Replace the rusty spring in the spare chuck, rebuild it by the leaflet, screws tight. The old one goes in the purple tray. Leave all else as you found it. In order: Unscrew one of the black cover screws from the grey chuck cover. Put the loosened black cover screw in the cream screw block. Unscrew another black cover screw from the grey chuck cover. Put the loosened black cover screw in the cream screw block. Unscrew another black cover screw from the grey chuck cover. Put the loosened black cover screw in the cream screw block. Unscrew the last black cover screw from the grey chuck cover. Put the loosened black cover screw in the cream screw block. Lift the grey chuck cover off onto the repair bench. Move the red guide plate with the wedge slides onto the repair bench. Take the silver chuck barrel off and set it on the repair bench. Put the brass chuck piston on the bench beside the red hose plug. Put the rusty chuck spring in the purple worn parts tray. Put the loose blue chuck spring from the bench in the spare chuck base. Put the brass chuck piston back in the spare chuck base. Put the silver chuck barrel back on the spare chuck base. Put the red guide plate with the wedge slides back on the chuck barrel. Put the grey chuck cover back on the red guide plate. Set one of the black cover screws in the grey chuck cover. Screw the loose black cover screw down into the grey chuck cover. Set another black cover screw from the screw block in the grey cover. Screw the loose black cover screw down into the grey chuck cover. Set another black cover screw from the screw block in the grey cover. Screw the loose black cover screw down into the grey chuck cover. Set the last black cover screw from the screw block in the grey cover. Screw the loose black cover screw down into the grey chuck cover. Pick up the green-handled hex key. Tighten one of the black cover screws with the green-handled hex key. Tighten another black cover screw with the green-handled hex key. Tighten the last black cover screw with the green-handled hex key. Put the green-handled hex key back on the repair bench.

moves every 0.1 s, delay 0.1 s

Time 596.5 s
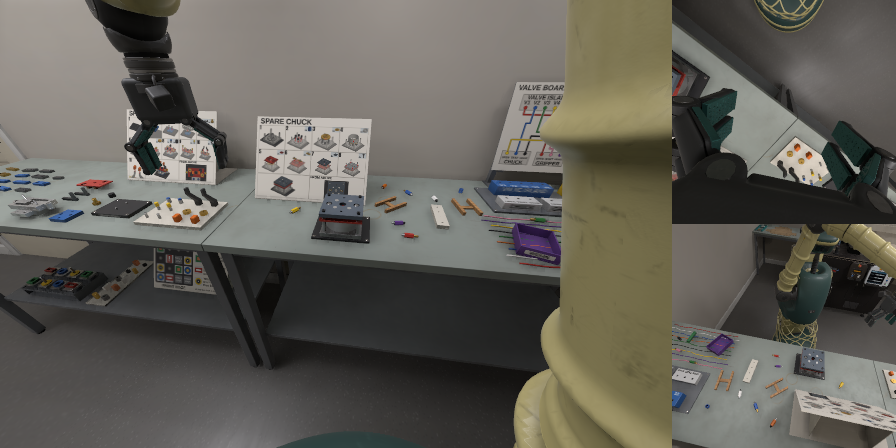C535 R431541354500600500403500475112e522460278 E485535

hold
R500499500
R500496500e500496500
R500491500e500491500
R500487499e500487500
R500484499e500483500
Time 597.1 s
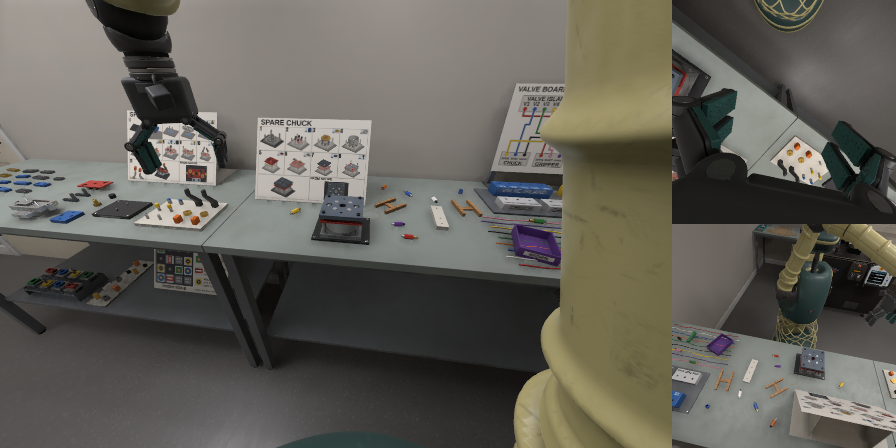C535 R431541354500600500403500475112e522460278 E485535

R500480500e500480500
R500477500e500479500
R500474500e500479499
R500475500e500479499
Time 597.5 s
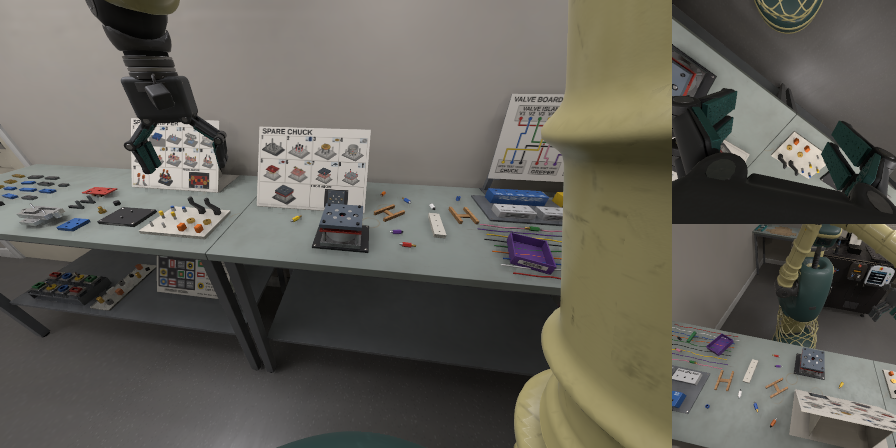C535 R431540354500600500403500475112e522459278 E485535

R500478500e500479500
R500479500e500479500
R500479500e500479500
R500480499e500479500
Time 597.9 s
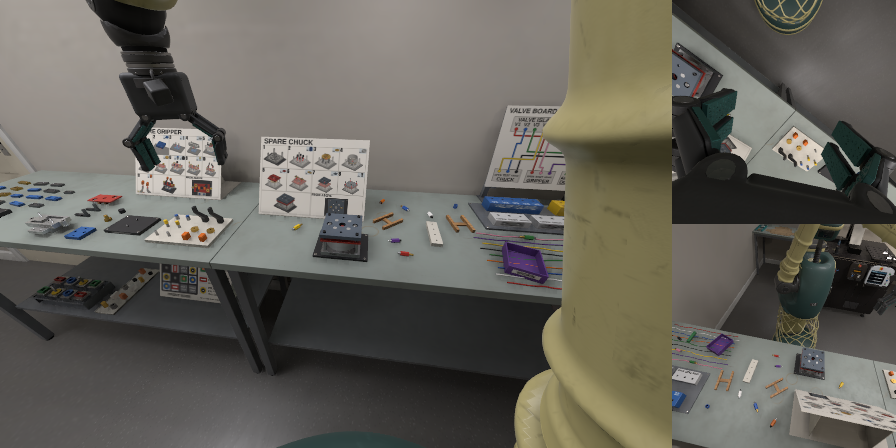C535 R431539354500600500403500475112e522459278 E485535

R500480499e500479501
R500478500e500479500
R500479500e500480500
R500481500e500480500
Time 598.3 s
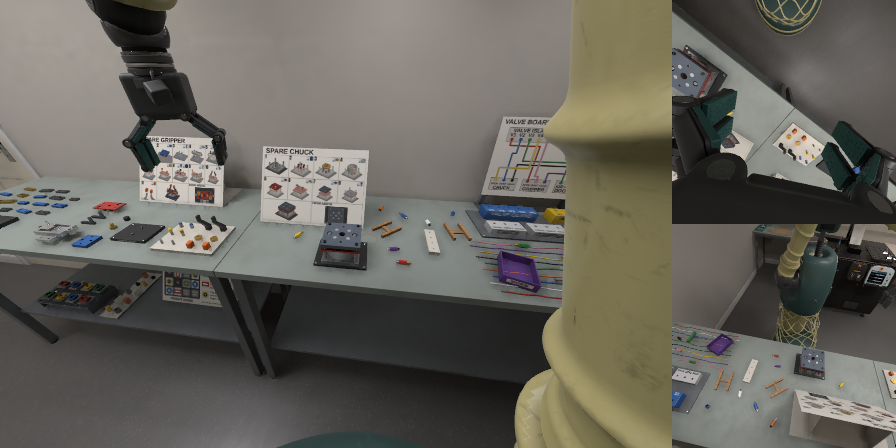C535 R431539354500600500403500475112e522460278 E485535

R499480500e500480500
R499479500e500480500
R500480500e500480500
R500479500e500480500
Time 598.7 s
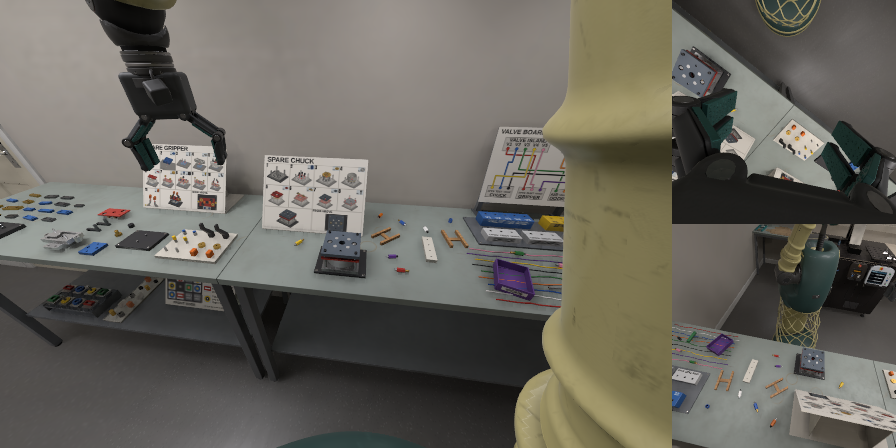C535 R431539354500600500403500475112e522459278 E485535

R500480500e500480500
R500481499e500480500
R500480499e500480500
R500480500e500480500
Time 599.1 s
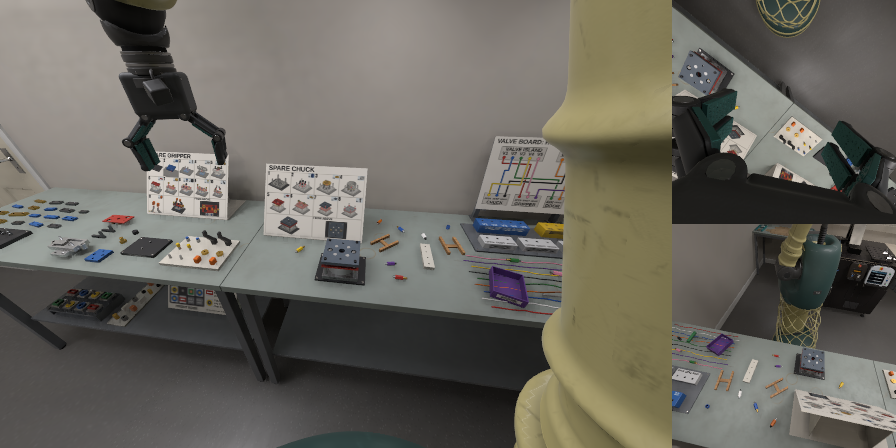C535 R431540354500600500403500475112e522460278 E485535

R500480500e500480500
R500481500e500480500
R500481500e500480500
R500480500e500480500
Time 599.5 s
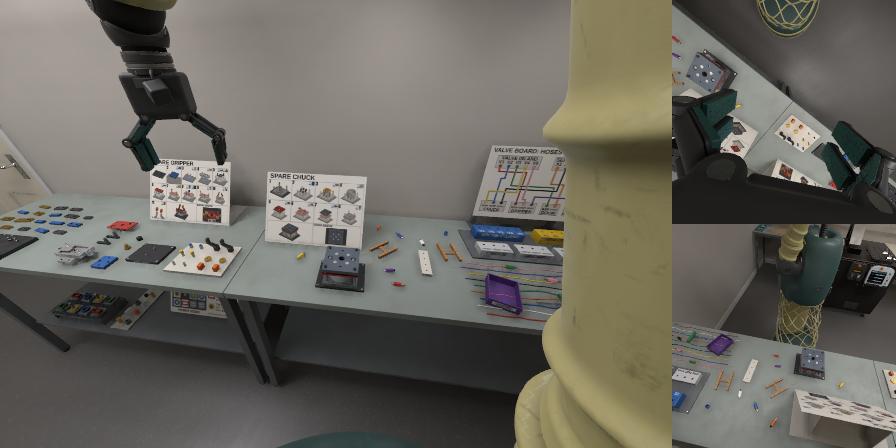C535 R431540354500600500403500475112e522460278 E485535

R500479500e500480500
R500479500e500480500
R500480500e500480500
R500480499e500480500
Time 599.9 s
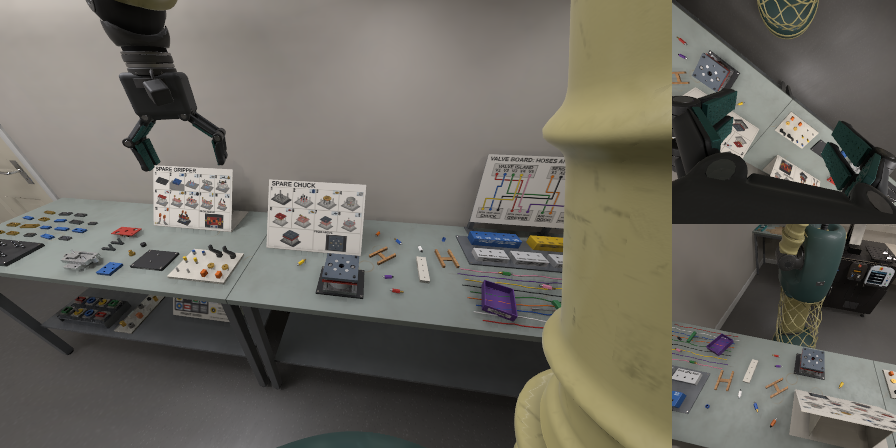C535 R431539354500600500403500475112e522459278 E485535

R500482499e500480500
R500485500e499480501
R500489500e499484501
R500493500e500491501
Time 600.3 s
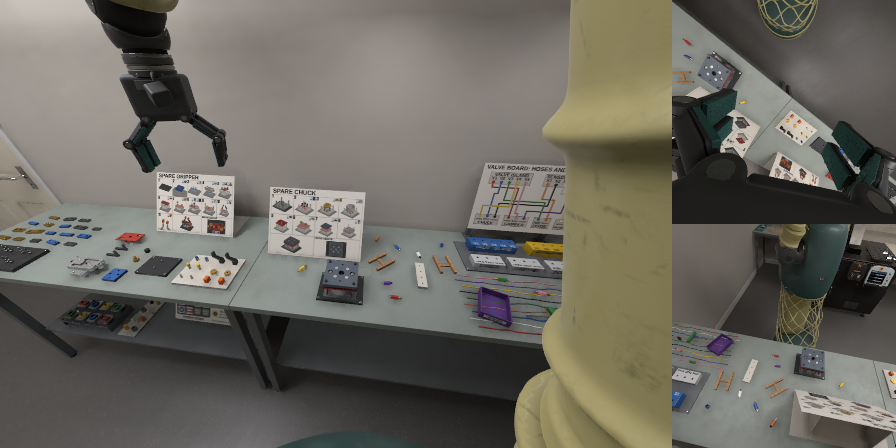C535 R431541354500600500403500475112e522460278 E485535

hold
hold
hold
hold
E492505
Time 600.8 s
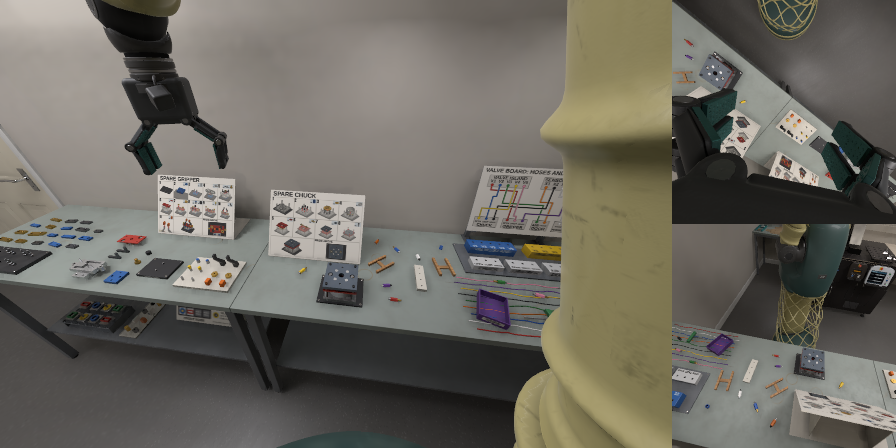C535 R431541354500600500403500475112e522460279 E485535

E470517
E445531
E430538
E437534
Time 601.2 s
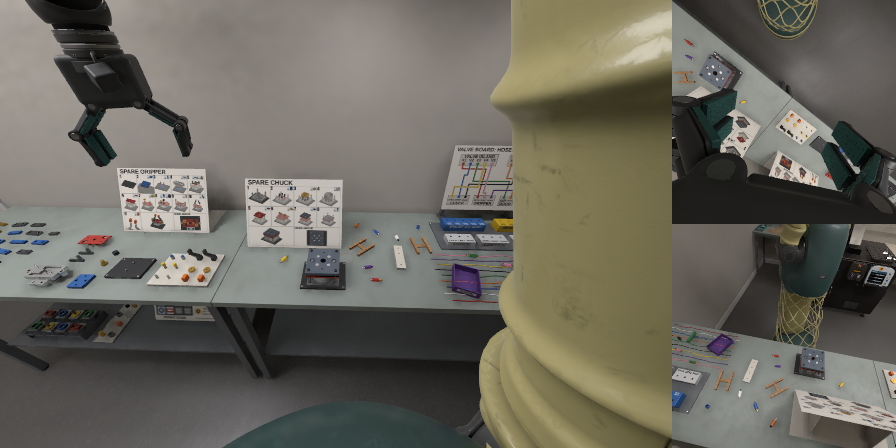C539 R414539343500600500408500461112e514458281 E477539

hold
hold
hold
hold
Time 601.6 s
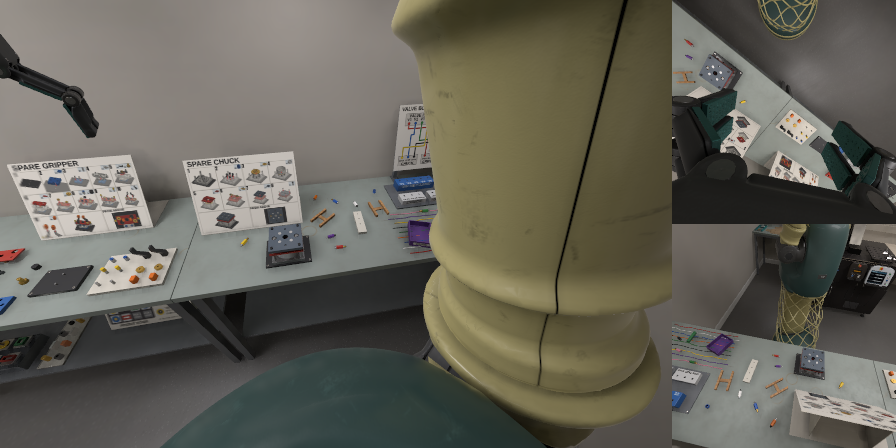C545 R395537327500600500416500446112e504456283 E467545

hold
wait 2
R507505504500512500500e508499511
R516512509500524500460e516498519
R525523515500526500460e516497511
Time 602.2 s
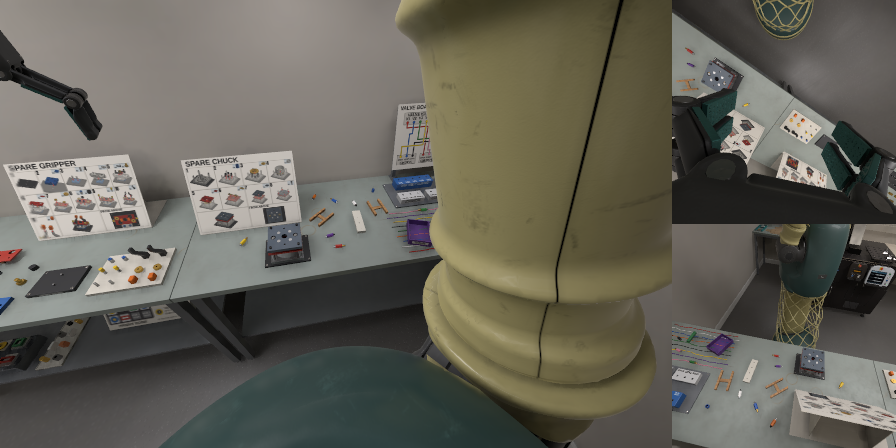C545 R397539328500600500410500456112e506456285 E467545

R530533518500524500460e511496499
R530538517500522500460e507497495
R530538517500521500460
R531539518500523500465
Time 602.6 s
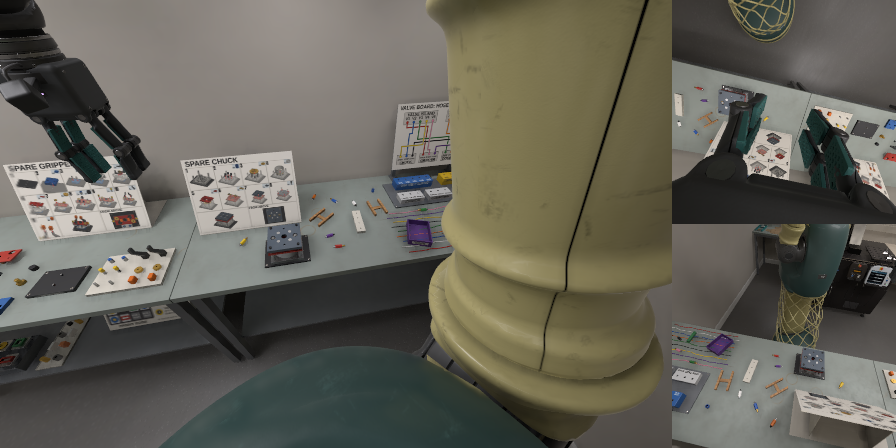C545 R411556336500600500400500495033e511454287 E467545

R531539519501525500500
R530539518501527499500
R530539517500527499500
R530539518500527500500
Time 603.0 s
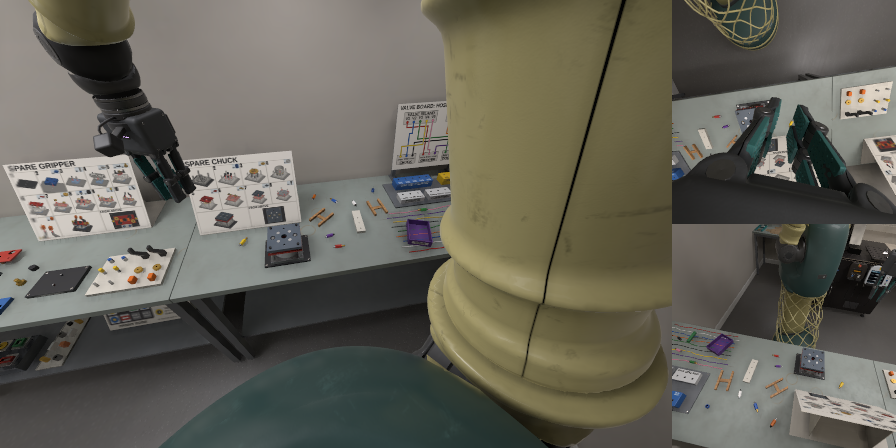C545 R422571343500600500405500530020e509455284 E467545

R531539519501527500500
R531539519501527499500e491504509
R530539517500527499500e495505519
R530539518500527500500e490507515
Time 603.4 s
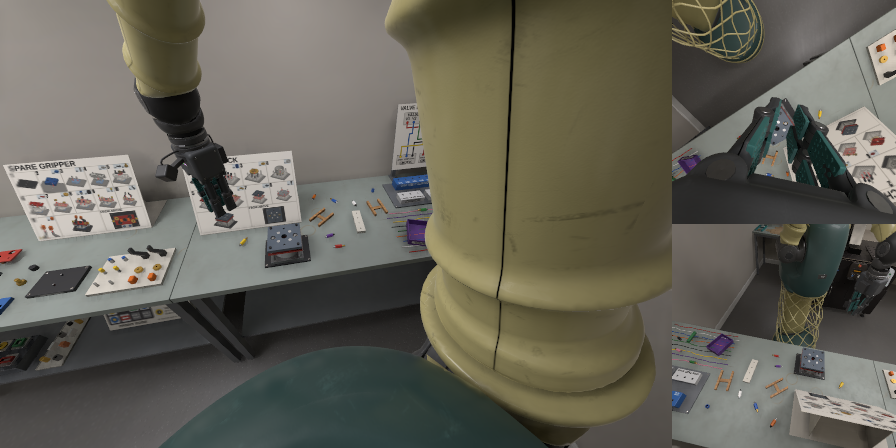C545 R436589352500600500425500566020e504456285 E467545

R531539518501527500500e484509511
R530539517501528500500
R530539517501527500500
R531539518500526499500
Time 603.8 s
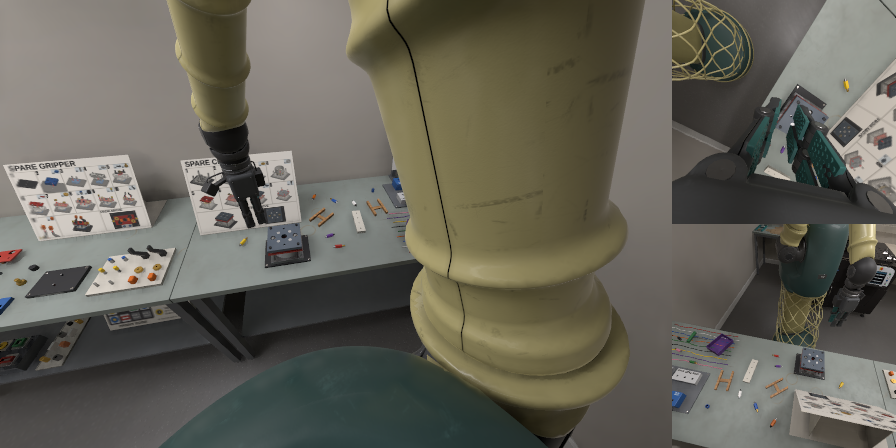C545 R449606359500600500459500591020e499460292 E467545

R531539519500525499500
R530540518501522500500
R529539517501519500500
R529540517501521500500
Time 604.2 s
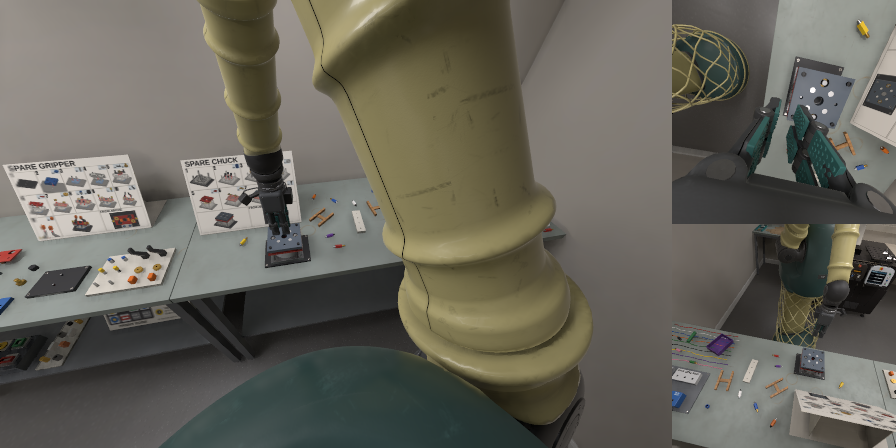C545 R463624367500600499494501600020e491467303 E467545

R527539516501524500500
R519533512501522499500
R511524506500517499500e491515519
R504512502501510500500
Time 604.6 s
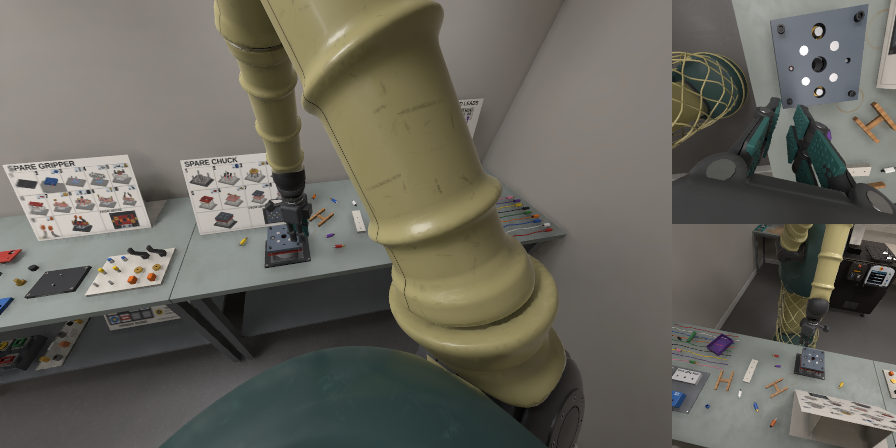C545 R473641373500600499529501596020e486477319 E467545

hold
hold
R499500499
hold
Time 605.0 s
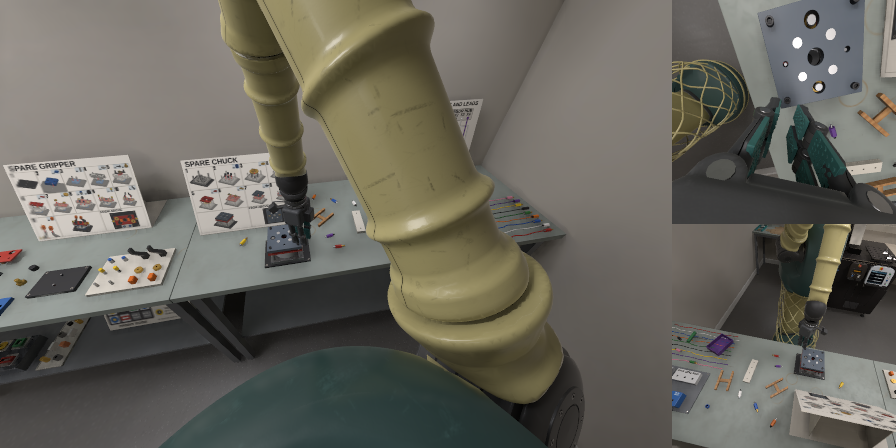C545 R474642374500600500532500595020e486477319 E467545

hold
R500499500
hold
hold
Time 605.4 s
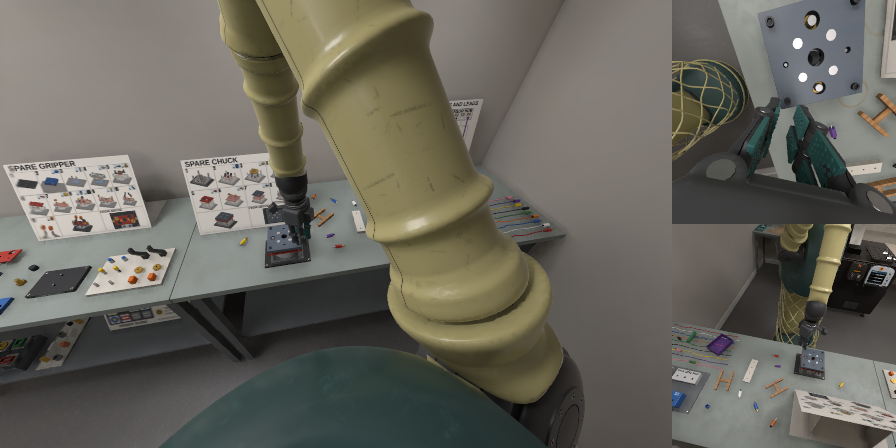C545 R474642374500600500532500595020e486477319 E467545

R499505500
R499510500
R498512500499501500500
R498510500
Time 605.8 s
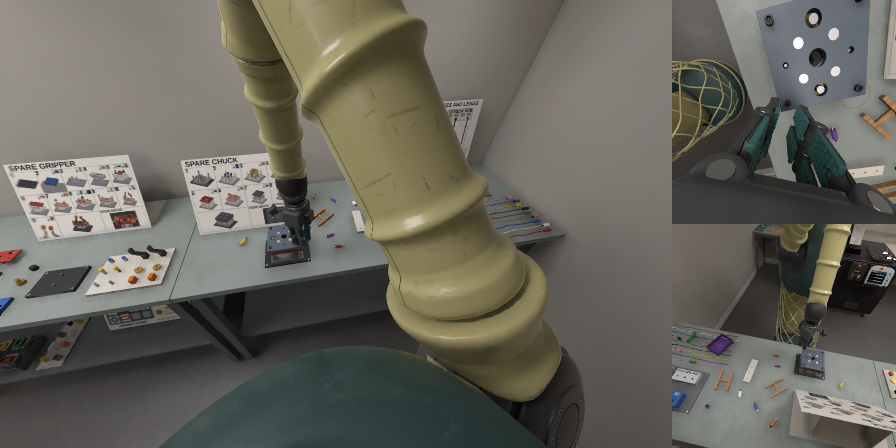C545 R473644374500600500532500595020e485479321 E467545

R499508500
R500506499
R500506499
R500506500
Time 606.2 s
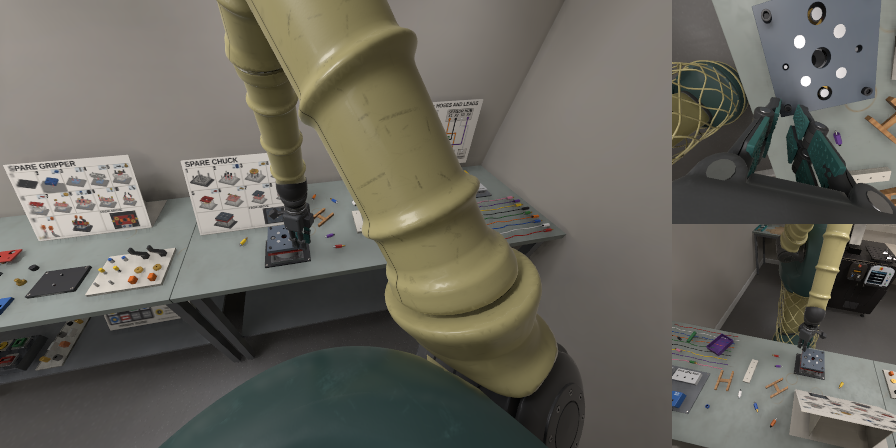C545 R473648374500600500533500595020e484481324 E467545

hold
hold
hold
R500499500500500500480
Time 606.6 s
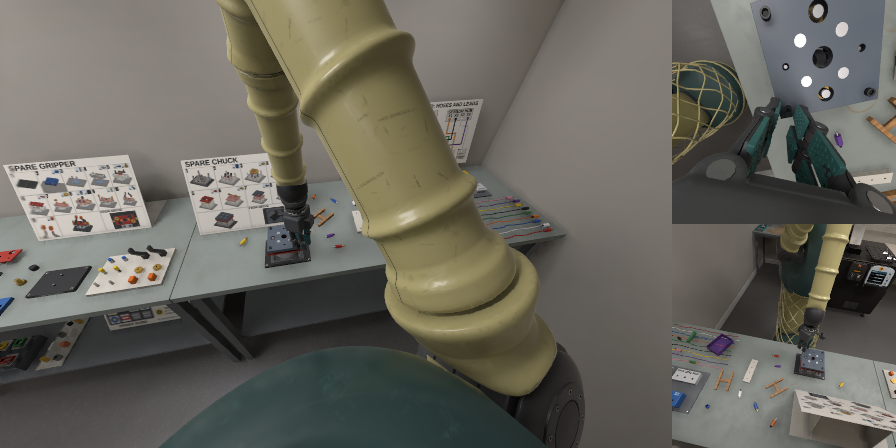C545 R473649374500600500533500595020e484482325 E467545

hold
hold
hold
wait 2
R500499502500479500500
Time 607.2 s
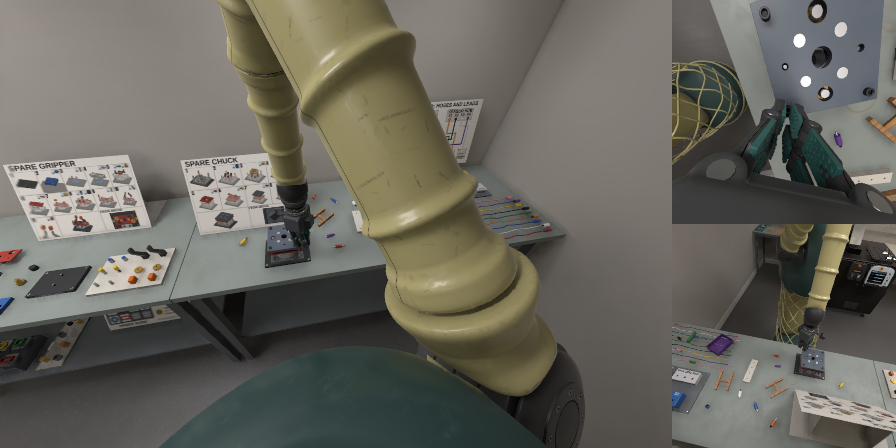C545 R473649374500600500533500595008e484482325 E467545

R500499505500457500500
R499499506500449500500
R498499506500448501500
R497499506500449501500e530500521
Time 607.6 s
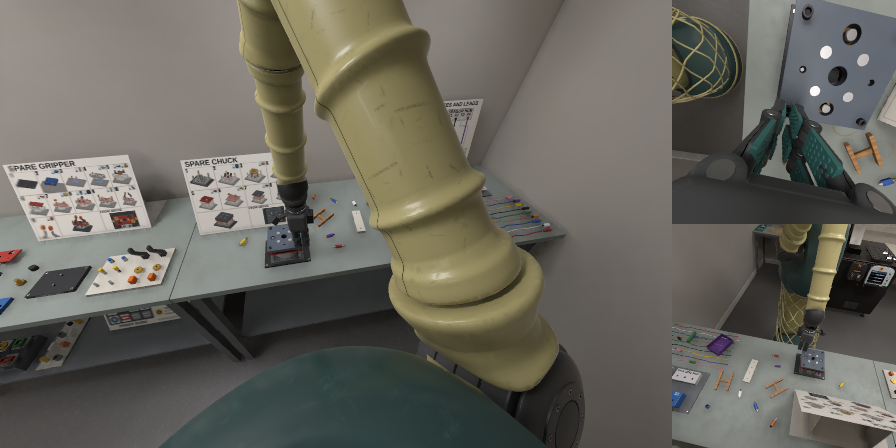C545 R473649376501600500483500598008e490481329 E467545

R496499505500449501500e529501520
R494499504500449501500e527502520
R493499503500449501500e527503520
R493499502500449501500
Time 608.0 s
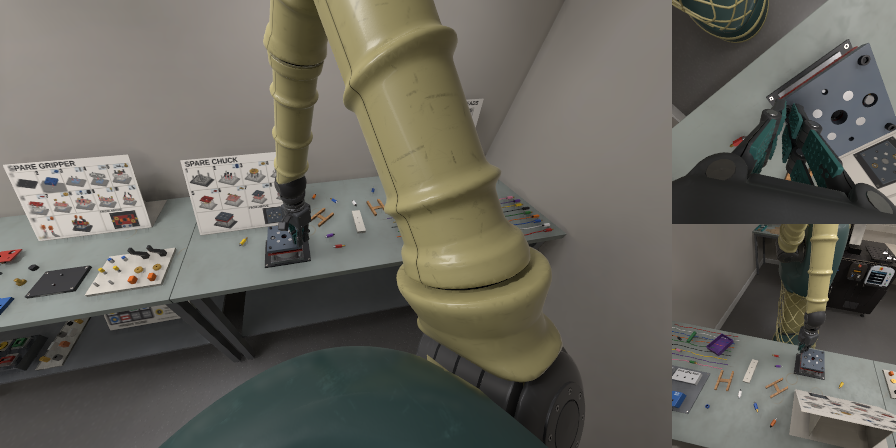C545 R471649378501600500413501549008e503482339 E467545

R493499501499452501500
R494499500499465501500
R496499500500479502500
R498499500500491501500
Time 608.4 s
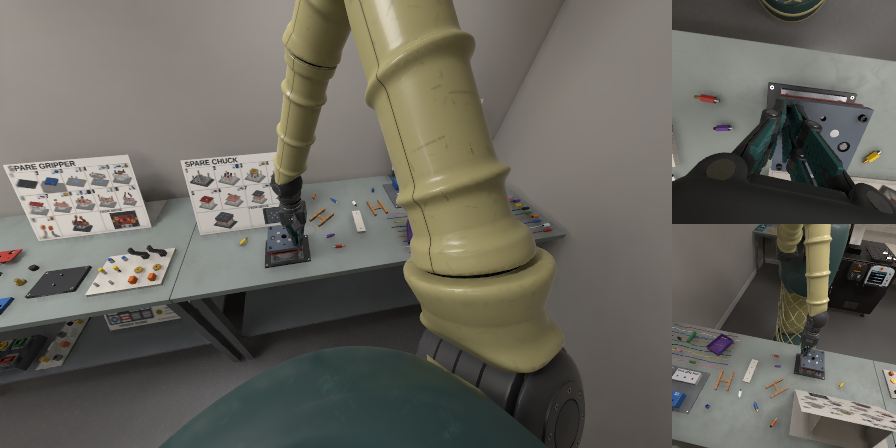C545 R469649379501600500401501490008e511484345 E467545

hold
R499499500500500500500
hold
hold
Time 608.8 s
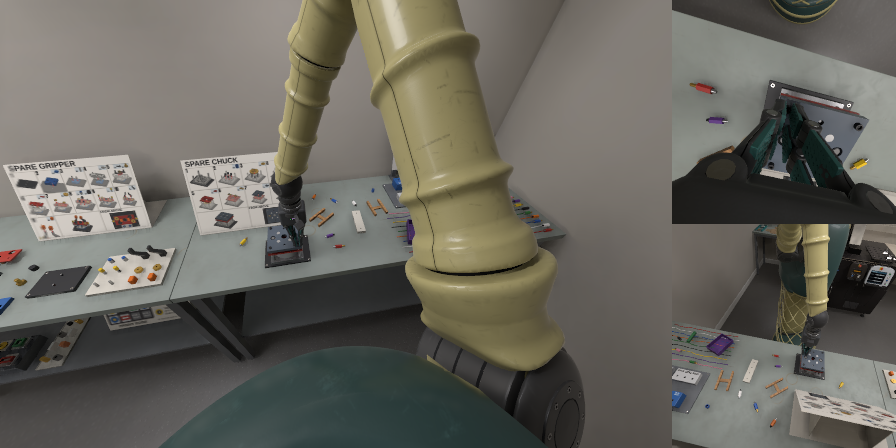C545 R469649379501600500401501485008e511484345 E467545

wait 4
R497499499500479501500
R494499497500457501500e525507517
R494499496500450500500e530510520
R495500495499450501500e533512521
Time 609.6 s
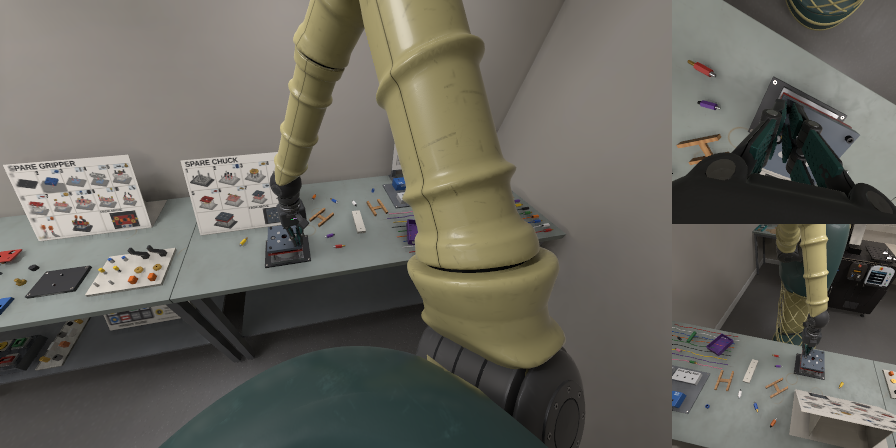C545 R468649378501600501416501446008e518486350 E467545

R495500494499449501500e534514522
R496500493499449501500
R498500493499449501500
R499500492499449500500
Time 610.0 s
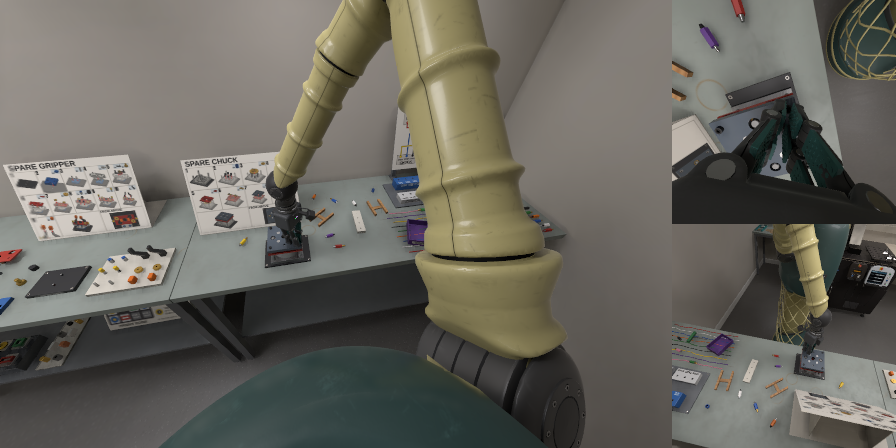C545 R466649376501600501468501405008e528490356 E467545

R500500492499450500500e534520521
R501500493499453500500
R502500495498465501500
R501500497499479501500
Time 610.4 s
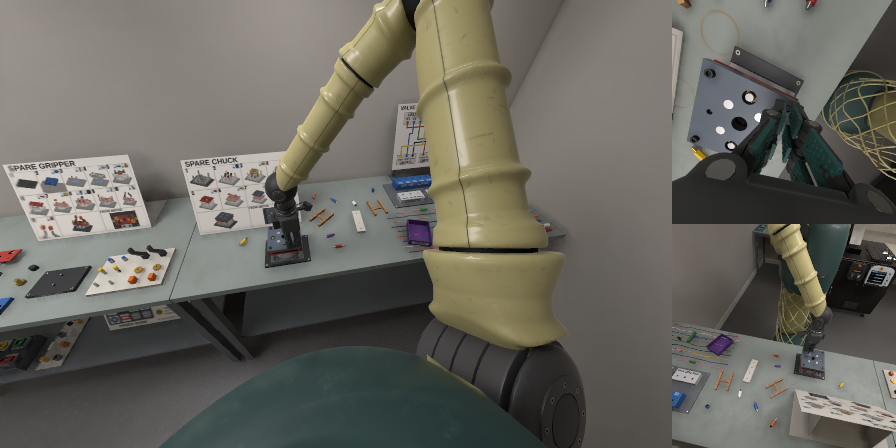C545 R466649373500600501548501412008e542499365 E467545

R500500498499490500500
hold
hold
hold
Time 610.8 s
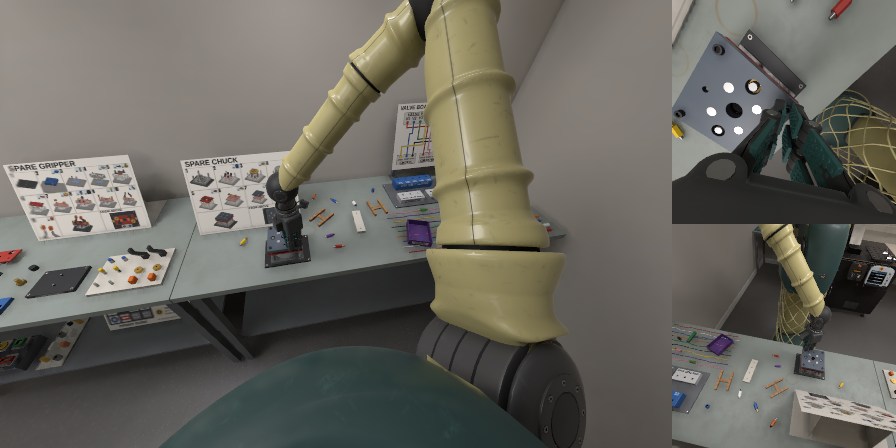C545 R466649373500600500559500419008e544500366 E467545

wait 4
R502501497500479500500
R504501495500457500500e522516511
R505501496500450500500e527520513
R506500497499449500500e527521512
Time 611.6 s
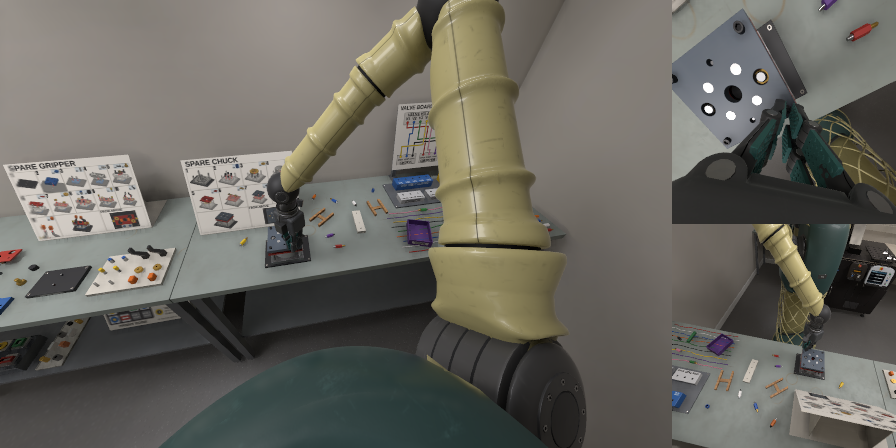C545 R468649372500600501586500450008e549502368 E467545

R506500498499449500500e526520511
R506500499500449500500e524518510
R506500501500449500500e521517508
R506500502499449500500e520517507
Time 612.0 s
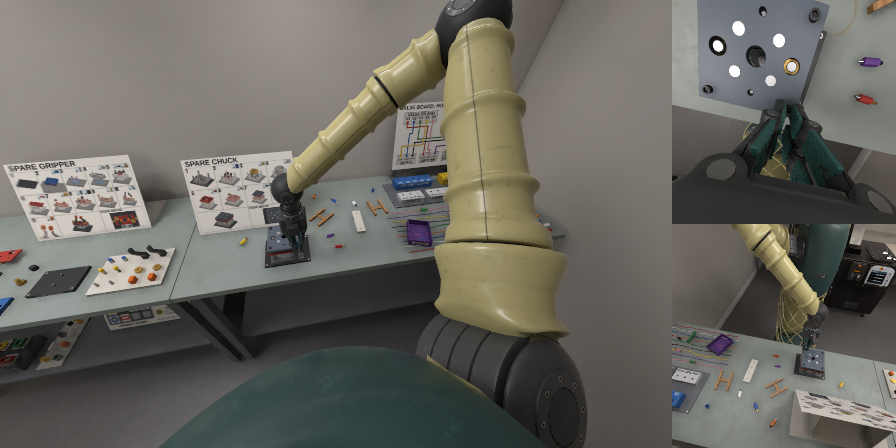C545 R470649371500600501597500525008e559511372 E467545

R505500503500449500500e518516506
R504500504500451500500e515514505
R502500503500464500500e510511503
R501500502500479500500
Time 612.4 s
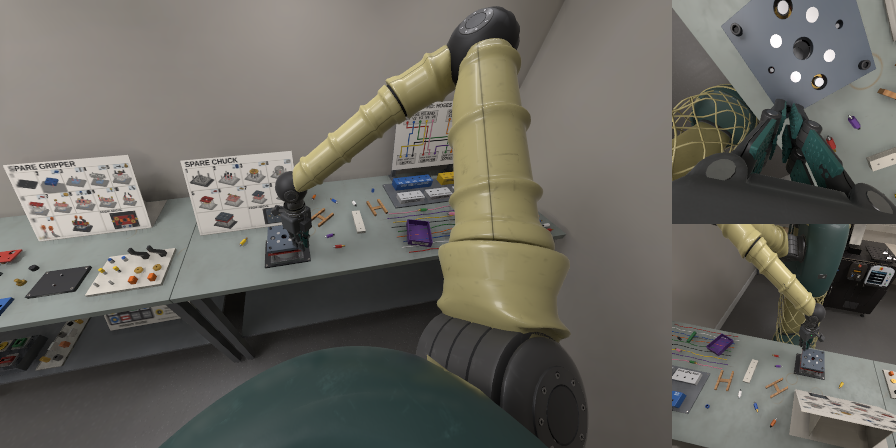C545 R473649373500600500555500583008e567517375 E467545

R500500500500490500500
hold
hold
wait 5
R500500499500500500515
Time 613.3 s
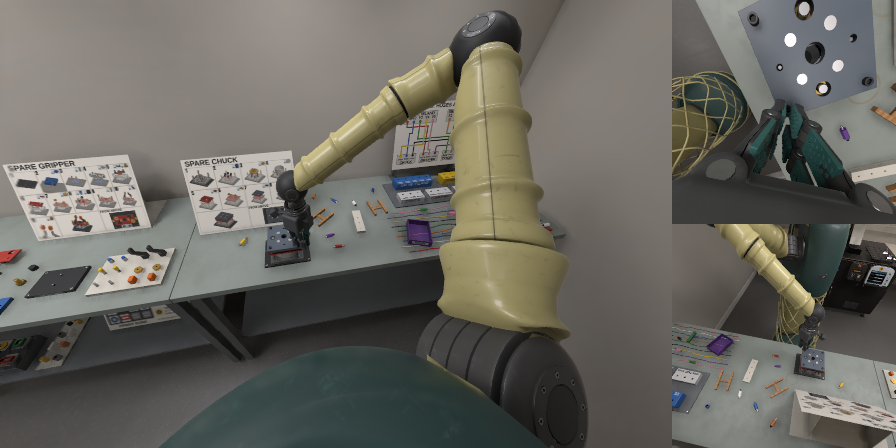C545 R473649373500600500544500590008e569519375 E467545

R500500499500500500509
hold
hold
R499500500500503500500
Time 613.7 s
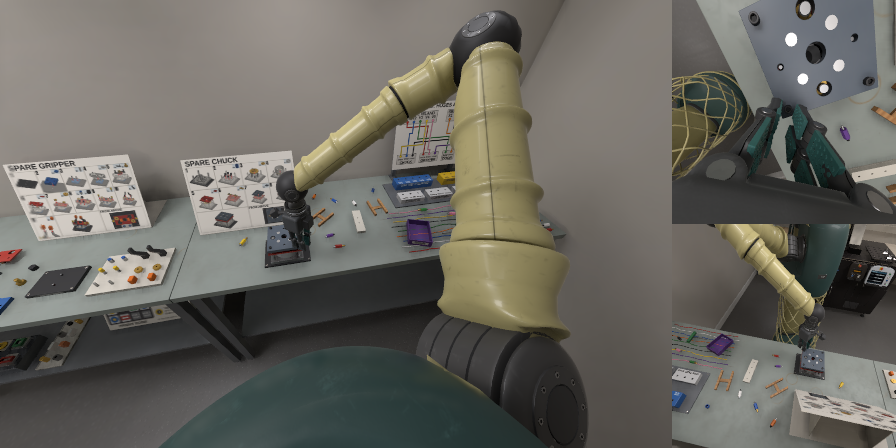C545 R473649373500600500544500590017e569519375 E467545

R498500498500519500500
R496501496500539500500e487490497
R494500495500548499500e484488497
R494500496500550499500e482486496
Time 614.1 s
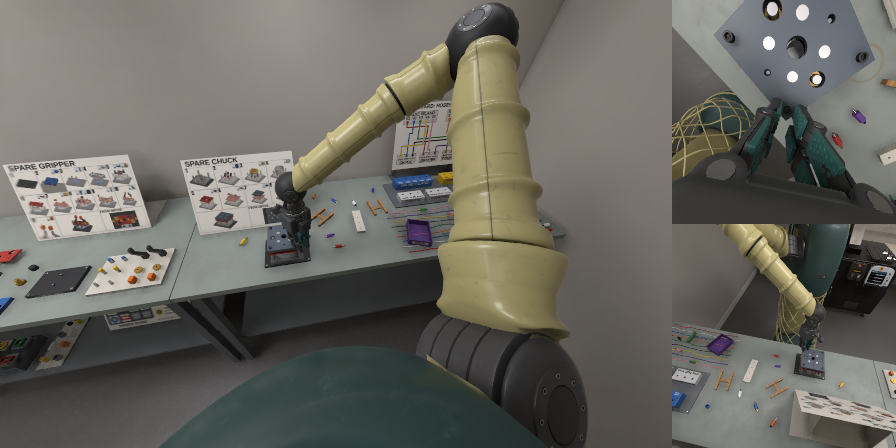C545 R472649372500600500581500559017e564515375 E467545

R494500497500551500500e482485494
R493499498500551500500e481484493
R493499500500552500500e479483492
R493500501500554500500e477482491
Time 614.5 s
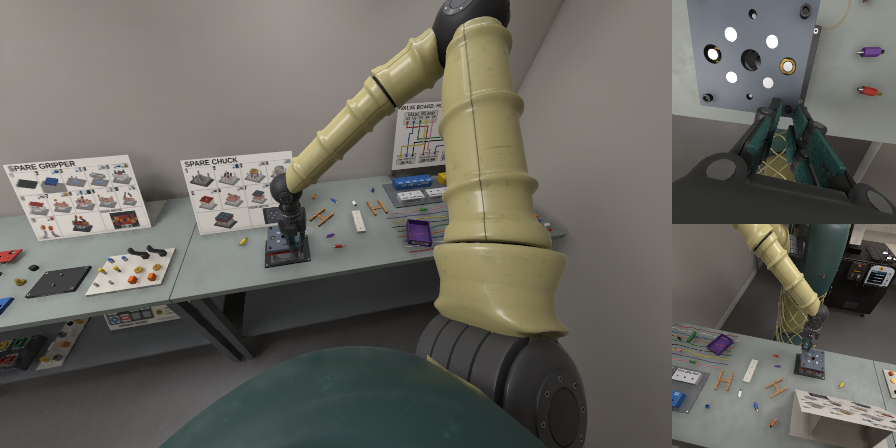C545 R469649371500600500600500495017e558510372 E467545

R493500502500555500500e475482489
R494499504500556500500e474481488
R495499505500557500500e472480486
R496500506500557500500e470480484
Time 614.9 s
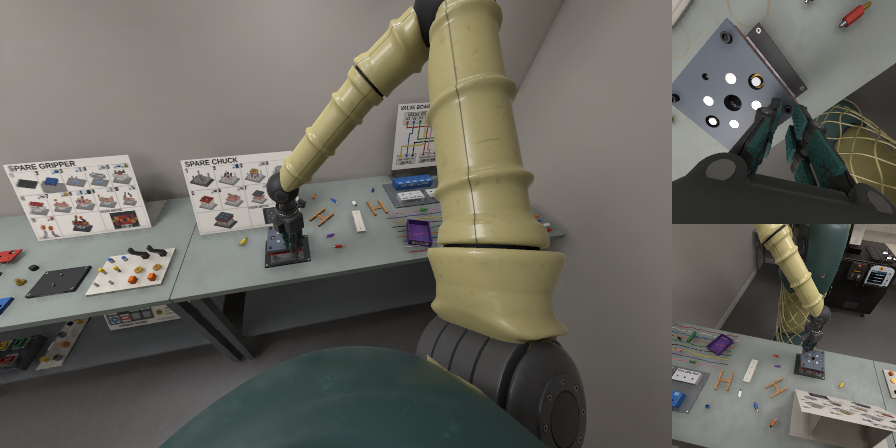C545 R466649373500600500553500415017e544500366 E467545

R497500507500557499500e470481483
R499499507500558499500e469481482
R501499507500558500500e468481480
R503500506500557500500e468482479
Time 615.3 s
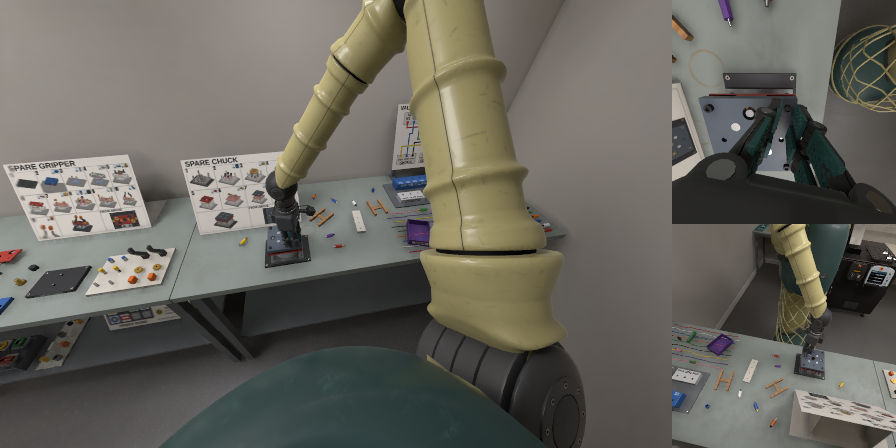C545 R466649376500600500479500402017e534494360 E467545

R504500506500557500500e468485479
R505499505500557500500e469486479
R506499504500557499500e470488479
R507500502500558499500e470490479
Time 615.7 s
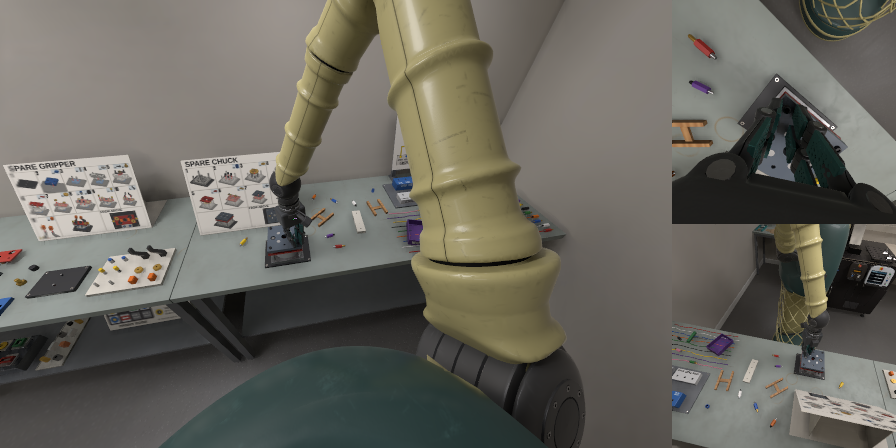C545 R468649378500600500412499453017e520487351 E467545

R507500501500558500500e471491479
R507499499500557500500e472492479
R507499497500557499500e473494480
R506500496500557499500
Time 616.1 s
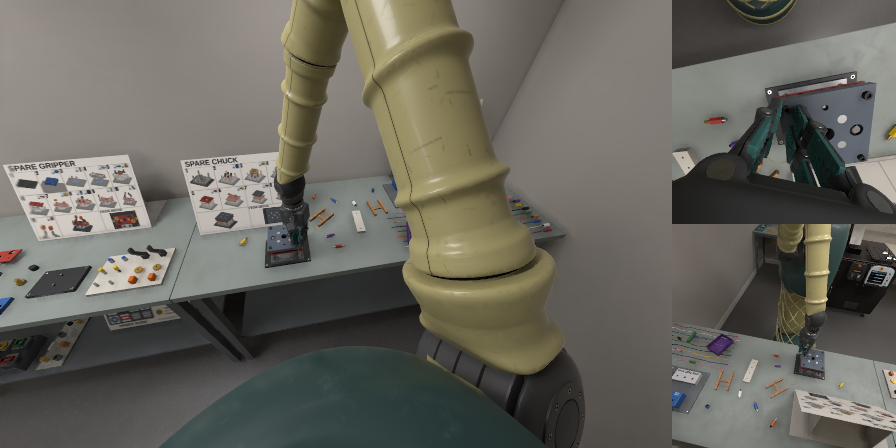C545 R471649378500600500413500549017e505482340 E467545

R506500494500557500500
R505500493500557500500
R503499493500557500500
R500499493500557499500e472500479
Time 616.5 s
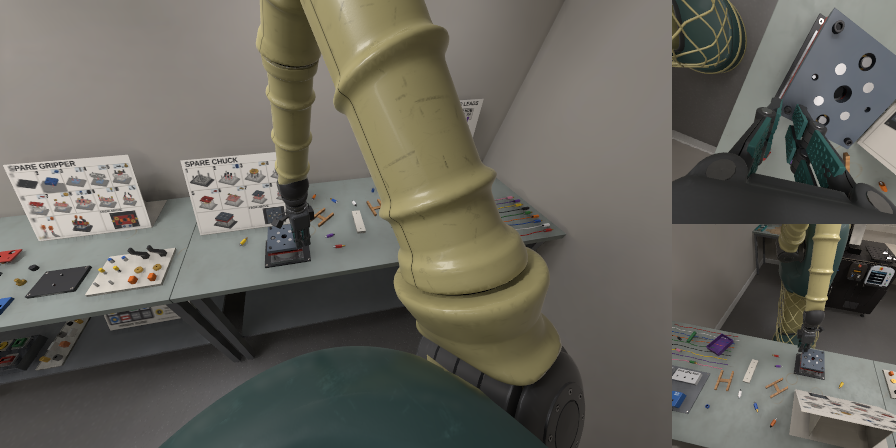C545 R473649376500600500481500598017e493481331 E467545

R499500492500554499500e472502479
R499500494500540500500
R499500497500524500483
R500500499500511500500
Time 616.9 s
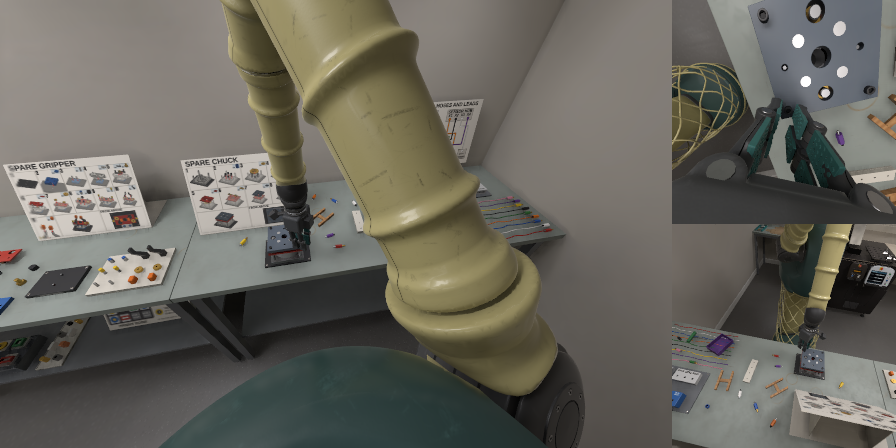C545 R473649374500600500542500591017e484482325 E467545

hold
hold
R500500500500495500500
R501500502500475500500
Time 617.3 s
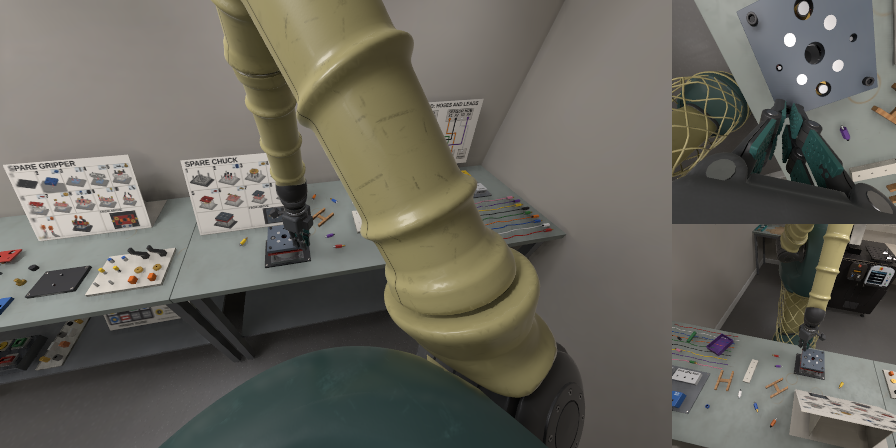C545 R473649374500600500542500591008e484482324 E467545

R501500505500454500500
R500500507500444500500
R499500507500441501500
R497500507500442501500e532501524
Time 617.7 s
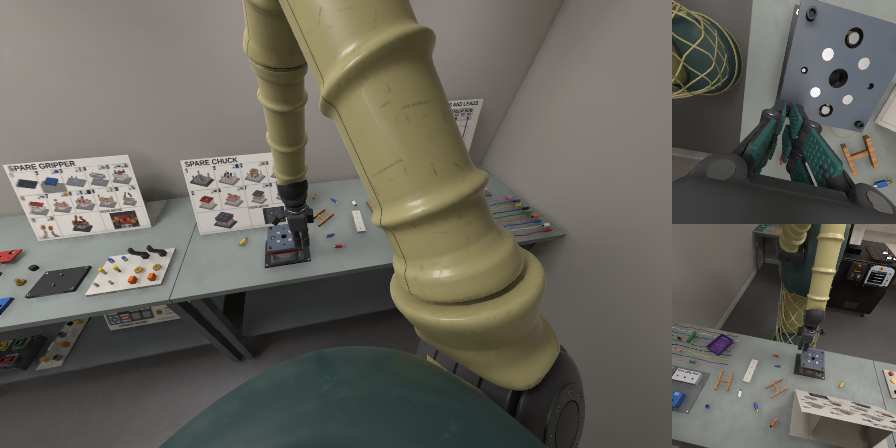C545 R473649376500600500466500594008e494481332 E467545

R495500506500442500500e531502523
R494500505500442501500e529504522
R493500503500443501500e530505522
R492500502500443501500e530506522
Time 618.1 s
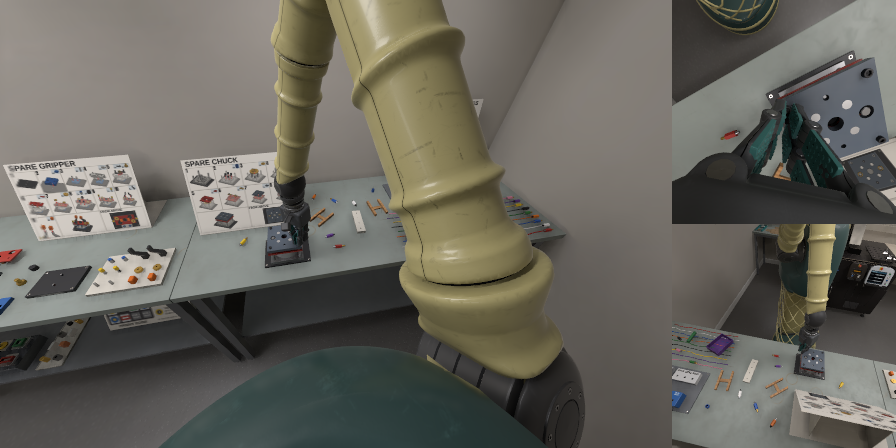C545 R471649379501600500406501534008e506482341 E467545

R492500500499443501500e531508522
R492500499499443501500e532509523
R492500497499443501500e534511523
R493500496499443502500e535513524
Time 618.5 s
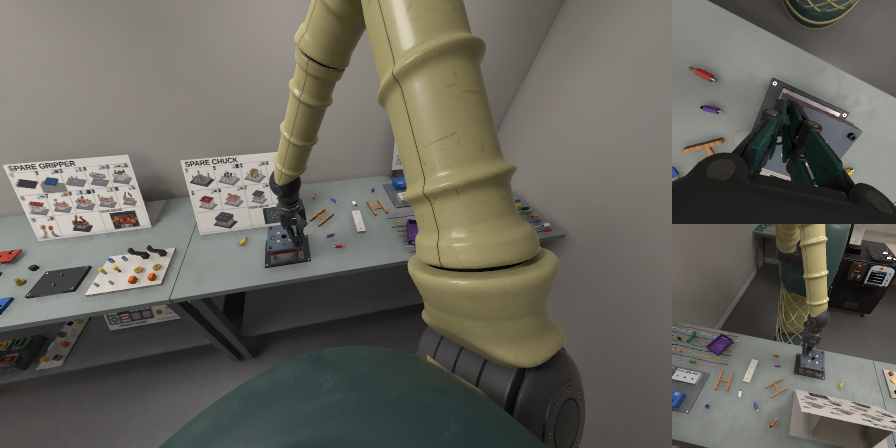C545 R468649378502600500414502449008e518486350 E467545

R494500494499443502500e537515524
R495500493499443501500e537517524
R497500493499443501500e537520524
R498500492499443501500e538521523
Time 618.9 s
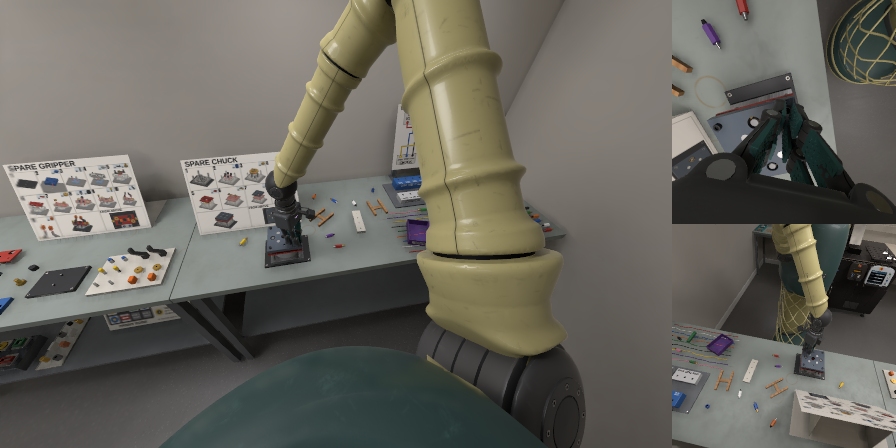C545 R466649376501600501484501401008e532492359 E467545

R500500492499443501500e537523522
R501500492499443501500e535523520
R503500493499443501500e534523518
R504500494499444500500e532523516
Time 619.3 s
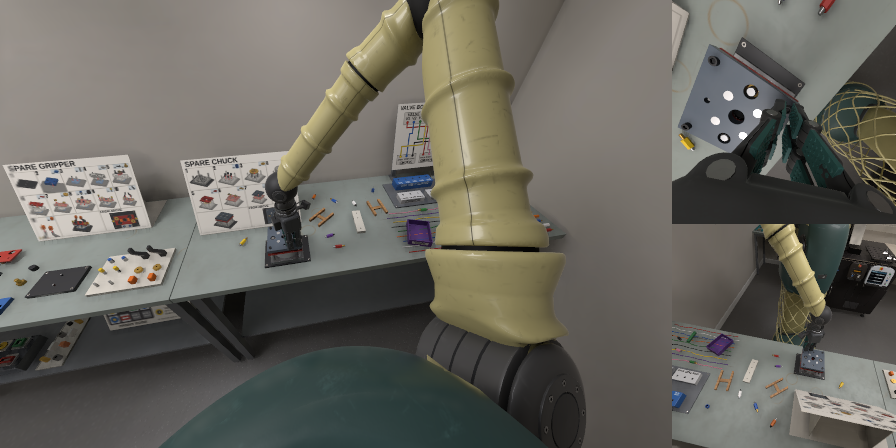C545 R466649373500600501557501418008e543499365 E467545

R505500495499445500500e529522514
R506500497499446500500e527520512
R506500498499447500500e524519510
R506500499499448500500e522518508
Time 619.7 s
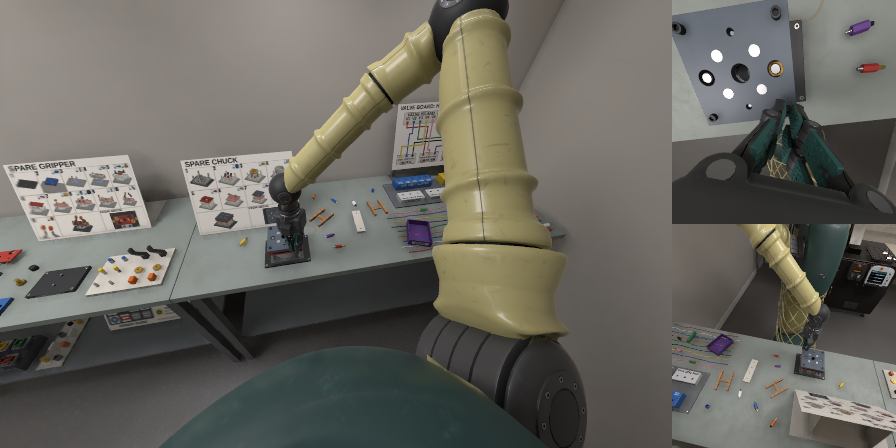C545 R469649371500600500600500497008e558510372 E467545

R506500501500449500500e520517507
R505500502500450500500e518517507
R504500503500450500500e516516506
R504500503500453500500e513513504
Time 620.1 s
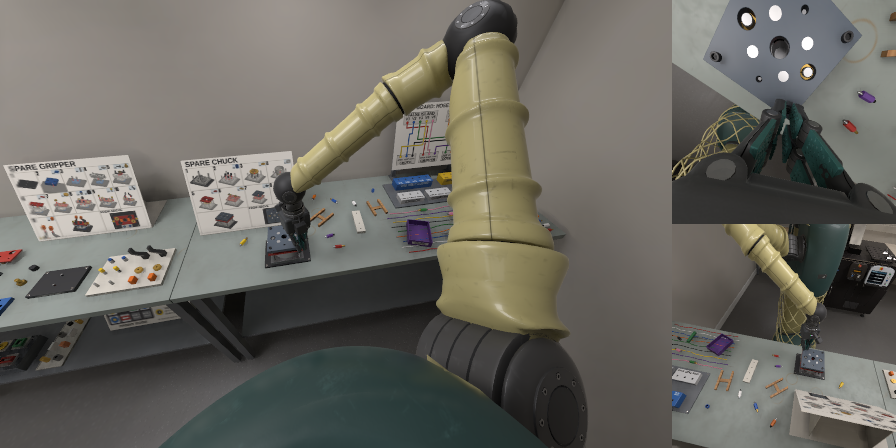C545 R472649372500600500580500560008e565515374 E467545

R502500503500465500500e509510503
R501501502500479499514
R500501500500491500509
R499501500500498500500
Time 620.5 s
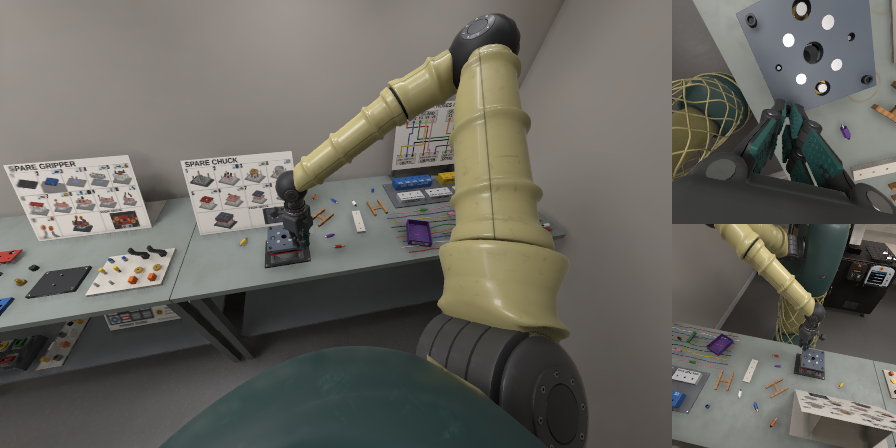C545 R473649373500600500545500589011e569520376 E467545

R500500500
hold
hold
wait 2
R498500497500521500500
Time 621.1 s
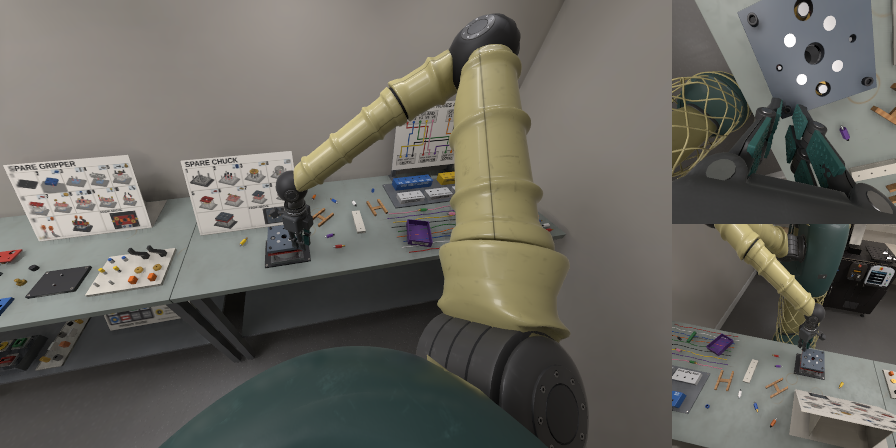C545 R473649373500600500544500590017e569520376 E467545

R496500495500543500500e488489496
R494499494500550500500e486488496
R494500495500550500500e483487495
R494500498500551500500e481485494
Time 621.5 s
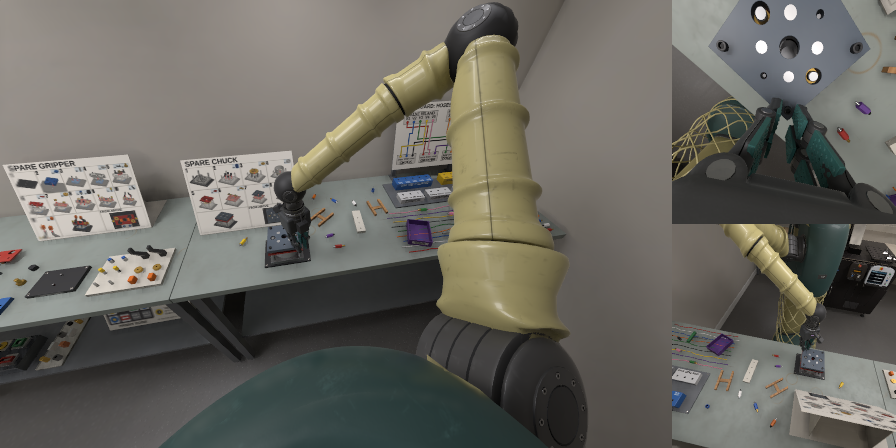C545 R471649372500600500582500557017e565516375 E467545

R493500499500551500500e480485494
R493499500500551500500e479484493
R493499500500552500500e478483491
R494499502500554500500e477483490
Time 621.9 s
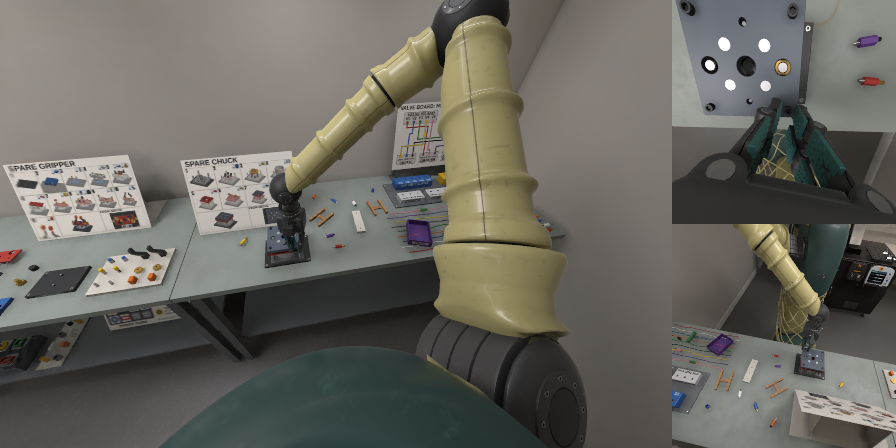C545 R468649371500600500596500473017e554507371 E467545

R494499504500555500500
R495500505500555500500
R496500506500556500500e473481486
R497499506500556500500e474482485
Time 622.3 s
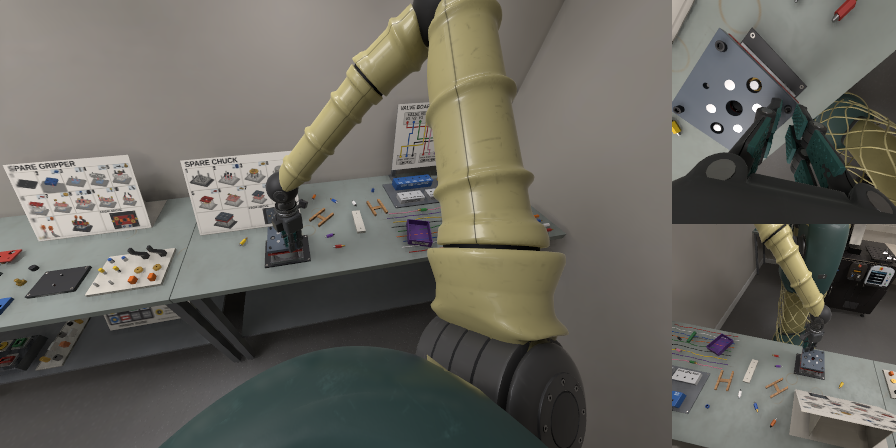C545 R466649373500600500554500416017e545501367 E467545

R499500507500556500500
R501500507500556500500
R502499506500555500500
R503499506500555500500e472485481
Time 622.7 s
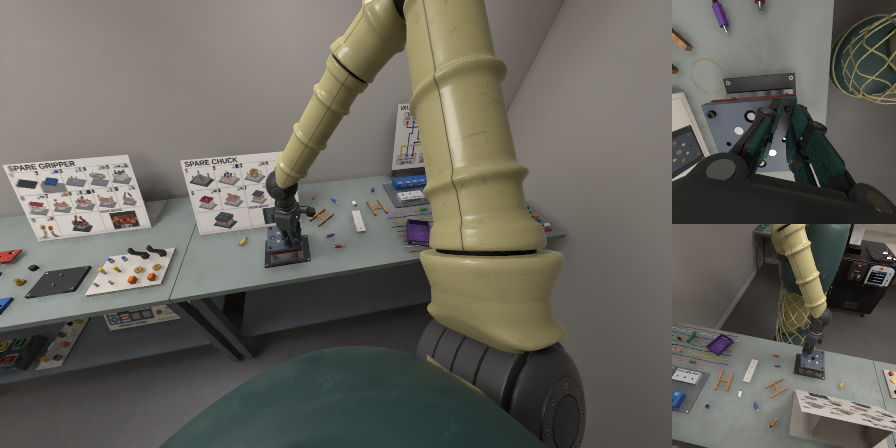C545 R466649376500600500471500404017e532492359 E467545

R505499505500556500500e473487481
R506500504500556500500
R507500503500555500500
R507499501500555499500
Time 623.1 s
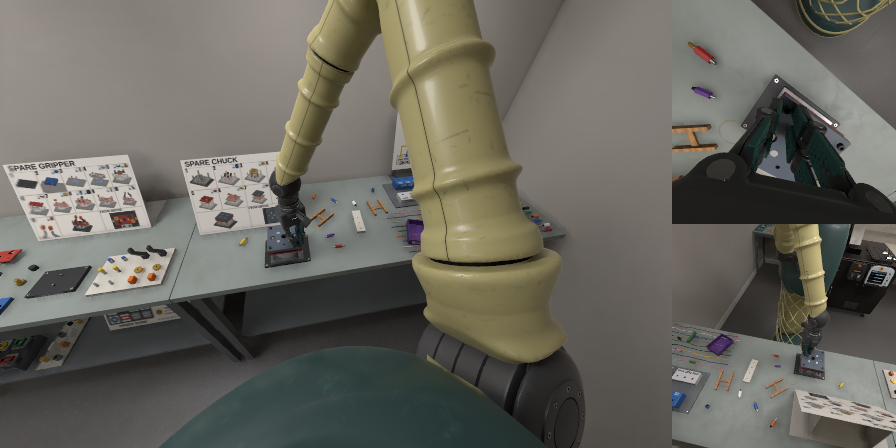C545 R468649379500600500405500468017e516485348 E467545

R507499499500555499500
R507500498500555500500e475494482
R506500497500555500500e477495483
R506500496500549500500e478496484
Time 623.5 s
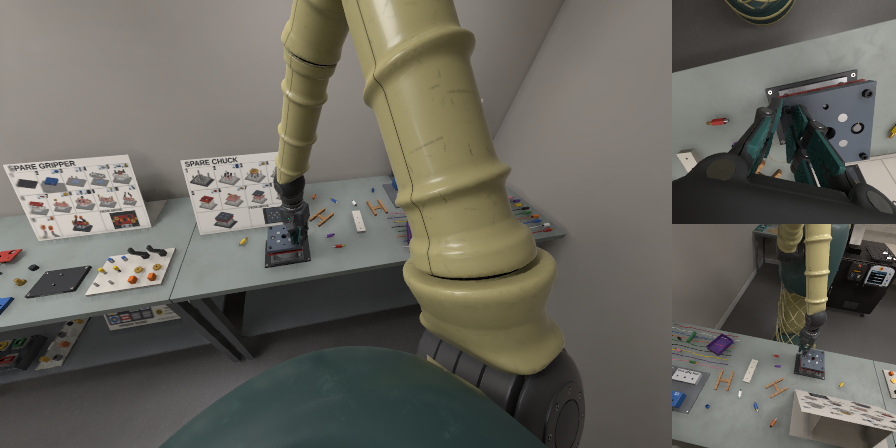C545 R471648379500600500409500541017e507482342 E467545

R503500496500534500500e484498488
R501499498500519500483e491499493
R501499499500508500500
R501500500
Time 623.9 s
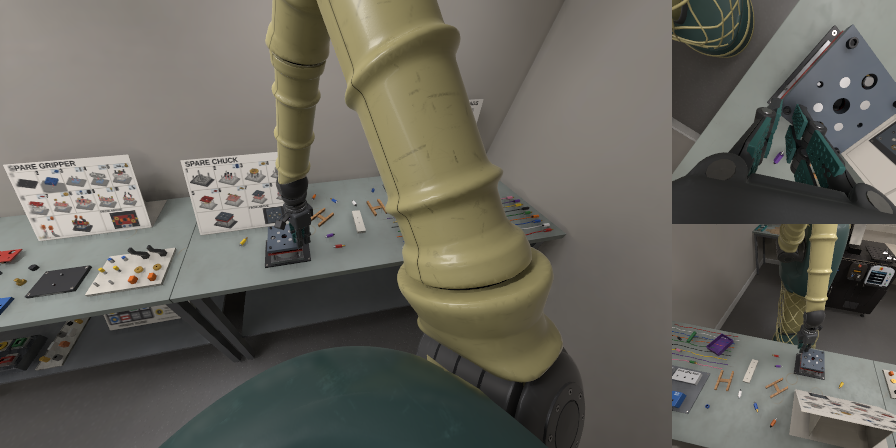C545 R473648377500600500443500582015e500481336 E467545

hold
R499500501500490499500
R497500503500469499500
R495500504500451500500
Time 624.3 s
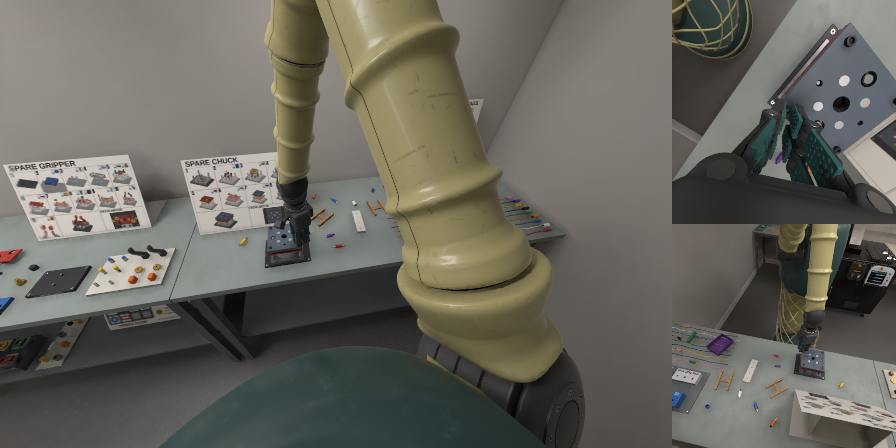C545 R472648378501600500435500576008e502481338 E467545

R494500504500445501500e530505522
R493500502500444501500e533507524
R492500501500444501500e532508523
R492501499499445501500
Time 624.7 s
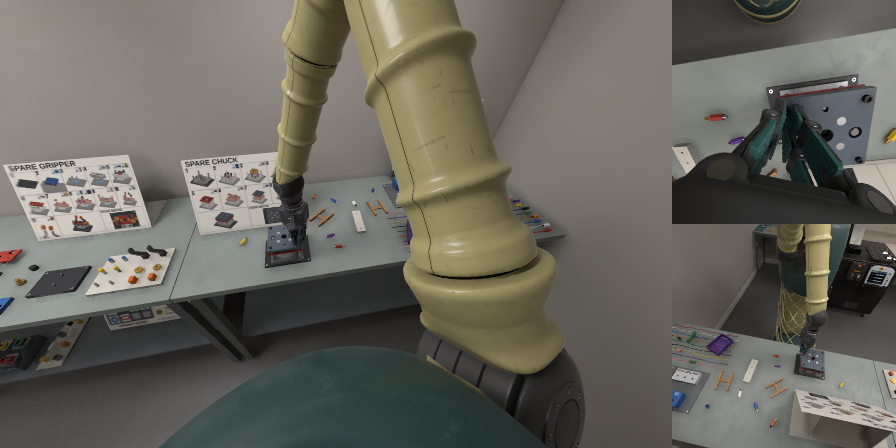C545 R470648379501600500401501514008e510483344 E467545

R492501498499445501500
R493500496499445502500
R494500495499444502500e536516523
R495500494499444501500e537518524
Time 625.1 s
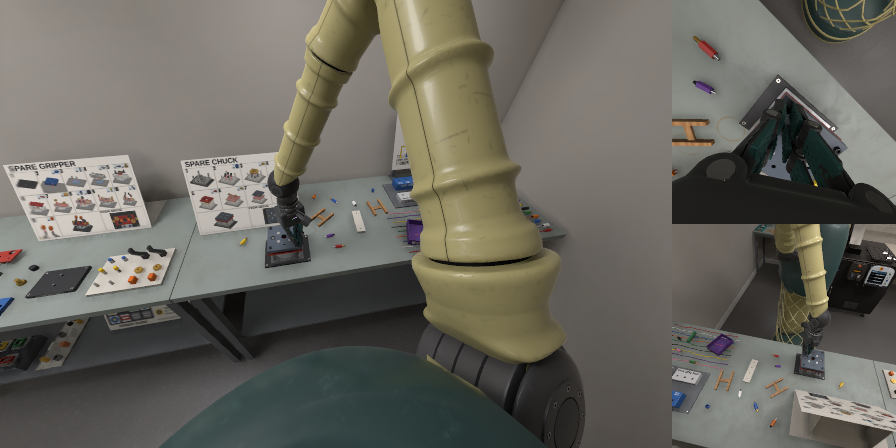C545 R467648378501600500432501427008e526489355 E467545

R496500493499445501500e536520524
R497500493499445501500e535521522
R499500492499444501500e535522521
R500500492499444501500e534523519
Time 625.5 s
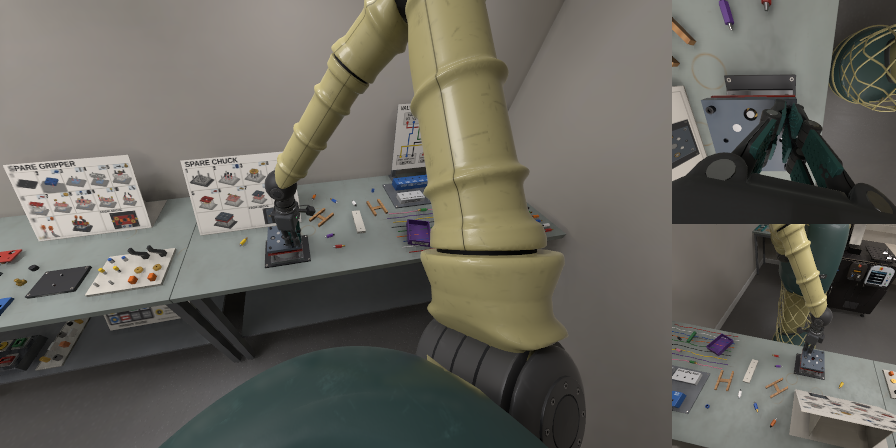C545 R466648375501600501510501401008e540497364 E467545

R502500493499445501500e532523518
R503500494499445501500e531523516
R504500495499446500500e528522514
R505500496499447500500e526521512
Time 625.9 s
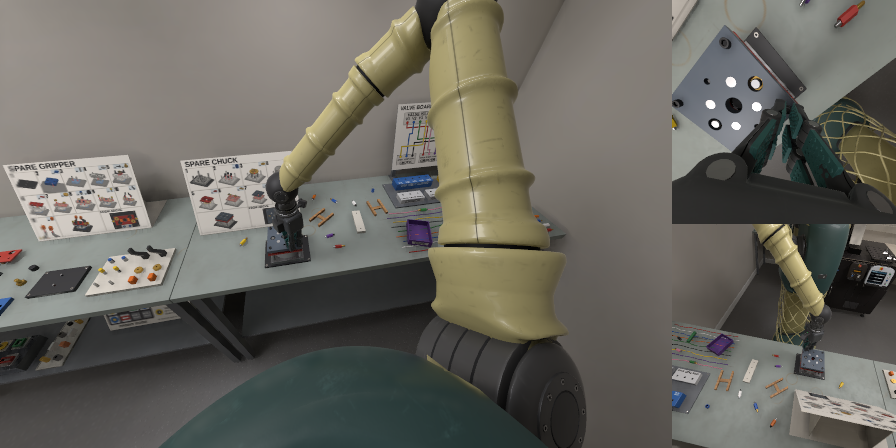C545 R467648372500600501575501433008e549504369 E467545

R506500497499447500500e524519510
R506501498499447500500e522518508
R506500500499448500500e521518507
R506500501499449500500e519516506
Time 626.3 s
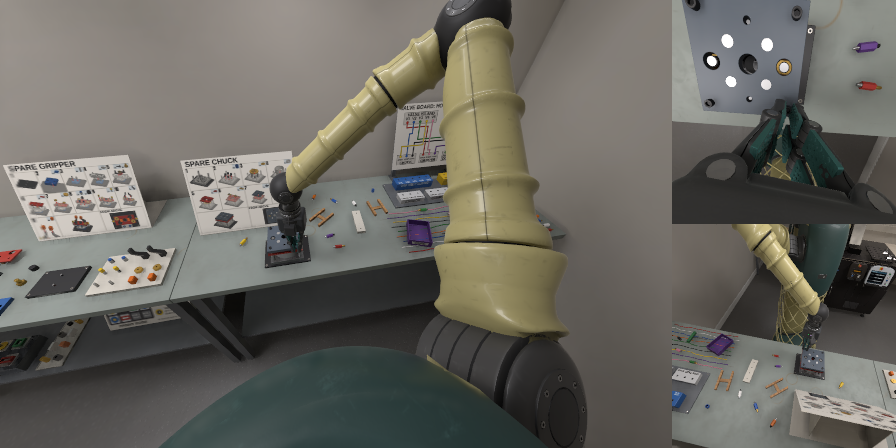C545 R470648371500600500598500518008e562513374 E467545

R505500502500449500500e517516506
R504501503500449500500e516516506
R503501503500459500500e511512504
R502501502500474500515
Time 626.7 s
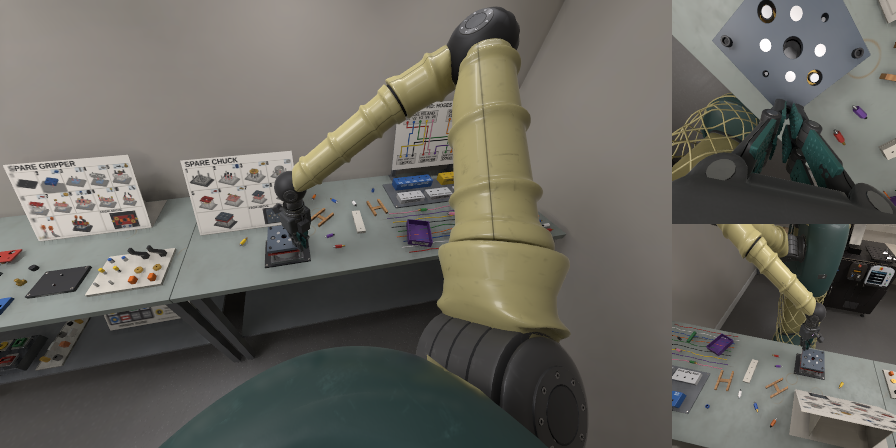C545 R472648373500600500565500576008e568518375 E467545

R500501501500487499509
R500501500500495499500
hold
R500499499
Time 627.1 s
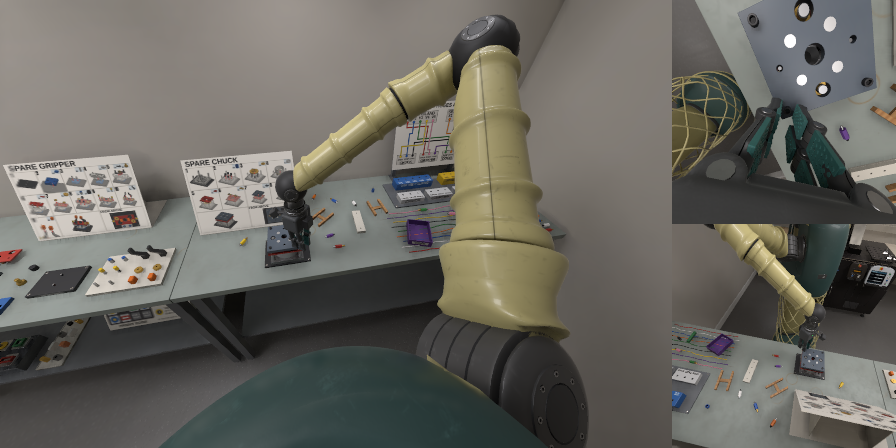C545 R473649373500600500544500590017e570520376 E467545

hold
hold
R498500497500522500500e496496499
R496500495500543500500
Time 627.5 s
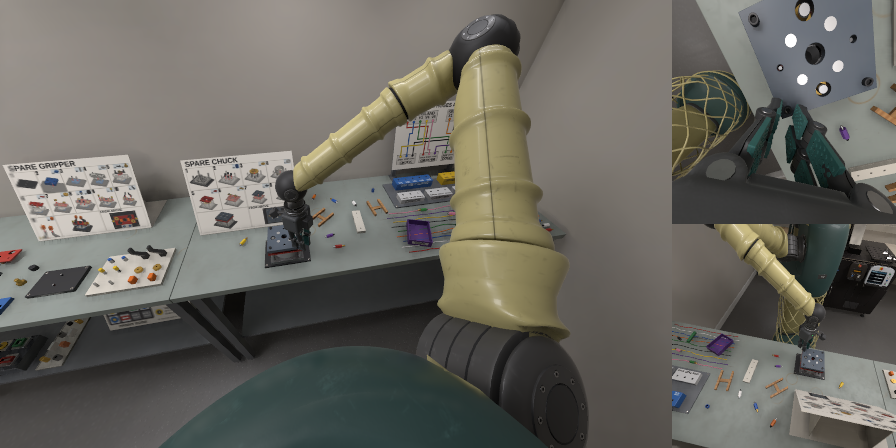C545 R473649373500600500548500588017e569520376 E467545

R495500495500550500500e485487496
R494499496500551500500e485487495
R494499497500551500500e483486494
R494500499500551500500e481485494
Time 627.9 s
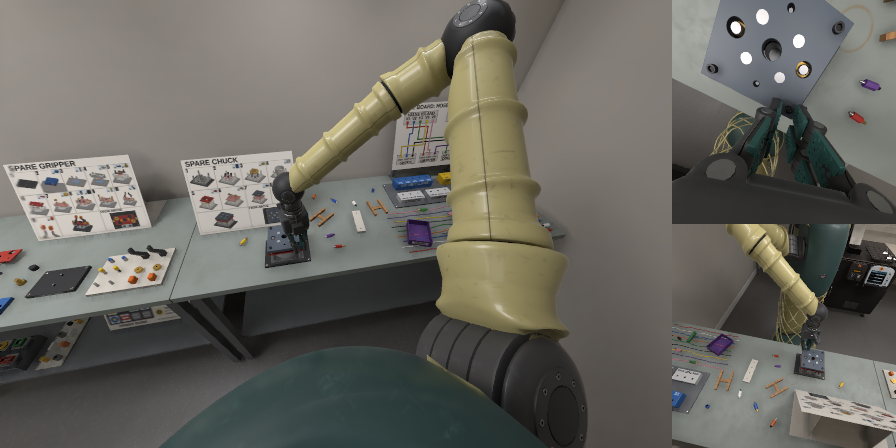C545 R471648371500600500595500531017e564515374 E467545

R492500500500551500500e480484493
R493500501500552500500e478484492
R493499502500553500500e478483491
R494499503500555500500e476481489
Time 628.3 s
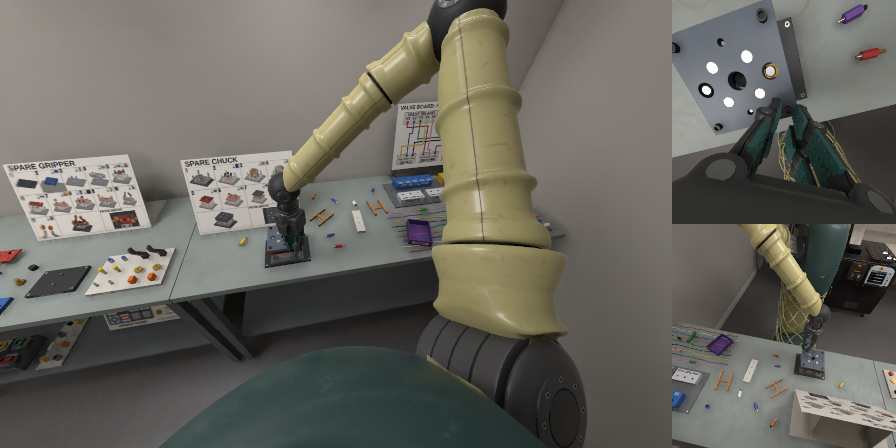C545 R468649372500600500589500454017e555508371 E467545

R495500504500556500500e474481488
R496499506500556500500e474481486
R497499507500555500500e473480485
R500500507500555500500e471481483
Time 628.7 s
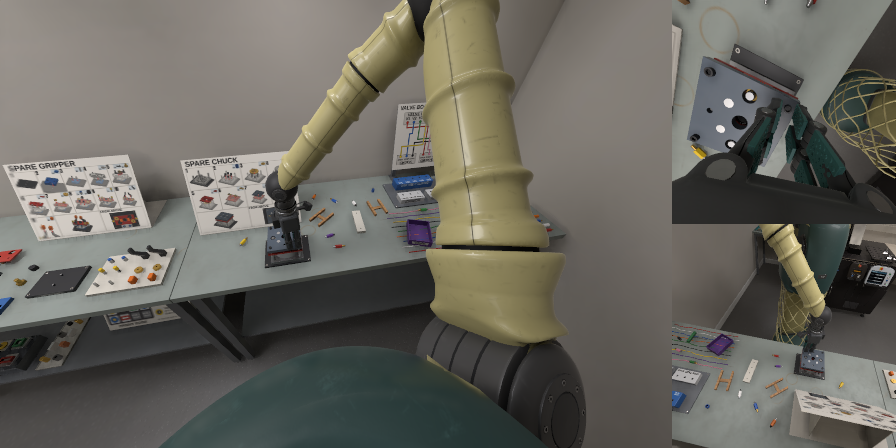C545 R466648374500600500524500403017e544500366 E467545

R501500507500556499500e470481482
R502499507500556499500e470482481
R503499506500556500500e470483480
R505499505500556500500e470484479
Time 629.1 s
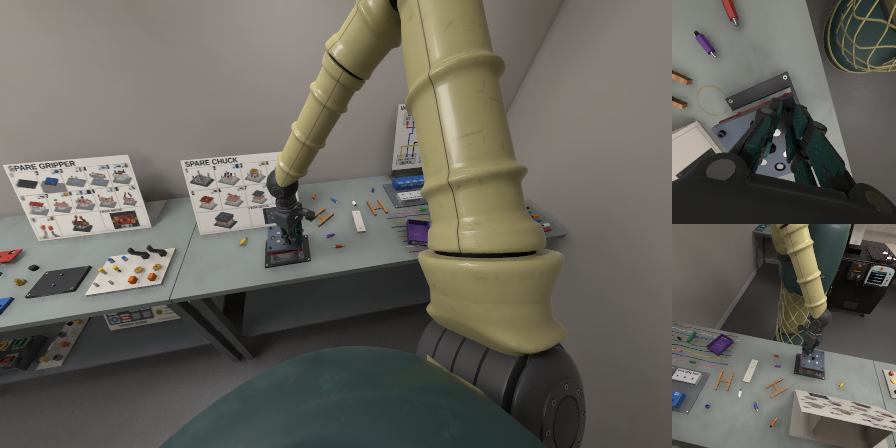C545 R467649378500600500435500424017e528490356 E467545

R506499504500555500500e469486478
R507500502500555500500e470488479
R507500501500556499500e471489479
R507499500500556499500e471491480
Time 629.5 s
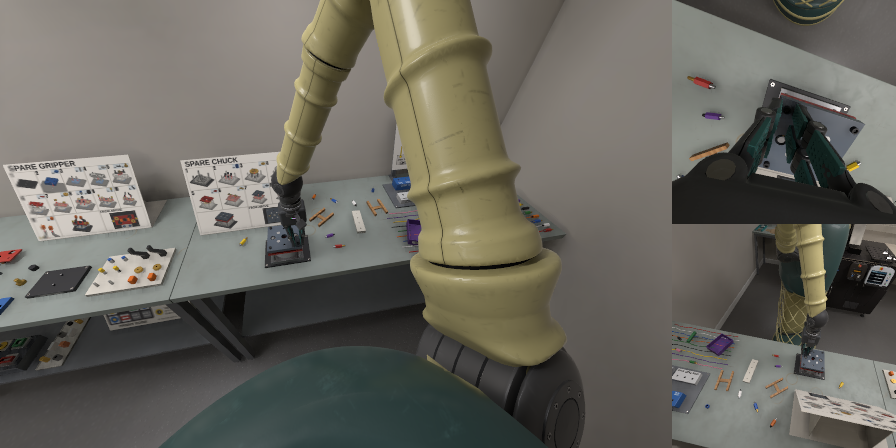C545 R469648379500600500401500489017e518485349 E467545

R507500498500555500500e472492480
R506500496500555500500e473494480
R505500496500549500500e476496482
R504499496500534500500e484497488
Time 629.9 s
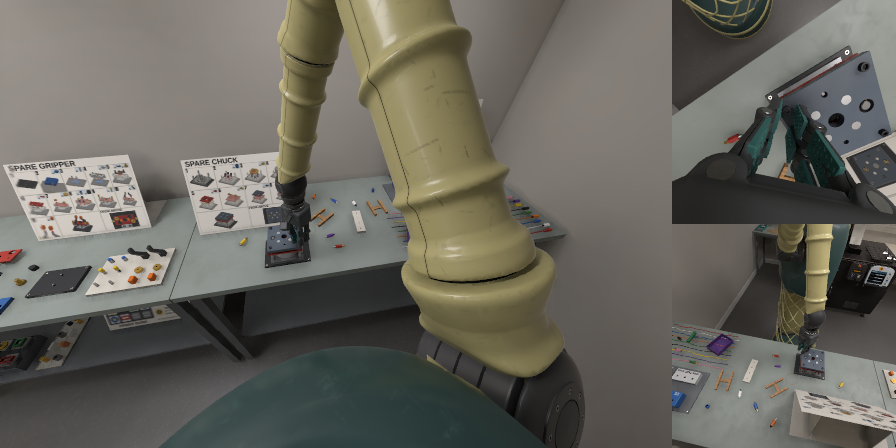C545 R472648378500600500425500567017e506482340 E467545

R502499498500519500483e491498493
hold
R500500500500501499500
hold
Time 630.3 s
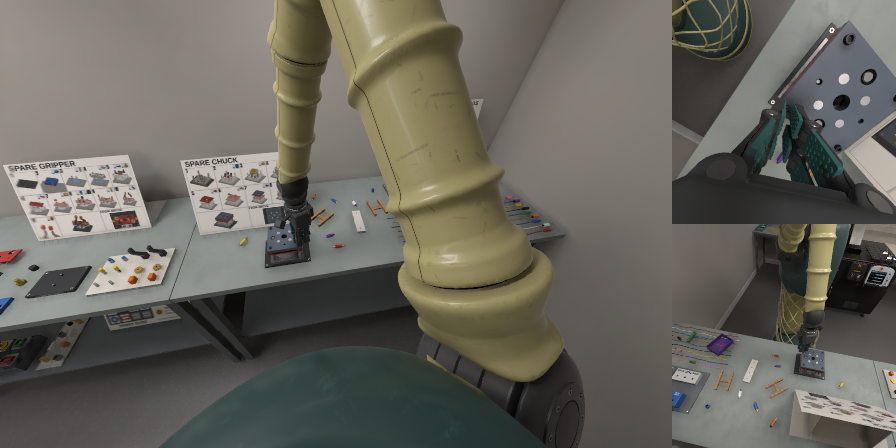C545 R473648377500600500445500583008e501481336 E467545

R499500500500491500500
R497500502500469500500e517503513
R494500504500451500500
R493501503500444501500
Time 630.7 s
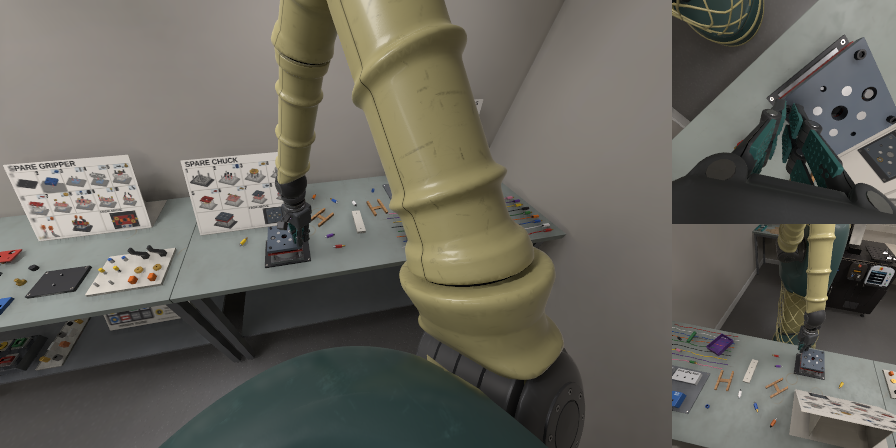C545 R472648378501600500416501554008e506482340 E467545

R492501502500444501500
R492501500500444501500e532509523
R492501498499443501500
R492501497499443501500
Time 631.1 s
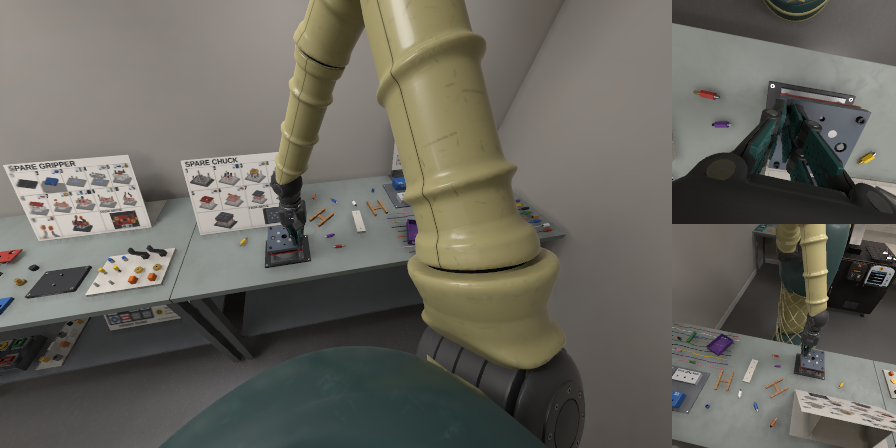C545 R469648379501600501404501472008e518485349 E467545

R493501495499444501500
R494500494499444501500e536517524
R495500493499444501500e539520525
R497500492499444501500e538522524
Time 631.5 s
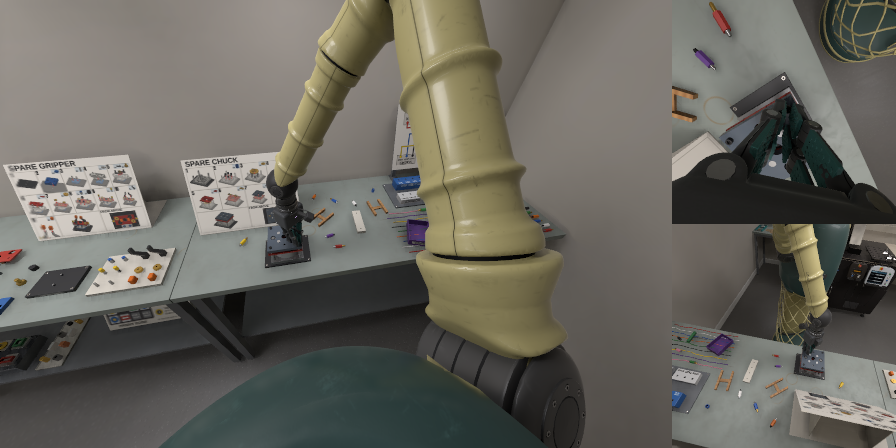C545 R466648377501600501448501414008e528489356 E467545

R498500492499444501500
R500500492499444501500
R501500492499444501500e533523519
R503500493499444500500e532524518
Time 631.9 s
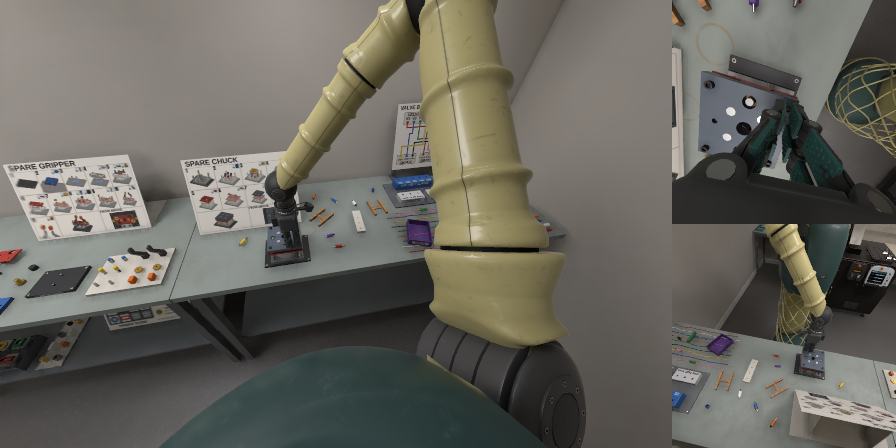C545 R466648374500600501530501405008e541497364 E467545

R504500494499445500500e530524516
R505500495499446500500e528522513
R505500496499446500500e525520511
R506500498499446500500e523519510
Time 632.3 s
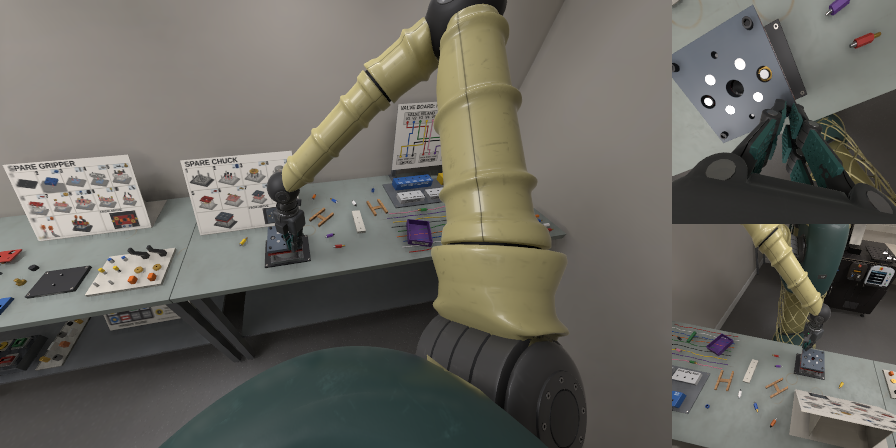C545 R468648371500600501595500468008e556508372 E467545

R506500499499447500500e522518509
R506500501500448500500e520517507
R506500502500449500500e518515505
R505500503500449500500e516515505
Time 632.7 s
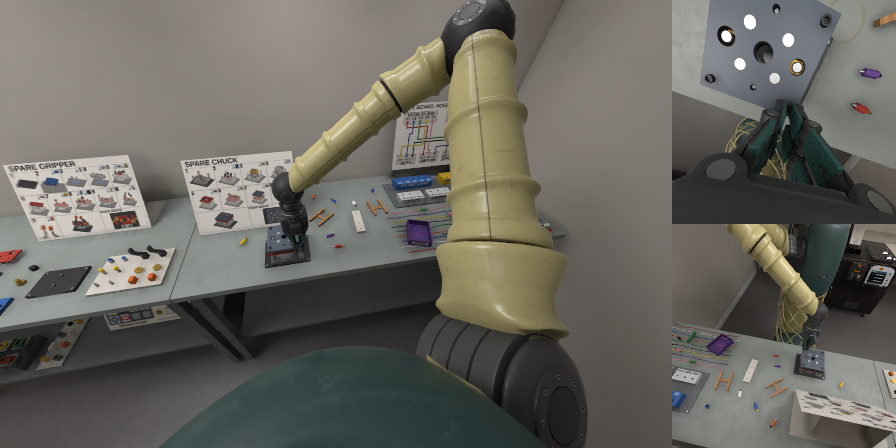C545 R471648372500600500589500545008e565516375 E467545

R504501504500450500500e515515505
R502501504500460500500e510511504
R501501502500473500514e506507502
R500501501500486500509
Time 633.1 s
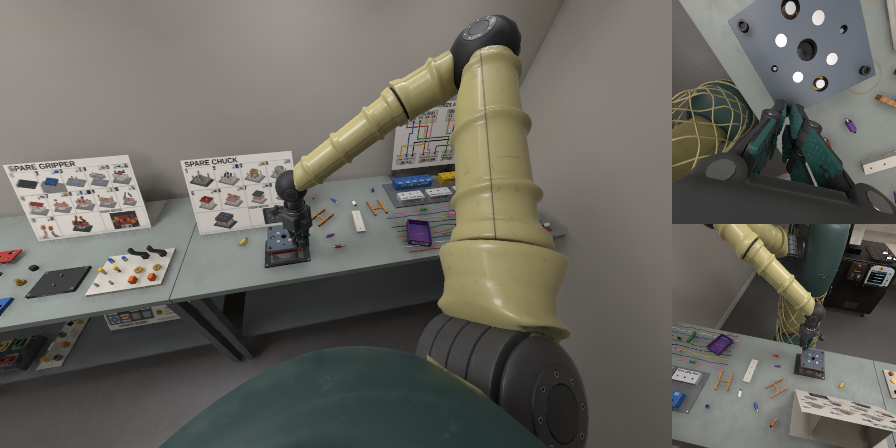C545 R473648373500600500551501586008e570520376 E467545

hold
hold
R500499500501500500500
hold
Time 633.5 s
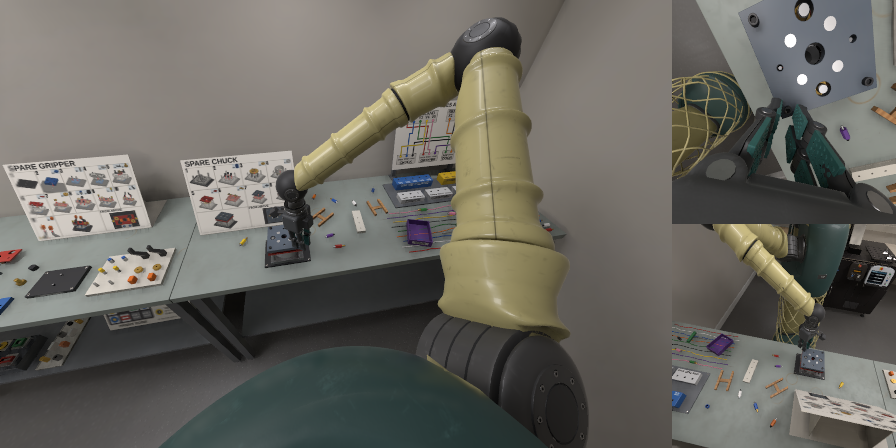C545 R473648373500600500544501590017e571521376 E467545

hold
R498500497500522500500
R496500495499543500500e488490497
R494499494500550500500e486489497
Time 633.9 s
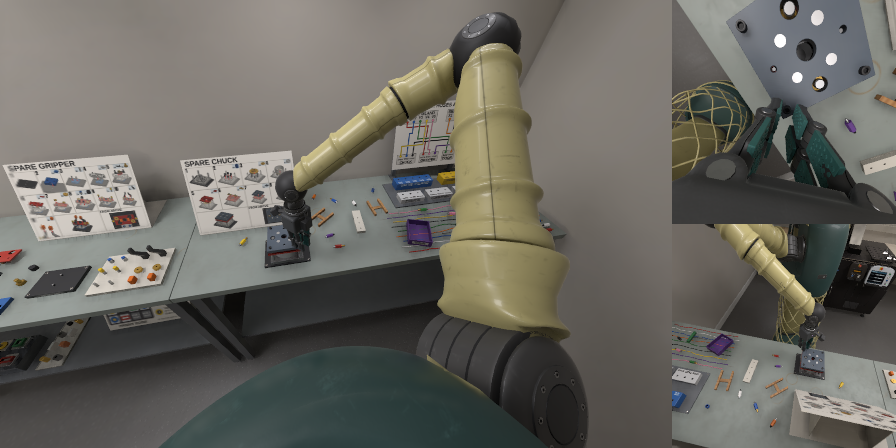C545 R472648373500600500563500578017e569519376 E467545

R494500495500551500500e484487496
R494500497500551500500e482486495
R494500499500551500500e482486494
R493499500500551500500e480485493
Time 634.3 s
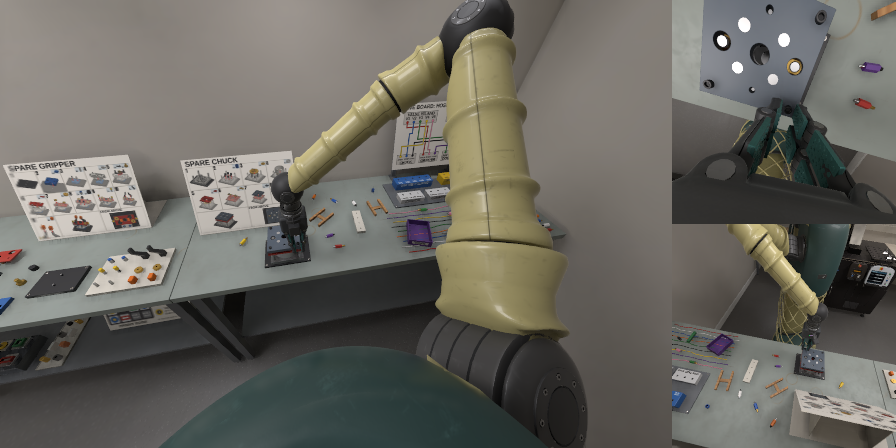C545 R470648371500600500600500502017e560512373 E467545

R493499501499552500500e479484493
R493499502500553500500e478483492
R494500504500554500500
R495500505500556500500
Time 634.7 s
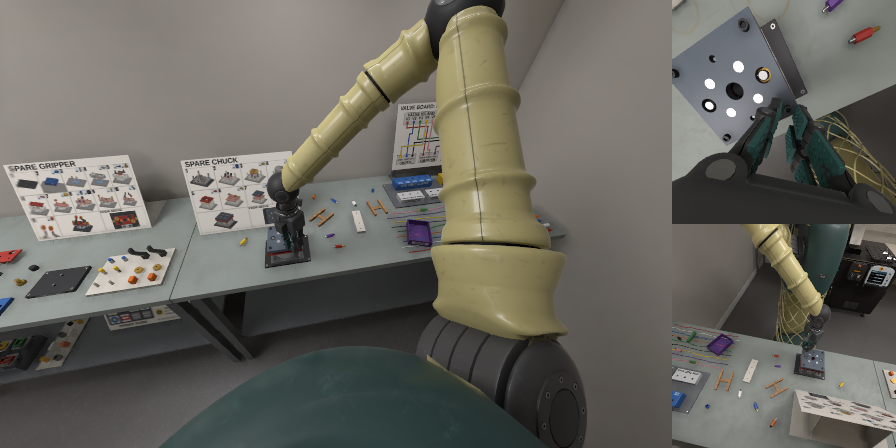C545 R467648372500600500578500437017e553507371 E467545

R496499506500556500500e474481486
R497499506500556500500e475482486
R499500507500556500500e473481484
R501500507500555500500e471481483
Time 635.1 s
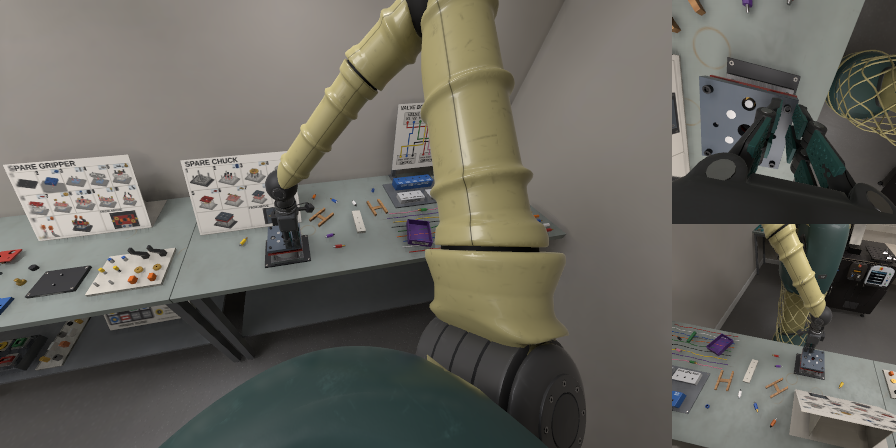C545 R466648375500600500503500400017e542499365 E467545

R502499506500555500500e471481481
R503499506500556500500e470482480
R505499505500556500500e470484479
R506499504500556500500e470485479
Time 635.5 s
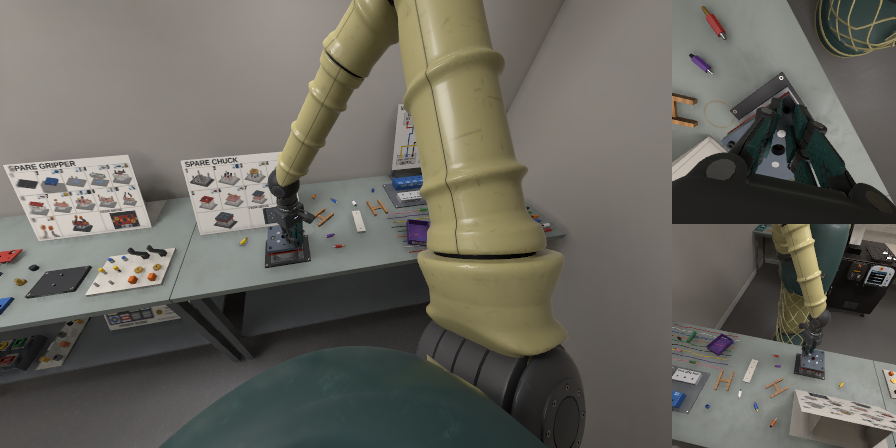C545 R467648378500600500420500440017e526489355 E467545

R506500503500556499500e469487479
R506500501500555499500
R507500499500555500500
R507499498500555500500
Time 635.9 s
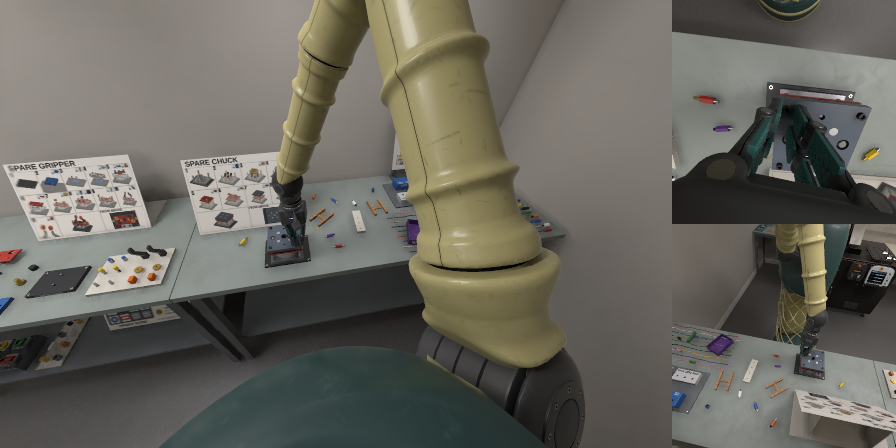C545 R470648379500600500400500510017e516484348 E467545

R507499497500555500500
R506500496500549500500e477495483
R504500496500534500500e485497489
R501500498500519500483e491499494
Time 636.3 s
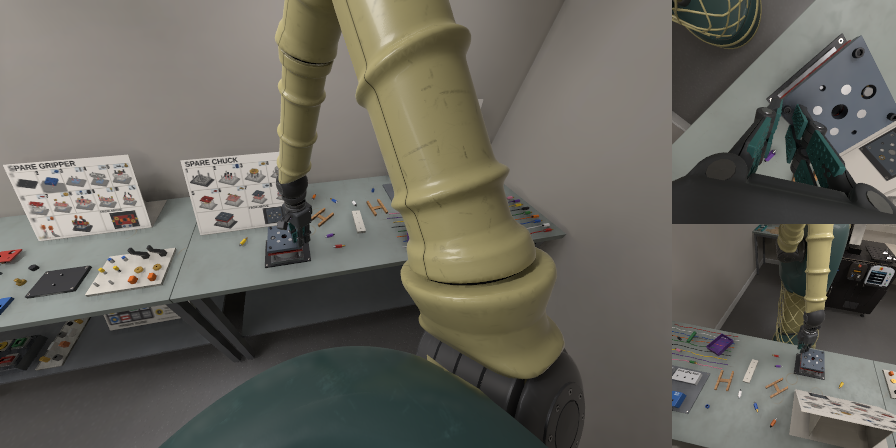C545 R473648378500600500435500576017e505481339 E467545

R500500500500508500500
R500500500
hold
R499500501500491499500
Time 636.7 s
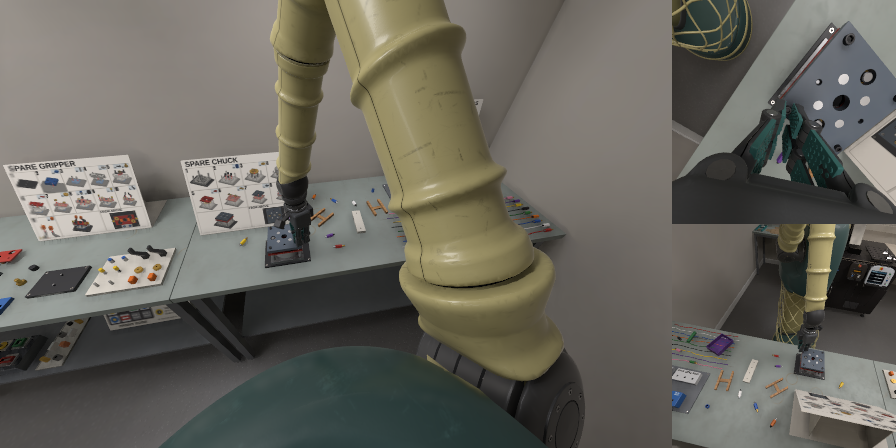C545 R473648377500600500445500583008e503481338 E467545

R497500503500469500500
R495500504500451500500e526504518
R494500503500445501500
R493500502500444501500
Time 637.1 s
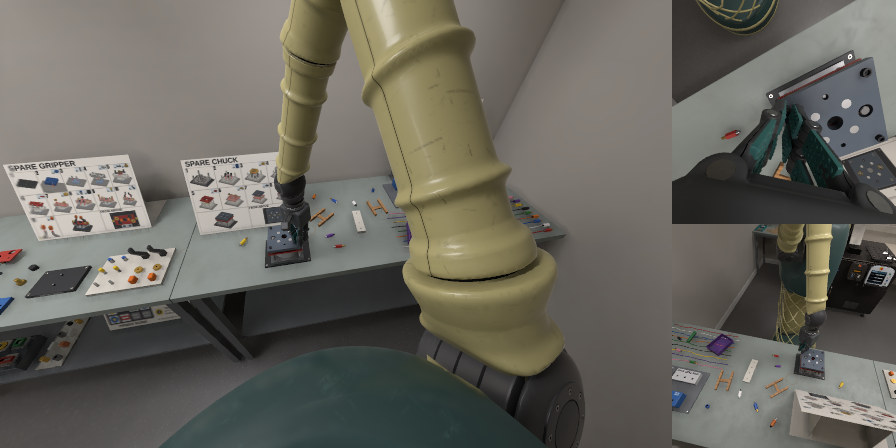C545 R471648379501600500406501535008e511483343 E467545

R492500500500444501500
R492500499500445501500e533512524
R492500497499445501500
R493500496499444501500
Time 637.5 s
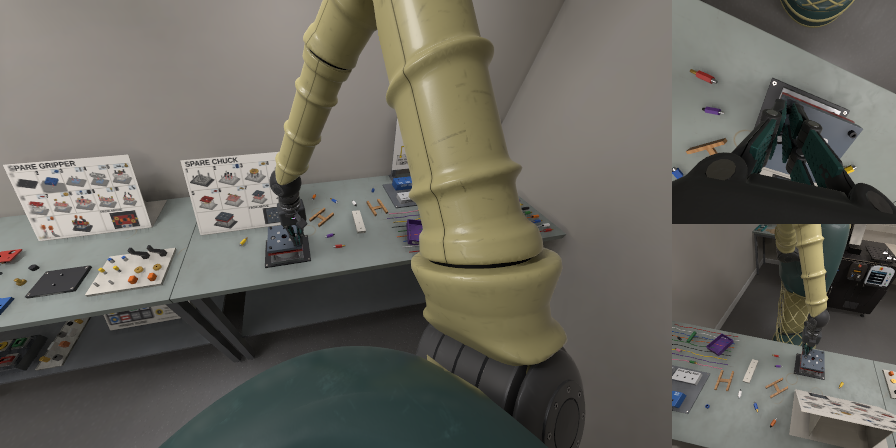C545 R468648379501600501408501462008e519486350 E467545

R494500495499445501500e536518524
R495500494499445501500e537520524
R496500493499445501500e536521522
R498500492499445501500e534522521
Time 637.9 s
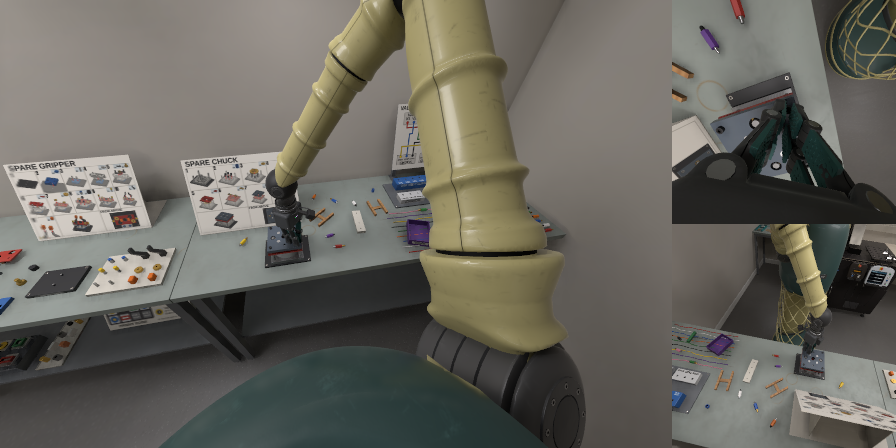C545 R466648376501600501468501405008e533493359 E467545

R499500492499444501500e533522519
R501500492499444501500e531522517
R502500493499444500500e530522516
R503500494499445500500e529522515
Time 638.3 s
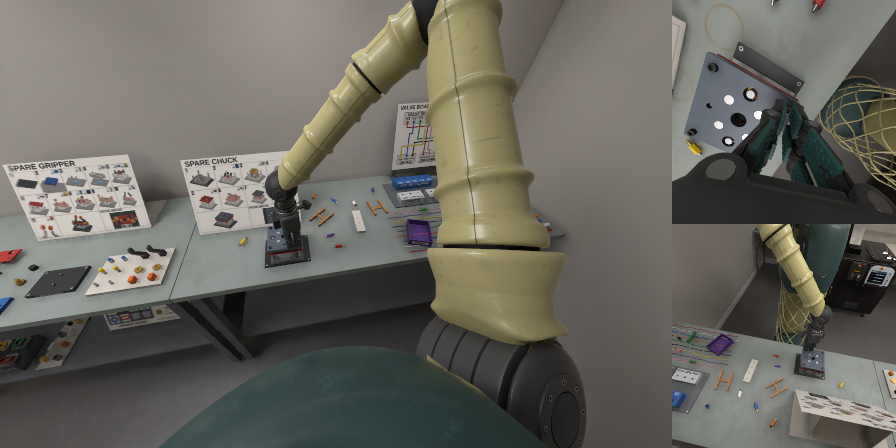C545 R466648373500600501559501419008e549503369 E467545

R504500495499446500500e526520512
R505500496499447500500e524518510
R506500497499447500500e523518509
R506500499499447500500e522517508
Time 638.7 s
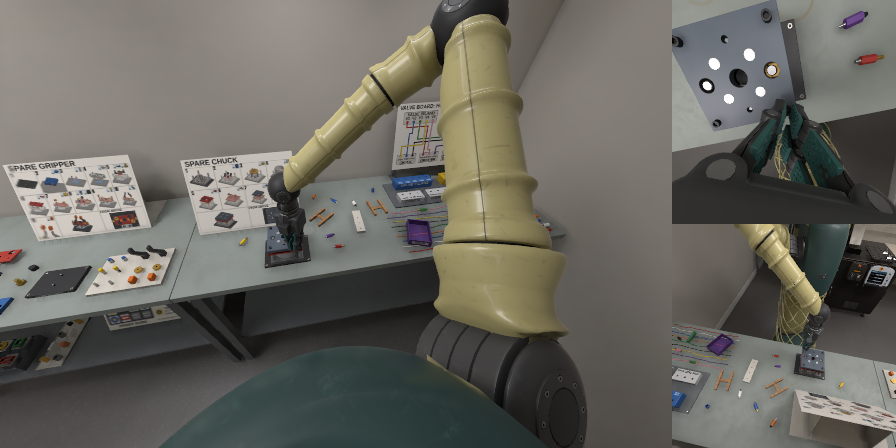C545 R469648371500600500599500488008e559511373 E467545

R506500500499448500500e520516506
R505500501500449500500e518515505
R505500503500449500500e516514505
R504500504500450500500e514512504
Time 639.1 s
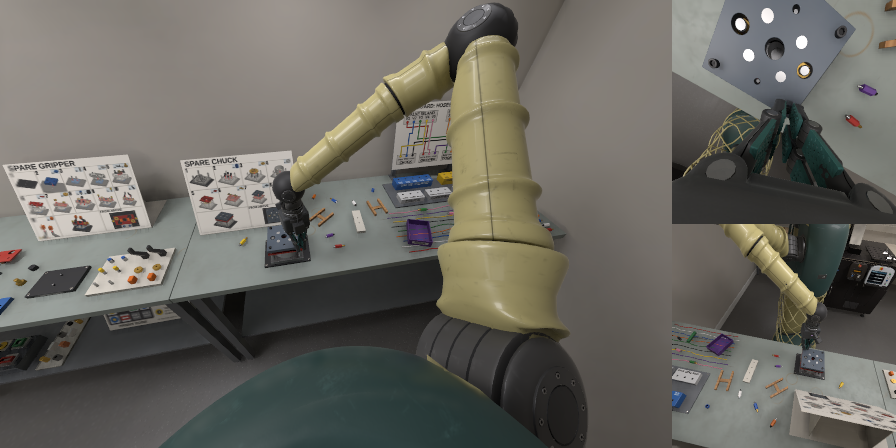C545 R471648372500600500584500554008e566516375 E467545

R503500503500460500500e510510503
R501500502500473500514
R500500501500486500509
hold
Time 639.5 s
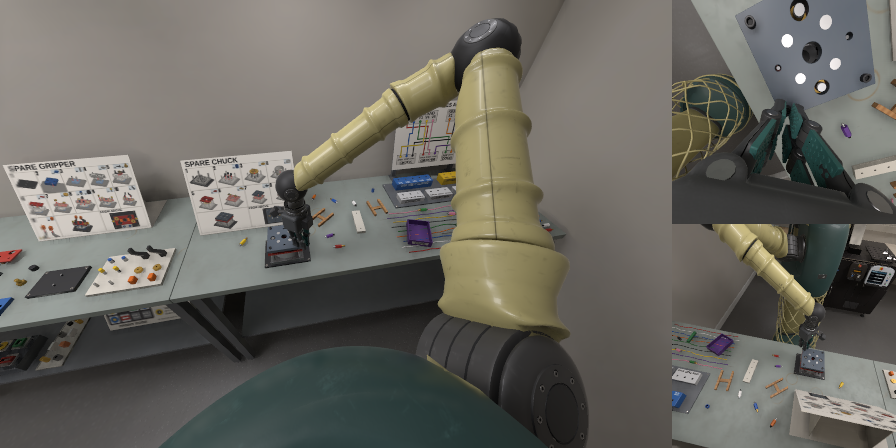C545 R473648373500600500545500589008e571521376 E467545

hold
hold
hold
hold
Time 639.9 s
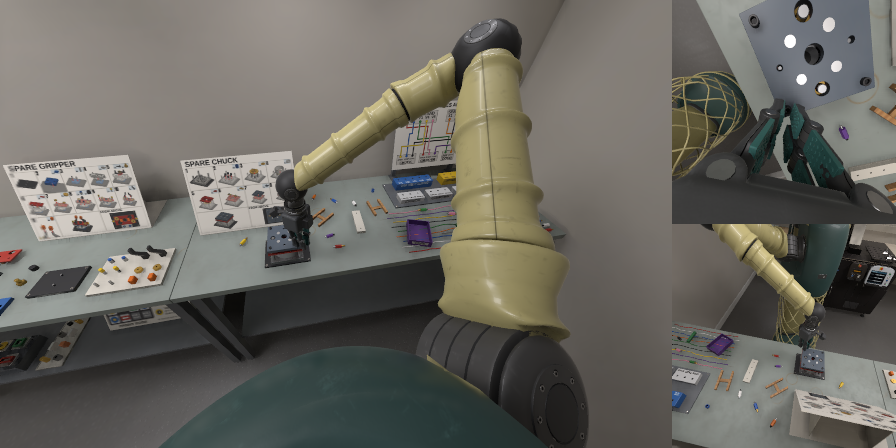C545 R473648373500600500544500590017e571521376 E467545

hold
hold
hold
R499500496500520500500e496496499
R499500493500541500500e491489496
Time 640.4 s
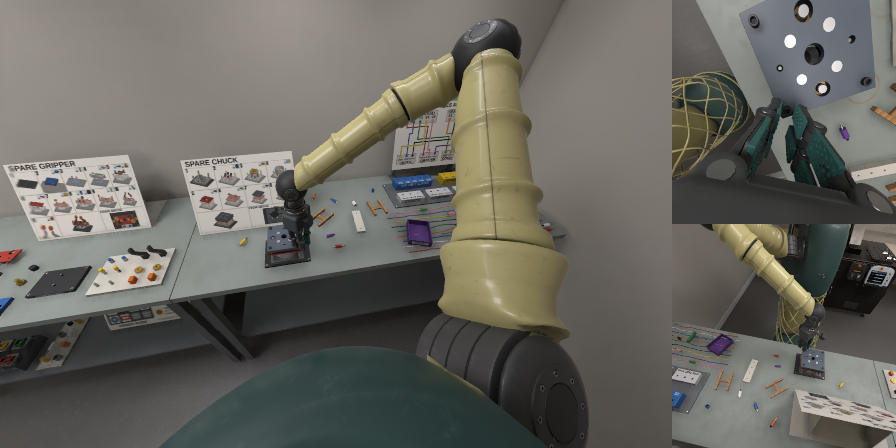C545 R473648373500600500555501584017e570521376 E467545

R496499492500549500500e487486495
R493499494500550500500e484487496
R492500496500551499500e482488497
R492500498500551500500
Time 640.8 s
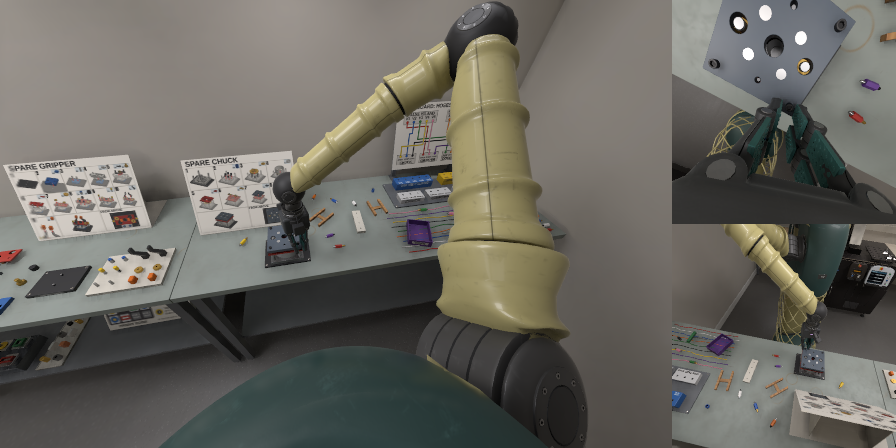C545 R470648370500600500597500523017e563515374 E467545

R492500500500551500500
R491499501500552500500e479484493
R491499502500553500500e479485493
R493500505500554500500e478484491
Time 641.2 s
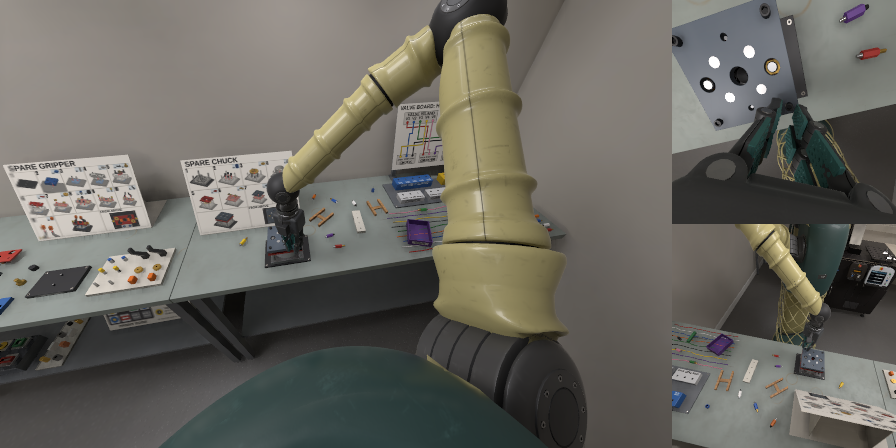C545 R467648371500600500585500447017e554508371 E467545

R494500507500555500500e476482489
R495499507500556500500e476482488
R496499508500556500500e475481487
R498499509500556500500e474481485
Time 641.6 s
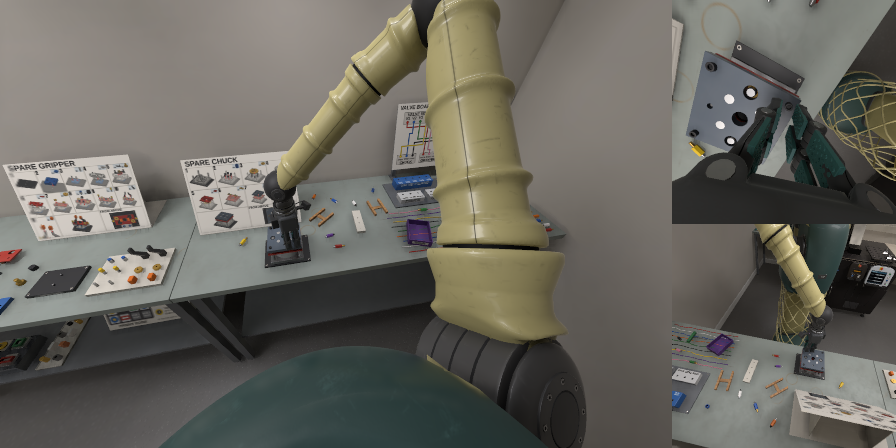C545 R465648374500600500527500404017e546502368 E467545

R501500508500556500500e474481484
R503500508500556500500
R504499508500556500500
R506499507500555500500
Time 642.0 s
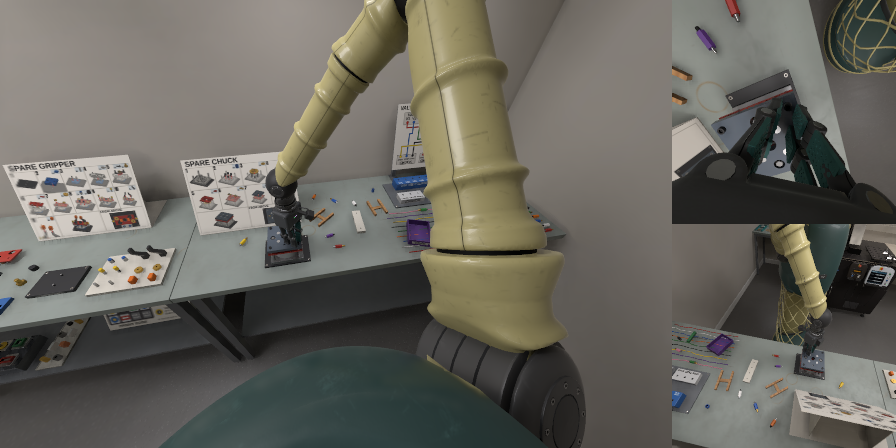C545 R465648378500600500445500417017e535494361 E467545

R507499505500555500500e472484480
R508500503500556499500e472486480
R509500501500556499500
R509500500500555500500
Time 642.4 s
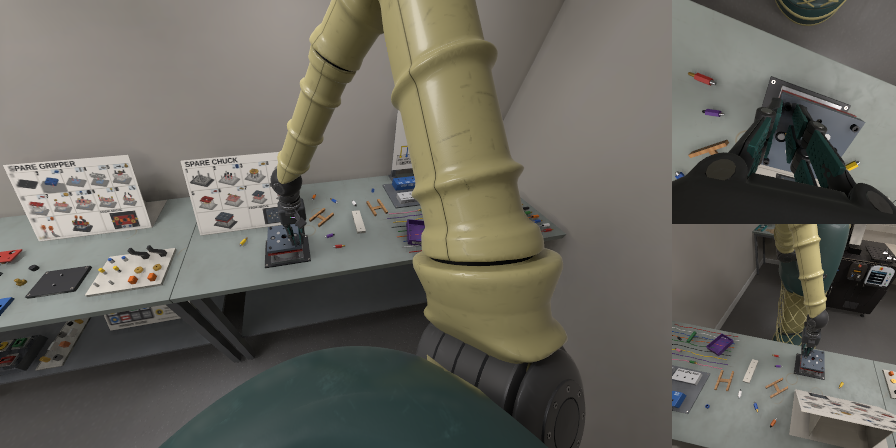C545 R469648380500600500400500498017e519485349 E467545

R509499498500555500500
R509500496500555499500e473492480
R507500495500550499500
R504500496500536500500
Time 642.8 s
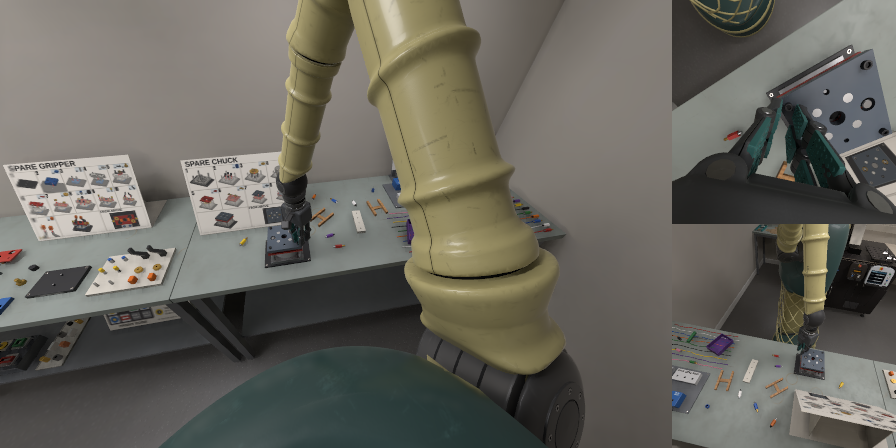C545 R473648379500600500430500571017e507482341 E467545

R502499497500520500483
R501499499500508500500
R500500500500502500500
R500500500
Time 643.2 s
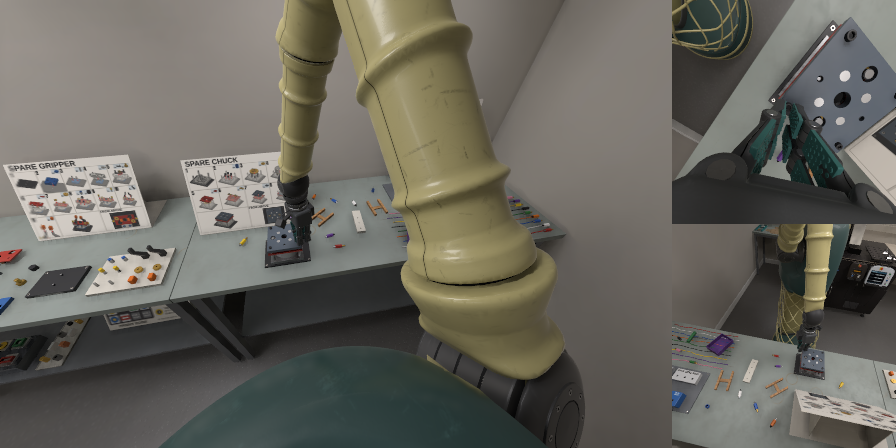C545 R473648378500600500445500583008e505481339 E467545

R499500501500493500500
R496500503500471500500
R494500505500452500500
R492500504500445500500e529508522
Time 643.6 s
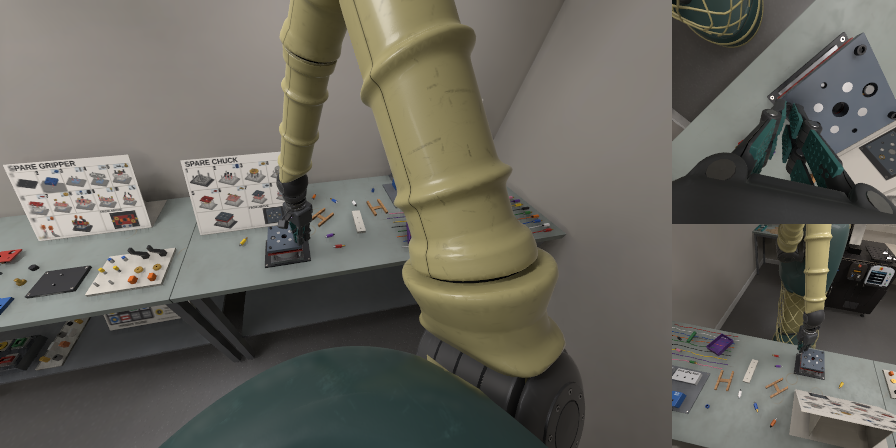C545 R472648379501600500417501555008e509482342 E467545

R491500503500444501500
R490500501500444502500
R490500499500444502500
R490500497500444501500e533515524
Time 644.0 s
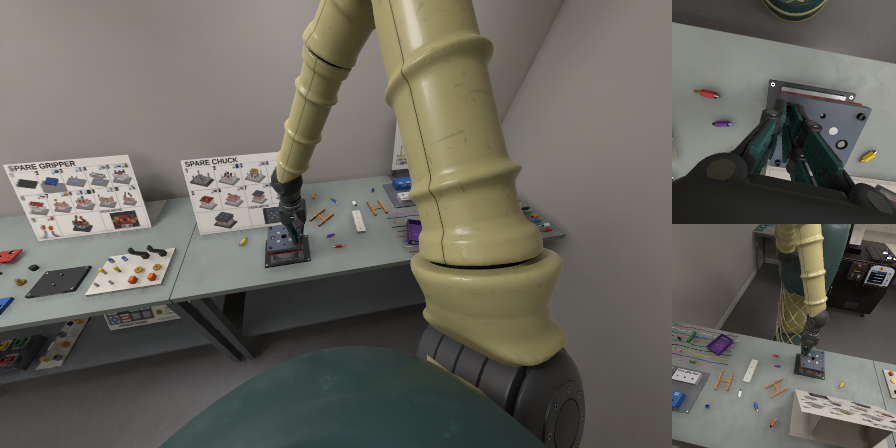C545 R468648380501600500404501473008e521486351 E467545

R491500495499444501500
R492500493499444501500
R494500492499445501500e533520522
R496500491499445501500e534522521
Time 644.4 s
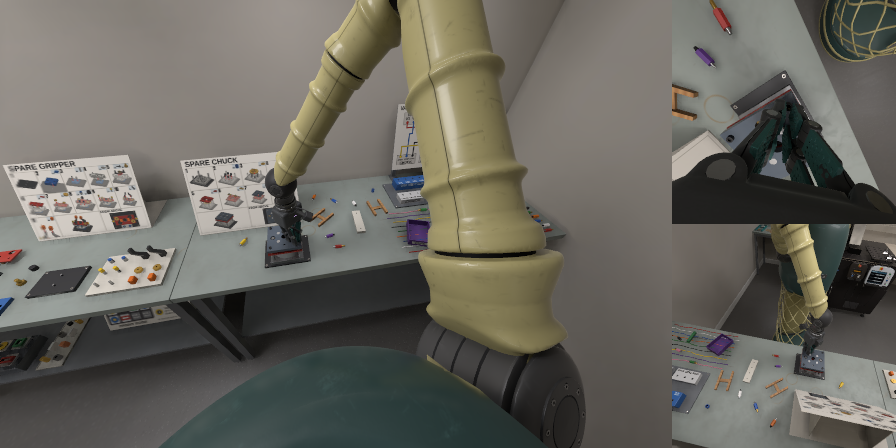C545 R465648377501600501448501414008e531492358 E467545

R497500490499444501500e533523520
R499500490499444501500
R501500491498445501500
R503500491498444500500e530523516
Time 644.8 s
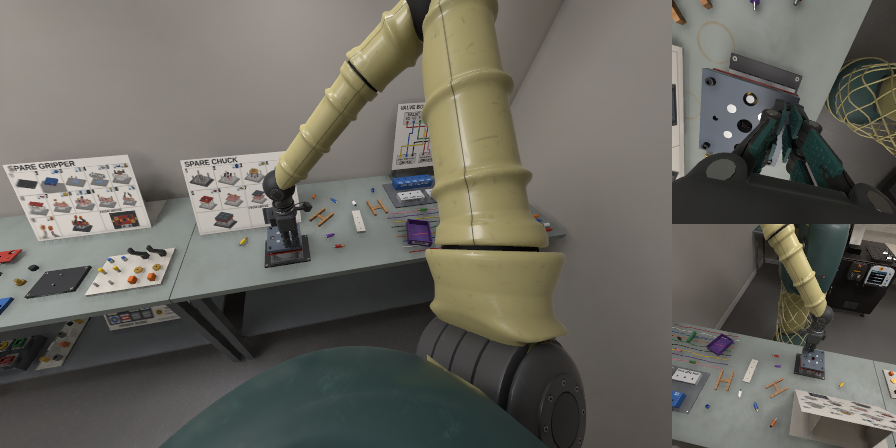C545 R465648374500600501530501405008e543500366 E467545

R505500492499444500500e528522514
R506500494499446500500e526520512
R507500495499447500500e525519510
R508501497499447500500e523517508
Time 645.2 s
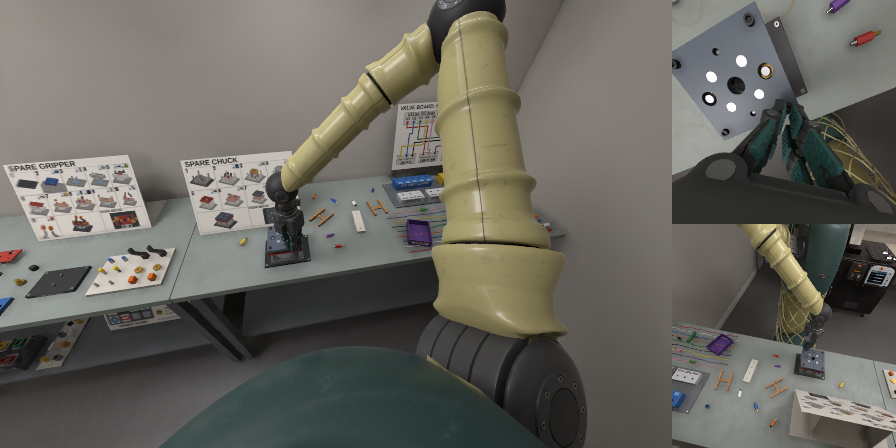C545 R467648371500600500591500458008e555509372 E467545

R508501498500448500500e521516506
R508501500500449500500e520515505
R507500502500450500500e519514505
R506500502500459500500e514511504
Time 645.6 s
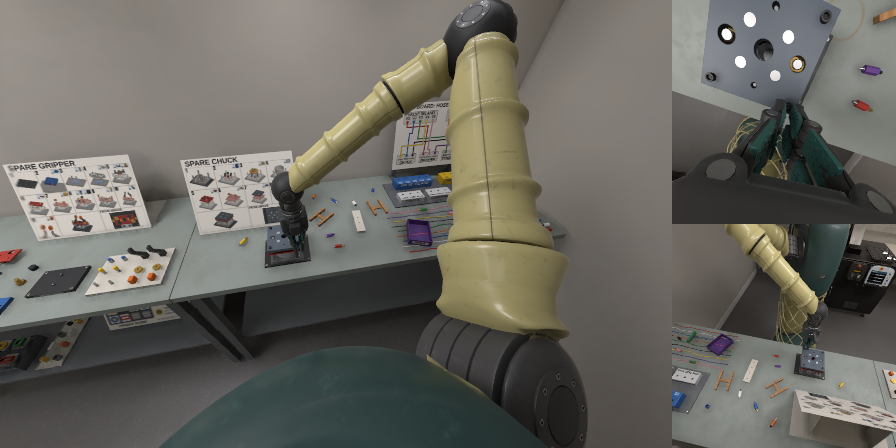C545 R471648371500600500594500535008e565515374 E467545

R503501501500473500500e508507502
R501501500500486500500
hold
hold
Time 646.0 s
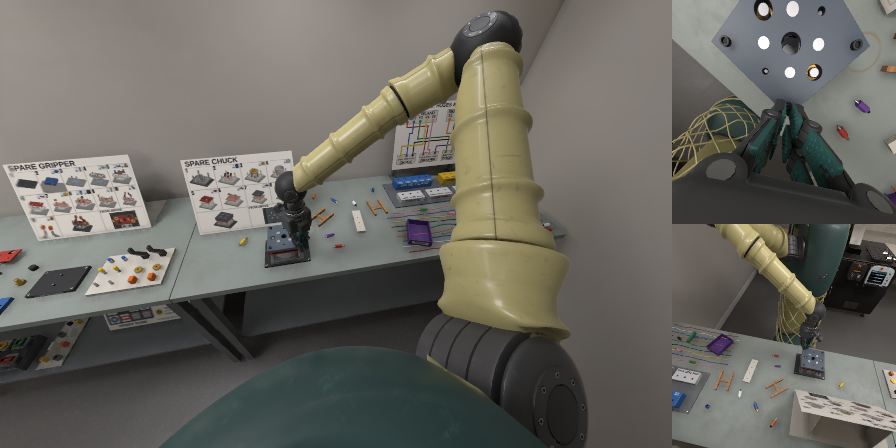C545 R473648371499600500575500566008e569519375 E467545

R500492499
R501483501500502499500
R508479506500514499500
R518481513500528500500e525492490
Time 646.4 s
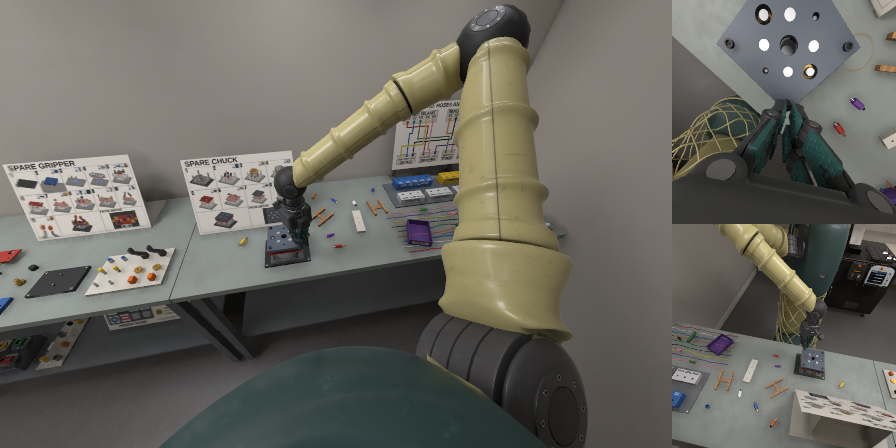C545 R473643372500600500578500563008e571517374 E467545

R530490523500538500500e534498490
R539500531500543500500e535500489
R541507533500546500500e533503490
R541508533500549499500e530503490
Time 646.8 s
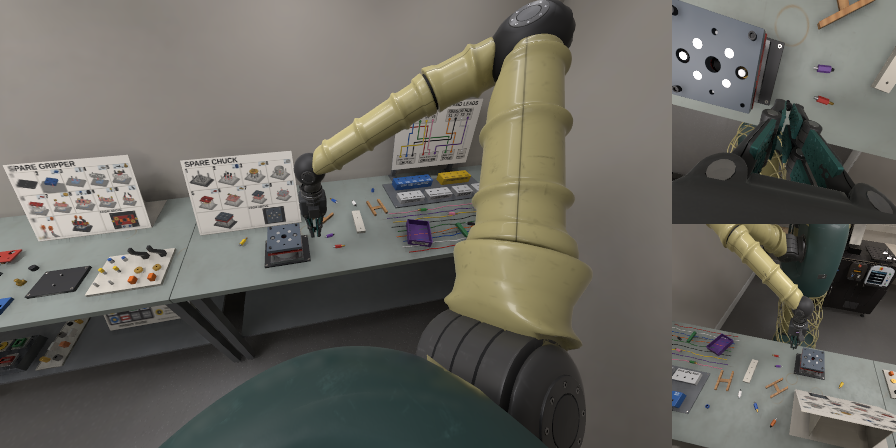C545 R487640383499600500600501509008e584515369 E467545

R542509533500551499500e526502490
R542510533500551499500e524501490
R542510533501548499500e521503491
R541512532501545499500e518503492
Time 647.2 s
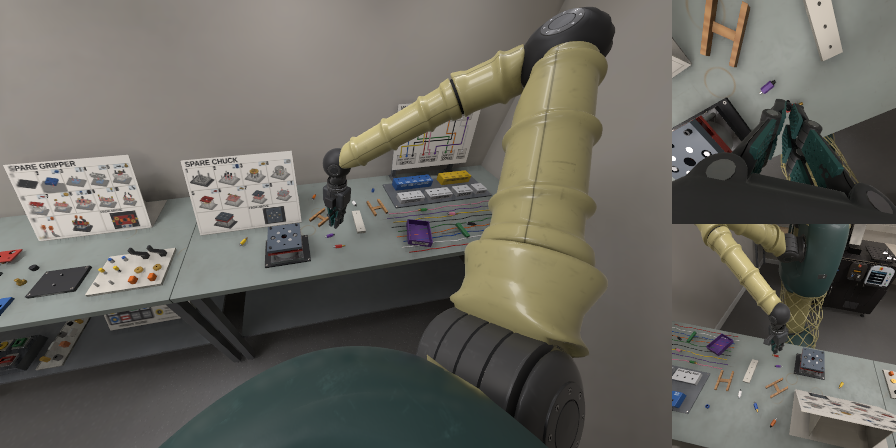C545 R506645397499600499578500438008e597517365 E467545

R539515531500547499500e512502495
R535519528500548499500e505502499
R523521519501533499500e499504503
R512521509501516499500
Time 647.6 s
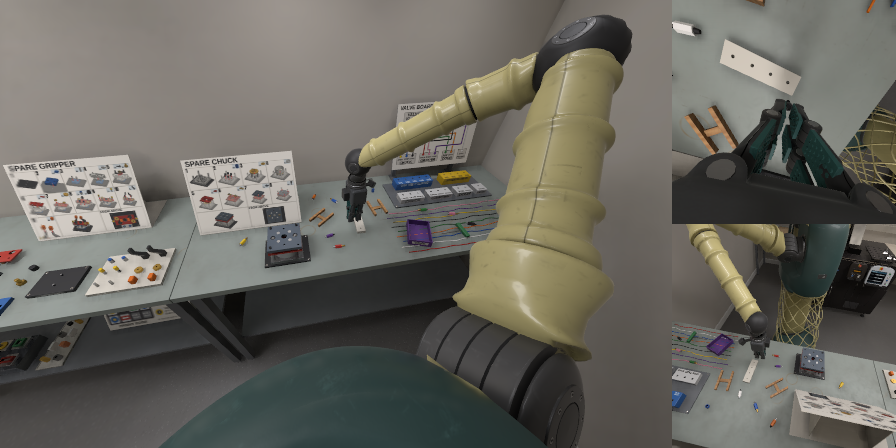C545 R522652410499600499521499402008e604520363 E467545

R504513503501506499500
hold
hold
hold
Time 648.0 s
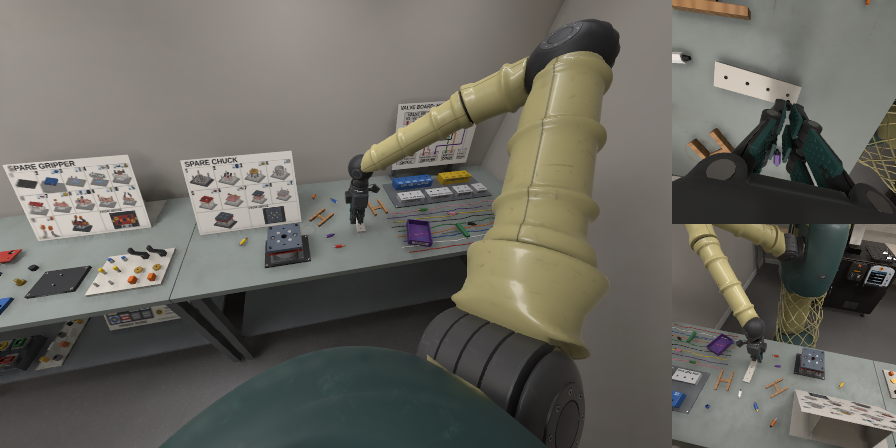C545 R524657411500600500512500401008e602521365 E467545

hold
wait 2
R499499499
hold
hold
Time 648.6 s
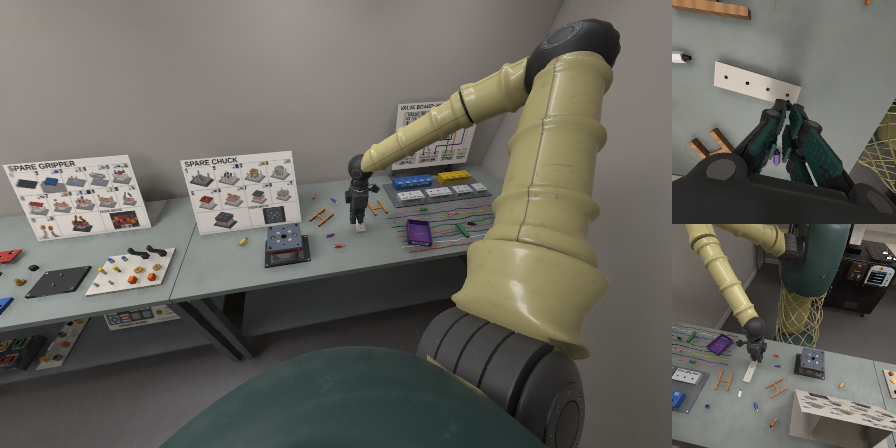C545 R523657411500600500513500401008e602521365 E467545

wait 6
R501502500
R503506501500499500500
R502510501
R500513500
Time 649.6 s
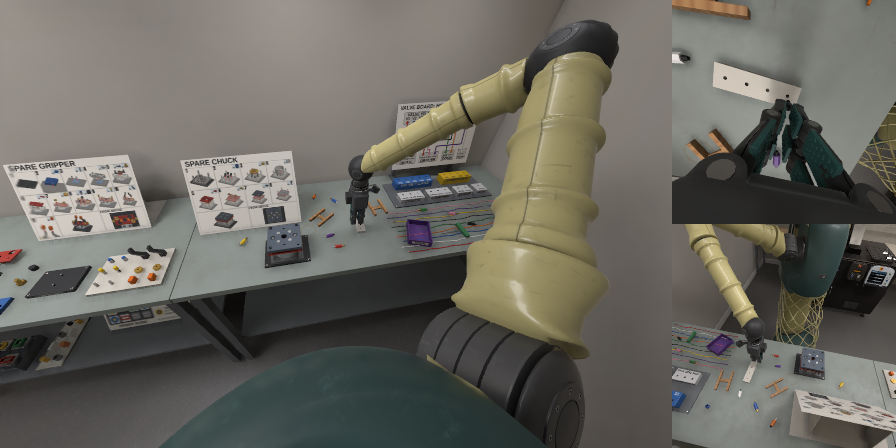C545 R524659411500600500514500401008e602522366 E467545

R499514500
R499511499
R500506499
hold
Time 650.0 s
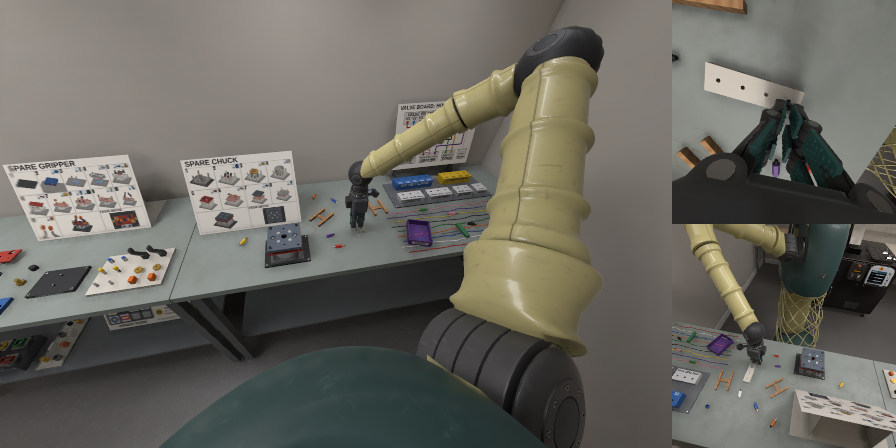C545 R524663412501600500514500401008e599523367 E467545

hold
R500500499e507505499
R500495499e508503497
R497494497e503498498
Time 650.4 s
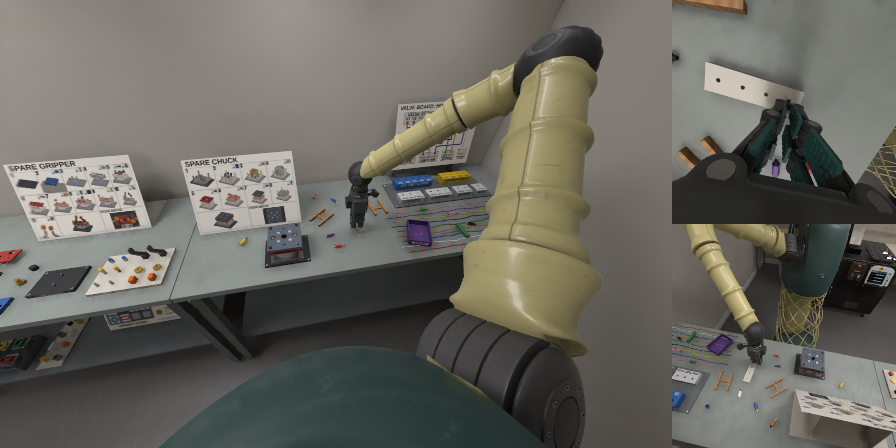C545 R524663412501600500514500401008e600523367 E467545

R494495495e497496500
R494497496
hold
hold
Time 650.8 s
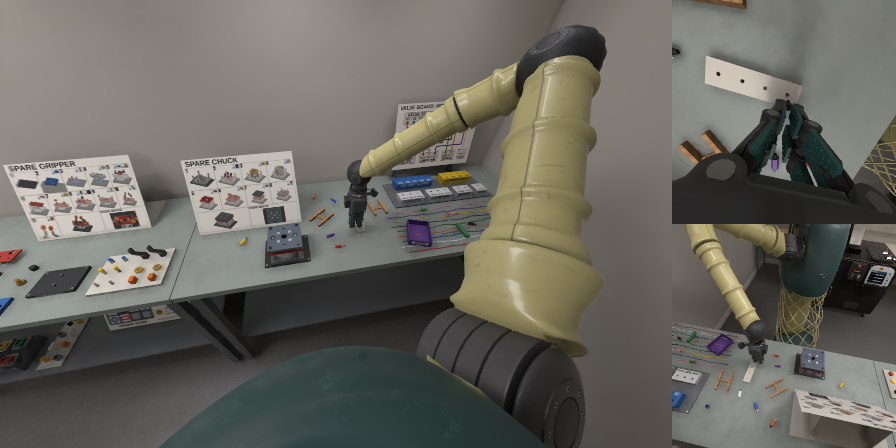C545 R523661410500600500514500401008e600522367 E467545

hold
hold
hold
hold
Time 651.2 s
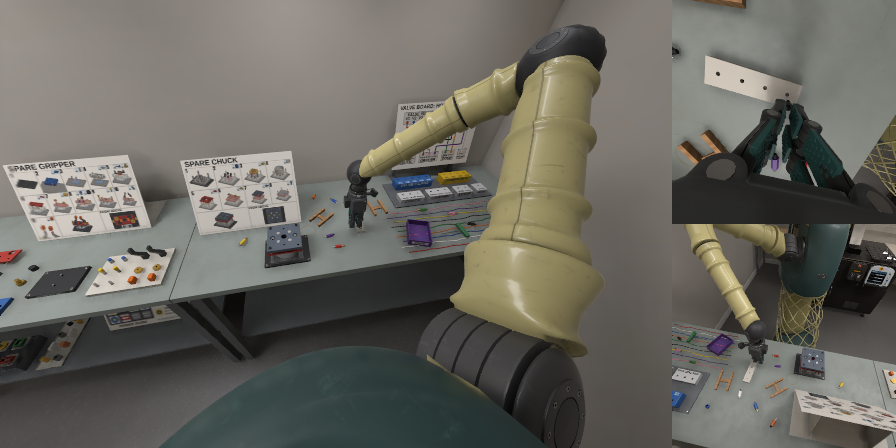C545 R522661410500600500514500401008e600523367 E467545

hold
hold
R499499499
hold
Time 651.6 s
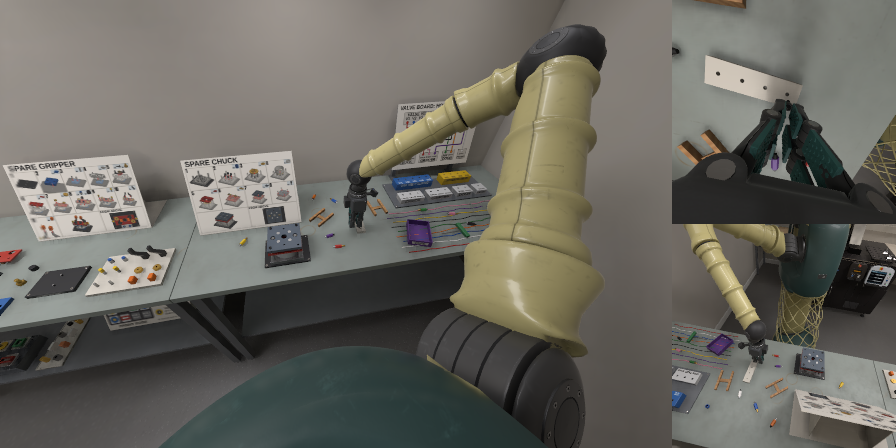C545 R522661410500600500514500401008e600523367 E467545

hold
hold
hold
R503501502
R506503504
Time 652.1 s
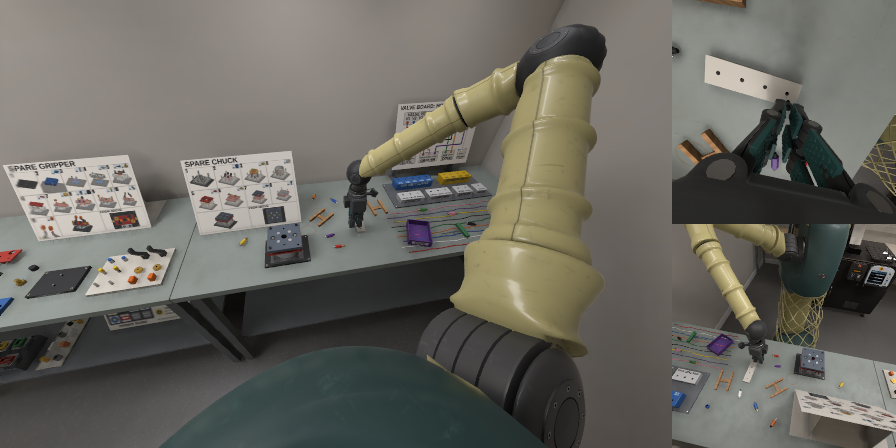C545 R523661411500600500514500401008e600523367 E467545

R505506502
R502507500
R500504500
R499503500
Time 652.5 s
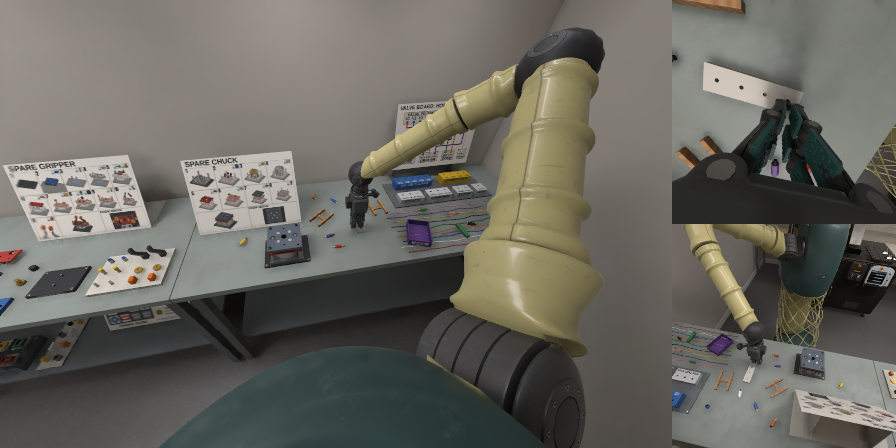C545 R524663411500600500514500401008e600523367 E467545

hold
hold
R500498500
R499494499
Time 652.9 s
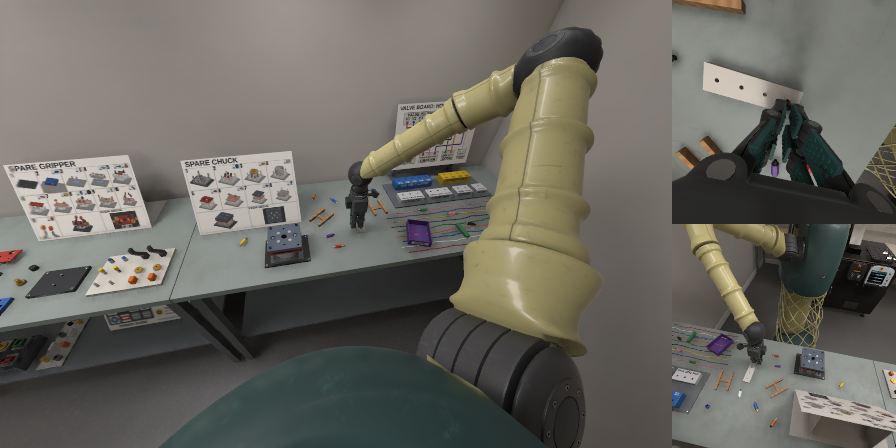C545 R524663411501600500514500401008e600523367 E467545

R496494497
R494496496
R495498497
hold
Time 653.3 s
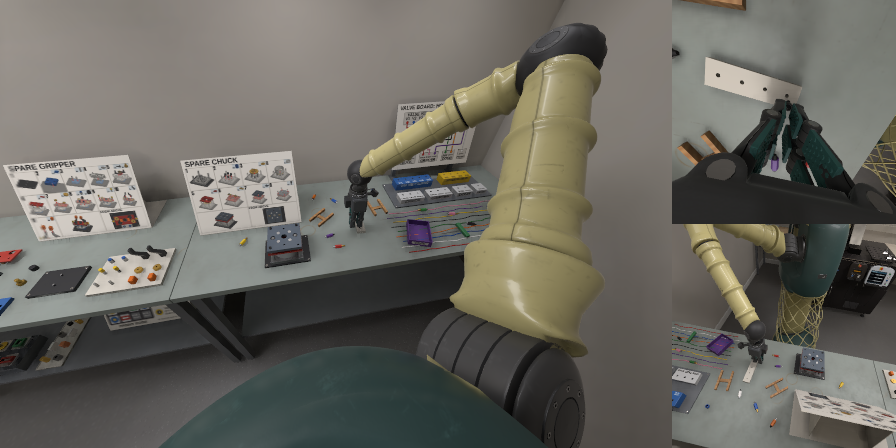C545 R523661410500600500514500401008e599522367 E467545

hold
hold
R499499499
hold
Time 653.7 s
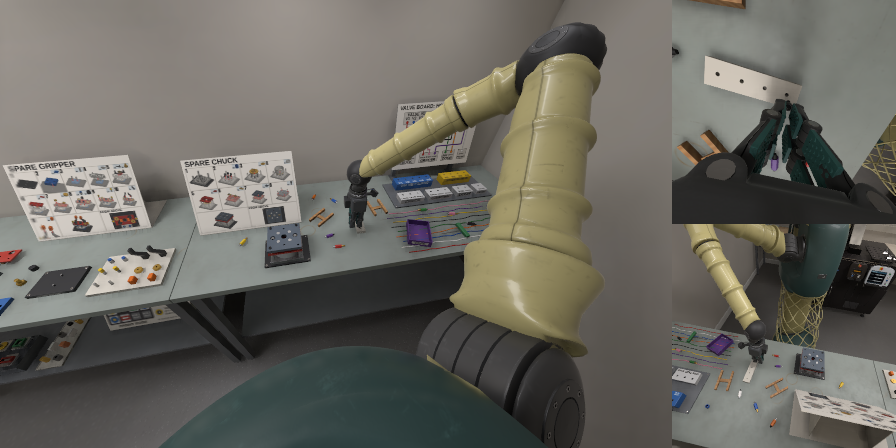C545 R523661410500600500514500401008e599522367 E467545

hold
hold
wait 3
R503502502
R506504505e506507500
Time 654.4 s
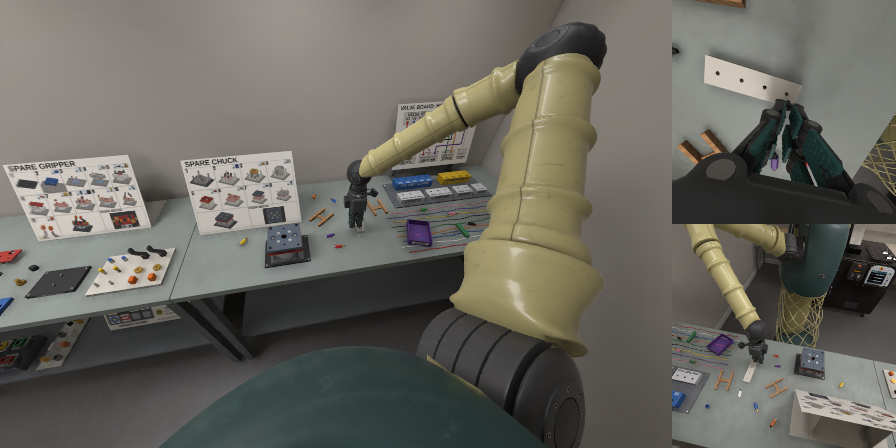C545 R523661410500600500514500401008e599522367 E467545

R504506504
R501507501
R499505499
R499502499
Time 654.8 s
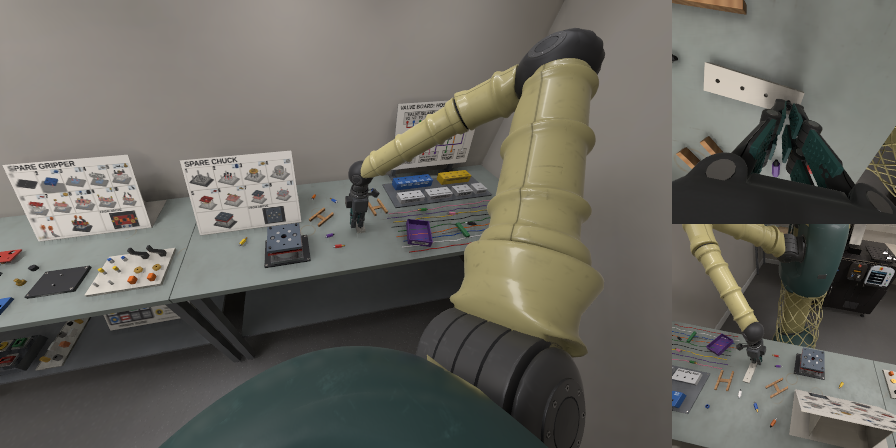C545 R524663412500600500514500401008e600524367 E467545

hold
hold
hold
hold
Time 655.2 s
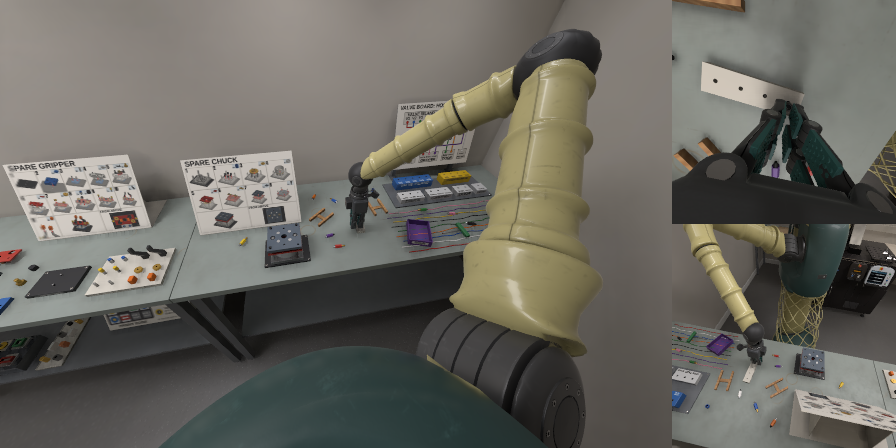C545 R524664412500600500514500401008e600524367 E467545

R500502499
R500505499
hold
R499501500
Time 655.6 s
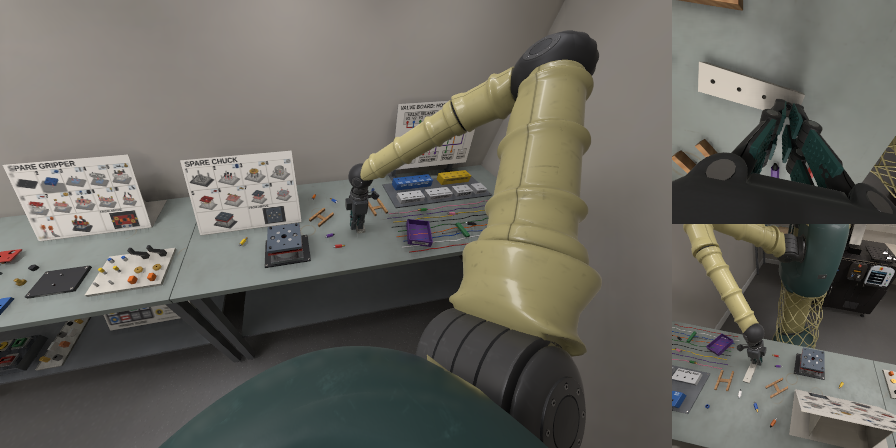C545 R524665411500600500514500401008e599524368 E467545

hold
hold
R500501500500500501514
R500501500500500501510
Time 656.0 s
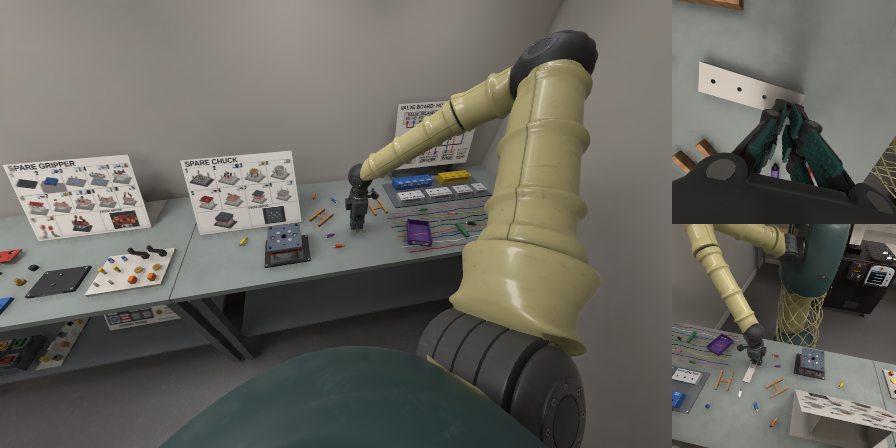C545 R524665412500600500514500401009e599524368 E467545

hold
hold
hold
hold
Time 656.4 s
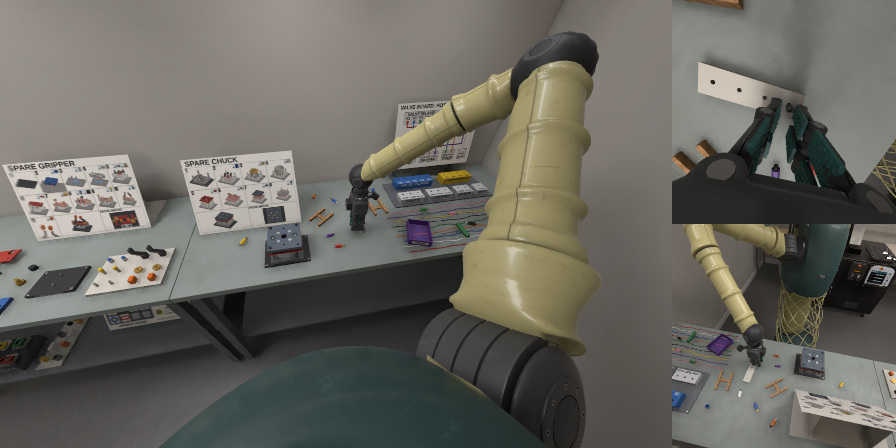C545 R524666412500600500514500401018e600525368 E467545

hold
hold
hold
R499495499
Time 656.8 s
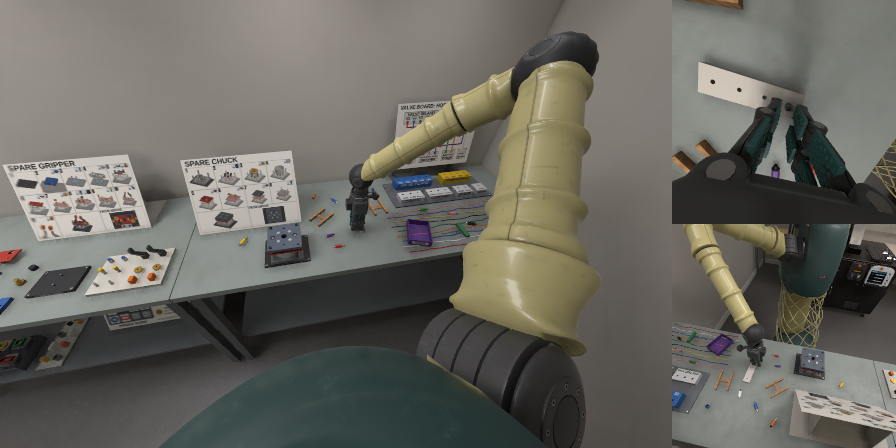C545 R524666412500600500514500401018e600525368 E467545

R498490499500502500500
R495484498500509500500
R490480497500520500505e492485496
R484481496500533499500e482480498
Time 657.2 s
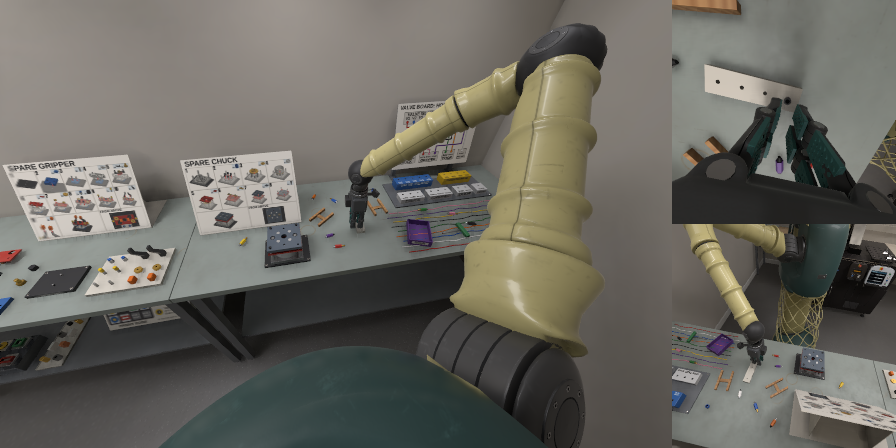C545 R523661411499600500503500400018e599522366 E467545

R479484495500544499500e471475500
R475487493500548500497
R471487492499549500500
R469488491499550500500e453472498
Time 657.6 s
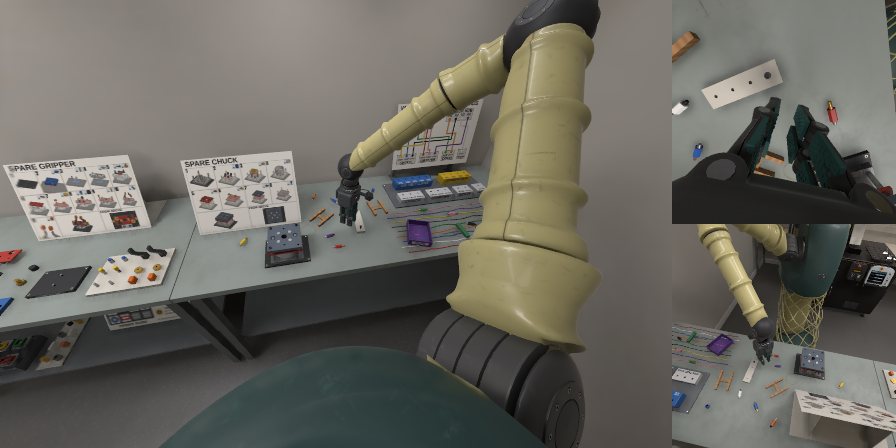C545 R513654409500600500442500419020e588512366 E467545

R469489491500551500500e450473495
R470491492500553500500e448473493
R470491492500554501500e445474490
R471491492500554500500e444476487
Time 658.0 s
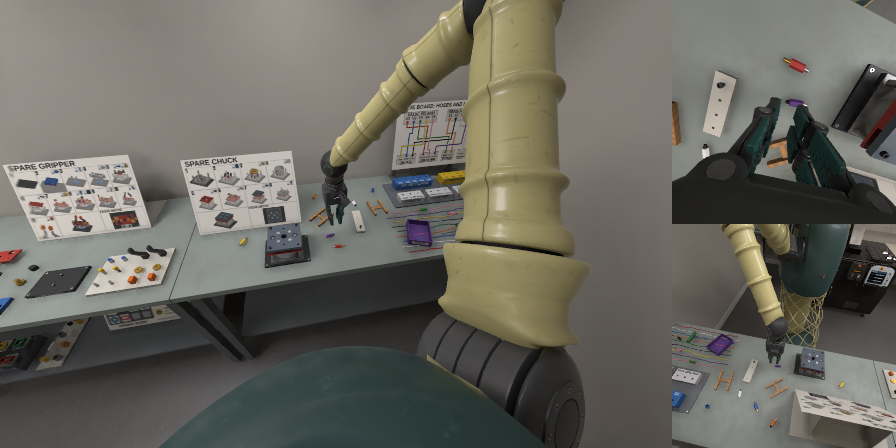C545 R500650406500600500401500485020e565500364 E467545

R471491492500554500500e445479485
R471490492500553500500e446481483
R471490492500552500500e446483481
R468491491500552500500e446486479
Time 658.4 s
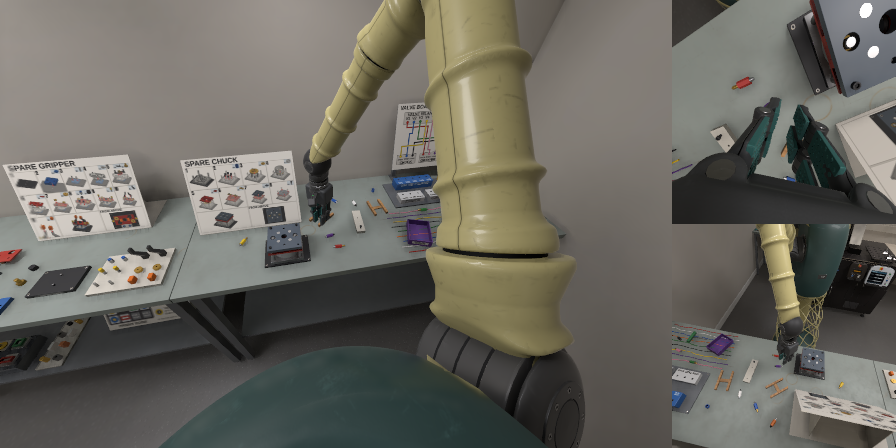C545 R488646402501600500421500562020e540490357 E467545

R464491491500552501500
R466492491500552500500
R472495492500553500500
R480500494500546500500e460499483
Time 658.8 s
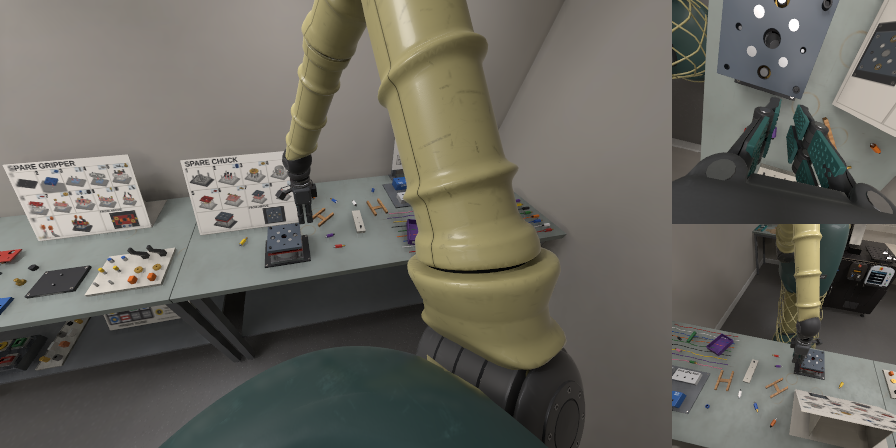C545 R473642399501600500490500599020e515484347 E467545

R489505497500533500500
R495506500500519501500
R498504500
R500500499500501500500
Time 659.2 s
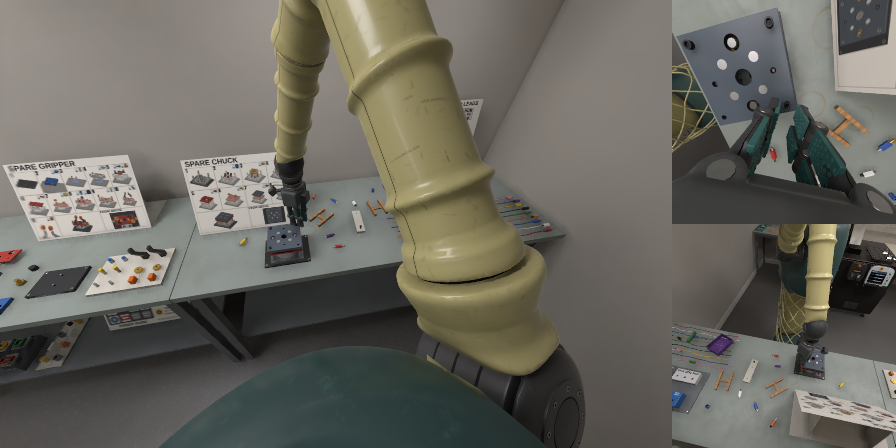C545 R468644397500600500533500595020e502485342 E467545

hold
hold
hold
hold
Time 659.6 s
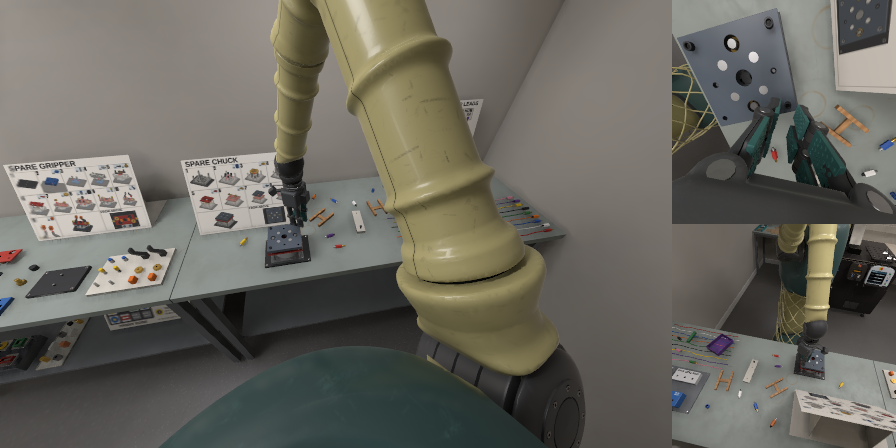C545 R468644397500600500533500595020e502485342 E467545

R501501500
hold
hold
hold
hold
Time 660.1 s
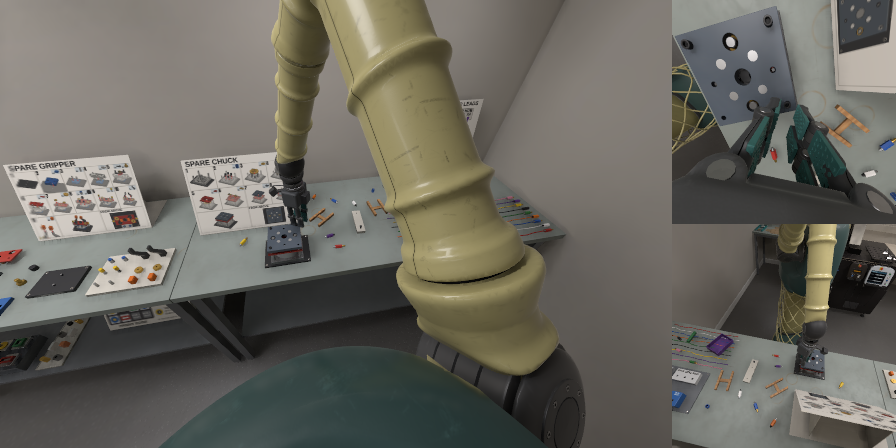C545 R469644397500600500532500595020e502485342 E467545

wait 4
R500504500
R500509500
R500511500
R500510500
hold
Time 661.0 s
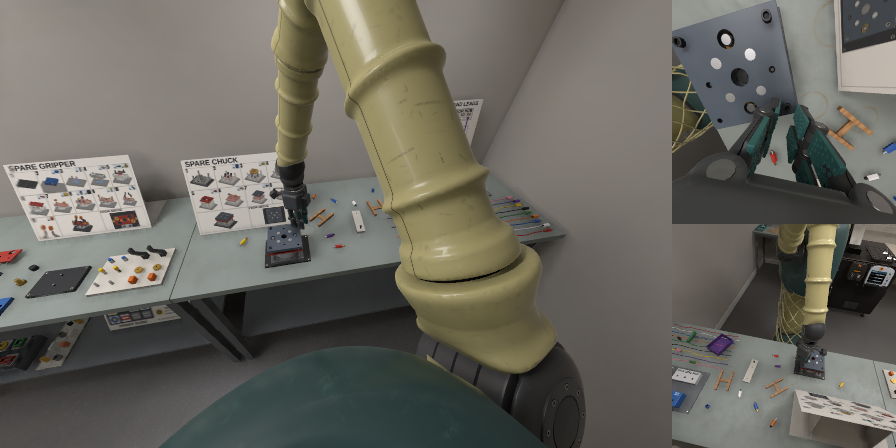C545 R469648397500600499532500595020e501487344 E467545

hold
R500500499500500500480
hold
hold
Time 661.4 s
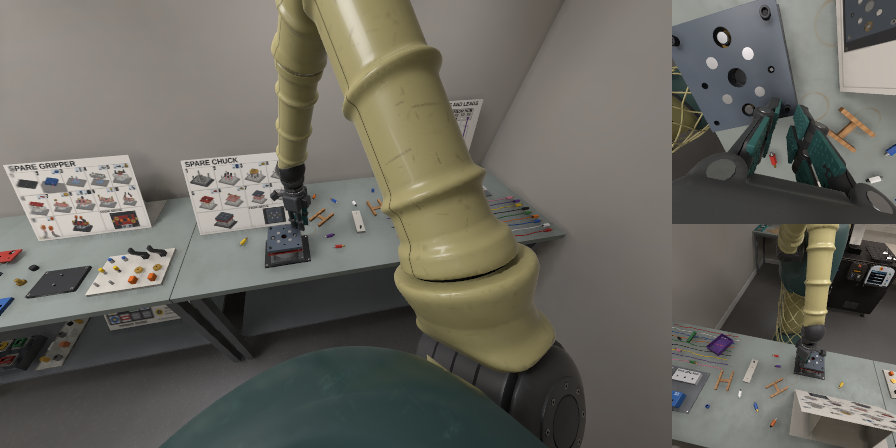C545 R469649398500600500532500595017e500488344 E467545

hold
hold
hold
R500500503500477500500
R500500506500453500500e531504519
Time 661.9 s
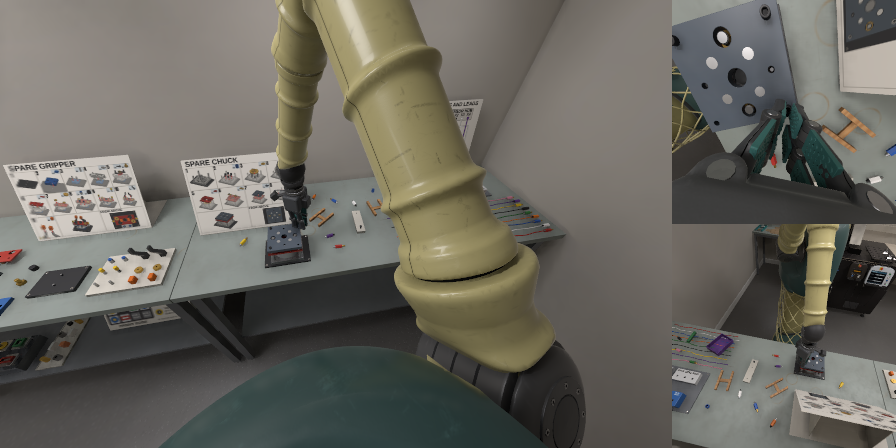C545 R469649398500600500528500596008e502488346 E467545

R499500507500444501500
R498500507500443501500
R496500506500443501500e537511523
R494500505500444501500e538514524
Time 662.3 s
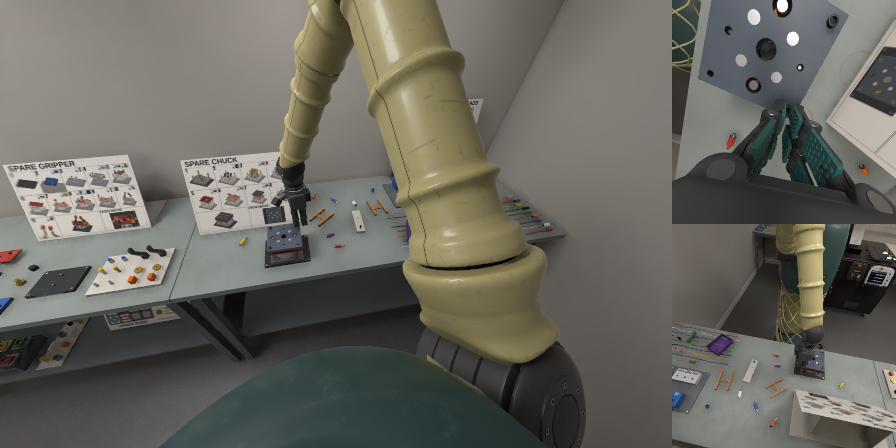C545 R468649400501600500457501590008e513490352 E467545

R493500504500444501500e537516523
R493500503500444501500e536517522
R492500501500444501500e534519521
R492500499500444501500e533521520
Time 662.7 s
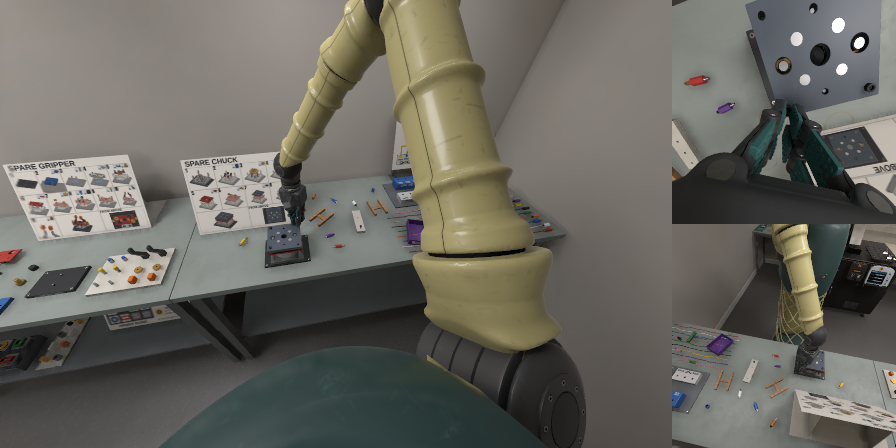C545 R466649403501600500401501516008e531499364 E467545

R492500498499444501500
R493500496499444501500
R494500495499444501500e528522516
R495500494499444501500e528523516
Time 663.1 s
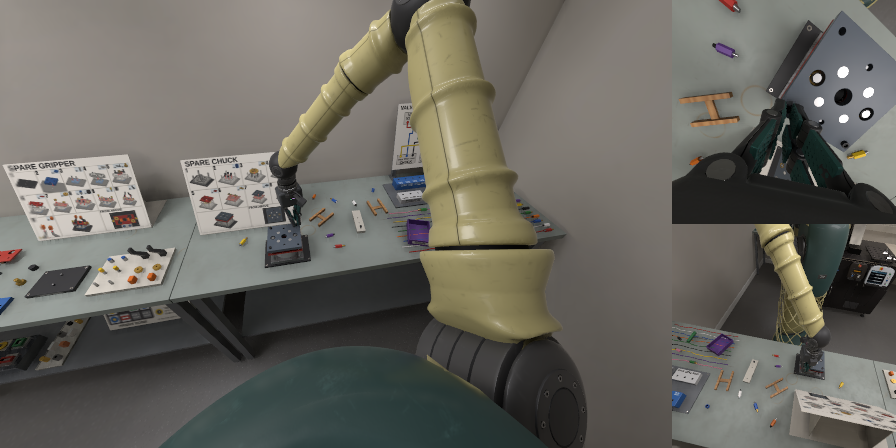C545 R463649402501600500417501445008e540505369 E467545

R497500493499445501500e526522514
R498500493499444501500e523521512
R500500492499444500500e522520510
R501500493499444500500e521519509
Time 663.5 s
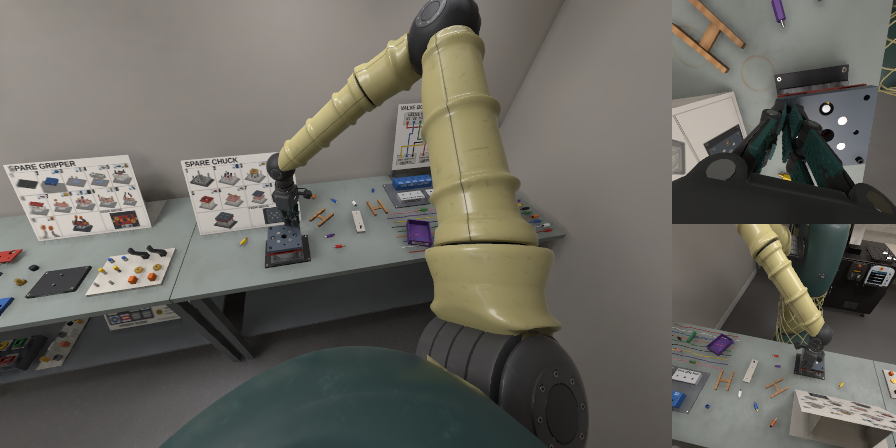C545 R461649399500600500498500400008e552516376 E467545

R503500493499445500500e520518508
R504500494499447500500e519518507
R505500495500447500500e519516505
R506500496500447500500e518514504
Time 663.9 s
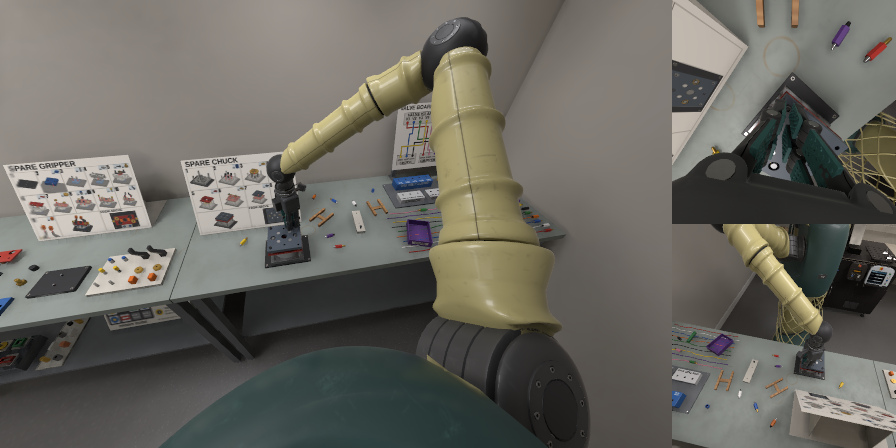C545 R462649396500600500565500424008e558522379 E467545

R506500498499447500500e517514504
R506500499499448500500e516514504
R506500501500449500500e515513503
R506500502500450500500e514511502
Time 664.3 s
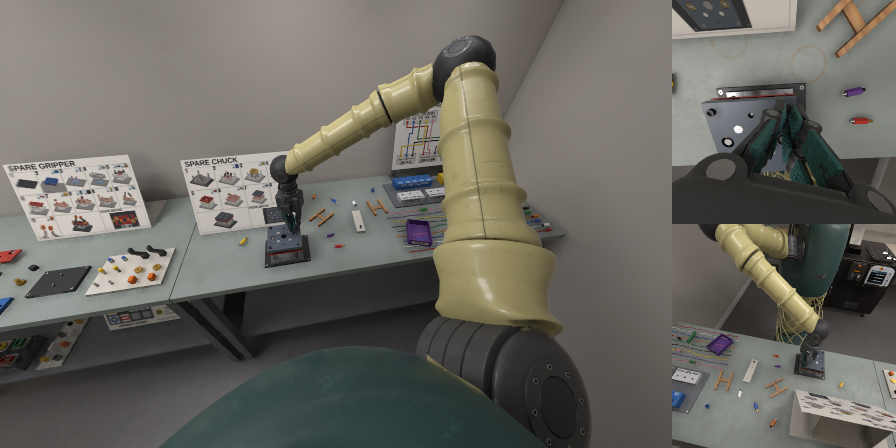C545 R465649395500600500600500494008e566528380 E467545

R506500503500450500500e512512502
R505500504501450500500e511511502
R504500505501454500500e509510502
R502500504500466500500e505506501
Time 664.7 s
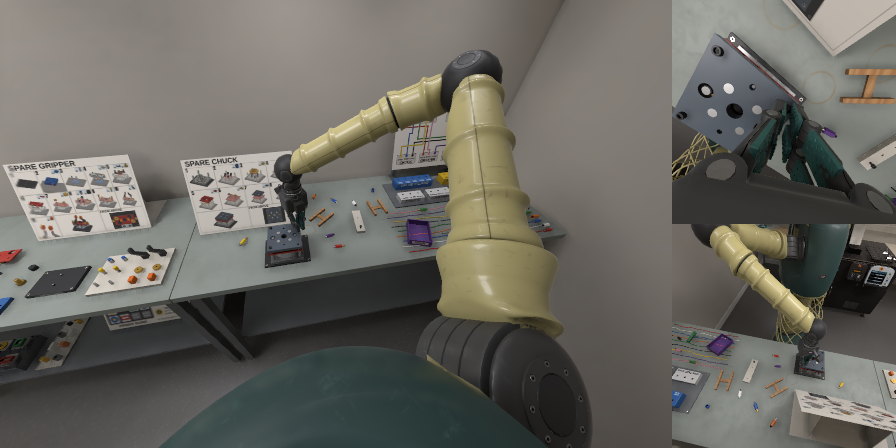C545 R468649396500600500576500565008e572533381 E467545

R501500503500480500514e502504501
R500500501501491500509
hold
R499500499
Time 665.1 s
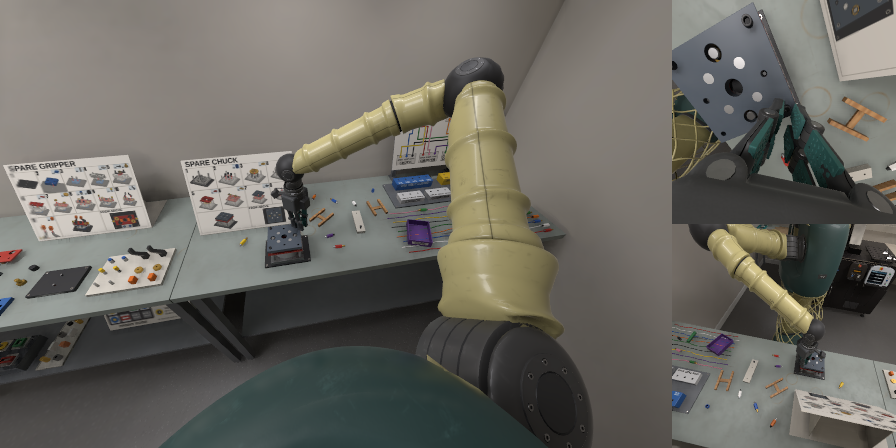C545 R469649397500600500549500587020e574535382 E467545

R499499499500505500500
R497499497500523500500
R496500495500542500500e491493499
R494500495500549500500
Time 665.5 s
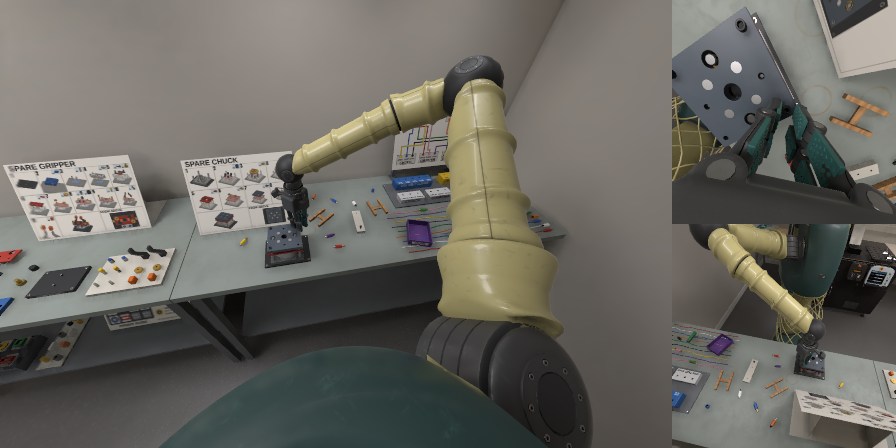C545 R468649396500600500561500579017e572534381 E467545

R493500496500550500500e478475494
R493499498500551500500e474470492
R493499498500552500500e478478494
R494499500499552500500e482484495
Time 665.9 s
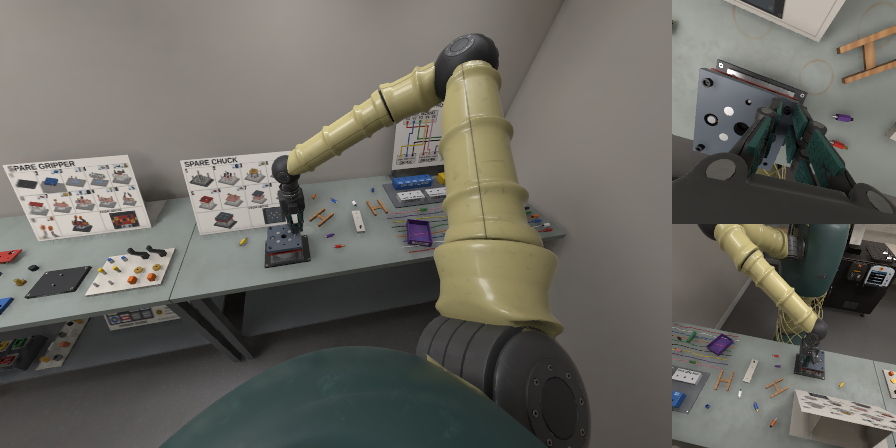C545 R465649395500600500599500515017e564525379 E467545

R494500502499552500500e481485495
R494500503500553500500e480485494
R494500504500554500500e480484493
R495499505500554500500e478483492
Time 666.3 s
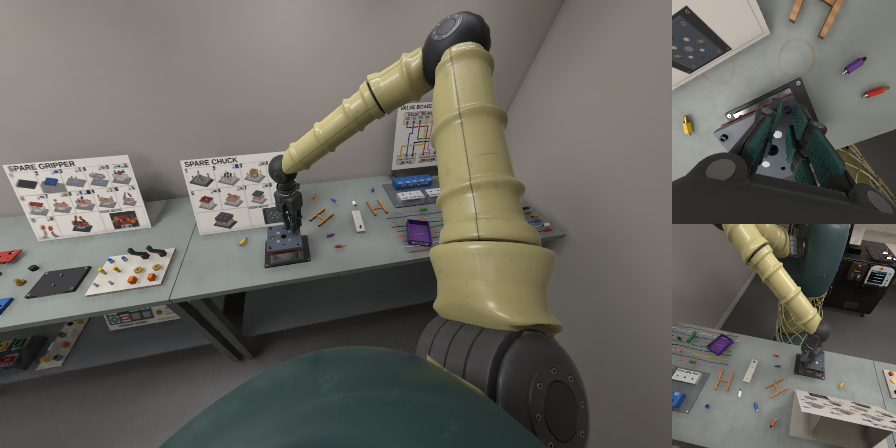C545 R462649396500600500573500432017e554516376 E467545

R496499506500556499500e477482491
R498499507500557499500e476481490
R499500507500557500500e476480488
R501500506500557500500e475480487
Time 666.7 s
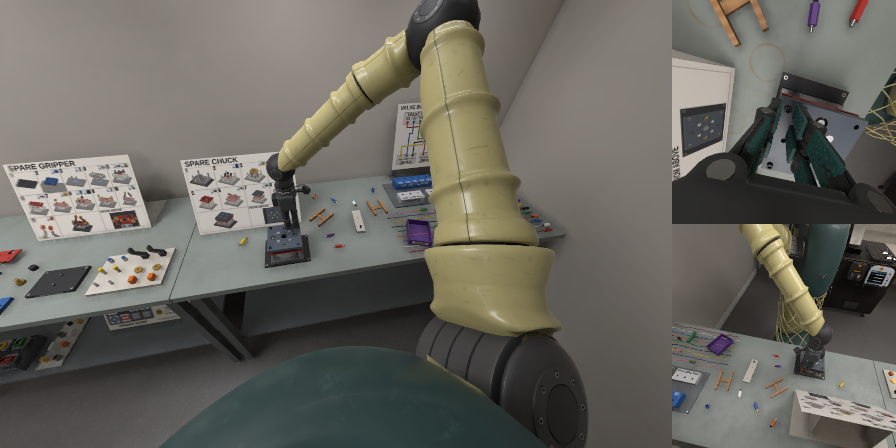C545 R461649398500600500507500400017e546510373 E467545

R503499506500558500500e474481486
R504499506500558500500e473480484
R506500505500557499500e471481483
R507500503500557499500e470482482
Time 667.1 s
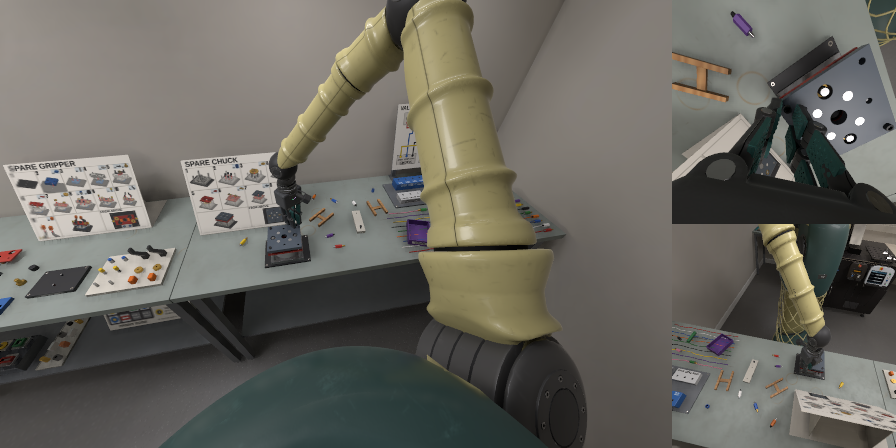C545 R463649402500600500421499439017e532500365 E467545

R507499501500558500500e469483481
R507499500500558500500e468484480
R507500499500557499500e467486480
R507500497500557499500e467488479
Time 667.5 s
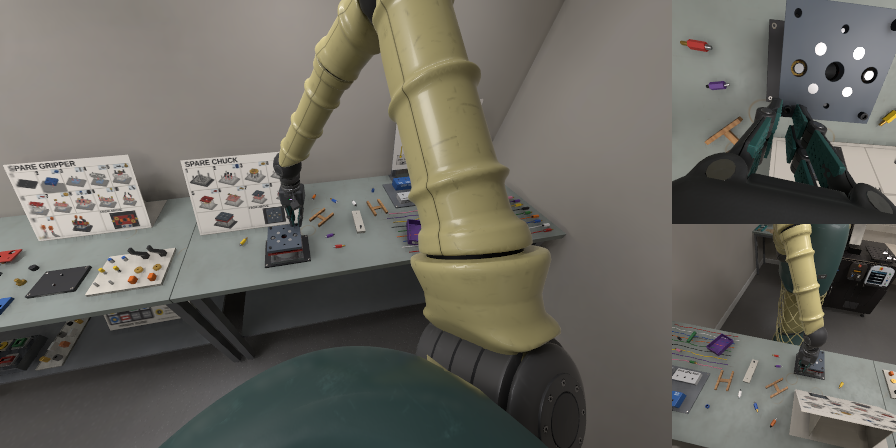C545 R466649403499600500401500512017e522494359 E467545

R506500496500557499500e467489478
R505499494500557500500e467491478
R504500493500557500500e466493478
R503500492500557499500e465495478
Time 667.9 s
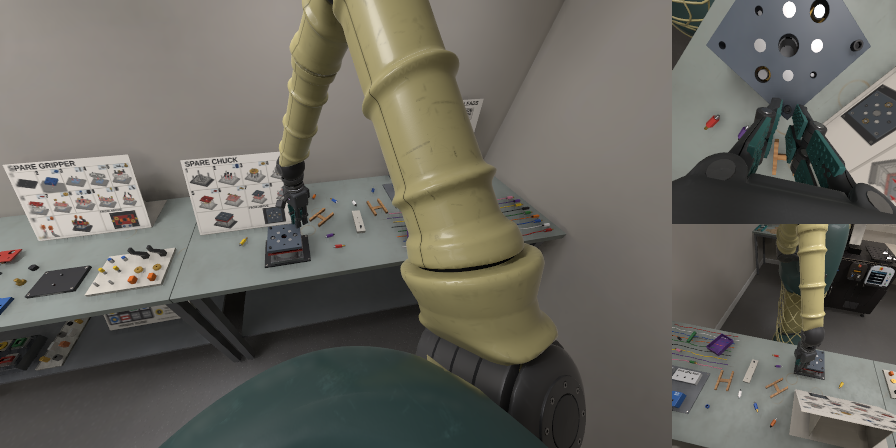C545 R468649401500600500445500584017e508490350 E467545

R500500492500557499500e465497478
R499500493500555500500e466499478
R499500495500541500500e474501483
R499500497500524500483e485501490
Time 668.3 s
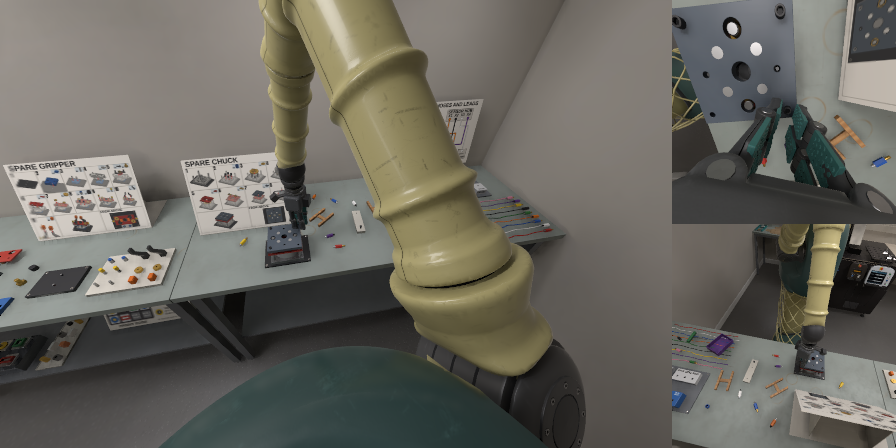C545 R469649398500600500528500596017e493488340 E467545

R500500499500510500500
R500500499
hold
hold
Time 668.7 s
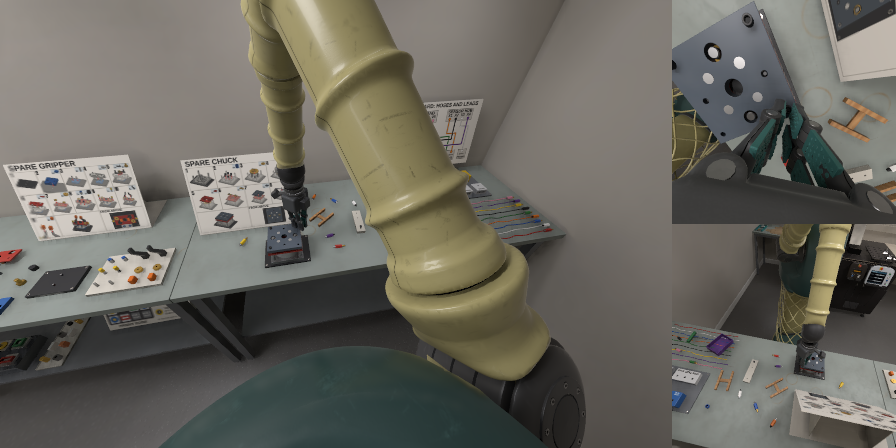C545 R469649397500600500549500587009e489489337 E467545

hold
R501500503500476499500
R501500506500451500500e530499520
R500500508500443501500e539500525
R499500508500442501500e539502524
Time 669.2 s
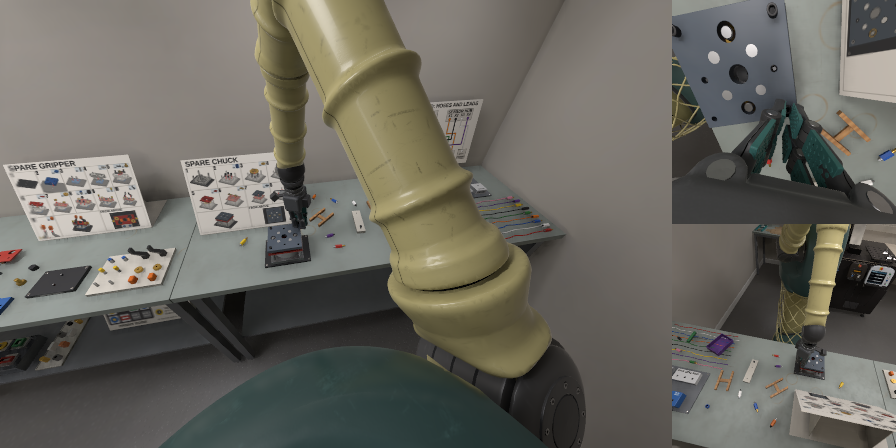C545 R469649398501600500515500599008e494489341 E467545

R497500507500442501500e537505523
R495500506500442501500e536506523
R494500505500442501500e536508523
R493500504500442501500e537510523
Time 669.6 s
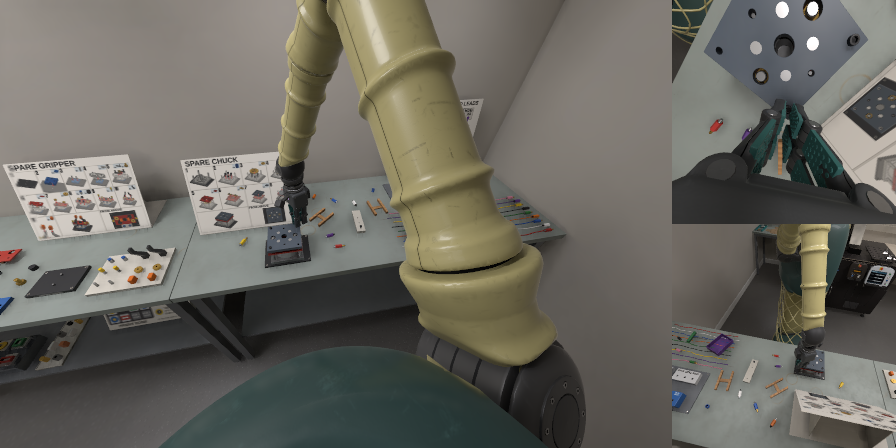C545 R468649402501600500425501567008e513491353 E467545

R492500502500443501500e537513522
R492500500500443501500e536514522
R492500499499442501500
R492500497499442501500
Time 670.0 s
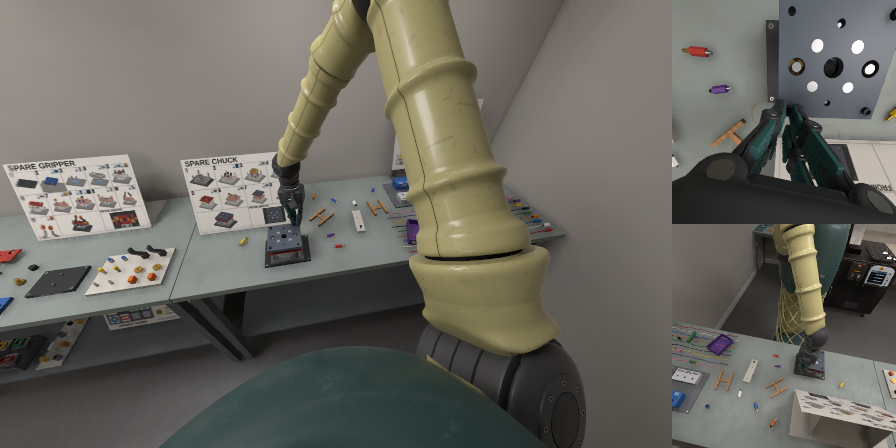C545 R465649403501600501400501496008e523495360 E467545

R493500496499443502500e536520520
R494500494499443502500e536521519
R496500493499443501500e532521517
R497500493499442501500e531522516
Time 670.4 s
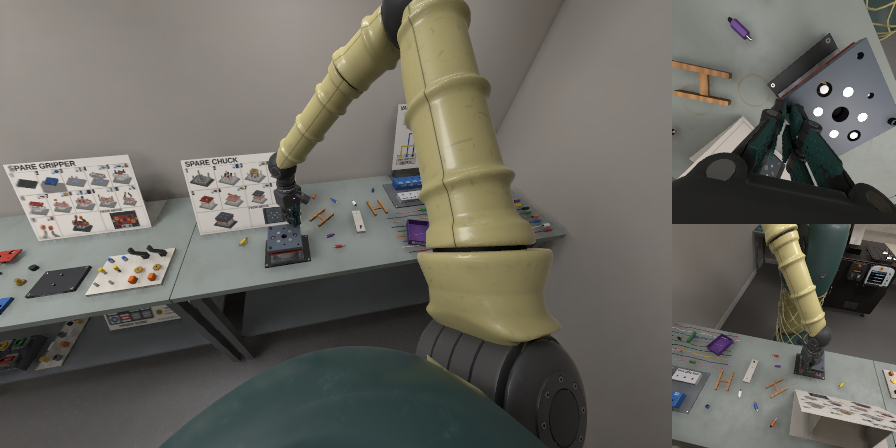C545 R462649401501600501448501414008e539505369 E467545

R499500492499443501500e531523515
R500500492499443501500e529522514
R502500493499444500500e526521512
R503500494499445500500e525520510
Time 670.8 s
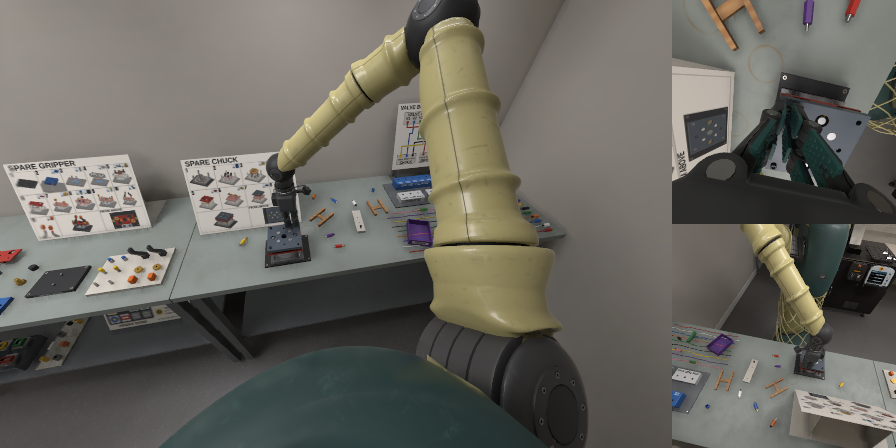C545 R461649397500600501533500405008e551514375 E467545

R505500495499445500500e524520509
R506500496500445500500e522517507
R506500497500446500500e521516506
R506500499500447500500e520516505
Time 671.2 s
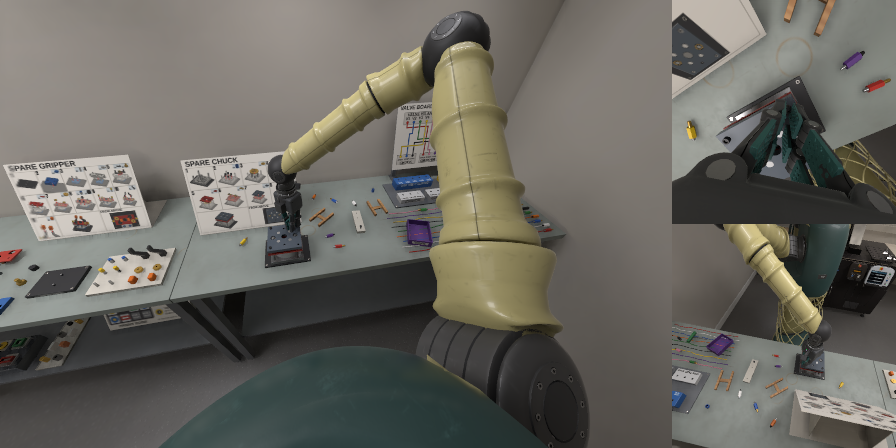C545 R464649395500600500592500461008e560521378 E467545

R506500500499448500500e518515505
R506500501500449500500e516514504
R506500503500450500500e514513503
R505500504500450500500e513513503
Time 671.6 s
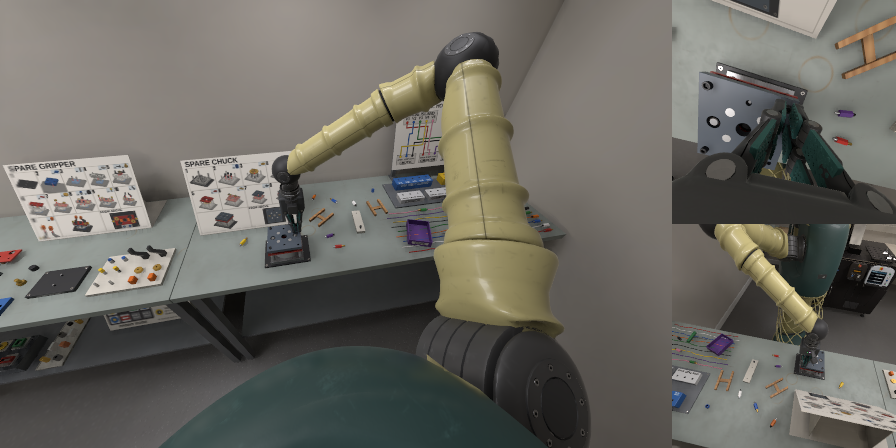C545 R466649395500600500596500529008e566527380 E467545

R504500504500452500500e511512503
R502500504501464500500e507509502
R501500503501478500514
R500500501500489500509
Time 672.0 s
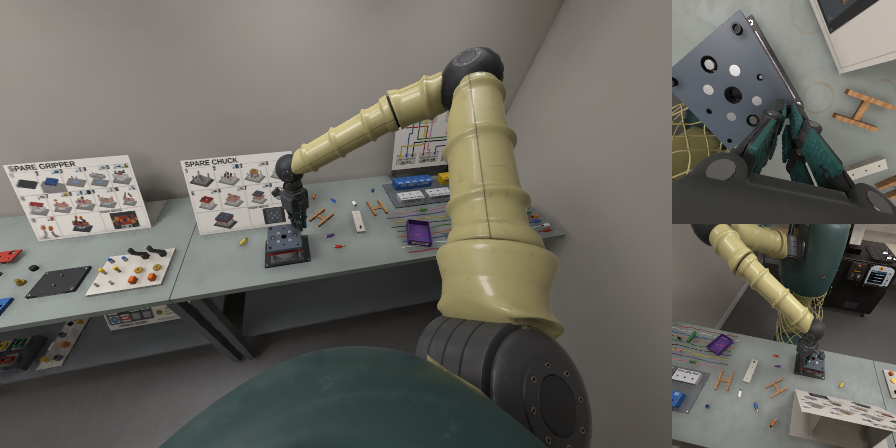C545 R468649396500600500557500582008e571532381 E467545

hold
hold
R499499499501504500500
R497499497500522500500
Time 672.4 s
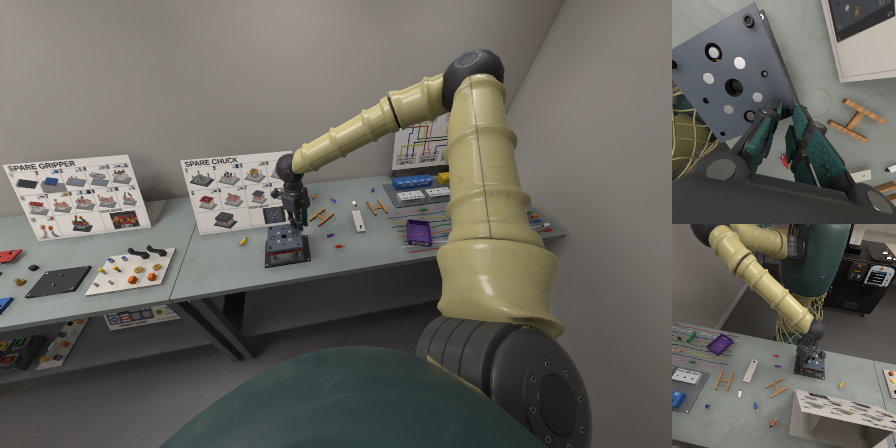C545 R468649397500600499548501588017e572532381 E467545

R496500495500541500500e490491498
R495500495500550499500e488489498
R494499496500551500500e486487497
R493499498500551500500e485486497
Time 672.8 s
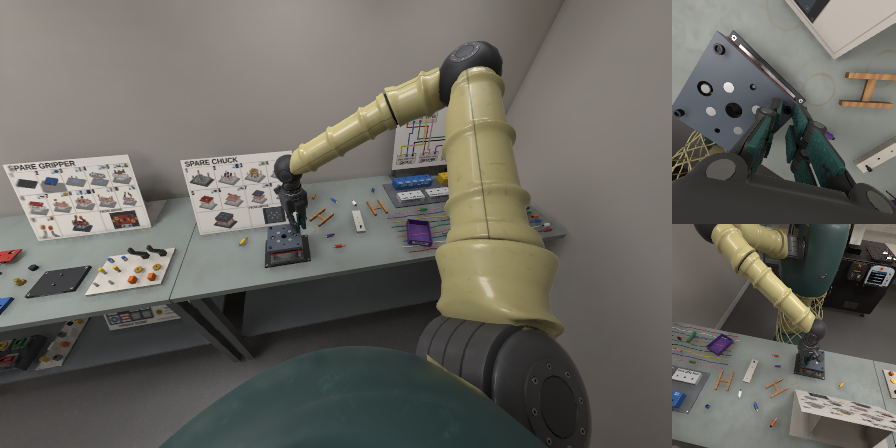C545 R467649395500600500590500544017e567527380 E467545

R493499498500551500500e484487497
R493500500500551500500e483486496
R493500501500552500500e482485495
R494499503500553500500e481485494
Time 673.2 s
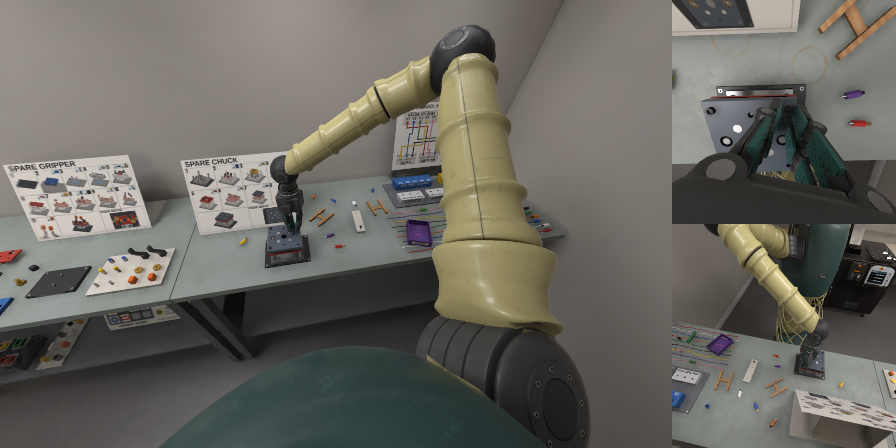C545 R464649395500600500597500477017e561522379 E467545

R494499504500554500500e480485494
R495500505500556500500e479483493
R496499506500556500500e478481491
R498499507500556500500e478481490
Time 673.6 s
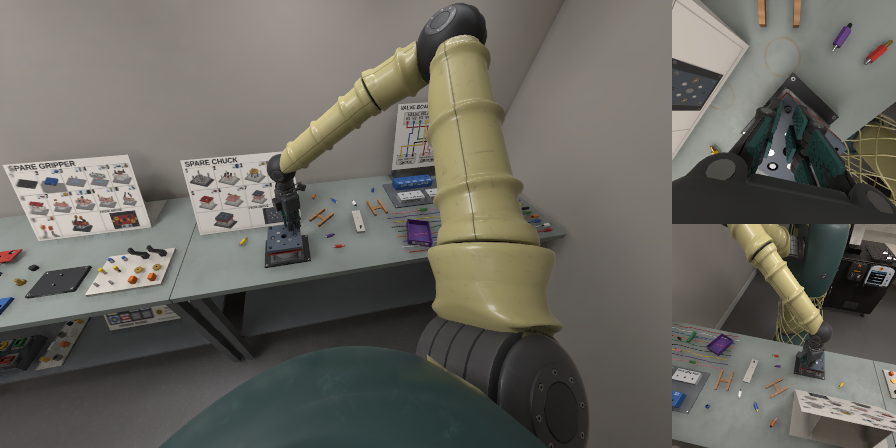C545 R462649397500600500549500413017e552515376 E467545

R500500507500556500500e477482489
R501499507500555500500e476481488
R502500506500555500500e476481487
R504499506500556500500e474481486
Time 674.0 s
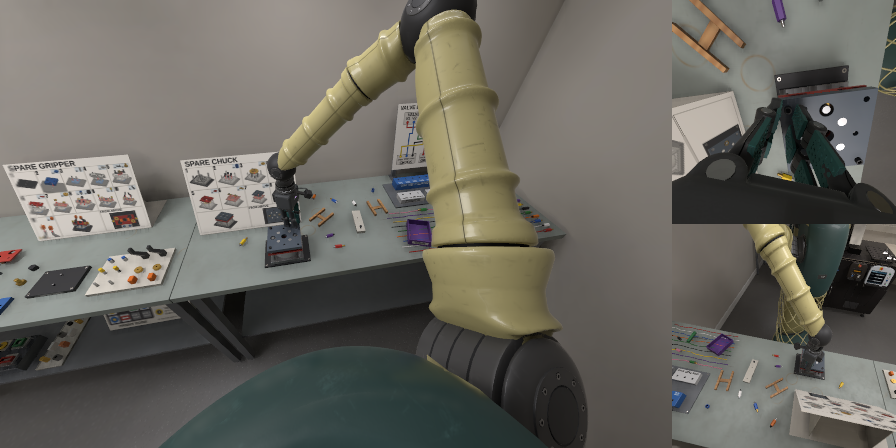C545 R461649400500600500467500406017e542507371 E467545

R505499504500556500500e473481484
R506499503500556499500e472482483
R507500502500556499500
R507500501500555500500
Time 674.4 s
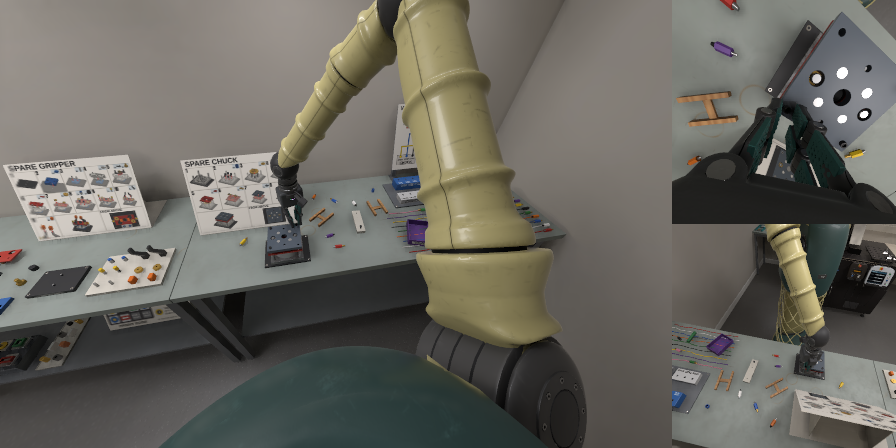C545 R464649402500600500407500463017e531499364 E467545

R507499499500555500500
R507499497500556500500e470487481
R506500496500556500500e470489481
R505500496500549500500e471491482
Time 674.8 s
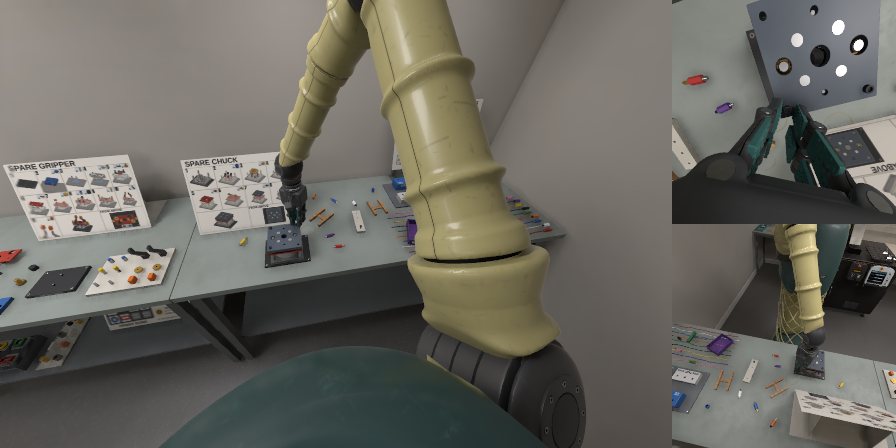C545 R467649402500600500416500555017e514491354 E467545

R503499497500534499500e479495487
R502499498500519499483
hold
R501500500500501500500
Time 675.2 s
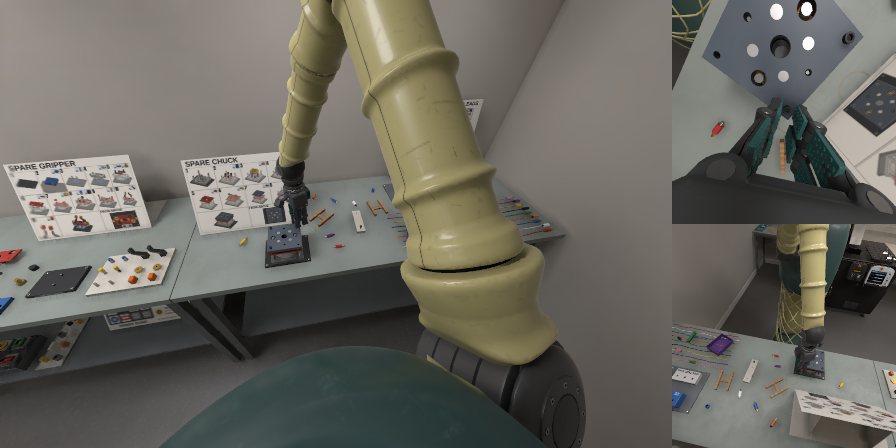C545 R468649401500600500448500585013e509490350 E467545

R500500500
hold
hold
R498500502500476500500
R495500504500453500500
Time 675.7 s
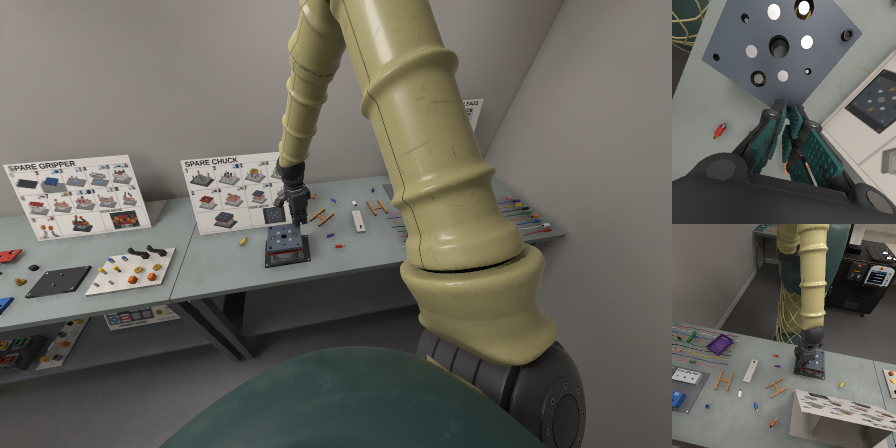C545 R468649401501600500437500578008e510490351 E467545

R494500504500445500500e534511522
R493500503500444501500e537513523
R492500501499443501500e536515522
R492500500499444501500e535517521
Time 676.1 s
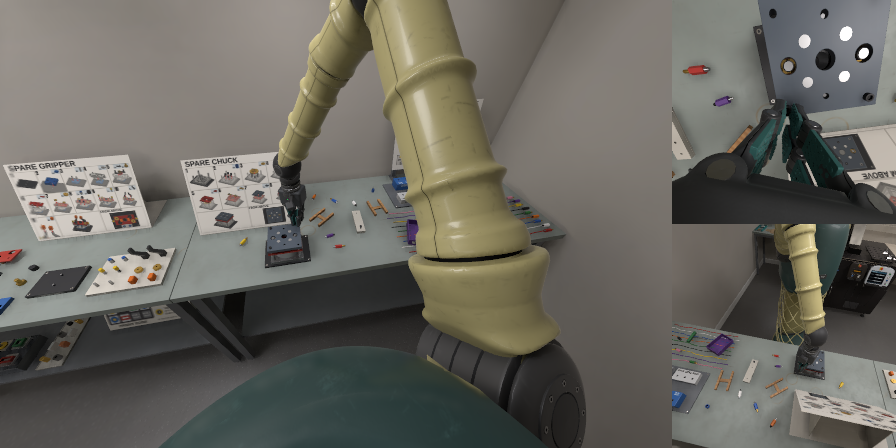C545 R466649402501600500401501515008e520494358 E467545

R492500498500444502500e534518520
R493500496500444502500e533519520
R494500495499445501500e531520519
R495500494499445501500e530522517
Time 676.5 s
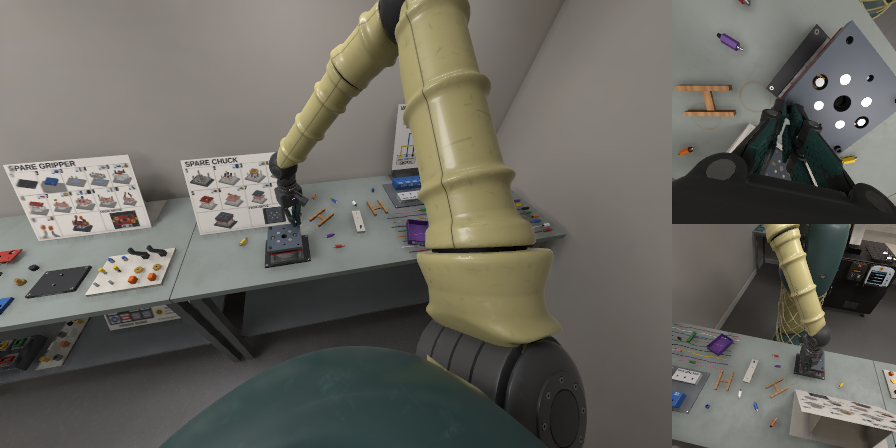C545 R463649402501600501424501435008e533501366 E467545

R496500493499444501500e530522516
R498500493499444501500e528522515
R499500492499445501500e527521513
R501500493500445501500e526520511
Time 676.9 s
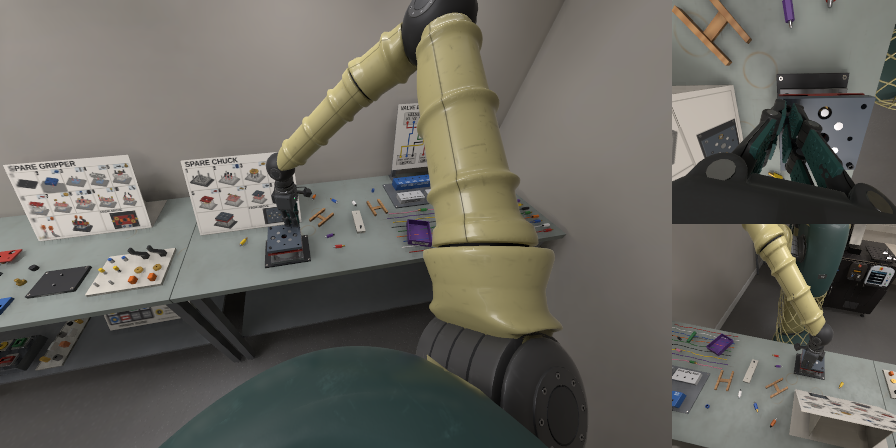C545 R461649399500600500498500400008e545509372 E467545

R502500493500444500500e524521511
R503500494499444500500e523521510
R505500495499445500500e522519508
R505500496499447500500e521518507
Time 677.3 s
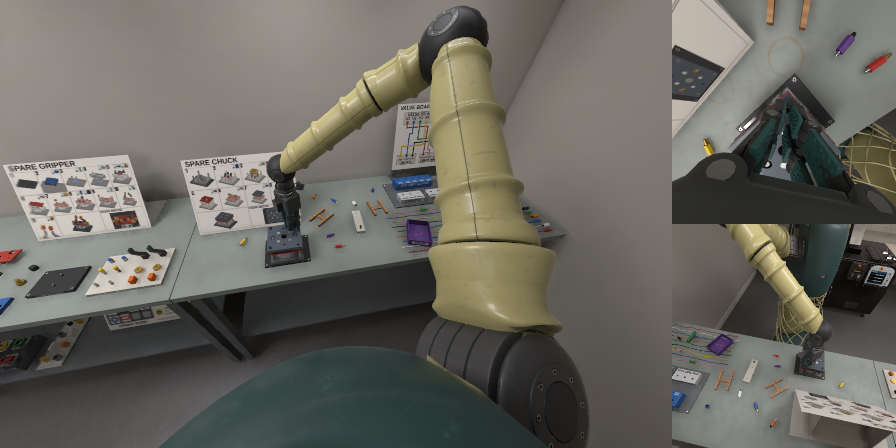C545 R463648395500600500580500441008e557519377 E467545

R506501498499448500500e519517506
R506501499500449500500e518516505
R506501500500449500500e517515504
R506501501500449500500e515514503
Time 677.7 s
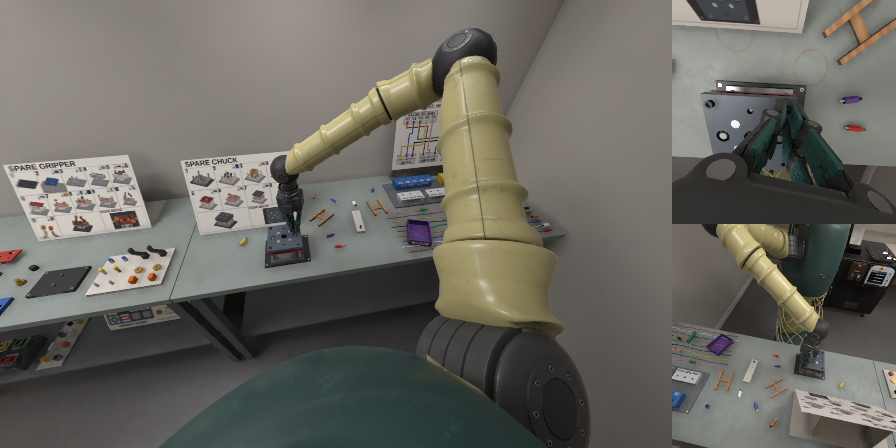C545 R466648395500600500599500515008e565526380 E467545

R506501503500449500500e514513503
R505501504500449500500e512513503
R504501504500455500500e510510502
R502501503500468499500e505508502
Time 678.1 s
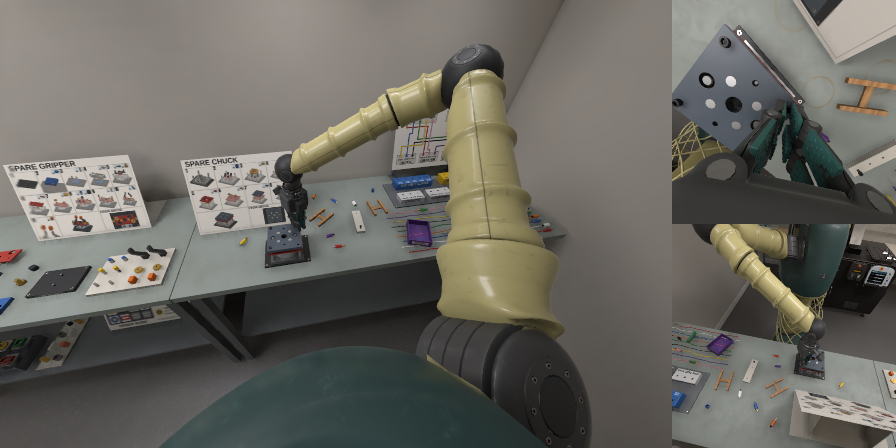C545 R468648396500600500568500573008e570530381 E467545

R501501502500482499514
R500501501500493500509
hold
R499500499500500500500
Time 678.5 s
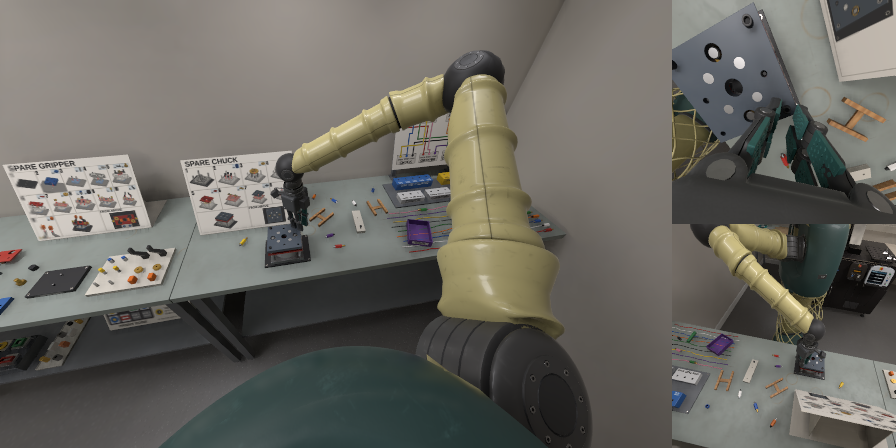C545 R469649397500600500549500587017e572533381 E467545

R498499498500508500500
R497499496500528500500
R496499495500544500500e490489498
R494499495500550500500e489489498
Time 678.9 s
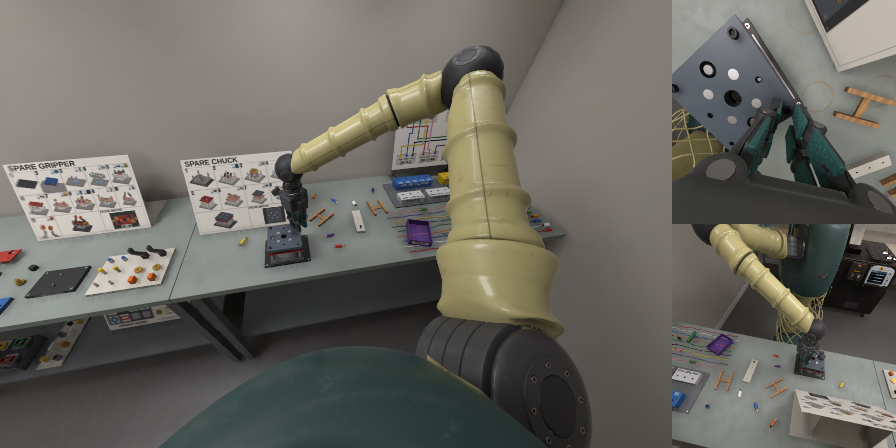C545 R468649396500600500571500570017e571531380 E467545

R493500496500551500500e486489498
R494500498500551500500e485487497
R493499499500551500500e484486496
R493499500500552500500e483486496
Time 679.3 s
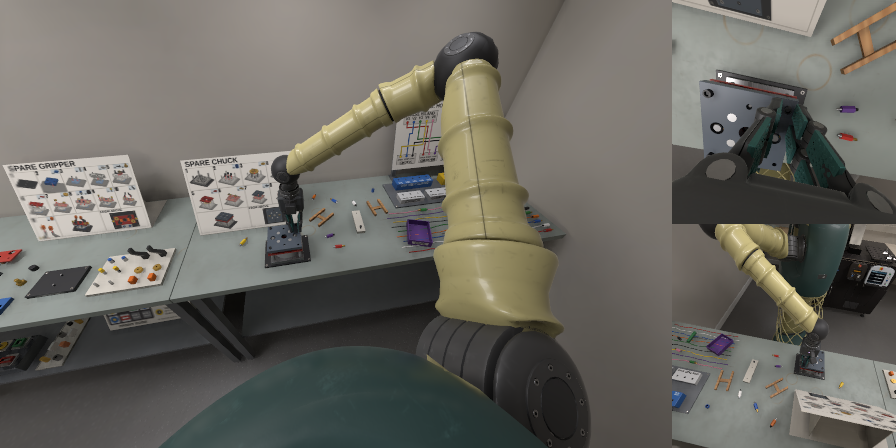C545 R465649395500600500600500501017e565526379 E467545

R493500502500552500500e482487496
R494500504500553500500e481485495
R495500504500553500500e480485494
R496499505500554500500
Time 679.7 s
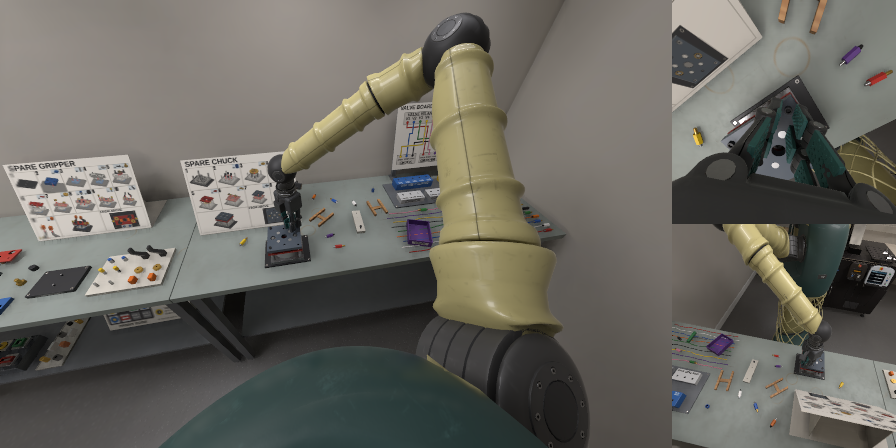C545 R462649396500600500570500429017e557520377 E467545

R497499506500555500500
R498499507500555500500e479482491
R499500507500556500500e479483490
R501499507500556500500e478482488
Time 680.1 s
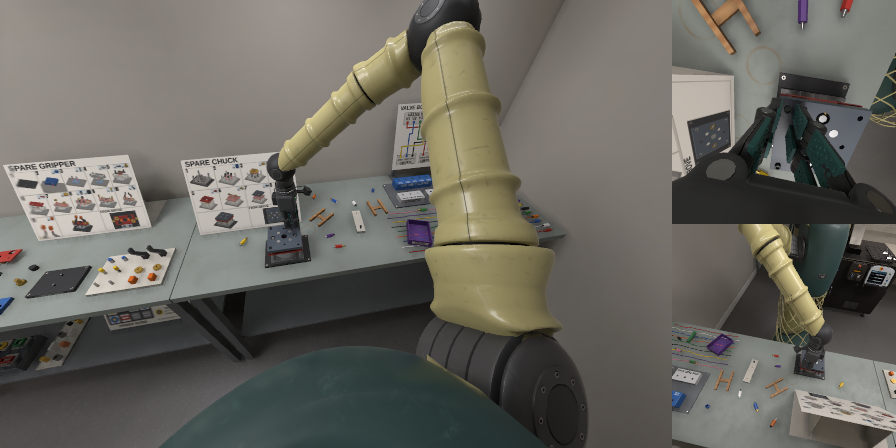C545 R461649399500600500483500401017e546510373 E467545

R503499506500555500500e477481487
R504499505500555500500e475480486
R505500504500556500500e473481485
R506500503500556499500e472481483
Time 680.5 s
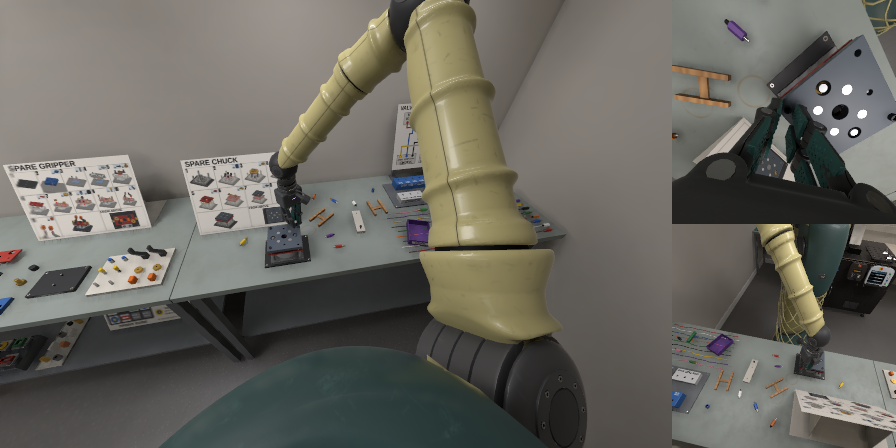C545 R463649402500600500415500447017e535501367 E467545

R507499502500556499500e471482482
R507499500500556500500
R507499499500555500500
R507500497500555500500
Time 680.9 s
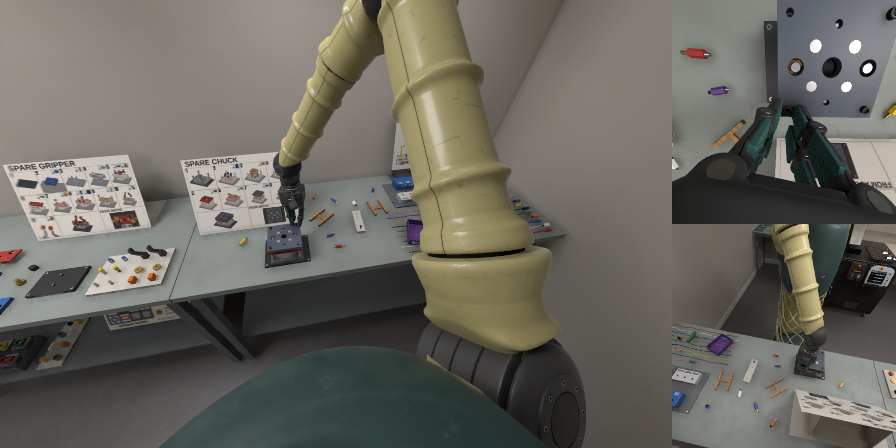C545 R466648402500600500404500529017e522494358 E467545

R506500496500556500500e468488480
R505499496500547500500e474491483
R503499497500531499500e482495488
R502500498500516499483
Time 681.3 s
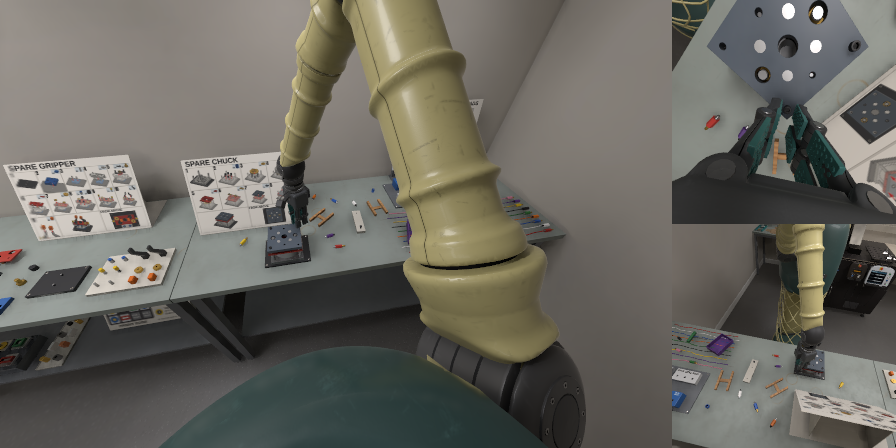C545 R469648401500600500445500583017e511490351 E467545

hold
R500500500500501500500
hold
hold
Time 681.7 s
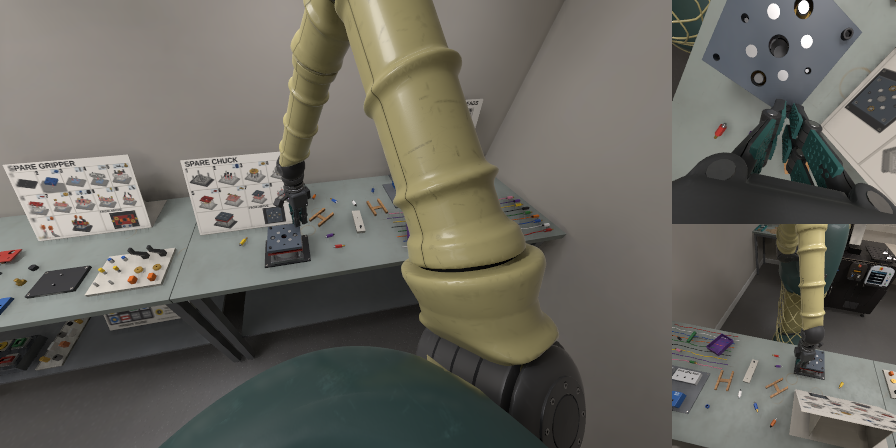C545 R469648401500600500449500586008e510490351 E467545

hold
R497500502500476500500
R495500504500452500500
R493500504500444501500e534511522
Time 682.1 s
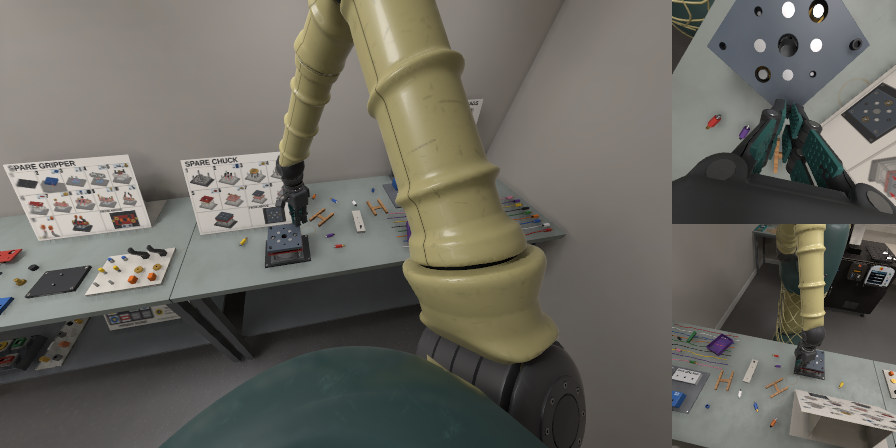C545 R468648402501600500430501571008e512490352 E467545

R493500502500444501500e537514523
R492500501500444501500
R492500499499444501500
R492500497499444501500e534519521
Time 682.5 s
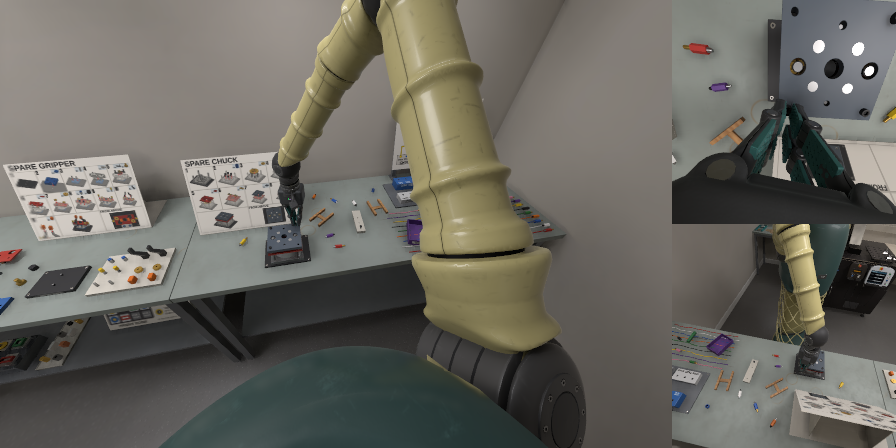C545 R465648403501600501400501494008e525495360 E467545

R493500496499444501500e534521520
R494500495499444501500e533522519
R495500494499444501500e531522517
R496500493499444501500e529521515
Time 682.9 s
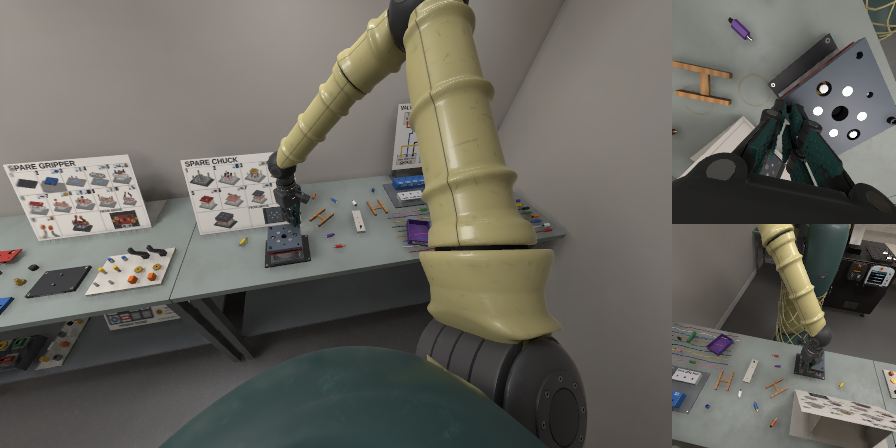C545 R462648401501600501439501421008e538504368 E467545

R498500492499444501500e527521514
R500500492499444501500e526521513
R501500492499445500500e525522512
R503500493500445500500e524520510
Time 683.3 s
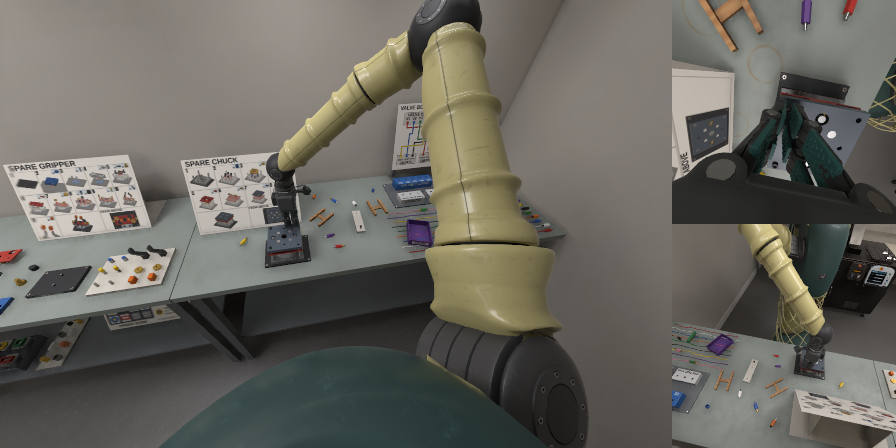C545 R461648398500600500520500402008e549512374 E467545

R504500494499444500500e523520509
R505500495499445500500e521518507
R506500496499446500500e520516506
R506500498500448500500e518515505
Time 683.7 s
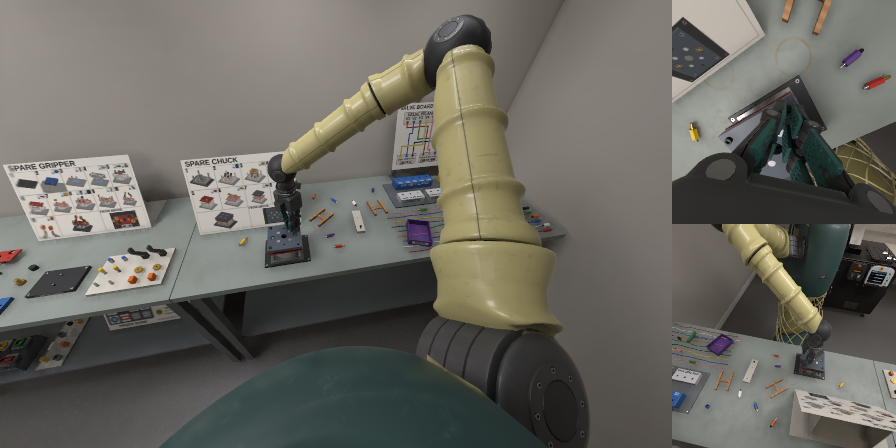C545 R463648395500600500586500449008e558520378 E467545

R506500499500449500500e517515504
R506500501500449500500e516515504
R506500502500449500500e515512503
R505500503500450500500e513513503
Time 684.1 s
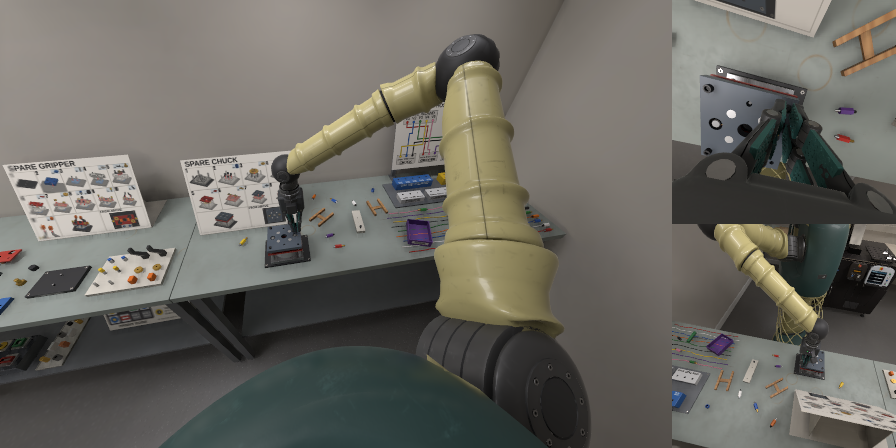C545 R466648395500600500597500525008e566527380 E467545

R505500504500450500500e512513503
R504500505500455500500e510511502
R502500504501468500500e505506501
R500500502501481500515e502504501
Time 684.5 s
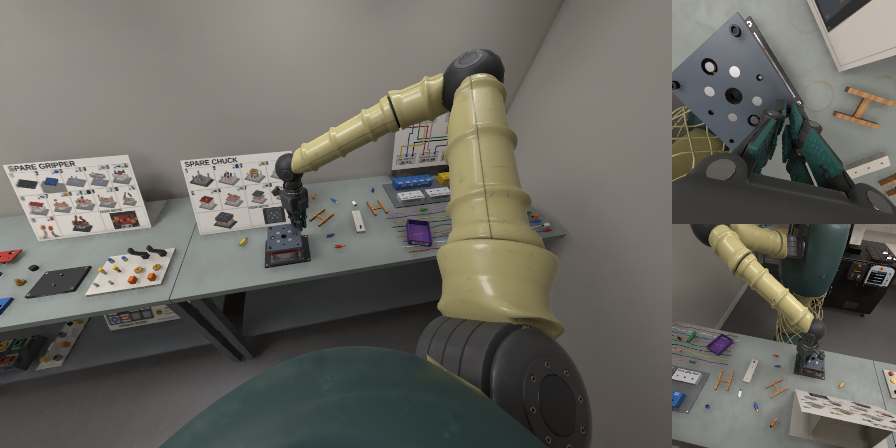C545 R468648396500600499558501581008e572532381 E467545

R499500501501492500509
hold
hold
hold
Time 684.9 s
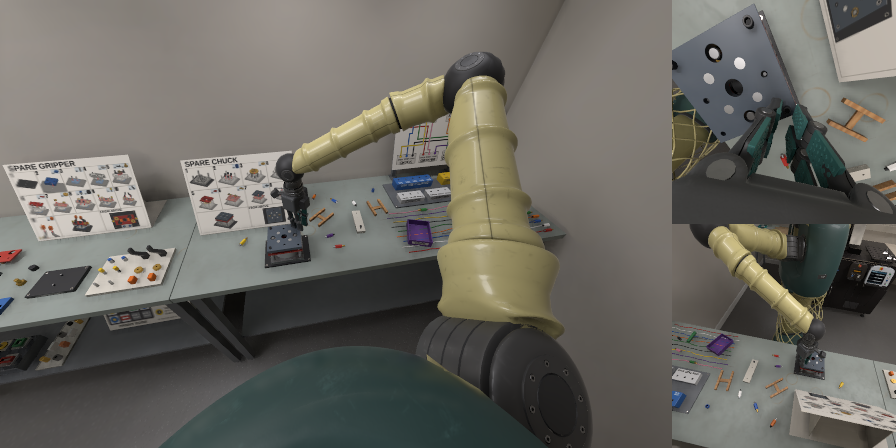C545 R468649397500600500549500587017e573533381 E467545

hold
R499500499500508500500
R497500497500528500500
R495499495500544500500e490490498
R494499495499550500500e489490498
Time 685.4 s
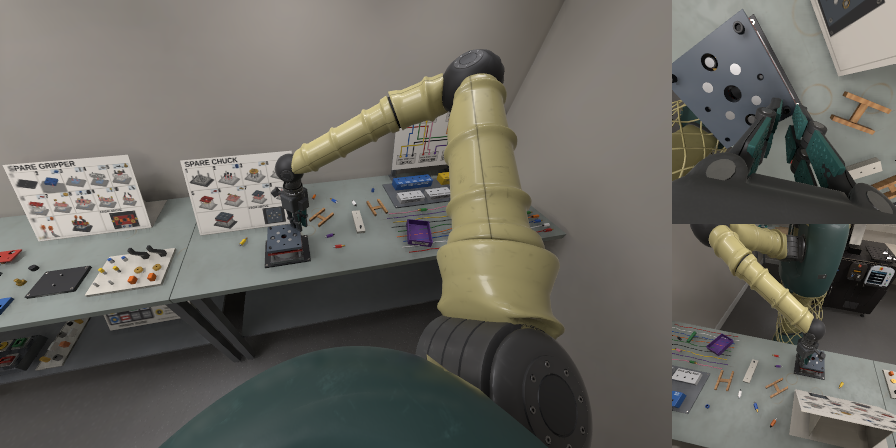C545 R467649396500600500571500570017e570530380 E467545

R494500496499551500500e487489498
R494500498500551500500e485487497
R494499499500551500500e484485496
R493499500500551500500e483486496
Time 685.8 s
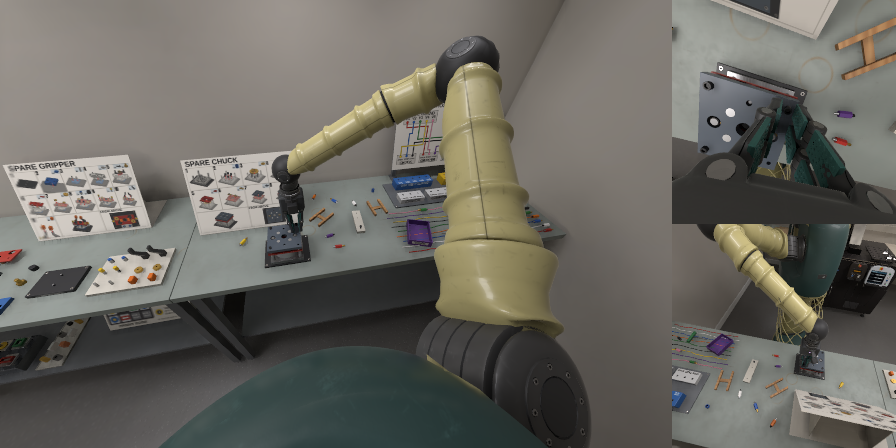C545 R465649395500600500600500501017e564524379 E467545

R493499502500552500500e482487496
R493500504500553500500e482486495
R494499504500553500500e481484494
R496500505500554500500e481484494
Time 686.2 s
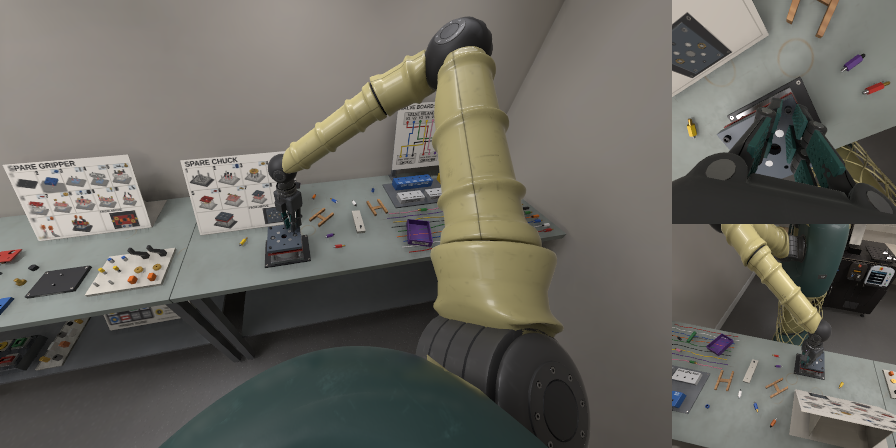C545 R462648396500600500577500436017e558520378 E467545

R497499506500555500500e480482492
R498499506500556500500e479482491
R500500506500556500500e479482490
R501500507500556500500e478482489
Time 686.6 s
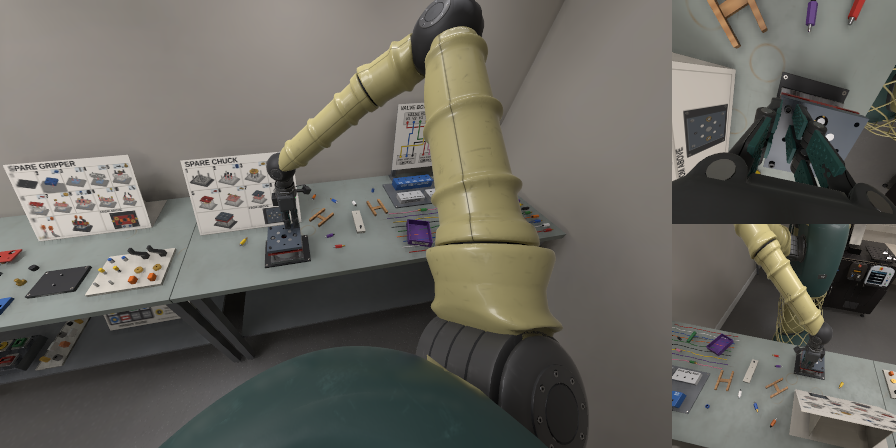C545 R461649399500600500494500400017e547511373 E467545

R503499507500556500500
R504499506500555500500
R505499504500555500500e475481485
R506500503499556500500e475482485
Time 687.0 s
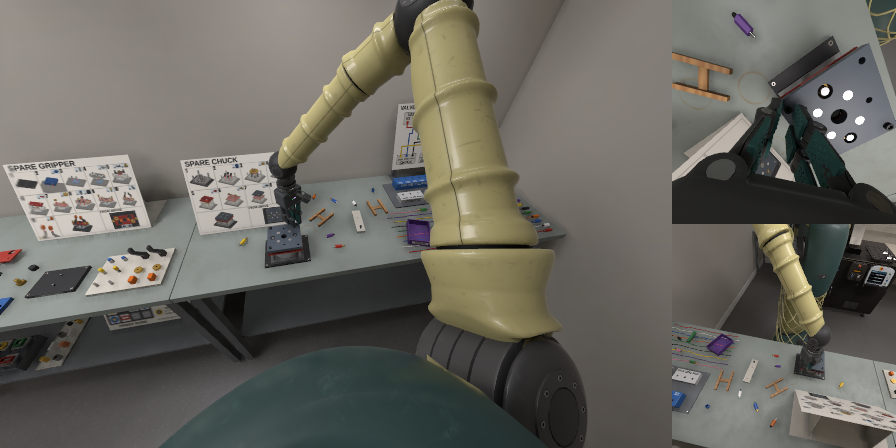C545 R462648402500600500428500431017e539504369 E467545

R507499502500556500500e472482483
R507500500500555499500e470482481
R507500498500555499500e469484480
R507499497500556500500e468485480
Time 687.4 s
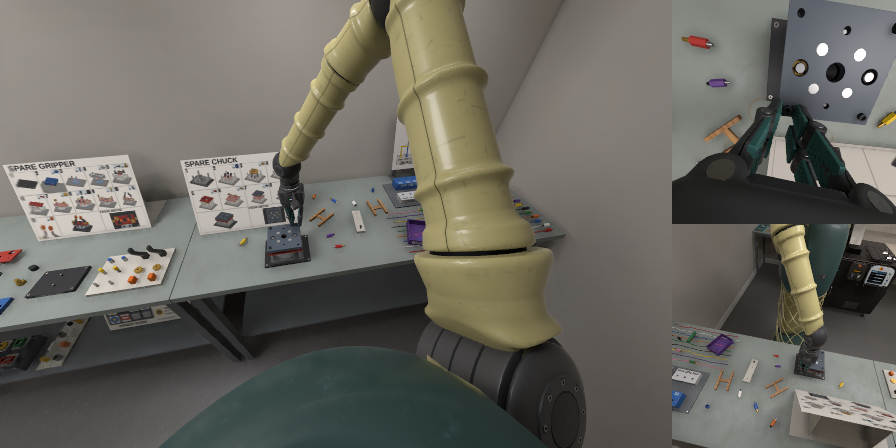C545 R466648402500600500402500519017e524494359 E467545

R507499496500556500500e468486479
R505499496500547500500e472490482
R502500497500531500500e481495488
R501500498500516500483
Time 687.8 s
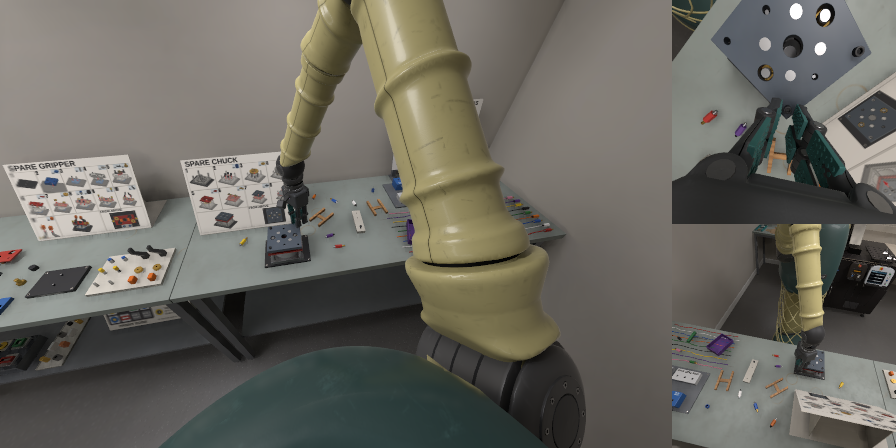C545 R468648401500600500437500578017e514490353 E467545

hold
hold
hold
hold
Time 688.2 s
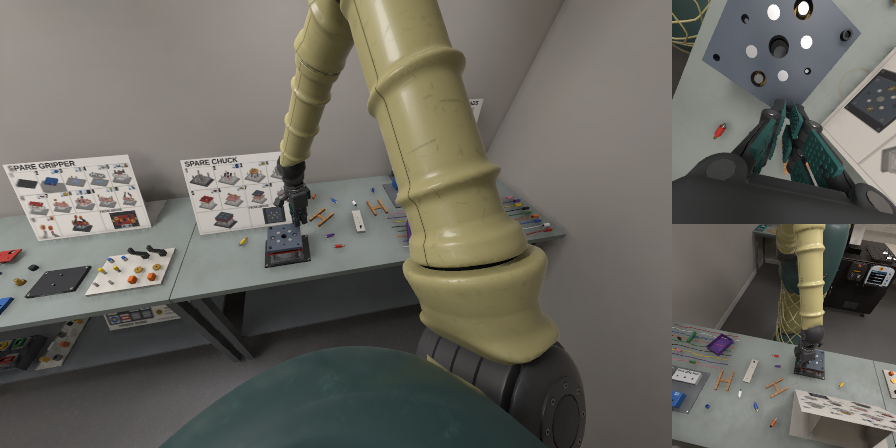C545 R468648401500600500449500586009e512490351 E467545

hold
R497500502500477500500
R495500504500453500500e527509518
R494500504500444500500e535513523
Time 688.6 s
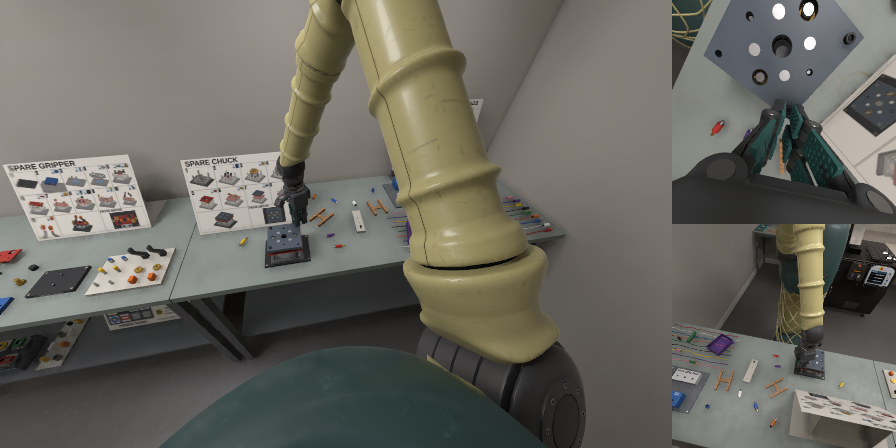C545 R468648401500600500437500578009e513490353 E467545

R493500503500444501500e536515523
R492500501500444501500e535517522
R492500499500444501500e534519521
R492500498499444501500e533520520
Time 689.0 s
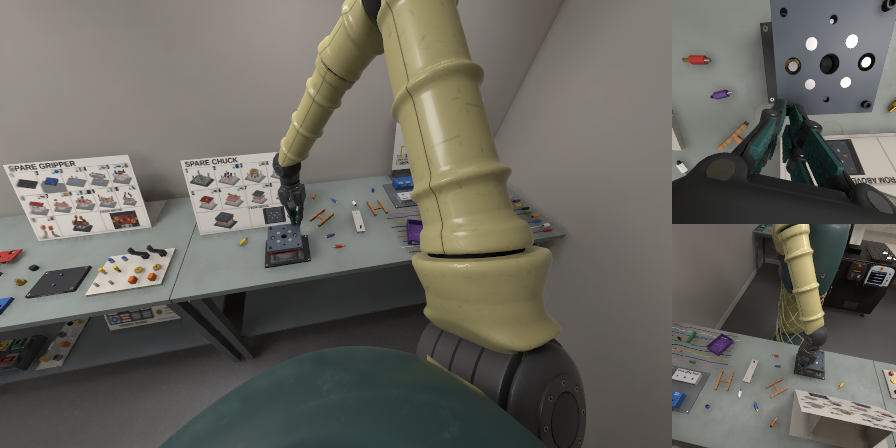C545 R465648403501600501400501494008e530498364 E467545

R493500496499444501500e532521519
R494500495499444501500e531521518
R495500494499444501500e529522516
R496500493499444501500e528522515
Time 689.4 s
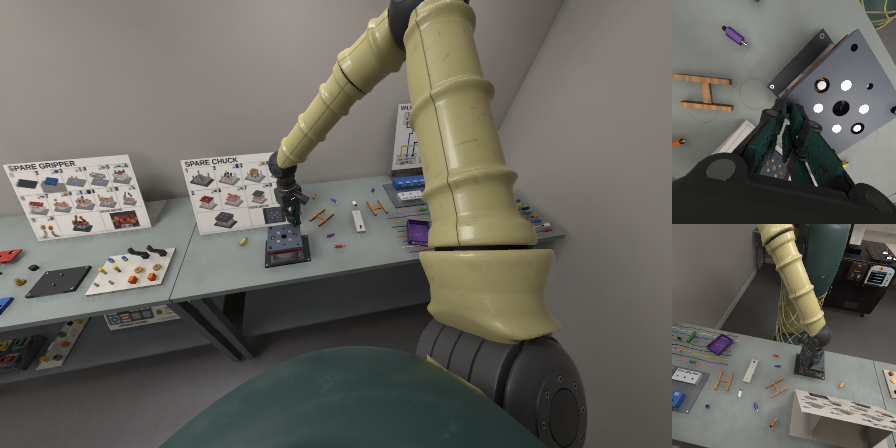C545 R462648401501600500431501428008e539505369 E467545

R498500493499444501500e526521513
R499500493499445501500e525520512
R501500493500445501500e524521511
R502500493500444500500e523519509
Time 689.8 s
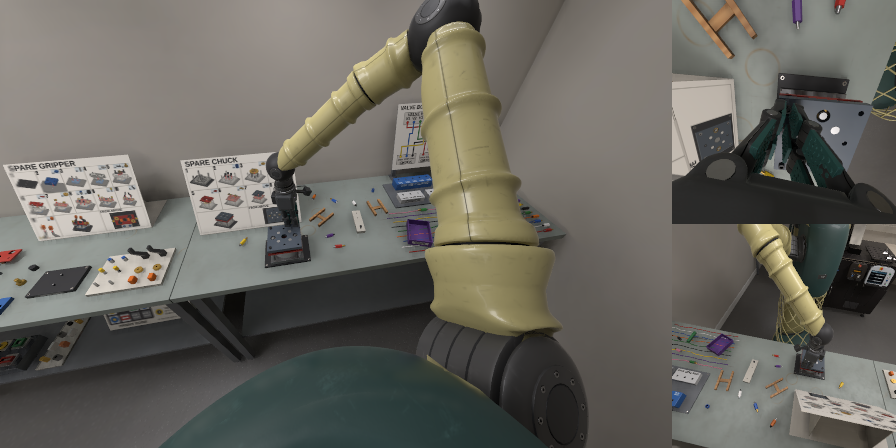C545 R461648398500600500509500400008e550513375 E467545

R504500494499444500500e522519508
R505500495499445500500e521518507
R505500496499447500500e520517506
R506500498500448500500e518516505
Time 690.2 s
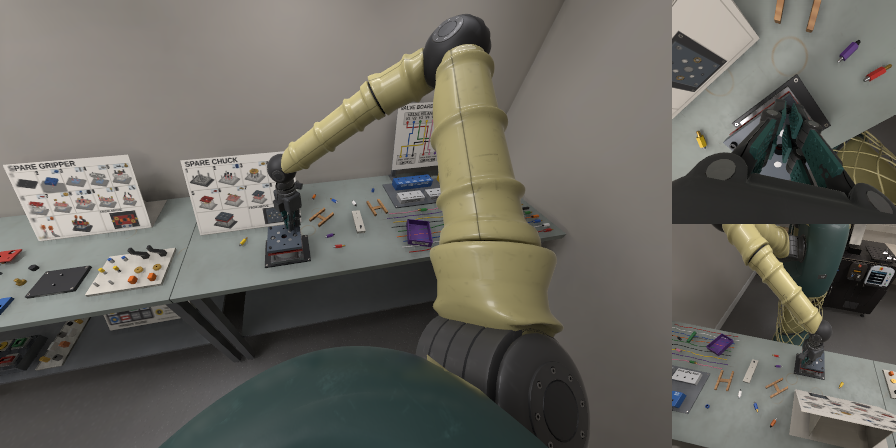C545 R463648395500600500580500441008e559521378 E467545

R506500499500449500500e517514504
R506500500500449500500e516514504
R506500502500449500500e514513503
R505500503500449500500e513511502
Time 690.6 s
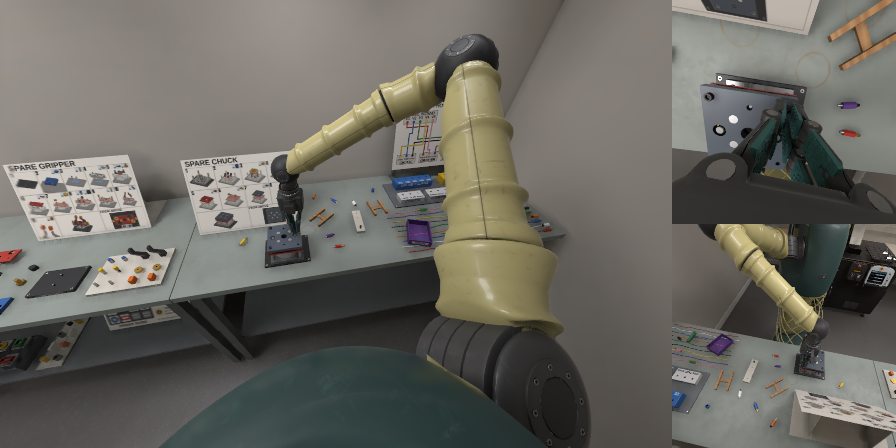C545 R466648395500600500597500524008e568529380 E467545

R505500504500449500500e512512502
R504500504501455500500e509511502
R502500503501468500500e506508502
R500500502500482500515
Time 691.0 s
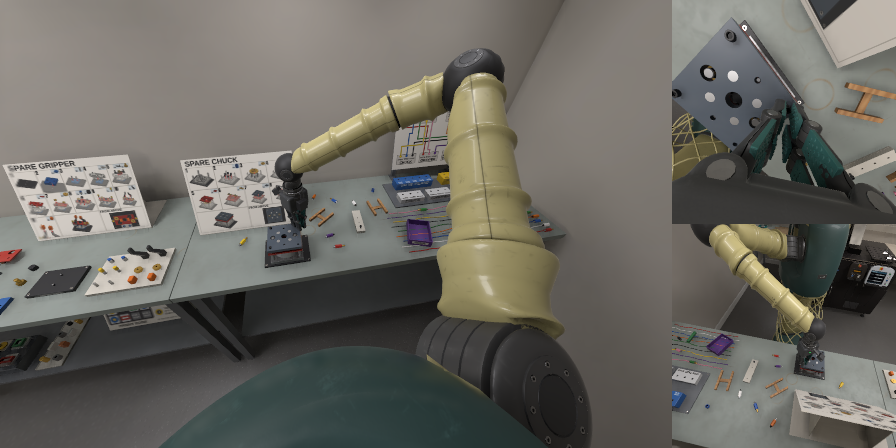C545 R468648396500600500558500581008e573533381 E467545

R499500501500492500509
R499500500
hold
R500500498500508499500
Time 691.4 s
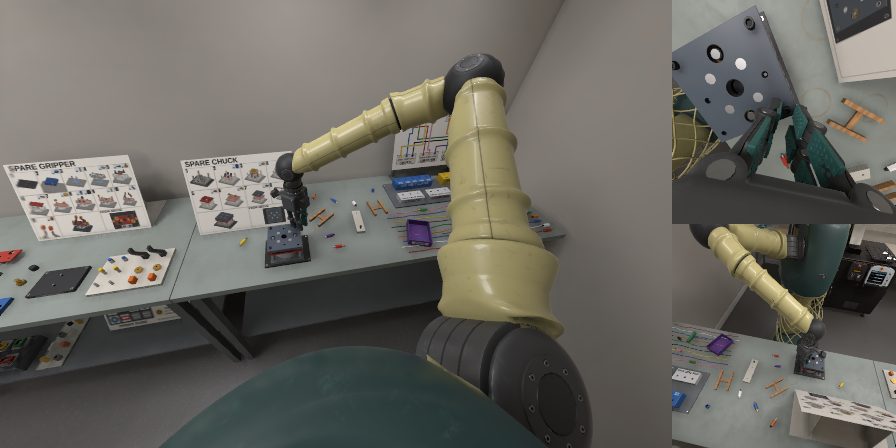C545 R468648397500600500548500588017e573534381 E467545

R499500495500527500500
R497499493500543500500e494489497
R495498493500549500500e491490498
R493500494500550500500e487489498
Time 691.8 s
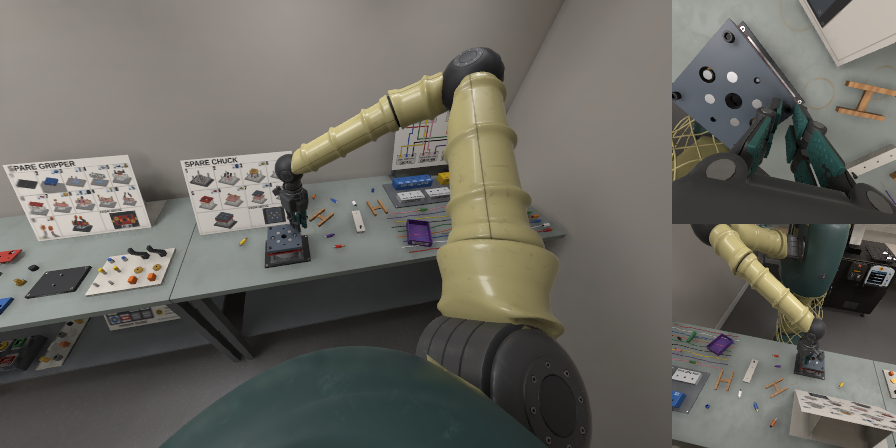C545 R468648395500600500576500564017e571531380 E467545

R492500497500551500500e484486497
R491500499500551500500e483487497
R491499500500551500500e483487497
R492500502500552500500e482487497
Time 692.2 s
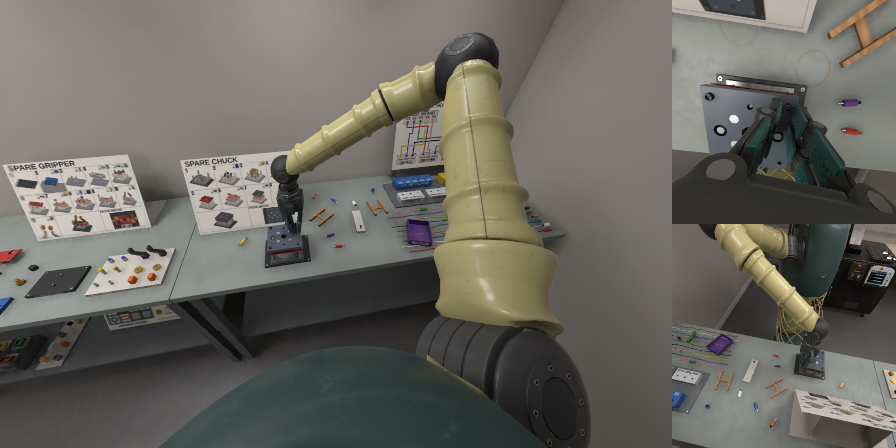C545 R465648394500600500600500493017e565525379 E467545

R492499504500553500500e481486496
R493499506500554500500e481484494
R494499506500554500500e481484493
R496499507500554500500e480484493
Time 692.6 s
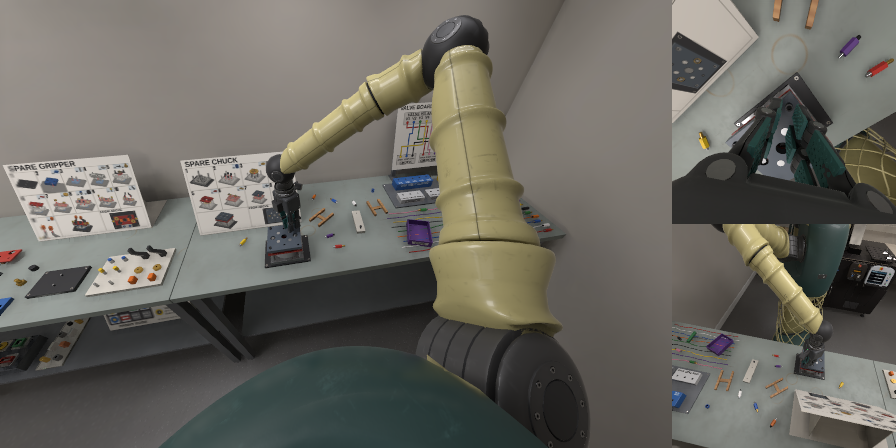C545 R461648396500600500556500417017e554518377 E467545

R498499509500555500500e480483492
R499500509500556500500e480483491
R501500508500556500500e480483490
R503499508500556500500e479481488
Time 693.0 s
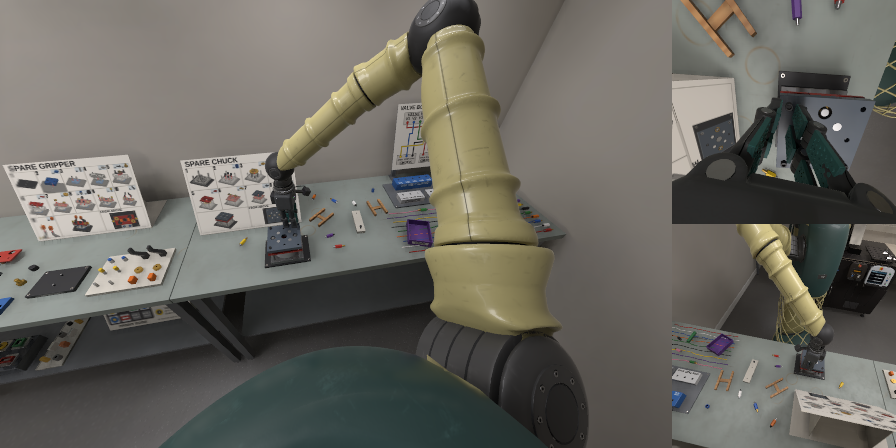C545 R460648400500600500475500403017e545510373 E467545

R505499507500556500500e478480487
R507500506500556500500e477480486
R508499504500555500500e476480484
R509500502500555499500e474481483
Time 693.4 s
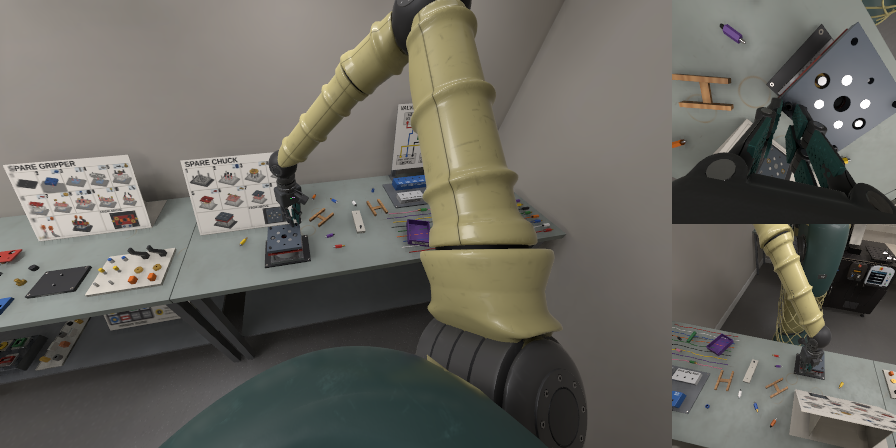C545 R462648403500600500416500446017e538504369 E467545

R509499500500556499500e472481482
R508499499500556500500
R508499497500555500500
R508500495500555500500e468485479
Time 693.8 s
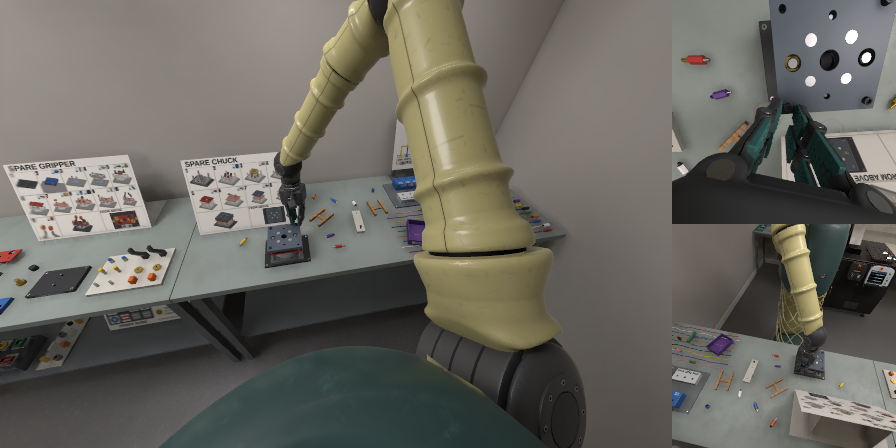C545 R466648403500600500404500528017e526495361 E467545

R506500495500548500500e473489482
R504499496500533499500e481493487
R502500498500518499483e489497493
R501500499
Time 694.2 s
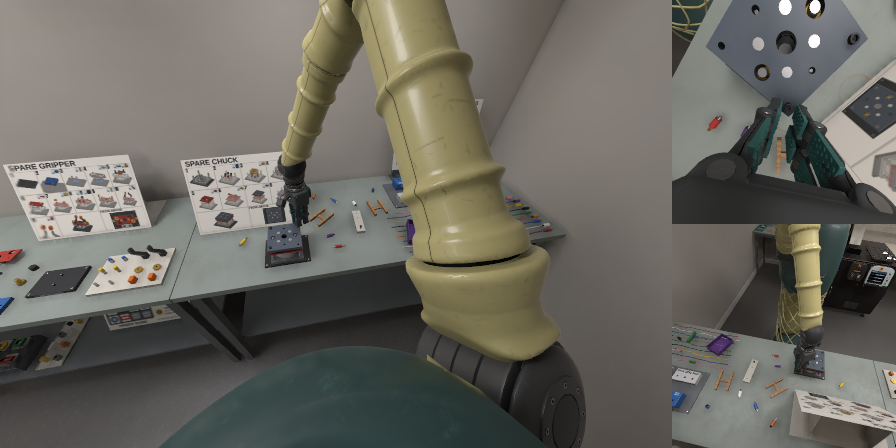C545 R469648402500600500444500583017e515490353 E467545

R500500499500501500500
R500500500
R498500501500489500500
R496500504500466500500
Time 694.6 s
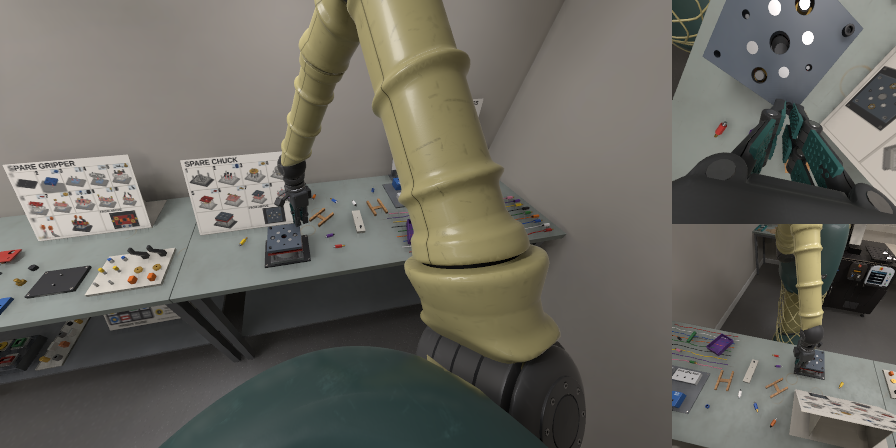C545 R469648401500600500449500586009e514490352 E467545

R493500505500449500500
R492500504500443501500e535515523
R490500502500443501500e537518524
R490500500500443501500
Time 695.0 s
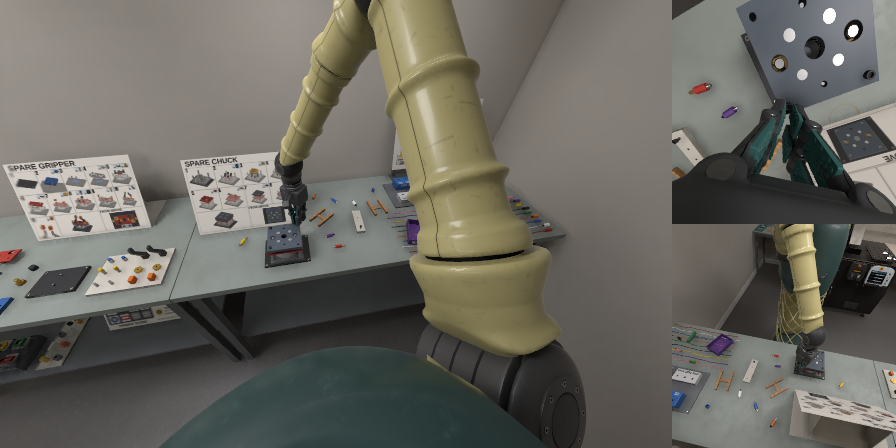C545 R467648403501600500407501537009e524494359 E467545

R490500498499442501500
R490500496499442501500e532522520
R491500495499443501500e531523519
R493500493499443502500e529523516
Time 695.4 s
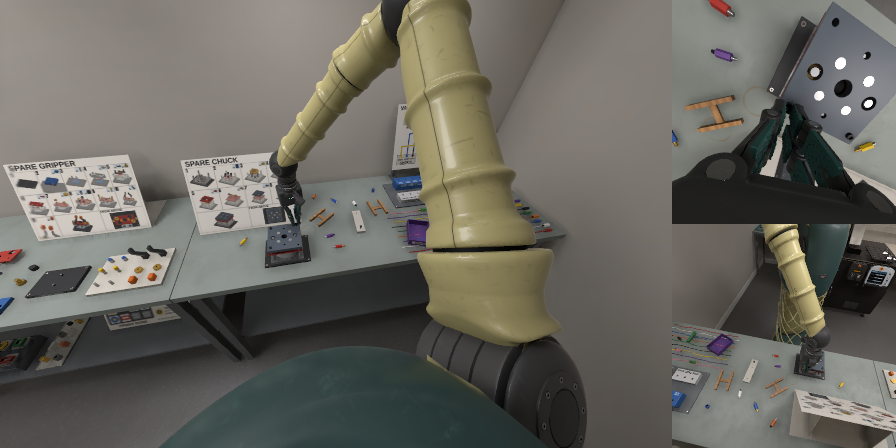C545 R462648403501600501417501444008e539505369 E467545

R494500492499443501500e527521514
R496500491500443501500e525521513
R498500490499443501500e525521512
R500500491499443501500e525521511
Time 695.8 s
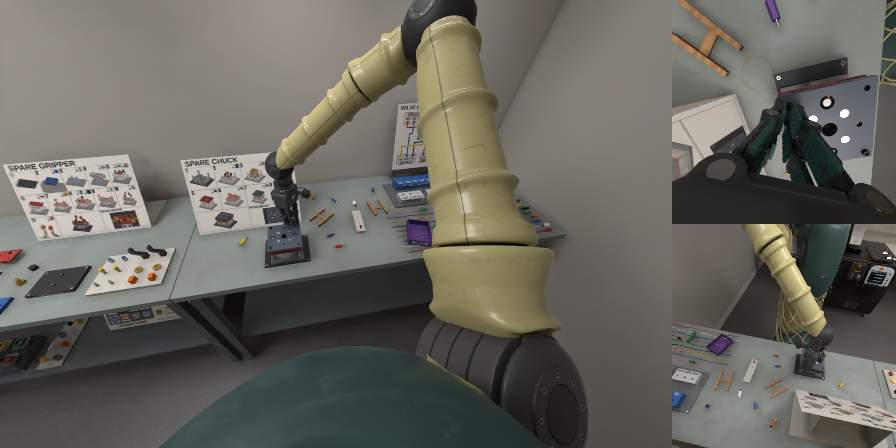C545 R460648399500600501490501401008e549513375 E467545

R502500491499444500500e523520510
R504500492499445500500e522518508
R505500493499446500500e521517507
R507500495499446500500e521517506
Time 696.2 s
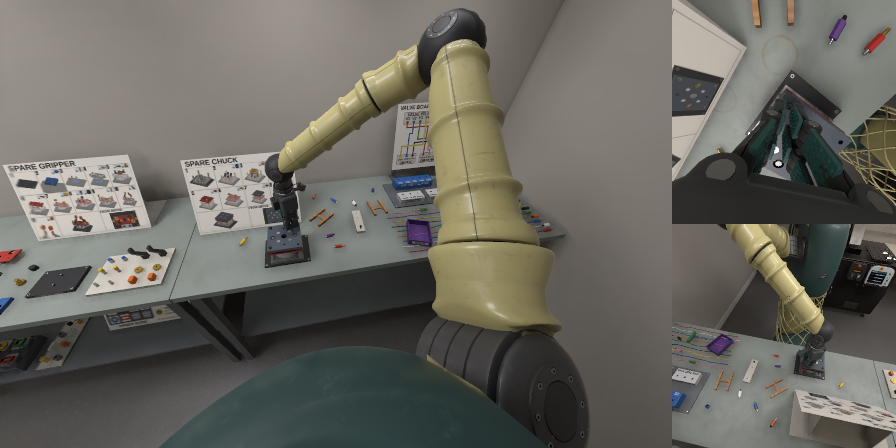C545 R462648395500600500568500427008e558521378 E467545

R507500496500446500500e520516505
R508500498500447500500e519515504
R508500499500448500500e518513503
R508500501500450500500e516513503
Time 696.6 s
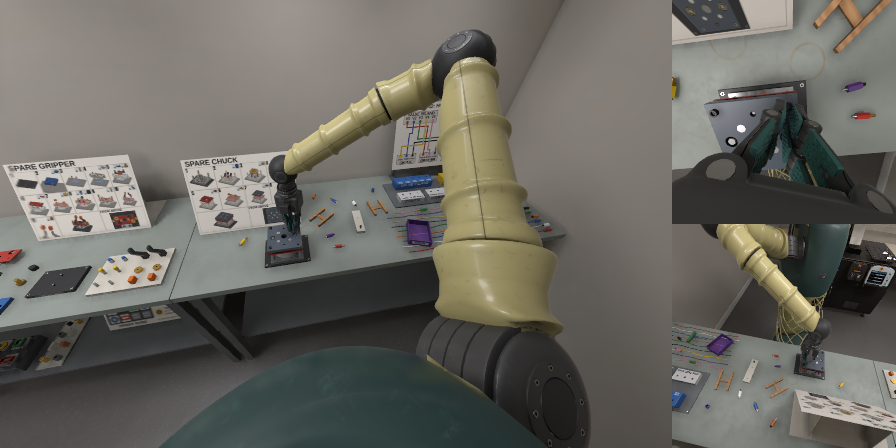C545 R464648394500600500599500489008e565526380 E467545

R507500502500451500500e515512502
R505500503500460500500e511510502
R503500502500474500500e506506501
R501500501500486500500
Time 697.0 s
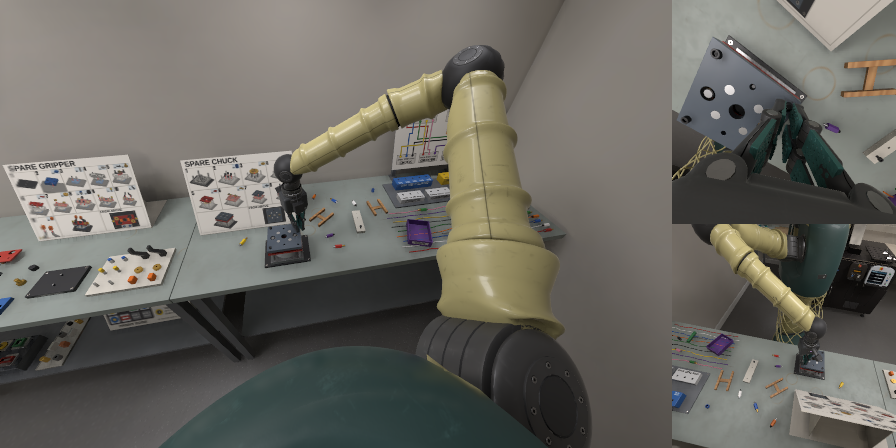C545 R468648395500600500580500560008e571532381 E467545

hold
hold
R499491500
R501482500500502500500
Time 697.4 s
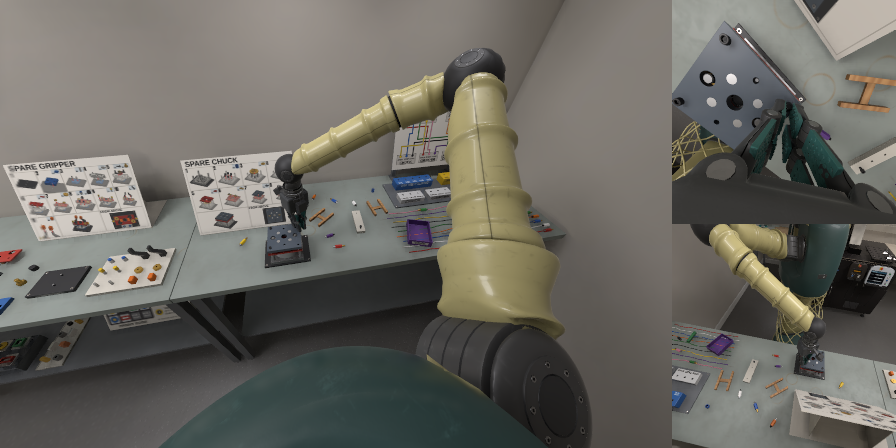C545 R468648395500600500575500566008e572531380 E467545

R508479503500512500500e513493494
R518482507500525500500e520493492
R531491513500537500500e527495490
R541501518500544499500e533498489
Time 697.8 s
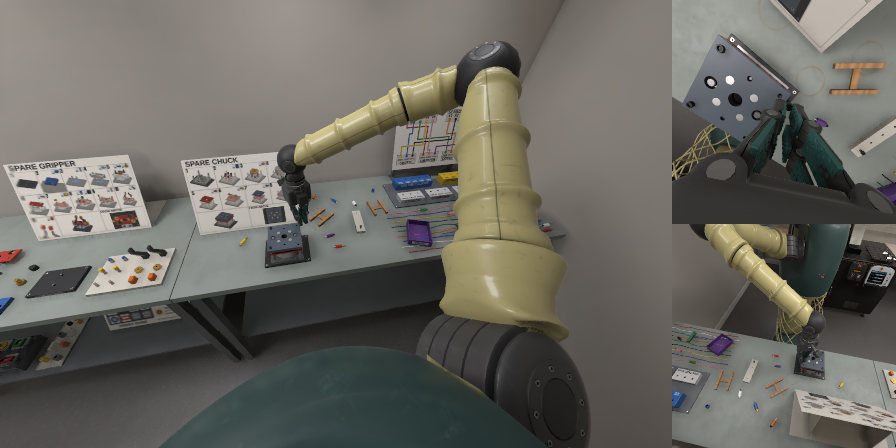C545 R472640397499600500586500550008e578528378 E467545

R545508520500548499500e533503490
R546510521500550500500e532504489
R546511520500552500500e530505489
R546512520500552499500e529505489
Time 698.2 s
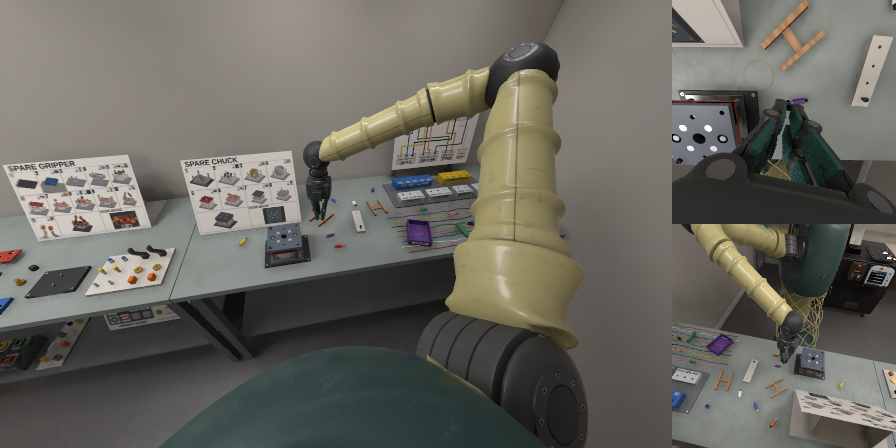C545 R491643405499600500598501481008e593529373 E467545

R546512520500549499500e527506489
R545513520500547499500e526507489
R541517518500548499500e521508492
R534520515500547499500e514507495
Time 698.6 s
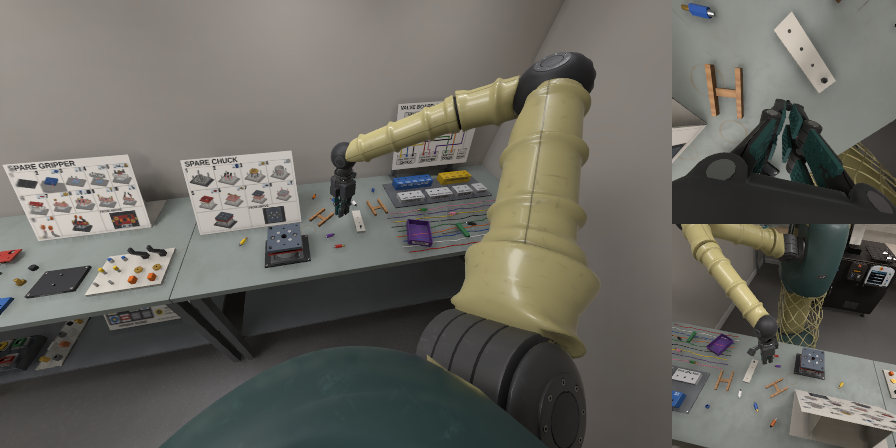C545 R511648414499600500558500419008e606532368 E467545

R522522509500532499500
R511520505501514499500
R504512502
hold
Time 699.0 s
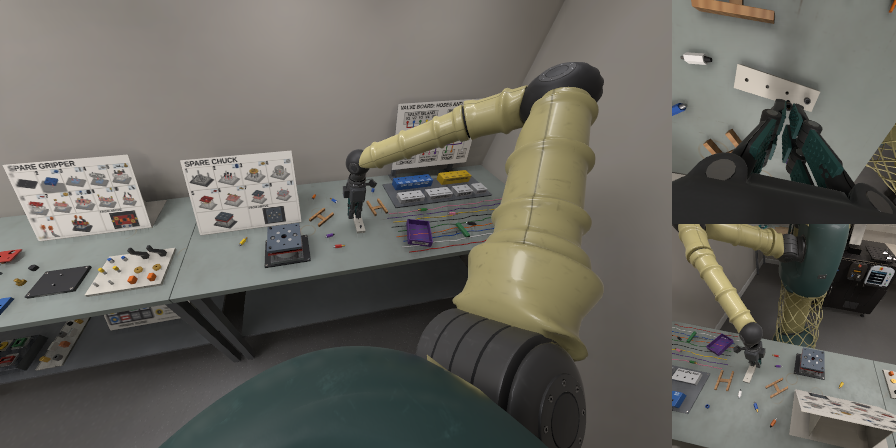C545 R522658419500600500513500401008e609535367 E467545

hold
hold
hold
hold
R499499499
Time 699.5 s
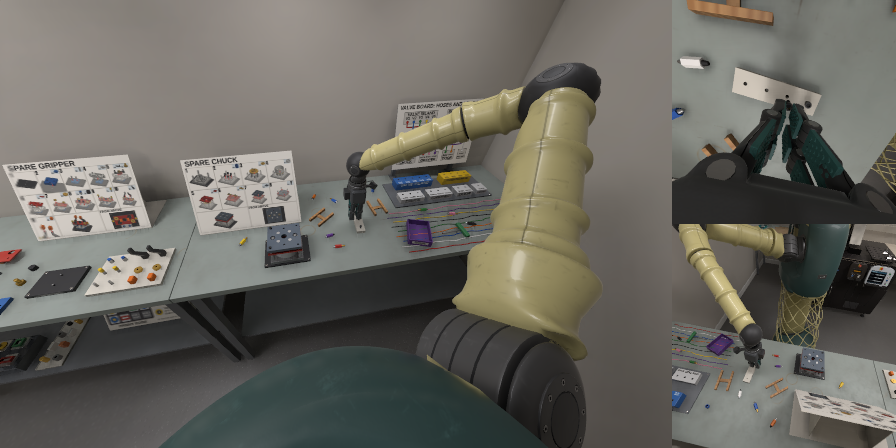C545 R522659419500600500514500401008e609535367 E467545

R498499499
hold
hold
hold
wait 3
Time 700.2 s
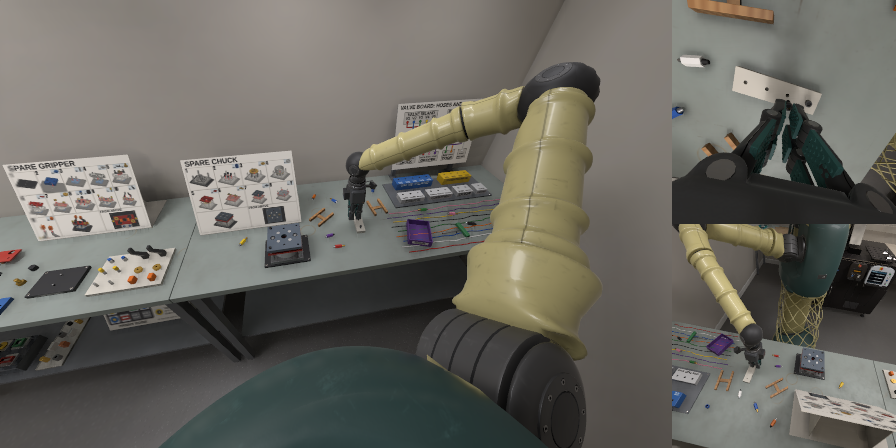C545 R522659419500600500514500401008e609535368 E467545

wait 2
R501502501
R502505502500501500500
R502508501
R501509500
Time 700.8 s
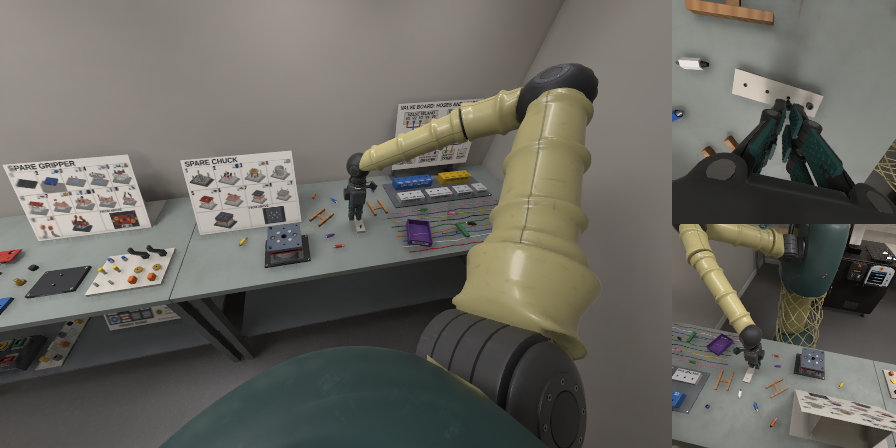C545 R523660419500600500513500401008e608536368 E467545

R500509499
R499508499
hold
hold
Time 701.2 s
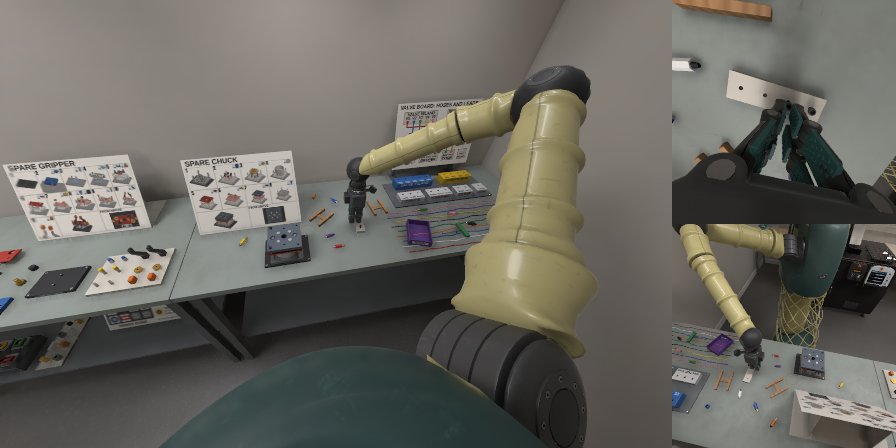C545 R523664419500600500513500401008e607537369 E467545

hold
hold
hold
R499503500e502505501
R500505499e500505502
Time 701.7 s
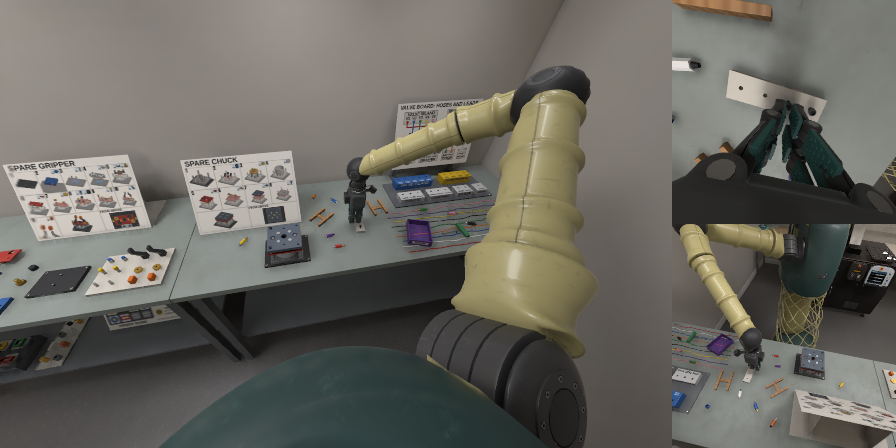C545 R523664419500600500513500401008e607538369 E467545

R500504499
hold
hold
R500500500500500500514
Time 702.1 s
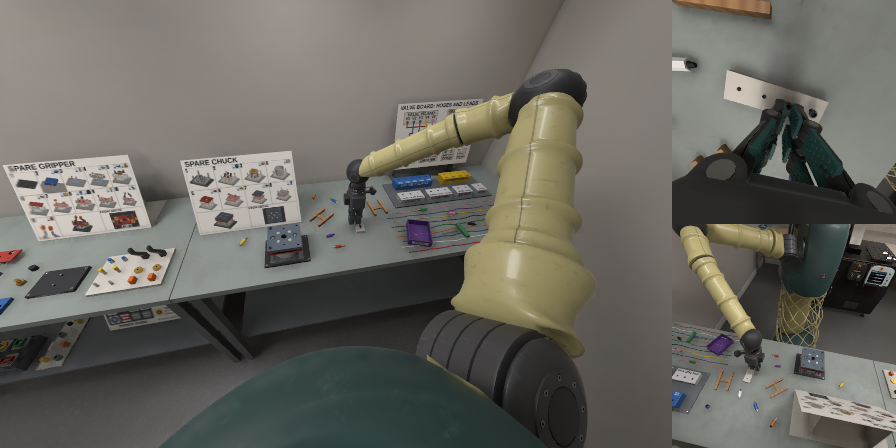C545 R523666419500600500513500401008e607538370 E467545

R500500500500500500510
hold
hold
hold
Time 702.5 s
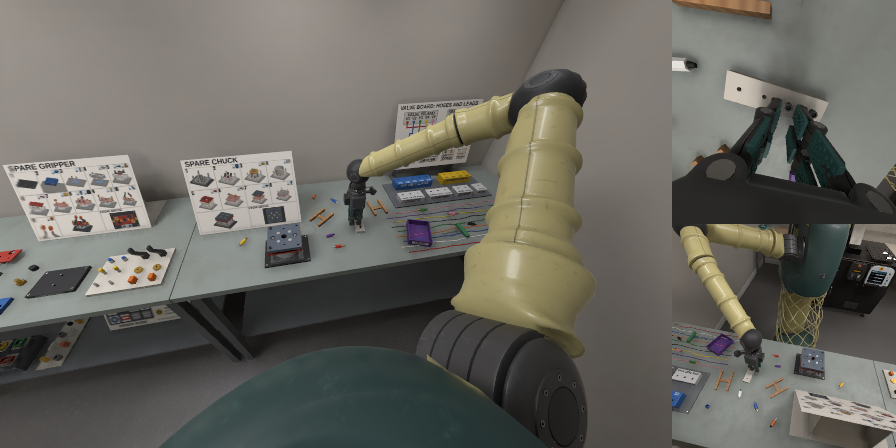C545 R523666419500600500513500401018e607538370 E467545

hold
hold
R500496499
R498490499500501500500
R492479494500509500500
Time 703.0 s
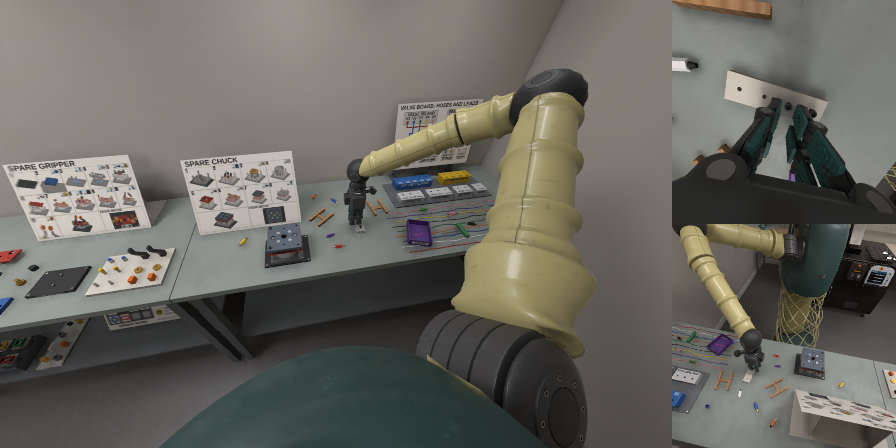C545 R523665419500600500513500401018e607538369 E467545

R483470489500518500505e497483495
R472471483500529500500e485478499
R465477478500539500500e474474502
R460484474499540500497e465472505
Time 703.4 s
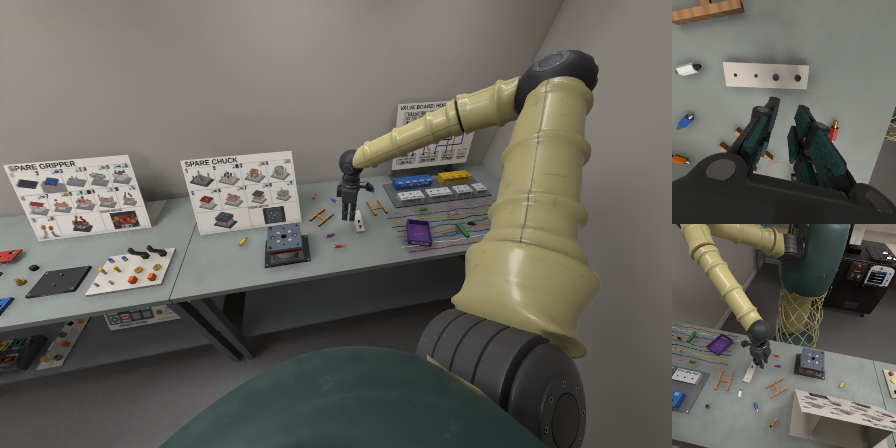C545 R514654414500600501479501402023e604531368 E467545

R457488473499538500500e460473506
R456490473500538500500e455474505
R456491472500540500500e453474503
R456491472500542501500e451473500
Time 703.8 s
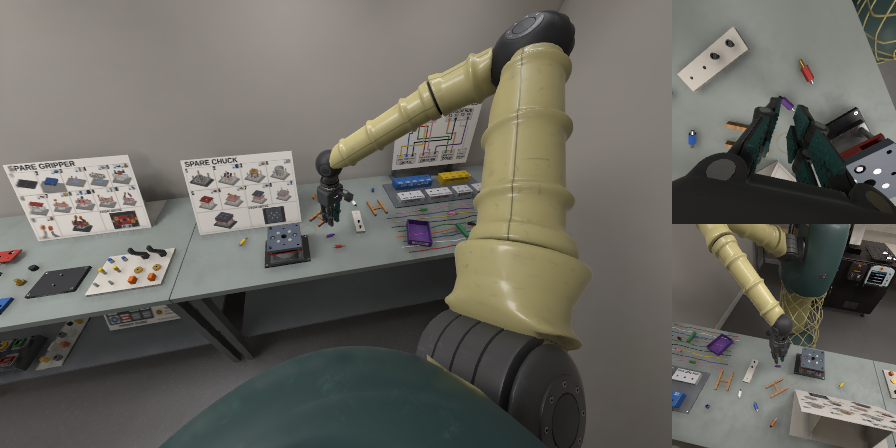C545 R496648402501600501427501431020e587518370 E467545

R457492473500543501500e449473498
R457493472499543501500e446474495
R456492472499543501500e443473491
R455492472500540500500e443475488
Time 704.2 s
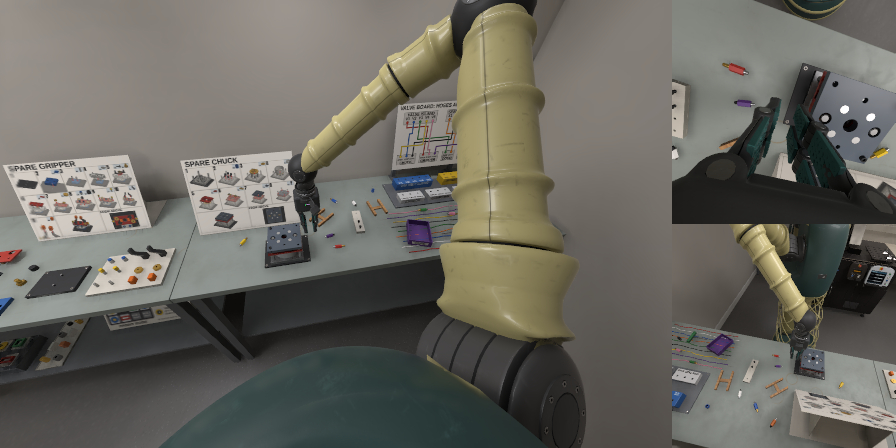C545 R477645390500600500401500489020e564506369 E467545

R455492472500534500500e445479486
R456494472500533501500e445481483
R457495473500538501500e444481480
R466500478499537501500
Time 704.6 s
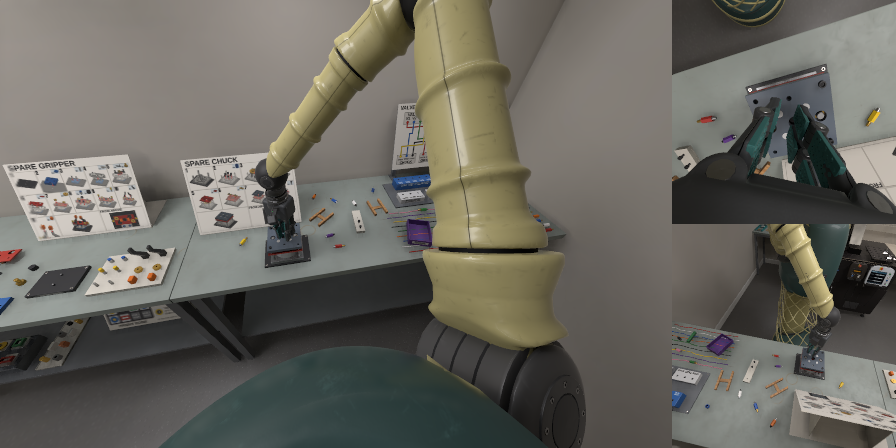C545 R457642378501600501410500543020e538496363 E467545

R478505486499532501500
R490506494500521501500
R497503499500509500500
hold
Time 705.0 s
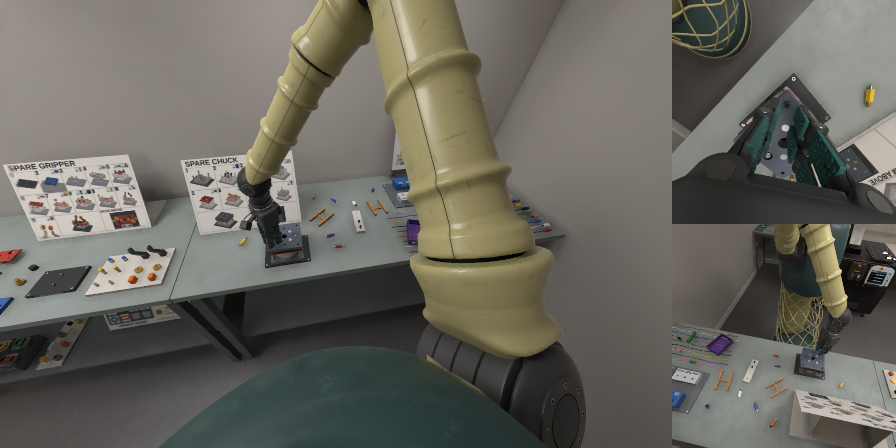C545 R449644373500600500434500575020e520491355 E467545

hold
hold
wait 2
R501500499
hold
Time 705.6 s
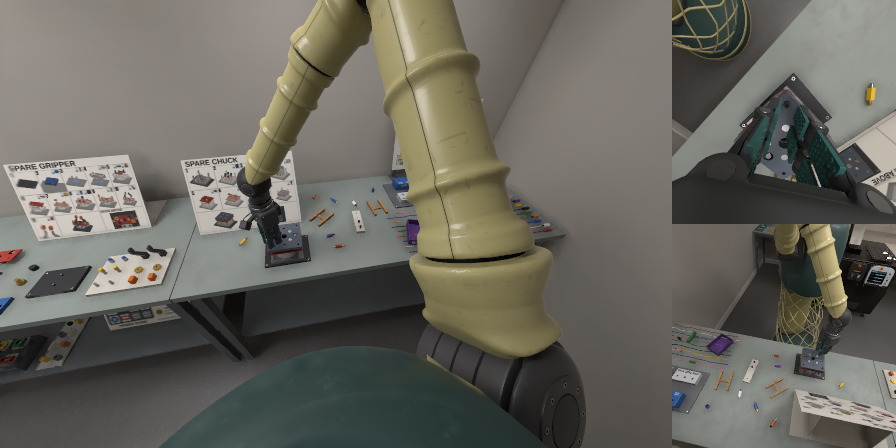C545 R449644373500600500435500576020e519491355 E467545

hold
R500500500
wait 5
R500505500
R500509499
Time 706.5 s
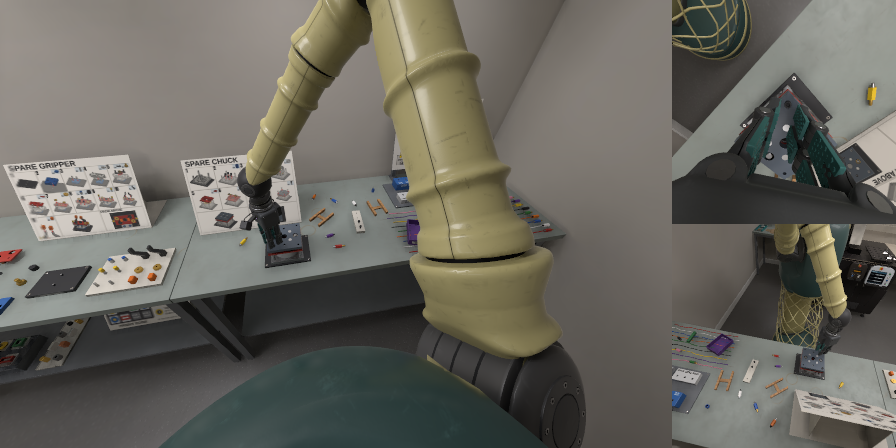C545 R449644373500600500435500576020e519491355 E467545

R499511499e496506504
R499509500
R500505500
hold
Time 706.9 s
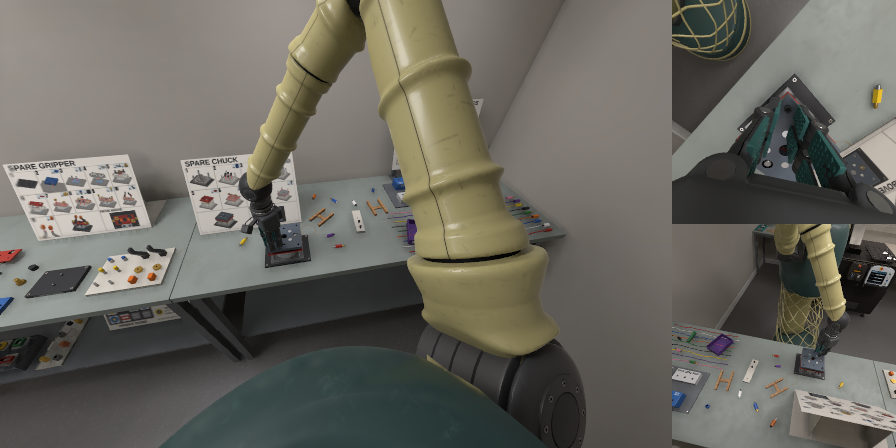C545 R449649373501600500435500576020e517493356 E467545

R500500499
R500500499500500500480
R500500500
hold
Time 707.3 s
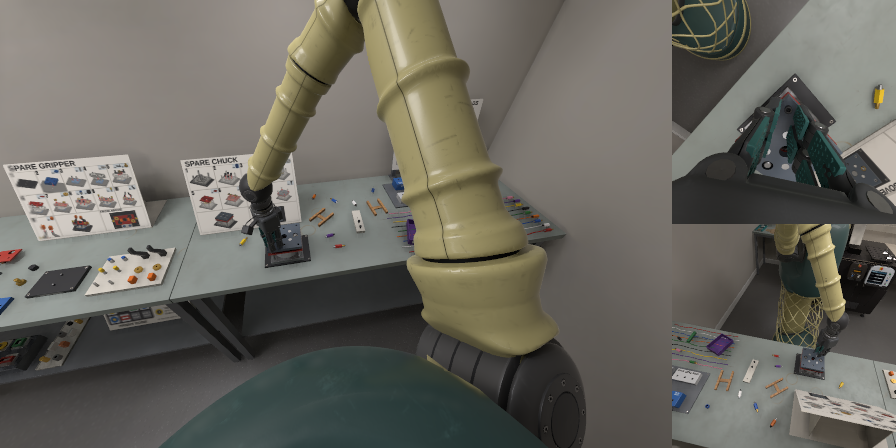C545 R449649373500600500435500576009e517493357 E467545

hold
hold
hold
R498501501500476500500
R495502503500452500500e524520524
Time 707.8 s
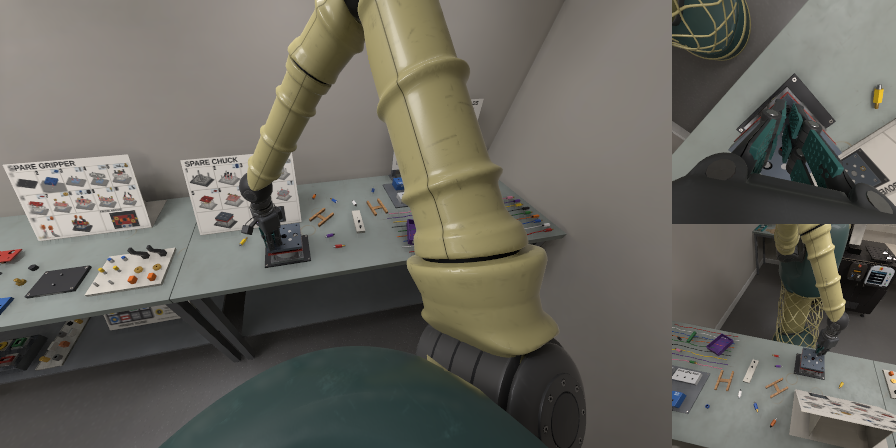C545 R449649374501600500425500566008e519495358 E467545

R494502502500444501500e529526528
R493502501500443501500e526527526
R492501499500443500500e521526522
R492501498500443500500e519526520
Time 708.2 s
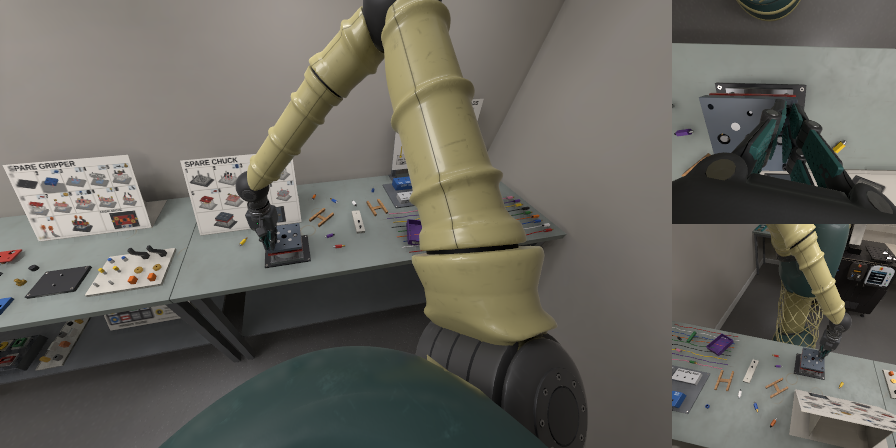C545 R446649374501600501400501497008e527503366 E467545

R493501496499443501500e517525518
R494501495499444501500e516523516
R495501494499444501500e514522514
R496501493499445501500e513520512
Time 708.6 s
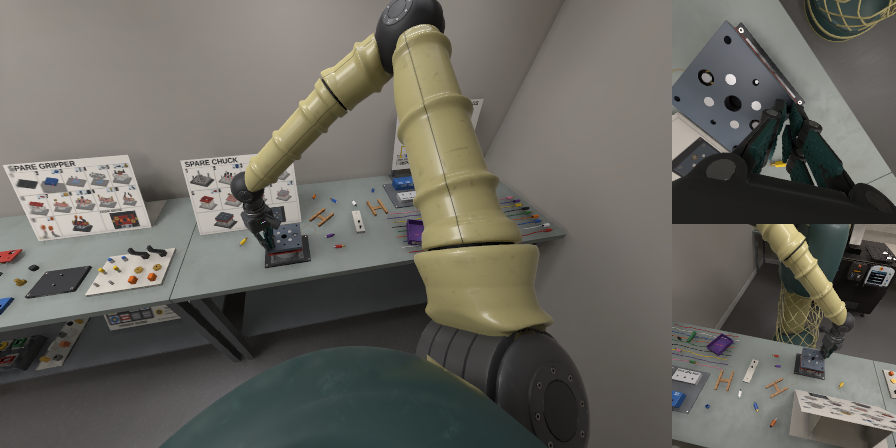C545 R443649373501600501436501423008e534513374 E467545

R497501492499446501500e512519511
R499501492500446500500e512518510
R500501492500446500500e512518509
R502501492499446500500e512517508
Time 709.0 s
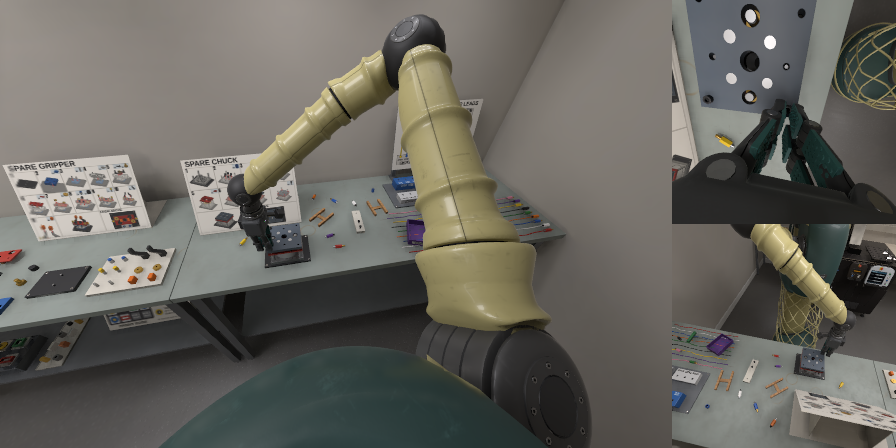C545 R442649370500600501513501401008e538520378 E467545

R503501493499446500500e513515508
R504501493499446500500e512514507
R505500494499447500500e513514506
R506500496499448500500e514515506
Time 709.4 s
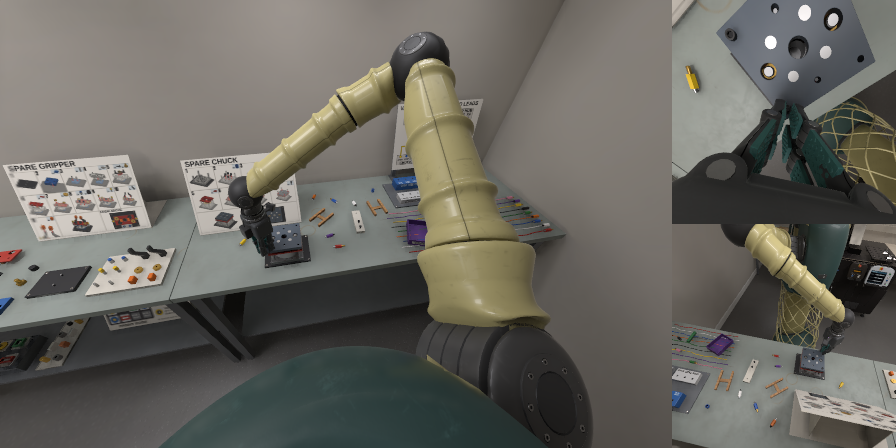C545 R444649367500600501581501441008e543526381 E467545

R506500497499448499500e511512505
R507500498499448499500e511510504
R506500499499449500500e512511504
R506500501500450500500e513512504
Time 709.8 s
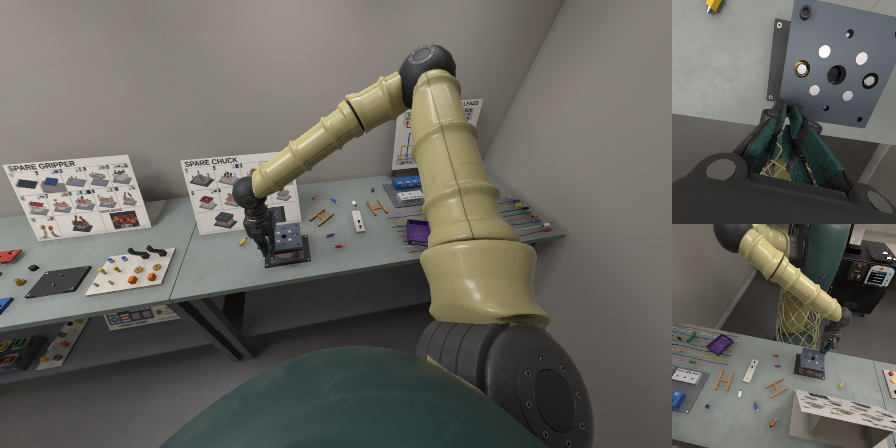C545 R447649367500600500597500525008e550532383 E467545

R506500502500451500500e511511503
R505500503500451499500e509509503
R504500504500451499500e507507502
R503500503500459500500e507508502
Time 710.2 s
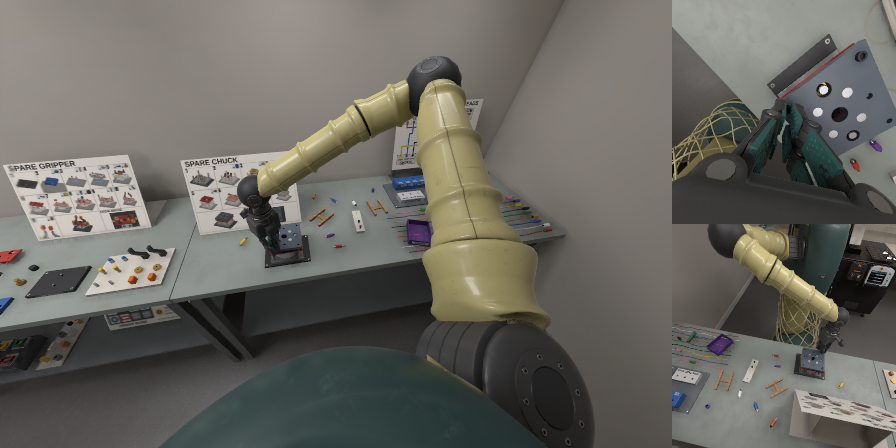C545 R449649368500600500562500579008e554535384 E467545

R501500502500473500514
R501500500500485500509
R500500499
hold
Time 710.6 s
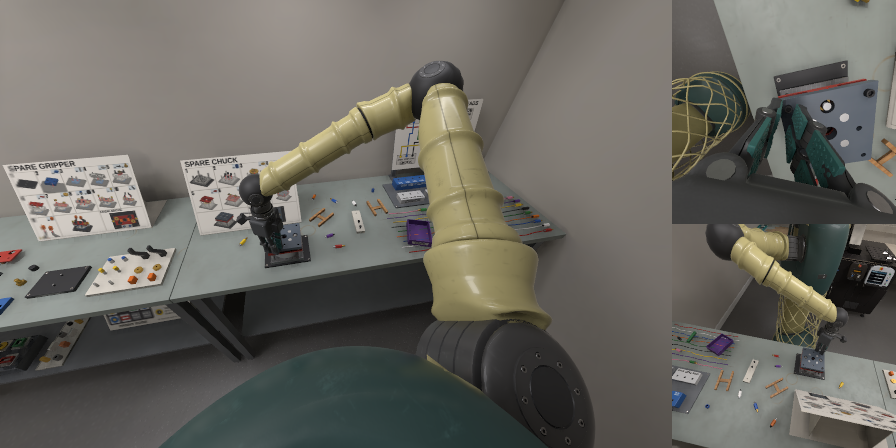C545 R450649369500600500530500596017e556537385 E467545

hold
R499500499500513500500
R498500496500534500500e494494498
R496499494500547500500e492493498
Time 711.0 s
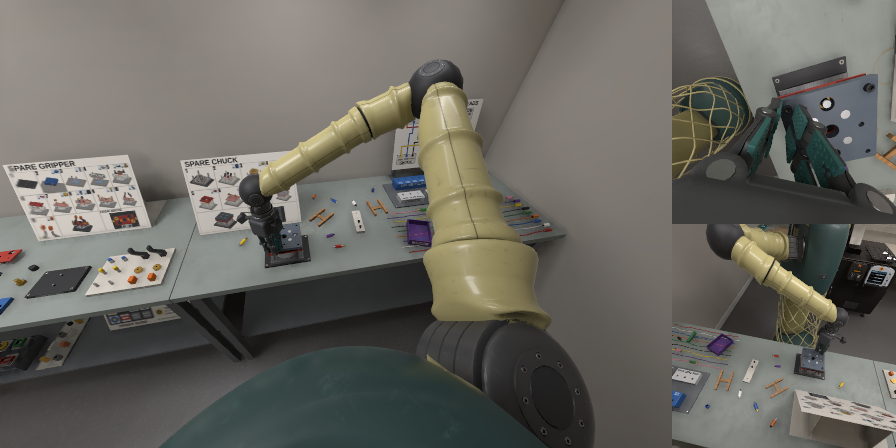C545 R449649368500600500552500586017e555536385 E467545

R495499495500550500500e491493498
R494499496500550500500e489491497
R494500497500550500500e488490497
R493500498500550500500e488490497
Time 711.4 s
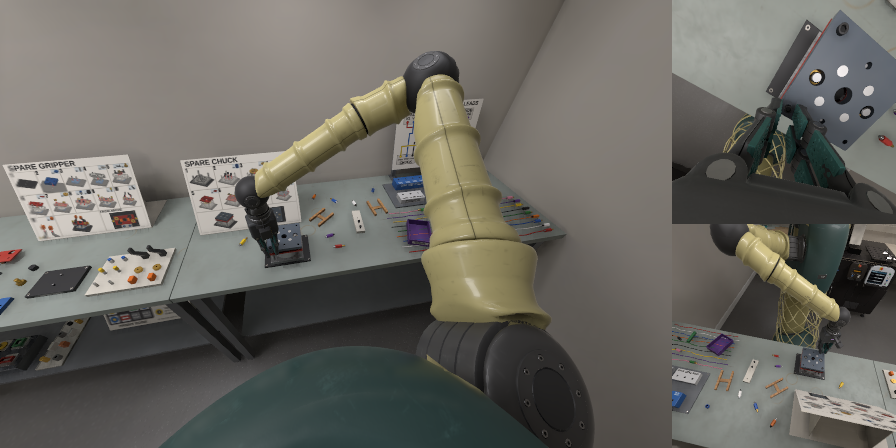C545 R447649367500600500593500536017e552533384 E467545

R493500499500551500500e488491497
R493500501500552500500e488490496
R494499502500552500500e488489495
R494499503500552500500e489489495
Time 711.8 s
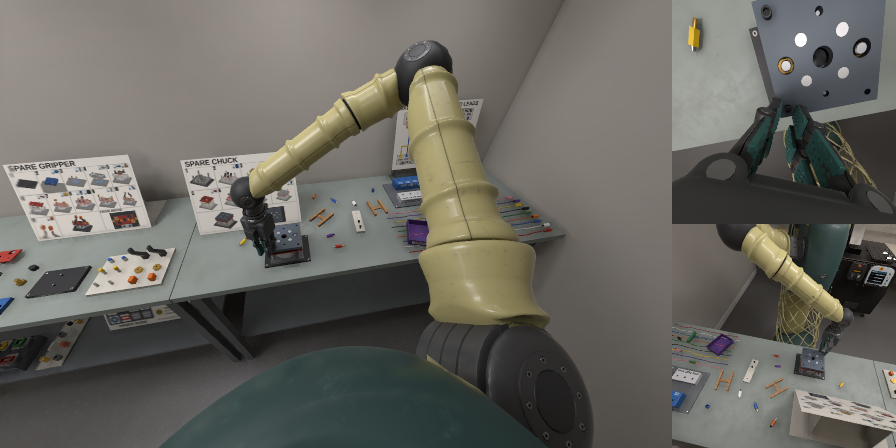C545 R444649367500600500587500451017e545528382 E467545

R495500504500552500500e489489495
R496500506500553500500e489488495
R497499506500553500500e490487494
R498500506500553500500e490486493
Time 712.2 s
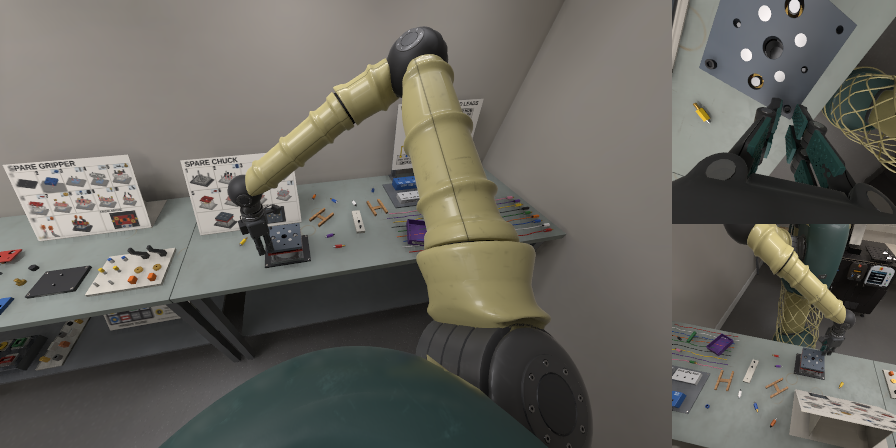C545 R442649369500600500525500403017e540523379 E467545

R499500507500554500500e491485492
R501499507500555500500e491484491
R503500506500555500500e492483491
R504499505500555500500e490481489
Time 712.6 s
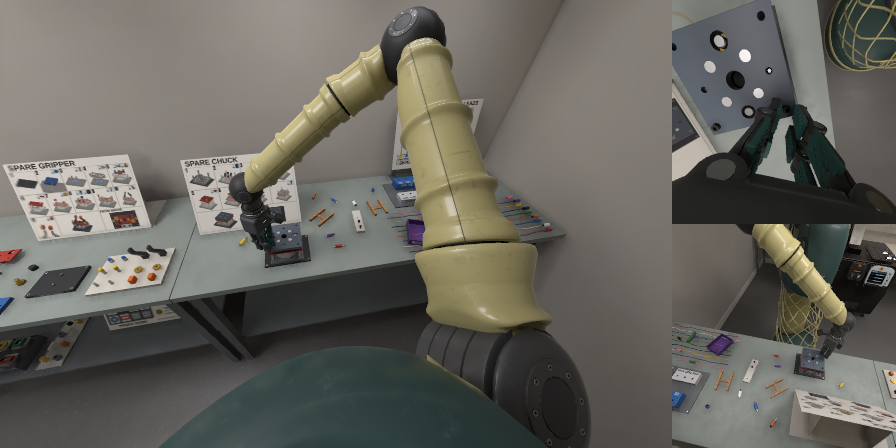C545 R443649372500600500454500411017e537517377 E467545

R505500504500555500500e488480488
R506500503500555500500e488479486
R507500502500555500500e486478484
R507499501500556500500e483477482
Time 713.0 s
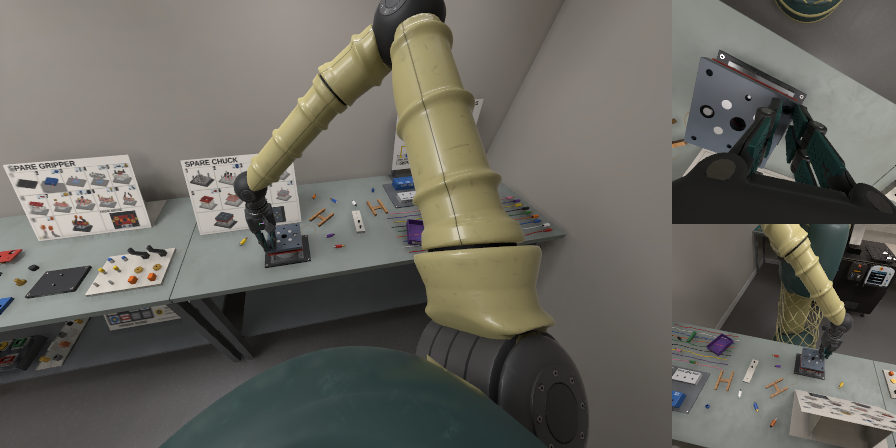C545 R446649374500600500401500485017e531507370 E467545

R507499499500557500500e479475480
R507500497500557500500e476475477
R506500496500557499500e473476475
R506499494500557499500e469477472
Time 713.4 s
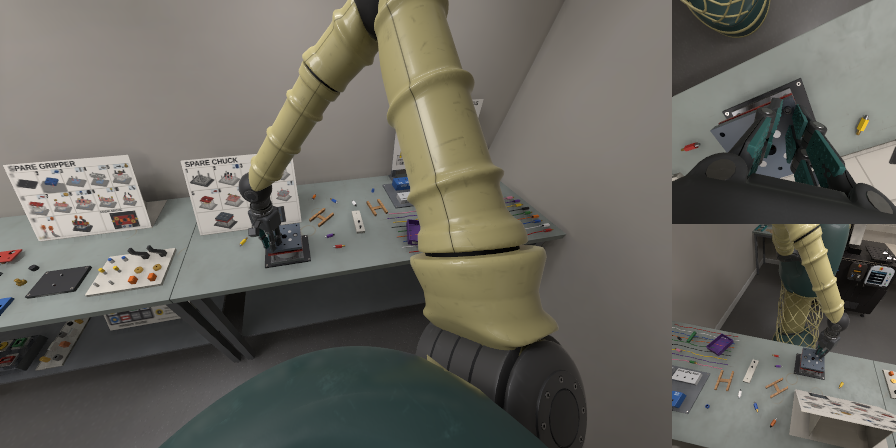C545 R449649373500600500425500566017e520496360 E467545

R505500493500558500500e467478470
R502500493500558500500e465481469
R501499493500557500500e465484469
R500500494500545500500e469488472
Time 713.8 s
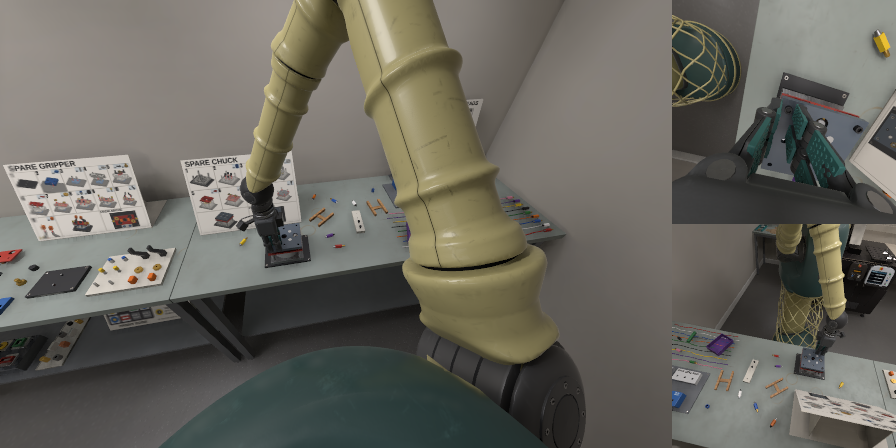C545 R450649371500600500492500600017e509489350 E467545

R500500496500528500483e475492478
R500499498500514500500e484496486
hold
hold
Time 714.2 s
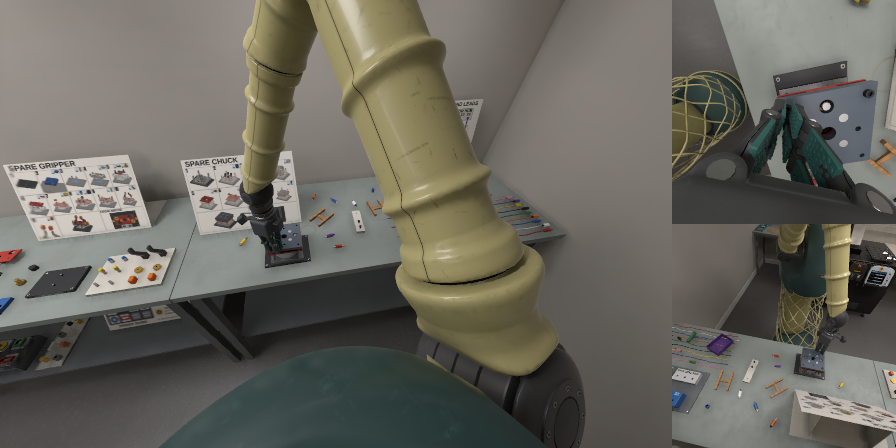C545 R450649370500600500530500595008e499485340 E467545

hold
hold
R500500502500476500500
R500500506500451500500e528510527
R499500507499442500500e536515534
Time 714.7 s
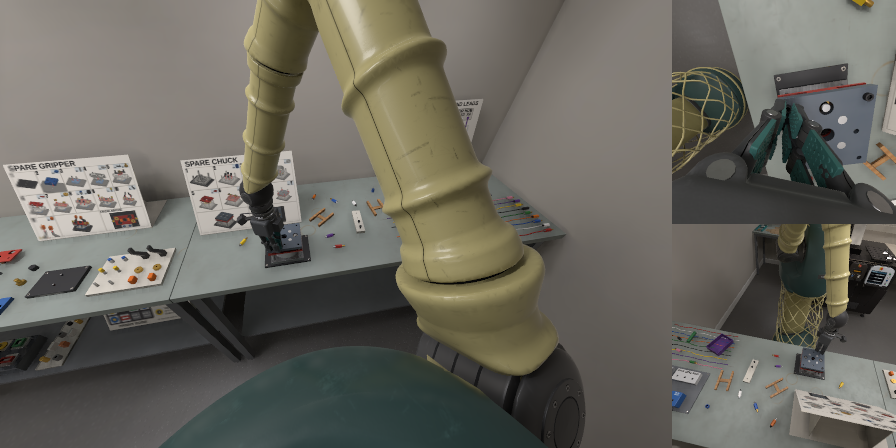C545 R450649370500600500516500599008e501486342 E467545

R497501506500441500500e537518534
R495501505500441501500e536521532
R494501504500442501500e534523531
R493501502500442501500e532525530
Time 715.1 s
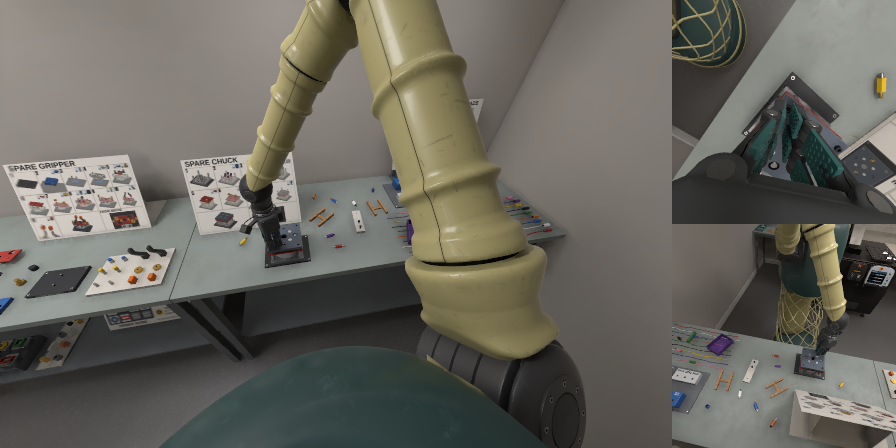C545 R449649373501600500435500576008e515493355 E467545

R492501501500441501500e529527528
R492501499499441500500e526528526
R492501498499442501500e523527523
R493501496499443501500e520525520
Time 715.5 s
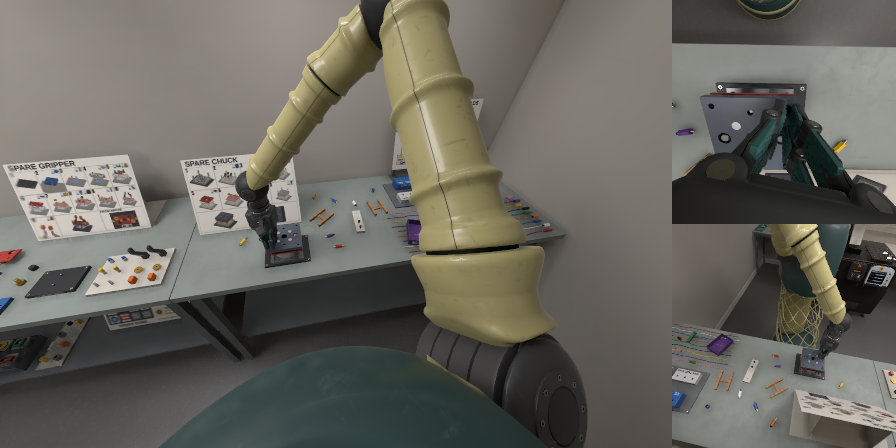C545 R446649374501600501400501498008e527503367 E467545

R493501494500444501500e517524517
R495501493500444501500e516523515
R496501492499444501500e515522514
R497501492499445500500e513521513
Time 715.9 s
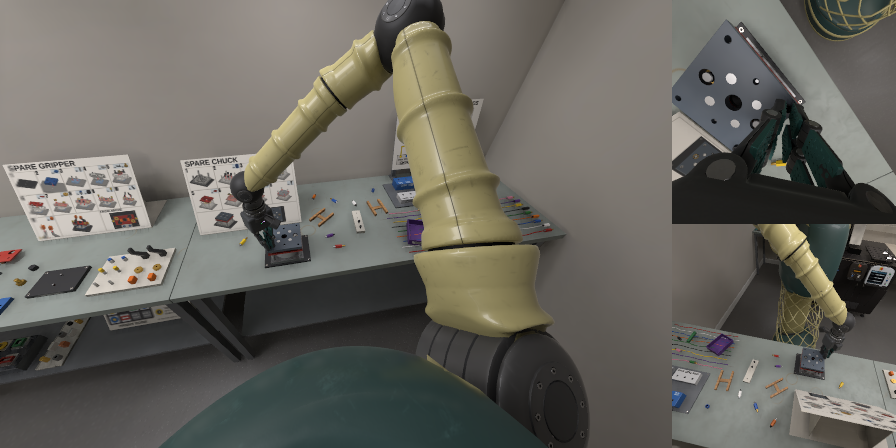C545 R443649373500600501436501423008e534513374 E467545

R499501491499445500500e513520511
R501501491499444500500e513518510
R502501492499444500500e512517509
R503501492499445500500e513517509
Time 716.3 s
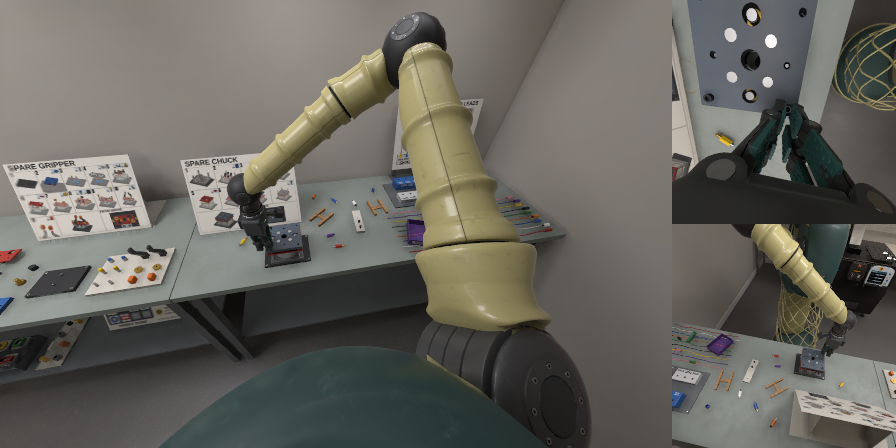C545 R442649370500600501524501403008e540522379 E467545

R505501493499446500500e514516508
R506501495499447500500e514516507
R506501496499447499500e513514506
R507501497499448499500e512513505
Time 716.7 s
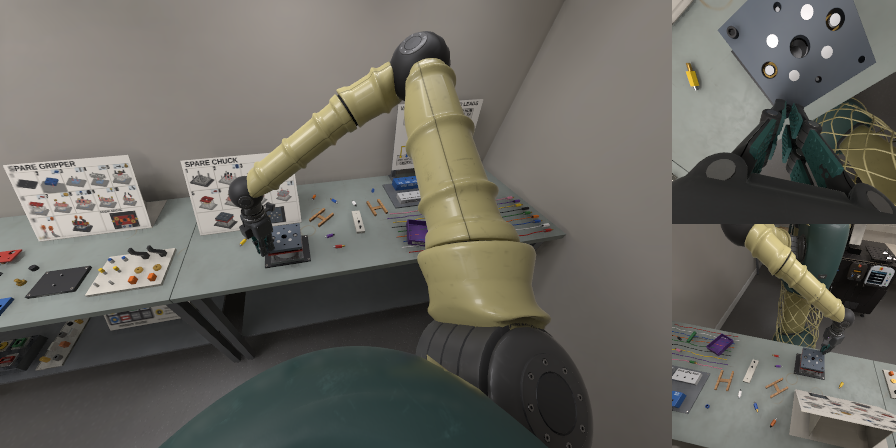C545 R444649367499600501582501442008e544526381 E467545

R507501499500448500500e513513505
R507501500500449500500e514513505
R506501501500449499500e511511504
R506501502500449499500e510510503
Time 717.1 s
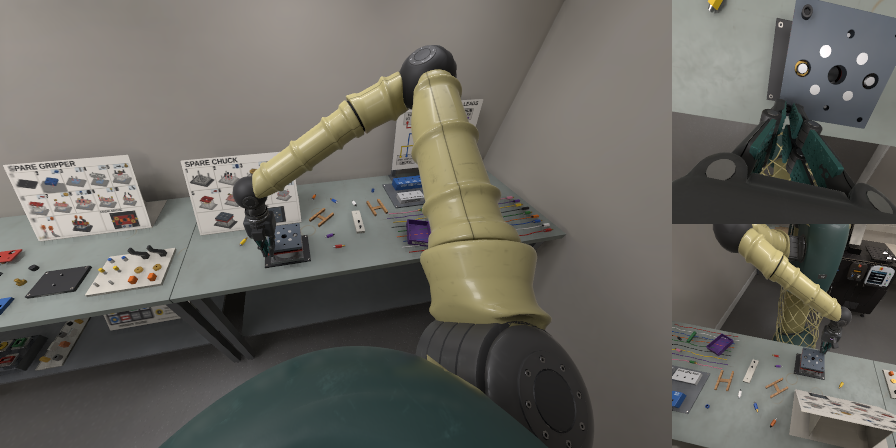C545 R447649367499600500599501516008e550531383 E467545

R505501503500449500500e510509503
R504501504500449500500e509509503
R503501504500454499500e507509503
R501501503500467499500
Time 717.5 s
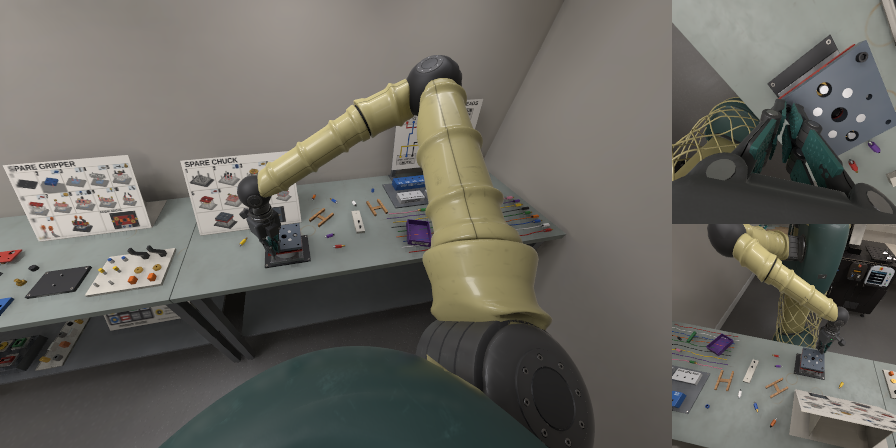C545 R449649368500600500560500580008e554535384 E467545

R500501502500480500514
R500501500500491500509
hold
hold
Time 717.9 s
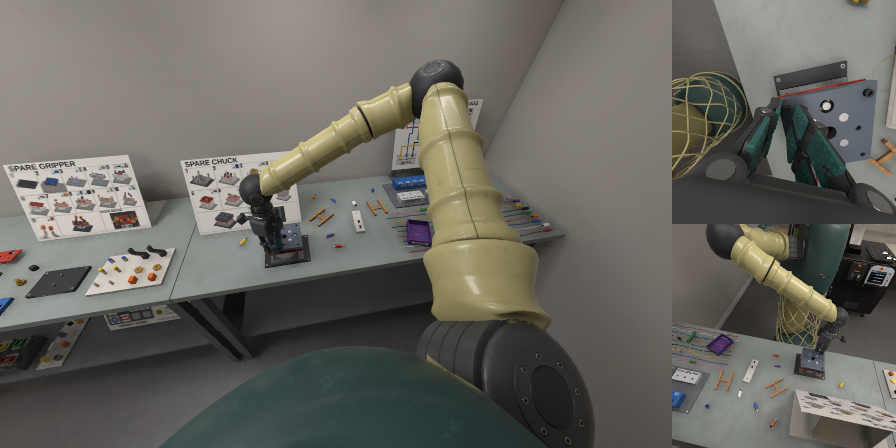C545 R450649369500600500530500595017e556537385 E467545

R499499499500508500500
R498499497500527500500e496497499
R496500495500543500500
R495500494500550500500e491492498
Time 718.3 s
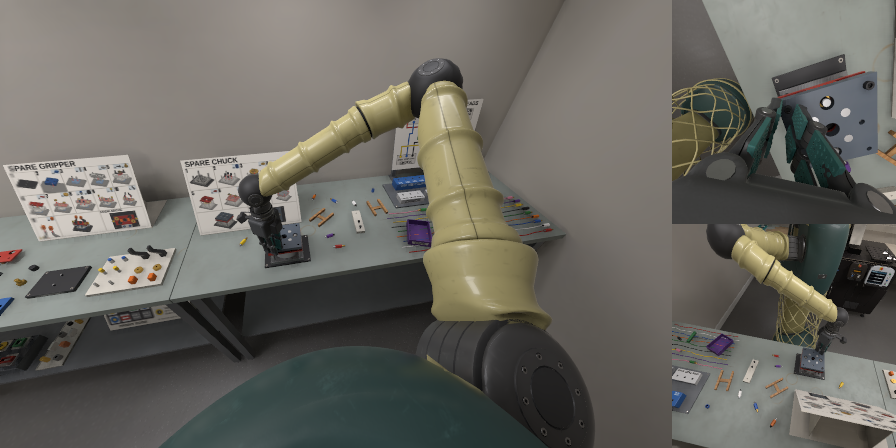C545 R449649369500600500547500588017e555536385 E467545

R494499495500550500500e491492498
R494499497500550500500e490491497
R494500499500550500500e490491497
R493500499500551500500e489490497
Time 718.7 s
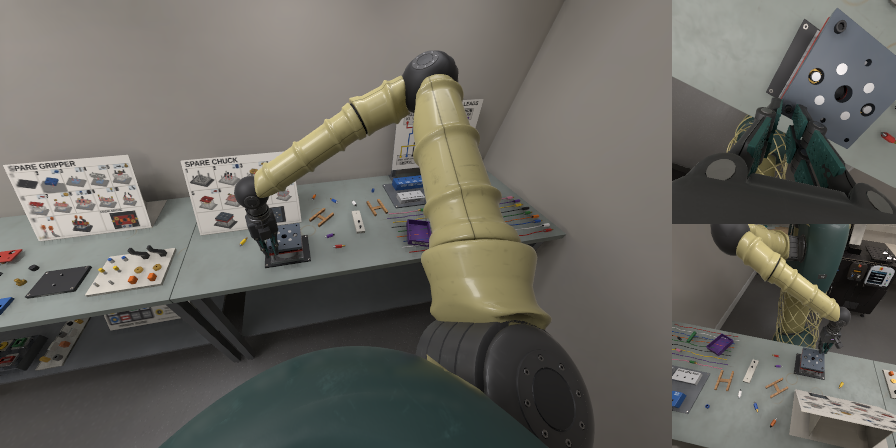C545 R447649367500600500597500523017e549531383 E467545

R493499500500552500500e488489496
R494499501500552500500e488488495
R494500503500552500500e488489495
R494500504500552500500e489489495
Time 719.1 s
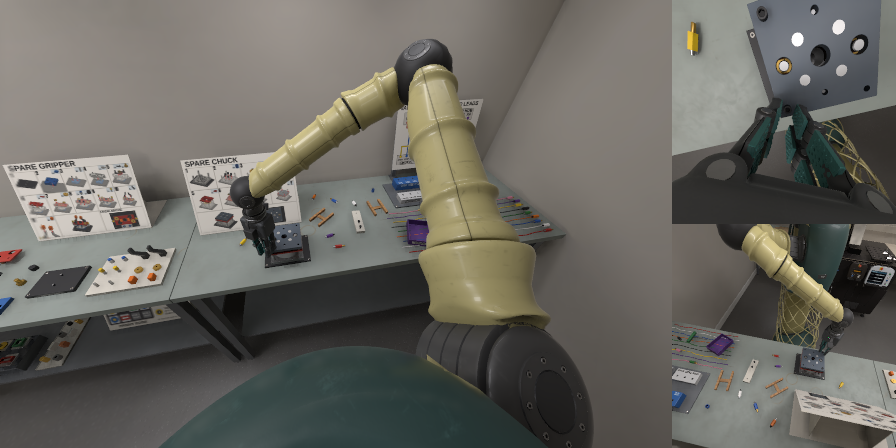C545 R444649367500600500585500447017e544527381 E467545

R495500505500552500500e488487494
R497499506500553500500e490487494
R498499506500554500500e491487494
R499499506500554500500e490486492
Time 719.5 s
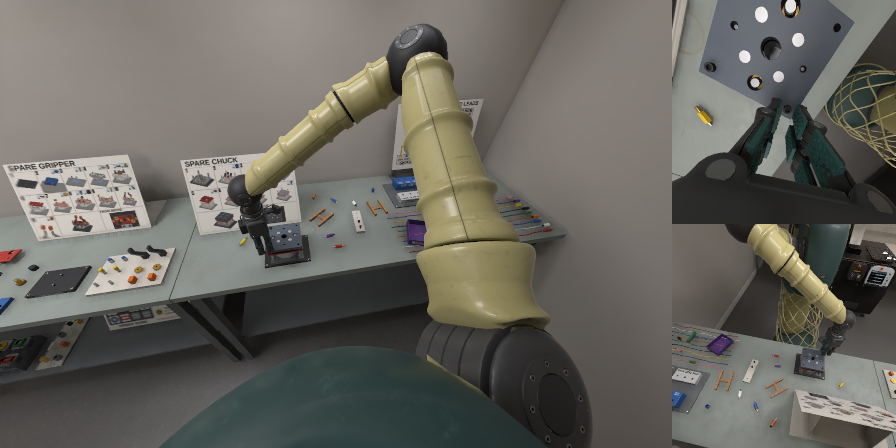C545 R443649369500600500531500405017e540523379 E467545

R501500507500554500500e490484491
R502500506500555500500e490483490
R503499506500555500500e490483490
R505500505500555500500e489481488
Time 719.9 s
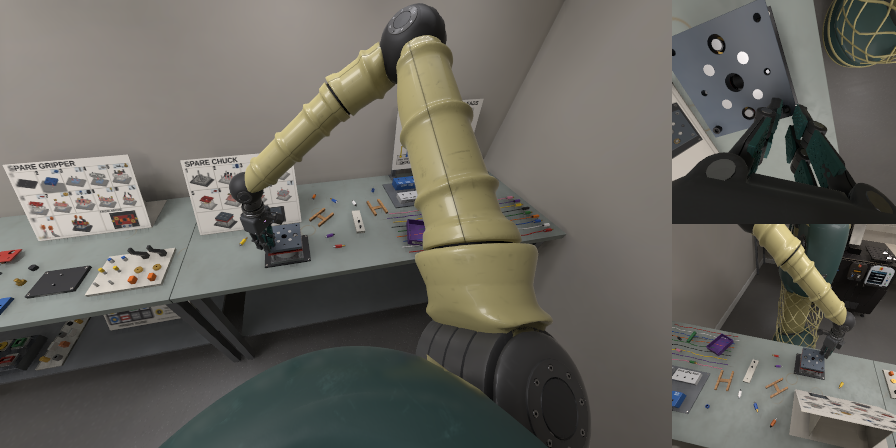C545 R443649373500600500442500419017e535514375 E467545

R506500504500555500500e487479486
R507500502500555500500e486478485
R507499501500555500500e484477483
R507499499500556500500e480476480
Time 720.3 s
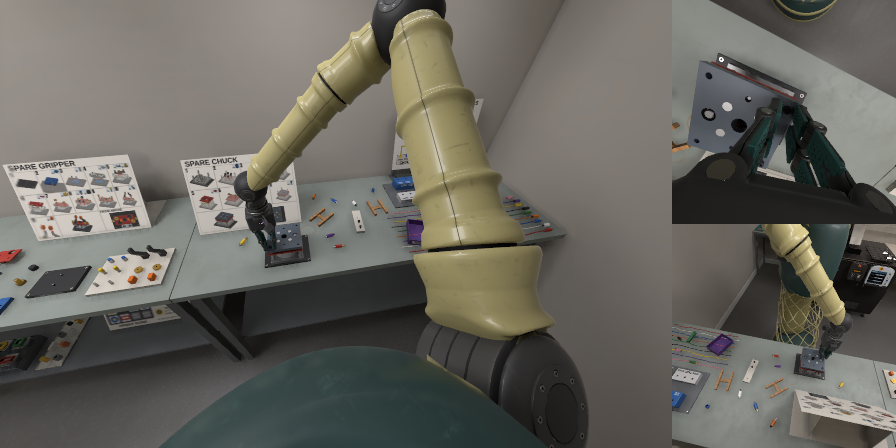C545 R445649374500600500402500479017e531507370 E467545

R507499498500557499500e476475477
R506499497500558500500e473475474
R506500495500558500500e470476472
R505500493499557500500e468478471
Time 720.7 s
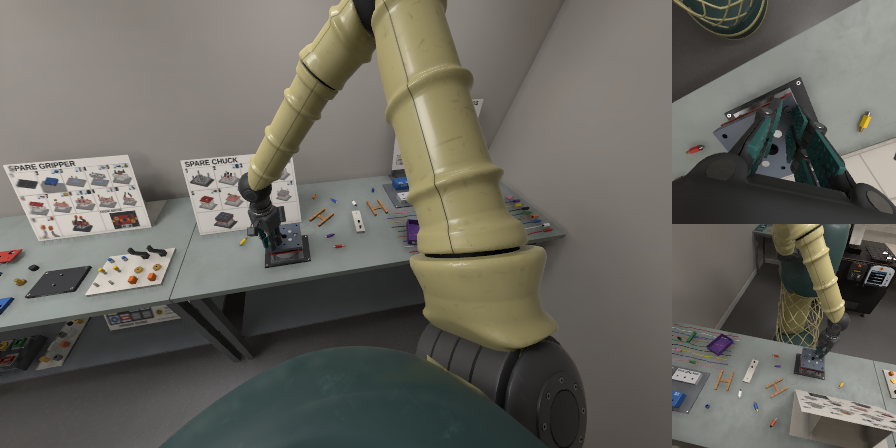C545 R448649374500600500421500561017e521496360 E467545

R503499493500557500500e466481470
R501499493500557499500e465484469
R500499493500550499500
R500500495500534500500e473491476
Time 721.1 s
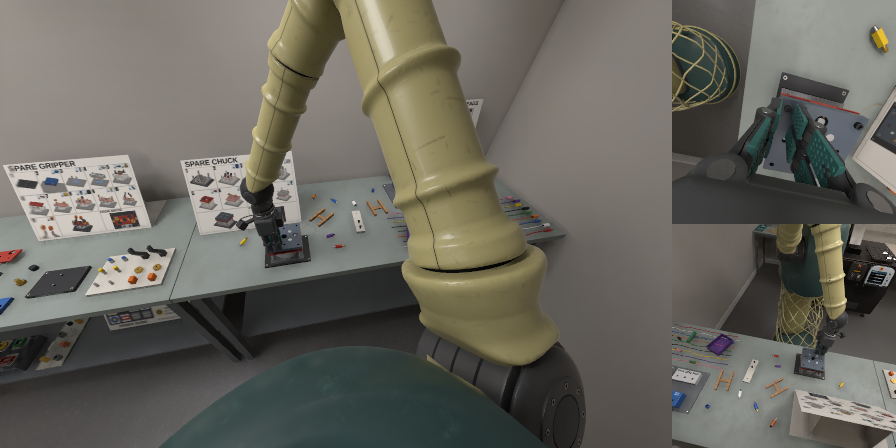C545 R450649370500600500506500600017e503486344 E467545

R500500498500518500483e482495484
R500500499500507500500
hold
hold
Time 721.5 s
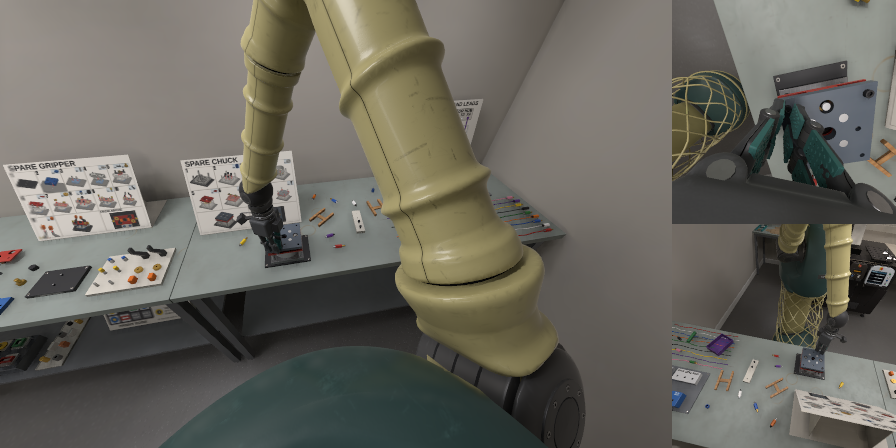C545 R450648369500600500530500595008e498485339 E467545

hold
hold
R501500502500475500500
R501500505500451500500e529509527
R499500507499443500500e536514534
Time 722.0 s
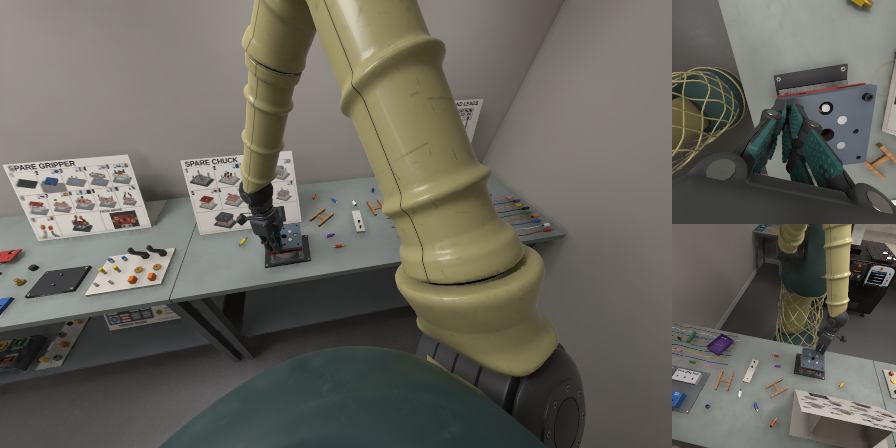C545 R450648370500600500516500599008e500485341 E467545

R498500506499441500500e537517534
R496500505500441501500e536520532
R494500504500442501500e535523531
R493500503500442501500e533525530
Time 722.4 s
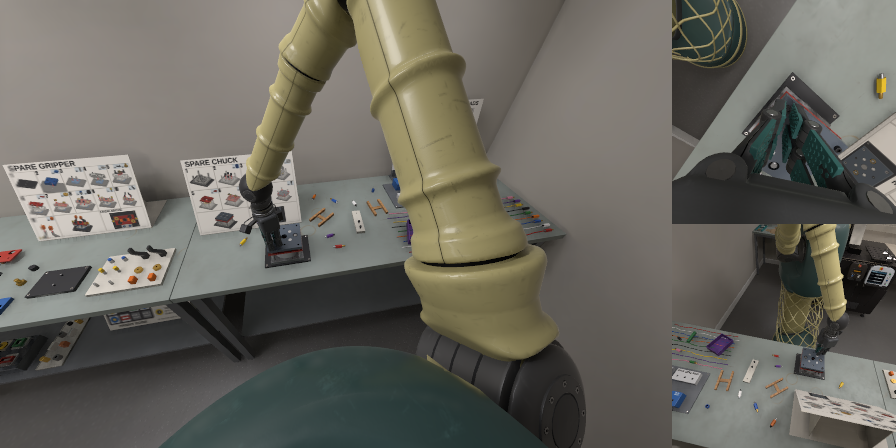C545 R449649373501600500435500576008e515492355 E467545

R493500501500441501500e530526528
R492500500500441501500e527527526
R492501498499442501500e524527524
R493501496499443501500e521526521
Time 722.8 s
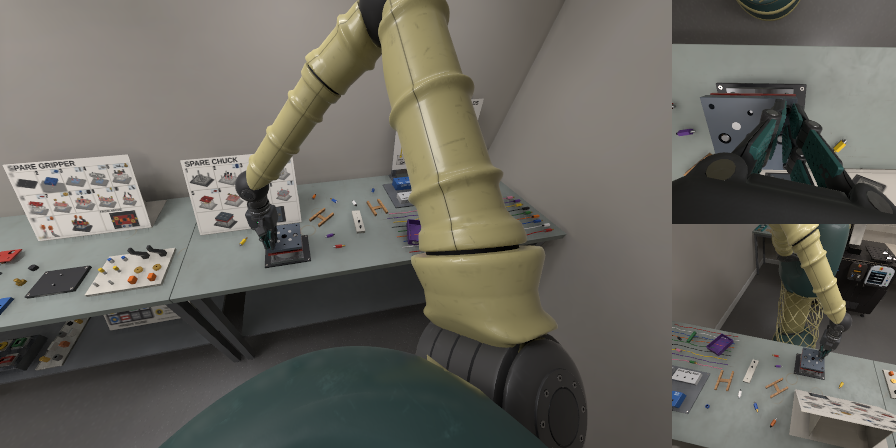C545 R446648374501600501400501498008e527502366 E467545

R493501495499444501500e518524518
R495501494500444500500e516523516
R496500493500444501500e515522514
R497501492499445501500e514521512
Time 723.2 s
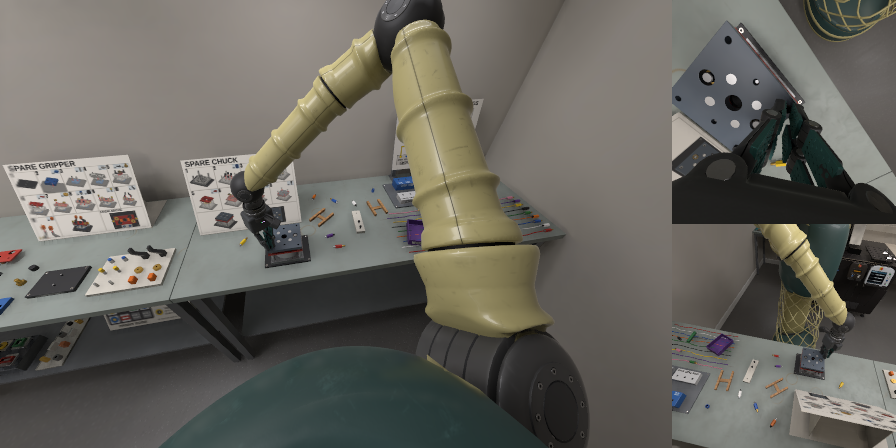C545 R443649373501600501436501423008e534512374 E467545

R498501492499445500500e513520511
R500501492499444500500e513519511
R501501492499444500500e513518510
R503501492499446500500e513516508
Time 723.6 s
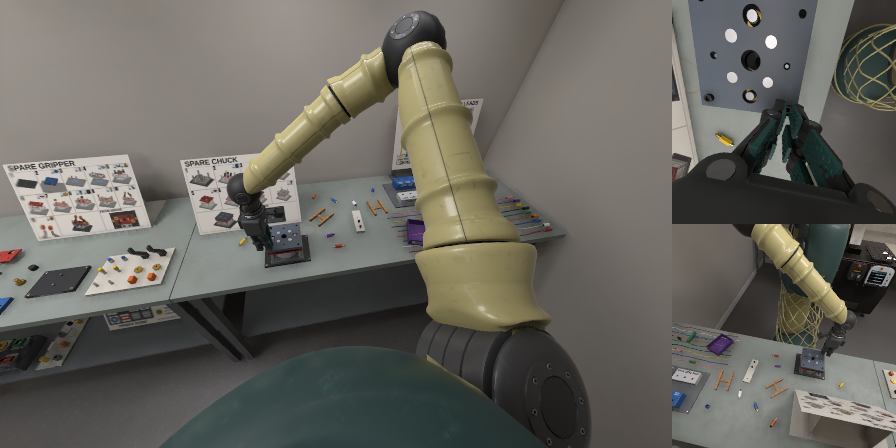C545 R442648370500600501514501401008e539520378 E467545

R504501493499447500500e514516508
R505501494499447500500e513514507
R506501495499447500500e513513506
R507501497499447500500e514514506
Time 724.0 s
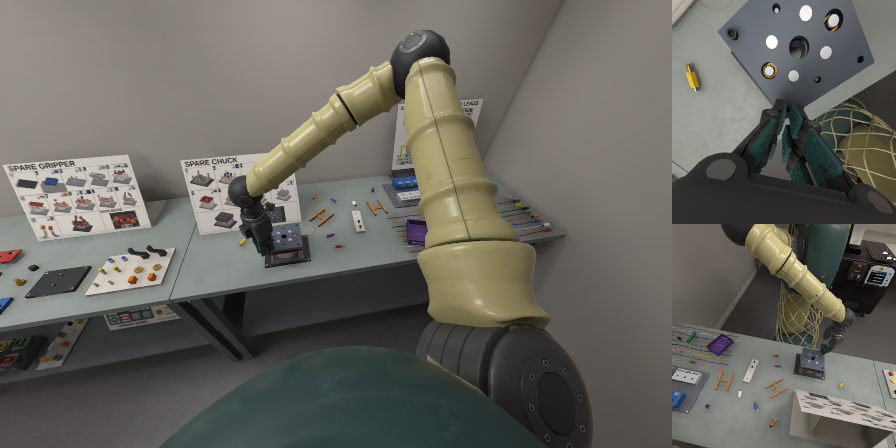C545 R444648367500600501581501442008e544526381 E467545

R507501498499448500500e514514505
R507501499500449499500e513513505
R506501501500449499500e510511504
R506501502499449499500e511511504
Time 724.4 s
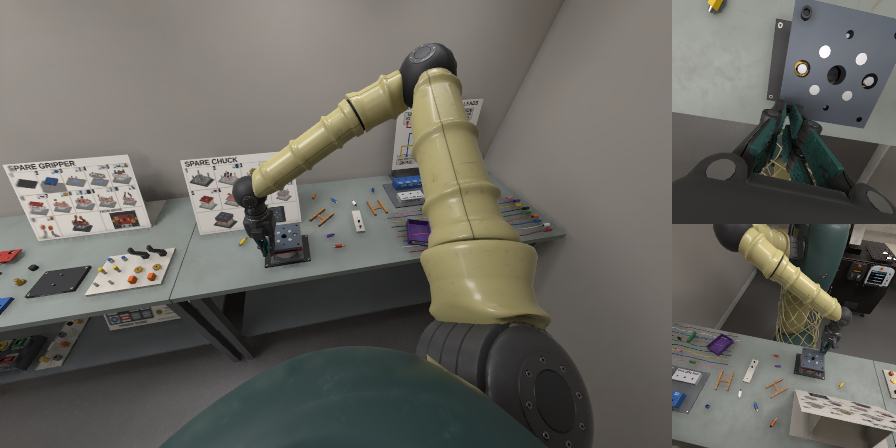C545 R447648367500600501597500526008e550532383 E467545

R505501503499449500500e511511503
R504501504500449500500e510510503
R503501504500454500500e508509503
R502501503500467500500e505507502
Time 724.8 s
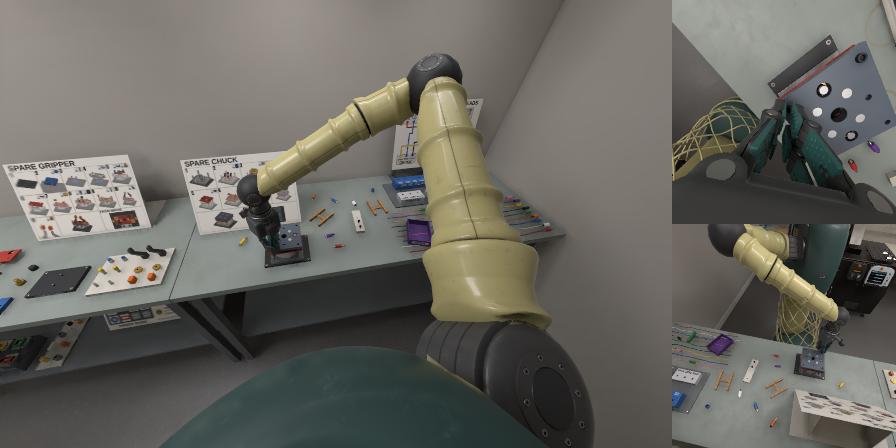C545 R449648368500600500560500580008e554535384 E467545

R501501501500481500514
R500501500500491500509
hold
hold
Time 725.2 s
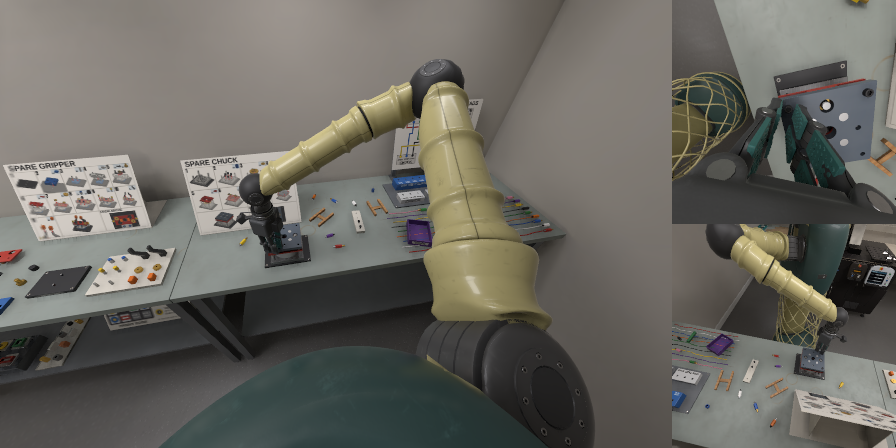C545 R450649369500600500530500595018e556537385 E467545

R500499499500508500500
R498499497500527500500e495496499
R496500495500542500500
R495500494500549500500e491493498
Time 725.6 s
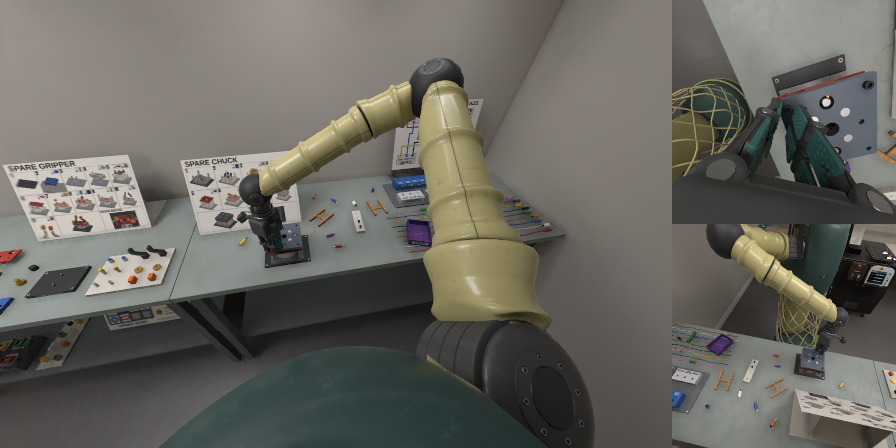C545 R449649369500600500546500589017e555536385 E467545

R494499495500551500500e490492497
R494499497500551500500e489491497
R494499498500550500500e488490497
R493500499499550500500e489491497
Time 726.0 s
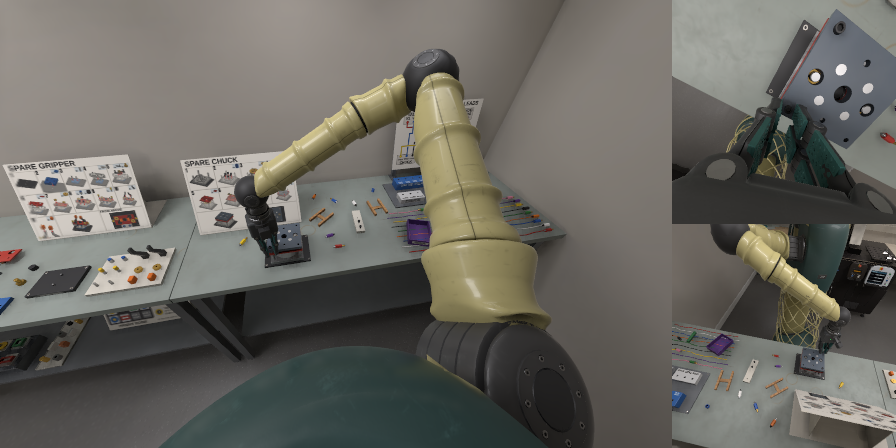C545 R447649367500600500597500523017e549531383 E467545

R493500500500551500500e488490496
R494500502500552500500e488489495
R494499503500552500500e488488495
R495499504500553500500e488488495
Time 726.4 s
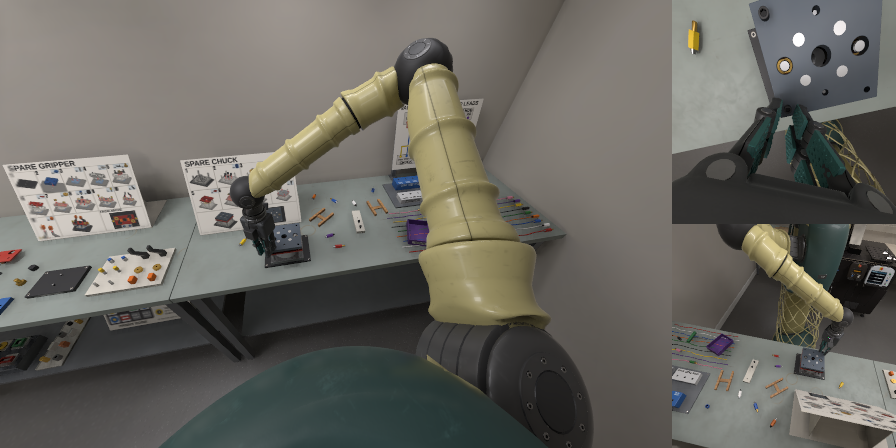C545 R444649367500600500590500457017e545527382 E467545

R495500505500553500500e488487494
R496500505500553500500e489487493
R498500506500553500500e490487493
R499499507500554500500e490484492
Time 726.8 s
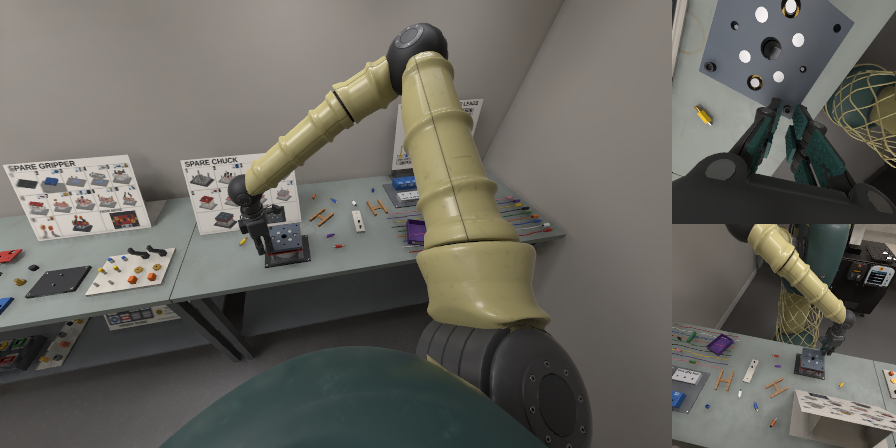C545 R442649369500600500522500402017e539520378 E467545

R501499507500555500500e490484492
R502499506500555500500e490483490
R504499506500555500500e490482489
R505500505500556500500e488481488
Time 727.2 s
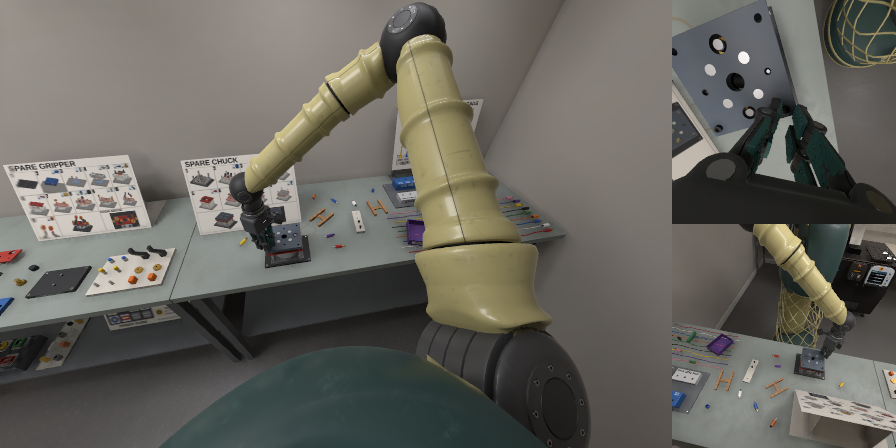C545 R443649372500600500451500413017e536515375 E467545

R506500504500556500500e487479486
R507500502500556500500e483478483
R507499500500556500500e483477481
R507499499500556500500e480476480
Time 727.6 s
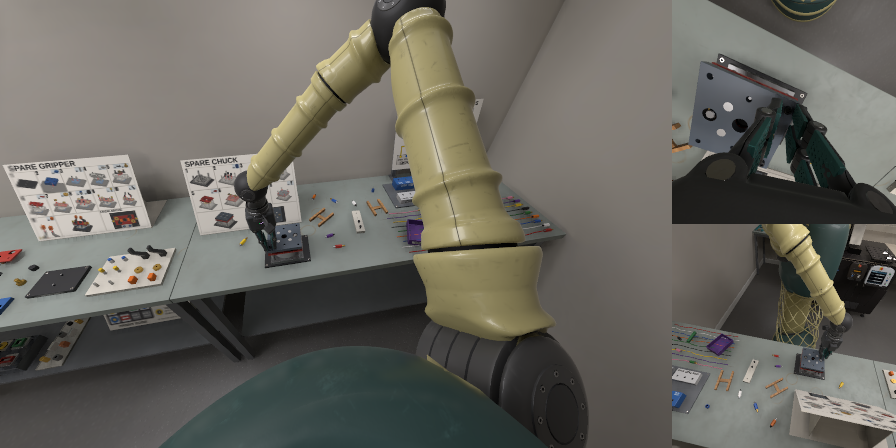C545 R445649374500600500402500480017e530506369 E467545

R507499498500555500500e476476477
R506499497500552500500e475478477
R504500497500538500500
R502500498500522500483
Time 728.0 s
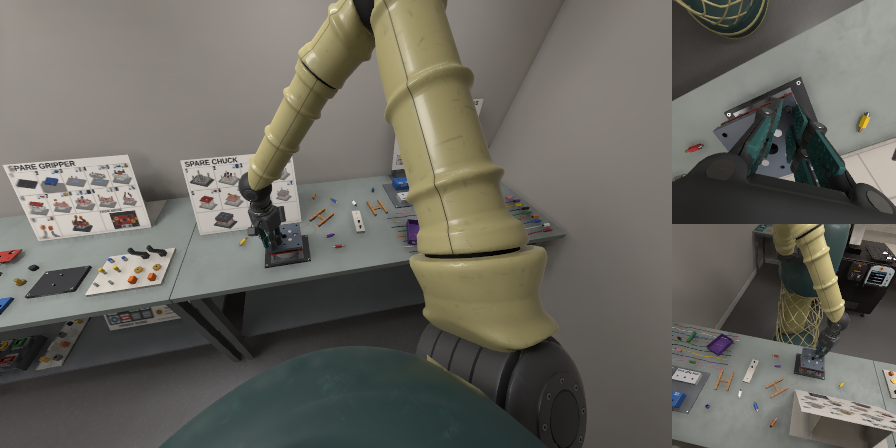C545 R448649374500600500419500558017e521496360 E467545

hold
R501500500500502500500
hold
hold
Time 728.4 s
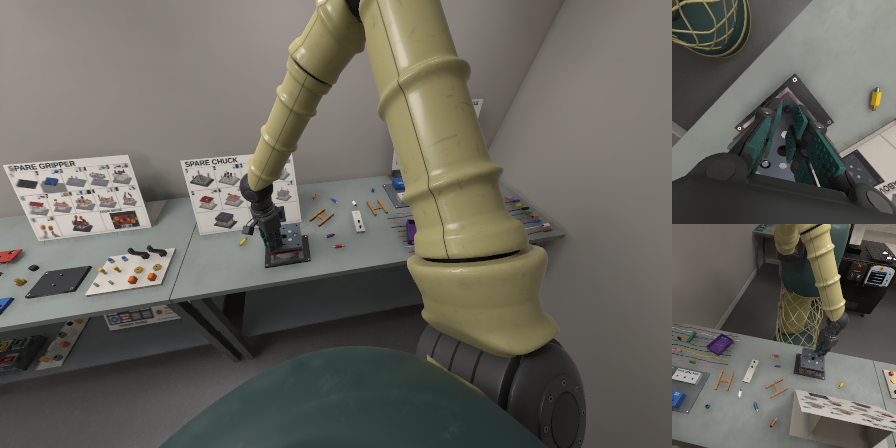C545 R449649373500600500432499574015e517493356 E467545

hold
R500499499499500499500
hold
hold
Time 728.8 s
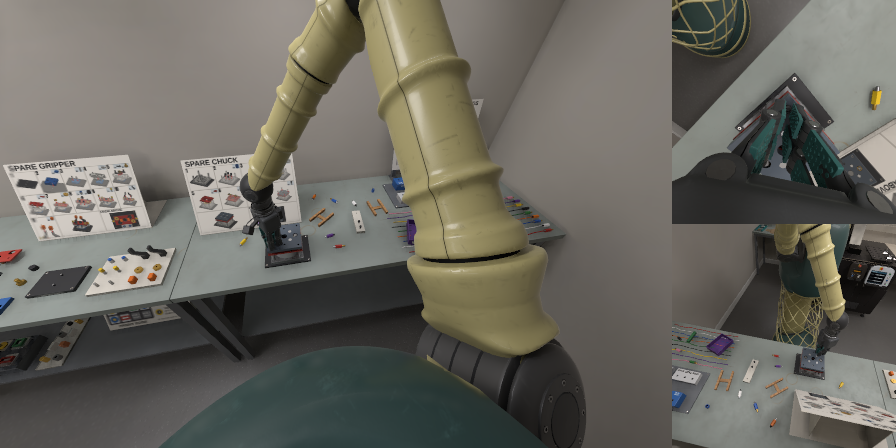C545 R449649373500600500433500574009e517493357 E467545

hold
R499500499500496500500
R497500500500476500500e514510513
R495500502500455500500
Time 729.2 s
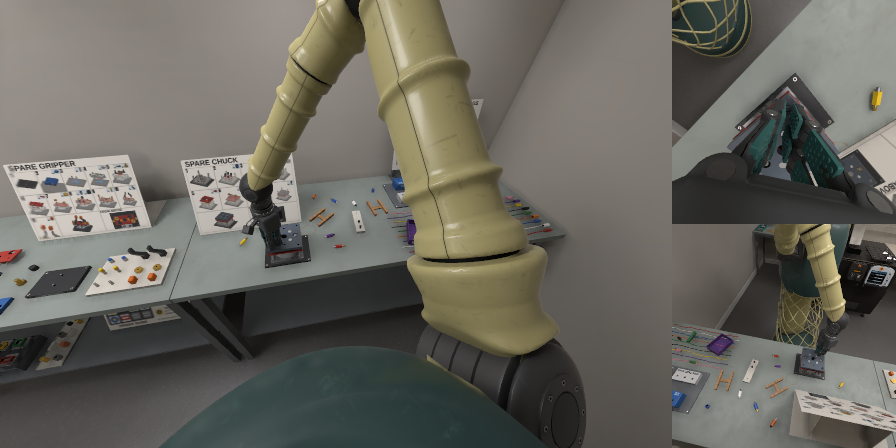C545 R449649374500600500428500569008e519495359 E467545

R493500501499445501500e529525526
R492500500499443501500e528527526
R492500498500443501500e524527523
R493500496500444501500e521526520
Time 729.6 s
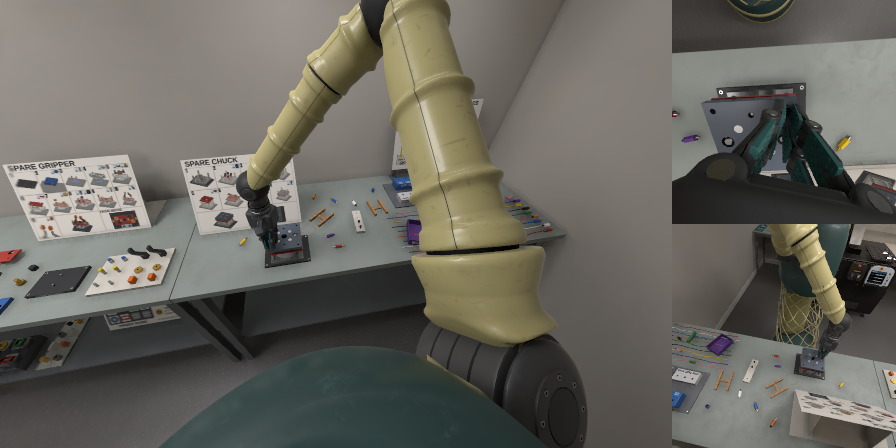C545 R446649374501600500400501505008e527503366 E467545

R493500495499444500500e518524517
R494500494499443500500e515523516
R495499493499443501500e515522514
R497499492499444501500e514520512
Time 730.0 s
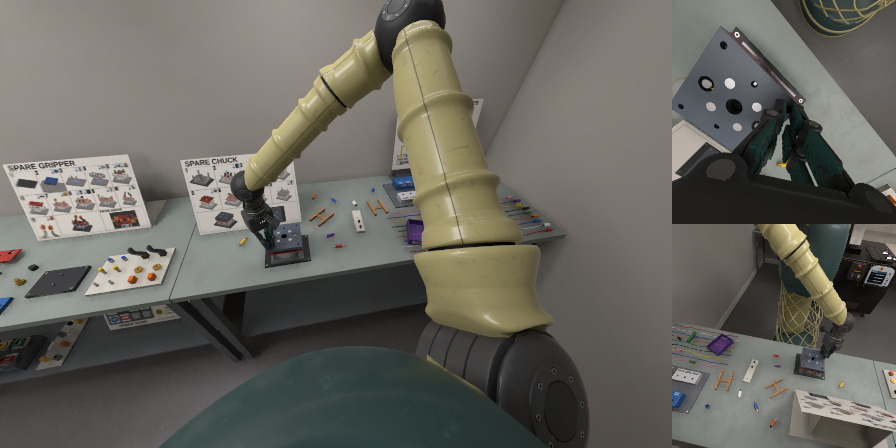C545 R443648373501600501430501429008e534513374 E467545

R498499491499445500500e513519511
R500499491500445500500e512518510
R501499492500446500500e512516509
R503499492499446500500e512516508
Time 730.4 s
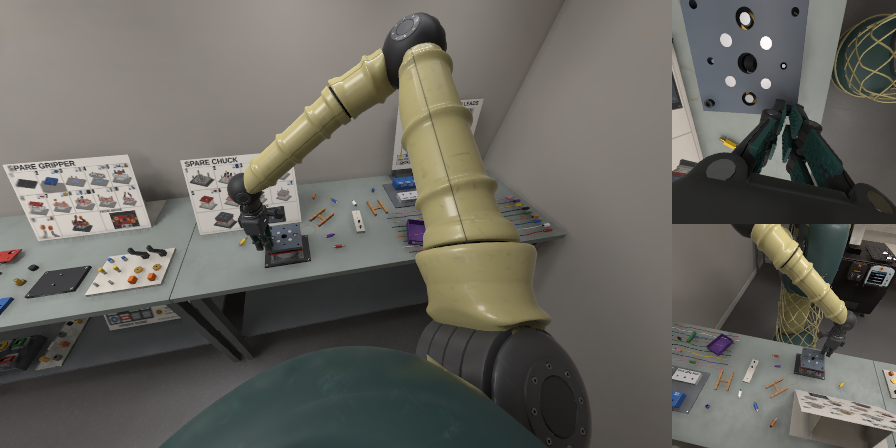C545 R442648370500600501506501400008e539520378 E467545

R504499493499446500500e512515507
R505500494499447499500e512514506
R506500495500448499500e512514506
R506499496500448500500e512512505
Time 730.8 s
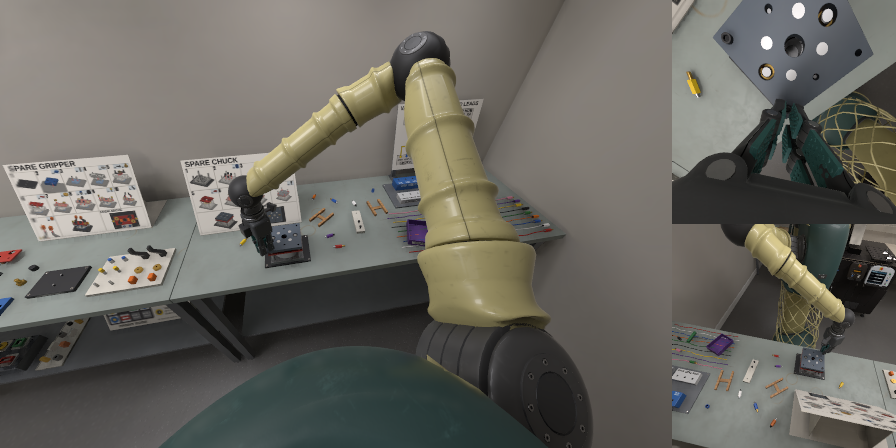C545 R443648367500600500577500436008e544526381 E467545

R507499498499449500500e512510504
R507499499500449500500e512509503
R507500500500449499500e512511504
R506500502500449499500e511511504
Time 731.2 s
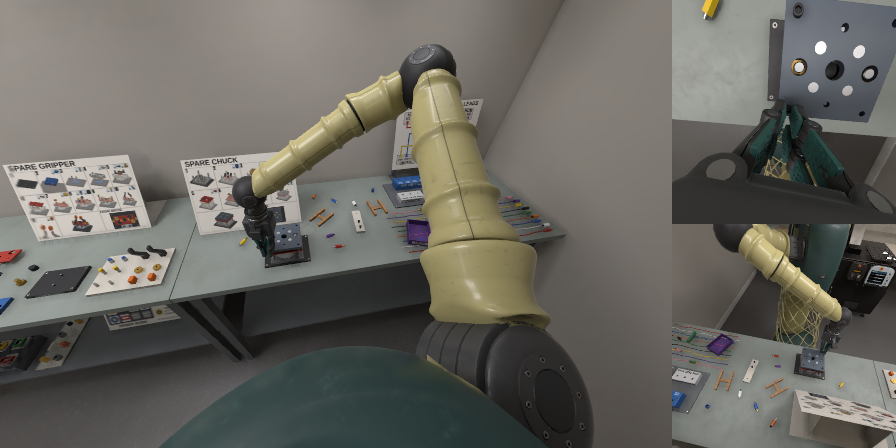C545 R446648367499600500600501509008e549531383 E467545

R505500503500450500500e510509503
R504500504500450500500e508508502
R503500504500452500500e508508502
R502500504500462500500e507507502
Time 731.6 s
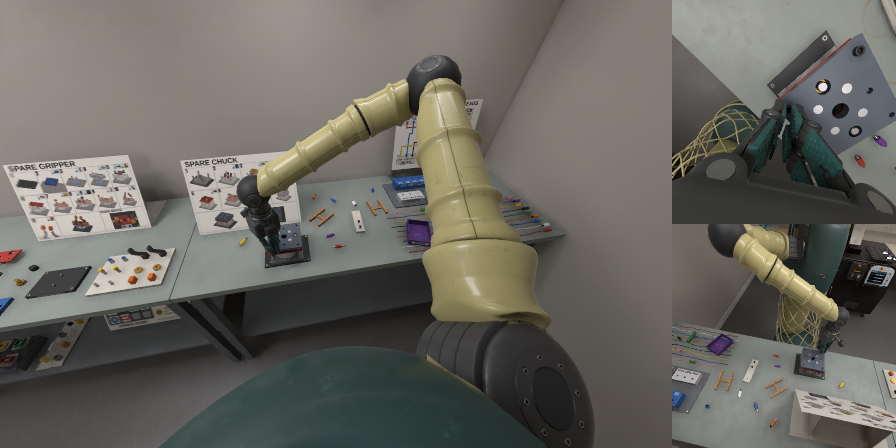C545 R449648368500600500566500575008e554535384 E467545

R501500502501475500514e502504501
R500500501501487500509
hold
hold
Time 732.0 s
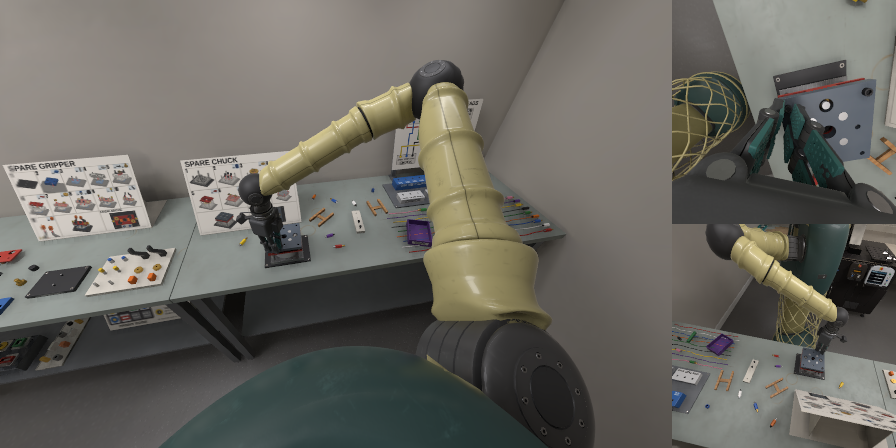C545 R450648369500600500530500595017e556537385 E467545

R500500499500502500500
R499499497500517500500
R497499495500536500500e495495499
R496500495500547500500e493495499
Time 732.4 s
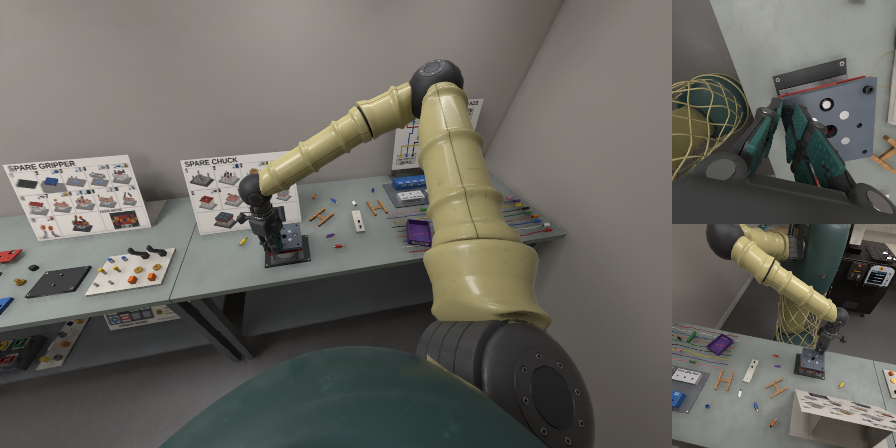C545 R449648369500600500539500592017e555536385 E467545

R495500495500550500500e491492498
R494499496500550500500e489490497
R493499497500551500500e489490497
R493500498500551500500e489490497
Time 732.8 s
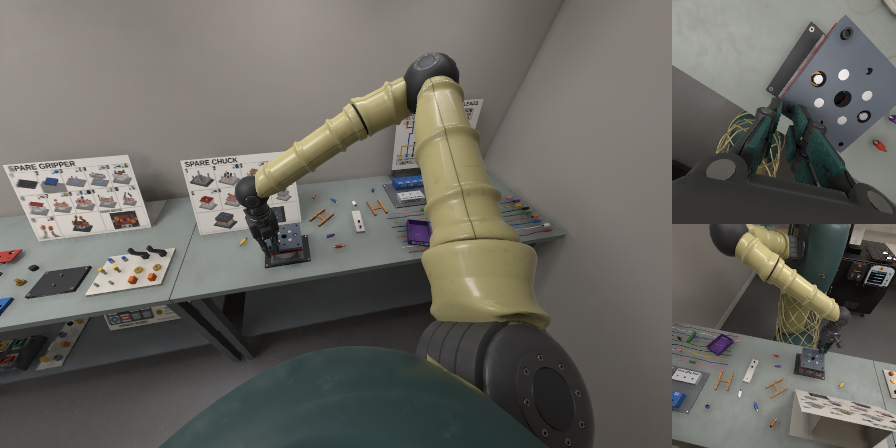C545 R448649367500600500591500542017e551533384 E467545

R493500499500551500500e488489496
R493499501500551500500e489490496
R494499503500551500500e490489496
R494500504500553500500e489488495
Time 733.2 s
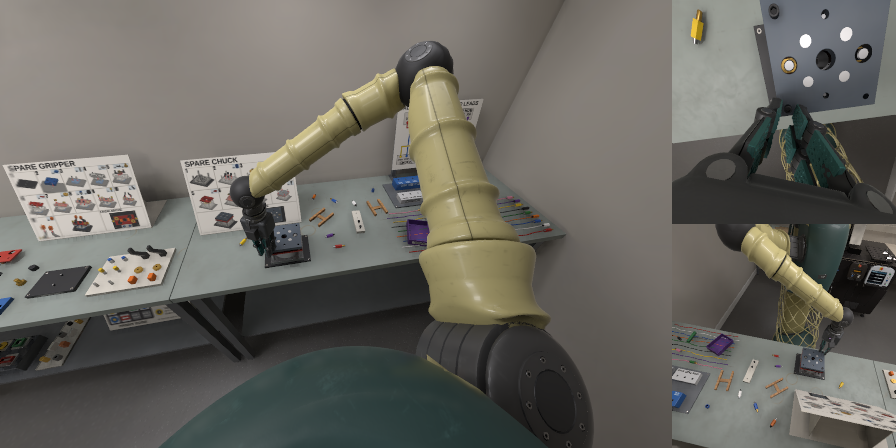C545 R444648367500600500590500457017e545528382 E467545

R495500504500553500500e488487494
R496500505500553500500e490488494
R497499506500553500500e491487494
R499500506500553500500e491486493
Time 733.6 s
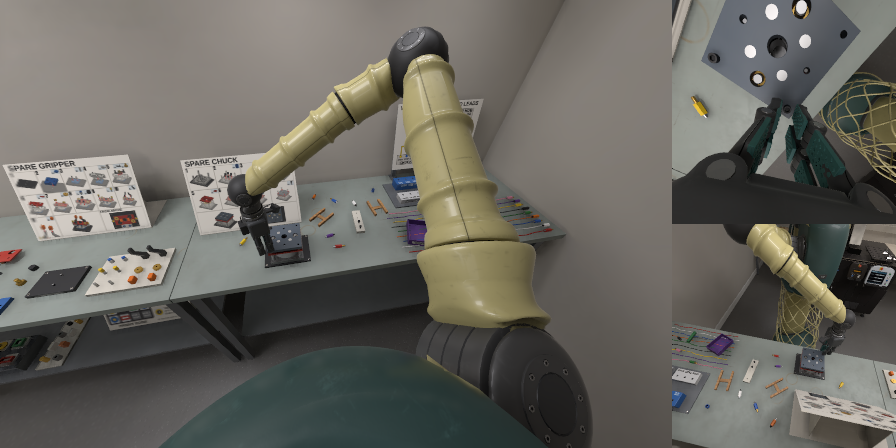C545 R443648369500600500541500409017e541523380 E467545

R500499507500554500500e491485492
R501499507500555500500e491484491
R503499506500556500500e490482490
R504500505500556500500e490481489
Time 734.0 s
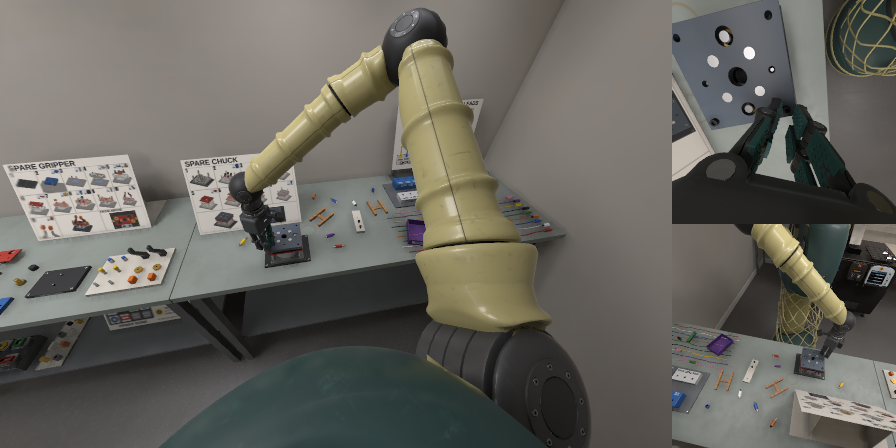C545 R443648372500600500451500413017e536515375 E467545

R505500504500555500500e488480487
R506499503500556500500e487479486
R507499502500556499500e485477484
R508500500500556499500e482477482
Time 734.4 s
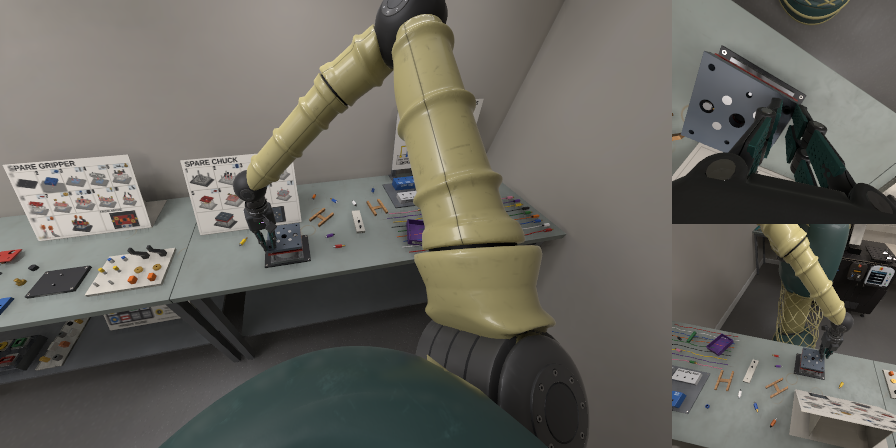C545 R445648374500600500402500480017e530506369 E467545

R507500498500556500500e480476479
R506499497500555500500e477475477
R505499497500545500500e479480480
R503499498500529500483e485487486
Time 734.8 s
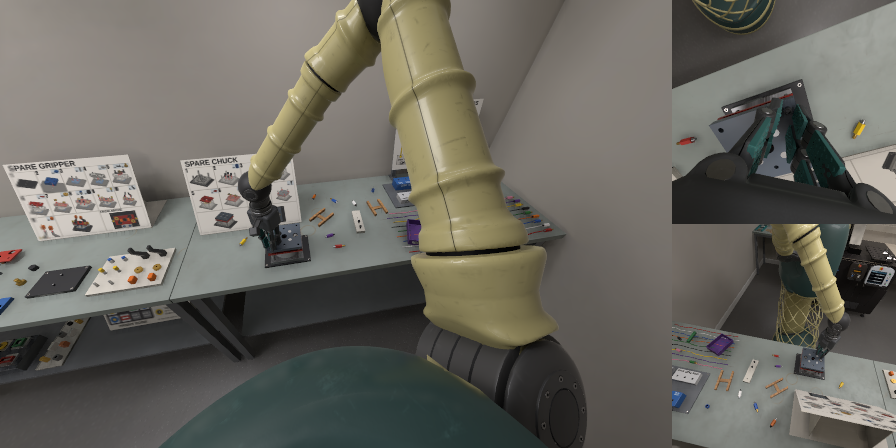C545 R448648374500600500419500558017e521496360 E467545

R502500499500515500500
hold
R501500500500501499500
hold
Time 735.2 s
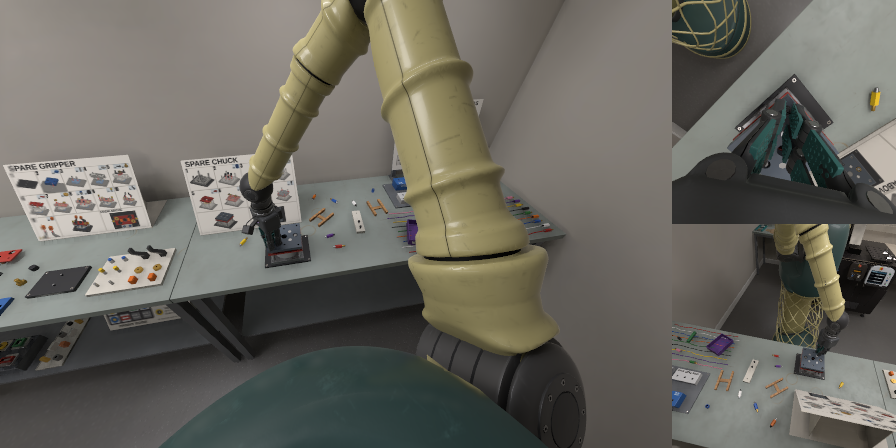C545 R449648373499600500432500574008e519494358 E467545

hold
R498500501500476500500e514511512
R495500503500452500500
R494500502500444500500e528526526
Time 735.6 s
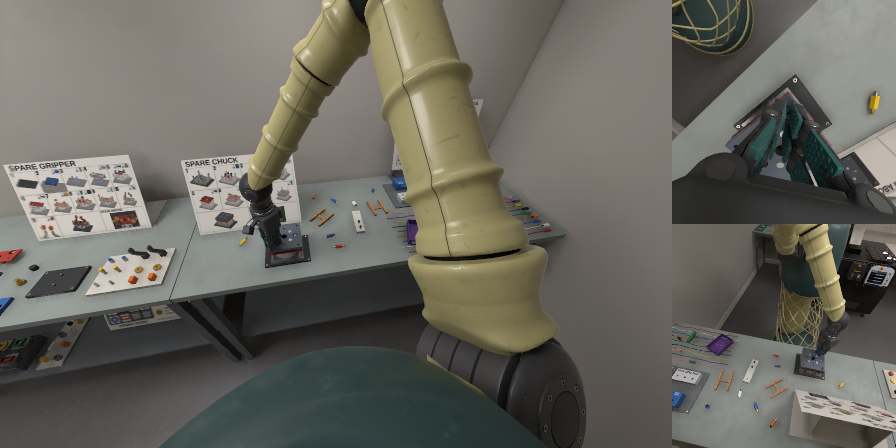C545 R448648374501600500417500556008e524498362 E467545

R493500501500443501500e526527525
R493500499500443501500e522526522
R492500498500443501500e519525519
R493500496499443500500e517525517
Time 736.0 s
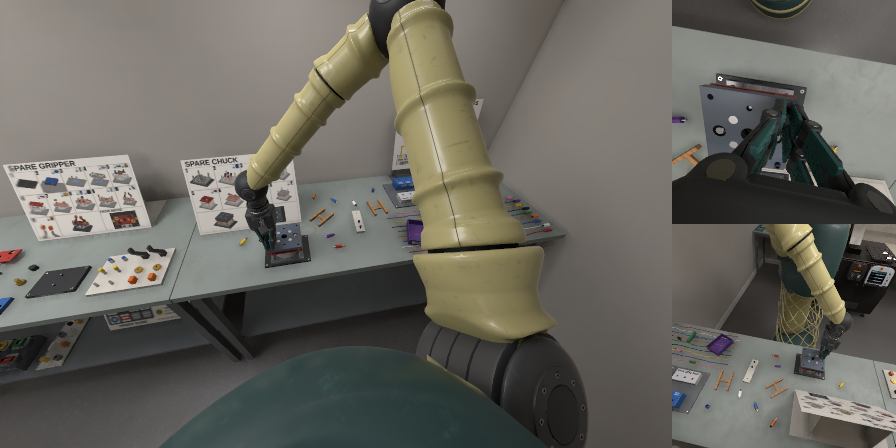C545 R446648374501600501401501484008e531506369 E467545

R494500495499443500500e515523515
R495500494499444501500e514521513
R496500493499444501500e513520512
R497500492499445501500e512519511
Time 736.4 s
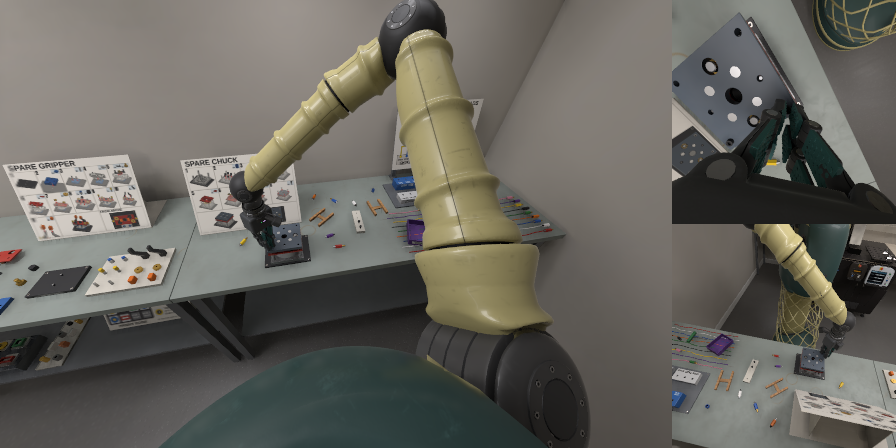C545 R443648373501600500447501415008e536516376 E467545

R499500492499446500500e511517509
R500500492500447500500e511516508
R501500492500447500500e512515508
R503500493499447500500e512514507
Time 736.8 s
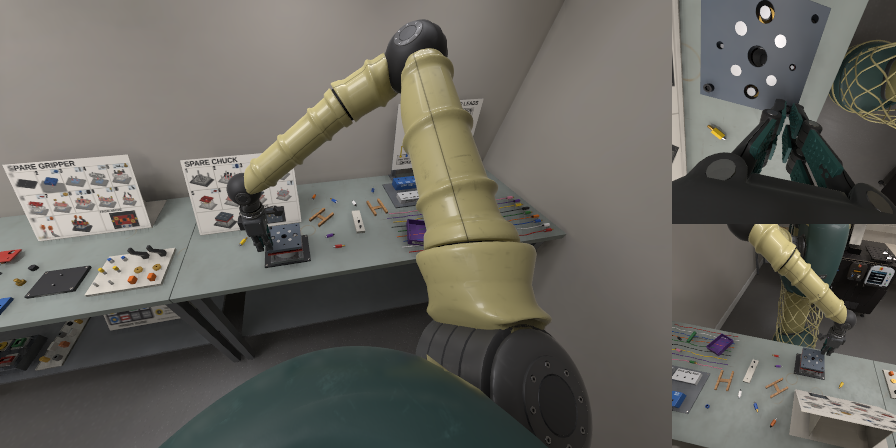C545 R443648370500600501527501404008e541522379 E467545

R504500493499447500500e513514506
R505500494499448500500e513513506
R506500496499449500500e512512505
R506500497499449500500e512512504
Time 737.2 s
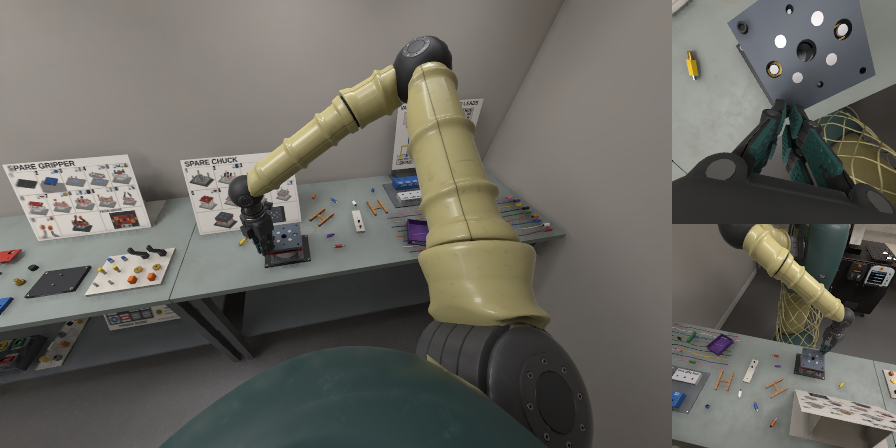C545 R444648367500600501588501453008e546528382 E467545

R506500498499449499500e512512504
R506500499500449499500e511511504
R506500500500449500500e512511504
R506500502499450500500e511509503
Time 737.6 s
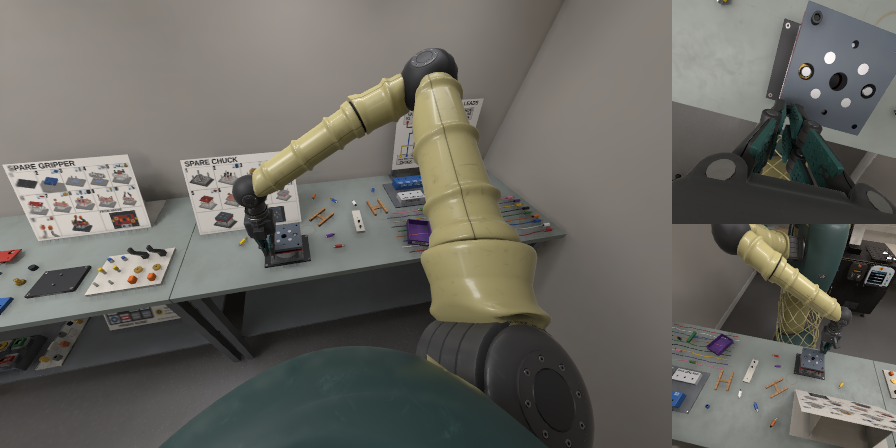C545 R447648367500600500596500528008e551533383 E467545

R505500503499451499500e509510503
R504500503500452499500e507508502
R503500503500462500500e505506501
R502500501500475500514
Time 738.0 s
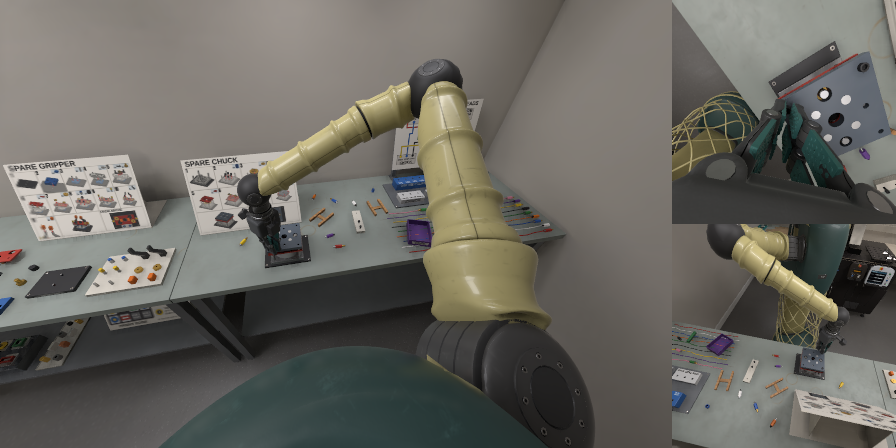C545 R449648369500600500552500586008e555537385 E467545

R501500500500487500509
hold
hold
R499500500500502500500
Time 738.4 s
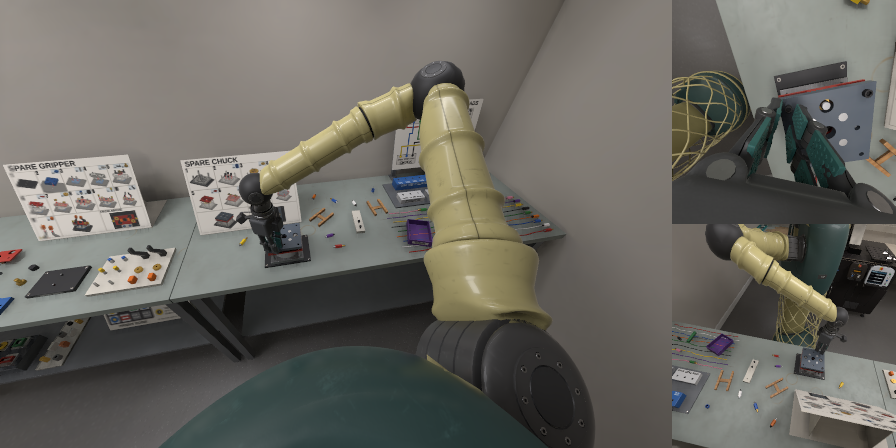C545 R450648369500600500529500596017e556537385 E467545

R499500497500517500500e498498500
R500499493500536500500
R498499492500546499500e493492498
R495500494500548499500e491495499
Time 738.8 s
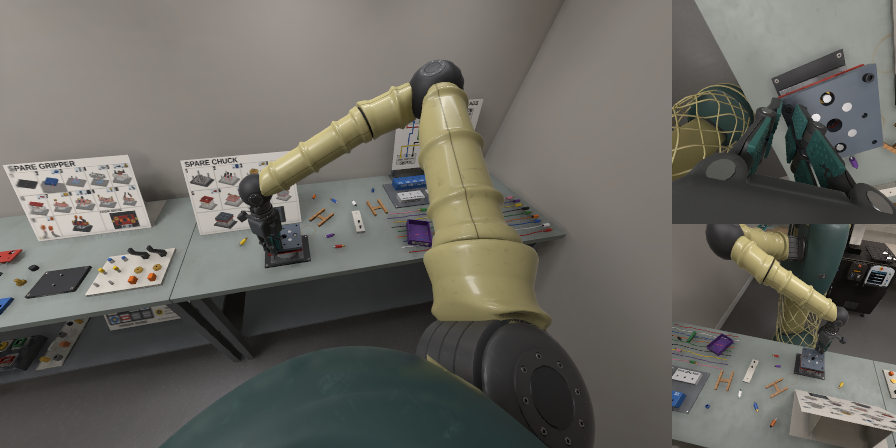C545 R450648368500600500554500584017e555536384 E467545

R493500496500549500500e489492498
R492500497500550500500e488489497
R492499497500551500500e488491497
R492500499500551500500e487489496
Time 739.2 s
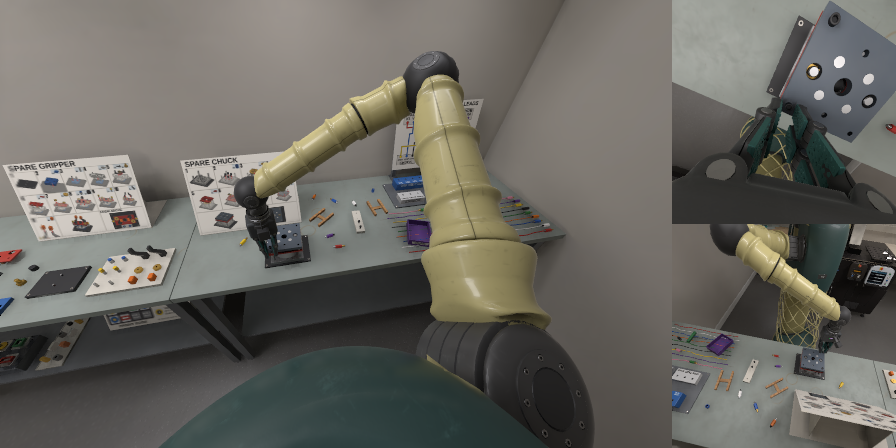C545 R447648366500600500597500525017e551533384 E467545

R492500501500551500500e487489496
R492499503500551500500e487490496
R492499504500552500500e488490496
R493500506500553500500e488489495
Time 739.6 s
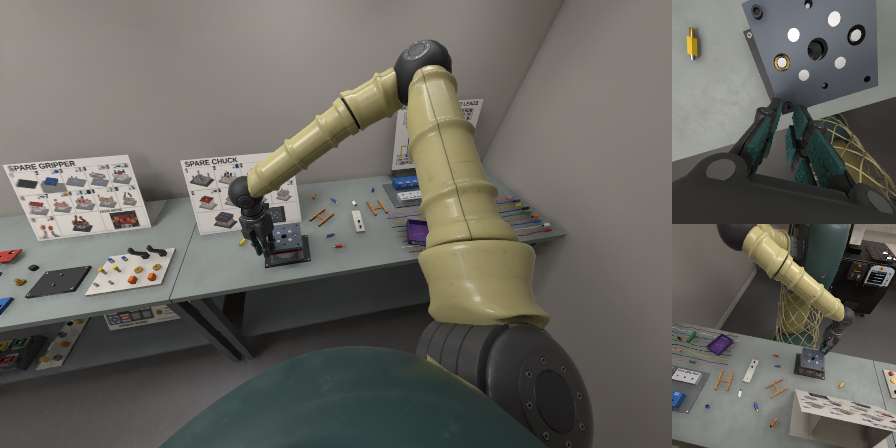C545 R443648367500600500581500442017e544527382 E467545

R495500507500553500500e489488494
R497499507500553500500e491488494
R498499508500553500500e491487494
R500500508500554500500e491486493
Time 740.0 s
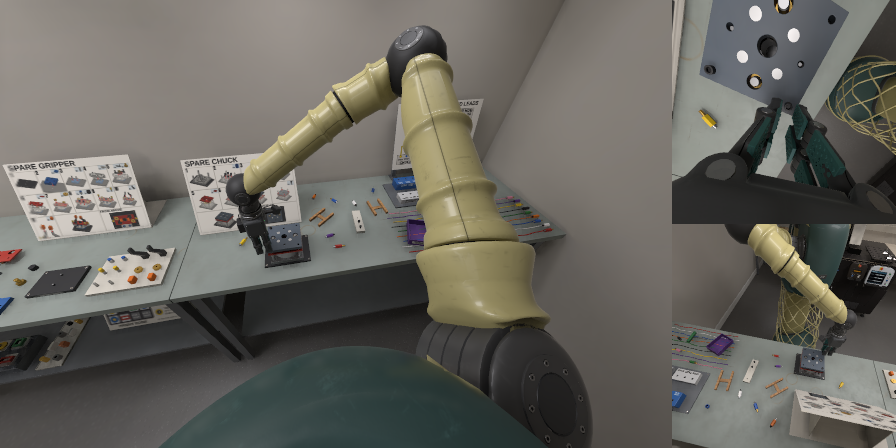C545 R441648370500600500514500401017e539522379 E467545

R501500509500555500500e492484492
R503500508500556500500e492483491
R506499507500556500500e492482489
R507499506500556500500e491481488
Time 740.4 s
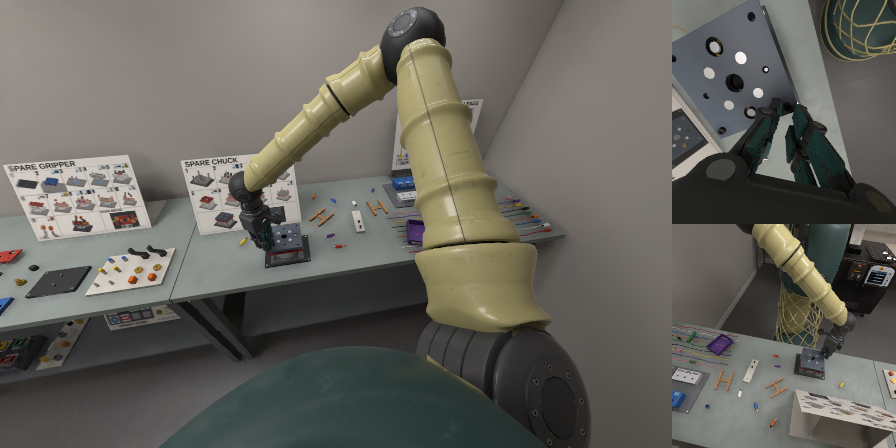C545 R442648374500600500435500424017e536515375 E467545

R508499504500556500500e490480487
R509500502500556499500e487478485
R509500500500555499500e484476482
R509499498500555500500e482475480
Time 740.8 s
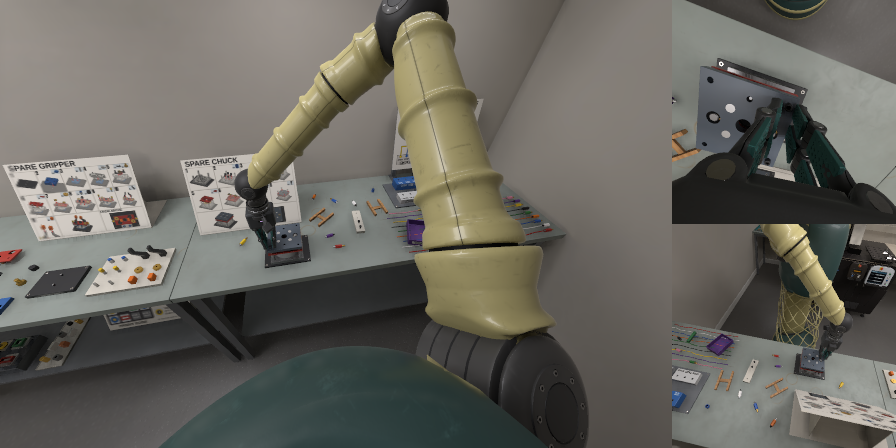C545 R446648375500600500400500499017e530505368 E467545

R509499497500556500500e479475478
R507499497500547500500e480479480
R504500497500531500500e485486486
R502500498500516500483e491493492
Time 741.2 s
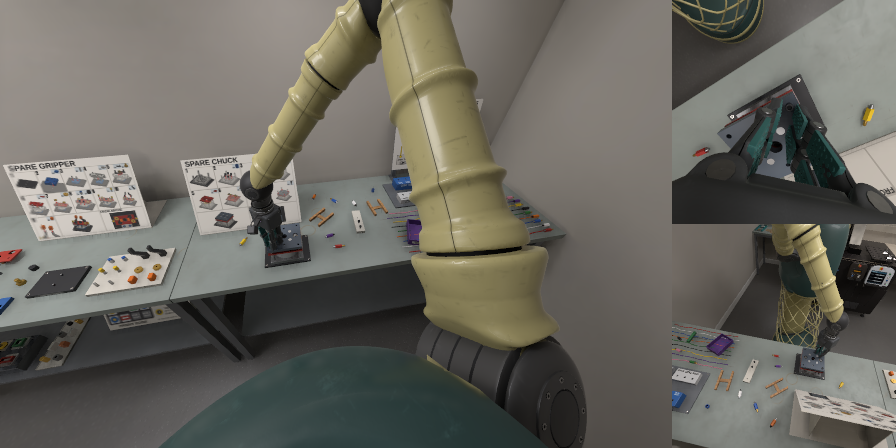C545 R449648374500600500422500563017e524497362 E467545

R501500499500506500500
hold
hold
R498499500500487499500
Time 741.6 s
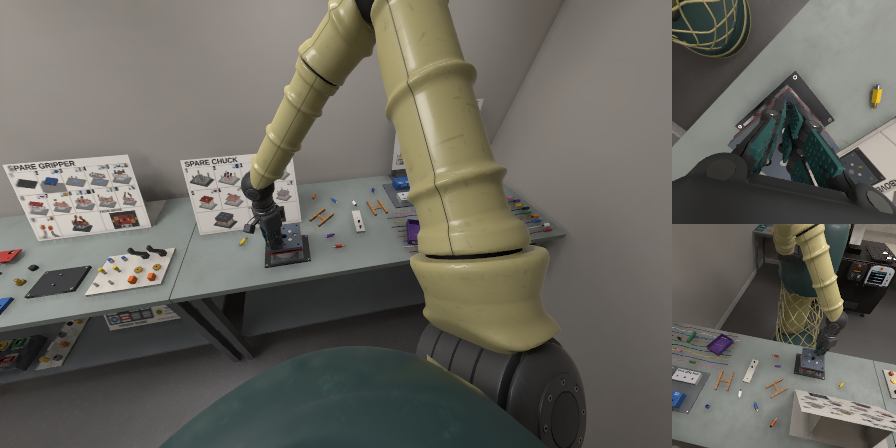C545 R450648374499600500432499574009e522495359 E467545

R495499502500465499500e517517518
R492500503500450500500e525525525
R491500502499445501500e525527524
R491500500499445501500e521526521
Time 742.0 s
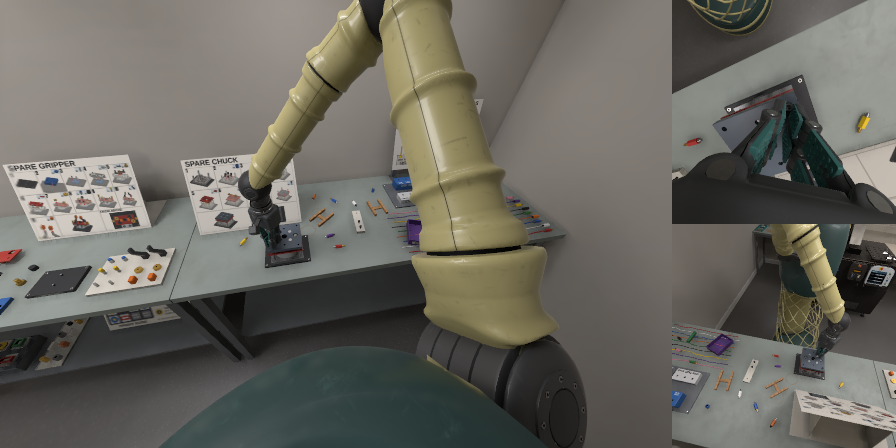C545 R447648375501600500404501528008e529504367 E467545

R491500498500445501500e518525519
R491500496500444501500e516524517
R492500494499444501500e513523515
R493500492499445501500e512522513
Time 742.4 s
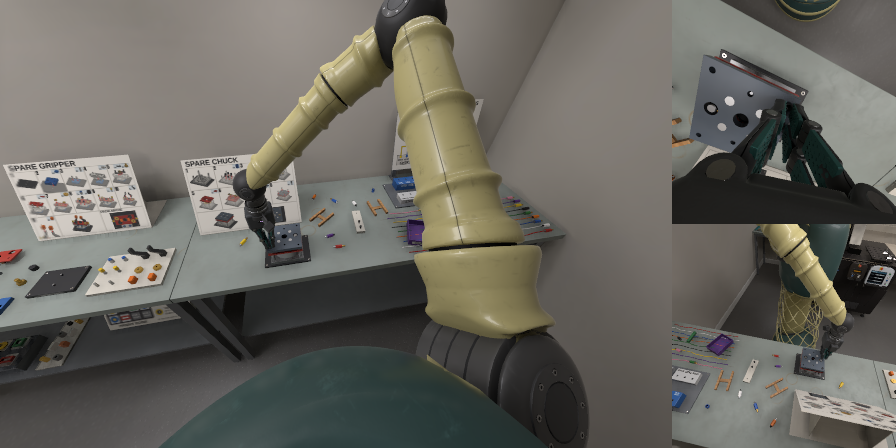C545 R444648375501600501410501457008e534511373 E467545

R494500491499445500500e511521512
R496500490499445500500e511520511
R498499490499445500500e511518510
R500499490499445501500e512517509
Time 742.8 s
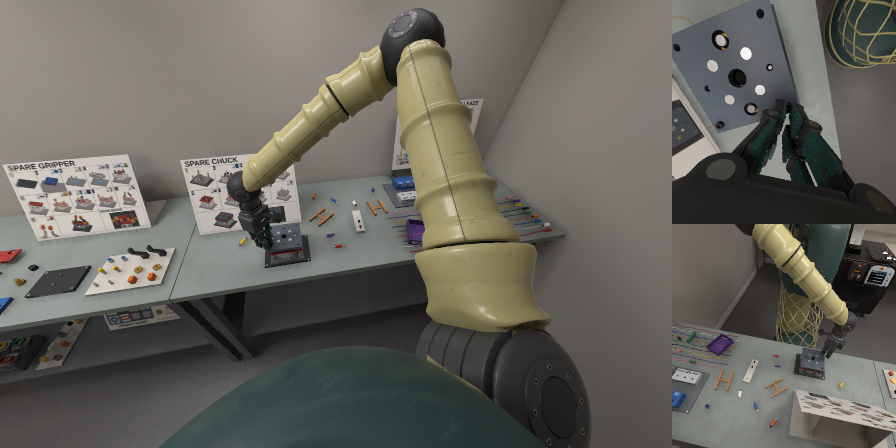C545 R441648372501600501470501405008e538519377 E467545

R502499490499445500500e512516508
R504500490499445500500e512515507
R505500491499444500500e512514506
R506500493499445500500e513513506
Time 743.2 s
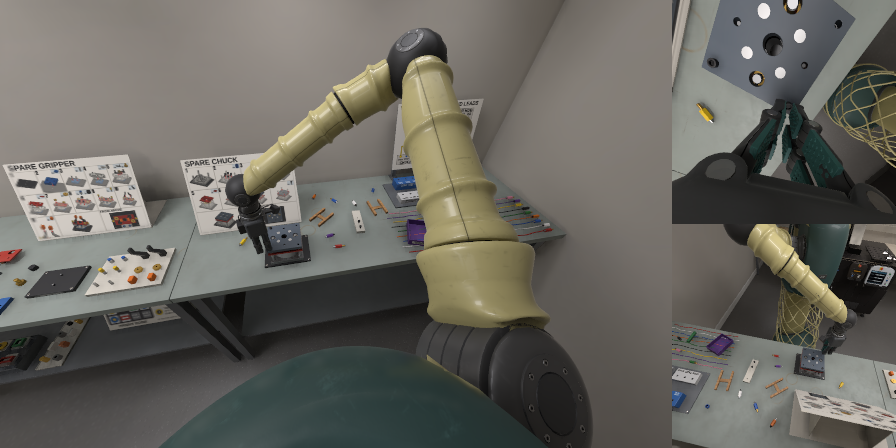C545 R442648368500600501550501413008e542525381 E467545

R507500494499447499500e513513506
R508500496500448499500e513512505
R508500498500448500500e514511504
R508499500500448500500e515511504
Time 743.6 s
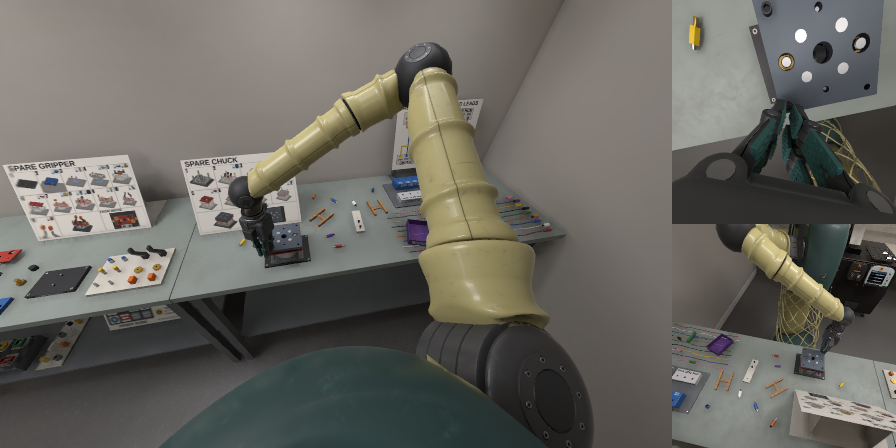C545 R445648366500600500597500477008e547530383 E467545

R508500501500449500500e513509503
R507500502500454500500e511507502
R505500502500466500500e509506502
R503500501500479500500e505504501
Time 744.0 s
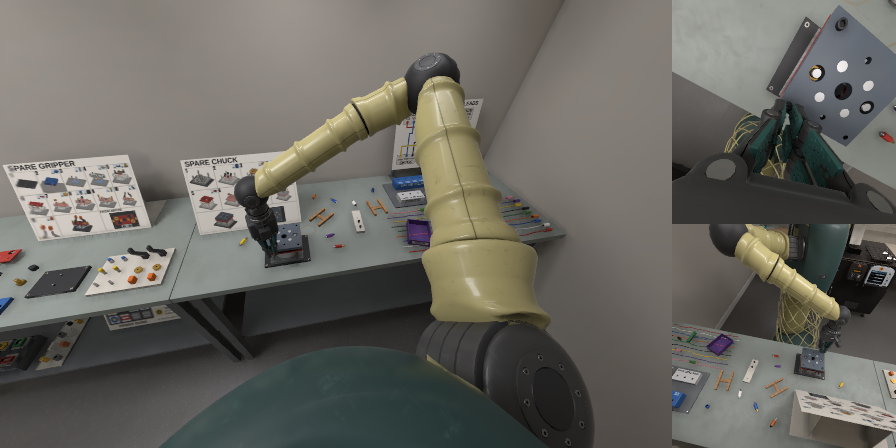C545 R448648366500600500587500550008e553534384 E467545

R501500500500490500500
hold
hold
R499491499
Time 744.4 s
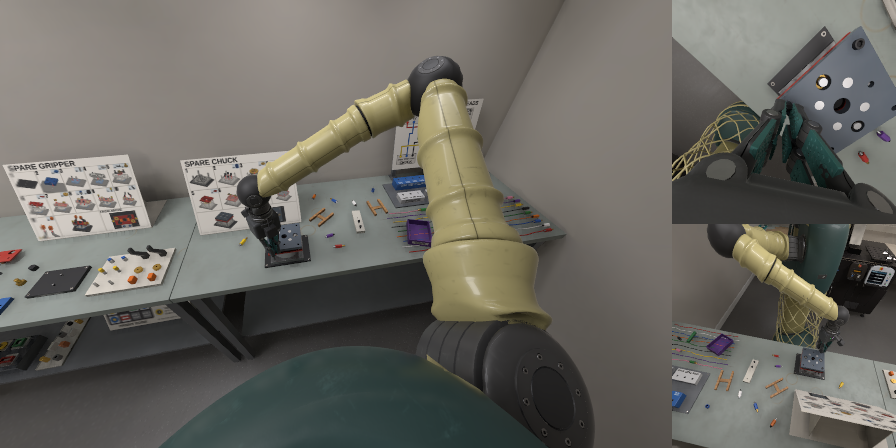C545 R449648367500600500575500566008e554535384 E467545

R501481501500502500500
R509474507500510500500e518490495
R518473514500519500500e530492494
R528481524500528500500
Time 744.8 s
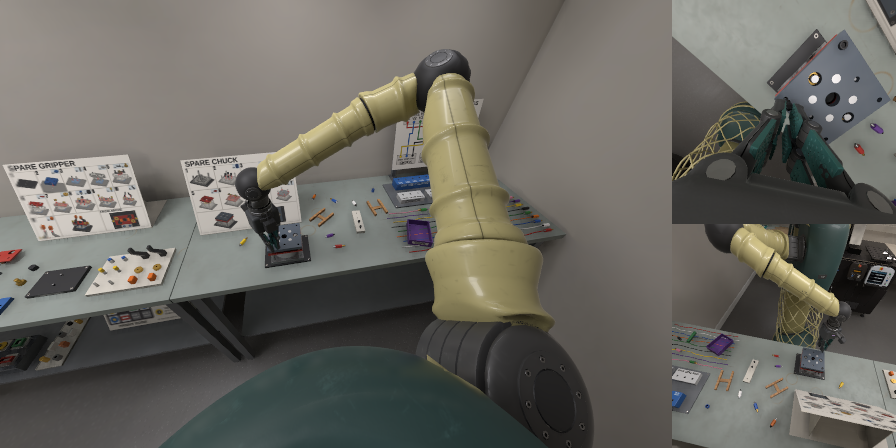C545 R451641368500600500579500561008e559532383 E467545

R536492530500533499500
R538500532500532499500e541503493
R539504532500529500500e540508493
R539507533500530500500e538508492
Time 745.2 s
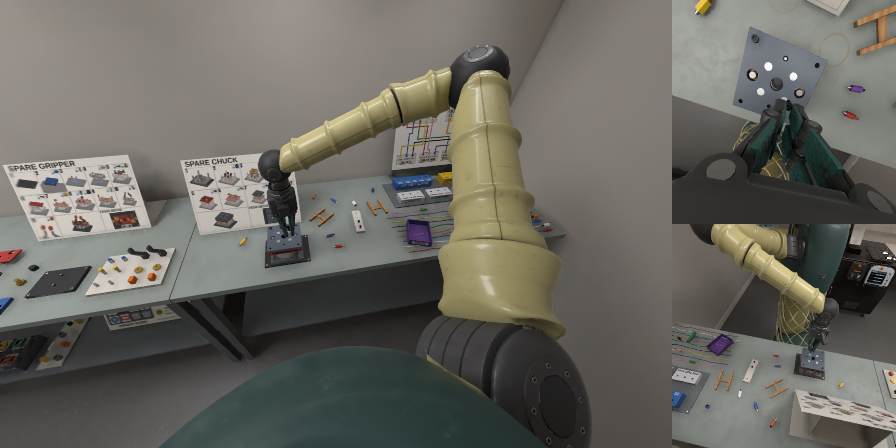C545 R465636380500600500598500520008e575531380 E467545

R539507533500532499500e534508492
R538507532500533499500e533508491
R538507532501534499500e531509491
R539507532501534499500e529511491
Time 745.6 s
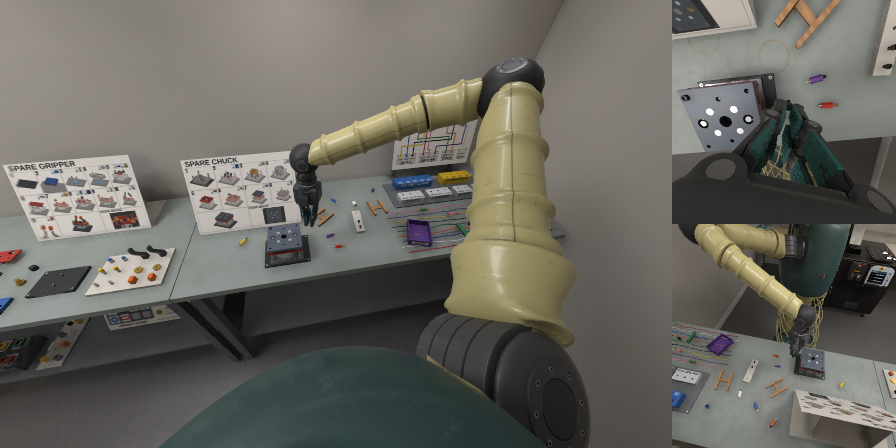C545 R484640396499600499594501466008e595536375 E467545

R539507532500533499500e529509490
R538508532500531499500e526510491
R537508532501529499500e524511491
R537510532501529499500e523511491
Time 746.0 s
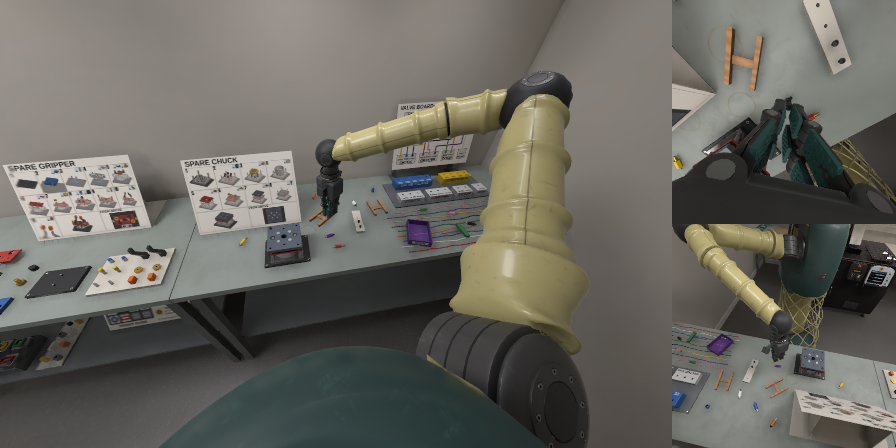C545 R502644410500600499567500426008e607542371 E467545

R537513531501530500500
R534520528500533500500
R529525524500533499500
R518525516501521499500e503510501
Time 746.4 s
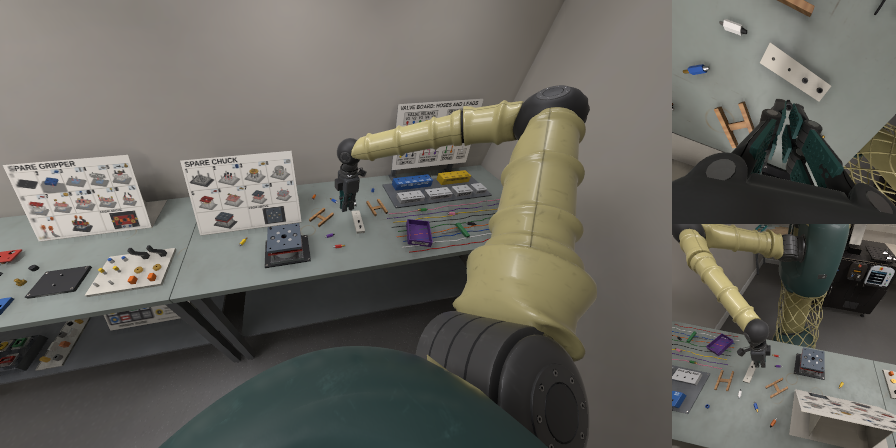C545 R515649422499600499531500405008e613545369 E467545

R508522507501507500500
R502513501
hold
hold
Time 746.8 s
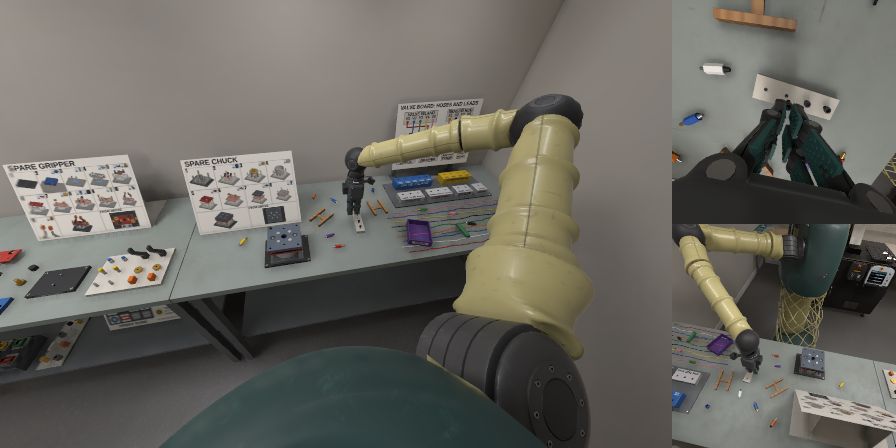C545 R521659426500600500513500401008e613549369 E467545

hold
hold
R499499500
hold
hold
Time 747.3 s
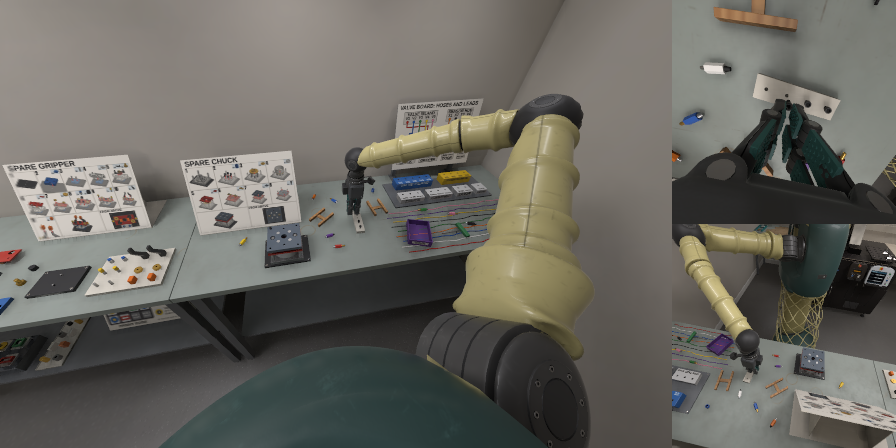C545 R521659427500600500513500401008e613548369 E467545

R499499499
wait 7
R501502501500501500500
R503505502
R502508502
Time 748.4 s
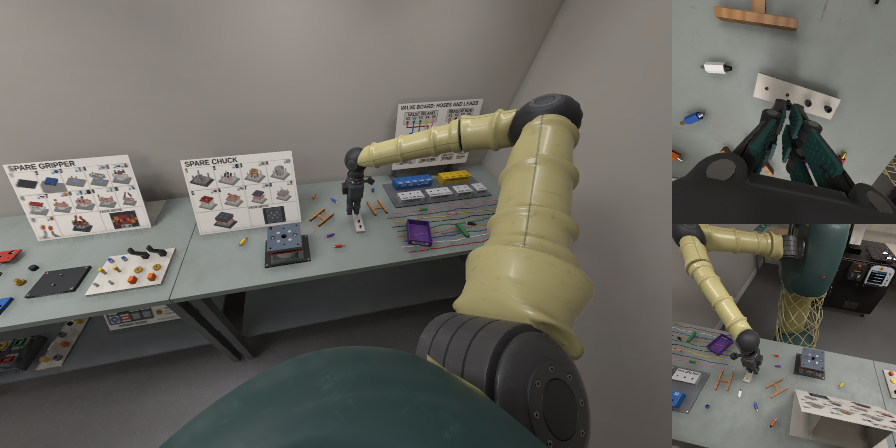C545 R521659427500600500512500401008e613549370 E467545

R501509500
R500509499
R499508499
hold
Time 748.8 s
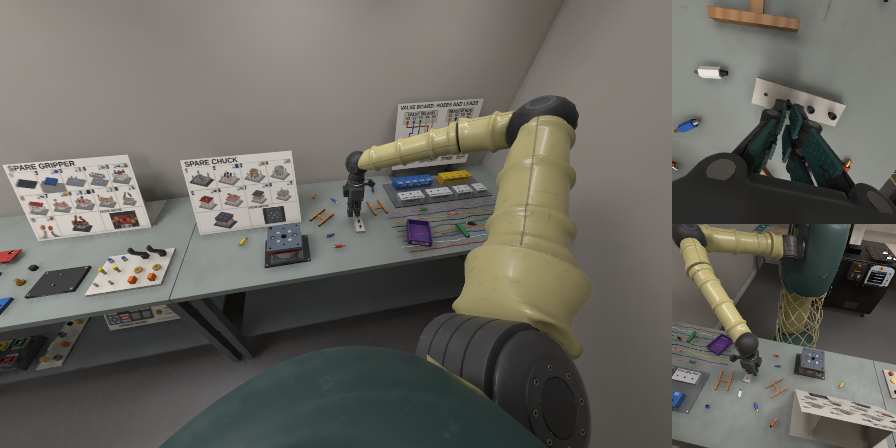C545 R522663427500600500512500401008e612549370 E467545

R499501499
hold
hold
R500502500
R500505500
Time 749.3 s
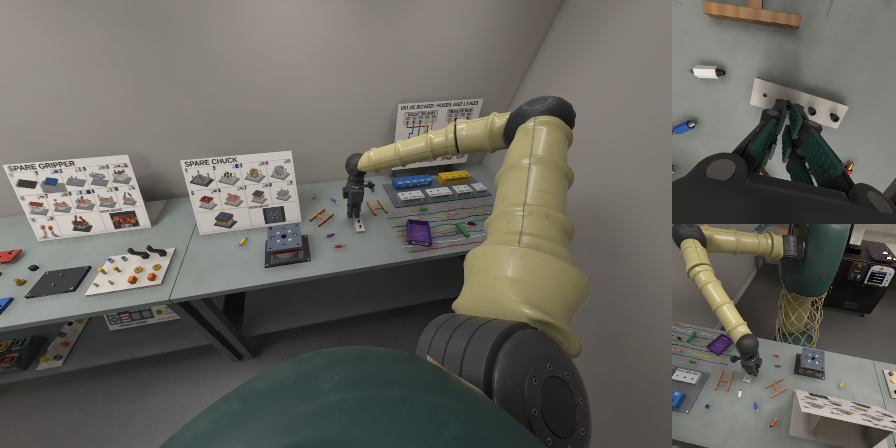C545 R522664427500600500512500401008e611550371 E467545

hold
hold
R499500499
hold
R500500499500500500514
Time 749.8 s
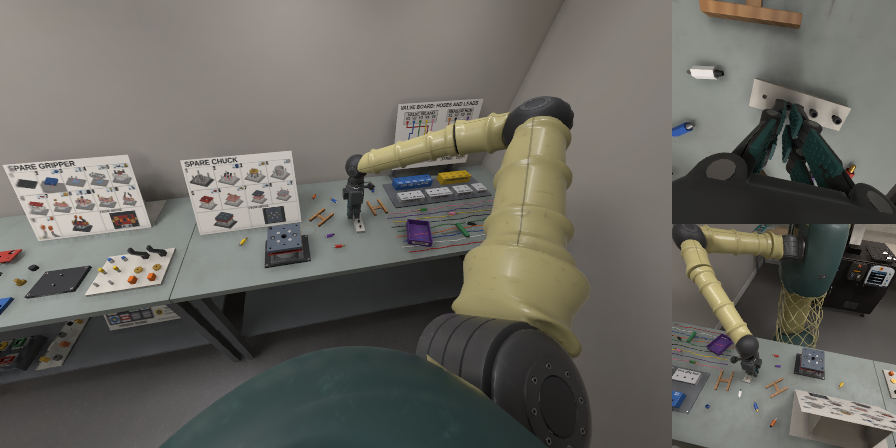C545 R522666427500600500512500401008e611550371 E467545

R500500499500500500510
hold
hold
hold
hold
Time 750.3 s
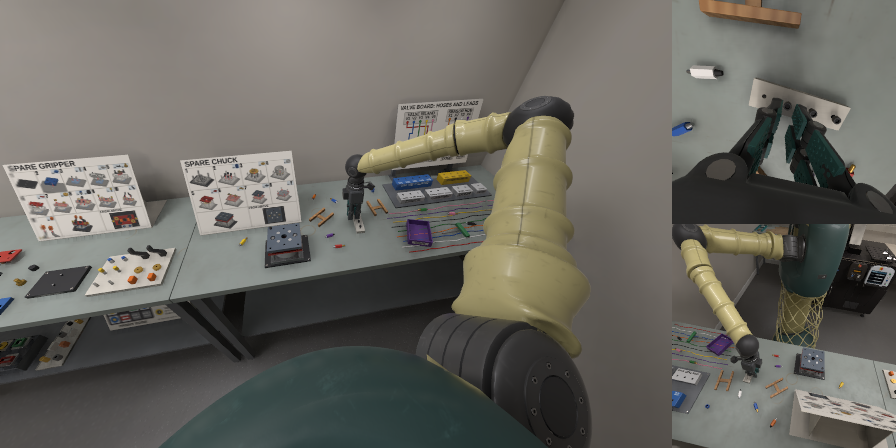C545 R522666427500600500512500401018e611550371 E467545

hold
hold
R499495500
R498490499500502500500
R492479496500508500500e501494498
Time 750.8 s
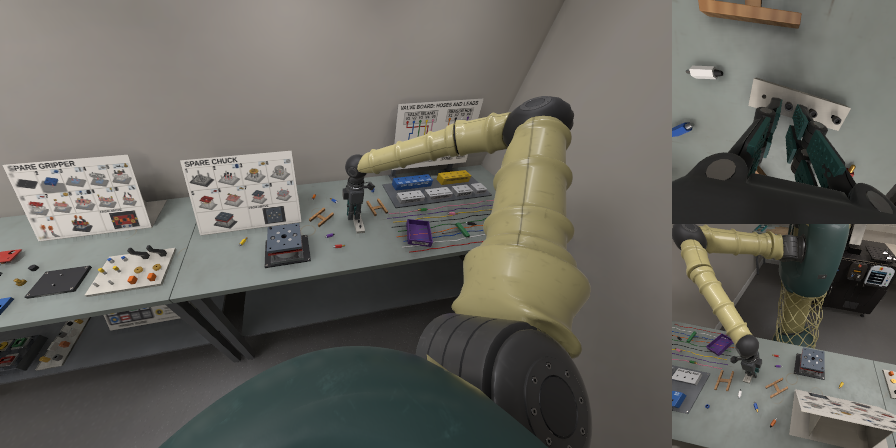C545 R522665427500600500512500401018e611549371 E467545

R484470493500516500505e497489499
R472471489500528500500e486483503
R463478485500538499500e477480507
R457484483500540499497e470480510
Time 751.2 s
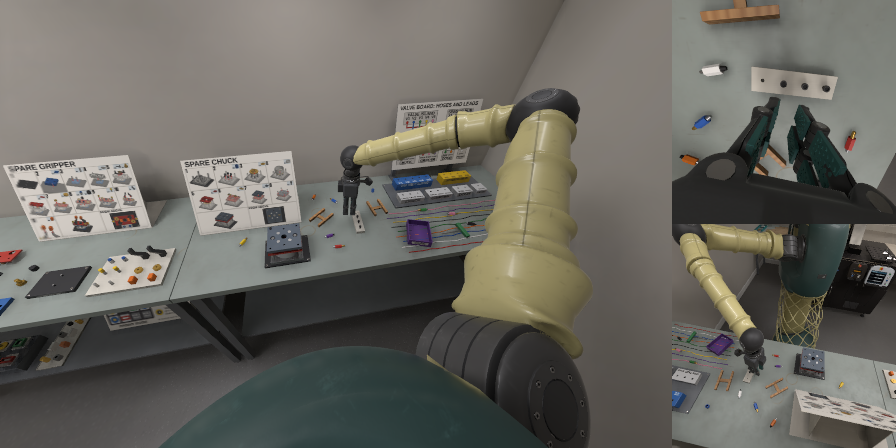C545 R515655425499600500487500401023e609545371 E467545

R455488482500538500500
R454491481500539501500
R454491481499541501500e459480509
R454491481499543500500e458481508
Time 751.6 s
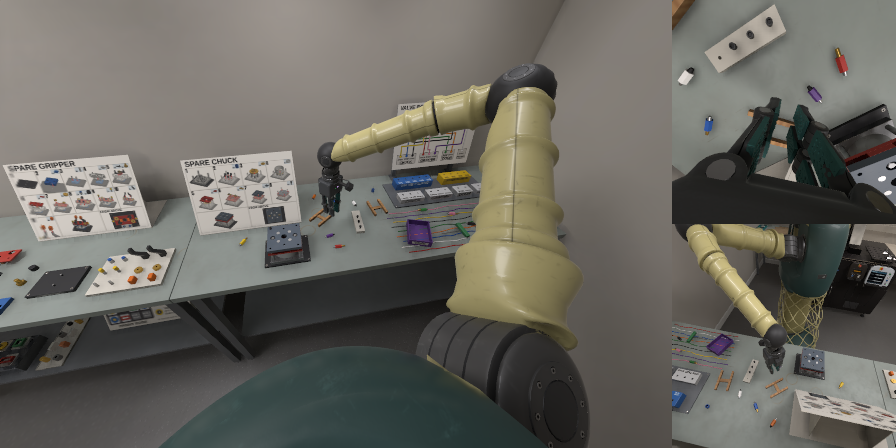C545 R493649416500600501427500431020e589533376 E467545

R454492482500543500500e458480506
R454492481500543501500e455480504
R453492481500544501500e453480502
R452491481500540500500e451482501
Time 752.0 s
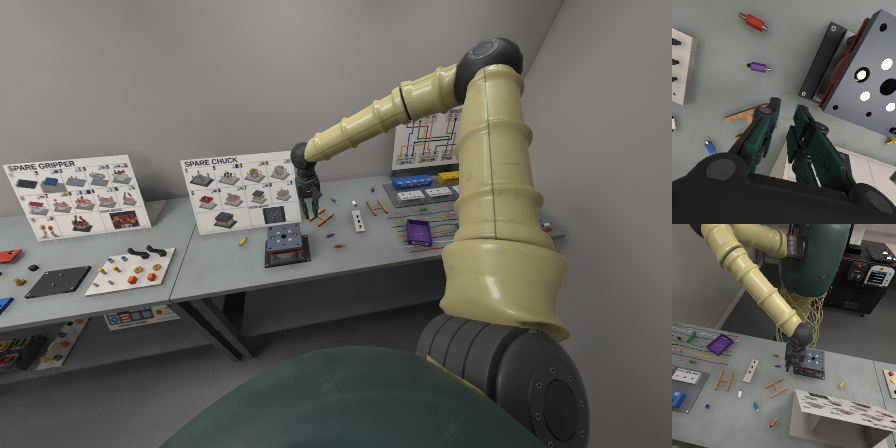C545 R476646409500600500402500482020e574526378 E467545

R452492480500534500500
R454494481500534501500
R456496482500538501500e452484494
R465500485500537501500e460489494
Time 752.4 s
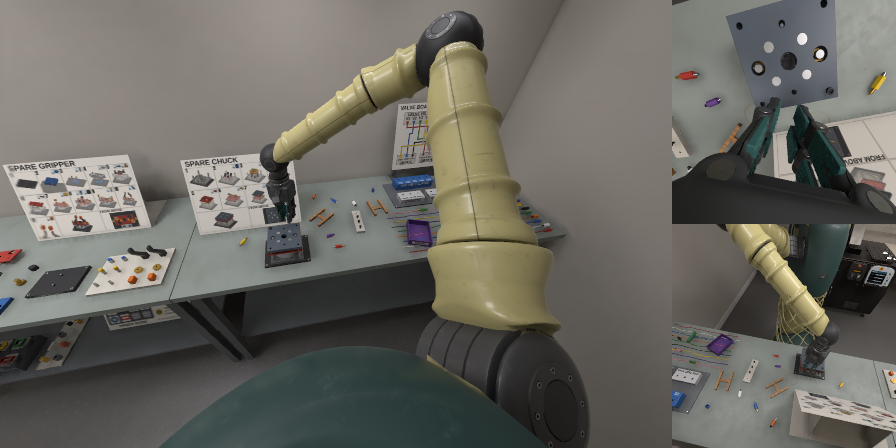C545 R453642400501600500410500544020e546516376 E467545

R478506491500531501500e471493495
R490506497500520501500
R497503499499508500500
R500500499500502500500
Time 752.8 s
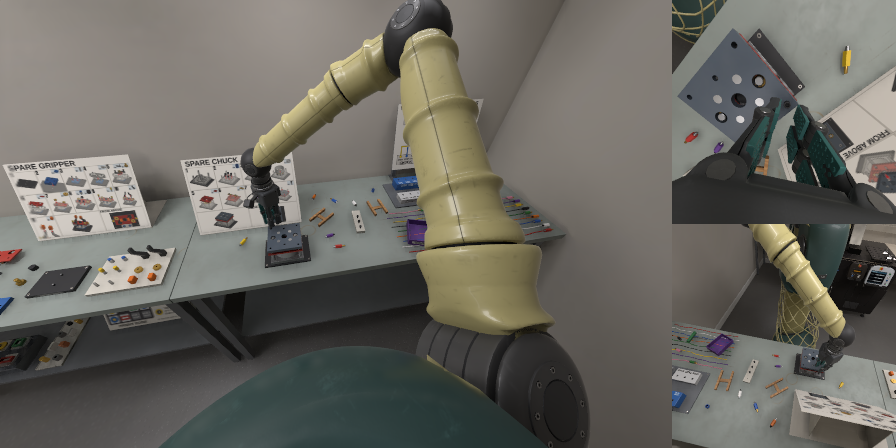C545 R444644397500600500433500574020e538514375 E467545

hold
hold
hold
hold
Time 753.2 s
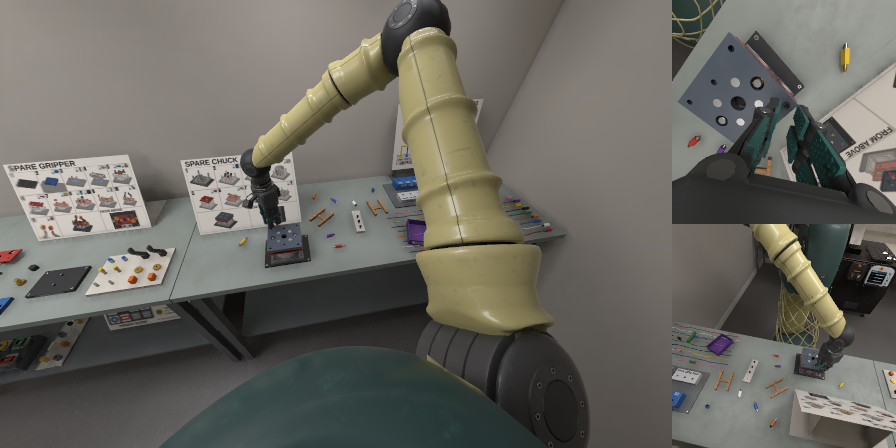C545 R444644396500600500435500576020e537514375 E467545

R500500500
R500500500
R501500500
hold
R500500500
hold
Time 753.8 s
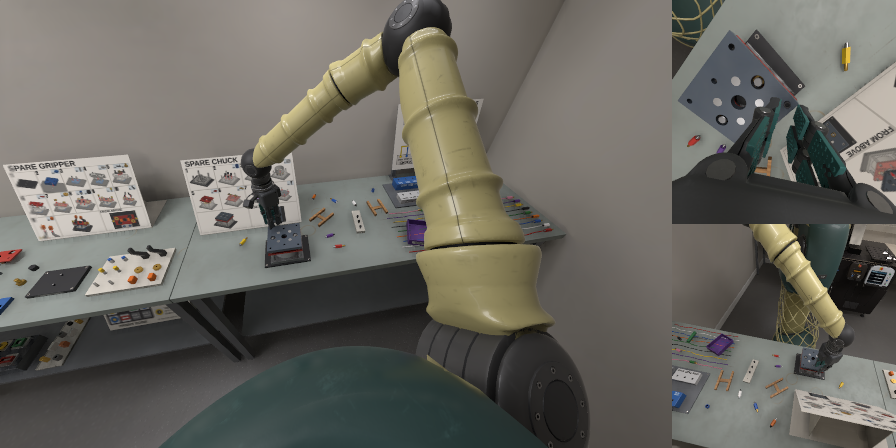C545 R444644397500600500435500576020e537514375 E467545

hold
hold
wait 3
R500504500
R500509500
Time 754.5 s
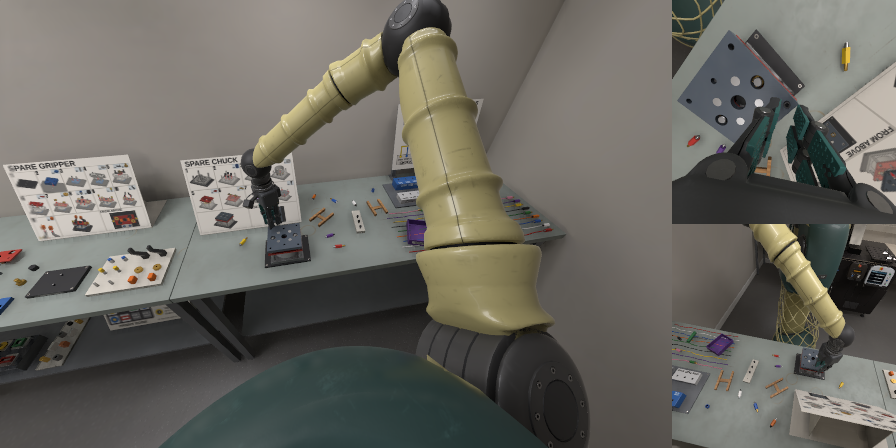C545 R444645397500600500435500576020e537514375 E467545

R500511500
R500510500
hold
R500501499
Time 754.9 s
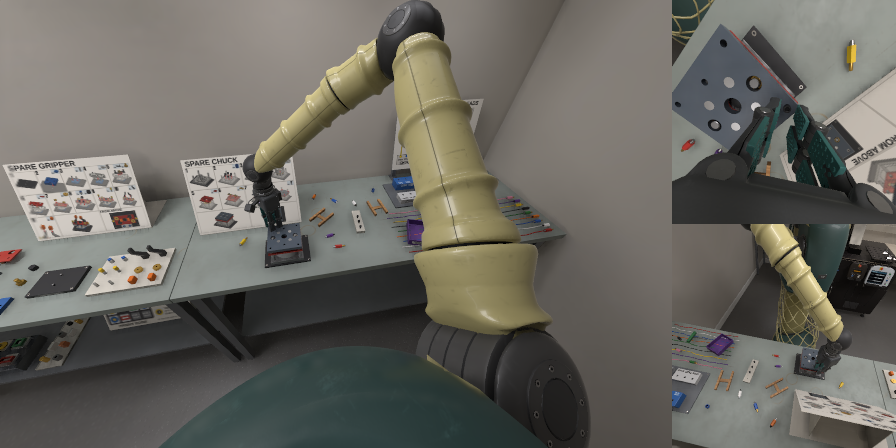C545 R445649397500600500435500576020e535516376 E467545

R500500499500500500480
hold
hold
hold
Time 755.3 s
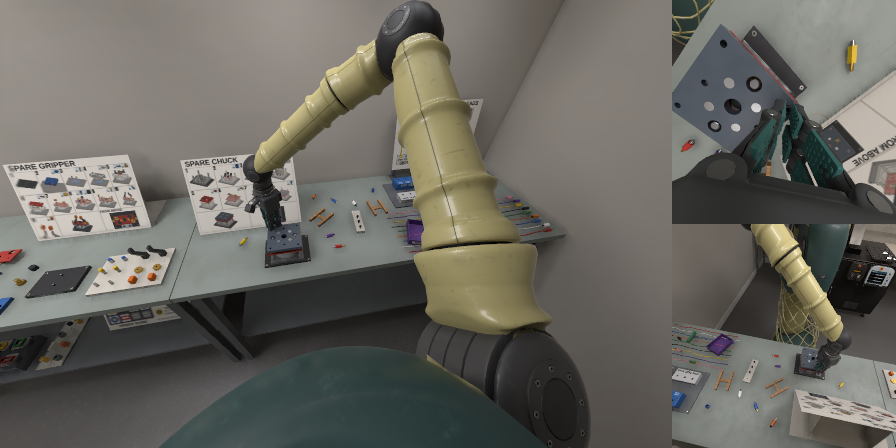C545 R444649397500600500435500576008e535516376 E467545

R500500500
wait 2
R498501502500477500500e508512507
R495501503500455500500e514522512
R494501503500448500500e512523512
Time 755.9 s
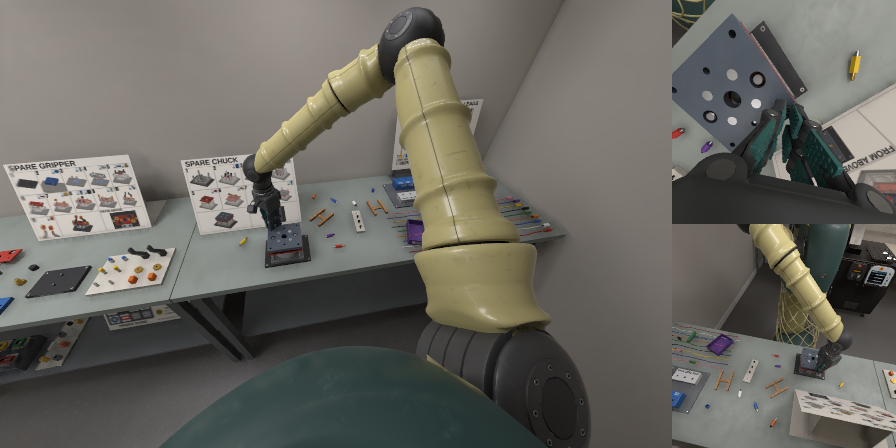C545 R444649397501600500413501550008e538520378 E467545

R493501502500447501500e509520510
R493501500500447501500e508519509
R493501499500447501500e507519508
R493501498500447501500e506517507
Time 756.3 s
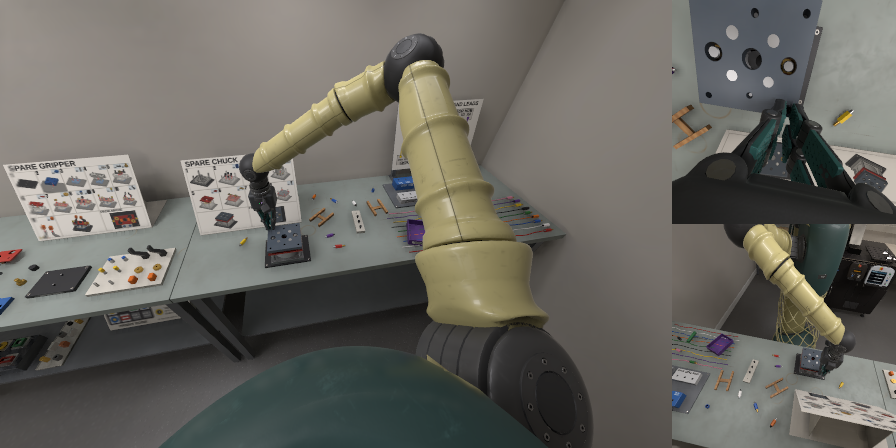C545 R441649398500600500401500483008e541526381 E467545

R494501496500447500500e505517507
R495501495500447500500e505515506
R496501494500446501500e506514505
R497501494500446501500e506514505
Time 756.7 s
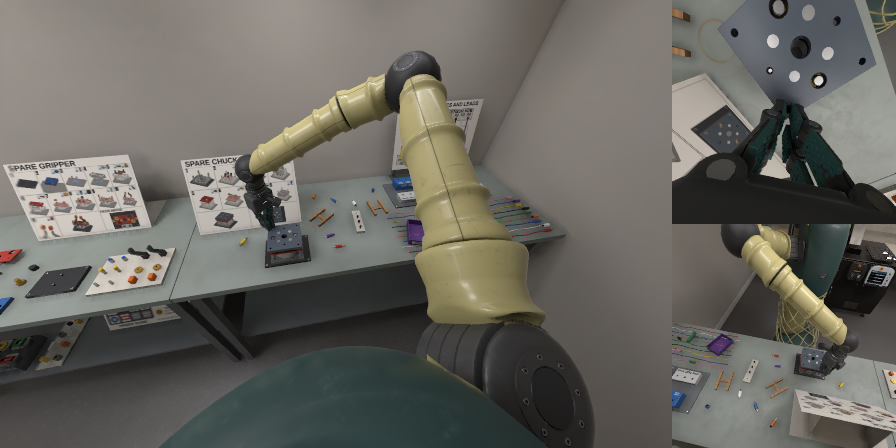C545 R439649396501600500444501417008e543533384 E467545

R498501493500447500500e506514505
R500501493499447500500e507512504
R501501493499447500500e508510503
R503501493500447500500e508511503
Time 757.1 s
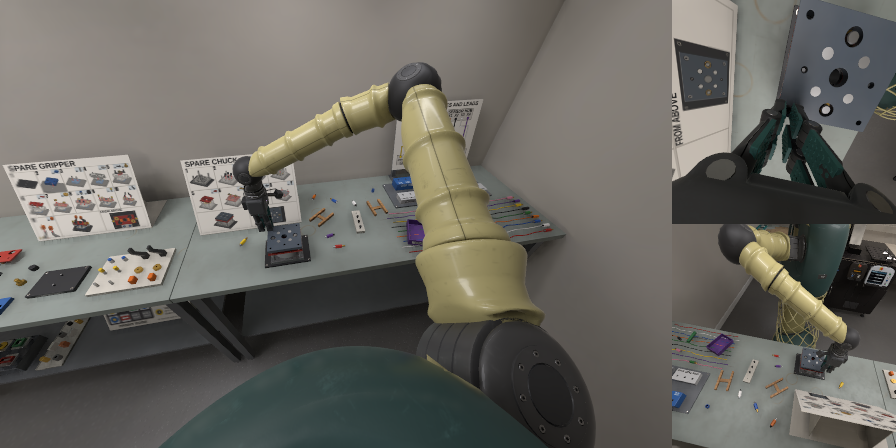C545 R438649393500600500530500405008e546539386 E467545

R504501494500447500500e509511503
R505501495499447500500e510510503
R506500496499448500500e510510503
R506500497500449499500e509508502
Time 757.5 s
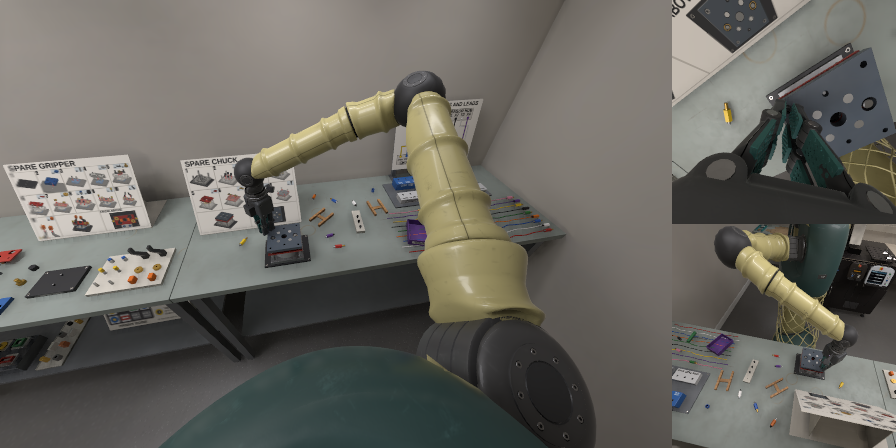C545 R440649391499600500585501447008e549542387 E467545

R506500499500449499500e509509502
R507500500500449500500e510510502
R506500501500449500500e509507501
R506500502500450500500e508507501
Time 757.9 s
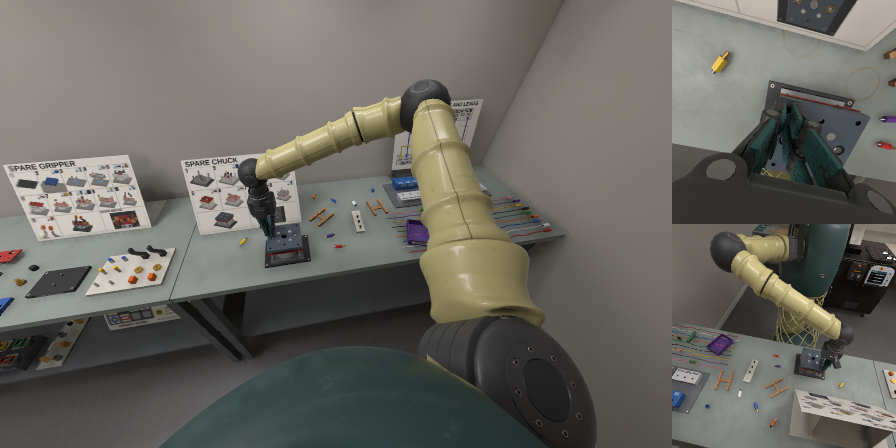C545 R442649390499600500598501521008e553546388 E467545

R505500503500450499500e508506501
R505500504501450499500e506506501
R504500504501456500500e505506501
R502500503500469500500e504505501
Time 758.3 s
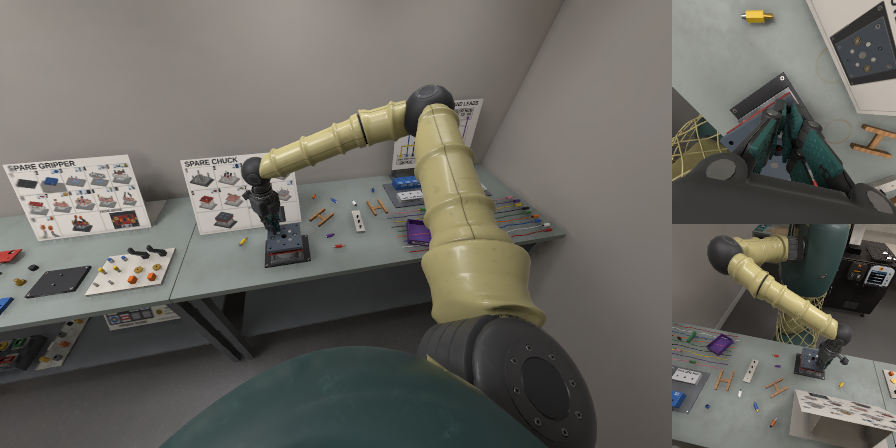C545 R445649392500600500551500586008e558550388 E467545

R501500502500483500515
R500500501500493500509
R500500500
hold
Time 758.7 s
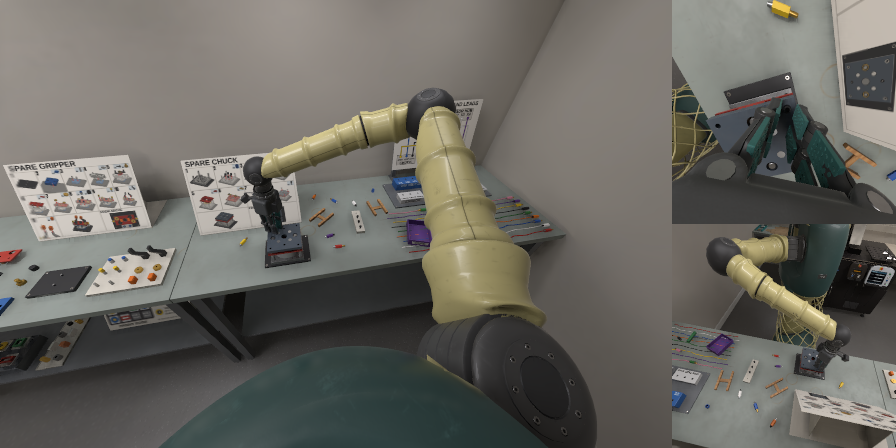C545 R445649393500600500536500593017e558550388 E467545

R499499498500510500500
R497499496500530500500e495495499
R496500495500545499500e493494499
R495500495500550499500e493493499
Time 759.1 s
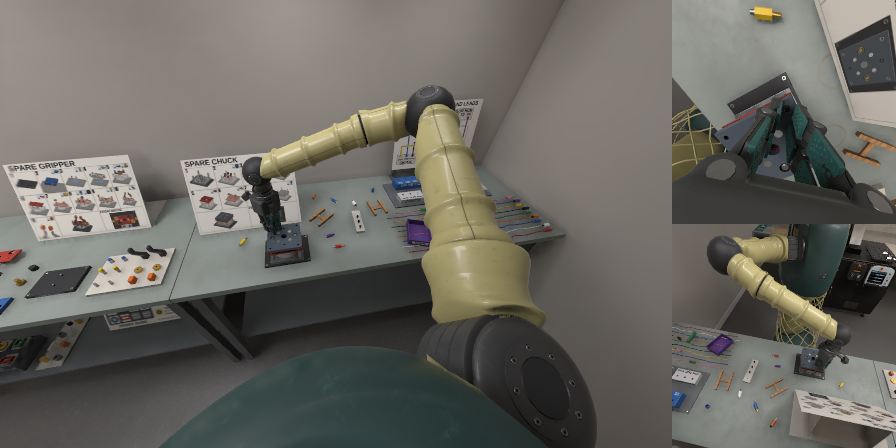C545 R444649392500600500562500578017e557549388 E467545

R494500496500550500500e492493499
R494499497500550500500e492493499
R494499498500550500500e491493499
R493500500500551500500e491493499
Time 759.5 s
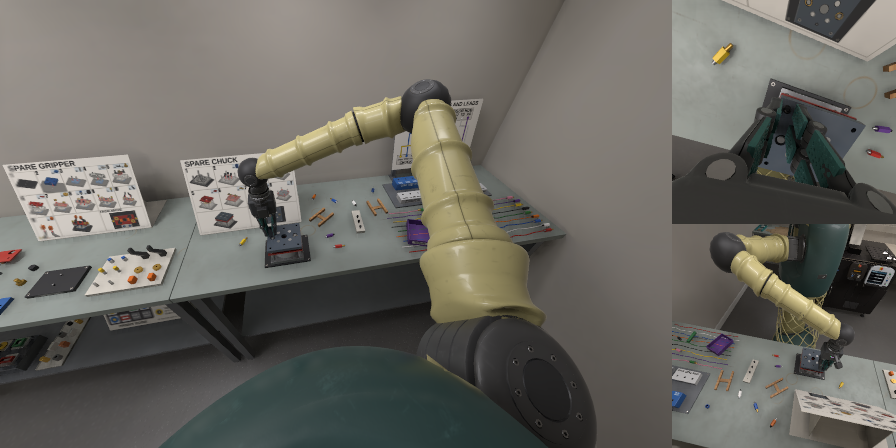C545 R442649390500600500600500504017e553545388 E467545

R493501501500552500500e490492498
R493500502500552500500e490492498
R494499503500552500500e491492498
R495499504500552500500e491491498
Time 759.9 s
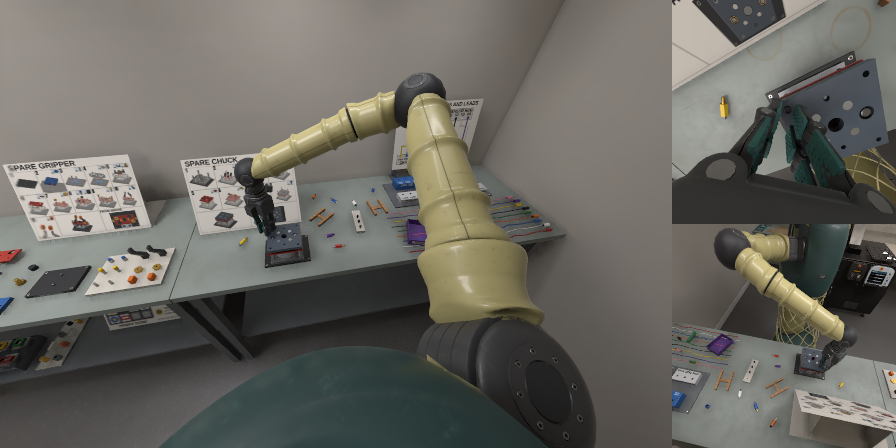C545 R439649391500600500580500439017e549543387 E467545

R496500505500552500500e492490497
R497500506500553500500e493491497
R499499506500553500500e494491497
R500499507500552500500e494489497
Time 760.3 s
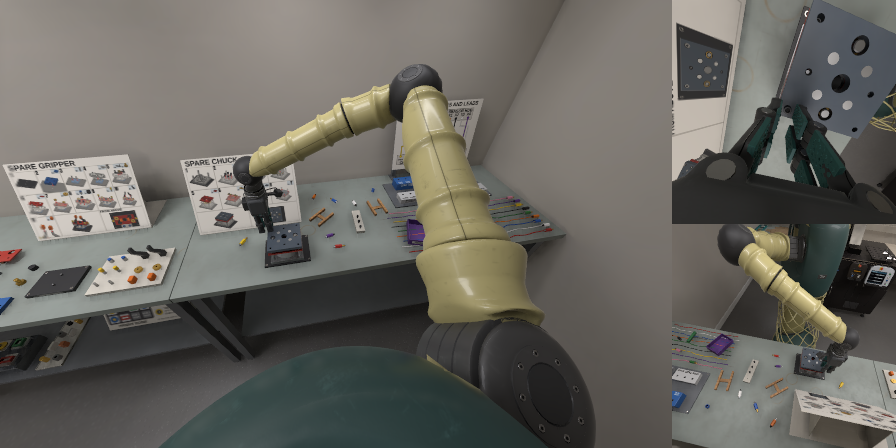C545 R438649394500600500512500401017e546539386 E467545

R501500506500552500500e494490497
R502500506500553500500e495489496
R504499505500553500500e496488495
R505499504500552500500e496487495
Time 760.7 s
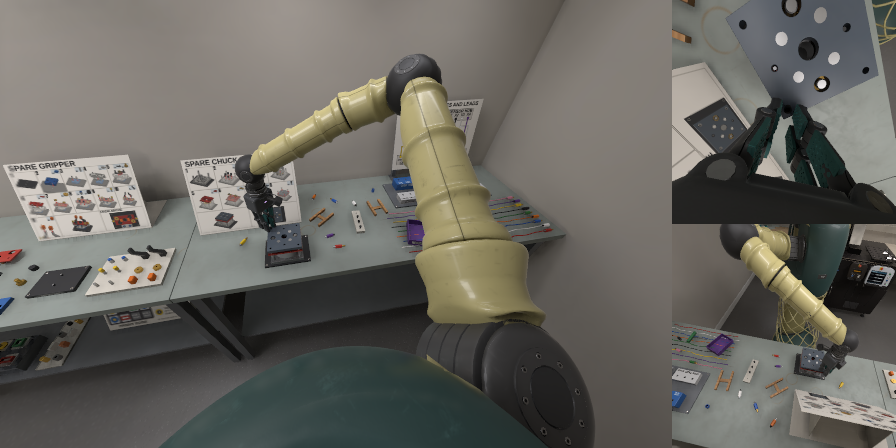C545 R439649397500600500429500429017e543533384 E467545

R506500503500552500500e496486495
R506500502500552500500e495485494
R506500501500552500500e495484493
R507499499500552500500e494483492
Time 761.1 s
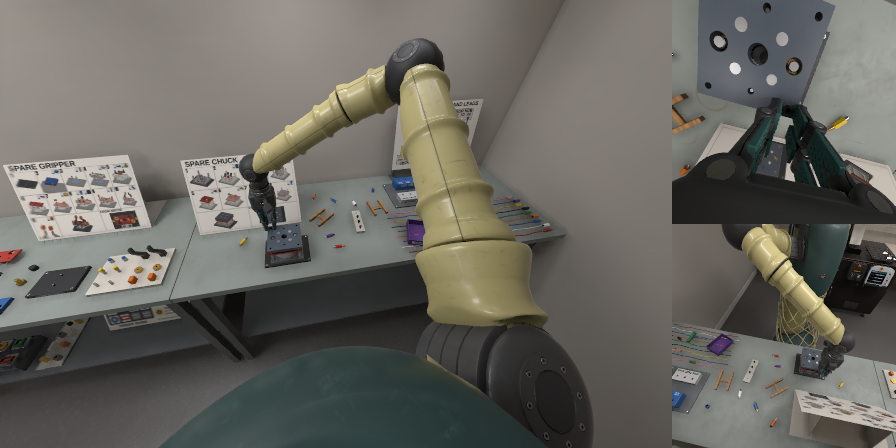C545 R441649398500600500400500491017e542528382 E467545

R507499498500552500500e492481491
R506499497500553500500e490480490
R505499496500553500500e488480489
R504500494499553500500e485479488
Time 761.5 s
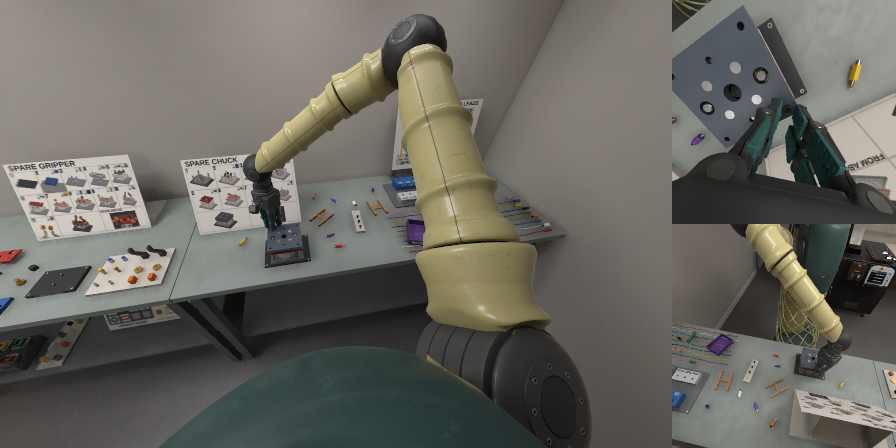C545 R444649397500600500431500572017e537518377 E467545

R503500493499554500500e482478486
R502499494500546499500e482480487
R501499496500533499500e486486490
R500500497500525500500e488489491
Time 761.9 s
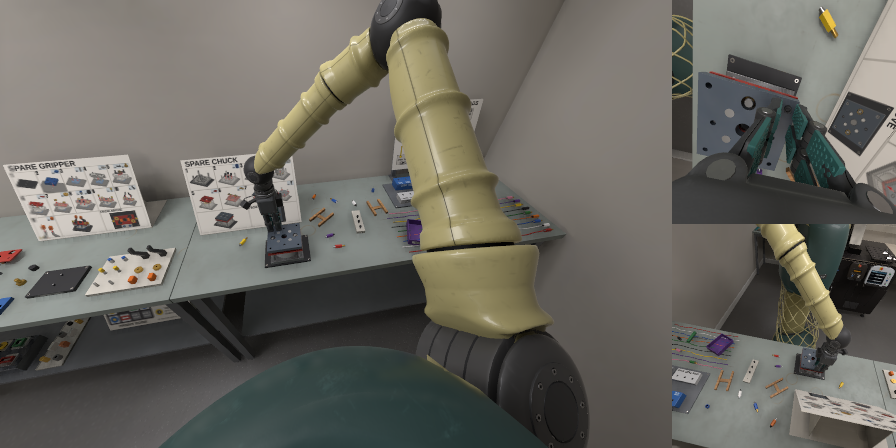C545 R445649395500600500486500599017e532511373 E467545

R500501496500522500500e474480482
R500500495500522500500e454468468
R499500495500521500500e447469463
R498500496500519499500e454478467
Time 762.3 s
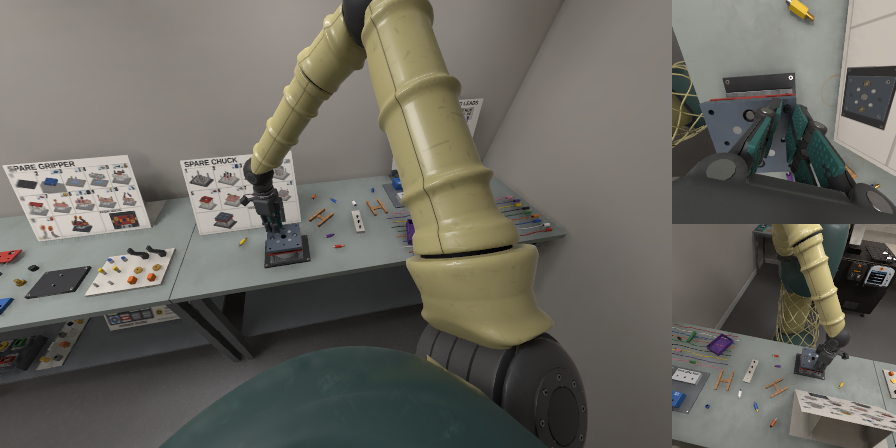C545 R445649393500600500521500598017e519502364 E467545

R499500499500514500483e469487477
hold
hold
hold
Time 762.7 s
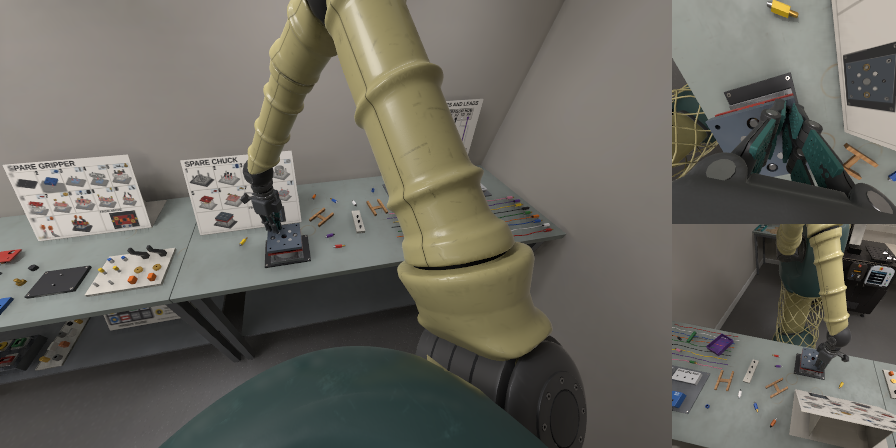C545 R445649393499600500537501593009e506495354 E467545

hold
hold
R501499503500475499500
R501499506500451500500e530514523
R500500507500443501500e538519528
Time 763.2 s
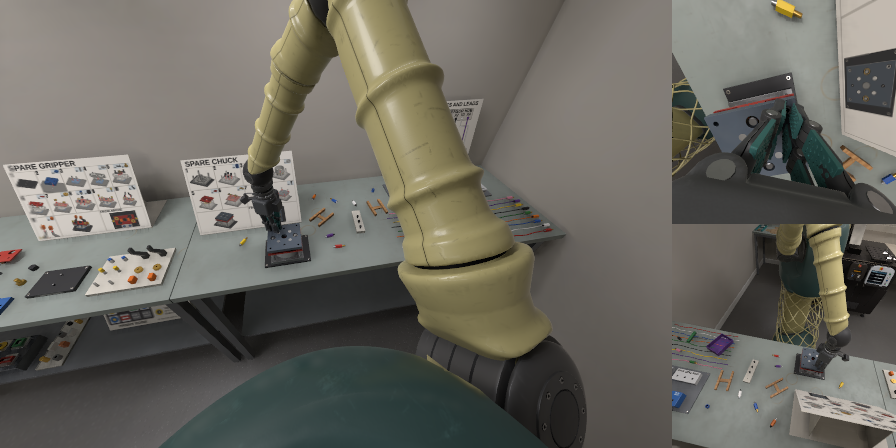C545 R445649394500600500523500597009e508496356 E467545

R499500507500442501500e536522528
R497500506500442500500e532523526
R495500506500442500500e529524523
R494500504500442501500e526525521
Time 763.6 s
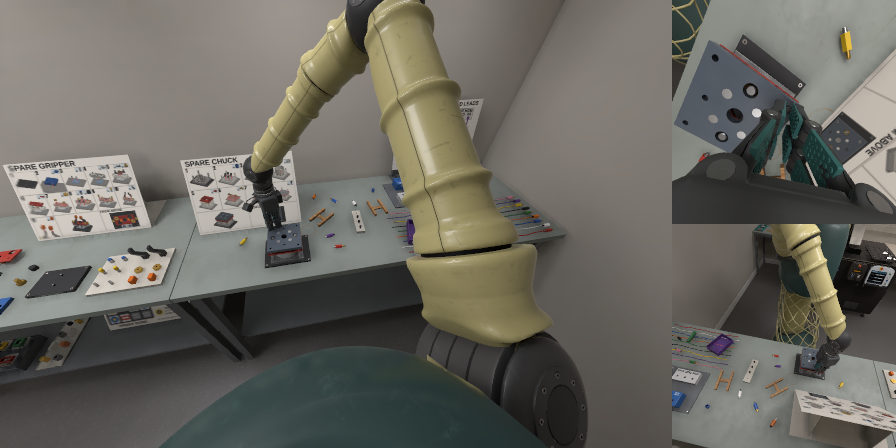C545 R445649396501600500440501580008e523505367 E467545

R493500503500443501500e523525519
R493500501500443501500e520524516
R493500500500444501500e517523514
R493500498500445501500e515522513
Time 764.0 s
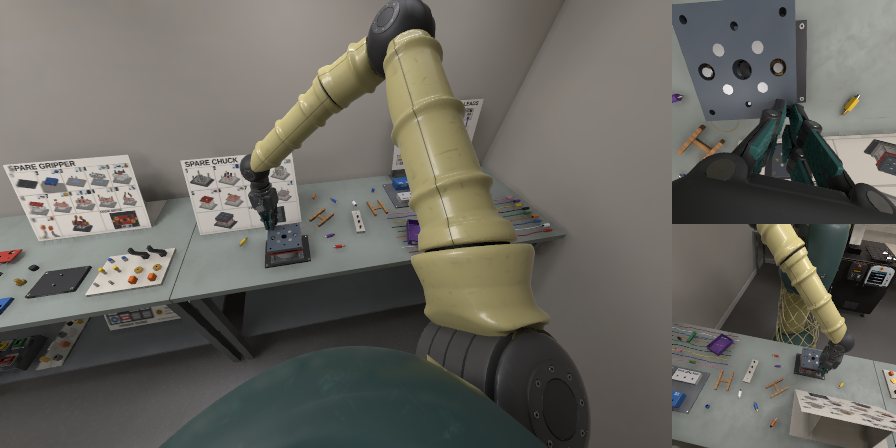C545 R442649398501600500400501505008e532515375 E467545

R493499497500445501500e513521512
R494500496500445501500e512519510
R495500495499446501500e511518509
R496500494499446501500e511518508
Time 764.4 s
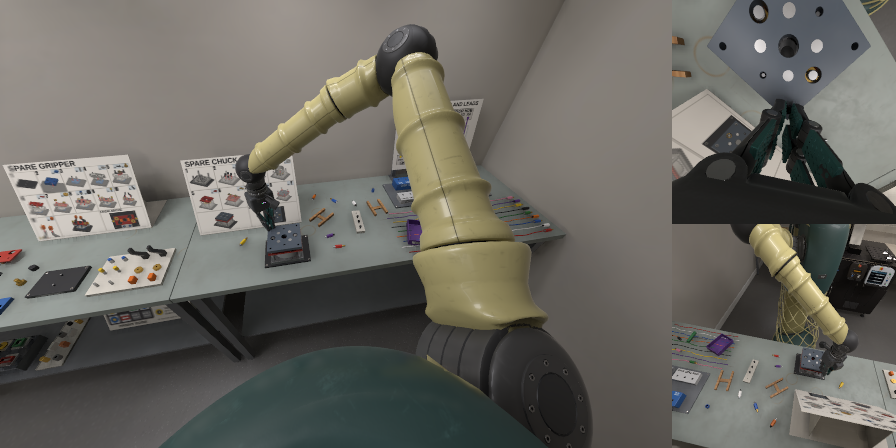C545 R439649397501600501429501429008e537524380 E467545

R498499493500445500500e511516507
R499499493500445500500e512516507
R500500493499447500500e511514506
R502500493499448500500e510512505
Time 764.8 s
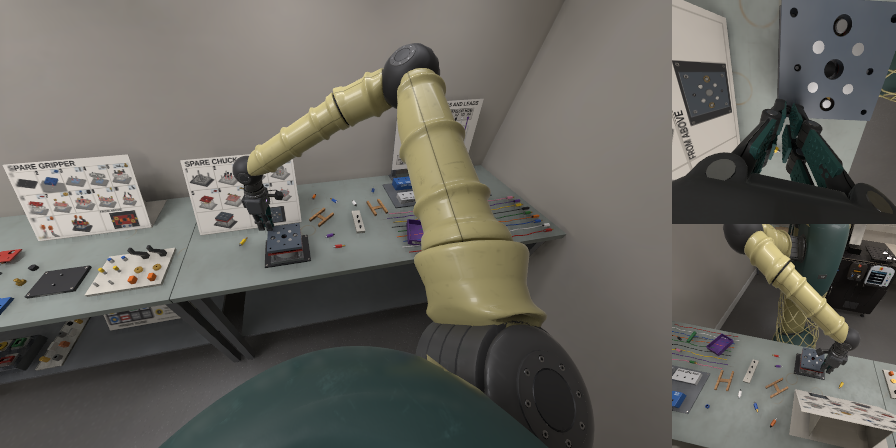C545 R438649394500600501505501400008e541531383 E467545

R503500494500448500500e512511504
R504500495500447500500e512512504
R505500496499447500500e512512504
R506500497499448500500e513511504
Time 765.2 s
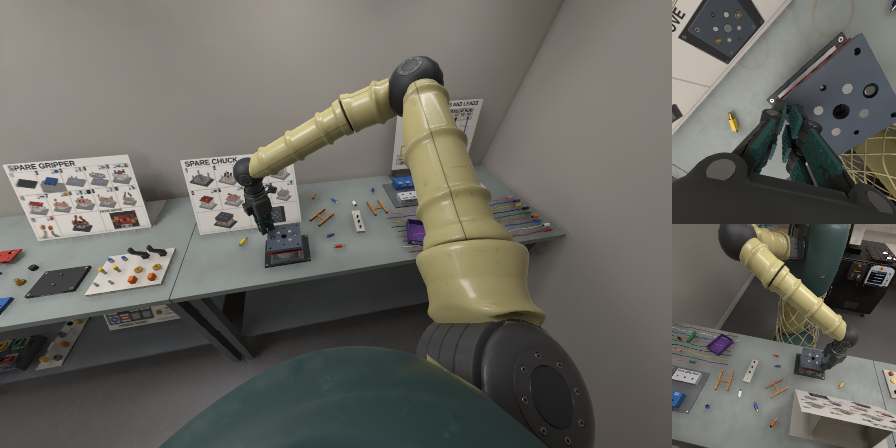C545 R439649391500600501581500442008e547537385 E467545

R506500498500449500500e511510503
R507500499500449500500e511508502
R506500501500450500500e510509502
R506500502500450499500e510511503
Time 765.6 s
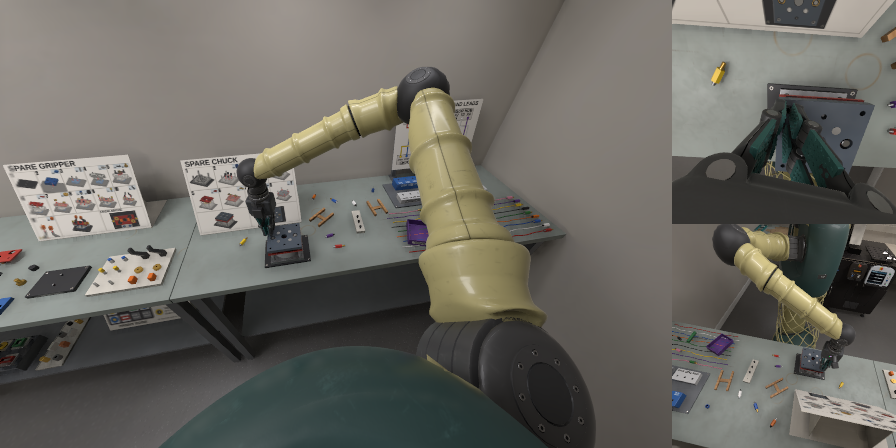C545 R442649390499600500600501506008e551540386 E467545

R506500503500450499500e509509502
R505500504500450500500e508506501
R504500504501453500500e507506501
R503500504501465500500e505505501
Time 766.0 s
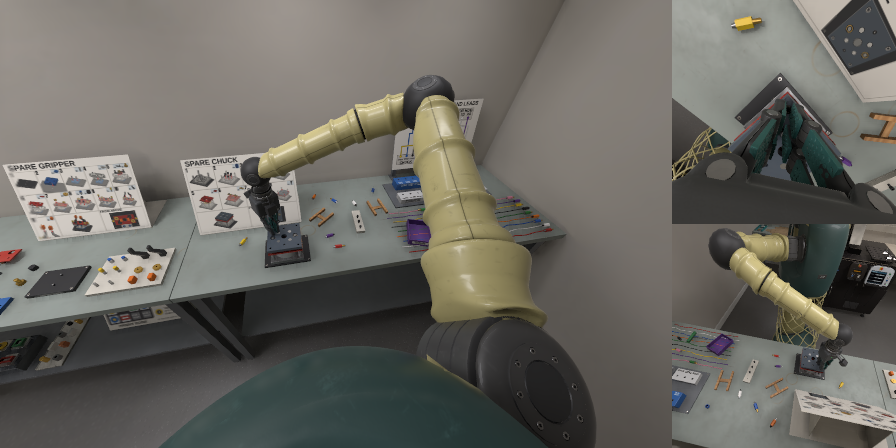C545 R444649392500600499568501573008e555544387 E467545

R501500502500479500514e502504501
R501500501500490499509
R500500500
hold
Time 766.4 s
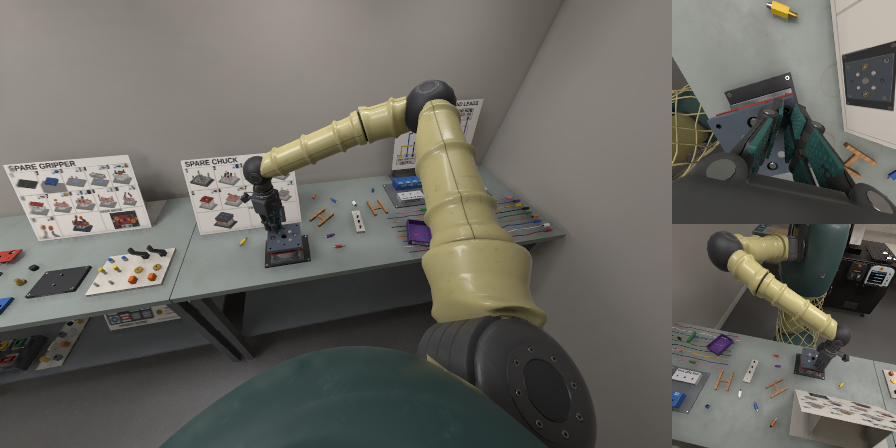C545 R445649393500600500536500593017e556546387 E467545

R499500498500505500500
R498499497500524500500e498496499
R497499495500542500500
R495500495500549500500e493494499
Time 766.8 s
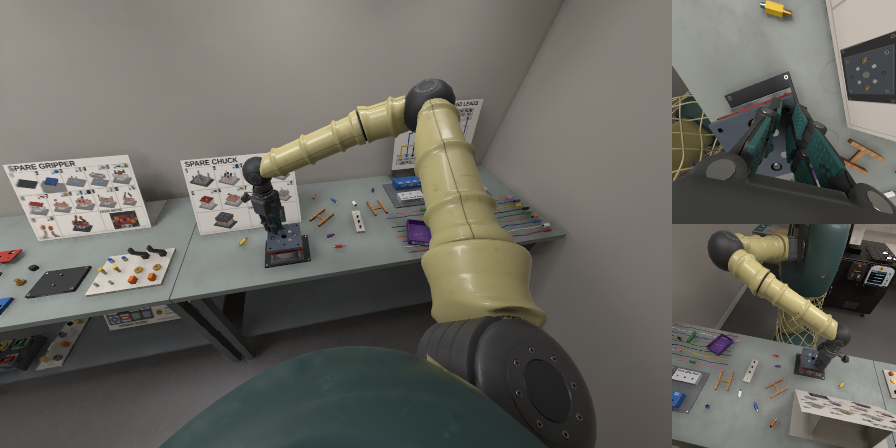C545 R445649392500600500550500586017e555545387 E467545

R494499496500550500500e493494499
R494500497500550500500e491491498
R494499498500550500500e490491498
R493500498500551500500e489491498
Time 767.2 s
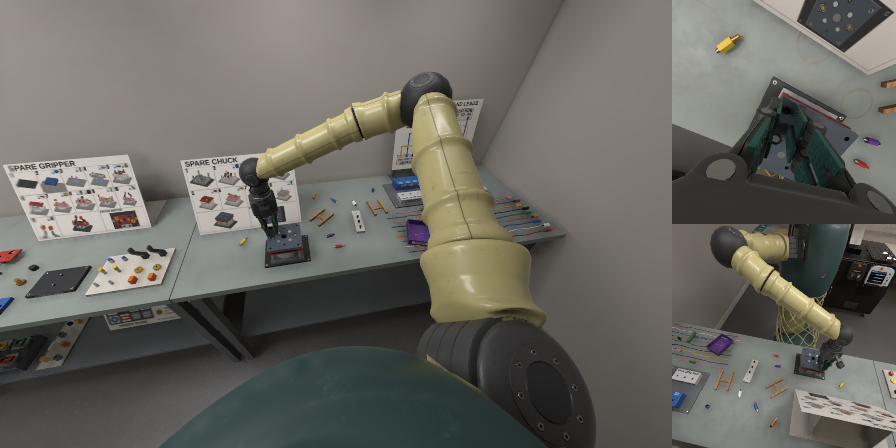C545 R442649391500600500598500519017e551541386 E467545

R493500500500552500500e489490497
R493499502500552500500e488490497
R494499503500552500500e489490497
R495500504500552500500e489488496
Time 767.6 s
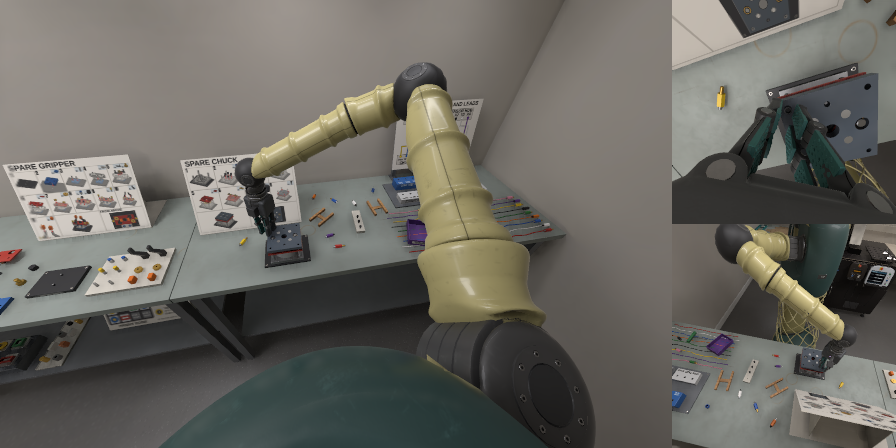C545 R439649391500600500583500444017e546537385 E467545

R496500505500552500500e489489496
R497499506500552500500e490489496
R498499506500553500500e491490496
R499499506500554500500e491488495
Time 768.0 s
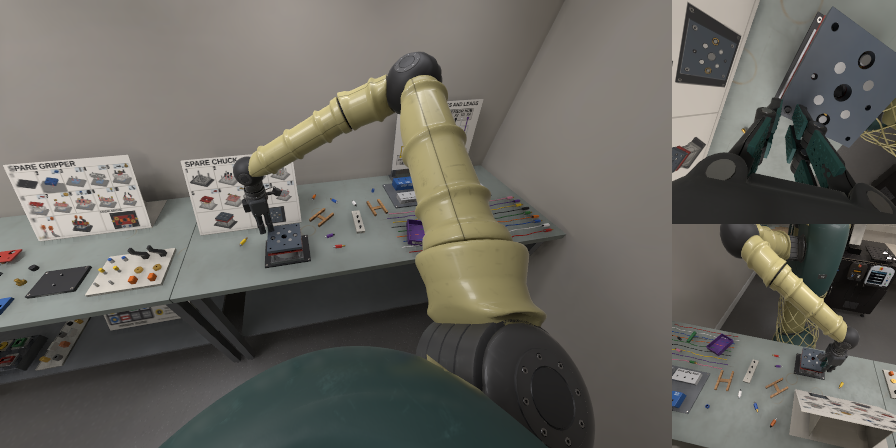C545 R438649393500600500528500404017e543533384 E467545

R501500507500555500500e491486494
R502500507500555500500e491485493
R504499506500555500500e491483492
R505499504500555500500e491482492
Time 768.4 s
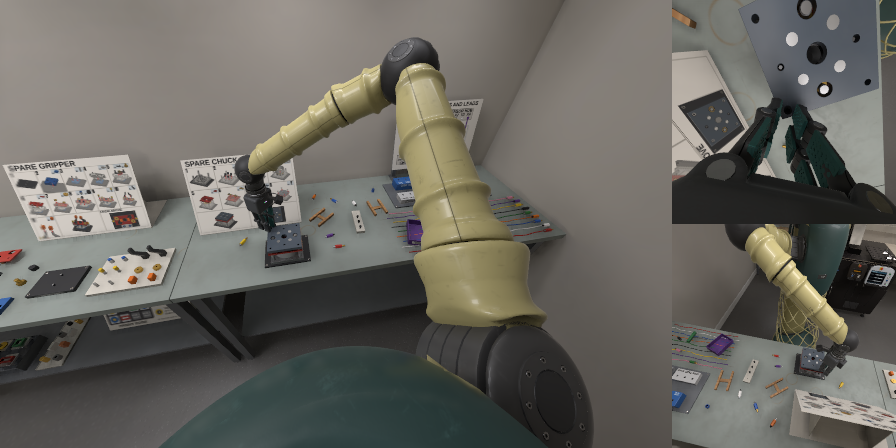C545 R438649397500600500439500421017e538525380 E467545

R506499503500555500500e491482491
R507500502500555500500e490481490
R507500501500555500500e488480488
R507499499499554500500e485479487
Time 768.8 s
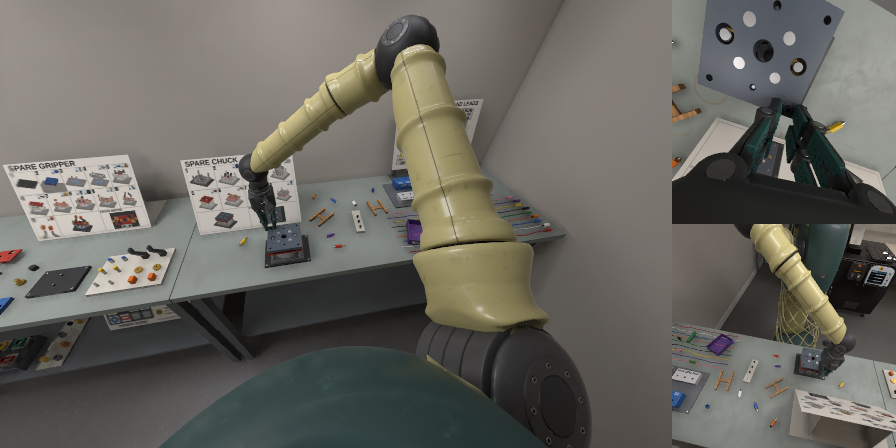C545 R441649398500600500402500482017e535519377 E467545

R507499498499555500500e484478485
R506499496500556499500e480476483
R505500494500557499500e476476481
R504499494500557500500e473476479
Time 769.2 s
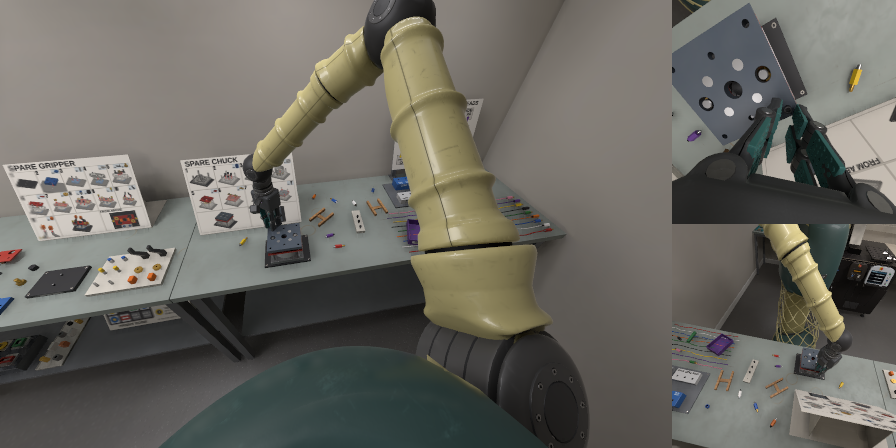C545 R444649397500600500428500570017e525506369 E467545

R504500493500558500500e471477477
R502499493500558499500e468479475
R500499493500553499500
R499499494500538500500e469485476
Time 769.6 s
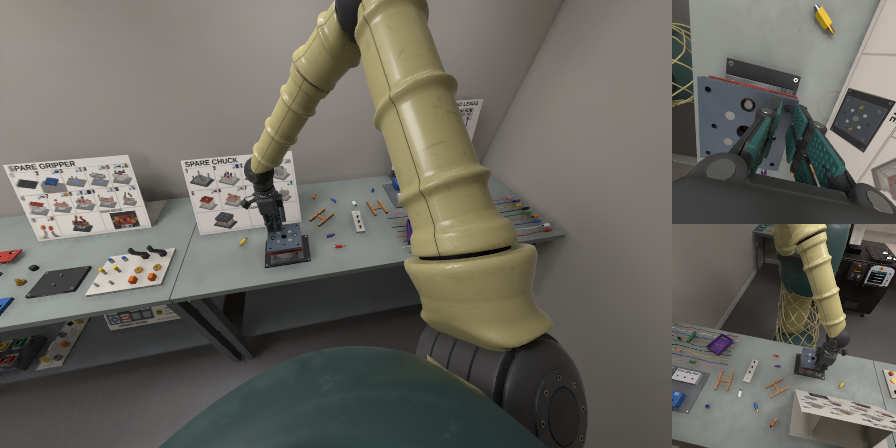C545 R445649395500600500497500600017e515499361 E467545

R499499496500523500483e476490481
R500500498500510500500e486495490
hold
hold
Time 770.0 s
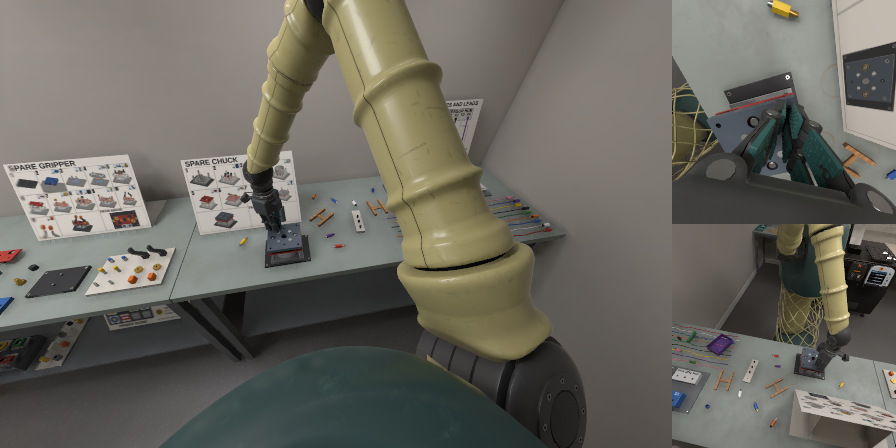C545 R445648393500600500537500593008e505494353 E467545

hold
hold
R500501503500476500500e515507513
R501501506500451500500
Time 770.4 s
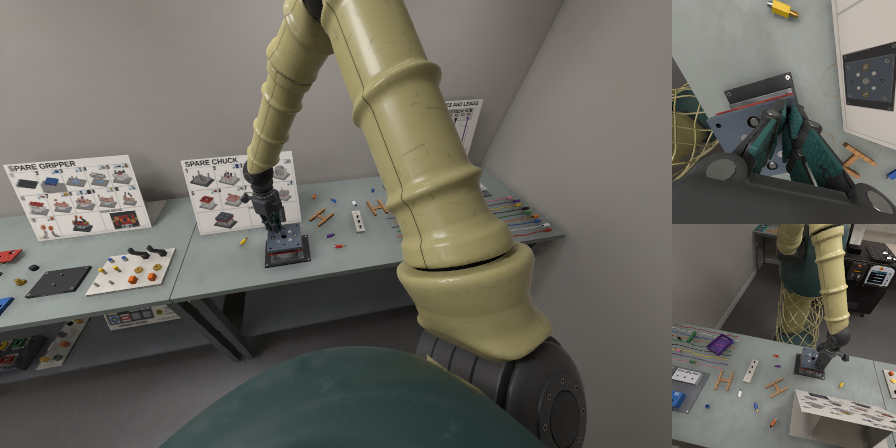C545 R445649393500600500532500595008e505494353 E467545

R500501508500442500500e536519528
R498501507500441500500e537523529
R496501506500441500500e533525527
R495501505500441501500e530525524
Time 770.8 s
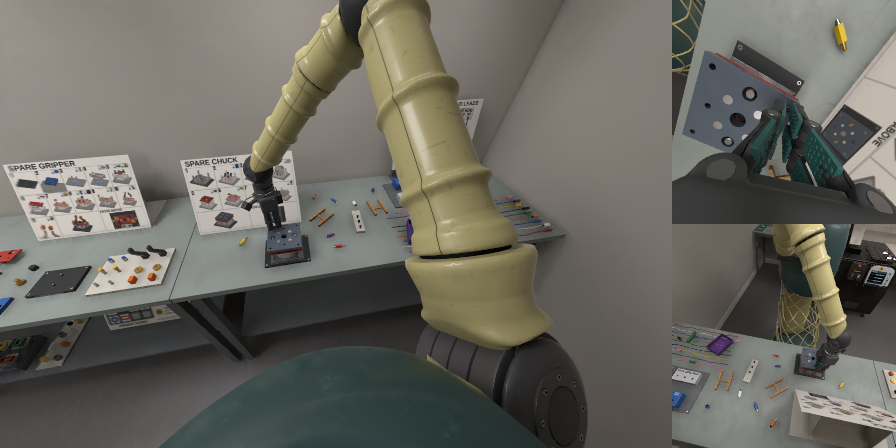C545 R445648396501600500450500586008e518501363 E467545

R493501504500442501500e527526522
R493501503500442501500e523526520
R492501501500442501500e520525518
R492501499500443501500e518524516
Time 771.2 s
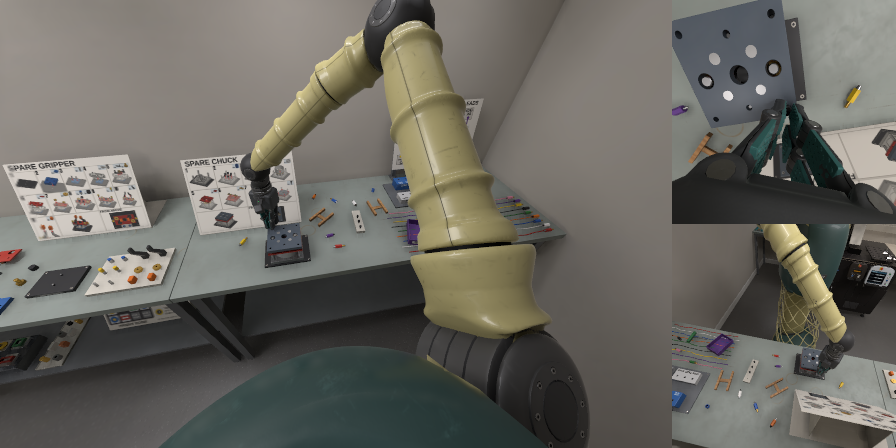C545 R442648398501600500400501506008e531514374 E467545

R493501498500444501500e515523514
R493501496500444501500e514523513
R494501495500444501500e513521511
R495501494500444501500e512520510
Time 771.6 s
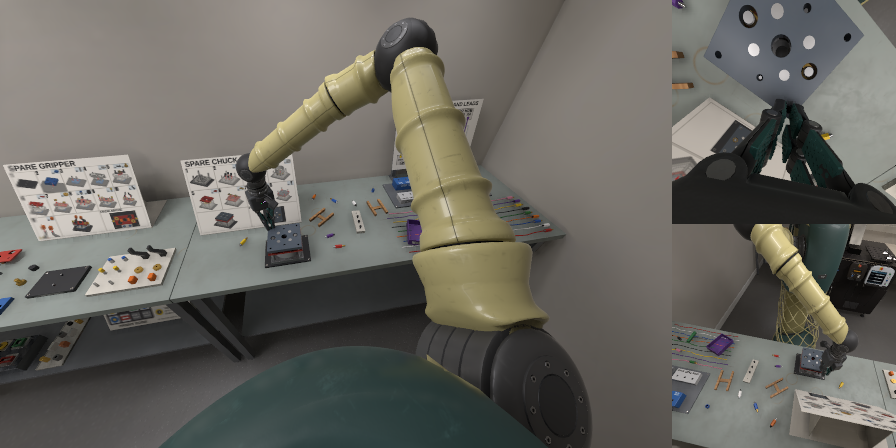C545 R439648397501600501422501438008e535521378 E467545

R497501493499445500500e512519509
R498501493499445500500e511518508
R500501492499444500500e512517508
R501501492500444501500e513516507
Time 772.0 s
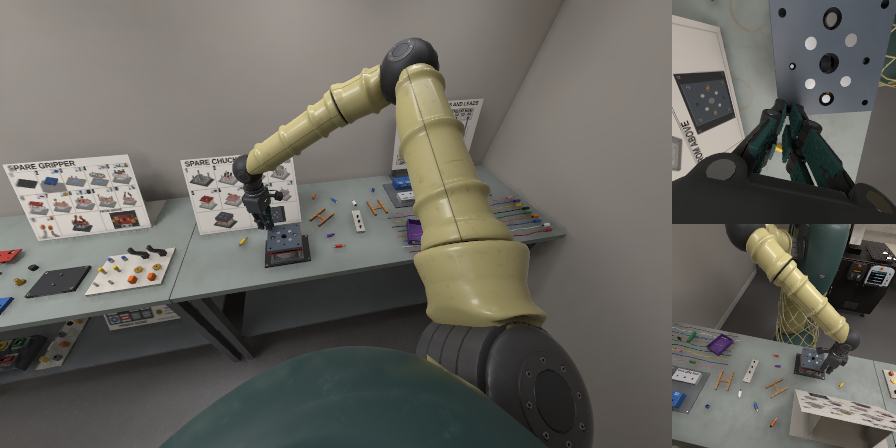C545 R438648394501600500493500400008e539528382 E467545

R503501493499445501500e513515506
R504501494499446500500e514516506
R505501495500446500500e513514505
R506501496500446500500e511512504
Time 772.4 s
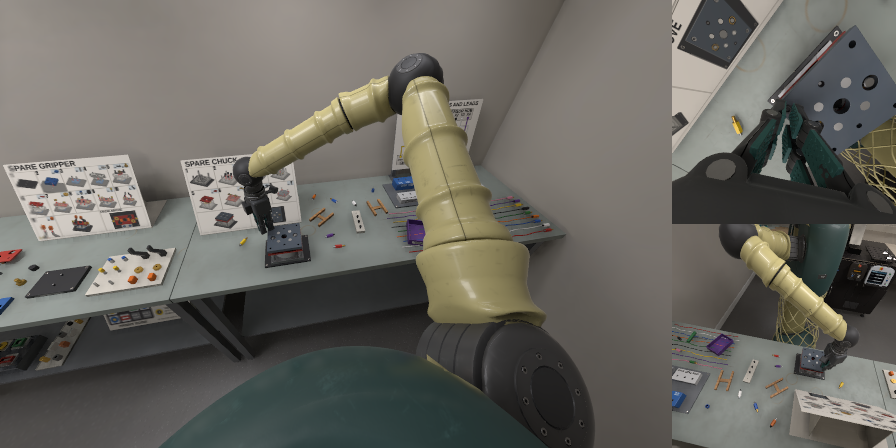C545 R439648391500600501576501435008e545535385 E467545

R506501497499447500500e512513504
R507501499500448499500e512513504
R507501500500449500500e512511503
R507501501500449500500e511511503
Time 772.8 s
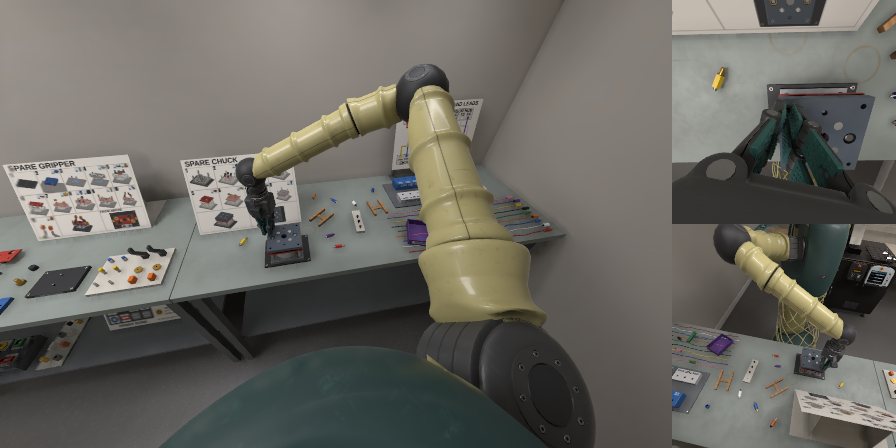C545 R441648390500600500600500498008e549539386 E467545

R506501502500449499500e510511503
R506501504500449499500e509509502
R505501505500449500500e509510502
R504501505500453500500e507510502
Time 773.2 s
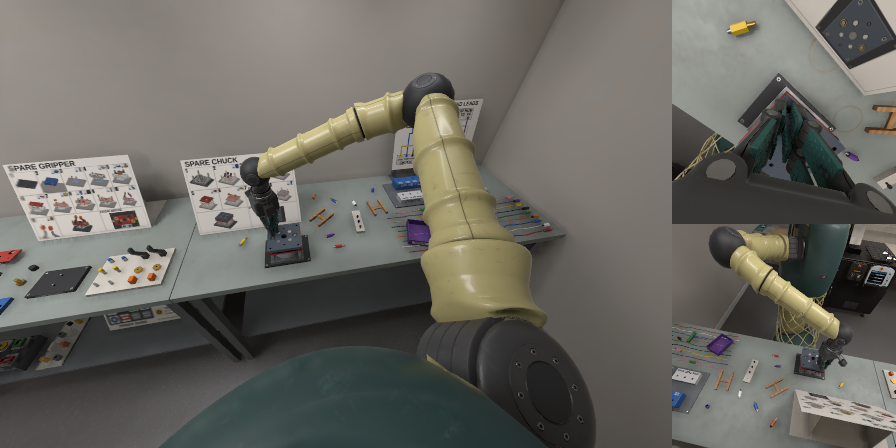C545 R444648391500600500574500567008e554543387 E467545

R502501504500466500500e504508502
R501501503501479500514
R500501501501490500509
hold
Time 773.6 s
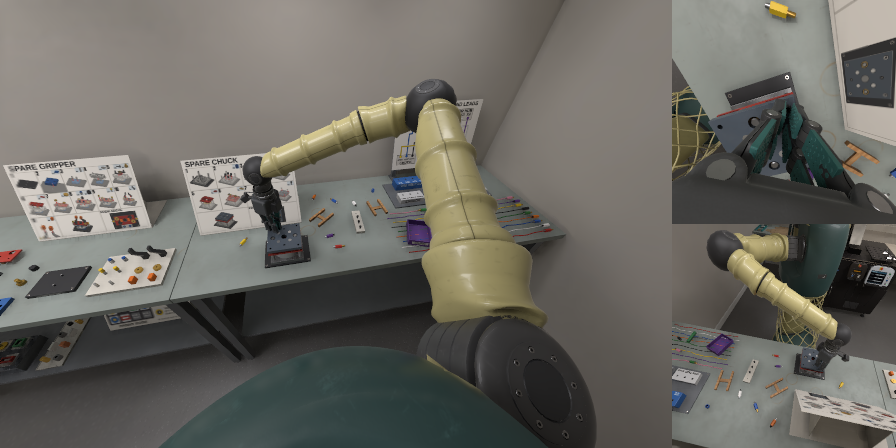C545 R445649393500600500538500593012e556546387 E467545

hold
R499499500500506500500
R498499497500524500500
R497499495500541500500e494495499
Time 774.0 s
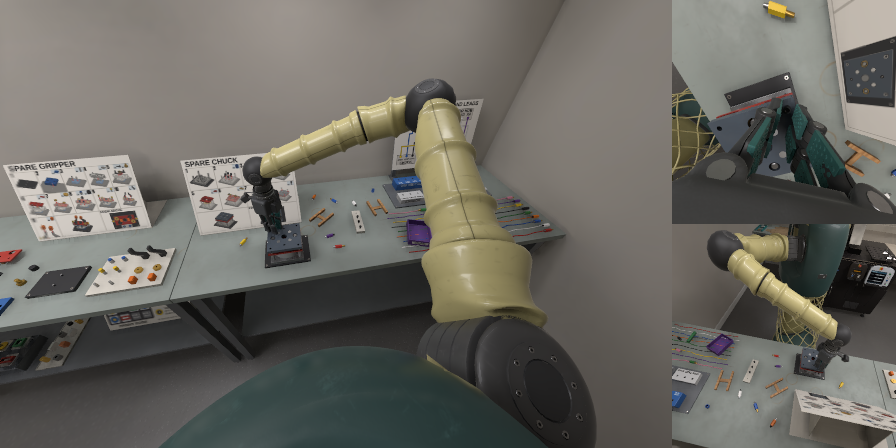C545 R445649392500600500545500589017e556546387 E467545

R495499495500548500500e493495499
R495500496500550500500e491492498
R494500497500551500500e490491498
R493499498500551500500e489491498
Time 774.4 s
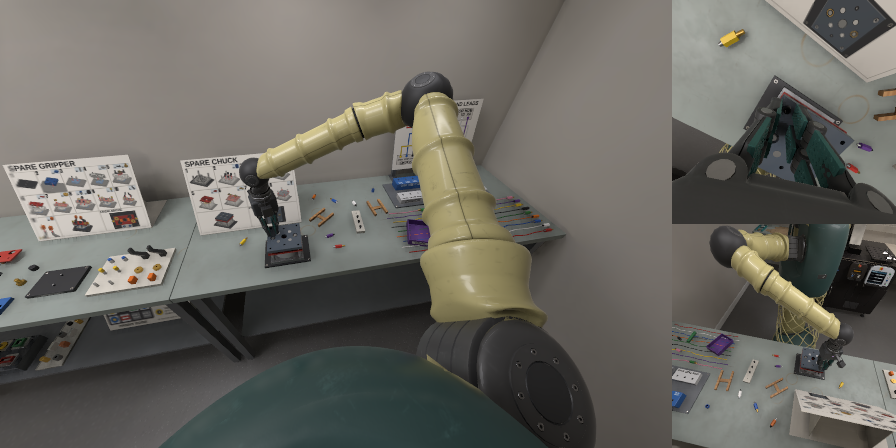C545 R443649390500600500596500528017e552542386 E467545

R493499499500551500500e488489497
R494500501500551500500e489490497
R493500502500551500500e489490497
R494500503499552500500e489490497
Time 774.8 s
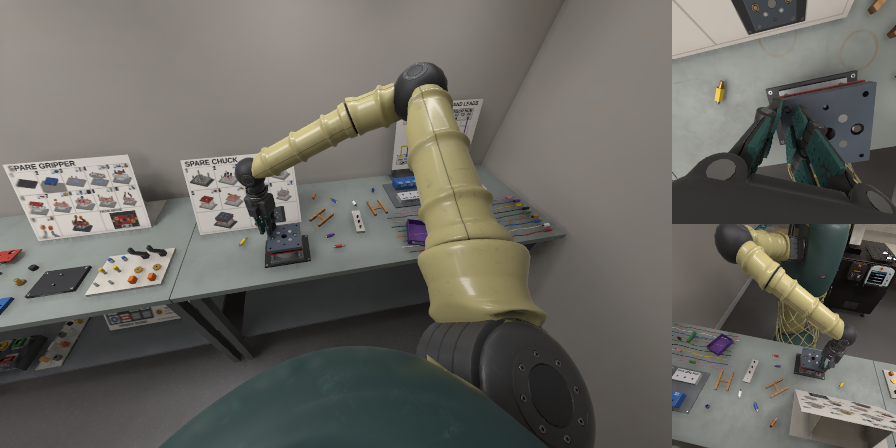C545 R440649391500600500588500452017e547537385 E467545

R495499504500553500500e490489496
R496499505500553500500e490488496
R497499505500553500500e491489496
R498500506500553500500e490488495
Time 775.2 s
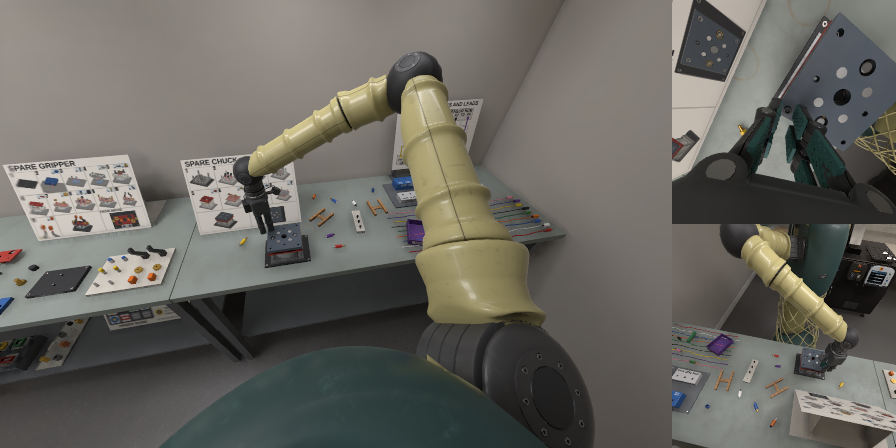C545 R438649393500600500526500403017e542532384 E467545

R499500507500553500500e490486494
R501499507500553500500e491485494
R502499506500553500500e491485493
R504499505500554500500e491484492
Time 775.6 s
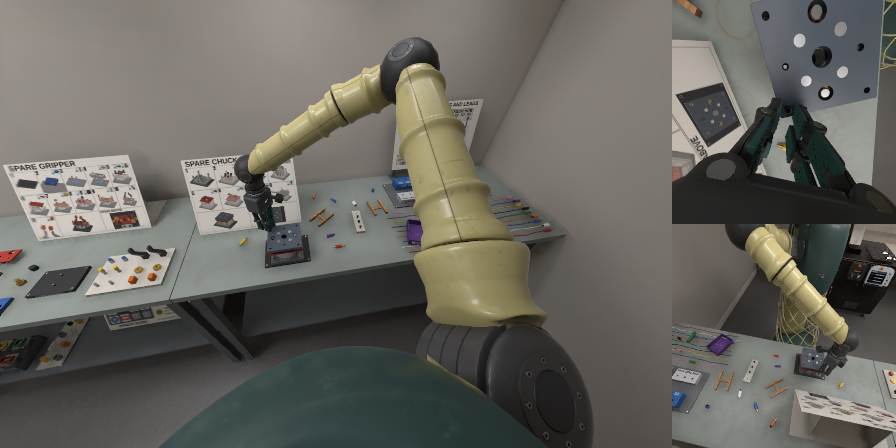C545 R438649396500600500457500410017e539528382 E467545

R505500505500556500500e491483492
R506499503500556500500e490482491
R507500502500556499500e489481489
R507499500500556500500e487479487
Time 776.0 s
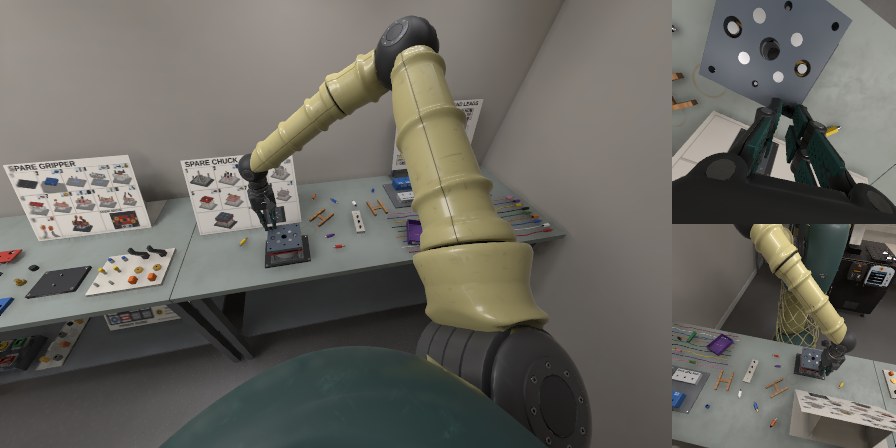C545 R441649398500600500402500483017e534518377 E467545

R507499499500556500500e485477486
R507499498500555500500e482477485
R506500497500554500500e480478483
R504500496500541500500e483483486
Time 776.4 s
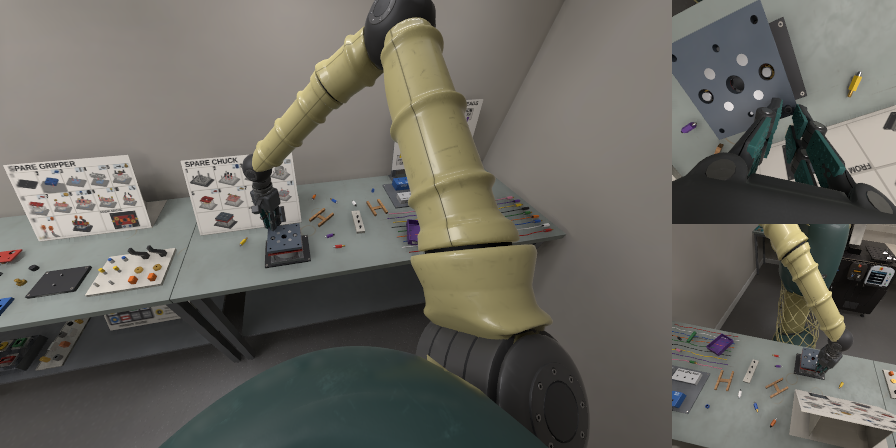C545 R444649398500600500415500553017e529511372 E467545

R502499497500525500483e489490491
R501499499500512500500
R500500500
hold
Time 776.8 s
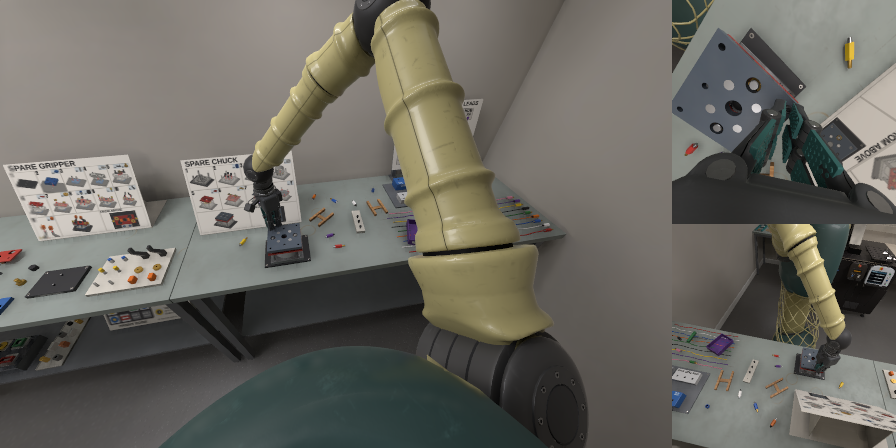C545 R445648397500600500438499579008e524505368 E467545

hold
hold
R498500502500476500500
R495500504500452499500e520521517
R493500503500444500500e522526520
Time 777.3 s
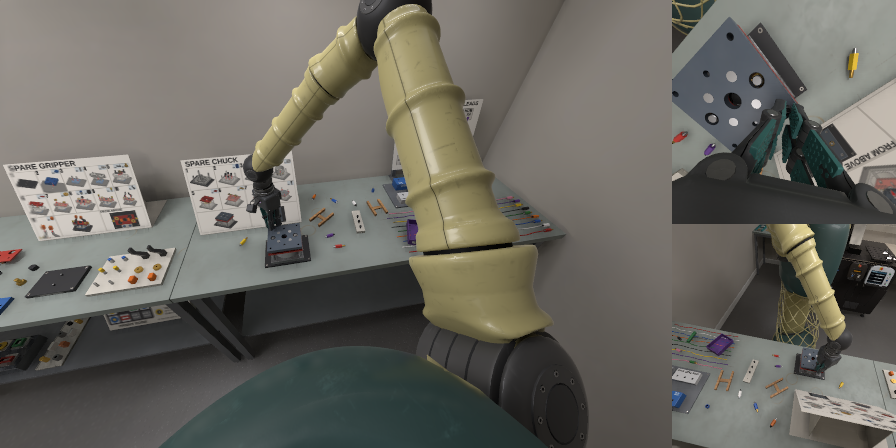C545 R444648398501600500415501552008e528509371 E467545

R493500502500444501500e520524517
R492500500500444501500e517523515
R492500499500444501500e515522513
R493500497500444501500e513521512
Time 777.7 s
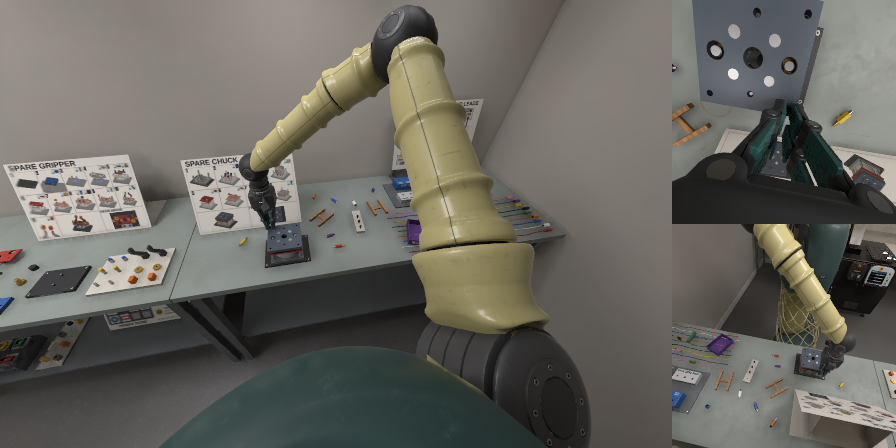C545 R441648398501600500405501470008e534519377 E467545

R494500496500445501500e513521511
R495500495500445500500e511519509
R496500494500446500500e510518508
R498500493499447500500e509515507
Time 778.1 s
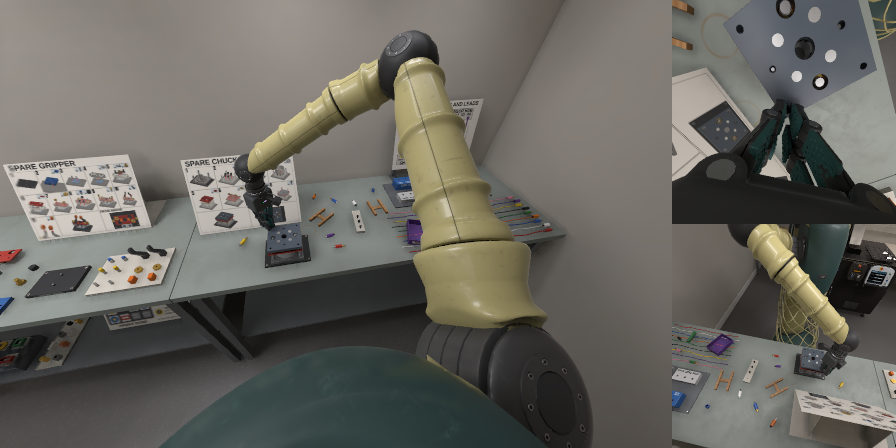C545 R438648396501600501458501409008e539527381 E467545

R499500493499447500500e510515507
R500500493499447500500e510514506
R502500493499447500500e511515506
R503500494500447500500e512513505
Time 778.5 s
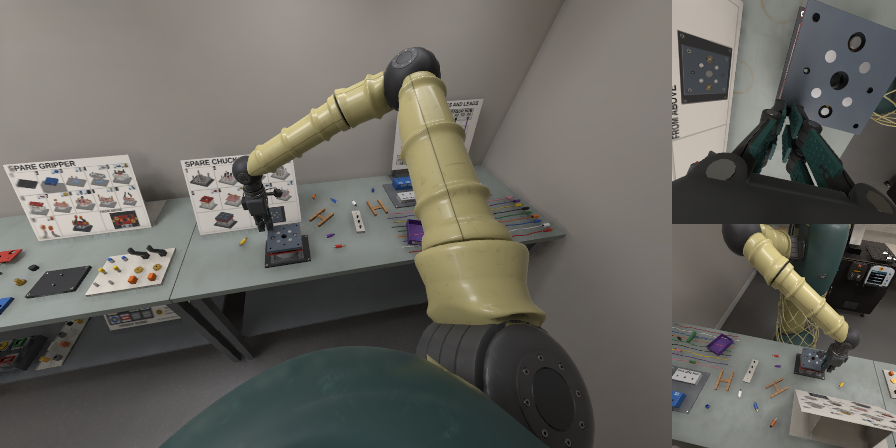C545 R438648393500600500527500404008e542532383 E467545

R504500494500447500500e512511504
R505500495499447500500e512511504
R506500497499448500500e512512504
R506500498500449500500e511510503
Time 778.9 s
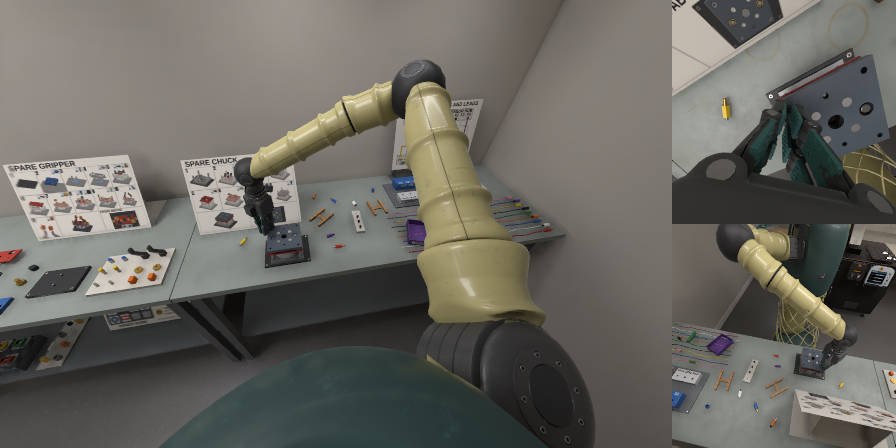C545 R440649391500600500592500462008e548538386 E467545

R507500499500450500500e511509502
R507500500500449500500e510509502
R506500502500449499500e510511503
R506500503500450499500e509511503
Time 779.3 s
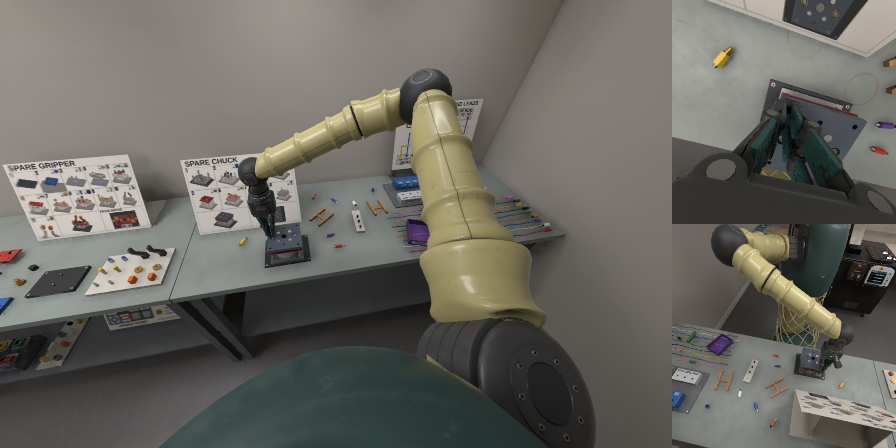C545 R443648391500600500593500537008e553543387 E467545

R505500504501451500500e508509502
R504500505501451500500e507506501
R503500504500461500500e505506501
R502500503500475500514
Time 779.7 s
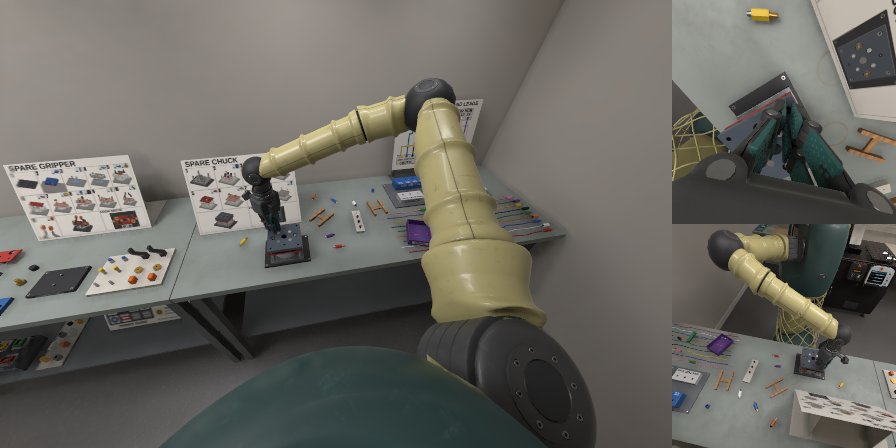C545 R445648392500600500548500588008e556546387 E467545

R501500502500487500509
R500501500500495500500
hold
hold
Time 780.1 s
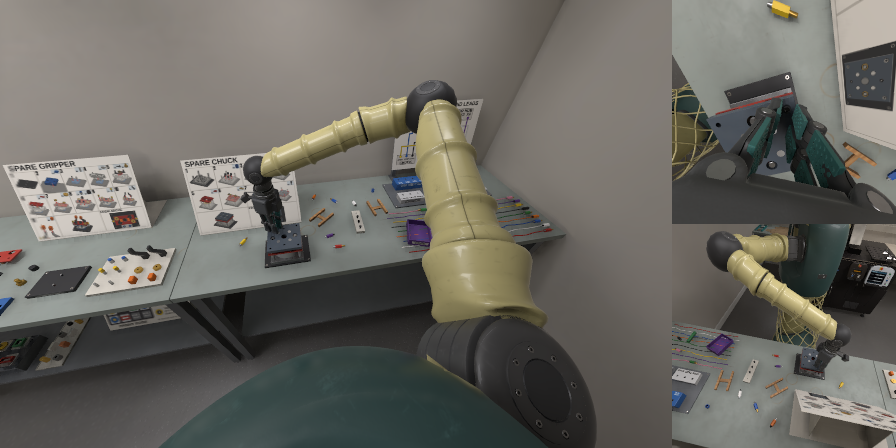C545 R445649393500600499536501593017e557546387 E467545

R499499498500515499500
R497499496500535499500e494494499
R495499494500546500500e493494499
R494500495500550500500e492491498
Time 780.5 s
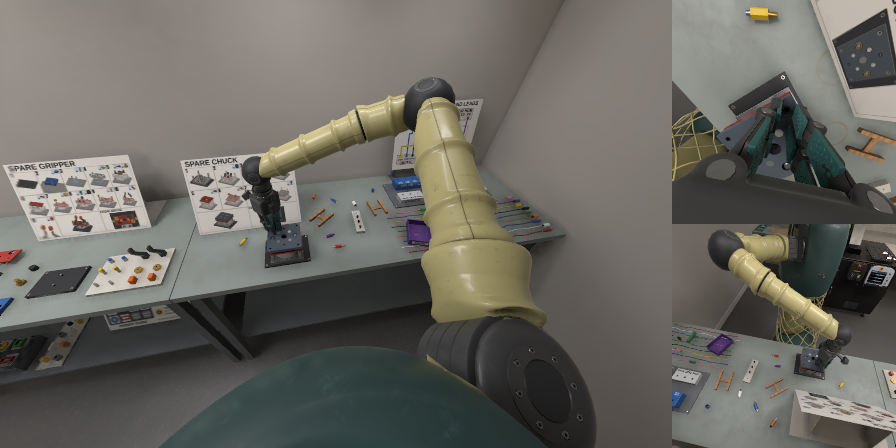C545 R444649392500600499566500575017e555545387 E467545

R494499497500551500500e491491498
R494499498500551500500e491492498
R493500498500551500500e489491498
R493500499500551500500e489489497
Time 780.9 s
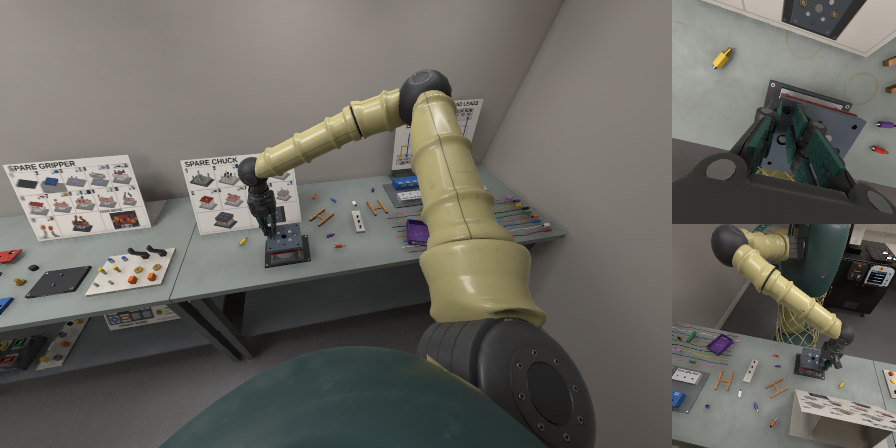C545 R441649390500600499600500498017e550540386 E467545

R494499501500551500500e489490497
R494499502500551500500e489491497
R495500504500552499500e488490497
R495500505500553500500e489489496
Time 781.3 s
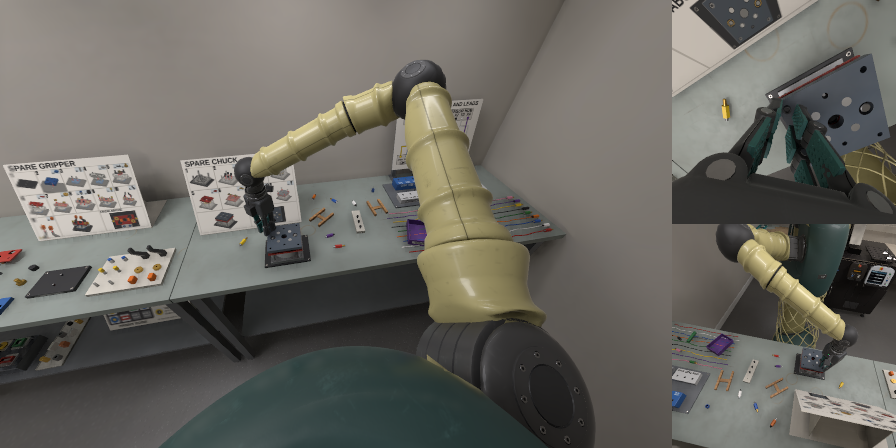C545 R439648391500600500577500436017e547537385 E467545

R495499506500553500500e490489496
R498499506500553500500e491489496
R499500506500553500500e491487495
R500500507500553500500e491486494
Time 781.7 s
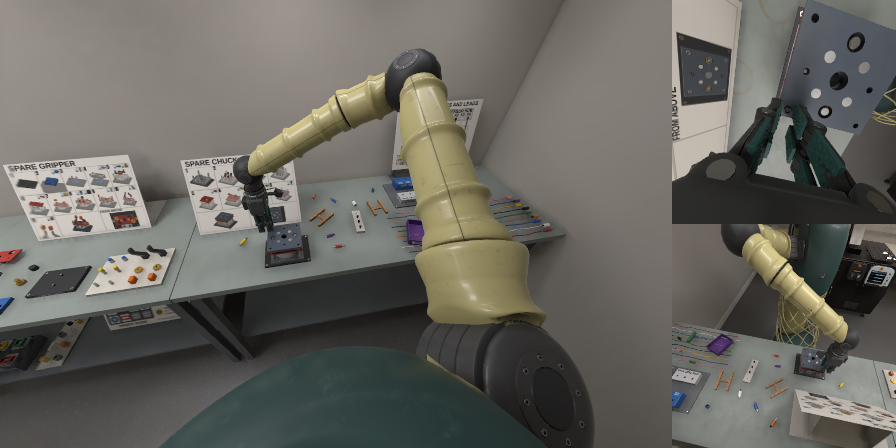C545 R438649394500600500496500400017e541531383 E467545

R502499506500554500500e492486494
R503499506500553500500e492485493
R504499505500553500500e492485493
R505500504500554500500e491483492
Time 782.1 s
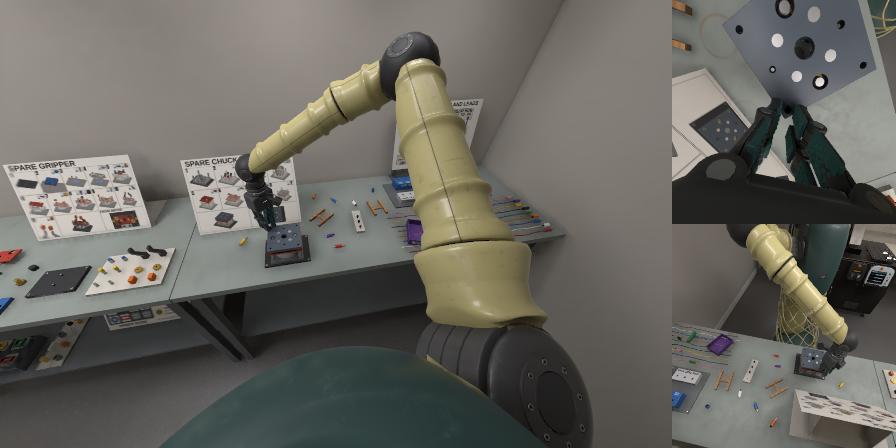C545 R439648397500600500425500434017e538524380 E467545

R506499503500555500500e490481490
R507500501500555499500e489480489
R507499499500555500500e487479488
R507499498500556500500e485477486
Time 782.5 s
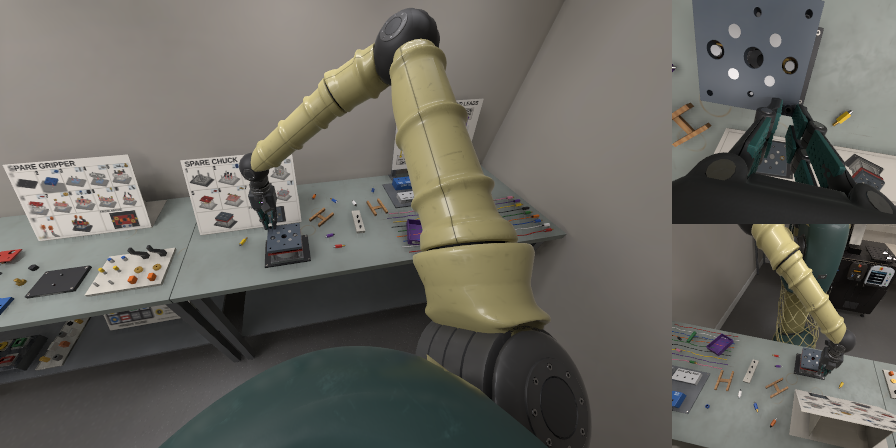C545 R442649398500600500400500501017e534518377 E467545

R507499497500556500500e482477484
R505499497500550500500e482479484
R503500497500534500500e486485488
R502500498500519500483
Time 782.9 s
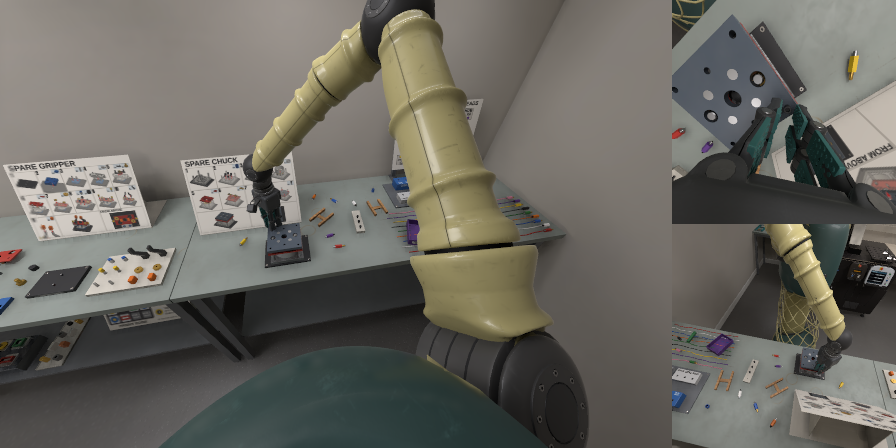C545 R444648397500600500429500571017e527508370 E467545

R501500499500508500500
hold
hold
hold
hold
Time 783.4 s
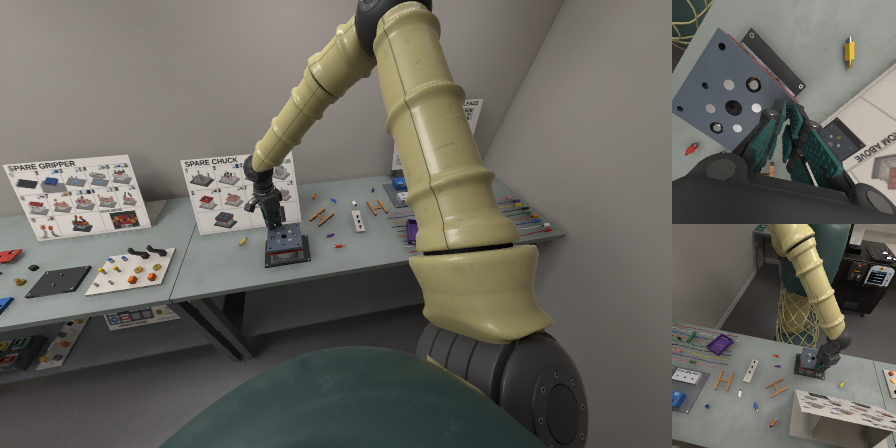C545 R445648397500600500438500578009e525506368 E467545

R497499502500476500500e510511509
R495499503500453500500e520522517
R494499503499445500500e522525519
R493499502500444501500e519525517
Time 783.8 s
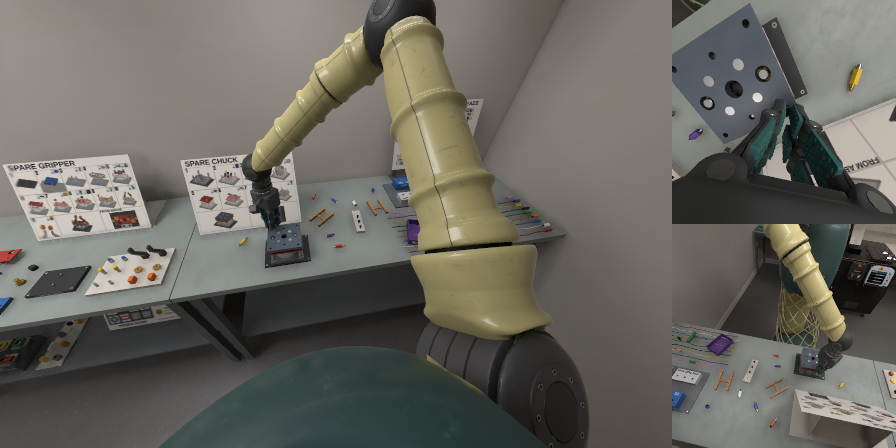C545 R443648397501600500410500543009e529510371 E467545

R492499500500444501500e517524515
R492499498500444501500e514523513
R493499497500445501500e512521511
R494500496500446500500e511519510
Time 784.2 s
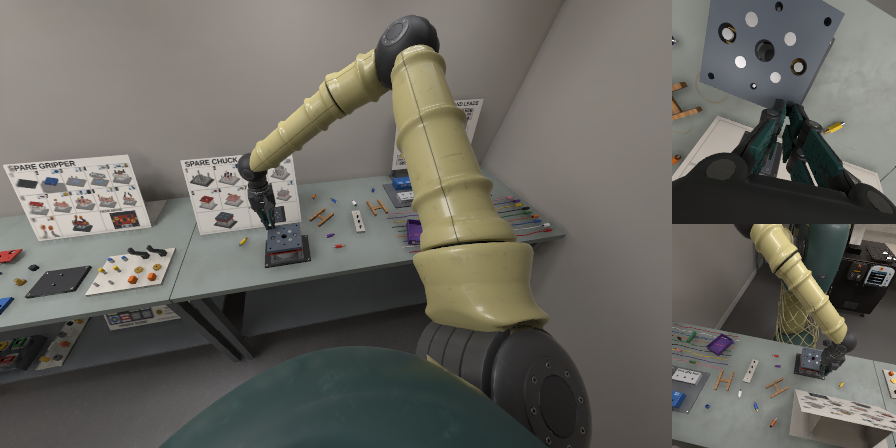C545 R440648397500600500413501451009e537522379 E467545

R495500495500447500500e510518509
R496500494499447500500e510517508
R498500493499447500500e510516507
R499500493499447501500e510514506
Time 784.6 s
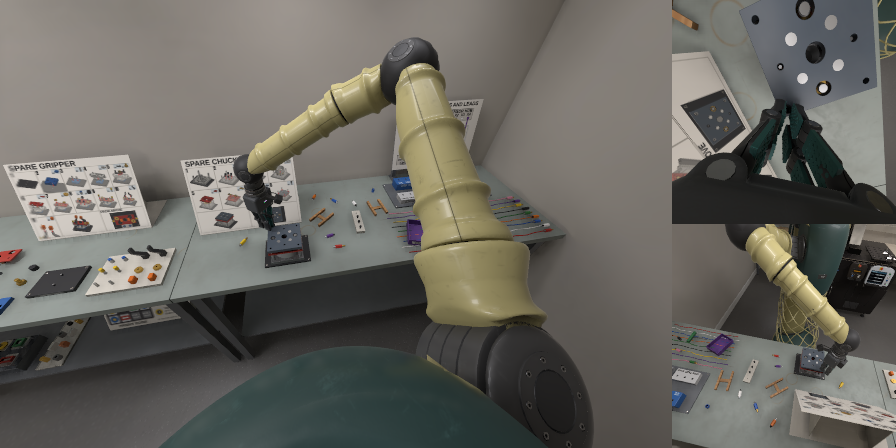C545 R438648395500600500475501403008e540529382 E467545

R500500493500447500500e510513505
R502500493500447500500e510513505
R503500494499447500500e511513505
R504500494499447500500e510511504
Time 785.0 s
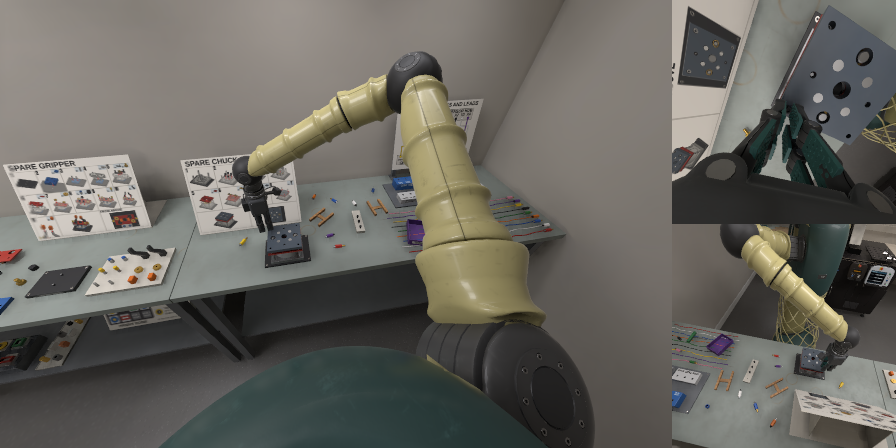C545 R438648392500600500544500410008e543534384 E467545

R505500495500447500500e512512504
R506500497500448500500e512512504
R507500498500449500500e511510503
R507500499500449500500e511509502
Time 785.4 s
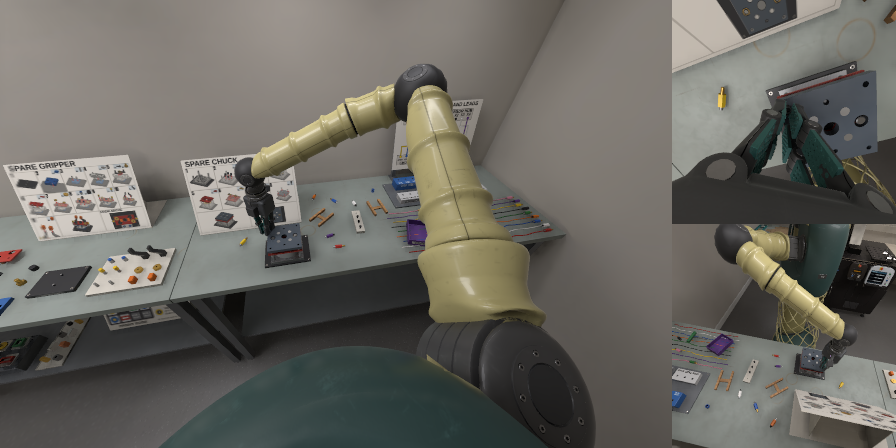C545 R440648390499600500595500469008e548539386 E467545

R507500500500449499500e510509502
R506500502500450499500e509508502
R506500503500450500500e509508502
R505500504501450500500e508509502
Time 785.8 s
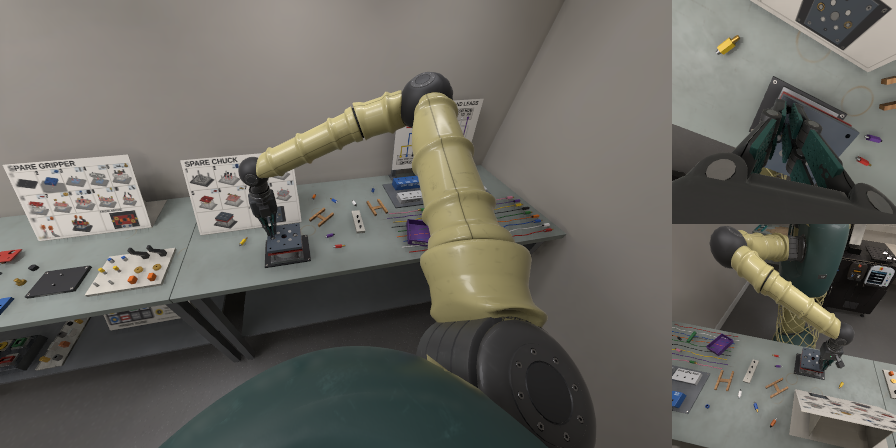C545 R443648391500600499590500544008e553543387 E467545

R504500505501451500500e507509502
R503500504500460500500e505506501
R501500503500473500514e502502500
R500500502501485500509
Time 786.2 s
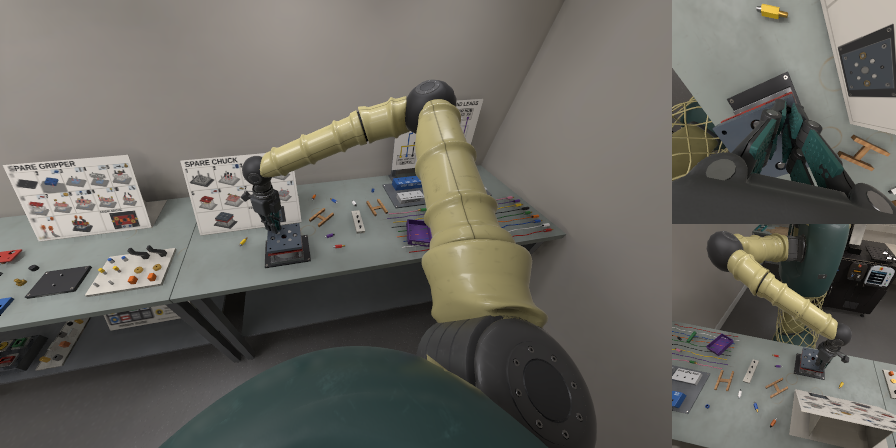C545 R445648392500600499541501591009e557546387 E467545

hold
R500500499
hold
R500500497500513500500e499500500
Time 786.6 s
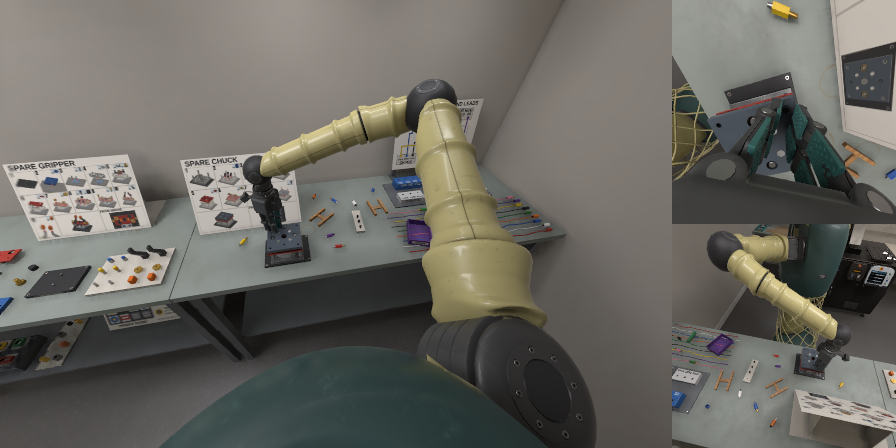C545 R445648393500600500537500593017e557546387 E467545

R499500494500533500500
R498500493500545500500e495493499
R495499493500548500500e493493499
R493499494499549500500e490494499
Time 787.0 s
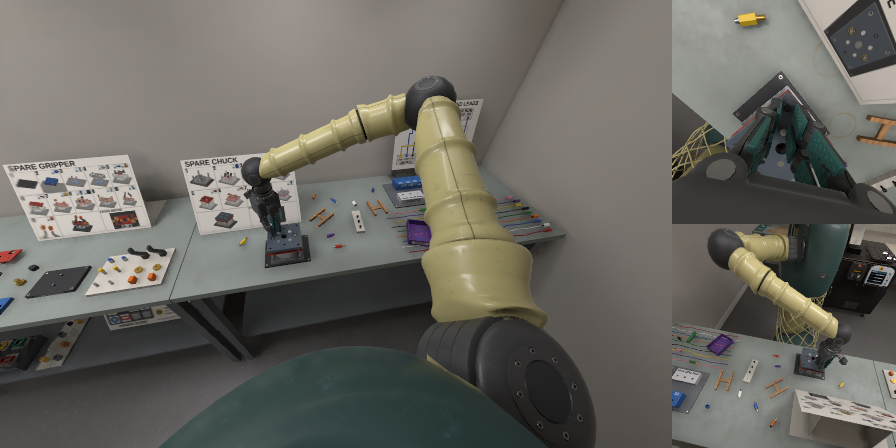C545 R445649391500600500577500564017e556544387 E467545

R492499497499550500500e489492498
R492500499500550500500e488491498
R491500499500551500500e487491498
R492499501500551500500e487490497
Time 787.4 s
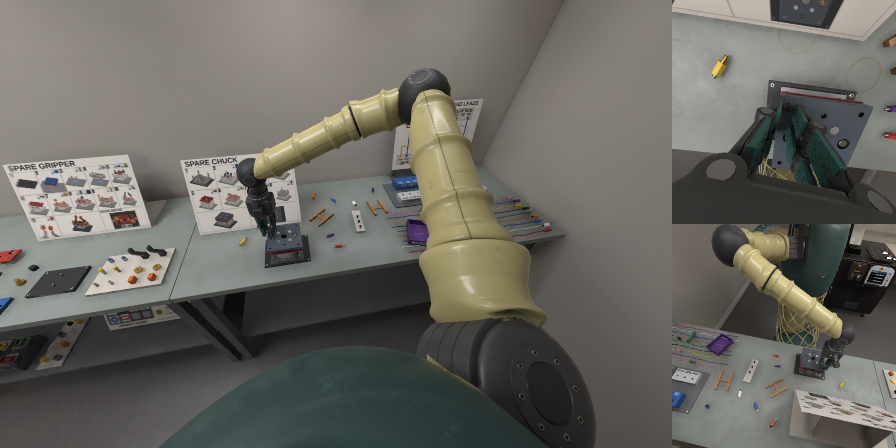C545 R441648389500600500599500483017e550540386 E467545

R492499503500551500500e487490497
R492499504500552500500e488490497
R494500506500553500500e489491497
R495500507500553500500e489490496
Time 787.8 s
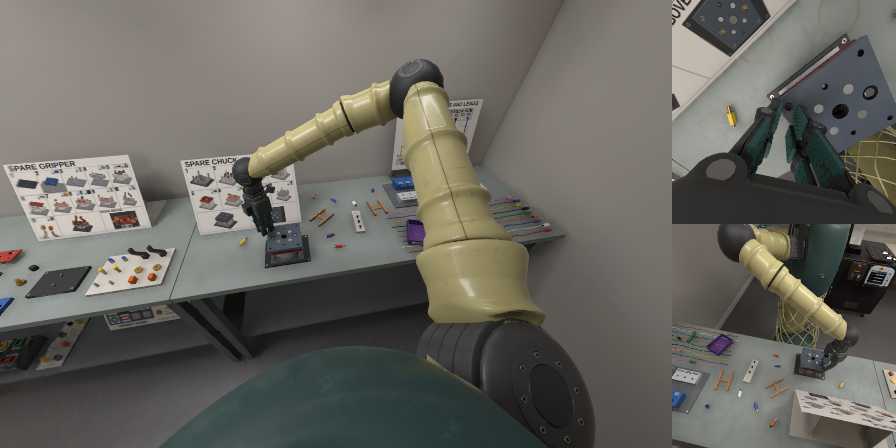C545 R438648391500600500565500424017e545537385 E467545

R497499508500553500500e491489496
R499499508500553500500e491487495
R500500508500553500500e491487495
R501499508500553500500e493488495
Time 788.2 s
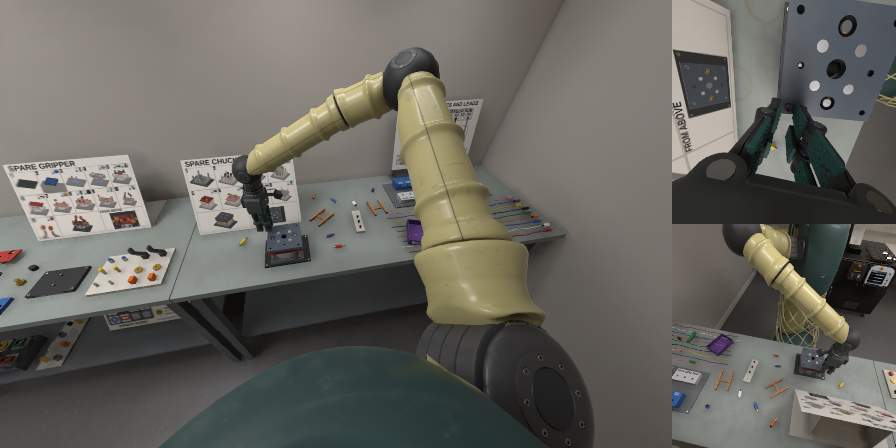C545 R437648395500600500490500400017e541532383 E467545

R503500508500554500500e493486494
R506500507500555500500e493484493
R507499506500555500500e493482492
R508499503500556500500e493482491
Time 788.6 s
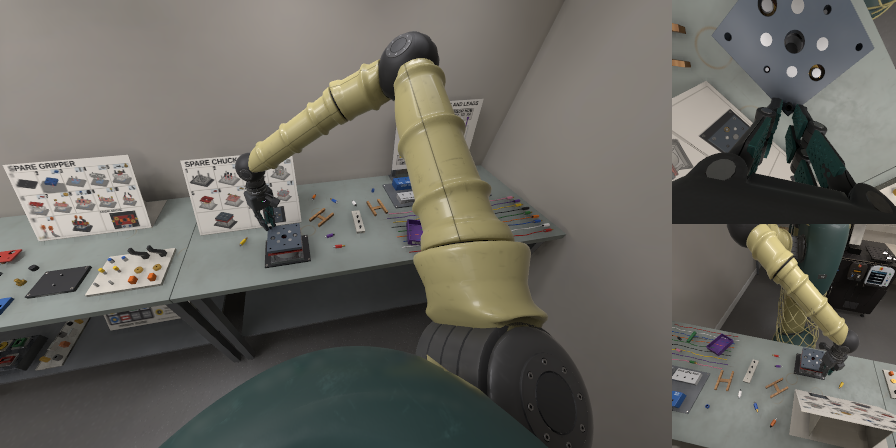C545 R439649398500600500420500440017e538526381 E467545

R508499502500556500500e491480489
R509500500500556500500e489479488
R509499498500556500500e487477487
R509499496500555500500e485476485
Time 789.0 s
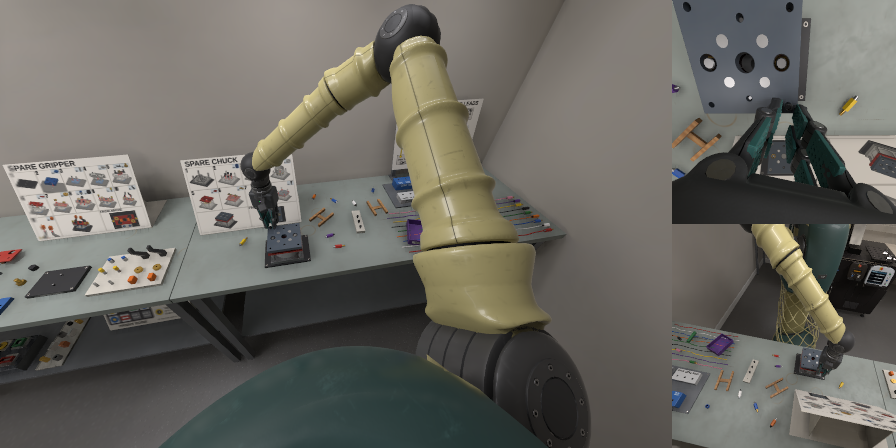C545 R443648399500600500405500531017e533514375 E467545

R507499496500550500500e483479485
R505500497499536499500
R502499498499521500483
R501500499500509500500
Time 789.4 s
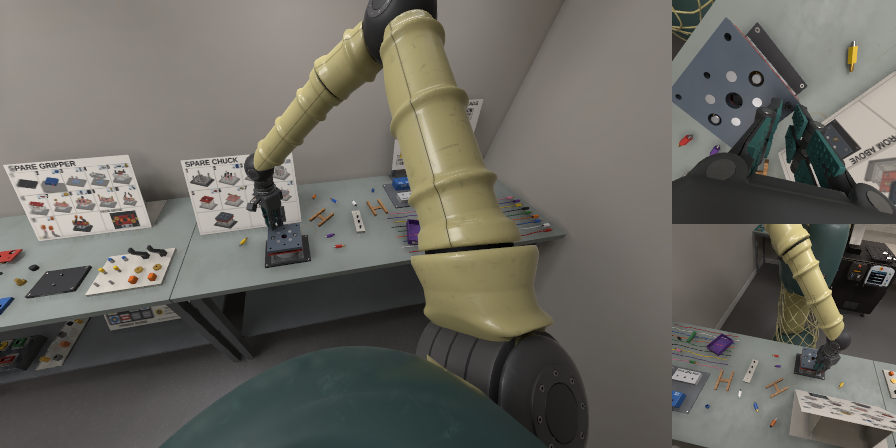C545 R446648398500600500436500577017e528507370 E467545

hold
hold
R499500500500493500500
R496500502500472500500e512513510
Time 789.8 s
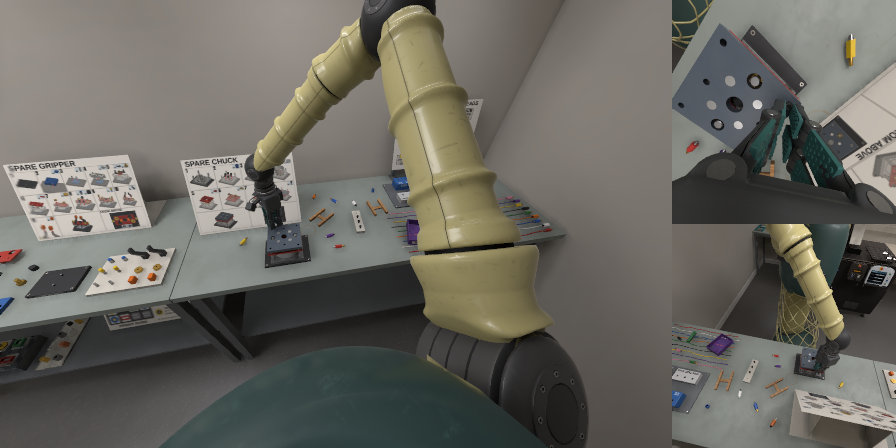C545 R445648397500600500435500576009e527507370 E467545

R493500504500453500500e518522516
R492500503500445500500e518525517
R491500502500444501500e516524515
R491500500500444501500e514523514
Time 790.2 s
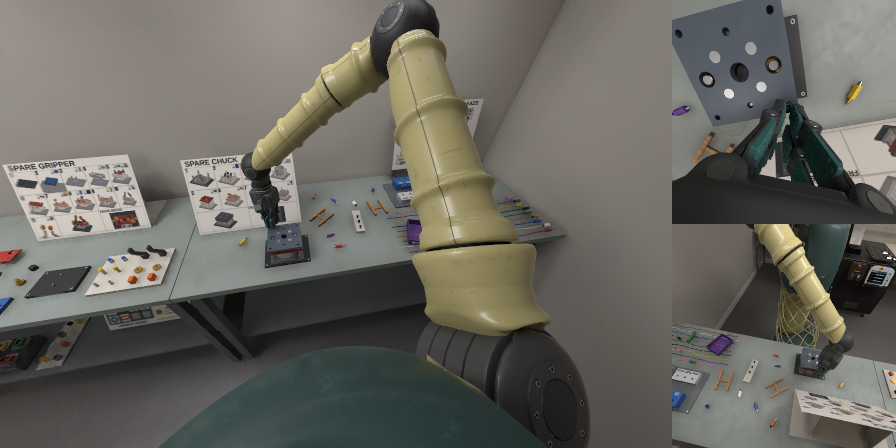C545 R442648399501600500400501509008e534517376 E467545

R491500498500444501500e512522512
R491500496500445501500e510522511
R492500494500445501500e508519509
R494500493499445501500e508517508
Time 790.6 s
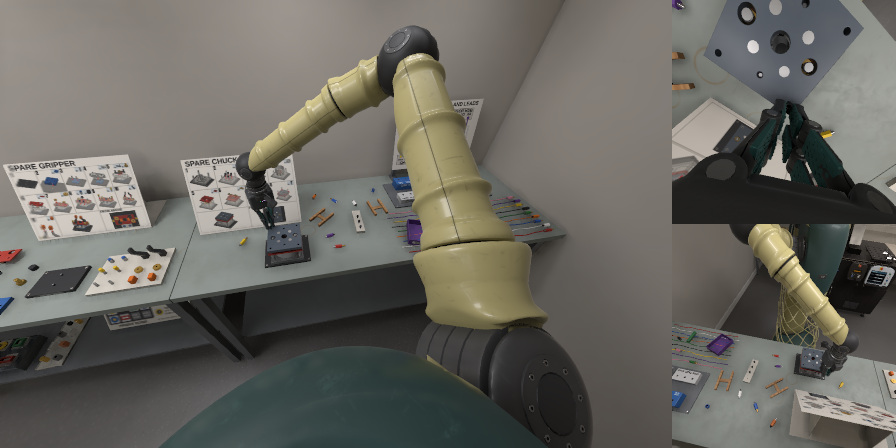C545 R439648398500600501420501440008e537524380 E467545

R495500492499444500500e509517508
R497500491500444500500e510517507
R499500491500445500500e510515506
R501500491499447500500e511514506
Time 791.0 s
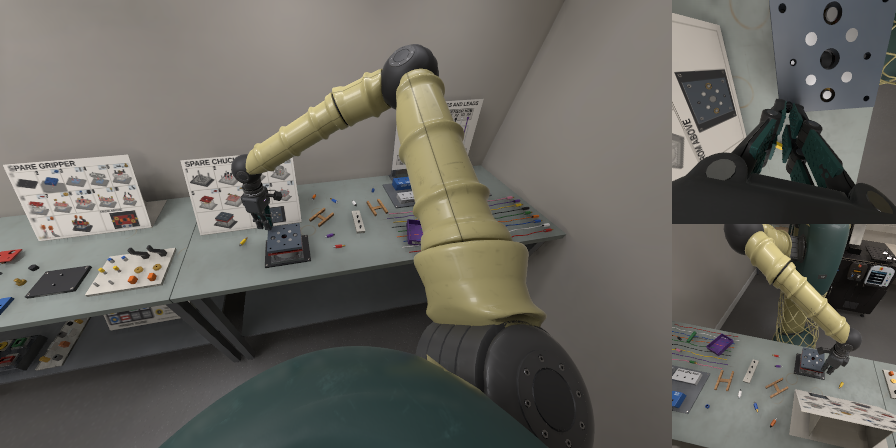C545 R437648395500600501492501400008e540530383 E467545

R503500492499448500500e511512505
R505500492499447500500e512512504
R506500493500447500500e512512504
R507500495500448500500e513512504
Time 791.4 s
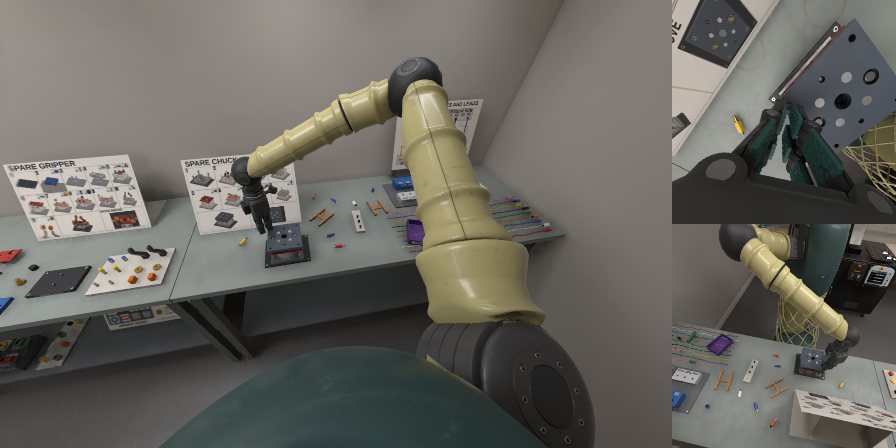C545 R438648391500600500567501425008e545536385 E467545

R508500496499448499500e512510503
R509500498500448499500e511508502
R508500499500449500500e513508502
R508500501500450500500e512508502
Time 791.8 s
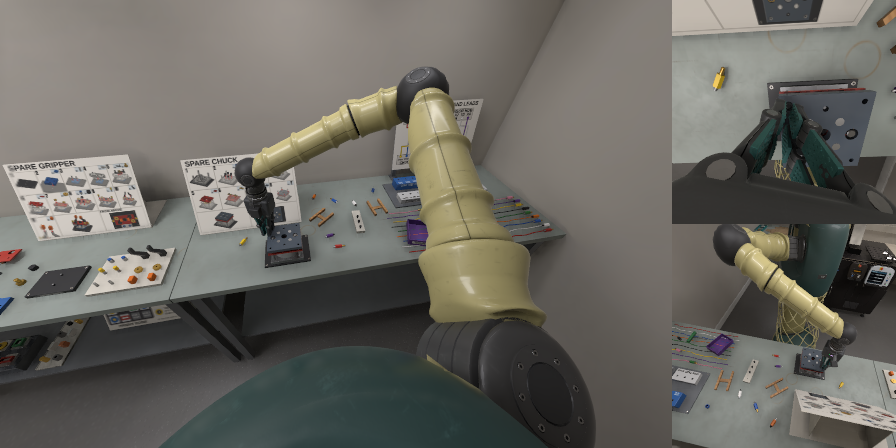C545 R442648389500600500600500504008e551541387 E467545

R508500503500450500500e512509502
R506500503500457500500e510509502
R504500503500471500500e506505501
R502500501500484500500e503501500
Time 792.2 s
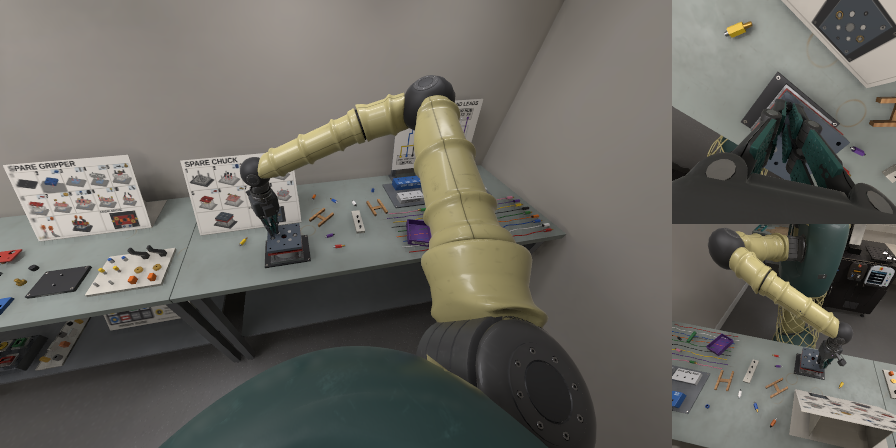C545 R444648390500600499581500559008e555544387 E467545

hold
hold
hold
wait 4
R499491499
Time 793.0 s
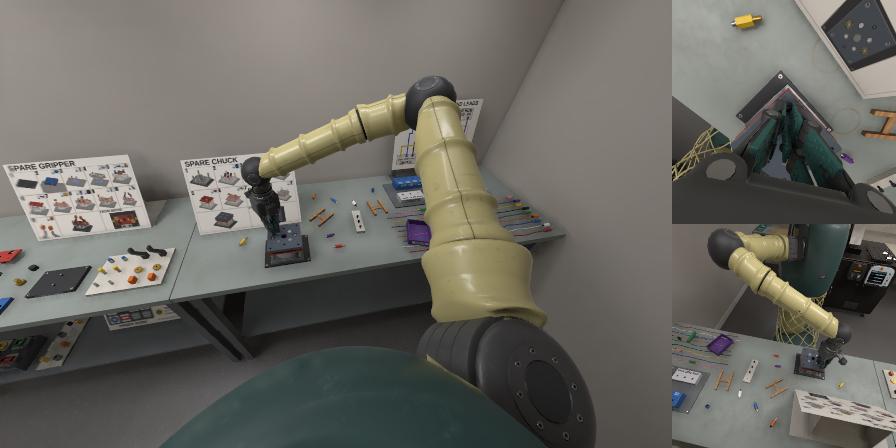C545 R445648390500600499576500566008e556544387 E467545

R501481500501501500500
R509474505501509500500e515490496
R520474511500520500500e525492495
R533483520499530500500e533492493
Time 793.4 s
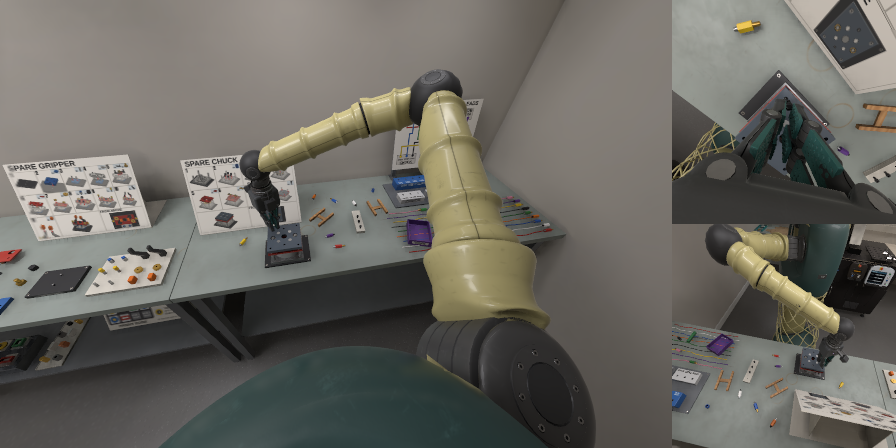C545 R446641391500600501579500561008e559541386 E467545

R542495525499536500500e537498493
R545503527500536499500e539503493
R545507526500533499500e536506493
R544510526500534499500e536506492
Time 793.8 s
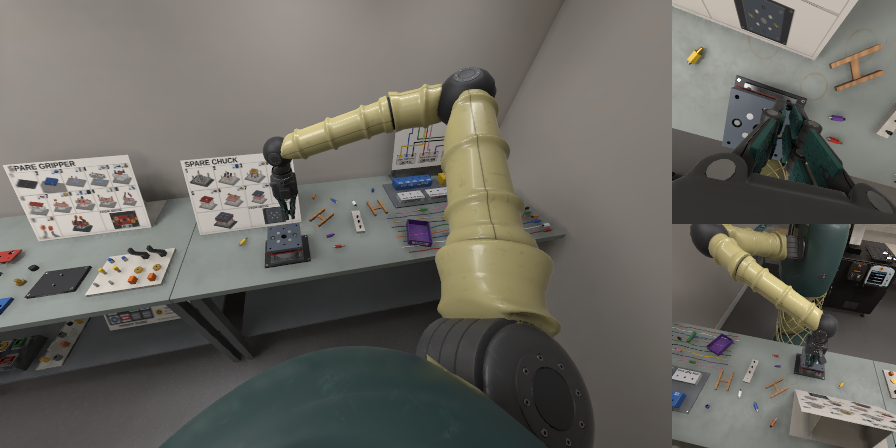C545 R463638401499600500599501516008e575540383 E467545

R544510526500536499500e535505491
R545510526500537499500e532507491
R545510526501537500500e532508490
R544511526501536500500e530509490
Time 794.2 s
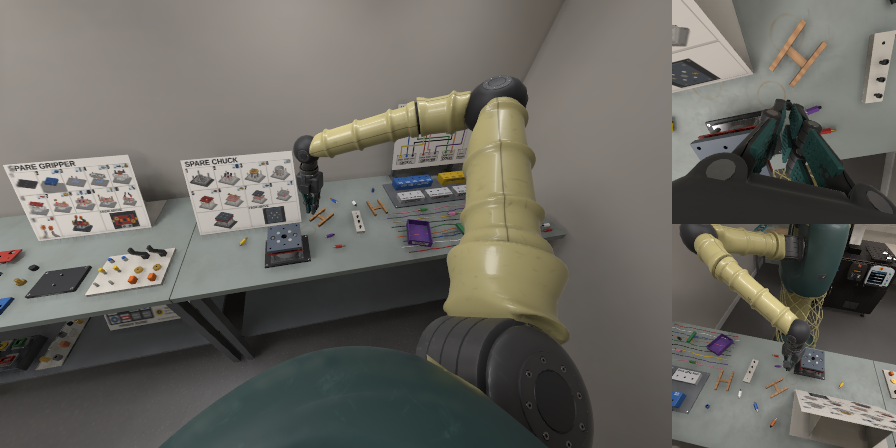C545 R483642413500600499593500462008e590543379 E467545

R544510526500534499500e528510490
R544511526500532499500e527511490
R543513525500530499500e525510490
R542516524500534500500e522511491
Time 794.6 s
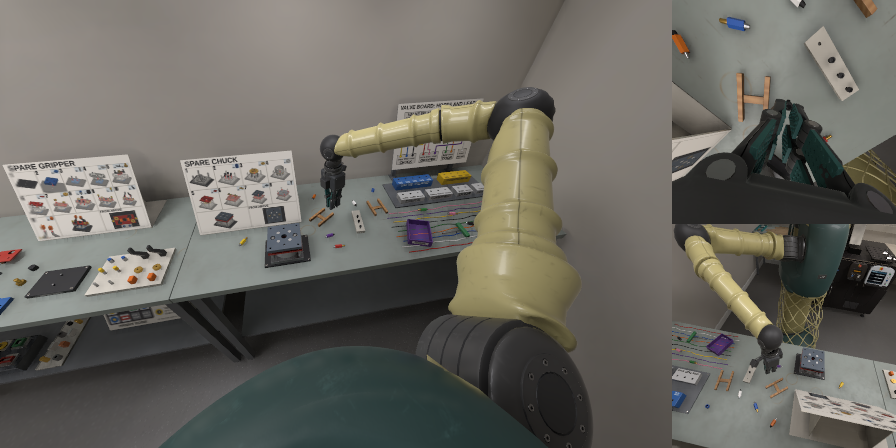C545 R505648426500600500556500417008e606549373 E467545

R538519522501536500500e517511493
R526522515501527499500e509509497
R513520508500515499500
R504512503500507499500
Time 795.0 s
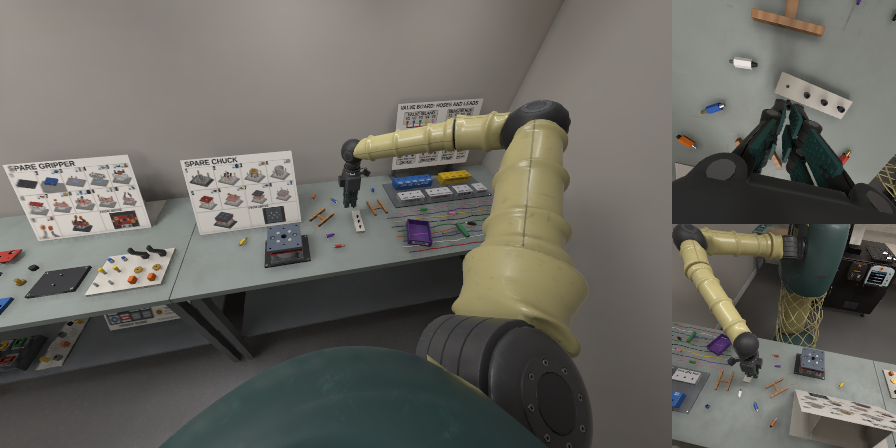C545 R519657434500600500515500401008e610553372 E467545

hold
R500499498501500500500
hold
hold
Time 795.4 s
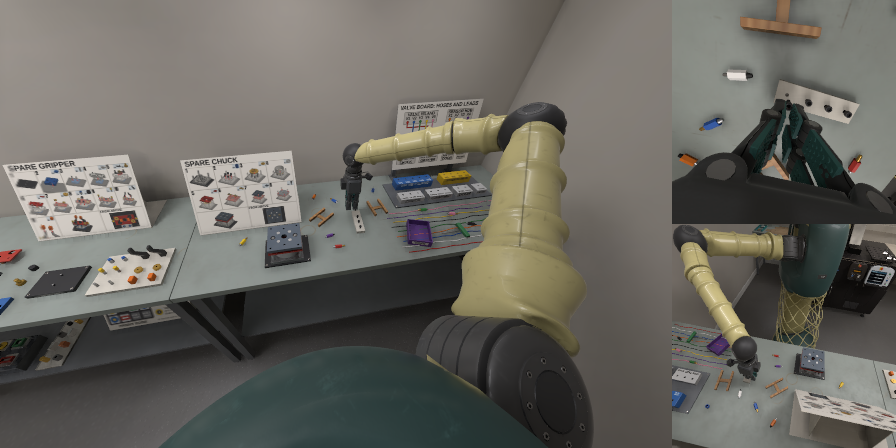C545 R520659435500600500512500401008e611553372 E467545

hold
hold
hold
R499499500
R499499500
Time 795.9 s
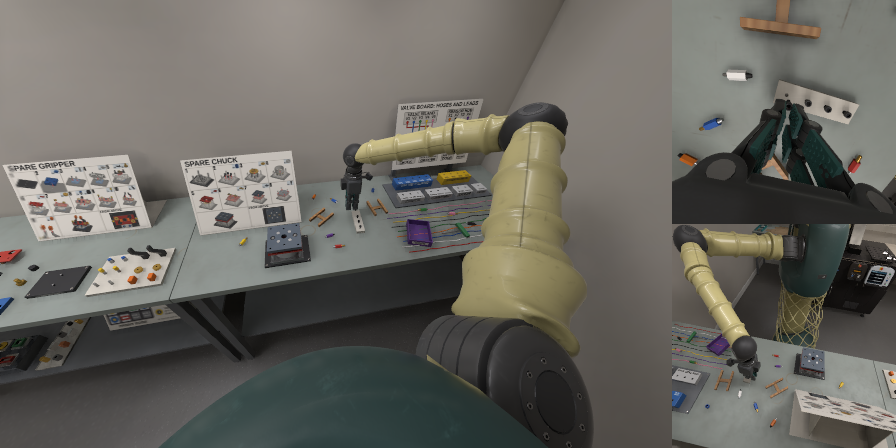C545 R520659434500600500512500401008e611553372 E467545

hold
R499499499
hold
hold
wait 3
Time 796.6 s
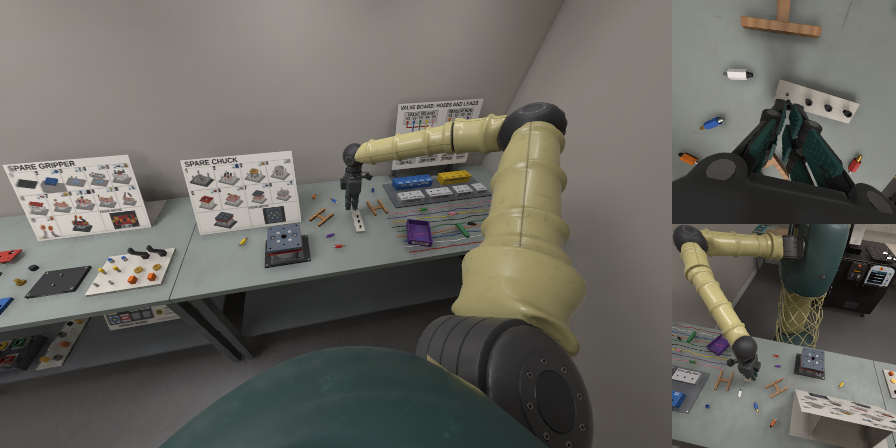C545 R520659434500600500512500401008e610553372 E467545

hold
R502502501
R503505502
R502508502
R501509501
R500508500
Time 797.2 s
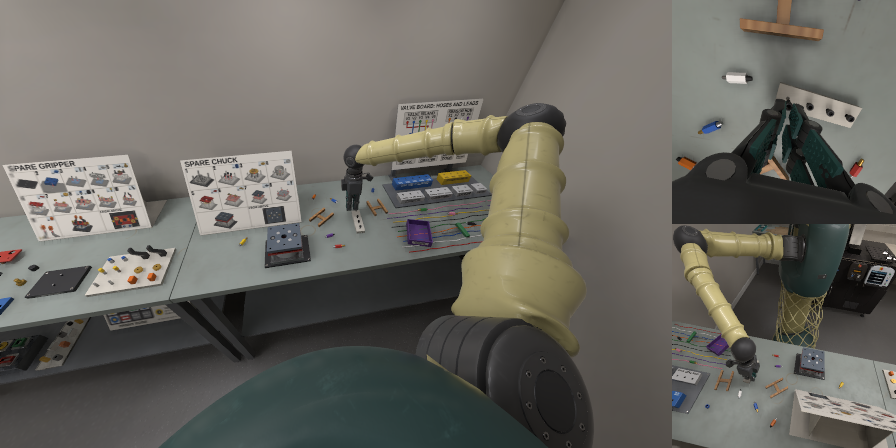C545 R520661435500600500512500401008e610554372 E467545

R499507499
R499504499
hold
hold
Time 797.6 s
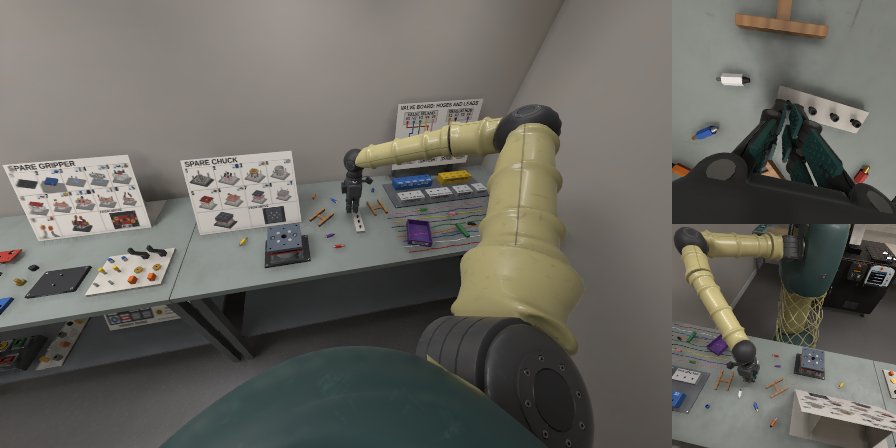C545 R521664435500600500512500401008e609555373 E467545

R500502499
R500505499
R499504499
hold
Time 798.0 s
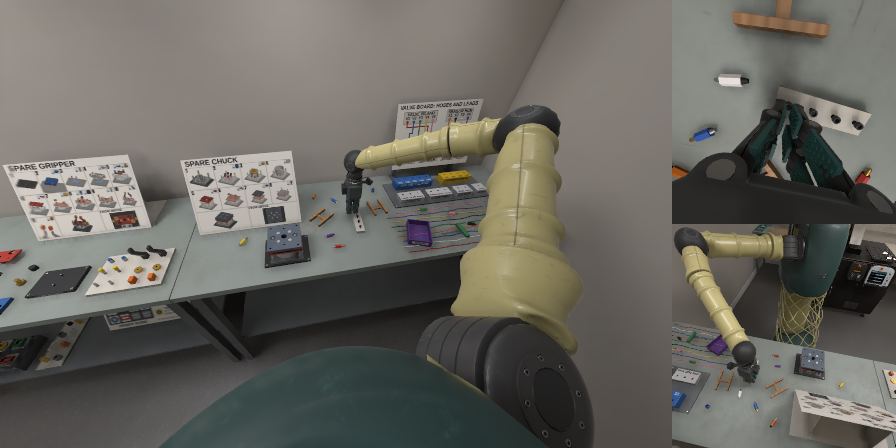C545 R521666435500600500512500401008e609555373 E467545

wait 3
R500500500
hold
hold
R500500499500499500514
R500500499500499500510
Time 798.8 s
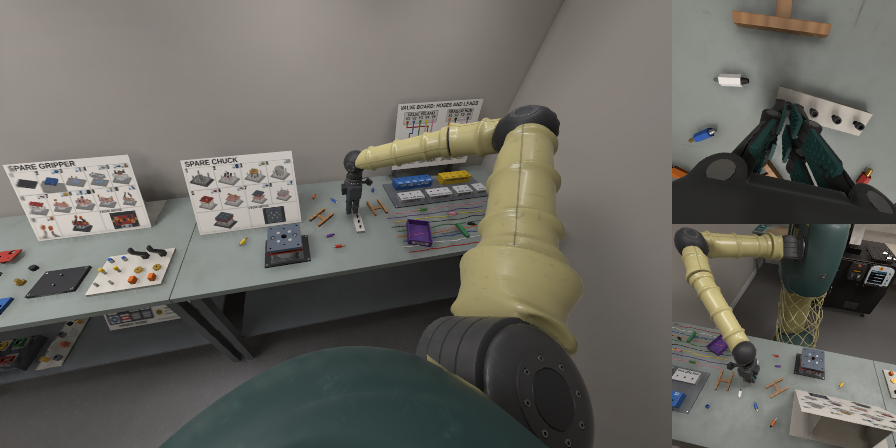C545 R521666435500600500512500401008e609555373 E467545

R500501499500500500500
hold
hold
hold
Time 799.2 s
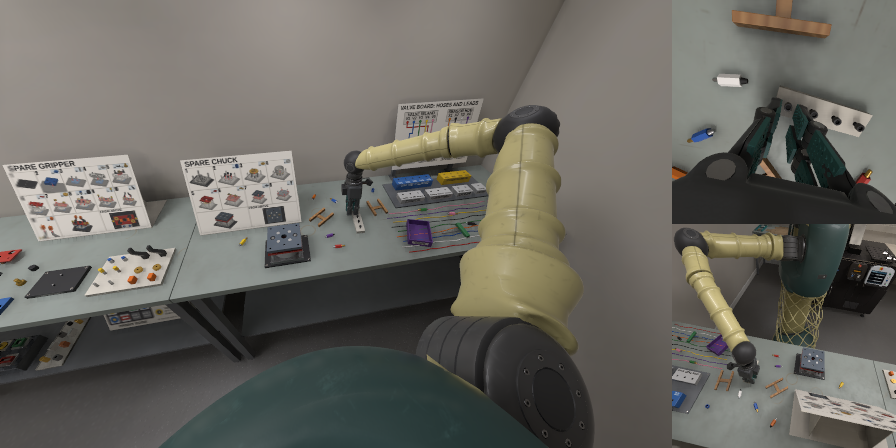C545 R521666435500600500512500401018e609555373 E467545

hold
hold
hold
R500495500
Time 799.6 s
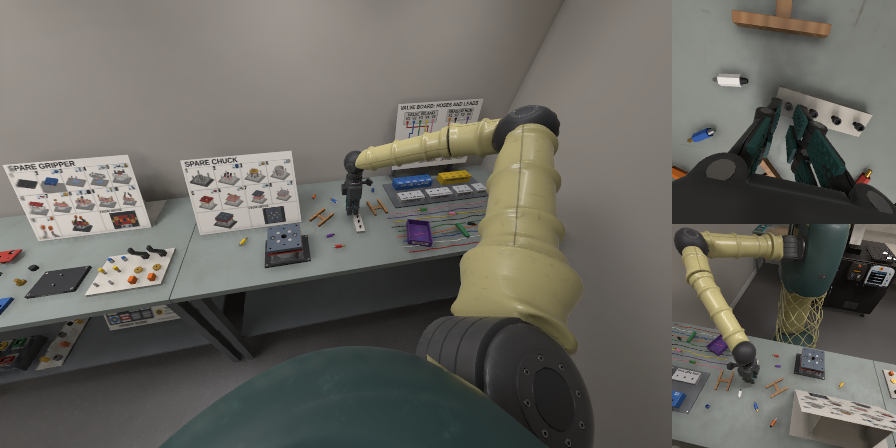C545 R521666435500600500512500401018e609555373 E467545

R498489499
R491477494500500497500e497492500
R482467488501499494539e488484503
R470467481502499490500e474476508
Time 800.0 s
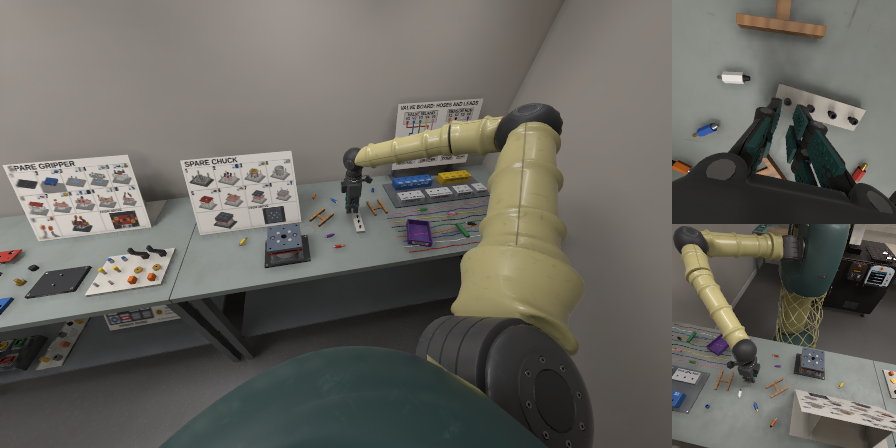C545 R518659434503600500512500401018e607551373 E467545

R460474474502499487500e457472514
R455481472501499486500e447472516
R455485471501499487500e443475515
R456488471502498487500e439478513
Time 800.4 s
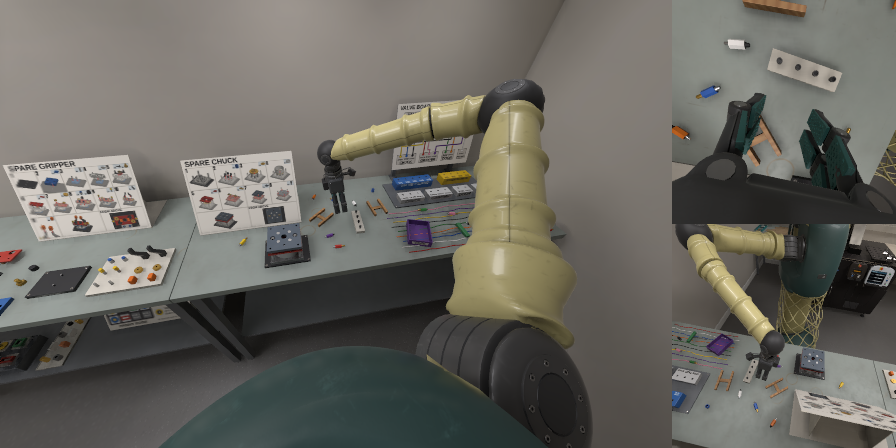C545 R504650425518598503514500401057e593542378 E467545

R456489471502498487500e436479510
R455489471502499487500e433481507
R455488471502499487500e432483504
R455488471501499488500e433486501
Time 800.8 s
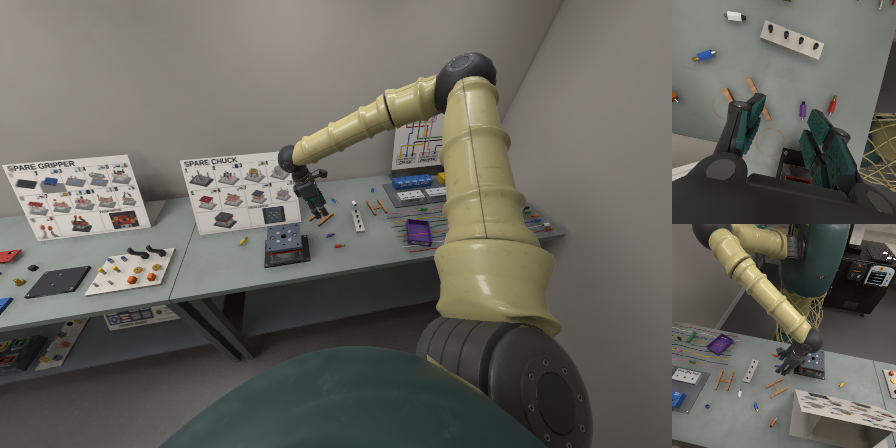C545 R485644412537593507516501401057e565532382 E467545

R456488472501499489500e435490498
R456490472502499489500e436492495
R458493473502499489500e436496493
R467500479502499489500e445501493
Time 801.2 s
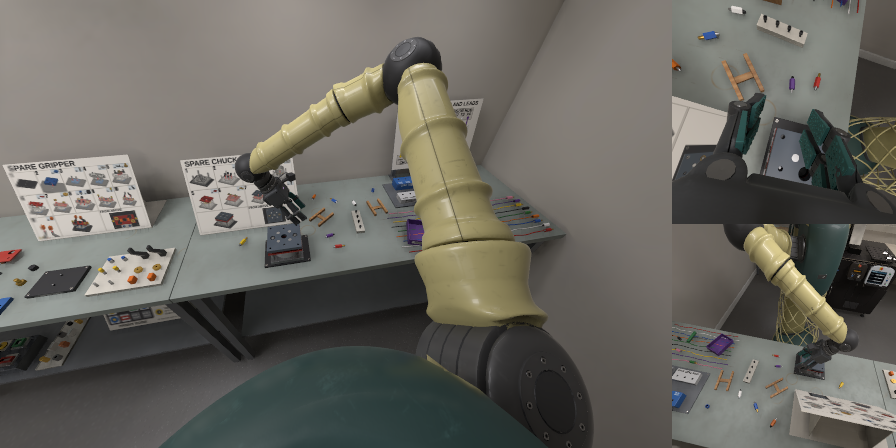C545 R463639398554583510518500402057e530527380 E467545

R479505486502499491500e458506495
R492505494501499495500
R499502499
hold
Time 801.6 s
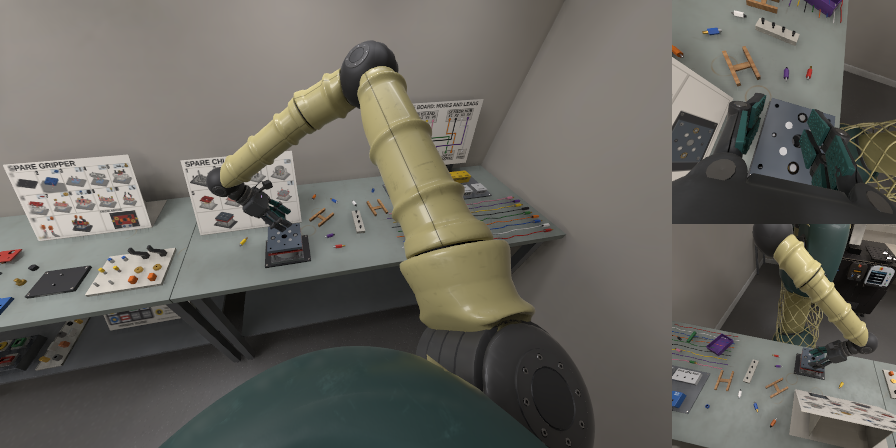C545 R456641394563577513519500402057e519529379 E467545

hold
hold
hold
hold
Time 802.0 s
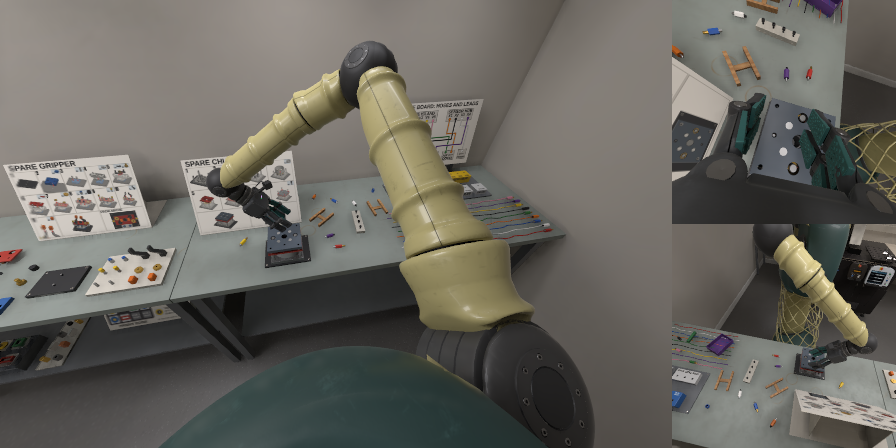C545 R456641394563577513519500402057e519529379 E467545

hold
hold
R500509499
R501517499
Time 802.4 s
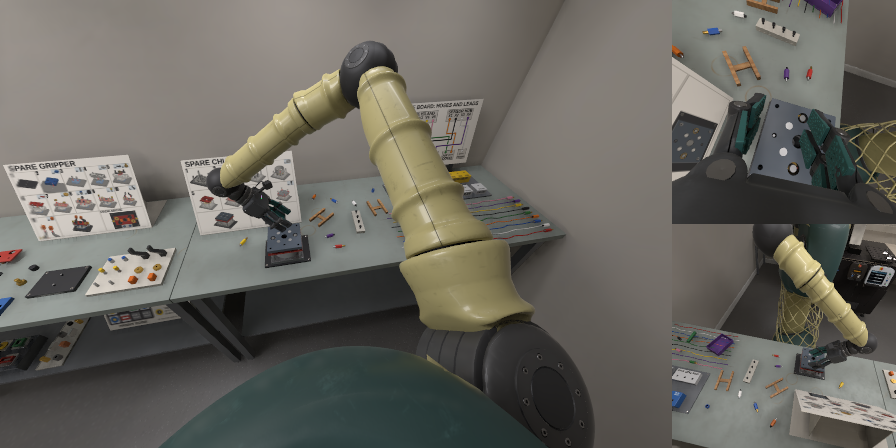C545 R456641394563577513519501402057e518530379 E467545

R500517500
R500512500
hold
R500501499500500500500
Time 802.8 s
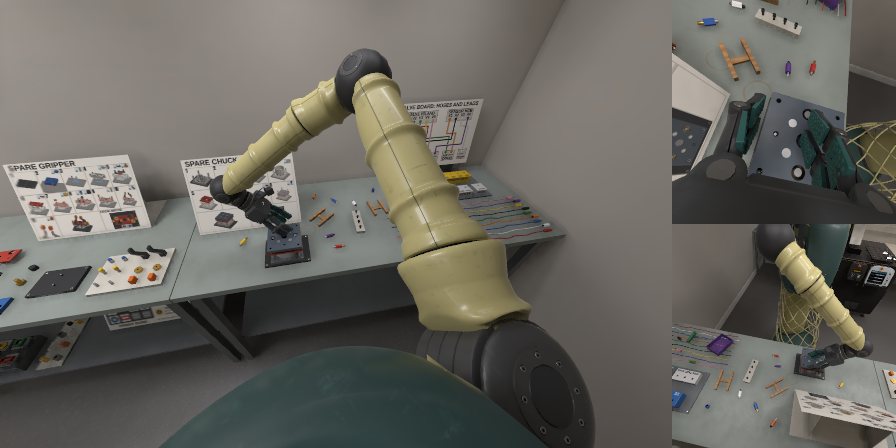C545 R456648393563577513519500402057e516532380 E467545

R500500500500500500460
R500500500500500500460
R500499500500500500460
R500499500500500500490
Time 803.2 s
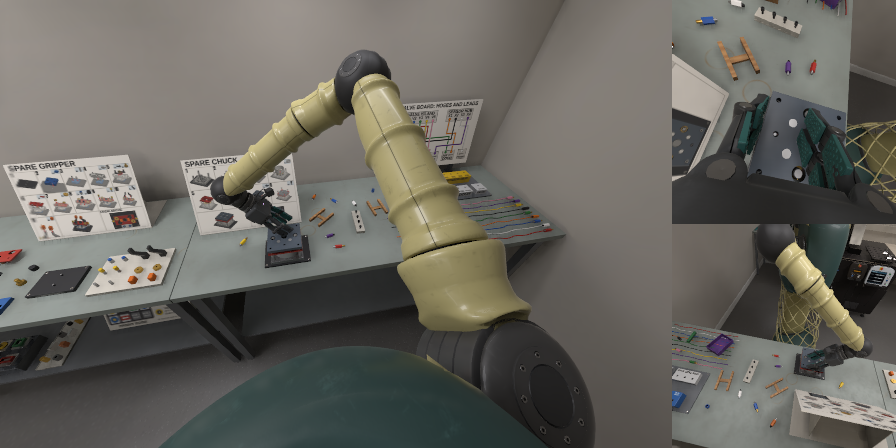C545 R456648393563577513519500402049e516532380 E467545

R500499500500500500490
R499499500500500500490
hold
R500499499
R500499499
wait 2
R500492500e504498500
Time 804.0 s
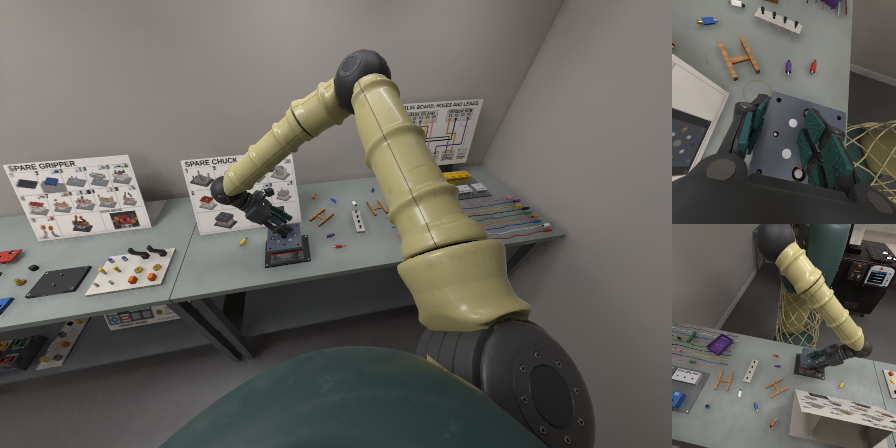C545 R456648393563577513519501402049e516532380 E467545

R498483499e504495499
R487476495e496490495
R474475490e483491492
R461485485e470499491
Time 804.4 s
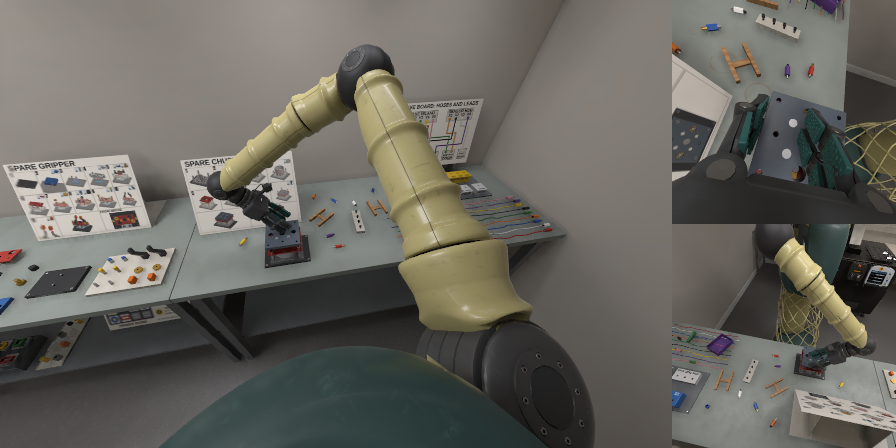C545 R454642393562577513519501402049e516530379 E467545

R454498483e461508491
R453505483e457513490
R454506484e458514489
R456510484e460517489
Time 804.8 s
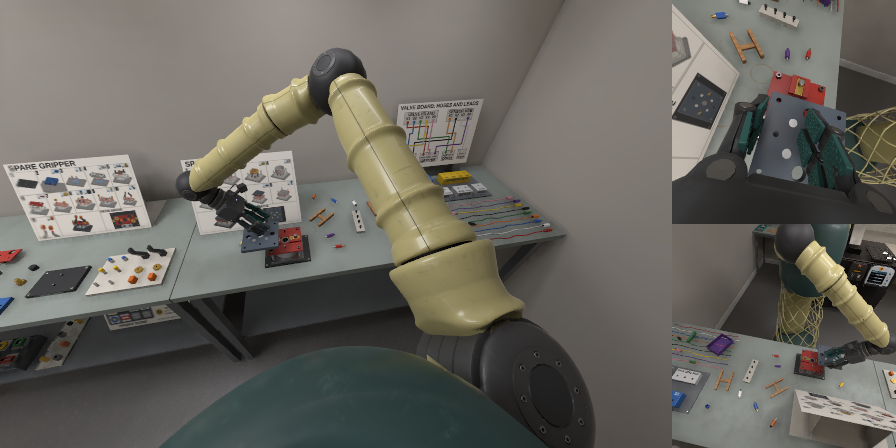C545 R436639386563576513519501402049e501532375 E467545

R460517485e461521489
R471527489499500500500e469524492
R482533493e477526496
R492531497e487523500
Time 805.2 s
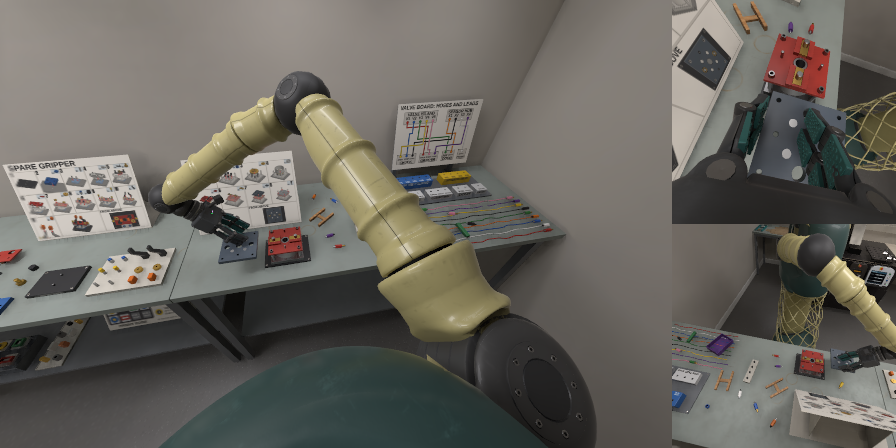C545 R419647381563576512519500402049e485540370 E467545

R498525499
R500513499
R501503499
hold
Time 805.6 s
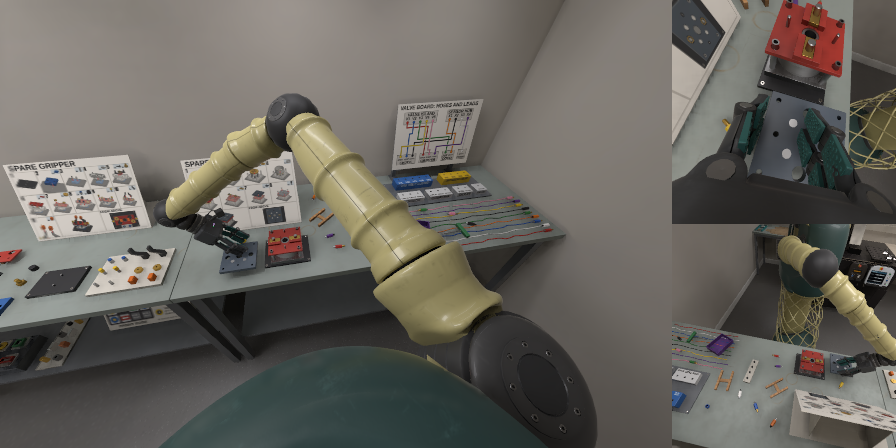C545 R416658379563576512519500402049e480548370 E467545

hold
hold
hold
R499505500
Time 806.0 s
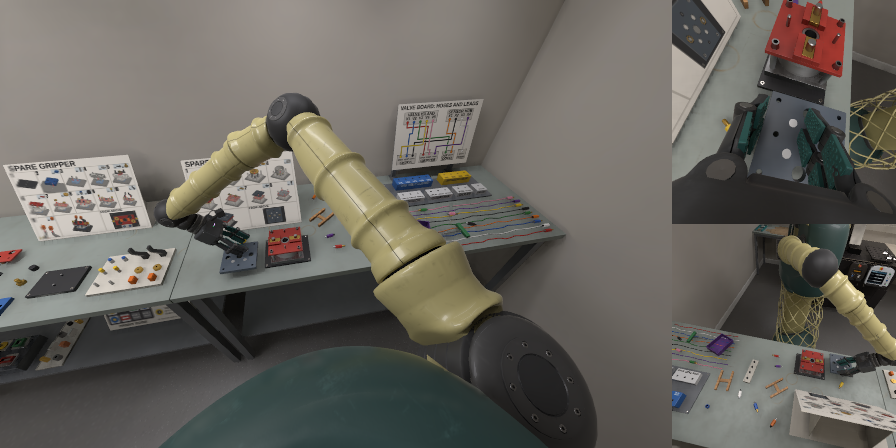C545 R417658380563577512519500402049e481548370 E467545

R500511500
R500513499
R500511499
R500511499e499511502
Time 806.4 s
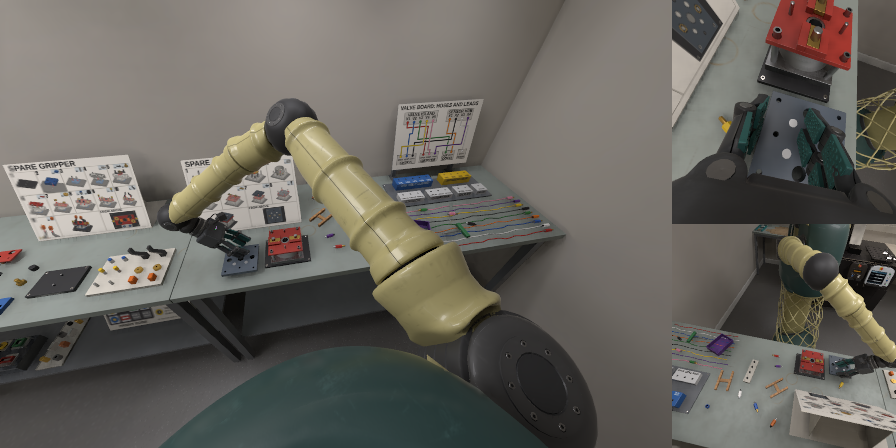C545 R416663380563577512519500402049e479550370 E467545

R500510499
R500506500
hold
hold
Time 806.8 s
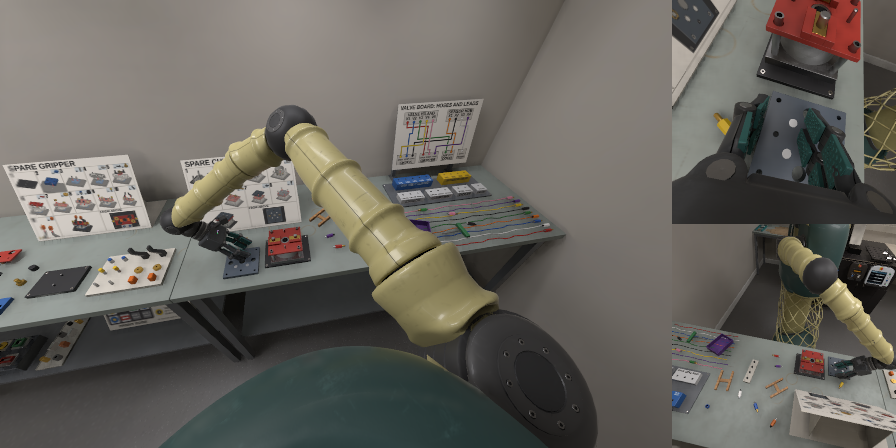C545 R416666380563577512519500402049e479554370 E467545

R500501499500500500515
R500501499500500500508
hold
hold
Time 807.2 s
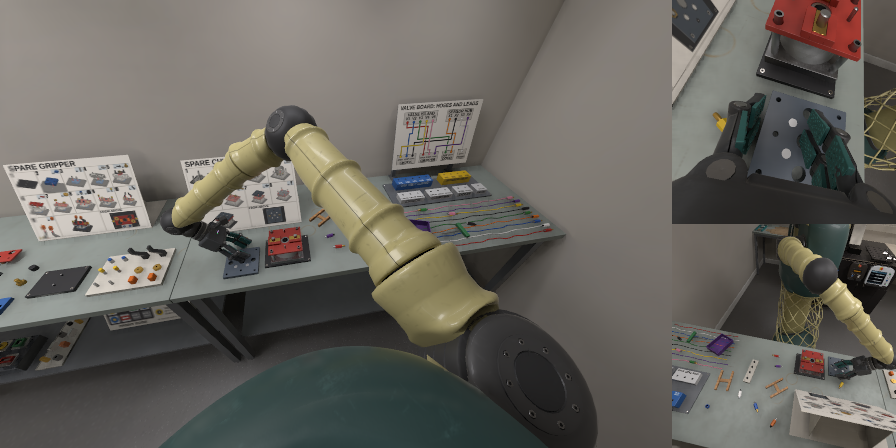C545 R416667380563577512519500402057e479554370 E467545

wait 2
R500495500
R501489500
R506476501500500501500
R513466502499500503493e524473507
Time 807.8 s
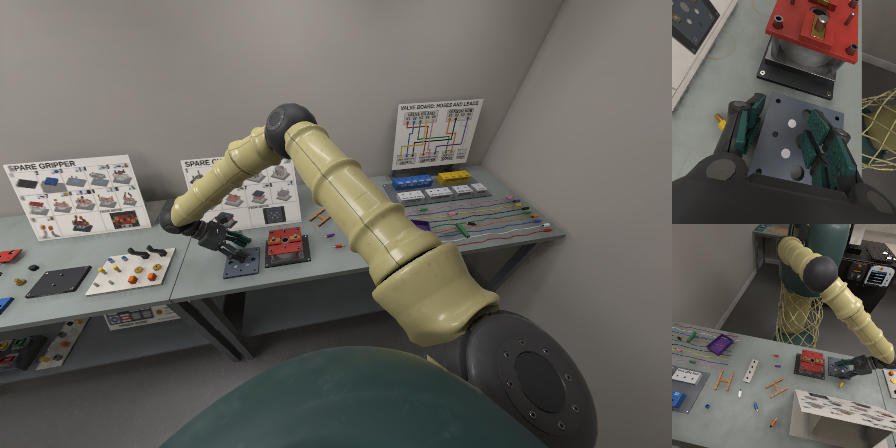C545 R417664380563577512519500402057e481549370 E467545

R523466503498500510500e548467516
R532473504496500518500e567465521
R539479506495500521500e574456515
R542482505495500522500e571449504
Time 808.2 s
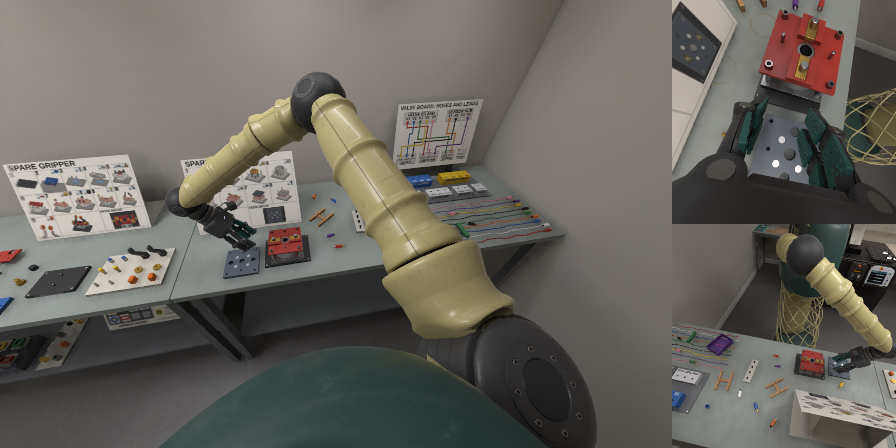C545 R426651381551586511520500402050e498538376 E467545

R543483504495501522500e570446495
R543484504495501522500e571453491
R541488506495500522500e575470494
R536495505495500520500e569484497
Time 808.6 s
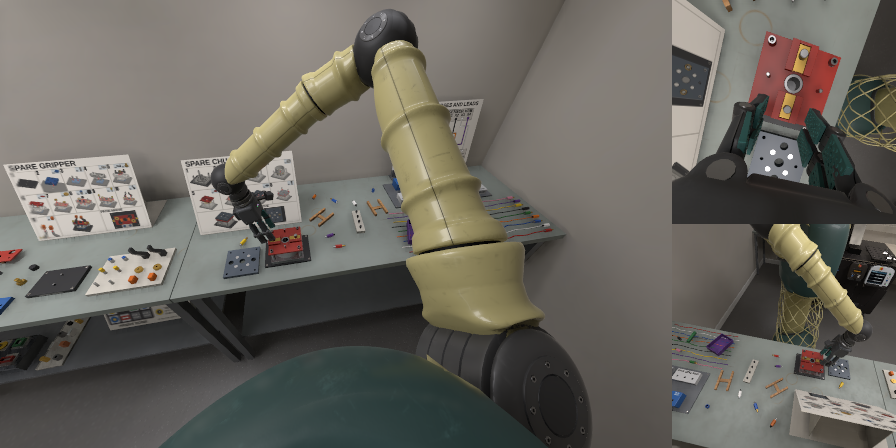C545 R447644384516599504519501402050e537513375 E467545

R524507503497500513500e542496500
R511515501e515505503
R502512500e502506503
Re500502501
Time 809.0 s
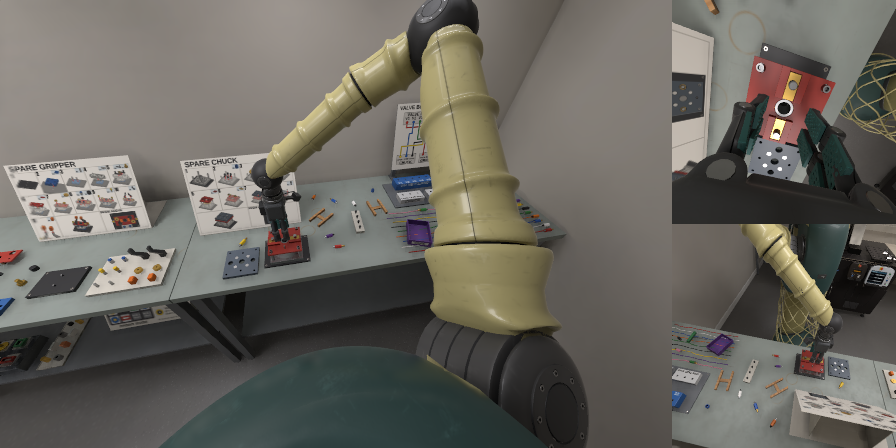C545 R455646384500600500520500402050e547513375 E467545

R501499500
hold
hold
hold
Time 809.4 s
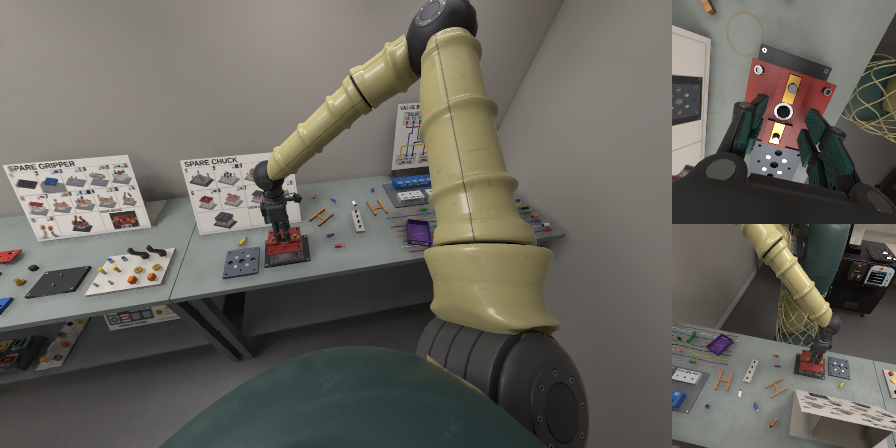C545 R455647385500600500519500402050e548514375 E467545

R499500500
R499500500
hold
hold
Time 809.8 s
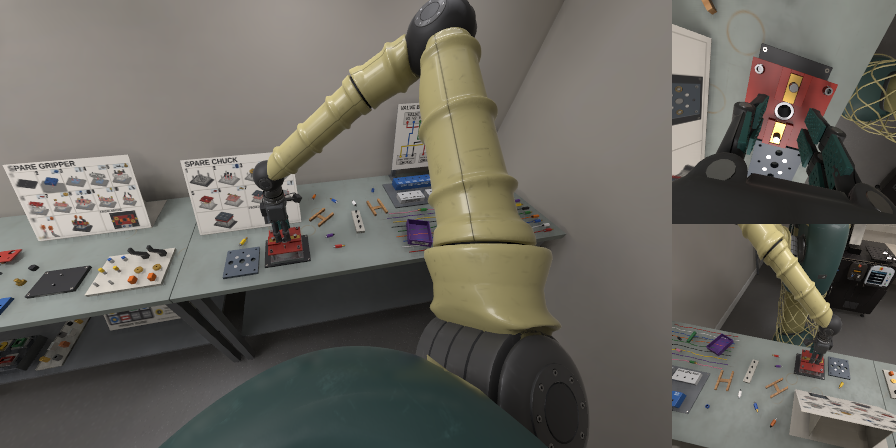C545 R455647385500600500519500402050e548514375 E467545

hold
hold
hold
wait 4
R500507500
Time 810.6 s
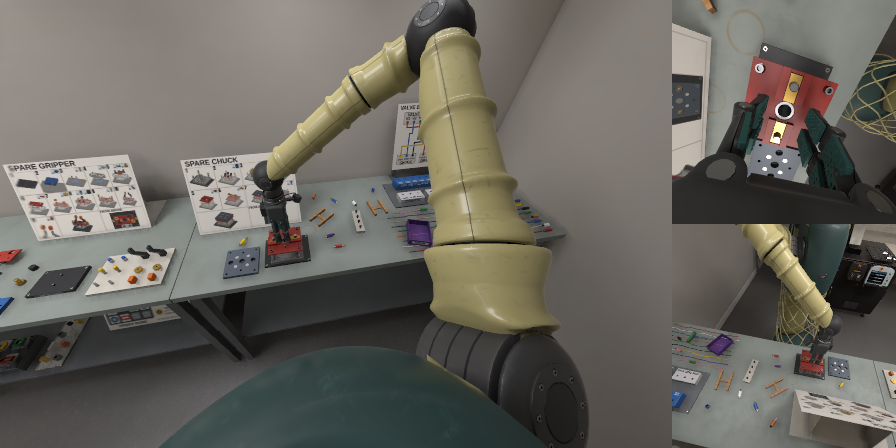C545 R455647385500600500519500402050e548514375 E467545

R501514500
R500516500
R500512499
R500507499
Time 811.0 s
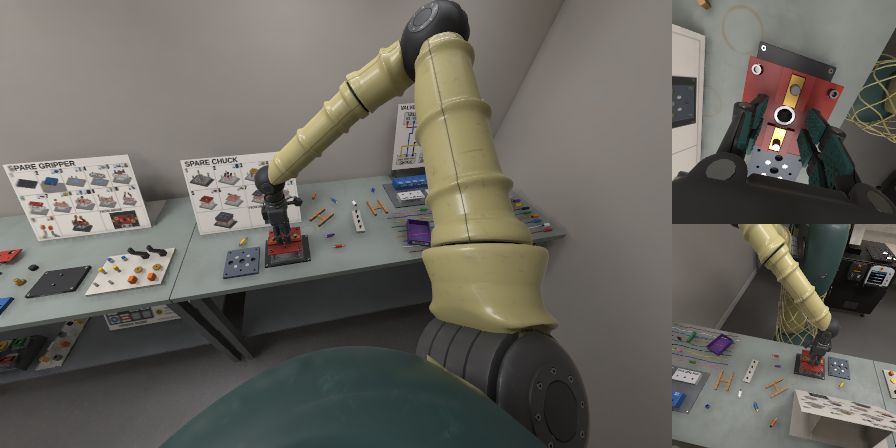C545 R455652385500600500519500402050e545516376 E467545

hold
hold
R500499500500500501460
R500499499500500501460
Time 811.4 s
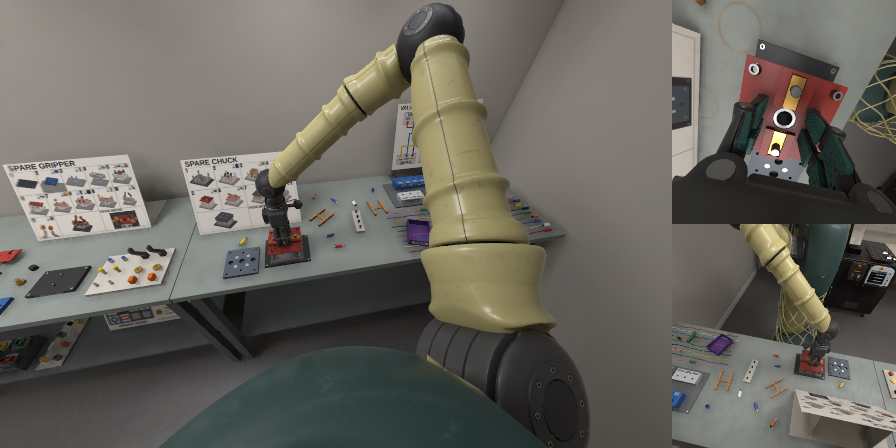C545 R455654385500600500519500402050e545516377 E467545

R500500499500500500460
R500500500500500499490
R500500500500500500490
R500500500500500500490
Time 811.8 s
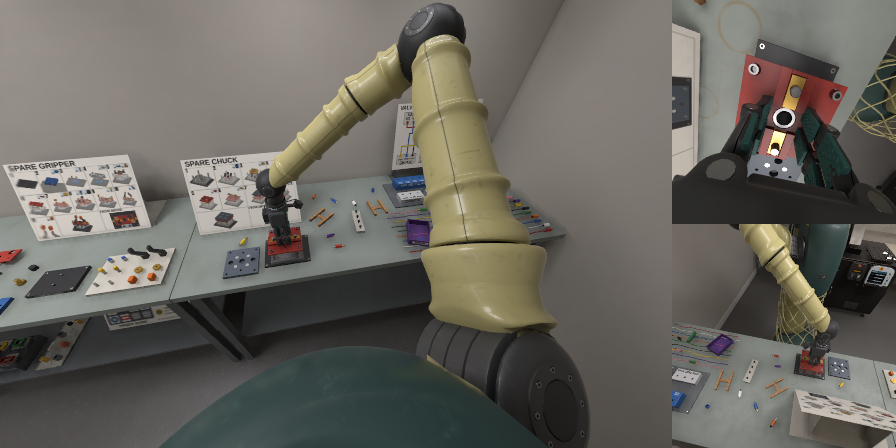C545 R455654385500600500519500402040e545516377 E467545

hold
hold
hold
hold
R500491500
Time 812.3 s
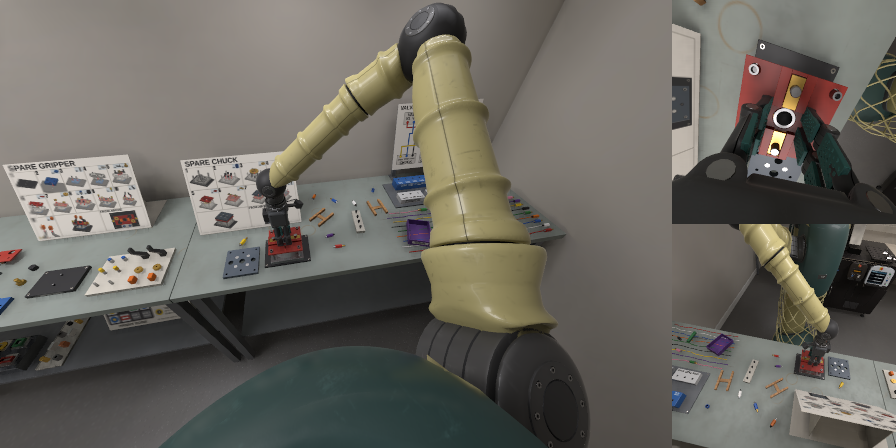C545 R455654385500600500519500402040e545516377 E467545

R499481499
R493469498e506487493
R485463497e502486492
R471471494e485490494
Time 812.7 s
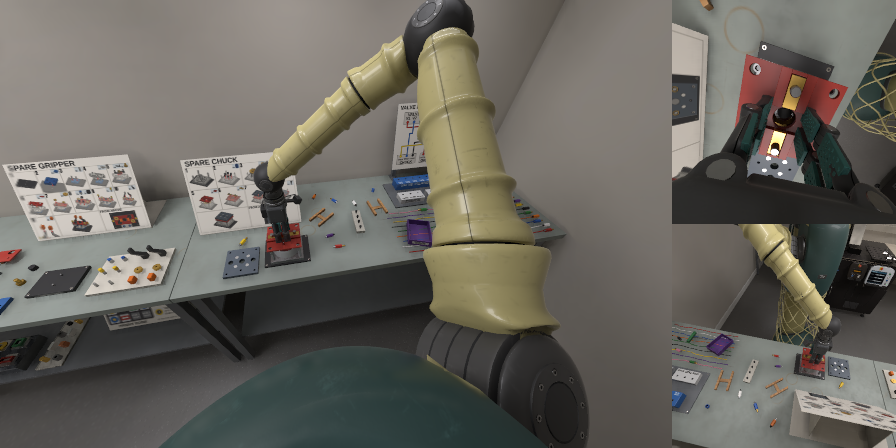C545 R453645384500600500519500402040e547512374 E467545

R459485492e468497497
R453498490e458504500
R453507490e455508500
R454511490e454511500
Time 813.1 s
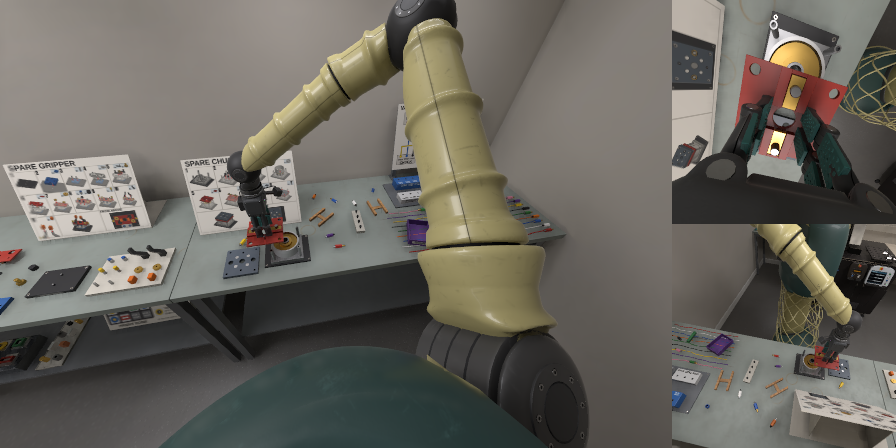C545 R439639381501600500519500402040e536511373 E467545

R454512490e456513499
R454512491e456514497
R453513491e457516496
R454513491e458517495
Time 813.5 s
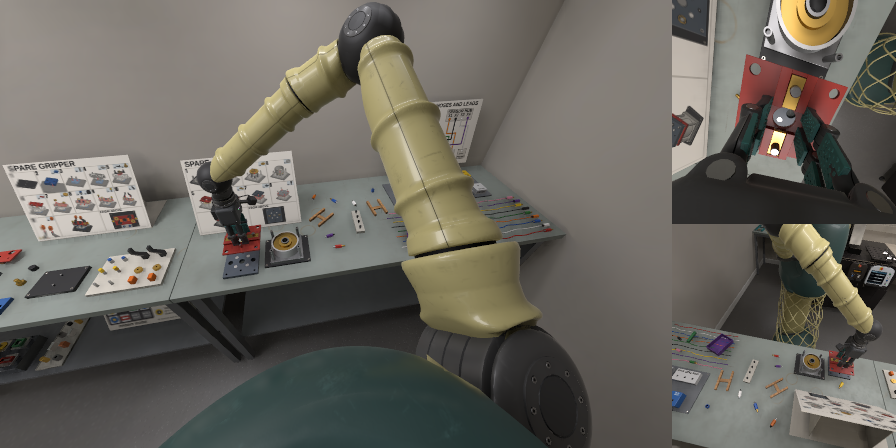C545 R418645377501600500520500402040e515517373 E467545

R454513490e459518494
R454513491e460519493
R455514491e460521492
R456515491e462522491
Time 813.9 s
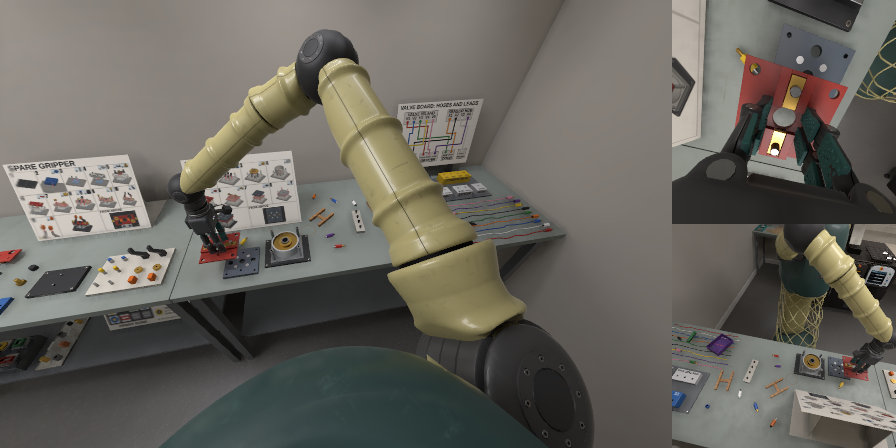C545 R398651373501600500519500402040e497525370 E467545

R460516492
R471515494
R483514497
R493508499
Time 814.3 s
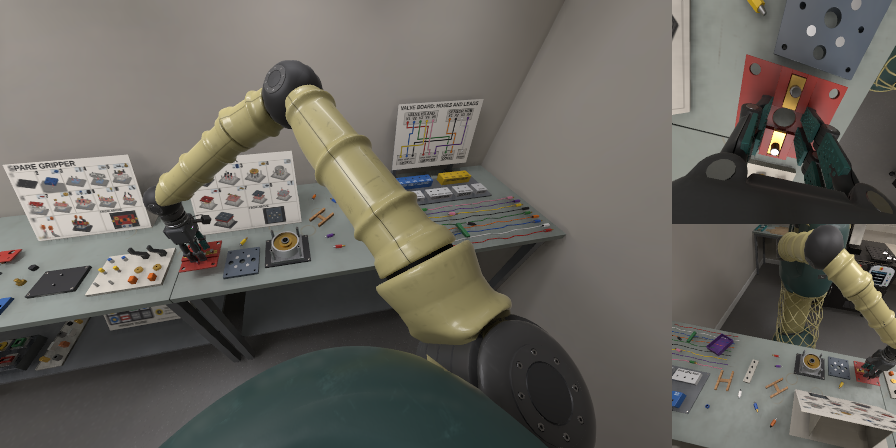C545 R381659370501600500519500402040e480536366 E467545

hold
hold
hold
hold
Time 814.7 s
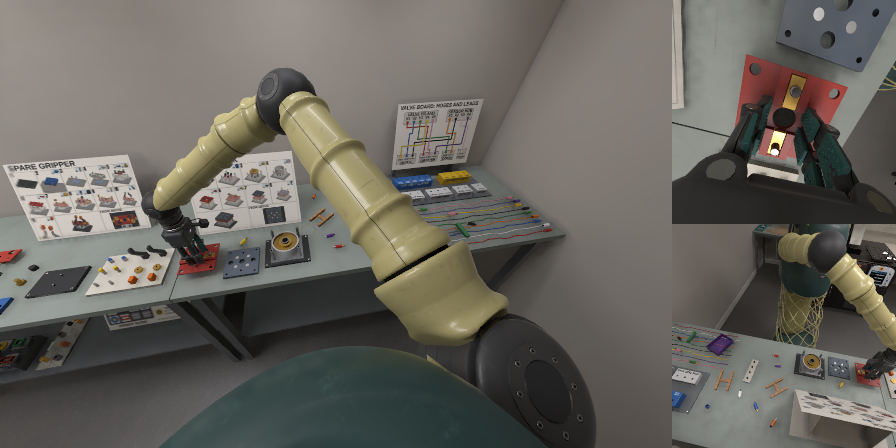C545 R379661370500600500519500402040e479537366 E467545

hold
R501498501
R502498501
hold
hold
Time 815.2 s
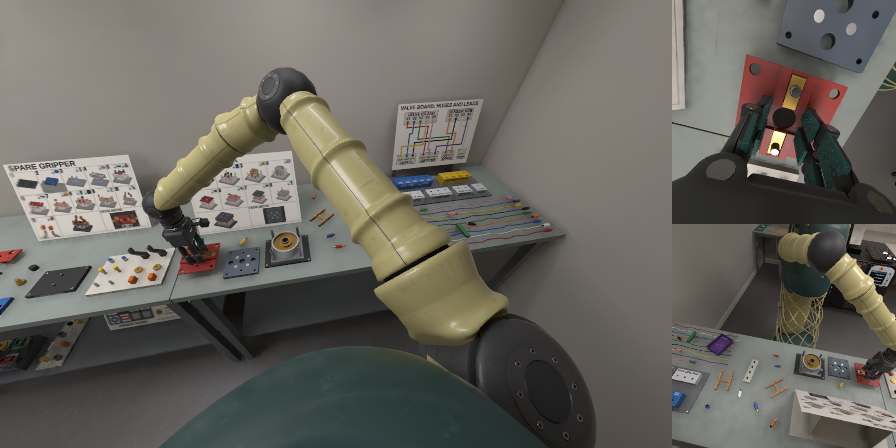C545 R380661370500600500519500402040e480537366 E467545

hold
R500505499
R500511499
R500513499
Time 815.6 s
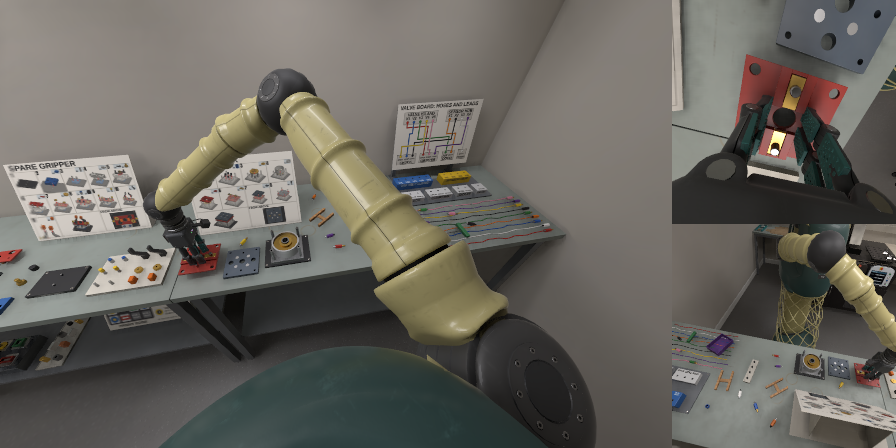C545 R380664370500600500520500402040e479538366 E467545

R500511500
R500511500e499510503
R500510500
R501506500
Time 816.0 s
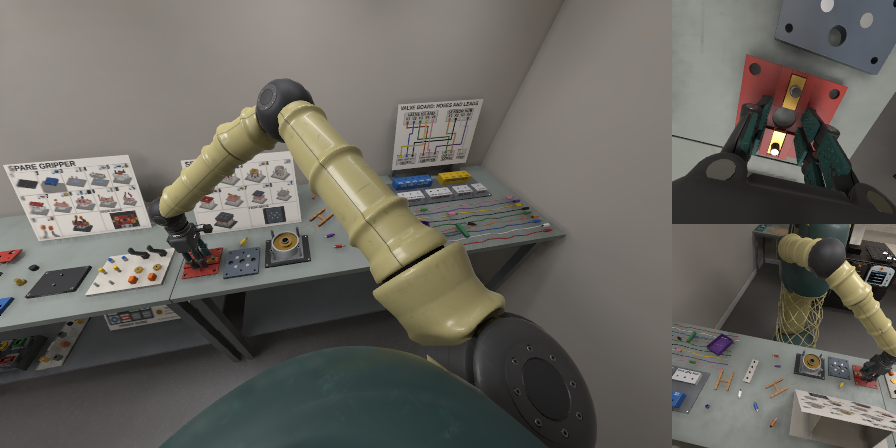C545 R380669370500600500519500402040e478541366 E467545

hold
hold
hold
R500502499500500500514
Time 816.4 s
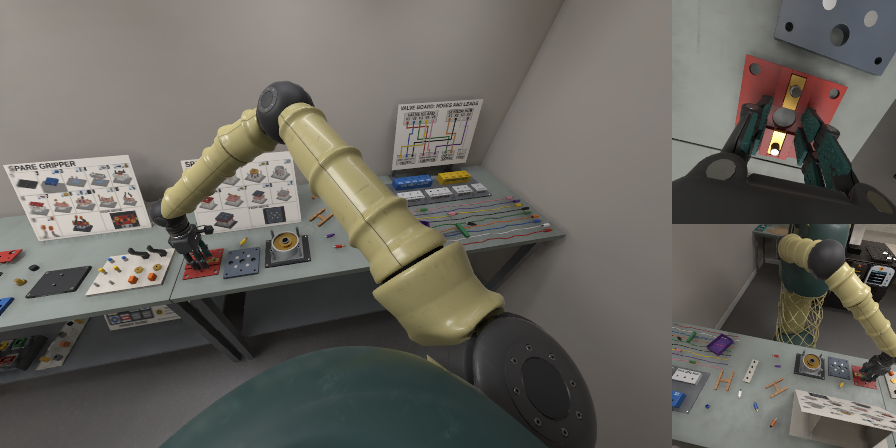C545 R380669370500600500520500402040e478542367 E467545

R500502499500500500510
hold
hold
R500500500
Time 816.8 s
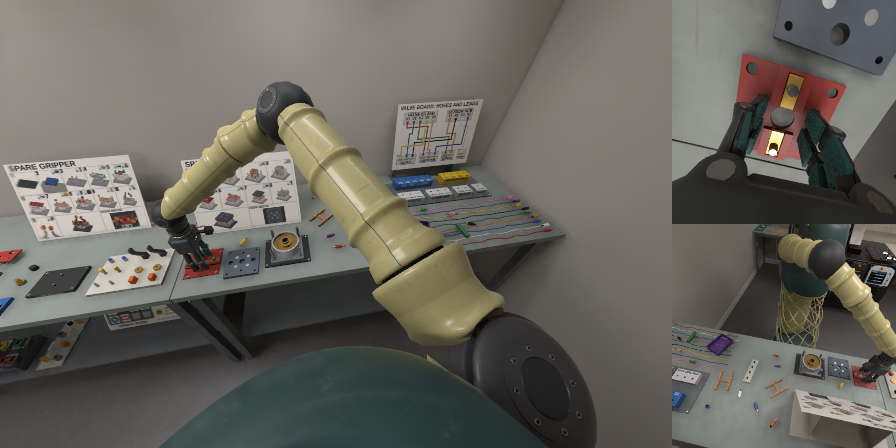C545 R380670370500600500519500402050e478542366 E467545

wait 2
R500495500
R501487500
R506474501
R513464502500500500540
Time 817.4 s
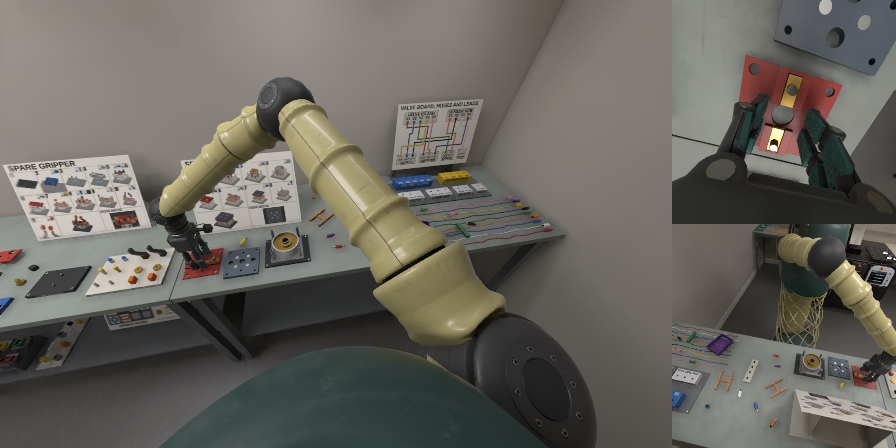C545 R381666370500600500520500402050e479541366 E467545

R525464505500500500540e529472506
R536470507500500500540e537474509
R543480509499500500540e540477510
R547487509499500499524e541480510
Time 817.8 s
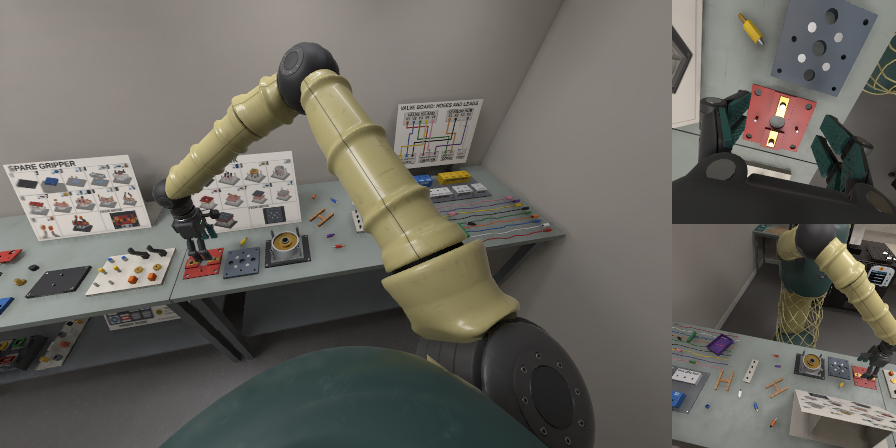C545 R395651373499600500519500402103e495526369 E467545

R549492510e541483509
R549495510e541486508
R550496510e542488508
R550496509e543489507
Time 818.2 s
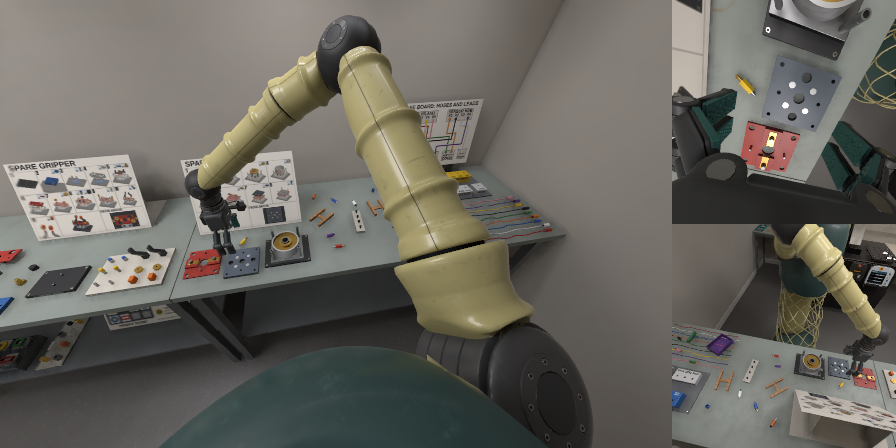C545 R414648377500600500519500402112e508520372 E467545

R549496509e543489505
R549496509e543490503
R550498510e544492503
R549501510e544496503
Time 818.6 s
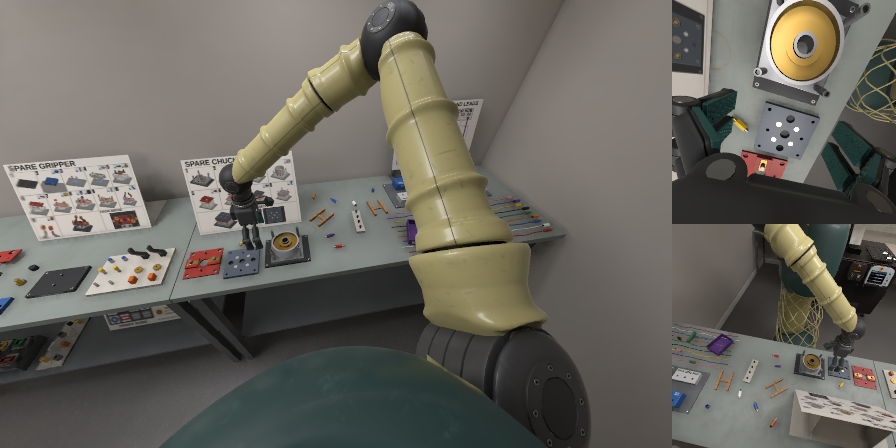C545 R436647381499600500520500402112e528515374 E467545

R545509509e536500503
R539517508e527504503
R524521505e513508505
R511521502e501509505
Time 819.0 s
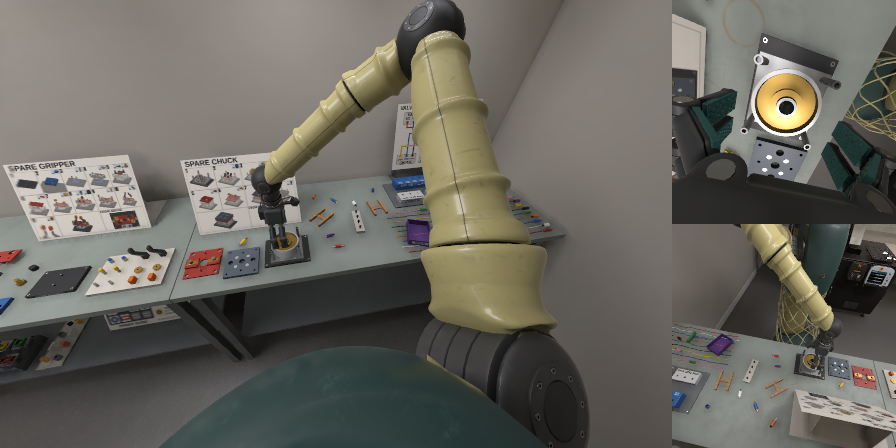C545 R454652384500600500519500402112e544515376 E467545

R503513500e496505503
hold
hold
hold
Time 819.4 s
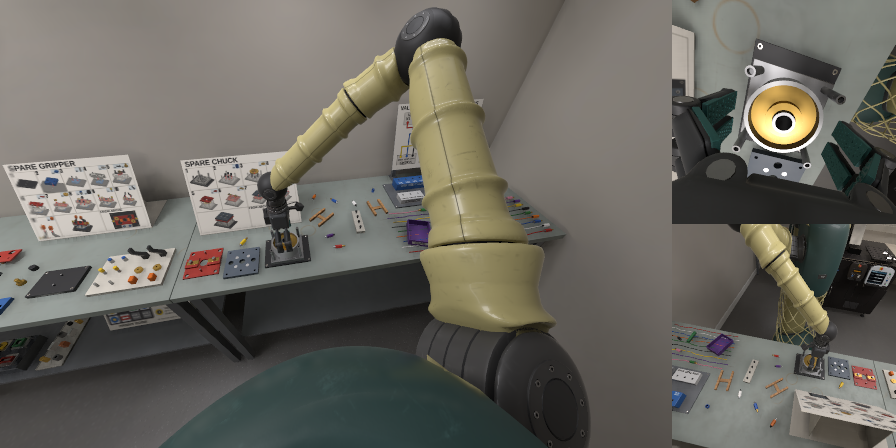C545 R456656385500600500519500402112e544518377 E467545

hold
hold
R499500500
hold
R499500500
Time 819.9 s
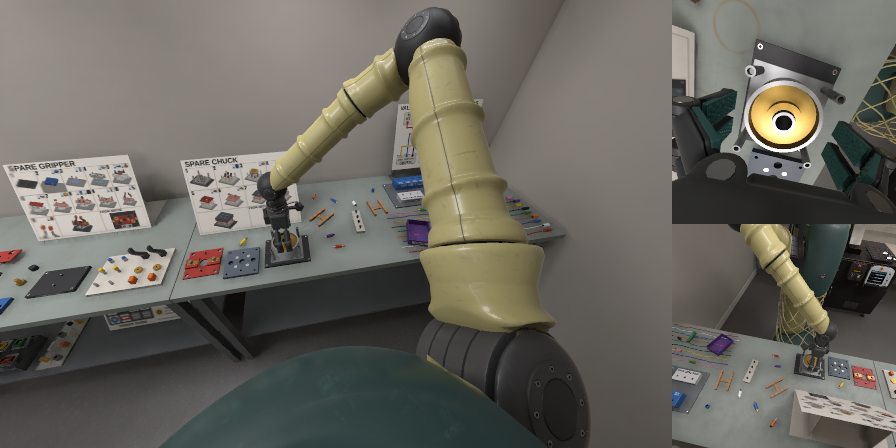C545 R456657385500600500519500402112e544518377 E467545

hold
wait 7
R500502499
R500505499
R499510499
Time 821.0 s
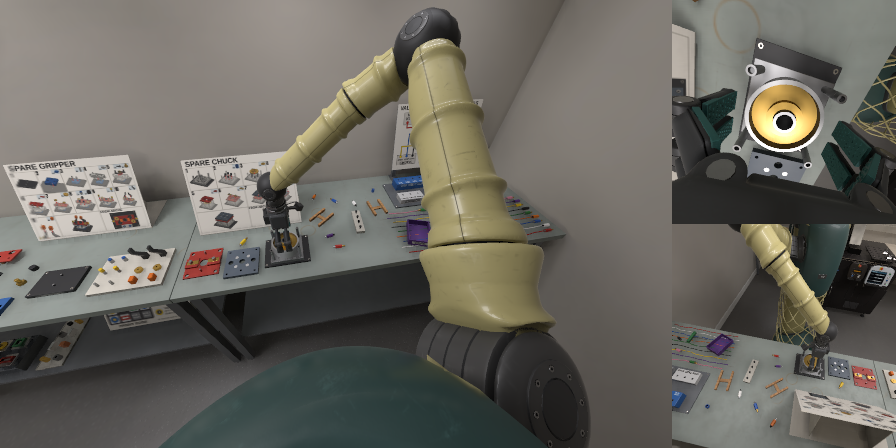C545 R456657385500600500519500402112e543518377 E467545

R499513500
R500514500
R500512499
R500507499
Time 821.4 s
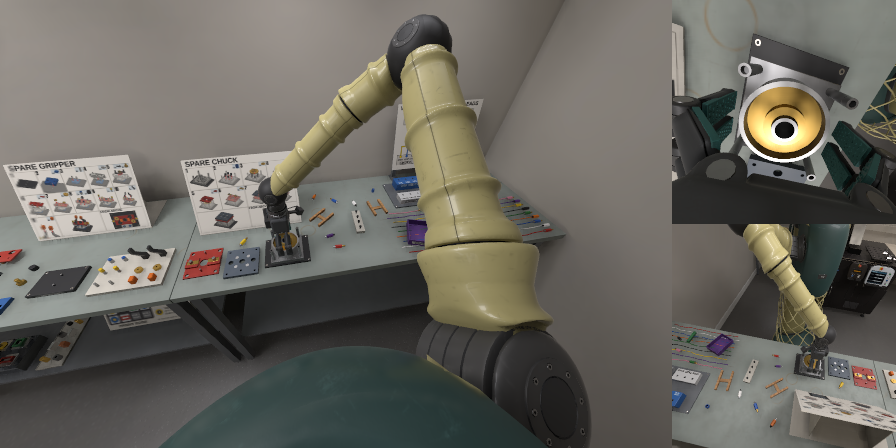C545 R456663385500600500519499402112e540521379 E467545

hold
hold
R500500500500500500473
hold
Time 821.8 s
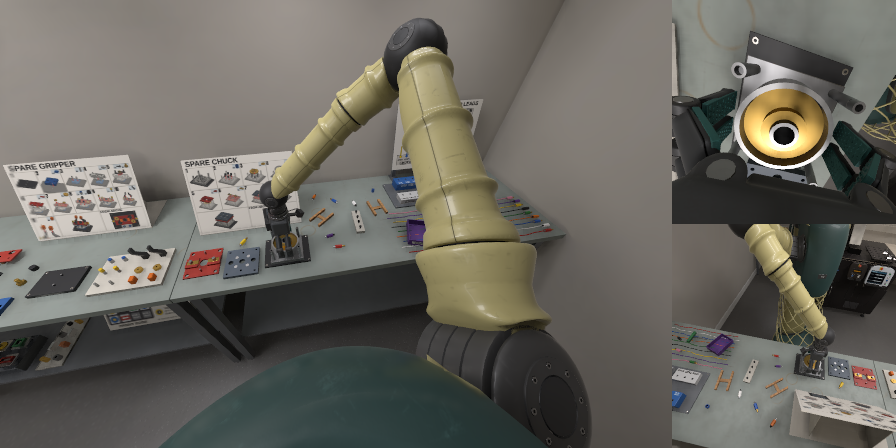C545 R455664385500600500519500402112e540521379 E467545

hold
hold
hold
hold
R500493499e506498499
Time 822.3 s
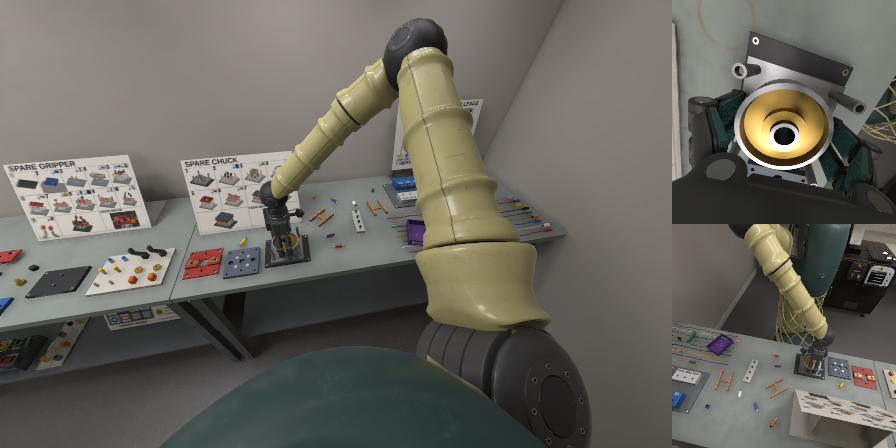C545 R456664385500600500519500402098e540521379 E467545

R500485499e509494497
R500479500e510490496
R500475500e511488495
R502467500e516484492
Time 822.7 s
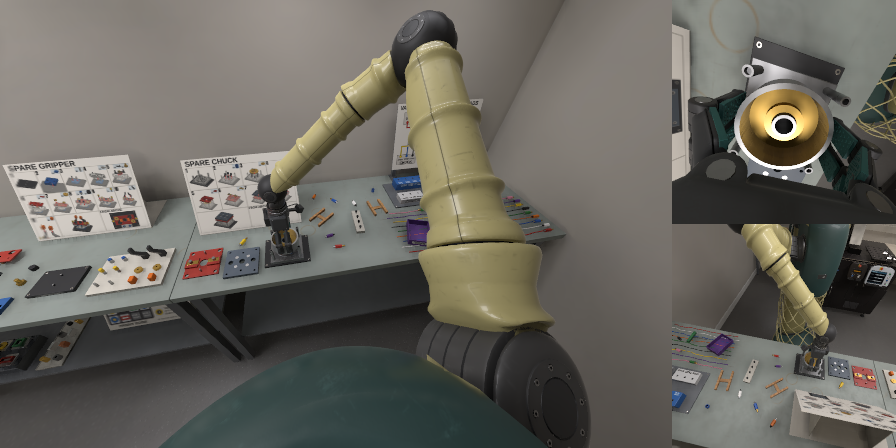C545 R456656385500600500519500402098e544518377 E467545

R507460500e523481489
R518459500e534481488
R530466500e542485488
R541482500e546492490
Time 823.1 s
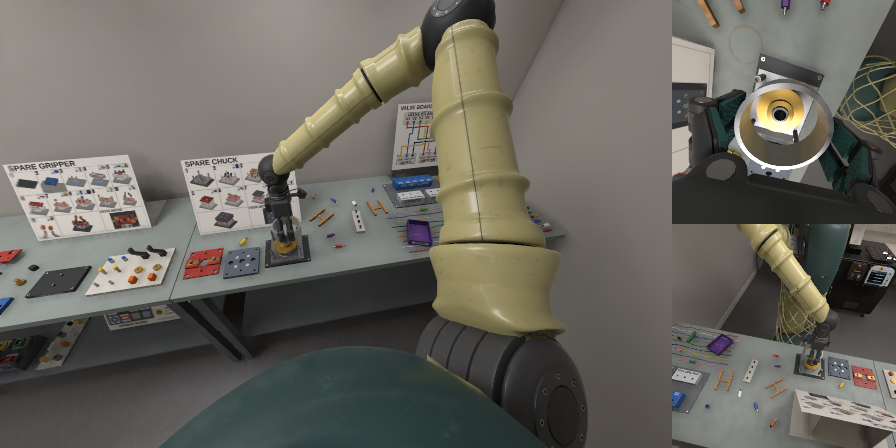C545 R463640385500600500519500402098e558510372 E467545

R547498501e546500492
R548509501e543505494
R548513501e541508494
R548515501e541509493
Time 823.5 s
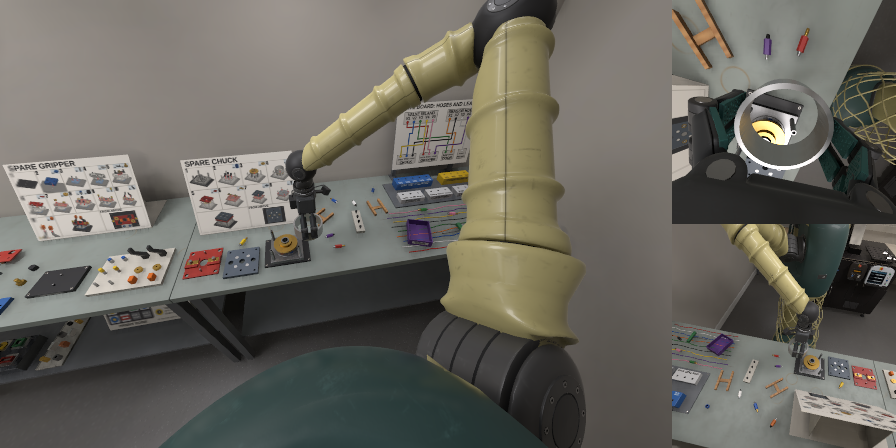C545 R484642385499600499519500402098e578511369 E467545

R548516500e541512493
R547515500e541511491
R547515500e541512489
R547515500e542514487
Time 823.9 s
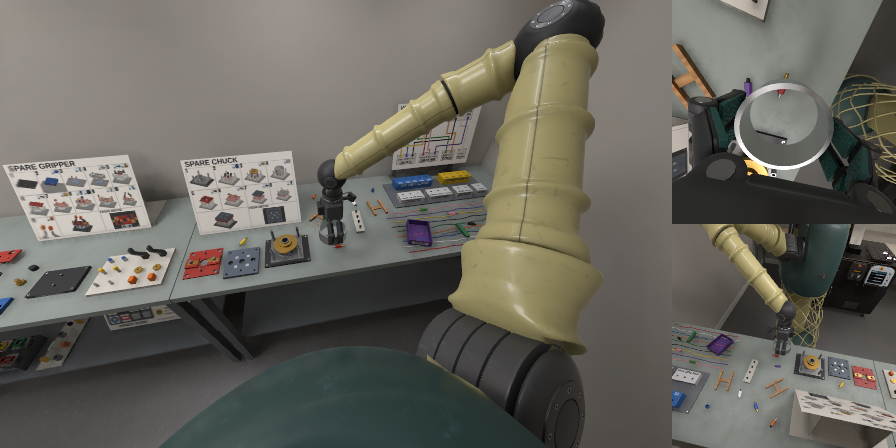C545 R502648385499600499520499402098e592515366 E467545

R547516500501501499500e542515486
R546517501e540516485
R543518501
R531518500
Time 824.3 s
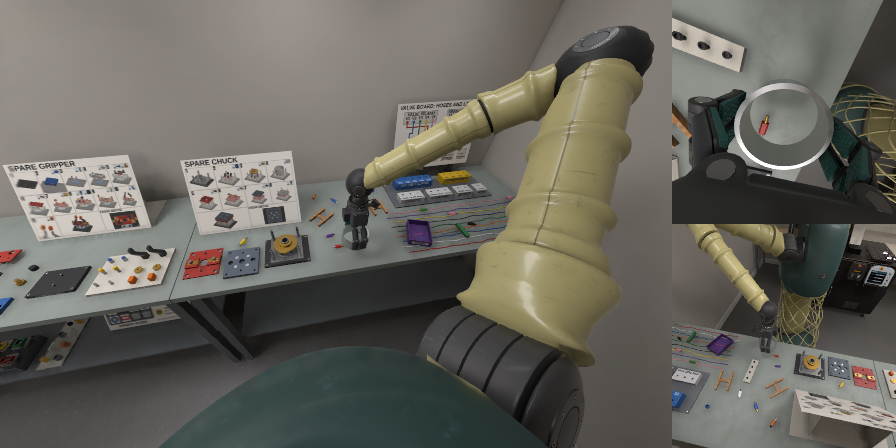C545 R523656386499600500519500402098e611522360 E467545

R518516500
R507509500
hold
hold
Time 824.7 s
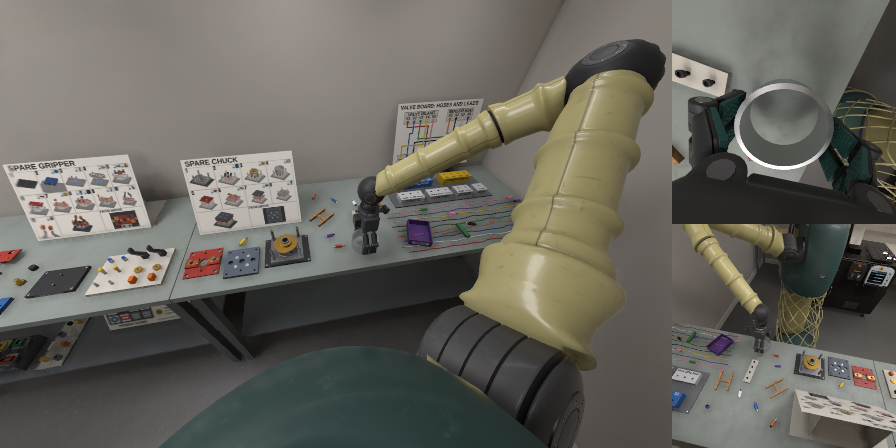C545 R530661385500600500519500402098e618526358 E467545

hold
hold
hold
R500505500e500507503
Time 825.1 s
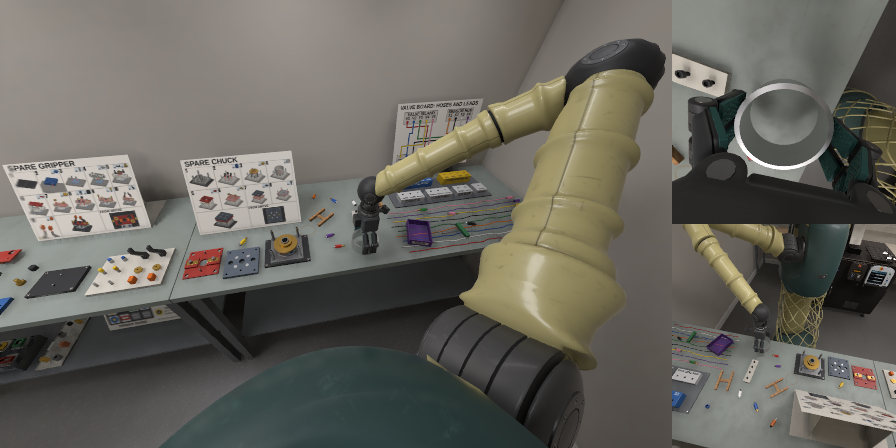C545 R530661386500600500519500402098e617526358 E467545

R500511500
R500514500
R499513500
R499511499
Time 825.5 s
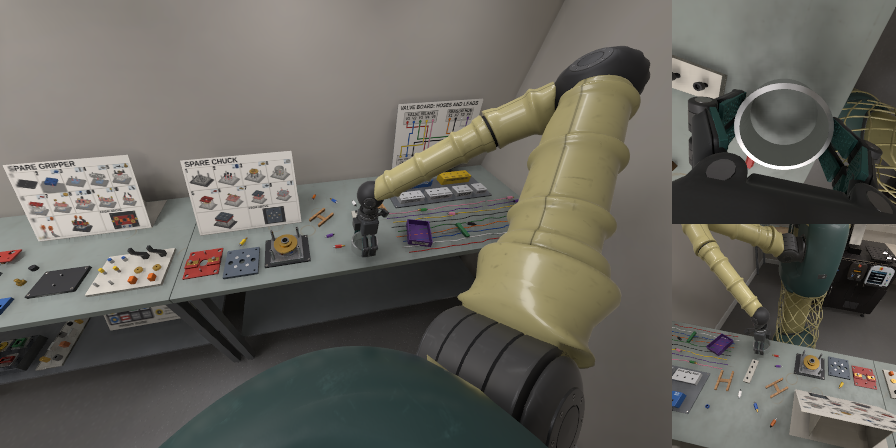C545 R530666386500600500519500402098e616529360 E467545

R499510499
R500506499
hold
hold
R500501499500500500514
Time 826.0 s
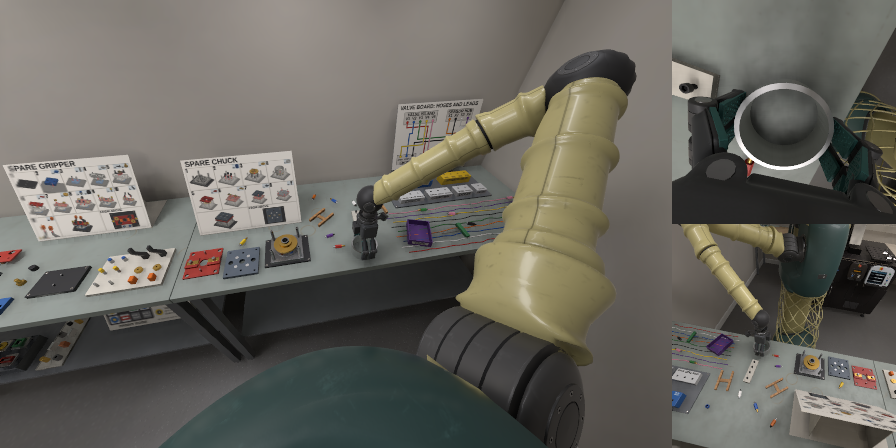C545 R530670386500600500519500402098e614530362 E467545

hold
hold
hold
hold
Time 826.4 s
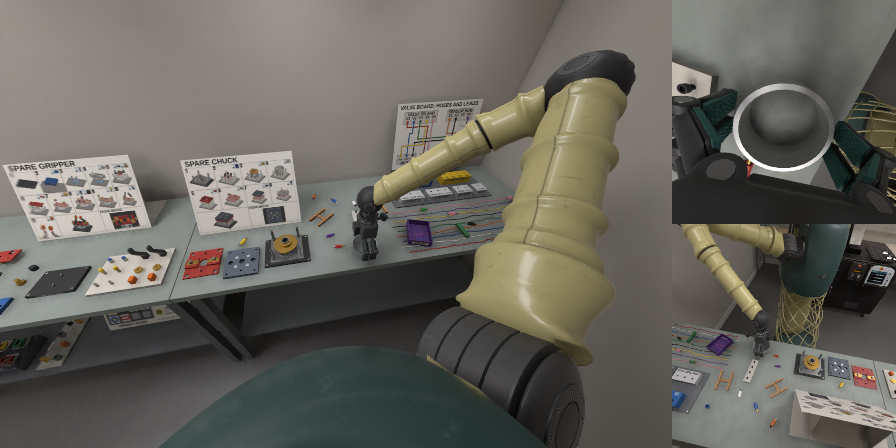C545 R530670386500600500519500402112e614530362 E467545

hold
R499487500e507498494
R496476500
R483473499
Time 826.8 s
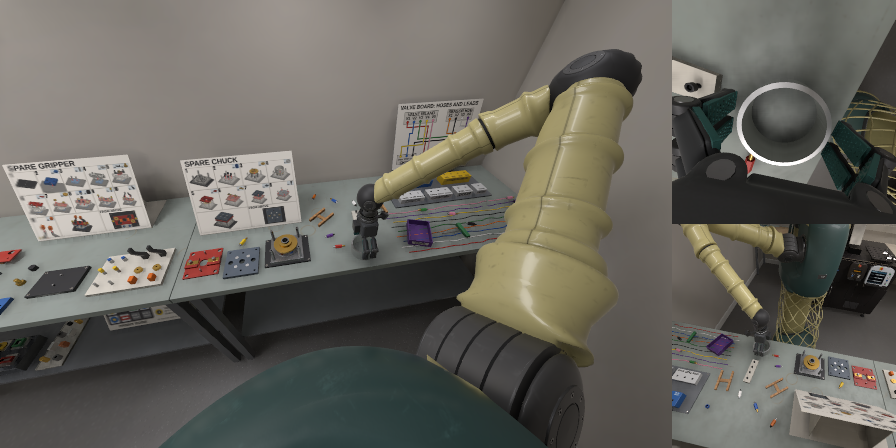C545 R529665386500600500519500402112e616528360 E467545

R467476498500500500460
R456480499500500500460e464485514
R452483499500500500460e461485515
R452485499500499500460e457487516
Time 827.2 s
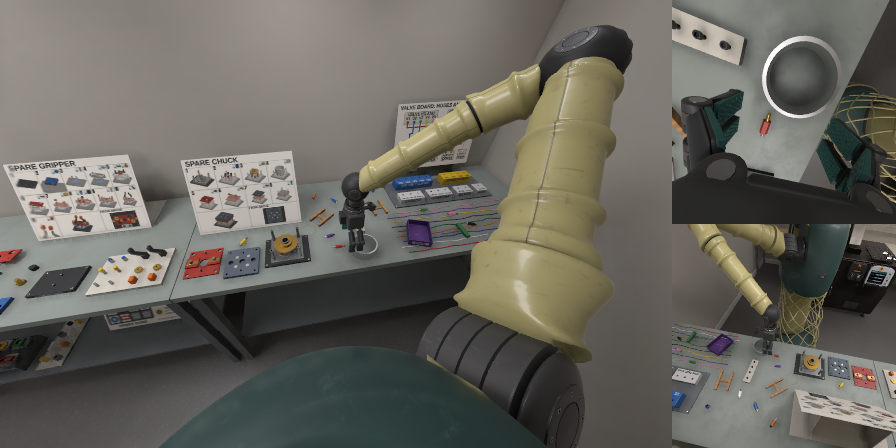C545 R513656385500600500519500402079e602521365 E467545

R451486499500499501481e456488514
R450486499500500501500e456488512
R450485498e457490510
R450485499e458490508
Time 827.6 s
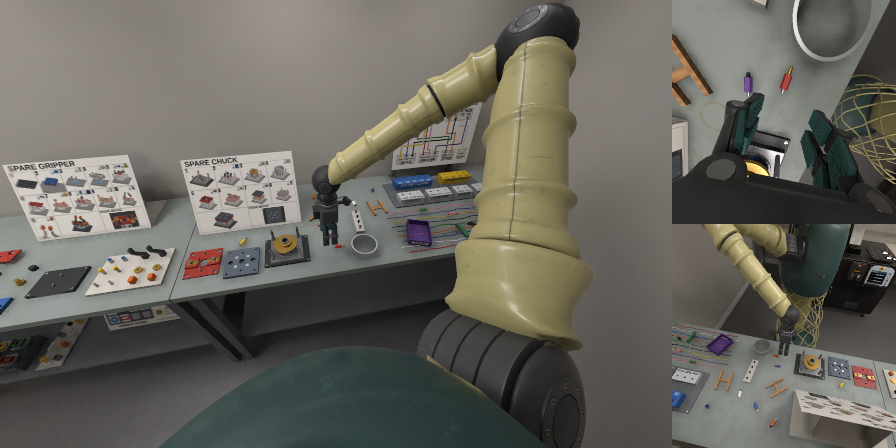C545 R491650385501600500519500402061e582515370 E467545

R450486499e458493507
R450487499e458494506
R450490499e458497506
R452498499
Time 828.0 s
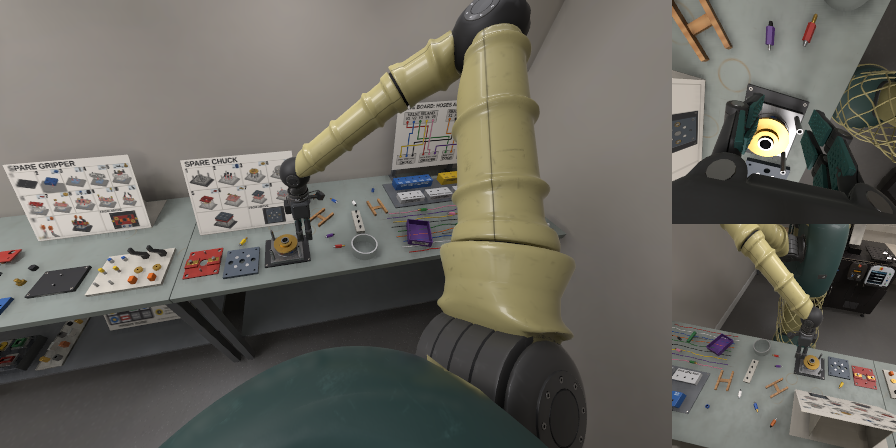C545 R472645385500600500519500402061e567512372 E467545

R456507499
R470515500
R487520500
R497513500
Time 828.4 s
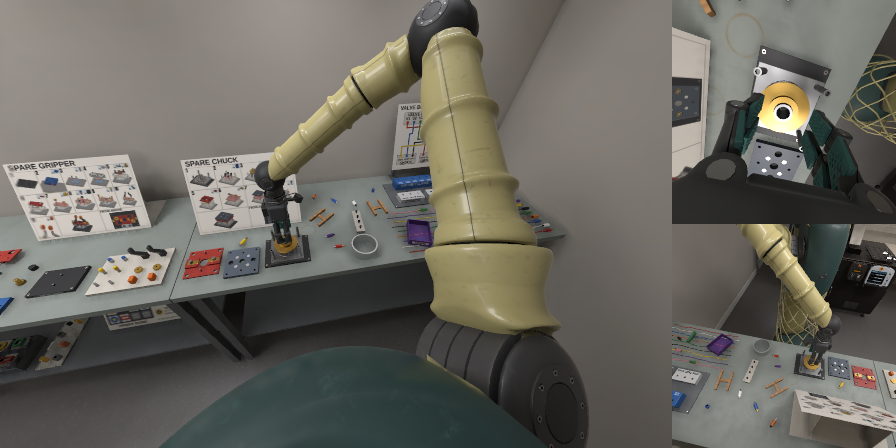C545 R456649385501600500519500402061e549514375 E467545

R500504500
hold
hold
hold
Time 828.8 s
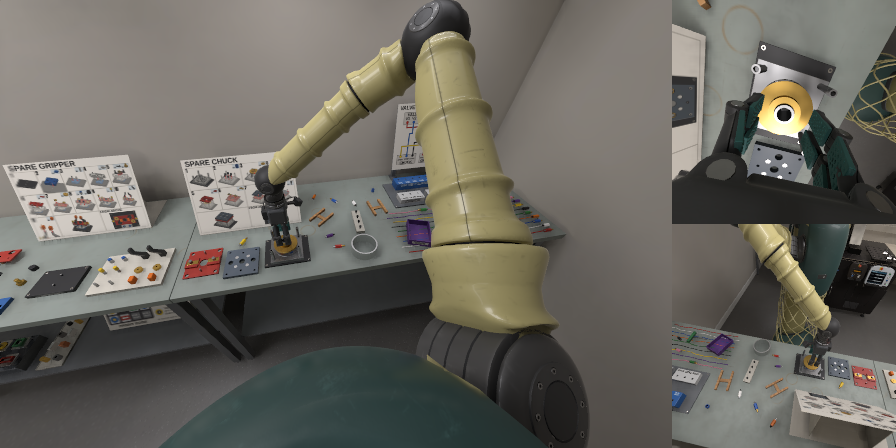C545 R455651385500600500519500402061e546515376 E467545

hold
hold
hold
hold
R500507500e500507504
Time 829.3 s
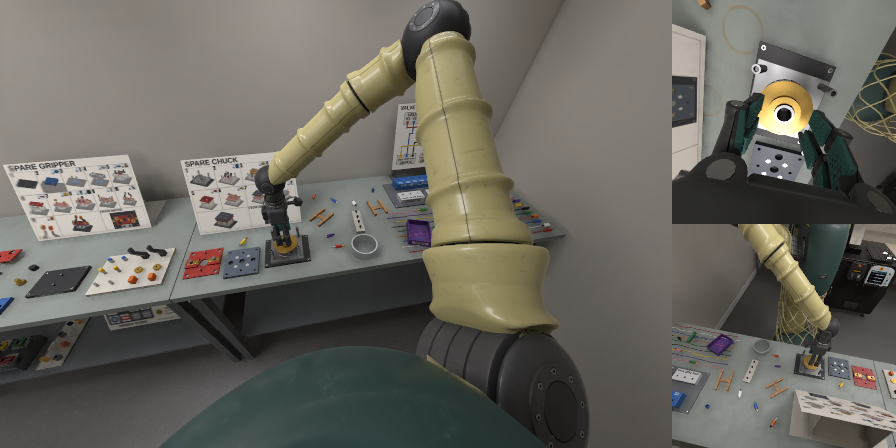C545 R455651385500600500519500402061e546515376 E467545

R501515500
R501516500
R499512500
hold
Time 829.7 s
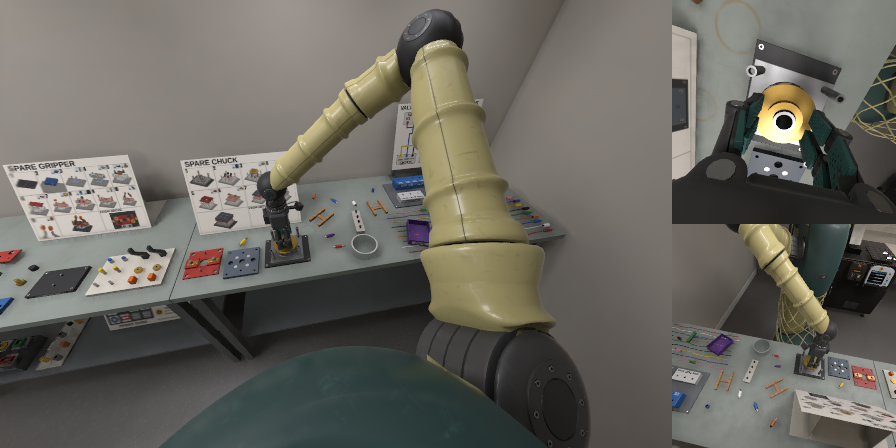C545 R456657385500600500519500402061e545518377 E467545

R500501499
R500500499500500500470
hold
R500500500
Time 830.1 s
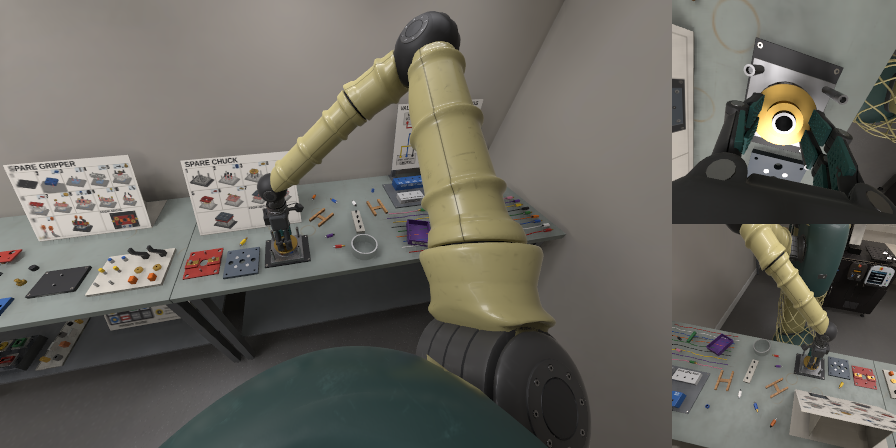C545 R455658385500600500519500402056e544519378 E467545

hold
hold
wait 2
R500486500
R501471500
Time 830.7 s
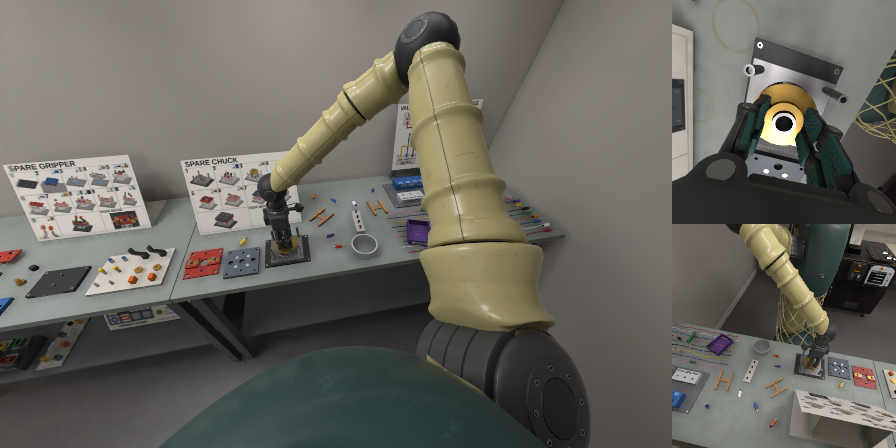C545 R456658385500600500519500402045e544519378 E467545

R504459498e522482490
R511456497e529482488
R525465493e538484488
R540480489
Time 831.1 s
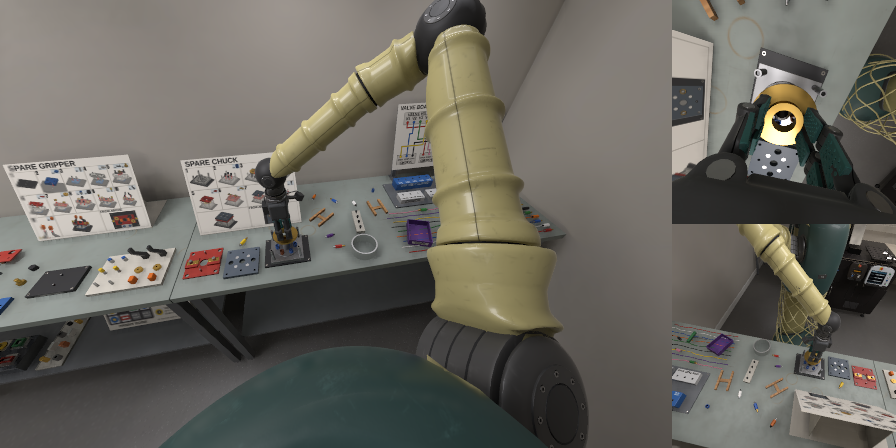C545 R458643384500600501519501402045e553512374 E467545

R548496487
R550507486e544502492
R548514487
R545520488
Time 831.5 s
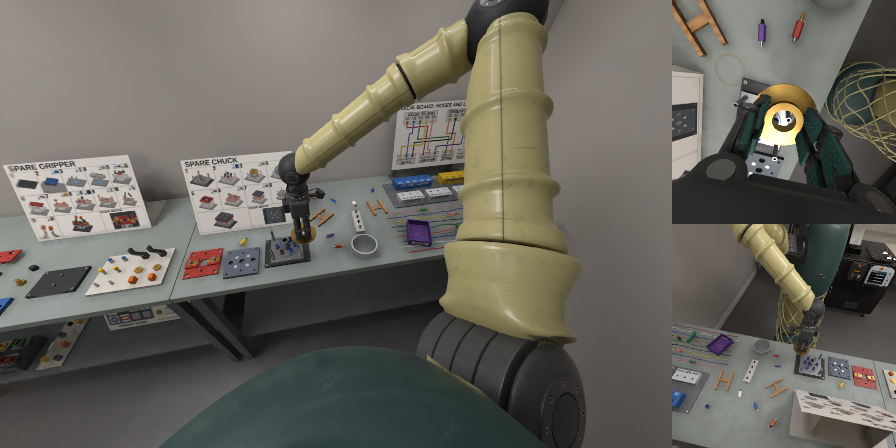C545 R480641378499600500519501402045e577510369 E467545

R534529490e519512501
R521535493e503516508
R509533496e492515511
R503526498e489513510
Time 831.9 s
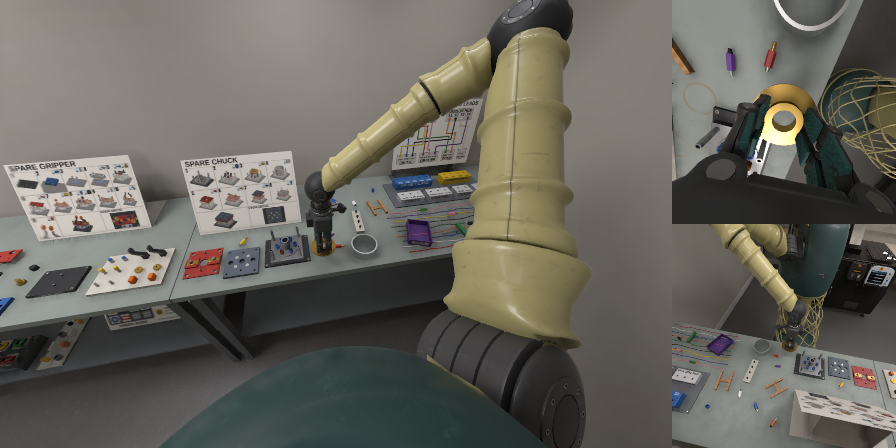C545 R492652375500600500519500402045e581514370 E467545

R501513499e493507505
R500502499
hold
hold
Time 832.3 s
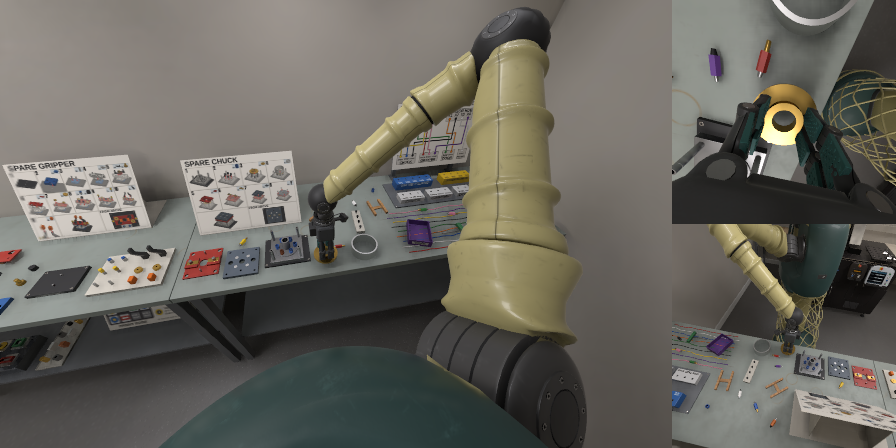C545 R493660375500600500519500402045e578518373 E467545

R500505500
R500511499
R500512499
R499511500
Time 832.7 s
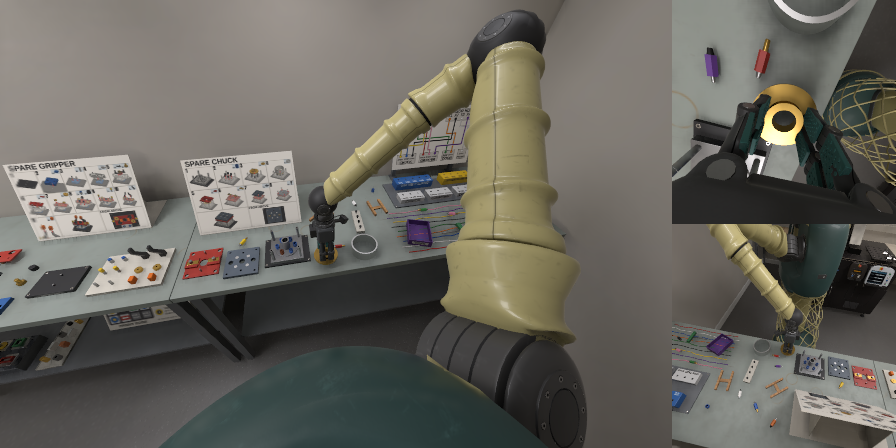C545 R493663375500600500519500402045e577519374 E467545

R499511499
R500510499
R500505499
hold
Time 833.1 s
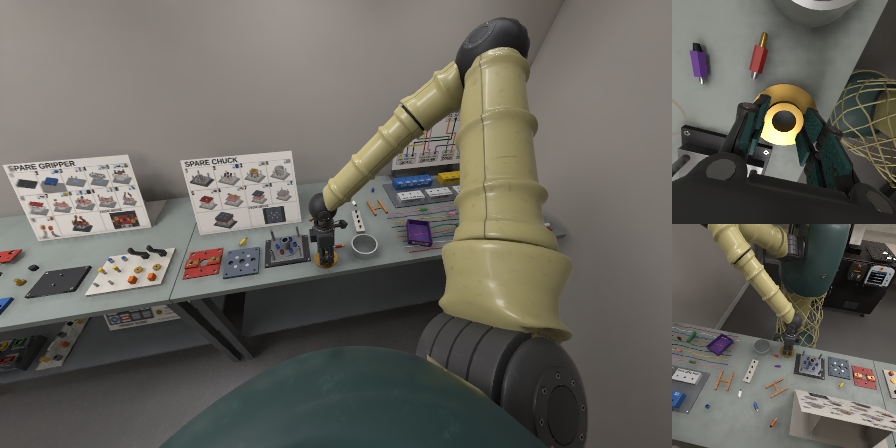C545 R493668375500600500519500402045e573521376 E467545

hold
hold
R500501500500500500515
hold
hold
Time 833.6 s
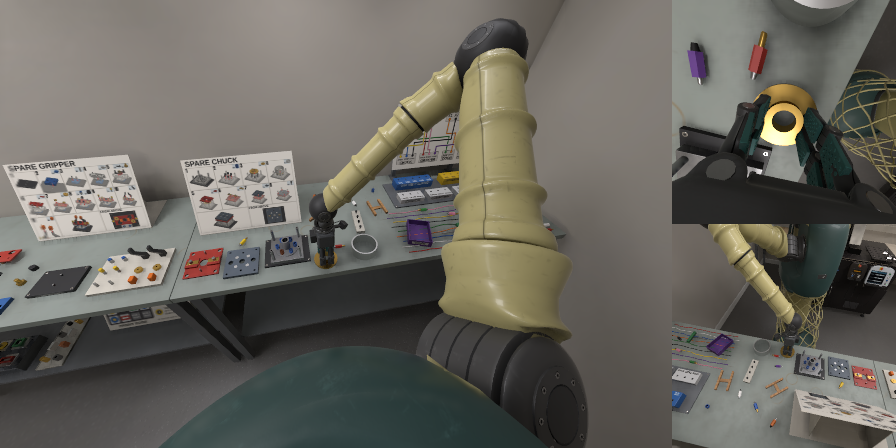C545 R493669375500600500519500402058e573521376 E467545

hold
hold
hold
R500495499e505500499
R499488499e508496496
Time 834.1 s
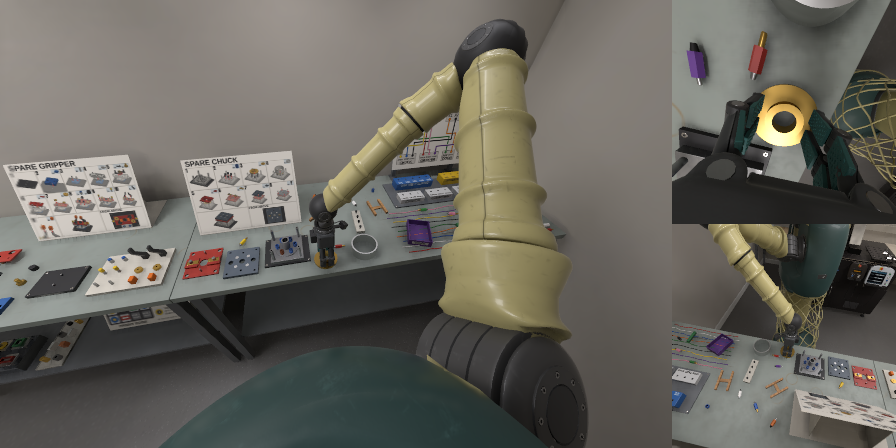C545 R493669375500600500519500402060e573521376 E467545

R497474500e511488491
R493462500500499500460e512482487
R482458499500495500500e504481489
R472462499500490499500e492484493
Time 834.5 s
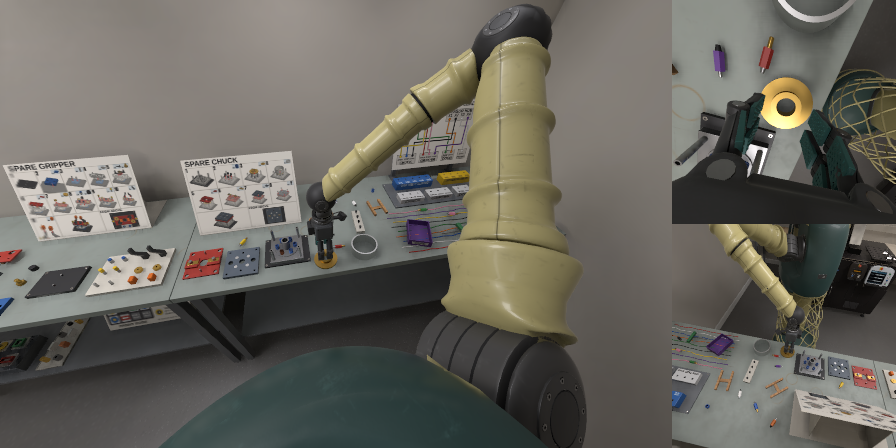C545 R489654375499600500522500403042e578515371 E467545

R462470499500486499500e478489499
R456478499499483500500
R454482499499483500500
R454483499500483500500e466498505
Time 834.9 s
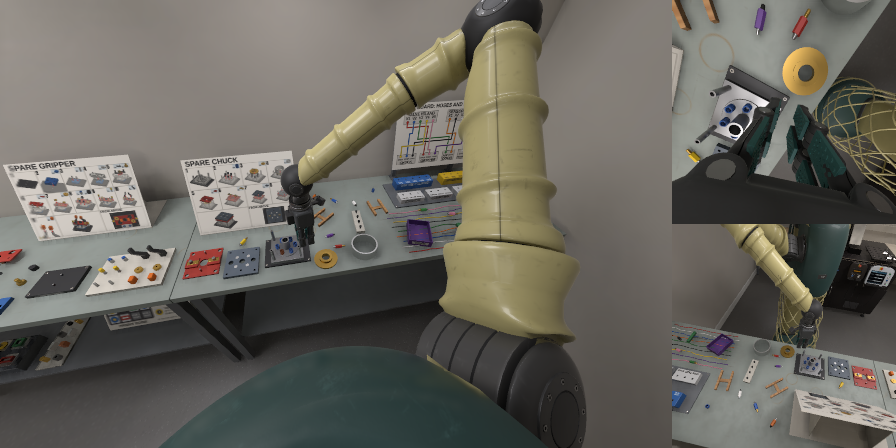C545 R474644374500600500542500409020e570511371 E467545

R453486498500482501500e466500505
R454492498500481501500e465505506
R462509499500486500500e465511509
R474525500500492500500e468515510
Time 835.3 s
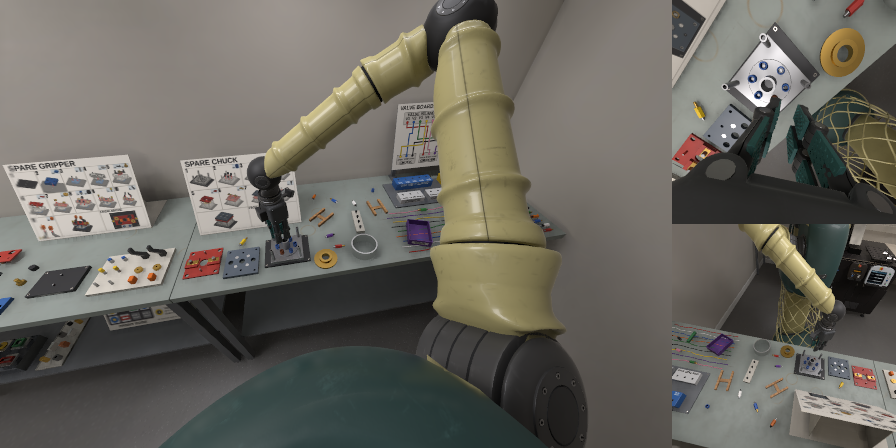C545 R454639374500600500565500424020e554511374 E467545

R487529500e478515509
R495524500e487511506
R500514499e495506503
hold
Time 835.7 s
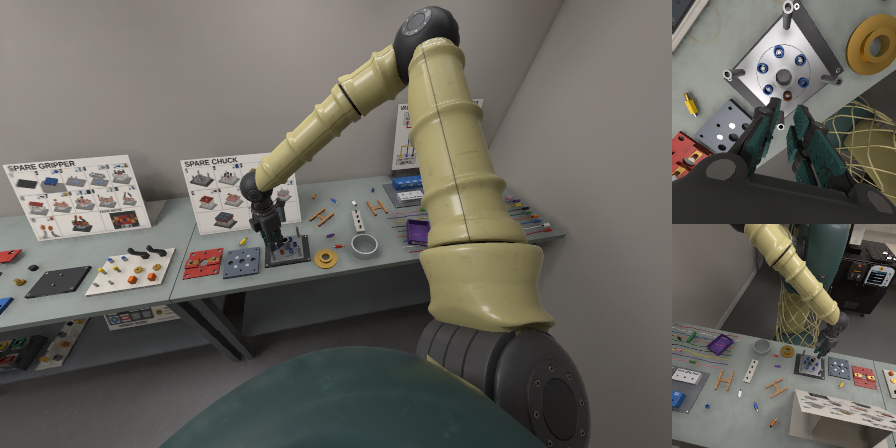C545 R449650374501600499568499427020e543517377 E467545

hold
hold
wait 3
R501500499
hold
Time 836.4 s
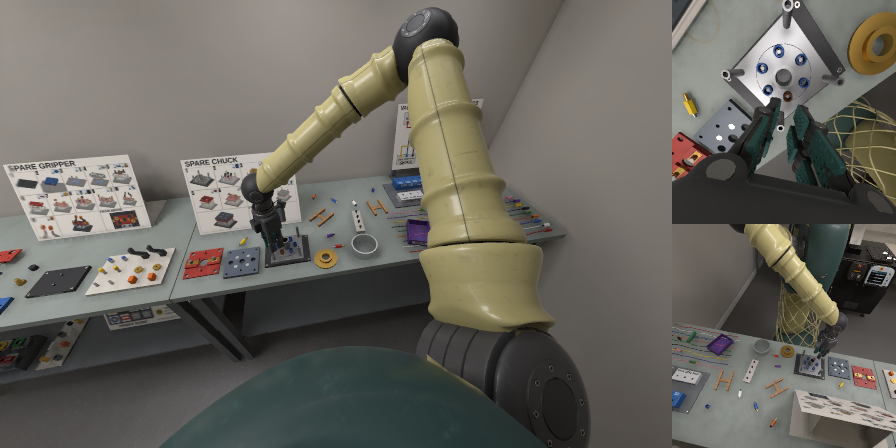C545 R449650374500600500568500426020e543518377 E467545

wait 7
R500501500
R500504500
R500510500
R499515499
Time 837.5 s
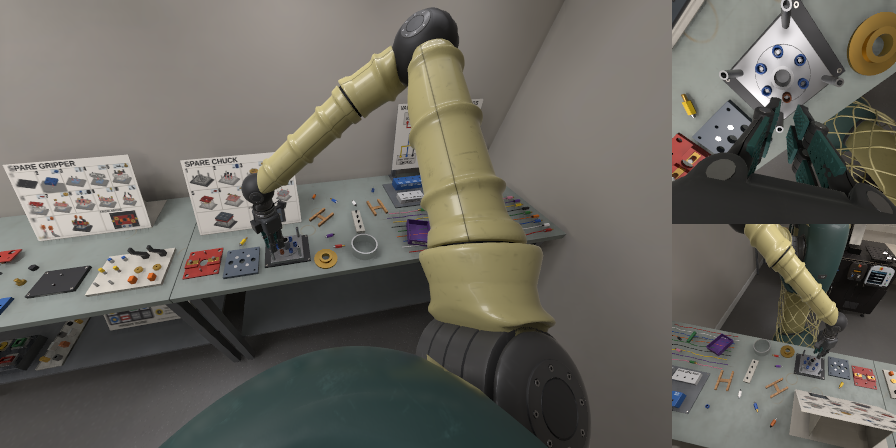C545 R450651374500600500568500426020e543518377 E467545

R499518499
R499517500e494510505
R500515500
R500513500
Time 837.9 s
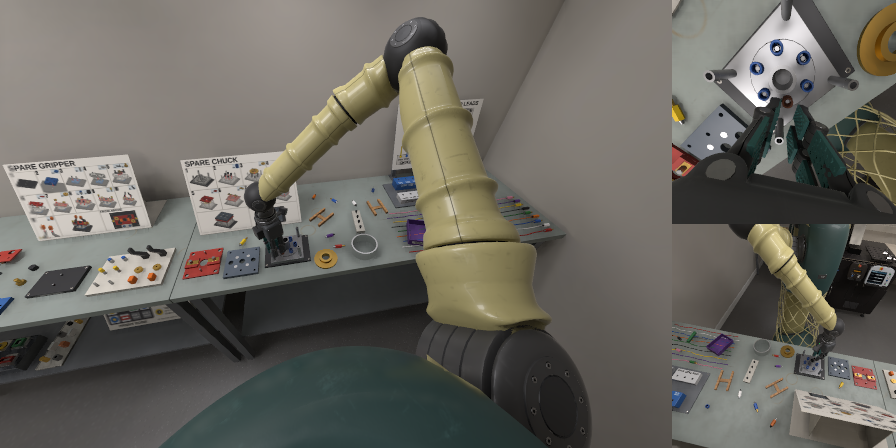C545 R450659374500600500568499426020e539522379 E467545

R500507500
R500502499
R500500499
R500500500500500500487
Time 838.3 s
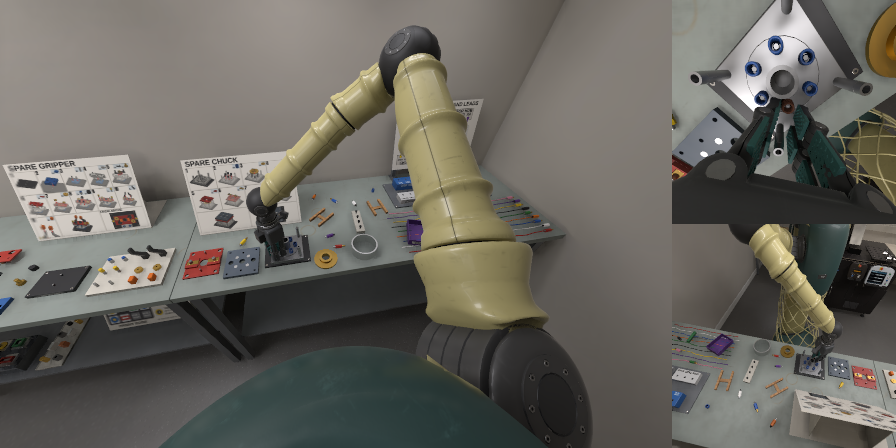C545 R450662374500600500568500426020e538524380 E467545

hold
hold
hold
hold
hold
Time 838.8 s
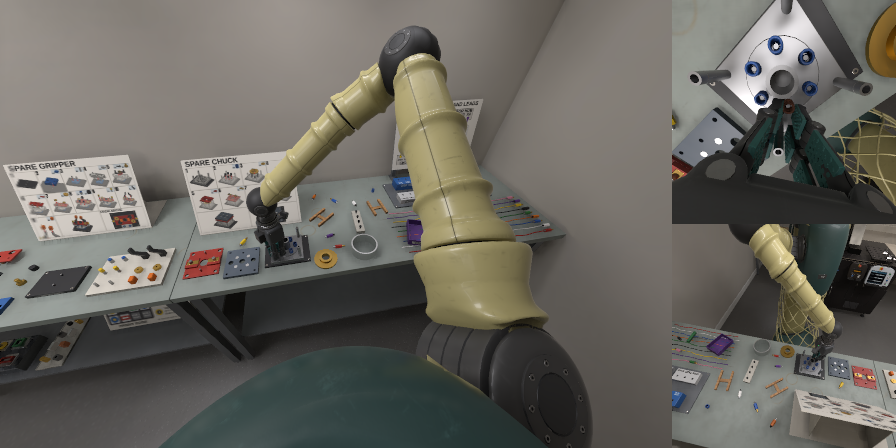C545 R450662374500600500568500426014e538524380 E467545

R500490500
R500480499
R500473499e513488495
R500471499e516488495
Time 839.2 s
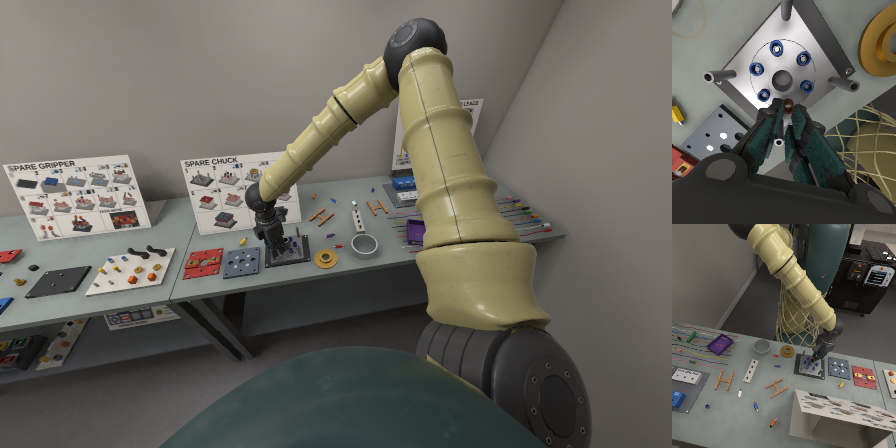C545 R450657374500600500568500426014e539521379 E467545

R503465501500500500500e519484492
R508459502e525481490
R520459504e536483489
R531464507e545487489
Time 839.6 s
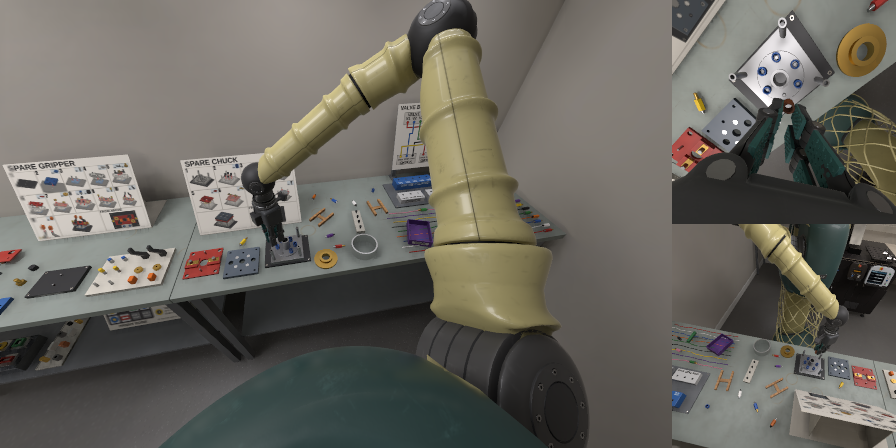C545 R454638375500600500568500426014e553512374 E467545

R541476510e551494491
R547488512e552500492
R549497512e552506492
R549502512e550510491
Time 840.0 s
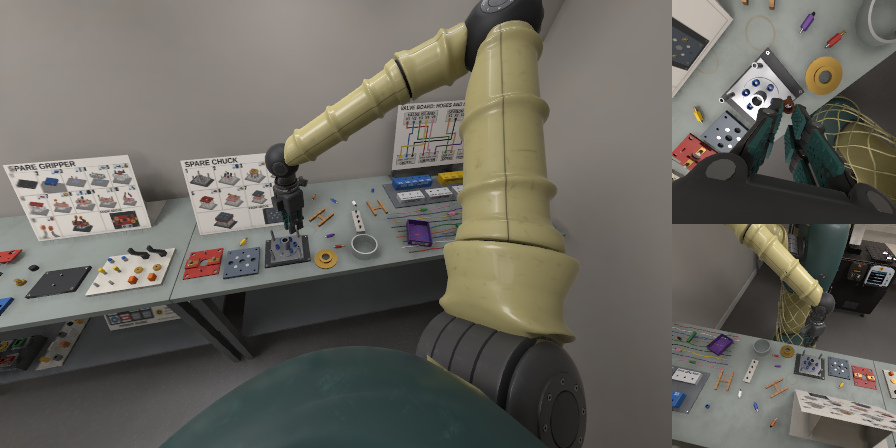C545 R471632379499600500568500426014e570511371 E467545

R550506512e550514491
R550507512e550515489
R550507512e549516487
R550507512e549519485
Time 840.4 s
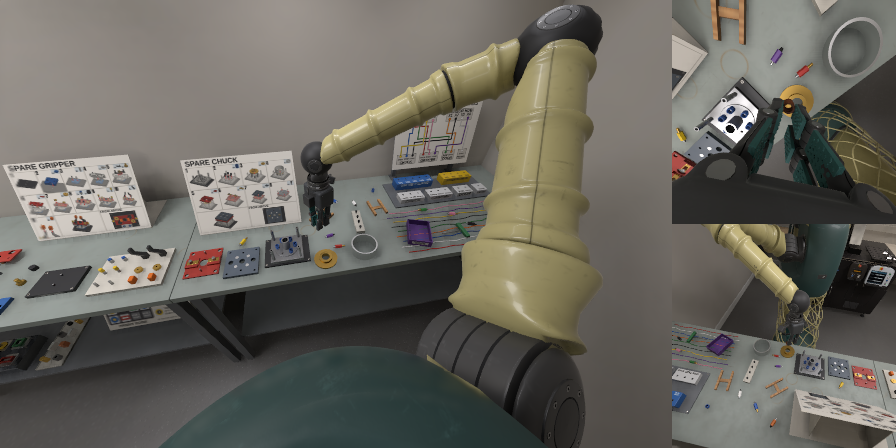C545 R492634384499600500568500427014e593517367 E467545

R550508512e550521483
R550508512e550524481
R550507512e549529479
R550507512e548533477
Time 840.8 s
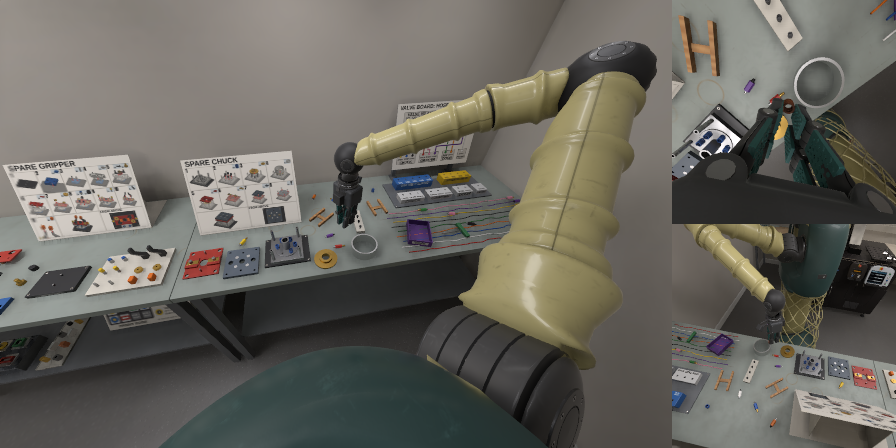C545 R517637390499600499568501427014e622531356 E467545

R548507511e544536477
R544506511e541538477
R534505508
R521504505
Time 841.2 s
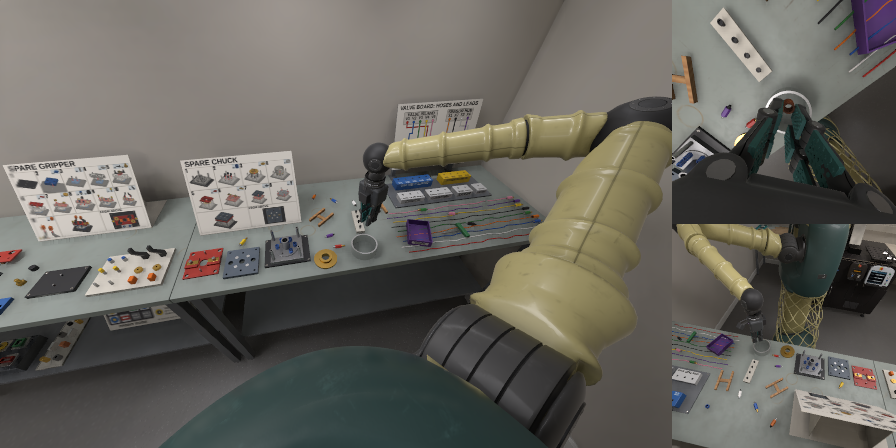C545 R535640394498600499568501427014e640548346 E467545

R513502503
R511502502
R511501502e516534491
R512501502e519561490
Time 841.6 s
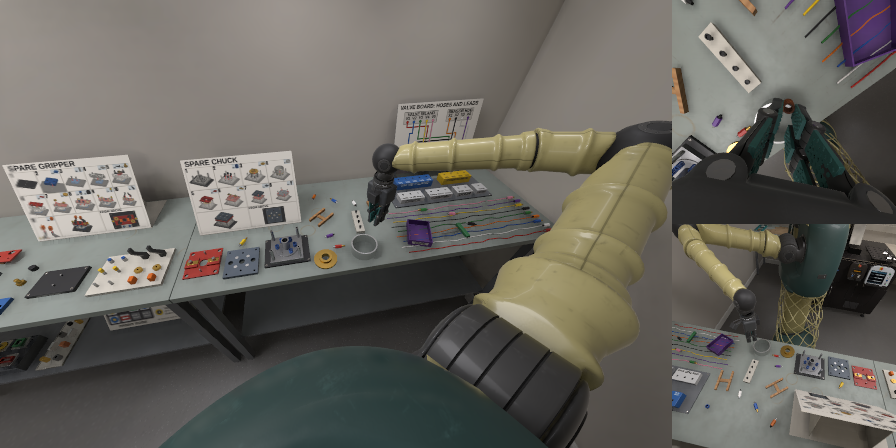C545 R541641396499600500568500427014e646558343 E467545

R513502503e516572490
R513503504e510568490
R515503504e505567488
R522503503e505564482
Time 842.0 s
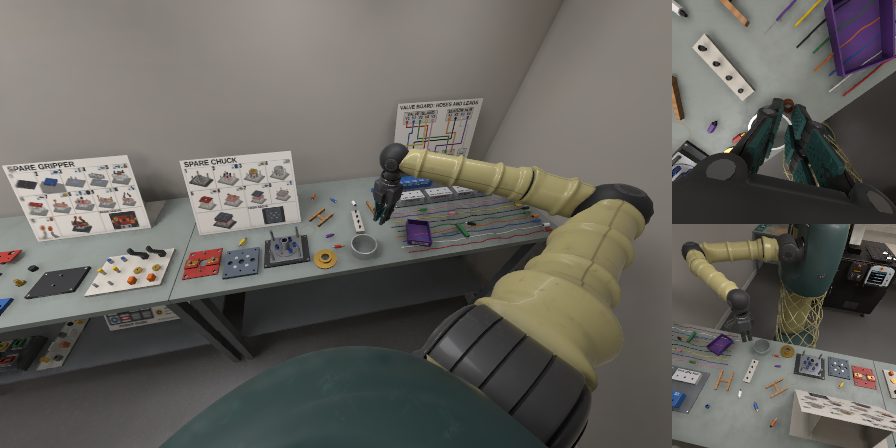C545 R546642397499600499568500427014e650590337 E467545

R527503504e506554478
R531504506e505546477
R539505508e505544473
R547508510e505540470
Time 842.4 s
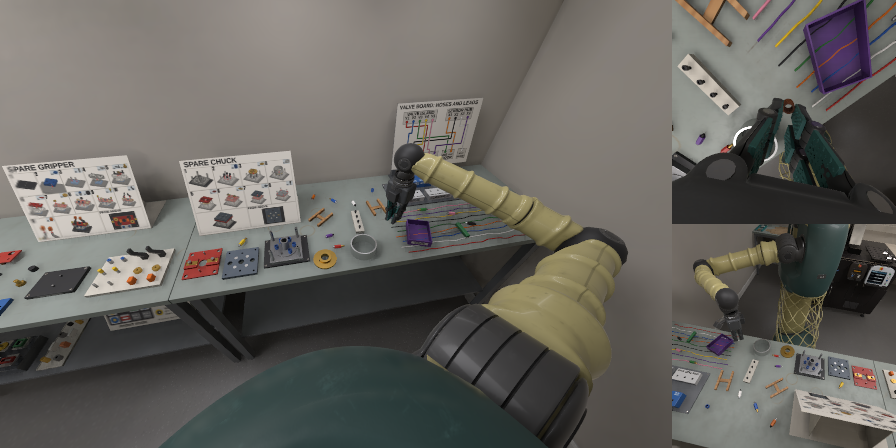C545 R558643399499600500568501427014e651607330 E467545

R550510511e505532471
R550512512e505524474
R549516513e505519476
R543519511
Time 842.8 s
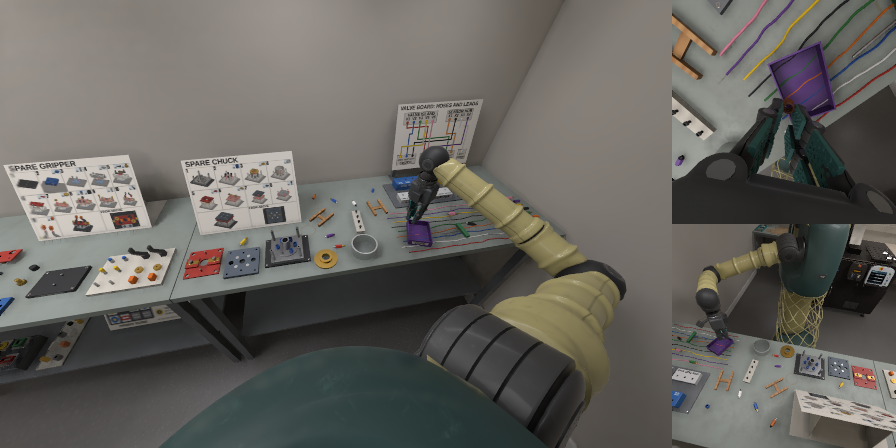C545 R580648405498600499568501427014e654623318 E467545

R528519506e508498485
R513516502e509489491
R503508500e506491496
R499501499501500499500
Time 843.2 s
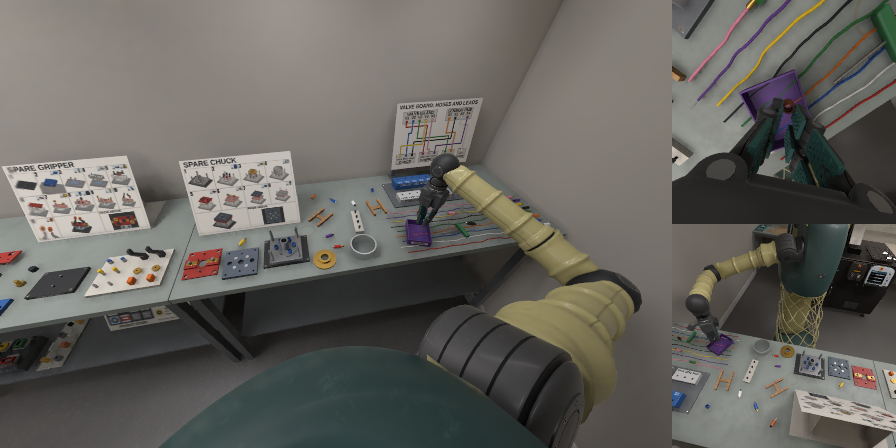C545 R589656407499600499568500427014e655623310 E467545

hold
hold
R497498498
hold
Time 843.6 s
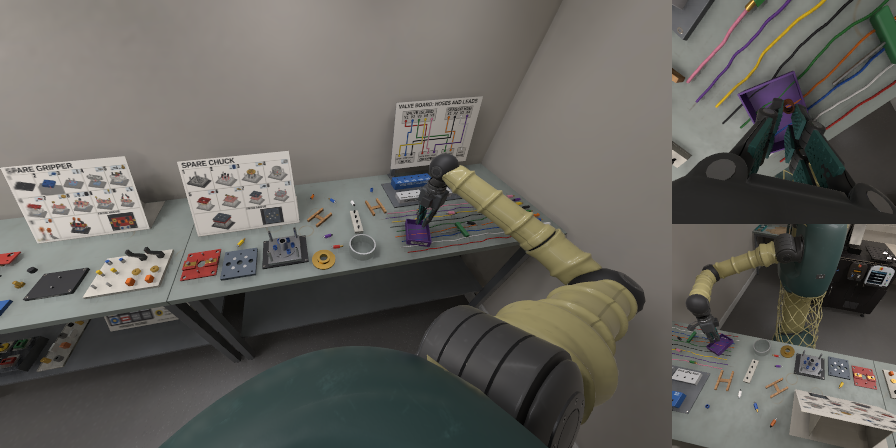C545 R588656406500600500568500427014e654622309 E467545

R497499498
R496499498
hold
hold
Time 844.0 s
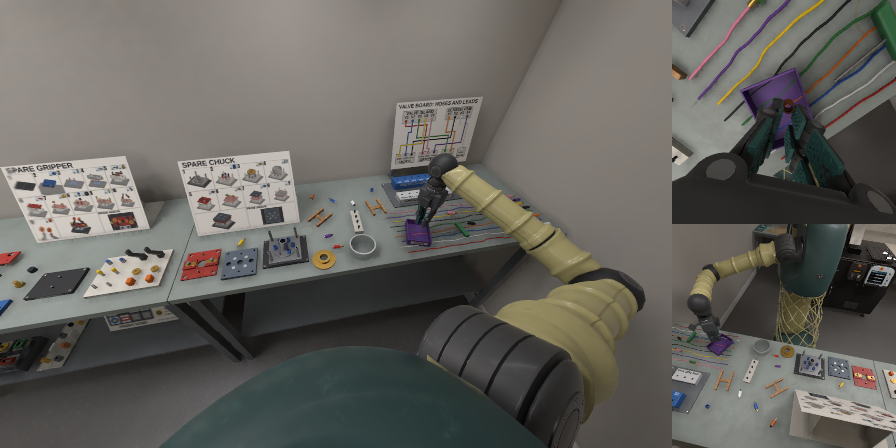C545 R587655405500600500568500427014e655622310 E467545

hold
hold
R497503497
R495506494e503495497
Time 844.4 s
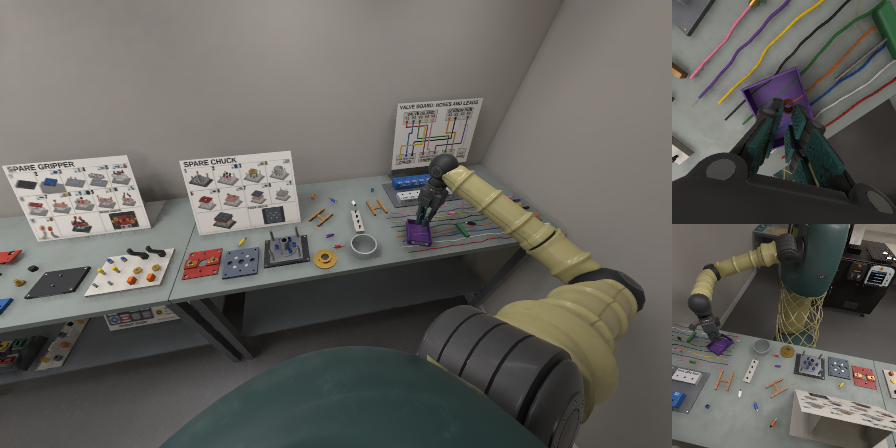C545 R588655406500600500568500427014e657622311 E467545

R496510496e505491496
R499513499e504491498
R501518500
R500521500
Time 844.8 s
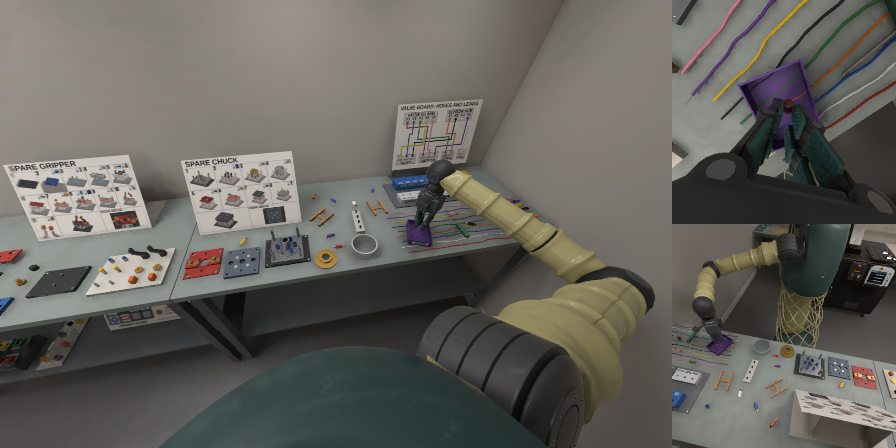C545 R588660406500600500568500427014e659619311 E467545

R499519499
R499516499e500504497
R499509499
hold
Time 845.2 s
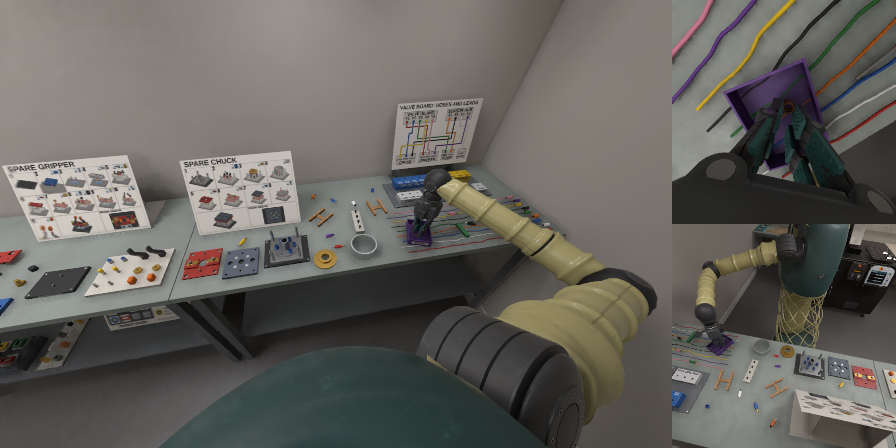C545 R587668405500600500568500427014e658620309 E467545

hold
R498500499500500500514
R498500499500500500510
R499500499
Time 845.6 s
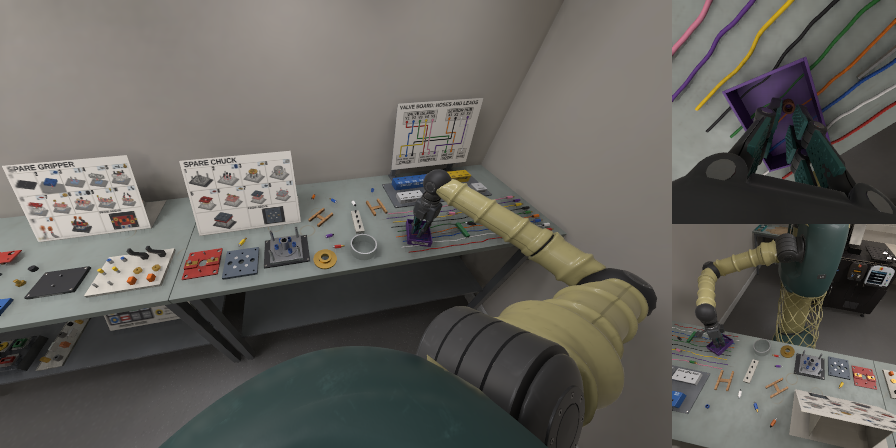C545 R587668405500600500568500427025e659620309 E467545

hold
hold
hold
hold
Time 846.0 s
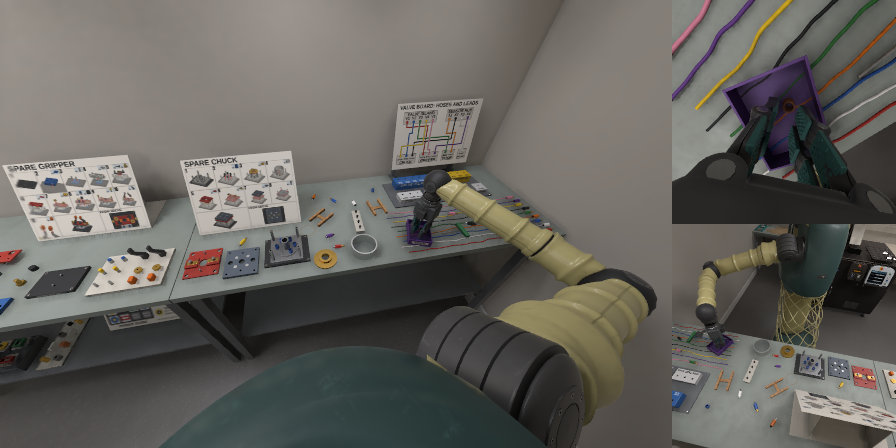C545 R588668405500600500568500427024e659620309 E467545

hold
R502500501
R503501501
hold
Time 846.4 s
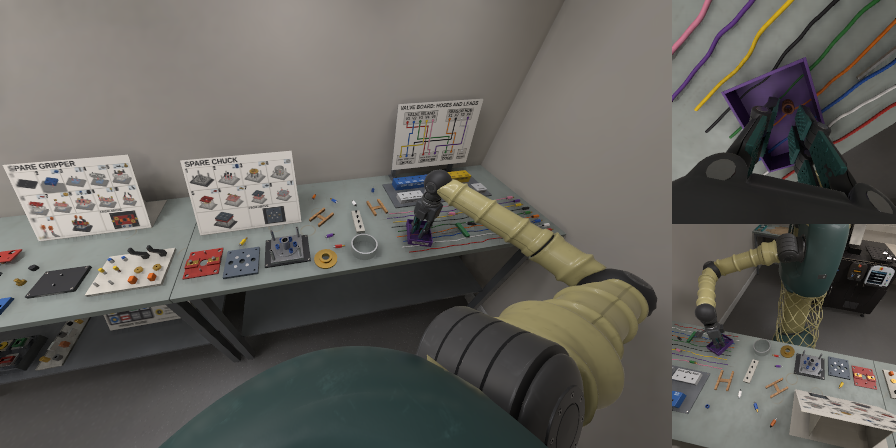C545 R588668406500600500568500427024e660620309 E467545

hold
hold
R499492499
R499486499
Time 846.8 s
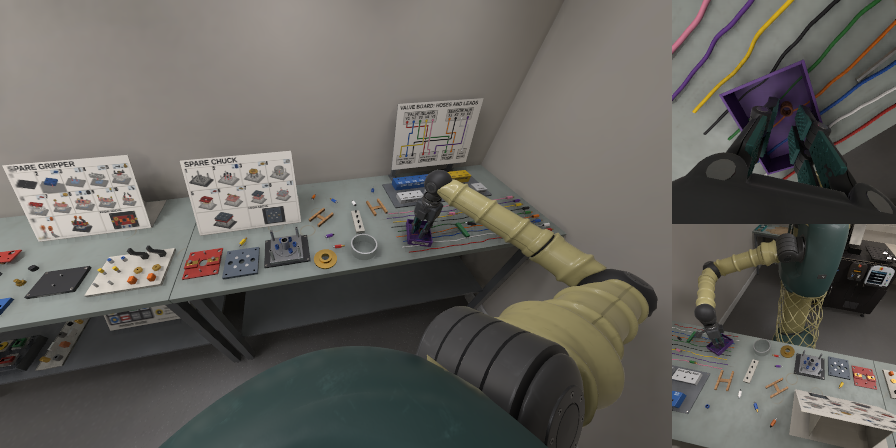C545 R588668405500600500568500427024e659619309 E467545

R498482499e499500502
R497479501e500495505
R492473511e502470518
R486470521500500500506e499458530
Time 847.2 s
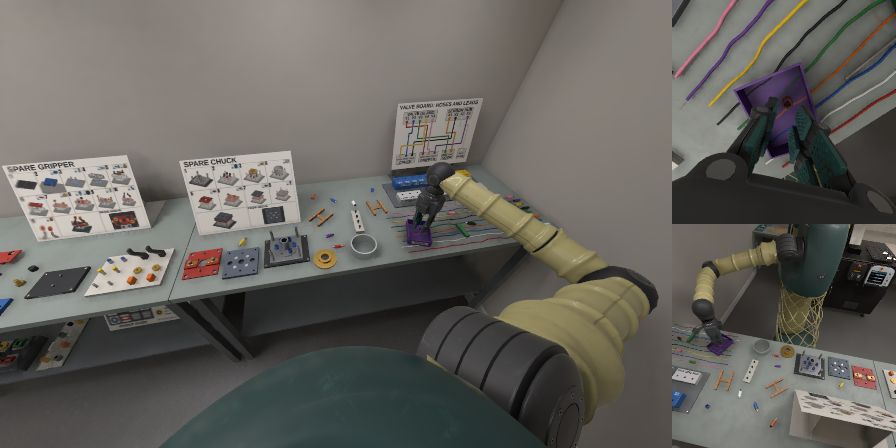C545 R586659407500600500568500427024e659614312 E467545

R478476533e492455540
R474488540e486450546
R475495540e484446543
R478499535e482446538
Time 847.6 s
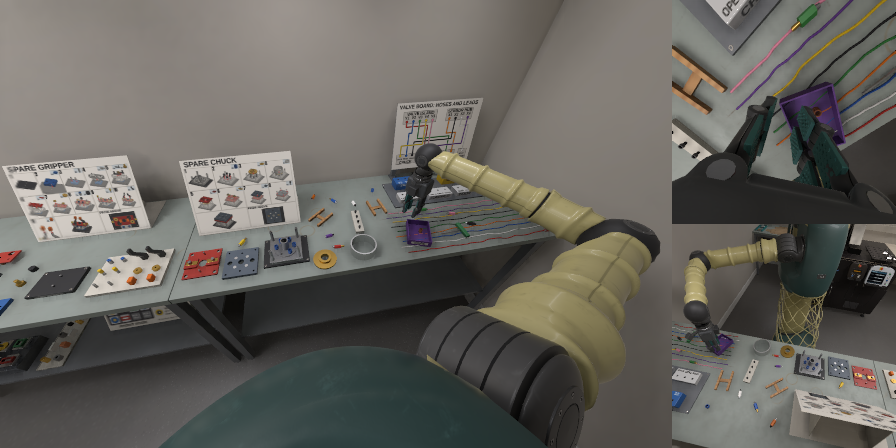C545 R578652421500600499568500427030e655597326 E467545

R479500532e477444536
R479500532e473443535
R479501532e468446534
R478501533e463454534
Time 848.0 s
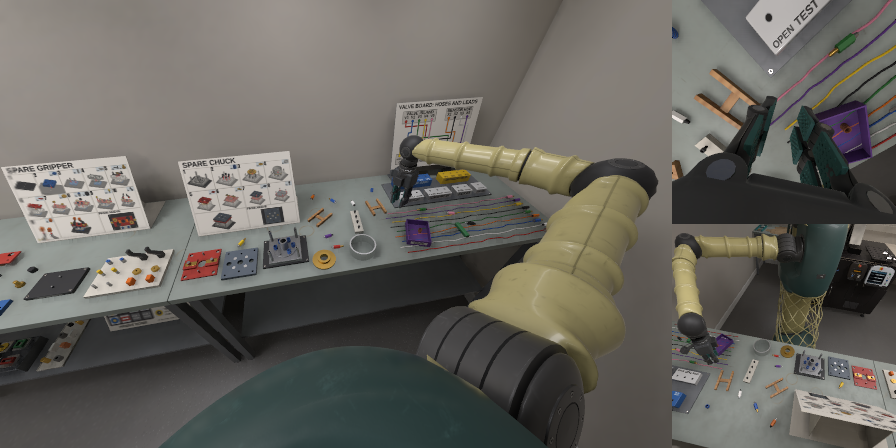C545 R567653437500600499568499426030e640565346 E467545

R475501538e456461536
R471502543e449471539
R470503545e447484539
R470504546e447493536
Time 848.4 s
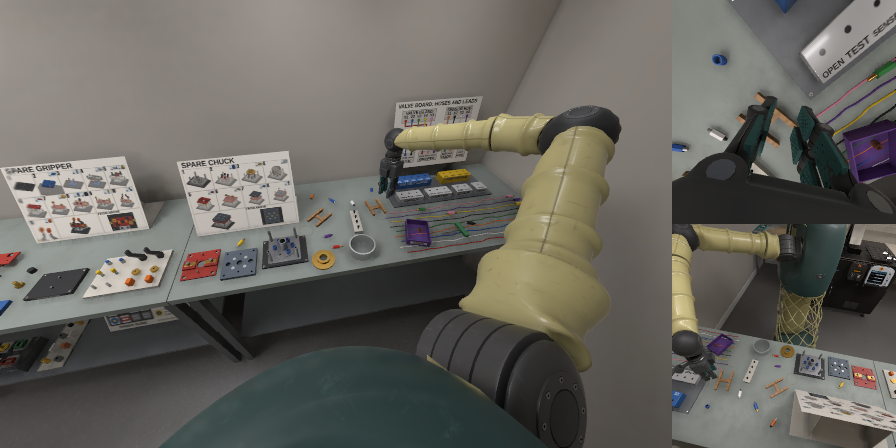C545 R557654452500600499568499426030e623552359 E467545

R471506545e444496534
R474508541e449505530
R481512530
R490514518
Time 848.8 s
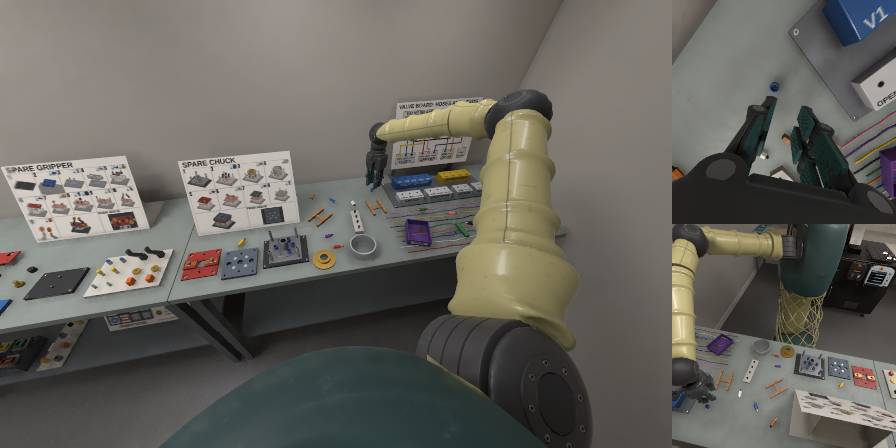C545 R546656472500600499568499426030e600548374 E467545

R499509508
R504505503
hold
R503502501
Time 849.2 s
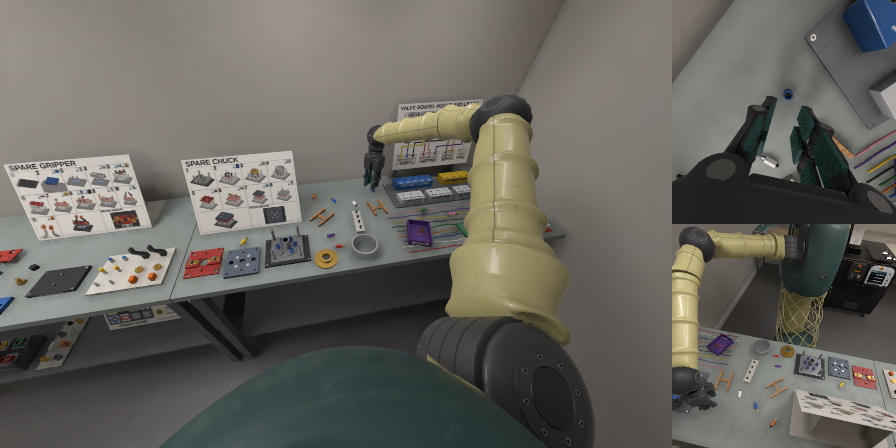C545 R546659477500600500568500426030e596551379 E467545

R499499500500500500500
hold
R500501500
R503506503
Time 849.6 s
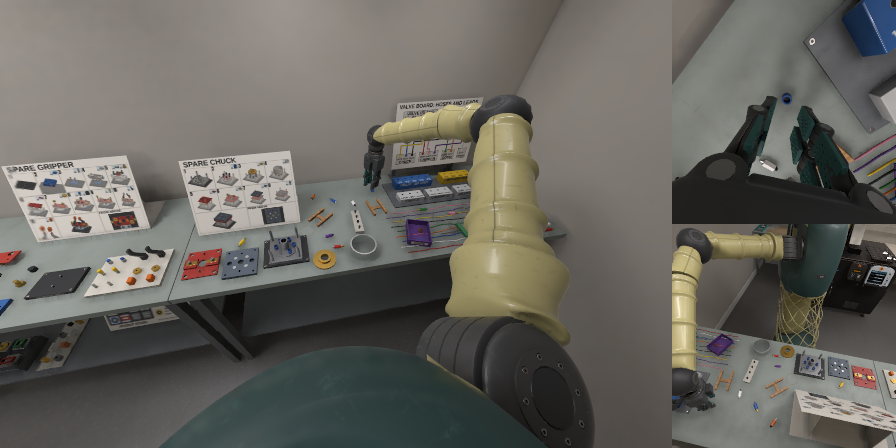C545 R545660476500600500568500426030e594551378 E467545

R503512503
R501516501
R500516500
R501515500
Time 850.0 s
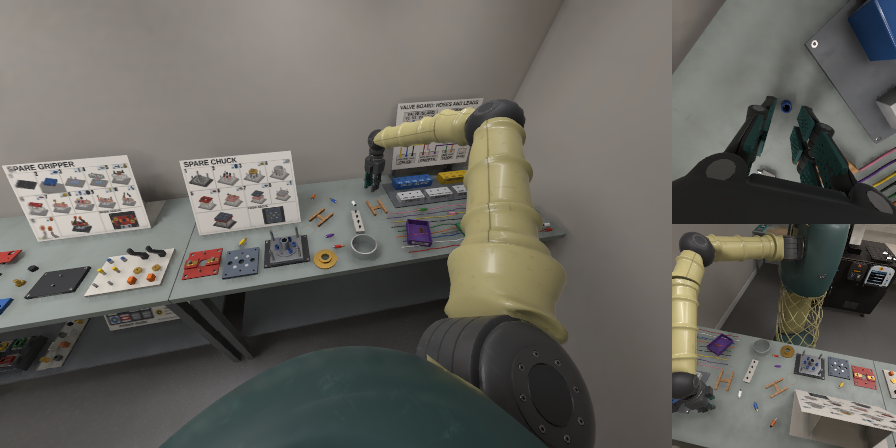C545 R547666478500600500568500426030e593555380 E467545

R501510500
hold
hold
R499499499500500500477
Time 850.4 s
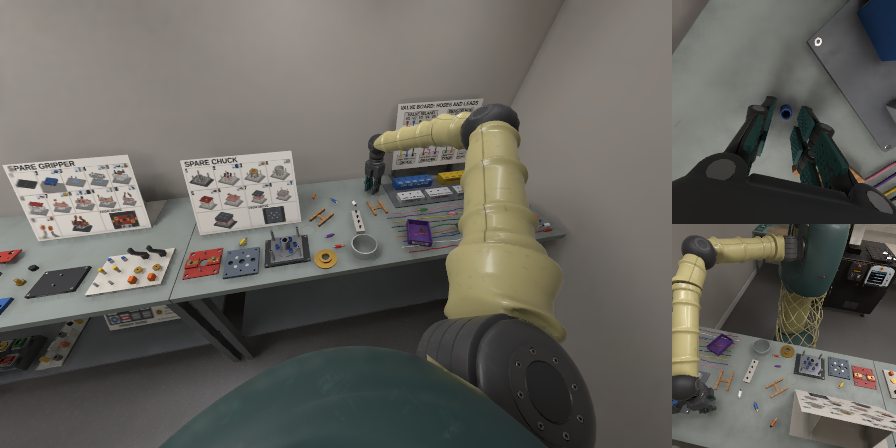C545 R548669478500600500568500426030e593556381 E467545

hold
hold
hold
hold
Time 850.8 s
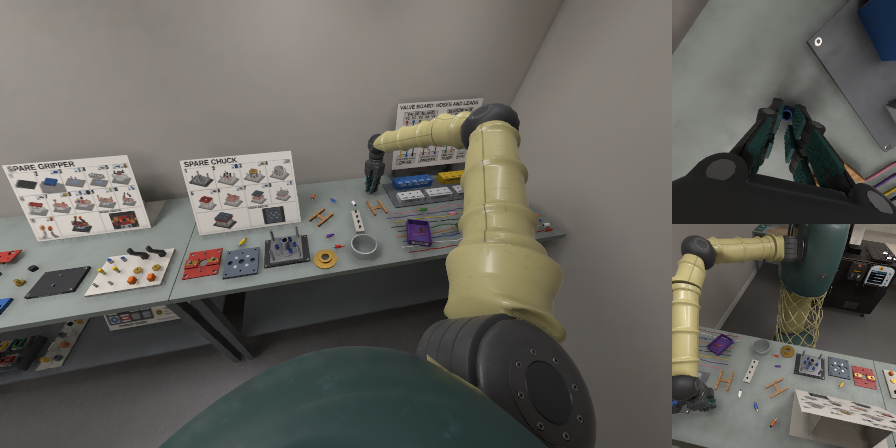C545 R548669478500600500568500426014e592556381 E467545

hold
hold
R501496500
R500489499
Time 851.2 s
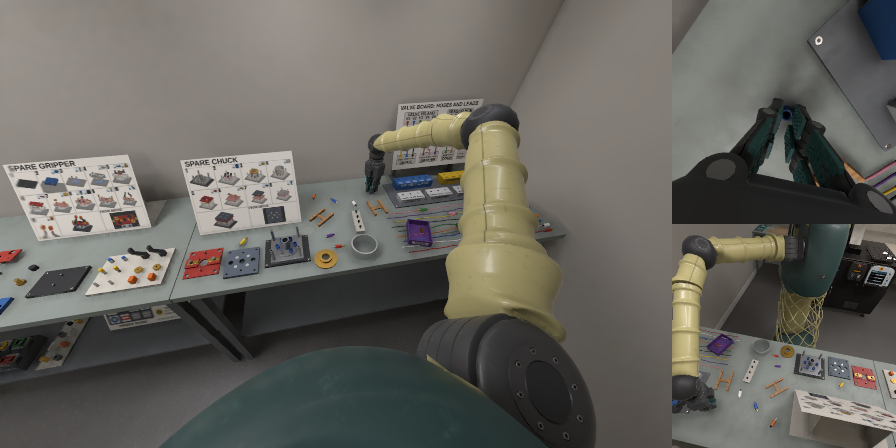C545 R548669478500600500568500426014e593556381 E467545

R497473497
R493460493e510482492
R486455485e513478489
R479459477e512478489
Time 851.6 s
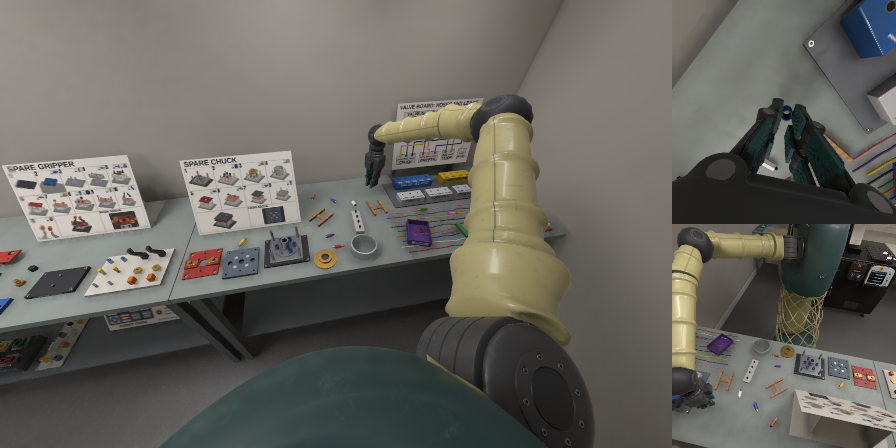C545 R546656476500600500568501426014e595551378 E467545

R472468470e509479490
R467477466e506483492
R465486464e503486494
R465492462e501489496
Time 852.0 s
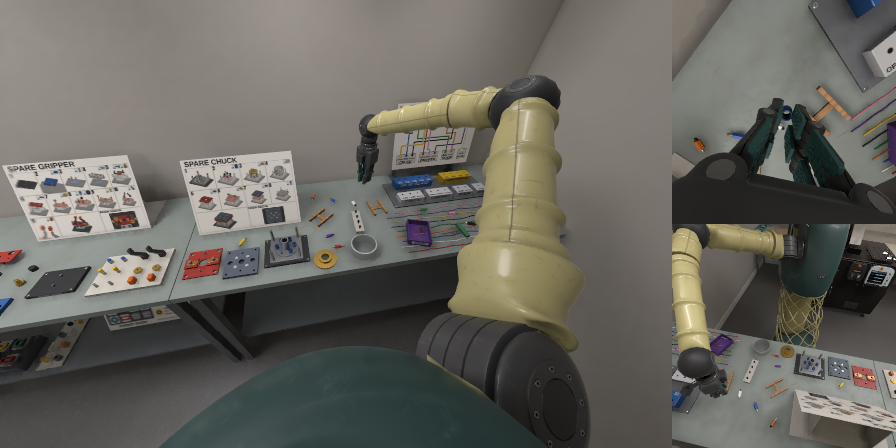C545 R532643461500600501568500426014e600540373 E467545

R465496462e498489497
R465498463e495488498
R465499463e493489499
R464498462e491489500
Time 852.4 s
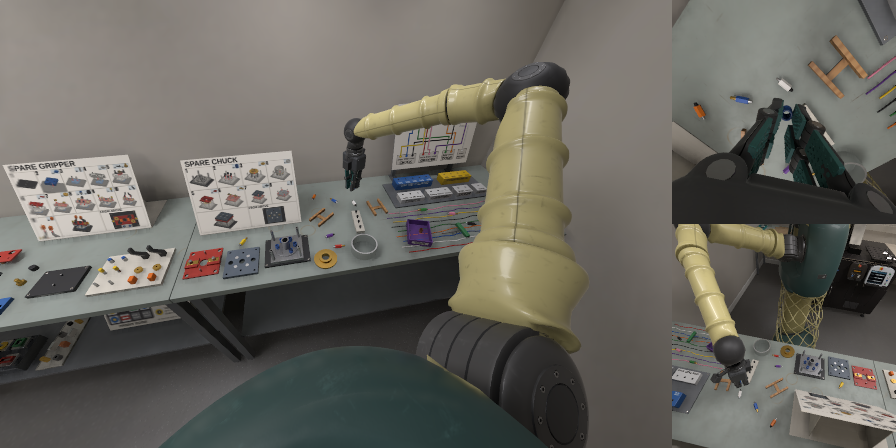C545 R517642445500600500568500426014e599535372 E467545

R463498461e489489501
R464498461e486489502
R464498462e484488502
R464498462e482488502
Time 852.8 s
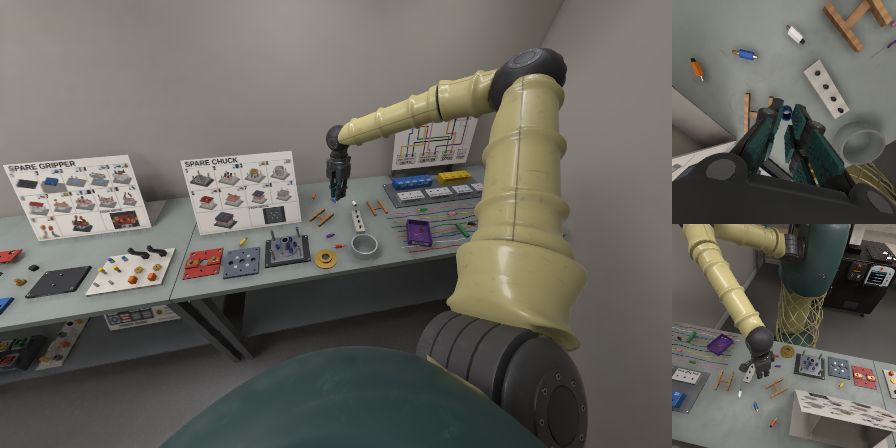C545 R503642431500600500568500426014e595531373 E467545

R464497462e480488502
R464497462e479487502
R464497462e476488503
R464499462e474488503
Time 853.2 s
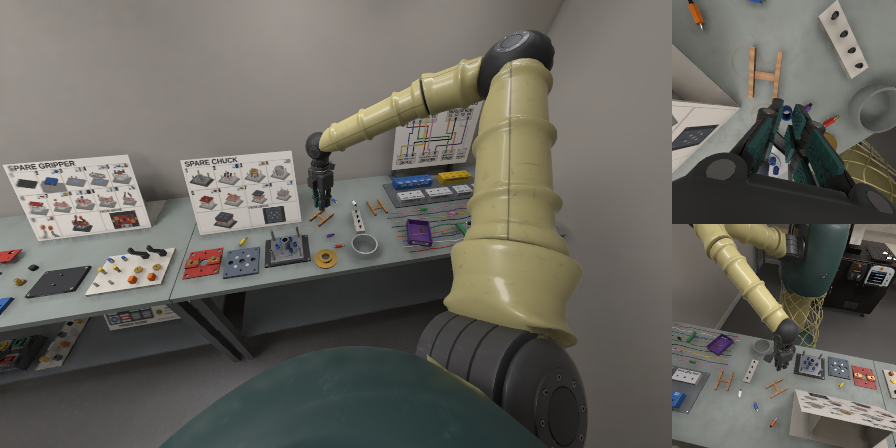C545 R486641412500600500568500426014e583523374 E467545

R465499462e472490503
R464498462e471489502
R465498462e469489501
R464498462e467489501
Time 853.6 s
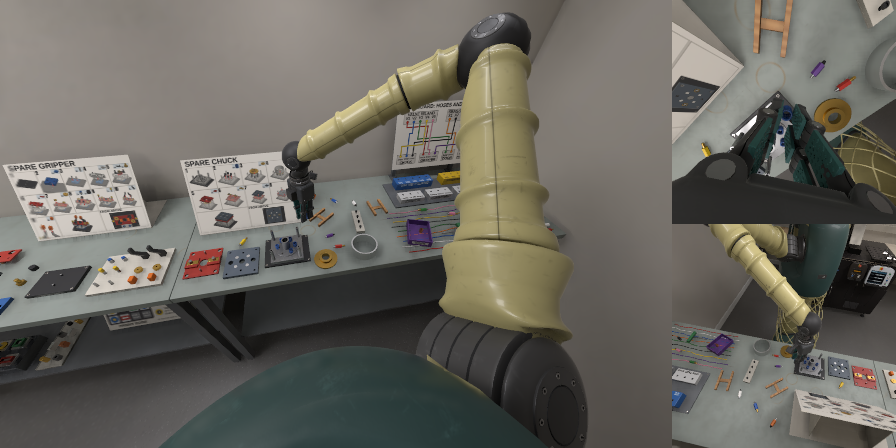C545 R470640396500600500568500426014e569518375 E467545

R464501462e464491501
R465505463e462493501
R467511465e461497502
R470517469e461501503
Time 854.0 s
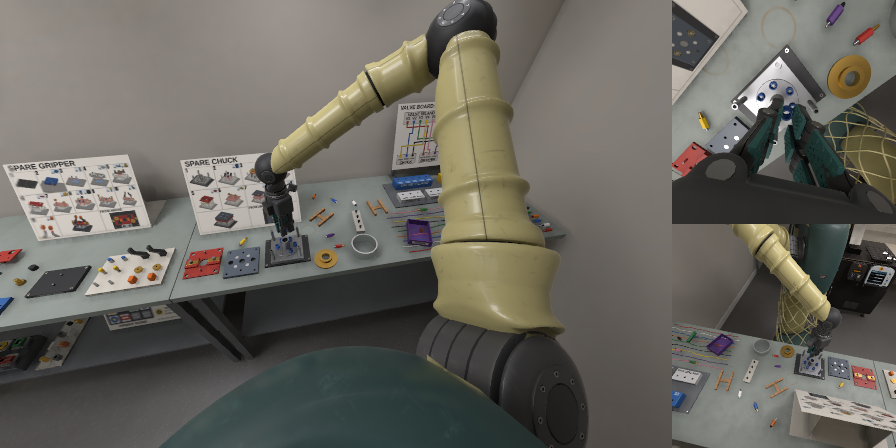C545 R455642380501600500568500426014e552514375 E467545

R480521479
R491521490
R498513497
R500504499
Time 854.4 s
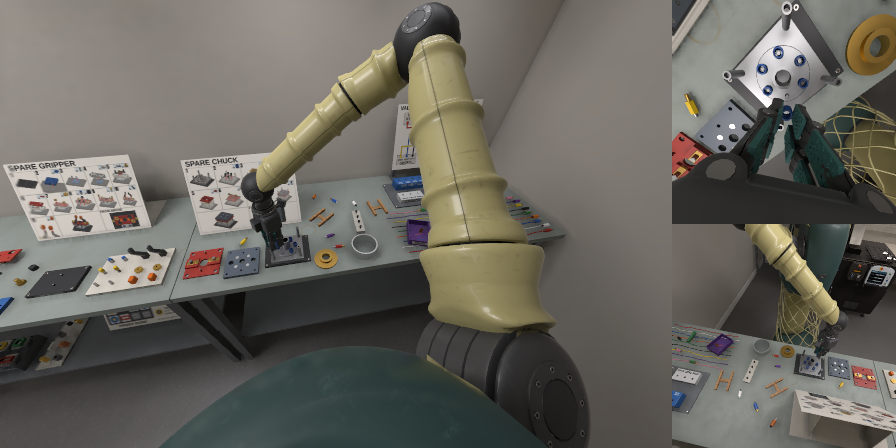C545 R450651374500600500568500426014e542517377 E467545

hold
hold
hold
hold
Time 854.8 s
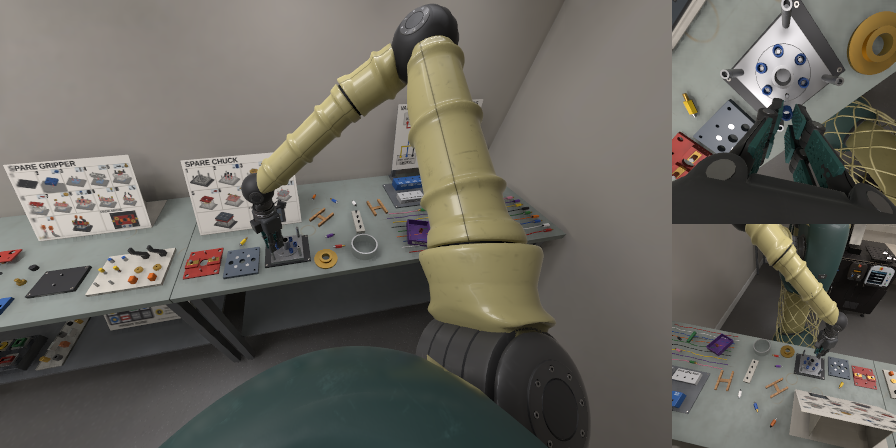C545 R450651374500600500568500426014e542517377 E467545

hold
hold
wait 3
R500503500
R500506500
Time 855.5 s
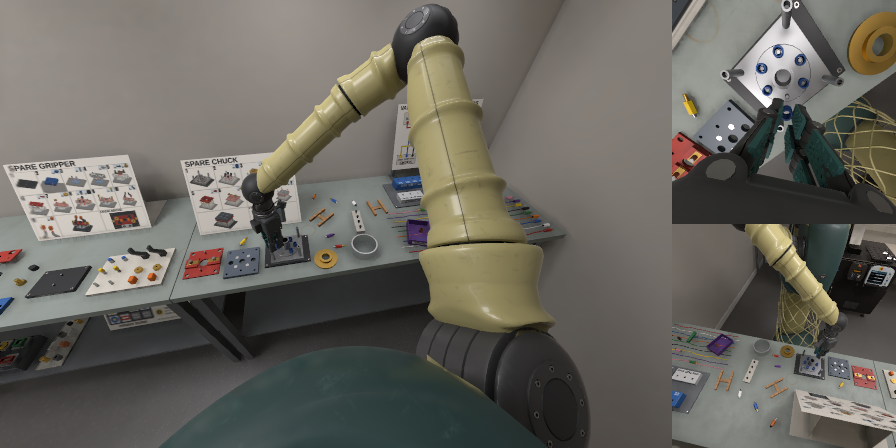C545 R449651374500600500568500426014e542517377 E467545

R499511499
R499515499
R500517499e494511505
R500517500
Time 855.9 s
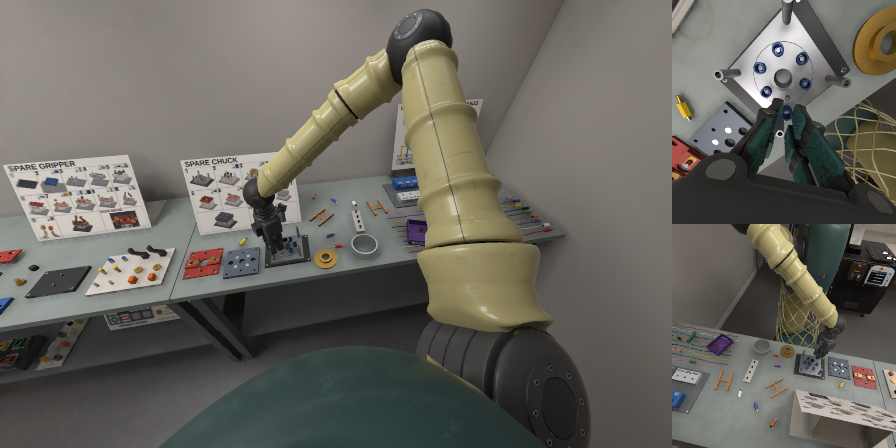C545 R449656374500600500568500426014e539520378 E467545

R500515500
R500513500
R500507500
hold
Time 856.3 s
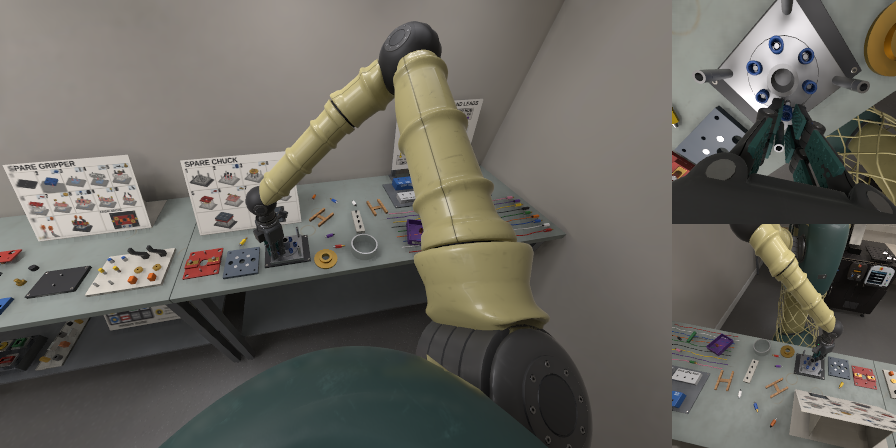C545 R449662374500600500568500426014e537522379 E467545

R501504501
hold
R501504501500500500514
R501504501500500500507
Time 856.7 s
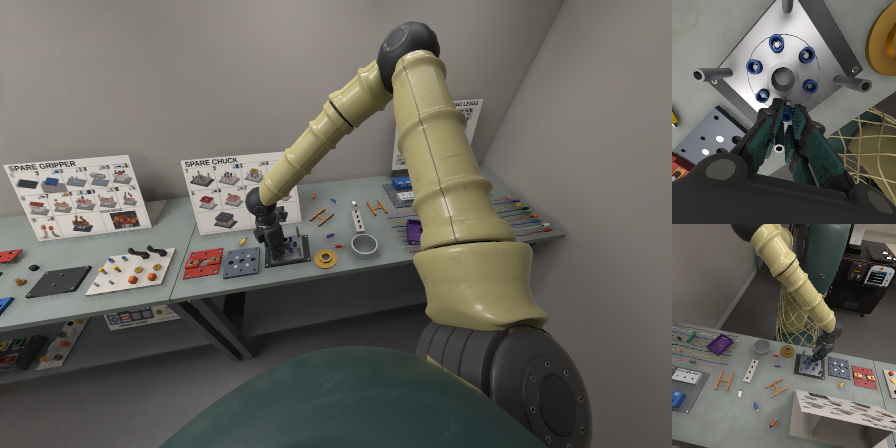C545 R449662374500600500568500426014e537522379 E467545

hold
hold
hold
hold
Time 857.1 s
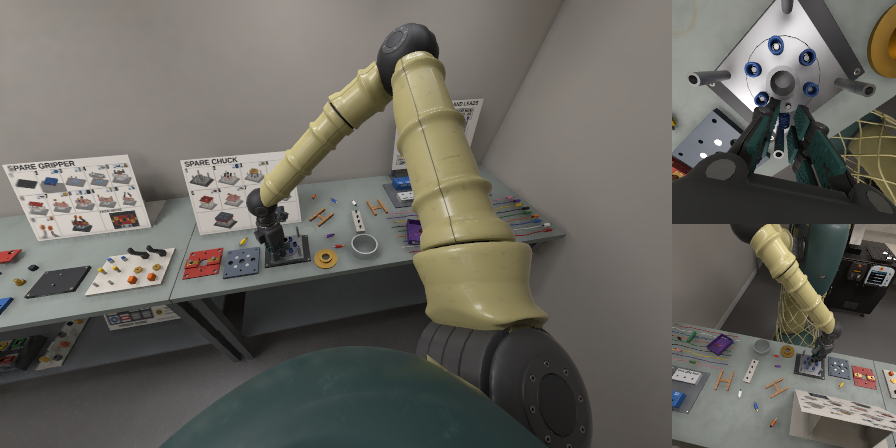C545 R449663374500600500568500426021e536523379 E467545

hold
hold
hold
hold
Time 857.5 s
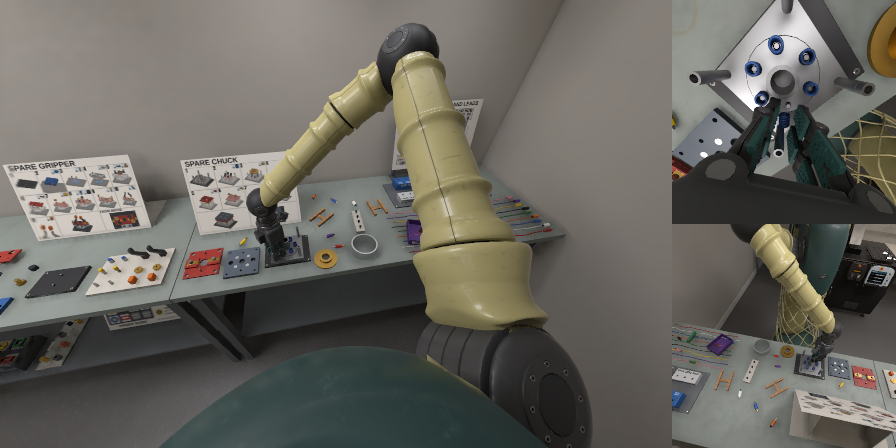C545 R449663374500600500568500426021e537523379 E467545

hold
hold
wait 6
R497499496500495500500
R494499493500491500503
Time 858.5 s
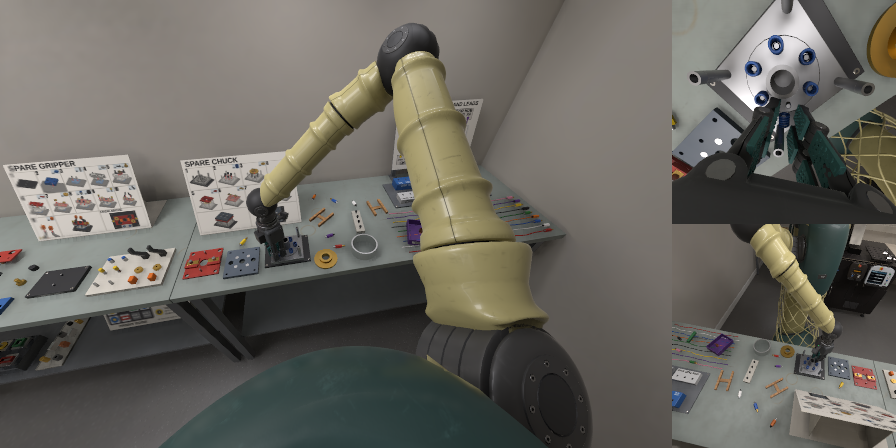C545 R449663374500600500568500427021e537523379 E467545

R493499491500492500500
R493501492500494500500
R496504495500496500500e496505502
R499507498
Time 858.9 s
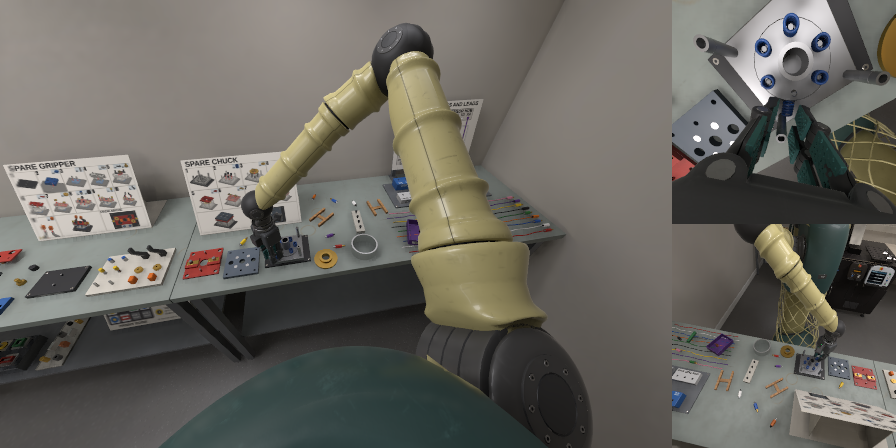C545 R446663370500600500576500435024e534523379 E467545

hold
hold
R499499499500500500484
hold
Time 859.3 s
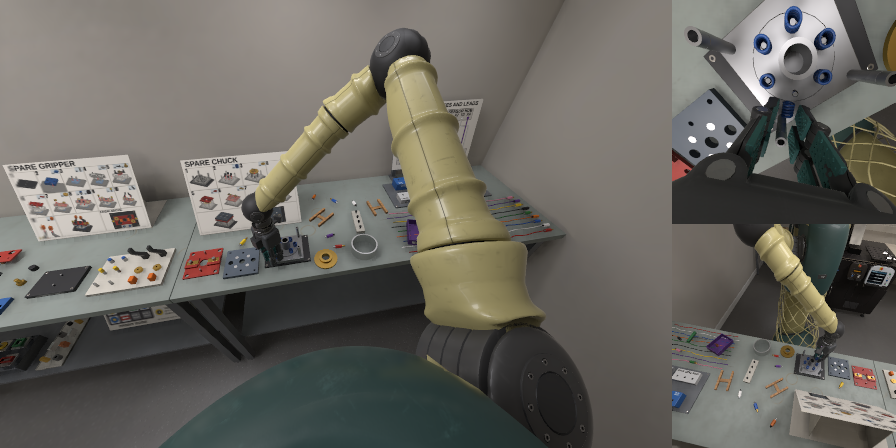C545 R447664370500600500577500436024e533524380 E467545

hold
hold
hold
hold
R500487500
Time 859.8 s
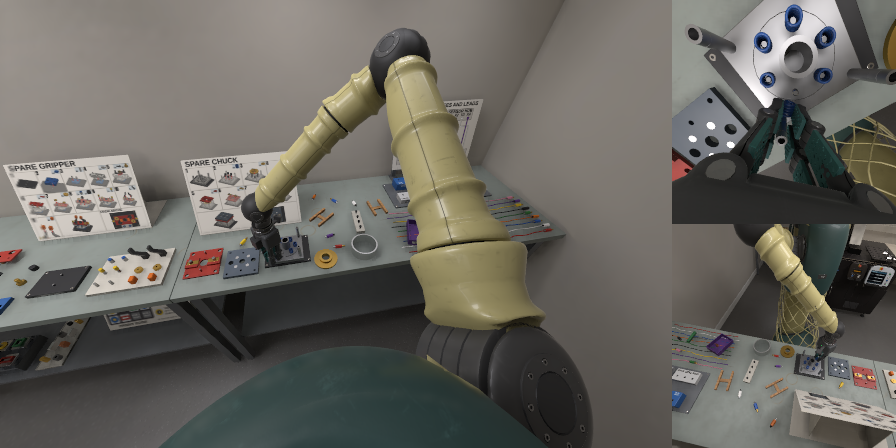C545 R446664370500600500577500436014e533524380 E467545

R500474500
R500466499e514483493
R502464499e519486494
R509462502
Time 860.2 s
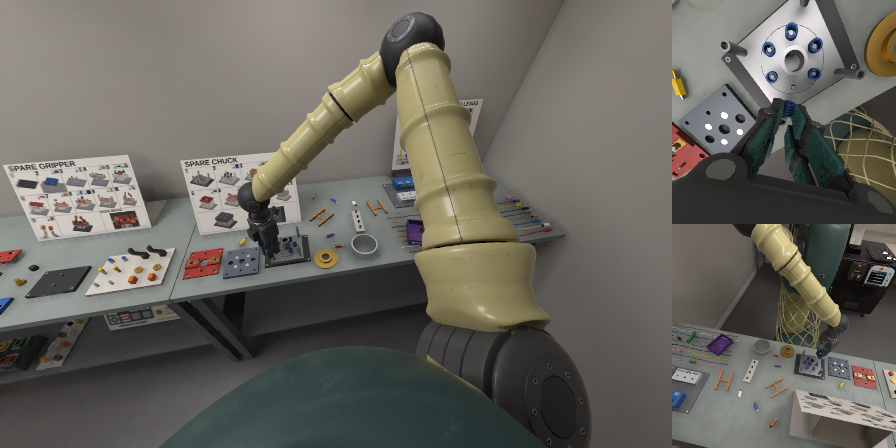C545 R446653370500600500577500436014e537519378 E467545

R518462504500498500500
R532468506500494500500
R544479508500491499500e555497495
R550490510500490499500e559505496
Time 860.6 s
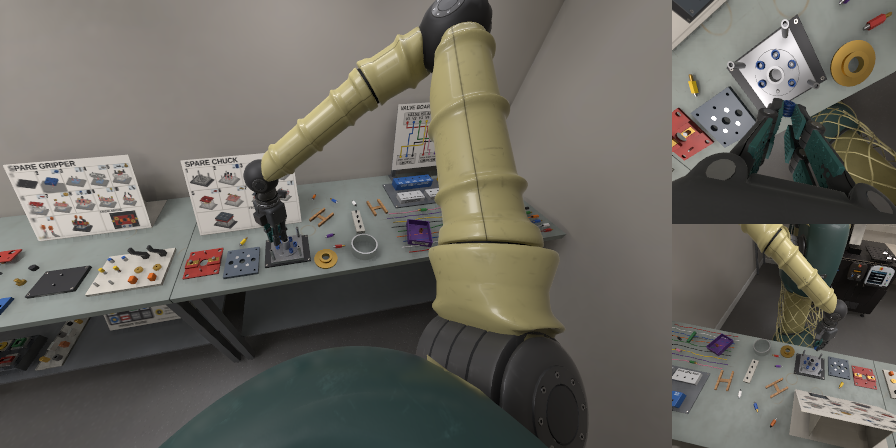C545 R460637373499600500581501442014e559512374 E467545

R553498512500491499500e558508494
R553501511499492499500e557511492
R553503510500492499500e557514490
R553504510500492499500e557516488
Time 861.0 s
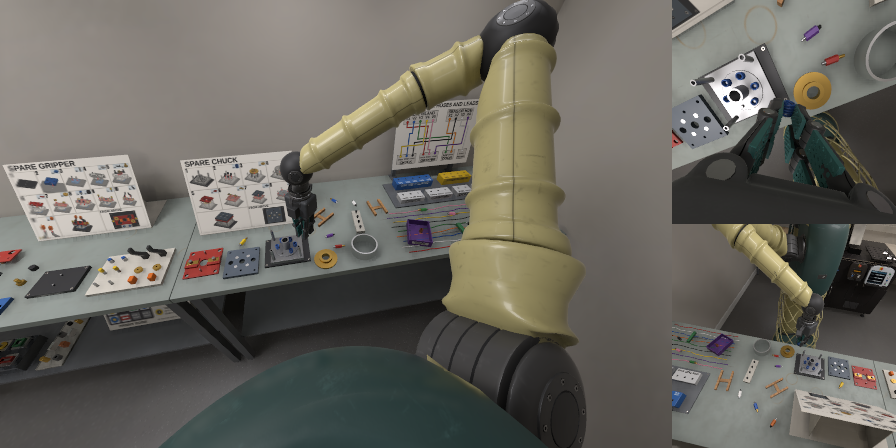C545 R480637377499600500588501452014e579515371 E467545

R553505510500491499500e557518486
R553505511500491499500e557522483
R553505510501491499500e557524479
R553504511501491499500e557529476
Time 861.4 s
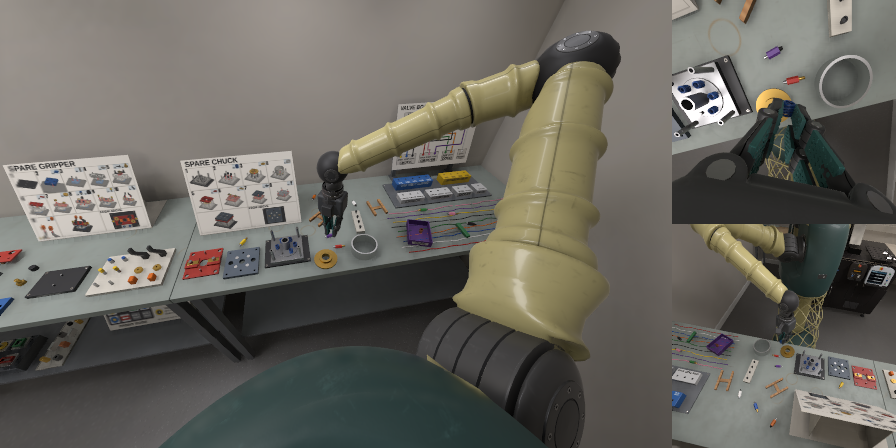C545 R506639382499600500594501466014e612527362 E467545

R553504511500492499500e556535474
R551505510500492498500e554540473
R547505509501492498500e548544473
R535505507500494498500e536540479
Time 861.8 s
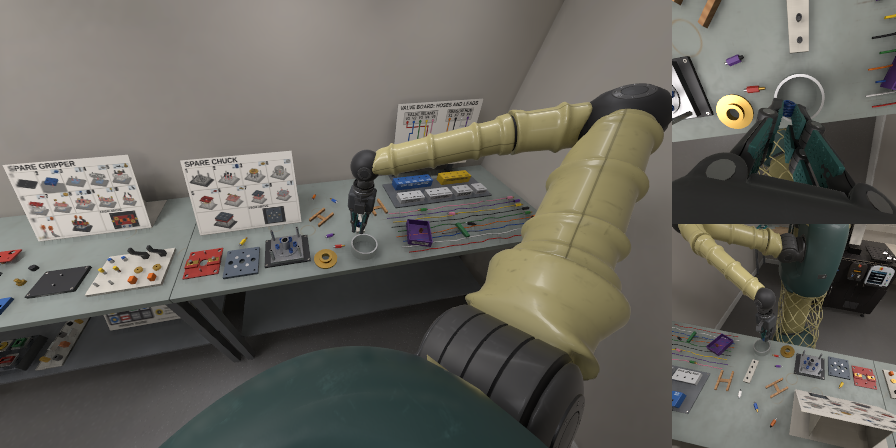C545 R525641386499600500597501476014e631540353 E467545

R521504504500497499500e519524487
R512504502500498498500e511515493
R510503501500498498500e510518494
R511503501500498499500e511521492
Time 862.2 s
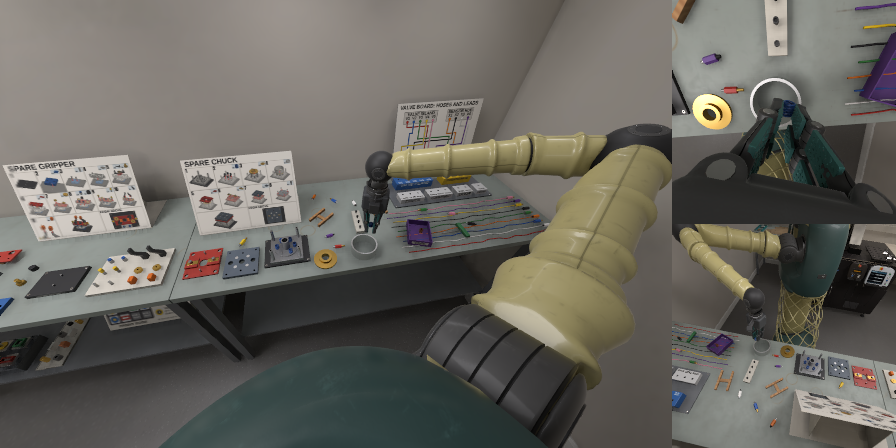C545 R534643387500600499598500481014e642554345 E467545

R511503502501498500500e513526490
R511504503501498500500e513531490
R511504503500498499500e511546492
R510503502500498499500e510565489
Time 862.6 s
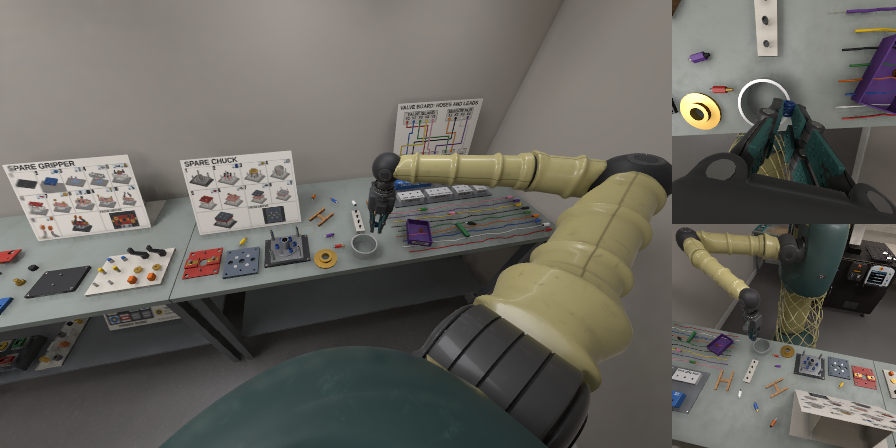C545 R539644389499600500599501485014e648567342 E467545

R514509501500497499500e509573484
R521516503500495499500e505569480
R527522504500495499500e507556474
R524529504500496499500e507541475
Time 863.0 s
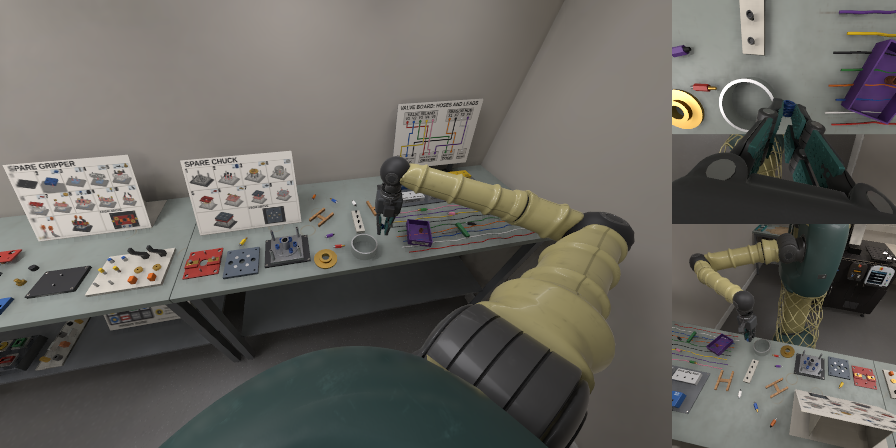C545 R547649390499600500600501491014e652599334 E467545

R519536503e505528480
R512536502e506509487
R506531501e506492495
R502518500e504487500
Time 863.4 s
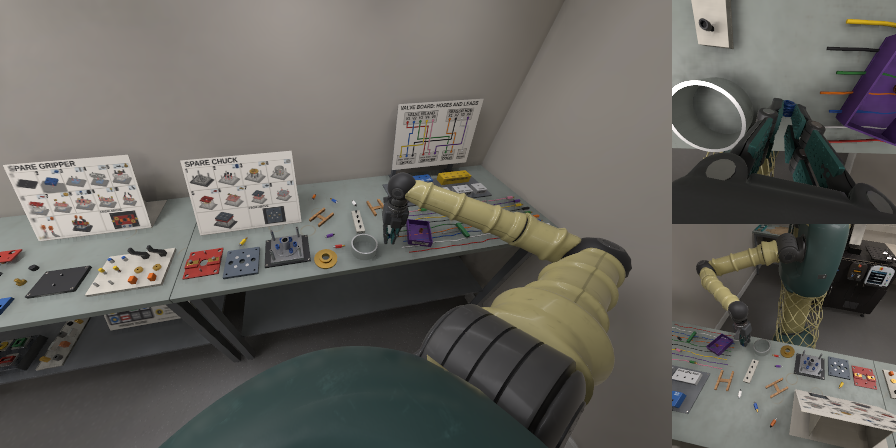C545 R554664391500600499600500493014e654611326 E467545

R500506499e501496500
Re501500499
hold
hold
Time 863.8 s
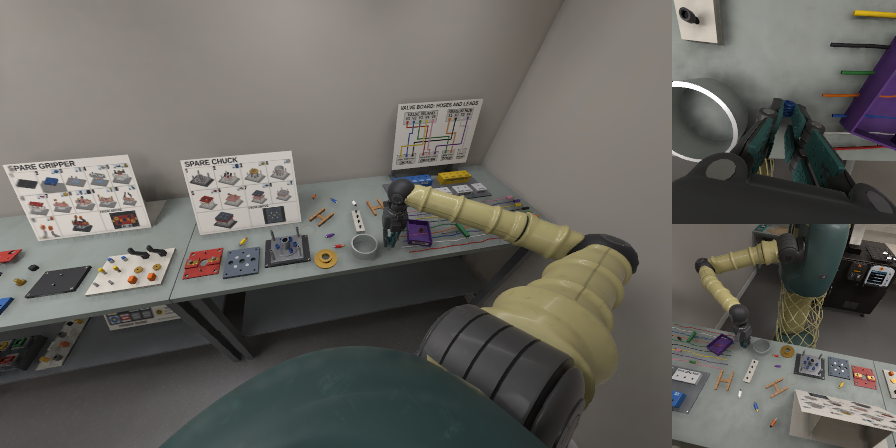C545 R554667391500600500600500493014e655608326 E467545

R499502500e501496501
R499505500e501490503
R500507500e501488503
R500507500e501488503
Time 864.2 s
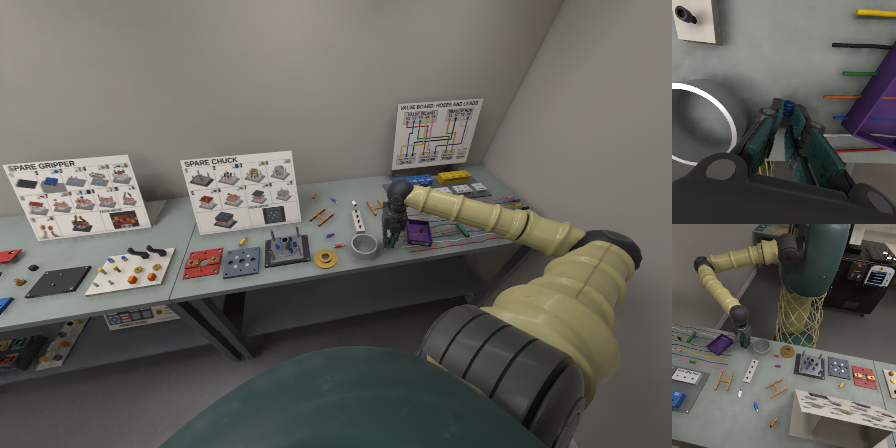C545 R554669391500600500600500493014e655606327 E467545

R499504500e501492502
Re501498500
hold
R500501499
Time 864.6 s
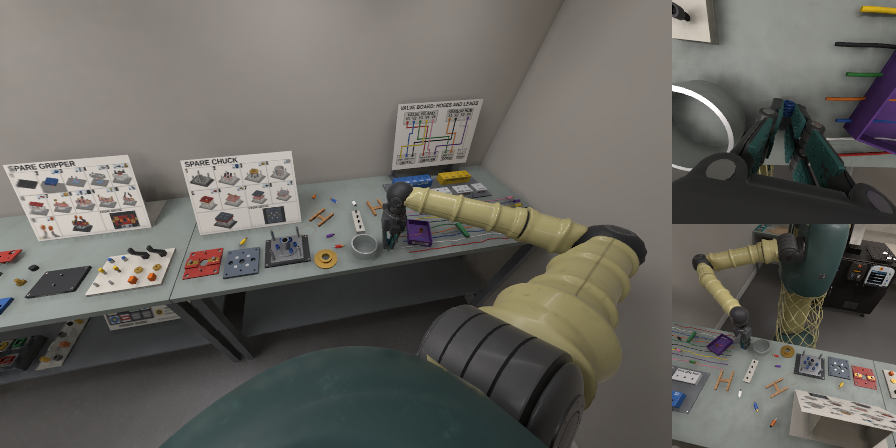C545 R554670391500600500600500493014e656602328 E467545

R500501499500500500516
hold
hold
hold
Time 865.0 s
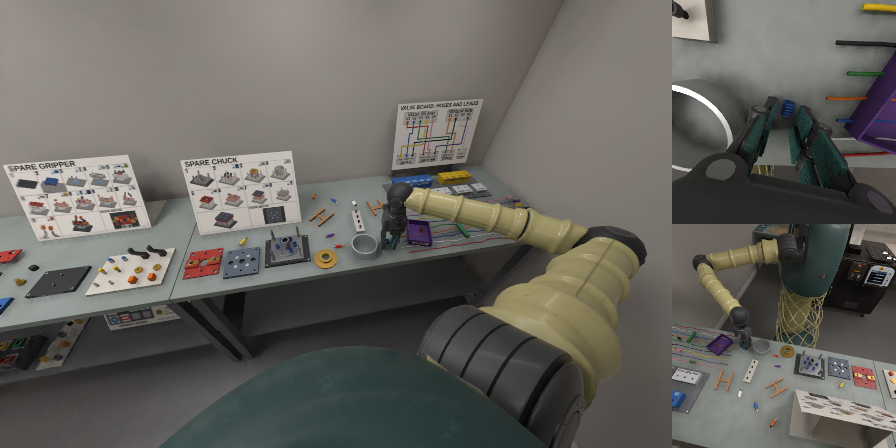C545 R554671391500600500600500493030e656603327 E467545

hold
R499499500
hold
hold
hold
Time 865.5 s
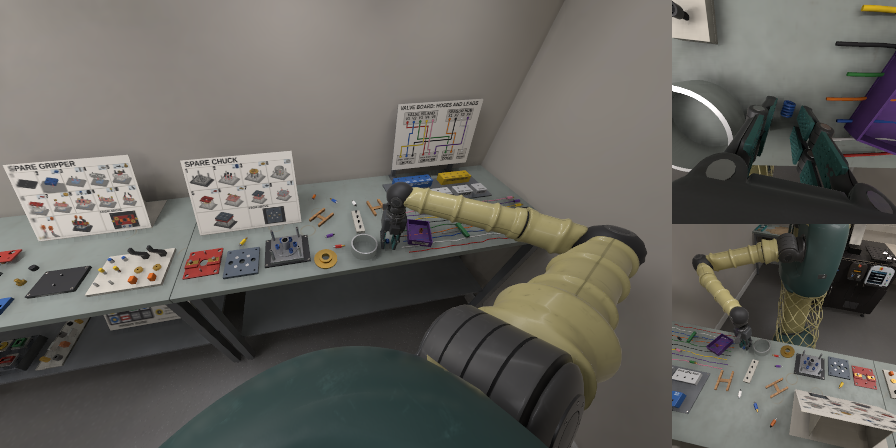C545 R554670391500600500600500493030e655602328 E467545

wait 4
R500498499
R500491499
R499483500
R499476502
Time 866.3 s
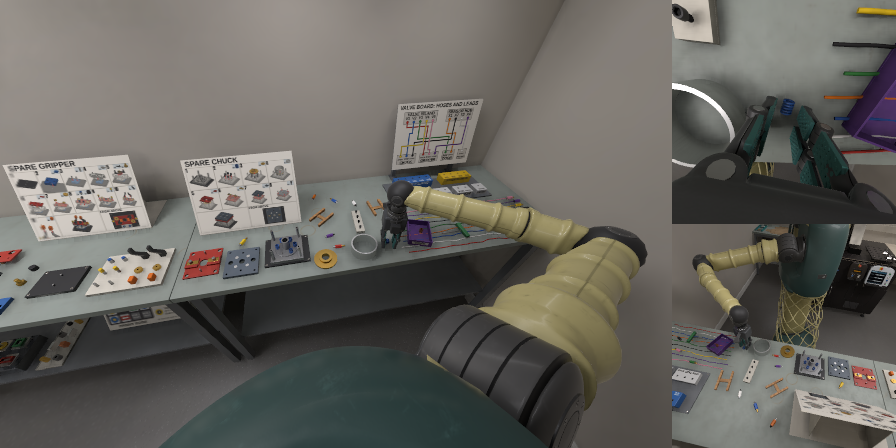C545 R554668391500600500600500493030e656603327 E467545

R500474503499500500500
R500481502493500500500e498478511
R499489501486500501500e494460521
R499493503482501501500
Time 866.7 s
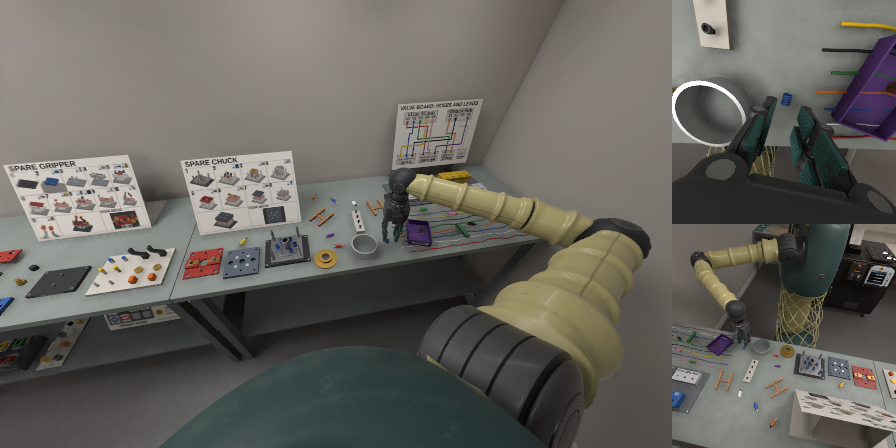C545 R554658392499599490600500493030e654593332 E467545

R499494502480501501500
R500494502479500502500
R500494502479500502500
R499495502479501501500e472446530
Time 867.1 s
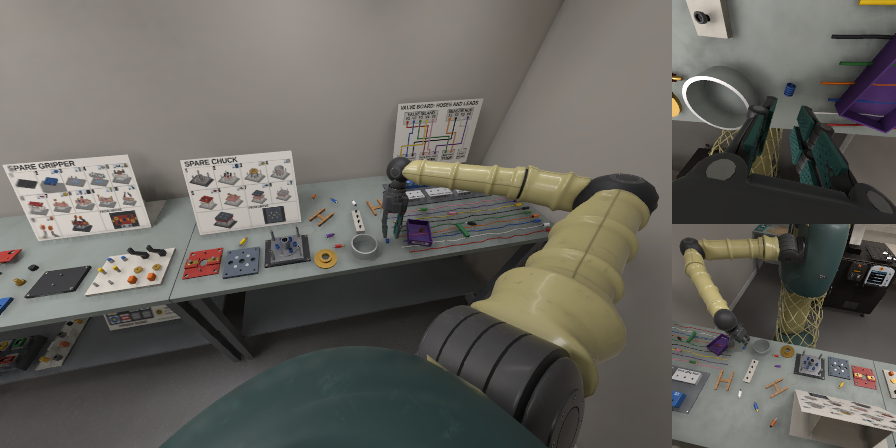C545 R554656393497593464600500492030e649577341 E467545

R499495502479501501500e467452531
R500496503479501502500
R500498503480500502500
R499501503484500502500
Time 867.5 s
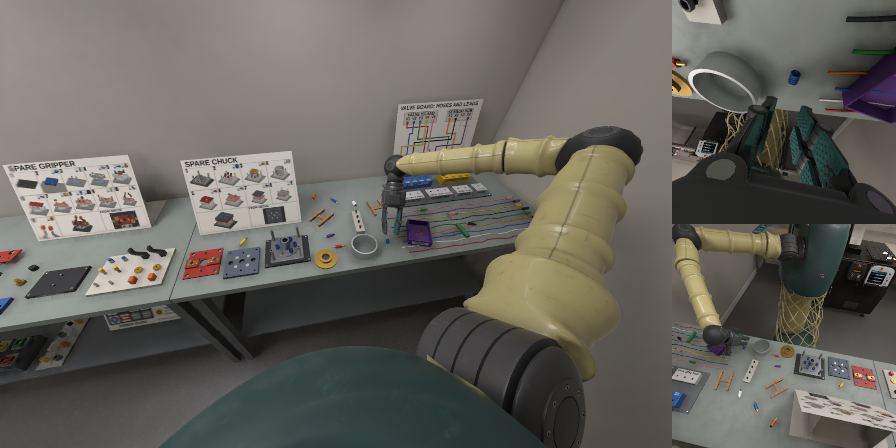C545 R555655395494577436600500491030e636558354 E467545

R499504503488500501500
R500511502
R500515501498500500500
R500511500
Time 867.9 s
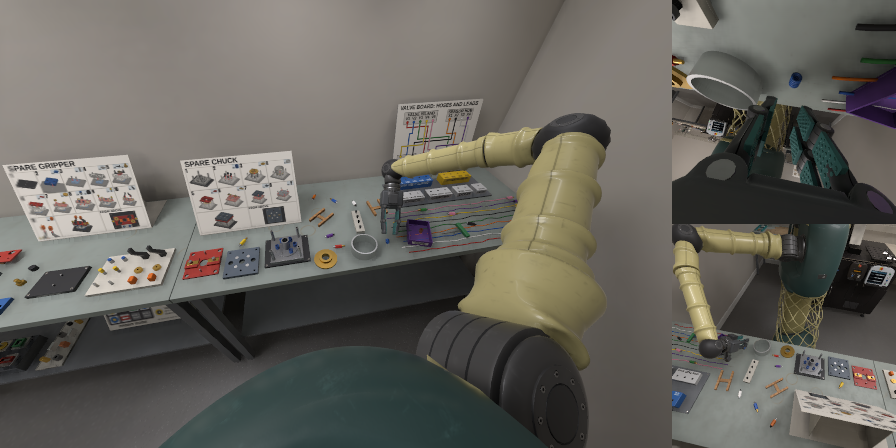C545 R554659396494566426600500491030e625556363 E467545

hold
hold
hold
hold
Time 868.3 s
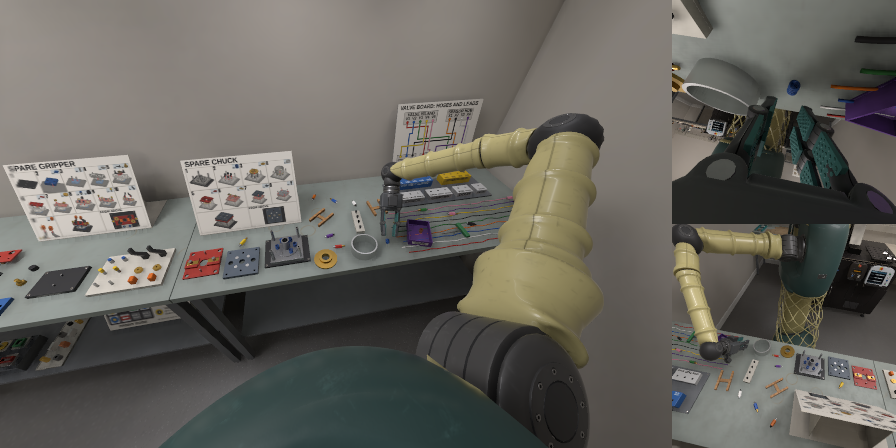C545 R554660396493566425600500491030e624556363 E467545

hold
R499499499
hold
hold
R499499499
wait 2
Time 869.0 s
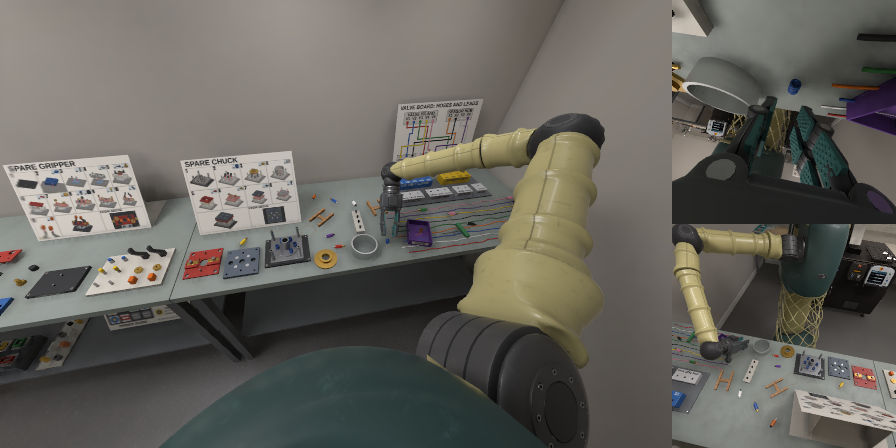C545 R554660396493567426600500491030e624556363 E467545

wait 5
R500505499
R501511499
R501512500
R500511500
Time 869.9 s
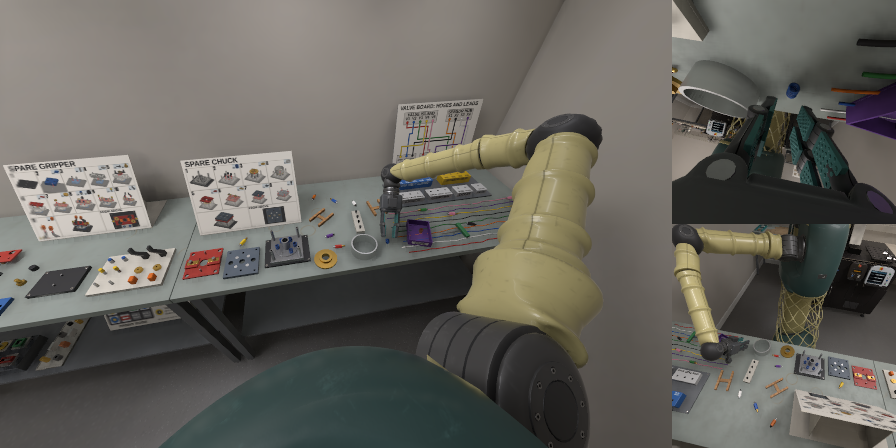C545 R555663396493566426600500491030e623556364 E467545

R499510499
R499509499
R500505499
hold
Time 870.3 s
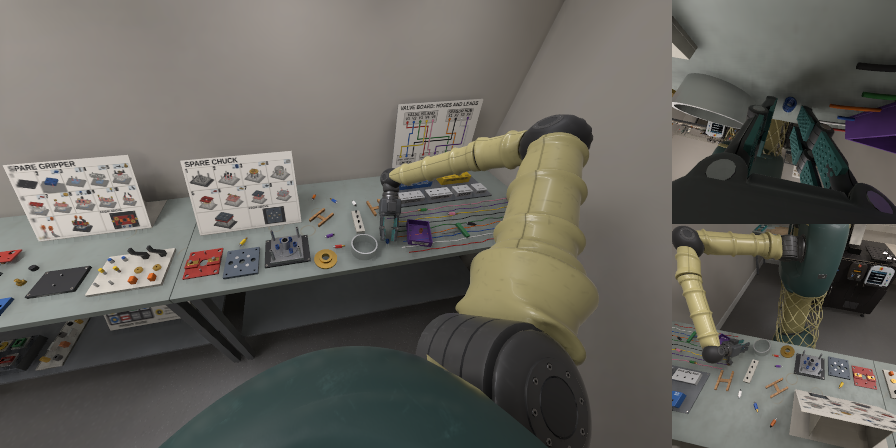C545 R555667396494566425600500491030e621557366 E467545

R500500499501500500478
hold
hold
hold
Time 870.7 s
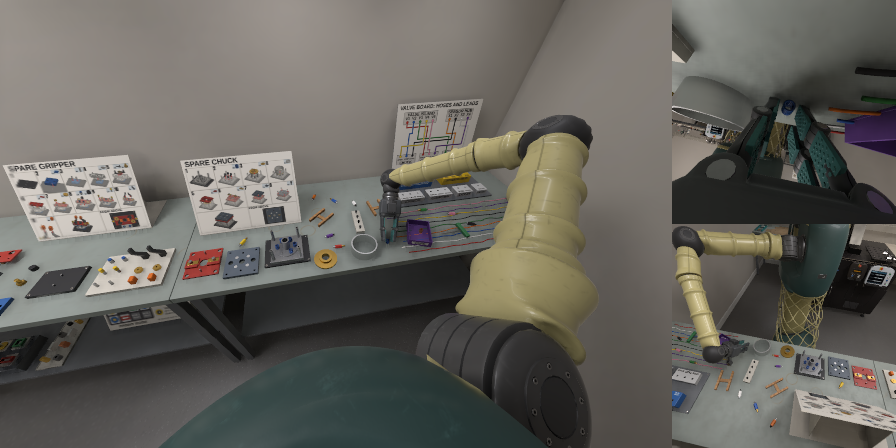C545 R555668396493567426600500491014e621557366 E467545

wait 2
R499497500
R499493499
R500480497
R500469496
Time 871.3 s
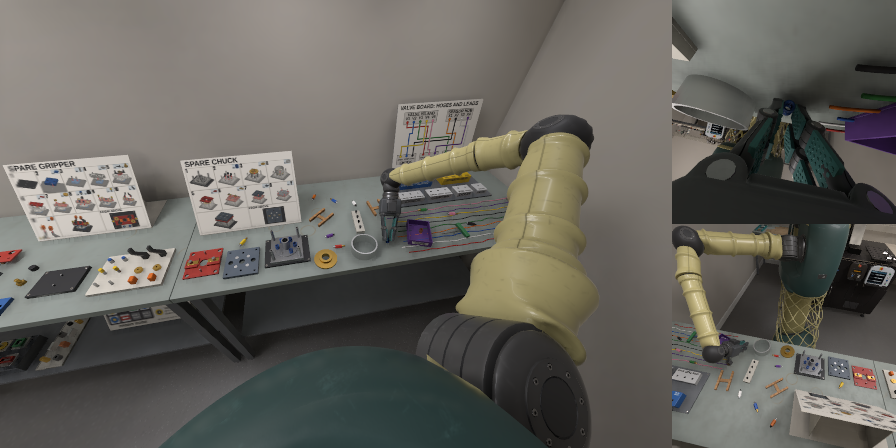C545 R555667396493567426600500491014e622557365 E467545

R499472495503500500500
R499483495506500499500e519504485
R499491496512500498500e525509480
R500495498518500498500e531514474
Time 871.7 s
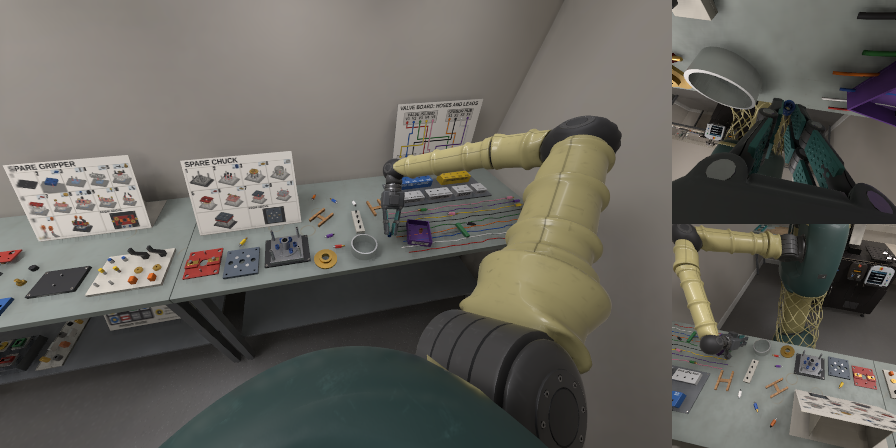C545 R555656394494571430600500491014e630556359 E467545

R500496497521500498500e533522471
R500496497521500498500
R499497498521500498500
R498498498520500498500
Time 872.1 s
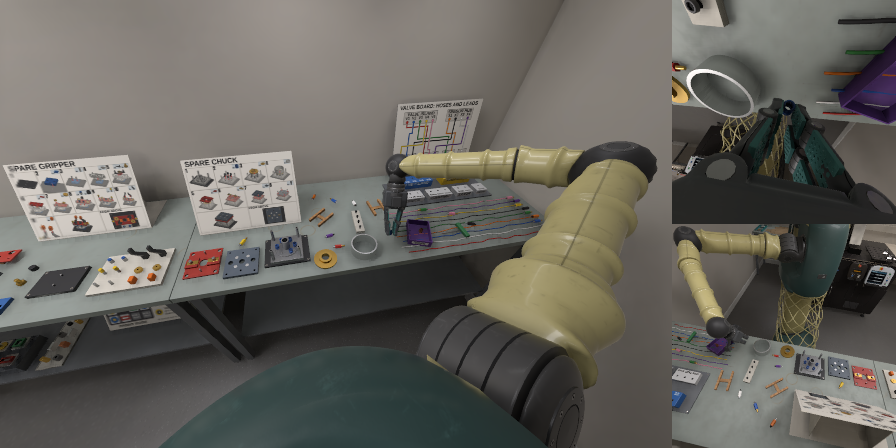C545 R555654393496590457600500491014e648572343 E467545

R499499498520500498500e520559472
R500499498521500498500e515545474
R500499498521500498500
R499499497521500497500
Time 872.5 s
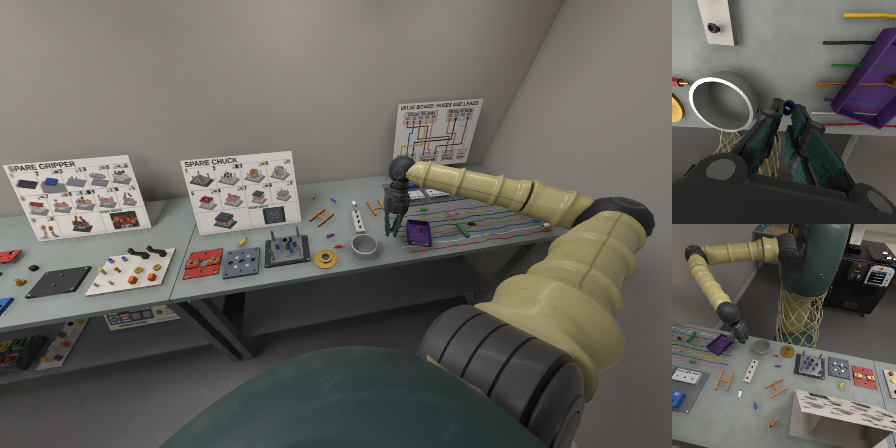C545 R554654393498599483600501491014e653590333 E467545

R499498498521500497500
R499499498521500498500
R499502497518500498500
R500505496513500499500
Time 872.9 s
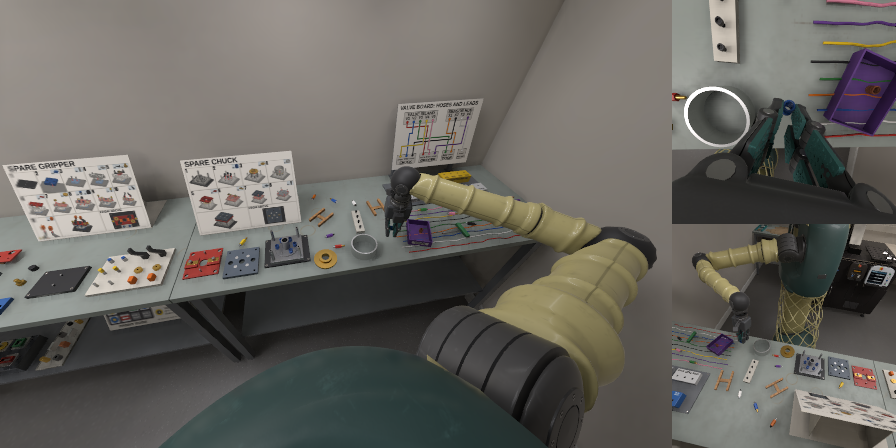C545 R554653392501599515600500491014e658603324 E467545

R500516495507499499500e503515487
R499527495e501510493
R499529496
R499526498
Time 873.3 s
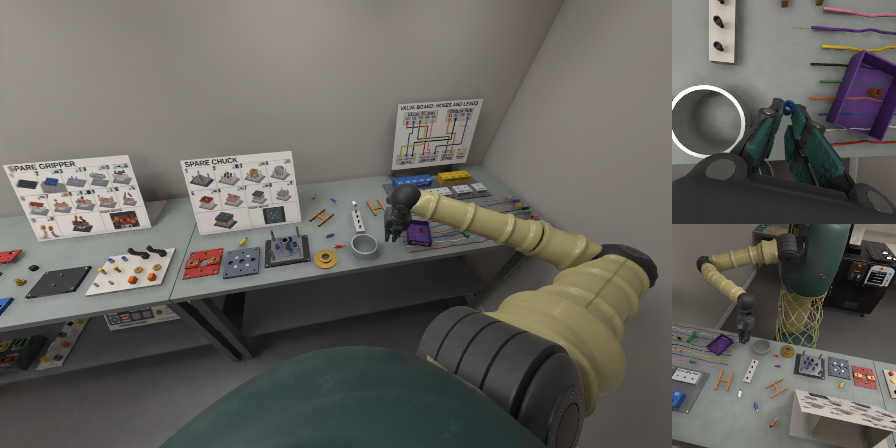C545 R554660391503596527600500491014e659609319 E467545

R500518499
R500511499
R500505499
hold
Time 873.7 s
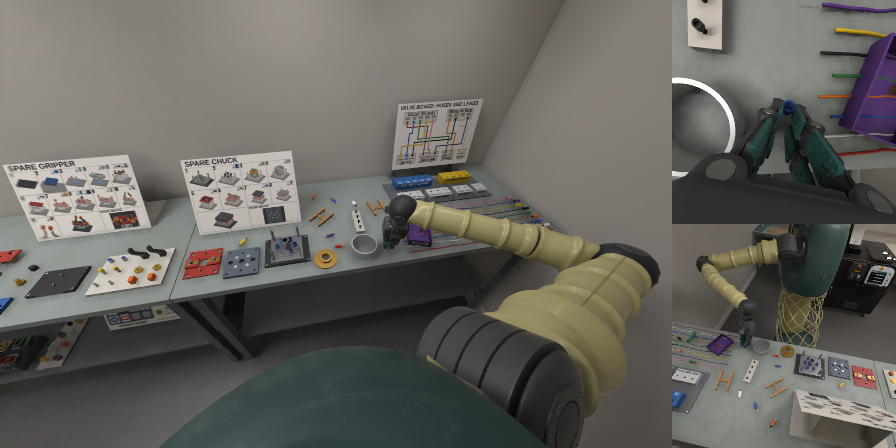C545 R554669390503596527600500491014e659608319 E467545

hold
R499500500500500500514
R499500500500500500512
hold
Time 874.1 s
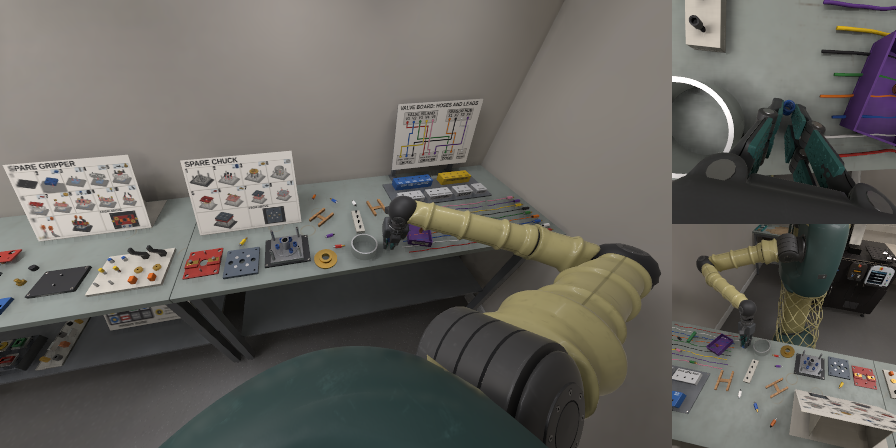C545 R554669390502596527600500491019e659608319 E467545

hold
hold
hold
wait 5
R500499498493500501500e498497505
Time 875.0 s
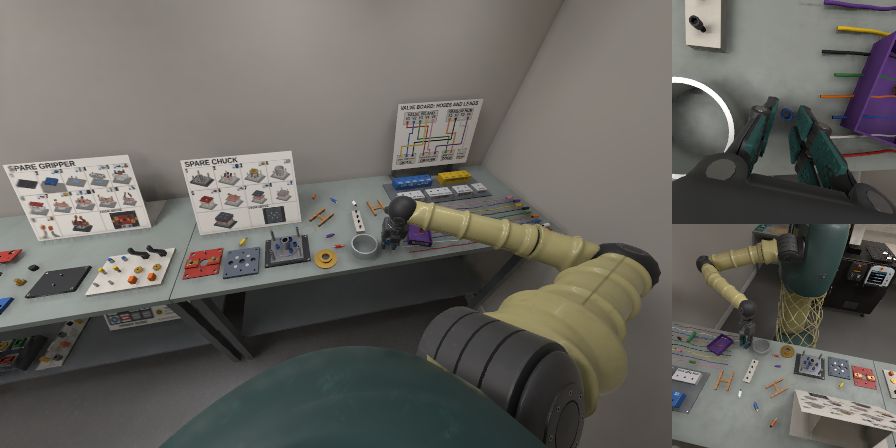C545 R554669390502596527600500491026e659608319 E467545

R500499496485500501500
R499498496482500501500e494483519
R499498497482500502500
R500498497489501501500
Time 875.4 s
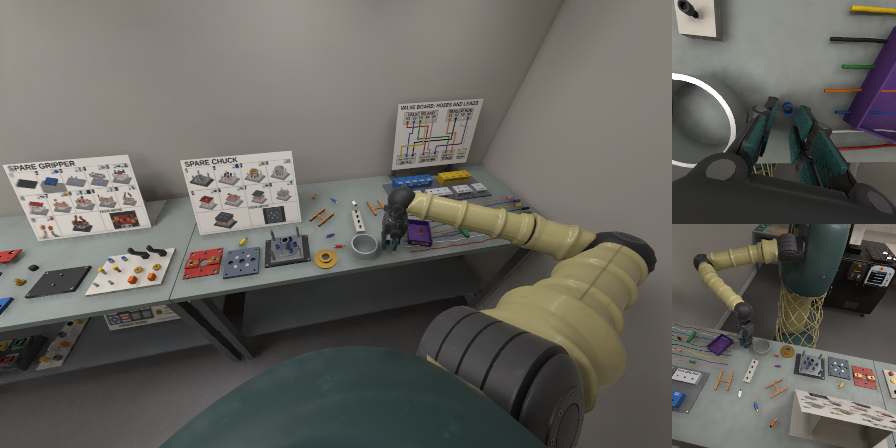C545 R554669389500600503600500491026e657602325 E467545

R500498499496500500500
hold
hold
hold
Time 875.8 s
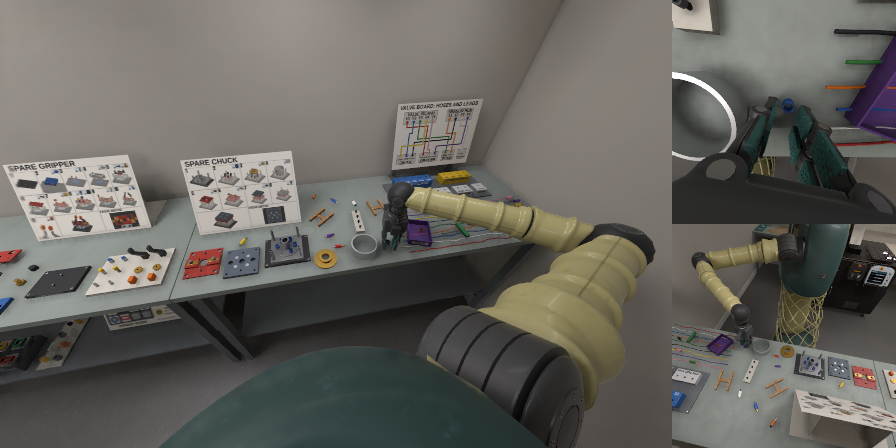C545 R554668389500600500600500492026e657600327 E467545

R500500499500500500481
hold
hold
hold
hold
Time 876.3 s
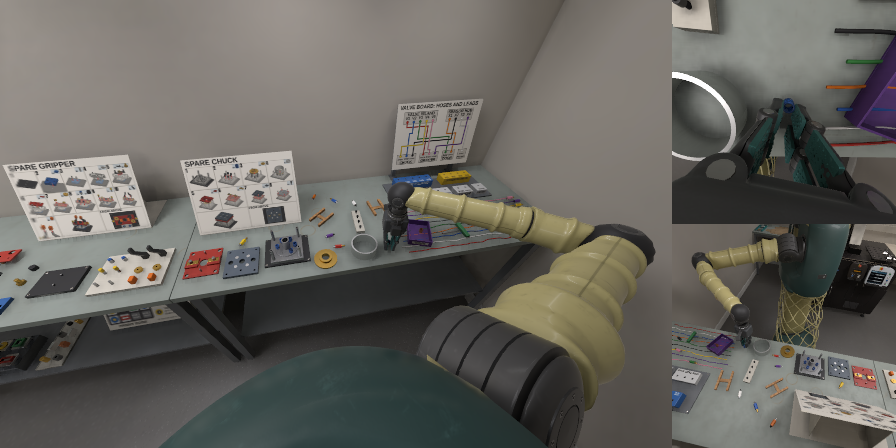C545 R554669389500600500600500492014e657600326 E467545

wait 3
R499496500
R499489500
R496475499
R492462498500501500500
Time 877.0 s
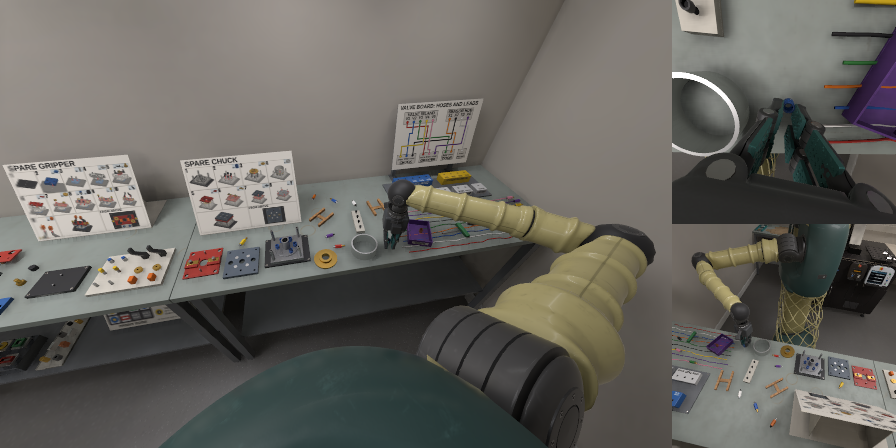C545 R554663388500600500600500491014e657600326 E467545

R482458497500502500500e495481515
R473461496500504500500
R466470495500507500500
R463479494499509500500
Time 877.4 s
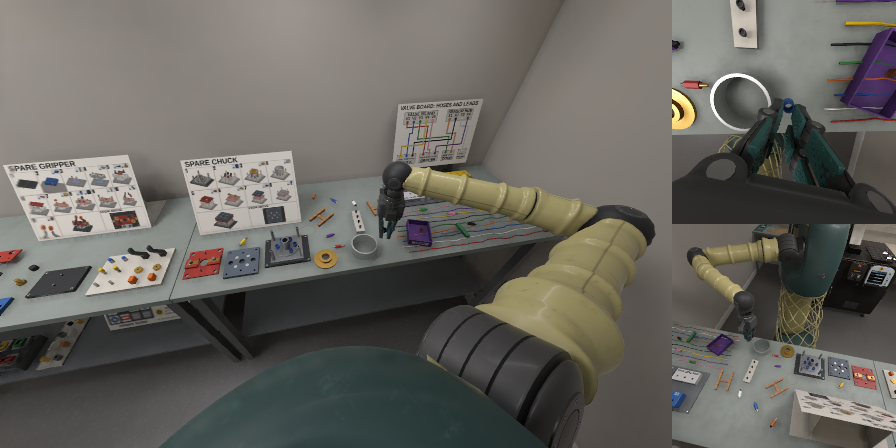C545 R545648387500600501599500487014e654592333 E467545

R460486494499509500500e472433536
R457490494500509501500e466438534
R454494493500509501500e460443534
R453496493500510501500e455449533
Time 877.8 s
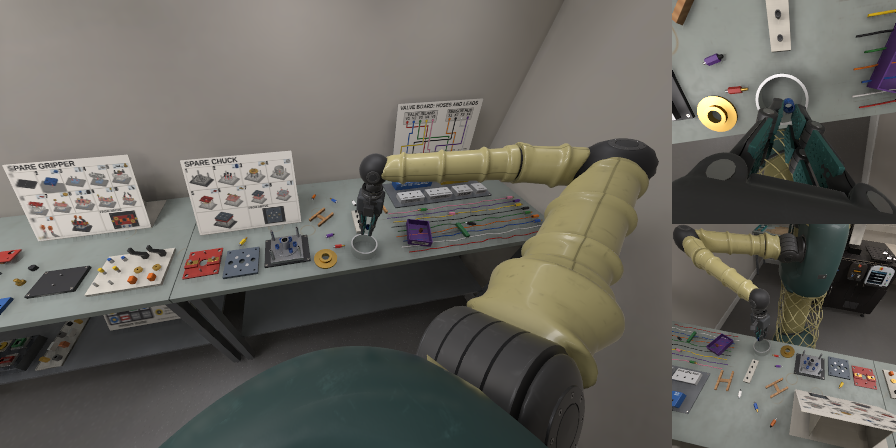C545 R528642385501600500596499473014e642562348 E467545

R450498492500510501500e451454532
R449498492500510501500e447461530
R449498492499510501500e447467527
R449498492499510501500e446474525
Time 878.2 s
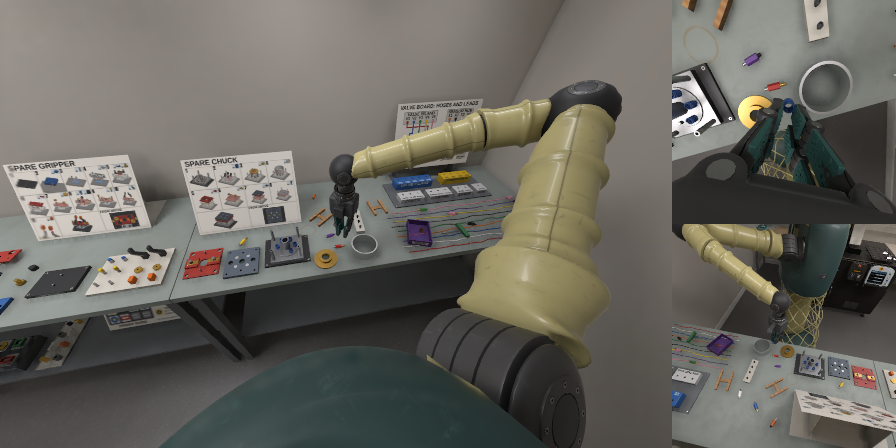C545 R504641381501600500590499457014e613538366 E467545

R449498492500510501500
R449498492500510502500
R449498492500510502500e447484516
R449498493500509501500e446487514
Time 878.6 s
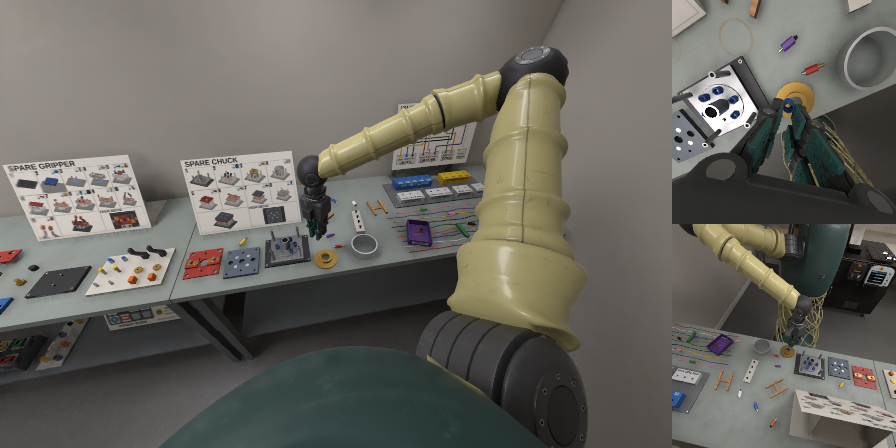C545 R482640378500600500583500444014e589529374 E467545

R449500493500508500500e445490513
R449502493500509501500
R451507492500510501500
R454514493500511501500e447500508
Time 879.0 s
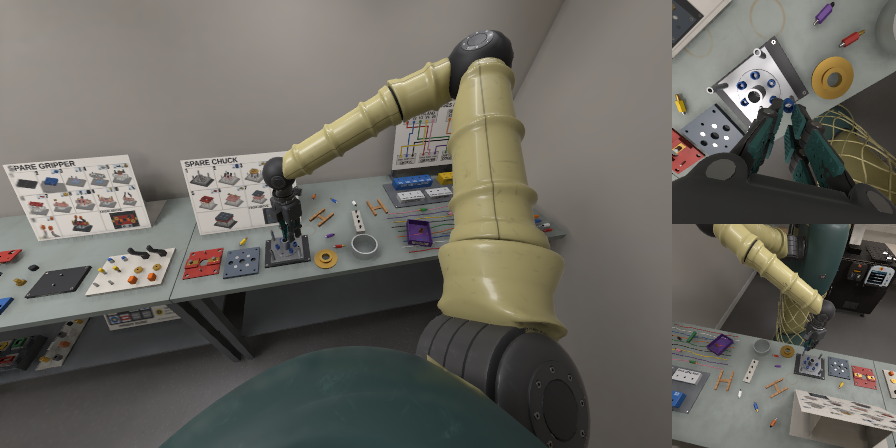C545 R461641375501600500574499433014e564524379 E467545

R461519494500510501500e453503506
R476522497e465501503
R490519499
R498509499
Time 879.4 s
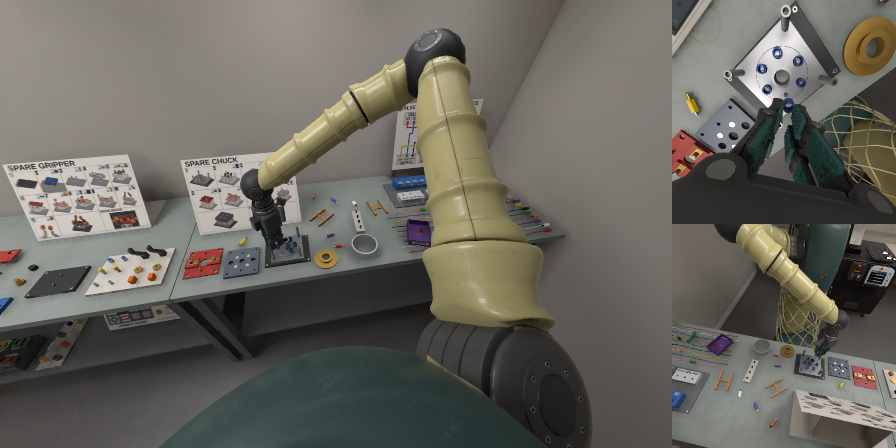C545 R450649374501600499568499427014e550525380 E467545

R500503499
hold
R500500500500501500500
R500500500
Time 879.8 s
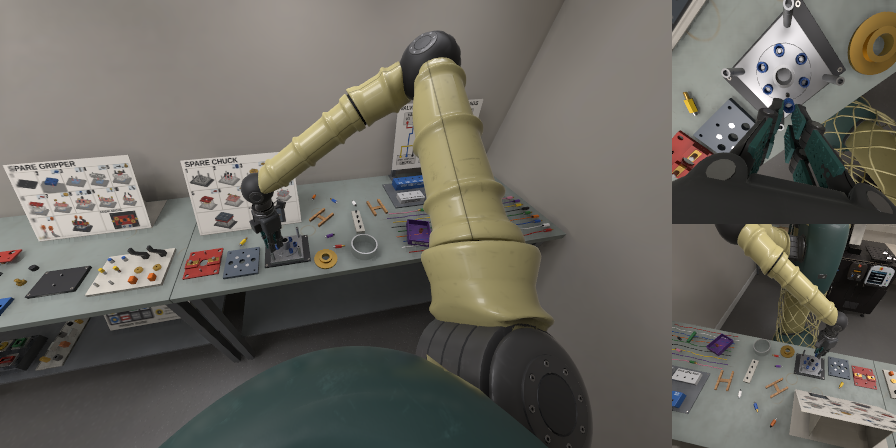C545 R449650374500600500568500427014e549525381 E467545

hold
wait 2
R500500500
hold
hold
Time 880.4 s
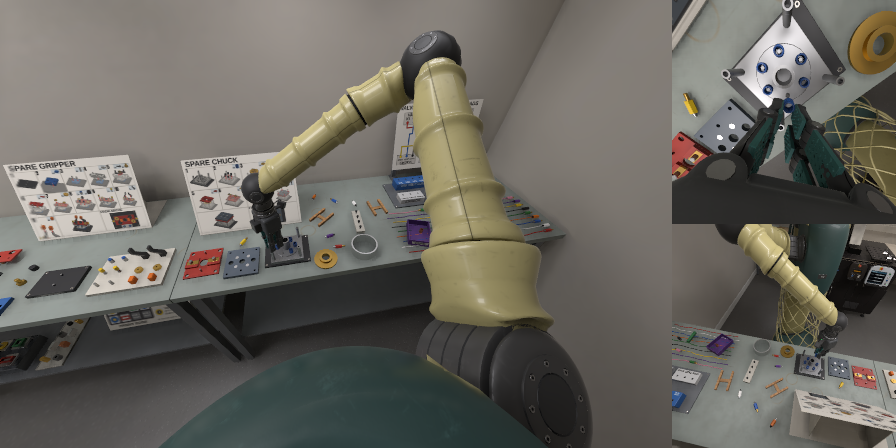C545 R449651374500600500568500426014e548525381 E467545

hold
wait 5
R500503499
R500507499
R500511500
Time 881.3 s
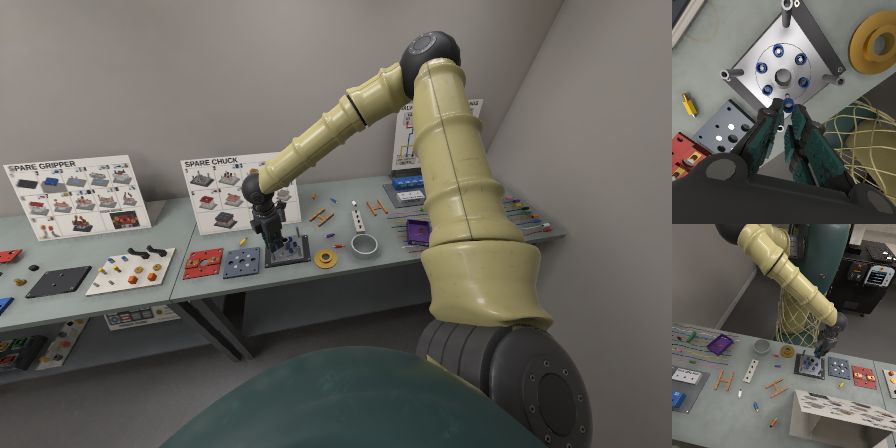C545 R449652374500600500568500426014e548526381 E467545

R500515500
R500517500
R499516500e494510504
R500515499e496511504
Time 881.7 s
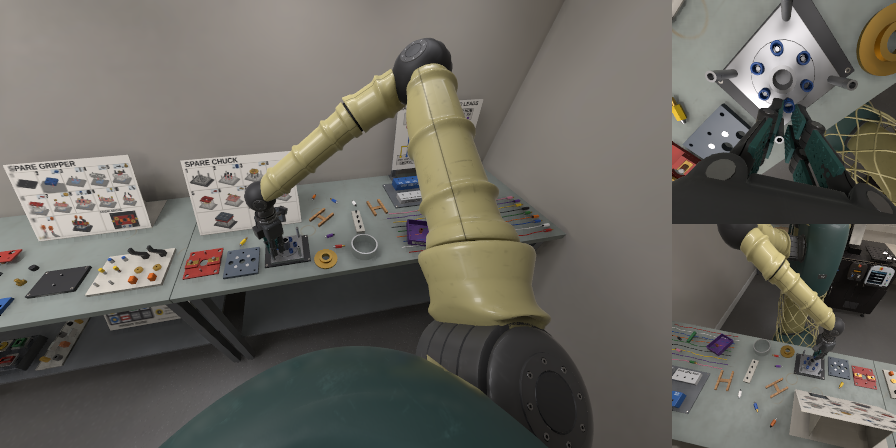C545 R449659374500600500568500426014e545529383 E467545

R500513499
R500507500
hold
hold
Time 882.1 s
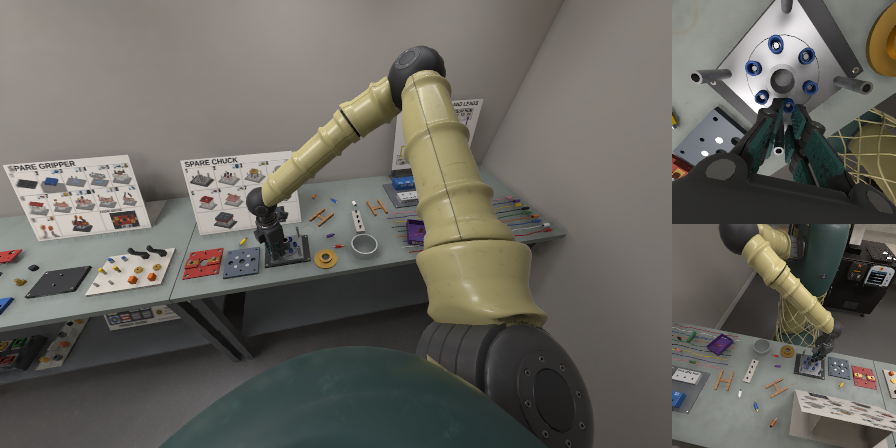C545 R449662374500600500568500426014e544531383 E467545

R500502500500500500514
R500502500500500500507
hold
hold
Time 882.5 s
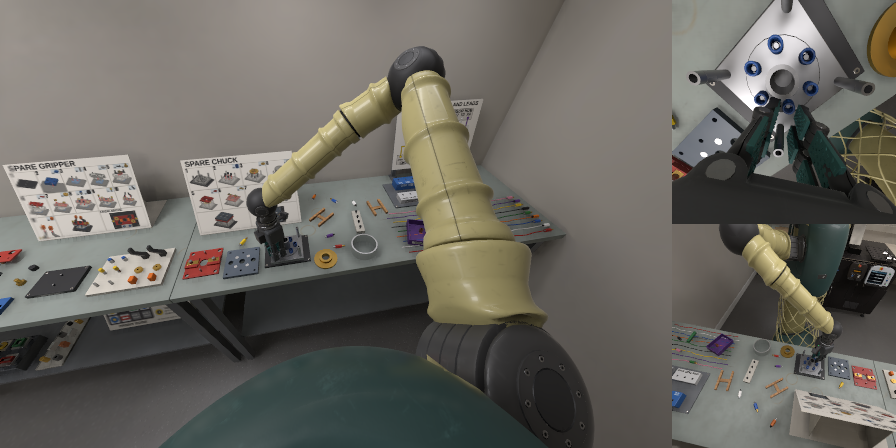C545 R449663374500600500568500426021e544531383 E467545

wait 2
R500492500
R500484500
R500478499
R500475499e511490496
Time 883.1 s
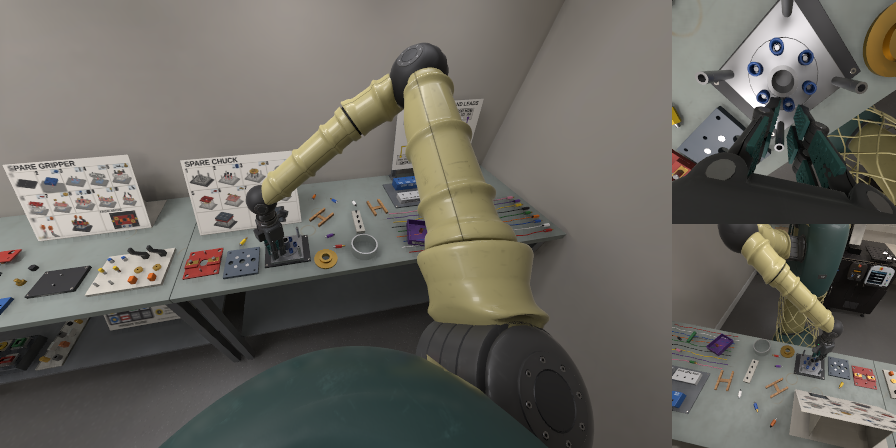C545 R449659374500600500568500426021e545529382 E467545

R504467500e518486494
R512462500500501500539e526481491
R528471500500509500500e536484490
R543486501500518499500e544490490
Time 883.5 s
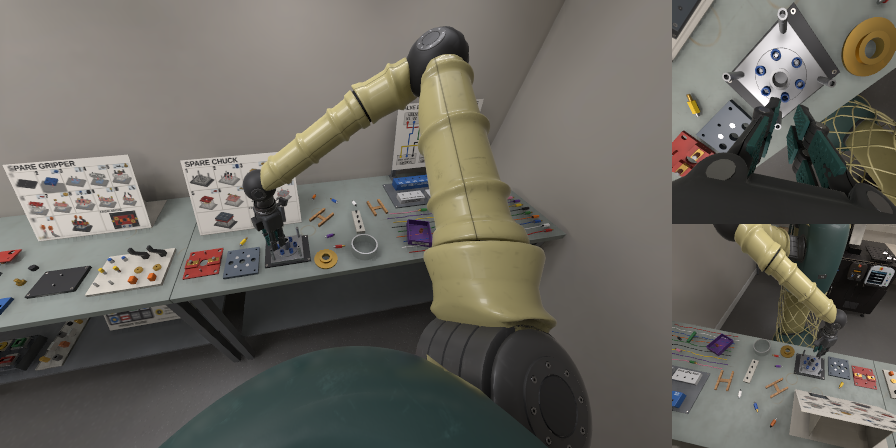C545 R452646373499600500567501426022e553523379 E467545

R550501502500520499500e546497492
R551511502499519500500e546503493
R551515501499519500500e545506492
R550517500500519499500e543510492
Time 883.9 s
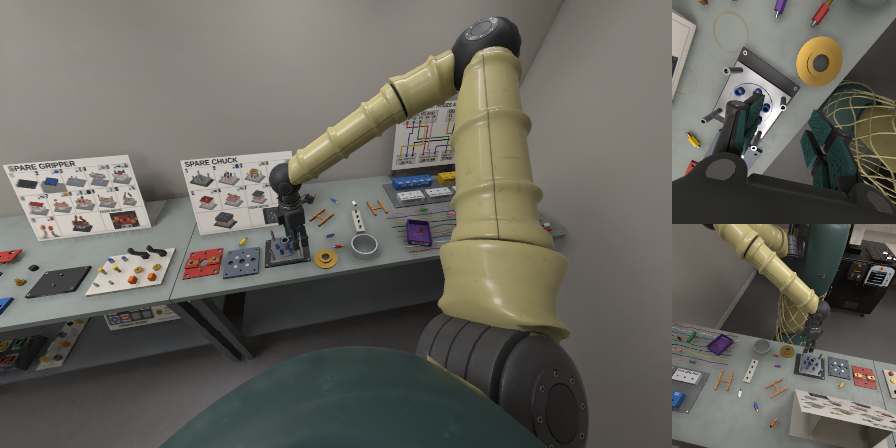C545 R472644374499600500545500411060e573521376 E467545

R543523500500516499500e534515496
R534530501500513499500e522515500
R520532501500508499500e507514504
R508526500
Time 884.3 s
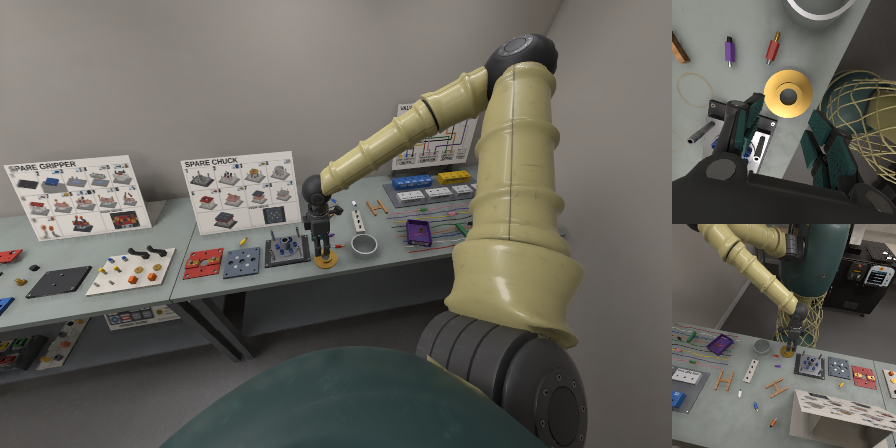C545 R492657375499600500520500402060e589528374 E467545

R502514499
hold
hold
R500500500
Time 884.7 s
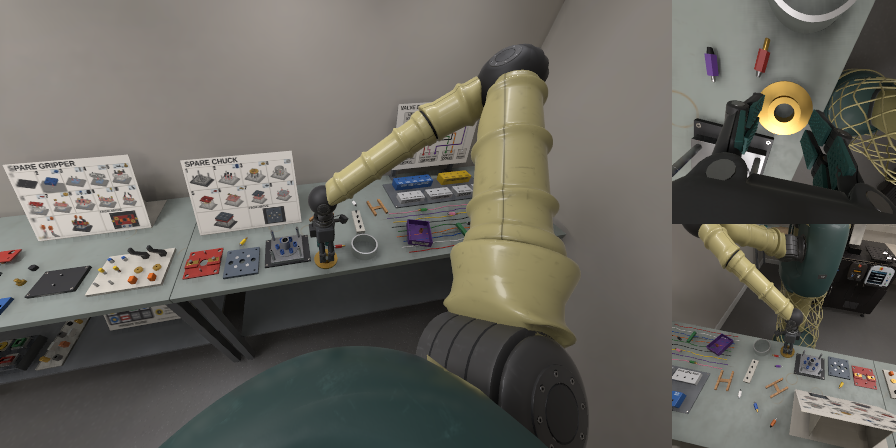C545 R493662375500600500519500402060e588530375 E467545

R500502500
R500509500
R501516499
R501516499
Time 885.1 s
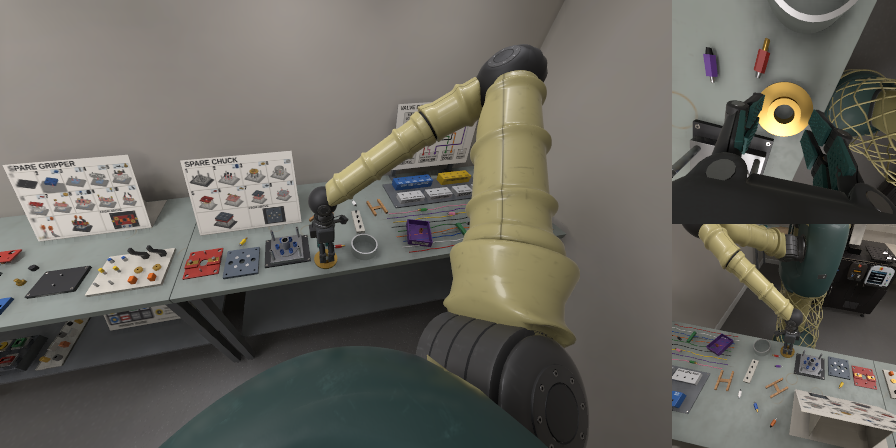C545 R493663375500600500519500402060e587530376 E467545

R500512500e497508504
R500506499
hold
hold
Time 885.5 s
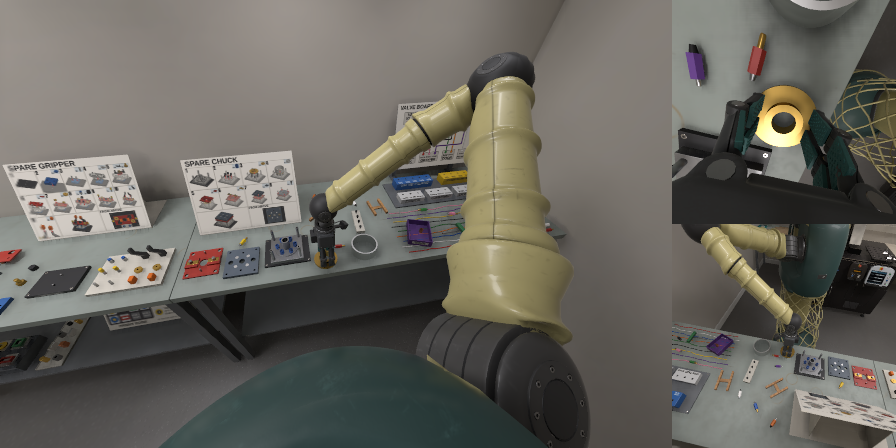C545 R494669374500600500519500402060e585533378 E467545

R499500500500500500470
R499500500
hold
hold
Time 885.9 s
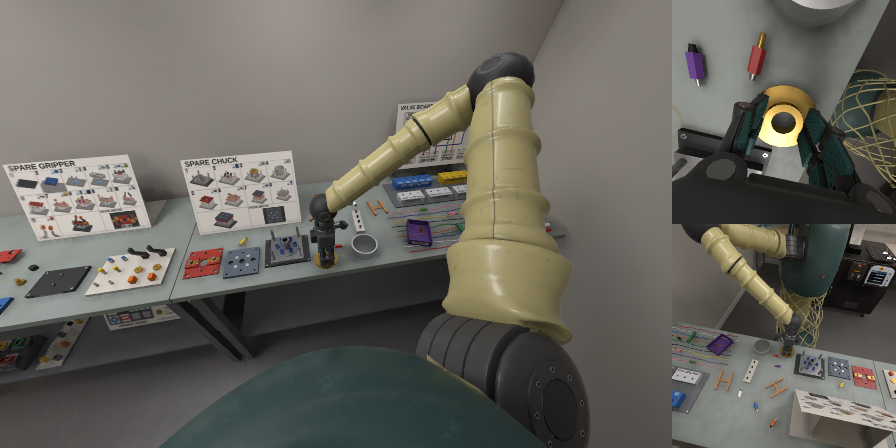C545 R494669375500600500519500402046e585533378 E467545

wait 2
R500496499
R500491500
R499477500
R497463500e514484489
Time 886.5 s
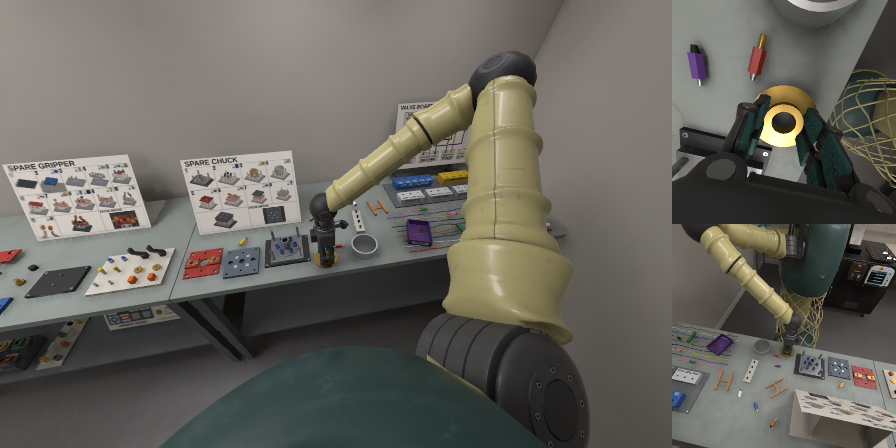C545 R494666374500600500519500402045e586530376 E467545

R493454501e513481487
R487454503e504481489
R476461506e489482495
R466470508e475483501
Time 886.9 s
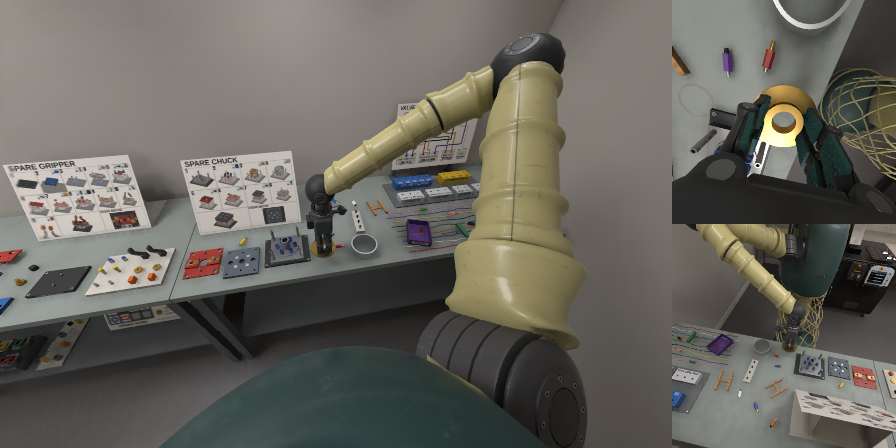C545 R489648376500600500519500402045e588523372 E467545

R459481510e464488506
R456488511e459492508
R455491512e458496508
R456494511e459499508
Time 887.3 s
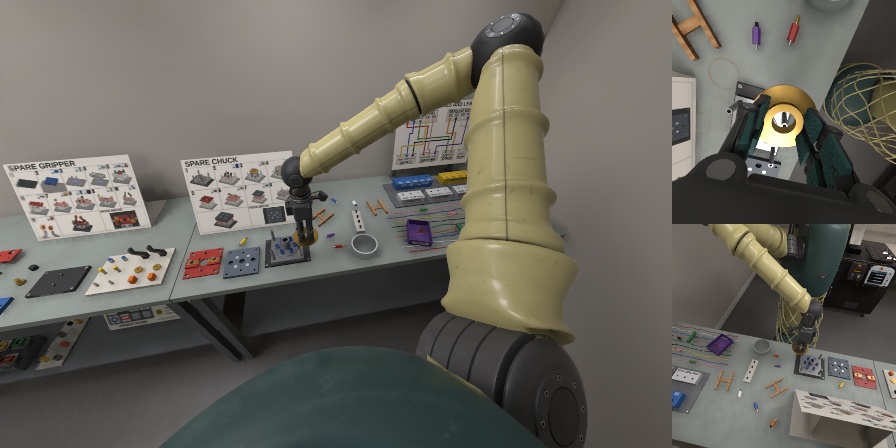C545 R472641380501600499519499402045e571519375 E467545

R461505510e461504509
R468516508e464509509
R481521505e476512508
R493519502
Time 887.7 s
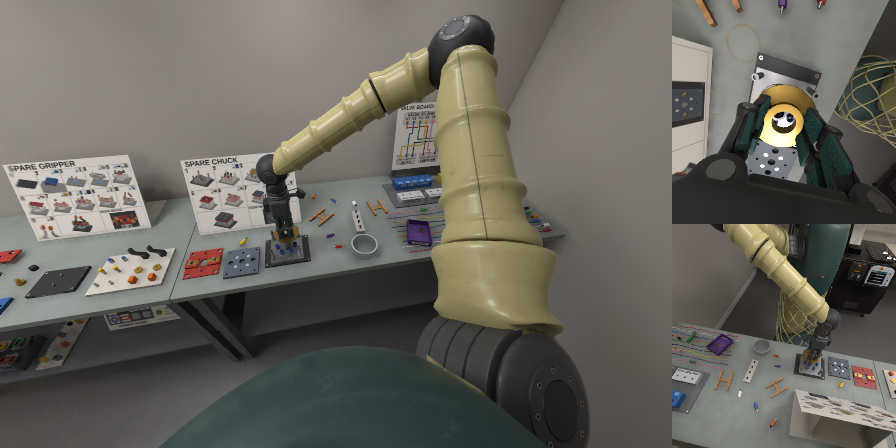C545 R458644384501600499519499402045e558521378 E467545

R499510500
R500502499
hold
hold
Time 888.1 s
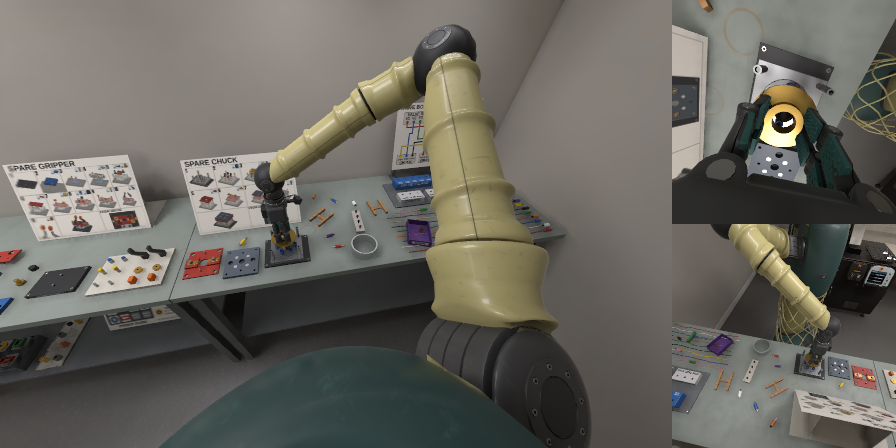C545 R455649384500600500519500402045e554523380 E467545

hold
hold
hold
hold
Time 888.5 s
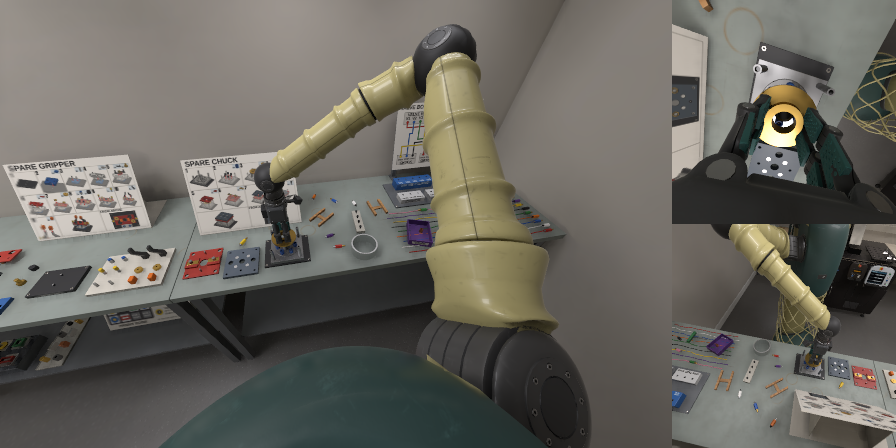C545 R455649385500600500519500402045e554523380 E467545

hold
R501501500501500498500
R502505500501500496500
R501508500
R500509499
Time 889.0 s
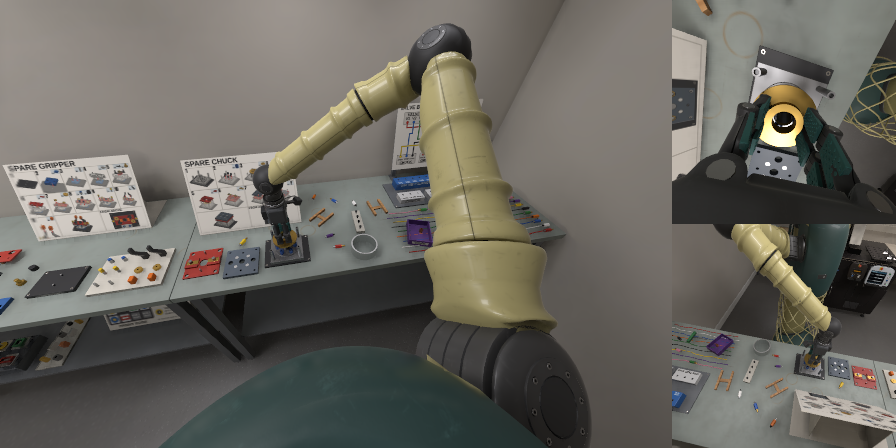C545 R456652385504600501519500402045e551523380 E467545

R500506499
hold
hold
R500499499
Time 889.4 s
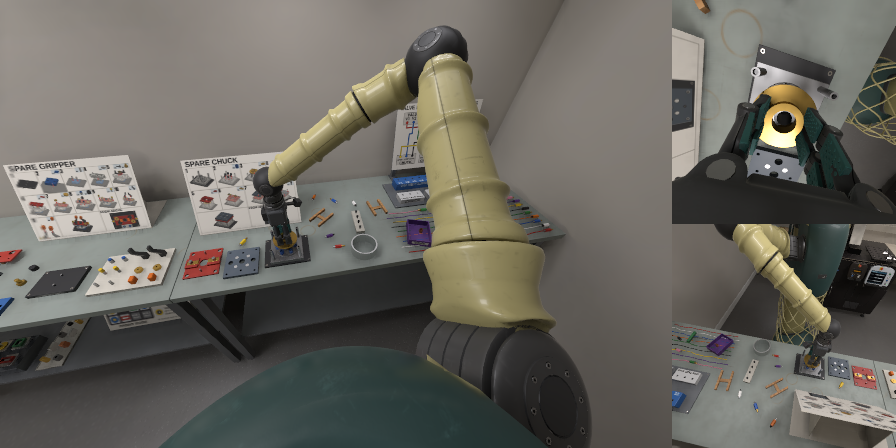C545 R456652385503600500519500402045e550524380 E467545

R500496499
R500495499
hold
R500497499
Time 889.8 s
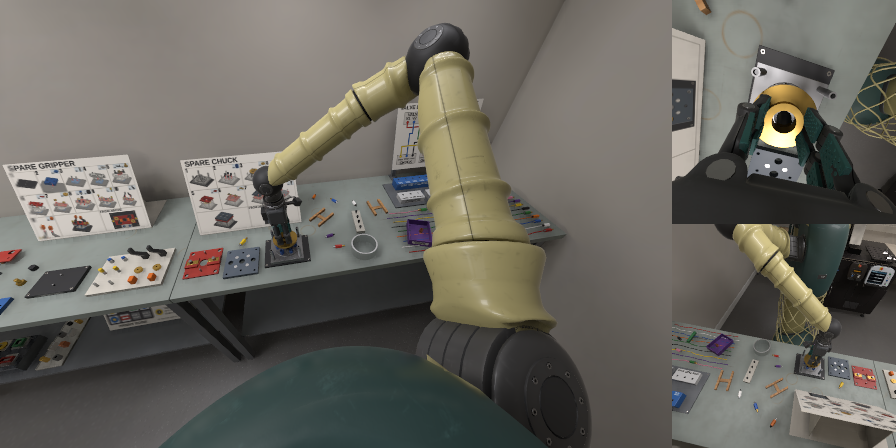C545 R456651385503600501519500402045e551523380 E467545

hold
hold
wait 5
R498499499
R498503499
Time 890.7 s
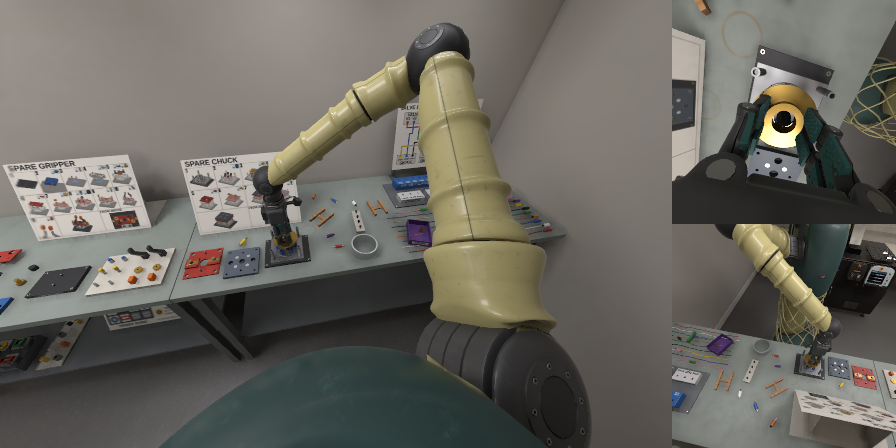C545 R456651385503600501519500402045e551523379 E467545

R499506499e498506503
R500505499
hold
hold
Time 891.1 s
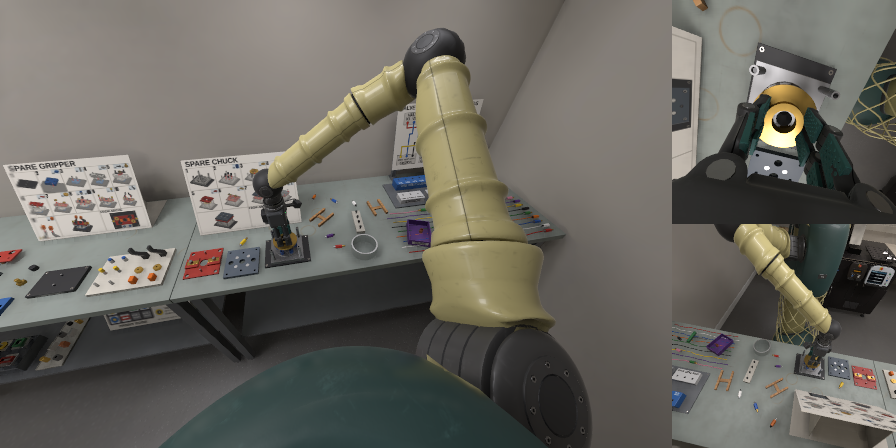C545 R456654384504600501519500402045e550525380 E467545

hold
hold
R500498500
R500501500
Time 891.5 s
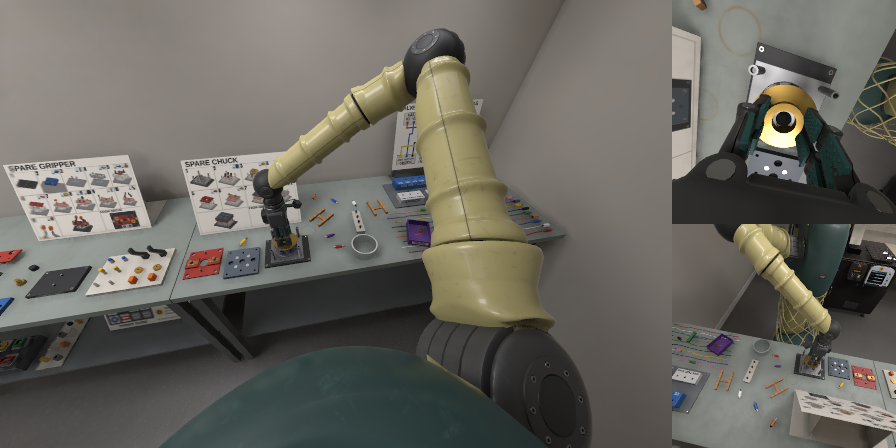C545 R456654385503600501519500402045e550525381 E467545

R500506500
R500509499
R500508499
R500504500
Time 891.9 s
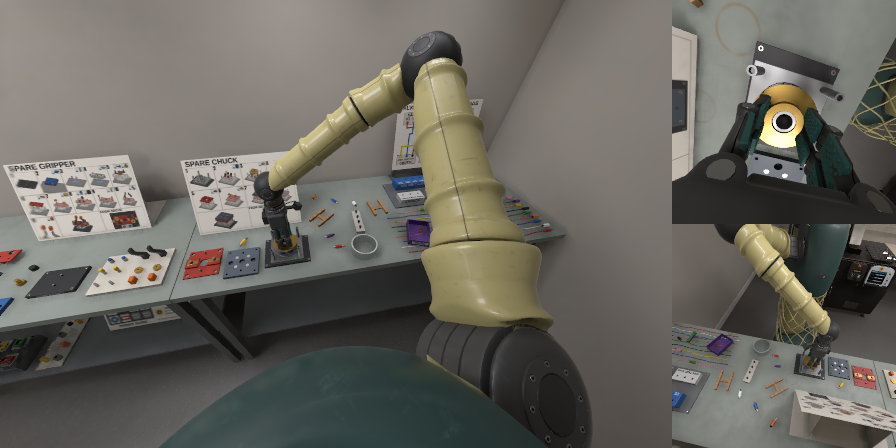C545 R456657385503600501519500402045e549526381 E467545

R500501500
R500499499
hold
hold
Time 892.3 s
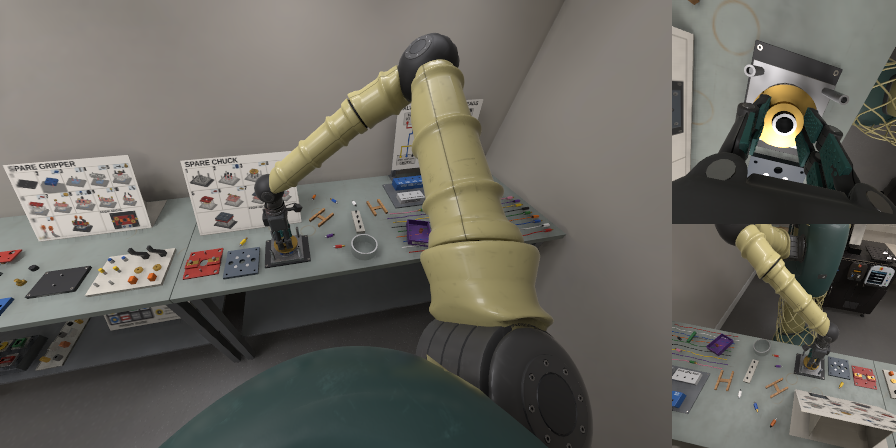C545 R456658385503600501519500402045e548526381 E467545

R500499500
R500500500
hold
hold
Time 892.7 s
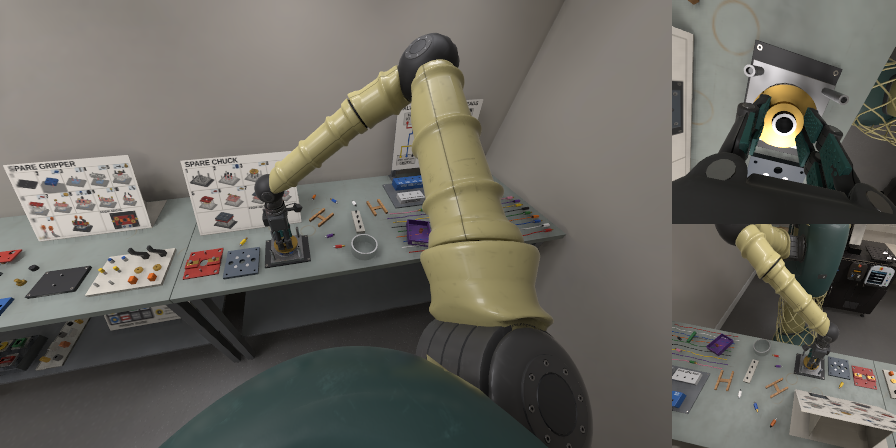C545 R456658385503600501519500402045e548526381 E467545

R500501499500500500515
hold
hold
hold
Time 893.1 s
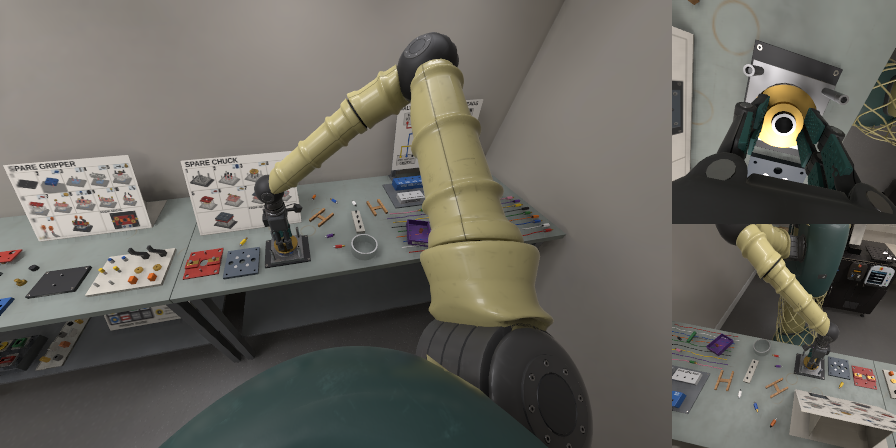C545 R456659385504600501519501402060e547526381 E467545

hold
hold
R500495500
R500488500
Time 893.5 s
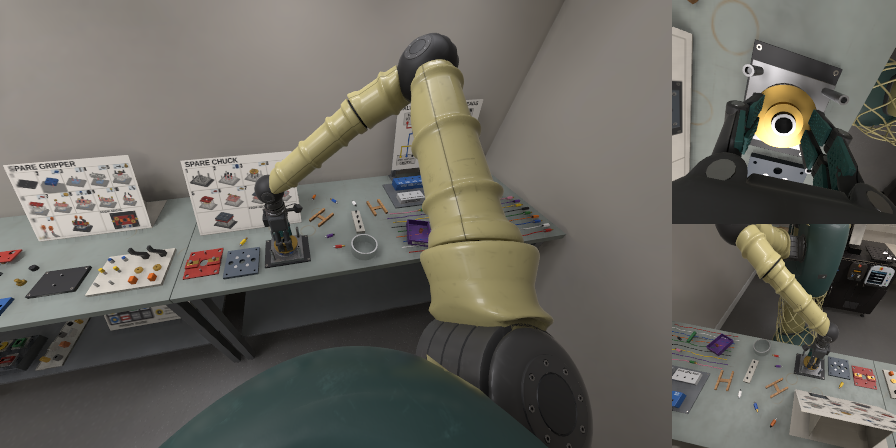C545 R456658385504600501519500402060e548526381 E467545

R502474500e514490495
R507462500500500500540e523486492
R518459500500500500540
R530466500500500500540
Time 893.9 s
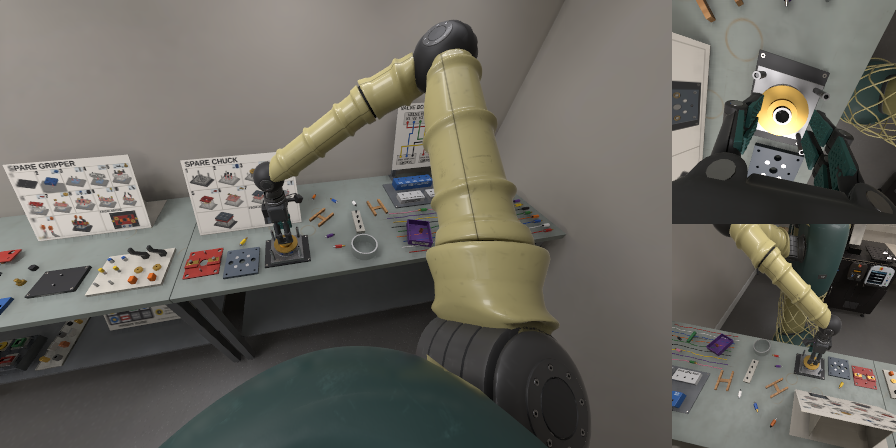C545 R460644385503600501519501402081e558519378 E467545

R540482500500500500532e548495490
R547498501499500500500
R549510502499500500500
R548514501e546512493
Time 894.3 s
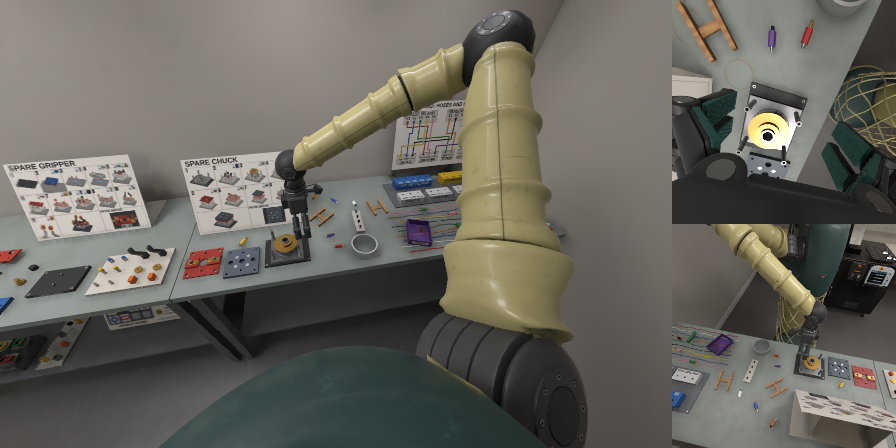C545 R479641385502600501519500402112e579519373 E467545

R547516500500500500500e547516492
R547516500e547517490
R548516500500500500500
R548516501
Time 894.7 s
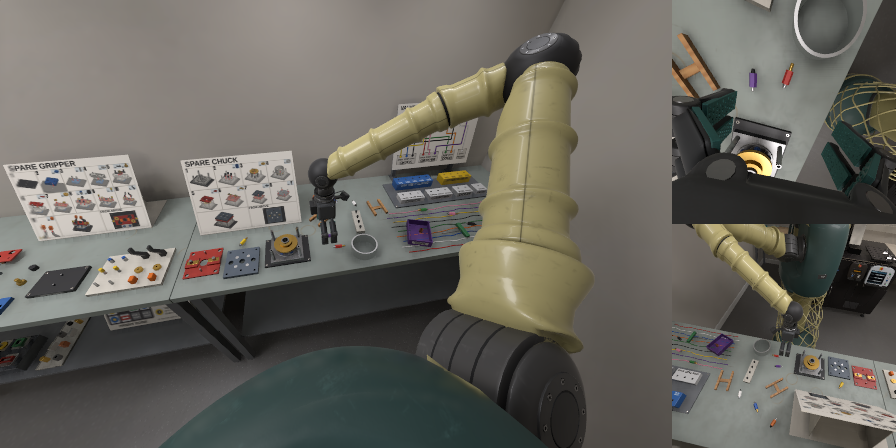C545 R497647385501600500519500402112e595525370 E467545

R547516500500500500500e548523483
R547516500e548529481
R546518501e547530479
R543519501
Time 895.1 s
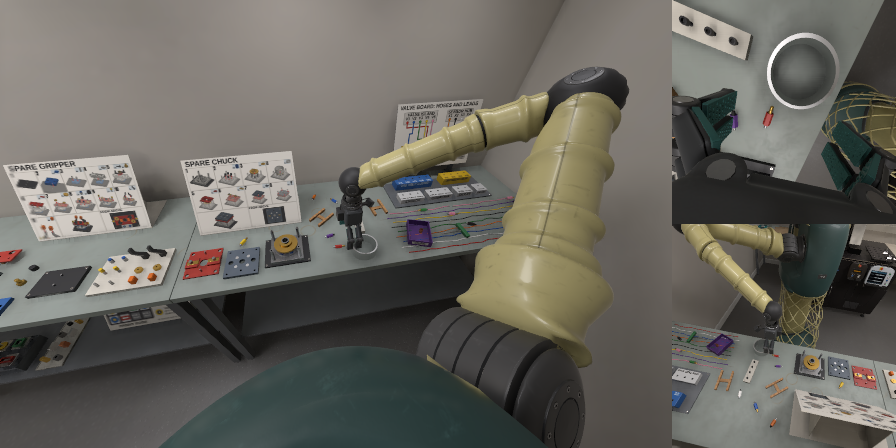C545 R518654386500600500519500402112e617536363 E467545

R531518500500500500500
R518516500
R508510500
hold
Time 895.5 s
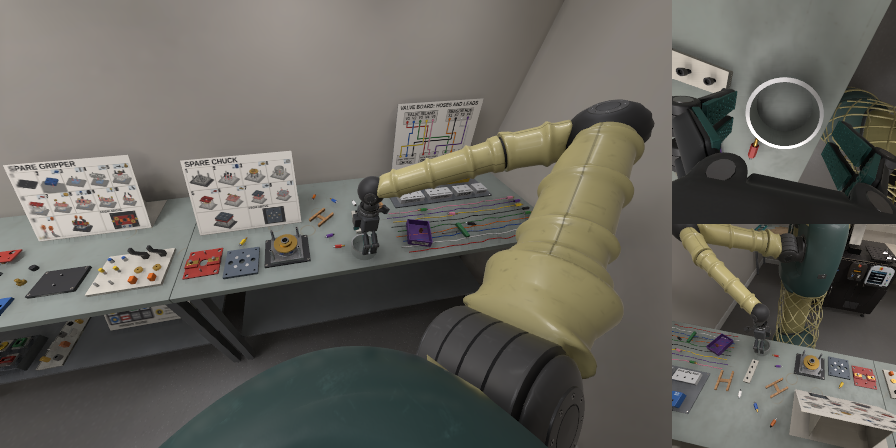C545 R530662386499600500520500402112e632548355 E467545

hold
hold
R500503500
R500507500
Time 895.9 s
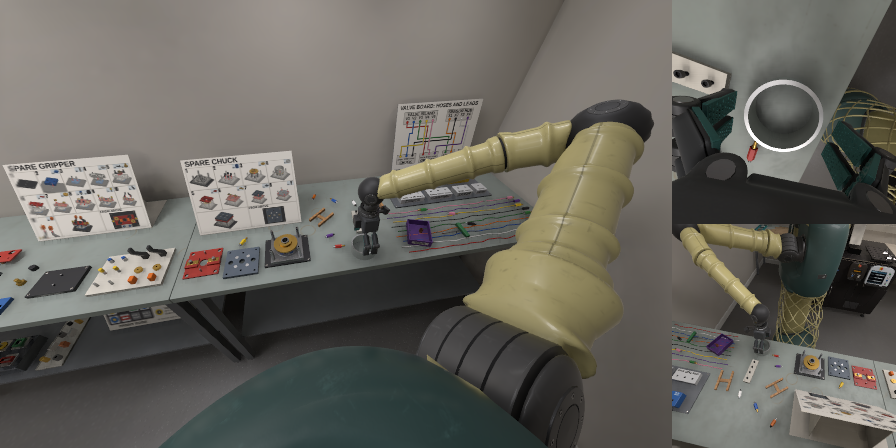C545 R530663386500600500520500402112e631547355 E467545

R500510500
R500513500e496503505
R499513500e494503506
R499512499e495502505
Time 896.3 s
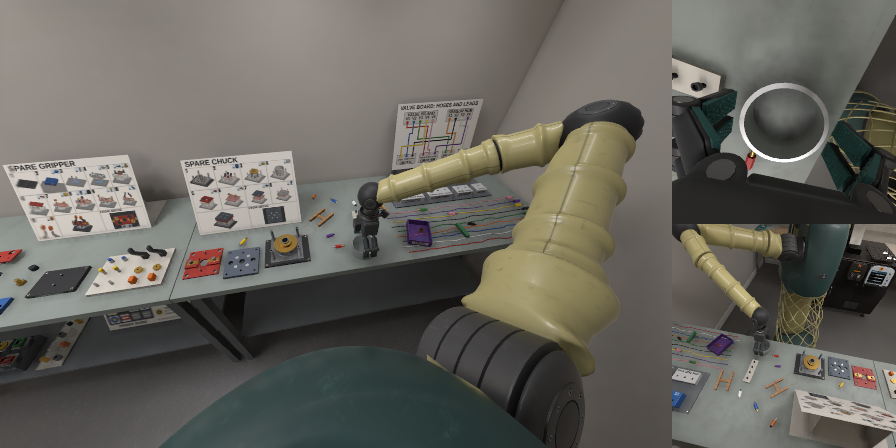C545 R530668386500600500519500402112e630548357 E467545

R499507499e497502503
R500502499500500500500
hold
R500499499500500500473
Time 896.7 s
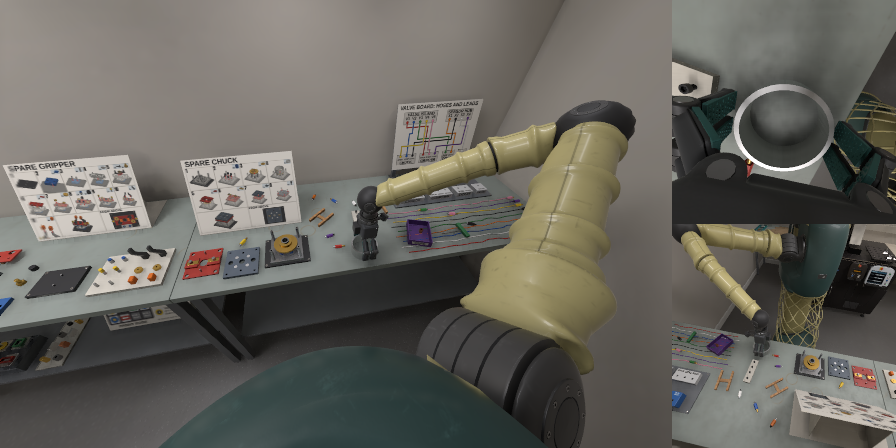C545 R530670386500600500519500402112e628548358 E467545

R499499500
R499500500
hold
hold
hold
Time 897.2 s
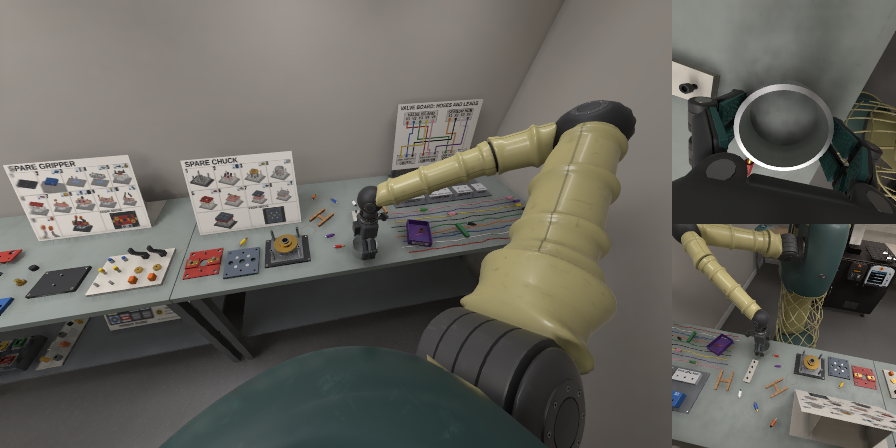C545 R530670386500600500519500402098e628548359 E467545

R500497499
R499491500
R497475500
R493460499e508492490
R485453498e501484494
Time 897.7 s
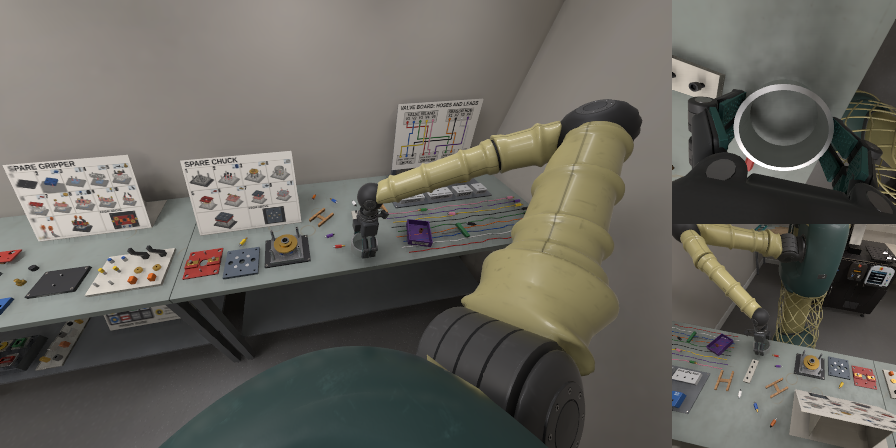C545 R530665386500600500519500402098e630547356 E467545

R476454499e485474503
R465461500e470466512
R457470499e459465517
R452478498e452467520
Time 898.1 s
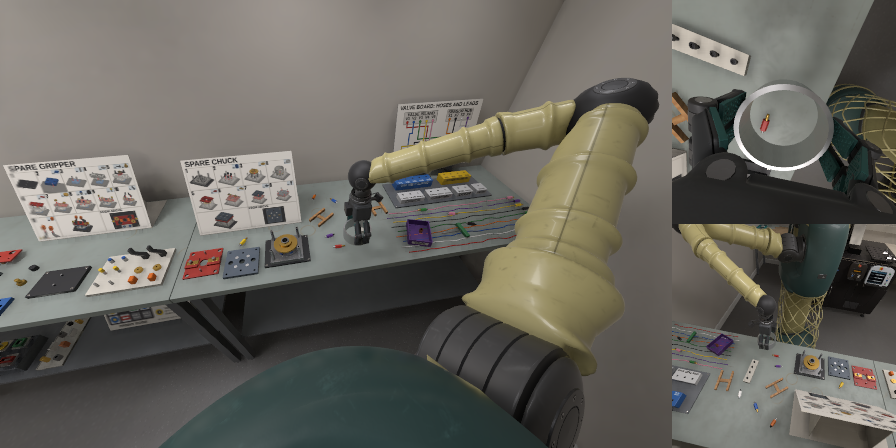C545 R517645386500600500519500402098e619533359 E467545

R449484498e449472520
R448487499e448476519
R448488499e449481517
R448488499e450482514
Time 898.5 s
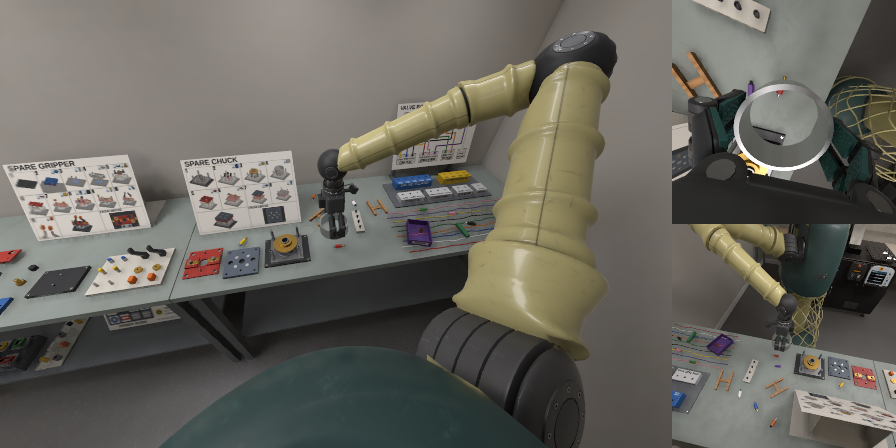C545 R498639385501600500519500402098e602523366 E467545

R448489499e450486512
R447491498e450489511
R448495499e450493511
R452506499e451499511
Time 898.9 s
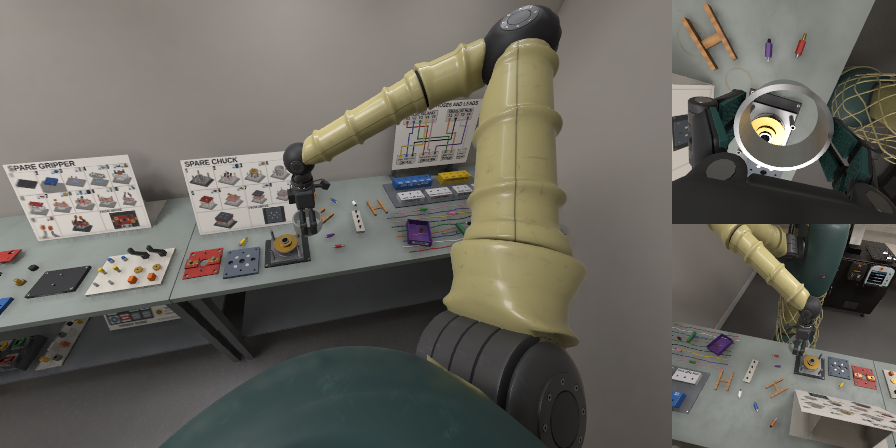C545 R476634385501600500519500402098e578516372 E467545

R458518499e453506511
R469530500e461512512
R481536500e472517512
R491534500e481516509
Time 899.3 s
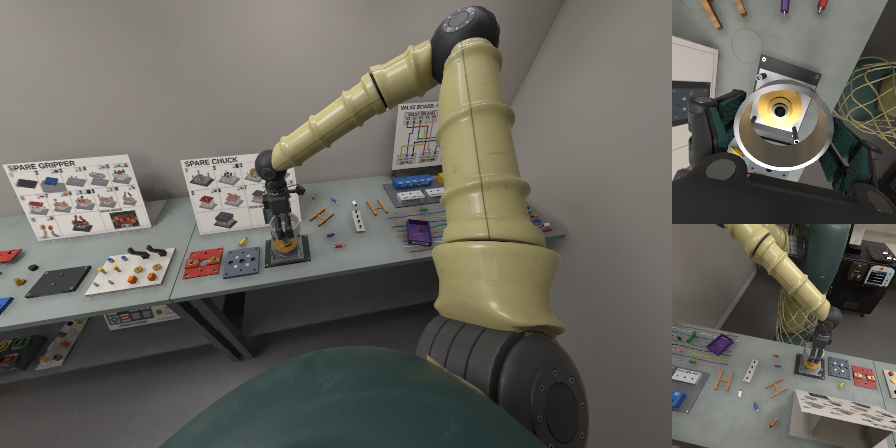C545 R457644385501600500519500402098e555521378 E467545

R498527500
R500515500
hold
hold
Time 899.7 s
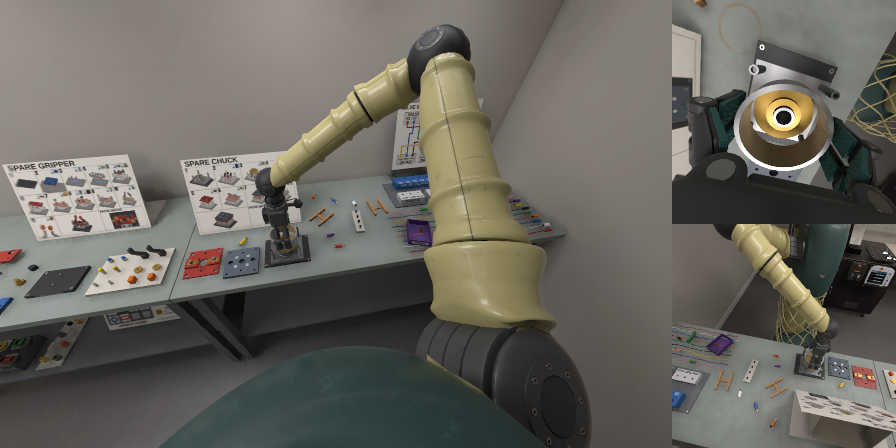C545 R455653384500600500519500402098e551523380 E467545

hold
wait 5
R500502500
R501505500
R501508500
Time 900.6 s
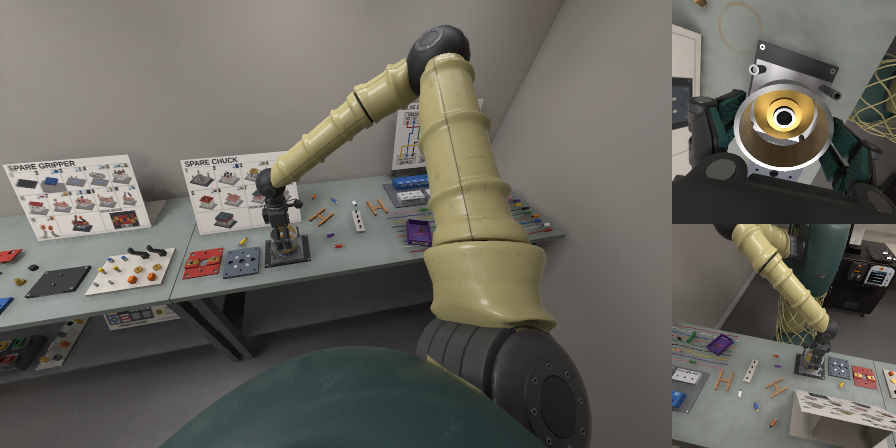C545 R456654385500600500519500402098e551524380 E467545

R500509499
R499509499
R499507499
R500504500
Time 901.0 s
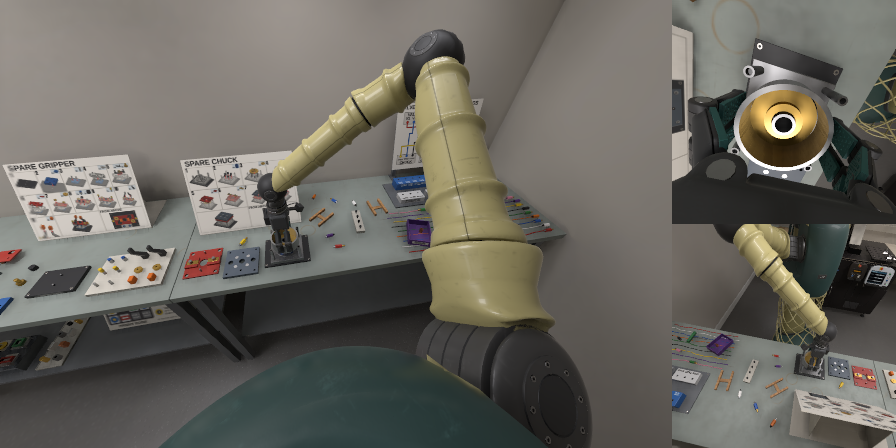C545 R456658385500600500519500402098e549526381 E467545

hold
hold
hold
R500505499
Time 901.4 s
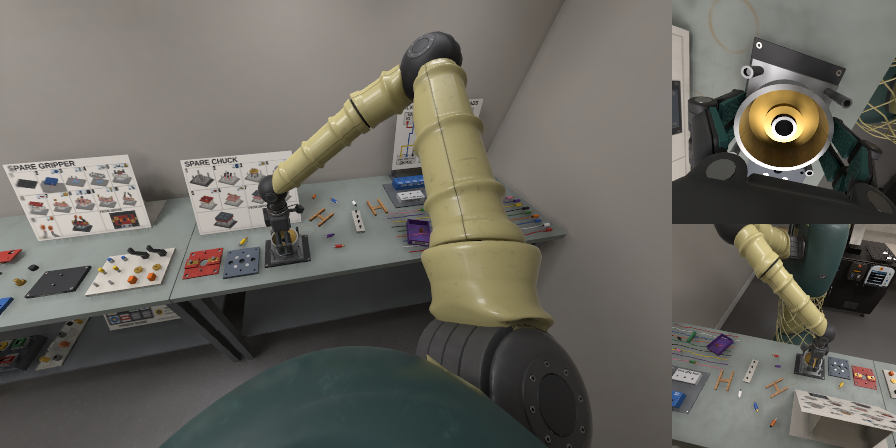C545 R456659385500600500519500402098e549526381 E467545

R500511499e498508504
R500512500
R500509500
R499504499
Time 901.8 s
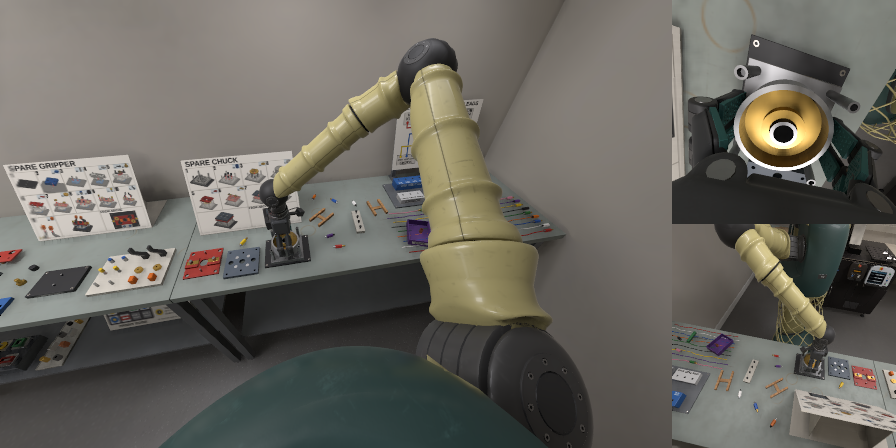C545 R456663385500600500519500402098e548529382 E467545

hold
hold
hold
R500501500500500500514
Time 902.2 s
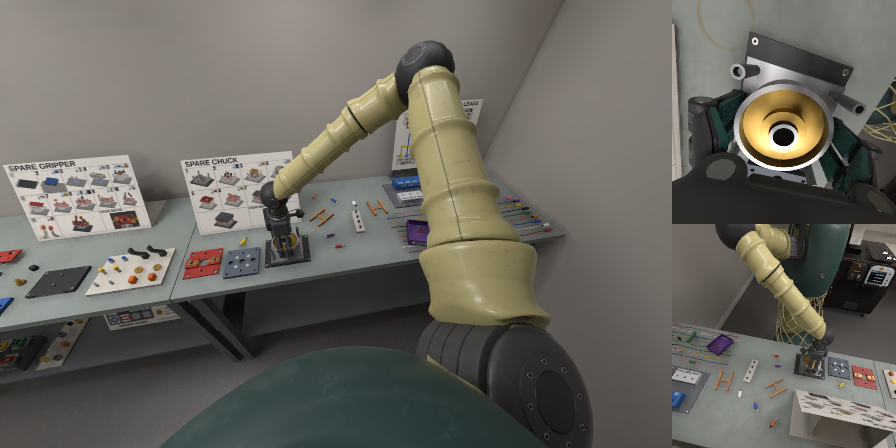C545 R456664385500600500519500402098e547529382 E467545

hold
hold
hold
hold
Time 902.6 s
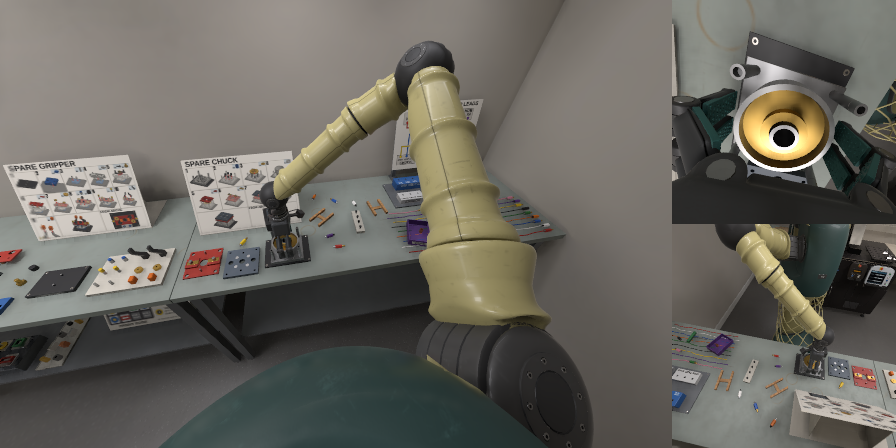C545 R456665385500600500519500402112e547529382 E467545

hold
R500487500
R500474500
R497462499e513483492
R492457497500500500460e511484492
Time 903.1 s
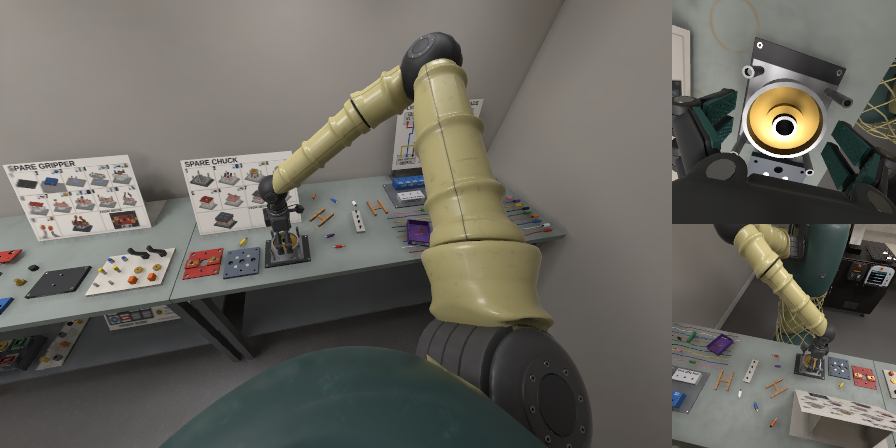C545 R456657385500600500519500402112e549526381 E467545

R480458496500500500460
R468466494500500499460
R456481491500500499460e464493497
R450495490500500500479e456503500
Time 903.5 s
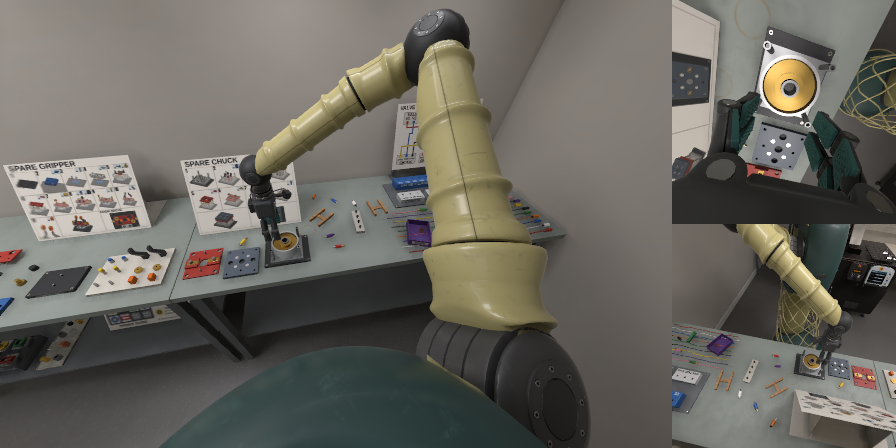C545 R442640382500600501519501402056e543518378 E467545

R450506490e452507500
R450511491e450510499
R449513490e451513498
R449513489e452515496
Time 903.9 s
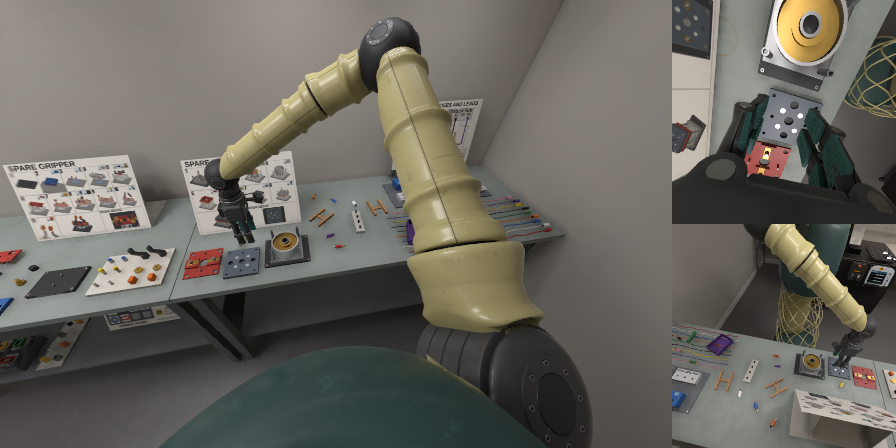C545 R421644378501600500519500402050e522522377 E467545

R450513489e453516495
R451513490
R450514491500500501500
R450516490e456522491
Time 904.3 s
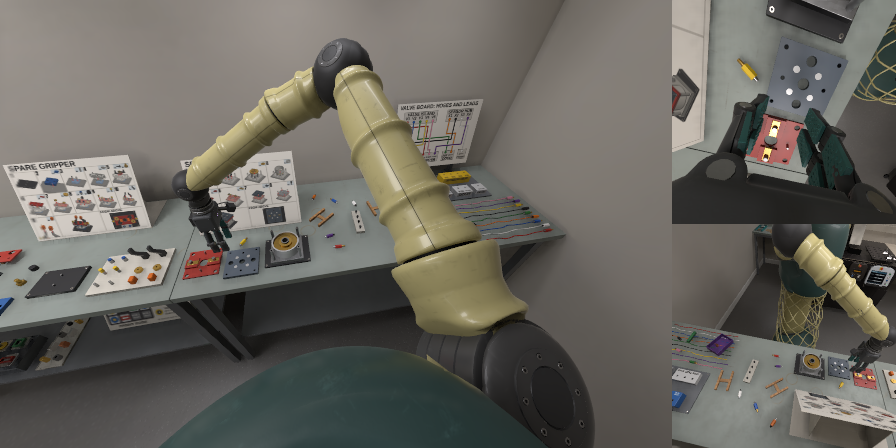C545 R401649374501600500519500402050e506528375 E467545

R453519491e458525491
R459522492e462524490
R471523495e472522493
R485522497
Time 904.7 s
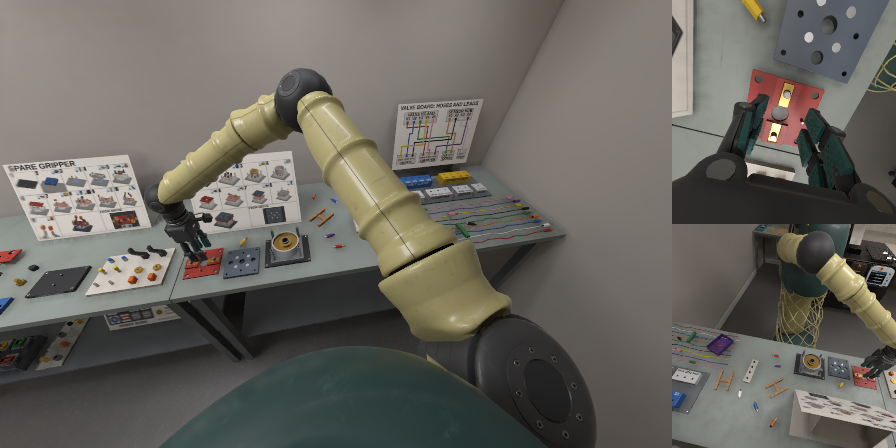C545 R382658370501600500519499402050e487538370 E467545

R495514500
hold
hold
hold
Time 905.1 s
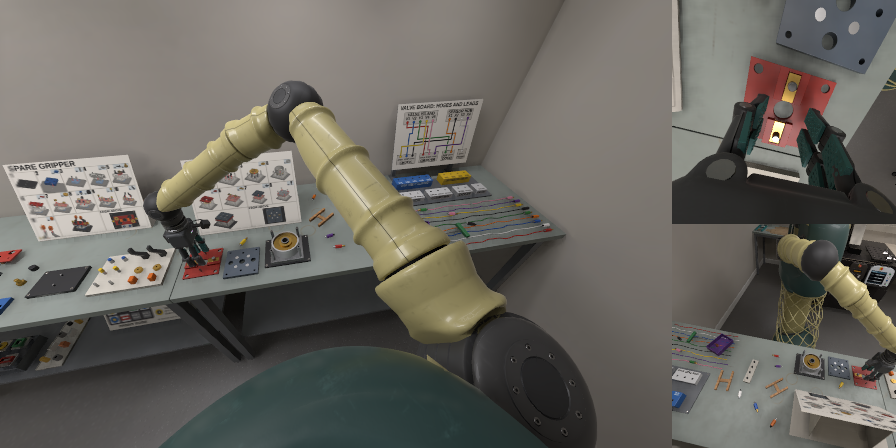C545 R380662370500600500519500402050e482543370 E467545

R500509501500499500500
R500517503
R500518502
R500513501
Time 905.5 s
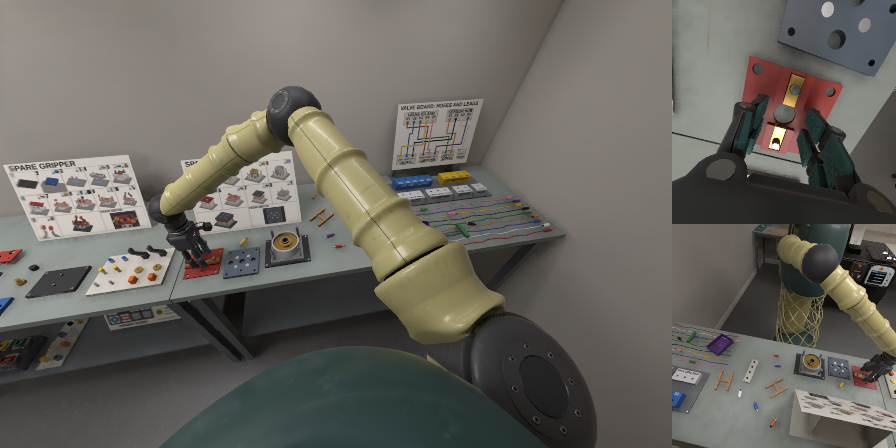C545 R380667371500600500520500402050e482545370 E467545

R501507500
hold
hold
R500501500500500500460
R500501500500500500490
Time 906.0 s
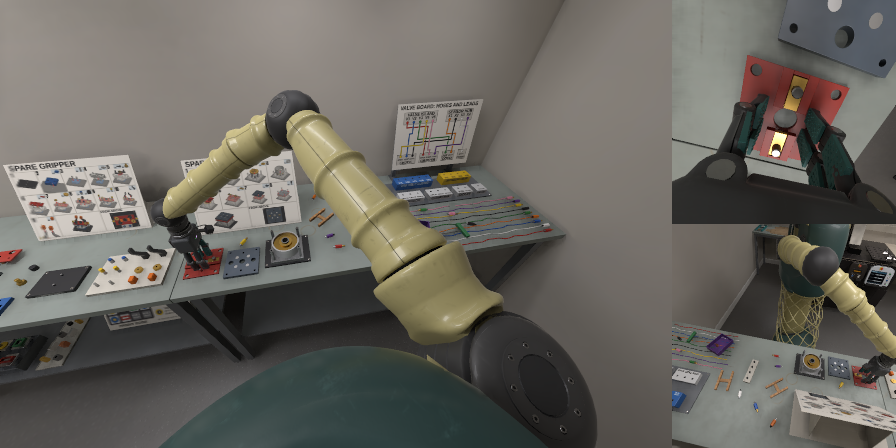C545 R380670371500600500520500402050e481547370 E467545

R500501500500500500490
R500502500500500500460
hold
hold
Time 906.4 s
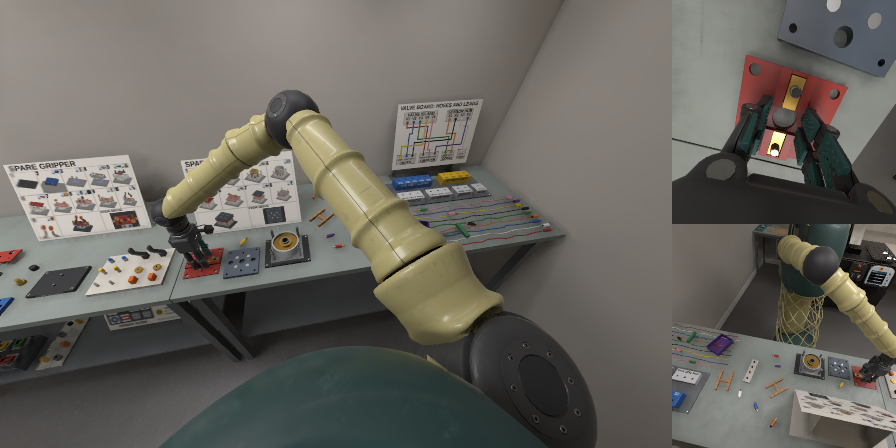C545 R380669371500600500520500402040e480547370 E467545

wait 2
R500499500
R501493500e505498502
R503476501e511488503
R507460501e515475501
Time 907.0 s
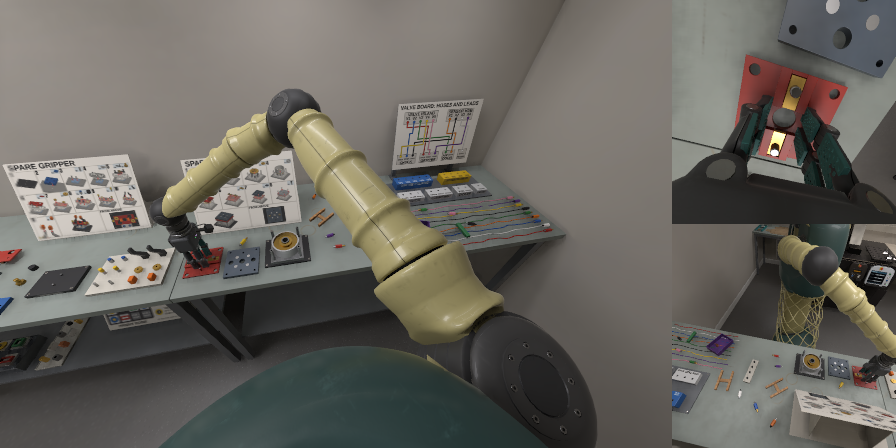C545 R381666371500600500520500402040e483544370 E467545

R515452502e523468502
R525455504e531469505
R536465507
R544476509
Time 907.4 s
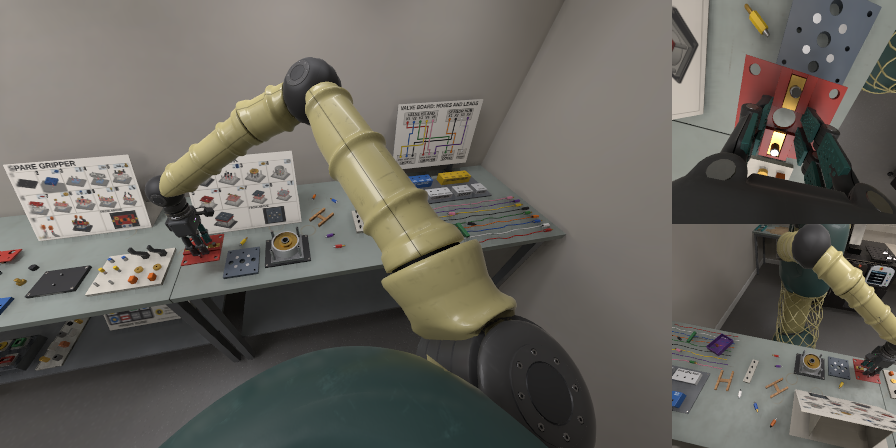C545 R389649372500600501520501402040e491534371 E467545

R548485509e545481510
R550490509e546486510
R552494509e546487508
R552495510e546489507
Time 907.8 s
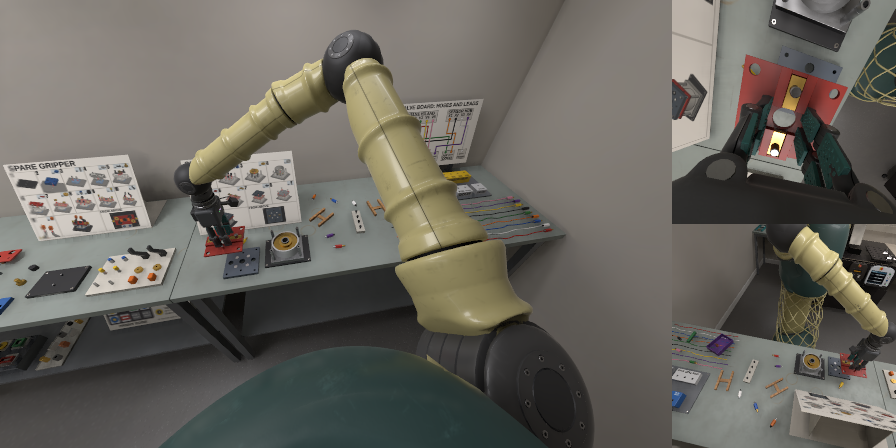C545 R413643377500600500520500402040e516523376 E467545

R551495510500501500500e546491506
R551496509e547492504
R551496509e547493502
R552498509e547496501
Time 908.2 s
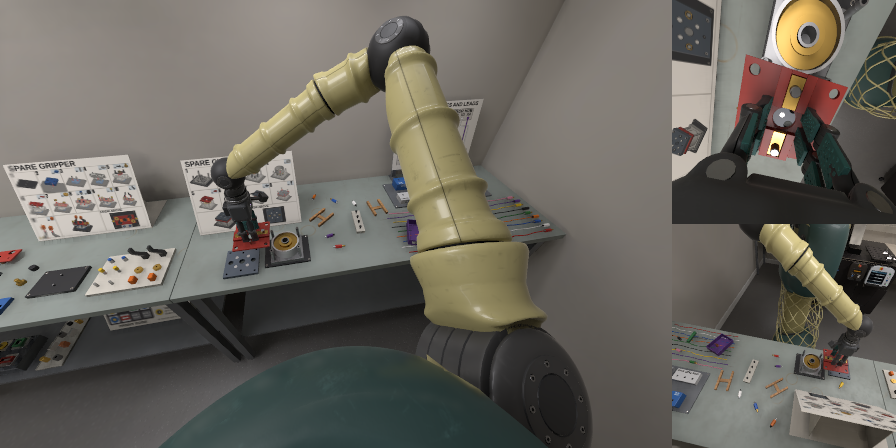C545 R432642380499600500519500402040e531520378 E467545

R550502509e545499501
R546507508e540502501
R532512506e524504501
R517515503e509506502
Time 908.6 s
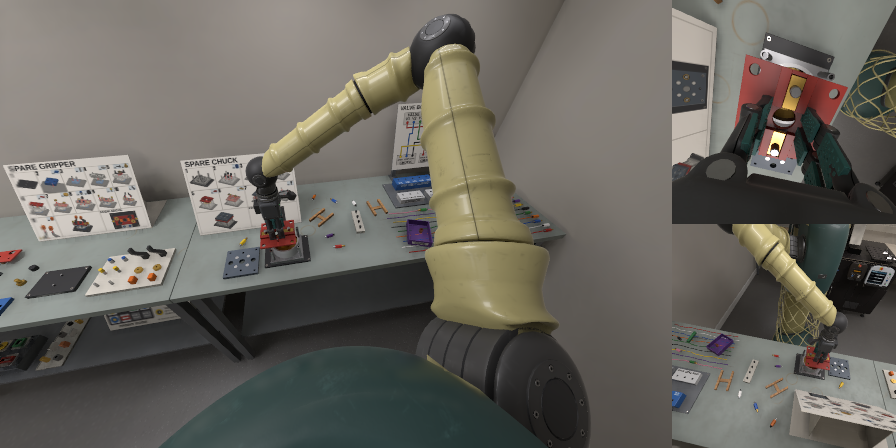C545 R454646384499600500519500402040e553520378 E467545

R505511501e500505502
Re499502501
R500498499
hold
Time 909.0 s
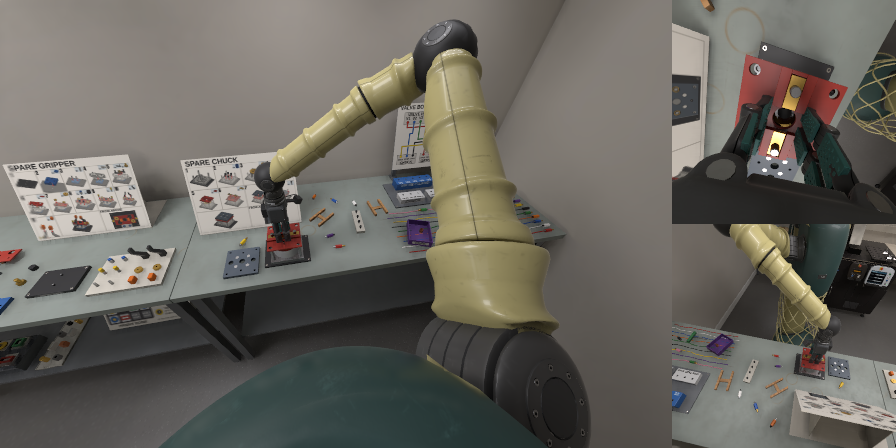C545 R455649385500600500519500402040e554522379 E467545

hold
hold
hold
hold
hold
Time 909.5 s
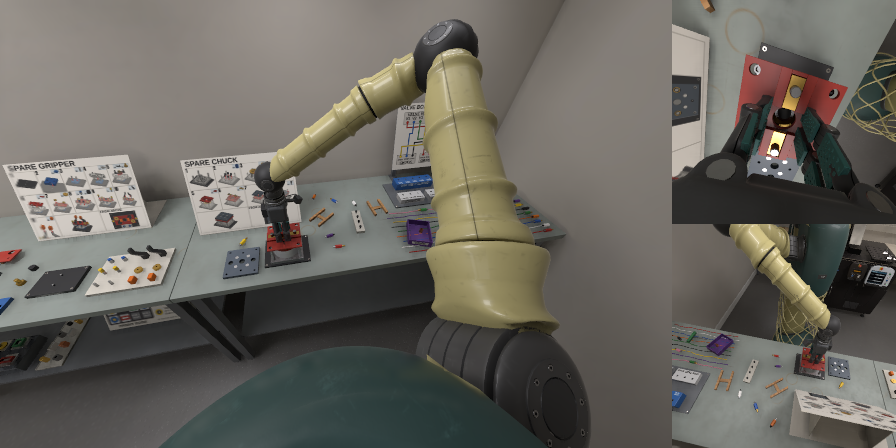C545 R456649385500600500519500402040e554522379 E467545

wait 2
R500501499
R500504499
R500507499
R500508500
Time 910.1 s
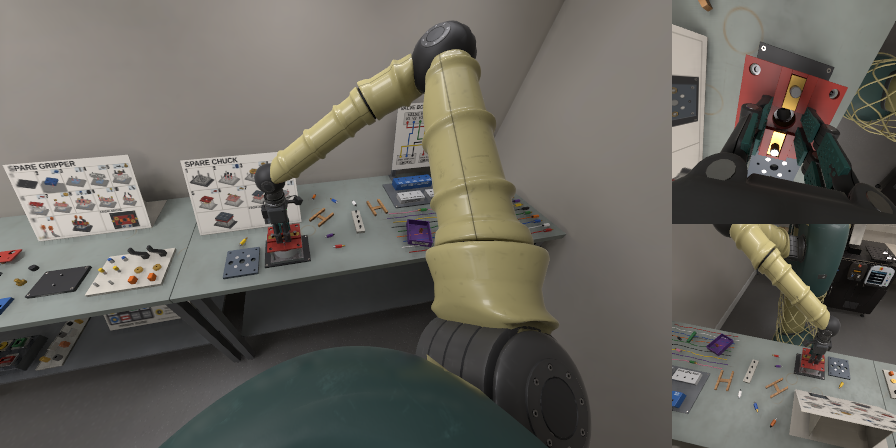C545 R456651384500600500519500402040e553522379 E467545

hold
hold
R500498499
hold
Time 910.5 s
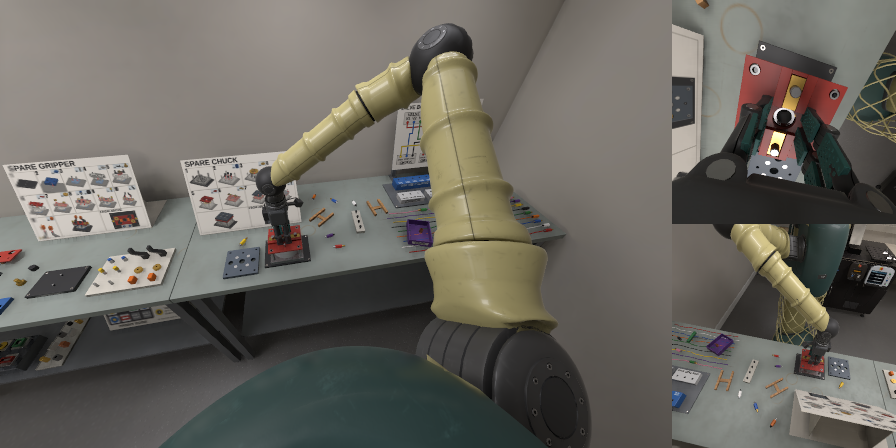C545 R456652384499600500519500402040e552523380 E467545

hold
R499503500
R499507500
R500505499
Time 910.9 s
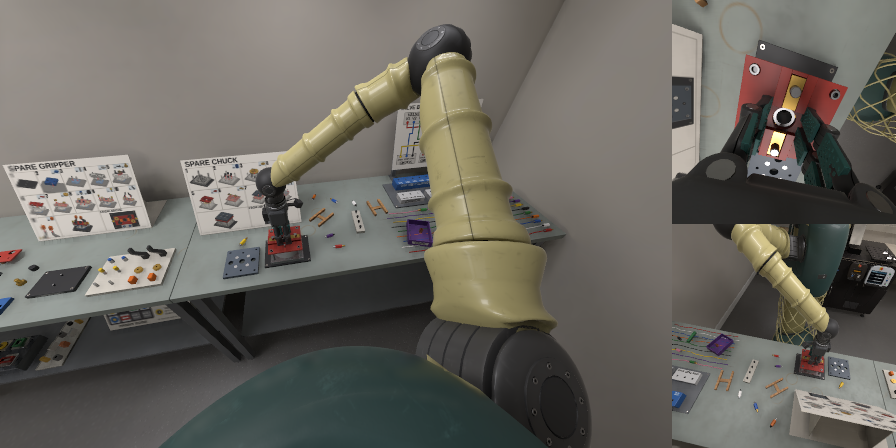C545 R455653385500600500519500402040e552523380 E467545

hold
hold
hold
R500501500500500500515
R500501500500500500510
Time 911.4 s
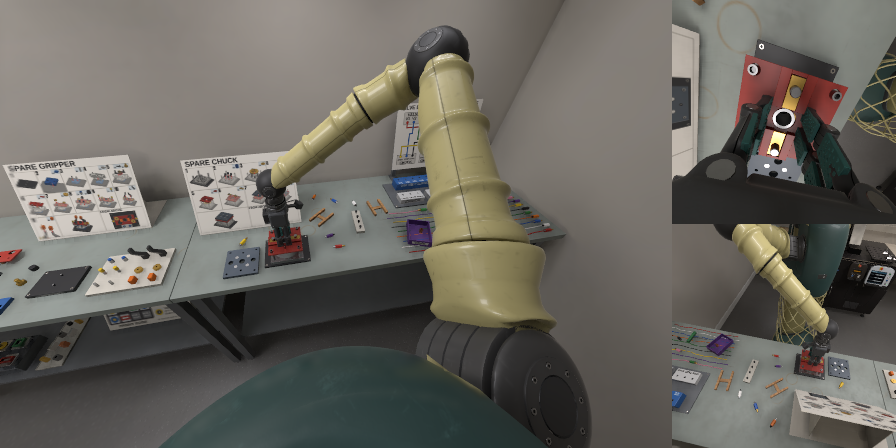C545 R456654384500600500519500402040e551524380 E467545

hold
hold
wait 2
R499495499
R499487499e506496498
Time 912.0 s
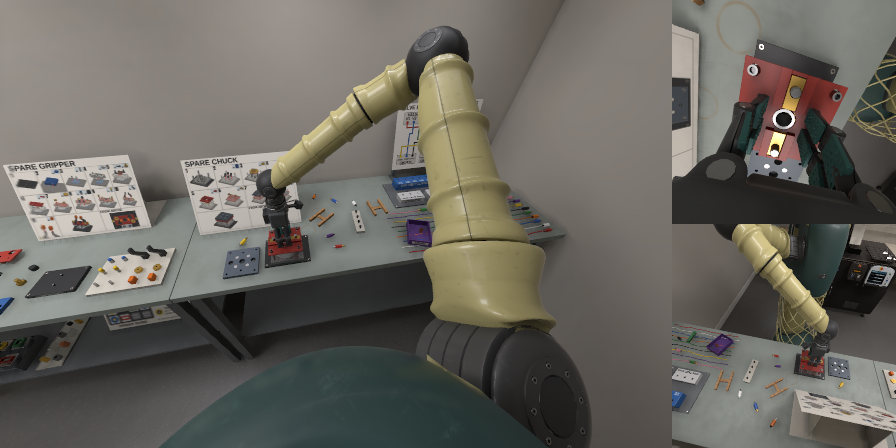C545 R456654385500600500519500402050e551523380 E467545

R496473499e508491495
R491464499500500499507e502484492
R483471498501500493500e475482492
R475487497503501486500e447488494
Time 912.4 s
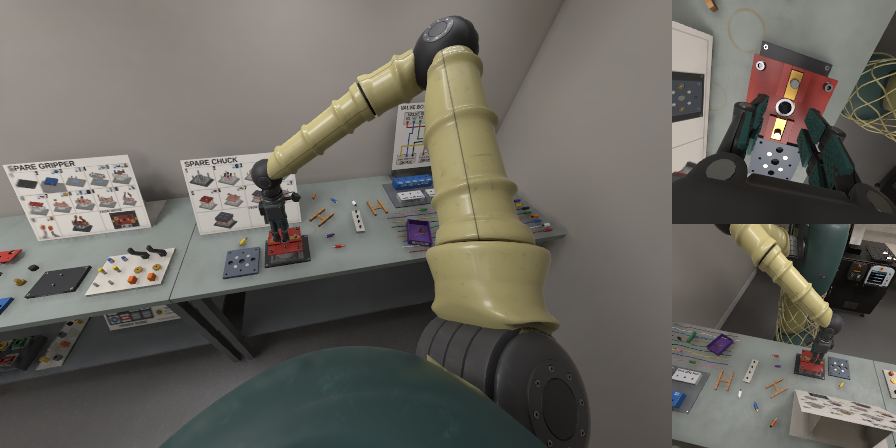C545 R454644384500600500519500402053e553519378 E467545

R466504495504500481500e428502497
R462514495504500480500e416511495
R461519495504500479500e410515489
R460520494504500479500e410520484
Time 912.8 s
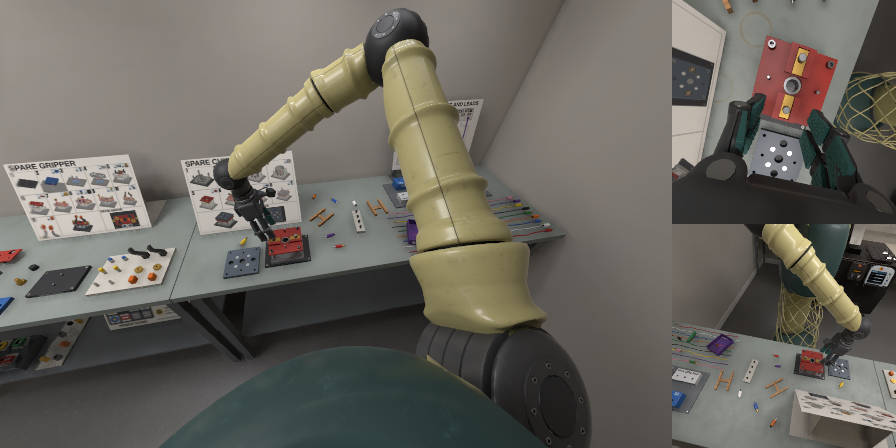C545 R441643383525597505519500402057e525519376 E467545

R458522493504500480500e412528480
R456523494504500481500e417535477
R464524495504500484500e432537478
R477523496504499488500e452532483
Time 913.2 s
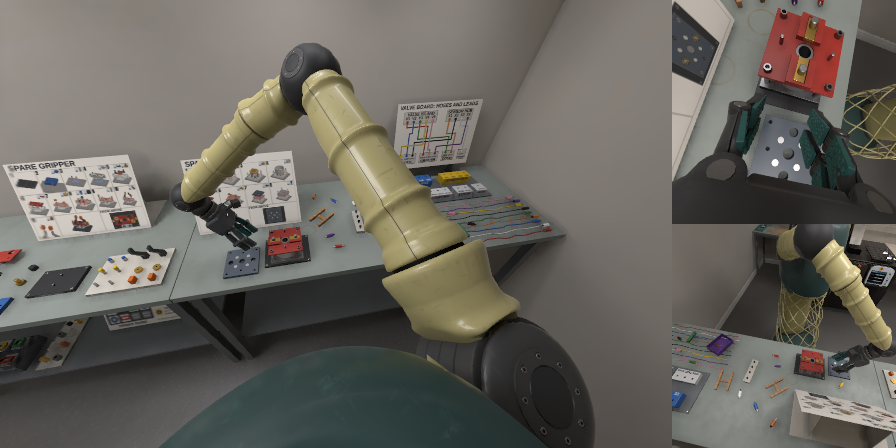C545 R423652381553584509518499402057e487531368 E467545

R490516498502499493500
R498506500501500497500
hold
hold
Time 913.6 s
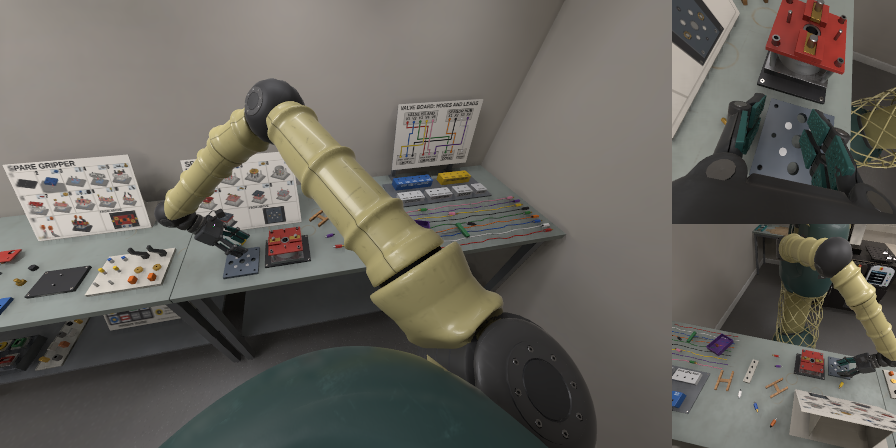C545 R416659380563576511518499402057e473541363 E467545

R500502499
R501510500
R502518501
R501517501
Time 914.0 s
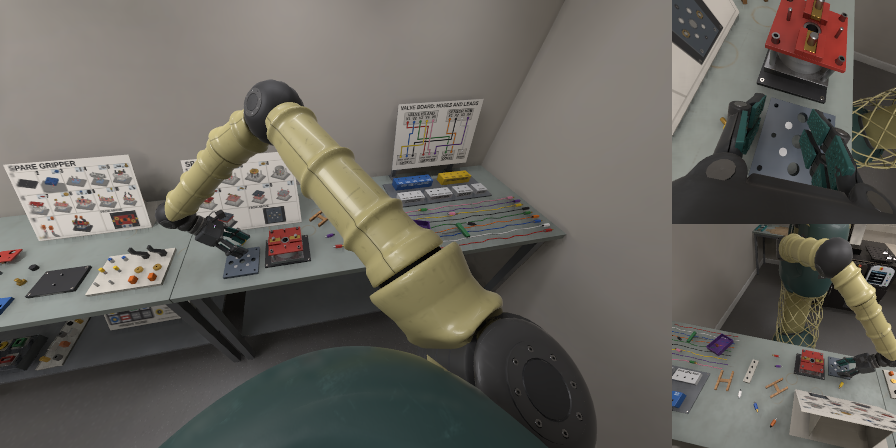C545 R416661380563577512518500402057e473541363 E467545

R500511500
R500505500
hold
R500500500
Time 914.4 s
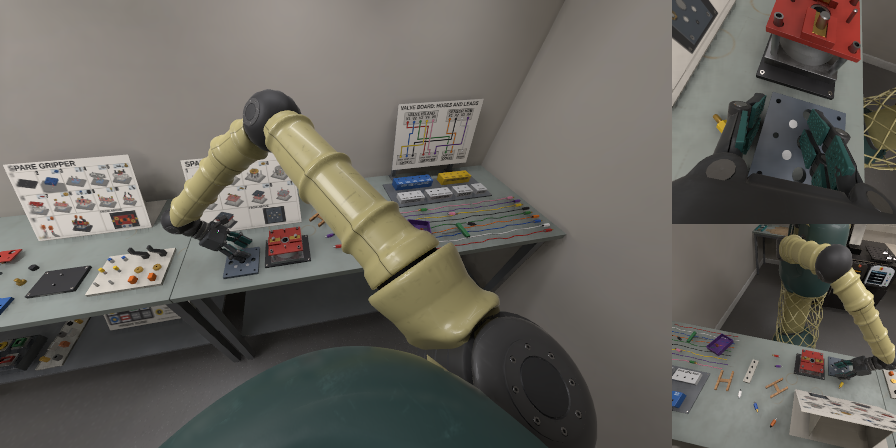C545 R417666380563576512518500402057e471545363 E467545

R500500500500500500460
R500500500500500500460
R500499500500500500460
R500499500500500500490
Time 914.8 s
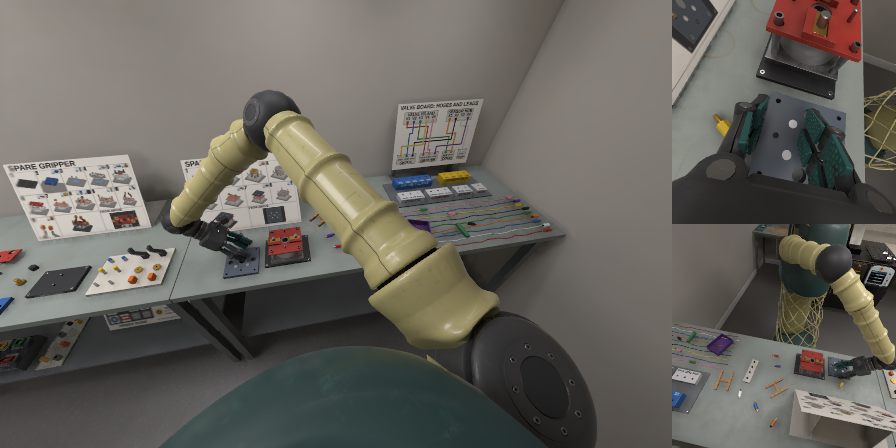C545 R417667380563576511518500402049e471545363 E467545

R500499500500500500490
R500499500500500500490
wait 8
R500496499
R500490499
R501475500e509484501
R504460501e515474501
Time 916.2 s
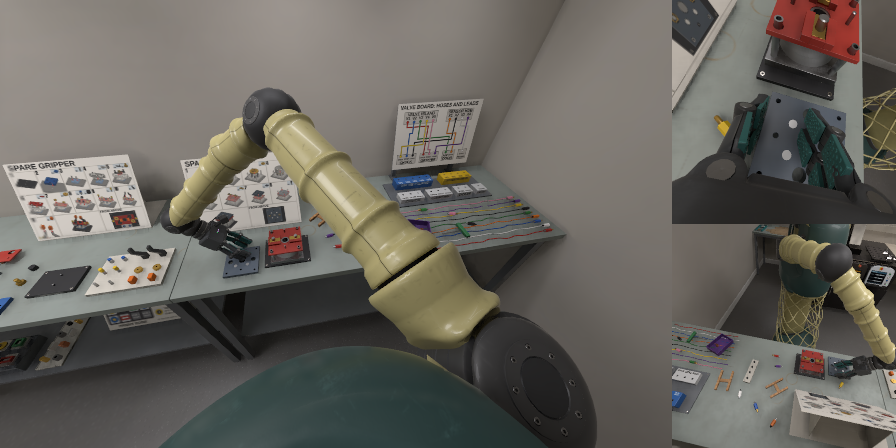C545 R417664380563576512518500402049e473541363 E467545

R511451503e521466501
R518453505e525466502
R529465510e531470506
R540478514e536475509
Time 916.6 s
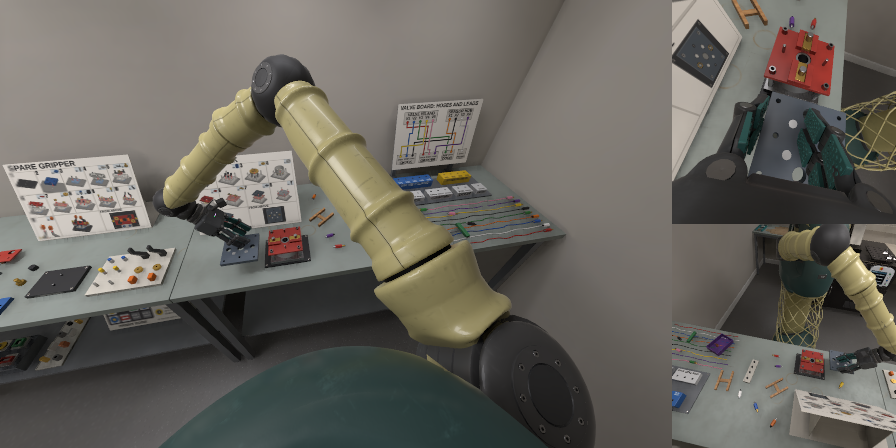C545 R423645382563577512519500402049e484527364 E467545

R547488516e539480511
R549493517500500500500e539484512
R547495517e538487511
R544497515e535490509
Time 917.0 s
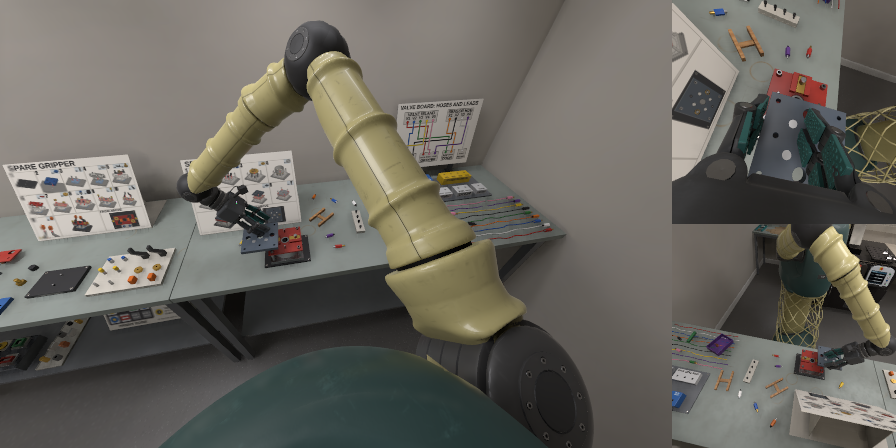C545 R441640388563577513519501402049e497521368 E467545

R532503511e524497507
R520509507e512503506
R508507503
hold
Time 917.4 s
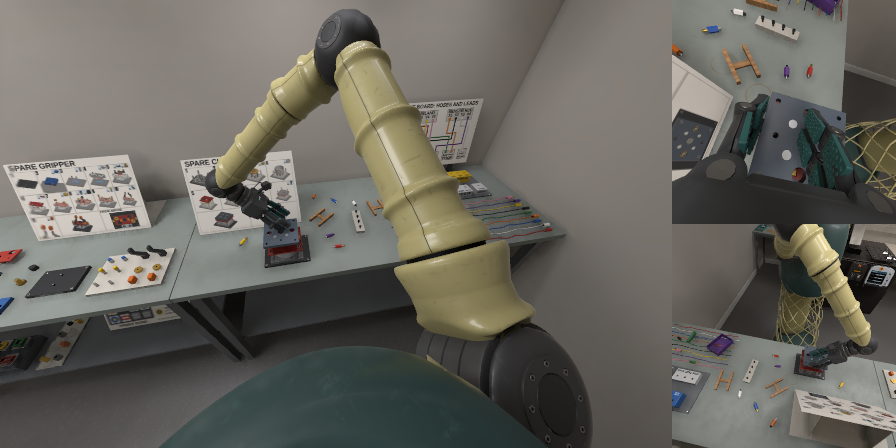C545 R455642394563577512519501402049e508518371 E467545

hold
R500498498499499500500
R500499499
hold
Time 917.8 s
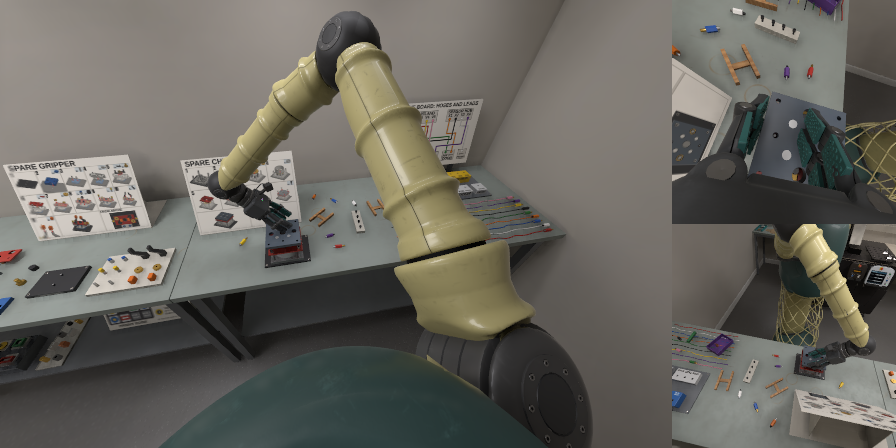C545 R456643394563577513519500402049e508519371 E467545

hold
hold
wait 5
R500501500499501500500
R501504500
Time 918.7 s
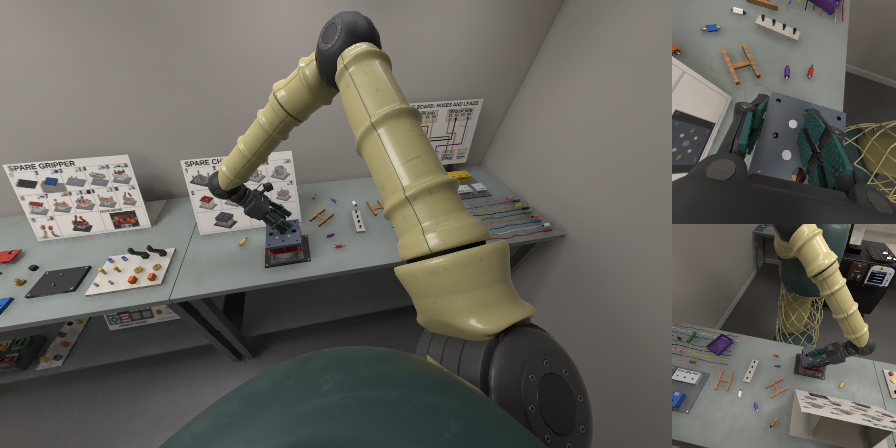C545 R456643394563577513519500402049e508519371 E467545

R501507499
R500507499
R499506499
R499505500
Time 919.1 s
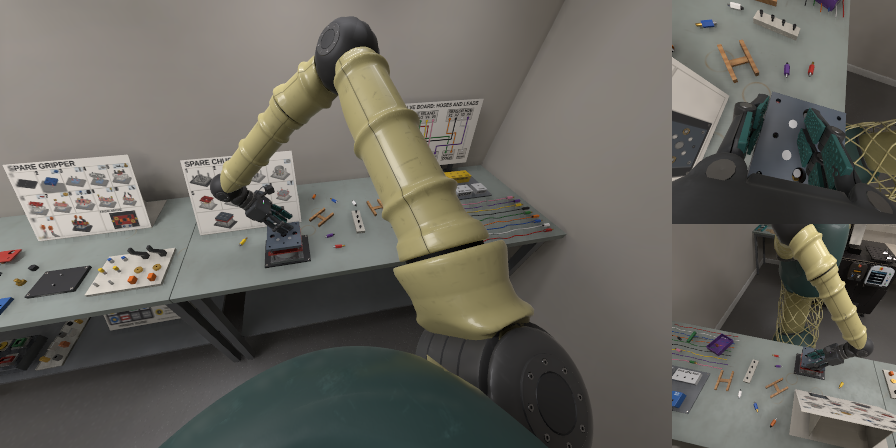C545 R456646394563577512519500402049e507521372 E467545

R499503500
hold
hold
R500500499501500500514
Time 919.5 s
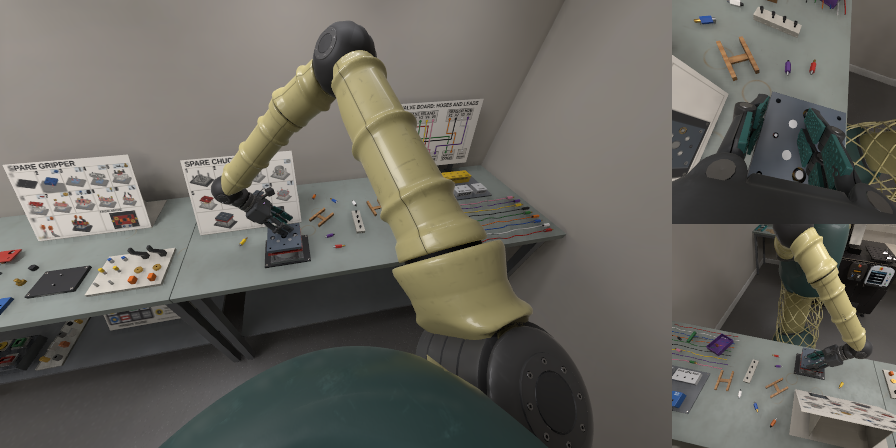C545 R456648394563577512519500402049e506522372 E467545

R500500499500500500508
hold
hold
hold
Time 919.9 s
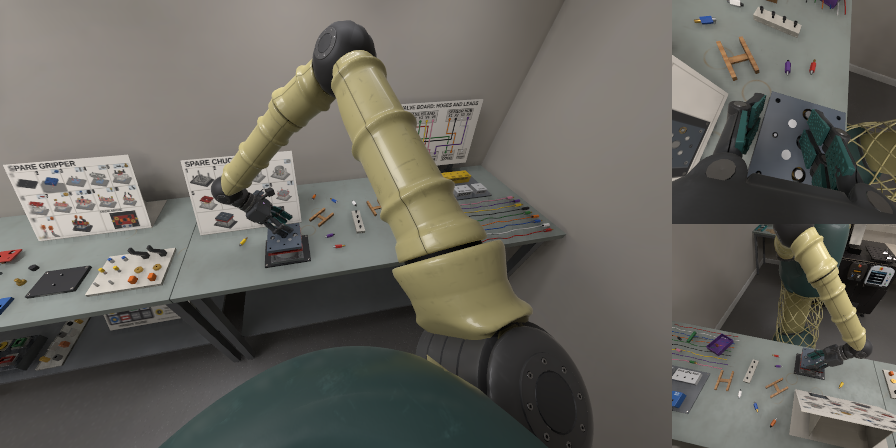C545 R456648394563577512519500402057e506522372 E467545

hold
R500495500
R502490500e507495500
R510481502500501503500e523487501
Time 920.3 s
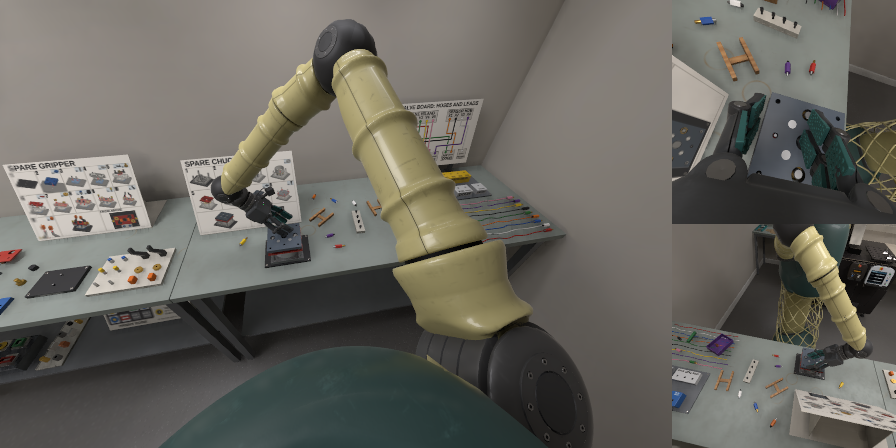C545 R457646394563577512519500402057e508521372 E467545

R521476505499501506463e540481502
R534484509498501510500e557483505
R544498511498501513500e569491508
R547508512498502514500e573499509
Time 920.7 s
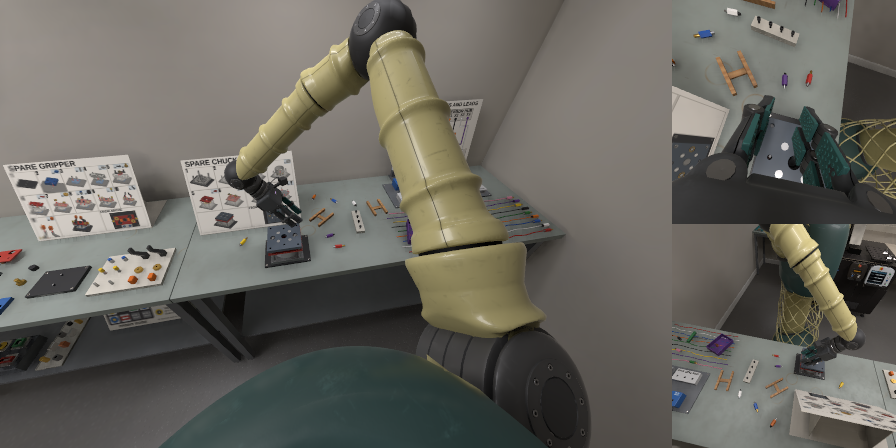C545 R467640397554584510518500402025e523515374 E467545

R546512512497501513500e571505507
R545513512497501512500e570509504
R545513512498501513500e572512500
R546513512498501513500e575515497
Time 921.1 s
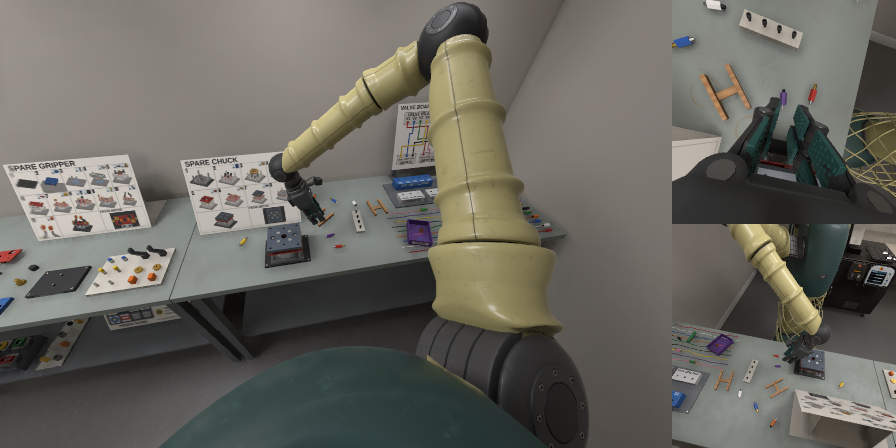C545 R490646403534594505516500401020e562517376 E467545

R546514511498502513500e576519493
R546514511499502512500e570523490
R545514511499501510500e567524487
R543514511499501510500e565528484
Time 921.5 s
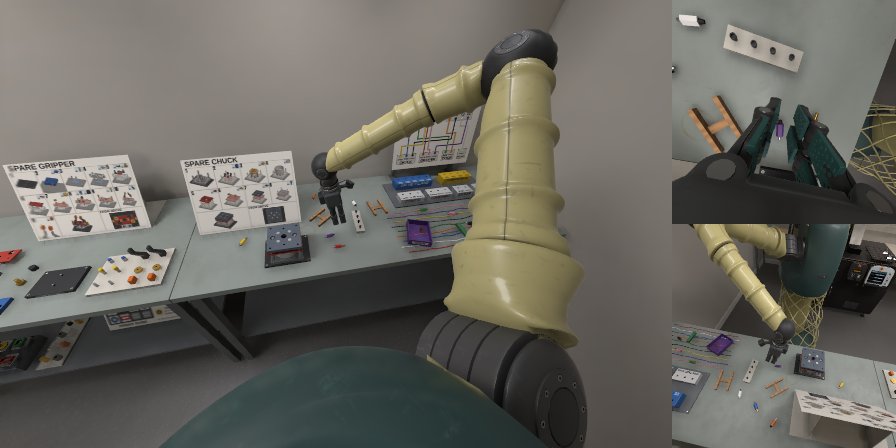C545 R508652407518598503514500401020e586524373 E467545

R540516510499501511500
R530517507499501510500
R517515505499500508500
R506509502
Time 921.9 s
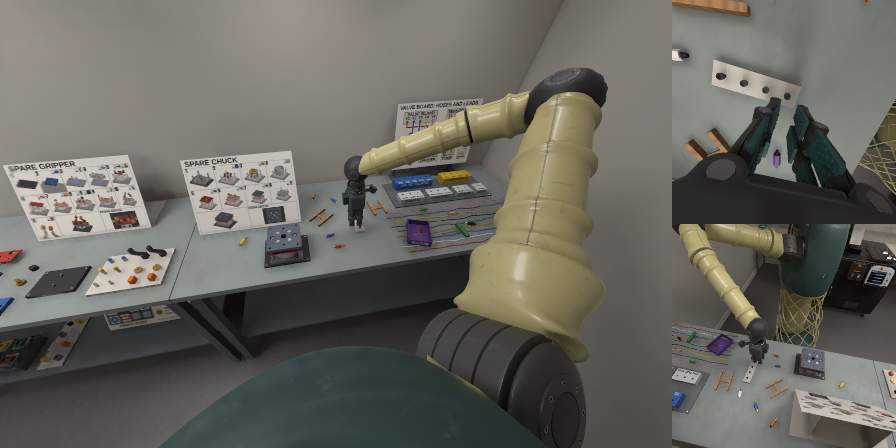C545 R523660411500600500513500401020e614539365 E467545

hold
hold
hold
hold
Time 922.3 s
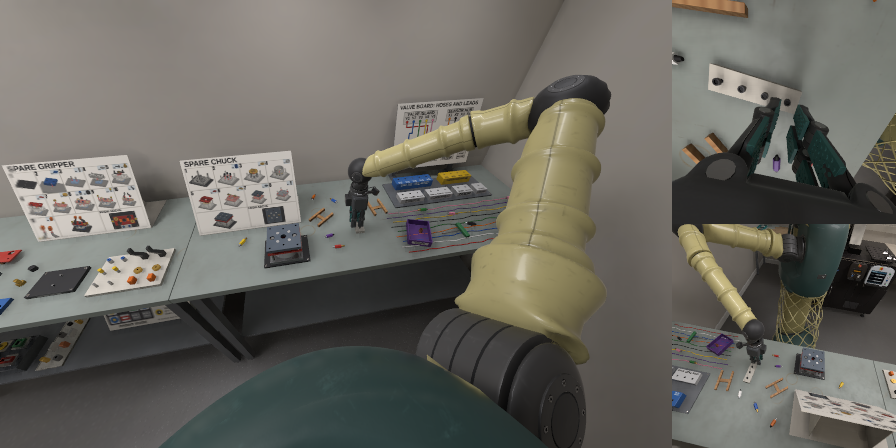C545 R523660411500600500513500401020e615540365 E467545

hold
R502502501
R501501501
R499500500
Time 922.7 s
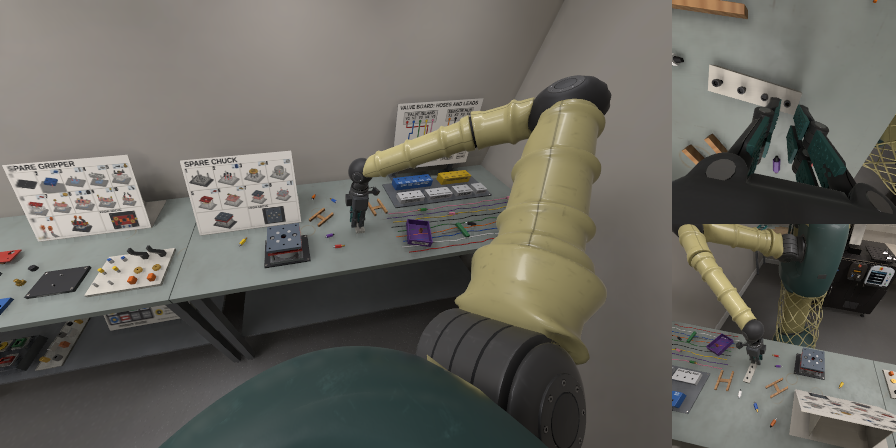C545 R524661411500600500513500401020e615540365 E467545

hold
hold
hold
hold
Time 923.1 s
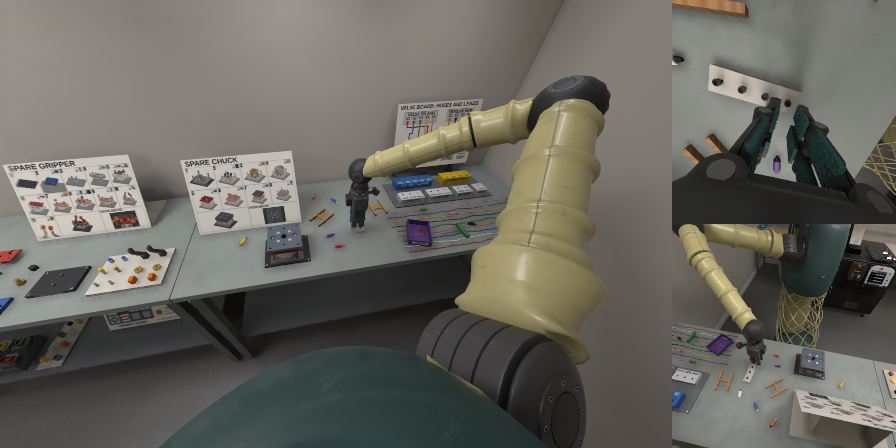C545 R524661412500600500513500401020e615540365 E467545

hold
hold
hold
hold
R499505499
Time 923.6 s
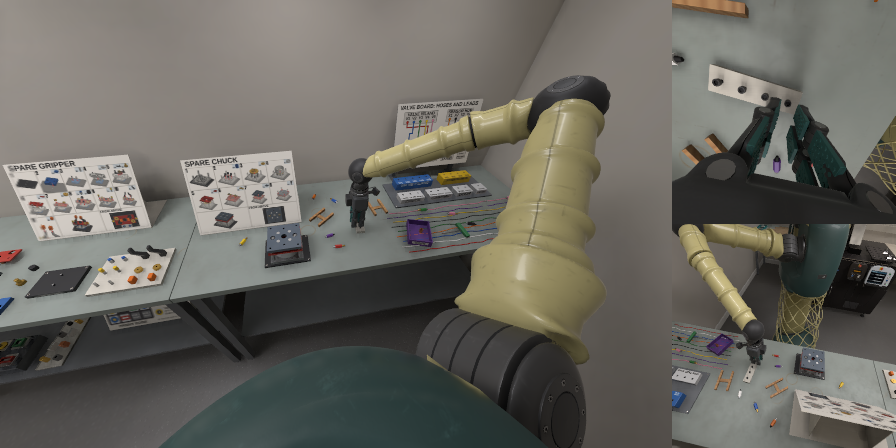C545 R524661412500600500513500401020e615540365 E467545

R498511499
R498512499
R499509499e499506503
R500505499e502506501
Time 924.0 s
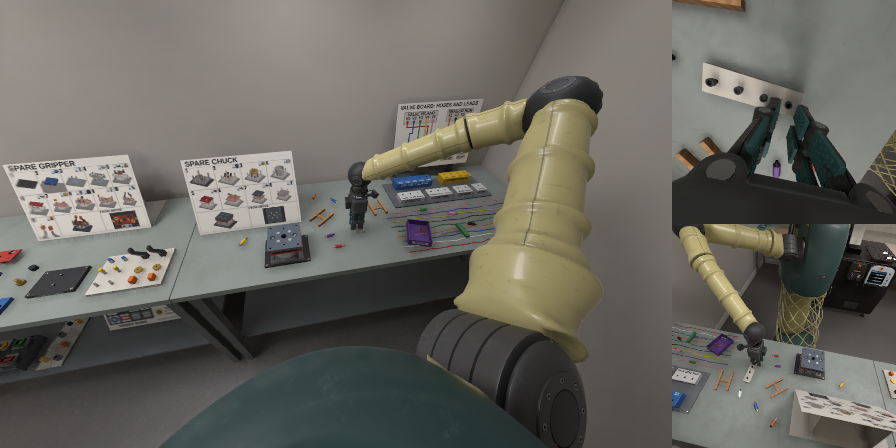C545 R524664412500600500513500401020e613540367 E467545

Re501502500
hold
R499499499500500500480
hold
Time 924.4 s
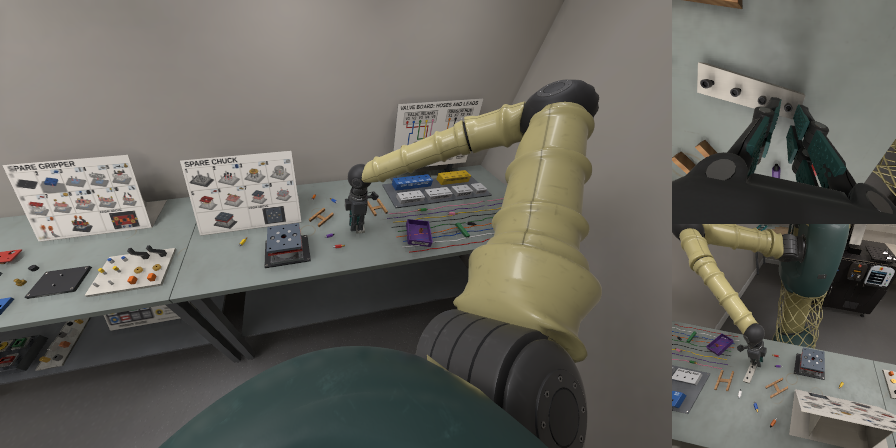C545 R524666411500600500513500401020e613542367 E467545

hold
hold
R499500500
hold
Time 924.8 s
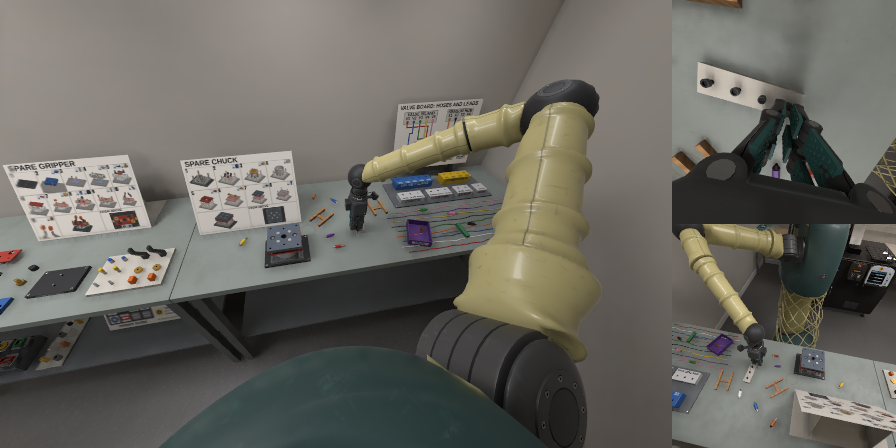C545 R524666411500600500513500401009e613542367 E467545

hold
hold
hold
R500493499
R499484499
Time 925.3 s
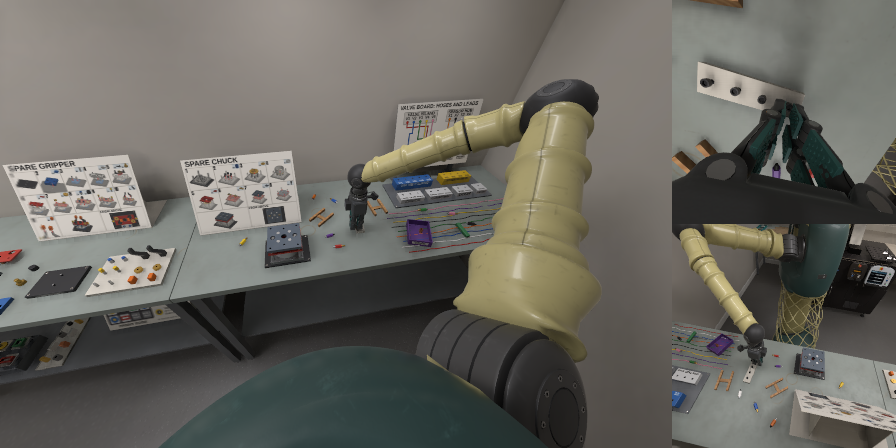C545 R524666411500600500513500401009e613542367 E467545

R496471497
R491463493500497500500e507489491
R483464488500483500500e501489495
R476471482500467500500e493489500
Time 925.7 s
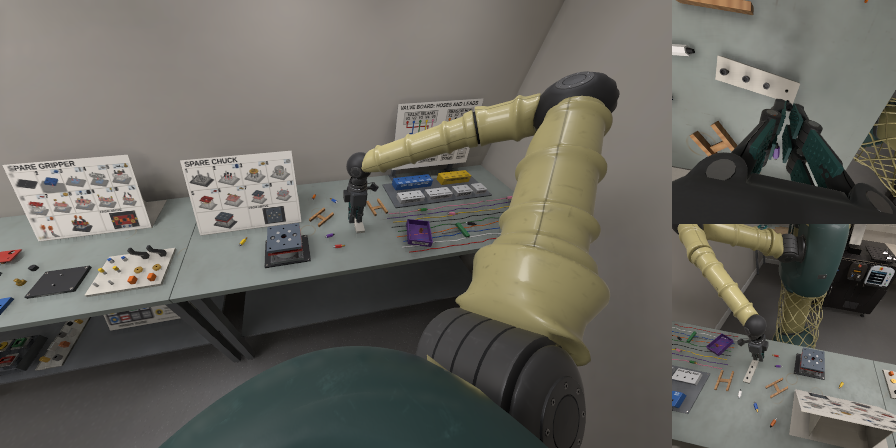C545 R521653410499600501518501402009e616538364 E467545

R468479478500456499500e484488506
R462485474499451499500e477489510
R460489472499450500500e474488511
R459492470499450501500e472490512
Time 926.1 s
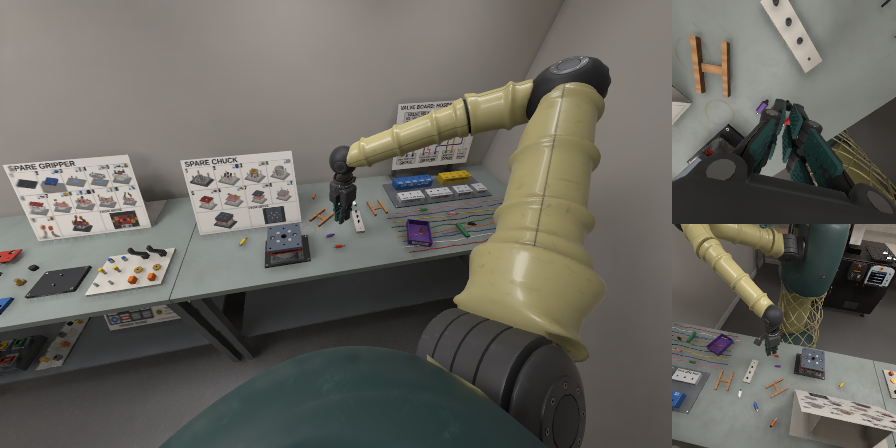C545 R507644400501600500575500434009e610533366 E467545

R459492470500450501500e470491512
R459493470500451501500e467493512
R458493471499454501500e466494512
R458494471499458500500e464493512
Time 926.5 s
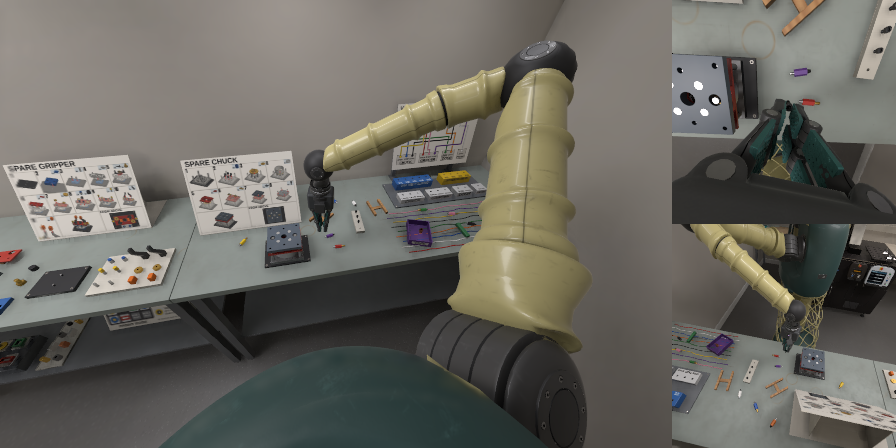C545 R489641387500600500600500503009e596528371 E467545

R460495472500459500500e464494511
R464498474500459501500e467497509
R474503482499465501500e476502508
R485508490499473501500e486506507
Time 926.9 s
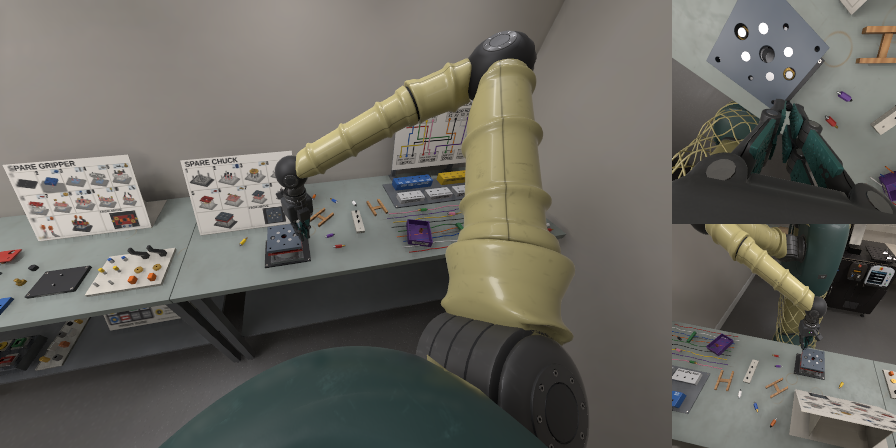C545 R473639375501600500579499561008e580525376 E467545

R494506496500485501500
hold
hold
hold
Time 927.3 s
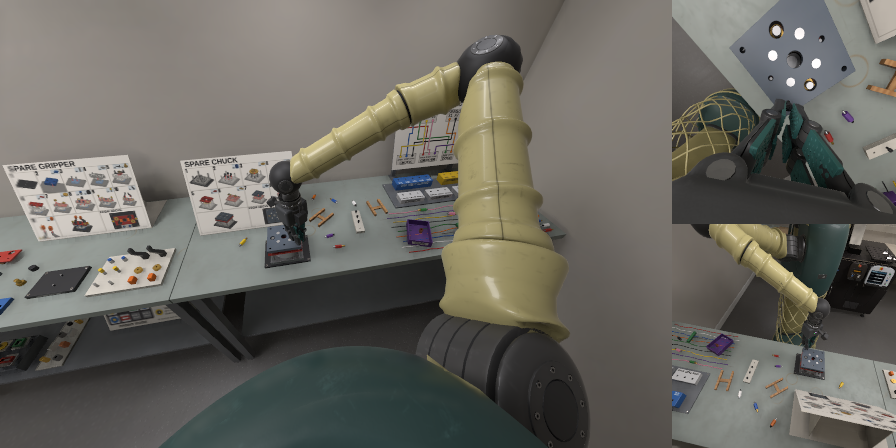C545 R470642374500600500566500575008e575527378 E467545

hold
hold
R499500499
hold
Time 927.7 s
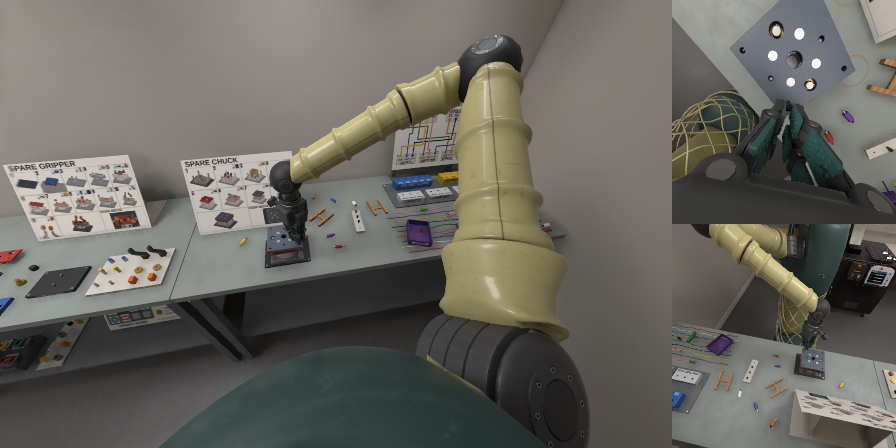C545 R470642374500600500567500575008e575527378 E467545

hold
hold
hold
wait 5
R505503496
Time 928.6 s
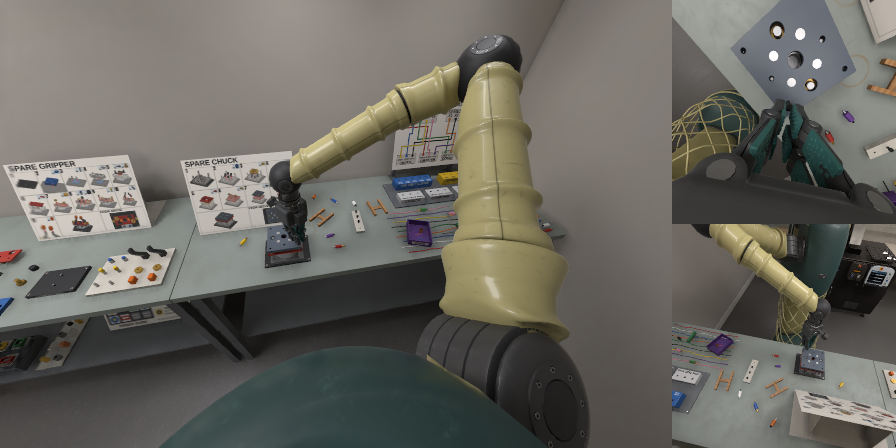C545 R470642374500600500567500575008e575527378 E467545

R510506493
R508509495
R503510498
R499508500
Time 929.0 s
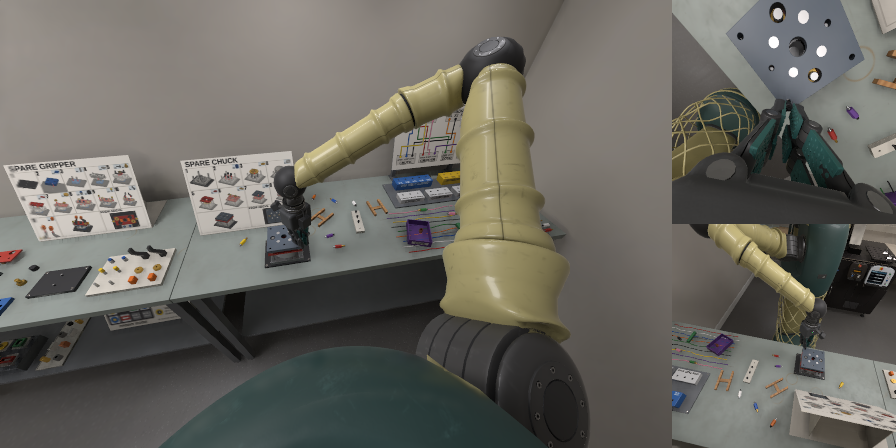C545 R473645372500600500567500575008e577527378 E467545

hold
R500499499
hold
hold
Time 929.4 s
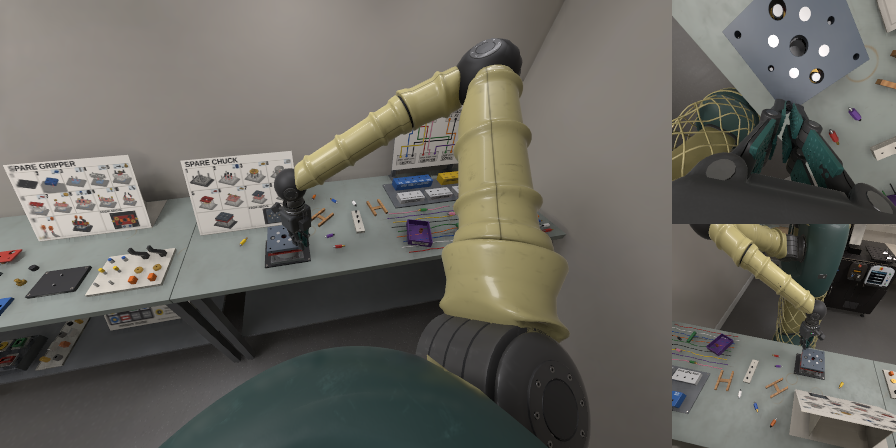C545 R473646372500600500567500575008e576528378 E467545

hold
R500505500
R500508500
R500506500
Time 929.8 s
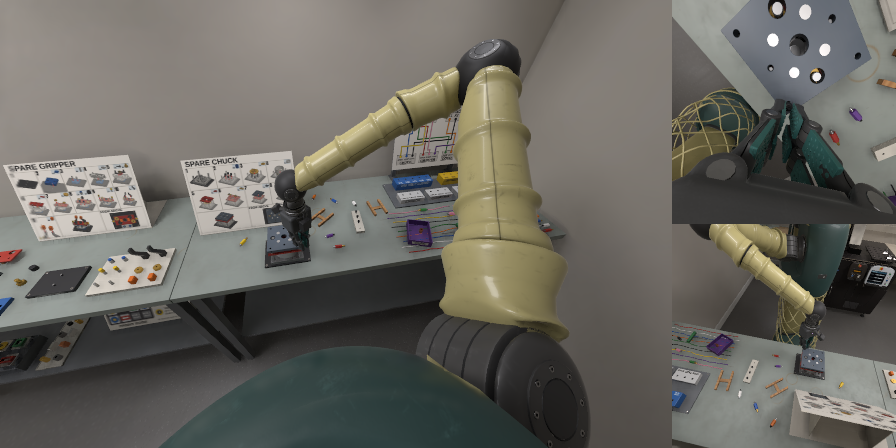C545 R473648372500600500567500575008e575529379 E467545

R499502500
hold
hold
R496501498500521500500e497500501
R494501495500542500500e491496500
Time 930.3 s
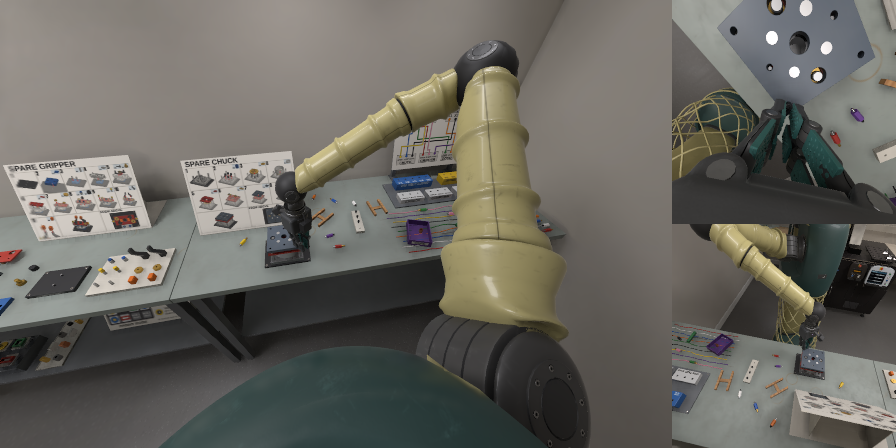C545 R473648372500600500570500572008e575529379 E467545

R493501496500549500500e488492499
R492500497499549500500e488492499
R491500498499550501500e487492499
R491501500500551501500e486491499
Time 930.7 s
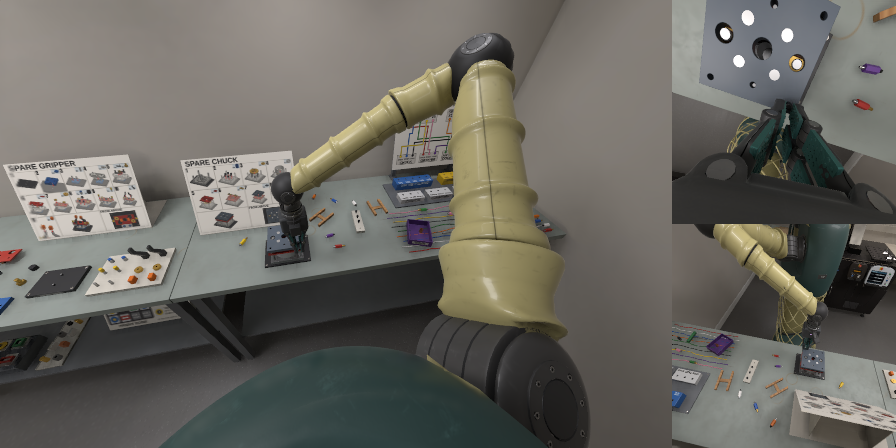C545 R470648370500600500600500506008e569524378 E467545

R491501501500551500500e486491499
R491501503500551500500e486491498
R492501505500552501500e487490497
R494501506500552501500e487489496
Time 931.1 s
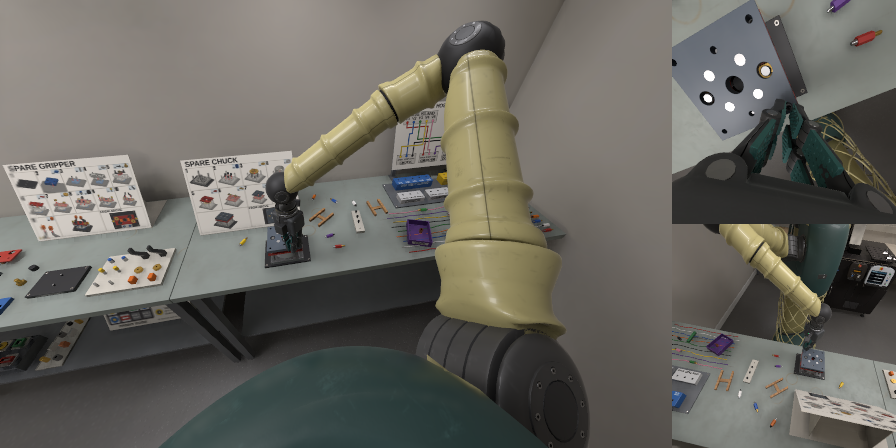C545 R467648371501600500581499442008e564521378 E467545

R495501507500553500500e487488496
R496501508500554500500e488488495
R498501509501554500500e488487494
R500500509501555500500e489486493
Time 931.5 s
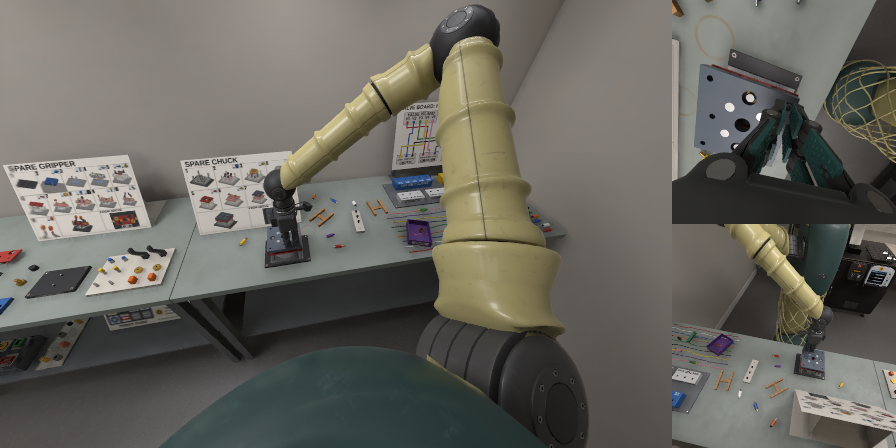C545 R465648374500600499514499401008e559516376 E467545

R502500509501556500500e488484492
R504500508501556500500e487482490
R505500507501556500500e486480489
R507500506501557500500e484478487
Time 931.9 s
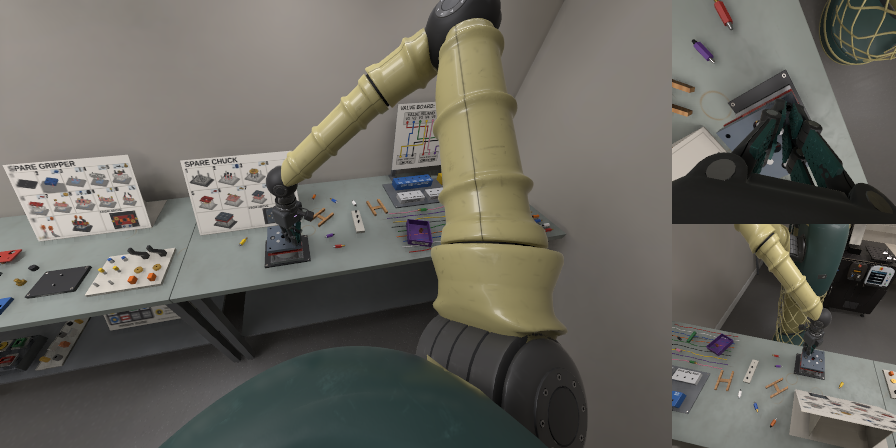C545 R466648378500600500435500424008e554510372 E467545

R508501504500557500500e481477485
R508501502500556499500e478476483
R509500500500556499500e474475481
R508500498501557499500e470474479
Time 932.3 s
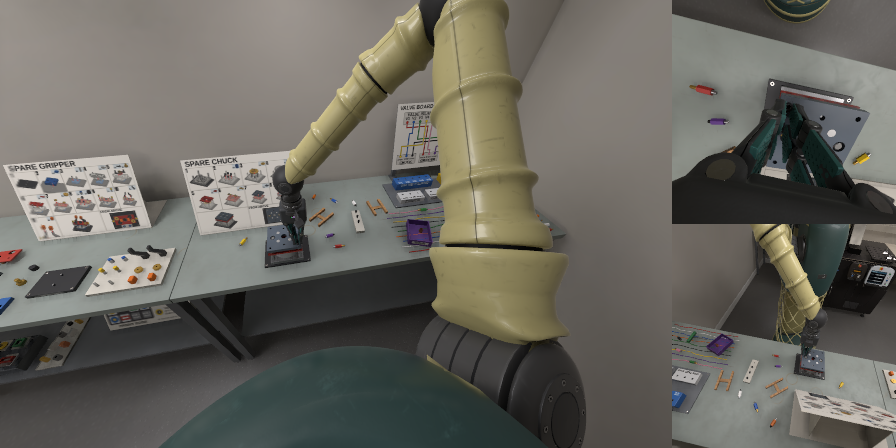C545 R470648380499600499401499510008e545497364 E467545

R508500496501557498500e466474478
R507500494500557499500
R505500492499556499500
R504500491499556499500e459481474
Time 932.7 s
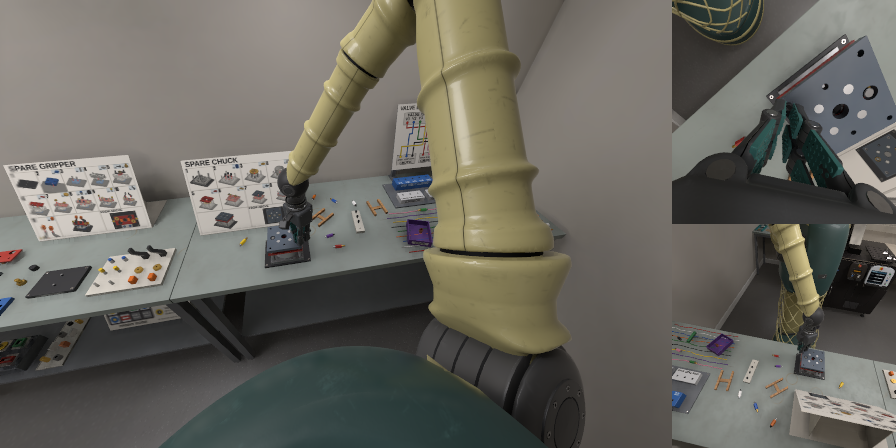C545 R473648378499600500435499576008e535489357 E467545

R502500491500555498500e460485474
R501500492500543498500e466489478
R500500495500527499515e473493483
R500500497499513500509e484496491
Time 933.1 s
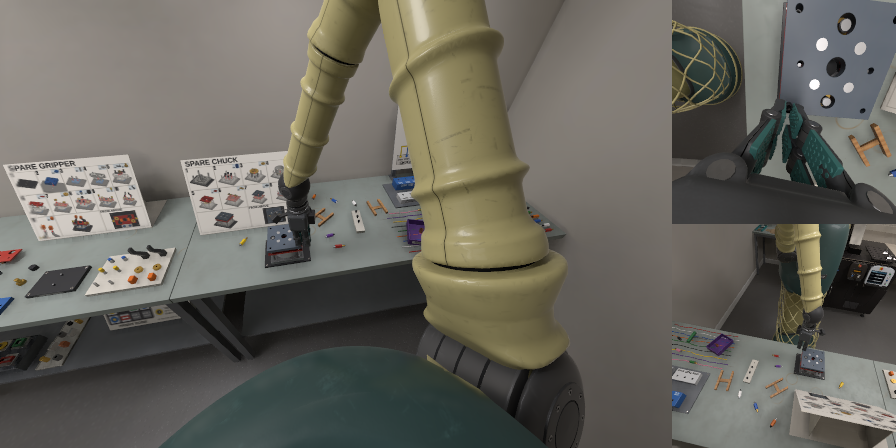C545 R475648375500600500512500599008e516482344 E467545

hold
hold
R500501501500498500500
R498501503500481500500
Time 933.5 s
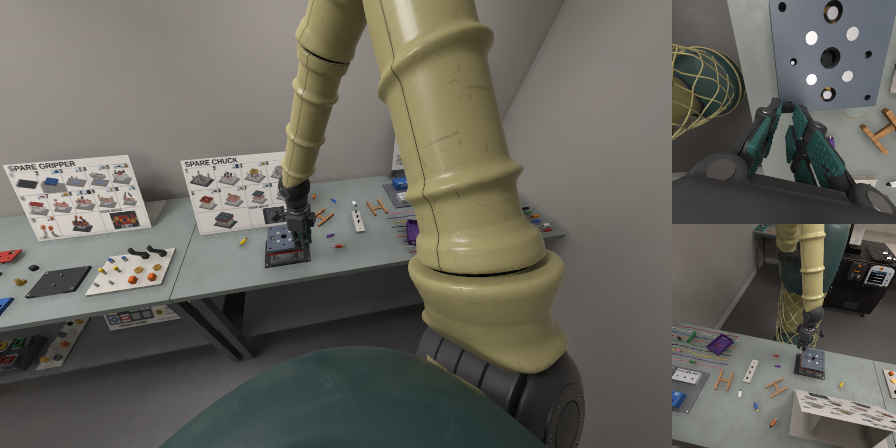C545 R474648374500600500519500598017e514482344 E467545

R496501505500458500500e523509518
R496501507500446500500e533513524
R496500508500444500500e537516525
R495500506500445500500e538518525
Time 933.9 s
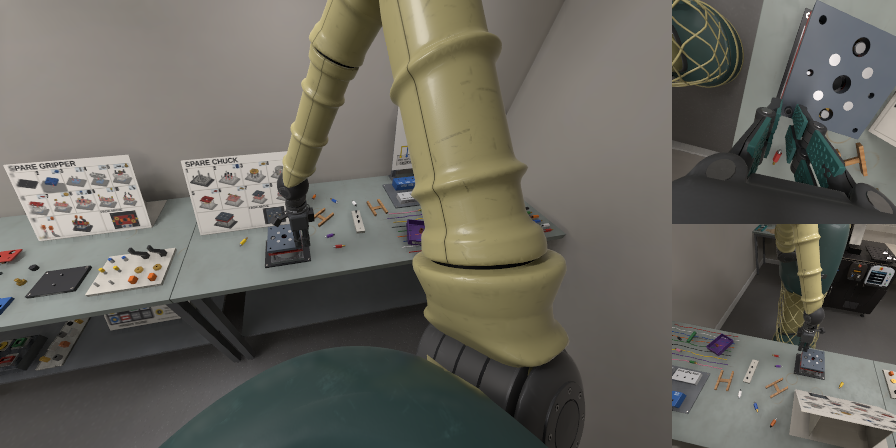C545 R473649376500600500467500594017e523485350 E467545

R494500504500445500500e537520525
R493499504500444501500e535522523
R493500503500444501500e532523522
R493500501500444500500e528524520
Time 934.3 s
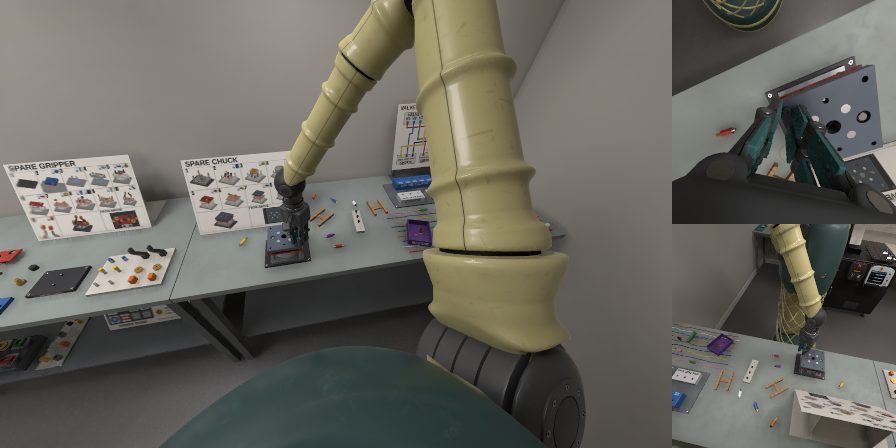C545 R470648379500600500404500527017e542496363 E467545

R493500499500445500500e524523518
R493499497500445500500e522523516
R493499496500444500500e519522514
R494500495500444501500e517520512
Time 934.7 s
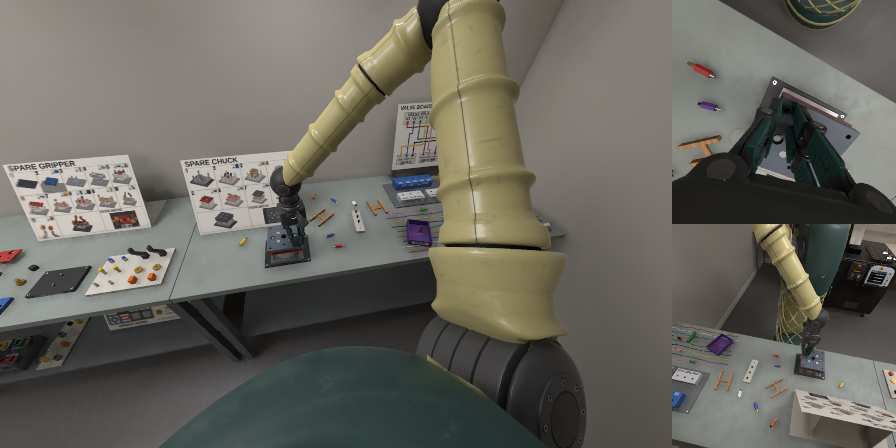C545 R467648378500600500416500446017e552506370 E467545

R495500494500445501500e515519511
R497500493500445500500e514517510
R498500492500446500500e513516508
R499500493500447500500e513515507
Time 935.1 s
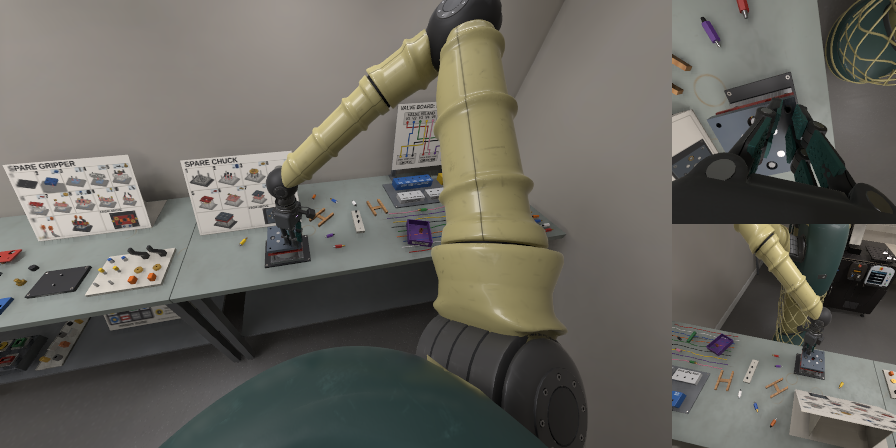C545 R466649376500600500474500403017e556512374 E467545

R501500493500447500500e512513506
R503499493500447500500e513512505
R504499494500447500500e515513505
R505500494500447500500e514513504
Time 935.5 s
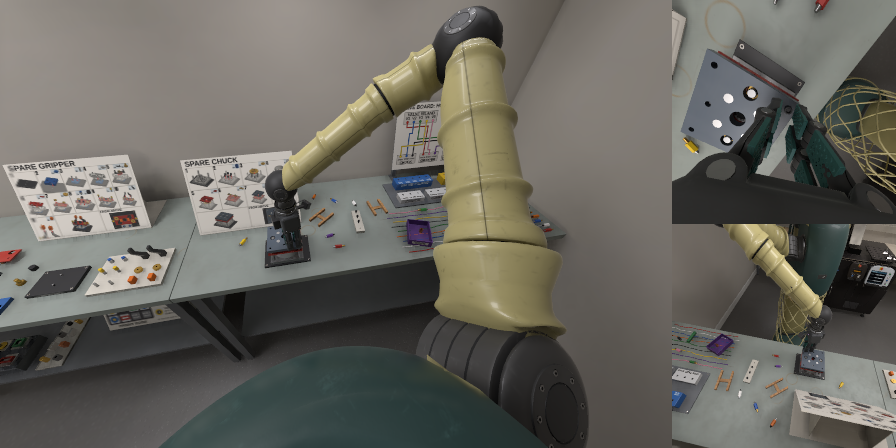C545 R466648373500600500552500415017e562518376 E467545

R505500496500448500500e514512504
R505500497500449500500e513510503
R506500498500450500500e513509502
R506500499500453500500e513509502
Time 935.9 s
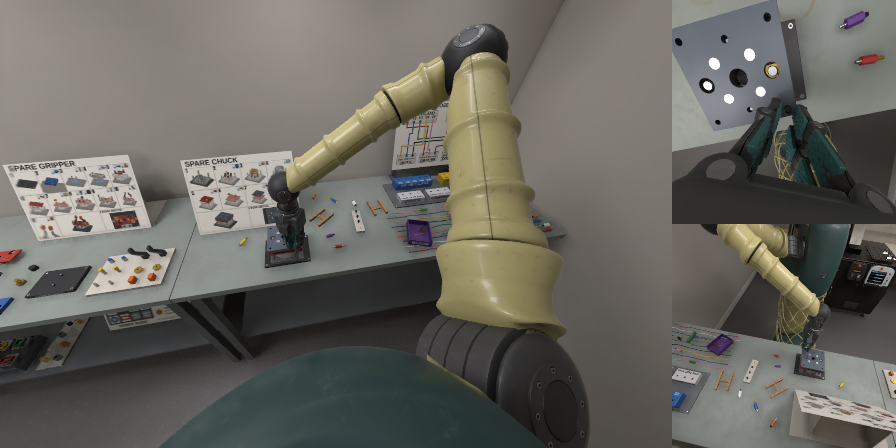C545 R469648371500600500597500478017e568523378 E467545

R504499500500465500500e510507501
R503500501500479500483
R501500500500490500500
hold
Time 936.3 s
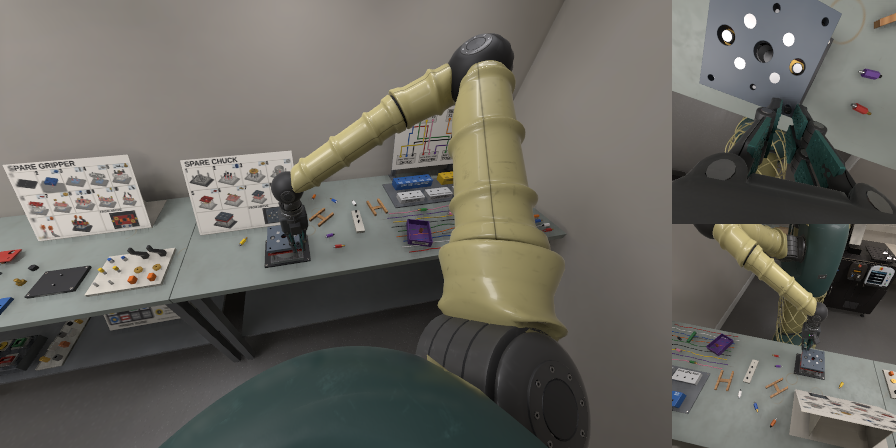C545 R471648371500600500595500531017e572526378 E467545

hold
hold
hold
R497499499500522500500
R494499499500543500500e489492499
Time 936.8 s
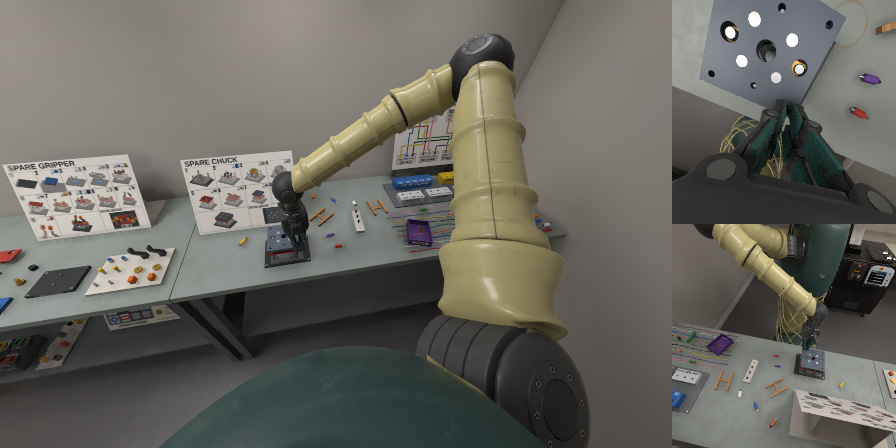C545 R471648371500600500596500529008e571525378 E467545

R493499500500550500500e488491499
R493499501500551500500e488490498
R493499502500552500500e487489497
R494499503500552500500e487488496
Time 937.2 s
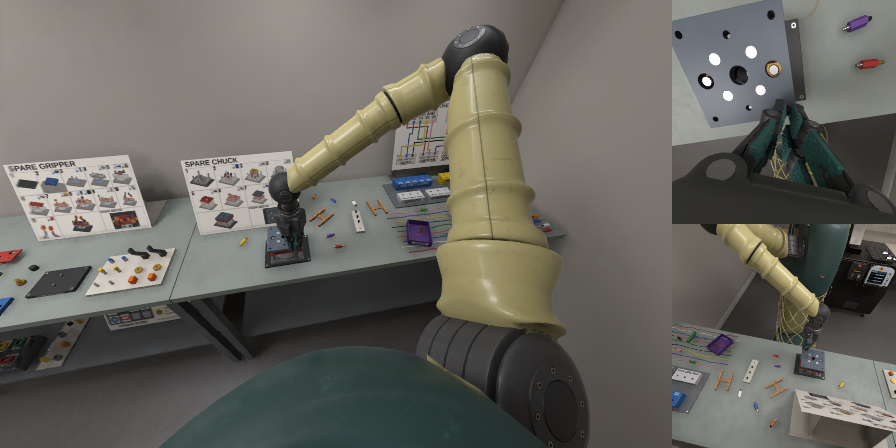C545 R468648372500600500589499455008e565521377 E467545

R495499504500553500500e488487496
R495500505501553500500e487487495
R497500506501553500500e488488495
R498500507501553500500e488486494
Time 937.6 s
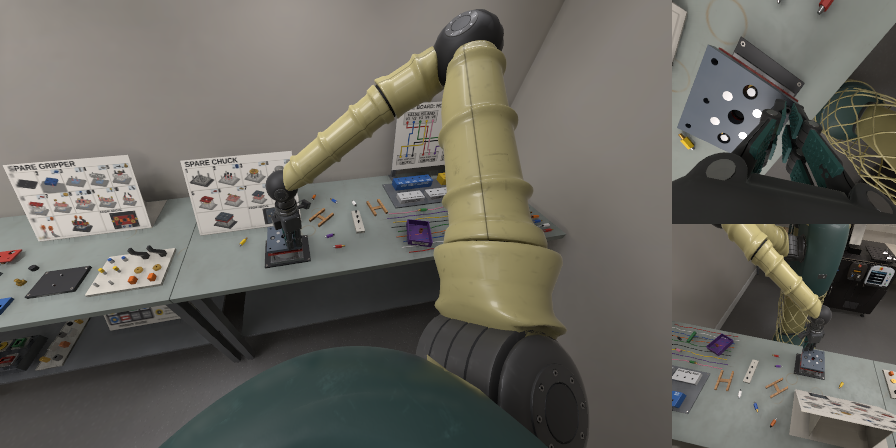C545 R466648374500600499539499408008e561517376 E467545

R499500507500554500500e488484493
R501500507501555500500e487483491
R502500506501555500500e486481490
R504500506501555500500e484480489
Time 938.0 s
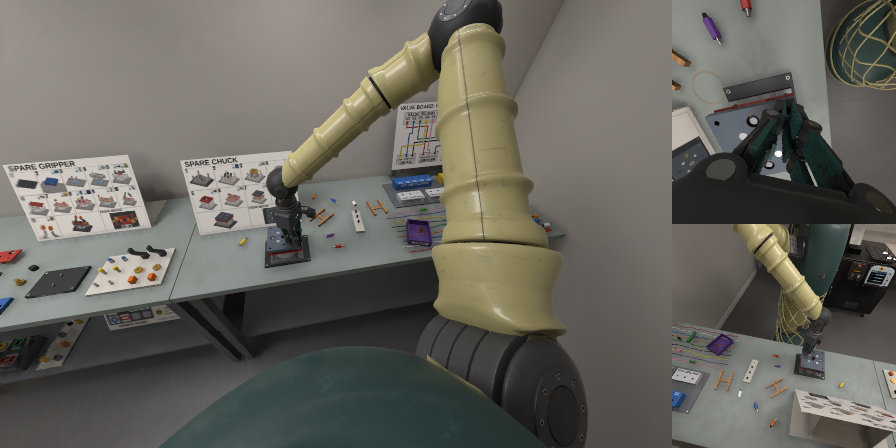C545 R466648377500600499459499409008e556511373 E467545

R505500505500556499500e482478487
R506500503500556499500e479477485
R506500502501556499500e478476484
R506500500501556499500e474476482
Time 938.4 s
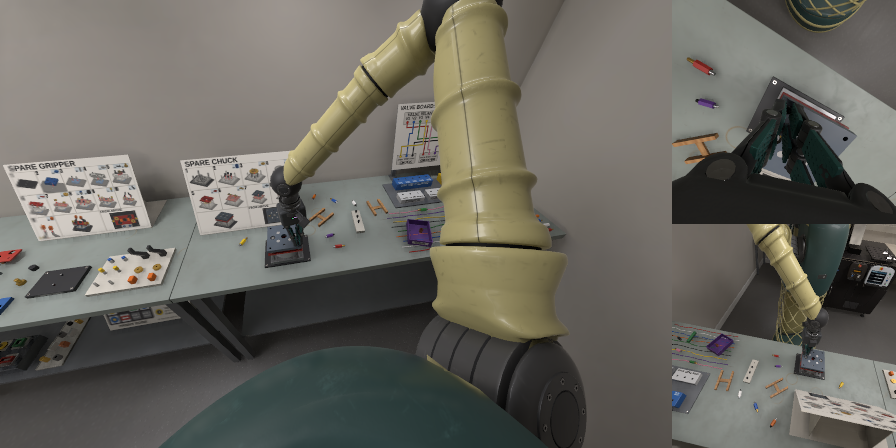C545 R469648379499600499402499481008e547500366 E467545

R506500499500555499500e471475480
R506500497500555499500e467475478
R506500496500556499500e464476476
R505500494500556499500e462478475
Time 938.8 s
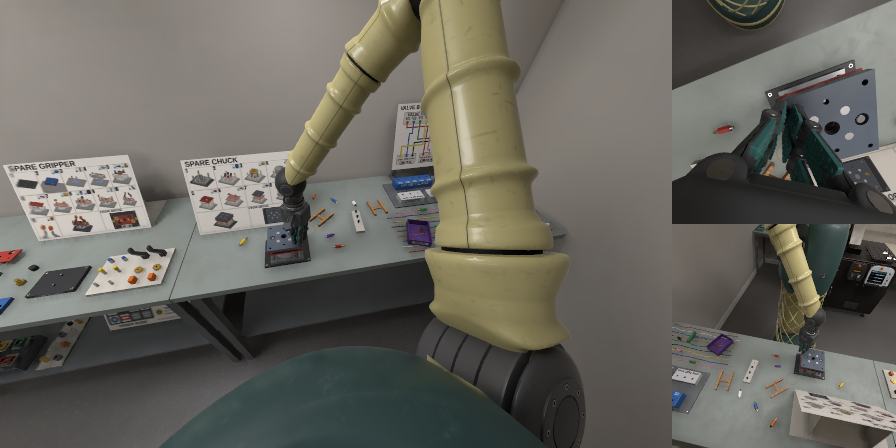C545 R471648378499600500415500552008e538492360 E467545

R503500493500556499500e461481475
R502500493500556499500e461484475
R501500493499549499500e464488477
R500500495499534499500e470492481
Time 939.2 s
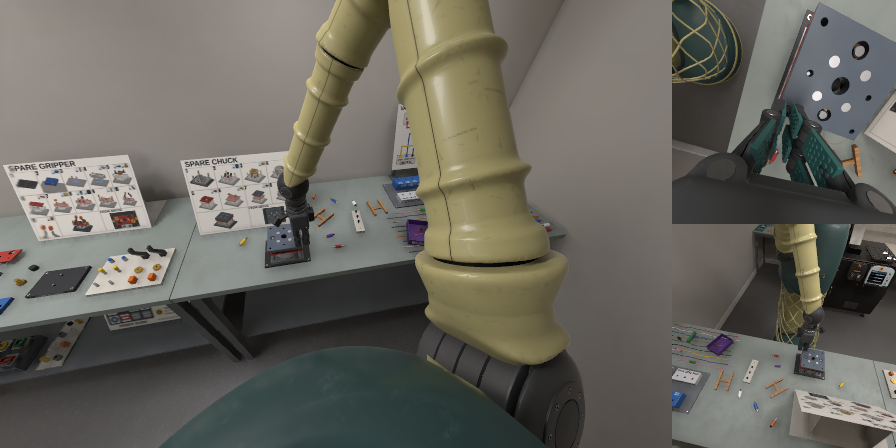C545 R473648376499600500484499599008e522484349 E467545

R500500497500519499514e478495486
R500500498500508499509
hold
hold
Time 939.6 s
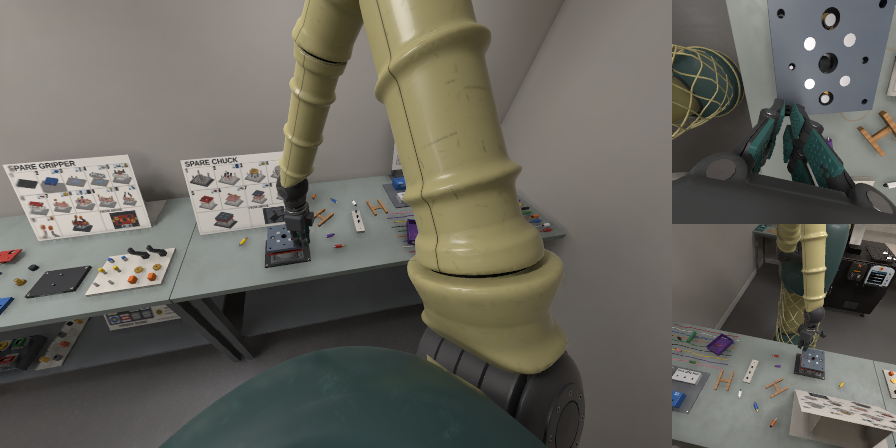C545 R473648374500600500519500598017e513481343 E467545

R500500502500491500500
R500499504500469500500
R499499506500451500500e531509521
R498500507500445500500e537513525
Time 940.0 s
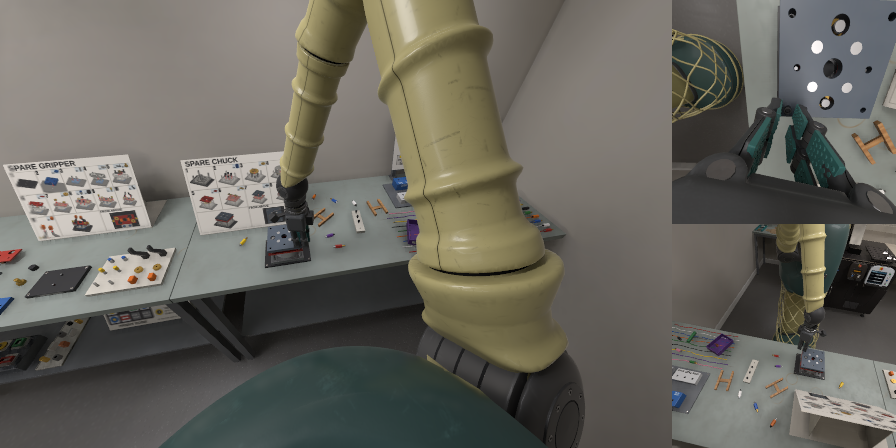C545 R474648375500600500498500600017e516482345 E467545

R497501507500444500500e538516526
R495500505500444500500
R494500504500444500500
R493500503500445500500e535523524
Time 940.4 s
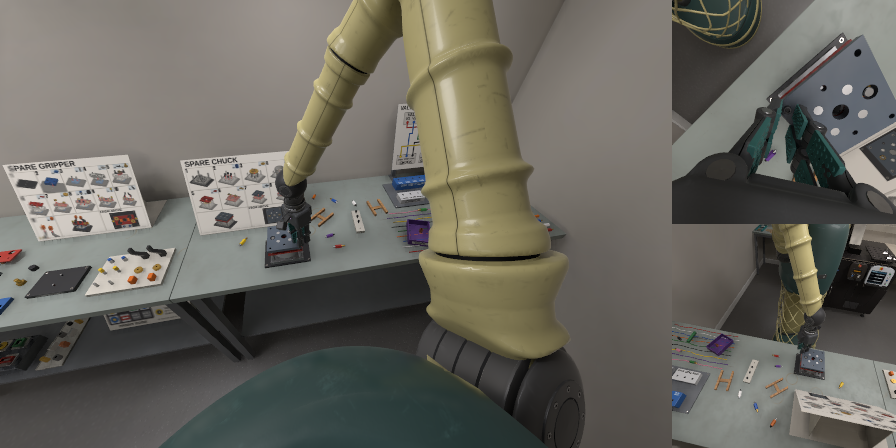C545 R472648378500600500424500565017e532489356 E467545

R493500502500445500500e534526524
R493500501500444501500e529524520
R492500498500444500500e524523517
R492500496500445500500e522523516
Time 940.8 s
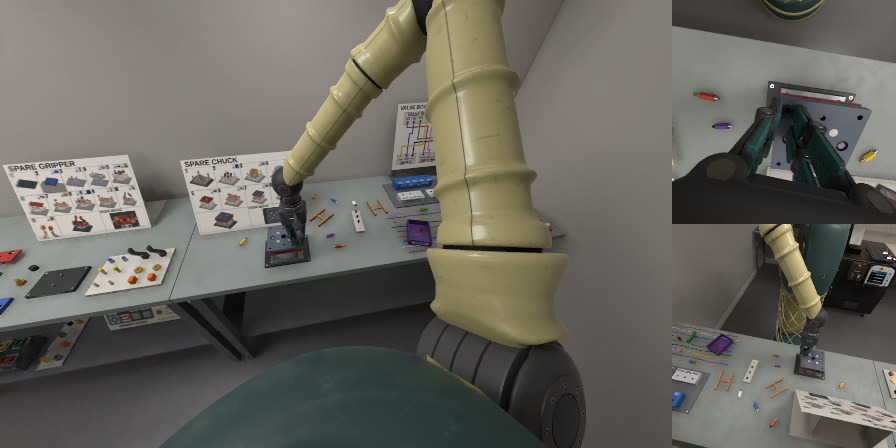C545 R469649379500600500401500485017e545499365 E467545

R493500495500445500500e518521514
R495500495500444500500e516519512
R496500493500444500500e515519510
R497500492500444500500e515517509
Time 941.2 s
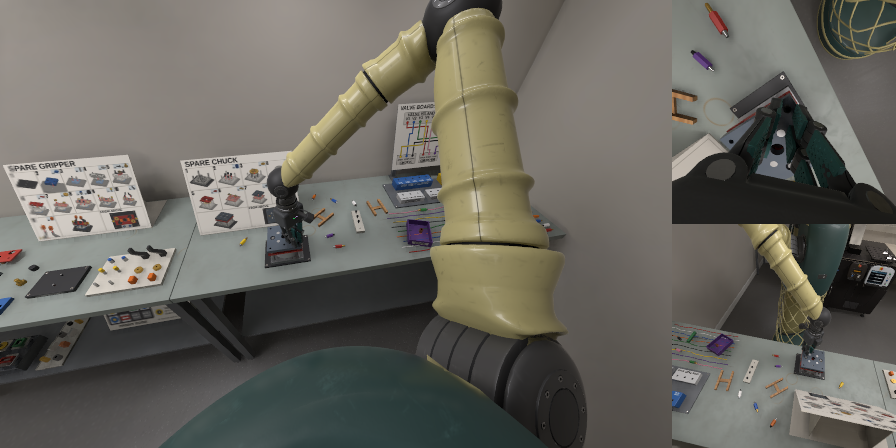C545 R466648377500600500446500416017e554509372 E467545

R499500492500445500500e514516508
R501500493500446500500e513514507
R502500493500447500500e513514506
R503499494500447500500e513513505
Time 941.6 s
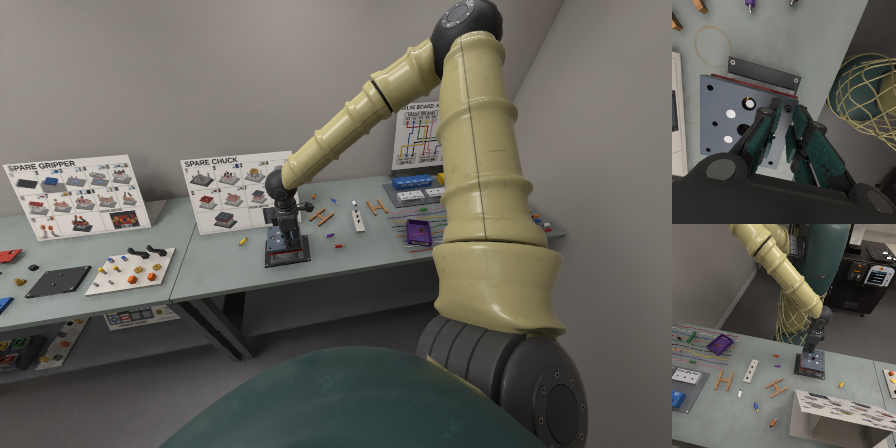C545 R466648374500600500526500404017e560516375 E467545

R504500494500447500500e514513505
R505500495500448500500e513512504
R506500496500449500500e513511503
R506500498500449500500e514511502
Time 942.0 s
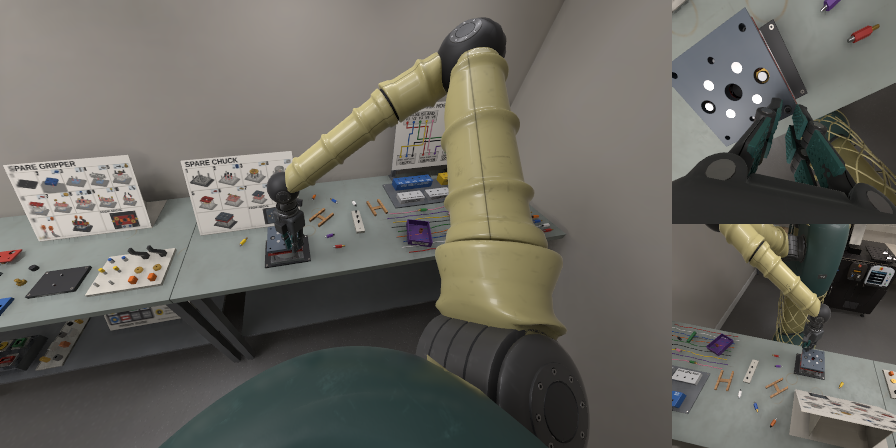C545 R468649372500600500588500452017e565521377 E467545

R506500499500450500500e513511502
R505500500500459500500e510509502
R503500501500473500483e507505501
R502500500500487500500
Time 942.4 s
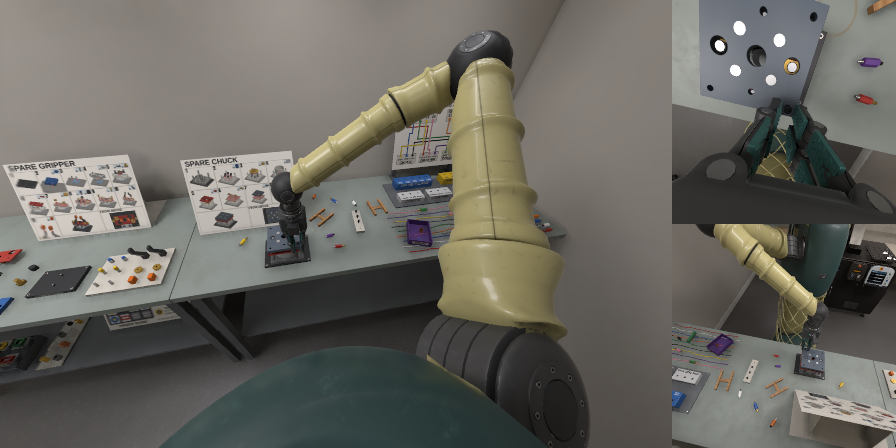C545 R470648371500600500598500521017e571526378 E467545

R500499499500496500500
hold
hold
hold
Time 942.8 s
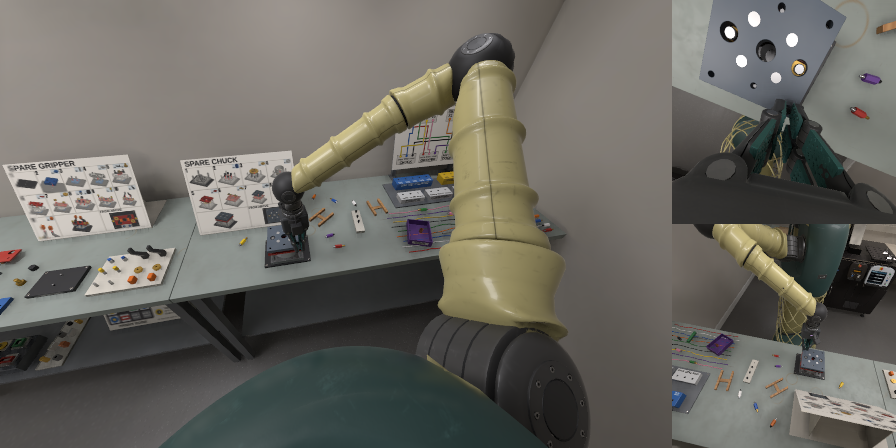C545 R471648371500600500594500533008e572526378 E467545

R497499499500521500500
R494499499500543500500e489492499
R493499500500551499500e487492499
R493499501500551500500e487491498
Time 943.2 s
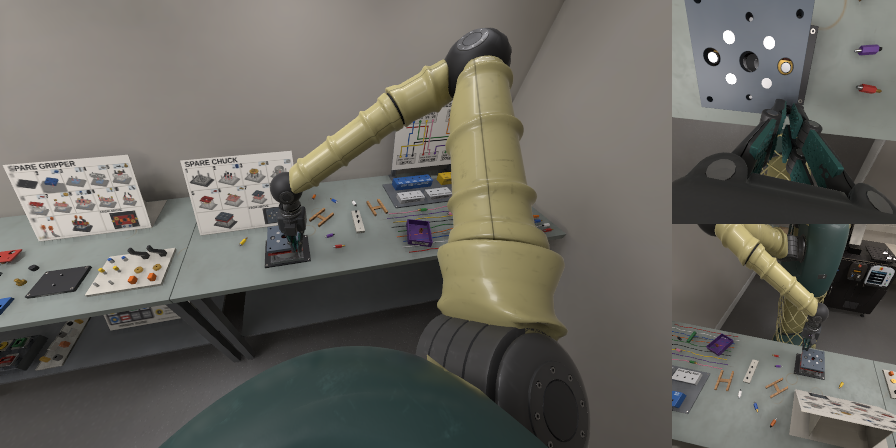C545 R469649371500600500600500492008e569524378 E467545

R493499502500551500500e487489497
R494499503500552500500e487488496
R495500504501553500500e488488496
R496500505501553500500
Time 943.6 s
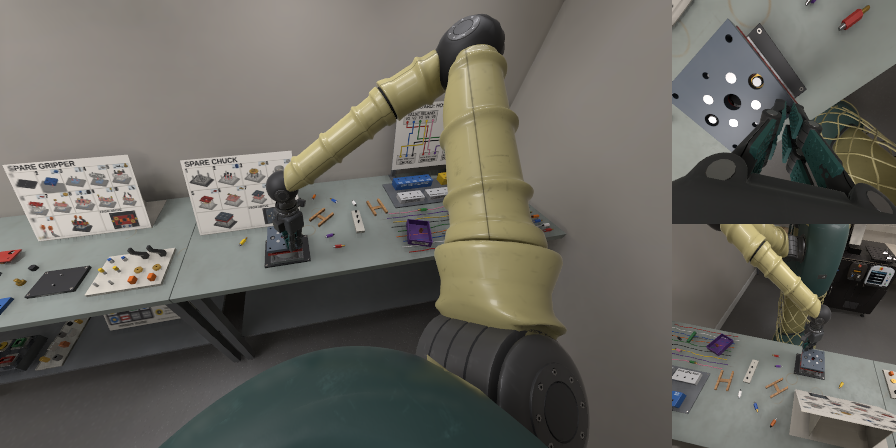C545 R467648373500600499564499424008e563520377 E467545

R497500506500553500500
R498500507500553500500e488486494
R499500507501553500500e489486493
R501500507501554500500e487484491
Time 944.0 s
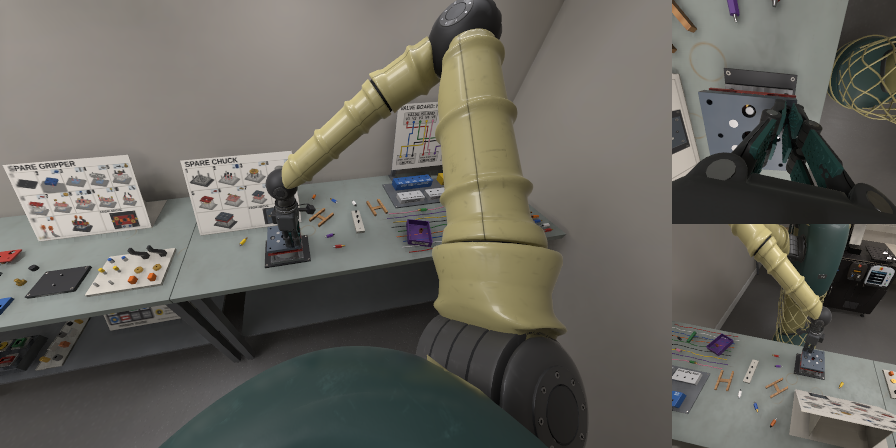C545 R466648376500600499479499402008e557513374 E467545

R502500506501556500500e486482490
R504500506501556499500e484480489
R505500505500556499500e482478487
R506500503501556499500e480477485
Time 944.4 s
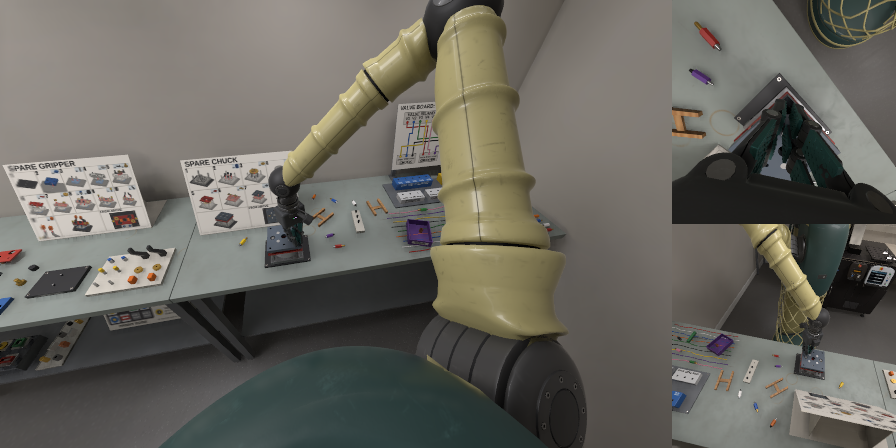C545 R467648378500600499418499442008e553507371 E467545

R506500502501555499500e477476484
R506500500500555499500e473475482
R506500499500556499500e470475480
R506500497500556499500e467475477
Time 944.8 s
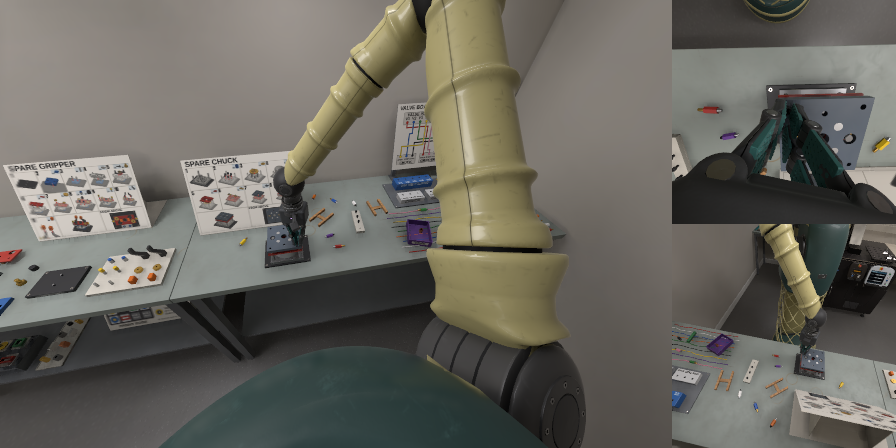C545 R470649379499600499403500523008e544497364 E467545

R506500496500556499500e464477476
R505500494500556499500e462479475
R503500493500556499500e461482475
R502500493500555499500e461485475
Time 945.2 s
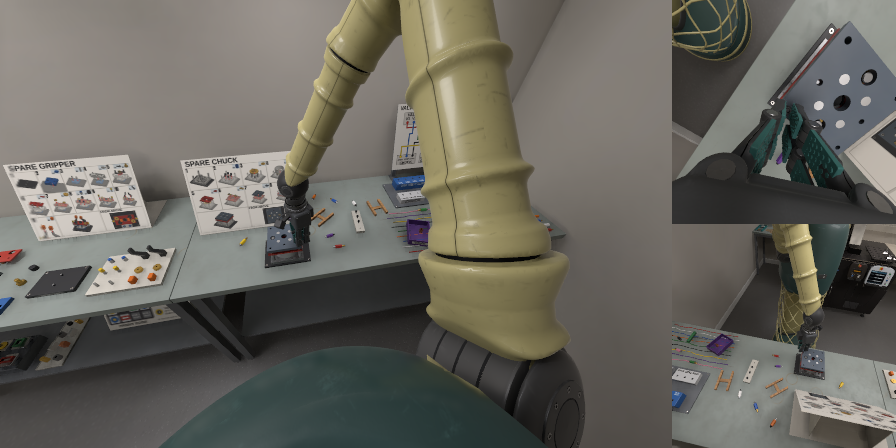C545 R473649377499600500454500589008e529487354 E467545

R501500493500549499500
R500500495500534499500e470492481
R500500497499519499514e480496487
R500500499499508499509
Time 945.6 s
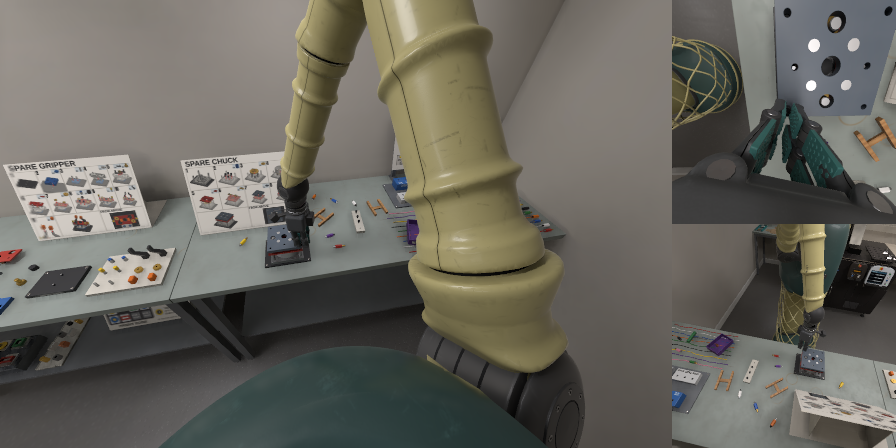C545 R473648375500600500515500599008e514482344 E467545

hold
hold
R500500501500490500500
R500499503500469500500
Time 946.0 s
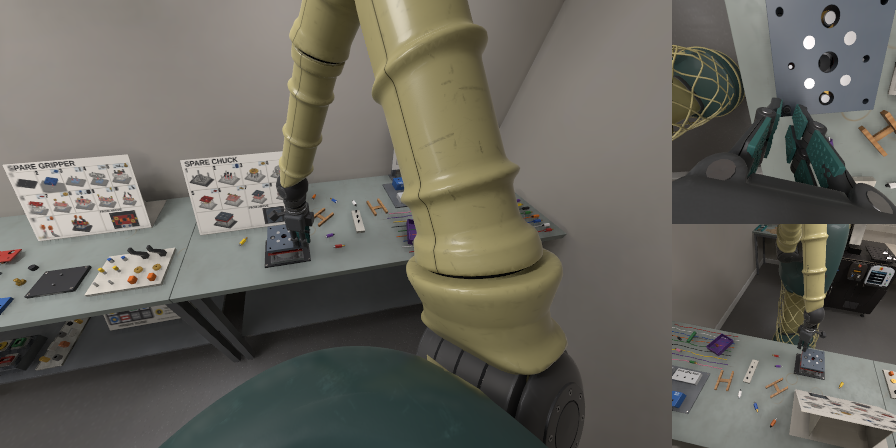C545 R473648375500600500513500599017e513482343 E467545

R499499505500452500500e531508521
R498500507500445500500e538512526
R497501507500444500500e538515526
R495501506500444500500
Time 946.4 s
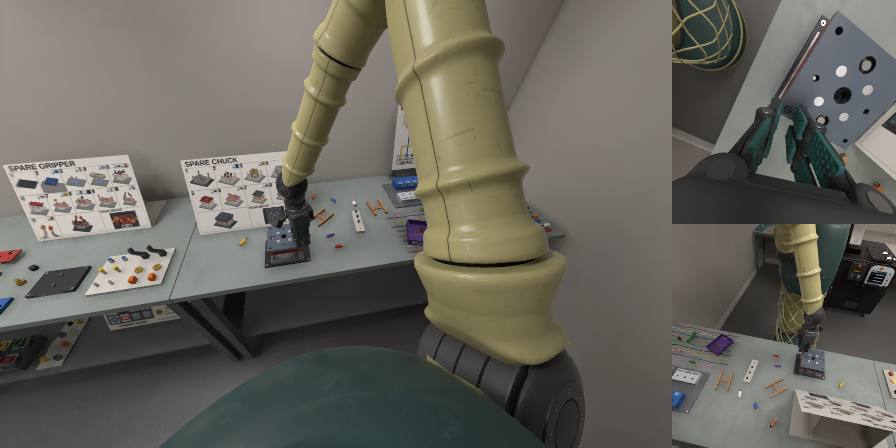C545 R473648377501600500448500585017e523485350 E467545

R494500504500444501500
R493499503500445501500e535522524
R493500501500445500500e533524523
R493500500500444500500e528525520
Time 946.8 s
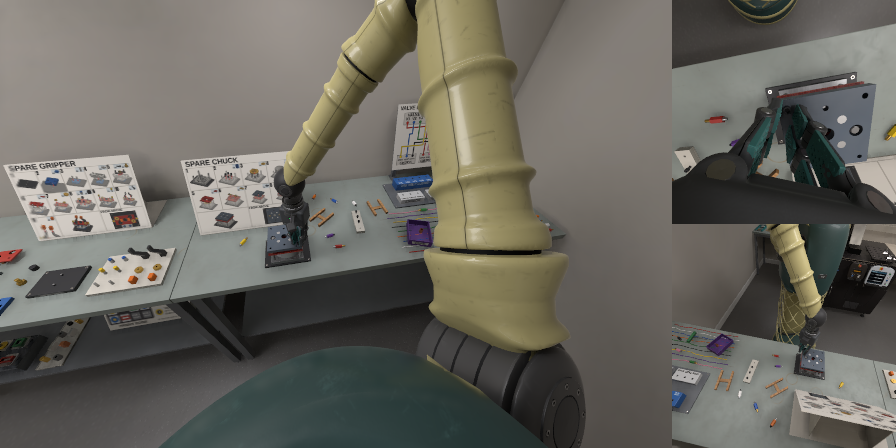C545 R470649379500600500402500517017e538494361 E467545

R492500499500444500500e525524518
R492499497500445500500e521523516
R494500495500445500500e519521514
R495500494500444500500e517520512
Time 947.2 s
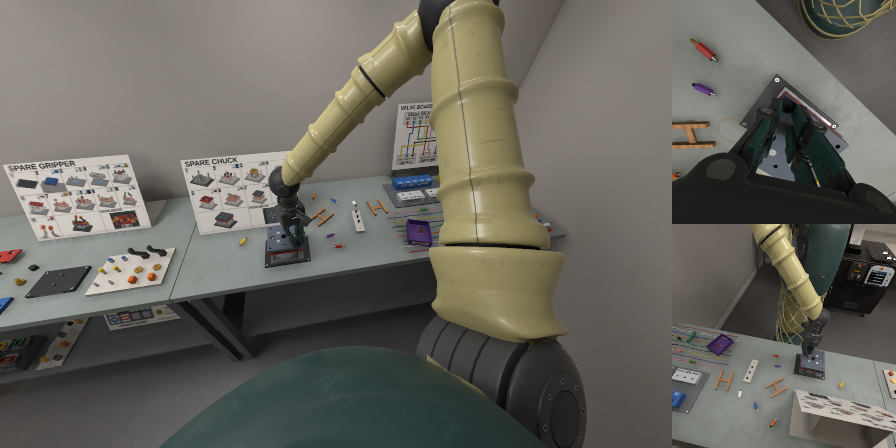C545 R467648378500600500429500430017e551506370 E467545

R496500493500444500500e515519511
R497500493500444501500e515516509
R499500493500445501500e514516508
R501500493500446500500e514516508
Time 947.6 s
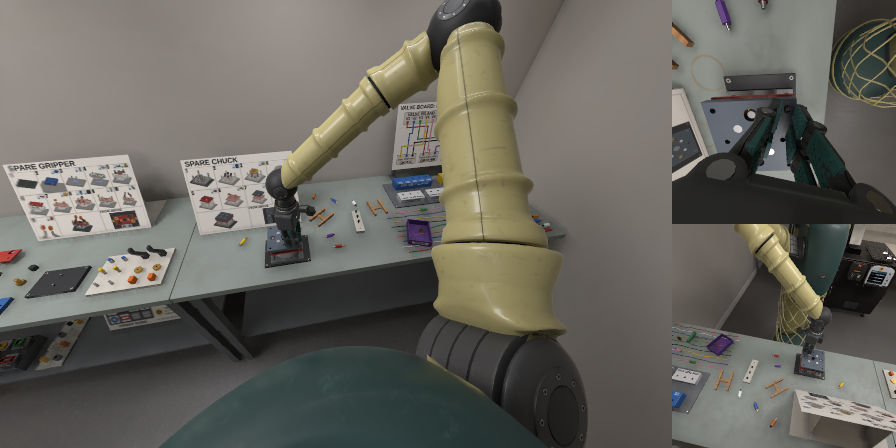C545 R466648375500600500496500400017e556512374 E467545

R502500493500446500500e513514506
R503500493500447500500e513513505
R504500494500447500500e514514505
R505500495500448500500e513513504
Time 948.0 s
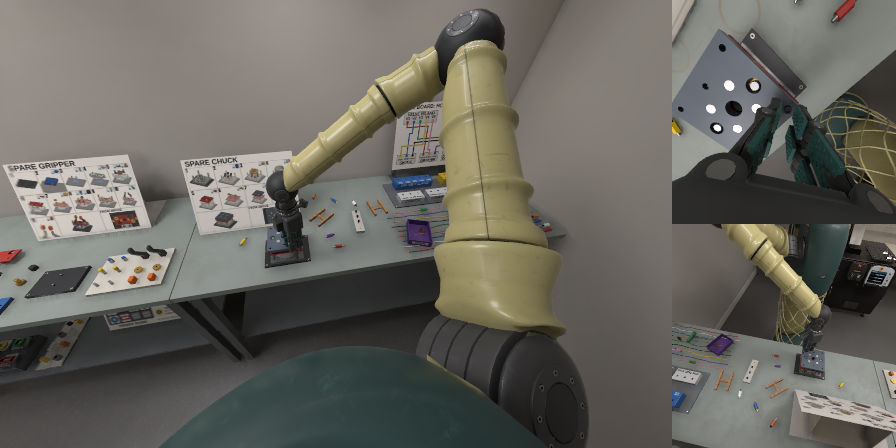C545 R467648372500600500577500436017e564520377 E467545

R506501496500449500500e513511503
R506500498500449500500e513511503
R506499499500450500500e514511503
R505500500500460500500e511508502
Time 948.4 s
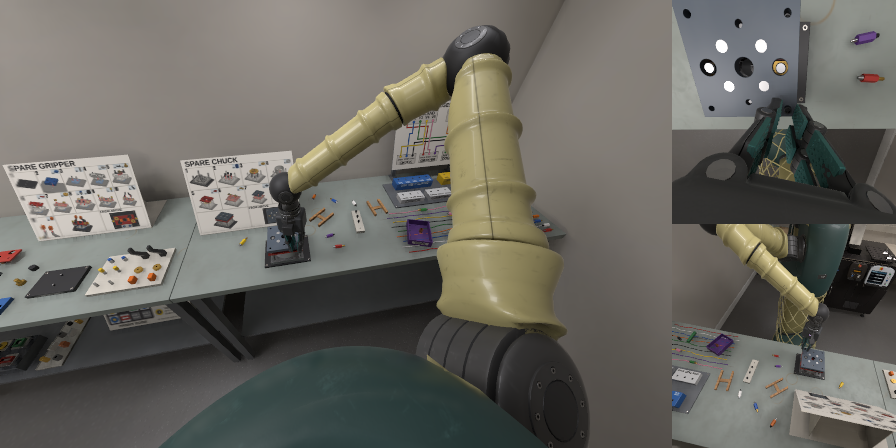C545 R470649371500600500600500508017e570525378 E467545

R503500501500474500483e507505501
R501500500500486500500
hold
hold
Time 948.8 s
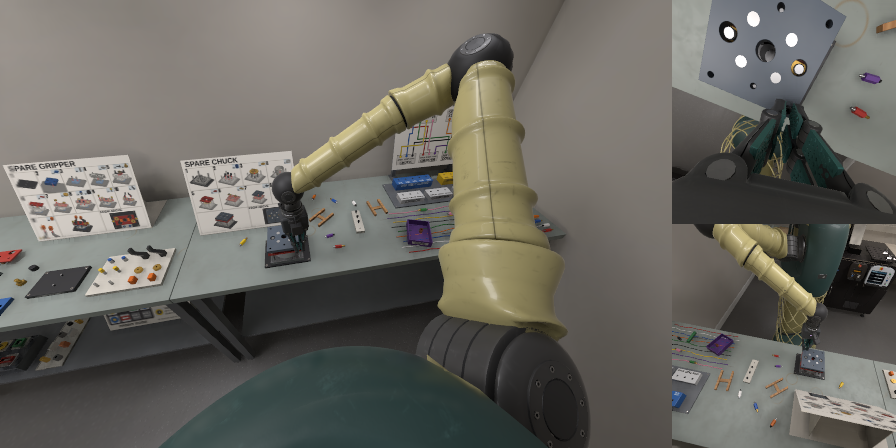C545 R471649371500600500594500533008e571526378 E467545

hold
hold
R497500499500521500500
R494500499500543500500e489492498
R493500500500551500500e488492498
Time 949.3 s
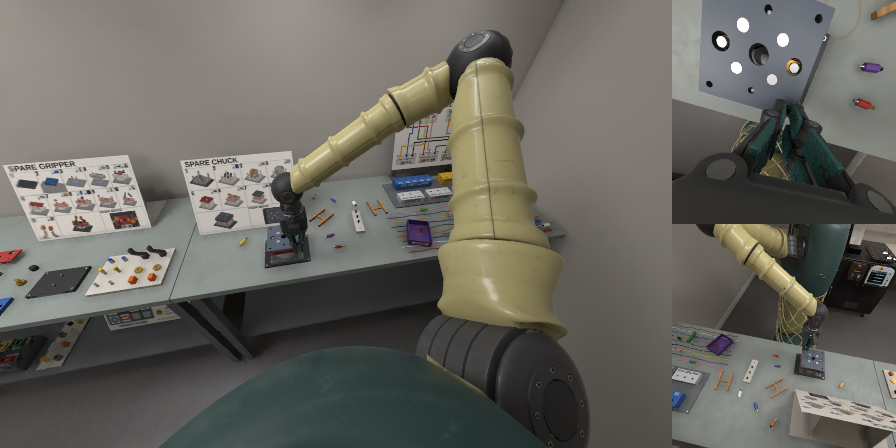C545 R470649371500600500599500512008e570525378 E467545

R493500501500551500500e487491498
R493500502500551500500e486490498
R494500503500552500500e487488496
R494500504500553501500e487487495
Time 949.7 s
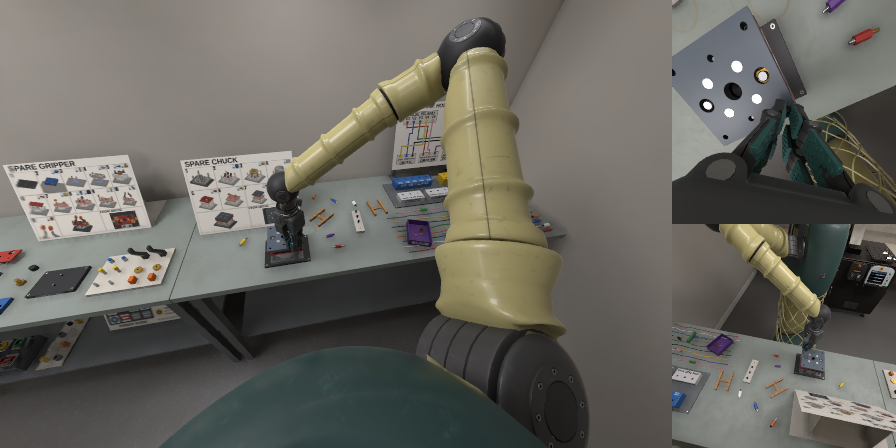C545 R467649372500600500579499438008e564521377 E467545

R495500505501553500500e488488496
R497500506501553500500
R498500507500553500500
R499500507500554500500e487485493
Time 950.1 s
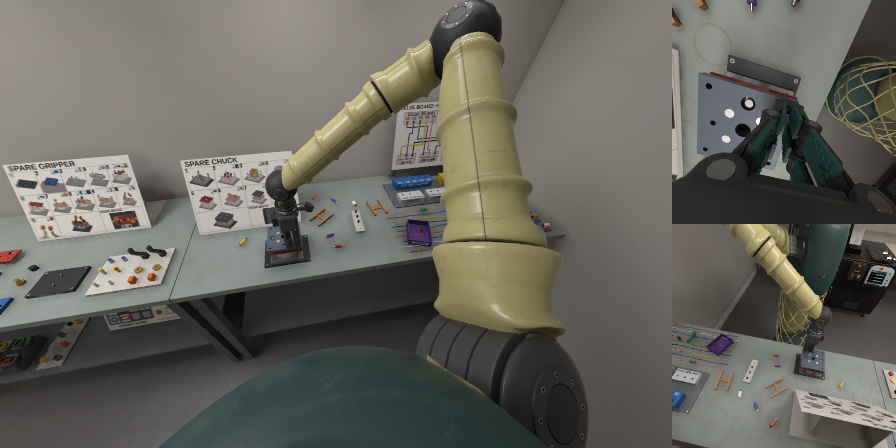C545 R466649375500600499509499400008e559515375 E467545

R501500507501555500500e487484492
R502500506501555500500e486482490
R504500506501555500500e484480488
R505500505501556499500e481479487
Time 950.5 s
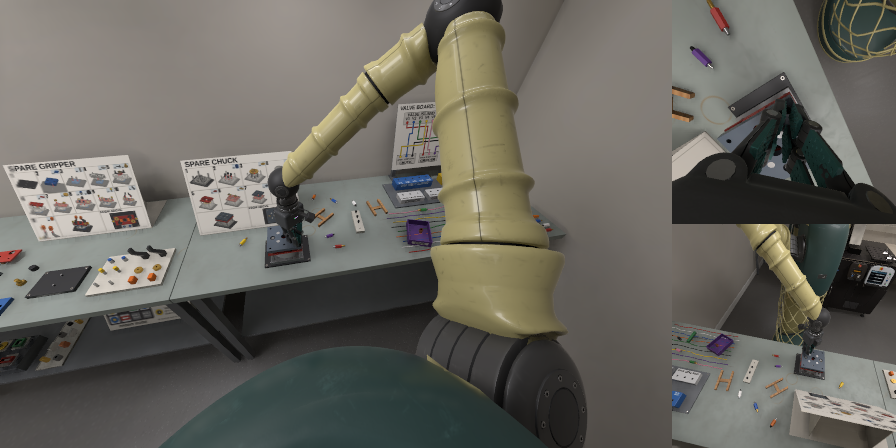C545 R467649378499600499433499426008e554509372 E467545

R505500503500556499500e478477485
R506500502500556499500e476476483
R506500500500556499500e473476481
R506500499501556499500e469476479
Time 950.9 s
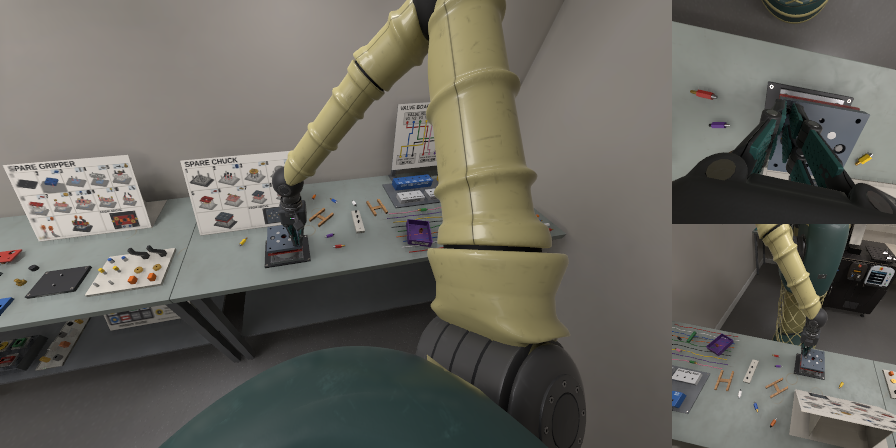C545 R469649379499600499400499503008e546499366 E467545

R506500497501555499500
R505500496500555499500
R505500494500556499500e462480476
R504500493500556499500e463483476
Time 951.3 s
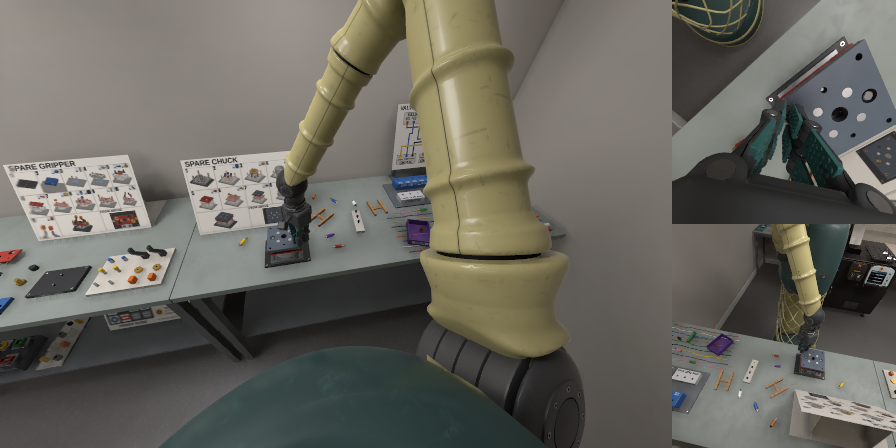C545 R472649378499600500436500577008e532489356 E467545

R502500493499556499500e462486476
R501500493499549499500e465490478
R500500495500534499500e471493481
R500500497500519499514e479496487
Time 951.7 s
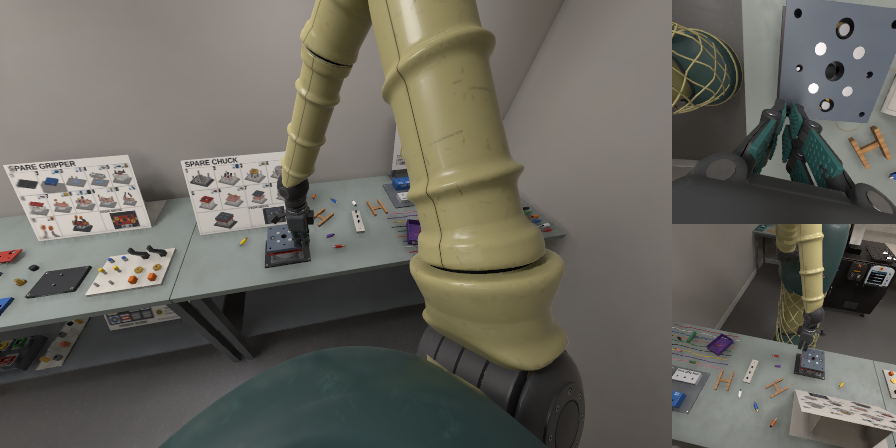C545 R473648375500600500512500599008e514482344 E467545

R500500498500508500509
R500501500500501500500
hold
R499500501500491500500
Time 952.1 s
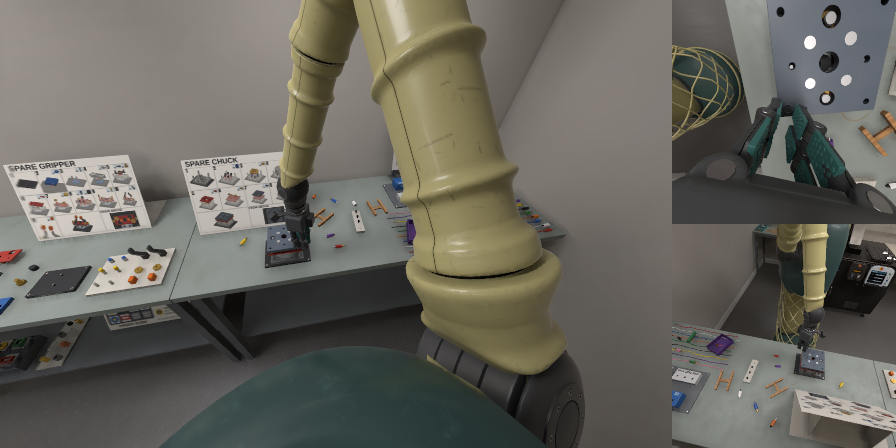C545 R473649374500600500519500598017e511482342 E467545

R499500503500469500500
R500500506500451500500e529508520
R499500507500445500500e536512524
R497500507500444500500e537515525
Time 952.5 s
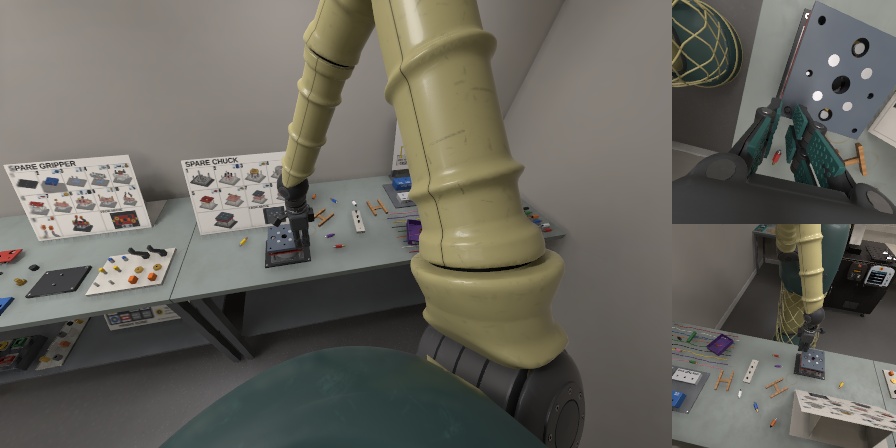C545 R473649376500600500467500594017e518483347 E467545

R495500506500444500500e537517525
R493499504500445500500e536520524
R493500503500445500500e534522523
R494500501500444500500e531523522
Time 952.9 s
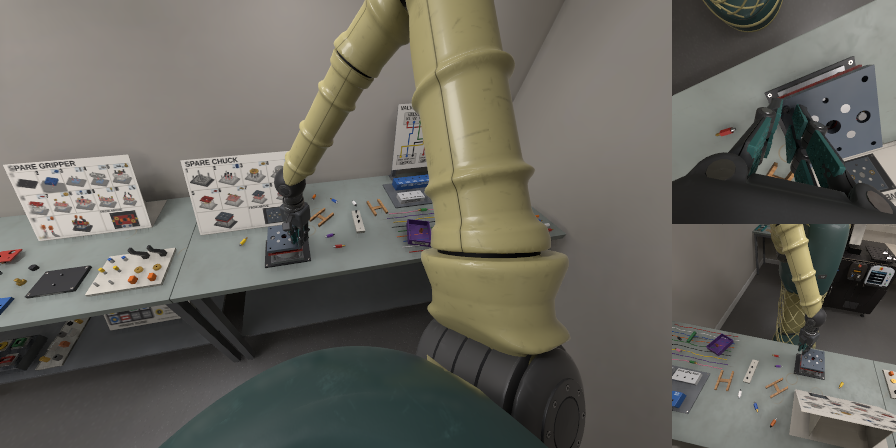C545 R470648379500600500404500528017e538493360 E467545

R493500500500444500500e528523520
R492500499500445500500e524522518
R493500497500445501500e522523516
R494500495500444501500e520522515
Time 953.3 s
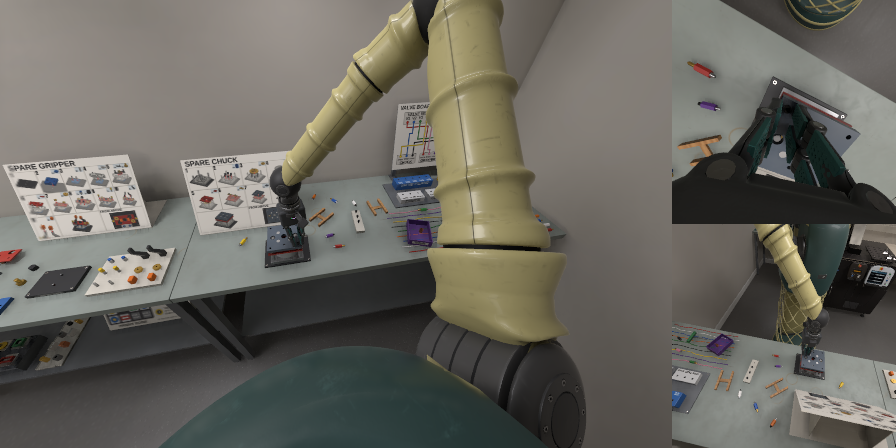C545 R468649379500600500411500455017e546501367 E467545

R495500494500444500500e518521513
R496500494500444500500e515519511
R497500493500445500500e515518510
R499500492500445500500e514517509
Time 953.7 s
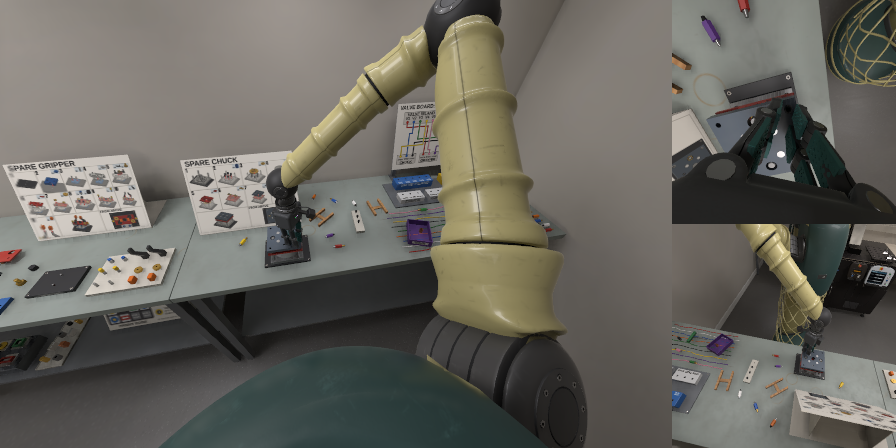C545 R466649376500600500475500403017e554510372 E467545

R501500492500446500500e514515507
R502500493500447500500e514514506
R503500493500447500500e514513505
R504500494500447500500e514512505
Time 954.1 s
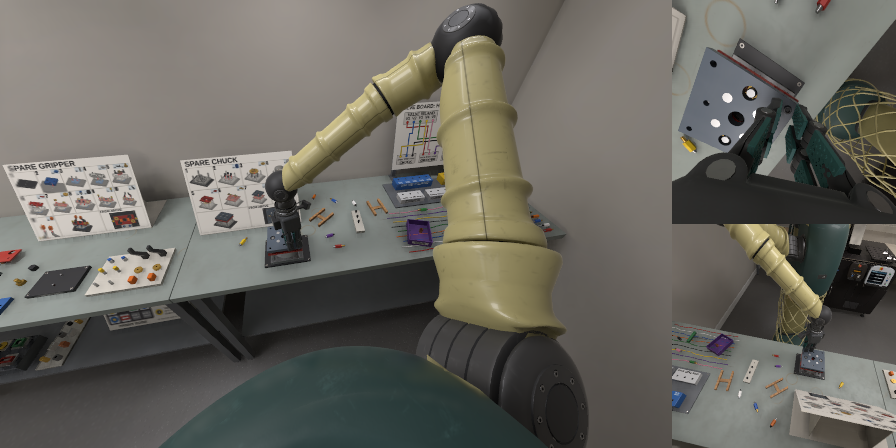C545 R466649373500600500554500416017e560517376 E467545

R505500496500448500500e514512504
R506500497500449500500e514511503
R506500498500449500500e514511503
R506500499500449500500e514510503
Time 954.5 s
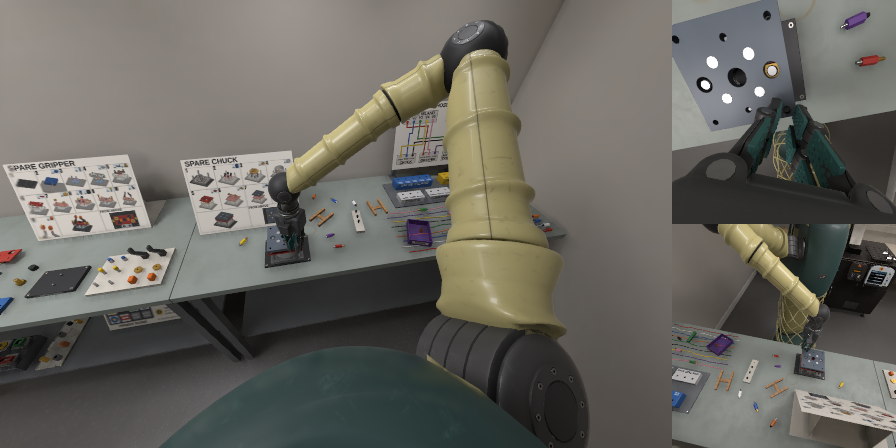C545 R469649371500600500598500479017e566522377 E467545

R505500499500460500500e511508502
R503500500500474500483e507506501
R501500500500486500500
hold
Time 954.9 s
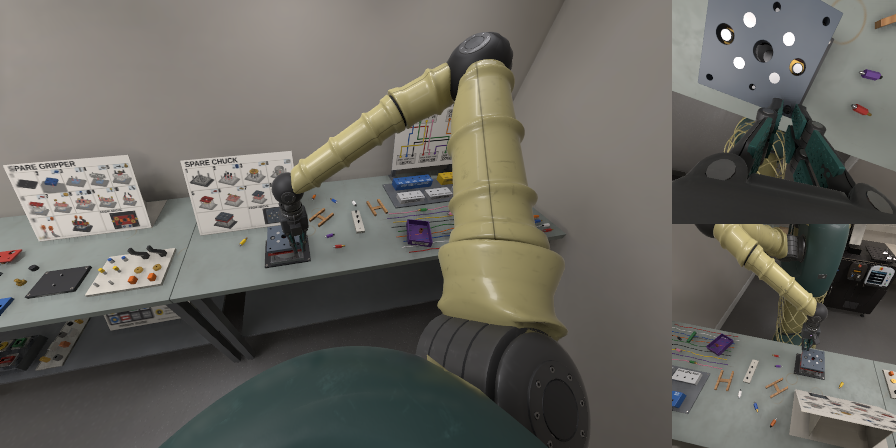C545 R471649371500600500595500531009e571526378 E467545

hold
hold
hold
R497500499500521500500
R494500499500543500500e489493499
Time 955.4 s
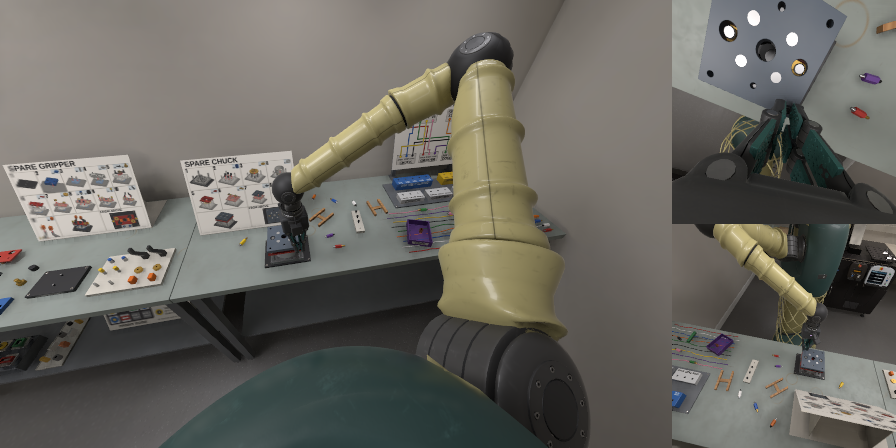C545 R471649371500600500596500529008e570525378 E467545

R493500500500551500500
R493500501500551500500
R493500502500551500500e487489497
R494500504500552500500e489491497
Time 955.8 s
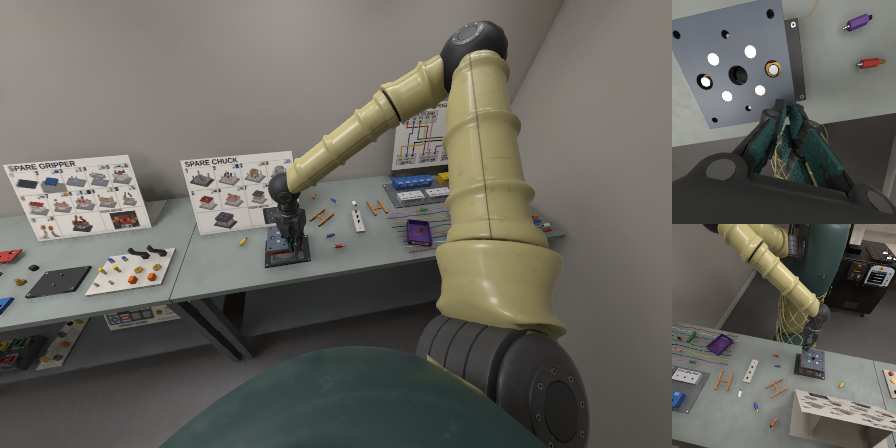C545 R468649372500600500593500463008e565521377 E467545

R495500505500553501500e488489496
R496500506501553501500e488487495
R497500506501553500500e487486494
R498500507500553500500e486485493
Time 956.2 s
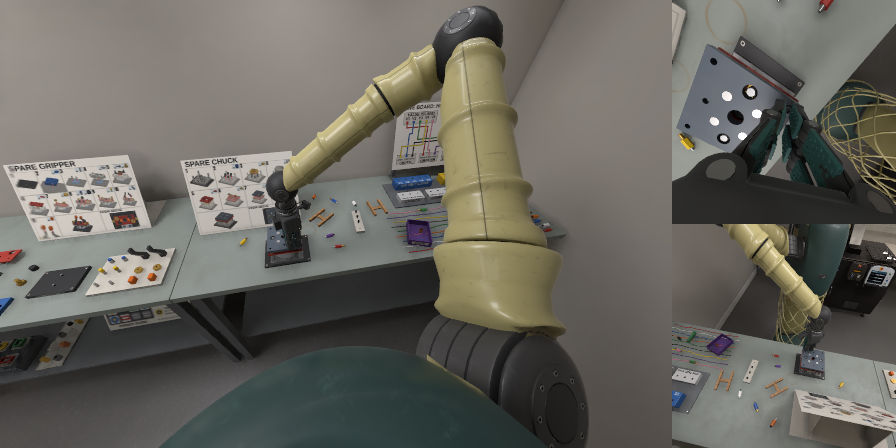C545 R466649374500600500538500408008e560517376 E467545

R500500507500553500500e486484492
R501500507501554499500e485483491
R502500506501555499500e484482490
R504500505501556500500e483480488
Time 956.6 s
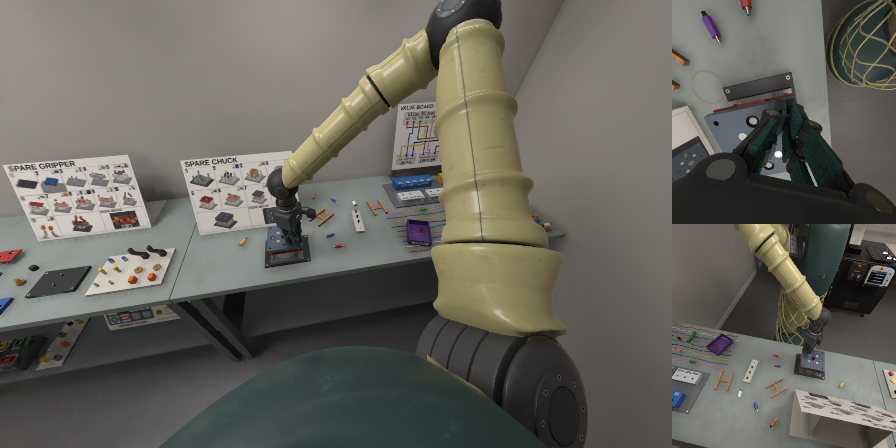C545 R466649377500600499459499409008e555510373 E467545

R505500504500556500500e481478487
R506500503500556499500e478478485
R506500502500556499500e475477483
R506500500500556499500e472476481
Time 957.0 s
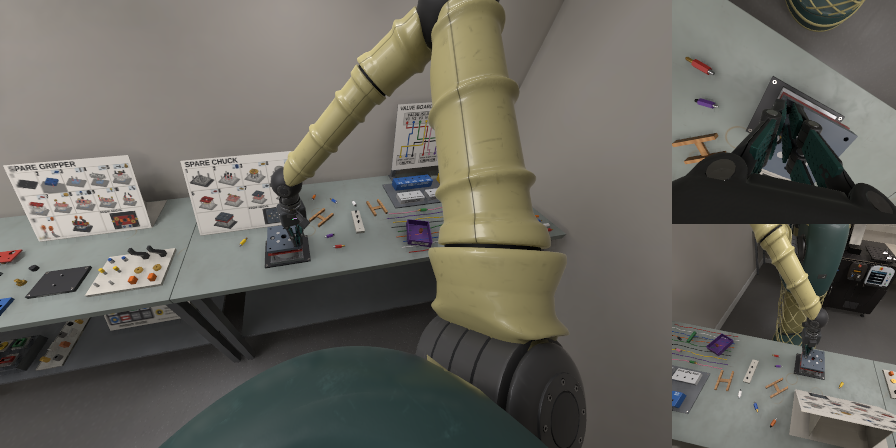C545 R468649379499600499404499471008e547501367 E467545

R506500498500555499500e468476479
R506500497500555499500e465477477
R505500495500556499500e463478476
R504500494500556499500e461481475
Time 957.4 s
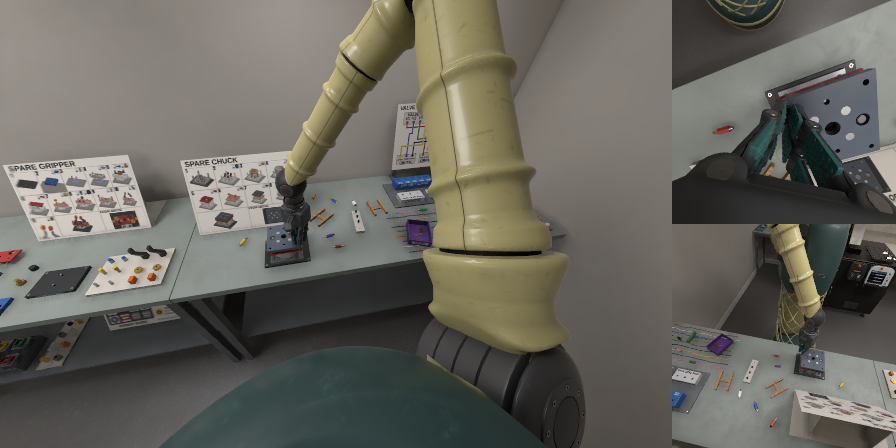C545 R472649378499600500421499561008e531489356 E467545

R503500493500556499500e461484475
R502500493499556499500e462487476
R501500493499549499500e465490478
R500500495500534499500e471494482
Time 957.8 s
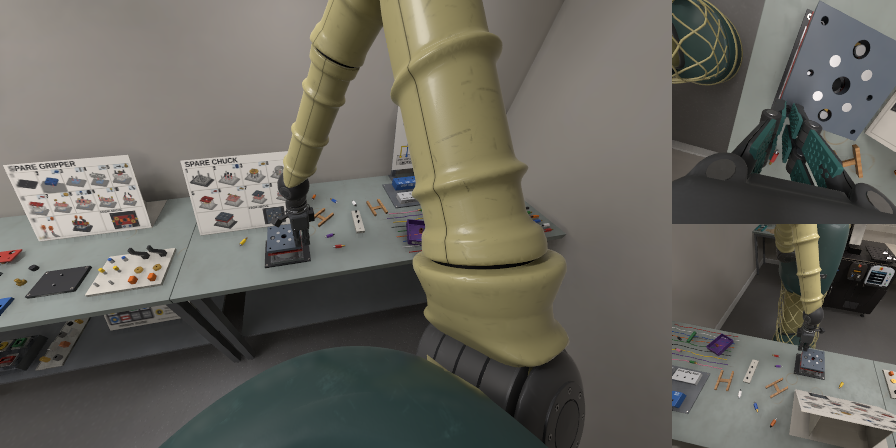C545 R473649376499600500484500599008e519484348 E467545

R499500497500519499514e479496487
R500500499500507499509
hold
R500501500
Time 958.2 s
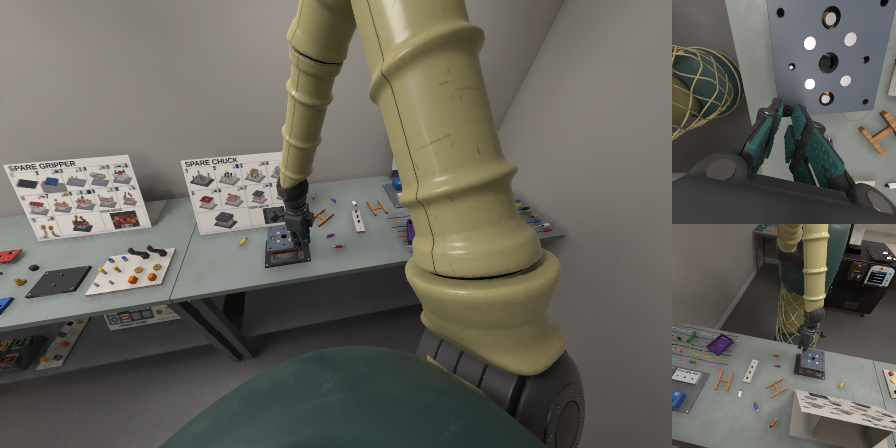C545 R473649374500600500519500598017e510481342 E467545

R499500501500491500500
R499499503500469500500
R499499506499451500500e532508521
R499500507499445500500e538512525
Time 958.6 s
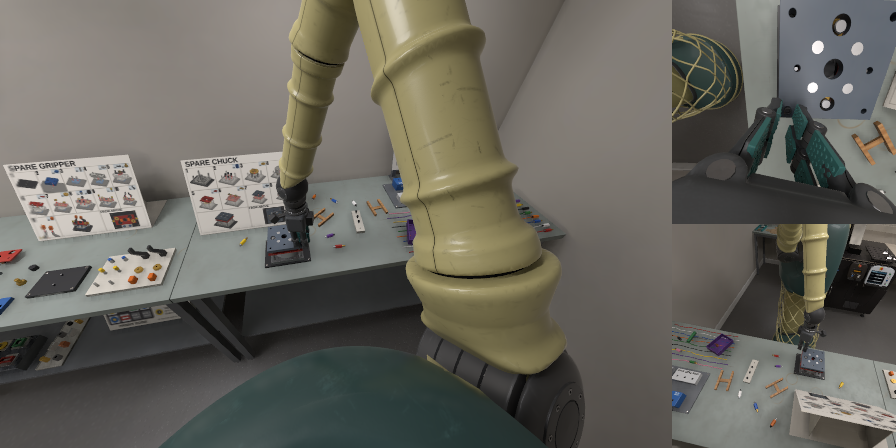C545 R473649375500600500498500600017e513482344 E467545

R498501507500445500500e537514525
R495500505500445500500e536516525
R493500504500444500500e536519525
R493500503500444501500e534521524
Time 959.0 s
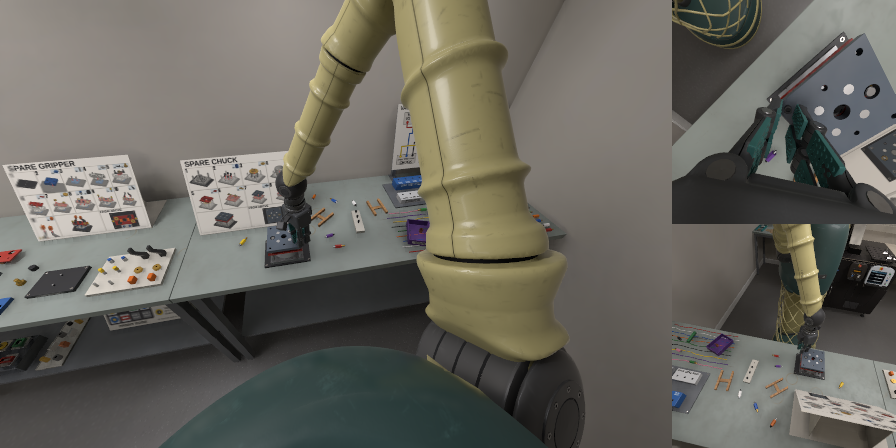C545 R472649378501600500417501556017e533490358 E467545

R494500502500445501500e532522522
R493500500500445500500e529523520
R492500498500444500500e526524519
R492500497500444500500e523523517
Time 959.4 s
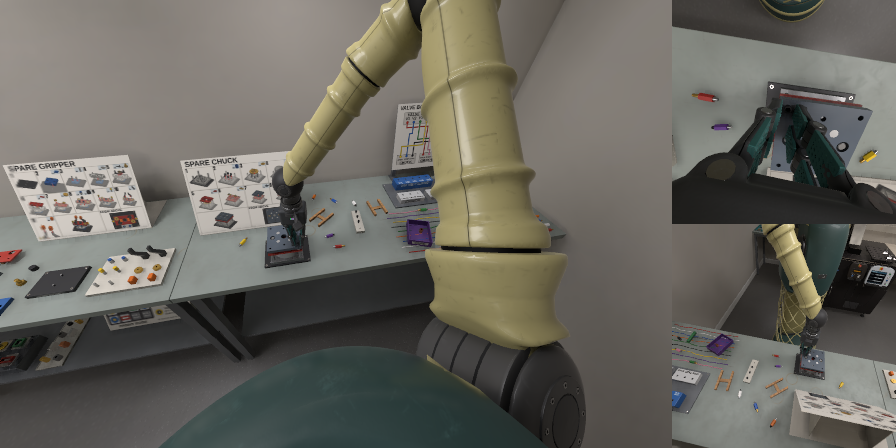C545 R469649379500600500401500486017e543498364 E467545

R494500496500444500500e520521515
R495500494500445500500e519520513
R496500493500445500500e517519511
R498500493500444500500e516517509
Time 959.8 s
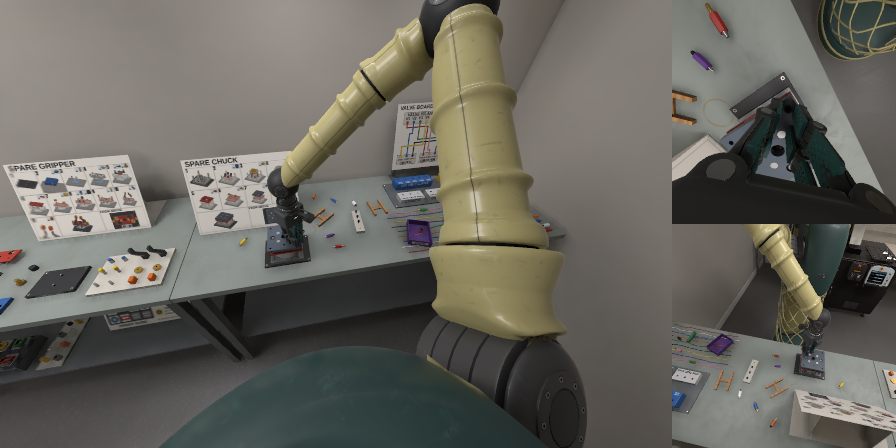C545 R466649377500600500446500416017e552508371 E467545

R499500492500444500500e515517509
R500500492500446501500e515515508
R502500493500447500500e513513506
R503500494500447500500e514513505
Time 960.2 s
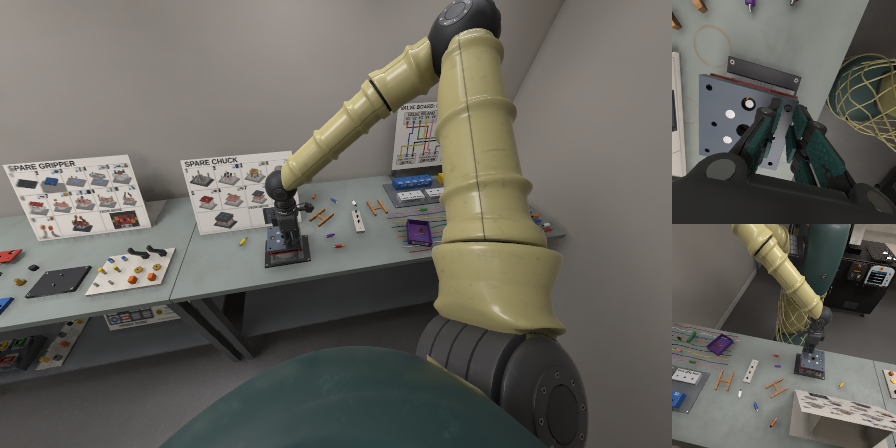C545 R466649374500600500526500404017e558515375 E467545

R504499494500447500500e515513505
R505500495500448500500e515512504
R506500497500449500500e514512503
R506500498500449500500e514511503
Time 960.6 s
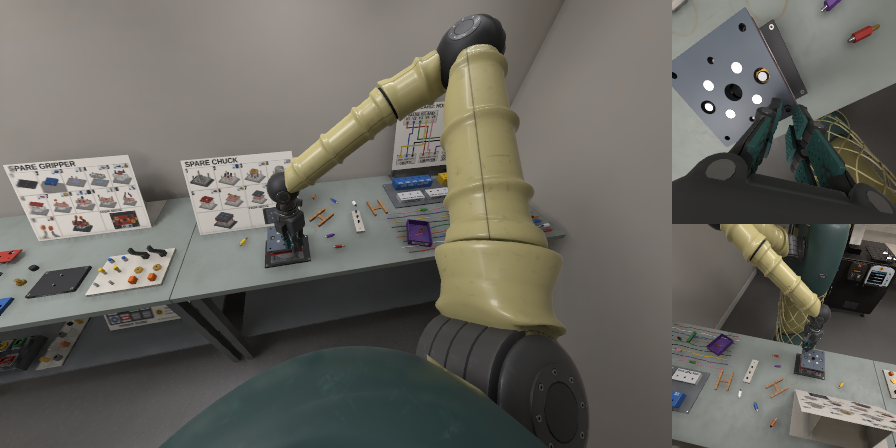C545 R468649372500600500588500452017e564520377 E467545

R506499499500449500500e514510503
R505500499500460500500e511509502
R503500500500474500483
R501500501500486500500
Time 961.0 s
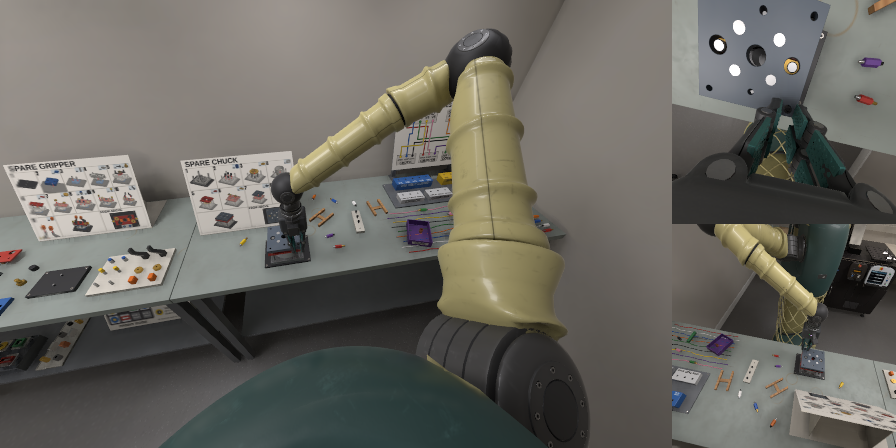C545 R470649371500600500598500521017e570525378 E467545

R500500500
hold
hold
hold
R497500499500521500500
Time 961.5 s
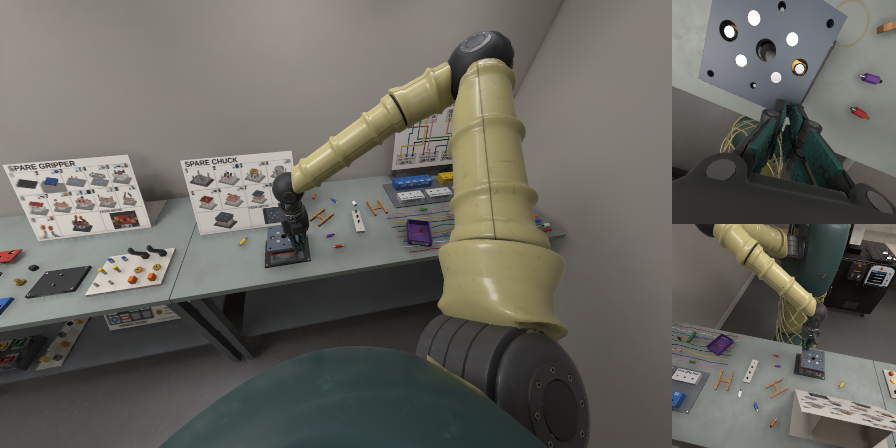C545 R471649371500600500594500533008e571525378 E467545

R494500499500543500500e489492499
R493500500500551500500e487491498
R493500501500551500500e488491498
R493500503500551500500e486490497
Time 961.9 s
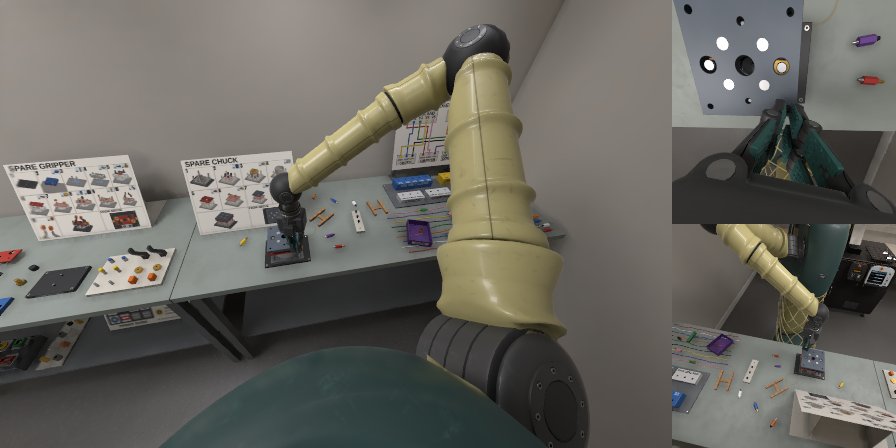C545 R469649371500600500598500482008e567522378 E467545

R494500504500552500500e486488496
R495500505500553500500e486487495
R496500506501553500500e487487495
R497500506501553500500e486486494
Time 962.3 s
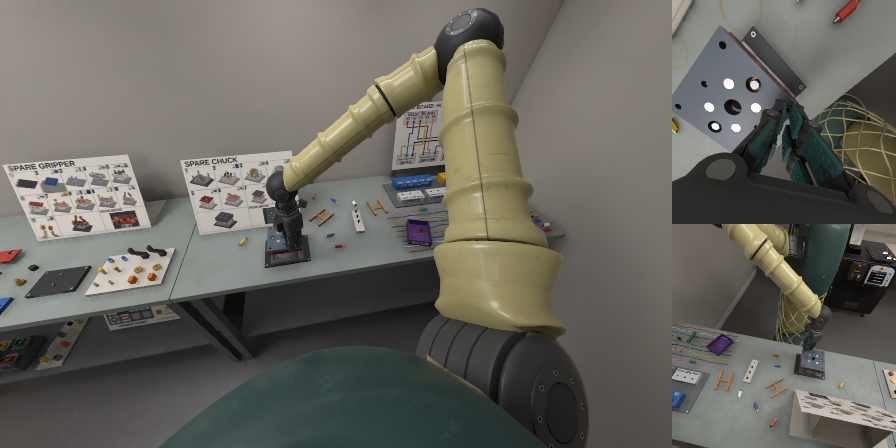C545 R466649373500600499556499417008e561517376 E467545

R498500507501553500500e486485493
R500500507501553500500e486484492
R501500507501554500500e485482491
R503500506500556500500e483480489
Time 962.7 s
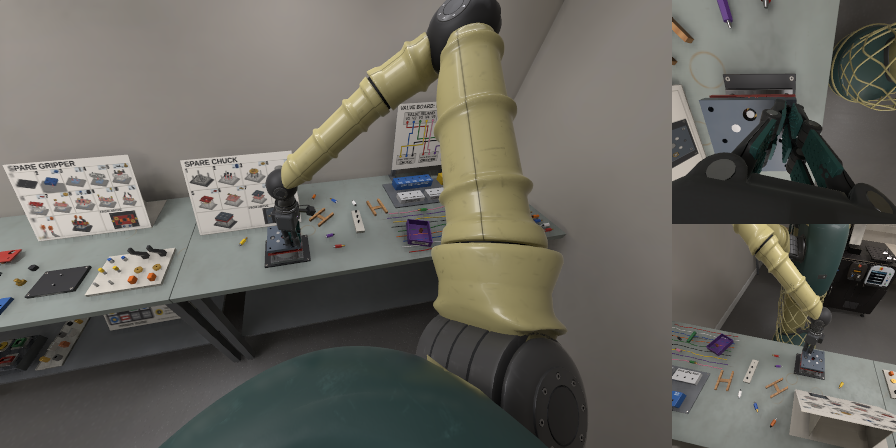C545 R466649376500600500479500402008e556511373 E467545

R504500506500556500500e481479487
R505500504501556499500e480479486
R506500503501556499500
R506500502500555499500
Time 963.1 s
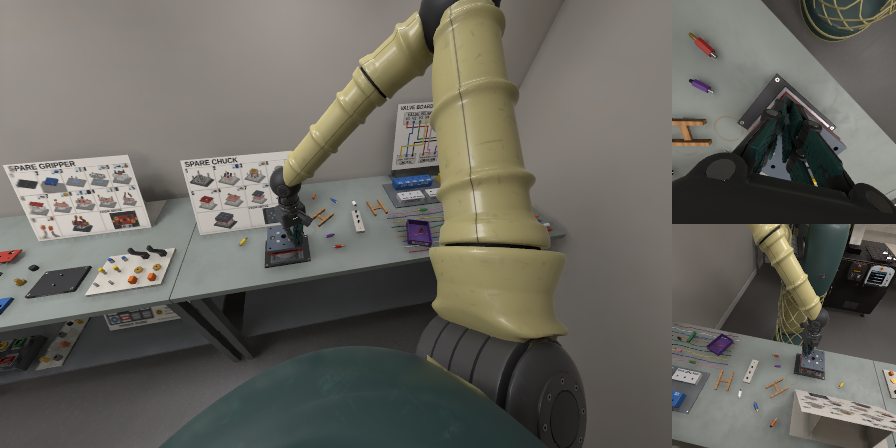C545 R468649378499600500413499452008e549503369 E467545

R506500500500555499500e471477481
R506500498500556499500e469477480
R506500497500556499500e465477478
R505500495500556499500e463479476
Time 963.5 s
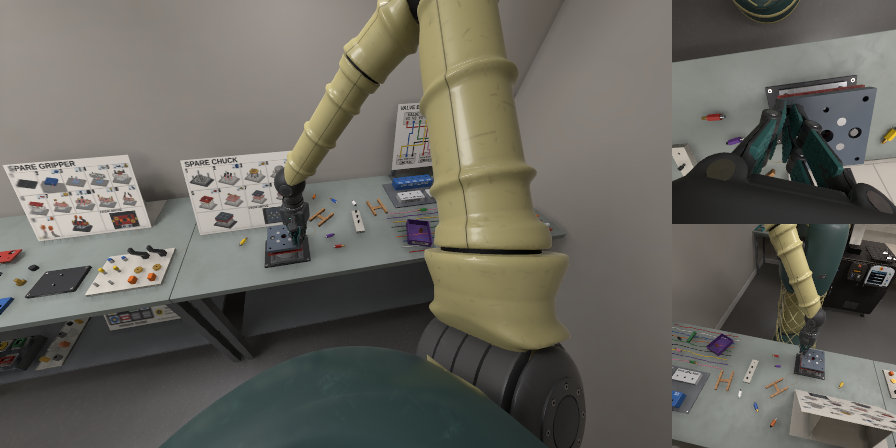C545 R471649379499600500410499544008e534491358 E467545

R504500494500556499500
R503500493499555499500
R502500493499555499500e463488477
R501500493499549499500e467491479
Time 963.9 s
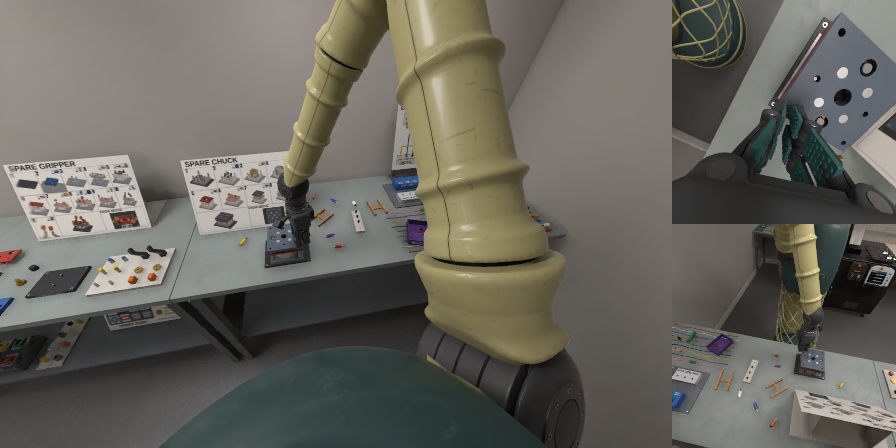C545 R473649377499600500463499593008e522485350 E467545

R500500495500534499500e472494482
R499500497500519499500e480496487
R500500498500508499500
R500500499
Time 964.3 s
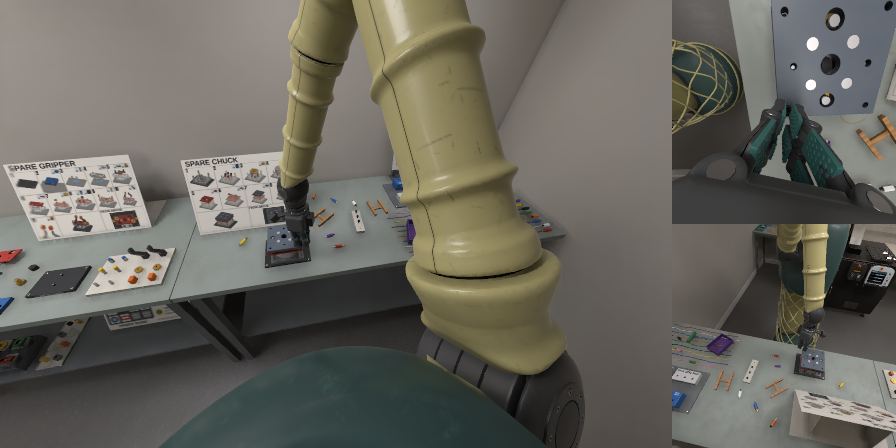C545 R473649375500600500517500599008e510481342 E467545

hold
hold
hold
R500500500500500500515
R500500500500500500510
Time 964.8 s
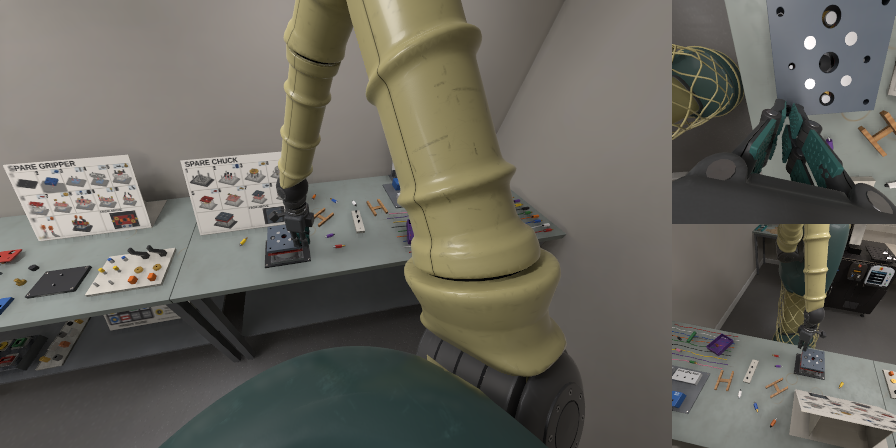C545 R473649374500600500519500598008e509481341 E467545

hold
hold
hold
hold
R500496499
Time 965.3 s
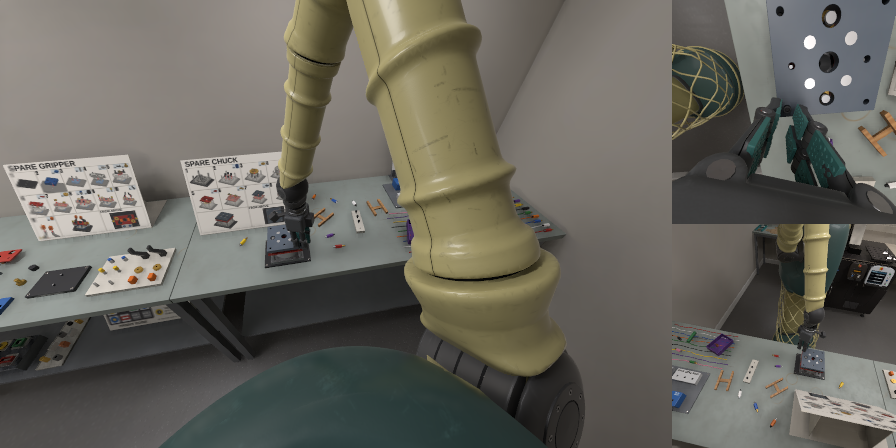C545 R473649374500600500519500598018e509481341 E467545

R500492500500497500500e502495494
R503492503500484500500e509496499
R508494507500469500505e523499509
R516497515499458500500
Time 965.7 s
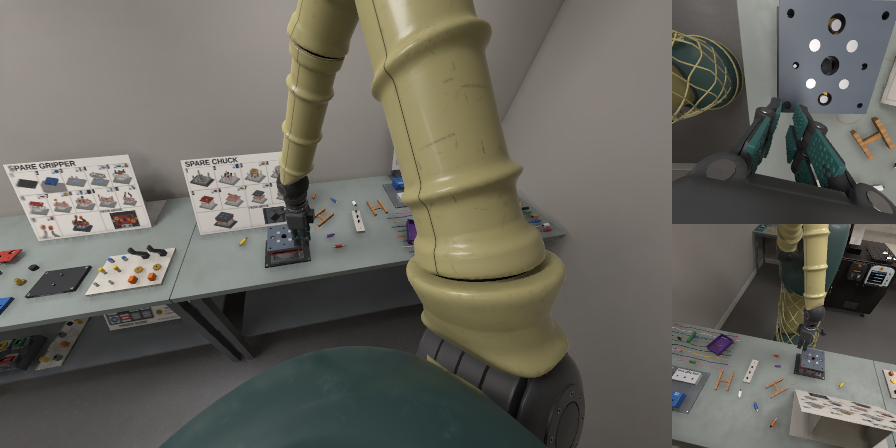C545 R475646376500600500494500600019e515480342 E467545

R523501521499452500500
R528505525500452500497
R530506527500454500500e559519529
R528506526500453500500e563523528
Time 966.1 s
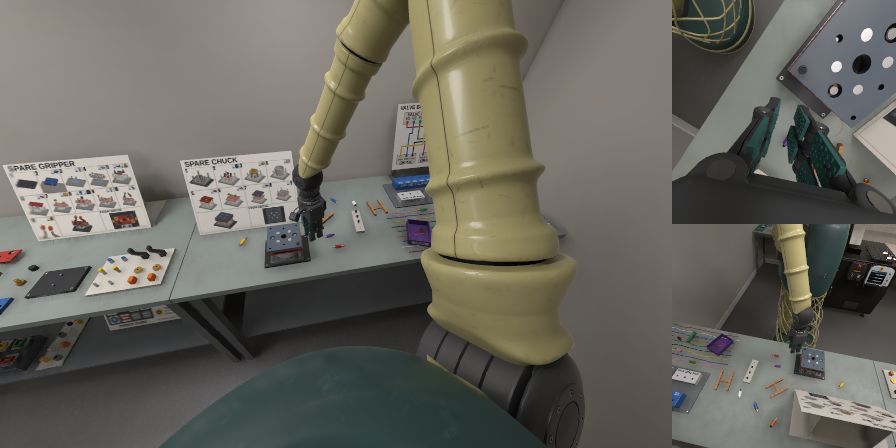C545 R485647385500600500436500577020e531484350 E467545

R527507525501451500500e561526524
R526507523501450500500
R524506522500450500500
R523505522500450500500e554531514
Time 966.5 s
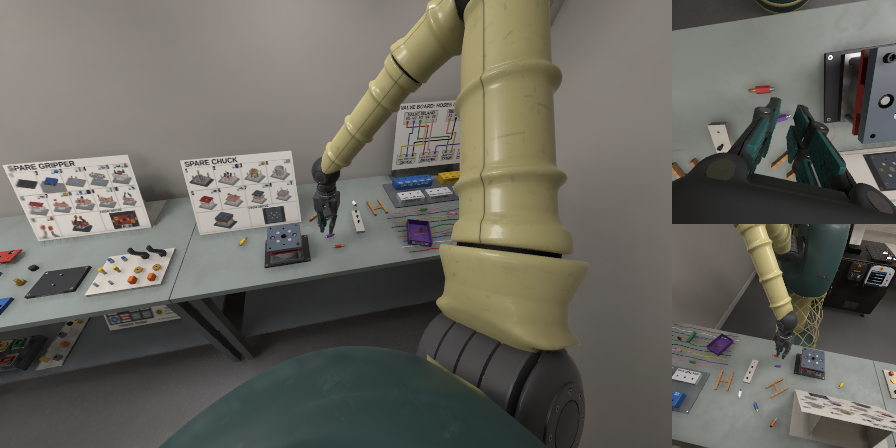C545 R497650395500600500401500513020e558495361 E467545

R524506522501451500500e551531511
R525507522501453500500e546531508
R525507523501454499500e542531505
R526507524501455500500
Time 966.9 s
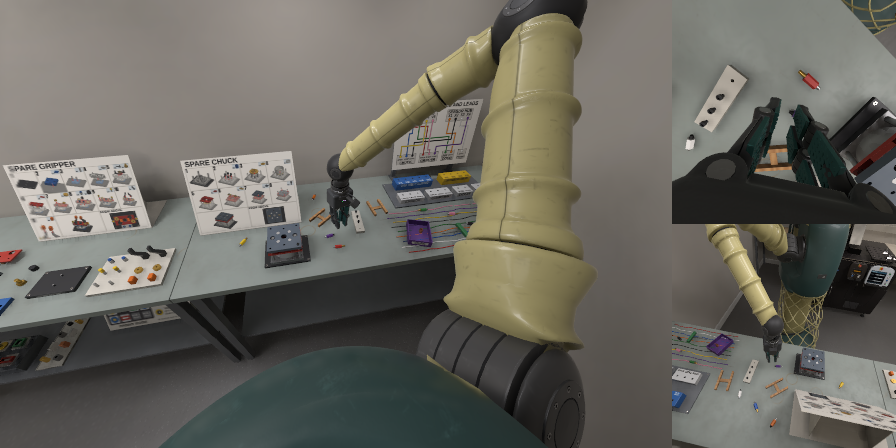C545 R509653407500600500423500436020e586513367 E467545

R527507525500457500500
R525508522500456499500e530527502
R520509519501455500500e525527502
R515510514501459500500e519522501
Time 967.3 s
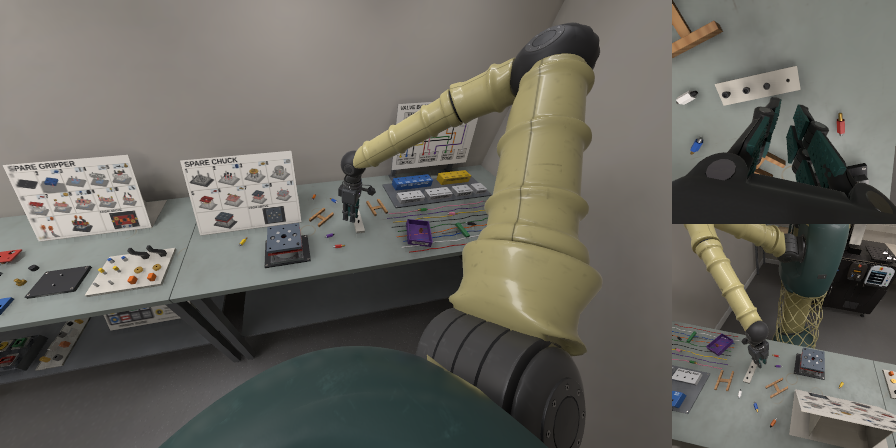C545 R520657417500600499479499402020e600525368 E467545

R509510508501468500500e510516502
R504508503501480500500e505510502
R501504501
R499501500500498500500
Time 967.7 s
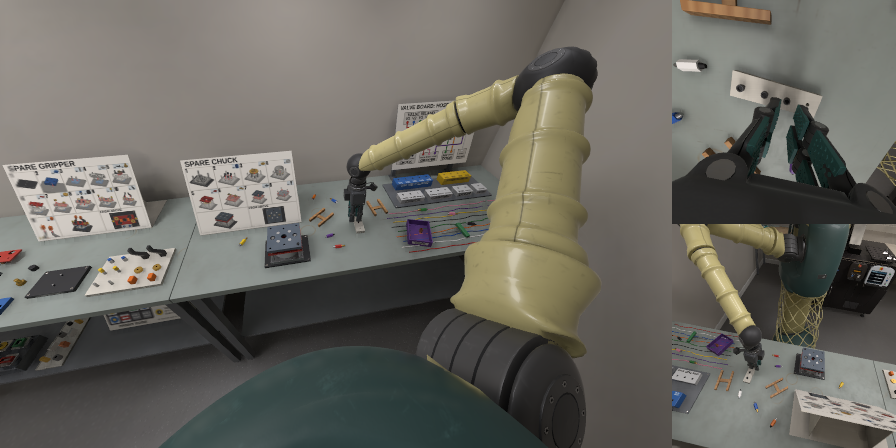C545 R523661419500600500512500401020e604530368 E467545

hold
R499499499
hold
hold
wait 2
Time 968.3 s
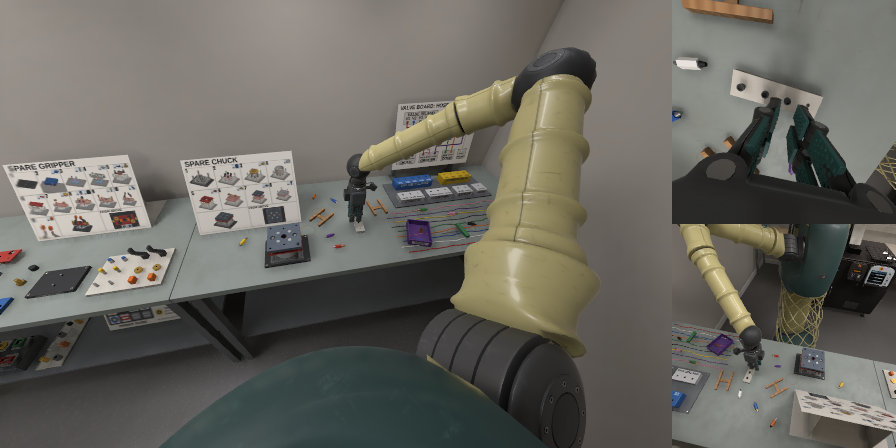C545 R522661419500600500513500401020e603530368 E467545

hold
R500505500
R500511500
R500512500
R500510500
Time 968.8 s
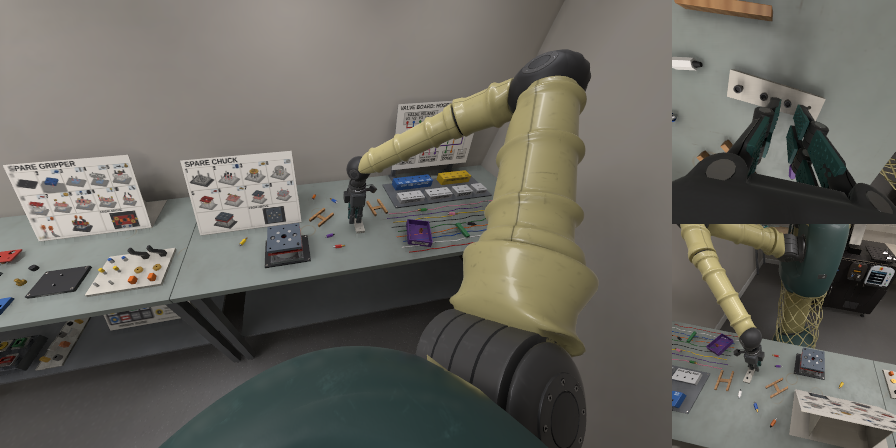C545 R523664419500600500513500401020e602531369 E467545

hold
R499501499
R499499499500500500480
hold
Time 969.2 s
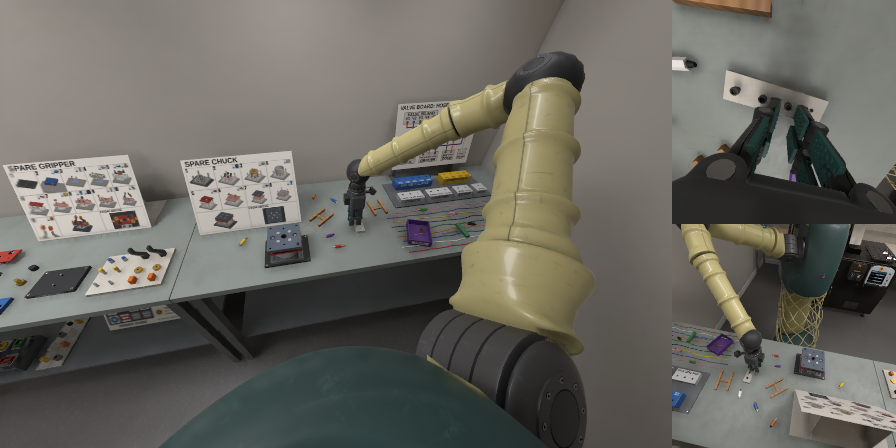C545 R522666419500600500513500401020e601532370 E467545

R500500500
hold
hold
hold
R500493500
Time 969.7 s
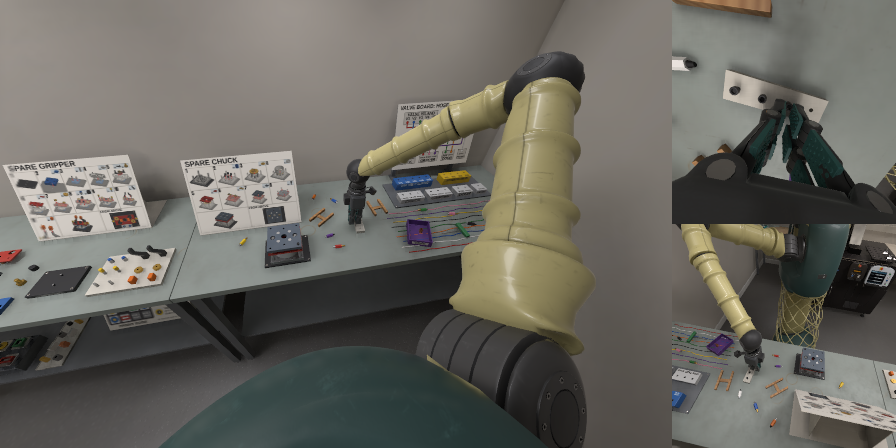C545 R523666419500600500512500401009e601532370 E467545

R499484499e506496495
R497469498e509491491
R492457496500499499500e508484488
R483455492500492499500
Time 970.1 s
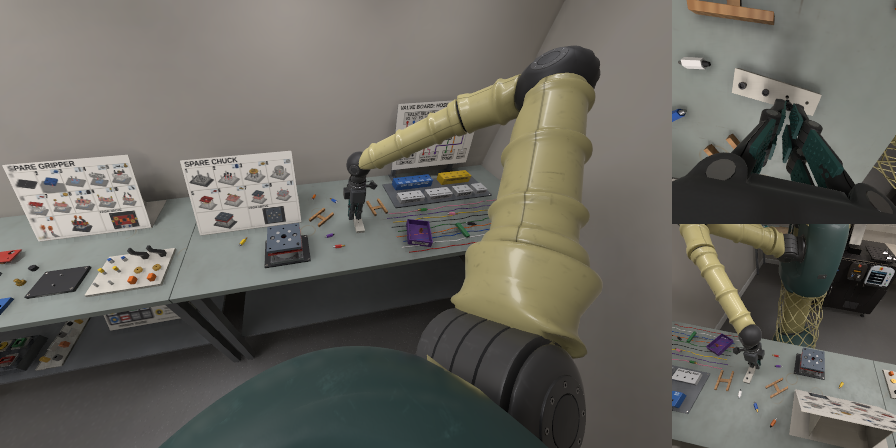C545 R522656419499600500513500401009e604529368 E467545

R473460489500481499500
R462469486500466500500e486490503
R455480483500454500500e481497509
R452490481500451500500e473497512
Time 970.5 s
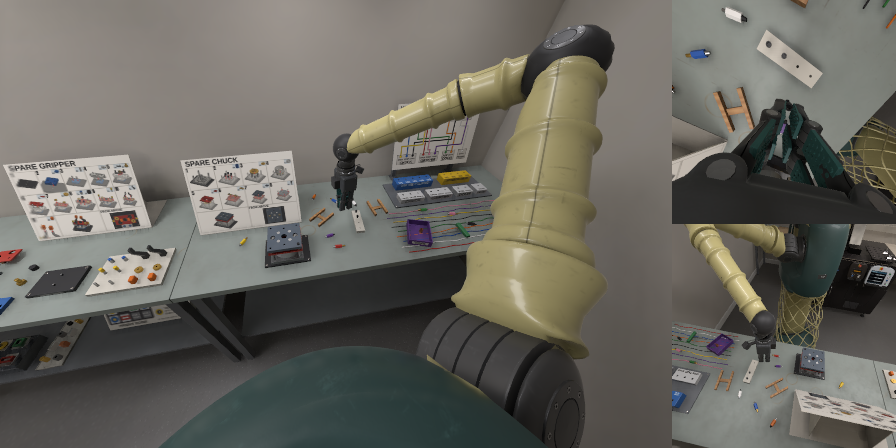C545 R509641414500600500549500413009e602523366 E467545

R450495480499453500500e468499514
R449498480499454500500e466501515
R449499480500455501500e465502514
R449499480500455501500e465503513
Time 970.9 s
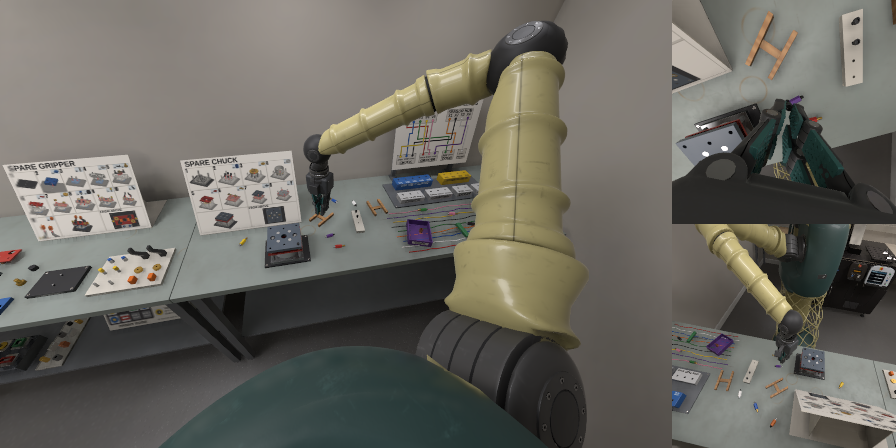C545 R487639406501600500594499467009e587522372 E467545

R449499480500456501500e463504513
R449499480500461501500e461503511
R449499480500465501500e460504510
R450501480499464501500
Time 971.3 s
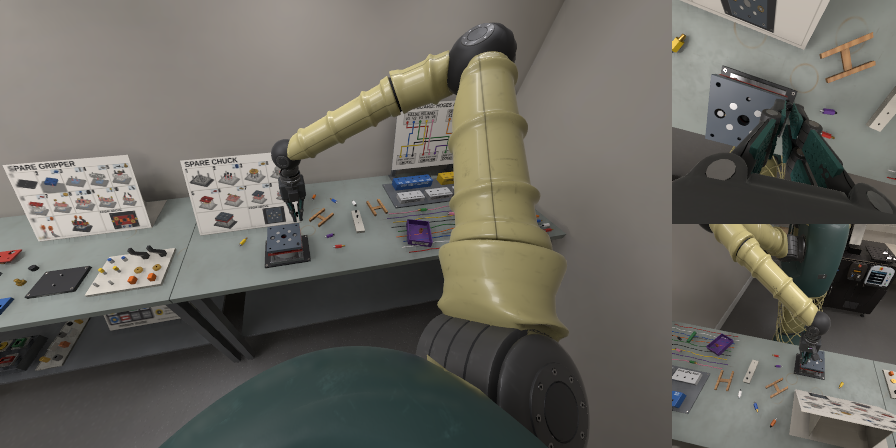C545 R465638397501600500596499529009e570522377 E467545

R454503482499462501500
R466507487500466501500
R480510492500472501500e485514507
R492507497500484501500e495511505
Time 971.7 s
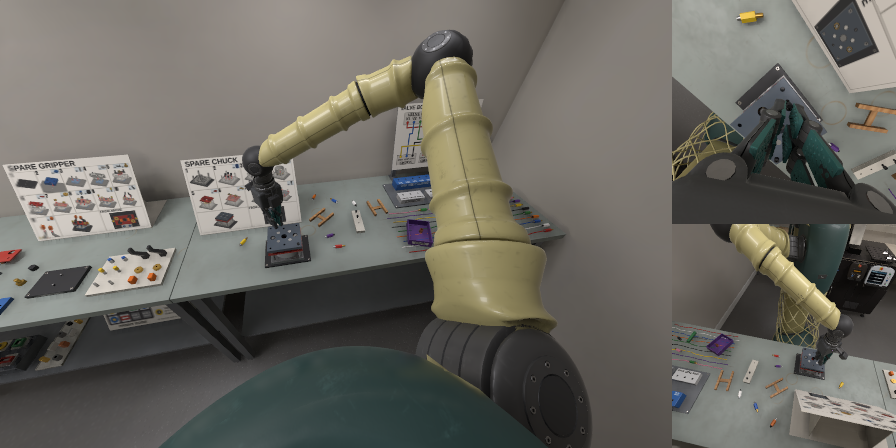C545 R447641390501600500564500577009e553527382 E467545

R499502500500495501500
hold
hold
hold
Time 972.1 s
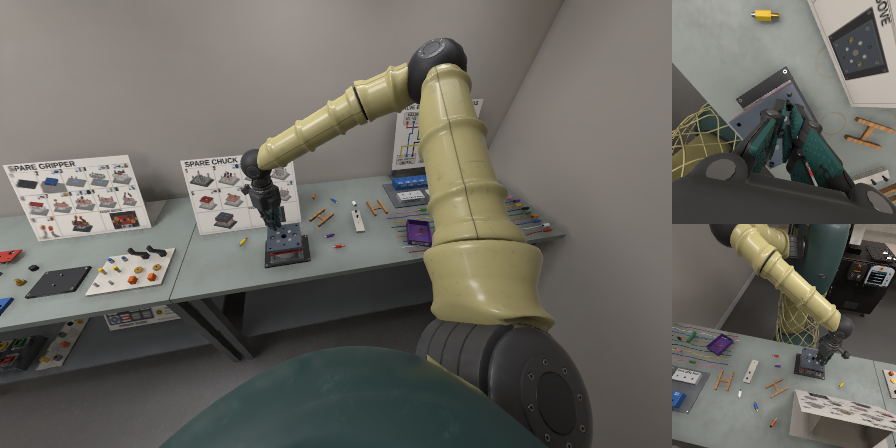C545 R447642390500600500561500579009e552528382 E467545

hold
hold
hold
hold
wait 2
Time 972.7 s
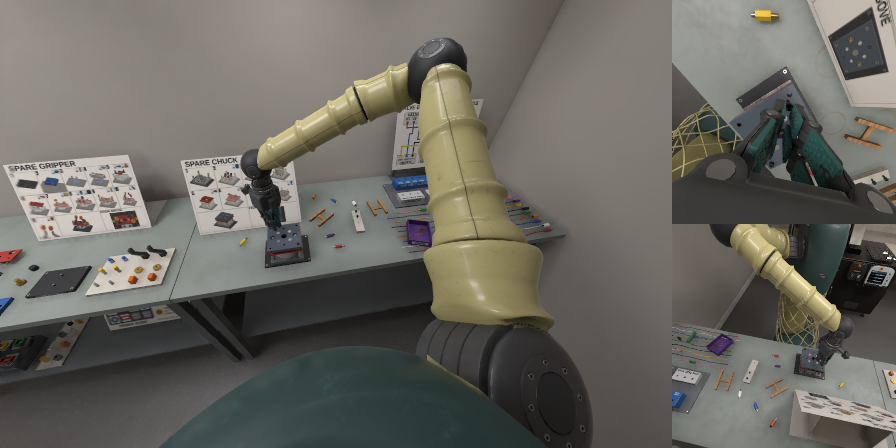C545 R447642390500600500561500579009e553528382 E467545

R497503502
R494506504
R495509503
R499510501
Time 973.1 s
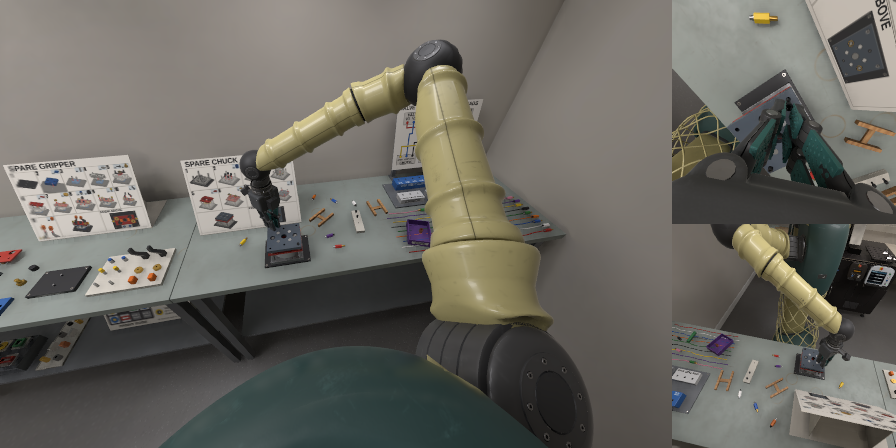C545 R445643391500600500561500579009e551529382 E467545

R501507500
hold
hold
R503498497
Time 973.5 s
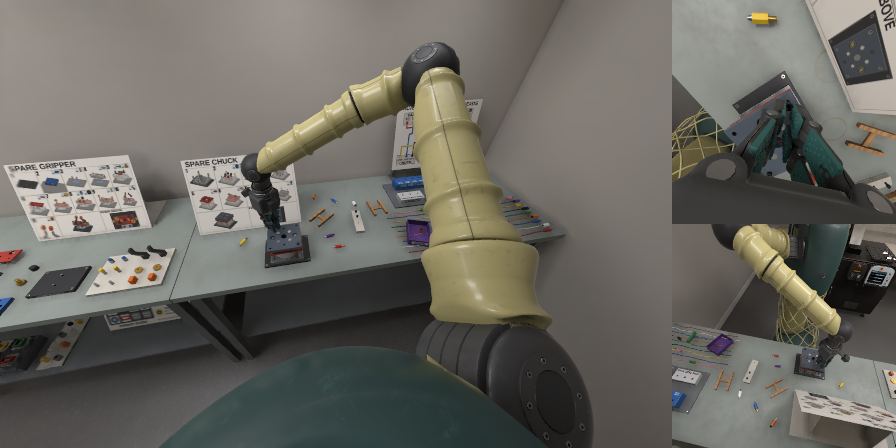C545 R445645392499600500561500579009e550530383 E467545

R506494495
R505493496
R501496498
hold
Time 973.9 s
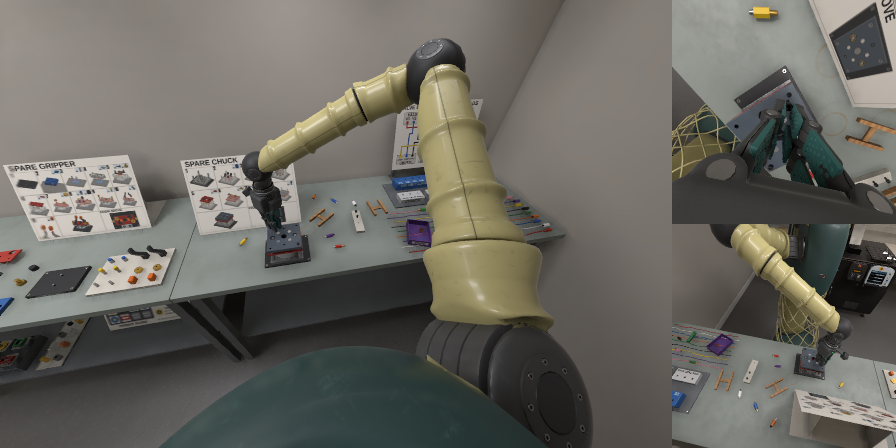C545 R447643390500600500561500579009e552528382 E467545

hold
hold
hold
hold
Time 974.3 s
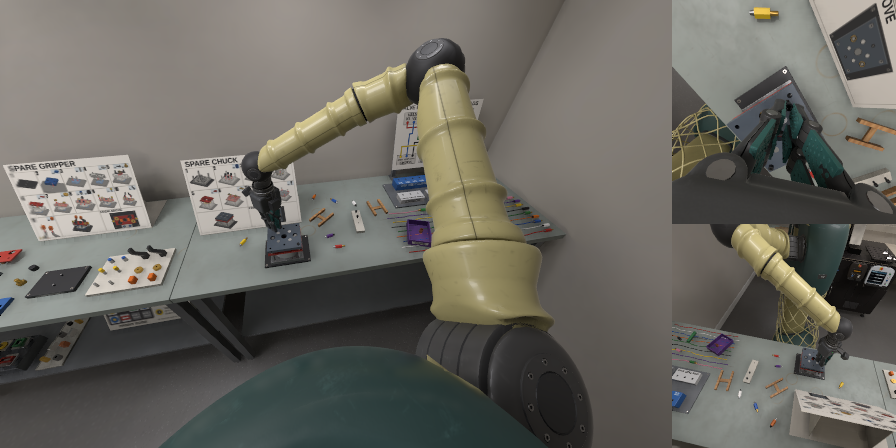C545 R447643390500600500561500579009e552528382 E467545

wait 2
R497501502
R495503504
R496506503
R498508500
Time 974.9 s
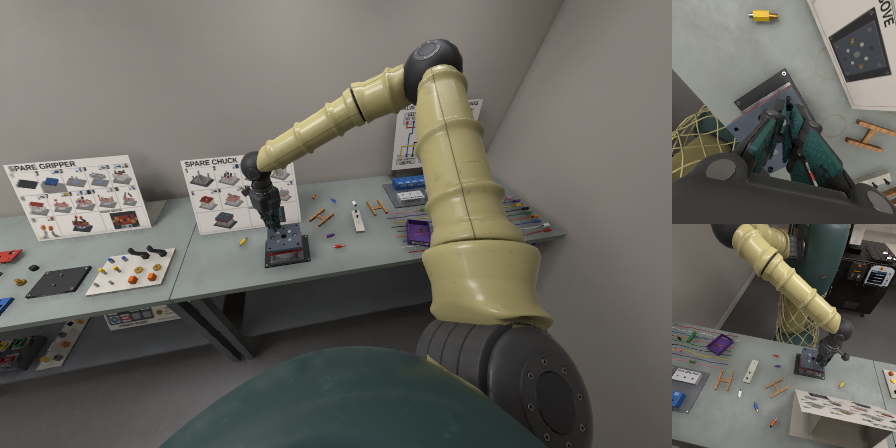C545 R446644391500600500561500579009e550529382 E467545

R500505499
hold
hold
hold
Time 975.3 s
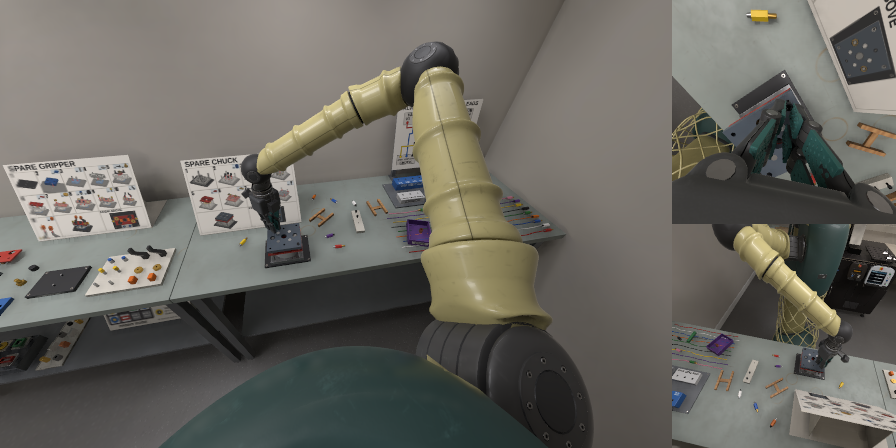C545 R445646391500600500561500579009e550529383 E467545

R500505500
R500509500e499508503
hold
R499501500
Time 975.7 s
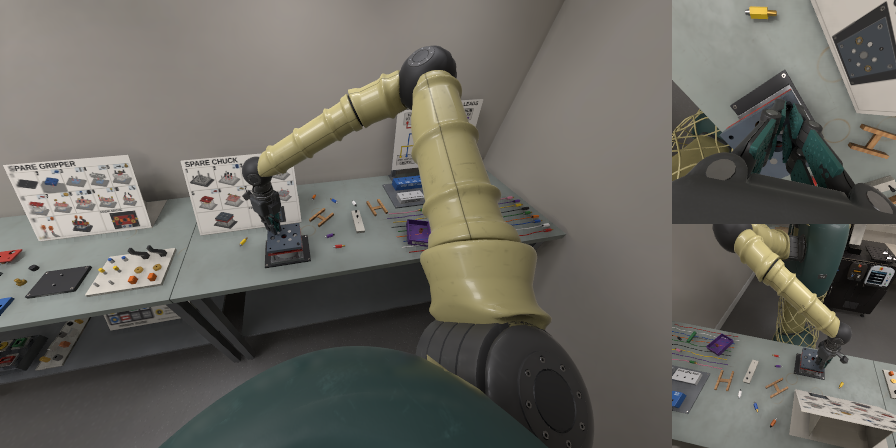C545 R445648391500600500561500579009e549531383 E467545

R499501500
hold
R499501500500503500500
R497501498500520500500
R494501495500539500500e487490496
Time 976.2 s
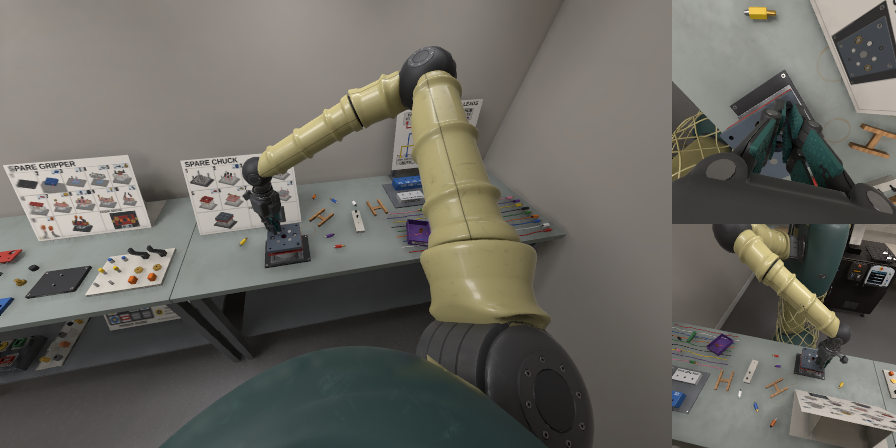C545 R445648391500600500565500576008e548530383 E467545

R492501495500549500500e483486494
R491501497500552500500e482485493
R491501498500552500500e481486493
R490501500500553500500e480486493
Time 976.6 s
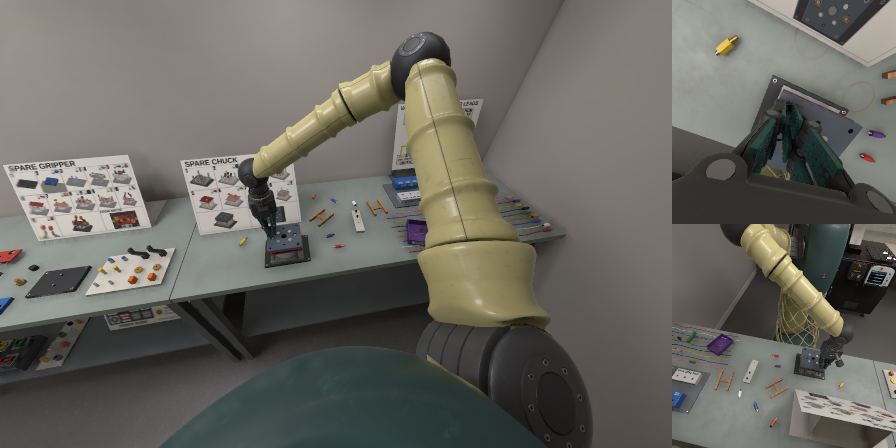C545 R443648390500600500598500522008e543525381 E467545

R491501502500554500500
R491501504500555501500
R492501505500556501500e478484489
R493501507500557500500e477484488
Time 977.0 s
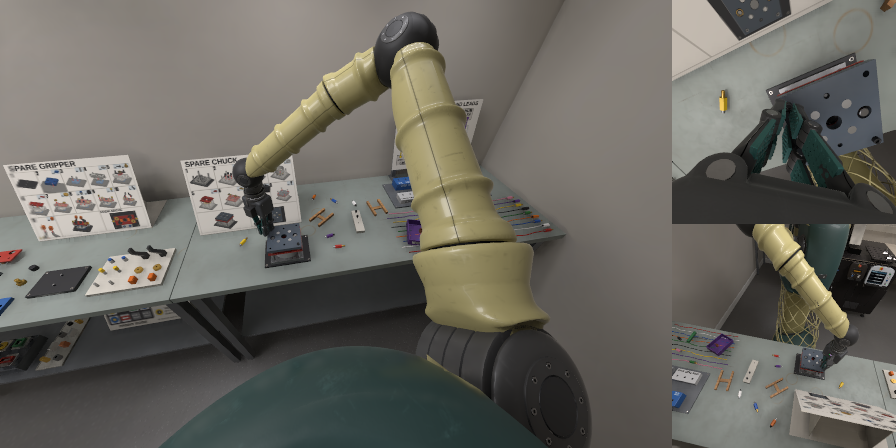C545 R438648391500600500576500435008e531517376 E467545

R495501508500557500500e476483486
R497501509501557500500e476482485
R499501509501556500500e476482484
R501501509501556500500e475482483
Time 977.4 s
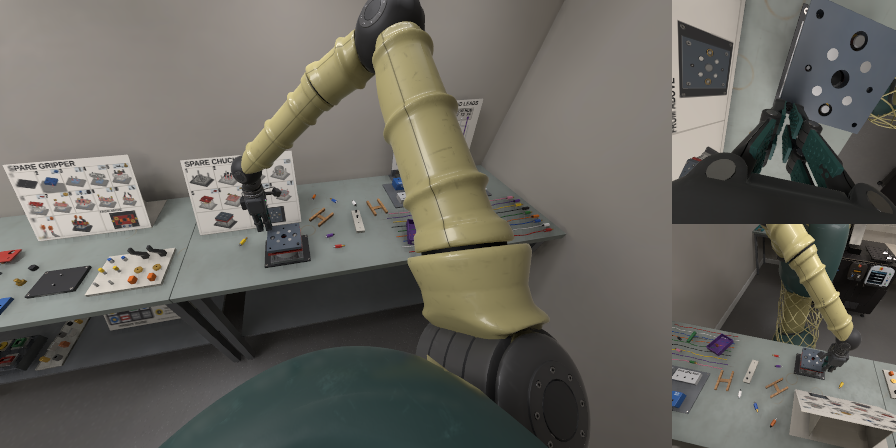C545 R437648394500600499510499401008e524511371 E467545

R503501508501557499500e474482481
R505501507501557499500
R506501505500556499500
R508501504500556499500
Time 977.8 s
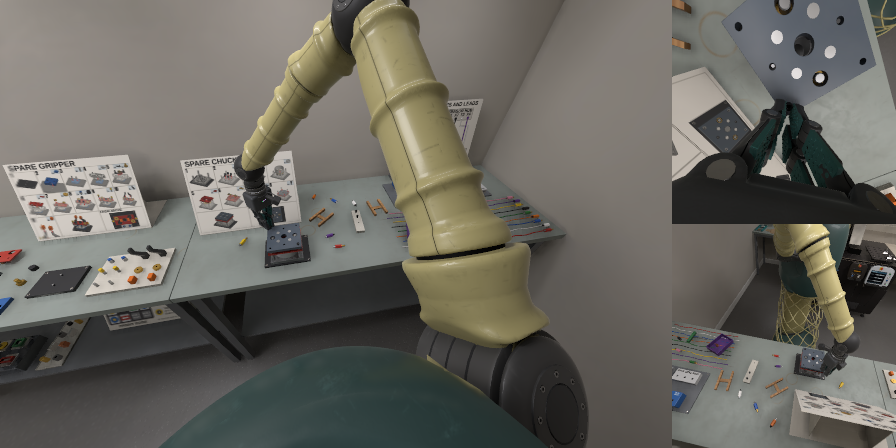C545 R438648398499600499424499436008e511502362 E467545

R508501502501557499500
R509501500501557499500e470486475
R509501498500556499500e471488476
R508501496500556499500e469489474
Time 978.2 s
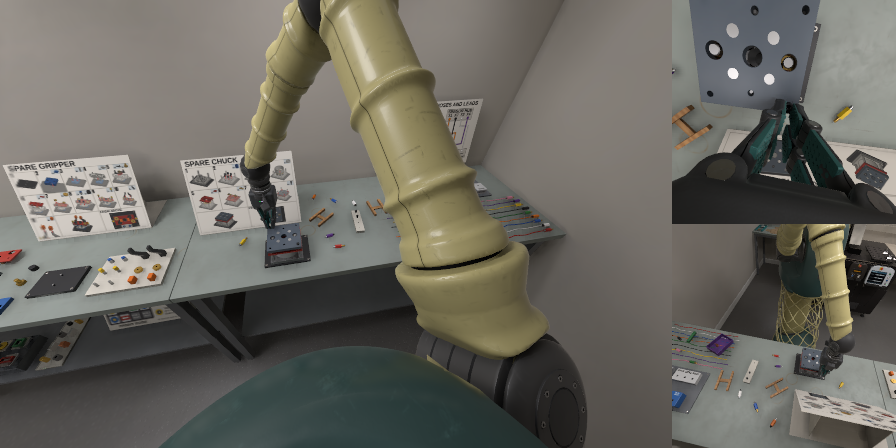C545 R442648399499600500400499506008e503497354 E467545

R507501494500556498500e467491473
R506501493500556498500e466494472
R504501491500557499500e466495471
R503501490500557499500e465498471
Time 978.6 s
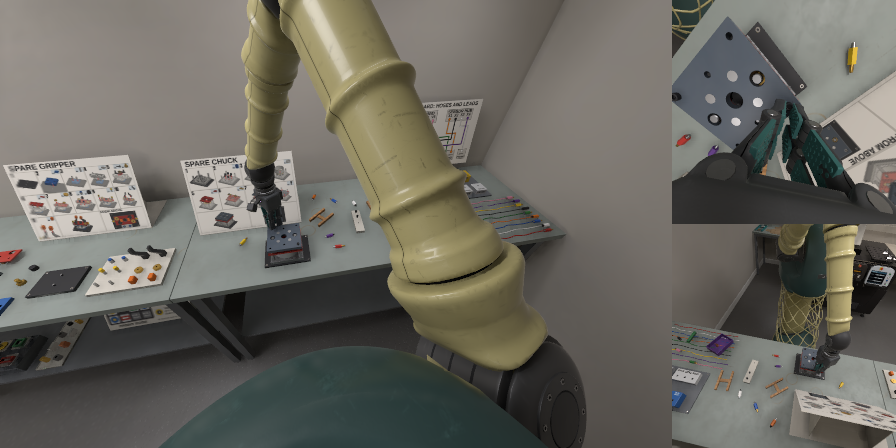C545 R446648397499600500448499585008e487492340 E467545

R501501491499549499500
R500501494499533499500
R499501497499517499514
R499501498500506499509
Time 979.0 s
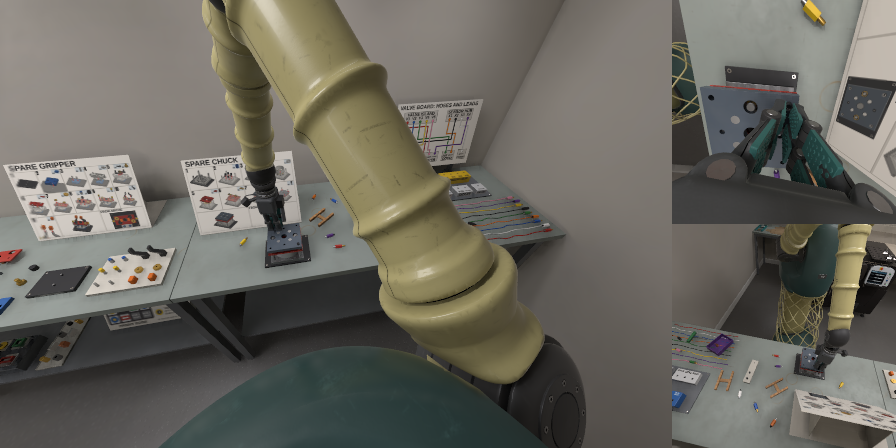C545 R447648394500600500506500600008e479492333 E467545

R500502499500501500500
hold
R499499501500489500500
R497500504500467500500
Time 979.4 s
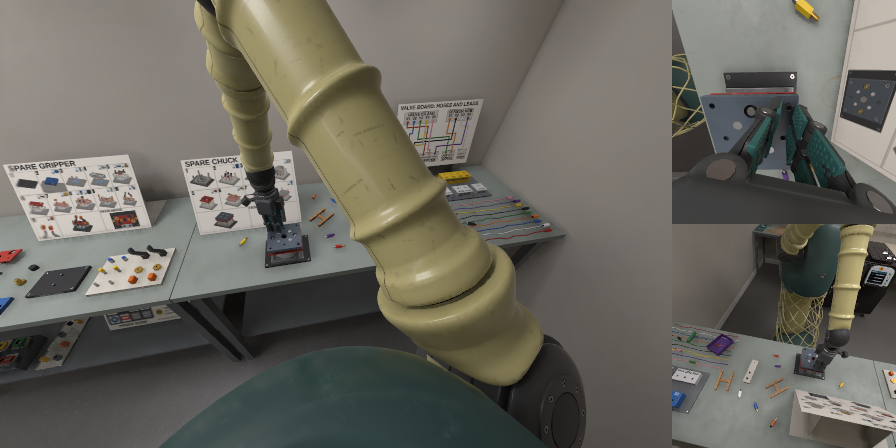C545 R446648394500600500509500600017e478492333 E467545

R495501507500450500500
R496501508500445500500e530504528
R496500506500444500500e532504528
R495499505500444500500e531506526
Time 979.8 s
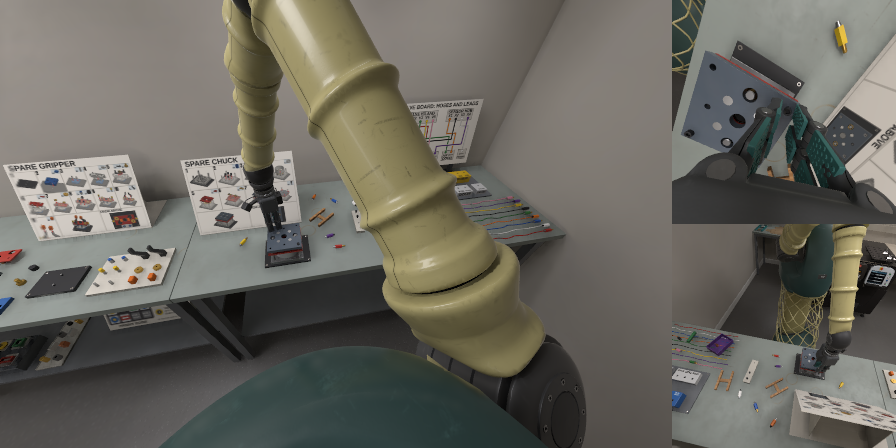C545 R445649396500600500449500586017e487493341 E467545

R493499503500444500500e529508525
R493500502500445500500e529509525
R493500501500445500500
R493500499500445500500
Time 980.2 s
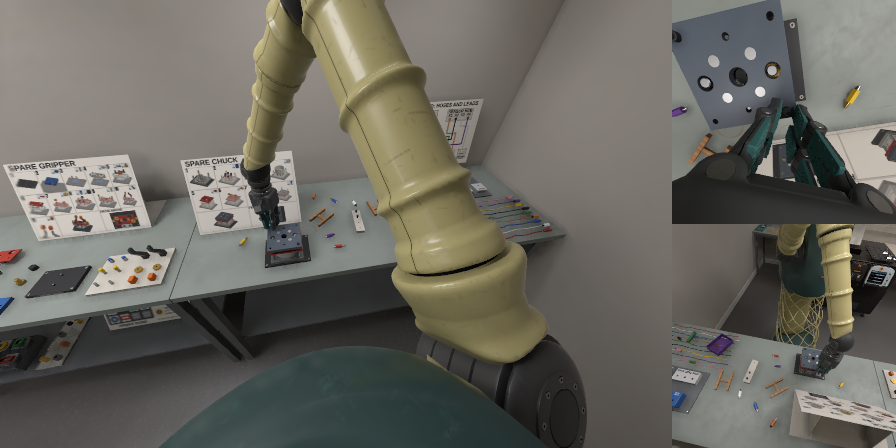C545 R442649398500600500402500518017e500496352 E467545

R493499498500445501500
R493499496500444500500e529516523
R494500495500444500500
R496500494500445500500
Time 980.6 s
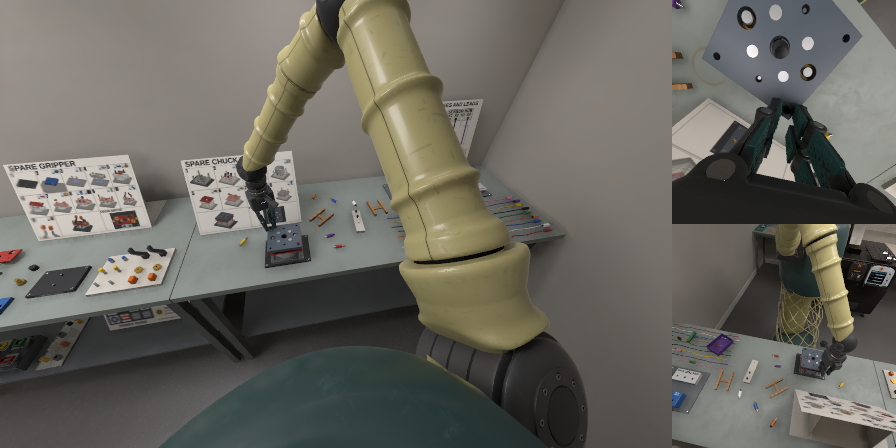C545 R439648397500600500422500438017e512502362 E467545

R497500493500445500500
R498499492500444500500e527519519
R500500492499444500500
R502500494499445500500
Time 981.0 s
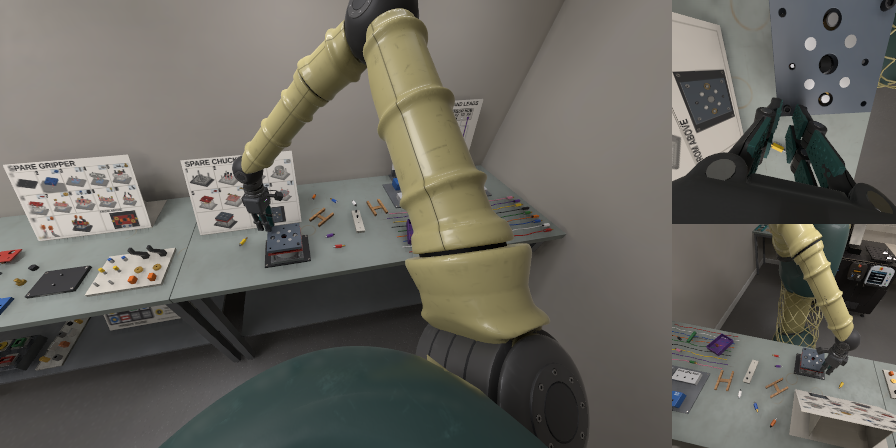C545 R438648394500600500495501400017e522509370 E467545

R503500494500445500500e523518514
R503499493500444501500e524519514
R505500494500445501500e523518512
R507500496500446500500e521518511
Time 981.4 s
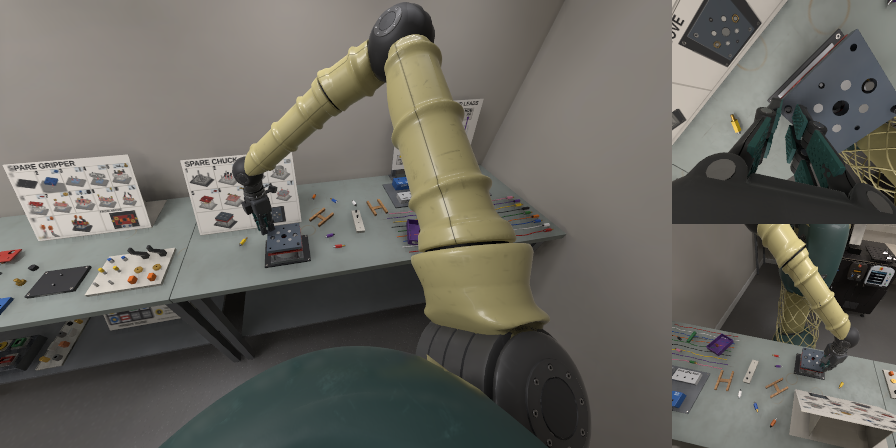C545 R439648391500600500572500430017e533517376 E467545

R506500498500447500500e520517510
R506500499500447500500e520517509
R506500499500451500500
R505500500500465500500
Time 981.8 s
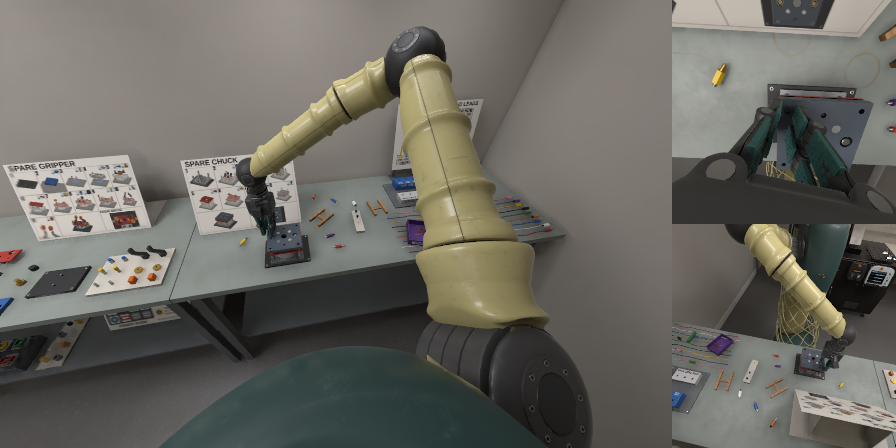C545 R442648390500600500600500505017e542525381 E467545

R502499501500480500483
R500500500500491500500
hold
R500500499
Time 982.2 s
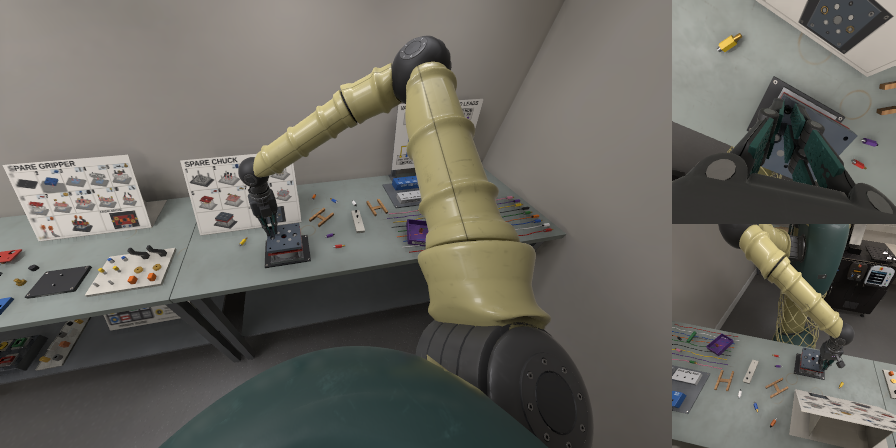C545 R443648391500600500591500540008e545527382 E467545

hold
hold
R497500498500522500500e494496498
R494500498500543500500
R493500499500551500500e483486493
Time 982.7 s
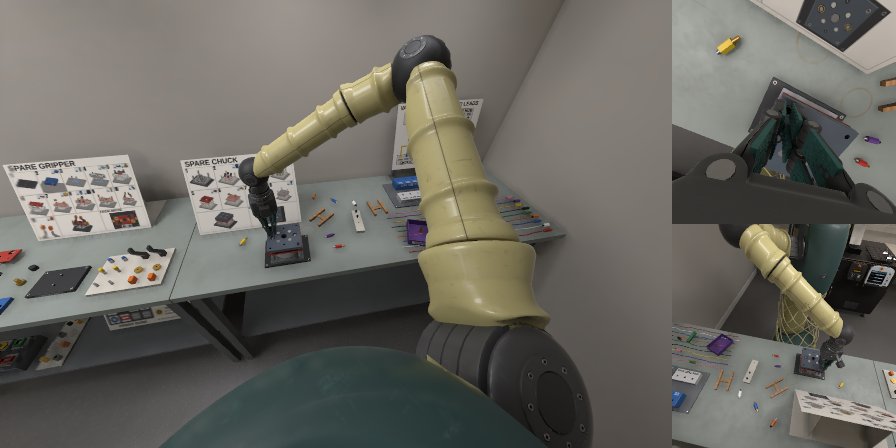C545 R442648390500600500596500528008e544526381 E467545

R492500500499553500500e482486493
R493500502499554500500e481484491
R493500503500555500500e479482489
R494500504501556500500e479482488
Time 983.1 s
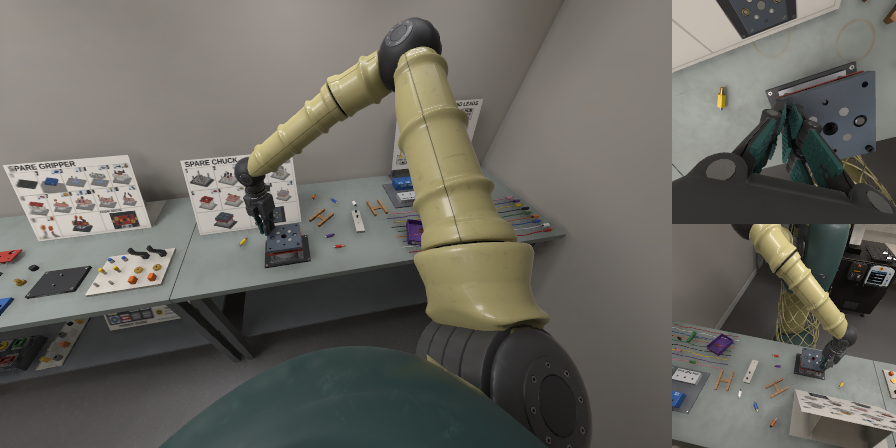C545 R440648391500600499587500451008e536520378 E467545

R495500505501556500500e478482487
R497500506500555500500e477482486
R498500506500555500500e476481485
R499500507501556499500e475481483
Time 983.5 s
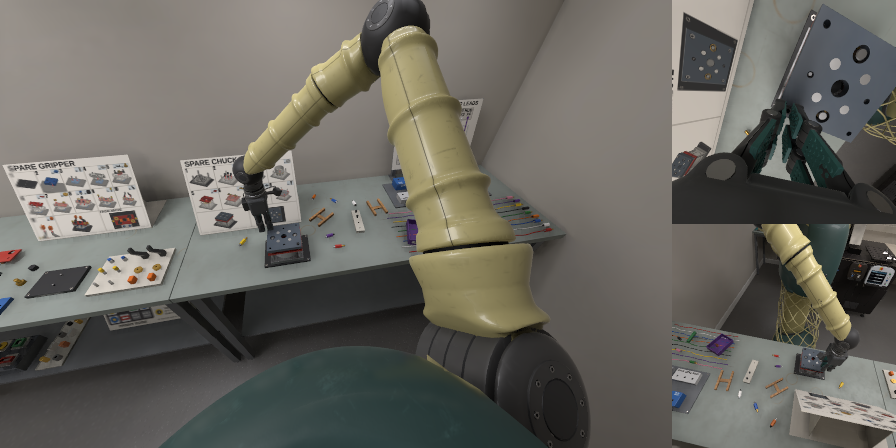C545 R438648393500600499521499402008e527512373 E467545

R501500507501556499500
R502500506501556500500
R504500505501556500500
R505500504501555499500e473483479
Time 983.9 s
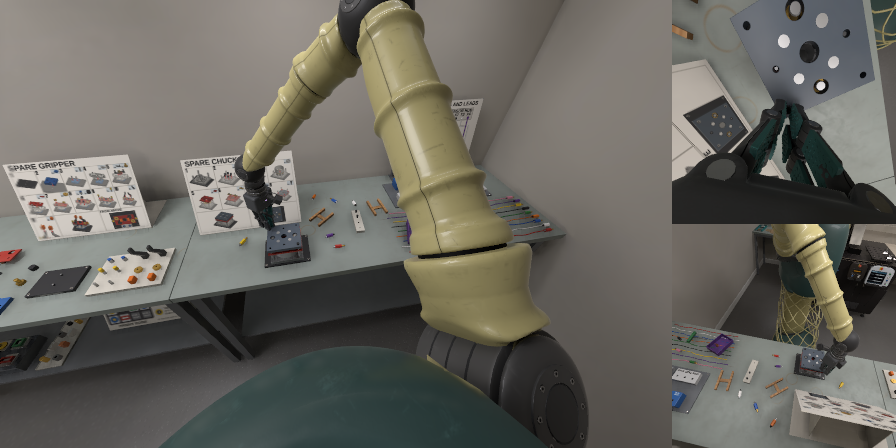C545 R438648397499600499440499420008e516504365 E467545

R506500503500555499500
R506500501500556499500
R507500500500556499500
R506500498500555499500e468489475
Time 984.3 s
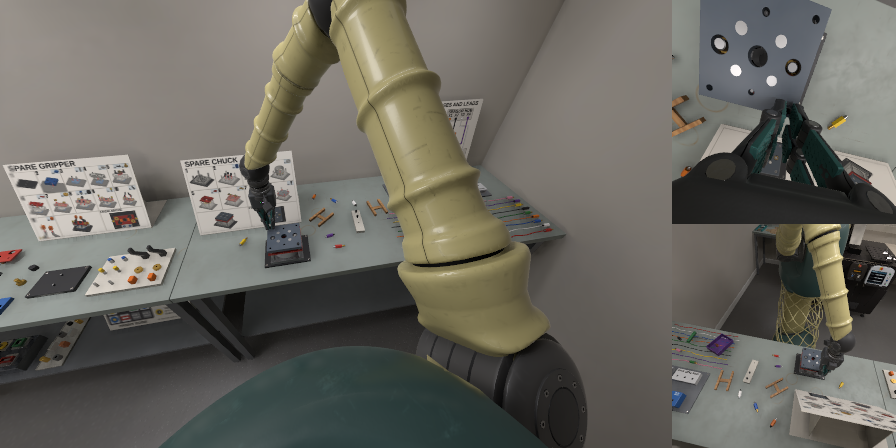C545 R441648398499600499400499493008e505498356 E467545

R506500497500555498500e469491475
R505500495500556498500e468493474
R505500494500556499500
R503500493500555499500
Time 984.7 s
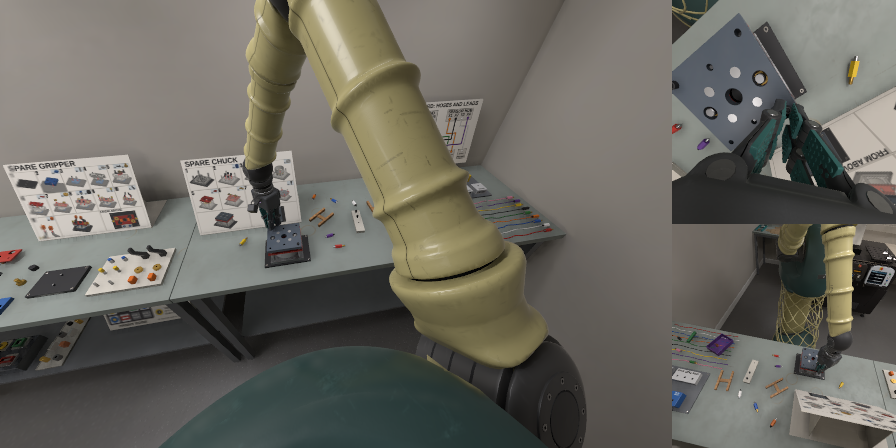C545 R444648397499600500429500570008e493493346 E467545

R502500493500555499500
R501500494500544499500
R500500496500527499514
R500500498500513499509e493501494
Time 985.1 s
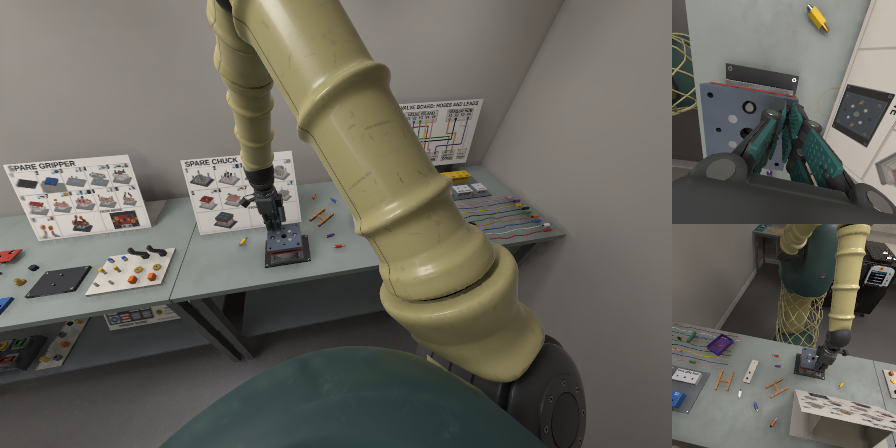C545 R445648394499600500499500600008e480492334 E467545

hold
hold
hold
R499500501500483500500
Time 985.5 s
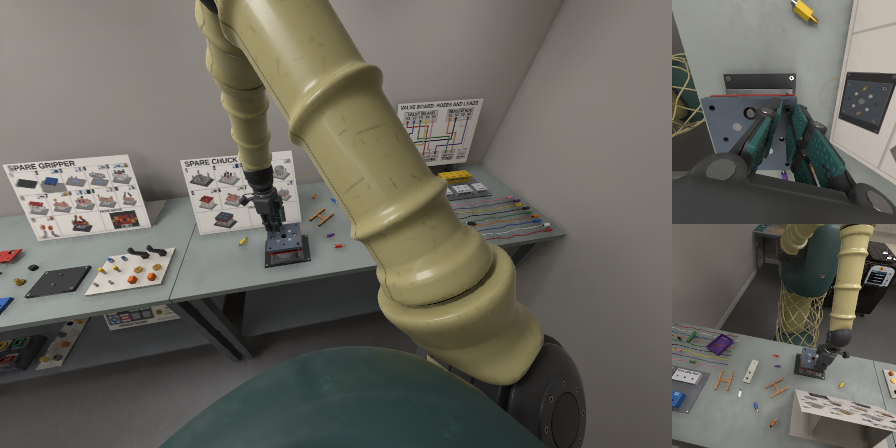C545 R445648394500600500511500599017e478492332 E467545

R499500504500460500500
R500500507499448500500
R498500508499445500500
R495500506500444501500e532505528
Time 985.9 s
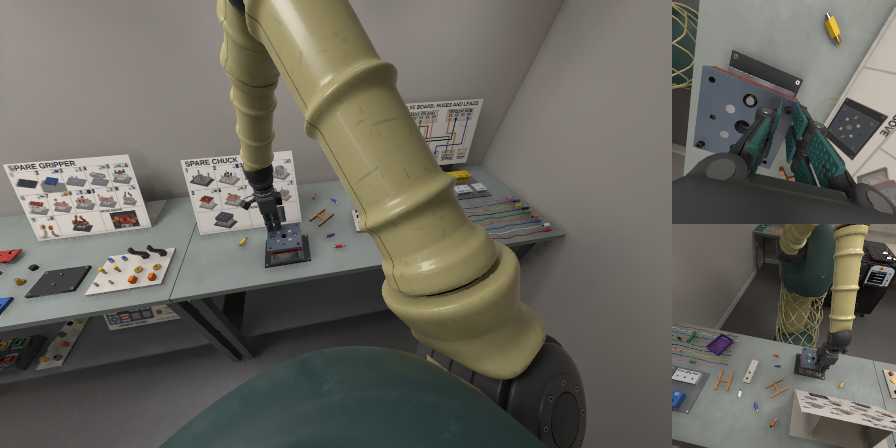C545 R445648395500600500463500593017e485492339 E467545

R494500504500444501500e532506528
R494500503500444500500e530508526
R493500502500444500500e529511524
R492500501500445500500e529512524
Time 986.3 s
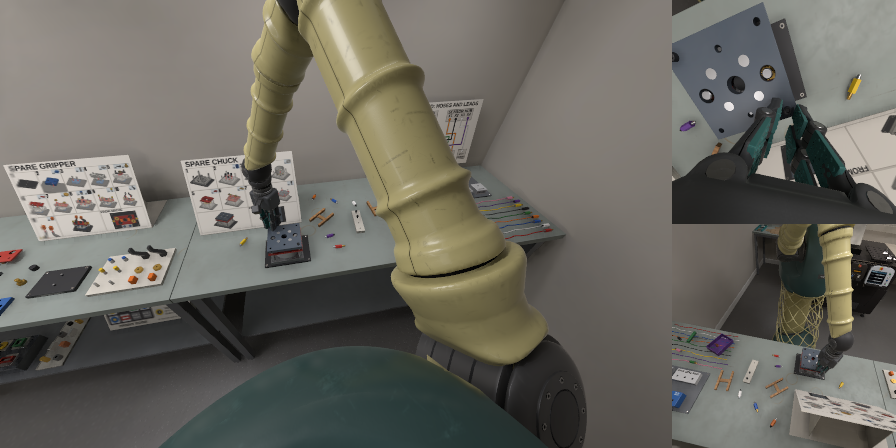C545 R442649398500600500402500522017e502497354 E467545

R492499499500445501500e528513523
R493499497500444501500e527514522
R494500495500445500500e526516521
R495500495500445500500e526517520
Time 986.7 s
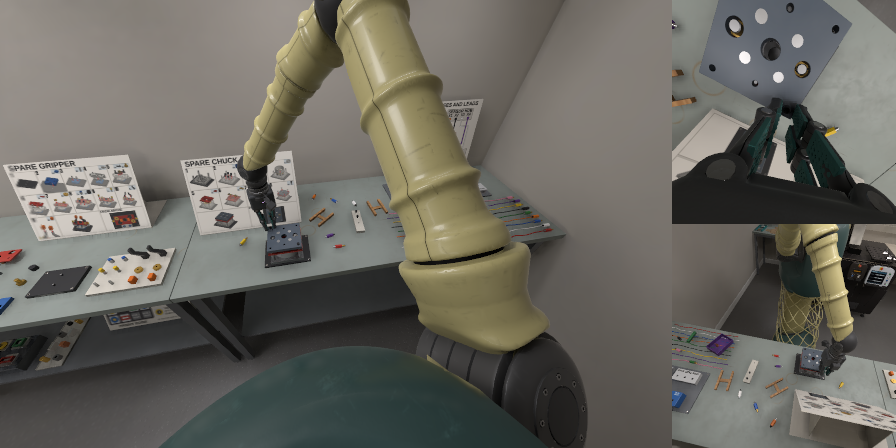C545 R440648397500600500413500450017e511501361 E467545

R496501494500444500500e525518520
R497500493500444500500e525518519
R499500492500445500500e524518517
R500500492500445501500e524518515
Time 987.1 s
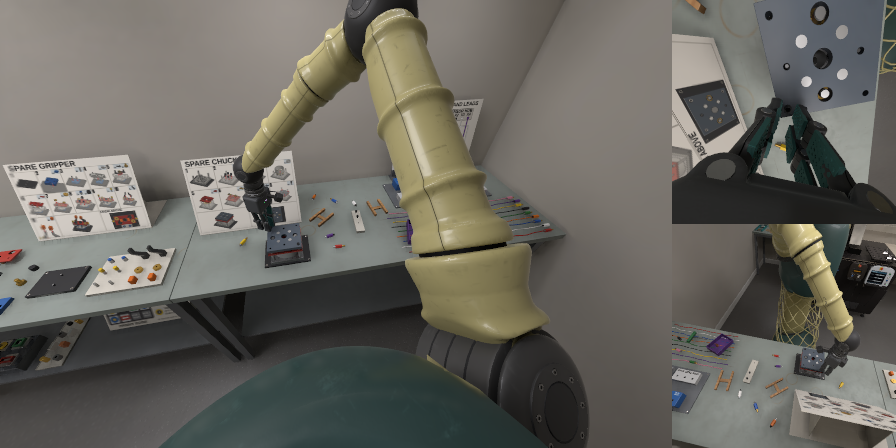C545 R438648395500600500481500402017e522509369 E467545

R501500492500444501500e523518514
R503500493500444500500e522519514
R505500494500445500500e522519513
R506500495500445500500e521518511
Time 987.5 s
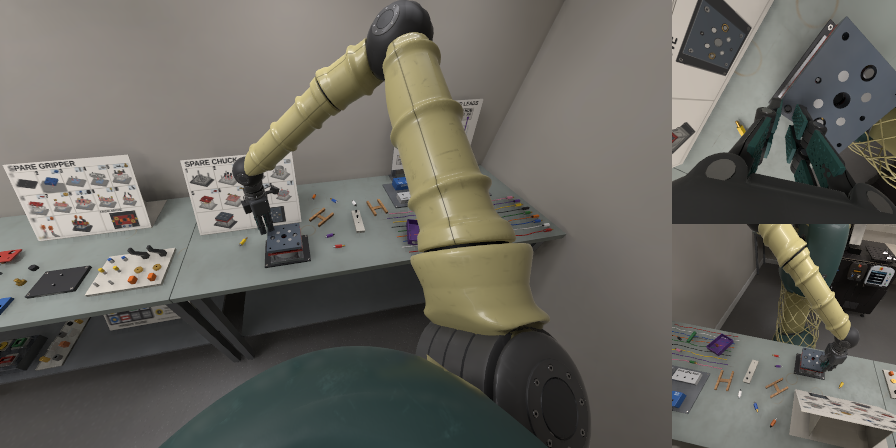C545 R439648391500600500569500427017e534519377 E467545

R506500497500446500500e520517510
R506500498500447500500e519517509
R507500499500447500500e518516508
R506500500500455500500e515514506
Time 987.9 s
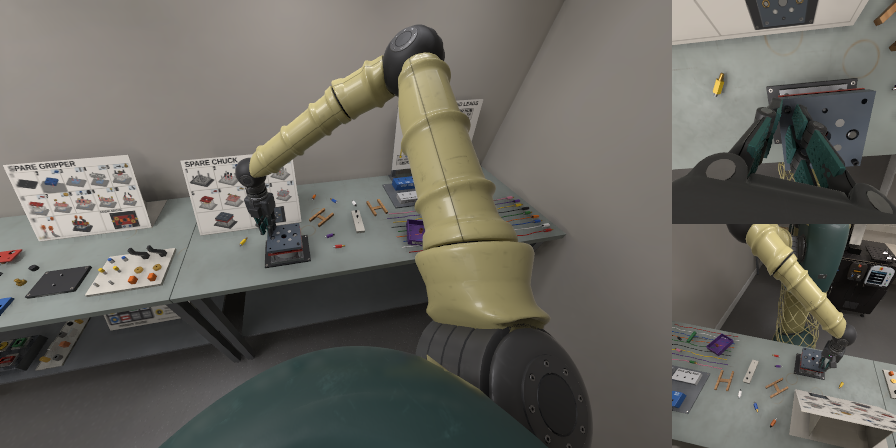C545 R441648390500600500600500501017e543526381 E467545

R504500500500470500500e510509504
R502500500500484500483
hold
R499500500500499500500
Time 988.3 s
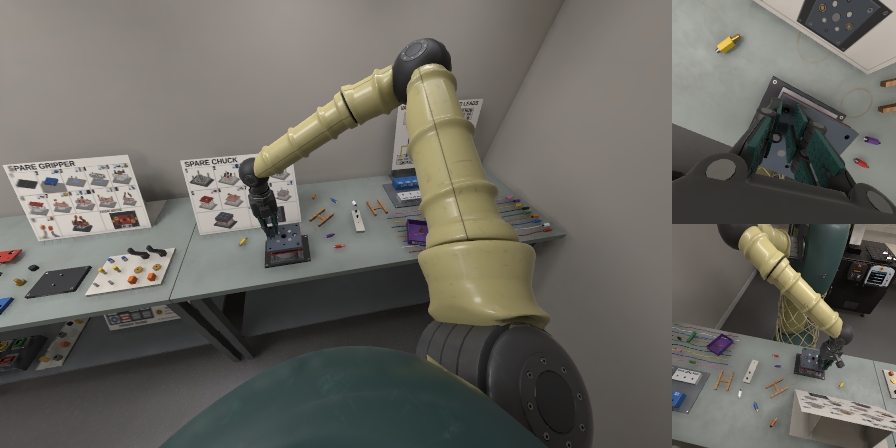C545 R443648390500600500592500539015e545528382 E467545

hold
hold
hold
R497500499500521500500
R494500499500543500500e486489495
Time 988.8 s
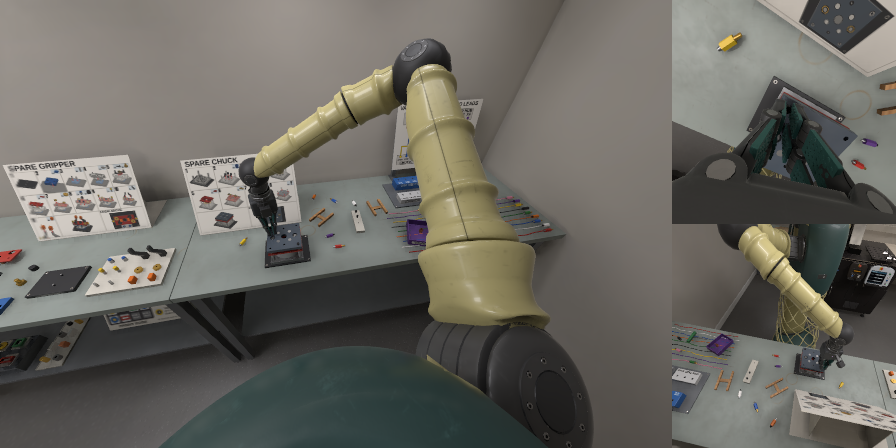C545 R443648391500600500592500540008e545528382 E467545

R492500499500552500500e483487494
R492500501500553500500e482485492
R493500502500553500500e480484491
R493500504500555500500e480483490
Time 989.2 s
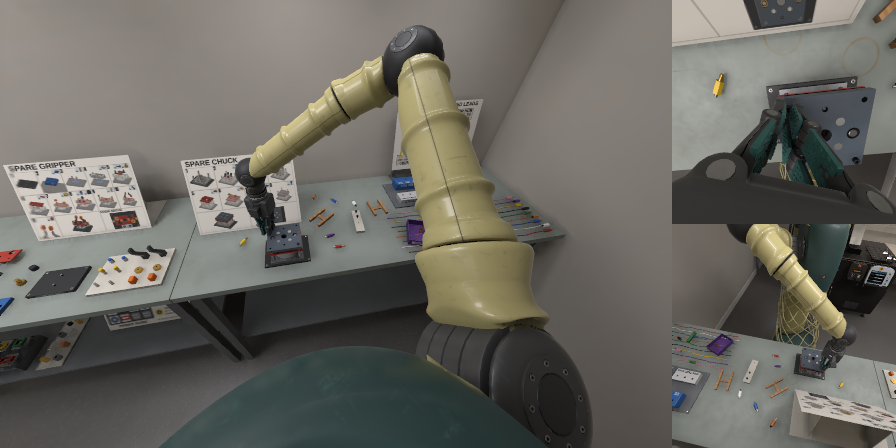C545 R440648391500600500595500469008e538523379 E467545

R494500505500556500500e479481488
R496500506501556500500e478481487
R497500506501555500500e478481486
R498500507501555500500e477481485
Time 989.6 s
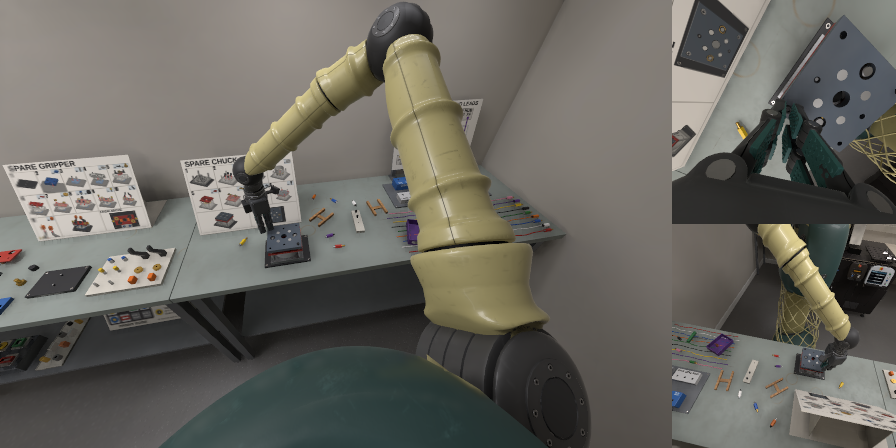C545 R438648393500600499540499408008e529515375 E467545

R500501507501556500500e476481483
R501501507500556499500e475481482
R503501506500556499500e474481481
R504501505501556499500e473481480
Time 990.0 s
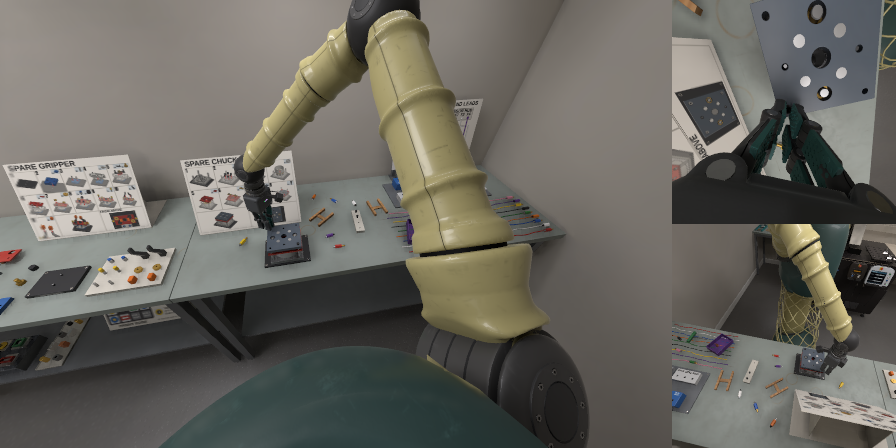C545 R438648396500600499458499409008e520507368 E467545

R505501504501555499500
R506501502501555499500
R507501501501556499500
R507501499500556499500e471486476
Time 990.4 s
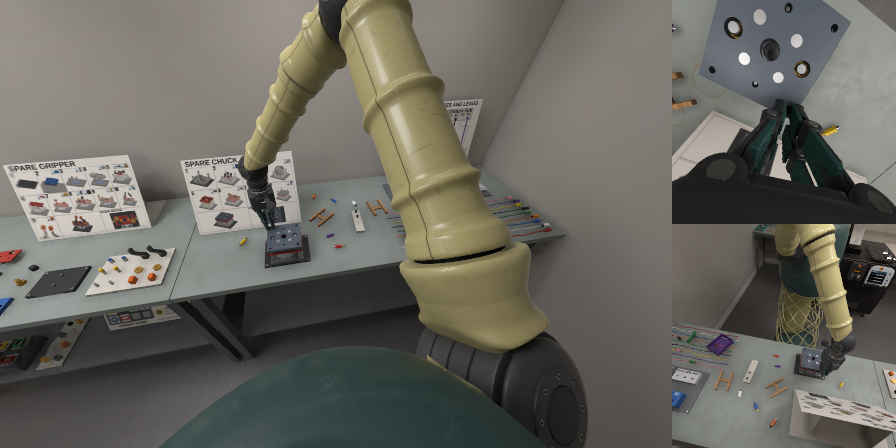C545 R440648398499600500404499472008e509500359 E467545

R507501498500555499500e471489476
R506501496500555499500e469490475
R505501495500556499500e468492474
R504501494500556499500e467494473
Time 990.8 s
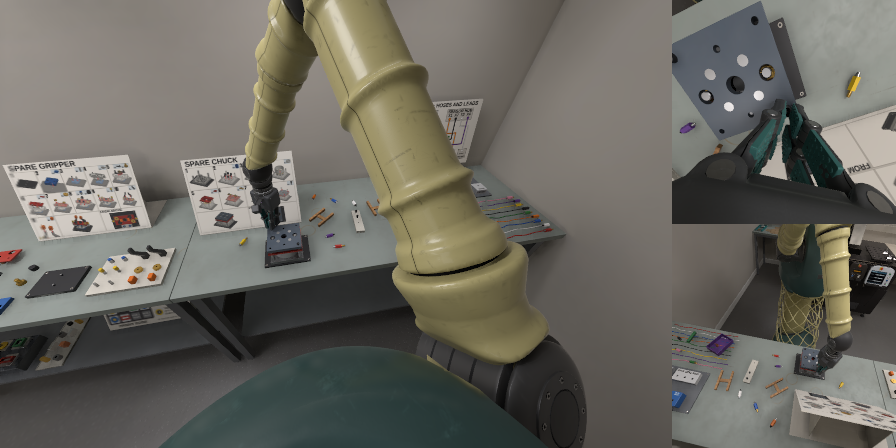C545 R444648397499600500422499562008e494494346 E467545

R503501493499555499500e466496472
R502501492499555499500e466498472
R500501493500544498500e472500477
R499501496500528499514e481501485
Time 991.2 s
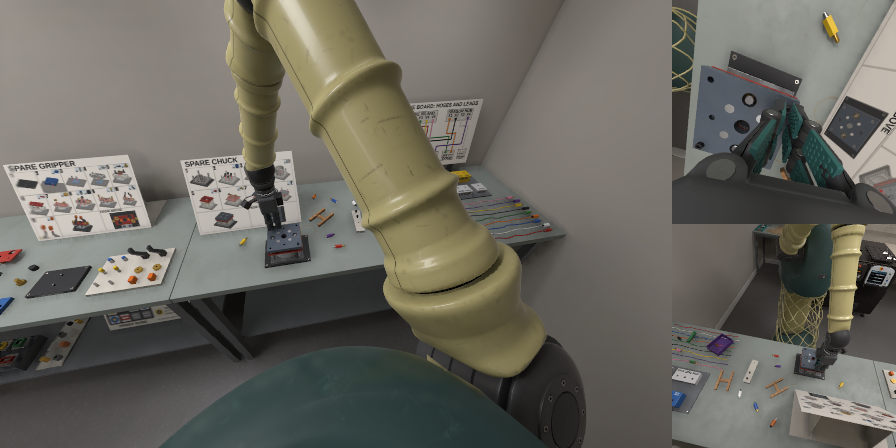C545 R445648395499600500493500600008e481492335 E467545

R499501498499513500509e491501493
R500501499499504499500
hold
R500500499500499500500
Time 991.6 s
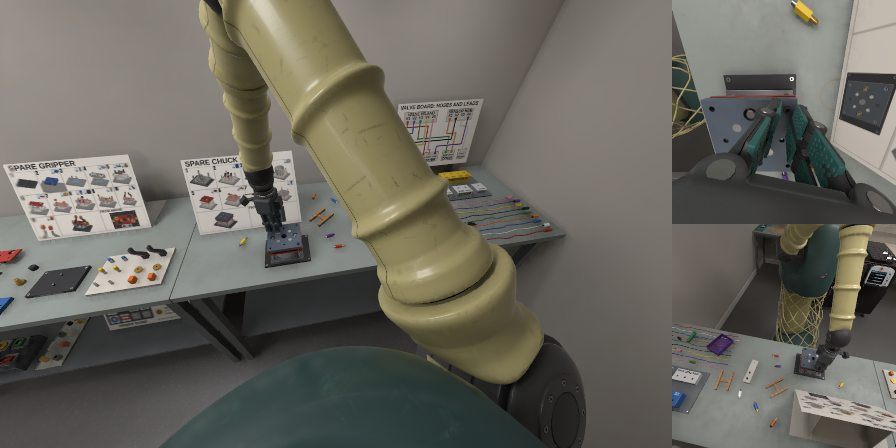C545 R445648394500600500512500599017e478492333 E467545

R500500501500482500500
R500500505500460500500e525499521
R499500508500448500500
R498500507500444501500
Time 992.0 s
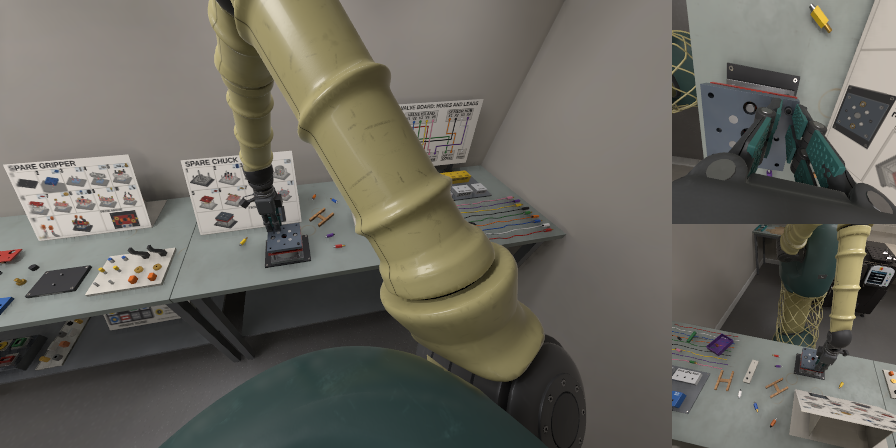C545 R445648395501600500473500596017e487493340 E467545

R495499505500444501500
R493499504500445500500e531507526
R493500503500444500500
R493501503500444500500
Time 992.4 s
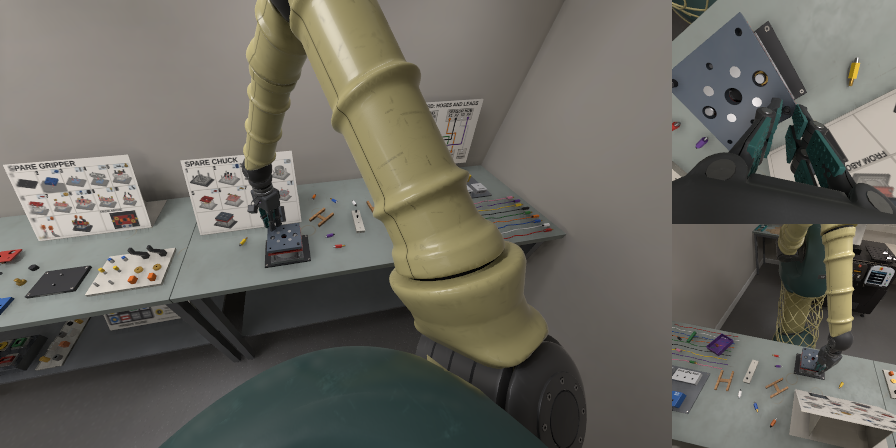C545 R443648397500600500415500552017e497495349 E467545

R493500501500445500500
R492499498500445500500e529514524
R493500496500445500500
R495500496500444501500
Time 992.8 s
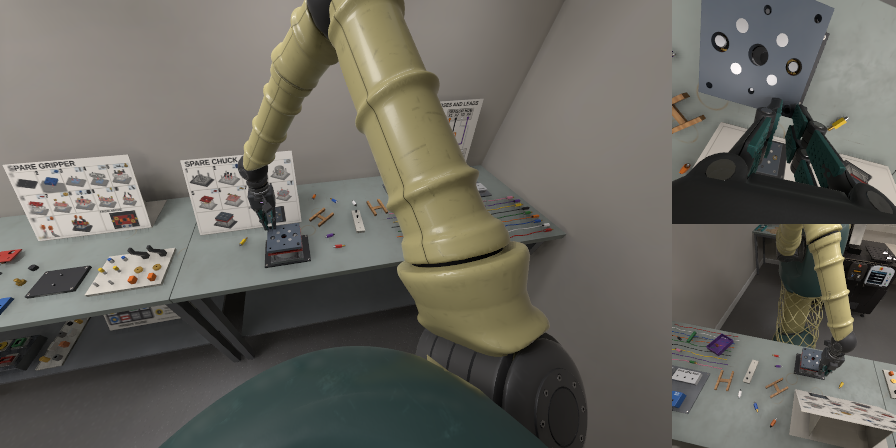C545 R440648398500600500405501470017e509500359 E467545

R495500495500444501500
R496500494500445500500e525519520
R497500493500445500500e525520519
R499500492500444500500e524520517
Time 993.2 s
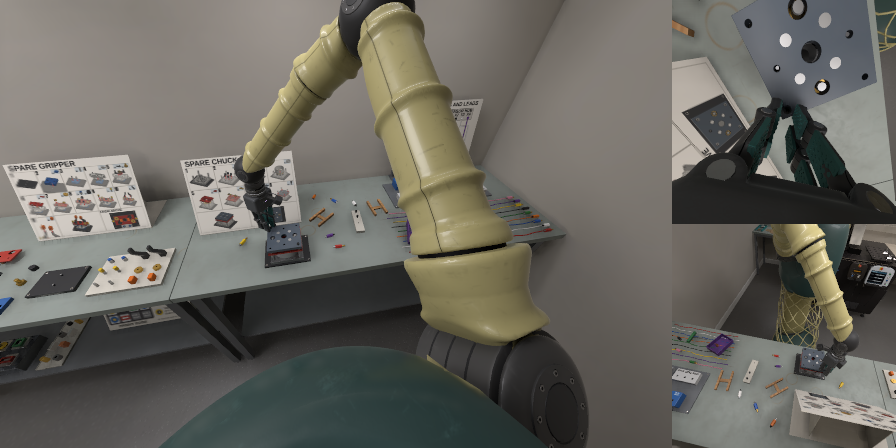C545 R438648396500600500460500408017e520507368 E467545

R500500492500444500500e523519516
R501500493500445500500e522519515
R503500494500445500500e522518513
R505500494500444500500e522518512
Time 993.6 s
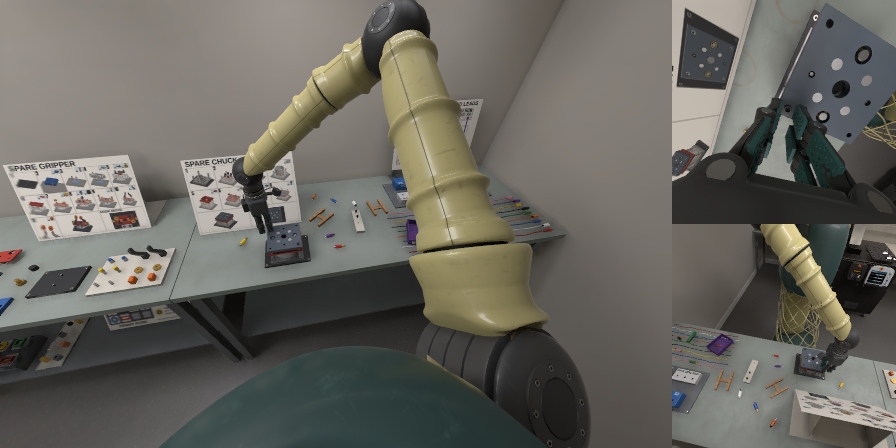C545 R438649392500600500552500414017e532518376 E467545

R506500495500445500500e521516510
R506500496500446500500e520517509
R506500497500447500500e519517509
R507500499500447500500e518516508
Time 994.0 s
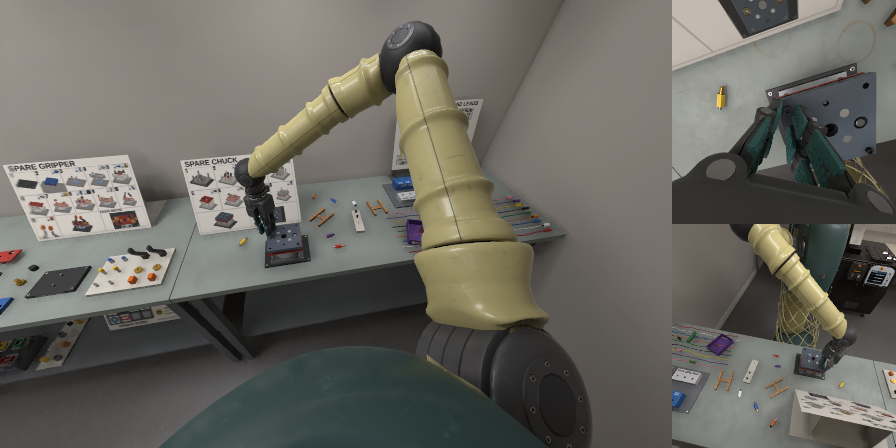C545 R441648390500600500598500481017e541525381 E467545

R506500500500455500500e514514506
R503500501500470500500
R501500501500484500483
hold
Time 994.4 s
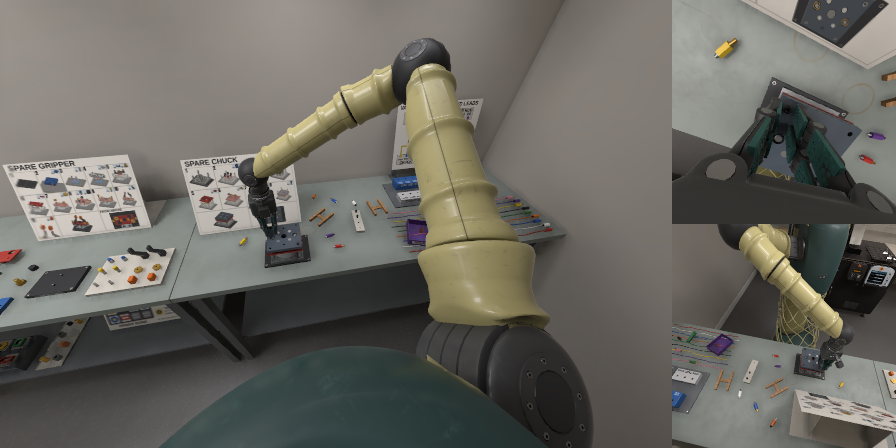C545 R443648391500600500593500537017e545529382 E467545

R500500499500499500500
hold
hold
hold
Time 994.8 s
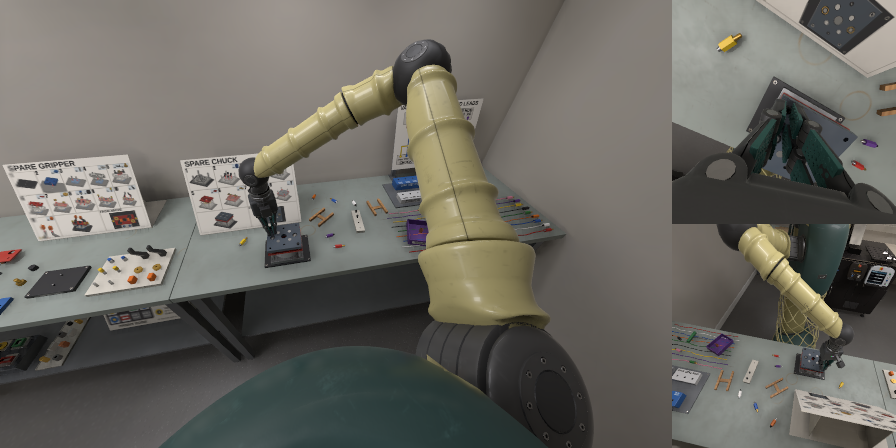C545 R443648391500600500592500540008e545529382 E467545

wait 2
R497500498499521500500
R494500498499543500500e487488495
R493500499500551499500e483487494
R492500500500553500500e482486493
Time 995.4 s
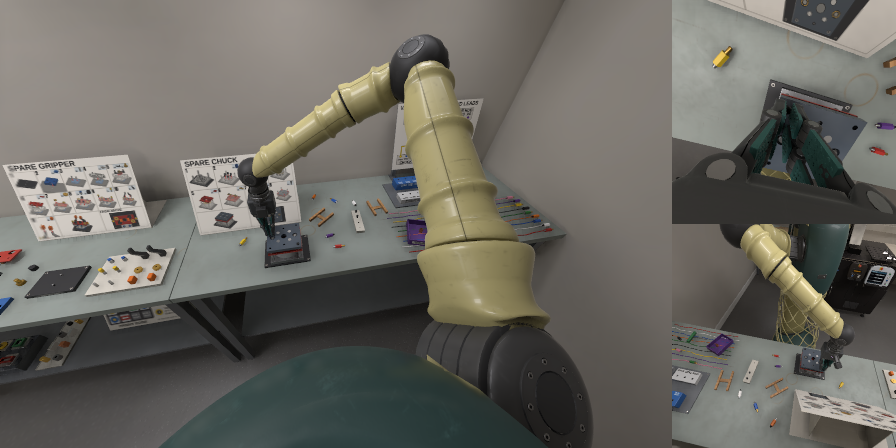C545 R442649390500600500600500509008e542526381 E467545

R493500501500554500500e482485492
R493500503500555500500e480483490
R494500504500556500500e479482489
R495500505501556500500e479482488
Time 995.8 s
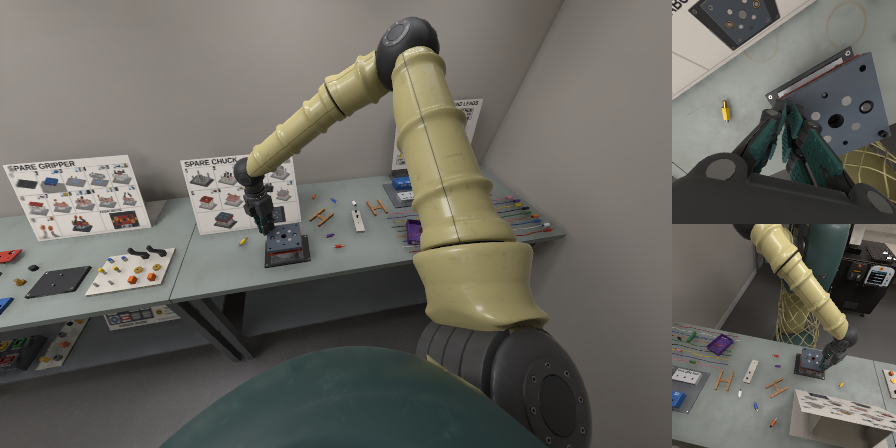C545 R439649392500600499567499426008e532518376 E467545

R496500506501556500500
R498500506500556500500
R499500507500555500500e477481484
R501500506501555499500e476482483
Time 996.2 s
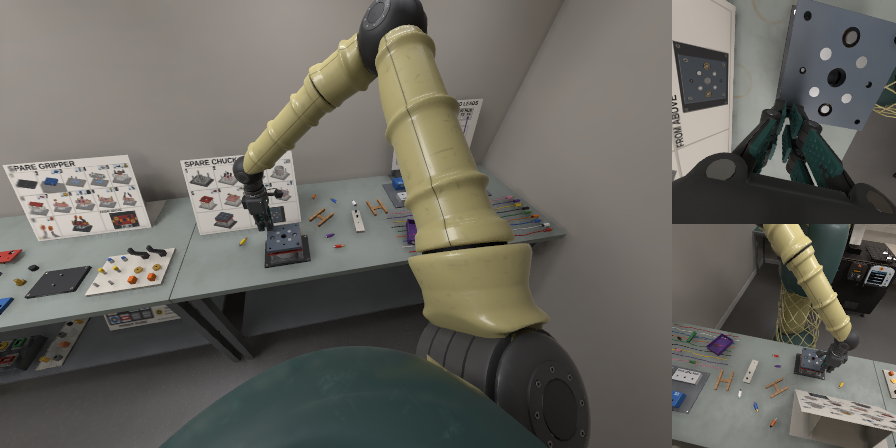C545 R438649394500600499499499400008e525512372 E467545

R502500506501556499500e475481482
R504500505501556499500e474481480
R505500504501556499500
R506500503501556499500
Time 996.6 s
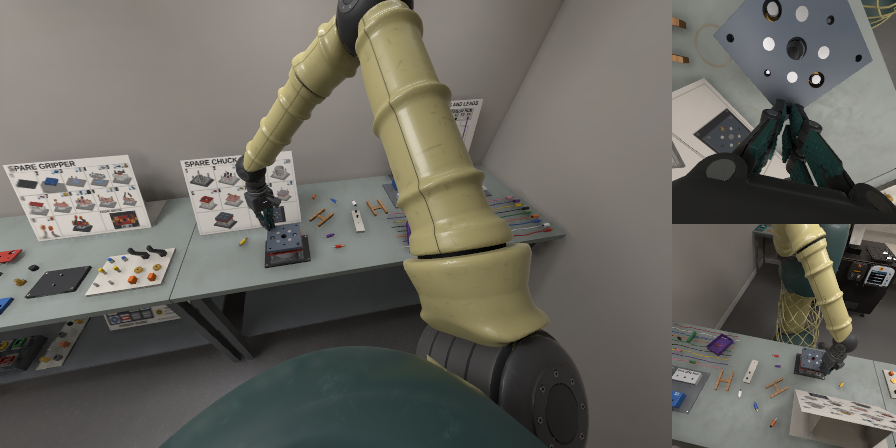C545 R439648397500600499418499443008e513502363 E467545

R506501501501556499500
R506501500500555499500e471486477
R506501498500555499500e472488478
R506501497500556499500e470489475
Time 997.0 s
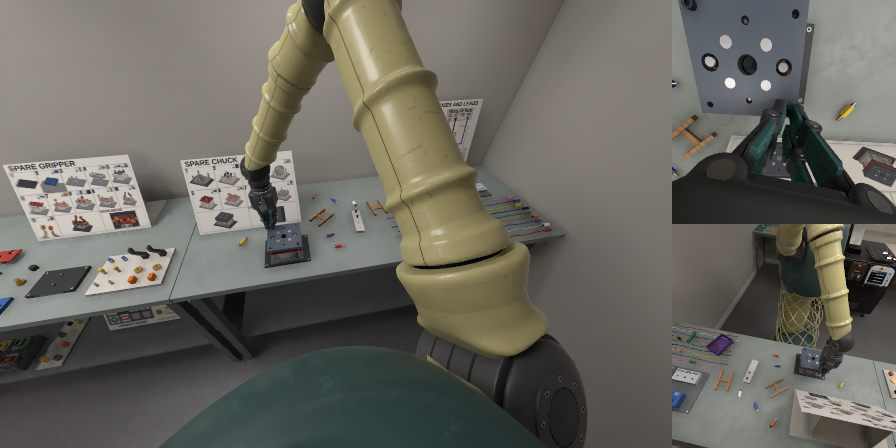C545 R442649398499600499403499524008e501496353 E467545

R506501495500556499500e468491473
R505501494500555499500e467493473
R503501493500555498500e466495472
R502500493500555498500
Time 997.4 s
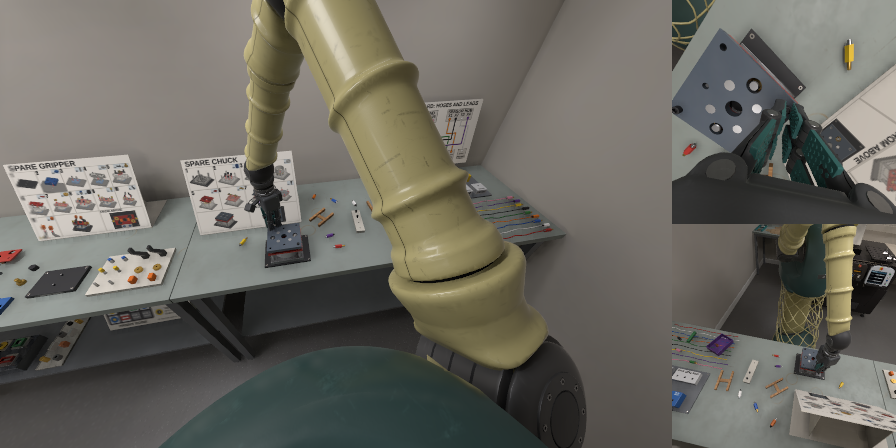C545 R445649396499600500446499584008e492493344 E467545

R501500494500544499500
R500501496500527499514
R500501498499513499509
R500501499499505500500
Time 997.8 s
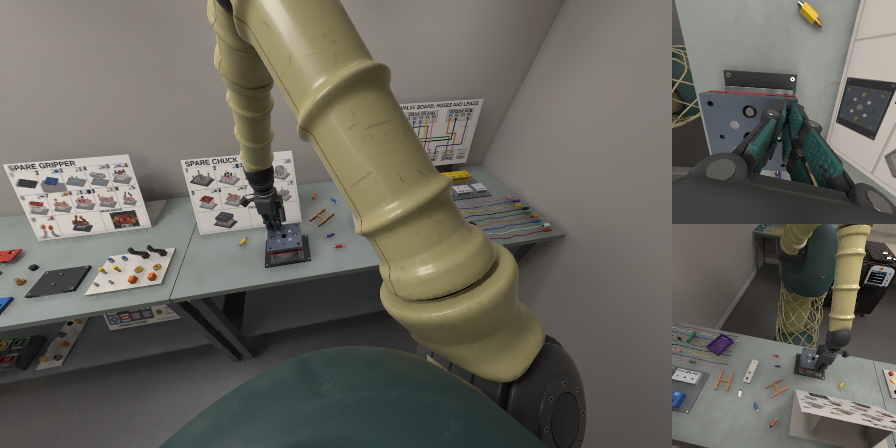C545 R445648394500600501507499600011e481492335 E467545

hold
R500499499500499500500
R500499501500482500500
R500500505500460500500
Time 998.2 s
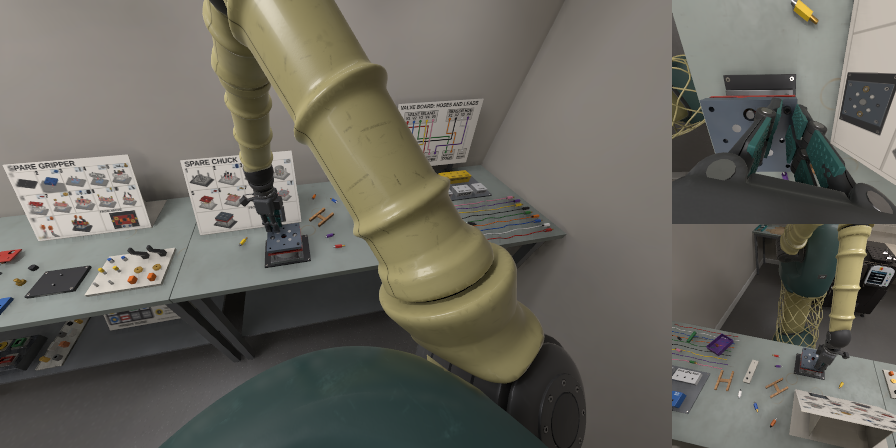C545 R445648394500600500511500599017e480492334 E467545

R499501507500448500500e530502527
R498501507500444500500e533504529
R495499506500444500500e532506527
R493499505500444500500
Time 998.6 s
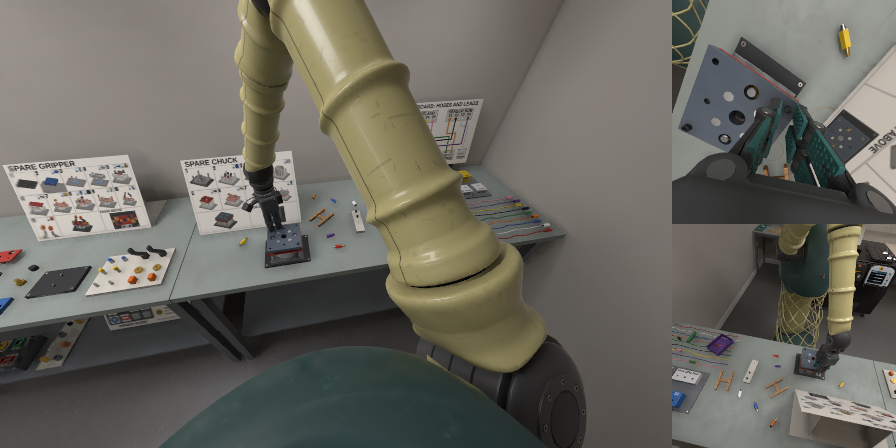C545 R444649397500600500435500576017e494494347 E467545

R493500503500444500500
R494500502500445501500
R493500501500445501500e530513525
R493499499500445500500e529516524
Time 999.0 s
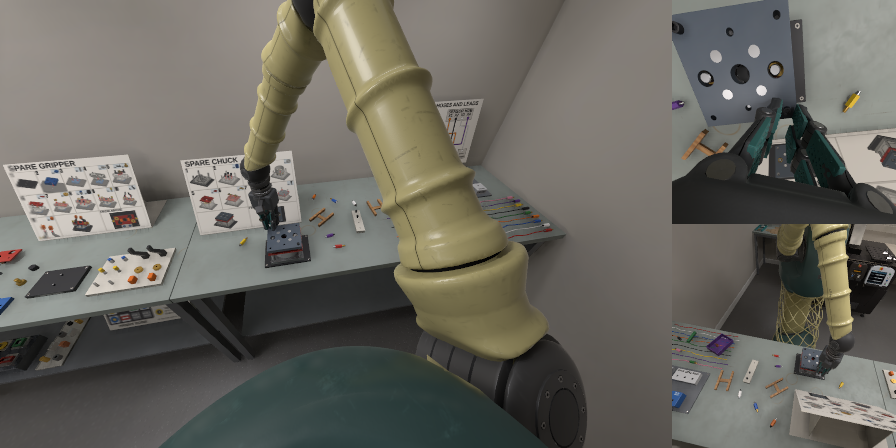C545 R442649398500600500401500512017e504497355 E467545

R493500497500445500500e527517522
R493500496500444500500e526517521
R495500495500444500500e525517520
R496500493500445500500e524518519
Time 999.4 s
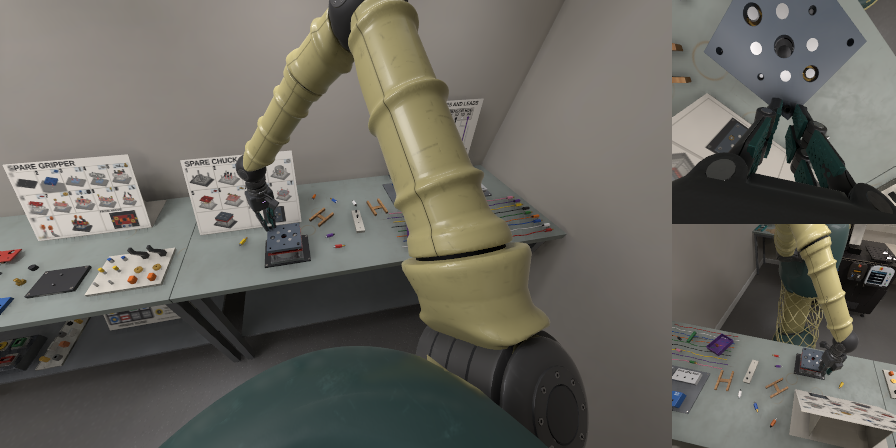C545 R439648397500600500426500433017e516504365 E467545

R497500492500445500500
R498500492500444500500
R500500493500444500500e523519515
R502500493500444500500e525521515
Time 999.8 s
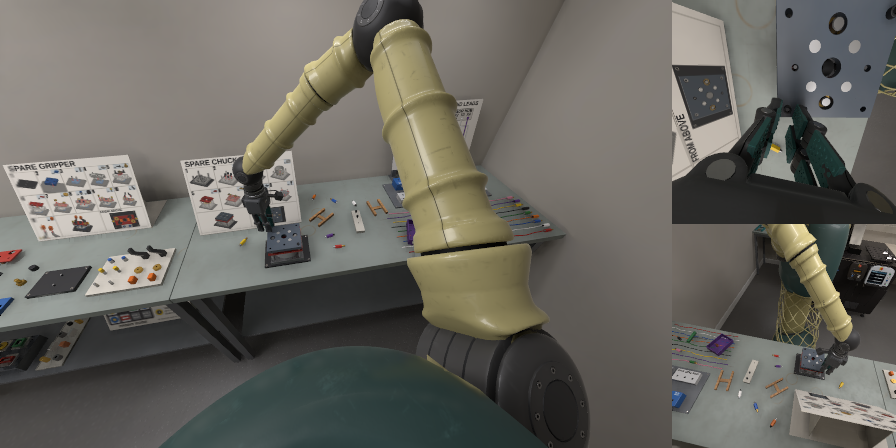C545 R438649394500600500501500400017e525512372 E467545

R504500494499445500500
R505500494499445500500
R505500495500445501500e521517511
R506500496500446500500e520517510
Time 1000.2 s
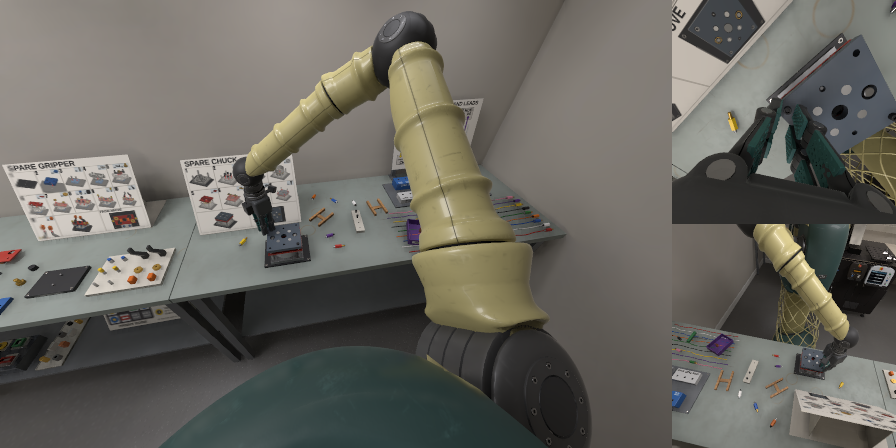C545 R439648391500600500582500443017e537522379 E467545

R507500498500447500500e519517509
R506501499500447500500e518517508
R505500500500455500500e514513506
R504500500500470500500e510508503
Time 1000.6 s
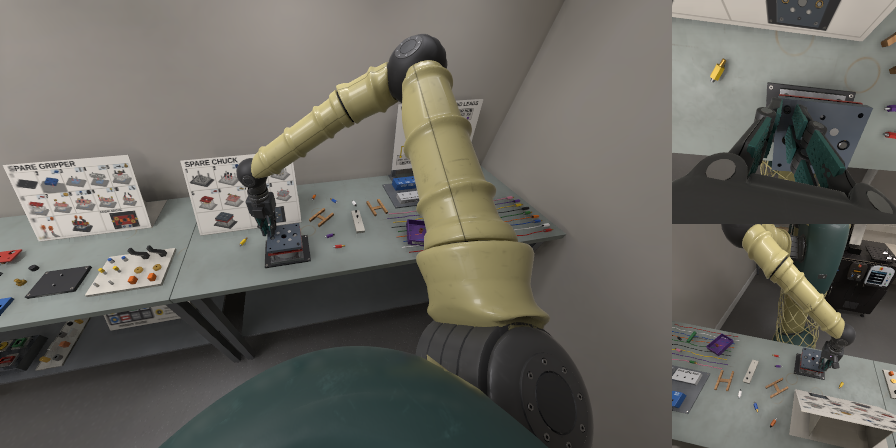C545 R442649390500600500599500511017e543528382 E467545

R502500500500484500483
R500500500500494500500
hold
R500500500500500500500
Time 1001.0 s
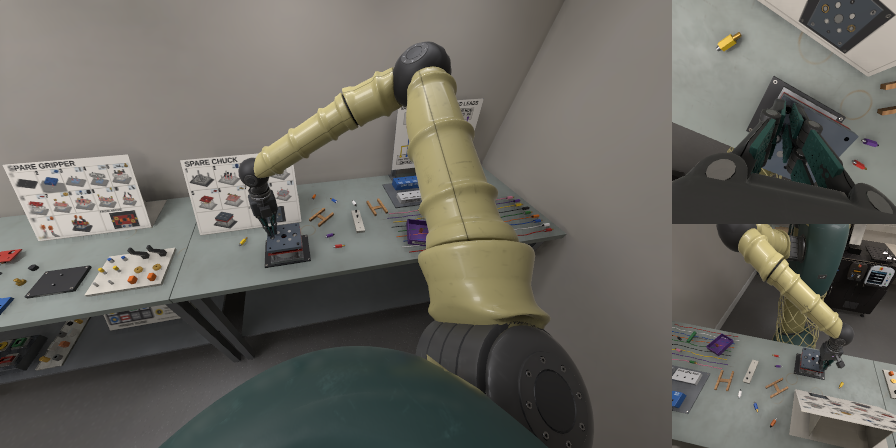C545 R443649391500600500592500540008e546530383 E467545

hold
hold
R497500499500522500500
R494500498500543500500e487488495
R492500499500551500500e484487494
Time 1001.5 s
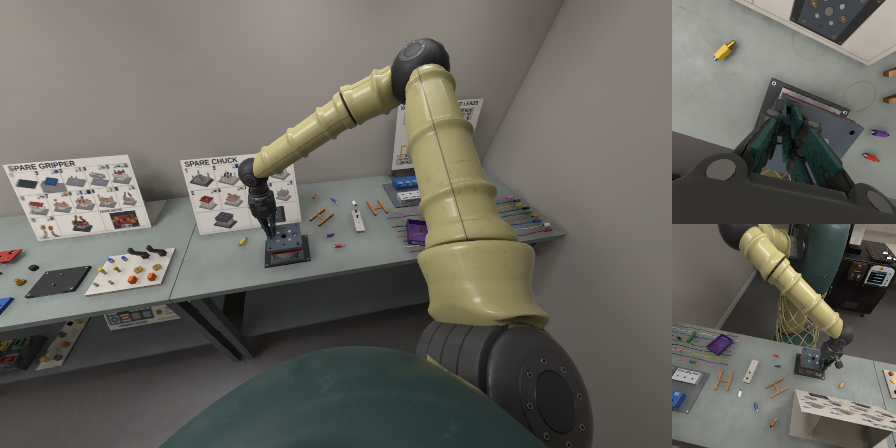C545 R442649390500600500598500519008e544528382 E467545

R492500501500553500500e483485493
R493500502500554500500e482484492
R493500504500555500500e481483491
R494500505500555500500e480482489
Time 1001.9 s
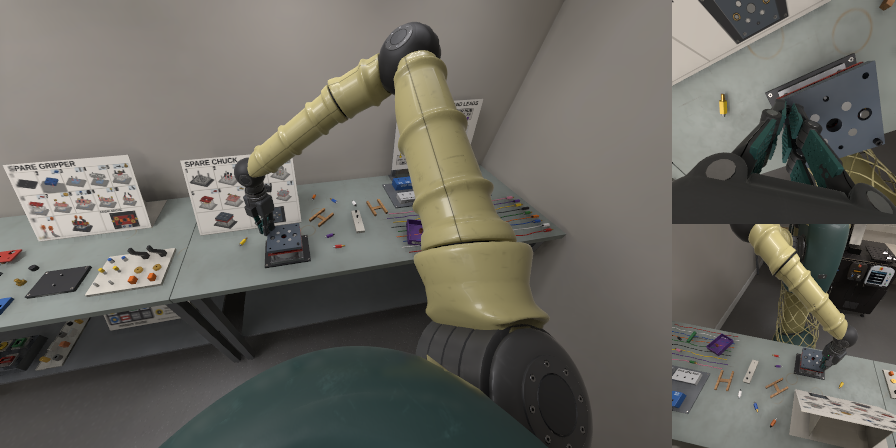C545 R439649391500600499575499433008e535521378 E467545

R495500506501556500500e479482488
R497500506501556500500e479481487
R498500507501555499500e478481486
R500500507501555499500
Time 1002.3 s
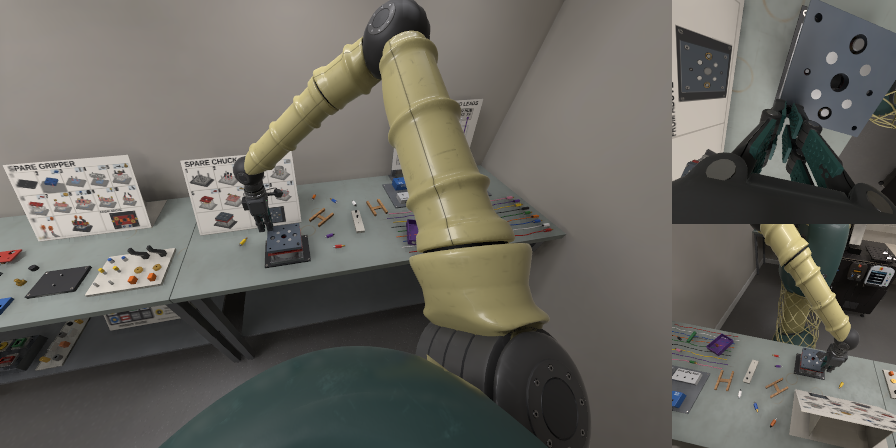C545 R438649394500600499499499400008e526513373 E467545

R501500507501556500500
R503500506501556500500e476481482
R504500505500556499500
R505500504500555499500
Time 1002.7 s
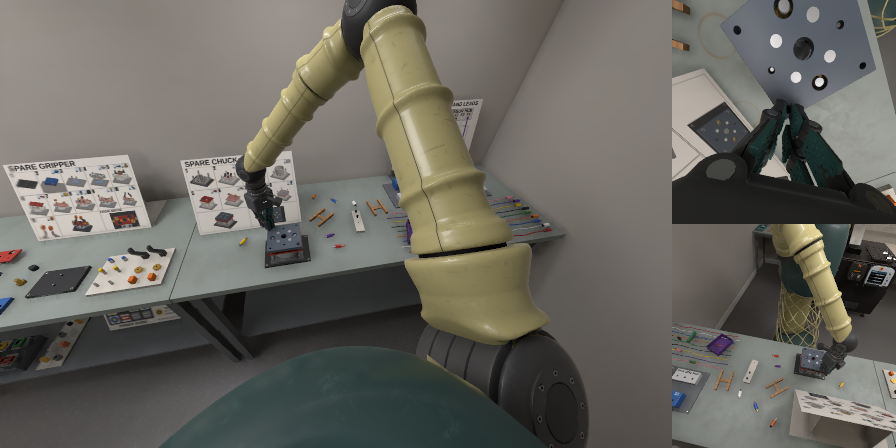C545 R439649397499600499424499435008e517505366 E467545

R506500502501555499500e471482478
R507500501501556499500
R507501499500556499500
R507501498500555499500
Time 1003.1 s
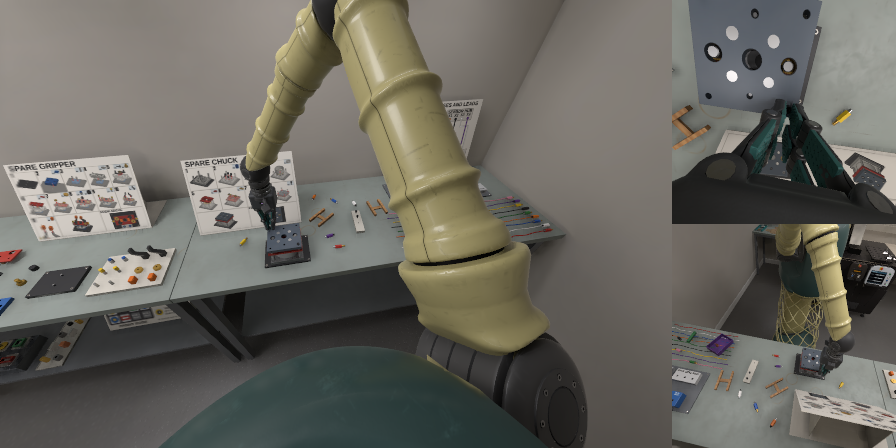C545 R442649398499600500401499514008e505498356 E467545

R506501496500555498500e469489475
R505501495500556498500
R504501494500556499500
R503501493500555499500
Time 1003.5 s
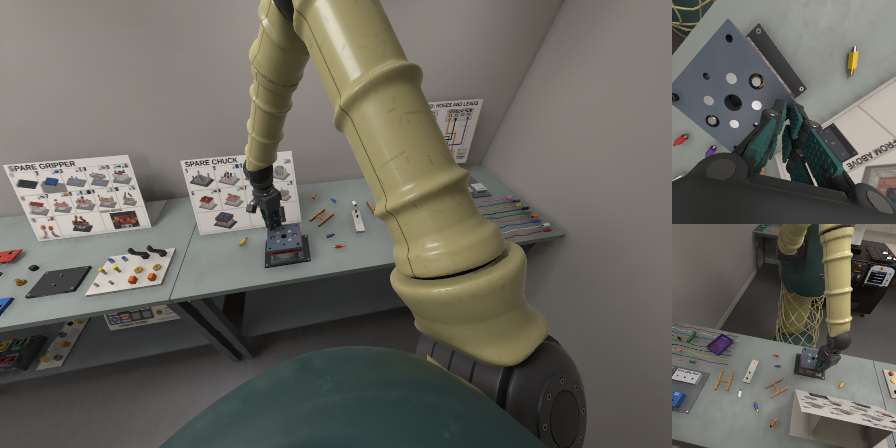C545 R444649397499600500437499578008e496494348 E467545

R502501492499555499500
R500501494499544499500e475499479
R500501496500527499514e484500487
R500501498500513499509
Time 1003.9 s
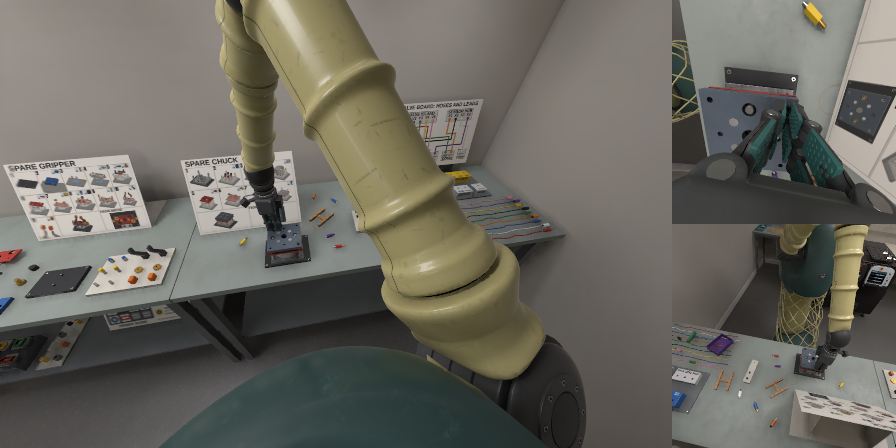C545 R445649394500600500507500600008e482492336 E467545

hold
R499501499
hold
R500500502500483500500
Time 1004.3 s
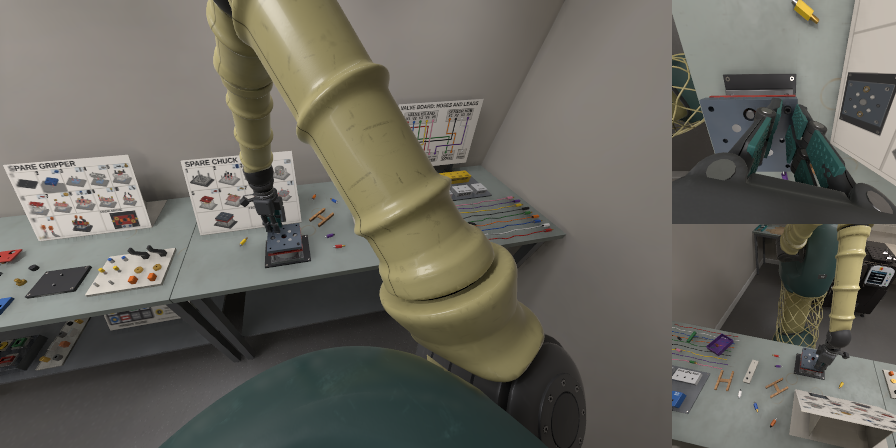C545 R445649394500600500511500599017e481492335 E467545

R500500505500460500500
R499500507500447500500e532503527
R497500507500444500500e534505529
R495500506500444501500e532507527
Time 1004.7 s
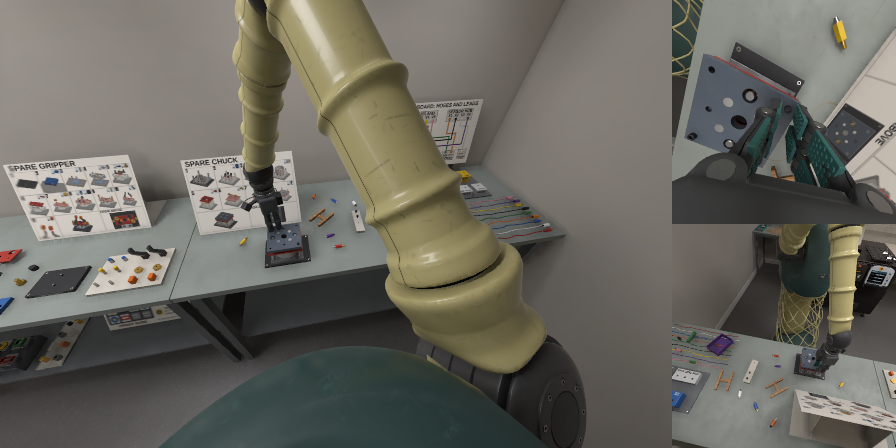C545 R445649396501600500453500588017e489493342 E467545

R493500504499444500500e530509526
R493500503500445500500e529511525
R493500502500445500500e529512524
R493500500500444500500
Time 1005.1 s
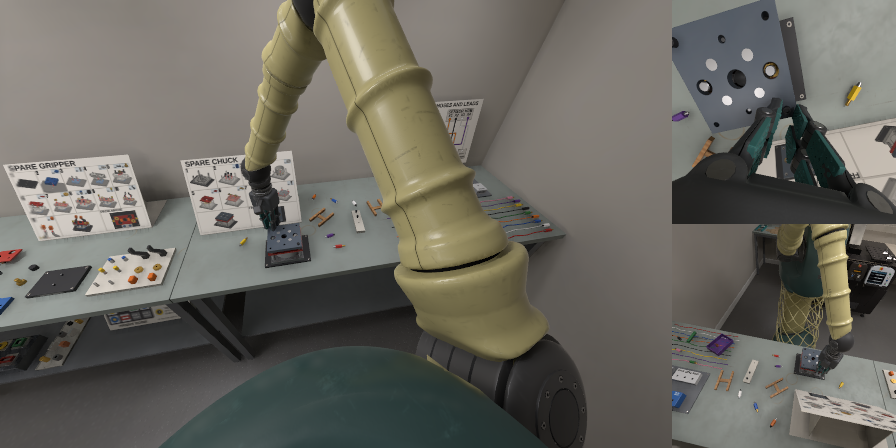C545 R442649398500600500401500512017e505498356 E467545

R493500499500444500500
R493500497500445500500
R493499496500445501500e528518522
R495500495499445500500e528520522
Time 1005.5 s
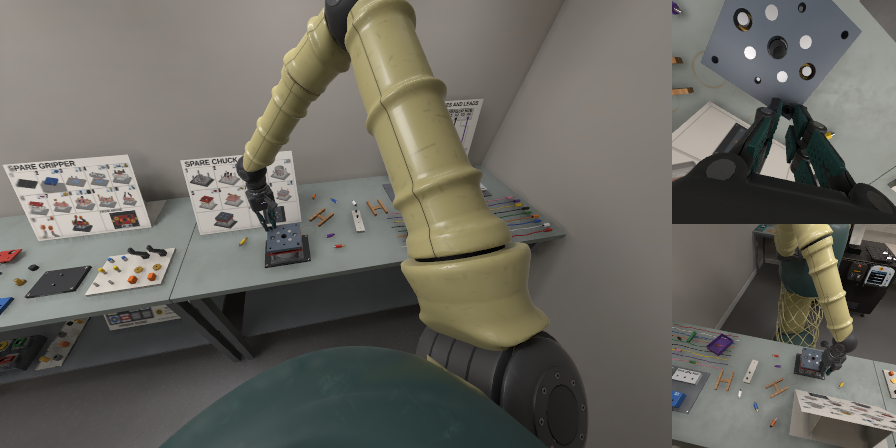C545 R439649397500600500426500433017e516505365 E467545

R497500494500444500500e525520519
R497500493500444500500e523519517
R498499492500445500500e522518516
R500500492500445500500e522518515
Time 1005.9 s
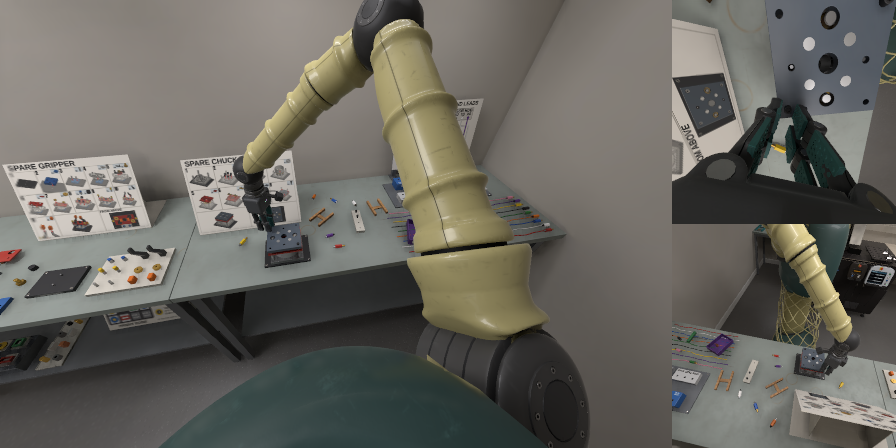C545 R438649395500600500491500400017e524511371 E467545

R502500493500444501500e521518513
R503500493499444500500e521518512
R504500493500445500500e520518511
R505500495500445500500e520518510
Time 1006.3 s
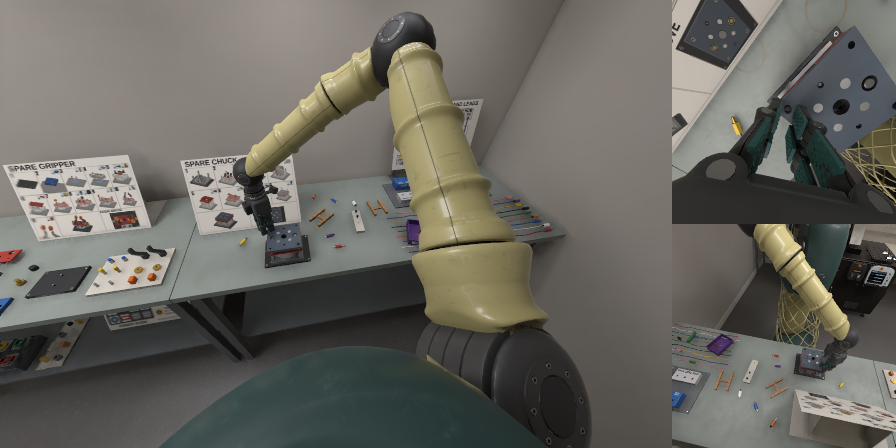C545 R439649391500600500569500427017e533519377 E467545

R506500497500446500500e519517509
R507500498500447500500e518516508
R507501499500447500500e518515507
R505500500500455500500e514514506
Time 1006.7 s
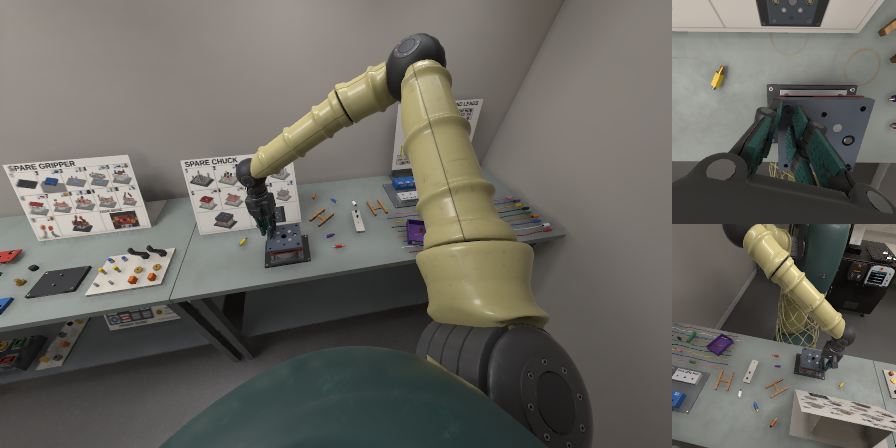C545 R441649390500600500600500501017e542526381 E467545

R504500500500470500500e509509504
R502500500500484500483
R500499500500494500500
hold
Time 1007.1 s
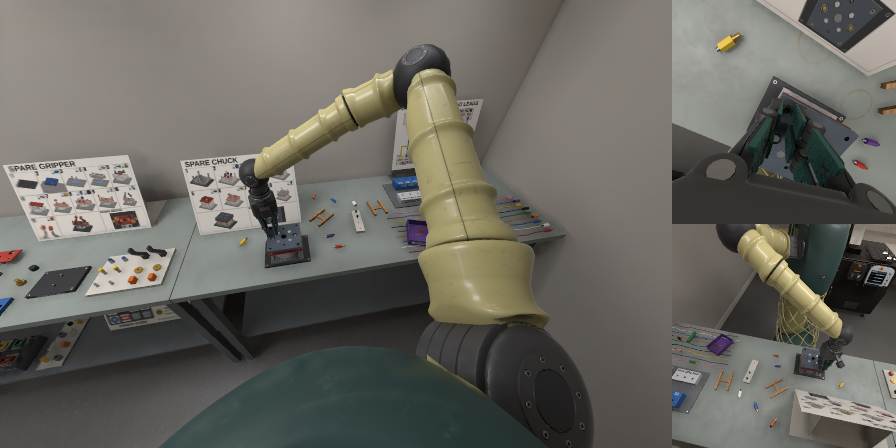C545 R443649391500600500592500540008e546530383 E467545

hold
hold
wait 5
R496499499500521500500
R493499498500543500500e487488495
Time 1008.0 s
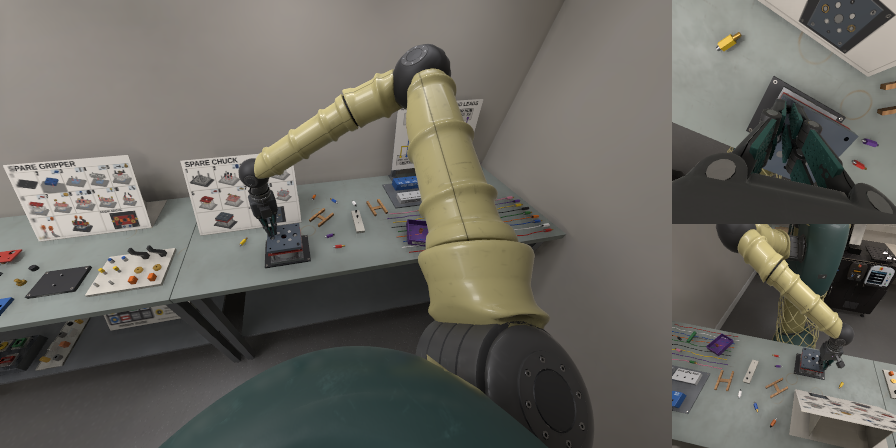C545 R443649391500600500592500540008e546530383 E467545

R492499499500551500500e485487494
R492499501500552500500e484485493
R493499502501553501500e483484492
R493499503501554500500e482483490
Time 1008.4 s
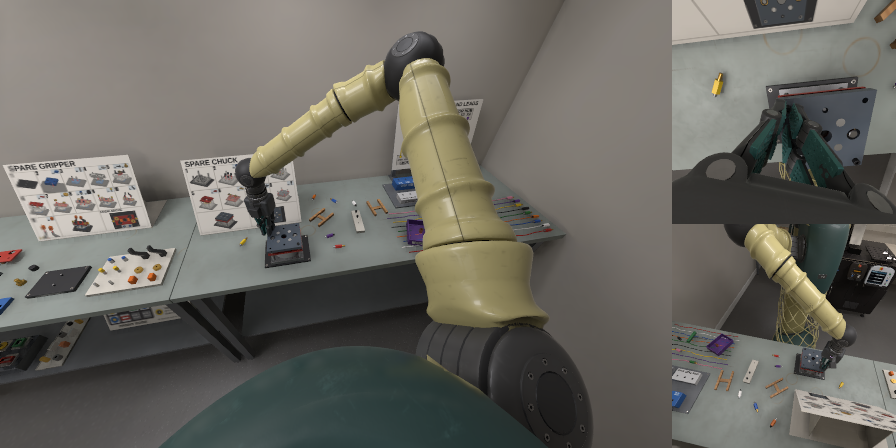C545 R440649391500600499595499470008e539525381 E467545

R494499504500554500500e480482489
R495499505500555500500e480482489
R496499506501556500500e479481488
R498499506501555499500e478481486
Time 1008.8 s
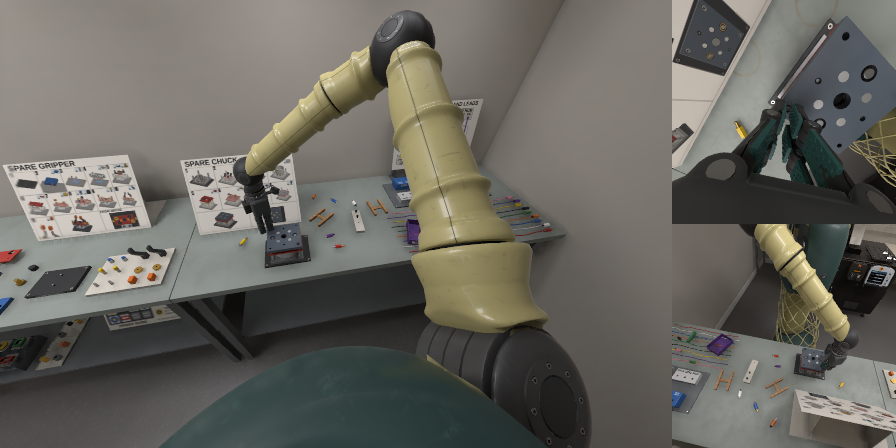C545 R438649393500600499532499405008e529516375 E467545

R500499506501555499500e478480484
R501499506501556499500e477480483
R503499506501556500500
R504499505500556500500
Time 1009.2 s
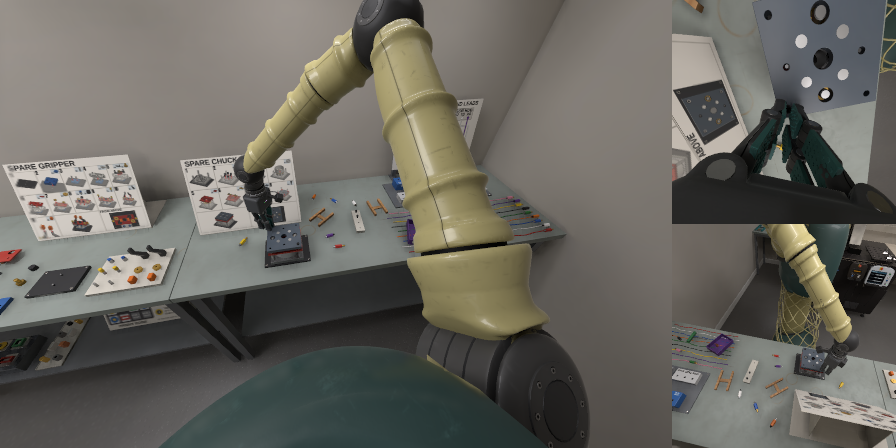C545 R438649396500600500460500408008e523510370 E467545

R505500504500556499500
R506500502500556498500e472481478
R506500501500555498500e472483478
R506500499500555499500e471484476
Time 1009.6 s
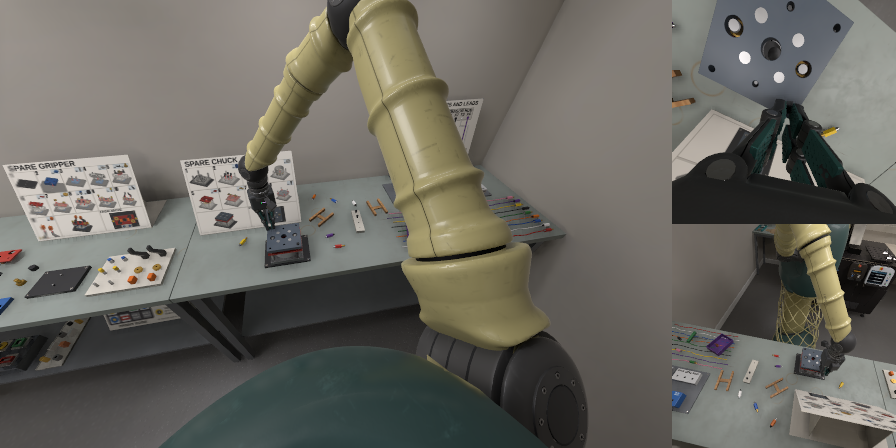C545 R440649398499600500405499470008e512502362 E467545

R506500497500556499500e470485475
R506500496500556499500e469487474
R505500495500556499500e468489473
R504500493500556499500e467491473
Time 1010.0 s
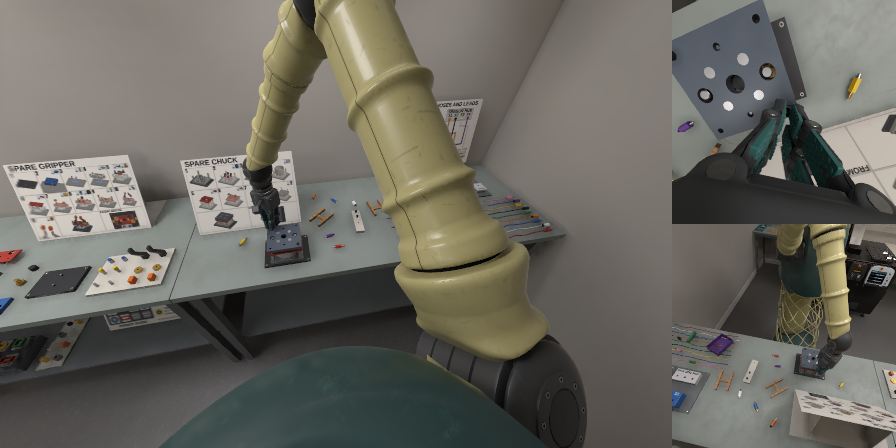C545 R443649398499600500414499552008e500496352 E467545

R503500492500556499500e467493473
R501500492499555499500
R500500493499545499500
R499500495500530499500
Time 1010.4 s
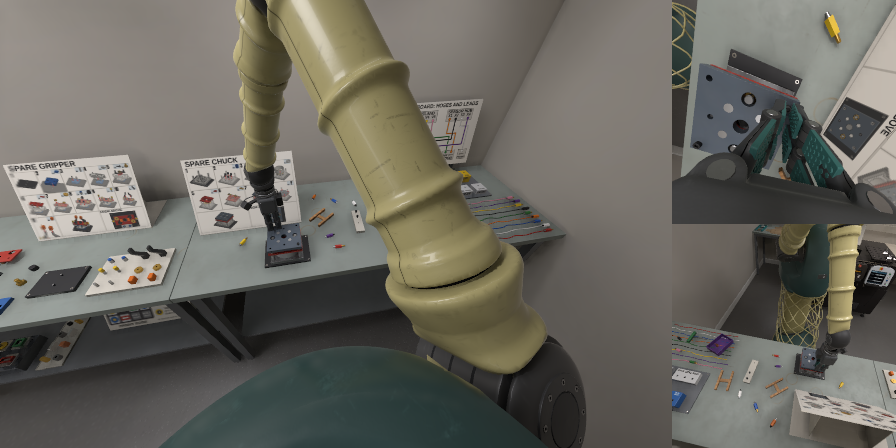C545 R445649395499600500482500598008e487492341 E467545

R499500497500516500500
hold
hold
R500500499500500500514
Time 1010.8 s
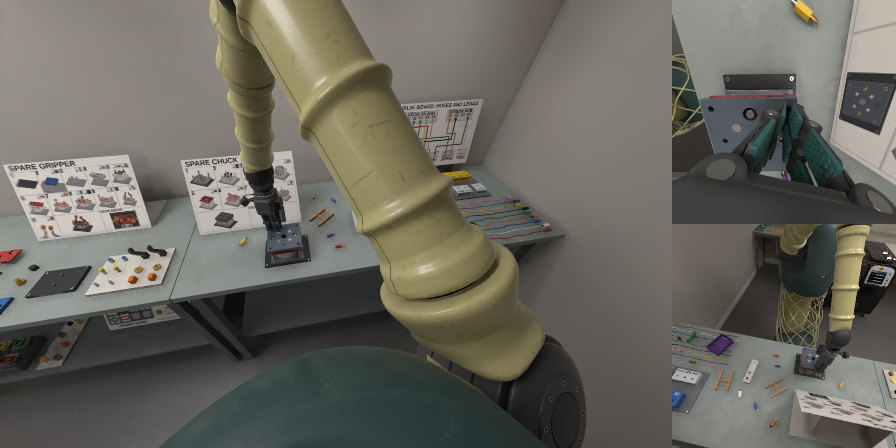C545 R445649394500600500511500599008e482492336 E467545

R499500499500500500510
hold
hold
hold
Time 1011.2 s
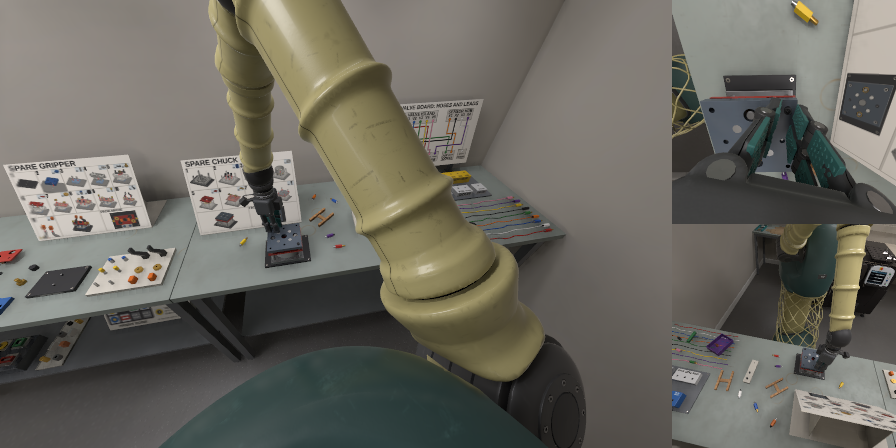C545 R445649394500600500512500599018e482492336 E467545

hold
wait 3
R501500500
hold
hold
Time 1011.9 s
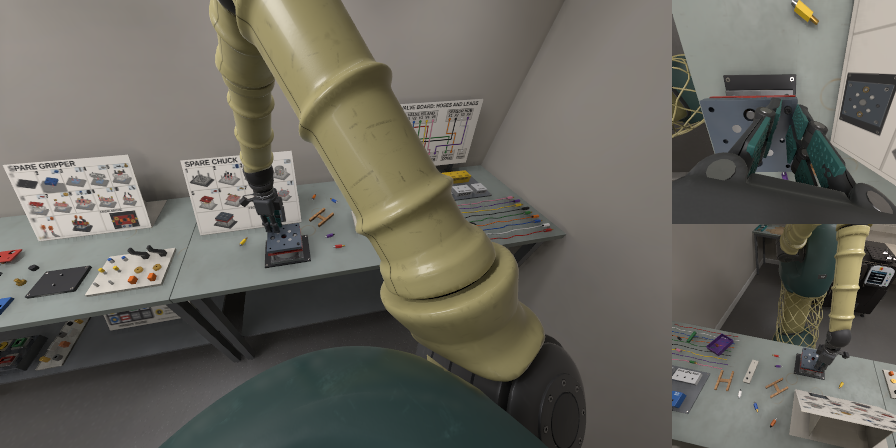C545 R445649394500600500511500599018e482492336 E467545

hold
R500496499
R501492500500498500500
R506487503500488500500
R514486506500476500505e528490511
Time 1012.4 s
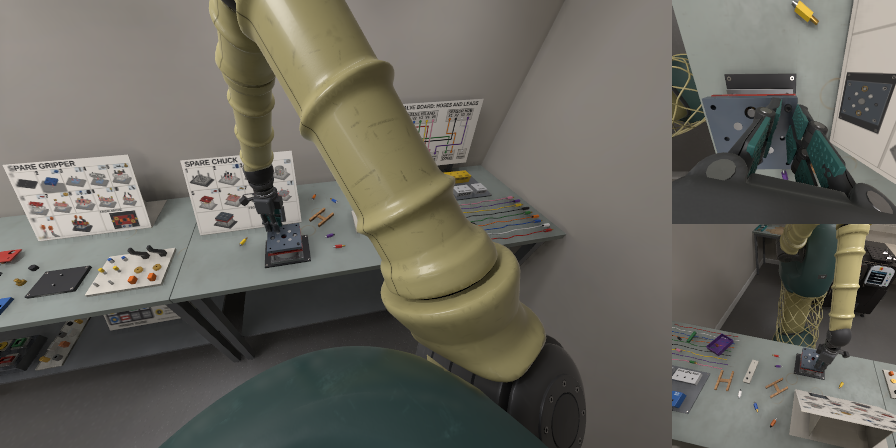C545 R446647394500600500510500599018e483491335 E467545

R524490511500463500500e542492522
R532496515500453500500e551497530
R539502517500451500497e556502533
R544506519500454500500e558506532
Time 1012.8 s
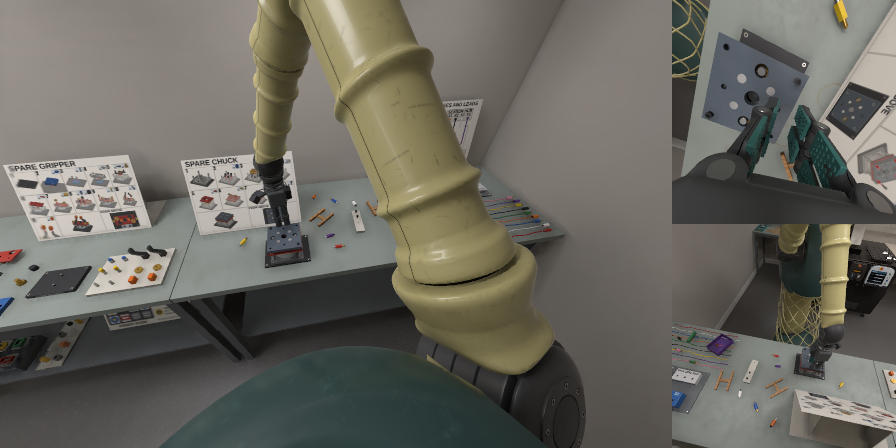C545 R455643398500600500459500591023e499488344 E467545

R543507519500454500500e559510531
R542508519500451499500e559513529
R541508518500449499500e560516526
R541509518500449500500e562519524
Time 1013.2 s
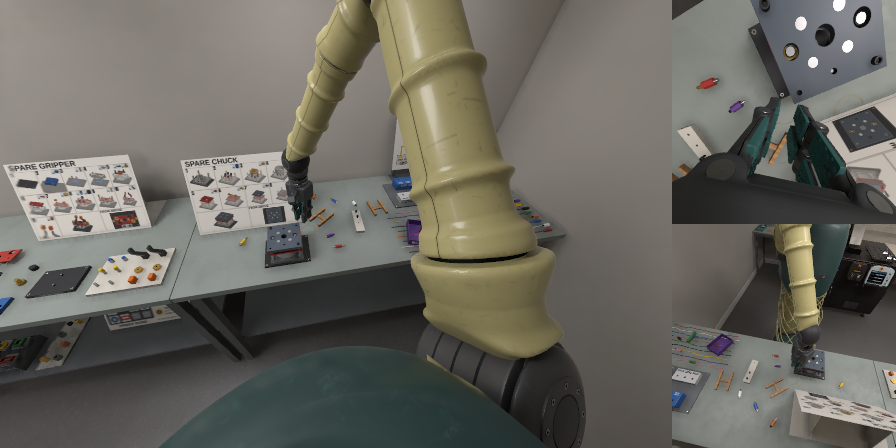C545 R476647407500600500405500531021e532494360 E467545

R541508517500449500500e564521521
R540508517500449500500e564524518
R541509518501451500500e562527514
R542509519501454500500e558528510
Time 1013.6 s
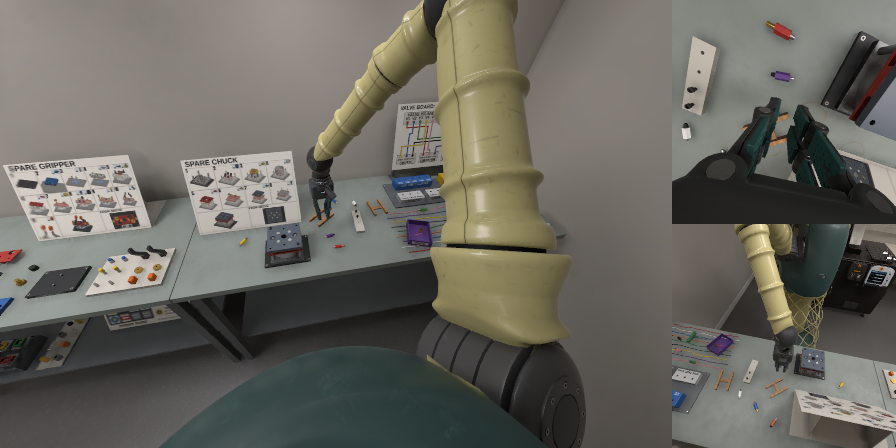C545 R492650414500600500407499464021e554501367 E467545

R543509519500456500500e557528506
R543510519500457499500e554530504
R538512516501456499500e548529502
R531511514501455500500e541528501
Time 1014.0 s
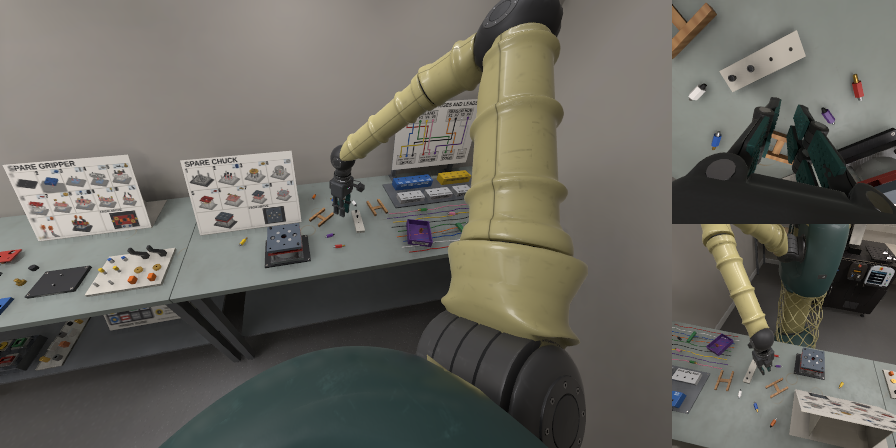C545 R511654423500600499451499413021e580514370 E467545

R521511509500461500500e529524501
R513511505500470500500e517518502
R505507502501482500500e507510502
Re501503501
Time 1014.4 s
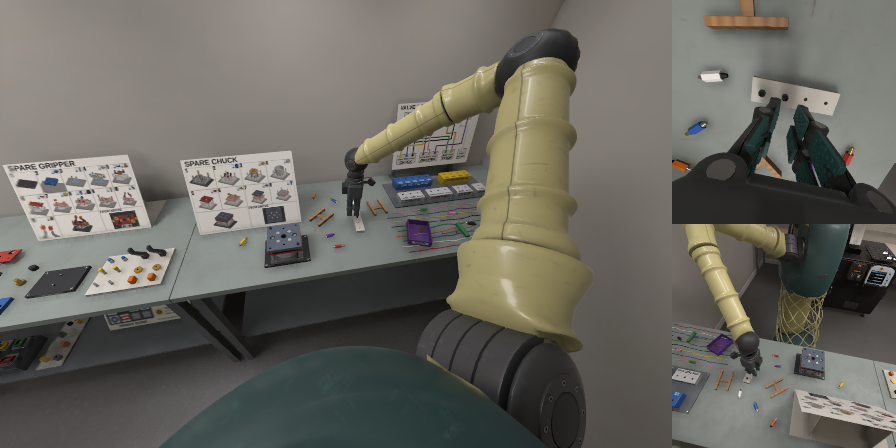C545 R522660427499600499510499400021e594526371 E467545

R499500499
hold
hold
hold
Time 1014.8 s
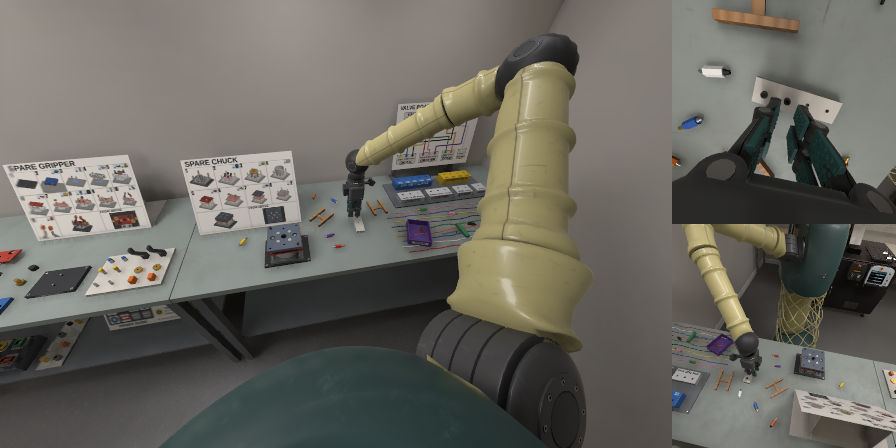C545 R522661427499600500512500401021e594526371 E467545

hold
R499499499
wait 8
R500505500
R500510500
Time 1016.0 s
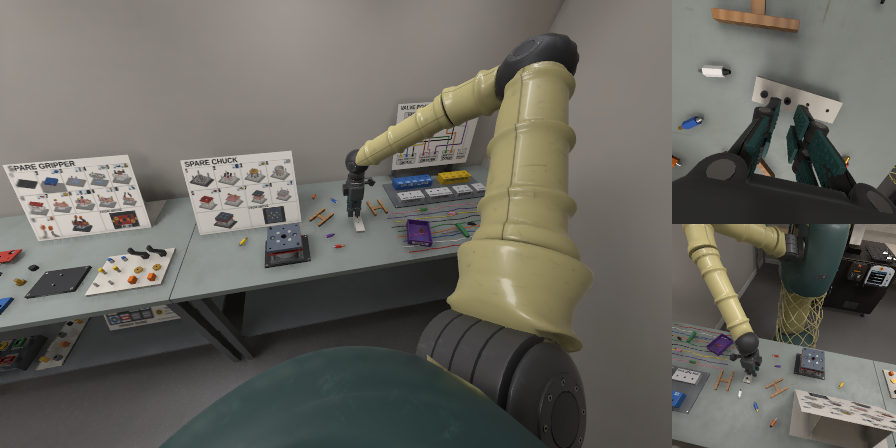C545 R522661427499600500512500401021e594526371 E467545

R499511500
R499510500
hold
hold
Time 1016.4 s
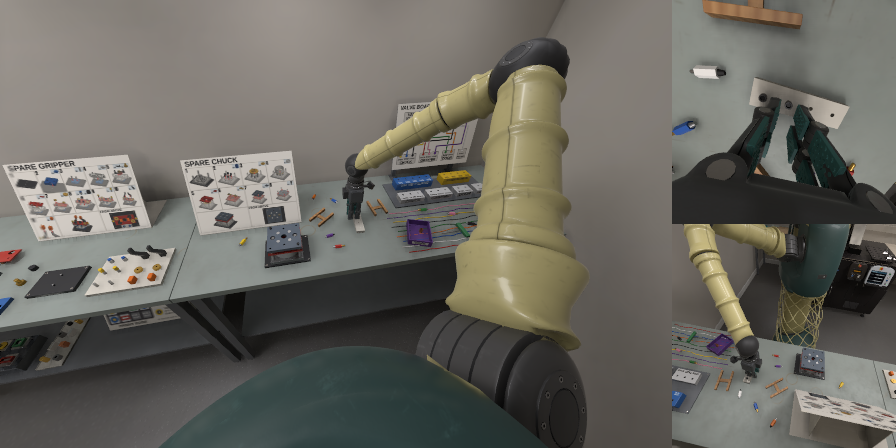C545 R522665428500600500512500401021e592527372 E467545

R500499499500500500480
hold
hold
hold
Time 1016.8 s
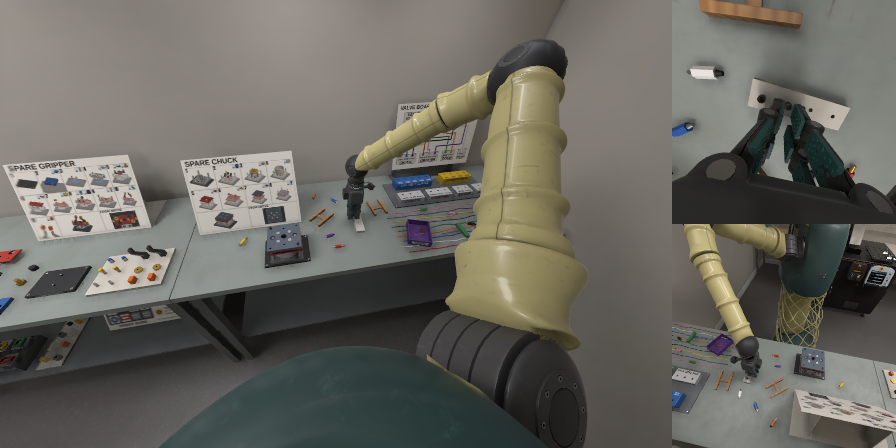C545 R522666428500600500512500401009e592527373 E467545

hold
hold
R499493500
R499484499e505494495
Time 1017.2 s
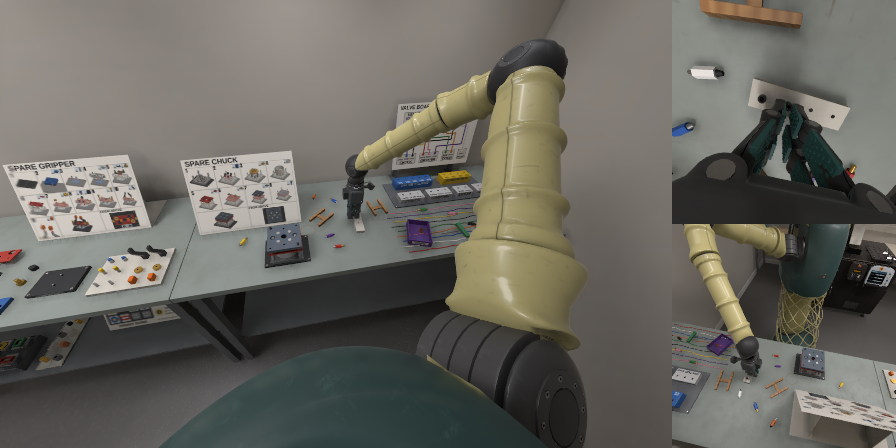C545 R522666428500600500512500401008e592527373 E467545

R496471497e507488491
R491463493500497499500e507484489
R482463488500482499500
R474470484500466500500
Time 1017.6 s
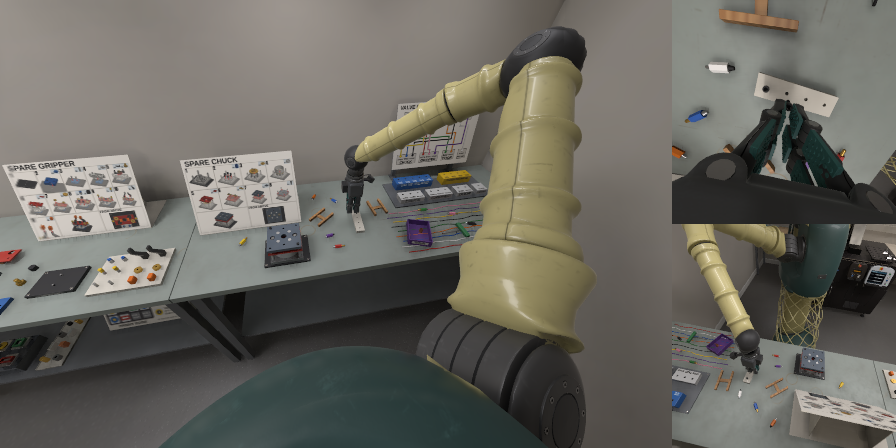C545 R520654426500600500514500401008e595522369 E467545

R466479480500457500500e496498501
R461486476499453500500e490501505
R458490474499451500500e484502508
R457491474500451500500e482502509
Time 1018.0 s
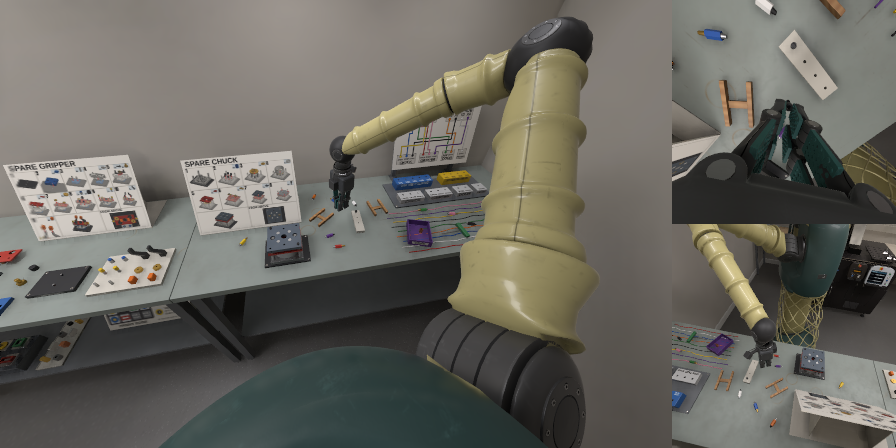C545 R506645418500600500568500427008e593520369 E467545

R457493473500452500500e480502509
R457493473500452501500e478502509
R457493473500456501500e476501508
R458494474499460501500e474501508
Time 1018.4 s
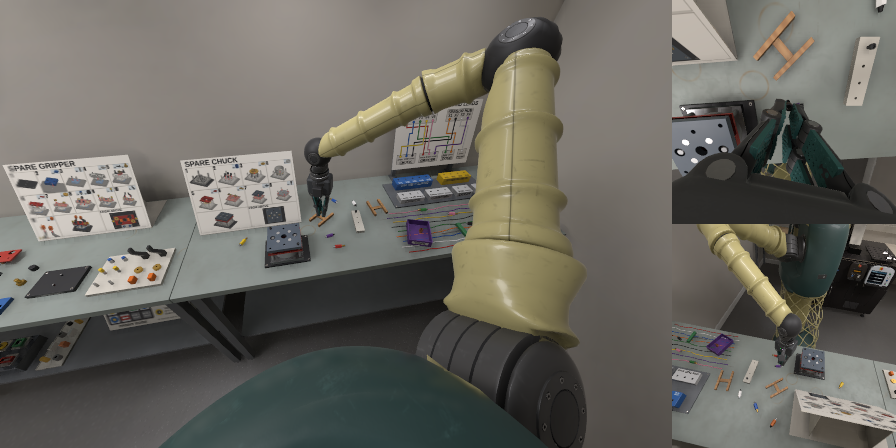C545 R487641406501600500600499492008e584521373 E467545

R459496474499460500500e473503509
R462498476500460500500e474504509
R474503483500466501500
R485507491500474501500
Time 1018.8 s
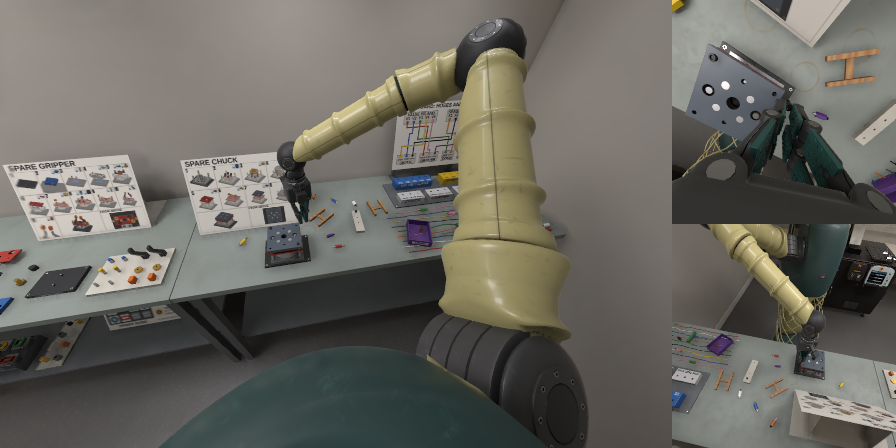C545 R470639396501600500586499551008e571521376 E467545

R495506497500486501500
hold
R500500499
R499500499500500500500
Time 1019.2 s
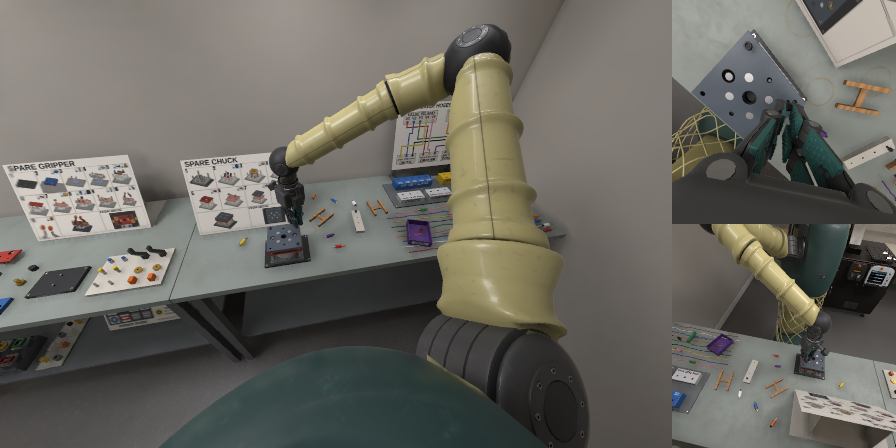C545 R466642393500600500571500571008e568523378 E467545

hold
hold
hold
hold
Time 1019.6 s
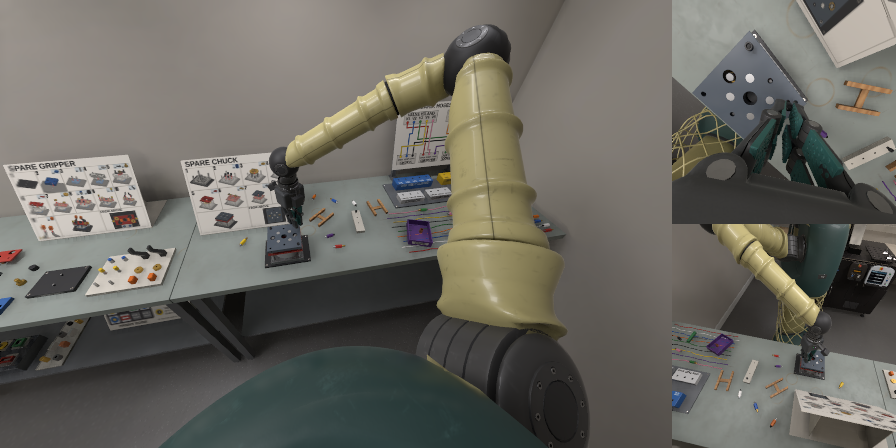C545 R466642393500600500571500571008e568523378 E467545

hold
R504502503
R508505506
R507509505
R503511502
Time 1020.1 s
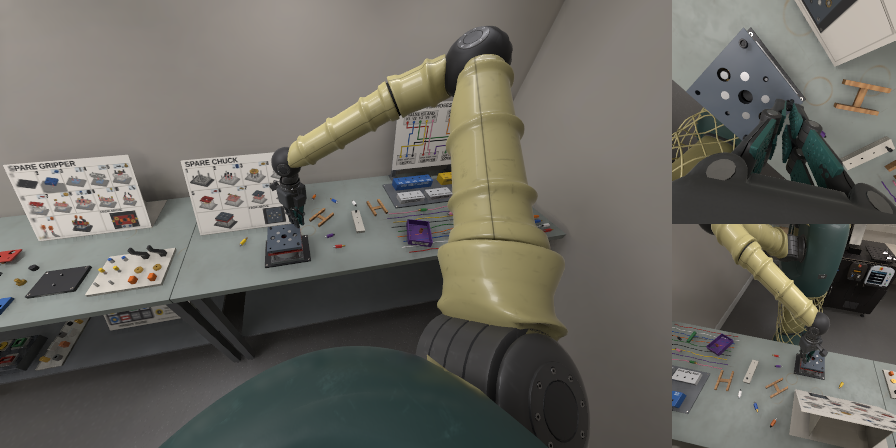C545 R468643395500600500571500571008e570524378 E467545

R500507500
R499502499
hold
hold
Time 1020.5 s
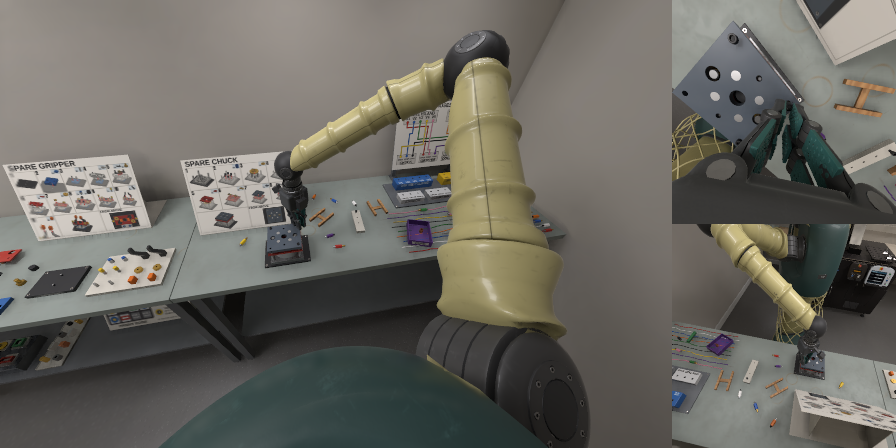C545 R468646395500600500571500571008e569525378 E467545

R500504500
R500508500
R500507499e499505502
R499502499e501503501
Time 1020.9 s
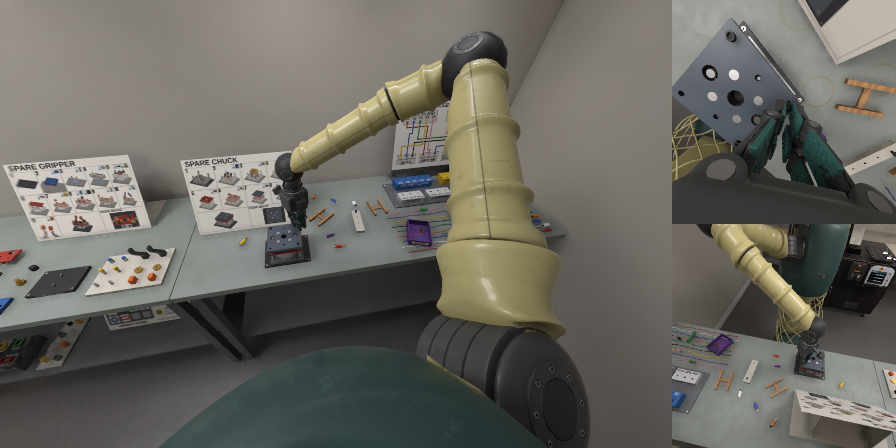C545 R468648395500600500571500571008e568526379 E467545

Re501503501
hold
R499500499500503500500
R496500498500520500500
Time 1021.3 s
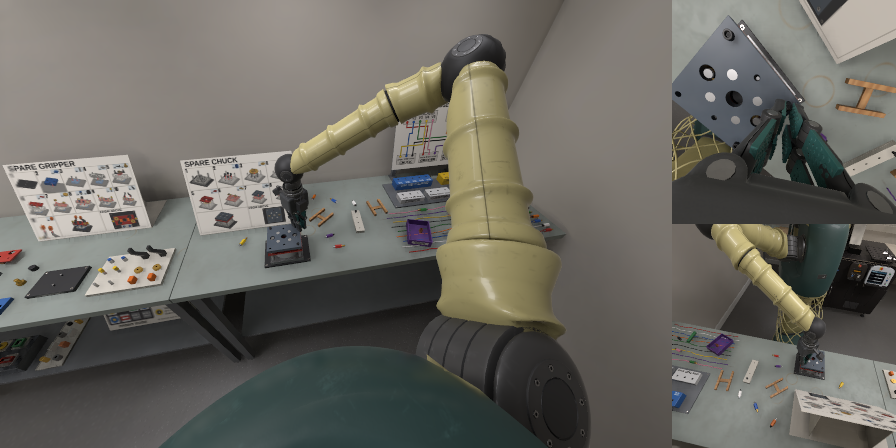C545 R468648395500600500571500570008e569527379 E467545

R494500496500539500500
R491500496500549500500e484487497
R491500497500551500500
R490500499500552501500
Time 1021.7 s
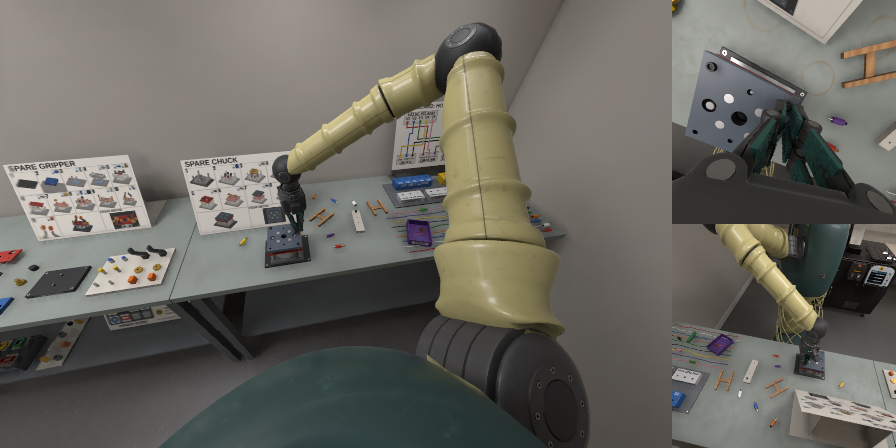C545 R466648394501600500596499528008e564522378 E467545

R490500501500553501500e479484494
R491500502500554501500e479486494
R491500504500555501500e477484493
R493500506500556500500e475483491
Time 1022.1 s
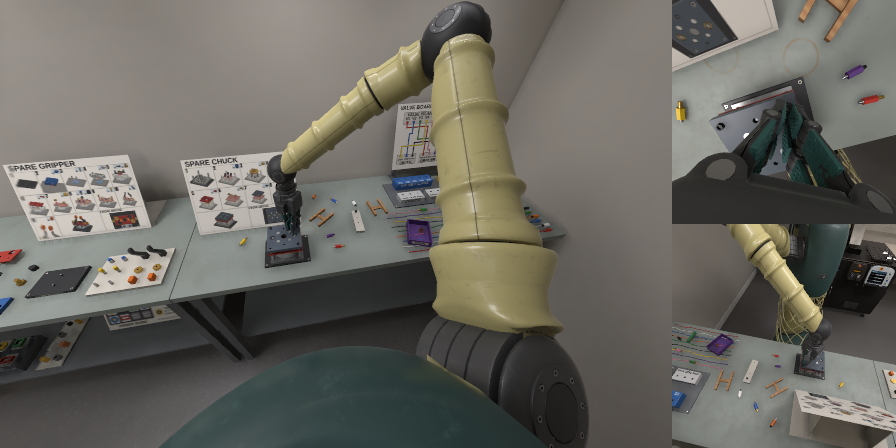C545 R463648394500600500587500450008e554515376 E467545

R494500507500557500500e474482490
R496500508500557500500e473481488
R498500508501556500500e472481487
R500500508501556500500
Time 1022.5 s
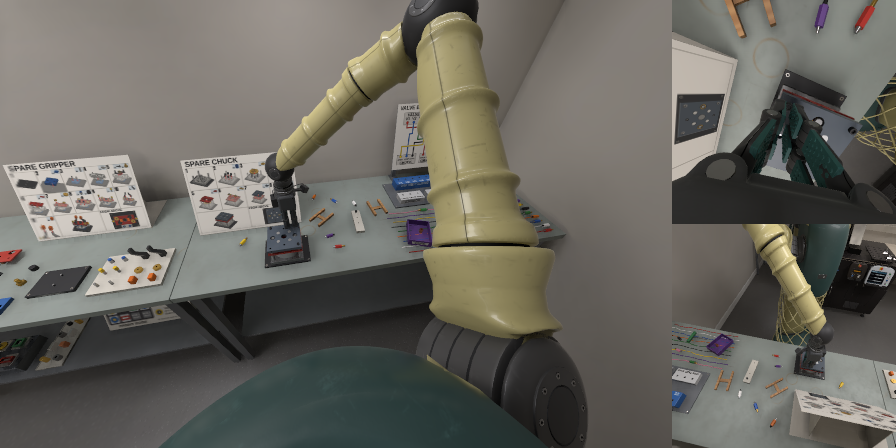C545 R460648398500600499508499400008e541506370 E467545

R502500508501557499500
R504501507500557499500
R505500506501556499500e470483483
R507500504501556499500
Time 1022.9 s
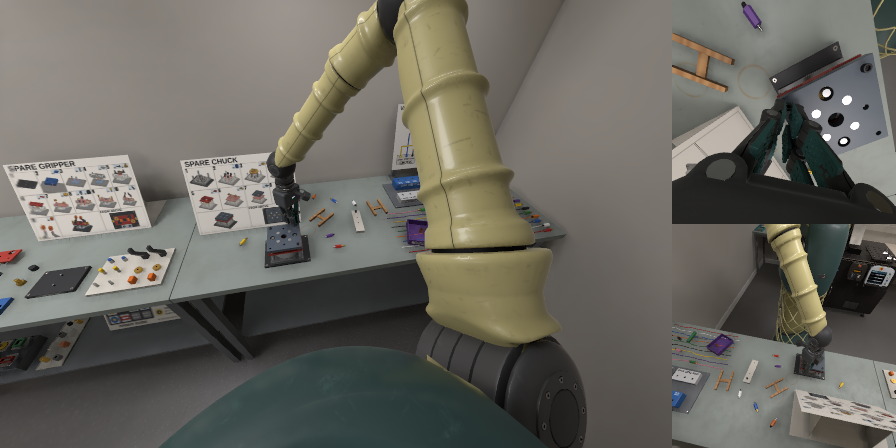C545 R461648402499600499437499422008e531500365 E467545

R508500503500557499500
R508500501500557499500
R508500499501556499500
R508500497500556498500e466489478
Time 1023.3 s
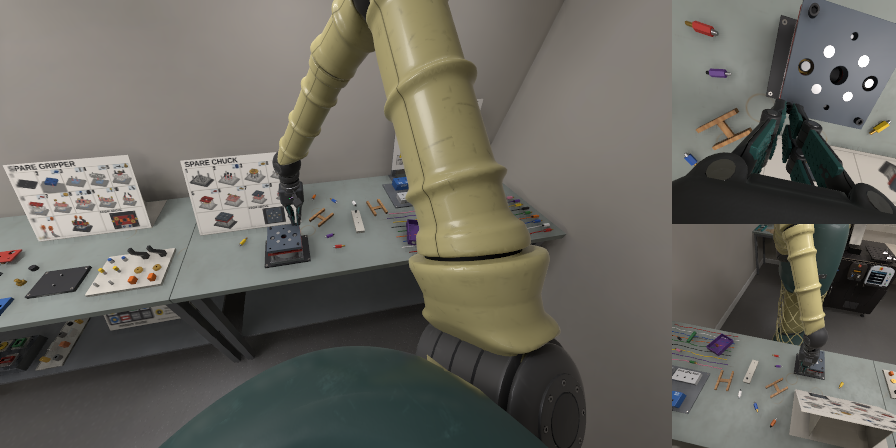C545 R465648403499600499400499497008e519494357 E467545

R507500495500556498500e467492479
R506500493500556499500
R505500492500557499500
R503500490499557499500
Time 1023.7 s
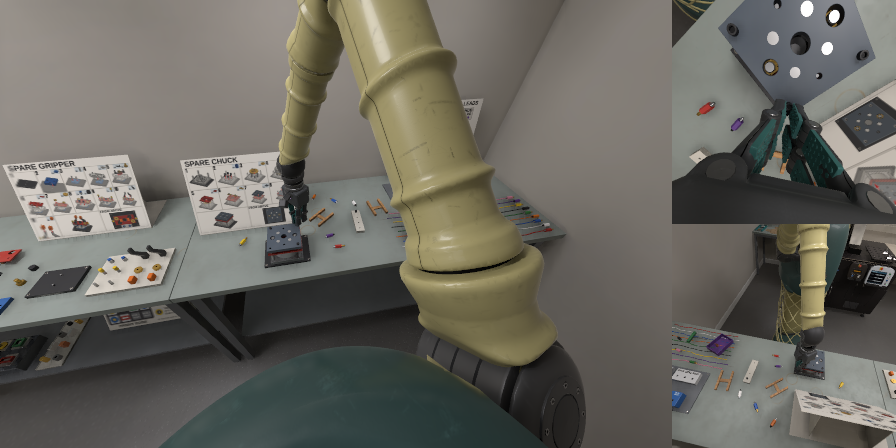C545 R468648402499600500433499574008e506489348 E467545

R501500490499556499500
R500500491500548499500
R499500493500533499500e479501487
R499500496499518500514e491501494
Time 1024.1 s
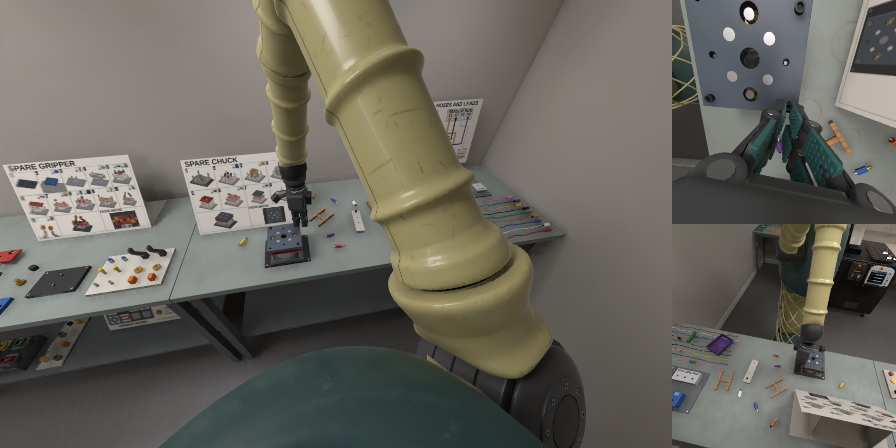C545 R470648398500600500509500600008e491488338 E467545

R499500498499506500509e497501499
hold
hold
R499501501500489500500
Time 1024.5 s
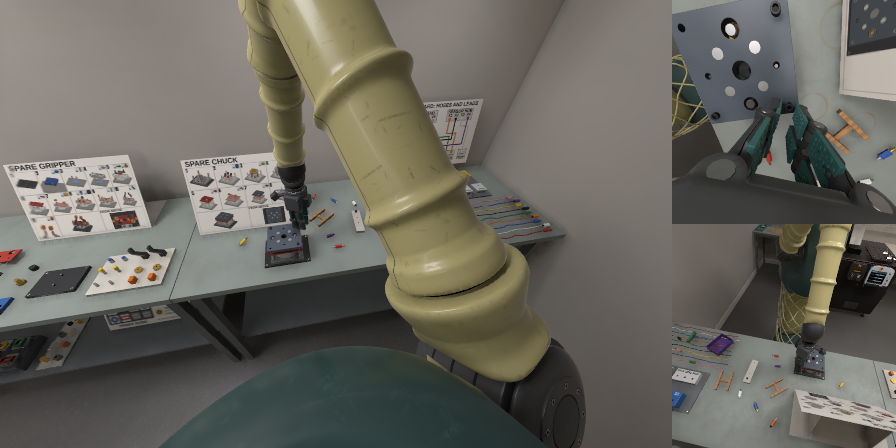C545 R470648397500600500525500597017e488488337 E467545

R498501505500467500500
R497501507500450500500
R497501508500444500500
R496500506500444500500e535504523
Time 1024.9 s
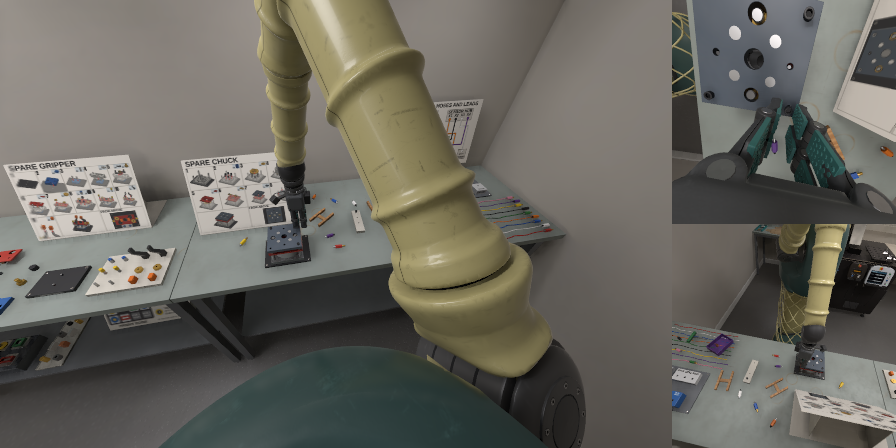C545 R469648399500600500481500598017e495488341 E467545

R495499505500445500500e536505523
R495499505500445500500e533506522
R494500504499444500500e532508521
R493500502499444500500e532510520
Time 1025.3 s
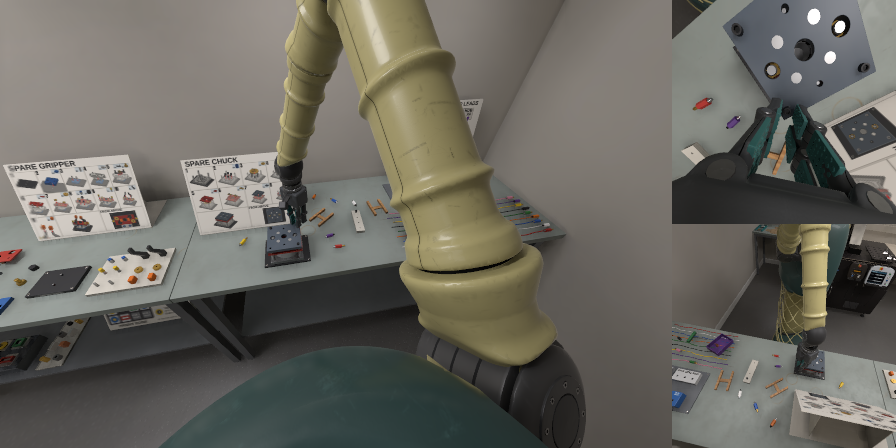C545 R467648402501600500414500551017e509490351 E467545

R492500500500445501500e531511519
R492499498500445501500e531512519
R493499497500445500500e531514519
R494500496500444500500e531515519
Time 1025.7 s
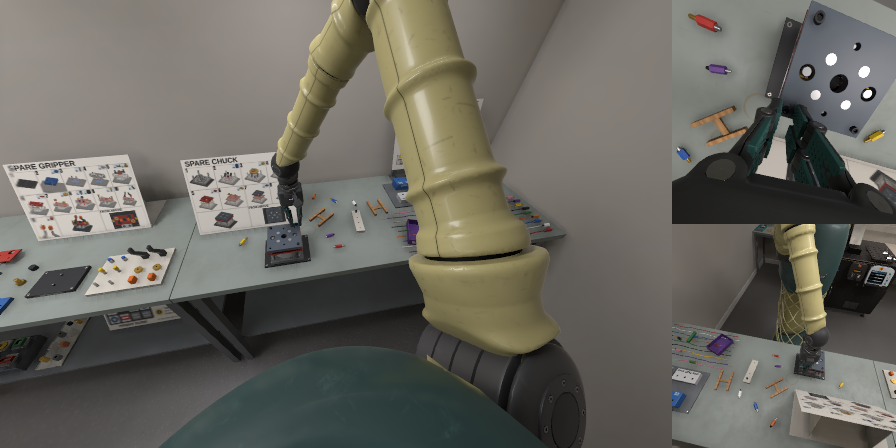C545 R463648402500600500409500458017e526497362 E467545

R495500495500444500500e530516518
R496500493500445500500e530517517
R497500492500445501500
R498499493500444501500
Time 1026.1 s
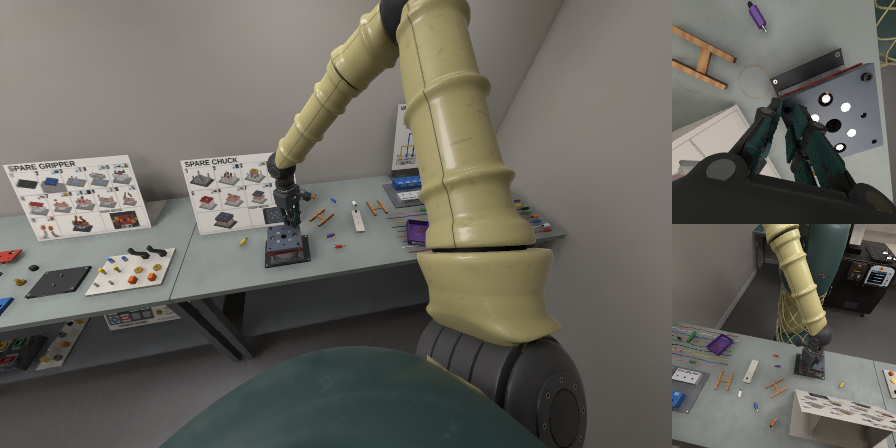C545 R461649400501600500461500408017e536502367 E467545

R501500493500444500500e527519513
R502500492500445500500e527520512
R503500493500445500500e527520511
R504499494500445500500e525519510
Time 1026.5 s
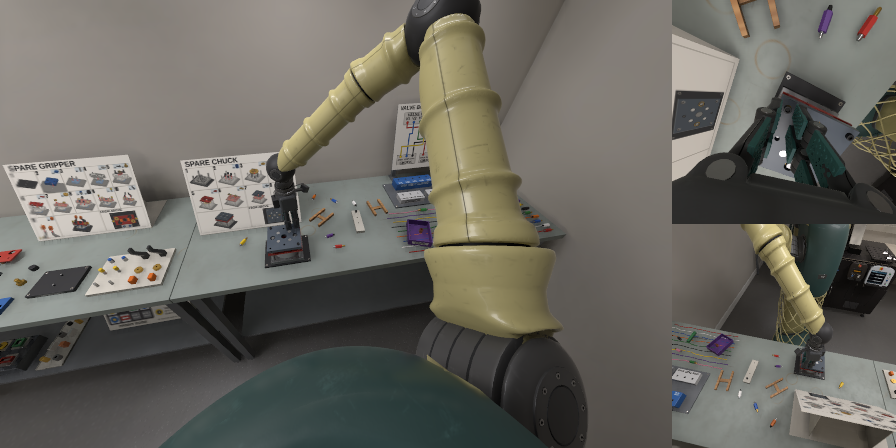C545 R462648397500600500544500410017e548510373 E467545

R505500495500446500500e524518509
R506500496500447500500e522517507
R507500497500447500500e521517506
R506499499500451500500e519515505
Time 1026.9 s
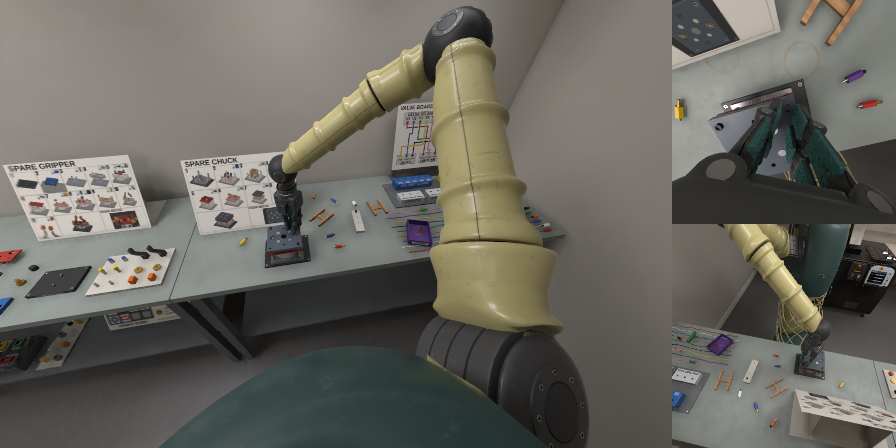C545 R464648395500600500598500481017e560520377 E467545

R504499500500465500500e513511504
R502501500500480500483
R500500500500491500500
hold
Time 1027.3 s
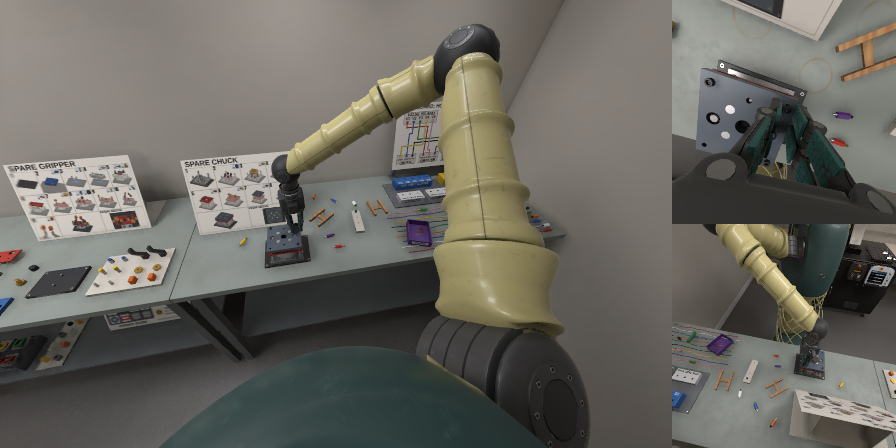C545 R466648395500600500596500527013e564523379 E467545

hold
hold
hold
R496499499500522500500
R493499499500543500500e485487496
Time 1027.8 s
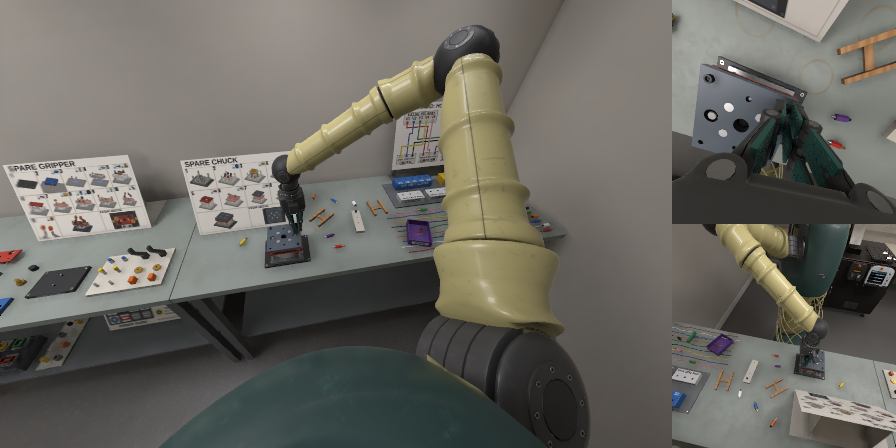C545 R466648395500600500596500528008e564523379 E467545

R492499500500551500500e483486495
R492499501500553500500e481484494
R493499503500554500500e479482492
R494499504501555500500e477481491
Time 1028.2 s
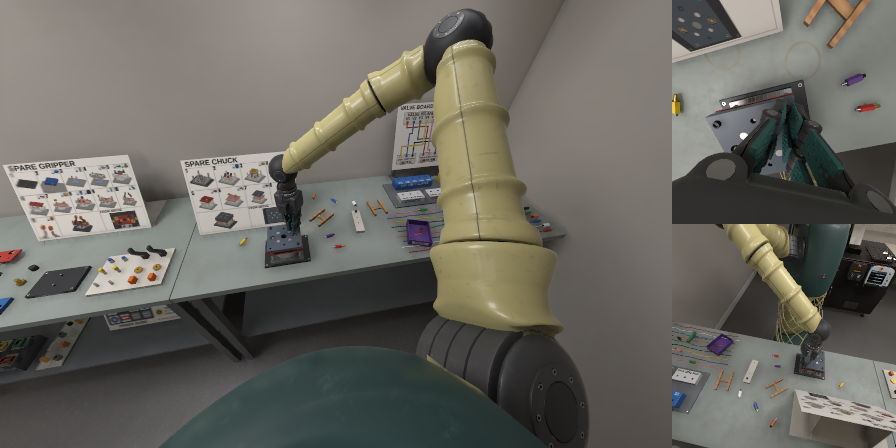C545 R463648395500600499590499457008e556517377 E467545

R495499505501555500500
R496499506501556500500
R497499506501556500500e474480487
R499499506501556500500
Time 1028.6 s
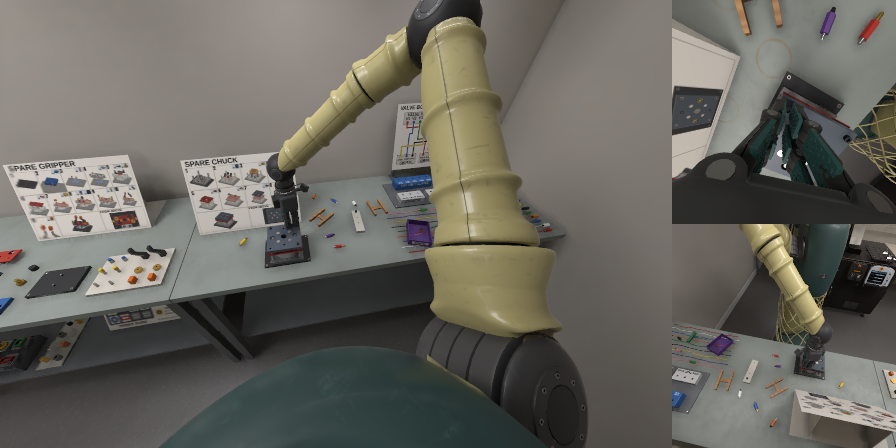C545 R461648398500600500517500402008e543507371 E467545

R501499506500556500500
R502499506500555499500
R503499505500555499500e469482483
R504499504501556499500e469483483
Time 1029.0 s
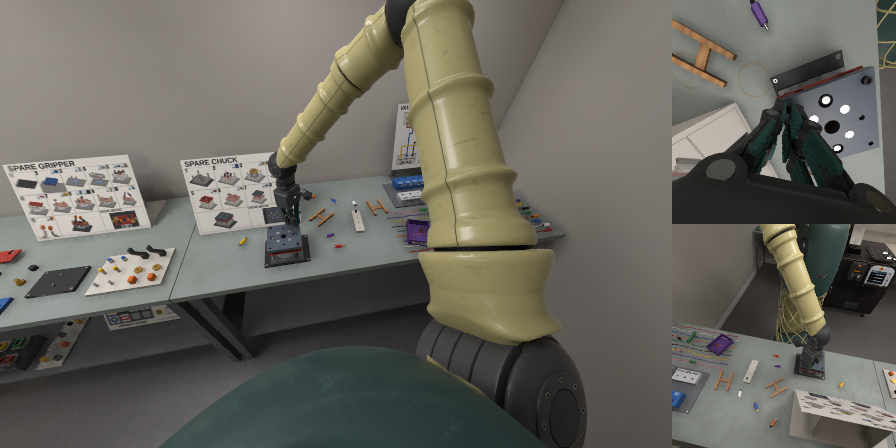C545 R462648401499600499446499416008e534501366 E467545

R506499503501556499500
R506499501500556499500
R506499499500556499500
R506499498500555499500
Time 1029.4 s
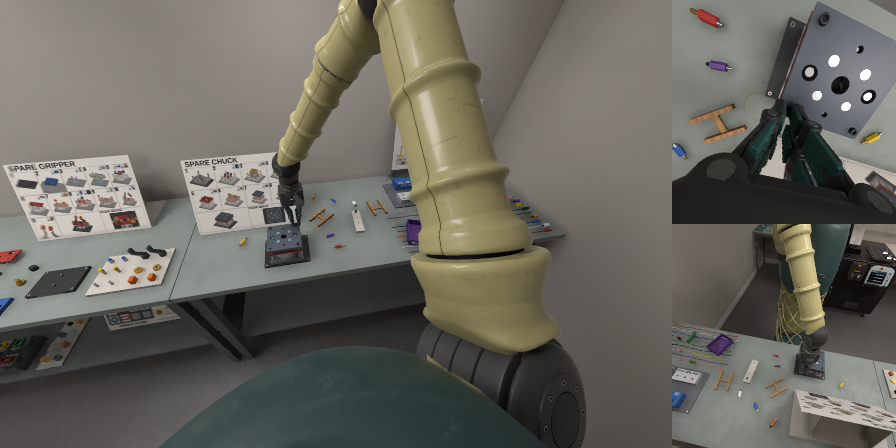C545 R464648402499600500401499485008e522494359 E467545

R506499496500555499500e467491480
R505499495499556499500e468493480
R504499494499556499500e467494479
R503499493500555499500e466495478
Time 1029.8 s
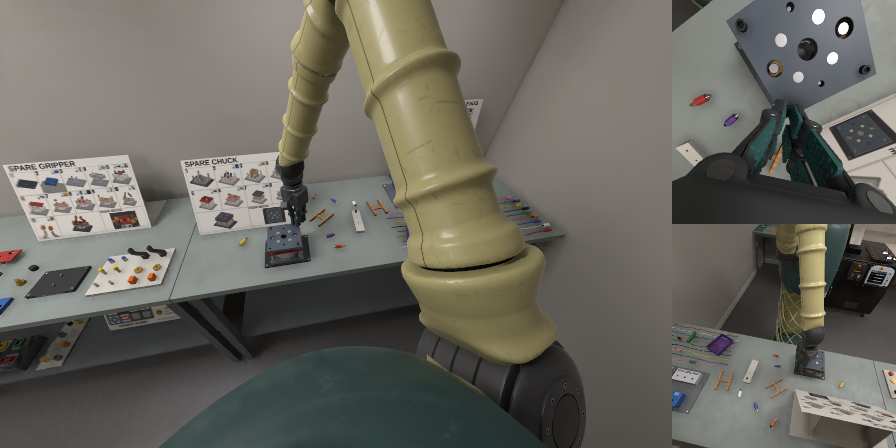C545 R467648402499600500424499565008e508490350 E467545

R502499492500555499500
R500499492499555499500
R499499493499544499500
R499499495500528500514
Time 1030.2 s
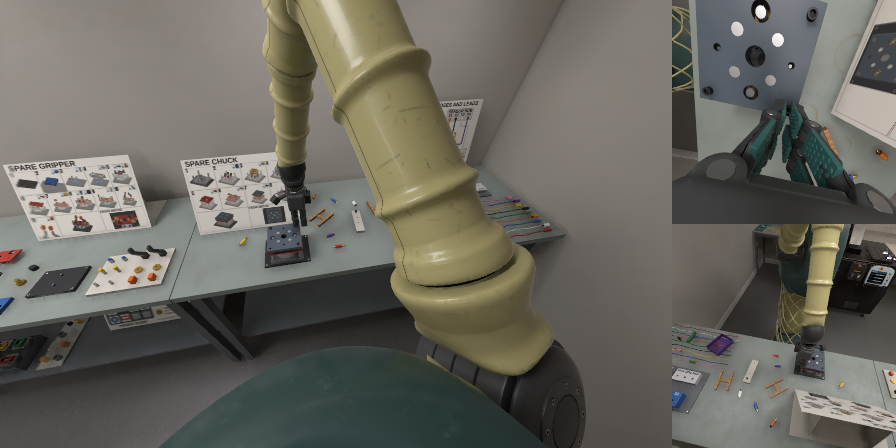C545 R469648399500600500498500600008e493488340 E467545

R499499497500514500509
hold
hold
R500501500
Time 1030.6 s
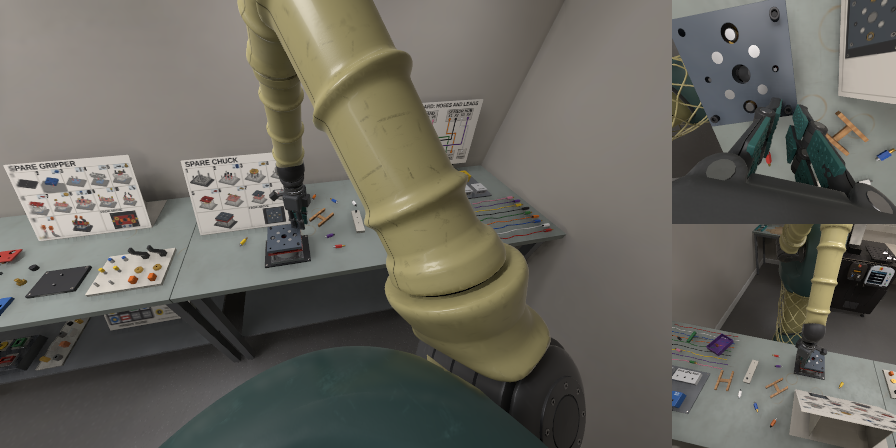C545 R469648398500600500525500597017e488488337 E467545

R500500502500483500500
R500500505500460500500e528499518
R500500507500447500500
R499500507500444500500
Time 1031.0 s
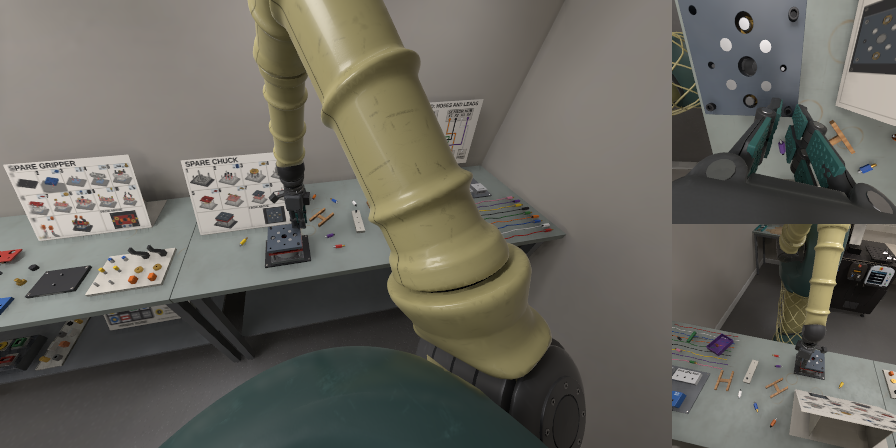C545 R469648399500600500496500600017e494488341 E467545

R496500506500444500500
R494500505500444500500e535506523
R494500504500445500500
R494500503499445500500
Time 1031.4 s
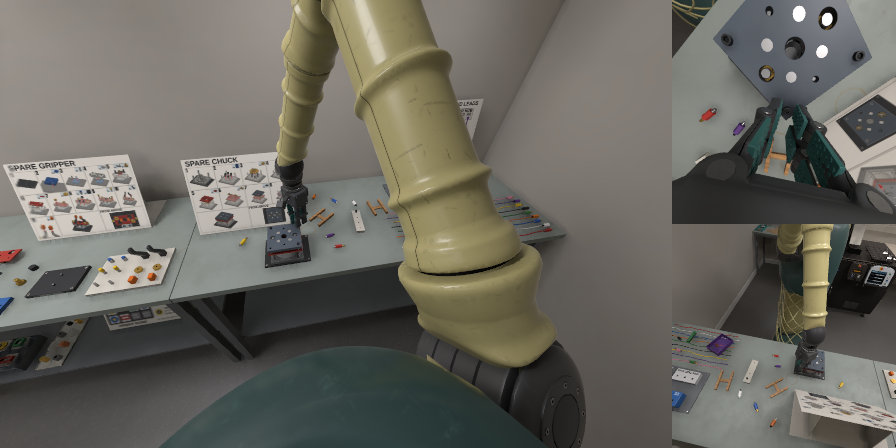C545 R467648402500600500422500562017e508490350 E467545

R493499501499445500500
R492499500500444501500e533512520
R492500498500444501500e533514520
R494500497500445500500e531515520
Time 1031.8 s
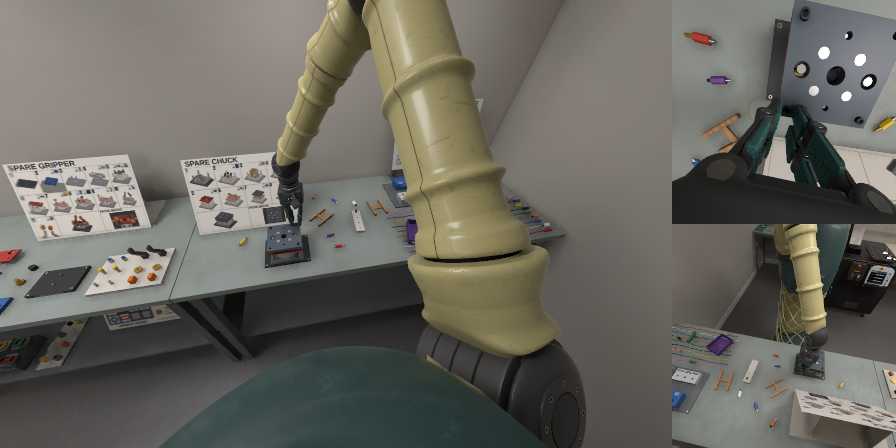C545 R464648402500600500404500472017e525496361 E467545

R495500496500445500500e530516518
R494500494500445500500e530517517
R496500492500445500500e529519516
R498499492500444501500e529518515
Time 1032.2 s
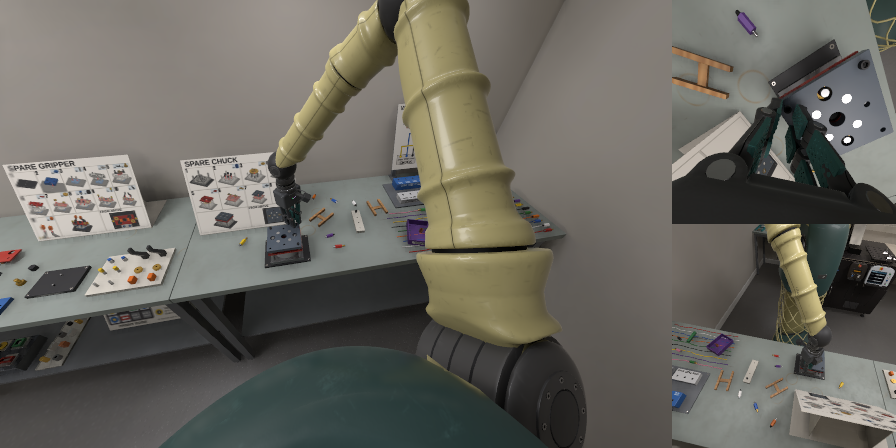C545 R461648400501600500457500410017e538503368 E467545

R499500493500444501500e528519514
R501501493500445500500e526520513
R502500492500445500500e525520511
R503499493500444500500e525519510
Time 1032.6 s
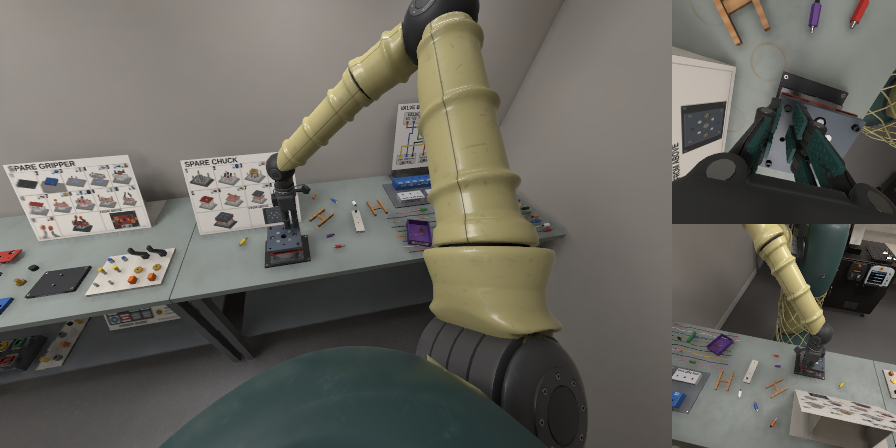C545 R461648397500600500540500408017e549512374 E467545

R505500494500445500500e524518509
R506500496500446500500e522517508
R506501497500447500500e521517507
R506500498500447500500e521517506
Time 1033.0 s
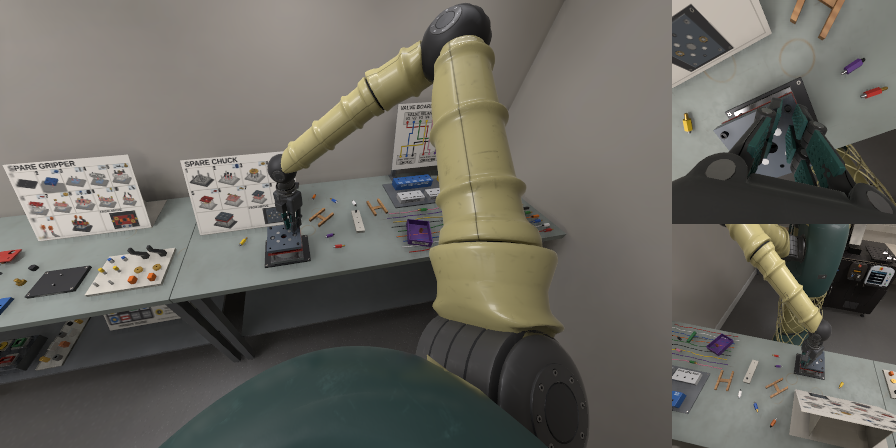C545 R463648395500600500591500459017e557518377 E467545

R506499499500455500500e517513504
R504500500500470500500e511509503
R501500500500484500483
R500500500500494500500
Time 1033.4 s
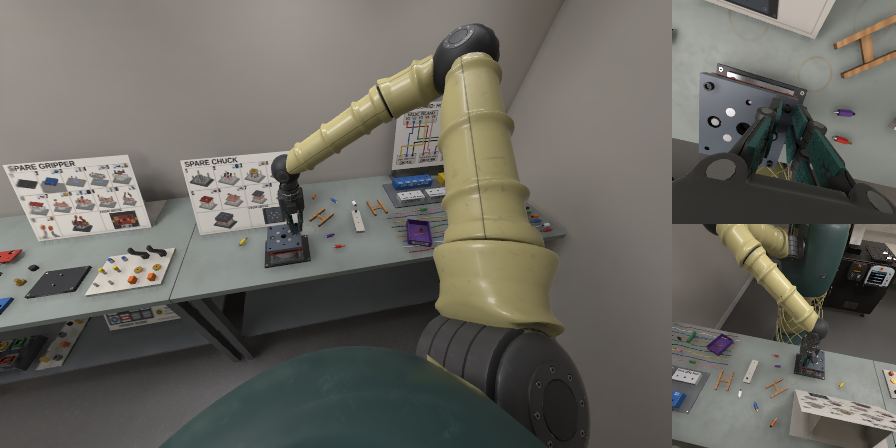C545 R466648395500600500598500522017e564523379 E467545

hold
hold
hold
hold
R496500499500521500500
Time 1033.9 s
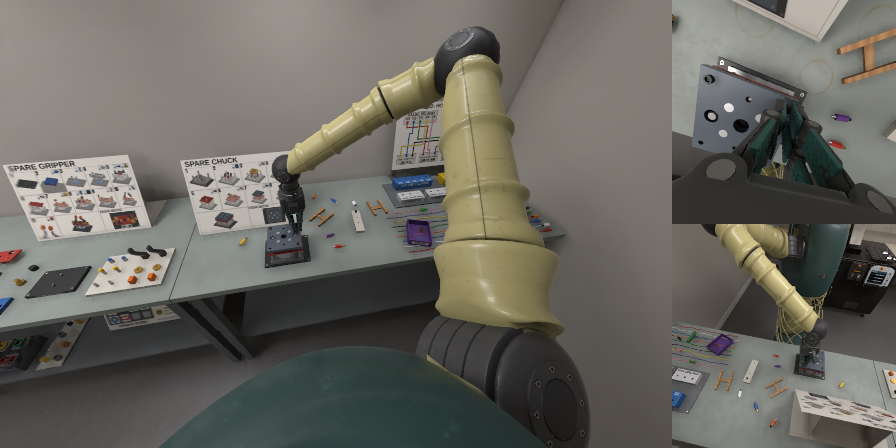C545 R466648395500600500596500527008e564524379 E467545

R493500499500543500500e485487496
R492500500500551500500e482486495
R492500501500552500500e481486495
R493500503500554500500e479483493
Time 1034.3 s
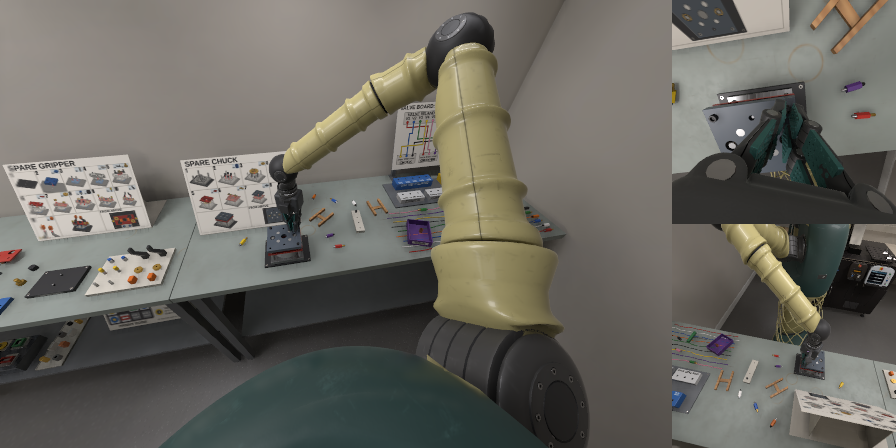C545 R464648395500600500594500467008e559519377 E467545

R493500504500555501500e478482492
R495500505501556500500e477481491
R496500506501556500500e475481490
R497500506500556500500e475481488
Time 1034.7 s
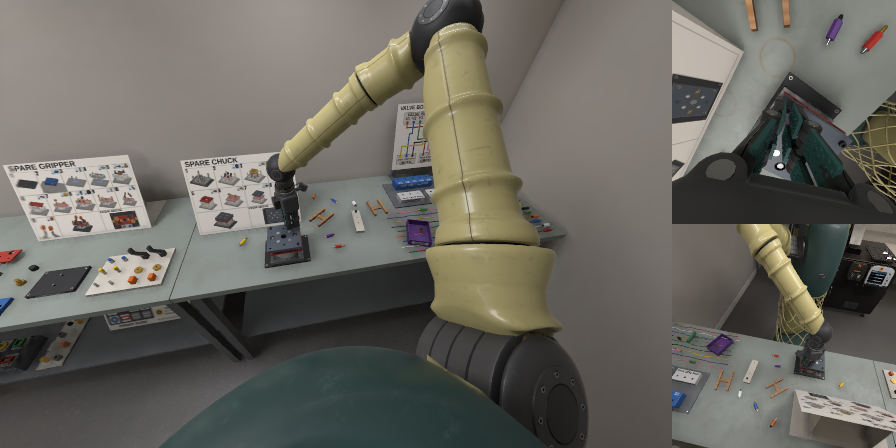C545 R461649397500600500538500408008e549512374 E467545

R499500506500556500500e474481487
R500500506501556500500e472480485
R502500506501556499500
R503500505500555499500
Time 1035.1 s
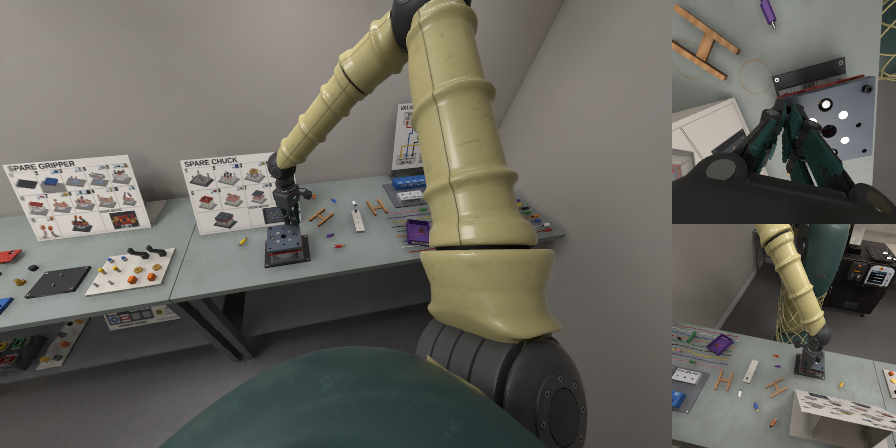C545 R461648400499600500455499411008e539504369 E467545

R504500504500555499500
R505500503501556499500e468483481
R506500501501556499500
R506500500500556499500
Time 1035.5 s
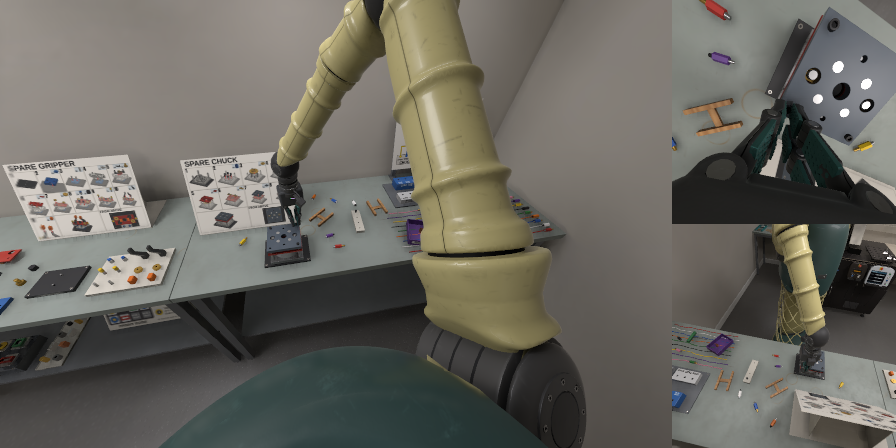C545 R464648402500600500403500474008e526496362 E467545

R506500498500556499500
R506500497500556499500
R505500495500555499500e467491480
R504500494500555499500e467493480
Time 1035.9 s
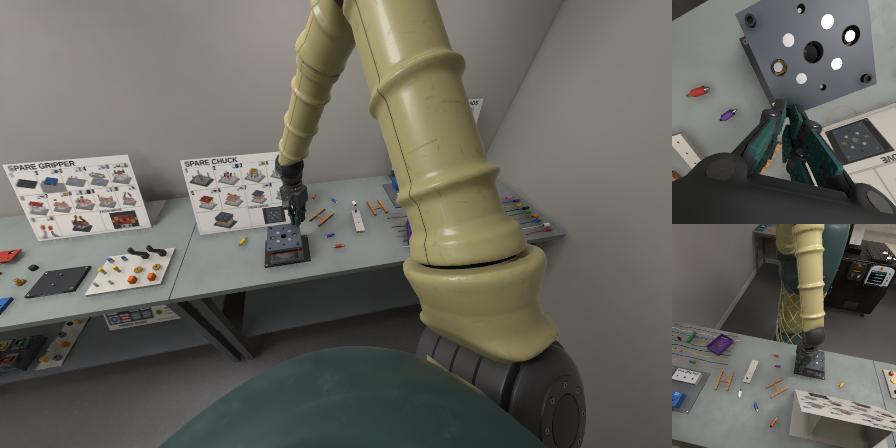C545 R468648402499600500423500564008e509490351 E467545

R503500493500556499500e466494478
R502500492500556499500
R500500492500555499500
R499500493499544499500
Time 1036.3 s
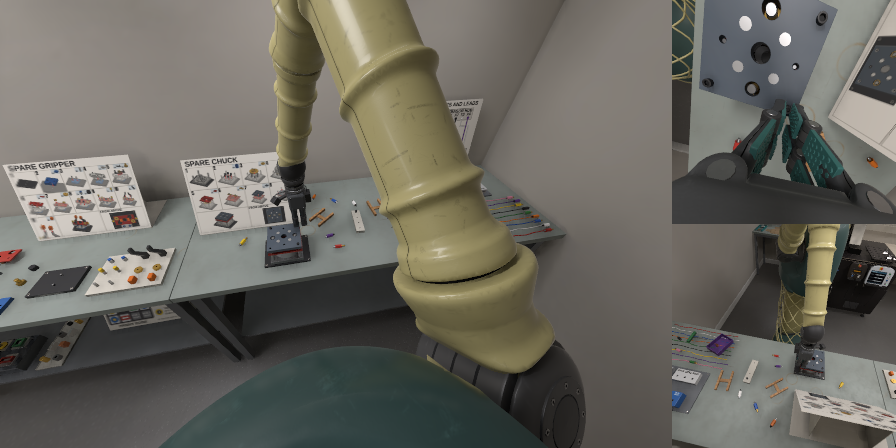C545 R469648399500600501498499600008e494488341 E467545

R499500495499527500514
R499500497500513500509
hold
hold
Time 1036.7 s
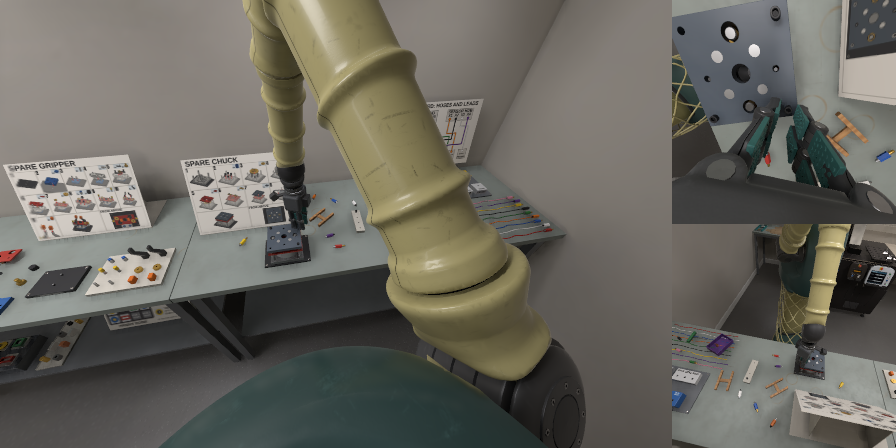C545 R469648398500600500524500597017e489488337 E467545

hold
R500500502500483500500
R500500505500460500500e527500519
R500500507499448500500e535501524
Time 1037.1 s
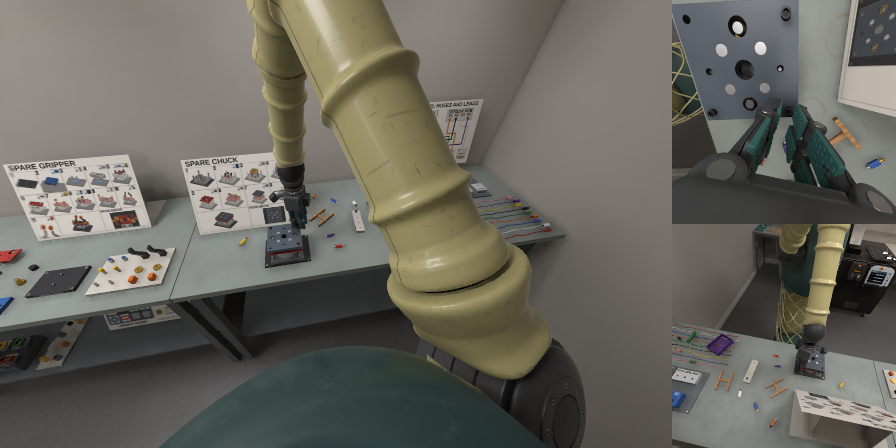C545 R469648398500600500506500600017e491488339 E467545

R499500507499445500500e535503523
R496500506500444500500e533505522
R494499505500444500500
R494500504500444500500
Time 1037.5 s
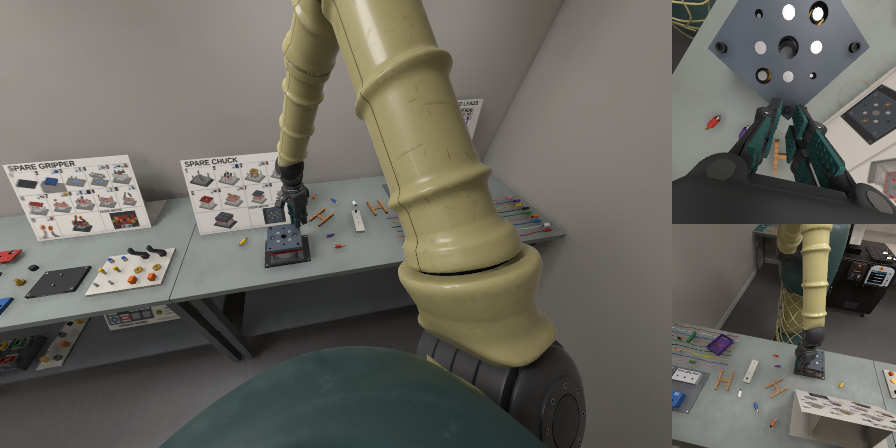C545 R467648401500600500429500571017e506489349 E467545

R494500503500445501500
R493500502500445501500e534511521
R492499500500445500500e533513521
R493500498500444500500e531515519
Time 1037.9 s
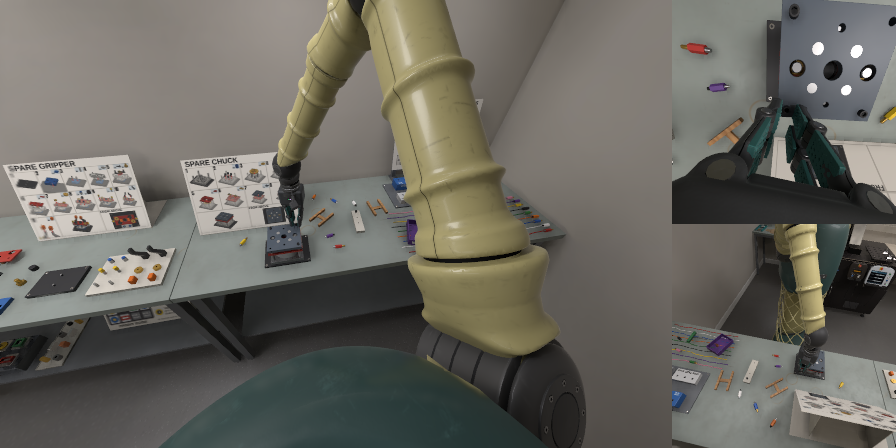C545 R465649402500600500400500493017e519494357 E467545

R493500497500444500500e531516518
R494500495500445500500e530517518
R495500494500445501500e529517517
R497500493500445501500e529519516
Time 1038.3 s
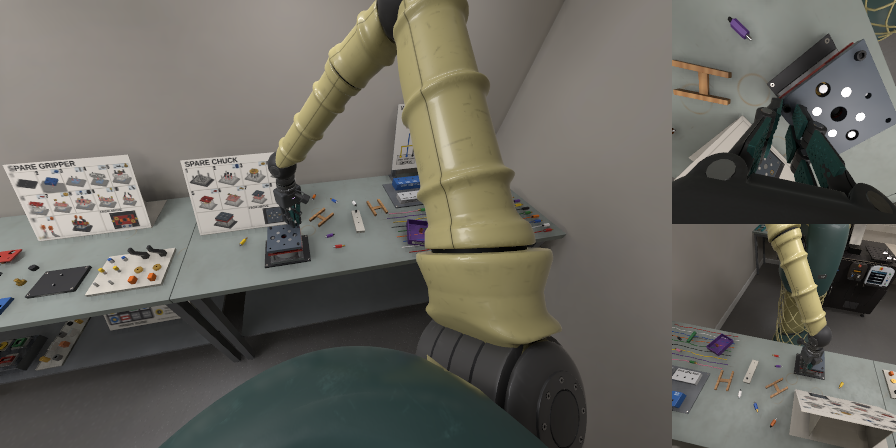C545 R462648401500600500439500420017e533500366 E467545

R498500493500444500500e528519514
R499500492500444500500e526520513
R500500492500445500500e526520513
R502499493500445500500e525519511
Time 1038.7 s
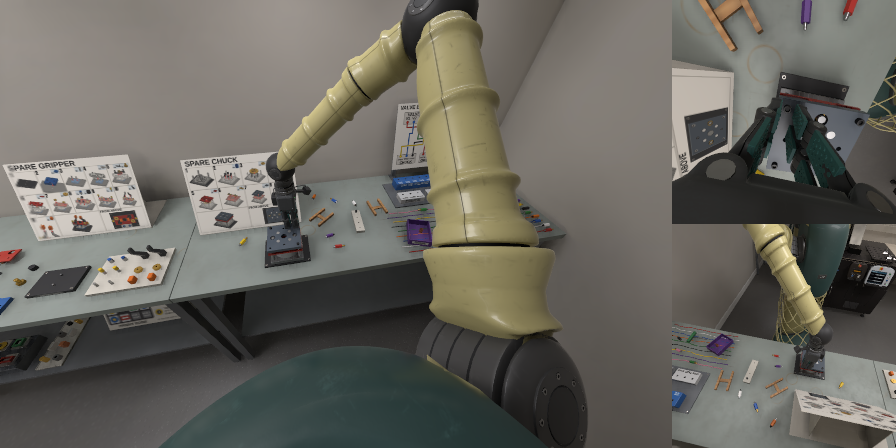C545 R461648397500600500530500405017e547511373 E467545

R504500493500444500500e524519510
R505500494500445500500e523518509
R505500496500446500500e522517508
R506501497500447500500e521517506
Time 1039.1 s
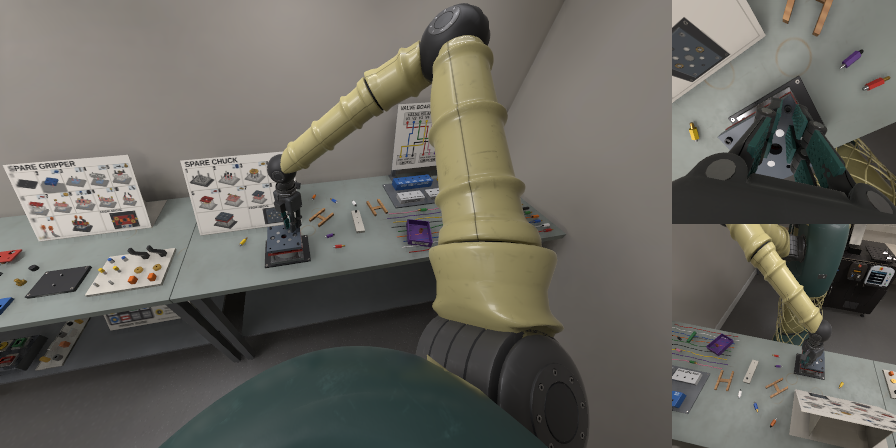C545 R463649395500600500586500450017e555517376 E467545

R507500498500447500500e520516505
R506499499500455500500e517514504
R504500500500470500500
R501500500499484500483
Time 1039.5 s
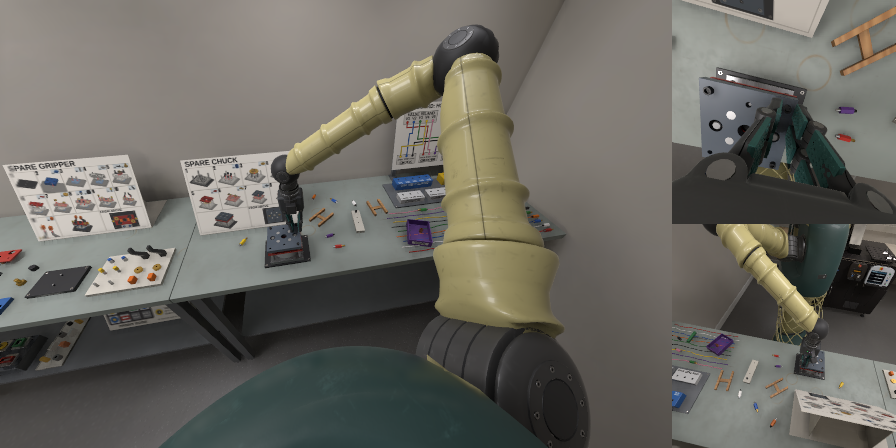C545 R466648395500600500598500518017e563523379 E467545

hold
R500500499500499500500
R499500499
hold
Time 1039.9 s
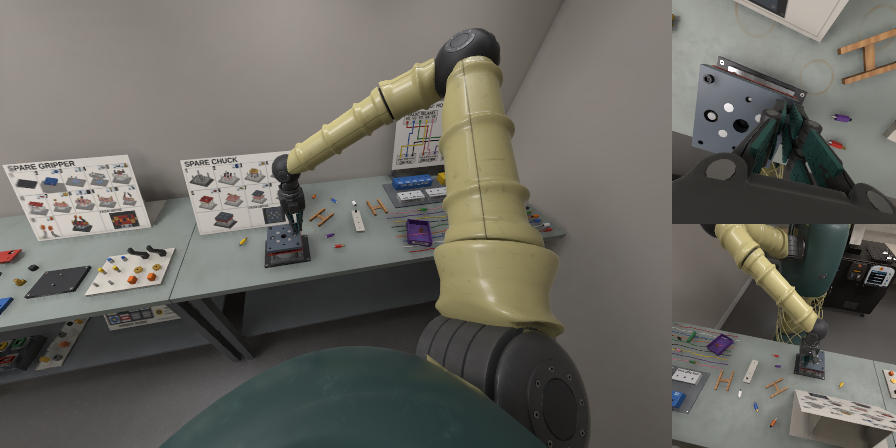C545 R466648395500600500596500528008e565524379 E467545

hold
R496500499500522500500
R493500499500543500500e485488497
R492500500500551500500e483486496
R492500501500553500500e481485495
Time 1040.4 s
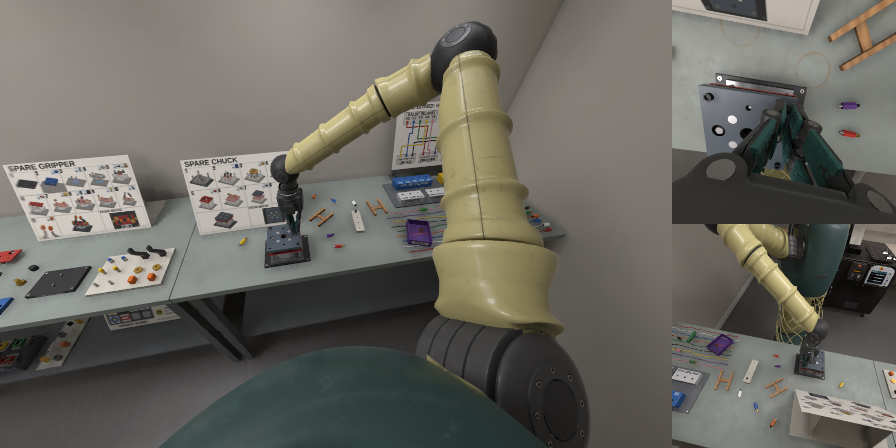C545 R464649395500600500599500486008e560520378 E467545

R493500502500554500500e479483493
R493500504500555500500e478483492
R495500505501556500500e478482491
R496500506501556500500
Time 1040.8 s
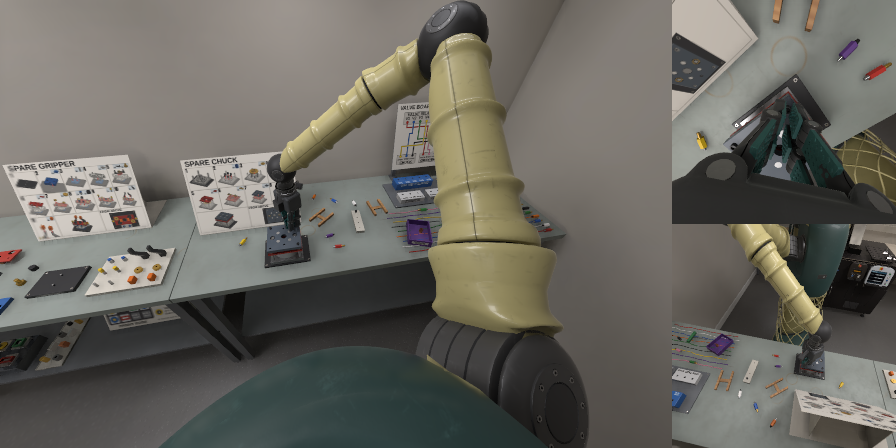C545 R462648396500600499565499424008e553515375 E467545

R497500506500556500500
R499500506500556500500e475481488
R500500506501555500500e473481486
R502500506501555499500e471480485
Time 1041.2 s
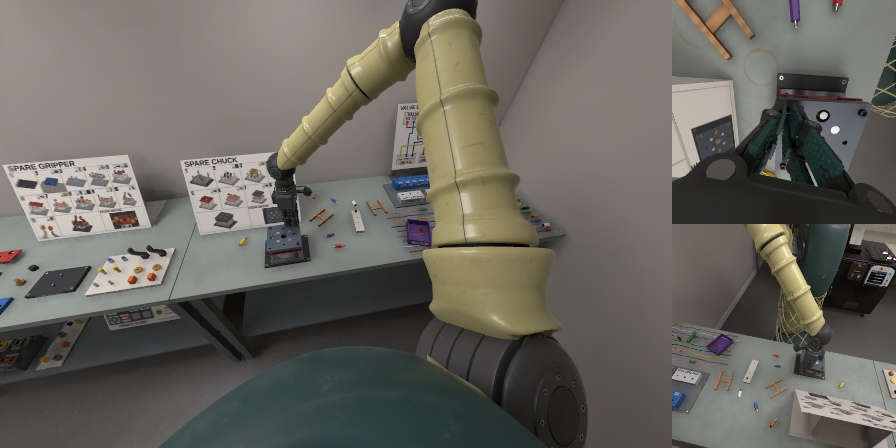C545 R461648399500600499486499401008e543507371 E467545

R503500505500556499500e469481484
R504500504500556499500e468481482
R505500503501556499500e467482481
R506500501501556499500
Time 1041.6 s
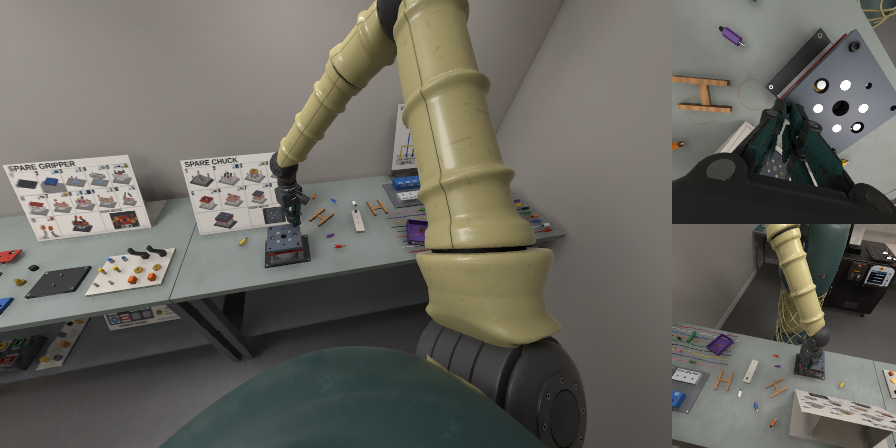C545 R463648402499600499416499445008e531499364 E467545

R506501500500556499500
R506501498500556499500
R506500497500555499500e465489478
R505500495500555499500e467491479
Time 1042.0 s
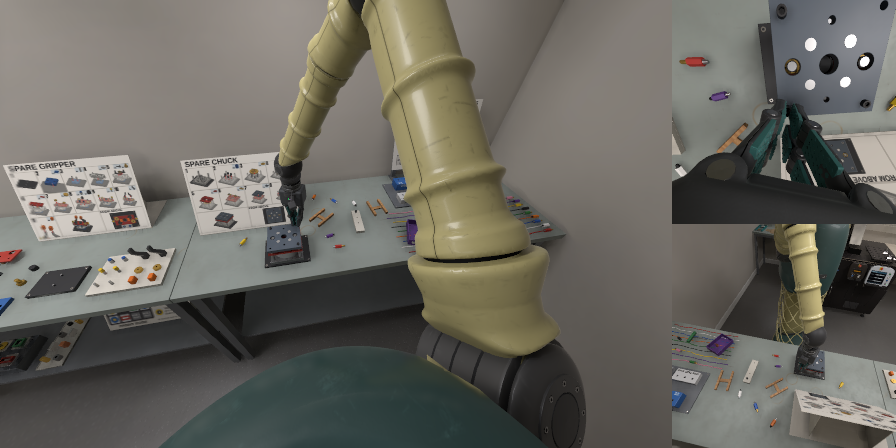C545 R466649402499600500404499527008e517492356 E467545

R504500494500556499500e465492478
R503501493500556499500e464494478
R502501492499555499500e464497478
R500500492499555499500e464498478
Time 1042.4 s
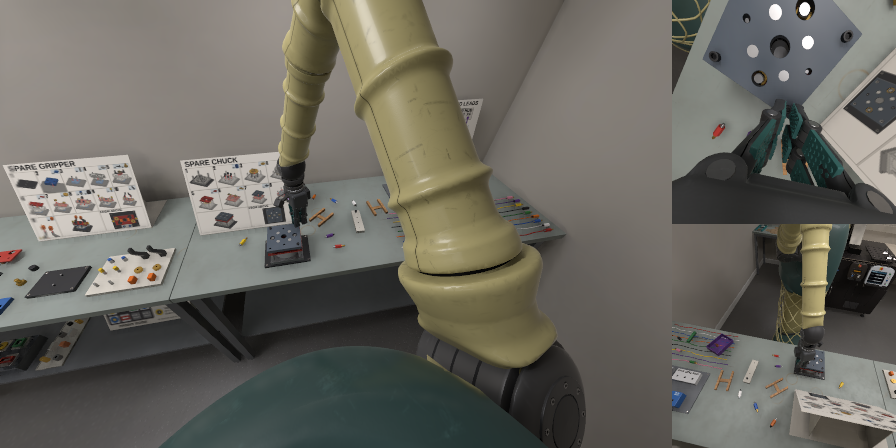C545 R468648400499600501457499590008e503489347 E467545

R499500493499544499500e471500482
R499500495500527499514e481501489
R499500497500513500509e491501495
hold
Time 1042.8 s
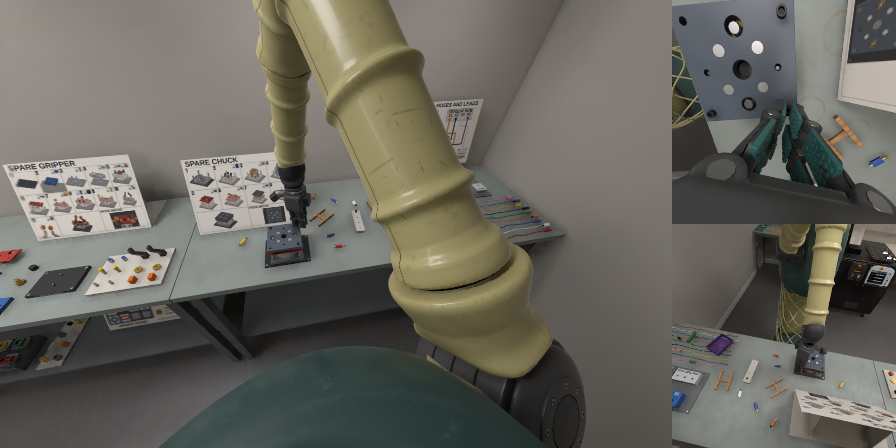C545 R469648398500600500521500598010e492488339 E467545

R500501500
hold
R500500502500483499500
R500500505500460500500
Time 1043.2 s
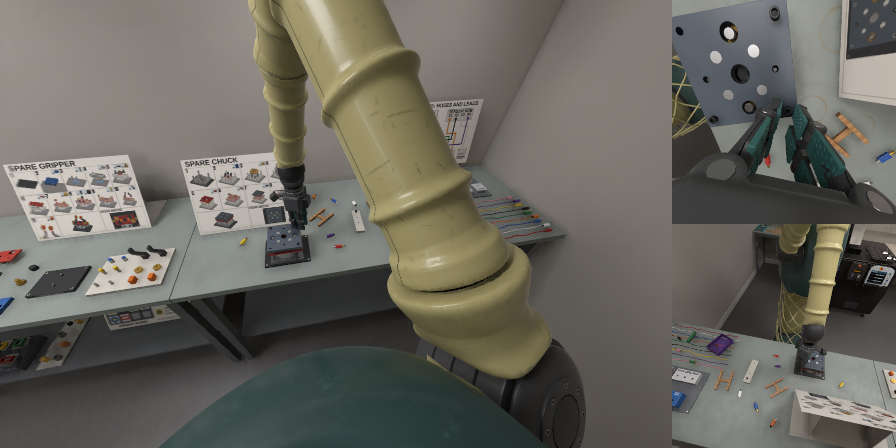C545 R469649398500600500521500598017e492488340 E467545

R500500507499448500500e534501522
R499500507500445500500e536503523
R496500506500444500500
R494499505500444500500
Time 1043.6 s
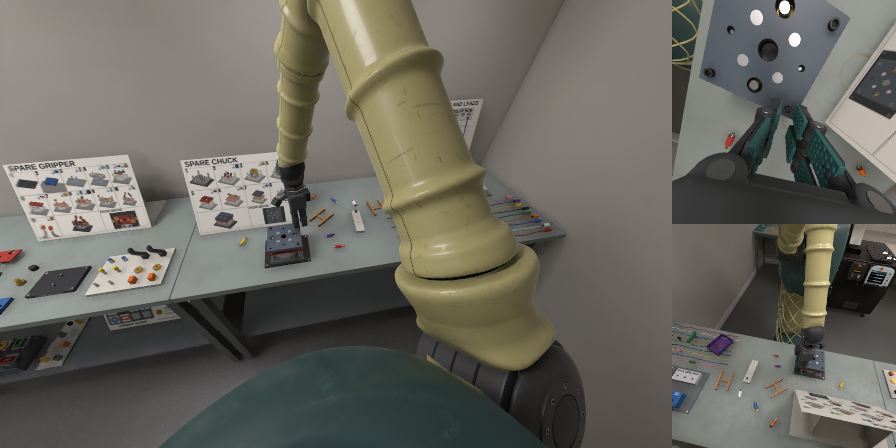C545 R468649400500600500455500589017e503489347 E467545

R493499504500444500500
R494500503500445500500e534510521
R494500501500445500500
R492500500500445501500
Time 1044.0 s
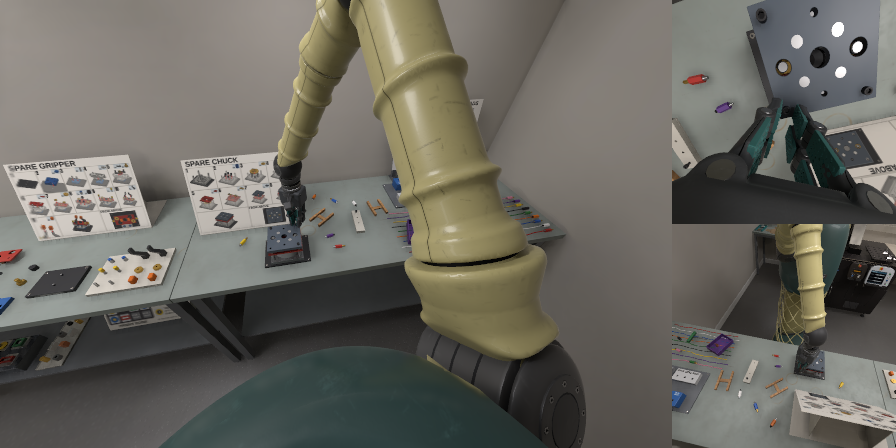C545 R466649402501600500403501525017e517493356 E467545

R492500498500444501500
R493500496500444500500e531517519
R494499495500445500500e531518518
R495500495500445500500e529519517
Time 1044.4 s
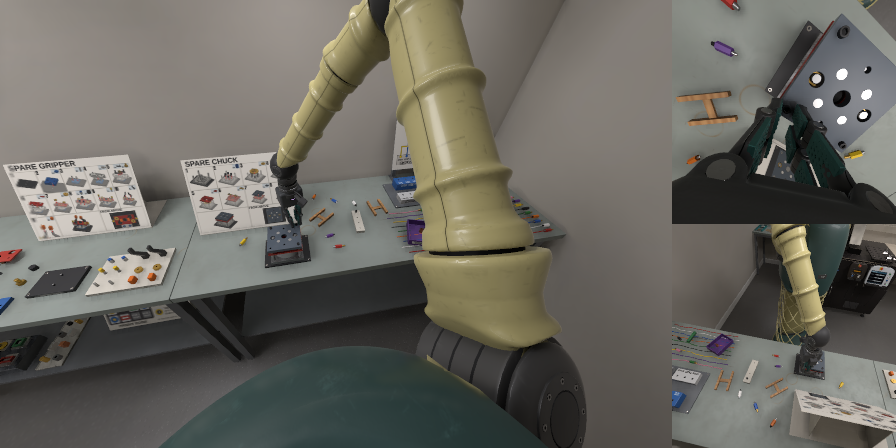C545 R462649401500600500424500435017e534501366 E467545

R496500493500444500500e527519516
R497500492500444500500e527519514
R499500492500445500500e526520513
R501500493500445500500
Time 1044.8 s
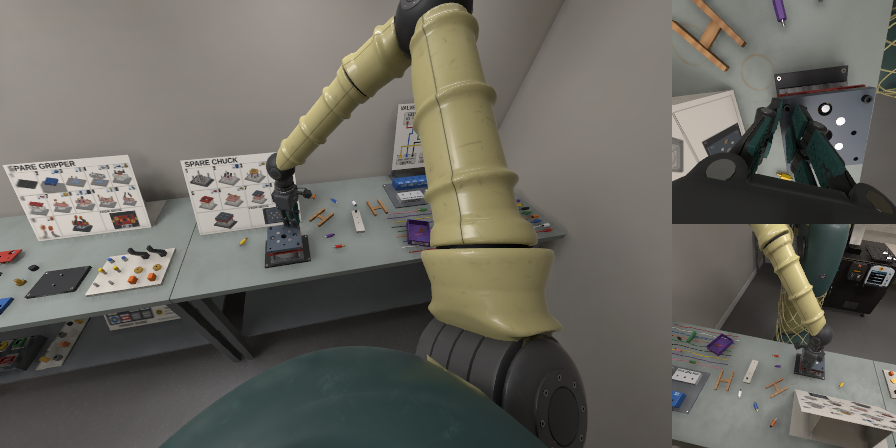C545 R461649399500600500489500401017e543507371 E467545

R503500493500444500500
R504500493500444500500e524519510
R504499494500445500500e525520510
R505500496499447500500e522519508
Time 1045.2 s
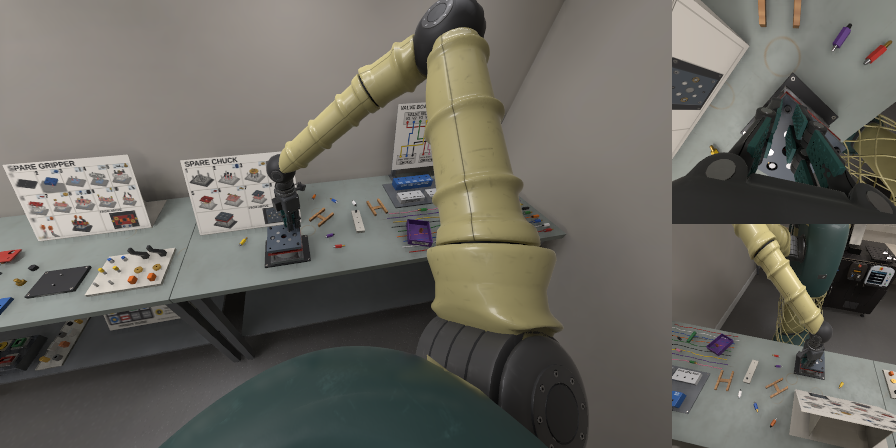C545 R462649396500600500567500426017e553515376 E467545

R506501497499447500500e520517506
R507500498500447500500e520516505
R506500499500455500500e516513504
R503500500500470500500e510509503
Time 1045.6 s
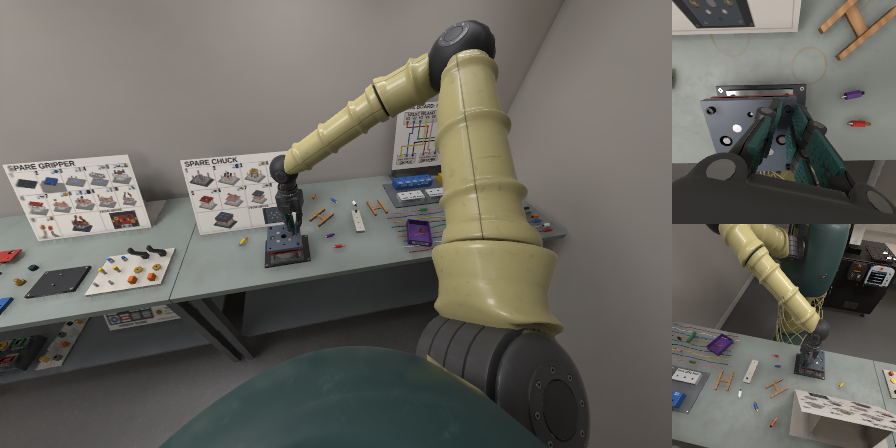C545 R465649395500600500600500498017e562523378 E467545

R501500500500484500483
R500500500500494500500
hold
R499500499
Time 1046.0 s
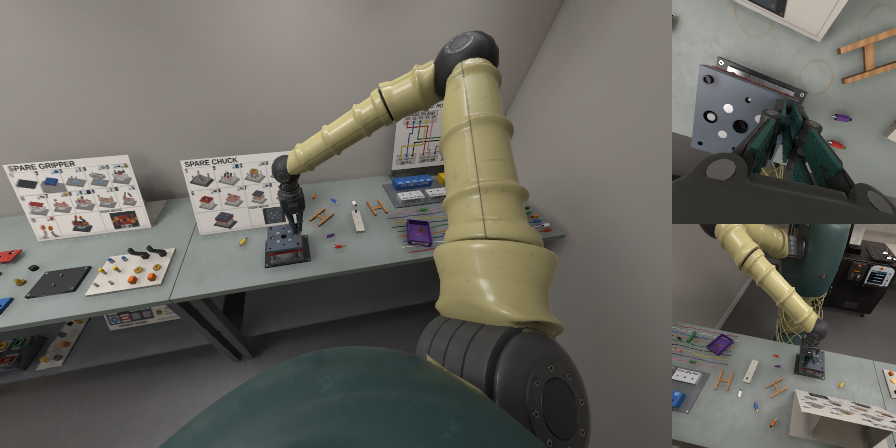C545 R466649395500600500596500527008e565525379 E467545

hold
hold
R497500499500521500500
R494500499500543500500e486488496
R492500500500551500500e483486496
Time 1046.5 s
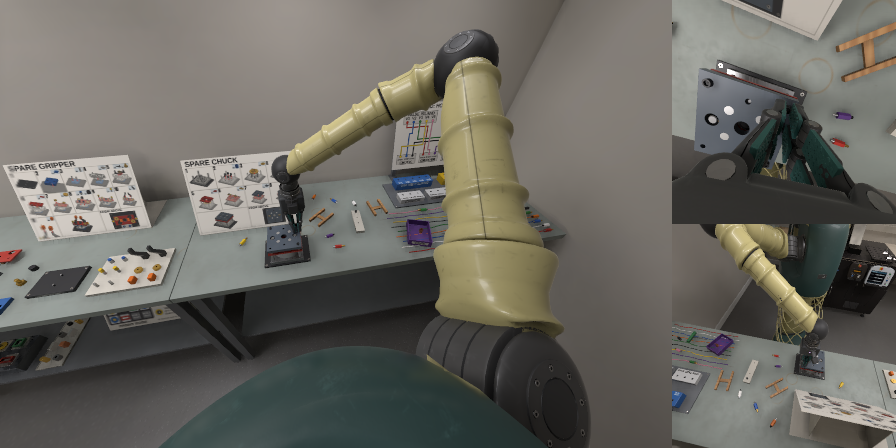C545 R465649395500600500600500505008e562523378 E467545

R492500501500552500500e482485495
R493500502500554500500e480484494
R493500504500555500500e479484493
R495500505501556500500e478481491
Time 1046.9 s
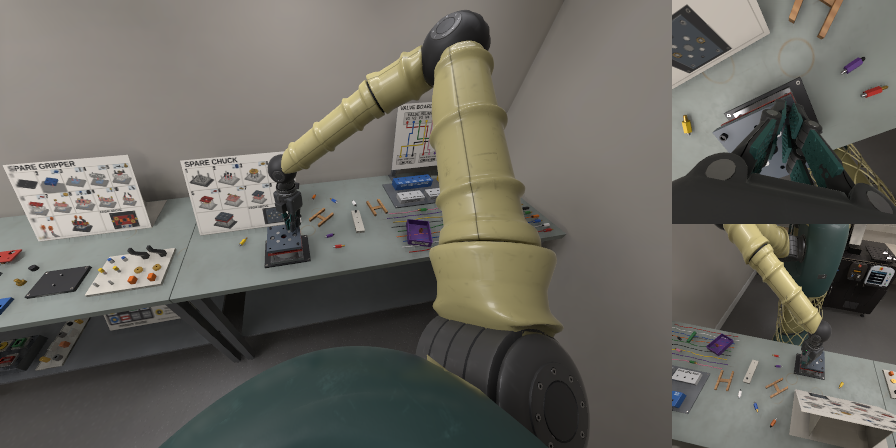C545 R463649396500600499580499440008e555518377 E467545

R496500506501556500500e476480490
R497500506501556500500e476480489
R499500506501556500500
R500500506500555500500
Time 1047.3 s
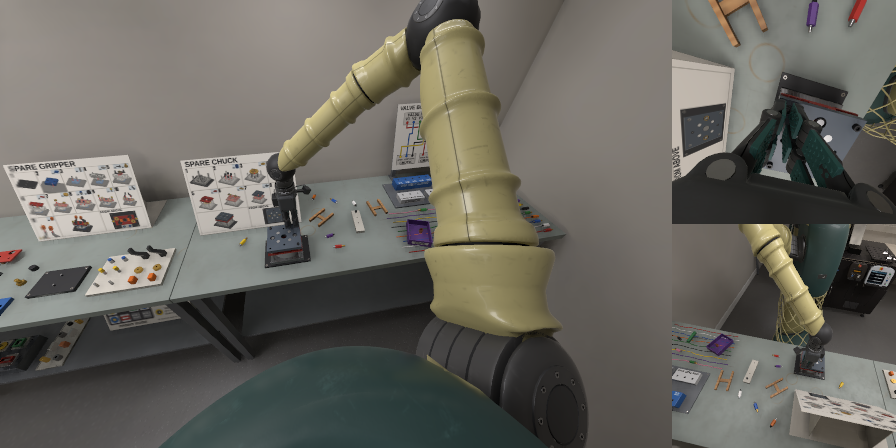C545 R461649398500600499507500400008e546510373 E467545

R502500506500555500500e472481485
R503500505501556499500e471481484
R504500504501556499500
R505500503500556499500
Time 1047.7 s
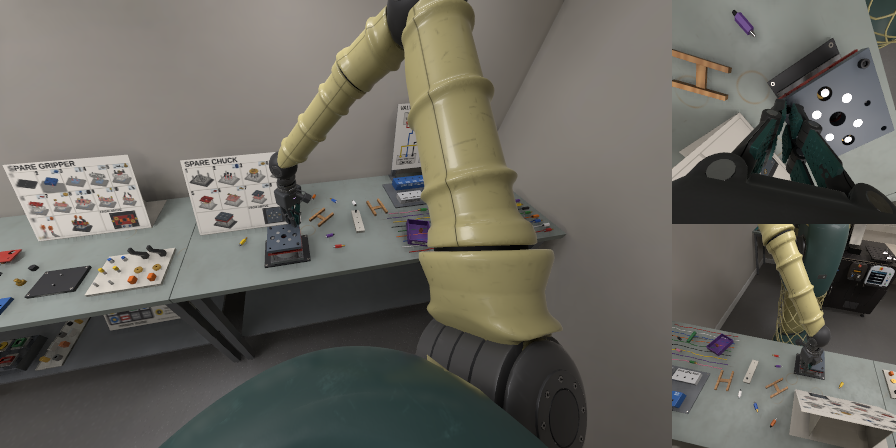C545 R463649402499600500423499437008e532500365 E467545

R506500502500556499500
R506500500500556499500e466484480
R506500498500555499500e466486480
R506500497500555499500e465488479
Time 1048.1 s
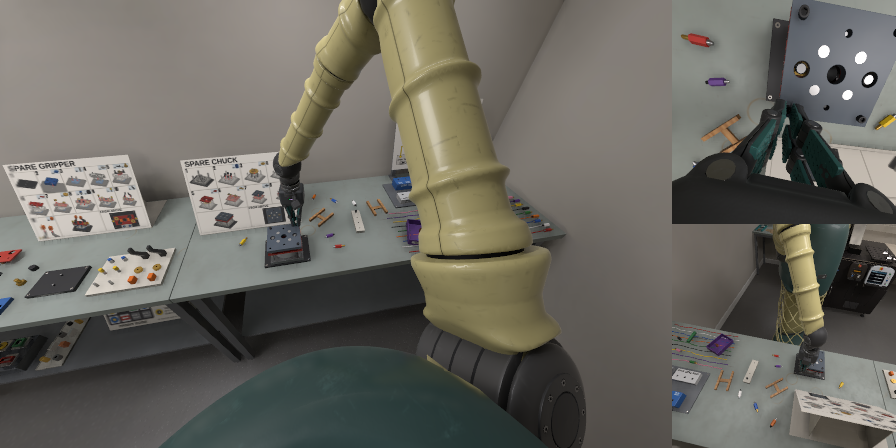C545 R465649403499600500400499506008e522494359 E467545

R505500495500556498500e464490478
R504500494500556498500
R503500493500555499500
R502500492500555499500
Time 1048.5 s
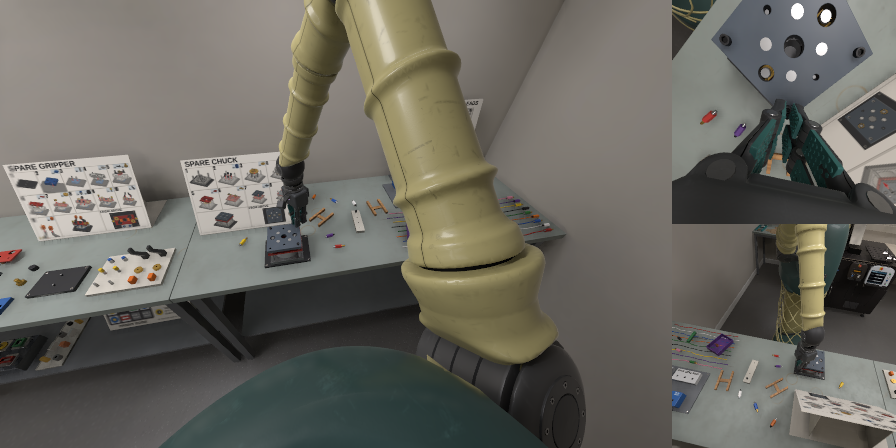C545 R468649401500600500439500579008e508490350 E467545

R501500492500555499500e466498479
R500500493499544499500e474499484
R499500495499528500514e482501489
R499500497500513500509e491501494
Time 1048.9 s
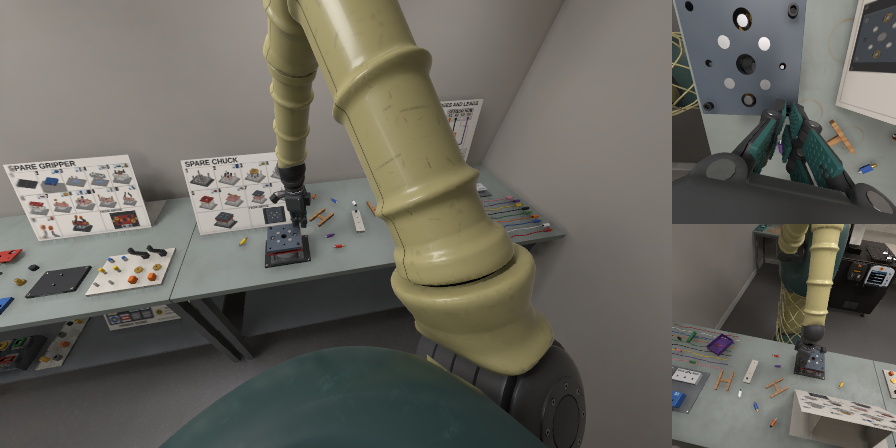C545 R469649398500600500512500599008e495488341 E467545

R500501499500504500500
R500500500
hold
R500500502500483499500
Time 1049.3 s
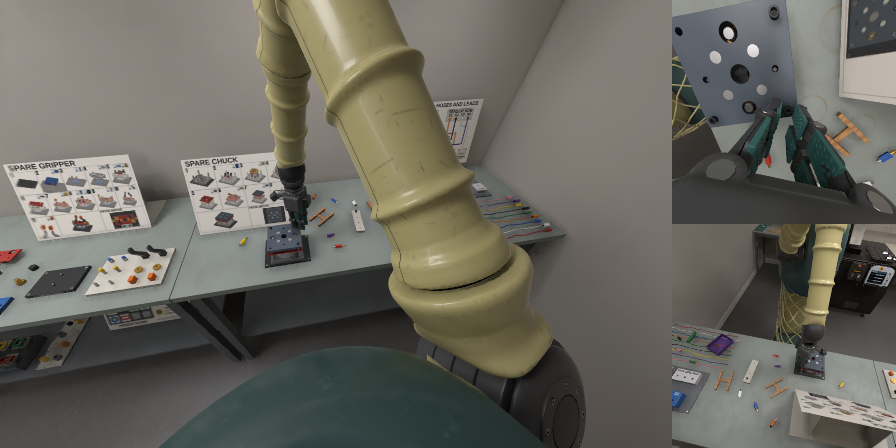C545 R469649398500600500525500597017e493488340 E467545

R500500505500460500500
R499500507500447500500
R499500507500444500500e534504523
R497500506500444500500e536506524
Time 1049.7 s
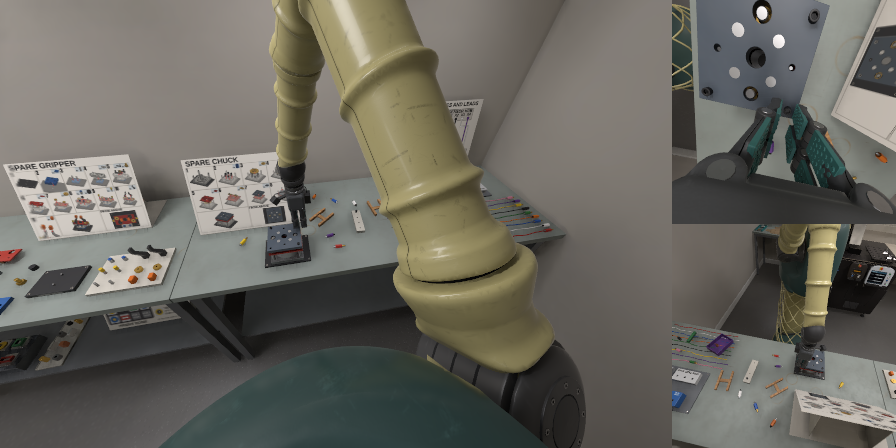C545 R469649400500600500475500597017e500489345 E467545

R494499505500444500500e534508522
R494499504500445500500
R493500503500445500500
R493500501500444500500
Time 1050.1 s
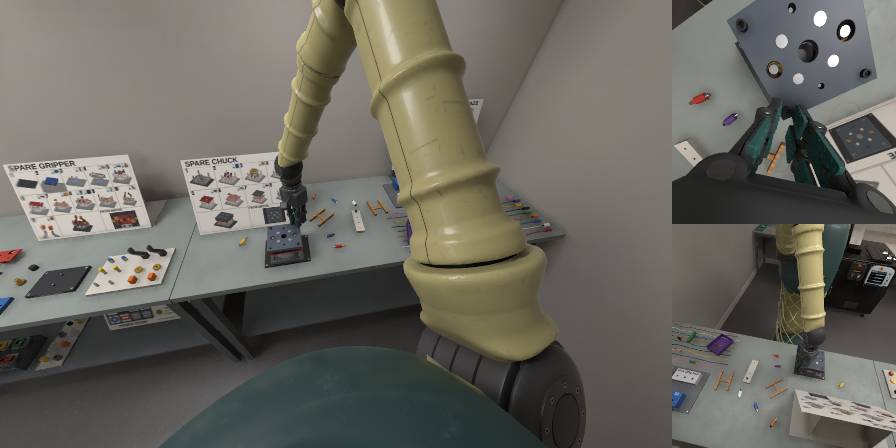C545 R467649402500600500411500545017e515492354 E467545

R492500500500444500500e534515521
R493500498500445500500
R494500497500445500500
R494499495500445500500
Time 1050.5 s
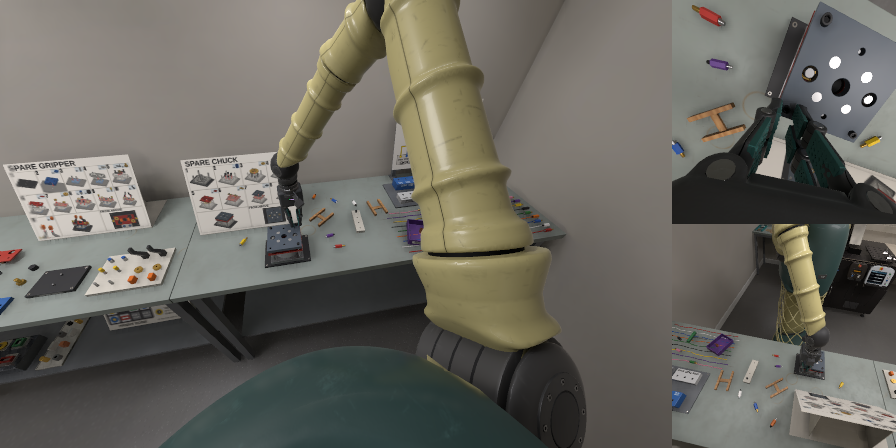C545 R463649402500600500412501453017e531499365 E467545

R494499494499444500500e531520518
R496500493499444500500e532522518
R498500493500445501500e528520515
R500501492500445501500e526519513
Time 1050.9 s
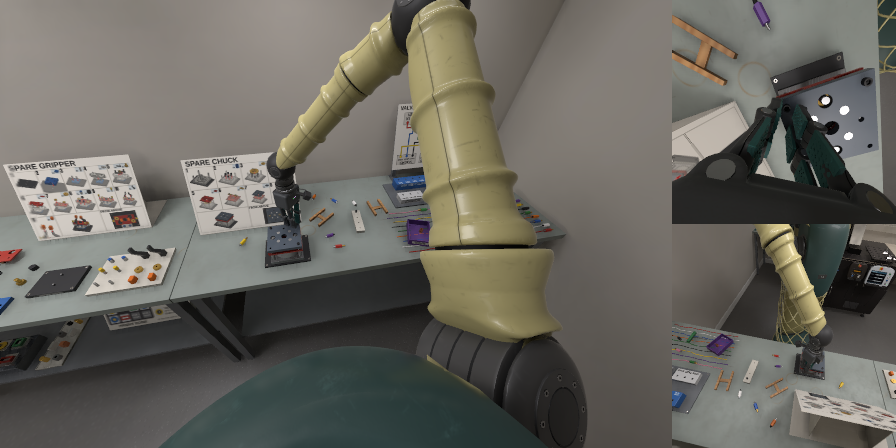C545 R461648400500600500468500405017e541506370 E467545

R500499492500444500500e524519511
R502500492500444500500e523519510
R503500494500444500500e523518509
R505500495500445500500e522518508
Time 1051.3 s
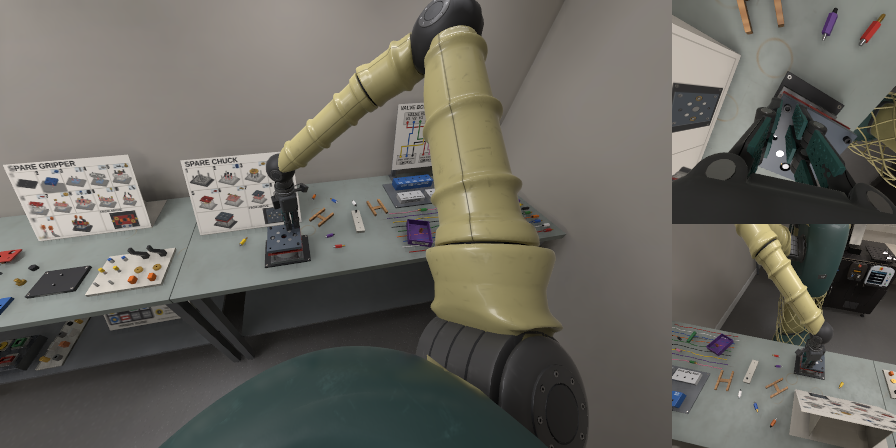C545 R462649397500600500550500413017e552514375 E467545

R506500495500447500500e521517507
R506500497500448500500e520516506
R506500498500448500500e519516505
R506500499500455500500e516512503
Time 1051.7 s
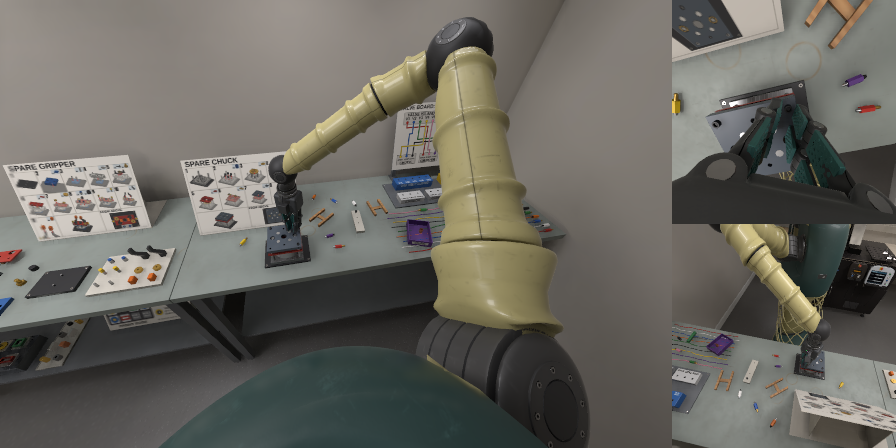C545 R464649395500600500599500487017e563524379 E467545

R504499500500470500500e510508502
R501500500500483500483
R500500500500493500500
hold
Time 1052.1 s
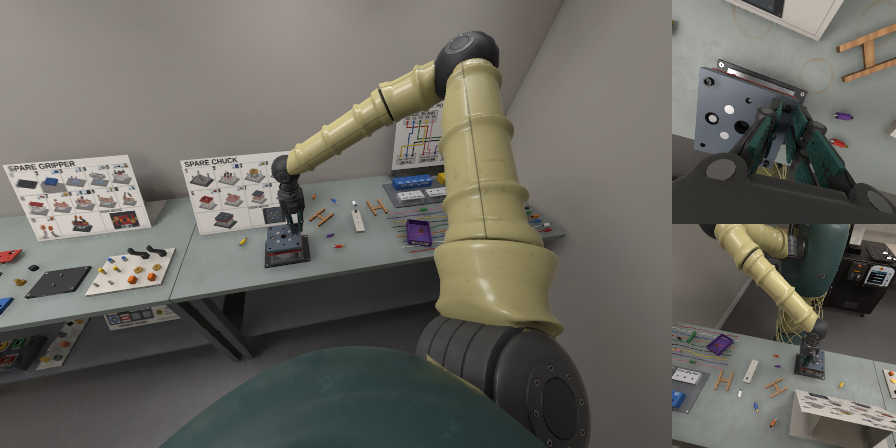C545 R466649395500600500596500527008e566526379 E467545

hold
hold
hold
R496500499500521500500
R493500499500543500500e486488497
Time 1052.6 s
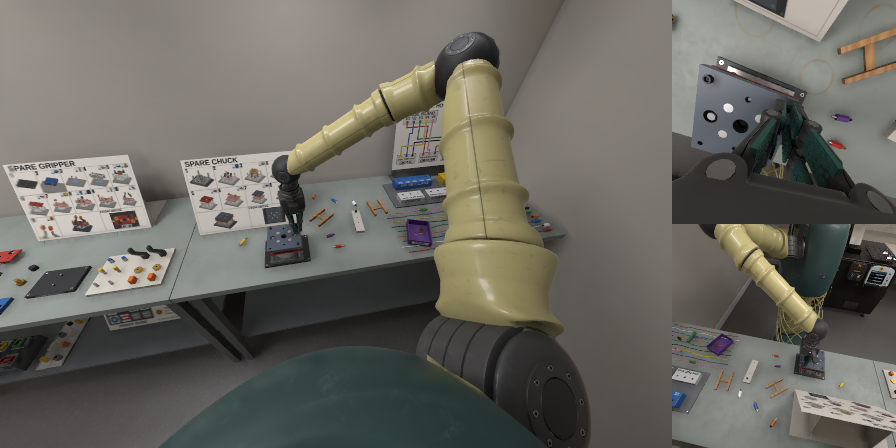C545 R466649395500600500597500523008e565526379 E467545

R492500500500551500500e484487496
R492500501500552500500e483485495
R493500503500553500500e481484494
R494500504500554500500e480483493
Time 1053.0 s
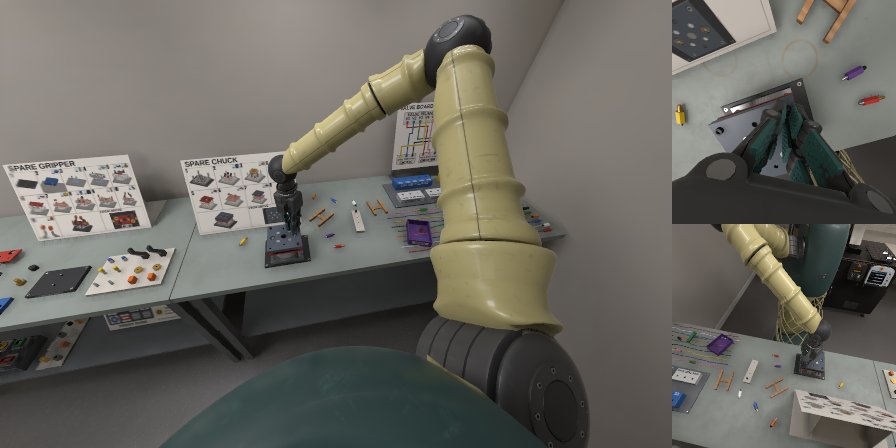C545 R463649395500600499580499440008e556518377 E467545

R495500505501554500500e480483492
R496500506501555500500
R497500506500556500500
R499500506501556500500e476480489
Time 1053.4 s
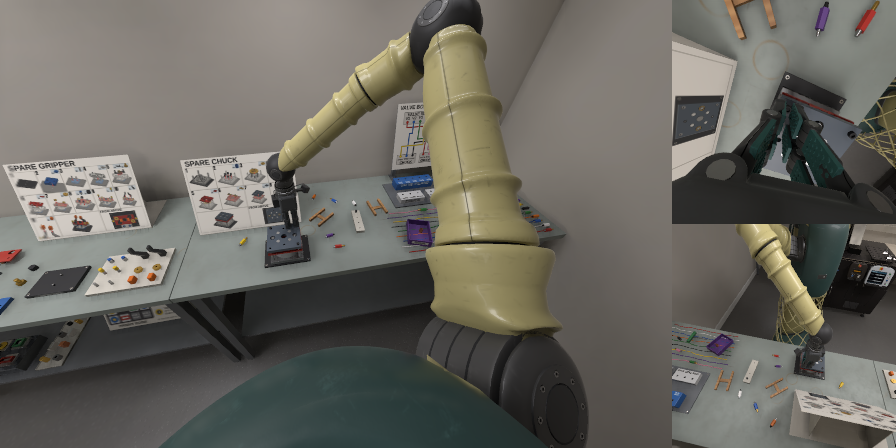C545 R461649398500600499519499402008e549513375 E467545

R500500506501555499500
R502500506500555499500
R503500505500556500500e472480484
R505500504501556499500e471480482
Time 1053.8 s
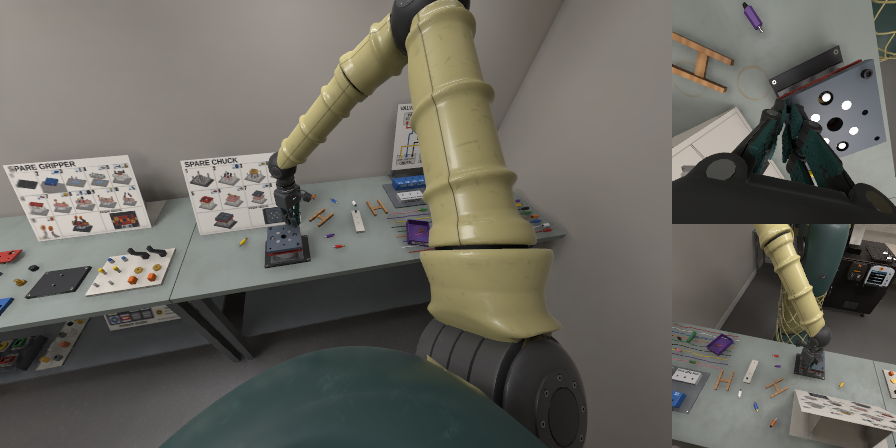C545 R462649401499600499439499421008e539505370 E467545

R505500503501556499500e469481481
R506500501500556499500e467482481
R506500500500555499500e466483480
R506500498500555498500e465484479
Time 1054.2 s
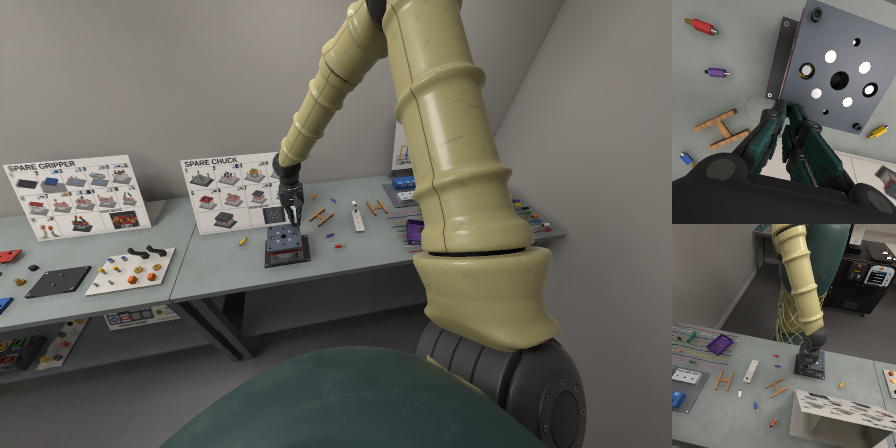C545 R465649402499600500400499504008e524495360 E467545

R506500496500556498500e464486478
R505500495500556499500e464488478
R504500494500555499500e465491478
R503500493500555499500
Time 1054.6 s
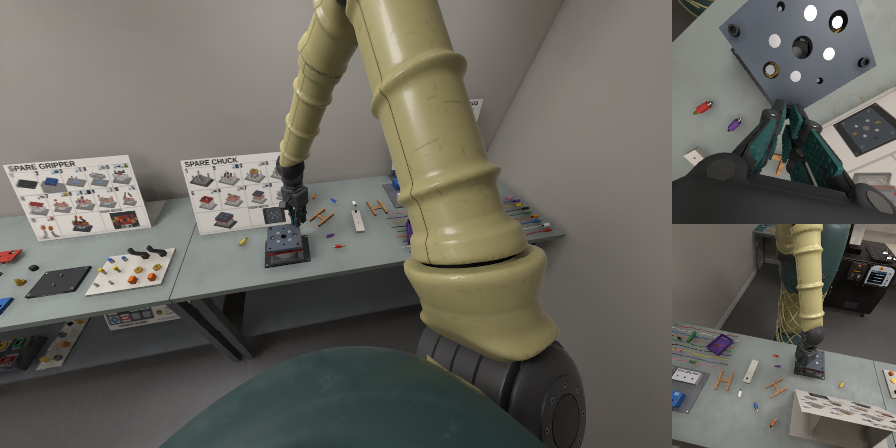C545 R468649401499600500429499571008e513491353 E467545

R502500492500556499500
R500500492499556499500
R499500493499545499500e473499484
R499500495500529500500e483499489
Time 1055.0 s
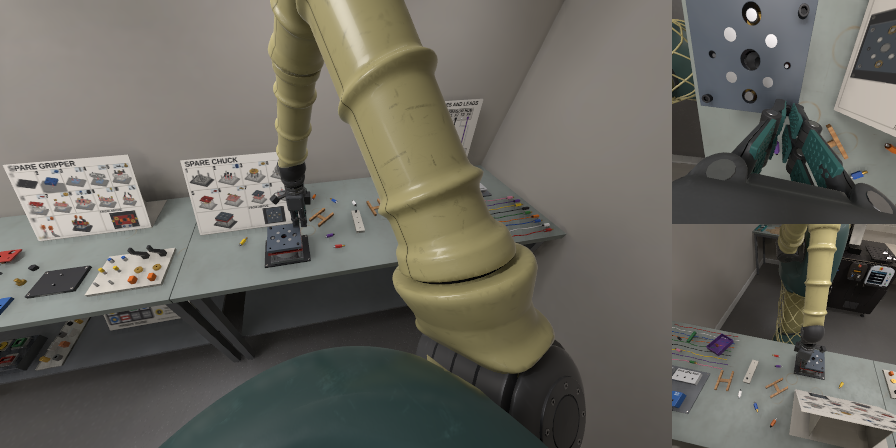C545 R469649399500600500505500600008e498488344 E467545

R499500497500515500500e491500494
hold
hold
R499500499500499500514
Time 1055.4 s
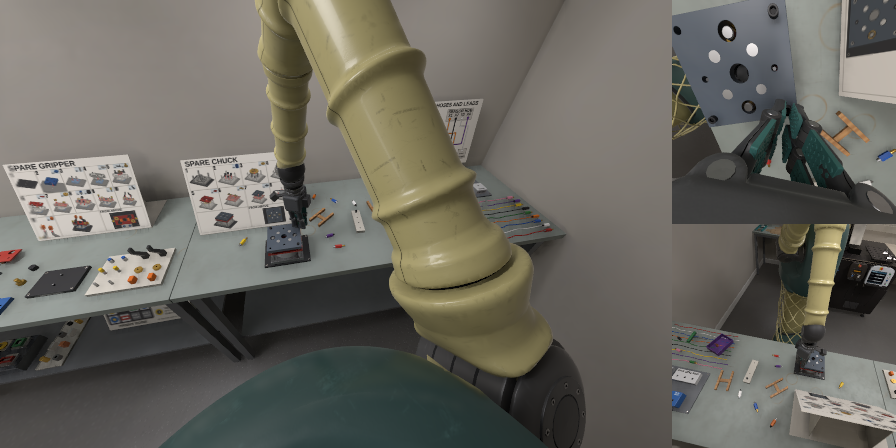C545 R469649398500600500525500597008e493488340 E467545

R499500499500499500510
hold
hold
hold
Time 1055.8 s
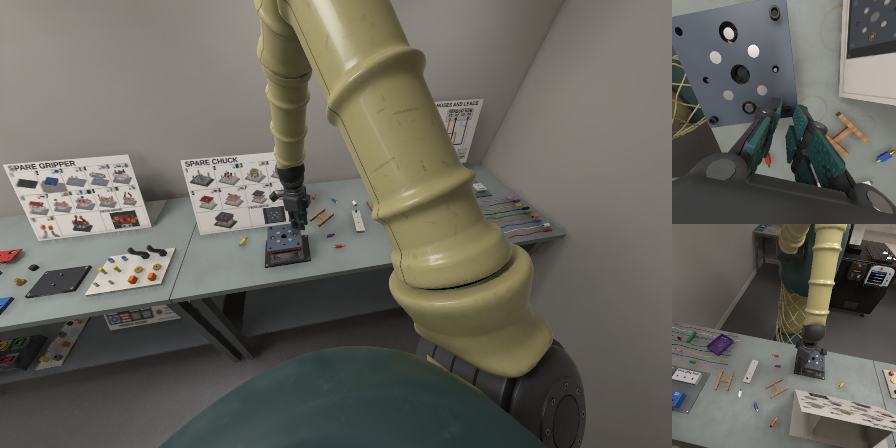C545 R469649398500600500524500597018e493488340 E467545

hold
R500499500
R500496500
R501493500500498500500
R504492502500484500500
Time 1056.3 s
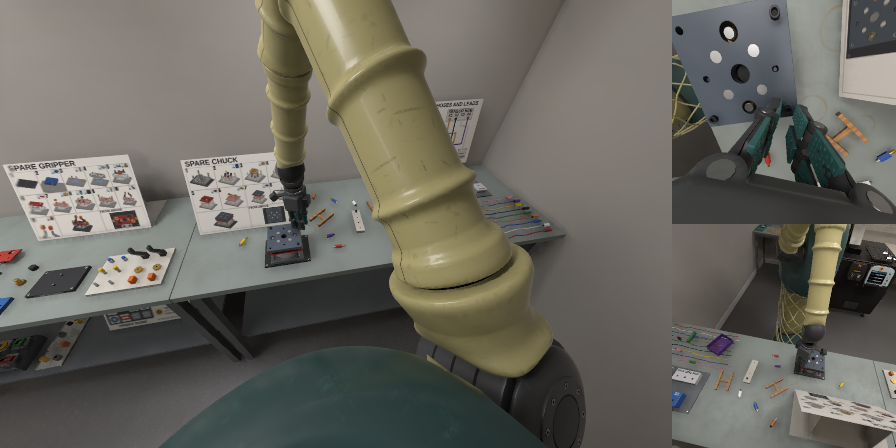C545 R469648398500600500524500597018e494488340 E467545

R509493506500468500505
R517497513500457500500
R523501518499452500500
R528504521499451500497e555508531
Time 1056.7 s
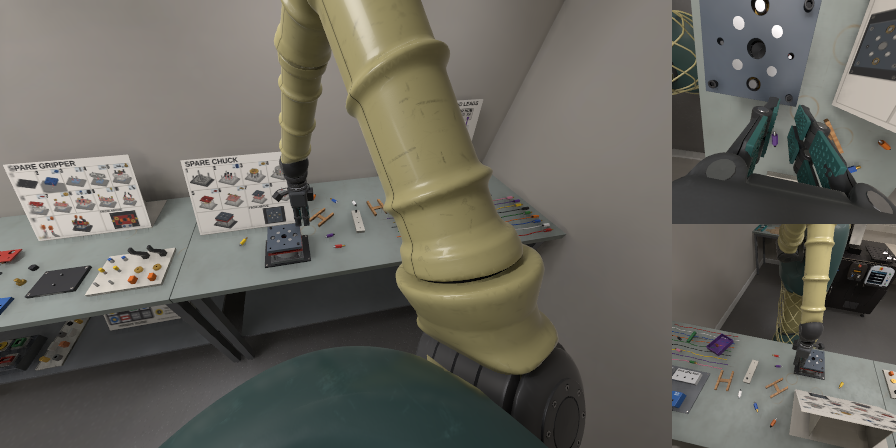C545 R473645401500600501482500598023e504486344 E467545

R532506523500453500500e558511531
R531507523500452500500
R528506520500450500500
R526506519500449500500
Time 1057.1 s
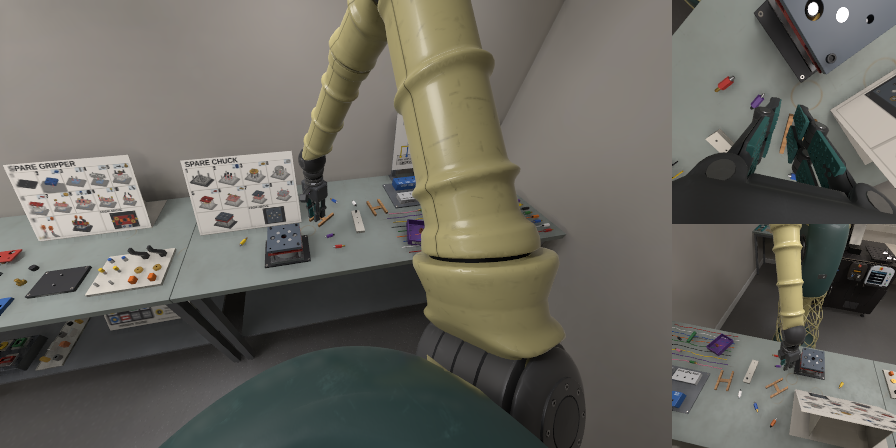C545 R487648411500600500415500552020e534493360 E467545

R526506519501449500500e557521520
R526506519501449500500
R527506519500449500500
R527506519500451500500
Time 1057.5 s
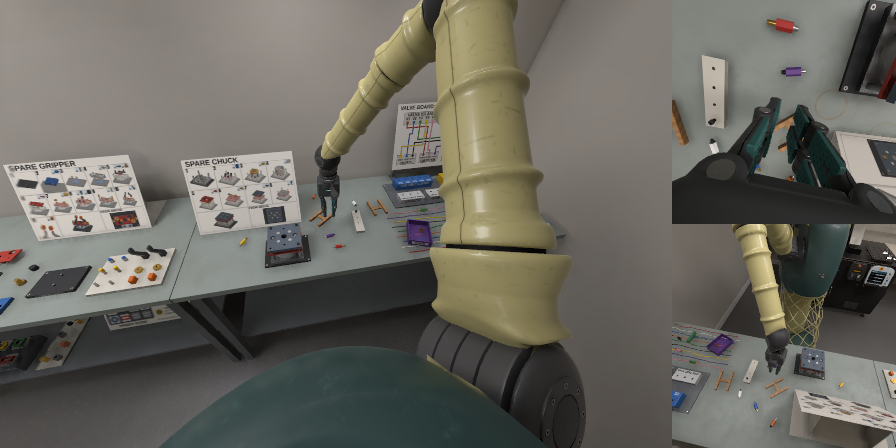C545 R497651419500600500401500487020e553500366 E467545

R527506520500453500500e552530510
R529508521500453500500e550533509
R531509523501452500500e546532506
R527510520501451500500e540532505
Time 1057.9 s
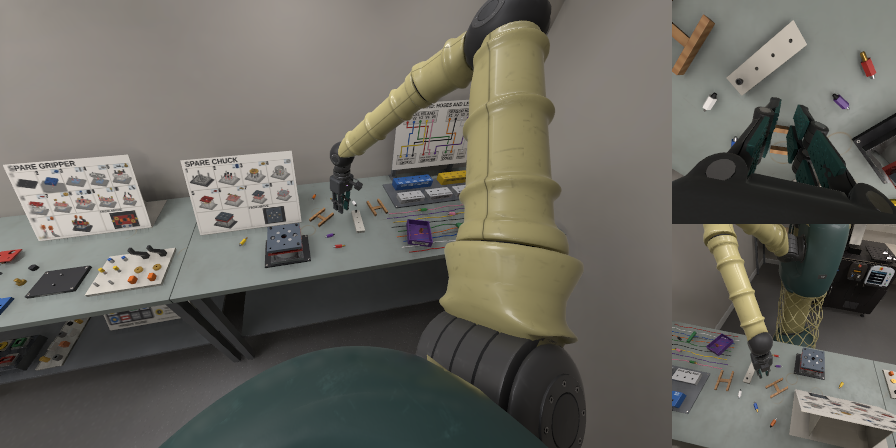C545 R510654428500600499435500424020e576513371 E467545

R521509515500452500500e534529503
R513509510500461500500e521522503
R507511505501472500500e511516503
R503507502501485500500e505509502
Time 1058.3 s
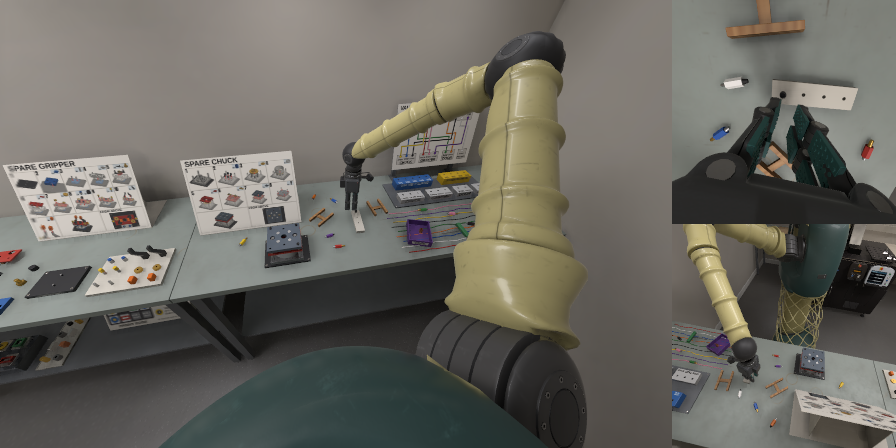C545 R520659435500600499503499400020e591528373 E467545

R500502500500495500500
R499499499
hold
hold
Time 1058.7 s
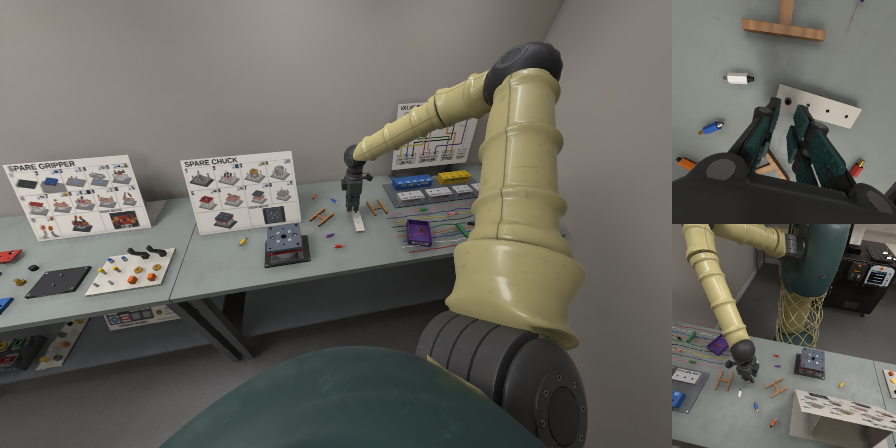C545 R521660436500600499512499401020e591528373 E467545

hold
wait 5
R500505500
R500511500
R500512499
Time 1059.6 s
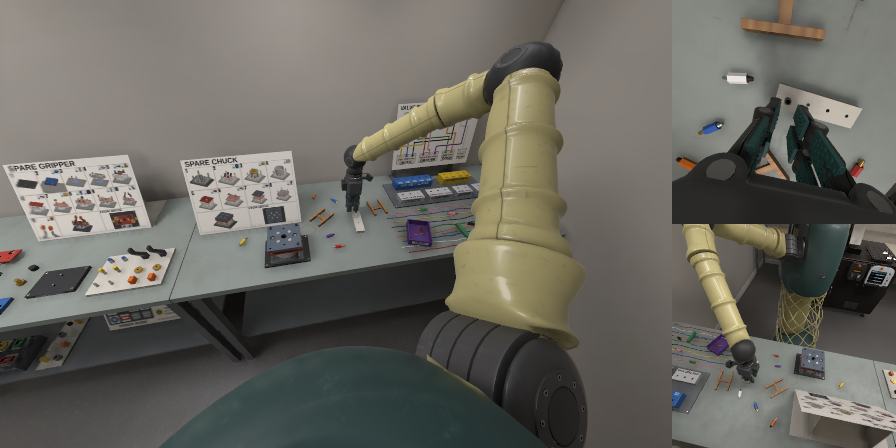C545 R521662436500600499512500401020e591529374 E467545

R499510499
R499505499501499500500
hold
R500499499500500500500
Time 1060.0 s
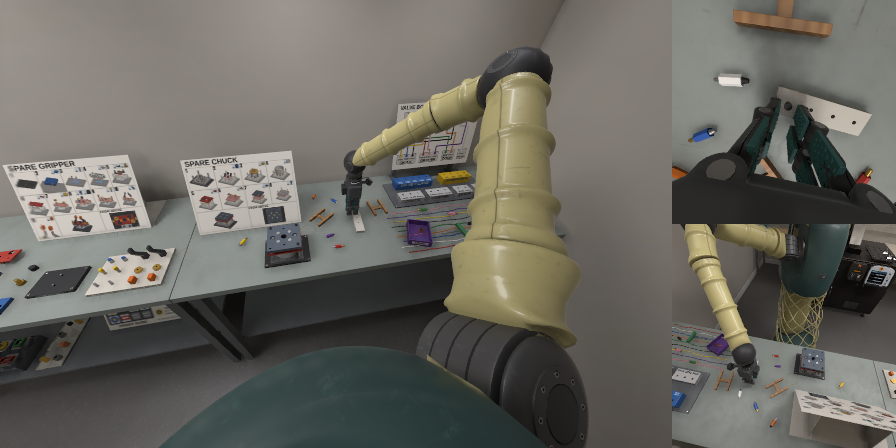C545 R521666436500600500513500401020e589530375 E467545

R500500499500500500480
R499500500500500500500
R499499500
hold
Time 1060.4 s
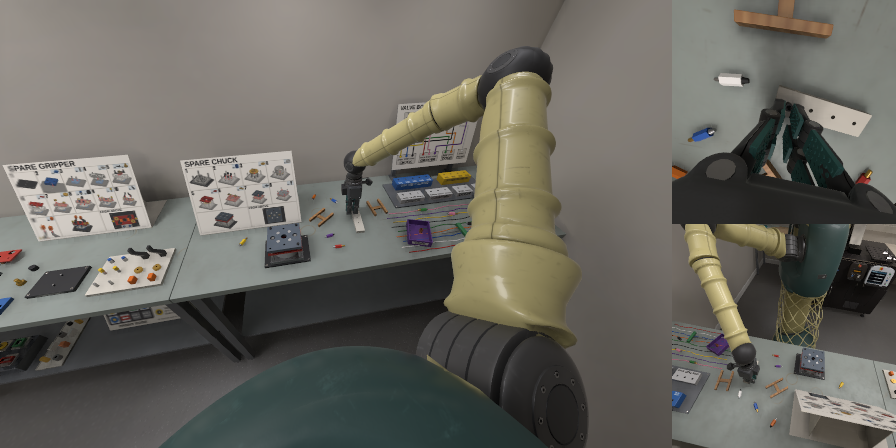C545 R521666436500600500513500401009e589530375 E467545

hold
hold
R500493499
R499484499
R497471497e509488491
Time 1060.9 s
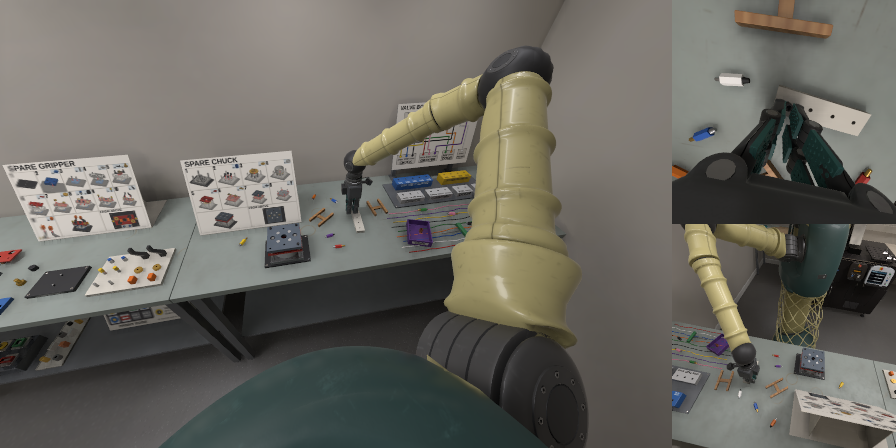C545 R521664435500600500513500401009e590529373 E467545

R495461494500499500500e510483488
R488458488500494499500e507481488
R480461481500486499500
R472469475500472499500
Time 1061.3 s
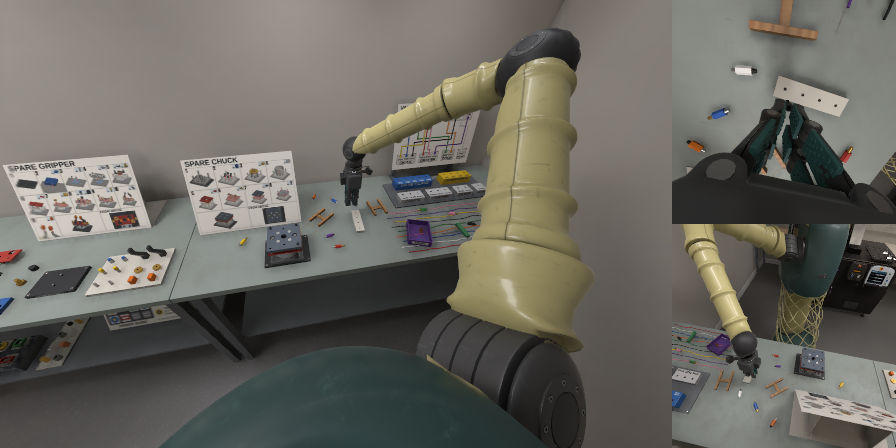C545 R517648432500600501519501402009e594521369 E467545

R468478470499461500500e498494498
R465487468499460500500e494499502
R465493467499463500500e490500504
R464496466499464500500e487500505
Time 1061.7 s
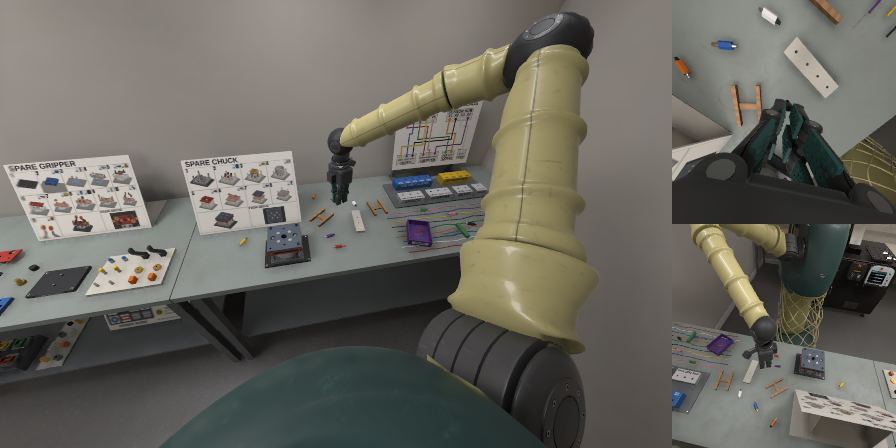C545 R503639419500600500568500426009e591519369 E467545

R463498466500464500500e484500506
R463499465500464500500
R464499465499464501500
R464499466499464501500
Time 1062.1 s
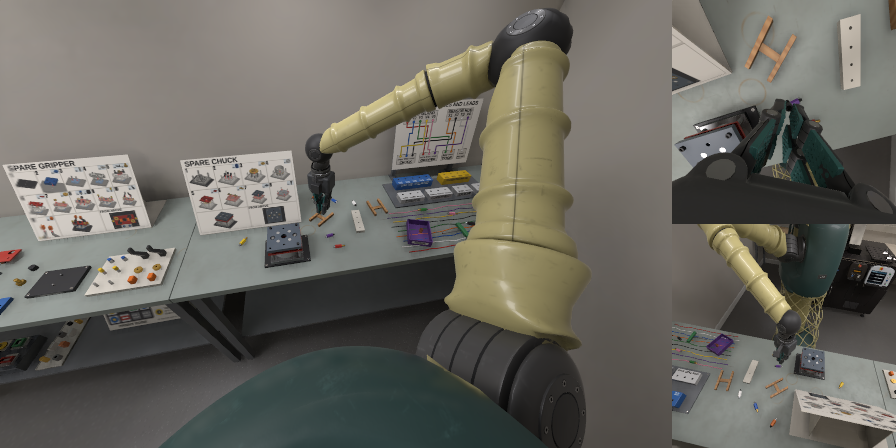C545 R489638406501600501594499466009e584518371 E467545

R464499466500465501500e477501508
R463499466500467500500e475501508
R463499466499470500500e472501507
R463500465499473500500e469500506
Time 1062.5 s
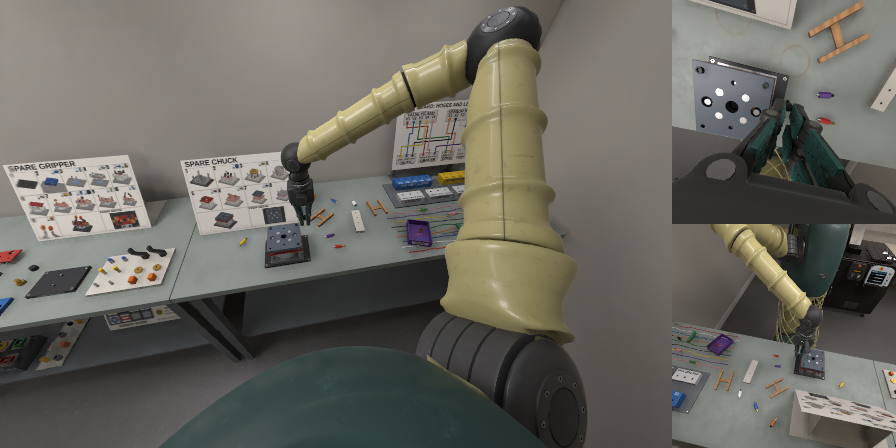C545 R473638391500600501598499519009e573517374 E467545

R464500466500474501500e468499505
R465502467500470501500e469502506
R468503470499467501500
R477507479499470500500
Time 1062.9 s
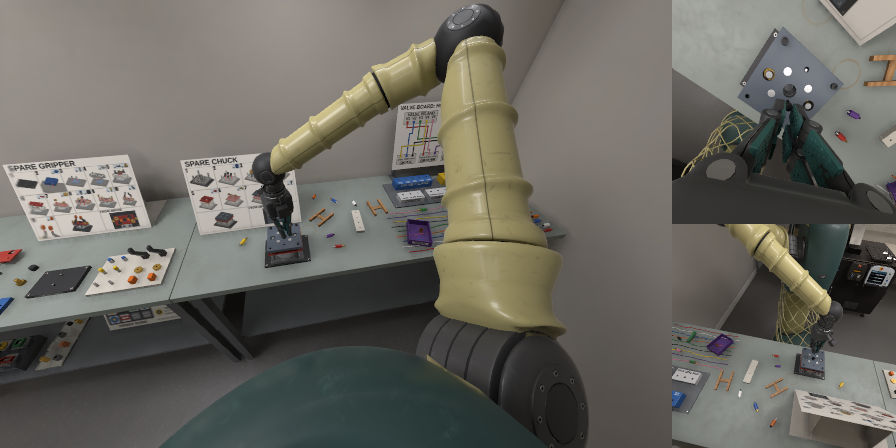C545 R457638377500600501581499559009e559517376 E467545

R487509488500476500500
R495507495500486501500
hold
hold
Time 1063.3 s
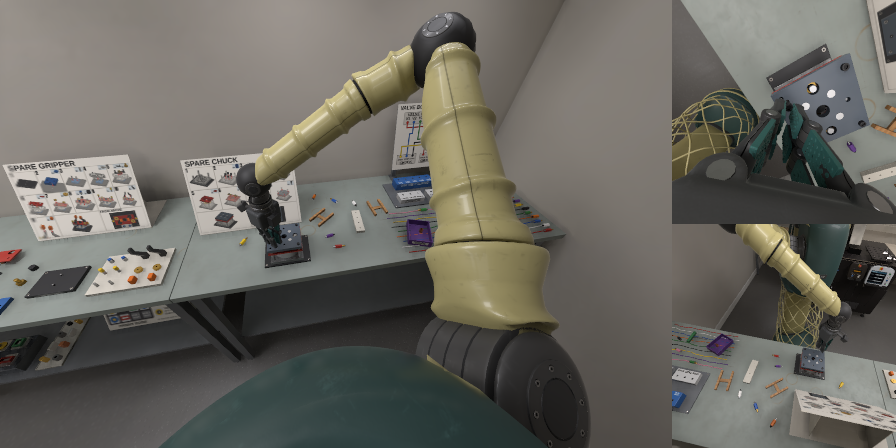C545 R450641370500600500555499584009e551519378 E467545

hold
hold
hold
hold
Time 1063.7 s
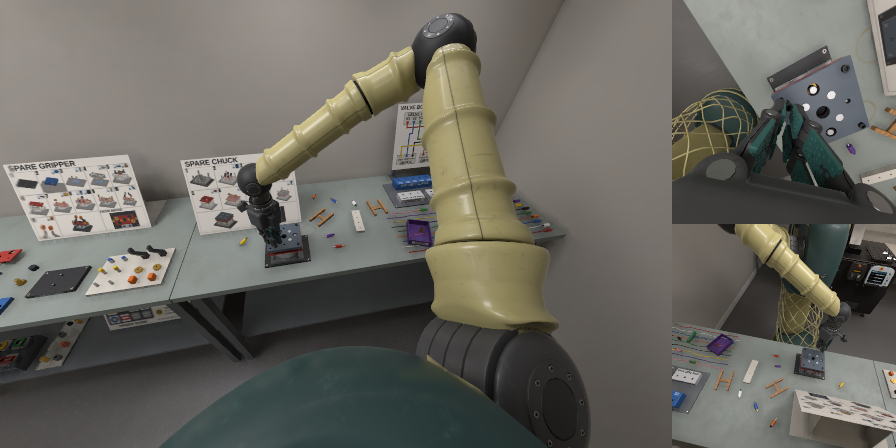C545 R450641370500600500555500584009e552520378 E467545

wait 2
R499503495
R498506491
R498509494e495506503
R499511498
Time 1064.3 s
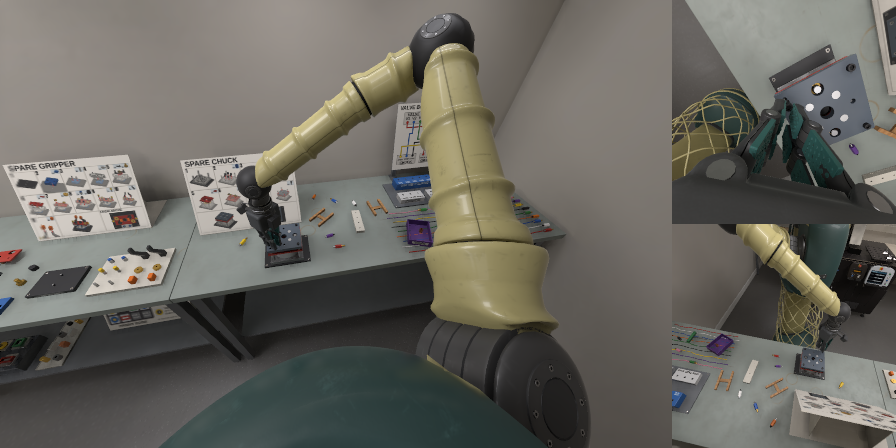C545 R450643368500600500555500584009e550520378 E467545

R500508500
hold
hold
hold
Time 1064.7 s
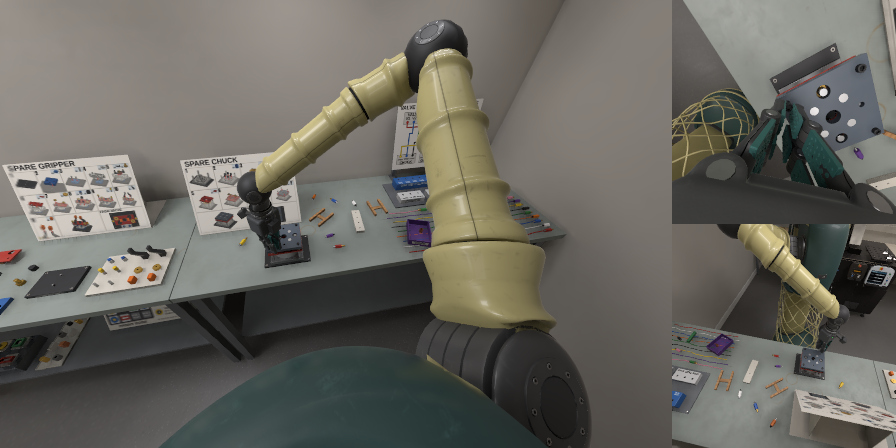C545 R450646368500600500555500584009e549522379 E467545

R500504500
R500509500
hold
R500502499
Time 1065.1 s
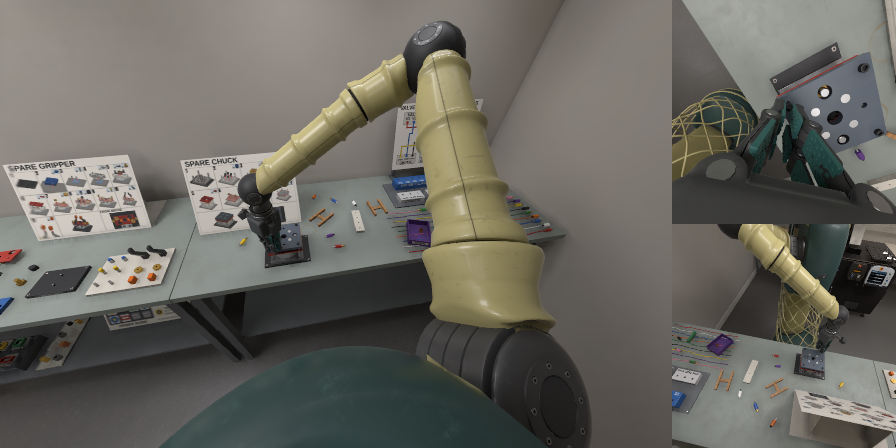C545 R450648368500600500555500584009e548522379 E467545

hold
hold
R497500498500521500500
R495500495499542500500e487489495
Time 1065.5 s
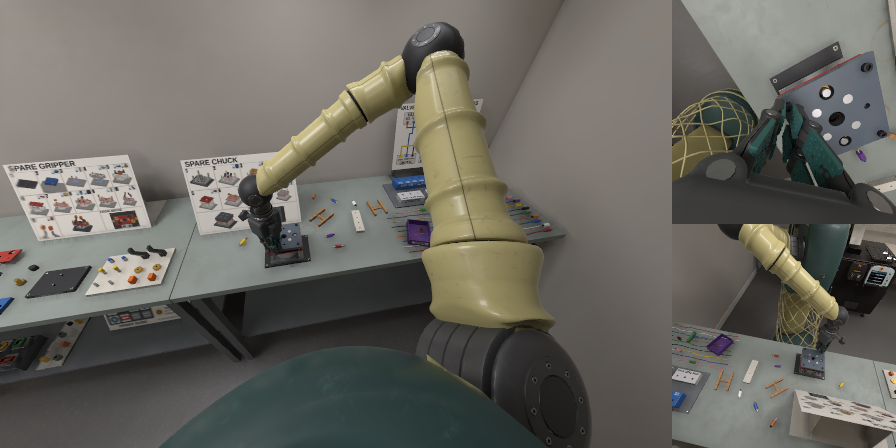C545 R450648368500600500555500584009e548522380 E467545

R493499495500549500500e484487493
R492499496500551500500e483485492
R491499497500552500500e481484491
R491499499500553500500e479483489
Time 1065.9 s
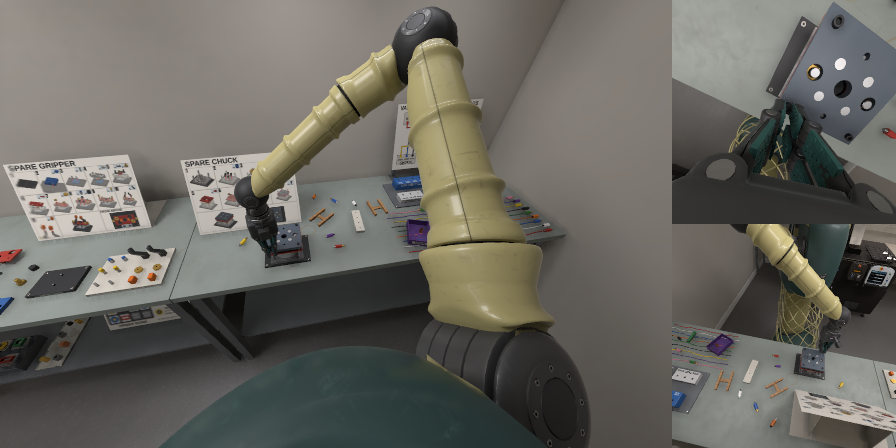C545 R447648366500600500598500519009e539515376 E467545

R491499501500554500500e478482488
R491499502500555500500e477481486
R492499504501556500500e476480484
R493499506501557500500e476480483
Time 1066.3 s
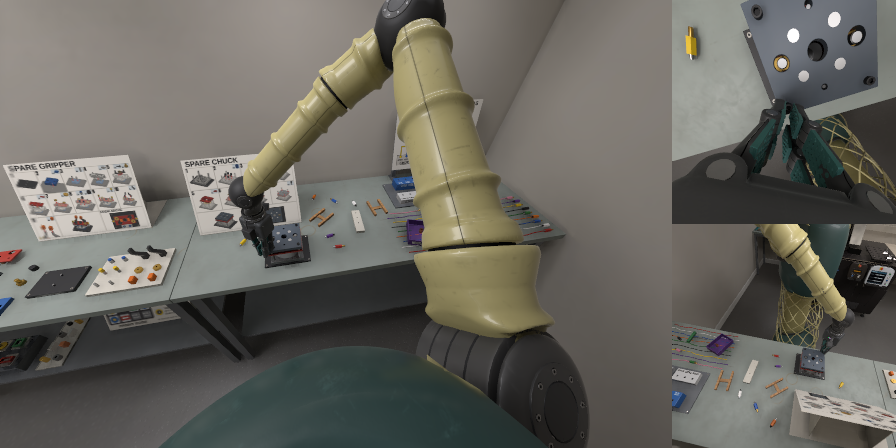C545 R444648366500600499586499450009e532510372 E467545

R495499507501557500500e475479481
R497499508501556500500e474479479
R499499508501556499500e473479478
R500499508501557499500
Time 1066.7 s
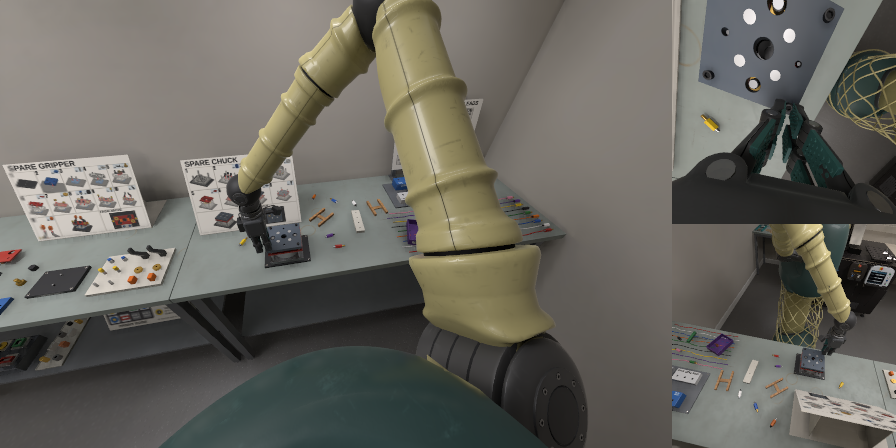C545 R441648370499600499507499400009e519499362 E467545

R502499508501557499500
R504499507501556499500
R506499506500556499500e474484475
R507499504500557499500e474485475
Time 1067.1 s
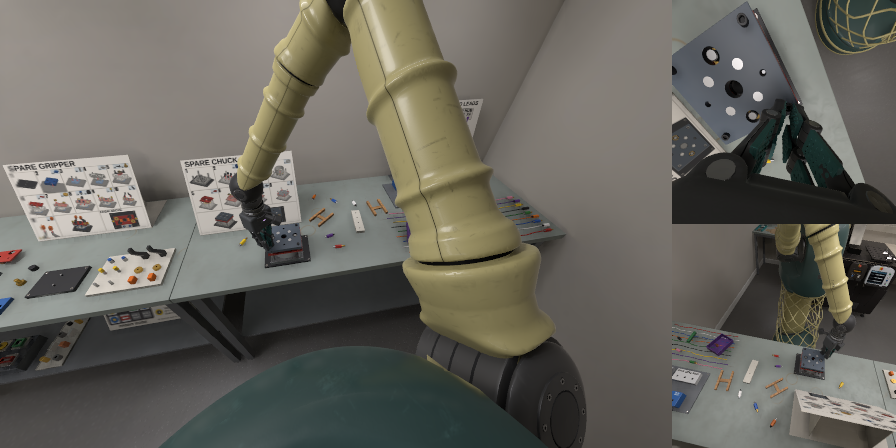C545 R442648374499600500437499423009e510493354 E467545

R508499502501557499500e472486473
R509499500501556499500e472488472
R509499498500556499500
R508499497499556499500
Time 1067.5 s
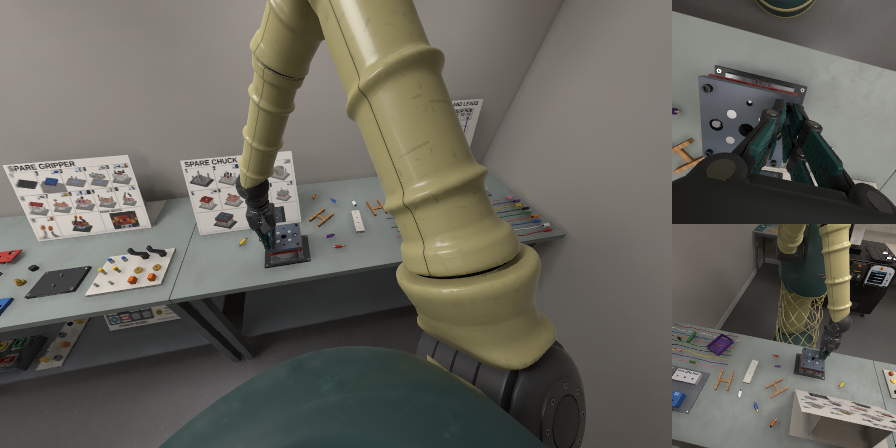C545 R446648375499600500400499498009e500488344 E467545

R508499495499556499500
R507499493500556498500
R505499492500556498500e471496471
R503499490499556499500
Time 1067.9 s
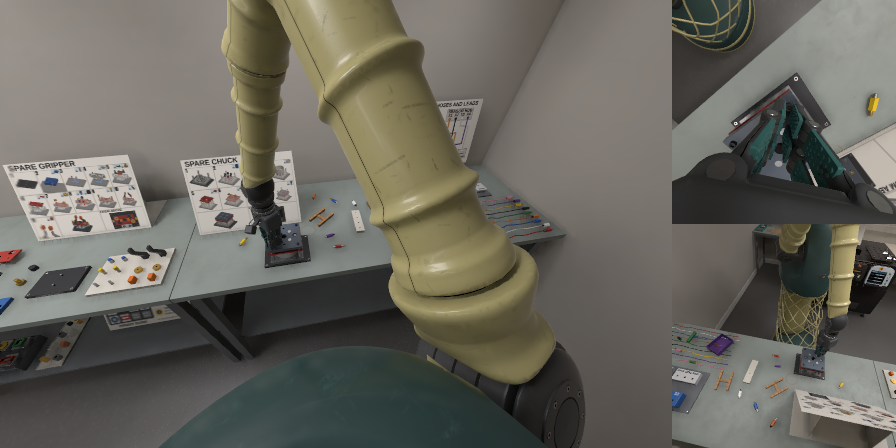C545 R449648374499600500434499575009e488485332 E467545

R502499491499549500500
R501499494499533500500
R500499496500517499515
R500499498500506500509
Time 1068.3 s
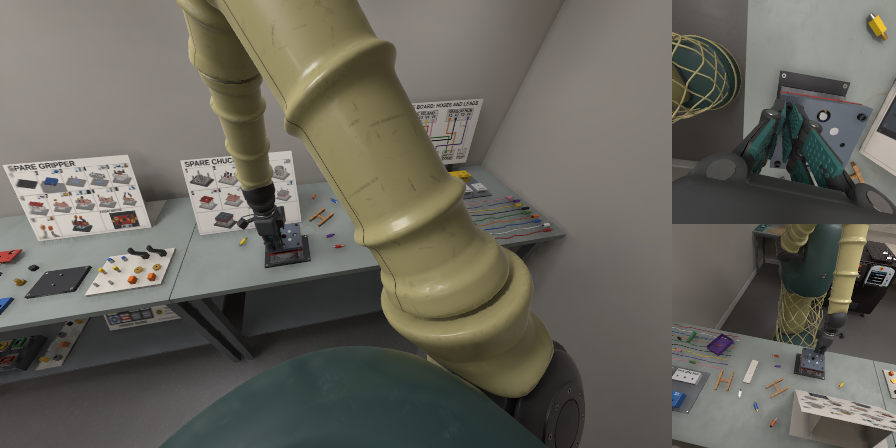C545 R451648371500600500498500600009e478484322 E467545

R500499499
R500500500499500500500
R499500501499489500500
R496501504500467500500
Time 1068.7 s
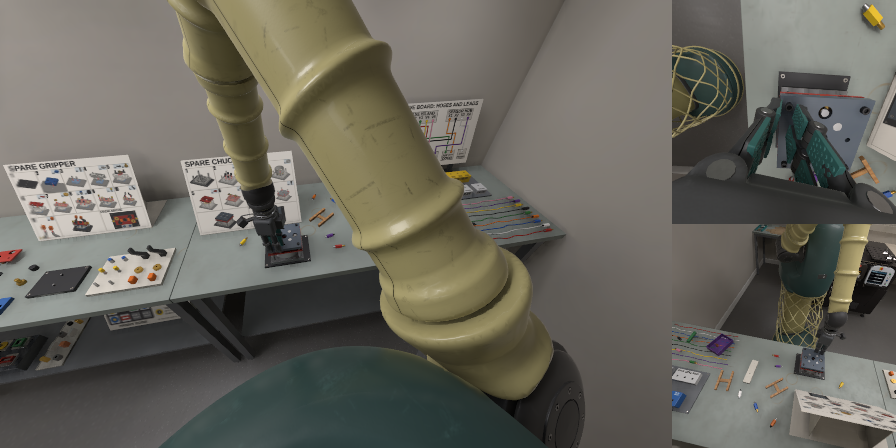C545 R451648370500600500504500600018e477484321 E467545

R496501506500450500500
R496501507500445500500e526502527
R495500507500444500500e528502528
R494499505500444500500
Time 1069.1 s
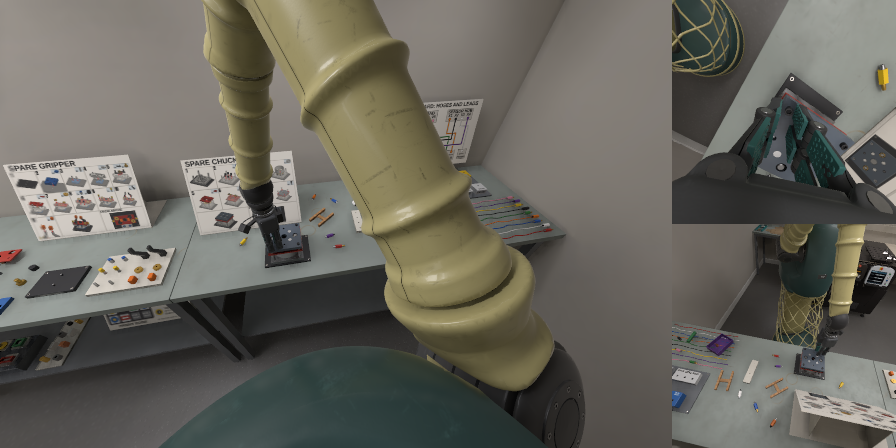C545 R449648373500600500443500582018e485485330 E467545

R493499503500445500500
R493500501500445500500
R493500500500444501500e528508527
R493499499500444501500e530510528
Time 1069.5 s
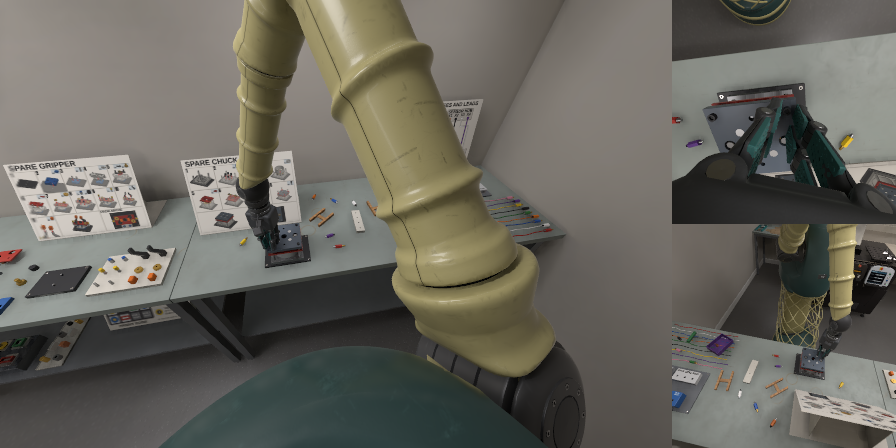C545 R446648374501600500401501511018e496487340 E467545

R493499498500445500500e528512526
R494500496500445500500
R494500494500445500500
R496500493500445500500
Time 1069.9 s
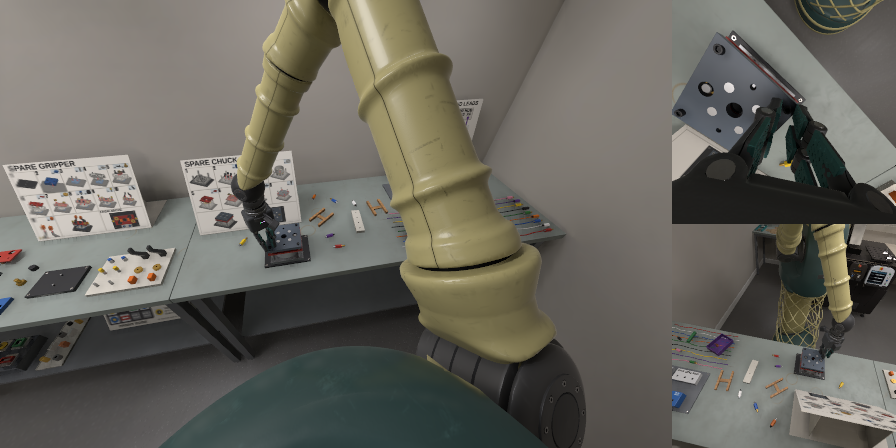C545 R443648373500600500427500432018e508492352 E467545

R498500493500444500500e529519526
R499499493500444500500e530521526
R500500493500445500500
R501500492499445500500
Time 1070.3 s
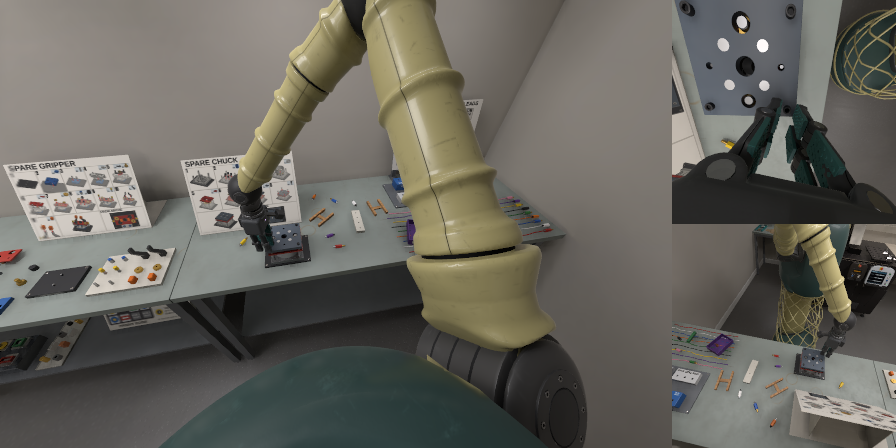C545 R442648370500600500503500400018e520500363 E467545

R503500493499444500500e526521520
R505500494500444501500e527521518
R506500495500445501500e525520516
R507500497500446500500e522519514
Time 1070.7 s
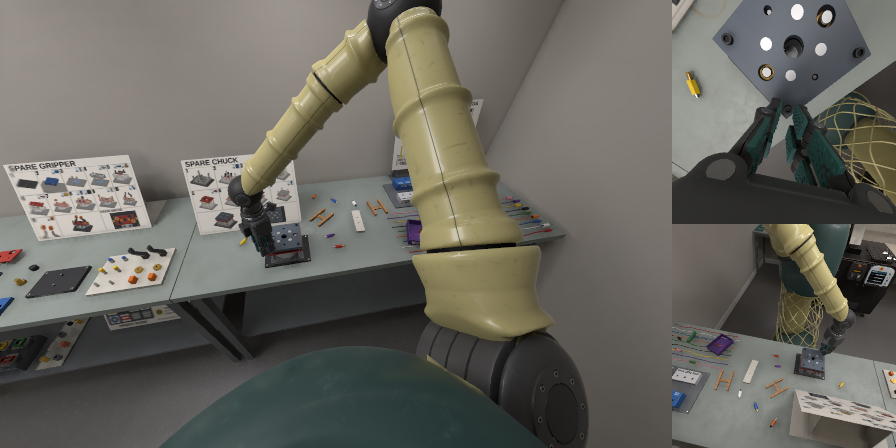C545 R443648368500600500577500436018e531508371 E467545

R506499498500447500500e521518512
R506500499500447500500e520518511
R506500500500452500500e517516509
R505500501500465500500e512511506
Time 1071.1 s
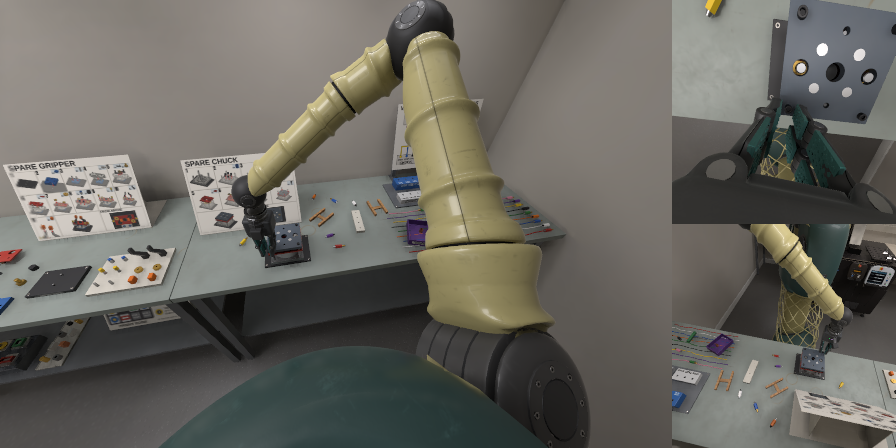C545 R447648367500600500598500521018e542518377 E467545

R502500500500480500482e507506503
R501500500500491500500
hold
hold
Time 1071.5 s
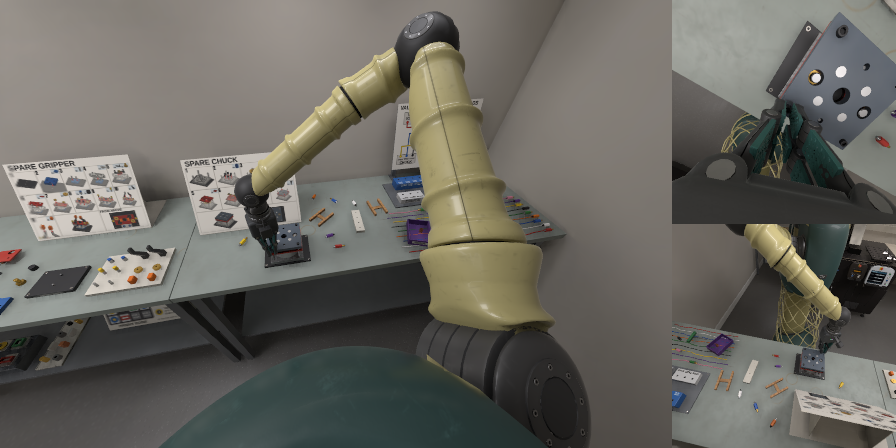C545 R448648367500600500588500547008e544519378 E467545

hold
hold
R497500499500522500500
R494500498500544500500e484487493
R492500499500551499500e481485492
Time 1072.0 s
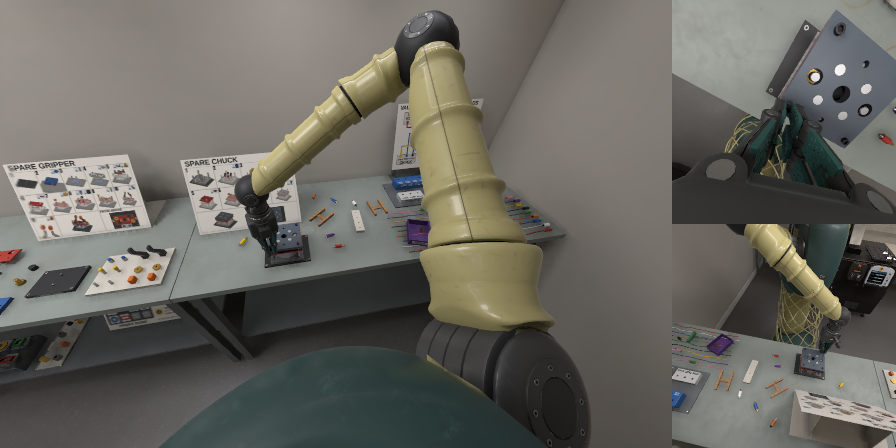C545 R447648367500600500594501535008e542518377 E467545

R492500500500552500500e480483490
R493500502500554500500e480482488
R493500503500555500500e478481486
R494500504501556500500e477480484
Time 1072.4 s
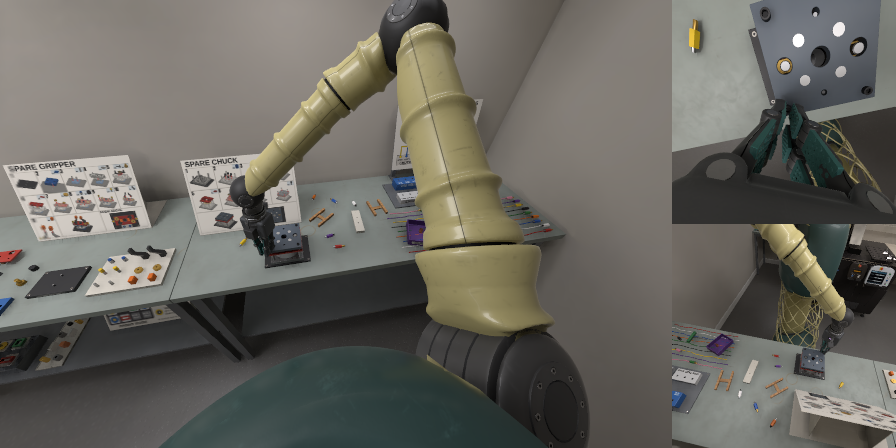C545 R444648367500600499591500457008e534511373 E467545

R495500505501556500500e476480483
R497500506501556500500e475480481
R498500506500556500500
R500500506500556499500
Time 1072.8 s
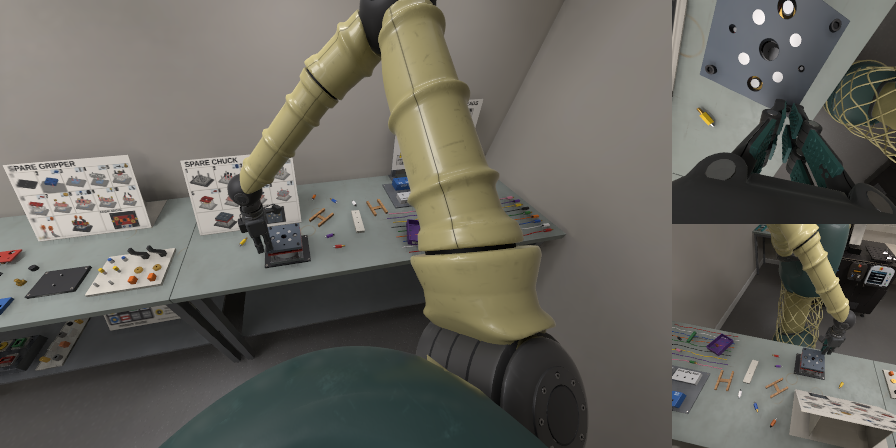C545 R442648370499600500517500401008e522501364 E467545

R501500506501556499500
R503500506501556499500e471481475
R504500505501555499500e473484476
R506500504500555499500
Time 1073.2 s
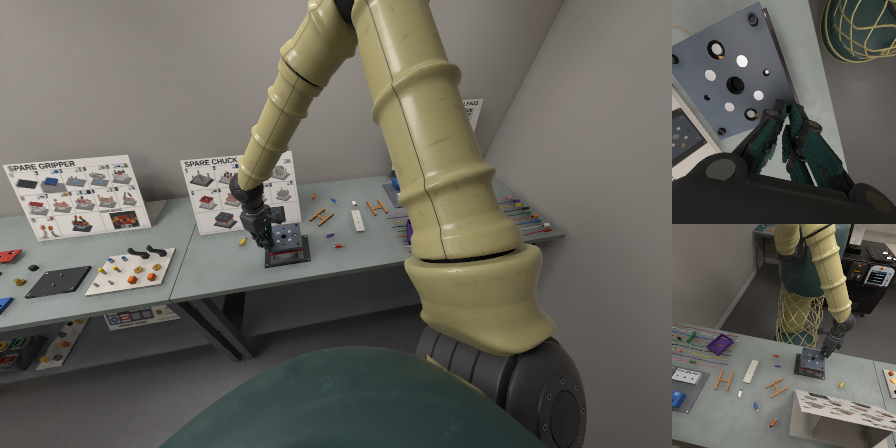C545 R443648373499600500446499416008e514495357 E467545

R506500502500556499500
R507500501500556499500
R507500499501555499500
R507500498500555498500e470491472
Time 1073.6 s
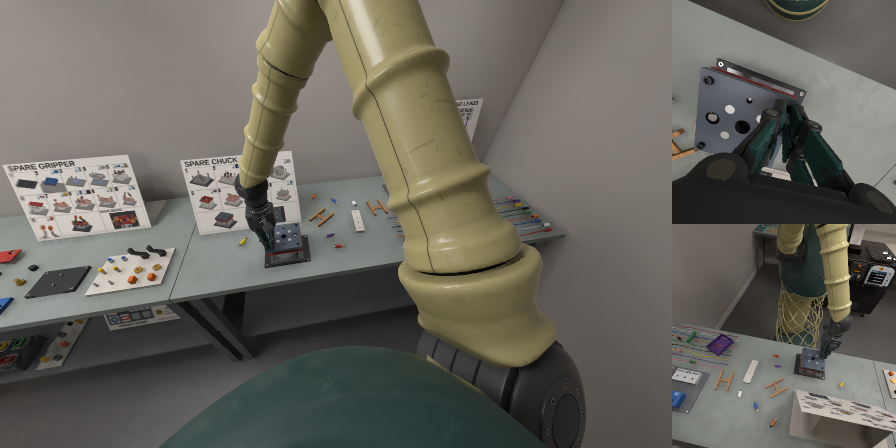C545 R445648375499600499401499486008e502488346 E467545

R506500496500556498500e472493474
R506500495500556499500
R505500494500555499500
R503500493500555499500
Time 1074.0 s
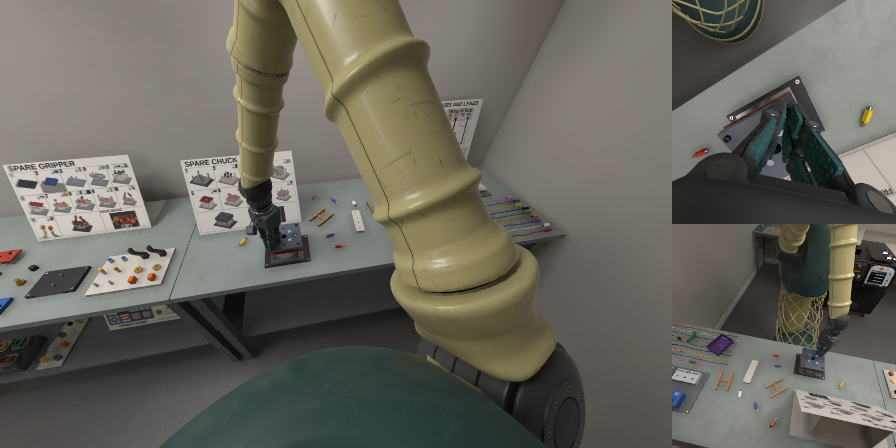C545 R448648374499600500424499565008e491485334 E467545

R502500492500555499500
R501500493500543499500
R500500495500527499515
R499500497499514500509
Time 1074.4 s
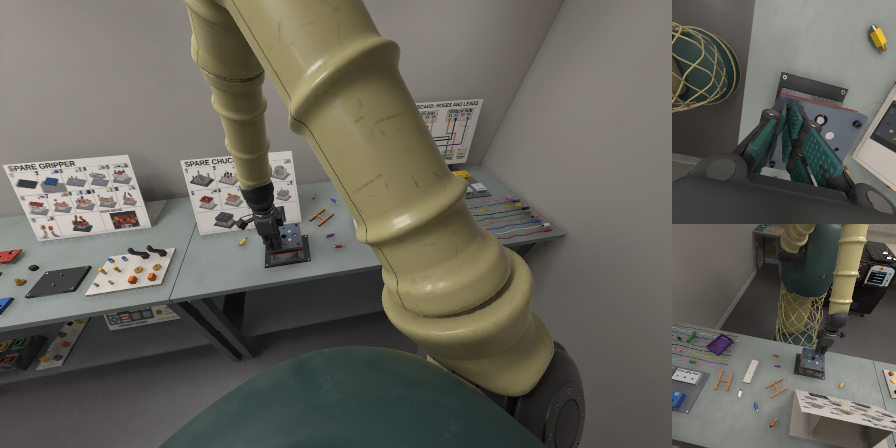C545 R450648371500600501496499600008e478484321 E467545

Re501500502
hold
hold
hold
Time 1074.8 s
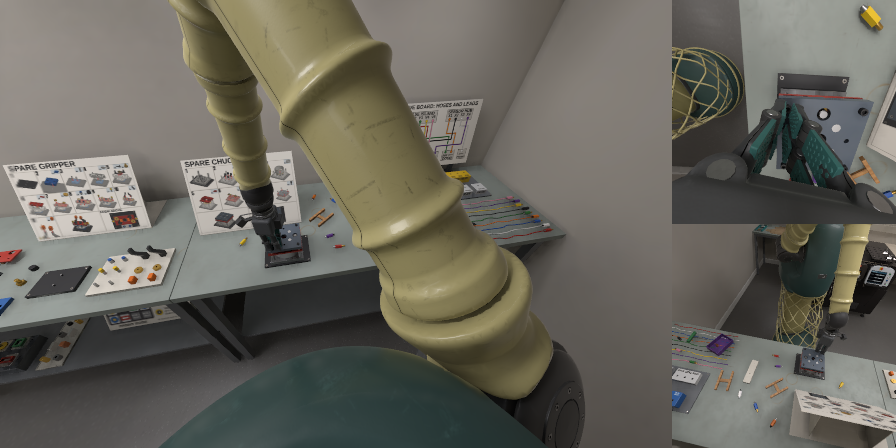C545 R450648370500600500505500600008e477484321 E467545

R500501500500498500500
R500500502500483500500
R500500505500460500500
R498500507500447500500e527501527
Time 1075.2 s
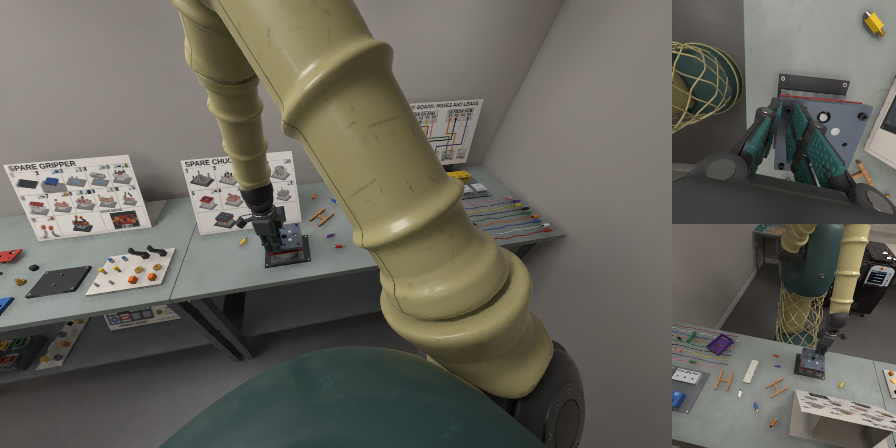C545 R450648371500600500494500600017e479484323 E467545

R497500507500444500500e529502528
R495500506500444500500
R494499504500445500500
R493499502500445500500
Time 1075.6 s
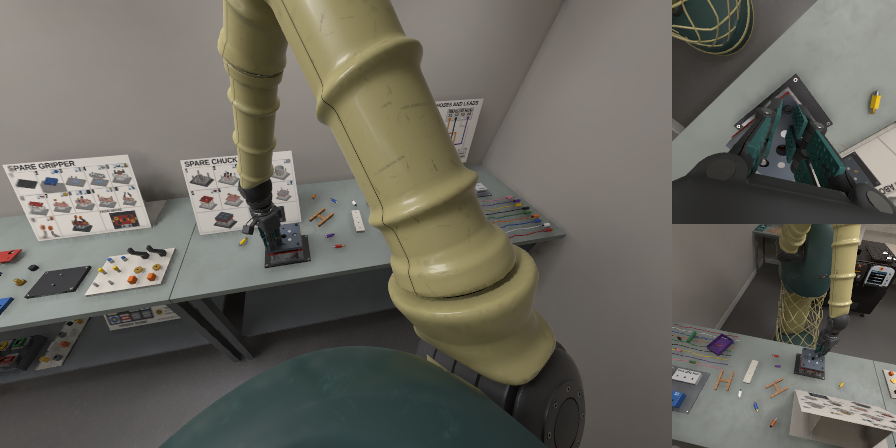C545 R448648374500600500416500554017e493485337 E467545

R493500501500444500500e528508528
R493501500500444500500e529511529
R493500499500445501500e527512526
R493500497500445500500e527513525
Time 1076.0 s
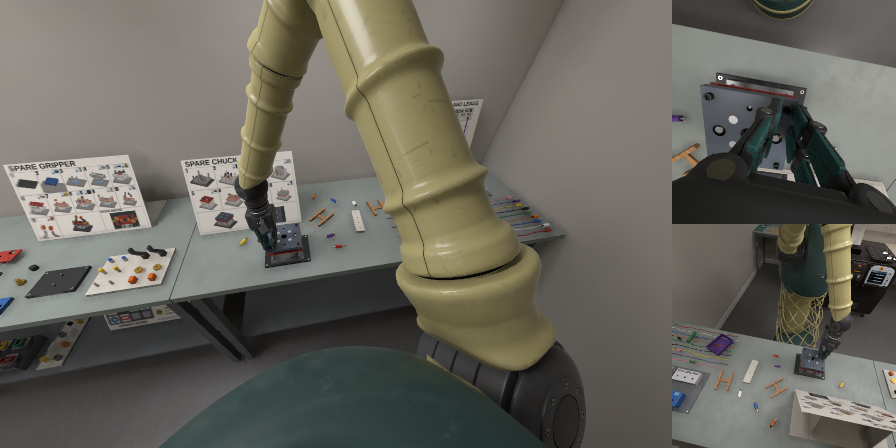C545 R445648374500600500404500472017e504490348 E467545

R493499495500445500500e527515526
R495500494500445500500
R497501494499445500500
R498500493499444500500
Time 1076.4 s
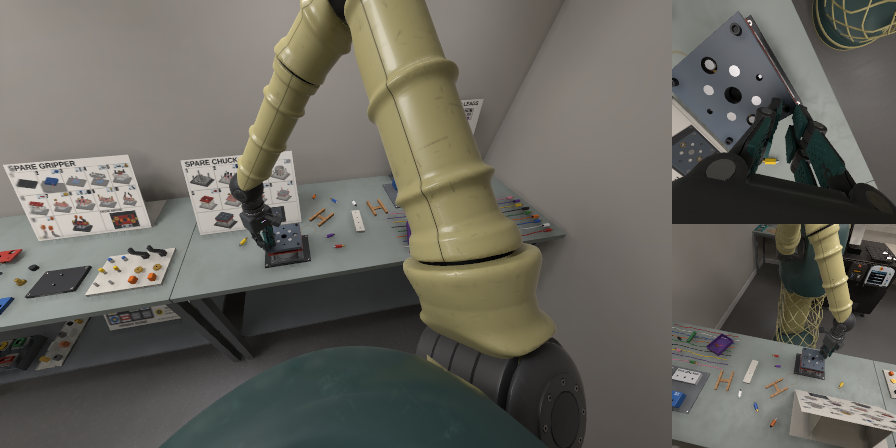C545 R443648373500600500448501415017e513495356 E467545

R499500492500444500500e527520523
R501500492500445501500e527520521
R502500493500445501500e525520519
R504499494500444500500e524520518
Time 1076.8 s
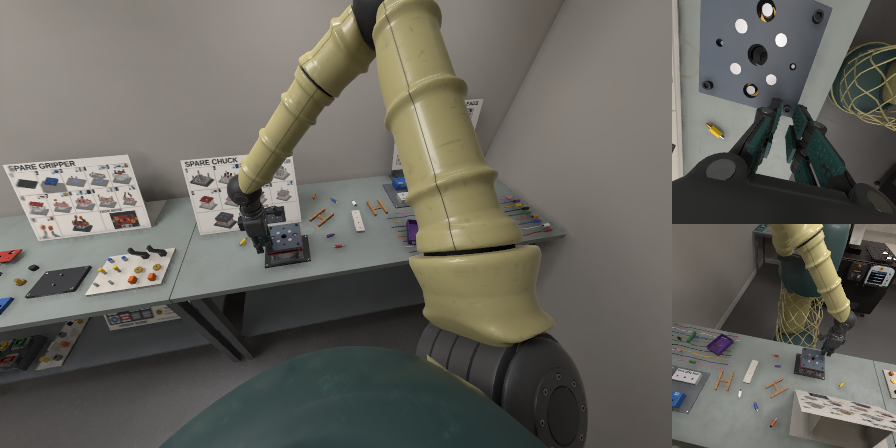C545 R443648369500600500539500408017e527505368 E467545

R505500494500444500500e523520516
R506500495500445500500e522519514
R506500496500446500500e521519513
R506500499500447500500e520518512
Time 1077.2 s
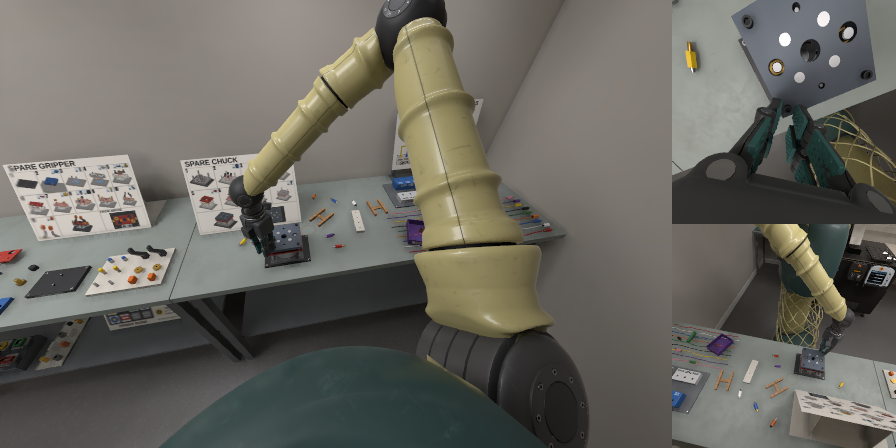C545 R445648367500600500591500459017e535512373 E467545

R507501500500447500500e520518511
R506500500500455500500e516514508
R504500500500470500500e510509505
R502500500500484500483
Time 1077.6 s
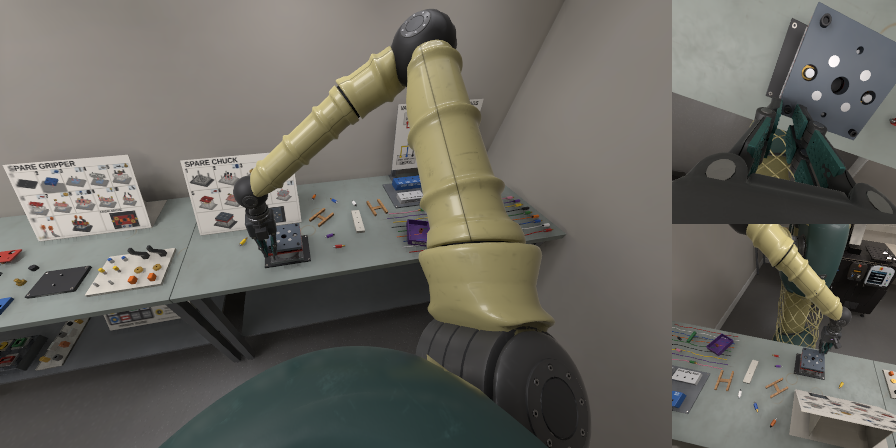C545 R447648367500600500592500538017e544520378 E467545

hold
hold
R499500500
hold
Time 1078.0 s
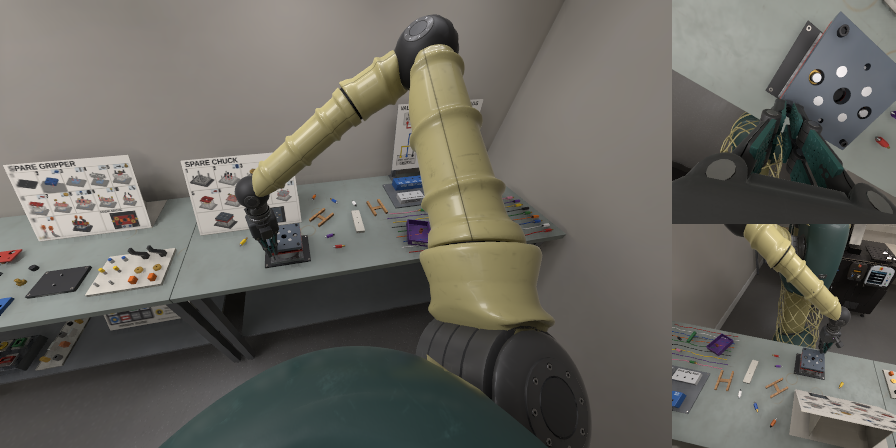C545 R448648367500600500589500547008e544520378 E467545

hold
R496500499500521500500
R494500499500543500500e486488493
R492500500500551500500e483486491
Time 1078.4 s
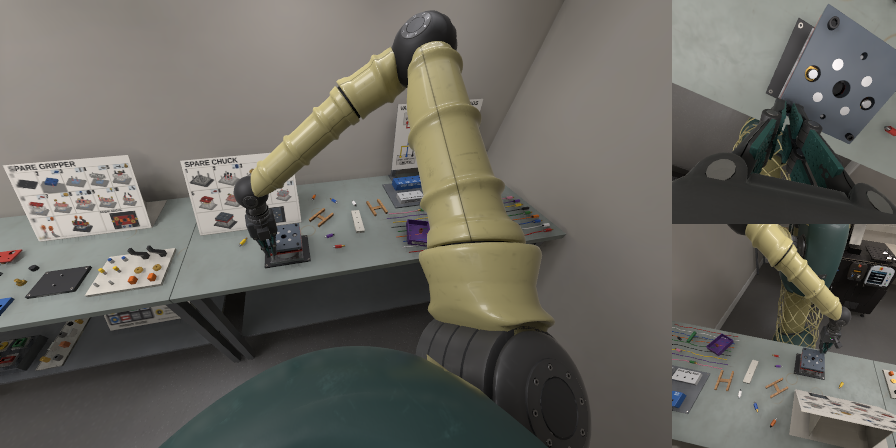C545 R447648367500600500599500517008e541517377 E467545

R492500501500553500500e482484490
R493500502500555500500e480483489
R493500504500556500500e479481487
R494500505501556500500e477479485
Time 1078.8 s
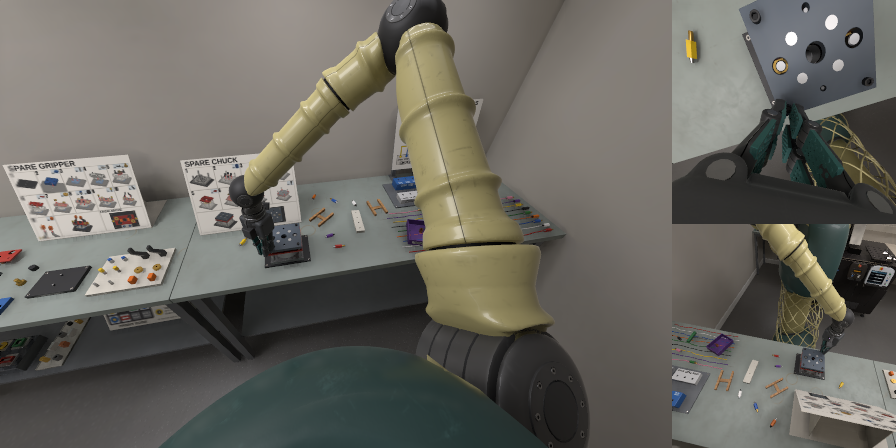C545 R444648367500600499585499448008e535512374 E467545

R496500506501556500500e476479483
R497500506501556500500e475479481
R499500507501556499500
R500500507500556499500
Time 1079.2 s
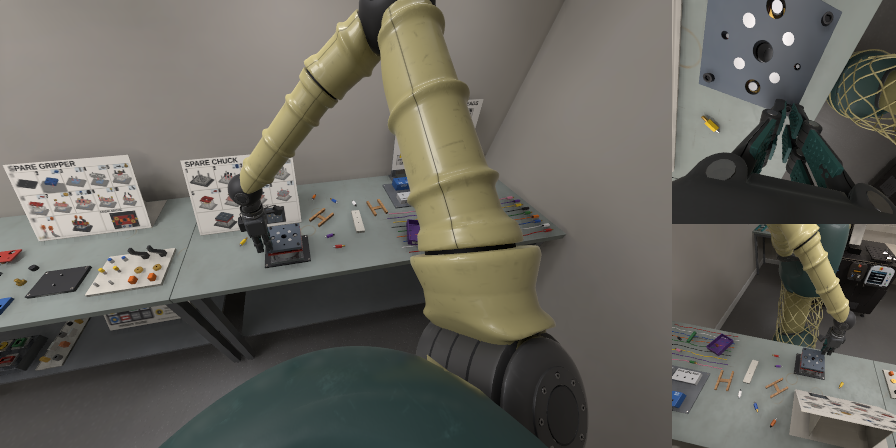C545 R442648370499600499507500400008e523502365 E467545

R502500506500556499500e473480477
R504500505501556499500e472480475
R505500505501555499500e471481474
R506500503500555499500e470483473
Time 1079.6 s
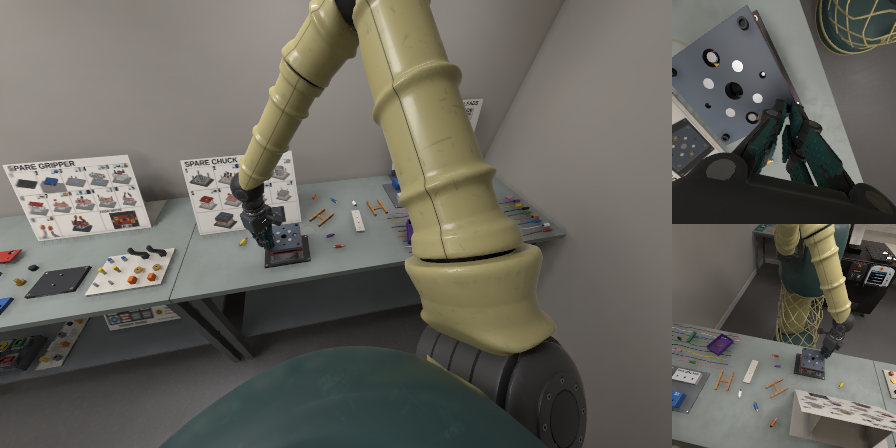C545 R443648373499600500437499422008e515495358 E467545

R507500502500556499500e469484472
R507500500500556498500e469486472
R507500499500556498500e470488472
R507500497500556499500e471490472
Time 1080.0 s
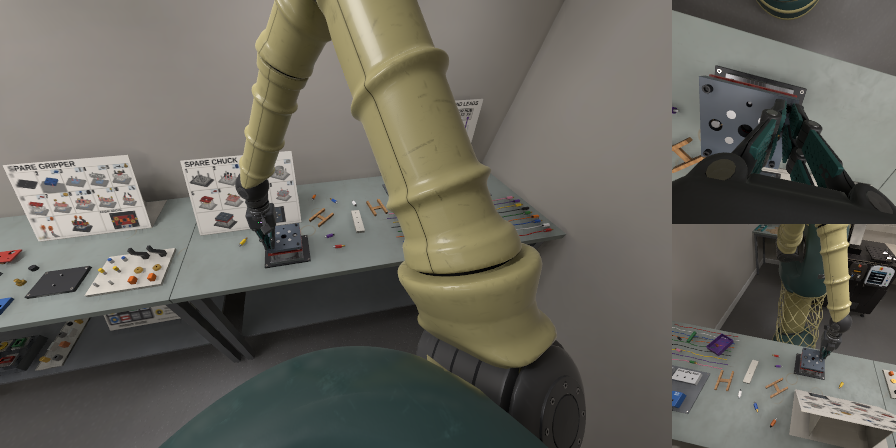C545 R446648375499600500400499496008e503489347 E467545

R507500496500555499500e471492472
R506500494500555499500e471494472
R505500493500556499500e471495473
R503500492500556499500e471497473
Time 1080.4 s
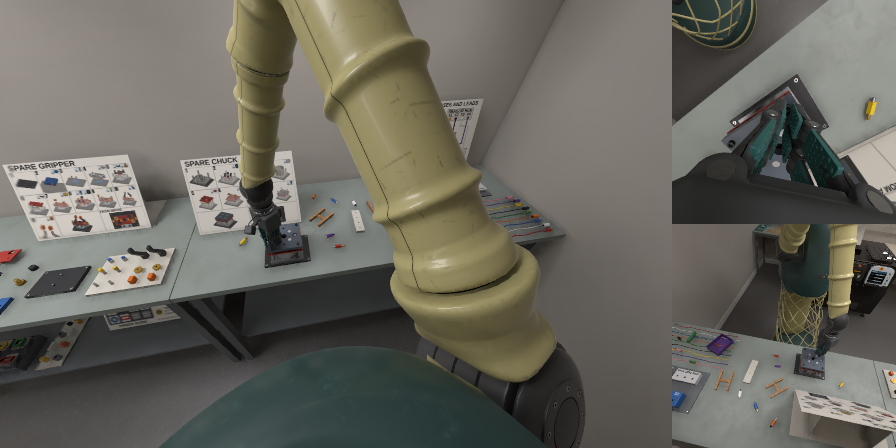C545 R449648373499600500431499573008e492485335 E467545

R502500492499555499500e471499473
R500500493499543499500e477501478
R499500495500527499514
R499500497500514500509
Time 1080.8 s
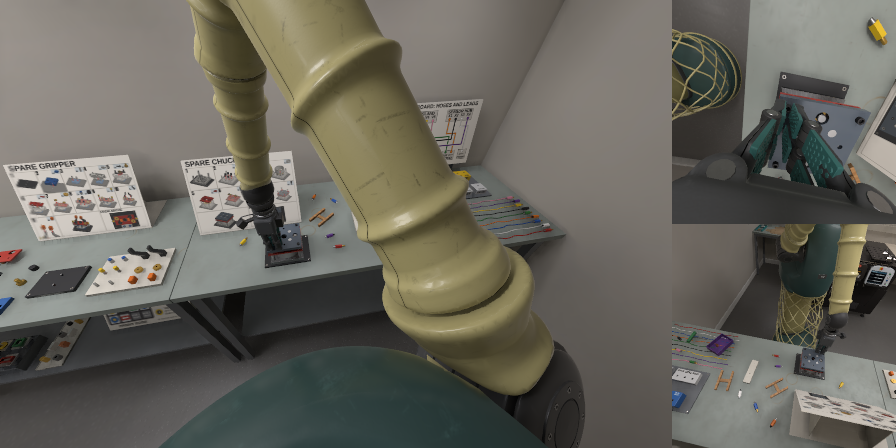C545 R450648371500600500496500600008e481484325 E467545

hold
hold
hold
R500500502500483500500
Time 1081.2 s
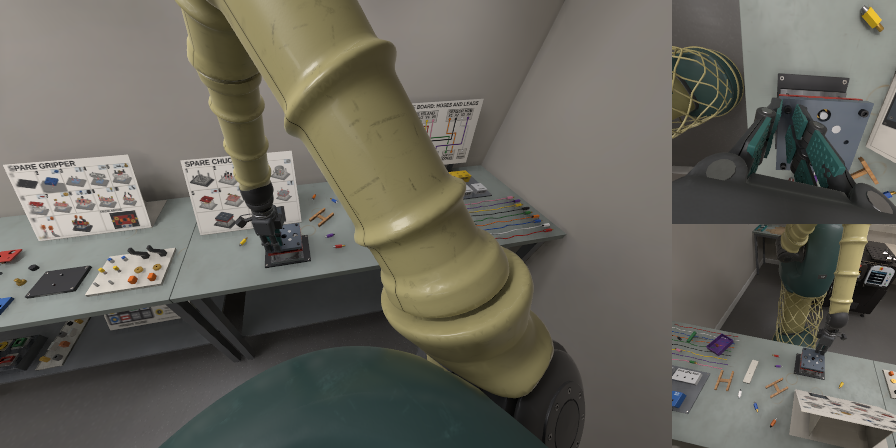C545 R450648370500600500504500600017e479484322 E467545

R499500504500460500500
R498500506500447500500
R497500507500444500500
R494500506500444500500e528505529
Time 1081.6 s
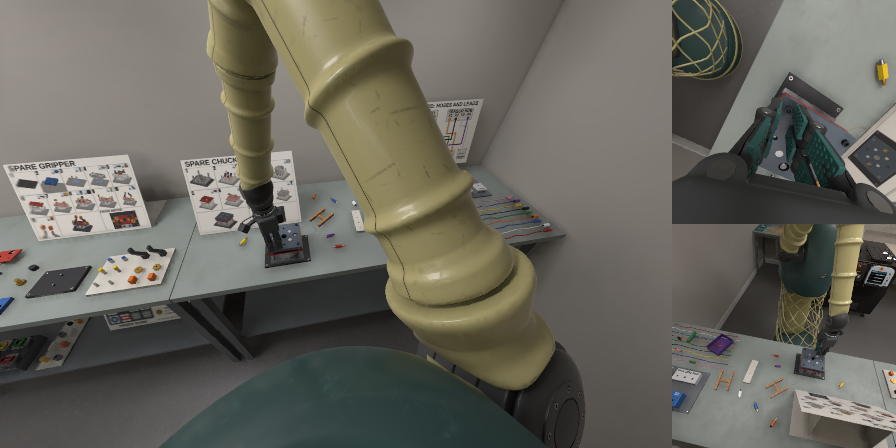C545 R449648373500600500437500578017e488484331 E467545

R493500504500444500500
R494500503500445500500
R494500502500445500500
R492499500500445500500e528511527
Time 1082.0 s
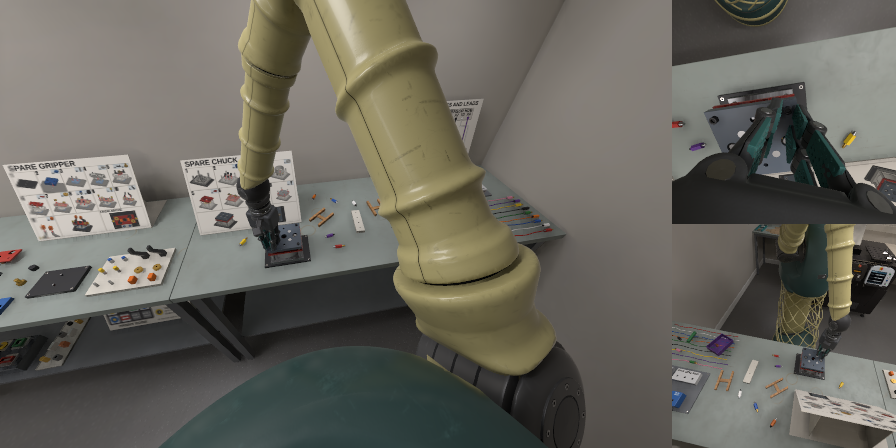C545 R447648374500600500401500515017e496487340 E467545

R492499498500444500500
R494500497500444500500
R494500495500445500500
R494500494500445500500e528518527
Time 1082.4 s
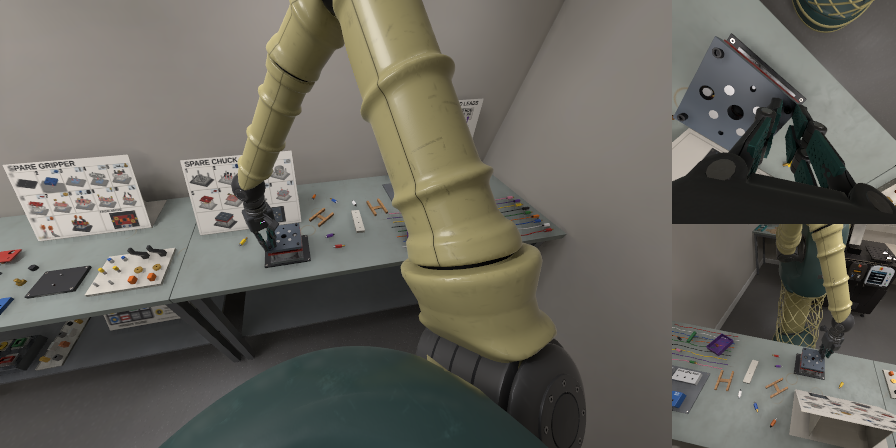C545 R443648373500600500431501428017e511493354 E467545

R496500493499445500500
R499500493499445500500
R500501493500444501500
R500500492500444501500e525521520
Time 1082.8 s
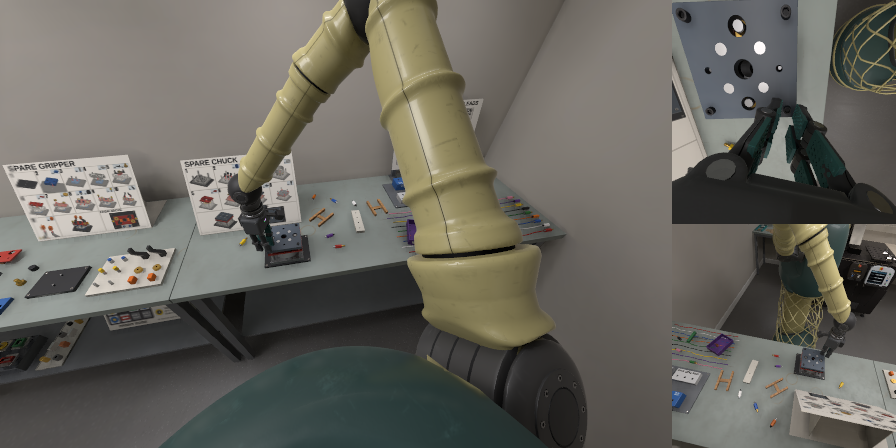C545 R442648370500600500498500400017e520500362 E467545

R502500492500445500500e525522520
R504500494500445500500e523521518
R505500495500444500500e522520516
R506500495500445500500e522519514
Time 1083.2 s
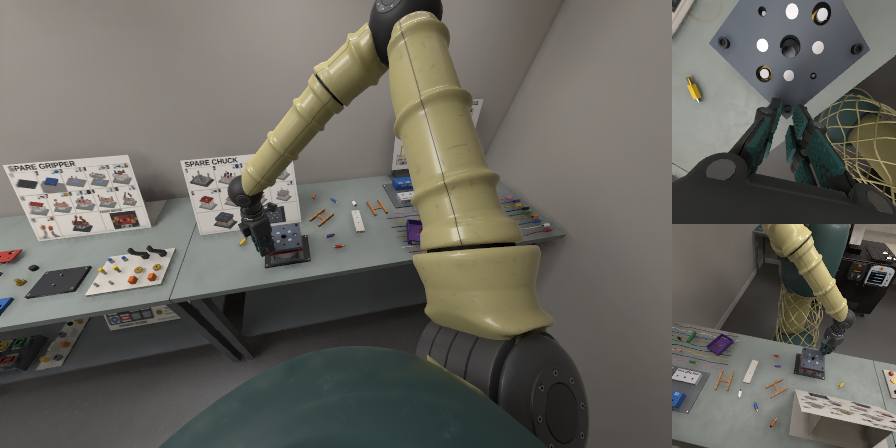C545 R443649368500600500574500433017e530509371 E467545

R506500497500446500500e521518512
R506500499500447500500e520518511
R507500500500449500500e518516509
R506500500500456500500e515513507
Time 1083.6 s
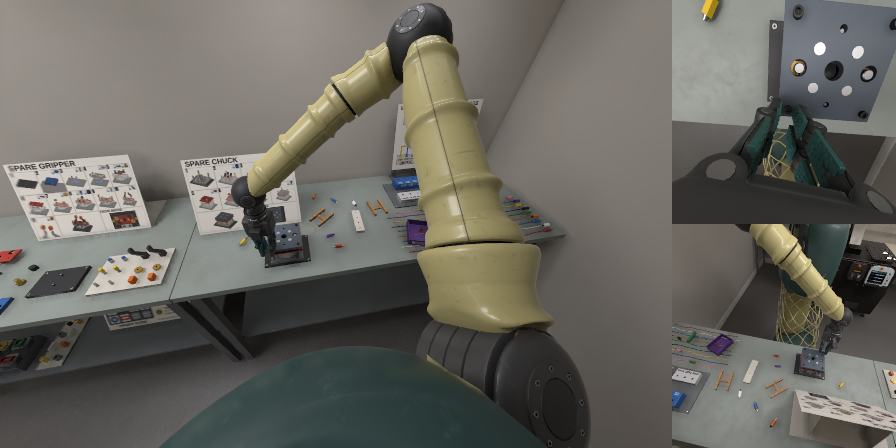C545 R446648367500600500600500508017e540516376 E467545

R503500500500469500500
R502500500500483500483
R500500500500493500500
hold
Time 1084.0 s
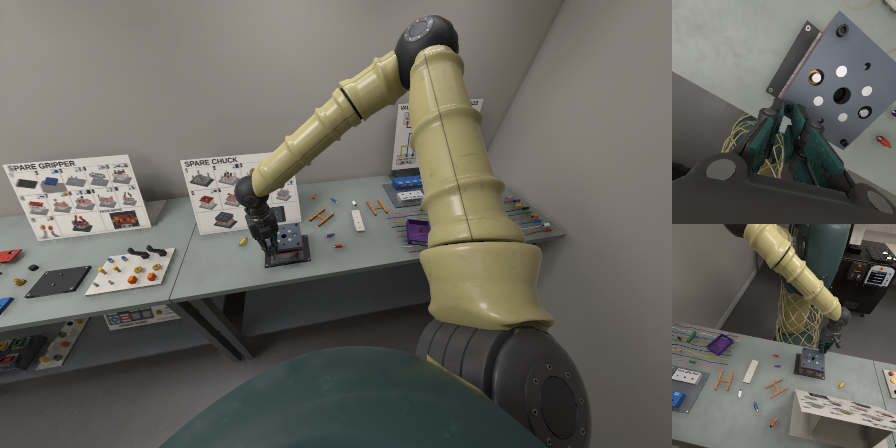C545 R448648367500600500588500547008e544520379 E467545

hold
hold
hold
R497500499500522500500
R494500498500543500500e487489494
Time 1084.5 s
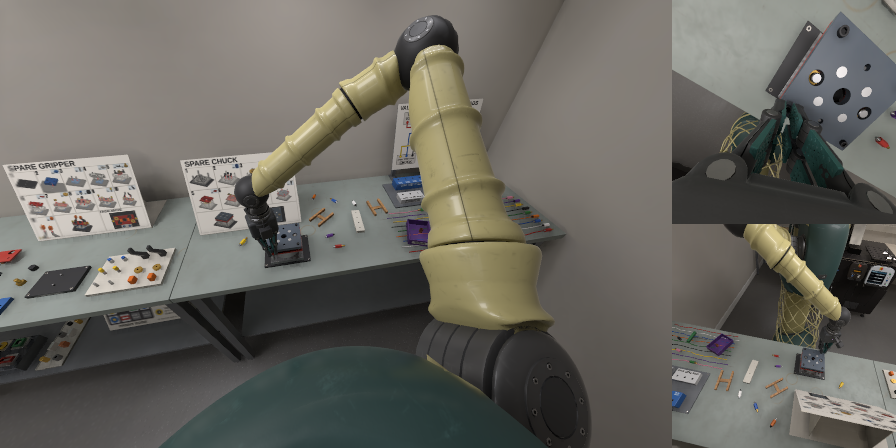C545 R448648367500600500590500543008e544520378 E467545

R492500499500551500500e484487493
R492500500500553500500e482485491
R493500502500555500500e480483489
R493500503500556500500e480481487
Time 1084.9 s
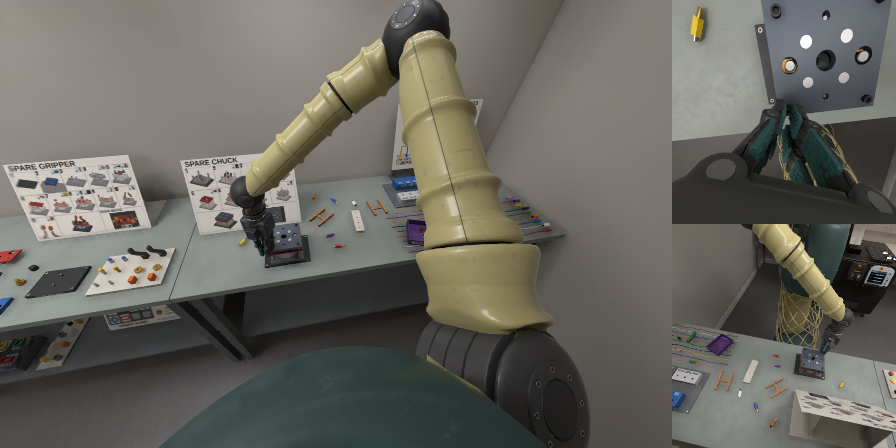C545 R445648367500600500595500467008e537515375 E467545

R494501504501556500500e478480486
R495501505501556500500e477480484
R497501506501556500500e477479482
R498501507500556500500
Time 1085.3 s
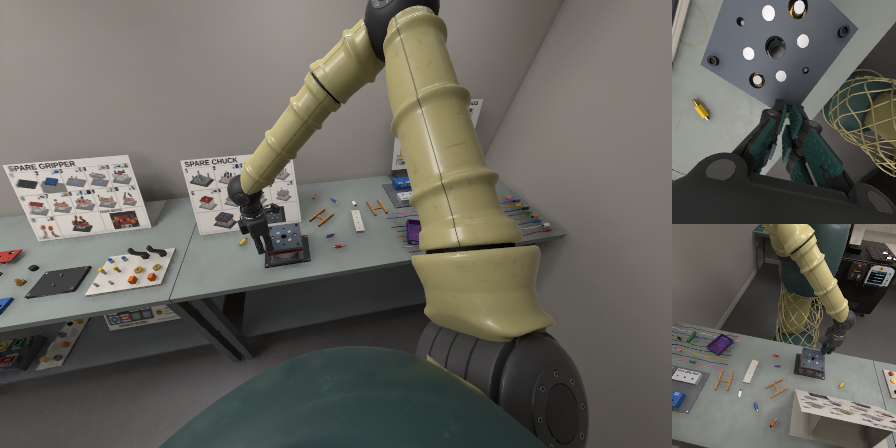C545 R442648369500600499537500407008e528507370 E467545

R500501507500555500500
R502501506501555499500e472479477
R503501506501556499500e471479475
R504501505501556499500e470480474
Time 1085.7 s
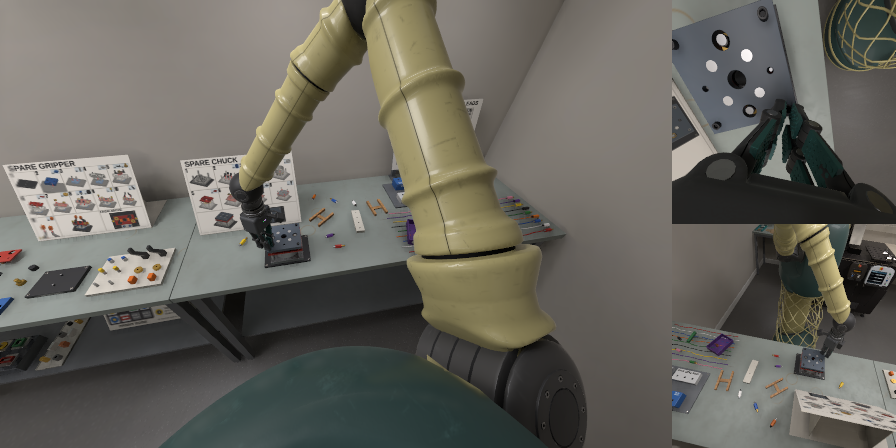C545 R442648372499600499455499411008e519498361 E467545

R506501503500556499500
R506501502500556499500
R507501501500555498500
R507501499500555498500e469487471
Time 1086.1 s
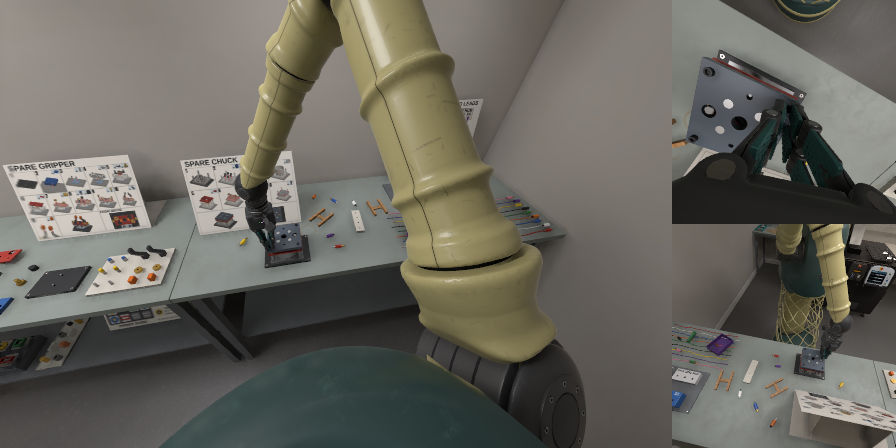C545 R445648374499600499403499475008e507491351 E467545

R507501497501556499500e470489472
R507501496501556499500
R506501495500555499500
R505501493499555499500
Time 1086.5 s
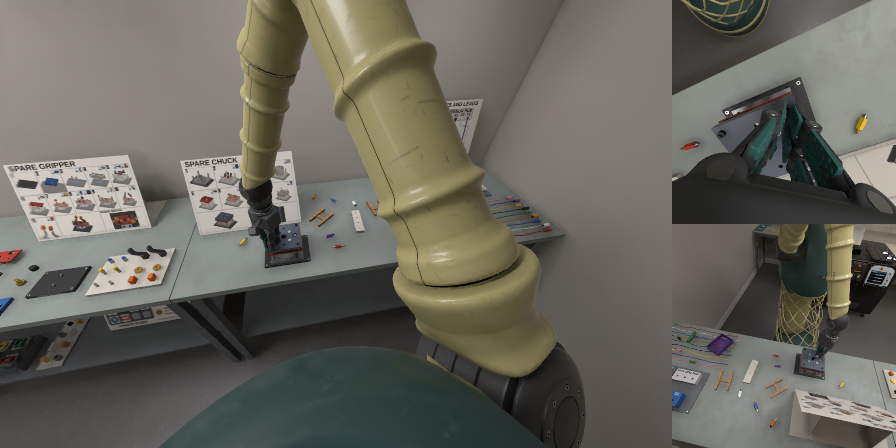C545 R448648374499600500418499557008e495486339 E467545

R503501492499556499500
R502501492499555499500e471499473
R500500493500543499500e477500478
R500500495500528499514e485501486
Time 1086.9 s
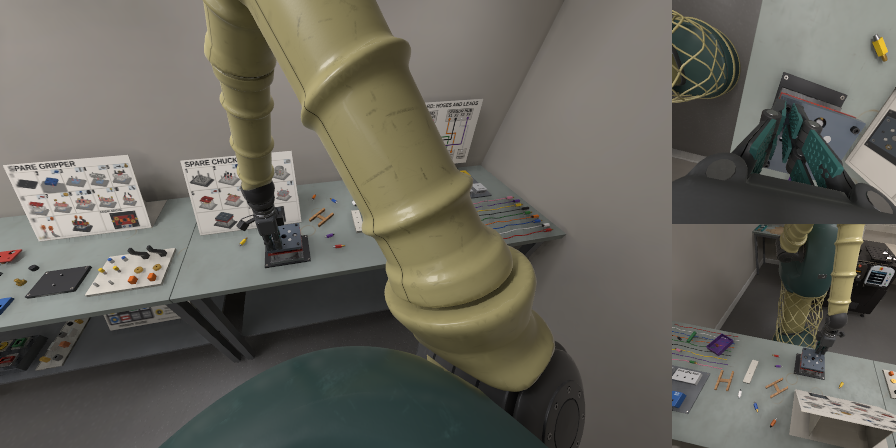C545 R450648371499600500485499599008e484484328 E467545

R499501497499514499509
hold
hold
hold
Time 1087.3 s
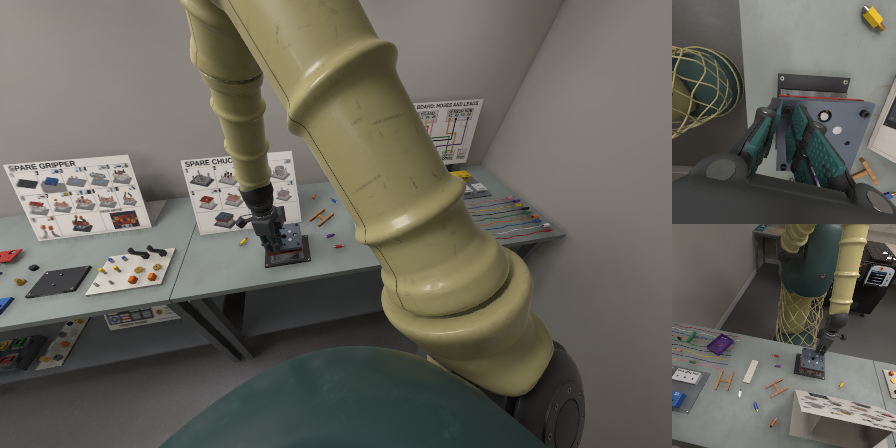C545 R450649370500600500504500600017e480484324 E467545

R500499502500483500500
R499499505500460500500
R498500507500447500500
R497500507500444501500e529503528
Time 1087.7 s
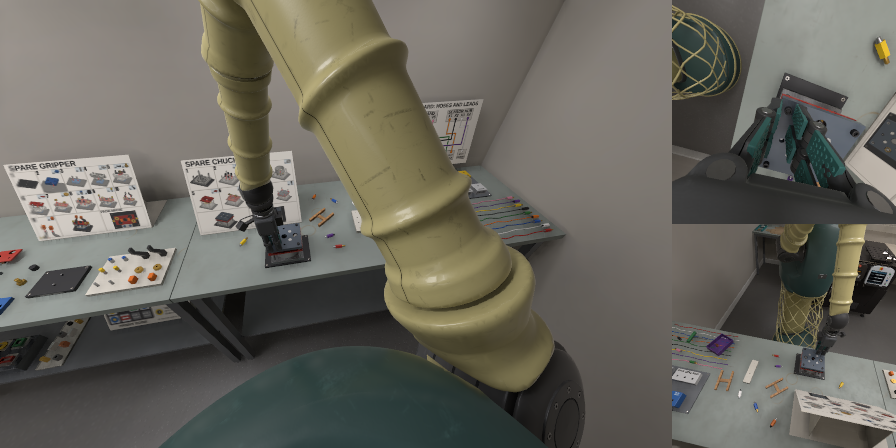C545 R450649372501600500466500594017e483484328 E467545

R495500505500444501500e530505529
R494500504500444500500e527506527
R494500503500445500500e526508526
R493500502500445500500e526509526
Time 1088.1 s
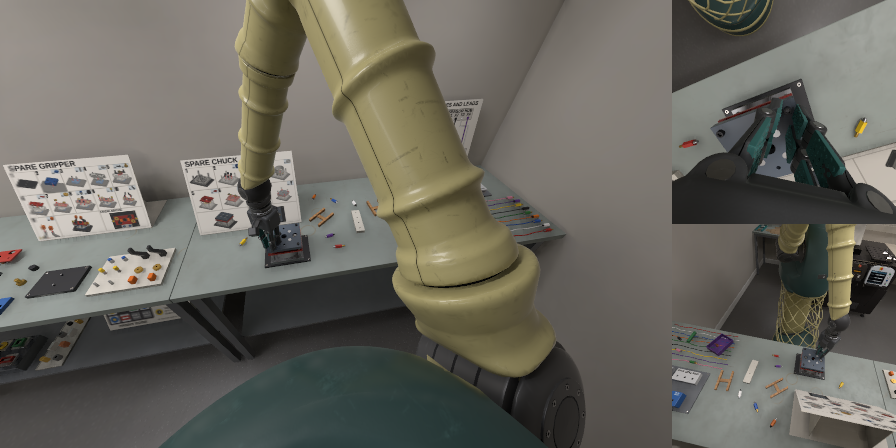C545 R447649374500600500403500525017e498487342 E467545

R492500500500445500500e527511526
R492500498500445500500e527513526
R494500496500444500500e527514526
R494499496500444500500e527515525
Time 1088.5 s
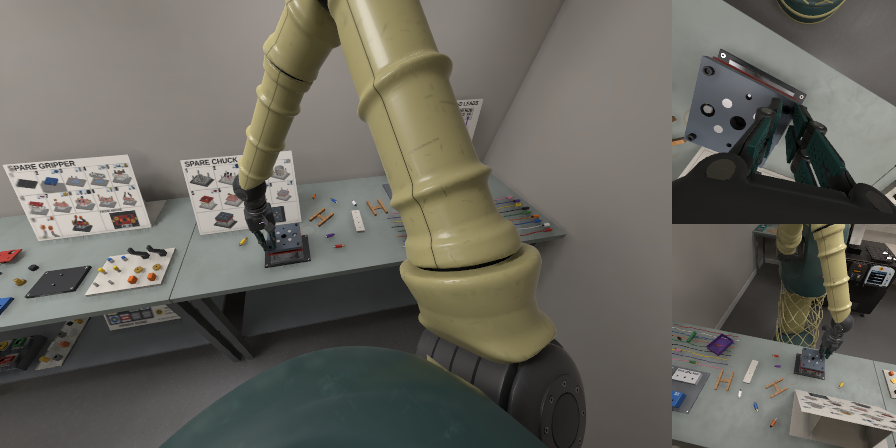C545 R444649374500600500412500453017e507491351 E467545

R495500494500445500500e527518525
R496500493500445500500
R498500493500445500500
R499500493500444500500e526520521
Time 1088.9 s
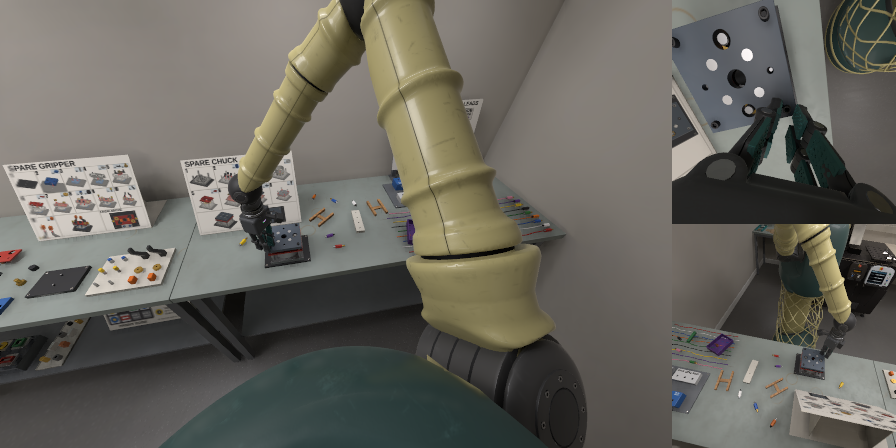C545 R442648371500600500487501401017e520500363 E467545

R501500492499444500500e526522521
R503500493499445500500e524521519
R504500493500445501500e523520517
R504500494500444501500e522519515
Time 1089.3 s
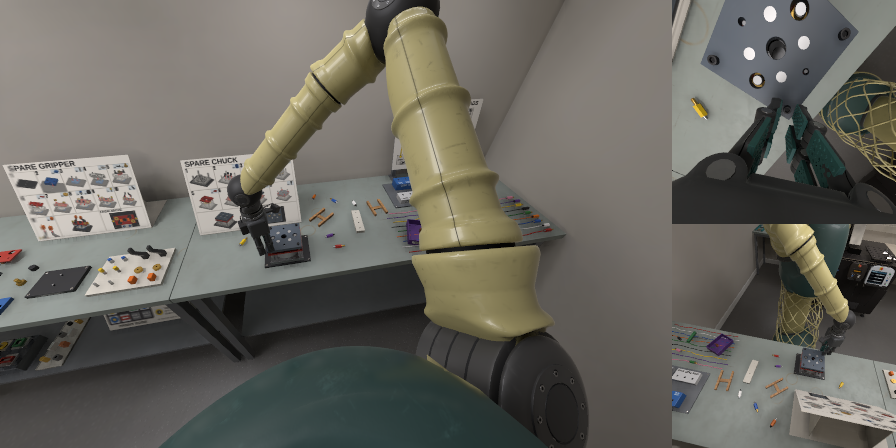C545 R443649368500600500566500425017e531509372 E467545

R505500495500445500500e520519513
R506500497500446500500e520518511
R507501499500448500500e519517510
R507500500500449500500e518516509
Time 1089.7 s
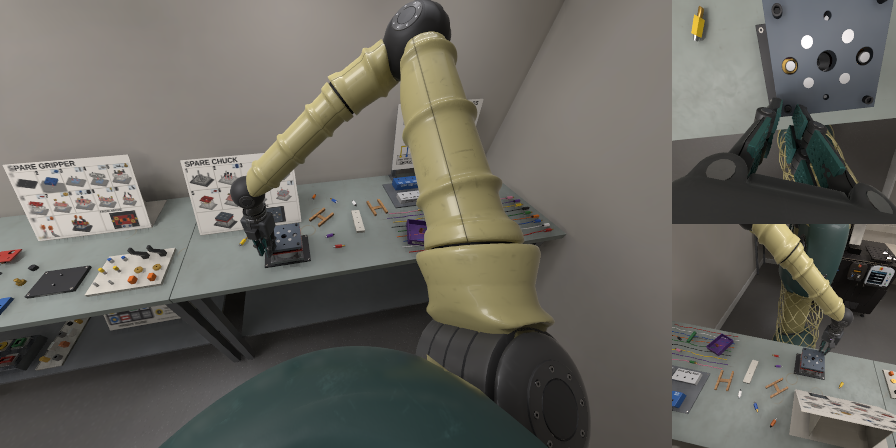C545 R446648367500600500600500498017e540517377 E467545

R506500500500455500500e515513508
R504500500500469500500e510509505
R501500500500483500483
R500500500500493500500
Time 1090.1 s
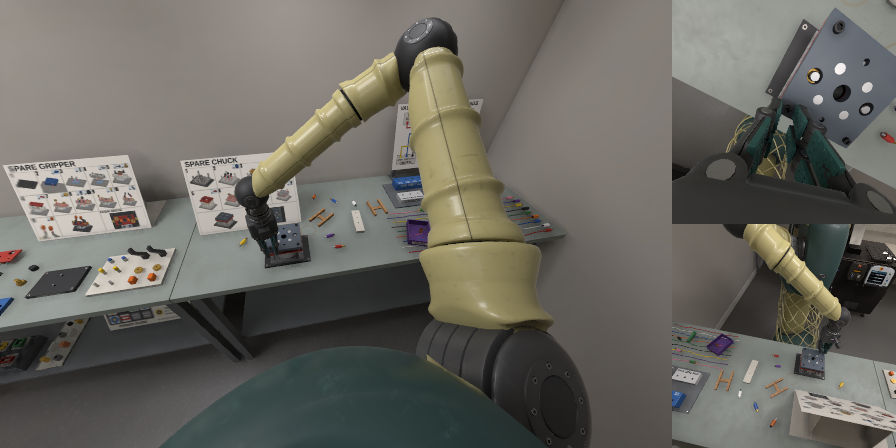C545 R448649367500600500590500544017e544521379 E467545

hold
hold
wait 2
R497500499500522500500
R494500498500543500500e486488494
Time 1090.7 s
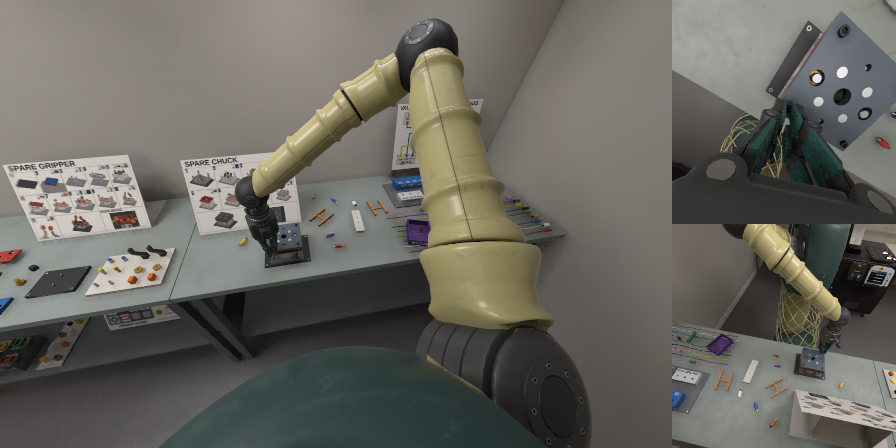C545 R448649367500600500588500547008e545521379 E467545

R493500499500551500500e484487492
R492500500500553500500e482485491
R493500502500553500500e481484490
R493500503500553500500e480482488
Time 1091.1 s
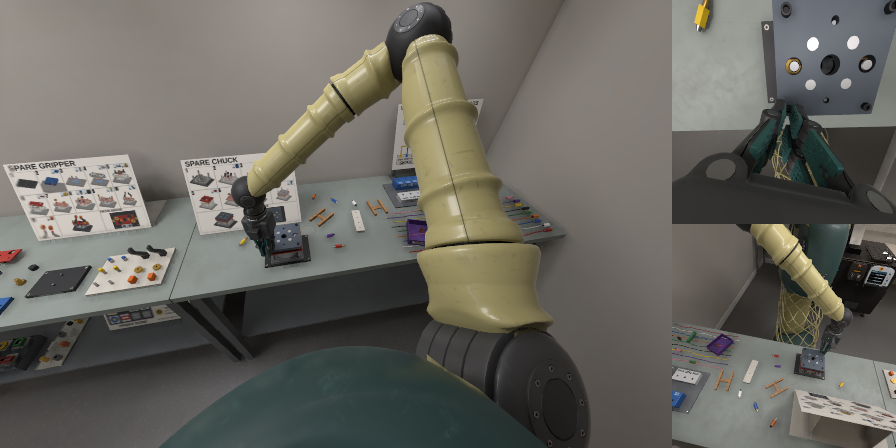C545 R445649367500600500597500477008e538516376 E467545

R494500504500554500500e479481486
R495500505501555500500e479481485
R497500506501556500500e478480484
R498500506501556500500e476479482
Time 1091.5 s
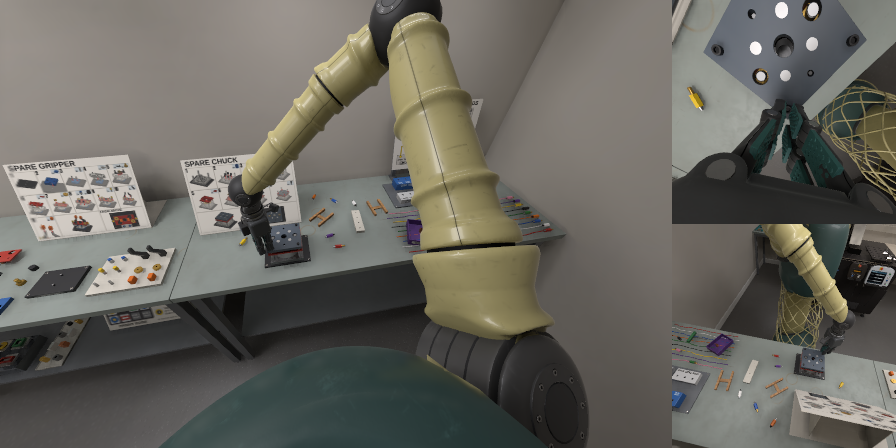C545 R443649369500600499549500413008e530508370 E467545

R500500507500556499500
R501500506500556499500
R503500506501556499500e472479475
R504500505501555499500e472480475
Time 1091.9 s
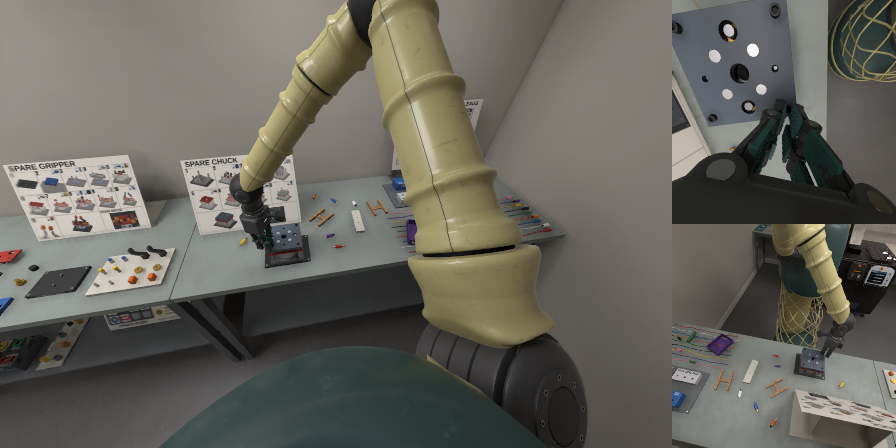C545 R442649372499600499466499406008e520500362 E467545

R505500504500555499500e471481474
R506500503500556499500e470482473
R507500501501556499500e470484472
R507500499501555498500
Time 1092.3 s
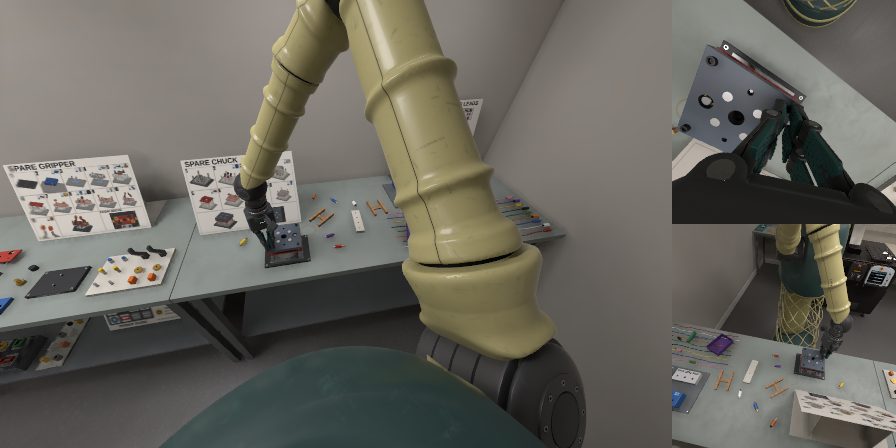C545 R444649374499600499407499463008e509492352 E467545

R507500498500555499500
R507500496500556499500
R506500495500556499500e471493473
R505500494500555499500e473495474
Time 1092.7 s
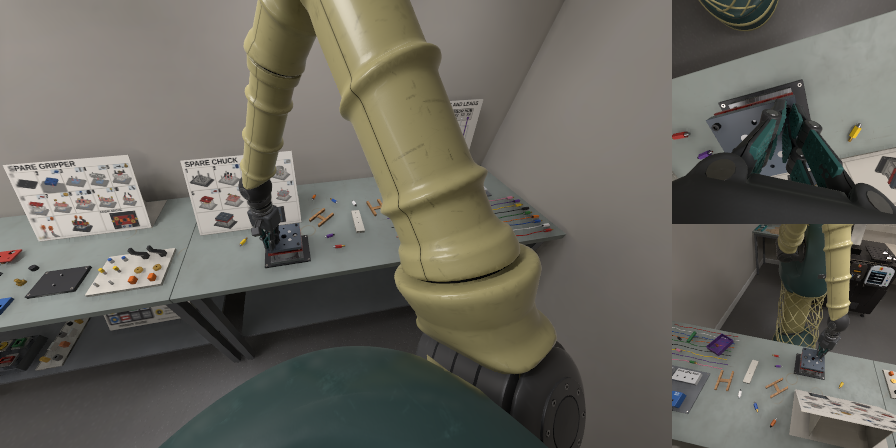C545 R448649374499600500417499555008e494486337 E467545

R504500493499555499500
R502500492499555499500
R501500493500545499500
R500500495500529499514
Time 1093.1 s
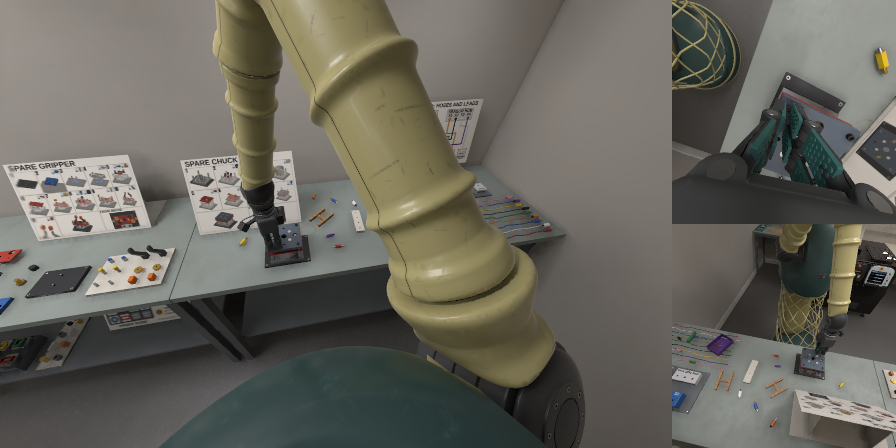C545 R450649371499600500484500599008e482484326 E467545

R499500497499514499509
R500501499499505500500
hold
R500500499500499500500
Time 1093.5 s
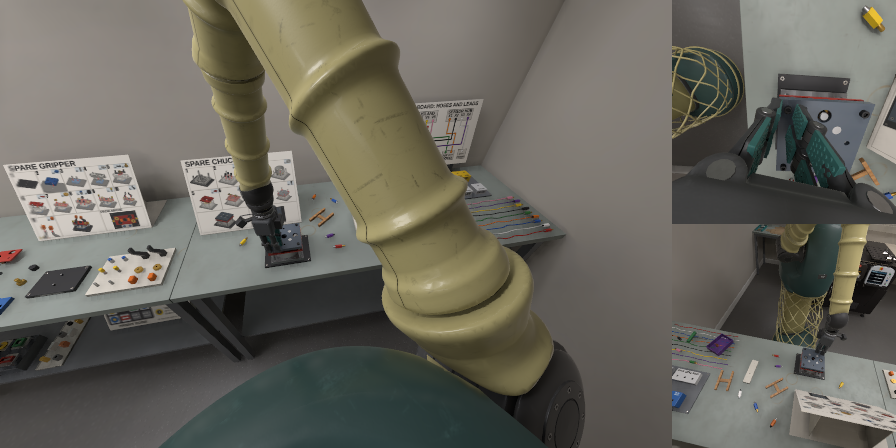C545 R450649371500600500505500600017e480484324 E467545

R499499501500484500500
R499499504500462500500e520500519
R499500507500448500500e526502526
R497501508500445500500e527504527
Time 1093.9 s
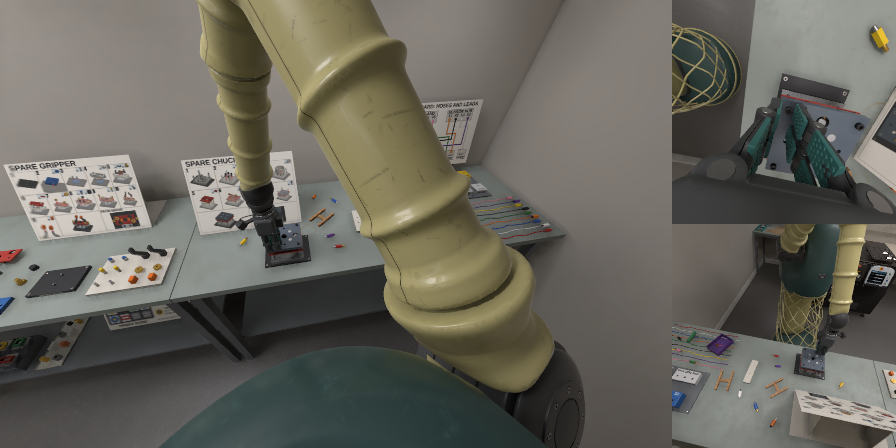C545 R450649372500600500467500595017e487485331 E467545

R495500506500444500500e527505527
R493499503500444500500e527506526
R493499502500445500500e526508526
R493500502500445501500e527510526
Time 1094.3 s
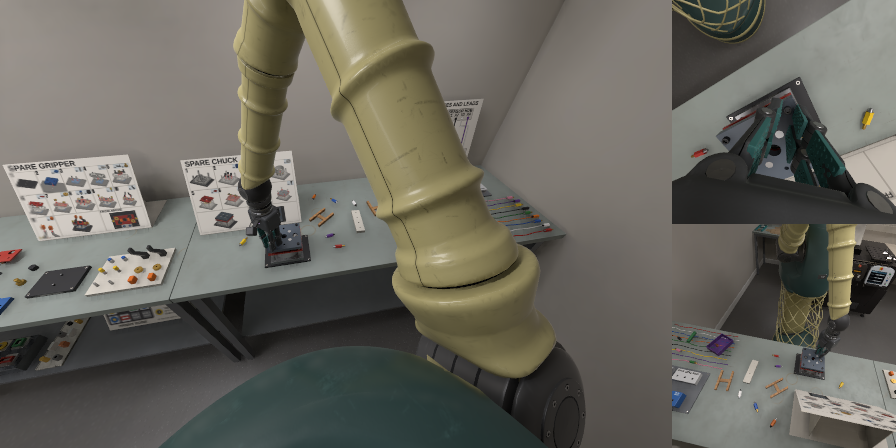C545 R448649374500600500412500547017e496486340 E467545

R493500501500445501500e527511526
R493500499500444500500e527514527
R493500497500444500500e527515526
R494500495500445500500e527517525
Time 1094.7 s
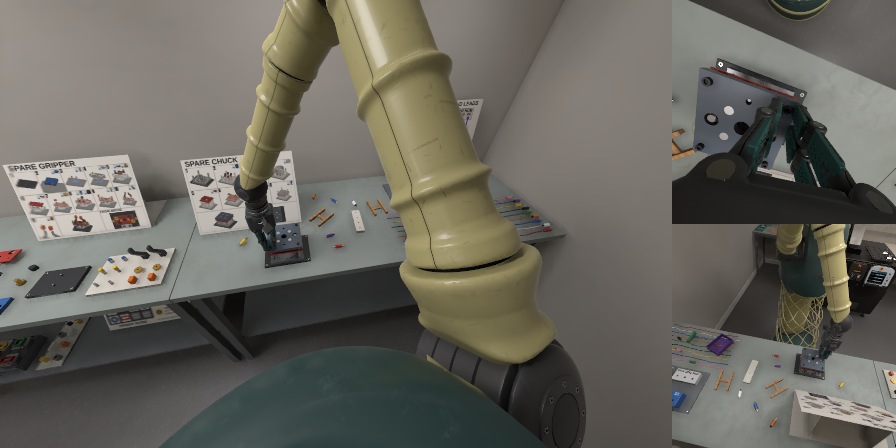C545 R445649374500600500407500464017e508491351 E467545

R495500494500445500500e527518525
R496500494500445500500e526519524
R498500493500445500500e525520522
R499500492500444500500e524520520
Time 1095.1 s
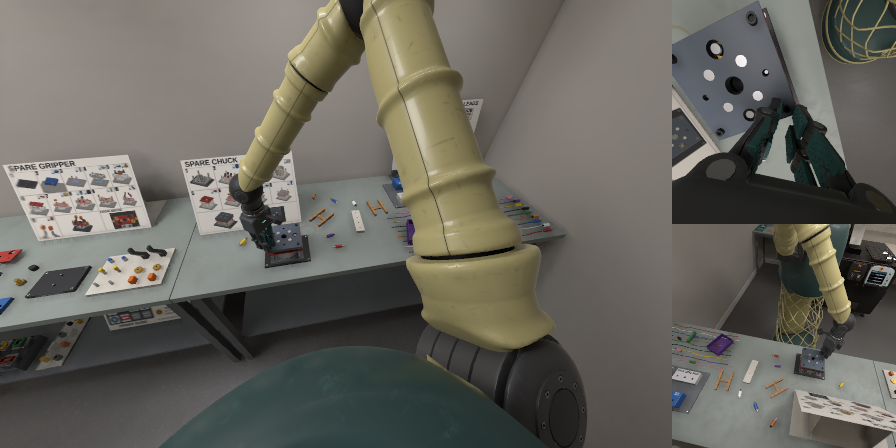C545 R442649372500600500475500403017e522502364 E467545

R501500492500444500500e523520519
R502500493500445500500e524520518
R503500494499445500500
R505500494499444500500
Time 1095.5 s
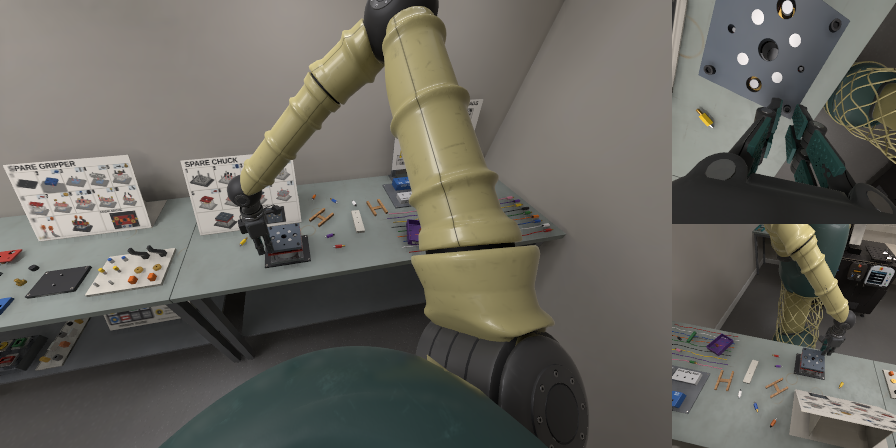C545 R443649369500600501547500412017e529508371 E467545

R506500495500445501500e521517512
R506500496500446501500e521518512
R507500498500447500500e520518511
R507500500500449500500e517516509
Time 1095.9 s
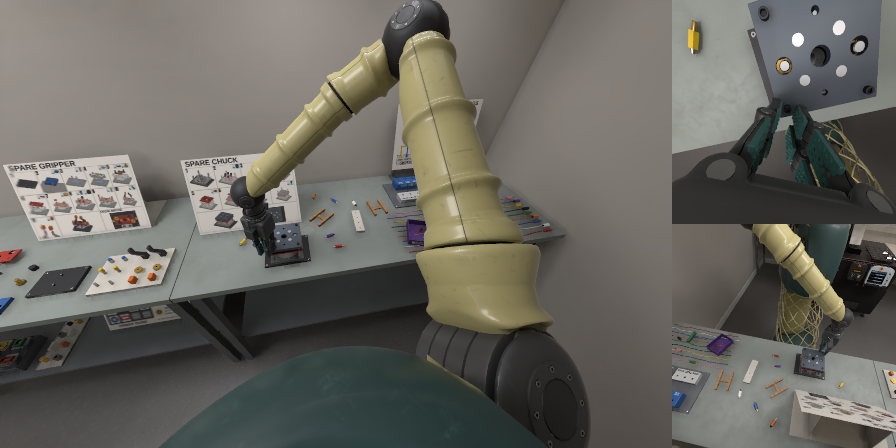C545 R445649367500600500599500486017e540518377 E467545

R506500500500455500500e514513507
R504500501500468500500e510509504
R501500500500481500483e505506502
R500500500500492500500
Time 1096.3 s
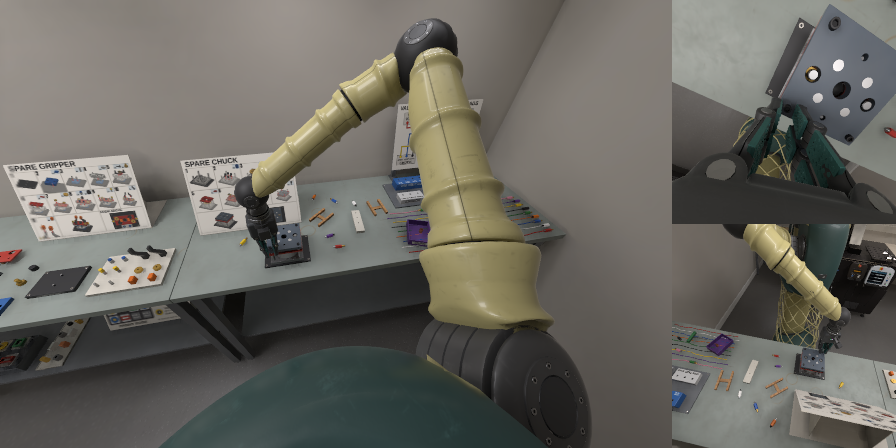C545 R448649367500600500592500540017e545521379 E467545

hold
hold
hold
hold
R497500499500521500500
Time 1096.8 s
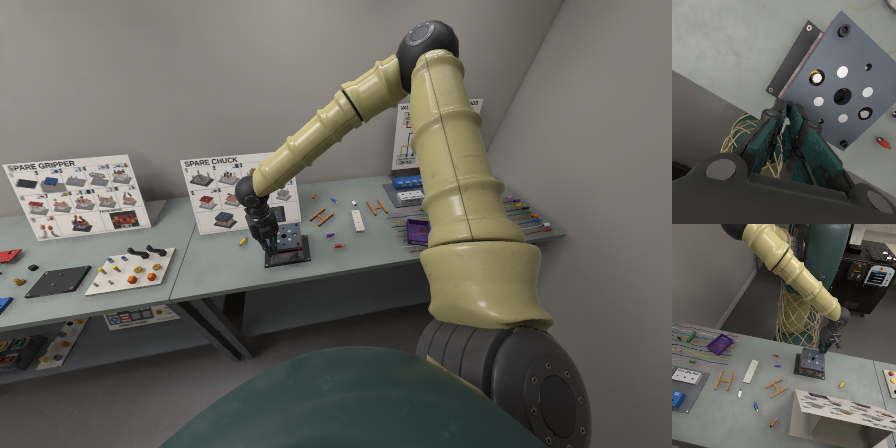C545 R448649367500600500589500547008e545522379 E467545

R494500498500543500500e486488494
R492500499500552500500e483486493
R492500500500553500500e482484491
R493500502500553500500e482484490
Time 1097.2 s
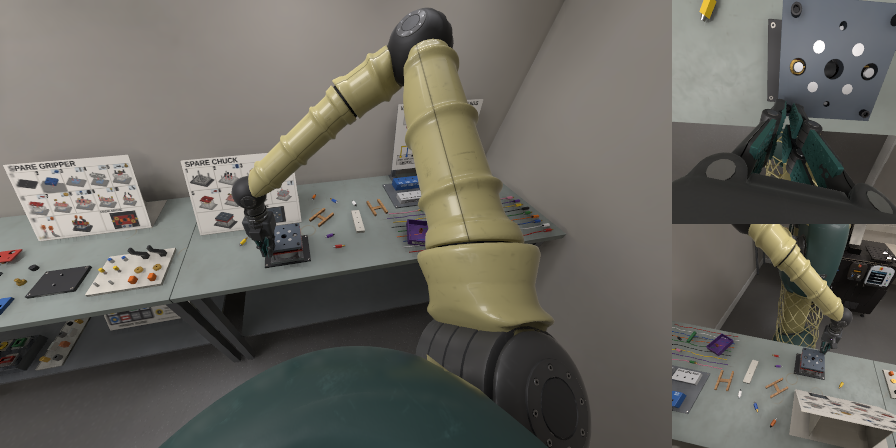C545 R445649367500600500597500477008e538516376 E467545

R493500503500553500500e481483489
R494500504500554500500e480482488
R495500505501555500500e479481486
R497500506501555499500e478480484
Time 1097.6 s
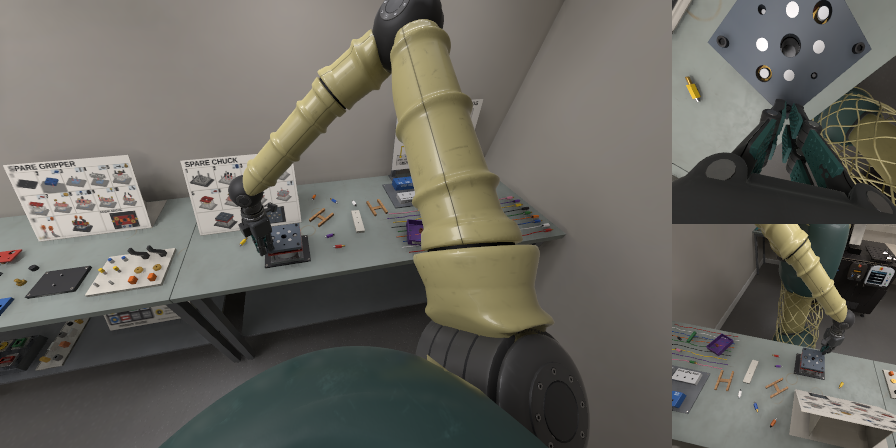C545 R443649368500600499558500419008e532511373 E467545

R498500507500556499500e477479482
R500500507500556500500e476479480
R501500506501556500500e475478478
R503500506501556499500e473478477
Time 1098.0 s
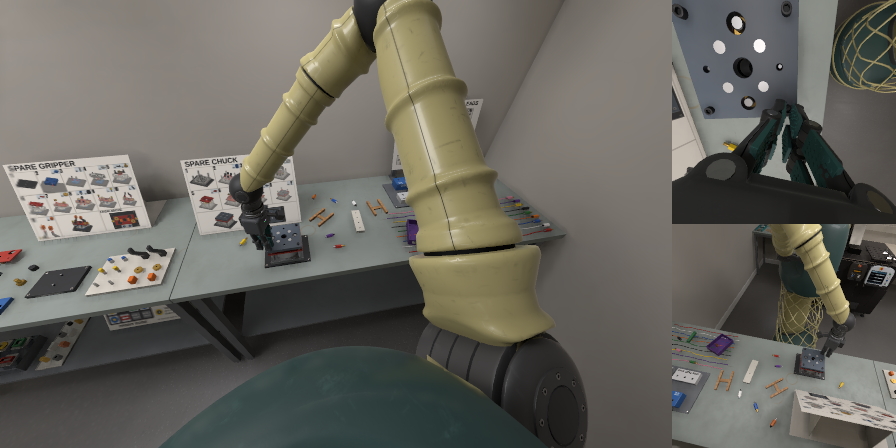C545 R442649372499600499467499406008e521500363 E467545

R504500505501555499500e472479475
R505500504501555499500e471480474
R506500502500556499500
R507500501500556499500
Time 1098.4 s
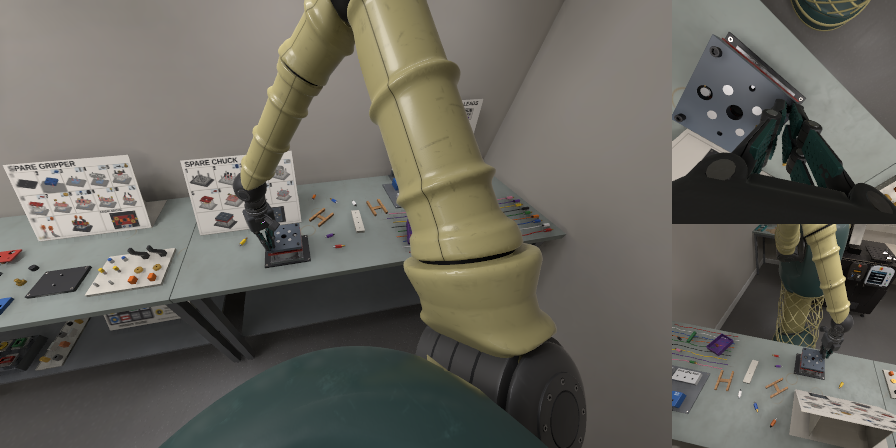C545 R444649374499600500412499453008e513494356 E467545

R507500499500555498500
R507500498500555498500e470488472
R507500496500556499500e472490473
R506500495500556499500e471492473
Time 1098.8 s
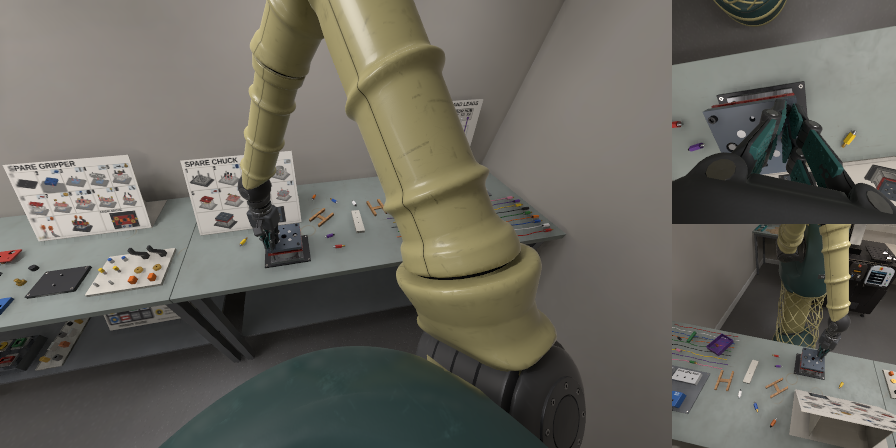C545 R448649374499600500411499546008e498487342 E467545

R505500494500555499500e471494472
R503500493500555499500e471495472
R502500492499555499500
R501500493499545499500
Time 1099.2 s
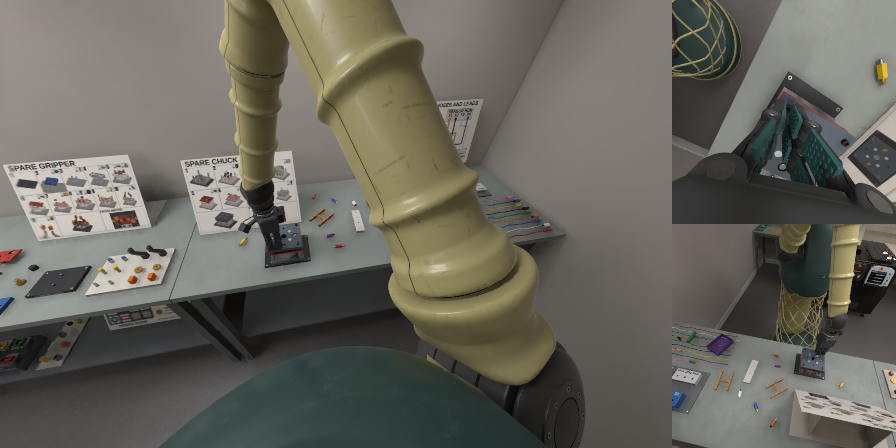C545 R450649372499600500465499594008e489485333 E467545

R500500495500529499500
R499500497500515500500
hold
R499500499500501500500
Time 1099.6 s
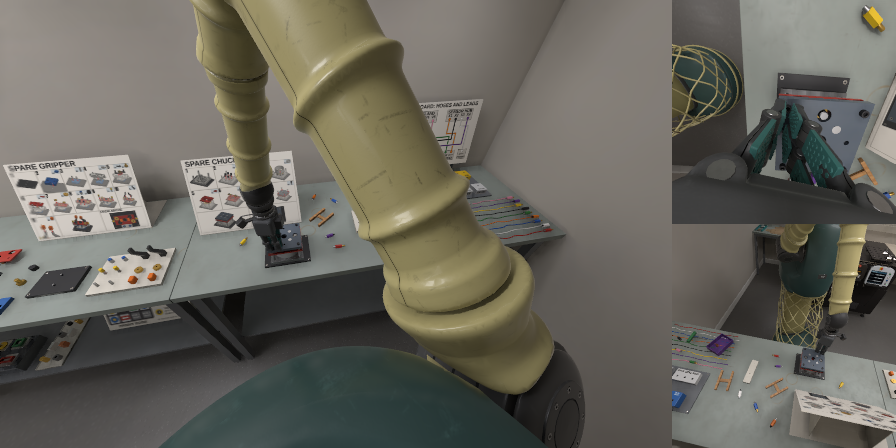C545 R450649371500600500504500600008e482484326 E467545

hold
R499500499500499500515
R499500499499499500510
hold
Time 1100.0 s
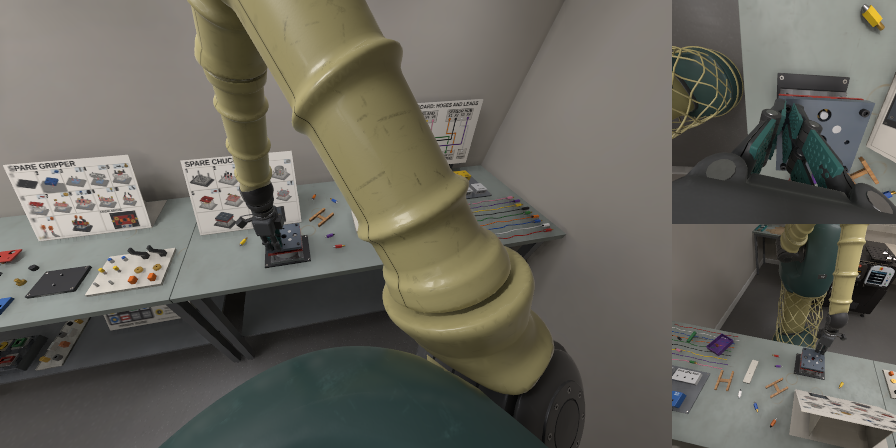C545 R450649370500600500504500600014e481484325 E467545

hold
hold
hold
hold
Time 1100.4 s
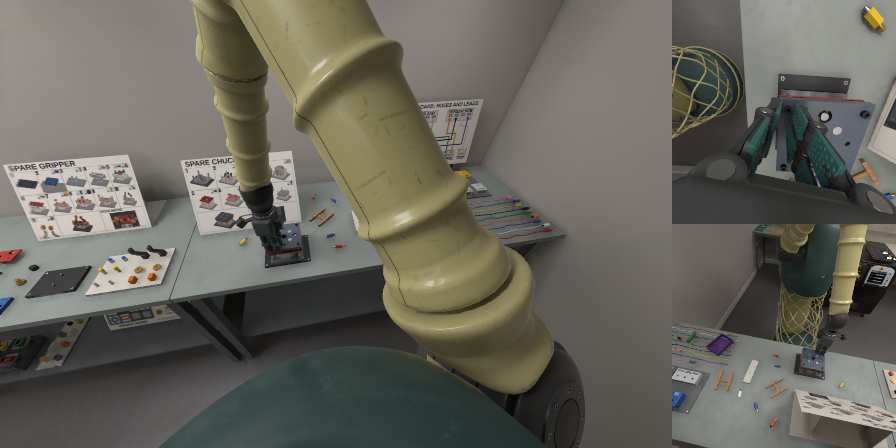C545 R450649370500600500504500600018e481484326 E467545

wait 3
R501500500
hold
hold
R500498500
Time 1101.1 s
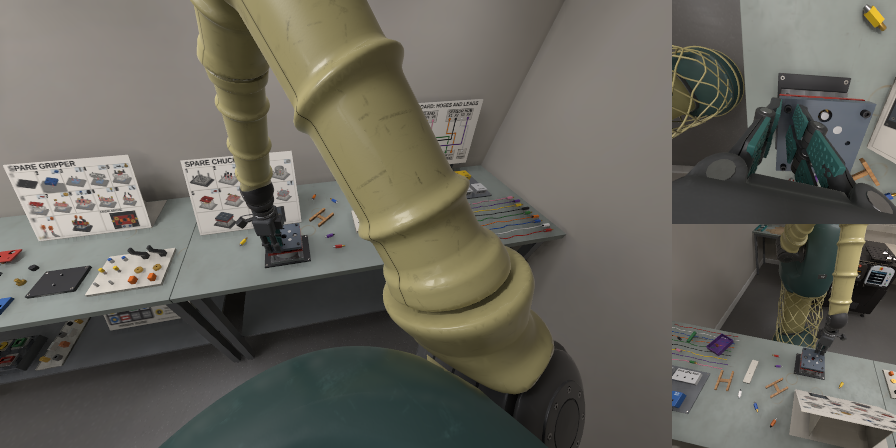C545 R450649370500600500504500600018e482484326 E467545

R500490500
R500483499
R500487499
hold
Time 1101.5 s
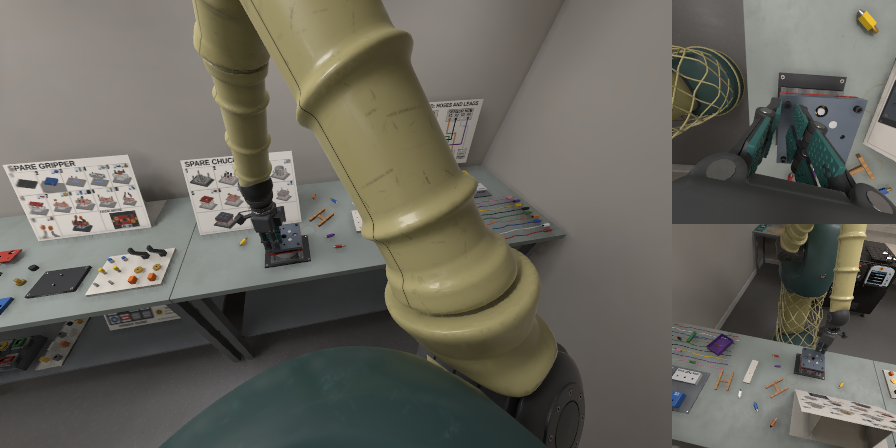C545 R450644370500600500504500600018e483482324 E467545

hold
hold
hold
R498499498 B500500498
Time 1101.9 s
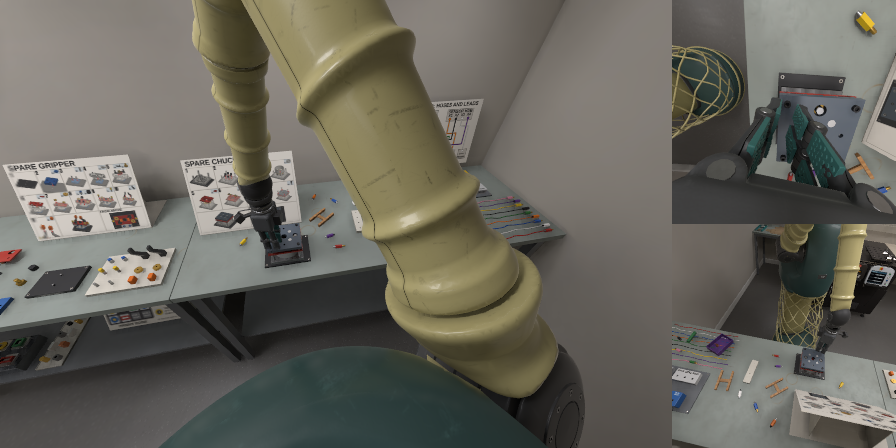C545 R450644370500600500504500600018e483481323 E467545

R496499498 B500500494
R495500498500499500500 B500500489
R493500497500498500500 B500500486
R491500496500498500500 B500500483
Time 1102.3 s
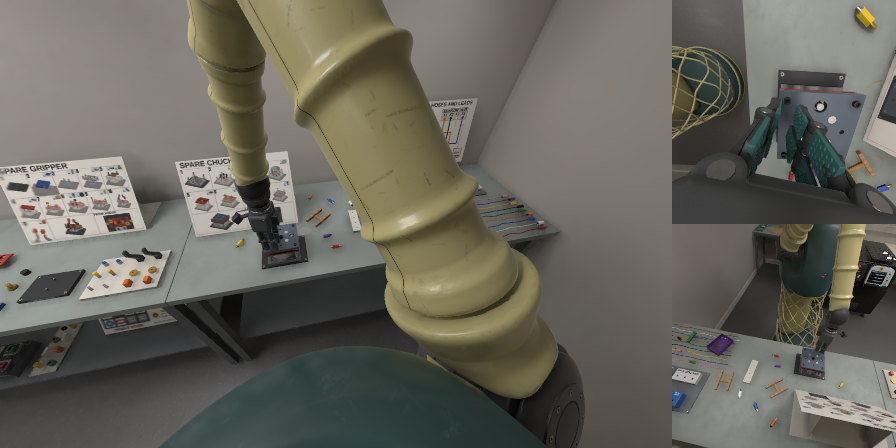C545 R448644370500600500503500600018e482481322 E467545

R487500495500498500500 B500500481
R485500494500497500500e495502497 B500500480
R483500492500497500500e495502496 B500500479
R483500492500497500500e492502494 B500500480
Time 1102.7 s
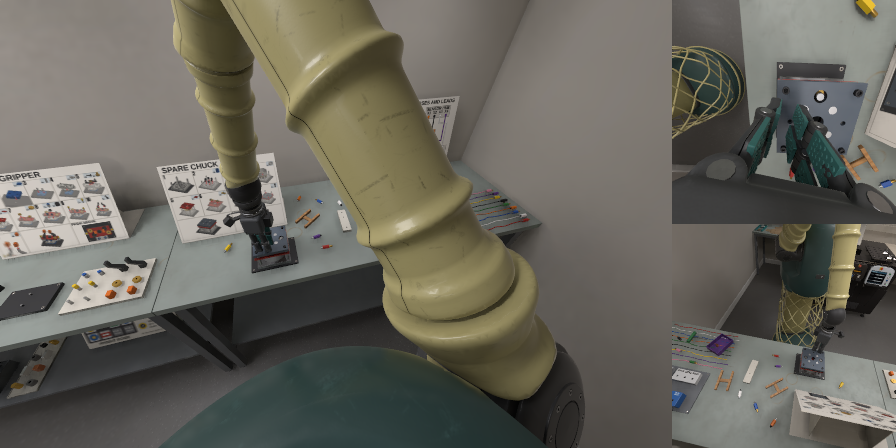C545 R442644367501600500499500600018e479482320 E467545

R482499491500497501500e491502494 B500500482
R482499490500496501500e492501494 B500500485
R484500492500496500500e493502494 B500500488
R486500493e494503495 B500500492
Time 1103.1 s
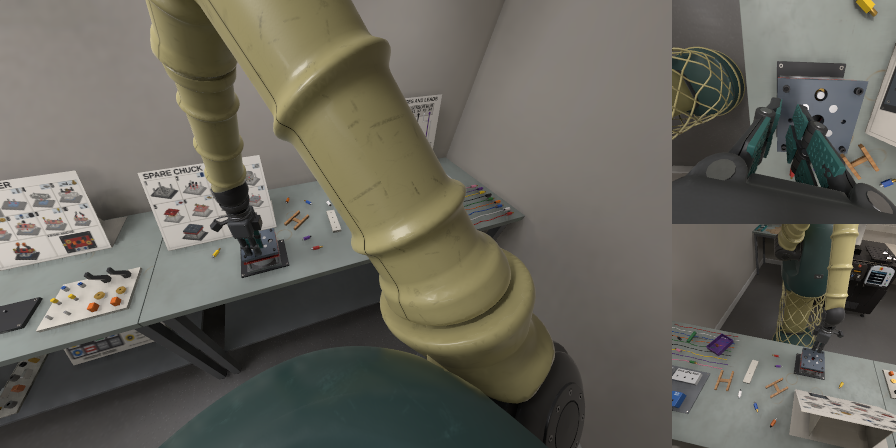C545 R434644363500600500493500600018e475483317 E467545

R488500494500498500500e495502496
R490500495e495501497
R493500496500499500500
R496500497500499500500
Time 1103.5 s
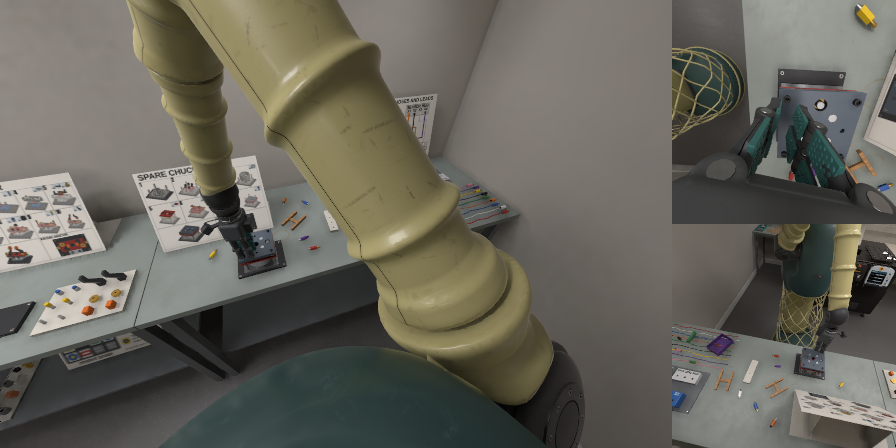C545 R430644361500600500491500600018e474484316 E467545

R498500499
R499499499
hold
hold
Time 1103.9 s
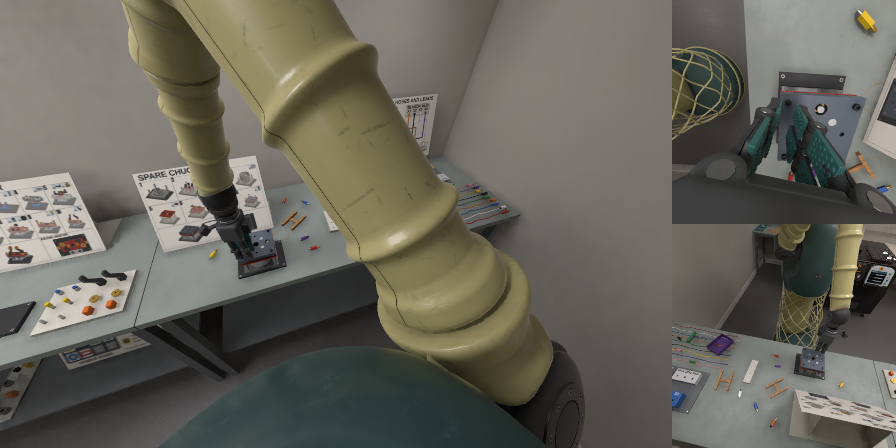C545 R429644360500600500490500600018e473484315 E467545

R500500500
hold
R501499500
R509496503500499502500
R520492508500498504540
R534491513499497504540
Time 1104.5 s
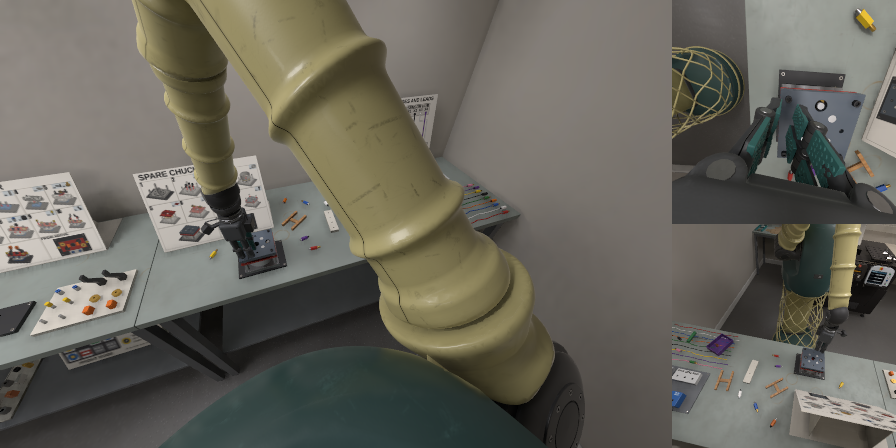C545 R432643362498600500489500599018e475483316 E467545

R543493516499497504540
R546495518500498503540
R546496518500498502540e544492524
R546497518499498503500e548494526
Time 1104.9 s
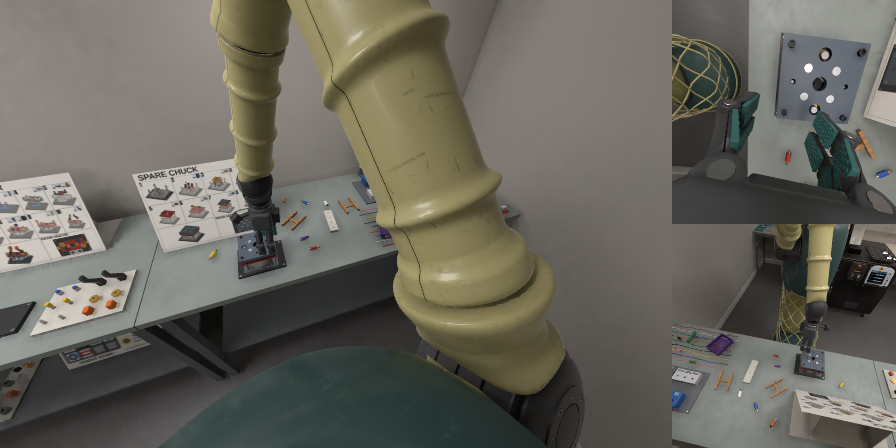C545 R453640370492600499485500599085e498477329 E467545

R547498518499498504500e550496524
R547498518499498503500e552497522
R546497518500497503500e553499520
R546497518500497504500
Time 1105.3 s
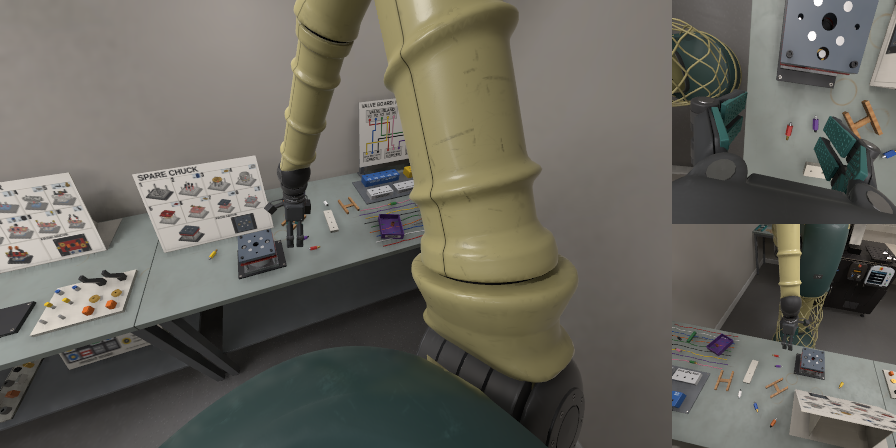C545 R471639377487599497482500598096e515476337 E467545

R547498518499497504500
R547498518499497503500
R546498518499498503500
R545497517499498503500
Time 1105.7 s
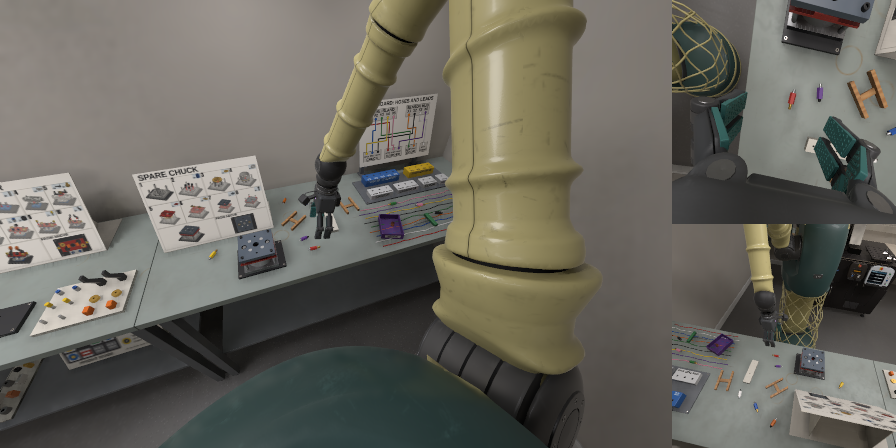C545 R491638384481598495477500597096e540477344 E467545

R546497518499497504500e559509504
R547497518499497503500e559511502
R547498519499498503500
R546498518500498502500
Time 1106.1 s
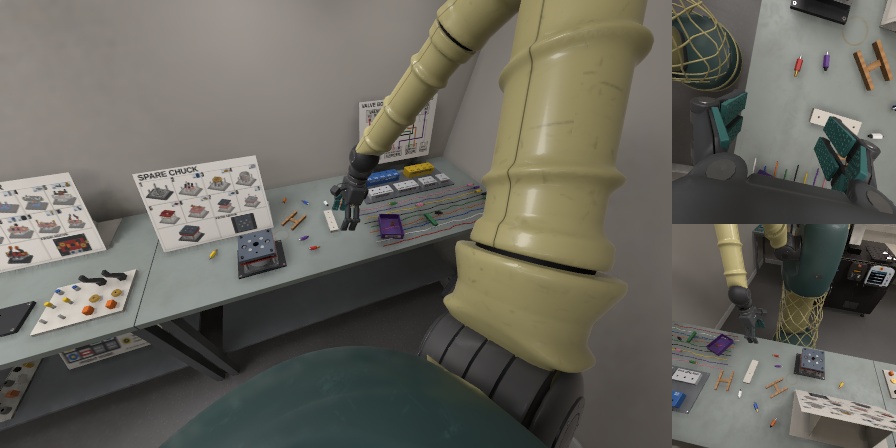C545 R514637393474596492473500596096e573482346 E467545

R545498517500498502500
R544498517499498502500
R544501518499498503500e546518496
R535506514499497503500
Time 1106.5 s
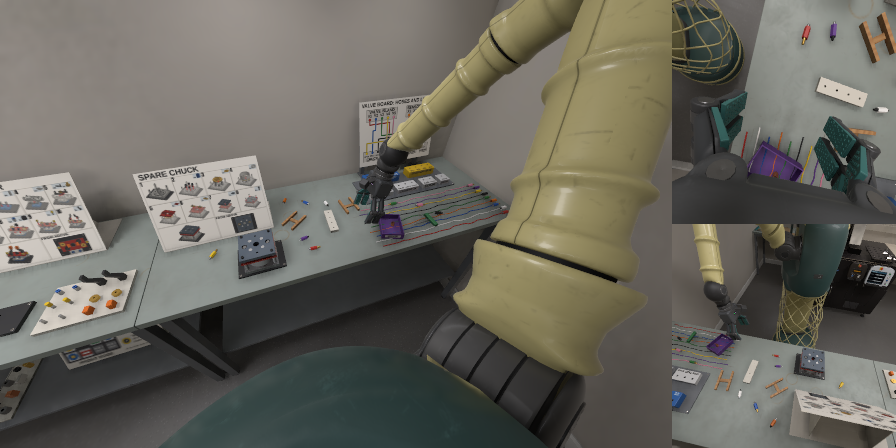C545 R532637400471595491470500595096e588486345 E467545

R522509509499498503500
R509506504500499501500
R501502500
hold
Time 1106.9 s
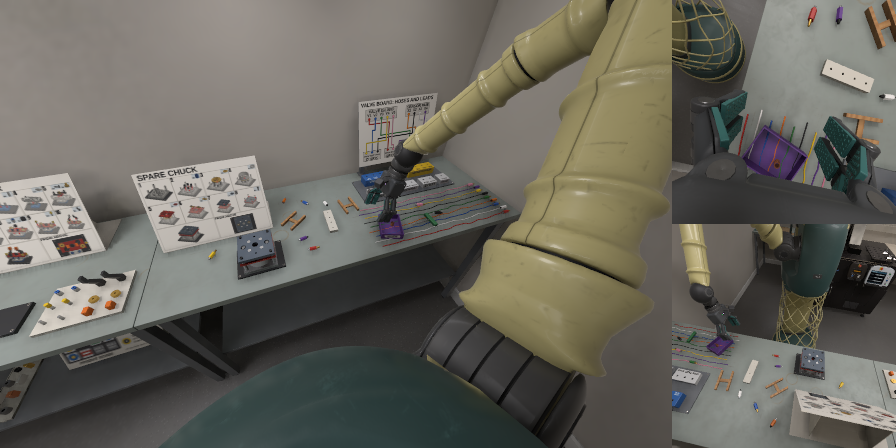C545 R540640403467594489467500595096e600494344 E467545

hold
R498498499500500500500
hold
R501501502
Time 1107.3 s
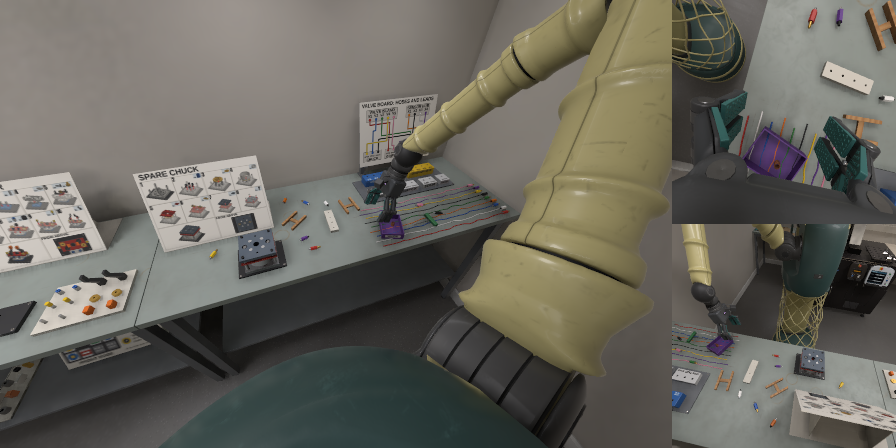C545 R541639404468594489467500595096e601493345 E467545

R499501501 B500500498
R495499500500499500500 B500500496
R493498499 B500500493
R493499499500499500500 B500500490
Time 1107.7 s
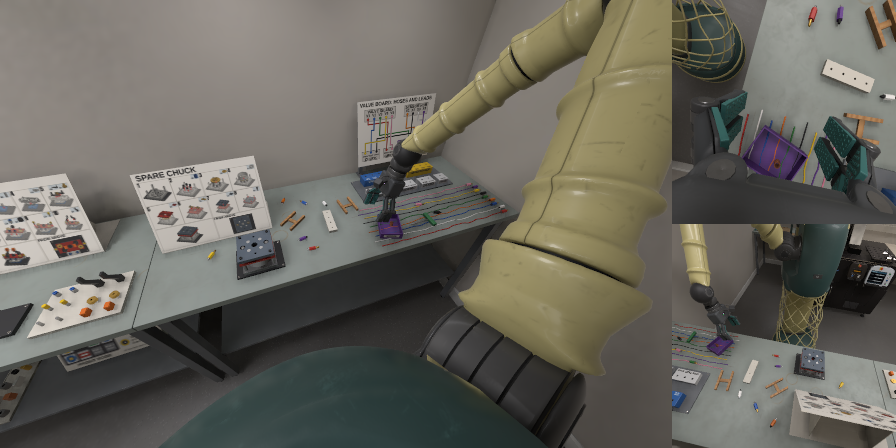C545 R539640404467594488467500594096e600494345 E467545

R492500501500499500500 B500500488
R489500502500498500500 B500500486
R485500502500498500500 B500500483
R481499501500497500500 B500500482
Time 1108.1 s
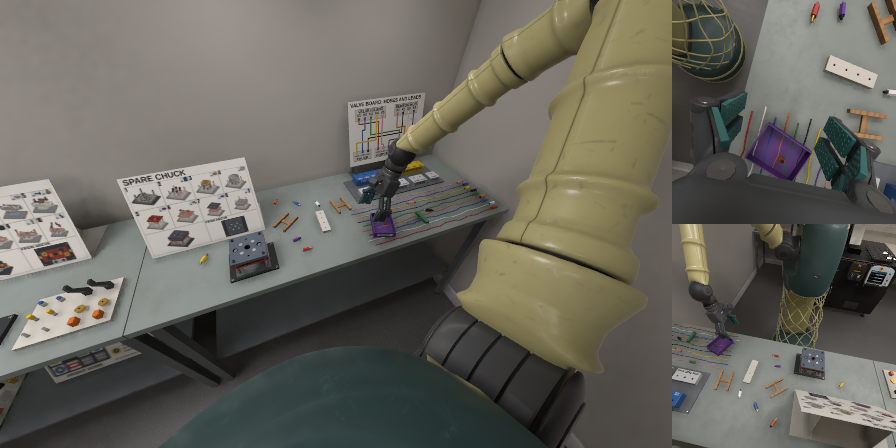C545 R535640404468594487464500593096e597494347 E467545

R479499501500497500500 B500500481
R477500502500497500500e488502509 B500500479
R475500502500496500500e488503509 B500500478
R474499502500496500500 B500500477
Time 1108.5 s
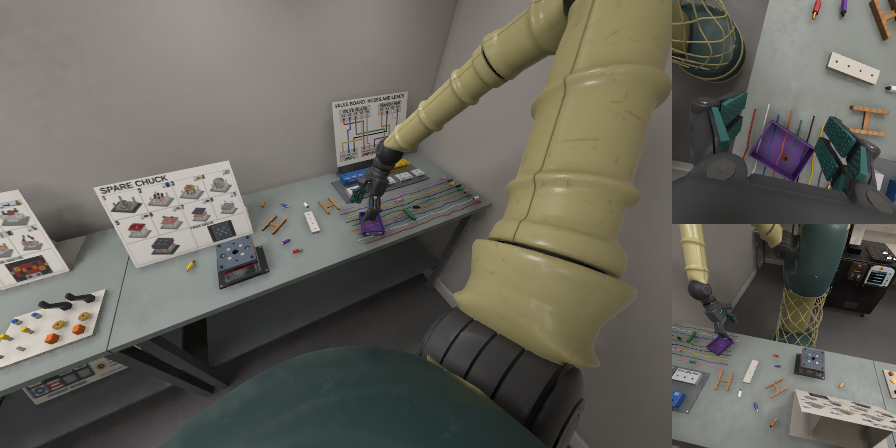C545 R526640405469594486460501592096e591494351 E467545

R472499501501496500500 B500500477
R470499500501496501500 B500500477
R469500500500496501500 B500500477
R470500500500496500500 B500500477
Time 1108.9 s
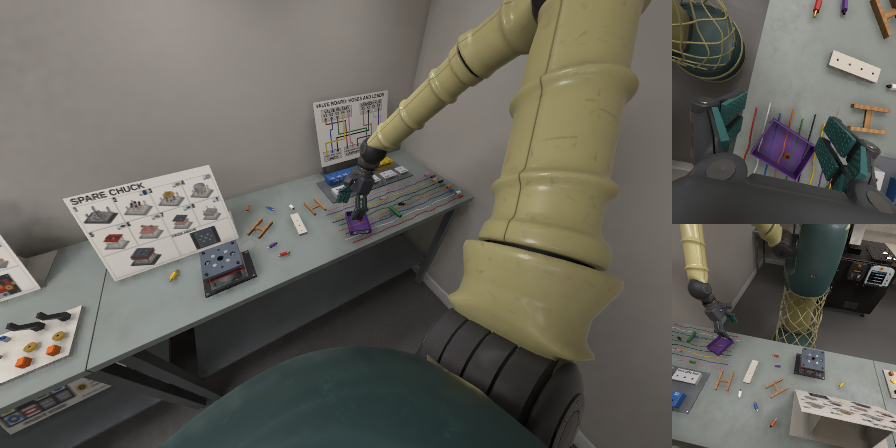C545 R513640406470594484454500589096e583495356 E467545

R470500500500495500500 B500500478
R470499499500495500500e484504509 B500500479
R471499498500496501500e486504508 B500500481
R473499498500496501500e484503507 B500500483
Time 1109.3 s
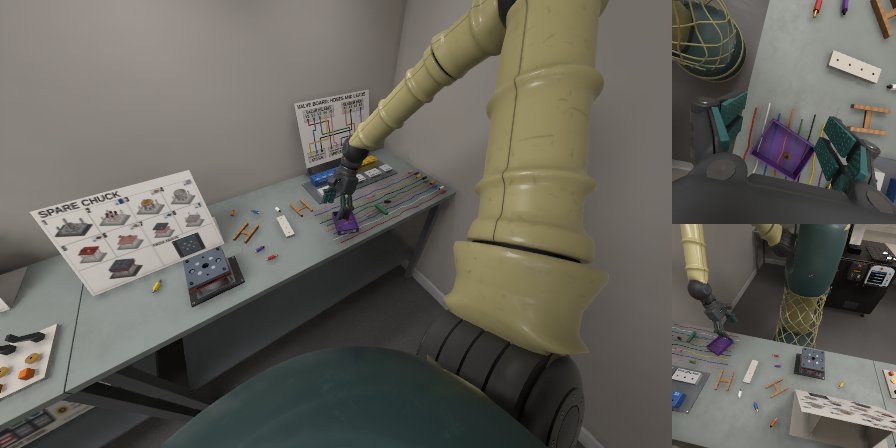C545 R499640406471594482447500585096e573496360 E467545

R475500498500496500500e483502506 B500500484
R477500497500497500500 B500500486
R479499497500497501500 B500500488
R482499497500497500500 B500500490
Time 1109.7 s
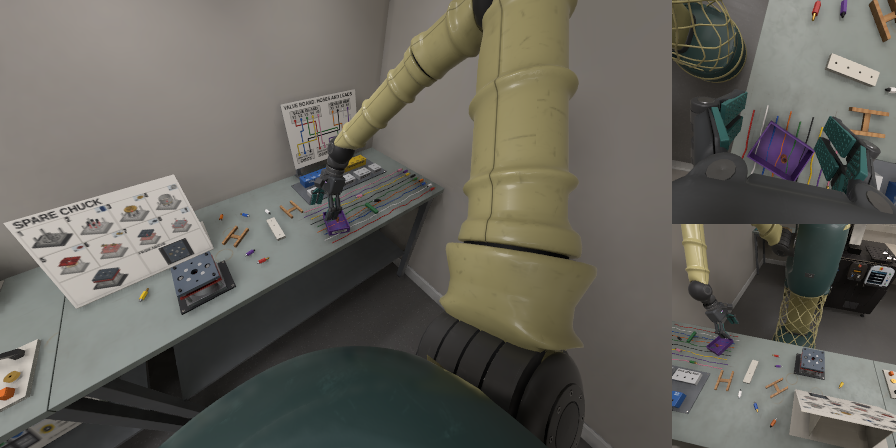C545 R489640405472594480443500582096e566497362 E467545

R485500498500498500500 B500500493
R486500498 B500500496
R489500498500498500500
R492499498
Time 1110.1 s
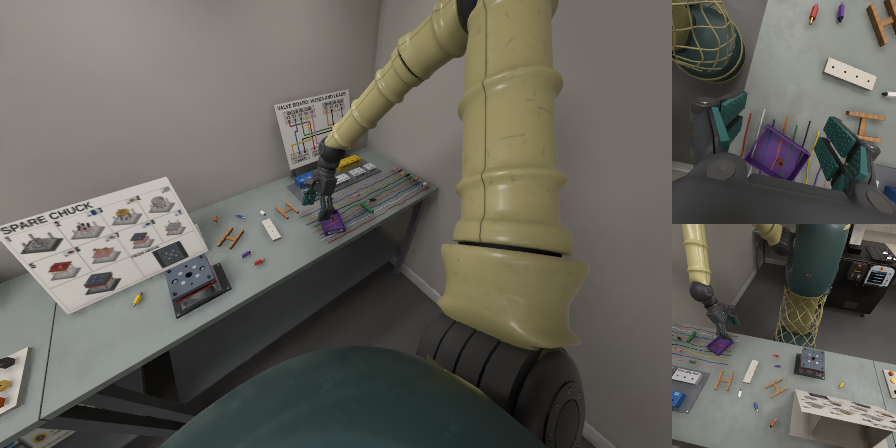C545 R483640404473594479441500581096e562497363 E467545

R495500499
R496500499
hold
hold
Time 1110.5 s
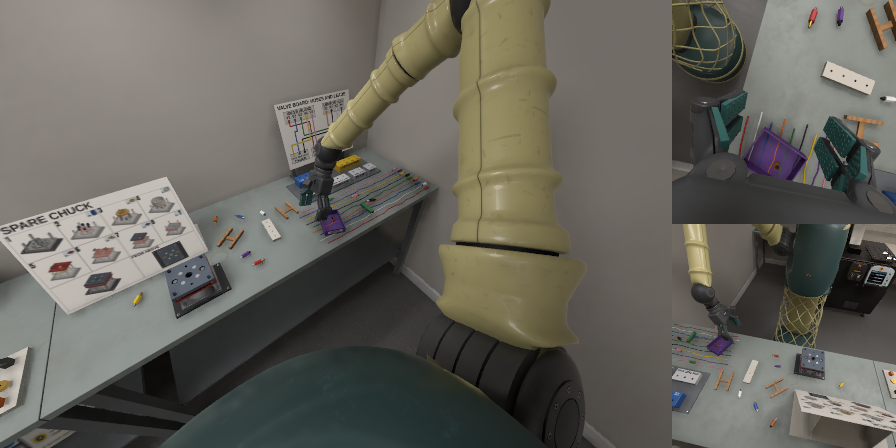C545 R481640404473594479440501580096e559498363 E467545

R500499500
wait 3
R509498507498500503500
R520498515496500505500
R531503523495500506500
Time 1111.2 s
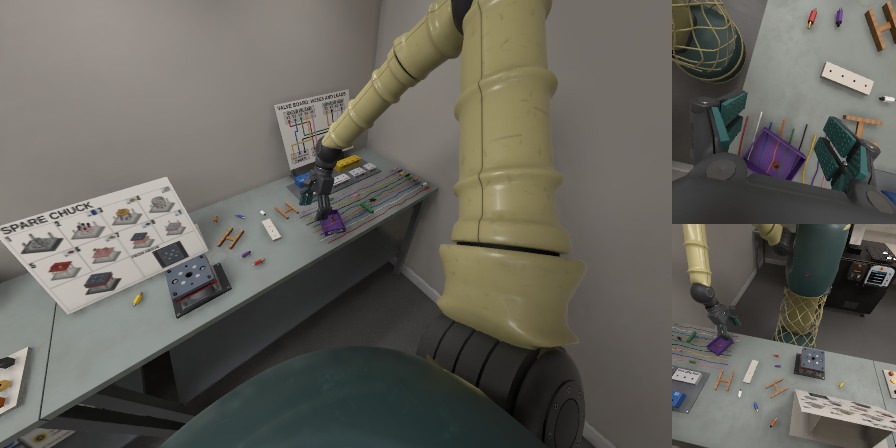C545 R483639405472593478440500580096e563499364 E467545

R536509527496500506500e543530510
R537512528496500506500e543533510
R537512527496500506500e538534509
R537513527495500506500e534535508
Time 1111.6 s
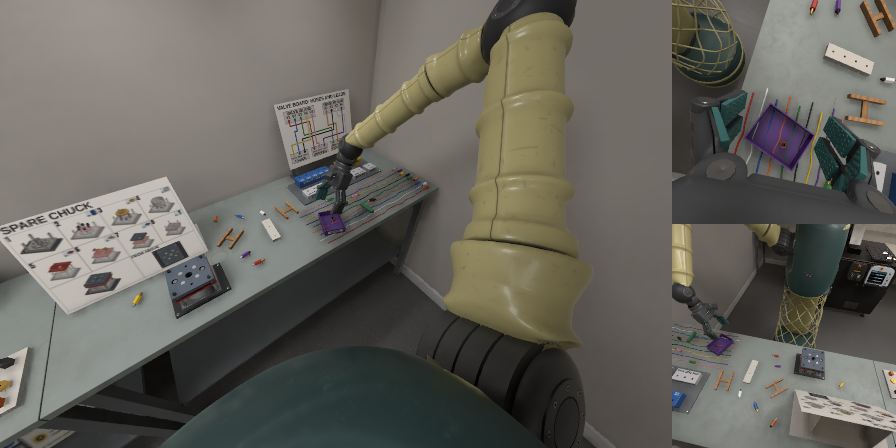C545 R497642416463589472440500580096e580511368 E467545

R537513528495500506500e531536507
R537514529496501506500
R537514528496501506500
R537513527496500506500
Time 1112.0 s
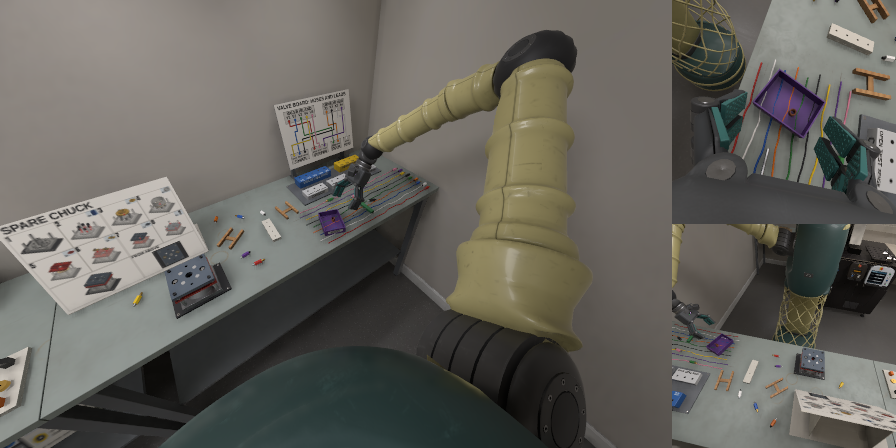C545 R514648429455582466440500580096e594526371 E467545

R536513527496500505500
R536515527496500505500e510534507
R532516525496500506500
R524517517497501505500
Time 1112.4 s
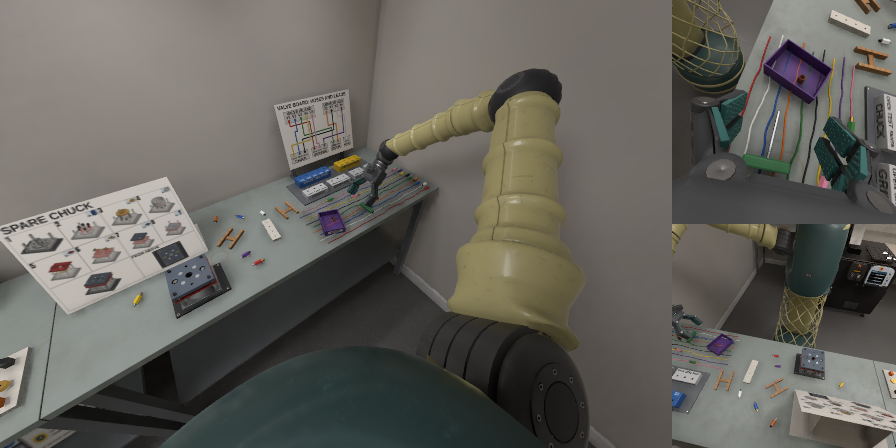C545 R530654441448576460440500580096e600541374 E467545

R513515509498501504500
R504508503499500502500
hold
hold
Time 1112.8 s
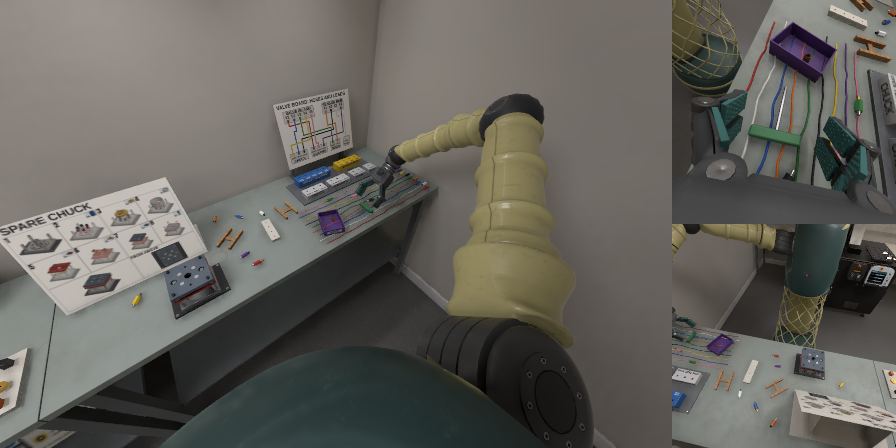C545 R536661446443570457440500580096e598550376 E467545

R497498497
hold
hold
R497499498
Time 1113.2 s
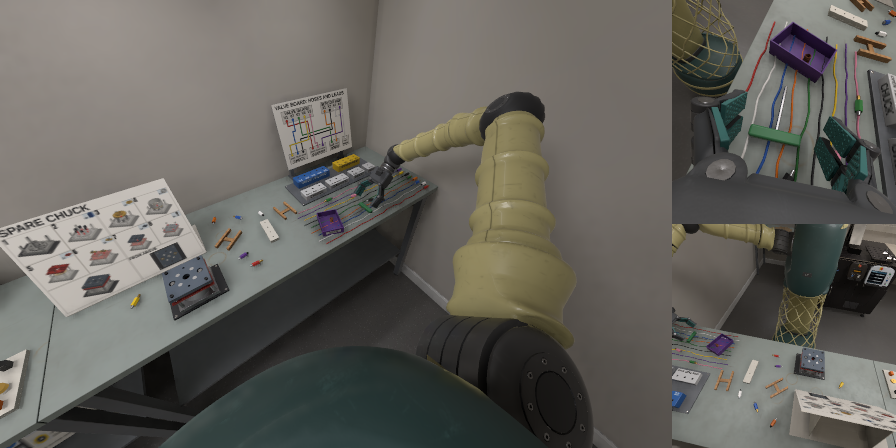C545 R535661445443571458440500580096e597549375 E467545

R497499498
R498499499
R499500499
hold
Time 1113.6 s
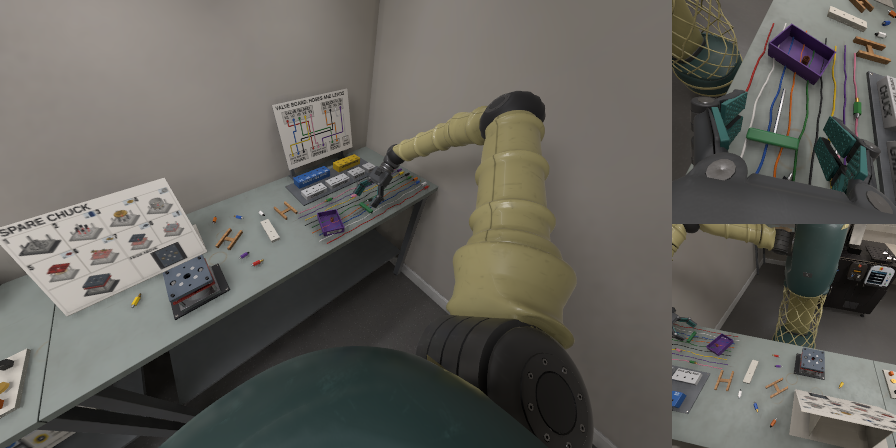C545 R535660445444571458440500580096e598549375 E467545

hold
R501508499500499500500
R501515497500498500500
R500516497
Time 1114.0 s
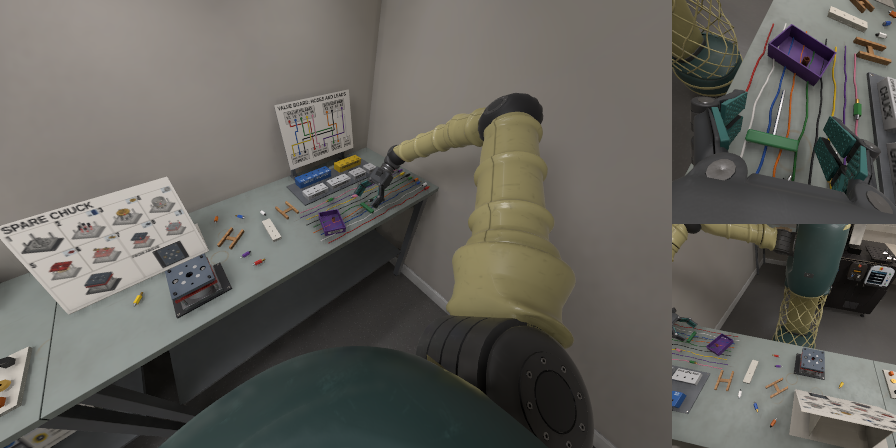C545 R537661446444571458439500580096e599550378 E467545

R499512499
R499509499500500500500
R498507498
R498504498
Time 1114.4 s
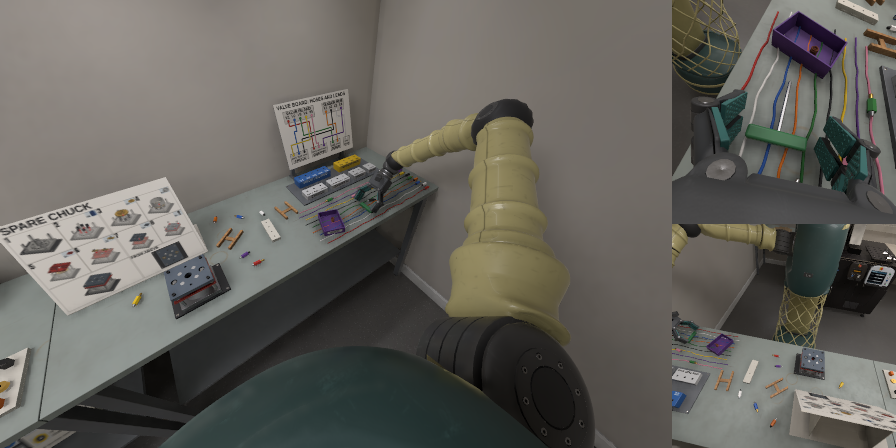C545 R536668445444571456438500579096e596554378 E467545

hold
hold
R499499499500500500469
hold
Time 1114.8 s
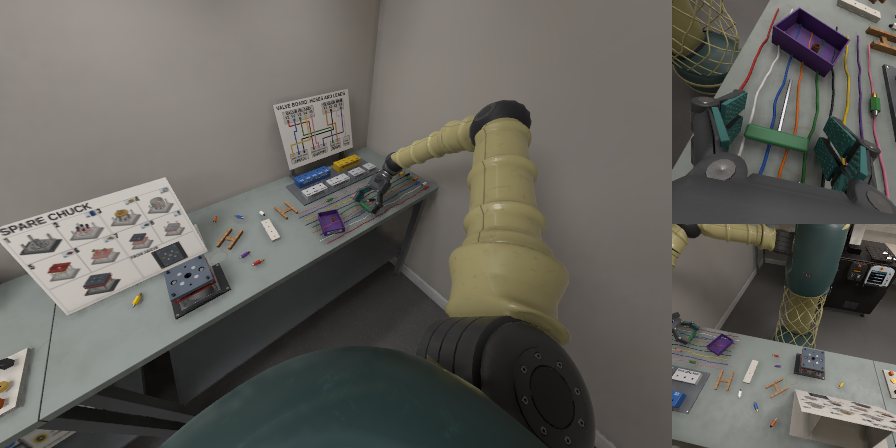C545 R535669445444571457438500579096e596554379 E467545

hold
R501500500
hold
hold
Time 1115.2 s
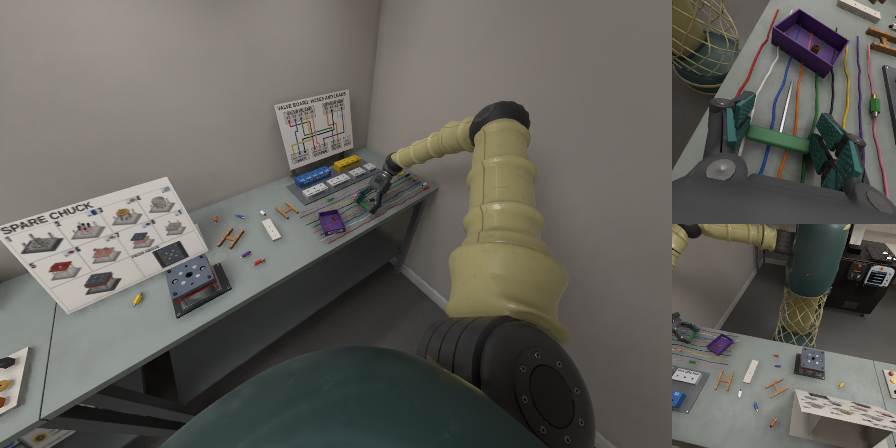C545 R536669445444571456438500579079e597555379 E467545

hold
hold
hold
Re507506498
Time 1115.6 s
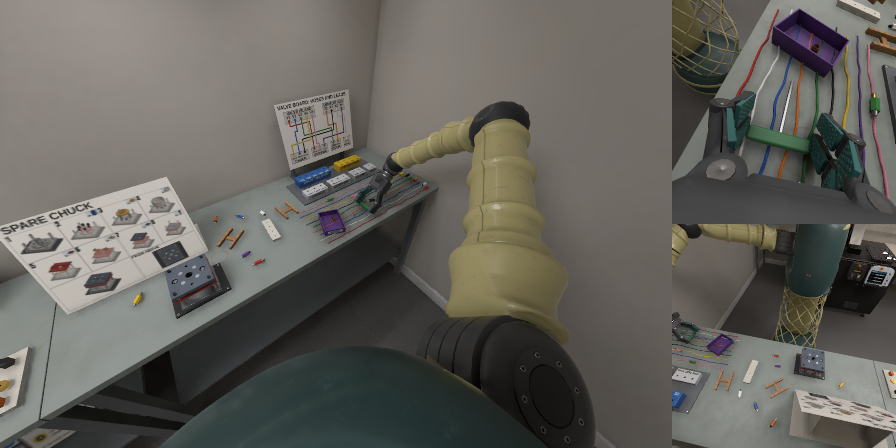C545 R537669445444571456438500579079e597555379 E467545

Re512509496
Re513511496
R499499499
R499495499
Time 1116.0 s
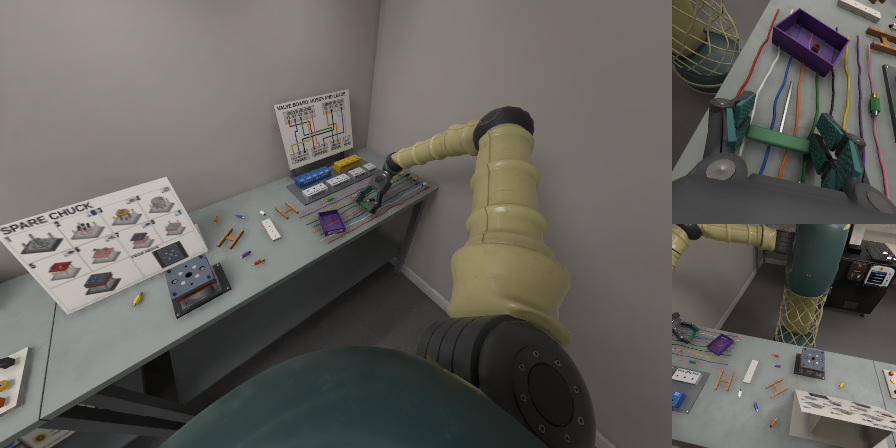C545 R536668445445571456438500579079e600558378 E467545

R498487499
R496470497
R492457492501499499500
R484453485502496497500
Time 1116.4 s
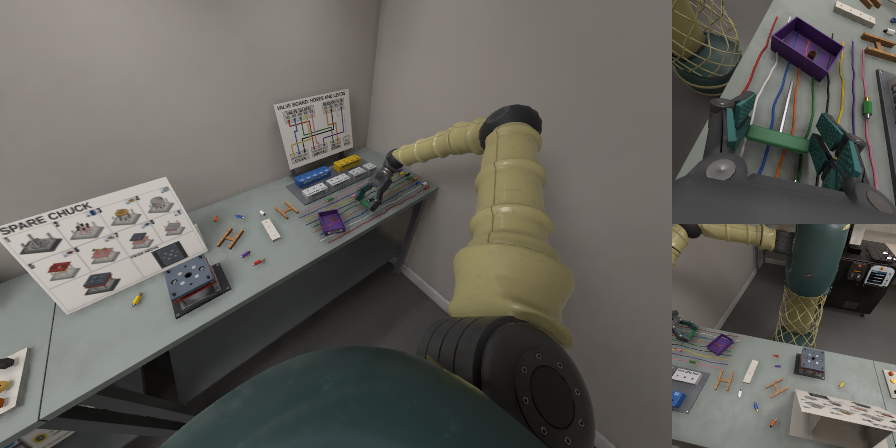C545 R536663444444571457439500579079e603554375 E467545

R475458478504493494500
R467467473508490491500
R462475468510487489500e484461494
R459481465510487489500e479464496
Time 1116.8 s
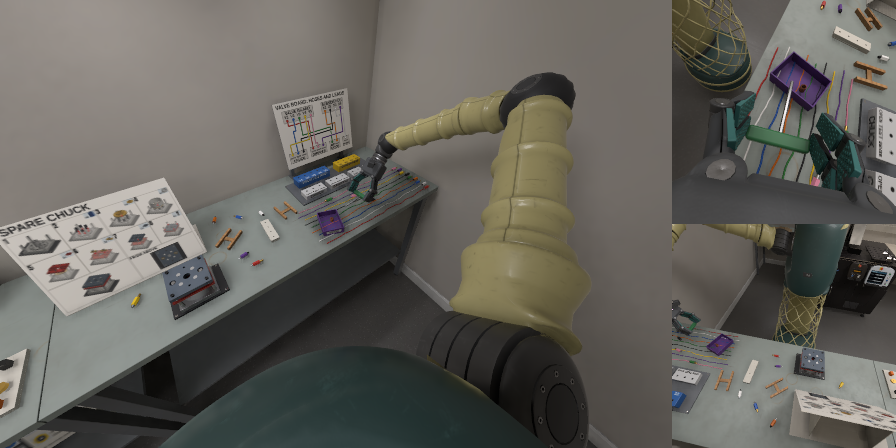C545 R525646435454578458432499573079e601537369 E467545

R458487465510488490500e474466497
R458491466511488491500e470466497
R460494466511488492500e468468497
R462494466511488493500e465468495
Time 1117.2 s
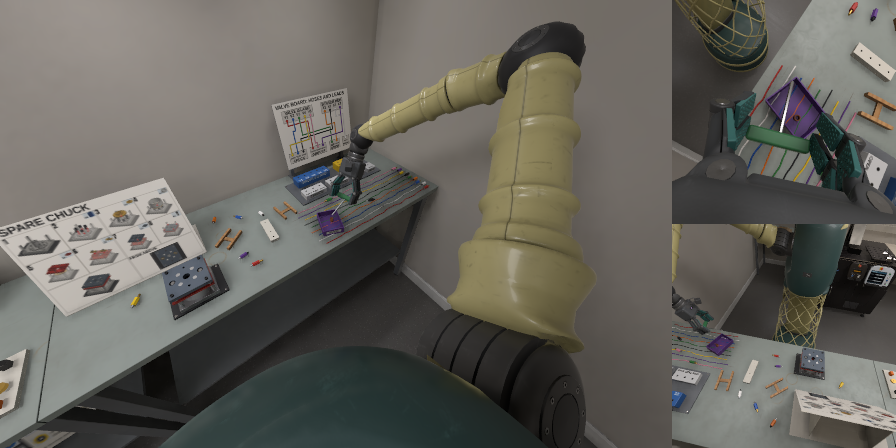C545 R507640421474590465419500559079e589520368 E467545

R463495468512488494500e461467493
R465495470512488494500e457466490
R464495469512488494500e452465488
R460493466512488495500
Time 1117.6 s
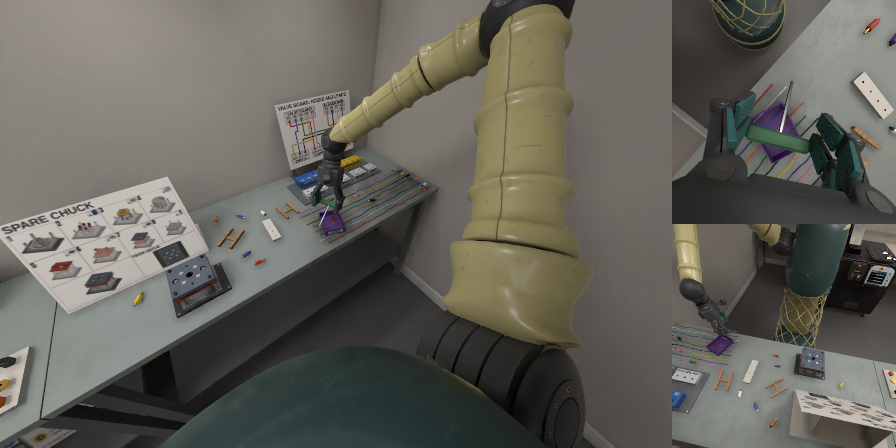C545 R492637408490597478410500543079e573505366 E467545

R458492465513489496500
R459493465513489496500e439466474
R461492467513488497500e438468470
R462493468513488497500e437470465
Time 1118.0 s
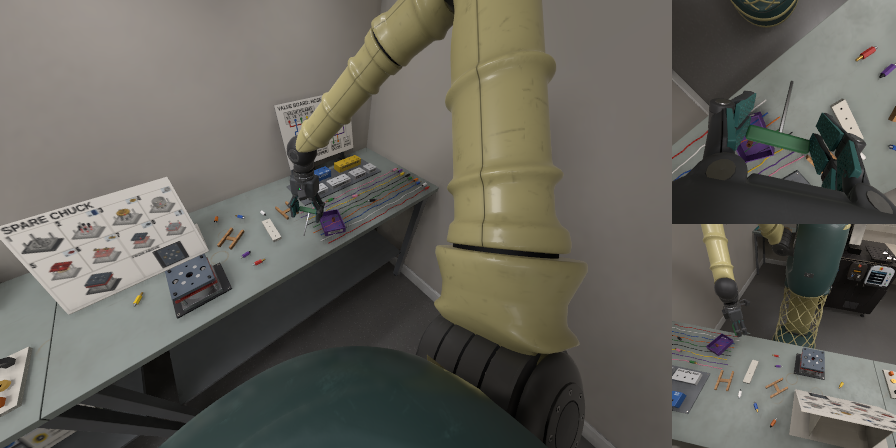C545 R475635394499600497404500527079e548489357 E467545

R461493468513489498500e435472460
R461493467513489498500e442478460
R462493467513489499500e453485465
R462494468513488500500e461489469
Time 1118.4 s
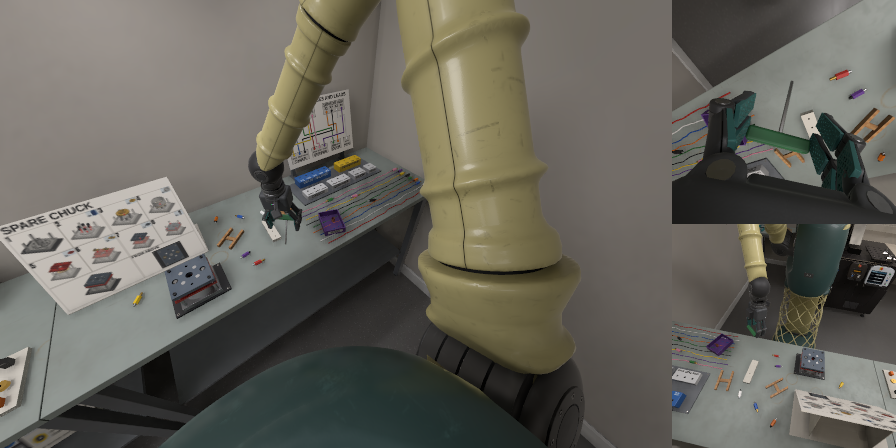C545 R456631378502598519400501507079e516476337 E467545

R461494468513488501500e465492472
R459494467513488501500e466494472
R459493466513488502500e458493459
R459493466513489502500e452492445
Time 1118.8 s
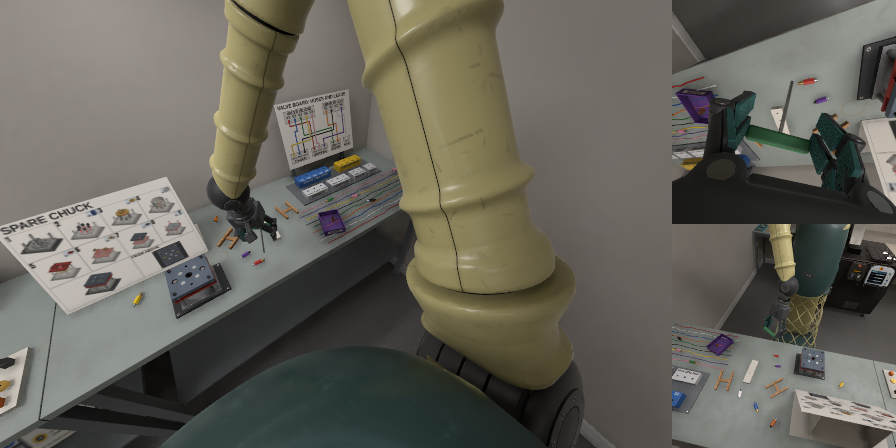C545 R438629364496592538401500489079e498472322 E467545

R459493466512490502500e455495446
R460494466510491502500e474502475
R460494468509491503500e488507502
R462496470510490504500e488512511
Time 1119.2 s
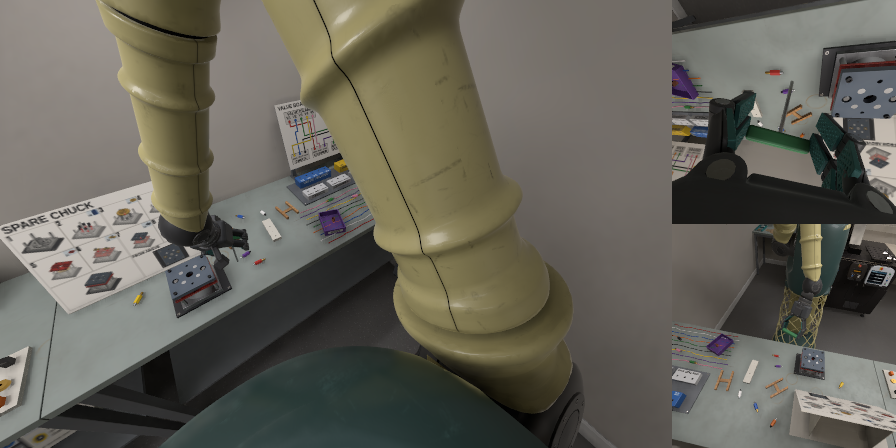C545 R423626351488585551403501476079e487472309 E467545

R464498472512489505500e483514507
R472503477512489505500e483516510
R482506486510491505500e487517516
R492505495505495503500e494512514
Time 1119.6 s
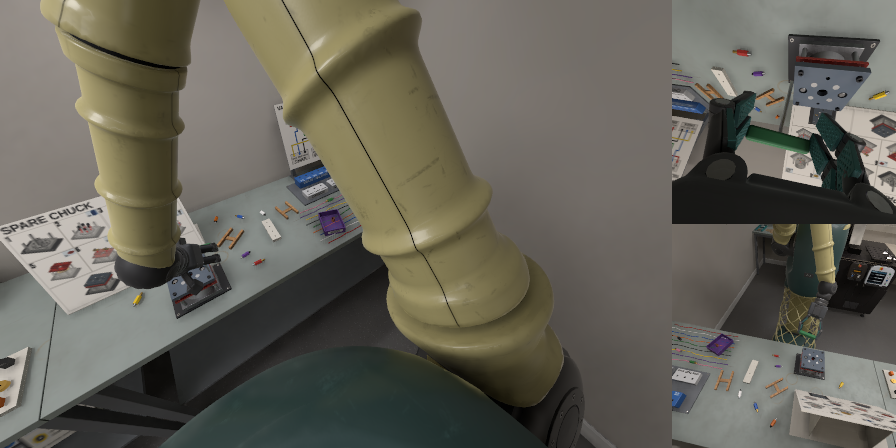C545 R407626338473573563408501460079e479479315 E467545

Re499505507
R501500500
hold
hold
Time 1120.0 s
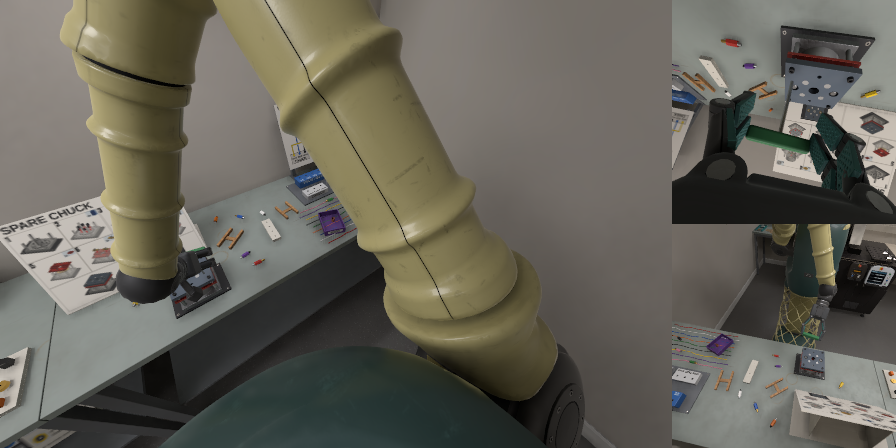C545 R405627337470571564409500458079e478481316 E467545

hold
R501500501
R502501501
R503501502
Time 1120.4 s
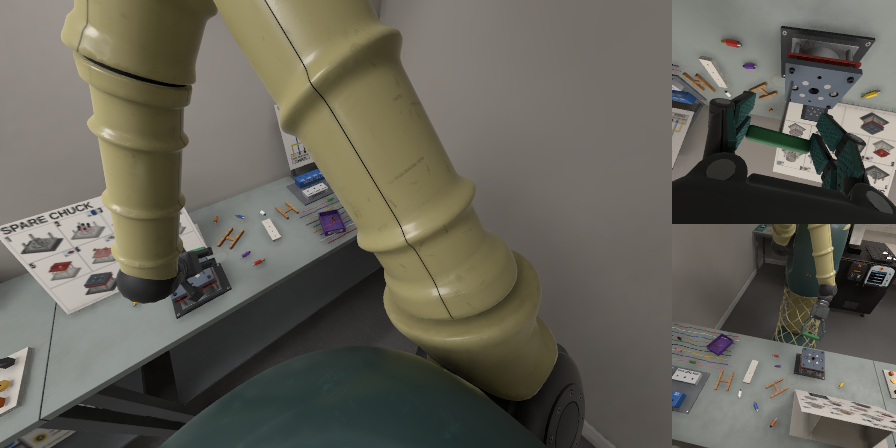C545 R406627337470571564409500458079e478481316 E467545

hold
R501500500
hold
hold
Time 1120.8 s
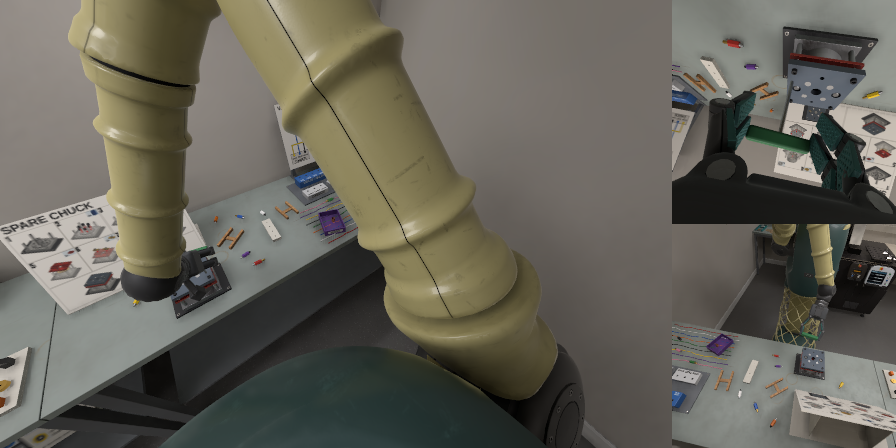C545 R406627338470571564409500458079e478481316 E467545

hold
hold
hold
hold
hold
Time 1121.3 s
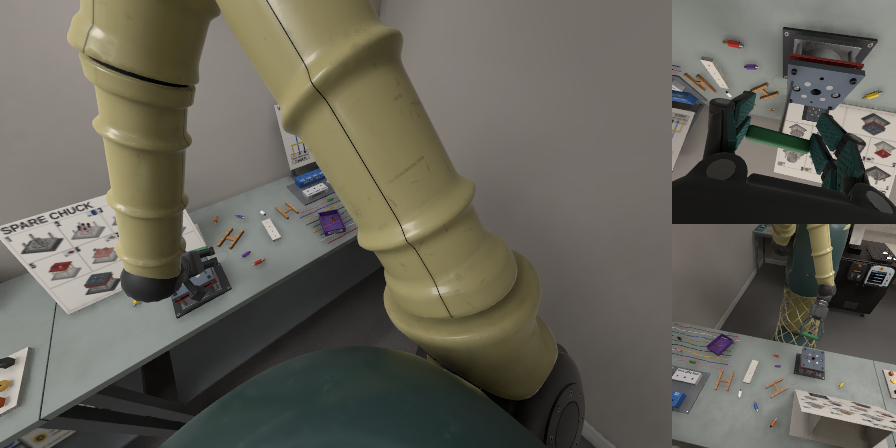C545 R406627338470571564409500458079e478481316 E467545

R501506500
R501512500e496512516
R501512500e499516523
R500509500501502501500e498514519
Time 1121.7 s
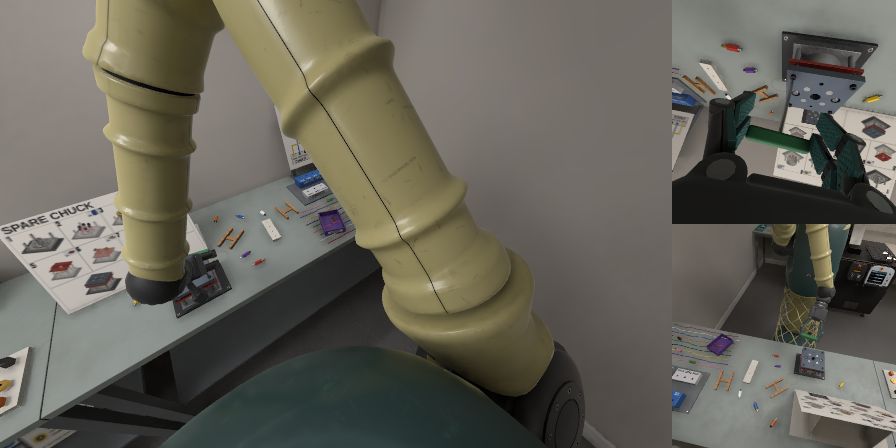C545 R407631338470571564409500458079e477483320 E467545

R498505499501512501500e488511502
R496502498500522500500e479509489
R495501498500527499500e478512491
R495500499500528500500e484522511
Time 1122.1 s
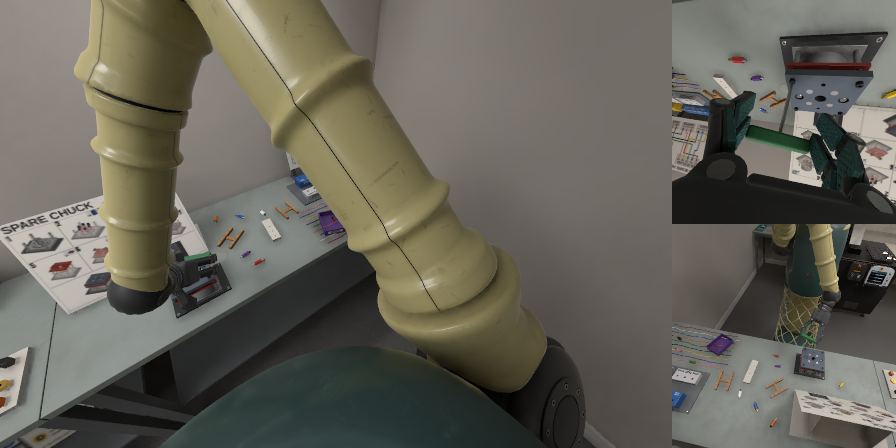C545 R406632338485570569402500479079e473488322 E467545

R495500500500528501500e486524516
R495500502499528502500e486520508
R495501501500528501500e484518502
R495501501501526501500e485517501
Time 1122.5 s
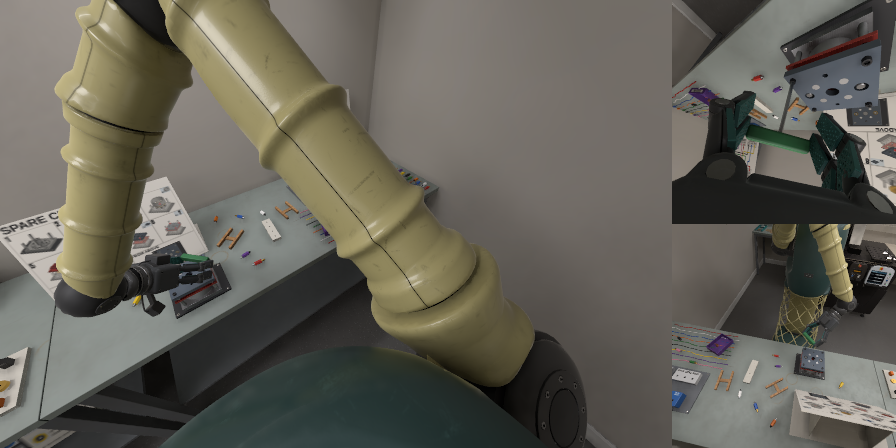C545 R403632337517571569403501522079e465497324 E467545

R497501501501519502500e490512501
R499501501500512502500
hold
hold
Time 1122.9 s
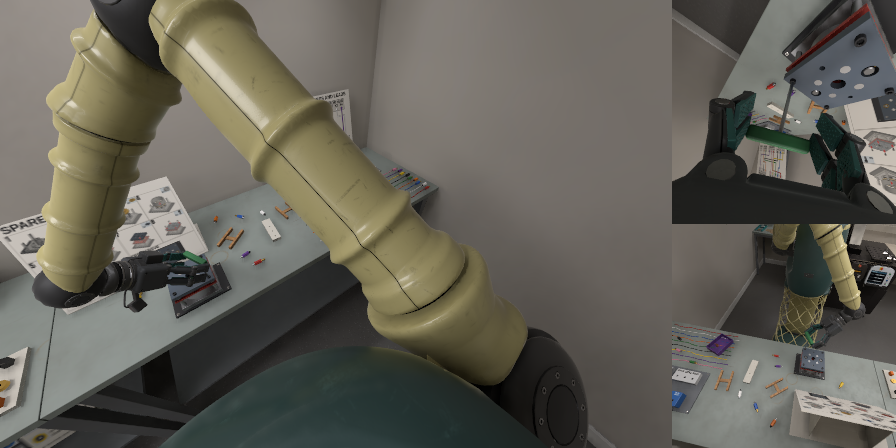C545 R402632337533571563411501545079e461502325 E467545

R501501500500496501500
R501501500500491501500
R501501500500491501500
R500501501499495500517
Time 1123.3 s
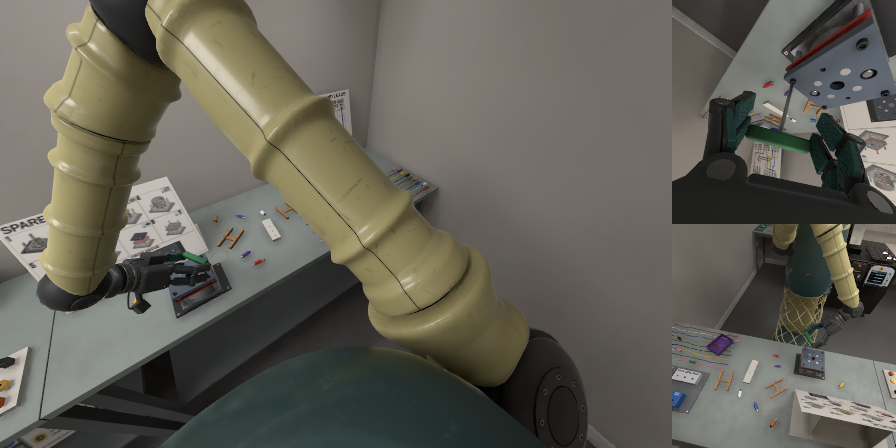C545 R403632337527570566408500538079e461501324 E467545

R500501501499498500500
R500500501
hold
hold
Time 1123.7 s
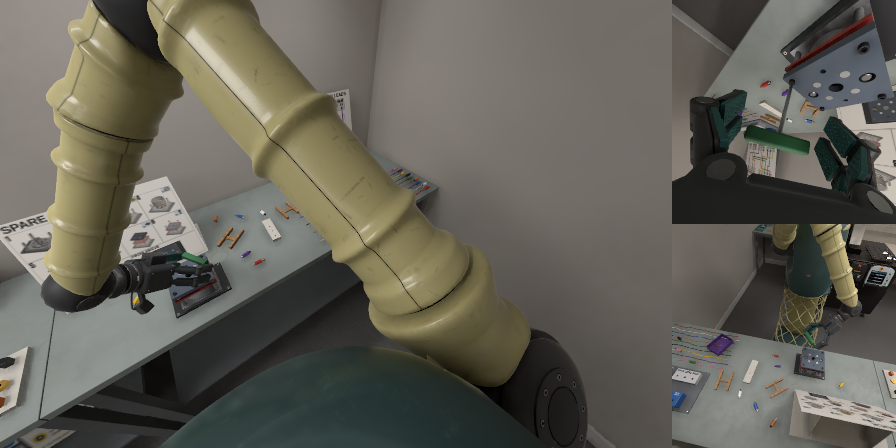C545 R403632337525571566406500535096e462500324 E467545

hold
hold
hold
R500499499
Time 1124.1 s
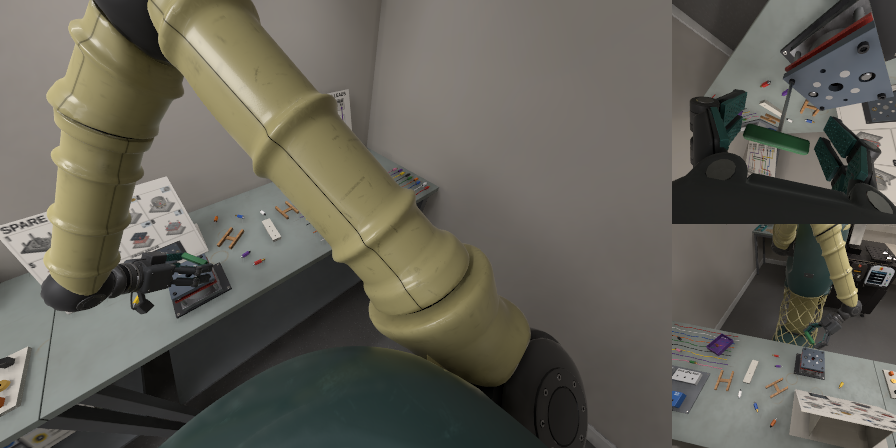C545 R403632337525571566406500535096e462500324 E467545

hold
R500499499
hold
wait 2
R498494494e500498499
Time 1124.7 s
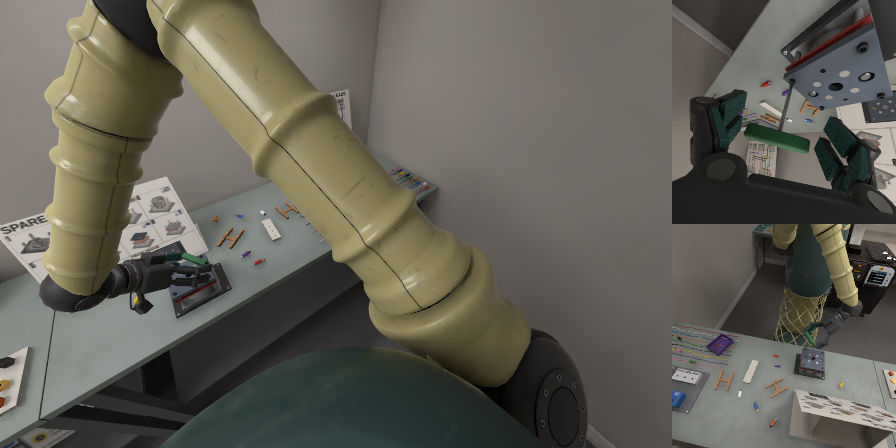C545 R403632337525571566406500535096e462500324 E467545

R495488488e501495495
R494484485e501492492
R495482485500498500500e503491492
R499481493499489500500e515484499
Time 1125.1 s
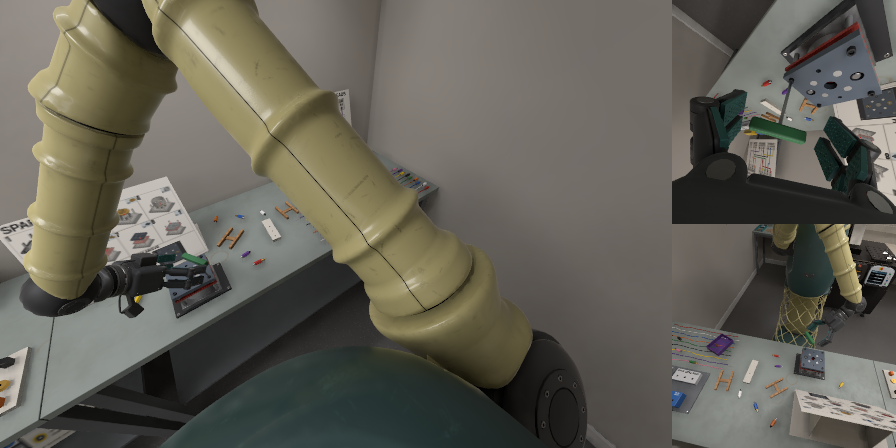C545 R401627332525571566406500535096e463497321 E467545

R504481501497478501460e531478510
R510482508494467501460e549474522
R513483510492458500460e563475533
R513485509492456499460e570482539
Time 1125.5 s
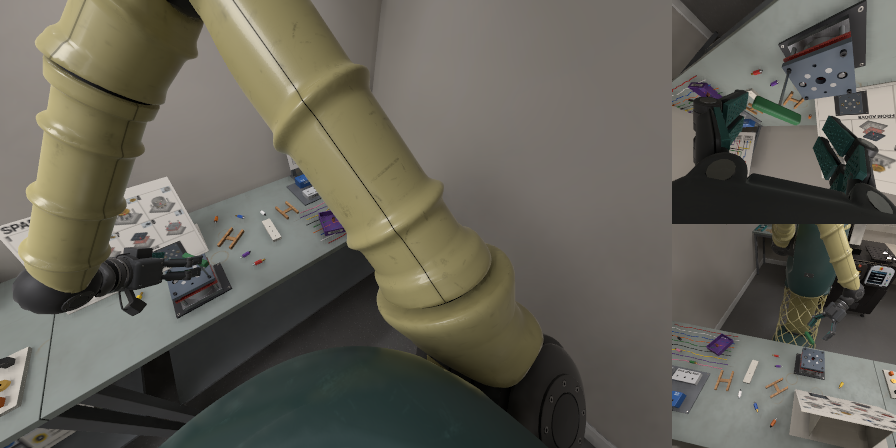C545 R402620333504574567400500505086e476489326 E467545

R512486508493457498483e573490541
R511488508493458497500e572497540
R511488507494459496500e569501536
R510490507495461496500e559498521
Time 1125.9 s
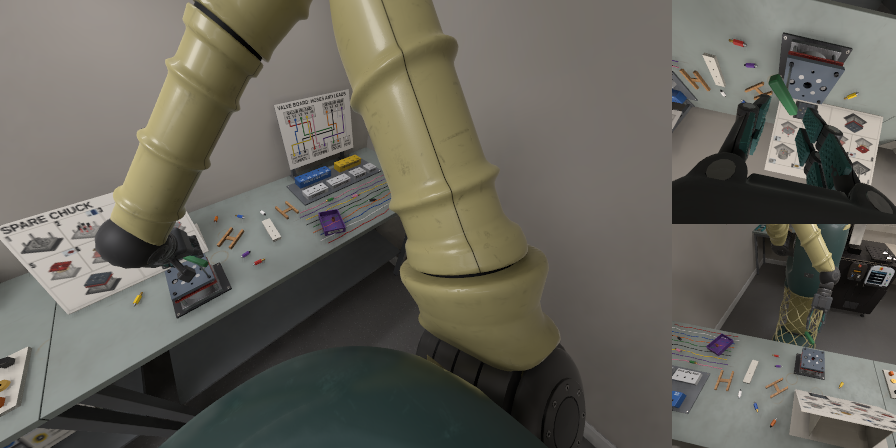C545 R407614336467581548418501443045e506484342 E467545

R508495506496466496500e543496509
R507499504497470496500e528494501
R505507503498479497500e513499502
R503515503
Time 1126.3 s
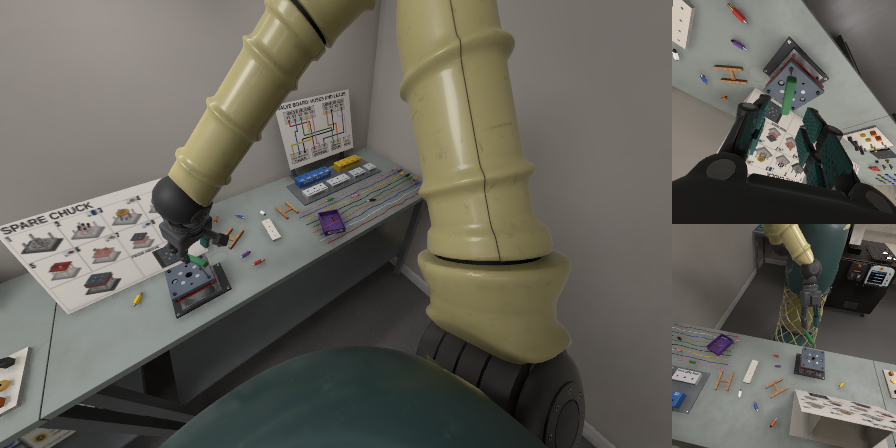C545 R412612339453586520461500408045e526482348 E467545

R502515502
R500507500
R500501499
hold
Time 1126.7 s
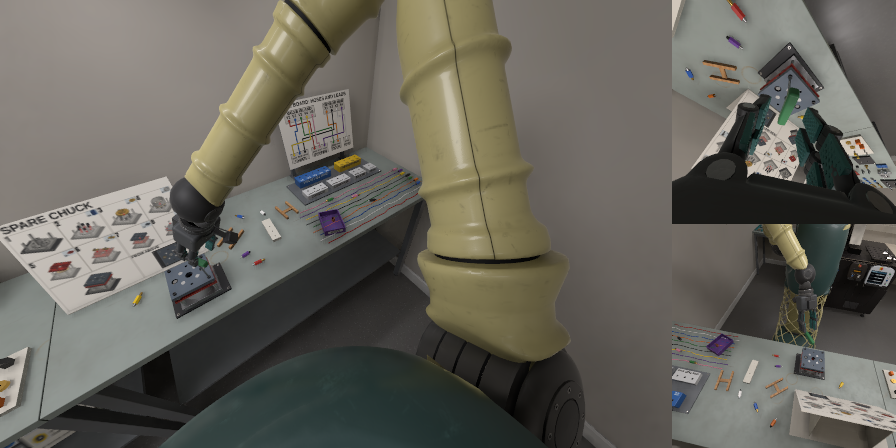C545 R412616339453586518465500406045e525484350 E467545

hold
hold
hold
hold
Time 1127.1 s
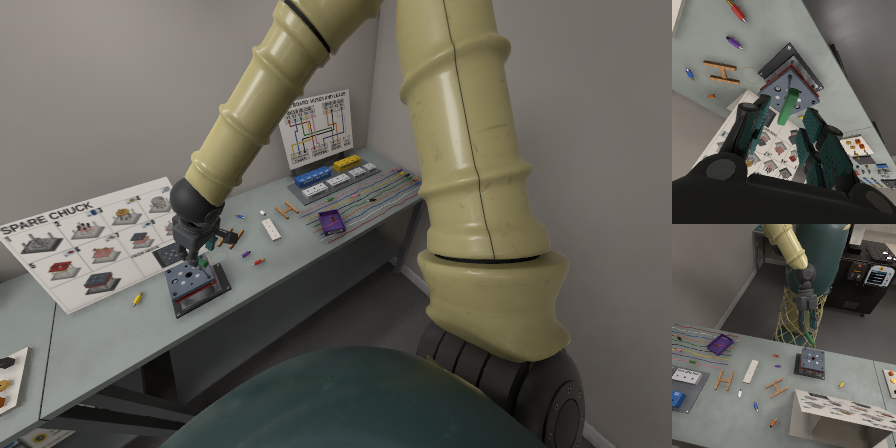C545 R412616339453586518465500407045e525484350 E467545

hold
hold
R496507498503500499500
R492513496506500499500
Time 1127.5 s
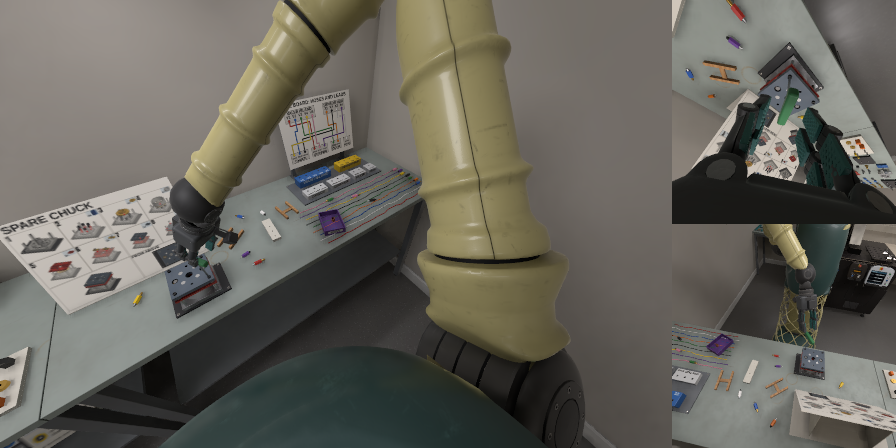C545 R412616339453586518464501407045e524484350 E467545

R490517498
R491517501
R493517505
R492516505
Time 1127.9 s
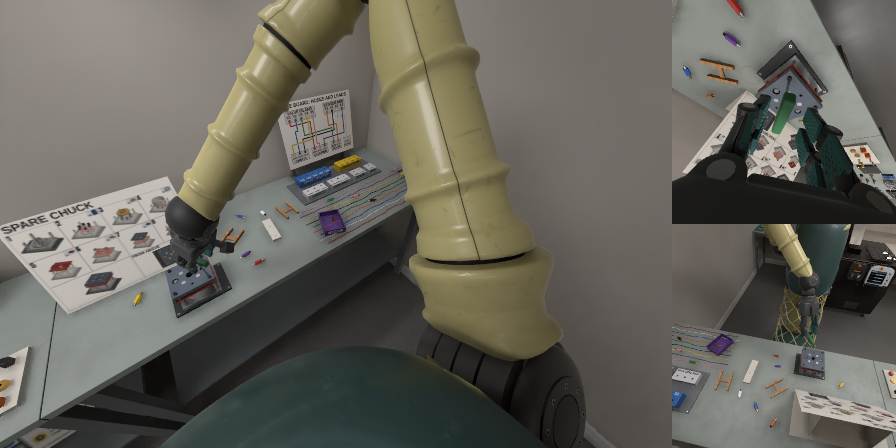C545 R409624339454586522465505407045e516488351 E467545

R491515503
R491513502
R495508502
hold
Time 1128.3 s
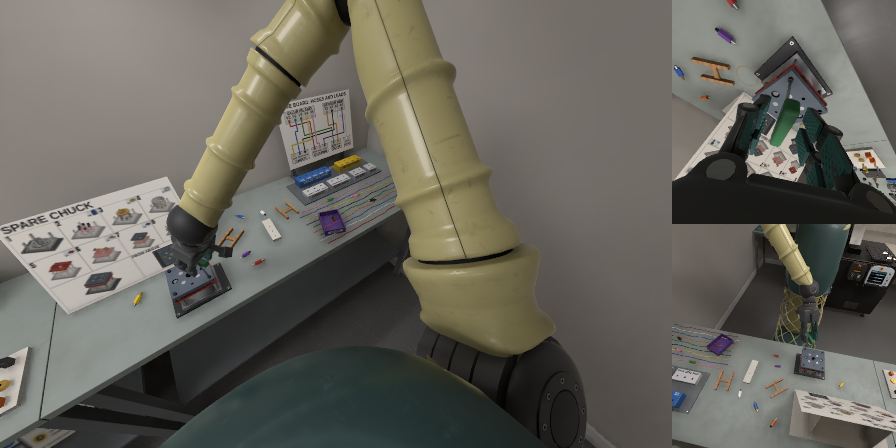C545 R405630341454586522465505407045e511494355 E467545

hold
R501500499500500500460
R500500500500500500460
R500500500500500500460
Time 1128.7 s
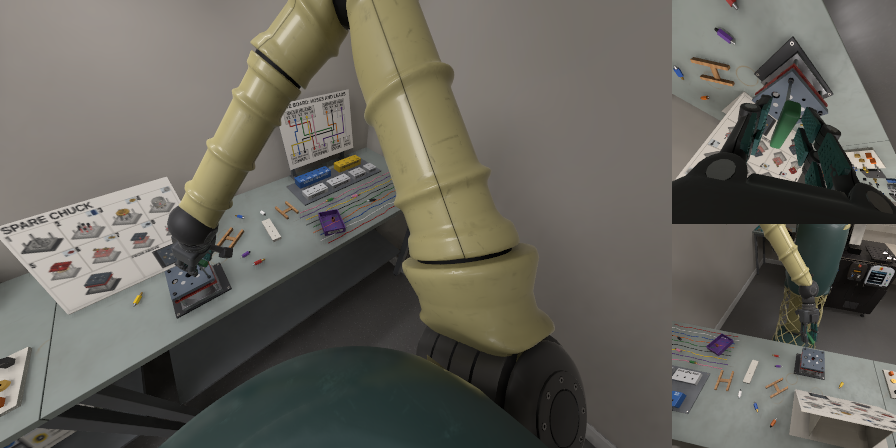C545 R405630341454586522465505407033e510494355 E467545

R500500500500500500478
hold
R500500502497500500500
R501501504495499500500
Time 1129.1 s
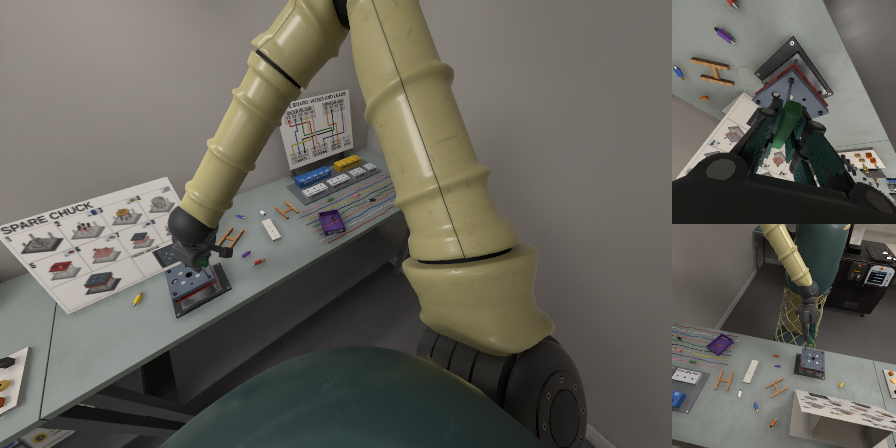C545 R405630341454586522465505407015e510495356 E467545

R501501504496499501500
hold
hold
hold
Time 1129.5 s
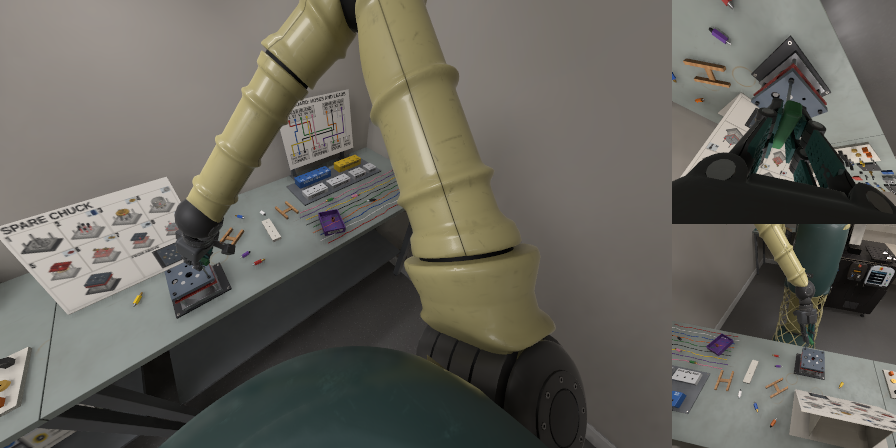C545 R405630342452586517465499406015e513495357 E467545

R499501499500513499500
R500501499500526499500
R499501499500530500500
R499501499500531500500
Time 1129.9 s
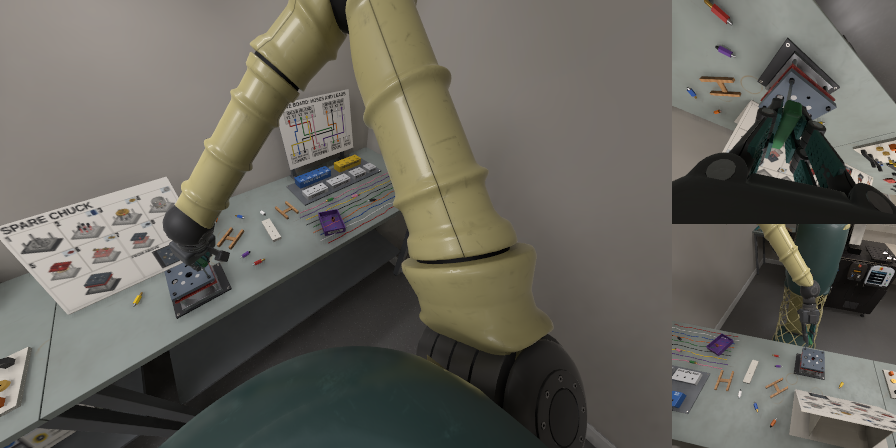C545 R405630342459587528444500417015e510496356 E467545

R499501499500532500500
R499501499500532500500
R500501499500533501500
R500501499501533501500
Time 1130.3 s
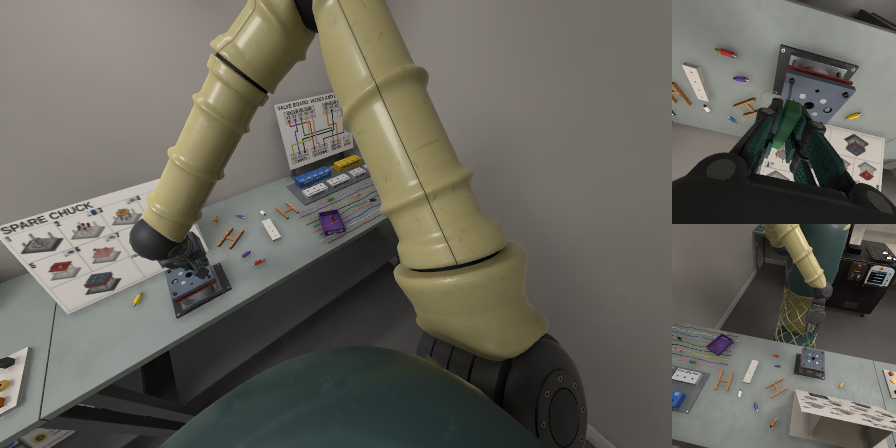C545 R405630342476587543413500450015e499495350 E467545

R500501499501533500500e472504486
R500501499501533500500
R500501500501533501500
R500501500501533501500e476507490
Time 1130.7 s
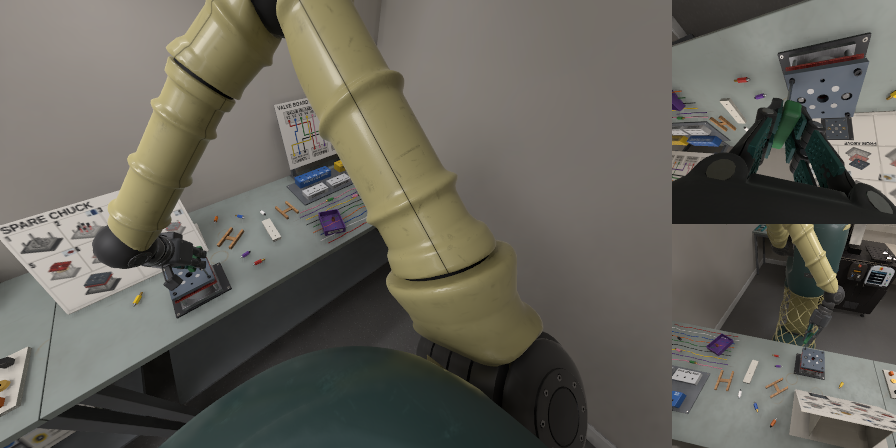C545 R405630341497587549400501493015e488496345 E467545

R500501499501534500500
R500501500501533500500e479509492
R500501499502525500500
R500501499502517500500
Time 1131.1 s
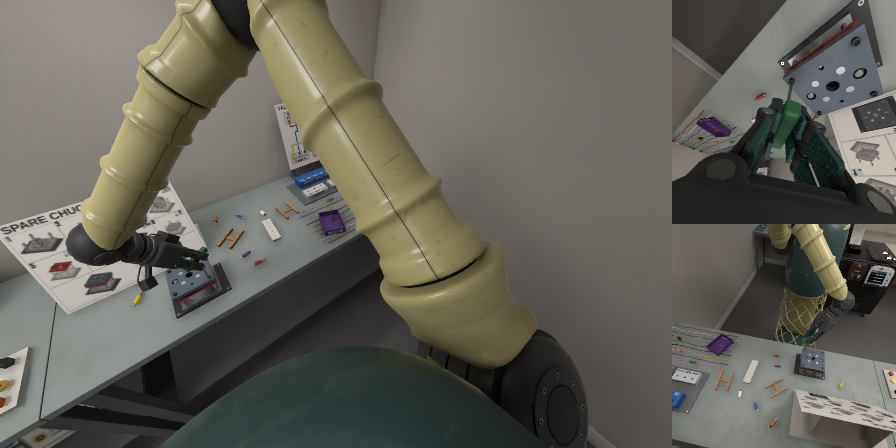C545 R404630342518587545406501535016e480499342 E467545

hold
hold
R501501499501499500500e499501500
R501501499501495500500e501500500
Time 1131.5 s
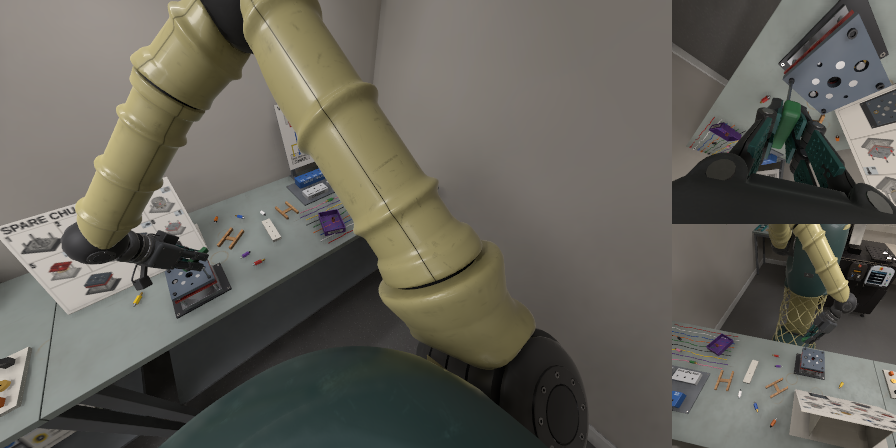C545 R404630342520587545409500541015e478500341 E467545

R501501499501494500500
R500500499500495500500
R500496500
R499492500499497499500
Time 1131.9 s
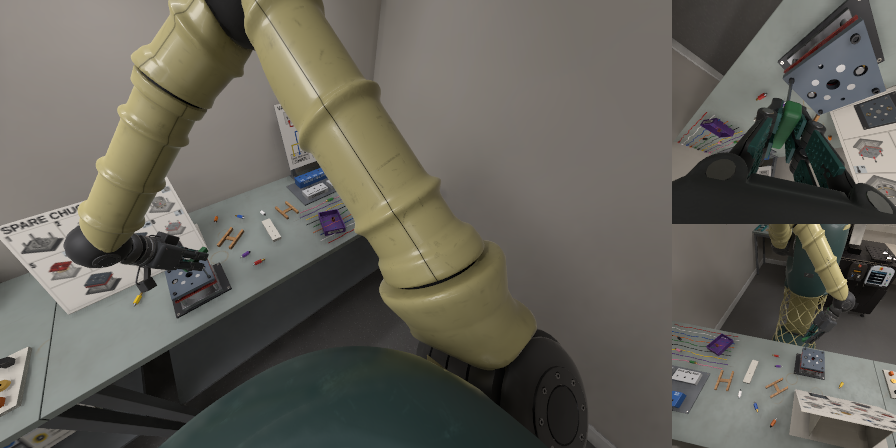C545 R405630342517587547406500534015e479499340 E467545

R495488501500484500500e512493504
R489487502501468500500e519492508
R480489504500455500500e525494513
R473492505500448501500e530500520
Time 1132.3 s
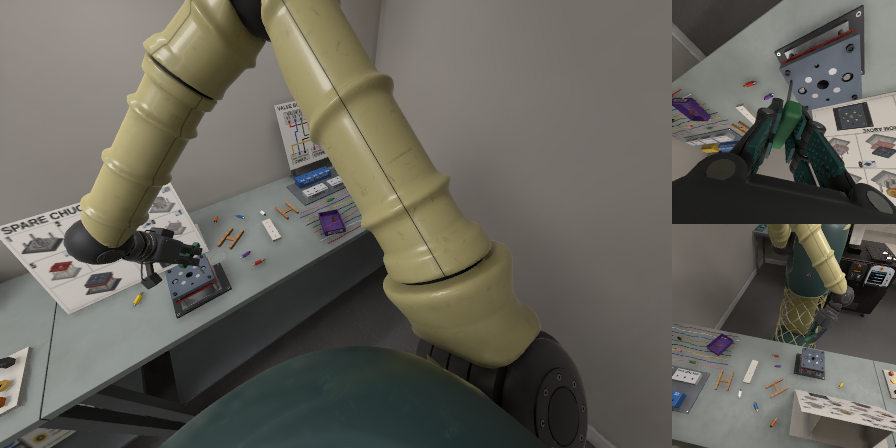C545 R401626342501587550400501502015e484497342 E467545

R472495505500446501500e533505526
R474496504500447501500e534510529
R479496504500454501500e531513528
R483498503499461501500e521504515
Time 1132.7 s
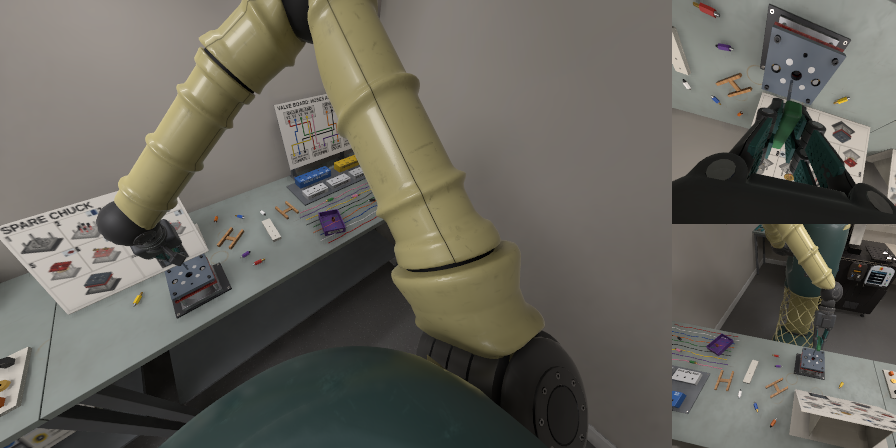C545 R389623344466587537428501431015e496498352 E467545

R484499502499465500500e507489495
R484497501500468500500e504491494
R485497501500472501500
R487497503500474501500
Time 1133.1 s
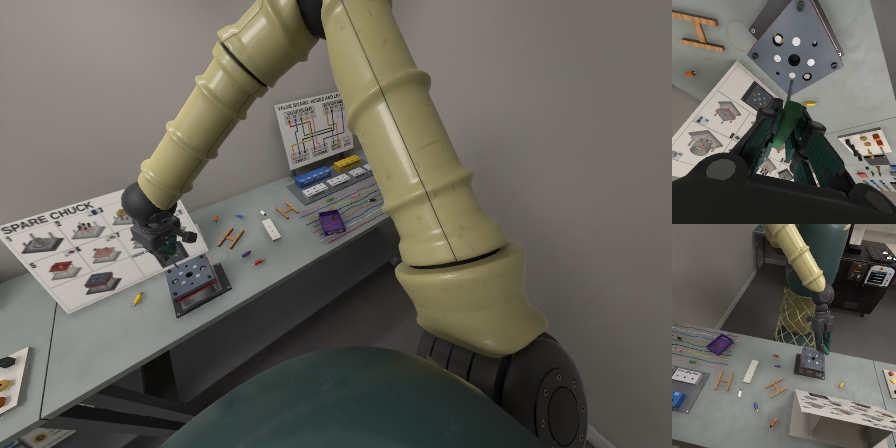C545 R383622346453587515471501404015e502497354 E467545

R488499504499475501500
R487499503499475500500e519550541
R487499501500473500500e518558541
R489500502500472501500e513558535
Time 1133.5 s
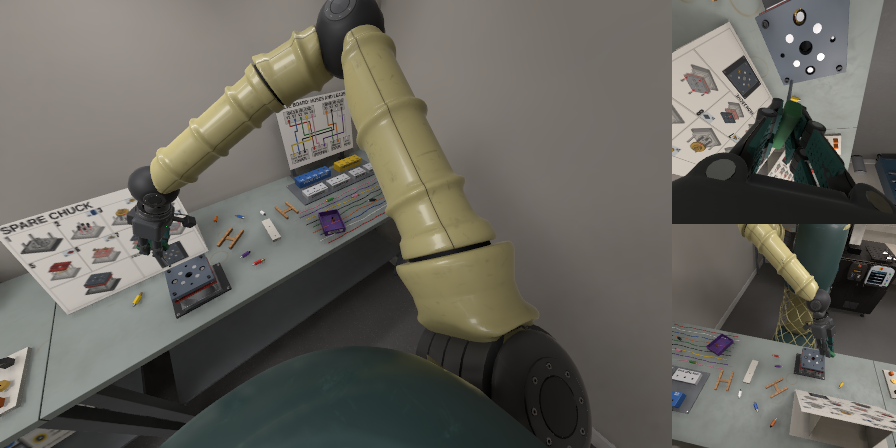C545 R377622346451587496509500400015e508513368 E467545

R490501503500473501500e507557528
R490502502500474501500
R491507500500476501500
R493509499500481500500
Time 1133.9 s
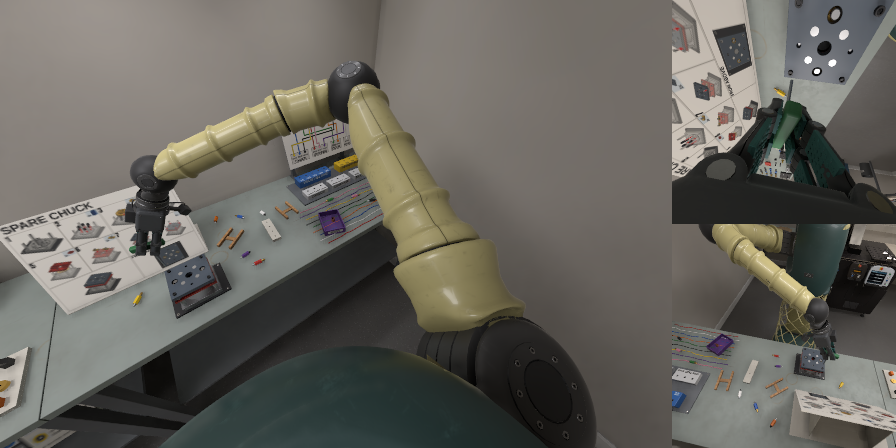C545 R372623347456587476547500412015e511537380 E467545

R496506499500489500500
hold
hold
hold
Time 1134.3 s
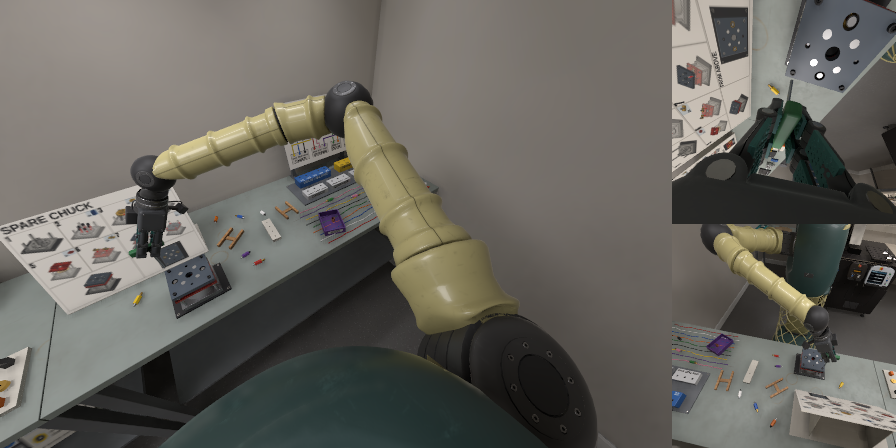C545 R371625347460587470559500419015e509546382 E467545

hold
hold
hold
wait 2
R500507501
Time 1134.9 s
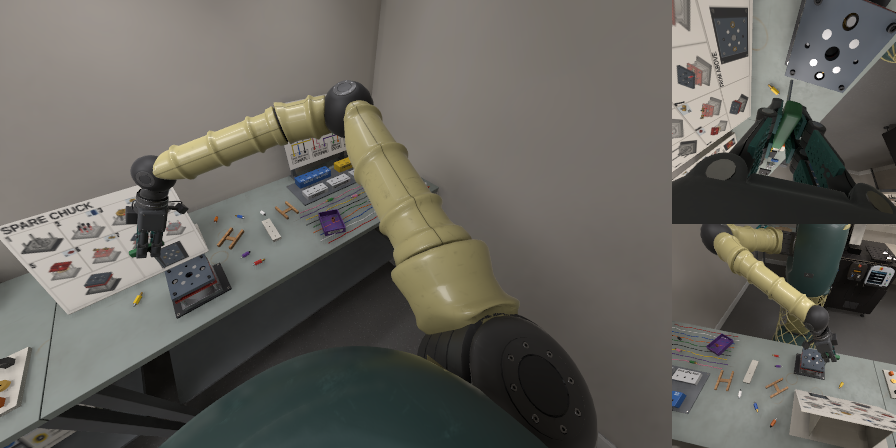C545 R371625347460587470559500419015e509545382 E467545

R501513501
R501514501
R500509500500502500500
R500504499500513500500e501488497
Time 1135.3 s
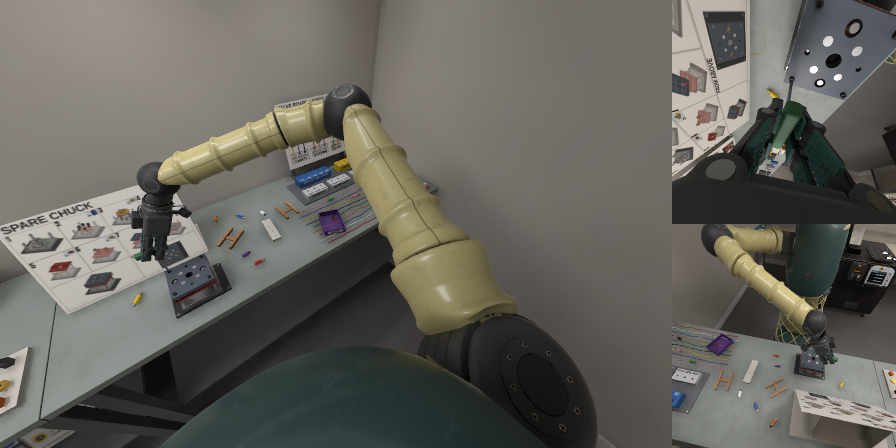C545 R371630347459586470559500419015e509547382 E467545

R500502499500524500500
R501500499500529499500
R500500499500529499500
R500500499500528499500e478442466
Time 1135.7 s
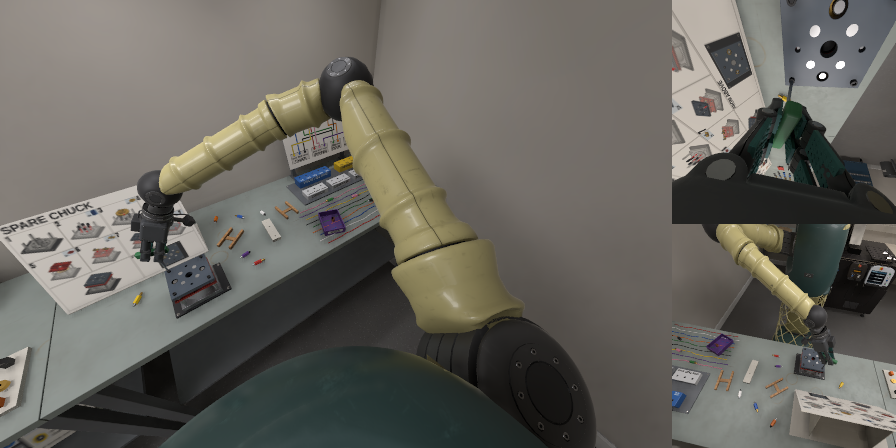C545 R371630347451586486527500404015e507535378 E467545

R501500499500528499500e472444460
R501500499500528499500
R501500499500527498500e466452451
R501500499500528498500e467462452
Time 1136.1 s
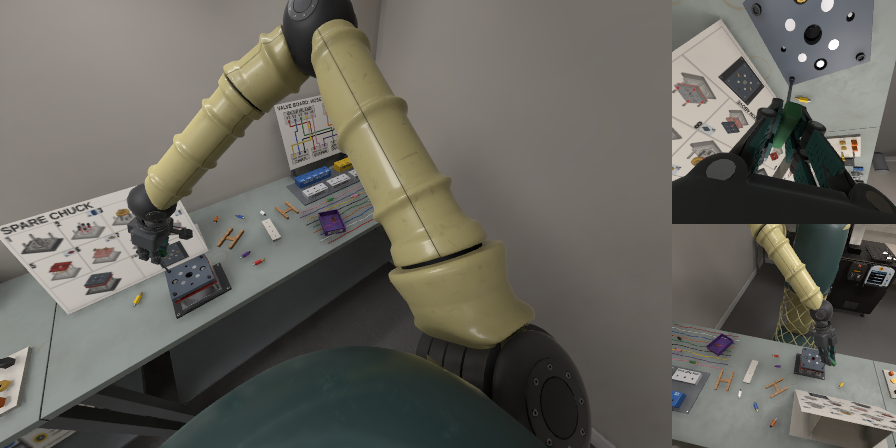C545 R371630347450586508483499402015e493506357 E467545

R501500499500530499500
R501500499500531499500e470480460
R501500499500531498500
R501500499500531499500
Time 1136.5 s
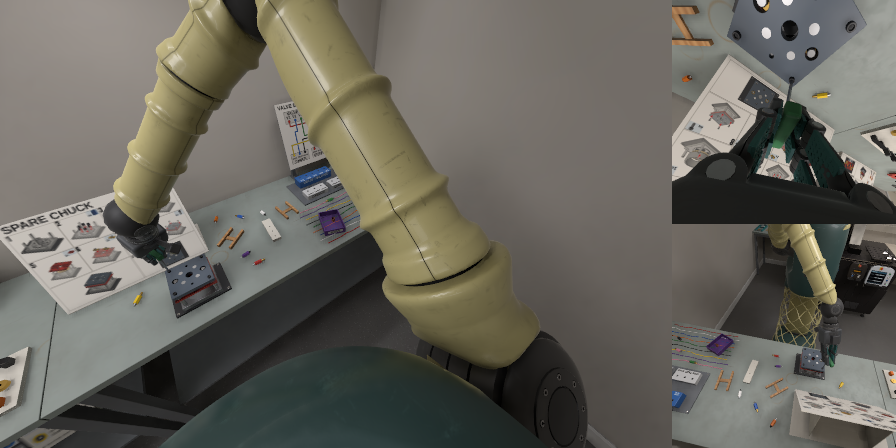C545 R371630347457586527447500415015e483497343 E467545

R501500499499531499500
R500500499499532500500e476500477
R500500499500532500500
R500500499500532500500e476505479
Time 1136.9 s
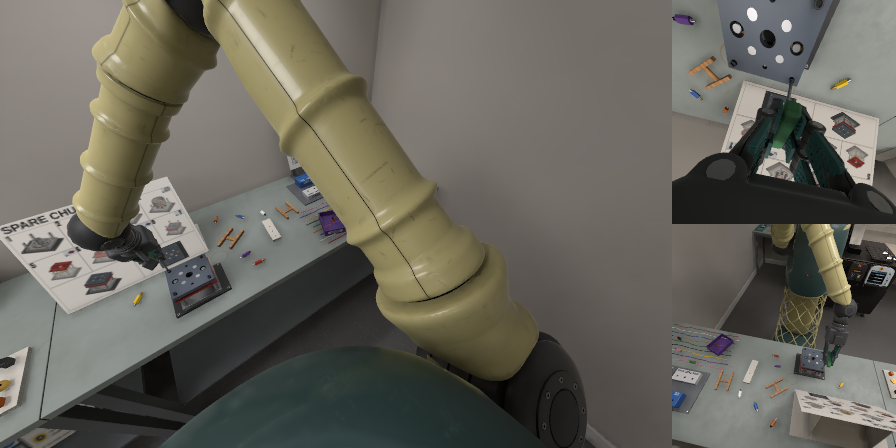C545 R371630347473587542416500446015e473495331 E467545

R500500499501532500500
R500500499501532500500e478510484
R500500499501532501500e484518500
R500500499501527501500e487518504
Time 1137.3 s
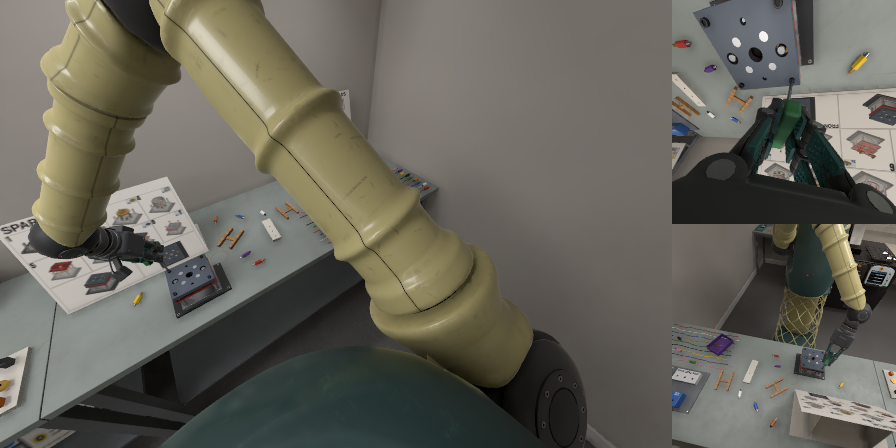C545 R371630347495587549401501488016e464498324 E467545

R501500500501519501500
R500500499501512500500
hold
hold
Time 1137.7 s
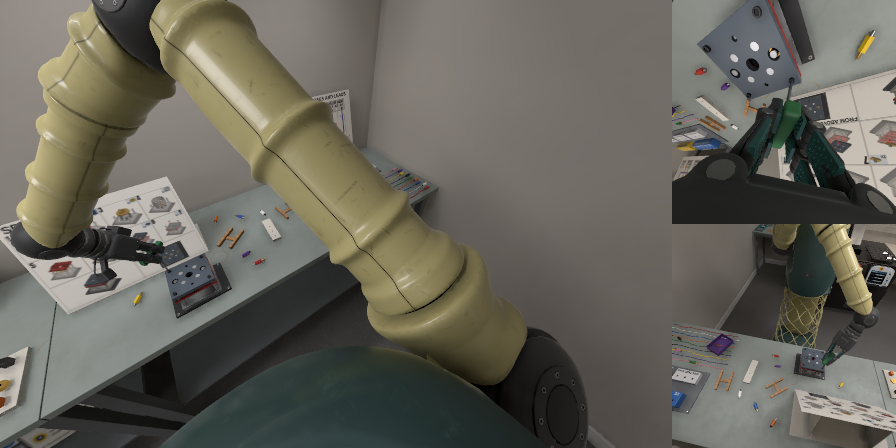C545 R371630347505587549400501509016e461503326 E467545

R501500499501504501500
hold
hold
R501500499501498500500
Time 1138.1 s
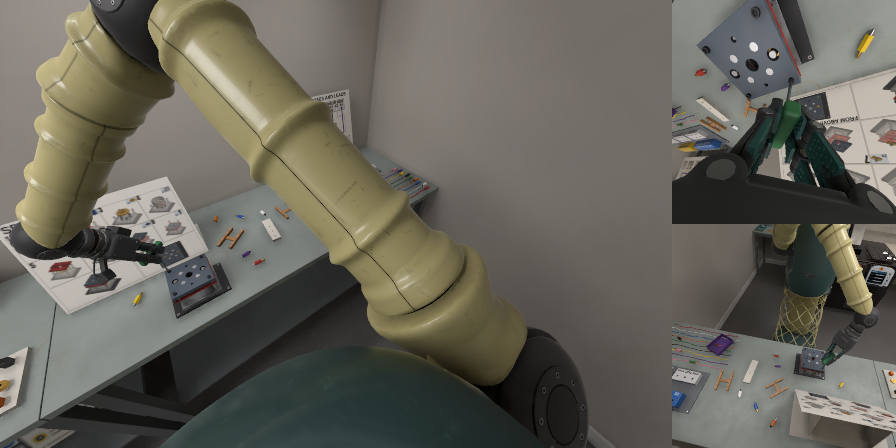C545 R371630347505587549400500510016e460503325 E467545

R501500499501493500500
R501500499501492500500e504498503
R501500500500494500500
R500496500
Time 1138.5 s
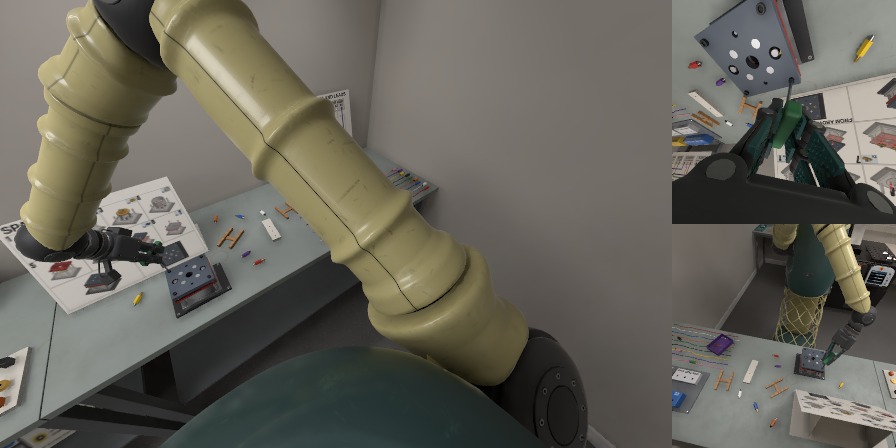C545 R371630347500586551400499501015e461502325 E467545

R501491501500497499500
R504488503500486499500
R508487506500472500500e531484518
R514489512500460501500e546484532
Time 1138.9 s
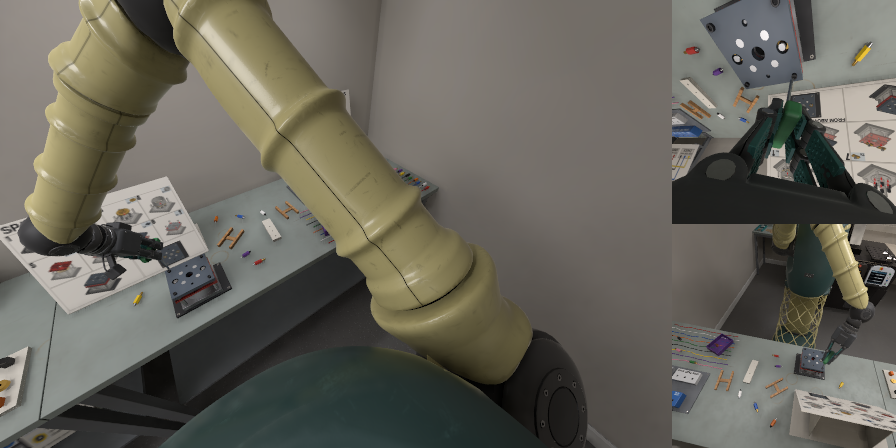C545 R372626348493587550401501485015e466499327 E467545

R518493515499453501500e556489542
R517495514499454500500e557496544
R515496511500458500500e553505543
R513497509500463500500e549511541
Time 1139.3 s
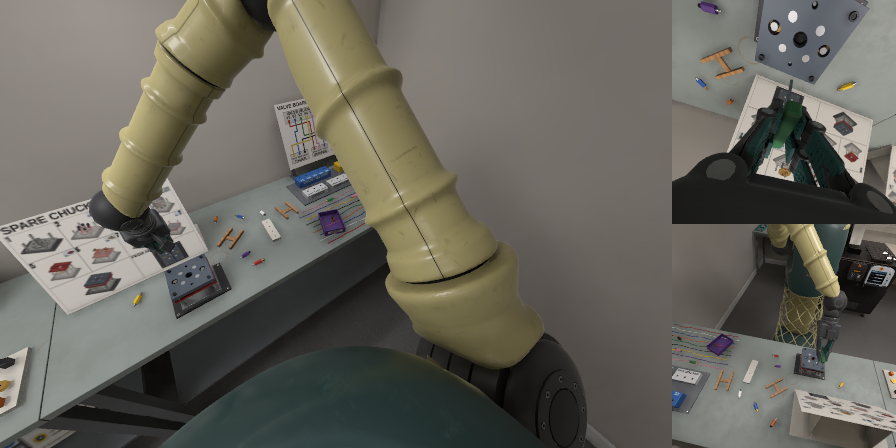C545 R379623354461587532437501422015e492495347 E467545

R511497508500468500500e543515537
R510498508499472500500e539520535
R510498508499474501500e540527537
R509499508500474501500e543541544
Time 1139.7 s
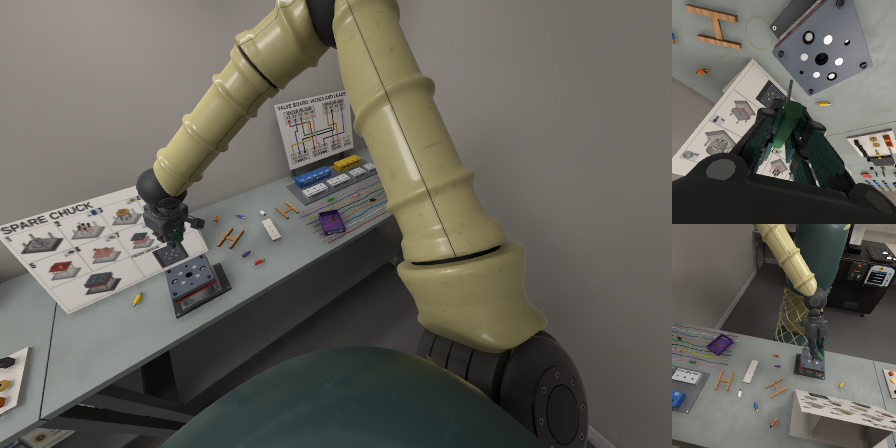C545 R384622357451587512477500403015e510504362 E467545

R509499508500474500500e543551545
R510500508499474500500e539553539
R510500507499474500500e533551532
R508502505500476500500e525547525
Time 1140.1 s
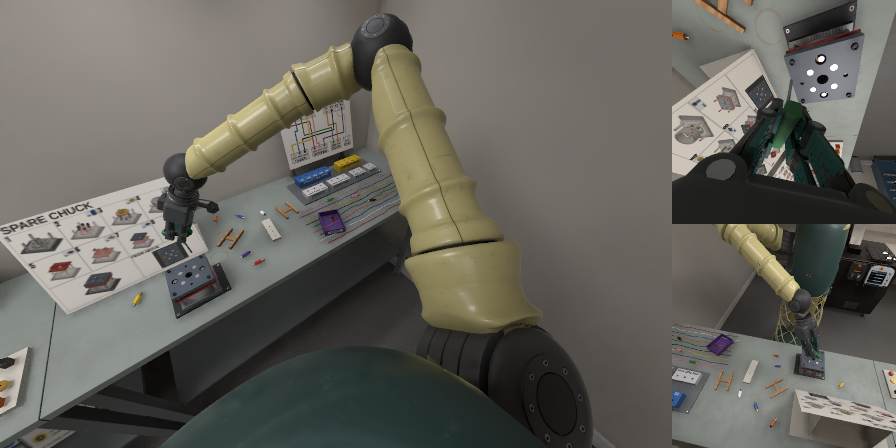C545 R388622360450587494511500401015e523520376 E467545

R506507504500479501500e515540518
R504510503500485501500e508528511
Re503514505
hold
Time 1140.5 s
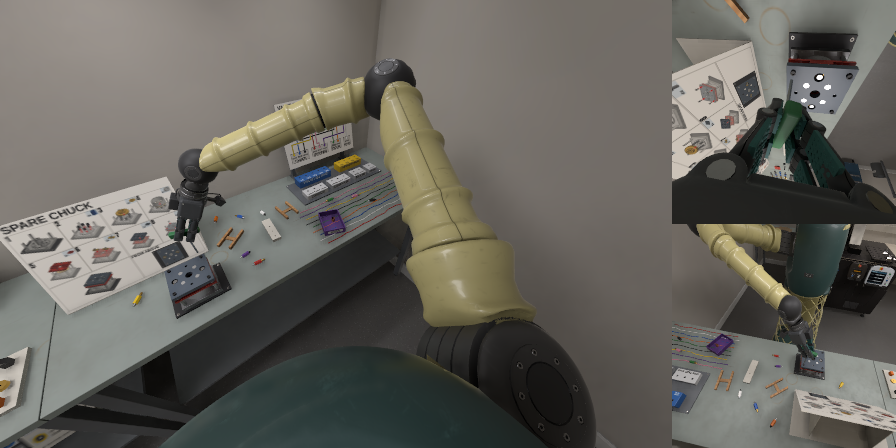C545 R390625361453586481537500407015e531537384 E467545

R500499499
hold
hold
hold
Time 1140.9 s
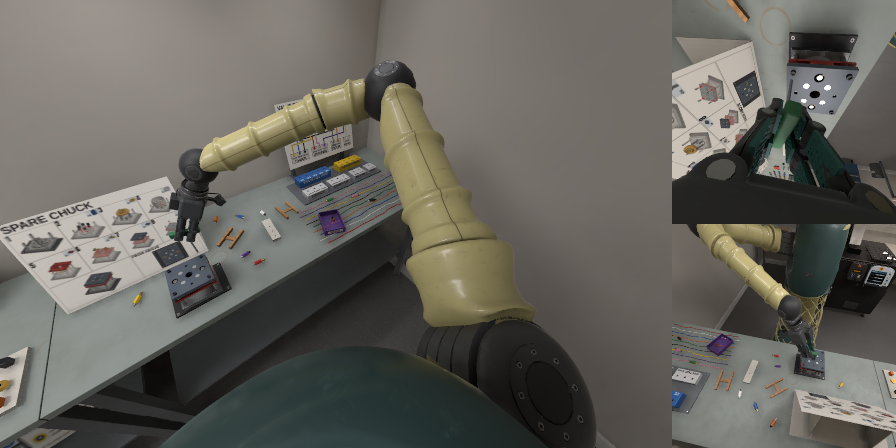C545 R391625362453586481537500407015e531537384 E467545

hold
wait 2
R500507499
R501514499
R500514499
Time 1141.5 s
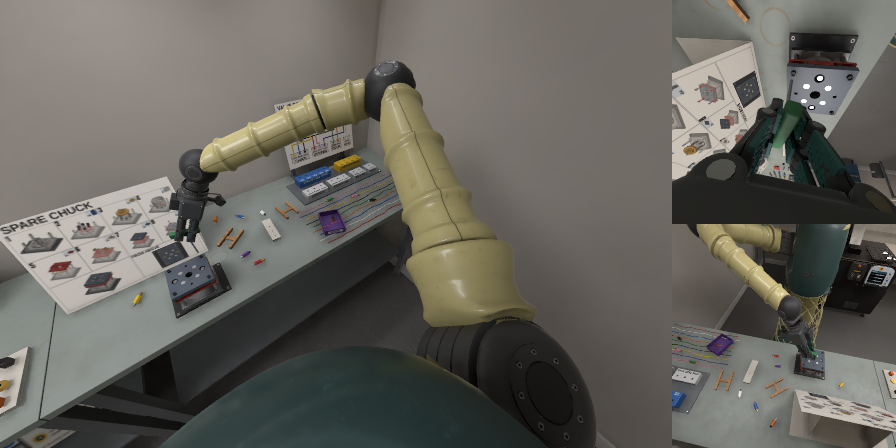C545 R391627361453586481537500407015e530538385 E467545

R500509500500502500500
R500504500500512499500
R500501499500522499500e487463485
R500501498501526499500
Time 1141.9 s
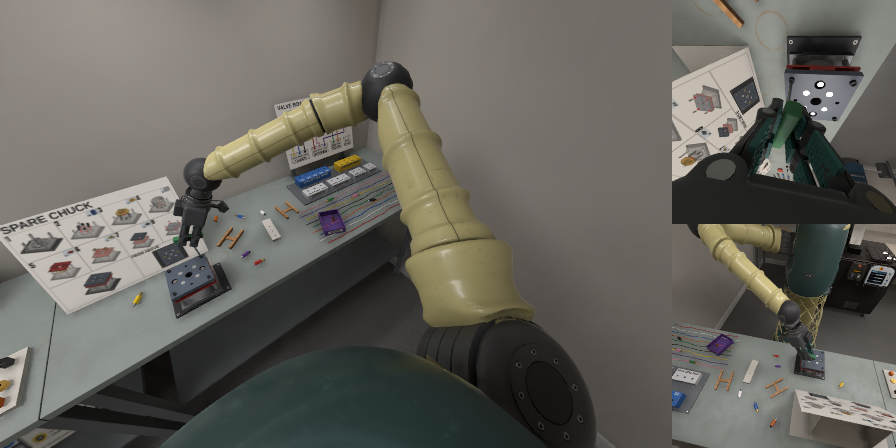C545 R390630361451586487525500403015e527531382 E467545

R500501499500526499500
R500500499500525499500e473455471
R500500499500525499500
R501500499500525499500e477476479
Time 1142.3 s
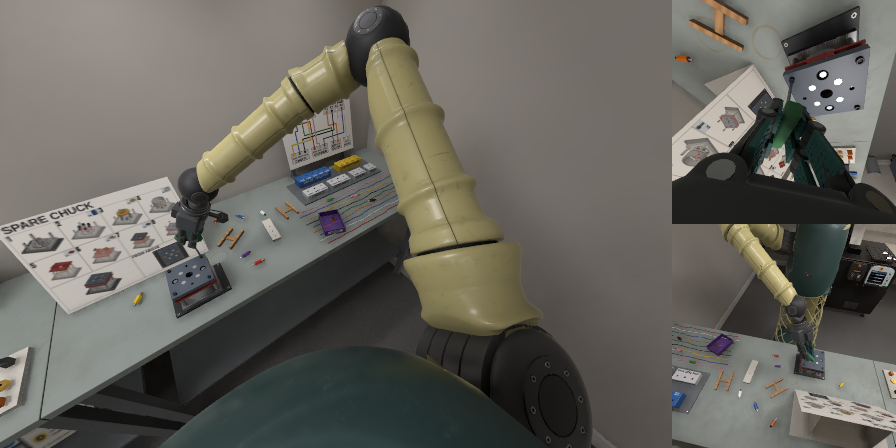C545 R391630362449586504492500400015e519515373 E467545

R500500499500527499500e480487486
R500500500499529499500
R500501500499530499500
R500501499500530500500e475494486
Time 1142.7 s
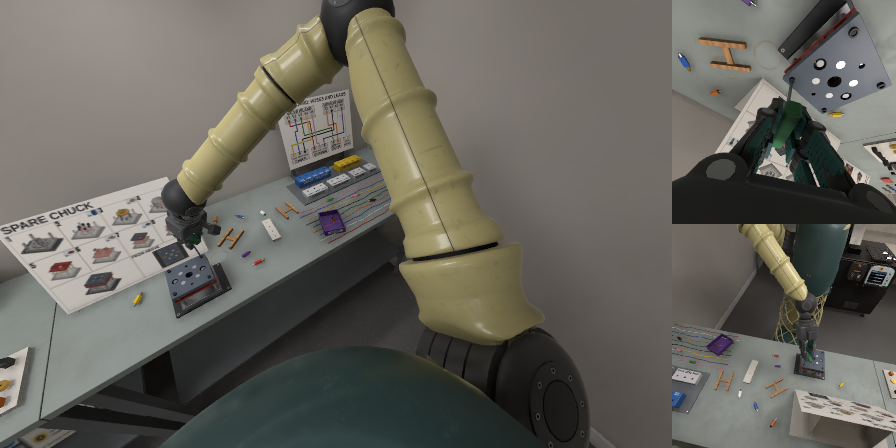C545 R390630361457587526448500415015e506506363 E467545

R500501498500530500500
R500501499499530500500
R499501499499531500500
R499501499500531500500e472501485
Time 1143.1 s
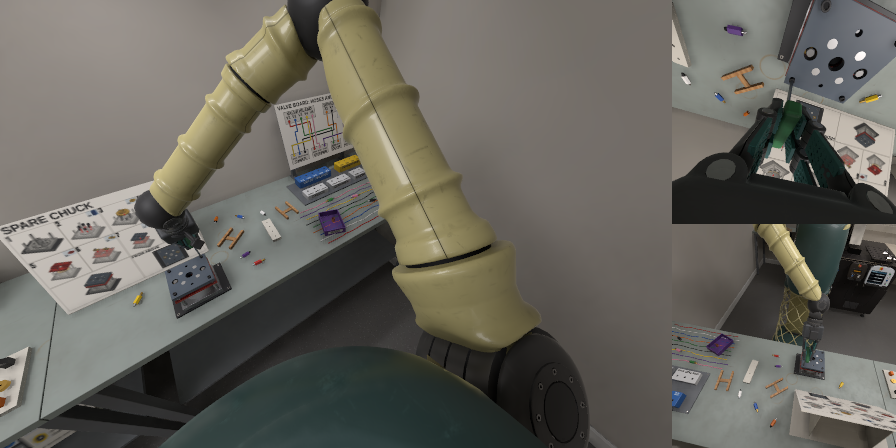C545 R390630361473587542417500445015e495504356 E467545

R500501499500531500500
R500501500500531500500
R500501499501531500500e473505486
R500501499501532500500
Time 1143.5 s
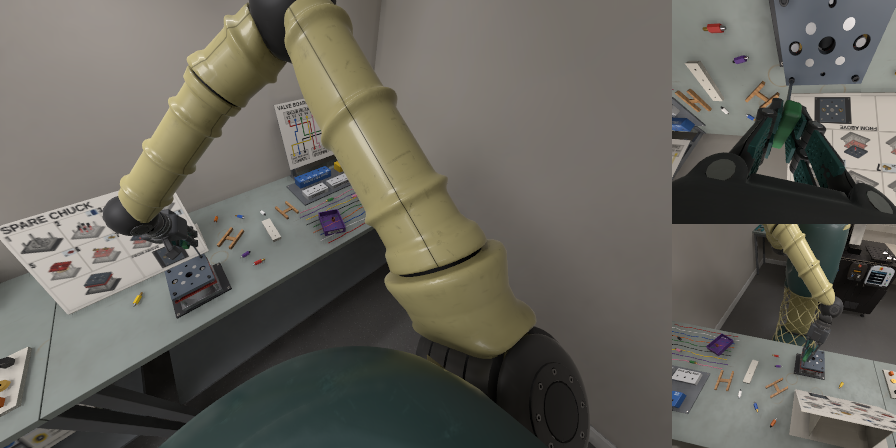C545 R390630361491587548402500481015e487504351 E467545

R500501500501532500500e476508489
R500501499501530500500
R500501499501523500500
R500501499501515500500
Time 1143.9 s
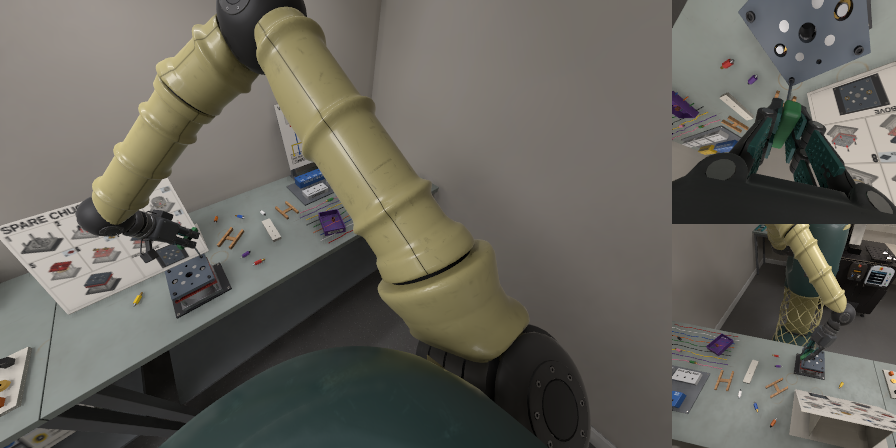C545 R390630361512587548403500523015e478507347 E467545

R500501499501509500500
hold
hold
R501501499500498500500e502501502
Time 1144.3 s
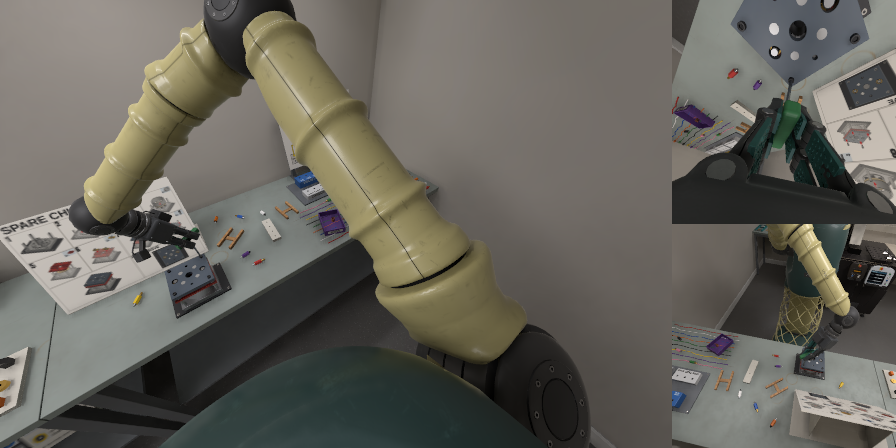C545 R390630361517587547406500534016e475508346 E467545

R501501499500493500500e505499504
R501500499500492500500
R500500500500494499500
R500496500
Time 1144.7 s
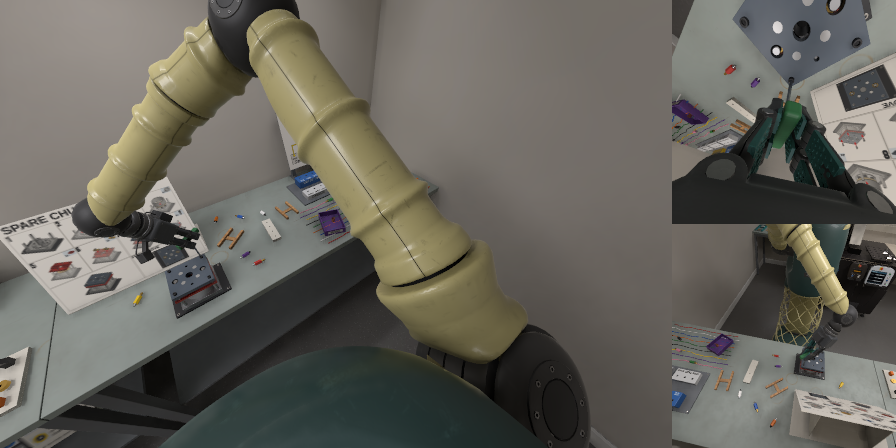C545 R390630361513586549404499527015e477507347 E467545

R500492499499496500500
R499488495500485500500e515491503
R498488489500471500500e522487506
R497490481500458500500e530486509
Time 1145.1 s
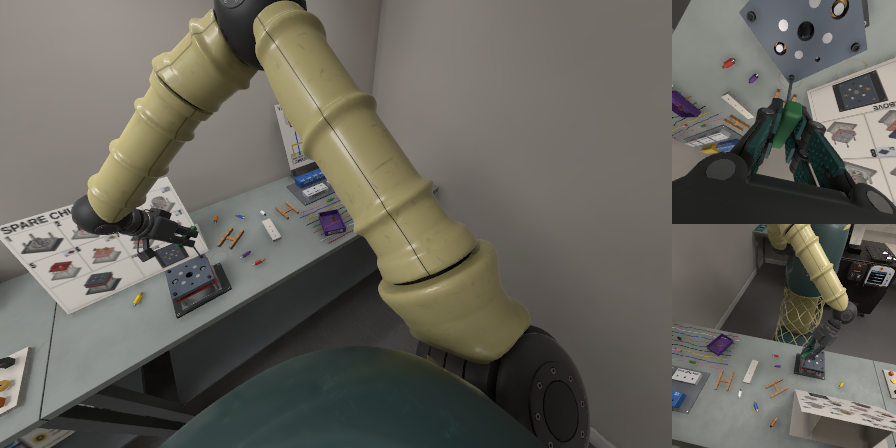C545 R390627360508587550401500515015e480505347 E467545

R496492476500451500500e536488514
R497494473500448500500e539495520
R496495474499448501500e539500523
R497497477499452501500e536505522
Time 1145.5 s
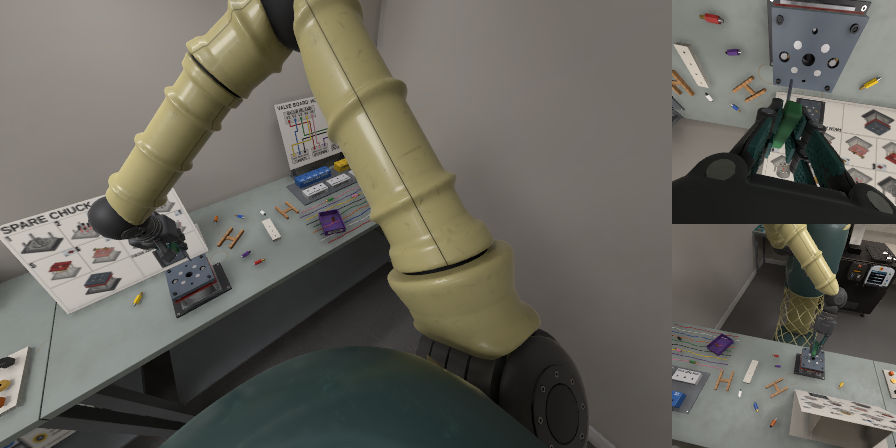C545 R388624349470586541420501440015e498500355 E467545

R497497479499456500500e528502514
R497497480499460500500e522502511
R497497482499466500500e519507514
R498498484499470500500e514509512
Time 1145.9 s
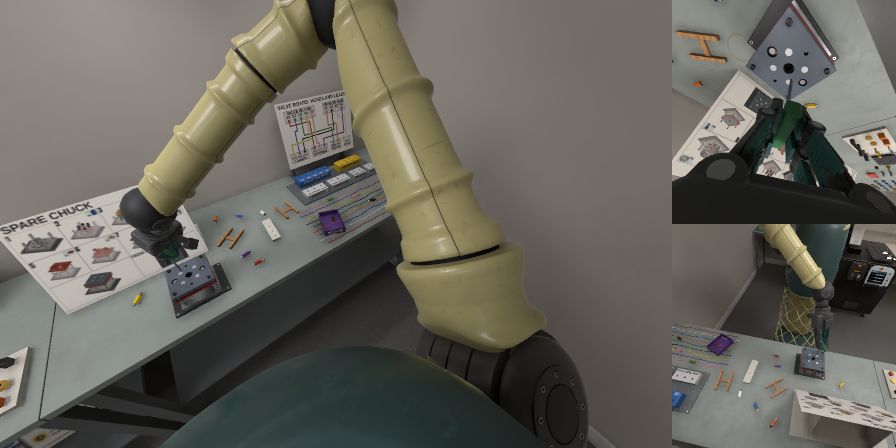C545 R387622341453587518465501406015e506501359 E467545

R498499485500471500500
R498499485500471501500
R498500487499472501500
R499501489499472500500e517552536
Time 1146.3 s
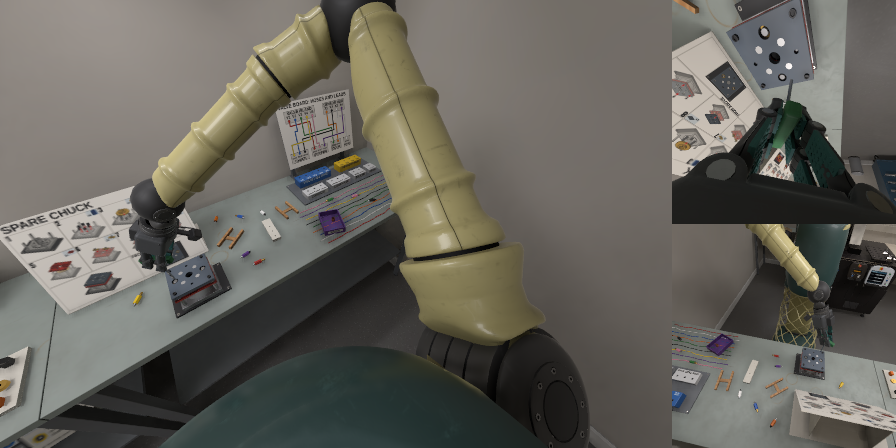C545 R386622334450587496509501400015e512508366 E467545

R499502489499472500500e513556533
R499505490499476500500e506546523
R499509491499482500500e500537515
R499507495500490500500
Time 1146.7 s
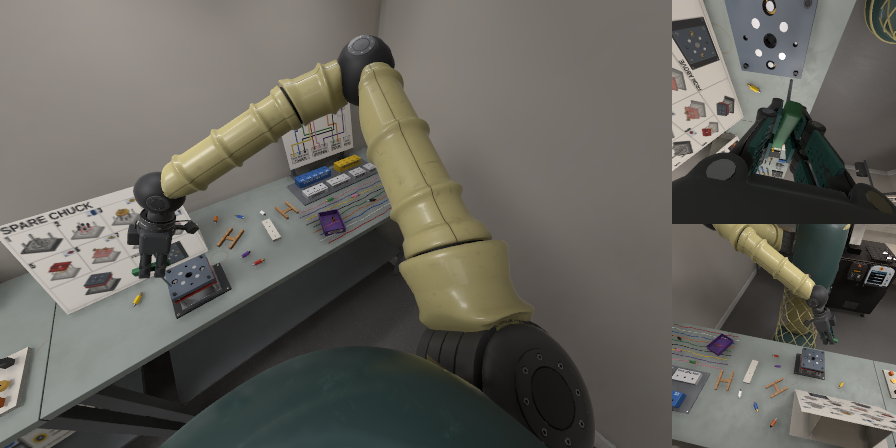C545 R386623329456587476548500412015e516529378 E467545

hold
hold
hold
hold
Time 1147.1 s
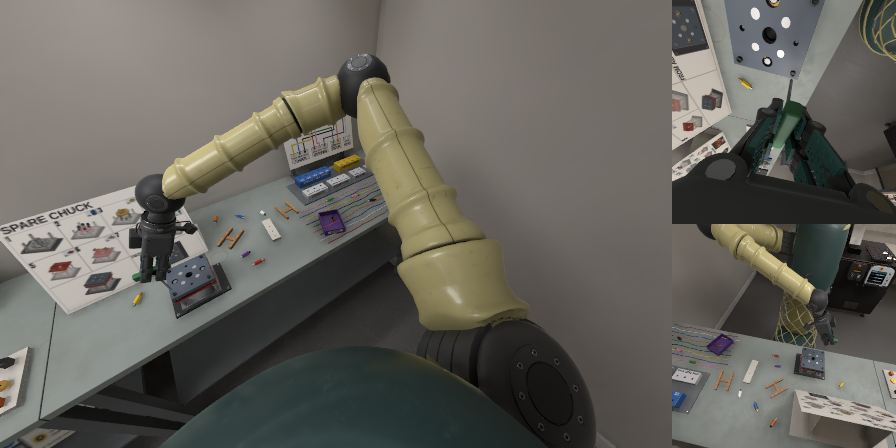C545 R386625328458587472555500417015e516534381 E467545

hold
hold
hold
R499500500
hold
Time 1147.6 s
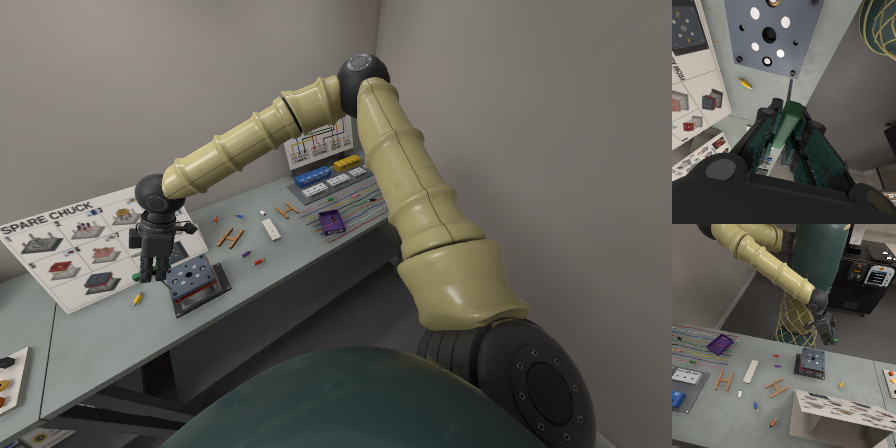C545 R386625328458587473555500417015e516534380 E467545

hold
hold
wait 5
R500507499
R500513499
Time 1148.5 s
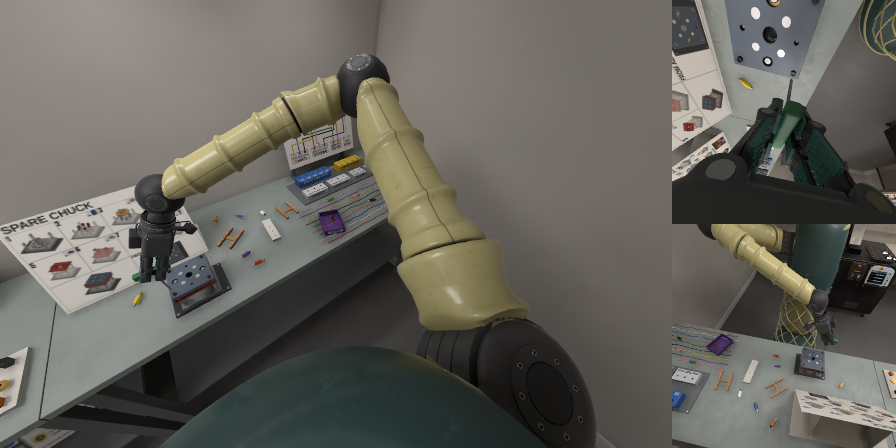C545 R385625328458587473555500417015e516534380 E467545

R500513499
R500510500500502500500
R500505500500512500500
R500501499500522500500e490458480
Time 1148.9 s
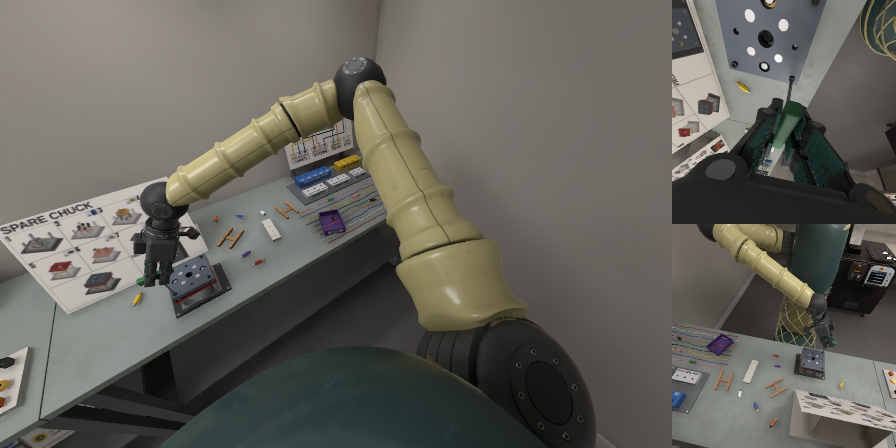C545 R385630328458587473554500416015e514535380 E467545

R501500498501525500500
R500500499501524499500e479448466
R500500499500523499500
R500500499500522499500e482473476
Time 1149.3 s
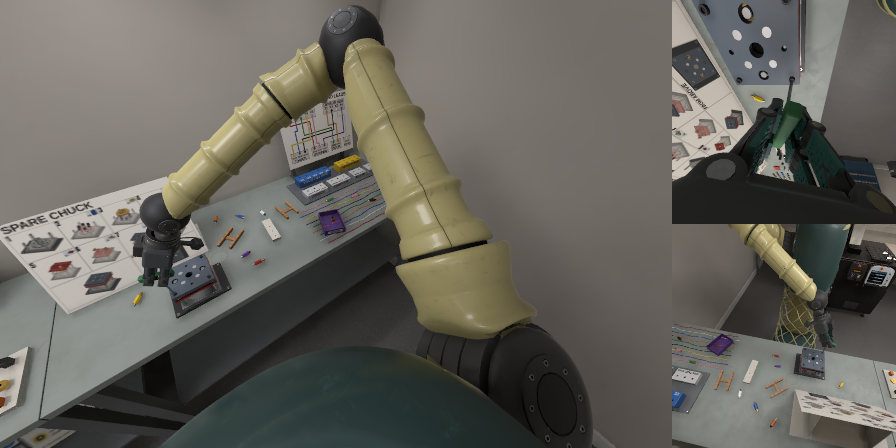C545 R385630328451586489522500403015e508515369 E467545

R500500499500523499500e490494493
R500500500499525500500
R500500500499528500500e482490485
R500500499500529499500
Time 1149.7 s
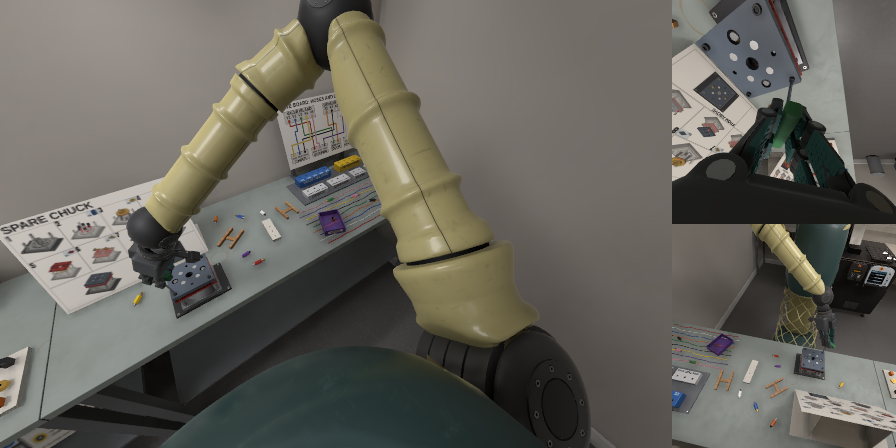C545 R385630328450586509482500402015e499506360 E467545

R500500498500530499500
R500500499499530500500
R500500500499530500500
R500500499500531500500
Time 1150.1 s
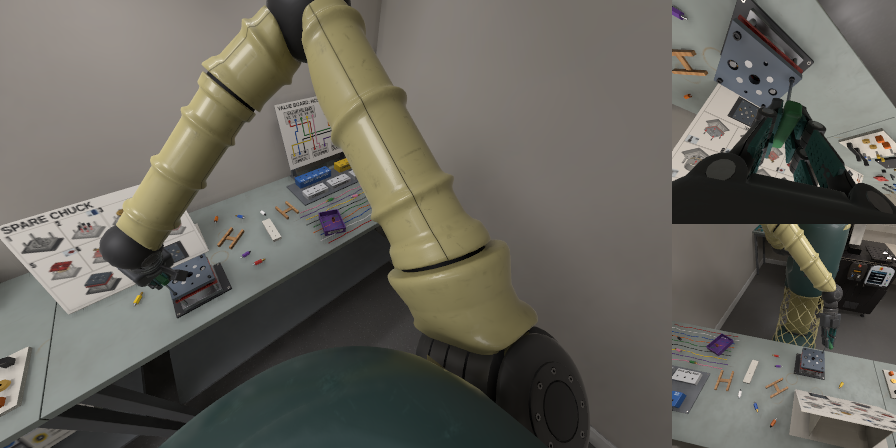C545 R385630328460587529442500419015e489504352 E467545

R500500499500531501500e475500483
R500500499500531501500
R500501500500531501500
R499501500500532501500e476504484
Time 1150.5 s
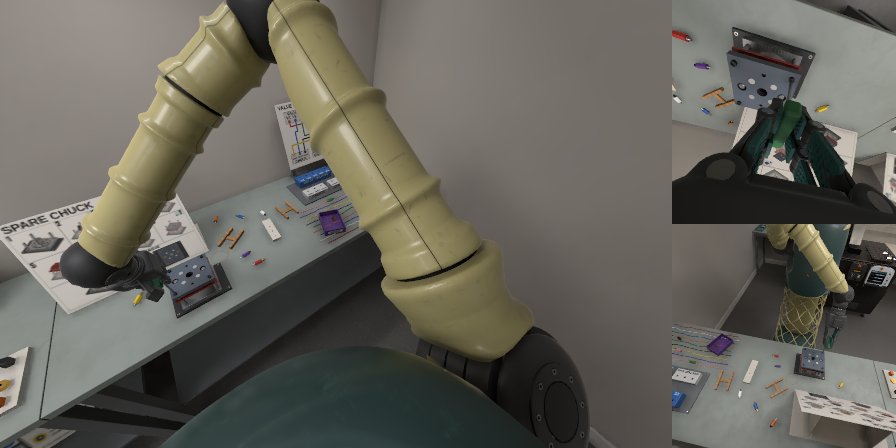C545 R385630328476587544412500452015e479503345 E467545

R499501500500532501500
R500501500500532500500e478506485
R500501500501532500500
R500501500501526500500e483507490
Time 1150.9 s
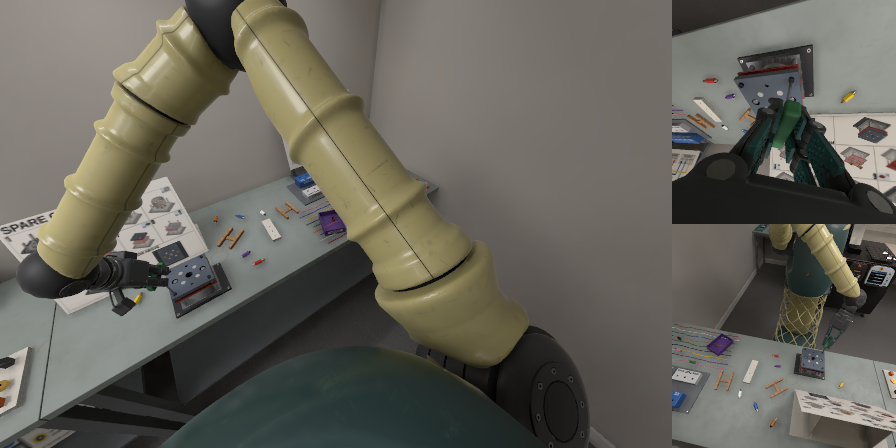C545 R385630328497587549400500494015e470505339 E467545

R500501500501517500500
R500500500501510500500
R500501500501506500500
hold
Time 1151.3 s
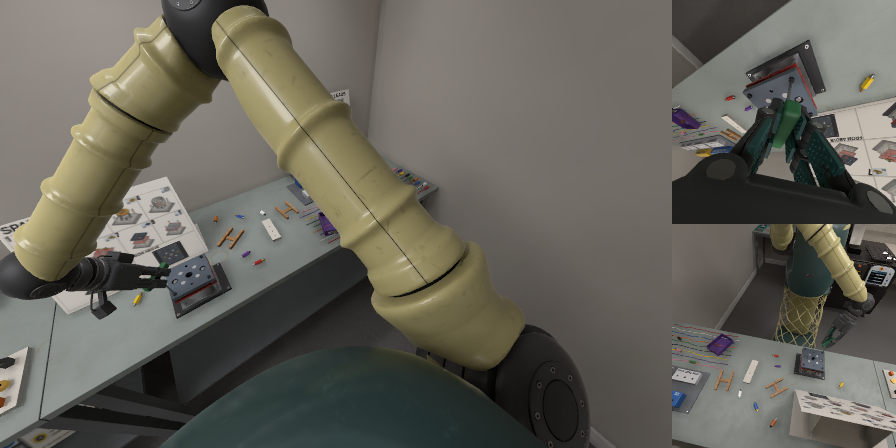C545 R385630328507587549401500513016e468507338 E467545

hold
R500501500500498500500
R500501500500494500500
R500500500501493500500
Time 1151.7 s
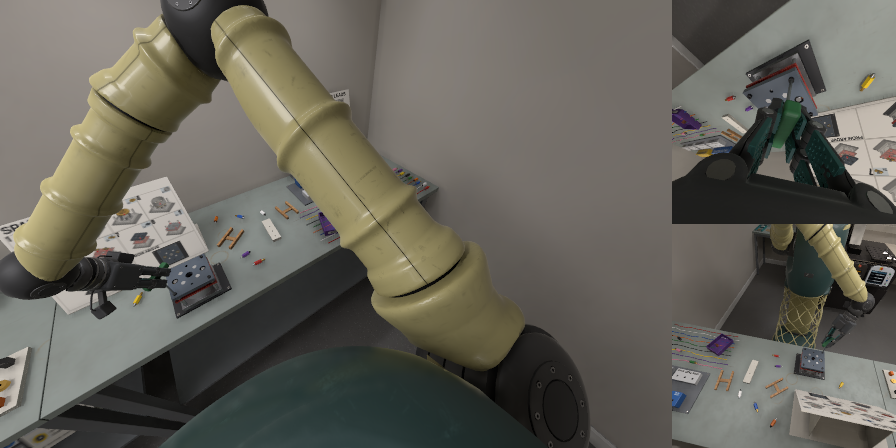C545 R385630328506587549401500512015e468506338 E467545

R500500500500495500530
hold
R500500500500499500500
hold
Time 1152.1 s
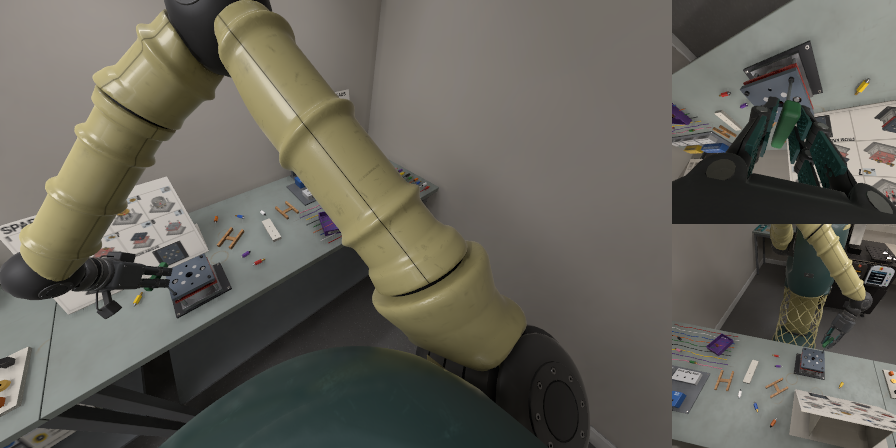C545 R385630328502587550400500505036e469505338 E467545

R500500499
hold
hold
R500492496e502498501
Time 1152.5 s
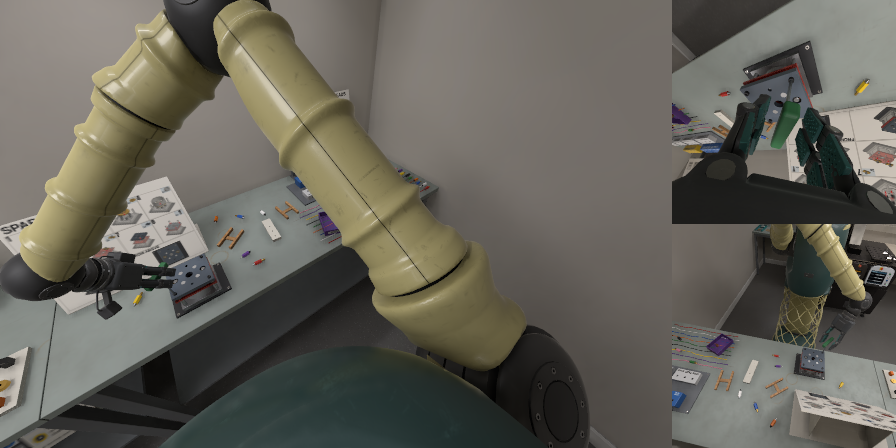C545 R385630328502587550400500504045e469505338 E467545

R500484491e504493498
R500479488e505490494
R499478487e505489493
R499477487e505488493
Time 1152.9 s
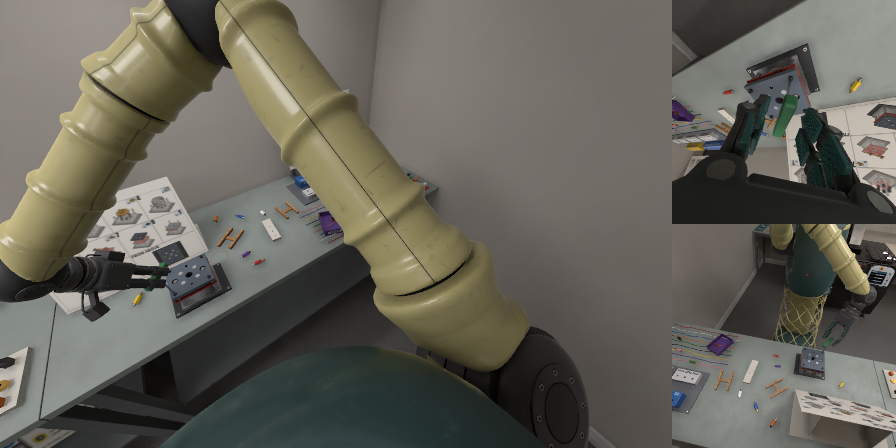C545 R385623324502587550400500504046e471503337 E467545

R500479489500498500500e506488494
R503483495502489500500e512488498
R506489502504478500540e520487505
R510495507506465501540e531487514
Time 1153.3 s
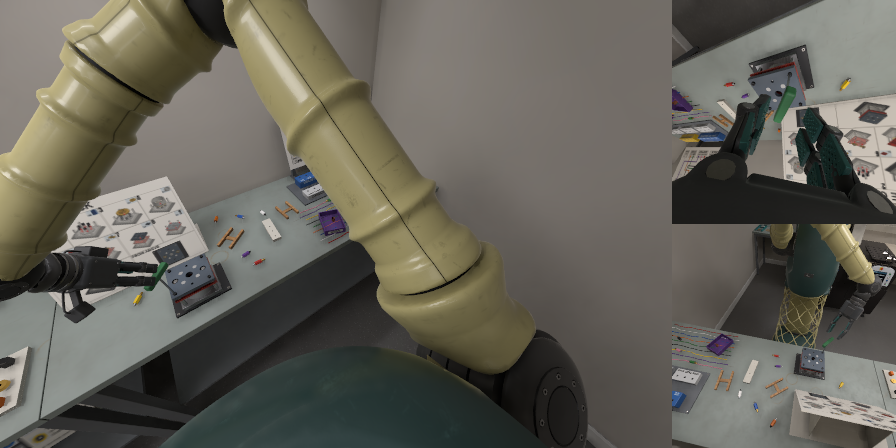C545 R386615321496585552400500492046e474497335 E467545

R513500510507455503540e541488523
R514503509507451504530e550494532
R514503509506450505500e557503540
R513505508505450507500
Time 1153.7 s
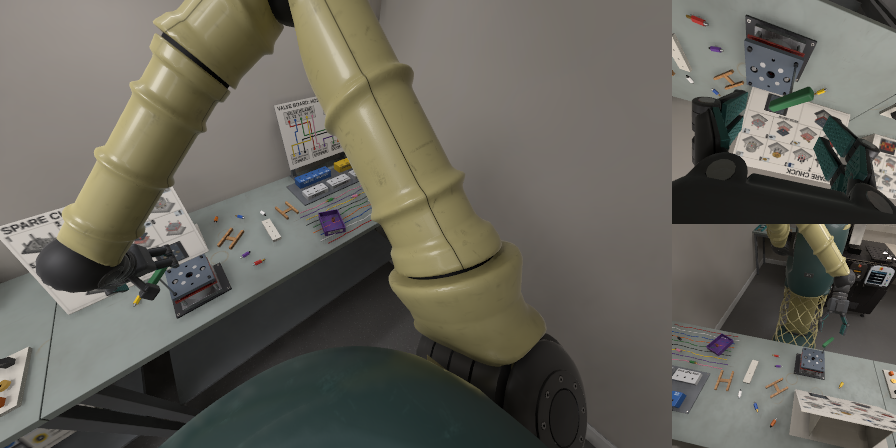C545 R391615325454578542433500425096e497494348 E467545

R513505506503451508500
R512508505502457507500
R510512505501467506500
R506518503500482503500
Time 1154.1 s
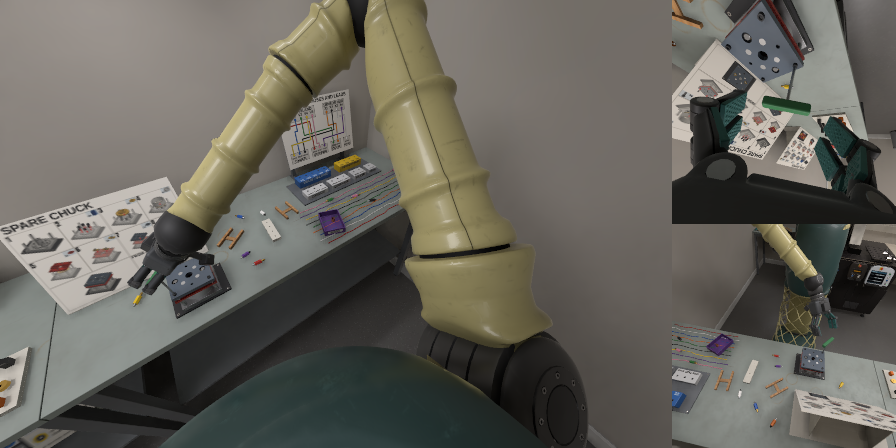C545 R396619327430571507490500400096e520504366 E467545

R503521502500494501500
R501515500
hold
hold
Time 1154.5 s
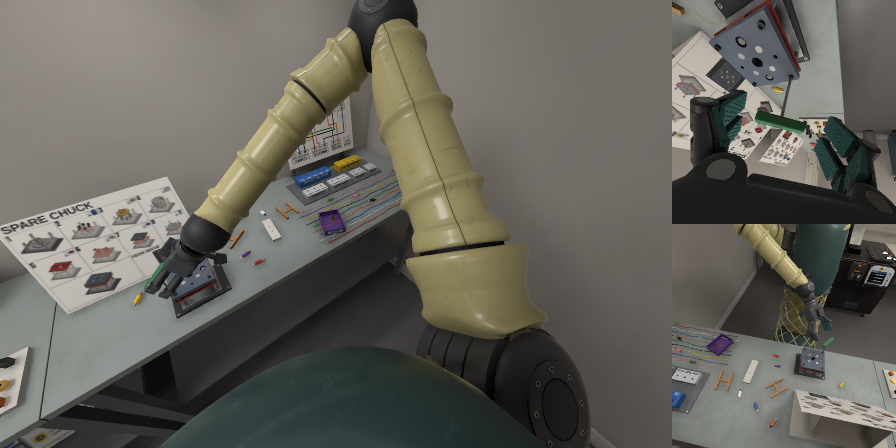C545 R397625327429571503496500400096e522511370 E467545

hold
R499500500
hold
hold
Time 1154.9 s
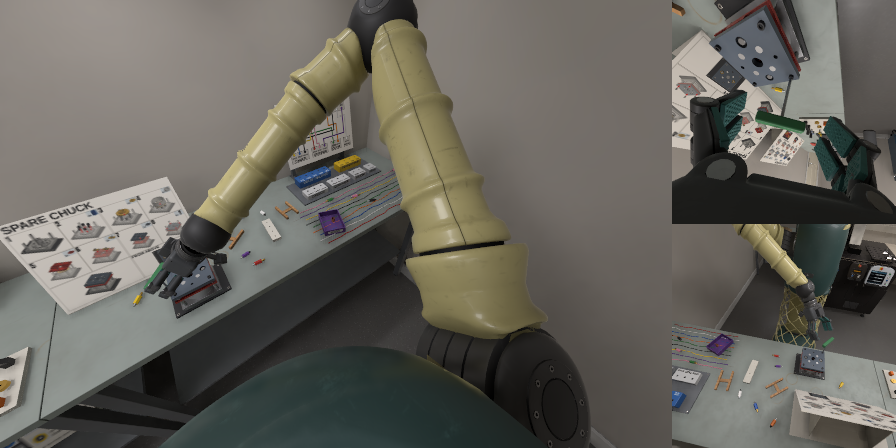C545 R397625327429571503495500400096e522511371 E467545

hold
hold
R495505500500498499500
R490509500500497498500
R487511500
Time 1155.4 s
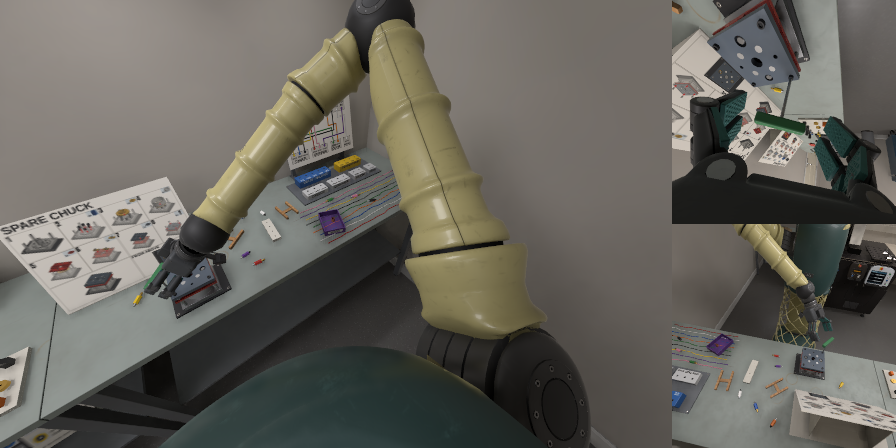C545 R395627327430572502498500400096e518511370 E467545

R487511500
R490511500e485506499
R492509500501500500500e487505499
R494505499e494505501
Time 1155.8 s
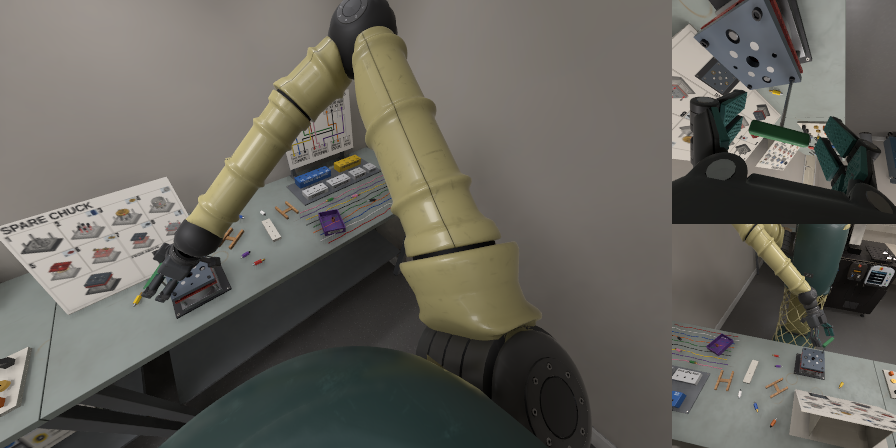C545 R391631328431572502498500400096e513513370 E467545

Re498503501
hold
R501499500500500500469
hold
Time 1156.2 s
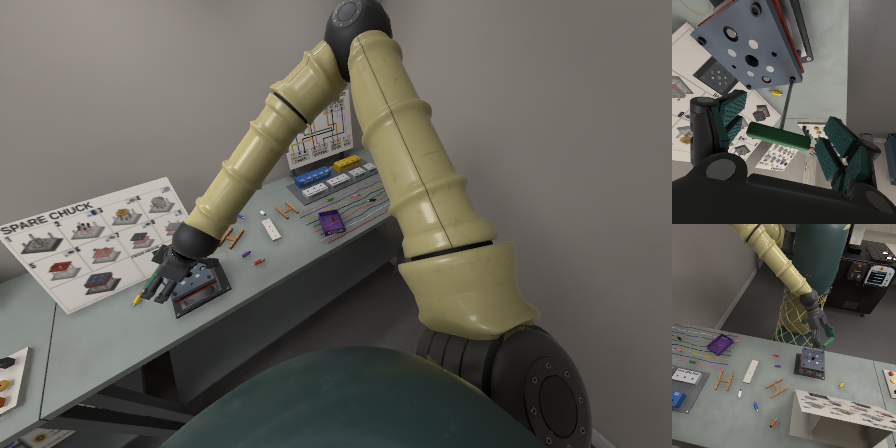C545 R390632328431572502498501400096e512514370 E467545

hold
hold
hold
R500500500499500501500
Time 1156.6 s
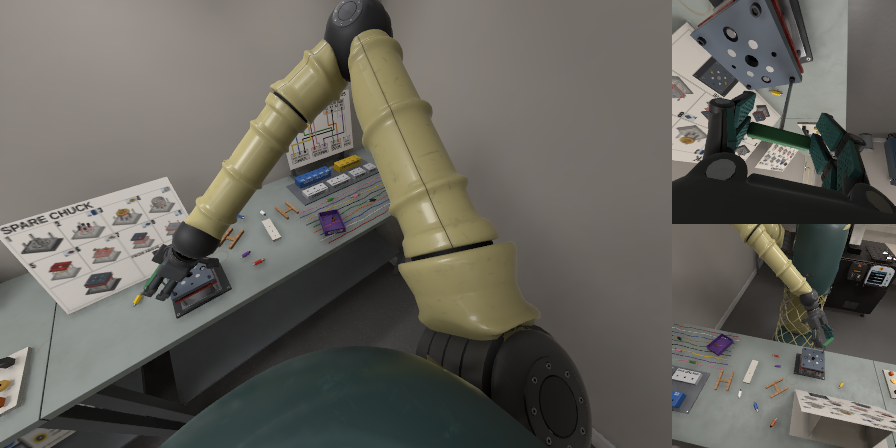C545 R390632328431572502498501400079e512514370 E467545

R501500501499500502500
hold
hold
hold
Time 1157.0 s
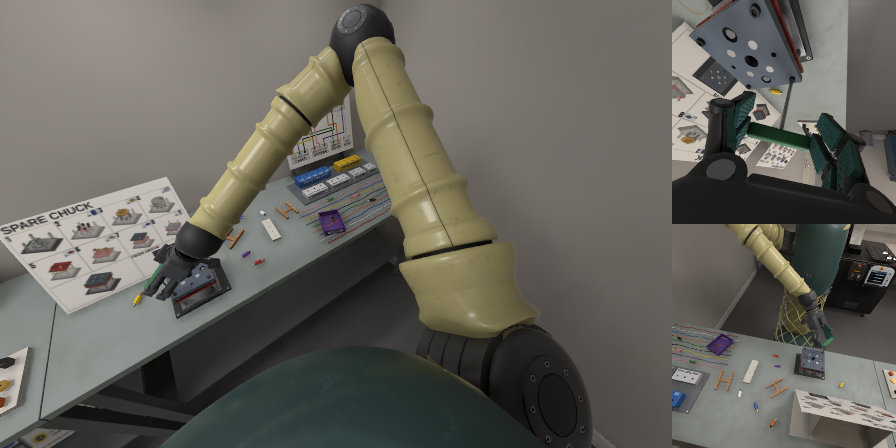C545 R390632328429571501498499400079e514517372 E467545

R500496500
R502491501500501500500
R511487509500508496500
R521486517499515491500
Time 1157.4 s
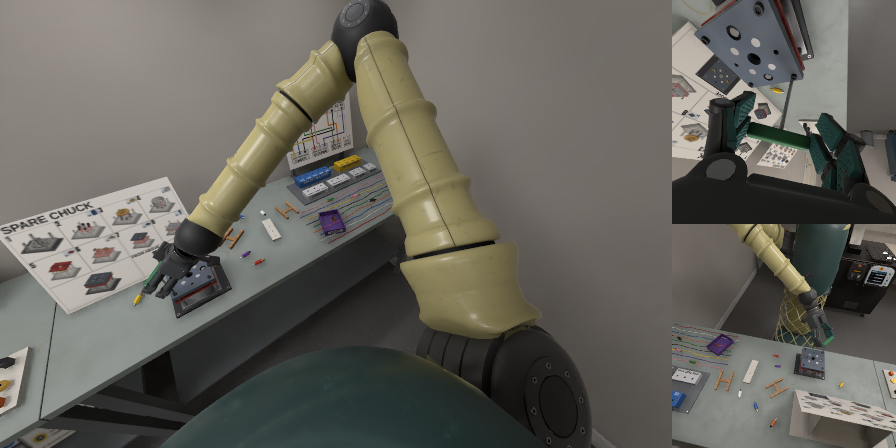C545 R392629329431572504493499400079e515511369 E467545

R530490524499518488500e499444460
R537498530498518487500
R541503533497517488500
R542506534497516490500
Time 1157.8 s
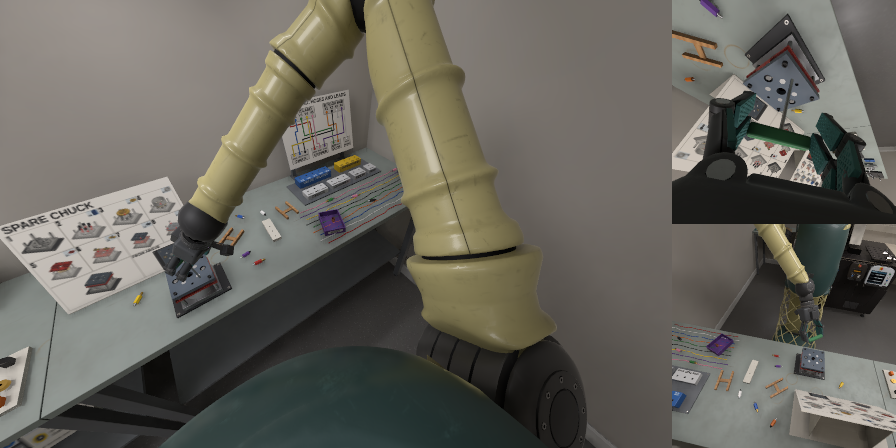C545 R405626340445582516471499404079e517496359 E467545

R542508534496516489500e502474476
R541508533495518488500e496474472
R540508532495520488500
R541509532494520489500
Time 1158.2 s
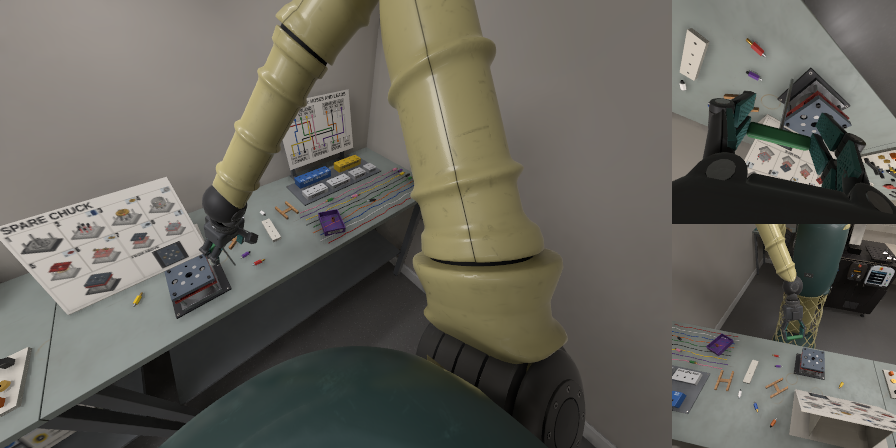C545 R425630357466591522444499417079e520483348 E467545

R542509533492520490500e520505511
R542508534491520490500e530514522
R542509533491519490500e534518525
R540509532491519491500e534520524
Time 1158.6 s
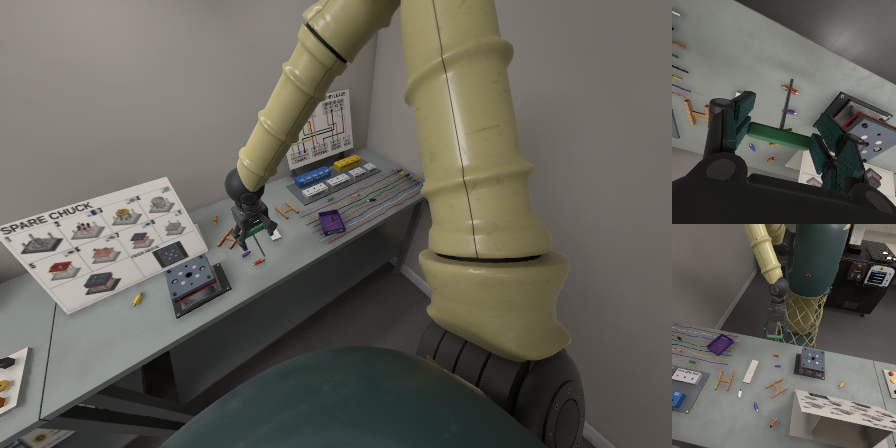C545 R441633369483597518425499434079e527486352 E467545

R540508531490520492500e535521523
R541508532489520493500e536521521
R541509532489519494500e536523519
R540509532489519495500e537524518
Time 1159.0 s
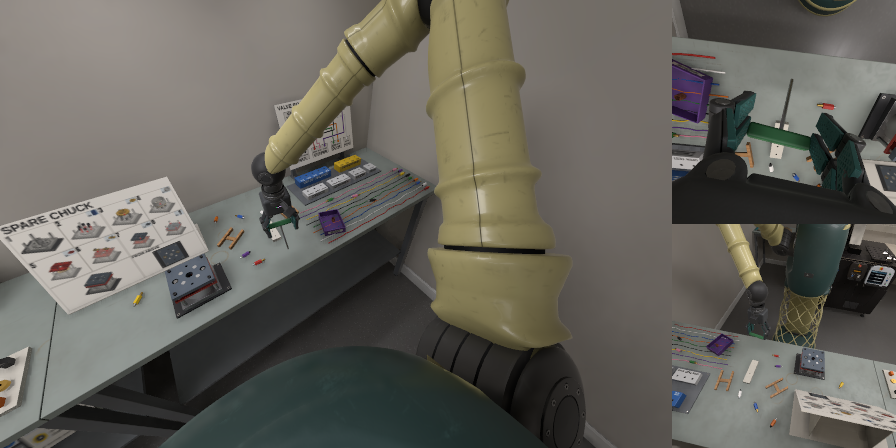C545 R459637382497600506409500459079e543495362 E467545

R540508532488519496500
R540508531488519497500
R540508531488520498500e536525512
R540508531488520498500e537528511
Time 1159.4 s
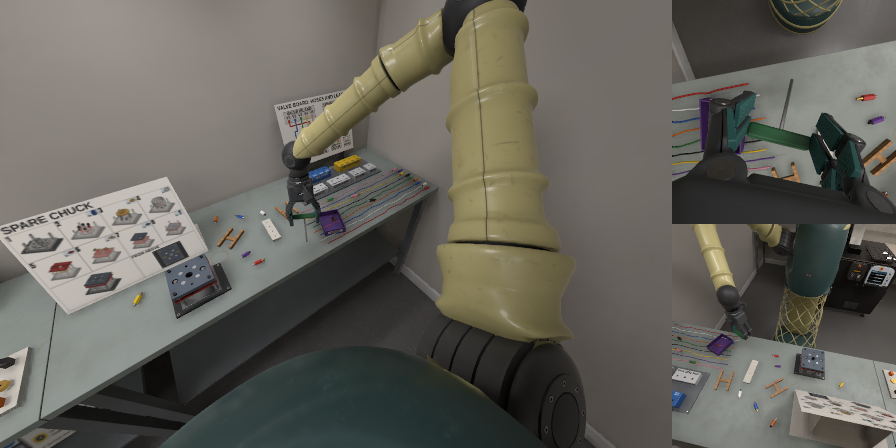C545 R479641398501599485400499491079e564508370 E467545

R540508532488519499500e536528509
R539508532488519501500e535528507
R538507531488519502500e534528506
R538507530488519502500e533529505
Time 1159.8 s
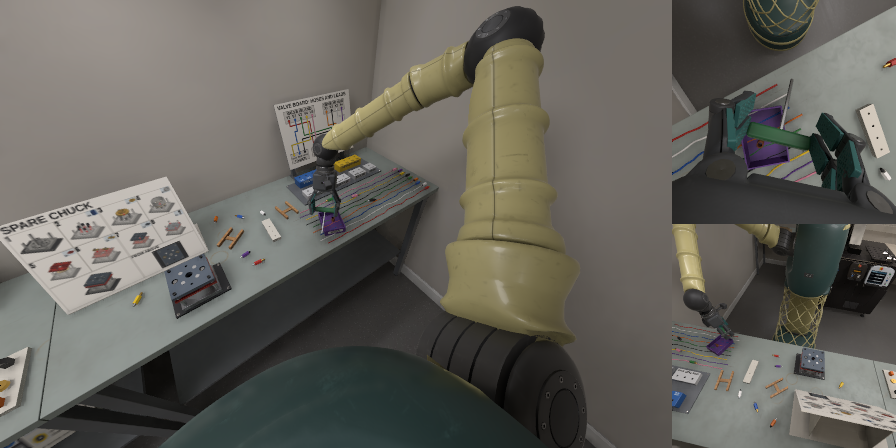C545 R494644410494595469402499517079e576517373 E467545

R538507531489519503500e532529503
R539508531489518504500e531530502
R539508531490517504500e528529501
R538509531491516504500e525528500
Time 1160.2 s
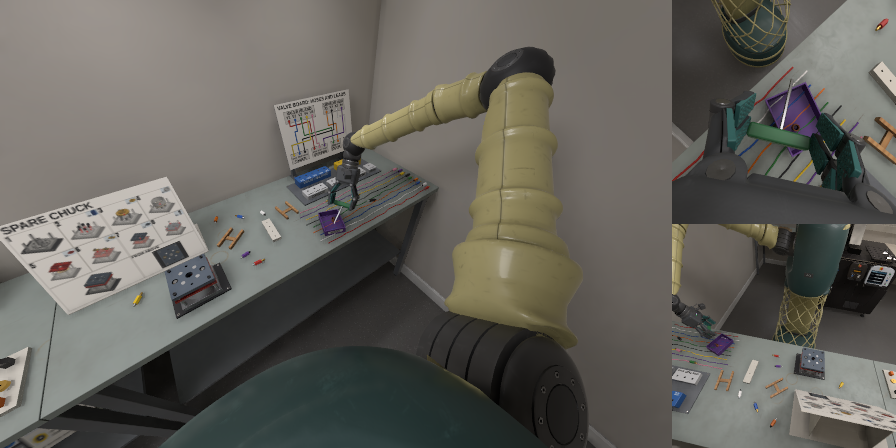C545 R511648424479588457410500544079e590531374 E467545

R537509531492516505500
R537510531492516506500
R536514530492518508500
R533517527492520509500
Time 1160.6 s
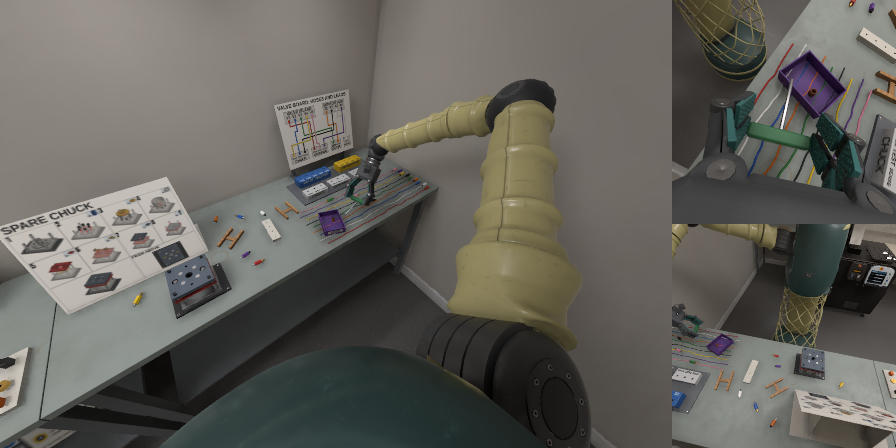C545 R528652438460579453424500565079e600543375 E467545

R523519518493516507500
R512519510496509504500e506522501
R502511503499504501500
hold
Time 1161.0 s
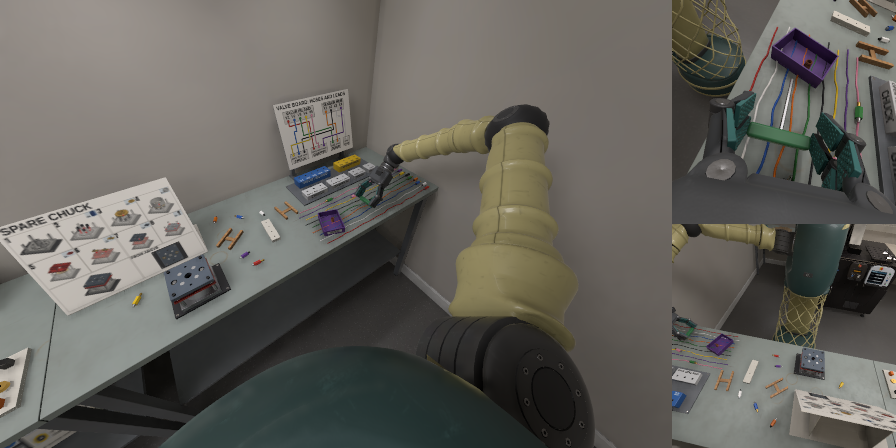C545 R536661445444570456439501579079e604556374 E467545

R496497497
hold
hold
hold
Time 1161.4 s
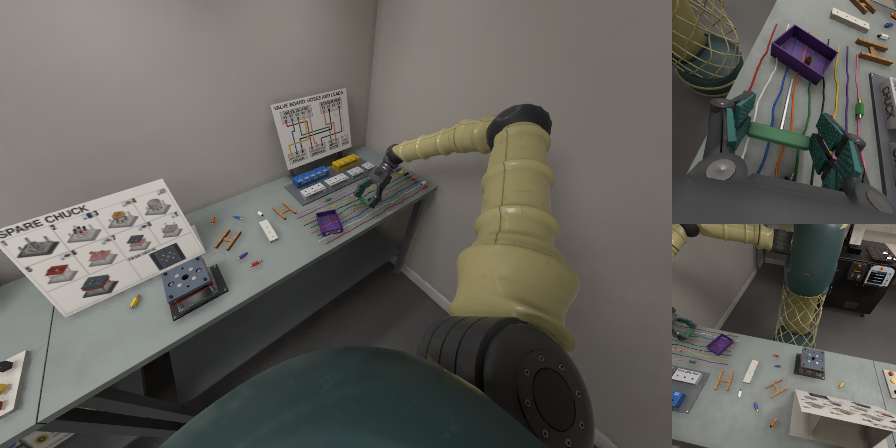C545 R533661443444571456439500579079e602555372 E467545

R497498496
R496498496
R496499497
hold
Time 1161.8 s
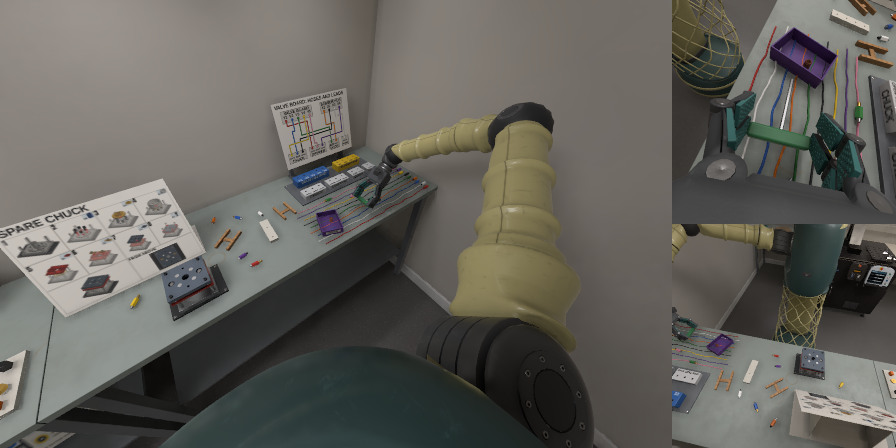C545 R532660443444571456439500579079e602554372 E467545

hold
hold
hold
R502508500
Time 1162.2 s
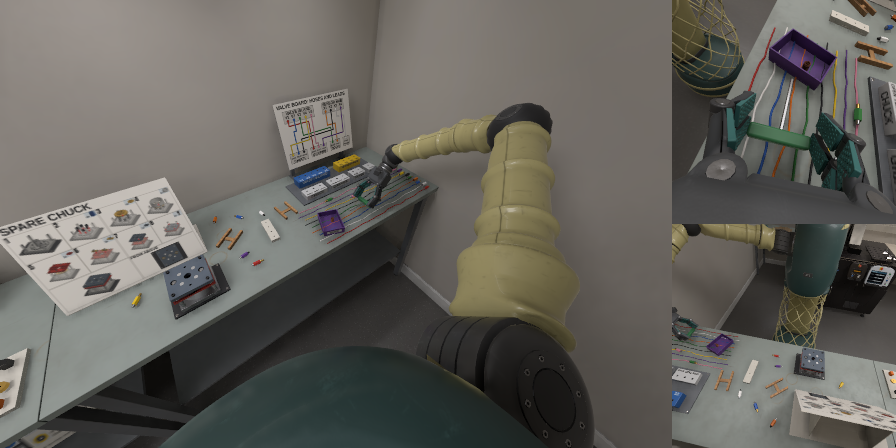C545 R534660444444571457439500579079e604554374 E467545

R502514500
R502515501
R502514501
R500512500
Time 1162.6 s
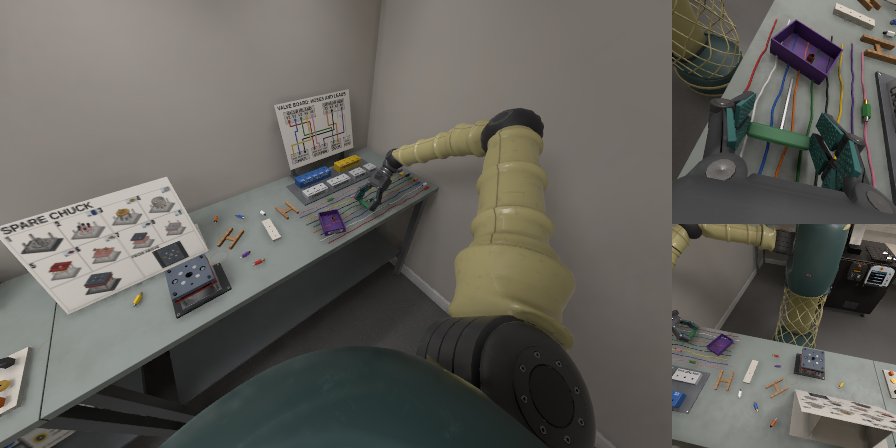C545 R535666445444571456438500579079e603558376 E467545

R498510498
R498505498
hold
R498500498
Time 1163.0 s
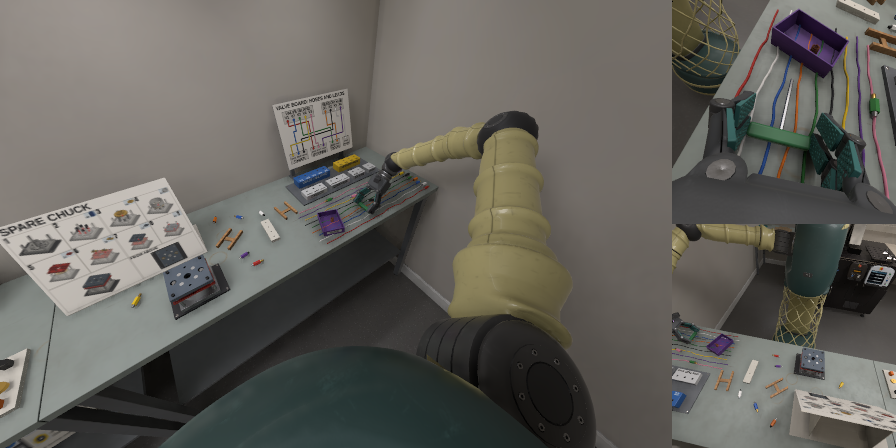C545 R534669444444570456439500579079e601559376 E467545

hold
R498500498500500500517
hold
hold
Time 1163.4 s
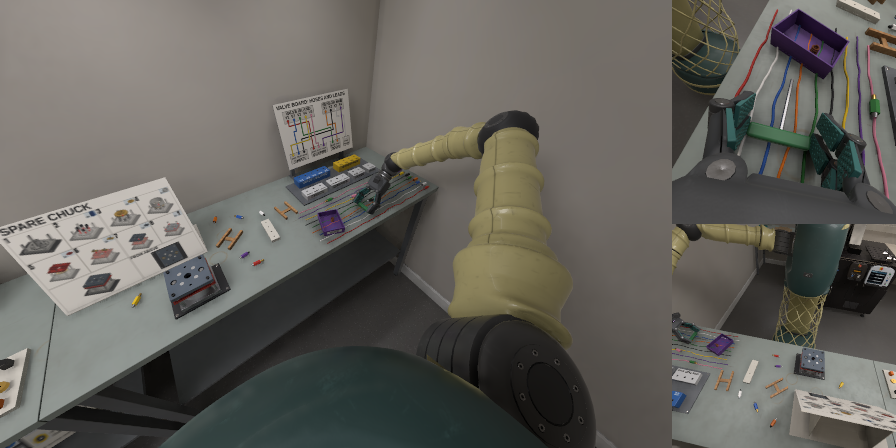C545 R534669444444571457439500579085e602559376 E467545

hold
hold
hold
hold
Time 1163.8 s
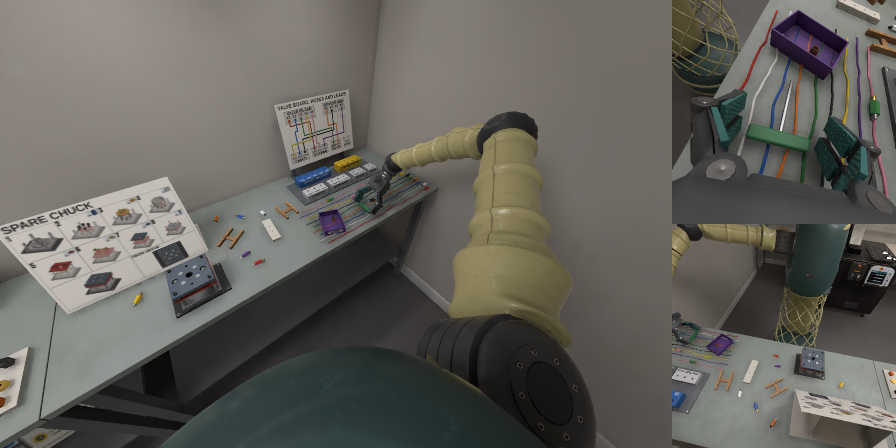C545 R535669445444571457439500579096e603559377 E467545

hold
R500499500
R501499501
R503500501
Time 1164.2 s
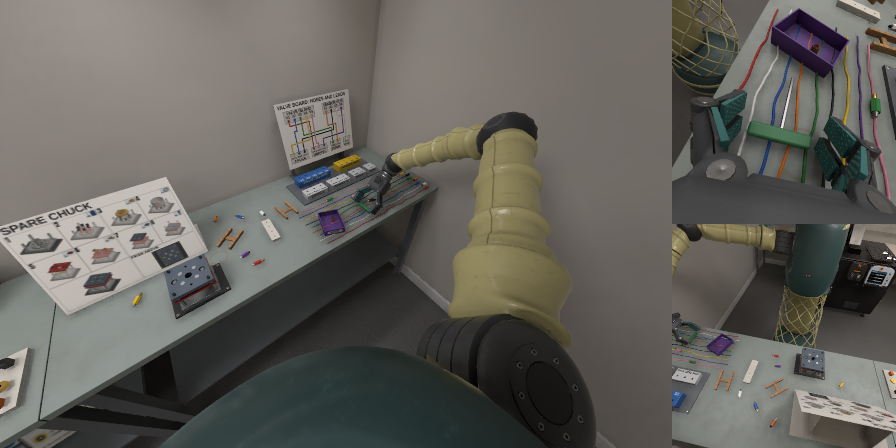C545 R535669445444570456439500579096e602560377 E467545

hold
hold
R499489499
R500479500
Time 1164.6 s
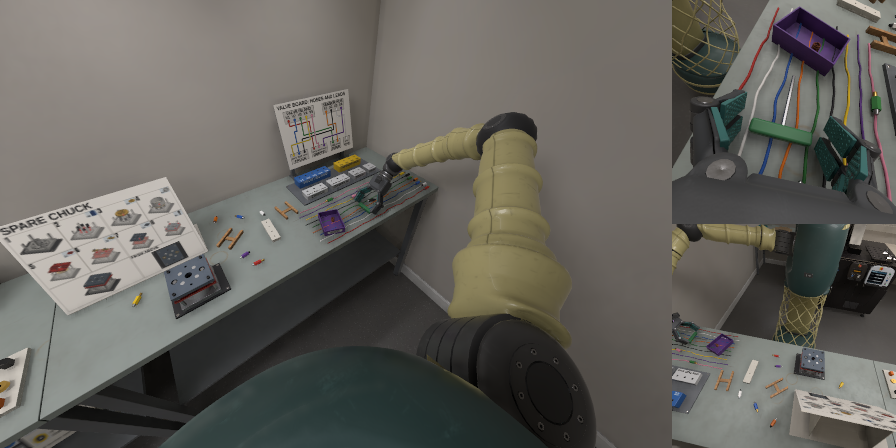C545 R536669445444571456439500579096e602560377 E467545

R500470500
R499466499e511488492
R499463499
R500464499
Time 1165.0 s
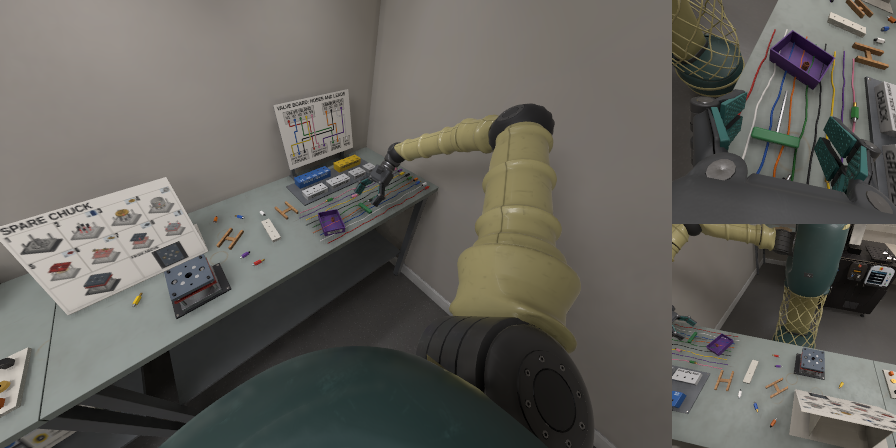C545 R536656445444571457439500579096e606555374 E467545

R499470499
R500479499
R500489500
hold
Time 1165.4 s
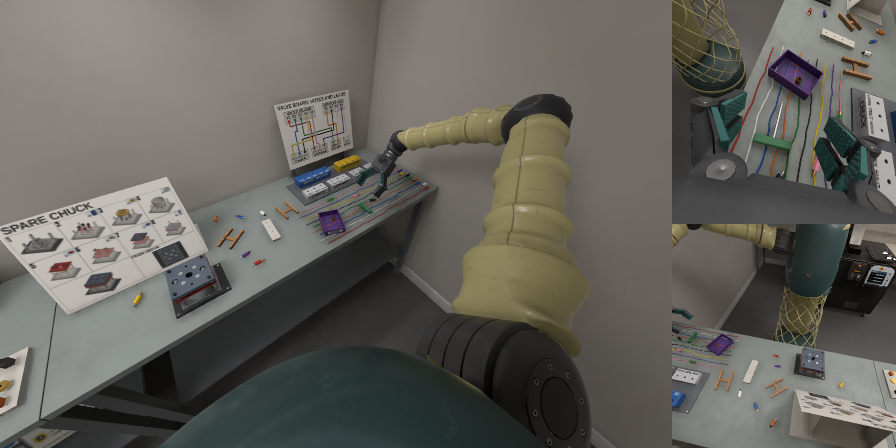C545 R537644446444571457439500579096e610549371 E467545

hold
hold
hold
hold
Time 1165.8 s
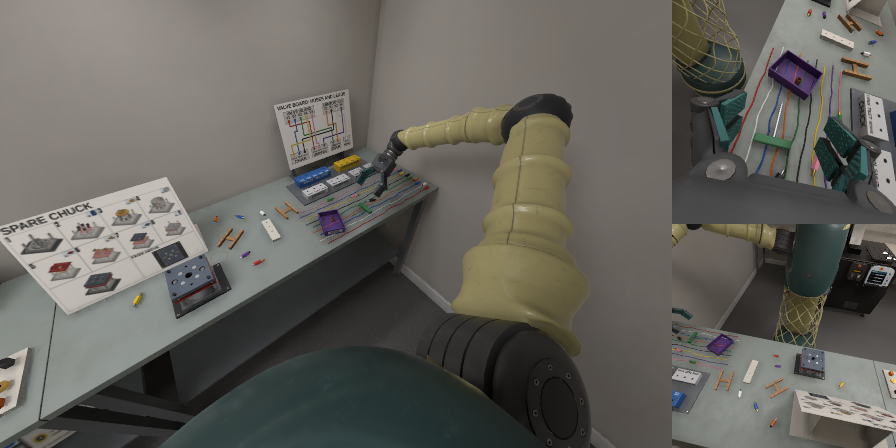C545 R537645445444571456439500579096e609549371 E467545

R498498498
R497497498
R497498498
hold
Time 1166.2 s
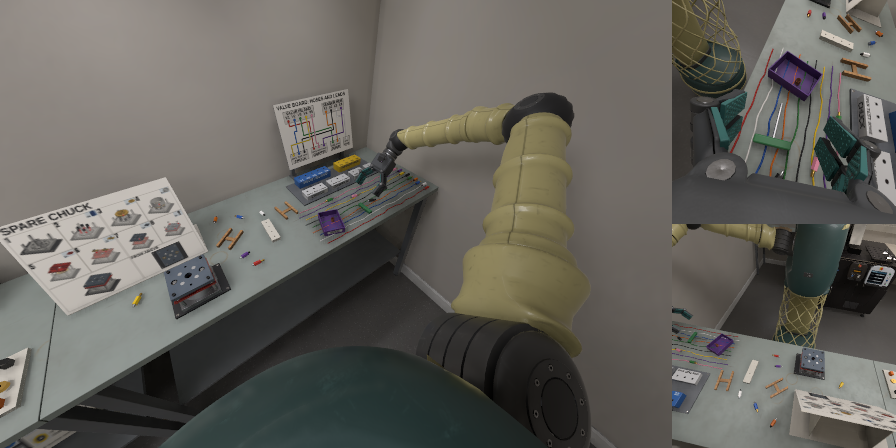C545 R536644445444571457439500579096e609548371 E467545

hold
hold
hold
hold
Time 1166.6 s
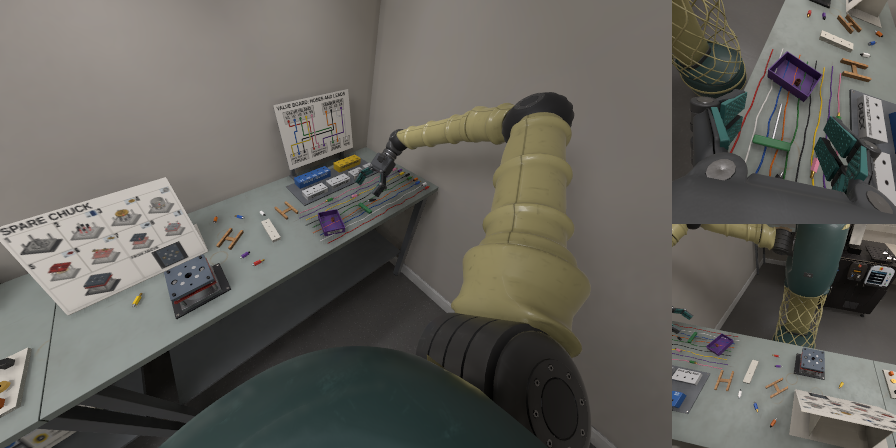C545 R535644445444571457439500579096e609548371 E467545

hold
hold
hold
hold
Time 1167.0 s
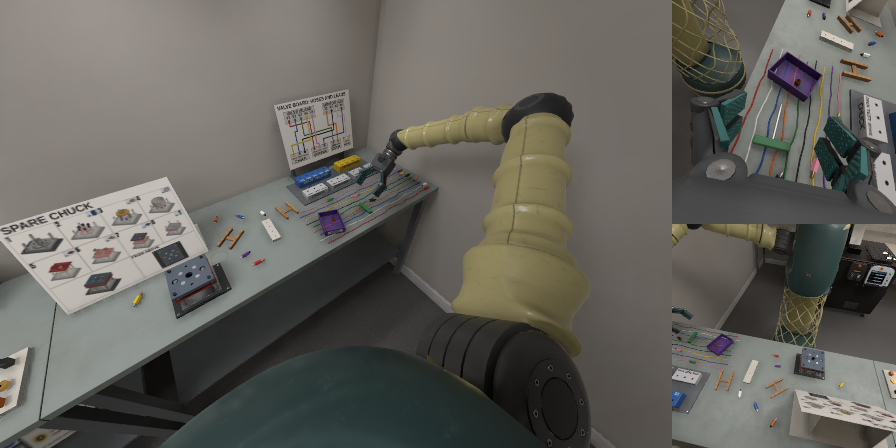C545 R536644445444571457439500579096e610548371 E467545

hold
hold
hold
hold
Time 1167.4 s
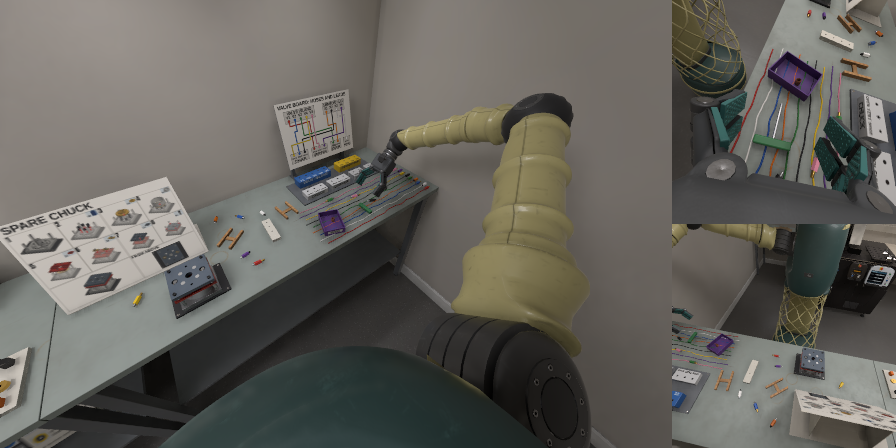C545 R536644445444570456439500579096e609549371 E467545

hold
hold
hold
hold
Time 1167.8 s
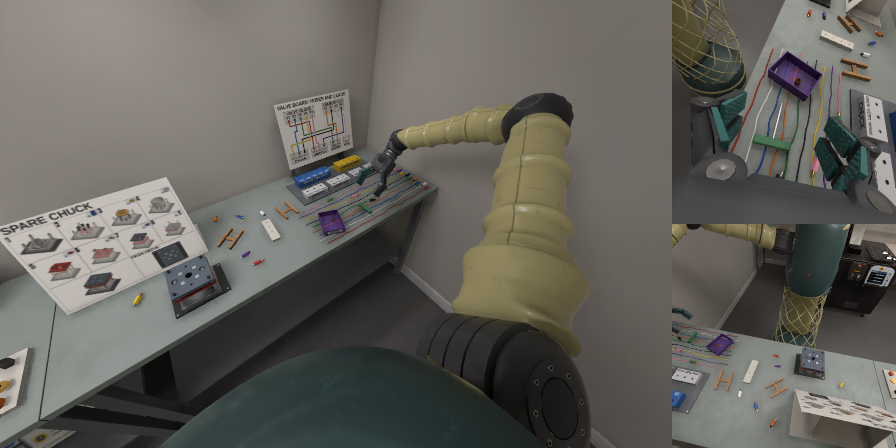C545 R536644445444571456439500579096e609548371 E467545

done
